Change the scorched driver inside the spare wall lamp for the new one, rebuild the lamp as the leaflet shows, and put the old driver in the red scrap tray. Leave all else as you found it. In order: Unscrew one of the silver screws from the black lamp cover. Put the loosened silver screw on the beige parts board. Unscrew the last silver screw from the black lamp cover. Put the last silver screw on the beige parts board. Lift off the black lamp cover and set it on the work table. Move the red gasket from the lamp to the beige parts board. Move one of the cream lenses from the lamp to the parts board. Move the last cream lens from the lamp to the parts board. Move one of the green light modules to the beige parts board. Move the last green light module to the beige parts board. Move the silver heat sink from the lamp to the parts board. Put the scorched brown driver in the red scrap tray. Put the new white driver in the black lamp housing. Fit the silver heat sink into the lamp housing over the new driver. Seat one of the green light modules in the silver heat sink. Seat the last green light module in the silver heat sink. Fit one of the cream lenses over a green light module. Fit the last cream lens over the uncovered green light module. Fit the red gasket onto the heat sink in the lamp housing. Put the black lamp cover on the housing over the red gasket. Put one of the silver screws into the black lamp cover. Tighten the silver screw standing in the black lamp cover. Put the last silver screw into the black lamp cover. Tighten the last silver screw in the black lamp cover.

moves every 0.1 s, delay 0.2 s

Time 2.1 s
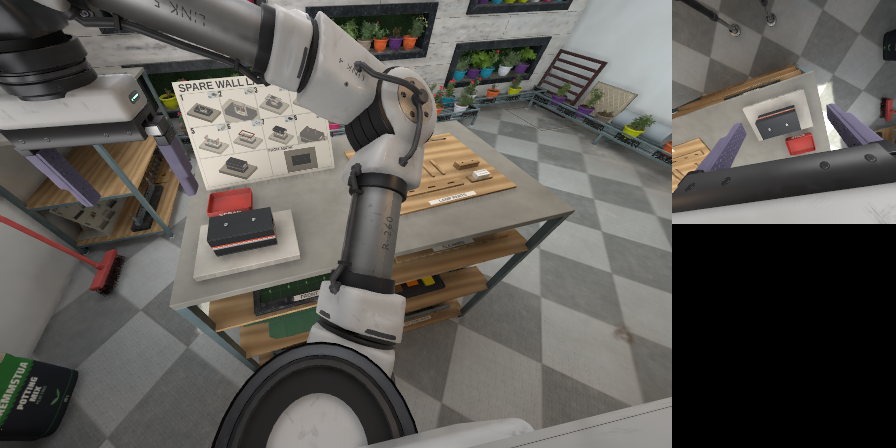C548 R441553307499600501401499485110e520535322

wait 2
R499500499 B501499500
R498500498 B501498500
R498500498 B502497500
R497500497 B502497500
R496500496 B503496500
R496500496 B503495500
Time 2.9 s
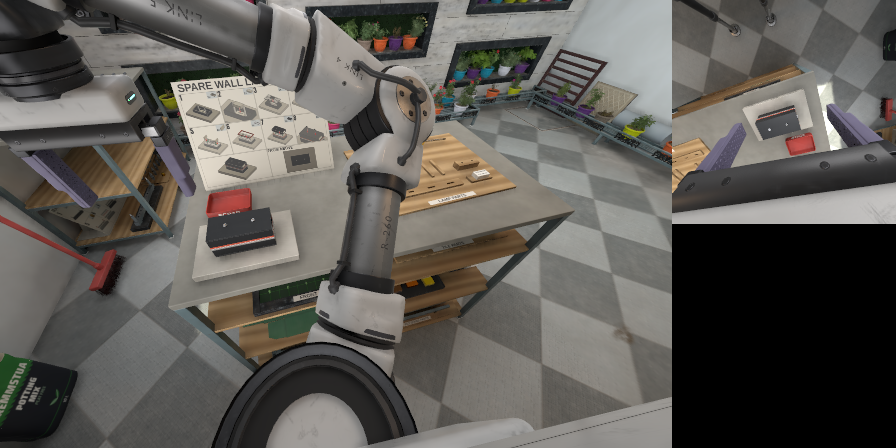C548 R441553306499600501401499485110e519535322

R495500496 B504494500
R494500495 B504493500
R493500494 B505493500
R493500493 B506492500
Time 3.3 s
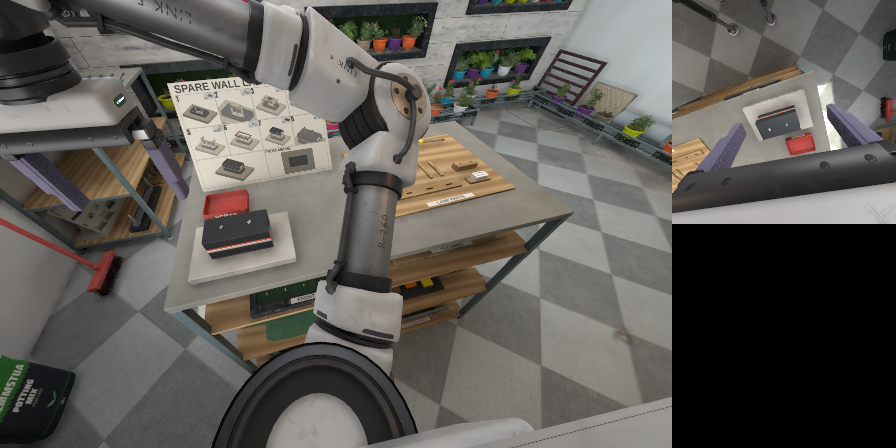C548 R439553305499600501401500485110e518534323

R493500492 B506491500
R492500492 B506490500
R491500492 B507490500
R491500492 B507490500
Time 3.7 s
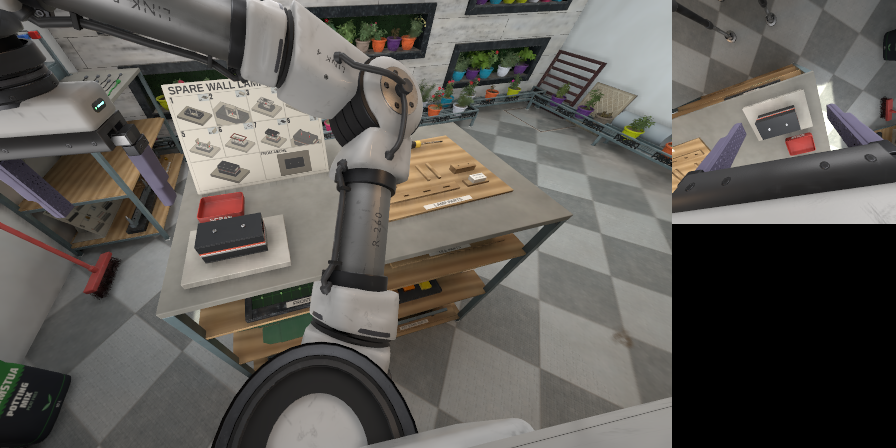C548 R436553301499600501401500485110e514533322

R490500491 B507489500
R490500490 B508488500
R490500490 B508488500
R489500490 B509487500
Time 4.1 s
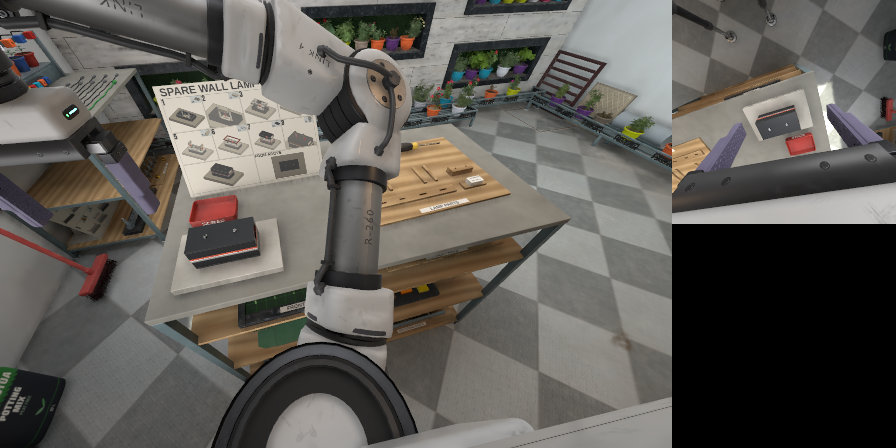C549 R432553298499600501401500485110e510531321

R488500489 B509487500
R489500489 B509487500
R488500489 B509487500
R487500488 B509486500
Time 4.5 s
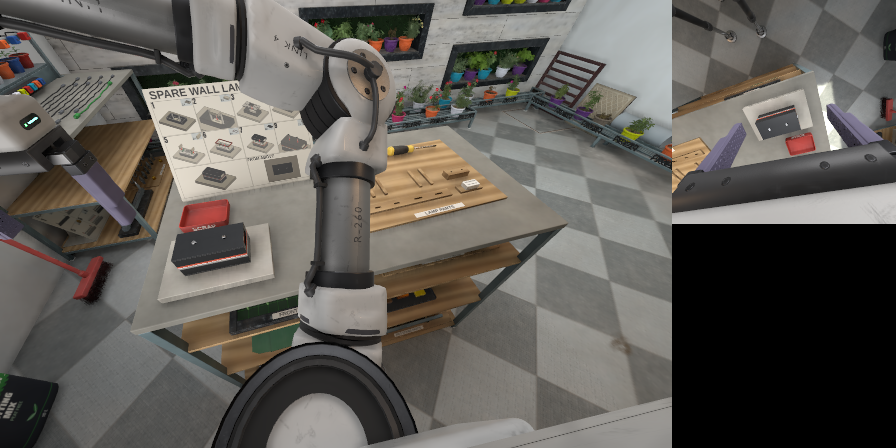C548 R428553294500600501401500485110e506529321

R488500488 B509485500
R488500488 B510485500
R488500488 B510486500
R487500489 B510486500
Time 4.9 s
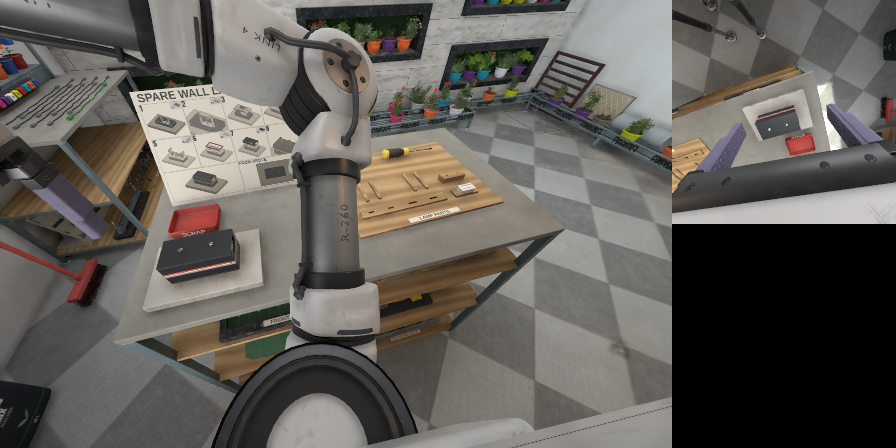C548 R422553288500600501401500485110e500526319

R487500488e484499498 B509486500
R488500488 B509486500
R488500489e483501499 B510486500
R488500489 B510486500
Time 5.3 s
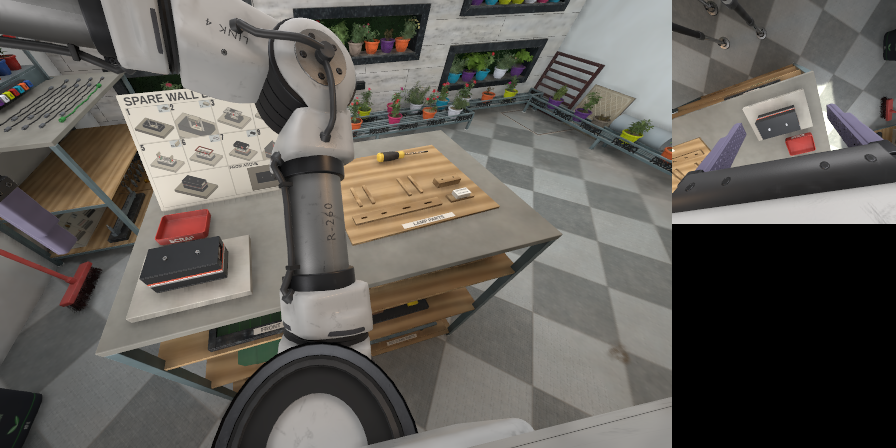C548 R417553284499600501401500485110e494525318

R488501489e483502498 B509486500
R488500488 B509486500
R488500488e484501497 B509486500
R489500490 B509487500
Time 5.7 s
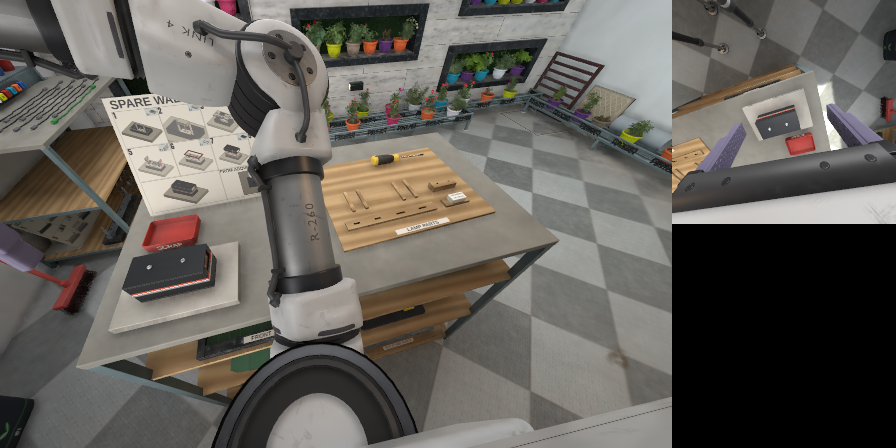C549 R411553278499600501401500485110e486525317

R490500490e485502498 B508488500
R490499490 B508488500
R489500490 B508488500
R490500491e487501496 B508489500
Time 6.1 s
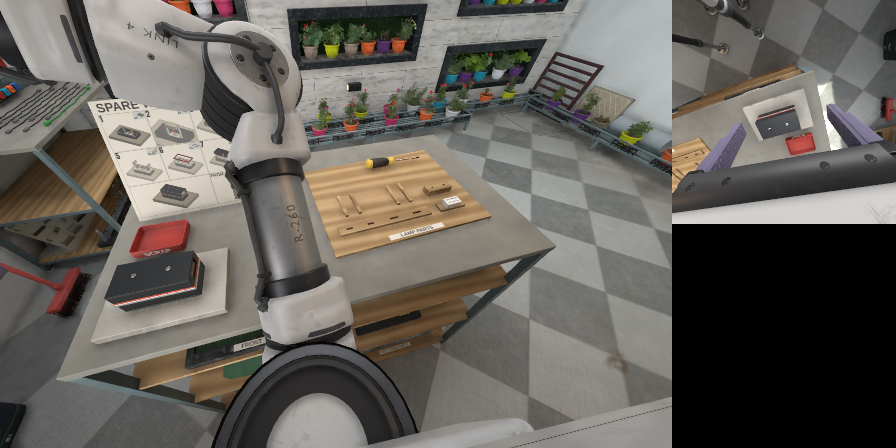C548 R406553273499600501401500485110e479525315

R491500491 B507489500
R491500492 B506490500
R492500492 B506491500
R493500493e490502497 B506492500
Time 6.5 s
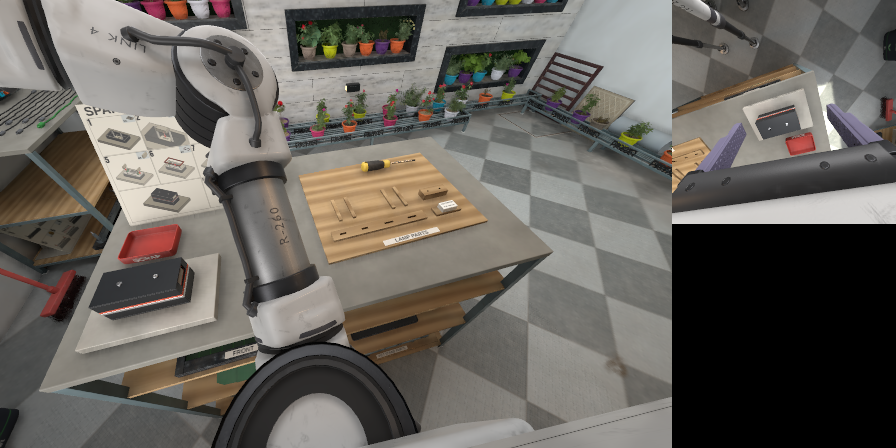C548 R402553269500600501401500485110e474525314

R493501494 B506492500
R494500494 B505492500
R495500494 B504493500
R495500495 B503494500
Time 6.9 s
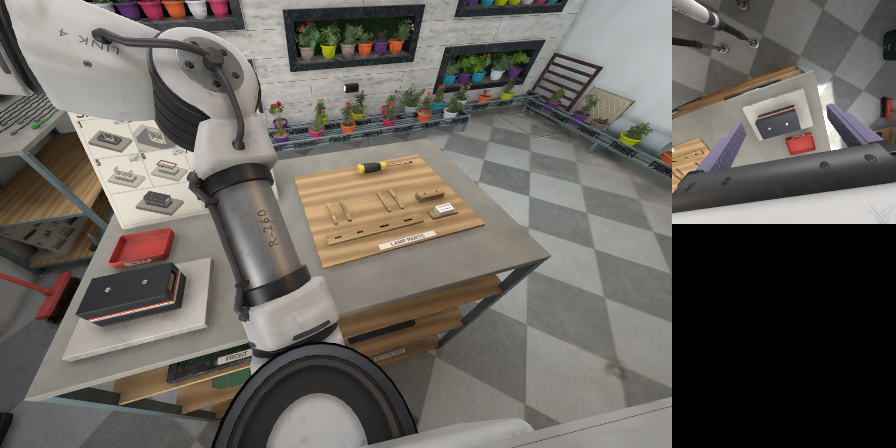C548 R399553267499600501401500485110e470525312

R495500496 B503495500
R496500497e494502499 B503496500
R498500498 B503497500
R498500498
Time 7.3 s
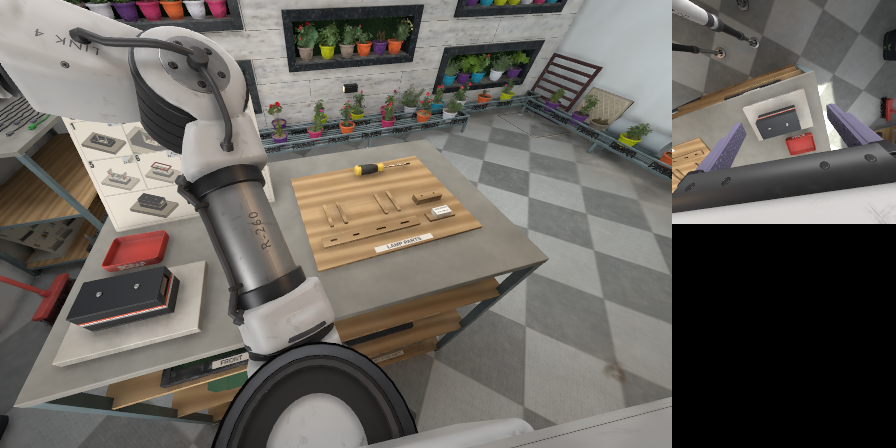C548 R396553265499600501401500485110e467525311

B501499500
R499500499
hold
hold
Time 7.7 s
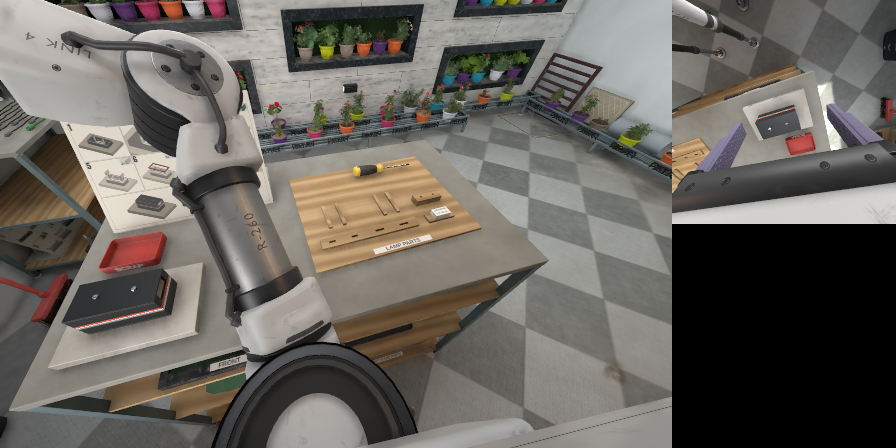C548 R395553263499600501401500485110e466525310

hold
R500501501500502500500e499503502
R501503503500504500494e498508505
R502506506500507500500e497513508
R502508509500511500488e499515510
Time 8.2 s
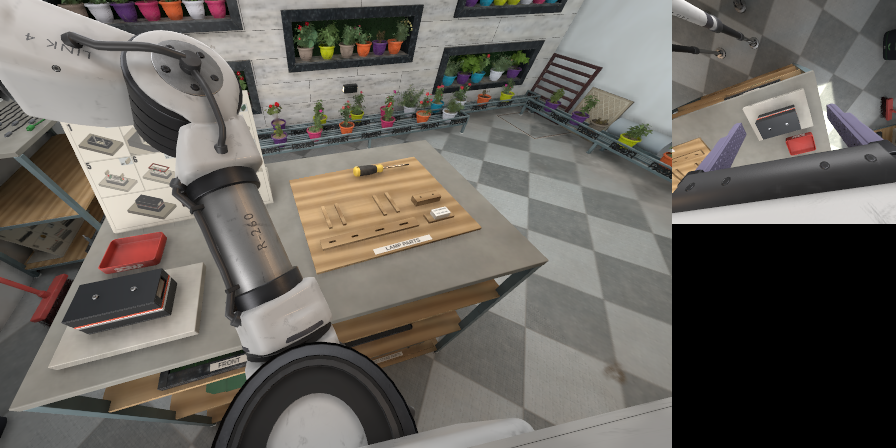C548 R395553263499600501401499485110e465526311

R503511512500514500500
R503513513500516500495
R503513514500516500500
R503513514500516500494
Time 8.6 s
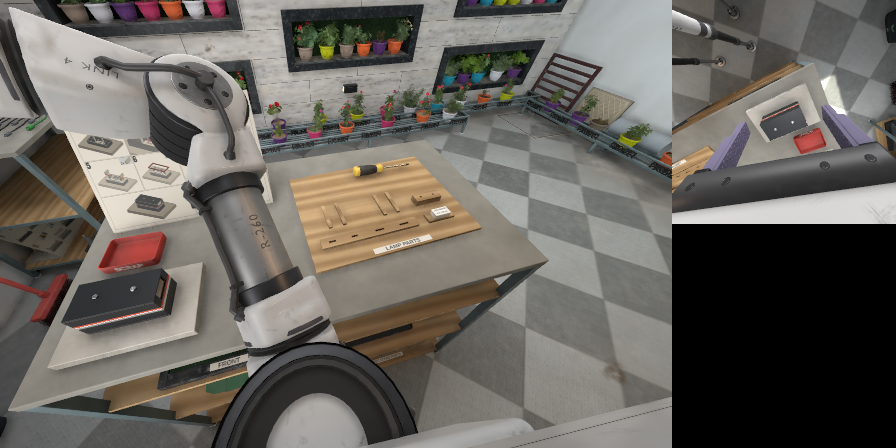C548 R396556266499600501400499498098e466531314

R503513513500516500500
R503513513500517500494
R504513513500516500500e507510509
R504513514500516500494e503517512
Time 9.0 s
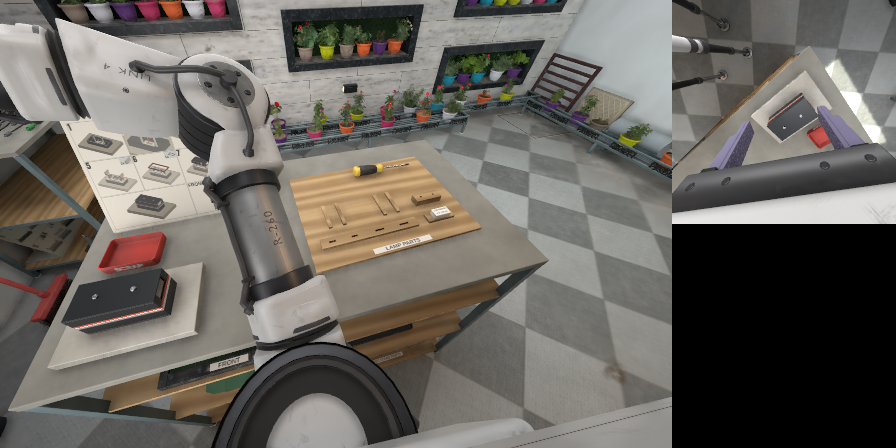C548 R398562273500600501403499525087e471531317

R503513515500516500500
R504513514500516500494
R504513513500516500500
R503513513500517500494
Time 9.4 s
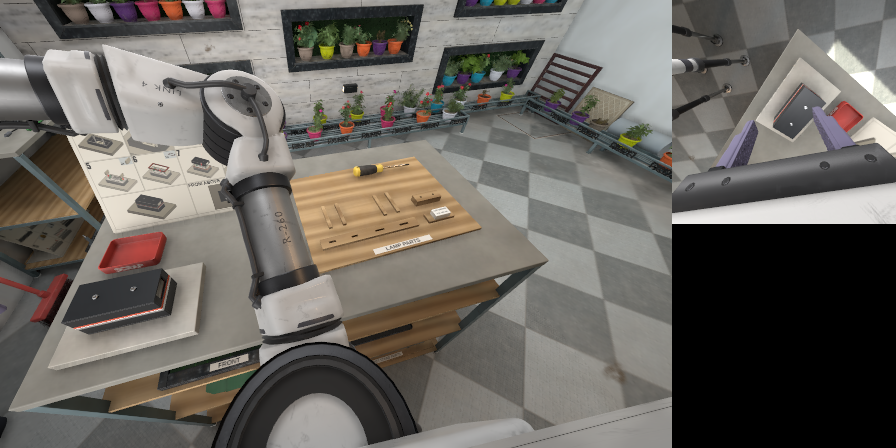C549 R399568279500600501412499548075e474536321

R503513513500517500500
R503513513500516500495
R503513514500516500500
R503513514500516500494e507509507
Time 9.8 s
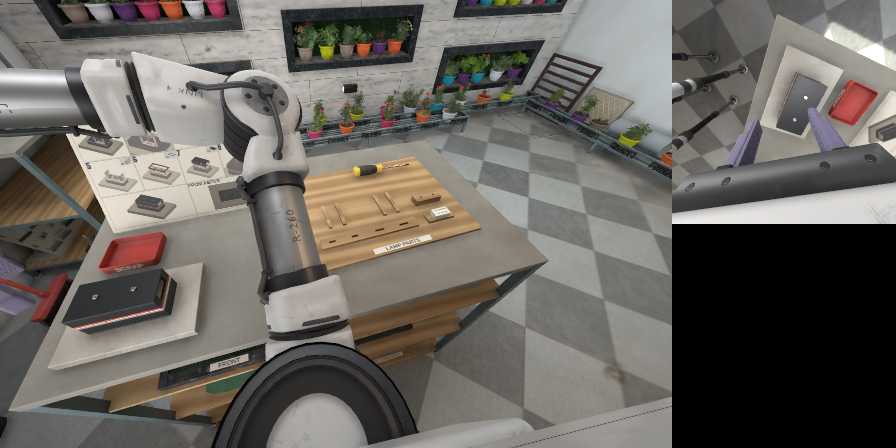C548 R400574284500600501427499569063e480536323

R503512514500516500500
R503513514500516500494
R504513513500516500500
R503512513500516500495
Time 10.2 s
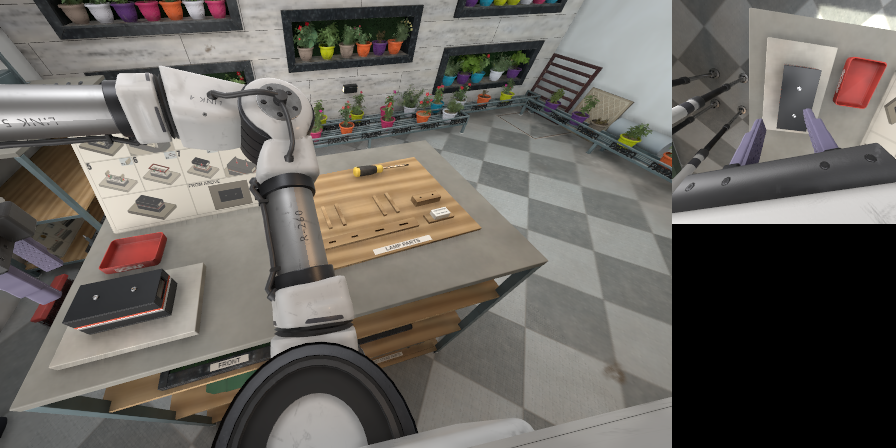C548 R402580290501600501446500584052e483539325

R503512512500515500500e507504503
R502510510500513500500e504510505
R502507507500509500500
R501504505500505500500
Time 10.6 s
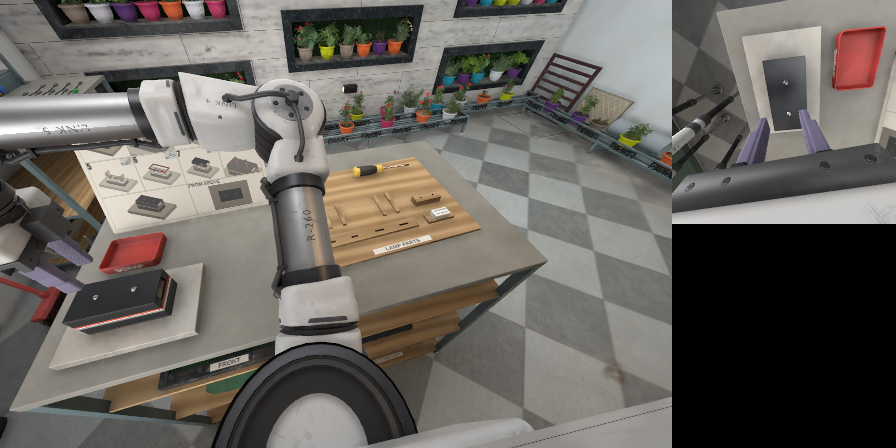C548 R403584295501600501465500594041e487540326

hold
R500501501500501500503
hold
R500500500
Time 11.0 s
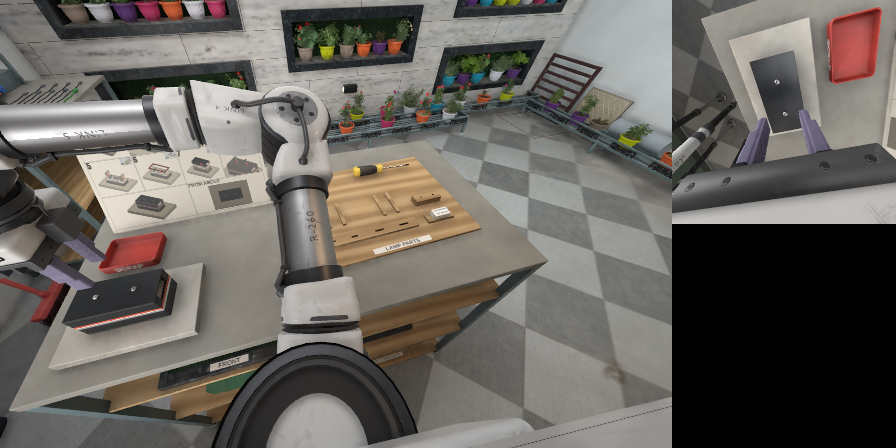C548 R403587298501600500476500597041e488542327

hold
R500500500500500500496
R500500500
hold
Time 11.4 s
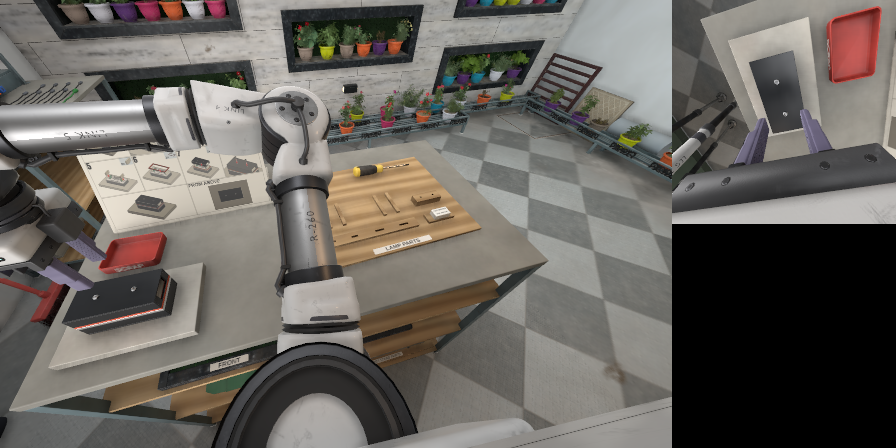C548 R403587298501600500477500597044e488542327

R500500500500500500506
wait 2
R500500500500502500500
R500501500500505500500
R501502500500511500503
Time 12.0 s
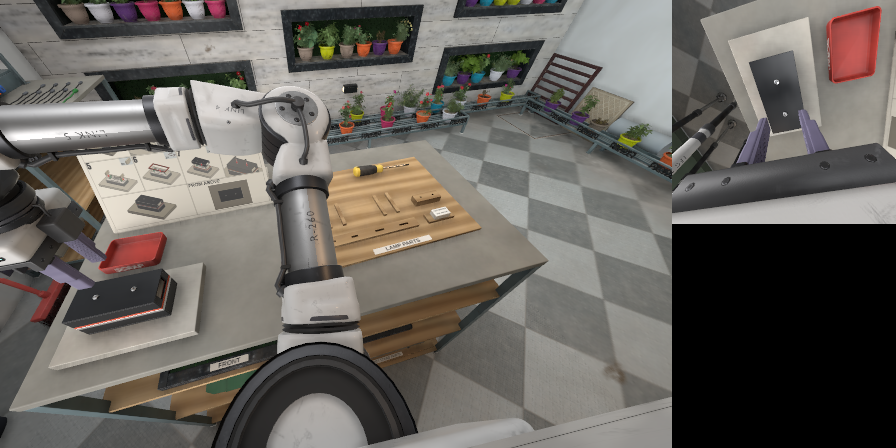C548 R403587298501600500477500597040e488542327

R501502500500516500500e500503501
R501503500500518500500
R501504500500518500494e501501500
R502503500501518500500e500504502
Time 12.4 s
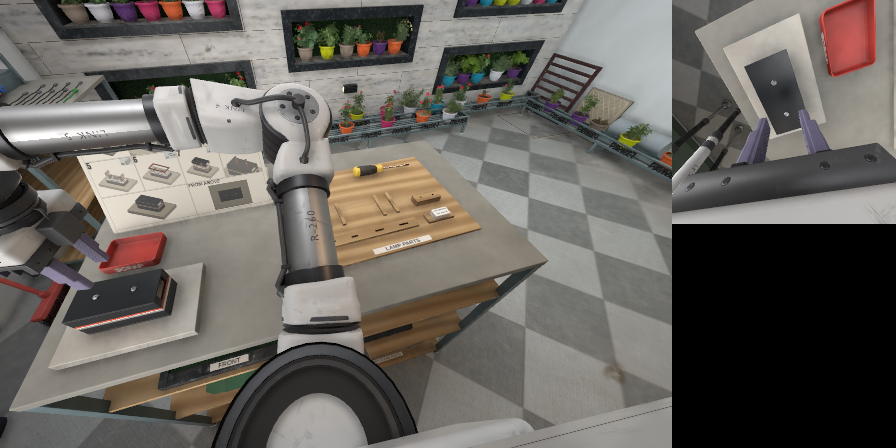C548 R404588298501600500488500599041e489542327

R502503500500518500493e499510504
R502503500500518500500
R501503500500518500500
R501502500500518500500
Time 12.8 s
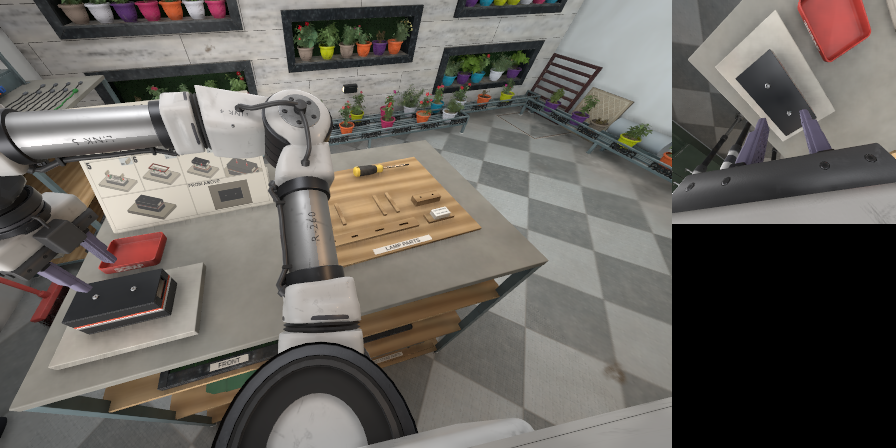C548 R404589298501600500519500598043e489544328

R502503500500519500500e502498500
R502503500500518500500e500506503
R501503500500518500497e499511504
R501503500500518500500
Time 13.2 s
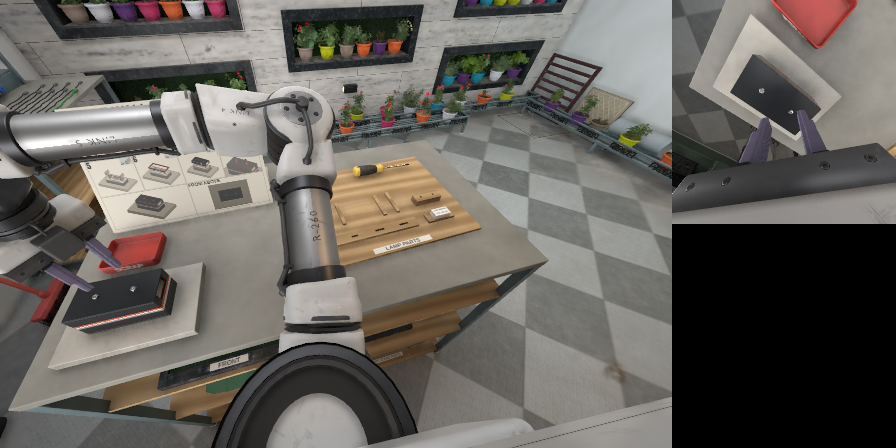C548 R404590298501600500542499591036e490542328

R502503501500518500500
R502503501500518500500
R501503500500518500500e502498500
R501503500500518500500e500505503
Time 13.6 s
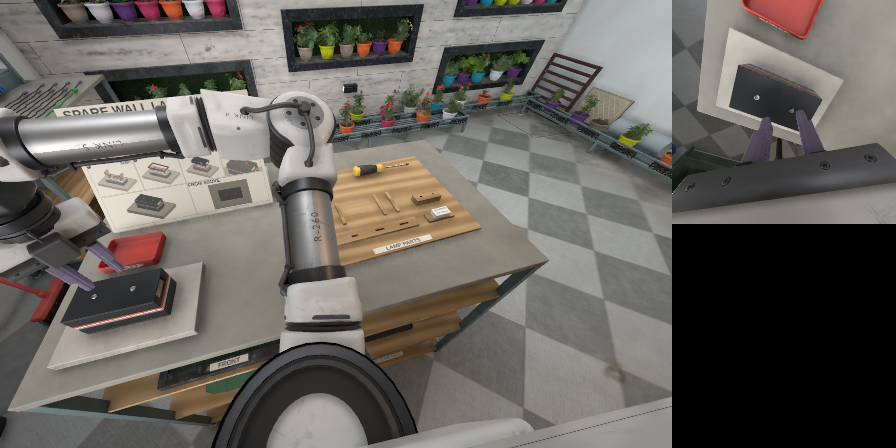C548 R405591298501600500565500576033e490544328

R501503500500518500497e499510504
R501503500500518500507
R502503500500518500500
R502503500500518500500
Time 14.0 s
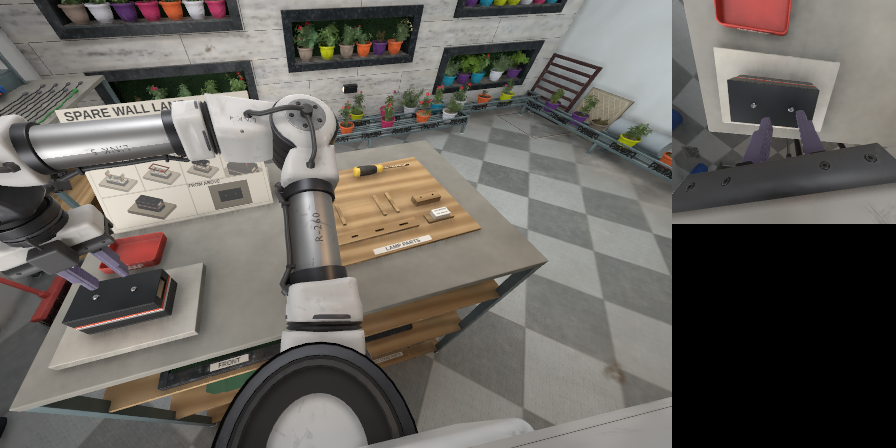C548 R405593299501600499585500552033e491546329

R502503500500518500500
R502503501500518500500e502499500
R502504501500518500497e501505503
R501504500500518500507
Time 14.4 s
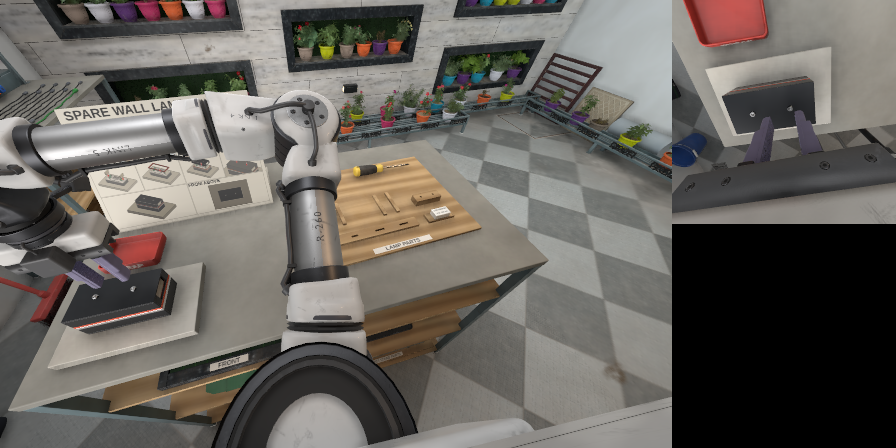C548 R406594299501600499596500527030e492543328

R501503500500518500500e502500500
R501502500500518500500e501506502
R502503501500518500500e500511504
R501503501500518500500
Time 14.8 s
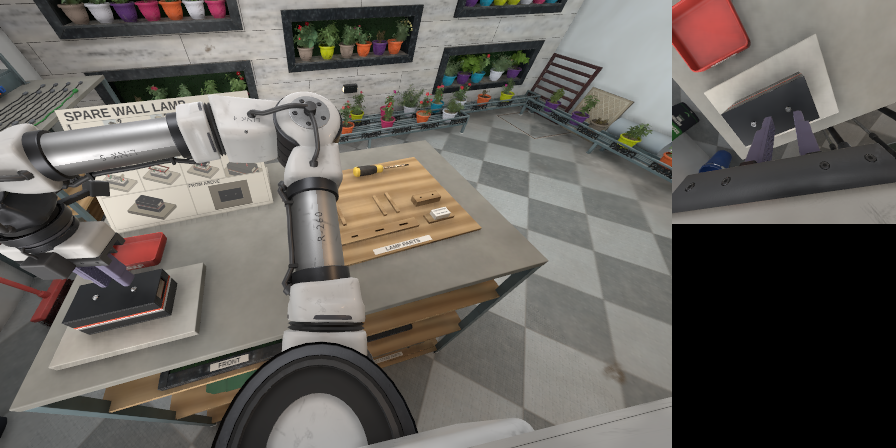C548 R407596299500600499600500500027e493544329

R501503500500518500497
R501503500500518500500
R501503500500518500500
R502503500500518500500e502497499
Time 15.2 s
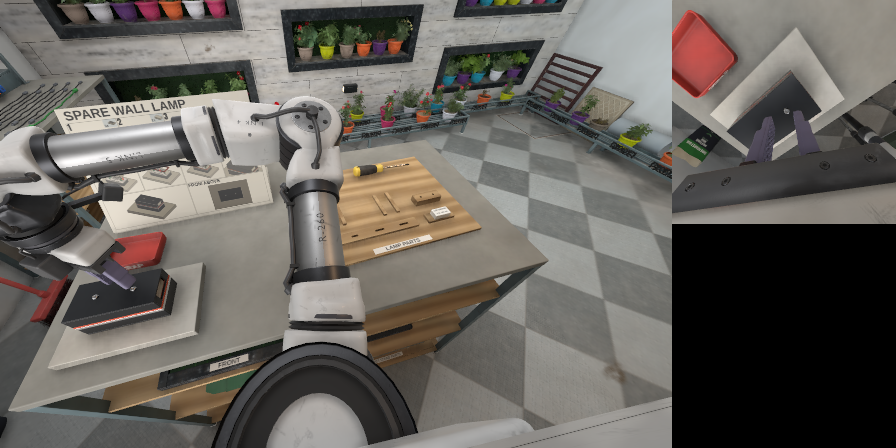C548 R407597300500600499597500476027e493546329

R502503500499518500500
R502503500499518500500
R501503500500517500500
R501502500500513500500
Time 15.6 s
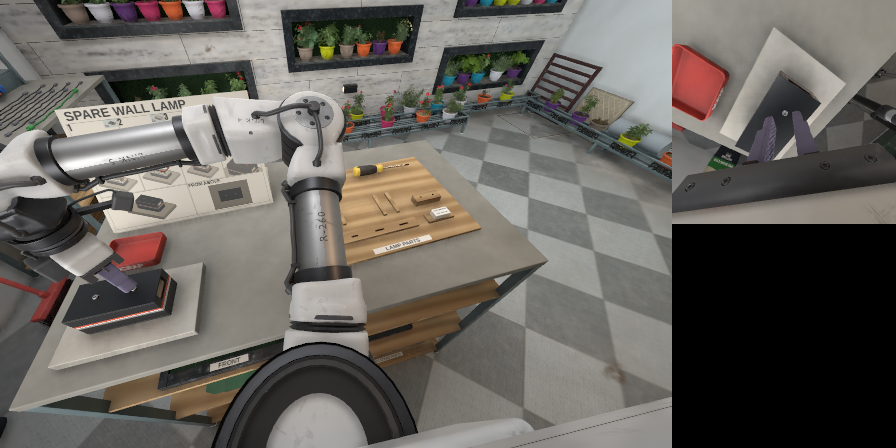C548 R408598300500600499585500448024e494544329

R501501500500508500503
hold
R500500500500501500500
R500500500500500500496
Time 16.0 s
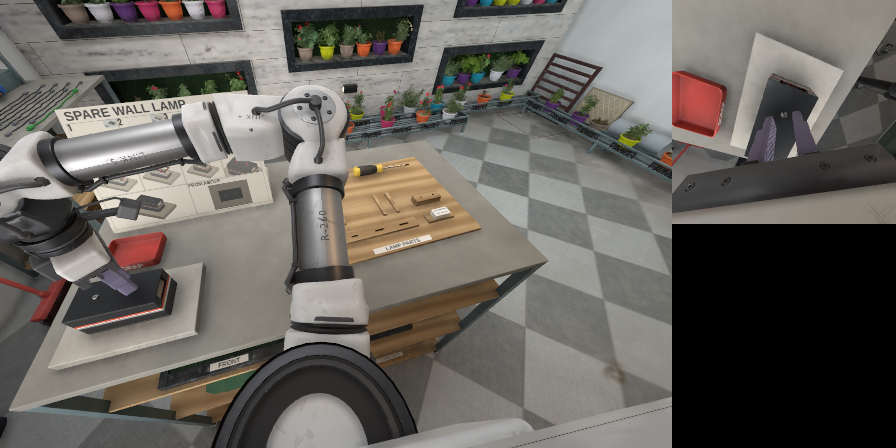C548 R409599300499600499574499432024e495542328

hold
hold
R500500500500500500505
hold
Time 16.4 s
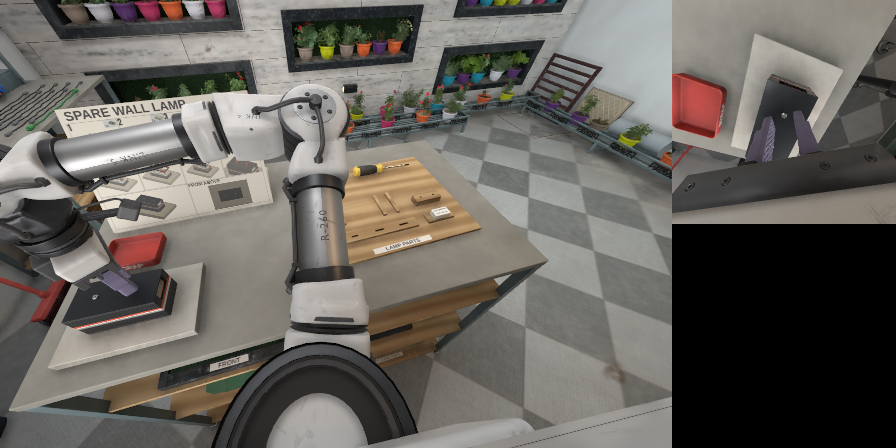C548 R409599300499600499573500432027e495542328

hold
R500501500
R499502500500500500497
R499505500500500500507
R500507500
R500508500
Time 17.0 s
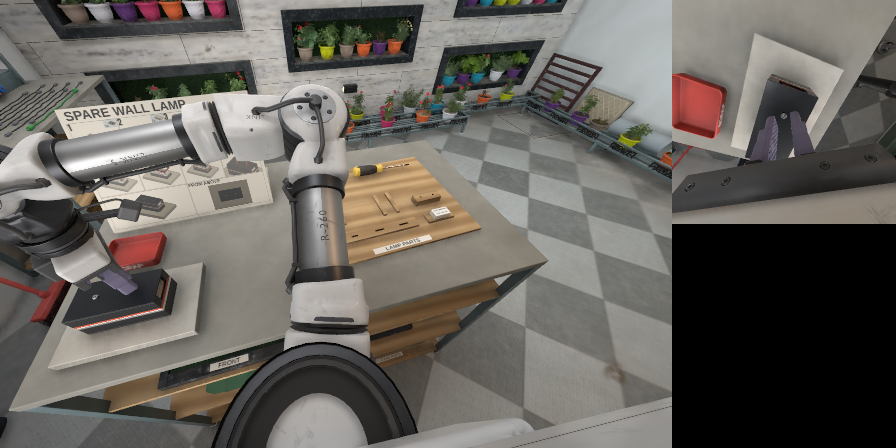C548 R409600300499600499573499432019e495542328

R499508500500500500497
R499506500500500500507
R500504500
hold
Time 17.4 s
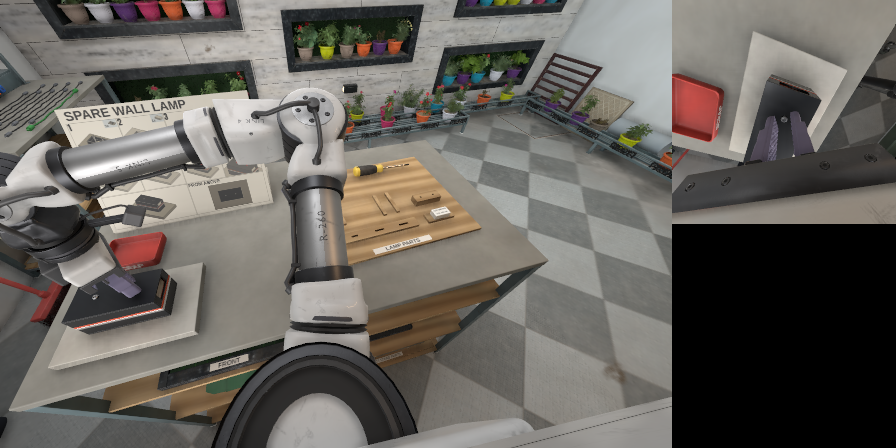C548 R408603300500600499573499432019e494543328

hold
hold
hold
R501501501
R501501501500500500484
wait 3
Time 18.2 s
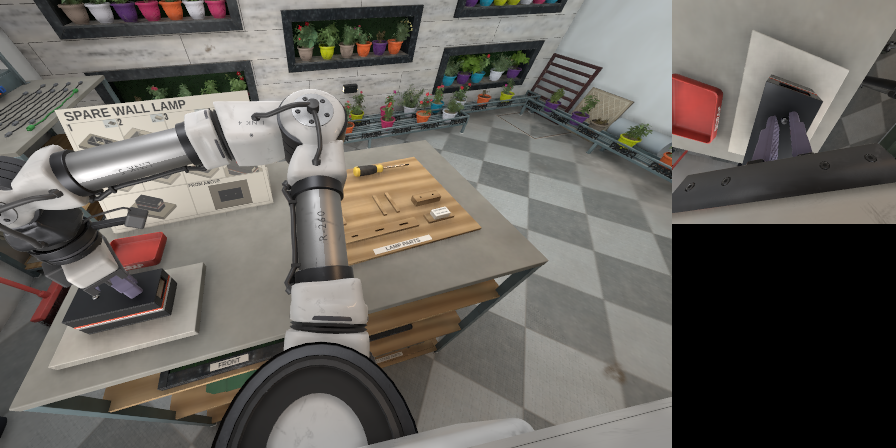C548 R408604300499600499573500432016e495543329

hold
hold
hold
hold
R500501500500489500500
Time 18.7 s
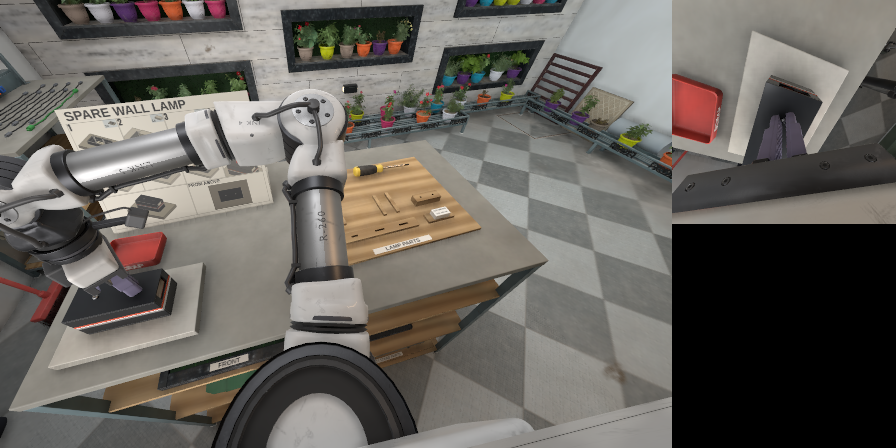C548 R409604300499600499573499432008e495543329

R500501500500476500500
R500501500500462500500e498517506
R500501501500454500500
R500501500500458500500
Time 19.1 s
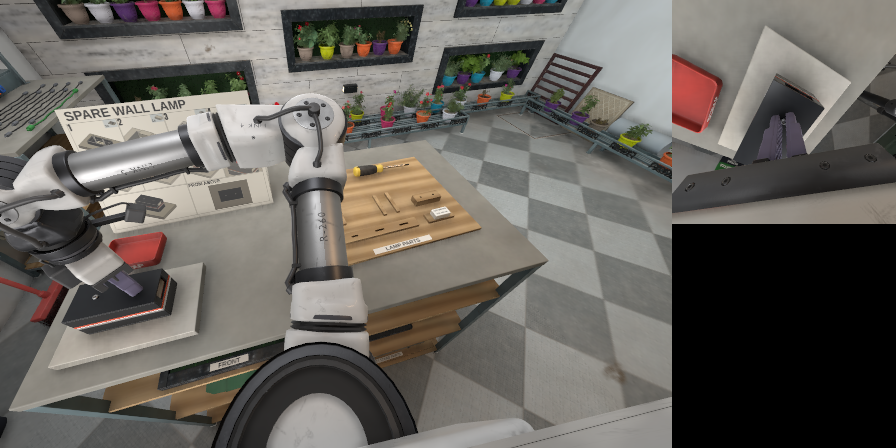C548 R409604300500600499587500451008e495545329

R500500500500469500500
R500500500500483500500
R500500500500494500500
hold
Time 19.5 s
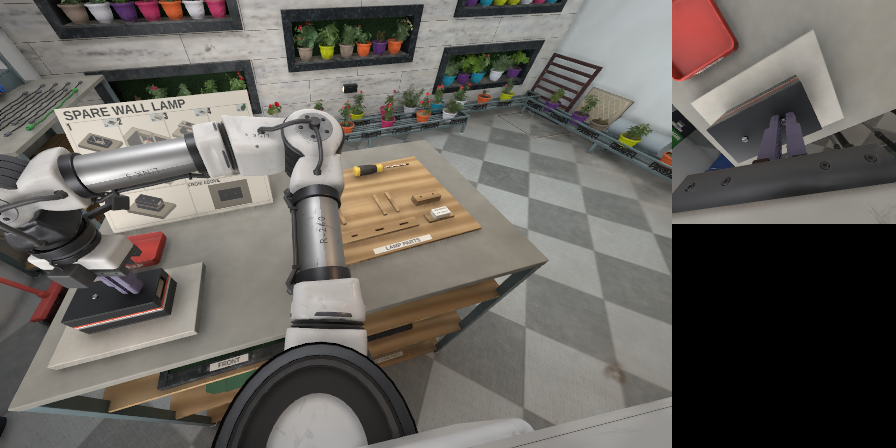C548 R408604299500600499600500502008e494551331

hold
R501500500500489500500
R501501500500476500500
R501501500500463500500
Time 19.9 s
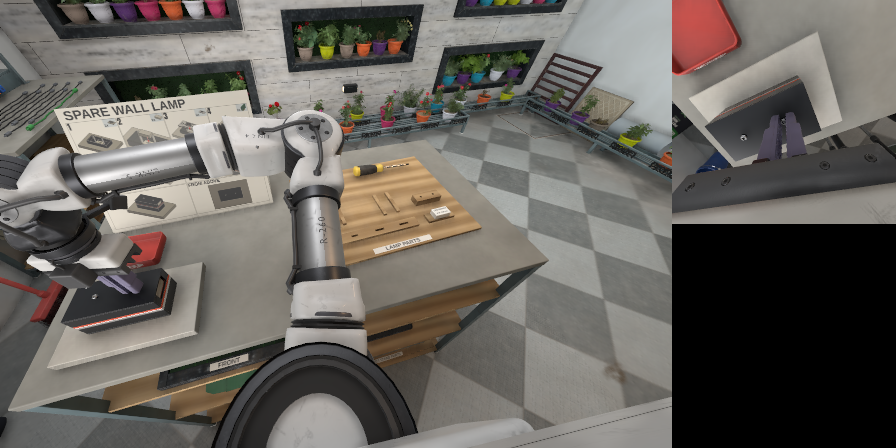C548 R408604299500600499600500504008e493551331

R501500500500454500500e496517505
R501501500500449500500
R501501500500448500500
R501501500500448500500
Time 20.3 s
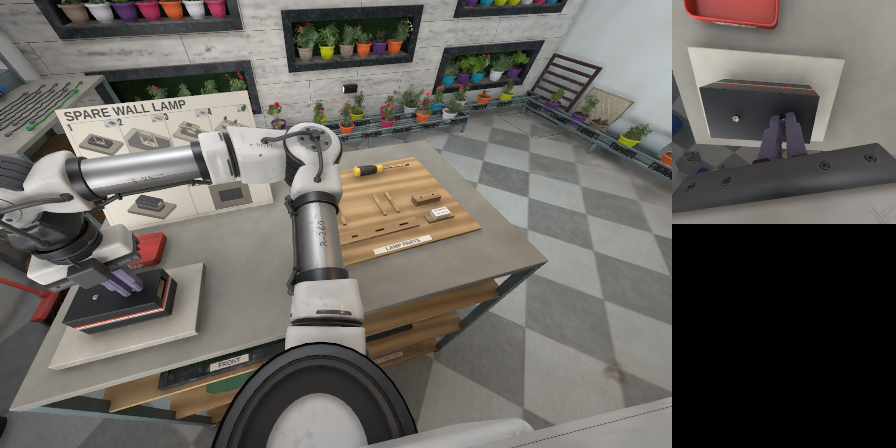C548 R409604299501600499585500552008e493557333

R501501500500448499500e500499499
R501501501501447499500
R501501501501447500500e500503500
R501500501500448500500e502496500
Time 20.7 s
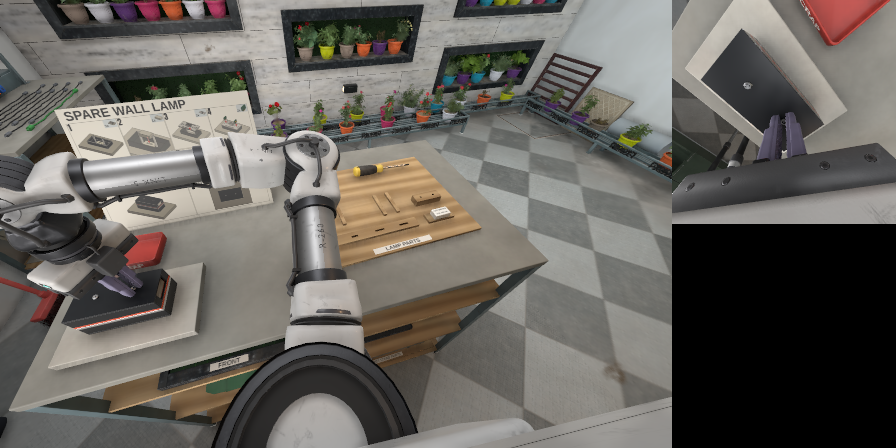C548 R409603299501600500515500599008e492560334

R501500501500448500500
R501501501500448500500e499503501
R501501501500448499500e501496499
R501501501500448499500
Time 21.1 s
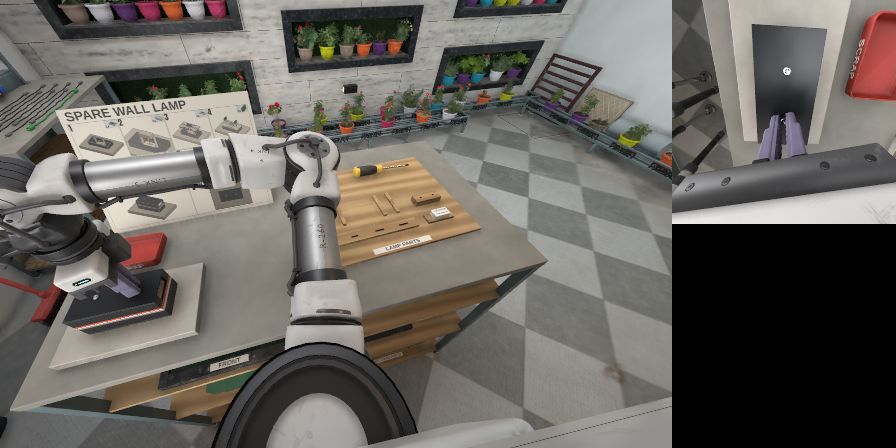C548 R409604299500600501450499586008e492561334

R501501501501448500500e499503500
R501501501500448500500e501495499
R501501501500448500500
R500501501500447500500
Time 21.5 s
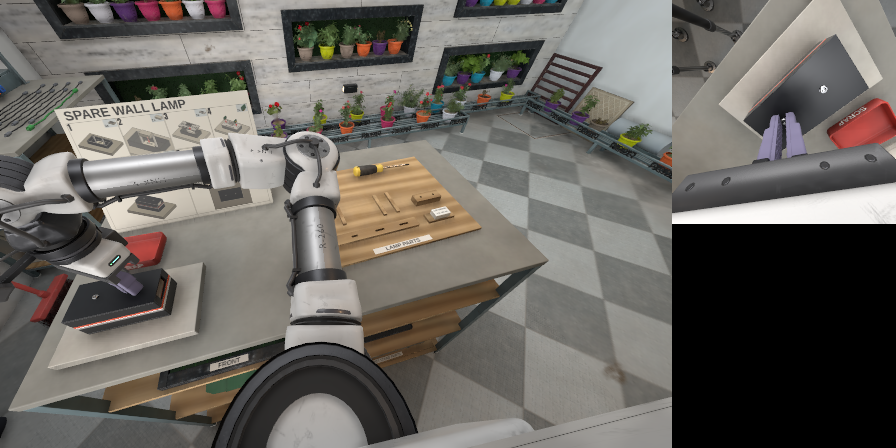C548 R410604299500600501404499527008e492561334

R500501501501447500500e500497499
R500501501501448500500
R500501501501448500500e499503501
R500501501500448499500e501496499
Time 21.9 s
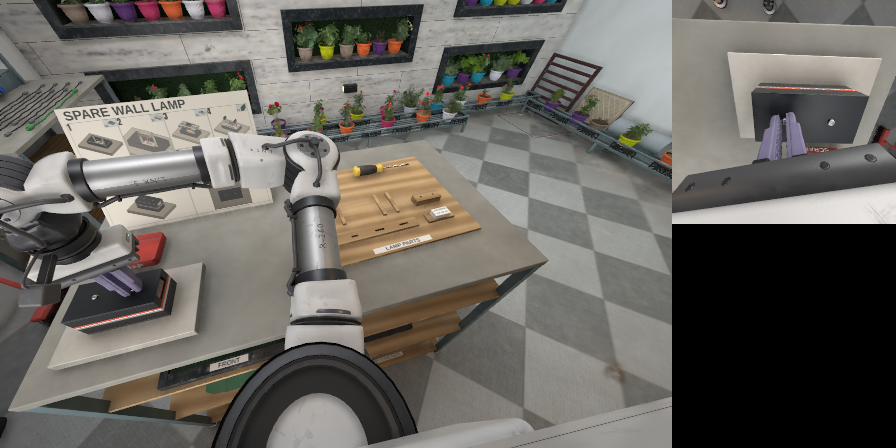C548 R410604299499600500413499451008e492560334

R500501501500450500500e501494499
R500500501500459500500
R500500501500470500500
R500500501500484500500
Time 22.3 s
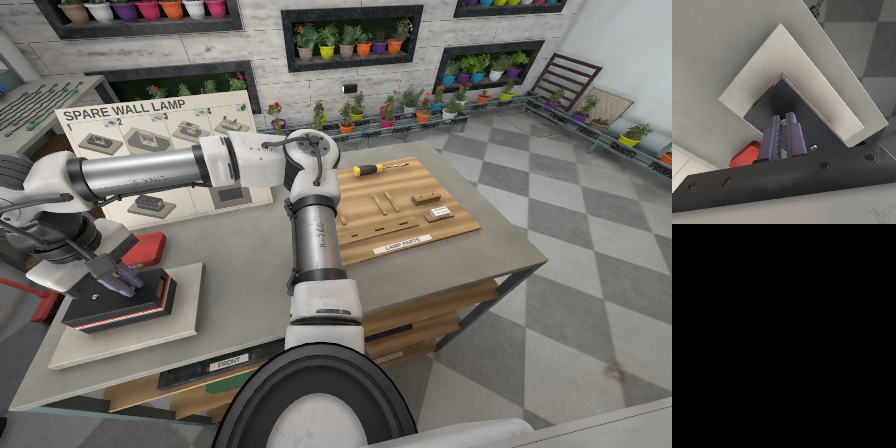C548 R409604300498600499478499402008e492560334

hold
hold
R500499501501500500500
R500498501
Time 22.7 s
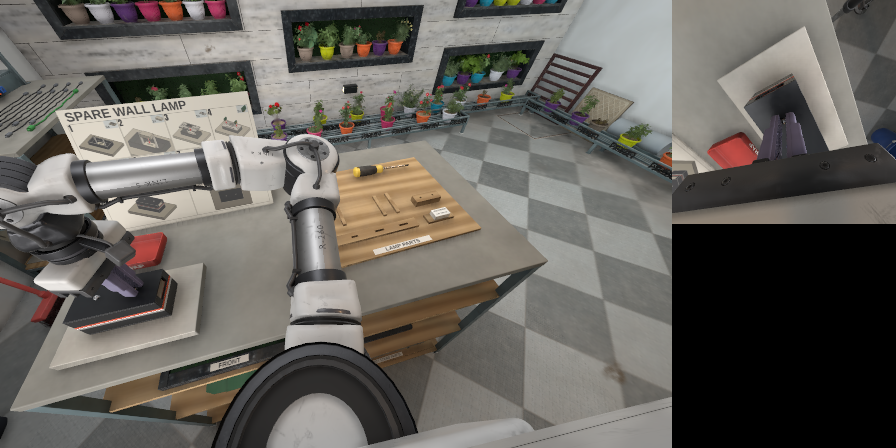C548 R409604300499600499499499400008e491562334

hold
hold
R500499501
R500500501500501500514
R500500501500501500508
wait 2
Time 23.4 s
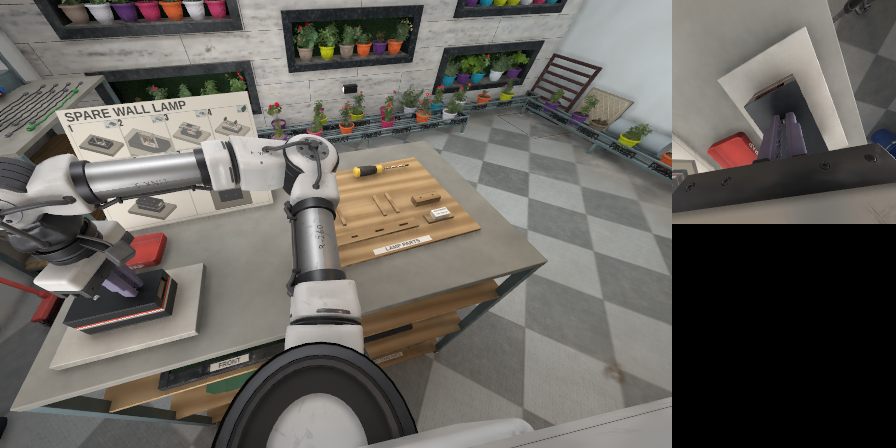C548 R409604300499600499499499400008e491562334

hold
hold
R500500500500502500500
R500500500500511500500
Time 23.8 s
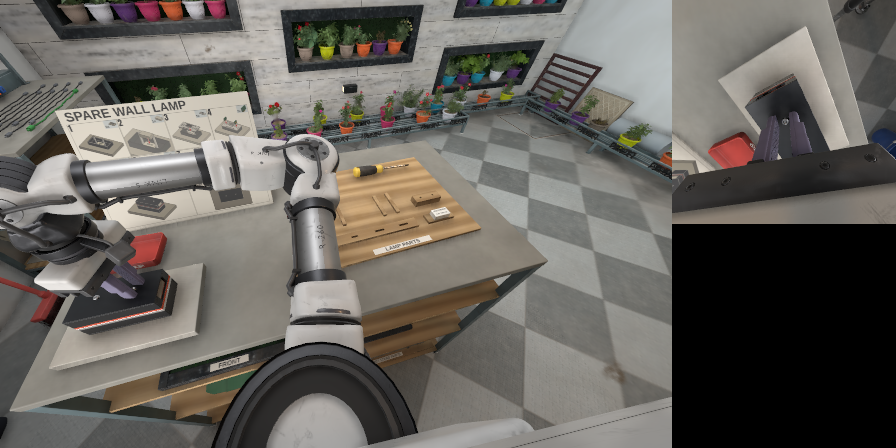C548 R409604300499600499499499400016e491562334

R500500500500523500500
R500500500500537500500
R500500500500548500500
R501500500500553500500
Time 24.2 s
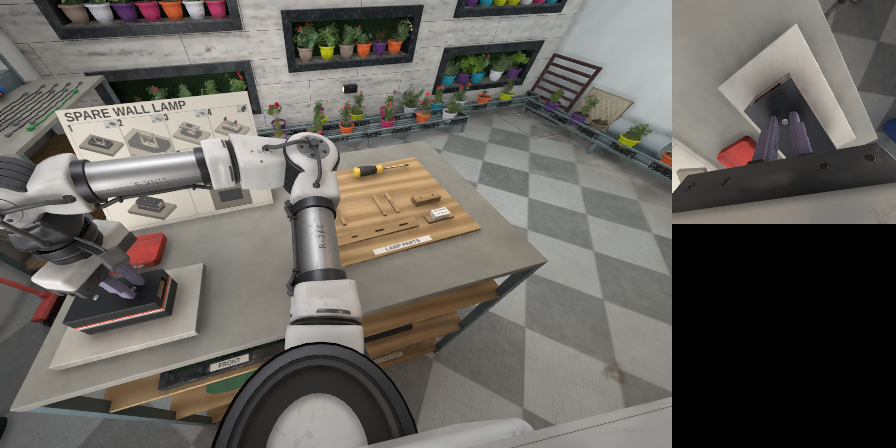C548 R409604300499600500487499401016e492561334

R500500500500553500500
R500500500500553500500
R500500500500554500500
R500500500500554500500
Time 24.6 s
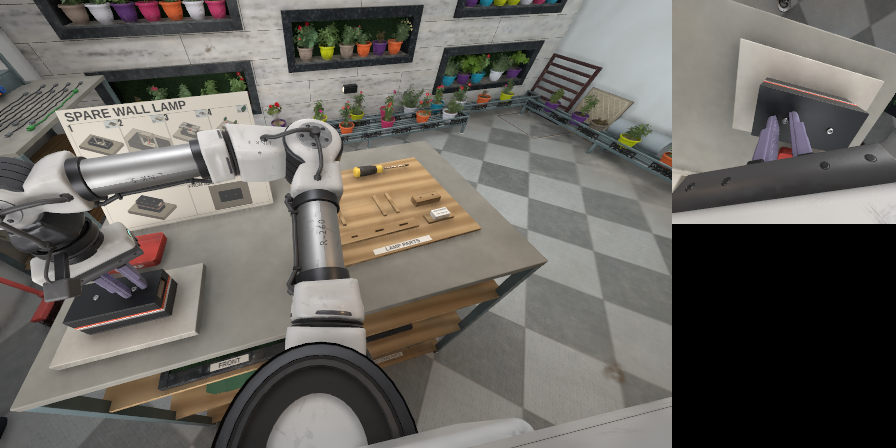C548 R410604300499600501420500441016e493554332

R500500500500553500500e501497498
R500500500500553500500
R500500500500553501500e501500500
R500500500500554500500e501501501
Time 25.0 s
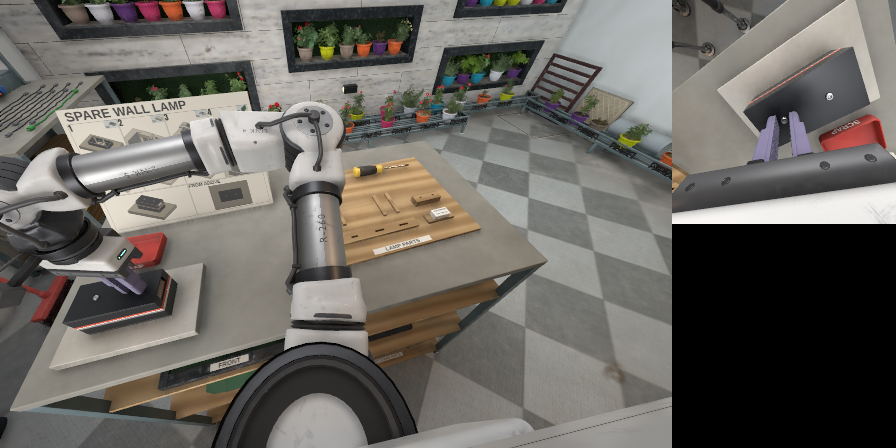C548 R410604300500600501401500516016e494548331

R500501500500554500500e500499500
R500500500500554500500e500502500
R500500500500553500500
R500500500500553500500e500503501
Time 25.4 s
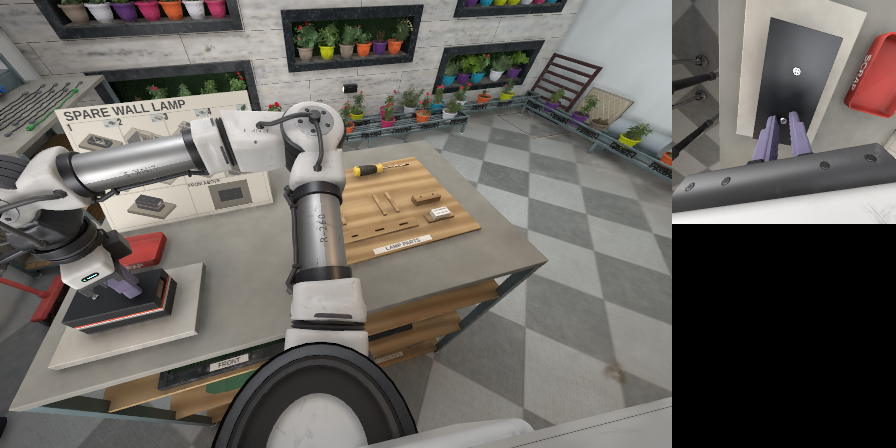C548 R409604299501600501443500582016e494548330

R500500500500554500500e500501501
R500501500500554500500e500502501
R500500500500553500500e500500500
R500500500500553500500e500498500
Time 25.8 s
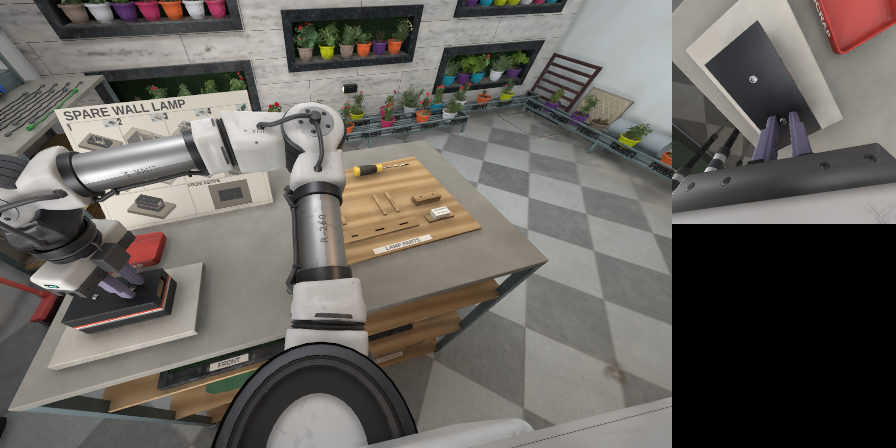C548 R409604299501600500519500598016e494548330

R500500500500554500500e499502501
R500500500500554500500
R500500500500553500500e499502500
R500500500500553500500e500502500
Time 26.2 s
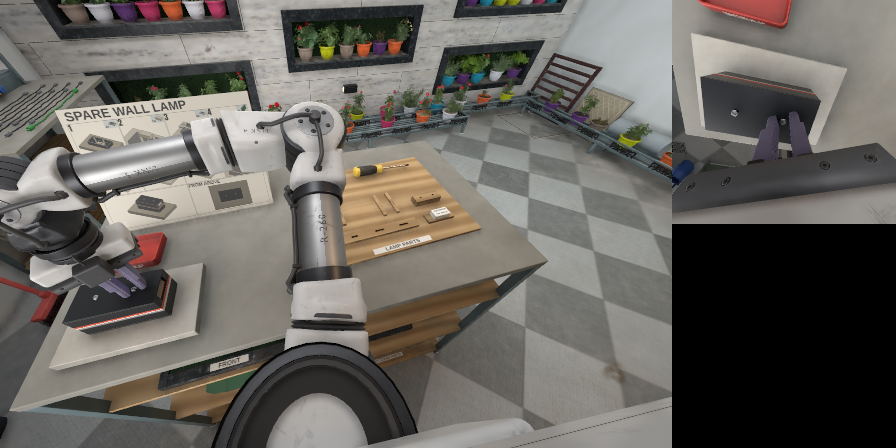C548 R409604299501600499584500554016e494549331

R500501500500553500500e499503501
R500500501500554500500e499501500
R500500500500552500500
R500500500500543500500
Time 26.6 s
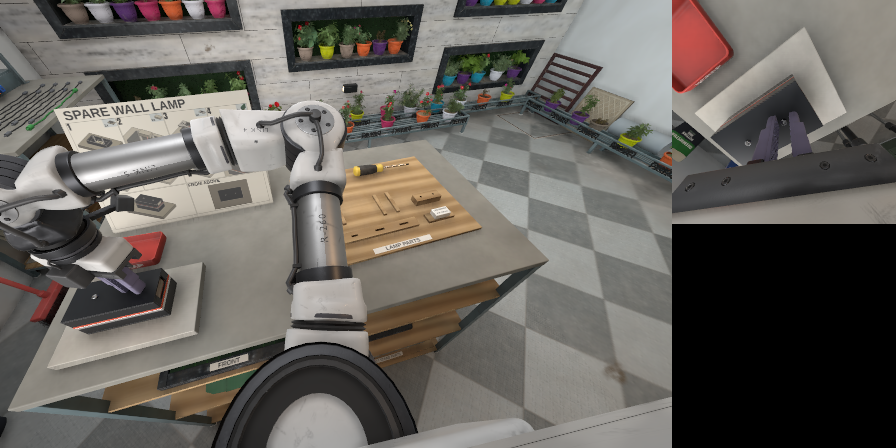C548 R409604300500600499598500478016e494548330

R500500499500531500500
R500500499500516500500
hold
hold
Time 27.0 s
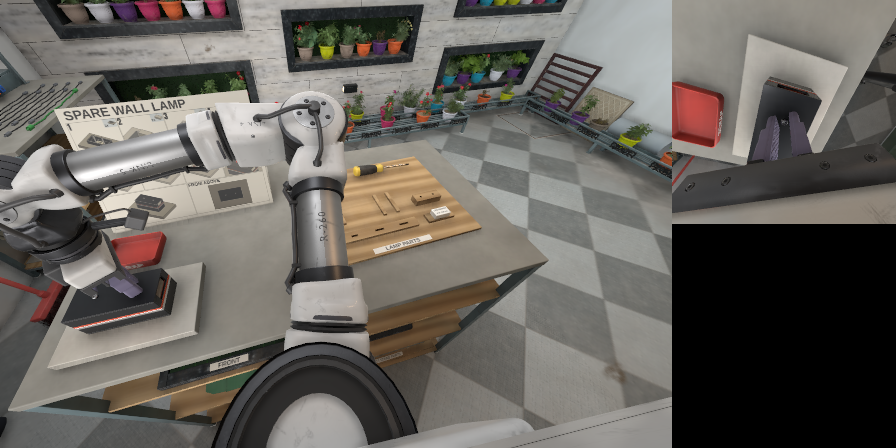C548 R409604300499600499565500424016e495544329

R500500500499500500484
hold
R500500500500500500500
hold
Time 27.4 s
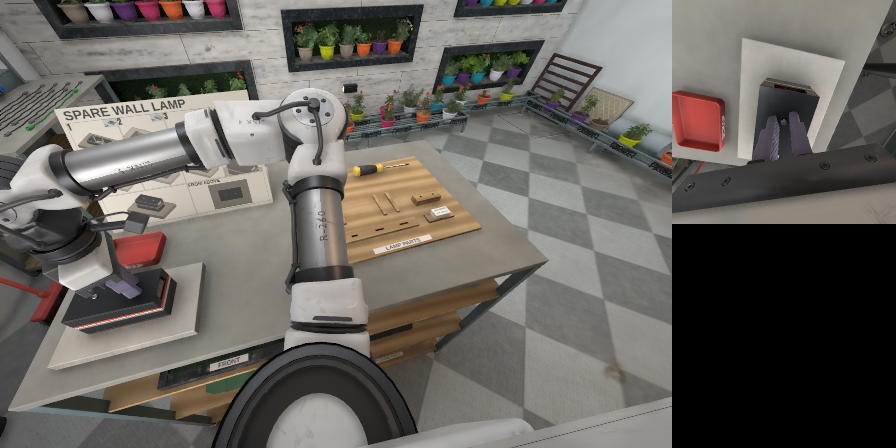C548 R409604300499600499562500422016e495543329

R500500500
hold
R500500500500498500500
R500500500500490500500e499507503
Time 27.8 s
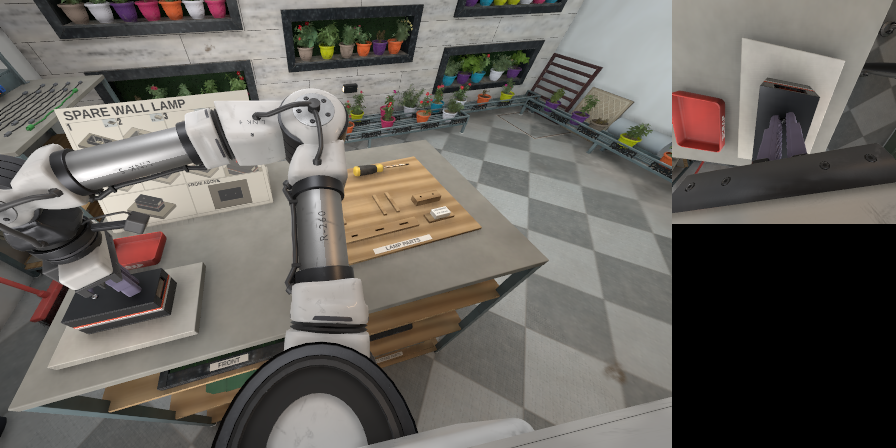C548 R409604300499600499562500422008e495543329

R500500500500479500500
R500500500500465500500
R500500500500455500500
R500500500500451500500
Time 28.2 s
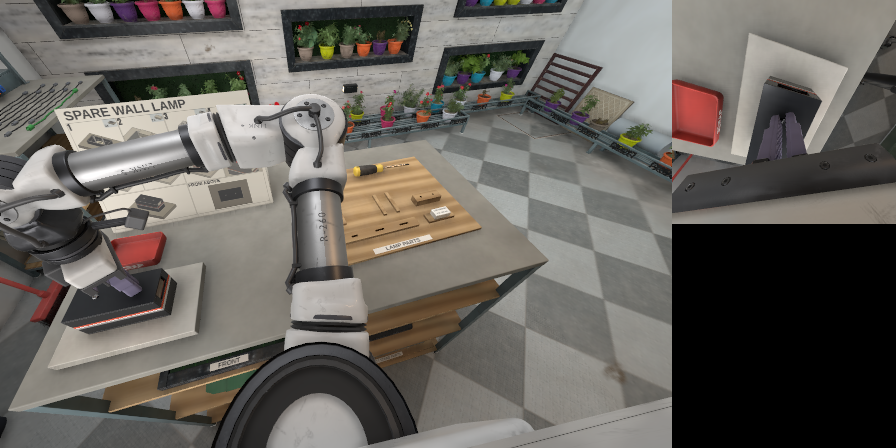C548 R409604300499600499574500432008e495546329

R500500500500450500500e496519506
R500500500500449500500
R500499500500449500500
R501499500500450500500
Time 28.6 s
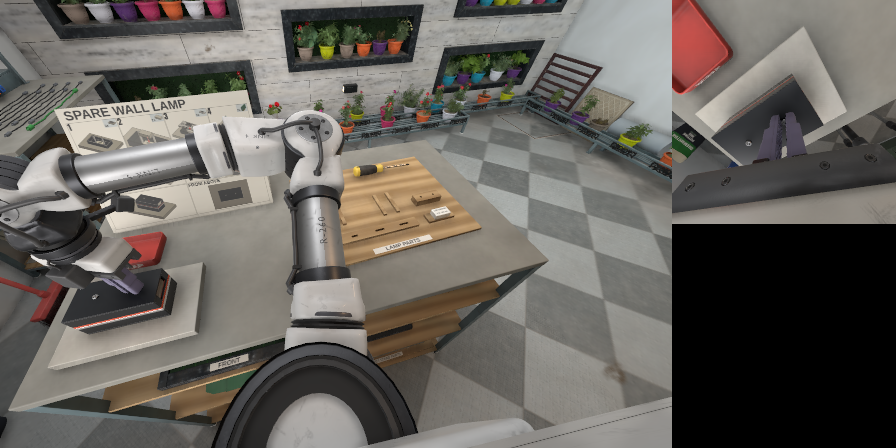C548 R408604300500600499600500496008e493553332

R501499500500450500500
R501499500500450500500
R501499500500450500500e500500500
R501499500500450500500
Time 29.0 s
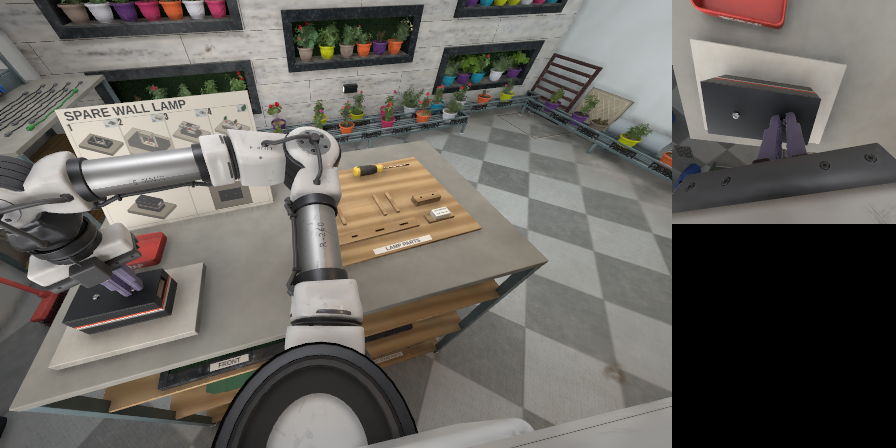C548 R409604299501600499575500566008e492559333

R501499501500450500500e499502500
R501499501500449499500e501495499
R502499501501449500500
R502499501501450500500e500501500
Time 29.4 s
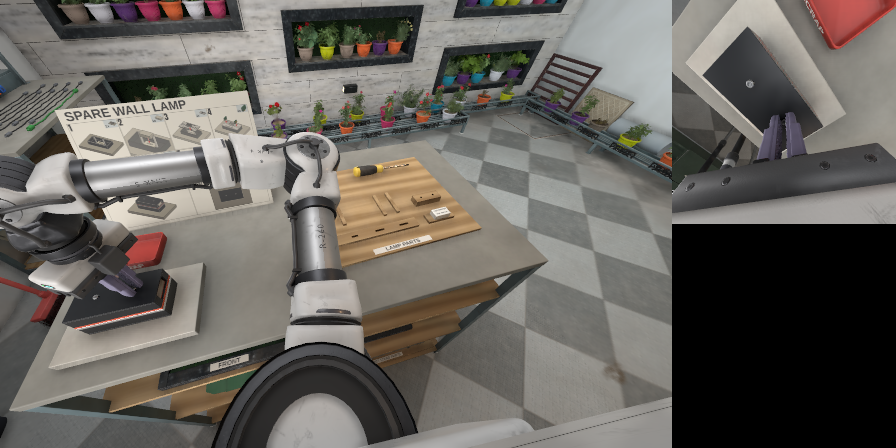C548 R409604299501600500510500599008e492561334

R501499501500450499500e501494499
R501499501500450499500
R501499502501450500500
R501499502501450500500e502496499
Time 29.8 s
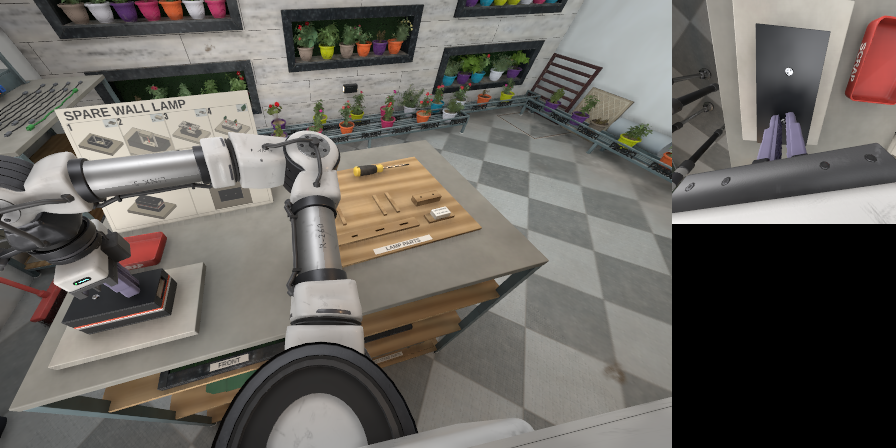C548 R409604299500600501447499585008e492560333

R501499502501450500500
R501499502501450500500e500502501
R501498502500450500500e501494499
R501498502500450500500e501493499
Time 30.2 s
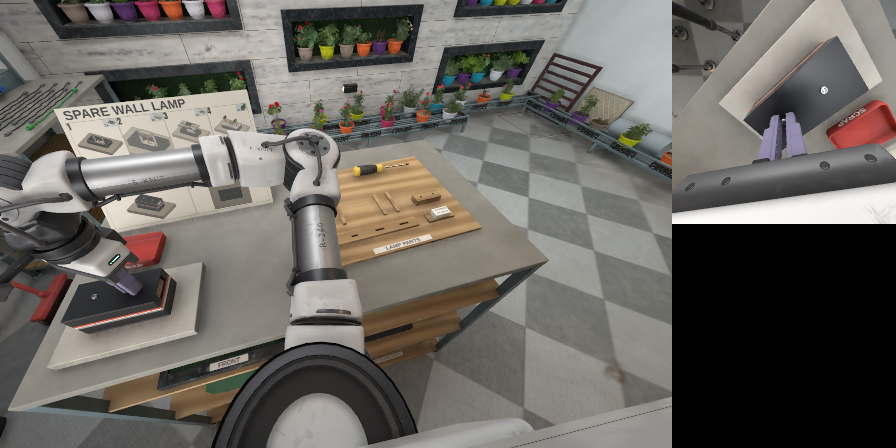C548 R410603299499600501403499525008e492560334

R501498502501450500500
R500498502501450500500e500495499
R500498502501450500500e501493498
R500498502501450500500
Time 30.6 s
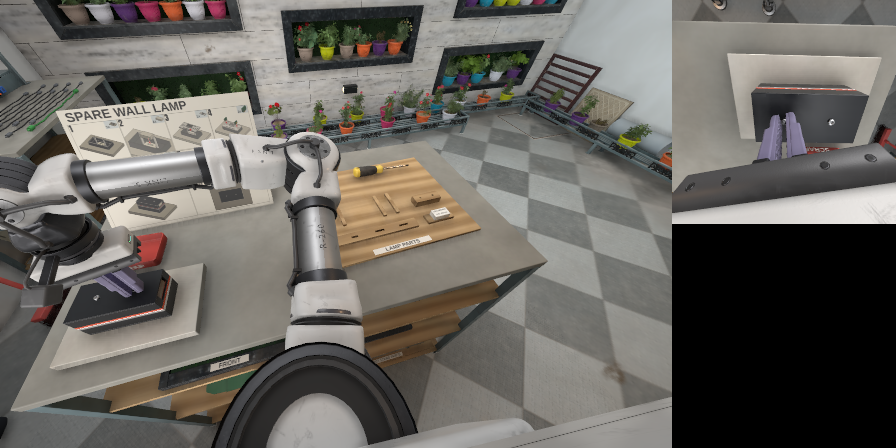C548 R410605300499600500417499444008e492562334

R500498502501452500500
R500498501500460500500
R500498501500471500500
R500498501501485500500
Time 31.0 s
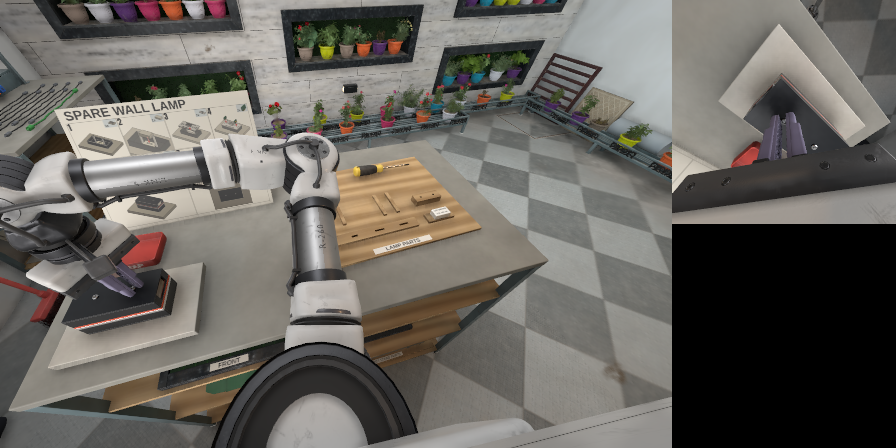C548 R409604300499600499476499403008e491562334

hold
hold
R500499501500500500500
R500500501500500500514
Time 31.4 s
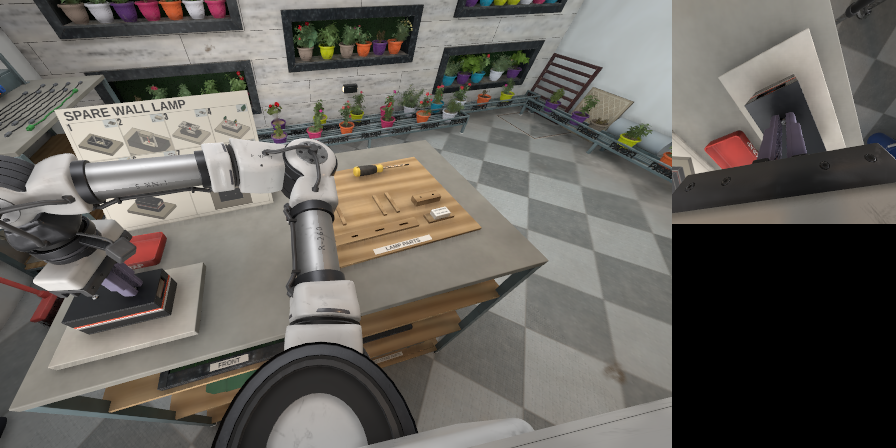C548 R409604300499600499504499400008e491564334

R500500501500501500508
hold
hold
hold
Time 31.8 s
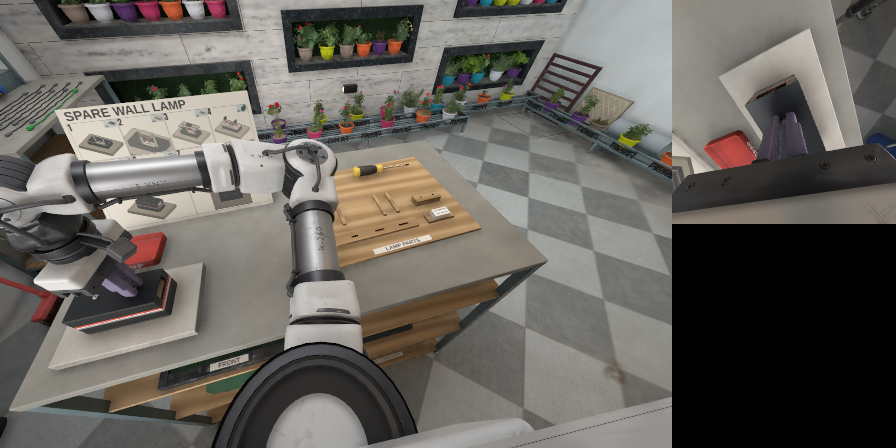C548 R409604300499600499504499400016e491564334

hold
R500500500500502500500
R500500500500510500500
R500500500500522500500
R500500500500535500500
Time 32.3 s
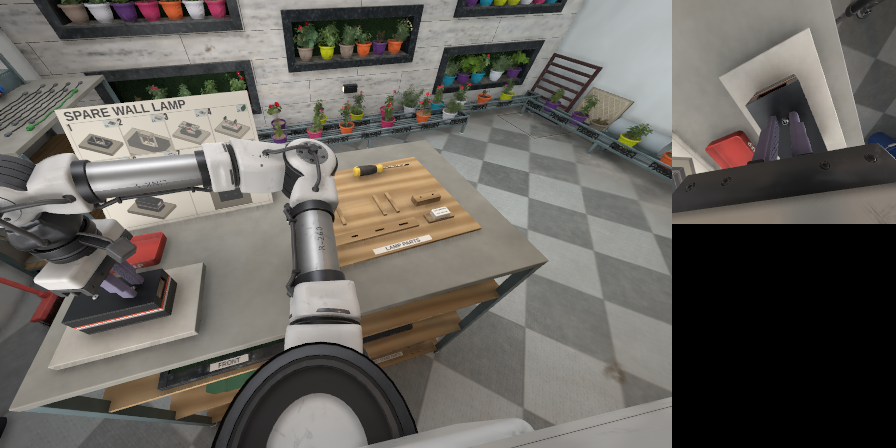C548 R409604300499600499502499400016e491564334

R500500500500545500500
R500500500500550500500
R500500500500551500500
R501500500500551500500
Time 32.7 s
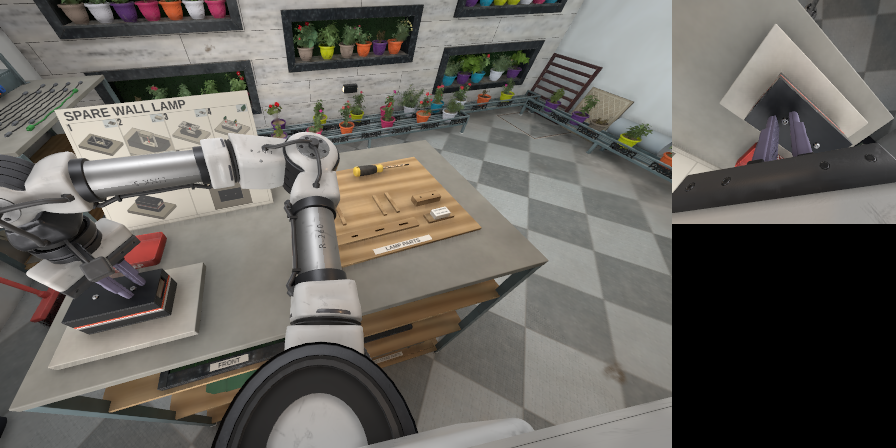C548 R409604300499600500464499407016e492560334

R500500500500551500500
R500500500500550500500
R500500500500550500500
R500500500500551500500
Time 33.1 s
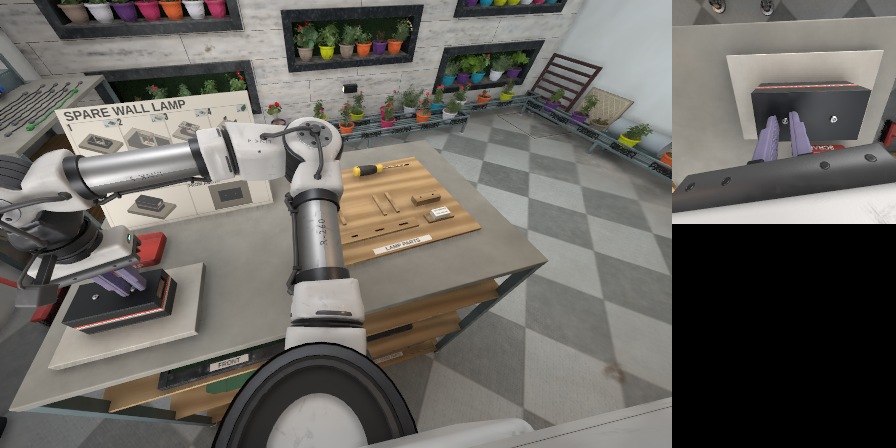C548 R410604300499600501406500466016e493553332

R500499500500551500500e501496499
R500500500500551500500e501500500
R500501500500551500500e501502501
R500500500501551500500e500502501
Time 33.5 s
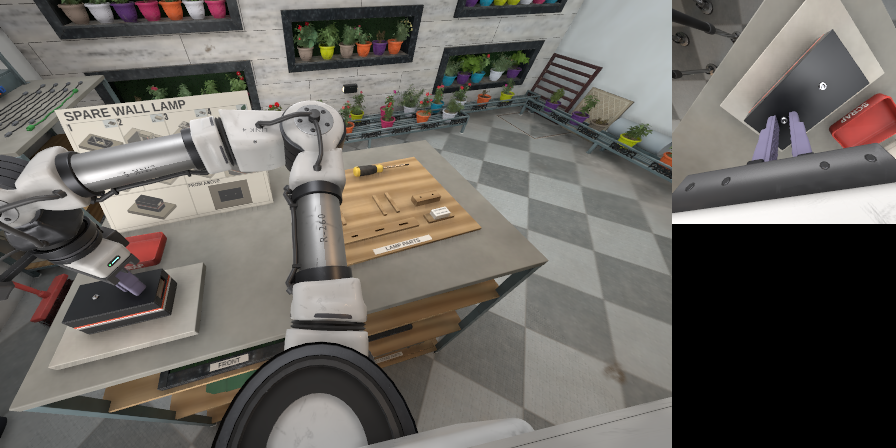C548 R410604299500600501408500540016e494548331

R500500500500550500500
R500500500500550500500e501501500
R500500501500551500500e501500500
R500500500500551500500e500502501
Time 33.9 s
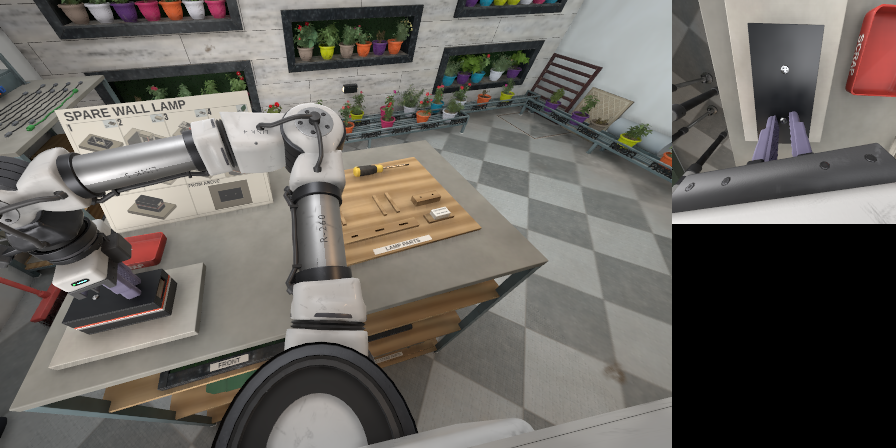C548 R410604299501600501452500588016e494548330

R500500500500551500500e500502501
R500500500500551500500
R500500500500551500500e500500500
R500500500500551500500e499501500
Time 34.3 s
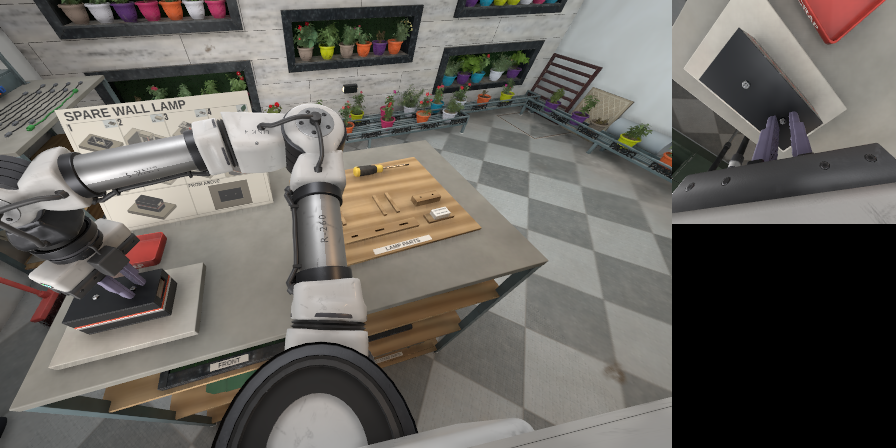C548 R409604299501600500526500597016e494549331

R500500500500551500500e499503501
R500500500500551500500e499502500
R500500500500550500500
R500500500500550500500e499500500
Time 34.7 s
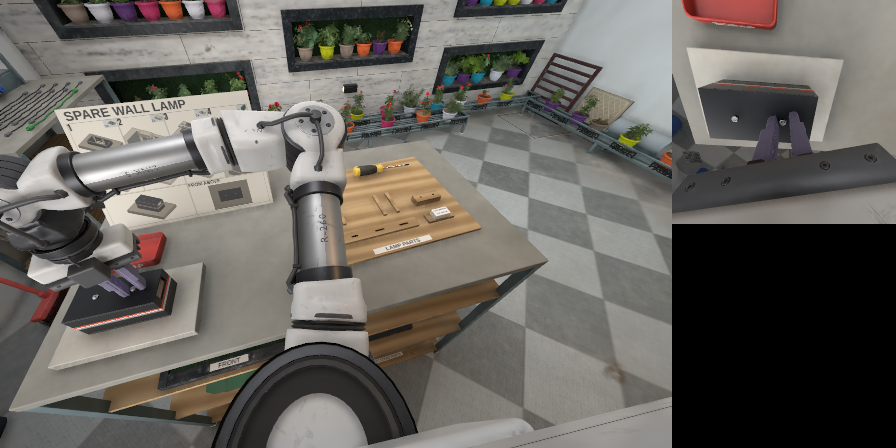C548 R409604299501600499590500543016e494548330

R500500500500551500500e499502501
R500501500500551500500
R500500501500549500500
R500500500500540500500
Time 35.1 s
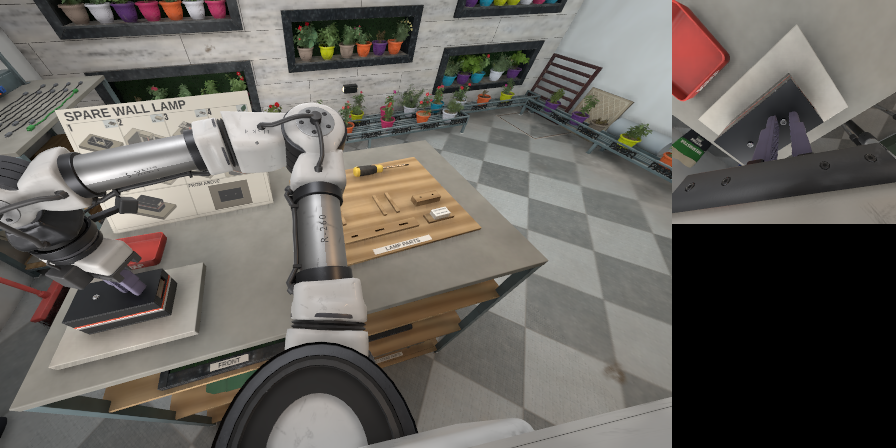C548 R409604300500600499595500470016e494548330

R500500500500529500500
R500500500499516500500
hold
hold
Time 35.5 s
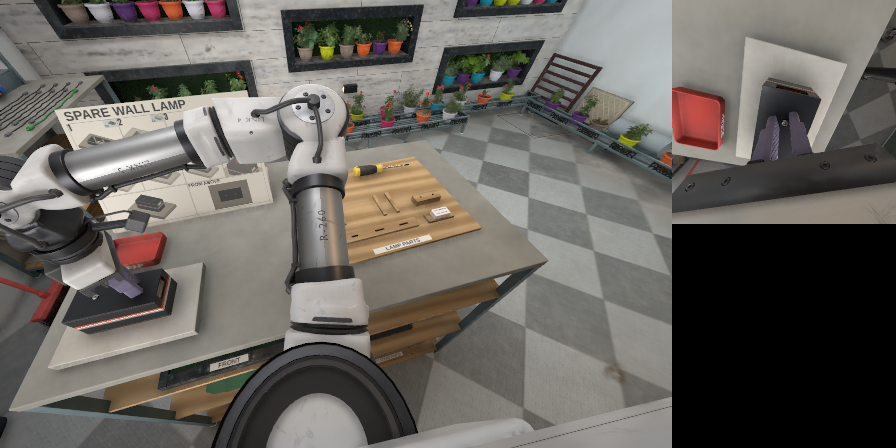C548 R409604300499600499565500424016e495541328

R500499500500500500484
hold
R500500500
hold
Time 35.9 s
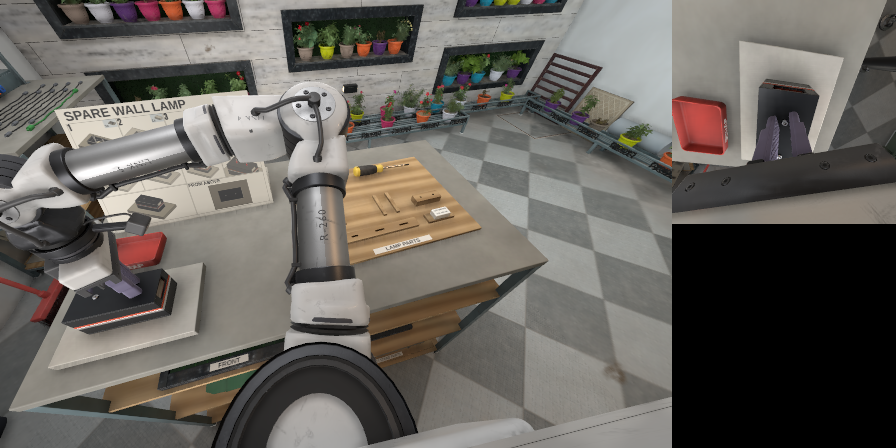C548 R409604300499600498558499418016e495541328

R500500500500498500500
R500500500501489500500e498507503
R500500500501478500500
R500500500500465500500
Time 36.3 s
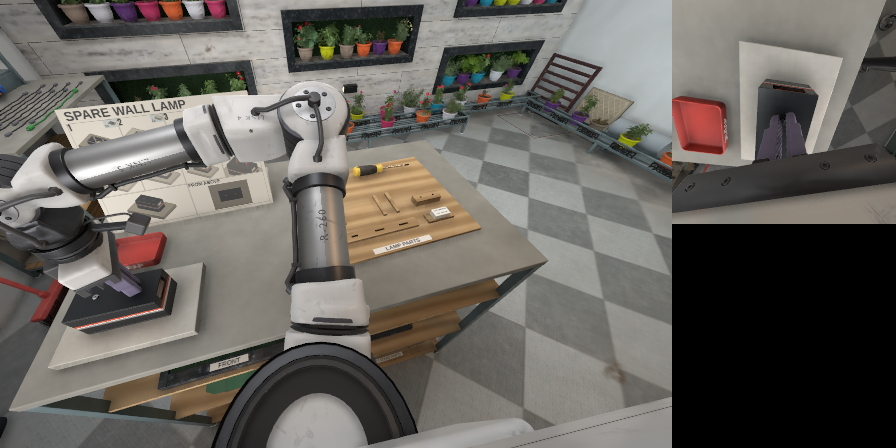C548 R409604300499600498559499419008e495541328

R500500500500454500500
R500500500500449500500
R500500500500449500500e496520507
R500500500500449500500
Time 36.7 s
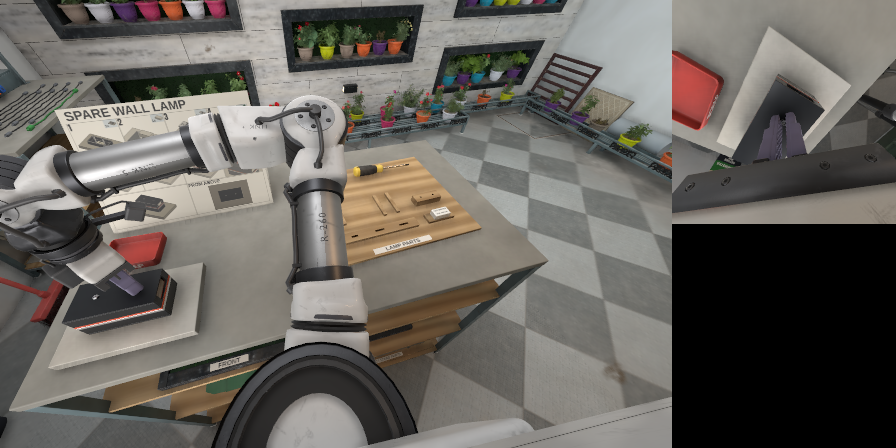C548 R409604300499600499585500448008e495547330

R501500499500449500500
R501500499500449499500
R501500499500449499500e496517503
R502500500500449499500
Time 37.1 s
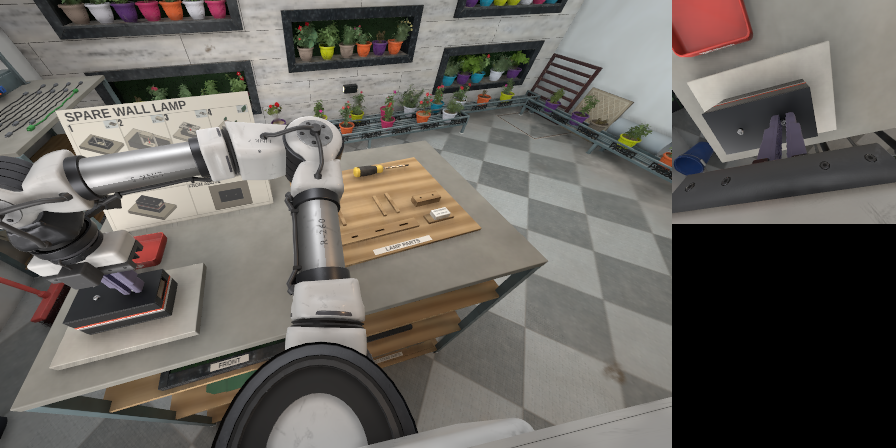C548 R408604300500600499595500531008e493555332

R502499500500449499500
R502499500500448499500e501498500
R502499500500448500500
R502499500500449500500e501501501
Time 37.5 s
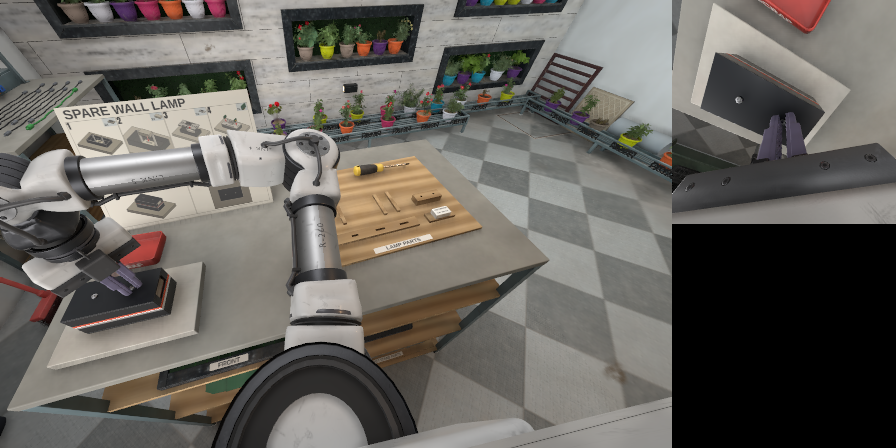C548 R409603299501600500548499588008e492560334

R503499501500449499500e502494499
R502499501500449499500
R502499501501449499500e499502500
R502499501501449499500e501494499
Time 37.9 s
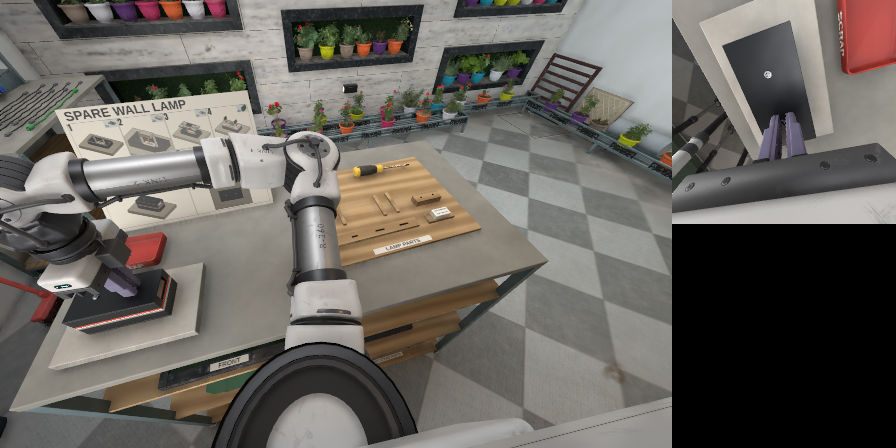C548 R409604299500600500472500596008e492560333

R502499502501449499500
R502499502501449500500e500502501
R502499502500449500500e502494499
R501499502501449500500
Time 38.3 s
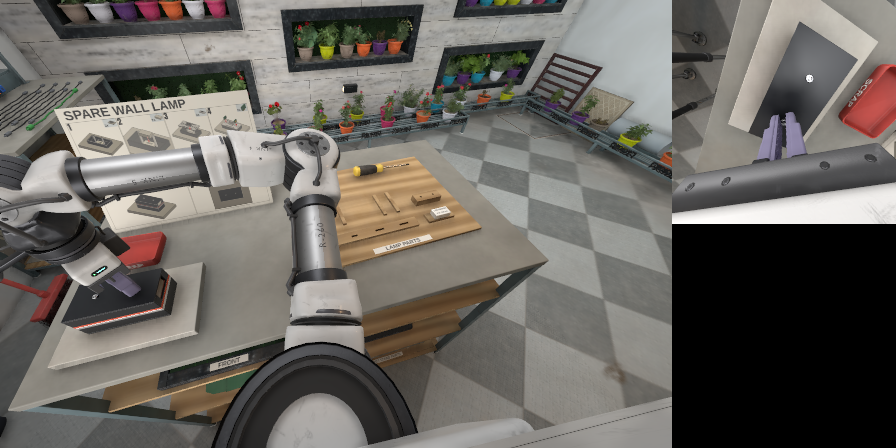C548 R409603299500600501414499550008e492560334

R501499502501449499500e499502500
R501499503501449499500e501494499
R501499502501449500500
R500498502501449500500e500501500
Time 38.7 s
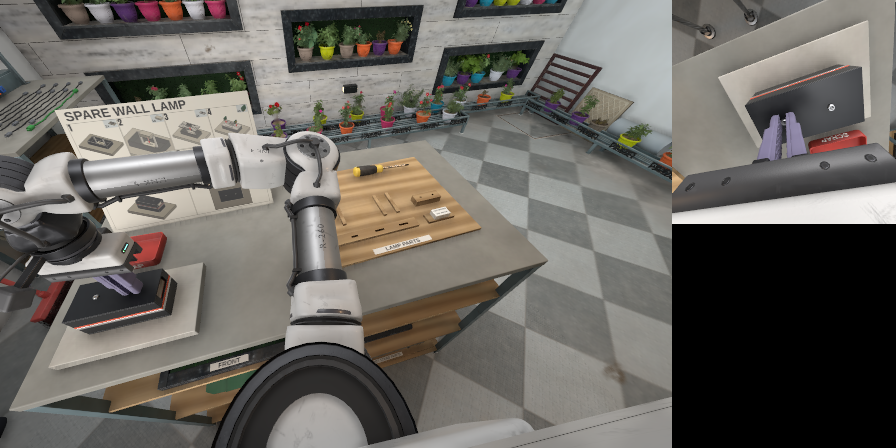C548 R410604299499600501403499476008e492561334

R500498502500449500500e501494499
R500498502500449500500
R500498502501451500500
R500498502501460500500
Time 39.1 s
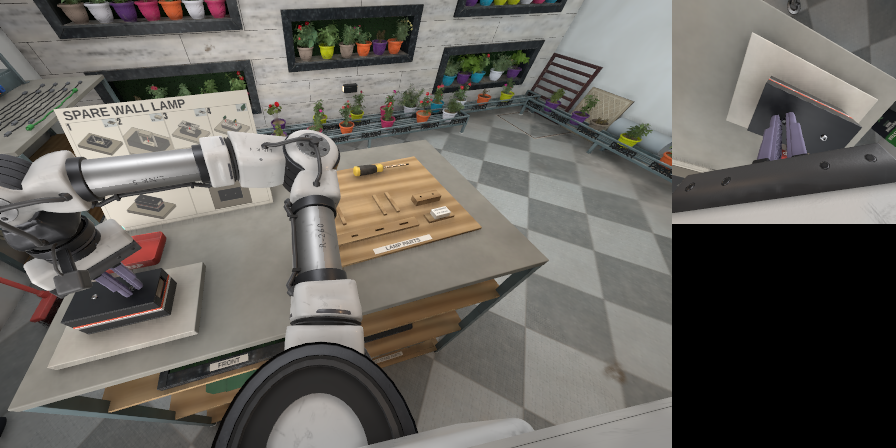C548 R410603300499600500447499415008e492560333

R499498501500471501500
R499498501500484501500
hold
hold
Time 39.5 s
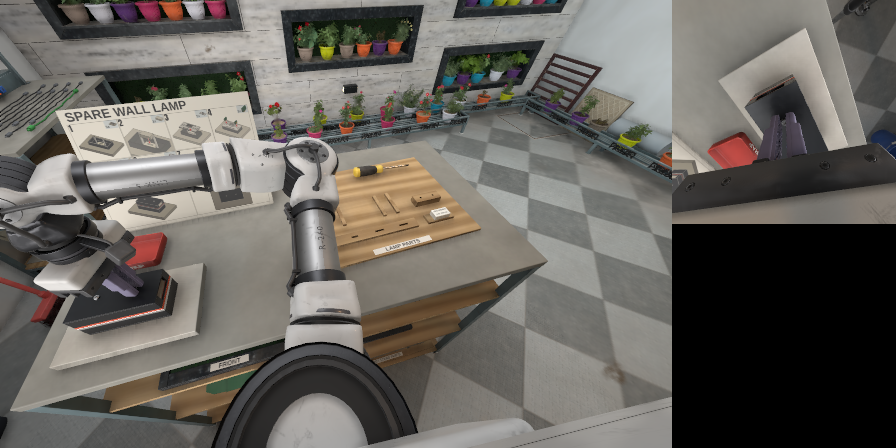C548 R409604300499600499504499400008e491564334

R499499501
R499500501501501500514
R499500501501501500508
hold
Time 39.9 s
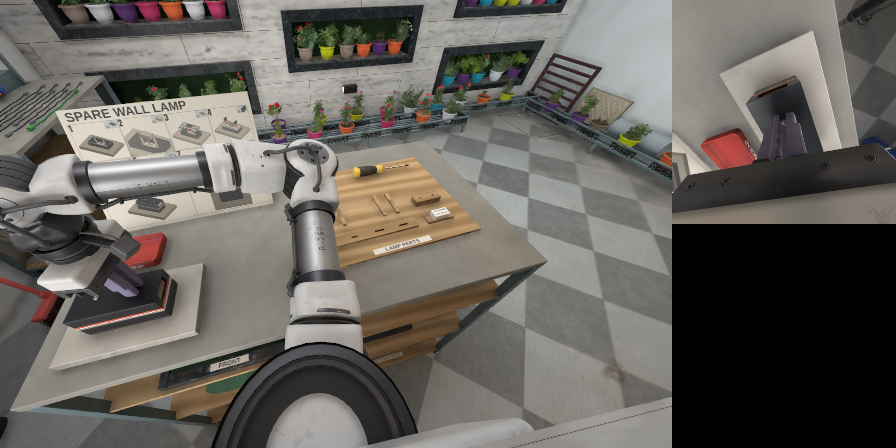C548 R409604300499600499509499400008e491564334

hold
hold
hold
R501500500500502500500
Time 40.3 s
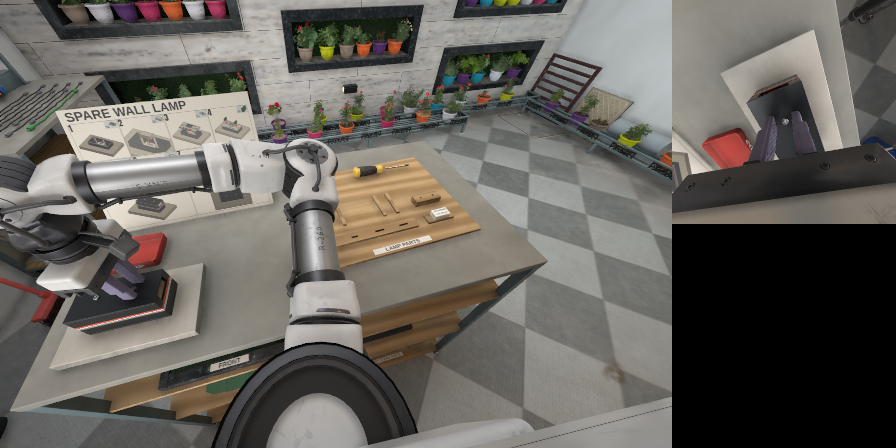C548 R409604300499600500509500400020e491564334

R501500500500511500500
R500501500500522500500
R500500500500535500500
R500500500500546500500
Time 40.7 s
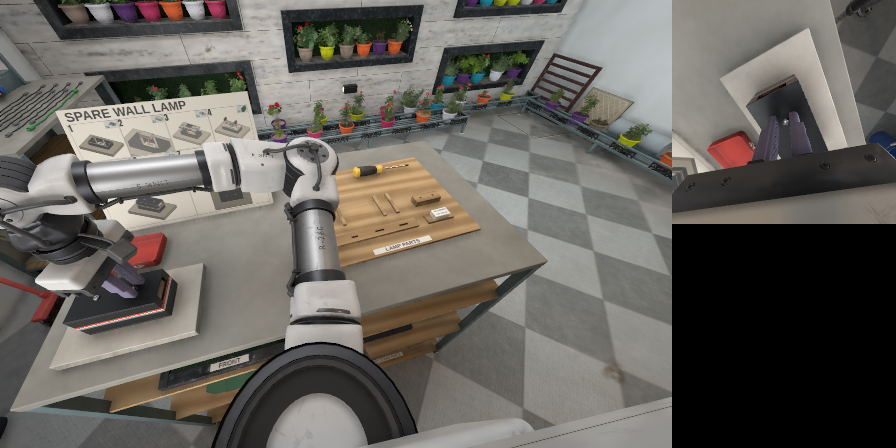C548 R409604300499600500497500400016e491563334

R500500500500550500500
R499500500500551501500
R500500500500551501500
R500500499499551500500e505481494
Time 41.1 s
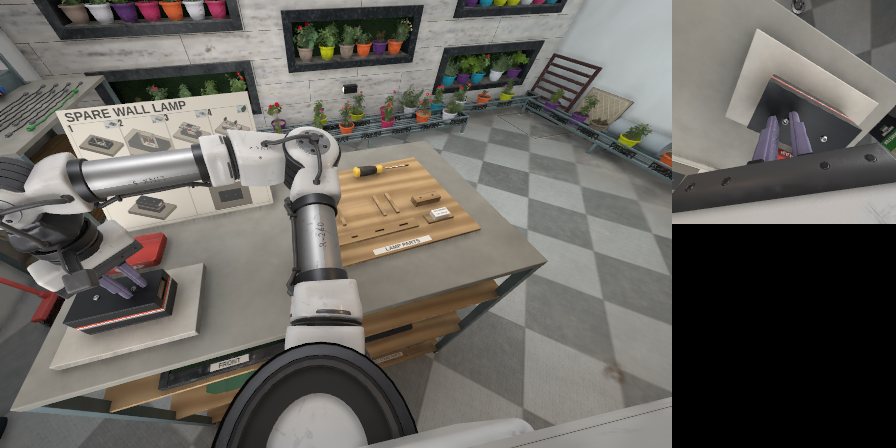C548 R410604300499600501436500423016e492558333

R500500500499552500500
R500499500500552500500
R500499500500551500500e501493498
R500500500500551500500e500501501
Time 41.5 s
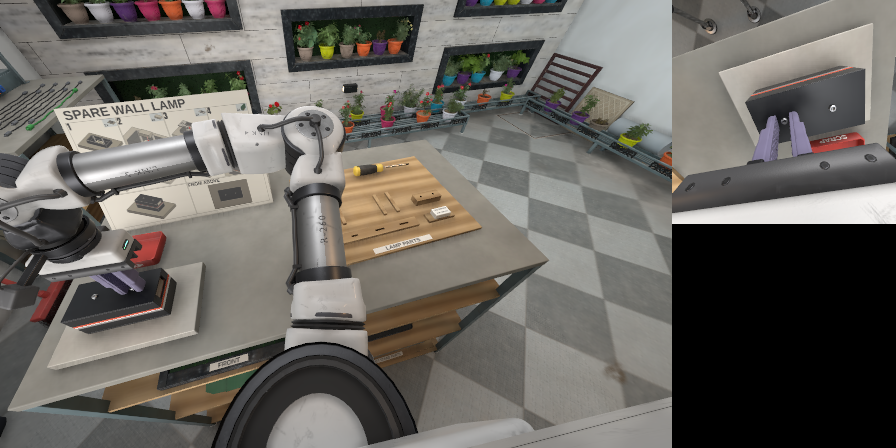C548 R410603300499600501400500490016e494550331

R500501500500551500500e500499500
R500500500500551500500e500502501
R500499500500551500500
R500500500500551500500e500504501
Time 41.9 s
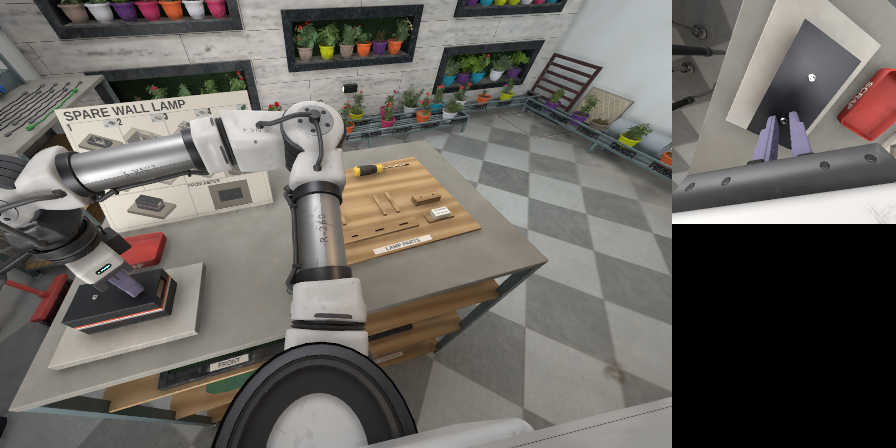C548 R410604299501600501421500562016e494548330

R500500500500551500500e500503501
R500501500500551500500e501498499
R500500500500552500500e500500500
R501500500500551500500
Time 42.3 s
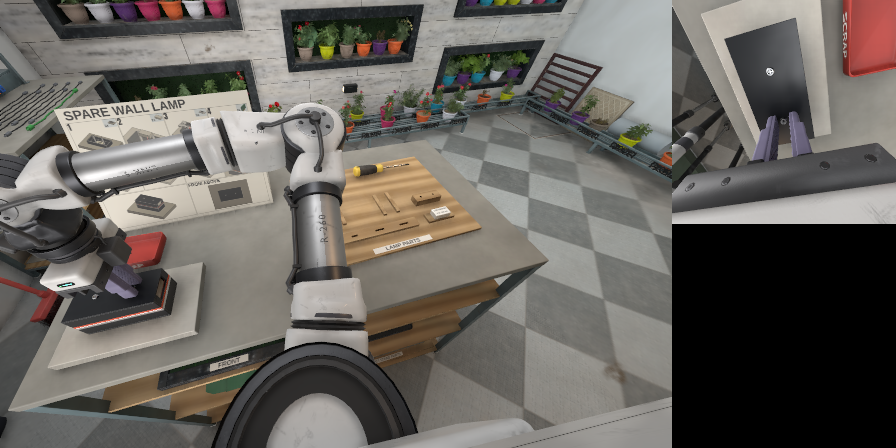C549 R409604299501600500486500599016e494549330

R500500500500551500500e499503501
R500500500500551500500e499502501
R500500500500551500500e499503501
R500500500500552500500e499501500
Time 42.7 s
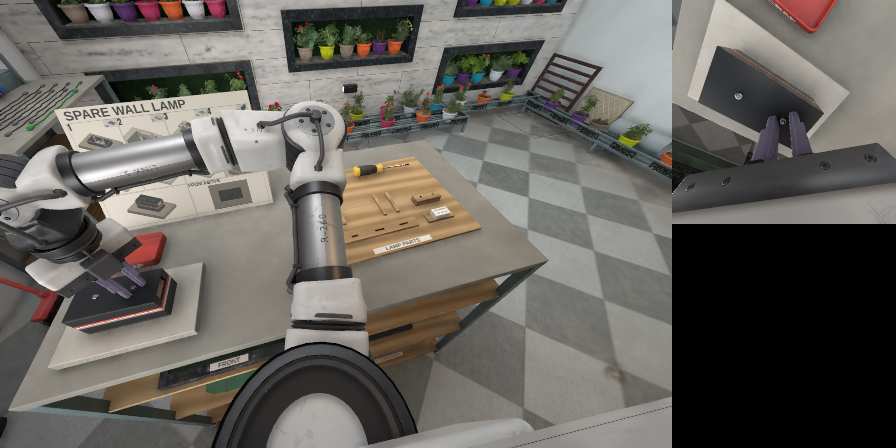C548 R409603299501600500551500586016e494548330

R500500500500552500500
R500500500500551500500e500500500
R500500500500551500500e499502501
R500500500500551500500e500497499
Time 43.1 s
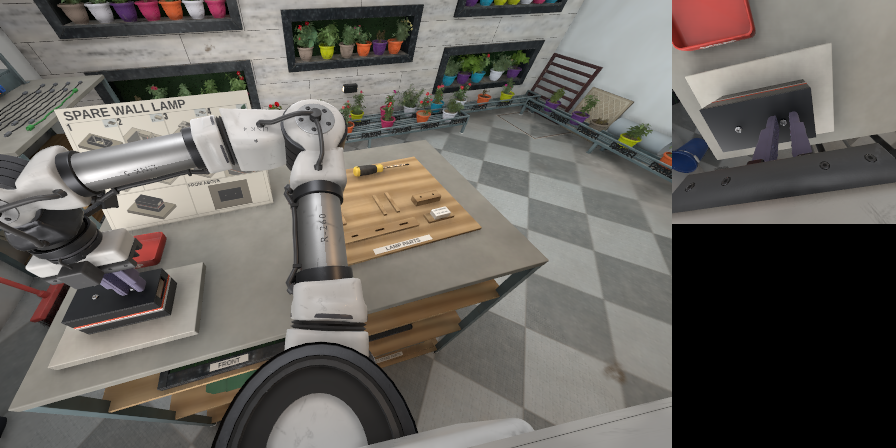C548 R409603300500600499598500517016e495547330

R500499500500551500500e500500500
R500500500500549500500
R500501501499541500500
R500500500500530500500e501492497
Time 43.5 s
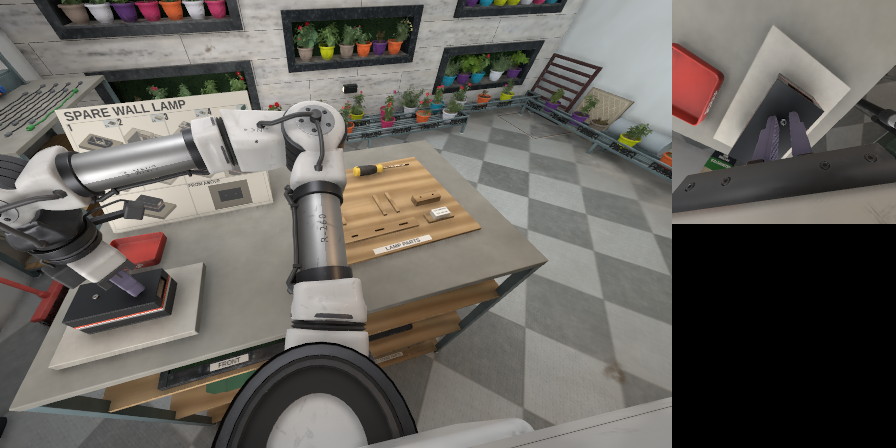C548 R409604300499600499583500445016e494548330

R500500500500516500500
hold
R500500500
R500500499500500500484
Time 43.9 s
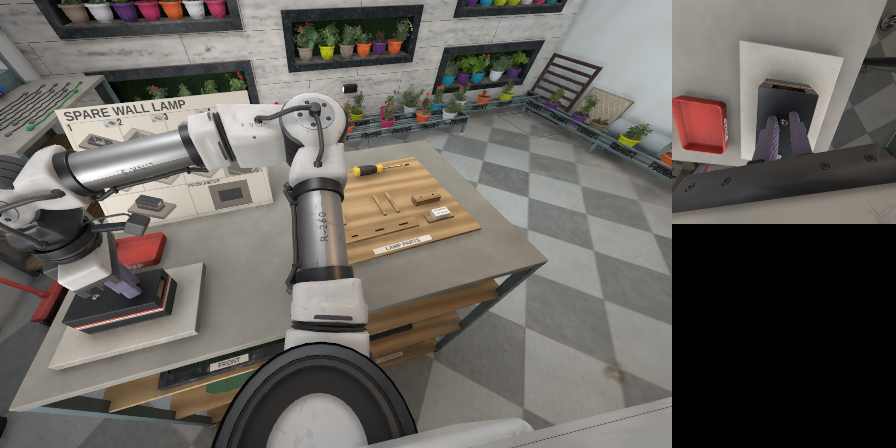C548 R409604300499600499558500418016e495545329

hold
R500500500
hold
hold
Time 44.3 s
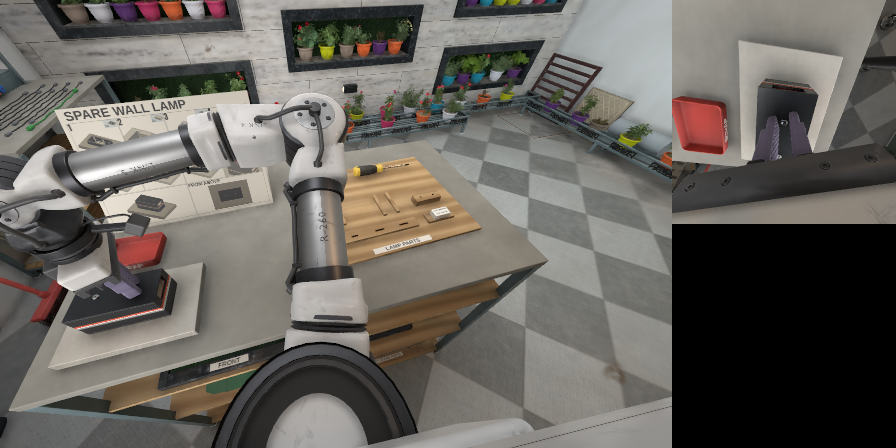C548 R409604300499600499558500418016e495545329

hold
R500500500500498500500
R500500500500489500500
R500500500500478500500
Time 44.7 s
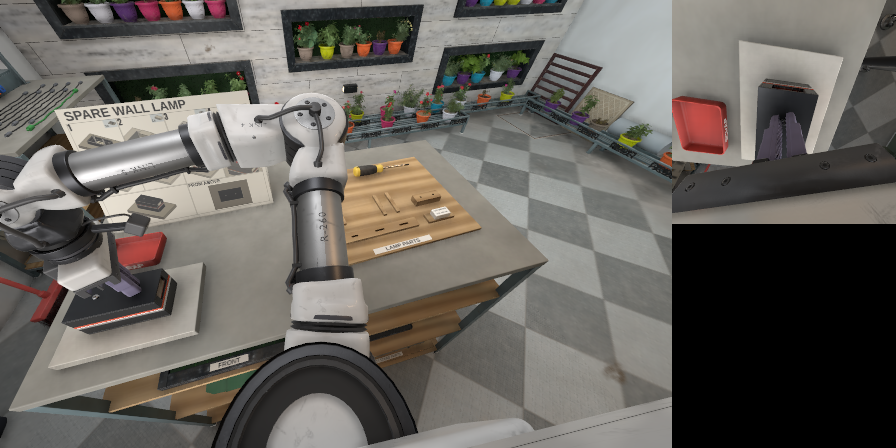C548 R409604300499600499558500418008e495545329

R500500500500465500500
R500499500500454500500
R500499500500449500500
R501499500500449500500e496519506
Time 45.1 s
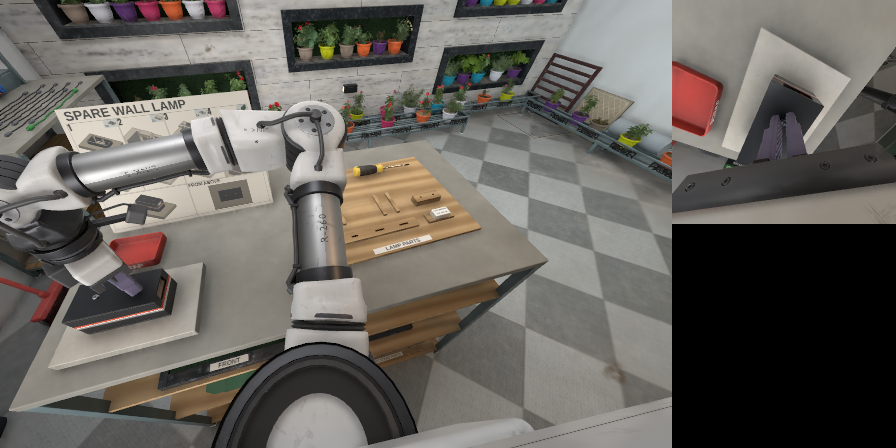C548 R409604300499600499580500440008e495548330

R501499500500449500500
R501499500500449500500
R501499500500449500500
R501499500500449500500e495516503
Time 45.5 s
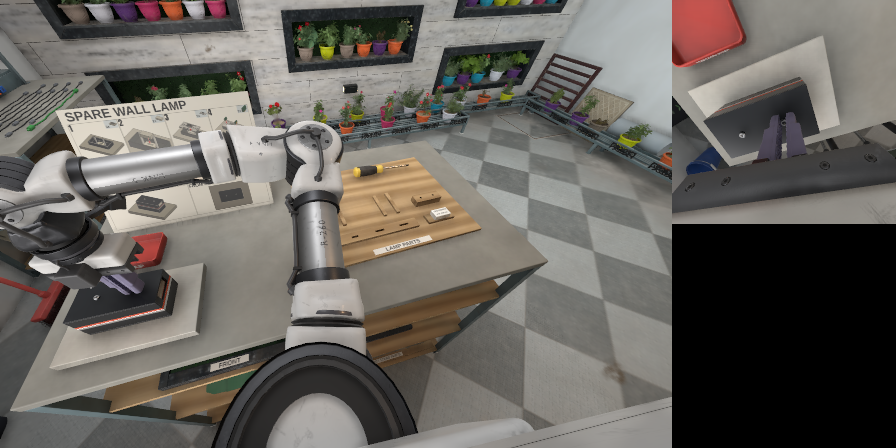C548 R409604299500600499598500522008e493556333

R501499500501449499500e499502500
R501499500501449500500
R502498500500449500500e500503500
R502498501500448499500e502494499
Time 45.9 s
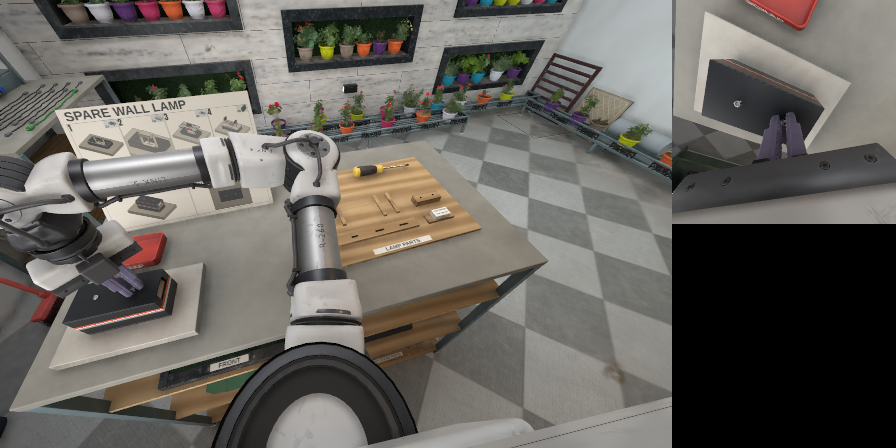C548 R409604299501600500556500583008e492560334

R502498501500448499500
R502498501501449500500e499503501
R502498501501449500500e501494499
R501498501501449499500
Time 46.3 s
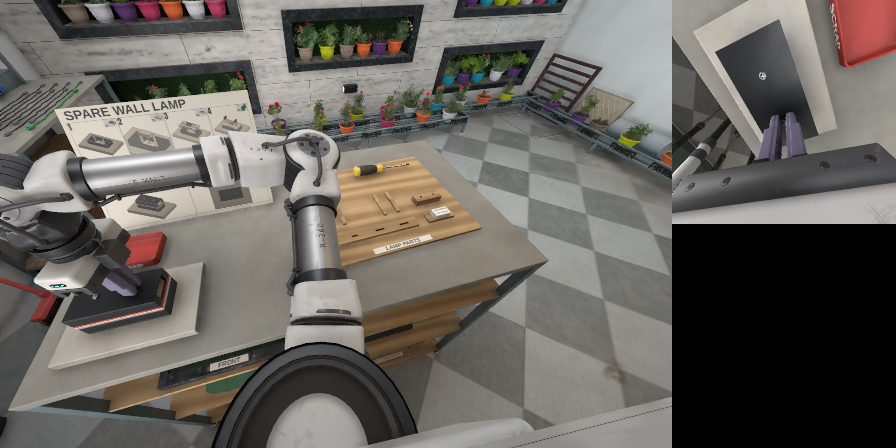C548 R409603299501600500482500598008e492560334

R501498501500449499500e499503500
R501498501500449500500e502494499
R501498502500449500500
R501498502501449500500
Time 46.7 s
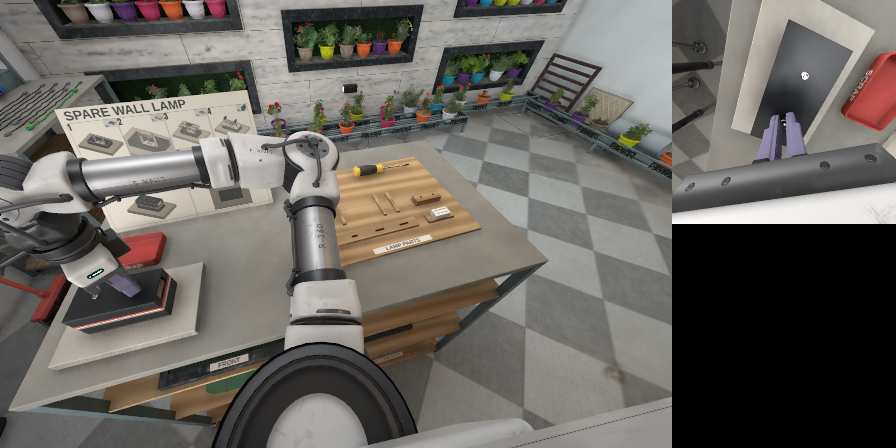C548 R410603299500600501419500558008e491560334

R501498502501449500500e501495498
R501497502501449500500e502491498
R501497502501449500500
R500497502501449500500e501495499
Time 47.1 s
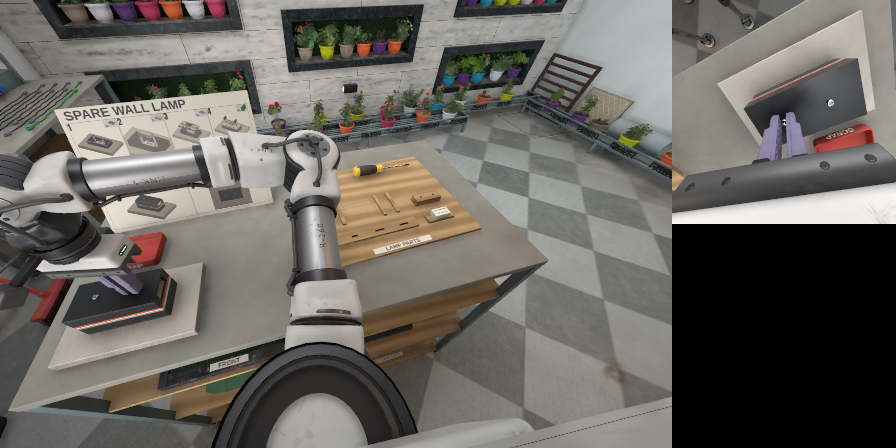C548 R410603299499600501401499486008e492560334

R500497501500449500500e501494499
R500497501501449500500
R500497501501449500500e501496499
R500497501500451500500e502494499
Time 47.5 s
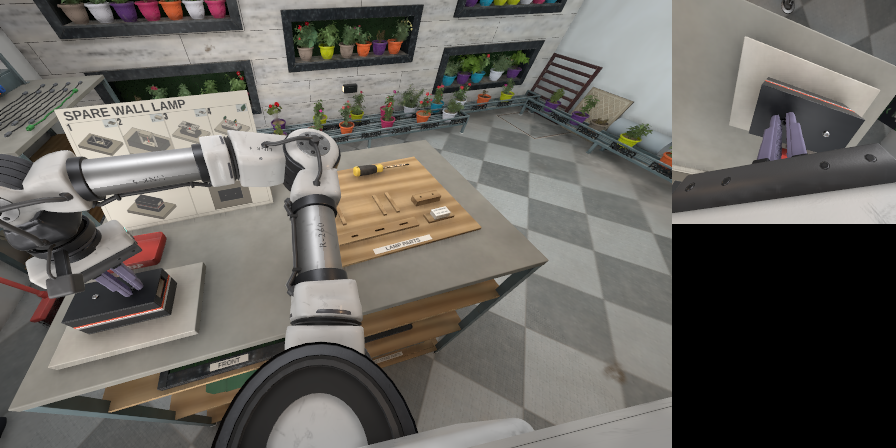C548 R410604300499600500439499421008e492560333

R500497501500460500500
R500497501500471501500
R500497501500484501500
hold
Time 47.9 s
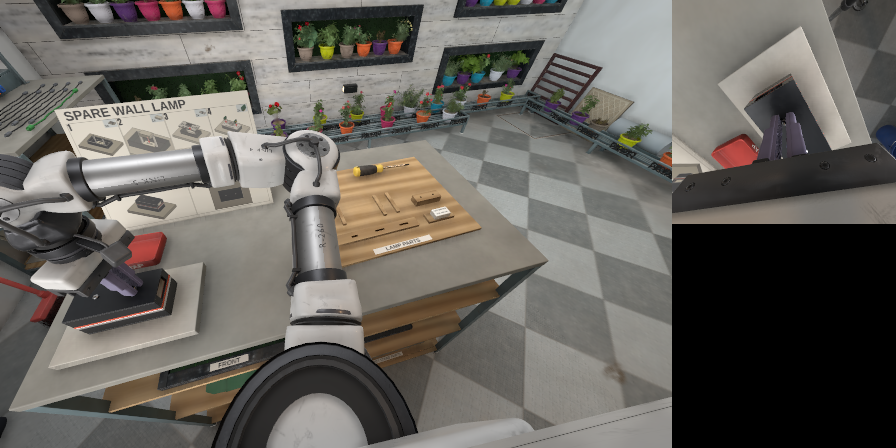C548 R409604300499600499499499400008e492560334

hold
R500498501
R500499501501500500515
R500499501501500500508
hold
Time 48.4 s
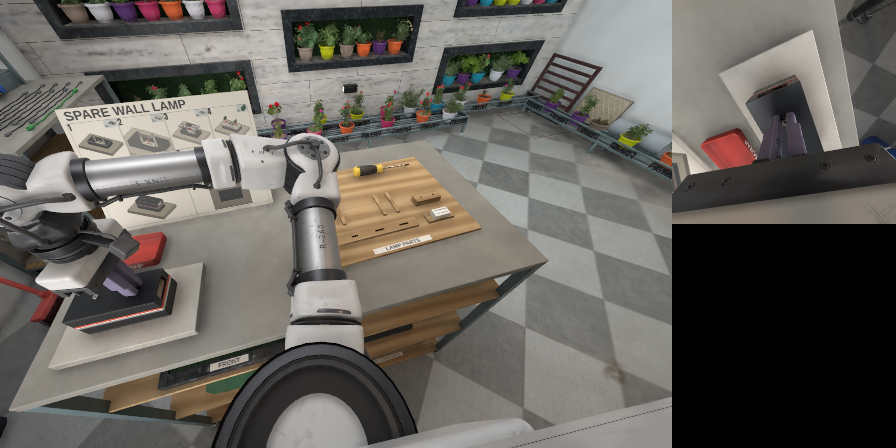C548 R409604300499600499509499400008e492561334

hold
R500500500500501500500
hold
R500500500500502500500
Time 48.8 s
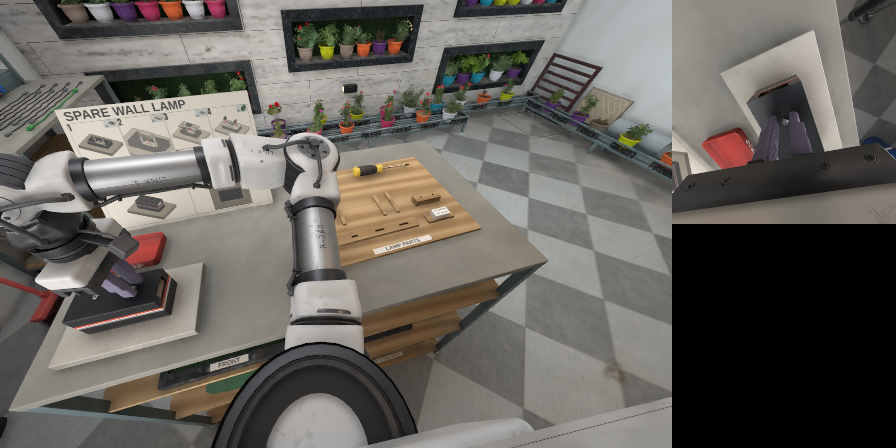C548 R409603300499600499509500400016e492561334

R500500500500511500500
R500500500500522500500
R500500500500535500500
R500500500500546500500
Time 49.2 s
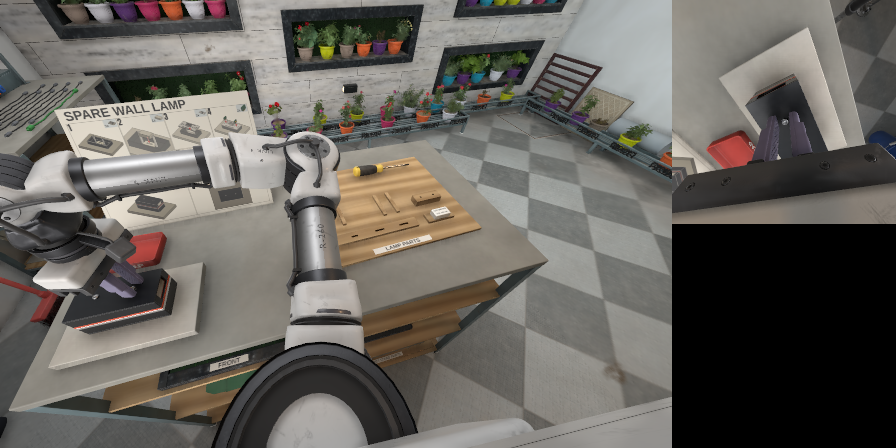C548 R409603300499600499497499400016e492561334

R501500500500551500500
R500500500500551500500
R500500500500551500500
R500500499500551500500
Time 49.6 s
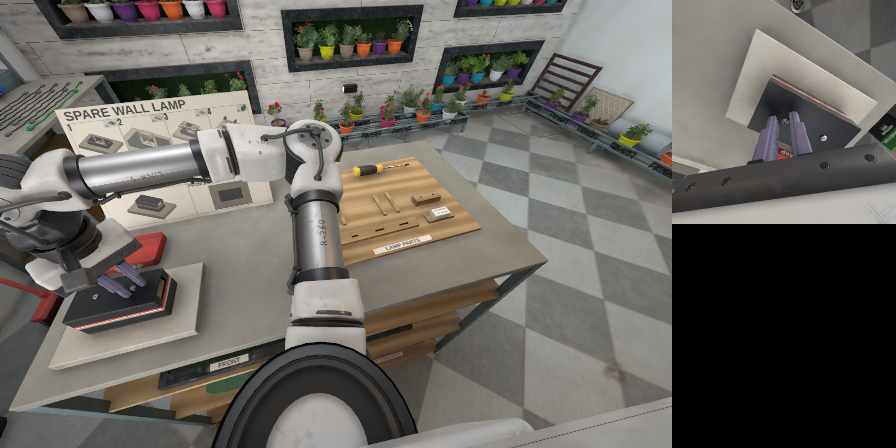C548 R410603300499600501435500424016e493555333

R500499499500551500500
R500500500500551500500e502496499
R500500501500551501500
R500500500500551501500e501500500
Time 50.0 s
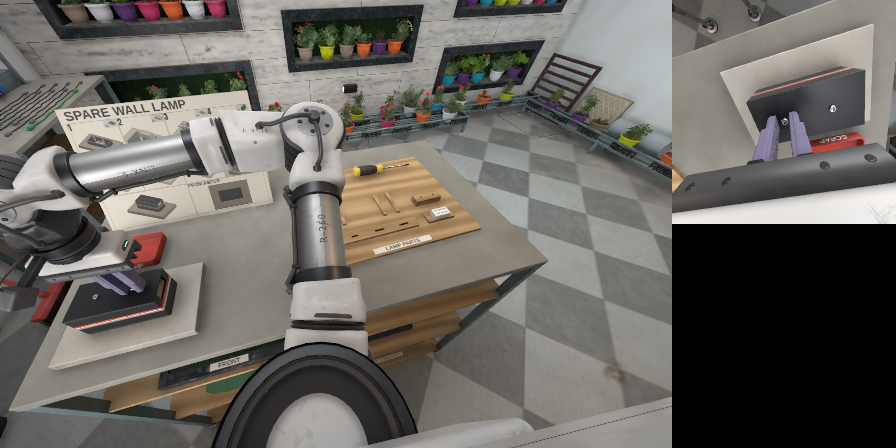C548 R410603300500600502401500490016e494548330

R500499500500552500500e500501501
R500500500499551500500e500500500
R500500500500551500500e500502501
R500500500500551500500
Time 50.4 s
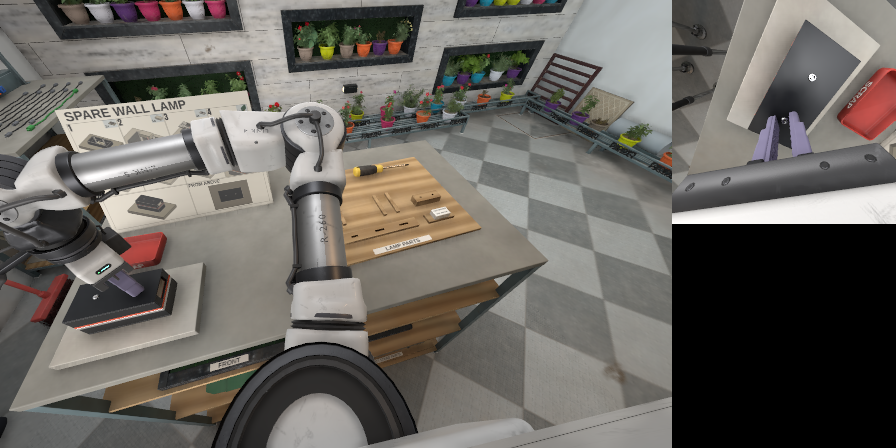C548 R410604299500600501421500562016e494548330

R500500500500551500500e500503501
R500500500500552500500e500502500
R500501500500551500500e501497499
R500500500500551500500e500500500
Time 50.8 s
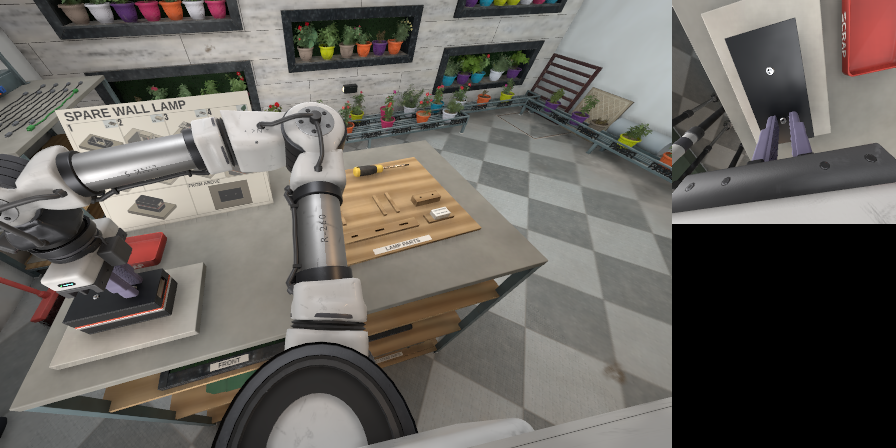C548 R409603299501600500486500599016e494548331

R500500500500551500500e500498500
R500500500500551500500e499503501
R500499500500552500500e500500500
R500500500500552500500e499502500
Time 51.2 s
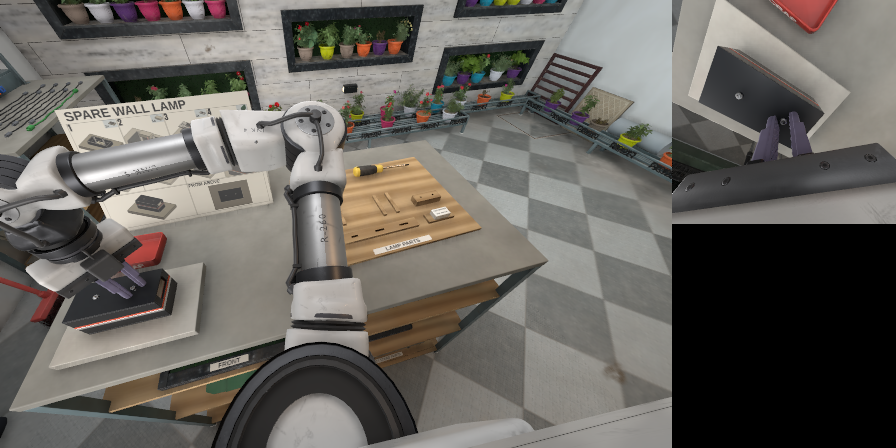C548 R409604299501600500550500586016e494548330

R500500501500551500500e499502500
R500500500500551500500
R500500500500551500500e500500500
R500500500500551500500e499501501
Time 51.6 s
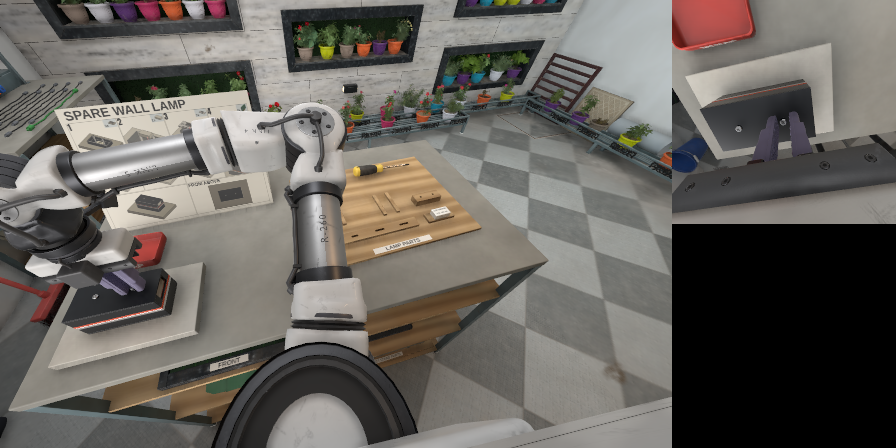C548 R409603300500600499598500518016e494548330

R500501500500551500500
R500500500500550500500
R500500499499541500500
R500499500500529500500e501492496
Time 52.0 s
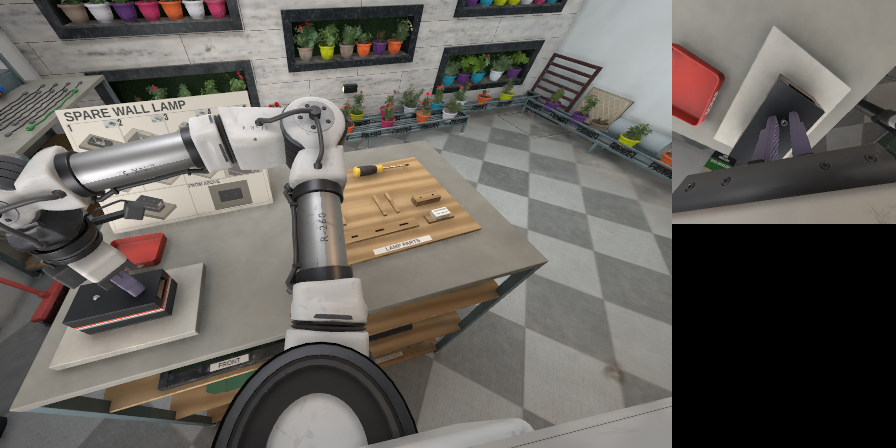C548 R409604300499600499583500445016e495546330

R500500500500515500500
R500500500500505500500
hold
hold
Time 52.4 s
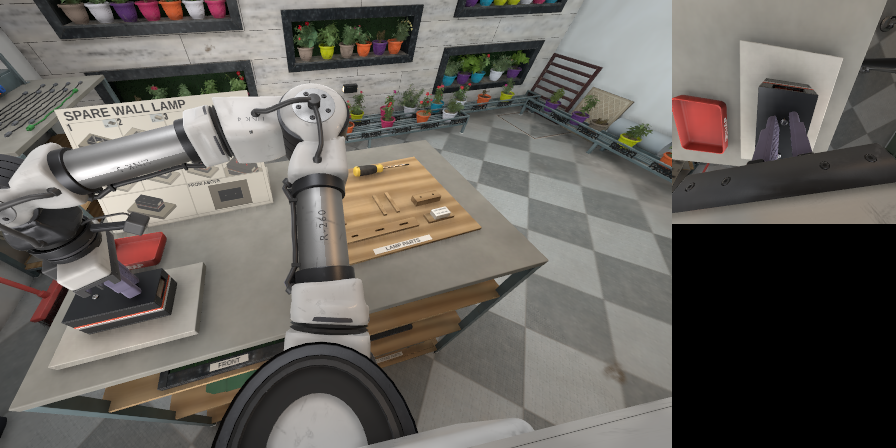C548 R409603300499600499558500419016e495542328

R500500500500500500484
hold
hold
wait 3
R500500500500498500500
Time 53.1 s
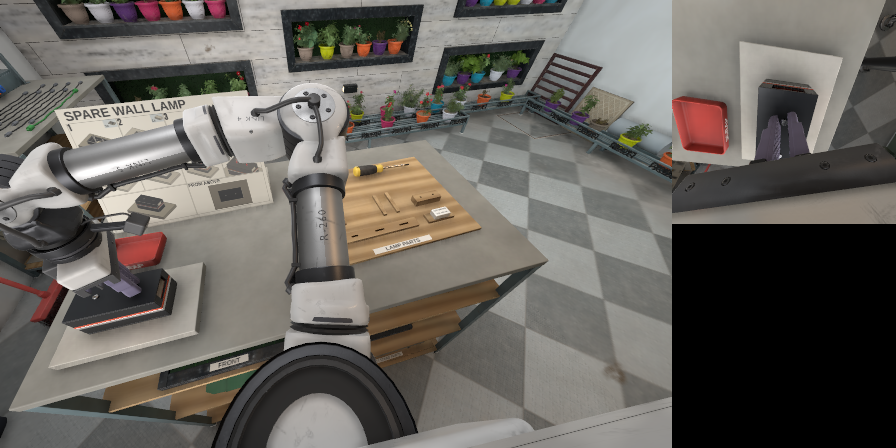C548 R409603300499600499558500418009e495541328

R500500500500489500500
R500500500500478500500
R500500500500465500500
R500500500500454500500
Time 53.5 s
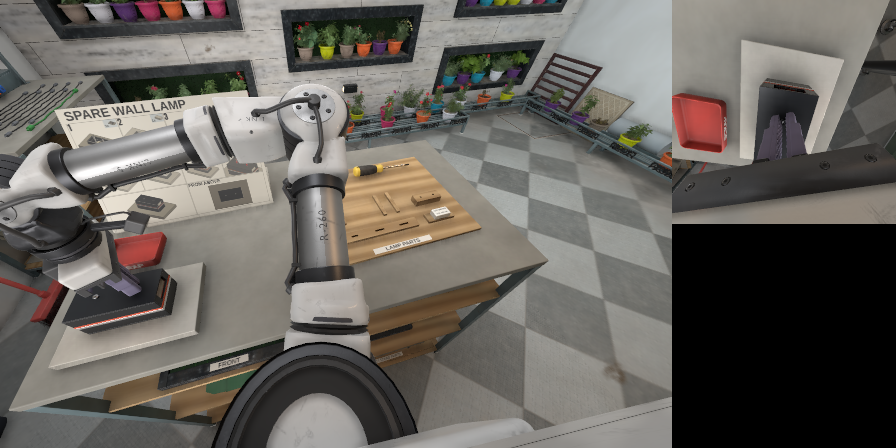C548 R409603300499600499563500422008e495542328

R500500500500450500500
R500500500500449500500e496520507
R500500499500449500500
R500500499500449500500
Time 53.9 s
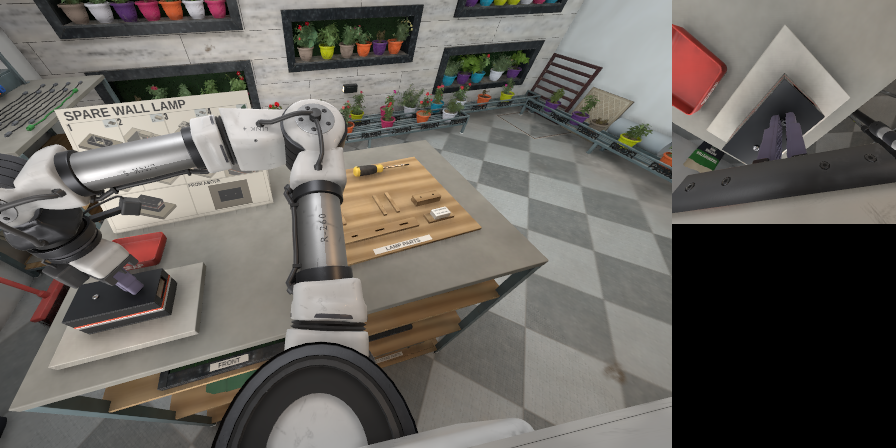C548 R409603300500600499597500474008e494548330

R501499499500448500500
R501499500500448499500e496518504
R501499500500449499500
R501499500500449499500e499505501
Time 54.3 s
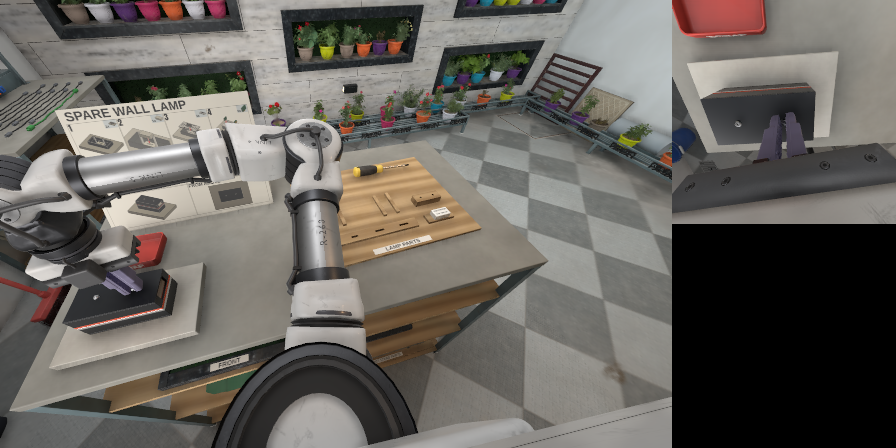C548 R408604300500600499592500539008e493556333

R502499500500449500500e502497499
R502499500500449500500
R502499500500449499500e500499500
R502499500500449499500e501494499
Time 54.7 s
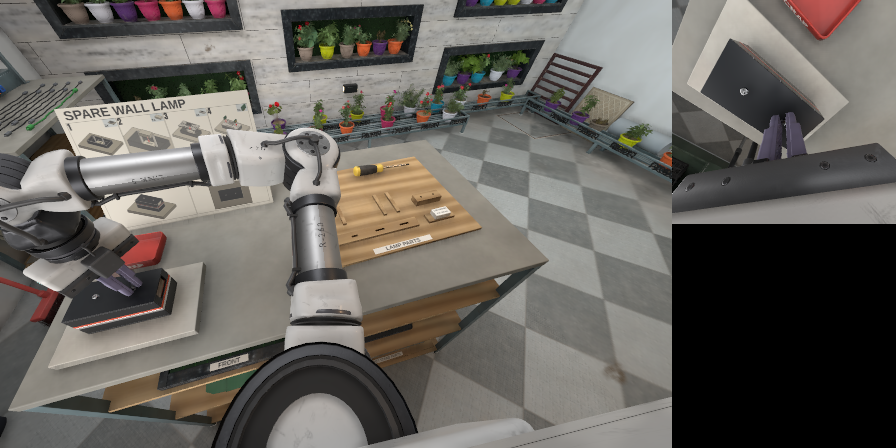C548 R409603299501600500530500596008e492559333

R502499501500449499500
R502499501500449499500e500499500
R502499501501449500500e502495499
R502499501501449500500
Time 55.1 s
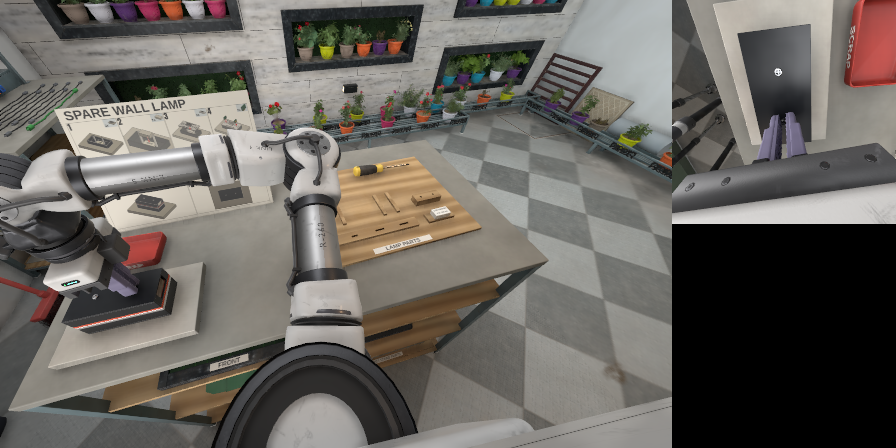C548 R409603299500600501455500589008e492560334

R502499502500449499500e500499500
R501499502500449499500e501495499
R501499502501449500500
R501498502501449500500e500499500
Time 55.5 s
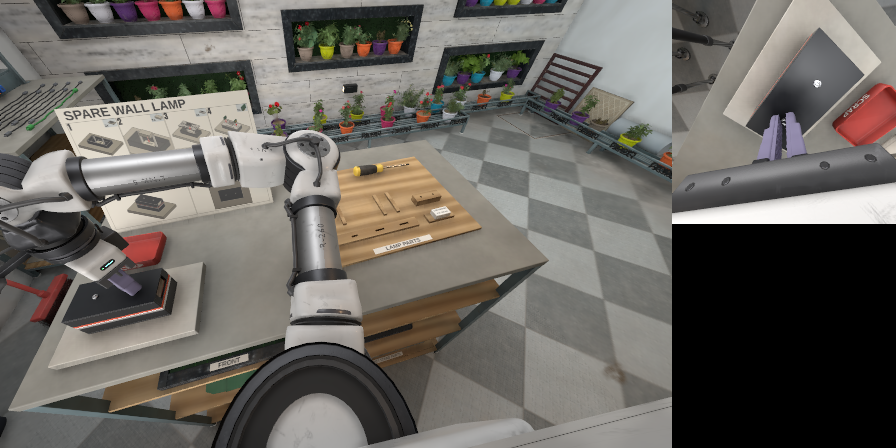C548 R410603299500600501406499533008e492560333

R501498502501449500500e501494499
R501498502501449500500
R500498502501449500500e500498499
R500498502500449500500e501494499
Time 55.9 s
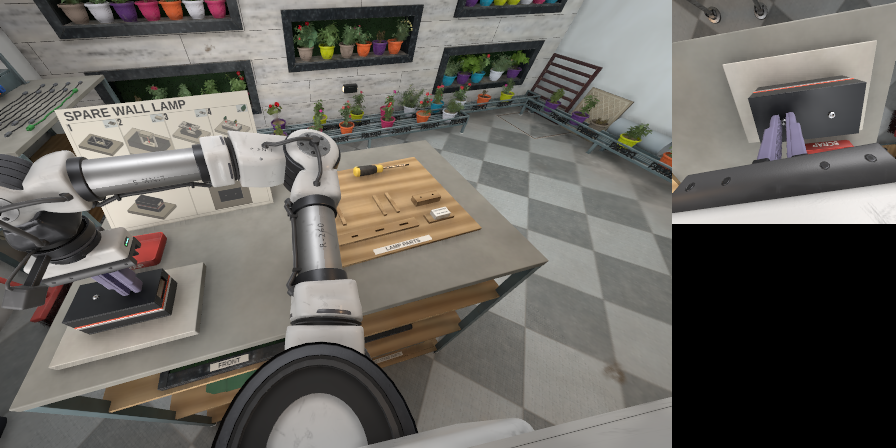C548 R410603299499600501409499458008e492559333

R500498501500449500500
R500498501501451500500
R500498501501460500500
R500498501500471500500
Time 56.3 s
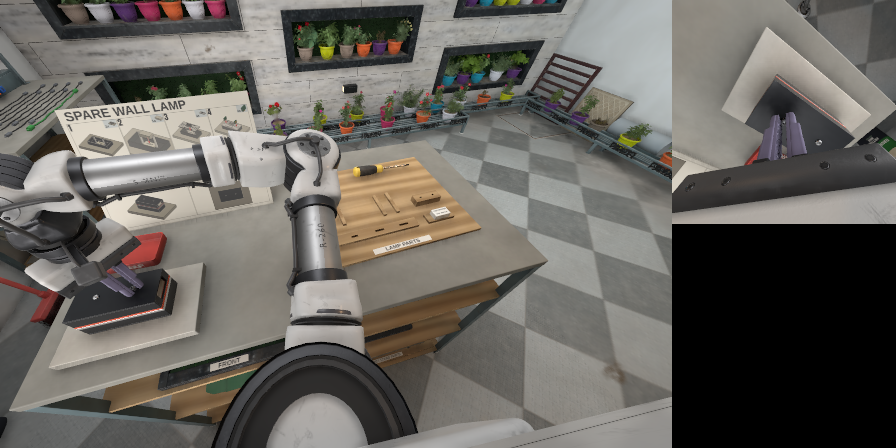C548 R410604300499600499463499407008e492560334

R499498501500484501500
hold
hold
R500499501
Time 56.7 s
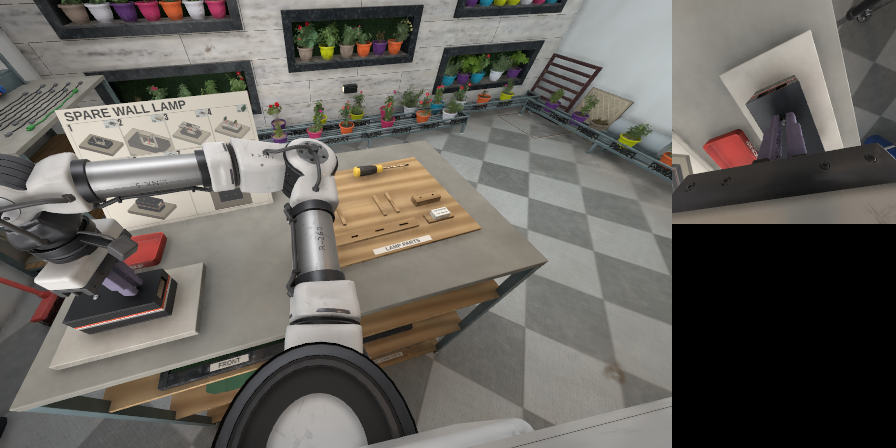C548 R409603300499600499508499400008e491564334

R500500501500500500514
R500500501500500500508
hold
hold
R500500500501503500500
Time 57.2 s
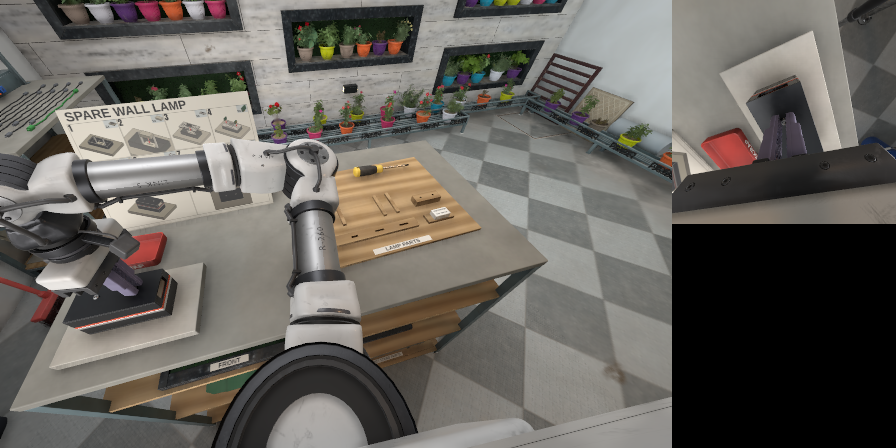C548 R409604300499600499509499400008e491564334

R500500499500511500500
R500500499500522500500
R501500500500536500500
R500500500500546500500
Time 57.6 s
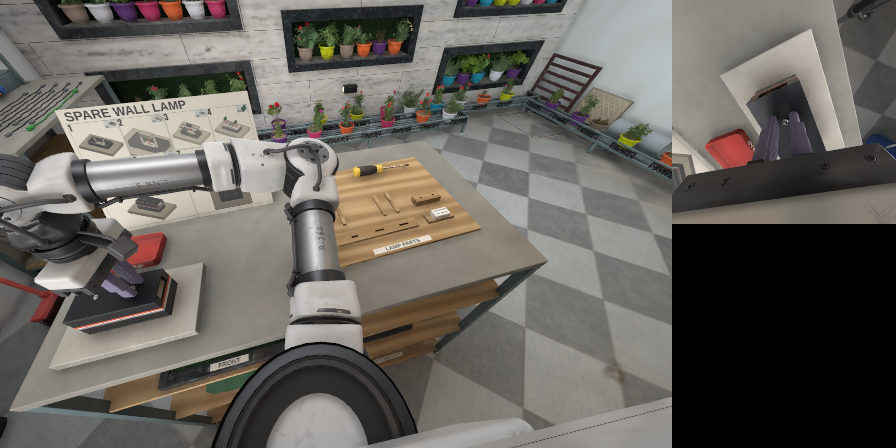C548 R409603300498600499502500400016e491563334

R500500500500550500500
R500500500500551500500
R500500500500551500500
R500500500500551500500
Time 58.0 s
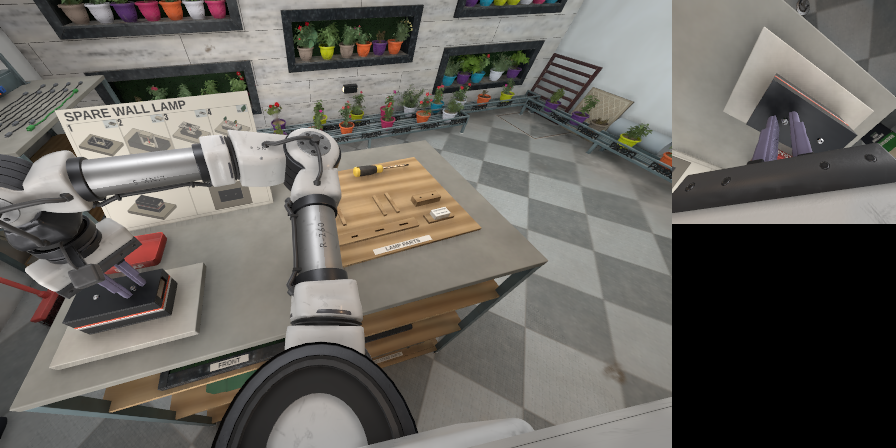C548 R410603300499600501451500413016e492558333

R500500500499551500500
R500500500500551501500
R500500500500551500500e503489496
R500500500500552500500e501496498
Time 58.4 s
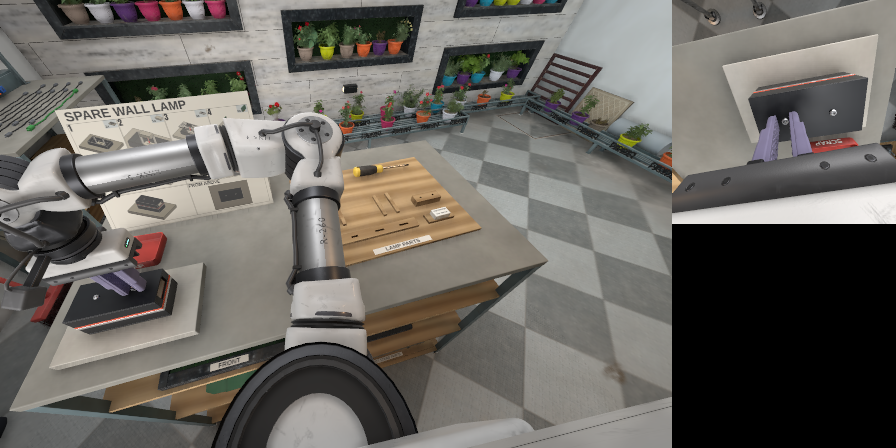C548 R410604300500600501402500480016e494552332

R499500501500552500500
R500499500500551500500e501500501
R501499500500551500500e501502501
R500501500500551500500e501503501
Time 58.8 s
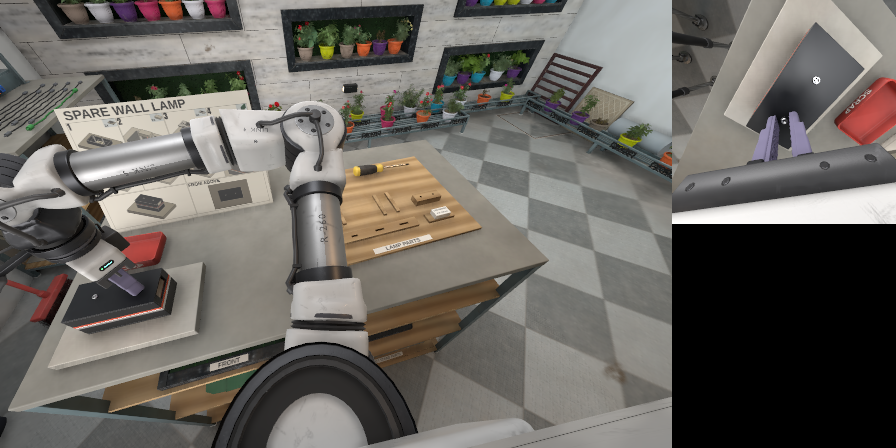C548 R410603299500600501411500546016e494547330

R500500500500551500500e500502500
R500500500500551500500e501499500
R500500500500551500500e500502501
R500500500500551500500e500498500
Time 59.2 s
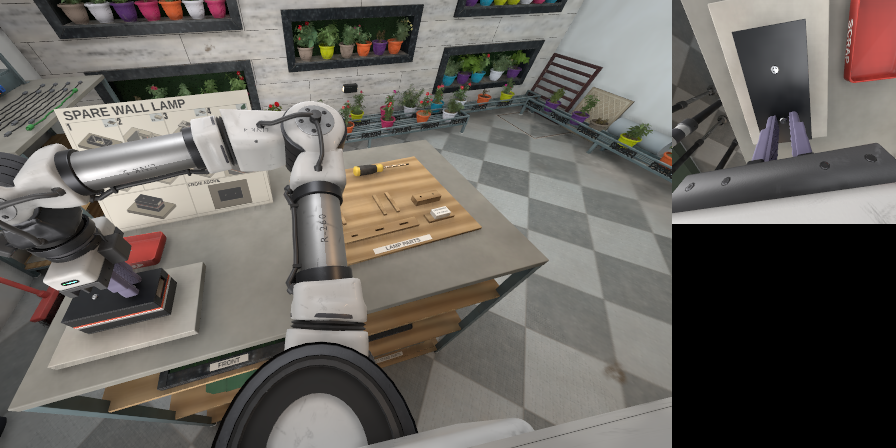C548 R410603299501600501477500597016e494548330

R500500500500551500500e499503501
R500500500501552500500e500500500
R500500500500551500500e500496498
R500499500500551500500e500500500
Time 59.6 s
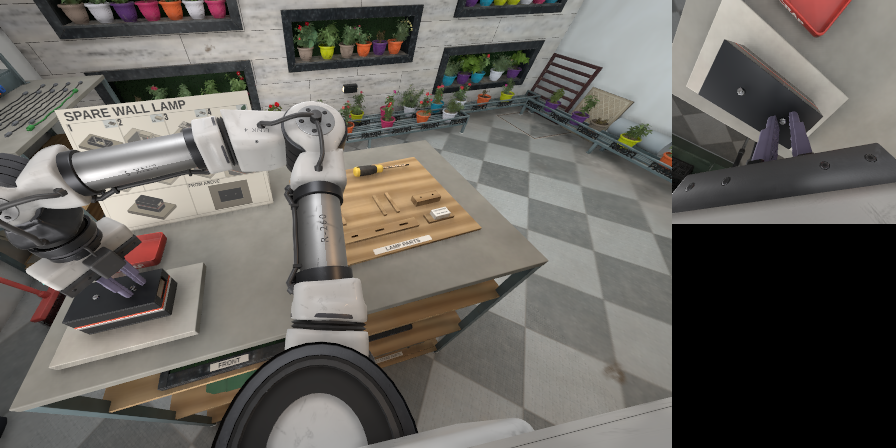C548 R409603299501600499550500586016e494549331

R500500500500551500500
R500501500500551500500e499503501
R501500500500552500500e500502501
R500500500500552500500e501497499
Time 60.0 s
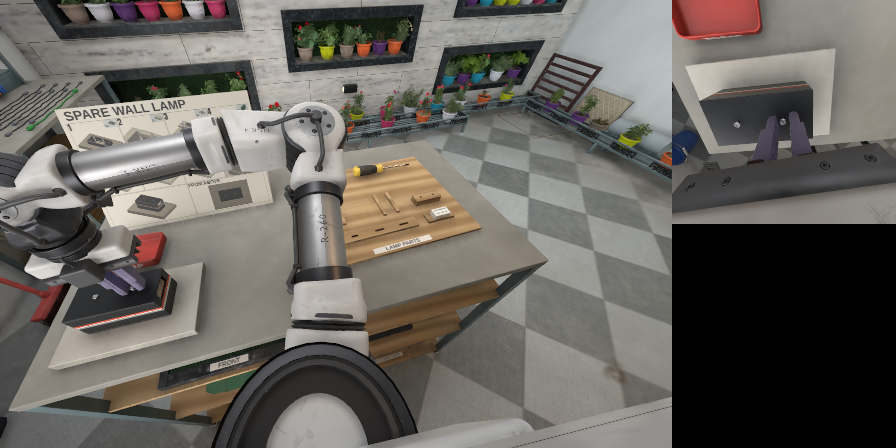C548 R409603299501600499596500527016e495547330

R500499500500551500500e500500500
R500500500500549500500
R500501500500540500500e501492497
R500500500500529500500
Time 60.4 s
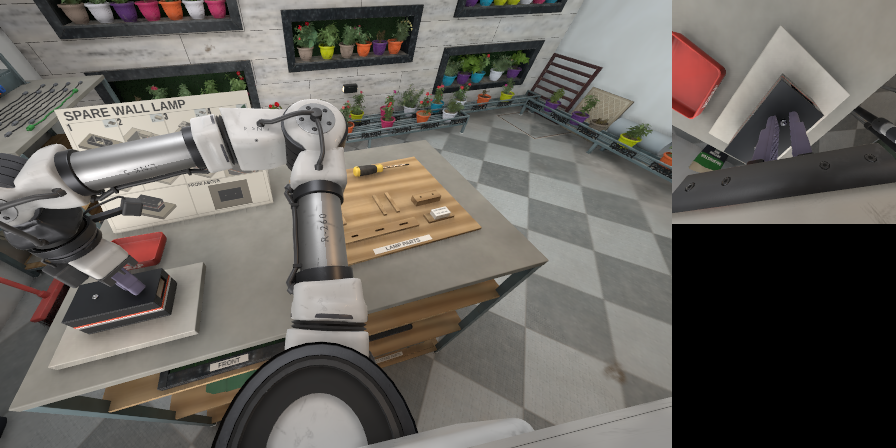C548 R409603300500600499592500461016e495548330

R500500500499516500500
hold
R500500500500501500500
R500500500500500500484
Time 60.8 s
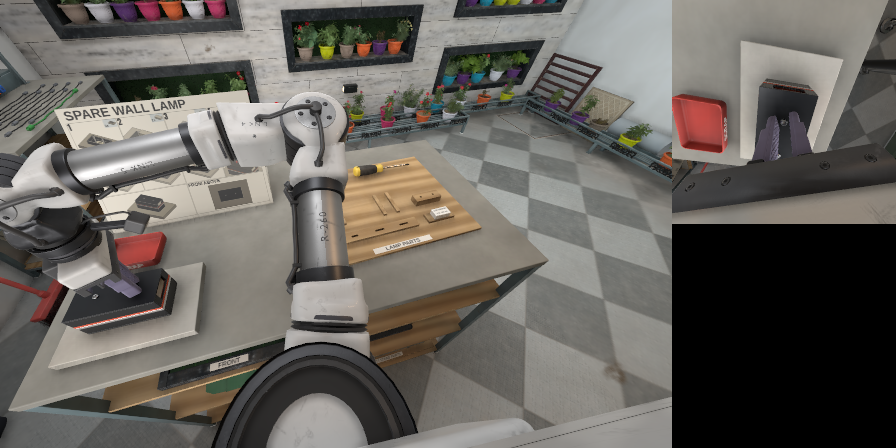C548 R409603300499600499560500420016e495544329

hold
R500500500
hold
hold
hold
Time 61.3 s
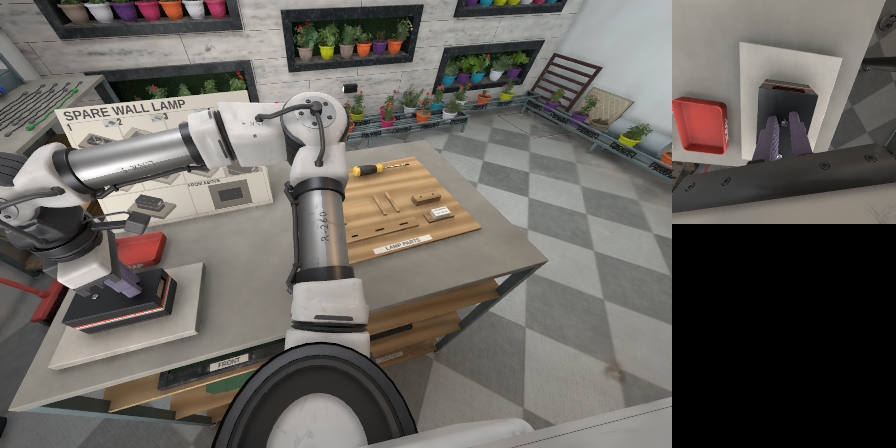C548 R409603300499600499558499418016e495544329

R500500500500498500500
R500500500500489500500
R500499500500478500500
R500499500500465500500
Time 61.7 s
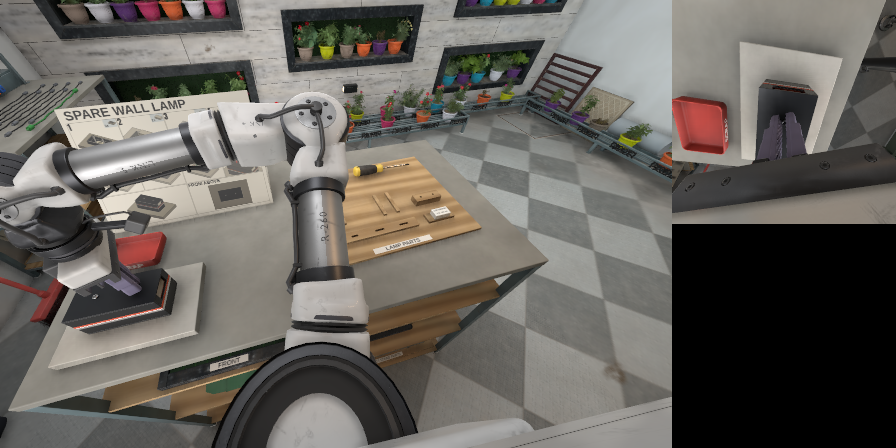C548 R409603300499600499559499419008e495544329

R500499499500454500500e496517506
R500499499500450500500
R501499499500449500500
R501499499500449500500
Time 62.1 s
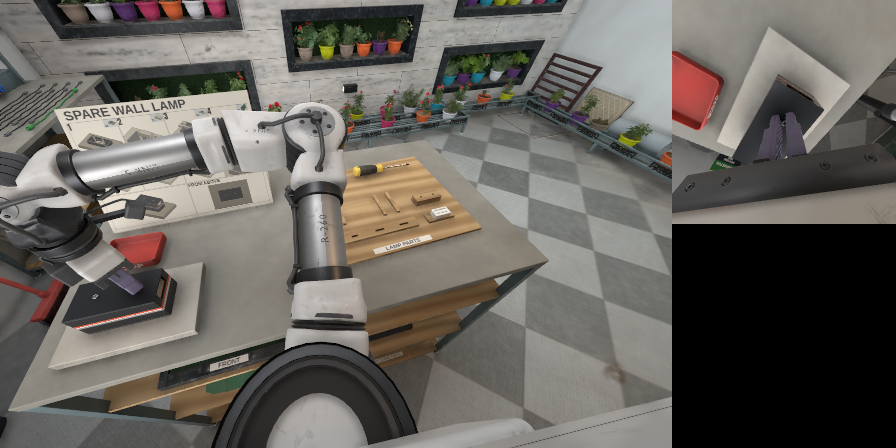C548 R409603300500600498590499456008e494549331

R501499498500448500500e496518505
R502499498500448500500
R502499499500449499500
R502499499500449499500e500499499
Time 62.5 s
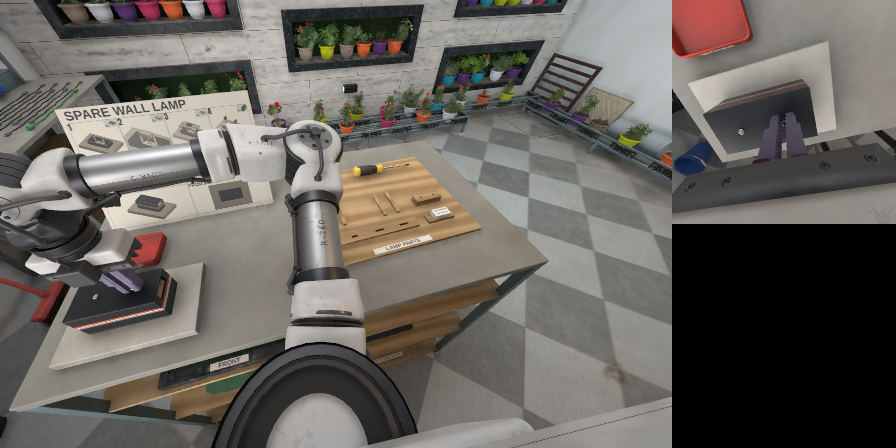C548 R408603300500600499595500531008e493557333

R502499499500449499500
R503499499500449499500e500503500
R503499500500449499500e502496500
R503499500500449499500
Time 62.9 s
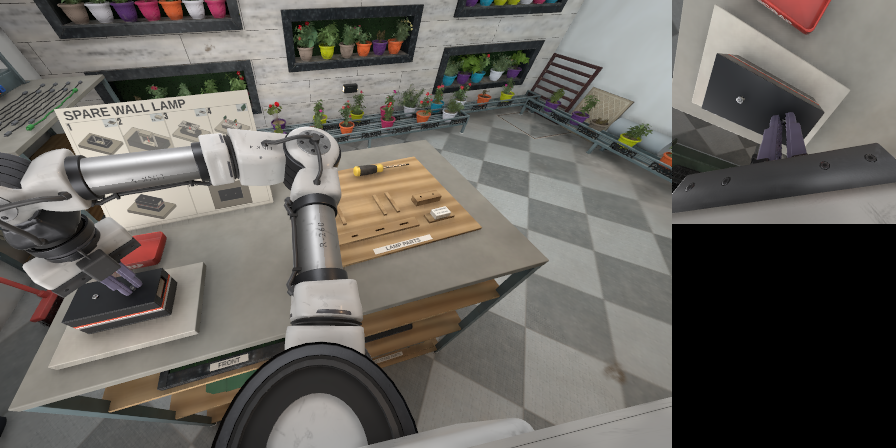C548 R408603299501600500556500583008e492559333

R503499501500449499500e500502501
R503499501500448499500e502495499
R503499501501449499500
R503498502501449499500e500502500
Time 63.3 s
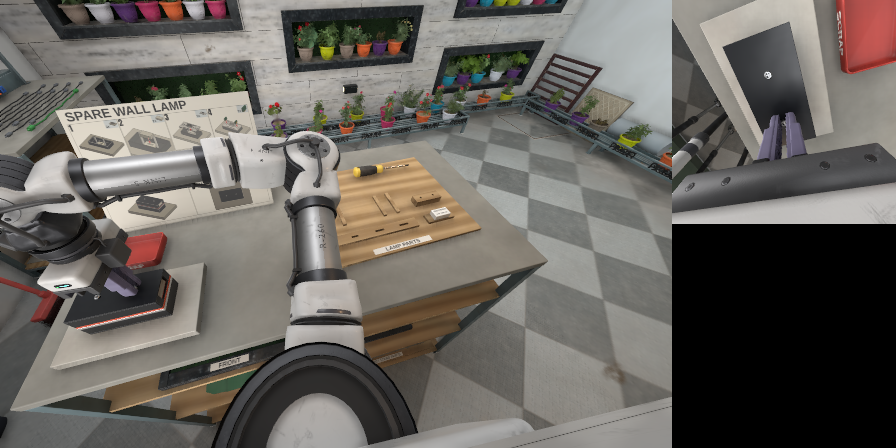C548 R409604299500600500473500596008e492561334

R502498502500449499500e502495499
R502499502500449499500
R502499502501449500500e500502501
R501500502501449500500e502496499
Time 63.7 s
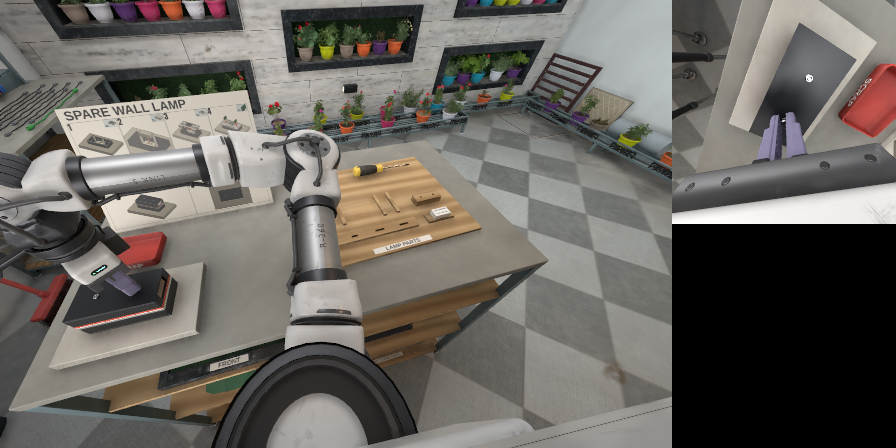C548 R410603299500600501414500550008e492559333

R500500502501449500500
R500500502501449500500e499503500
R499500502500449500500e501494499
R499500501500449500500
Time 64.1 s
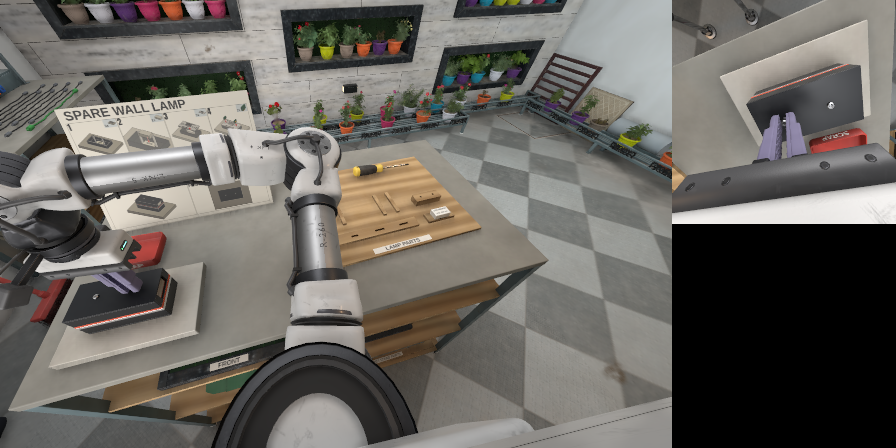C548 R410602299499600501401499486008e492560334

R500500501501449500500e499503501
R500500501500449500500e502496499
R500500501500451500500
R500500501500459500500
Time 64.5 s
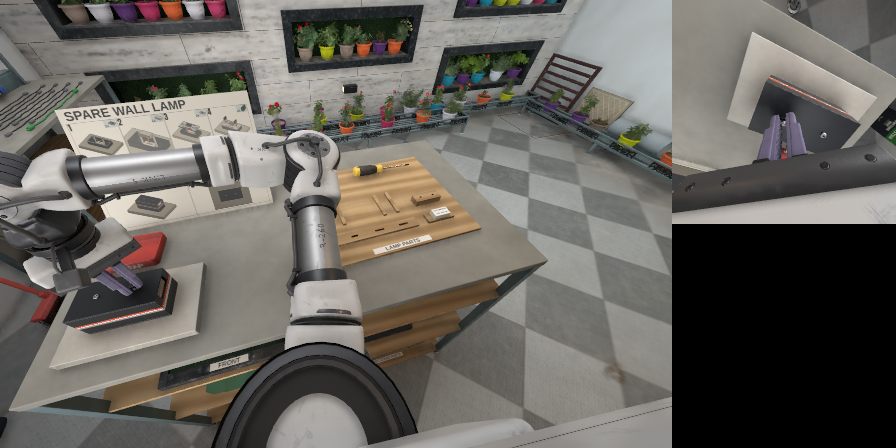C548 R410603300499600500446500416008e492560334

R500500500500470500500
R500500500500484500500
hold
hold
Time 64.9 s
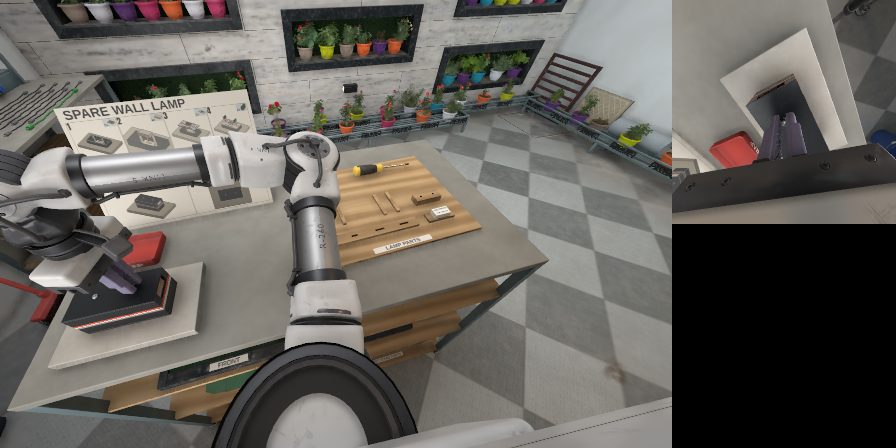C548 R410602300499600499504499400008e491561334

R500499500
R500498500
R500497500
R500497500
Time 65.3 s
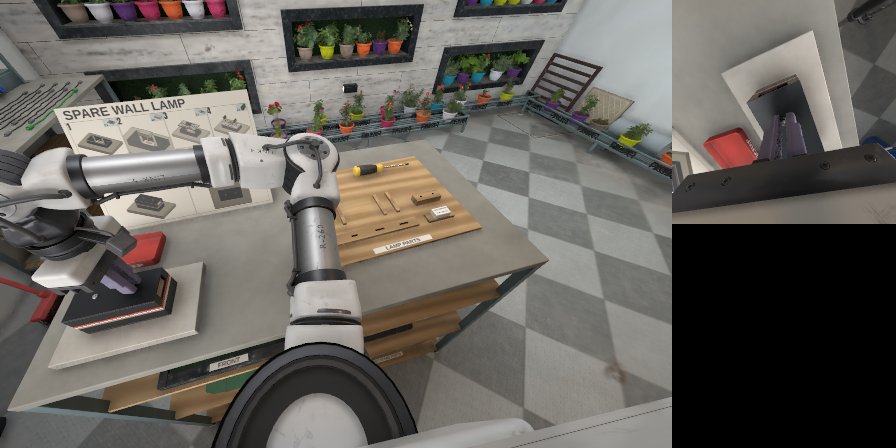C548 R409602300499600499509499400008e491561334

hold
hold
hold
hold
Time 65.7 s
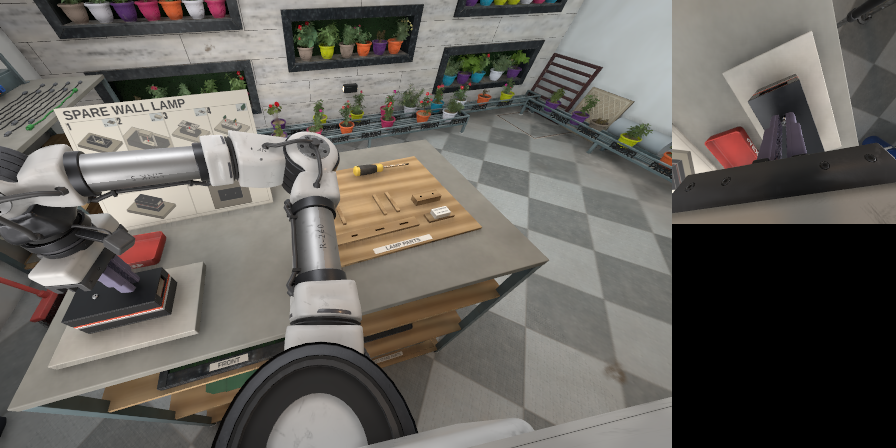C548 R409601300499600499508499400008e491561334

R500498500
R500496500
R500495500
R500495500
R500495500
R500496500
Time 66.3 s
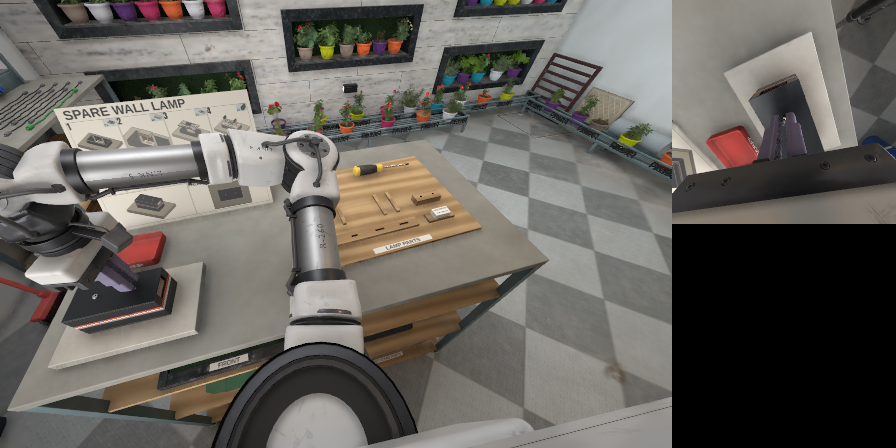C548 R409600300499600499508499400008e491560334

R499497500
hold
hold
hold
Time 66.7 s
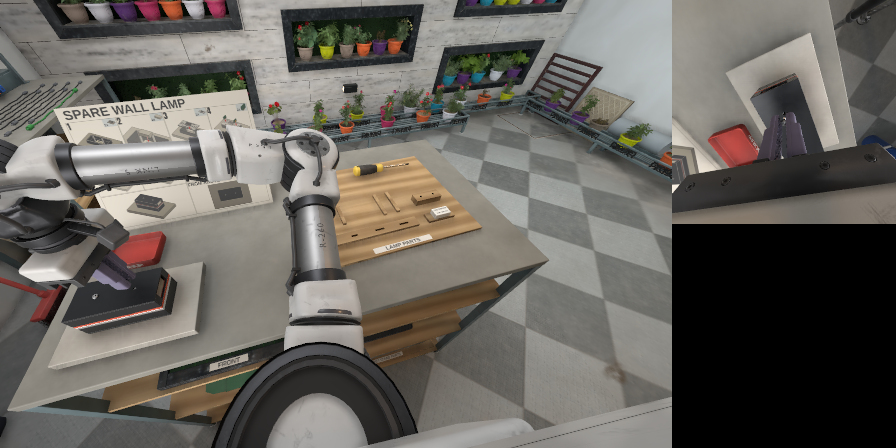C548 R409598300499600499508499400008e491559333

R501497500500502500500
R503493501500504500500
R506487503500508500500
R511483506500512500500
R521484509500516500500
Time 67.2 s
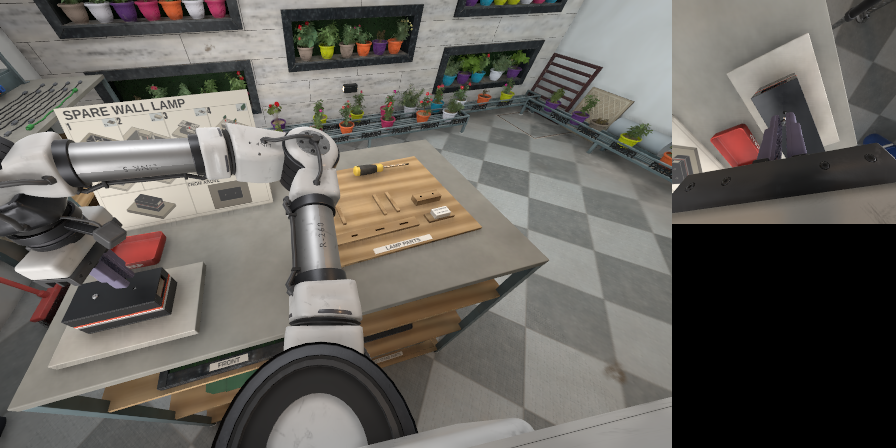C548 R410597300499600499507499400008e491558333

R531488512500518500500
R537492515500518500500e542493498
R539496515500518500500
R540496515500518499500e551482487
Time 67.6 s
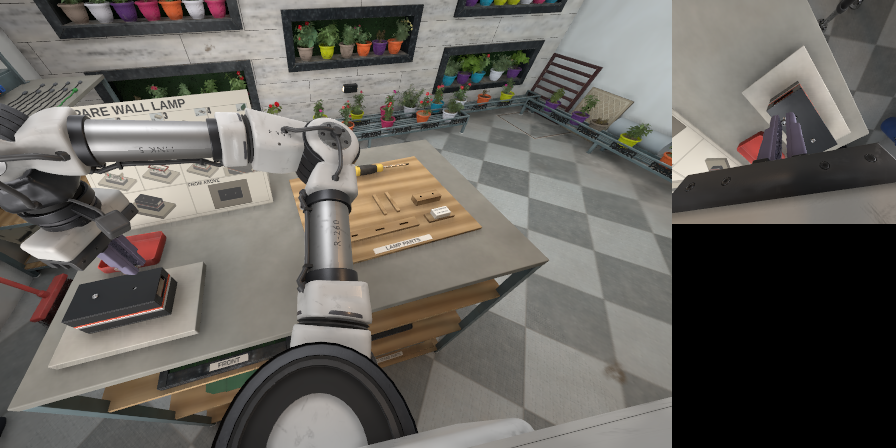C548 R419590304498600500483500401008e501555333

R541497515500518499500
R541496515500519500500e547492484
R540497515499519500500
R540497514499518499500
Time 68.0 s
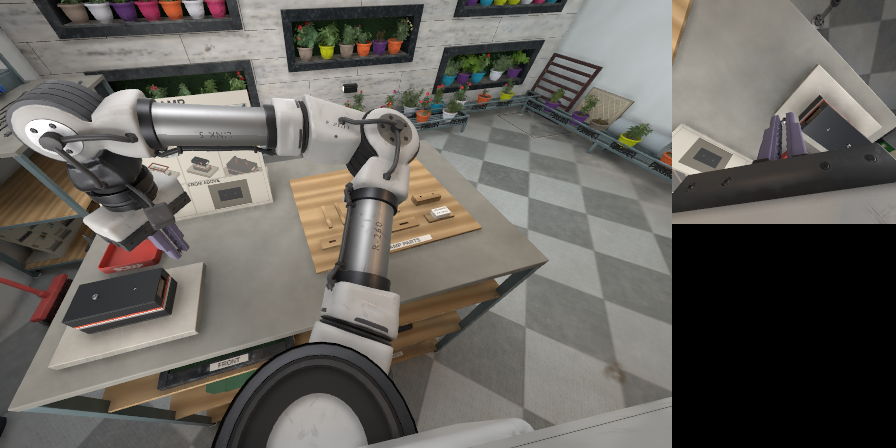C548 R436588311499600501457500410008e522549328

R541497515500518499500
R541497515500518500500
R541497515500518500500e539501476
R540497515500518499500
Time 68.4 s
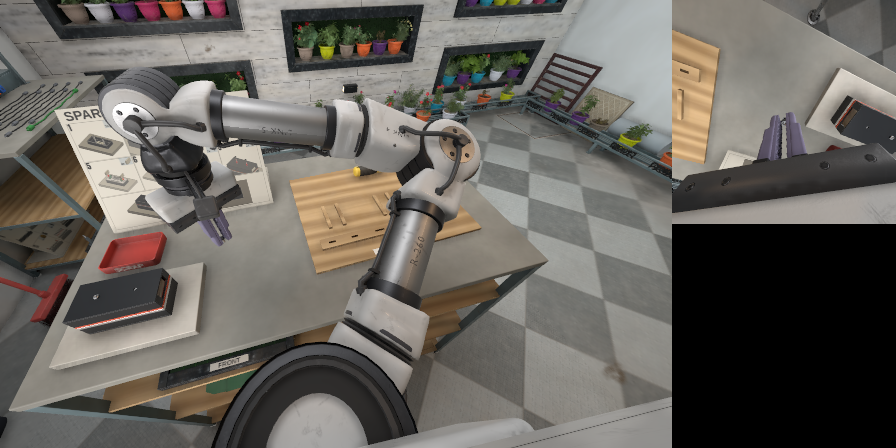C548 R454587317499600500434499425008e541551321

R540497514500518499500e535487465
R540497514500519500500e534486462
R541496515501519500500
R541496515500518500500
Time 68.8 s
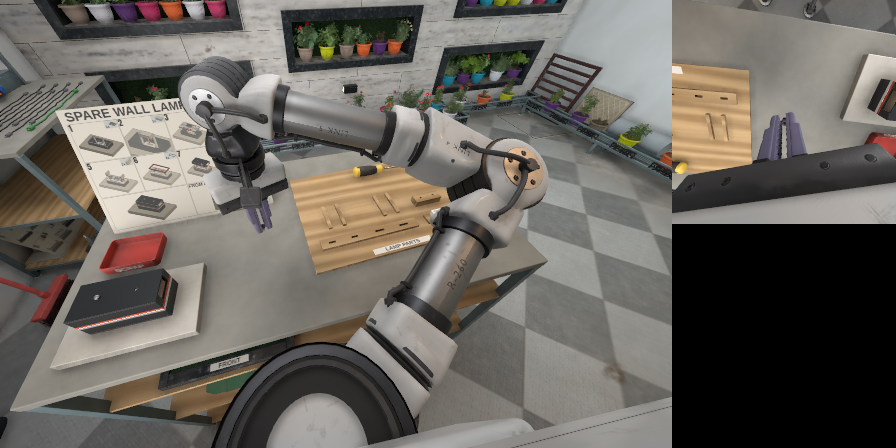C548 R472586323499600500416499445008e558550309

R540497515500518499500
R540497515500518499500e519501473
R541497515500518499500
R541496515500518500500
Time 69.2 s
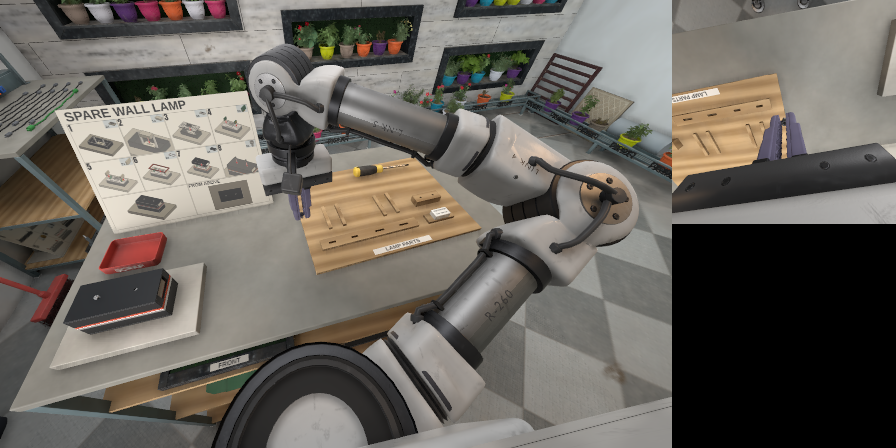C548 R489585329499600501404499471008e569550295

R539496515500518500500
R536497514500517500500e510499479
R531498512500514499500e507490478
R523498508500510499500e503486481
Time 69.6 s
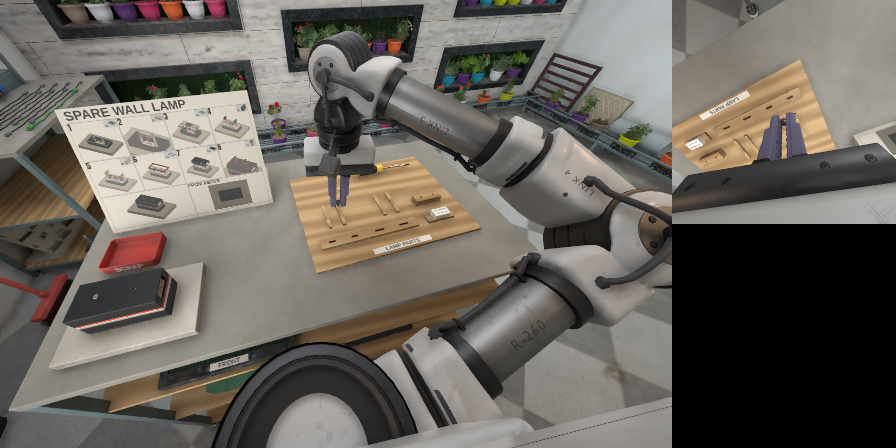C548 R505583335499600501400499494008e576551285

R514498505501506499500e501487487
R506500502501503500500
hold
R500500500
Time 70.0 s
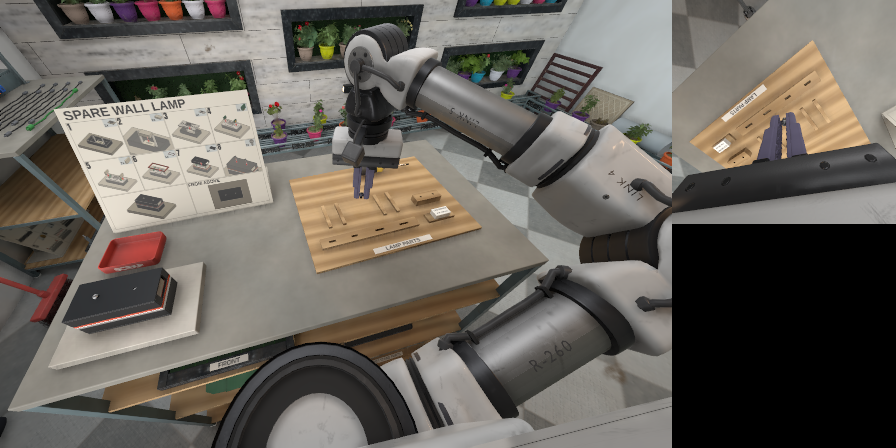C548 R517582339500600501401500514008e578546277

hold
hold
hold
R502501502
R505502504500501500500
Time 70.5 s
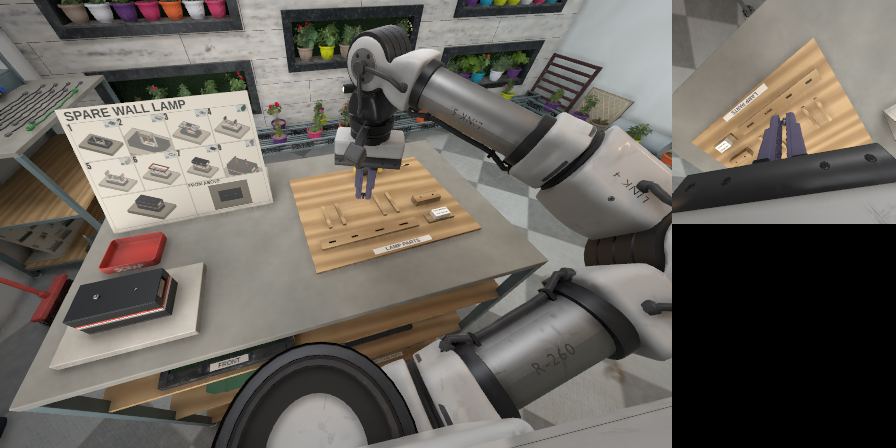C548 R517582339500600502401499515008e578546277

R509504508500502500500
R514507511500503500500
R520510515500503500500
R525512519500504500500
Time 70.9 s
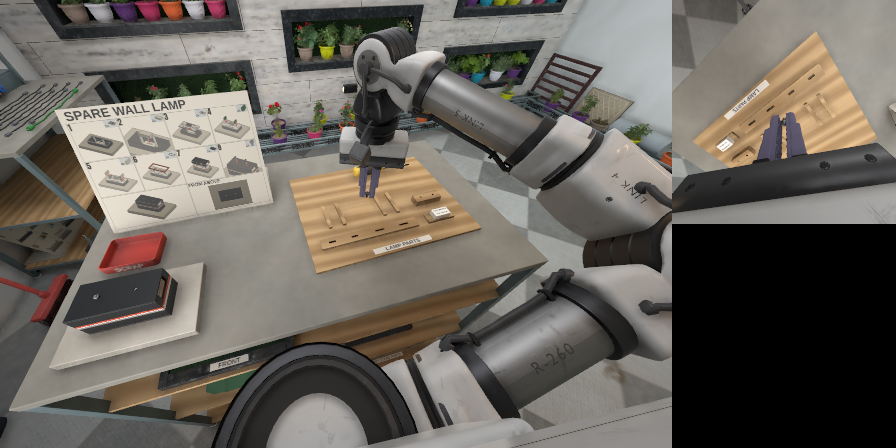C548 R520583342500600502401499517008e579547277

R528513522500506500500
R529514524500506500500e501506502
R530515525500506499500
R531515525501506499500
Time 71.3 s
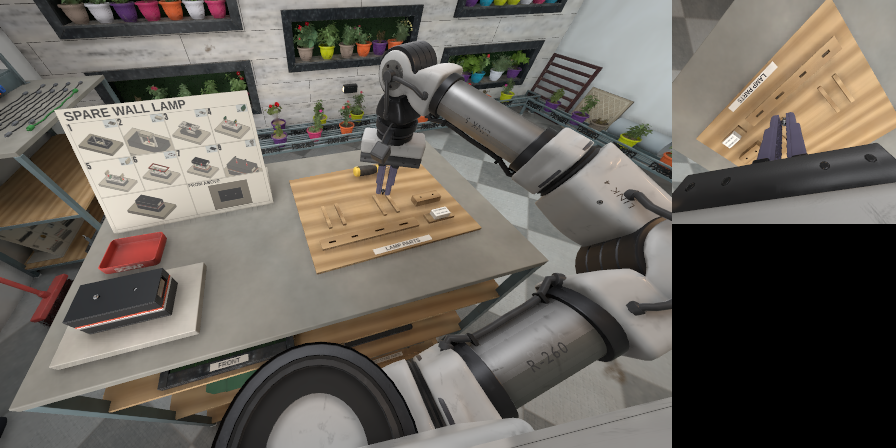C548 R531589350499600501403499524008e580551277

R531515524501506500500
R531515524500506500500
R530515524500506499500
R530515525501506499500
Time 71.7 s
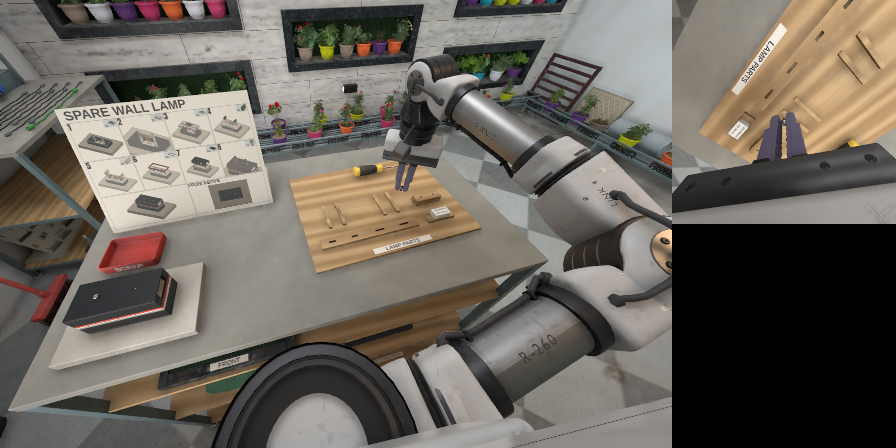C548 R545595361499600501405499532008e580554279

R530514525501505500500
R530515524501505500500
R526518521500505499500
R521521517500504499500
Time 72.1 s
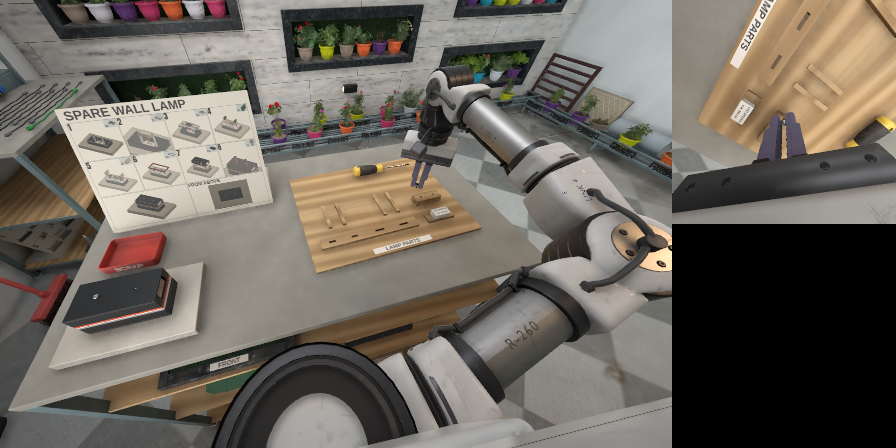C548 R558601371499600501408499540008e579558284

R511522511
R505520504501501500500
R501514501
R500509500
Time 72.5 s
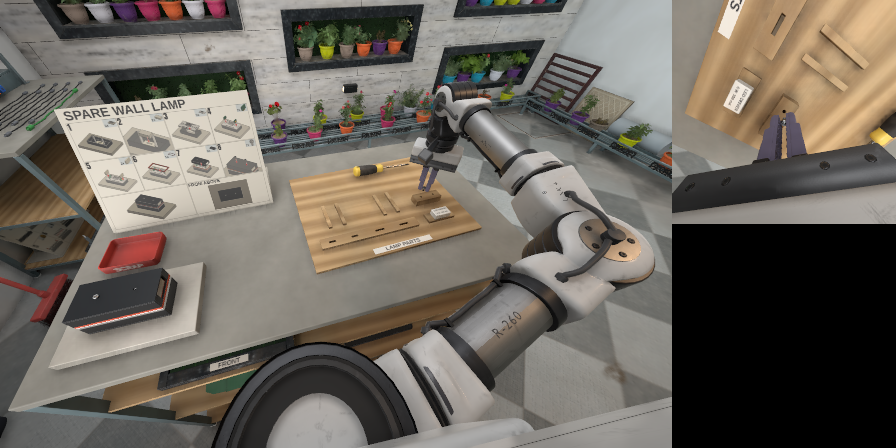C548 R565610377500600501410500544008e577563289

hold
hold
hold
hold
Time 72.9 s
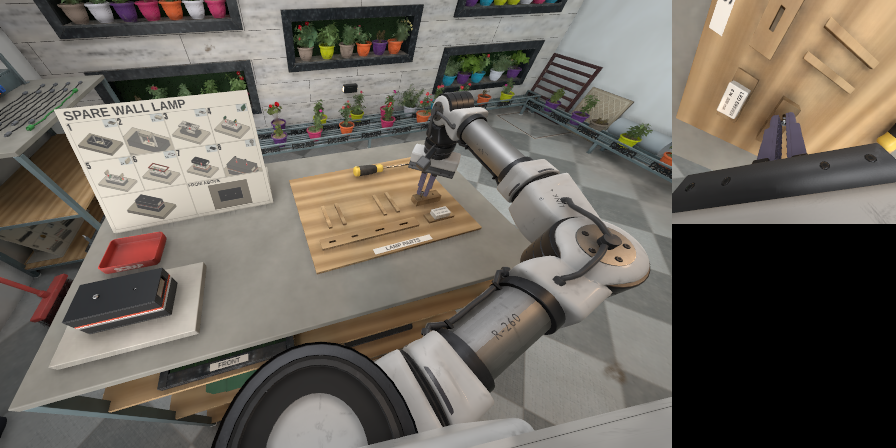C548 R565614377500600502411499545008e578565289

R500501500
R500502500
R500503500
R500503500
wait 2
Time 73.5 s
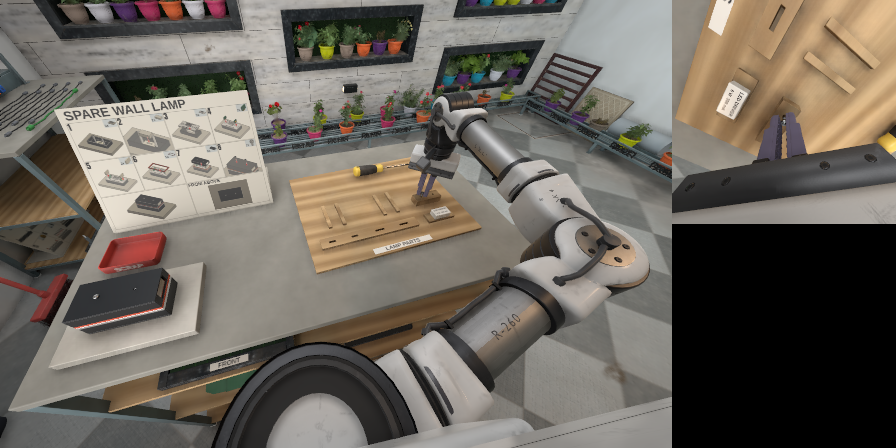C548 R565614377500600502411499545008e578565288

hold
R499500499
R499500498
hold
hold
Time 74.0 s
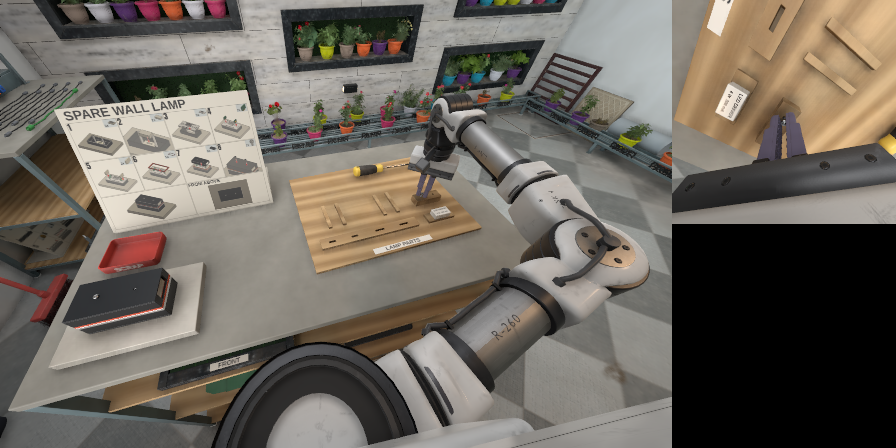C548 R565615377500600501411499545008e578565288

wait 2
R499500500
R499501500
R500502501
R500503501
R500503500
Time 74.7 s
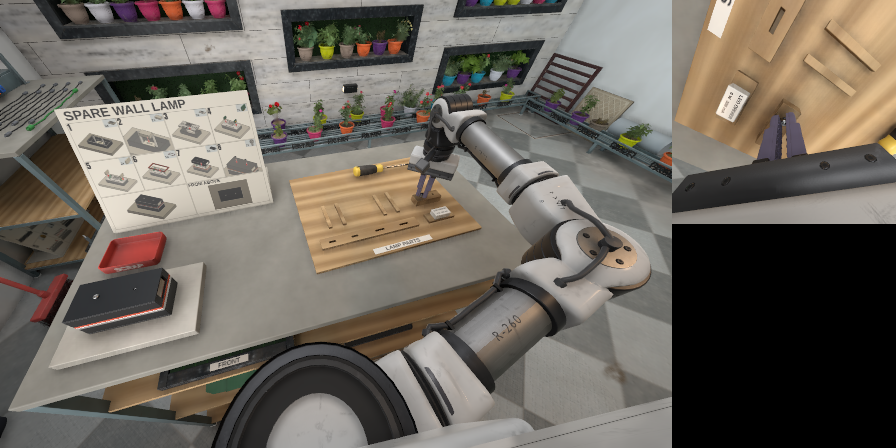C548 R565615377500600502411499545008e578565288

hold
R500502500
R500502500
R500503500
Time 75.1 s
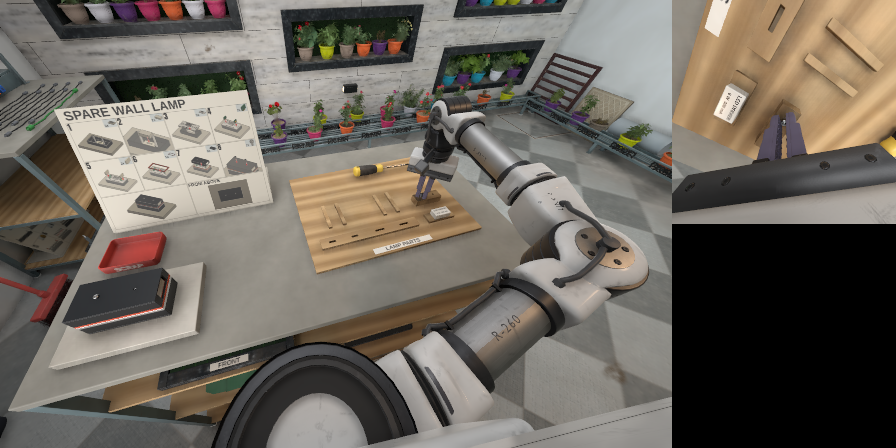C548 R565616377500600502411499545008e578566288

hold
hold
hold
R500500500500500500514
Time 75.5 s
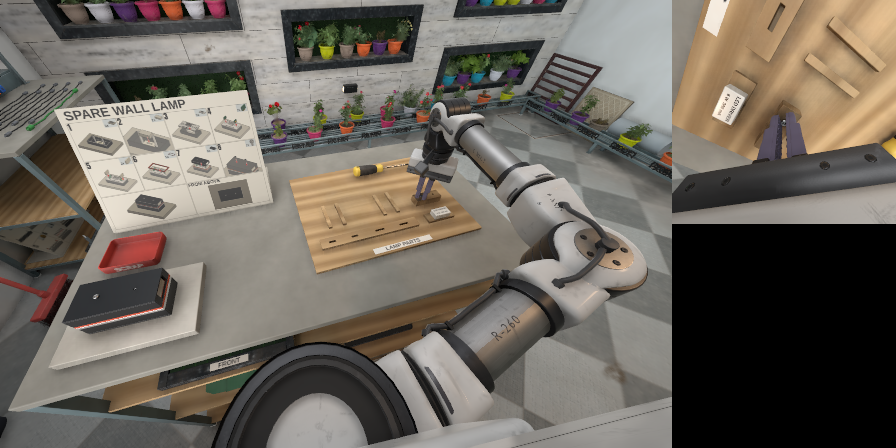C548 R565617377500600501411499545008e578566288

R500500500500500500510
hold
hold
hold
hold
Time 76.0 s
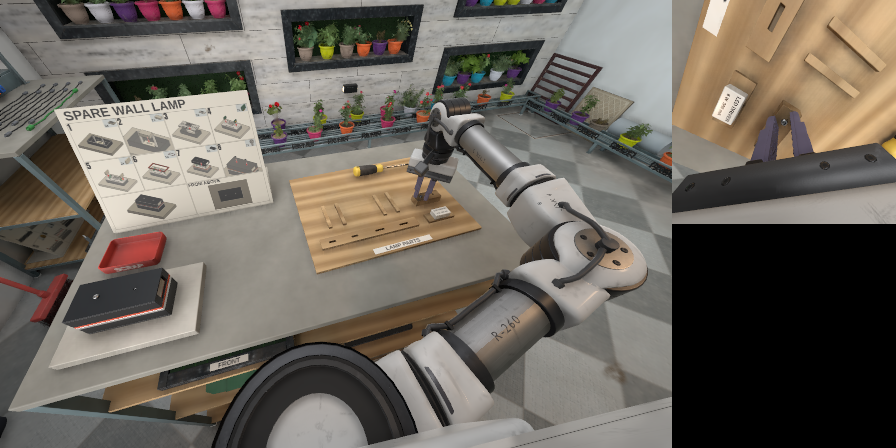C548 R565617377500600502411499545018e579566288

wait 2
R500494500500502500500
R499487500500505500500
R498478499500509500500
R495472497500512500500
R487475494500515500500
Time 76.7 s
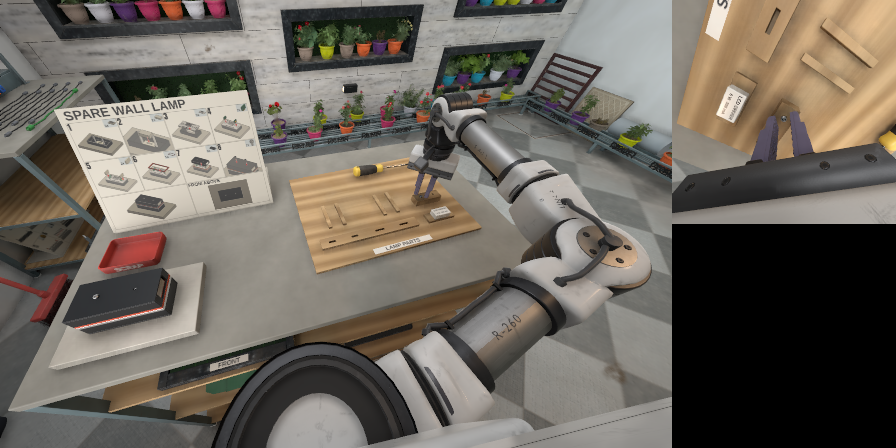C548 R565613377500600502413499549018e578565288

R478483490500518500500
R471491486500519500500
R467494484500519500500
R466497484499519500500
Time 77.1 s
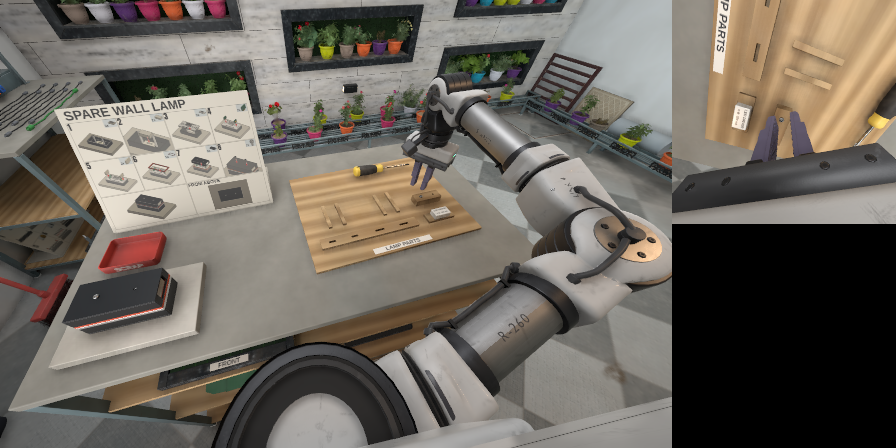C548 R558604373501600502427499569018e578559287

R466498484499519501500
R467497484500519501500
R467496483500519500500
R466496484500519500500
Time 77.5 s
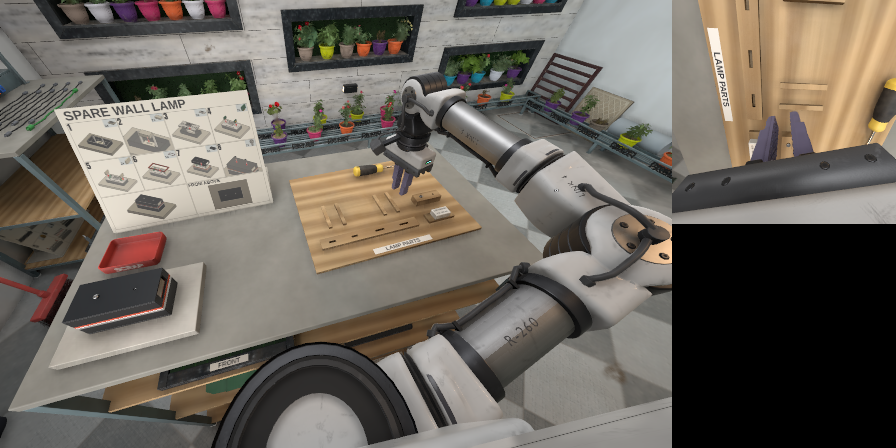C548 R543603366501600501450500586018e578556285

R465497484500519501500
R466497484500519501500
R467497484499519500500
R467497484499519500500
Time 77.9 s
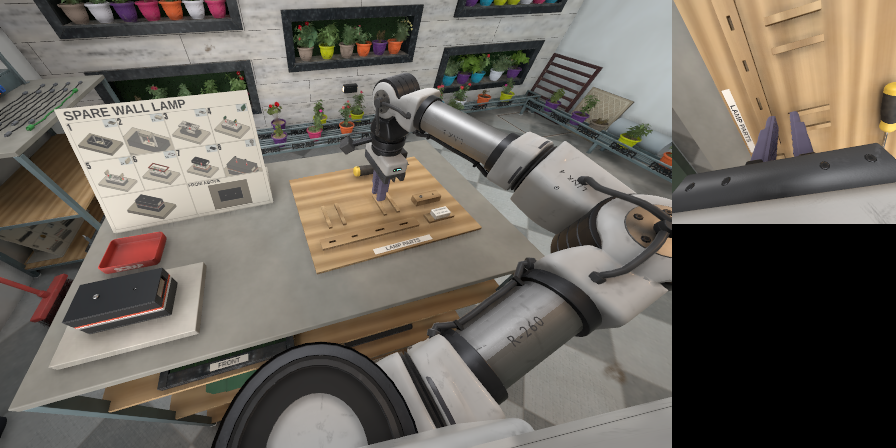C548 R528601359501600501476499597018e577551284

R467498484500519501500e495494506
R467497484500519501500e496501509
R466497484500519500500
R466497485500519500500e491496511
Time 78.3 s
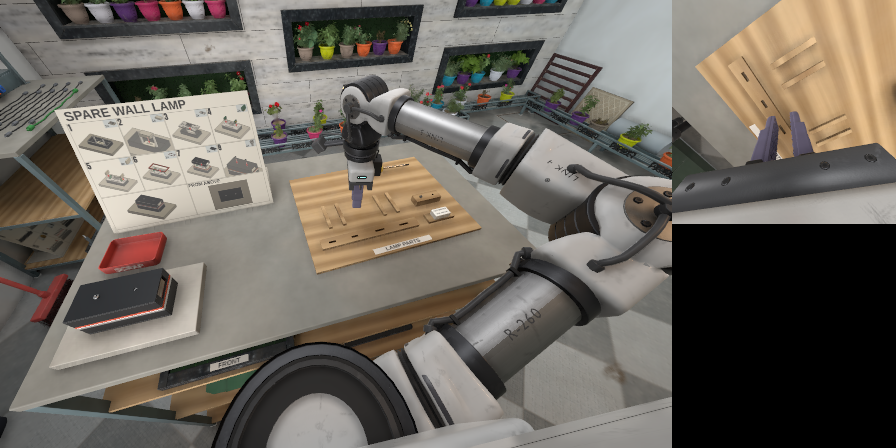C548 R513600352501600501504499600018e574547286

R466497485500519500500e492503515
R467497485500519501500
R467497484500519501500e489500516
R466497483500519500500e488504519
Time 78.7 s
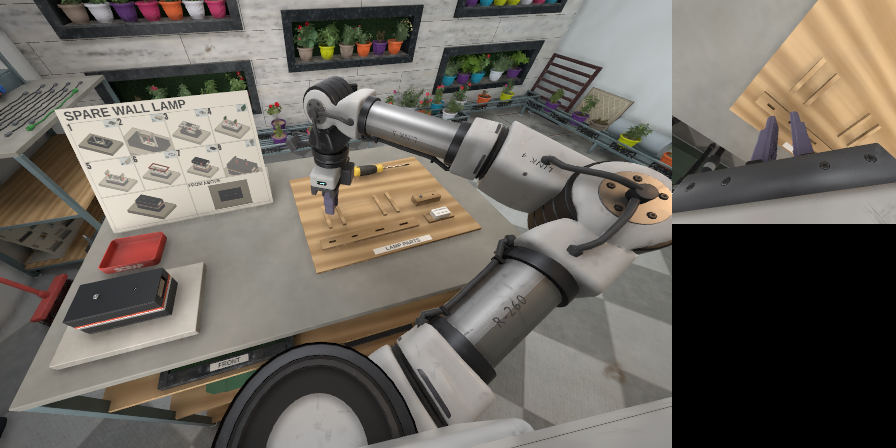C548 R498599346502600500532499595018e571547291

R466498484499519500500
R466497484499519500500e483492516
R466496483500519500500e483499519
R467497483500519500500e483503521
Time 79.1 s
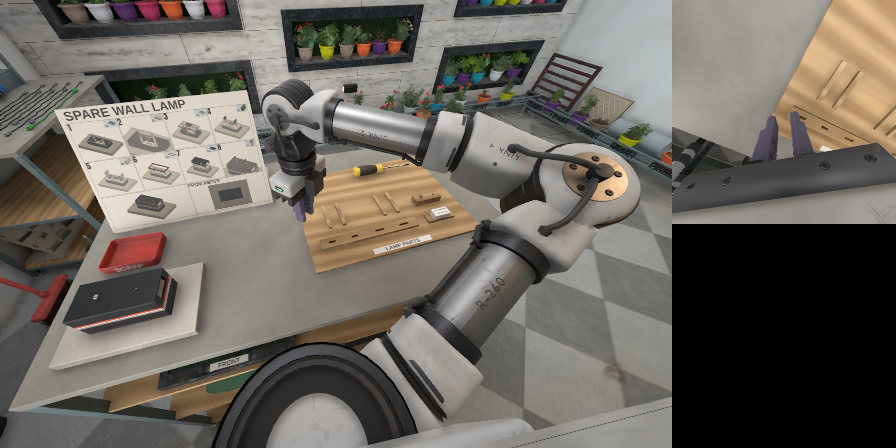C549 R484597339502600499558499582018e566546298

R467497484500519501500e481505522
R467497484500519501500
R467497485500519500500e475497519
R466496485500519500500e473500521
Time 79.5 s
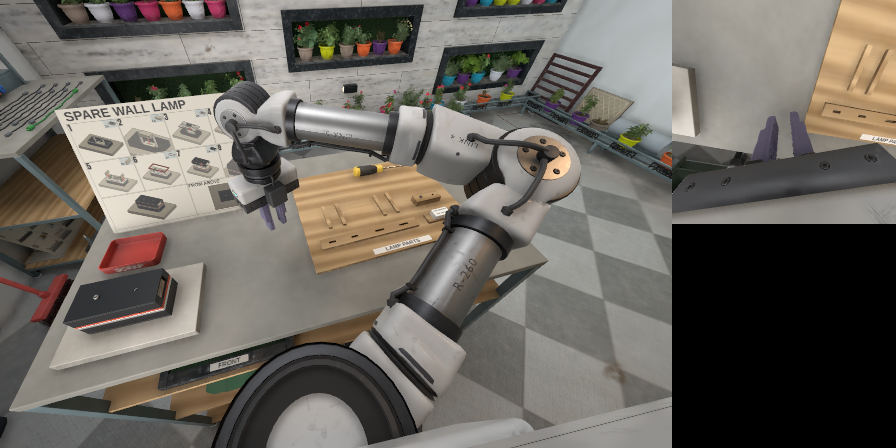C548 R471596333501600499576499565018e558546307

R466496484500519500500e472497518
R467497484500519500500e471498518
R467497483500519500500e470500518
R466497484500519501500e468504519
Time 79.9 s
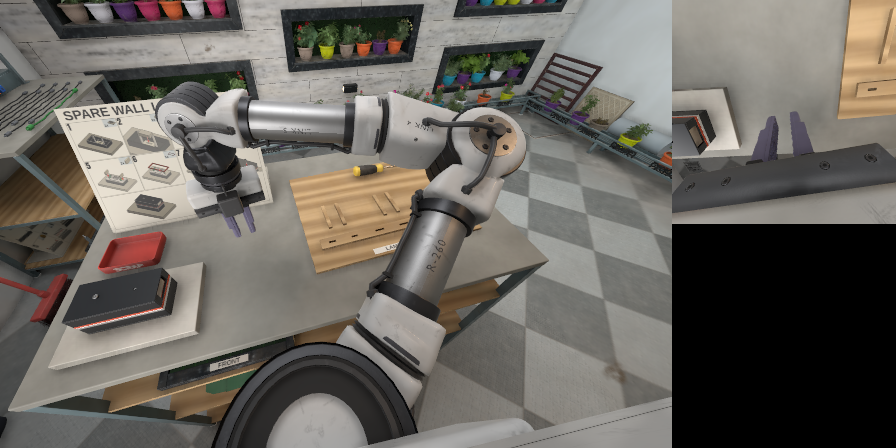C548 R455594325501600499593499537018e546544315

R466497484500519501500e466501516
R466497484500519500500e465497513
R467497484500519500500e464500513
R466498484500519500500
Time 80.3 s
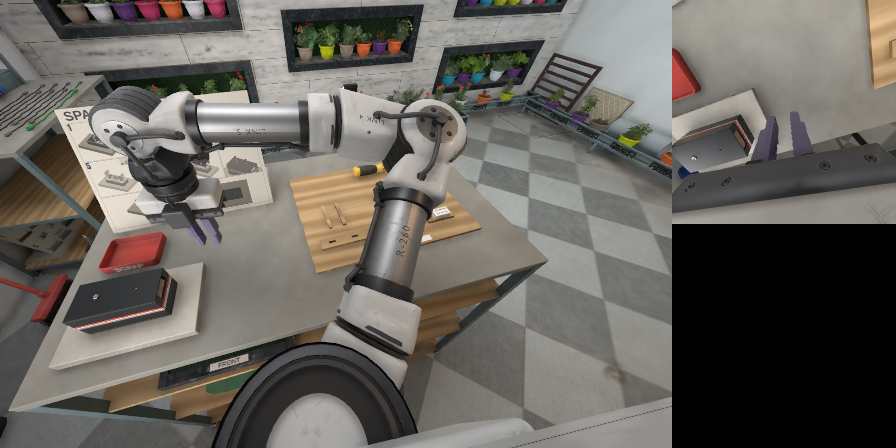C548 R440593318501600499600500510018e532544323

R465498484500519501500e462500509
R462499481500519501500e458504509
R459502479500519500500e455501506
R457503478500519500500e451505504
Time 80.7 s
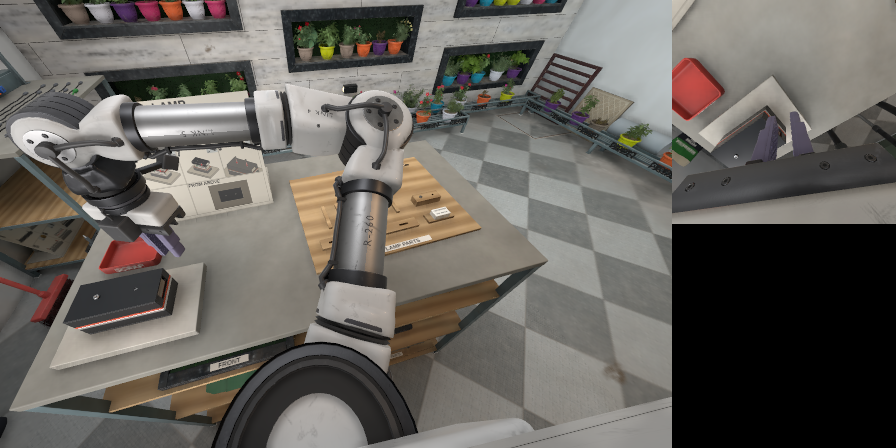C548 R425592311500600499598500481018e516543327

R456503477500519501500e451504501
R456505478500519501500
R459506479500519500500
R469512484500517500500
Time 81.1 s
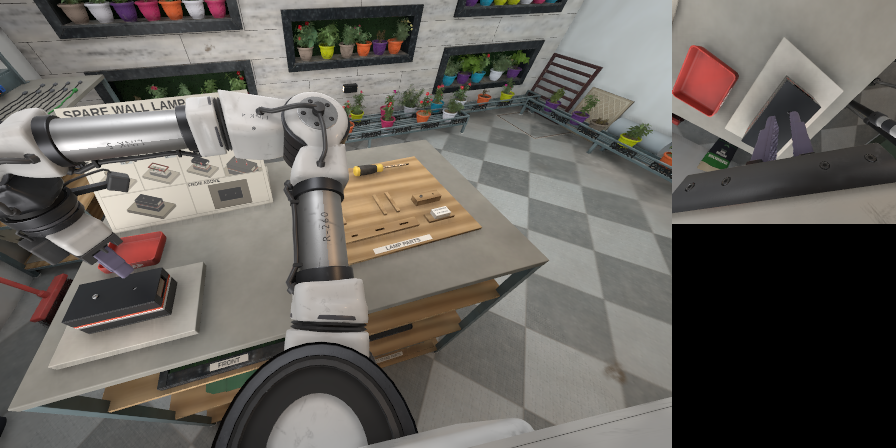C549 R406593302500600499589499454018e495545329

R480517491500514501500
R491517496500510501500
R498513499500506501500
R500506500500503500500
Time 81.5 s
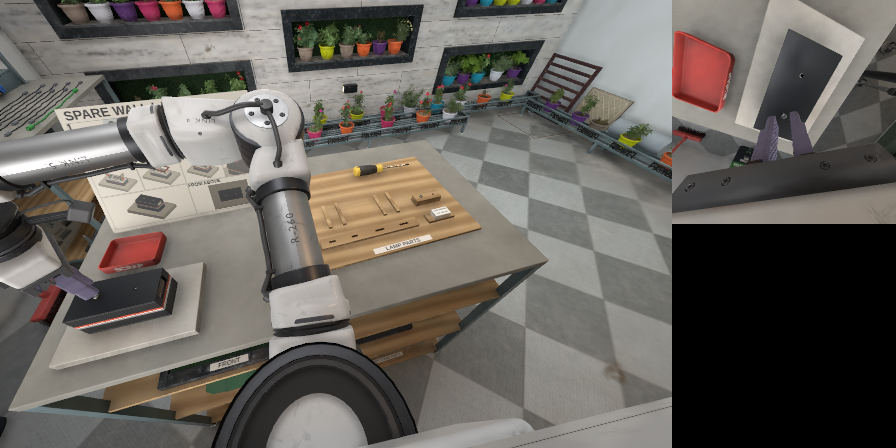C548 R394599296500600499576499435018e480543326

hold
R500500500
hold
hold
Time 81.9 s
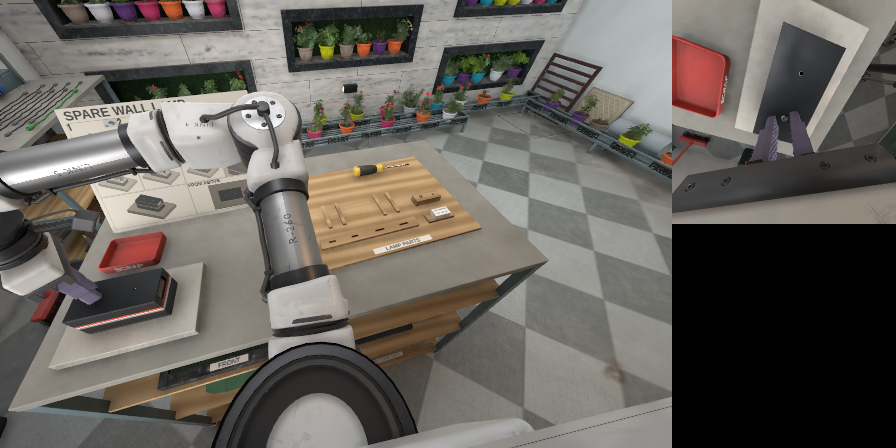C548 R394601296500600499573499431018e479543326

R500502500500501500500
R500503500
R500504500500502500500
R500504500500503500500
R500504500
R500504500500502500500e501505502
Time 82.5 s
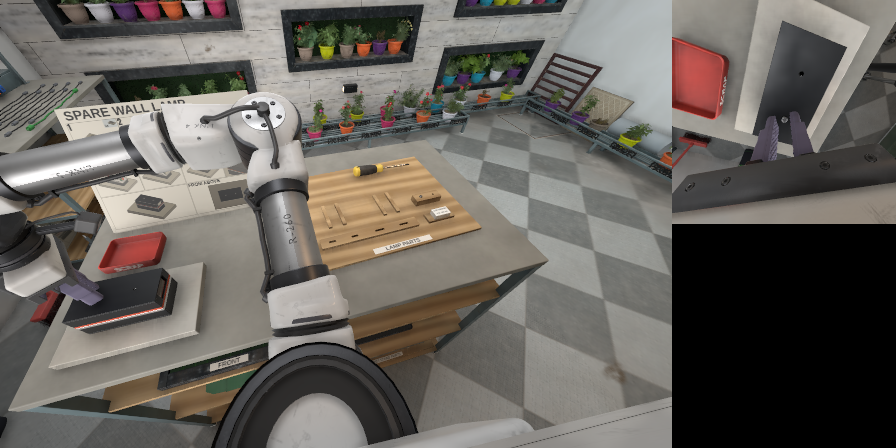C548 R394602296500600499572499430018e479544326

hold
hold
hold
R500501500500500500482
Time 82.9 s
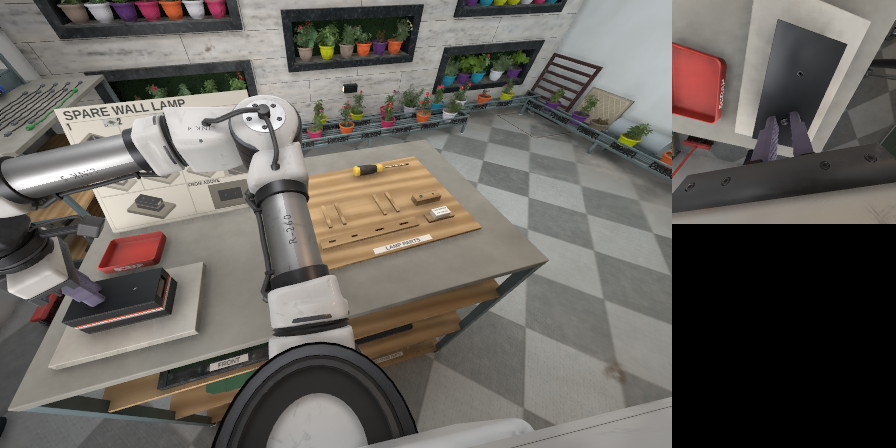C548 R394603296500600499569499428018e479544327

hold
hold
hold
hold
hold
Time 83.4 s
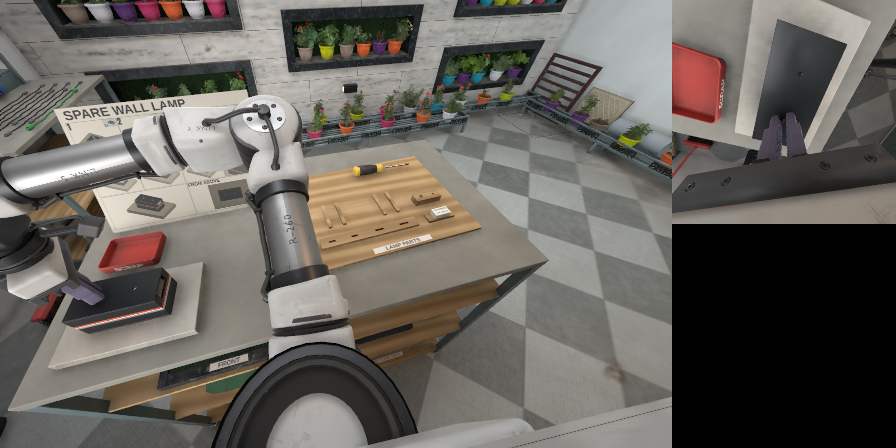C548 R394603296499600499569500428008e479545327

R500501500500494500500
R500501500500484500500
R500501500500471500500
R500501500500459500500
R500501500500451500500
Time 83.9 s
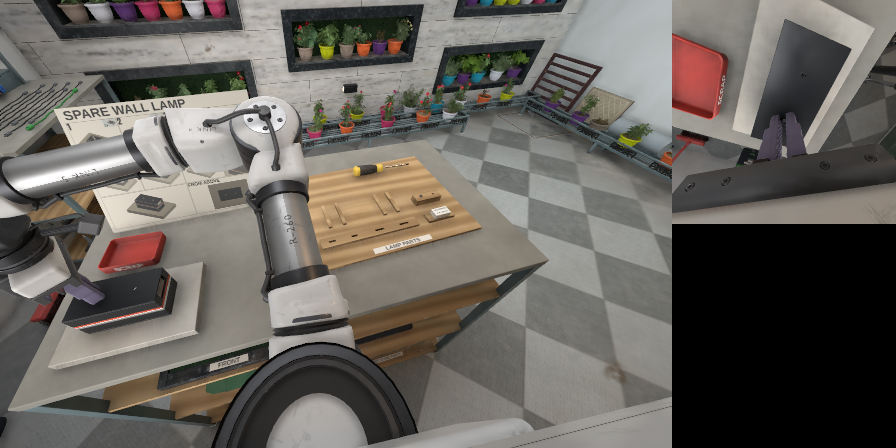C548 R394603296500600499577500436008e479545327

R500501500500448500500
R501501500500448500500
R501501500500449500500e497517505
R501501500500449500500
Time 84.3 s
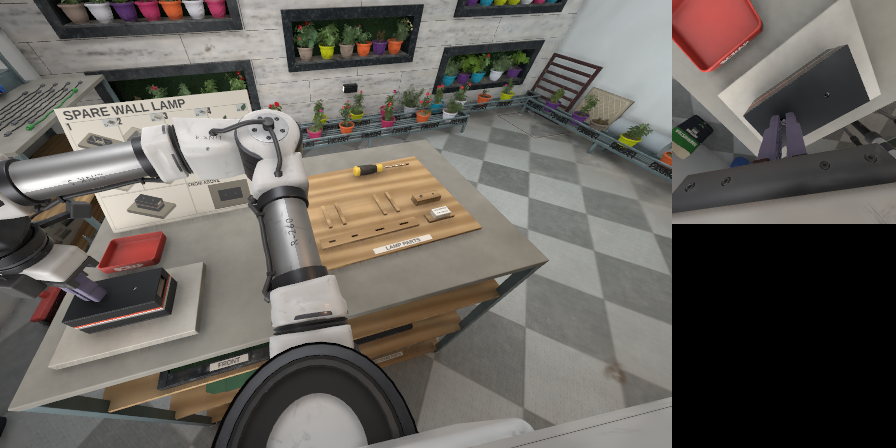C548 R394603296500600499600500498008e478551329

R501501500500448499500
R501501500500448499500
R501501500500449499500
R502501500500449499500
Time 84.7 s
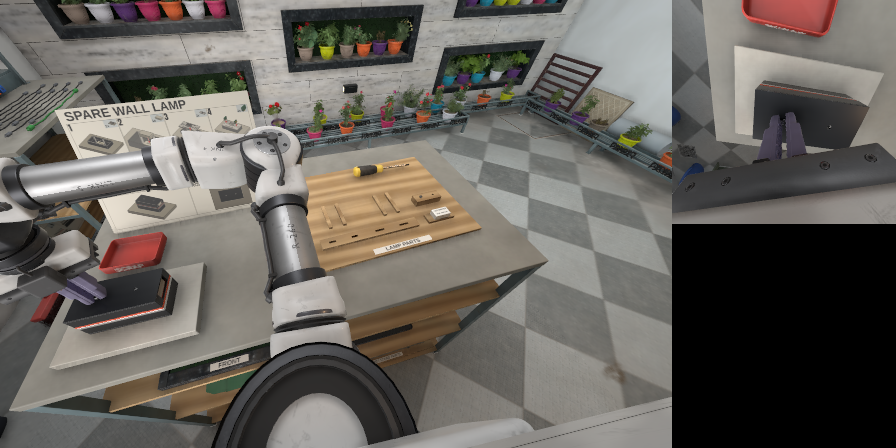C548 R394604295500600499580500560008e477557330

R502501500500448500500e500502500
R502500500500448500500e501498500
R502500501500449499500
R502501501501449499500
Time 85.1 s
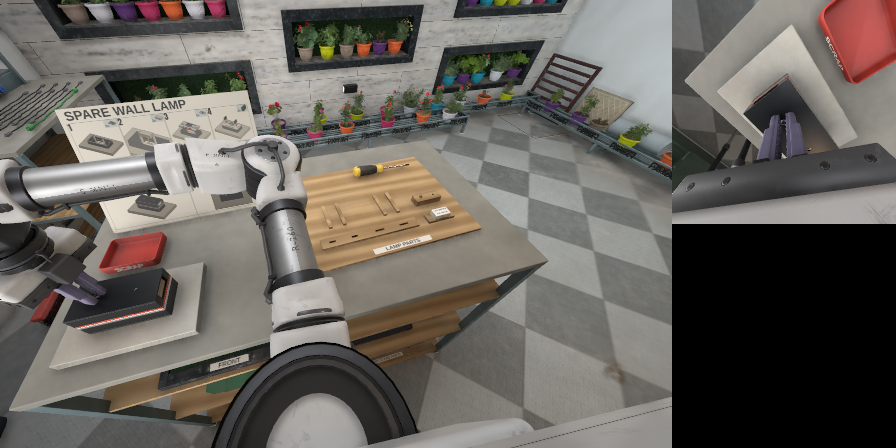C548 R394604295501600500517500599008e477560331

R501501501501448499500e501495499
R501501501500448499500
R501501501500449499500
R501501502500449500500
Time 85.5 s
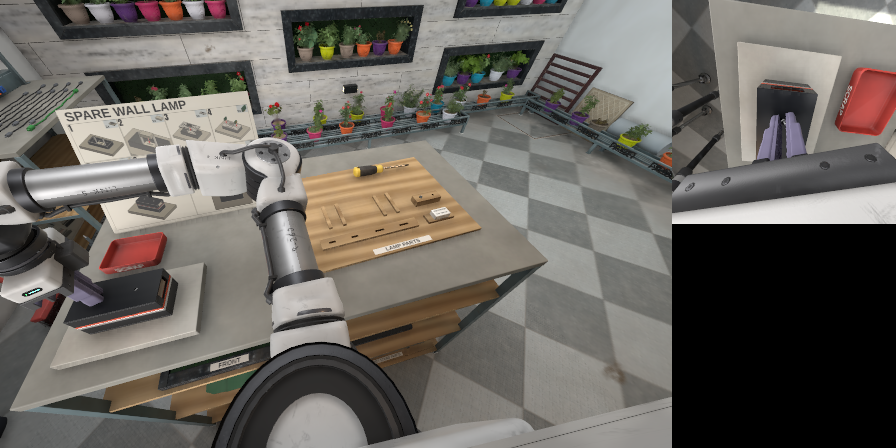C548 R394604295500600501436499577008e476561331

R501501502500449500500e503494499
R501501502501449500500
R501501502501448500500
R501500502501448500500e499500500
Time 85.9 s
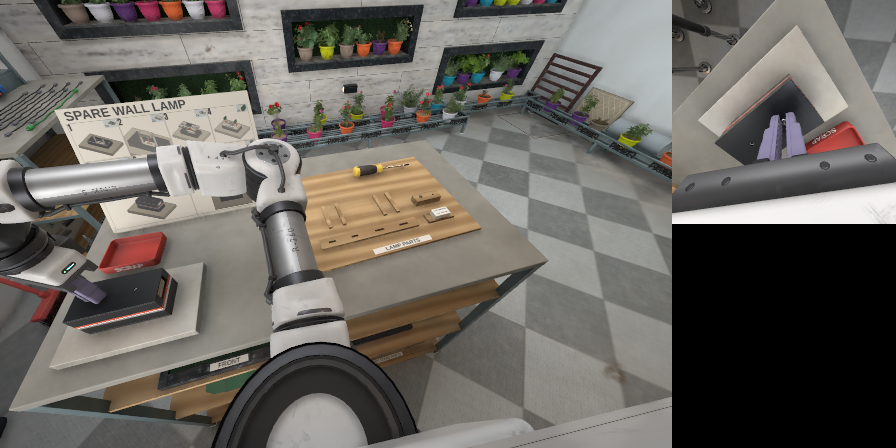C548 R395604295499600501402499521008e476561331

R500500502501449500500e501492499
R500500502501449500500
R500500502501449499500
R500500501501449500500
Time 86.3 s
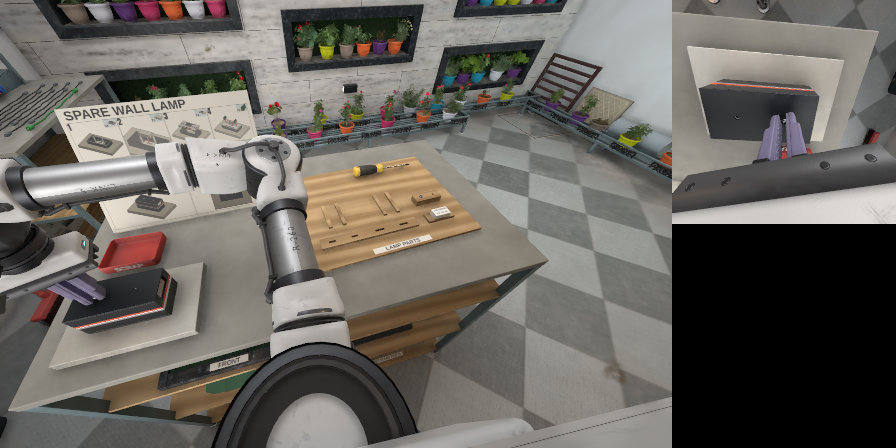C548 R395604296498600500415499447008e477560331

R500500501500449500500
R500500501500454500500
R500501501500464500500
R500501501500478500500
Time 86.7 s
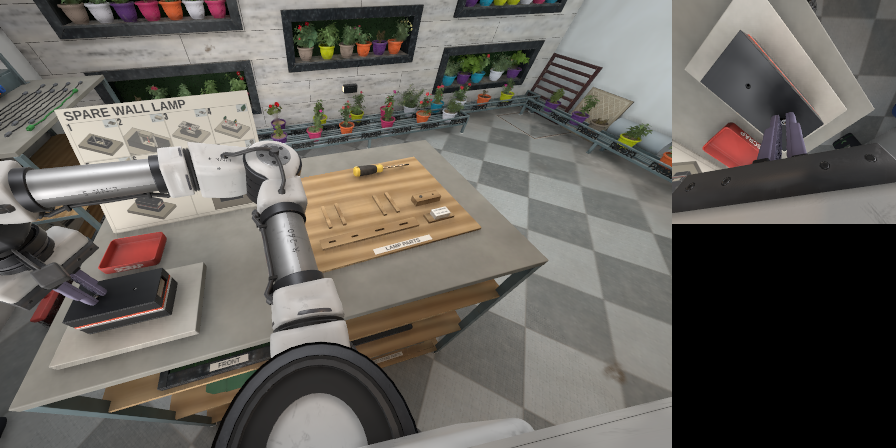C548 R395604296498600499484499401008e476564331

R500501501500491500500
hold
hold
R500501501501500500514
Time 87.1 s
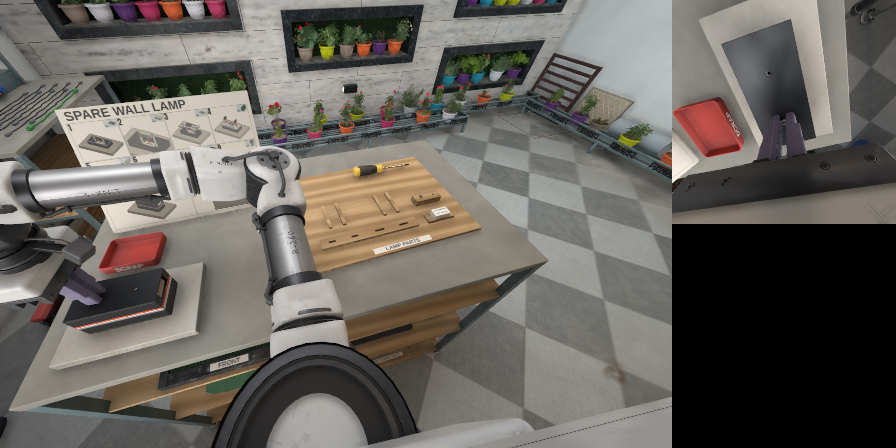C548 R394604296499600499520499402008e475566332

R500501501501500500508
hold
hold
hold
hold
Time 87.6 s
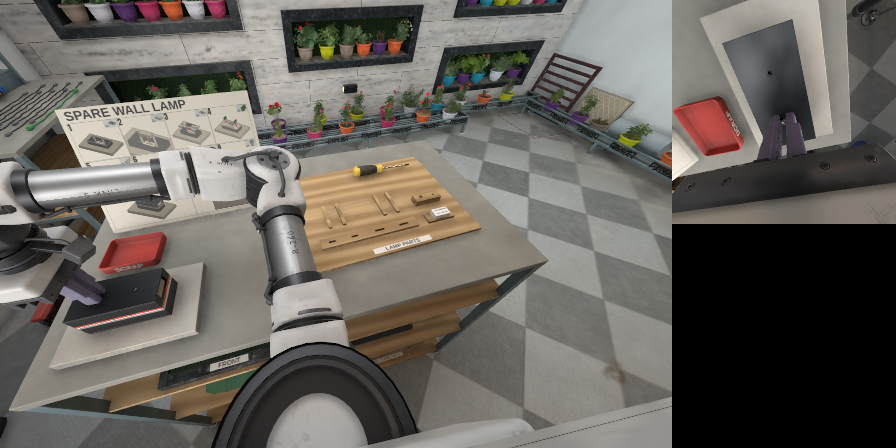C548 R394604296499600499521500402008e475566332

hold
R500500500
R500500500500502500500
R500500500500511500500
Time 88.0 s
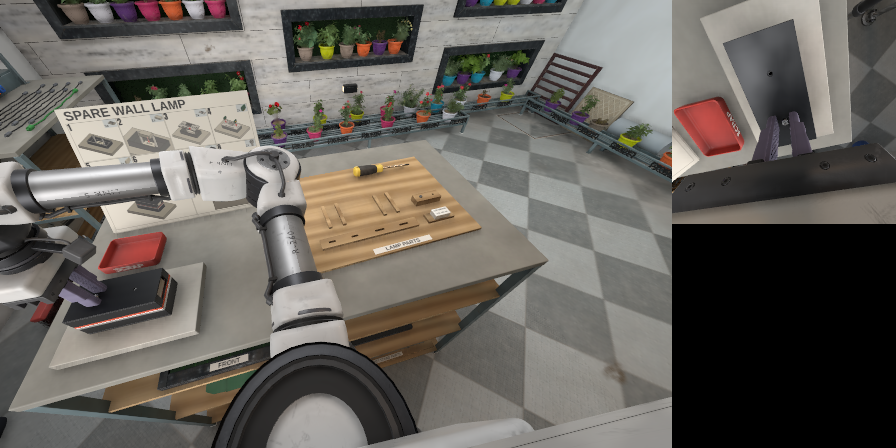C548 R394604296499600500521500402016e475566331

R500500500500522500500
R500500499500535500500e505482498
R500500500500545500500e507472496
R500500500500550500500
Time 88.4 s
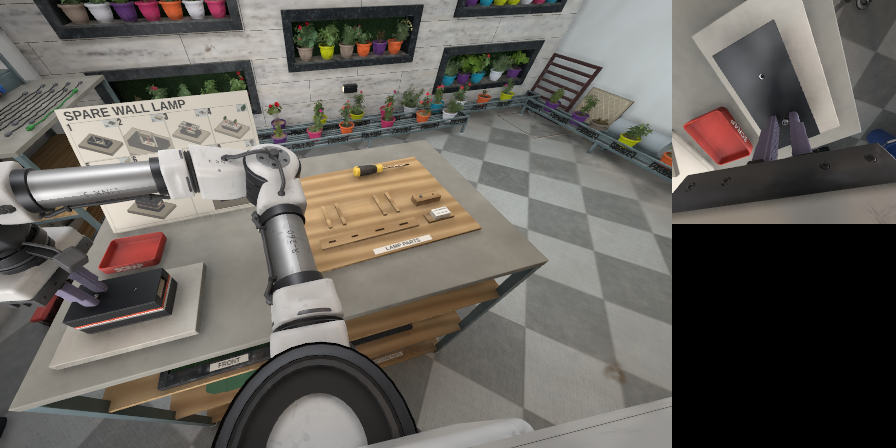C548 R395604296499600500504500400016e475565331

R500500500499551500500
R500500500500551500500
R500500500500551500500e502493499
R499500499500551501500
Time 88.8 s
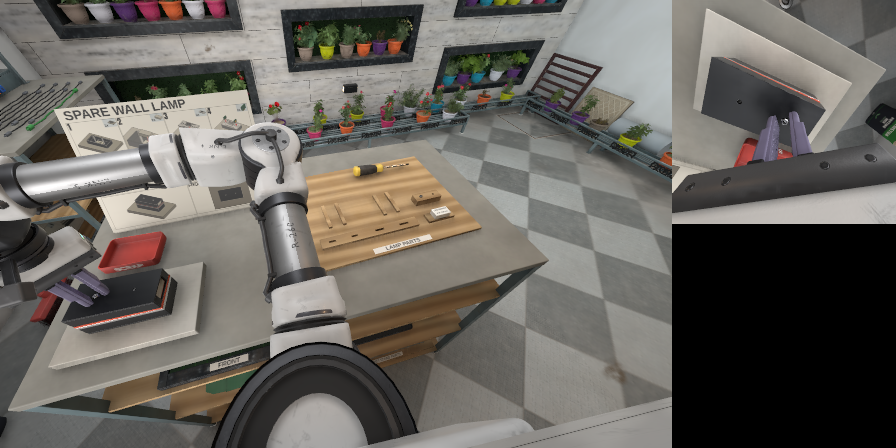C548 R395604296499600500431500428016e478555330

R500500500500551500500
R500500500500551500500
R500500500500551500500
R500500500500551500500e502493498
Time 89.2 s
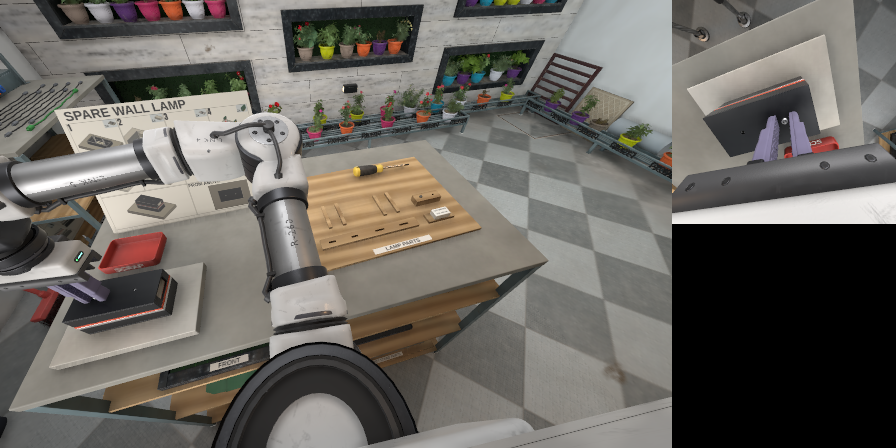C548 R395604296500600501400500496016e478551329

R500500501500551500500e501499500
R500500500500551500500e500506502
R500500500500551500500
R500500500500551500500e501501501
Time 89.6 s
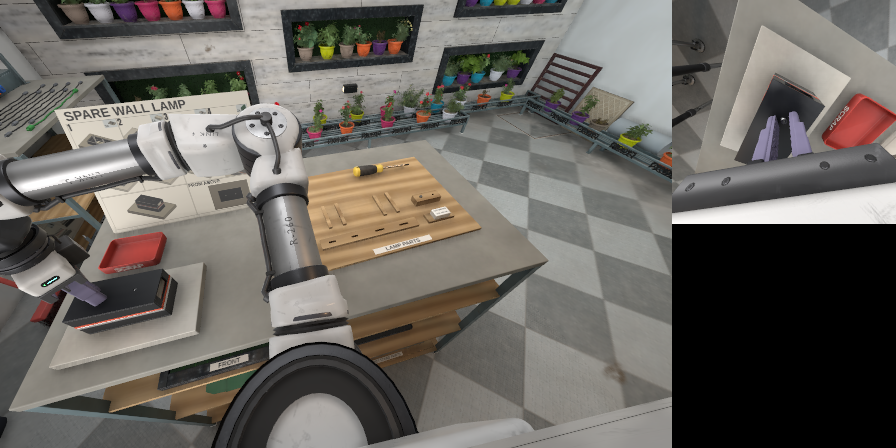C548 R395604295501600501419500559016e479548328

R501500501500551500500e501503502
R500501500500551500500
R500500500500551500500e500502500
R500500500500551500500e500504501
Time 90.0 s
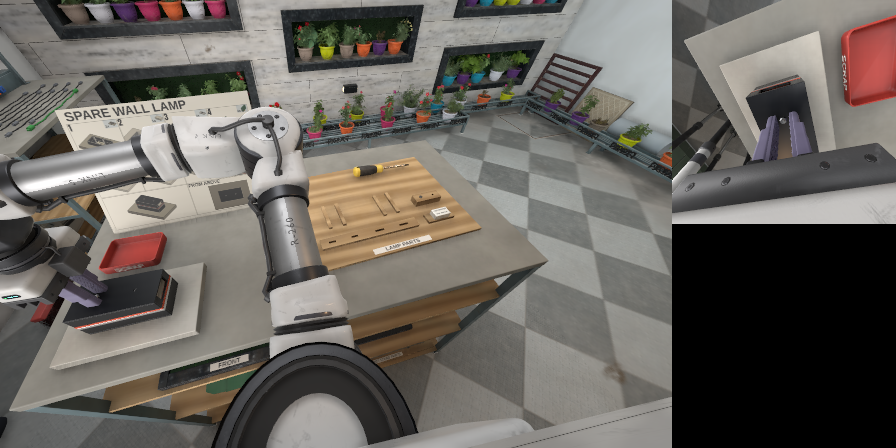C548 R395604295501600500491500600016e479549328

R500501500500551500500
R500500500501551500500e499500500
R500500500500551500500
R500501500500551500500e500499500
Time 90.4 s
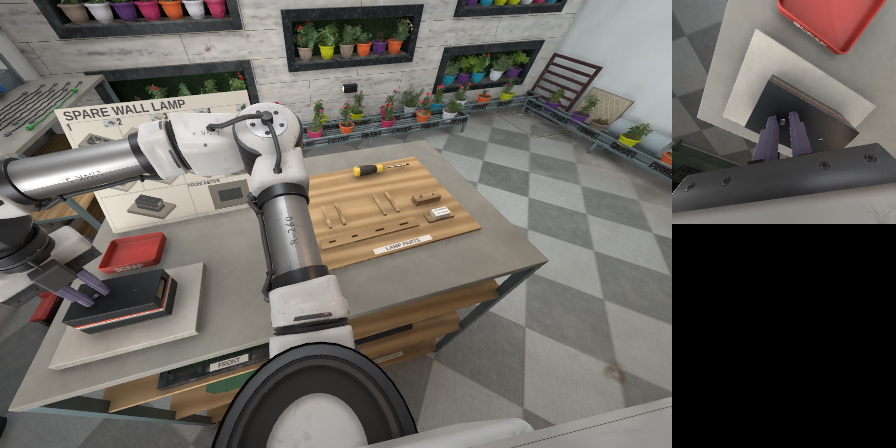C548 R394604295501600500563499578016e479547328

R500500500500551500500e499503501
R500500499500551500500
R500500500500551500500e500501500
R500500500500551500500e499504501
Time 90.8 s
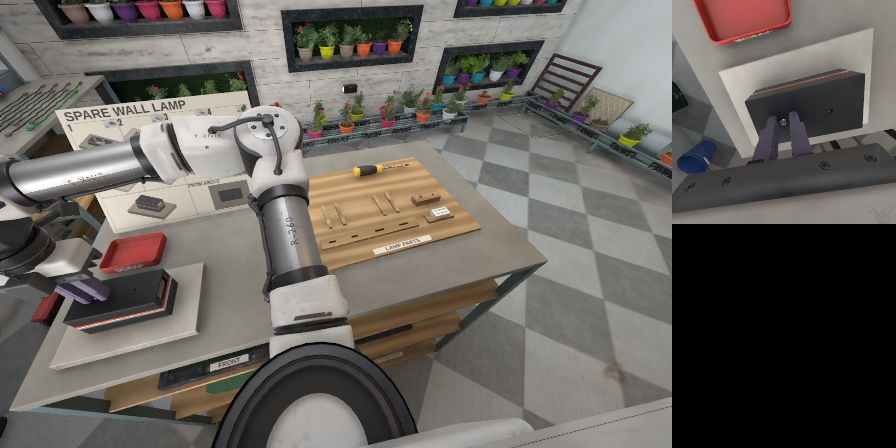C548 R394604296501600499597500522016e479548328

R500501500500549500500
R500500500500540500500
R500500500500529500500
R500500500500516500500
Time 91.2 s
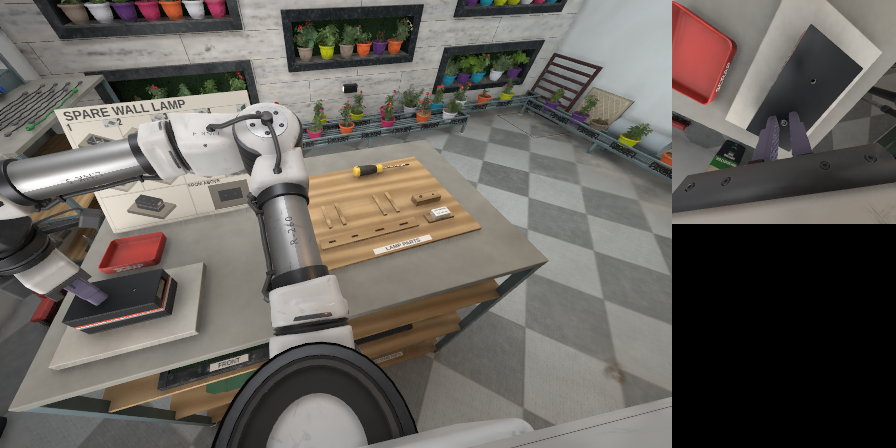C548 R394604296500600499582500443016e479547328

R500500500
hold
R500500500500500500484
hold
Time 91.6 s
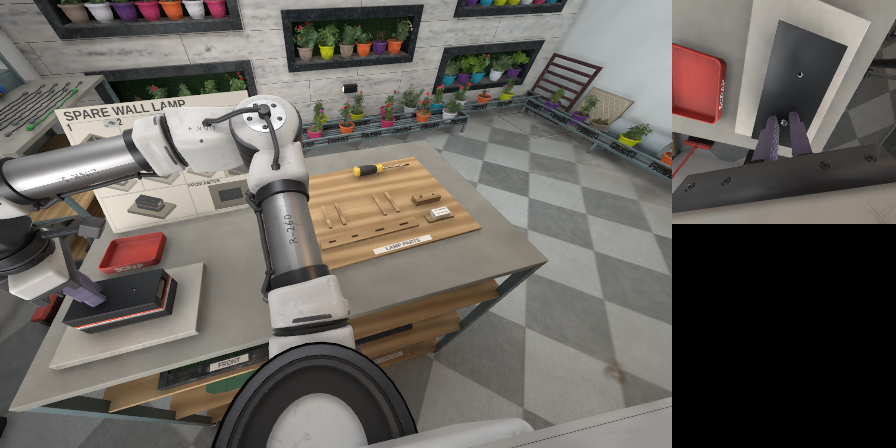C548 R394604296499600499569500428016e479544327

hold
hold
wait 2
R500500500500498500500
R500500500500489500500e499507503
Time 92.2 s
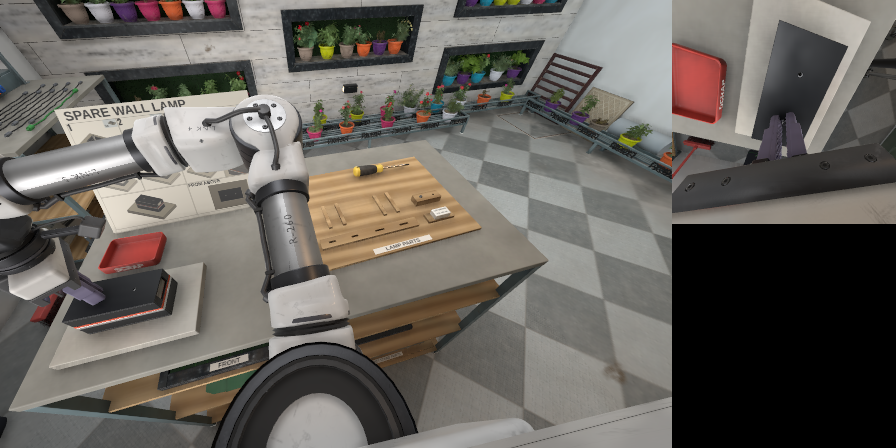C548 R394604296499600499569500428008e480544327

R500500500500478500500
R500500499500465500500
R500500499500455500500
R500500499500450500500
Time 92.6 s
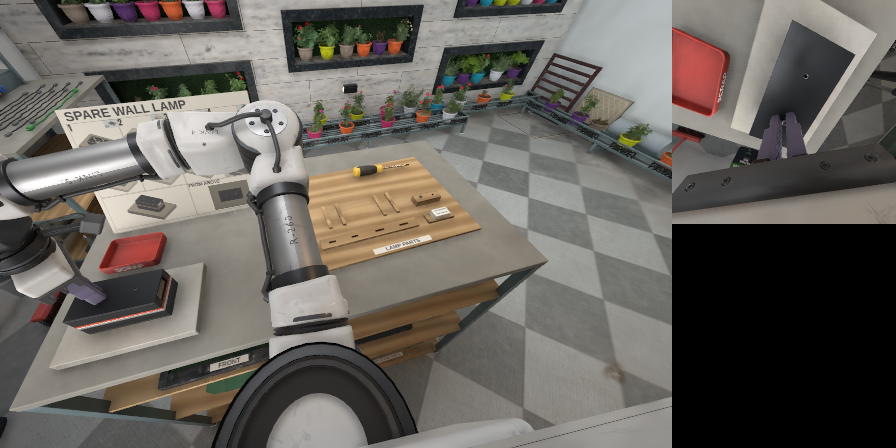C548 R394604296500600499580500440008e479547328

R500500499499449500500
R501500499499449499500e497517504
R501500499500449500500
R501500499500448500500
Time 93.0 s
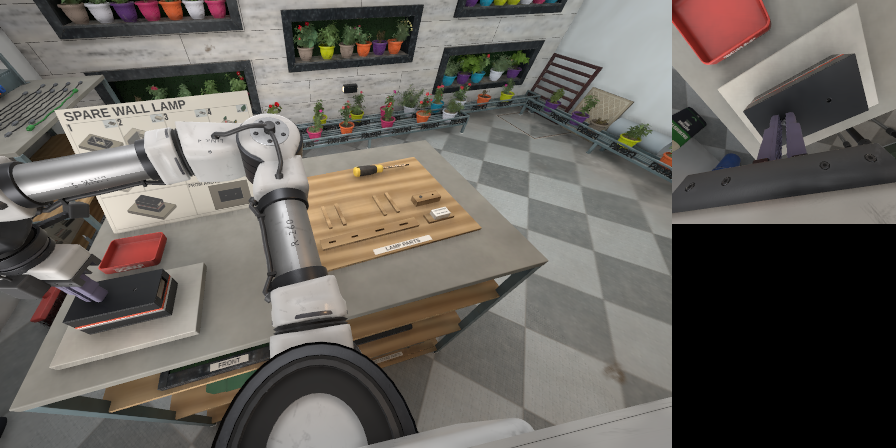C548 R394604296500600499600500507008e478552329

R502500499500448499500
R502500500500449499500
R502500500500449499500
R502500500500449499500e499504501
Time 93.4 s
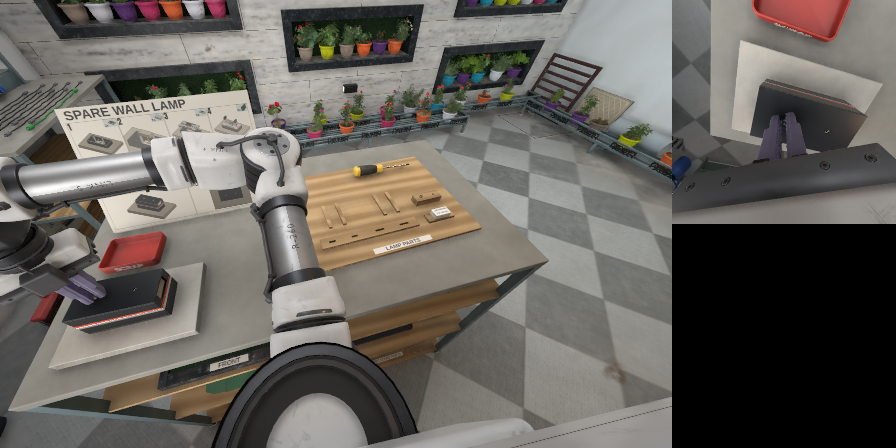C548 R394604295501600500574500568008e477558330

R502500500500449499500e501498500
R502500500500449499500
R502500501500449499500
R502500501500449499500e502496500
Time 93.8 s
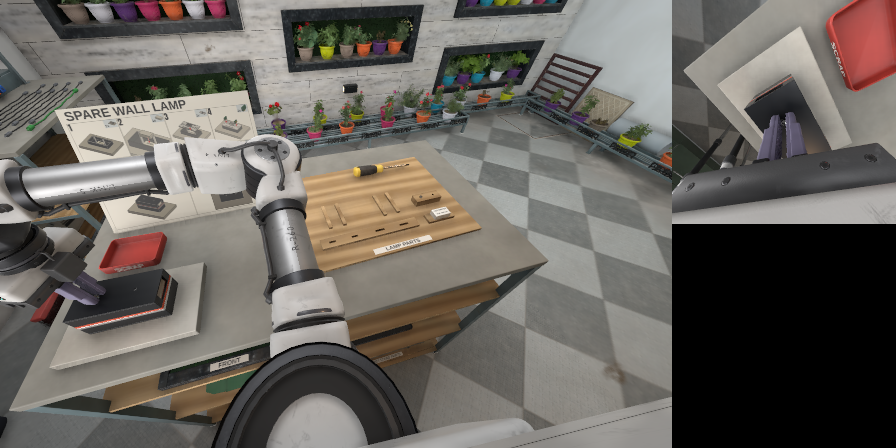C548 R394604295501600500497500600008e477560331

R502500501500449500500
R502500502501449500500
R502500502501449499500e500502500
R502500502501449499500e502491499
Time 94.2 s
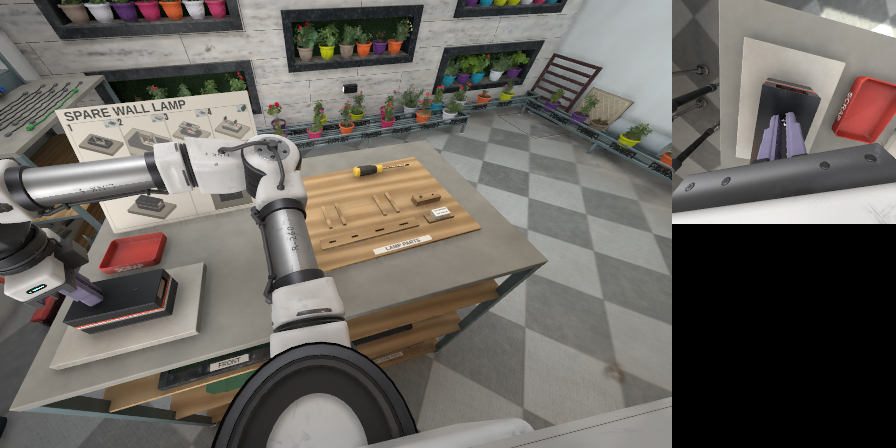C548 R395604295500600501436500577008e477561331

R502500502501449500500
R501500502501449500500
R501500502501449499500e499504500
R501500502501450499500e501493498
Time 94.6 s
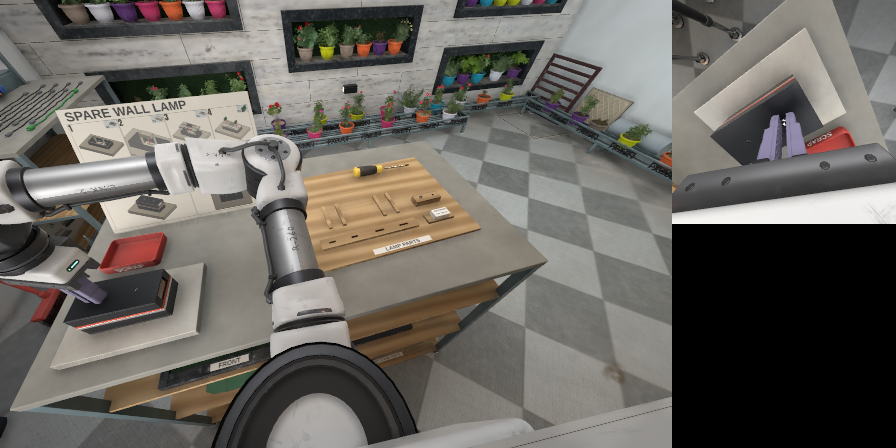C548 R395604295499600501400499501008e477561331

R501500502500450499500
R500500502500449500500
R500500502501449500500e501497500
R500500502501449500500e502490499
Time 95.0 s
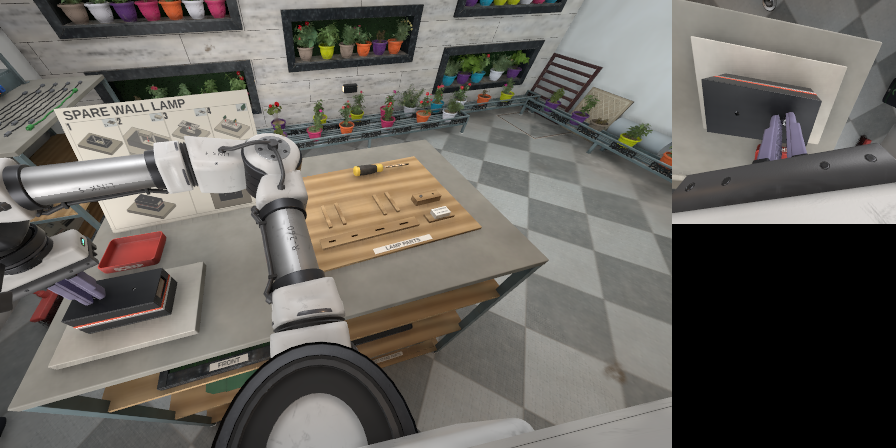C548 R395603296499600500426499432008e476560331

R500500502501451500500
R500500501500460500500
R499500501500471500500
R499500501500484500500
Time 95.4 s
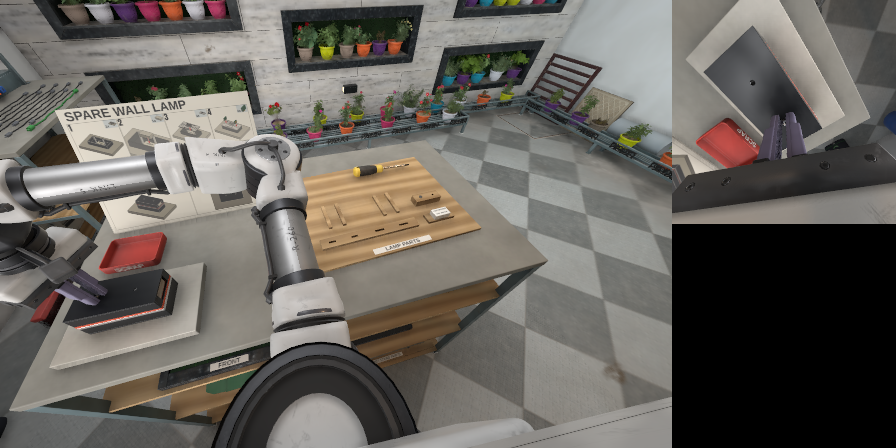C548 R395604296499600500484499401008e476561331

hold
hold
R499500501500501501514
R499500501500501501508
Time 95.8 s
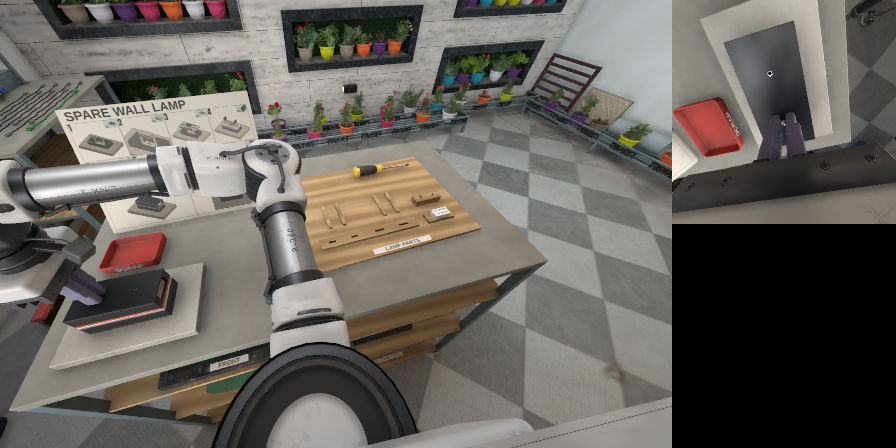C548 R394604296499600499521499402008e476562331

hold
hold
hold
R500500500
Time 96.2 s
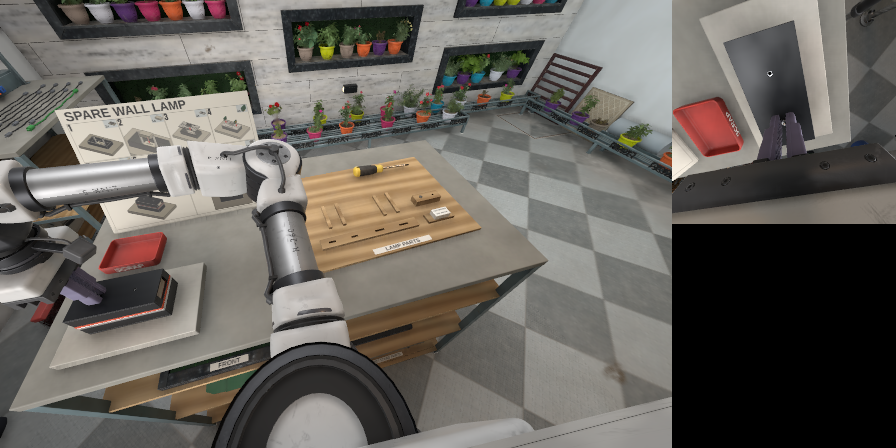C548 R395604296499600499521499402008e476563331

R500500499501502500500
R500500499500510500500
R500500500500522500500
R501500501500535500500
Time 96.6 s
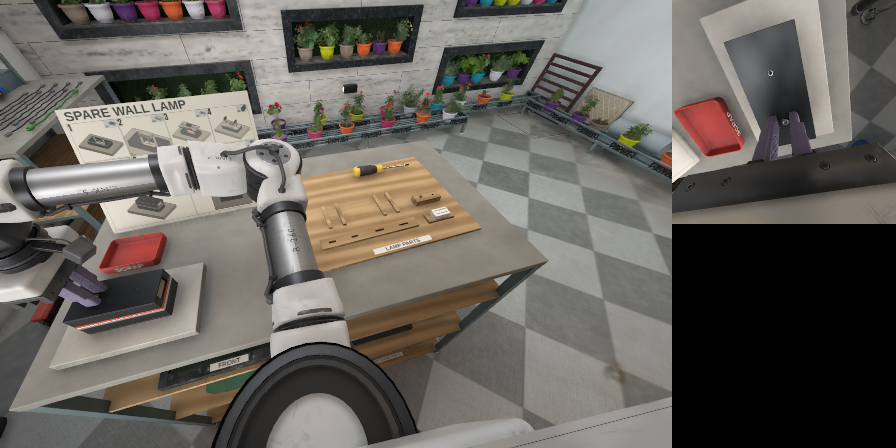C548 R394604296499600499520499402016e476562331

R501500500500545500500
R500500500500550500500
R500500500500551500500
R500500500500551500500
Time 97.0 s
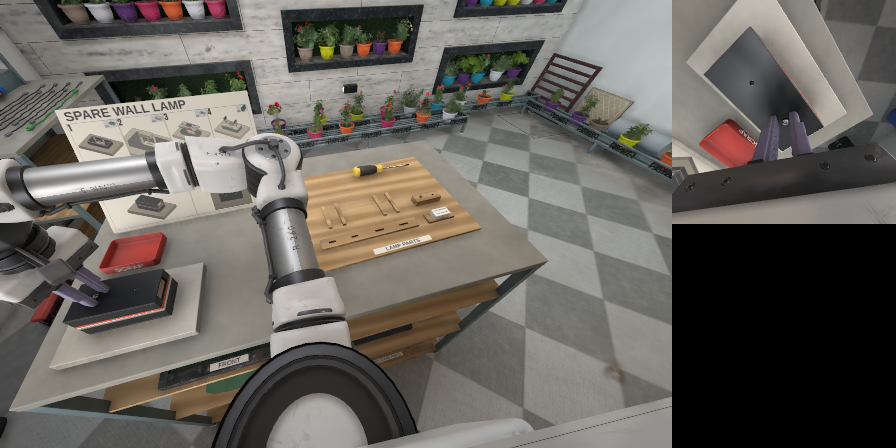C548 R395604296498600500472500404016e477559331

R500500500500551500500
R500499500499551500500
R500500500500551500500
R500500500500551500500
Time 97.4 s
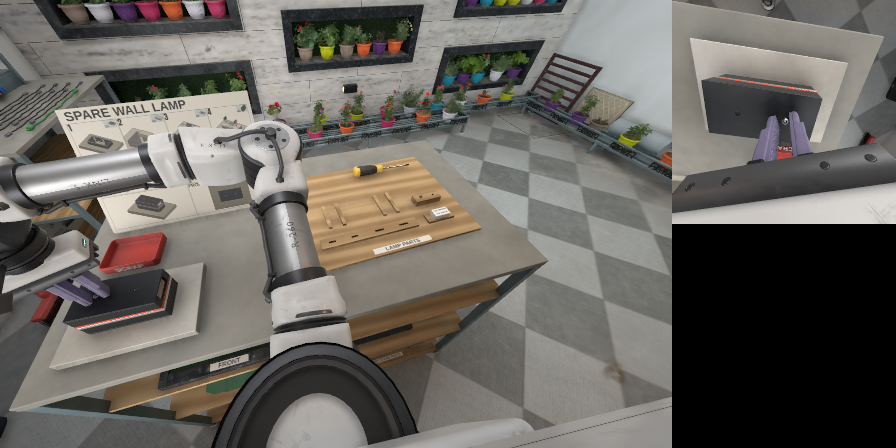C548 R395604296499600501413500450016e478554330

R500500500500551500500e502492497
R500500500500551501500e501498500
R500500500500551501500
R500500500500551500500e500502501
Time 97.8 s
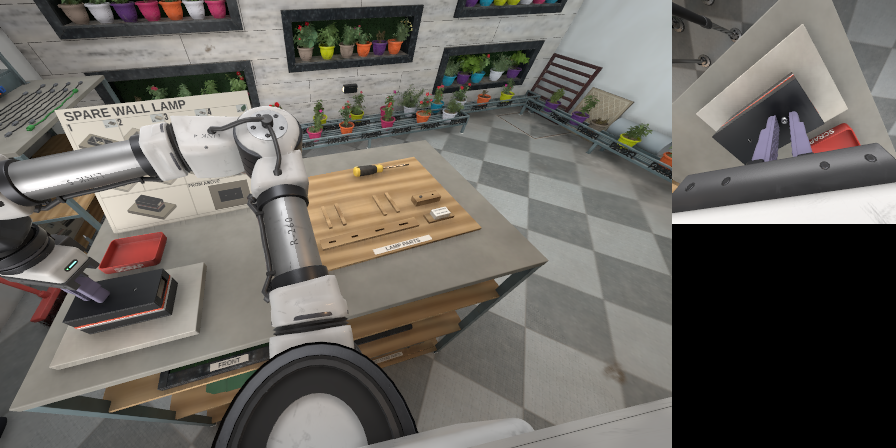C548 R395604296500600501403500524016e479548328

R500500500500551500500
R499500500500551500500e500499499
R500499500500551500500e499504501
R500500500500551500500
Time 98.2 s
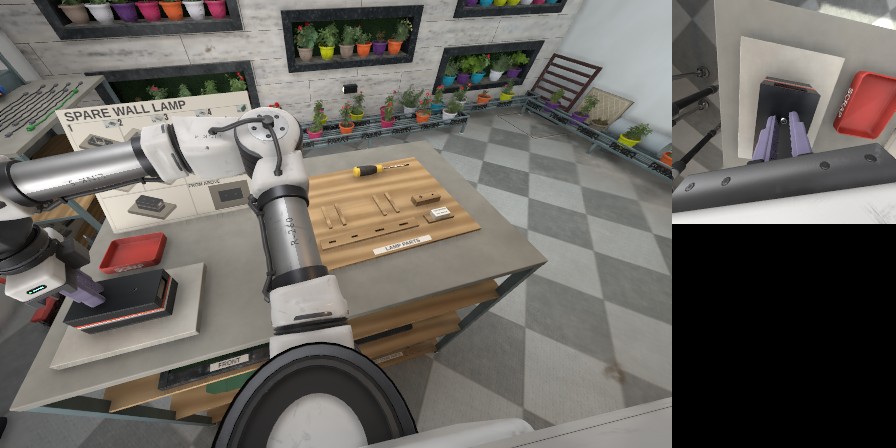C548 R395604295501600501447499585016e479548328

R500501500500551500500e500501500
R500500500500551500500e500504501
R500500500500551500500
R500499500500551500500e500497500
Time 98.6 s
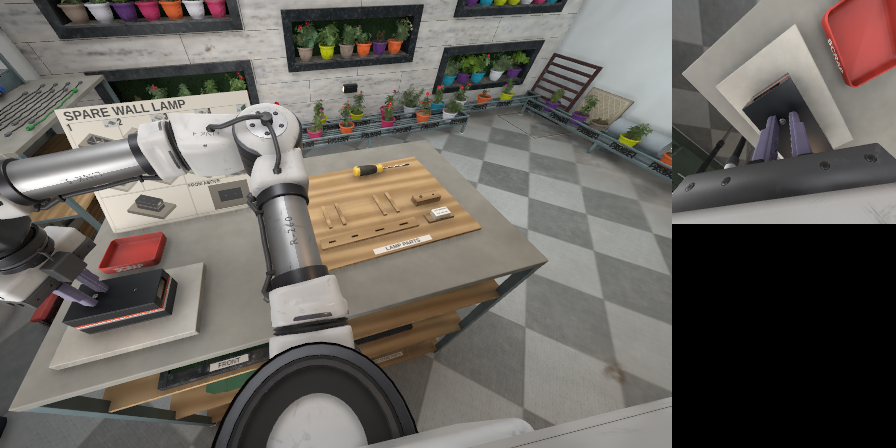C548 R394604295501600500520499598016e479548328

R501500500500551500500e500503501
R500501500500551500500
R500500500500551500500e500502500
R500499500500551500500e499503502
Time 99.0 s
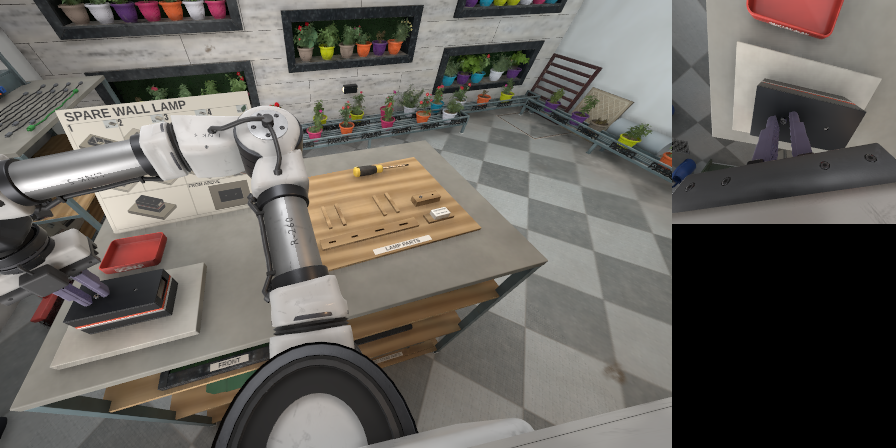C548 R394604295501600499582500557016e479548328

R500501500500551500500e500499500
R500500500500551500500e499501500
R500500499500549500500
R500500500500540500500e501494498
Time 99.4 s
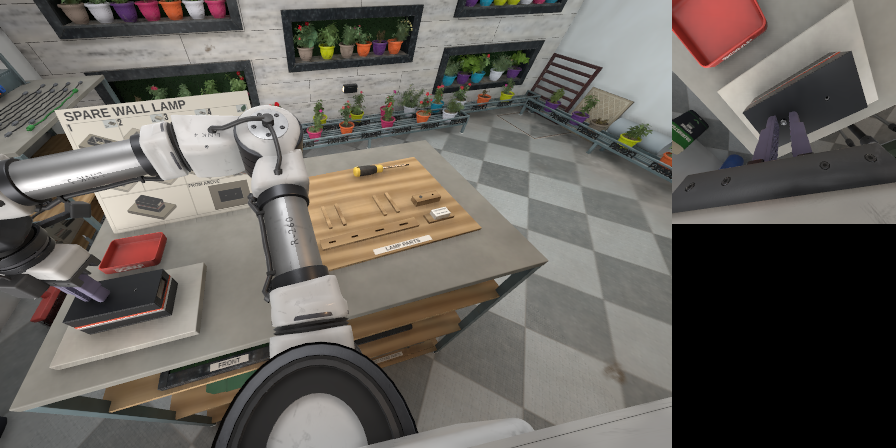C548 R394604296500600499599500484016e479548328

R500500500500529500500
R500500500500516500500
hold
hold
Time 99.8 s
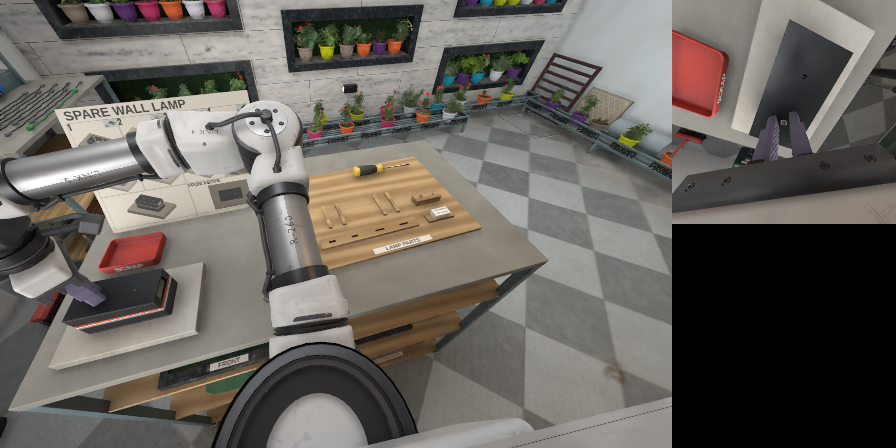C548 R394604296499600499573500431016e479546327

R500500500500500500484
hold
hold
hold
hold
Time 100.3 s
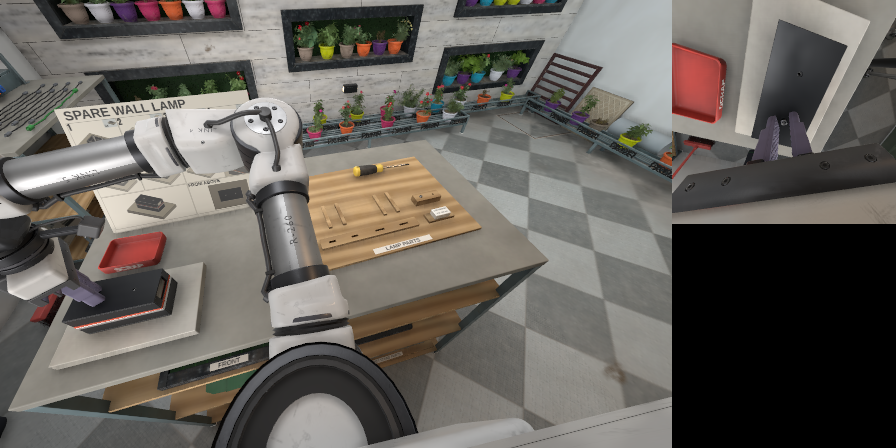C548 R394604296499600499569500428016e479545327

hold
R500500500500498500500
R500500500500489500500
R500500500500478500500
R500500500500465500500
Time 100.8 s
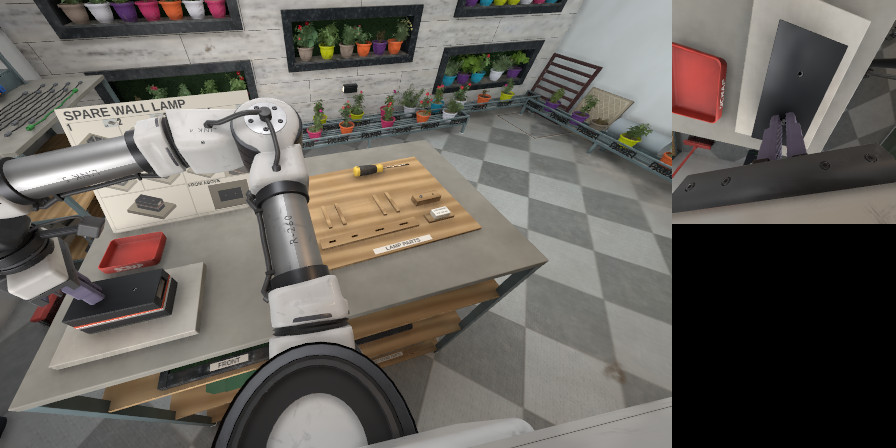C548 R394604296499600499570500428008e479546327

R500500500500454500500
R500500500500450500500e497517505
R501500500500449500500
R501500500500449499500
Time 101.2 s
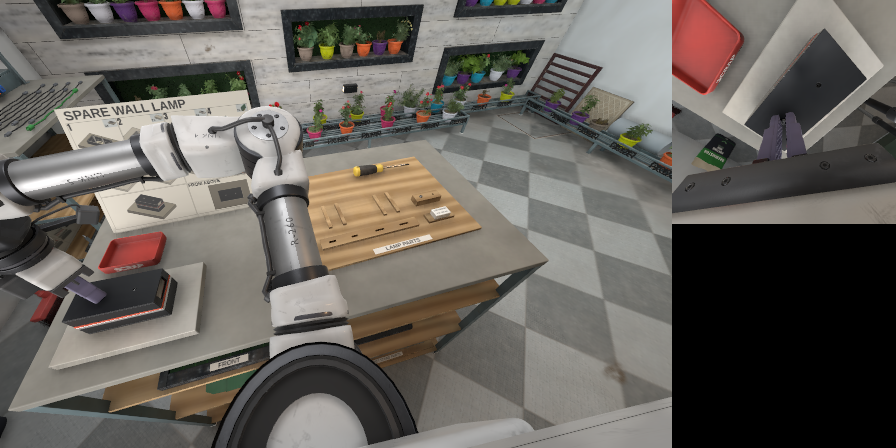C548 R394604296500600499595500470008e479549328

R501500500500449499500
R501500500500449500500
R501500500500449500500
R501500500500449499500e496515503
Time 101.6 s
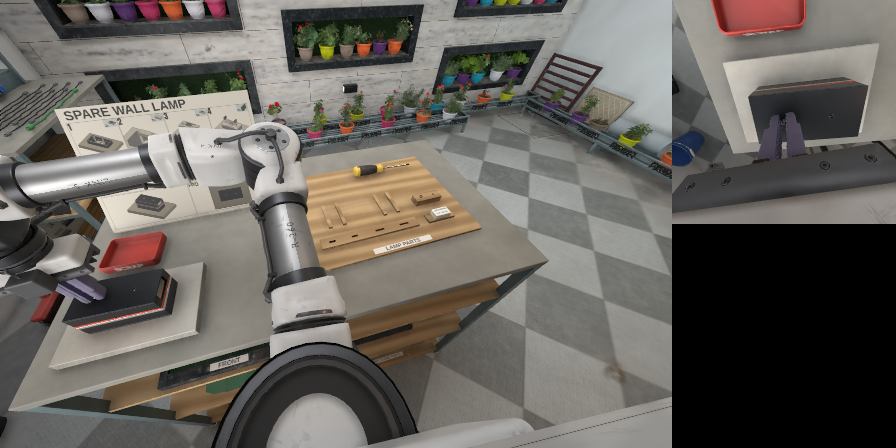C548 R394603296501600499590500544008e478556330

R501500500500449499500e497510502
R501500500500449500500e501496499
R502500501500449500500
R502500501500449499500
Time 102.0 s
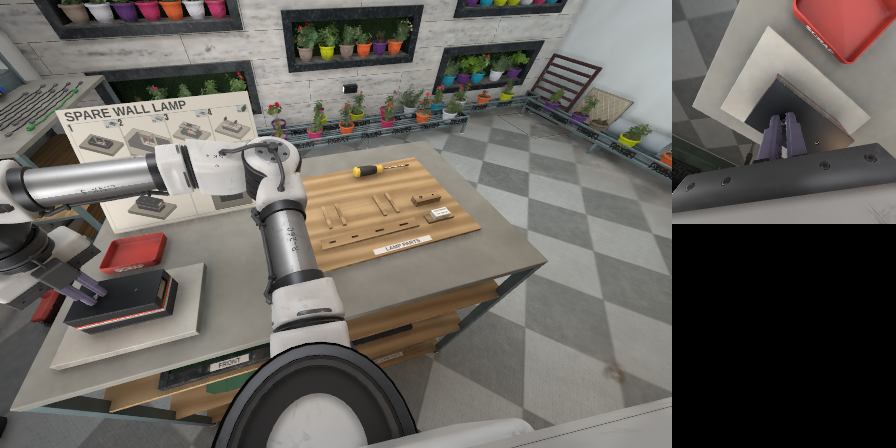C548 R394604295501600500534500594008e476561331

R502500501501449499500e500498500
R502500501501450500500e502492499
R502500501500450500500
R502500501500449499500
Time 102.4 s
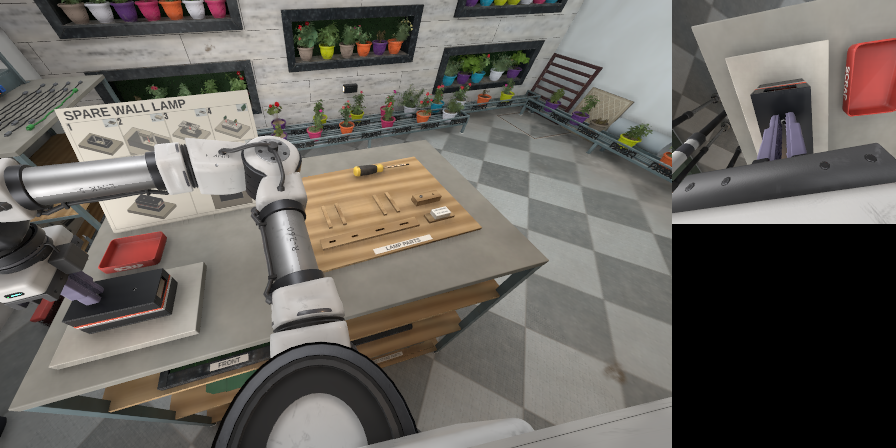C548 R394603295501600500469500595008e476560331

R501500501501449499500e500496499
R501500502501449499500e501492499
R501500502501449500500
R501500502500449500500
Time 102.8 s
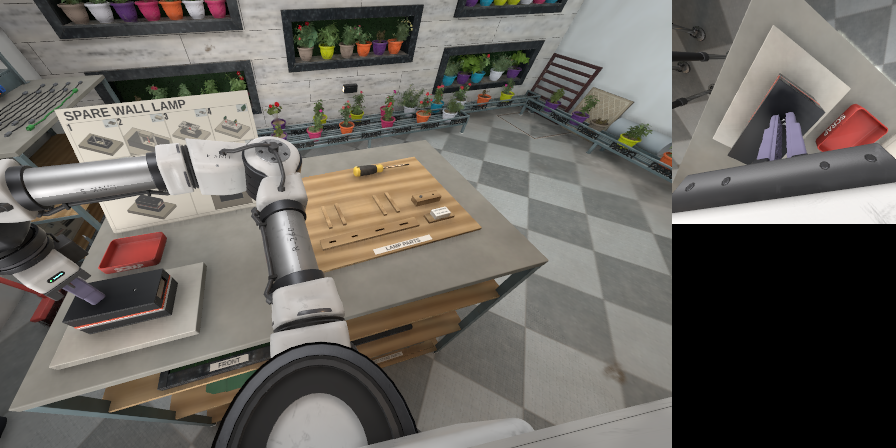C548 R395604295500600501412499547008e477560331

R501500502500449500500e501497499
R501500502501450500500
R501500502501450500500
R500500501501449500500e499501500
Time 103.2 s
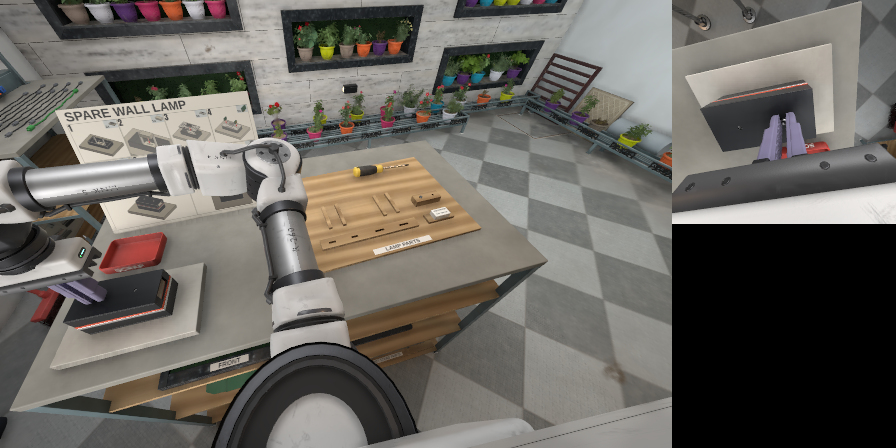C548 R395604295499600500407499464008e477561331

R500500501501449500500e501490498
R500500501501449500500
R500500501501451499500
R500500501500460499500
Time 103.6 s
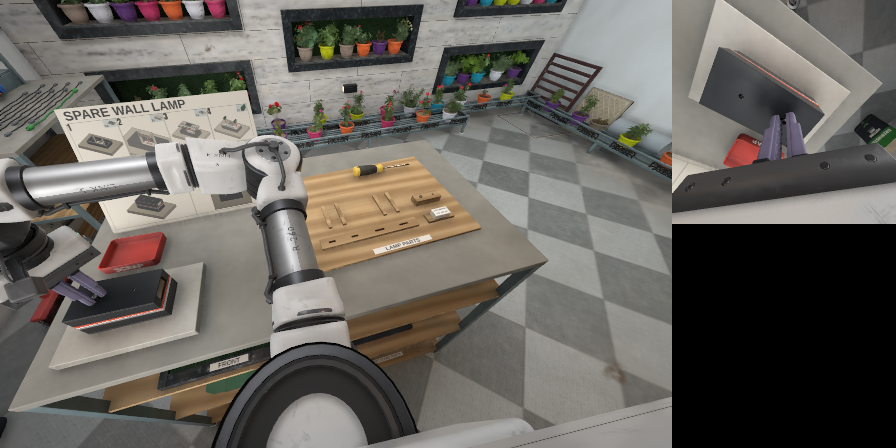C548 R395603296498600500449499414008e477560331

R500500501500471500500
R500500501500484501500
hold
hold
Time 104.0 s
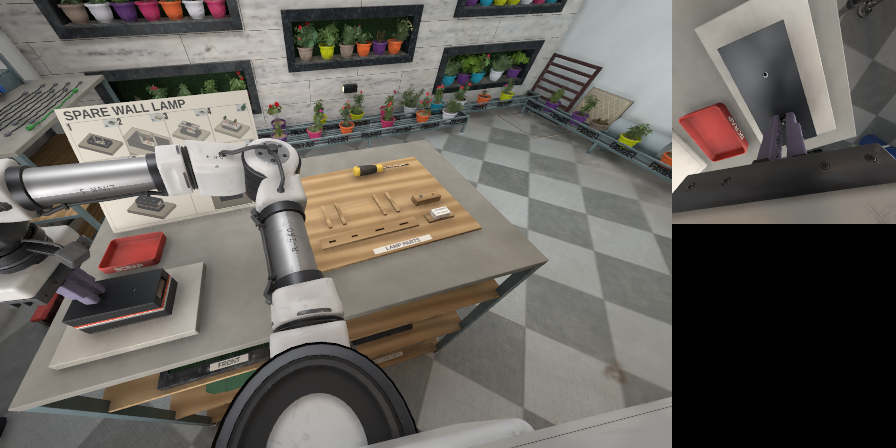C548 R395603296499600499511499401008e476562331

R500500501500500500515
R500500501500500500508
hold
hold
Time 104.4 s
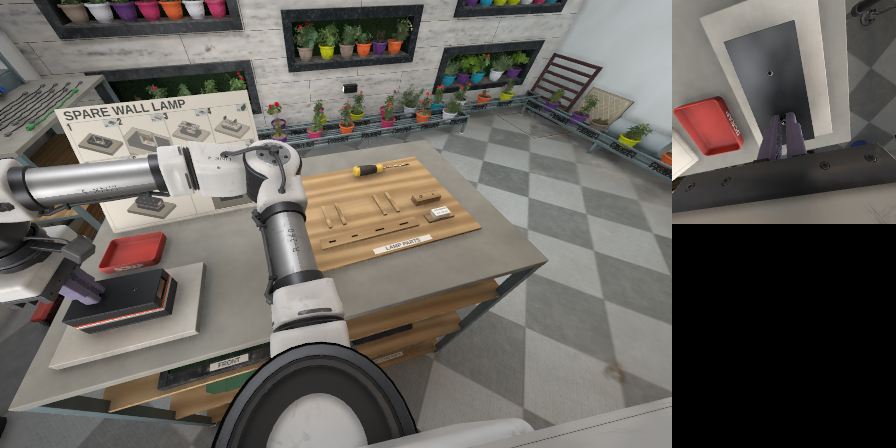C548 R394603296499600499521499402008e476563331

hold
hold
R500500499500502500500
R500500499500511500500
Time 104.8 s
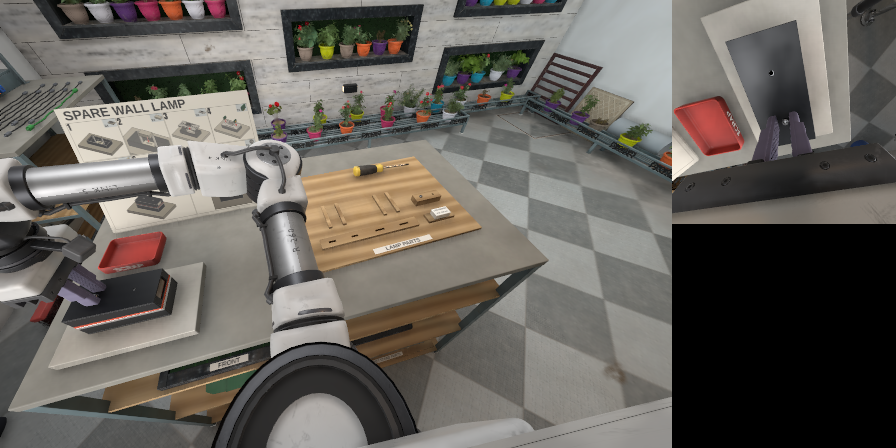C548 R394603296499600499521499402016e476563331

R500500500500522500500
R500500500500535500500
R500500500500546500500
R500500500500550500500
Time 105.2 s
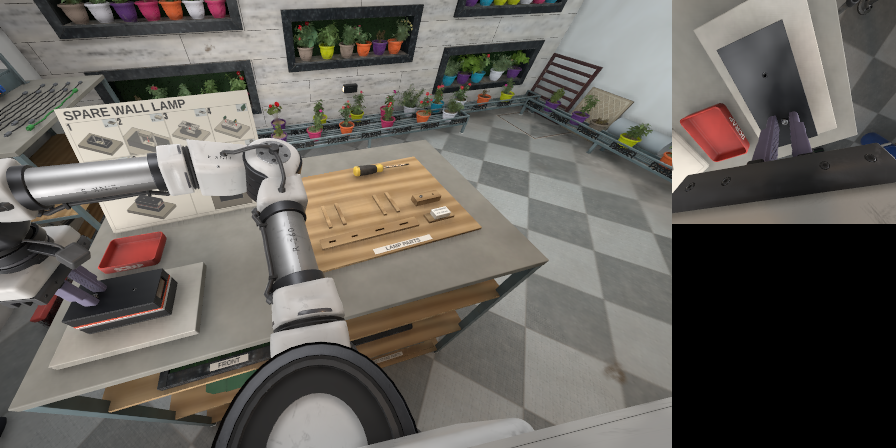C548 R395603296498600499504499400016e476562331

R500500500500551500500
R500500500500551500500
R500500500500551500500
R500499500500551500500
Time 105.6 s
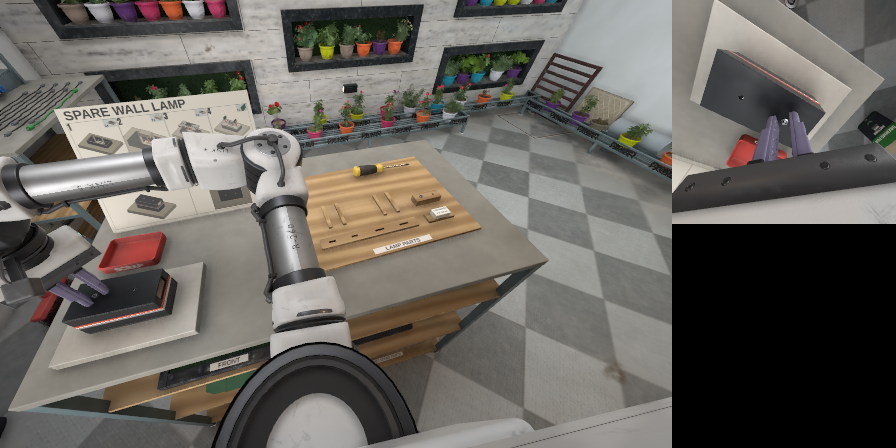C548 R395603296498600501438500422016e477557330

R500499500499551500500
R500500500499551500500
R500500500500551500500
R500500500500551500500e501495499
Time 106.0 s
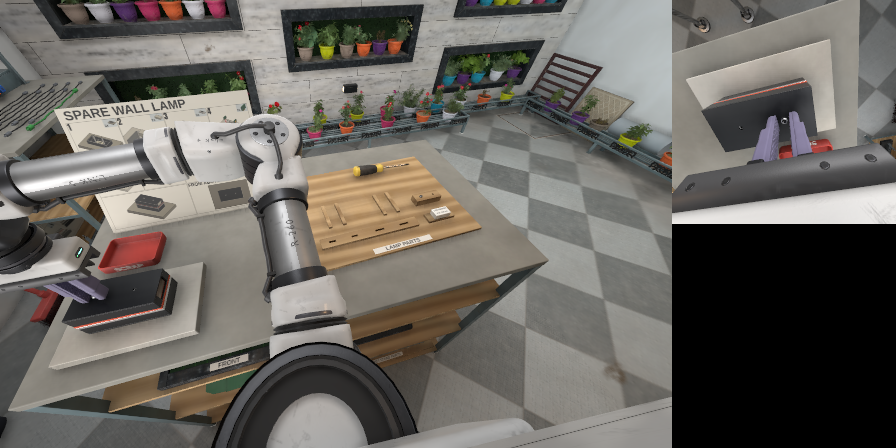C548 R395603296500600501401500486016e478551329

R500500500500551500500e501499500
R500500500500551500500e501498499
R500500500500551500500e500502501
R500500500500551500500
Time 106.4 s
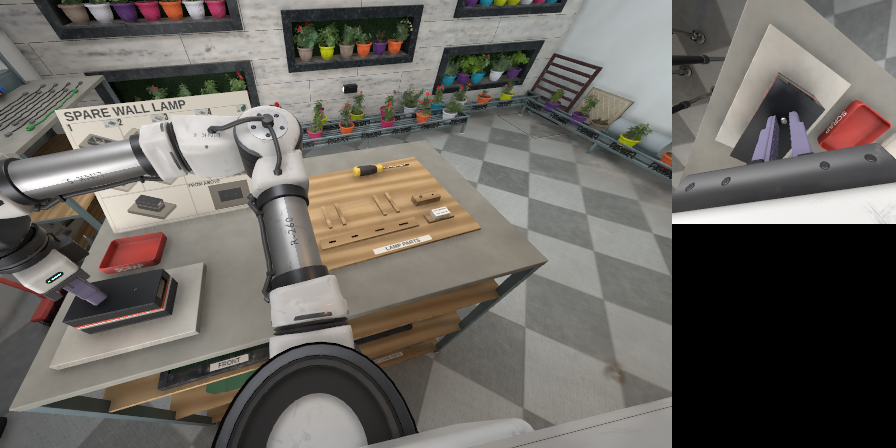C548 R395604295500600501414500551016e479548328

R500500500500551500500e500501500
R500500500501551500500e499504501
R500500500500551500500
R500500500500551500500e500501501
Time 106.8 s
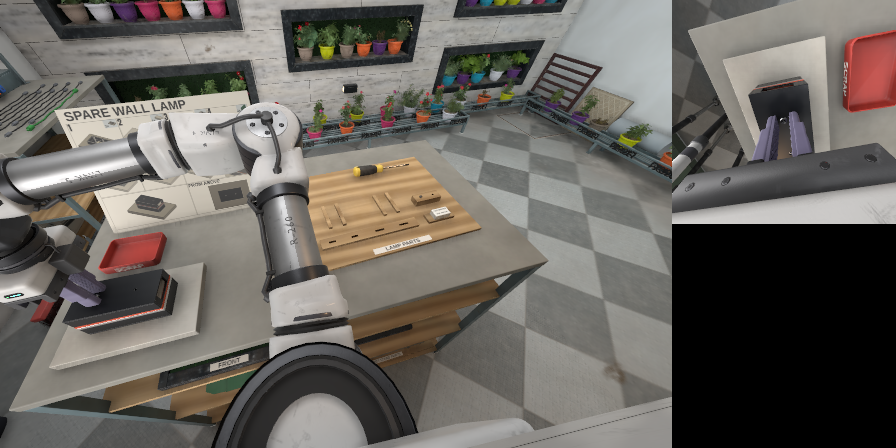C548 R395604295501600501473500596016e479548328

R500500500500551500500e500503501
R500501500500550500500e500499499
R500500500500551500500e500502500
R500499500500551500500
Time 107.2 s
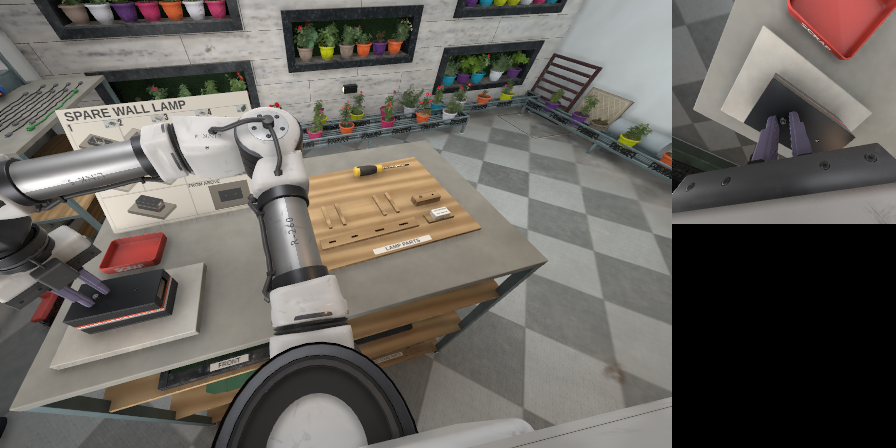C548 R394604295501600500547500588016e479549328

R500500500500551500500e499501501
R500500500500551500500e499504502
R500501500500551500500
R500500500500551500500e501492497
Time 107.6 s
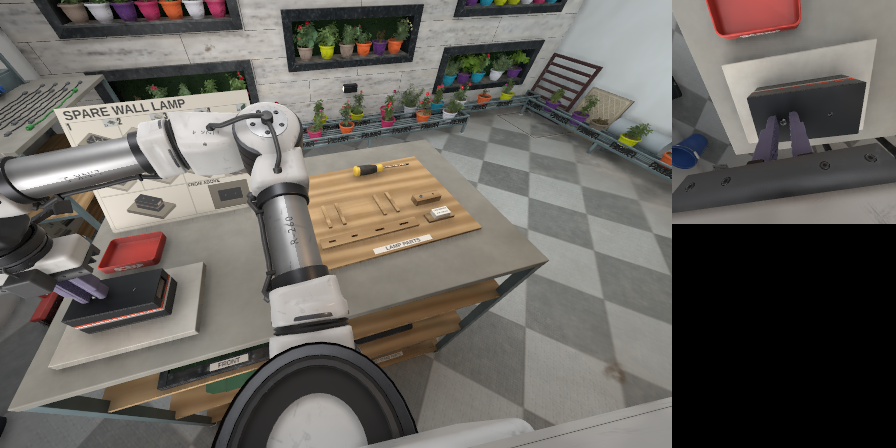C548 R394603296501600499595500532016e479548328

R500499500500549500500e500501500
R500500500500540500500
R500500500500529500500e500498499
R500499500500516500500
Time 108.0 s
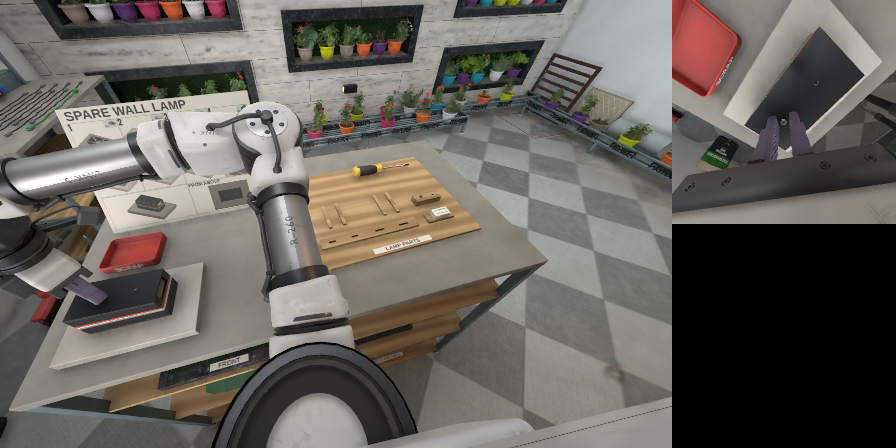C548 R394603296500600499591500458016e479548328

hold
hold
R500501500500500500484
hold
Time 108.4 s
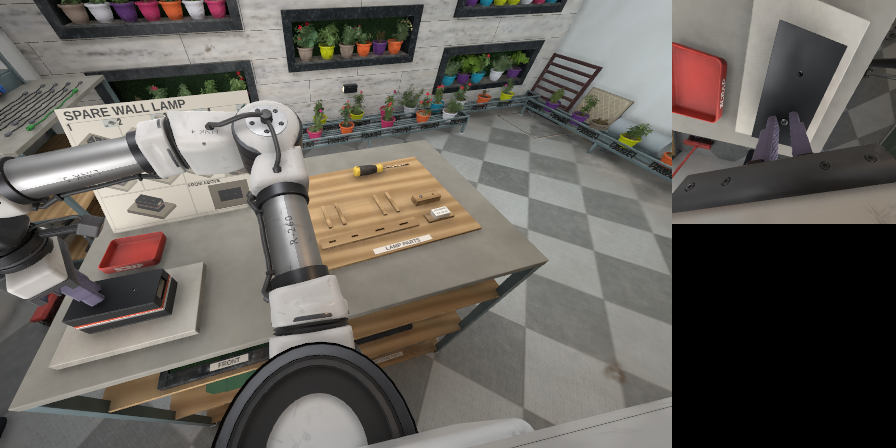C548 R394603296499600499569500428016e479547327

R500500500
hold
hold
hold
R500500500500498500500
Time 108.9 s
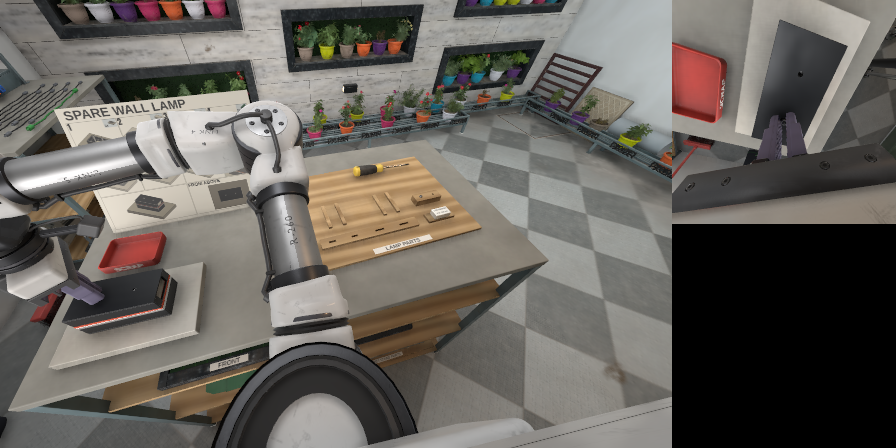C548 R394603296499600499569500428008e479547327

R500500500500489500500
R500500500500478500500
R500500500500465500500
R500500500500455500500
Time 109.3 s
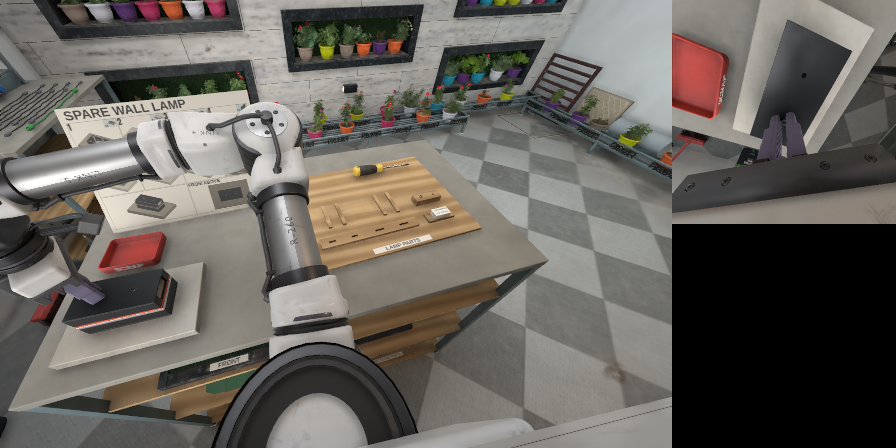C548 R394603296499600499574500433008e479547328

R500500500500450500500
R501500500500449500500
R501500500500449500500e497516504
R501500499500449500500
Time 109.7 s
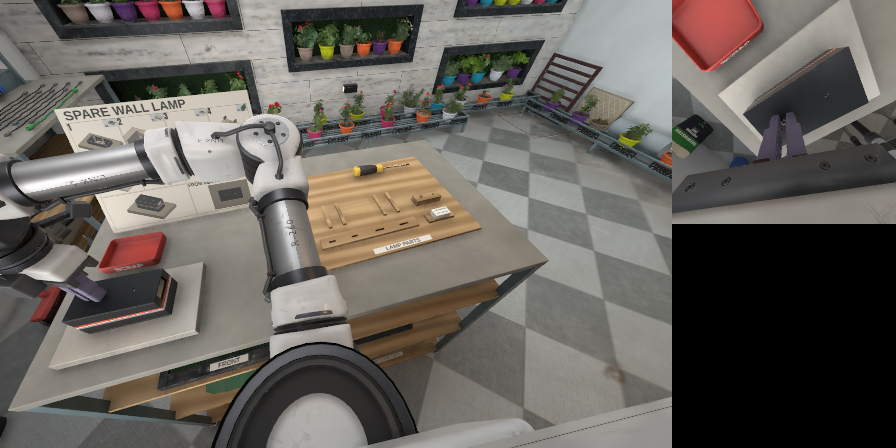C548 R394603296500600499600500498008e478552329

R501500499500449499500
R501500500500449499500
R501500500500449500500
R502500500500449500500e501500500
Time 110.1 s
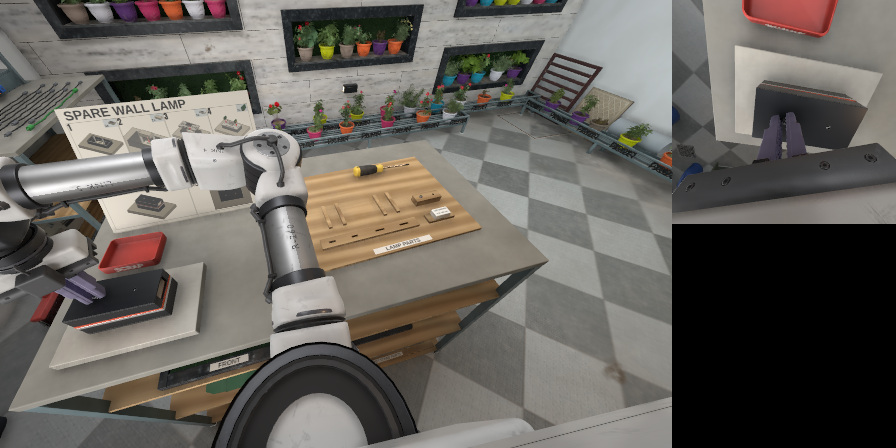C548 R394603295501600500574500568008e477558330

R502500500500449499500
R502500500500449499500
R501500500500449499500
R501500501500449500500e501493499
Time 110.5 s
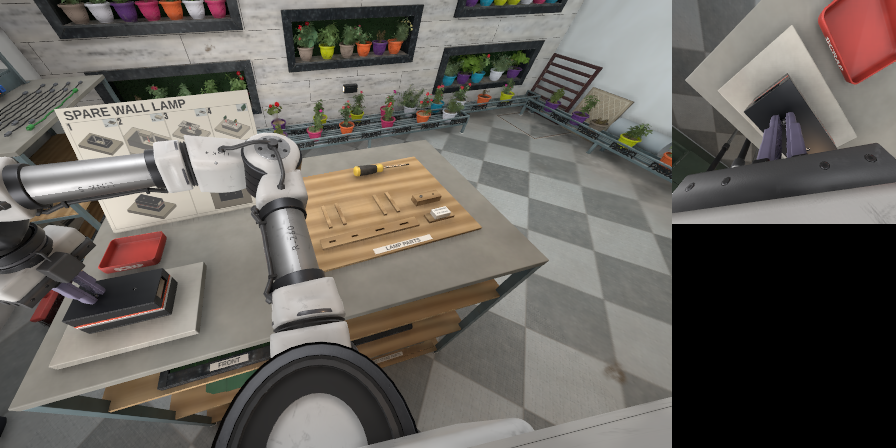C548 R394603295501600500507500600008e477560331

R501500501500449500500
R501500501501449500500
R501500501501449500500e499503500
R501500502501449500500e502492499
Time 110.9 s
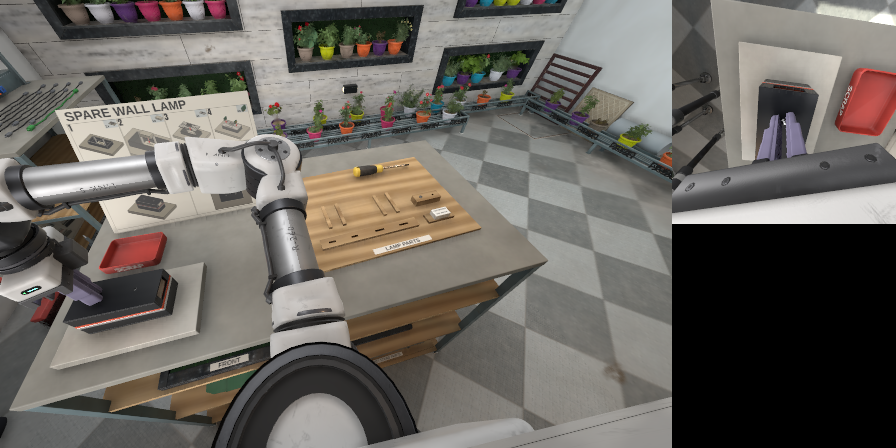C548 R395604295500600501436500577008e477560331

R501500502501449500500
R501500502501450500500
R501500502501450499500e500499499
R501500502501449499500e501492498
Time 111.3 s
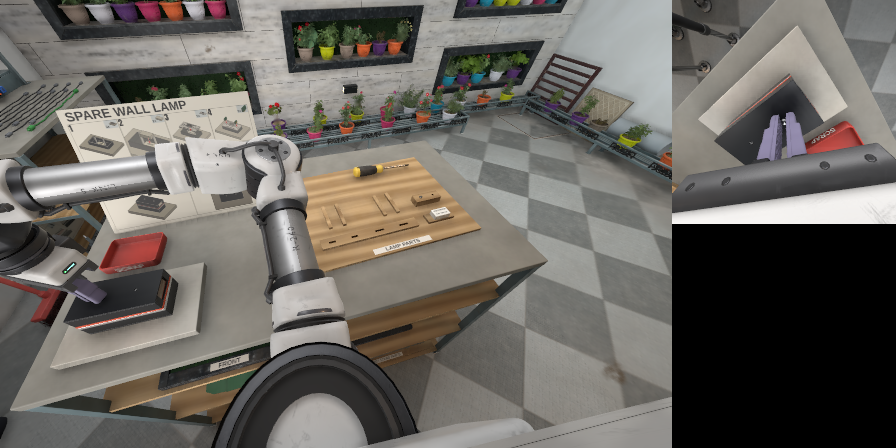C548 R395604295499600501402499520008e477561331

R500500502501449500500
R500500502500449500500
R500500502500449500500e501496499
R500500502501449500500
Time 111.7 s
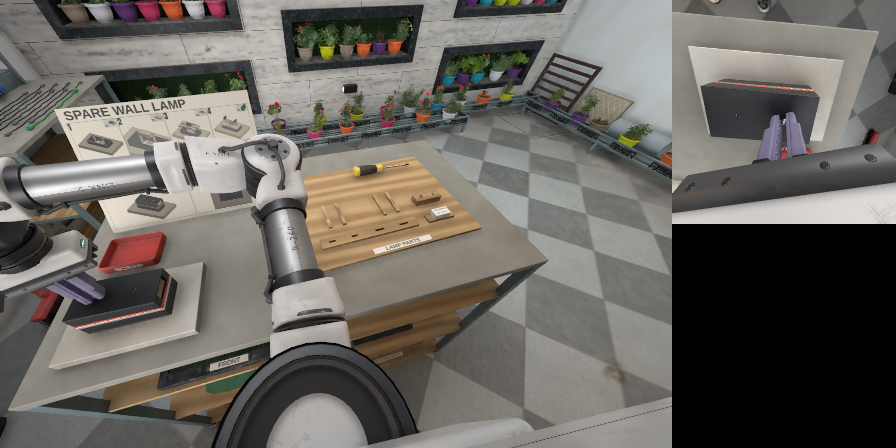C548 R395603296499600500420499439008e476560331

R500500501501449500500e499501500
R500500501501451500500
R500500501500460500500
R500500501500471500500
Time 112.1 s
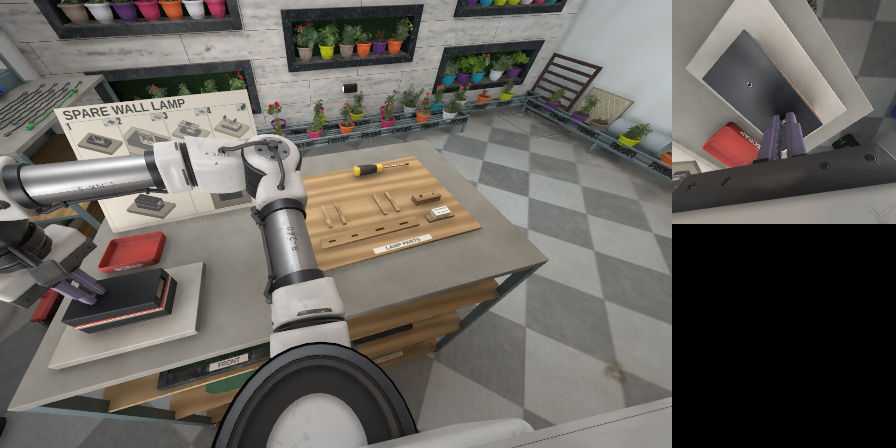C548 R395603296499600499484499401008e476560331

R500500501500484500500
hold
hold
R500500501501501500514
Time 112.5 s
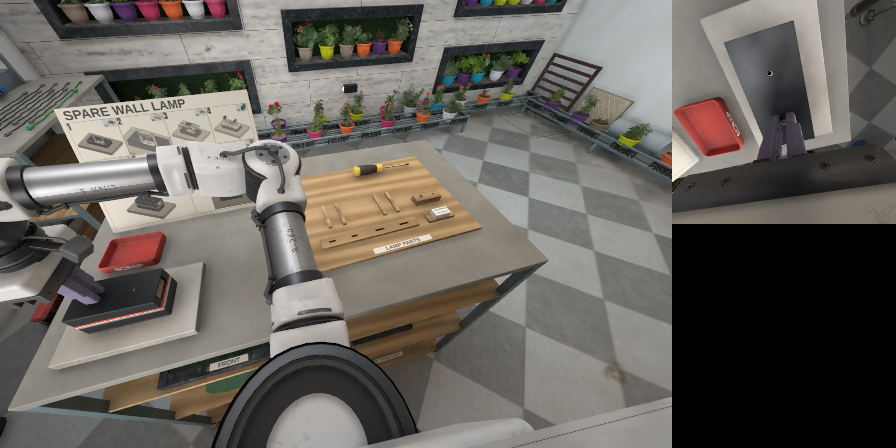C548 R394603296499600499521499402008e476563331

R500500501501501500508
hold
hold
R500500500500502500500
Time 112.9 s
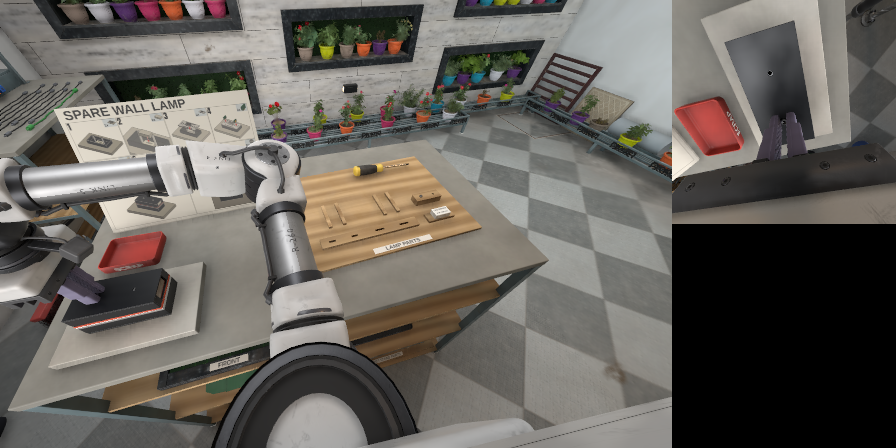C548 R394603296499600500520500402016e476563331

R500500499500510500500
R500500499500522500500
R500500500500536500500
R500500500500546501500
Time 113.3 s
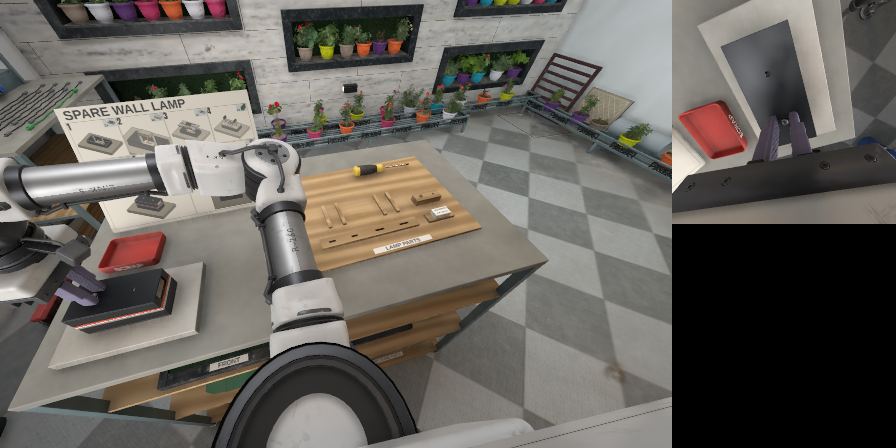C548 R394603296499600500510500400016e476562331

R500500500500550501500
R500500500499550500500
R500500500499551500500
R500500500500551500500
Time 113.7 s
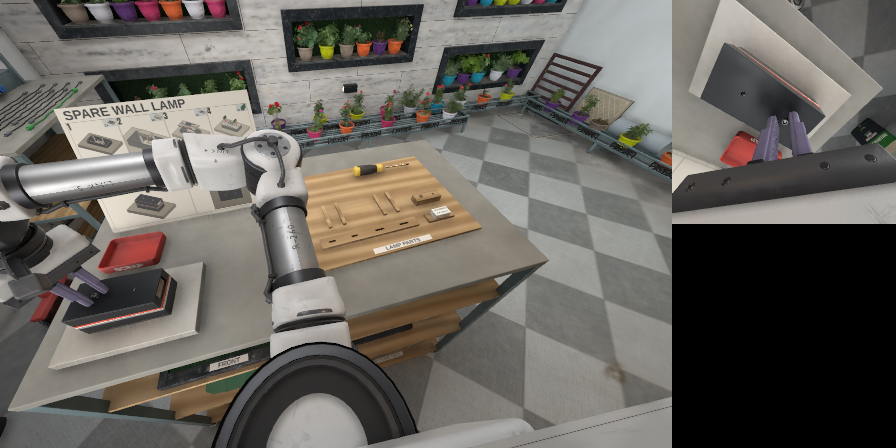C548 R395603296498600501453500412016e477558331

R500500500500551500500
R500499500500551500500
R500500500500551500500
R500500500500551500500
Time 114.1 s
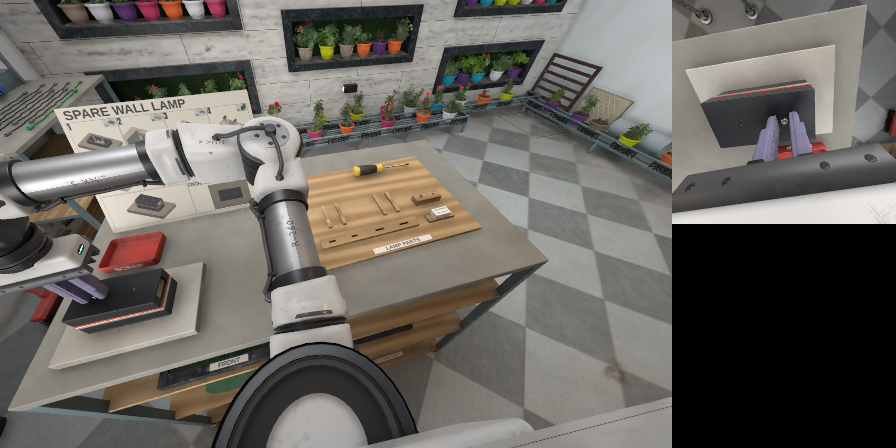C548 R395603296499600501403499477016e478553329

R500500500500551500500e501495499
R500500500500551500500e500501501
R500500500500551500500
R500500500500551500500e501502501
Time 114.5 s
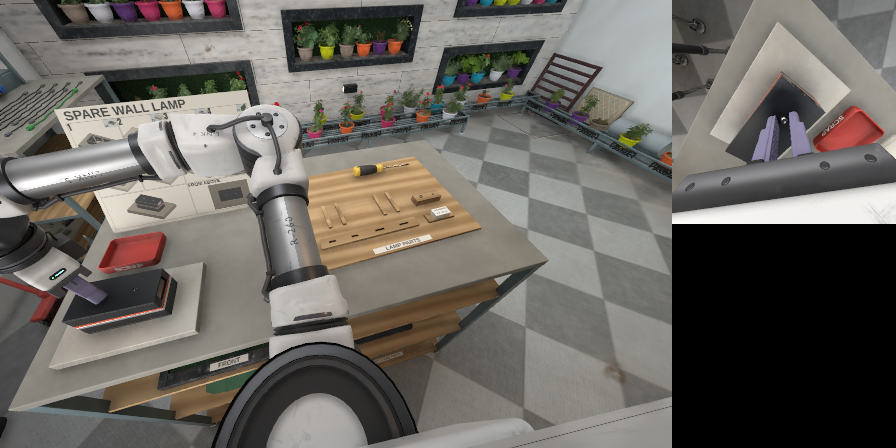C548 R395603295500600501414500551016e479548328

R500499500500551500500e501504501
R500500500500551500500
R500500500500551500500e500499500
R500500500500550500500e500502502
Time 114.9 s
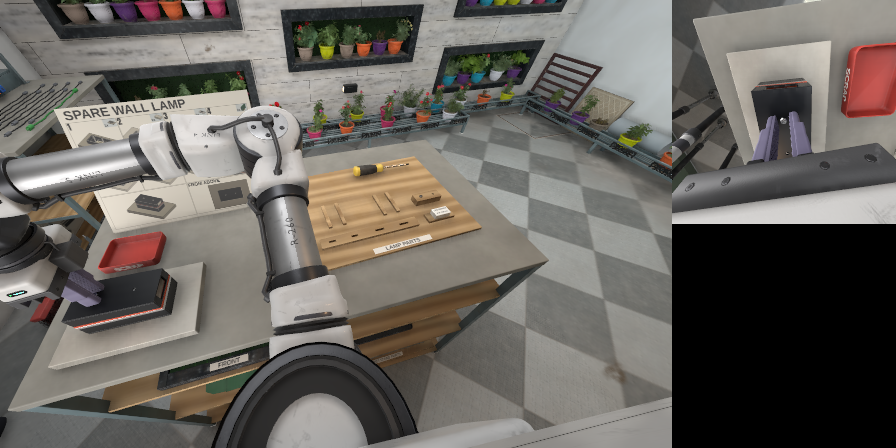C549 R395603295501600500473500596016e479548328

R500501500500550500500e500499500
R500500500501551500500e500502500
R500499500500551500500
R500500500500551500500e500500500
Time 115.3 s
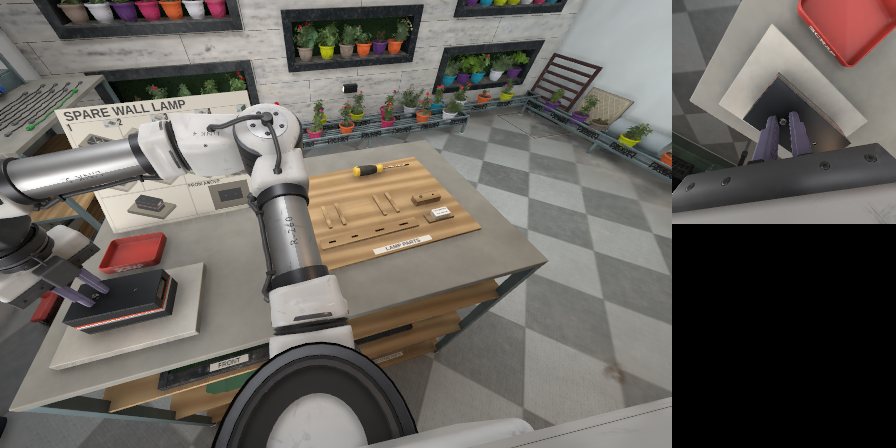C548 R394603295501600500546500589016e479547328

R500500500500551500500e499503501
R500500500500551500500
R500500500500551500500e499502501
R500500500500551500500e499503502
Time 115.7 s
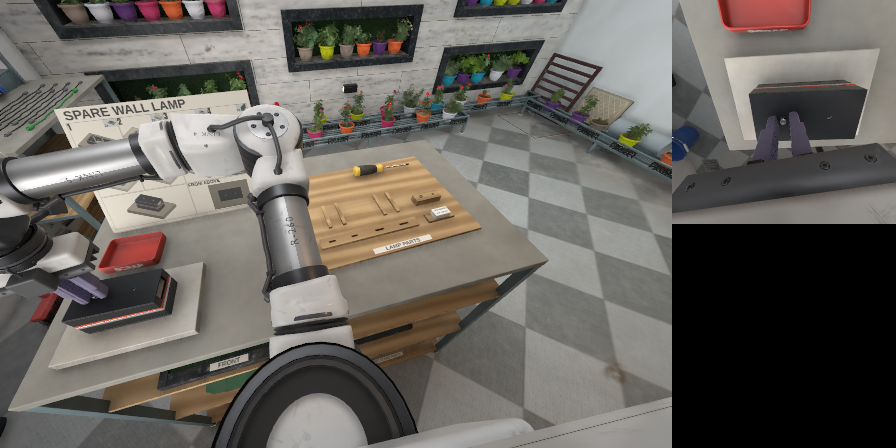C548 R394603295501600499595500532016e479548328

R500501500500551500500
R500500500500550500500
R500499500500541500500
R500500501500529500500
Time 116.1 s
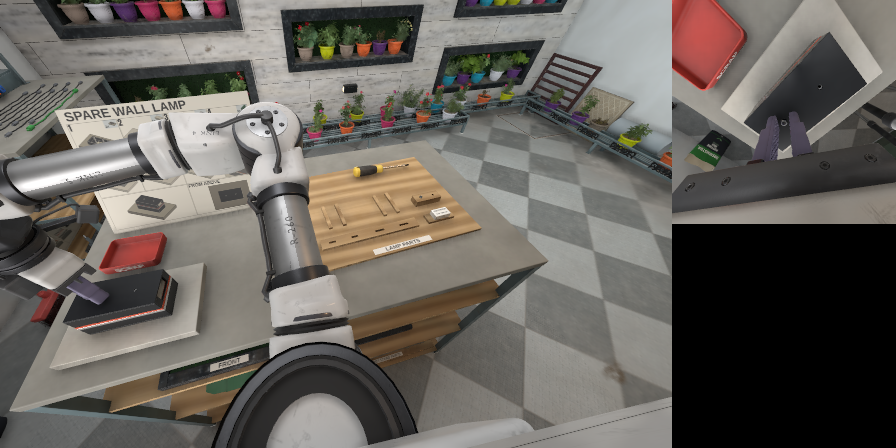C549 R394604296500600499594500466016e479547328

R500500501500515500500
R500500500
hold
R500500499500500500484
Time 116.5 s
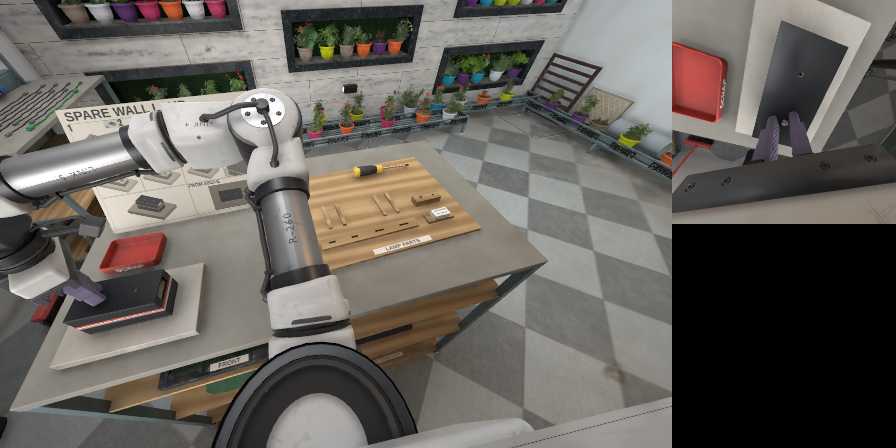C548 R394604296499600499570500428016e480542326

hold
R500500500
hold
hold
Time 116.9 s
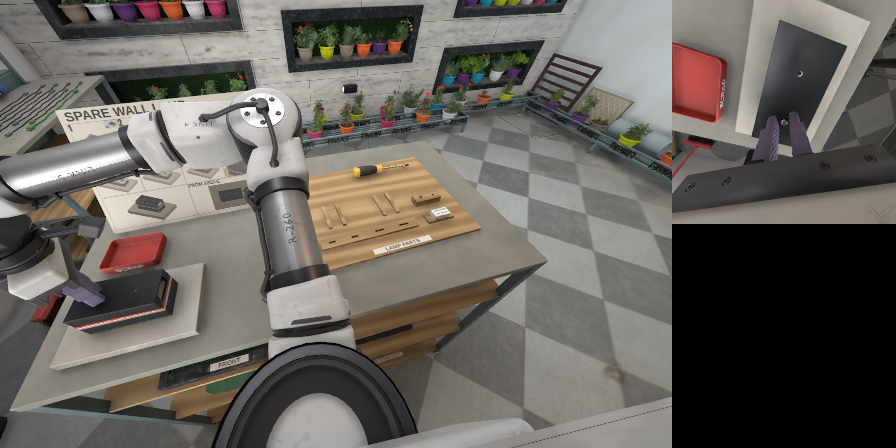C548 R394604296499600499569500428016e480542326

hold
R500500500500498500500
R500500500500489500500e499508503
R500500500500478500500
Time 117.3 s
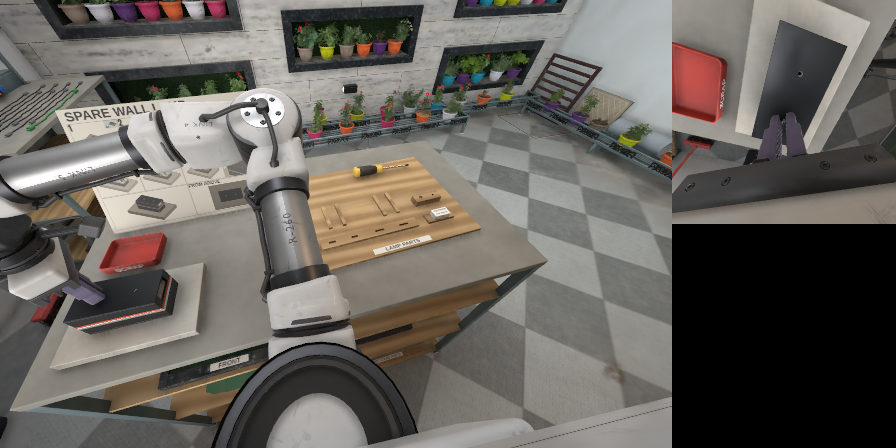C548 R394604296499600499570500428008e480542326

R500500500500465500500
R500500500500455500500
R500500500500450500500
R500500500500449500500
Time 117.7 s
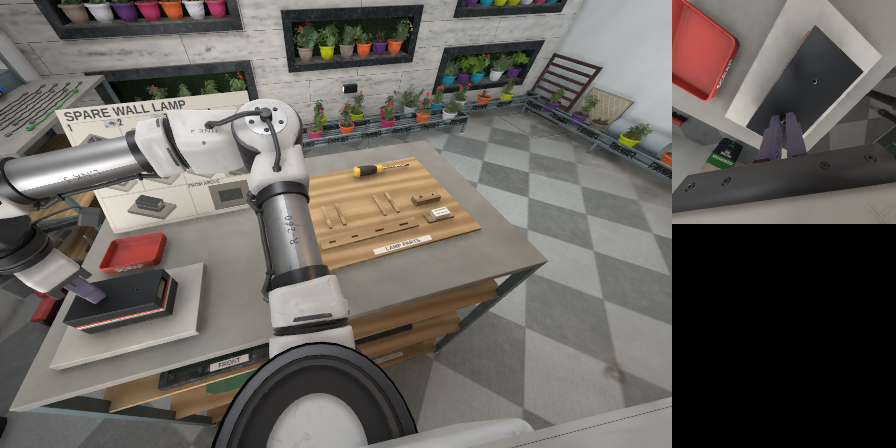C548 R394604296500600499592500461008e479546327

R501500500500449500500
R501500500500449500500e497517504
R501500500500449499500
R501500500500449499500
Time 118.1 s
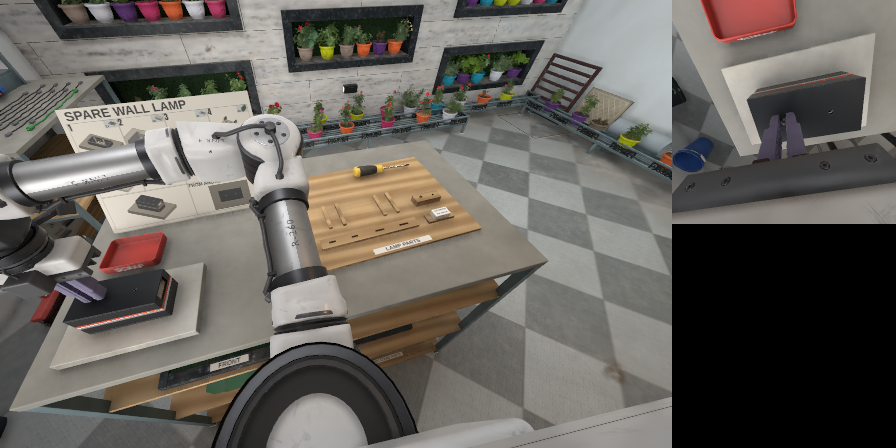C548 R394604296500600499596500526008e479552329

R501500500500449500500
R502500500500449500500
R502500500500449500500
R502500500500449499500e499503501
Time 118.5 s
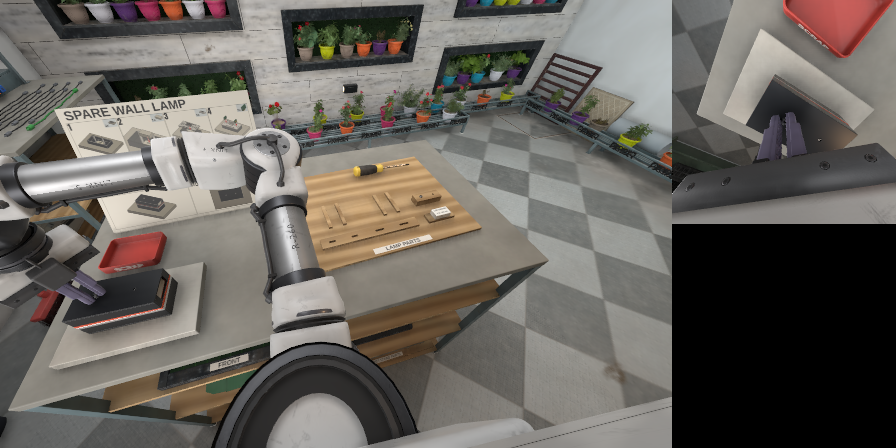C548 R394603295501600500543500590008e477558330

R502500501500449499500e500497499
R502500501501449499500
R502500501501450500500
R502500501500450500500e501496500
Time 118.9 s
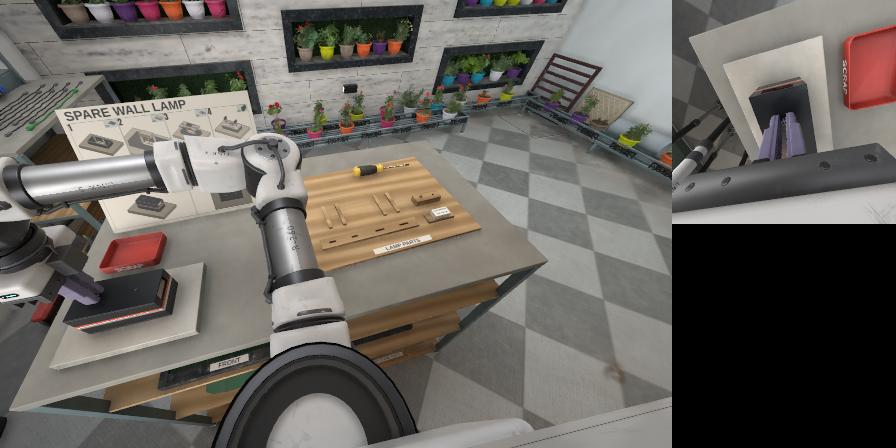C548 R394603295501600500469500595008e477559331

R501500501500449499500
R501500502501449499500
R501500502501449500500e500502500
R501500502501449500500e503491499
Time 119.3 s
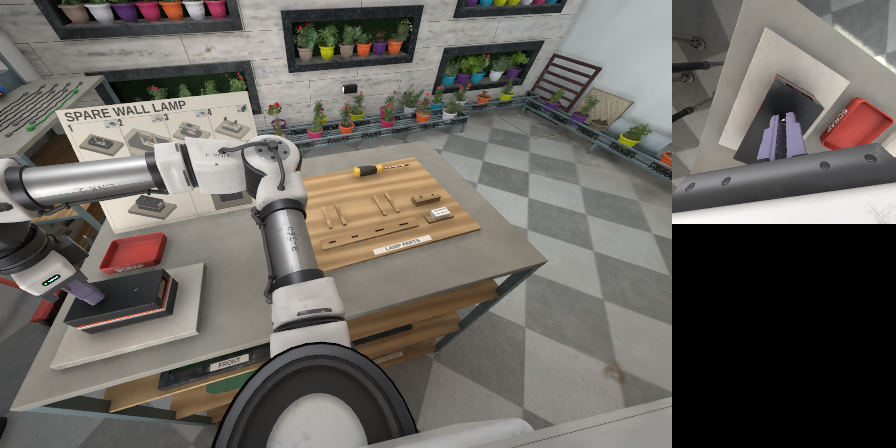C548 R395604295500600501417499556008e476561331

R501500502501449500500
R501500502501449500500
R501500502500449500500e500498499
R500500502500450500500e502492498
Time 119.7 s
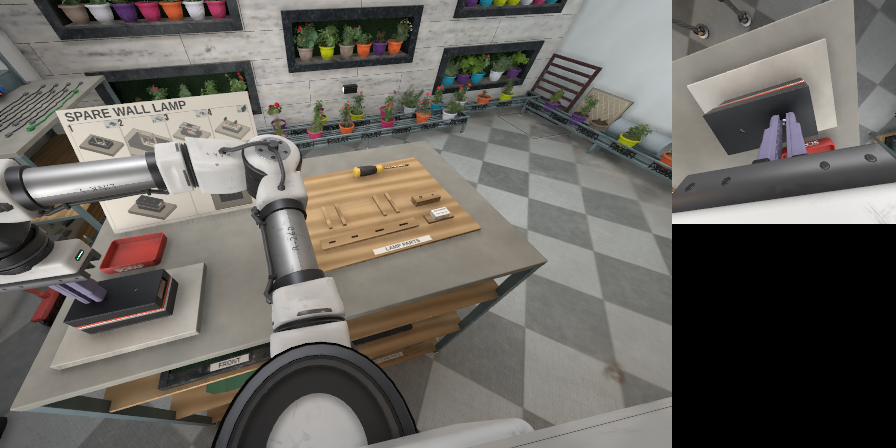C548 R395604296499600501404499473008e477560331

R500500502501450500500
R500500502501449500500
R500500502501449500500
R500500501501451500500
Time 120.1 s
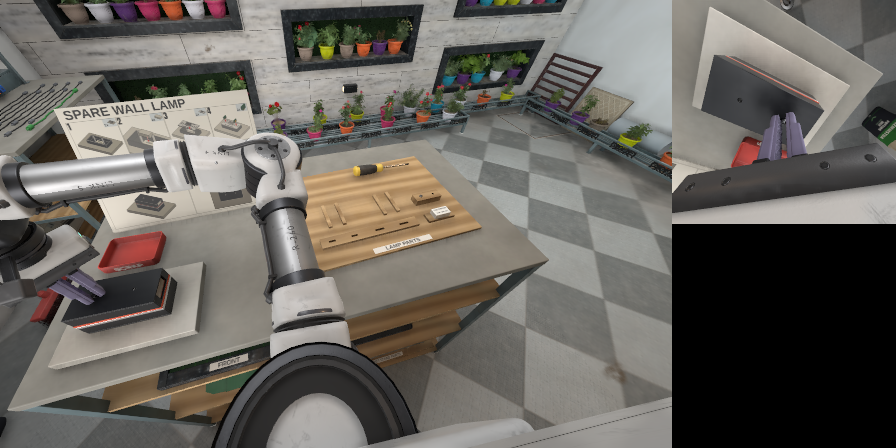C548 R395603296499600500449499414008e477560331

R500500501501460500500
R500500501500471500500
R500500501500484500500
hold
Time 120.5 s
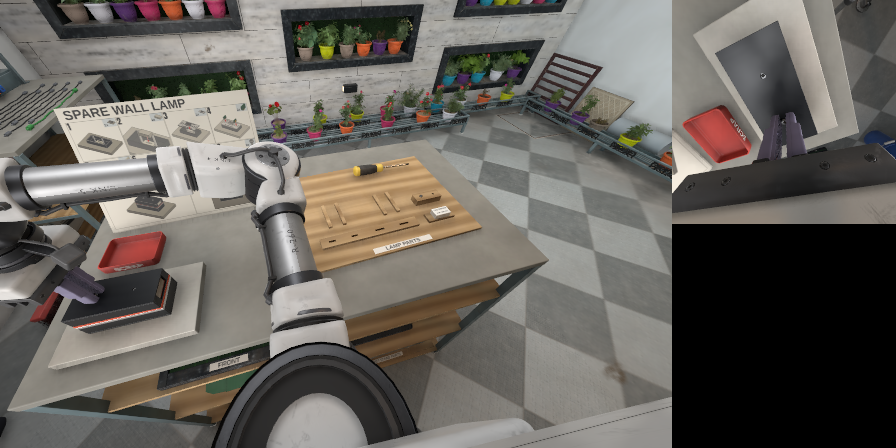C548 R395603296499600499506499400008e475564331

hold
R500500501500500500514
R500500501500500500508
hold
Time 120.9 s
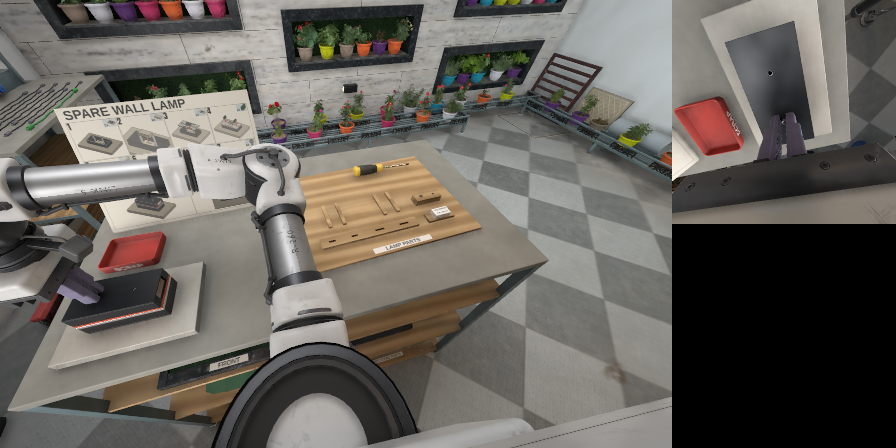C548 R394603296499600499521499402008e475564331

hold
R500500499500503500500
R500500499500511500500
R500500500500522500500
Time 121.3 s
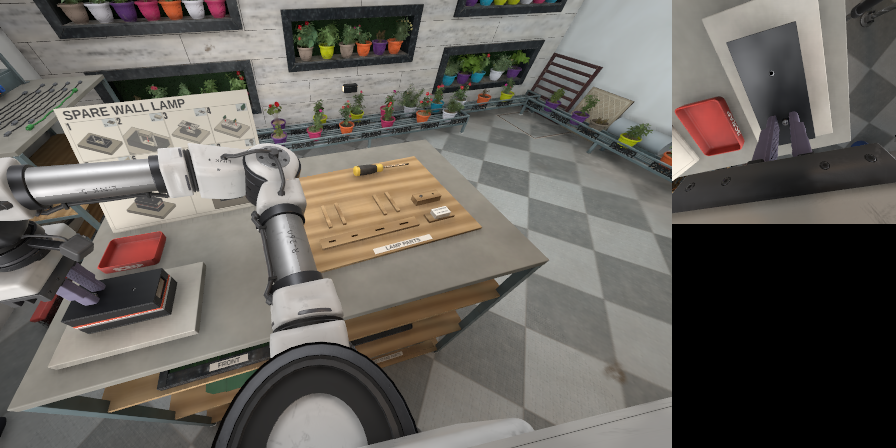C548 R395603296499600499521499402016e475564331

R500500500500535500500e503488499
R500500500500545500500e506473497
R500500500500550500500
R500500500500551500500
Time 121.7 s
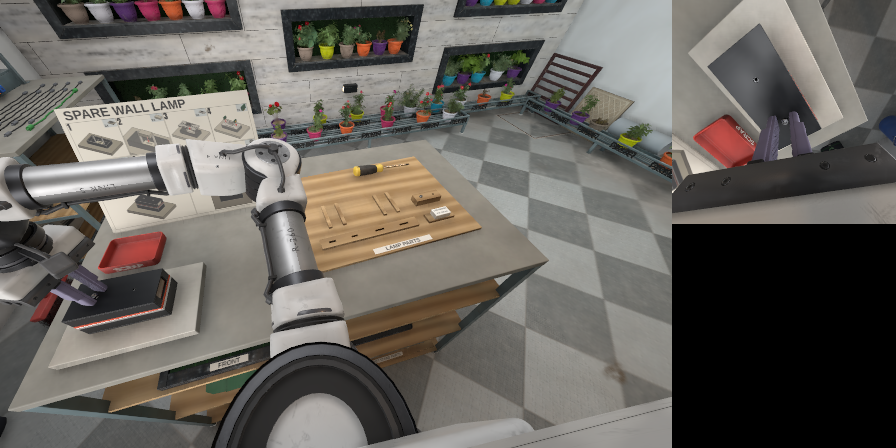C548 R395603296499600499481499402016e476562331

R500501500500551500500
R500499500500551500500e502492497
R500499500500551500500
R500500500500551500500
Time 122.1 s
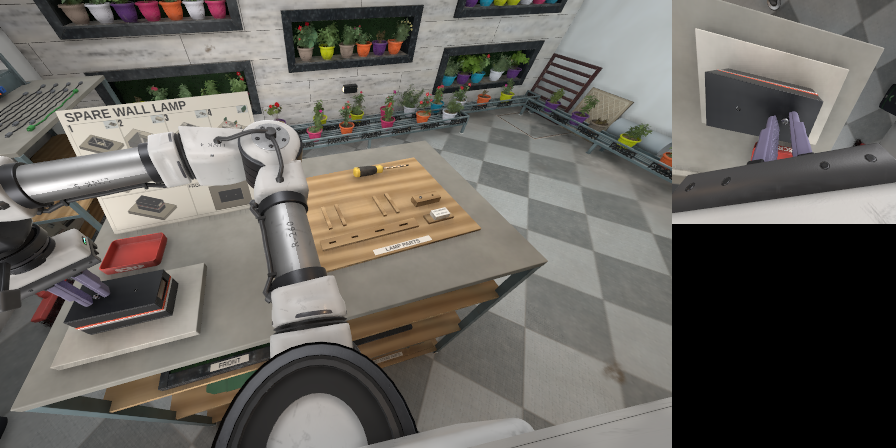C548 R395604296499600501418500442016e478554330

R500500500500551500500
R500500500500551500500e502490497
R500500500500551500500e502494499
R500500500500551500500e500505502
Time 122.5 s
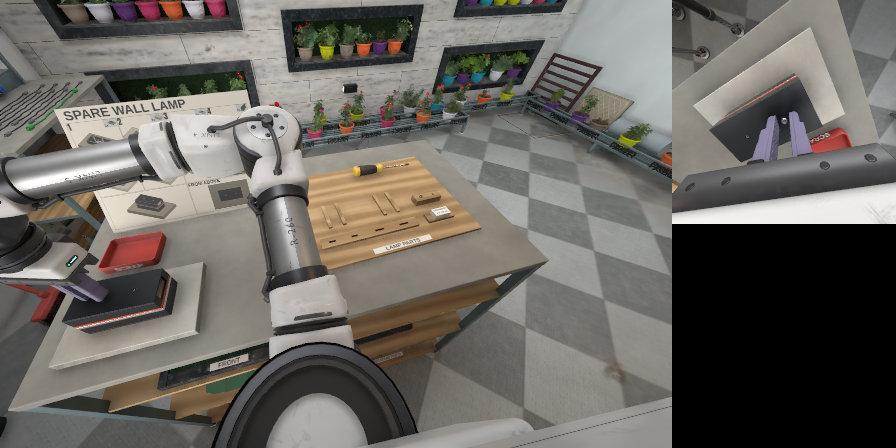C548 R395603296500600501401500515016e479548328

R500500500500551500500e500504502
R500500500500551500500
R500500500500551500500e500500500
R500500500501551500500e500503501
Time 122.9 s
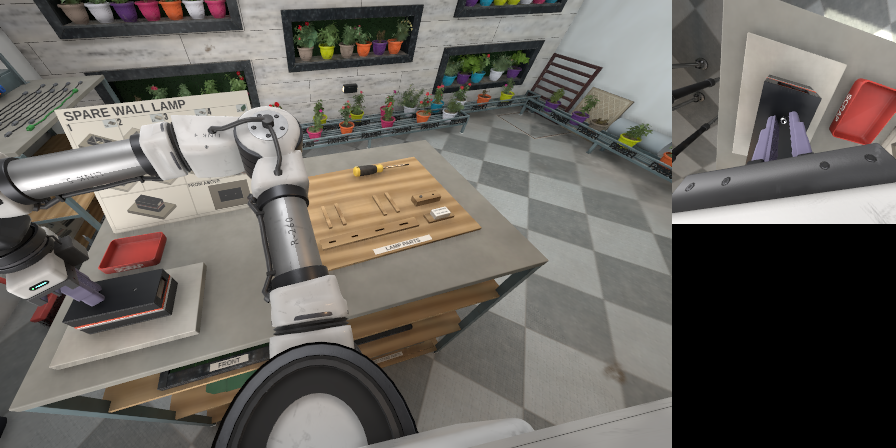C549 R395603295501600501439500579016e479549328

R500501500500551500500e500499499
R500500500500551500500e500501500
R500500500500551500500
R500500500500551500500e499501500
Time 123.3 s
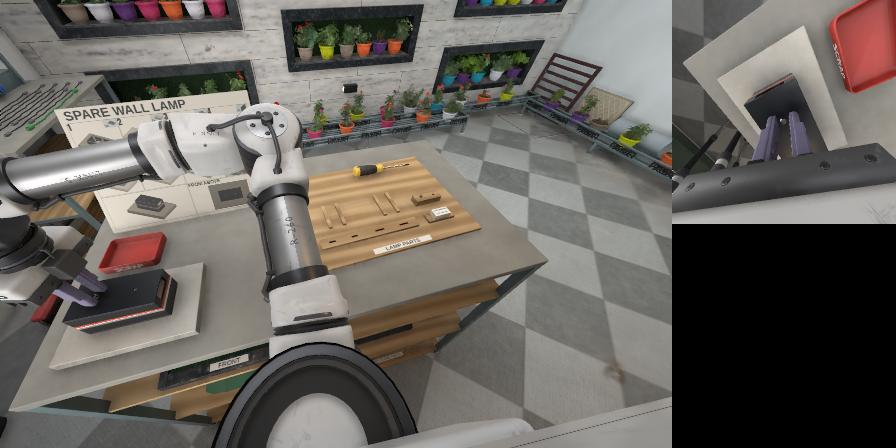C549 R395603295501600500501500600016e479548328

R500500500500551500500e499504501
R500500500500551500500
R500500500500551500500e499501501
R500500500500551500500e499503501
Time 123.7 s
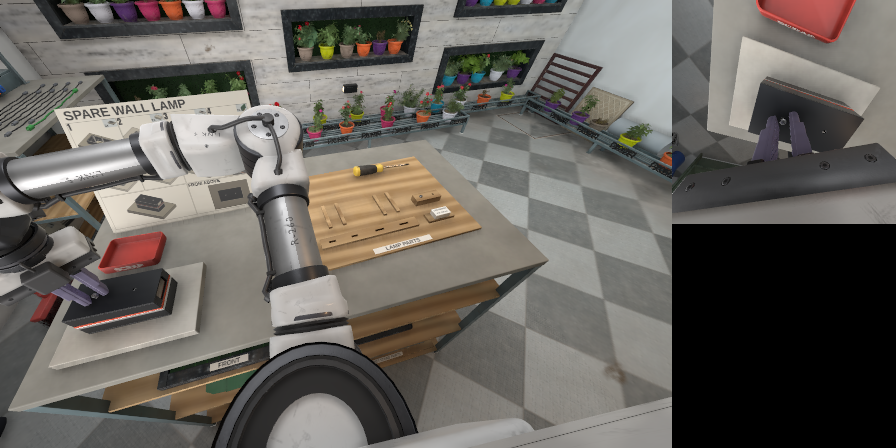C548 R394603295501600499576500565016e479548328

R500501500500551500500e500499499
R500500500500551500500e499502500
R500499500500551500500
R500500500500549500500e501492497
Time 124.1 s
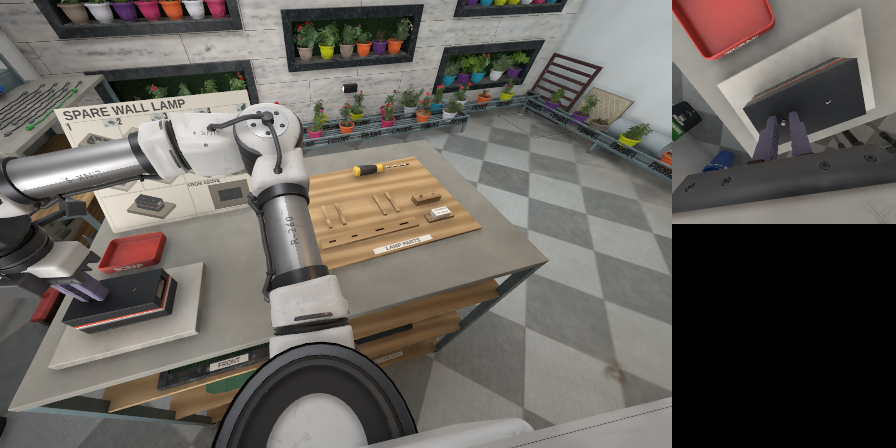C548 R394603296500600499600500494016e479547328

R500500500500540500500
R500500500500529500500
R500500500500516500500
R500500500
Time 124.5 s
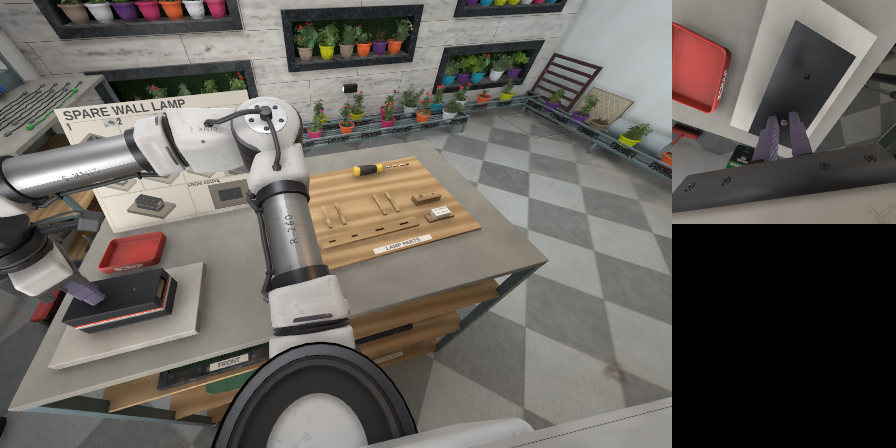C548 R394603296499600499576500435016e480545327

hold
R500500500500499500484
hold
hold
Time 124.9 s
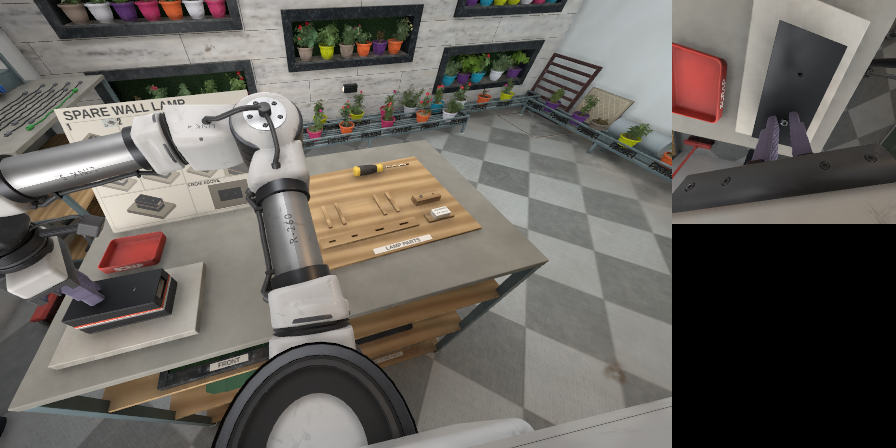C548 R394603296499600499569500428016e480544326

hold
hold
hold
R500500500500499500500
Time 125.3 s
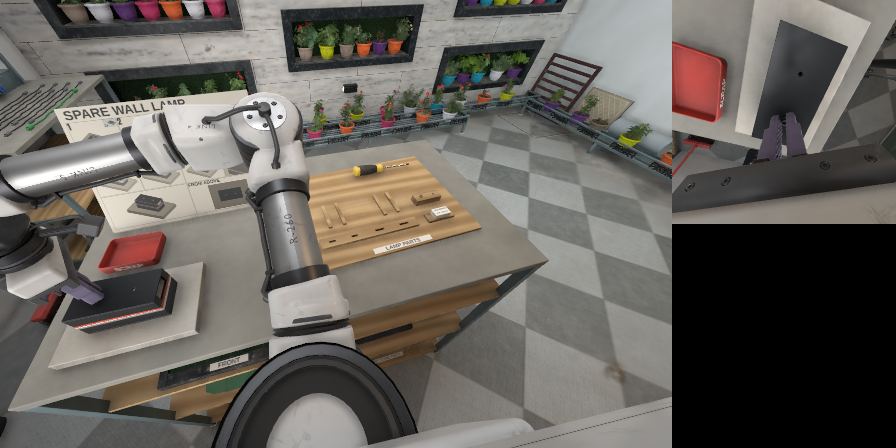C548 R394603296499600499570500428008e480544326

R500500500500490500500
R500500500500478500500
R500499500500463499500
R500499500500453499500
R500499500500449500500
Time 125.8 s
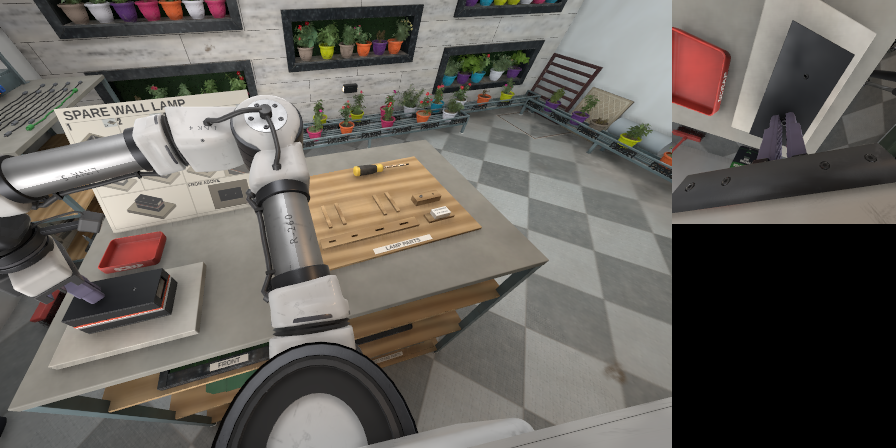C548 R394603296499600499580500440008e480545327

R500499500500448500500e497518506
R501499499500447500500
R501499499500447500500
R501499499500448500500
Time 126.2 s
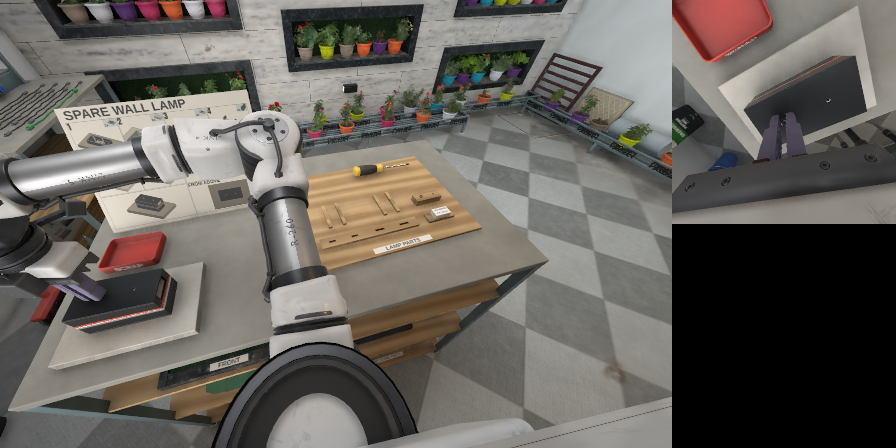C548 R394603296501600499600499510008e478552329

R501499500499448499500
R501499500500447499500
R502499500500448500500
R502499500500448500500e501500500
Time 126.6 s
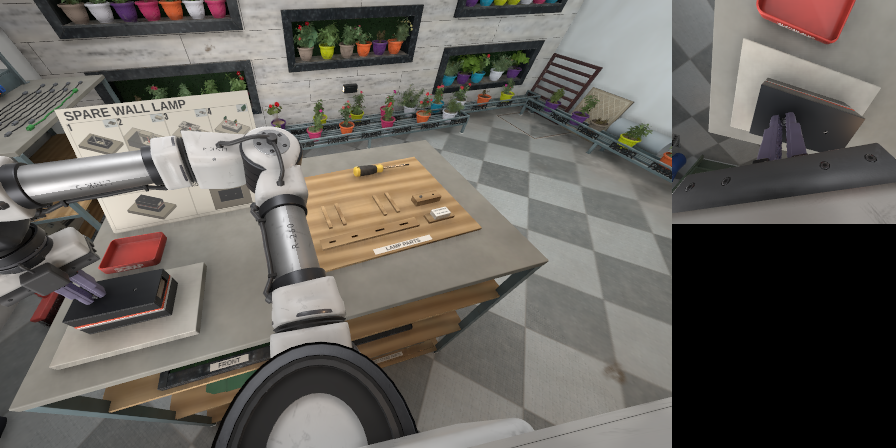C548 R394603295501600500563500577008e477558330

R502499500500447499500
R502499501500447499500
R502498501500448499500e500503501
R502498501501448500500e502492499
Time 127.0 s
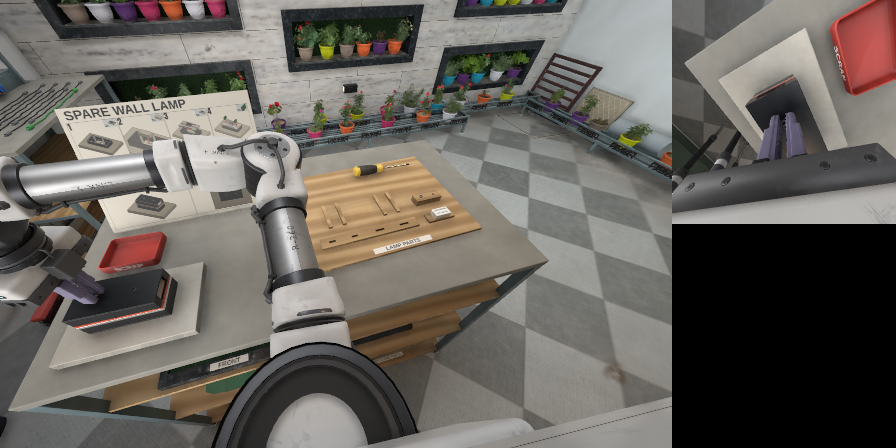C548 R394603295501600501490500599008e477560331

R502498501501448500500
R502498502501448499500
R501500502500448499500e501495499
R500500501500447499500
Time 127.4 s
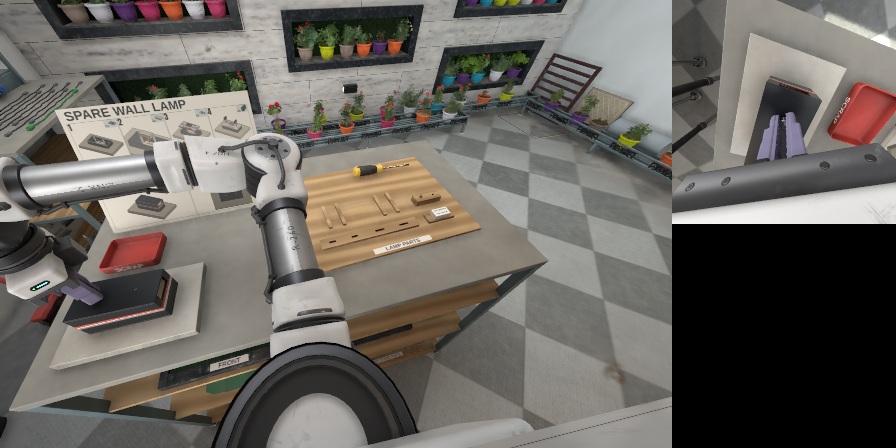C548 R395603295500600501423499563008e477560331

R500500500500447500500
R500500500500448500500e500503500
R500500500500448500500e502492499
R500499500500448500500
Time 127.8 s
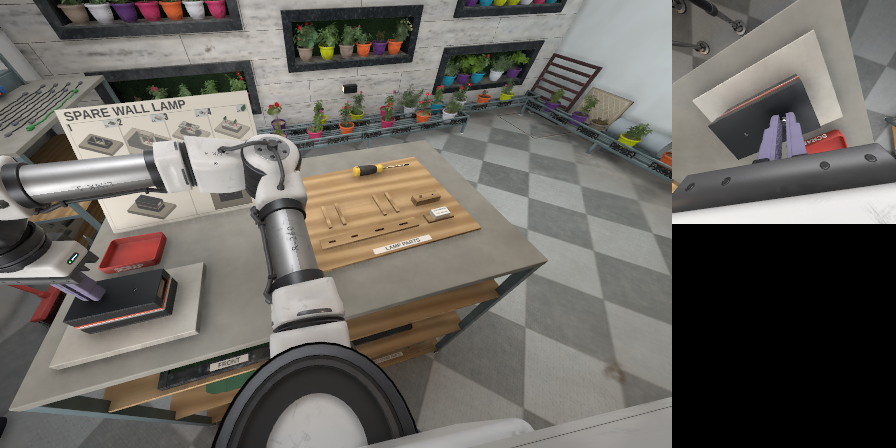C548 R395603296499600501400500490008e476561331

R500500500500449500500
R500501500500458500500e500502500
R500500500500470500500e503489498
R500500500500484500500
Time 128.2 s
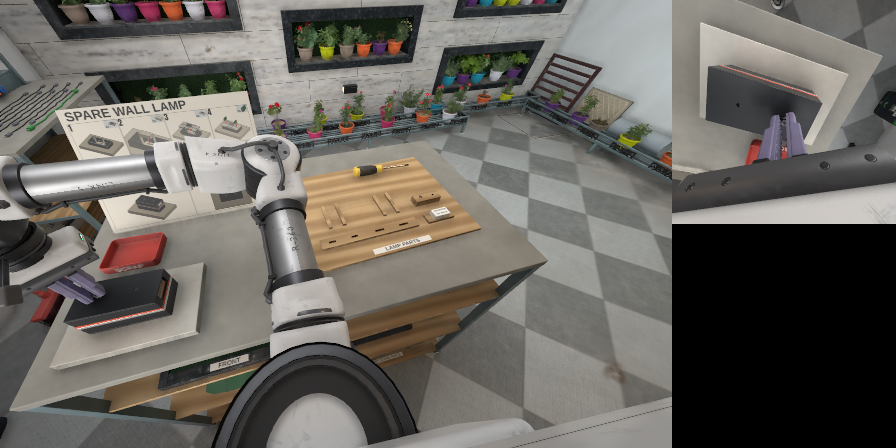C548 R395603296499600500436499424008e476561331

R500500500
hold
hold
R500499500
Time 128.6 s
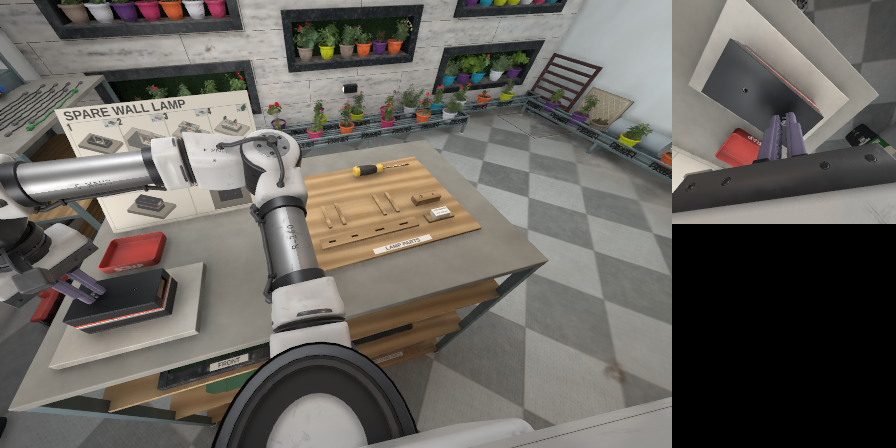C548 R395602296499600500460499408008e477558330

R500498500
R500497500
hold
R500499500
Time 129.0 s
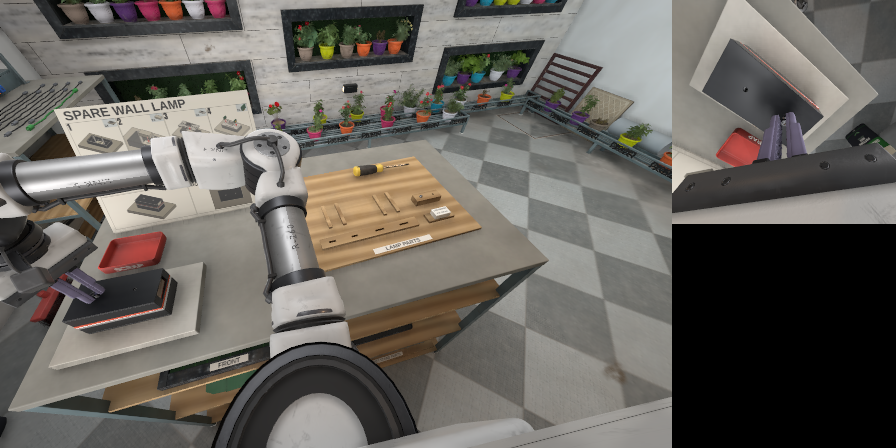C548 R395602296499600500459499409008e477558330

hold
hold
R500496500
R500491500
R501484500
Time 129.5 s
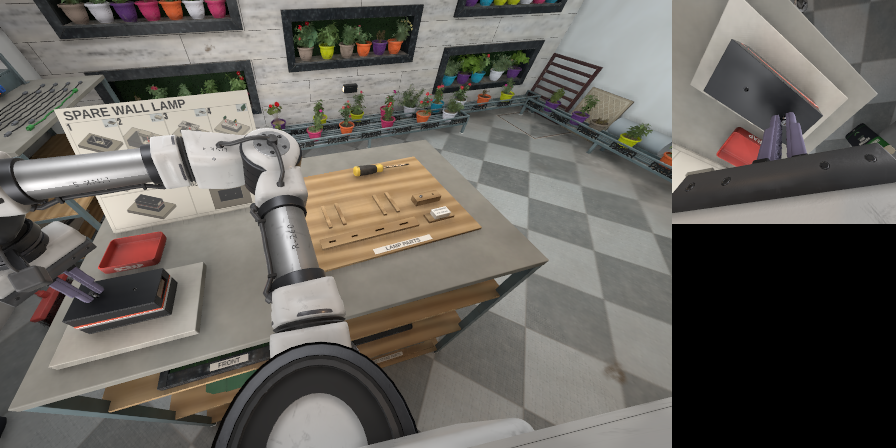C548 R395601296499600500459499409008e477558330

R505479502500501500500
R518481508501504500500
R531487514500508500500
R541494519500511500500
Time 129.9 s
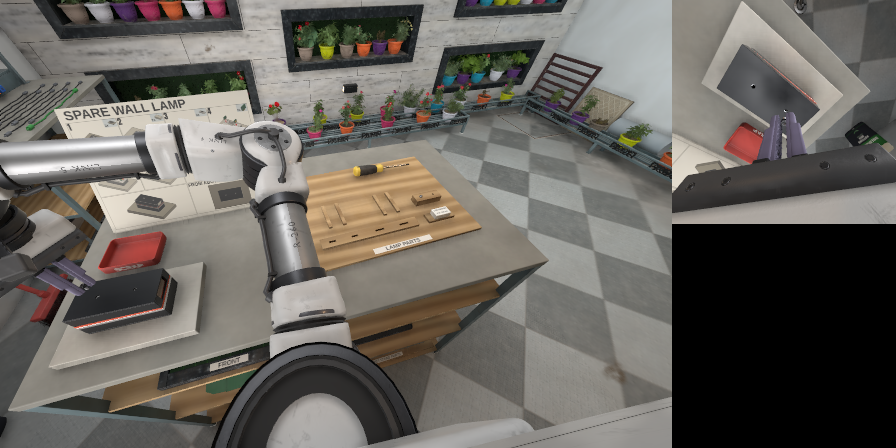C548 R397594297499600500458499409008e478555330

R546499521500513500500
R548500522500513499500e554500503
R548500522499513499500
R547500522500513499500e556493493
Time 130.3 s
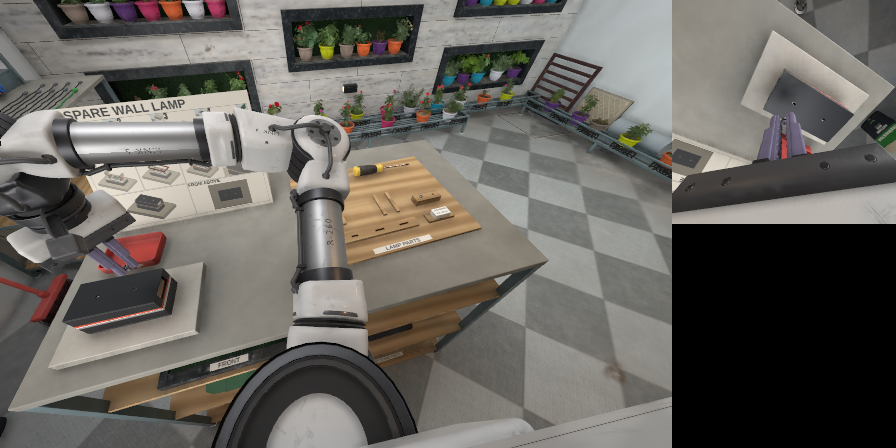C548 R415592305498600501443499418008e495554332

R547500522500513500500e558487486
R548499522500513500500
R548500521500513499500
R548501522500513499500
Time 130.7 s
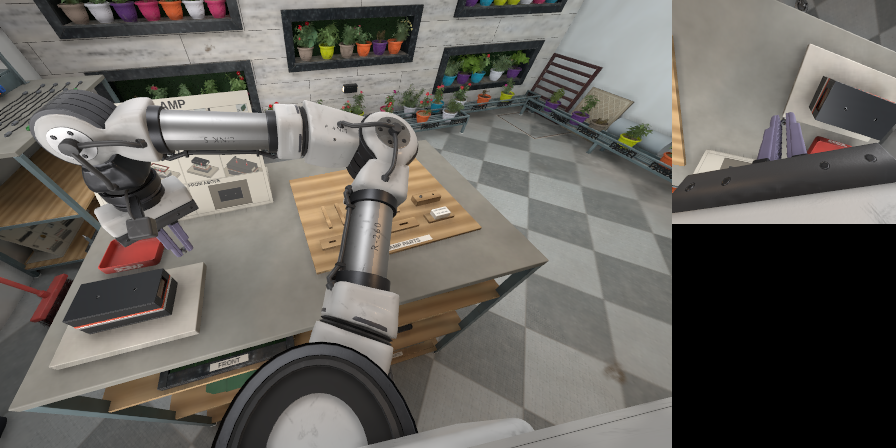C548 R433592313498600501430499428008e520551329

R547501522500512500500
R547502522500512500500e547497473
R547502523500513499500e544488467
R547502522500513499500
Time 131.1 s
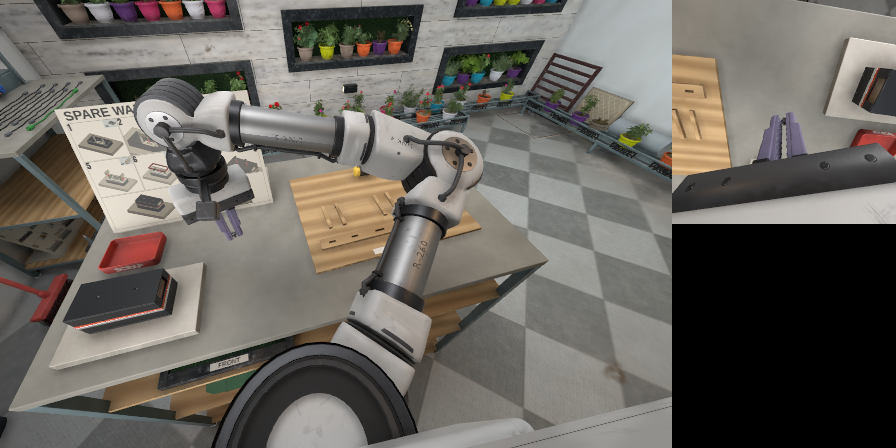C548 R456592324498600501417499445008e542554322

R547503522500512500500
R547504523500512500500e532509474
R547505523500512499500e529497469
R547504523500512499500e525489467
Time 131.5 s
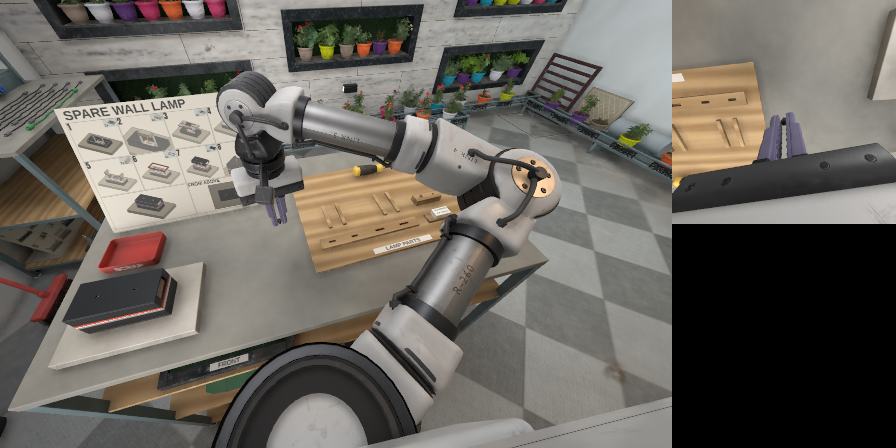C548 R477593333498600501408499461008e559554309

R547504523500512500500
R547504523500512500500
R547504523500512499500
R548503522501512499500e513503480
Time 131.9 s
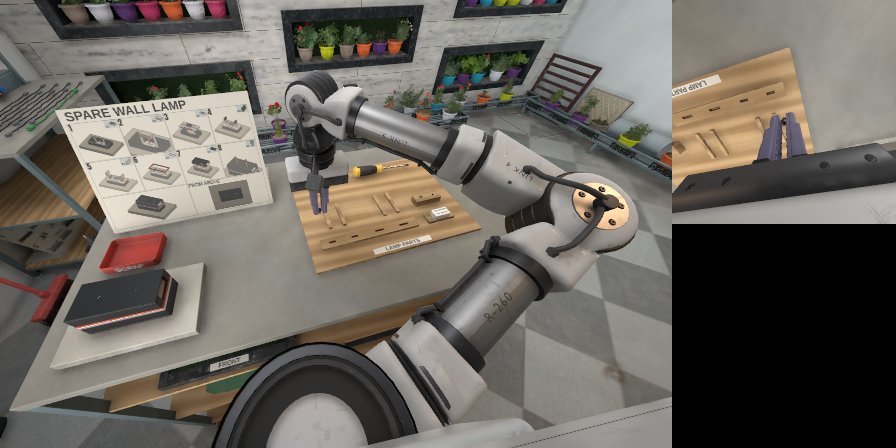C548 R497596343499600501402499479008e570553296

R548503522501512500500
R547504522500511500500
R546505523500512499500
R547505523500512499500
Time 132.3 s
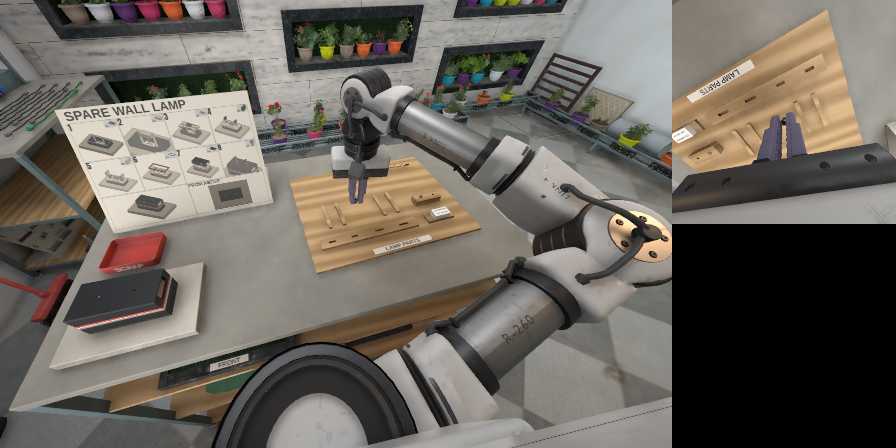C548 R518597353499600501400499497008e577556287

R548504523501512500500
R548505524501512500500
R547505524500512499500
R547504524500512499500
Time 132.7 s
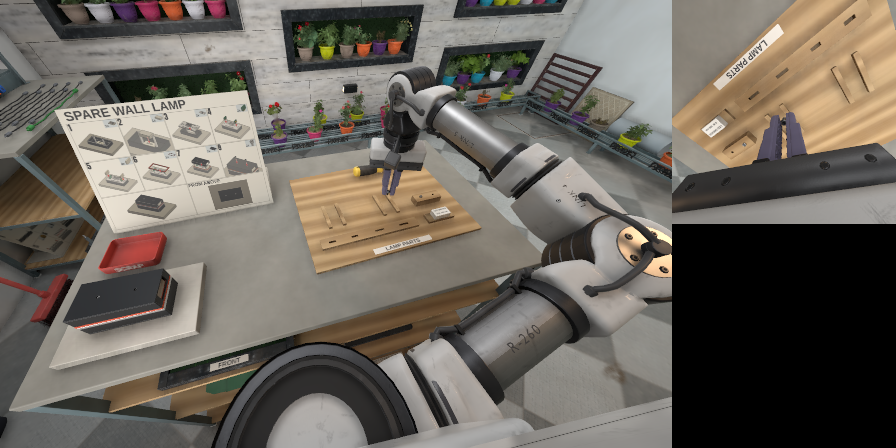C548 R539599362499600501401499515008e579559284

R547503523500512499500
R547504523501512499500
R545506523501511499500
R538513520500509500500
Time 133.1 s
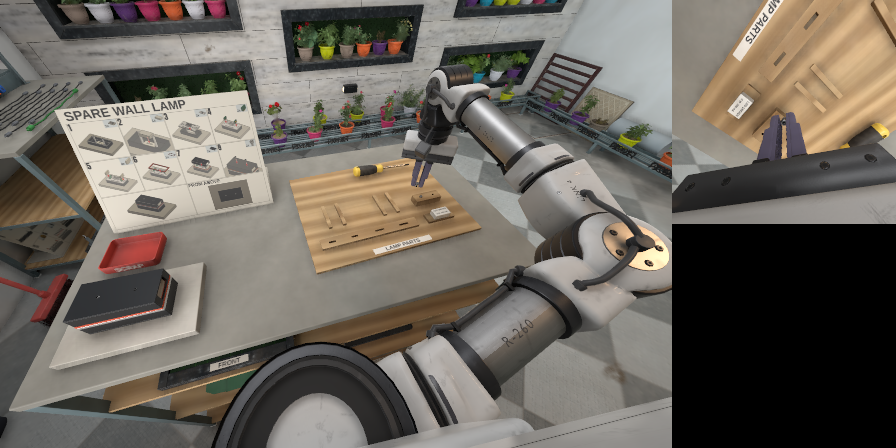C548 R559601372500600501405499532008e578560286

R529521516500508500500
R515525510
R505525504501501499500
R500519501
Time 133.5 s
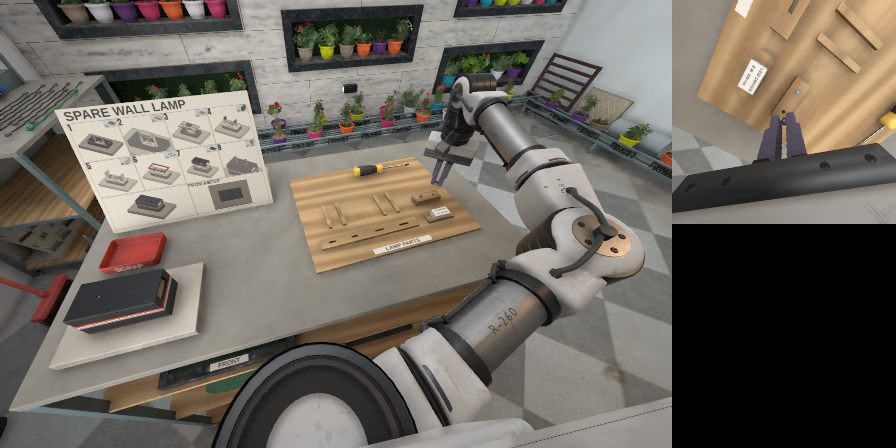C548 R575608380500600501411499545008e576563291

R499512500
R499505500
hold
hold
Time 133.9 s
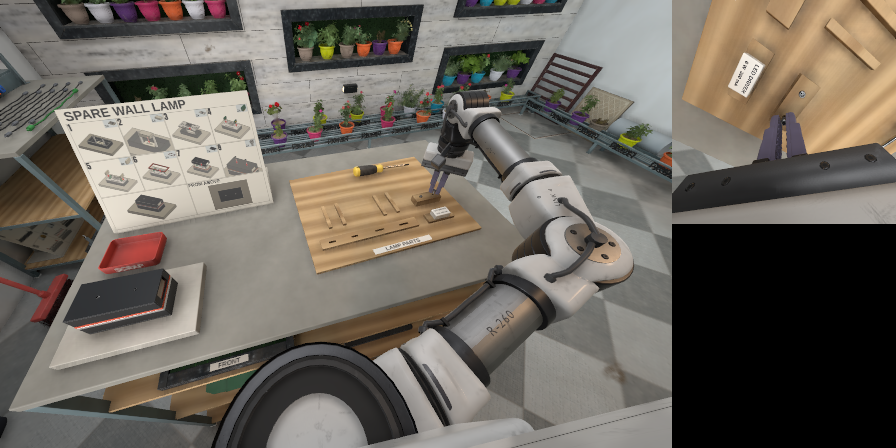C548 R575615380500600501410500545008e577567291

hold
R499501500
R499502500
hold
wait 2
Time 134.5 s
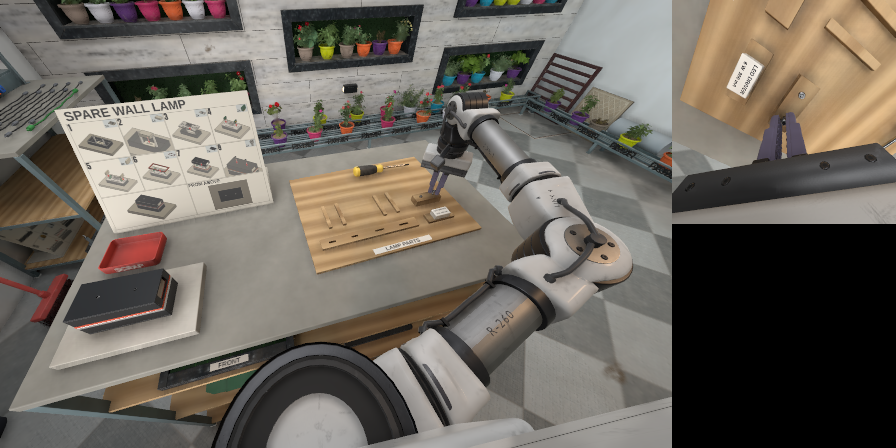C548 R575615380500600501410500545008e577567291

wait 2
R500501500
R500503500
R500503500
R500503500
R500503500
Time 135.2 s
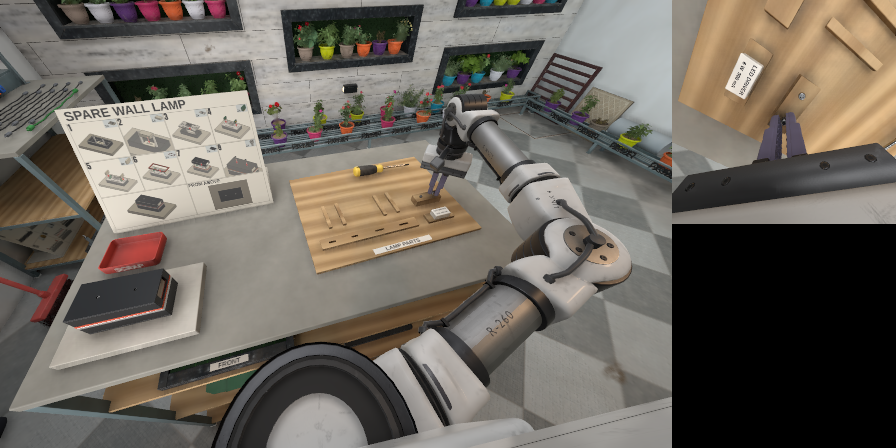C548 R575616380500600501410500545008e577567291

hold
R500501500
hold
hold
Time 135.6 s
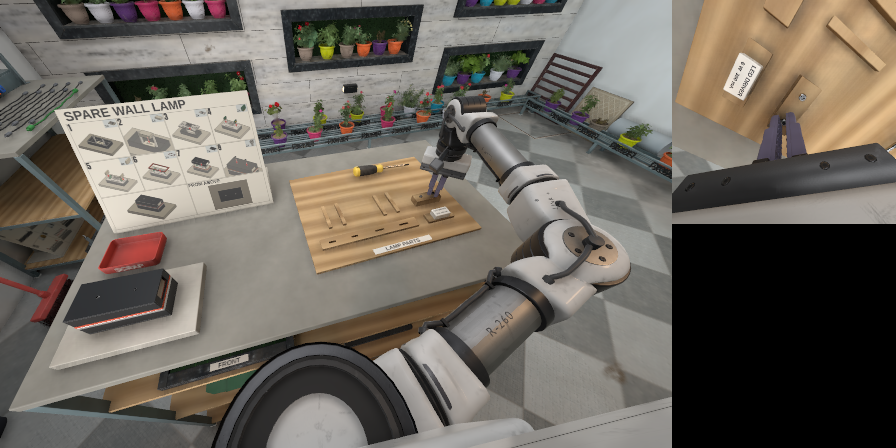C548 R575617380500600501410499545008e577568290

hold
R500500500500500500514
R500500500500500500510
hold
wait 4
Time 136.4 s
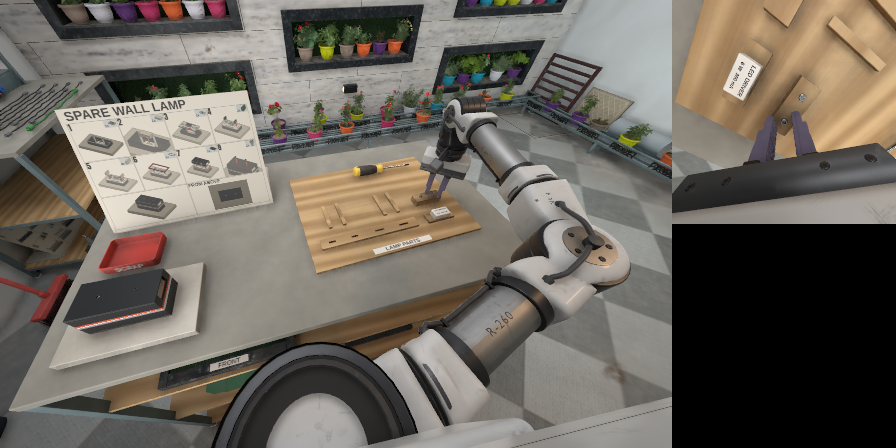C548 R575617380500600501410499545022e577568290

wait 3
R500496500
R500490500
R499480500
R496473498500501500505
R482474491500503500500
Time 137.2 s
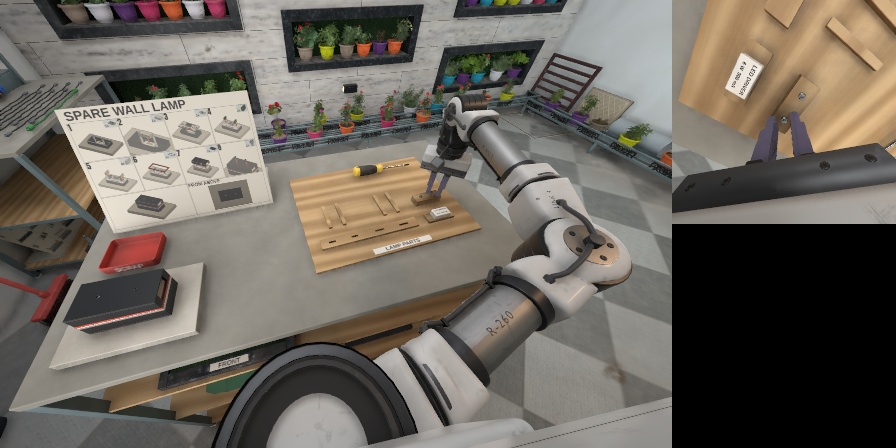C548 R575615380500600501410500545018e577567291

R467479484500505500510
R457486479500506500500
R453492477499507500505
R452495476499508501500
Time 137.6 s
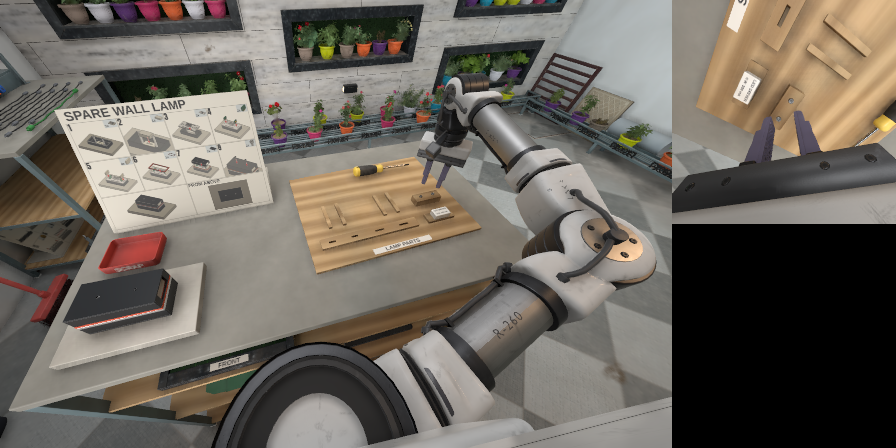C548 R569606378500600502412499547028e578562288

R452495477500508501505
R452495477500507500500
R451495477499507500505
R451495477499507501500
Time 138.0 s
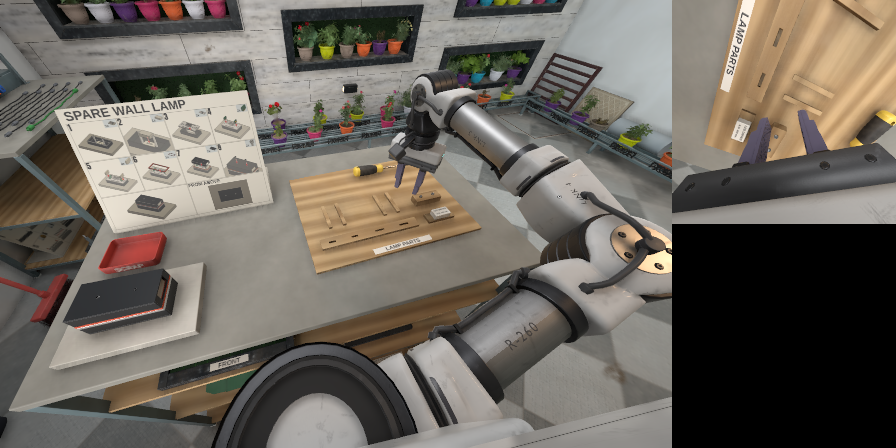C548 R549602368501600502418500557038e579559284

R451495477500507501506
R451496477500507501500
R451496477500507501505
R452495477499507501500e489485510
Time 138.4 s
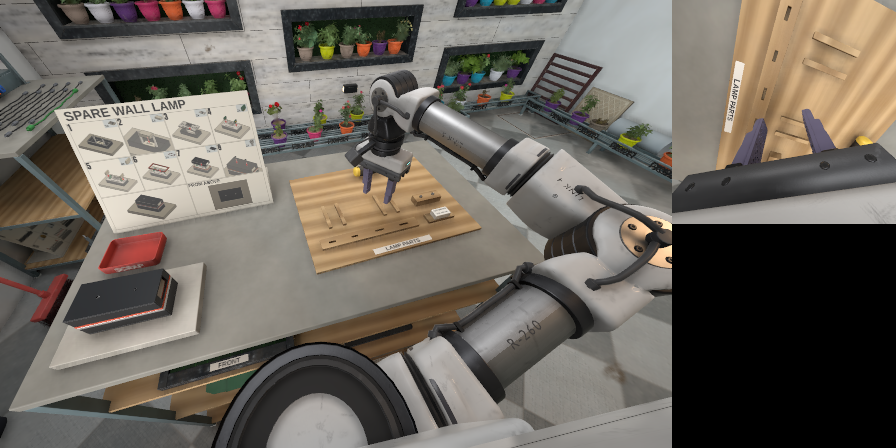C548 R526599357501600502425500566049e578555285

R452495476499507500505
R452495476500507500500
R452496478500507501505
R452496478500508501500e482494522
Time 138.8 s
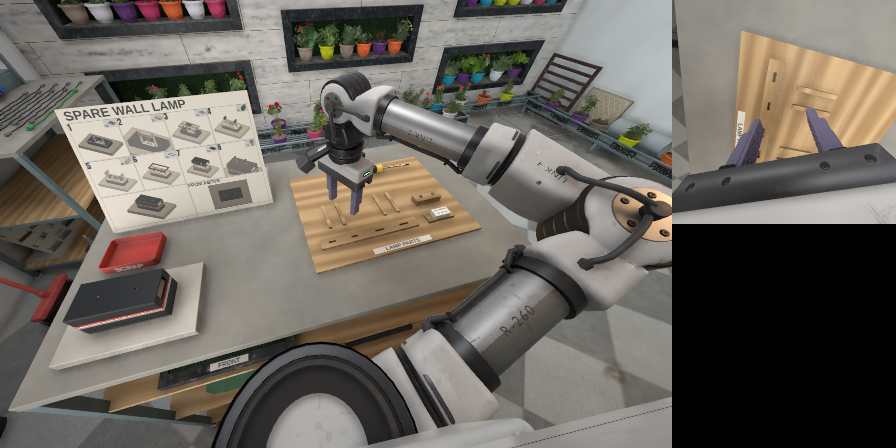C548 R508597348501600501431500573059e573548289

R452496477500508501505e480501527
R452496477499507501500
R453495478499507500505e473502531
R453495477500507500500
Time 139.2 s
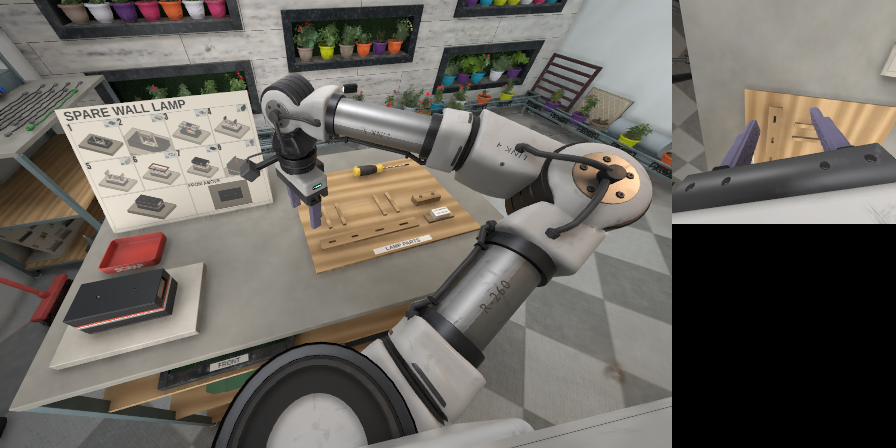C548 R484595337501600502441499581069e565545298

R452495477500507501506e466497528
R453495477500507500500e462502530
R453495478500507500505e458505530
R453496478500507501500
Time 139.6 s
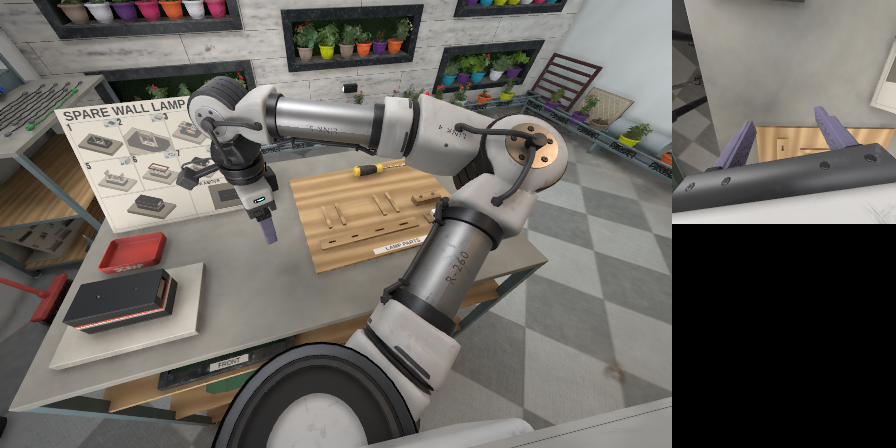C548 R464593327501600501450499587080e552543311

R452495478500507501504e453500524
R453496478500507500500
R453498478500507500503e450496515
R453501477500507501500e448505515
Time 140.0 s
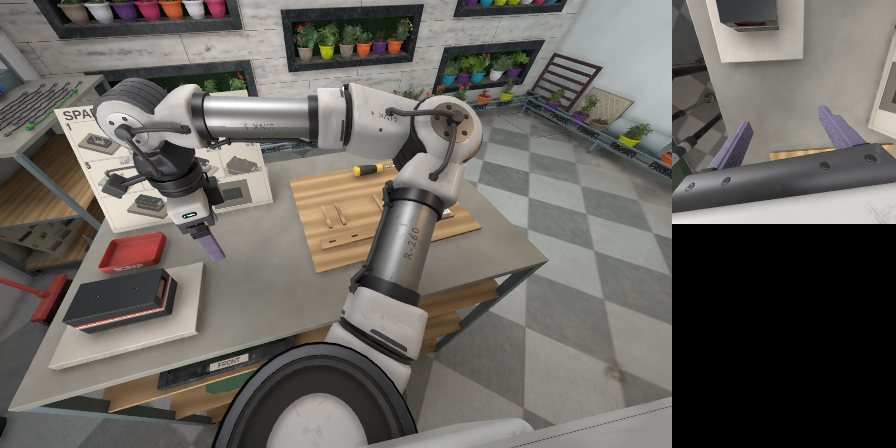C548 R446591318501600501458499591089e532543322

R452504476500506501500
R453509476500506500500e448500505
R455511477500506501500e449508504
R462511481500505501500e456516505
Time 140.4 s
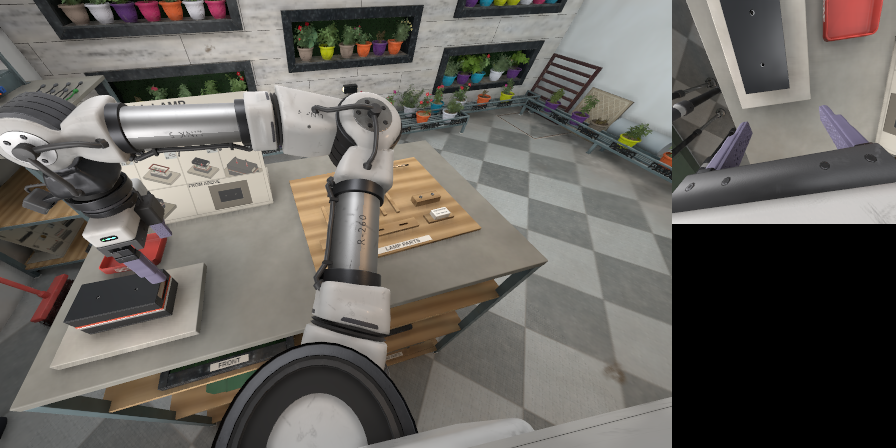C548 R422592307501600501469500595092e509544328

R471510485500503500500
R480507490500502501500
R488504494
R495502498
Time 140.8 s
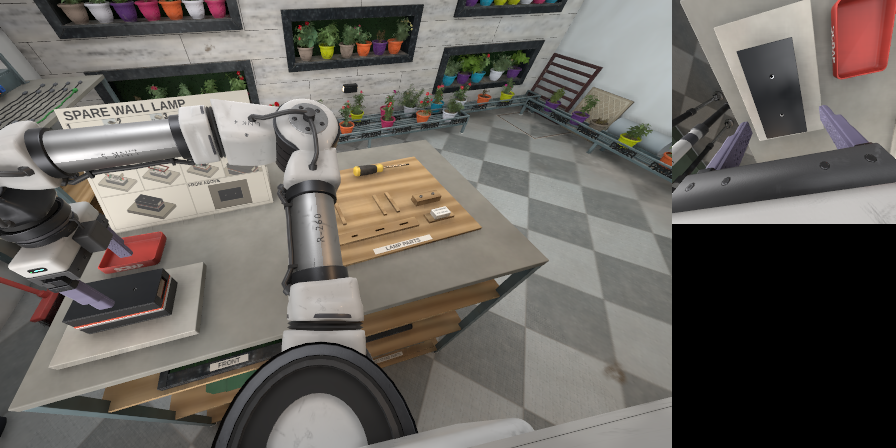C549 R406596299502600501476500597092e490547329

R499501499500500500500
R500500500
hold
hold
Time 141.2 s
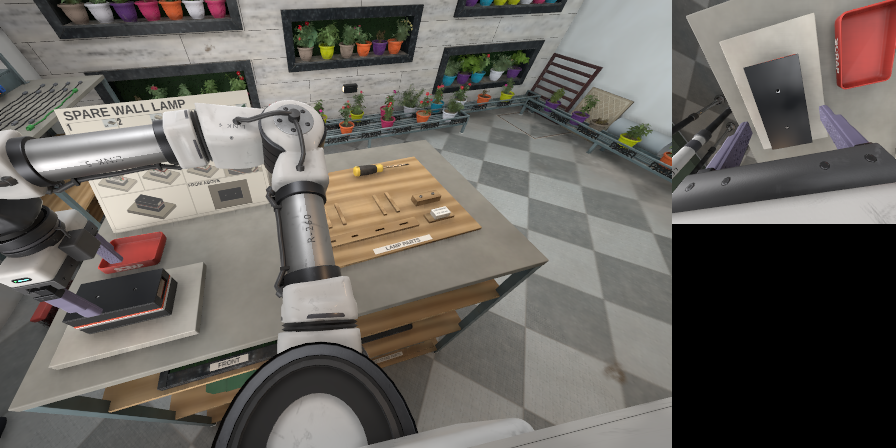C548 R402597297501600501477499597092e487547329

R500502500
R500506500500500500497
R499513500500500500507
R499518500500500500505
R499520500
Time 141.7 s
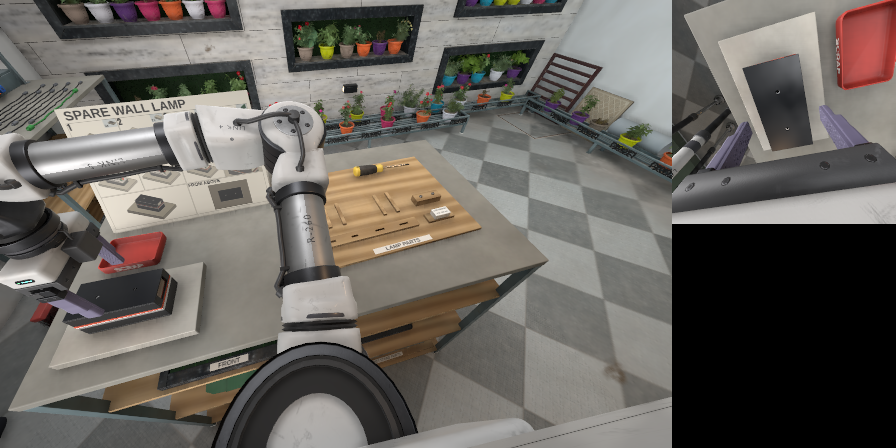C548 R402599297501600501477499597092e487547329

R499519500
R500514499
R500508499
R500504500
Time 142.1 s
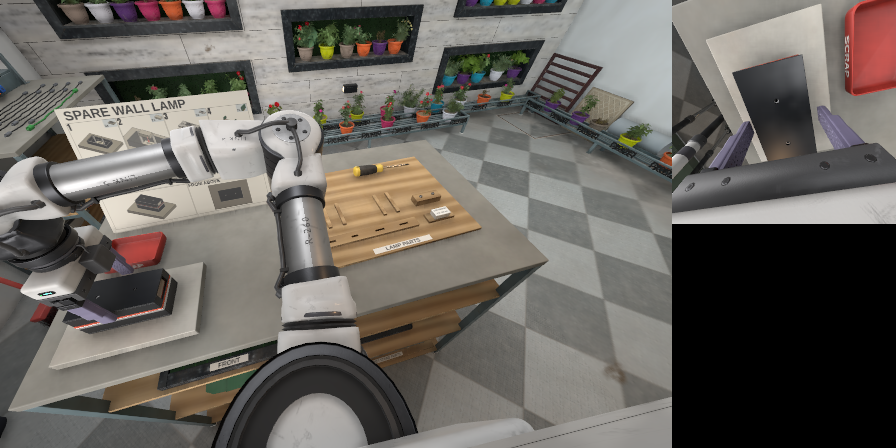C548 R402606297501600501477499597087e486551330

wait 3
R500500500500500500460
R500500500500500500460
R500500500500500500460
hold
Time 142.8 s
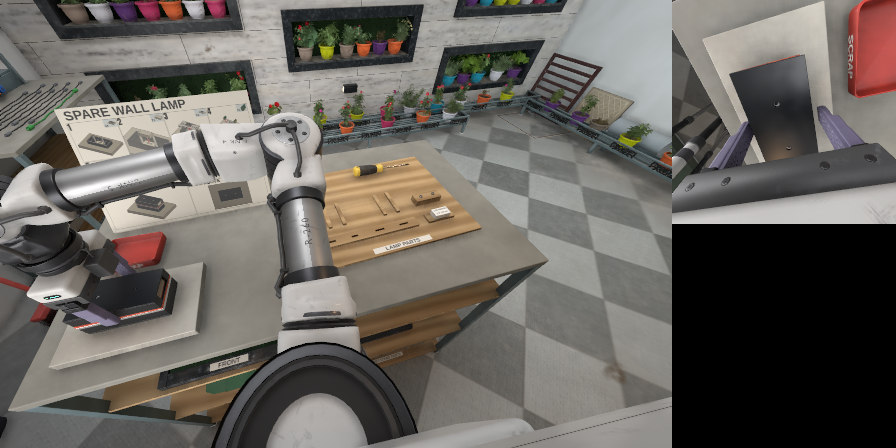C548 R402608297501600501477499597087e486552331

R500500500500500500460
R500500501500500500490
R500500500500500500490
R500500500500500500490
hold
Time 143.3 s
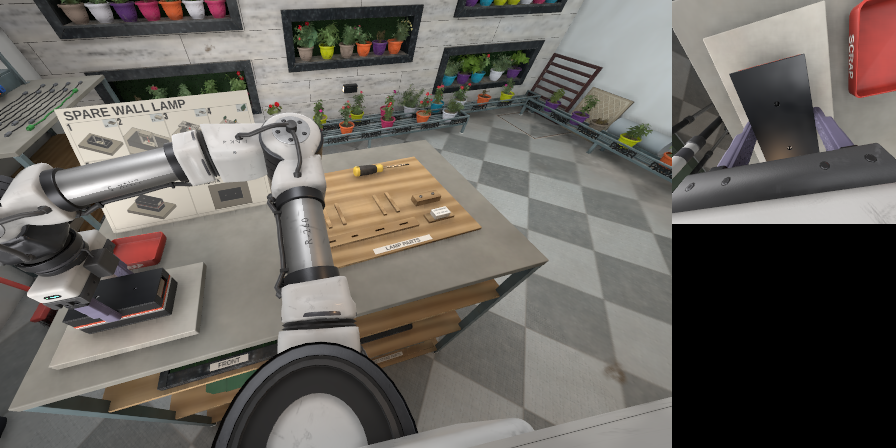C548 R402608297501600501477499597073e486552331

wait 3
R500498500
R500497500
R500495500
R500492500
R500489500
R500487500
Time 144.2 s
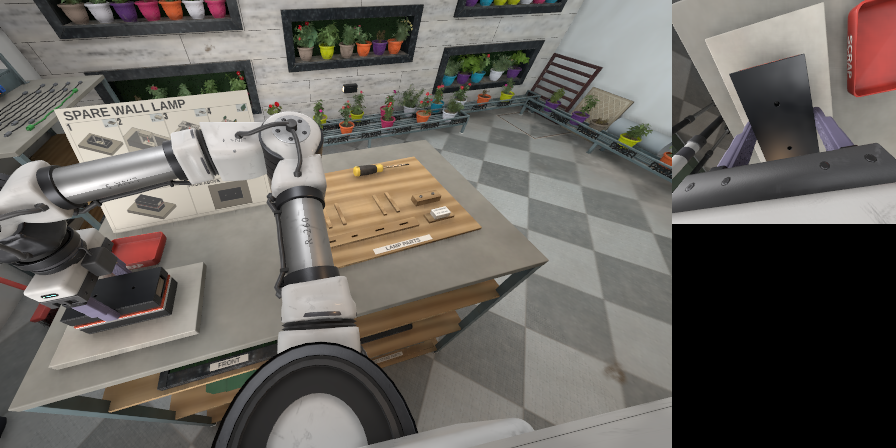C548 R402607297501600501477500597073e486552331

R500485500
R500486500
R500488500
R499491500
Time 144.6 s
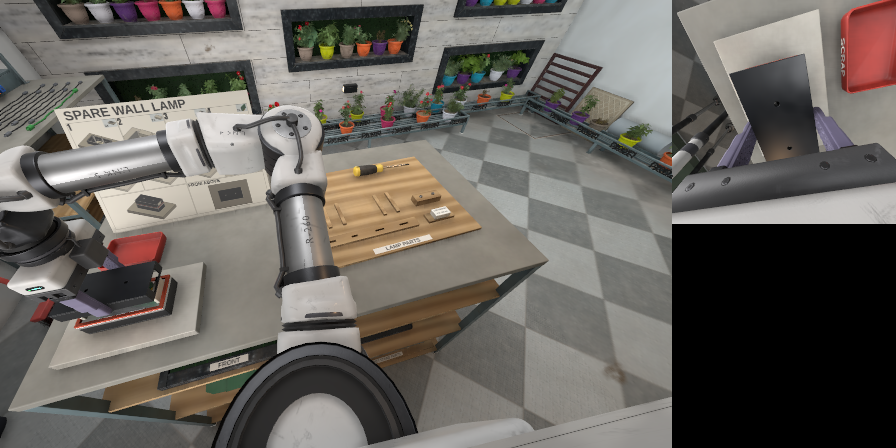C548 R402601297501600501477500597073e486549330

R499494500
R500496500
hold
hold
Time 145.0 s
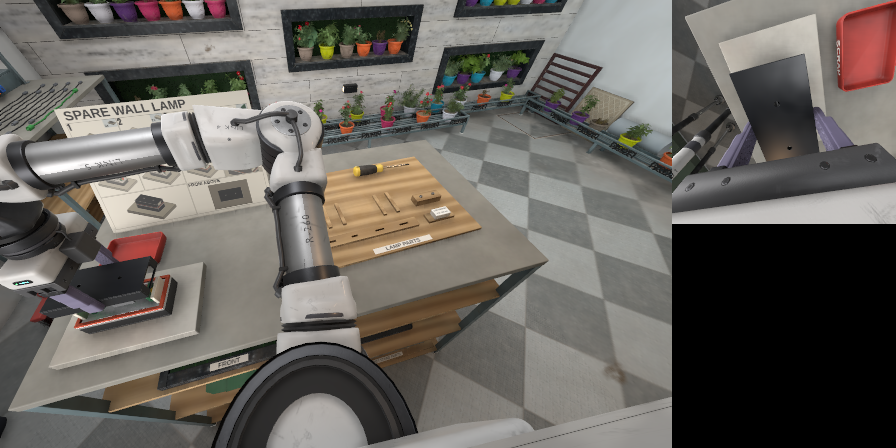C548 R402598297501600501477499597073e486547329

hold
R504500502
R508499504
R516498508
R524498512
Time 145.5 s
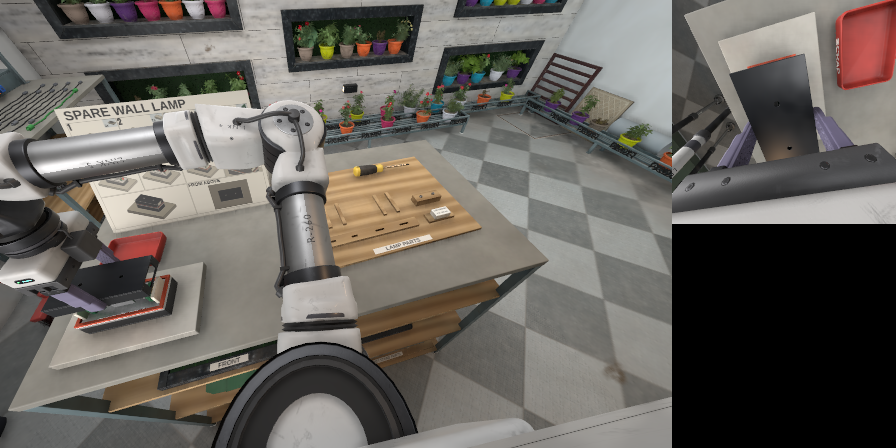C548 R403598298501600501477499597073e487547329

R533497517
R539497520e542507503
R542498521
R542499521
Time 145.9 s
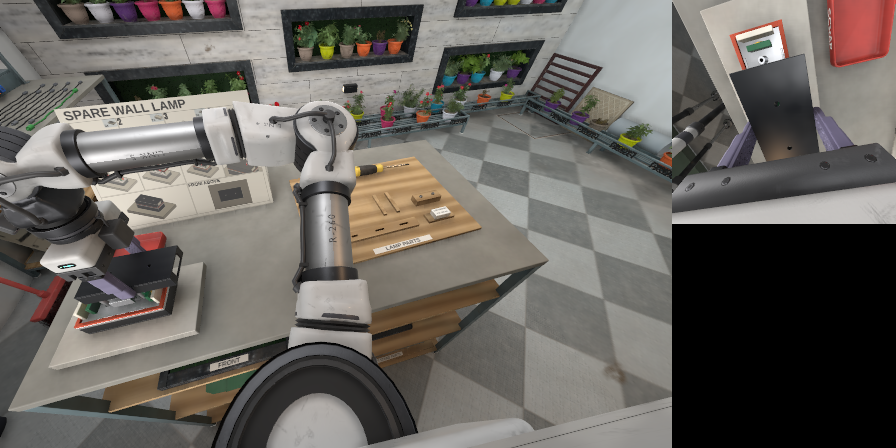C548 R415597304501600501477499597073e498548330

R543501520
R544503518
R545504517
R544506517
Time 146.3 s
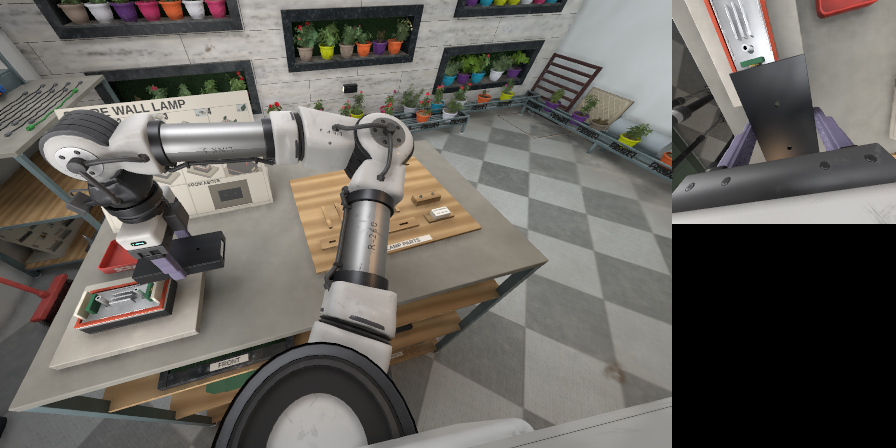C548 R433597312501600501477499597073e519552330

R543510516
R540515514
R530527510
R517537506
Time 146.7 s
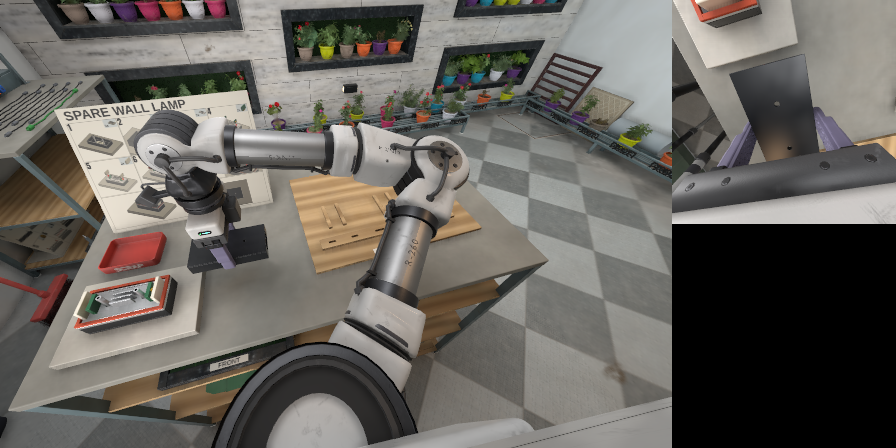C548 R450600319501600501477499597073e539558324

R507536503
R502529501
R501520500
R501513500e501510500
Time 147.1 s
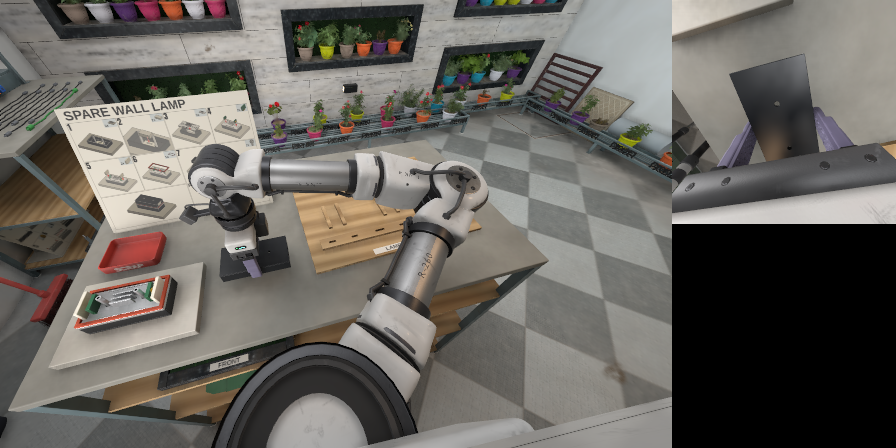C548 R459615322501600501477500597073e548566321

R500507501
R500505500
R499503500
R499504500
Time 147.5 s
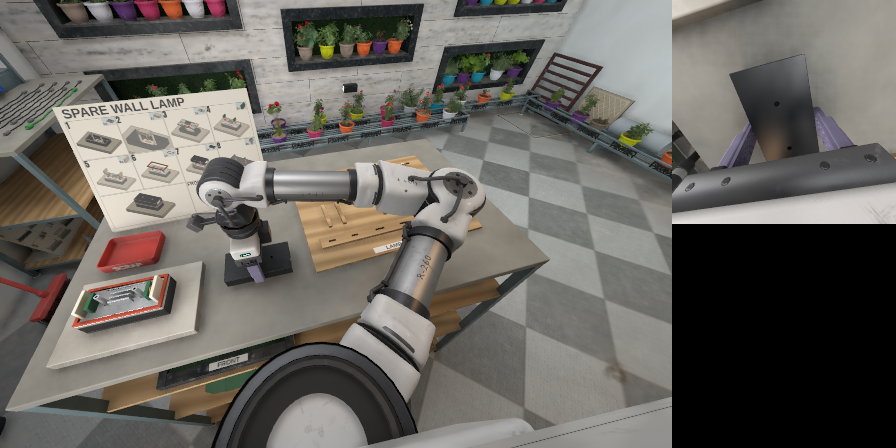C548 R459619322501600501477500597073e549569321

hold
hold
hold
R500500500500500500514
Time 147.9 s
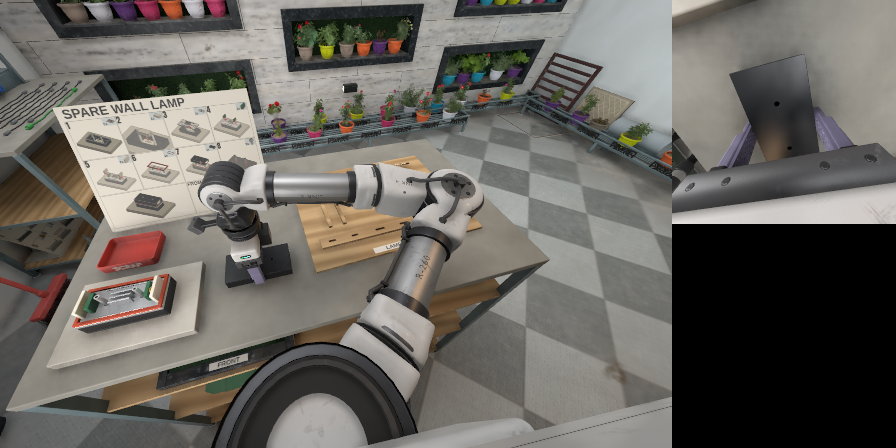C548 R459621322501600501477500597073e549570321

hold
hold
hold
hold
hold
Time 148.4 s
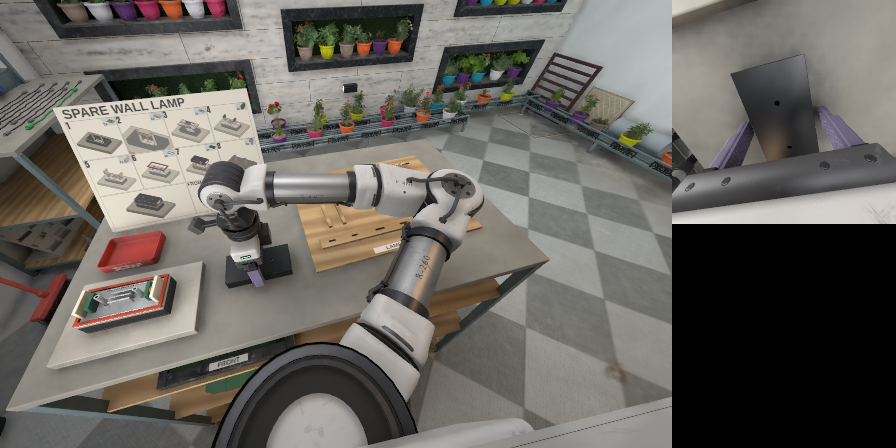C548 R459621322501600501477500597087e549570321

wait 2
R501496500
R501490500
R500482500
R499474499
R495465498
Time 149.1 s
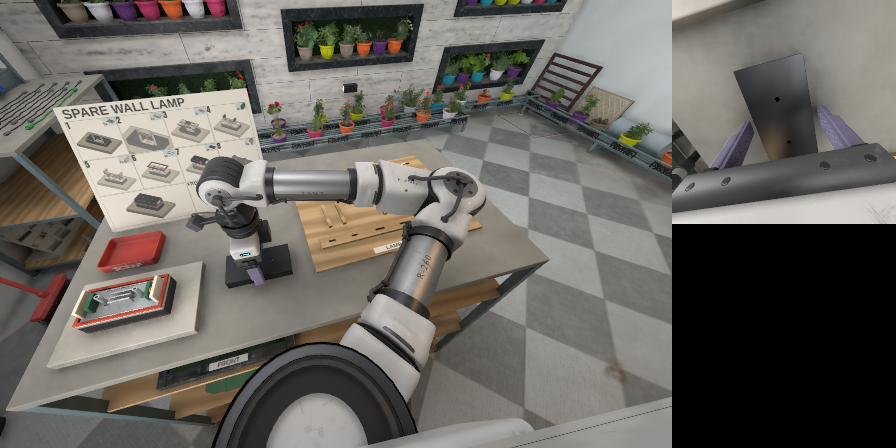C548 R459618322501600501477499597087e549569321

R490460496
R477469489
R464482483
R457490480
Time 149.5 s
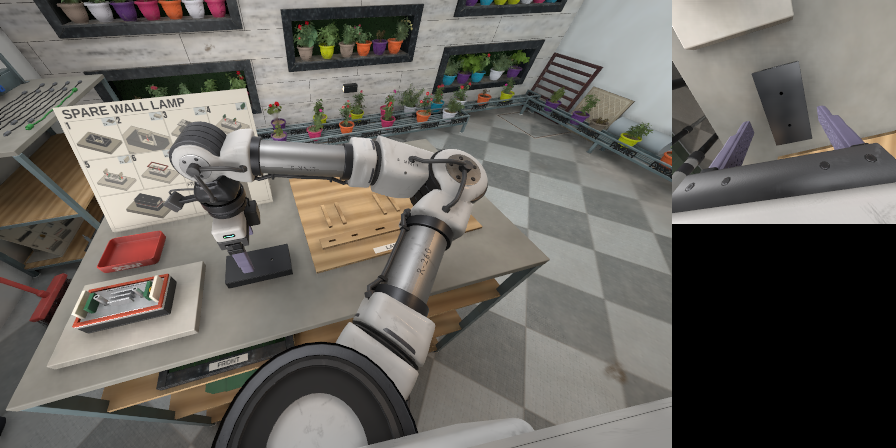C548 R457605321501600501477499597087e546561321

R456493480
R456493480
R455493480
R456493480
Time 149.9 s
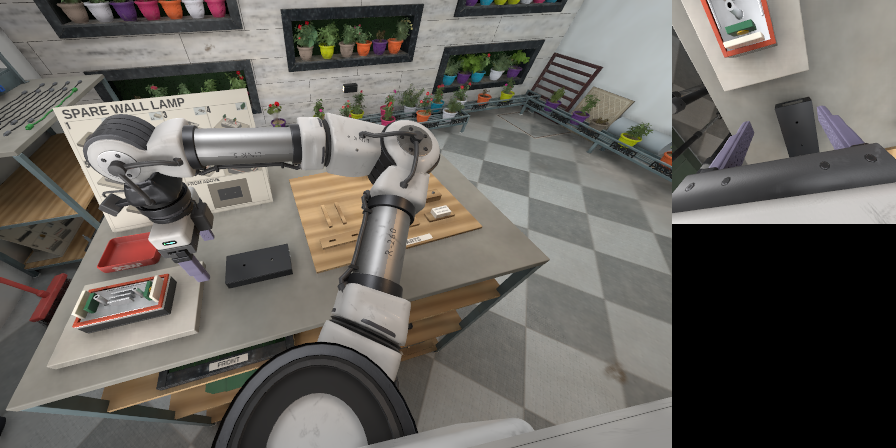C548 R437599312502600501477500597087e528553328

R456493480
R456496481
R457501482
R463506485
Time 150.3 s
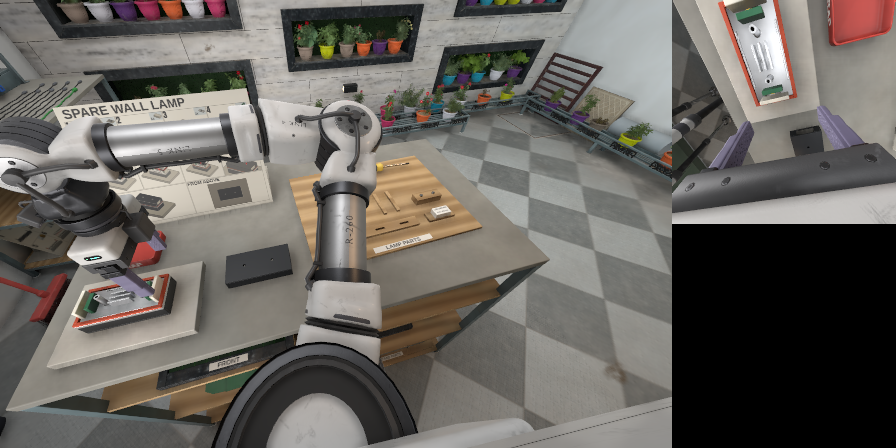C548 R418596303502600501477500597087e506548330

R472510489e470506499
R482509493
R490506496
R495502498
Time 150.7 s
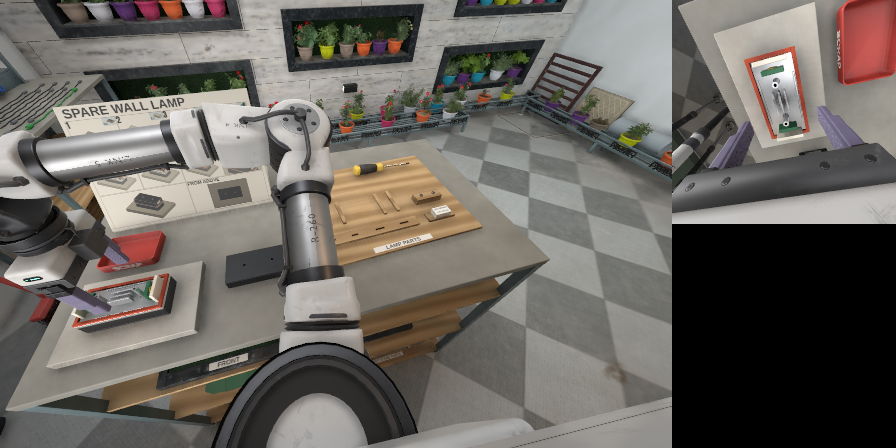C548 R404598298502600501477500597087e489547329

hold
hold
hold
R500502500
R500504500500500500503
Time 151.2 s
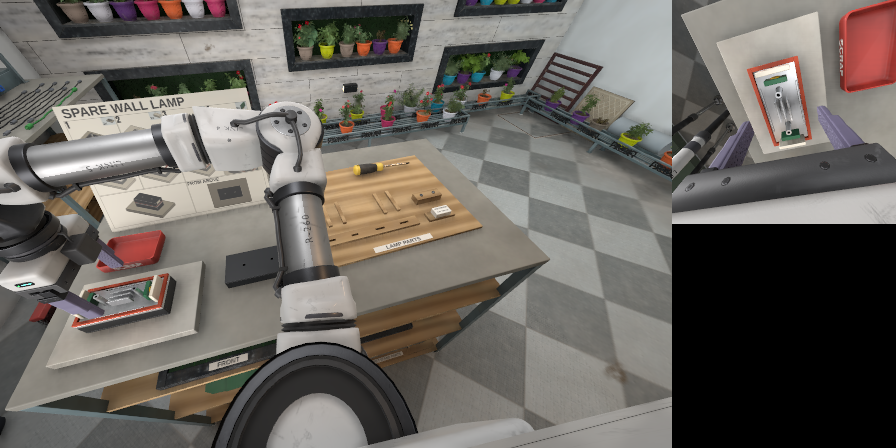C548 R402599297501600501477500597087e486548329

R500508500
R500511500500500500497
R500514501
R500515501500500500493
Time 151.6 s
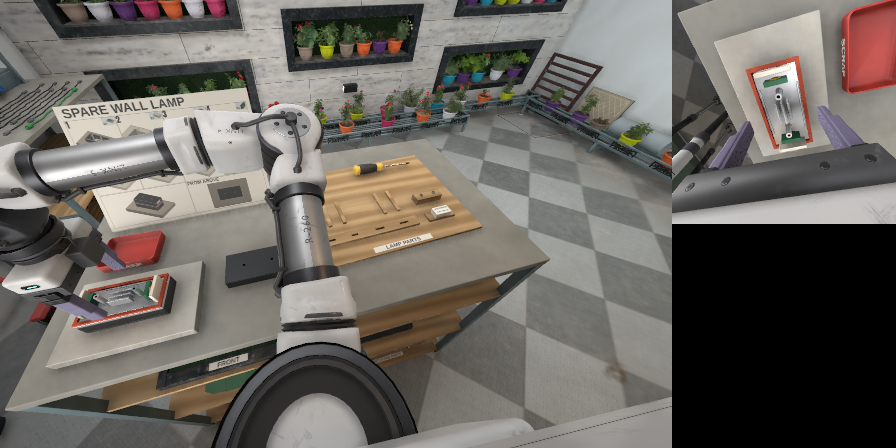C548 R402602297501600501477500597088e486548330

R500514500
R500512499500499500500
R500509499
R500505500
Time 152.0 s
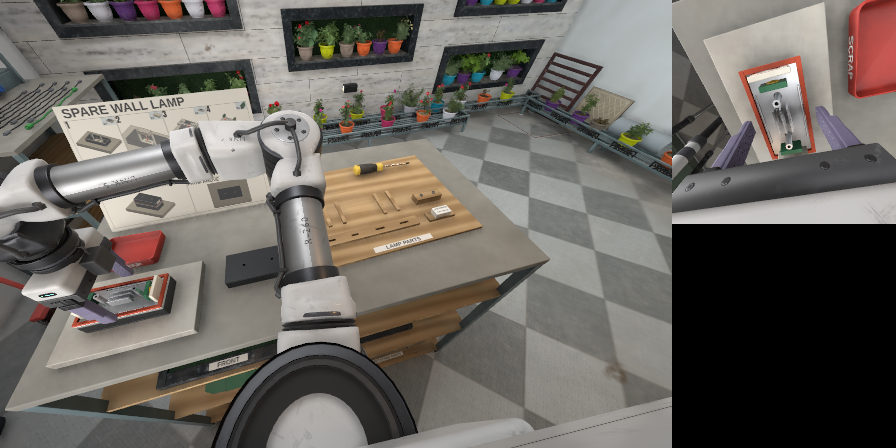C548 R402608297501600501477500597083e486551330

hold
hold
R500500500
hold
hold
hold
R500500500500500500496
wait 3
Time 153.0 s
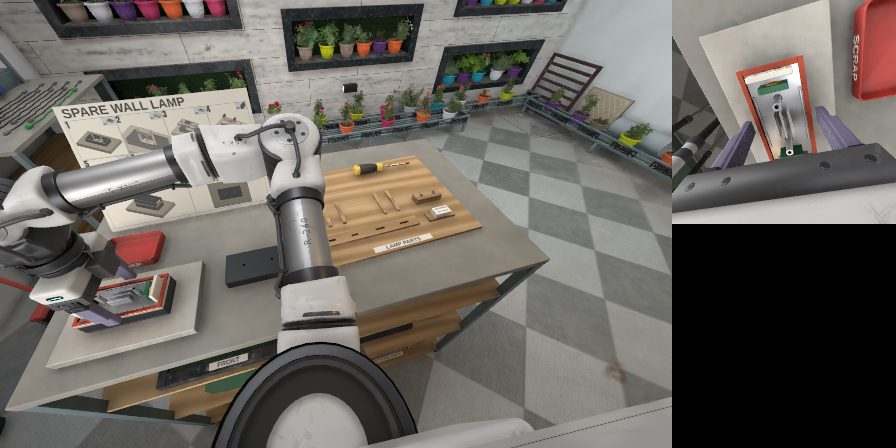C548 R402610297501600501476500597083e486552331

R500500500500500500496
hold
R500500500500500500496
hold
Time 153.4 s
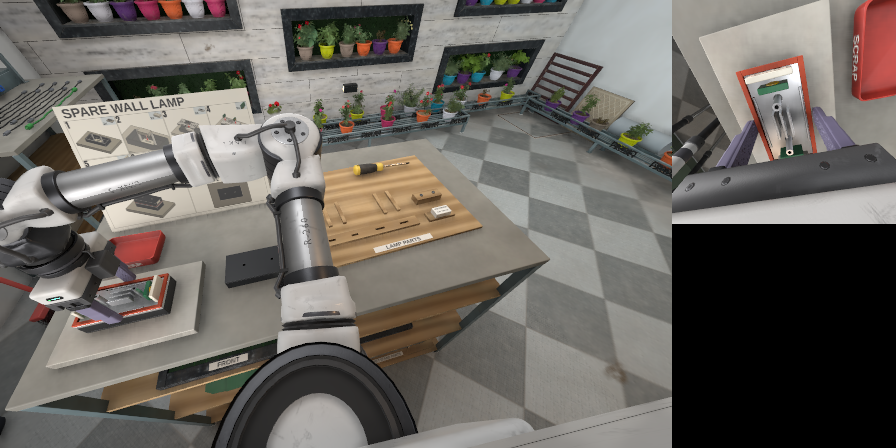C548 R402610297501600501476500597075e486552331

R500500500500500500496
hold
R500500500500500500496
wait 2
R500498500
R500496500
R500495500
R500496499
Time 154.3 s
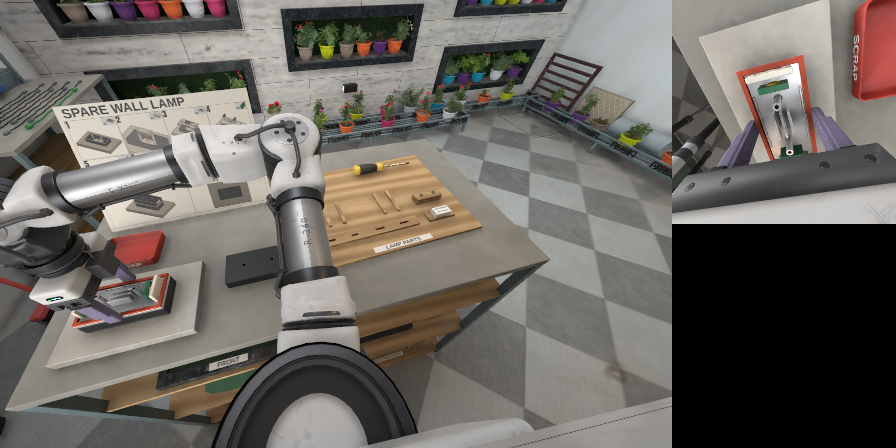C548 R402609297501600501476500597072e486552331

R500497499
R500499500
hold
hold
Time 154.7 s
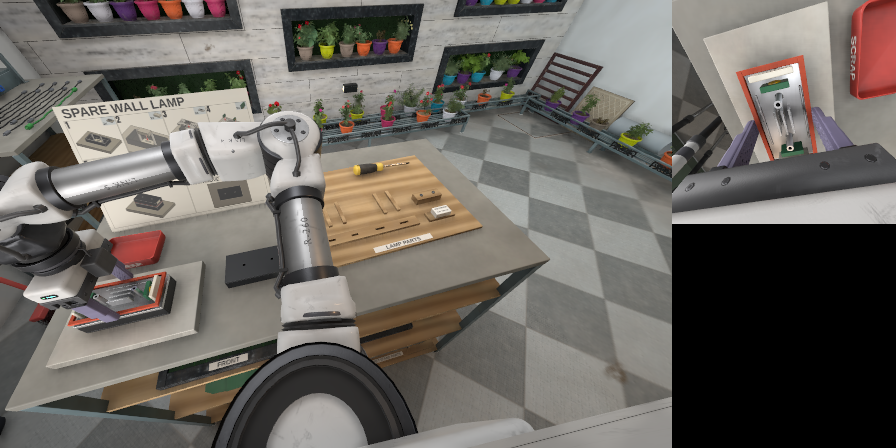C548 R402608297501600501476500597072e486551330

R500497500
R500494500
R500493500
R500493500
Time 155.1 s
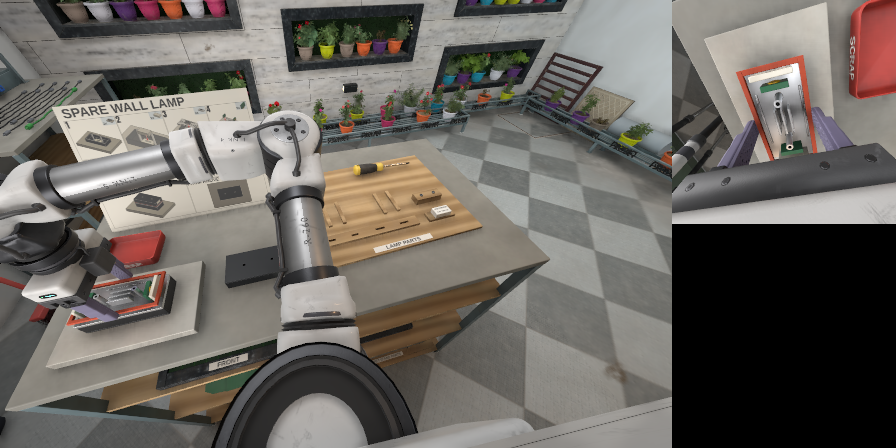C548 R402607297501600501476500597072e486551330

R500493500
R500493500
R500493500
R500492500
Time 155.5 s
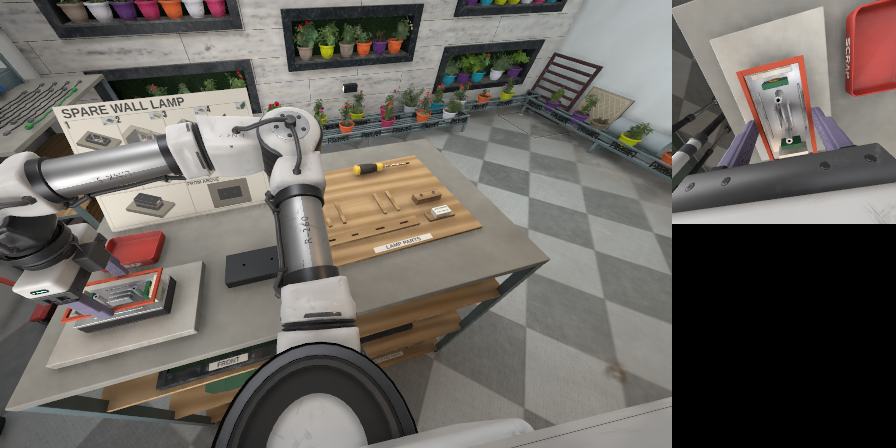C548 R402604297501600501476500597072e486550330

R500491500
R501490501
R506487503
R513485506
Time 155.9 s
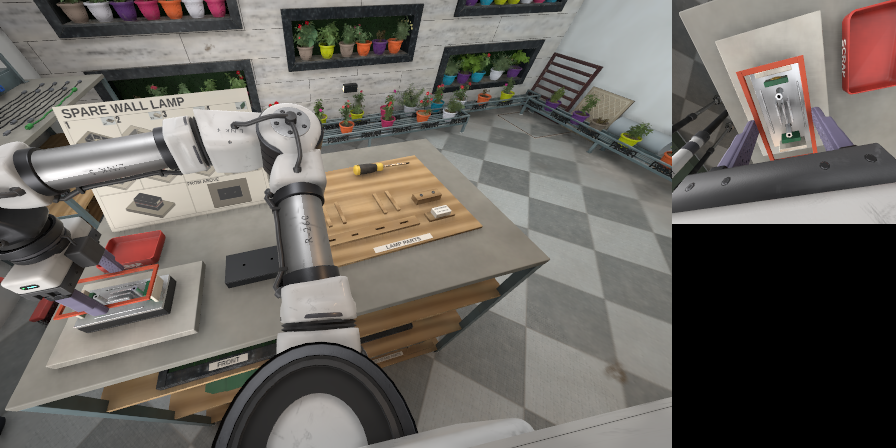C548 R402600297501600501476500597072e486548329

R525489512
R536495517
R541499520
R541500520
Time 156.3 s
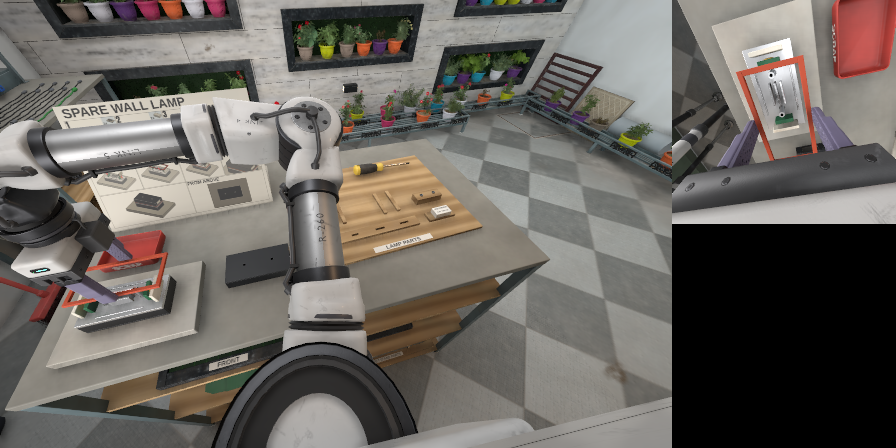C548 R408595300501600501476499597072e493546330

R541499519
R542499519
R542499520
R541500521
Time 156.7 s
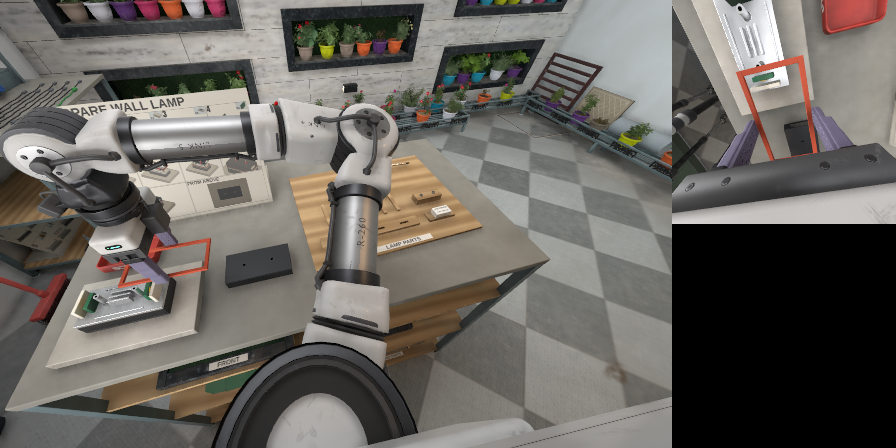C548 R428595309501600501476499597072e513548330

R540500521
R540500521
R540500521e542499480
R541502522
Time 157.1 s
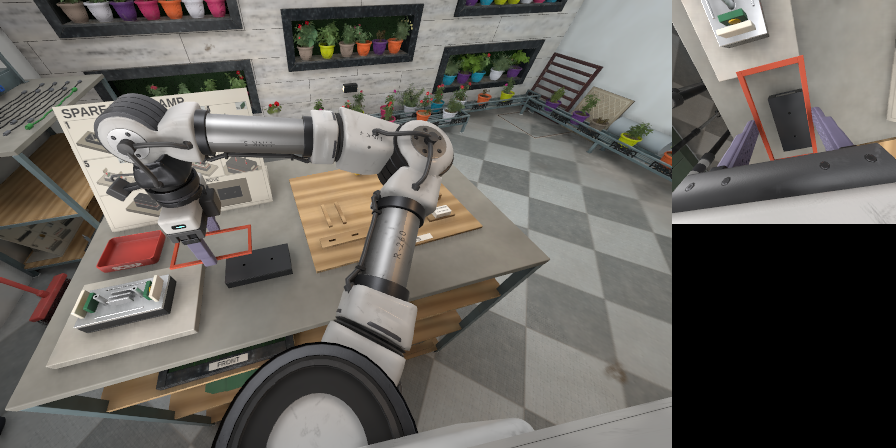C548 R445595318501600501476500597072e532553326

R541502522e537505479
R540503522500499500500e534507479
R539503523e532495474
R539503523
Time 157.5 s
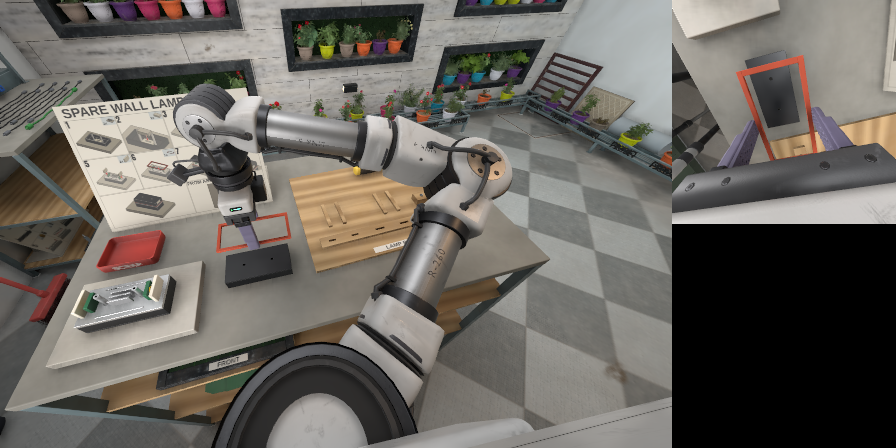C548 R463595327501600501476500597072e549555317

R540503524
R539504524e522506480
R538504524500499499500e519492476
R538503524
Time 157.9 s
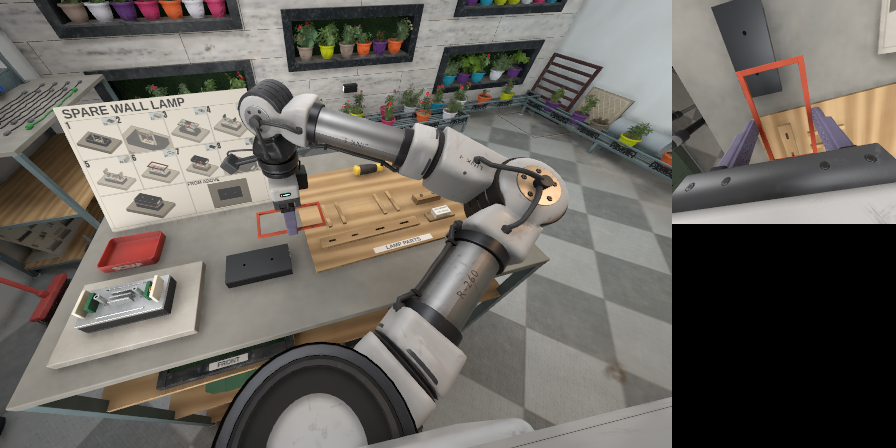C548 R480597337501600500475500597072e562556307

R538503524e515502483
R538504525500499500500
R539504524
R539505524
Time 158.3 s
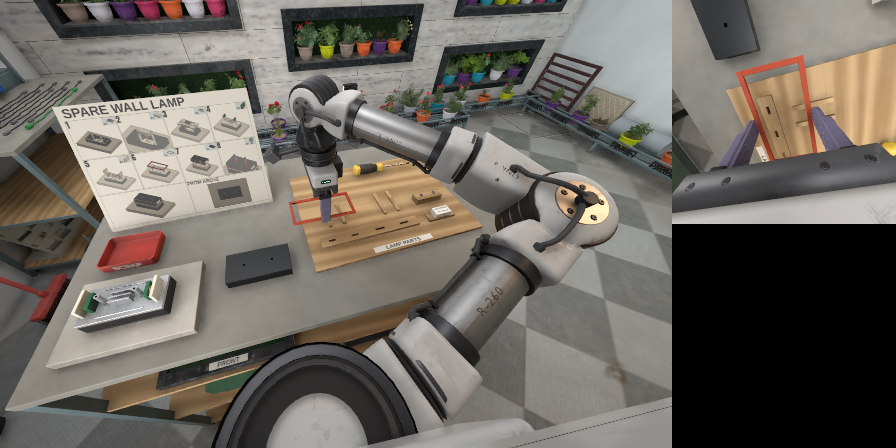C548 R497599348501600500474500597072e569556298

R539505523
R538504523501499500500e507503491
R538504524e504491490
R538504525
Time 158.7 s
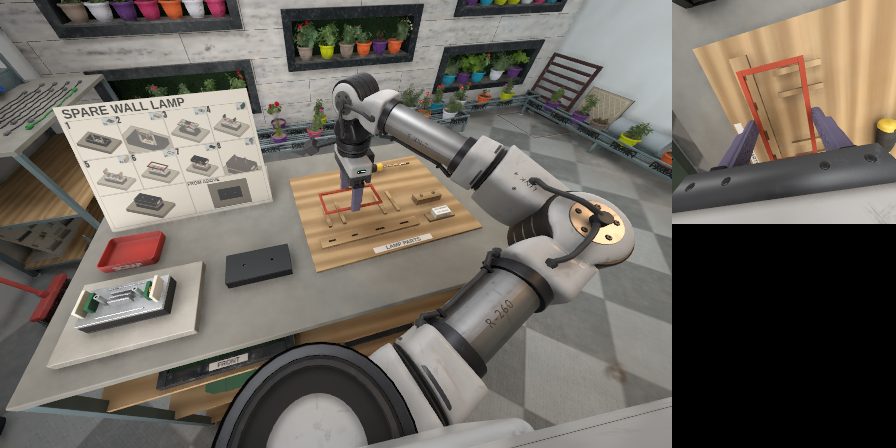C548 R514601358501600500473500596072e573559294

R538505525
R537508525500499500500
R533516521
R526524517
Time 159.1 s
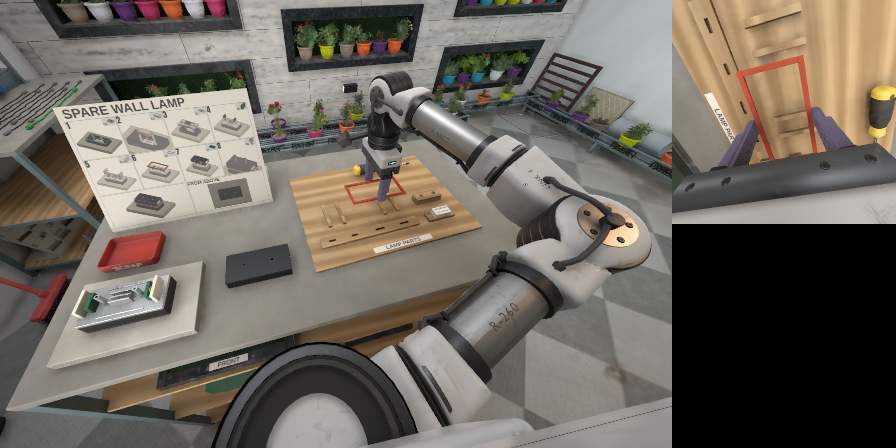C548 R528602367501600501473500596072e575558292

R515528510
R505526503
R500519500
R499511499
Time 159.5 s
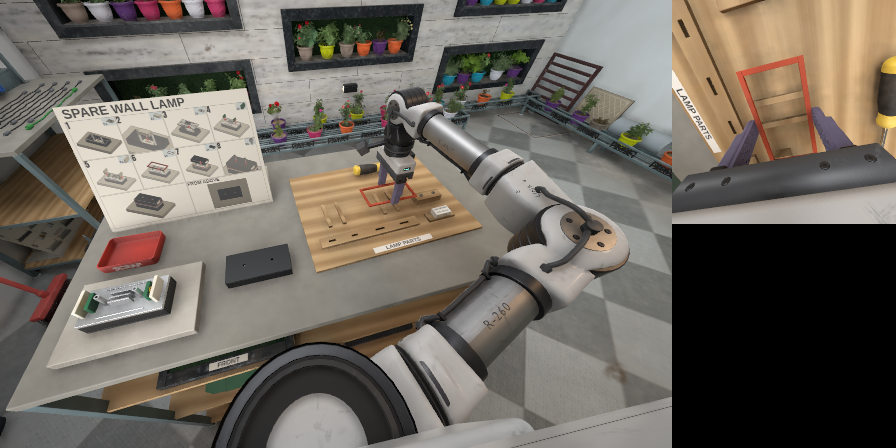C548 R540613375501600500472500596072e575564293

R500505499
R500502500
hold
hold
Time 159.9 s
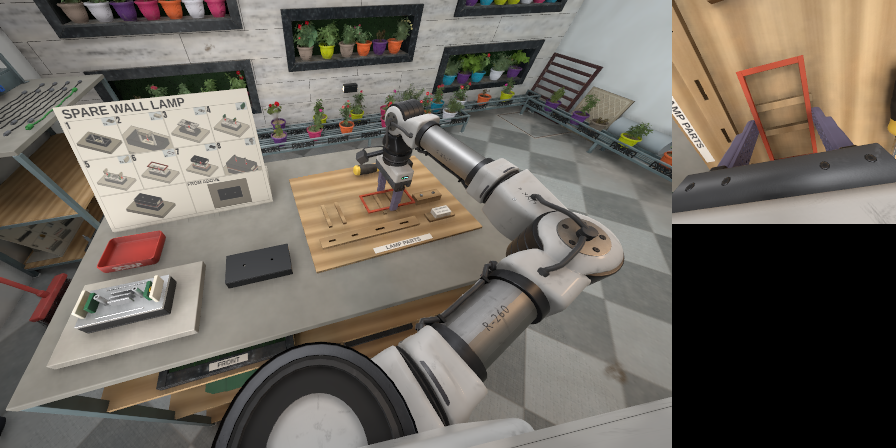C548 R540617374501600501472500596072e576566293

R500501500
R500503500
R499504499
R499503499
hold
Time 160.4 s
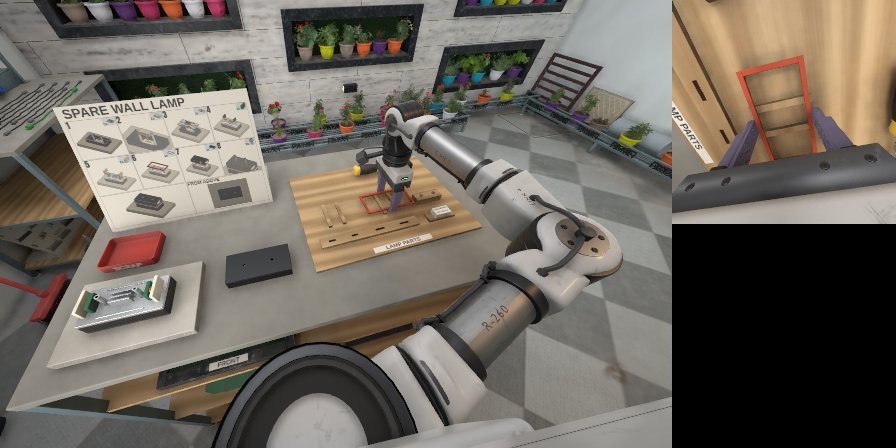C548 R540618375501600501472500596072e576567293

R500501500
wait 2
R500501500500500500514
R500501500500500500512
hold
R500501500
hold
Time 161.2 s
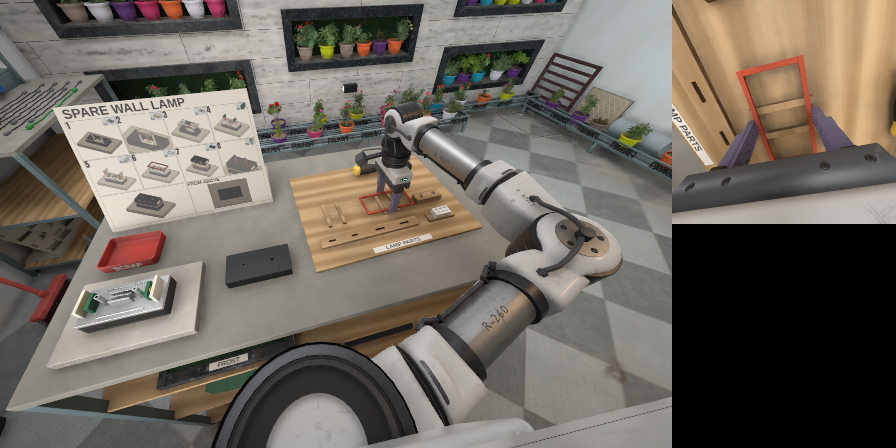C548 R539619374501600501472500596078e576567293

hold
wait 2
R500496500
R500490500
R500481500
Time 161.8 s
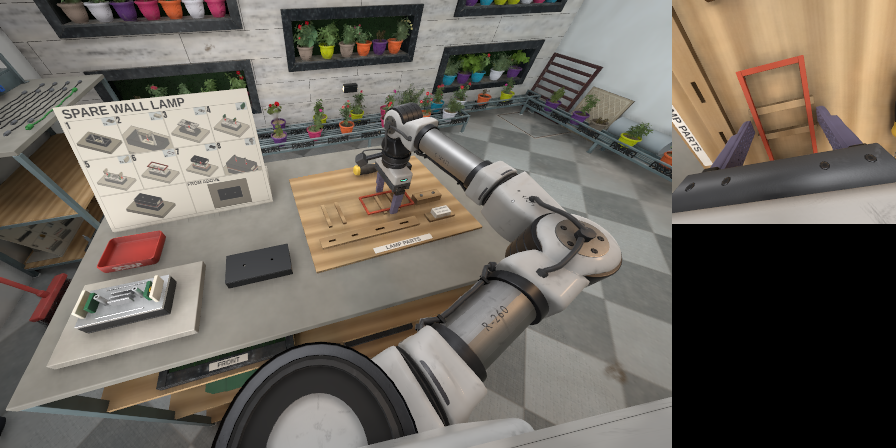C548 R539619374501600501472500596084e576567293

R498474499500500500503
R488469493
R476469486500500500497
R466479479500500500496
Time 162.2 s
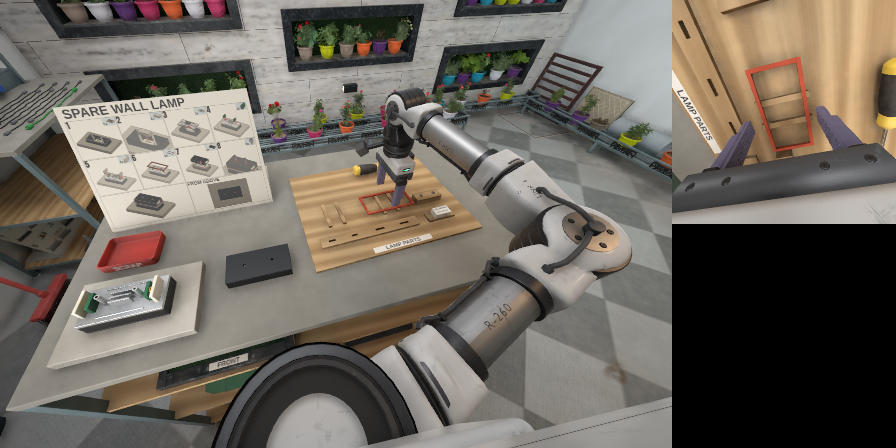C548 R539610374501600501472500596084e575563293

R460490475
R457496474500501500500
R456497474500501500505
R457497474499501500505
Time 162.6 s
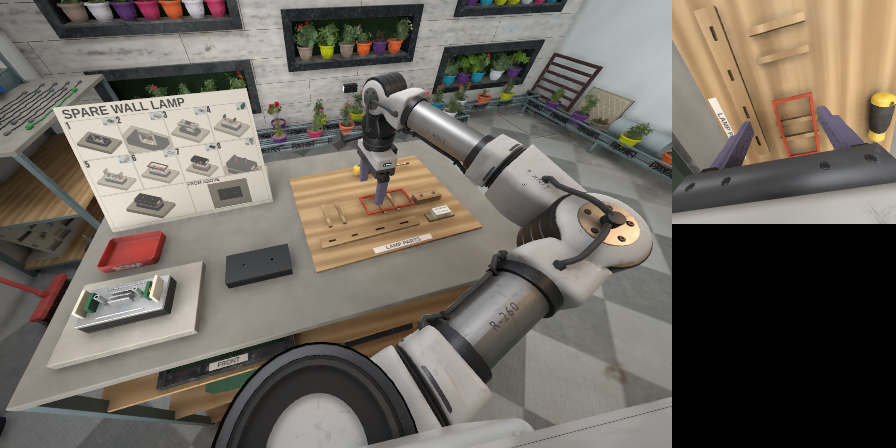C548 R523602365501600501472499596082e574558292

R458496474
R457496474500500501500
R457497474500500501495
R456497474
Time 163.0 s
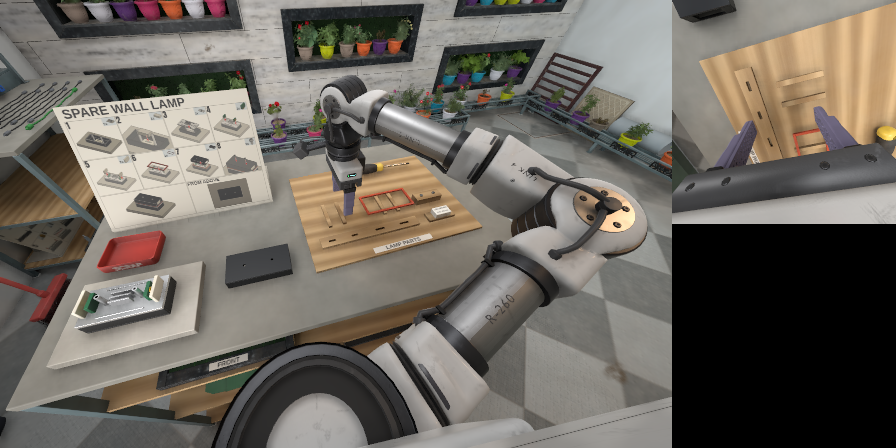C548 R507601355502600501473500596078e572554294

R456497473
R456497473500501500500
R457496474500501500497e479485516
R457496475499500501507
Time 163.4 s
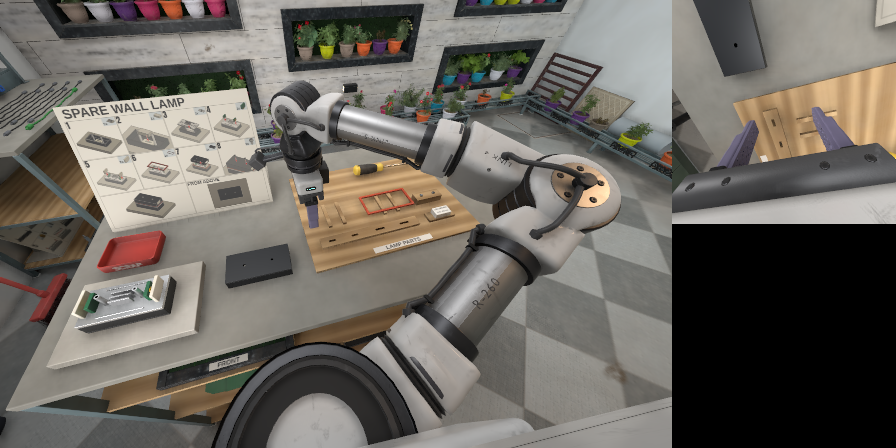C548 R486599342501600501473499596073e566550300

R457496475499500501500e474502525
R457497474e471505527
R457497474500501500496
R456496474e464497524
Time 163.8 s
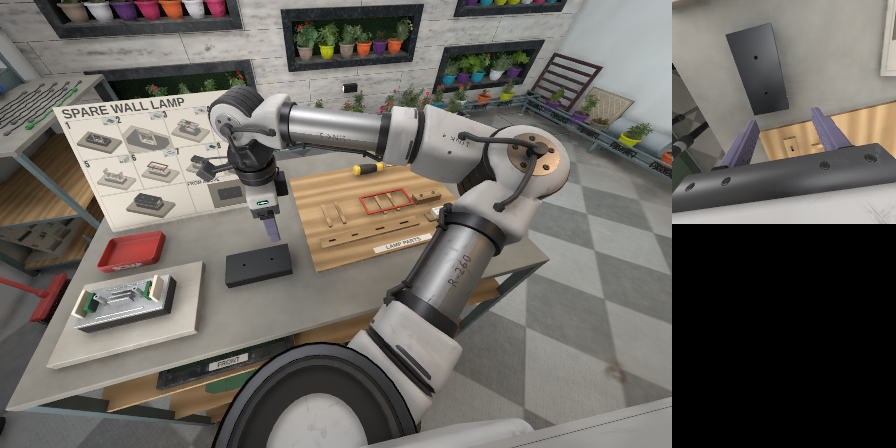C548 R467597331501600501474500597070e556546309

R456496474e461505527
R456497474
R457497475500501501500e457493517
R457497475500501501496e454504519
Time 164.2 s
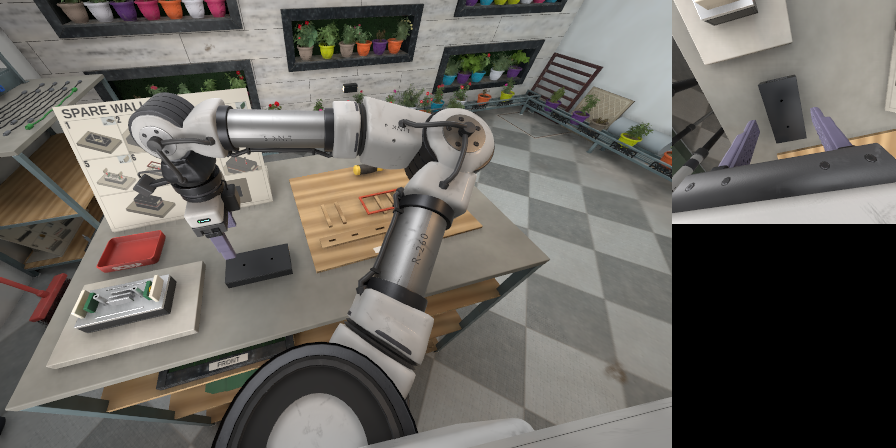C548 R448596320502600501475500597066e540546319

R456498475
R456502474e450498511
R459505474
R468511479
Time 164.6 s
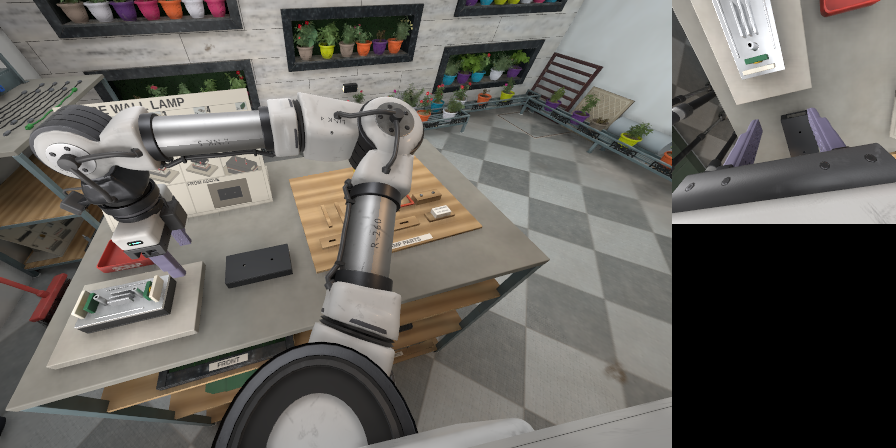C549 R429595309501600501476500597062e520545327

R479515487e474511506
R490514494500500500503e486519507
R497511498e494518506
R500506500
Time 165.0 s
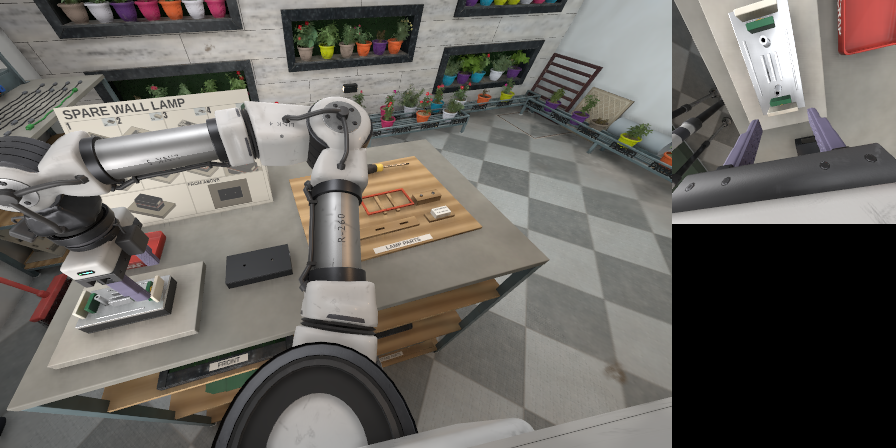C548 R417600301501600501476500597062e503546330

R500502500500500501496
hold
hold
hold
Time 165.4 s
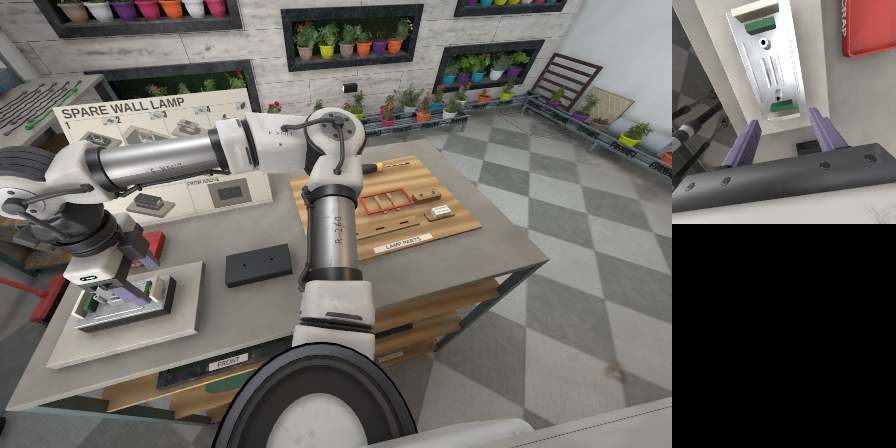C548 R417602301501600501476499597065e501550331

R500500500500500500497
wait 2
R501501500
R501503500
R500507500
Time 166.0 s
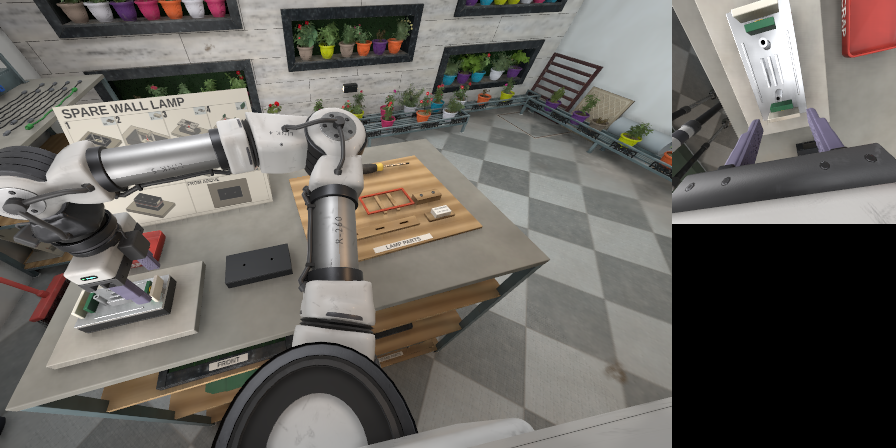C548 R417602301501600501476499597060e502550331

R500511500500500500497
R500512500500500500507
R500511500
R500508500
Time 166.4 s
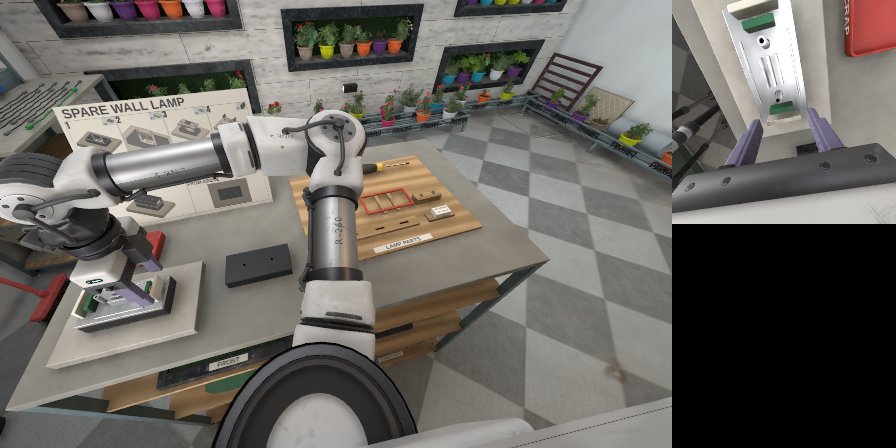C548 R417605301501600501476499597060e502552332

R500505500
hold
hold
R500500500500500500460
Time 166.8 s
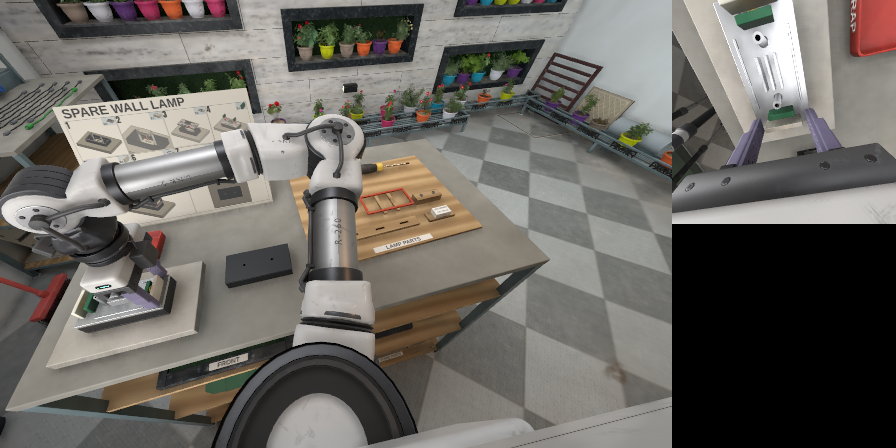C548 R417609301501600501476499597057e502553332

R500500500500500500460
R500500500500500500460
R500500500500500500460
R500500500500500500490
R500500500500500500490
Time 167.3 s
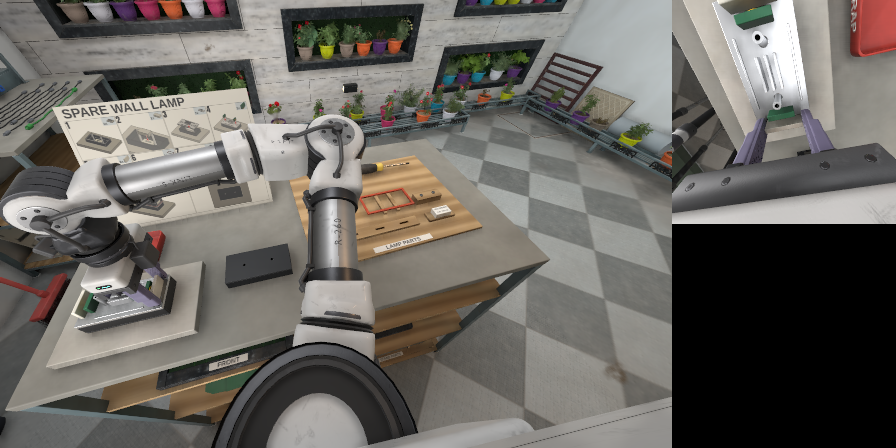C548 R417609301501600501476499597047e502553332

R500500500500500500490
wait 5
R500499500
R500498500
R500498500
R500498500
hold
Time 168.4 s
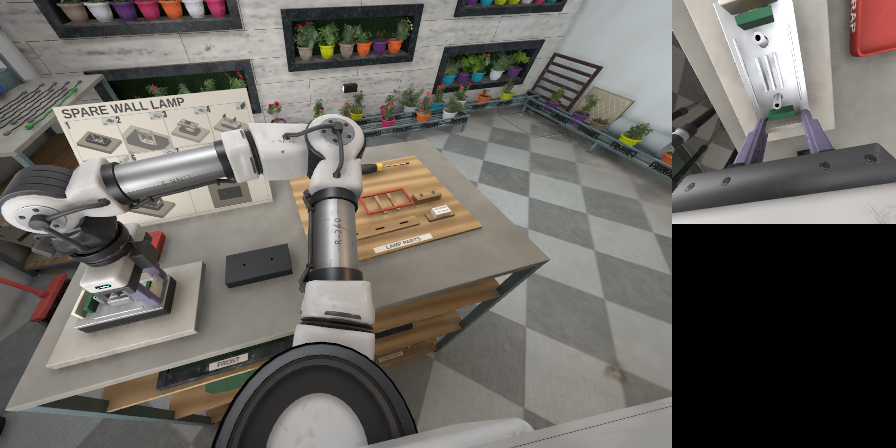C548 R417608301501600501476499597045e502553332

hold
hold
R500497500
R500494500
R500493500
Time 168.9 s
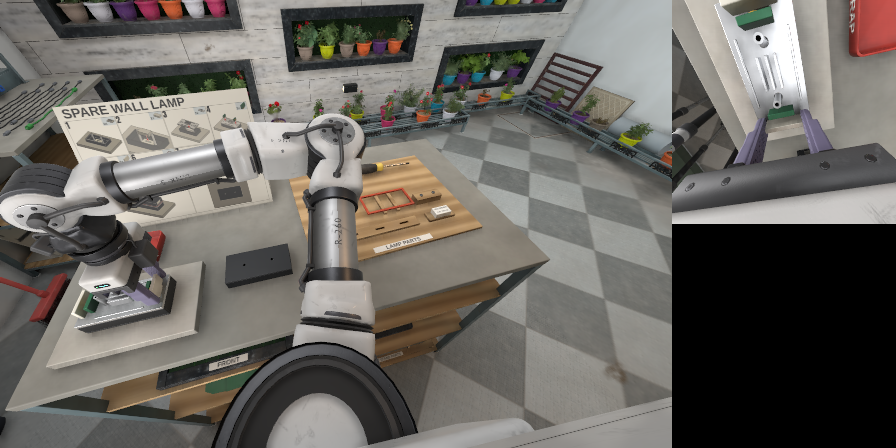C548 R417608301501600501476499597045e502553332

R500494500
R500492500
R501490500
R505484502500502499500
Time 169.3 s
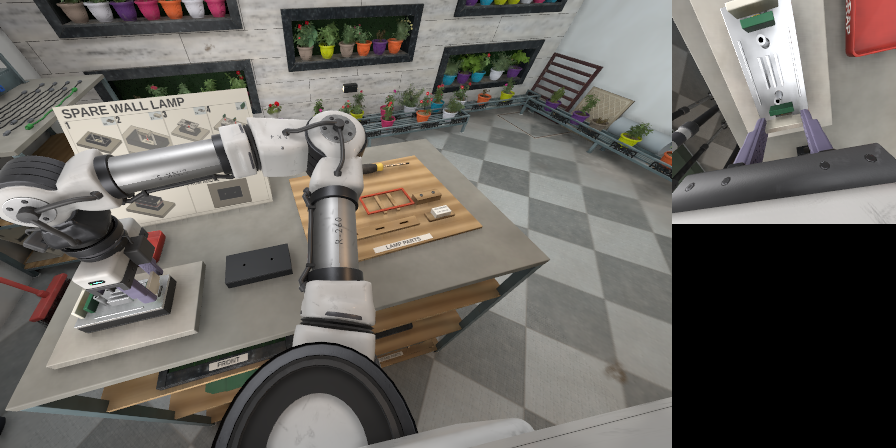C548 R417605301501600501476499597045e502552332

R511480505500504499500
R525485510500508500500
R539494515500513500500
R546499518499515500500
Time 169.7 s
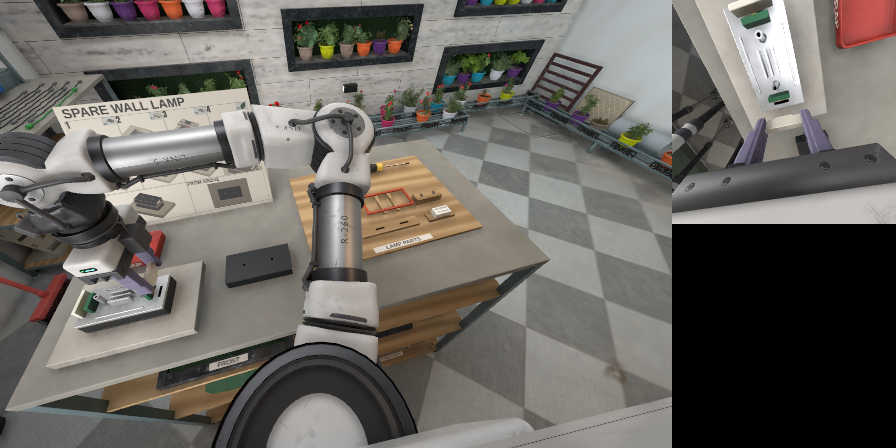C548 R420598302501600501480499598045e504549331

R546501518500515500500
R546502519500515499500
R547502519500516499500e550509483
R547502519500516500500
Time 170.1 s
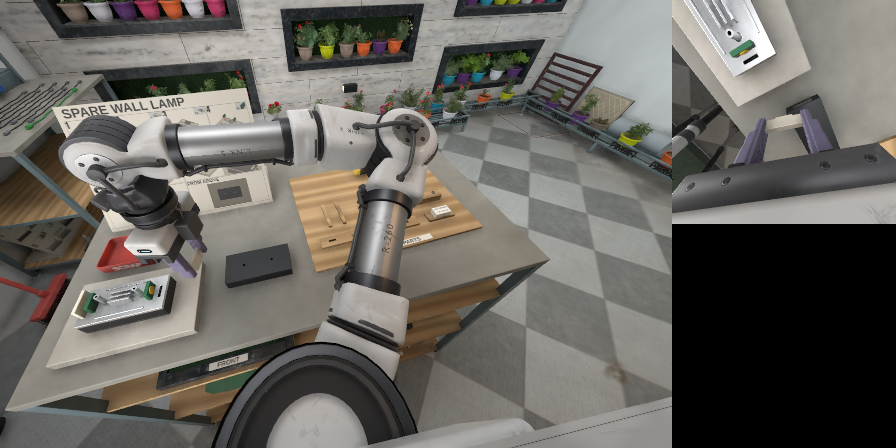C548 R439598310501600501502499600045e526549327

R547502518500515500500
R547501518500515499500
R546502518500515499500
R546502519500515499500
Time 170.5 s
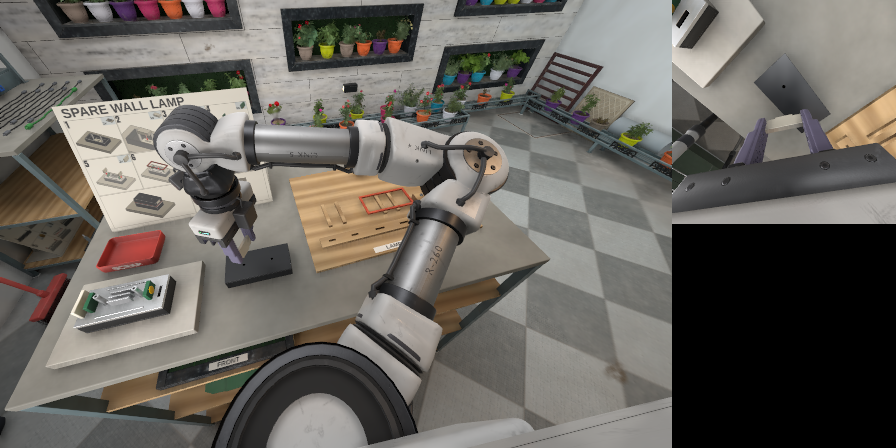C548 R460598318501600500526500597045e547553318

R546502520500516500500
R546502520500516500500
R546502519500515499500e528492462
R547502519500515499500
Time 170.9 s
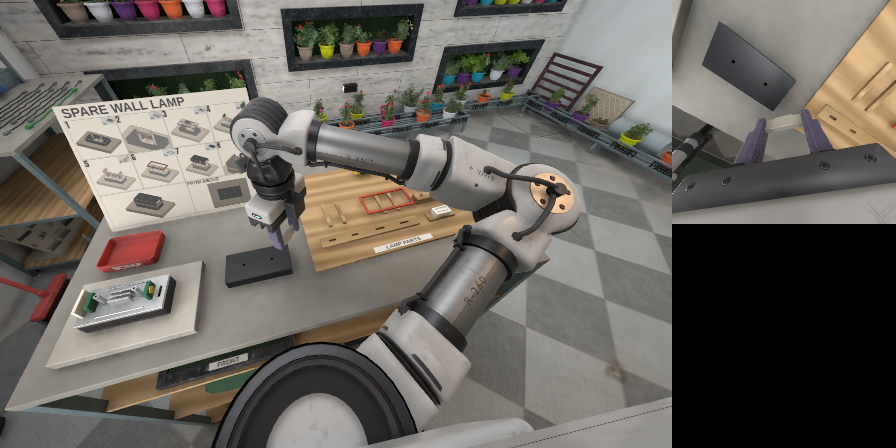C548 R480599326501600500548500588045e564557305

R547502519500515500500e522497466
R547502519500515500500
R546502519500516499500
R546502519500516499500
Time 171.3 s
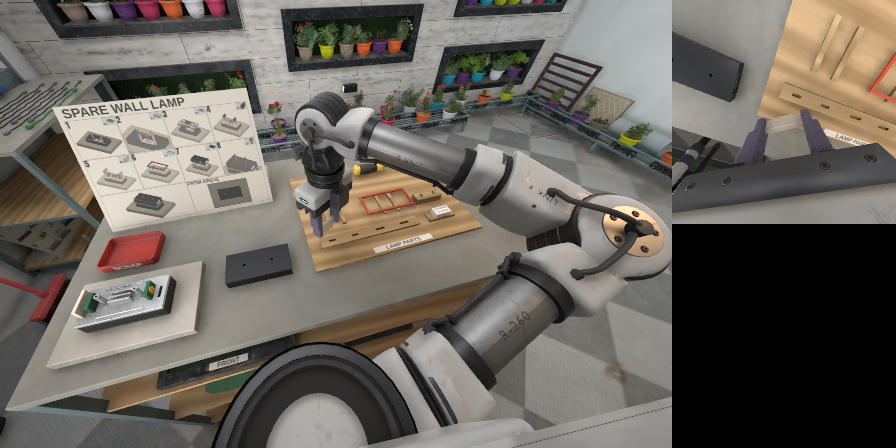C548 R500600334501600499566500575045e575556289

R546502519501515499500
R546502518501515500500
R545502519500515500500
R545502519500515500500
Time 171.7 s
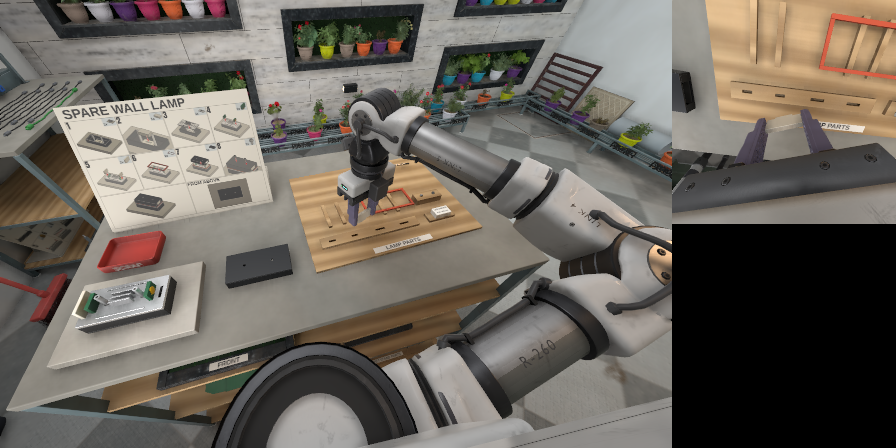C548 R520601343501600499582500558045e581558279

R545503519500515499500
R544510517500515499500
R538519515501513499500
R523526509501507500500
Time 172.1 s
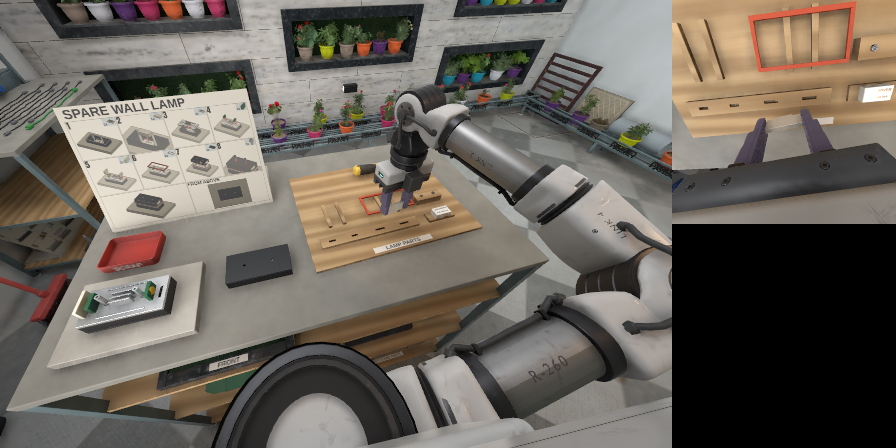C548 R540603351501600498593500538045e583559274

R508528504
R501521501
R500513500500500499500
R500506499
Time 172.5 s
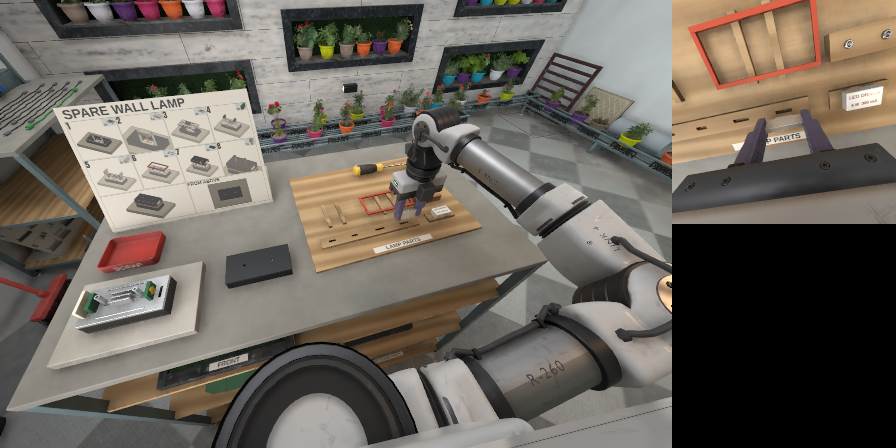C548 R548614354500600499596500529045e585564272

hold
R500500500
hold
hold
hold
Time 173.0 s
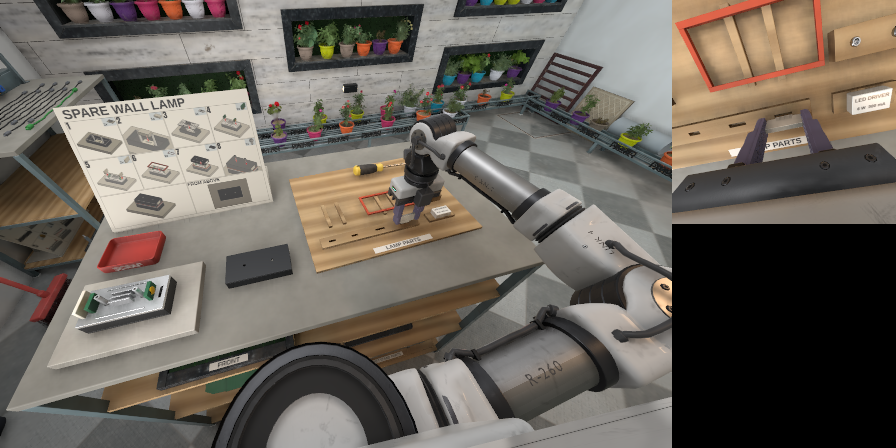C548 R548616354501600499596499529045e585565272

R499501501
R499502501
R499503501
hold
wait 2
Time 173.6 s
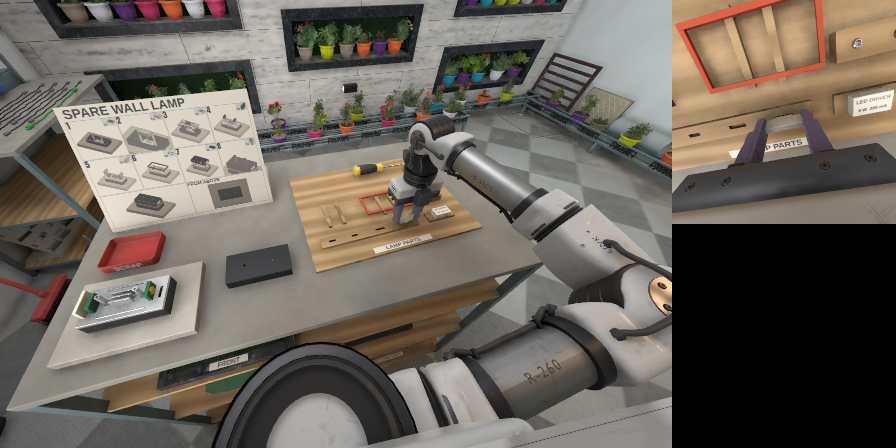C548 R548617354501600499596499529045e585566272

R501500499
hold
hold
hold
R500501500
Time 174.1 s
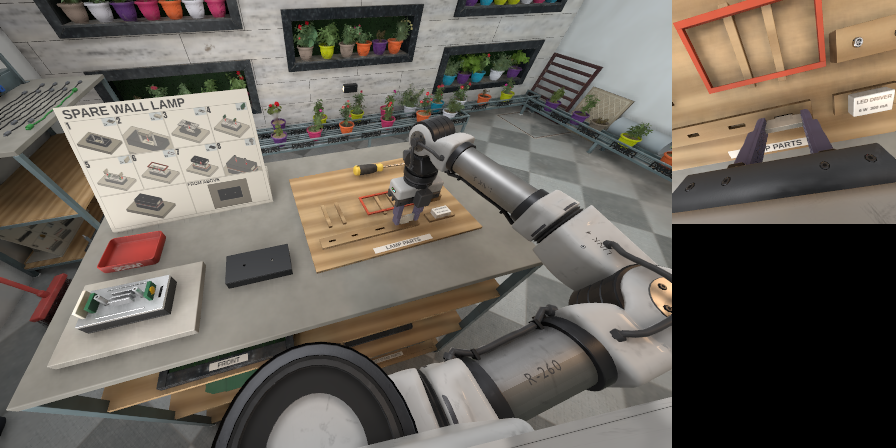C548 R548617354501600499596499529045e585566272

R500502500
R500502500
R500502500
R500502500
R500502499e501506500
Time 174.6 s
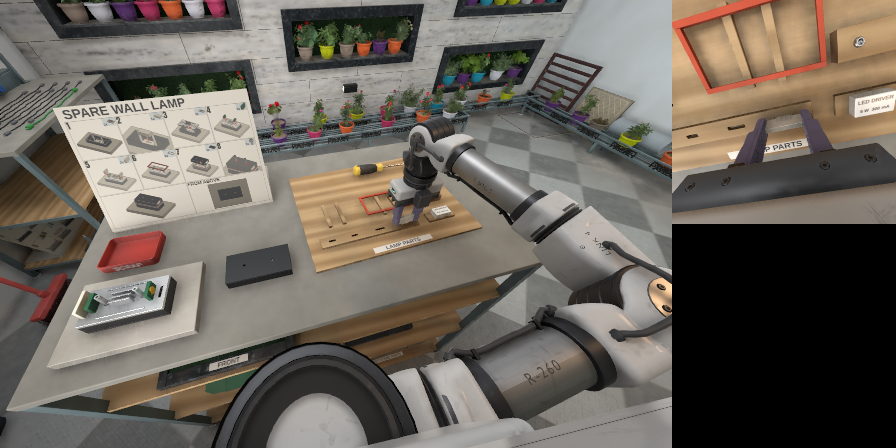C548 R548617354501600499596499529045e585566272

R500502499
R500501500
hold
hold
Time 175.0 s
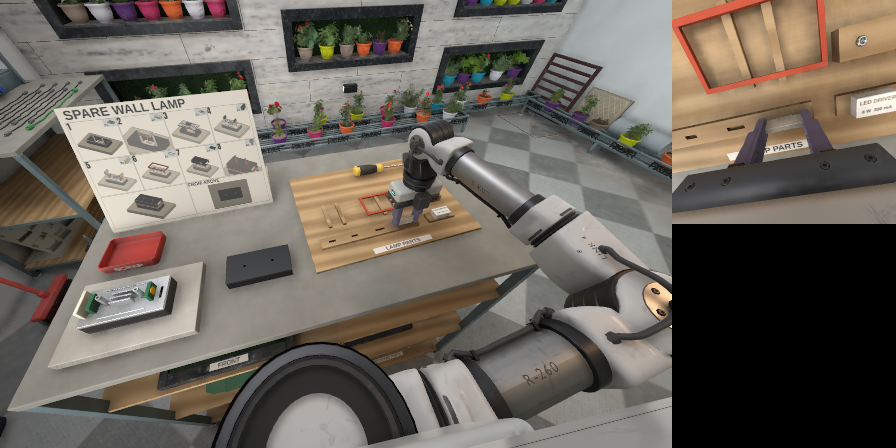C548 R548618354501600499596499529045e586568272

R500501500
R500501500500500500514
R500502500500500500510
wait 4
R500499500
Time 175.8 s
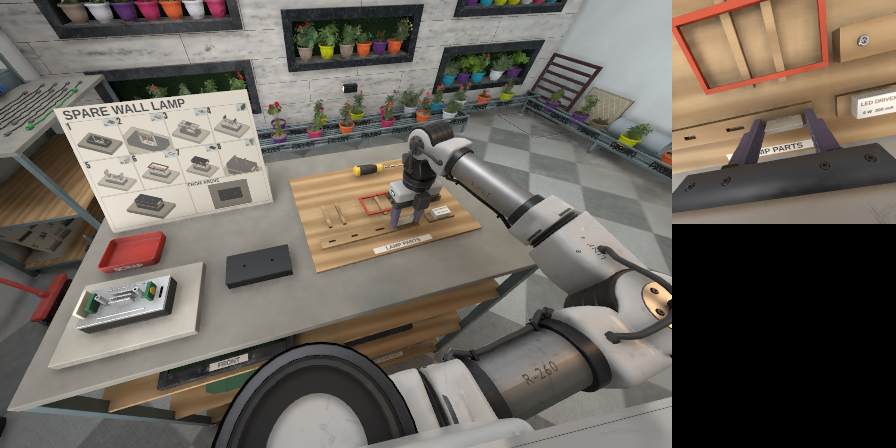C548 R548619354501600499596499529055e586568272

hold
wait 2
R500496500
R500490500
R500481500
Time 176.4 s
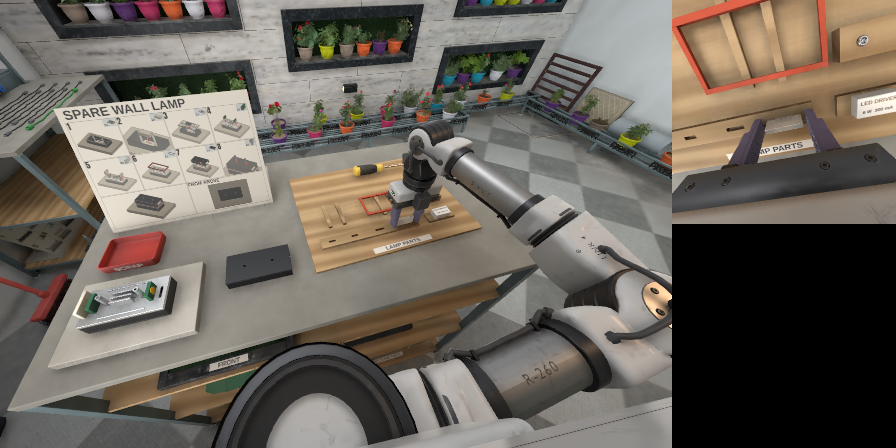C548 R548619354501600499596499529055e586568272

R498473499
R488469496500497500500
R476469492500494500500
R464479488500490500500
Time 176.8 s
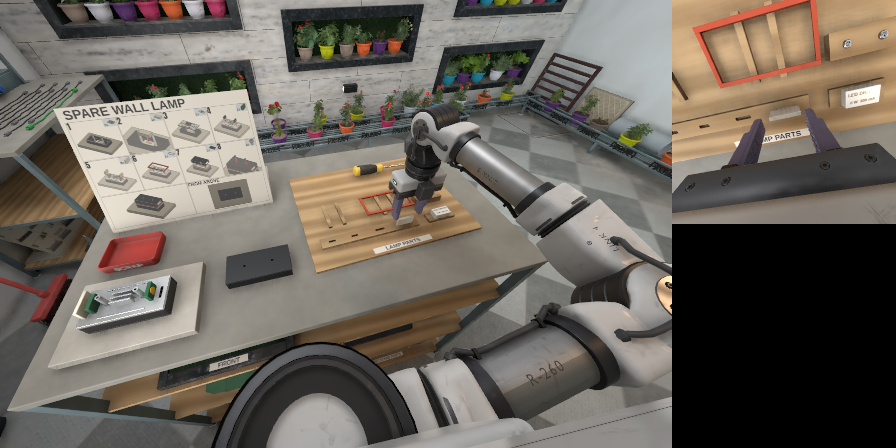C548 R547609354501600499596499529055e585564272

R457490485500488500500
R454497483499487501500
R454498483499487501504
R453498483500488500500
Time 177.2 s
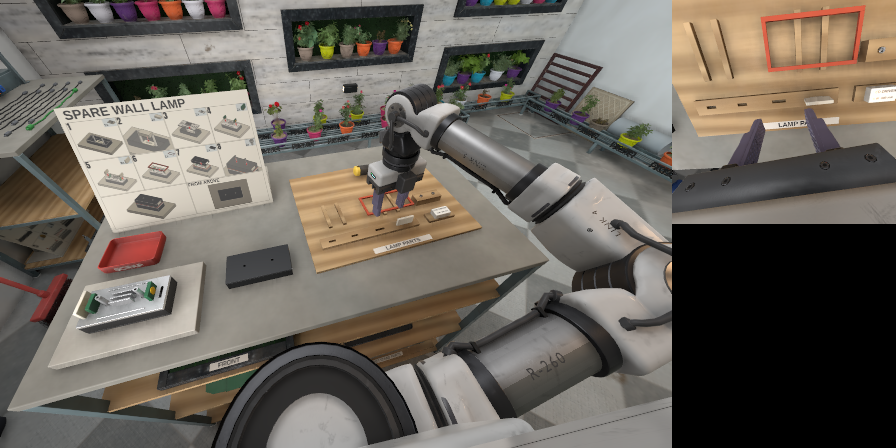C548 R531602348501600500590499544055e583559275

R453498482500488500500
R453497482500487501500
R453497483500487501500
R452497483499487500500
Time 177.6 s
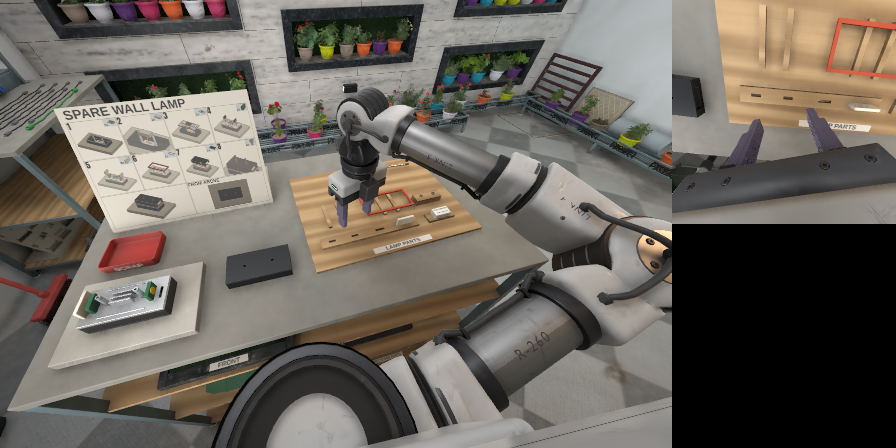C548 R511601340502600500580499560059e580557282

R452497483499487500500
R452497483500488501500
R453497484500488501503
R454497484500487500500
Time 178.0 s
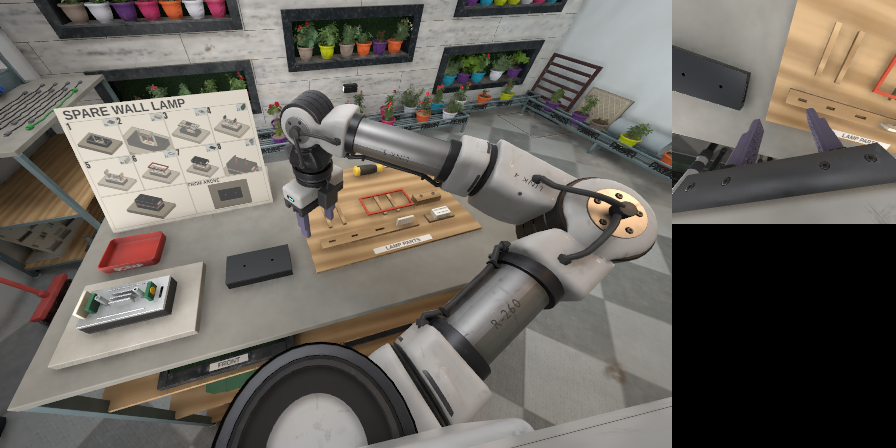C548 R490599333502600499567499574059e572553293

R453498484500487500500
R453498483500487501500
R453498483500487501497
R453497483500487500500
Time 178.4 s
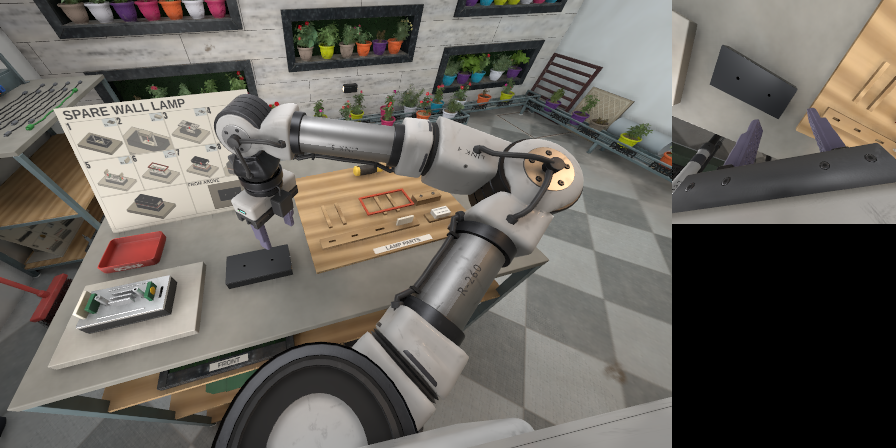C548 R470598326502600500552499585062e560549306

R452497483500488500500
R452498483500488500500
R453498484500487501500e453501522
R453498483500487501500e450515525
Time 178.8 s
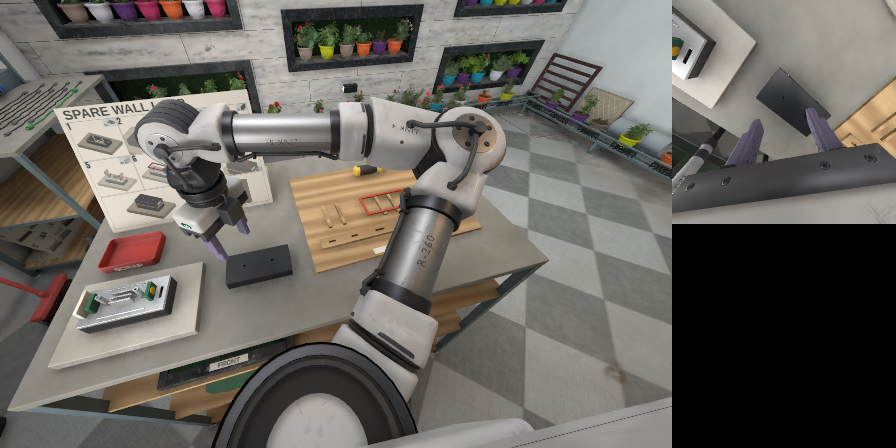C548 R449597318502600500535499594059e542545318

R453498482499488500500
R452498483500488500500e447504514
R452497483500487501504
R453498483500487501500
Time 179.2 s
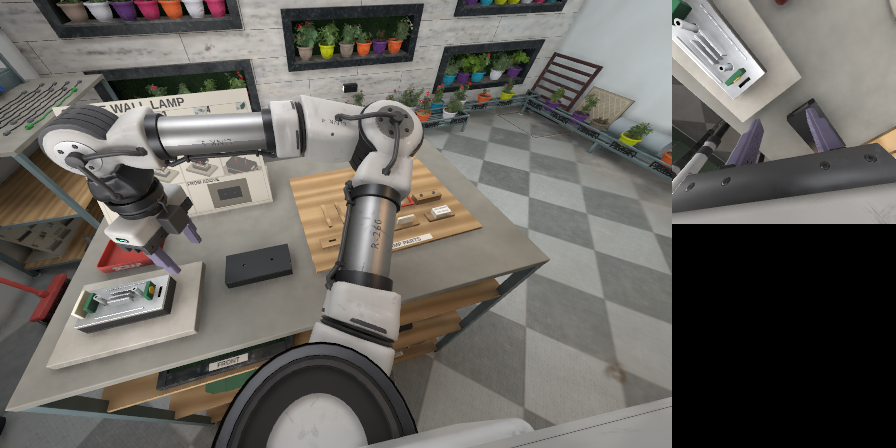C549 R429596311502600500516500599059e520546327

R453498483500487501500
R454500481500487500500
R455501480500488500504
R455502479500488501497
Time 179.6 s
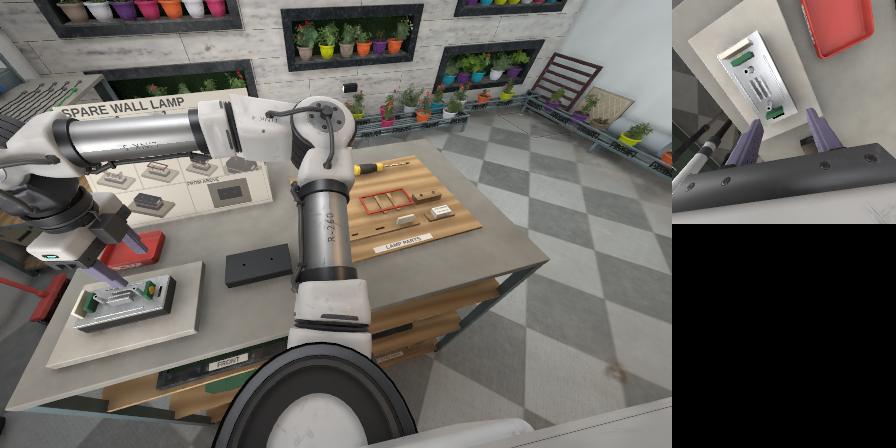C548 R408594304502600500497500600061e497546330

R458503479500488501500
R469510484500491501500
R481517490500495501500
R492517496
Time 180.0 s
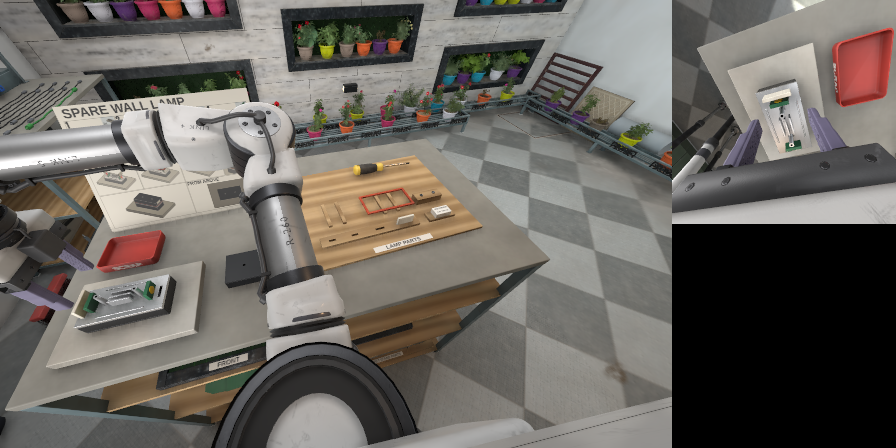C548 R390596295502600500479500598060e476547327

R498511498
R500506500
hold
hold
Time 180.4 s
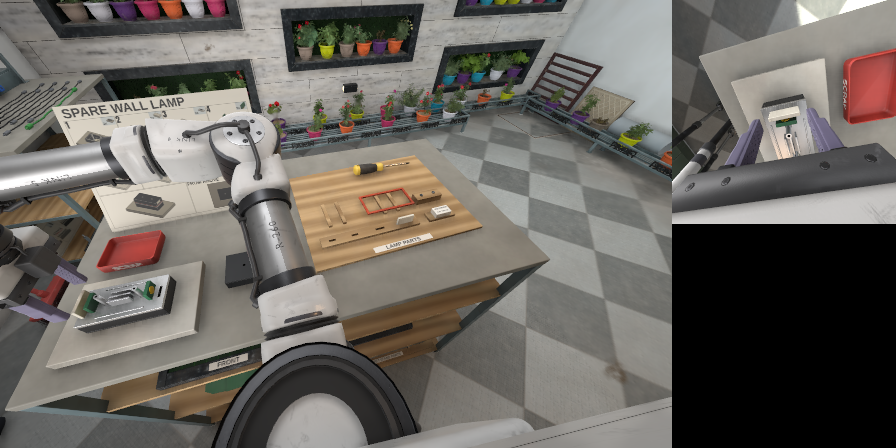C548 R387602293501600501476500597060e471550326

hold
R500501500
R500504500500500500503
R500507500
R500510500500500500497
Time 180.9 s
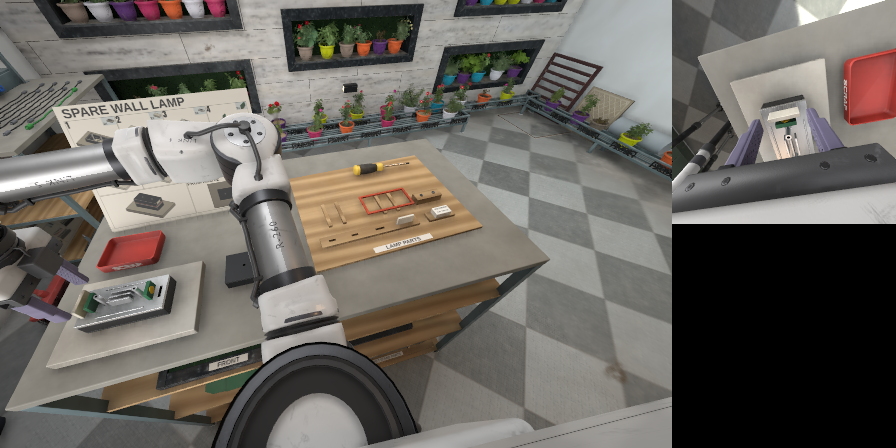C548 R387602293501600501477500597060e471550326

R500511500
R500511501500500500493
R500508501
R500505500
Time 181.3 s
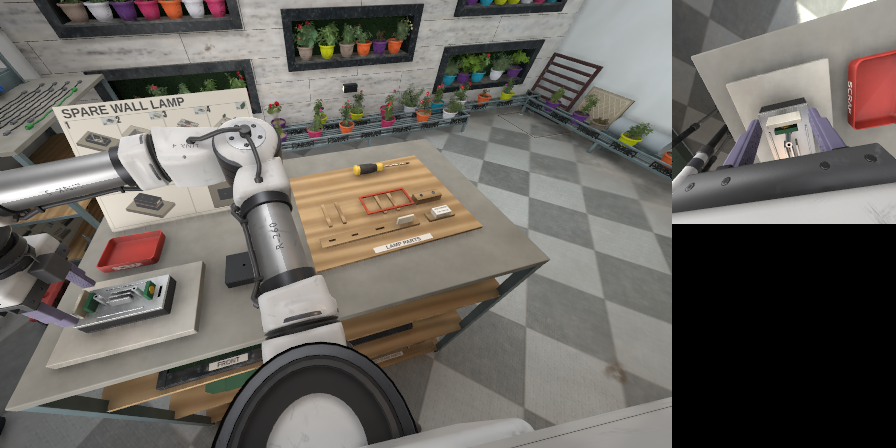C548 R387607293501600500477500597059e471552327

hold
hold
R500500500500500500460
R500500500500500500460
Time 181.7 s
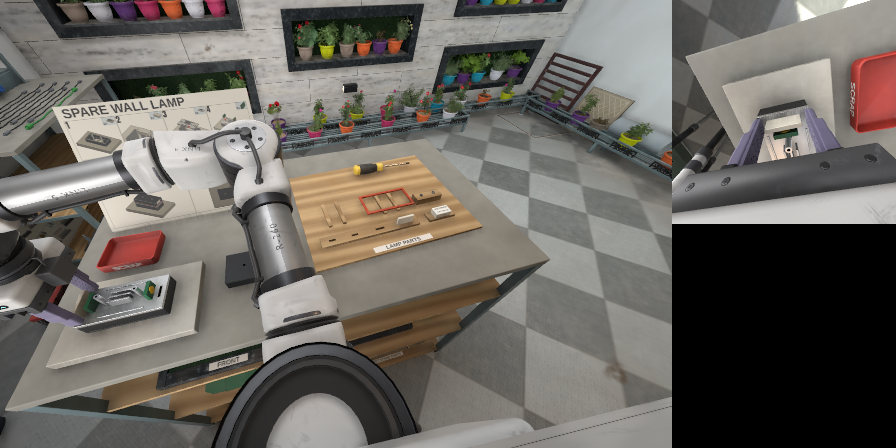C548 R387609293501600501477500597056e471553327

R500501500500500500460
R500501500500500500490
R500501500500500500490
R500501500500500500490
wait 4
R500498500
R500496500
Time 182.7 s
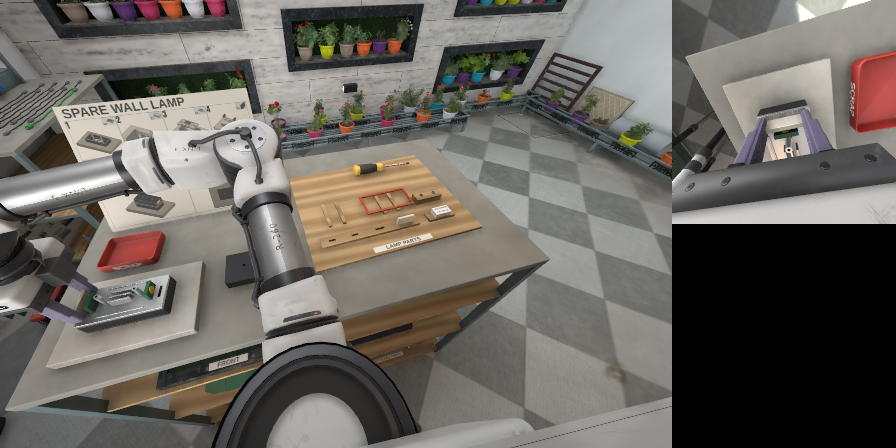C548 R387609293501600501477499597045e471553327

R500495500
R500495500
R500495500
R500495500
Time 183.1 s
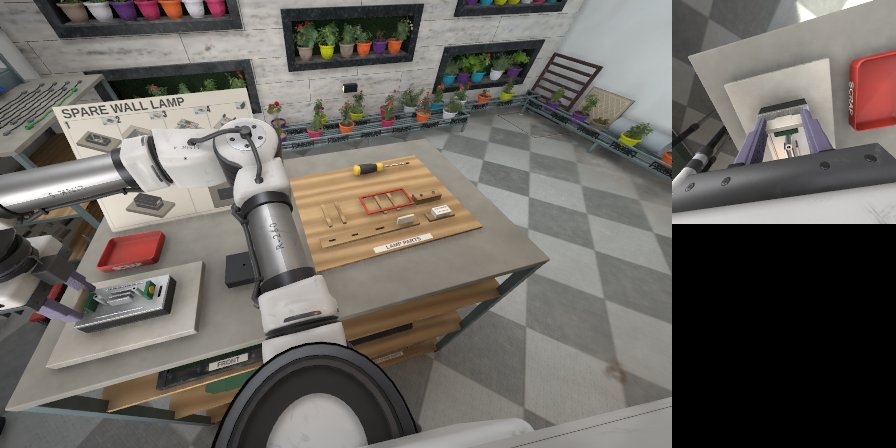C548 R387607293501600501477500597045e471552327

hold
hold
hold
R500495500
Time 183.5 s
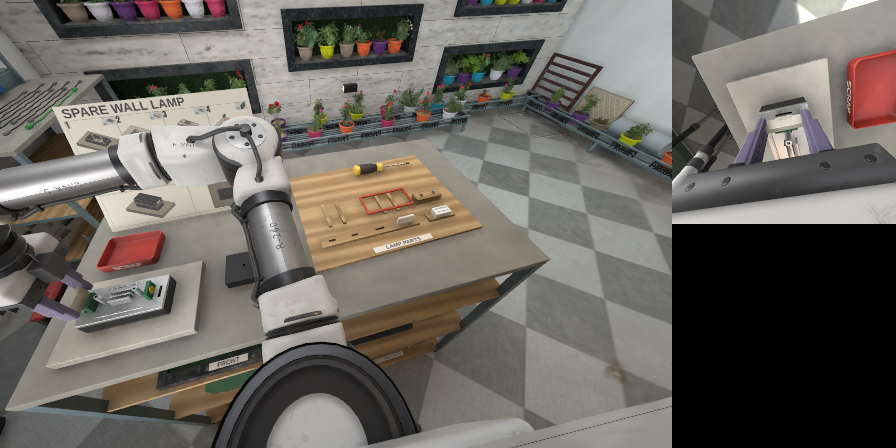C548 R387606293501600501477500597045e471551327

R500489500
R503480501
R509474504500502499500
R524481510500508499500
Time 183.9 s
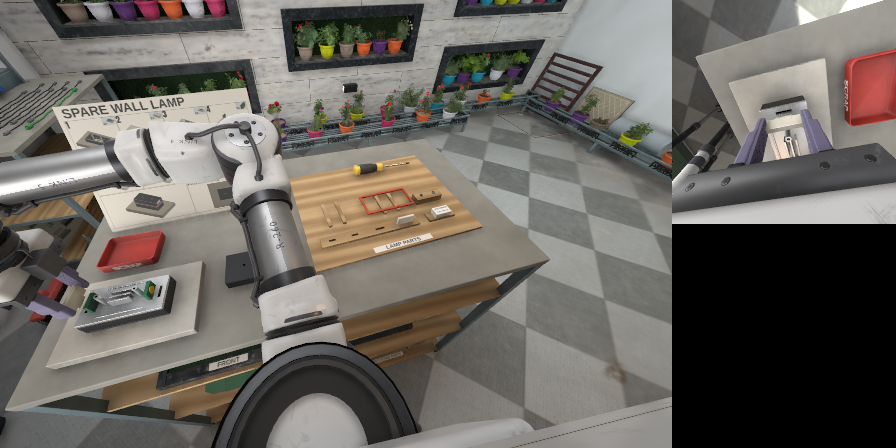C548 R387602293501600501477500597045e471550326

R539492515500512500500
R547499517500514500500
R548501517500514500500
R547503518500514499500e550502505
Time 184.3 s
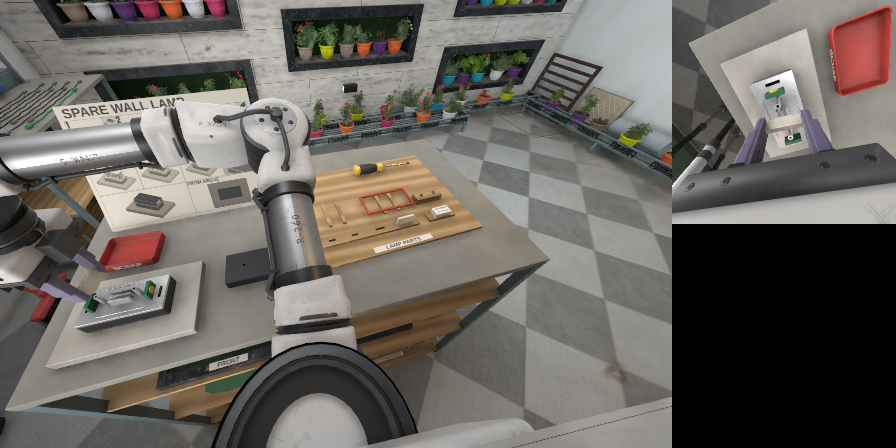C548 R397596297501600501487499599045e482546328

R547503518500514499500
R547503518499514499500
R547503518499514500500
R547502519500514500500
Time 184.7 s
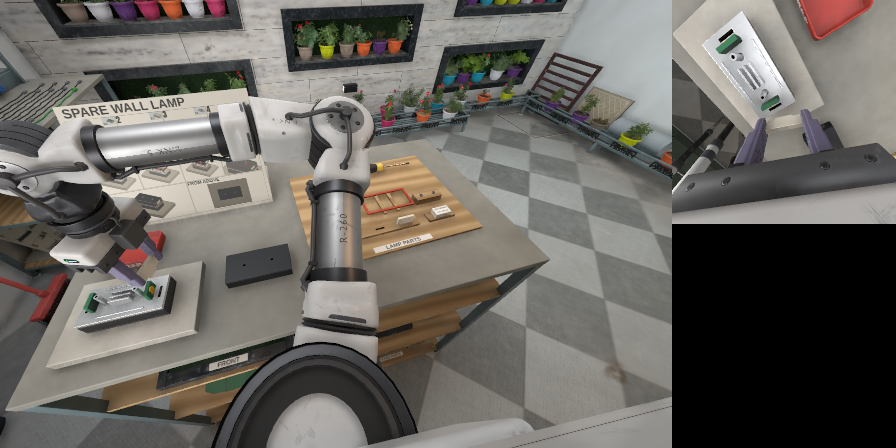C548 R417597305501600501508499600045e504546330

R547502519500514499500
R547502519500514499500
R547502519500514500500
R547502518500515500500
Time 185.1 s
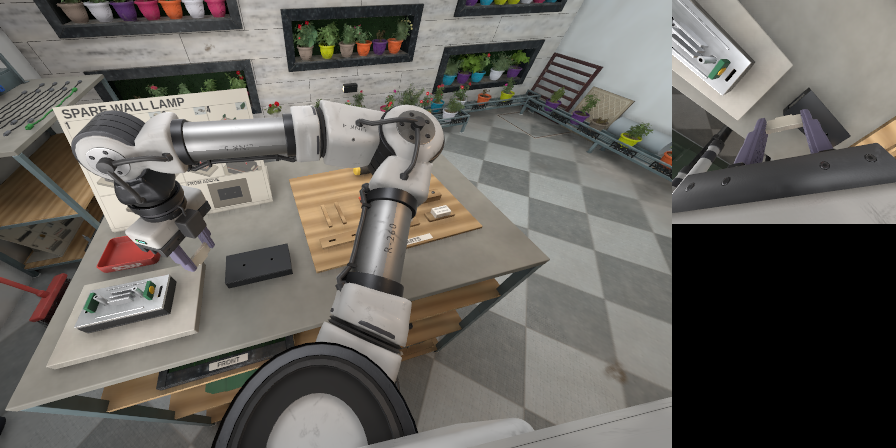C548 R437598313501600500529500596045e527547326

R547502517500515499500
R547502518500514499500e542510476
R547502518500514499500
R546503518500514500500
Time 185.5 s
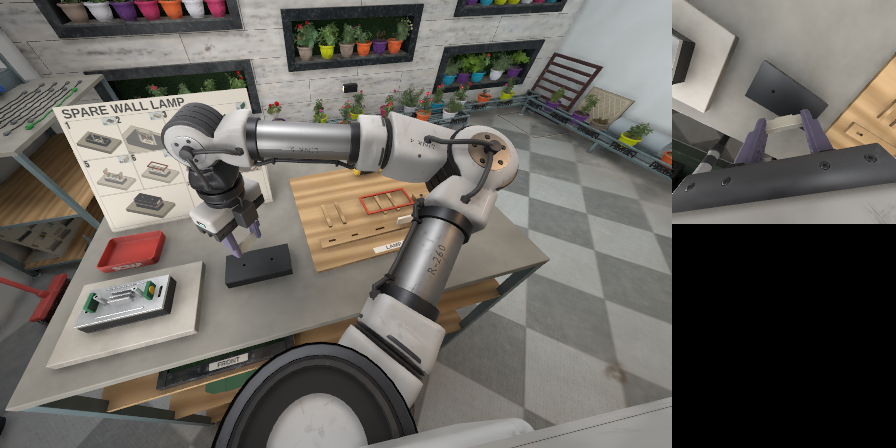C548 R458599320501600500549500587045e548550316

R547502518500514499500
R547502518500514499500
R547502518500514500500
R547502518500514500500
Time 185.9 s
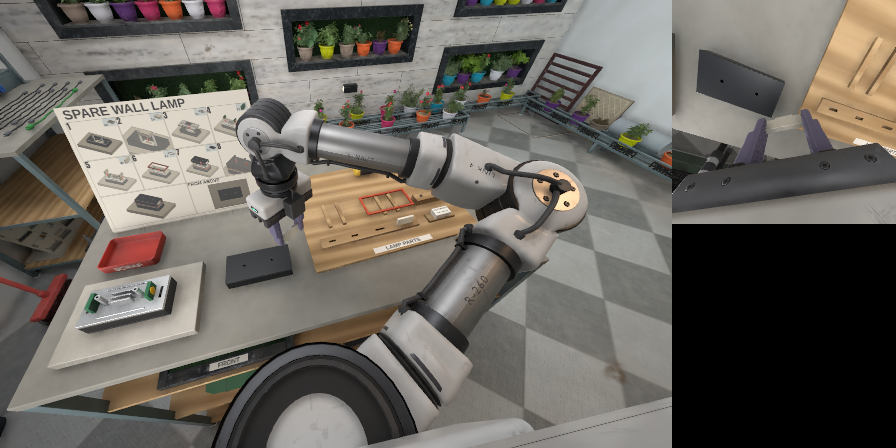C548 R480600329501600499568500573045e564555304

R547502518500514499500
R547503519500514499500
R547503519500514500500e515498471
R547502518500514500500e511489471
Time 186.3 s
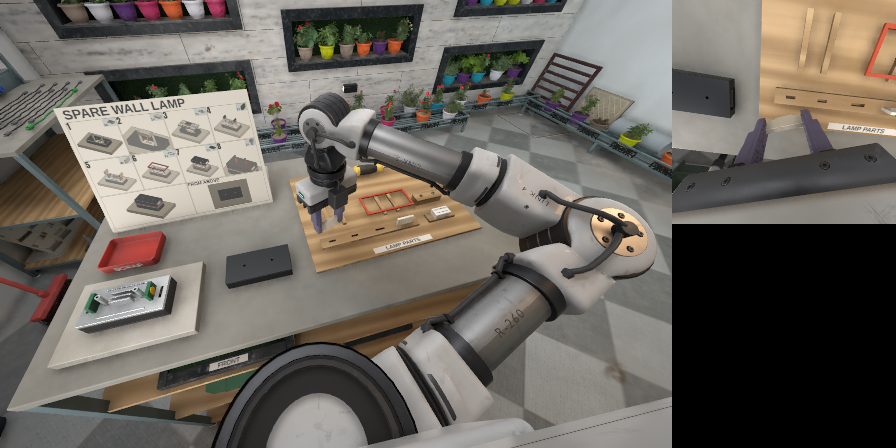C548 R501601337501600499582500557045e575558291

R547502517501514499500
R546506517501514499500
R542511516500513500500
R528521511500508500500
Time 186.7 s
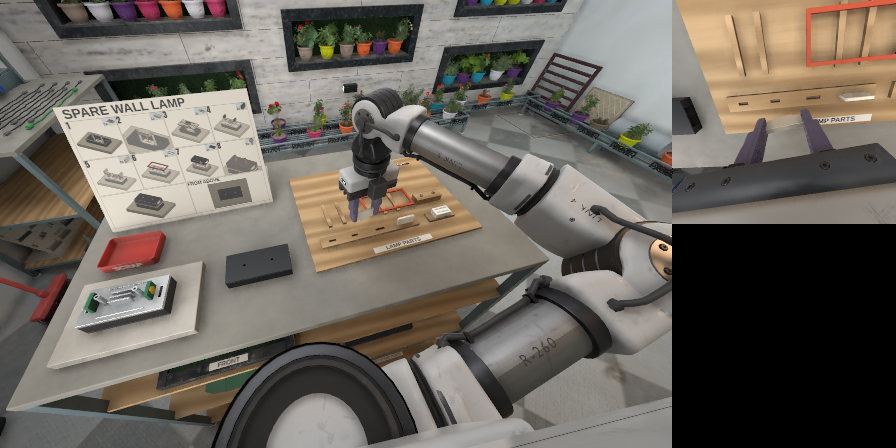C548 R521602345501600499592500539045e581556279

R512528505501504499500
R503524502
R500515500500500500500
R500508499
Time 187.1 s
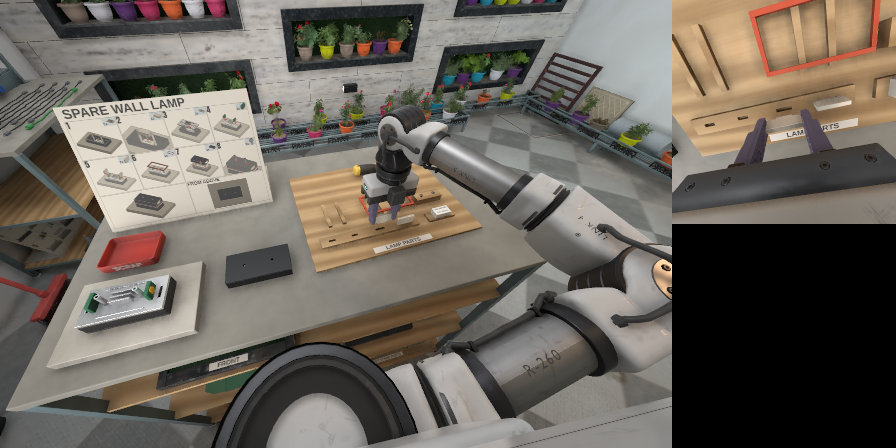C548 R531610349501600499596500529045e583561275

R500505500
R500503500
R499503500
R500503500
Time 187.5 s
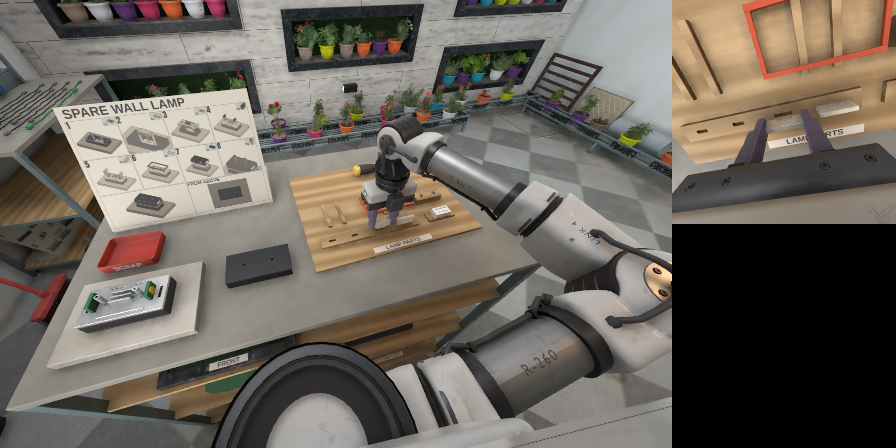C548 R531615349501600499596500529045e584563275

R500503500
R500502500
hold
hold
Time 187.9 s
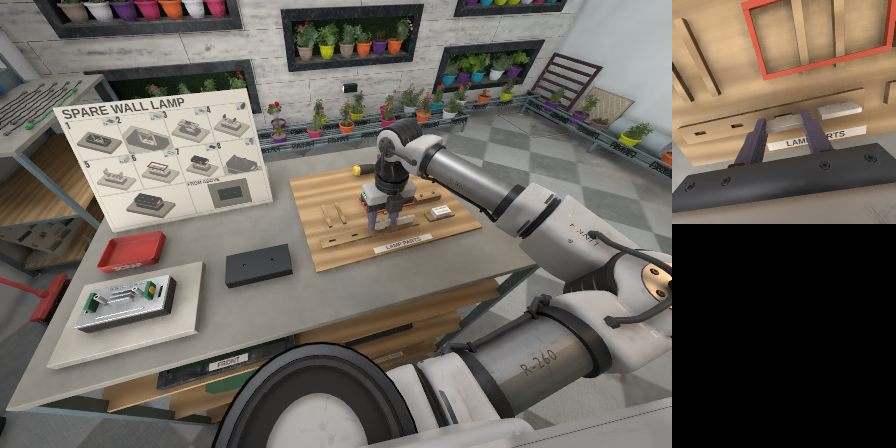C548 R531616349501600499596500529045e584563275

hold
R499501501
hold
hold
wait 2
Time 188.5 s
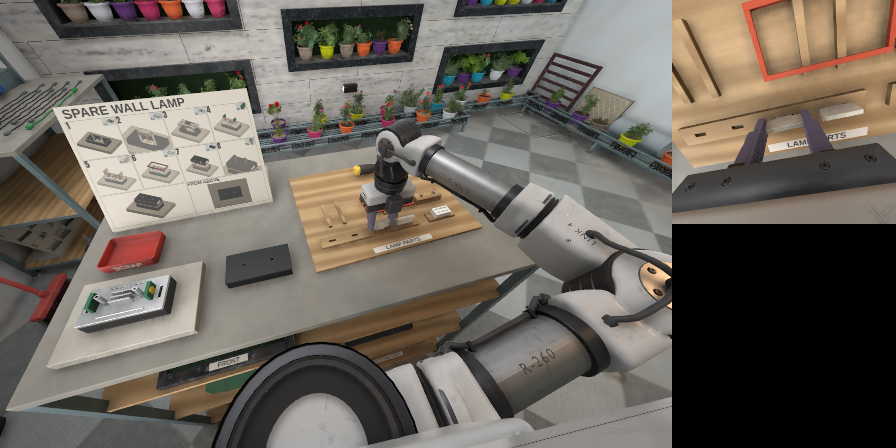C548 R531617349501600499596500529045e584564276

R500500499
R500501499
hold
R500502500
R500503500
R500503500
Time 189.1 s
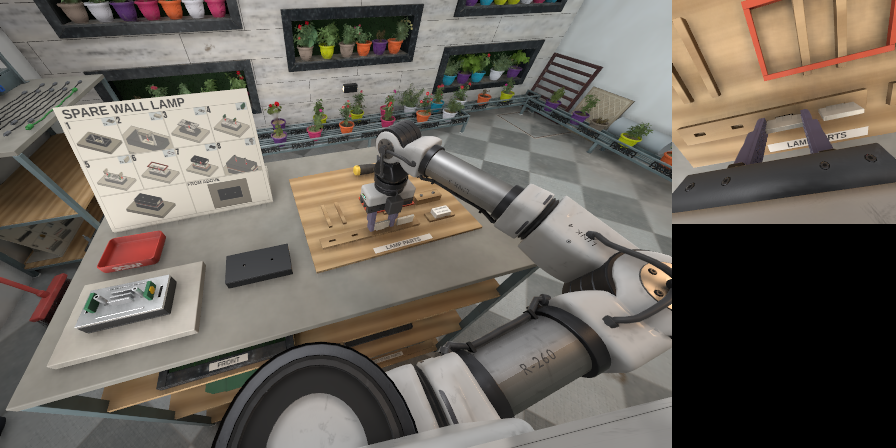C548 R531617349501600499596500529045e584564275

R500502500
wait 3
R500501500500500500514
R500501500500500500510
hold
hold
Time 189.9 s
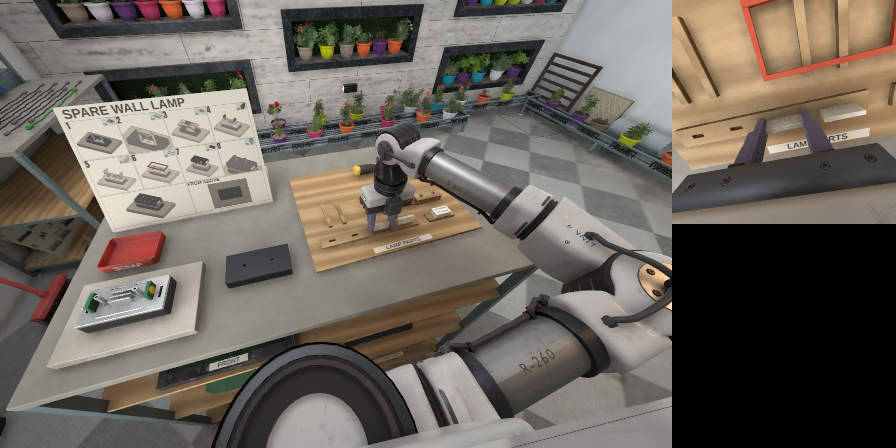C548 R531618349501600499596499529045e584564275

hold
hold
hold
hold
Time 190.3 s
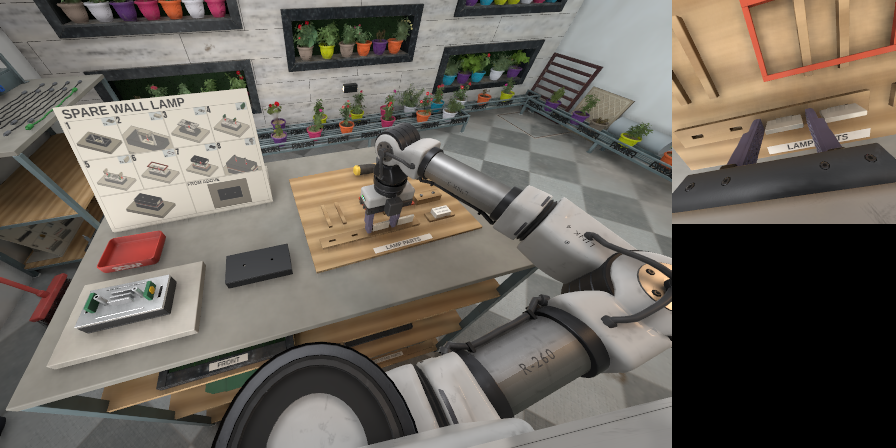C548 R531618349501600499596499529055e584564275

R500495500
R500490500
R500482500
R499475499
R489469495500496500500
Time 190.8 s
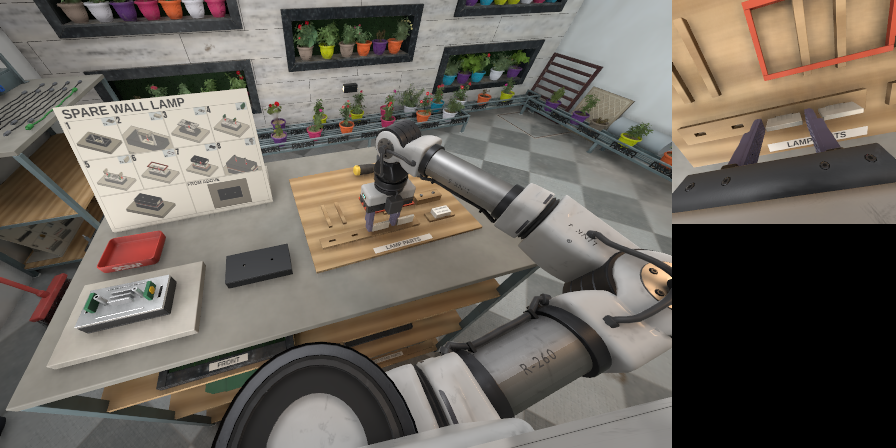C548 R531616349501600499596499529055e584563275

R477469491500491500503
R465479487500487500500
R457490484500485500500
R454496482499484500500
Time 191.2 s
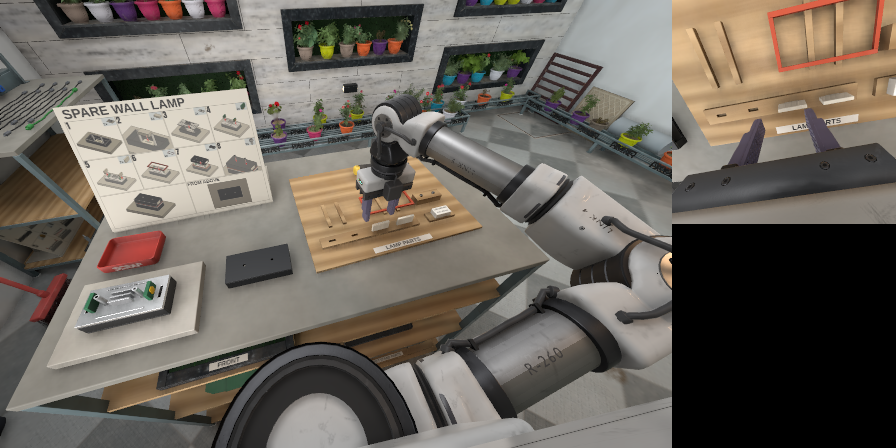C548 R526604347501600499594499535055e582557276

R453497482499483500494
R453498482500483501500
R453498482500483501493
R454498482500483500500
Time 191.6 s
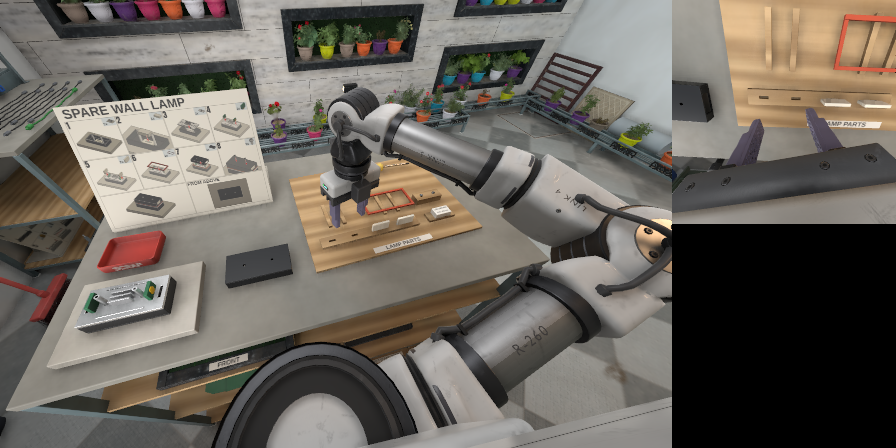C548 R507600339502600499583499556058e578554284

R454498483500483500495
R455497483500484500500
R455497482499484501500
R455497483499483501500
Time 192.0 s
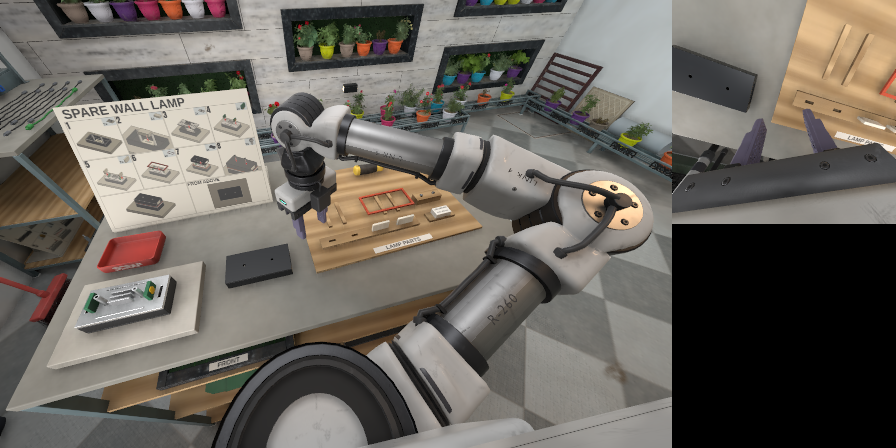C548 R487600332502600500566499575051e570551296

R455497483500483500500
R454497483500484500503e462496531
R453497483500484501497
R453497484500483501500
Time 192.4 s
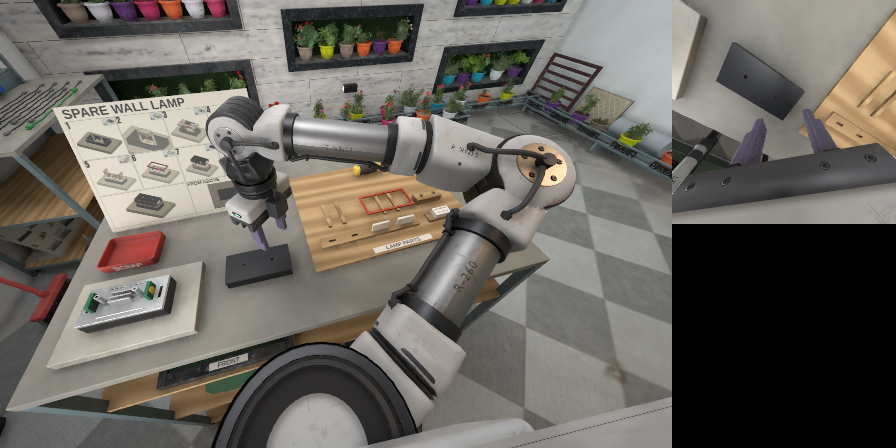C548 R468598324502600500545499589051e556548309

R454497483500483500496
R454497482500483500505
R454497482500484501490
R455498482500484501500
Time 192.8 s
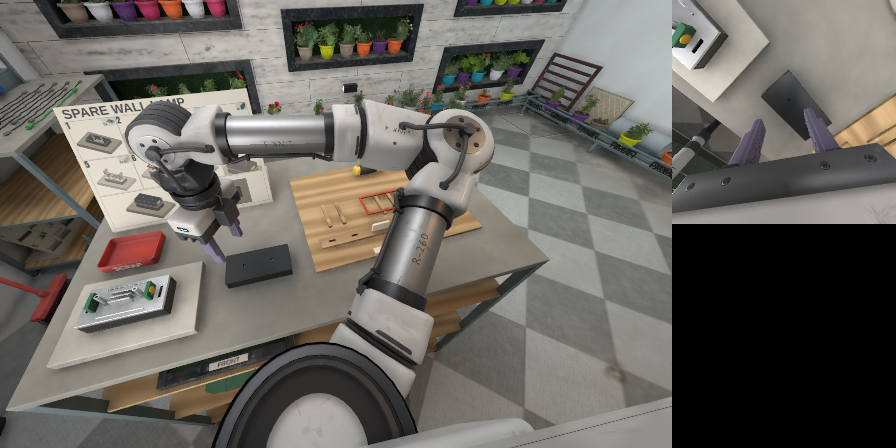C548 R448597317502600500522499598053e537546321

R455499480500483500503
R456501477500483500500
R459503477500483501500
R469508481500487501500
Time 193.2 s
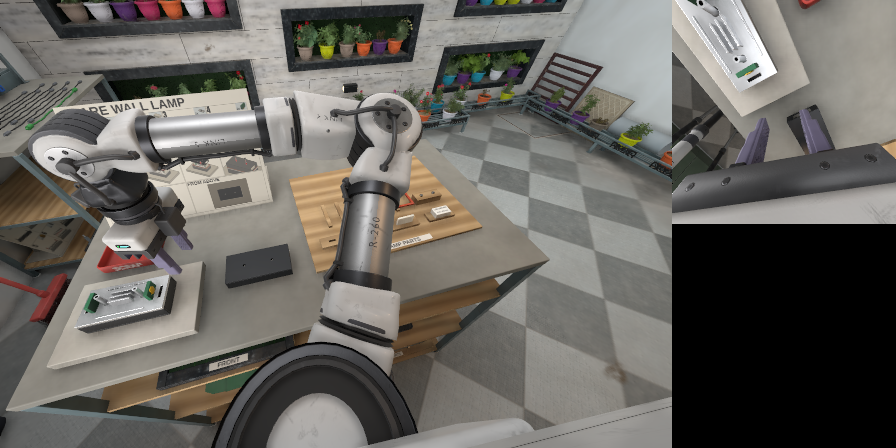C548 R428596309502600501497500600043e516544327

R480513487500492501500
R490513493500496500500
R497510497
R500506500
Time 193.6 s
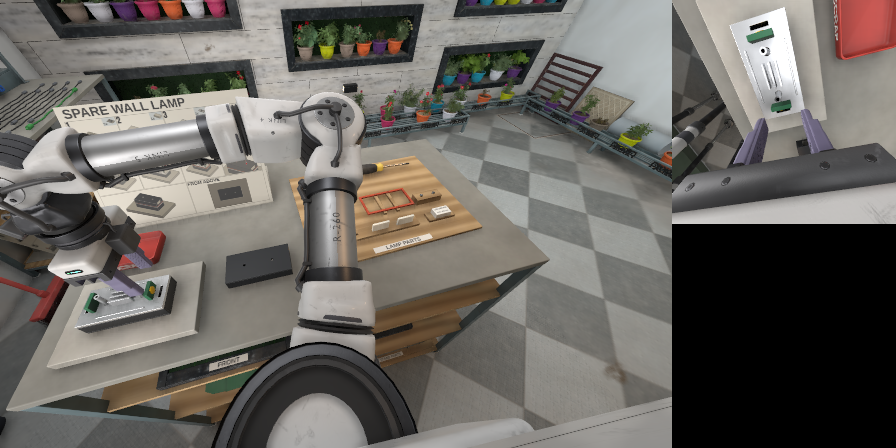C548 R414599301501600501478499597046e500545329

R501502500500500501500
R500500500
hold
hold
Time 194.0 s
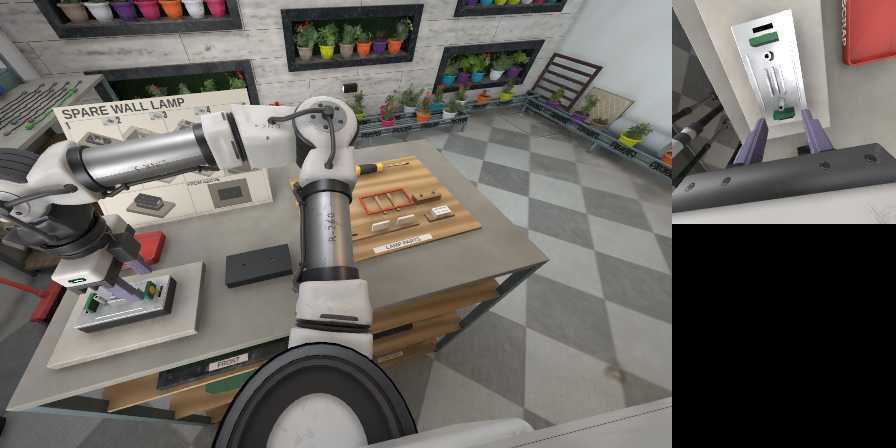C548 R413602300501600501476499597046e499546330

R500502500
R500504500500500500503
R500508500
R500511500500500500497
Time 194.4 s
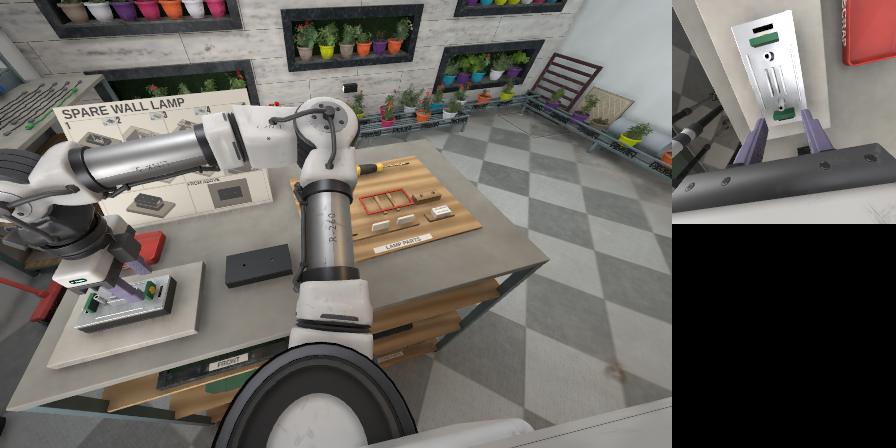C548 R413603300501600501476499597046e499546330

R500512500
R500511500
R500508500
R500505500
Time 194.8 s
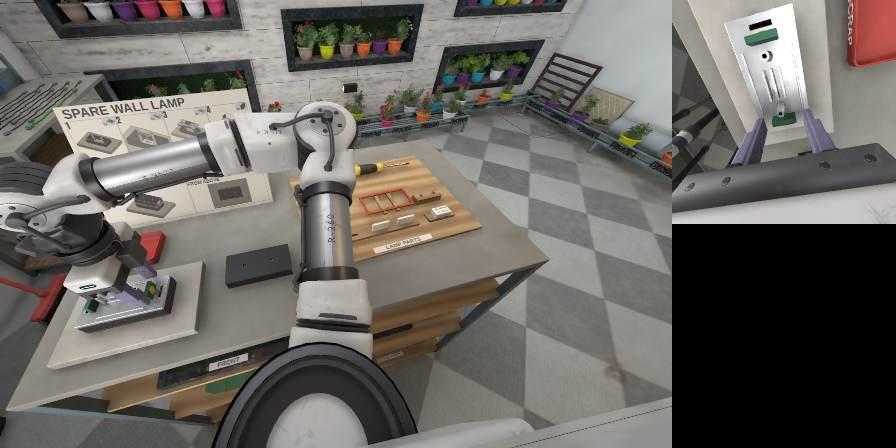C548 R413607300501600501476499597049e499548331

hold
hold
R500500500500500500460
R500500500500500500460
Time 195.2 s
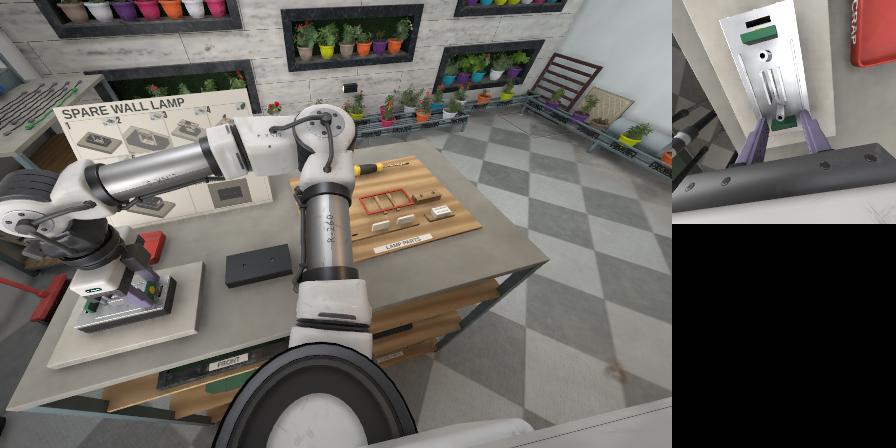C548 R413609300501600501476499597043e499549331

R500500500500500500468
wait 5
R500499500
R500498500
R500498500
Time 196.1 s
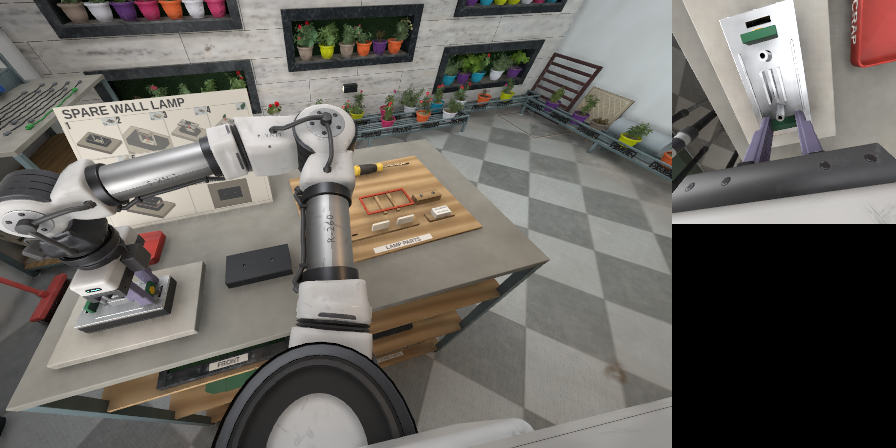C548 R413609300501600501476499597031e499549331

R500498500
hold
R500499500
hold
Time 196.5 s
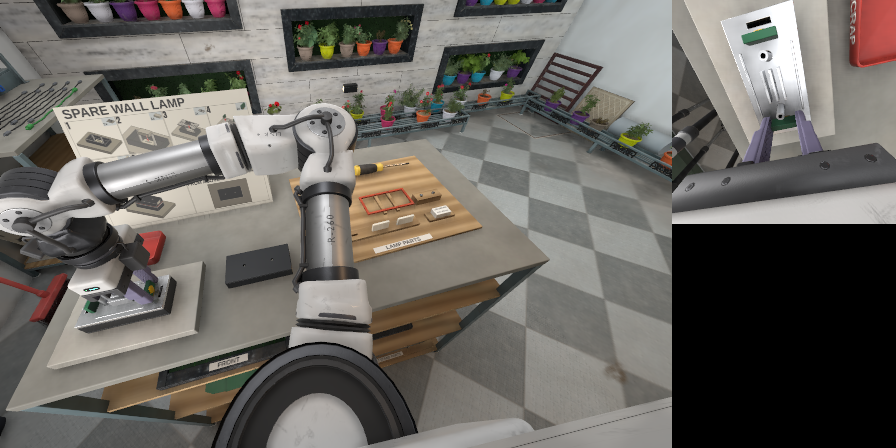C548 R413608300501600501476499597031e499549331

hold
R500498500
R500495500
R500494500
R500495500
R500497500
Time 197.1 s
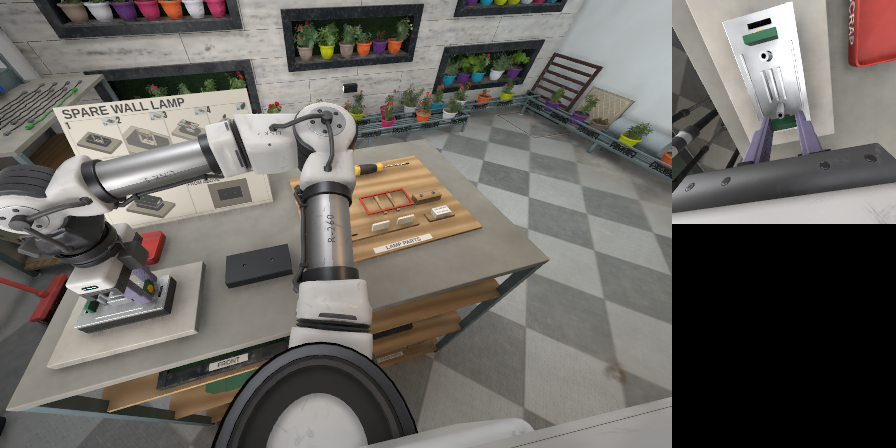C548 R413607300501600501476499597031e499548331

hold
hold
hold
R500495500
R501489500
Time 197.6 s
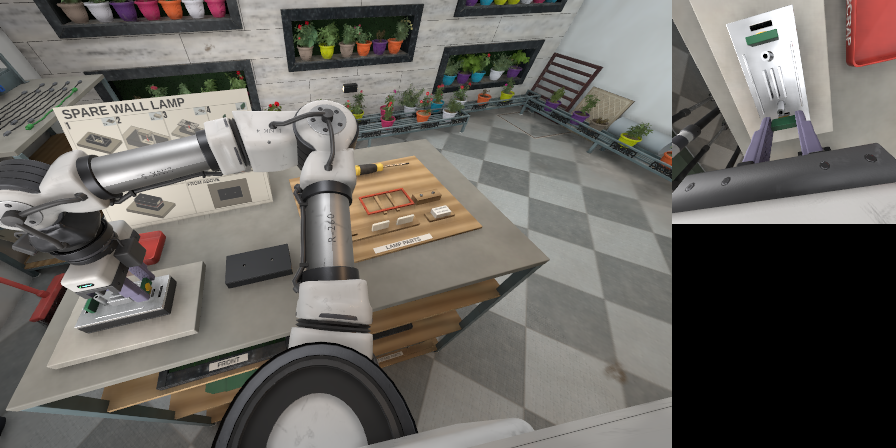C548 R413606300501600501476499597031e499548330

R506482502500502500500
R513478506500506500500
R525485511500511500500
R535495515499515500500e538509501
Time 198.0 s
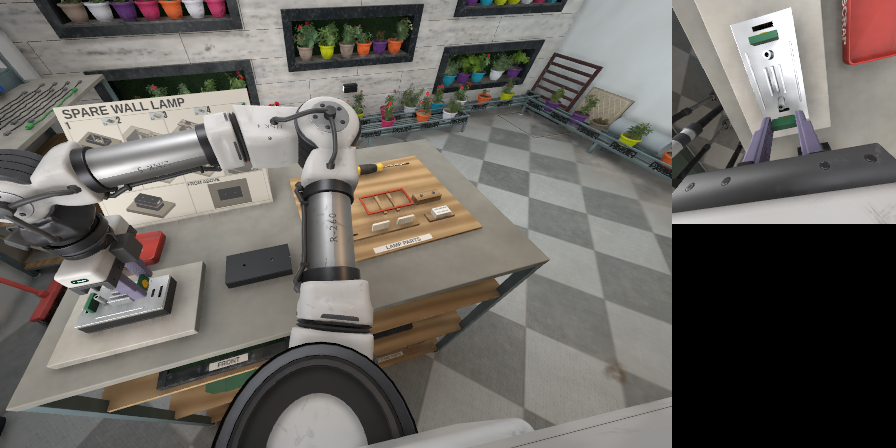C548 R414603300501600501476499597031e500546330

R541501518499517500500e542521502
R542502518500518499500
R541502517500518499500
R541502517500518499500
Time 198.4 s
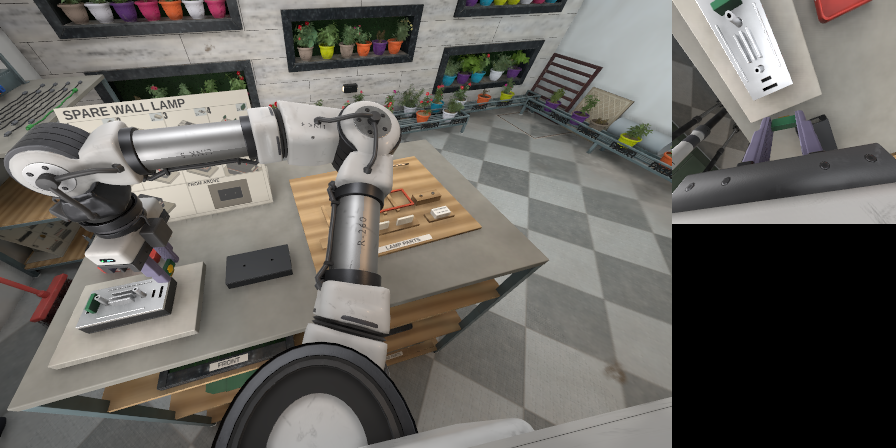C548 R428598306500600500498500600031e516549329

R541503517500517499500
R541502517500517500500e543507482
R541502517500518500500
R541503518500518500500e540499474
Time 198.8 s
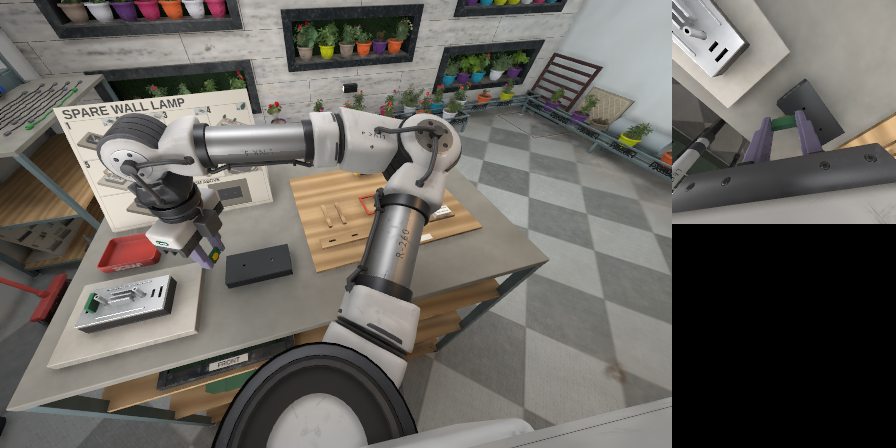C548 R446599314501600500524500597031e535550323

R540502518500517499500
R540502518500517499500
R541503518500518500500
R542503518500518500500
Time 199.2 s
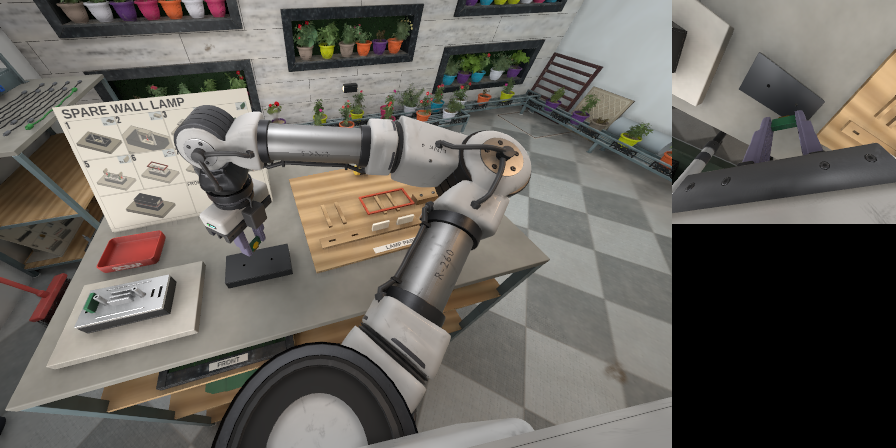C548 R463599321501600500549500587031e553551313

R541501518500517499500
R541501518500517499500
R541501518500518500500
R541502517500518500500
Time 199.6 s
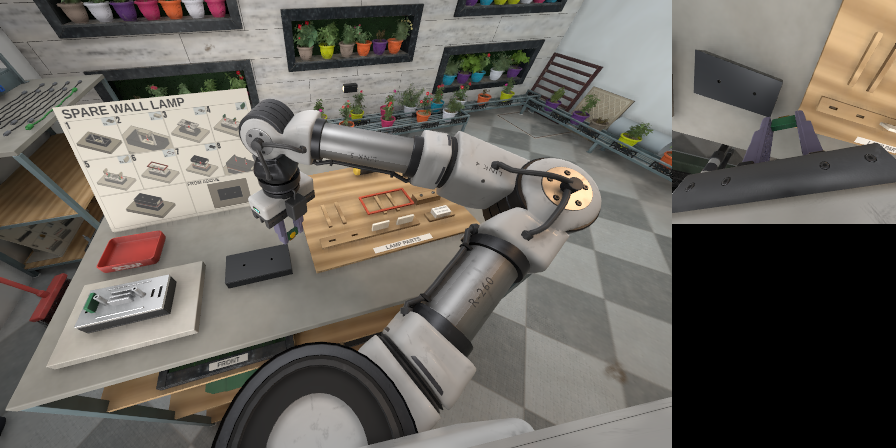C548 R481600329501600499570500571031e566553301

R541502518501518499500
R541503518501517499500
R541506518500517500500
R538512516500516500500
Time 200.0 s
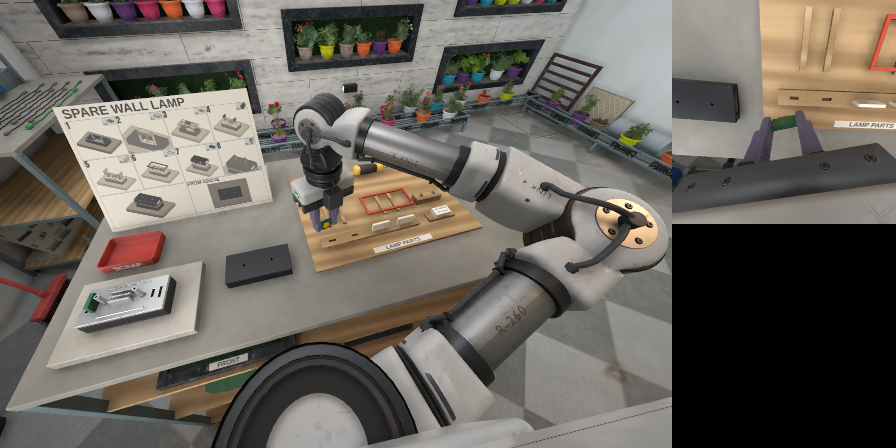C548 R496601336501600499585500553031e575555289

R525522510500511499500
R511528505500505499500
R502523502
R500515500
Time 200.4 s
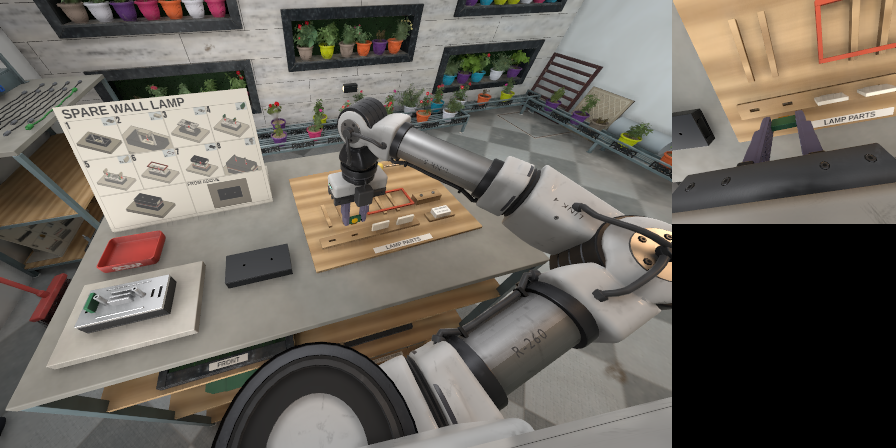C548 R514607343501600499595500530031e580558282

R500508500
R500505500
R500503500
R500503500
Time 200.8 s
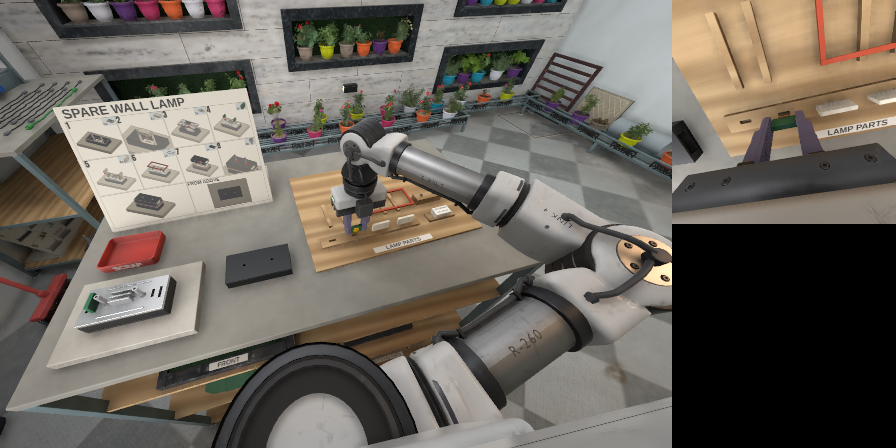C548 R515614344501600498596499529031e581561282

R500503500
R500503500
R500502500
hold
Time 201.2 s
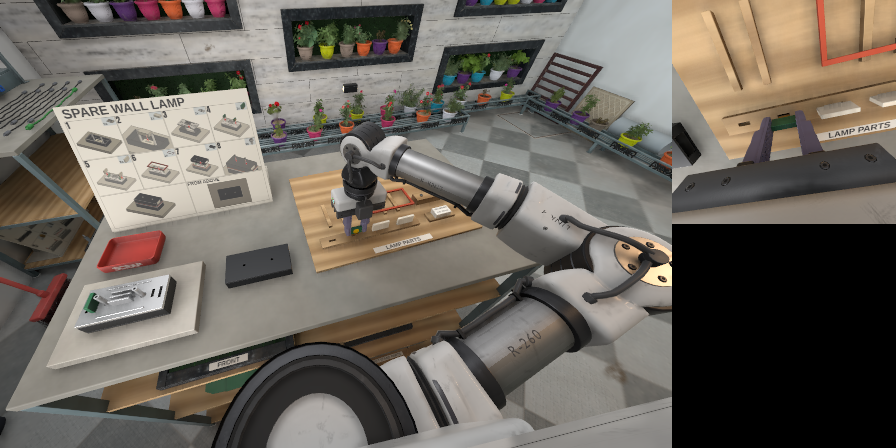C548 R515615344501600499596499529031e581562282

hold
hold
R500501500
hold
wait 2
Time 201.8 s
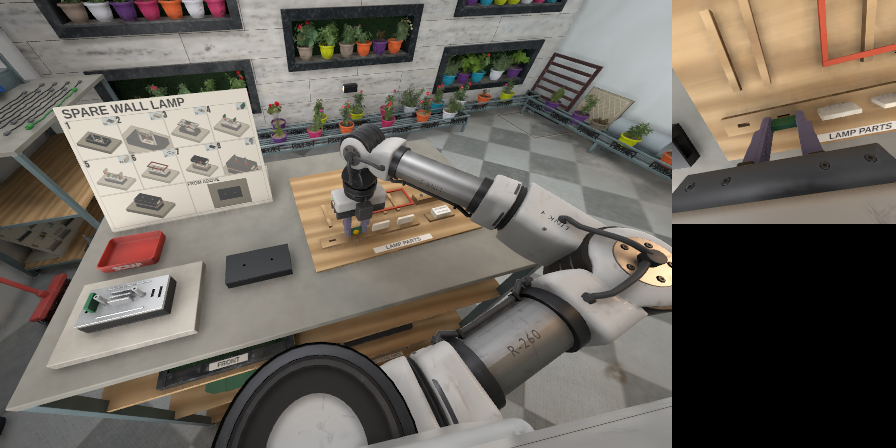C548 R515616344501600499596499529031e581562282

hold
R499500500
hold
R500501500
R500502500
R500503500
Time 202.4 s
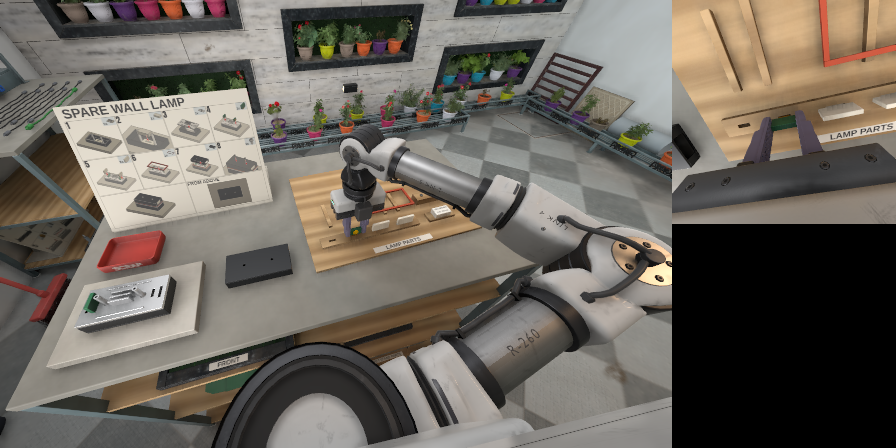C548 R514617344501600499596499529031e581562282

R500503500
hold
R500501500
hold
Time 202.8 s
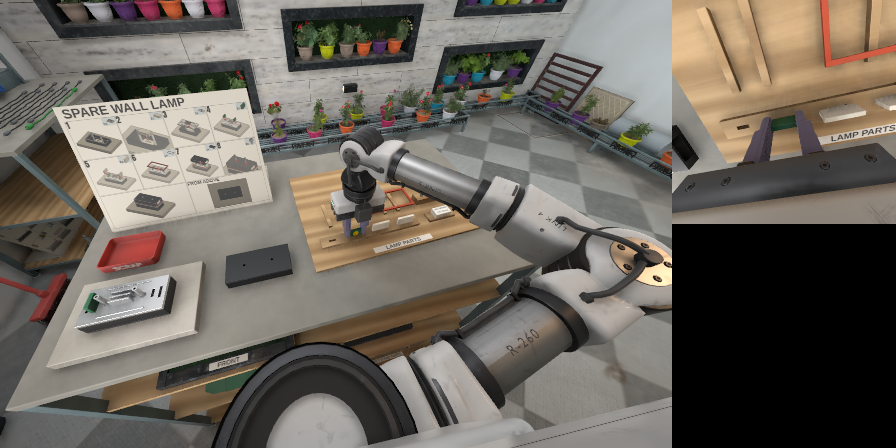C548 R514618344501600499596499529031e581563282

hold
hold
R500500500500500500514
R500500500500500500511
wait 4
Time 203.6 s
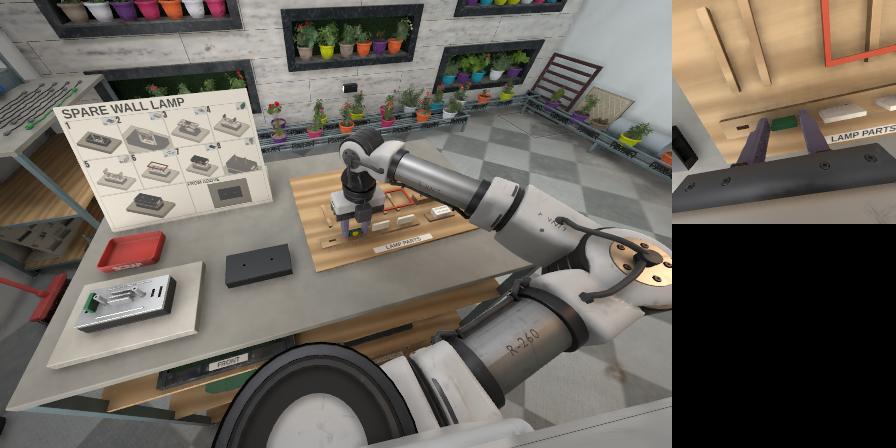C548 R514618344501600499596499529045e581563282

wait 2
R500496500
R500491500
R500482500
R498474499
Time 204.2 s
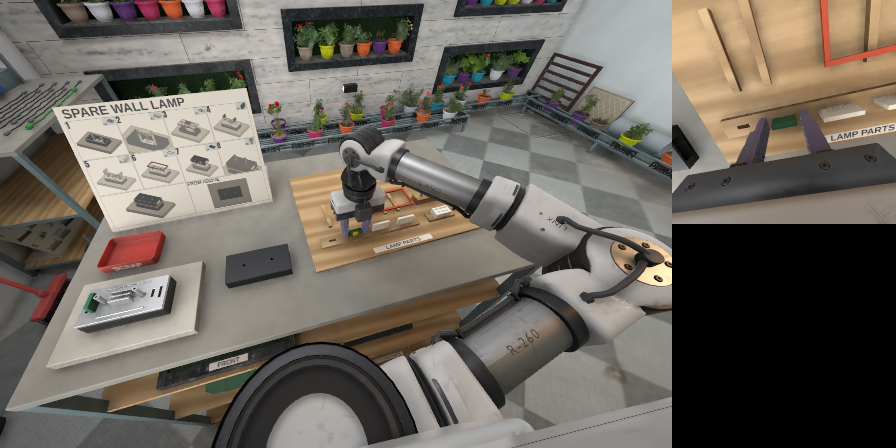C548 R514617344501600499596499529042e581562282

R490469496500497500500
R479469492500492500500
R467479488500488500500
R459490485500485500500
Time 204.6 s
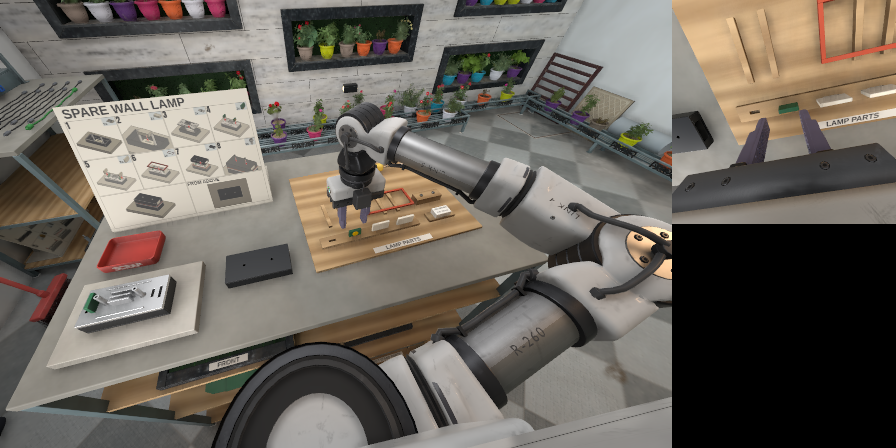C548 R511605343501600499595499532042e579557283

R456496483500484500500
R456498483500484500504
R455498483500484501500
R455497483500484501500e476498530
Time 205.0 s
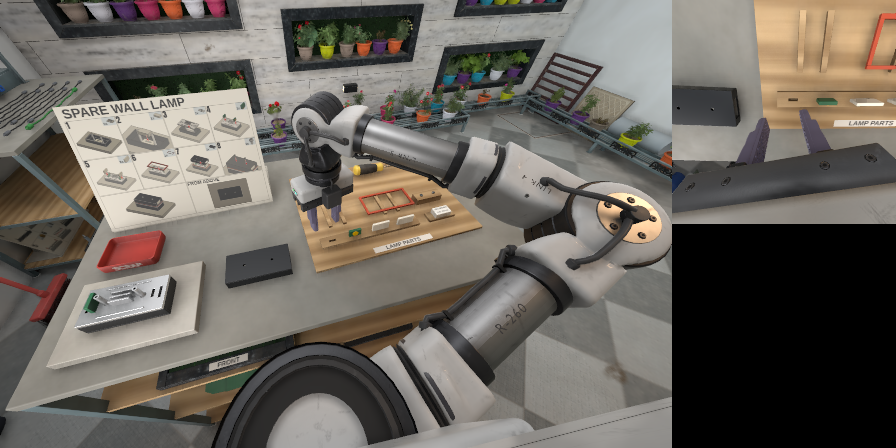C548 R494601336502600500585499552042e574553291

R455497483499485500500
R455497483499485500500
R455498484500484501500
R455498484500484501500
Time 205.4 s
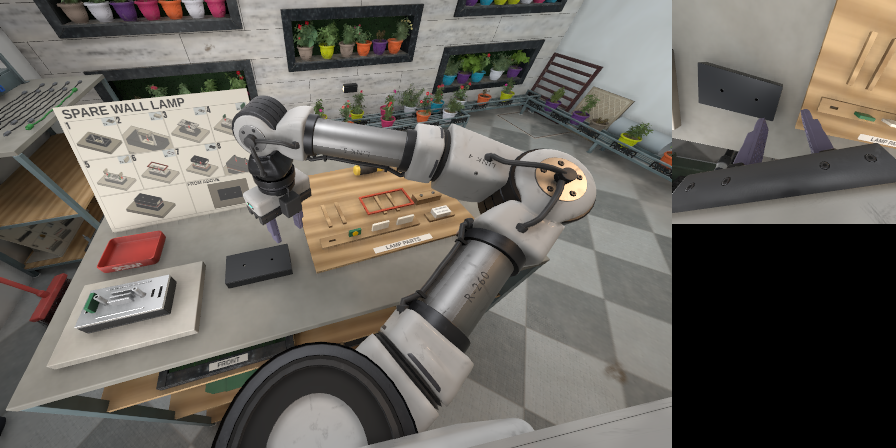C548 R474600329502600499571499570046e563551304

R455497484500484500503
R454497484500484500500
R454497483500484501500
R455498483500484501496
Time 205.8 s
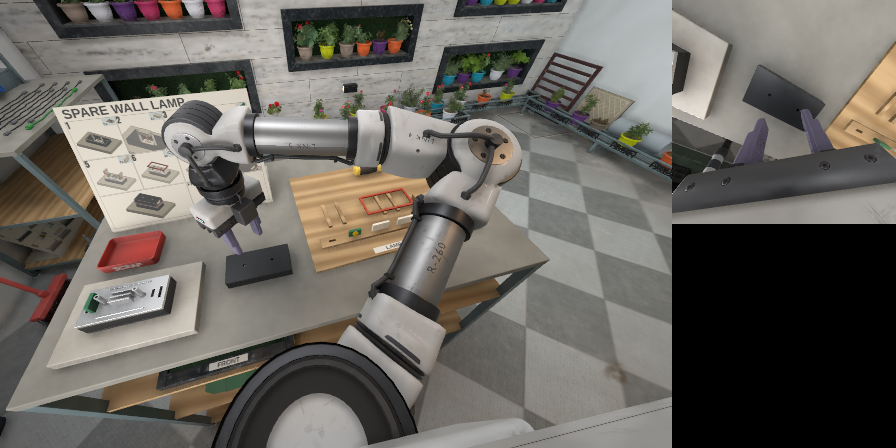C548 R455598322502600500552499586046e547548316

R456498483500484500500
R456498482500484500500
R455497483500484501507
R455496484500485501500
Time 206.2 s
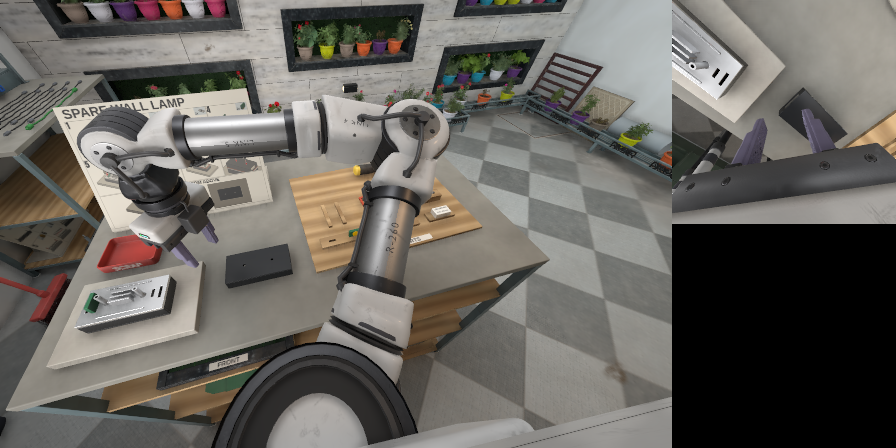C548 R436597314502600500530499595049e528545325

R455496483500485500500
R455498483500484500500
R456499482500484501500
R457501480500485501500
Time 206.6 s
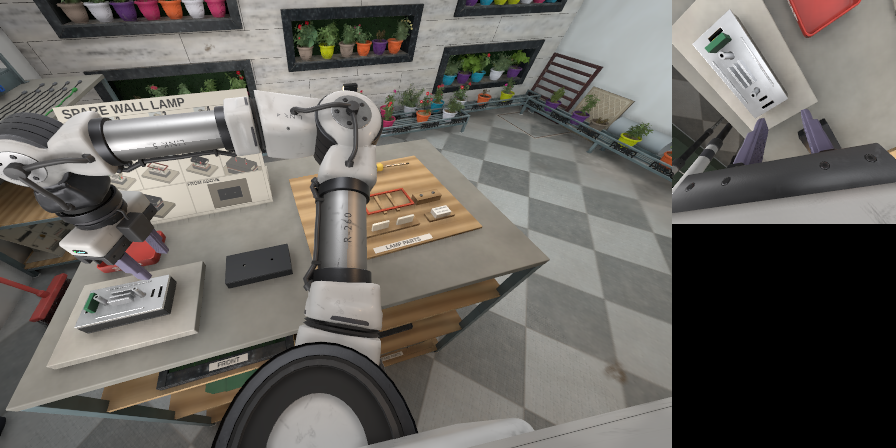C548 R416596307502600500507499600046e506544329

R457502478500486501500
R460503478500487500500e455507495
R469508483500490500500
R480514489500494501500
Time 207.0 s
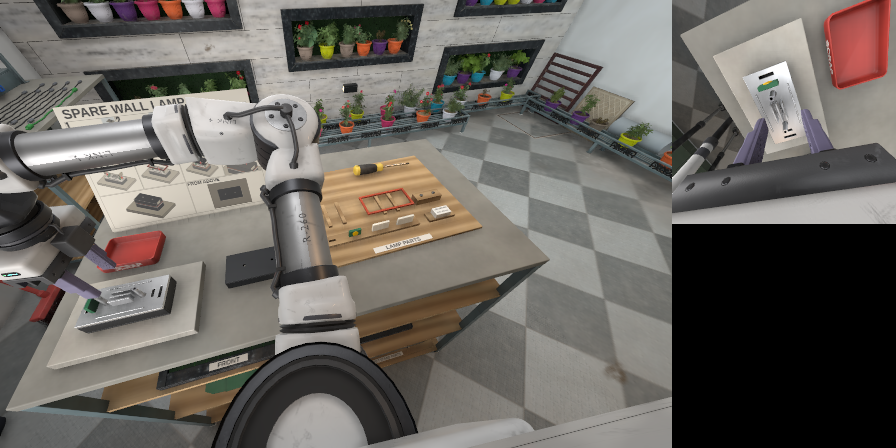C548 R398597298502600500484500599046e485545328

R491515495500497501500
R498511499
R500506500
hold
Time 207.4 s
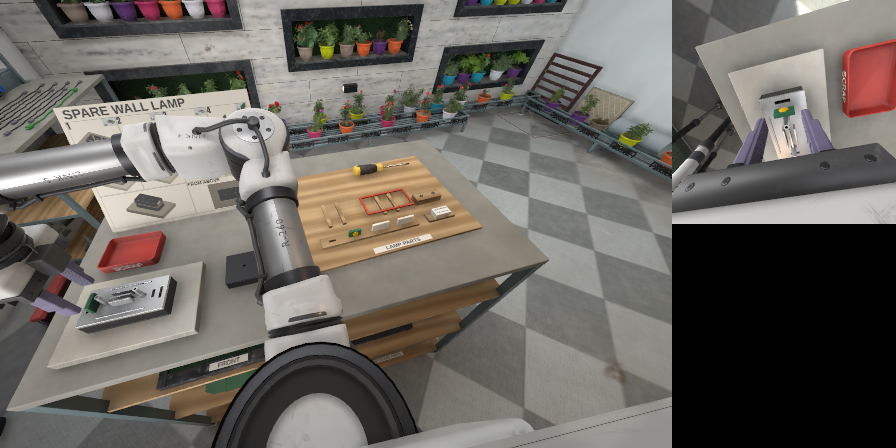C548 R390601294501600501476500597046e474549327

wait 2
R500501500
R500504500500500500503
R500507500
R500510500500500500497
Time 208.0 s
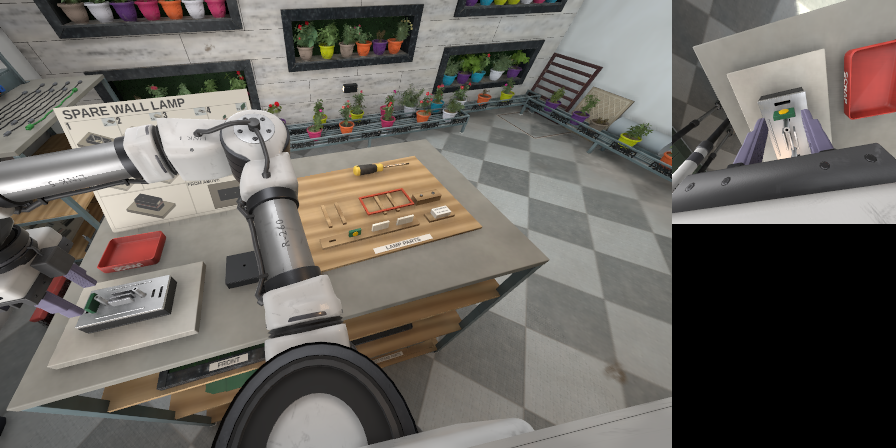C548 R390603294501600501476500597046e474549327

R501511500
R501511500
R500508500
R500505500
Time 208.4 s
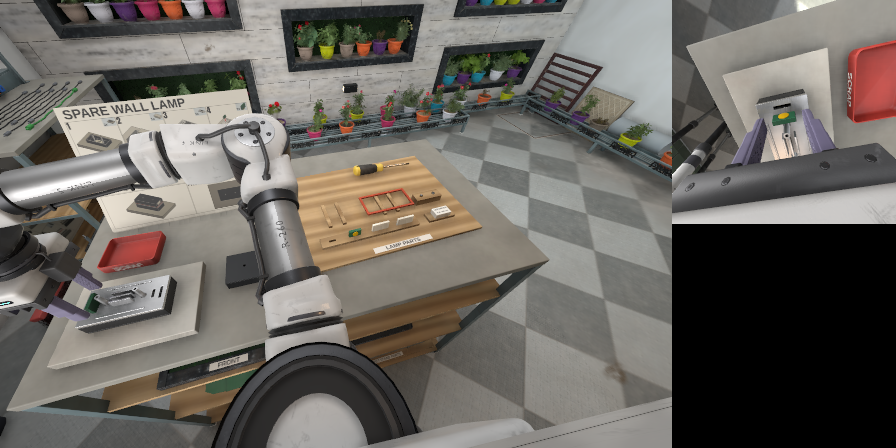C548 R390606294501600501476500597049e474551328

hold
hold
R500500501500500500460
R500500500500500500460
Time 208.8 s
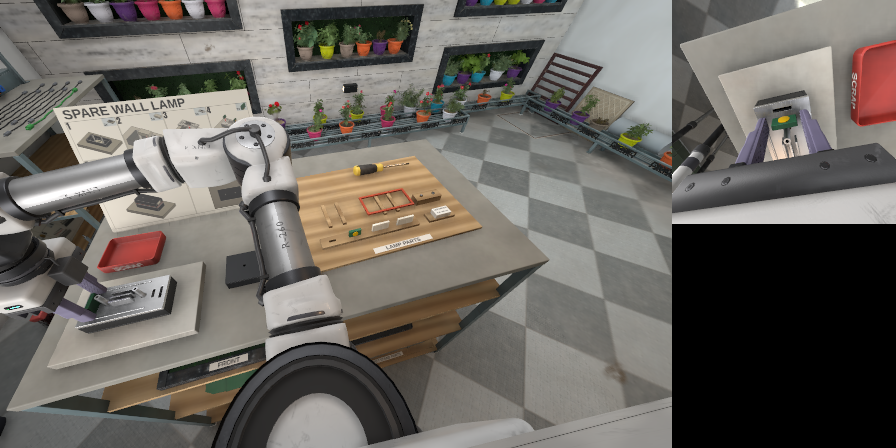C548 R390609294501600501476500597043e474552328

R500500500500500500468
hold
hold
hold
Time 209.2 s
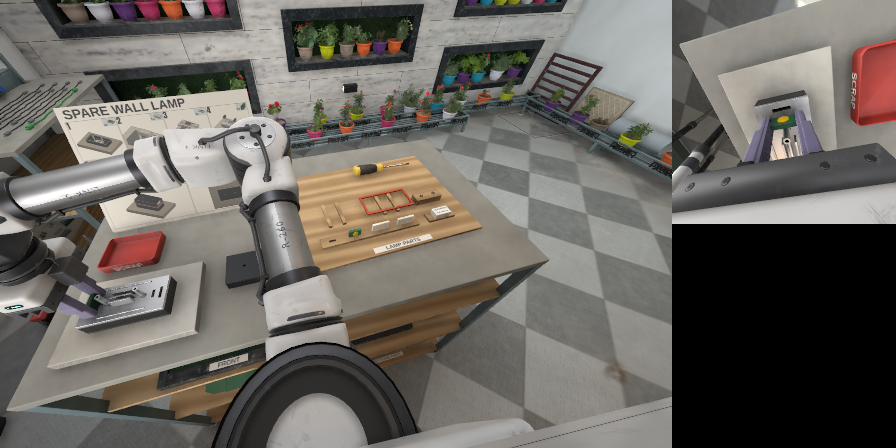C548 R390609294501600501476500597031e474552328

R500498500
R500496500
R500495500
R500495500
R500495500
R500495500
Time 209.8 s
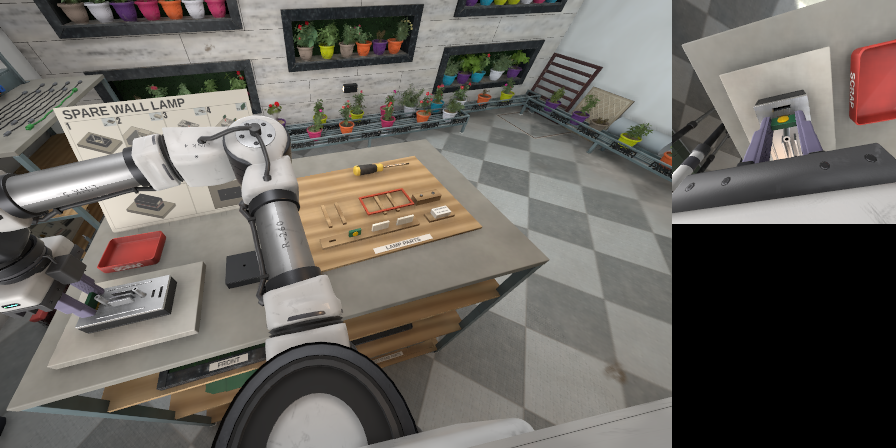C548 R390608294501600501476500597031e474552328

hold
R500499500
hold
hold
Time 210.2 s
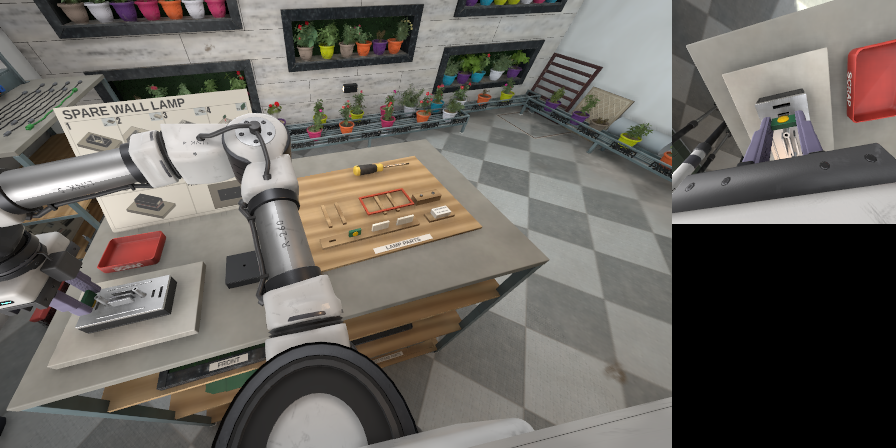C548 R390606294501600501476500597031e474551328

R500496500
R501490500
R503481501500501500500
R507475503500503500500
R520480508500508500500
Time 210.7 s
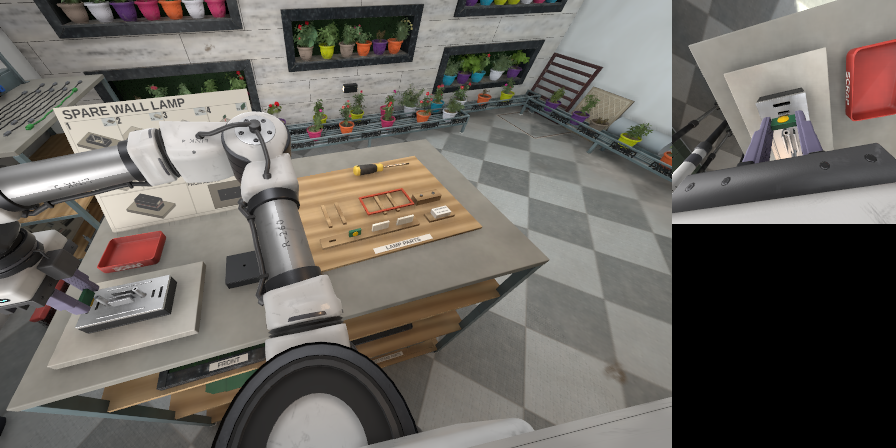C548 R391604294501600501476500597031e475550327

R534490514500514500500
R541498516500516500500
R542501517500516500500
R542502518500517499500
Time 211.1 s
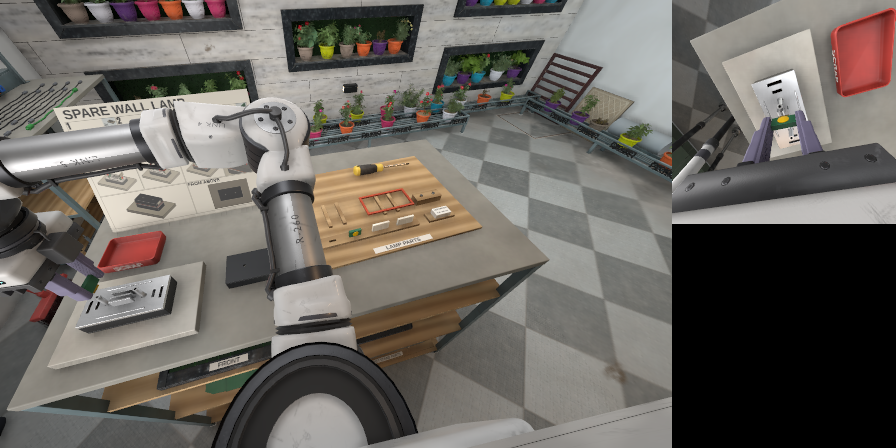C548 R399597297501600501488499599031e484545328

R542503518499517499500
R542503517499516499500e546505499
R542503516500516500500e544518501
R542502517500517500500e543518499
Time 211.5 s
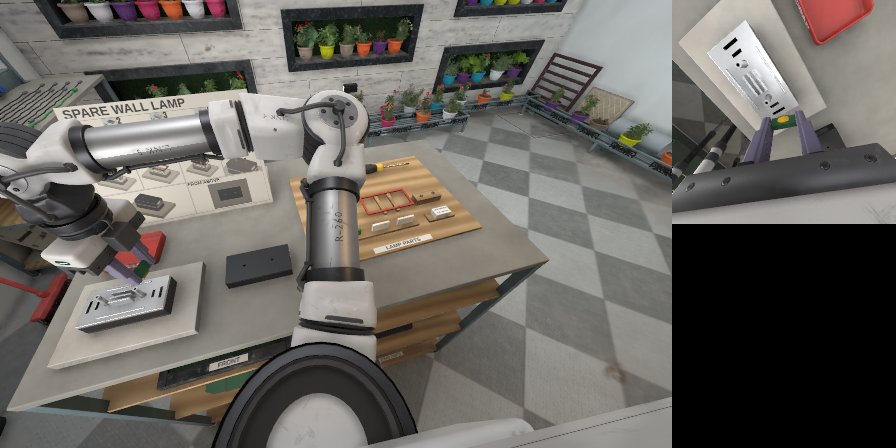C548 R415597304501600501510499600031e504544329

R541502518500517499500
R541502517500517499500
R541502517500516499500
R542502518500516500500
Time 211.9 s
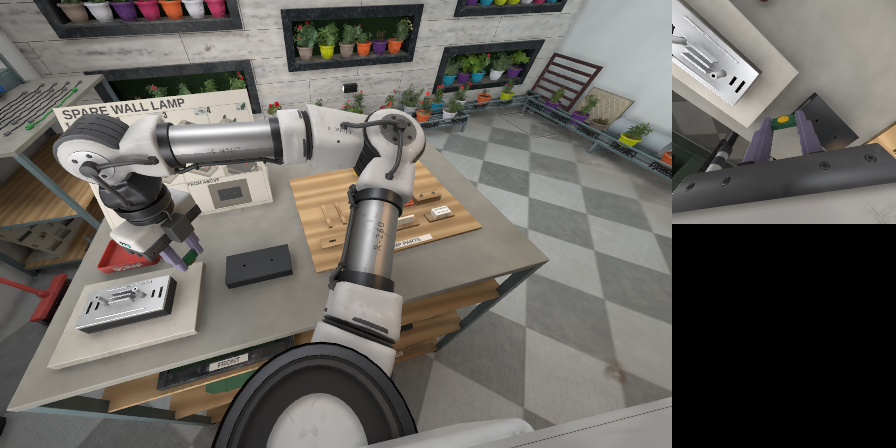C549 R433598311501600500534500594031e524550328

R542503518500517500500
R542503517500517499500
R542503518500516499500e538499473
R542503518500516500500
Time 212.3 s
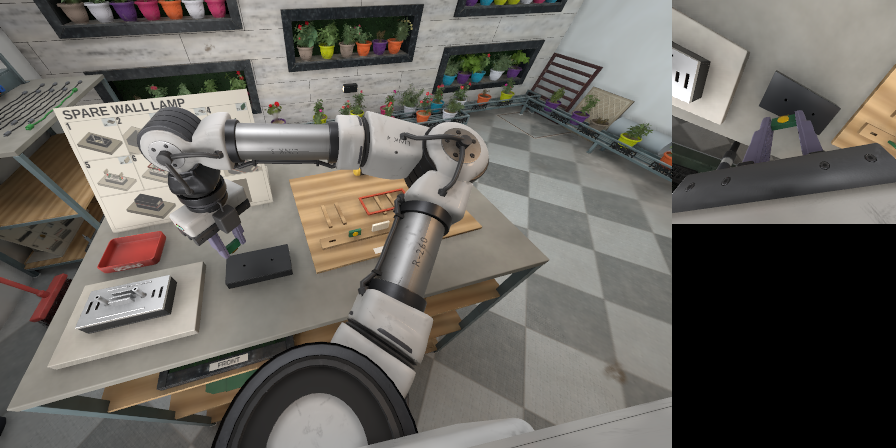C548 R453599320501600500559500581031e544551320

R542503517500517500500
R542502517500517499500
R542502516500516499500
R541503517500516500500
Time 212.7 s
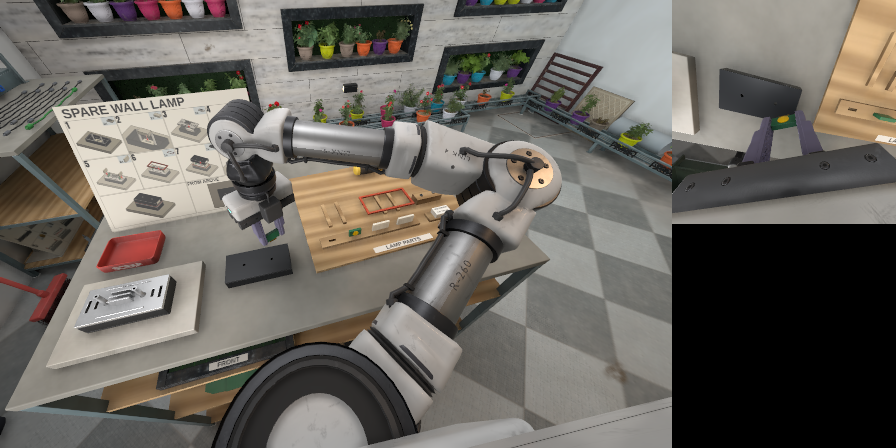C548 R471600327501600499577500564031e559552308

R541504518500517500500
R540508517500517499500
R537514515501514499500
R525522509501509500500
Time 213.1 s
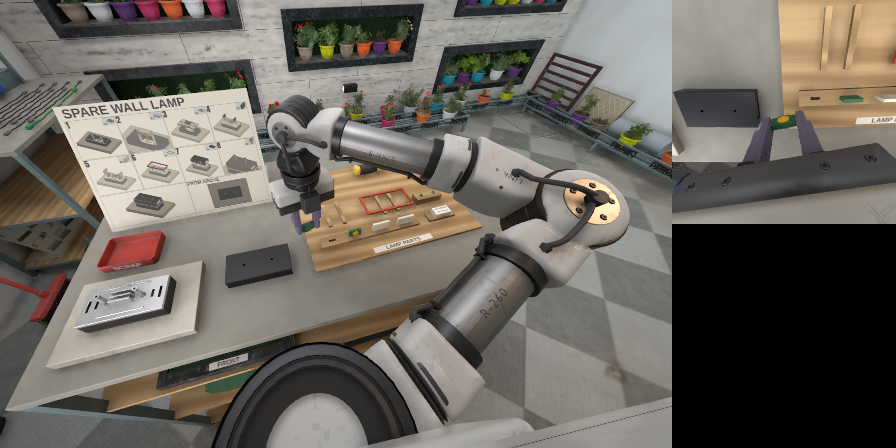C548 R487601334500600499589500546031e571554296

R511526504500504500500
R502522501
R500514500
R500508500
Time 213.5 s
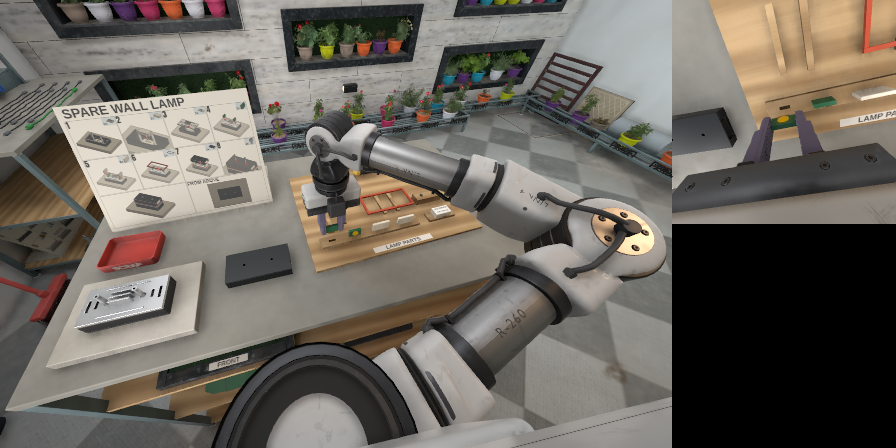C548 R500610339501600499596500529031e576558290

R500505500
R500504500
R500503500
R500503500
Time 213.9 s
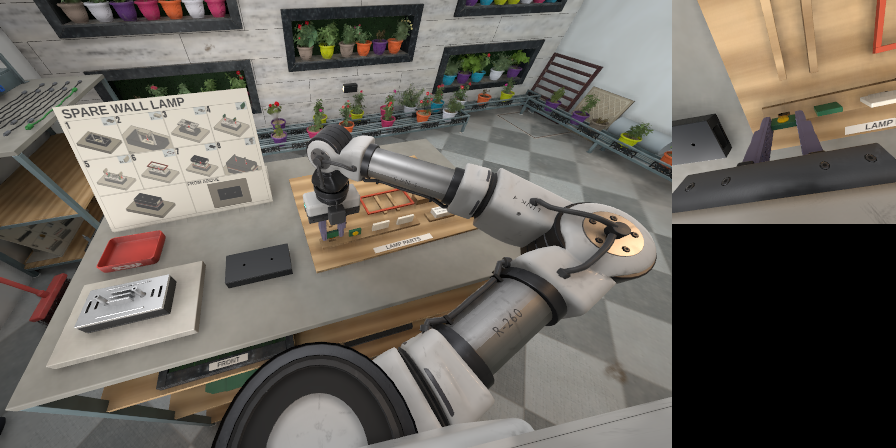C548 R500615339501600499596499529031e576560290

R500503500
R500502500
R500501500
hold
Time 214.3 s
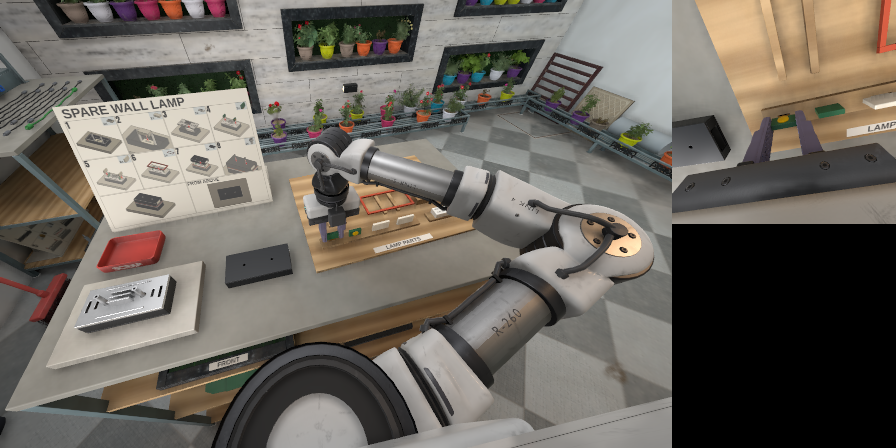C548 R500616339501600499596500529031e576561290

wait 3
R500501500
R500502500
R500502499
R500502499
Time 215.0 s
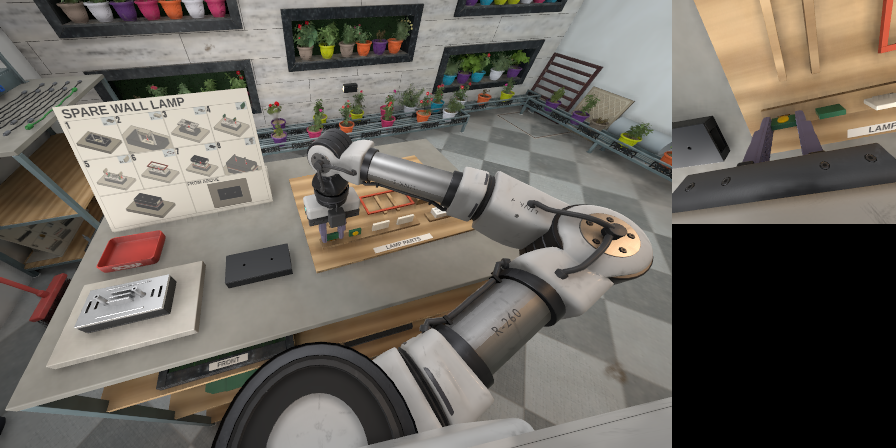C548 R500616339501600499596500529031e576561290

R500502500
R500502500
hold
hold
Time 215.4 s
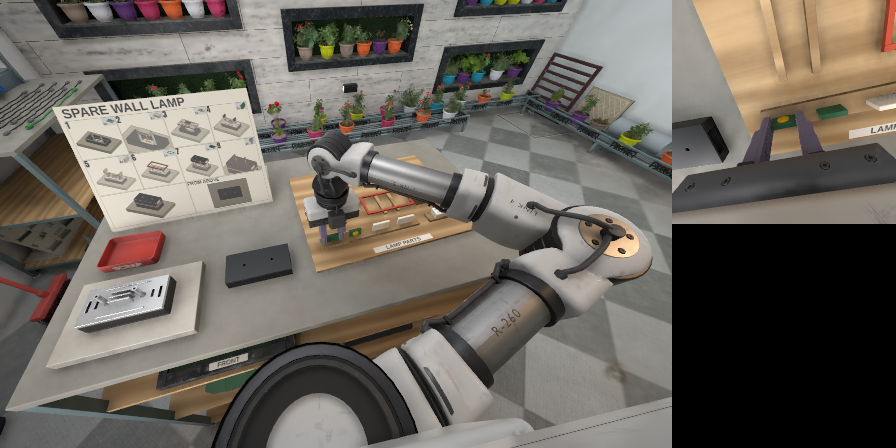C548 R500617339501600499596500529031e577561290

hold
R500500500500500500515
R500500500500500500511
hold
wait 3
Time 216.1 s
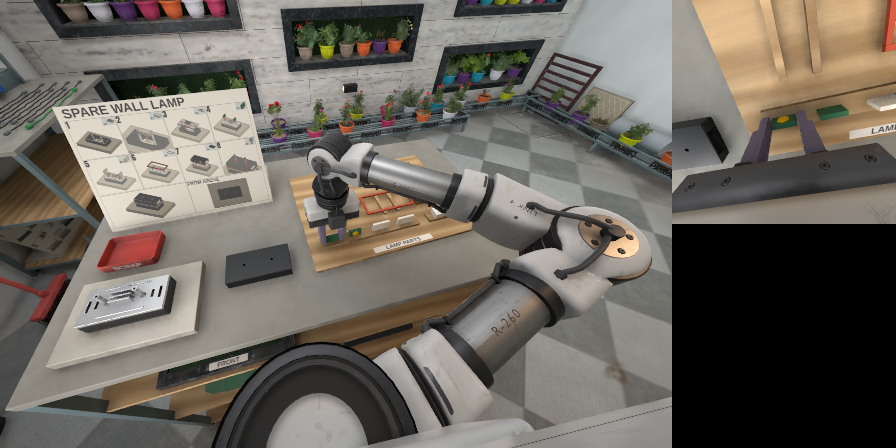C548 R500618339501600499596500529042e577562290

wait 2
R500496500
R500491500
R500483501
R498475500
R490469496500496500500
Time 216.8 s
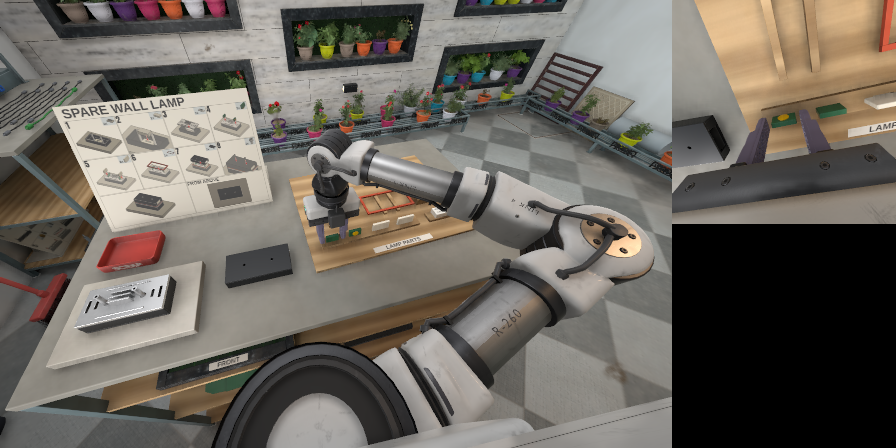C548 R500616339501600499596500529042e576561290

R480468492500491500500e490488511
R471478488500487500500
R465490486500484500500
R463496485500483500500
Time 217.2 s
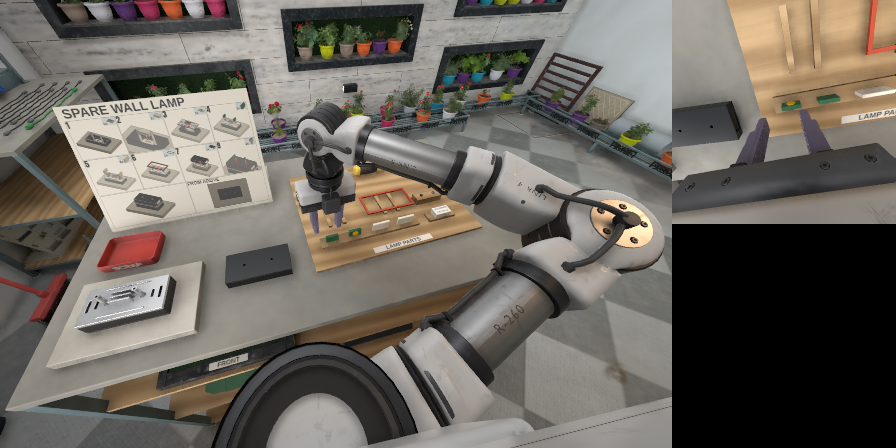C548 R496603337501600499594499535042e574555292

R463497485499483500503
R463497485500483500500
R463498485500483500500
R463498485500483501496
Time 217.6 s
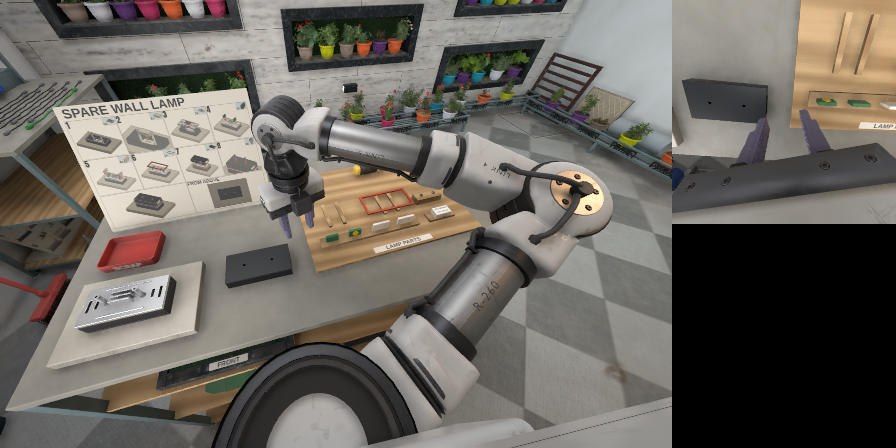C548 R480600331501600499582499557042e566553302

R463498486500483501495
R463498486500483500500
R462498485500483500505
R462497485500483500500
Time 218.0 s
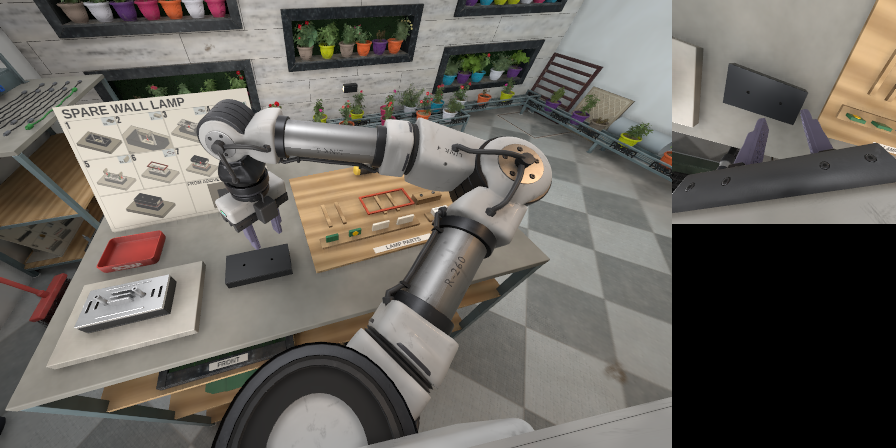C548 R467599325501600500568499574045e554551312

R464497485500484500500
R464497486499484501500
R464497486499483501500
R464497486500483500500
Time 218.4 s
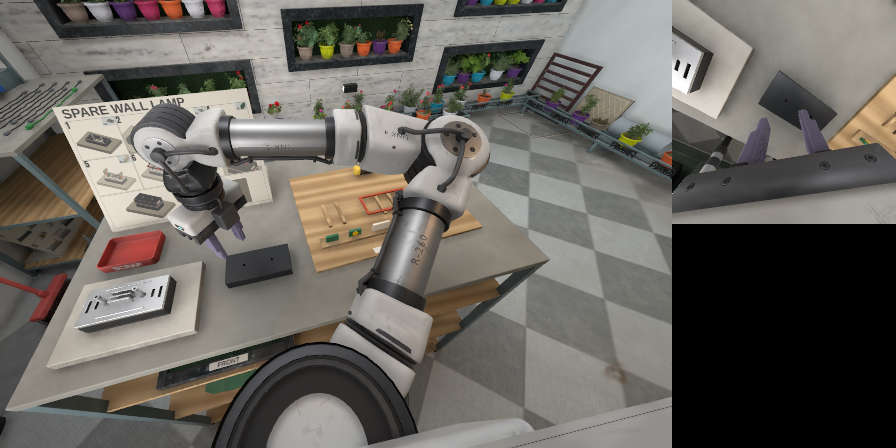C548 R448598318502600500544499590040e538548321

R463496485500483500503e459500513
R463496485500483501500
R463497486500483501495
R461499484500483500500
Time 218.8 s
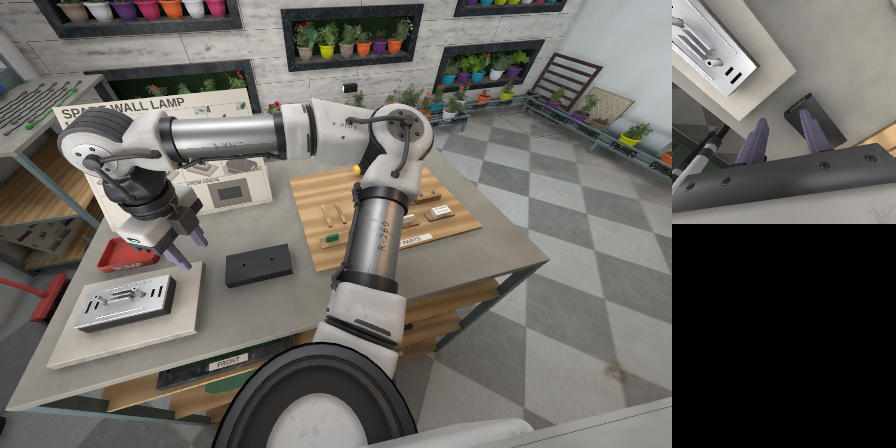C548 R435597313502600500523500597043e521548328

R459500481500483500494
R459501479500484501504
R461503478500486501500
R469508482500489501500
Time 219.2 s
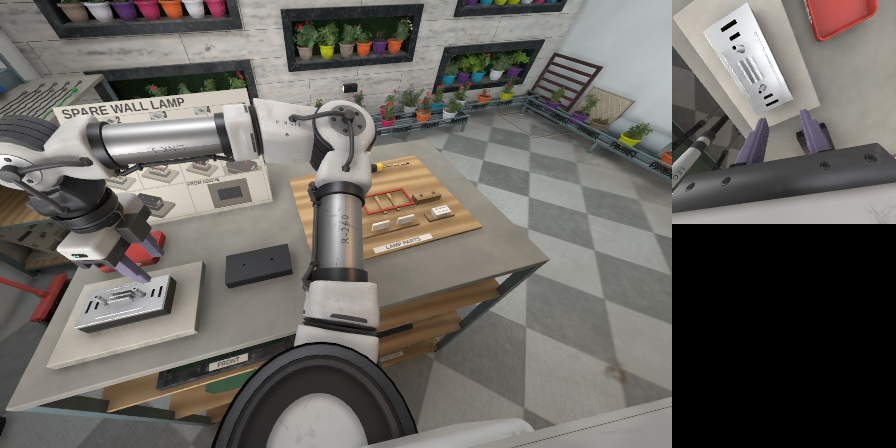C548 R416596305502600500494500600039e502548330

R479513488500492500500
R490513494500496500500
R497510498
R500506500
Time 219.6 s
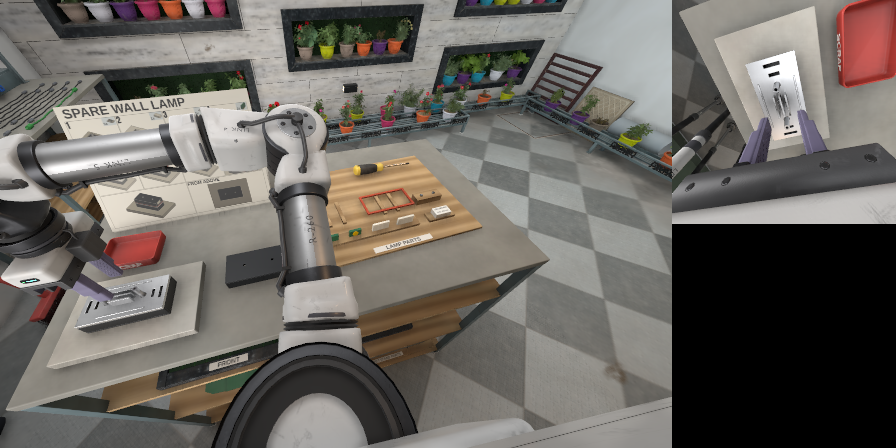C548 R403599297502600500477500597037e487549330

hold
hold
hold
R500501500
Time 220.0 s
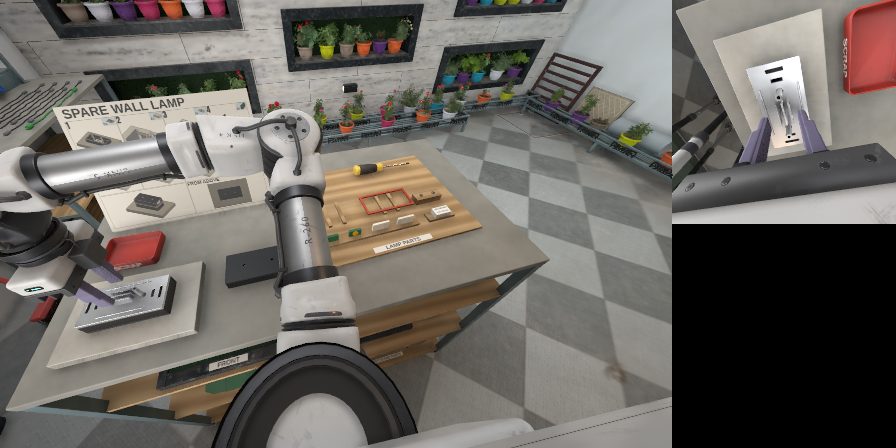C548 R402602297501600501476500597037e486550330

R500504500500500500497
R500508500500500500507
R500511500
R500513501
R501513501
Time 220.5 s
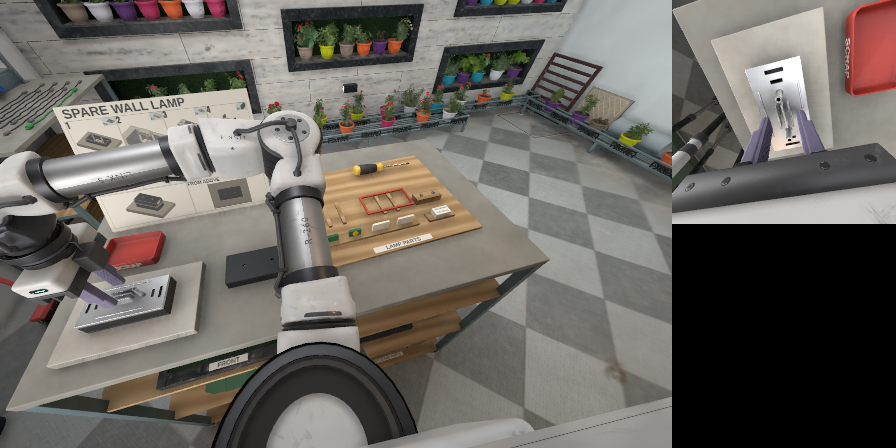C548 R402604297501600500476500597034e486551330

R501509500
R500505500
R500503500500500500503
R500501500
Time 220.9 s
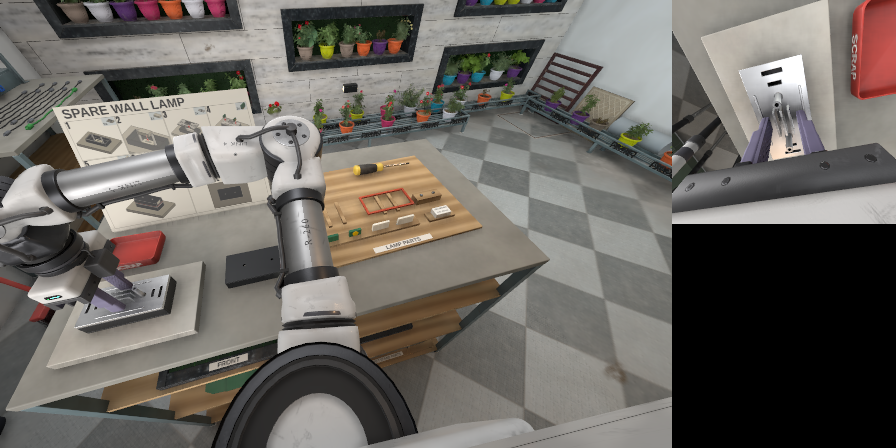C548 R402609297501600500476500597034e486553331

R500500500500500500496
hold
R500500500500500500463
hold
hold
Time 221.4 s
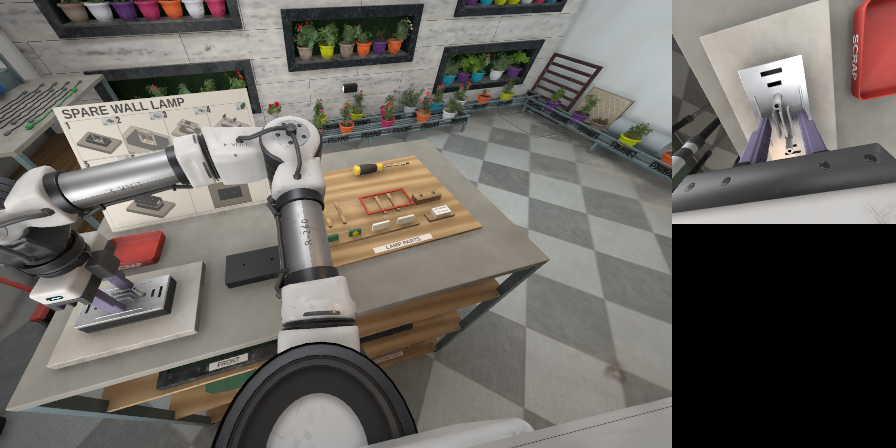C548 R402609297501600501476500597033e486553331

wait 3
R500499500
R500497500
R500496500
R500496500
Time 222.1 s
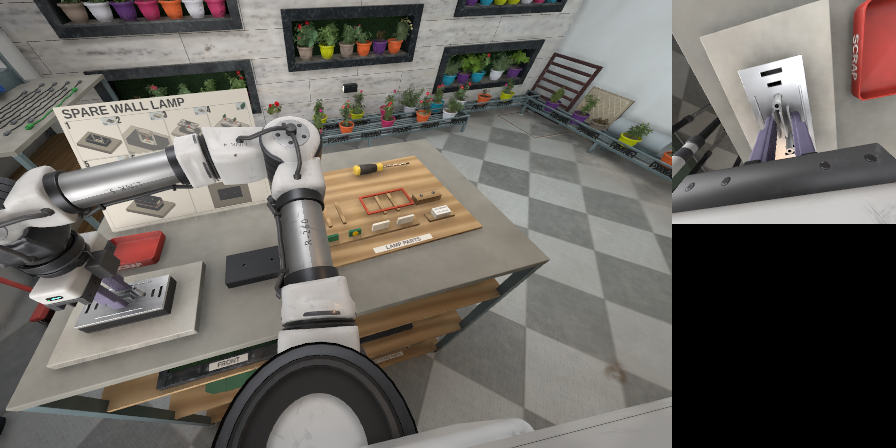C548 R402609297501600501476500597021e486553331

R500497500
R500497500
R500497500
hold
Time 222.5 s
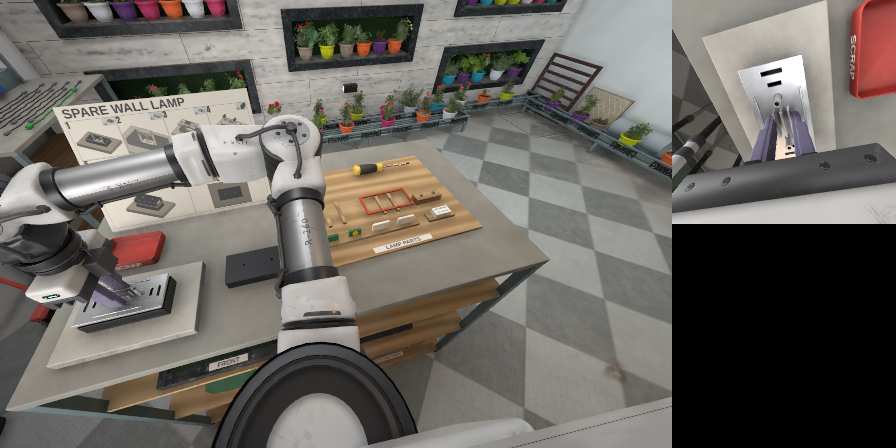C548 R402608297501600501476500597021e486553331

hold
hold
R500497500
R500494500
R500492500
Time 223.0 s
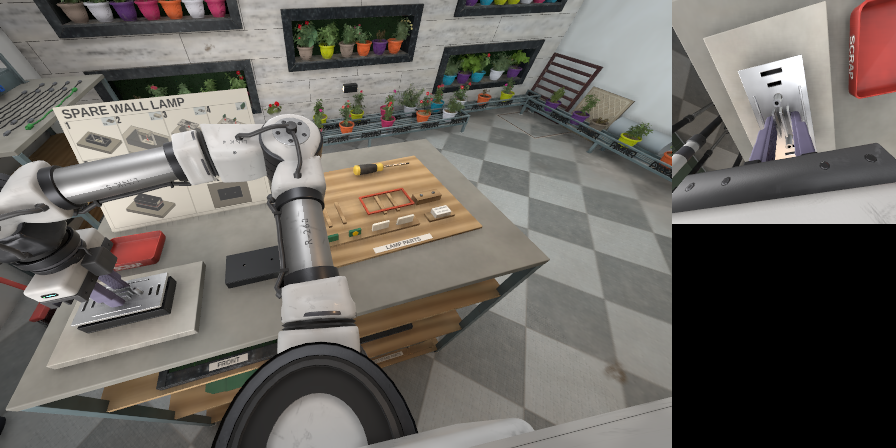C548 R402607297501600501476500597021e486553331

R500493500
R500493500
R500494500
R500494500
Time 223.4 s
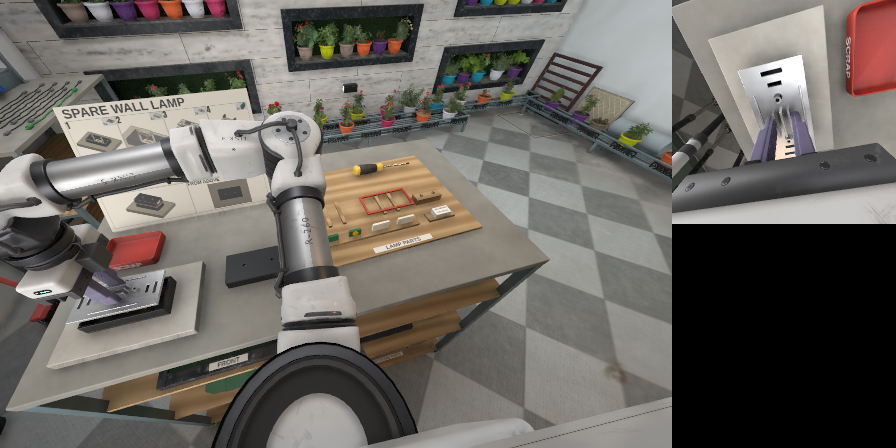C548 R402605297501600500476500597021e486551331

R500493500
R500493500
R500493500
hold
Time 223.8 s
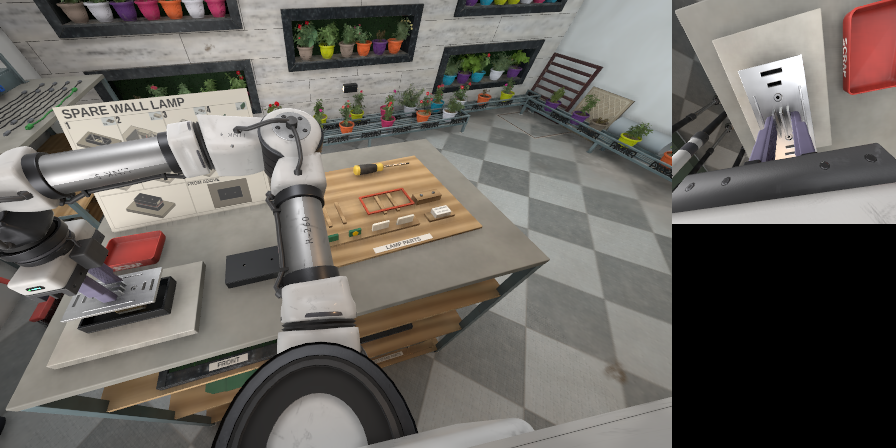C548 R402602297501600501476500597021e486550330

hold
hold
R500495500
R501490500
R507484504
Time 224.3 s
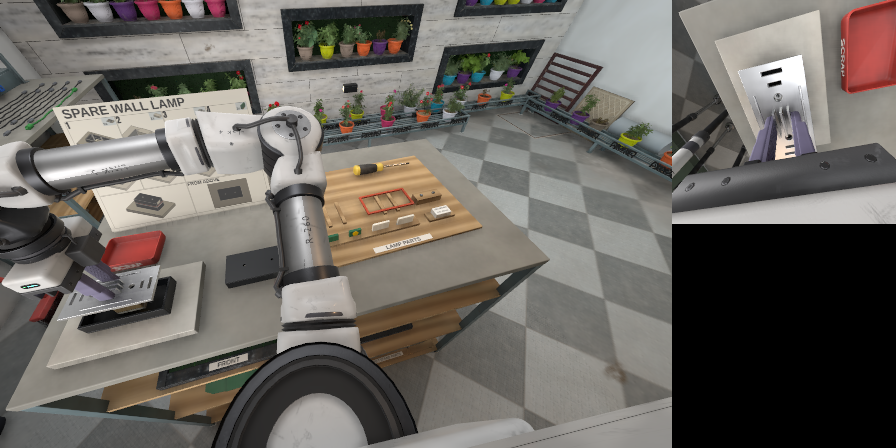C548 R402601297501600501476500597021e486549330

R515481510
R527487518e530502504
R536497525500499500500
R540502528
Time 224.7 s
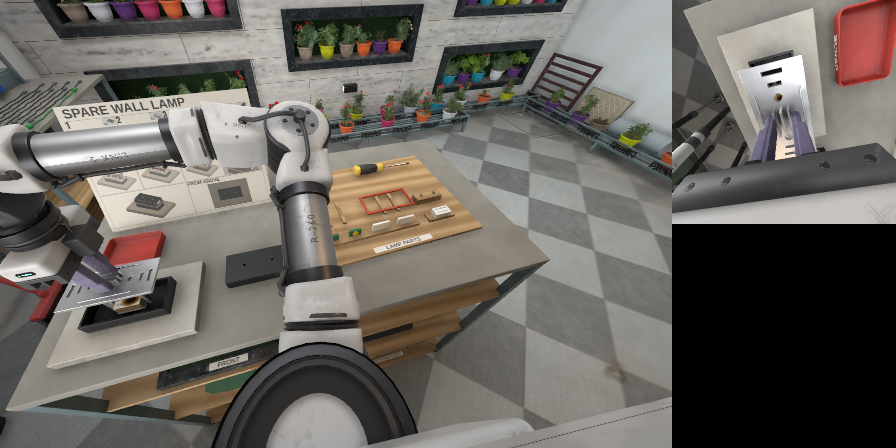C548 R405595299501600501476500597021e490547330

R541502527
R541502527
R541503527
R541503527500499500500
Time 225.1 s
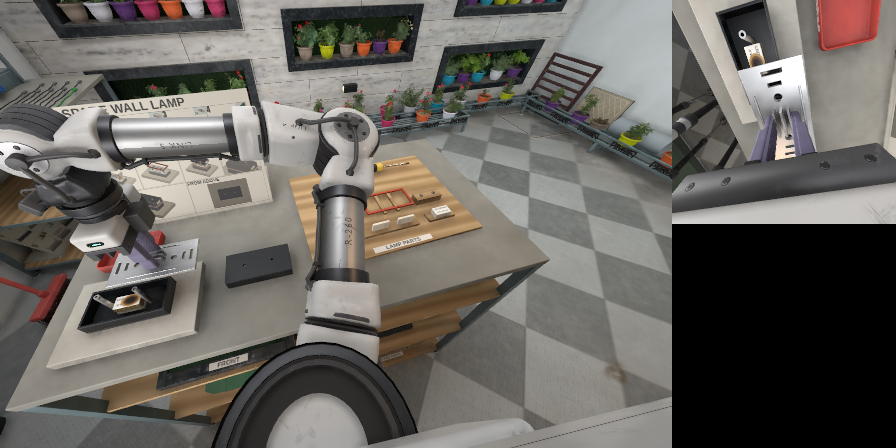C548 R419594309501600500475500597021e508551331

R541502527
R540502527e543496484
R540502527500499499500
R541502527
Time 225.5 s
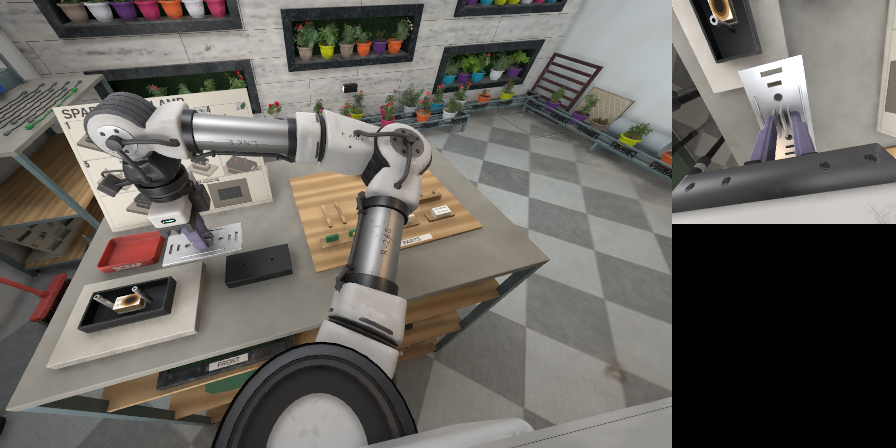C548 R439596322500600501474500597021e528556328

R541502527e536506482
R542502527e535492476
R541502527
R541501527501499500500
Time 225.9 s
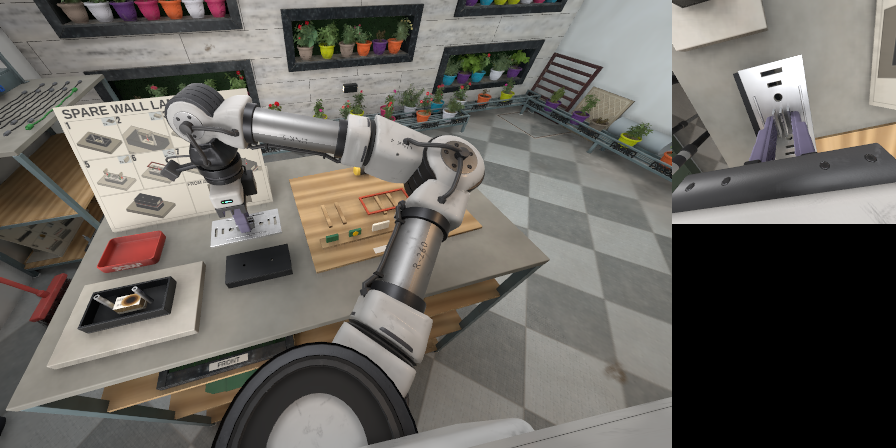C548 R455597332501600500473500596021e545556320

R541502527
R542502527
R541503527500500499500e518496482
R540503528e515487481
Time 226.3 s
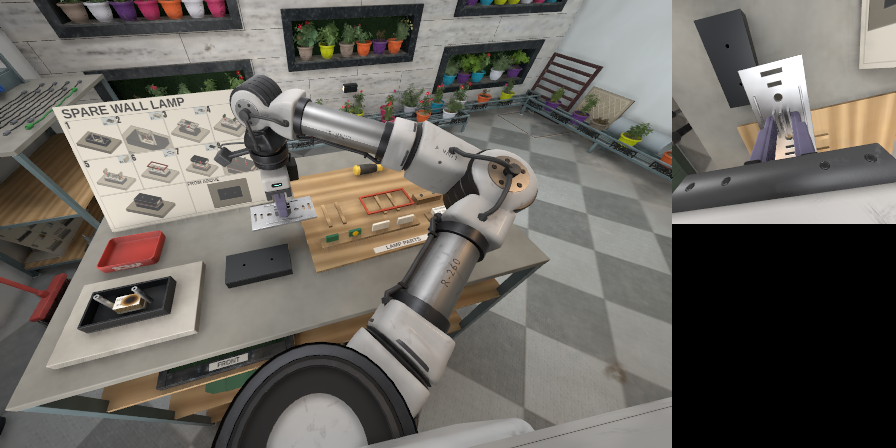C549 R475598345500600501472499596021e557557312

R540504527500499500500
R537512524
R531522520
R517529511
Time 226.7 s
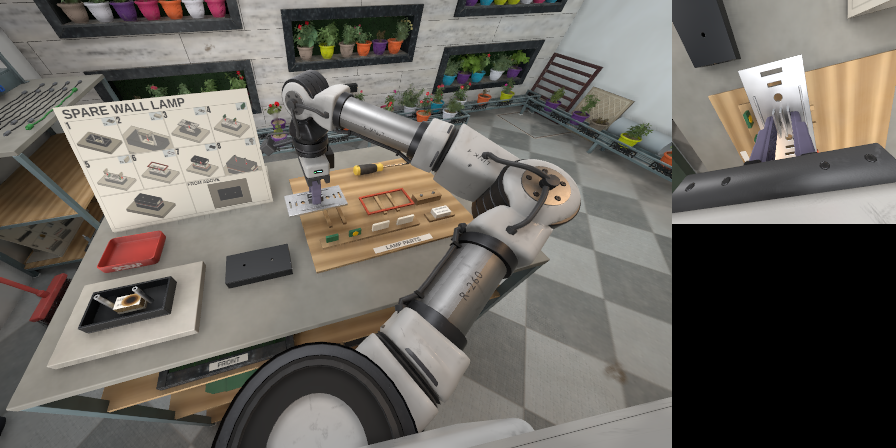C548 R493600357501600500472500596021e564556305

R505530503
R500524500
R500514500
R500507500
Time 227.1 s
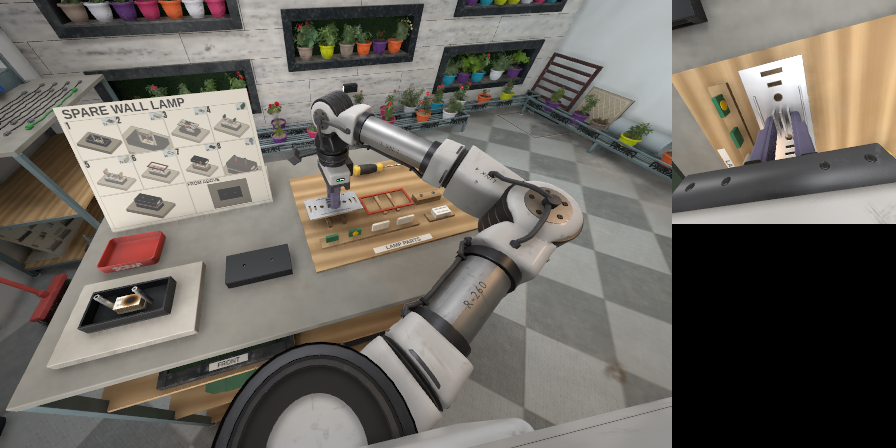C548 R501611362501600500471500596021e568563303

R500504500
R500502500
R500502500
R500502499
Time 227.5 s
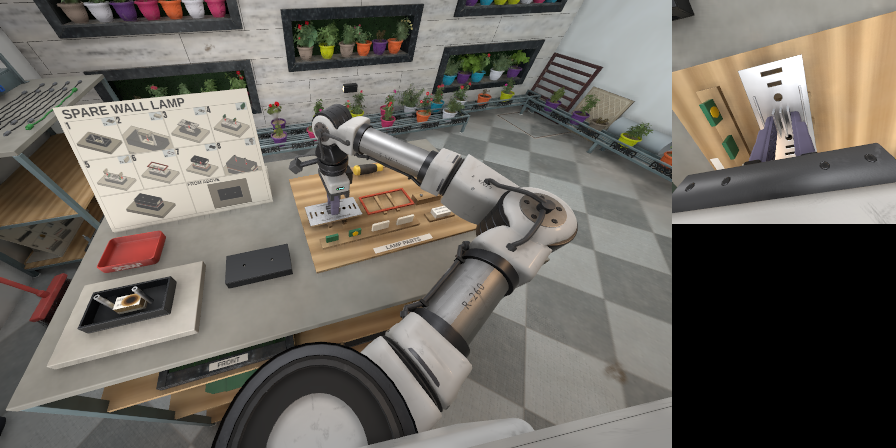C548 R501616363501600501472500596021e568565303

R500502499
R500502500
R500502500
hold
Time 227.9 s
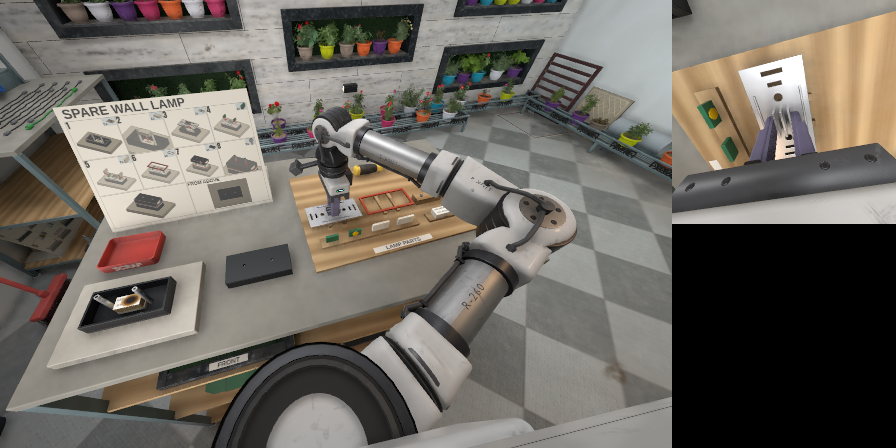C548 R501617362501600501471500596021e568565303

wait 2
R501501501500500500514
R501501501500500500512
R500501500
hold
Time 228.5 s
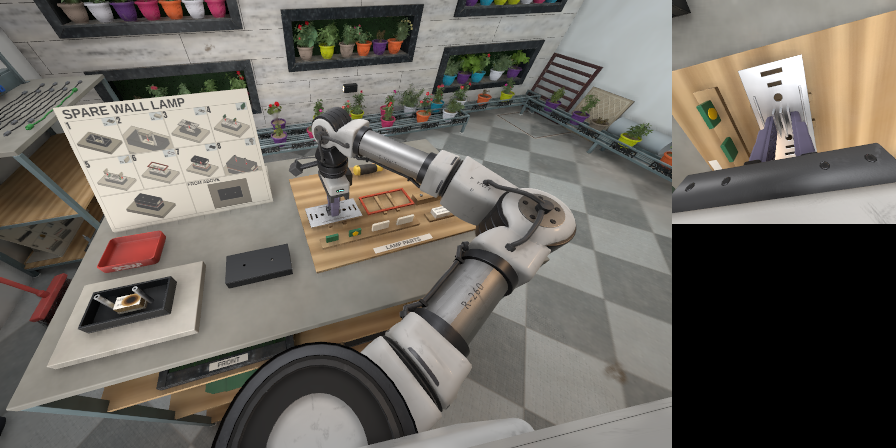C548 R502617363501600501471500596021e568565303

hold
hold
R500500500
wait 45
R500496500
R500491500
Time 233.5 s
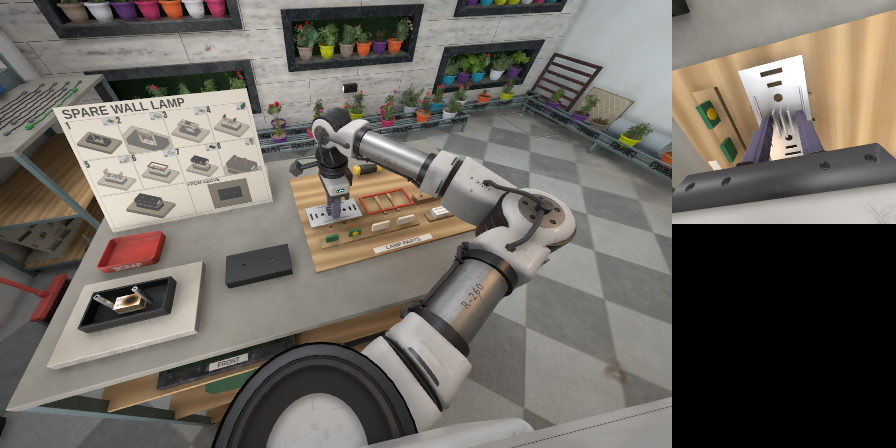C548 R501617362501600501472500596032e568565303

R500482500
R498475499
R490470493
R480470487
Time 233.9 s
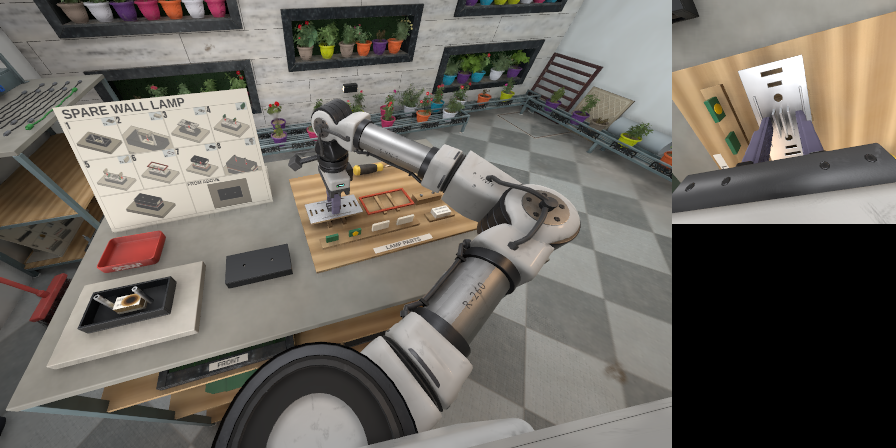C548 R502613362501600501472500596032e568563303

R470479480
R464491475500501500500
R461497474
R461497474500501500504
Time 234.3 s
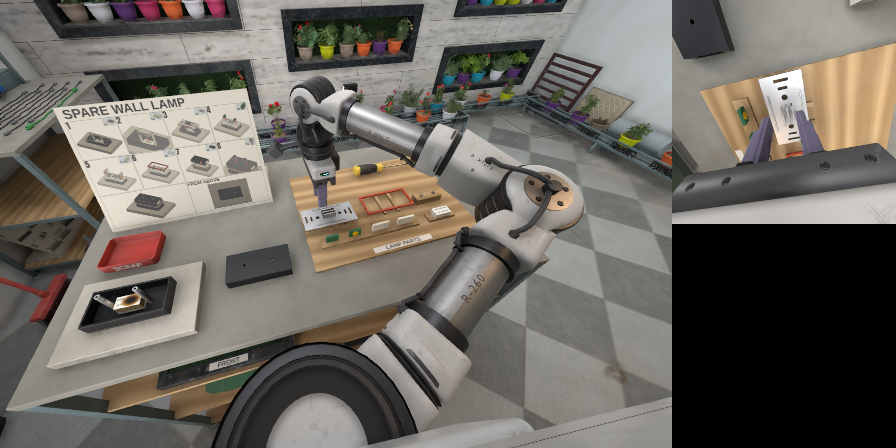C548 R492601356501600501472499596033e565557304

R461497474
R461497474
R461497474
R461498473499501501504
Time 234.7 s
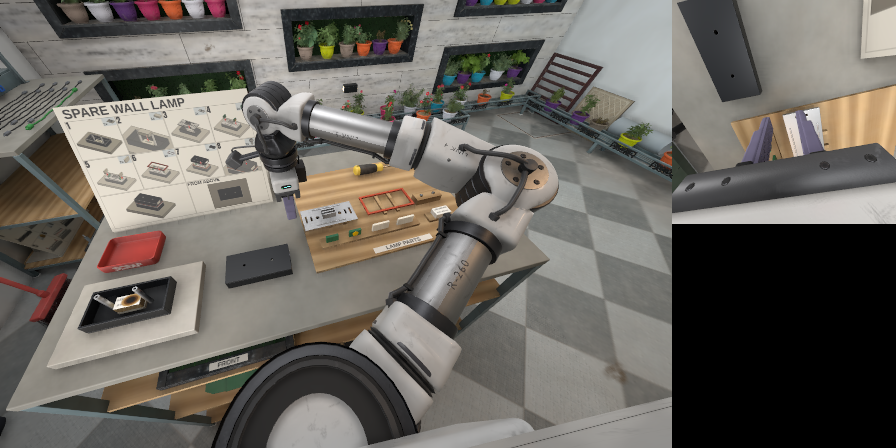C548 R475600345502600501473499596033e558553310

R461498473
R461497473500501500497
R461496474
R461496474e466495516
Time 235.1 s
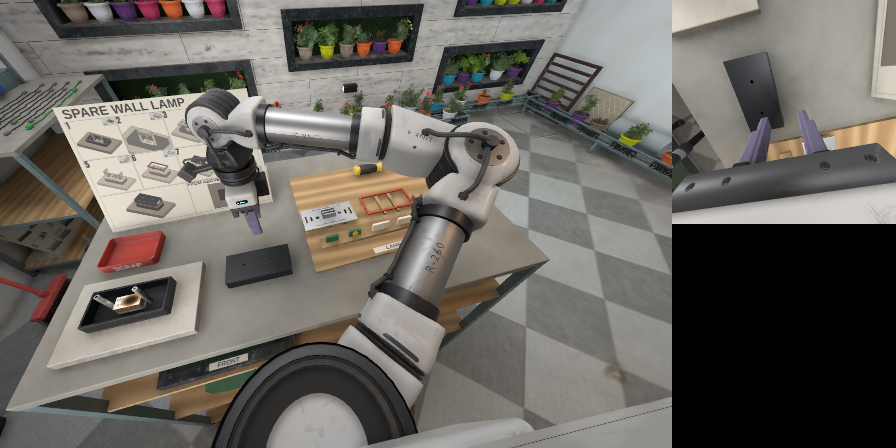C548 R460599334501600501474500597037e548549316

R461497474
R461498474e462505518
R461498474500501501500e459510518
R461498474
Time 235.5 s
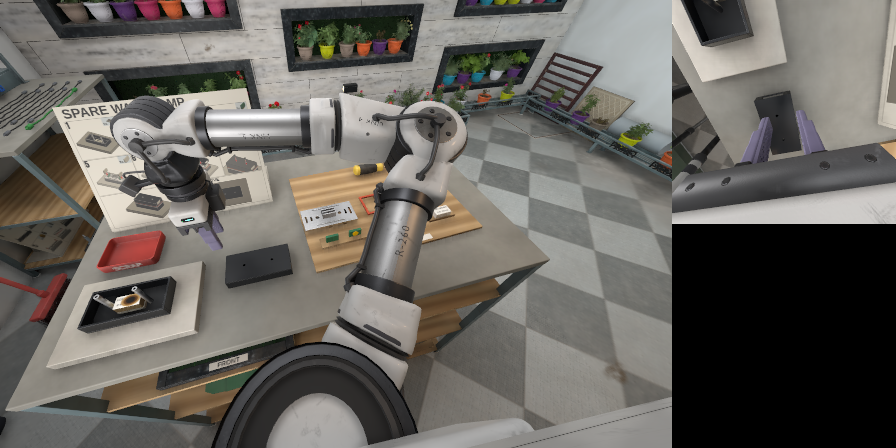C548 R443598323502600501474499597034e533545323

R461497474500501500505
R460497473
R460498474e453503506
R460499475e452513507
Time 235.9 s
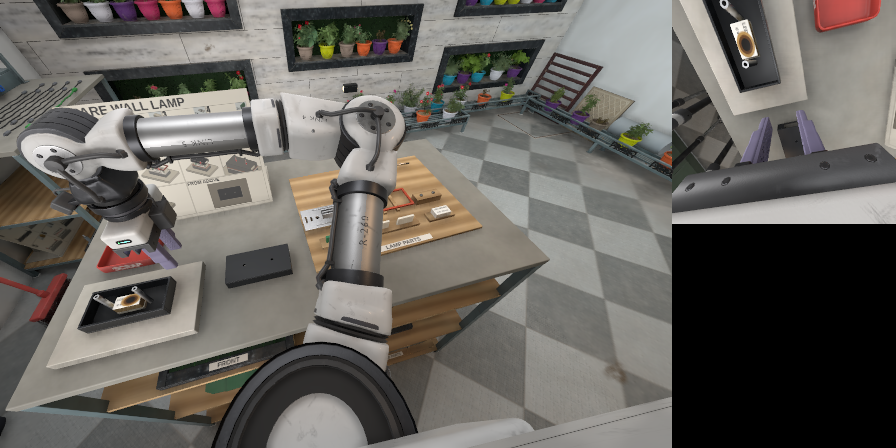C548 R424596310502600501476499597034e514545328

R460503477500500501505
R463508478500500501497
R476516486
R490522494
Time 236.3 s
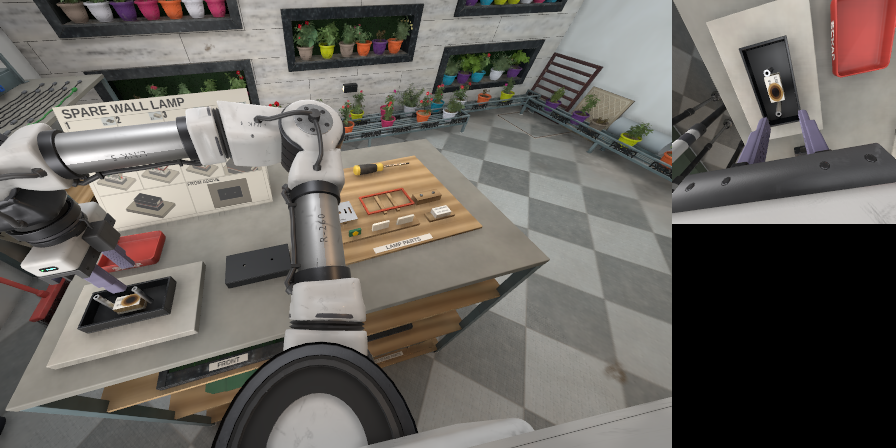C548 R406597300501600501476499597039e493547330

R497520499
R500512500
R500506500
R500502500
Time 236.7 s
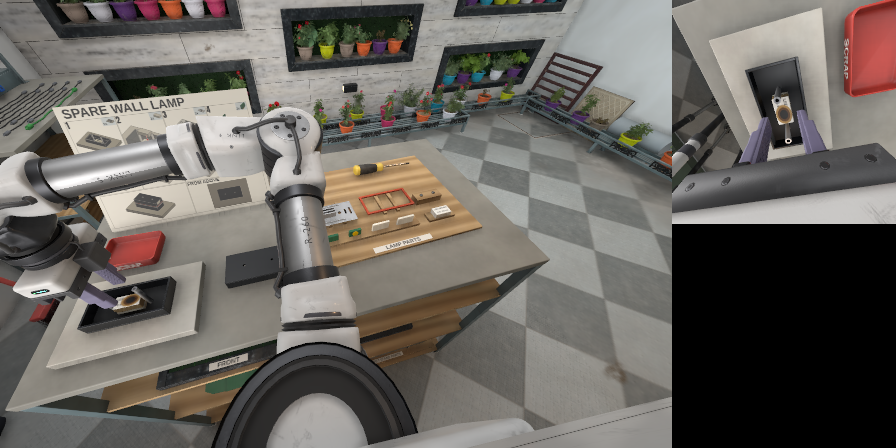C549 R402604297501600501476499597036e486550330

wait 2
R501501500
R501504500500500500503
R501508500
R500510500
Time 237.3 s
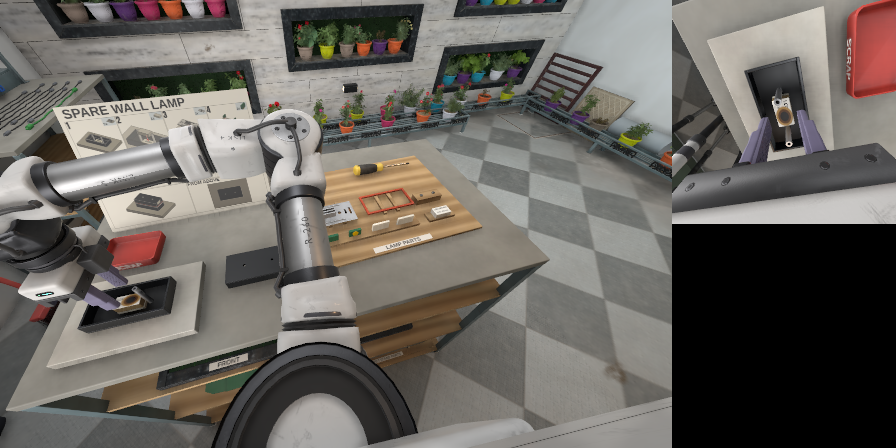C548 R402606297501600501476499597036e486551330

R500511501500500499495
R500512501
R500512500
R500512499500500501505
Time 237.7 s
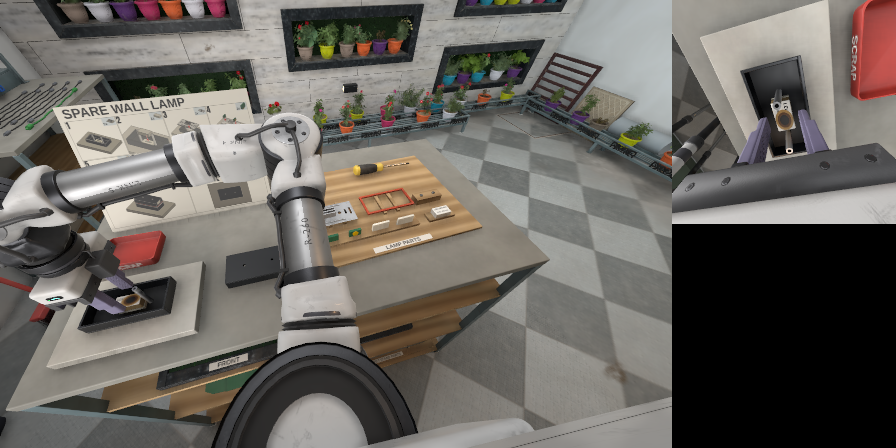C548 R402610297501600501476499597039e486552331

R500509500
R500505500500500500500
hold
hold
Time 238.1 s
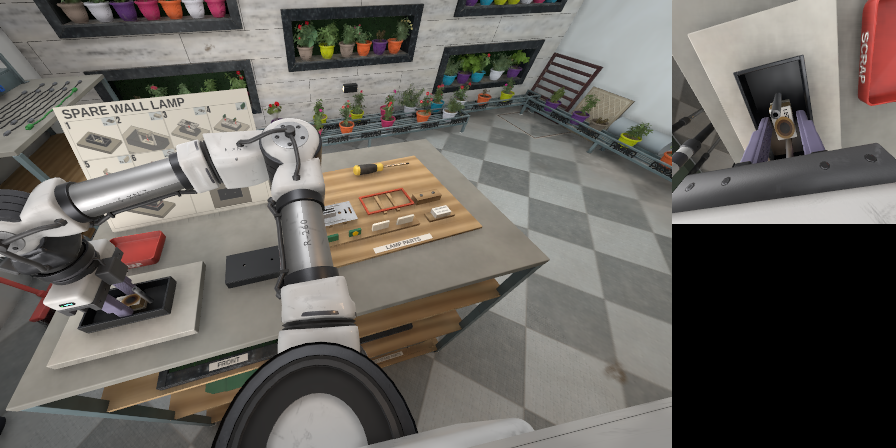C548 R402615297501600501476499597034e486554331

R500500500500500500466
hold
hold
hold
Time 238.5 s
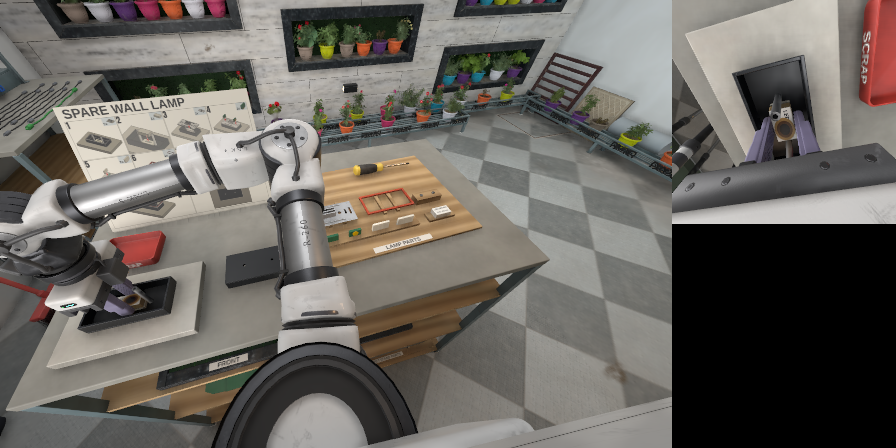C548 R402615297501600501476499597028e485555331

hold
hold
R500499501
hold
R500498501
R500497500
hold
R500496500
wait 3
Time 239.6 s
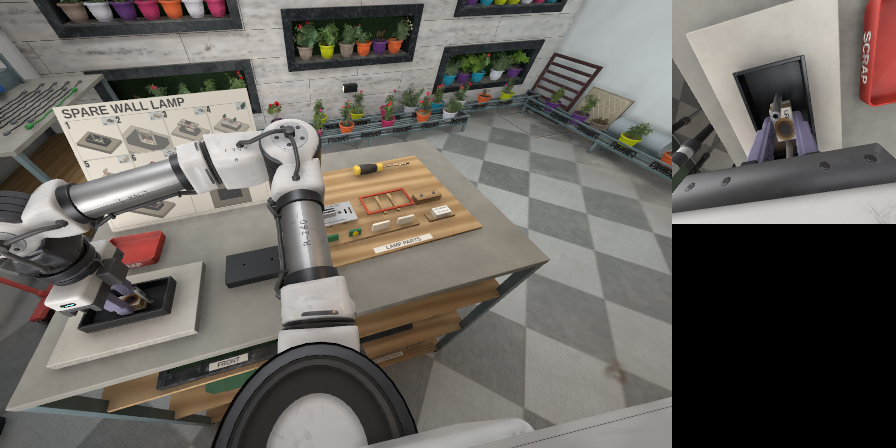C548 R402615297501600501476500597025e486554331

R500496500
hold
R500496500
R500496500
hold
R500499501
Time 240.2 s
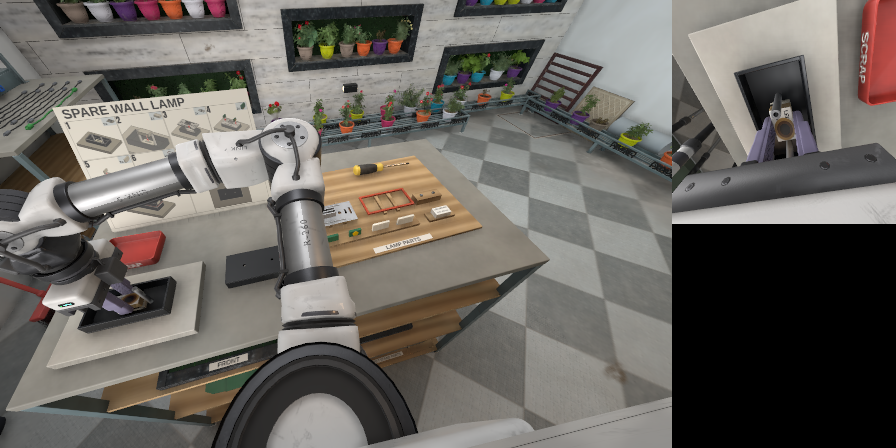C548 R402614297501600501476499597025e486554331

hold
hold
hold
R500498499
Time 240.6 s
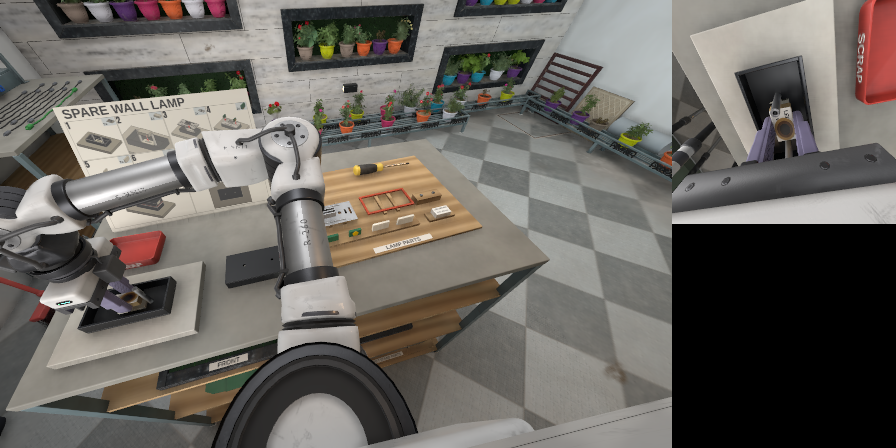C548 R402613297501600501476499597025e486554331

R500496499
R500492500
R500489500
R500487500
R500487500
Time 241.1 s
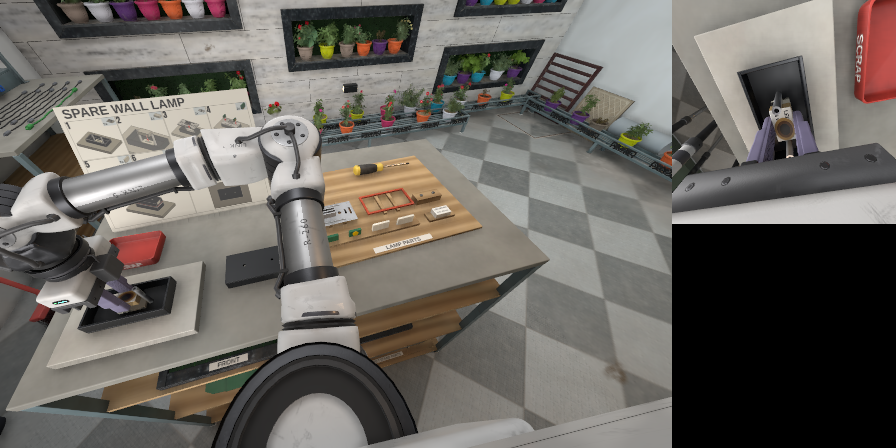C548 R402611297501600501476499597025e486553331

R501487500
R501487501
R500487501
R500488500
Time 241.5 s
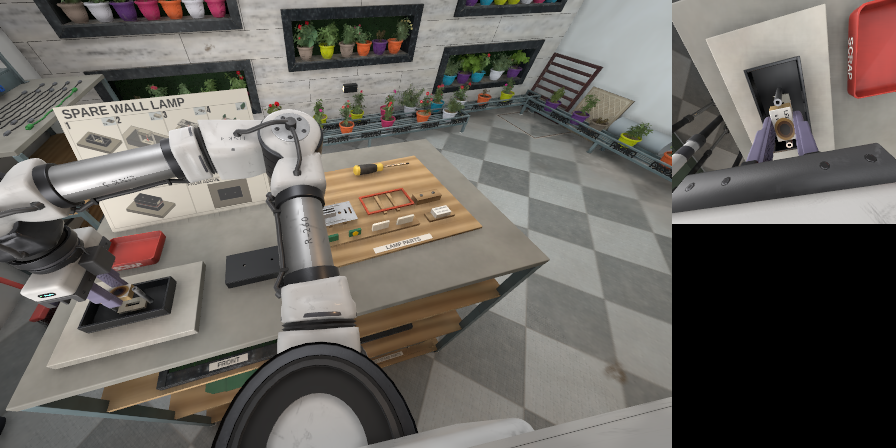C548 R402606297501600501476499597025e486550330

R500491500
R500493500
R500493500
R499492501
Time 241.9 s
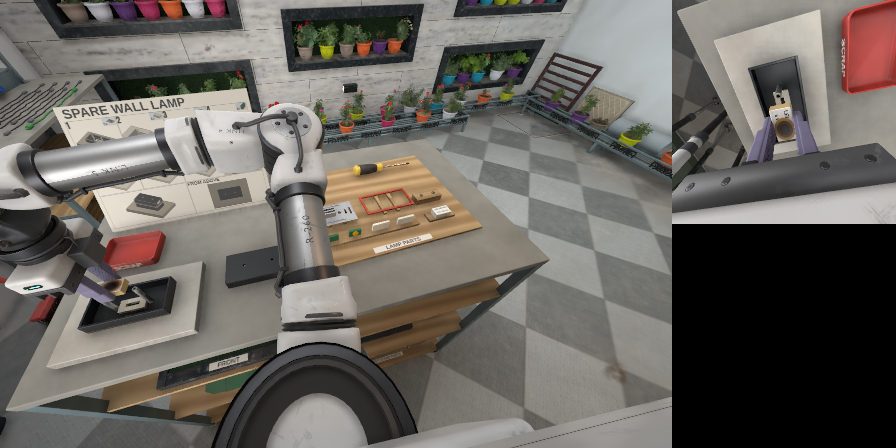C548 R402601297501600501476499597025e486548330

R495491508
R490492515
R484496524
R481501531
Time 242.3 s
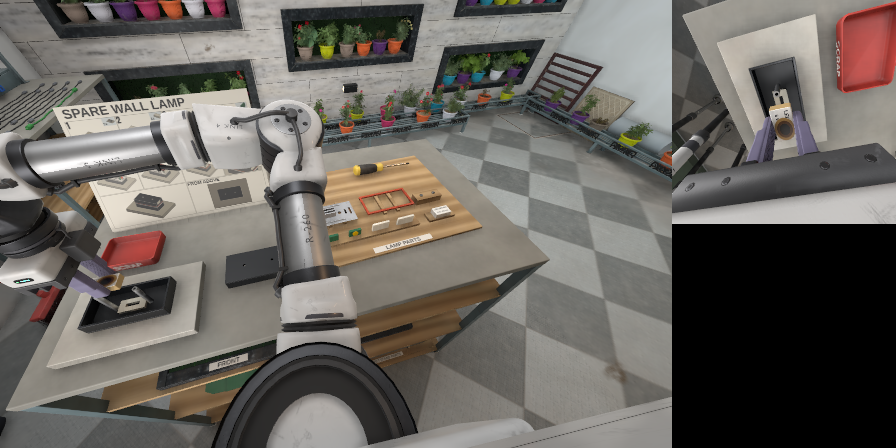C548 R402598298501600501476499597025e486547329

R479504534
R479505535
R479504534
R479505534
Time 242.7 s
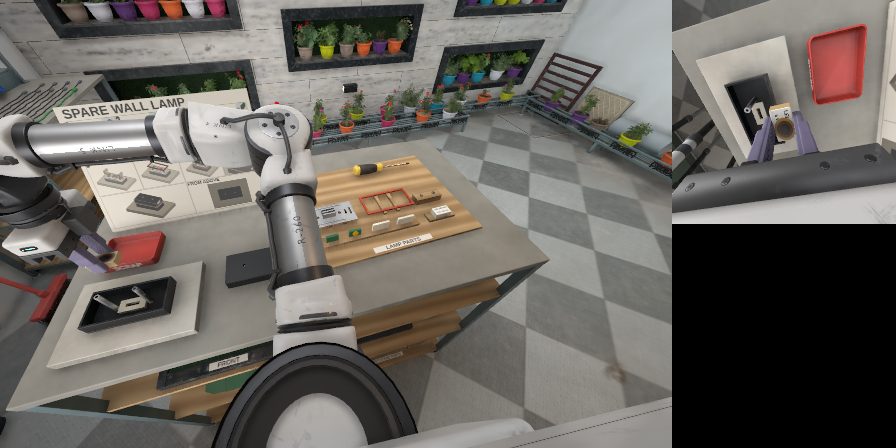C548 R394597311501600500476500597025e481549329

R480509532
R482516529
R487525521
R493533513
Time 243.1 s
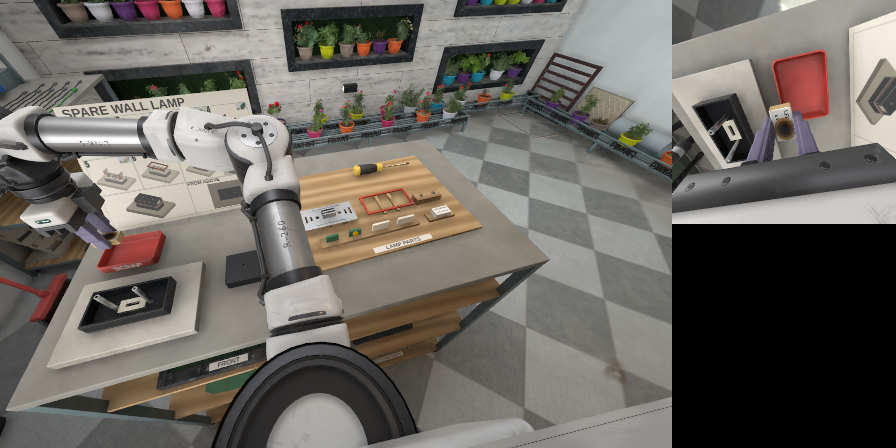C548 R386599324502600500476500597025e474552328

R497533505
R499528501
R500519500
R500512500
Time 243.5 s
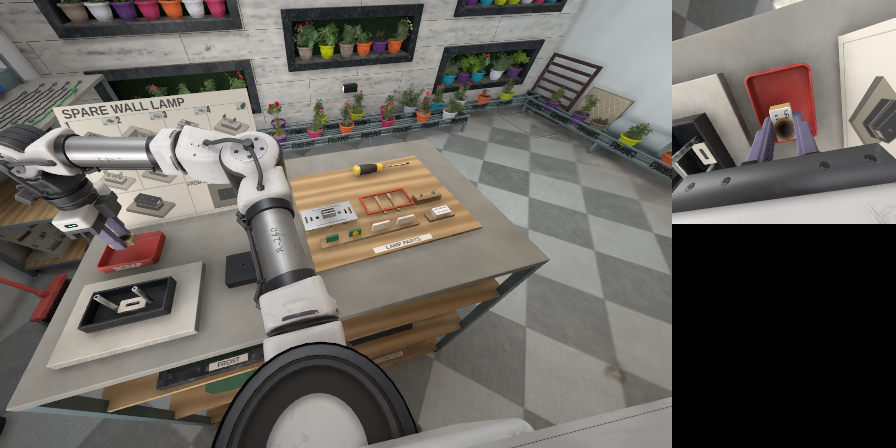C548 R381612332501600501476500597025e471559329

hold
hold
R500500499
hold
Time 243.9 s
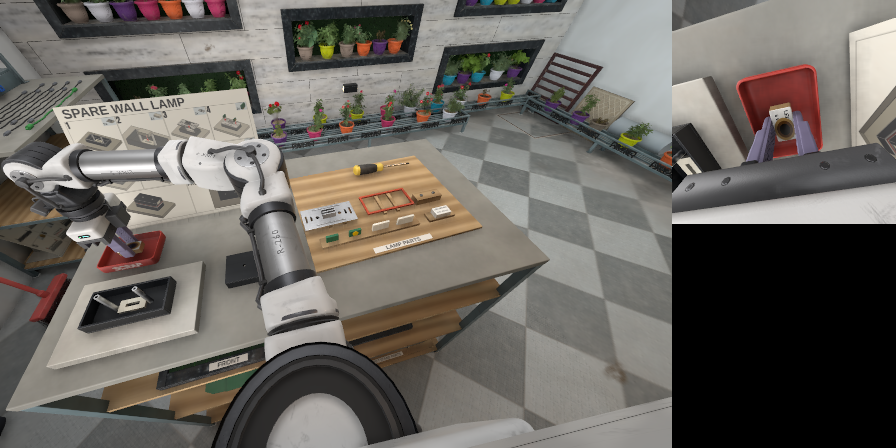C548 R381618332501600501476499597025e471562329

hold
R500502500
R500503500
R500504500
R500504500
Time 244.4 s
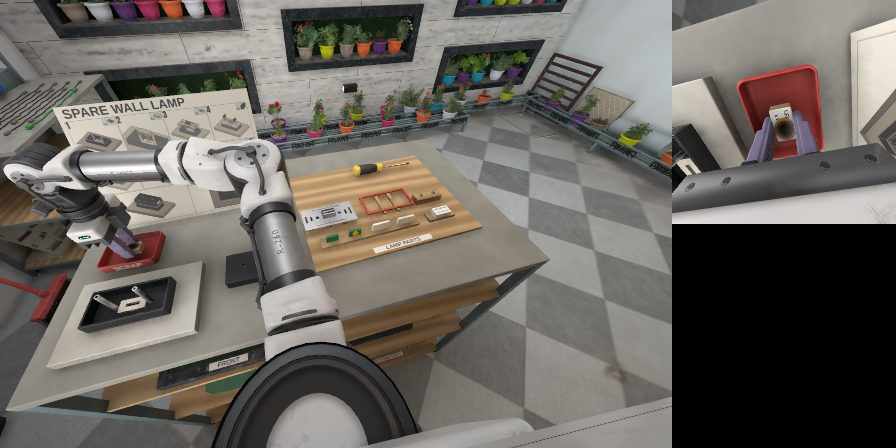C548 R381619332501600501476499597025e471562330

hold
hold
hold
R500500500500500500517
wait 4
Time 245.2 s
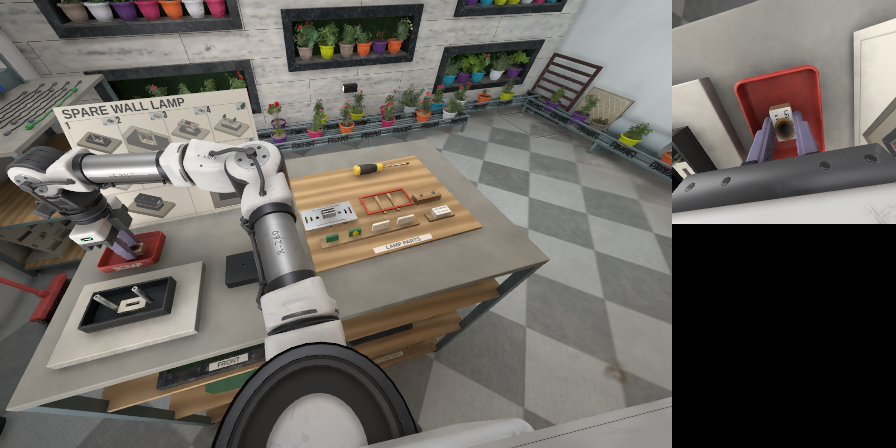C548 R381620331501600501476499597025e471563330

hold
hold
hold
R500495500
R500489500
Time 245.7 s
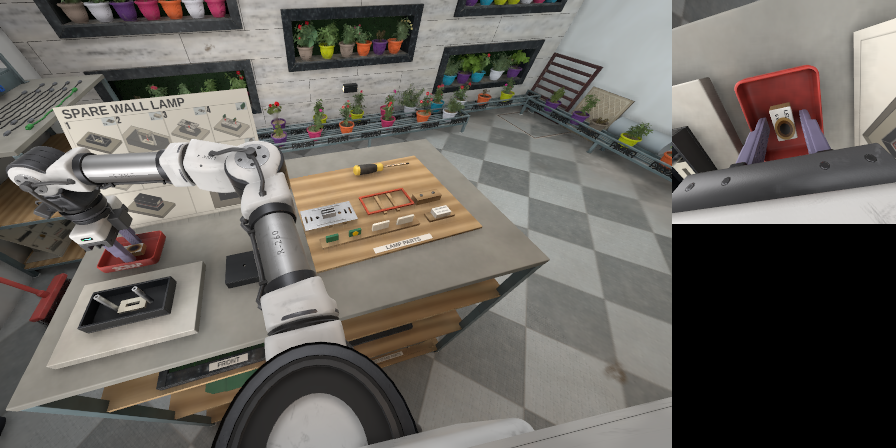C548 R381620332501600501476499597042e471563330

R500480500
R501472500
R505461501
R513456501
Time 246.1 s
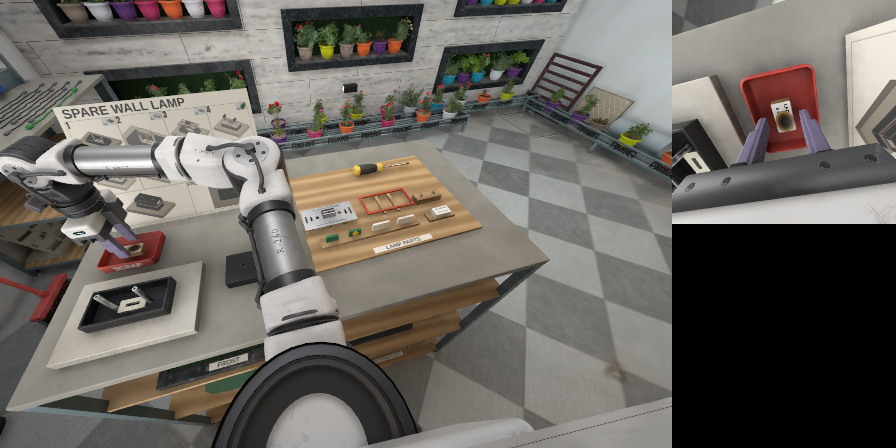C548 R381616331501600501476499597042e471560329

R528464502
R542478503500499500500
R550489504e548497509
R552495503
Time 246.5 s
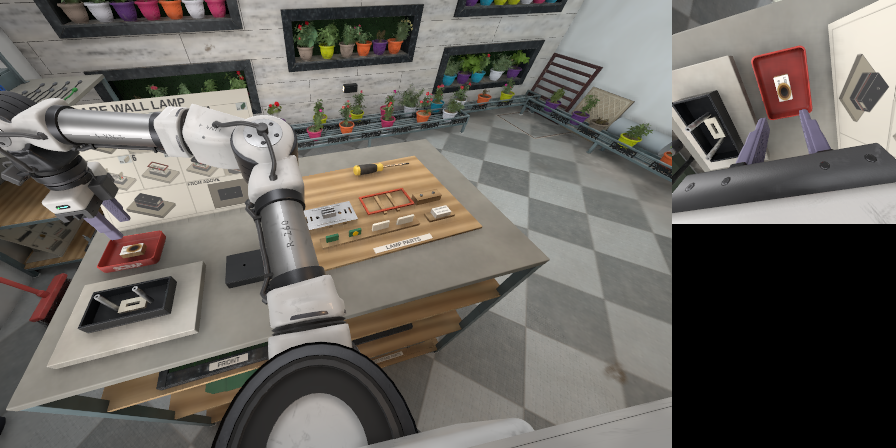C548 R390598332501600501476499597042e477552329

R553499503499499499500
R554499503499499499503
R554499503
R554499503500499500500
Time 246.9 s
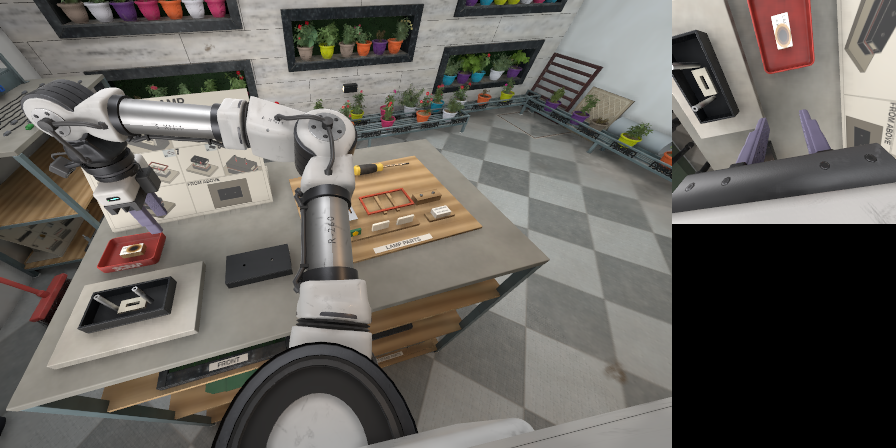C548 R412596333501600501474499597042e498551332

R553499504500498500496
R553499504499499499495
R554500504499499499500
R554500504
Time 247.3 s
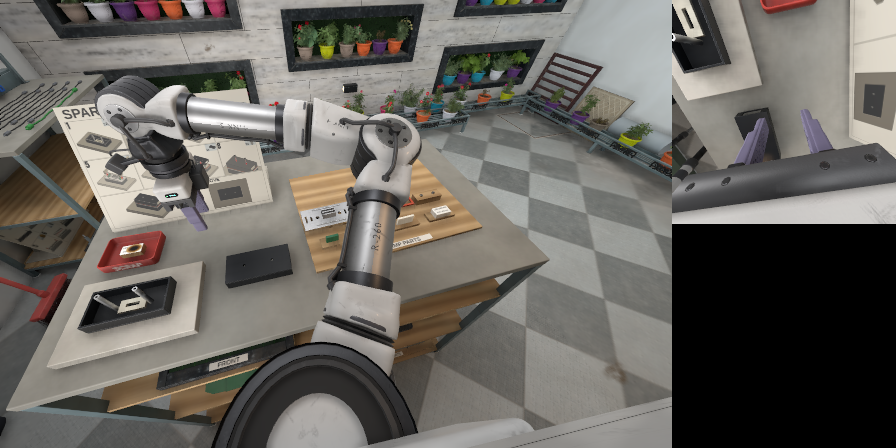C548 R435595335500600502473499596045e521552329

R553500506
R553500508e545501474
R553501509e544494469
R553500510
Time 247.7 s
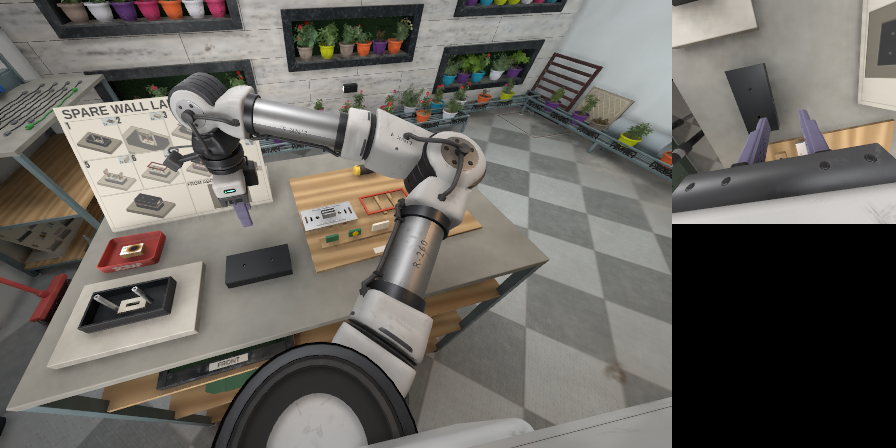C548 R455595337501600501472499596040e542555322

R553501510
R552503511e534501467
R551502512e530493464
R551501512
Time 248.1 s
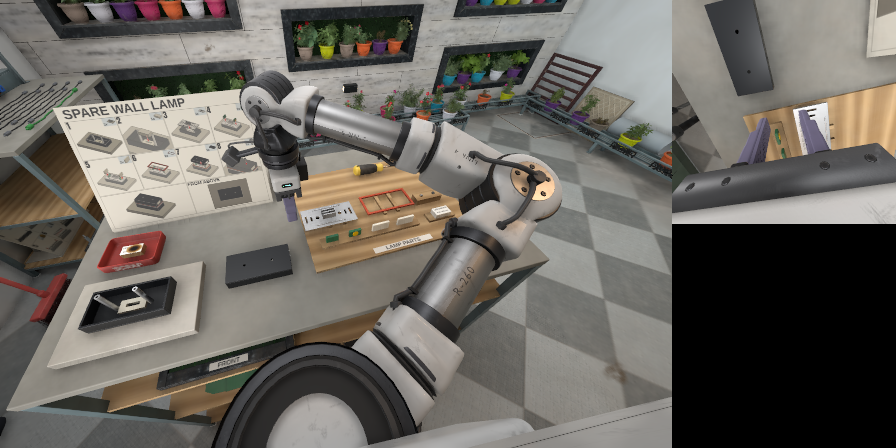C548 R481595341501600501472499596040e560555308

R551502512
R552503512500500500503e521503470
R552502511
R552502511
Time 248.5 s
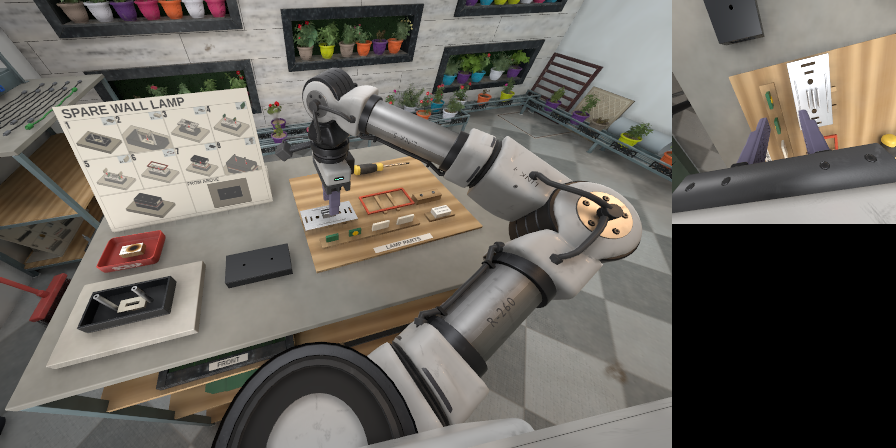C548 R503596346501600501472500596040e572556294

R551503511500500499496e512497475
R550503511e509488475
R550502511
R552502513500500500506
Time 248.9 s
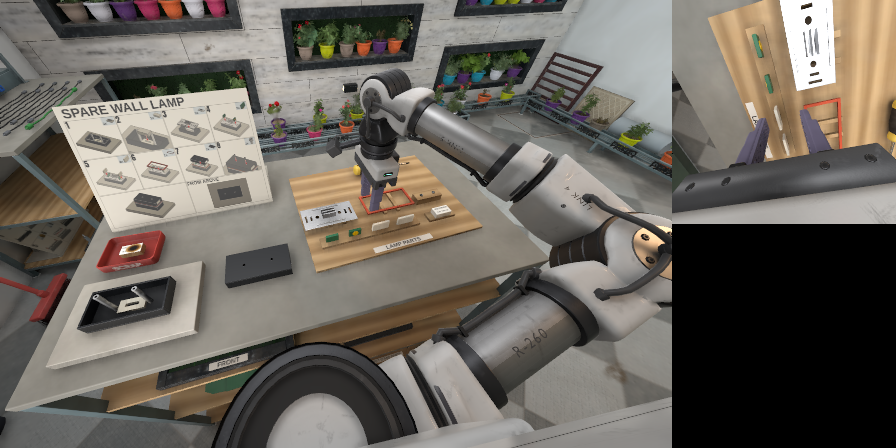C549 R526597351501600501472500596043e579556282

R552503513
R552502511
R551502511
R551504512
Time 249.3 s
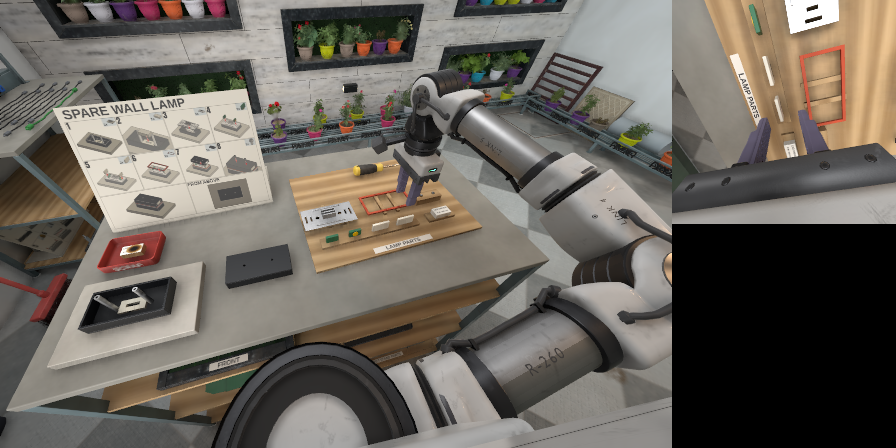C549 R545599355500600500472500596039e582557275

R549509511
R545514510
R529521506
R511526503
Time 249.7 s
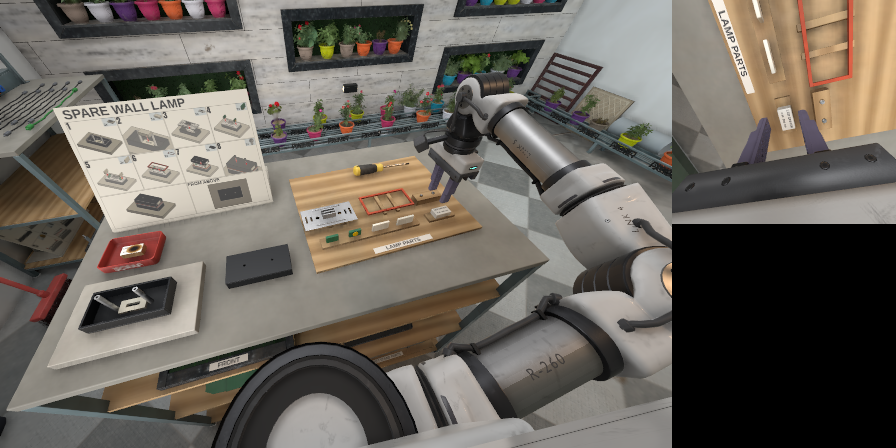C548 R570601361500600500472500596039e584560274

R502522501
R500514500
R500506500
hold
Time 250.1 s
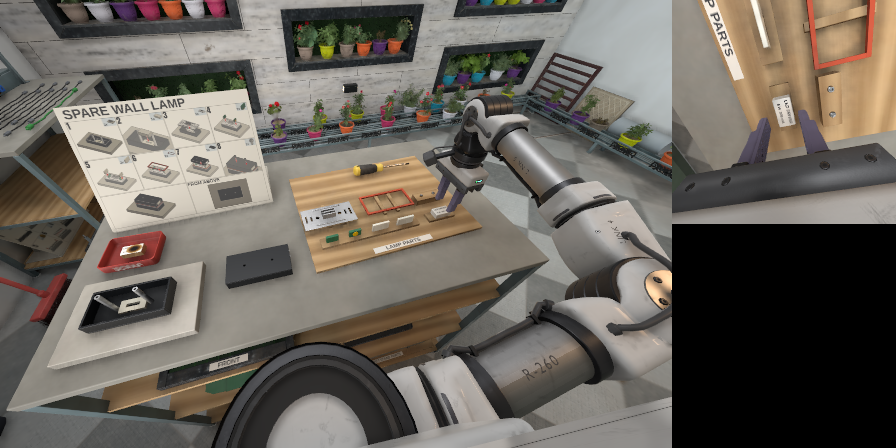C548 R575611362501600500472500596039e585565274

hold
hold
R500502500500500500503
R500504500
R499508500
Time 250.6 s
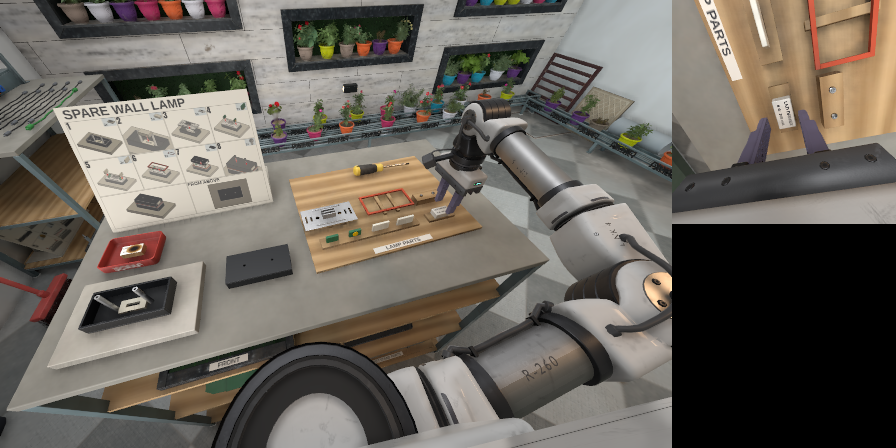C548 R575612362501600501472500596039e585566273

R499511500500500500496
R499512500
R500512500
R500509501
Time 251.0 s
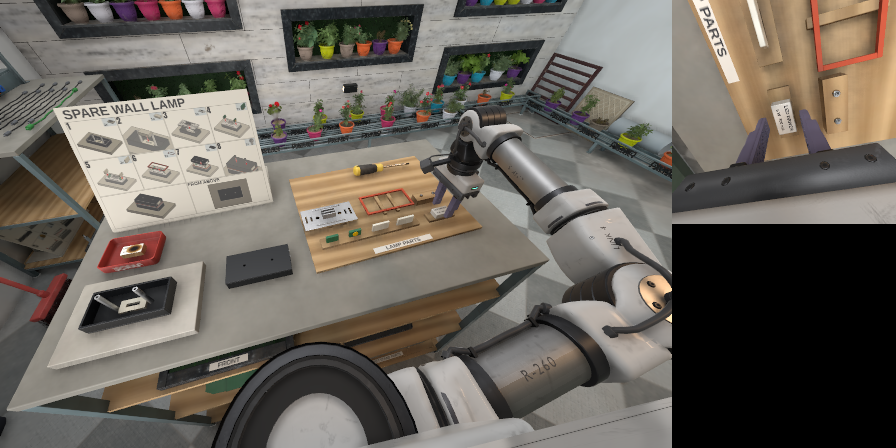C548 R575616362501600500472500596042e585567273

R500505500
R500502500
R500501500
R500501500500500500464
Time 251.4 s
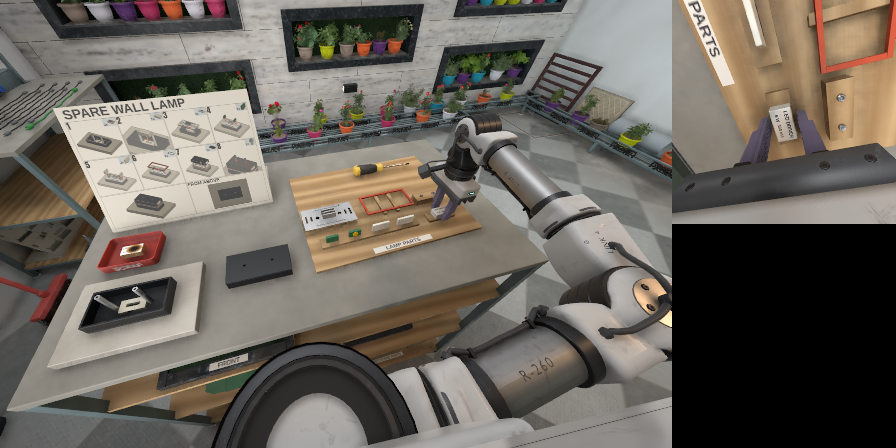C548 R575619362501600501472500596036e585569273

hold
R500500500
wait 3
R500498500
R500496500
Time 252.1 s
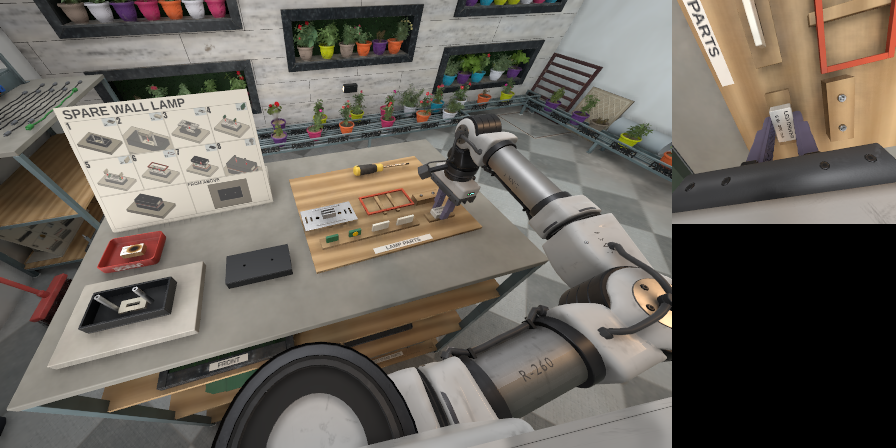C548 R575619362501600501472500596025e585569273

R500495500
R500495500
R500495500
R500495500
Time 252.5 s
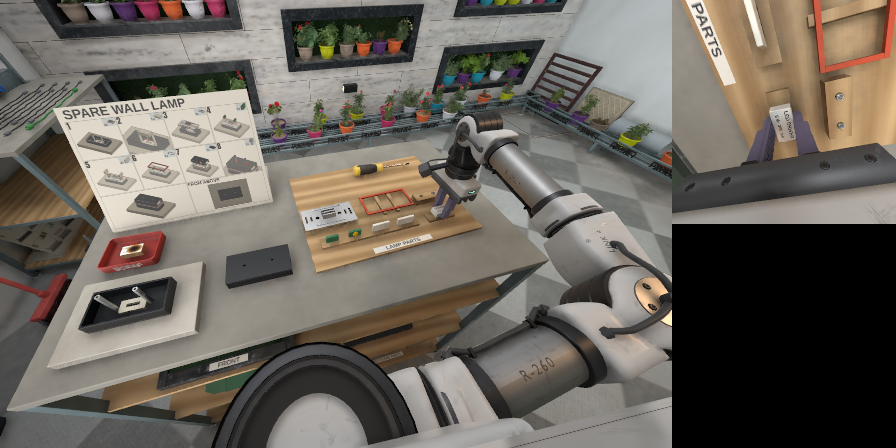C548 R575618362501600501472500596025e585569273

hold
hold
hold
R500495500
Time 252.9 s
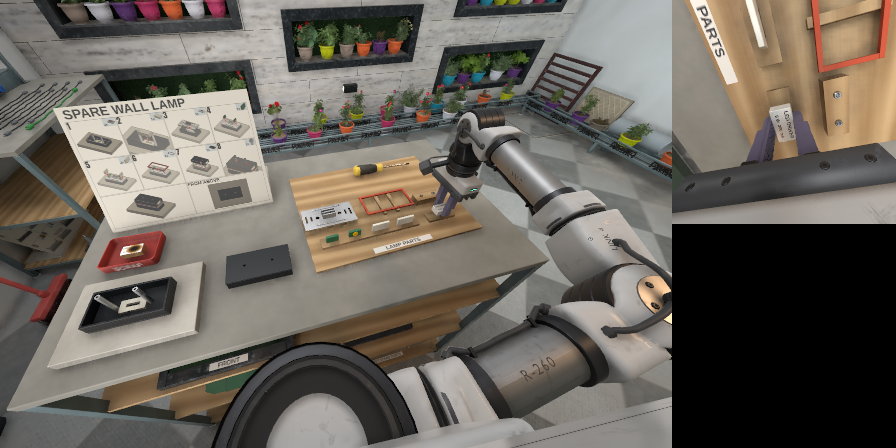C548 R575616362501600501472500596025e585568273

R500488500
R500477500
R497470499
R484469494
R469472488
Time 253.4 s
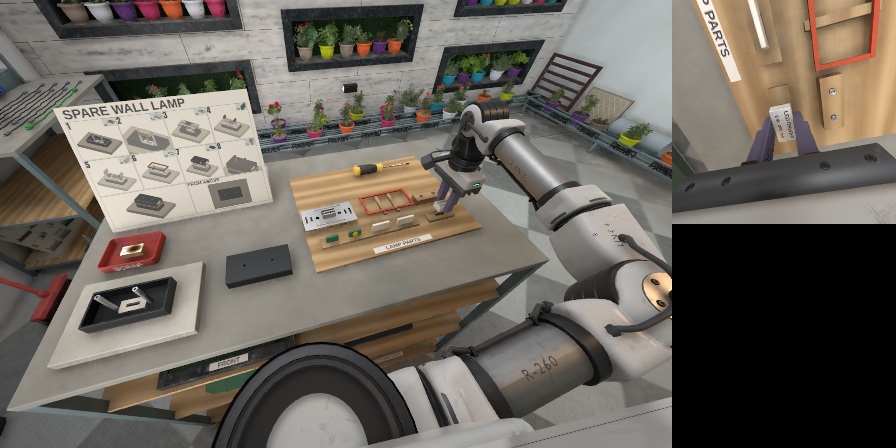C548 R575611362501600501472499596025e585565274

R459483484
R453493482
R451498482
R450499482500501501500
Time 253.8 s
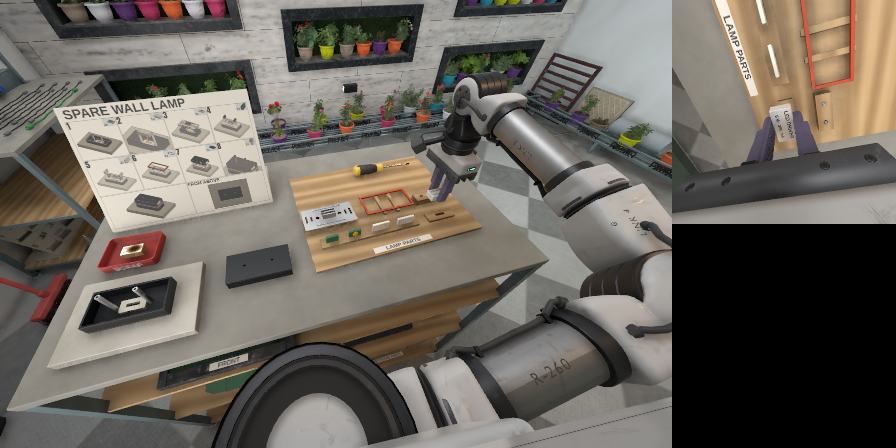C548 R563600358502600501472499596025e584559272

R450499482
R451499482
R451498482
R451498482
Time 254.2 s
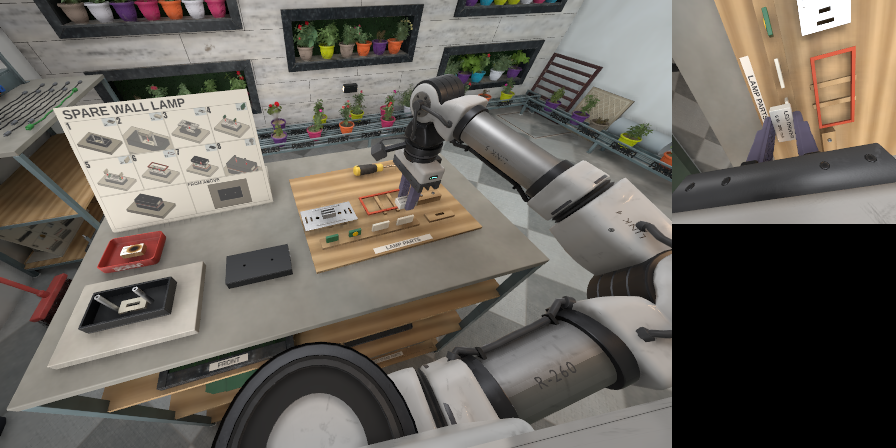C548 R542599350501600501472499596025e583557272

R451498482499501500500
R451498481
R451498481
R450498481e486486519
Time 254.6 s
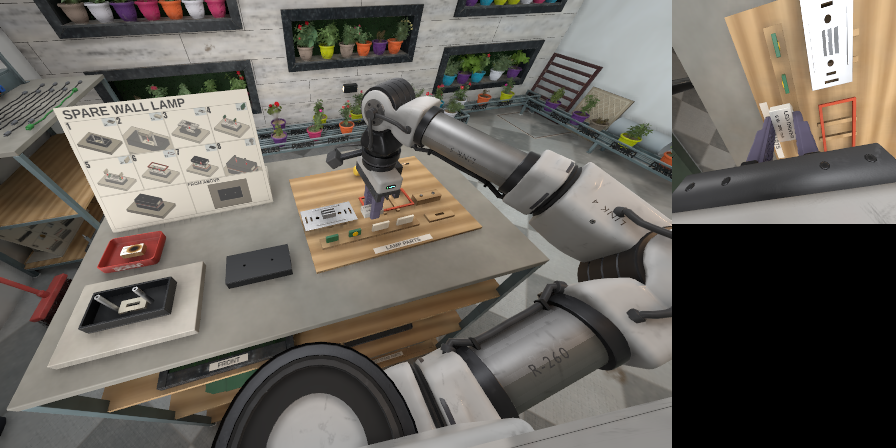C548 R523598343501600501473499596025e581553277

R451498481500500501500
R451498481
R451498481e480500533
R451498481e477502536
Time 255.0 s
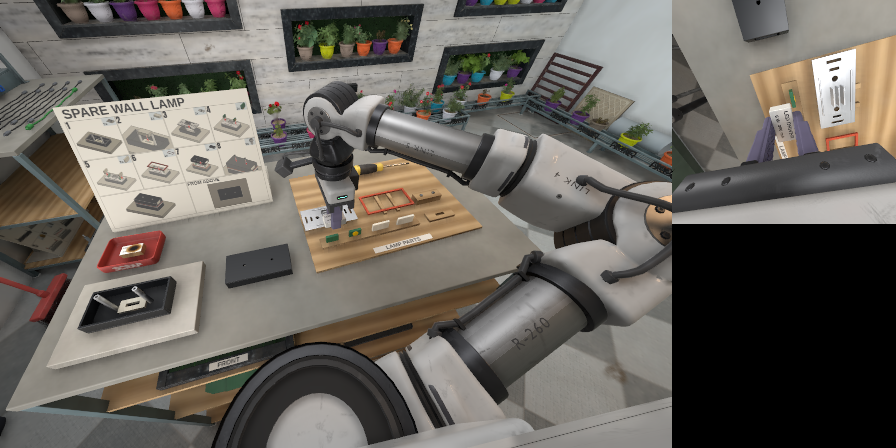C548 R499597334502600501473500596025e574547285

R451498481500501500500e472496534
R451498481e467500537
R450498481
R450499482e460501536
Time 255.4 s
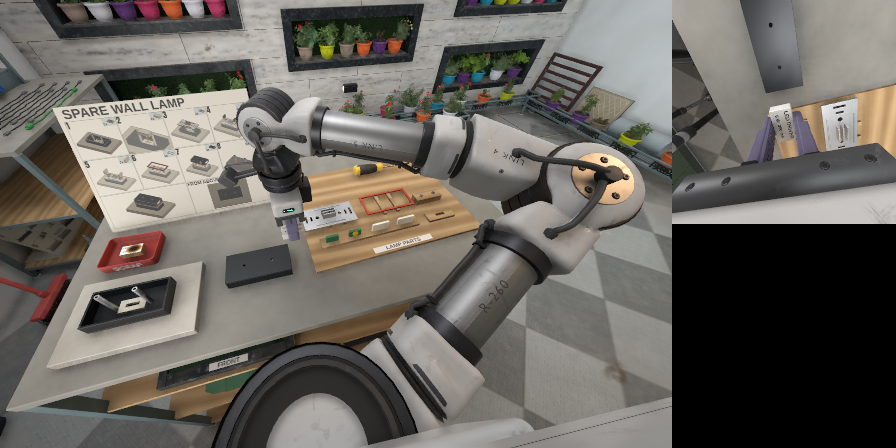C548 R478596325502600501474500597025e564545299

R451498481e456505536
R450498482
R450498482500501501500e450499527
R450499482e448505526
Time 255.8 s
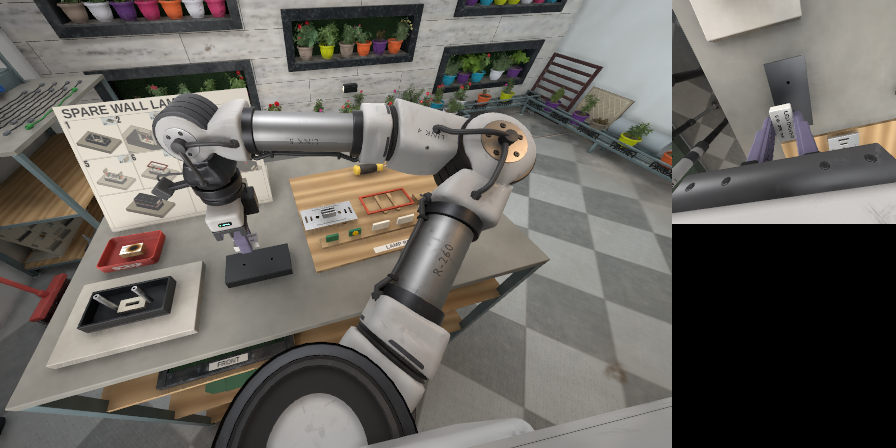C548 R457595317502600501474500597025e546545315

R451499482
R451498481e445502516
R451497481e443508514
R451498482
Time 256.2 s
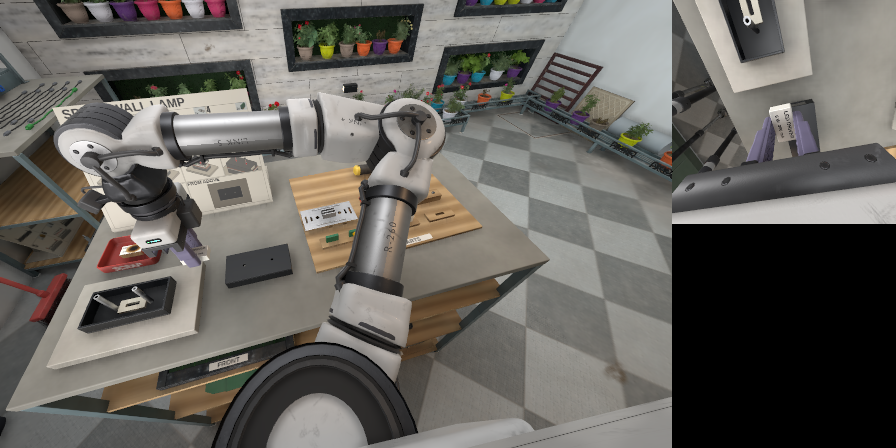C549 R435595309501600501475500597025e523544326

R451498482
R453500481500501501500
R462507485
R474515491
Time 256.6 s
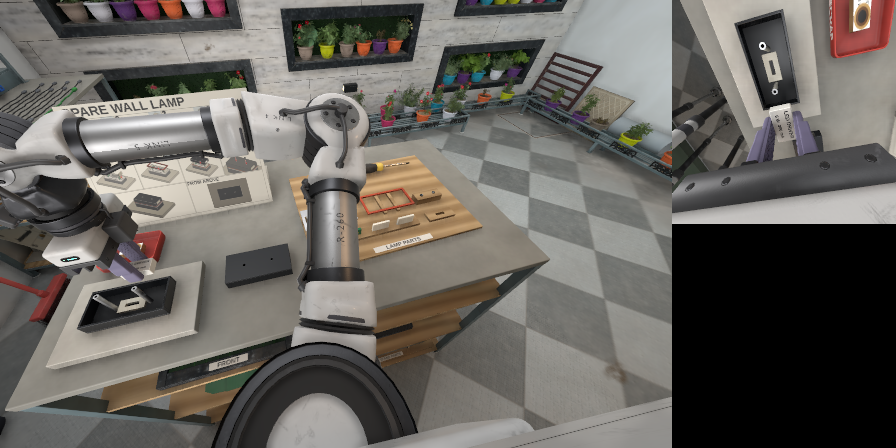C548 R414593302502600501475500597025e499545329

R487516496
R497513499
R501508501
R501506501
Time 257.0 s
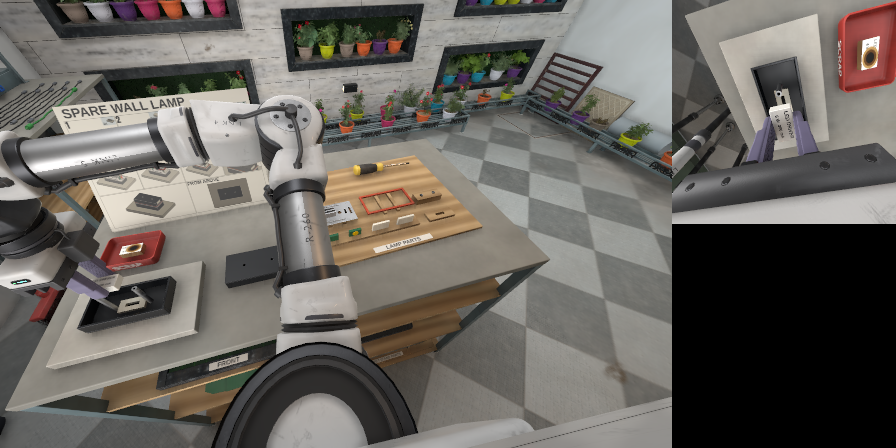C548 R402598297501600500476500597025e486545328

R500508500
R501511500
R501512500
R500512500
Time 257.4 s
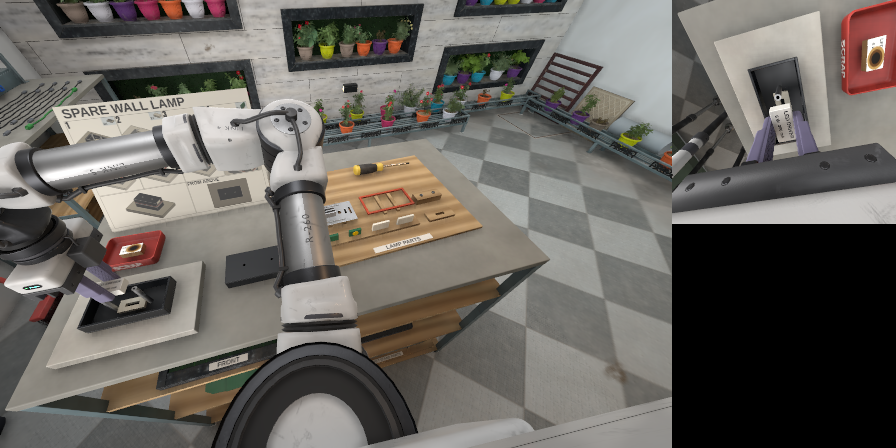C548 R402602297501600501476500597025e487547329

R500512500
R500513500
R500513500
R500512500
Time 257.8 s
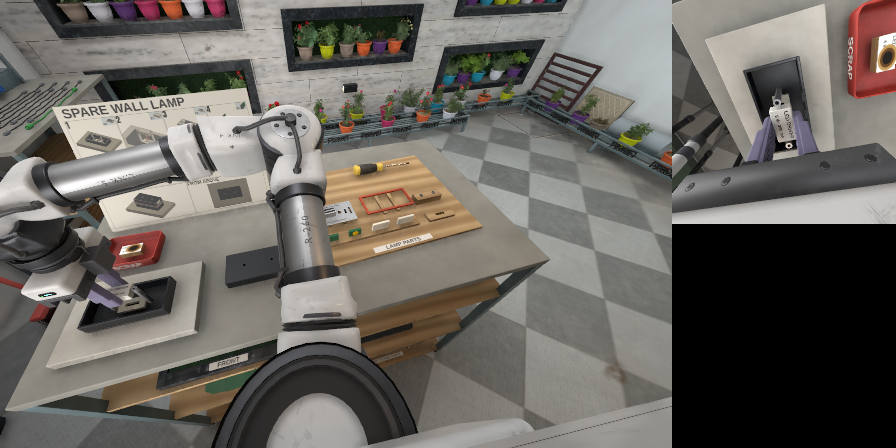C548 R402607297501600501476500597025e486549330

R500509500
R500505500
R500502500
hold
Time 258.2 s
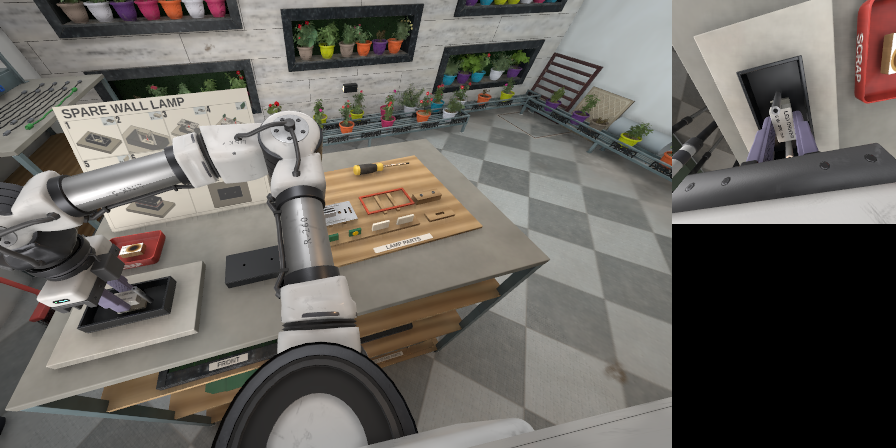C548 R402612297501600500476500597025e486551331

hold
R500501499
R499502499
hold
hold
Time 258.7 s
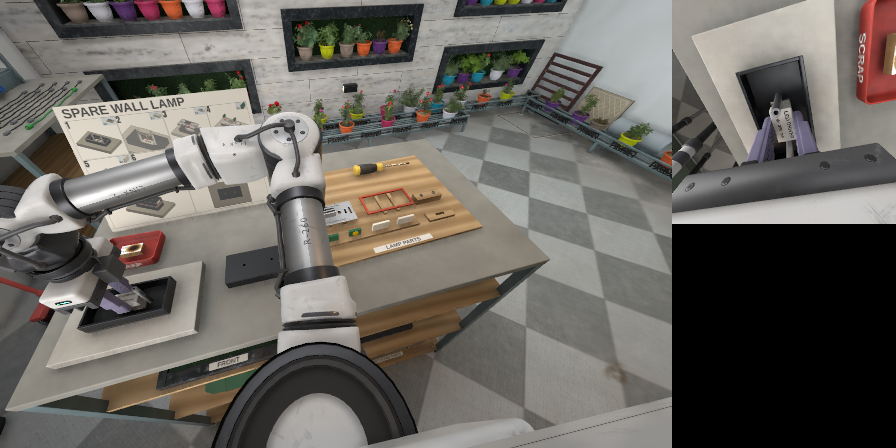C548 R402613297501600501476500597025e486552331

hold
hold
R501501500
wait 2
R500502500
hold
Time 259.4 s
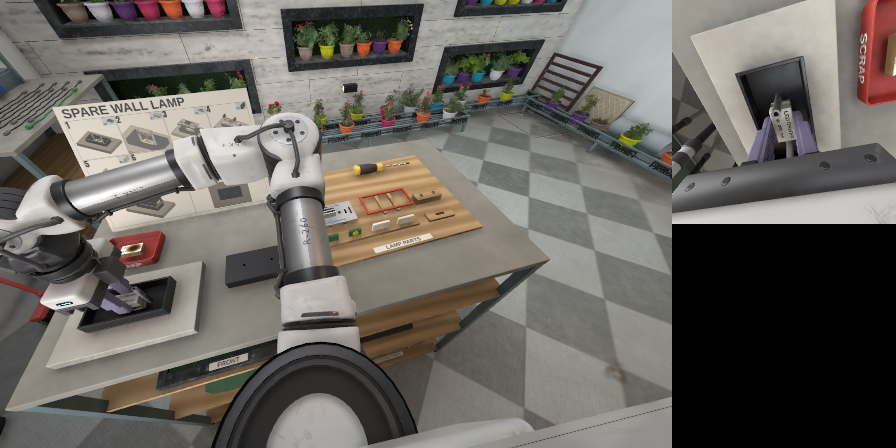C548 R402614297501600501476499597025e486552331

R500502500
R500502500
R500503500
hold
R500504500
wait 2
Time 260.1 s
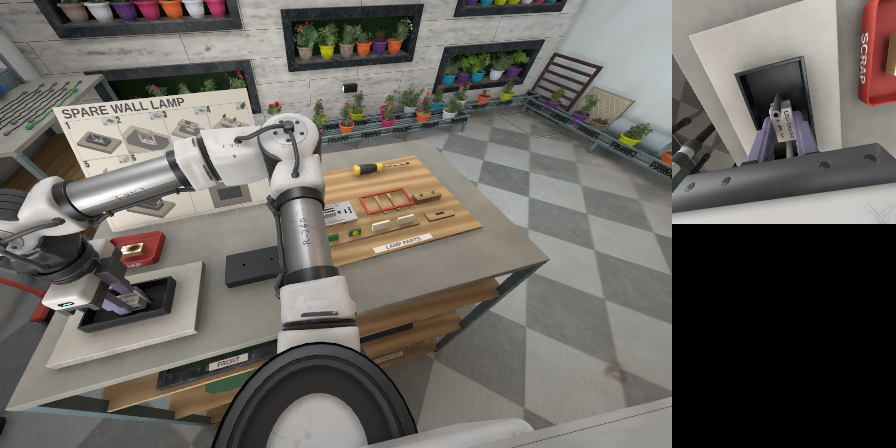C548 R402614297501600501476499597025e486552331

hold
R500504500
hold
R500505500
hold
R500506500
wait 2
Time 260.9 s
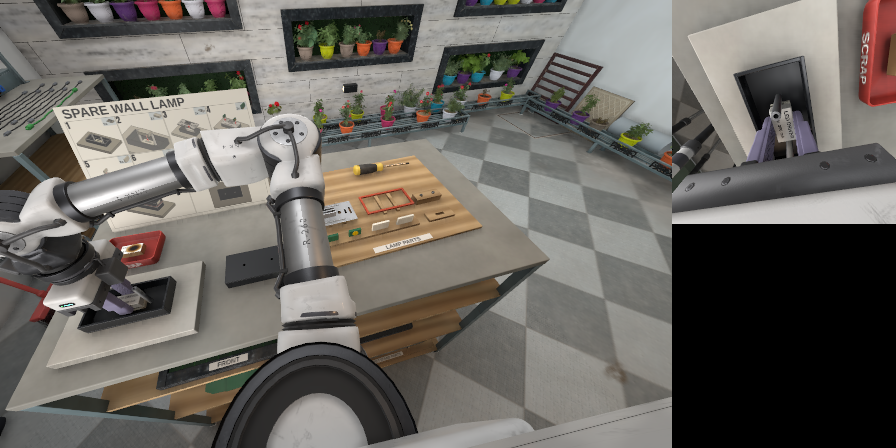C548 R401615297501600501476499597025e486552331

R500504500
hold
hold
R500503500
R500502500
R500500500
R500499500
R500498500
R500497500
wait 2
R500498500
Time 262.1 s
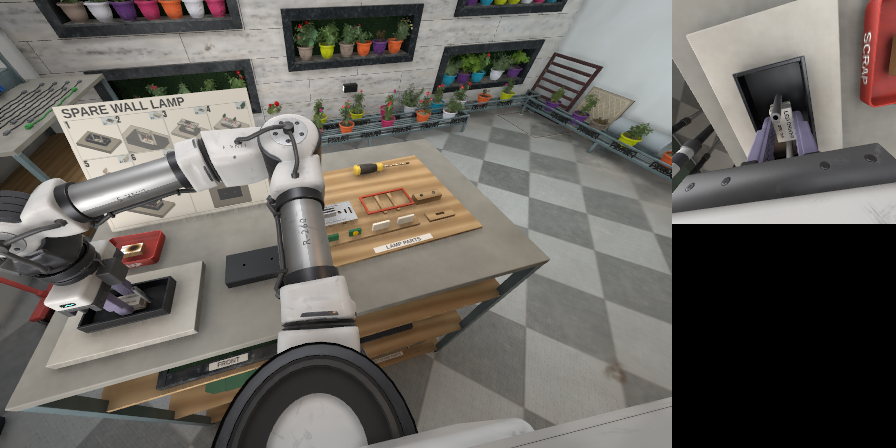C548 R402615297501600500476500597025e486553331

R500499500500500500515
R500499500500500500509
hold
hold
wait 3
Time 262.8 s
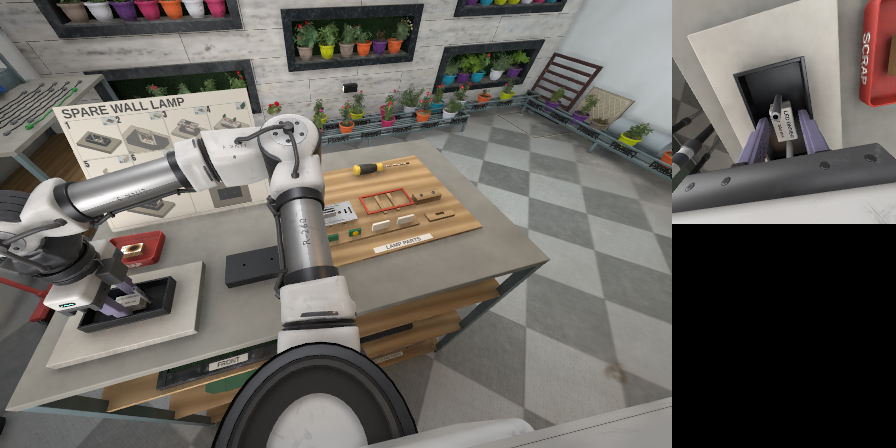C548 R402615297501600500476500597038e486553331

hold
R500498500
R500495500
R500490500
R500486500
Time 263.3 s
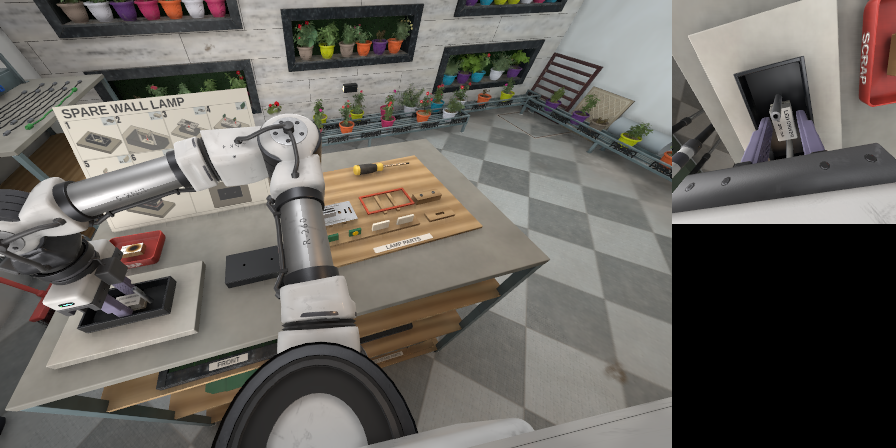C548 R402614297501600500476500597034e486552331

R500484500
R500484500
R500488500
R500492500
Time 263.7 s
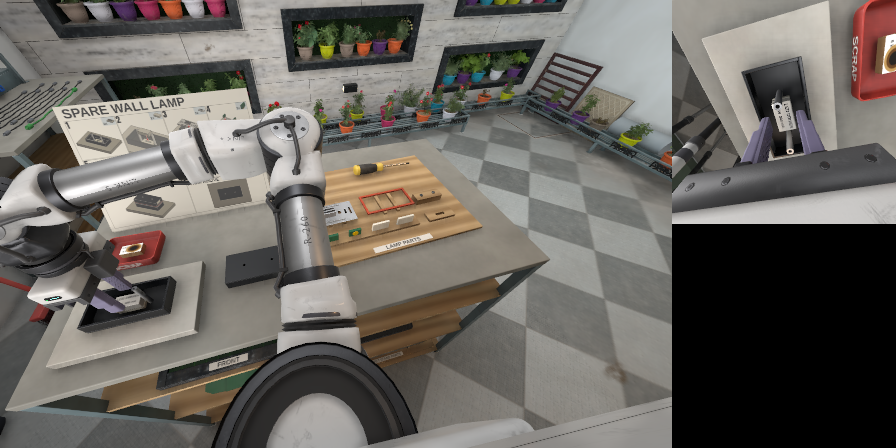C548 R402608297501600500476500597034e486550330

R500492500
R501488501
R504480503
R510475507
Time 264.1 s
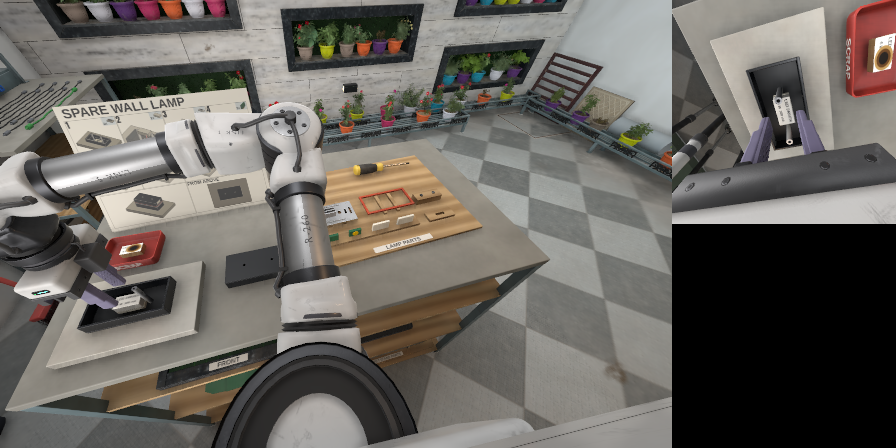C548 R402604297501600500476500597034e486548329

R523482515e525498502
R535493522
R540500526500499499500
R540502527
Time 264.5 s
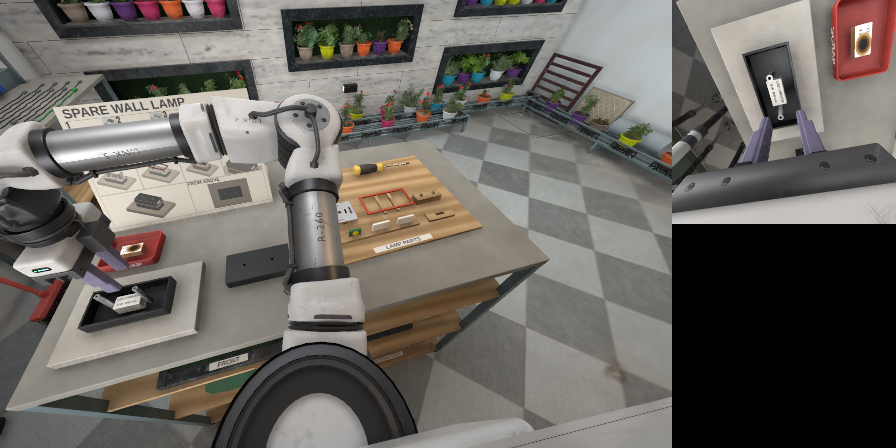C548 R409596302501600501476500597034e493545329

R540502527500499500500
R540502527
R540501527
R540501527
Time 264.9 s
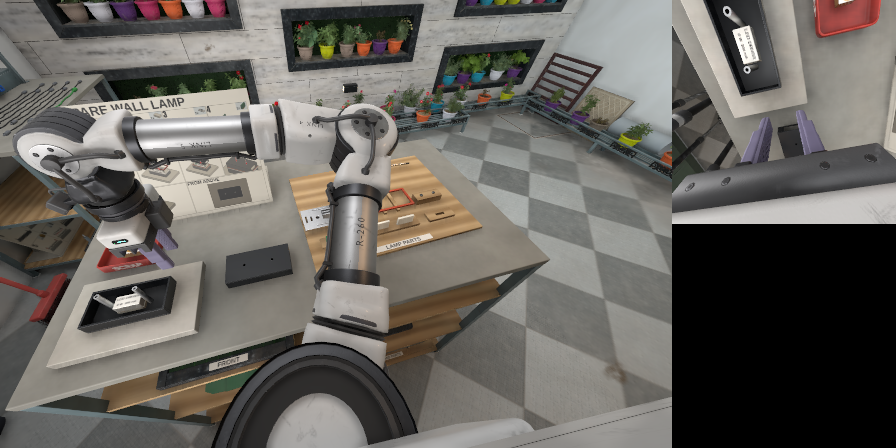C548 R426596313500600501475499597034e512548330

R540501526500499499500
R540501526
R540502527
R540502527
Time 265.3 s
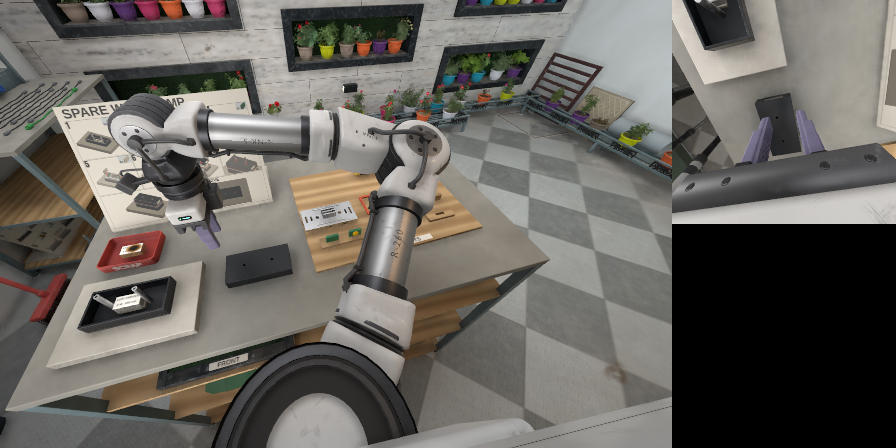C548 R444597324501600501474500597034e531553326

R540502526e534496479
R541502526500499500500
R541501526
R541501527
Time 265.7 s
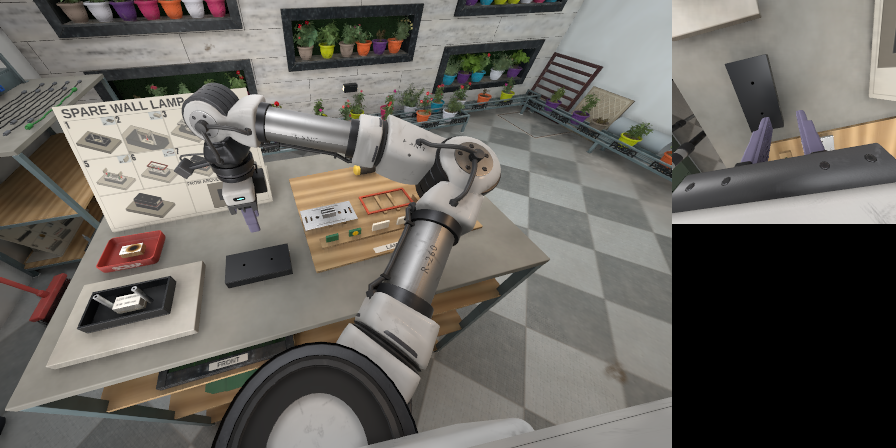C548 R461598336501600500474500597034e547555319

R540501527e522502483
R540501527501499499500e520489479
R540501527
R540502527e515500485
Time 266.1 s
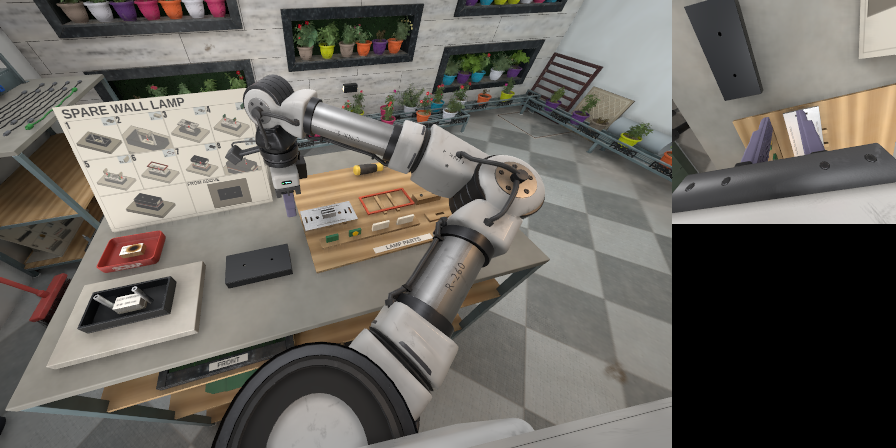C548 R479599347500600500473500596034e558558311

R539505527
R536509524500499500500
R525519516
R514527509
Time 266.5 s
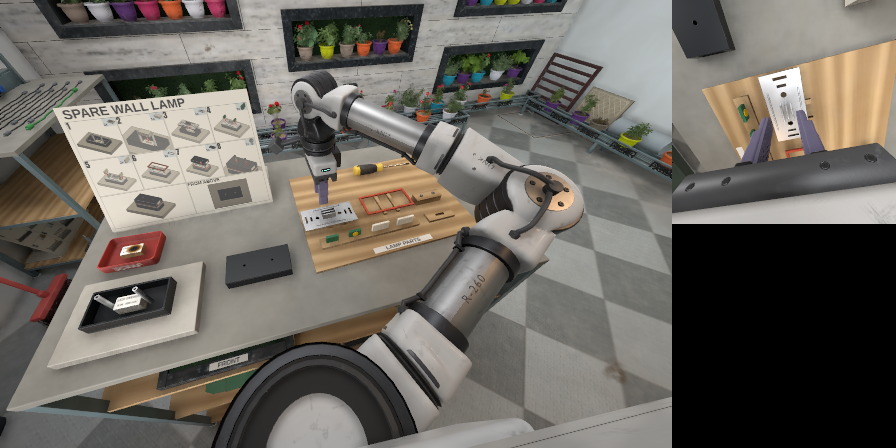C548 R496600359501600501472500596034e565557304

R505524503
R501516501
hold
R499502500
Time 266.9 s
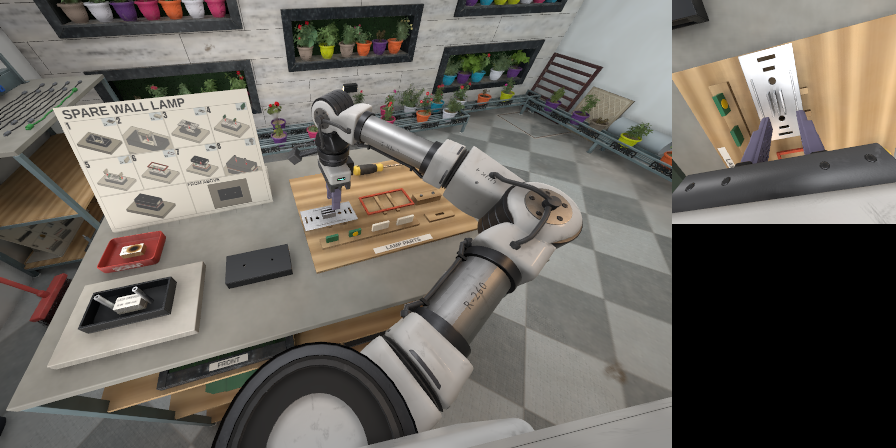C548 R502610362501600501471500596034e568563303

hold
hold
R499501499
R497502497500500500503
R493504494500501500500
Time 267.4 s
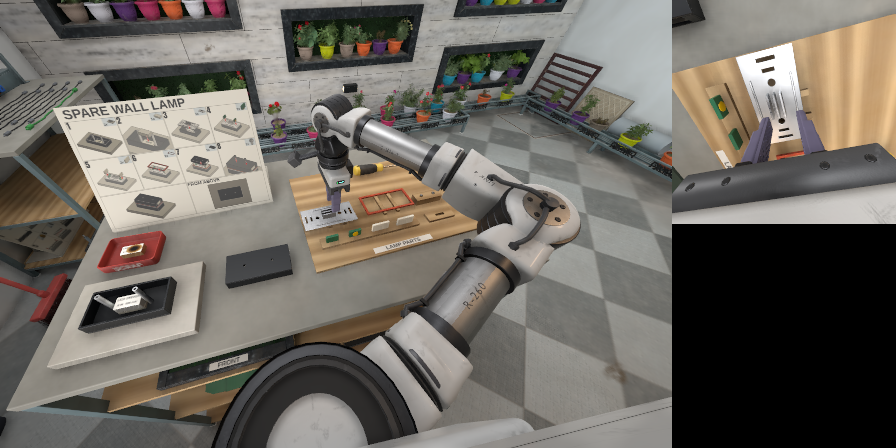C548 R501611362501600501471499596034e568563303

R491506492
R494510494
R497513498500500500495
R499511500
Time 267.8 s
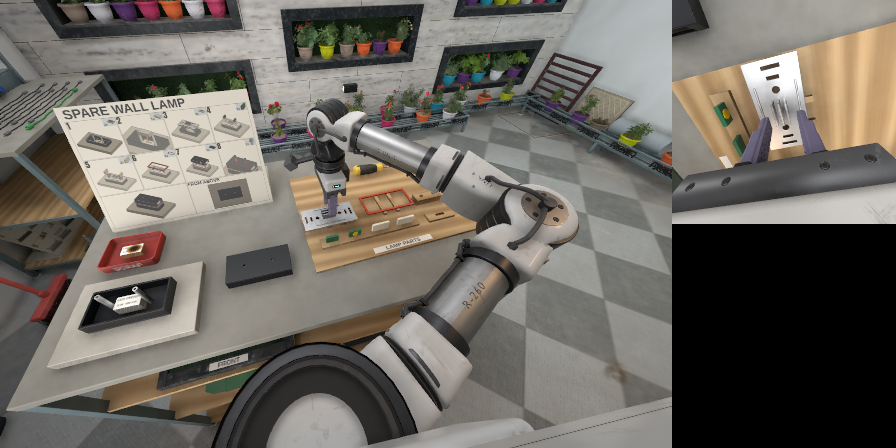C548 R499613360501600501472499596037e568564303

R499507500
R500503500500500500505
hold
R500501500500500500490
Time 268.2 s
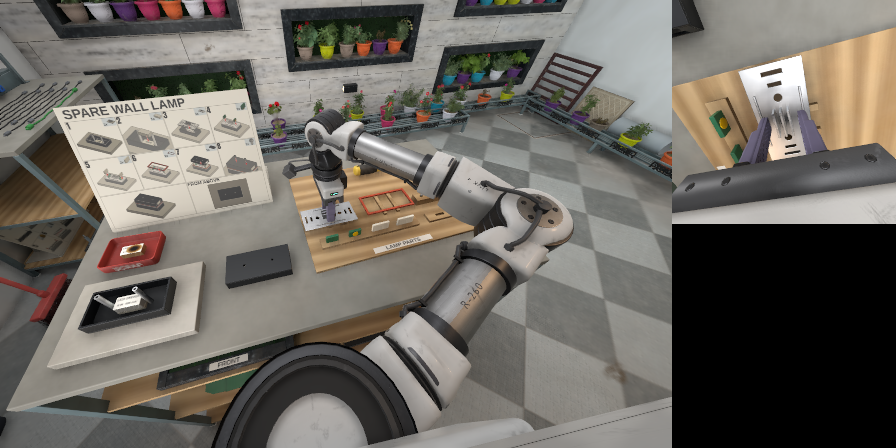C548 R498617360501600501472499596037e568566303

hold
R500500500500500500473
hold
hold
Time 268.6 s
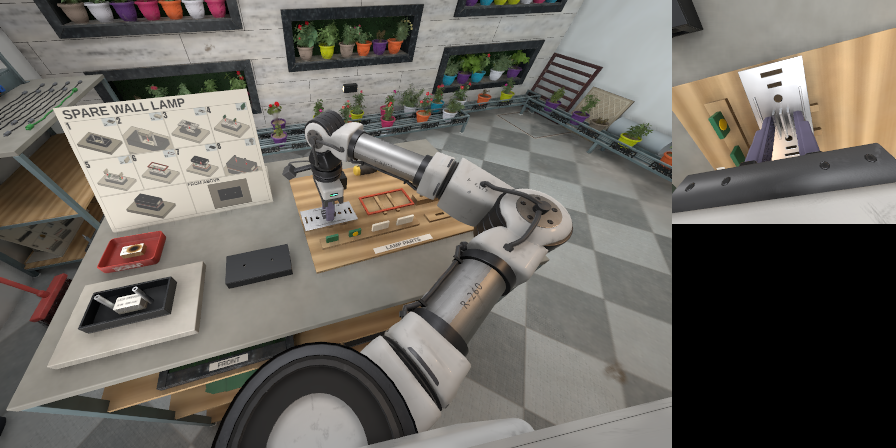C548 R498617360501600501472499596027e568566303

hold
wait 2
R500495500
R500489500
R500478500
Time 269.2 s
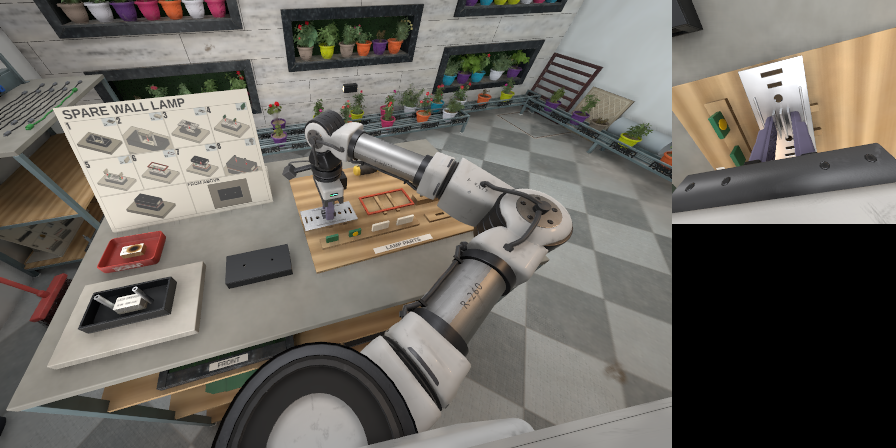C548 R498617360501600501472499596021e568566303

R499468500
R495461497
R488460492
R476472484
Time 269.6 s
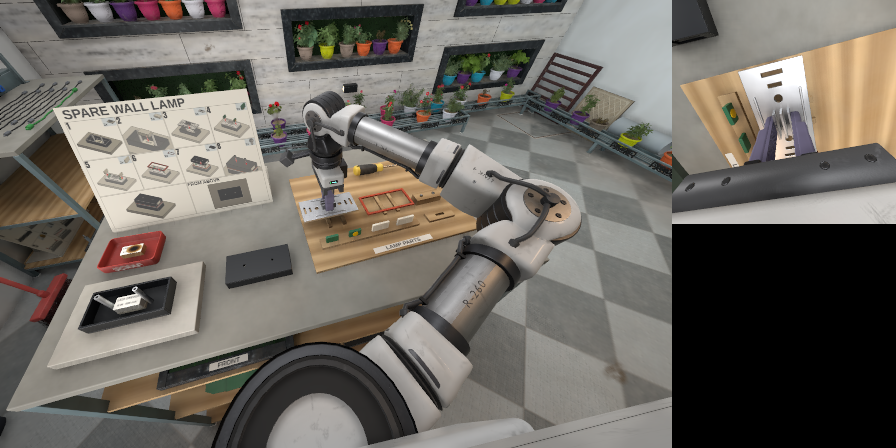C548 R498607359501600501472499596021e567562303

R465487477500501500500
R460495473
R459496473
R459496472
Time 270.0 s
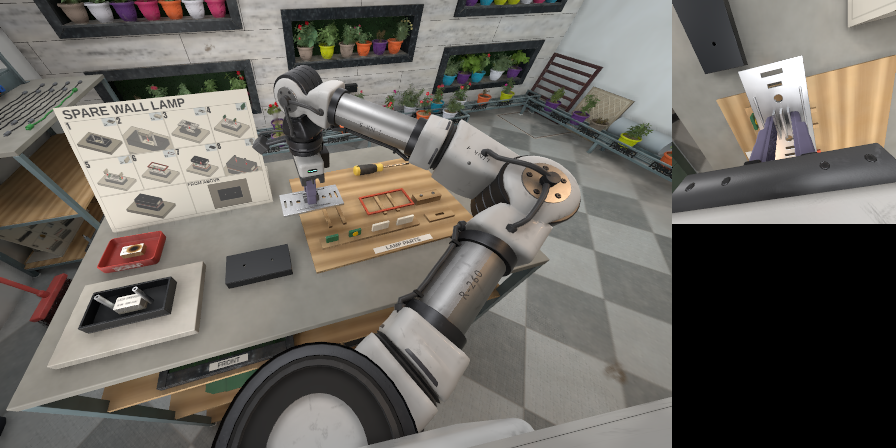C548 R486597352501600501473499596021e563554305

R458497472
R458497472
R458497473500501500500
R458497473
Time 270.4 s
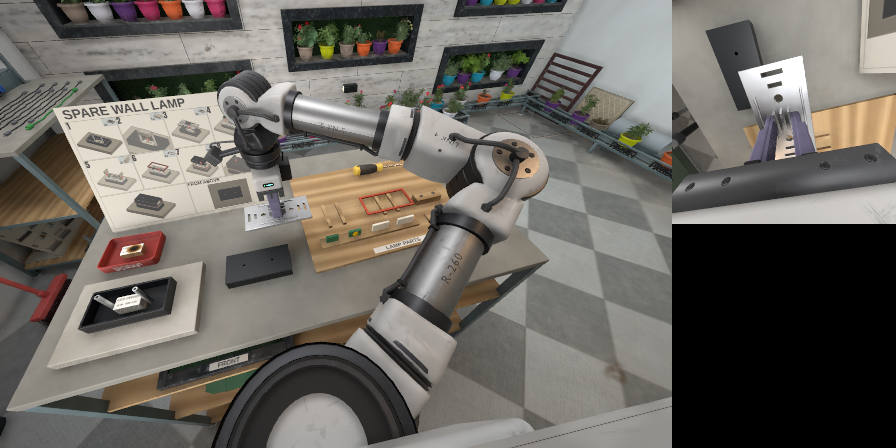C548 R468595340501600501473499596021e554550311

R458497473
R459497473e465499518
R459497473499501501500e462506520
R459496474
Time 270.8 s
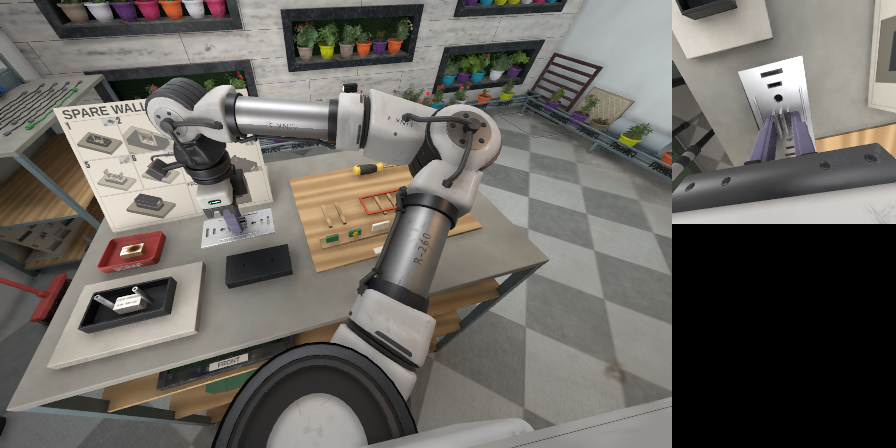C548 R450594328502600501474499597021e541544318

R458495473
R458496473e454499513
R458497473e451508514
R458498474500501500500
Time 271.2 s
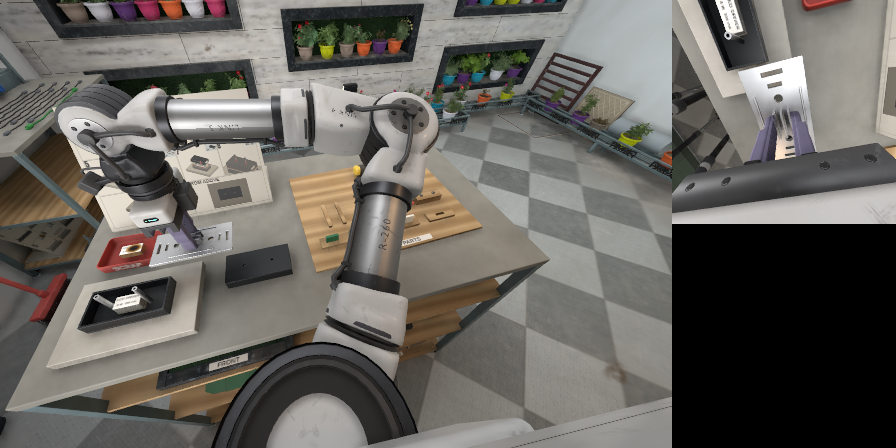C548 R432592317501600501475500597021e524543325

R458498474
R458498473
R459500473e452505500
R469508479e461518504
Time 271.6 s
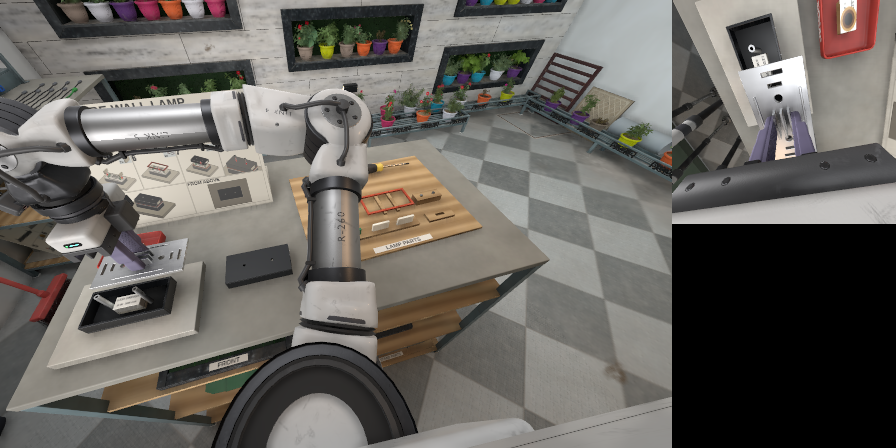C548 R413592305502600501476500597021e503543329

R480517487
R492517494
R498512498
R500507500
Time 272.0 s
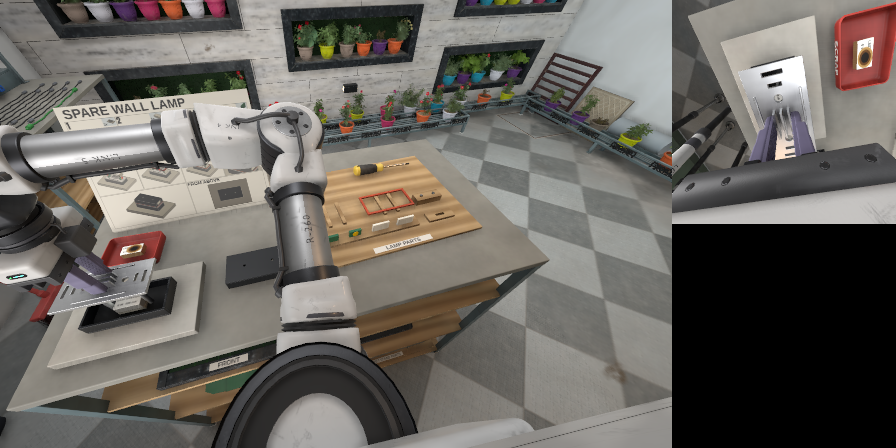C548 R402596298501600501476500597021e486548329

R501505500
R501503500
R500503500
R500503500
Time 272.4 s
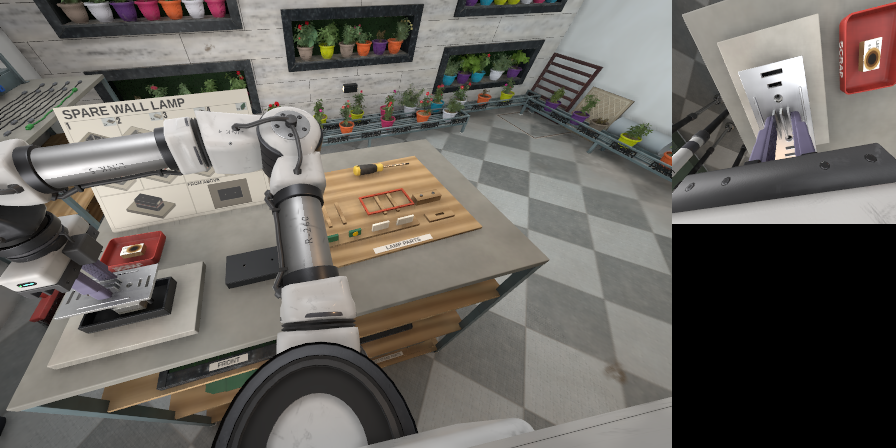C548 R402600297501600501476500597021e486549330

R501503500
hold
hold
hold
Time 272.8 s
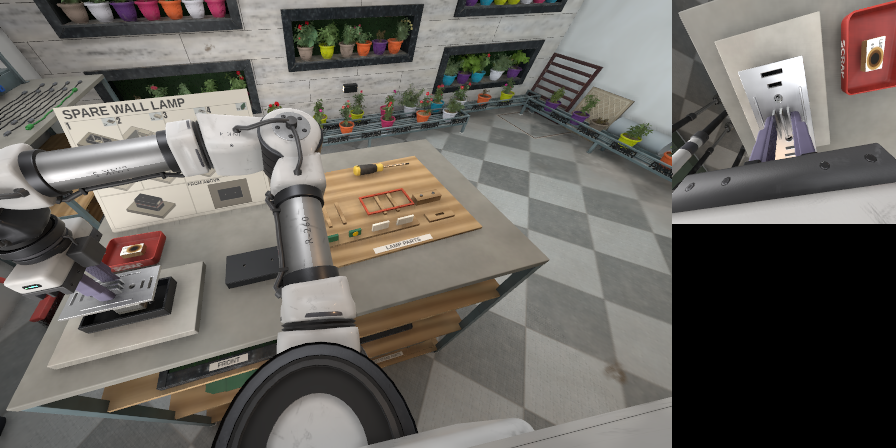C548 R402601297501600501476500597021e486550330

R500499499500501500500
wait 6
R500500499
R500502499
R500503500
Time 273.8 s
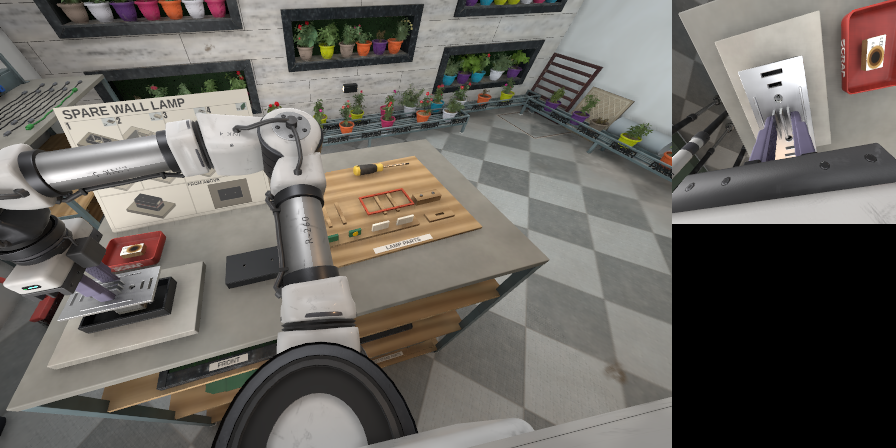C548 R402601297501600501477500597021e486550330

R500502500
R500503500
R500504500
hold
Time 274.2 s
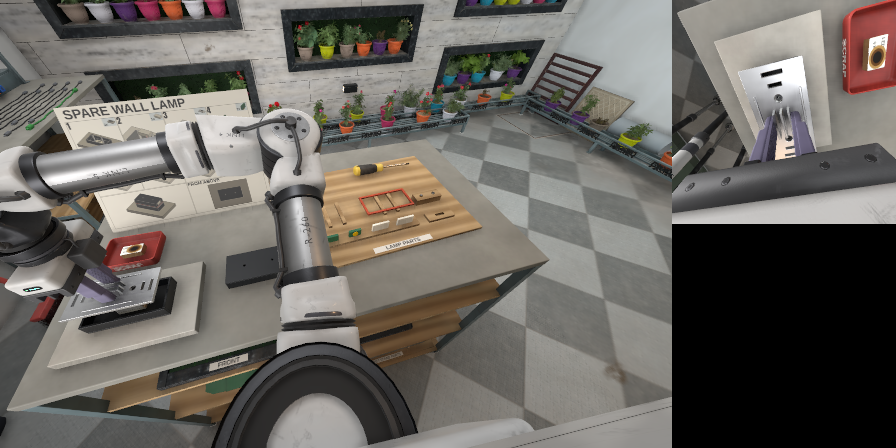C548 R402602297501600501477500597021e485550330

hold
R500502500
R500500500
R500499500
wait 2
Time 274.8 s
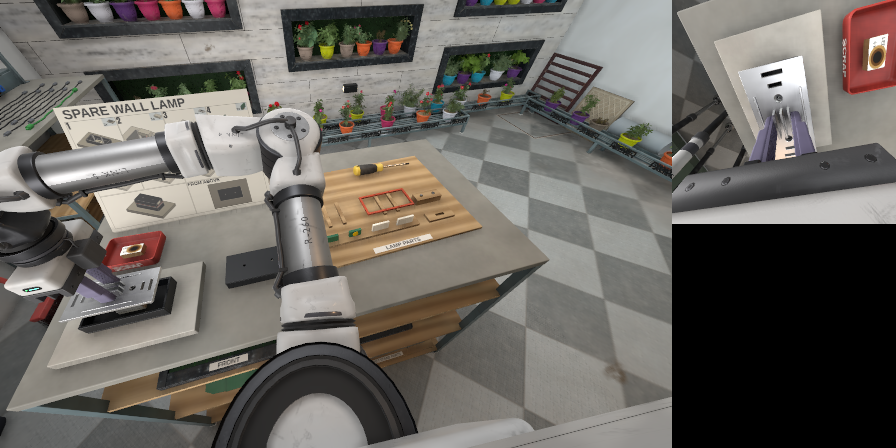C548 R402602297501600501477500597021e485550330

hold
R500500501
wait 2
R500501500
hold
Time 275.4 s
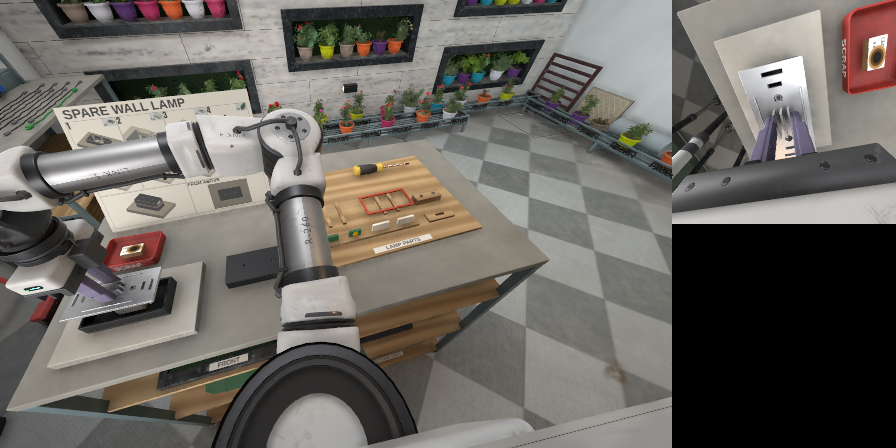C548 R402602297501600501477500597021e486550330

hold
hold
R500502500
R500504500
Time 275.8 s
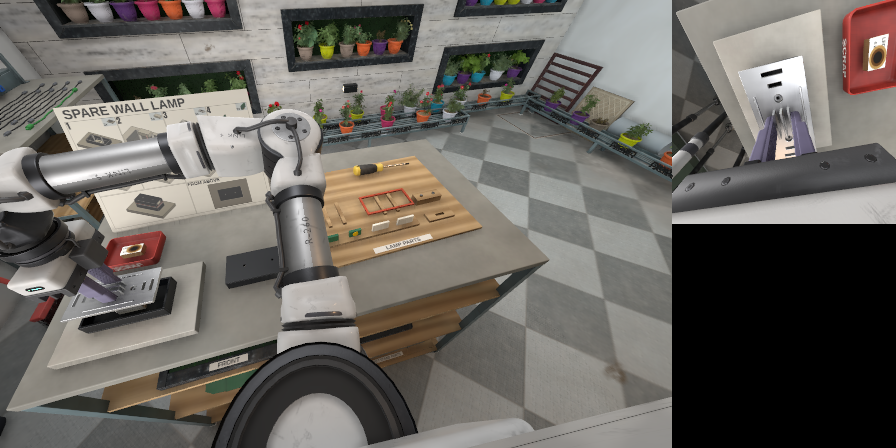C548 R402602297501600501477500597021e486551330

R500505499
R500505499
R500506500
R500506500
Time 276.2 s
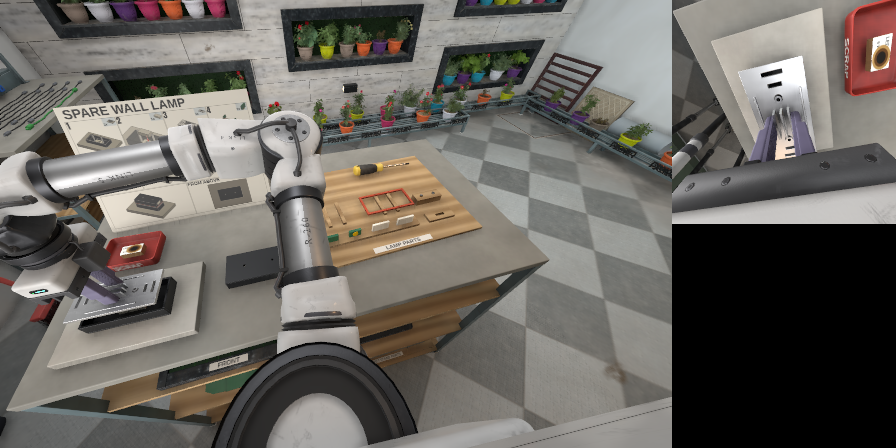C548 R402604297501600500477500597021e486551330

R500505500
R500505500
R500506500
R500505500
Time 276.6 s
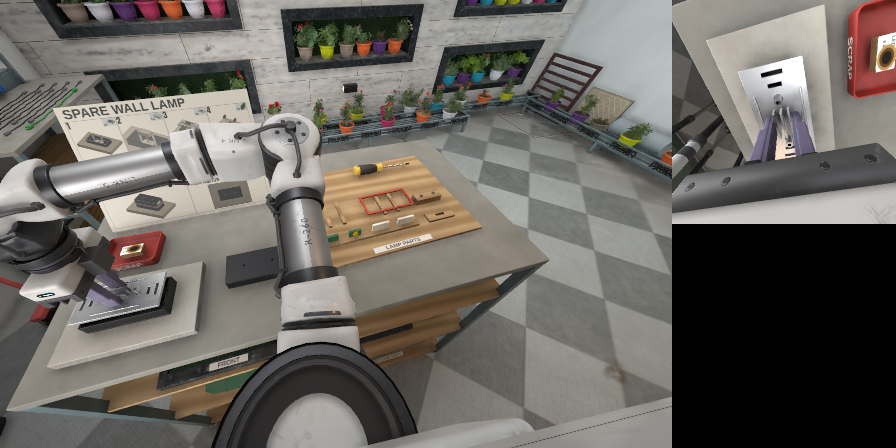C548 R402607297501600501477500597021e485552331

R500504500
R501503500
R501502500
R500502500
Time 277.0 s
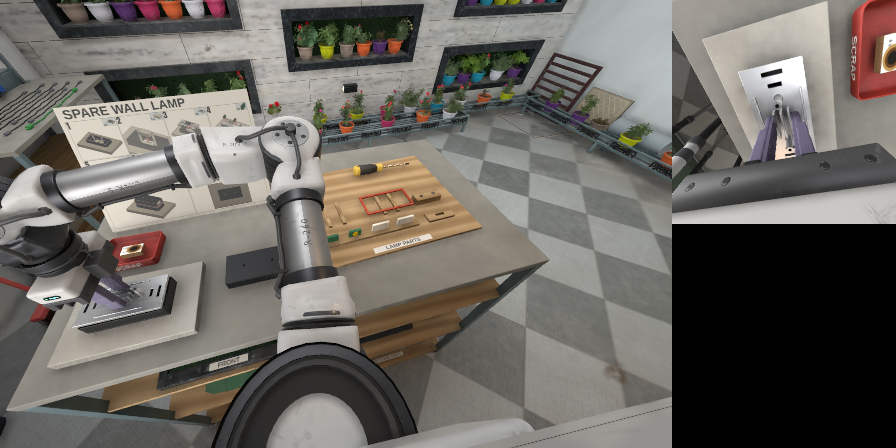C548 R402609297501600500477500597021e485553331

hold
R500500500
hold
hold
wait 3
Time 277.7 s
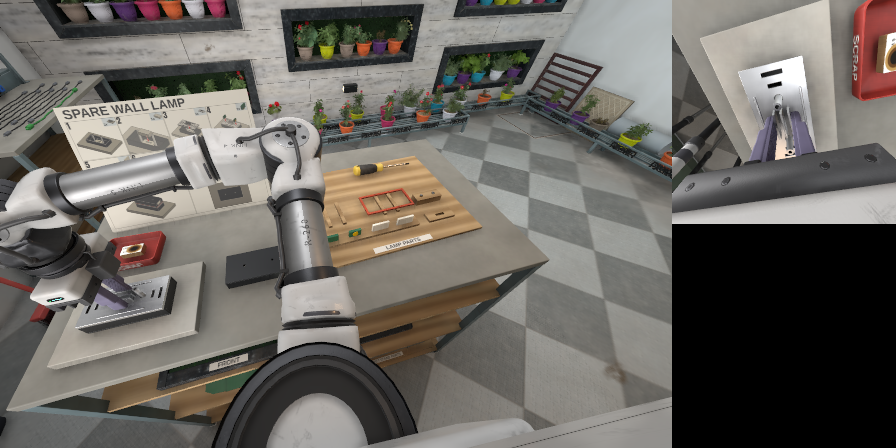C548 R402610297501600501477500597021e486554331

R500500500500499500514
hold
R500500500500500500500
hold
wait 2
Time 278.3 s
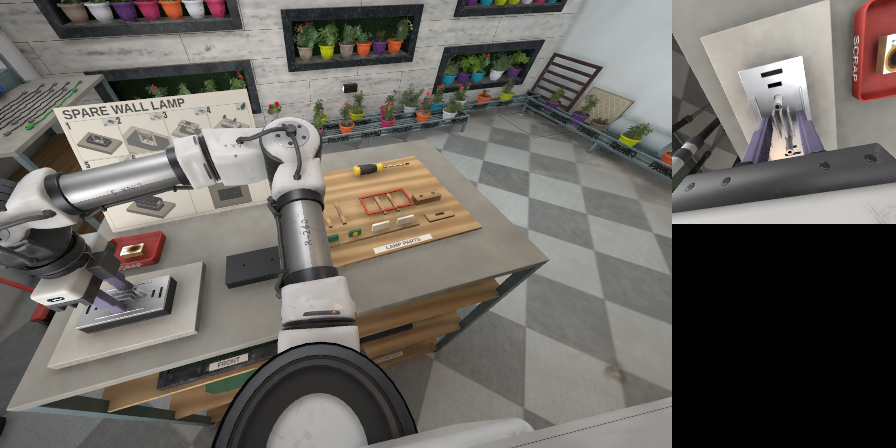C548 R402610297501600501476500597033e486554331

R500496500
R500490500
R500479500
R503472501500501500500
R517475506500506500500
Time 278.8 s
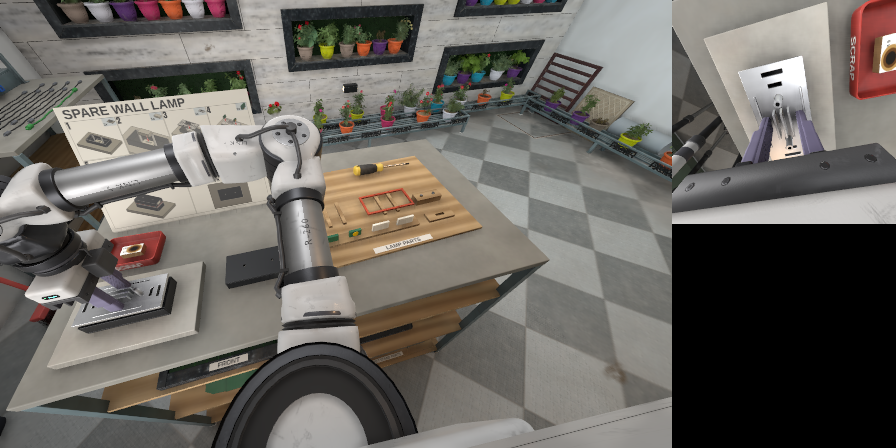C548 R402607297501600501476500597033e486553331

R532483513500512500503e534493501
R541491516500516500500
R543498517500517499504
R543501518500517499500
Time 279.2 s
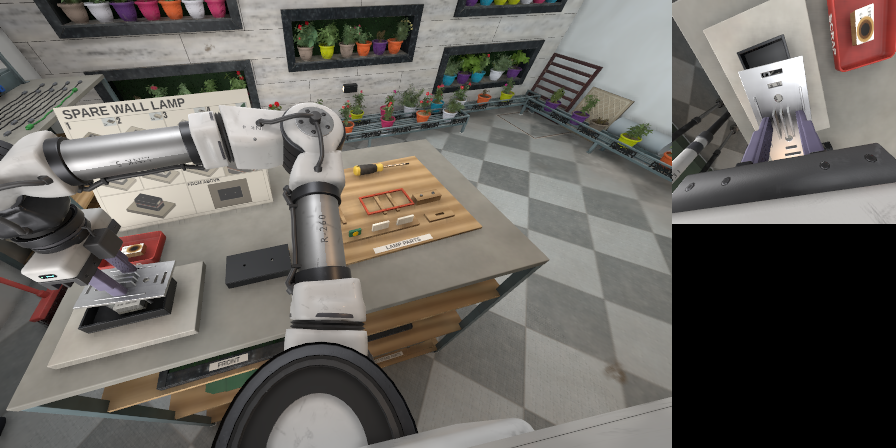C548 R411598300500600501488499599033e493548330

R543502519500516500500
R544502518500516500500
R544501518500517500505
R544501518500517499500
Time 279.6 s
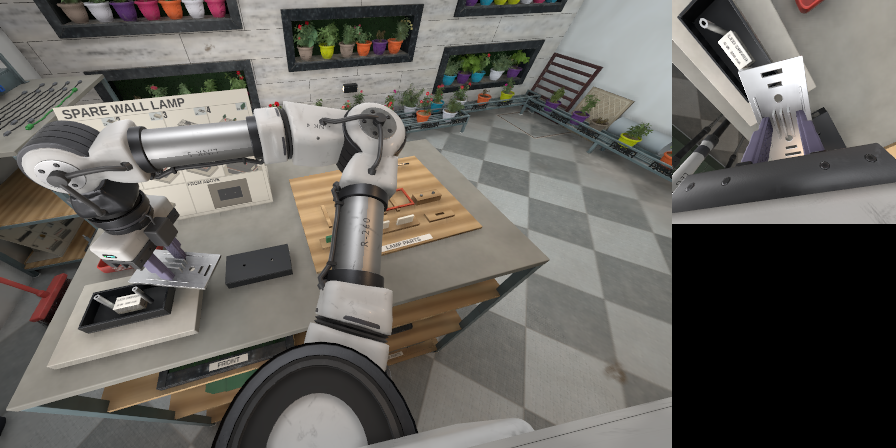C548 R427598307501600500510499599033e515548329

R544501518500517499500e547507484
R544501518500517500500
R544500518500517500506
R543500517500517499500
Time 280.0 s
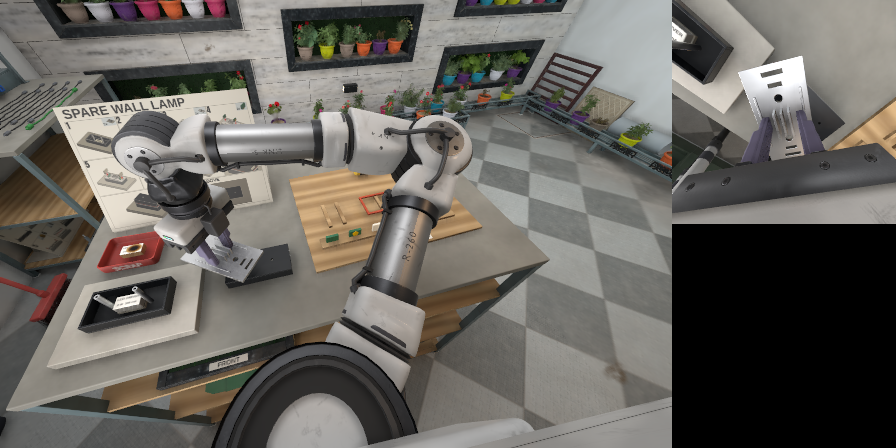C548 R448599316501600500538500593034e536550323

R543502517500516499500
R544502518500516500500
R545501519500517500500
R544500519500517499500
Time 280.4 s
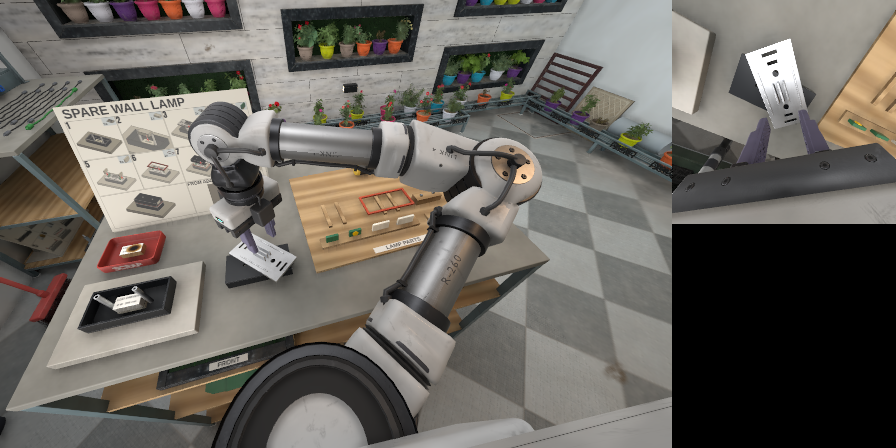C548 R465599323501600500557499582040e555552312

R543501518500517499506
R542502518500517500500
R543502518500517500503
R543502518500517499500
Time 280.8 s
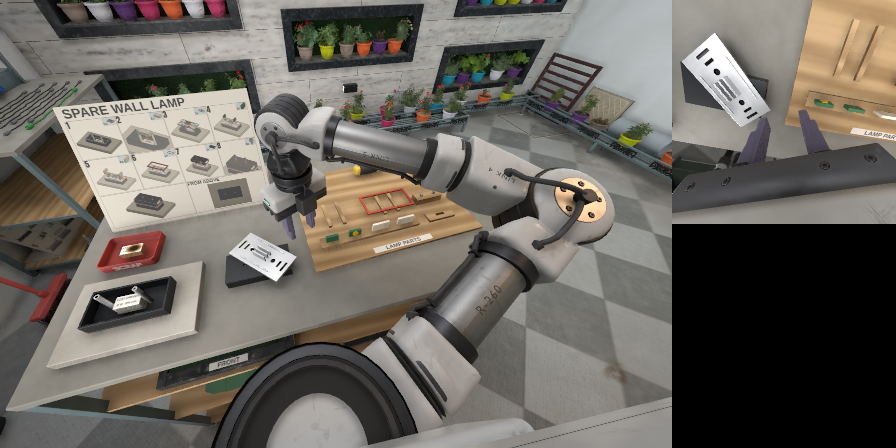C548 R486600332501600499578500562040e568555299

R543502518500516499504
R543504518500516500500
R540509516500515500500
R526519511500510500500e509513489
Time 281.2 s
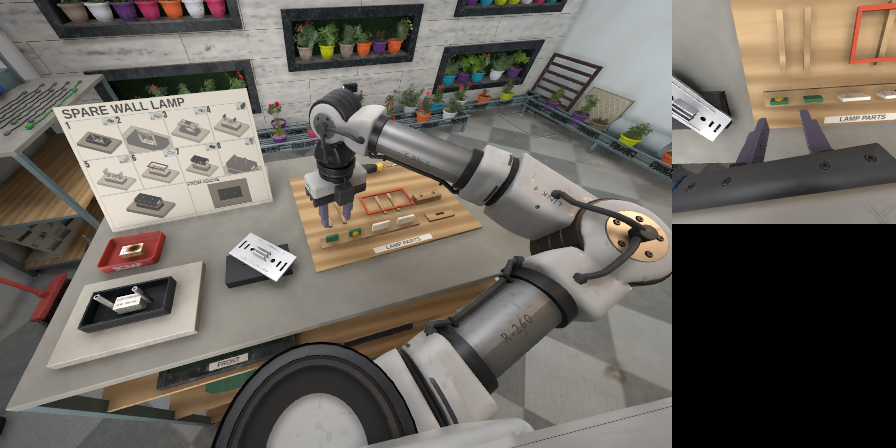C548 R505601340501600499591500541043e576557288

R512526506500505499500
R503523502
R500514501
R500506500
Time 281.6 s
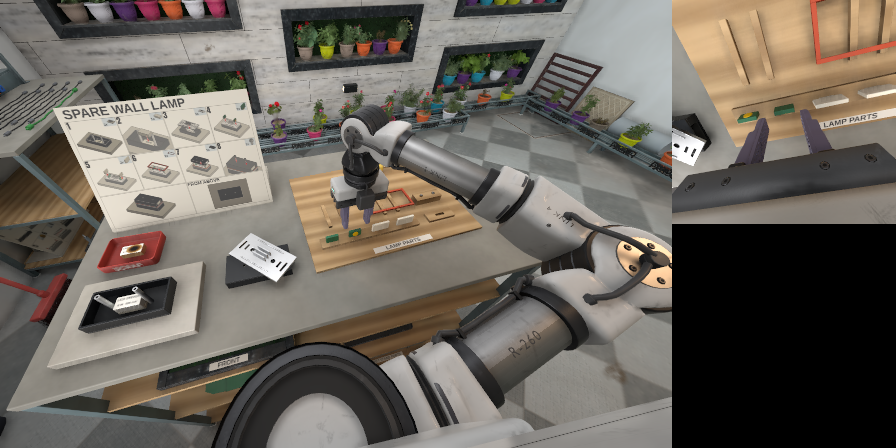C548 R514609344501600498596500528044e580562283

R500502500
hold
hold
R500495500
R500489500
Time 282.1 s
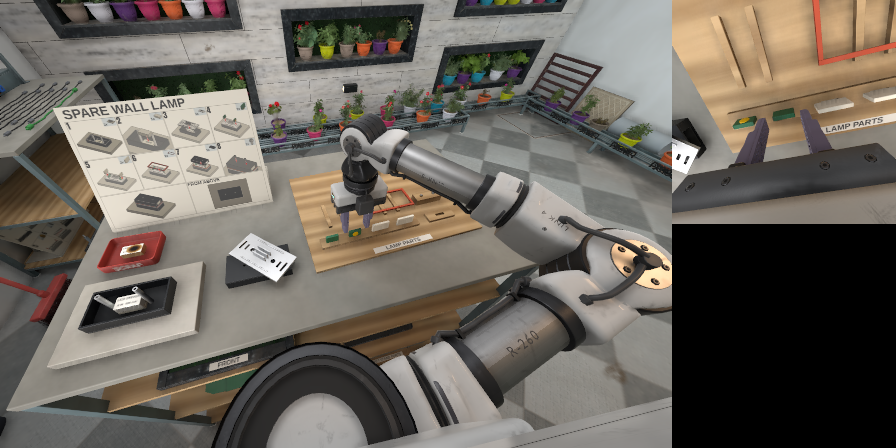C548 R514612344501600499596499529044e581563283

R497481499500499500500
R491476497500497500497
R476480492500491500507
R462490487500485500504
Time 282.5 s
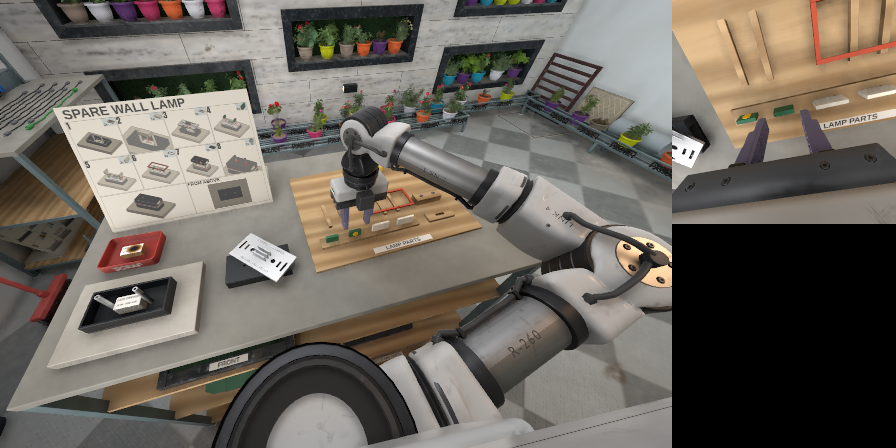C548 R514607344501600499596500529044e580561283

R455496485500482500500
R454497485500482501505
R454497485500482501500
R455498485500482500497
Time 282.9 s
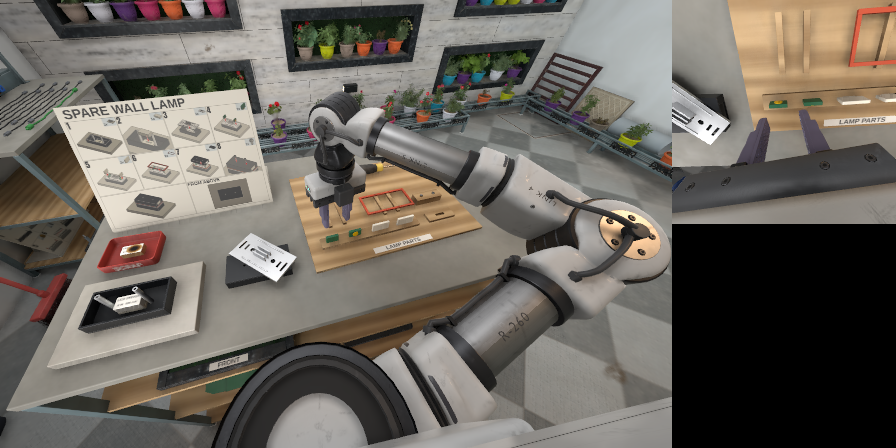C548 R500602339502600499588499547041e575557290

R455498485500482500500e474498531
R454498485500482501497
R454499485499483501500
R456501485500484500500
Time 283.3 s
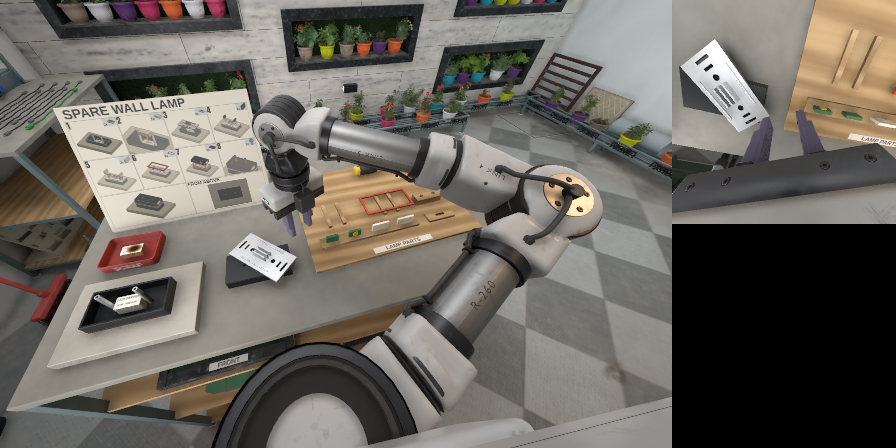C548 R483601333502600500575499566033e565555303

R468510489500487500500
R481519493500492500500
R492519497
R497513499
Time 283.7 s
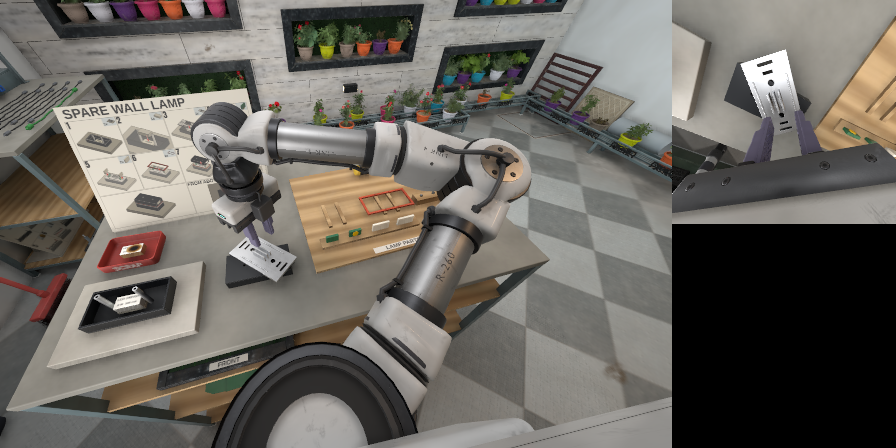C548 R463602326502600500554499584030e552554315

R500507500500500501500
hold
hold
hold
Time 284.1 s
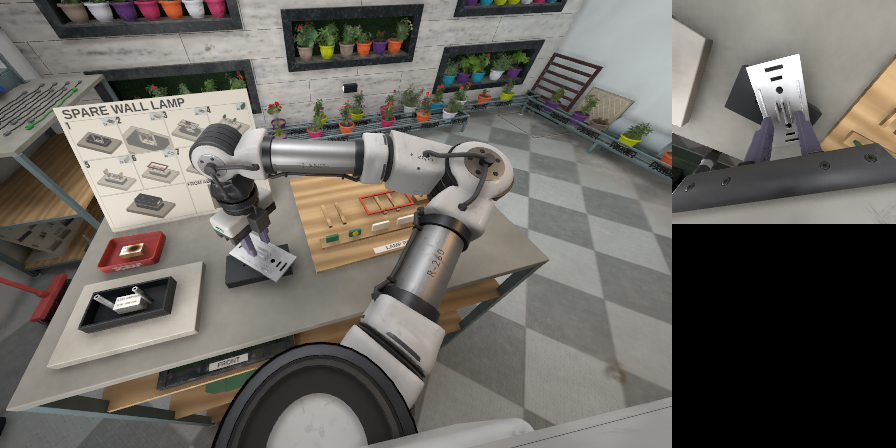C548 R460608325501600500552499585030e551556317

R500501500
R500503501
R500507501
R499510501
R499511500
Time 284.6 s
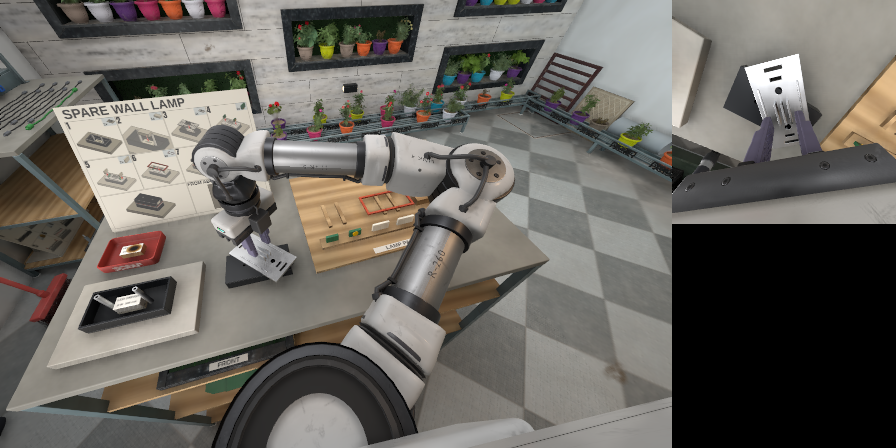C548 R461609326501600500552499585030e551557317

R499510500500500500503
R500508501
R500505501
R500502500500500500496
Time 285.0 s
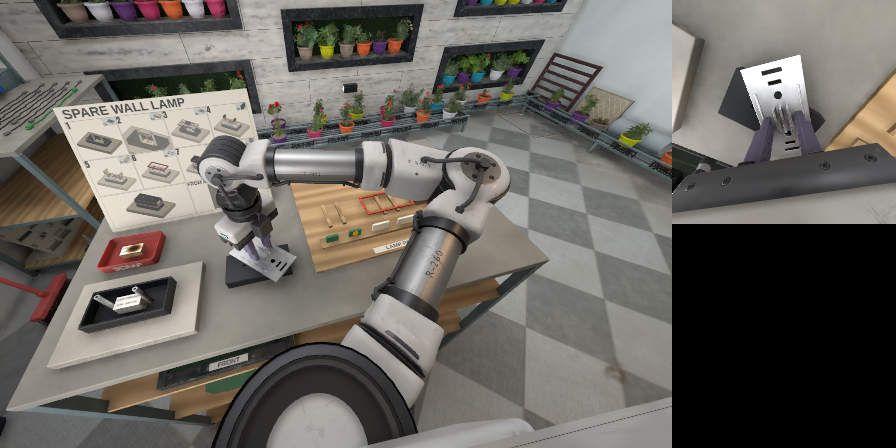C548 R460613326501600500552500585030e551559317

hold
R500500500500500500467
hold
hold
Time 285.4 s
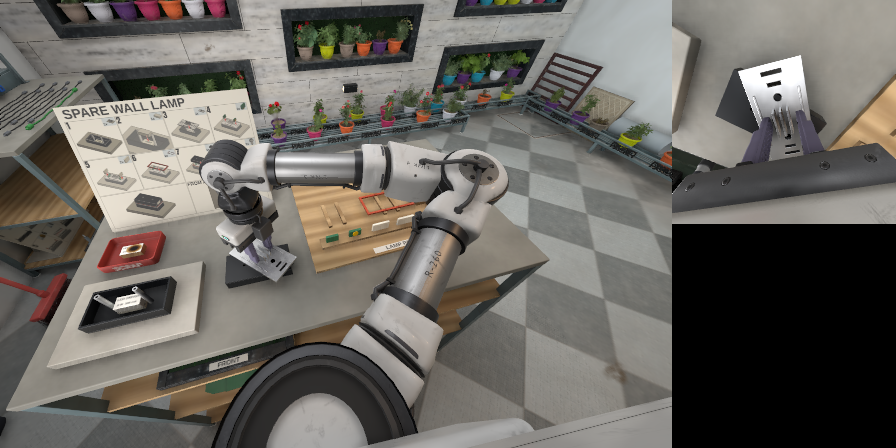C548 R460614326501600500552500585033e551559318

hold
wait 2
R500497500
R500491500
R500482500
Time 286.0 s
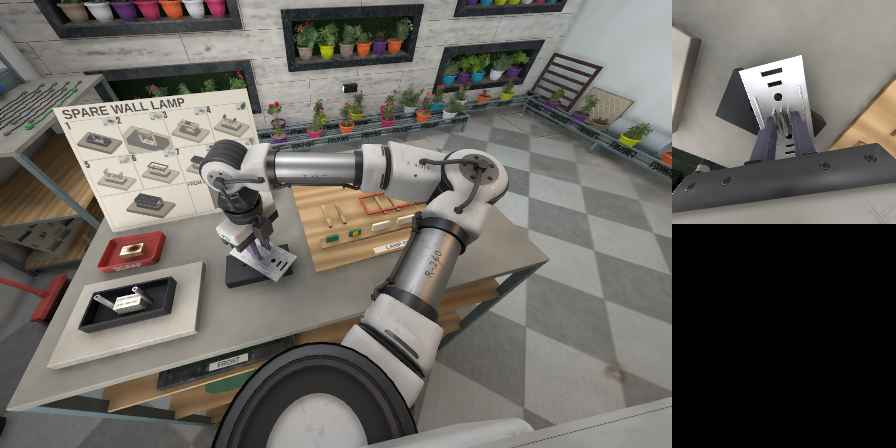C548 R460614326501600500552500585021e551559318

R500474499
R499466498500499500500
R494463497500497500500
R483472492500493500500
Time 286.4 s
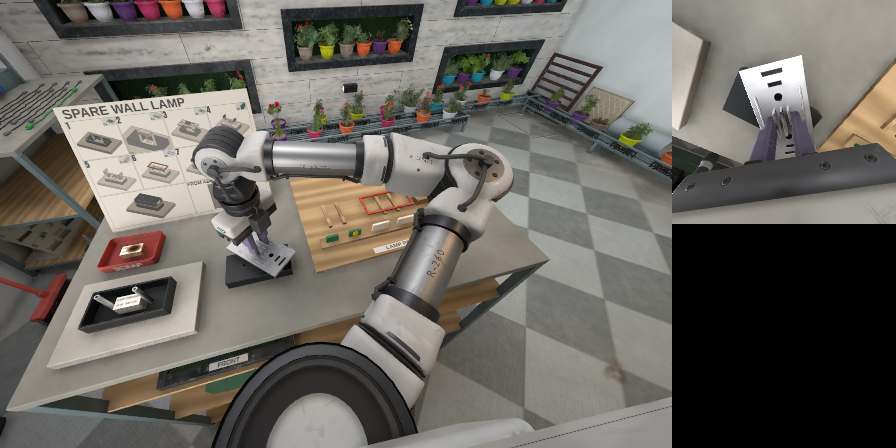C548 R460607326501600500552500585021e550556317

R471483486500489499500
R465492483500487499500e465495518
R464496482500486500500
R464497482500486501500
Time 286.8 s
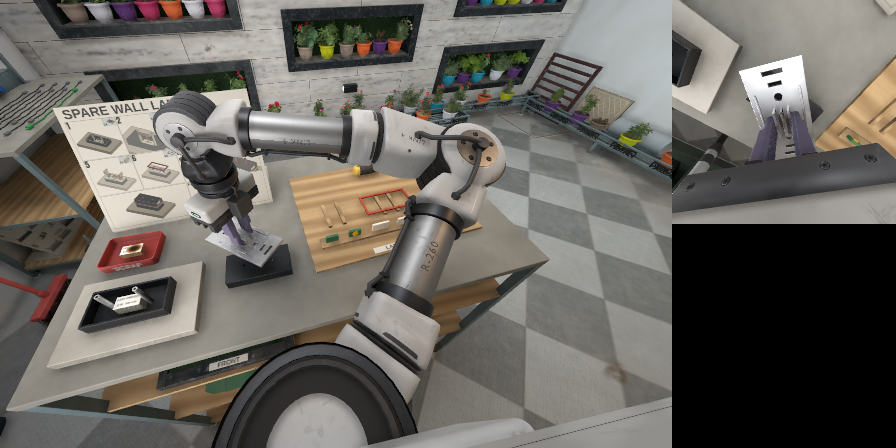C548 R453595322501600500543499590021e543549319

R463496482500486501500
R463497482500486500500
R463497482500486500500
R463497482500486500500
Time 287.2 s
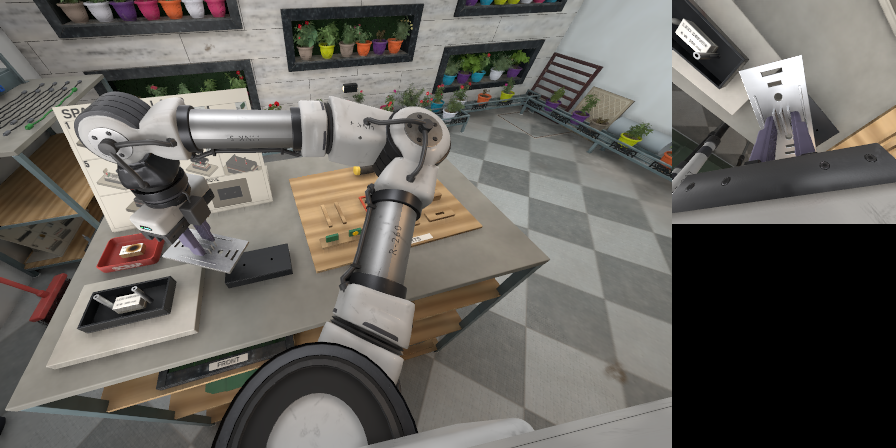C548 R440594316501600500526499596021e527548326

R463496482500486501500
R463496482500486501500
R463496482500486500500
R463498482500486500500
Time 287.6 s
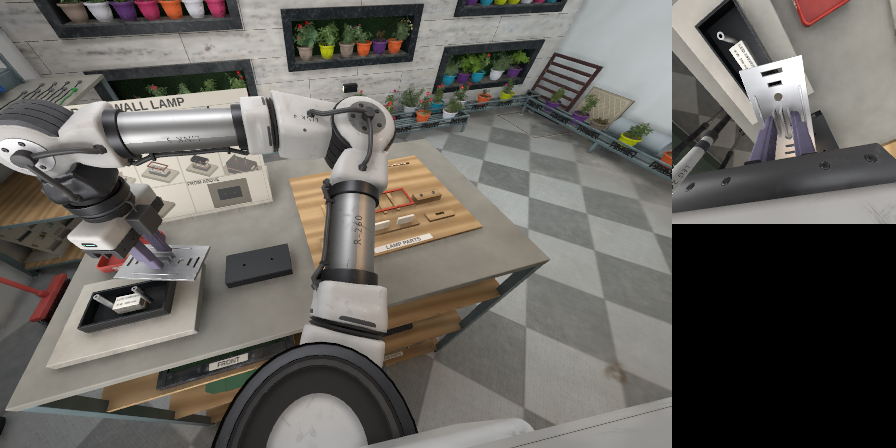C548 R424593308502600501505499600021e509546329

R465500482500487501500
R474507487500490501500
R484514492500494500500
R493514496
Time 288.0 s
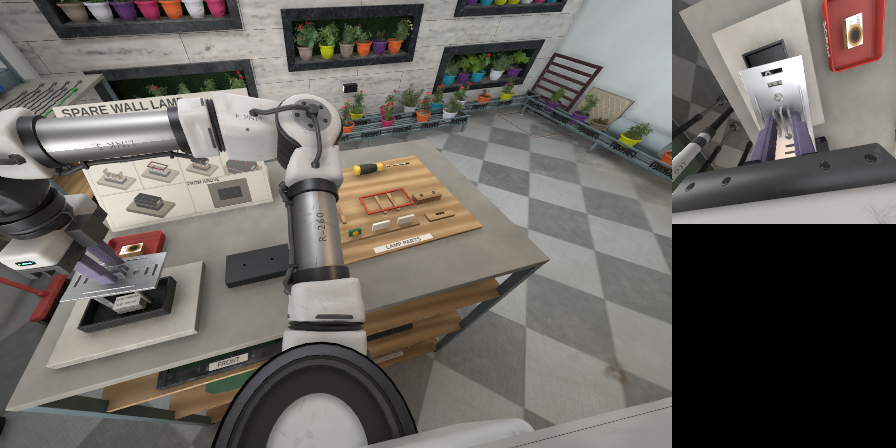C548 R406592299501600501482500598021e491545329

R498511499
R500506500
R501504500
R501503500
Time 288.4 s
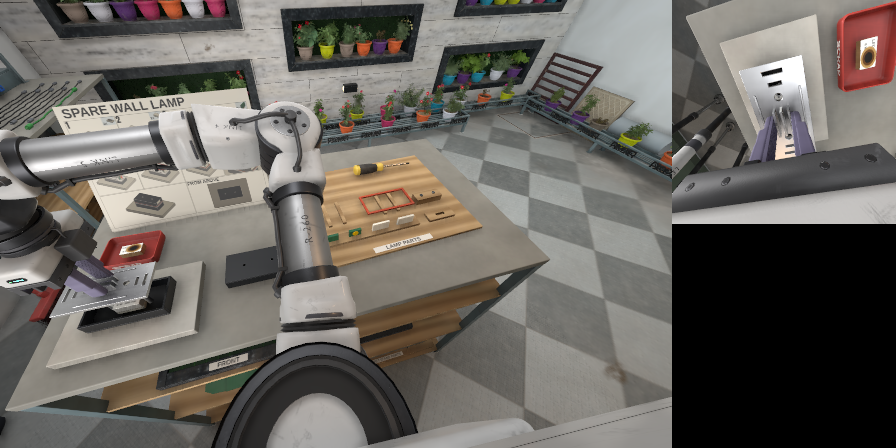C548 R402597297501600501477500597021e486548329

R500503500
R500503500
R501503500
hold
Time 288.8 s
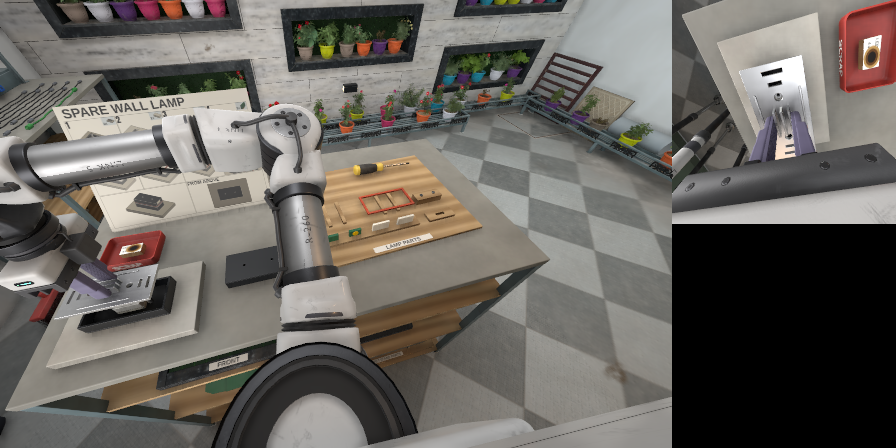C548 R402599297501600501477500597021e486548330

hold
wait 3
R500500499
R500501499
hold
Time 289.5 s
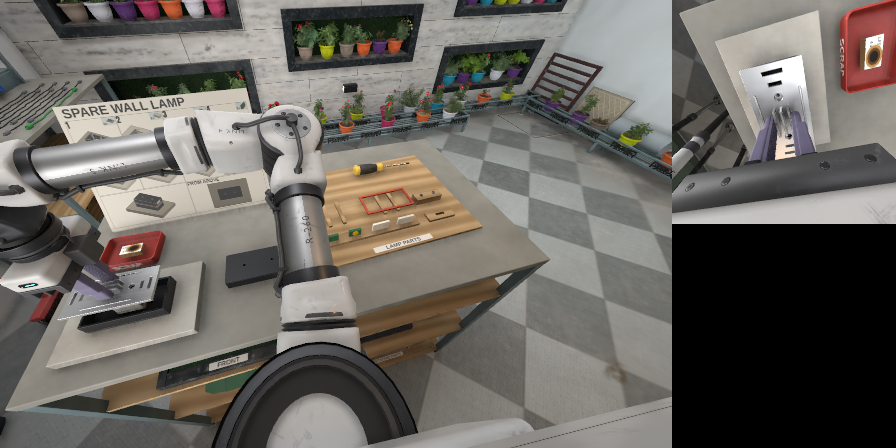C548 R402600297501600501477500597021e486549330

R499501500
R499501500
R500501500
hold
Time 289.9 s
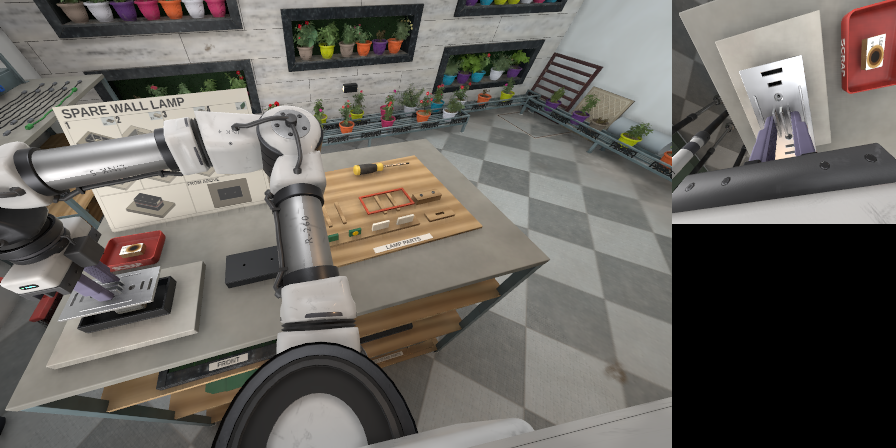C548 R402601297501600501477500597021e486549330

hold
hold
R500502500
R500504500500499500500
R500506500
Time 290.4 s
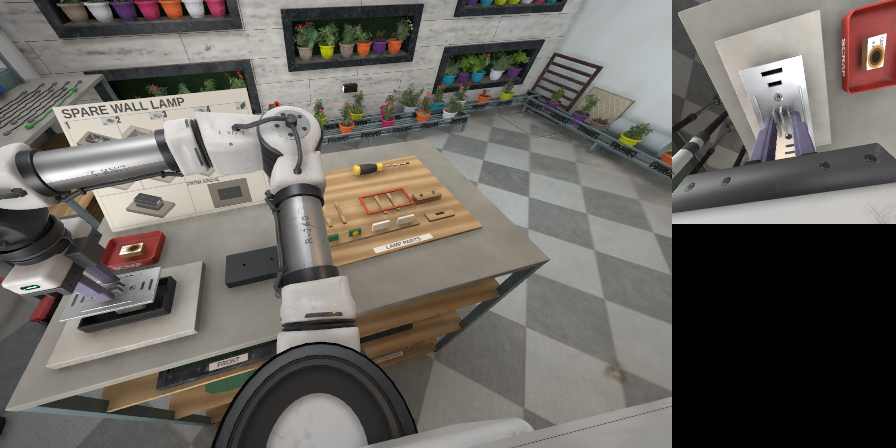C548 R402601297501600501477500597021e486549330

R500506500
R500505500
R500505500
R500506500
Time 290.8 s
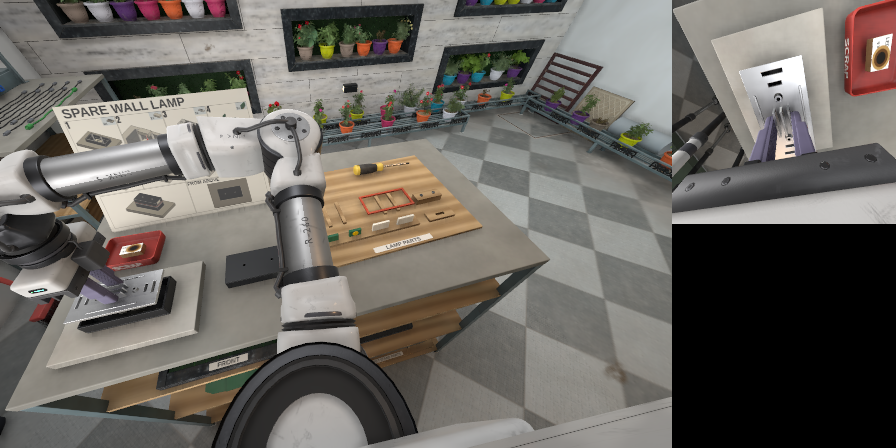C548 R402604297501600501476500597021e486550330

R500506500
R500505500
R500504500
R500503500
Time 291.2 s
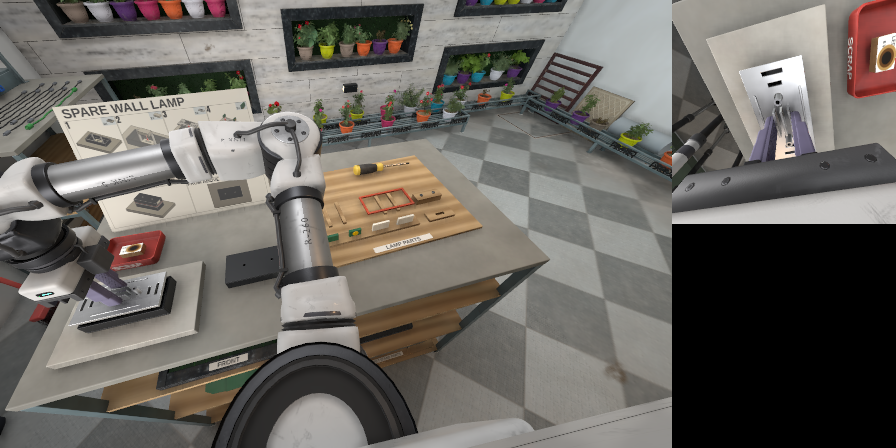C548 R402606297501600501476500597021e486552331

R500503500
R500502500
R500502500
hold
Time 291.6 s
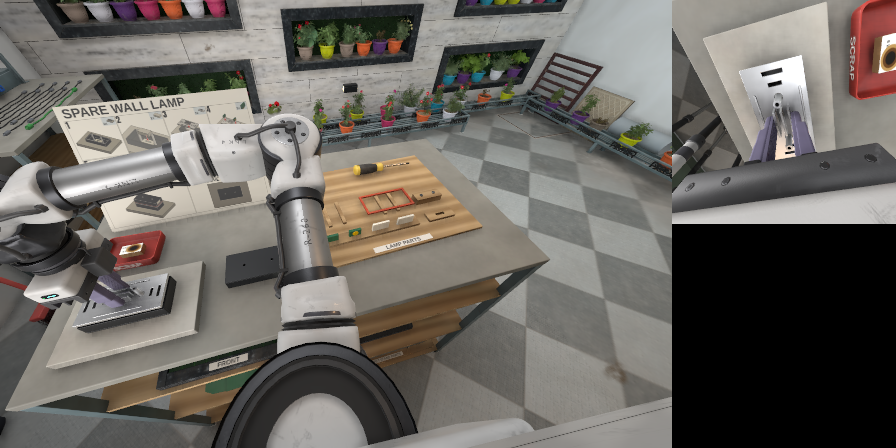C548 R402608297501600501476500597021e486552331

R500501500
hold
hold
hold
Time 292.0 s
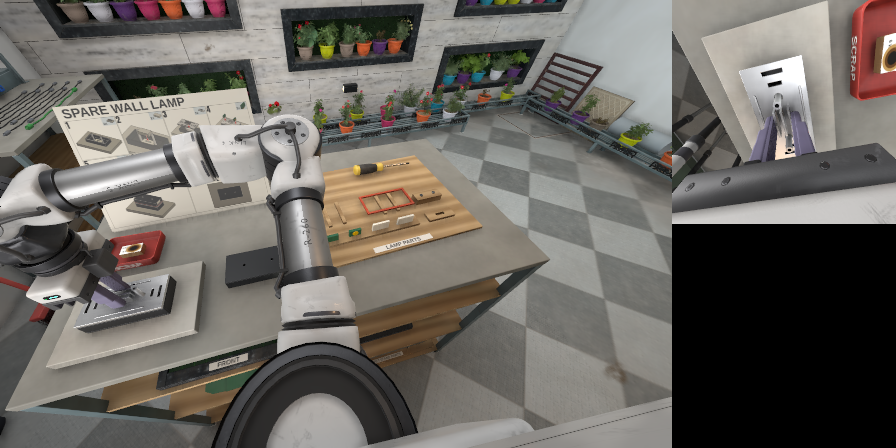C548 R402609297501600501476500597021e485553331

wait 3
R501500500500500500515
R501500500500500500508
hold
R500500500
hold
hold
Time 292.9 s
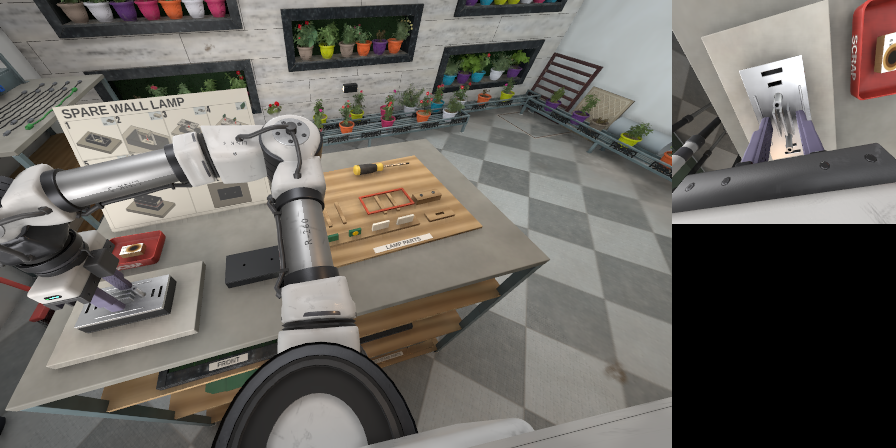C548 R402609297501600501476500597036e486553331

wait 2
R500499500
R500497500
R500493500
R500491500
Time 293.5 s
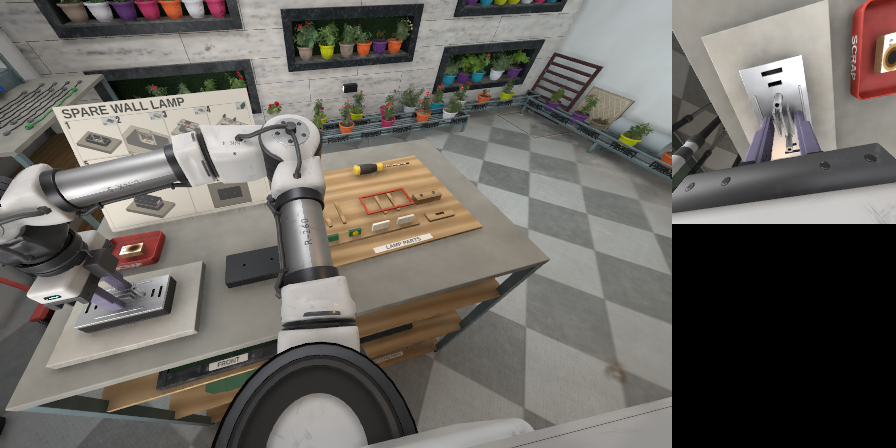C548 R402609297501600501476500597029e486553331

R500490499
R500489499
R500492500
R500495500
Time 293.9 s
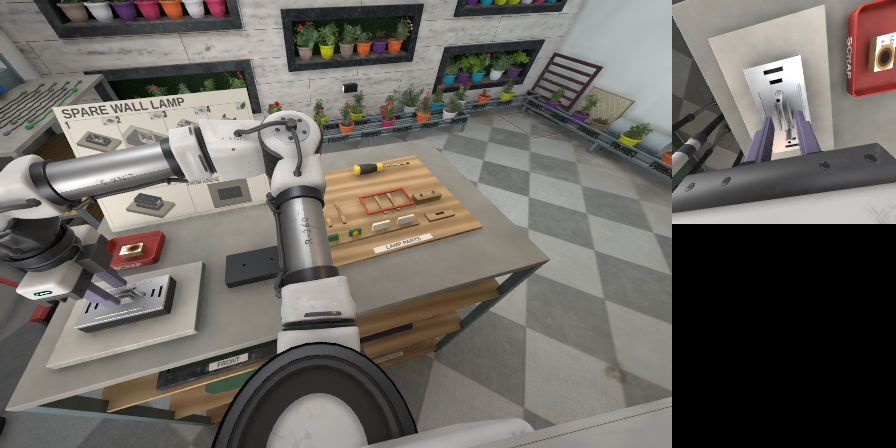C548 R402604297501600501476500597029e486551330

hold
hold
hold
R500496500
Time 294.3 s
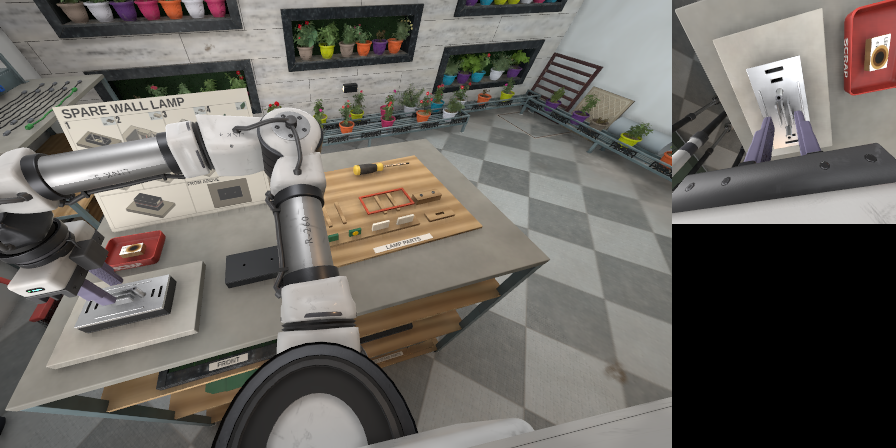C548 R402603297501600501476500597029e486550330

R502491501
R510487504500504500500
R519487508500508500504e522496502
R531492513500512500500
R540498517500515500503
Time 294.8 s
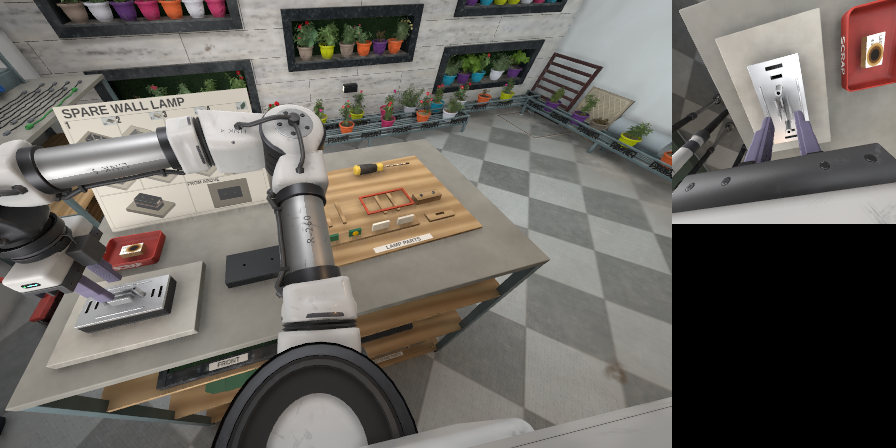C548 R404599297501600501478500598029e488548330

R545501519500517500500
R546502519500518500500
R545503519500517500500
R545503518500517499500
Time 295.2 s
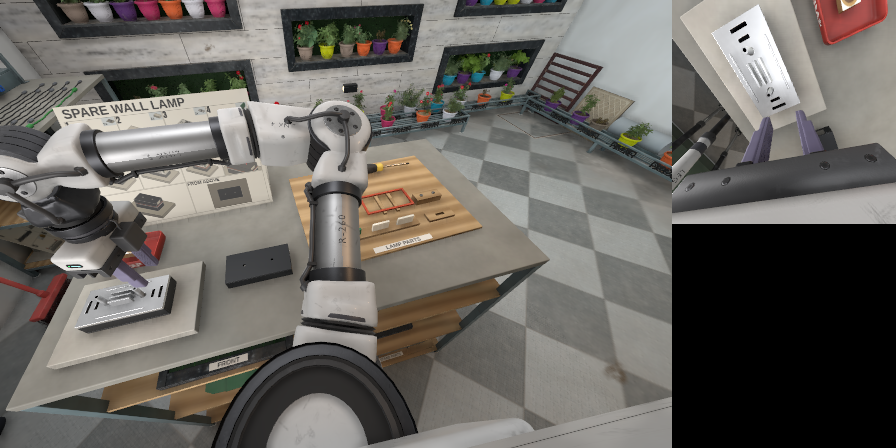C548 R417597303501600501496499600033e506548330

R545502518500517499505
R545502519500517500504
R545502519500517500500e547508482
R544502518500518499505
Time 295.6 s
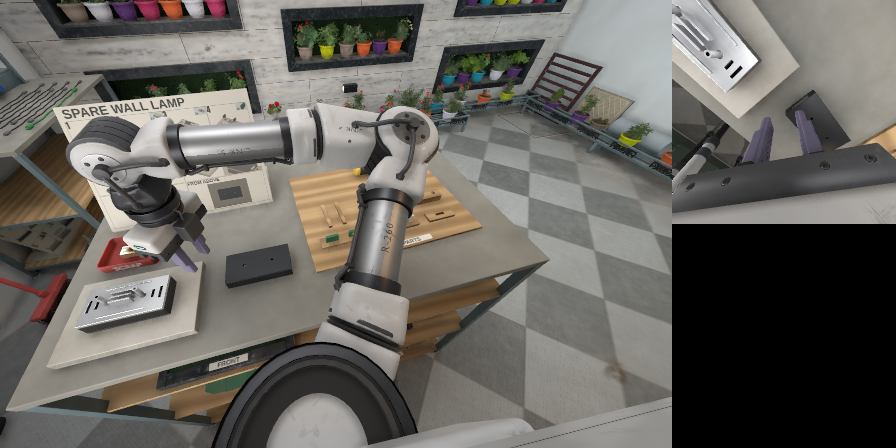C548 R439599312501600500525499597032e528548326

R544501518500517499500
R544502518500517500500
R544502518500517500500
R544502519499517499503
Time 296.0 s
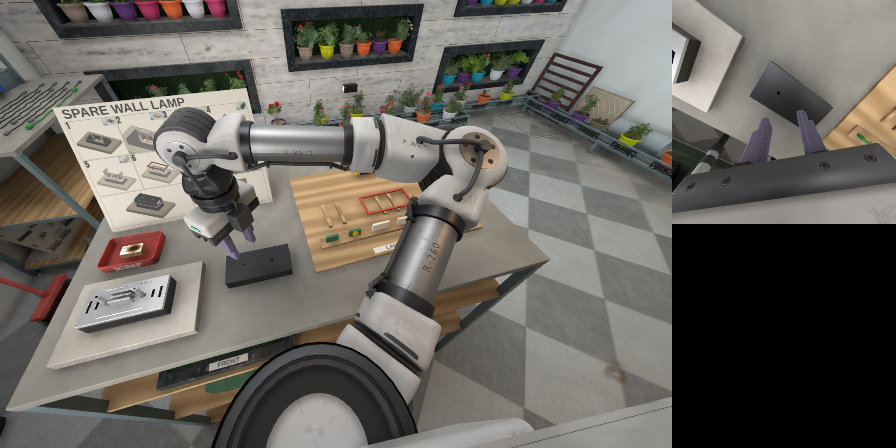C548 R458599320501600500549499587036e548551317

R545502519499517499500
R545502519500517500500
R545502519501517500500
R544503519500518499500
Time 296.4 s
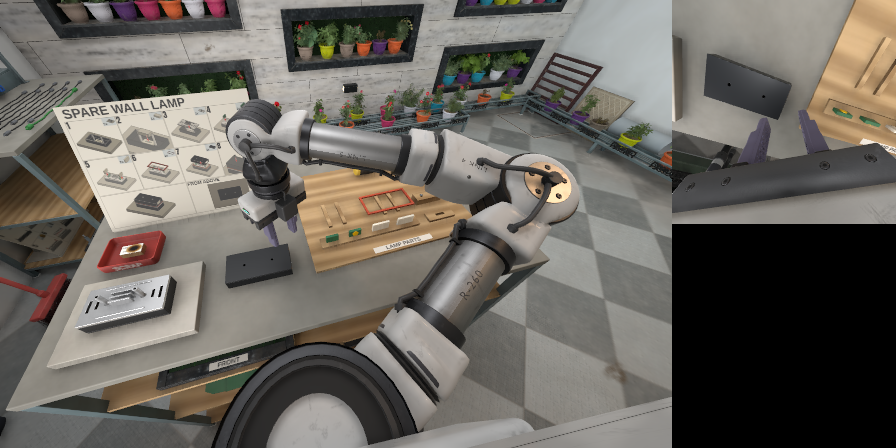C548 R477600328501600499570500571039e564554304

R544503518500518499500
R544502518500517500504
R544504518500517500500e515508477
R542508518500516499500
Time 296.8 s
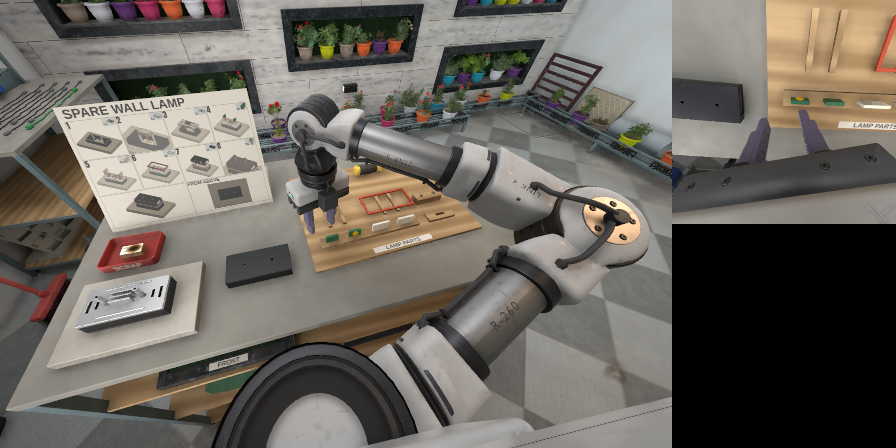C548 R497601336501600499586500551039e574556291

R529517513500511499500
R516524506501506499500
R506521502
R501514500500500500500
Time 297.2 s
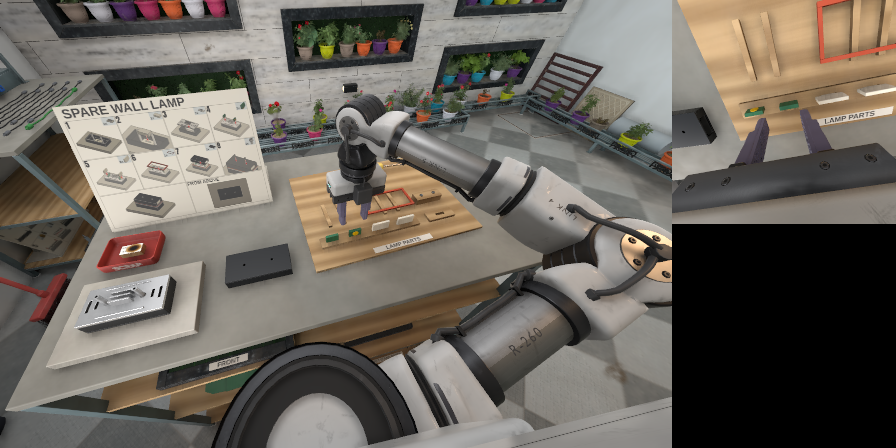C548 R513605343500600498595500530043e580560283

R499510500
R499509500
R499509500
R500508500
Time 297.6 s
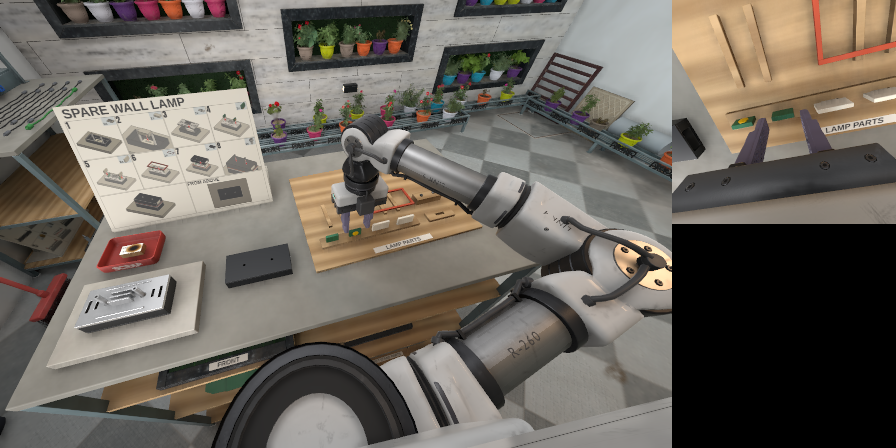C548 R515612344501600499596500529043e581563282

R500508500
R500507500
R500505500
hold
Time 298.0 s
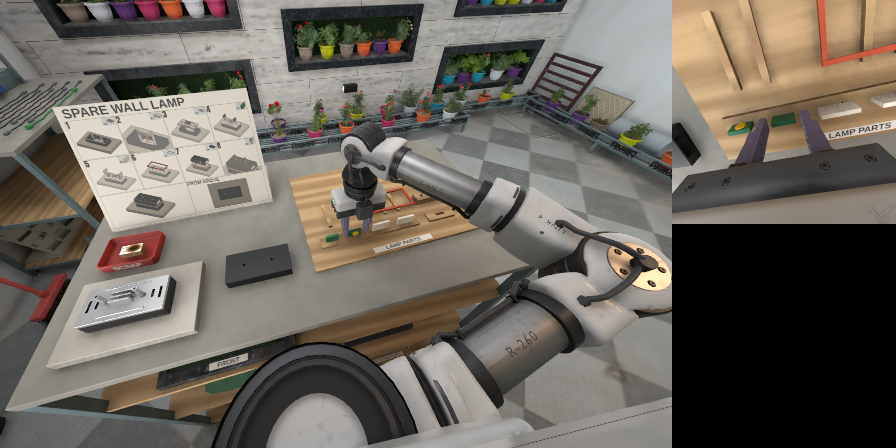C548 R515616344501600499596500529043e581565283

hold
R500500499500500500460
R500500499500500500460
R500500500500500500460
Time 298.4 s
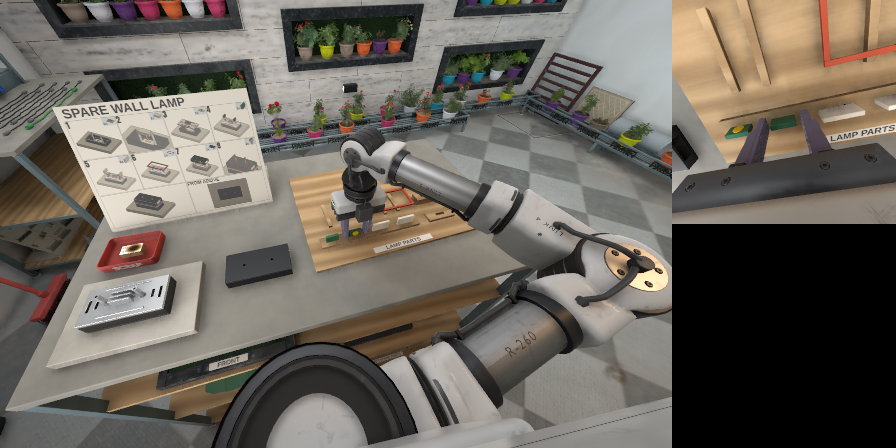C548 R515617344501600499596500529043e581565283

hold
hold
R500500500500500500469
hold
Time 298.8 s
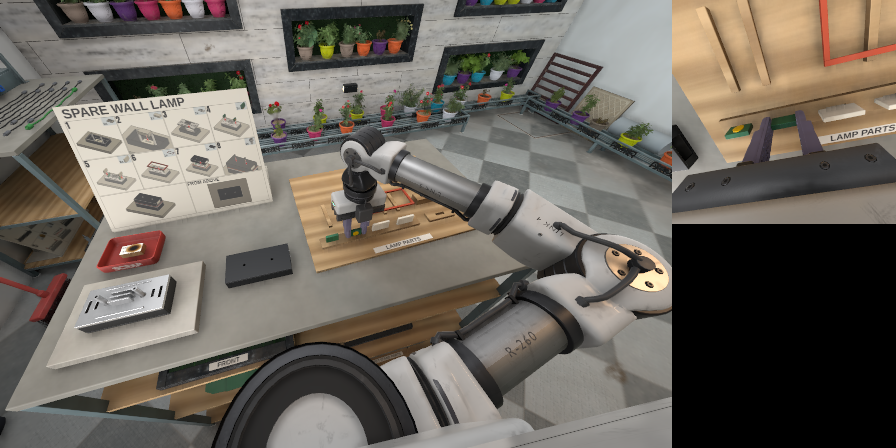C548 R515617344501600499596500529031e581565282

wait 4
R500497500
R500495500
R500495500
R500495500
R500495500
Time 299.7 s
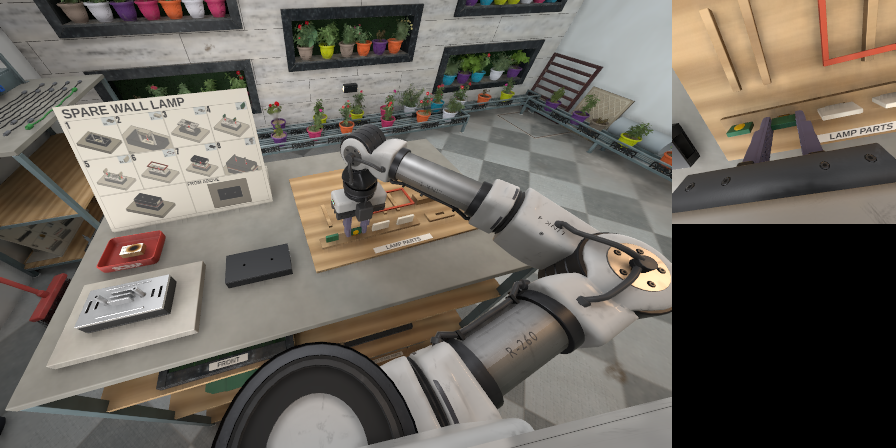C548 R515616344501600499596500529031e581565282

R499494500
R499492500
R500489500
R501480500
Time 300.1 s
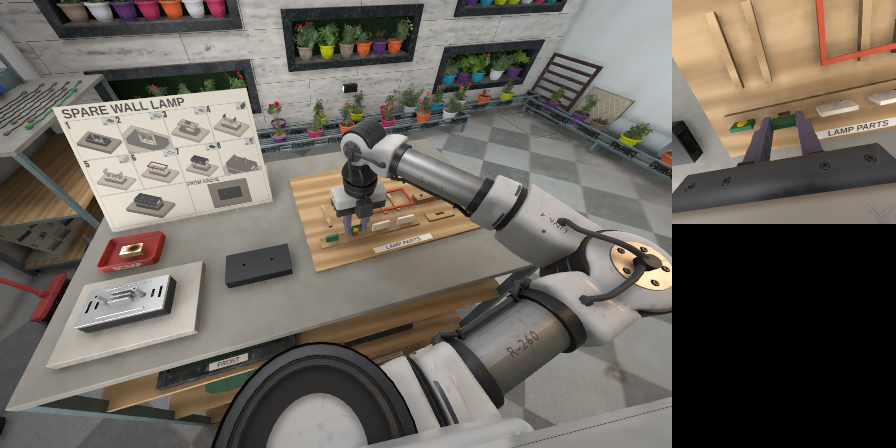C548 R514614344501600499596500529031e581564282

R499471500
R491467496500496500500
R480469492500491500500
R470480487500487500500
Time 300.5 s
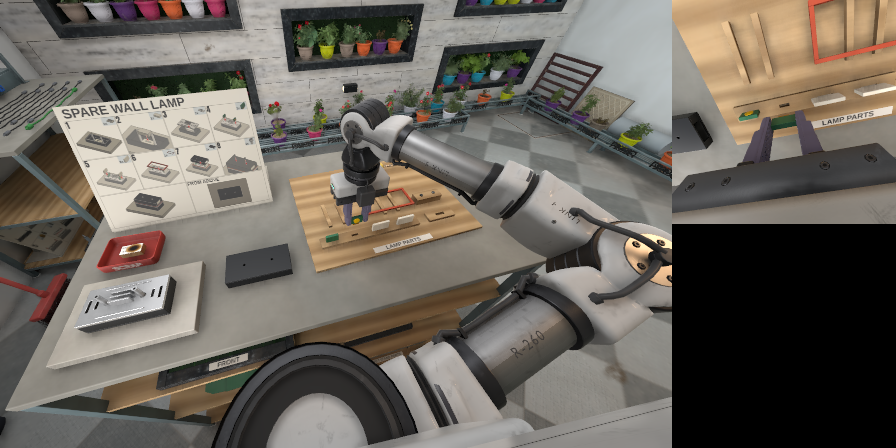C548 R514604343501600499596500529031e580560282

R463492484500484500500
R461498483500483500500e487500523
R460499483499483500500
R460499484499483500500
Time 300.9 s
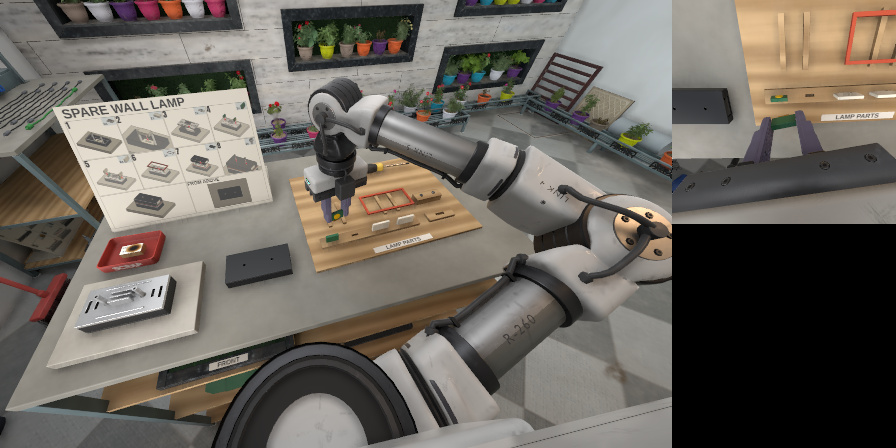C548 R500597338501600500587499548031e576554288

R460499483500483501500
R460499482500483501500
R461500482500483500500
R461500483500483500500
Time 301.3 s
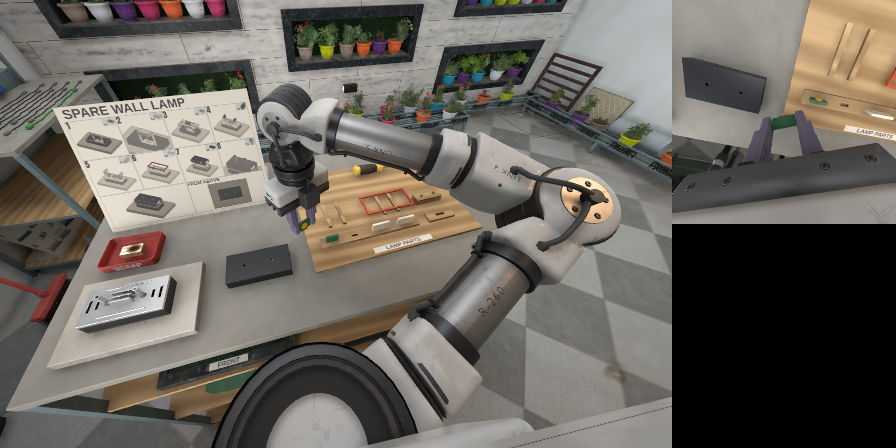C548 R483596330501600499572499569031e568554299

R461499483500483501500
R460498483500483501500
R459499483500483500500
R458499483499483500500
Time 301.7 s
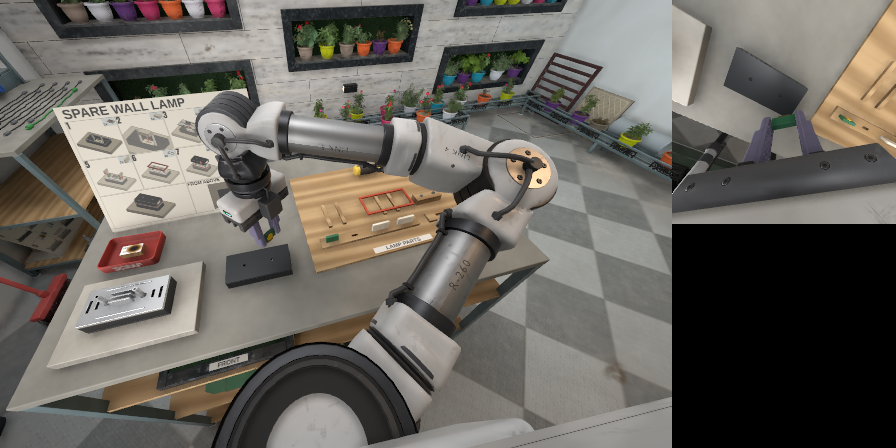C548 R466596323501600500552499585031e557551310

R459499483499483500500
R460499483500483501500
R460499483500482501500
R460499483500483500500
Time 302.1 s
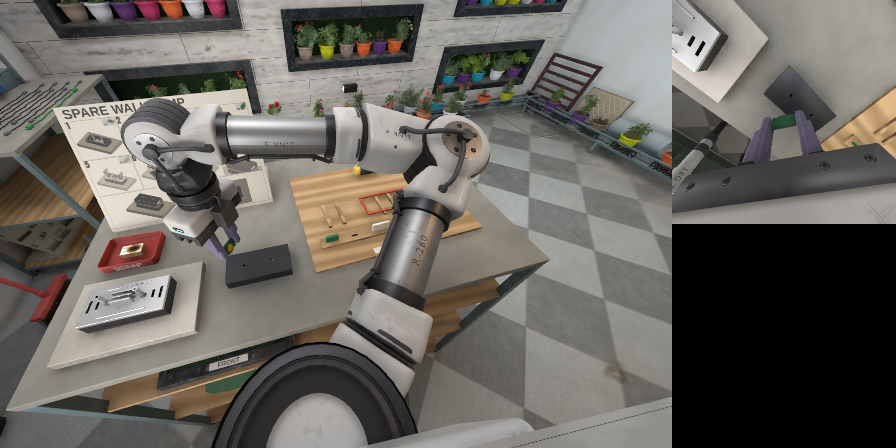C548 R451596316502600500532500595031e540548320

R460499483500483500500
R460498483500483501500
R460498483500483501500
R460500483500483501500
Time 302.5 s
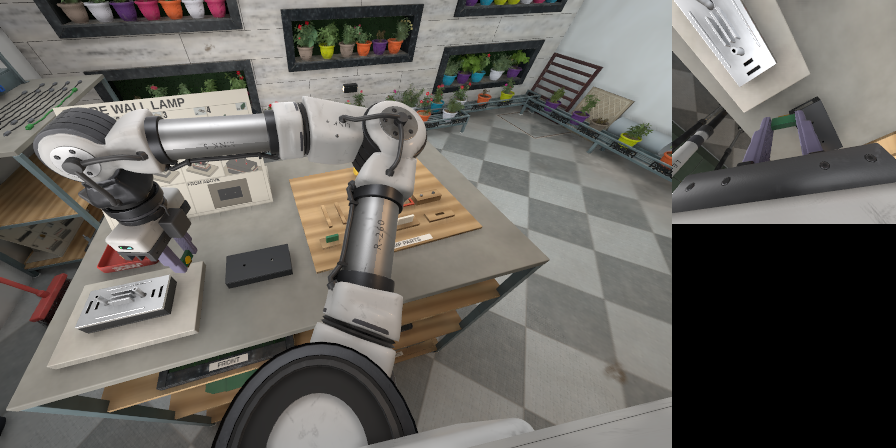C548 R431595308502600500503500600031e521547327

R463504484500484501500e457506505
R475516489500489500500
R488525495500495500500
R497522499500498501500
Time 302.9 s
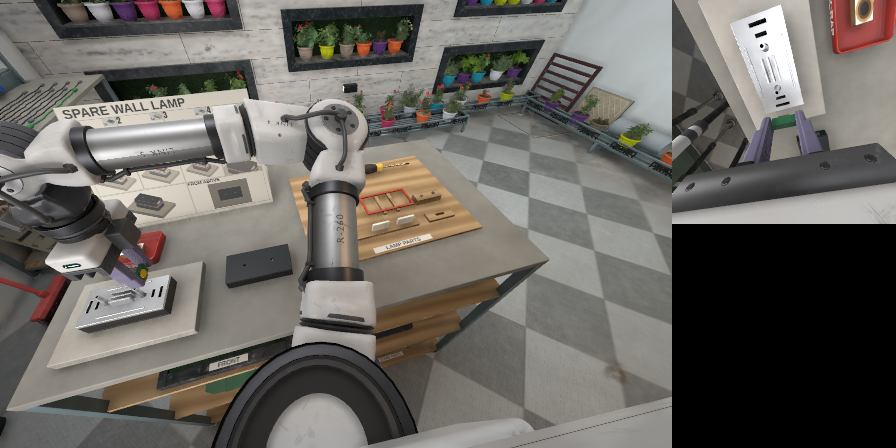C548 R415596301501600500479500598031e502547330

R500514499
R500508500
R500505500
R500504500
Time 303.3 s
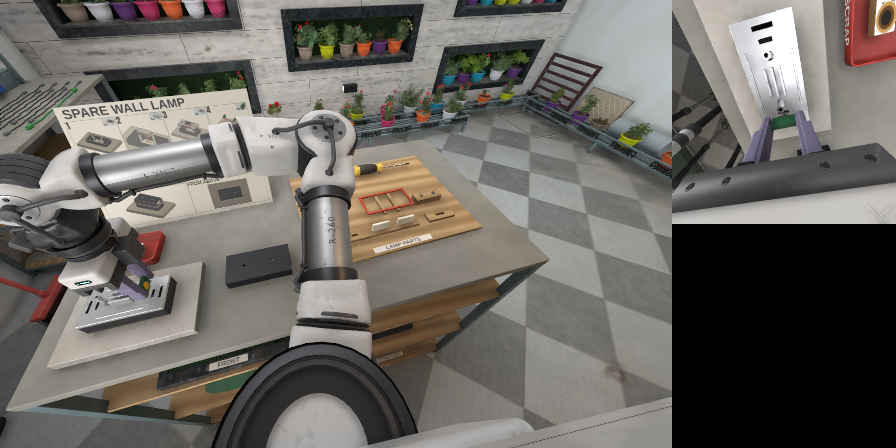C548 R413604300501600501476500597031e498551332

R500503500
R500503500
R500503500
R500502500
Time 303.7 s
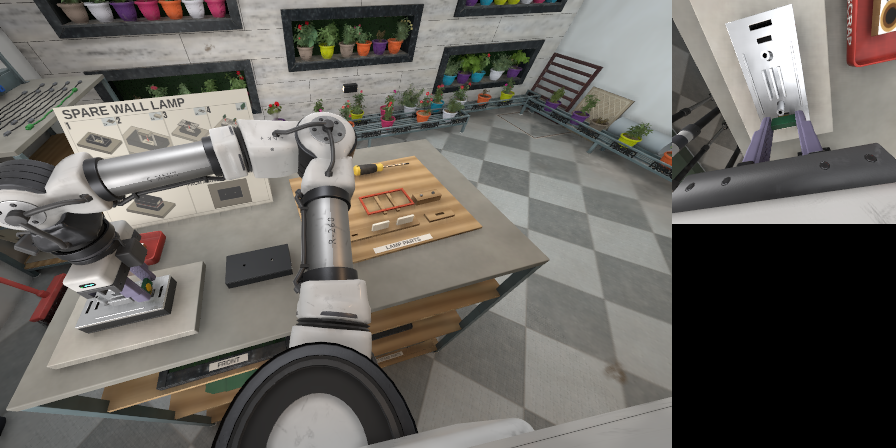C548 R413606300501600501476500597031e498552332

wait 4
R500501499
hold
R500502500
hold
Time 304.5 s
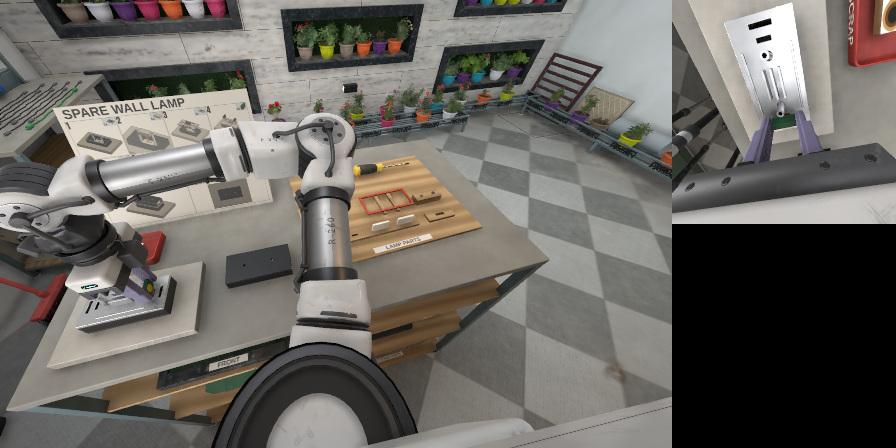C548 R413607300501600501476500597031e498553332

R500502500
R500502500
R500502500
R500502500
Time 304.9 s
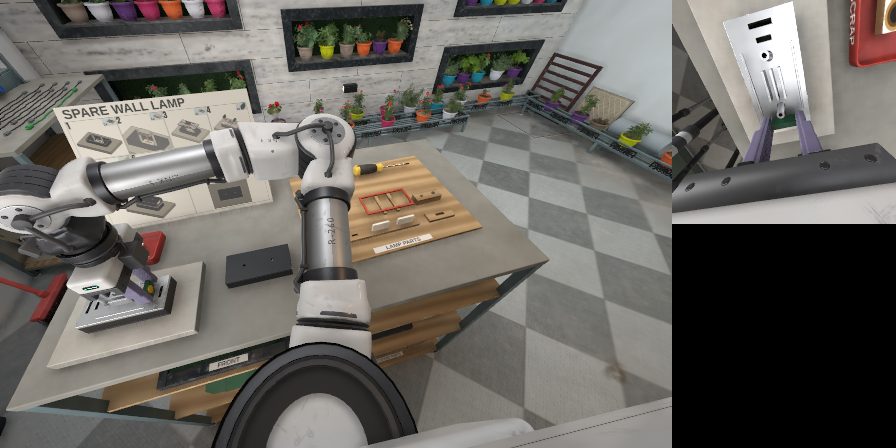C548 R413608300501600501476500597031e498553332

R500502500
R500502500
hold
hold
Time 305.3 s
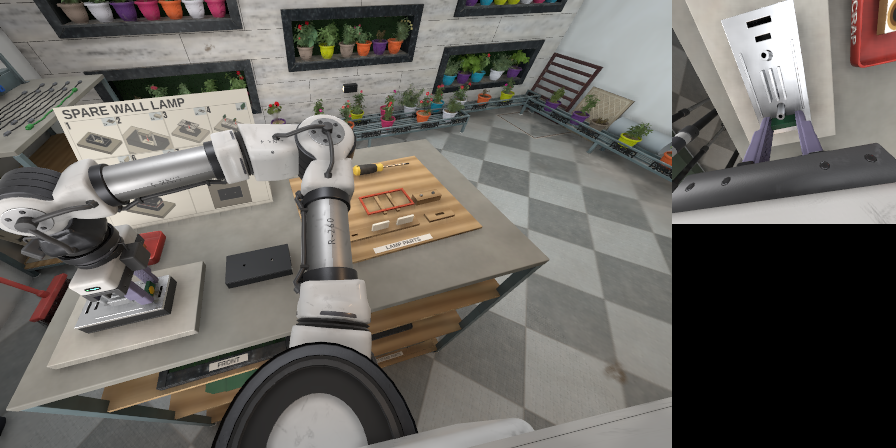C548 R413609300501600501476500597031e498553332

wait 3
R501501500
R501502500
R500502500
hold
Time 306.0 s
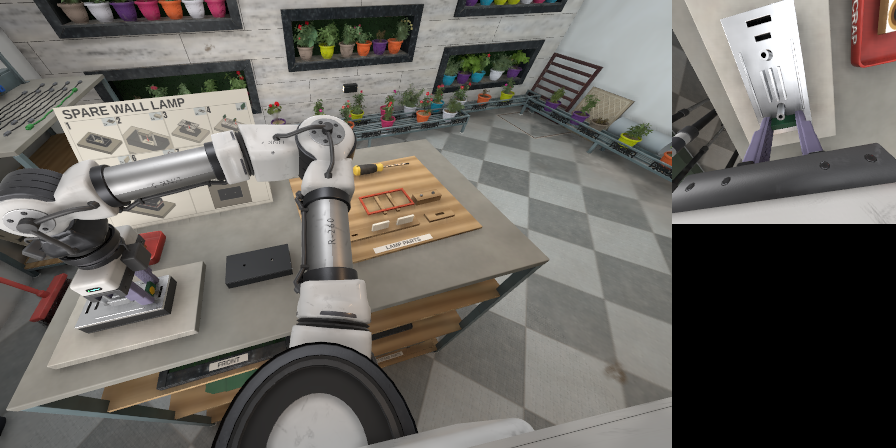C548 R414609300501600501476500597031e498553332

hold
R500501500
R500500500500500500515
R500500500500500500510
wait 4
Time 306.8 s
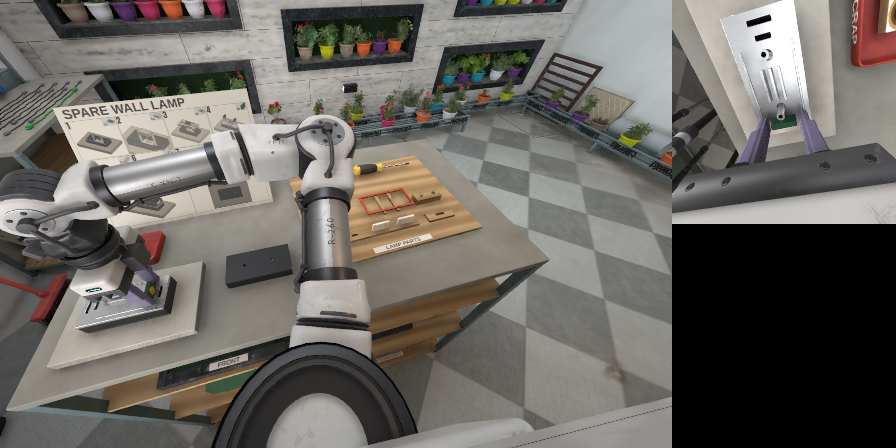C548 R414609300501600501476500597045e498553332

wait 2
R500499500
R500497500
R500493500
R500490500
R500489500
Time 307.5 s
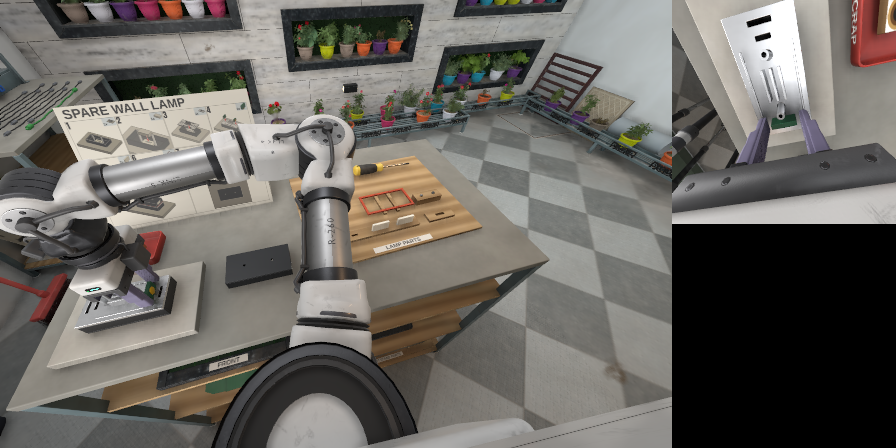C548 R414608300501600501476500597041e498553332

R500490500
R500493500
R500495500
hold
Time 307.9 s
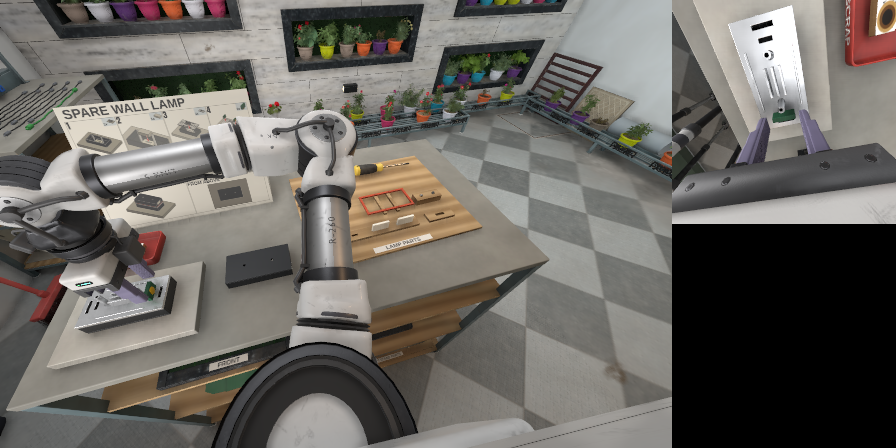C548 R414604300501600501476500597041e498551332

hold
hold
R500496501
R501491501500501500500
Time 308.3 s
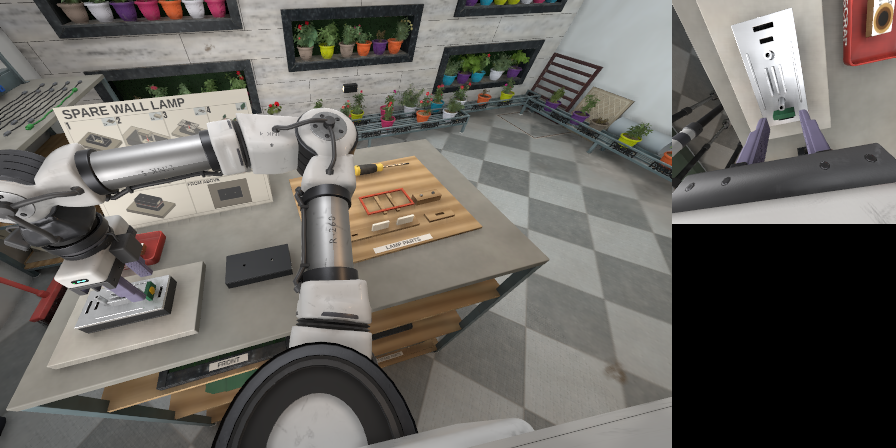C548 R414603300501600501476500597041e498551331

R508487503500504500500
R516487507500508500500
R525492511500512500500
R531499514500516500500
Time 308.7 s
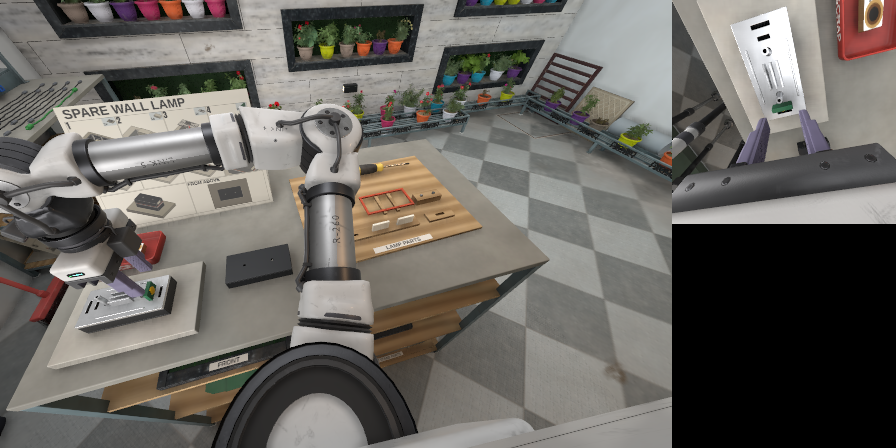C548 R416599301501600501480500598041e500549331

R534502515500517499500
R534502515500517499500
R534502515500517500500
R534502515500517500500
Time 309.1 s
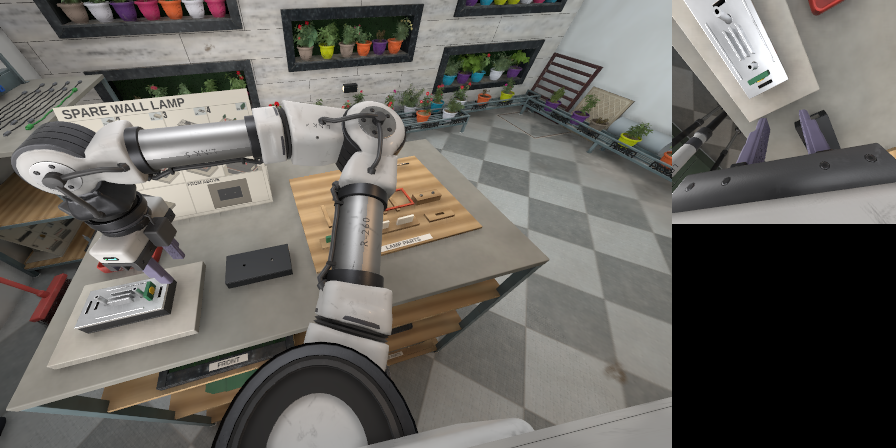C548 R429598307501600501503499600041e515547329

R534502515500517500500
R534502515500517500500e536505487
R534502515500517499500
R534502516500517499504
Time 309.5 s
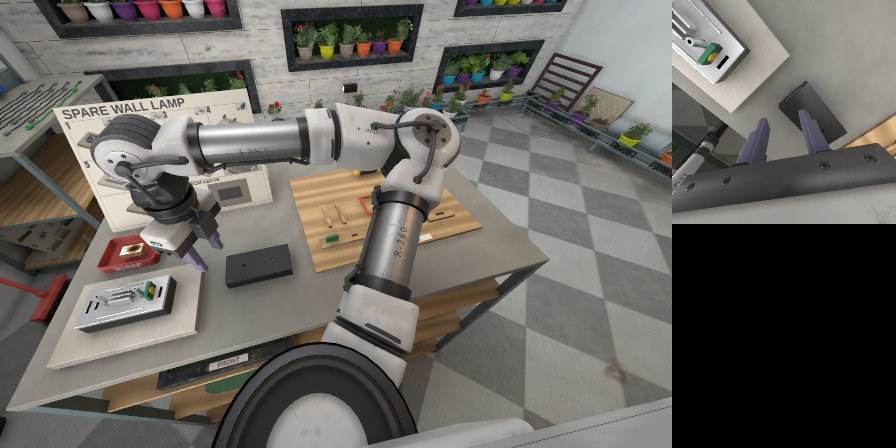C548 R444599313501600500528499596041e532548324

R534502516500517500500
R534502516500517500500
R534502516500517500500
R535502515500517499504
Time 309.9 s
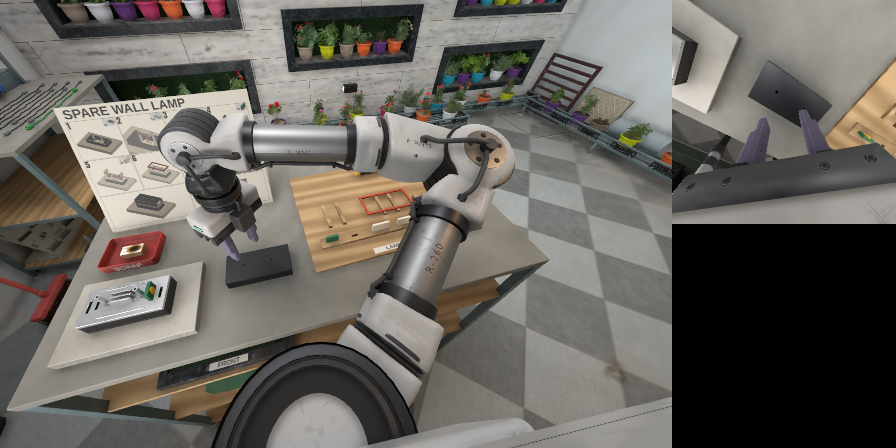C548 R458600320501600500552500585041e547550317

R535502515500517499497
R534502515500517500500
R534502515500517500500
R534502515500517500500
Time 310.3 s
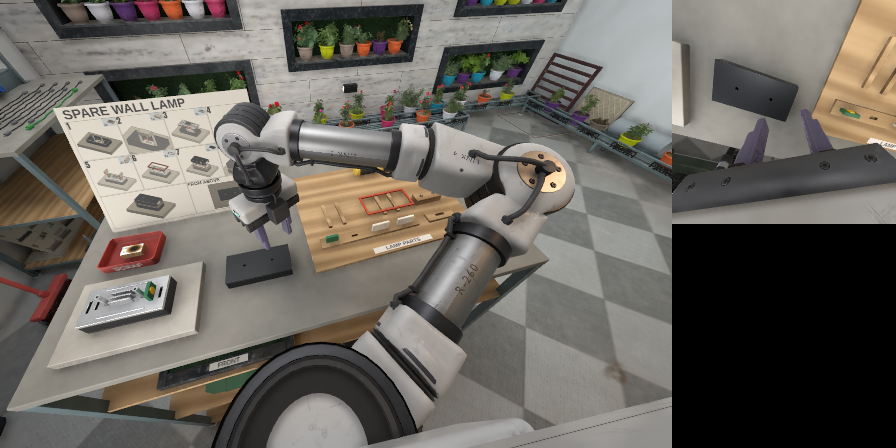C548 R473601327501600500572500569045e560551307

R534502515500517499500
R534503516500517499500
R534505516500517500500
R532508515500516500504
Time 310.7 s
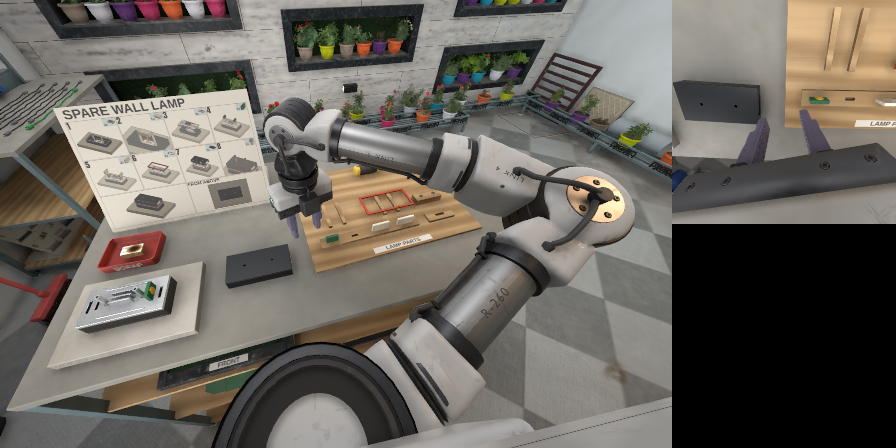C548 R488602333501600499587500549042e569552297

R523516510500512500500
R513523506500507500500e507514495
R505522502
R501515500501500499504
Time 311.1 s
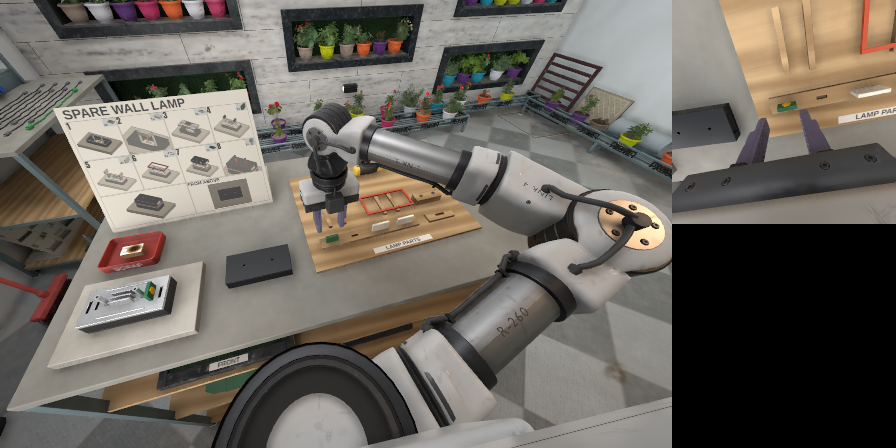C548 R500607339500600499596500529042e575554289

R500510500501500499497
R499508500500500500500
R499509500
R500509500
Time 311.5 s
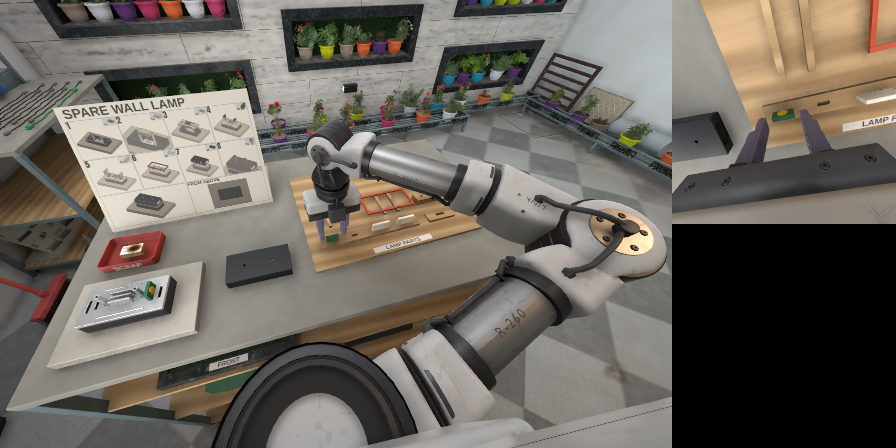C548 R500613339501600499596499528043e576558289

R500508500
R500507500
R500505500
hold
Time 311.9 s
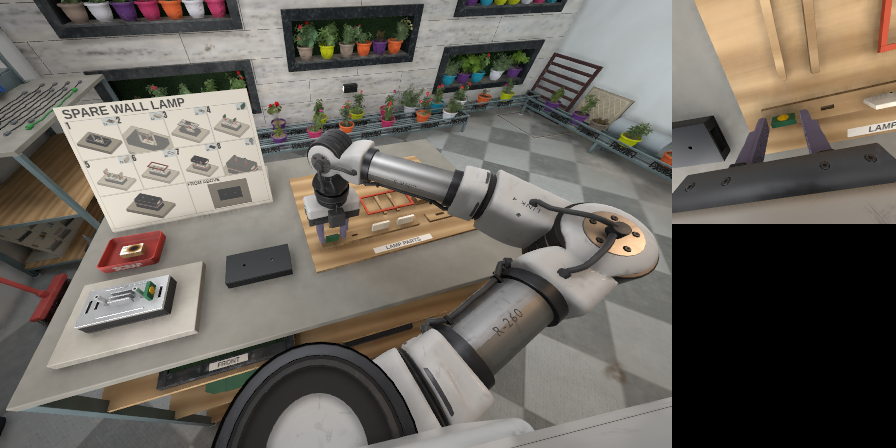C548 R500617339501600499596500529043e576560290

hold
R500499500500500500460
R500500500500500500460
R500500500500500500460
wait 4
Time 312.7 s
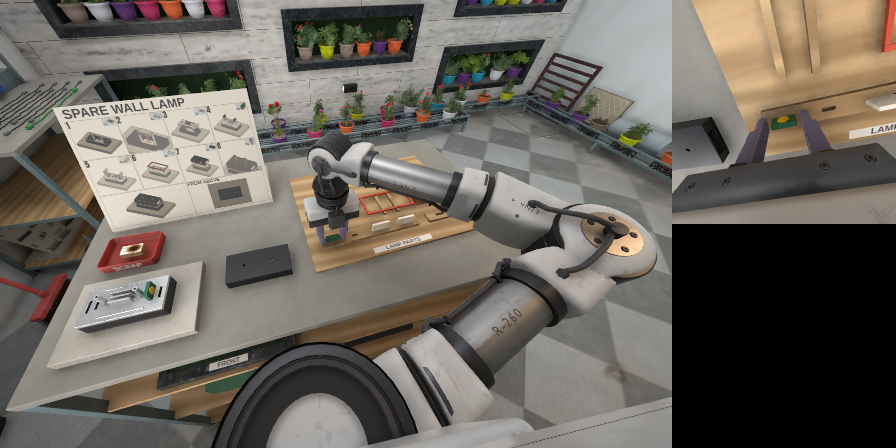C548 R500618339501600499596500529043e576560290

R500500500500500500463
hold
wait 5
R500498500
R500496500
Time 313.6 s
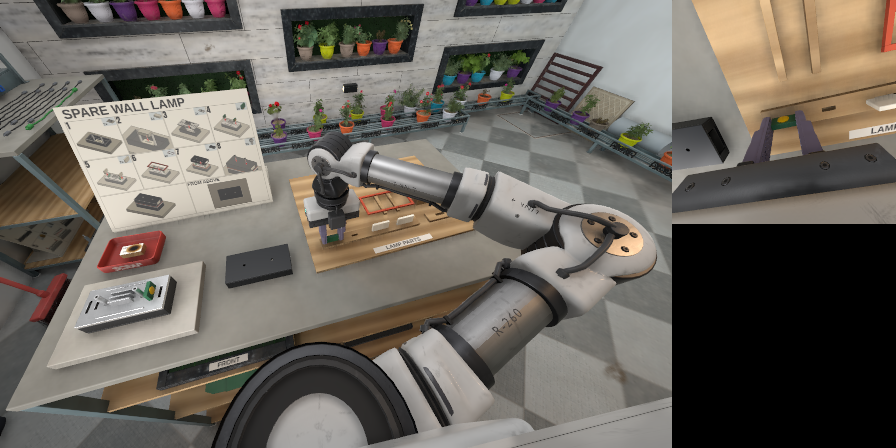C548 R500618339501600499596500529031e576560290

R501495500
R501495500
R500495500
R500494500
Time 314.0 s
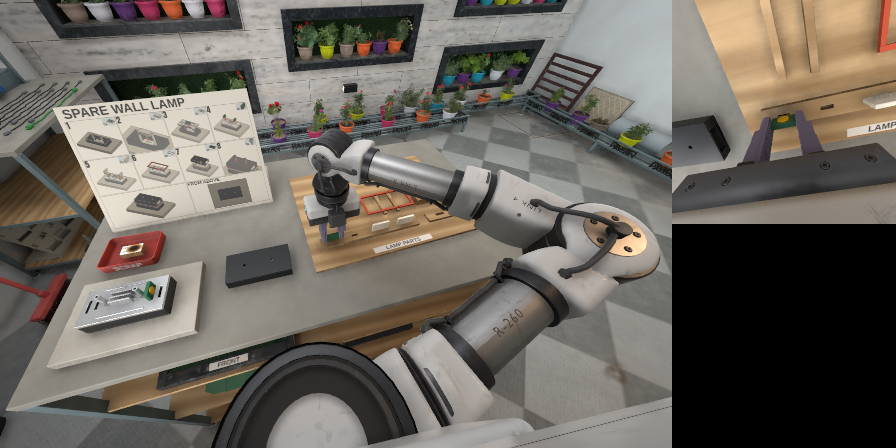C548 R500616339501600499596500529031e576560289

R500492500
R500488500
R500479500
R498470500
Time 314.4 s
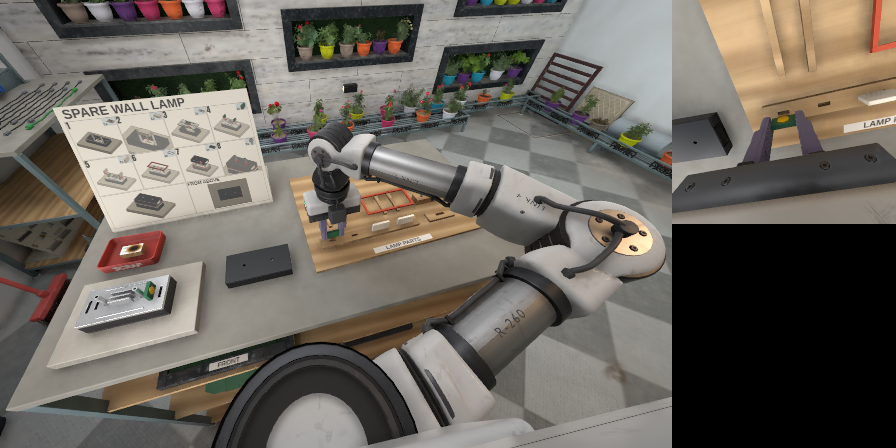C548 R500613339501600499596500529031e576558289

R492464497500497500500
R482464494500493500500
R470477488500488500500
R460491484500484500500
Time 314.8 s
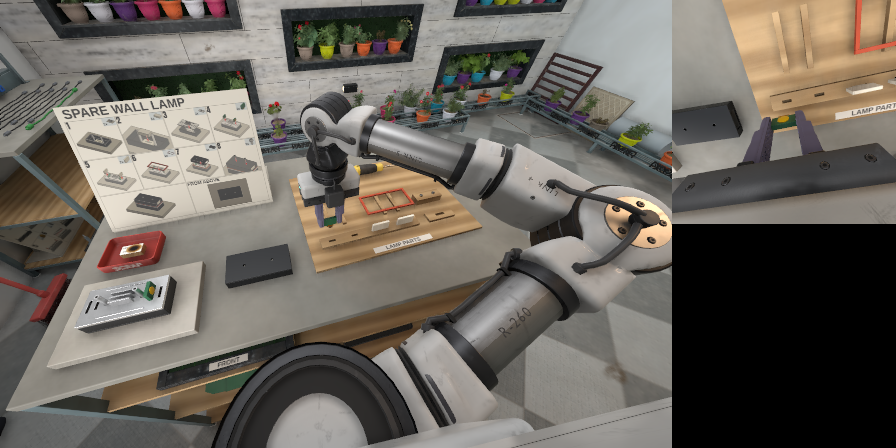C548 R498600338501600499595500531031e575553289

R456498482500482500500
R455500481499482500500
R456500481499483500500
R456499482500483500500
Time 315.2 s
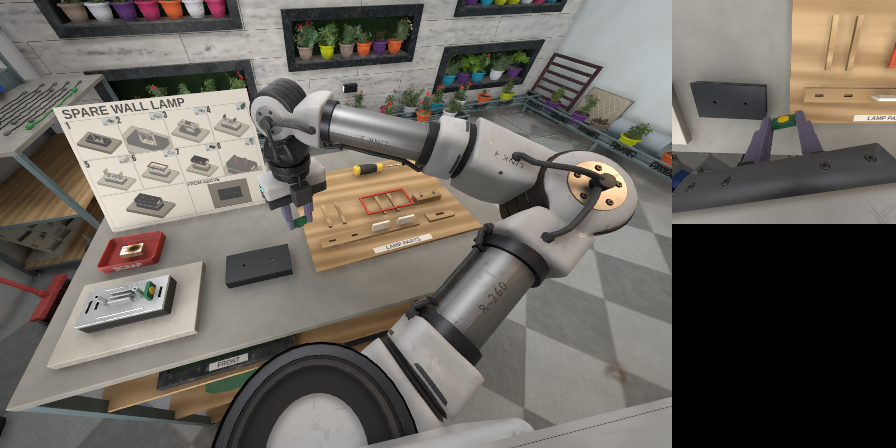C548 R481595331501600499585499553031e567548298

R455499482500482501500e467498529
R455499482500482501500
R456499482500483501500
R456498481500483500500
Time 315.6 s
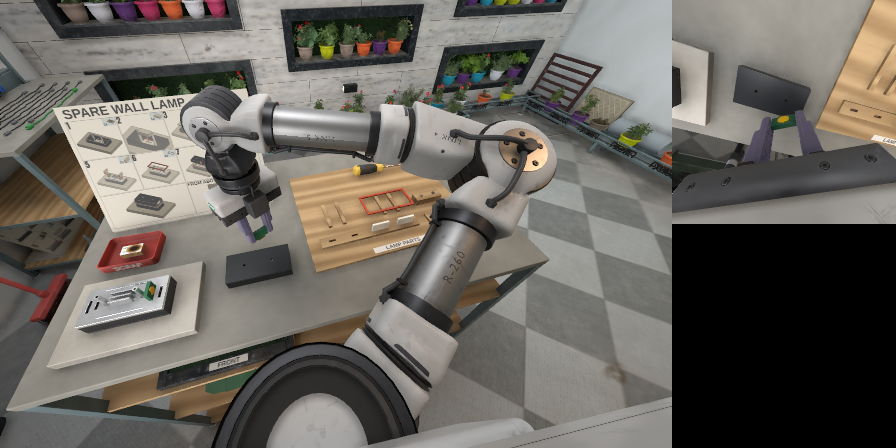C548 R462595323501600499568499573031e553546311

R456499481500482500500
R456499482500482500500
R456499482500483501500
R456499482500483501500
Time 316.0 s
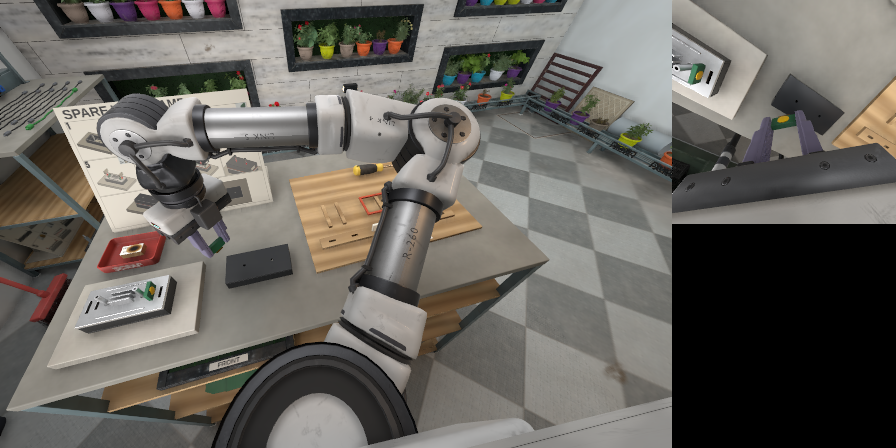C548 R445594316502600500549499587031e535543321

R456499482500482501500e451505513
R455499482500482500500e447518515
R455499482500483500500
R455500482500483500500e448508505
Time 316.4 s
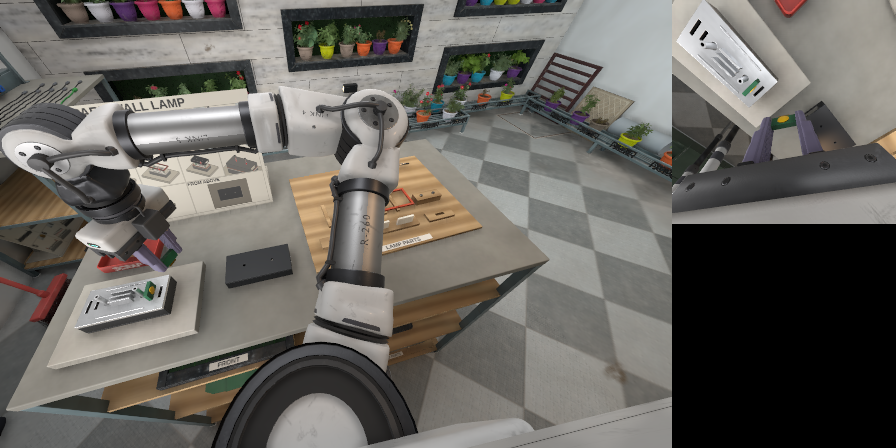C548 R426594308502600500525499597031e514543327

R456499482500483501500
R456500482500482501500
R456503483500483501500
R459507484500484501500
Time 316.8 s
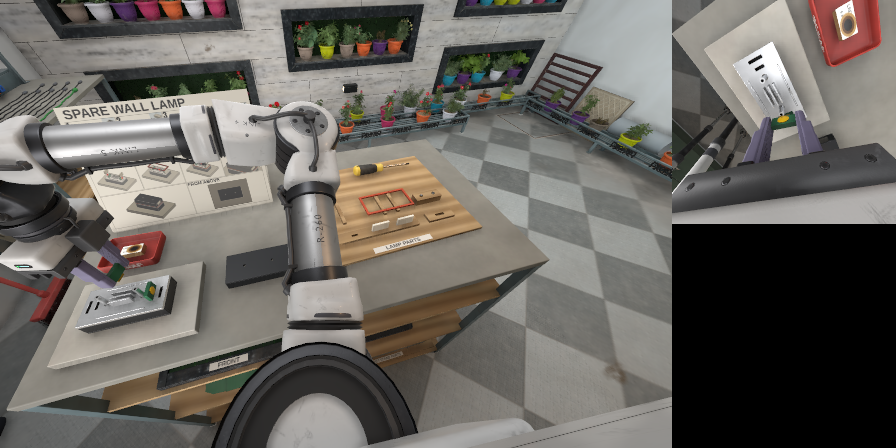C548 R404594300502600500495500600031e491548330

R474517489500490501500
R490526496500496501500
R499524500
R501516500500500500500
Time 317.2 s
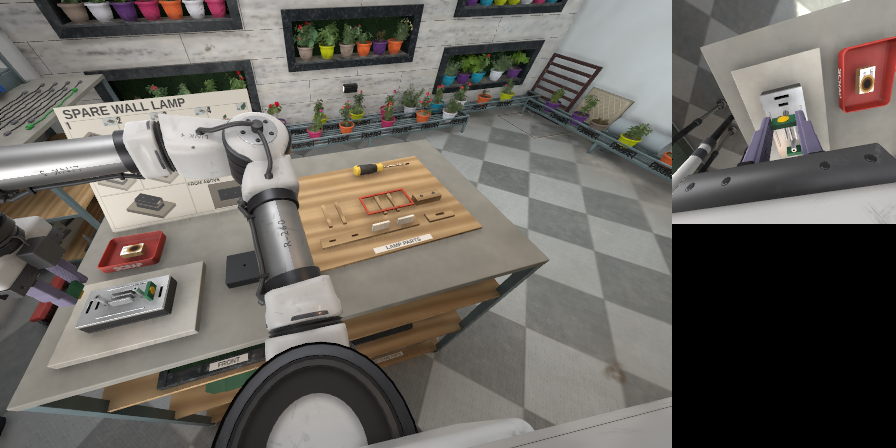C548 R391597294501600501477500597031e474550328

R500508499
R500504500
R500504500
R500504500
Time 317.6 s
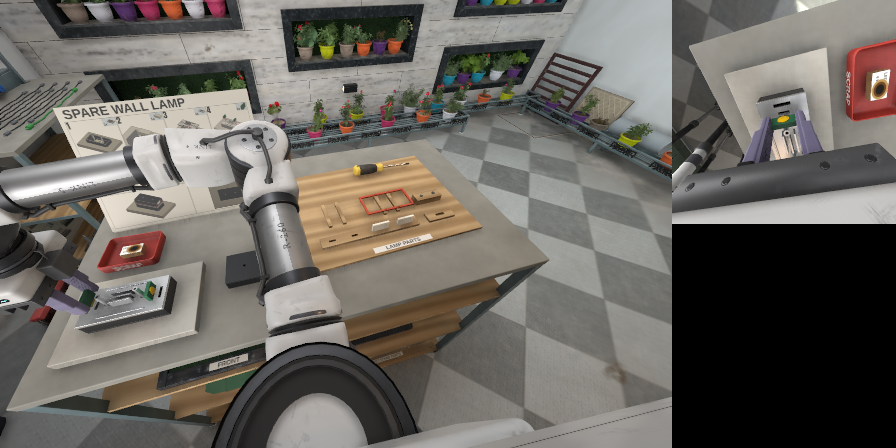C548 R390605294501600501476500597031e474554328

R500503500
R500503500
hold
hold
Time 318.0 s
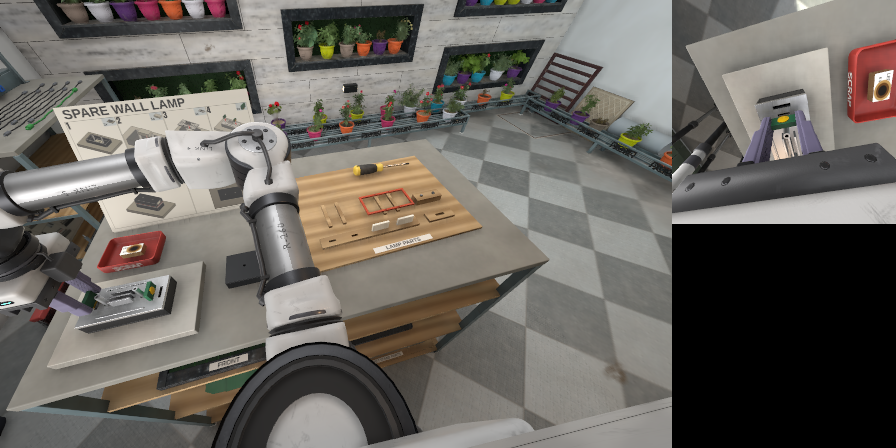C548 R390607294501600501476500597031e474554329

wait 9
R499501500
hold
hold
hold
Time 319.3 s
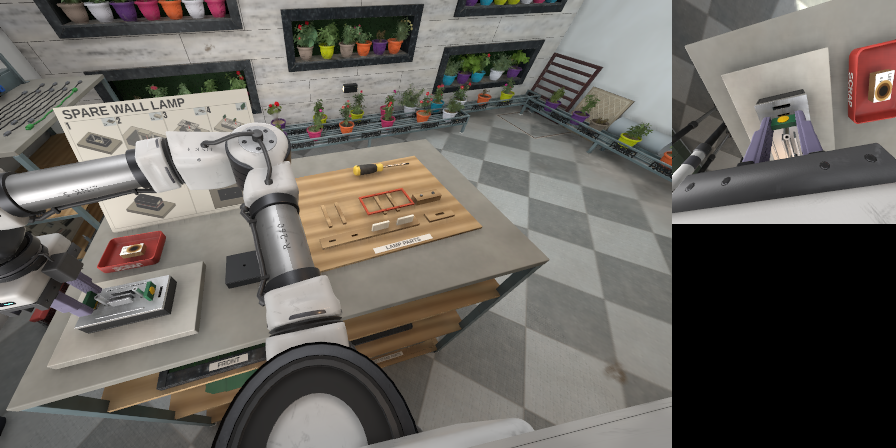C548 R390607294501600501476500597031e474555329

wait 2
R500501500
R500502500
R500502500
R500502500
R500502500
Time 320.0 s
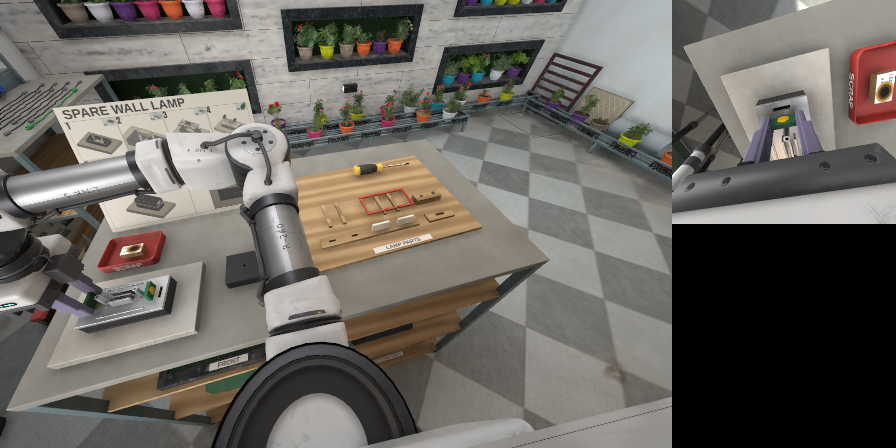C548 R390608294501600501476500597031e473555329

R500502500
R500502500
R500502500
hold
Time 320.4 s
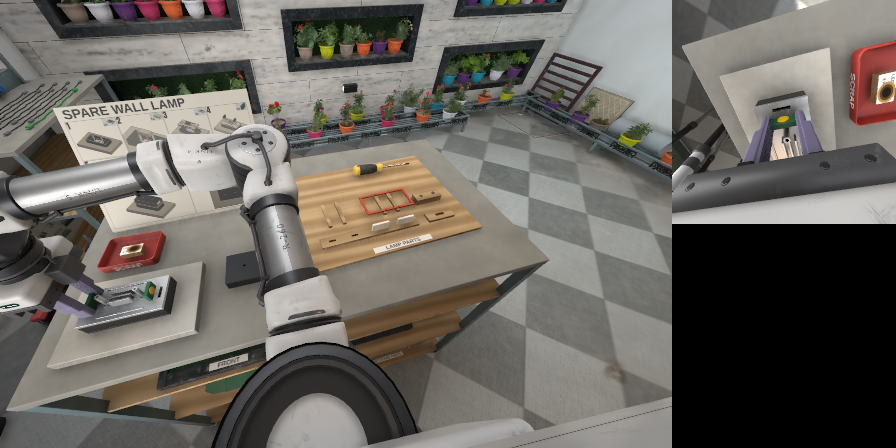C548 R390609294501600501476500597031e473555329

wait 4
R500501500
R500502500
hold
hold
hold
R500501500
R500500500500500500514
R500500500500500500510
hold
hold
hold
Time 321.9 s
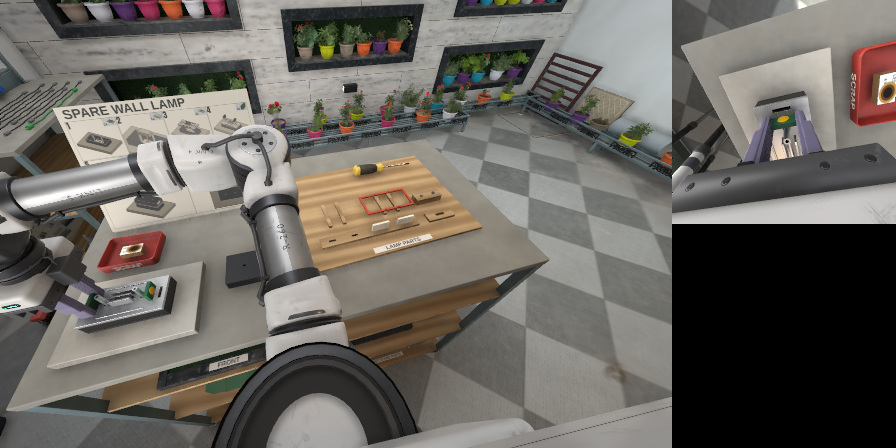C548 R390609294501600501476500597031e474556329

hold
hold
hold
R500494500
R500488499
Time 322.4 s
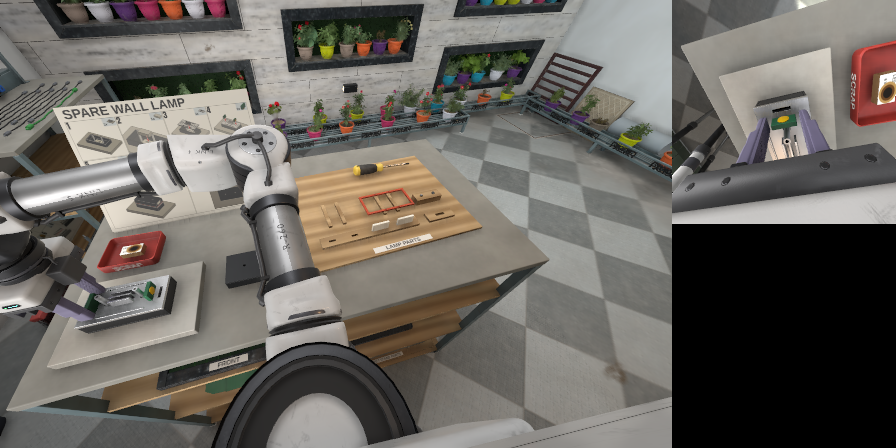C548 R390609294501600501476500597041e474556329

R500485499
R500487499
R500492500
hold
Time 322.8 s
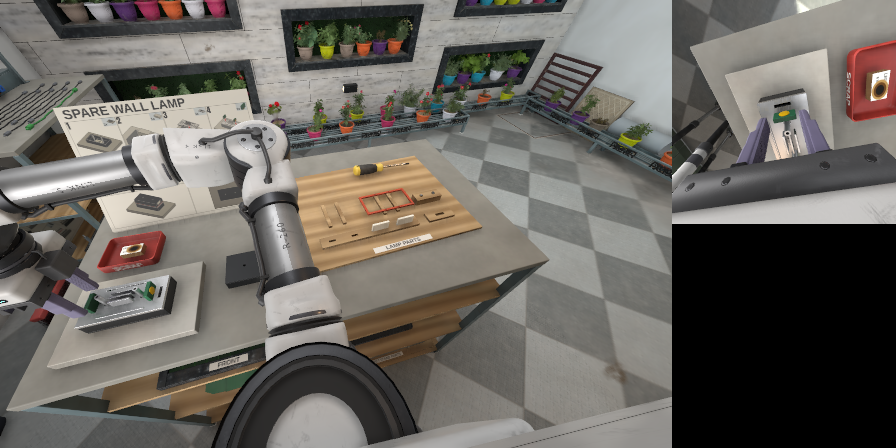C548 R390604294501600501476500597041e474554328

hold
hold
R500496500
R502491501
R509487504500503500500
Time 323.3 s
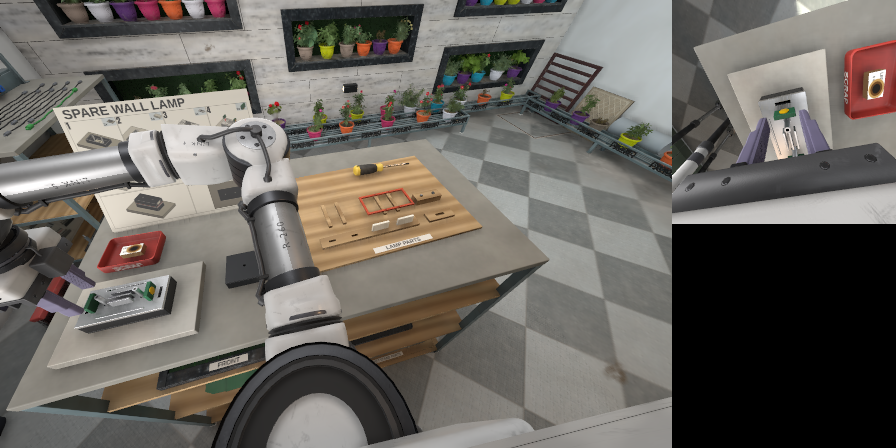C548 R390603294501600501476500597041e474553328

R519487508500506500505
R532492512500509500500
R542498516500512500500
R545502517500514500500e548502507
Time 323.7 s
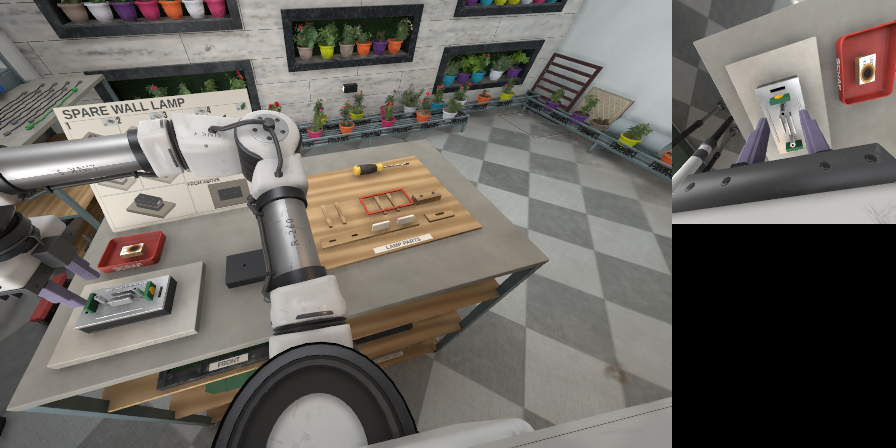C548 R396598296501600501482499598041e478550328

R544502517500514500503
R544502517500514499500
R544502517500514499500
R545502518500514499500
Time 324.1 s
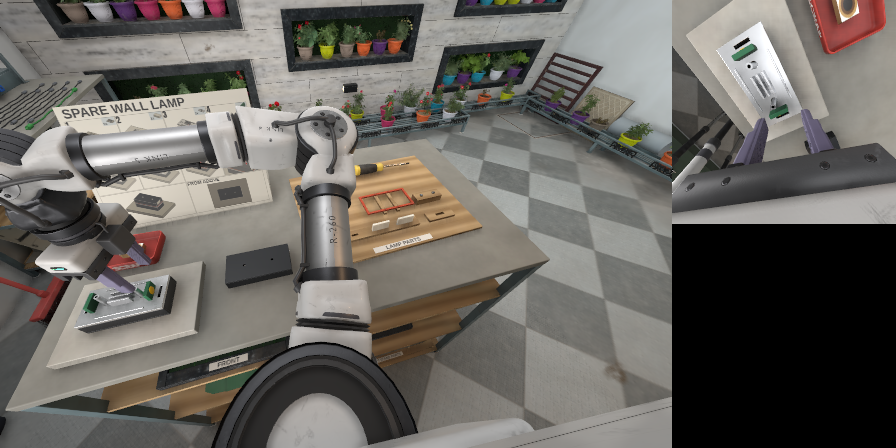C548 R413598302500600501500499600046e498550331

R545501518499514500500
R545501518499513500500
R545502517500513499503
R545502517500514499500e546508484
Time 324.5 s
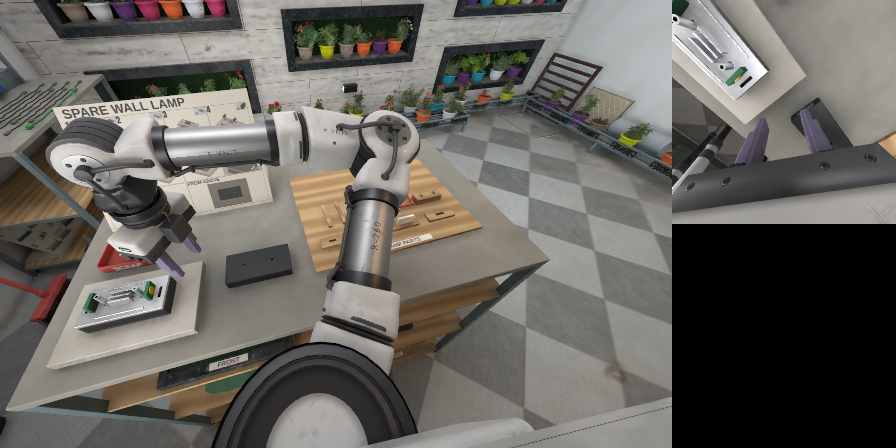C548 R434598311501600500523500597044e520550329

R544501517500514500504
R544501517500514500500
R544502517500514499505
R544502517500513499500
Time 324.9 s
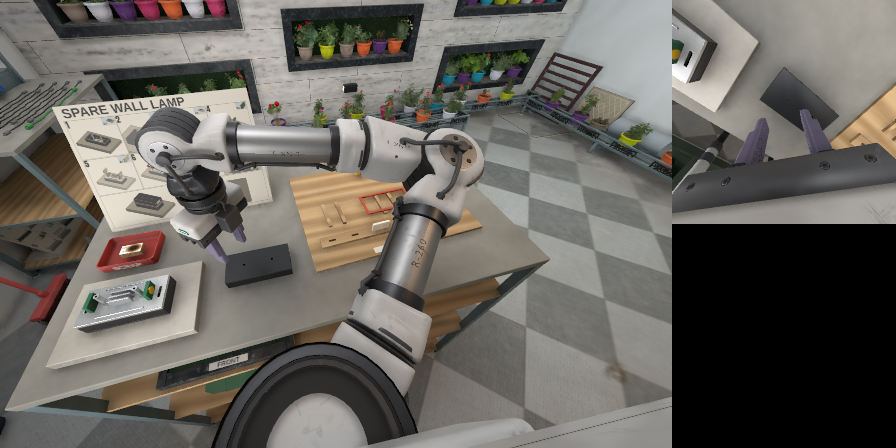C548 R451599317500600500540500591044e541554322

R545502517500513499500
R545501517500514499500
R545501518500514500500e532502468
R545501518500514500500
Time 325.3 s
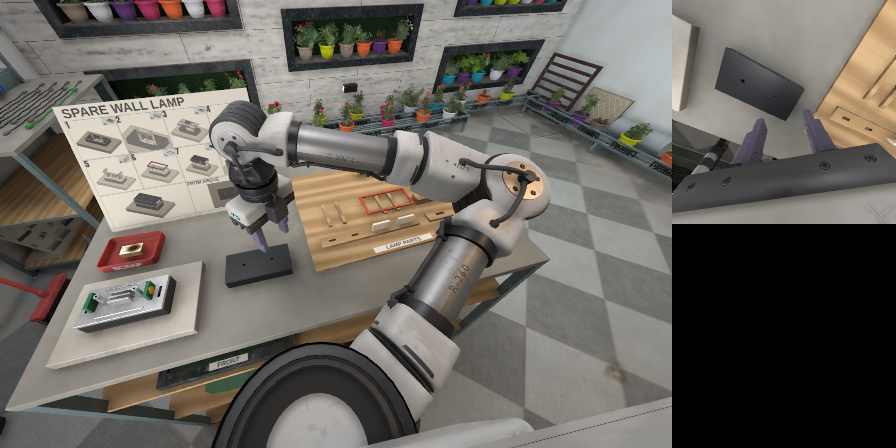C548 R473600326501600499560500580049e559557310

R545502518500514500503
R544502518500514499500e521501470
R544502518500514499504e517486467
R544501517500513499500
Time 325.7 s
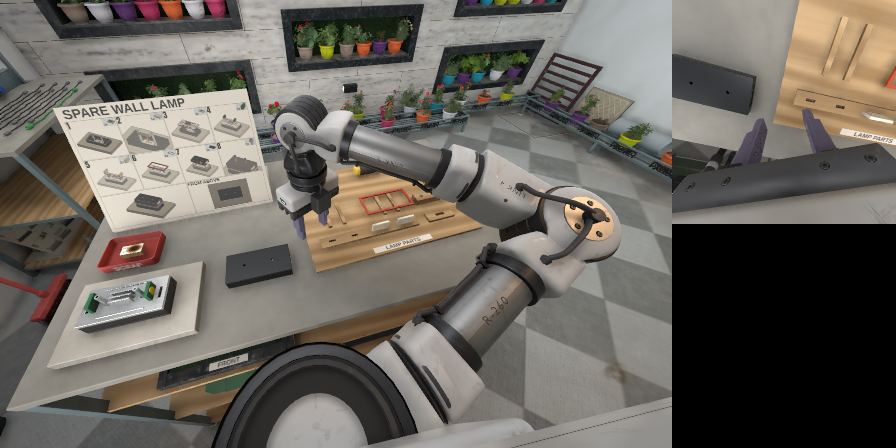C548 R490601332500600499574500567049e572559297

R545501517501513500500
R545502517500514500500
R544502518500514500500
R544504518500513499500
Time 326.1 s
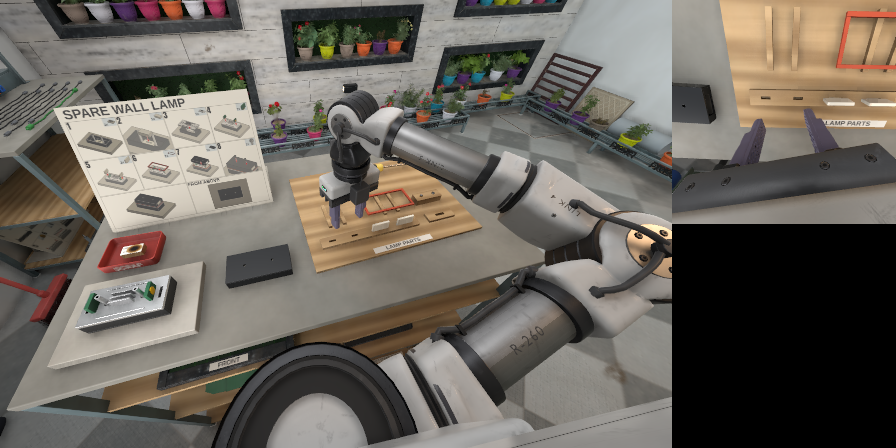C548 R512602341500600499587500549053e579557284

R541508516500513499505
R528517511501509500500
R513525505501504500500
R504523502
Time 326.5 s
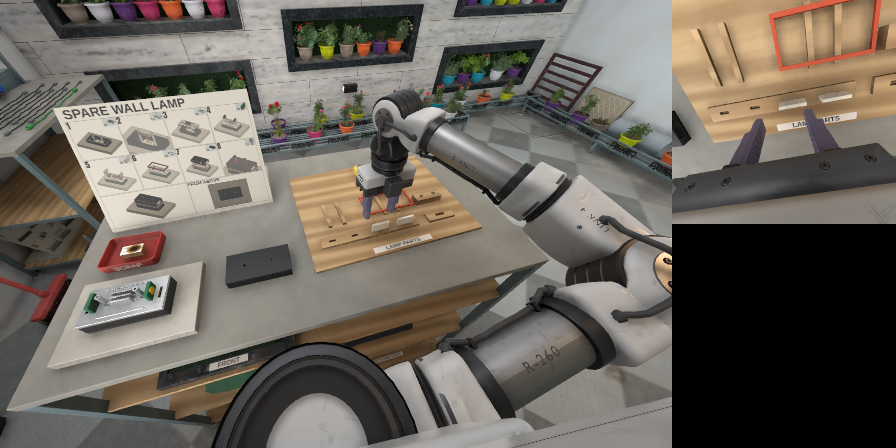C548 R529604348500600498595500530053e582559277

R501515500500501499504
R500510499500500499497
R499508500500500500500
R499508500
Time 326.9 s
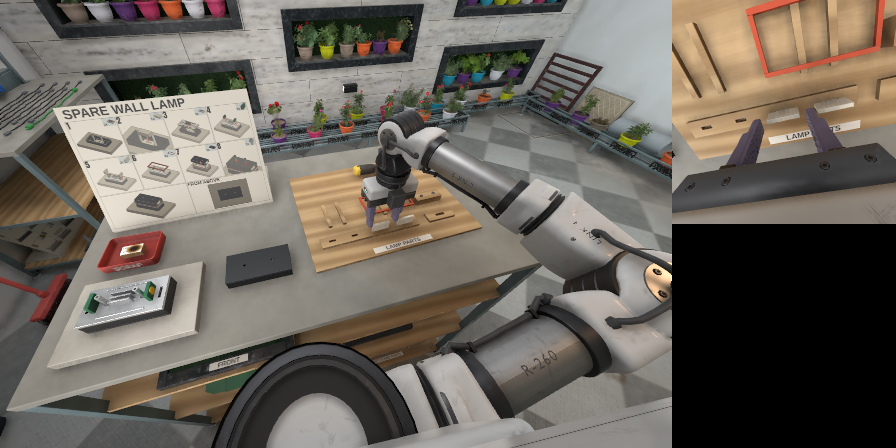C548 R531613349501600499596499528058e584563275

R500508500
R500508500
R500508500
R500505500
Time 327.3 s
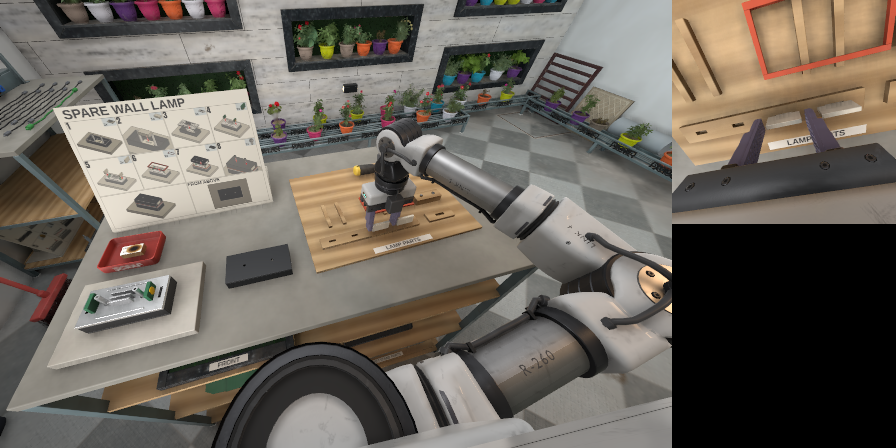C548 R531616349501600499596500528055e584565275

hold
hold
R500500500500500500460
R500500500500500500460
R500500500500500500460
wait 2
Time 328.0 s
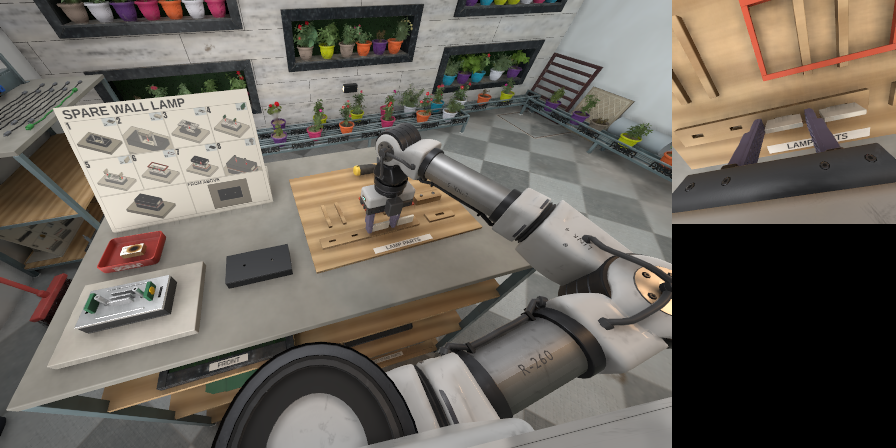C548 R531618349501600499596500528055e584566275

R500500500500500500490
R500500500500500500490
R500500500500500500490
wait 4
R500498500
R500495500
R500494500
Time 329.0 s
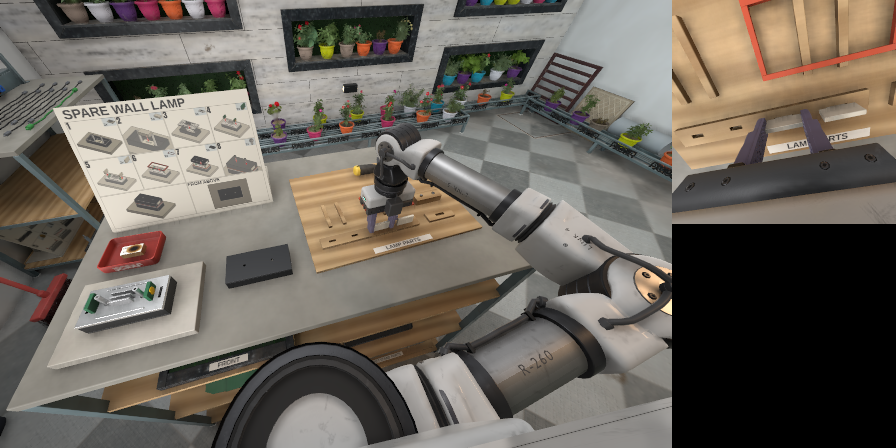C548 R531618349501600499596500528045e584566275

R500494500
R500492500
R500488501
R500479500
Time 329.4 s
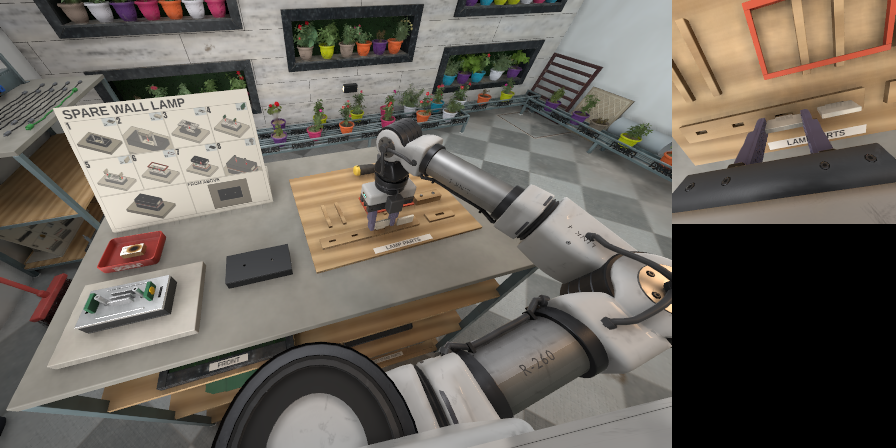C548 R531616349501600499596500528045e584565275

R498470499
R493463497500498500500
R484462495500495500500
R471474490500491500500
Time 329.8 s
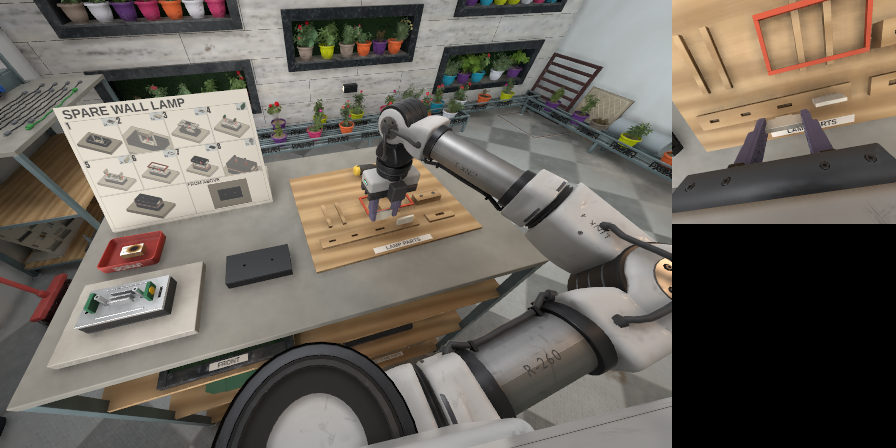C548 R531605349501600499596500529045e583560275

R460489485500488500500
R456498483499487500500
R454501483499486500500
R454501483500486501500
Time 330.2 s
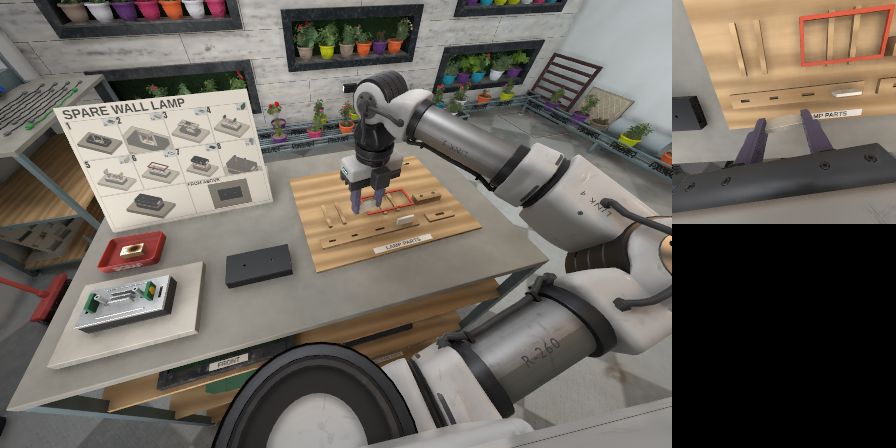C548 R517596344501600499591499542045e580554279

R454501482500486501500
R454500482500486500500
R454500482500486500500
R454501482500487501500
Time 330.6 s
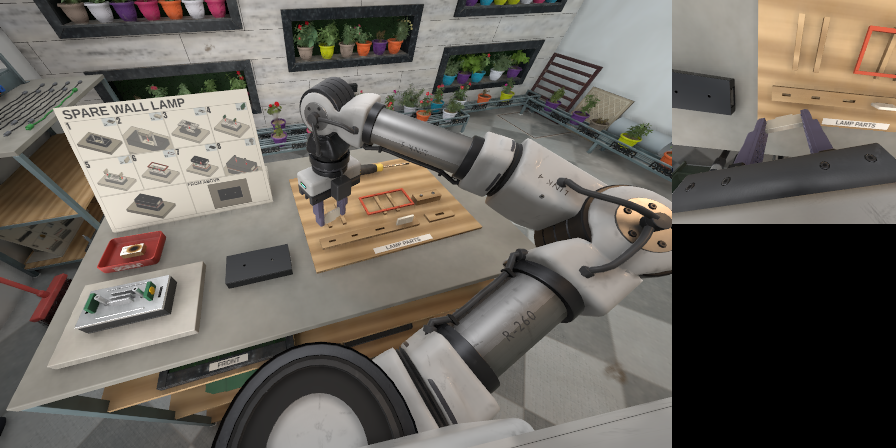C548 R500596337501600499581499558045e575552288

R455501482500487501500
R455500482500486500500
R455500482499486500500
R455500482499486501500
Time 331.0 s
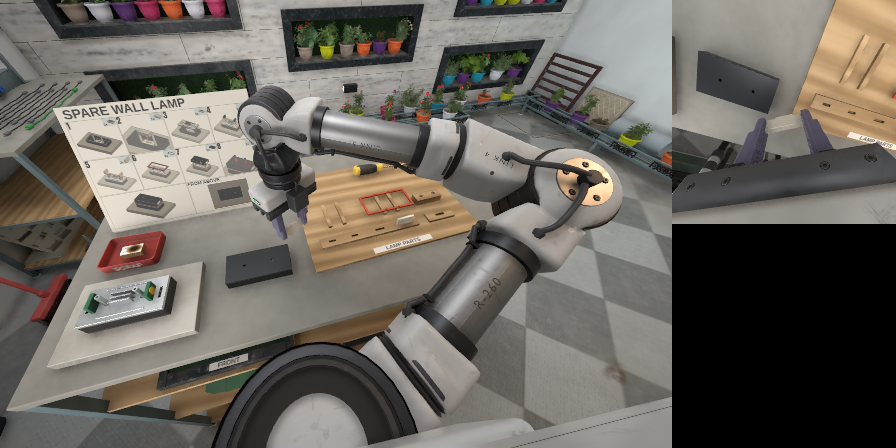C548 R478596328502600500566499575045e565548300

R455500482500486501500
R455500482500486500500
R454500482500486500500e457499527
R454500483500486501500e454513530
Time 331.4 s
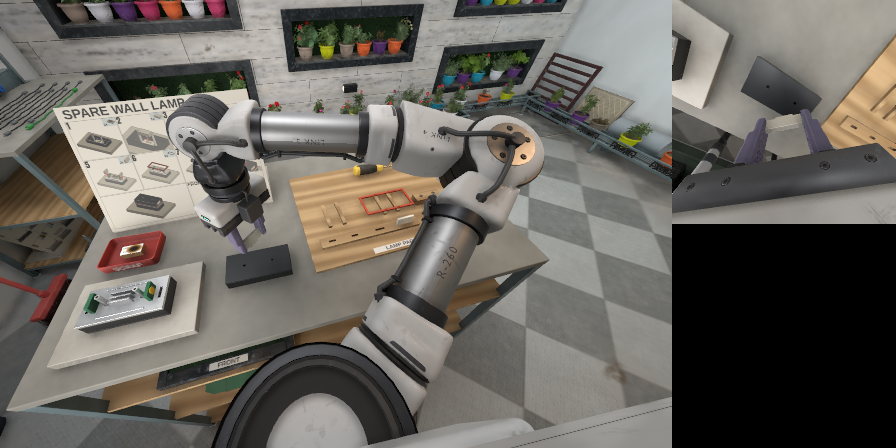C548 R458596320502600500548499587045e550545312

R454500483500487501500e451513528
R454499482500487500500
R454499482500486500500
R454500483500486501500
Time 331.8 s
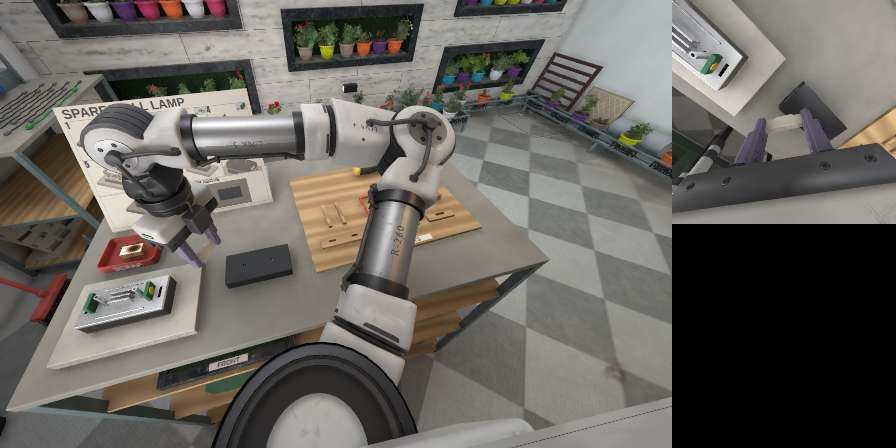C549 R441596313501600500532500595045e530547324

R454500483500486501500
R454500482500486501500
R453500482500486501500
R454500483500487500500
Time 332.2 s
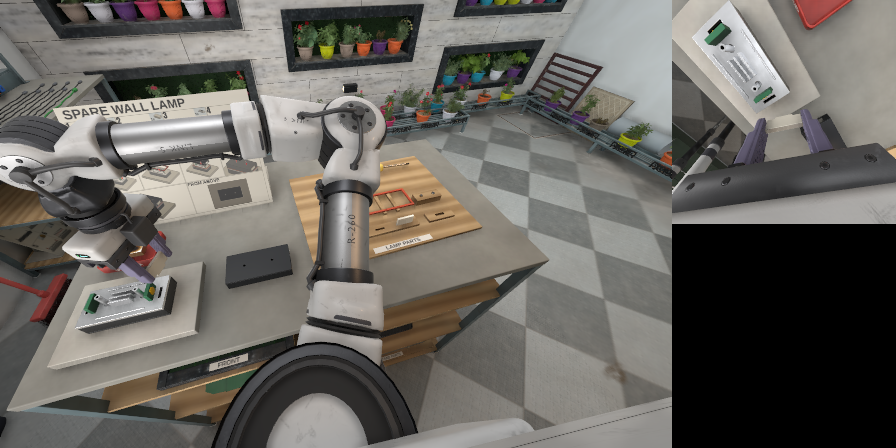C548 R418596305502600500509500600045e508546329

R454500482500487500500
R454500482500486501500
R457502484500487501500
R470511489500490501500
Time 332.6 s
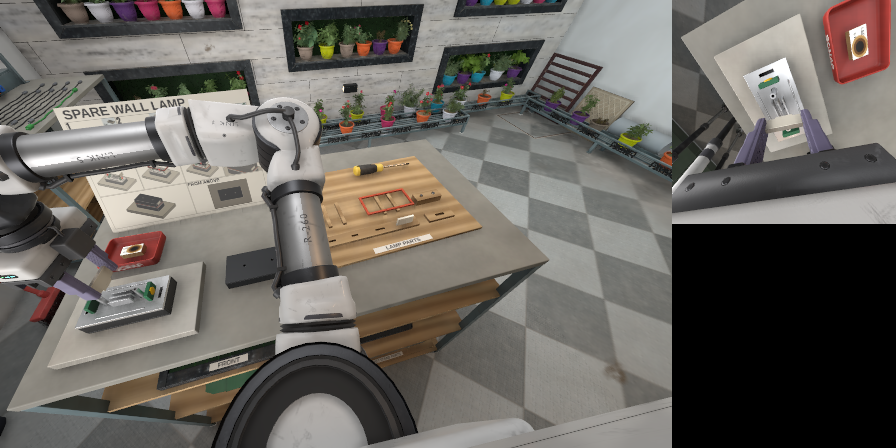C548 R398596297502600500488500599045e485546329

R484521493500495501500
R494521497500498501500
R498514499
R500508501
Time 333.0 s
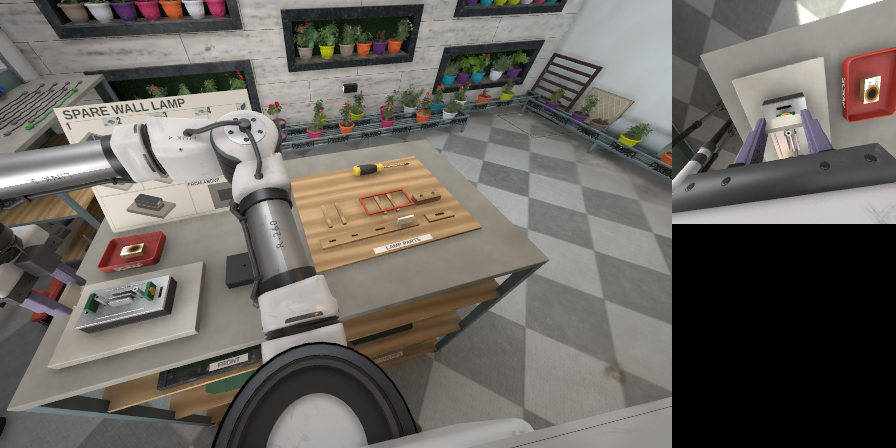C548 R387602293501600500476500597045e471549326

R501505501
R500504500
R500503500
R500503500
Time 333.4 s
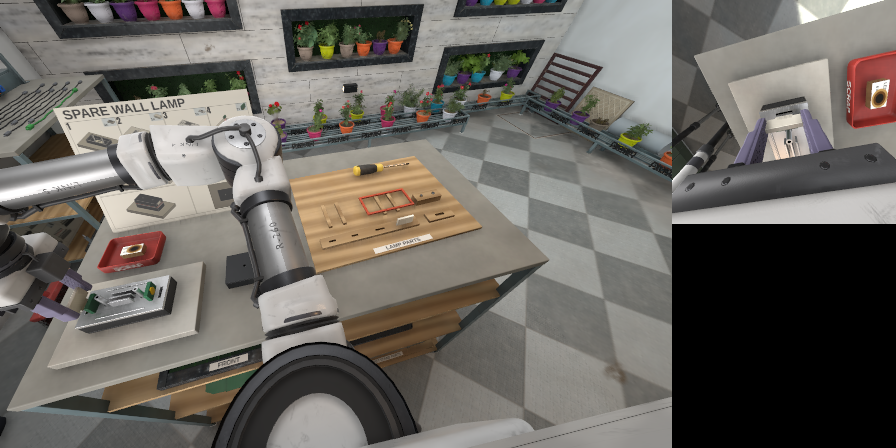C548 R387605293501600500476500597045e471551327

R500503500
R500504500
R500503500
hold
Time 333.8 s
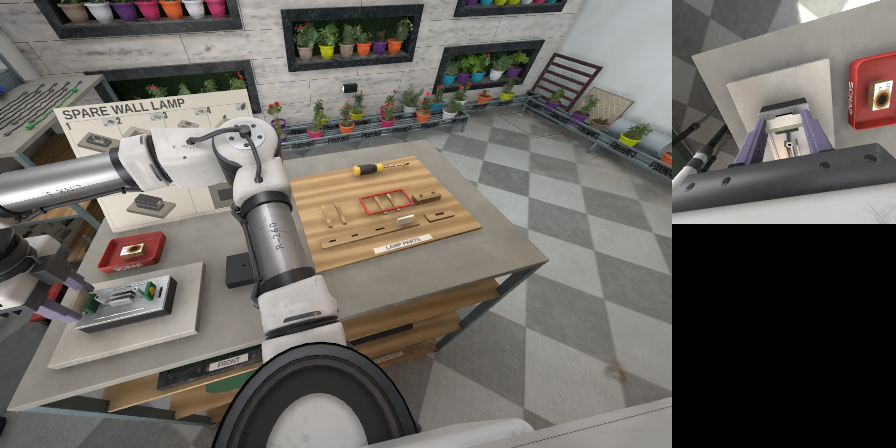C548 R387607293501600500476500597045e471552327

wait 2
R500501500
hold
R500501501
R500502501
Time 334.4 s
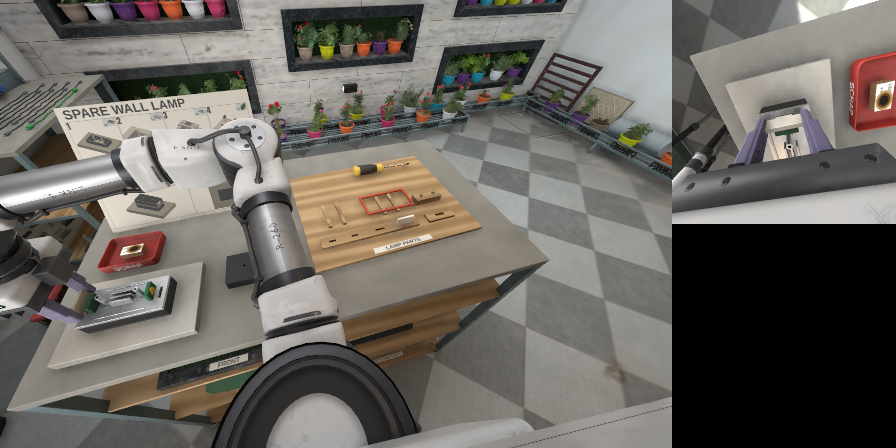C548 R387608293501600500476500597045e471552327

R500502500
hold
hold
hold
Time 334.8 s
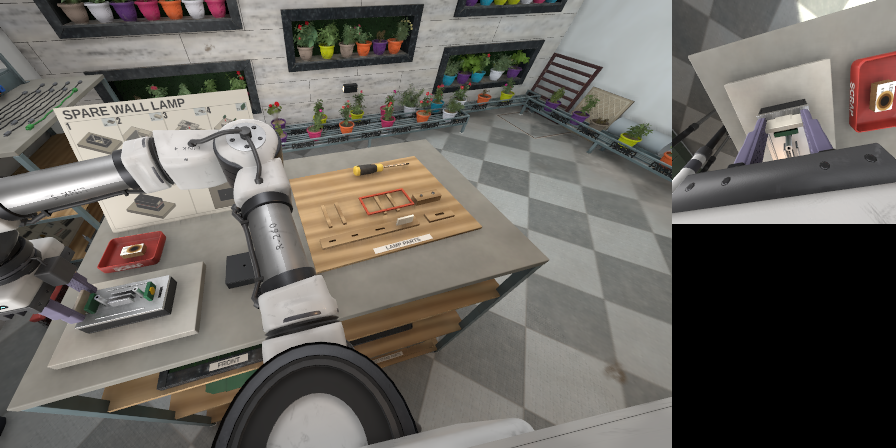C548 R387608293501600500476500597045e471553327

R500501500
hold
R501502500
R500502500
R500502500
R500502500
R500502500
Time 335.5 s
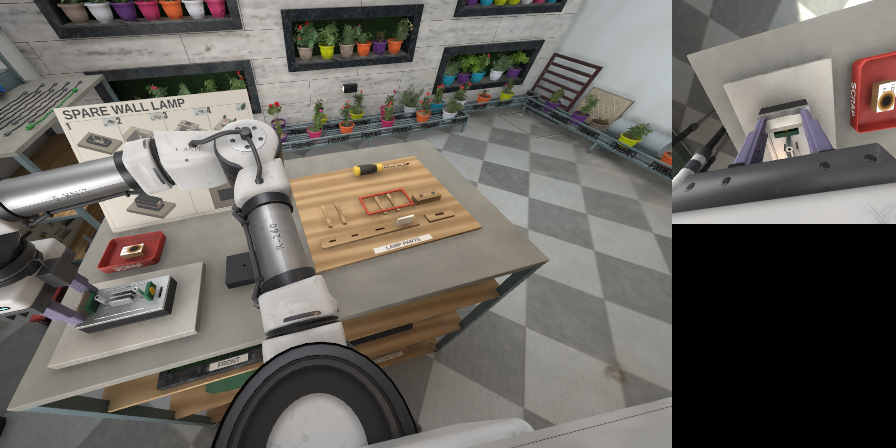C548 R387609293501600500476500597045e471553327

R500502501
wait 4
R500501500500500500514
R500501500500500500510
hold
hold
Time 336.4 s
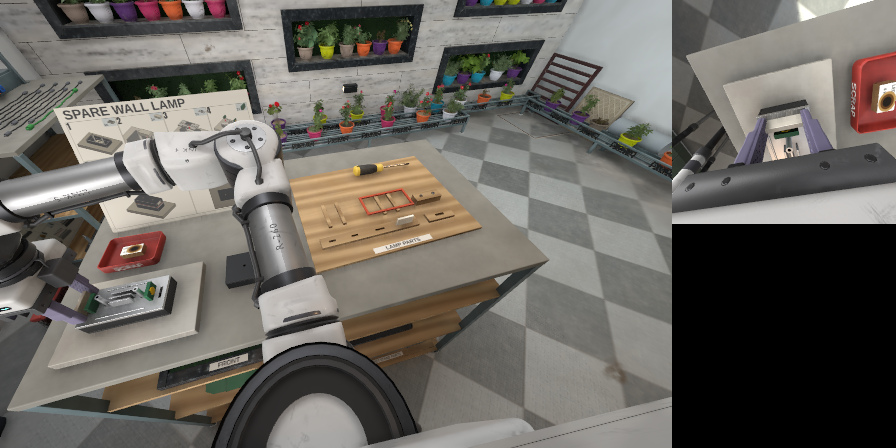C548 R387609293501600500476500597045e471553327

hold
hold
hold
hold
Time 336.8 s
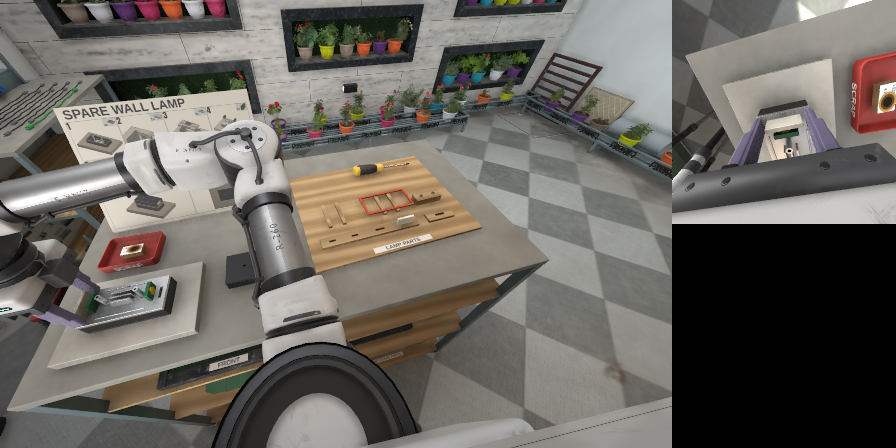C548 R387610293501600500476500597055e471553327

hold
R500493500
R500486500
R500483500
R500485500
R500491500
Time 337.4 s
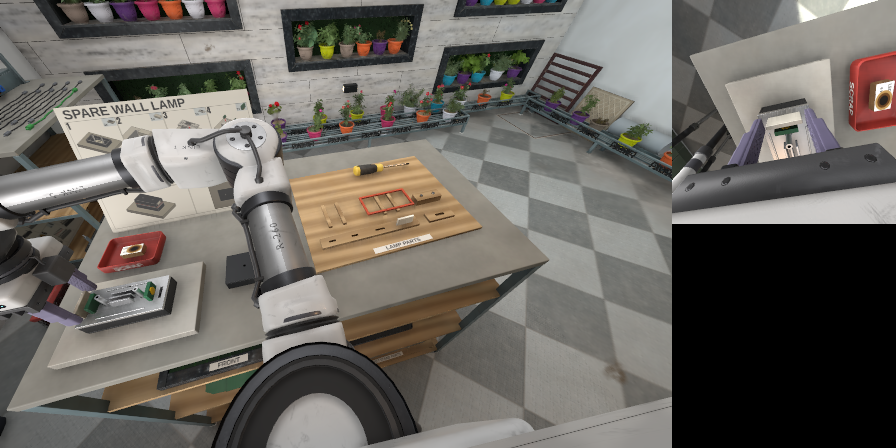C548 R387607293501600500476500597055e471552327

hold
hold
hold
R500495500
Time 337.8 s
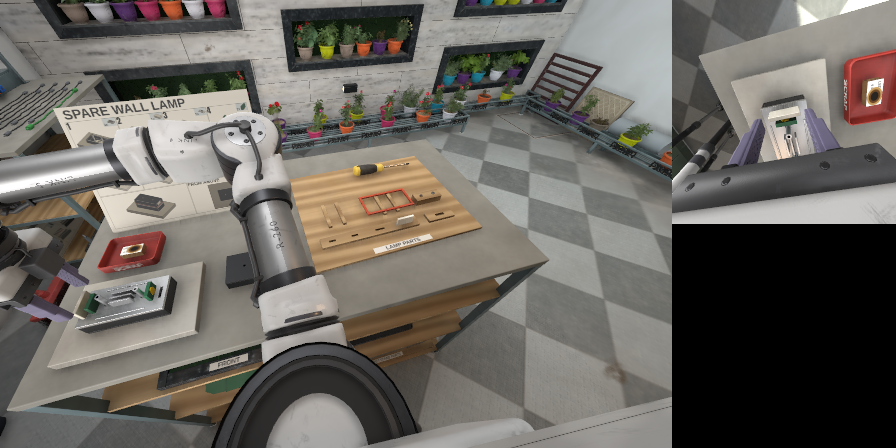C548 R387603293501600500476500597055e471550326

R502490501
R511488504500503500500e510497502
R523489508500506499500
R535494513500510500500
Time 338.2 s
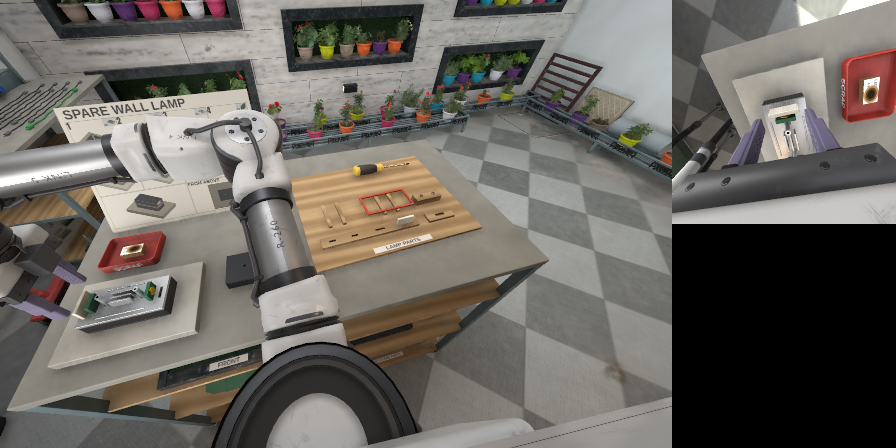C548 R388600293501600500476500597055e472549326

R543499517500512500500
R546501519500513500500
R547502518500513499500
R547502518500513499500
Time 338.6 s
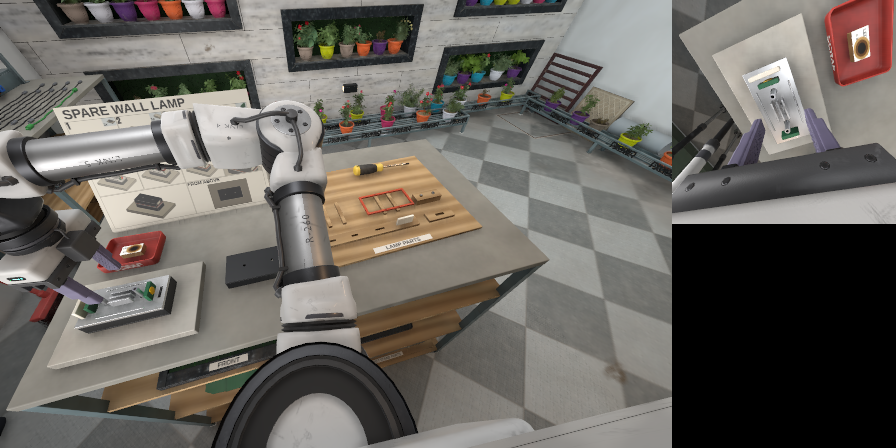C548 R403598299501600501491500600055e486547329

R547501518500513499500
R548501518500513500500
R548501517500512500500
R548502518500512499500
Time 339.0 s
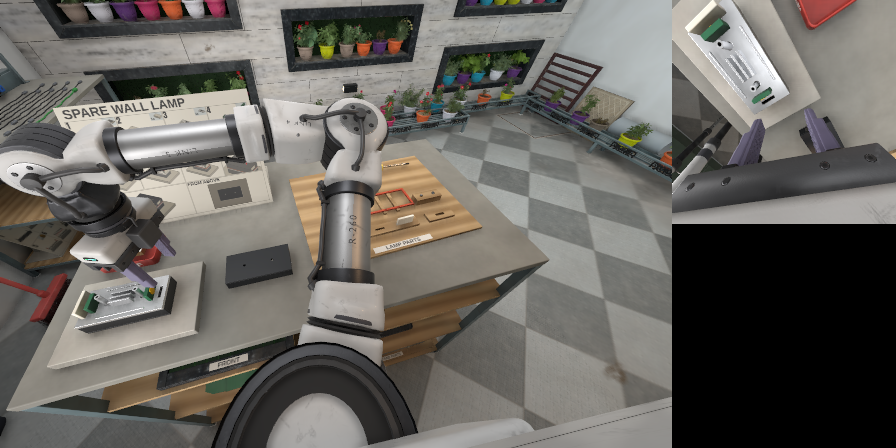C548 R421598306501600501509499600055e509547330

R547502518499513499500e550509486
R547502518499513500500
R548501519500513500500
R548501518500513499500
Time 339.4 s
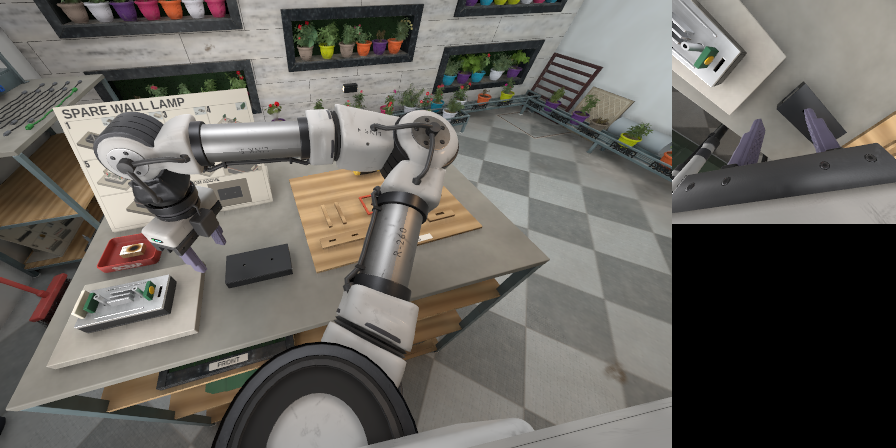C548 R444598315501600500530500595055e532548325

R547501518500513499500
R547502518500512499500
R547502518500512499500
R547502517500513500500
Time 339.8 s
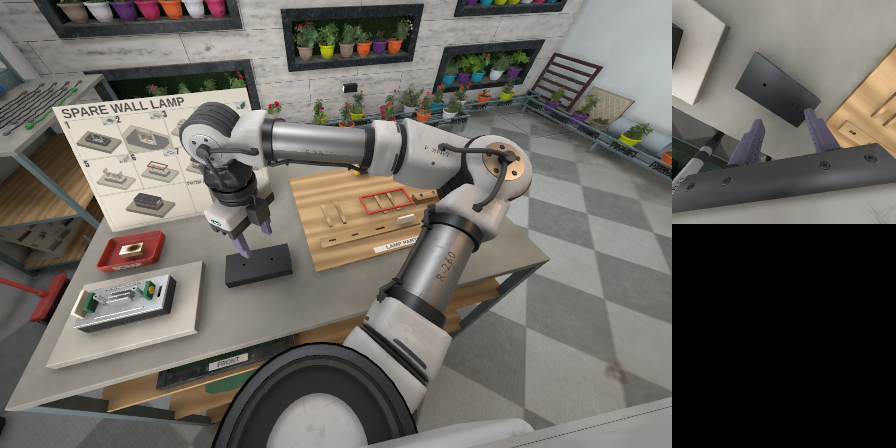C548 R465599323501600500548500588055e552552314

R547501517500513500500
R547501517500513499500
R547502518500513499500
R547502518500513499500e521494465
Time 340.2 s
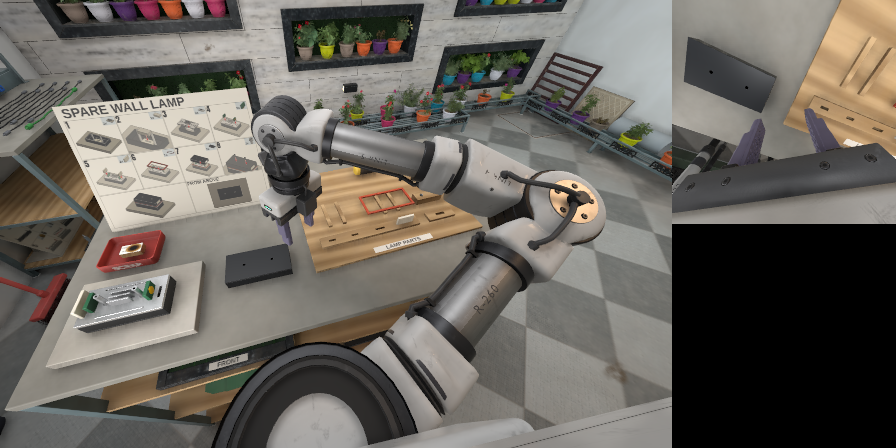C548 R485600330501600499563500577055e568556300

R547501518500512500500e518490466
R547501517500512500500
R547502518500513499500
R547502519501513499500
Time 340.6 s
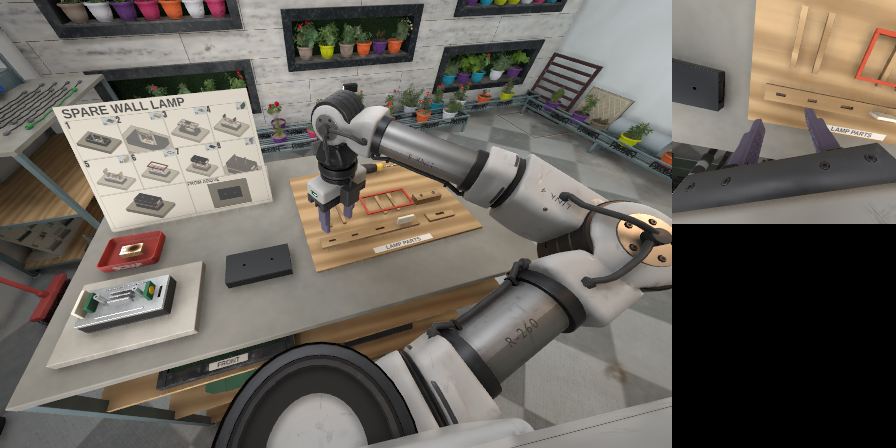C548 R506601338500600499577500564055e577556286

R548501519501513500500
R548501518500513500500
R547502517500513499500
R547504517500513499500
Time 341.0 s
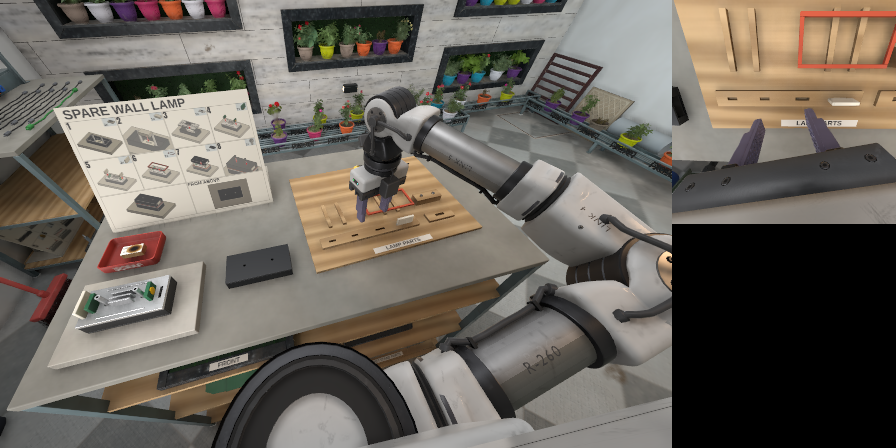C548 R526602346500600499588500547055e582558277

R545507516500512500500
R531516512501508500500
R516525507501504499500
R506522503
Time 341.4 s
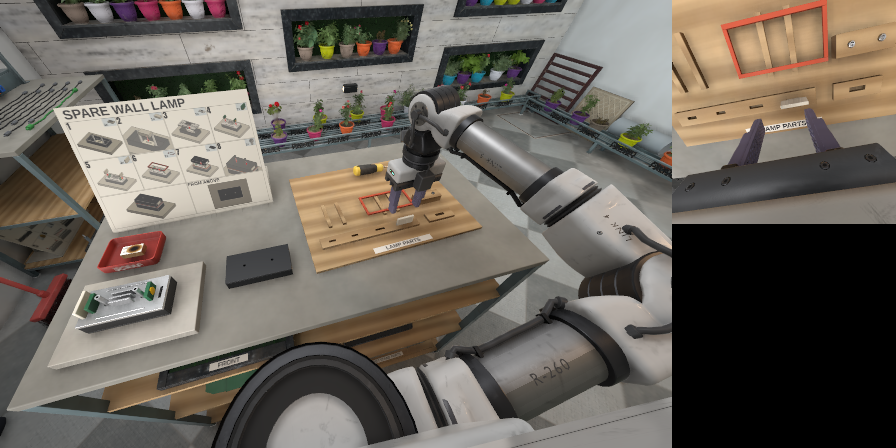C548 R546604353500600499595500531055e584560272

R501515500
R499511499500500500500
R499509500
R500508501
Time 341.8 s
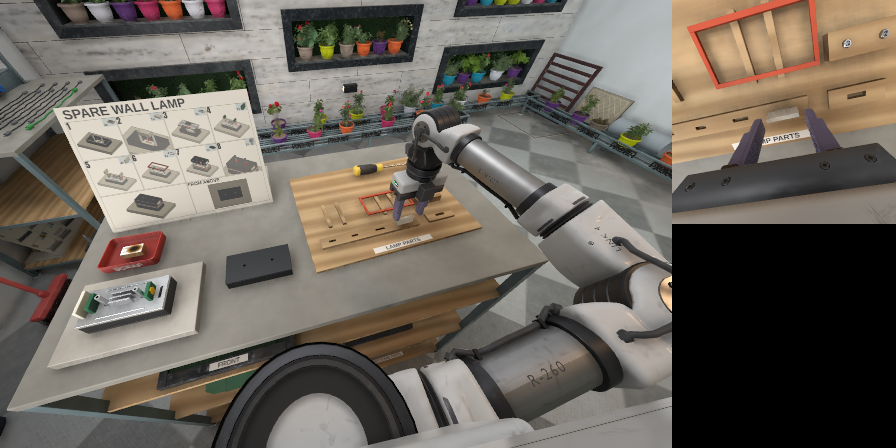C548 R548613354501600499596499529055e585564272

R500508500
R500508500
R500508500
R499505500
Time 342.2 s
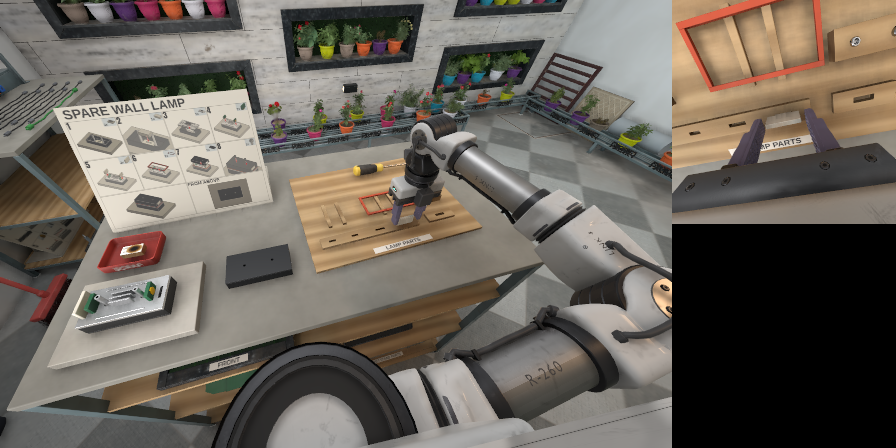C548 R548616354501600499596500529055e585566272

hold
R500500500
R500500500500500500460
R500500500500500500460
R500500500500500500460
hold
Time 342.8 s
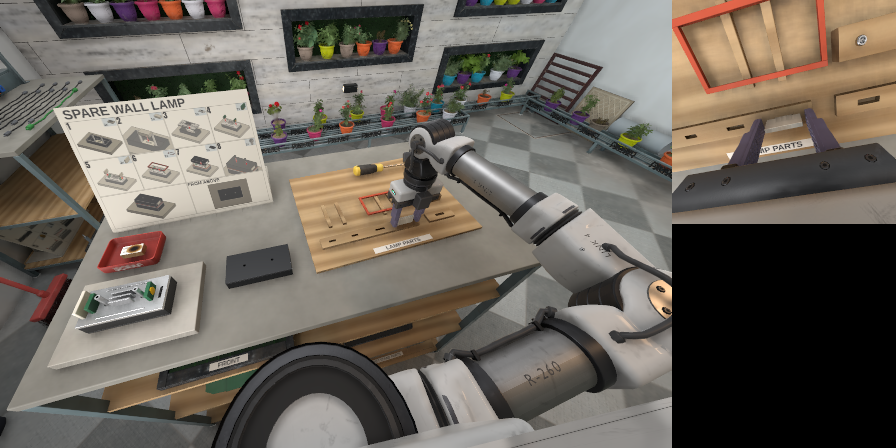C548 R548618354501600499596500529055e585567272

R500500500500500500460
R500500500500500500490
R500500500500500500490
R500500500500500500490
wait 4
R500497500
R500495500
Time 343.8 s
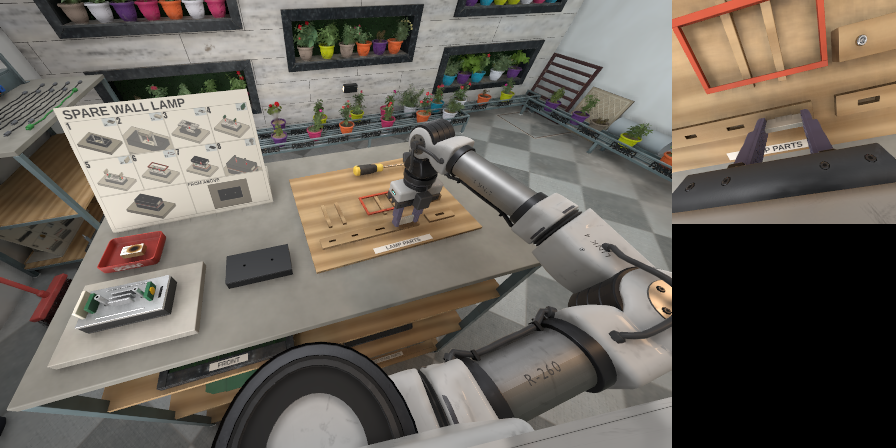C548 R548618354501600499596500529045e585567272

R500494500
R500494500
R500492500
R500489500
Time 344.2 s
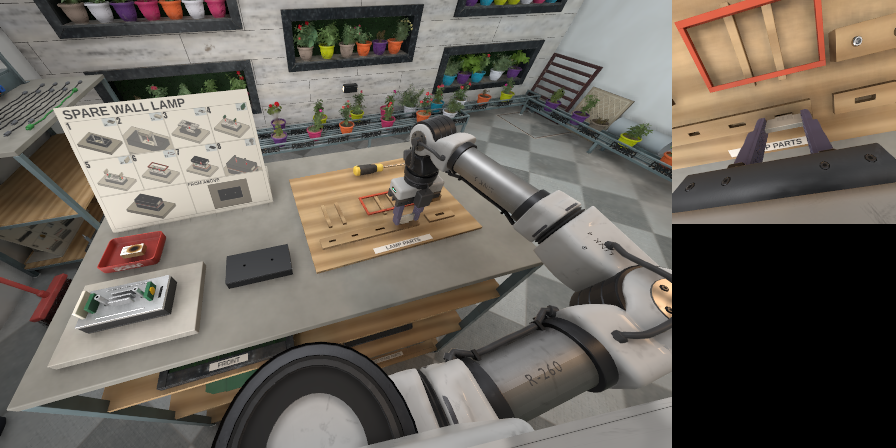C548 R548616354501600499596500529045e585566272

R500480500
R499471500
R493463498500498500500
R486462495500496500500
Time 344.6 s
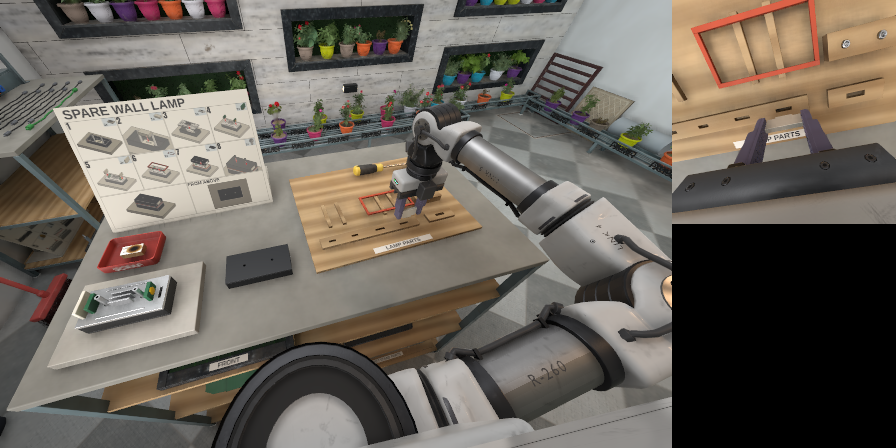C548 R548609354501600499596500529045e585563272

R474474489500491500500
R463489484499487500500e497497505
R457498482499486500500
R456499482500486500500
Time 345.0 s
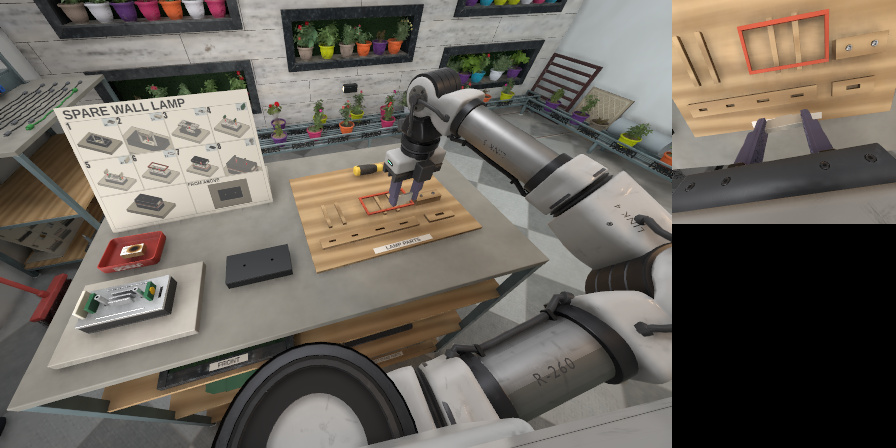C548 R540596351501600499592499538045e583556273

R456500482500485500500
R455501483500485501500
R455501483499485501500
R456500482499485500500
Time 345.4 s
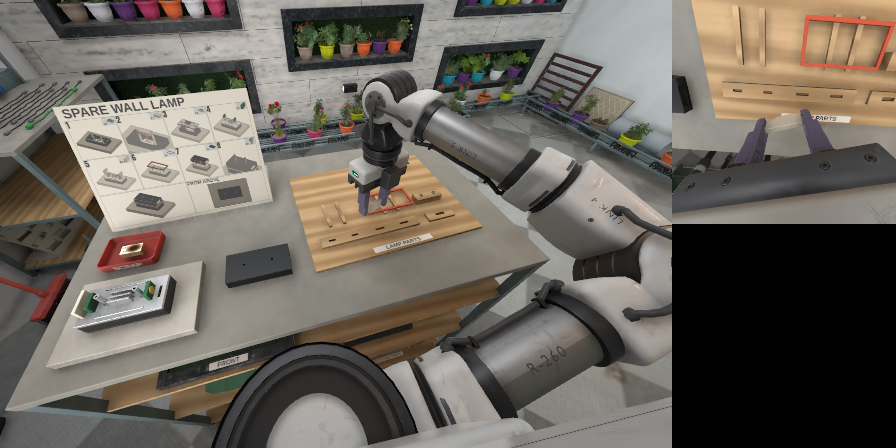C548 R521596343502600500582499557045e581554277

R456500482500486500500
R456500483500486501500
R456500483500485501500
R456500483500485500500
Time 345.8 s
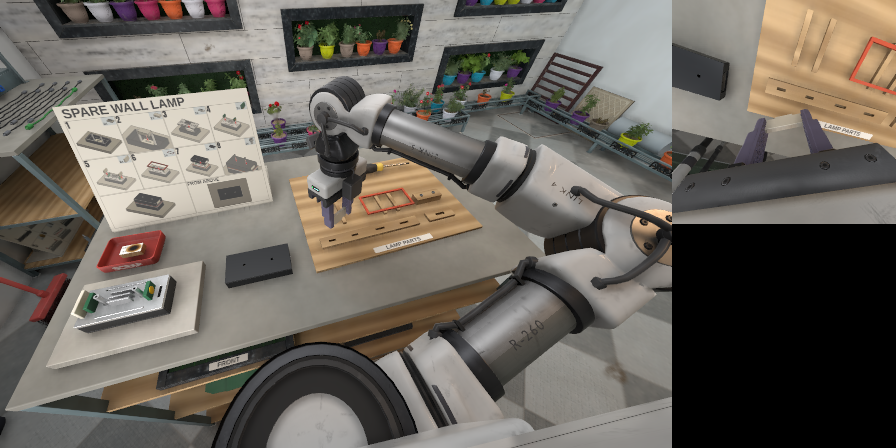C548 R504596336502600500569499572045e577553285

R456500482500485500500
R455500482499486501500
R456500482499486501500
R456500482500485500500
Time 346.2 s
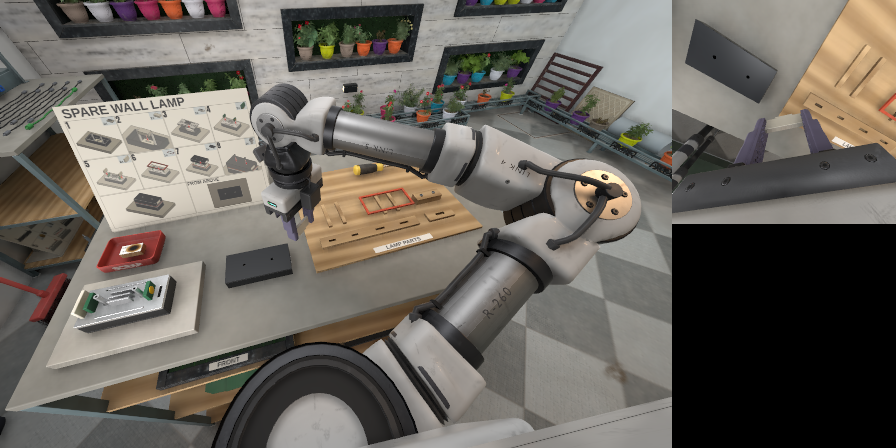C548 R482596327502600500549499587045e568550297

R455500482500485500500
R455500483500485501500
R456500483500485501500
R456500482500486501500
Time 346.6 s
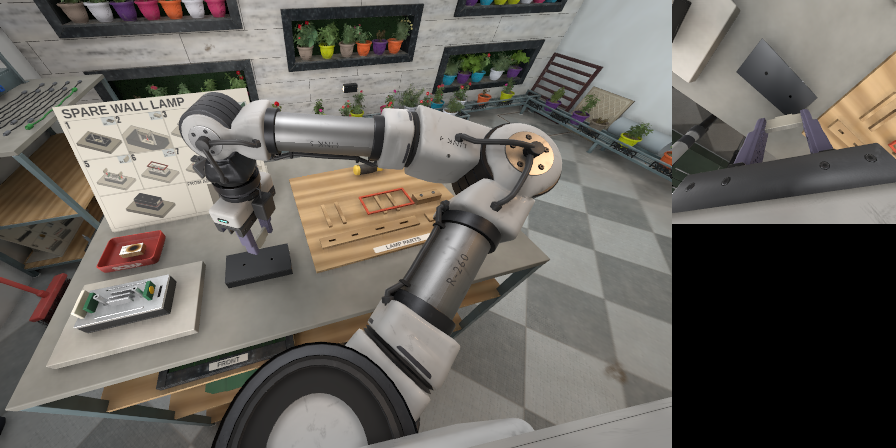C548 R463596320502600500529499596045e554546310

R455499481500486500500
R456499481500485500500e451507526
R456500482500485501500e449517527
R456501483500485501500
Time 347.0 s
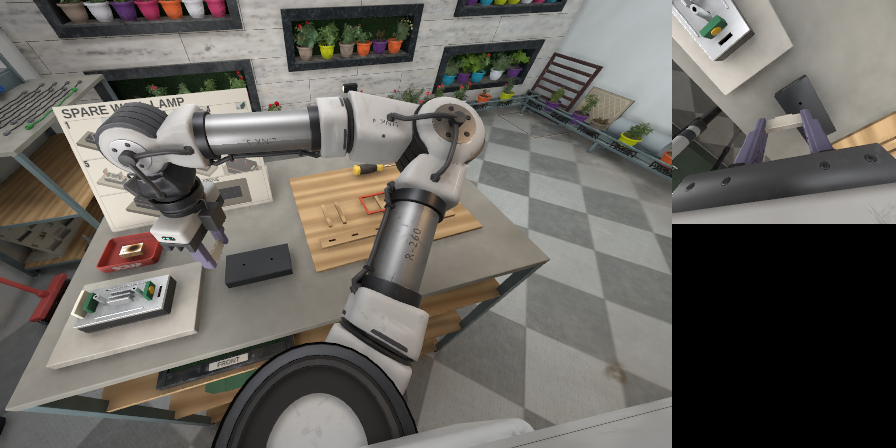C548 R444595312502600501507499600045e536543320

R456500483500486500500
R459501482500486500500
R468508486500489501500
R478516491500493501500
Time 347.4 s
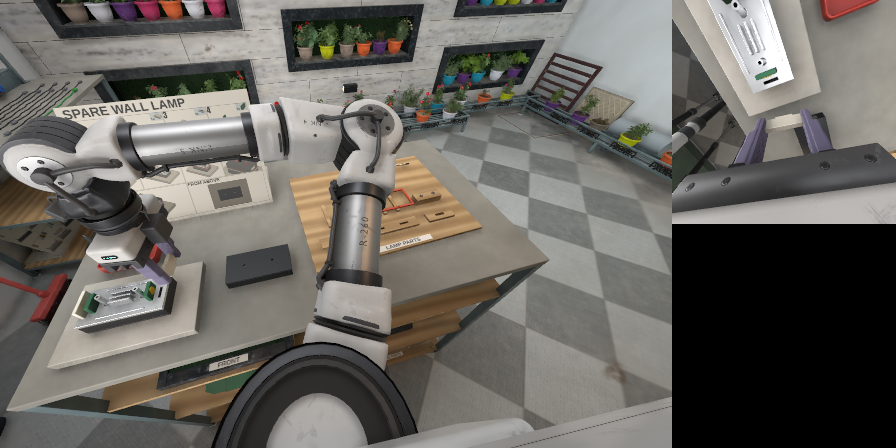C548 R425596304502600501485500599045e514547329

R489516496
R496512499500499500500
R500507501
R500505500
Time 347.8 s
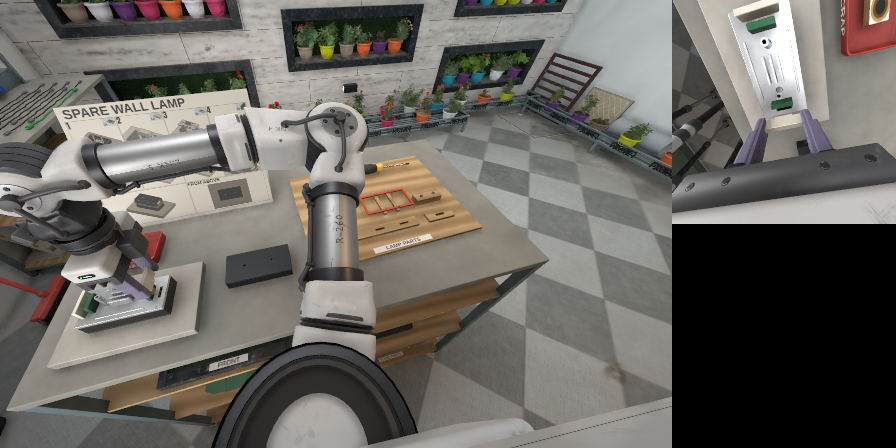C548 R417602301501600501476500597045e502548331

R500504500
R500503500
R500503500
R500503500
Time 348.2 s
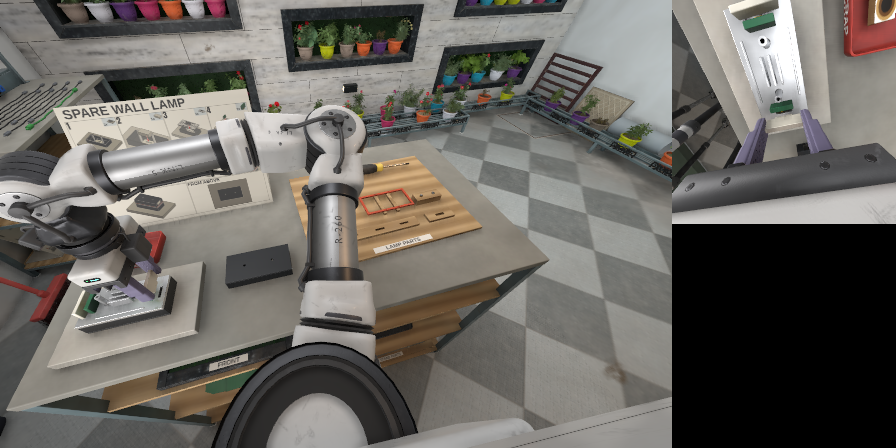C548 R417604301502600501476500597045e502550331

R500503500
R500503500
R500503500
R500504500
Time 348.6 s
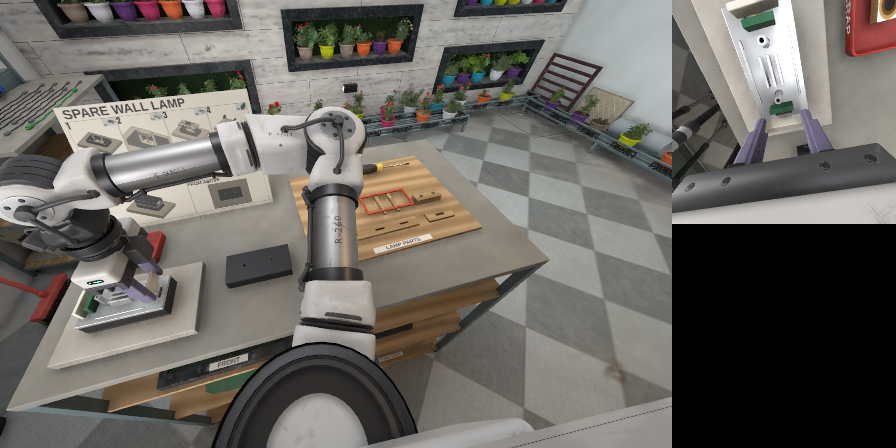C548 R417605301501600501476500597045e502550331

R500504500
R500503500
R500503500
R500503500
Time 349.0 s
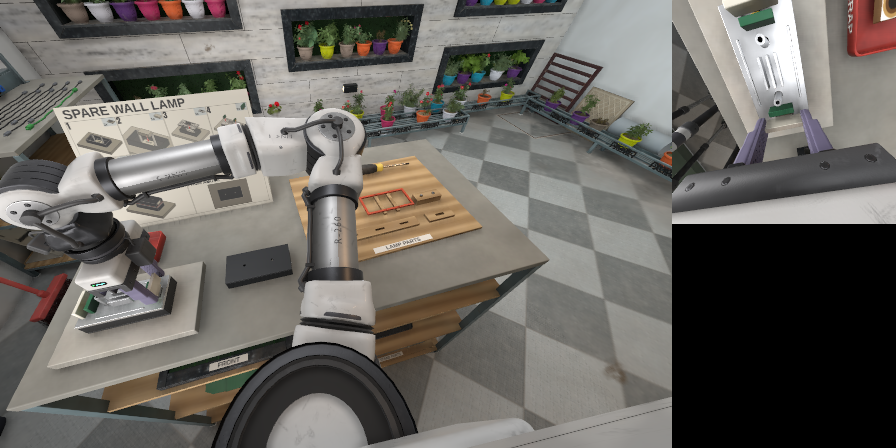C548 R417607301501600501476500597045e502551331

hold
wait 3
R500501500
hold
R500502500
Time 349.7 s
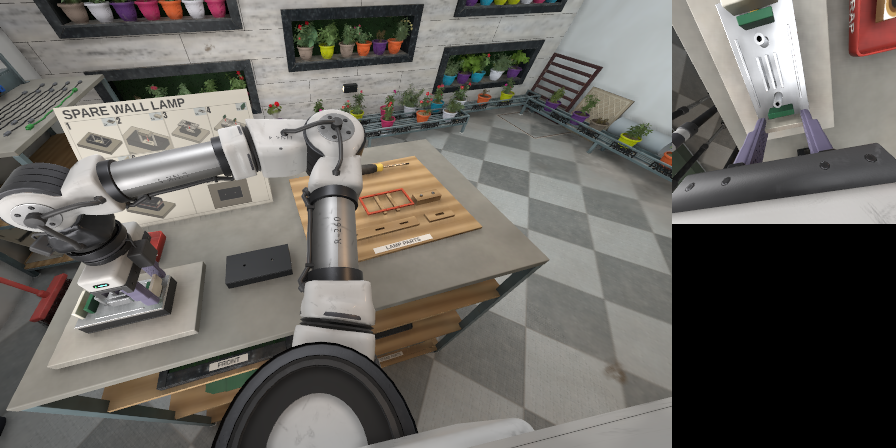C548 R417608301501600501476500597045e502551332

hold
hold
hold
R500501500
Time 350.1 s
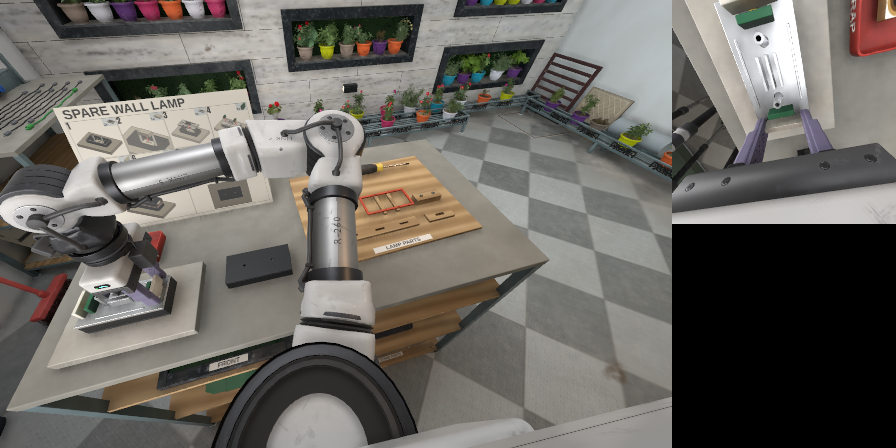C548 R417608301501600501476500597045e502551332

R500502500
R500503500
hold
R500502500
R500502500
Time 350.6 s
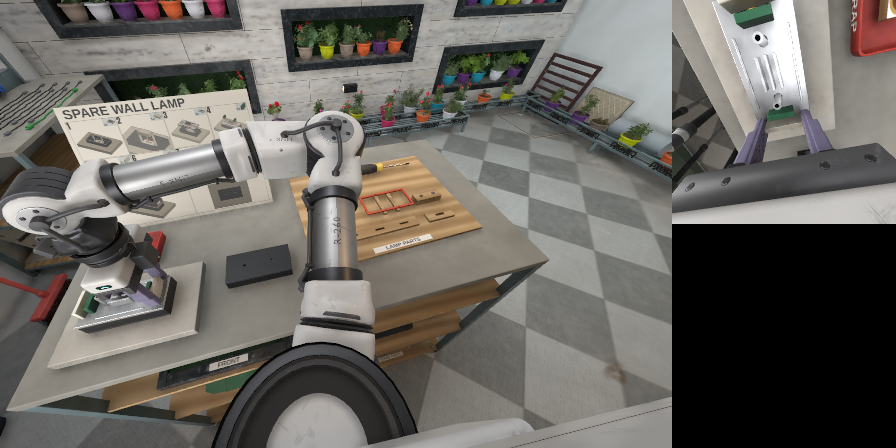C548 R417609301501600501476500597045e502552332

hold
hold
hold
R500501500
R500500500500500500514
R500500500500500500510
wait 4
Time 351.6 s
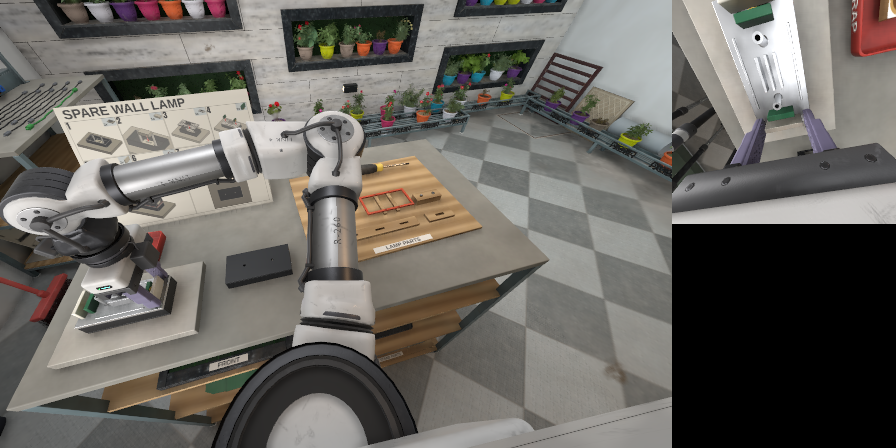C548 R417609301501600501476500597055e502552332

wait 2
R500494500
R500487500
R500484500
R500485500
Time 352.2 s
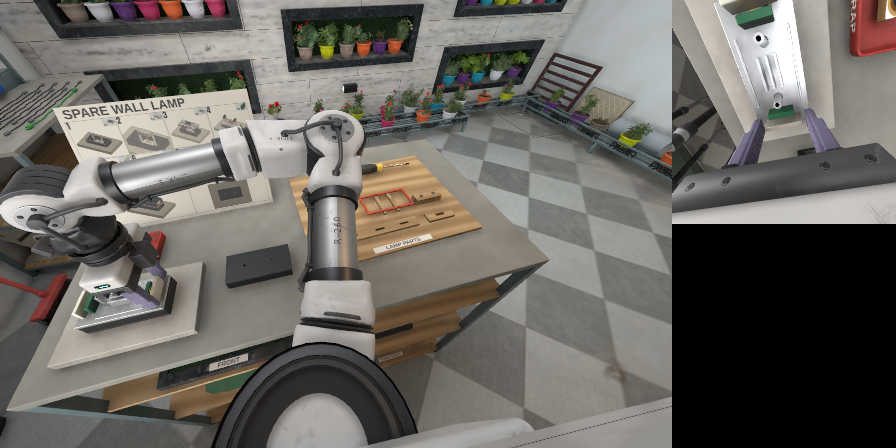C548 R417608301501600501476500597055e502551332

R500491500
hold
hold
hold
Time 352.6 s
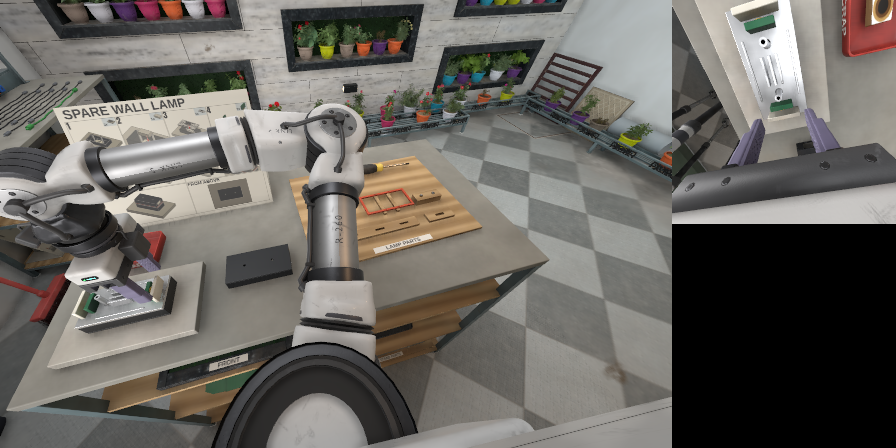C548 R417603301501600501476500597055e502549331

R500496500
R502491501500500500504
R510488506
R519488512e523502499
R530493519500499500500
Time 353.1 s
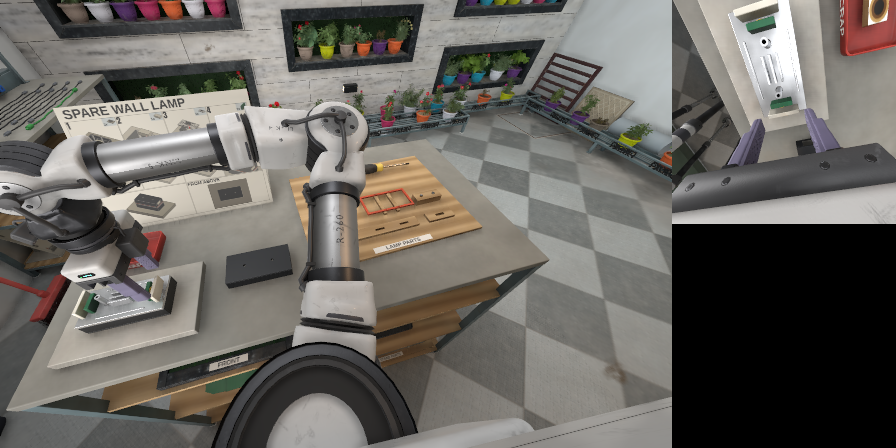C548 R417600301501600501476500597056e502548331

R538499523
R542502525
R542502525500500500504
R542502525
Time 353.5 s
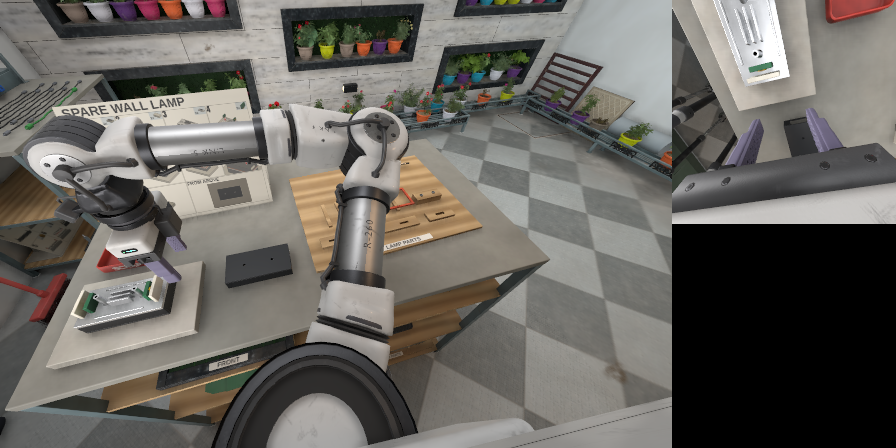C548 R431597310501600501475499597059e516550329

R542501525500499500500
R542501525
R541502525500500499504e540497478
R541503525500500499500
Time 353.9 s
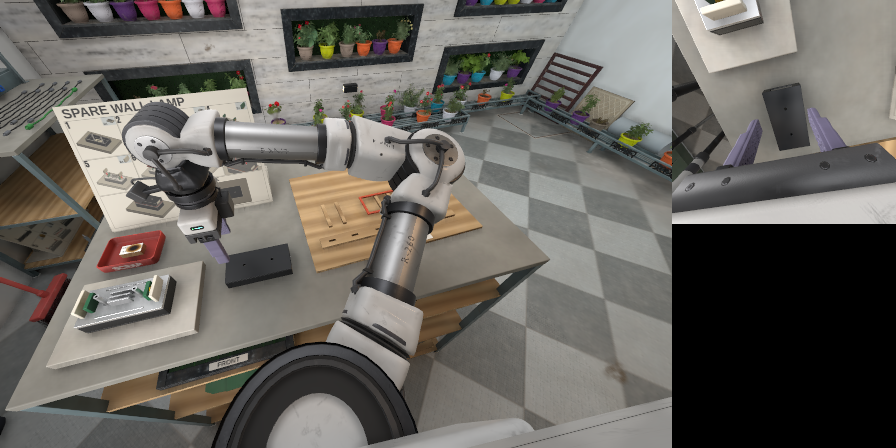C548 R450598320500600501474499597063e537555325

R541502525
R541502525e532506477
R542502526500499500504e530492472
R542502525
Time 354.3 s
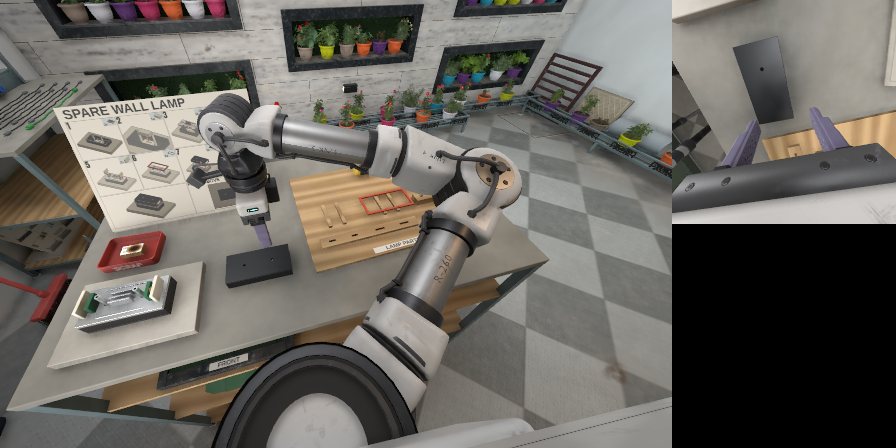C548 R465599330501600501474500597067e553557316

R541502525
R542503525
R542501525501500499505e517503480
R542501525e514489478
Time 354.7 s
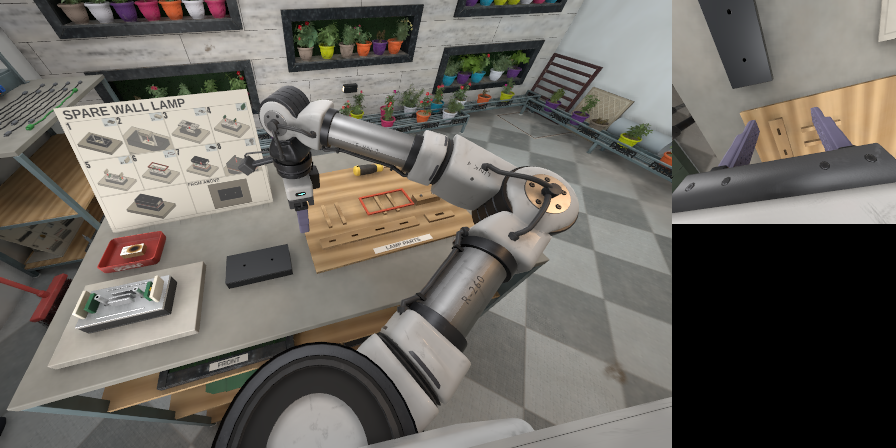C548 R486601342500600500473500596071e565558305

R541501525
R541501526500499500500e510499486
R542503526500499500504
R542502525
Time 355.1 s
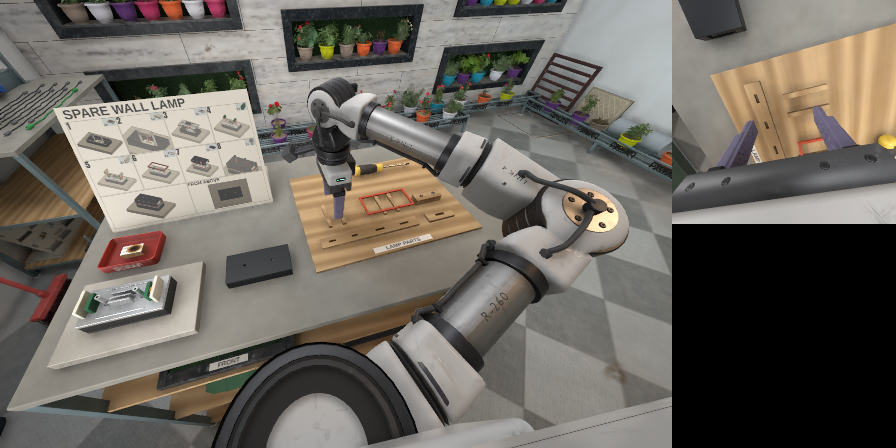C548 R504601353501600501473499596076e571556296

R541501525
R541501525
R542503525500499499504
R541507524
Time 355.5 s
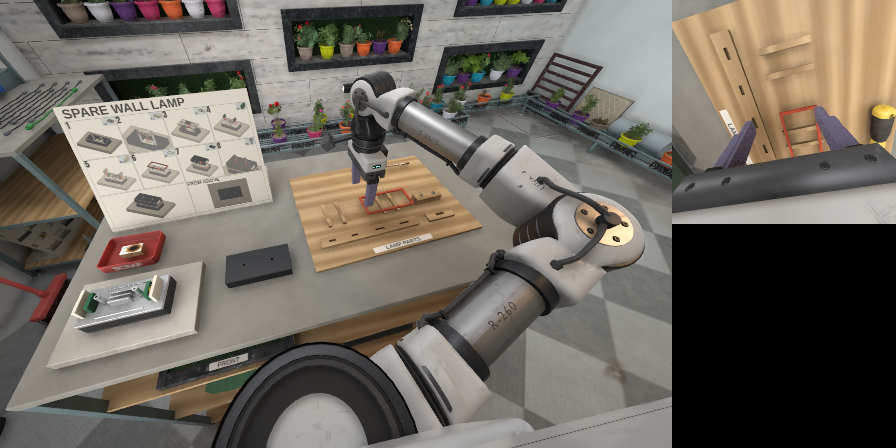C548 R522601364501600501472499596080e574558293

R536512521
R523521513
R510527506
R503523502
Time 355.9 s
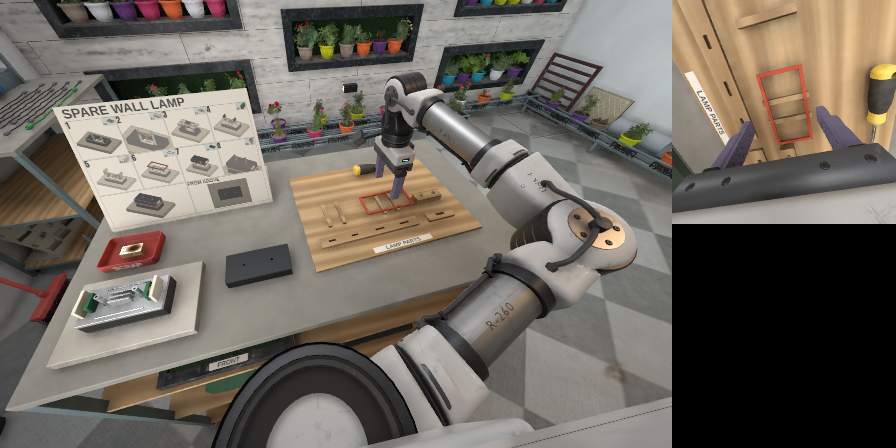C548 R538605373501600500471500596084e575561293

R500515501
R499510500
R499508500
R499508500
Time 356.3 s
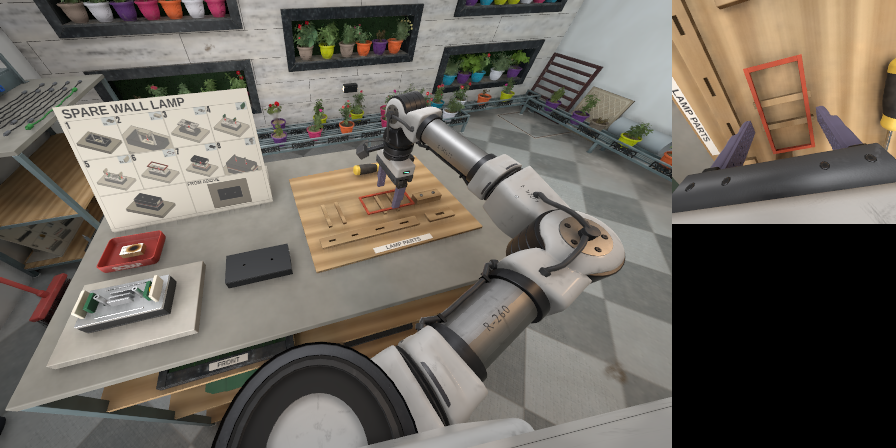C548 R540614374501600501471500596084e576566293

R500508500
R500508500
R500507500
R500504500
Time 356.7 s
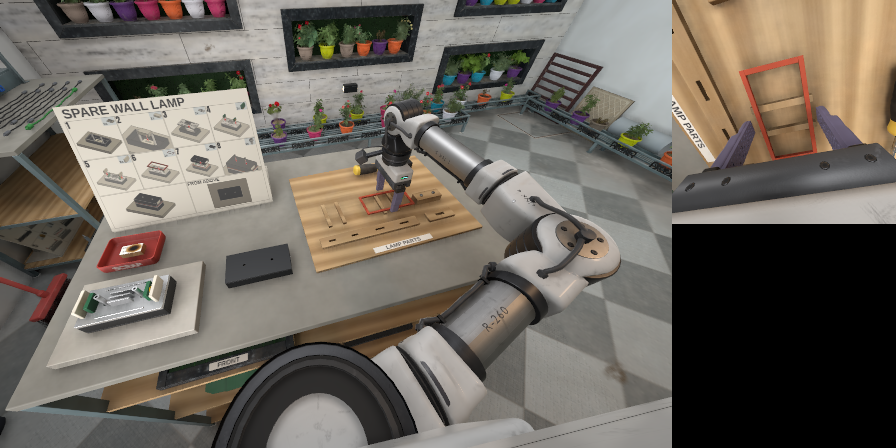C548 R539617374501600501471500596084e576568293

hold
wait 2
R500499501500500500496
hold
hold
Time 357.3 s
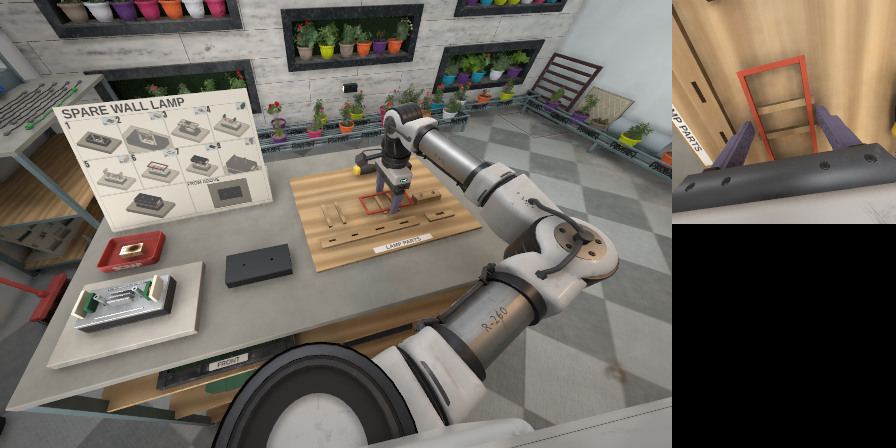C548 R539619374501600501471500596084e576568293

R500500500500500500496
hold
R500500500500500500496
hold
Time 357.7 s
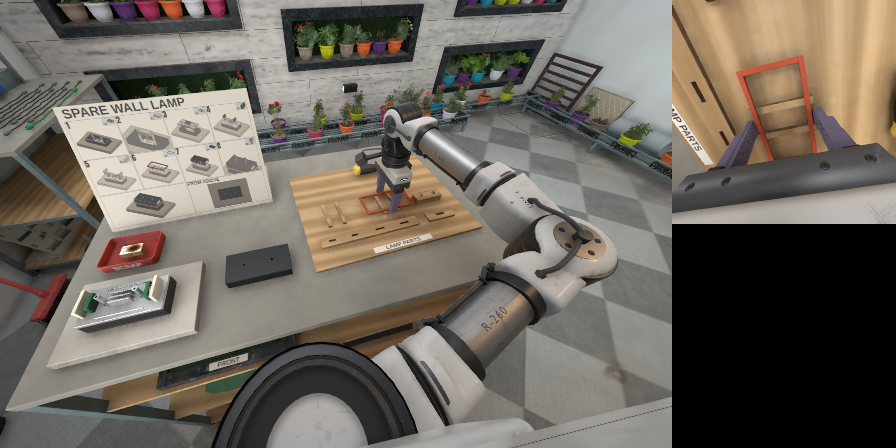C548 R539619374501600501471500596076e576568293

R500500500500500500496
hold
R500500500500500500496
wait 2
R500498500
R500497500
R500496500
R500496500
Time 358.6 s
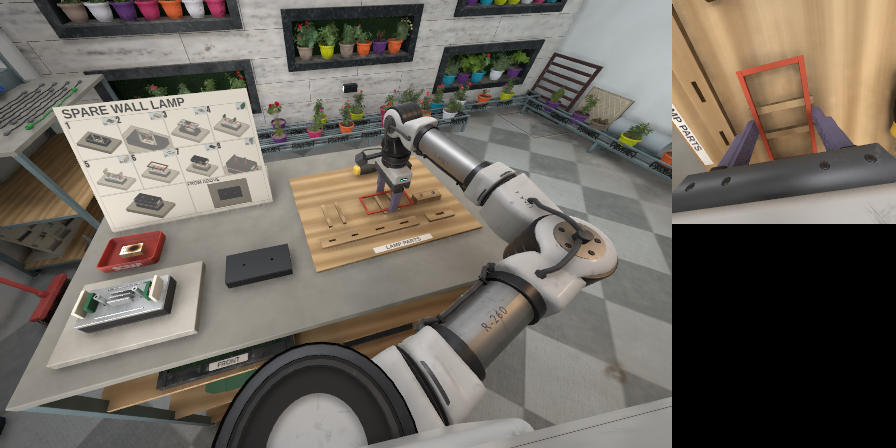C548 R539619374501600501471500596072e576568293

R500494500
R500490499
R500481499
R501472500
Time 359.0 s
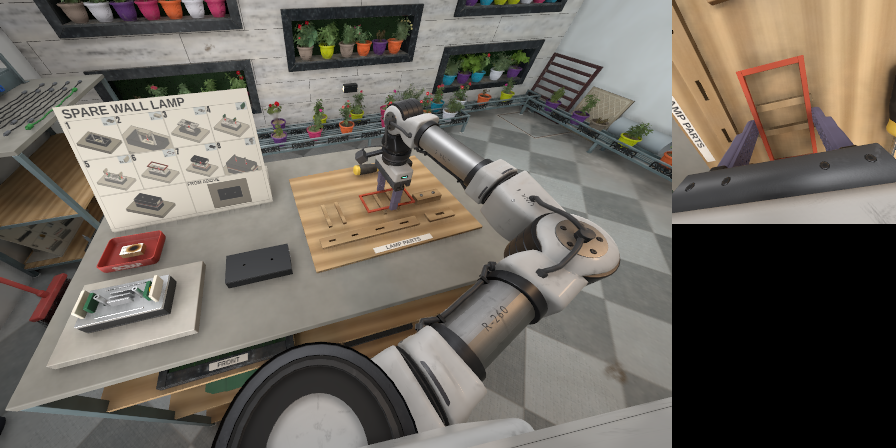C548 R539617374501600501471500596072e576567293

R500463500
R497459498
R485466492
R473477486
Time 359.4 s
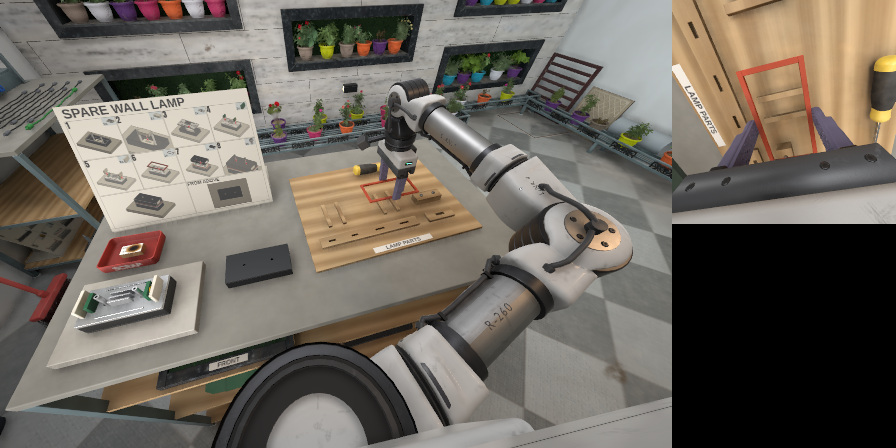C548 R540605374501600501471500596072e575561293

R465489482
R461497479
R460501478500501501500
R461500477
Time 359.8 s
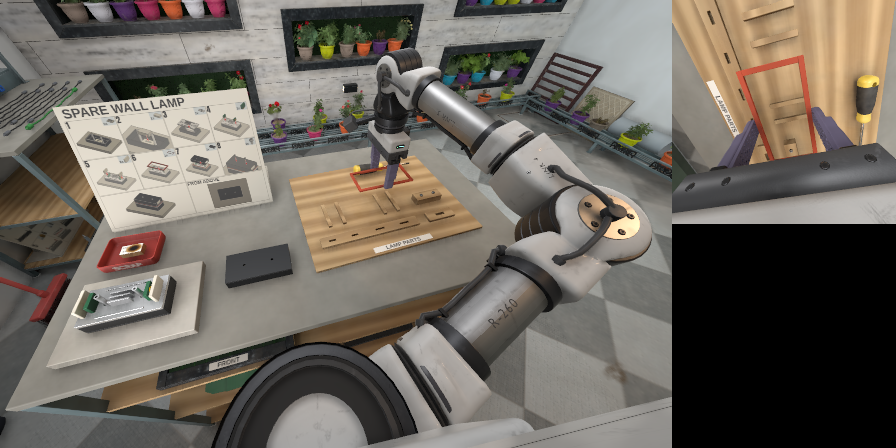C548 R530594369502600501471499596072e573555293

R461500477
R461500477
R461500478
R462500478499501500500
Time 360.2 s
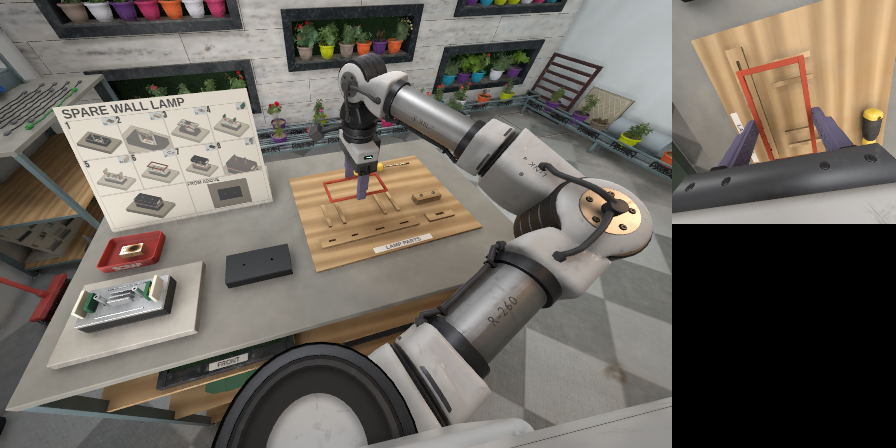C548 R515594360501600501472499596072e572553294

R461501478
R461501478
R462500478
R462499478
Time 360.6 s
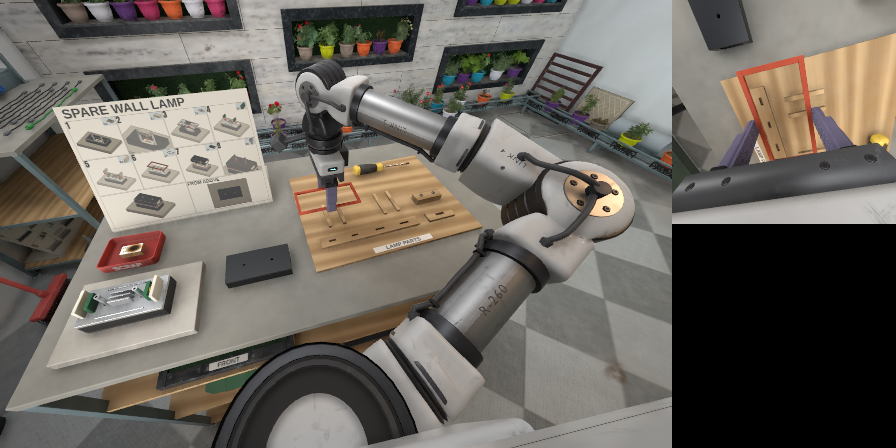C548 R496595350502600501473500596072e568551298

R461500478
R461500478500501501500
R461500478
R461500478
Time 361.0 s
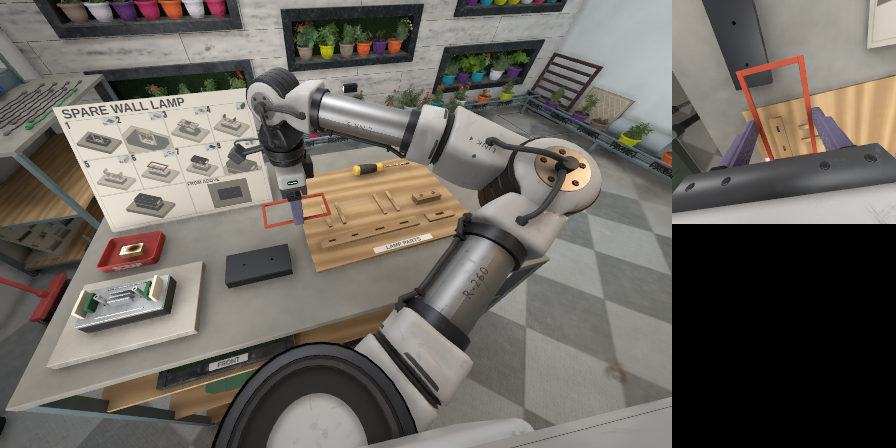C548 R479595340502600501473500596072e560547304

R461500478e473505525
R461500479500500500500
R461500479e467498520
R461499478
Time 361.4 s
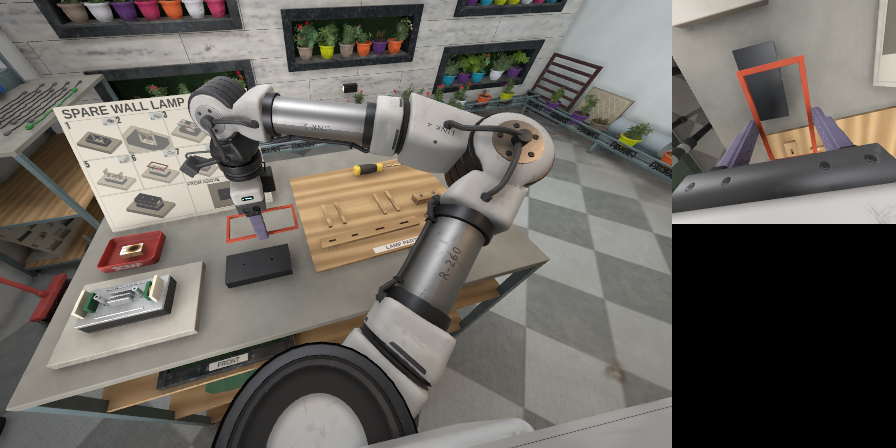C548 R462595331501600501474500597072e550545313

R460499478e462507522
R460500478500501501500
R460501478
R461499478e458496512
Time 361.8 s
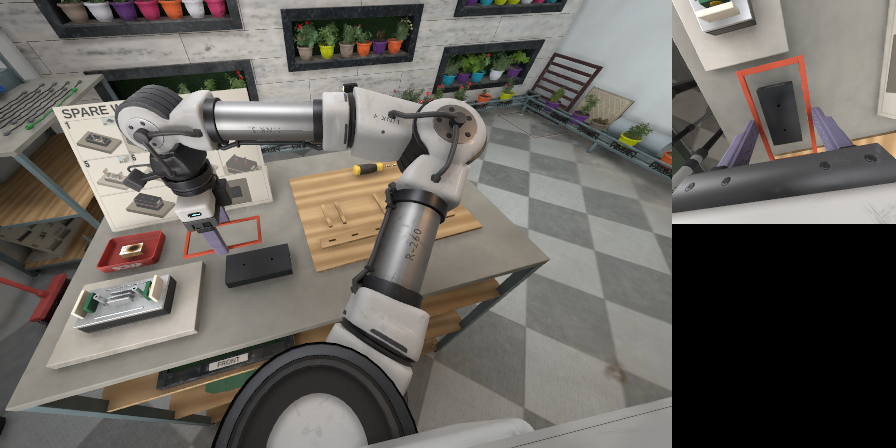C548 R445594321502600501474499597072e534545322

R461499478e455510515
R461500478
R462500478e455500506
R461499478500501500500
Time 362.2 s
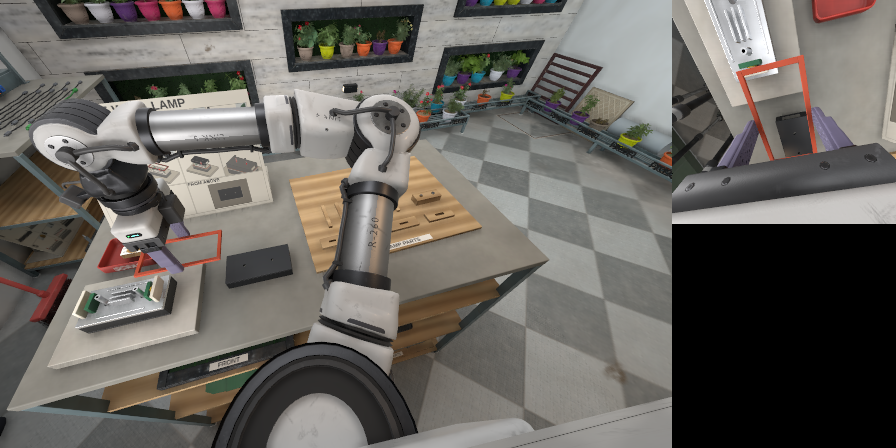C548 R428594312501600501475499597072e516546328

R461501478
R463503479
R472509483
R482515489
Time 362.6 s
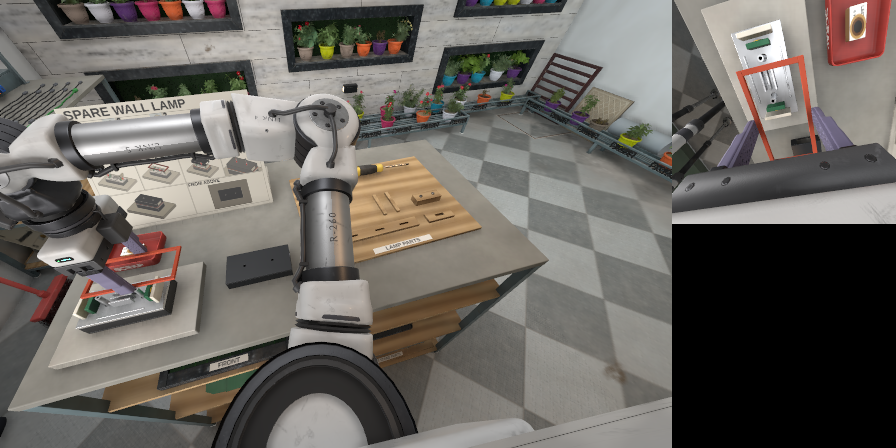C548 R413595303502600501476500597072e496545329

R492515495
R497511498
R500507500
R500504500
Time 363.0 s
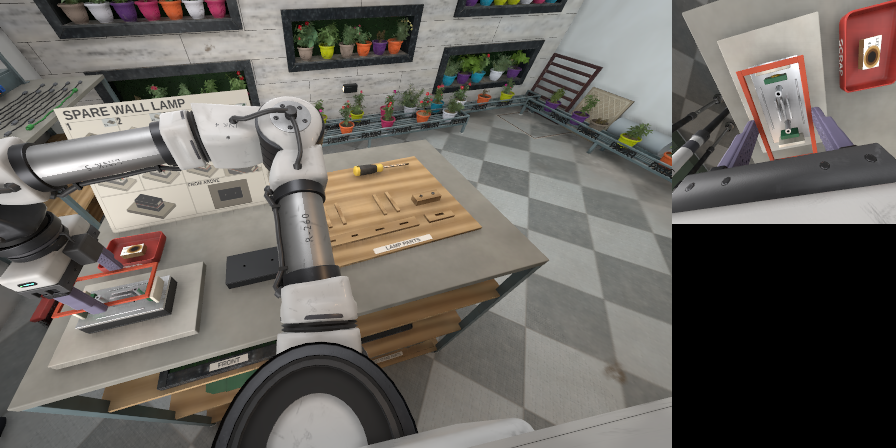C548 R402600297501600501476500597072e486546329

R500503501
R500503500
R500503500
R500502500
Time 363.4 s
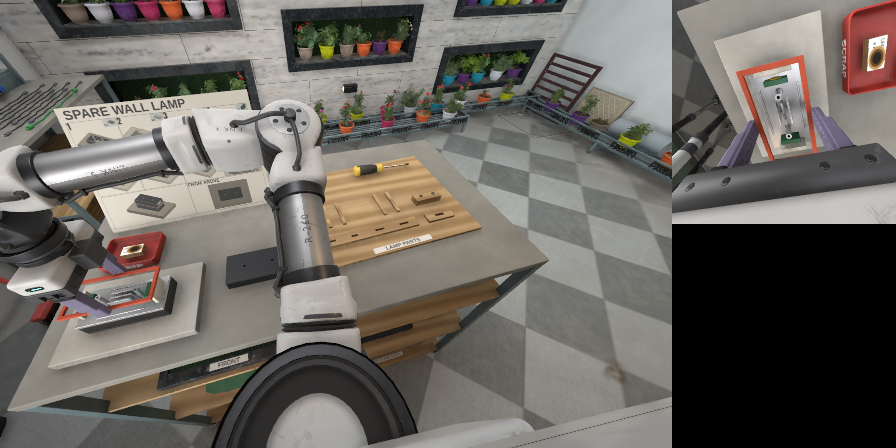C548 R402602297501600501476500597072e486547329

R500502500
R500503500
hold
hold
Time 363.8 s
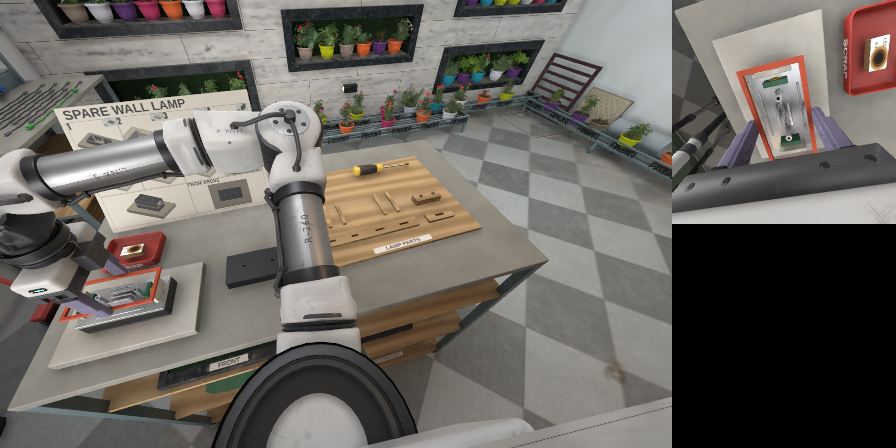C548 R402604297501600501476500597072e486547329

hold
R501501500
R501503500
R500504500
R499505500
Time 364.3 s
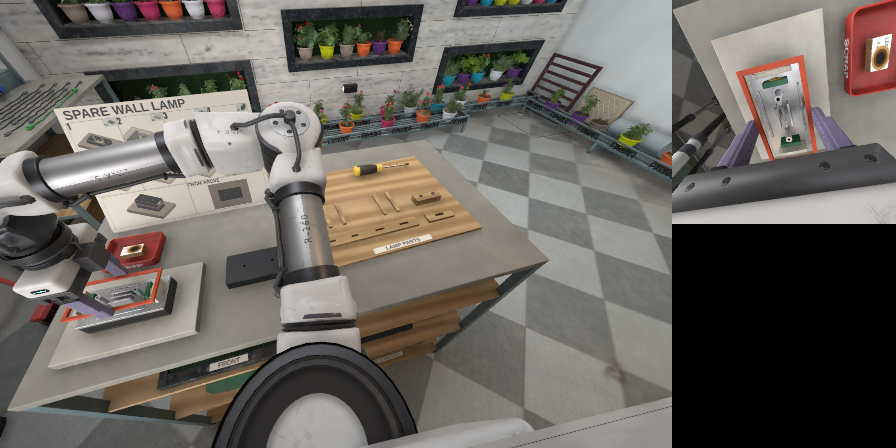C548 R402604297501600501476499597072e486548329

R500506500
R501505500
R500503500
R500504500
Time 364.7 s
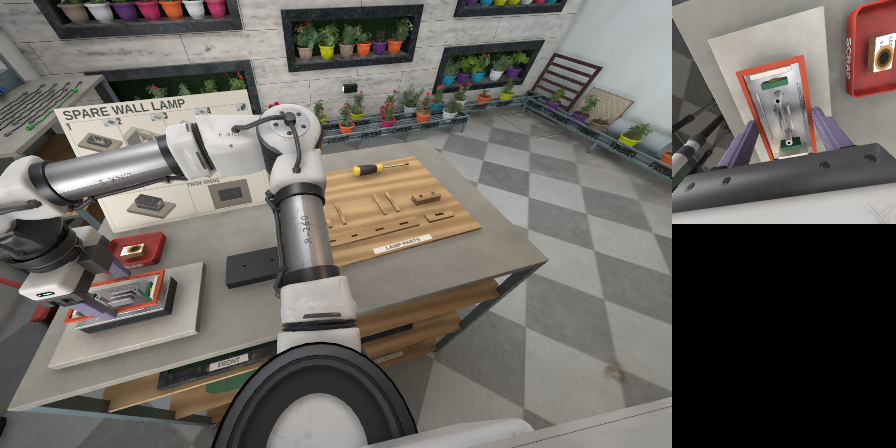C548 R402606297501600501476499597072e486549330

R500504500
R500504500
R500504500
R500504500
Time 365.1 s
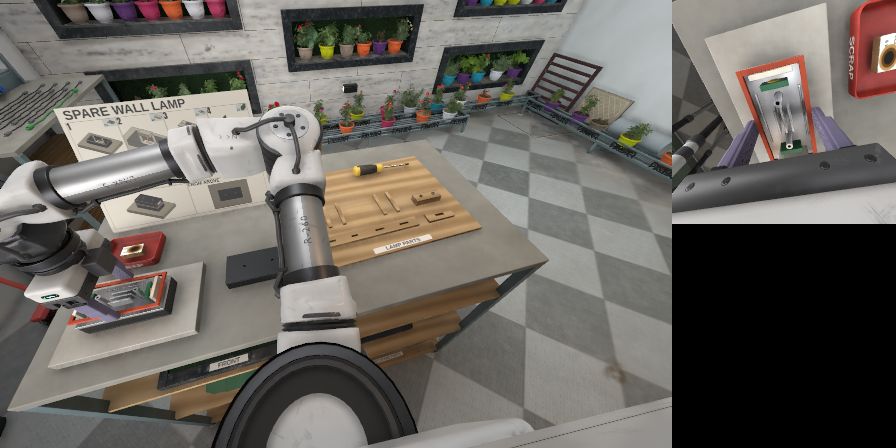C548 R402608297501600501476500597072e486549330

hold
R500501500
hold
hold
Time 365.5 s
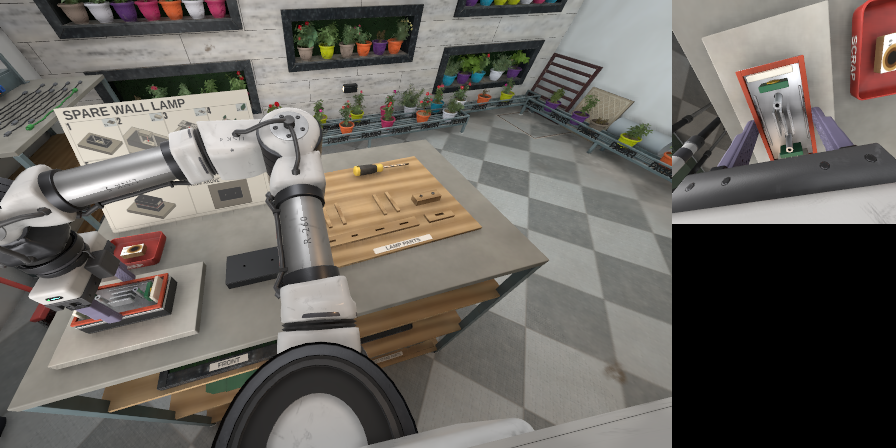C548 R402609297501600501476499597072e486550330

hold
R499500500
R499501500
hold
R500501500
R500502500
hold
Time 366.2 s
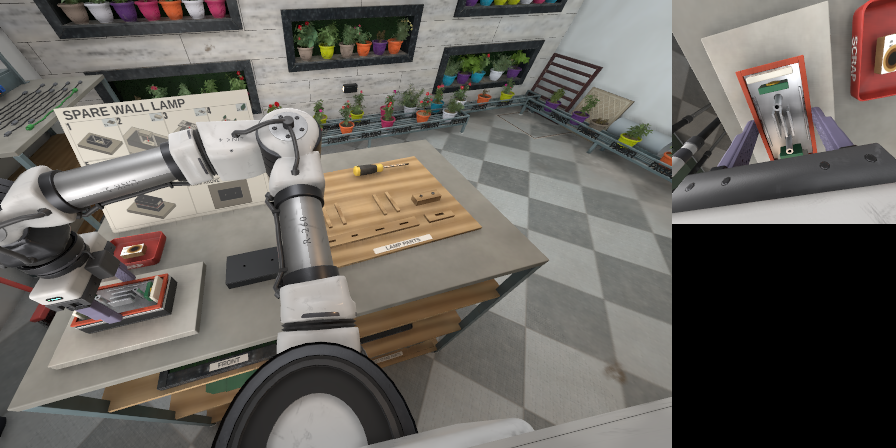C548 R402610297501600501476500597072e486550330

R500501500
R500501500
R500502500
hold
hold
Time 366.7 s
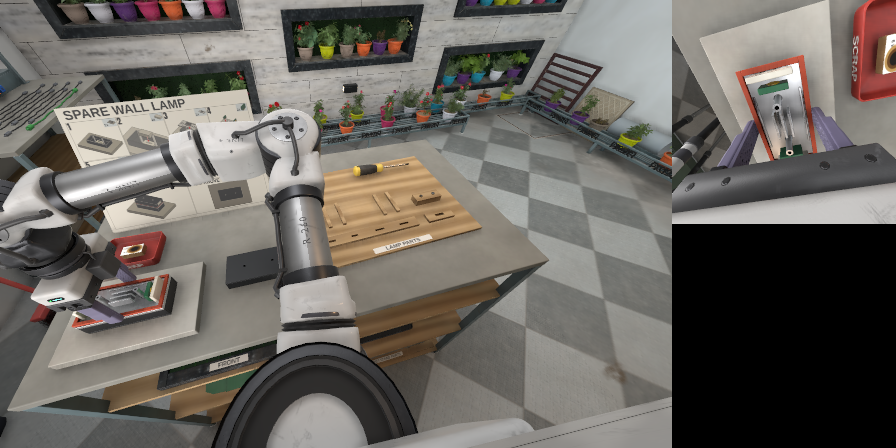C548 R402610297501600501476500597072e486550330

hold
hold
R501500501
hold
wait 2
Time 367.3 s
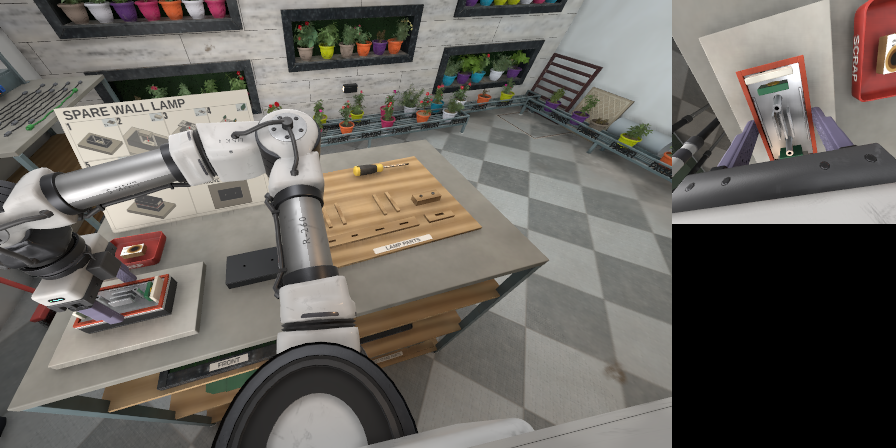C548 R402611297502600501476500597072e486550330

R500500500500500500514
hold
hold
hold
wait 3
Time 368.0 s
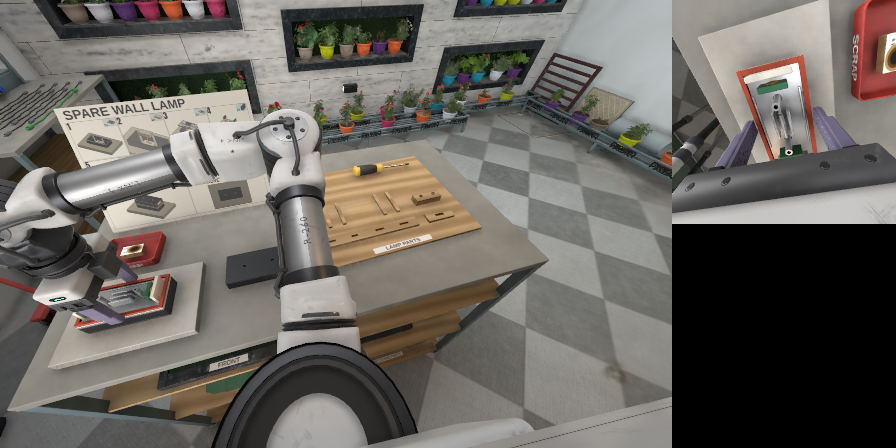C548 R402611297501600501476500597084e486550330

hold
R500494500
R500488500
R500485500
R500485500
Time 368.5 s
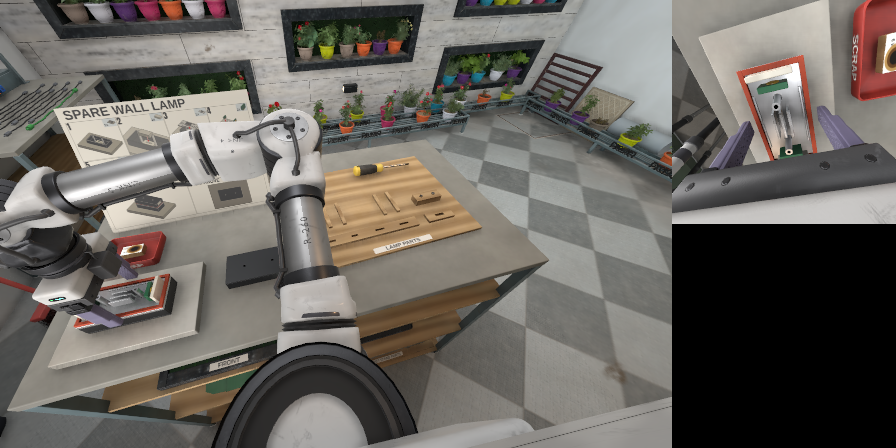C548 R402610297501600501476500597086e486550330

R500484500
R501486500
R501491500
R500497500
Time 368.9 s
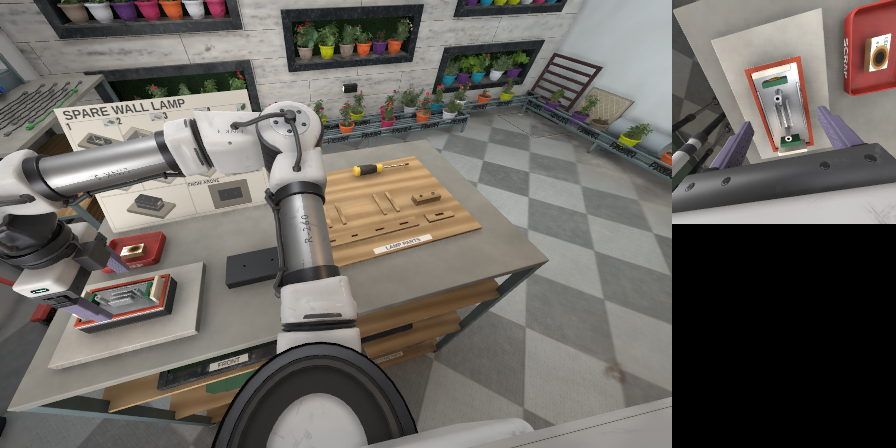C548 R402603297501600501476500597086e486547329

hold
hold
R501497500
R504494502
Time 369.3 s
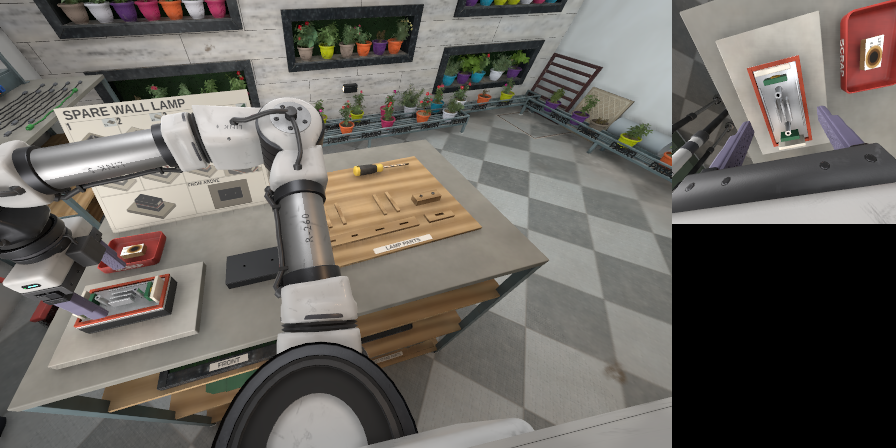C548 R402601297501600501476500597086e487546329

R514495506
R524498511
R533500515
R538501517
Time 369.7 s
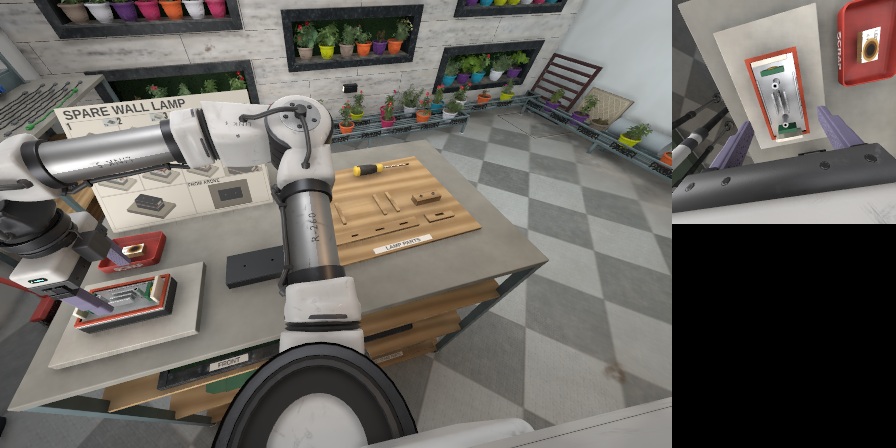C548 R406599299501600501476500597086e490545329

R540501518
R541501518
R541501518
R541501518
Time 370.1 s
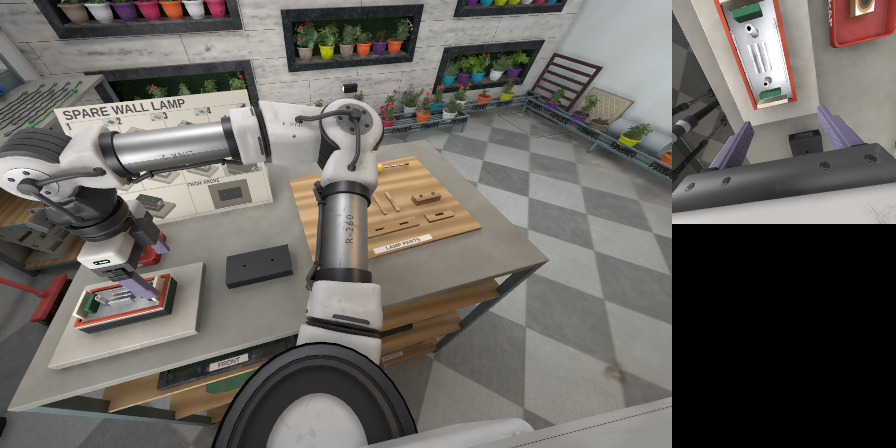C548 R422599306501600501476499597086e507547330

R541500518e544512491
R541501518
R541502518
R539505517
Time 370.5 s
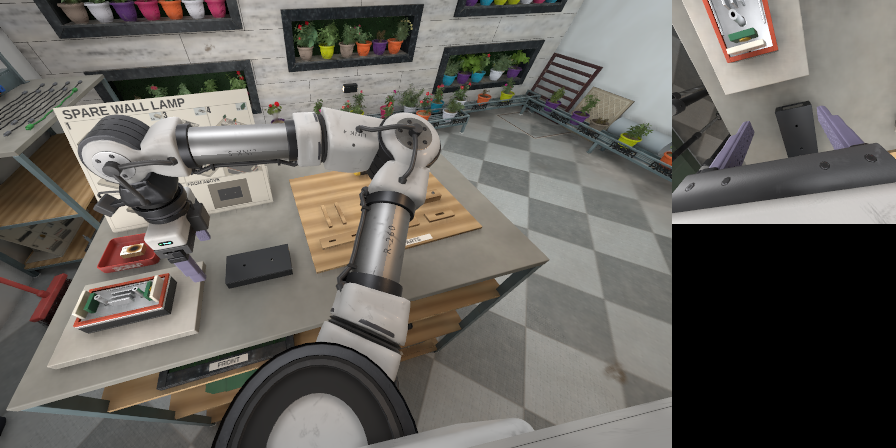C548 R440599314501600501476499597086e527550327

R534514515
R527524512500501500500
R515530507
R505529503
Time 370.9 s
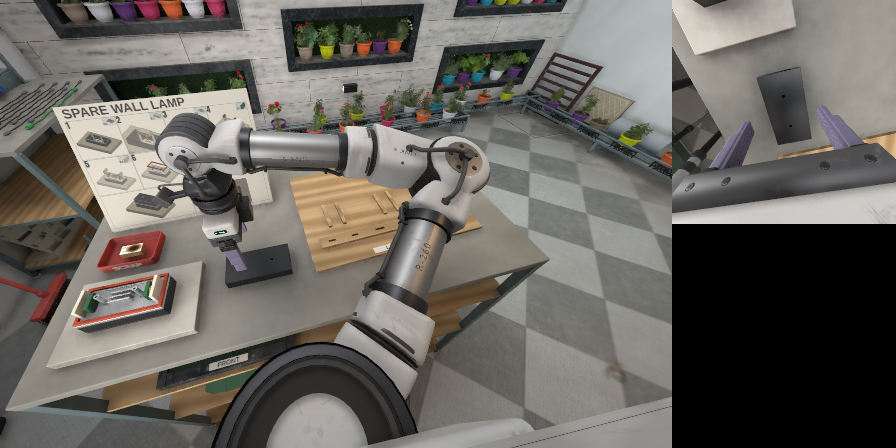C548 R456603321501600501476500597086e544556321

R501522500
R500514500
R500510500
R499509499
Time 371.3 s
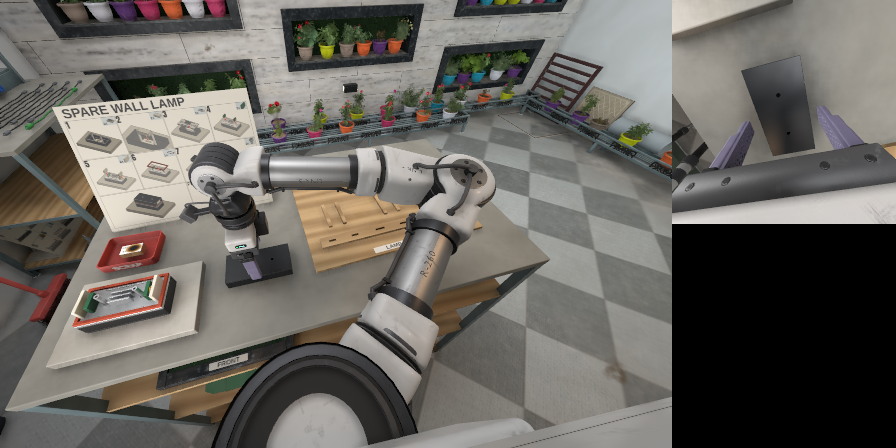C548 R459614322501600501477500597086e549563320

R499509499
R500509500
R500509500
R500508500
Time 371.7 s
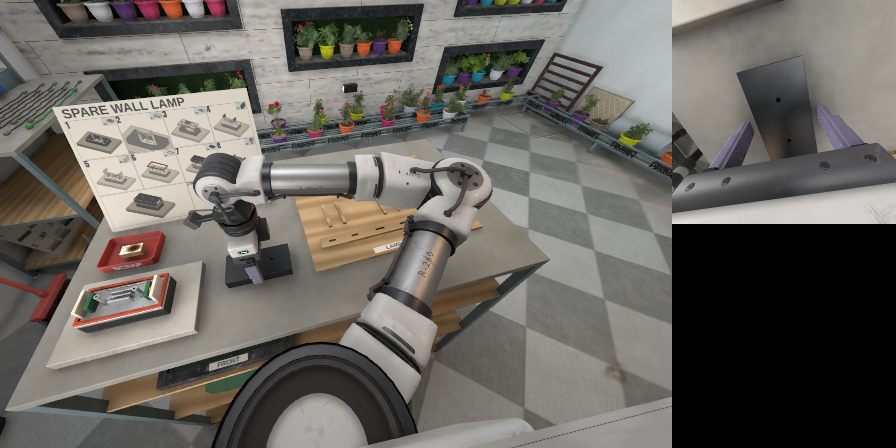C548 R458618322501600501477500597086e549564320

R500505500
R500502500
hold
hold
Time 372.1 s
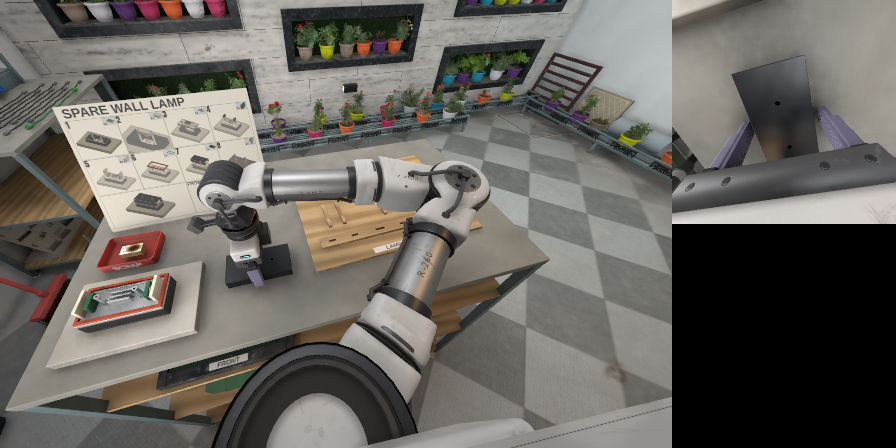C548 R459621322501600501477500597086e549566320

R500500500500500500460
R500500500500500500460
R500500500500500500460
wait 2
R500500500500500500460
R500500500500500500490
R500500500500500500490
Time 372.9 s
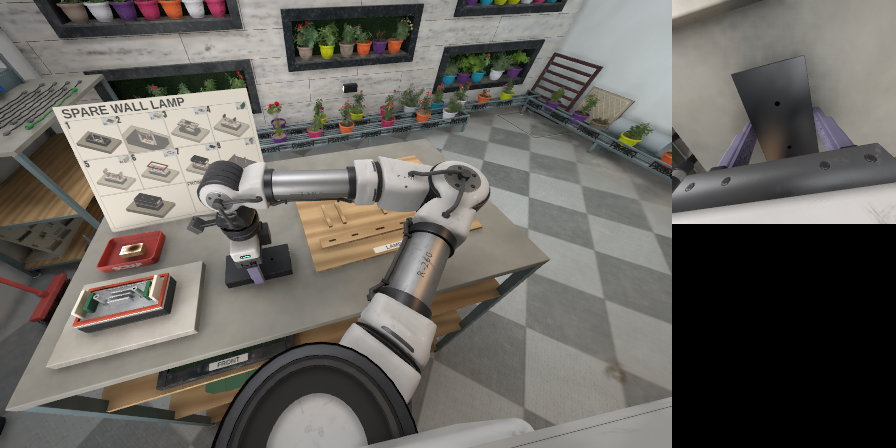C548 R458621322501600501477500597073e549566320

R500500500500500500490
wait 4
R500498500
R500495500
R500492500
R500489500
R500482500
R500474500
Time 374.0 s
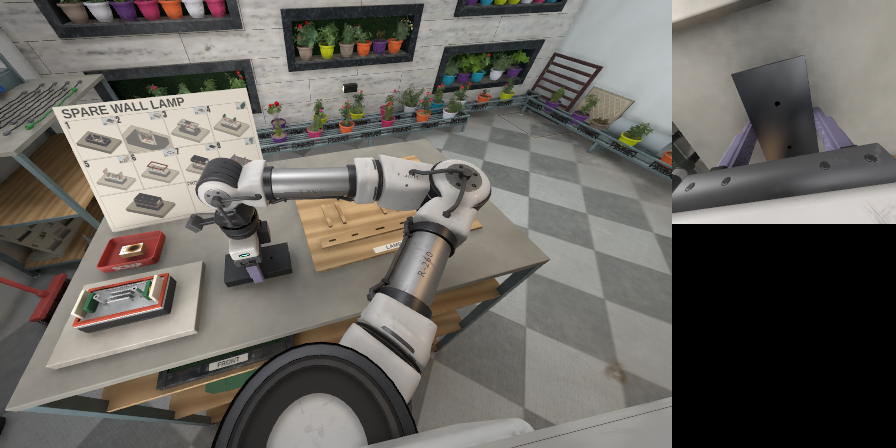C548 R458619322501600501477500597073e549565320

R500466500
R499462499
R493463497
R484467493
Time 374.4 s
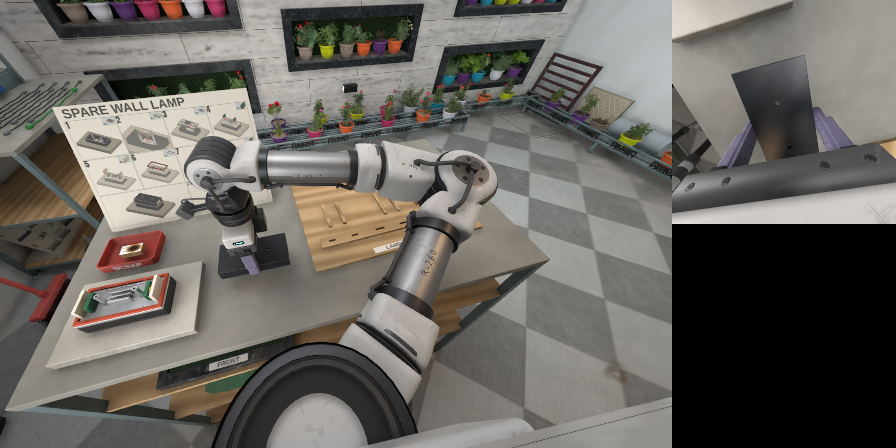C548 R458611322501600501477499597073e548560319

R474478489
R467489485
R464497483
R462499483
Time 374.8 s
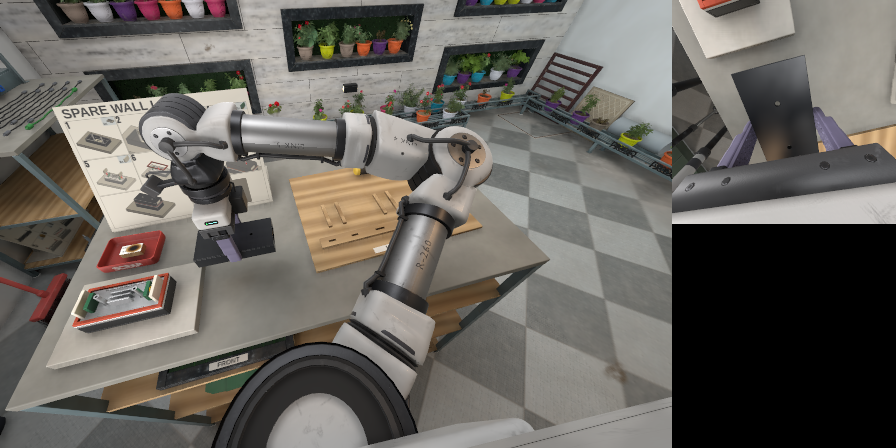C548 R452595319501600501477499597073e541551321

R462500484e460493512
R463500484
R463499483
R463499483
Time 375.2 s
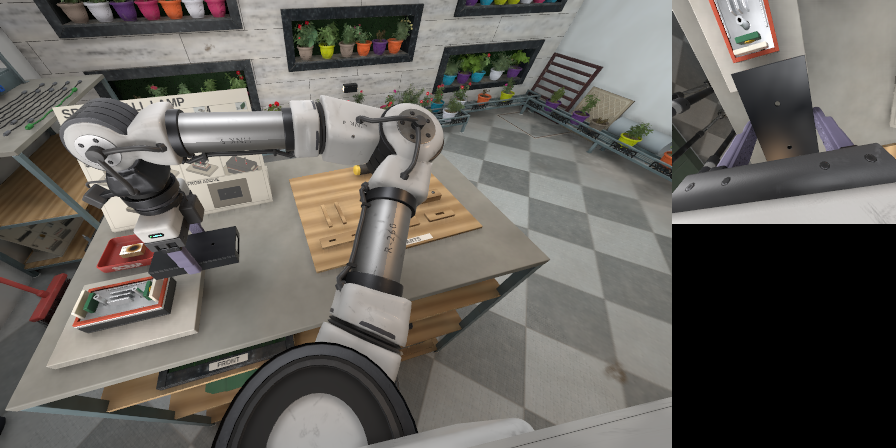C548 R436594312501600501477500597073e524547326

R463499483
R463500484e457504504
R463500484e456513506
R464501485
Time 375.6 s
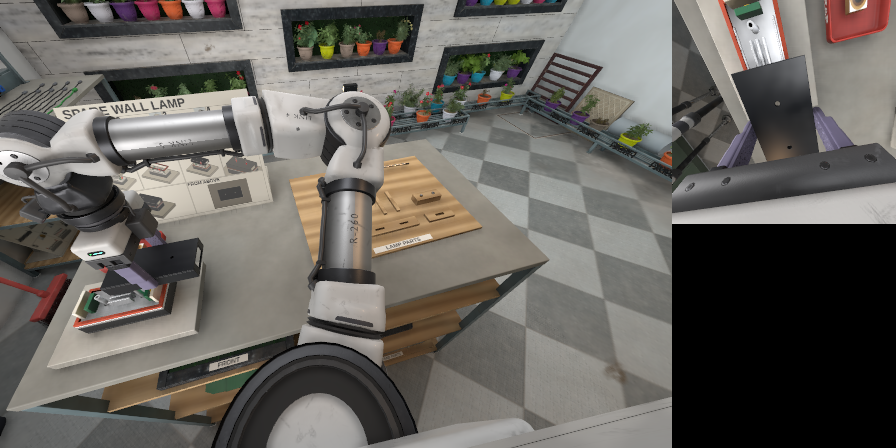C548 R422595305501600501477500597073e507544329

R470504487
R478507490
R488509495
R496509498
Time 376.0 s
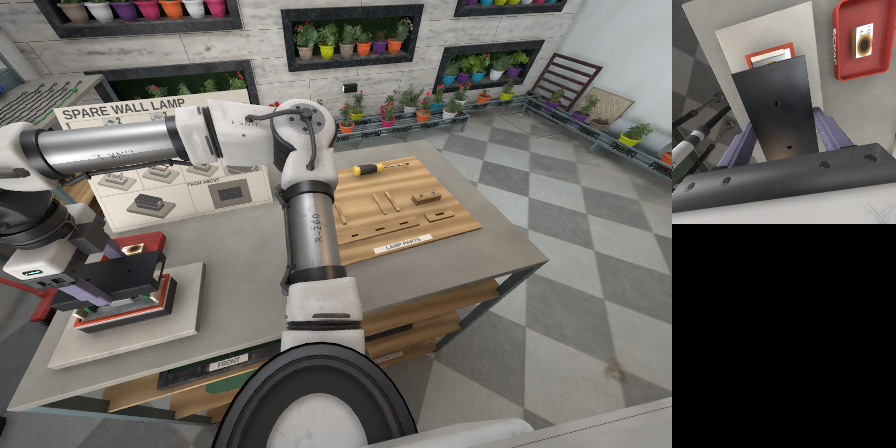C548 R406595299501600501477500597073e489547329

R500506500
R500504500
R500503500
R500502500
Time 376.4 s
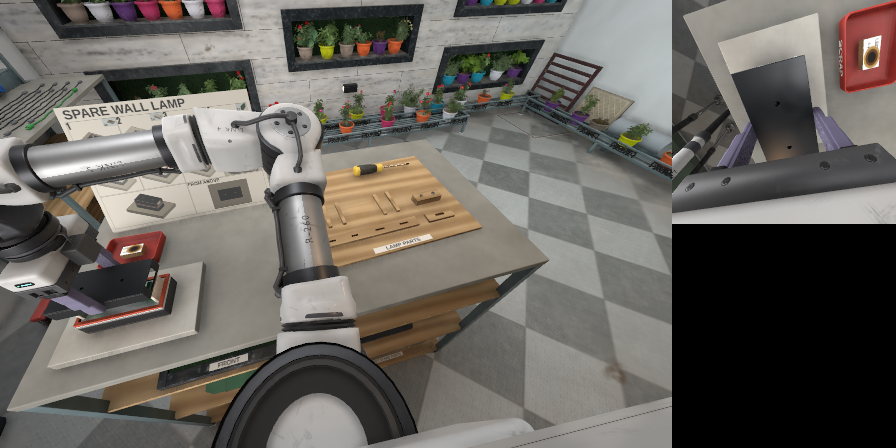C548 R402599297501600501477500597073e486548329

R500502501
R500502501
R500501500
hold
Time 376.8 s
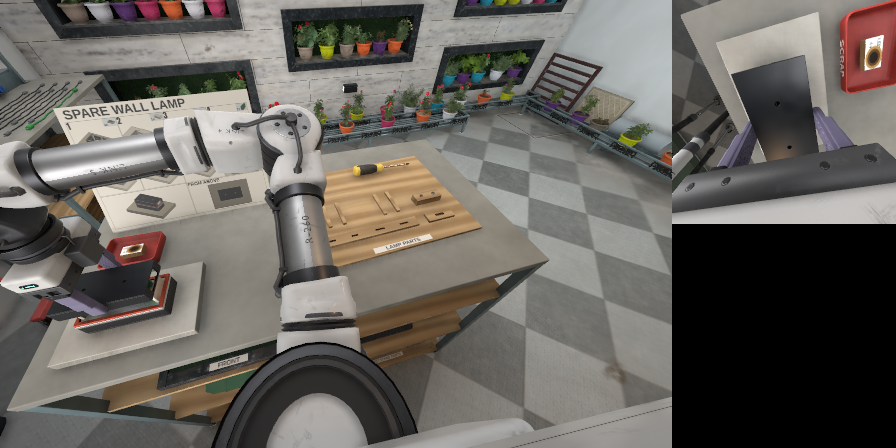C548 R402600297501600501477500597073e486549330

hold
R500501500
R500503500
R500504500
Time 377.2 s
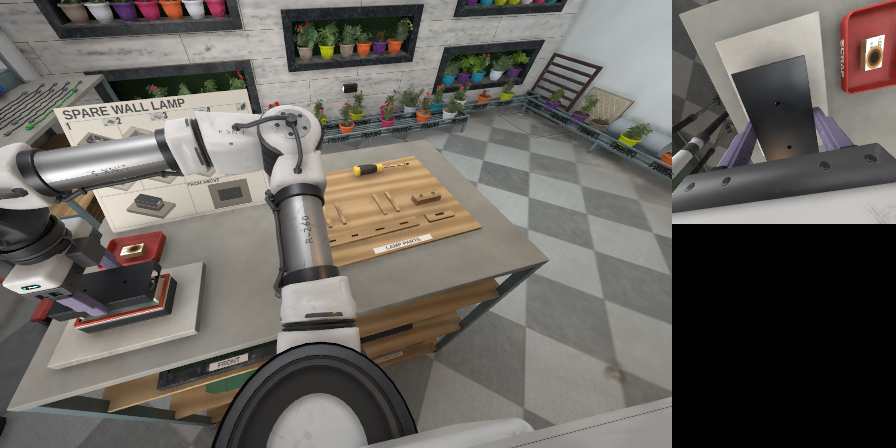C548 R402601297501600501477500597073e486549330

R500504500
R500504500
R501504500
R501504499
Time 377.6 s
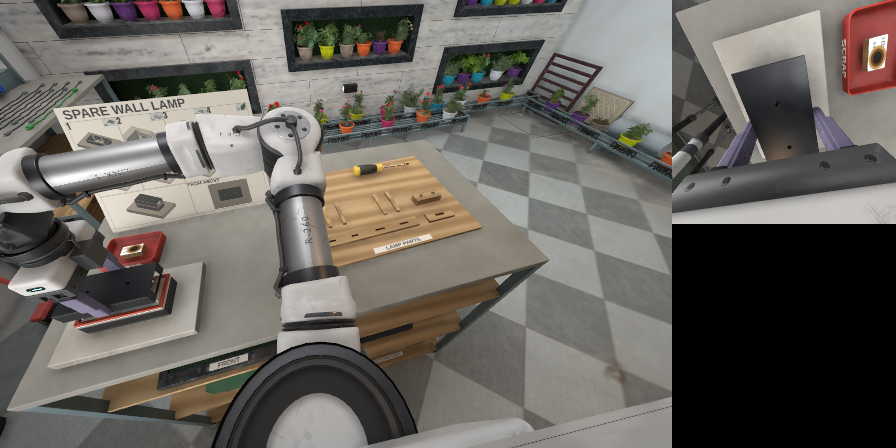C548 R402603297501600501477500597073e486550330

R500504499
R499504500
R500504500
R500504500
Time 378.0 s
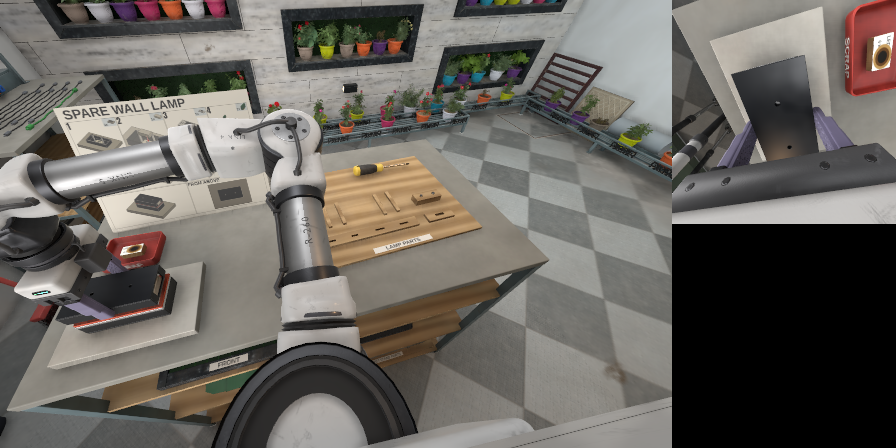C548 R402605297501600501477500597073e486550330

R500503500
R500502500
hold
hold
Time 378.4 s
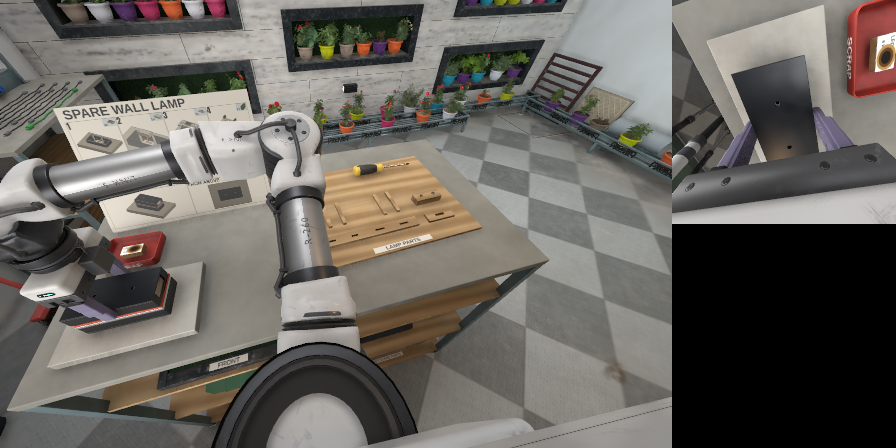C548 R402607297501600501477500597073e486551330

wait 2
R500500500
R500501500
hold
R501501500
hold
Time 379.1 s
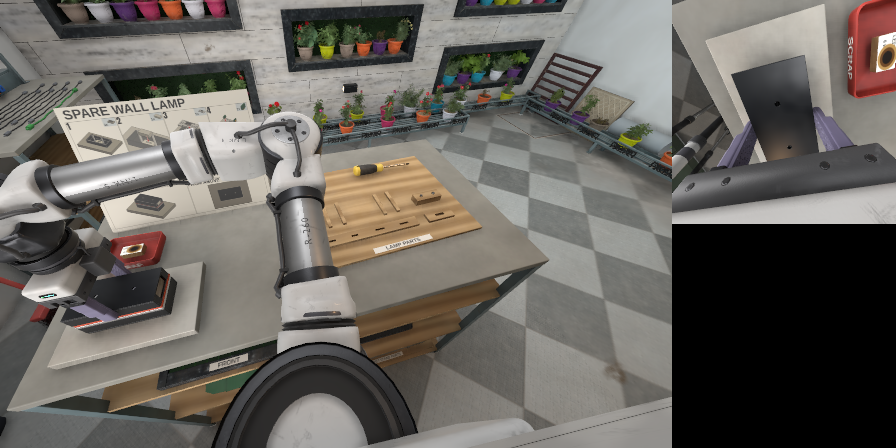C548 R402607297501600501477500597073e486552331

hold
hold
R500501500500500500514
R500501500500500500511
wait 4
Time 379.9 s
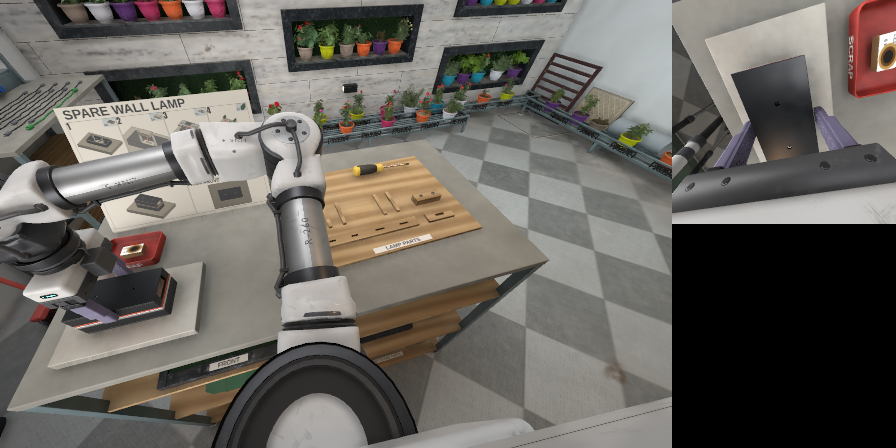C548 R402607297501600501477500597085e486552331

hold
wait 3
R500495500
R500490500
R500487500
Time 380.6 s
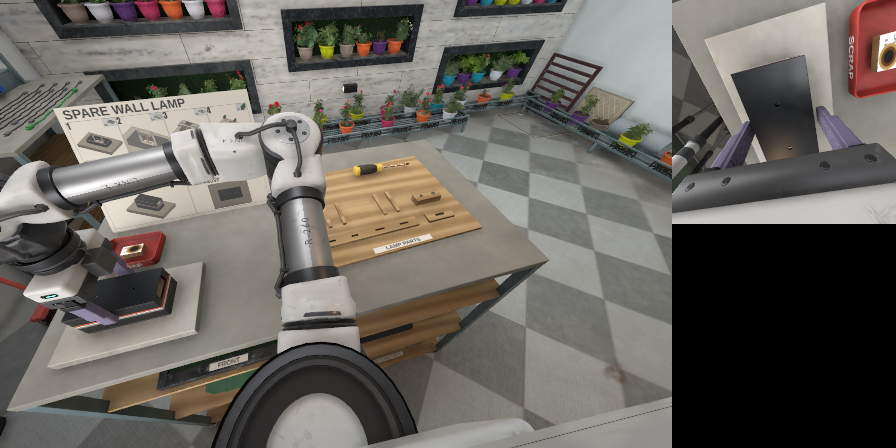C548 R402608297501600501477500597084e486552331

R500488500
R500489500
R500490500
R500493500
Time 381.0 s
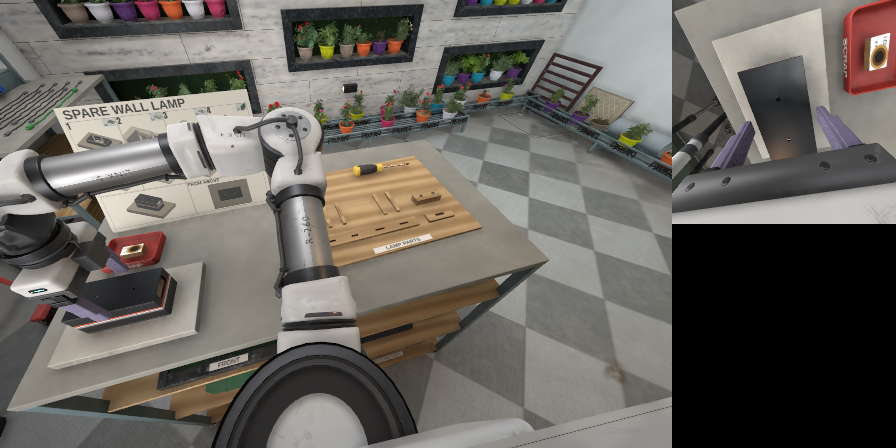C548 R402603297501600501477499597084e486550330

hold
hold
hold
R500495500
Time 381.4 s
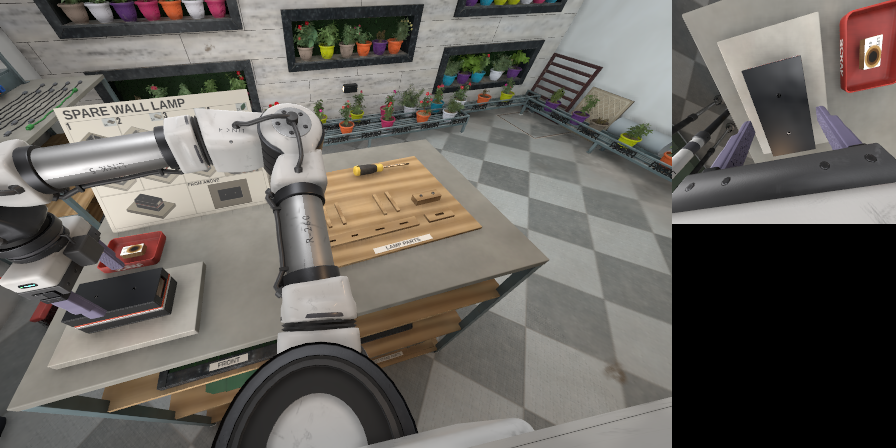C548 R402600297501600501477500597084e486548330

R502491501500500500503
R513492506500498500500
R525496512500496500494
R536499517500494500500e538509506
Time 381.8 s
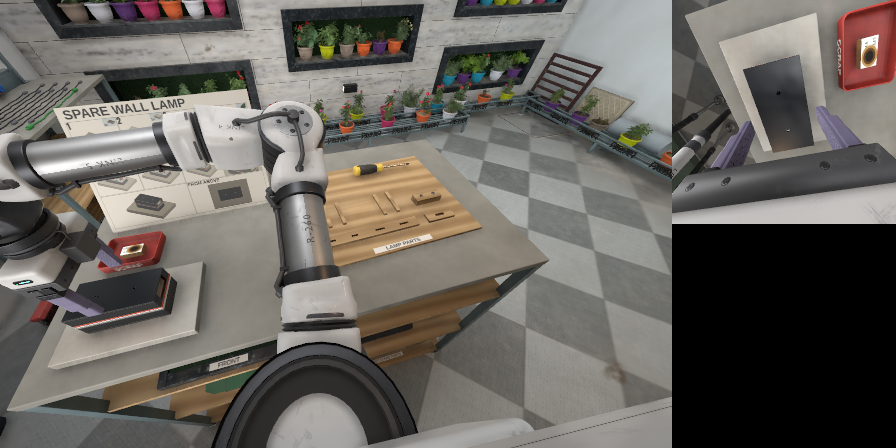C548 R403597297501600501476499597084e487547329

R542501520500493500487
R544501522500493500500
R545500523500494499489
R545501522500494499500
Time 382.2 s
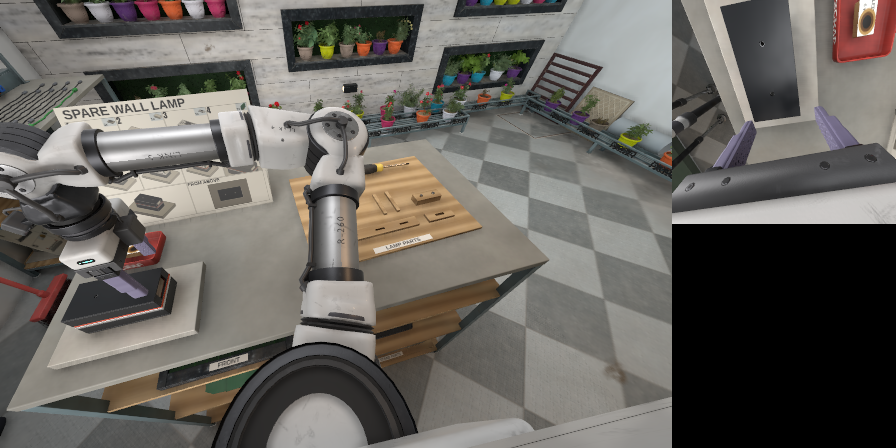C548 R416597304500600501469499595080e502550331

R544501522500493499497
R544501522500493499500e548505487
R544500521500493500496e549498481
R545500522500493500500
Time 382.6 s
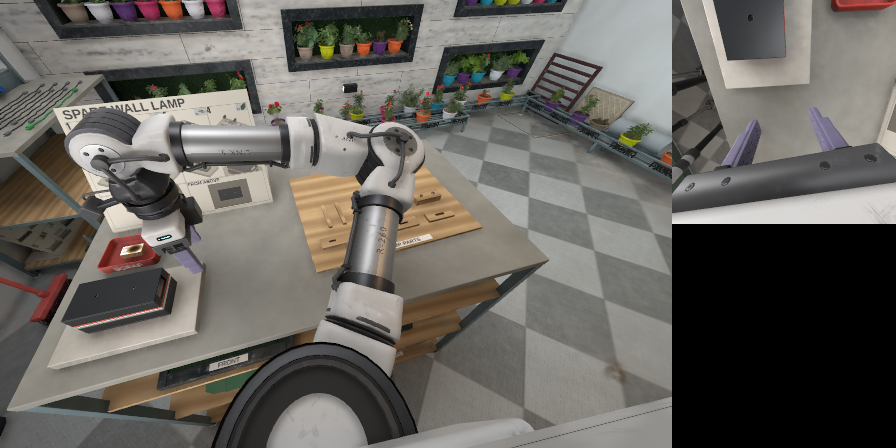C548 R438597315501600501458499591066e523555329

R545501522500493499496e544504479
R545502523500493499500e542502476
R545501523500493499496e540494471
R545501522500494500500
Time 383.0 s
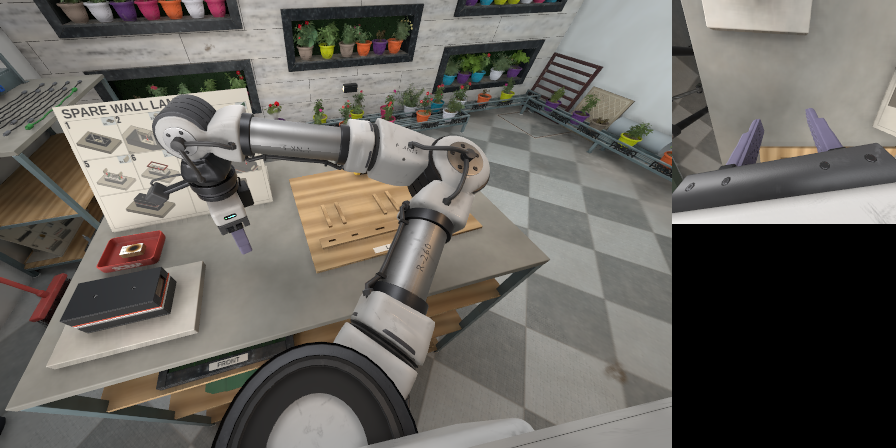C548 R458597324501600501449499586058e544556321

R545501522500494500496e533504473
R544501522500493500500e529495470
R544501522500493499496
R544501522500493499500e522503476
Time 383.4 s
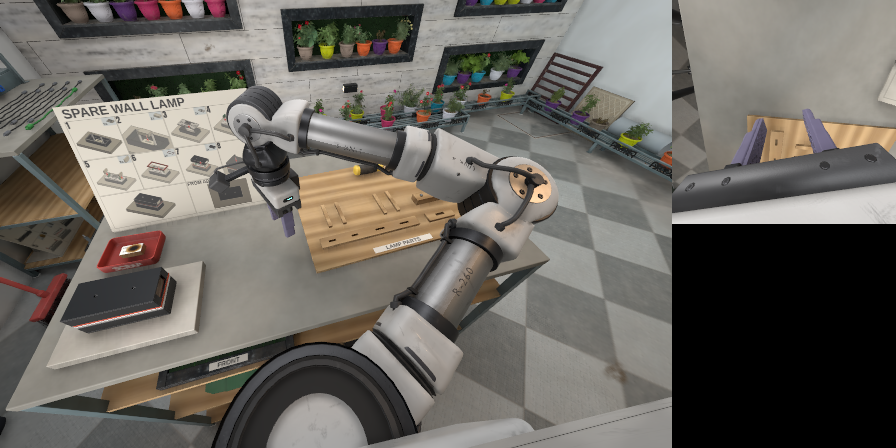C548 R477598334500600501441499581050e560557309

R544502522500493500496e519494473
R544501522500493500500
R544500522501493499496
R544501522501494499500
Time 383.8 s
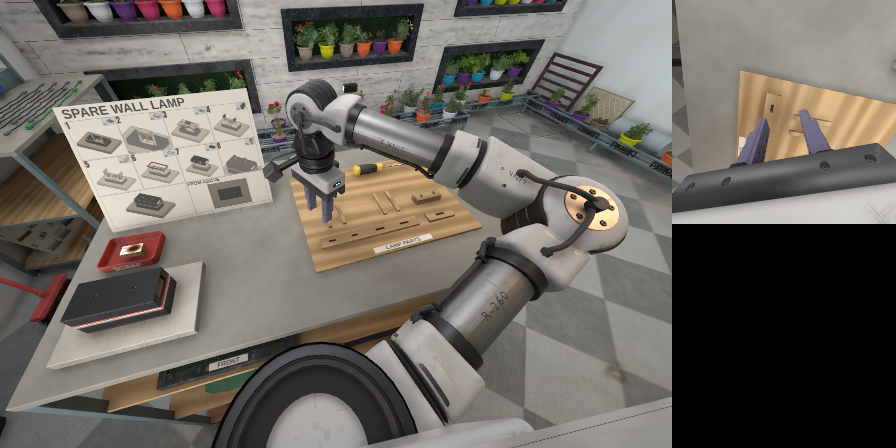C548 R497598343500600501432500574042e570555297

R545501521500494500496e510500483
R545500521500493500500
R544500522500493499496
R544502523500493499500e504496491
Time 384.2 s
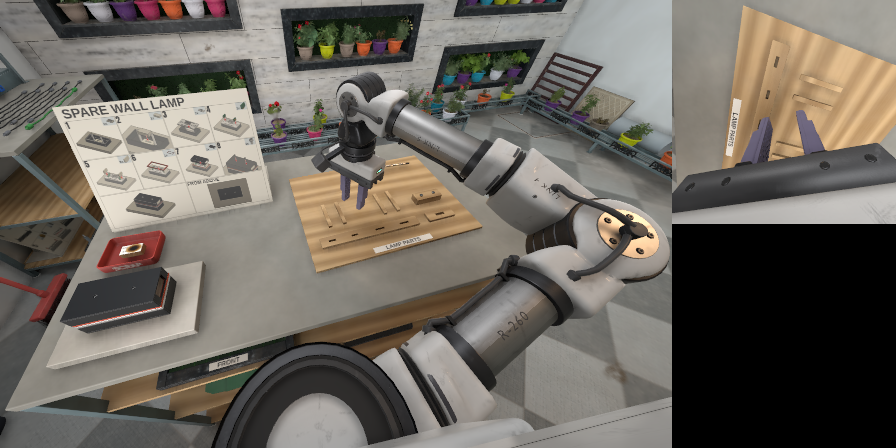C548 R516598353500600501426499567034e576557289

R545502523500493500496e502488490
R545501522501493500500
R545501522501493500496
R544501522500493499500
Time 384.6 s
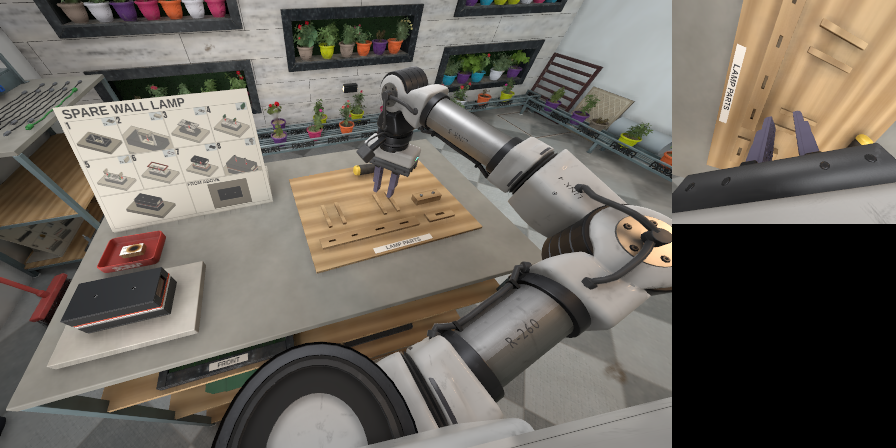C548 R536599362500600501419499558026e578556285

R544501522500494499496
R543504522501494499500
R541509520501494500500
R528518514500495500500
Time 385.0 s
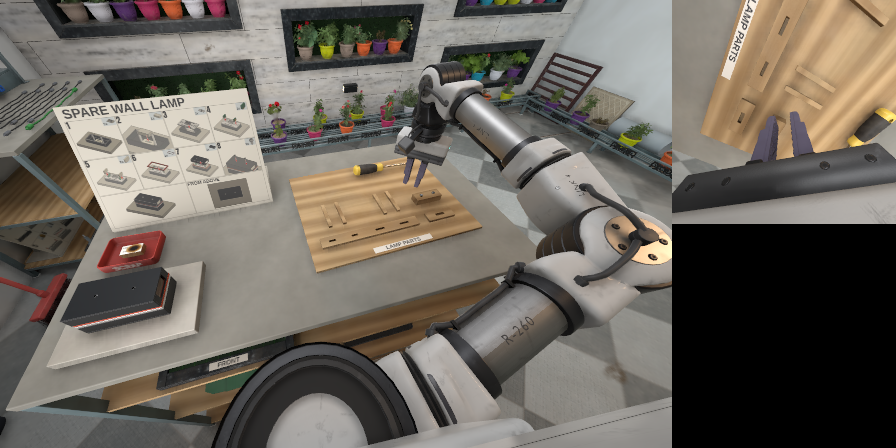C548 R553599370500600501414500551018e578558286

R514525508
R504522504501499499500
R500515501
R499509500
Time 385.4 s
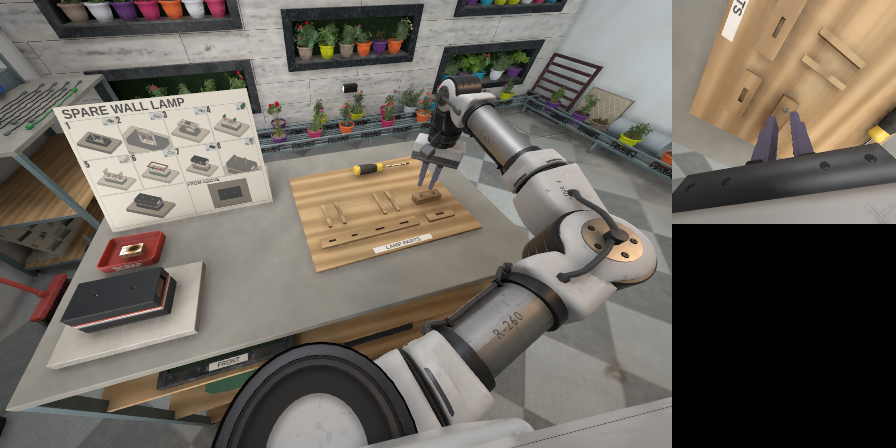C548 R566608377500600501411499545018e577562289

R499508500
R500507501
R500507500
R500507500
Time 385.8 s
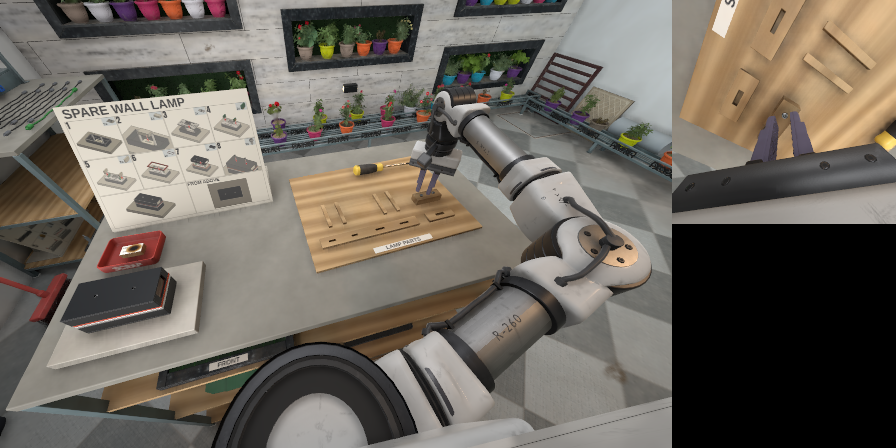C548 R565612377500600502411499545018e578565288

R500507500
hold
hold
hold
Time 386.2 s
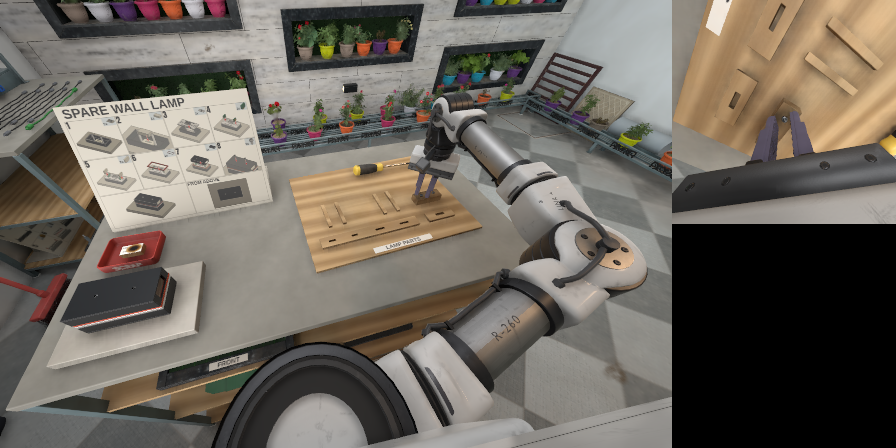C548 R565615377500600502411499545018e578566288

R500501500
R500502501
R500502501
R500502500
R500502500
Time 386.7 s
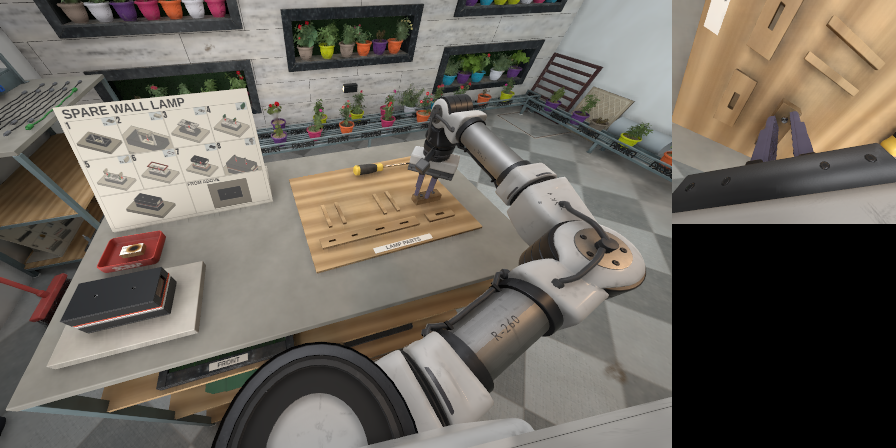C548 R565615377500600502411499545018e578566288

hold
hold
R500500500500500500482
hold
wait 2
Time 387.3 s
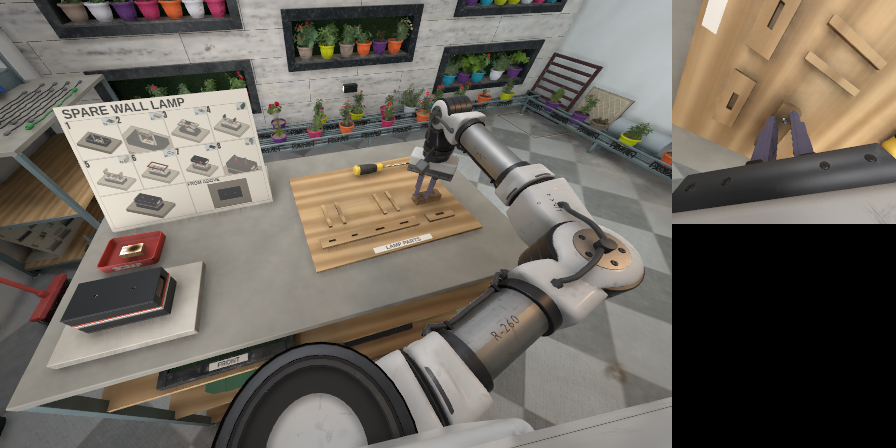C548 R565616377500600502411499545018e578567288

hold
hold
hold
hold
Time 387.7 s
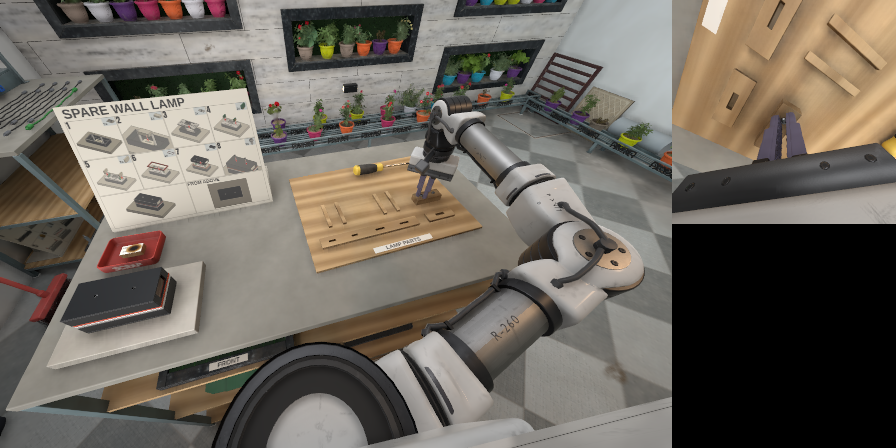C548 R565616377500600502411499545008e578567288

R500499500
R500497500
R500495500
R500495500
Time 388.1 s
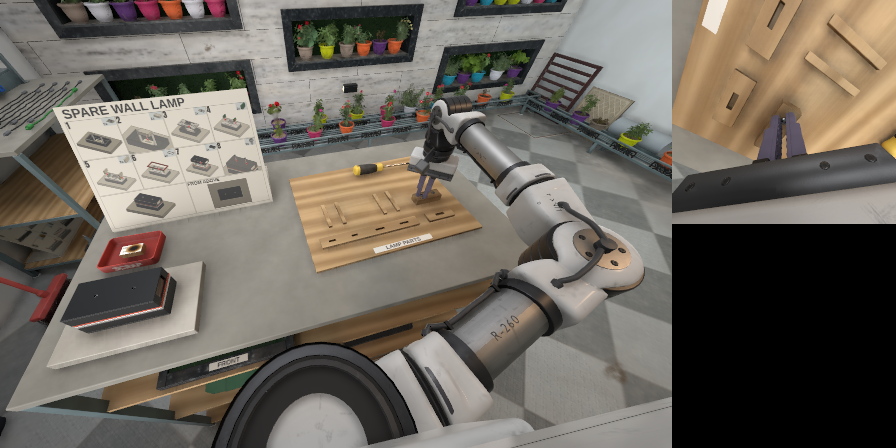C548 R565616377500600502411499545008e578567288

R500496500
R500495500
R500493501
R499489501
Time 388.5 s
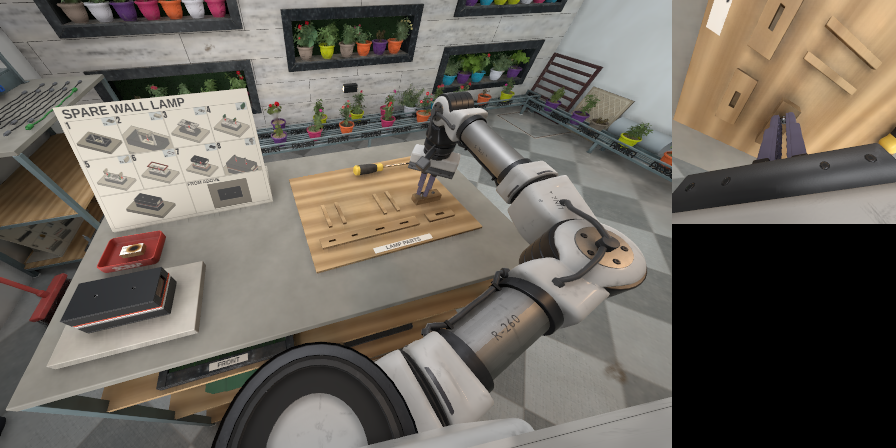C548 R565614377500600502411499545008e578566289

R499479500
R499470499
R494463497500497500500
R486461493499494500500
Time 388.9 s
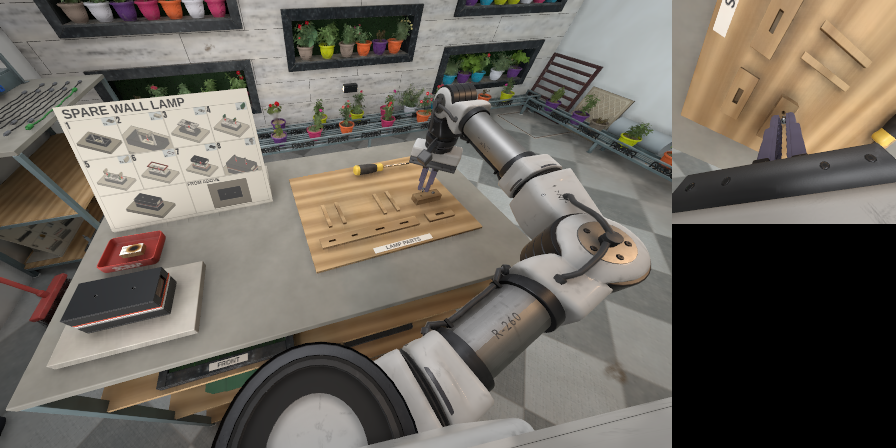C548 R565608377500600502411499545008e577563289

R472473486499489500500
R460489479500485500500
R456498477500483500500
R456500477500483501500
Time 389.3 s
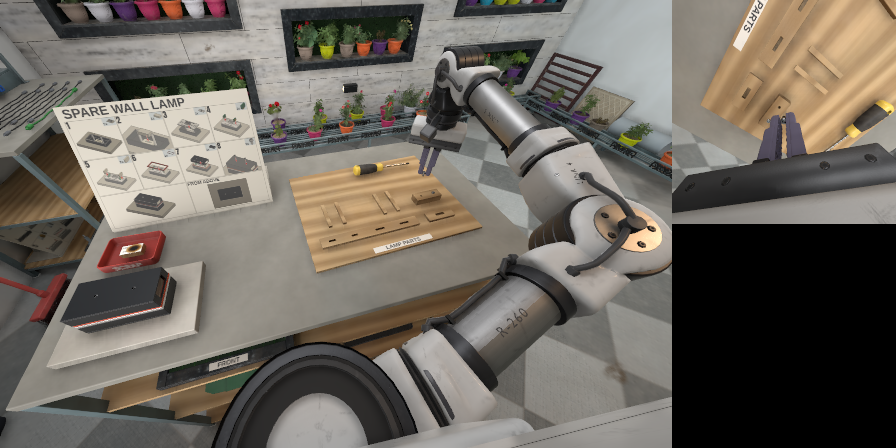C548 R559594374500600501407500536008e576556288

R455501477499482501500
R454502476499482500500
R454502477500482500500
R455501477500482501500
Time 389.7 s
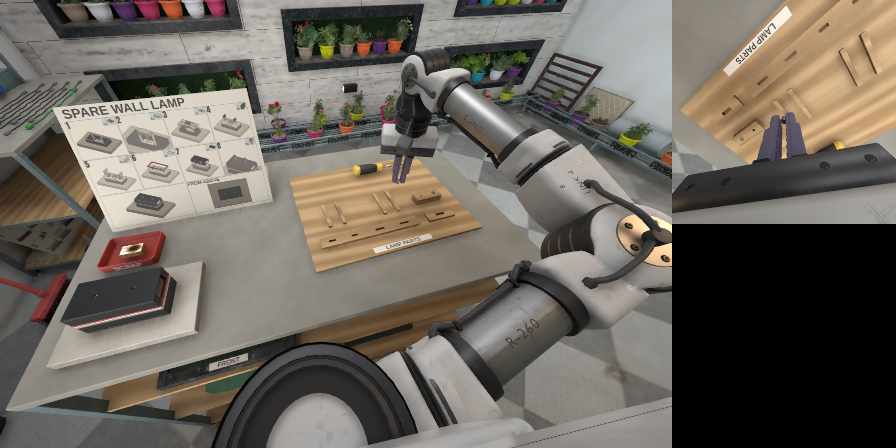C548 R540593364500600502401500511008e578556285

R455499478499482501500
R454499478499483500500
R454500478500483500500
R455500478500482501500e490496514
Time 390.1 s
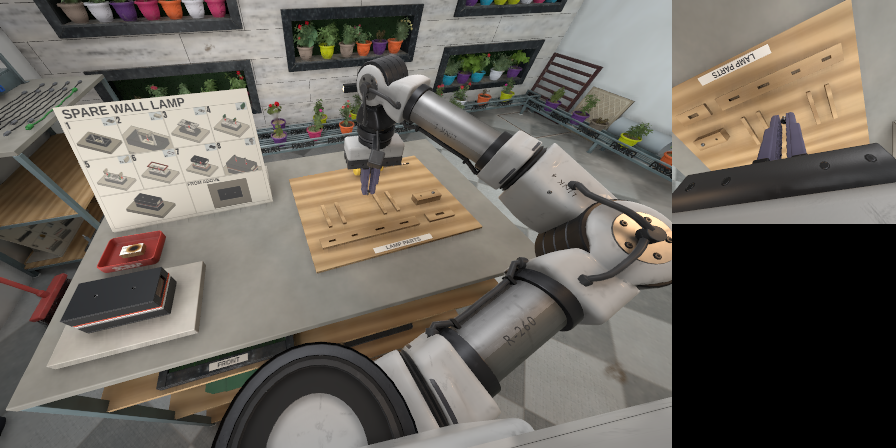C548 R520593355500600502401500484008e576556288

R456499477499482501500
R456499476499483500500
R455500476500483500500
R455500477500482501500
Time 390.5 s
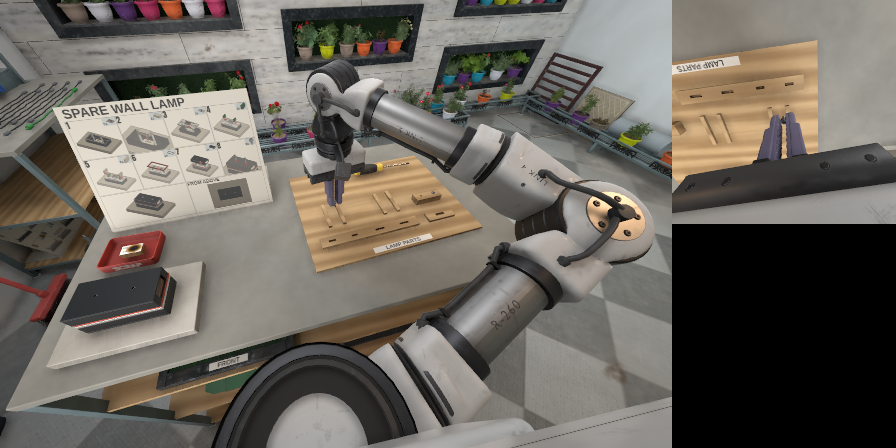C548 R500593345499600501409500459008e572554294

R455500477500482501500
R455501477500483500500
R455501478500483500500e471493525
R456501478499482501500
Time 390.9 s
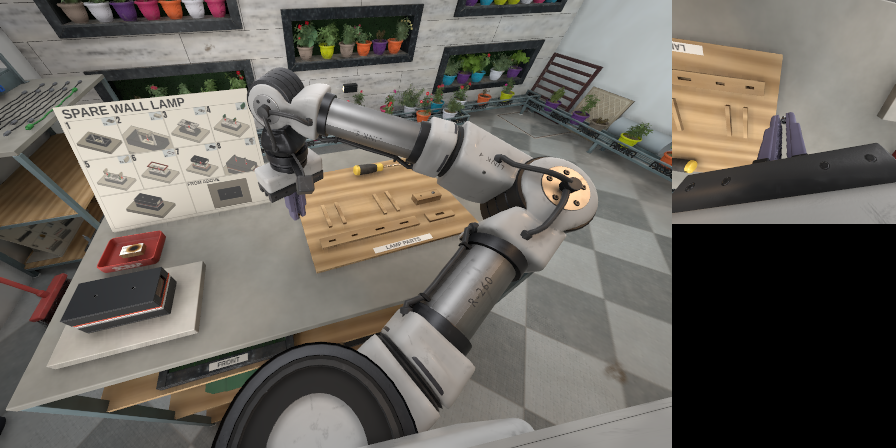C548 R483593337499600501421500439008e563553304

R456500478499482501500
R456500478500483500500
R456500478500483500500
R456499478500482500500e457493520
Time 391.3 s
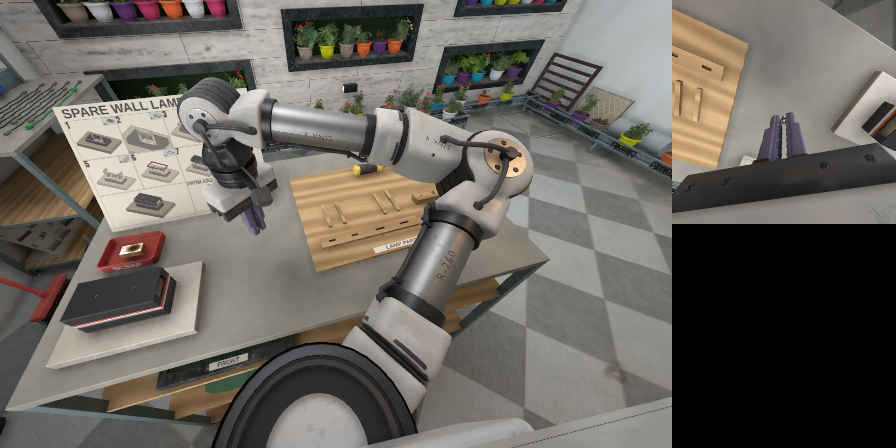C548 R461593326499600500442499418008e549550315

R455499478500482501500
R455500477500483501500
R455500477500483500500
R455499478500482500500
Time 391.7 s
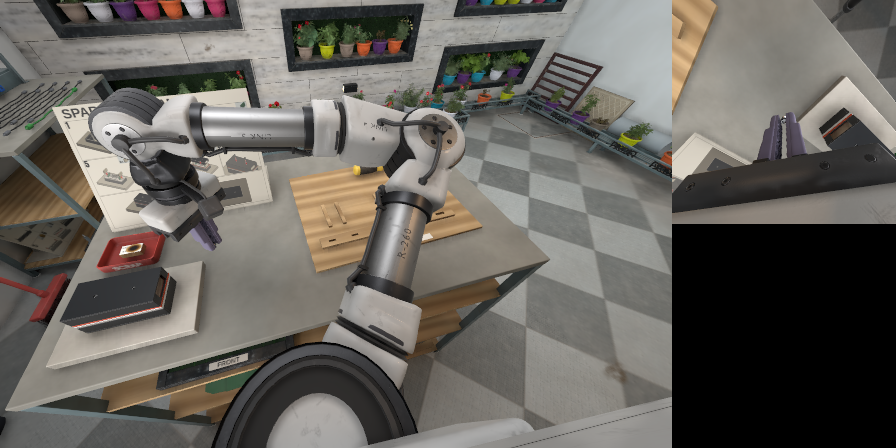C548 R442593316499600500466500406008e531547325

R455499478500482501500e451496507
R457500479500483501500
R463504481500486501500
R471508485500489500500
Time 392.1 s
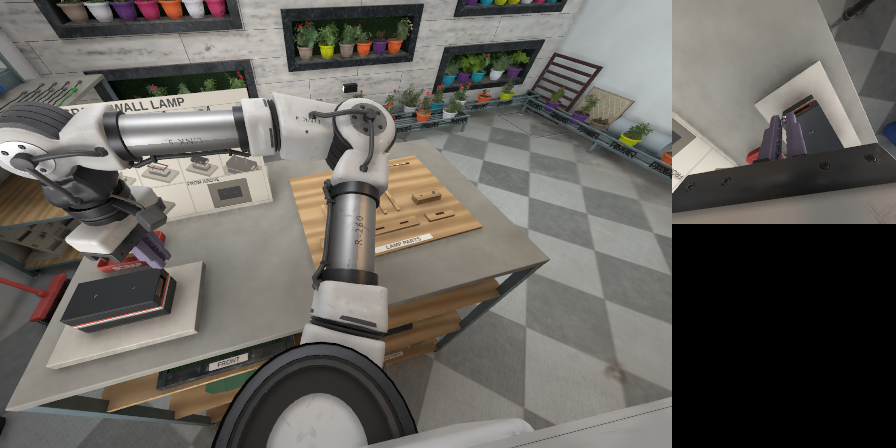C548 R425593308499600500488500401008e508546329

R484510492500494500500
R495510497
R500508500
R500505501
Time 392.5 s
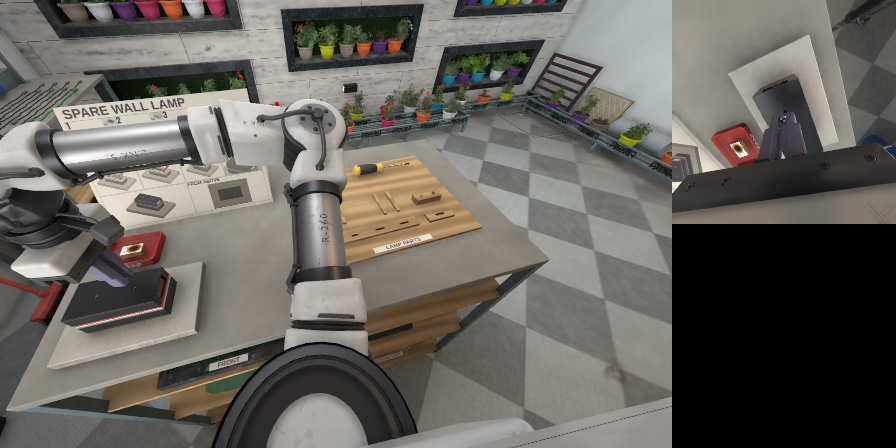C548 R410596300499600500508500400008e494547330

R500503500
R501503500
R500503500
R500503500
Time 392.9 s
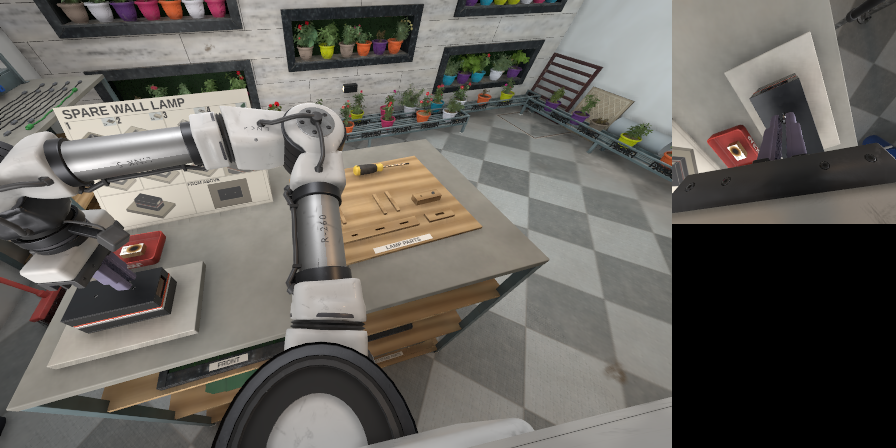C548 R409598300499600500508500400008e494549331

R500503500
R500503500
hold
hold
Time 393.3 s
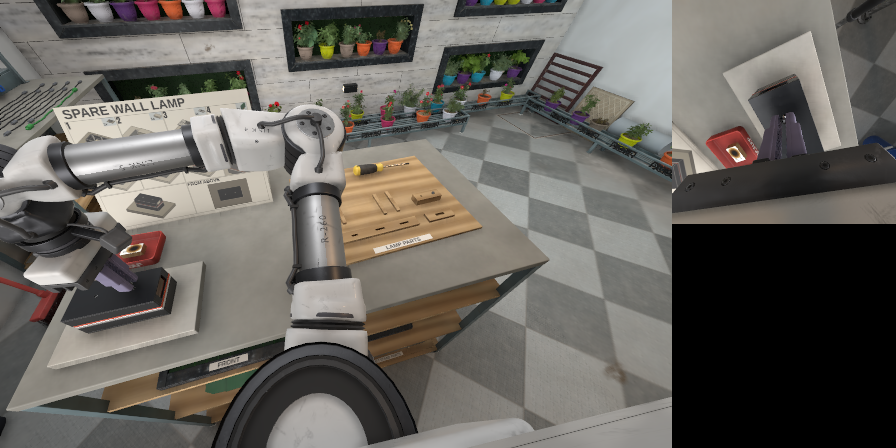C548 R410600300499600500508500400008e494549331

hold
hold
R500501500
hold
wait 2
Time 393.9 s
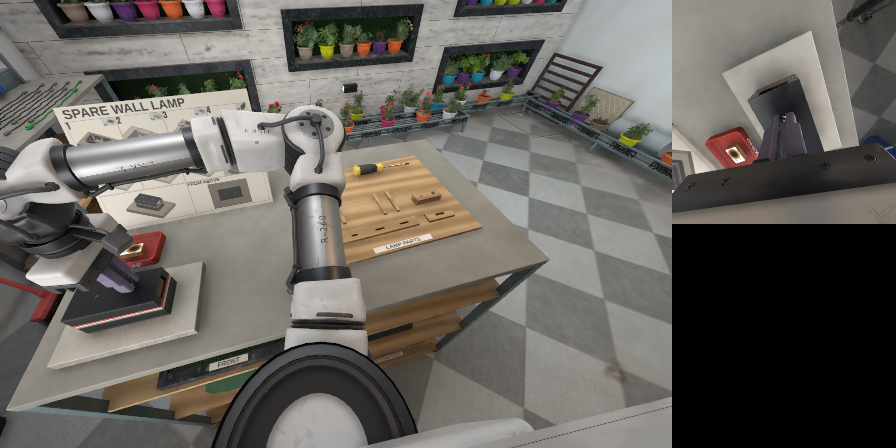C548 R409600300499600499508500400008e494549331

hold
R500501500
hold
R500501499
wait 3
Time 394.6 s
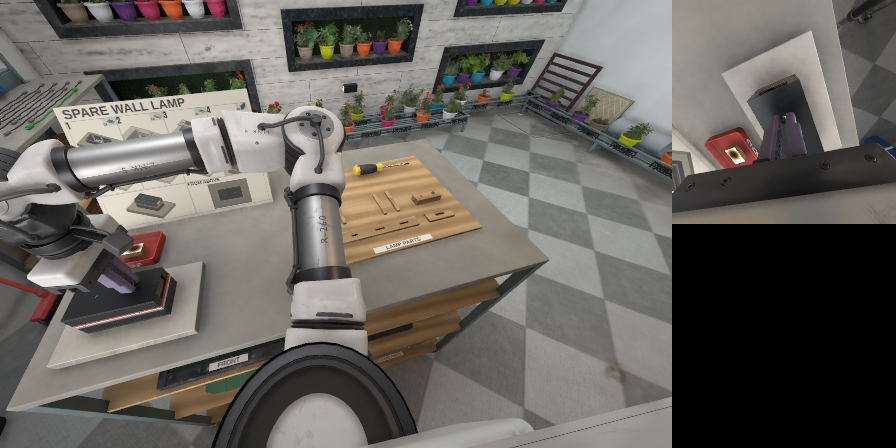C548 R409601300499600499508500400008e494550331

R500501500
hold
R500501500
R500501500
R500502500
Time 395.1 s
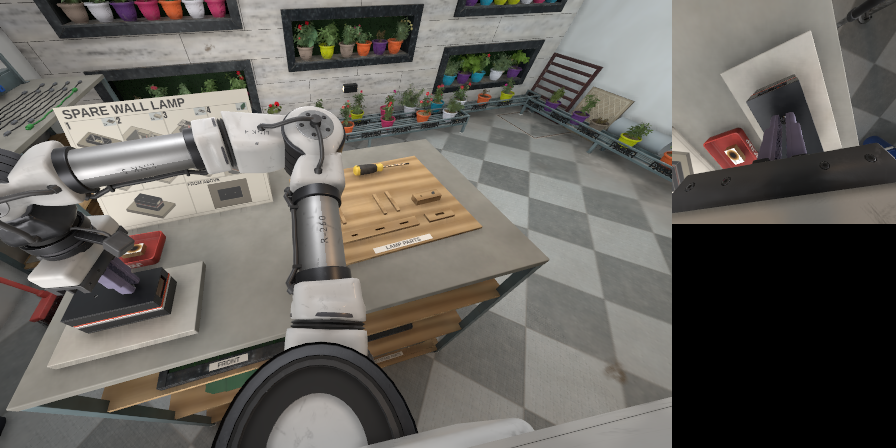C548 R409601300499600499508500400008e494550331

hold
R500501500
R500502500
hold
hold
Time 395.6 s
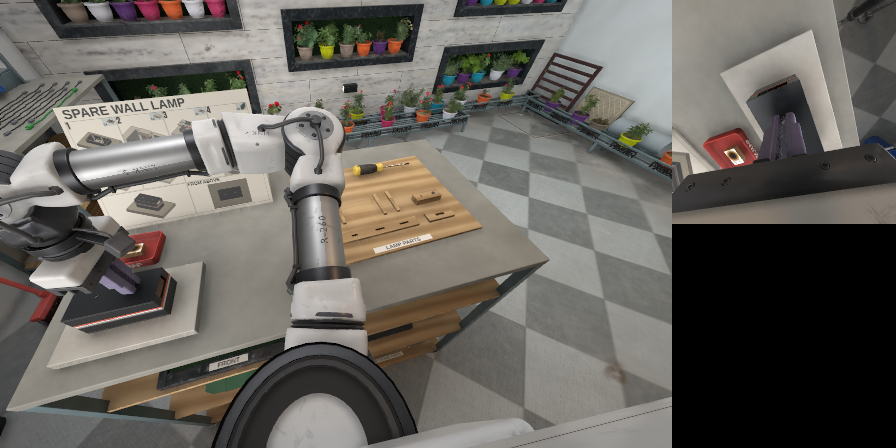C548 R409602300499600500508500400008e494550331

R500502500500510500500
R500502500500522500500
R500502500500536500500e501500500
R500502500500546500500e501500500
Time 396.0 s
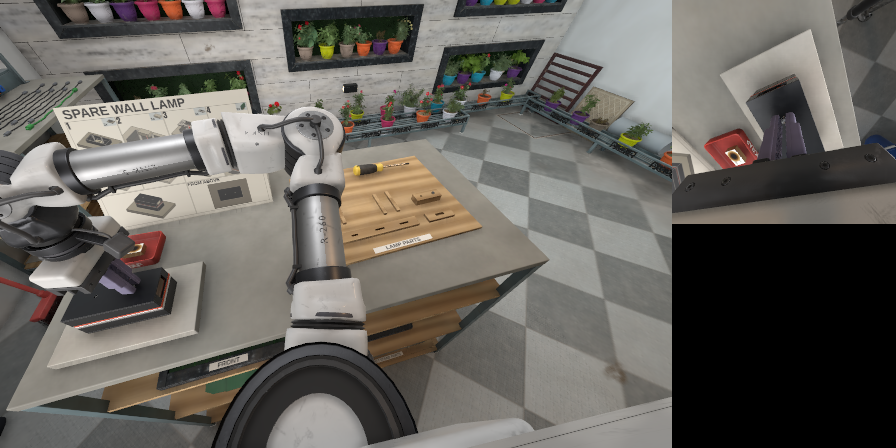C548 R409602300499600500502500400007e494550331

R500502500500551500500
R500502500500552500500e501499500
R500502501500552500500
R500501501500552500500e501503501
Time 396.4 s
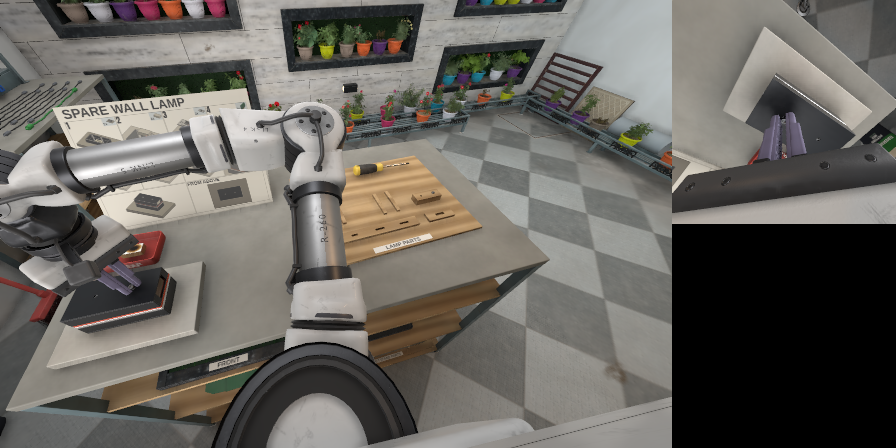C548 R410602300499600501444500417007e494547330

R500501501500552500500e501504502
R500501501500552500500e501500500
R500501500500552500500e501502501
R500501501500552500500
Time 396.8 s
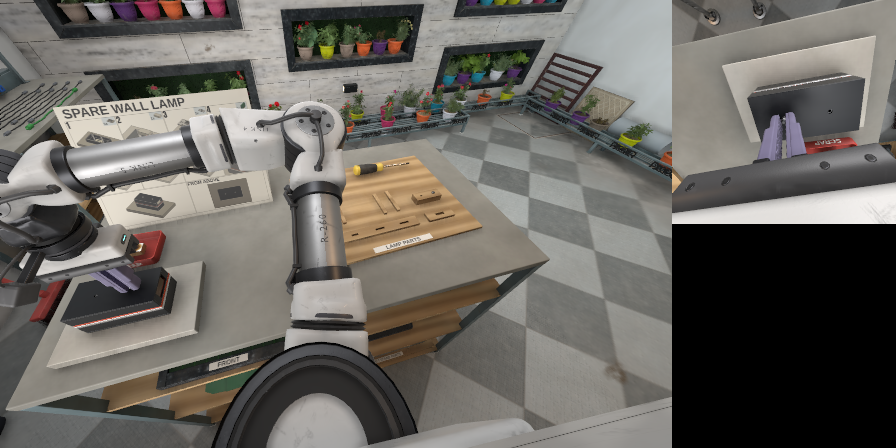C548 R410602300500600501402500480007e494548330

R500502501500551500500e501499500
R500502501500551500500e500502501
R500502501500552500500e500499500
R500501501501552500500e500502500
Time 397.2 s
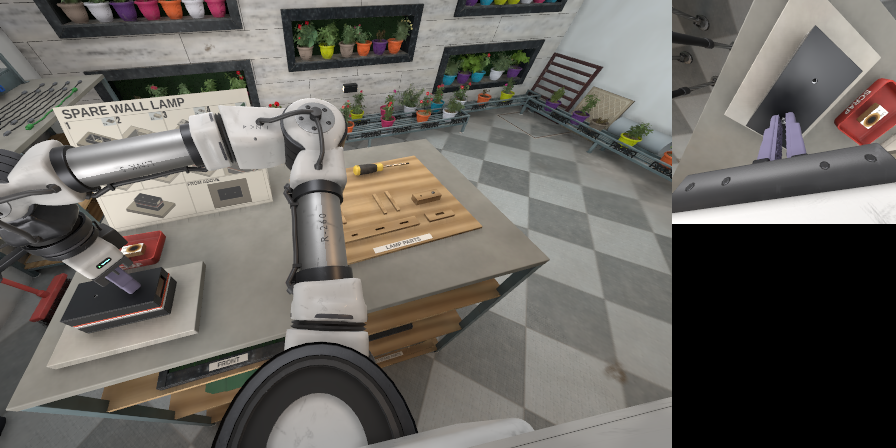C548 R410602299500600501415500553007e494547330

R500501501501551500500
R501501501500551500500e500503501
R501501500500552500500e500501501
R500501500500552500500e499502501
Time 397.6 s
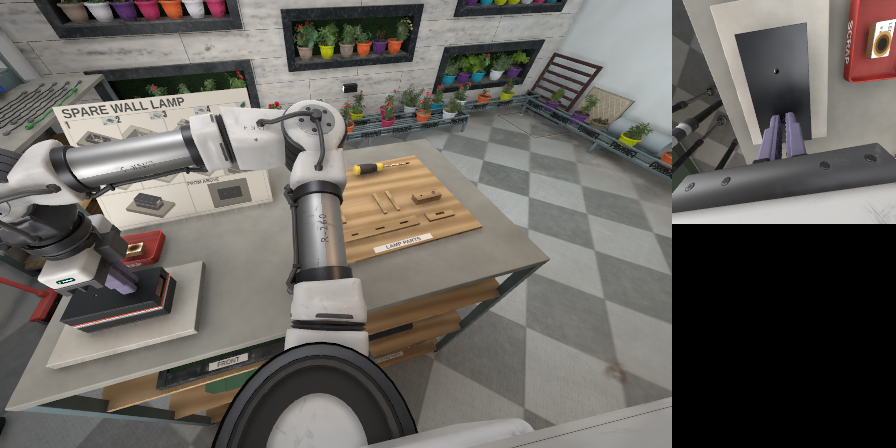C548 R409601299501600501476500597007e495546330

R500501500500551500500e499501500
R500501500500551500500e500499500
R500501500500551500500e500502501
R500501500500551500500
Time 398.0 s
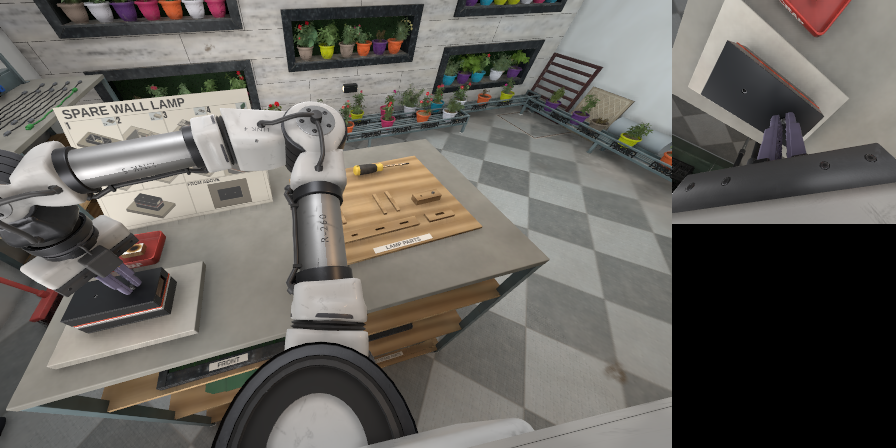C548 R409602299501600500542500591007e494548330

R500501500499551500500e499503501
R500501500499552500500e500503501
R500501500500551500500e500498499
R500501500500551500500e500501500
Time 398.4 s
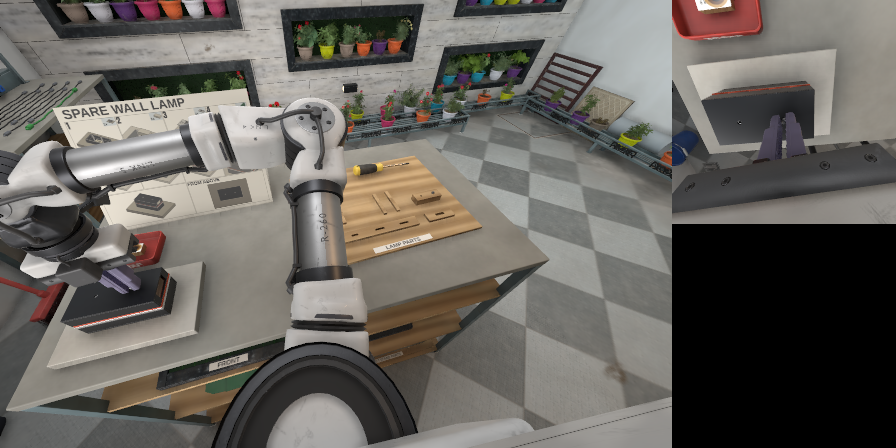C548 R409602299501600499593500536007e494548330

R500501500500551500500
R500501500500550500500e502489496
R500501500500541500500
R500501500500529500500
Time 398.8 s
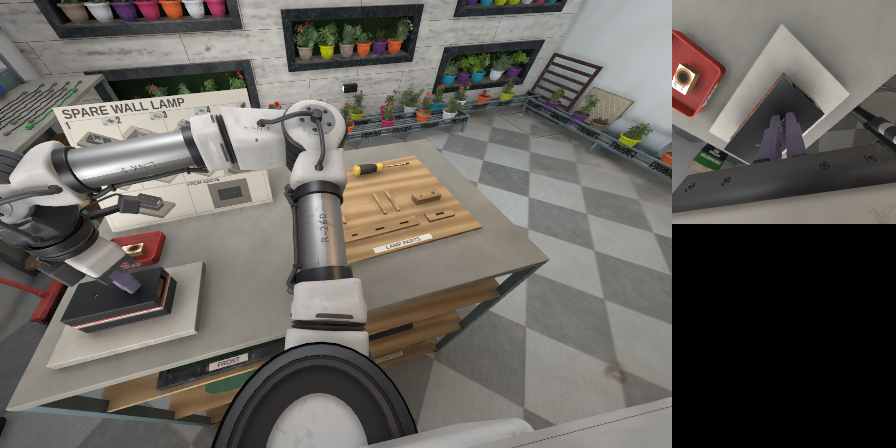C548 R409602300499600499588500453007e495546330

R500501500500516500500
hold
hold
R500501500500499500515
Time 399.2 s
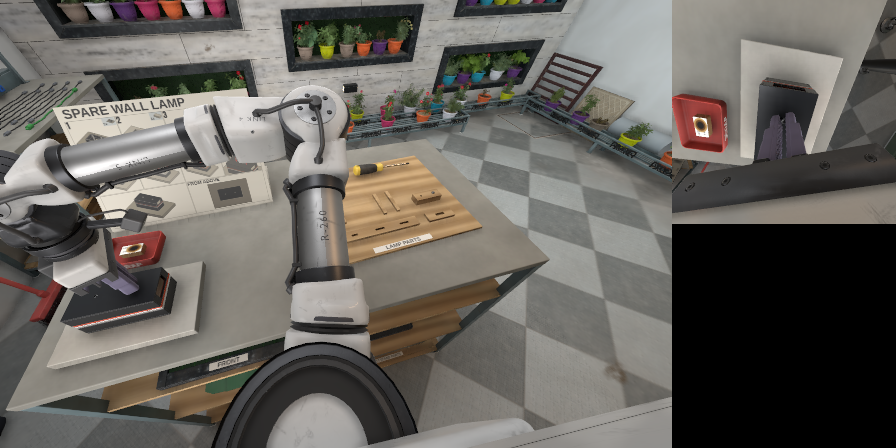C548 R409602300499600499558500419007e495542328

R500501500500499500509
hold
hold
R500500500500498500500
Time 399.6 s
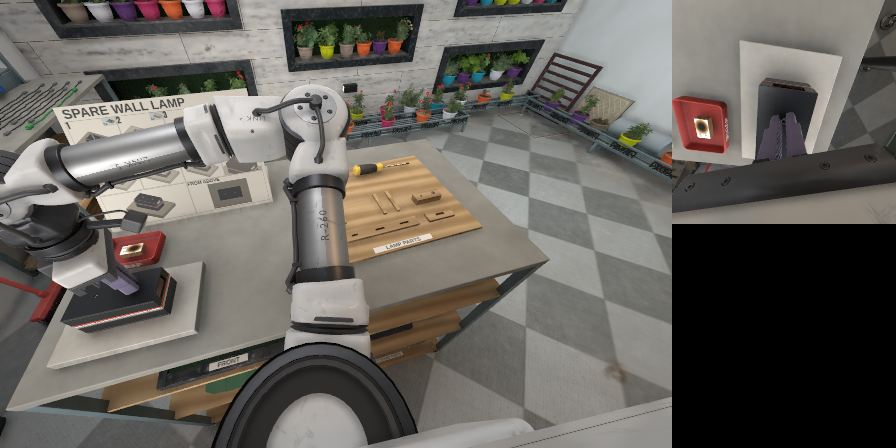C548 R409602300499600499558500418016e495542328

R500500500500489500500
R500500500500478500500
R499500500500464500500
R500500500500454500500
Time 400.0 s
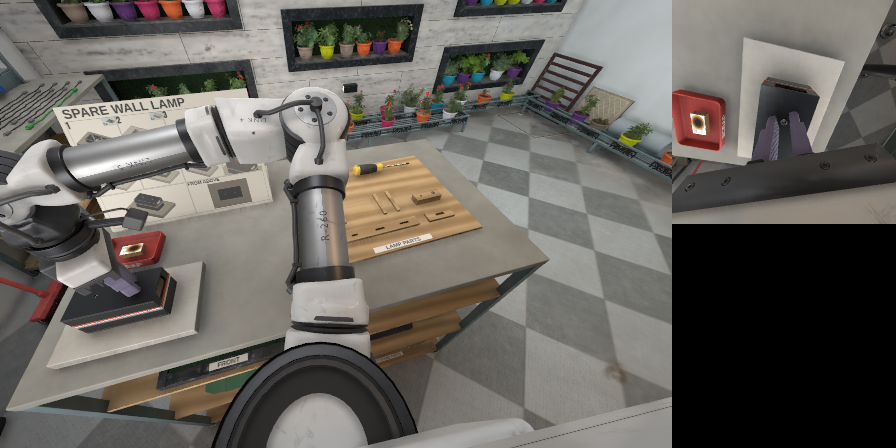C548 R409602300499600499563500422016e495543328

R500500500500450500500e496521507
R500500500500449500500
R500500500500449500500
R500500500500449500500
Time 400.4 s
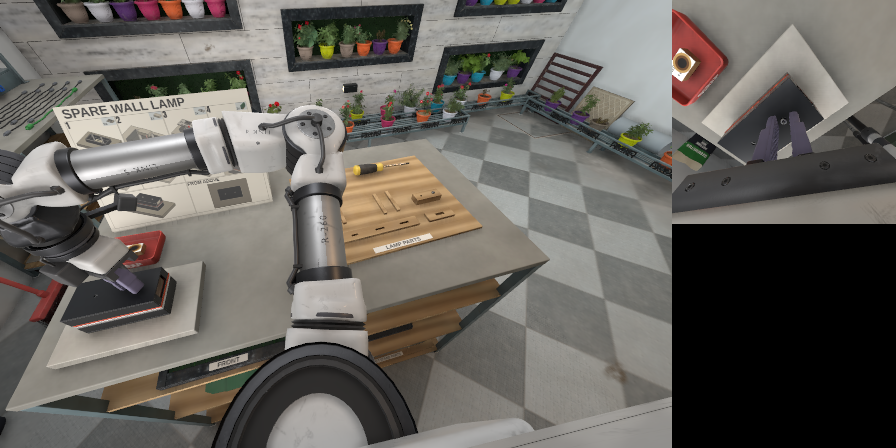C548 R409602300500600498599500483016e494549331

R500500500501449500500
R500500500501449500500
R500500500500448500500e498504501
R500501500500449500500
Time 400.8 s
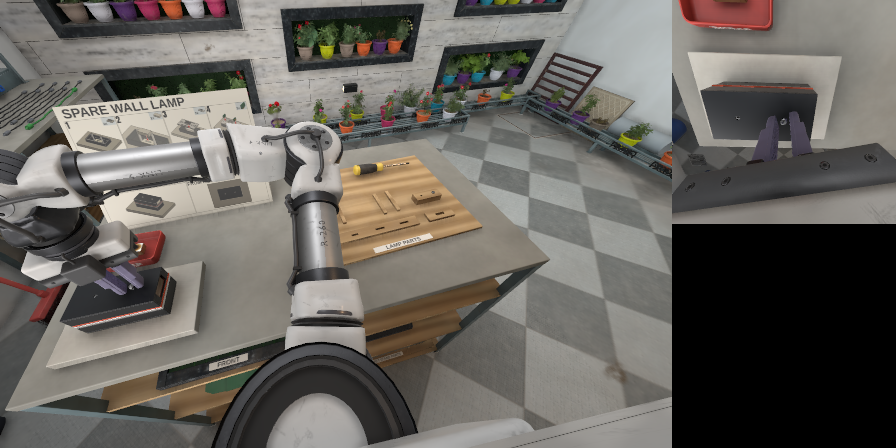C548 R409602299501600499588500548016e493556333

R500500500500449500500
R500500500500449500500e500497499
R500500501500449500500e502494499
R500500500500449500500
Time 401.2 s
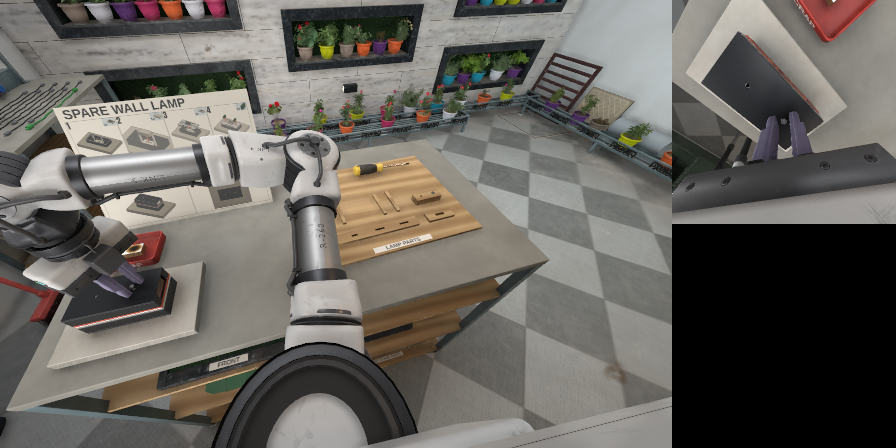C548 R409602299501600500530500596016e492560334

R500500500500448500500e500499500
R500500500500448500500e501497499
R501500500500449500500
R500500500500449500500e500499500
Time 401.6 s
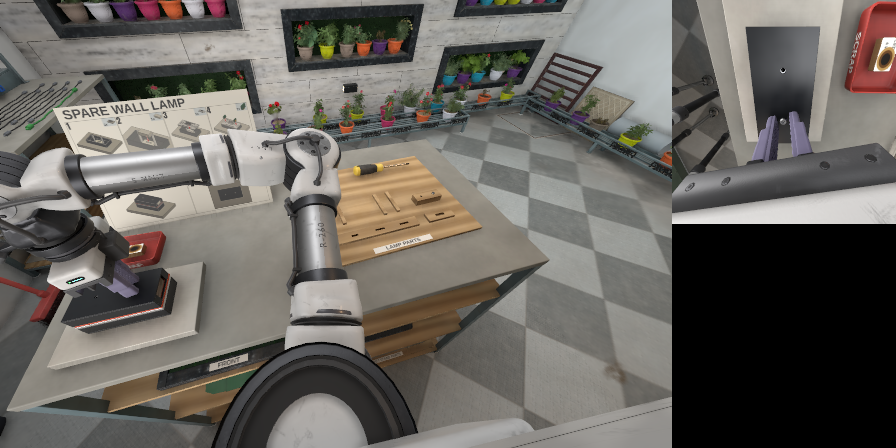C549 R410602299501600501446499584016e492559333

R500500500500449500500e501496499
R500500499500449500500
R500500500500449500500e500499500
R500500501500449500500e501496500
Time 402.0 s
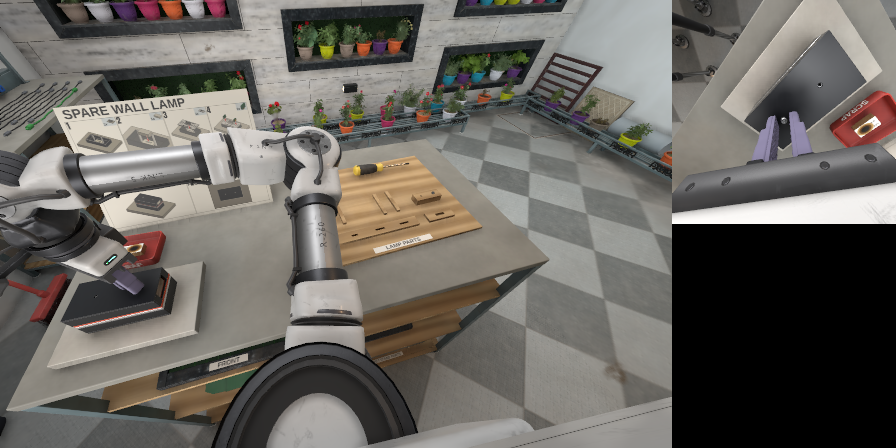C548 R410602299500600501403499524016e492558333

R500500500500449500500e500500500
R500501500500449500500e500497499
R500500500500449500500
R500499500500448500500e499503500
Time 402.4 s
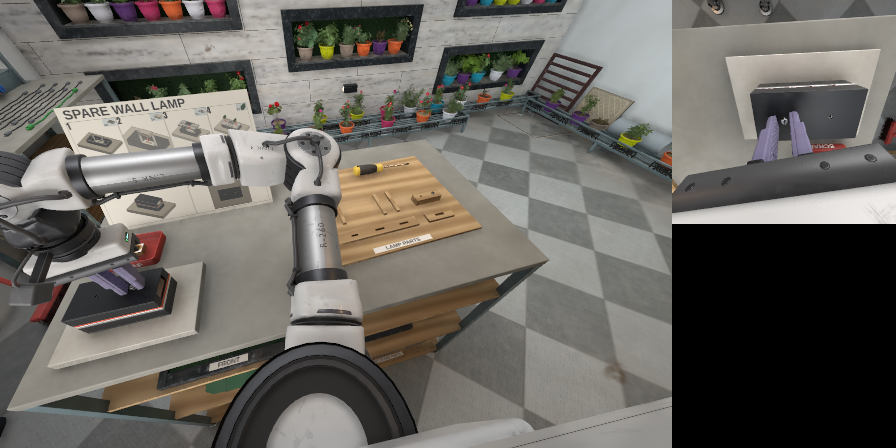C548 R410602300499600501413499450016e492559333

R499500500500448500500e500496499
R500500500500451500500
R500500500500460500500
R500501500500471500500
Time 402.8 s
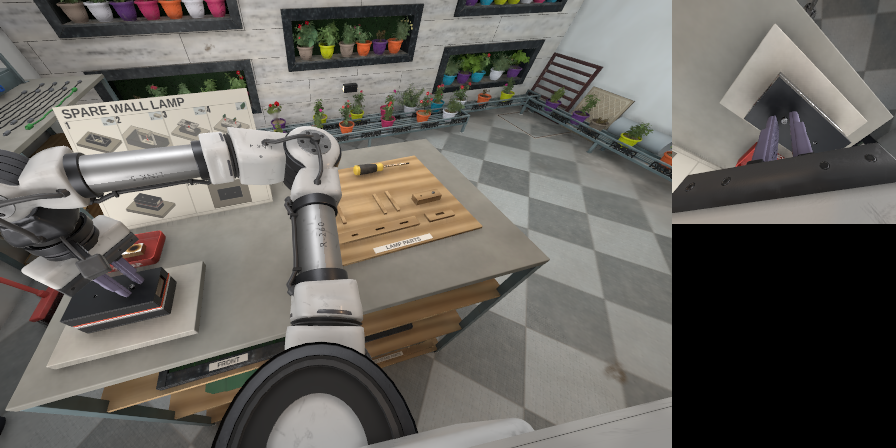C548 R410602300499600500464499407016e492558333

R500500500500484500500
hold
hold
R500500500500500500484
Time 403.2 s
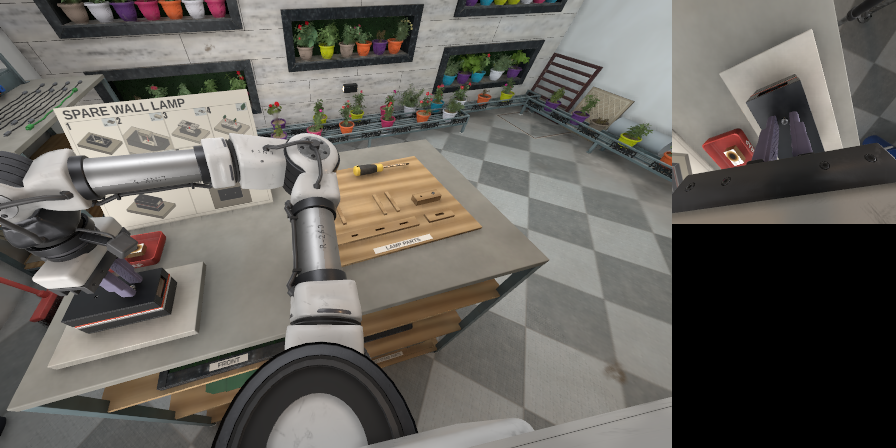C548 R409602300499600499509499400016e491562334

hold
hold
hold
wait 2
R500500501500502500500
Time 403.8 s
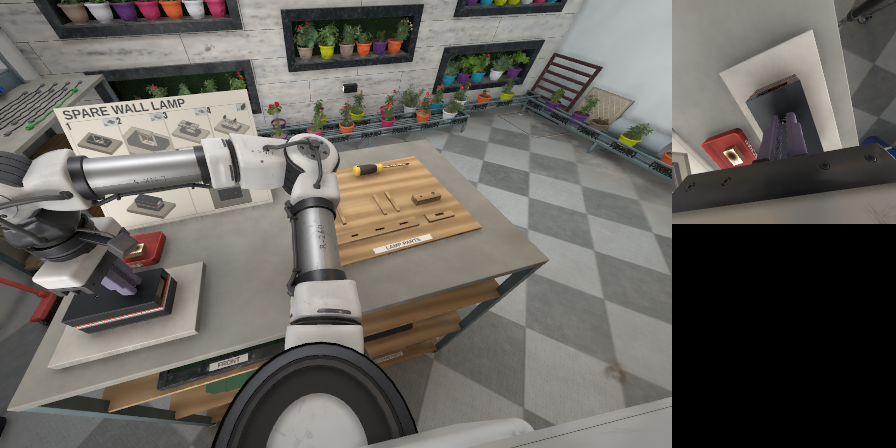C548 R409602300499600499509499400008e491562334

R500500501500511500500
R500500500501522500500
R500500500501535500500
R500500500500545500500
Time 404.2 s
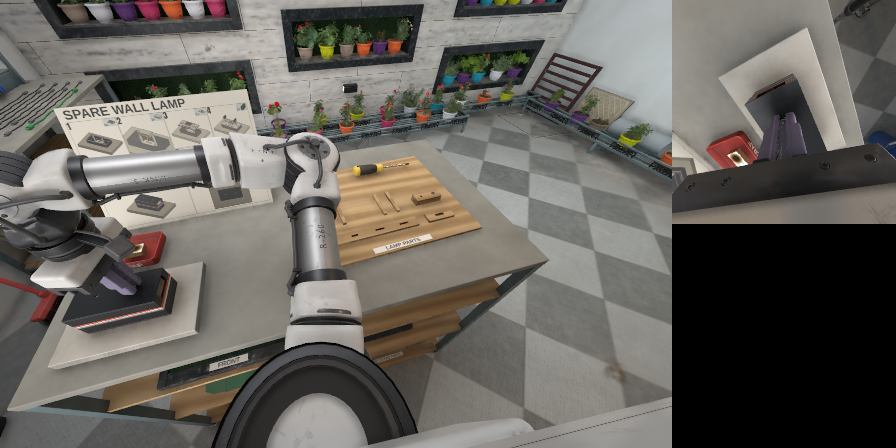C548 R409602300499600499498499400008e492561334

R500500500500550500500
R500500501500551500500e505481495
R500500501500551500500
R500500501500551500500
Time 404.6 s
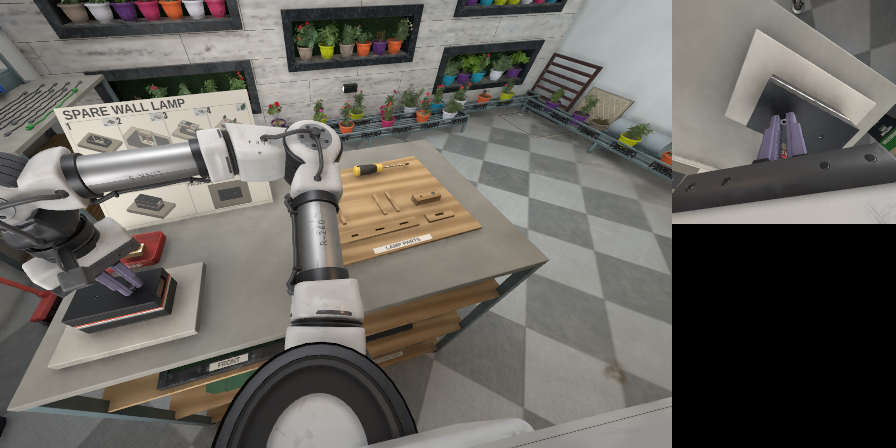C548 R410602300499600501444500417008e493556333

R500500501500551500500
R500500501500551500500e501497499
R500500501500551500500
R500500501500550500500e500504501
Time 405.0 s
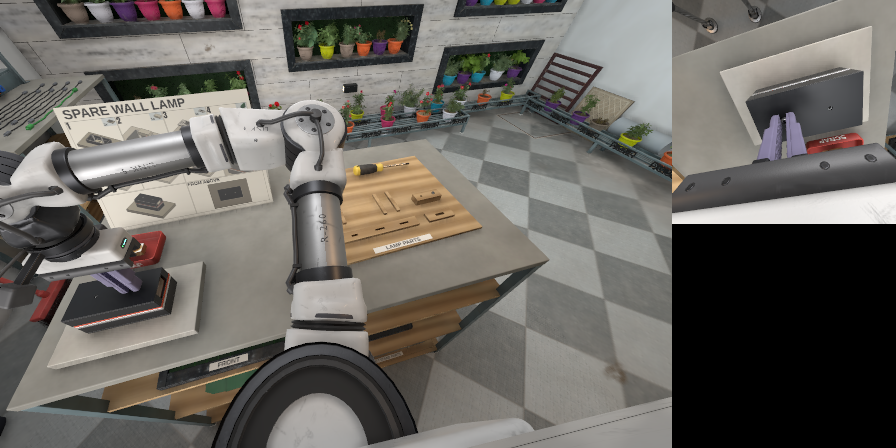C548 R410602300500600501401500489008e494547330

R500500501501550500500e500502501
R500500501501551500500e501497499
R500500501500551500500e500500500
R500500501500551500500
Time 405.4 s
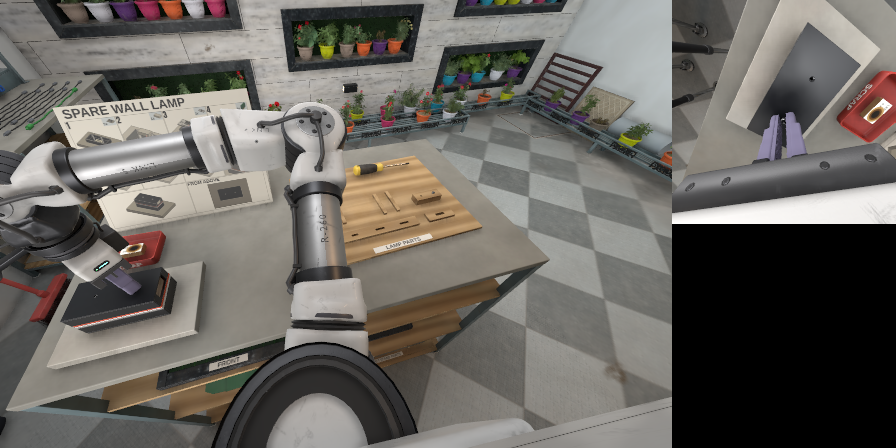C548 R410602299500600501414500552008e494548330

R500500501500551500500e500502501
R501500501501551500500e500502501
R501500501500551500500e499502501
R501500501500551500500e500501500
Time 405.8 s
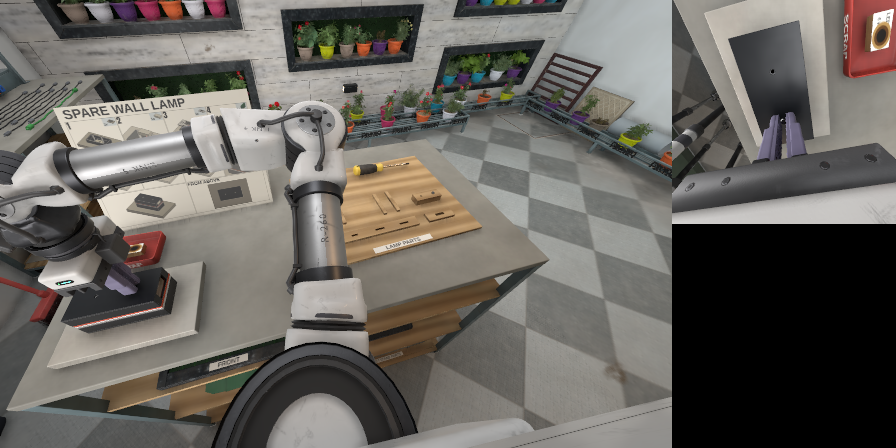C548 R409602299501600500483500599008e495548330

R500500501500551499500e500498499
R500500501500551499500e499501500
R500500500501551500500
R500500500501551500500e500498499
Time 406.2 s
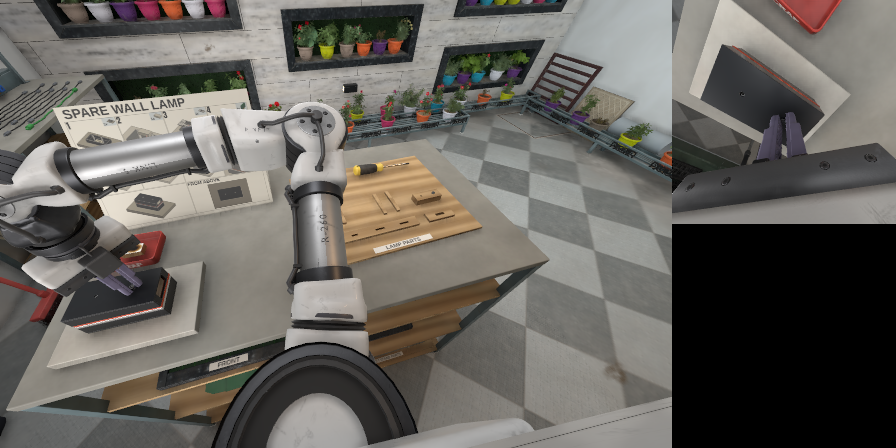C548 R409602299501600499548500588008e495548330

R500500500500550500500e499503501
R501500500500550500500e500500500
R501500500500551500500e500501501
R500500500500551500500
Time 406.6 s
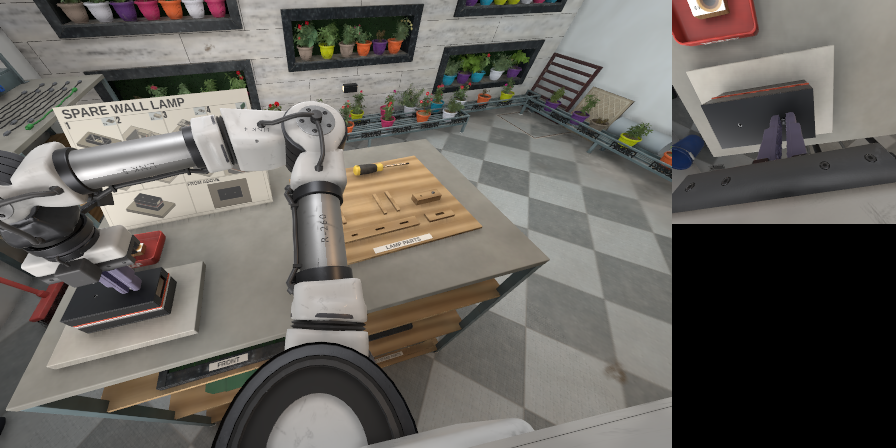C548 R409602299500600499598500522008e495548330

R500500500499551500500e501489496
R500500500499549500500e500500499
R500501500500540500500e499504501
R500501500500529500500
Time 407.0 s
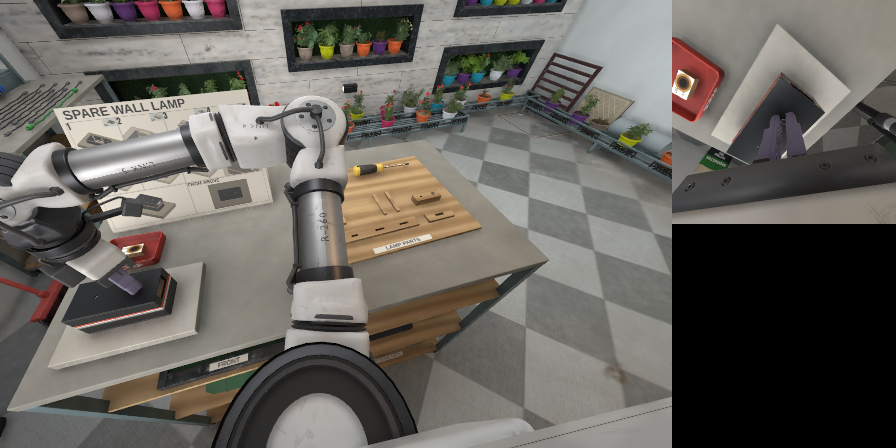C548 R409603300499600499586500448008e495546330

R500501500500516500500
hold
hold
R500501500500500499514
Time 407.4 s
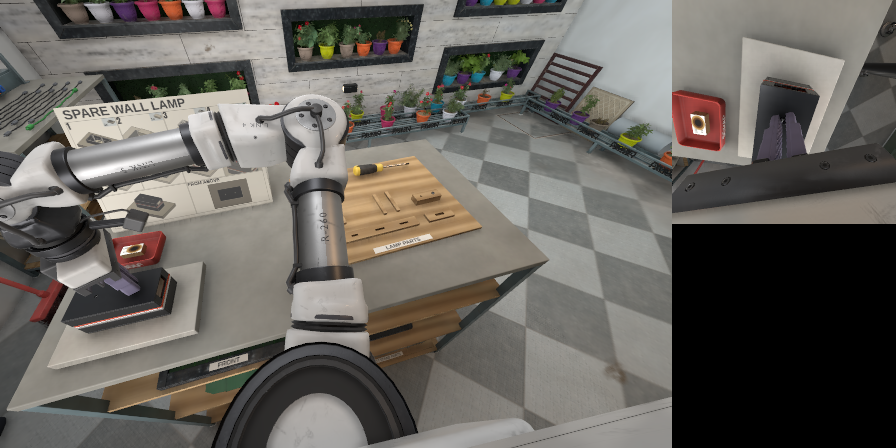C548 R409602300499600499562500421008e495545329

R500501500500500500508
R500501500500499500500
hold
R500500500
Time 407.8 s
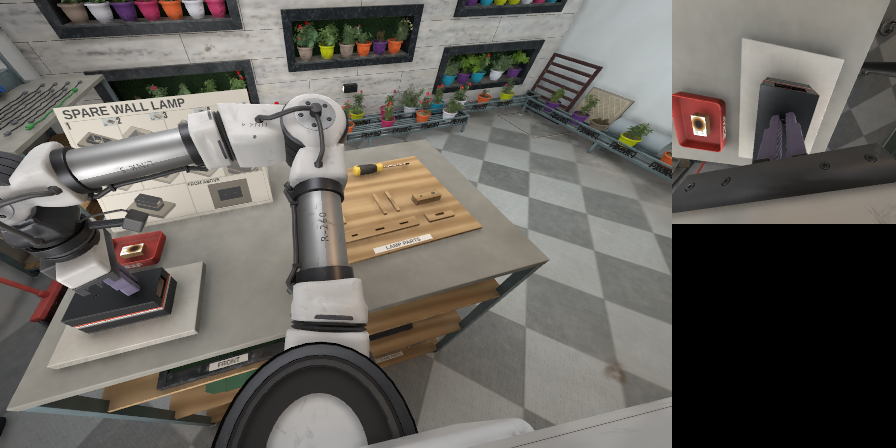C548 R409602300499600499561500421008e495545329

hold
R500499500500498500500
R500500500500490500500
R500500500500478500500
R500500500500465500500e498515505
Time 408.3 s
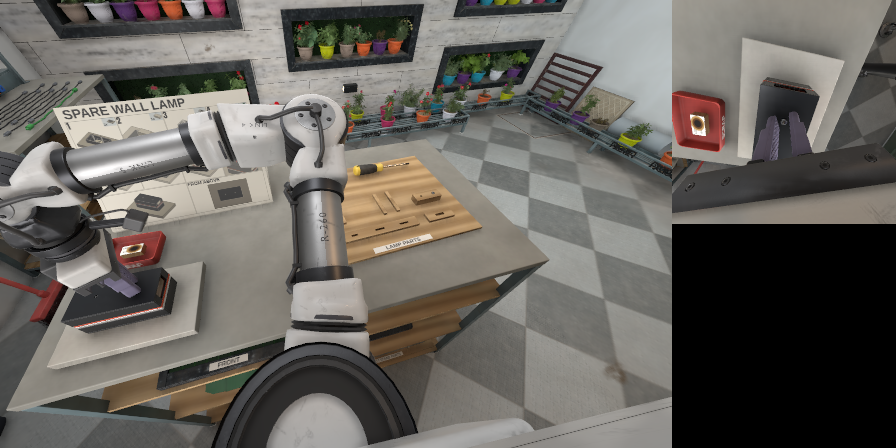C548 R409602300499600499563500422016e495545329

R500500500500455500500
R500500500500450500500
R500500500500449500500
R500500500500449500500e495518505
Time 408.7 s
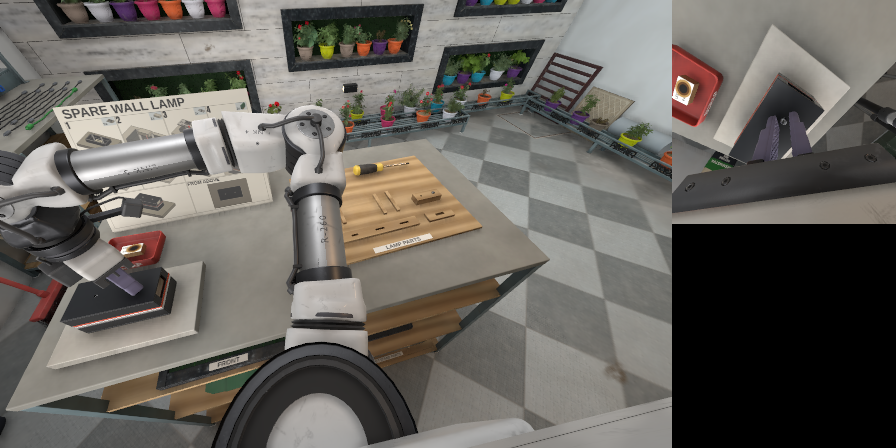C548 R409602300500600499588500452016e494550331

R500500500500449500500
R500500500500449500500
R500501500500450500500e500501500
R500500500500450500500
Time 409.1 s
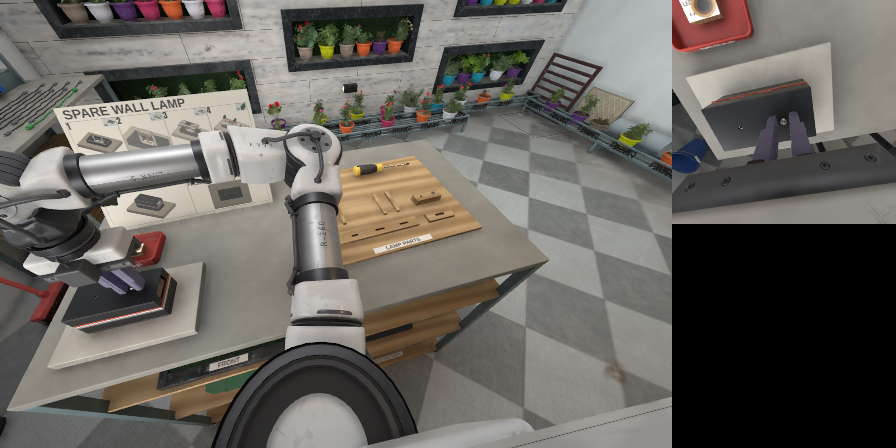C548 R409602299501600499594500535016e492558333

R500500500500449500500e500502500
R500500500500449500500e502495499
R500500500500449500500
R500500500500449501500e499503501
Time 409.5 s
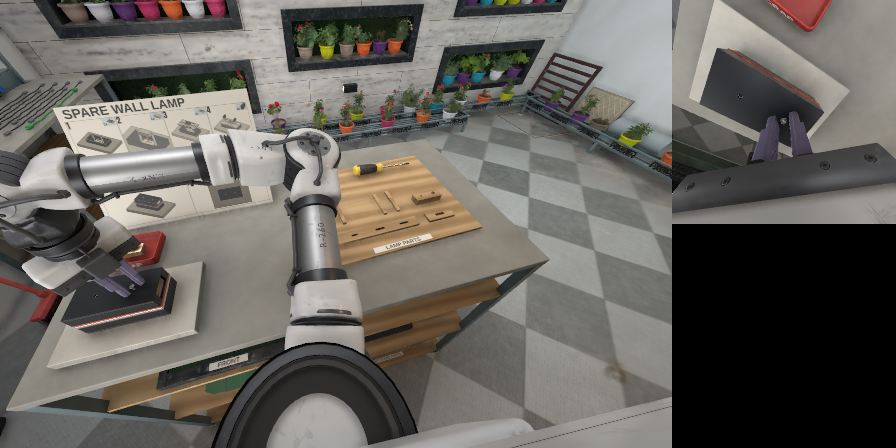C548 R409602299502600500544500590016e492559333

R499501500500449500500e501497500
R500500500500450500500
R500500500500450500500e499504500
R500500500500449500500e502497499
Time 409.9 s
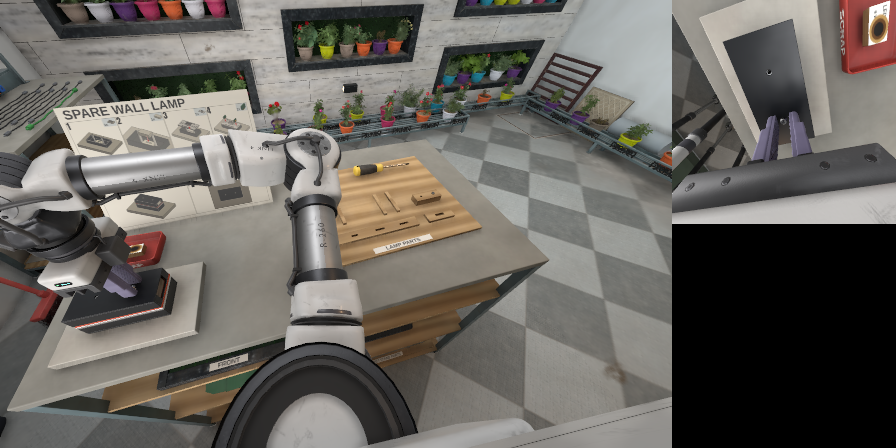C549 R410603299501600501470499595016e492559333

R500499500500449500500
R500499500500449500500e499503501
R500501500500449500500e501497500
R500501500500449500500
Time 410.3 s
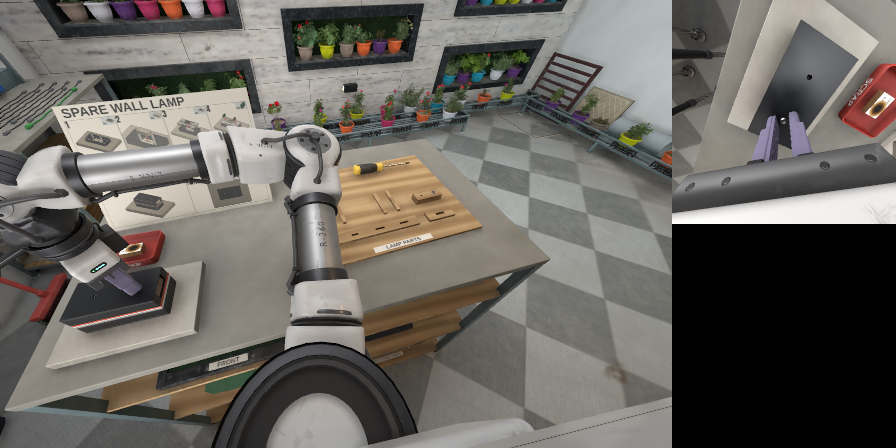C548 R410602299500600502418499557016e492558333

R500500500500449500500e499504501
R500500500500449500500e501496499
R500500500500450500500
R500500500500450500500e499504500
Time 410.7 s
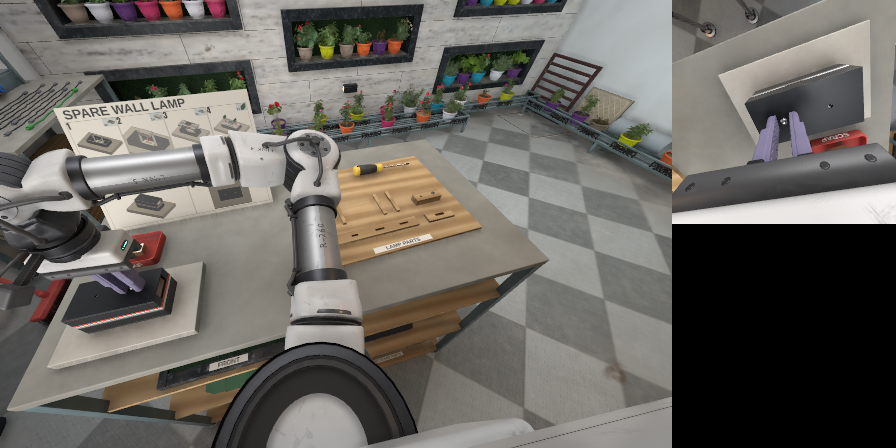C548 R410603300499600501403499475016e492560334

R500500500500449500500e501496499
R500499500500449500500
R500499500500451500500
R500501500500460500500
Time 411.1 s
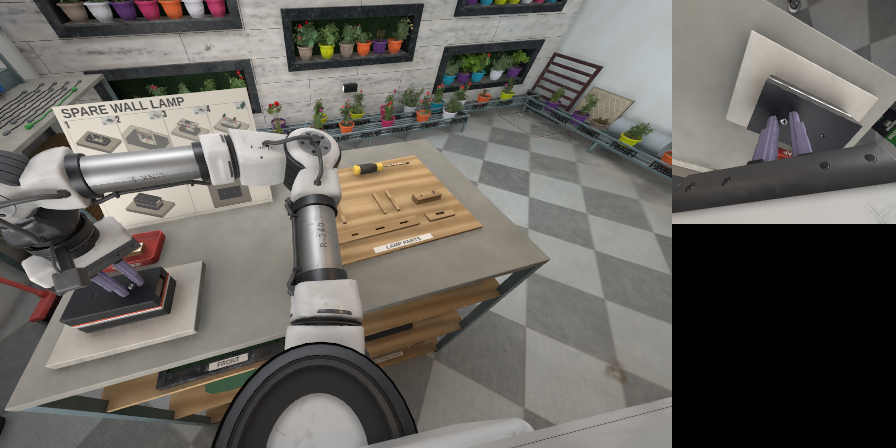C549 R410602300498600500447499415016e492558333

R500501500500471500500
R500500500501484500500
hold
hold
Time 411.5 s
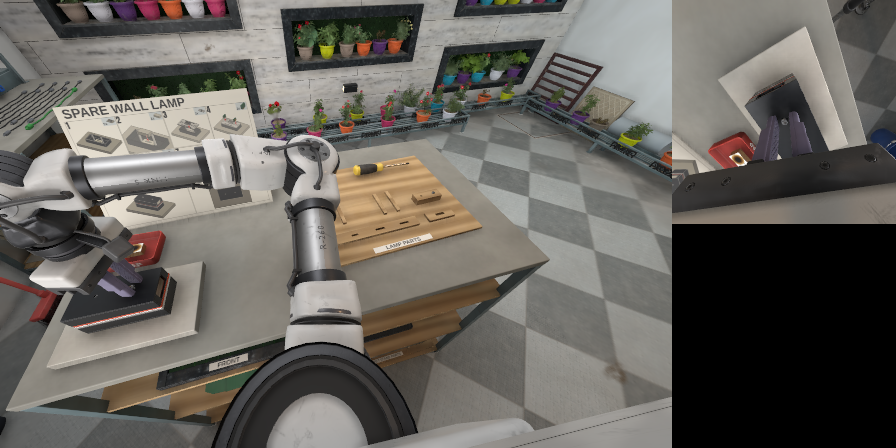C548 R410602300498600499499499400016e491563334

R500500500500500500484
hold
hold
hold
hold
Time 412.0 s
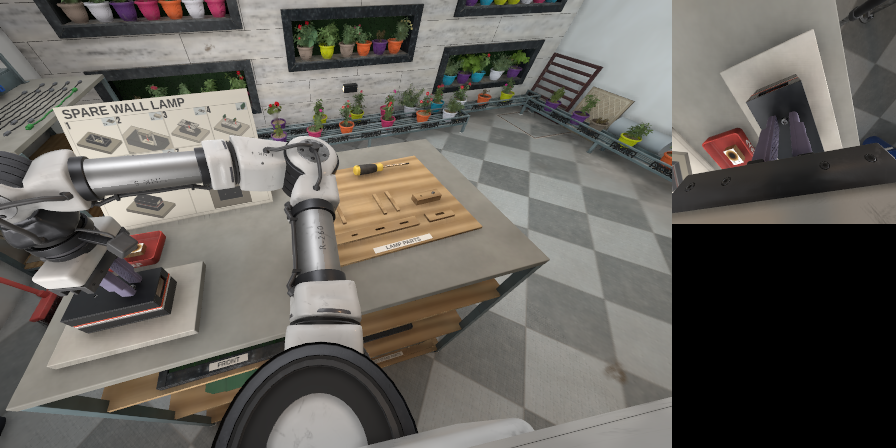C548 R409602300498600500509500400016e491563334

hold
R500500500500502500500
R500500500500511500500
R500500500500522500500
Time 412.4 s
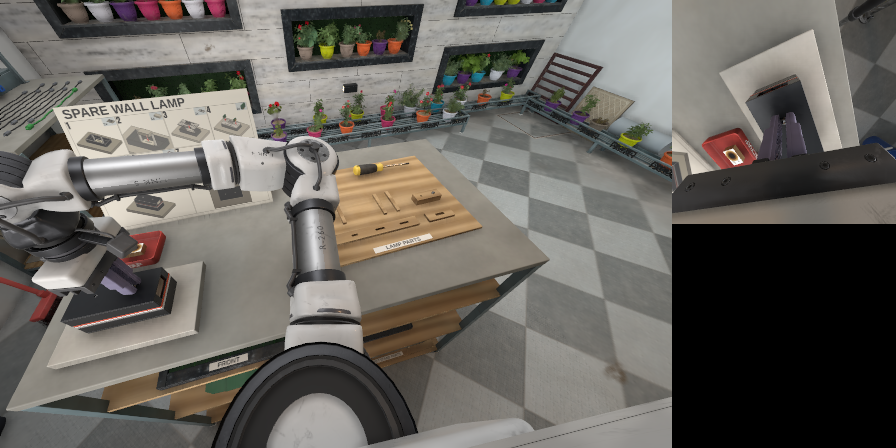C548 R409602300498600500509500400008e491563334

R500500501500535500500
R500500501500545500500
R500500500500550500500
R500500500500551500500
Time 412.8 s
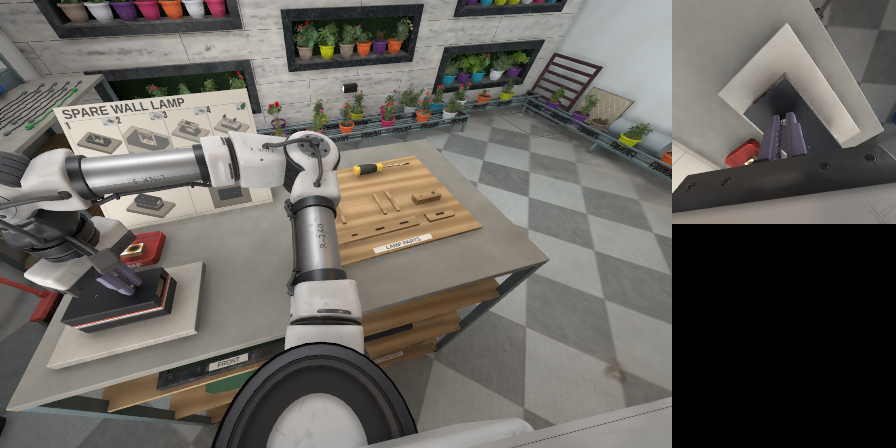C548 R410602300498600500469500405008e492560334

R500500500500551500500e505480495
R500500501500551500500
R500500501500550500500
R500500501500550500500
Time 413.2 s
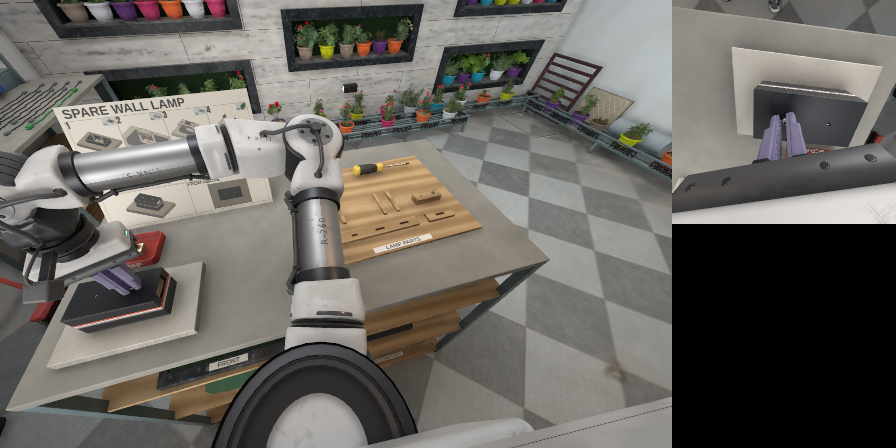C548 R410602300499600501412499453008e493553332

R500500501500551500500e501496499
R500500501500551500500
R500500500500551500500e500501500
R500500500500551500500e500503501
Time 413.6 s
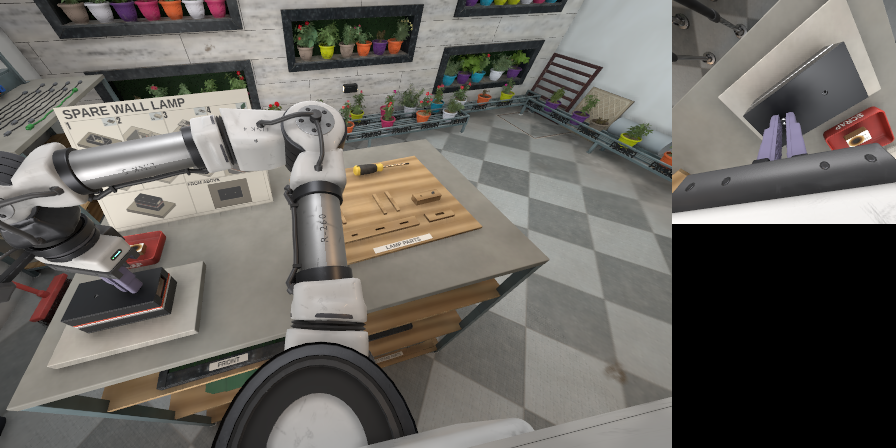C548 R410602299500600501403500526008e494548330

R500500500500551500500e500500500
R501500500500551500500e500502501
R501500501500551500500
R501500500500551500500e499503501
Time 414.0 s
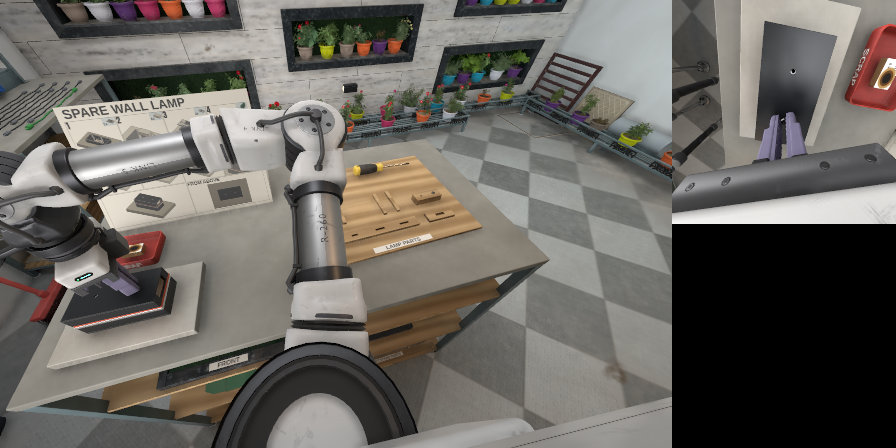C548 R410602299501600501448500586008e494548330

R501500500500551499500e499502501
R501500500500550499500e500496498
R501500500500550499500e500500500
R501500500500551500500e500499499
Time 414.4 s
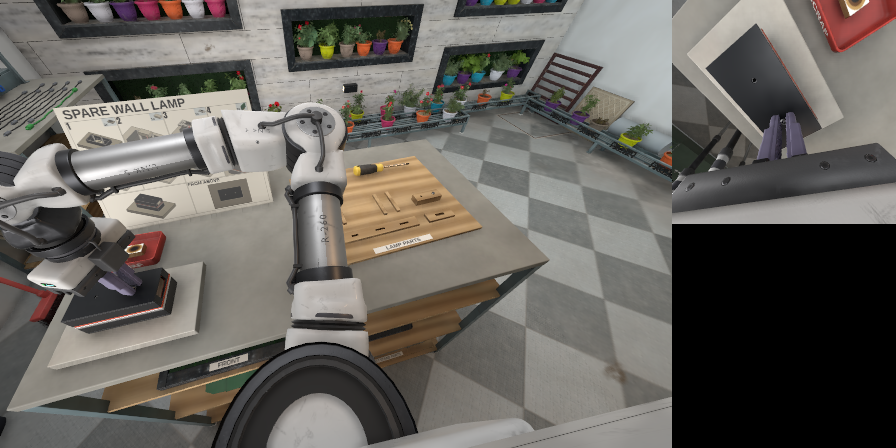C549 R409603299501600500521500598008e495548330

R501500500500551500500e499503501
R500500500500551499500e499500500
R500500500500551499500e499501500
R500500500500551500500e499502500
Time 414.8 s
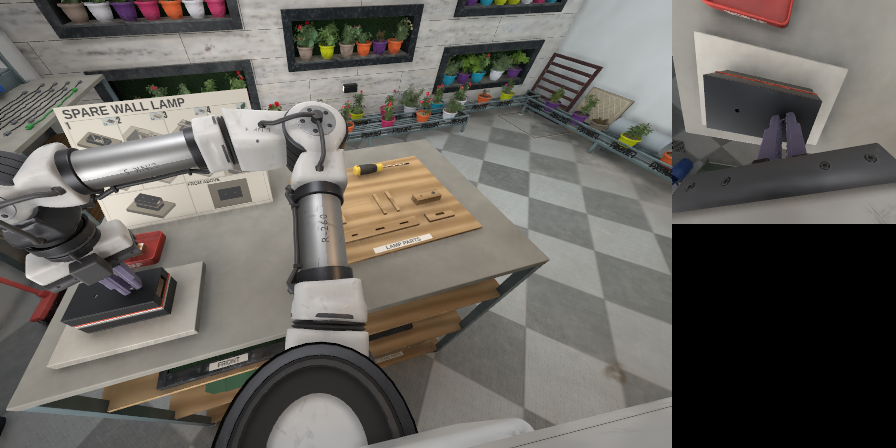C548 R409602299500600499583500556008e495548330

R500500500500550500500e500499500
R500500500500550500500e500502501
R500500500500551500500
R500500501500549500500e502489496
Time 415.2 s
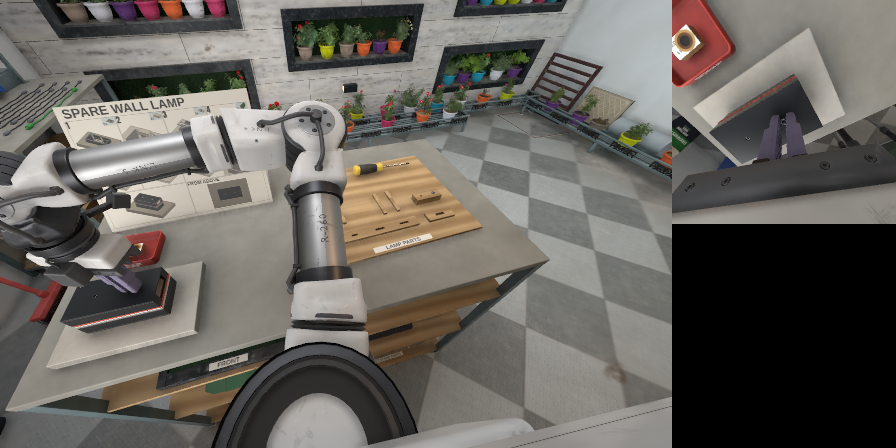C548 R409602300500600499600500493008e494548330

R500500500500540500500
R500500500500529500500
R500500500500516500500
hold
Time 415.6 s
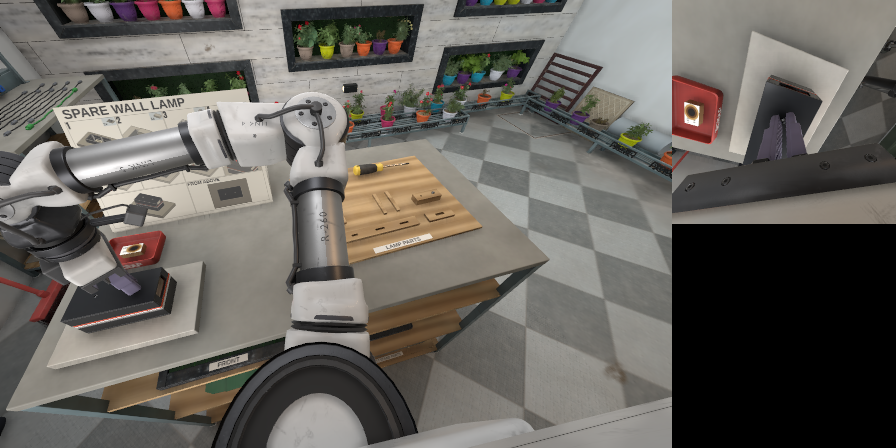C548 R409602300499600499569500428008e495544329

hold
R500500500500500500515
R500500500500500500508
hold
hold
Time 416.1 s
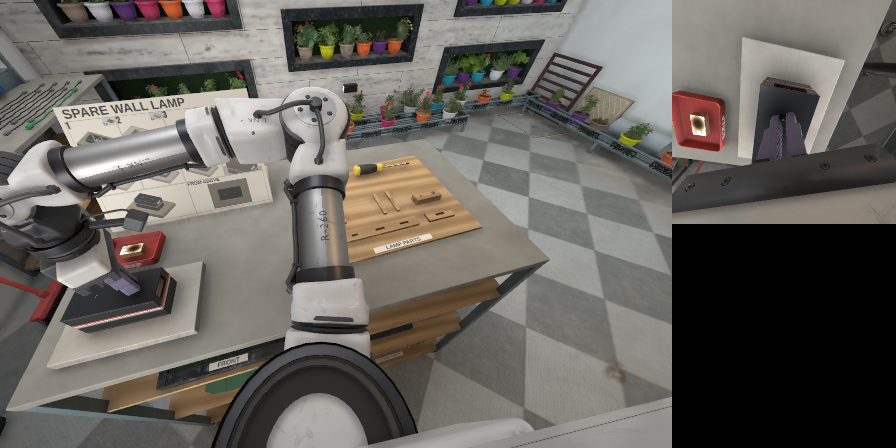C548 R409602300499600499562500421008e495543328

hold
hold
R500500500500498500500
R500500500500490500500
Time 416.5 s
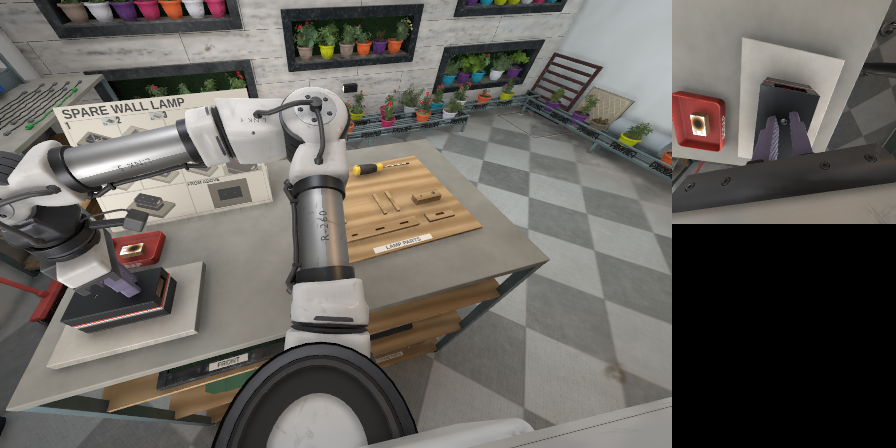C548 R409602300499600499562500421016e495543328

R500500500500478500500
R500500500500465500500
R500500500500455500500e496519507
R500500500500450500500
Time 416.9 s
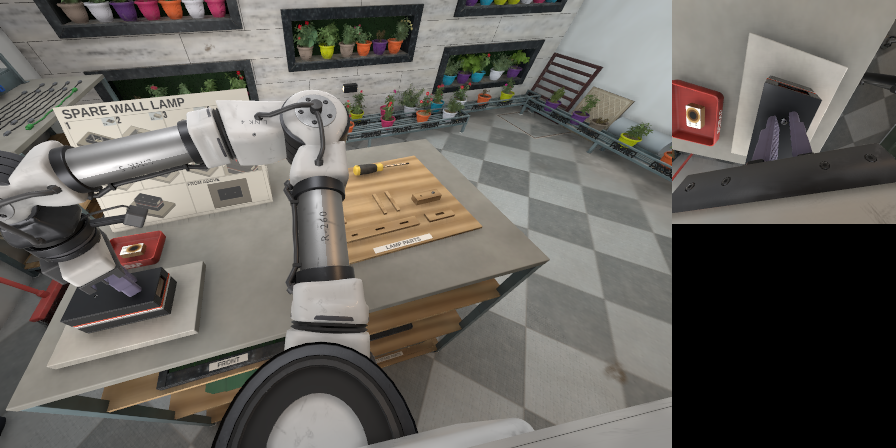C548 R409602300499600499574500433016e495544329

R500501500500449500500
R500501501501449500500
R500500500501449500500e495518504
R500500500500450500500
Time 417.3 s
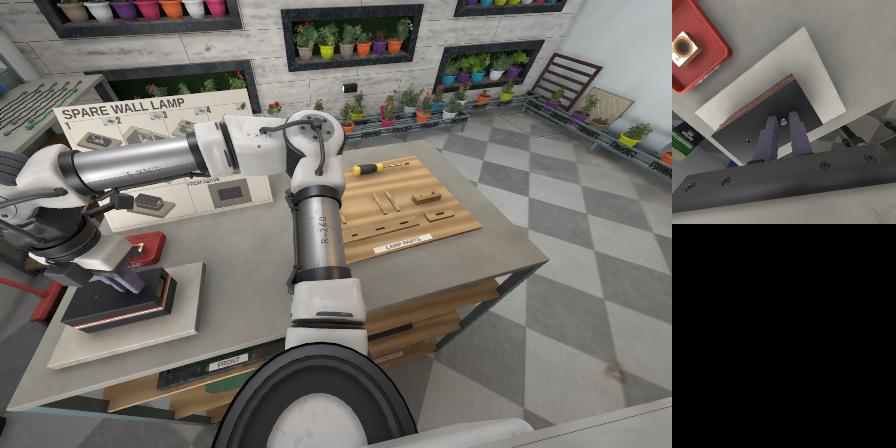C548 R409603300500600498599500488016e494552332

R500500500500450500500
R500500500500449500500e500500500
R500500500500449500500
R500500500500449500500
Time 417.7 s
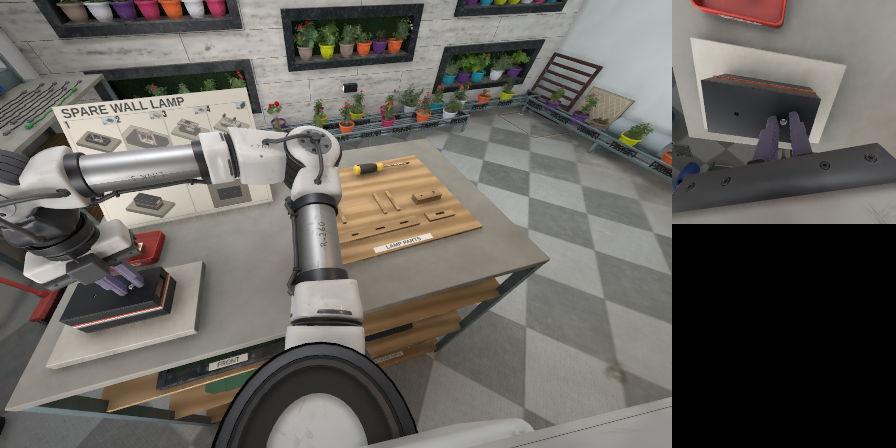C548 R409602299501600499581500559016e492559333

R500500500500449500500e501496500
R500500500500449500500
R501499500500450500500
R500501500500449500500e501498499
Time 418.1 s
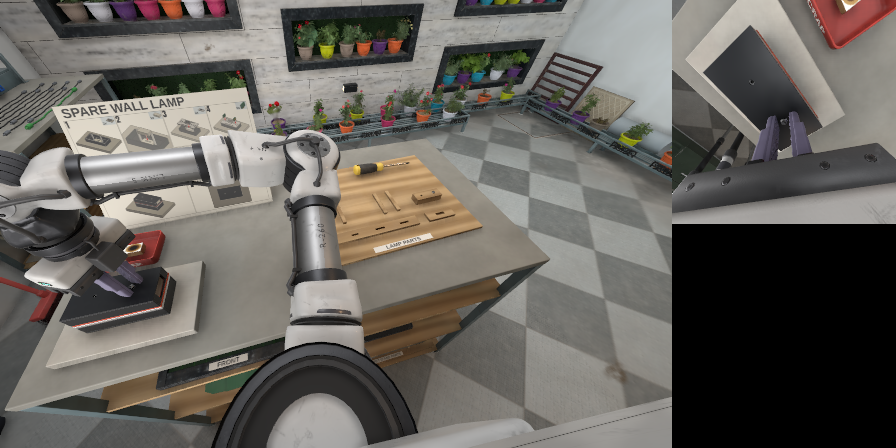C549 R409602299501600500508500600016e492559333

R500500500500449500500e502494499
R500499500500449500500
R500500500500449500500e501498500
R500501500500450500500
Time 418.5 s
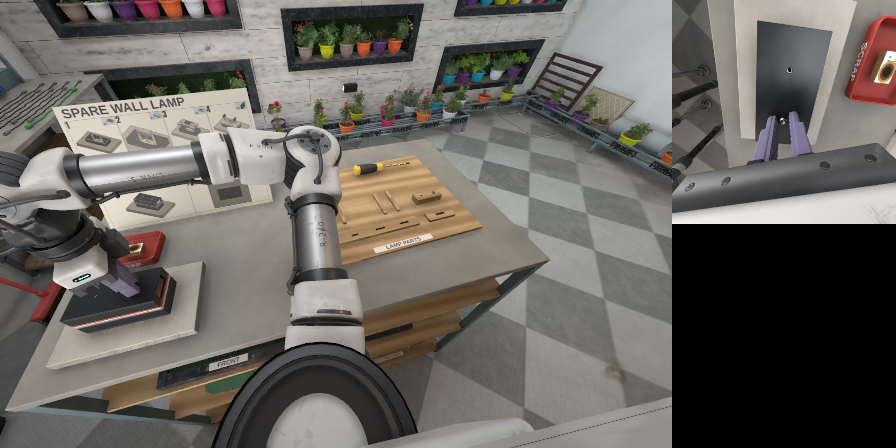C549 R410602299501600501444499583016e492558333

R500500500500450500500e499504501
R500500500500449500500e501497499
R500500500500449500500e501496499
R500500500500449500500
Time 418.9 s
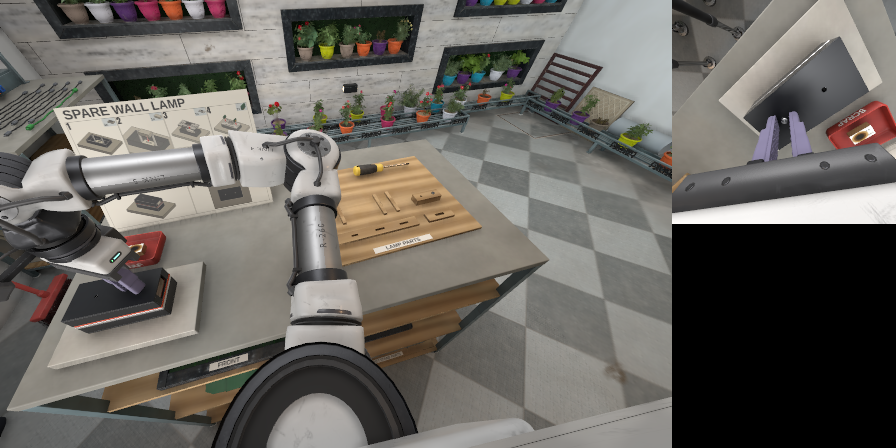C548 R410603299500600501401499513016e492560334

R499500500500449500500e500498500
R500501500500449500500e501496499
R500500500500450500500
R500500500500450500500e500499499
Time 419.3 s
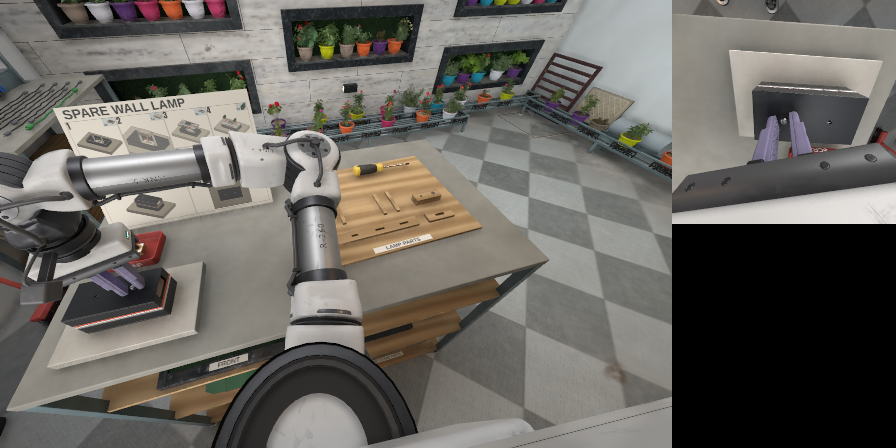C549 R410603300499600501419499441016e492559333

R500500500500451500500e501495499
R501499500500459500500
R500500500500471500500
R500501500500485500500
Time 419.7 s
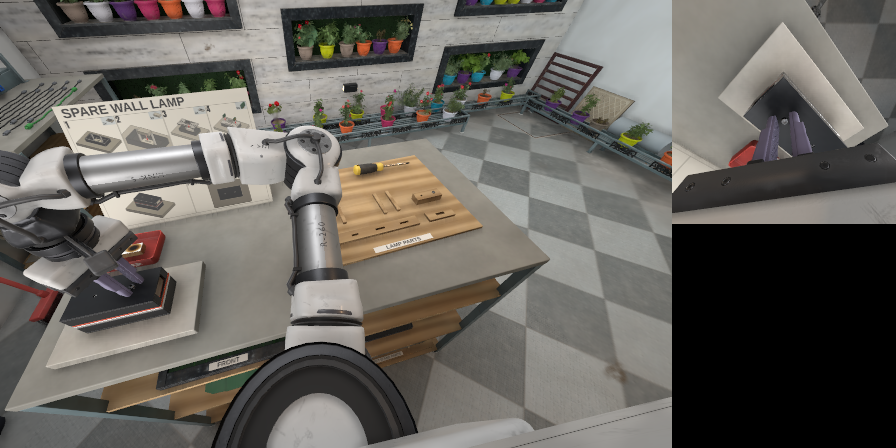C548 R410602300498600500481499402016e492558333

R500500500500495500500
hold
hold
R500500500500500500484
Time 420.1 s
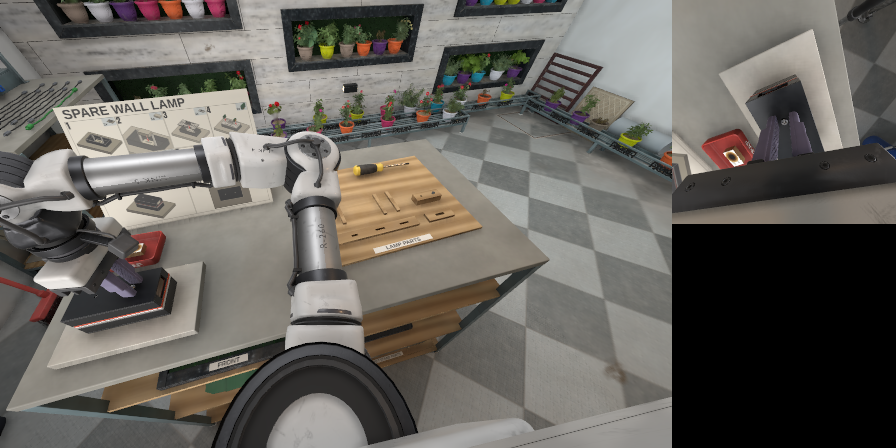C548 R410603300498600499508499400016e492561334

hold
hold
hold
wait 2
R500500500500502500500
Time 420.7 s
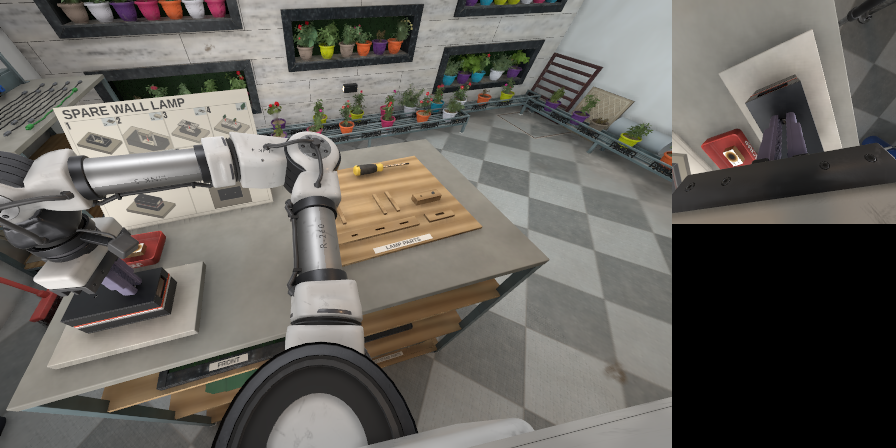C548 R410603300498600499509499400008e492561334

R500500500500511500500
R500500500500522500500
R500500500500535500500
R500500500500545500500
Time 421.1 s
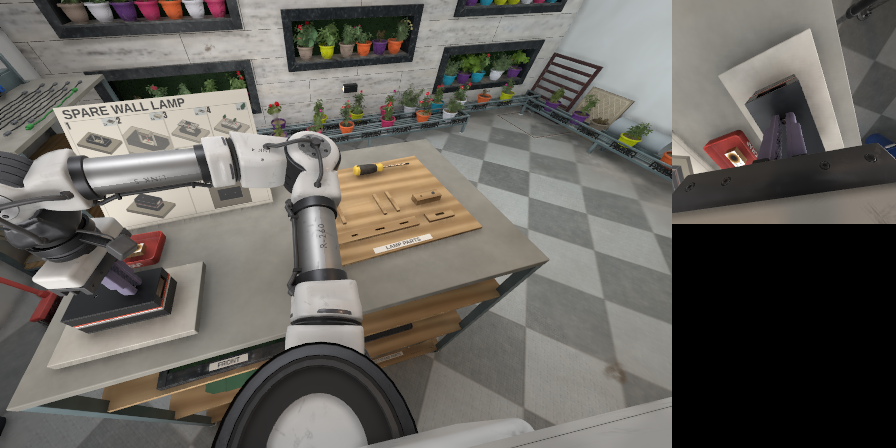C548 R410603300498600499505499400008e492560334

R500500500500549500500
R500500500500550499500
R500500501500551499500
R500500501500551500500
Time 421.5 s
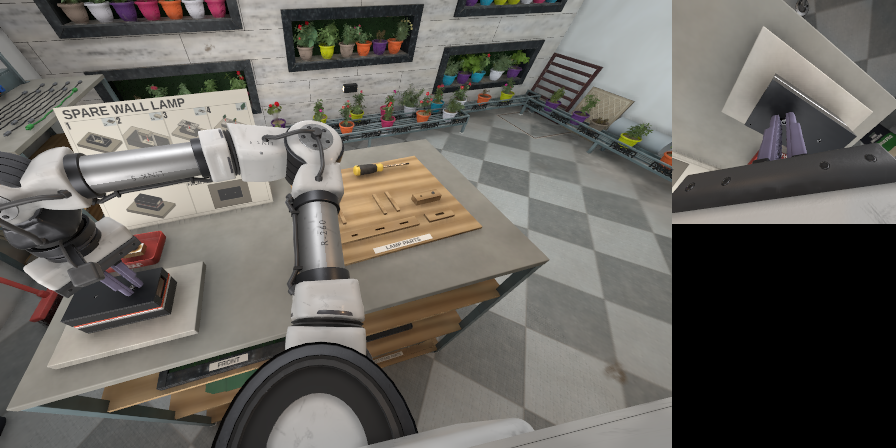C548 R410603300498600500444499417008e493555333

R500500501501551500500
R500500501501551500500e501495498
R500500501500551500500
R500500501500551500500e500504501
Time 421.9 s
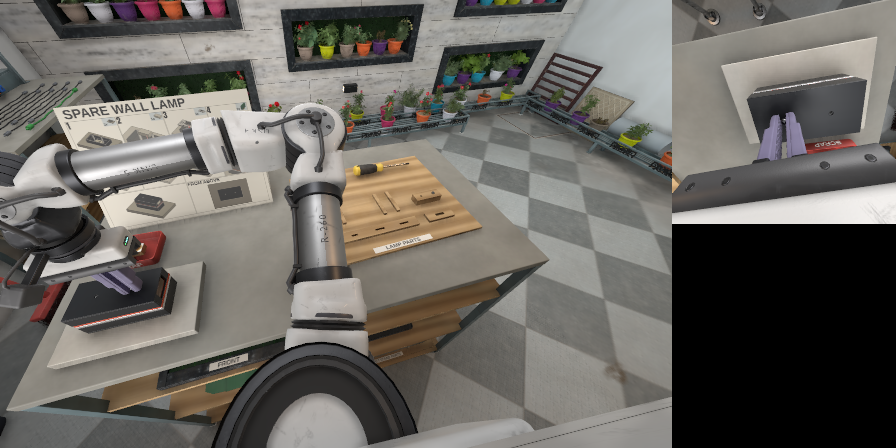C548 R410603299499600501402500479008e494548330

R500500501500551500500e500502501
R500500501500551500500e500502501
R500500501501551500500e500501501
R500500501501550500500e500499500
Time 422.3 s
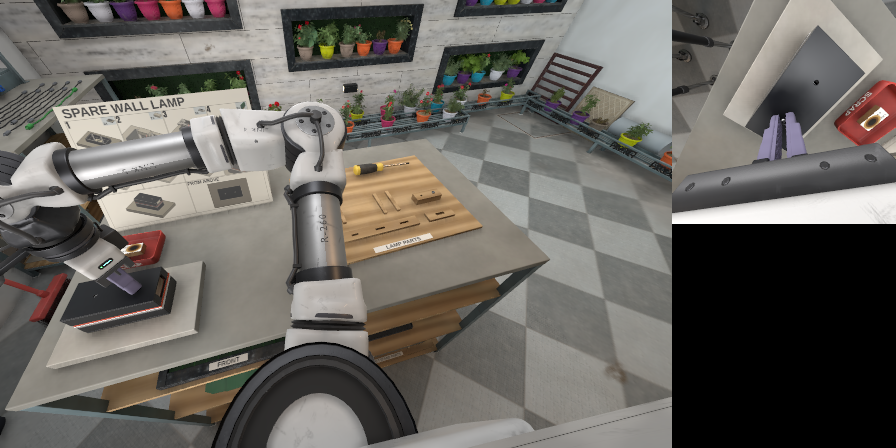C548 R410602299500600501415500552008e494548330

R501500501500550500500e500502501
R501500501500551500500
R501500501500551500500e500498499
R501500500500551499500e499502500
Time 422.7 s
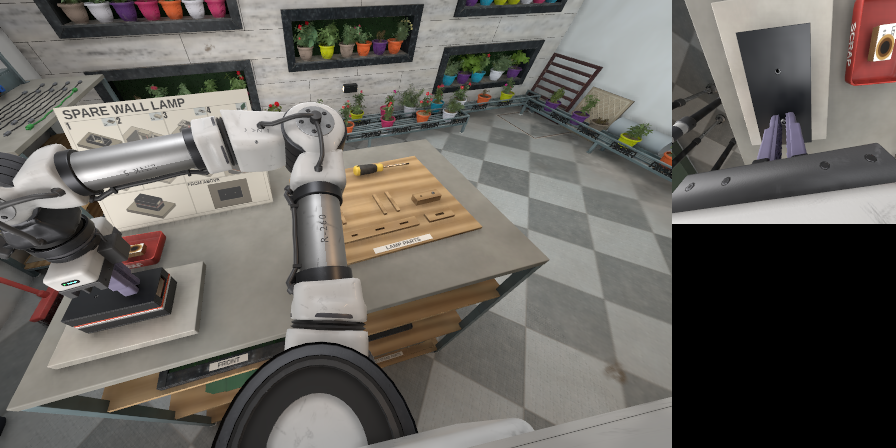C548 R409603299501600501474500596008e494549331

R501500500500551499500e499499499
R501500500500551500500e500502501
R501500500500551500500
R501500500500551499500e499503501
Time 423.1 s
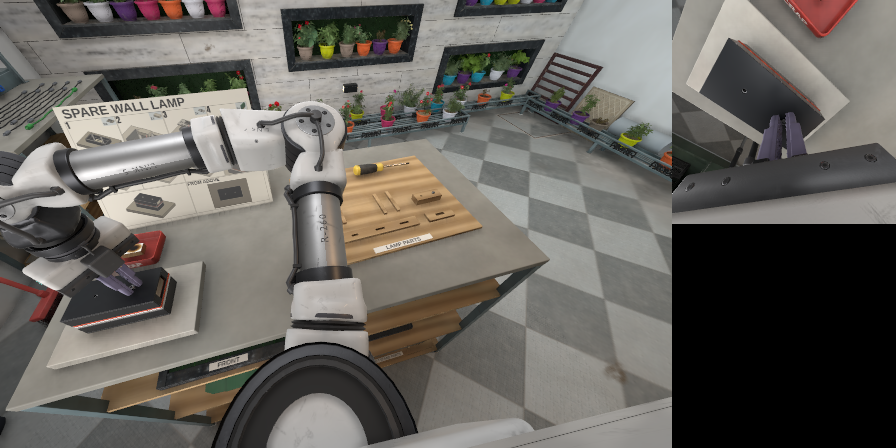C548 R409602299501600499548500588008e494548330

R501500500500551499500e499503500
R500500500500550500500e500497499
R500500500500550500500e500500500
R500500500500551500500
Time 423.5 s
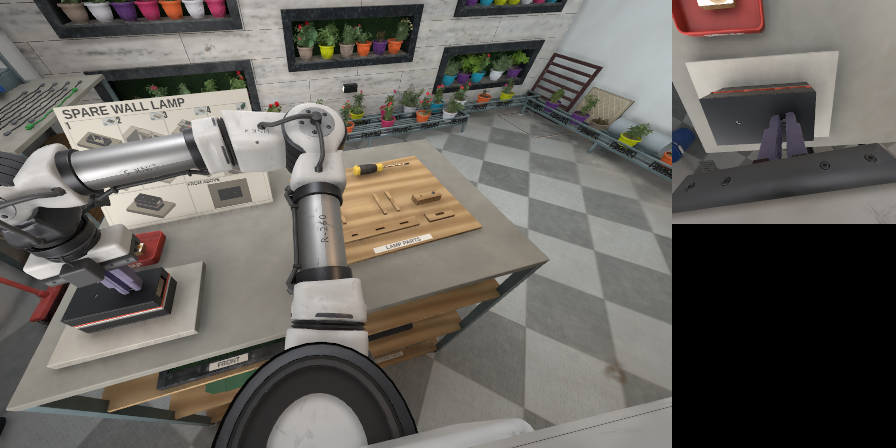C548 R409603299501600499592500539008e494548330

R500500500500551500500e501493497
R500500500500549500500e499502501
R500500500500540500500
R500500500500529500500
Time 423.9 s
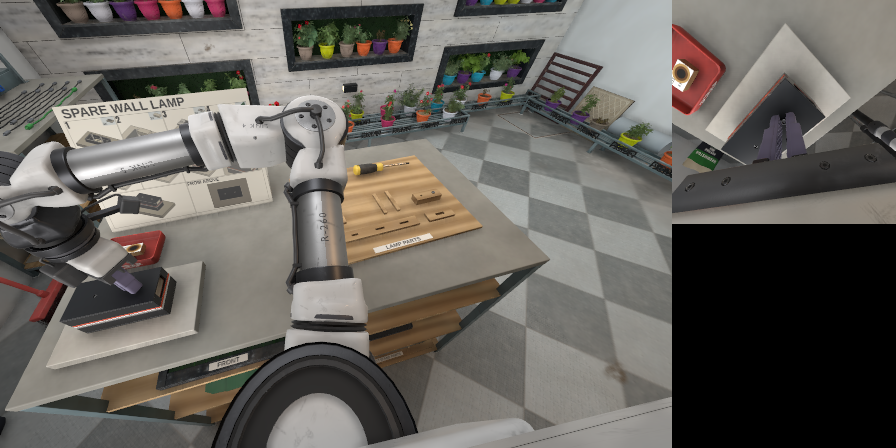C548 R409602300500600499590500457008e495546330

R500500500500516500500
hold
hold
R500500500500500500515
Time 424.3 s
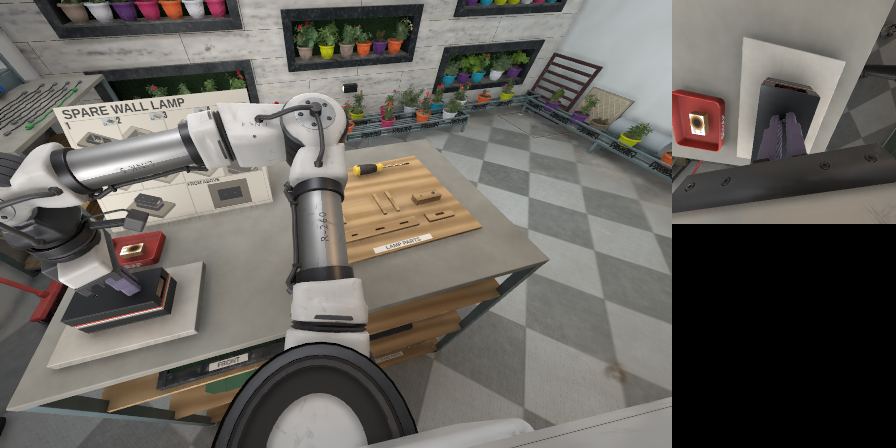C548 R409603300499600499562500422008e495545329

R500500500500500500508
hold
hold
hold
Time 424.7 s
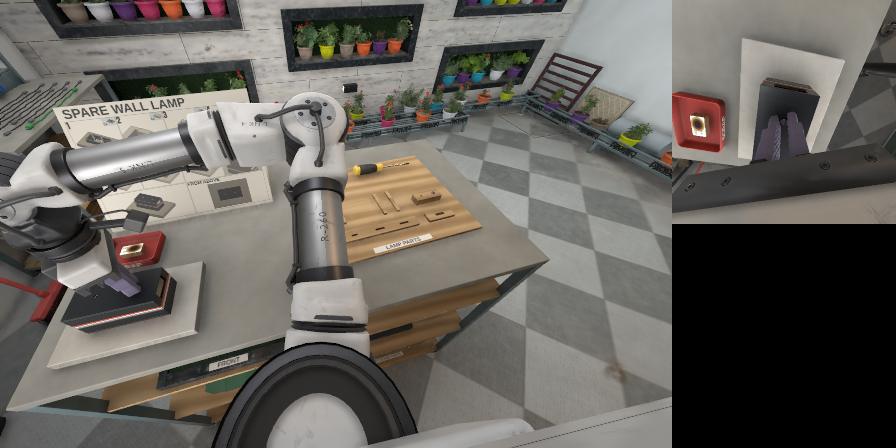C548 R409603300499600499562500421019e495545329

hold
R500500500500498500500e499505502
R500500500500489500500
R500500500500478500500
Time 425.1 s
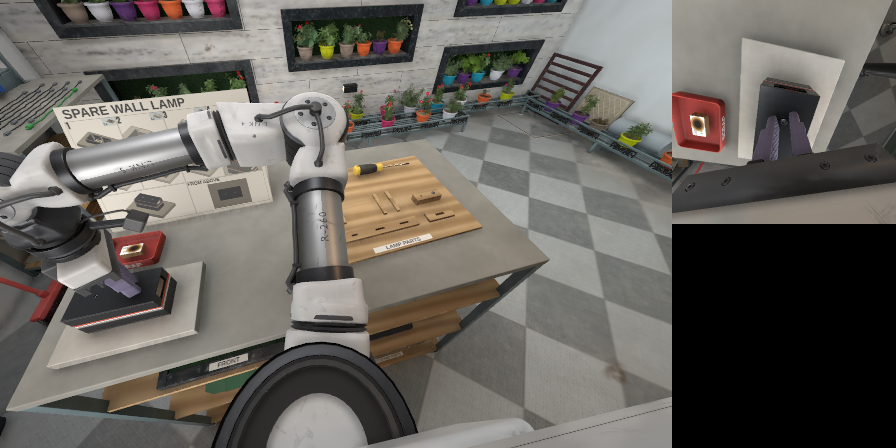C548 R409603300499600499562500422016e495545329

R500500500500465500500
R500500500500455500500
R499500500500451500500
R500500500500449500500e495519505
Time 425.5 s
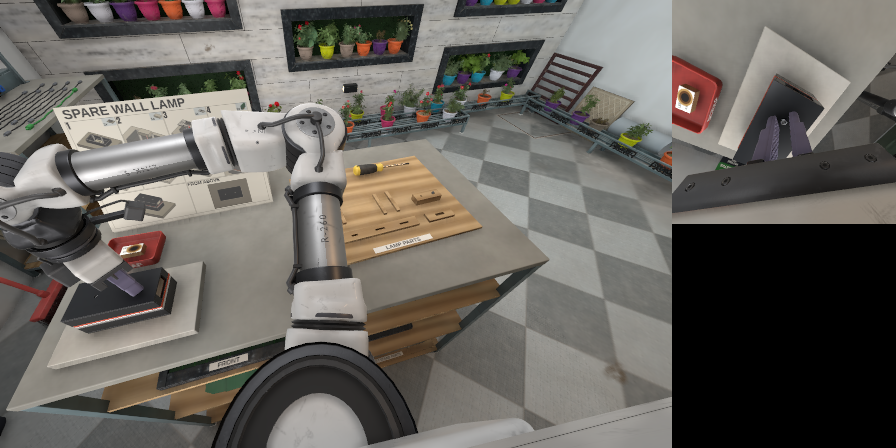C548 R409603300500600499588500452016e494549331

R500500500500449500500
R500501500500449500500
R500500500500449500500
R500500500500449500500e499502500
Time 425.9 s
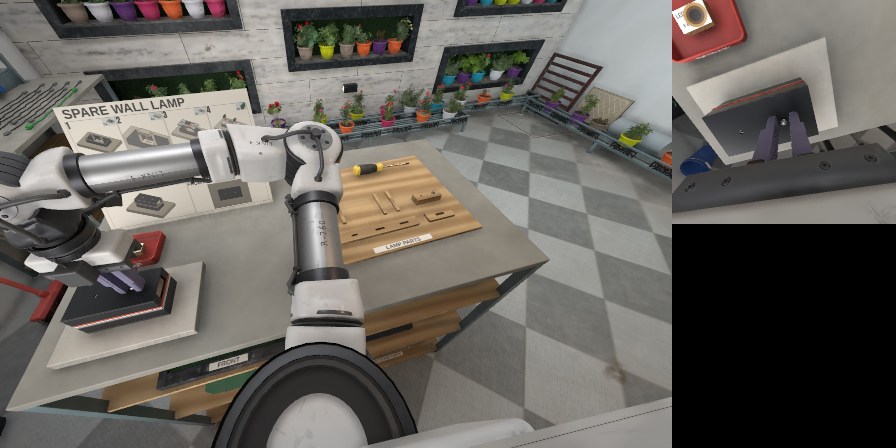C548 R409603300501600499597500525016e493556333

R500500500500450500500
R500500500500450500500
R500500500500449500500e501496500
R500500500500449500500
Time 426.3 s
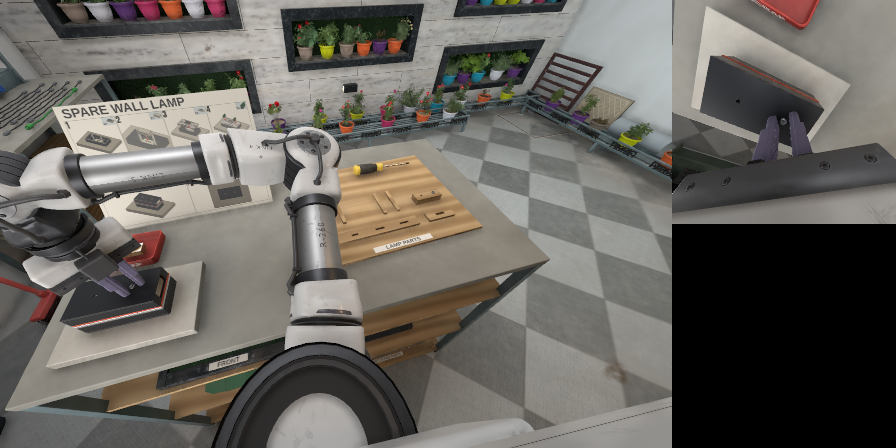C548 R409602299502600499561500580016e492559333

R500500500500449500500
R500501500500449500500e502497499
R500500500500449500500
R500500499500449500500e500504501
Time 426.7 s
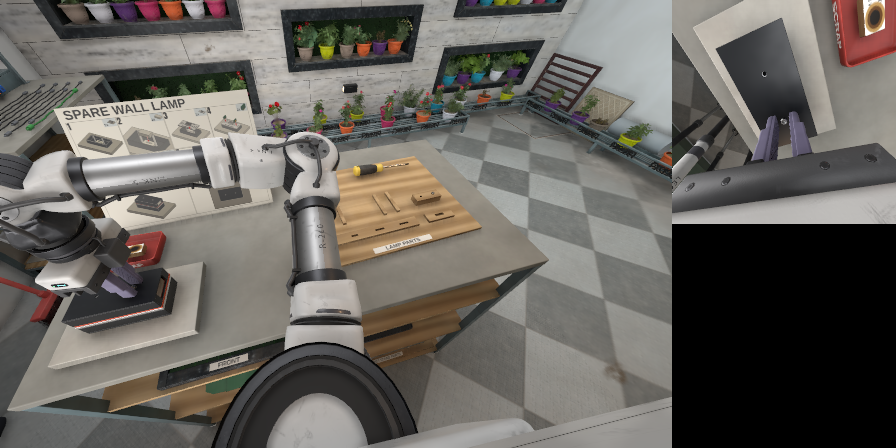C548 R409603299502600500479500598016e491561334

R499500500500450500500e502497500
R500500500500450500500e502496499
R501500500500449500500
R500500500500449500500e501498500
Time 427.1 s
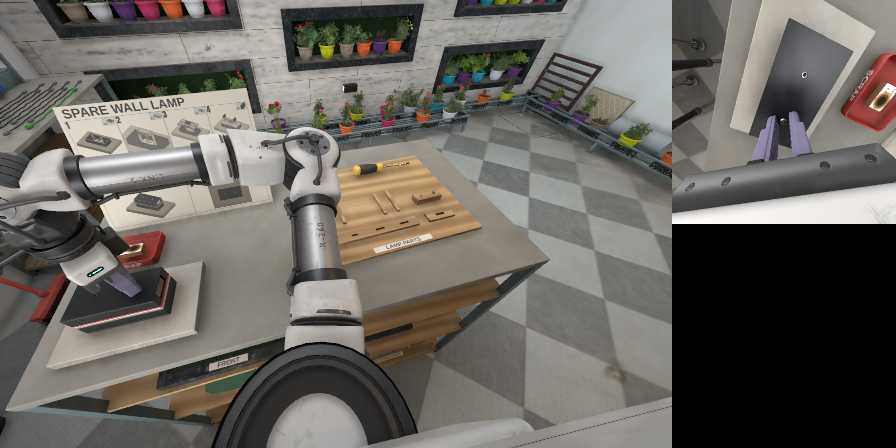C548 R410603299500600502418499557016e492559333

R500500500500449500500e501495500
R500500500500449500500
R500500500500449500500e500499500
R500500501500450500500e501496499
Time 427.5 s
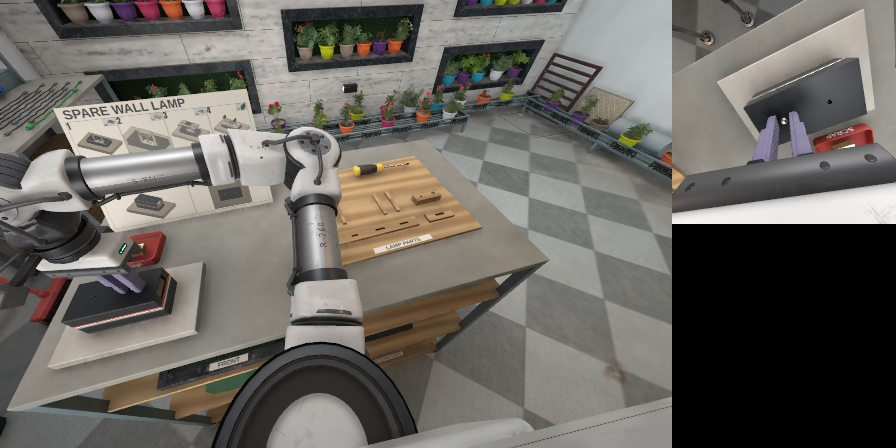C548 R410603300499600502401499484016e492559333

R500500500500450500500
R500500500500449500500e500499499
R500500500500449500500e500496499
R500500500500451500500
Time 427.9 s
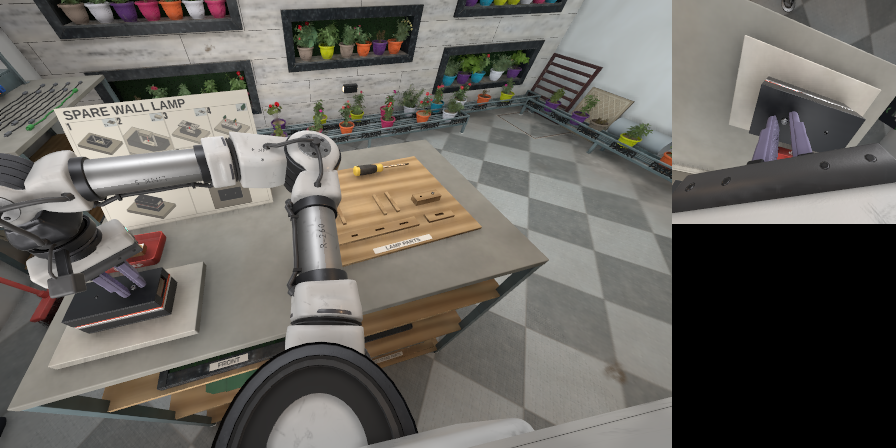C548 R410603300498600500439499421016e492560334

R500500500500460500500
R500501500500471500500
R500500500501484500500
hold
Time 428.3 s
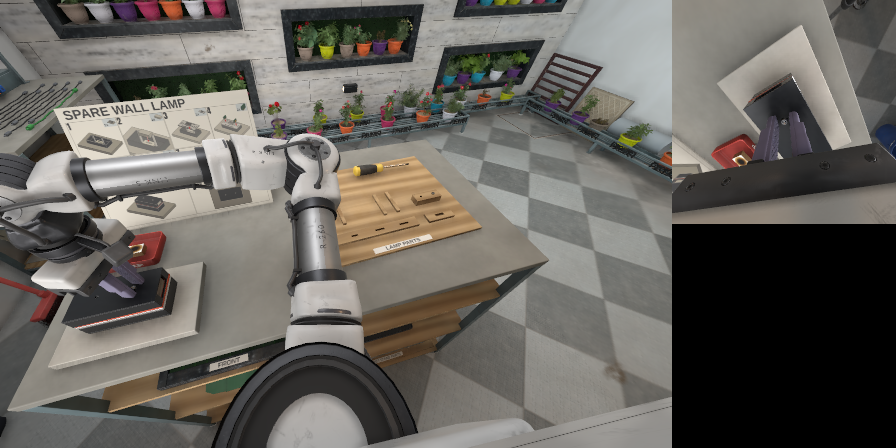C548 R410603300498600499499499400016e492562334

hold
R500500500500500500484
hold
hold
hold
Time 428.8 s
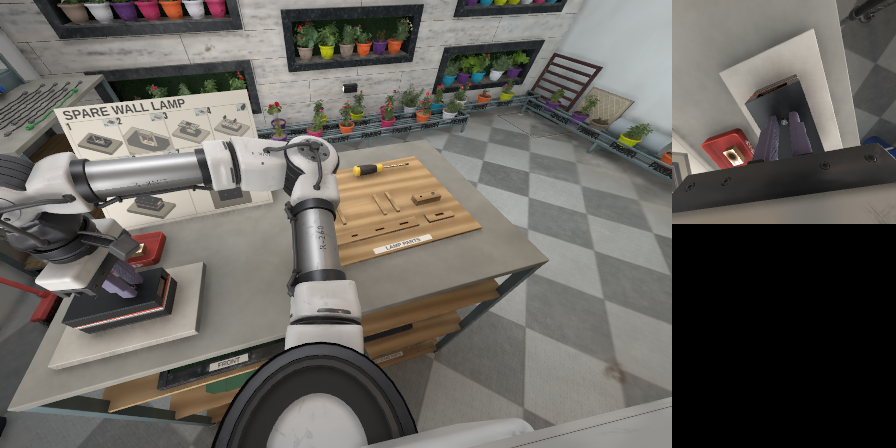C548 R409603300498600500509500400016e491563334

hold
hold
R500500500500502500500
R500500500500511500500
R500500500500522500500
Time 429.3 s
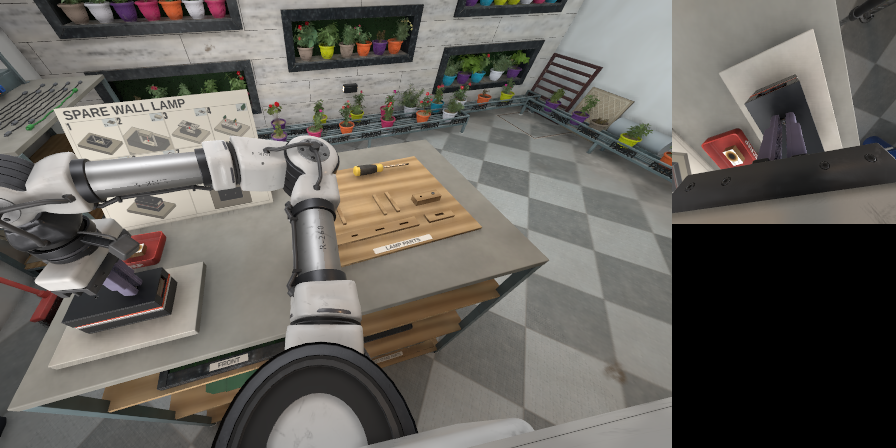C548 R409603300498600500509500400008e491563334

R500500500499535500500
R500500500499545500500
R500500500500550500500
R500500501500551500500
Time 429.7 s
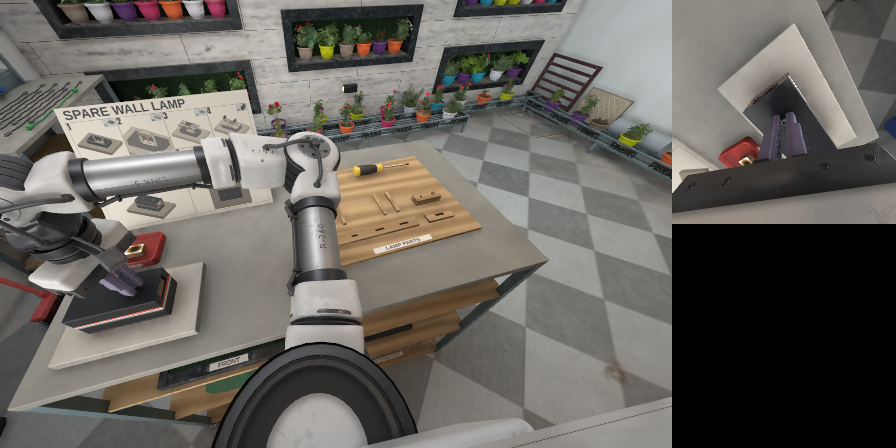C548 R410603300498600500485500401008e492560334

R500500500500551500500
R500500500500551500500
R500500500500550500500e504480493
R500500501500550500500e503484494
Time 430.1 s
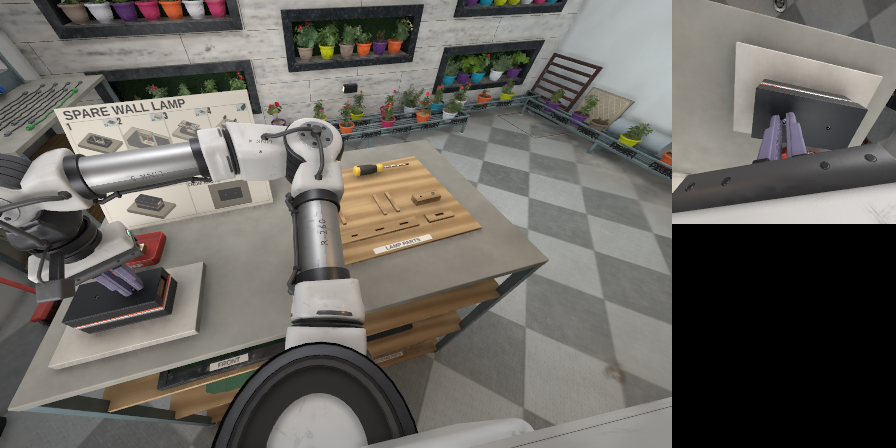C548 R410603300499600501417499445008e493554332

R500500501500551500500e500497499
R500500501500551500500
R500500501500551500500e499503501
R500500501500551500500e499503500
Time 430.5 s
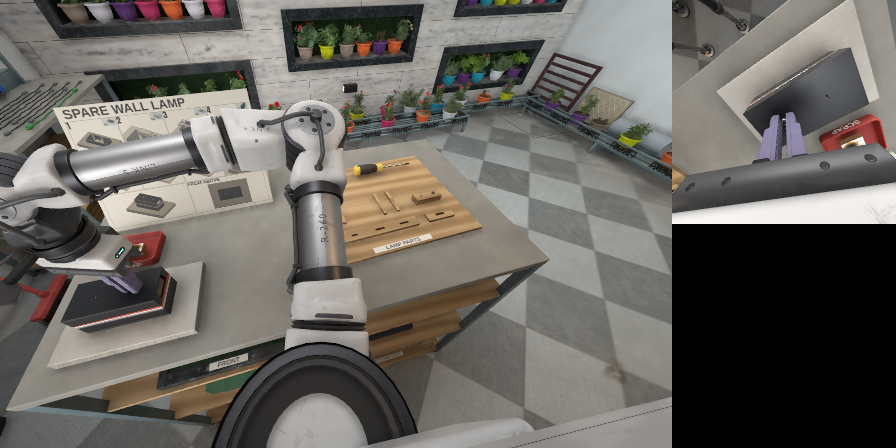C548 R410603299499600501401499517008e494548331

R500500501500551500500e499503500
R500500500500551500500e499501500
R500500500500550500500
R500500500500550500500e500500500
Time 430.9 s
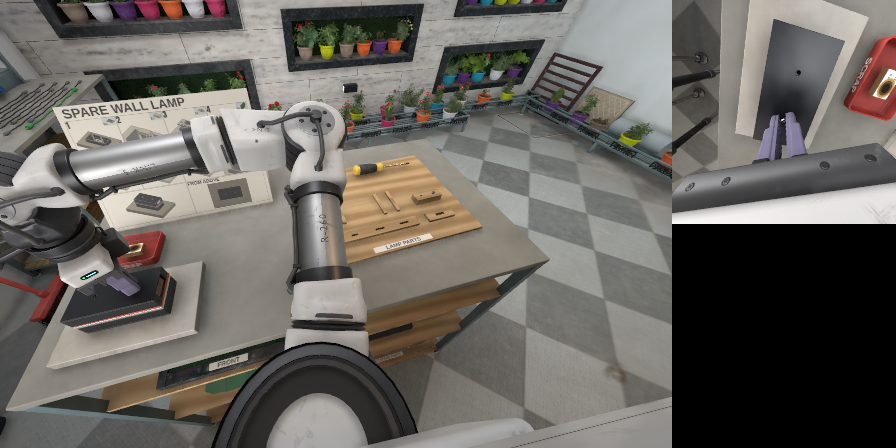C548 R410603299501600501440500580008e494548330

R500500500500551500500e500501500
R500500500500551500500e499502501
R500500500500551500500e499501501
R500500500500551500500e500499500
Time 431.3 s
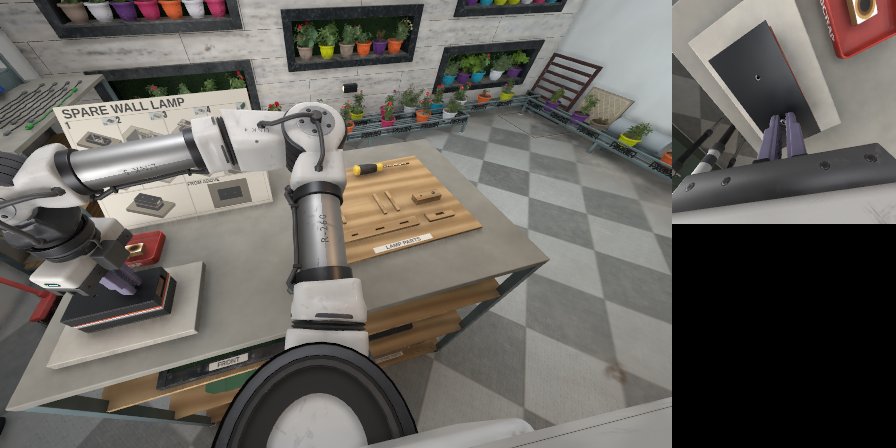C548 R409603299501600500512500599008e495547330

R500500500500551500500e500503500
R500500500500551500500
R500500500500551500500e500499500
R500500500500551500500e500502501
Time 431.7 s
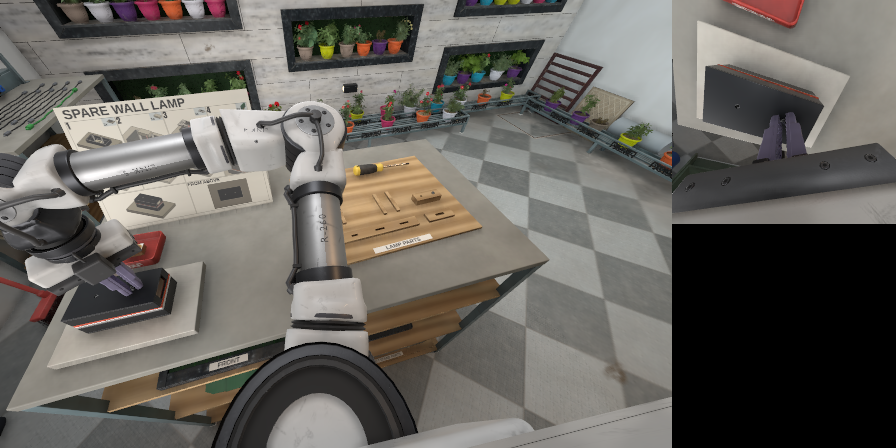C548 R409603299501600500577500564008e494548330

R500500500500551500500e500499500
R500500500500551500500e500502501
R500500500500551500500
R500500500500549500500e502489496
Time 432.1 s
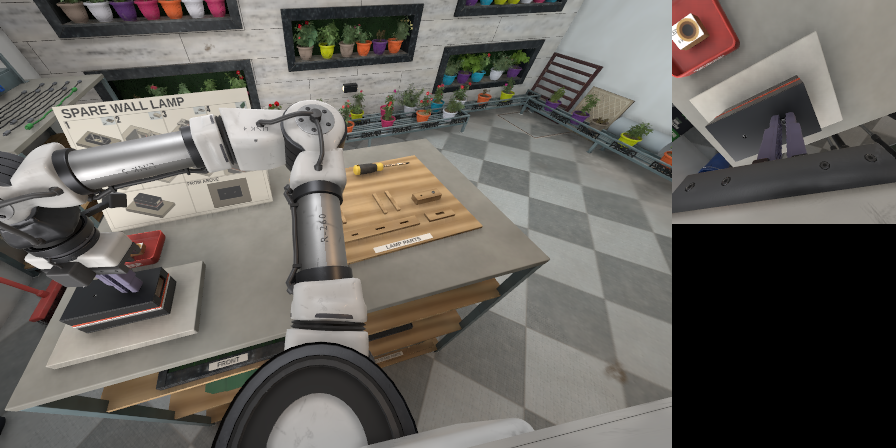C548 R409602300500600499600500493008e494547330

R500500500500540500500
R500500500500529500500
R500500500500516500500
hold
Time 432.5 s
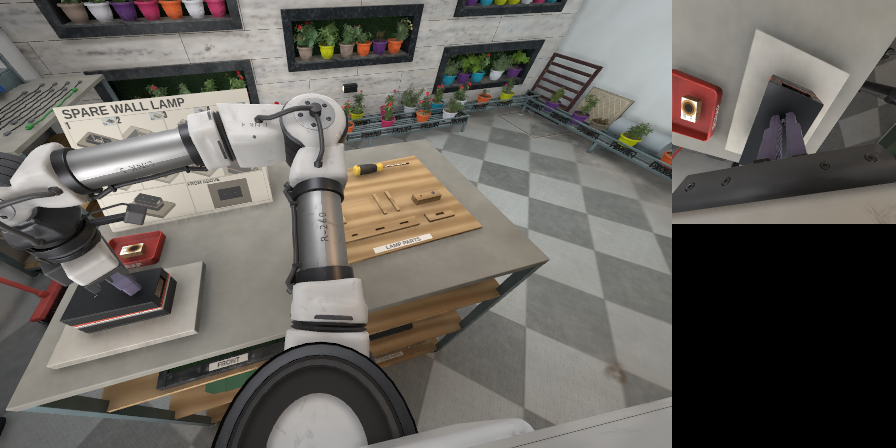C548 R409603300499600499572500431008e495544329

hold
R500500500500500500514
R500500500500500500508
hold
hold
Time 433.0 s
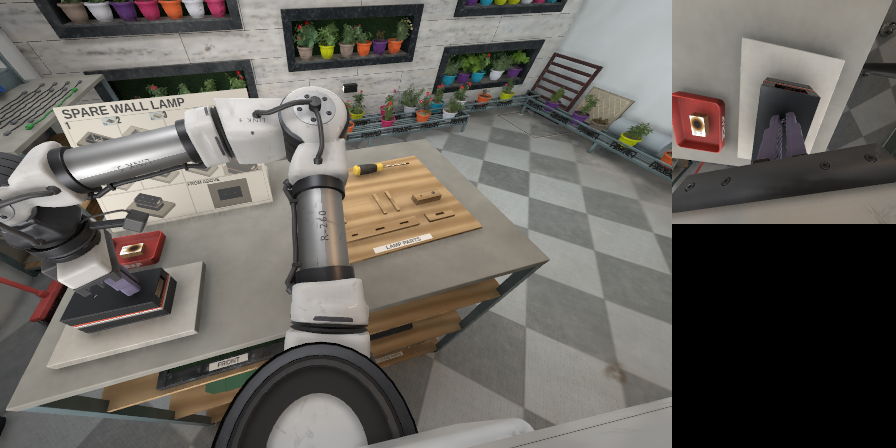C548 R409603300499600499562500421008e495542328

hold
hold
R500500500500498500500
R500500500500489500500
R500500500500478500500
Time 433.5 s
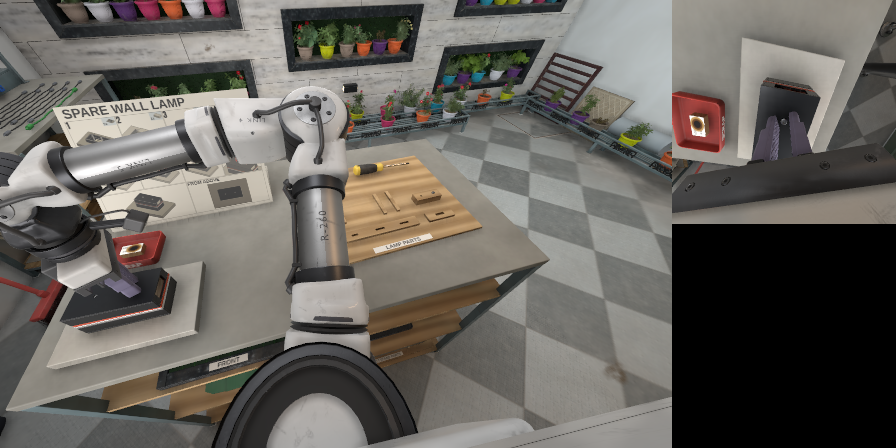C548 R409603300499600499562500421016e495542328

R500500500500465500500
R500500500500455500500
R500500500500451500500e496521507
R500500500500450500500
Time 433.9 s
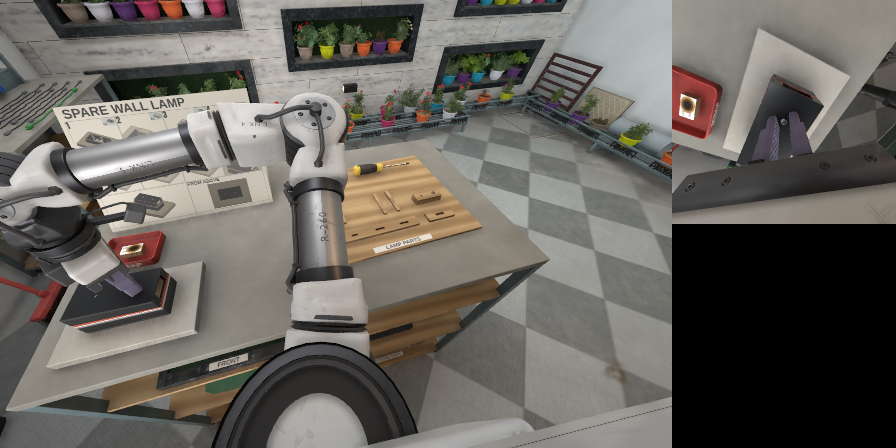C548 R409603300500600499583500445016e495546329

R500501500500449500500
R500500500500449500500
R500500500500449500500
R500500500500449500500
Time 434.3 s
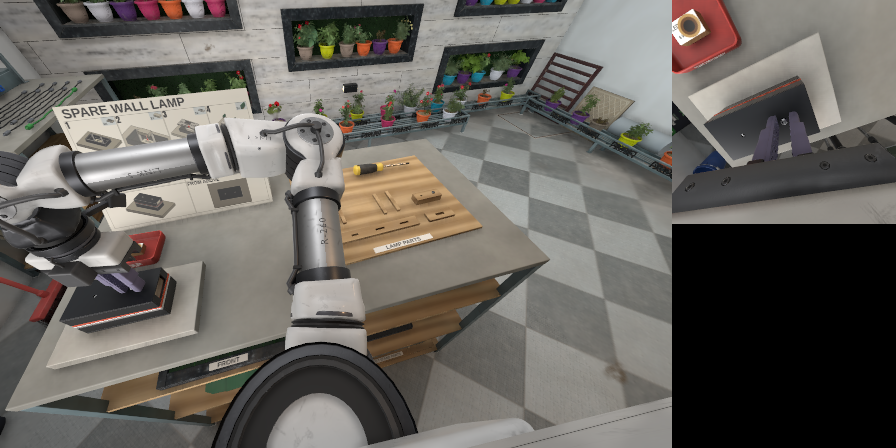C548 R409603299500600498600500506016e493554332

R499500500500449500500e498506502
R500500500500449500500e500500500
R500500500500450500500
R500500500500450500500e501501500
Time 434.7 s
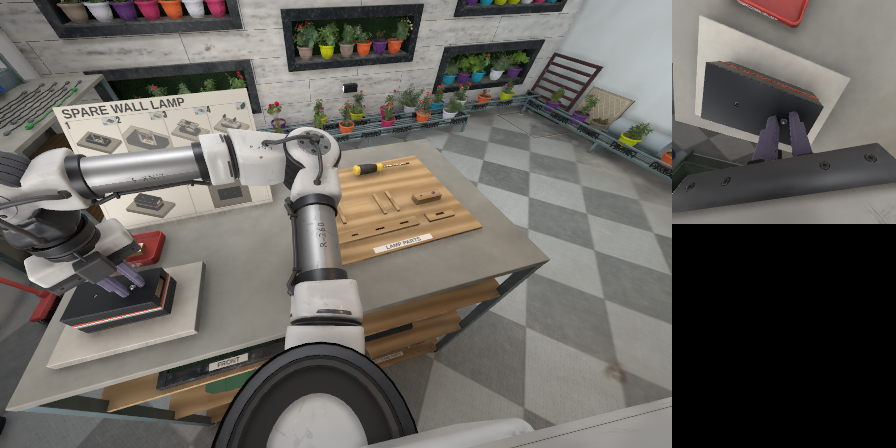C548 R409603299502600499560500580016e492559333

R500500500500449501500e502496499
R500500500500449500500
R500500500500449500500e500500500
R500500500500449500500e501497500
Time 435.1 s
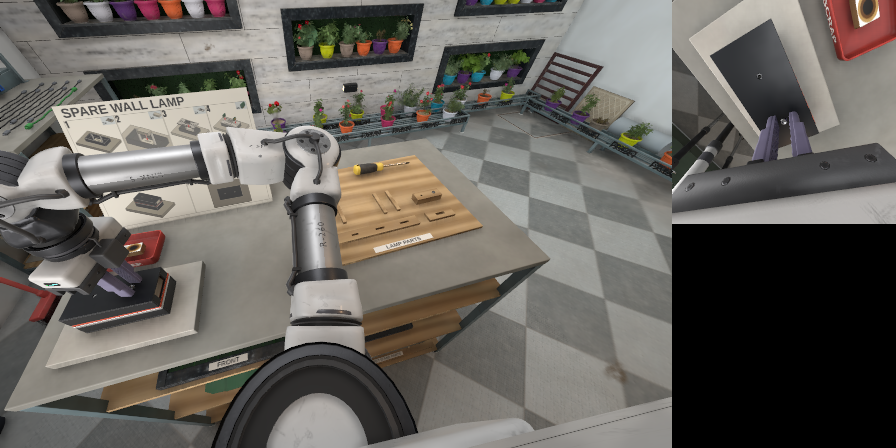C548 R409602299501600500489500599016e492558333

R501500500500449500500
R500500500500449500500e499506501
R499501500500450500500e501497499
R500500500500450500500
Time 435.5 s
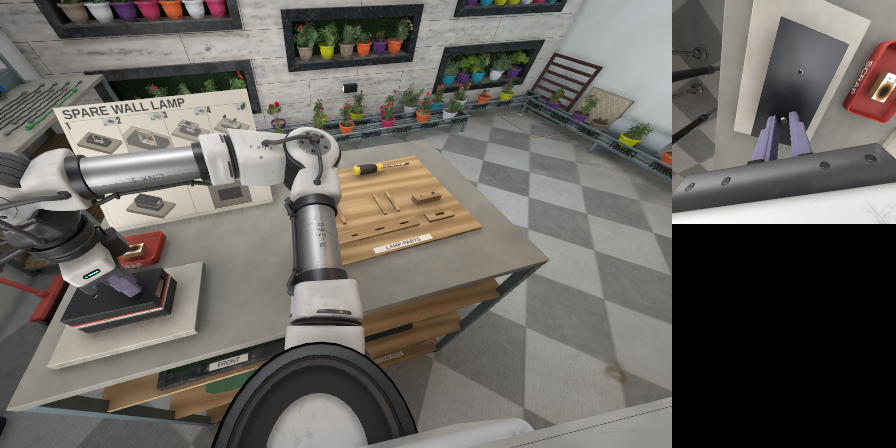C548 R410603299501600501423500564016e492560334

R500500500500449500500e500503501
R500500500500449500500e501496500
R500500500500449500500
R500500500500449500500e499504501
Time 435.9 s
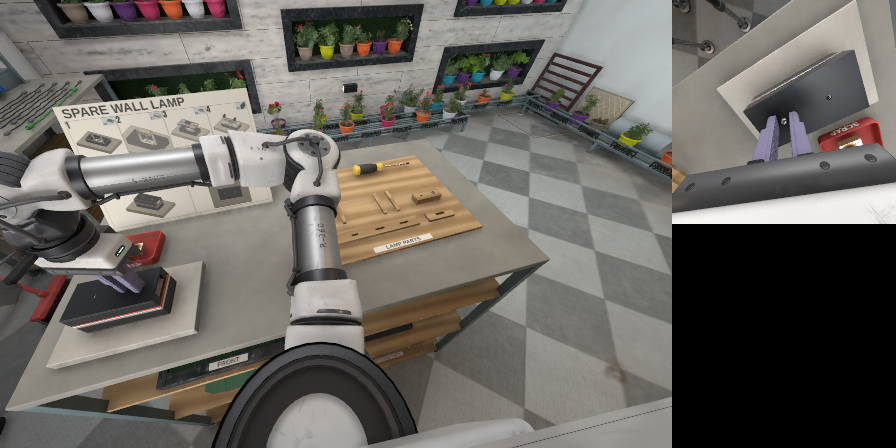C548 R410602299499600501400499494016e492560334

R500501500500449500500e501496499
R500500501500450500500
R500500500500450500500
R500500500500451500500
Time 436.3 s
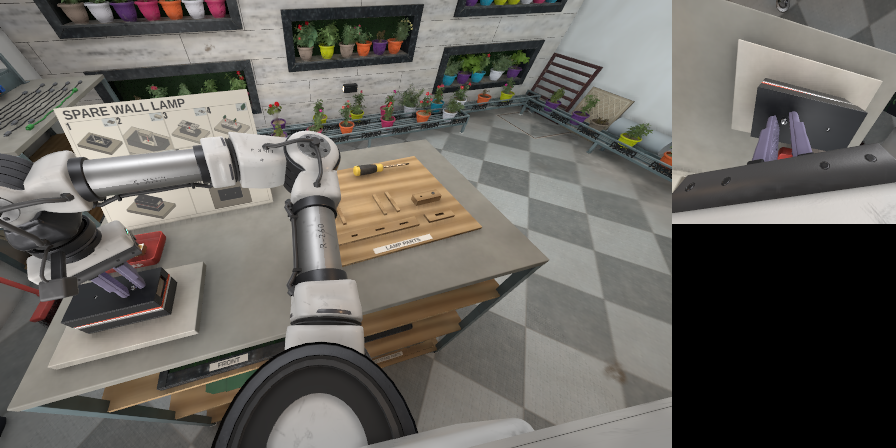C548 R410603300498600501432499427016e492560333

R500500500500459500500
R500500500500471500500
R500500500501484500500
hold
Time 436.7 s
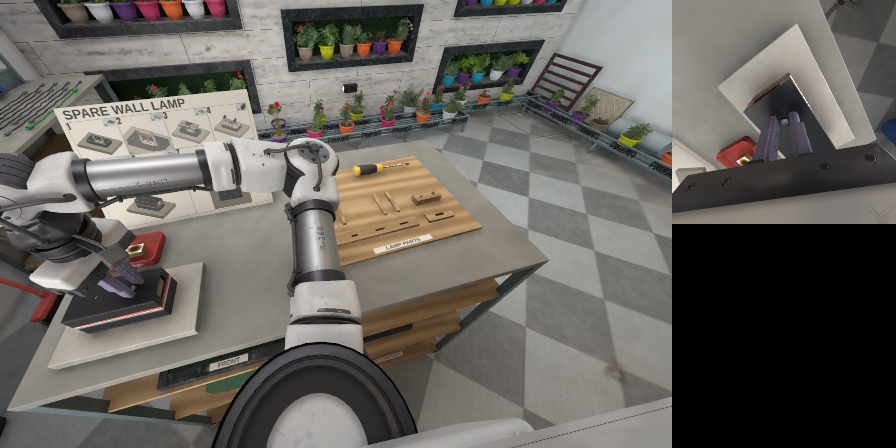C548 R410603300498600499495499400016e491564334

hold
hold
R500500500500500500484
hold
hold
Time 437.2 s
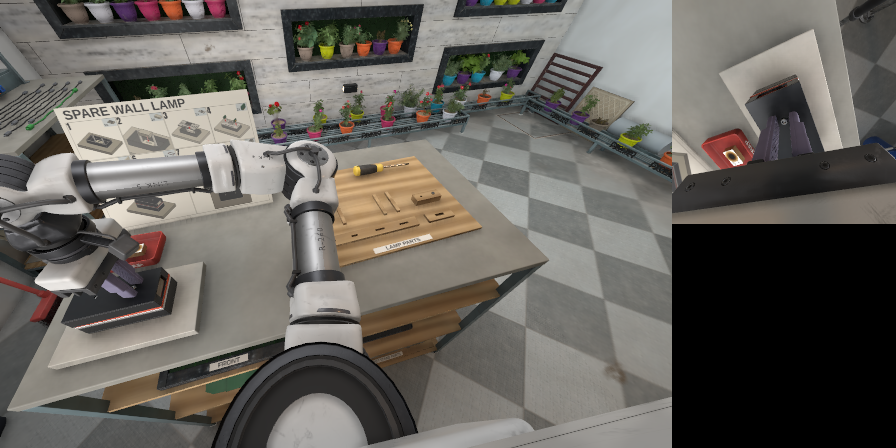C548 R409603300498600500509500400016e491565334

hold
hold
hold
R500500500500506500500
R500500501500516500500
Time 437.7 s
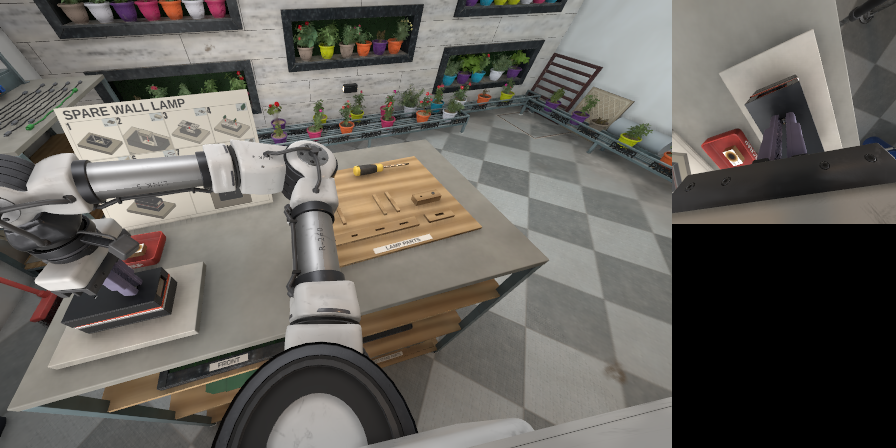C548 R409603300499600500509500400008e491565334

R500500501500528500500
R500500501500541500500
R500500501500548500500
R500501501500550500500
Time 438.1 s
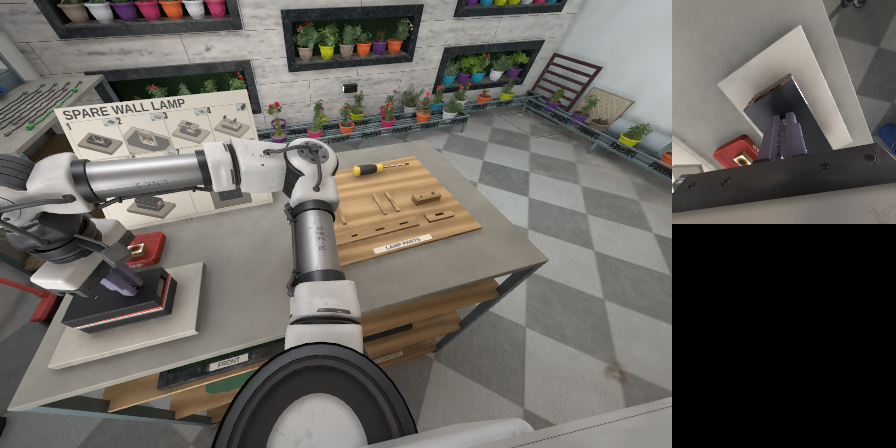C548 R410603300498600500486500401008e491563334

R500501501500550500500
R500501501500551500500
R500500501500551500500
R500500501500550500500e505480494
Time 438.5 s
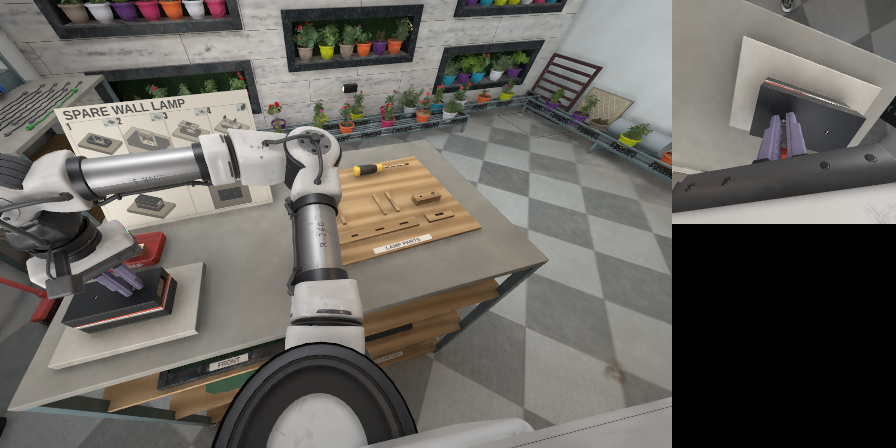C548 R410603300499600500430499428008e492558333

R500500501500550500500
R500500501500551500500
R501500501501551500500e501497499
R501500501501550500500
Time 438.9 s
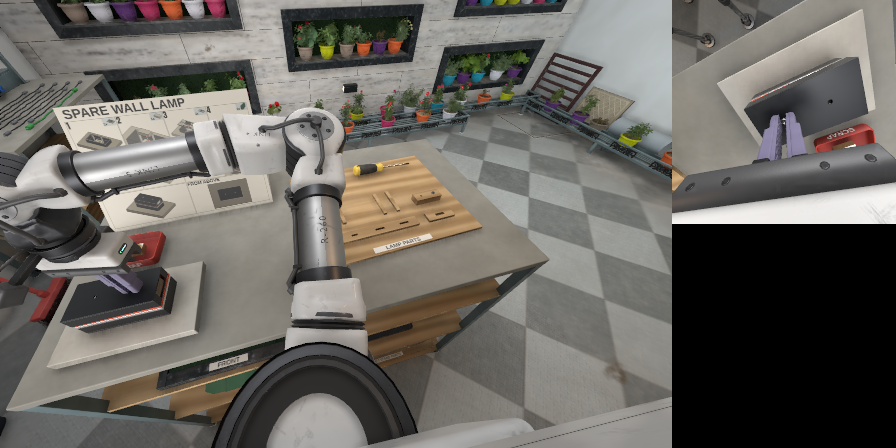C548 R410603299499600501400499495008e494549331

R501500501500550500500e500503501
R501500501500551500500e500503501
R501500501500545500500
R501500501500535500500e501494498
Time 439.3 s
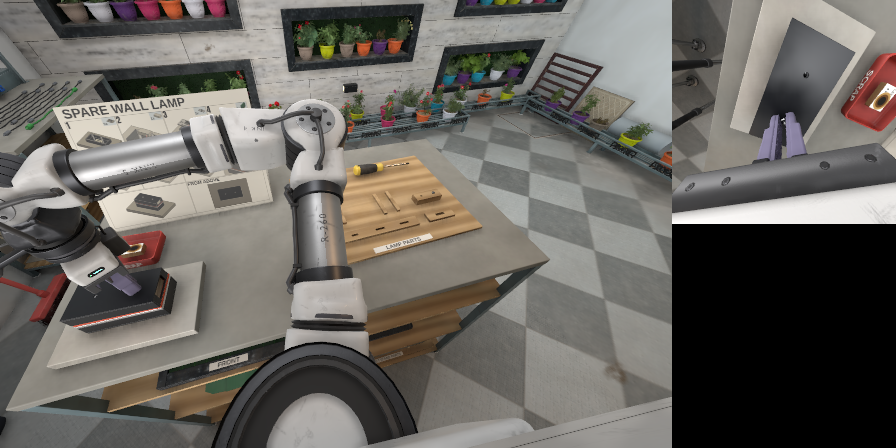C548 R410603299500600501430499571008e494548330

R501500501500522499500e500501500
R501500501500510499500
hold
hold
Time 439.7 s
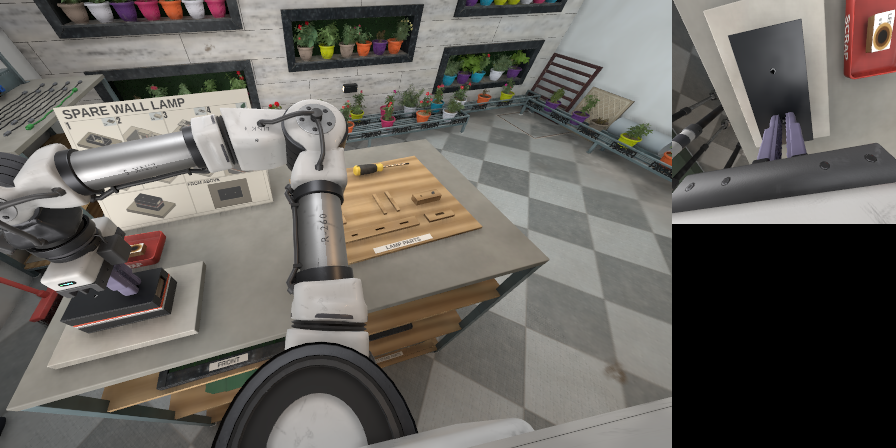C548 R410603299501600501475500597008e495547330

R500500501500509500500
R500500501500519500500e501497500
R500500501501531500500e499505502
R500500501501540500500
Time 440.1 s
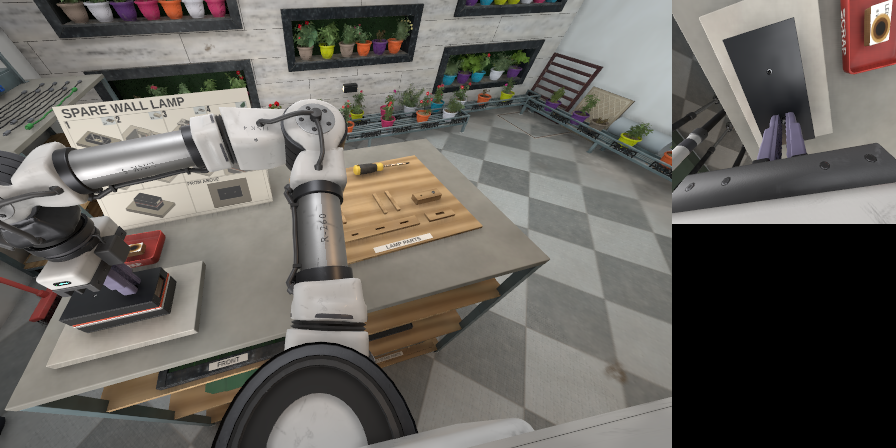C548 R409602299501600500483500599008e495547330

R500501501500544500500e501499500
R500501501500543500500e500504502
R500501501500535500500
R500501501500526500500
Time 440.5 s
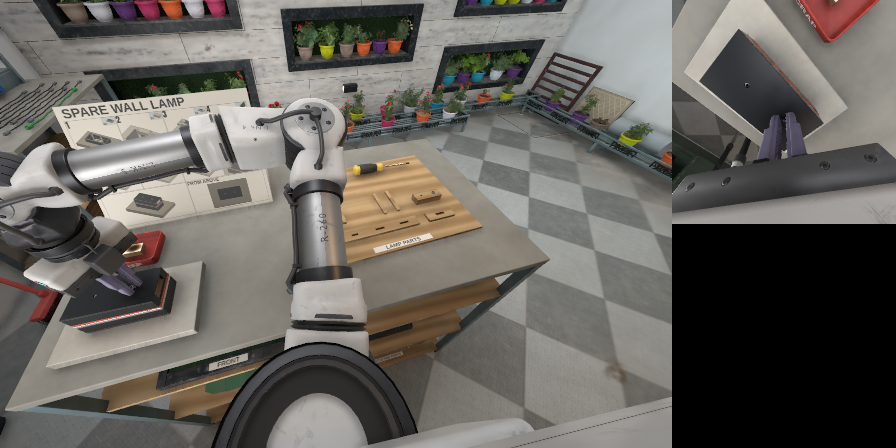C548 R409603299501600500536500593008e495547330

R501501501500515500500
hold
hold
R501501500500507499500e499502501
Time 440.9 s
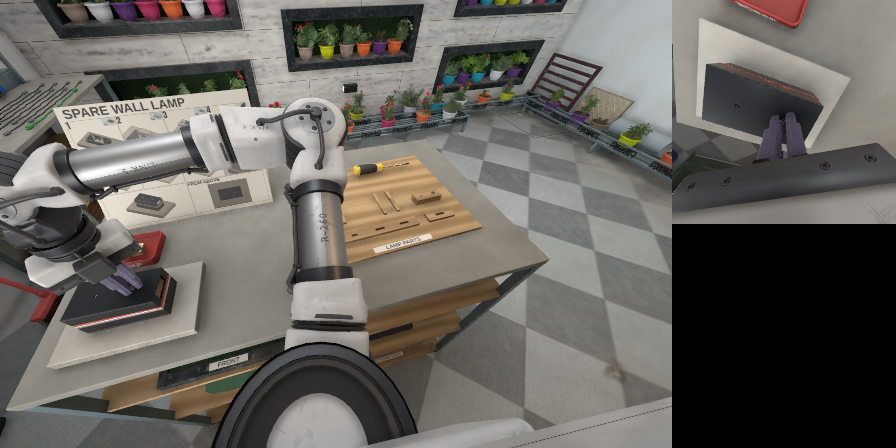C548 R409603299501600499570500572008e495546330

R501501500500515499500e498508503
R501501500500523500500e498509503
R501501500500528500500
R501501501500526500500
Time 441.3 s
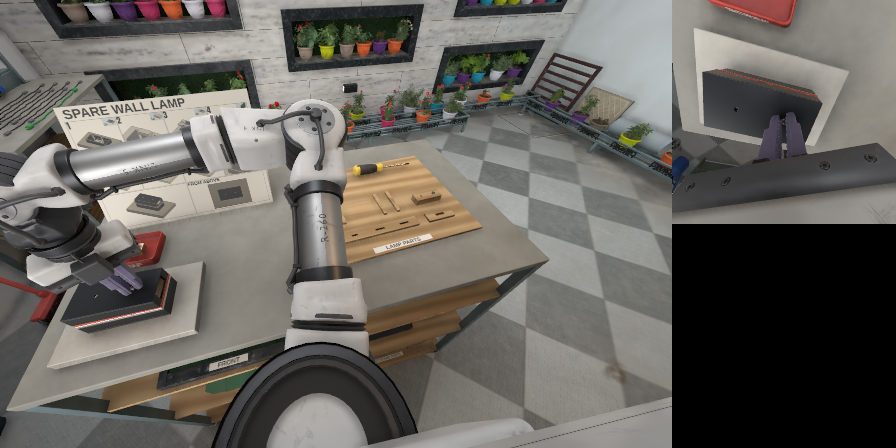C548 R409603299501600499575500566008e495548330

R501501501500519499500
R501501500500510499500
hold
hold
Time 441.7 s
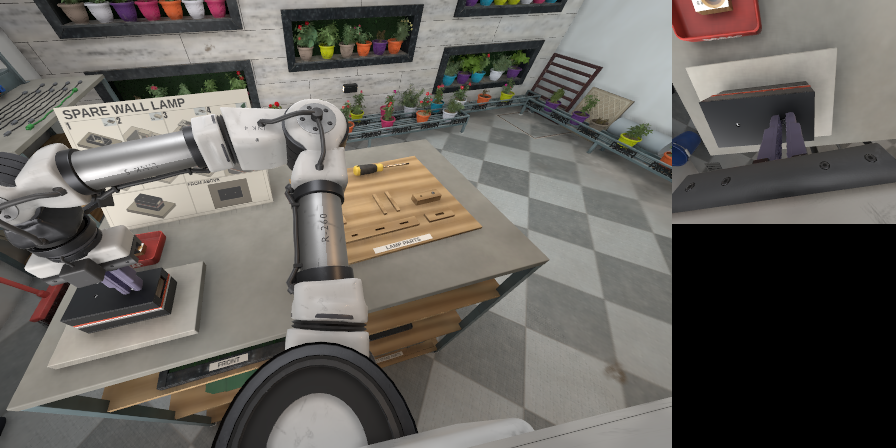C548 R409603300500600499595500532008e495547330

R501501500500500500515
R501500500500500500509
hold
hold
R500500500
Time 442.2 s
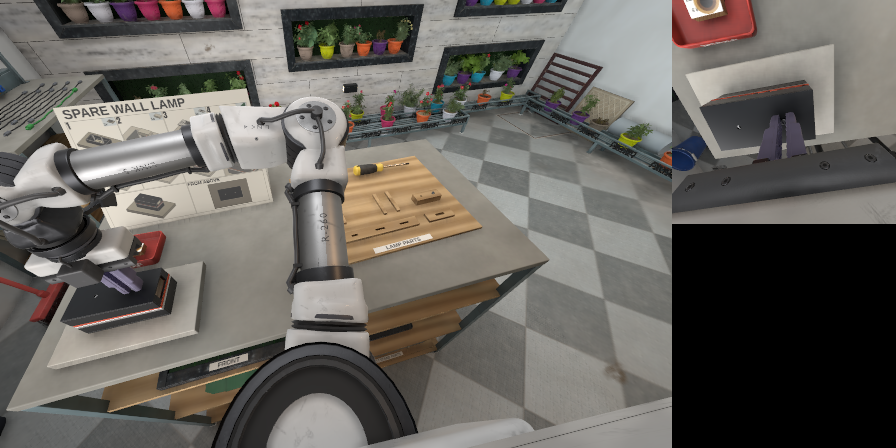C548 R409603300500600499596500529008e495546330

hold
hold
hold
R500495500
R501490500
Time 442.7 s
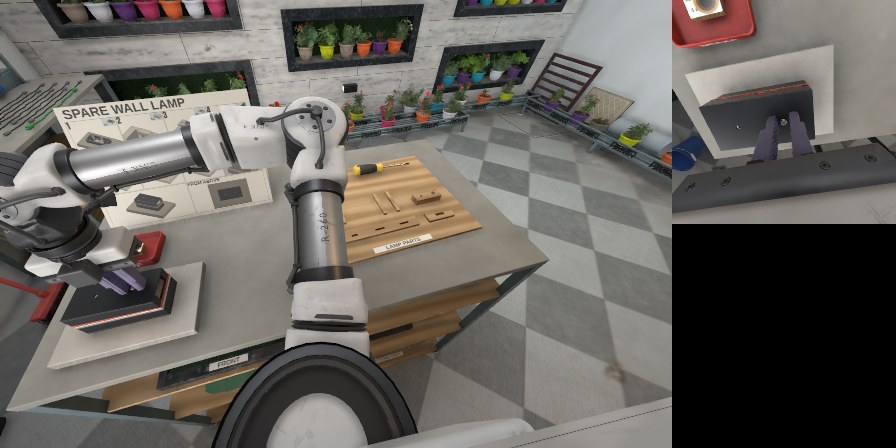C548 R409603300500600499596500529017e495546330

R505483502500498500500
R512479506500495500500e512497499
R524485512500490500500
R535495518500485500500
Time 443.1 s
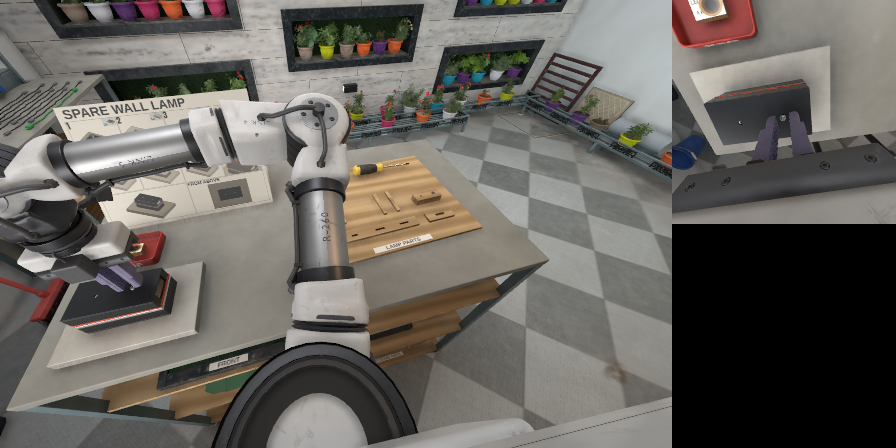C548 R409600300500600499596500530017e496544329

R541501521500483499500
R542502521500483499500
R541502520500483500500e543519498
R541501520500483500500
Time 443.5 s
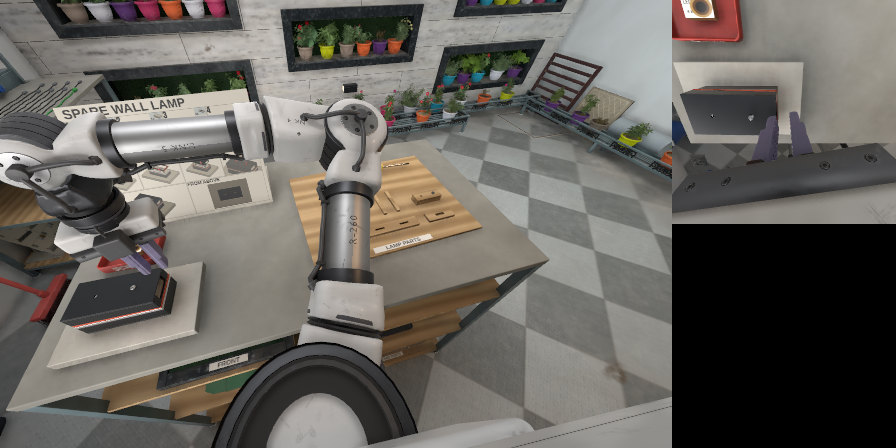C548 R423595307501600499588500548017e511548330

R541501520500483499500e544510489
R541501519500483499500e544502484
R541501520500483500500e543504482
R542501521500483500500e543500478
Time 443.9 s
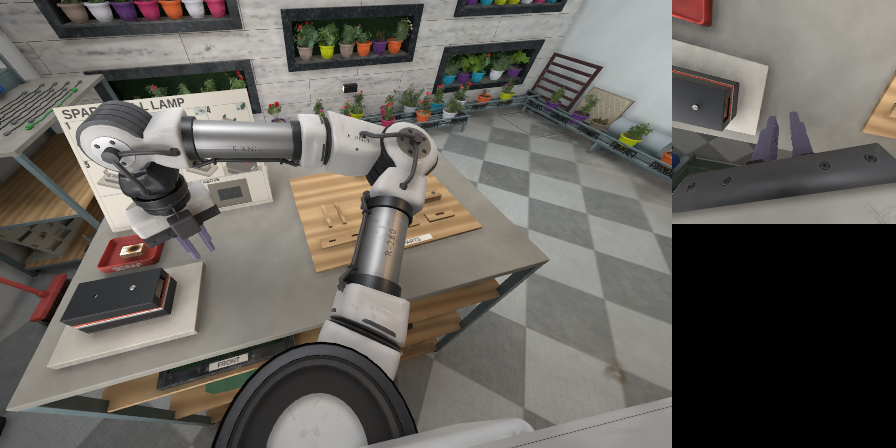C548 R441595315501600499572500569017e530554327

R542502521500483499500e540500476
R541501520500483499500e537496474
R540501520500483500500
R541501520500483500500e532501474
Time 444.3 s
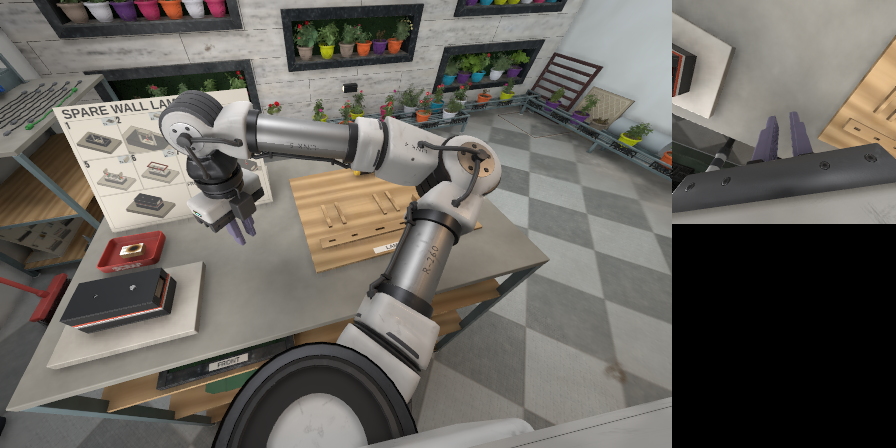C548 R459596324501600500553500585017e548555318

R542502520500482500500e529498472
R542501520501483499500e526495471
R541502520501483499500e522497473
R540502521500483500500
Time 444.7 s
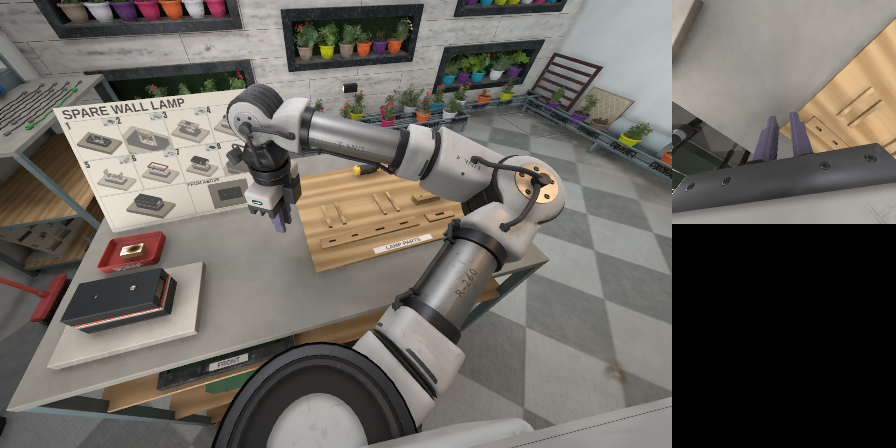C548 R477597332501600500529500596017e563556306

R541501521500483500500e517503478
R541502520500483500500e515497477
R541501520500482499500
R541501520500482499500e511500483
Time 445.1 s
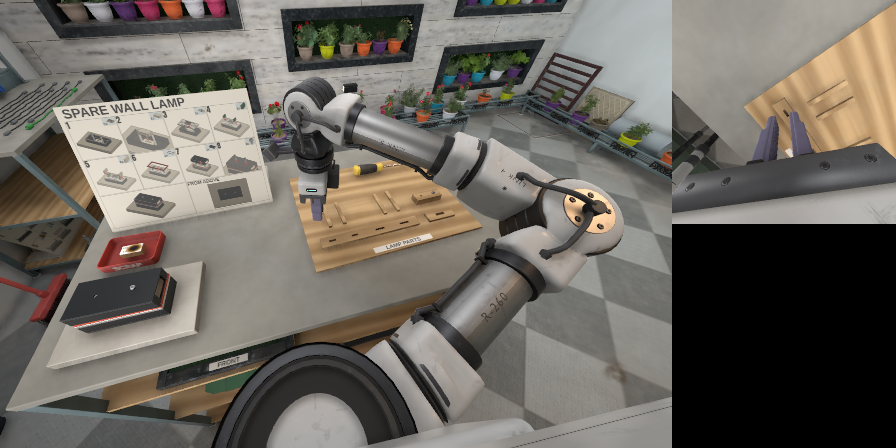C548 R493597340501600500507500600017e572556296

R541502521500483500500e509495482
R541501521501483500500
R541501520501483500500
R541502520500483500500e505500491
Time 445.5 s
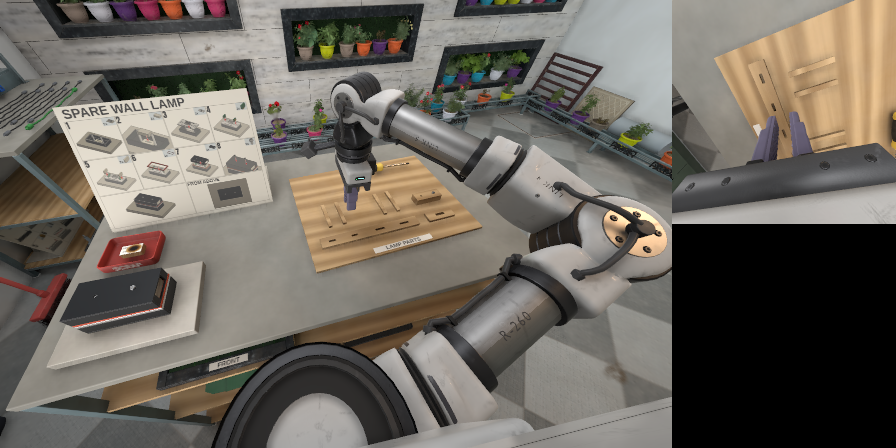C549 R511598349501600500481500598017e576555287

R541502521500483499500e502492492
R541501521501483499500
R540501520501483500500
R540501520500483500500
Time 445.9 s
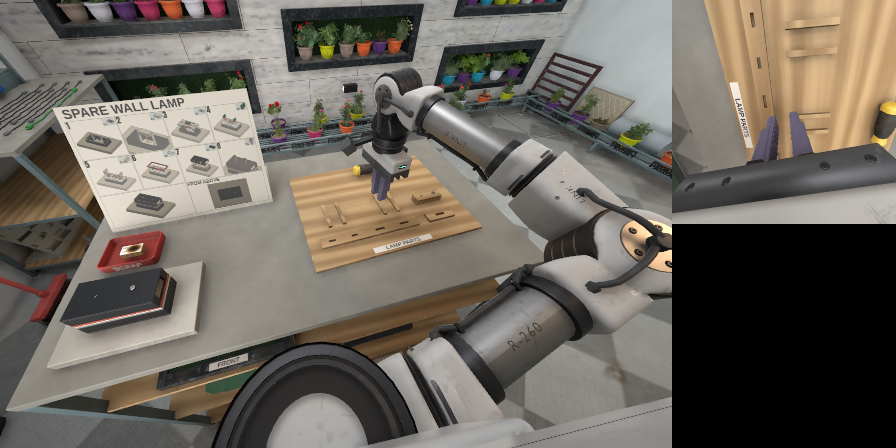C548 R532599359501600501454500589017e578556284

R540501520500482499500
R540500520500482499500
R541500520500483500500
R541502521501483500500
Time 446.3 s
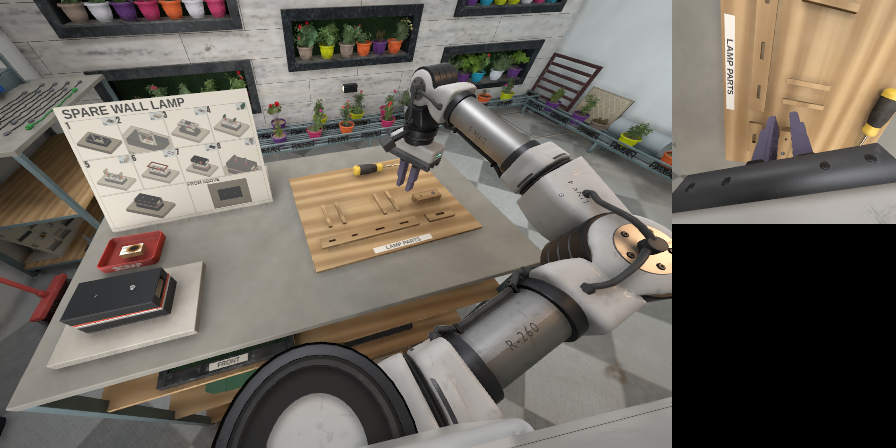C548 R549599368500600501433499574017e579559285

R540505521501483499500
R537510520501484499500
R526518514500489499500
R513525507500494499500
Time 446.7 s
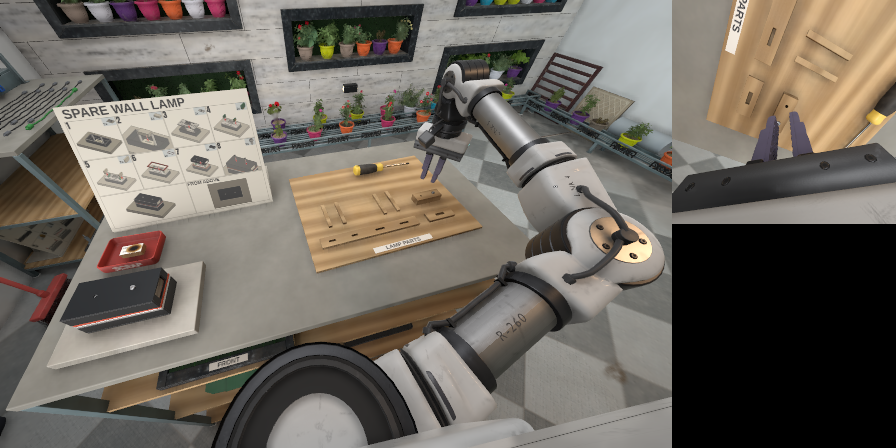C548 R565599375499600501418499557017e577561289

R504522503
R501514501
R500509500
R500508500
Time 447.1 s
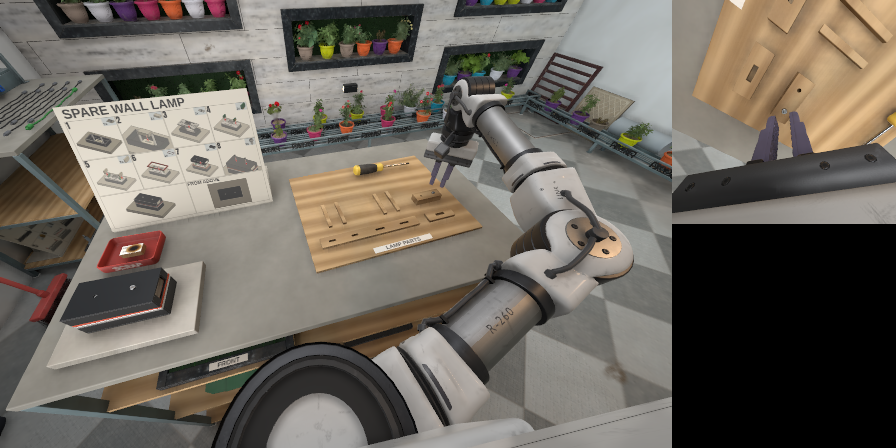C548 R575609380500600501411500545017e576565292

R500507500
R500507500
R500507500
R500506500
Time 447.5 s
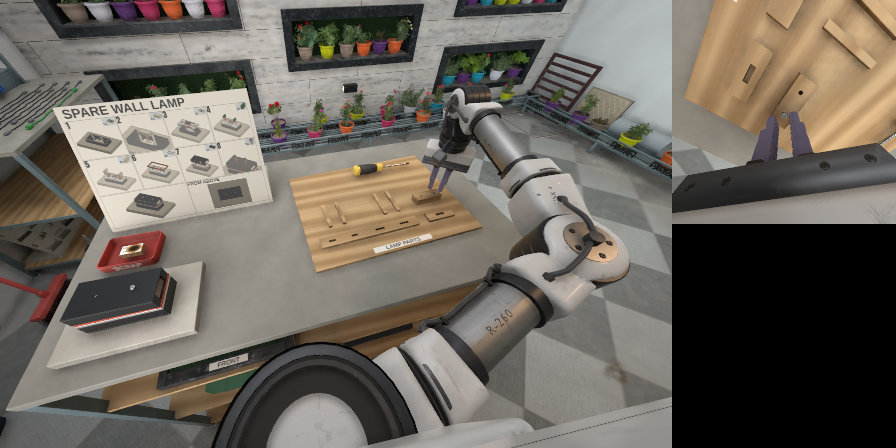C548 R575612380500600501411500545017e577567291

R500504500
hold
hold
hold
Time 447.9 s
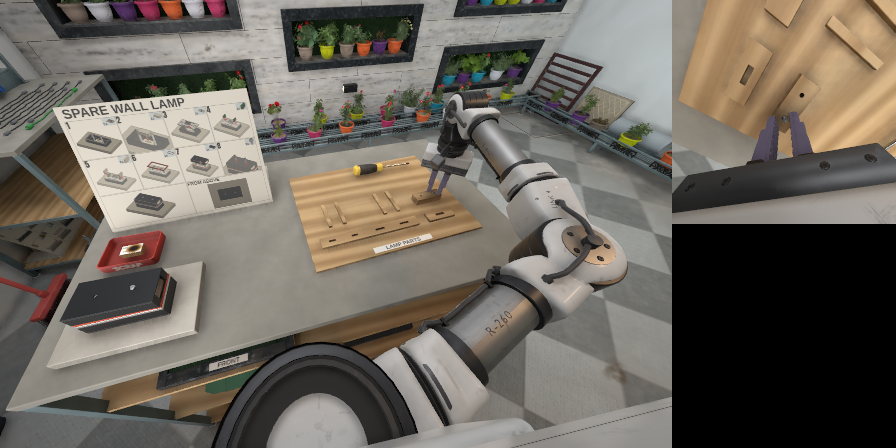C548 R575615380500600501411500545017e577568291

R499500500
R499501500
R500502500
R500502500
R500502500
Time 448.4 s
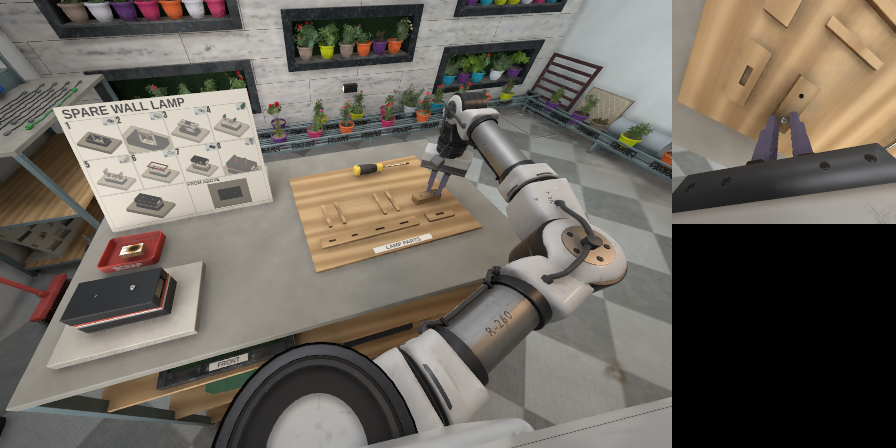C548 R575615380500600501411500545017e577568291

R500502500
hold
R500501500500500500483
hold
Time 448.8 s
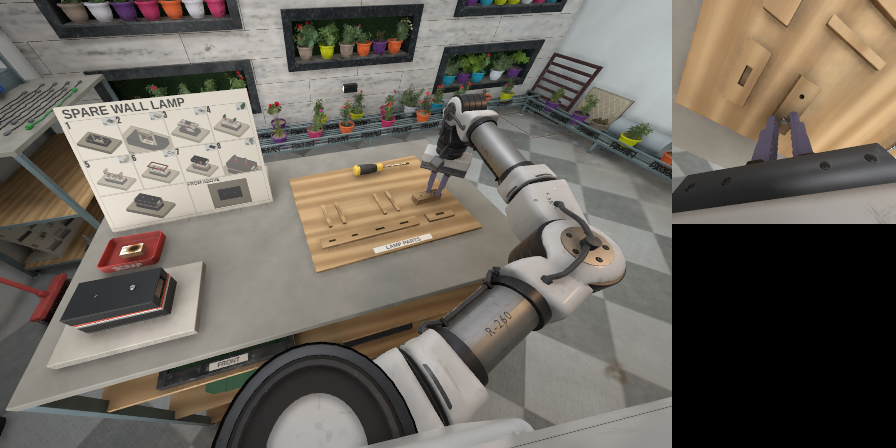C548 R575616380500600501411500545017e577569291

hold
hold
hold
hold
hold
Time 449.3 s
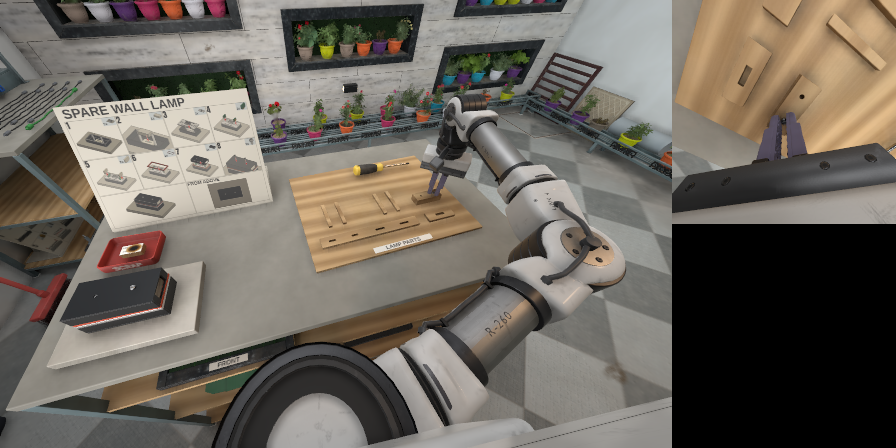C548 R575616380500600501411500545008e577569291

hold
R500498500
R500496500
R499495500
R499495500
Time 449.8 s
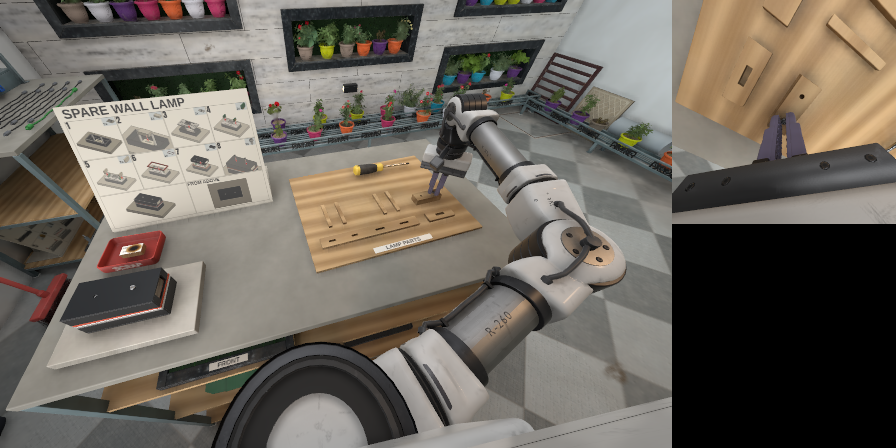C548 R575615380500600501411500545008e577569291

R500495500
R500495500
R500493500
R500489500
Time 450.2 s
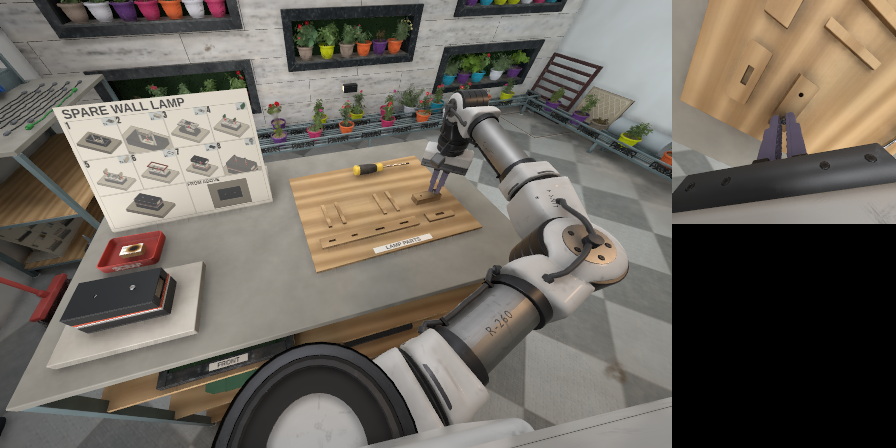C548 R575614380500600501411500545008e577568291

R500480500
R499470499
R494463497500498500500
R487462494500495500500
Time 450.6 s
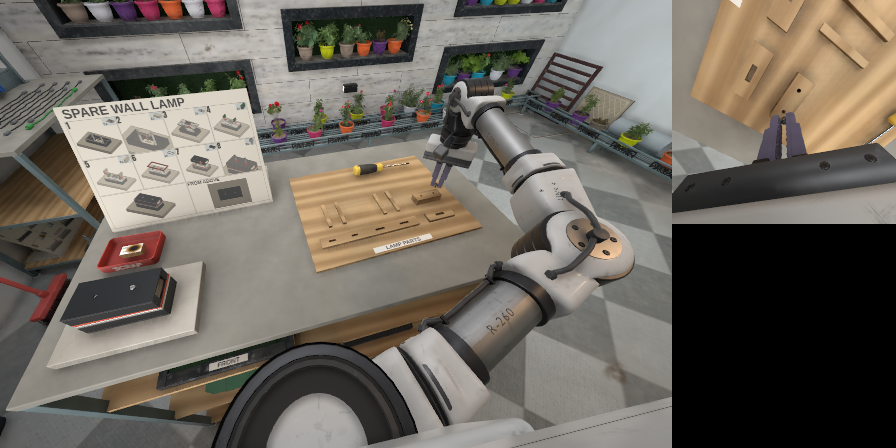C548 R575607380500600501411500545008e576565291

R474473489500491500500
R463488483500487500500
R458497480500485500500e505491487
R457500479499484501500e503487487
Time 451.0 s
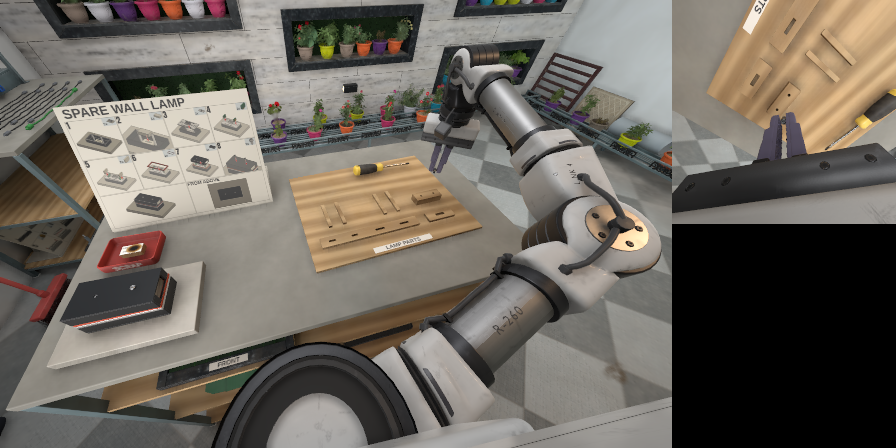C548 R566593377501600502407500536008e575558290

R456501478499484501500
R455501478499484501500
R456500479499484501500
R456500479500485501500
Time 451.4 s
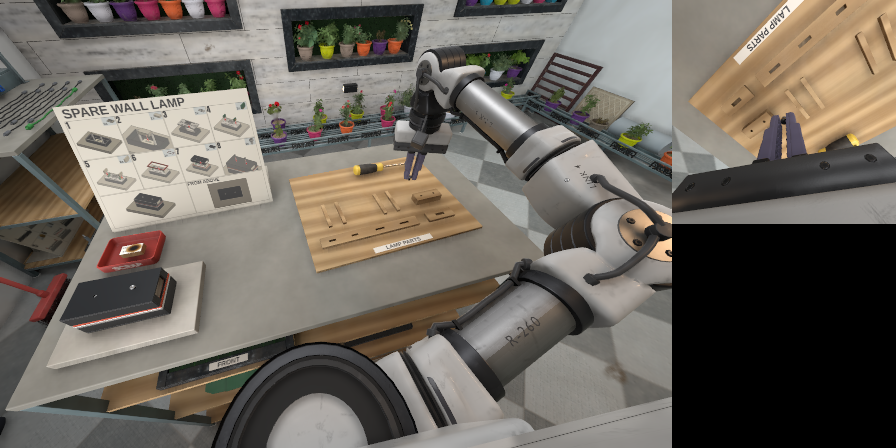C548 R550593369500600502401500516008e577554285

R456500479500485501500
R456499479500484500500
R456500479499484500500
R455500479499484500500e494496510
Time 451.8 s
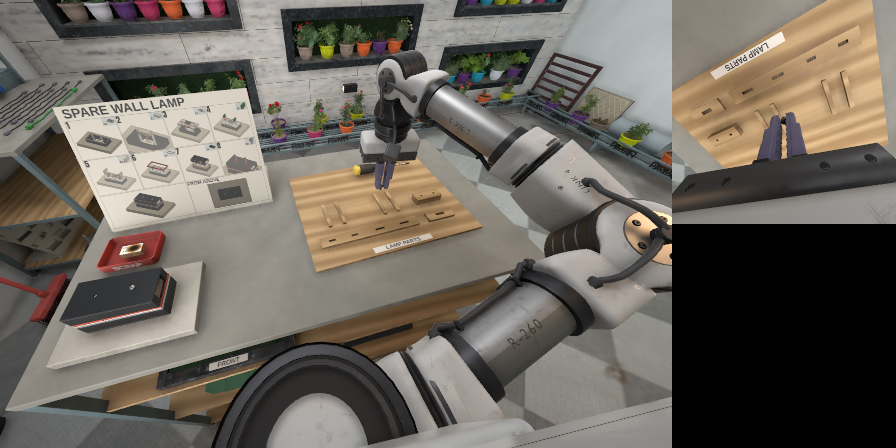C548 R531593360500600502400500493008e577554285

R456501479500484501500
R456501479500485501500
R456501480500485500500
R456501480499484500500
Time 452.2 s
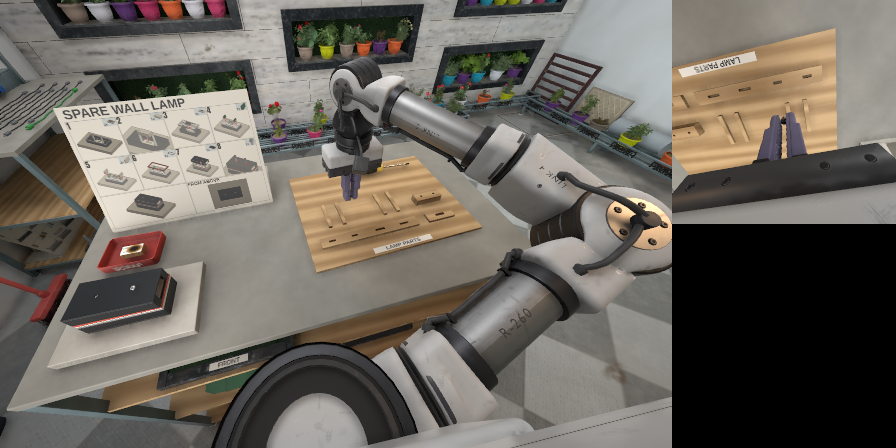C548 R509593350499600502406500466008e575553289

R456500479499484501500
R456500479500485501500e482494520
R456500479500485500500
R456500480500484500500
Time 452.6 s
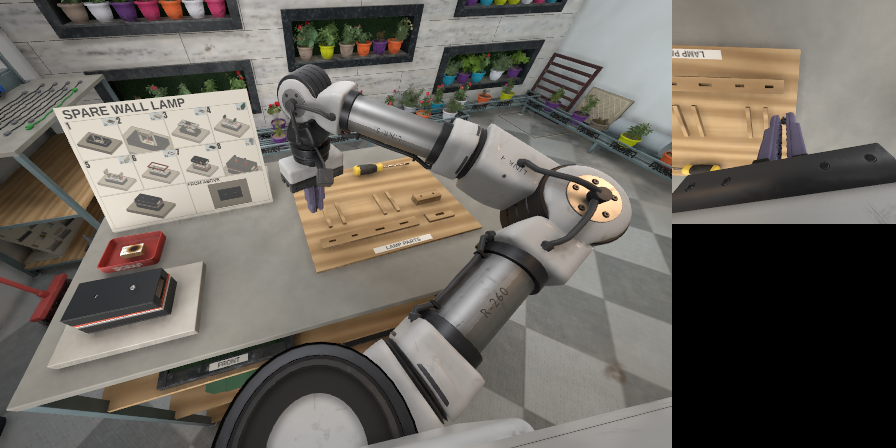C548 R490594341499600501416499445008e569552297

R456500480500484500500e473502528
R457500479500485501500
R456500478500485501500
R456500478499484500500
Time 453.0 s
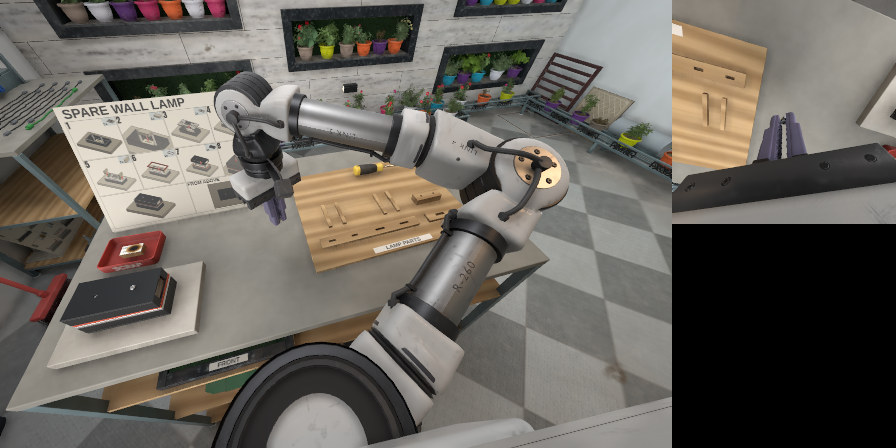C548 R471593332499600501431500427008e558550308

R457500478499484500500
R457500479500485501500
R456499479500485501500
R456499480500484500500
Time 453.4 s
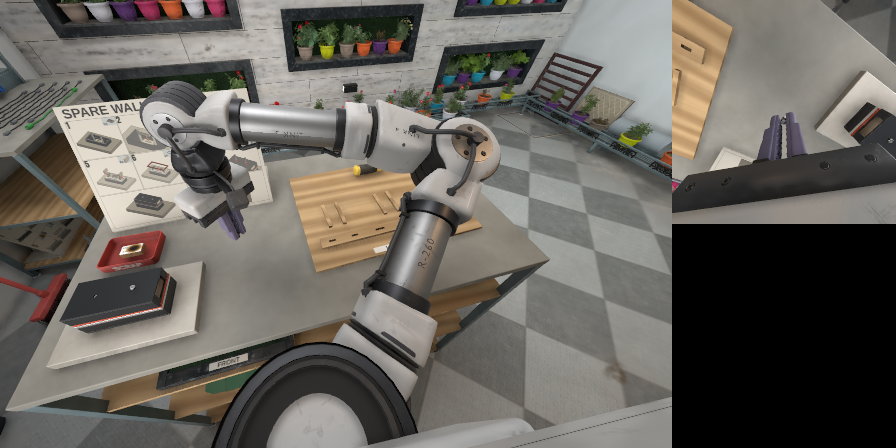C548 R454593324499600500448499415008e543549319

R456500479500484500500
R456501479500485501500e454495511
R457501479500485501500
R457500480500484500500
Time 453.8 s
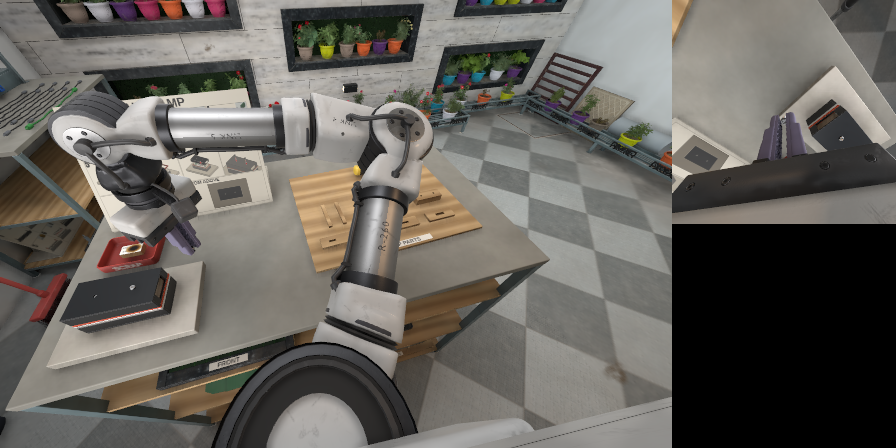C548 R433593314499600500472499404008e523547327

R456500480500484500500
R456500480500485501500
R457499479500485501500
R459501480500485501500
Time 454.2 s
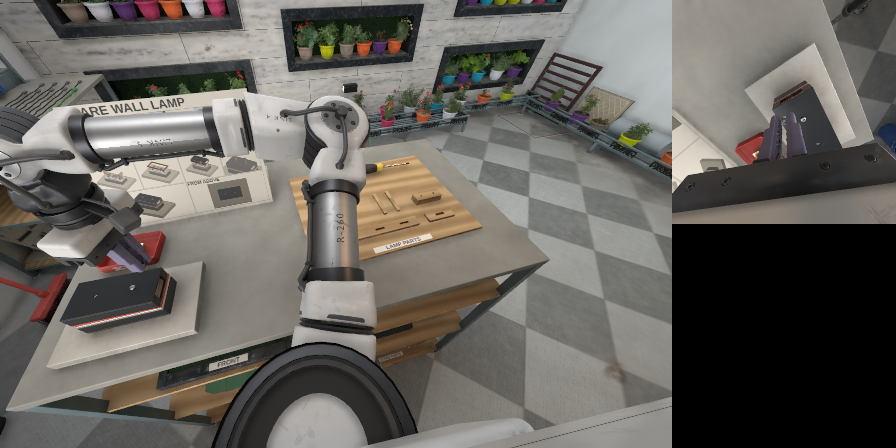C548 R414593305499600499495499400008e502546330

R464505483500487500500
R472509487500490500500
R485510493
R496510498
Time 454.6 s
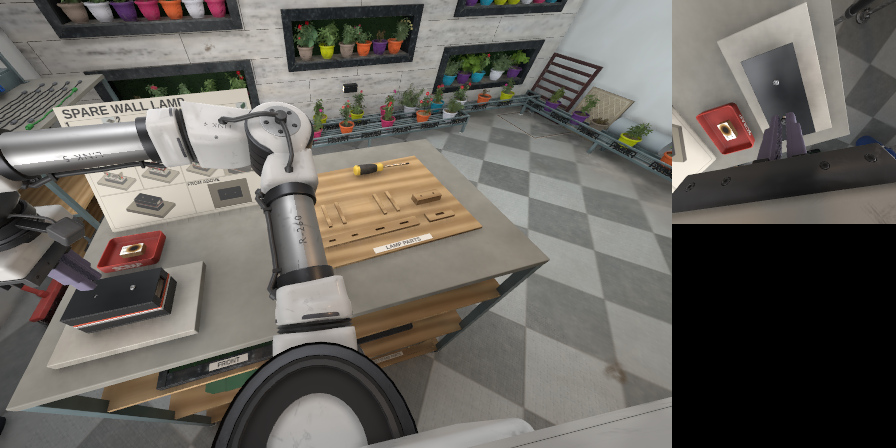C548 R397595297500600499515499401008e482547328

R501507500500500501500
R500505500
R500503500
R500503500
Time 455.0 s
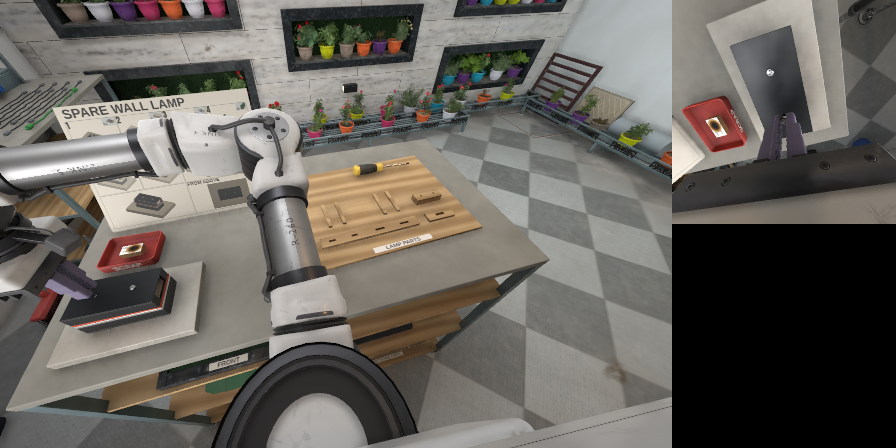C548 R395598296499600499518499402008e478549328

R500502500
R500502500
R500503500e500497499
R500503500
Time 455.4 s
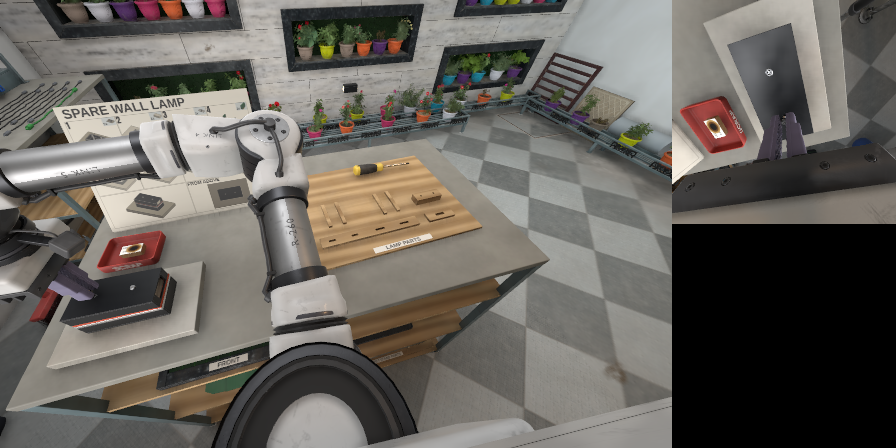C548 R394599296499600499518499402008e478550329

hold
hold
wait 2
R500501500
R500502500
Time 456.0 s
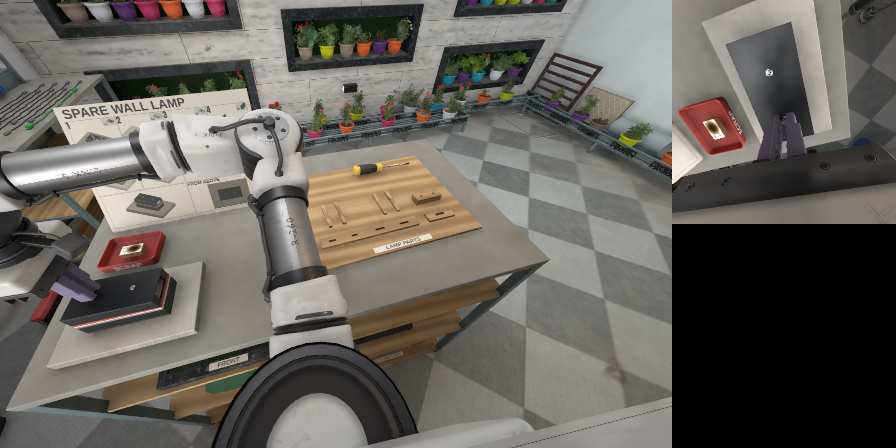C548 R394600296499600499518499402008e479550328

hold
hold
R499500500
hold
hold
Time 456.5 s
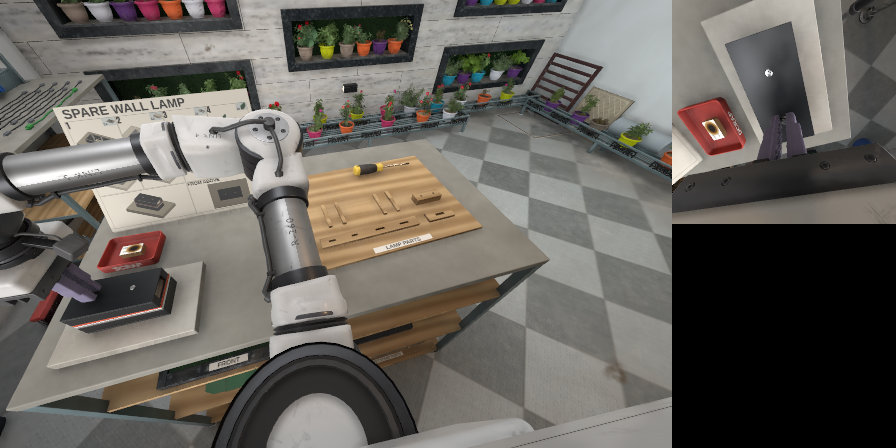C548 R394601296499600499518499402008e479550328

R500501500
hold
R500501500
R500501500
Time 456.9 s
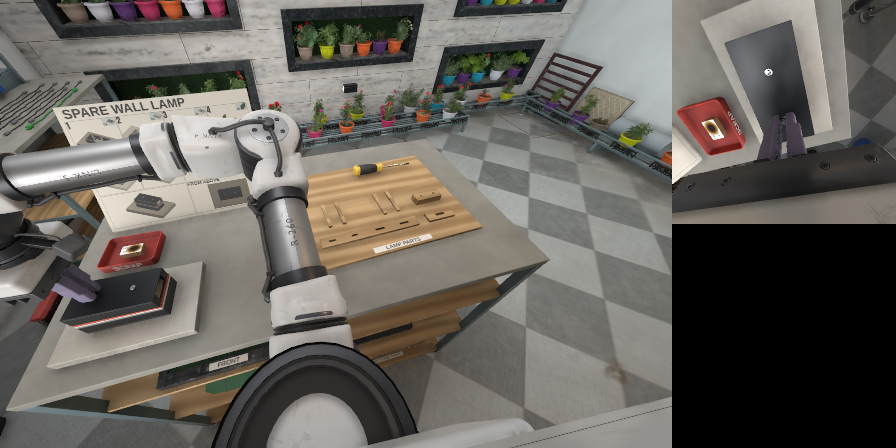C548 R394601296499600499518499402008e478550328

R500502500
hold
R500503500
hold
hold
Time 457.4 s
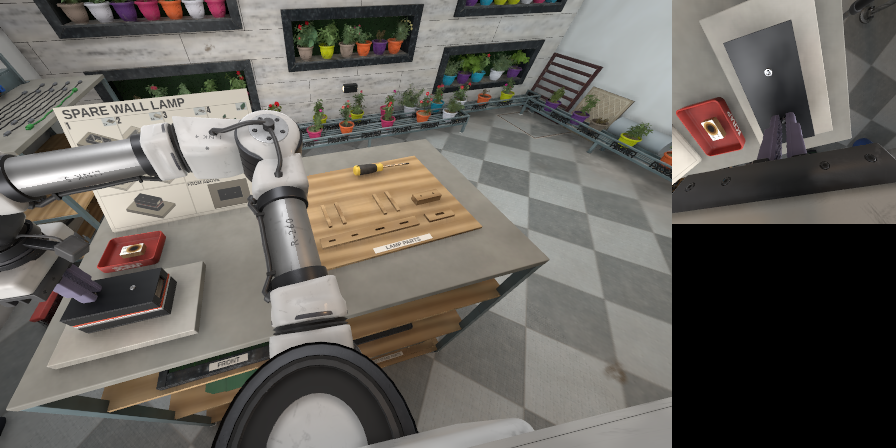C548 R394602296499600499518499402008e478550329

R500502500500510500500
R500502500500522500500
R500502500500536500500
R500501500500546500500e499502500
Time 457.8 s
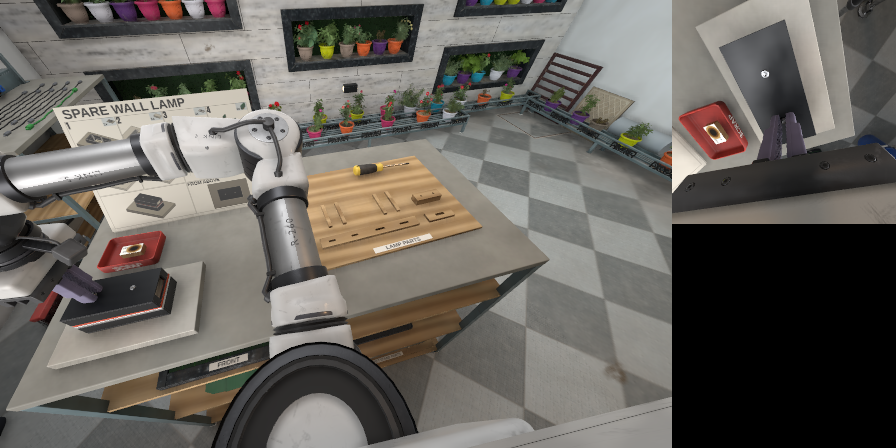C548 R394602296499600499508499400008e478550329

R500501500500550500500
R500501500500551500500
R500501500500551500500e500500500
R500501500500551500500
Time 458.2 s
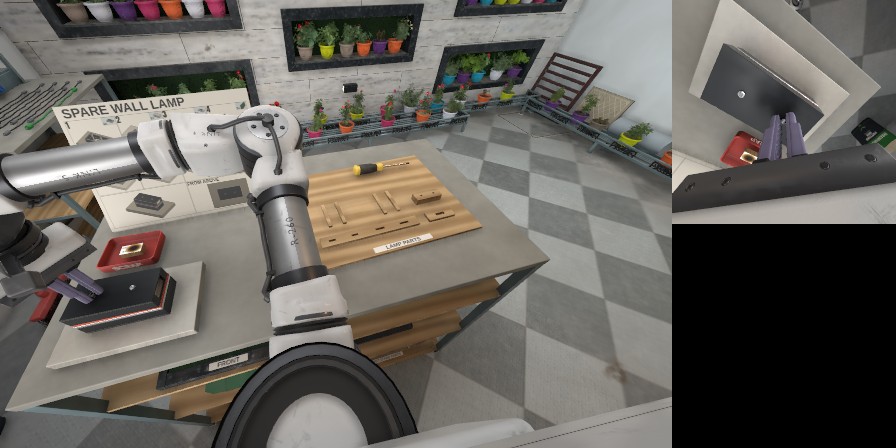C548 R395602296498600500444499417008e479548328

R500501500500551500500e500498500
R500501500500551500500e499504502
R500502500500551500500
R500502500500551500500e500502500
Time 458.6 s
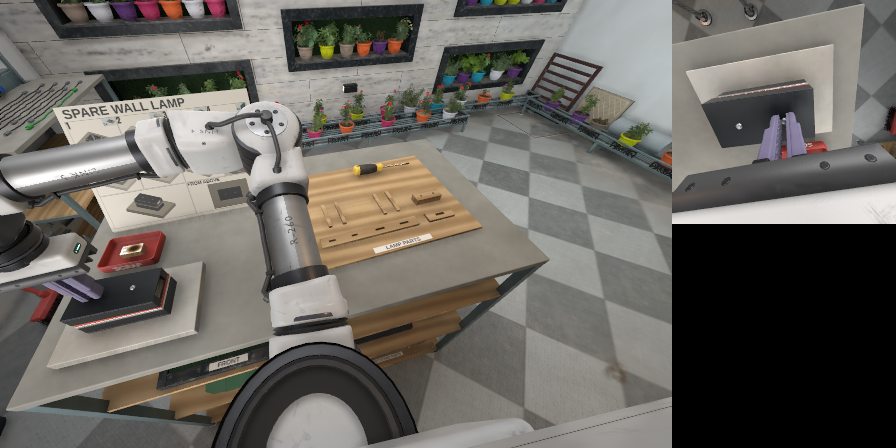C548 R395602296499600501402499479008e479547328

R500502500500551500500e500504501
R500502500500550500500
R500502500500550500500e500502501
R500502500500551500500e500504502
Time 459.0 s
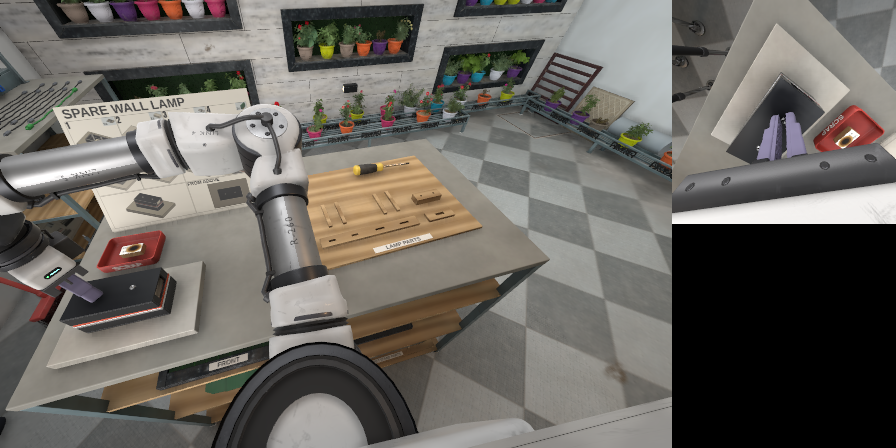C548 R395602295500600502415499552008e479548328

R500502500500551500500e501499500
R500502500500551500500e500502501
R500502500500551500500
R500502500500551500500e501501500
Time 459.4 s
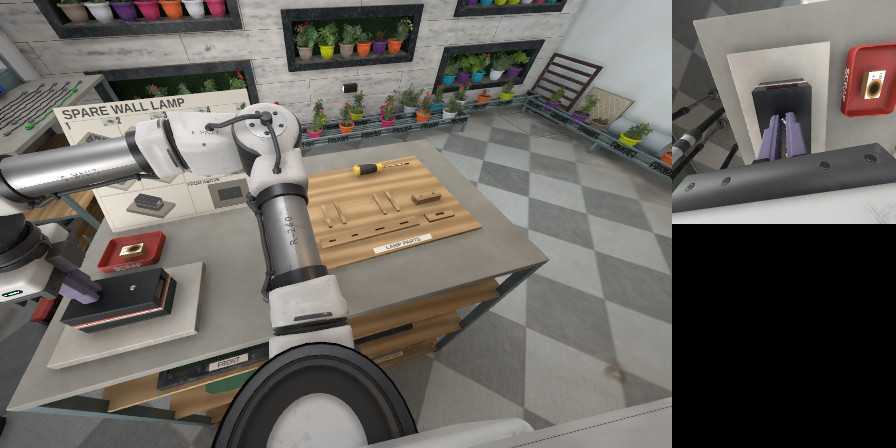C548 R394602295501600501474499596008e479547328

R500502500500551500500e500504501
R500501500500551500500
R500501500500550500500e500502501
R500501500500550500500e500504502
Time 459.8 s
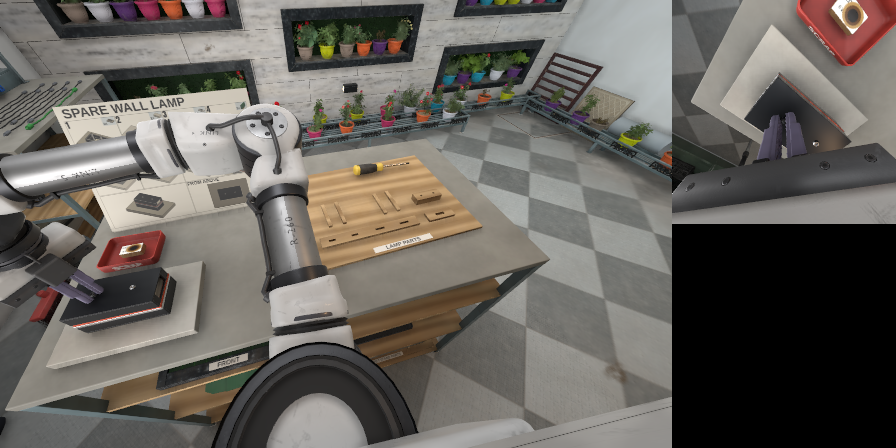C548 R394602295501600500548500588008e479548328

R500501500500551500500e500499500
R500501500500551500500e500502501
R500501500500551500500
R500501500500551500500e500501500
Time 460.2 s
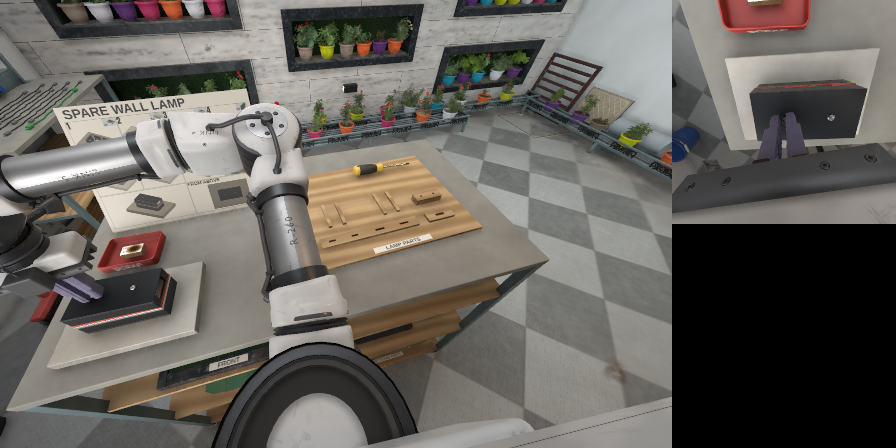C548 R394602295501600499595500531008e479547328

R500501500500551500500e499505501
R500501500500549500500
R500501500500540500500
R500501500500529500500
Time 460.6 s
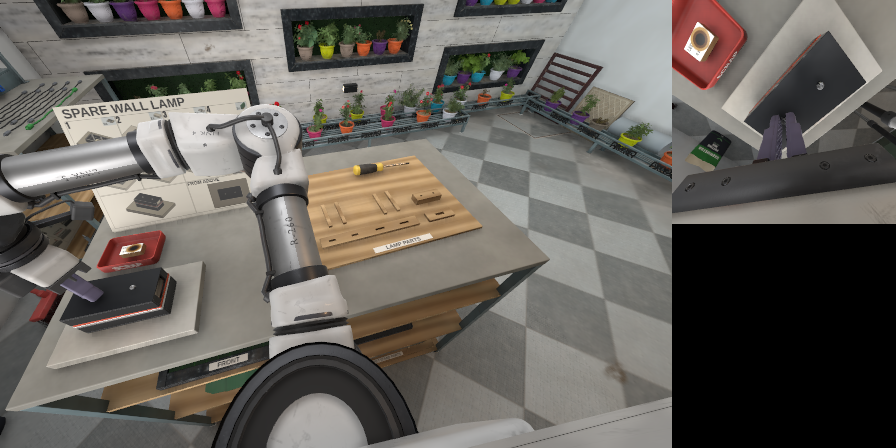C548 R394602296500600499590500457008e479548328

R500501500500516500500
hold
hold
R500501500500499500514
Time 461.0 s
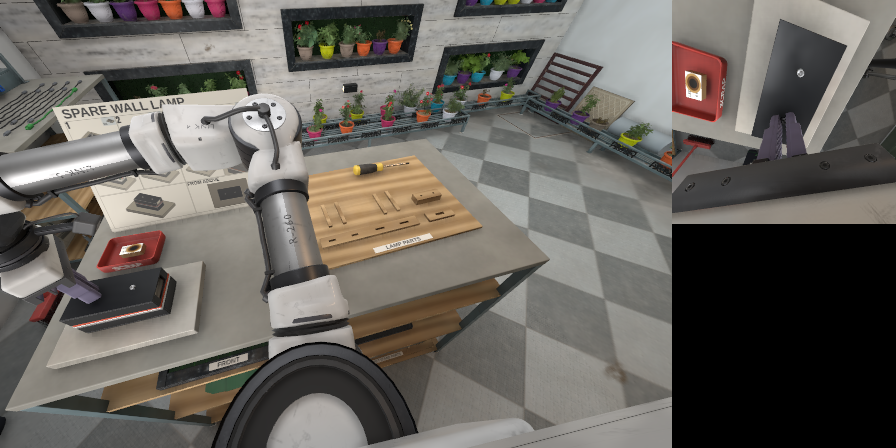C548 R394602296499600499570500428008e479544326

R500501500499499500508
hold
hold
hold
hold
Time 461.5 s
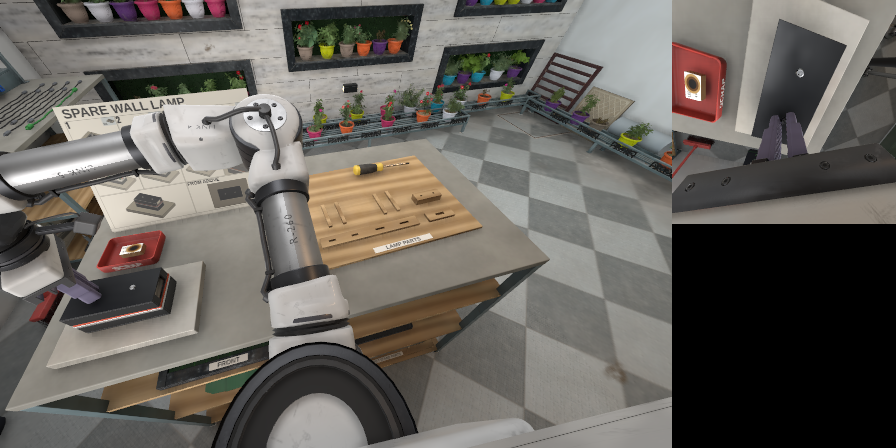C548 R394602296499600498569499428016e479544327

R500500500501498500500
R500500500501490500500
R500500500500478500500
R500500500499465500500e498515506
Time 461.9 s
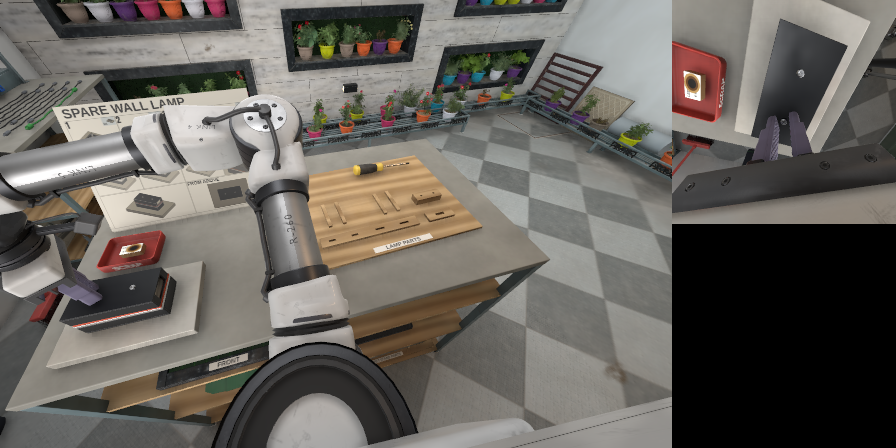C548 R394602296499600499570500429016e479544327

R500500500500455500500
R500500500500450500500
R500500500500449500500
R500500501500450500500
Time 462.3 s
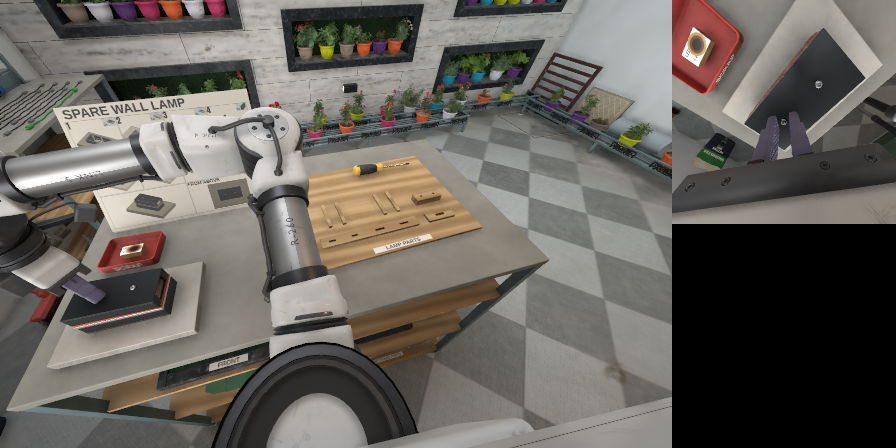C548 R394602296500600498592500461016e479550328

R500500500500450500500e496515503
R500500500500449500500
R500500500500449500500
R500500500500450500500
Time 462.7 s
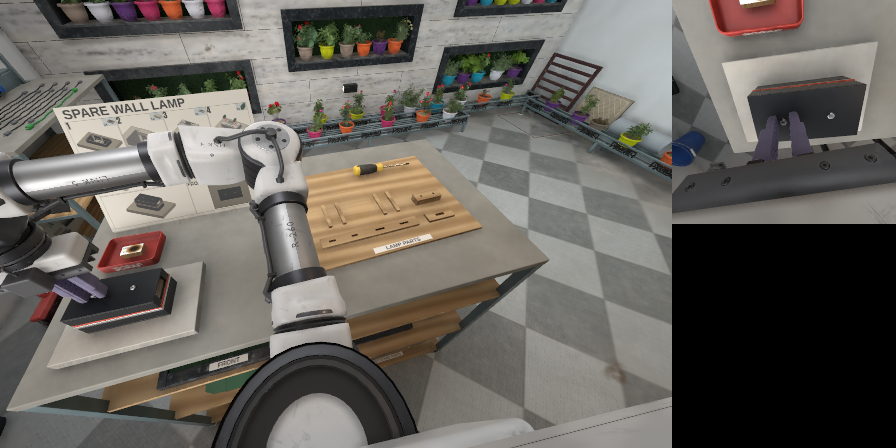C548 R394602296501600499594499534016e477556330

R500500500500450501500e500499500
R500500500500449500500
R500500500500449500500
R499500500500449500500e499504500
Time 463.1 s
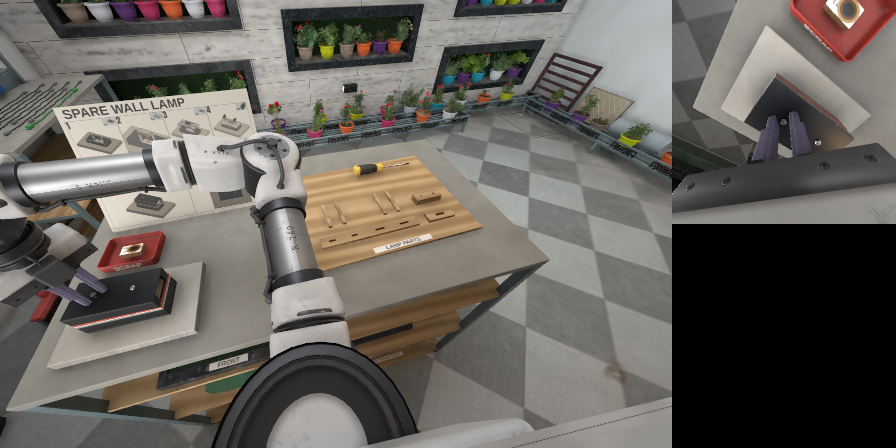C548 R394602295501600500536500593016e477559331

R500500500500450500500e502493499
R500500500500450500500
R500500500500449500500
R500501500500449500500e501501500
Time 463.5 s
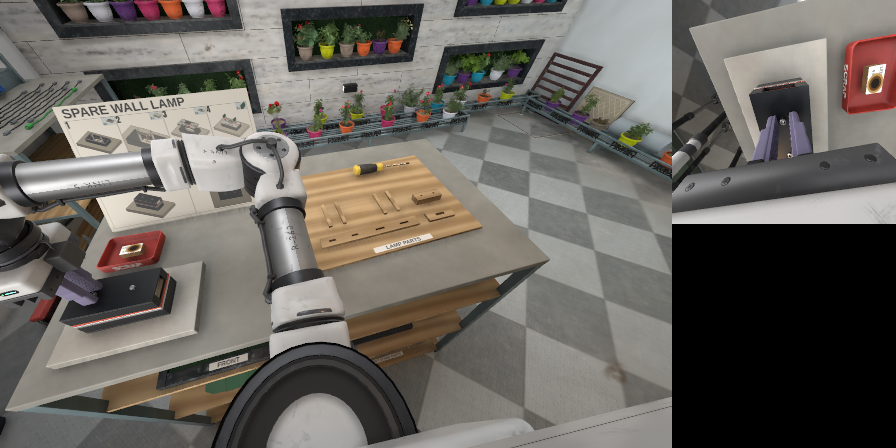C548 R395602295501600501462500592016e476559330

R500500500500450500500e503494499
R501499500500450500500
R500500500500449500500
R500501500500449500500e501497500
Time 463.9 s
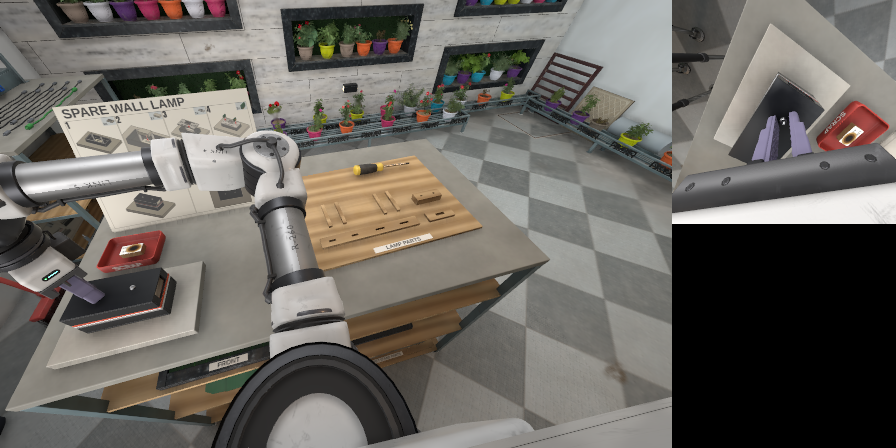C548 R395602295500600502409500541016e476558330

R500500500500449500500
R500499500500450500500
R500500499500450500500e500499499
R500500500500449500500e502492498
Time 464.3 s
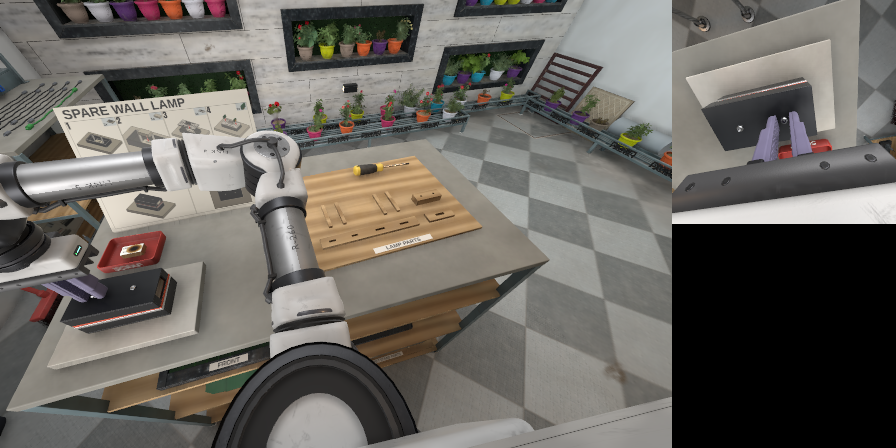C548 R395602296499600501406500467016e476559331

R500499500500449500500
R500500500500450500500
R500501500500451500500
R500500500500460500500
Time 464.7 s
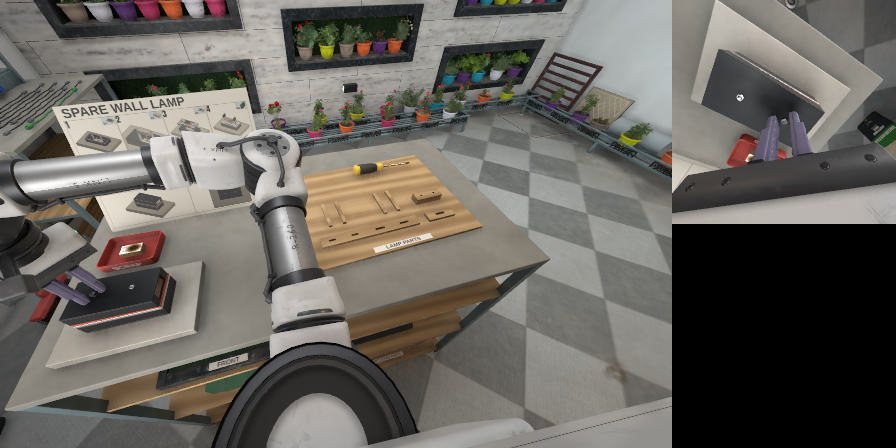C548 R395601296498600500454499411016e476559331

R500500500500471500500
R500500500500484500500
hold
hold
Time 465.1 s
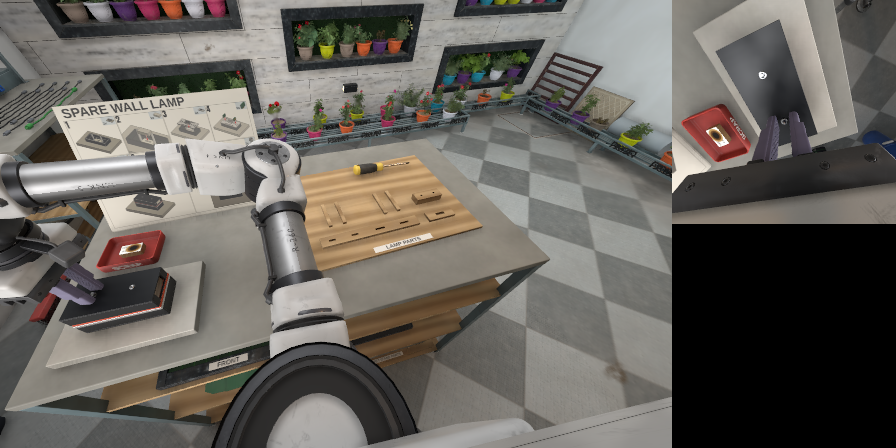C548 R394602296498600499512499401016e476563331

R500500500500501500484
hold
hold
hold
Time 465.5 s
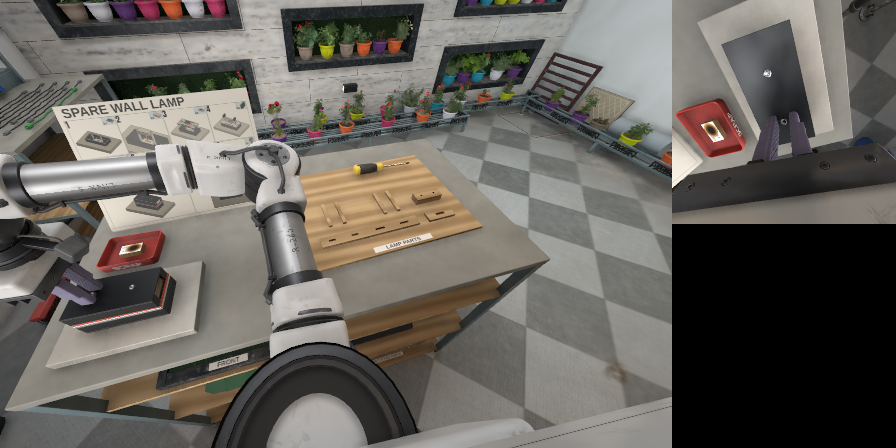C548 R394602296498600499516499401016e476563331

hold
hold
R500500501500501500500
R500500501500510500500
R500500501501522500500
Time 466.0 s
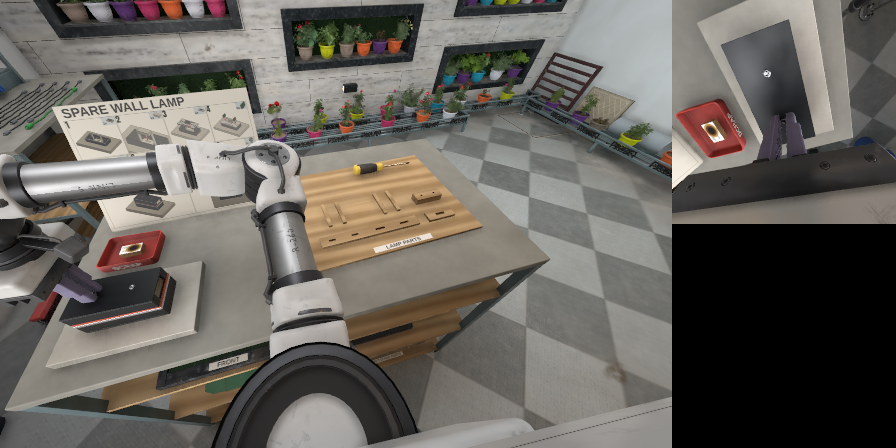C548 R394602296498600499516499401008e476563331

R500500500501535500500
R500500500500546500500
R500500501500550500500
R500500501500550500500
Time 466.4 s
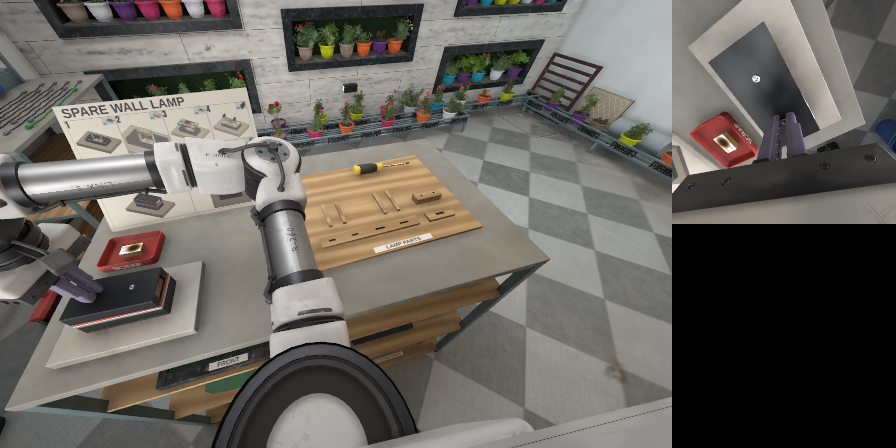C548 R395602296498600500485500401008e476561331

R500500501500551500500
R500500500500551500500
R500500500500551500500
R500500500500551500500
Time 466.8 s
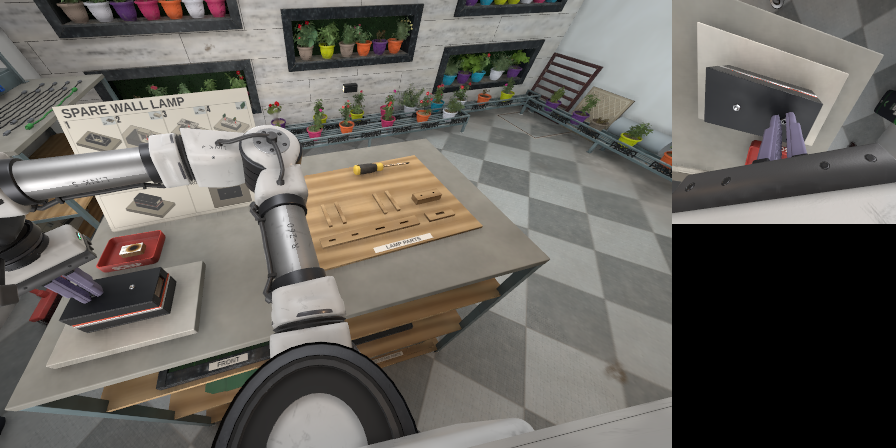C548 R395602296498600501422499438008e477556330

R500500501500551500500
R500500501500550500500
R500500501500550500500e501493498
R500500501500551500500e500499500
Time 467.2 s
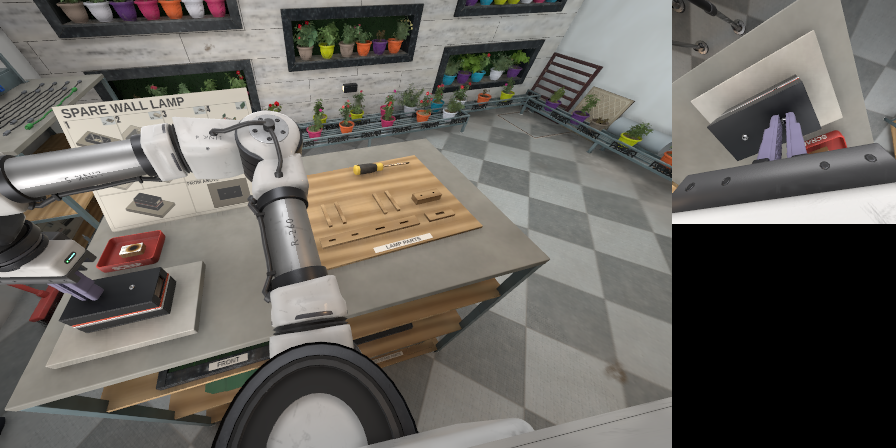C548 R395602295499600501400499509008e478550328

R500500501500551500500
R500500501500551500500e500501501
R500500501500551500500e500503501
R500500501500551500500e500498499
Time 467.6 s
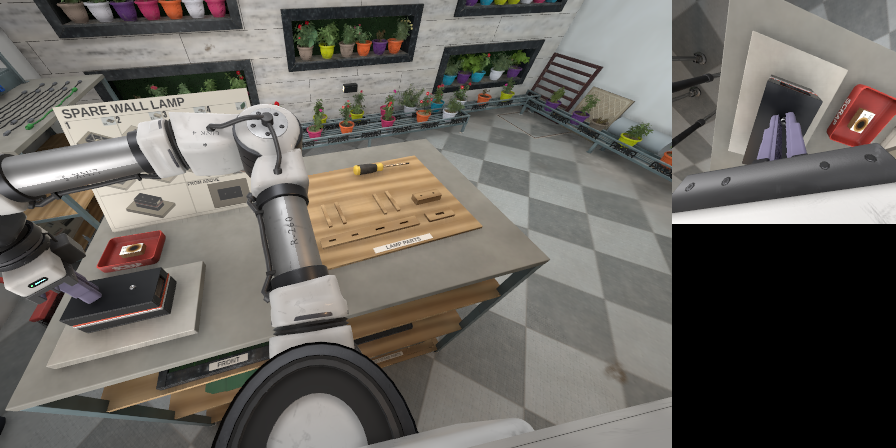C548 R395602295500600501427500568008e479547328

R500500501500551500500e500502501
R500500501500551500500
R500500501500551500500e500500500
R500500501501551500500e499503501
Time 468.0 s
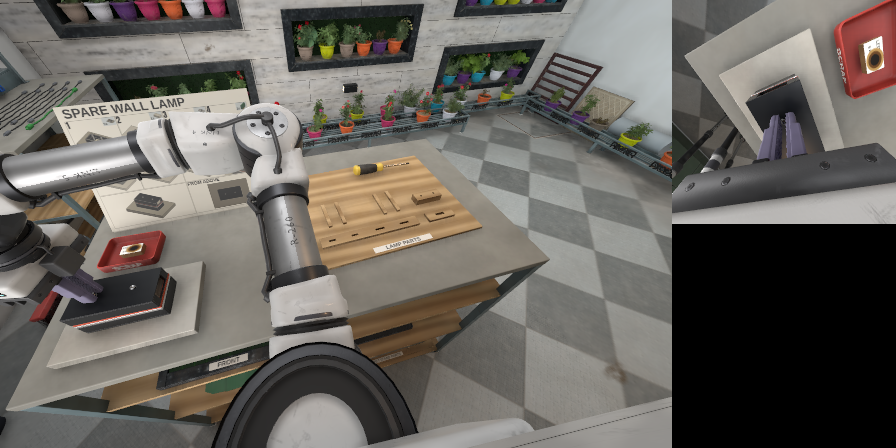C548 R394602295501600500504500600008e479548328

R500500501501551499500
R500500500500551500500e499501500
R500500500500551500500e500502500
R500500501500550500500
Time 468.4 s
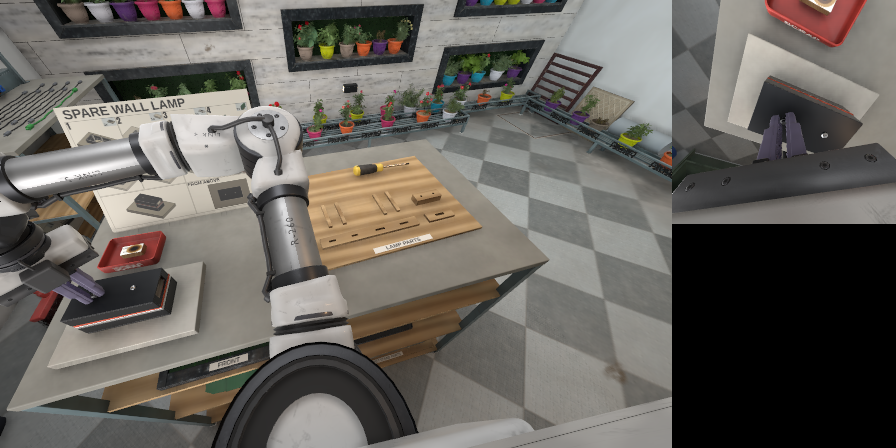C548 R394602295501600499565500576008e479548328

R500500500500550500500e500499500
R500500501500551500500e499502501
R500500500500551500500
R500500500500549500500
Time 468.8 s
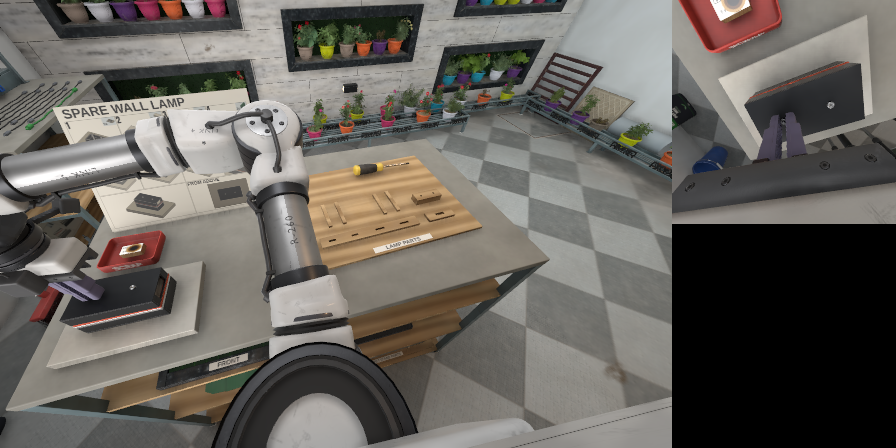C548 R394602296500600499600500502008e479547328

R500500500500540500500
R500500501500529500500e500499499
R500500501500516500500
hold
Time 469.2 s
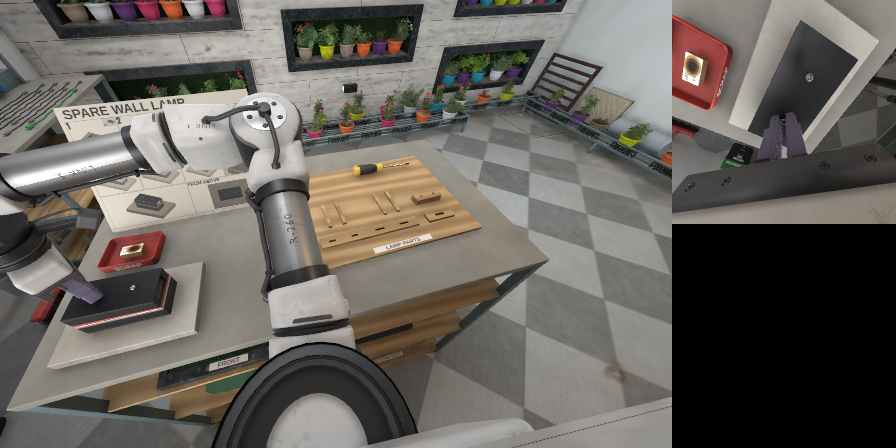C548 R394602296499600499578500437008e480543326

hold
R500500500500500500514
R500500500500500500508
hold
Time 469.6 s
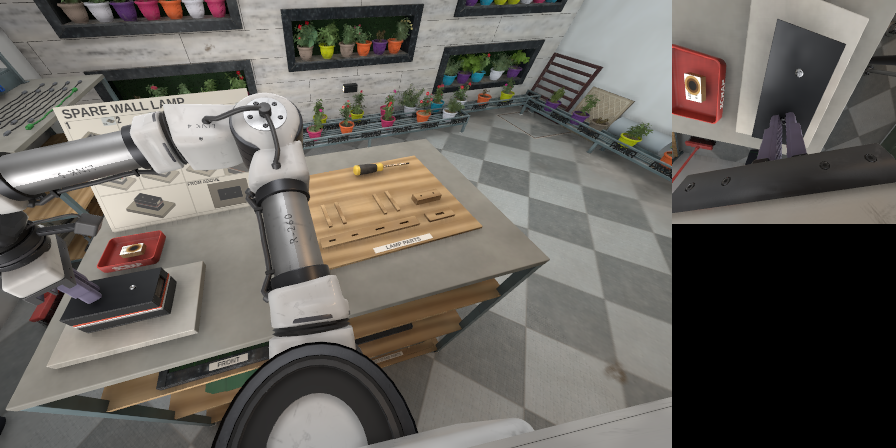C548 R394602296499600499568500427008e480544327

hold
hold
hold
R500500500500498500500
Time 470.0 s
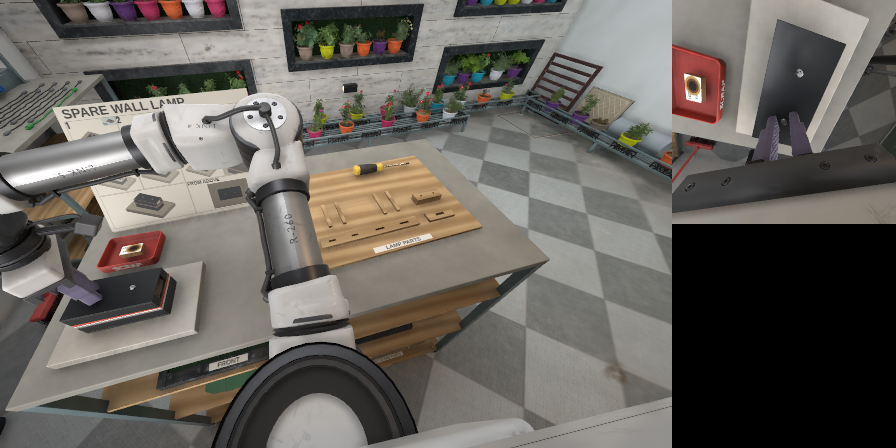C548 R394602296499600499568500426016e480544326

R500500500500489500500
R500500500500478500500
R500500500500465500500e497514505
R500500500500455500500
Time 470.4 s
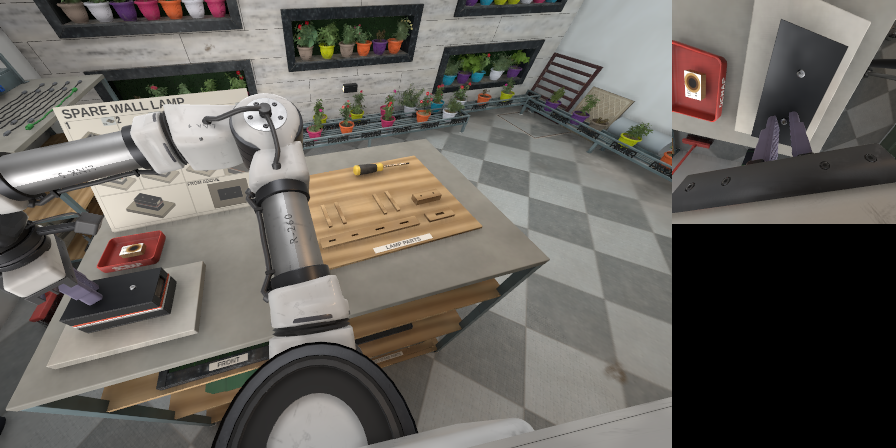C548 R394602296499600499573500431016e480544327

R500500500500450500500
R500500500501449500500
R500500500501449500500
R500501500500450500500e496516504
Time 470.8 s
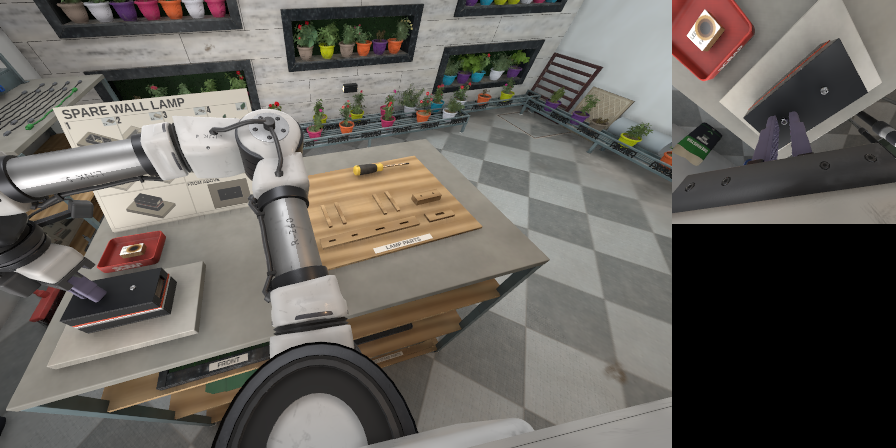C548 R394602296500600498599500486016e479550329

R500501500500450500500
R500500500500449500500
R500500500500449500500
R500500500500449500500
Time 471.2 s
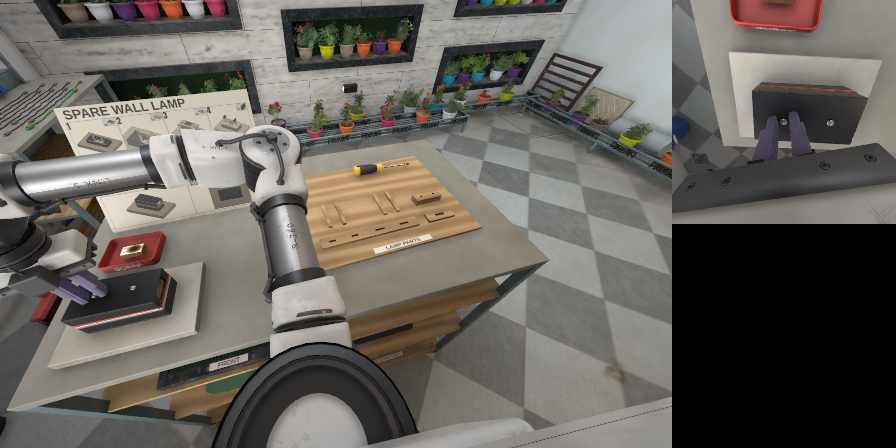C548 R394603295501600499587500550016e477557330

R500500500500449500500e500498499
R500500500500449500500
R500499500500450500500
R500500500500449500500e501496499
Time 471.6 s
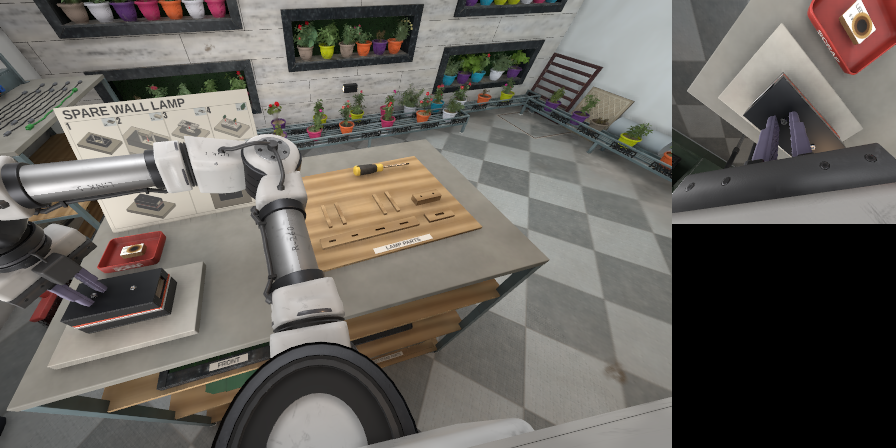C548 R394602295501600500519500598016e476559331

R500501500500449500500
R500500500500449500500
R500500500500449500500e499503501
R500500500500450500500e502492499
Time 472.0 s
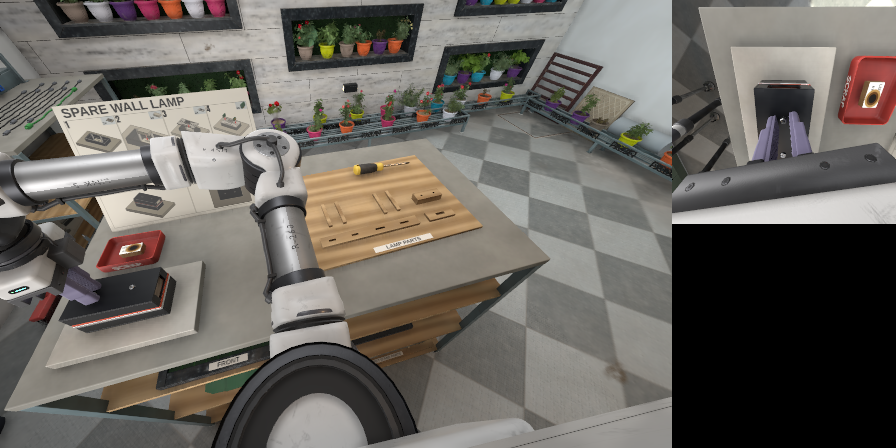C548 R395602295501600501454500589016e477558330

R500500500500450500500
R500500500500449500500
R500500500500449500500e500500500
R500500500500449500500e502493499
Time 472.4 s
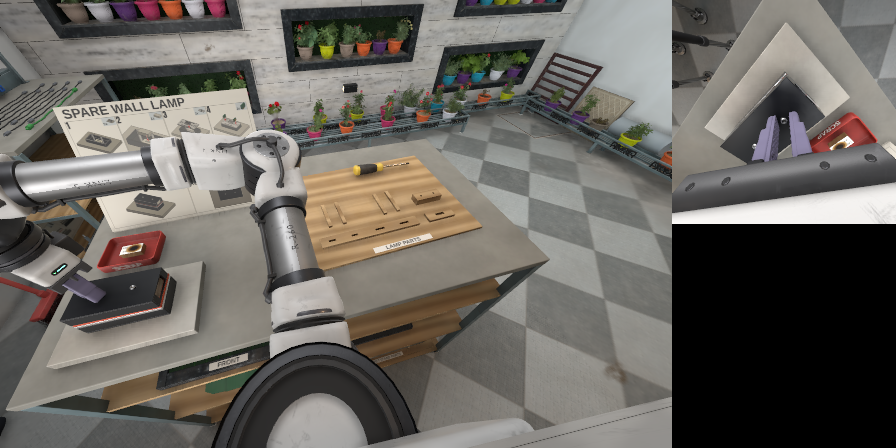C548 R395602296500600502403500524016e476559331

R500500500500449500500
R500500500500449500500
R500500500500449500500e501497500
R500500500500450500500
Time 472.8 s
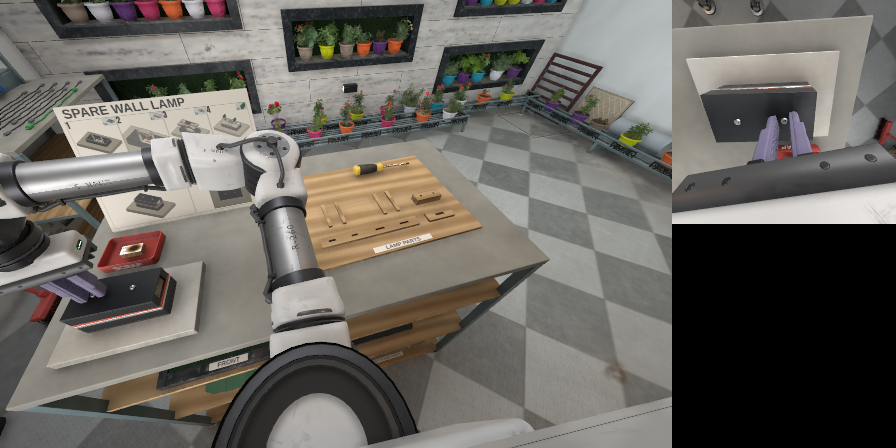C548 R395602296499600501413499450016e476559331

R500500500500450500500e499502500
R500501500500451500500
R500500500500459500500
R500500500500471500500
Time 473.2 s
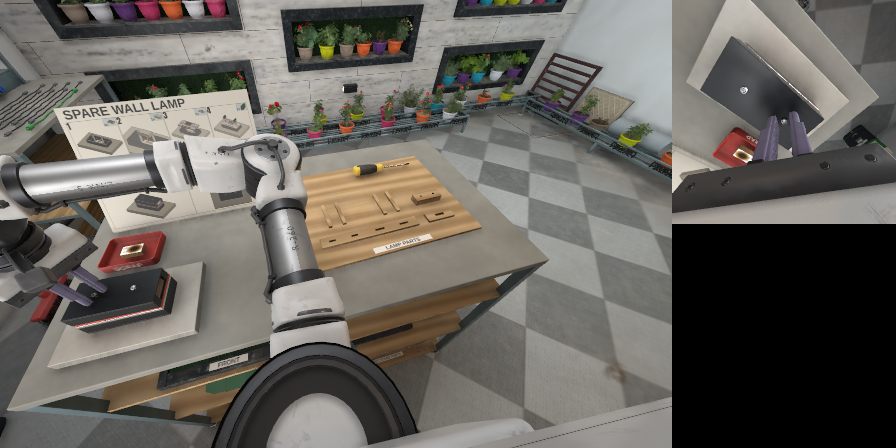C548 R395602296498600500471499404016e476560331

R500500500500485500500
R500500500500495500500
hold
hold
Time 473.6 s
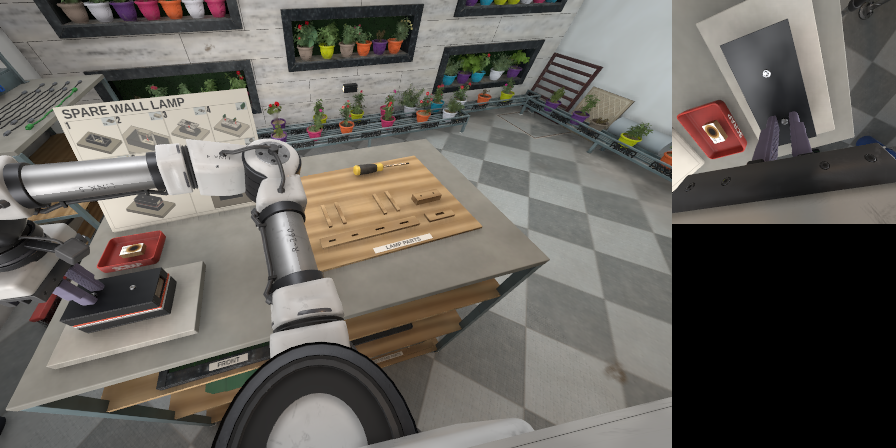C548 R394602296499600499516499401016e476562331

R500500500500500500484
hold
hold
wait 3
R500500501500502500500
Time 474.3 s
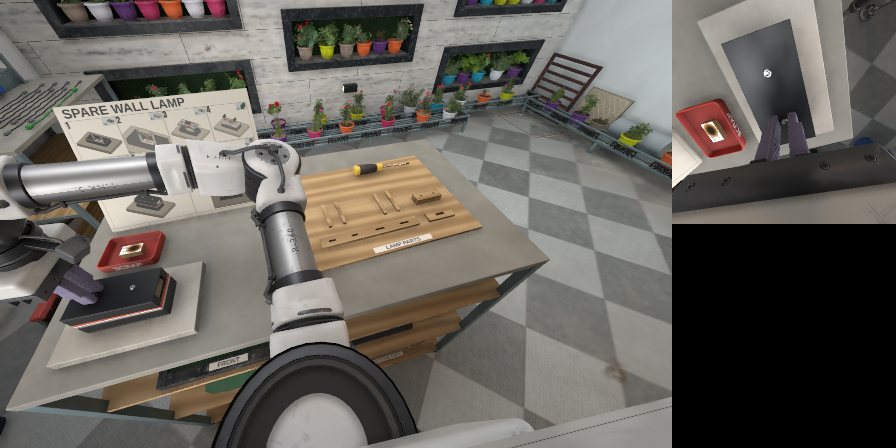C548 R394602296499600499517499401009e476562331

R500500501500511500500
R500500500501522500500
R500500500501535500500
R500500500500545500500
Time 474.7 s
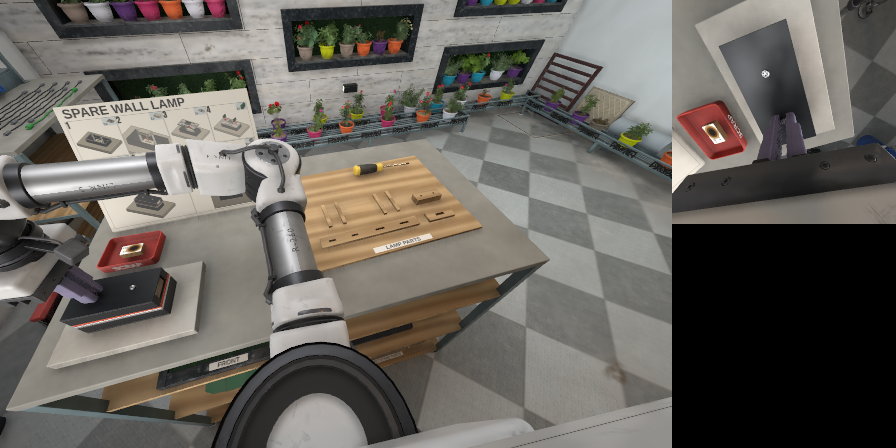C548 R394602296498600499510499401008e476562331

R500500500500550500500
R500500500500551500500
R500500500500551500500
R500500500500551500500
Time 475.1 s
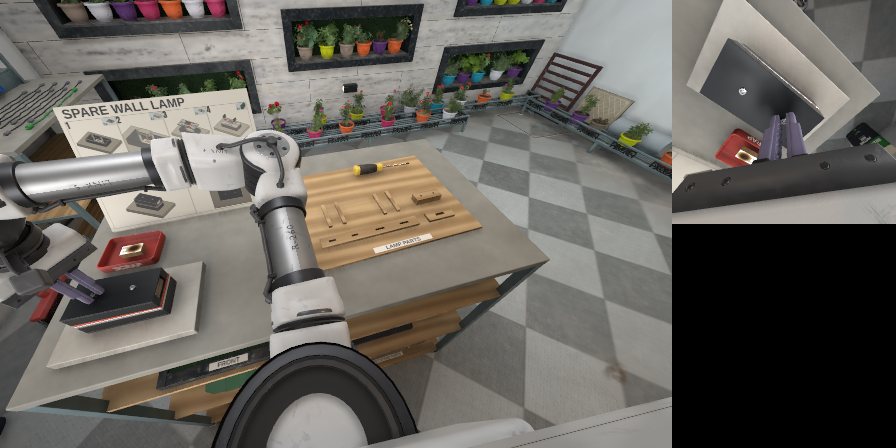C548 R395602296498600501450500413008e477558330

R500500500500550500500
R500500500500550500500
R500500500500551500500
R500500500500551500500
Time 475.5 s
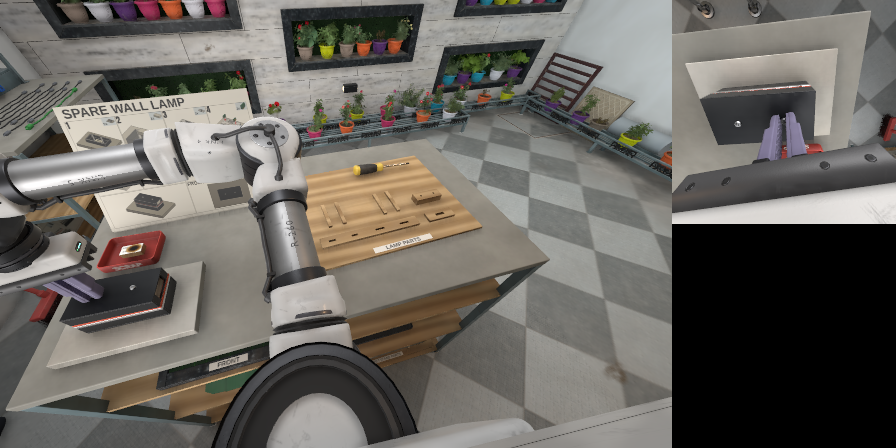C548 R395602296499600501407500463008e478552329

R500500500500551501500e502498500
R500500500500551501500e501502501
R500500500500551500500e501498500
R500500500500551500500e500502501
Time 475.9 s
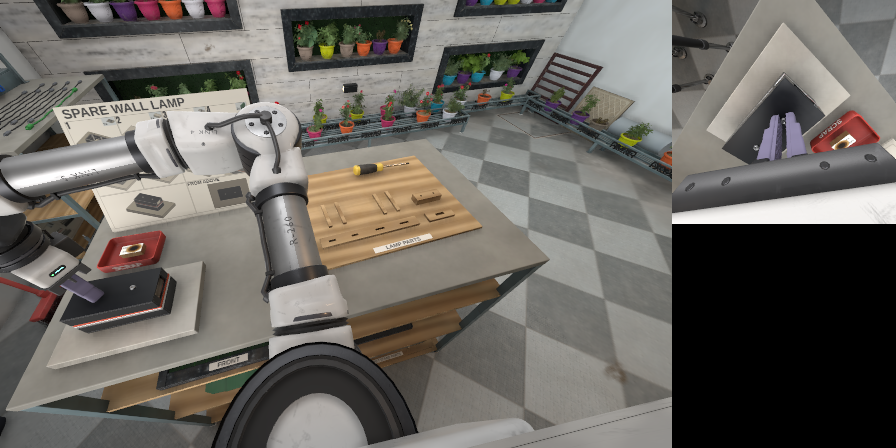C548 R395602295500600502411499545008e479548328

R500500500500550500500
R500500500500550500500e500501500
R500500500500551500500e500503501
R500500500500551500500
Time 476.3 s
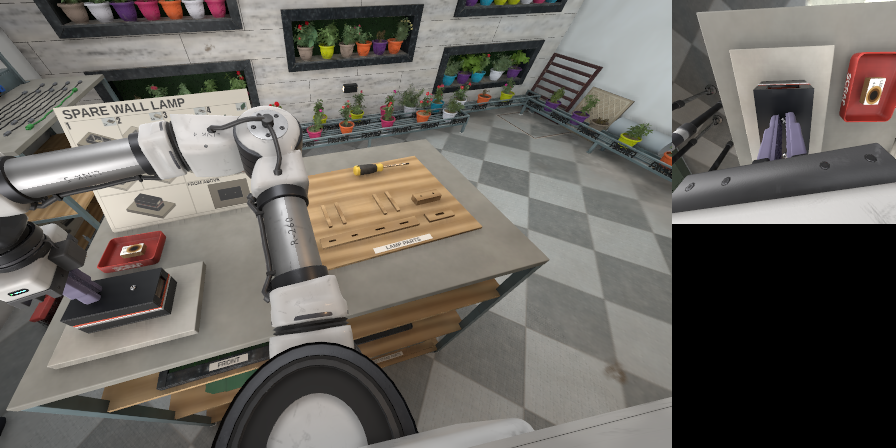C548 R395602295501600501466500594008e479548328

R500500500500551500500e500501501
R500500500500551500500e499503501
R500500500500551500500e500499499
R500500500500551500500e499502500
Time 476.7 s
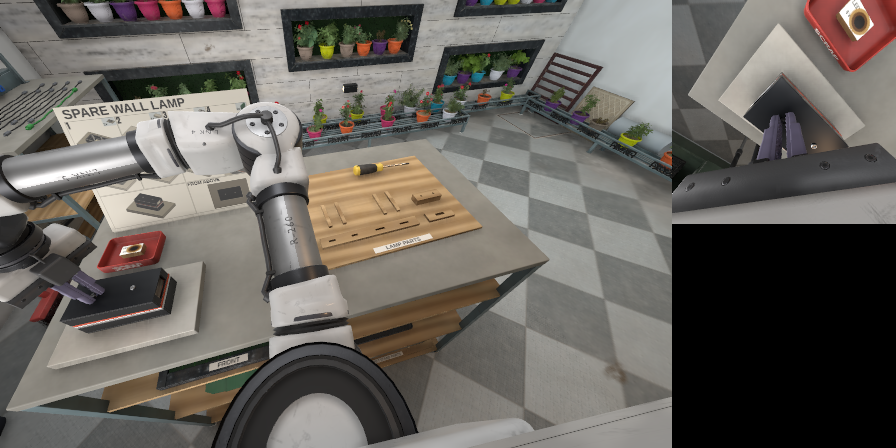C548 R394603295501600500541500591008e479548328

R500500501500551500500
R500500501500551500500e501495498
R500500501500551500500e499503501
R500500501500550500500
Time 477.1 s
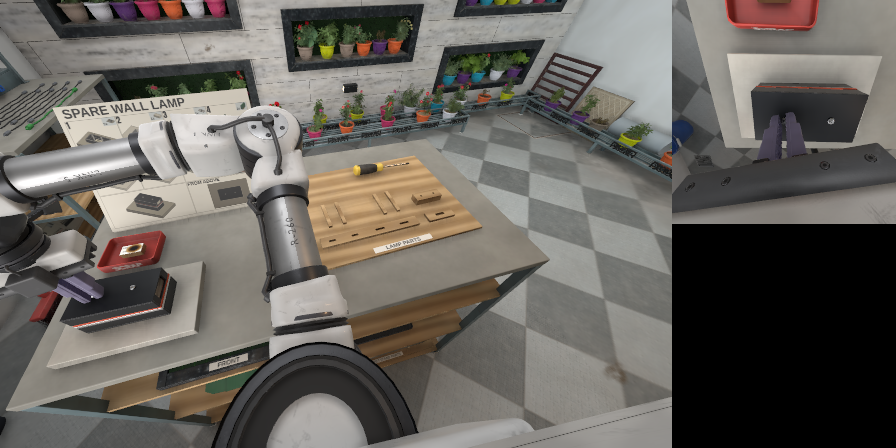C548 R394602295501600499592500538008e479548328

R500500501500550500500e501490497
R500500501500549500500e499500500
R500500501500541500500e499505501
R500500501500530500500
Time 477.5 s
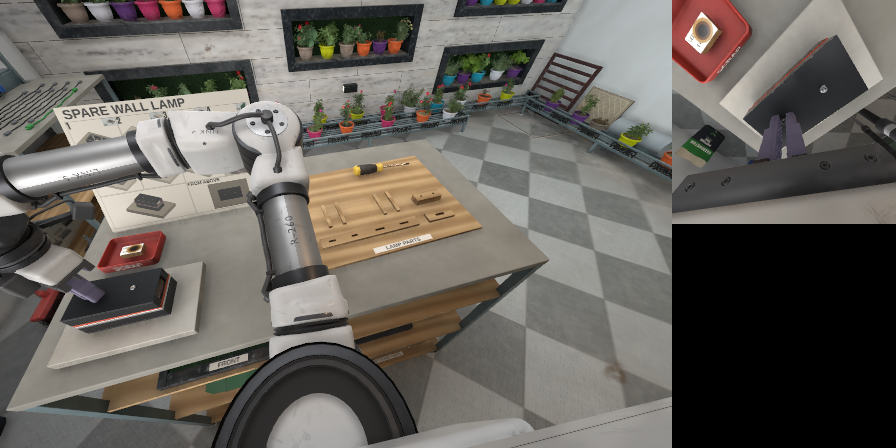C548 R394603296500600498594500465008e479546327

R500500501500516499500
hold
hold
R500500501501500500514
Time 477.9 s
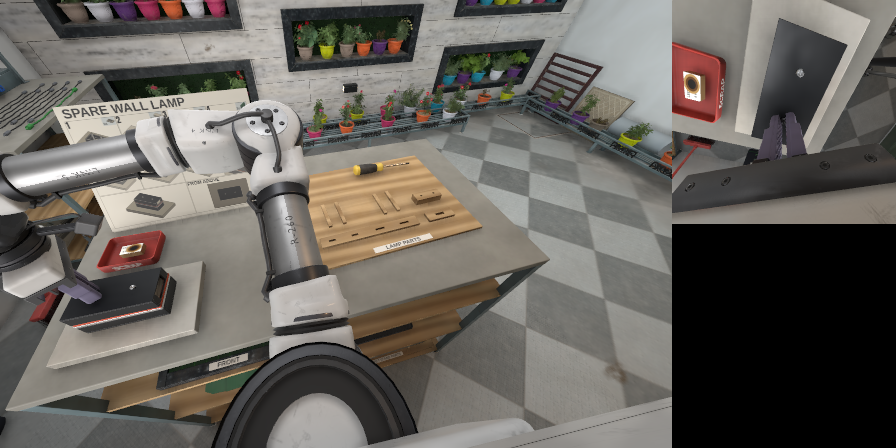C548 R394602296499600498568499427008e479546327

R500500501501500500508
hold
R500500500500499500500
R500500500500497500500
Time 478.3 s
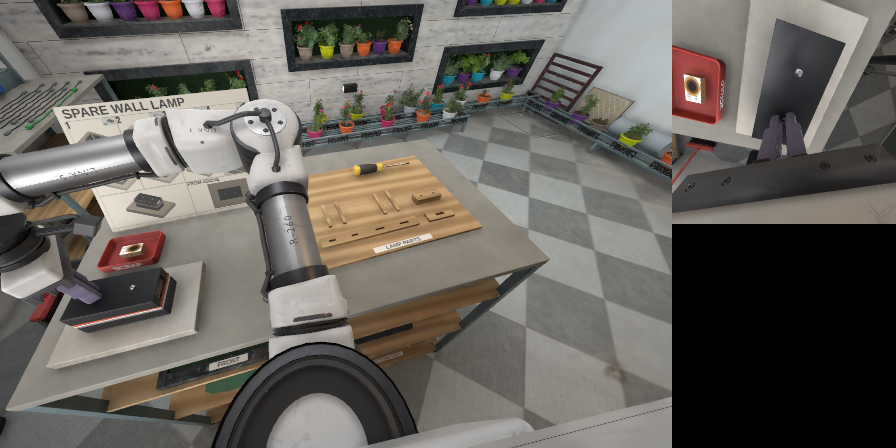C548 R394602296500600499567499426008e479546327

R500500500500489500500
R500500500500478500500
R500500499500465500500
R500500499500455500500
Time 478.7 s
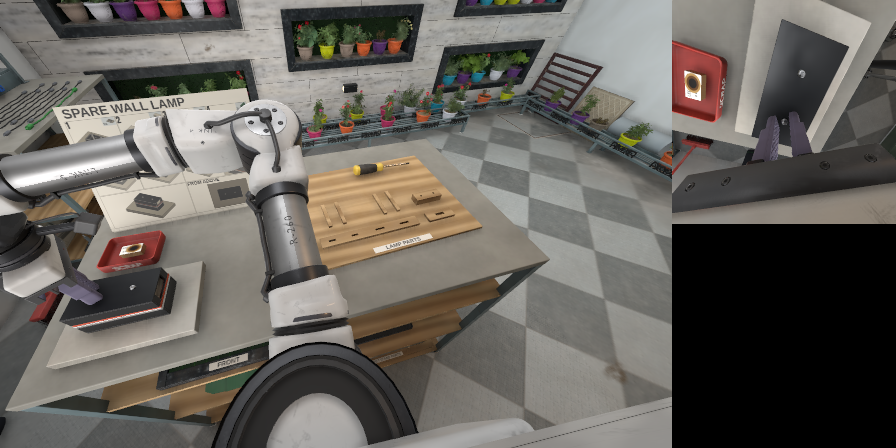C548 R394602296500600499573499431016e479546327

R500501500500450500500e497517505
R500501500500449500500
R500500500500449500500
R500499500500449500500
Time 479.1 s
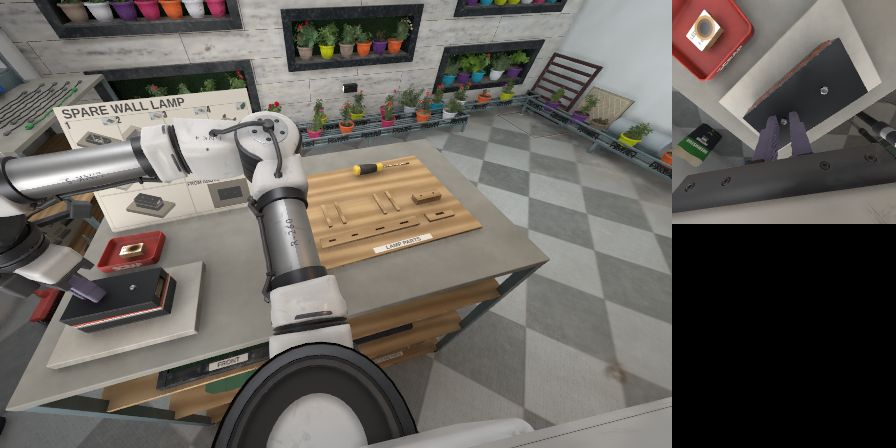C548 R394602296500600499599499486016e478552329

R500500500500449500500
R500501500500450500500e497515503
R500500500500450500500
R500500500500449500500e501497500
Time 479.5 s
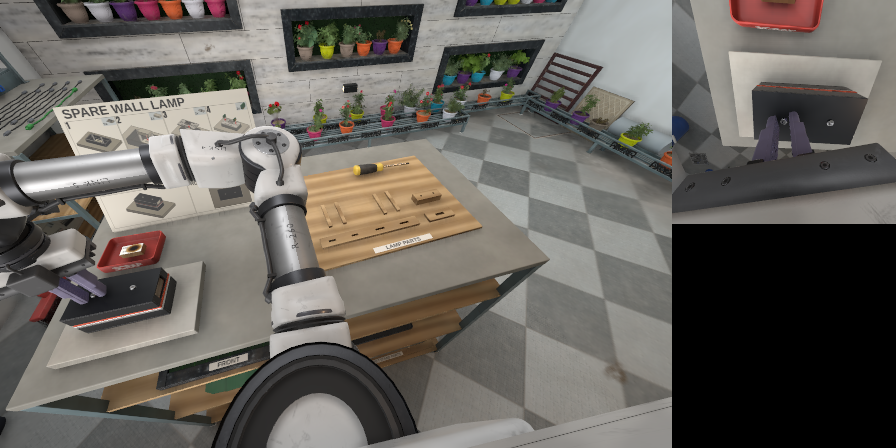C548 R394602295501600499581499558016e477557330

R500500500500449500500
R501500500500449500500
R500501500500449500500e502496499
R500500500500449500500
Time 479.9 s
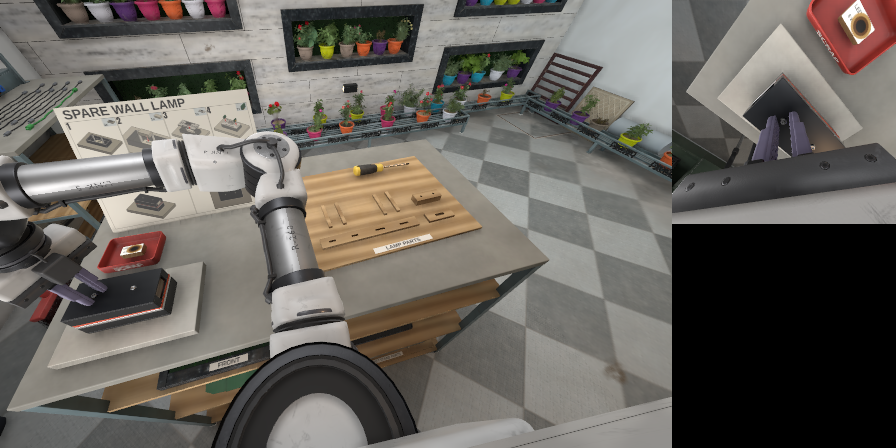C548 R394603295502600500519499598016e476559331

R500499500500450500500
R499500500500449500500e499504501
R500501500500449500500e502493499
R500500500500449500500
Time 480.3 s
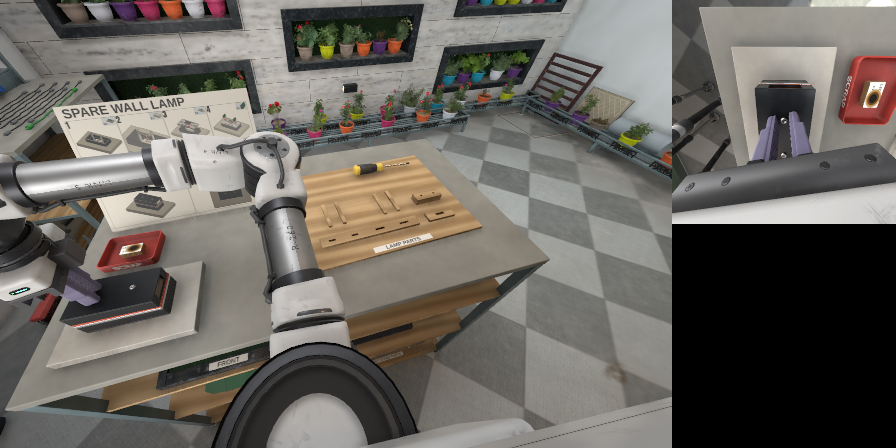C548 R395602295501600501446499584016e476560331

R500500500500450500500
R500500500500449500500e500500500
R500500500500449500500e502494499
R500499500500449500500
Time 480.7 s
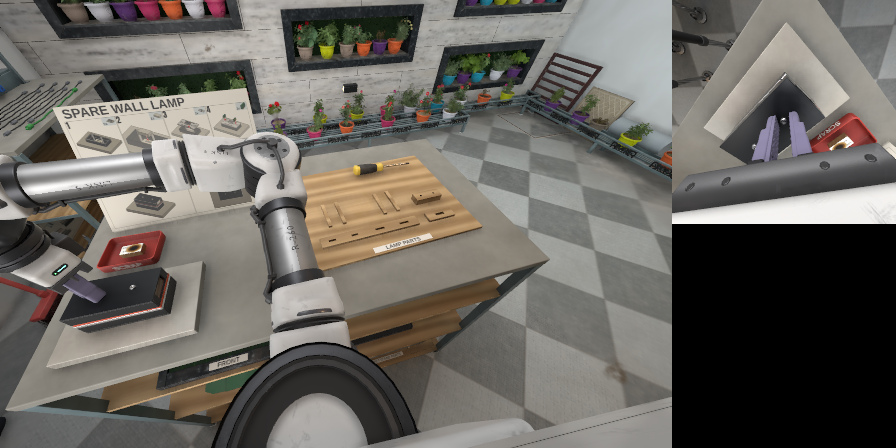C548 R395602295500600502403499524016e476560331

R500500500500449500500
R500501500500450500500e500496500
R500500500500450500500
R500499500500449500500
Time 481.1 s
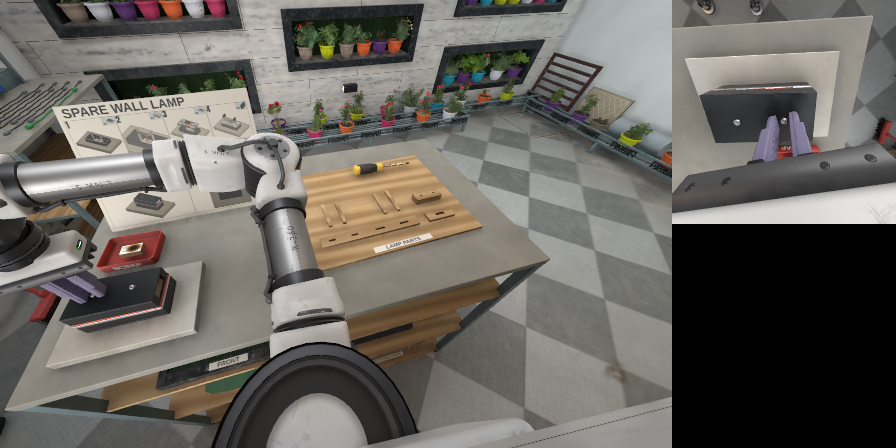C548 R395602296499600501413499450016e476560331

R500501500500449500500
R500500501501451500500
R500499500500460500500
R500500500500471499500
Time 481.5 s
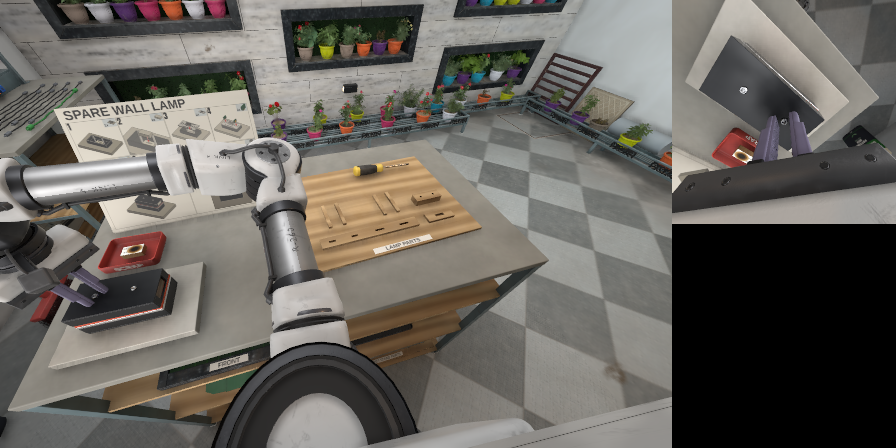C548 R395603296498600500462499407016e476562331

R500501500500484500500
hold
hold
hold
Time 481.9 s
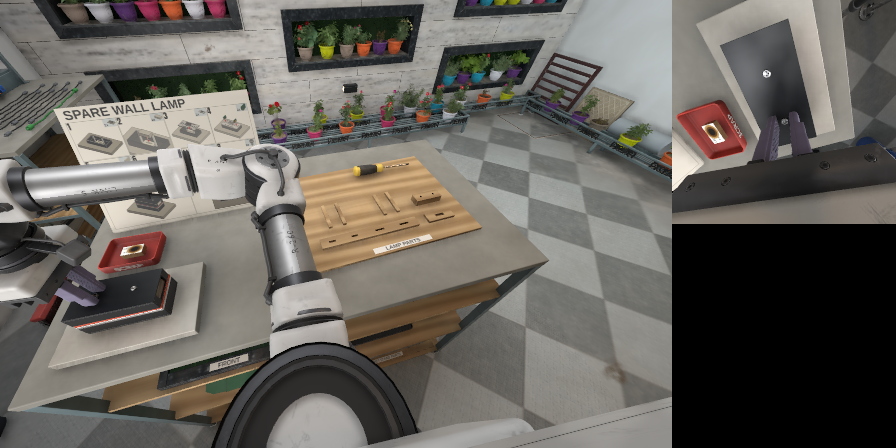C548 R394603296499600499516499401016e475565331

R500500500500500500484
hold
hold
hold
hold
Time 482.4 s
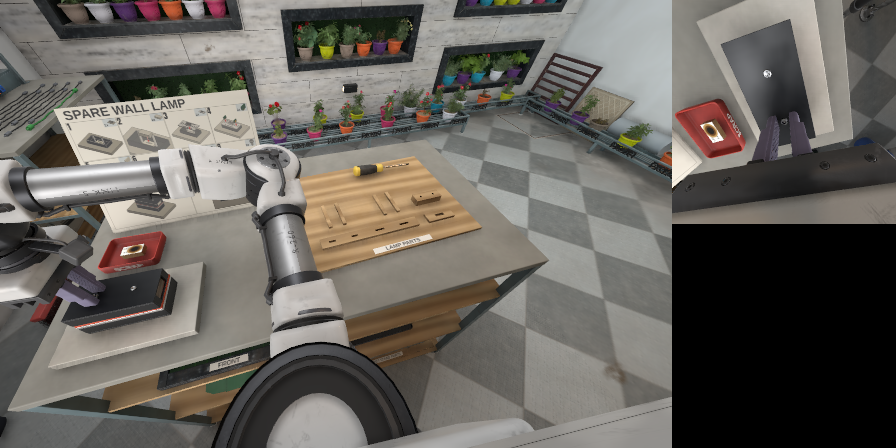C548 R394603296498600499517499401015e475565331

hold
R500500500501506500500
R500500500500516500500
R500500501500529500500
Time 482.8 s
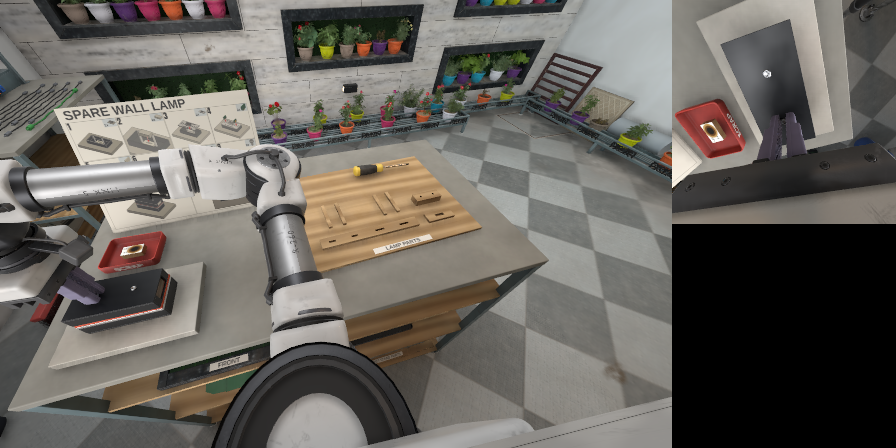C548 R394603296498600499516499401008e475565331

R500499501500541500500
R500499501500548500500
R500500501500551500500
R500500501500551500500
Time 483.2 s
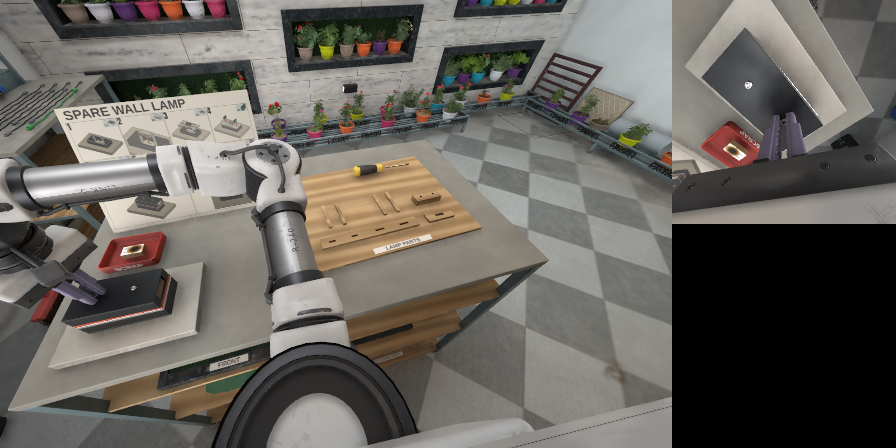C548 R395603296498600500477499403008e476562331

R500500501500551500500
R500500501500551500500
R500500501500551500500
R500500501500551500500
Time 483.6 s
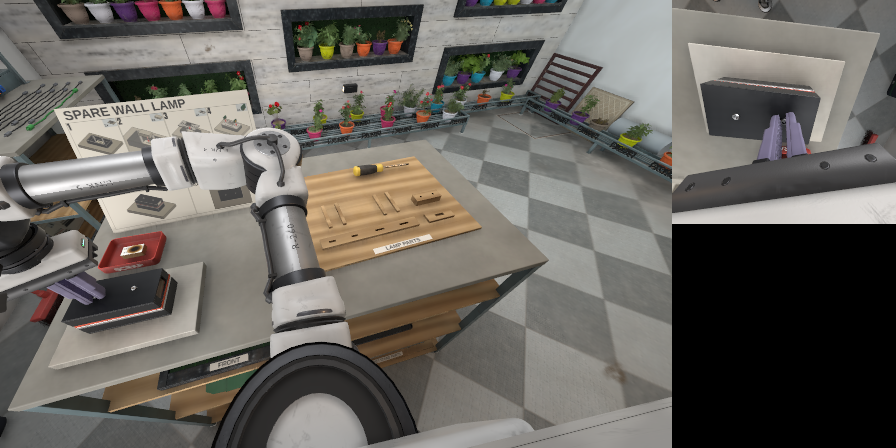C548 R395603296499600501416499445008e477557330

R500500501500551500500e504482494
R500500501500551500500
R500500501500551500500e502490497
R500500501500551500500e499500500
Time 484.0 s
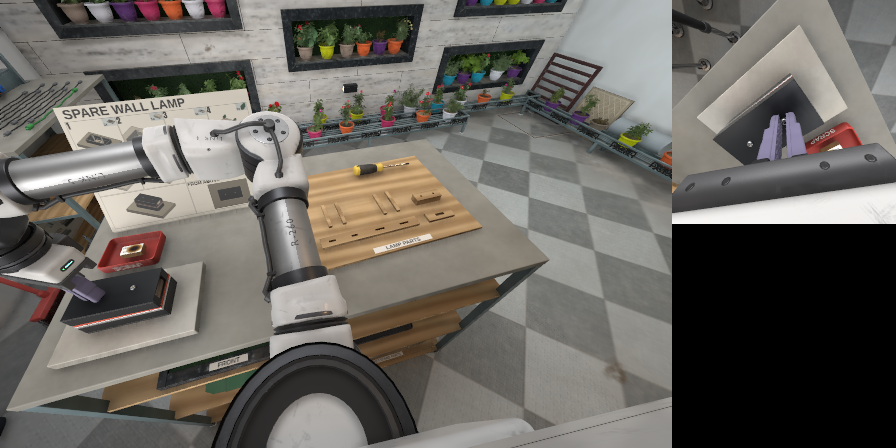C548 R395602295500600501404499527008e478550329

R500500501500551499500
R500500500500551499500e499501500
R500500500501551500500e499502501
R500500501501551500500
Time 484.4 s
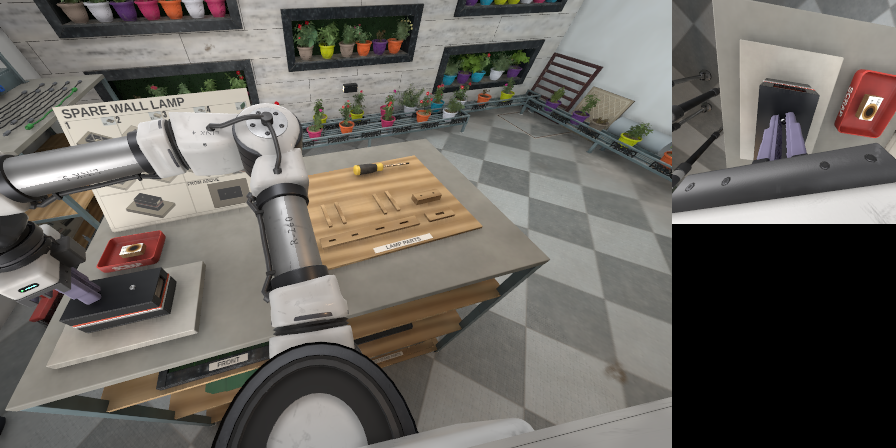C548 R395602295501600500449500586008e479548328

R501500500500551500500e500501501
R501500500500551500500
R501500500500550500500e501495498
R500500500500550500500e499503500
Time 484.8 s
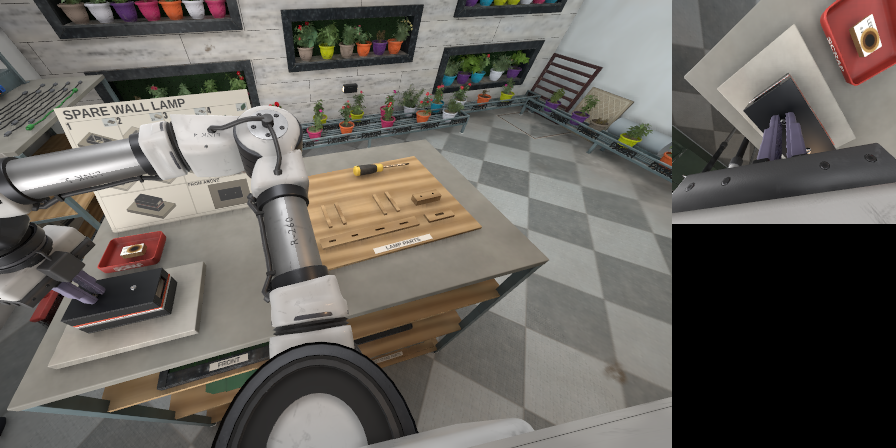C548 R394603295501600500523500597008e479549328

R500500500500551499500
R500500500500551499500e499499499
R500500500500551500500e500504501
R500500500500551500500
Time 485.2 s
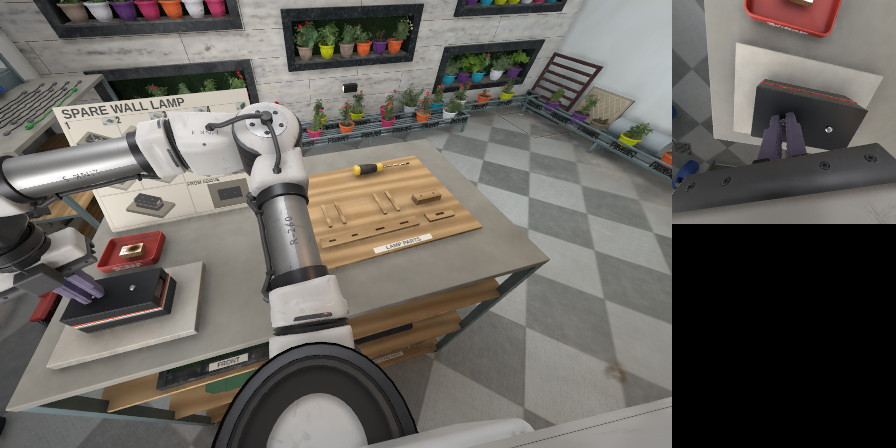C549 R394603295501600499584500555008e479547328

R500500500500551500500e500501501
R500500500500551500500e499504502
R500500500500550500500
R500500500500545500500
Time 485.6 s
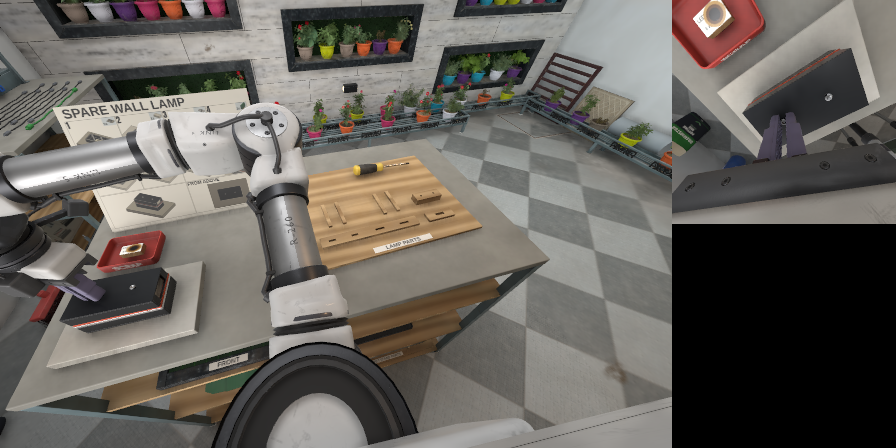C548 R394603296500600499598500482008e479548328

R500500500500535500500
R500499500500522500500
R500499500500510500500
hold
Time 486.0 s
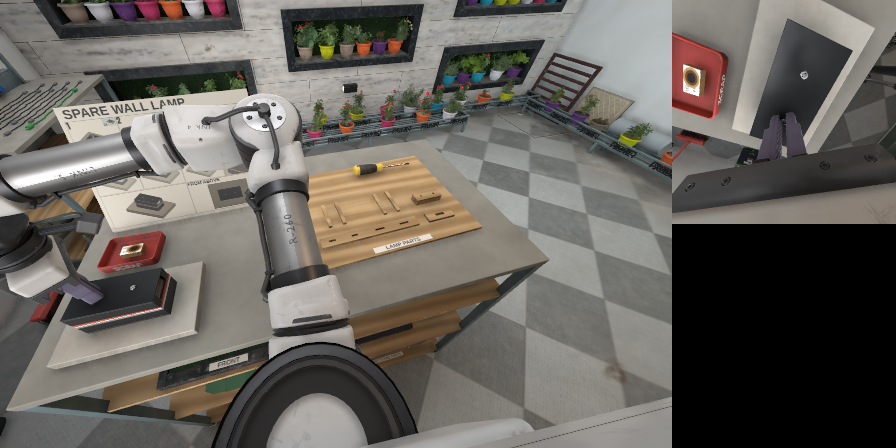C548 R394603296499600499571500430008e479544327

hold
hold
hold
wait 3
R500498500500500500515
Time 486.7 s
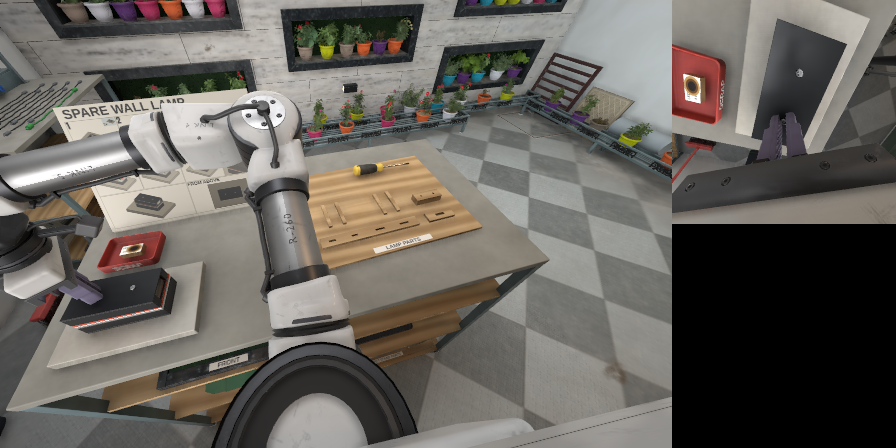C548 R394603296499600499568500427008e480543326

R500498500500500500508
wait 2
R500499500
hold
R500501500500494500500
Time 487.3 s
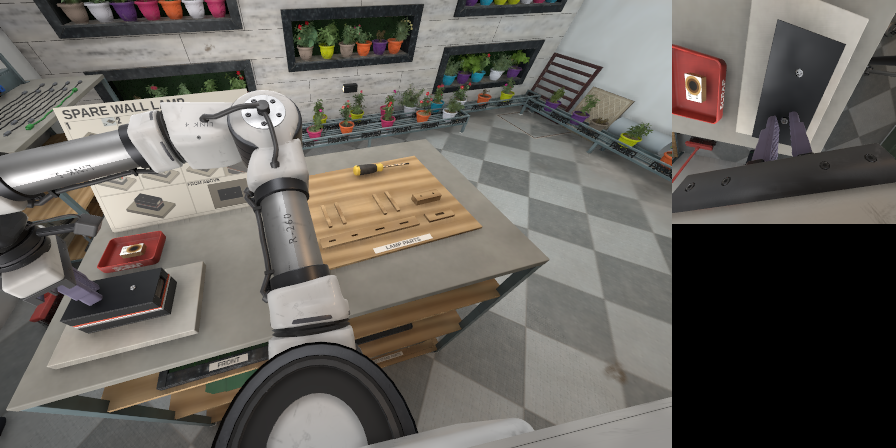C548 R394602296499600499568500427016e480543326

R500500500500484500500
R500500500500471500500e498513505
R500500500500459500500
R500501500500452500500
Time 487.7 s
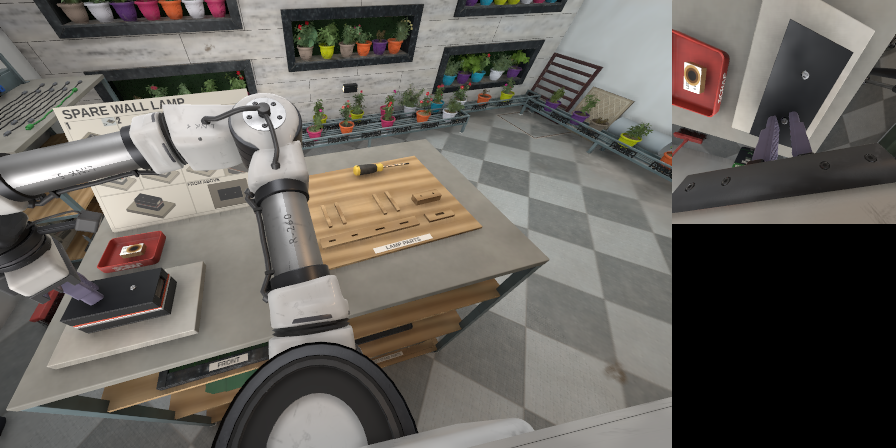C548 R394602296499600499579500439016e479544326

R500501500500450500500
R500500500500449500500
R500500500500449500500
R500500500500450500500e497516504
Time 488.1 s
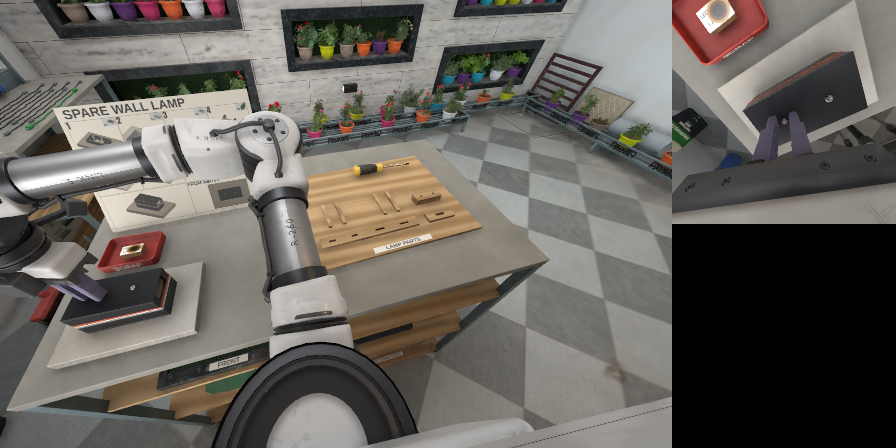C548 R394603296501600498600500505016e478551329

R500500500500450500500
R500500500501449500500
R500500500501449500500
R500500500500449500500e499506501
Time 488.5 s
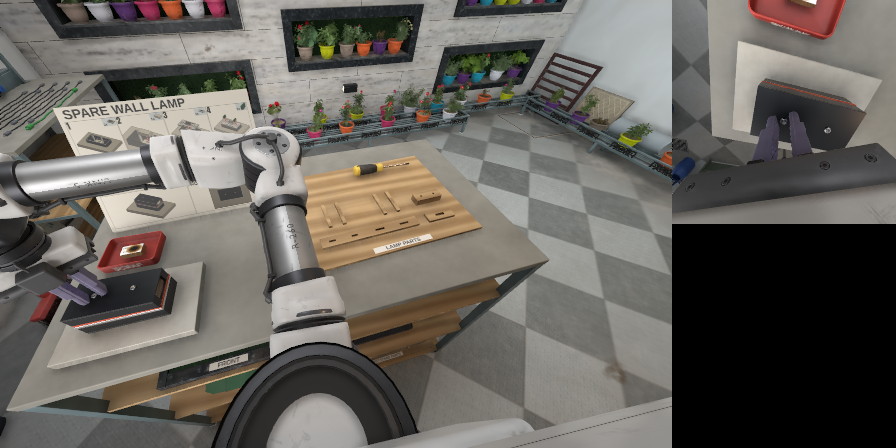C548 R394603295501600499569500572016e477557330

R500500500500449500500e502498500
R501500500500449500500
R500500500500449500500
R500501500500449500500e500498500
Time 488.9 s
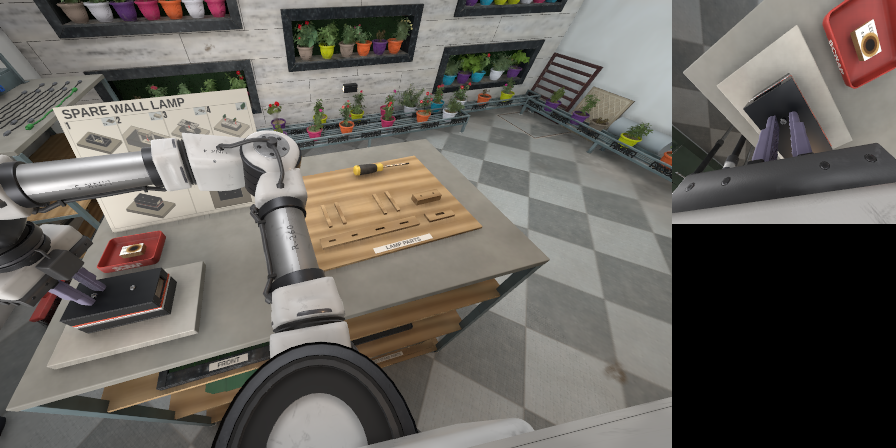C548 R394602295501600501500499600016e476559330

R500501500500450500500e502494499
R500499500500450500500
R500500500500449500500
R500500500500449500500e500496499
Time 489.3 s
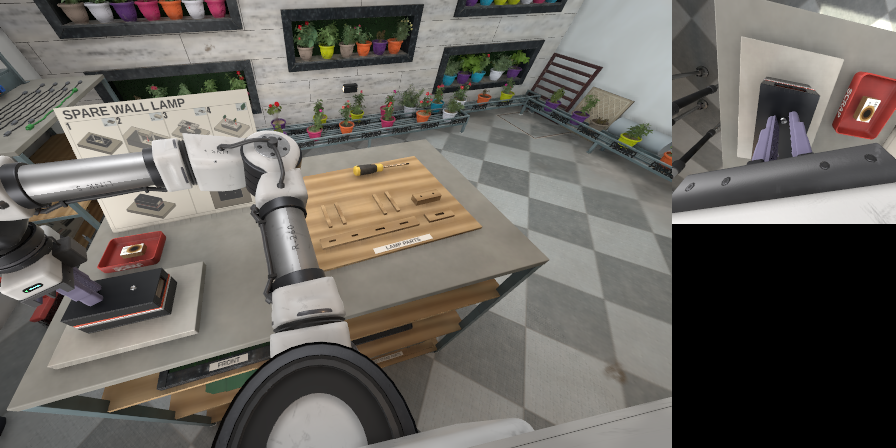C548 R395603295500600502431499573016e477558331

R500500500500449500500
R500499500500449500500
R500501500500449500500e499501500
R500500500500450500500e501492499
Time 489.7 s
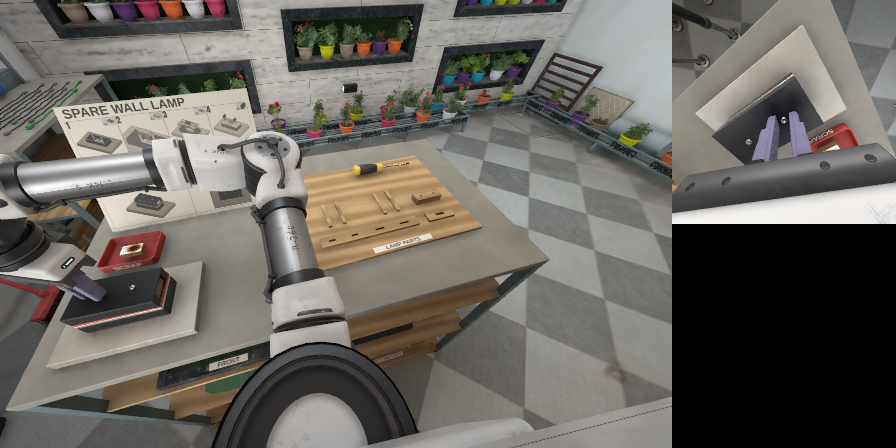C548 R395602296499600501400499505016e477559331

R500499500500450500500
R500500500500449500500
R500501500500449500500e500499499
R500500500501449500500e501493498
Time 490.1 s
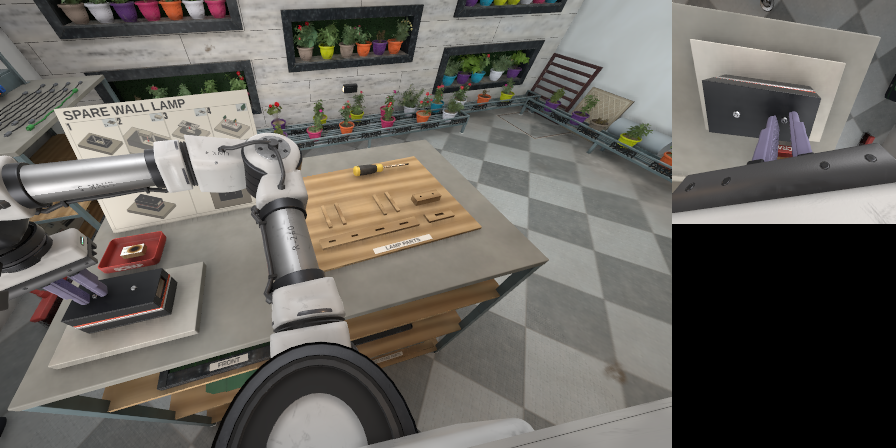C548 R395603296498600500424499435016e477560331

R500499500501449500500
R500500500500455500500
R500501500500465499500
R500500500500478500500
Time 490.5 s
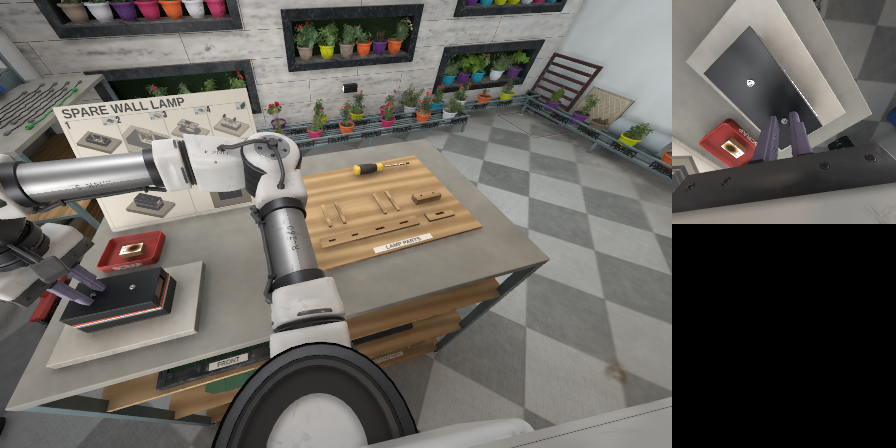C548 R394602296498600500489500401016e476559331

R500499500500490500500
hold
hold
R500501500500501500484
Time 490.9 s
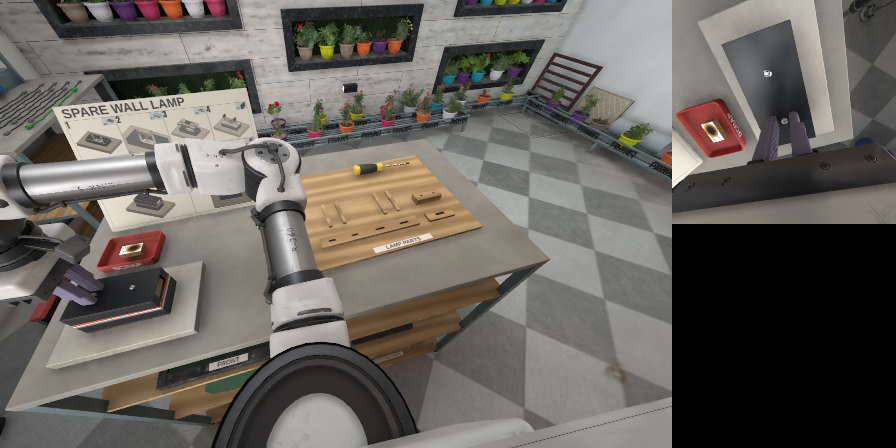C548 R394602296499600499517499401016e476562331

hold
R500500500
hold
hold
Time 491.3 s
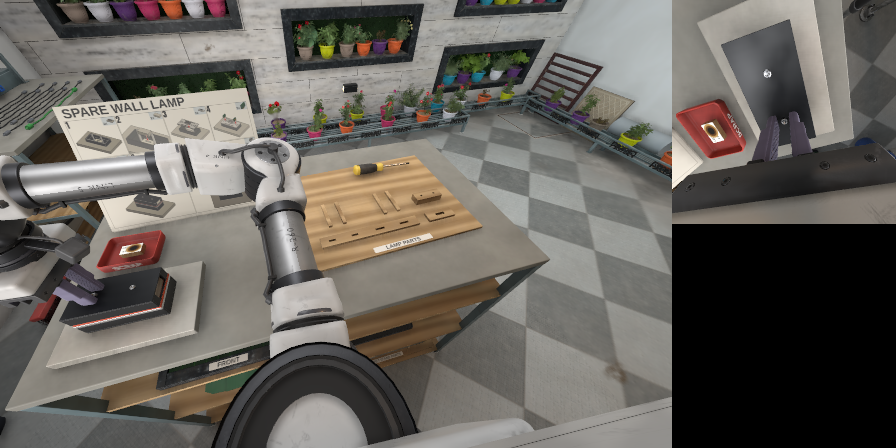C548 R394602296499600499516499401012e476562331

hold
R500500500500502500500
R500500500500510500500
R500500500500521500500
R500500500500535500500
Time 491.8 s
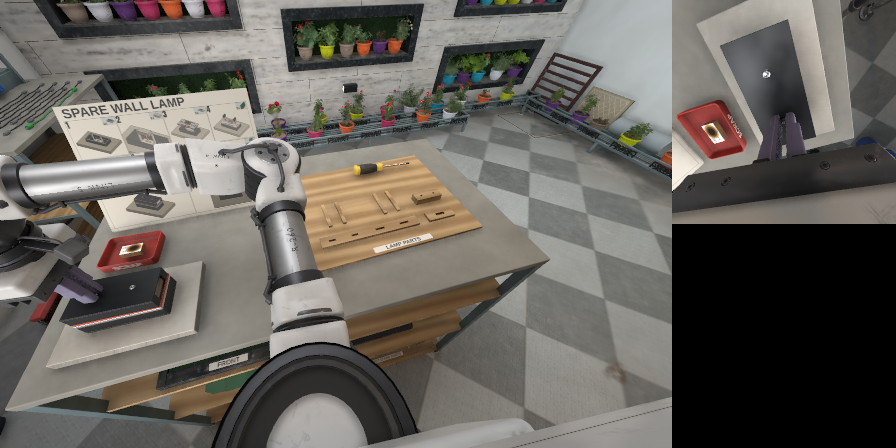C548 R394602296499600499513499401007e476562331

R500500501500546500500
R500500501500550500500
R500500501500550500500
R500500501500550500500
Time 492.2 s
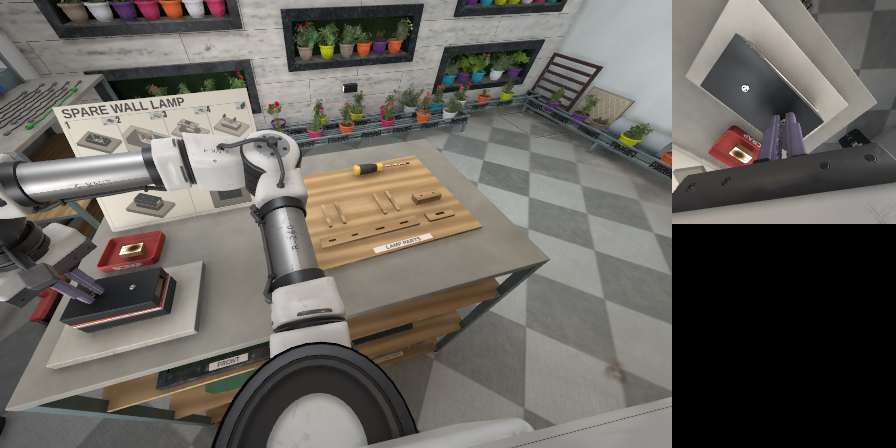C548 R395602296499600500458499409007e477559331

R500500501500551500500
R500500501501551500500
R500500501501551500500
R500500501500551500500
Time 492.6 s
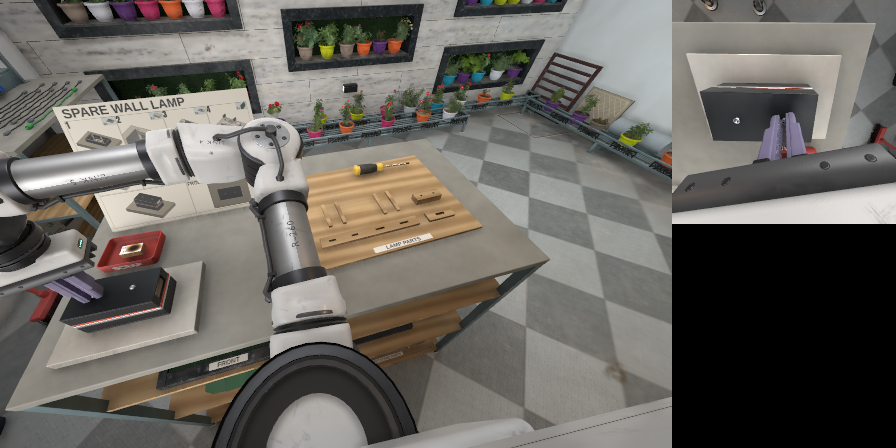C548 R395602296499600501407499462007e478553330

R500500501500551500500e501493498
R500500501500551500500e500499500
R500500501500551500500
R500500501500551500500e500501500
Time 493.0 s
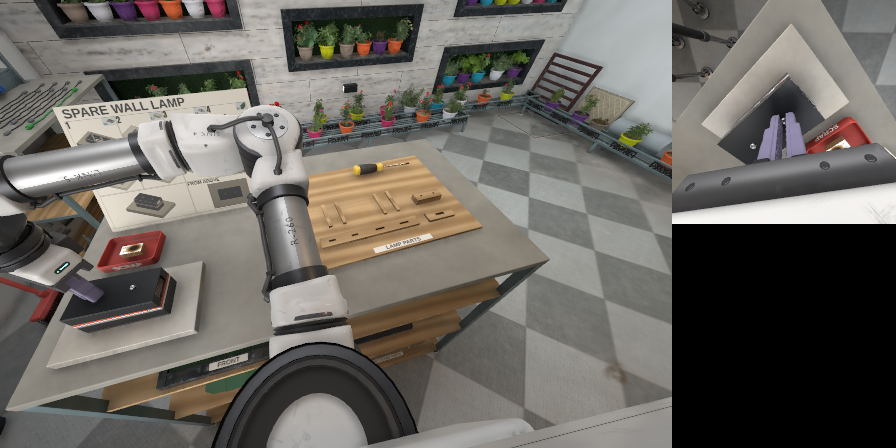C548 R395602295500600501407499536007e479548328

R500500501500551500500e499502501
R500500501500551500500
R500500501500551500500e500500500
R501500501500551499500e499503500
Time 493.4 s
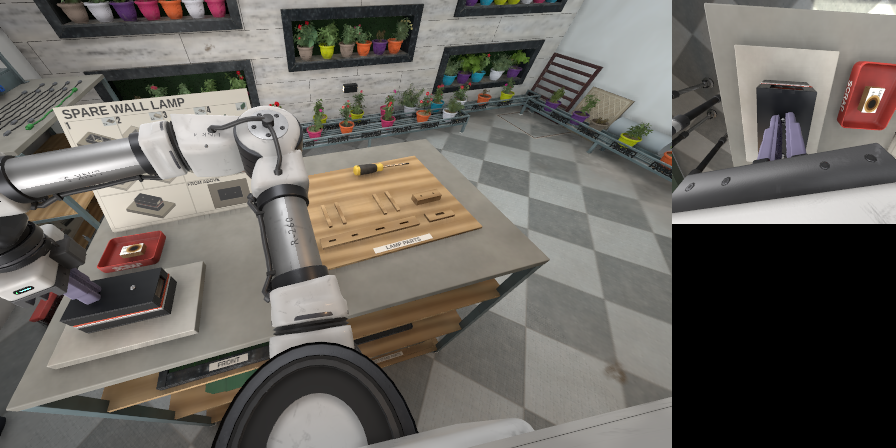C548 R395602295501600501449500586007e479548328

R501500500500551499500e500498499
R500500500501551500500e499501500
R500500500501550500500
R500500500500550500500e500500500
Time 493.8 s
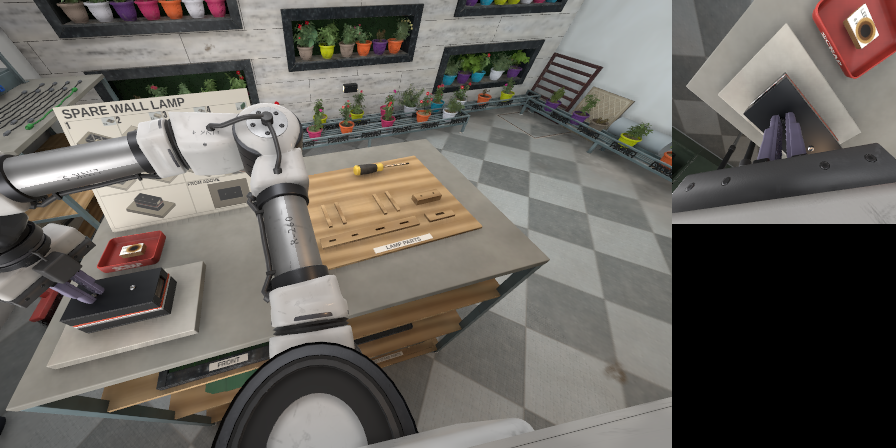C548 R394602295501600500532500595007e479547328

R501500500500551500500e500503501
R501500500500551500500
R500500500500551500500e500501501
R500500500500551500500e499503501
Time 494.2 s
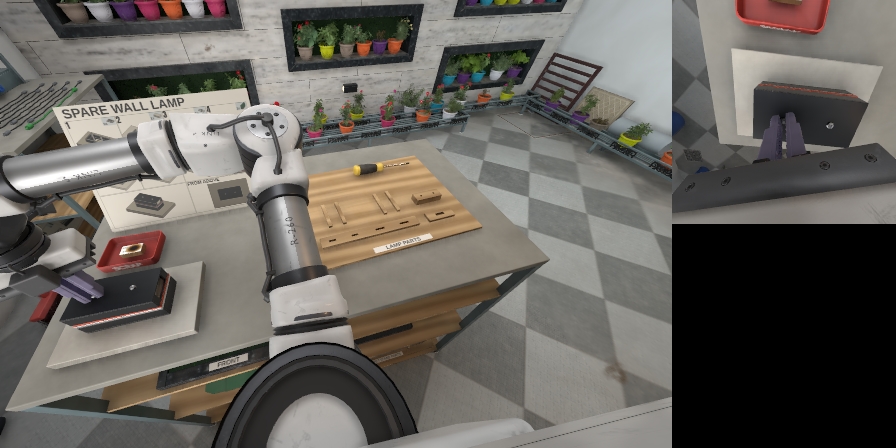C548 R394602295501600499588500547007e479548328

R500500500499551500500e500499500
R500500500499551500500e500502501
R500500500500549500500
R500500500500540500500e501494497
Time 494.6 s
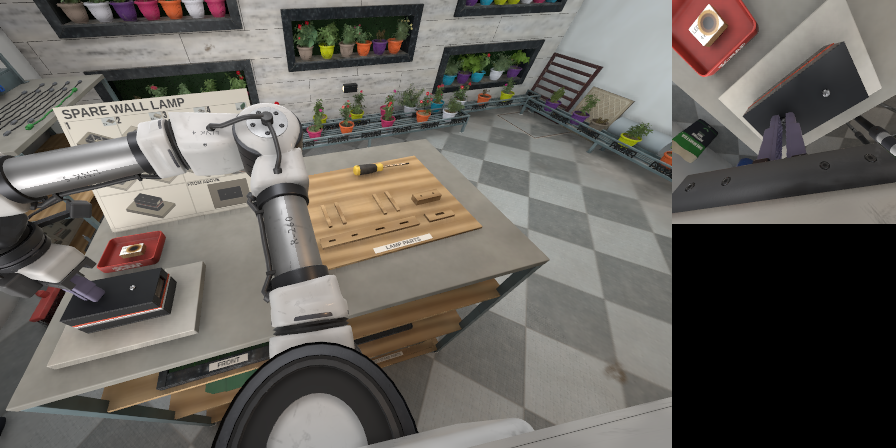C548 R394603296500600499598500482007e479547328

R500500500500529500500
R500500500500515500500
R500500500500505500500
hold
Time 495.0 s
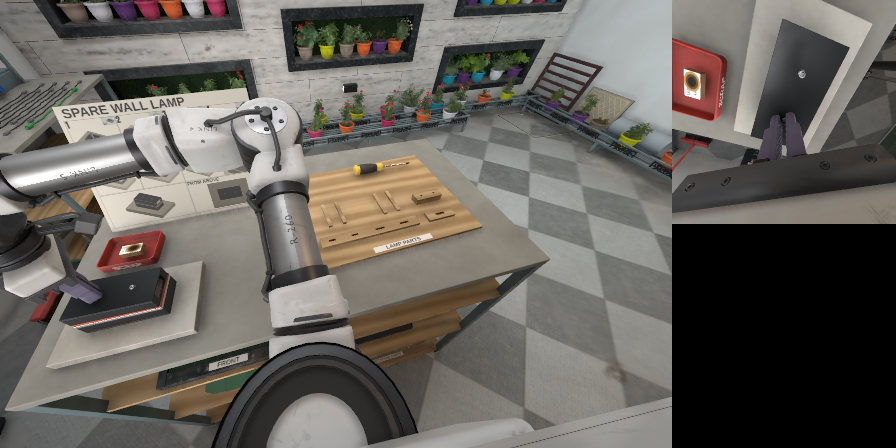C548 R394602296499600499571500430007e479545327

hold
hold
hold
R500501500
hold
hold
R500501500500500500515
R500501500500500500509
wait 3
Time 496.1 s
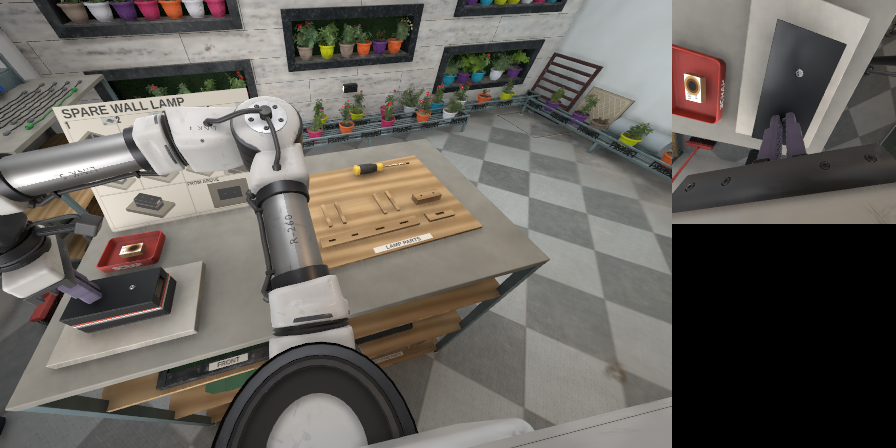C548 R394602296499600499568500427007e479545327

hold
R500500500500494500500
R500500500500484500500
R500500500500472500500
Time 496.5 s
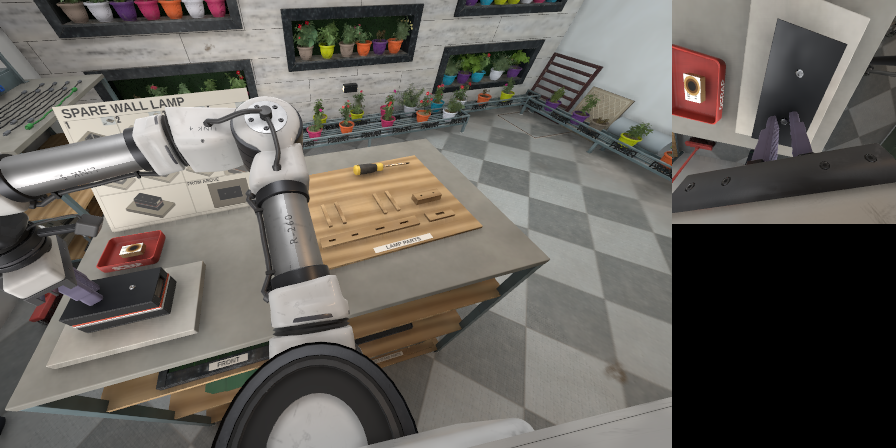C548 R394602296499600499568500427016e479545327

R500500500500459500500
R500500500500452500500
R500501500500450500500e496517505
R500500500500449500500
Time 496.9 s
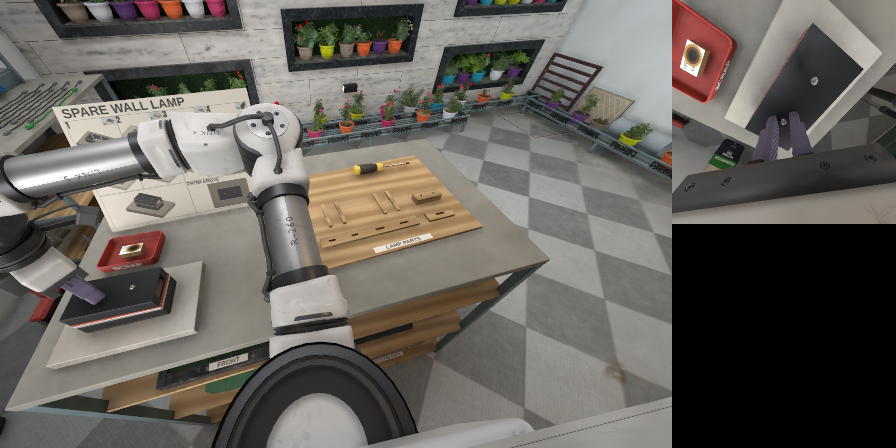C548 R394602296500600498591500459016e479548328

R499500500500449500500
R499500500501449500500
R500500500501449500500
R500500500500449500500e497515503
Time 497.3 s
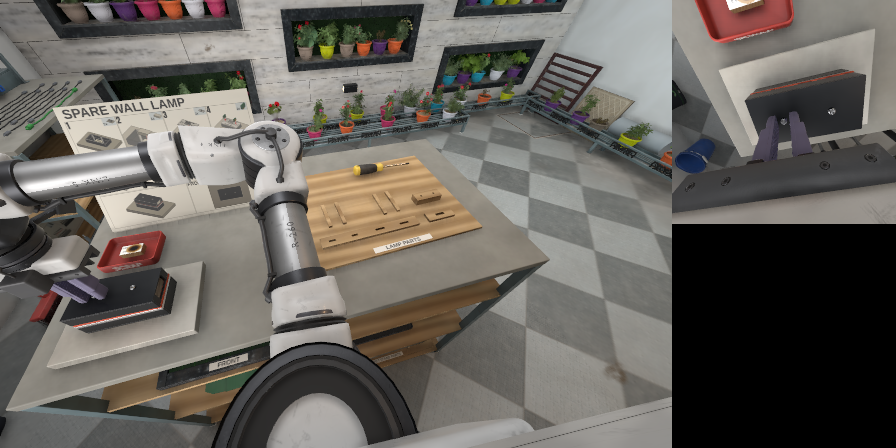C548 R394603295501600498597500524016e477555330

R500501500500449500500
R500501500500450500500e501498500
R500501500500450500500
R500500500500449500500
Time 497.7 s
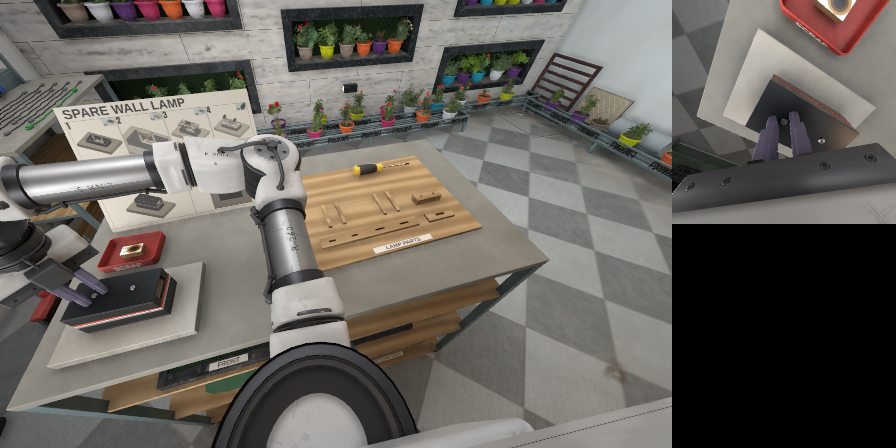C548 R394603295501600500554500584016e476561331

R500500500500449500500e500501500
R500500500500449500500e502493499
R501500500500449500500
R500500500500449500500
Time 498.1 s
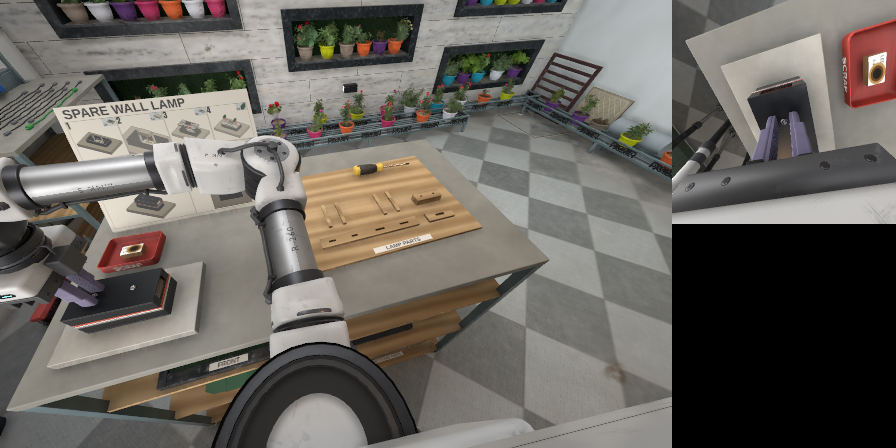C548 R394603295501600501472499596017e476560331

R500501500500449500500e501498500
R500500500500449500500e502493499
R500500501500450500500
R500500501500450500500
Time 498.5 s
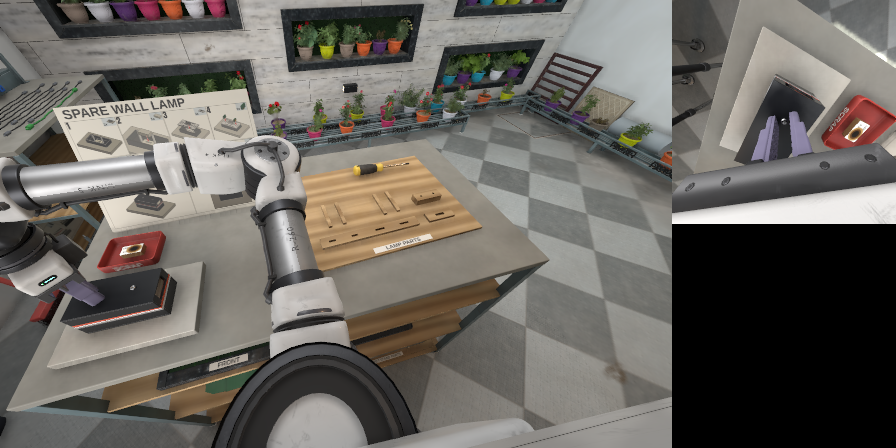C548 R395603295500600501413499550017e476560331

R500501500500449500500e501496499
R500500500500449500500
R500500501500449500500
R499501500500449500500e499502500
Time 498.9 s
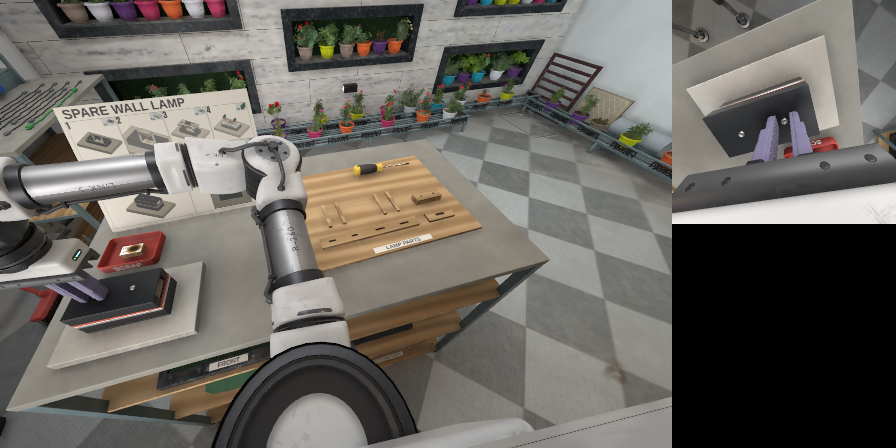C548 R395603296499600501403499477017e476559331

R500501500500449500500e501492499
R500501500500449500500
R500501500500449500500
R499500500500455500500
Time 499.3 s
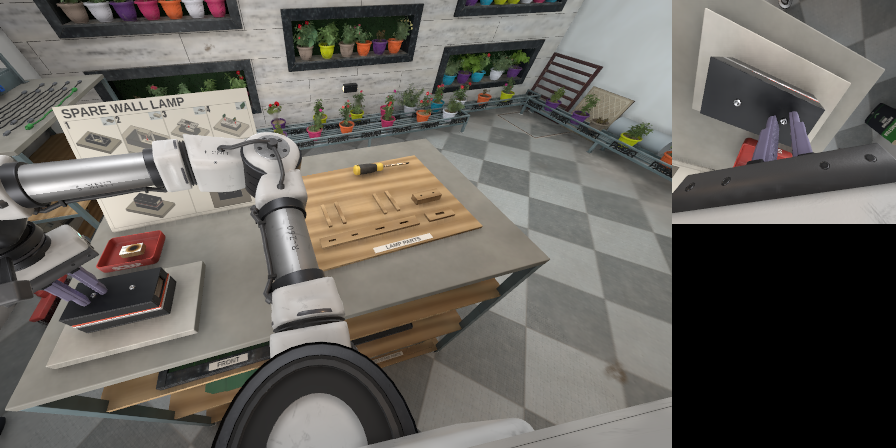C548 R395603296499600500446499416017e477559331

R499500500501465500500
R500500500500478500500
R501500500500490500500
hold
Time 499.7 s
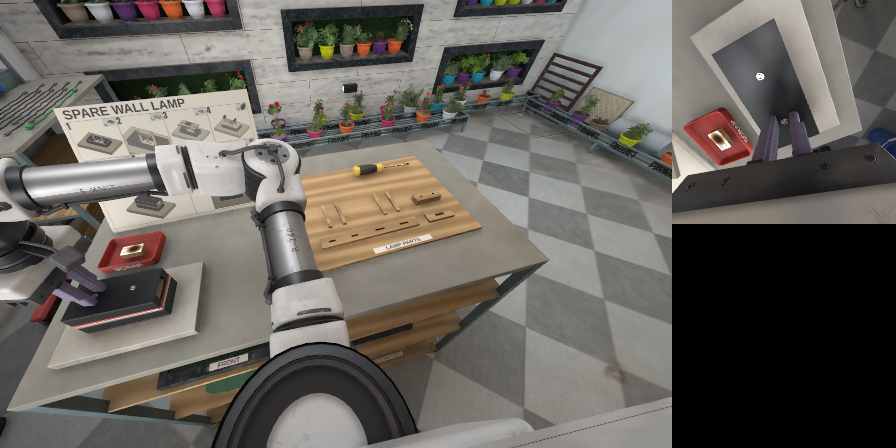C548 R394603296499600500508500400016e476562331

hold
R500500500500501500484
hold
hold
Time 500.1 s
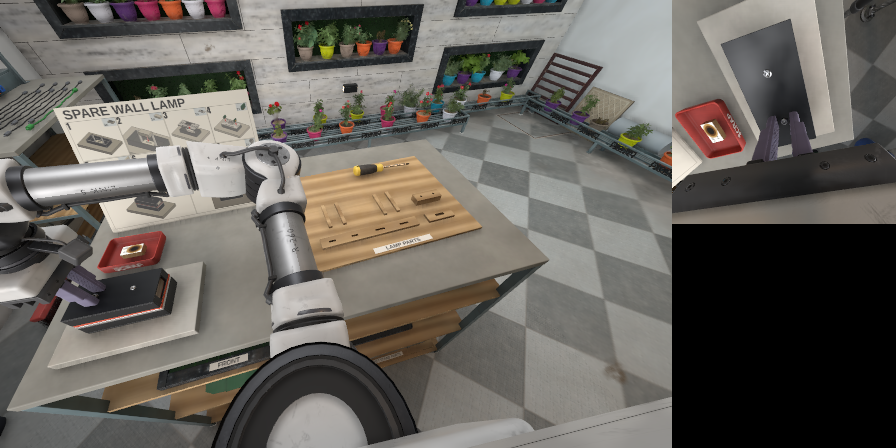C548 R394603296499600499517500401016e476563331

hold
R500500500500502500500
R500500500500511500500
R500500500500522500500
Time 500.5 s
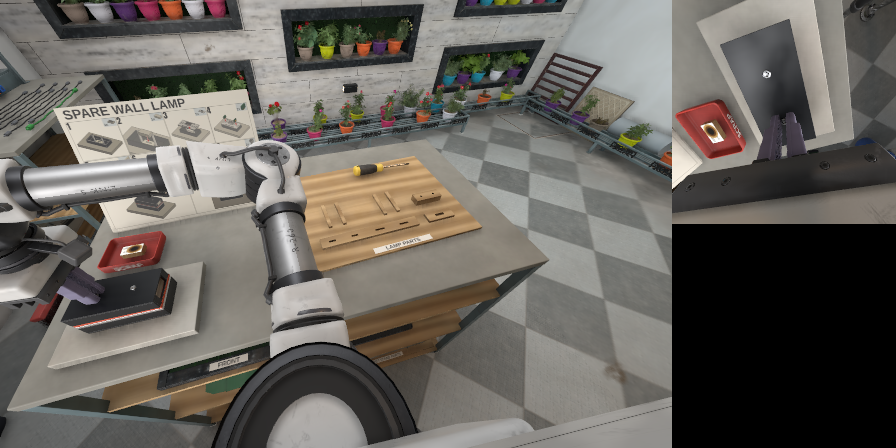C548 R394603296499600499516500401008e476563331

R500500501500537500500
R500500501500548500500
R500500501500552500500
R500500501500553500500
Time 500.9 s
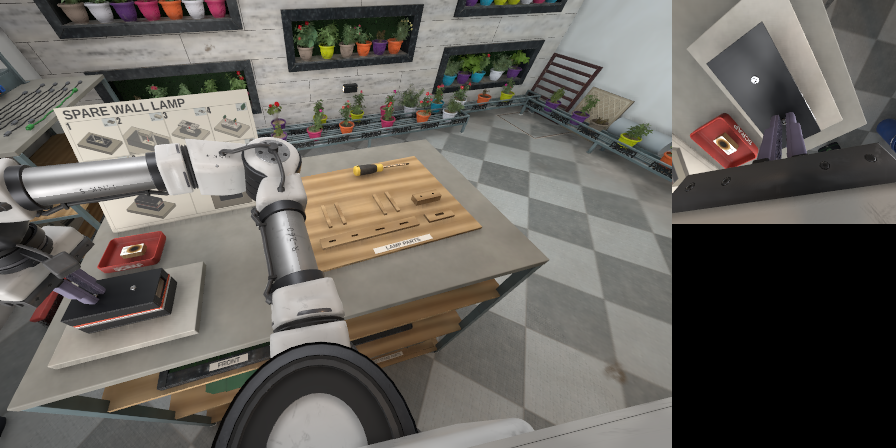C548 R395603296499600500484500401008e476561331

R500500501500553500500
R500500501500554500500
R500501501500554500500
R500501501500554500500
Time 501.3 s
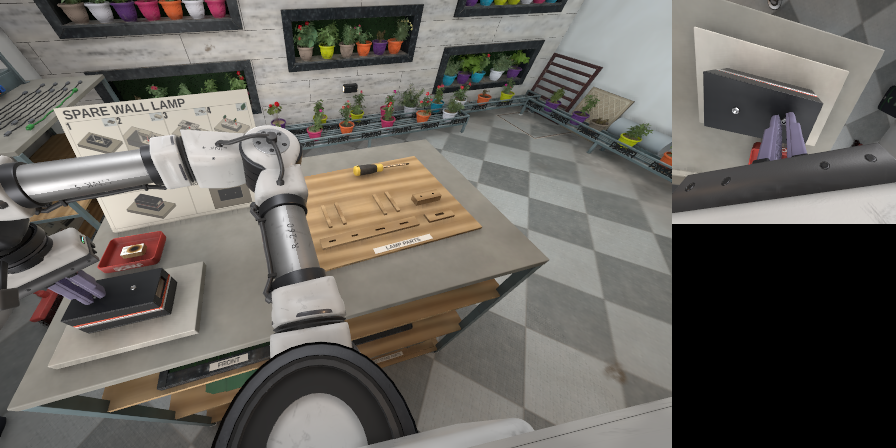C548 R395603296499600501419499441008e477556330

R500500501500554500500
R500500501500554500500
R500500501500553500500e501498499
R500500501500553500500
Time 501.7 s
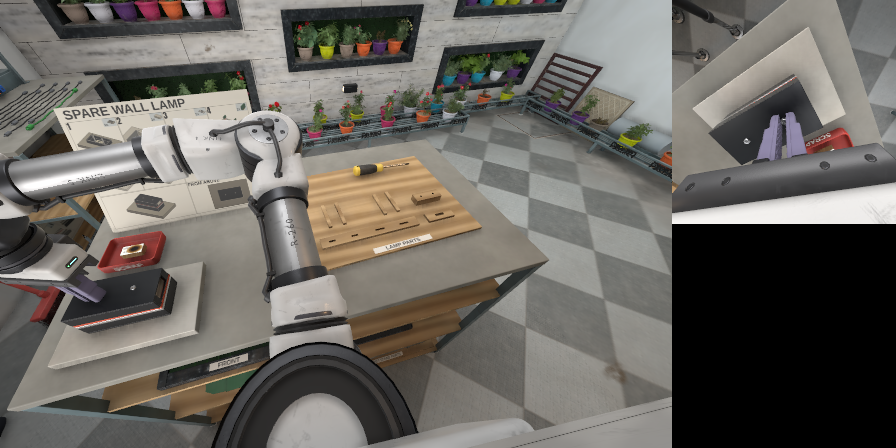C548 R395603295500600501402500517008e479549328

R500500501500553500500e500501500
R500500501500554500500e499503501
R500501501500554500500
R500501501500553500500e499501500
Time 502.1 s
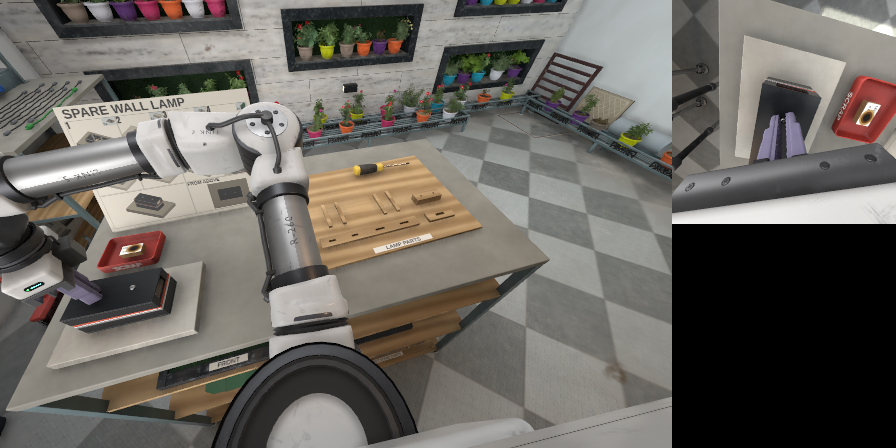C548 R395603295501600501443500582008e479548328

R500501501500553500500e499502500
R500501500500552499500e499502500
R501501500500543499500e498505502
R500501500500531500500
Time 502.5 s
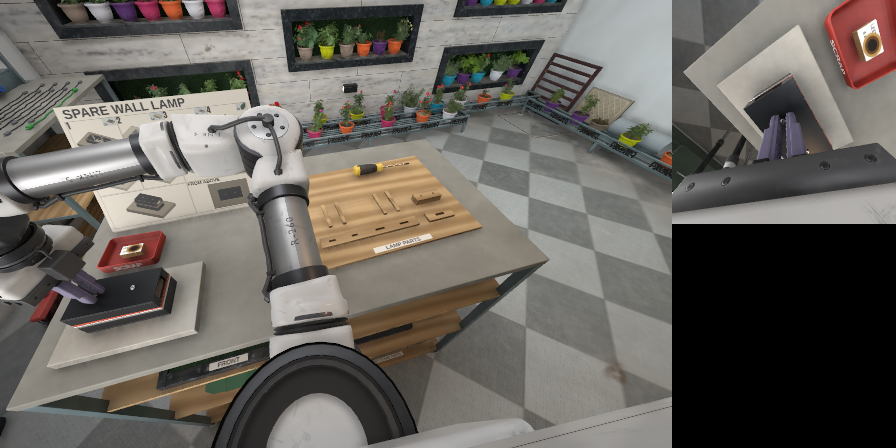C548 R394603295501600500519500598008e479548328

R500501500500517500500
hold
hold
R500501500500507500500
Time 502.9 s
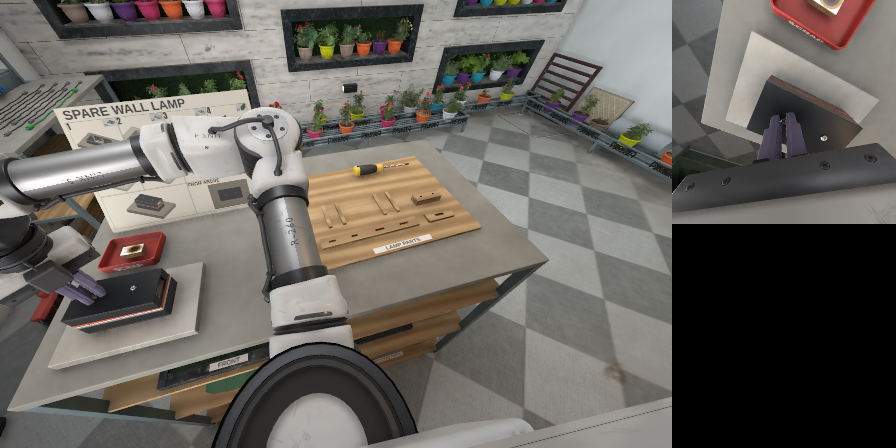C548 R394603295501600499561500579008e479549328

R500501500500515500500
R500501500500523500500e500498499
R501501500500528500500e499508502
R501501500500526500500e499509502
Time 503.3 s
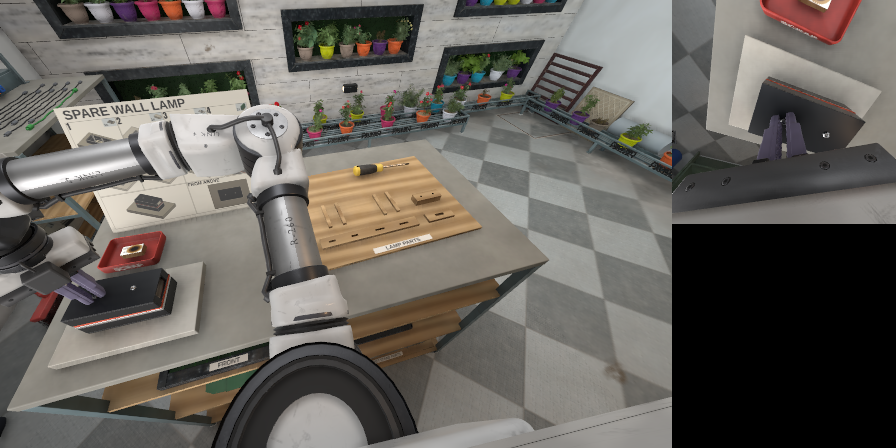C548 R394603295501600499571500571008e479548328

R501500500500520500500
R500500500500511499500
hold
hold
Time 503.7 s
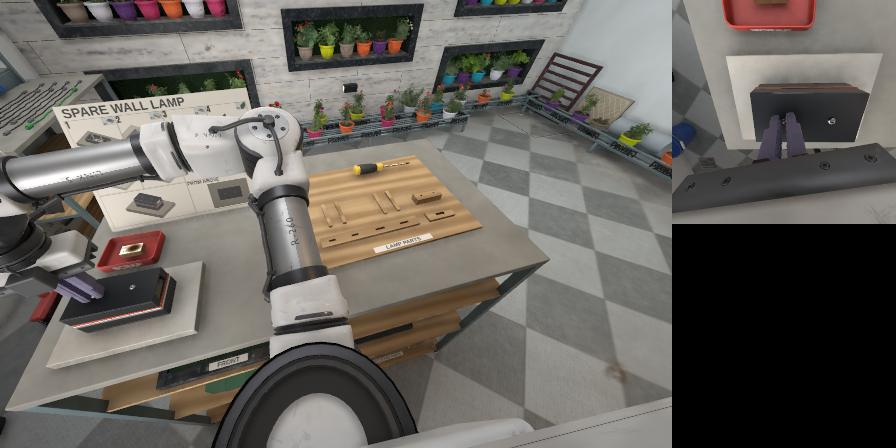C548 R394602295500600499591500541008e479549328

R500500500500500500516
hold
hold
hold
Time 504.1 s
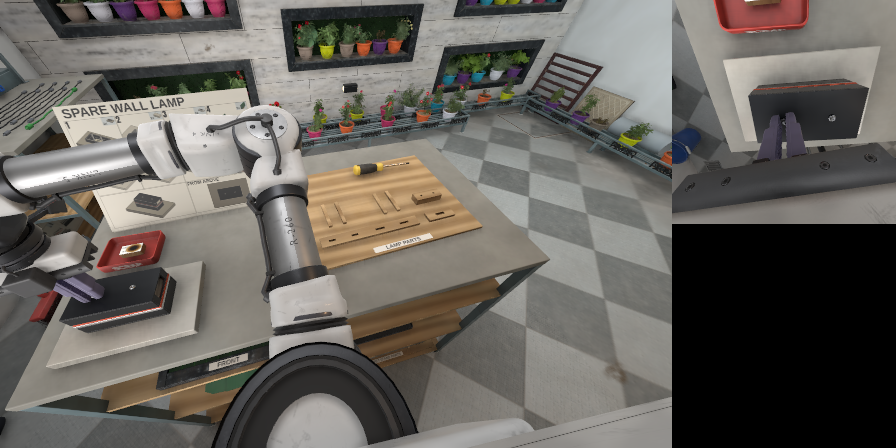C548 R394602295501600499592499538008e479548328

hold
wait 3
R500496500500500500505
R501491500500500500520
R501484500
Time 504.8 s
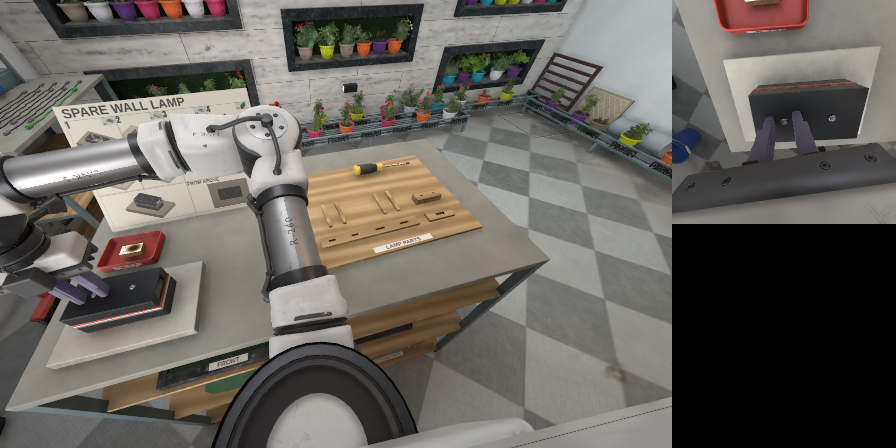C548 R394602295501600499592499538024e479548328

R500478501500500500538
R500472501
R500468500500500500532
R500469499
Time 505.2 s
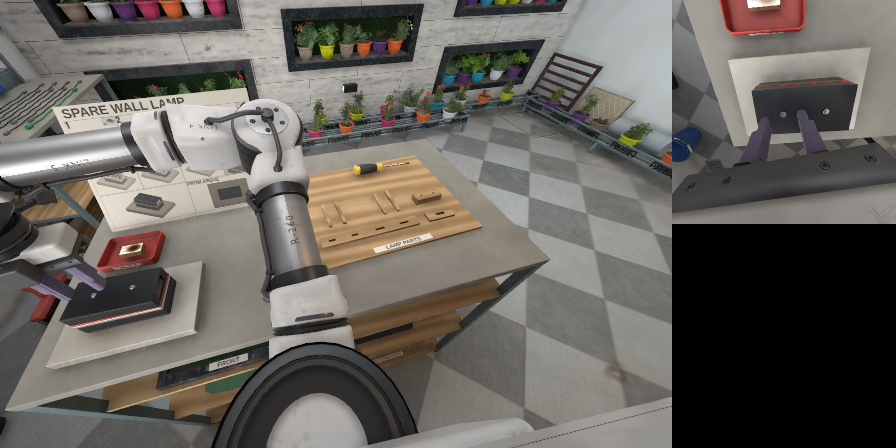C548 R394596296501600499592499538044e479545327

R500474499500500500508
R500483500
R500490500
R500495500
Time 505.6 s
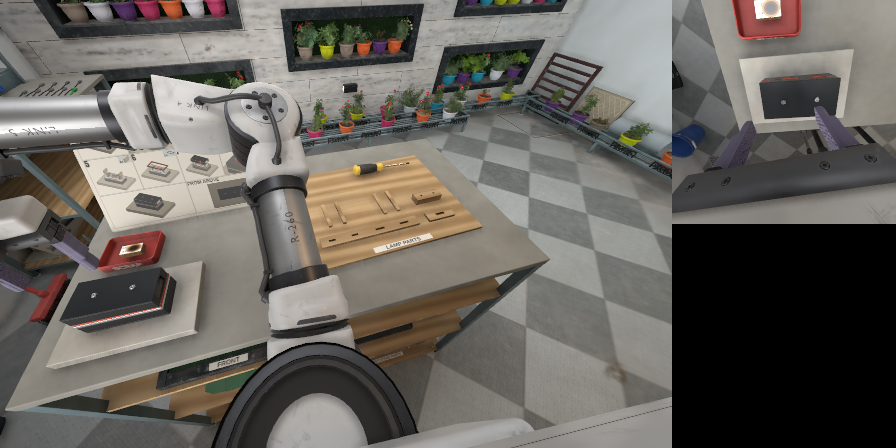C548 R394583295501600499592500538080e479540324

hold
hold
hold
hold
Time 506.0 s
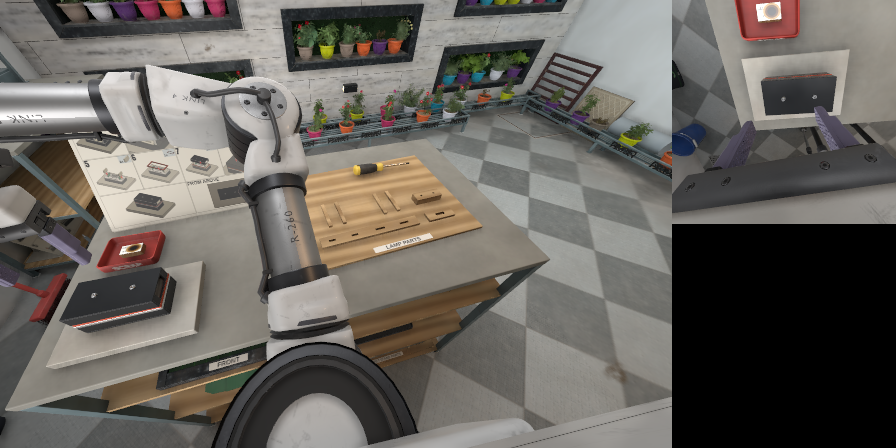C548 R394580295501600499592500538080e479538324

hold
hold
hold
hold
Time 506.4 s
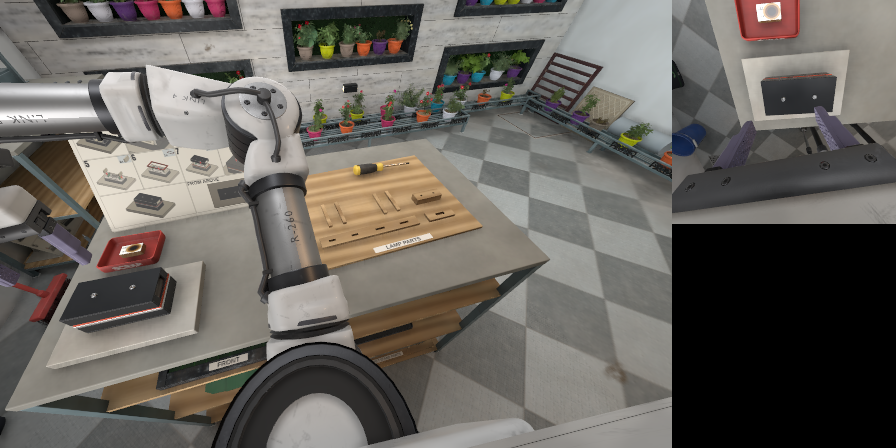C548 R394580295501600499592500538080e479538324

hold
hold
hold
hold
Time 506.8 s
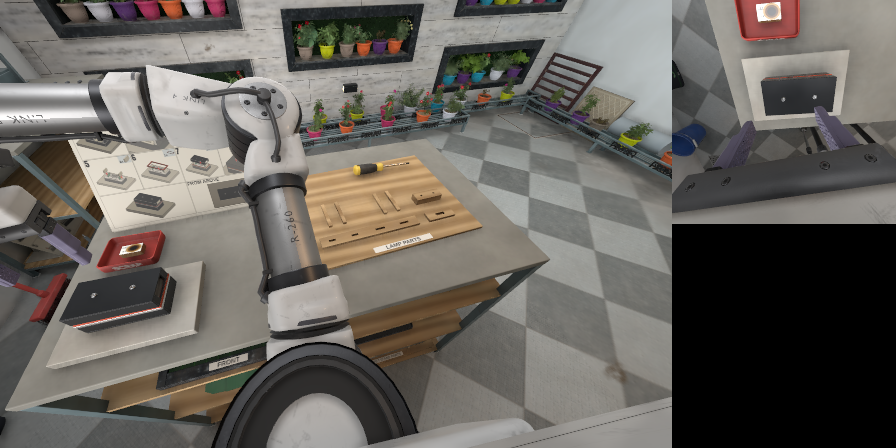C548 R394580295501600499592500538080e479538324

done
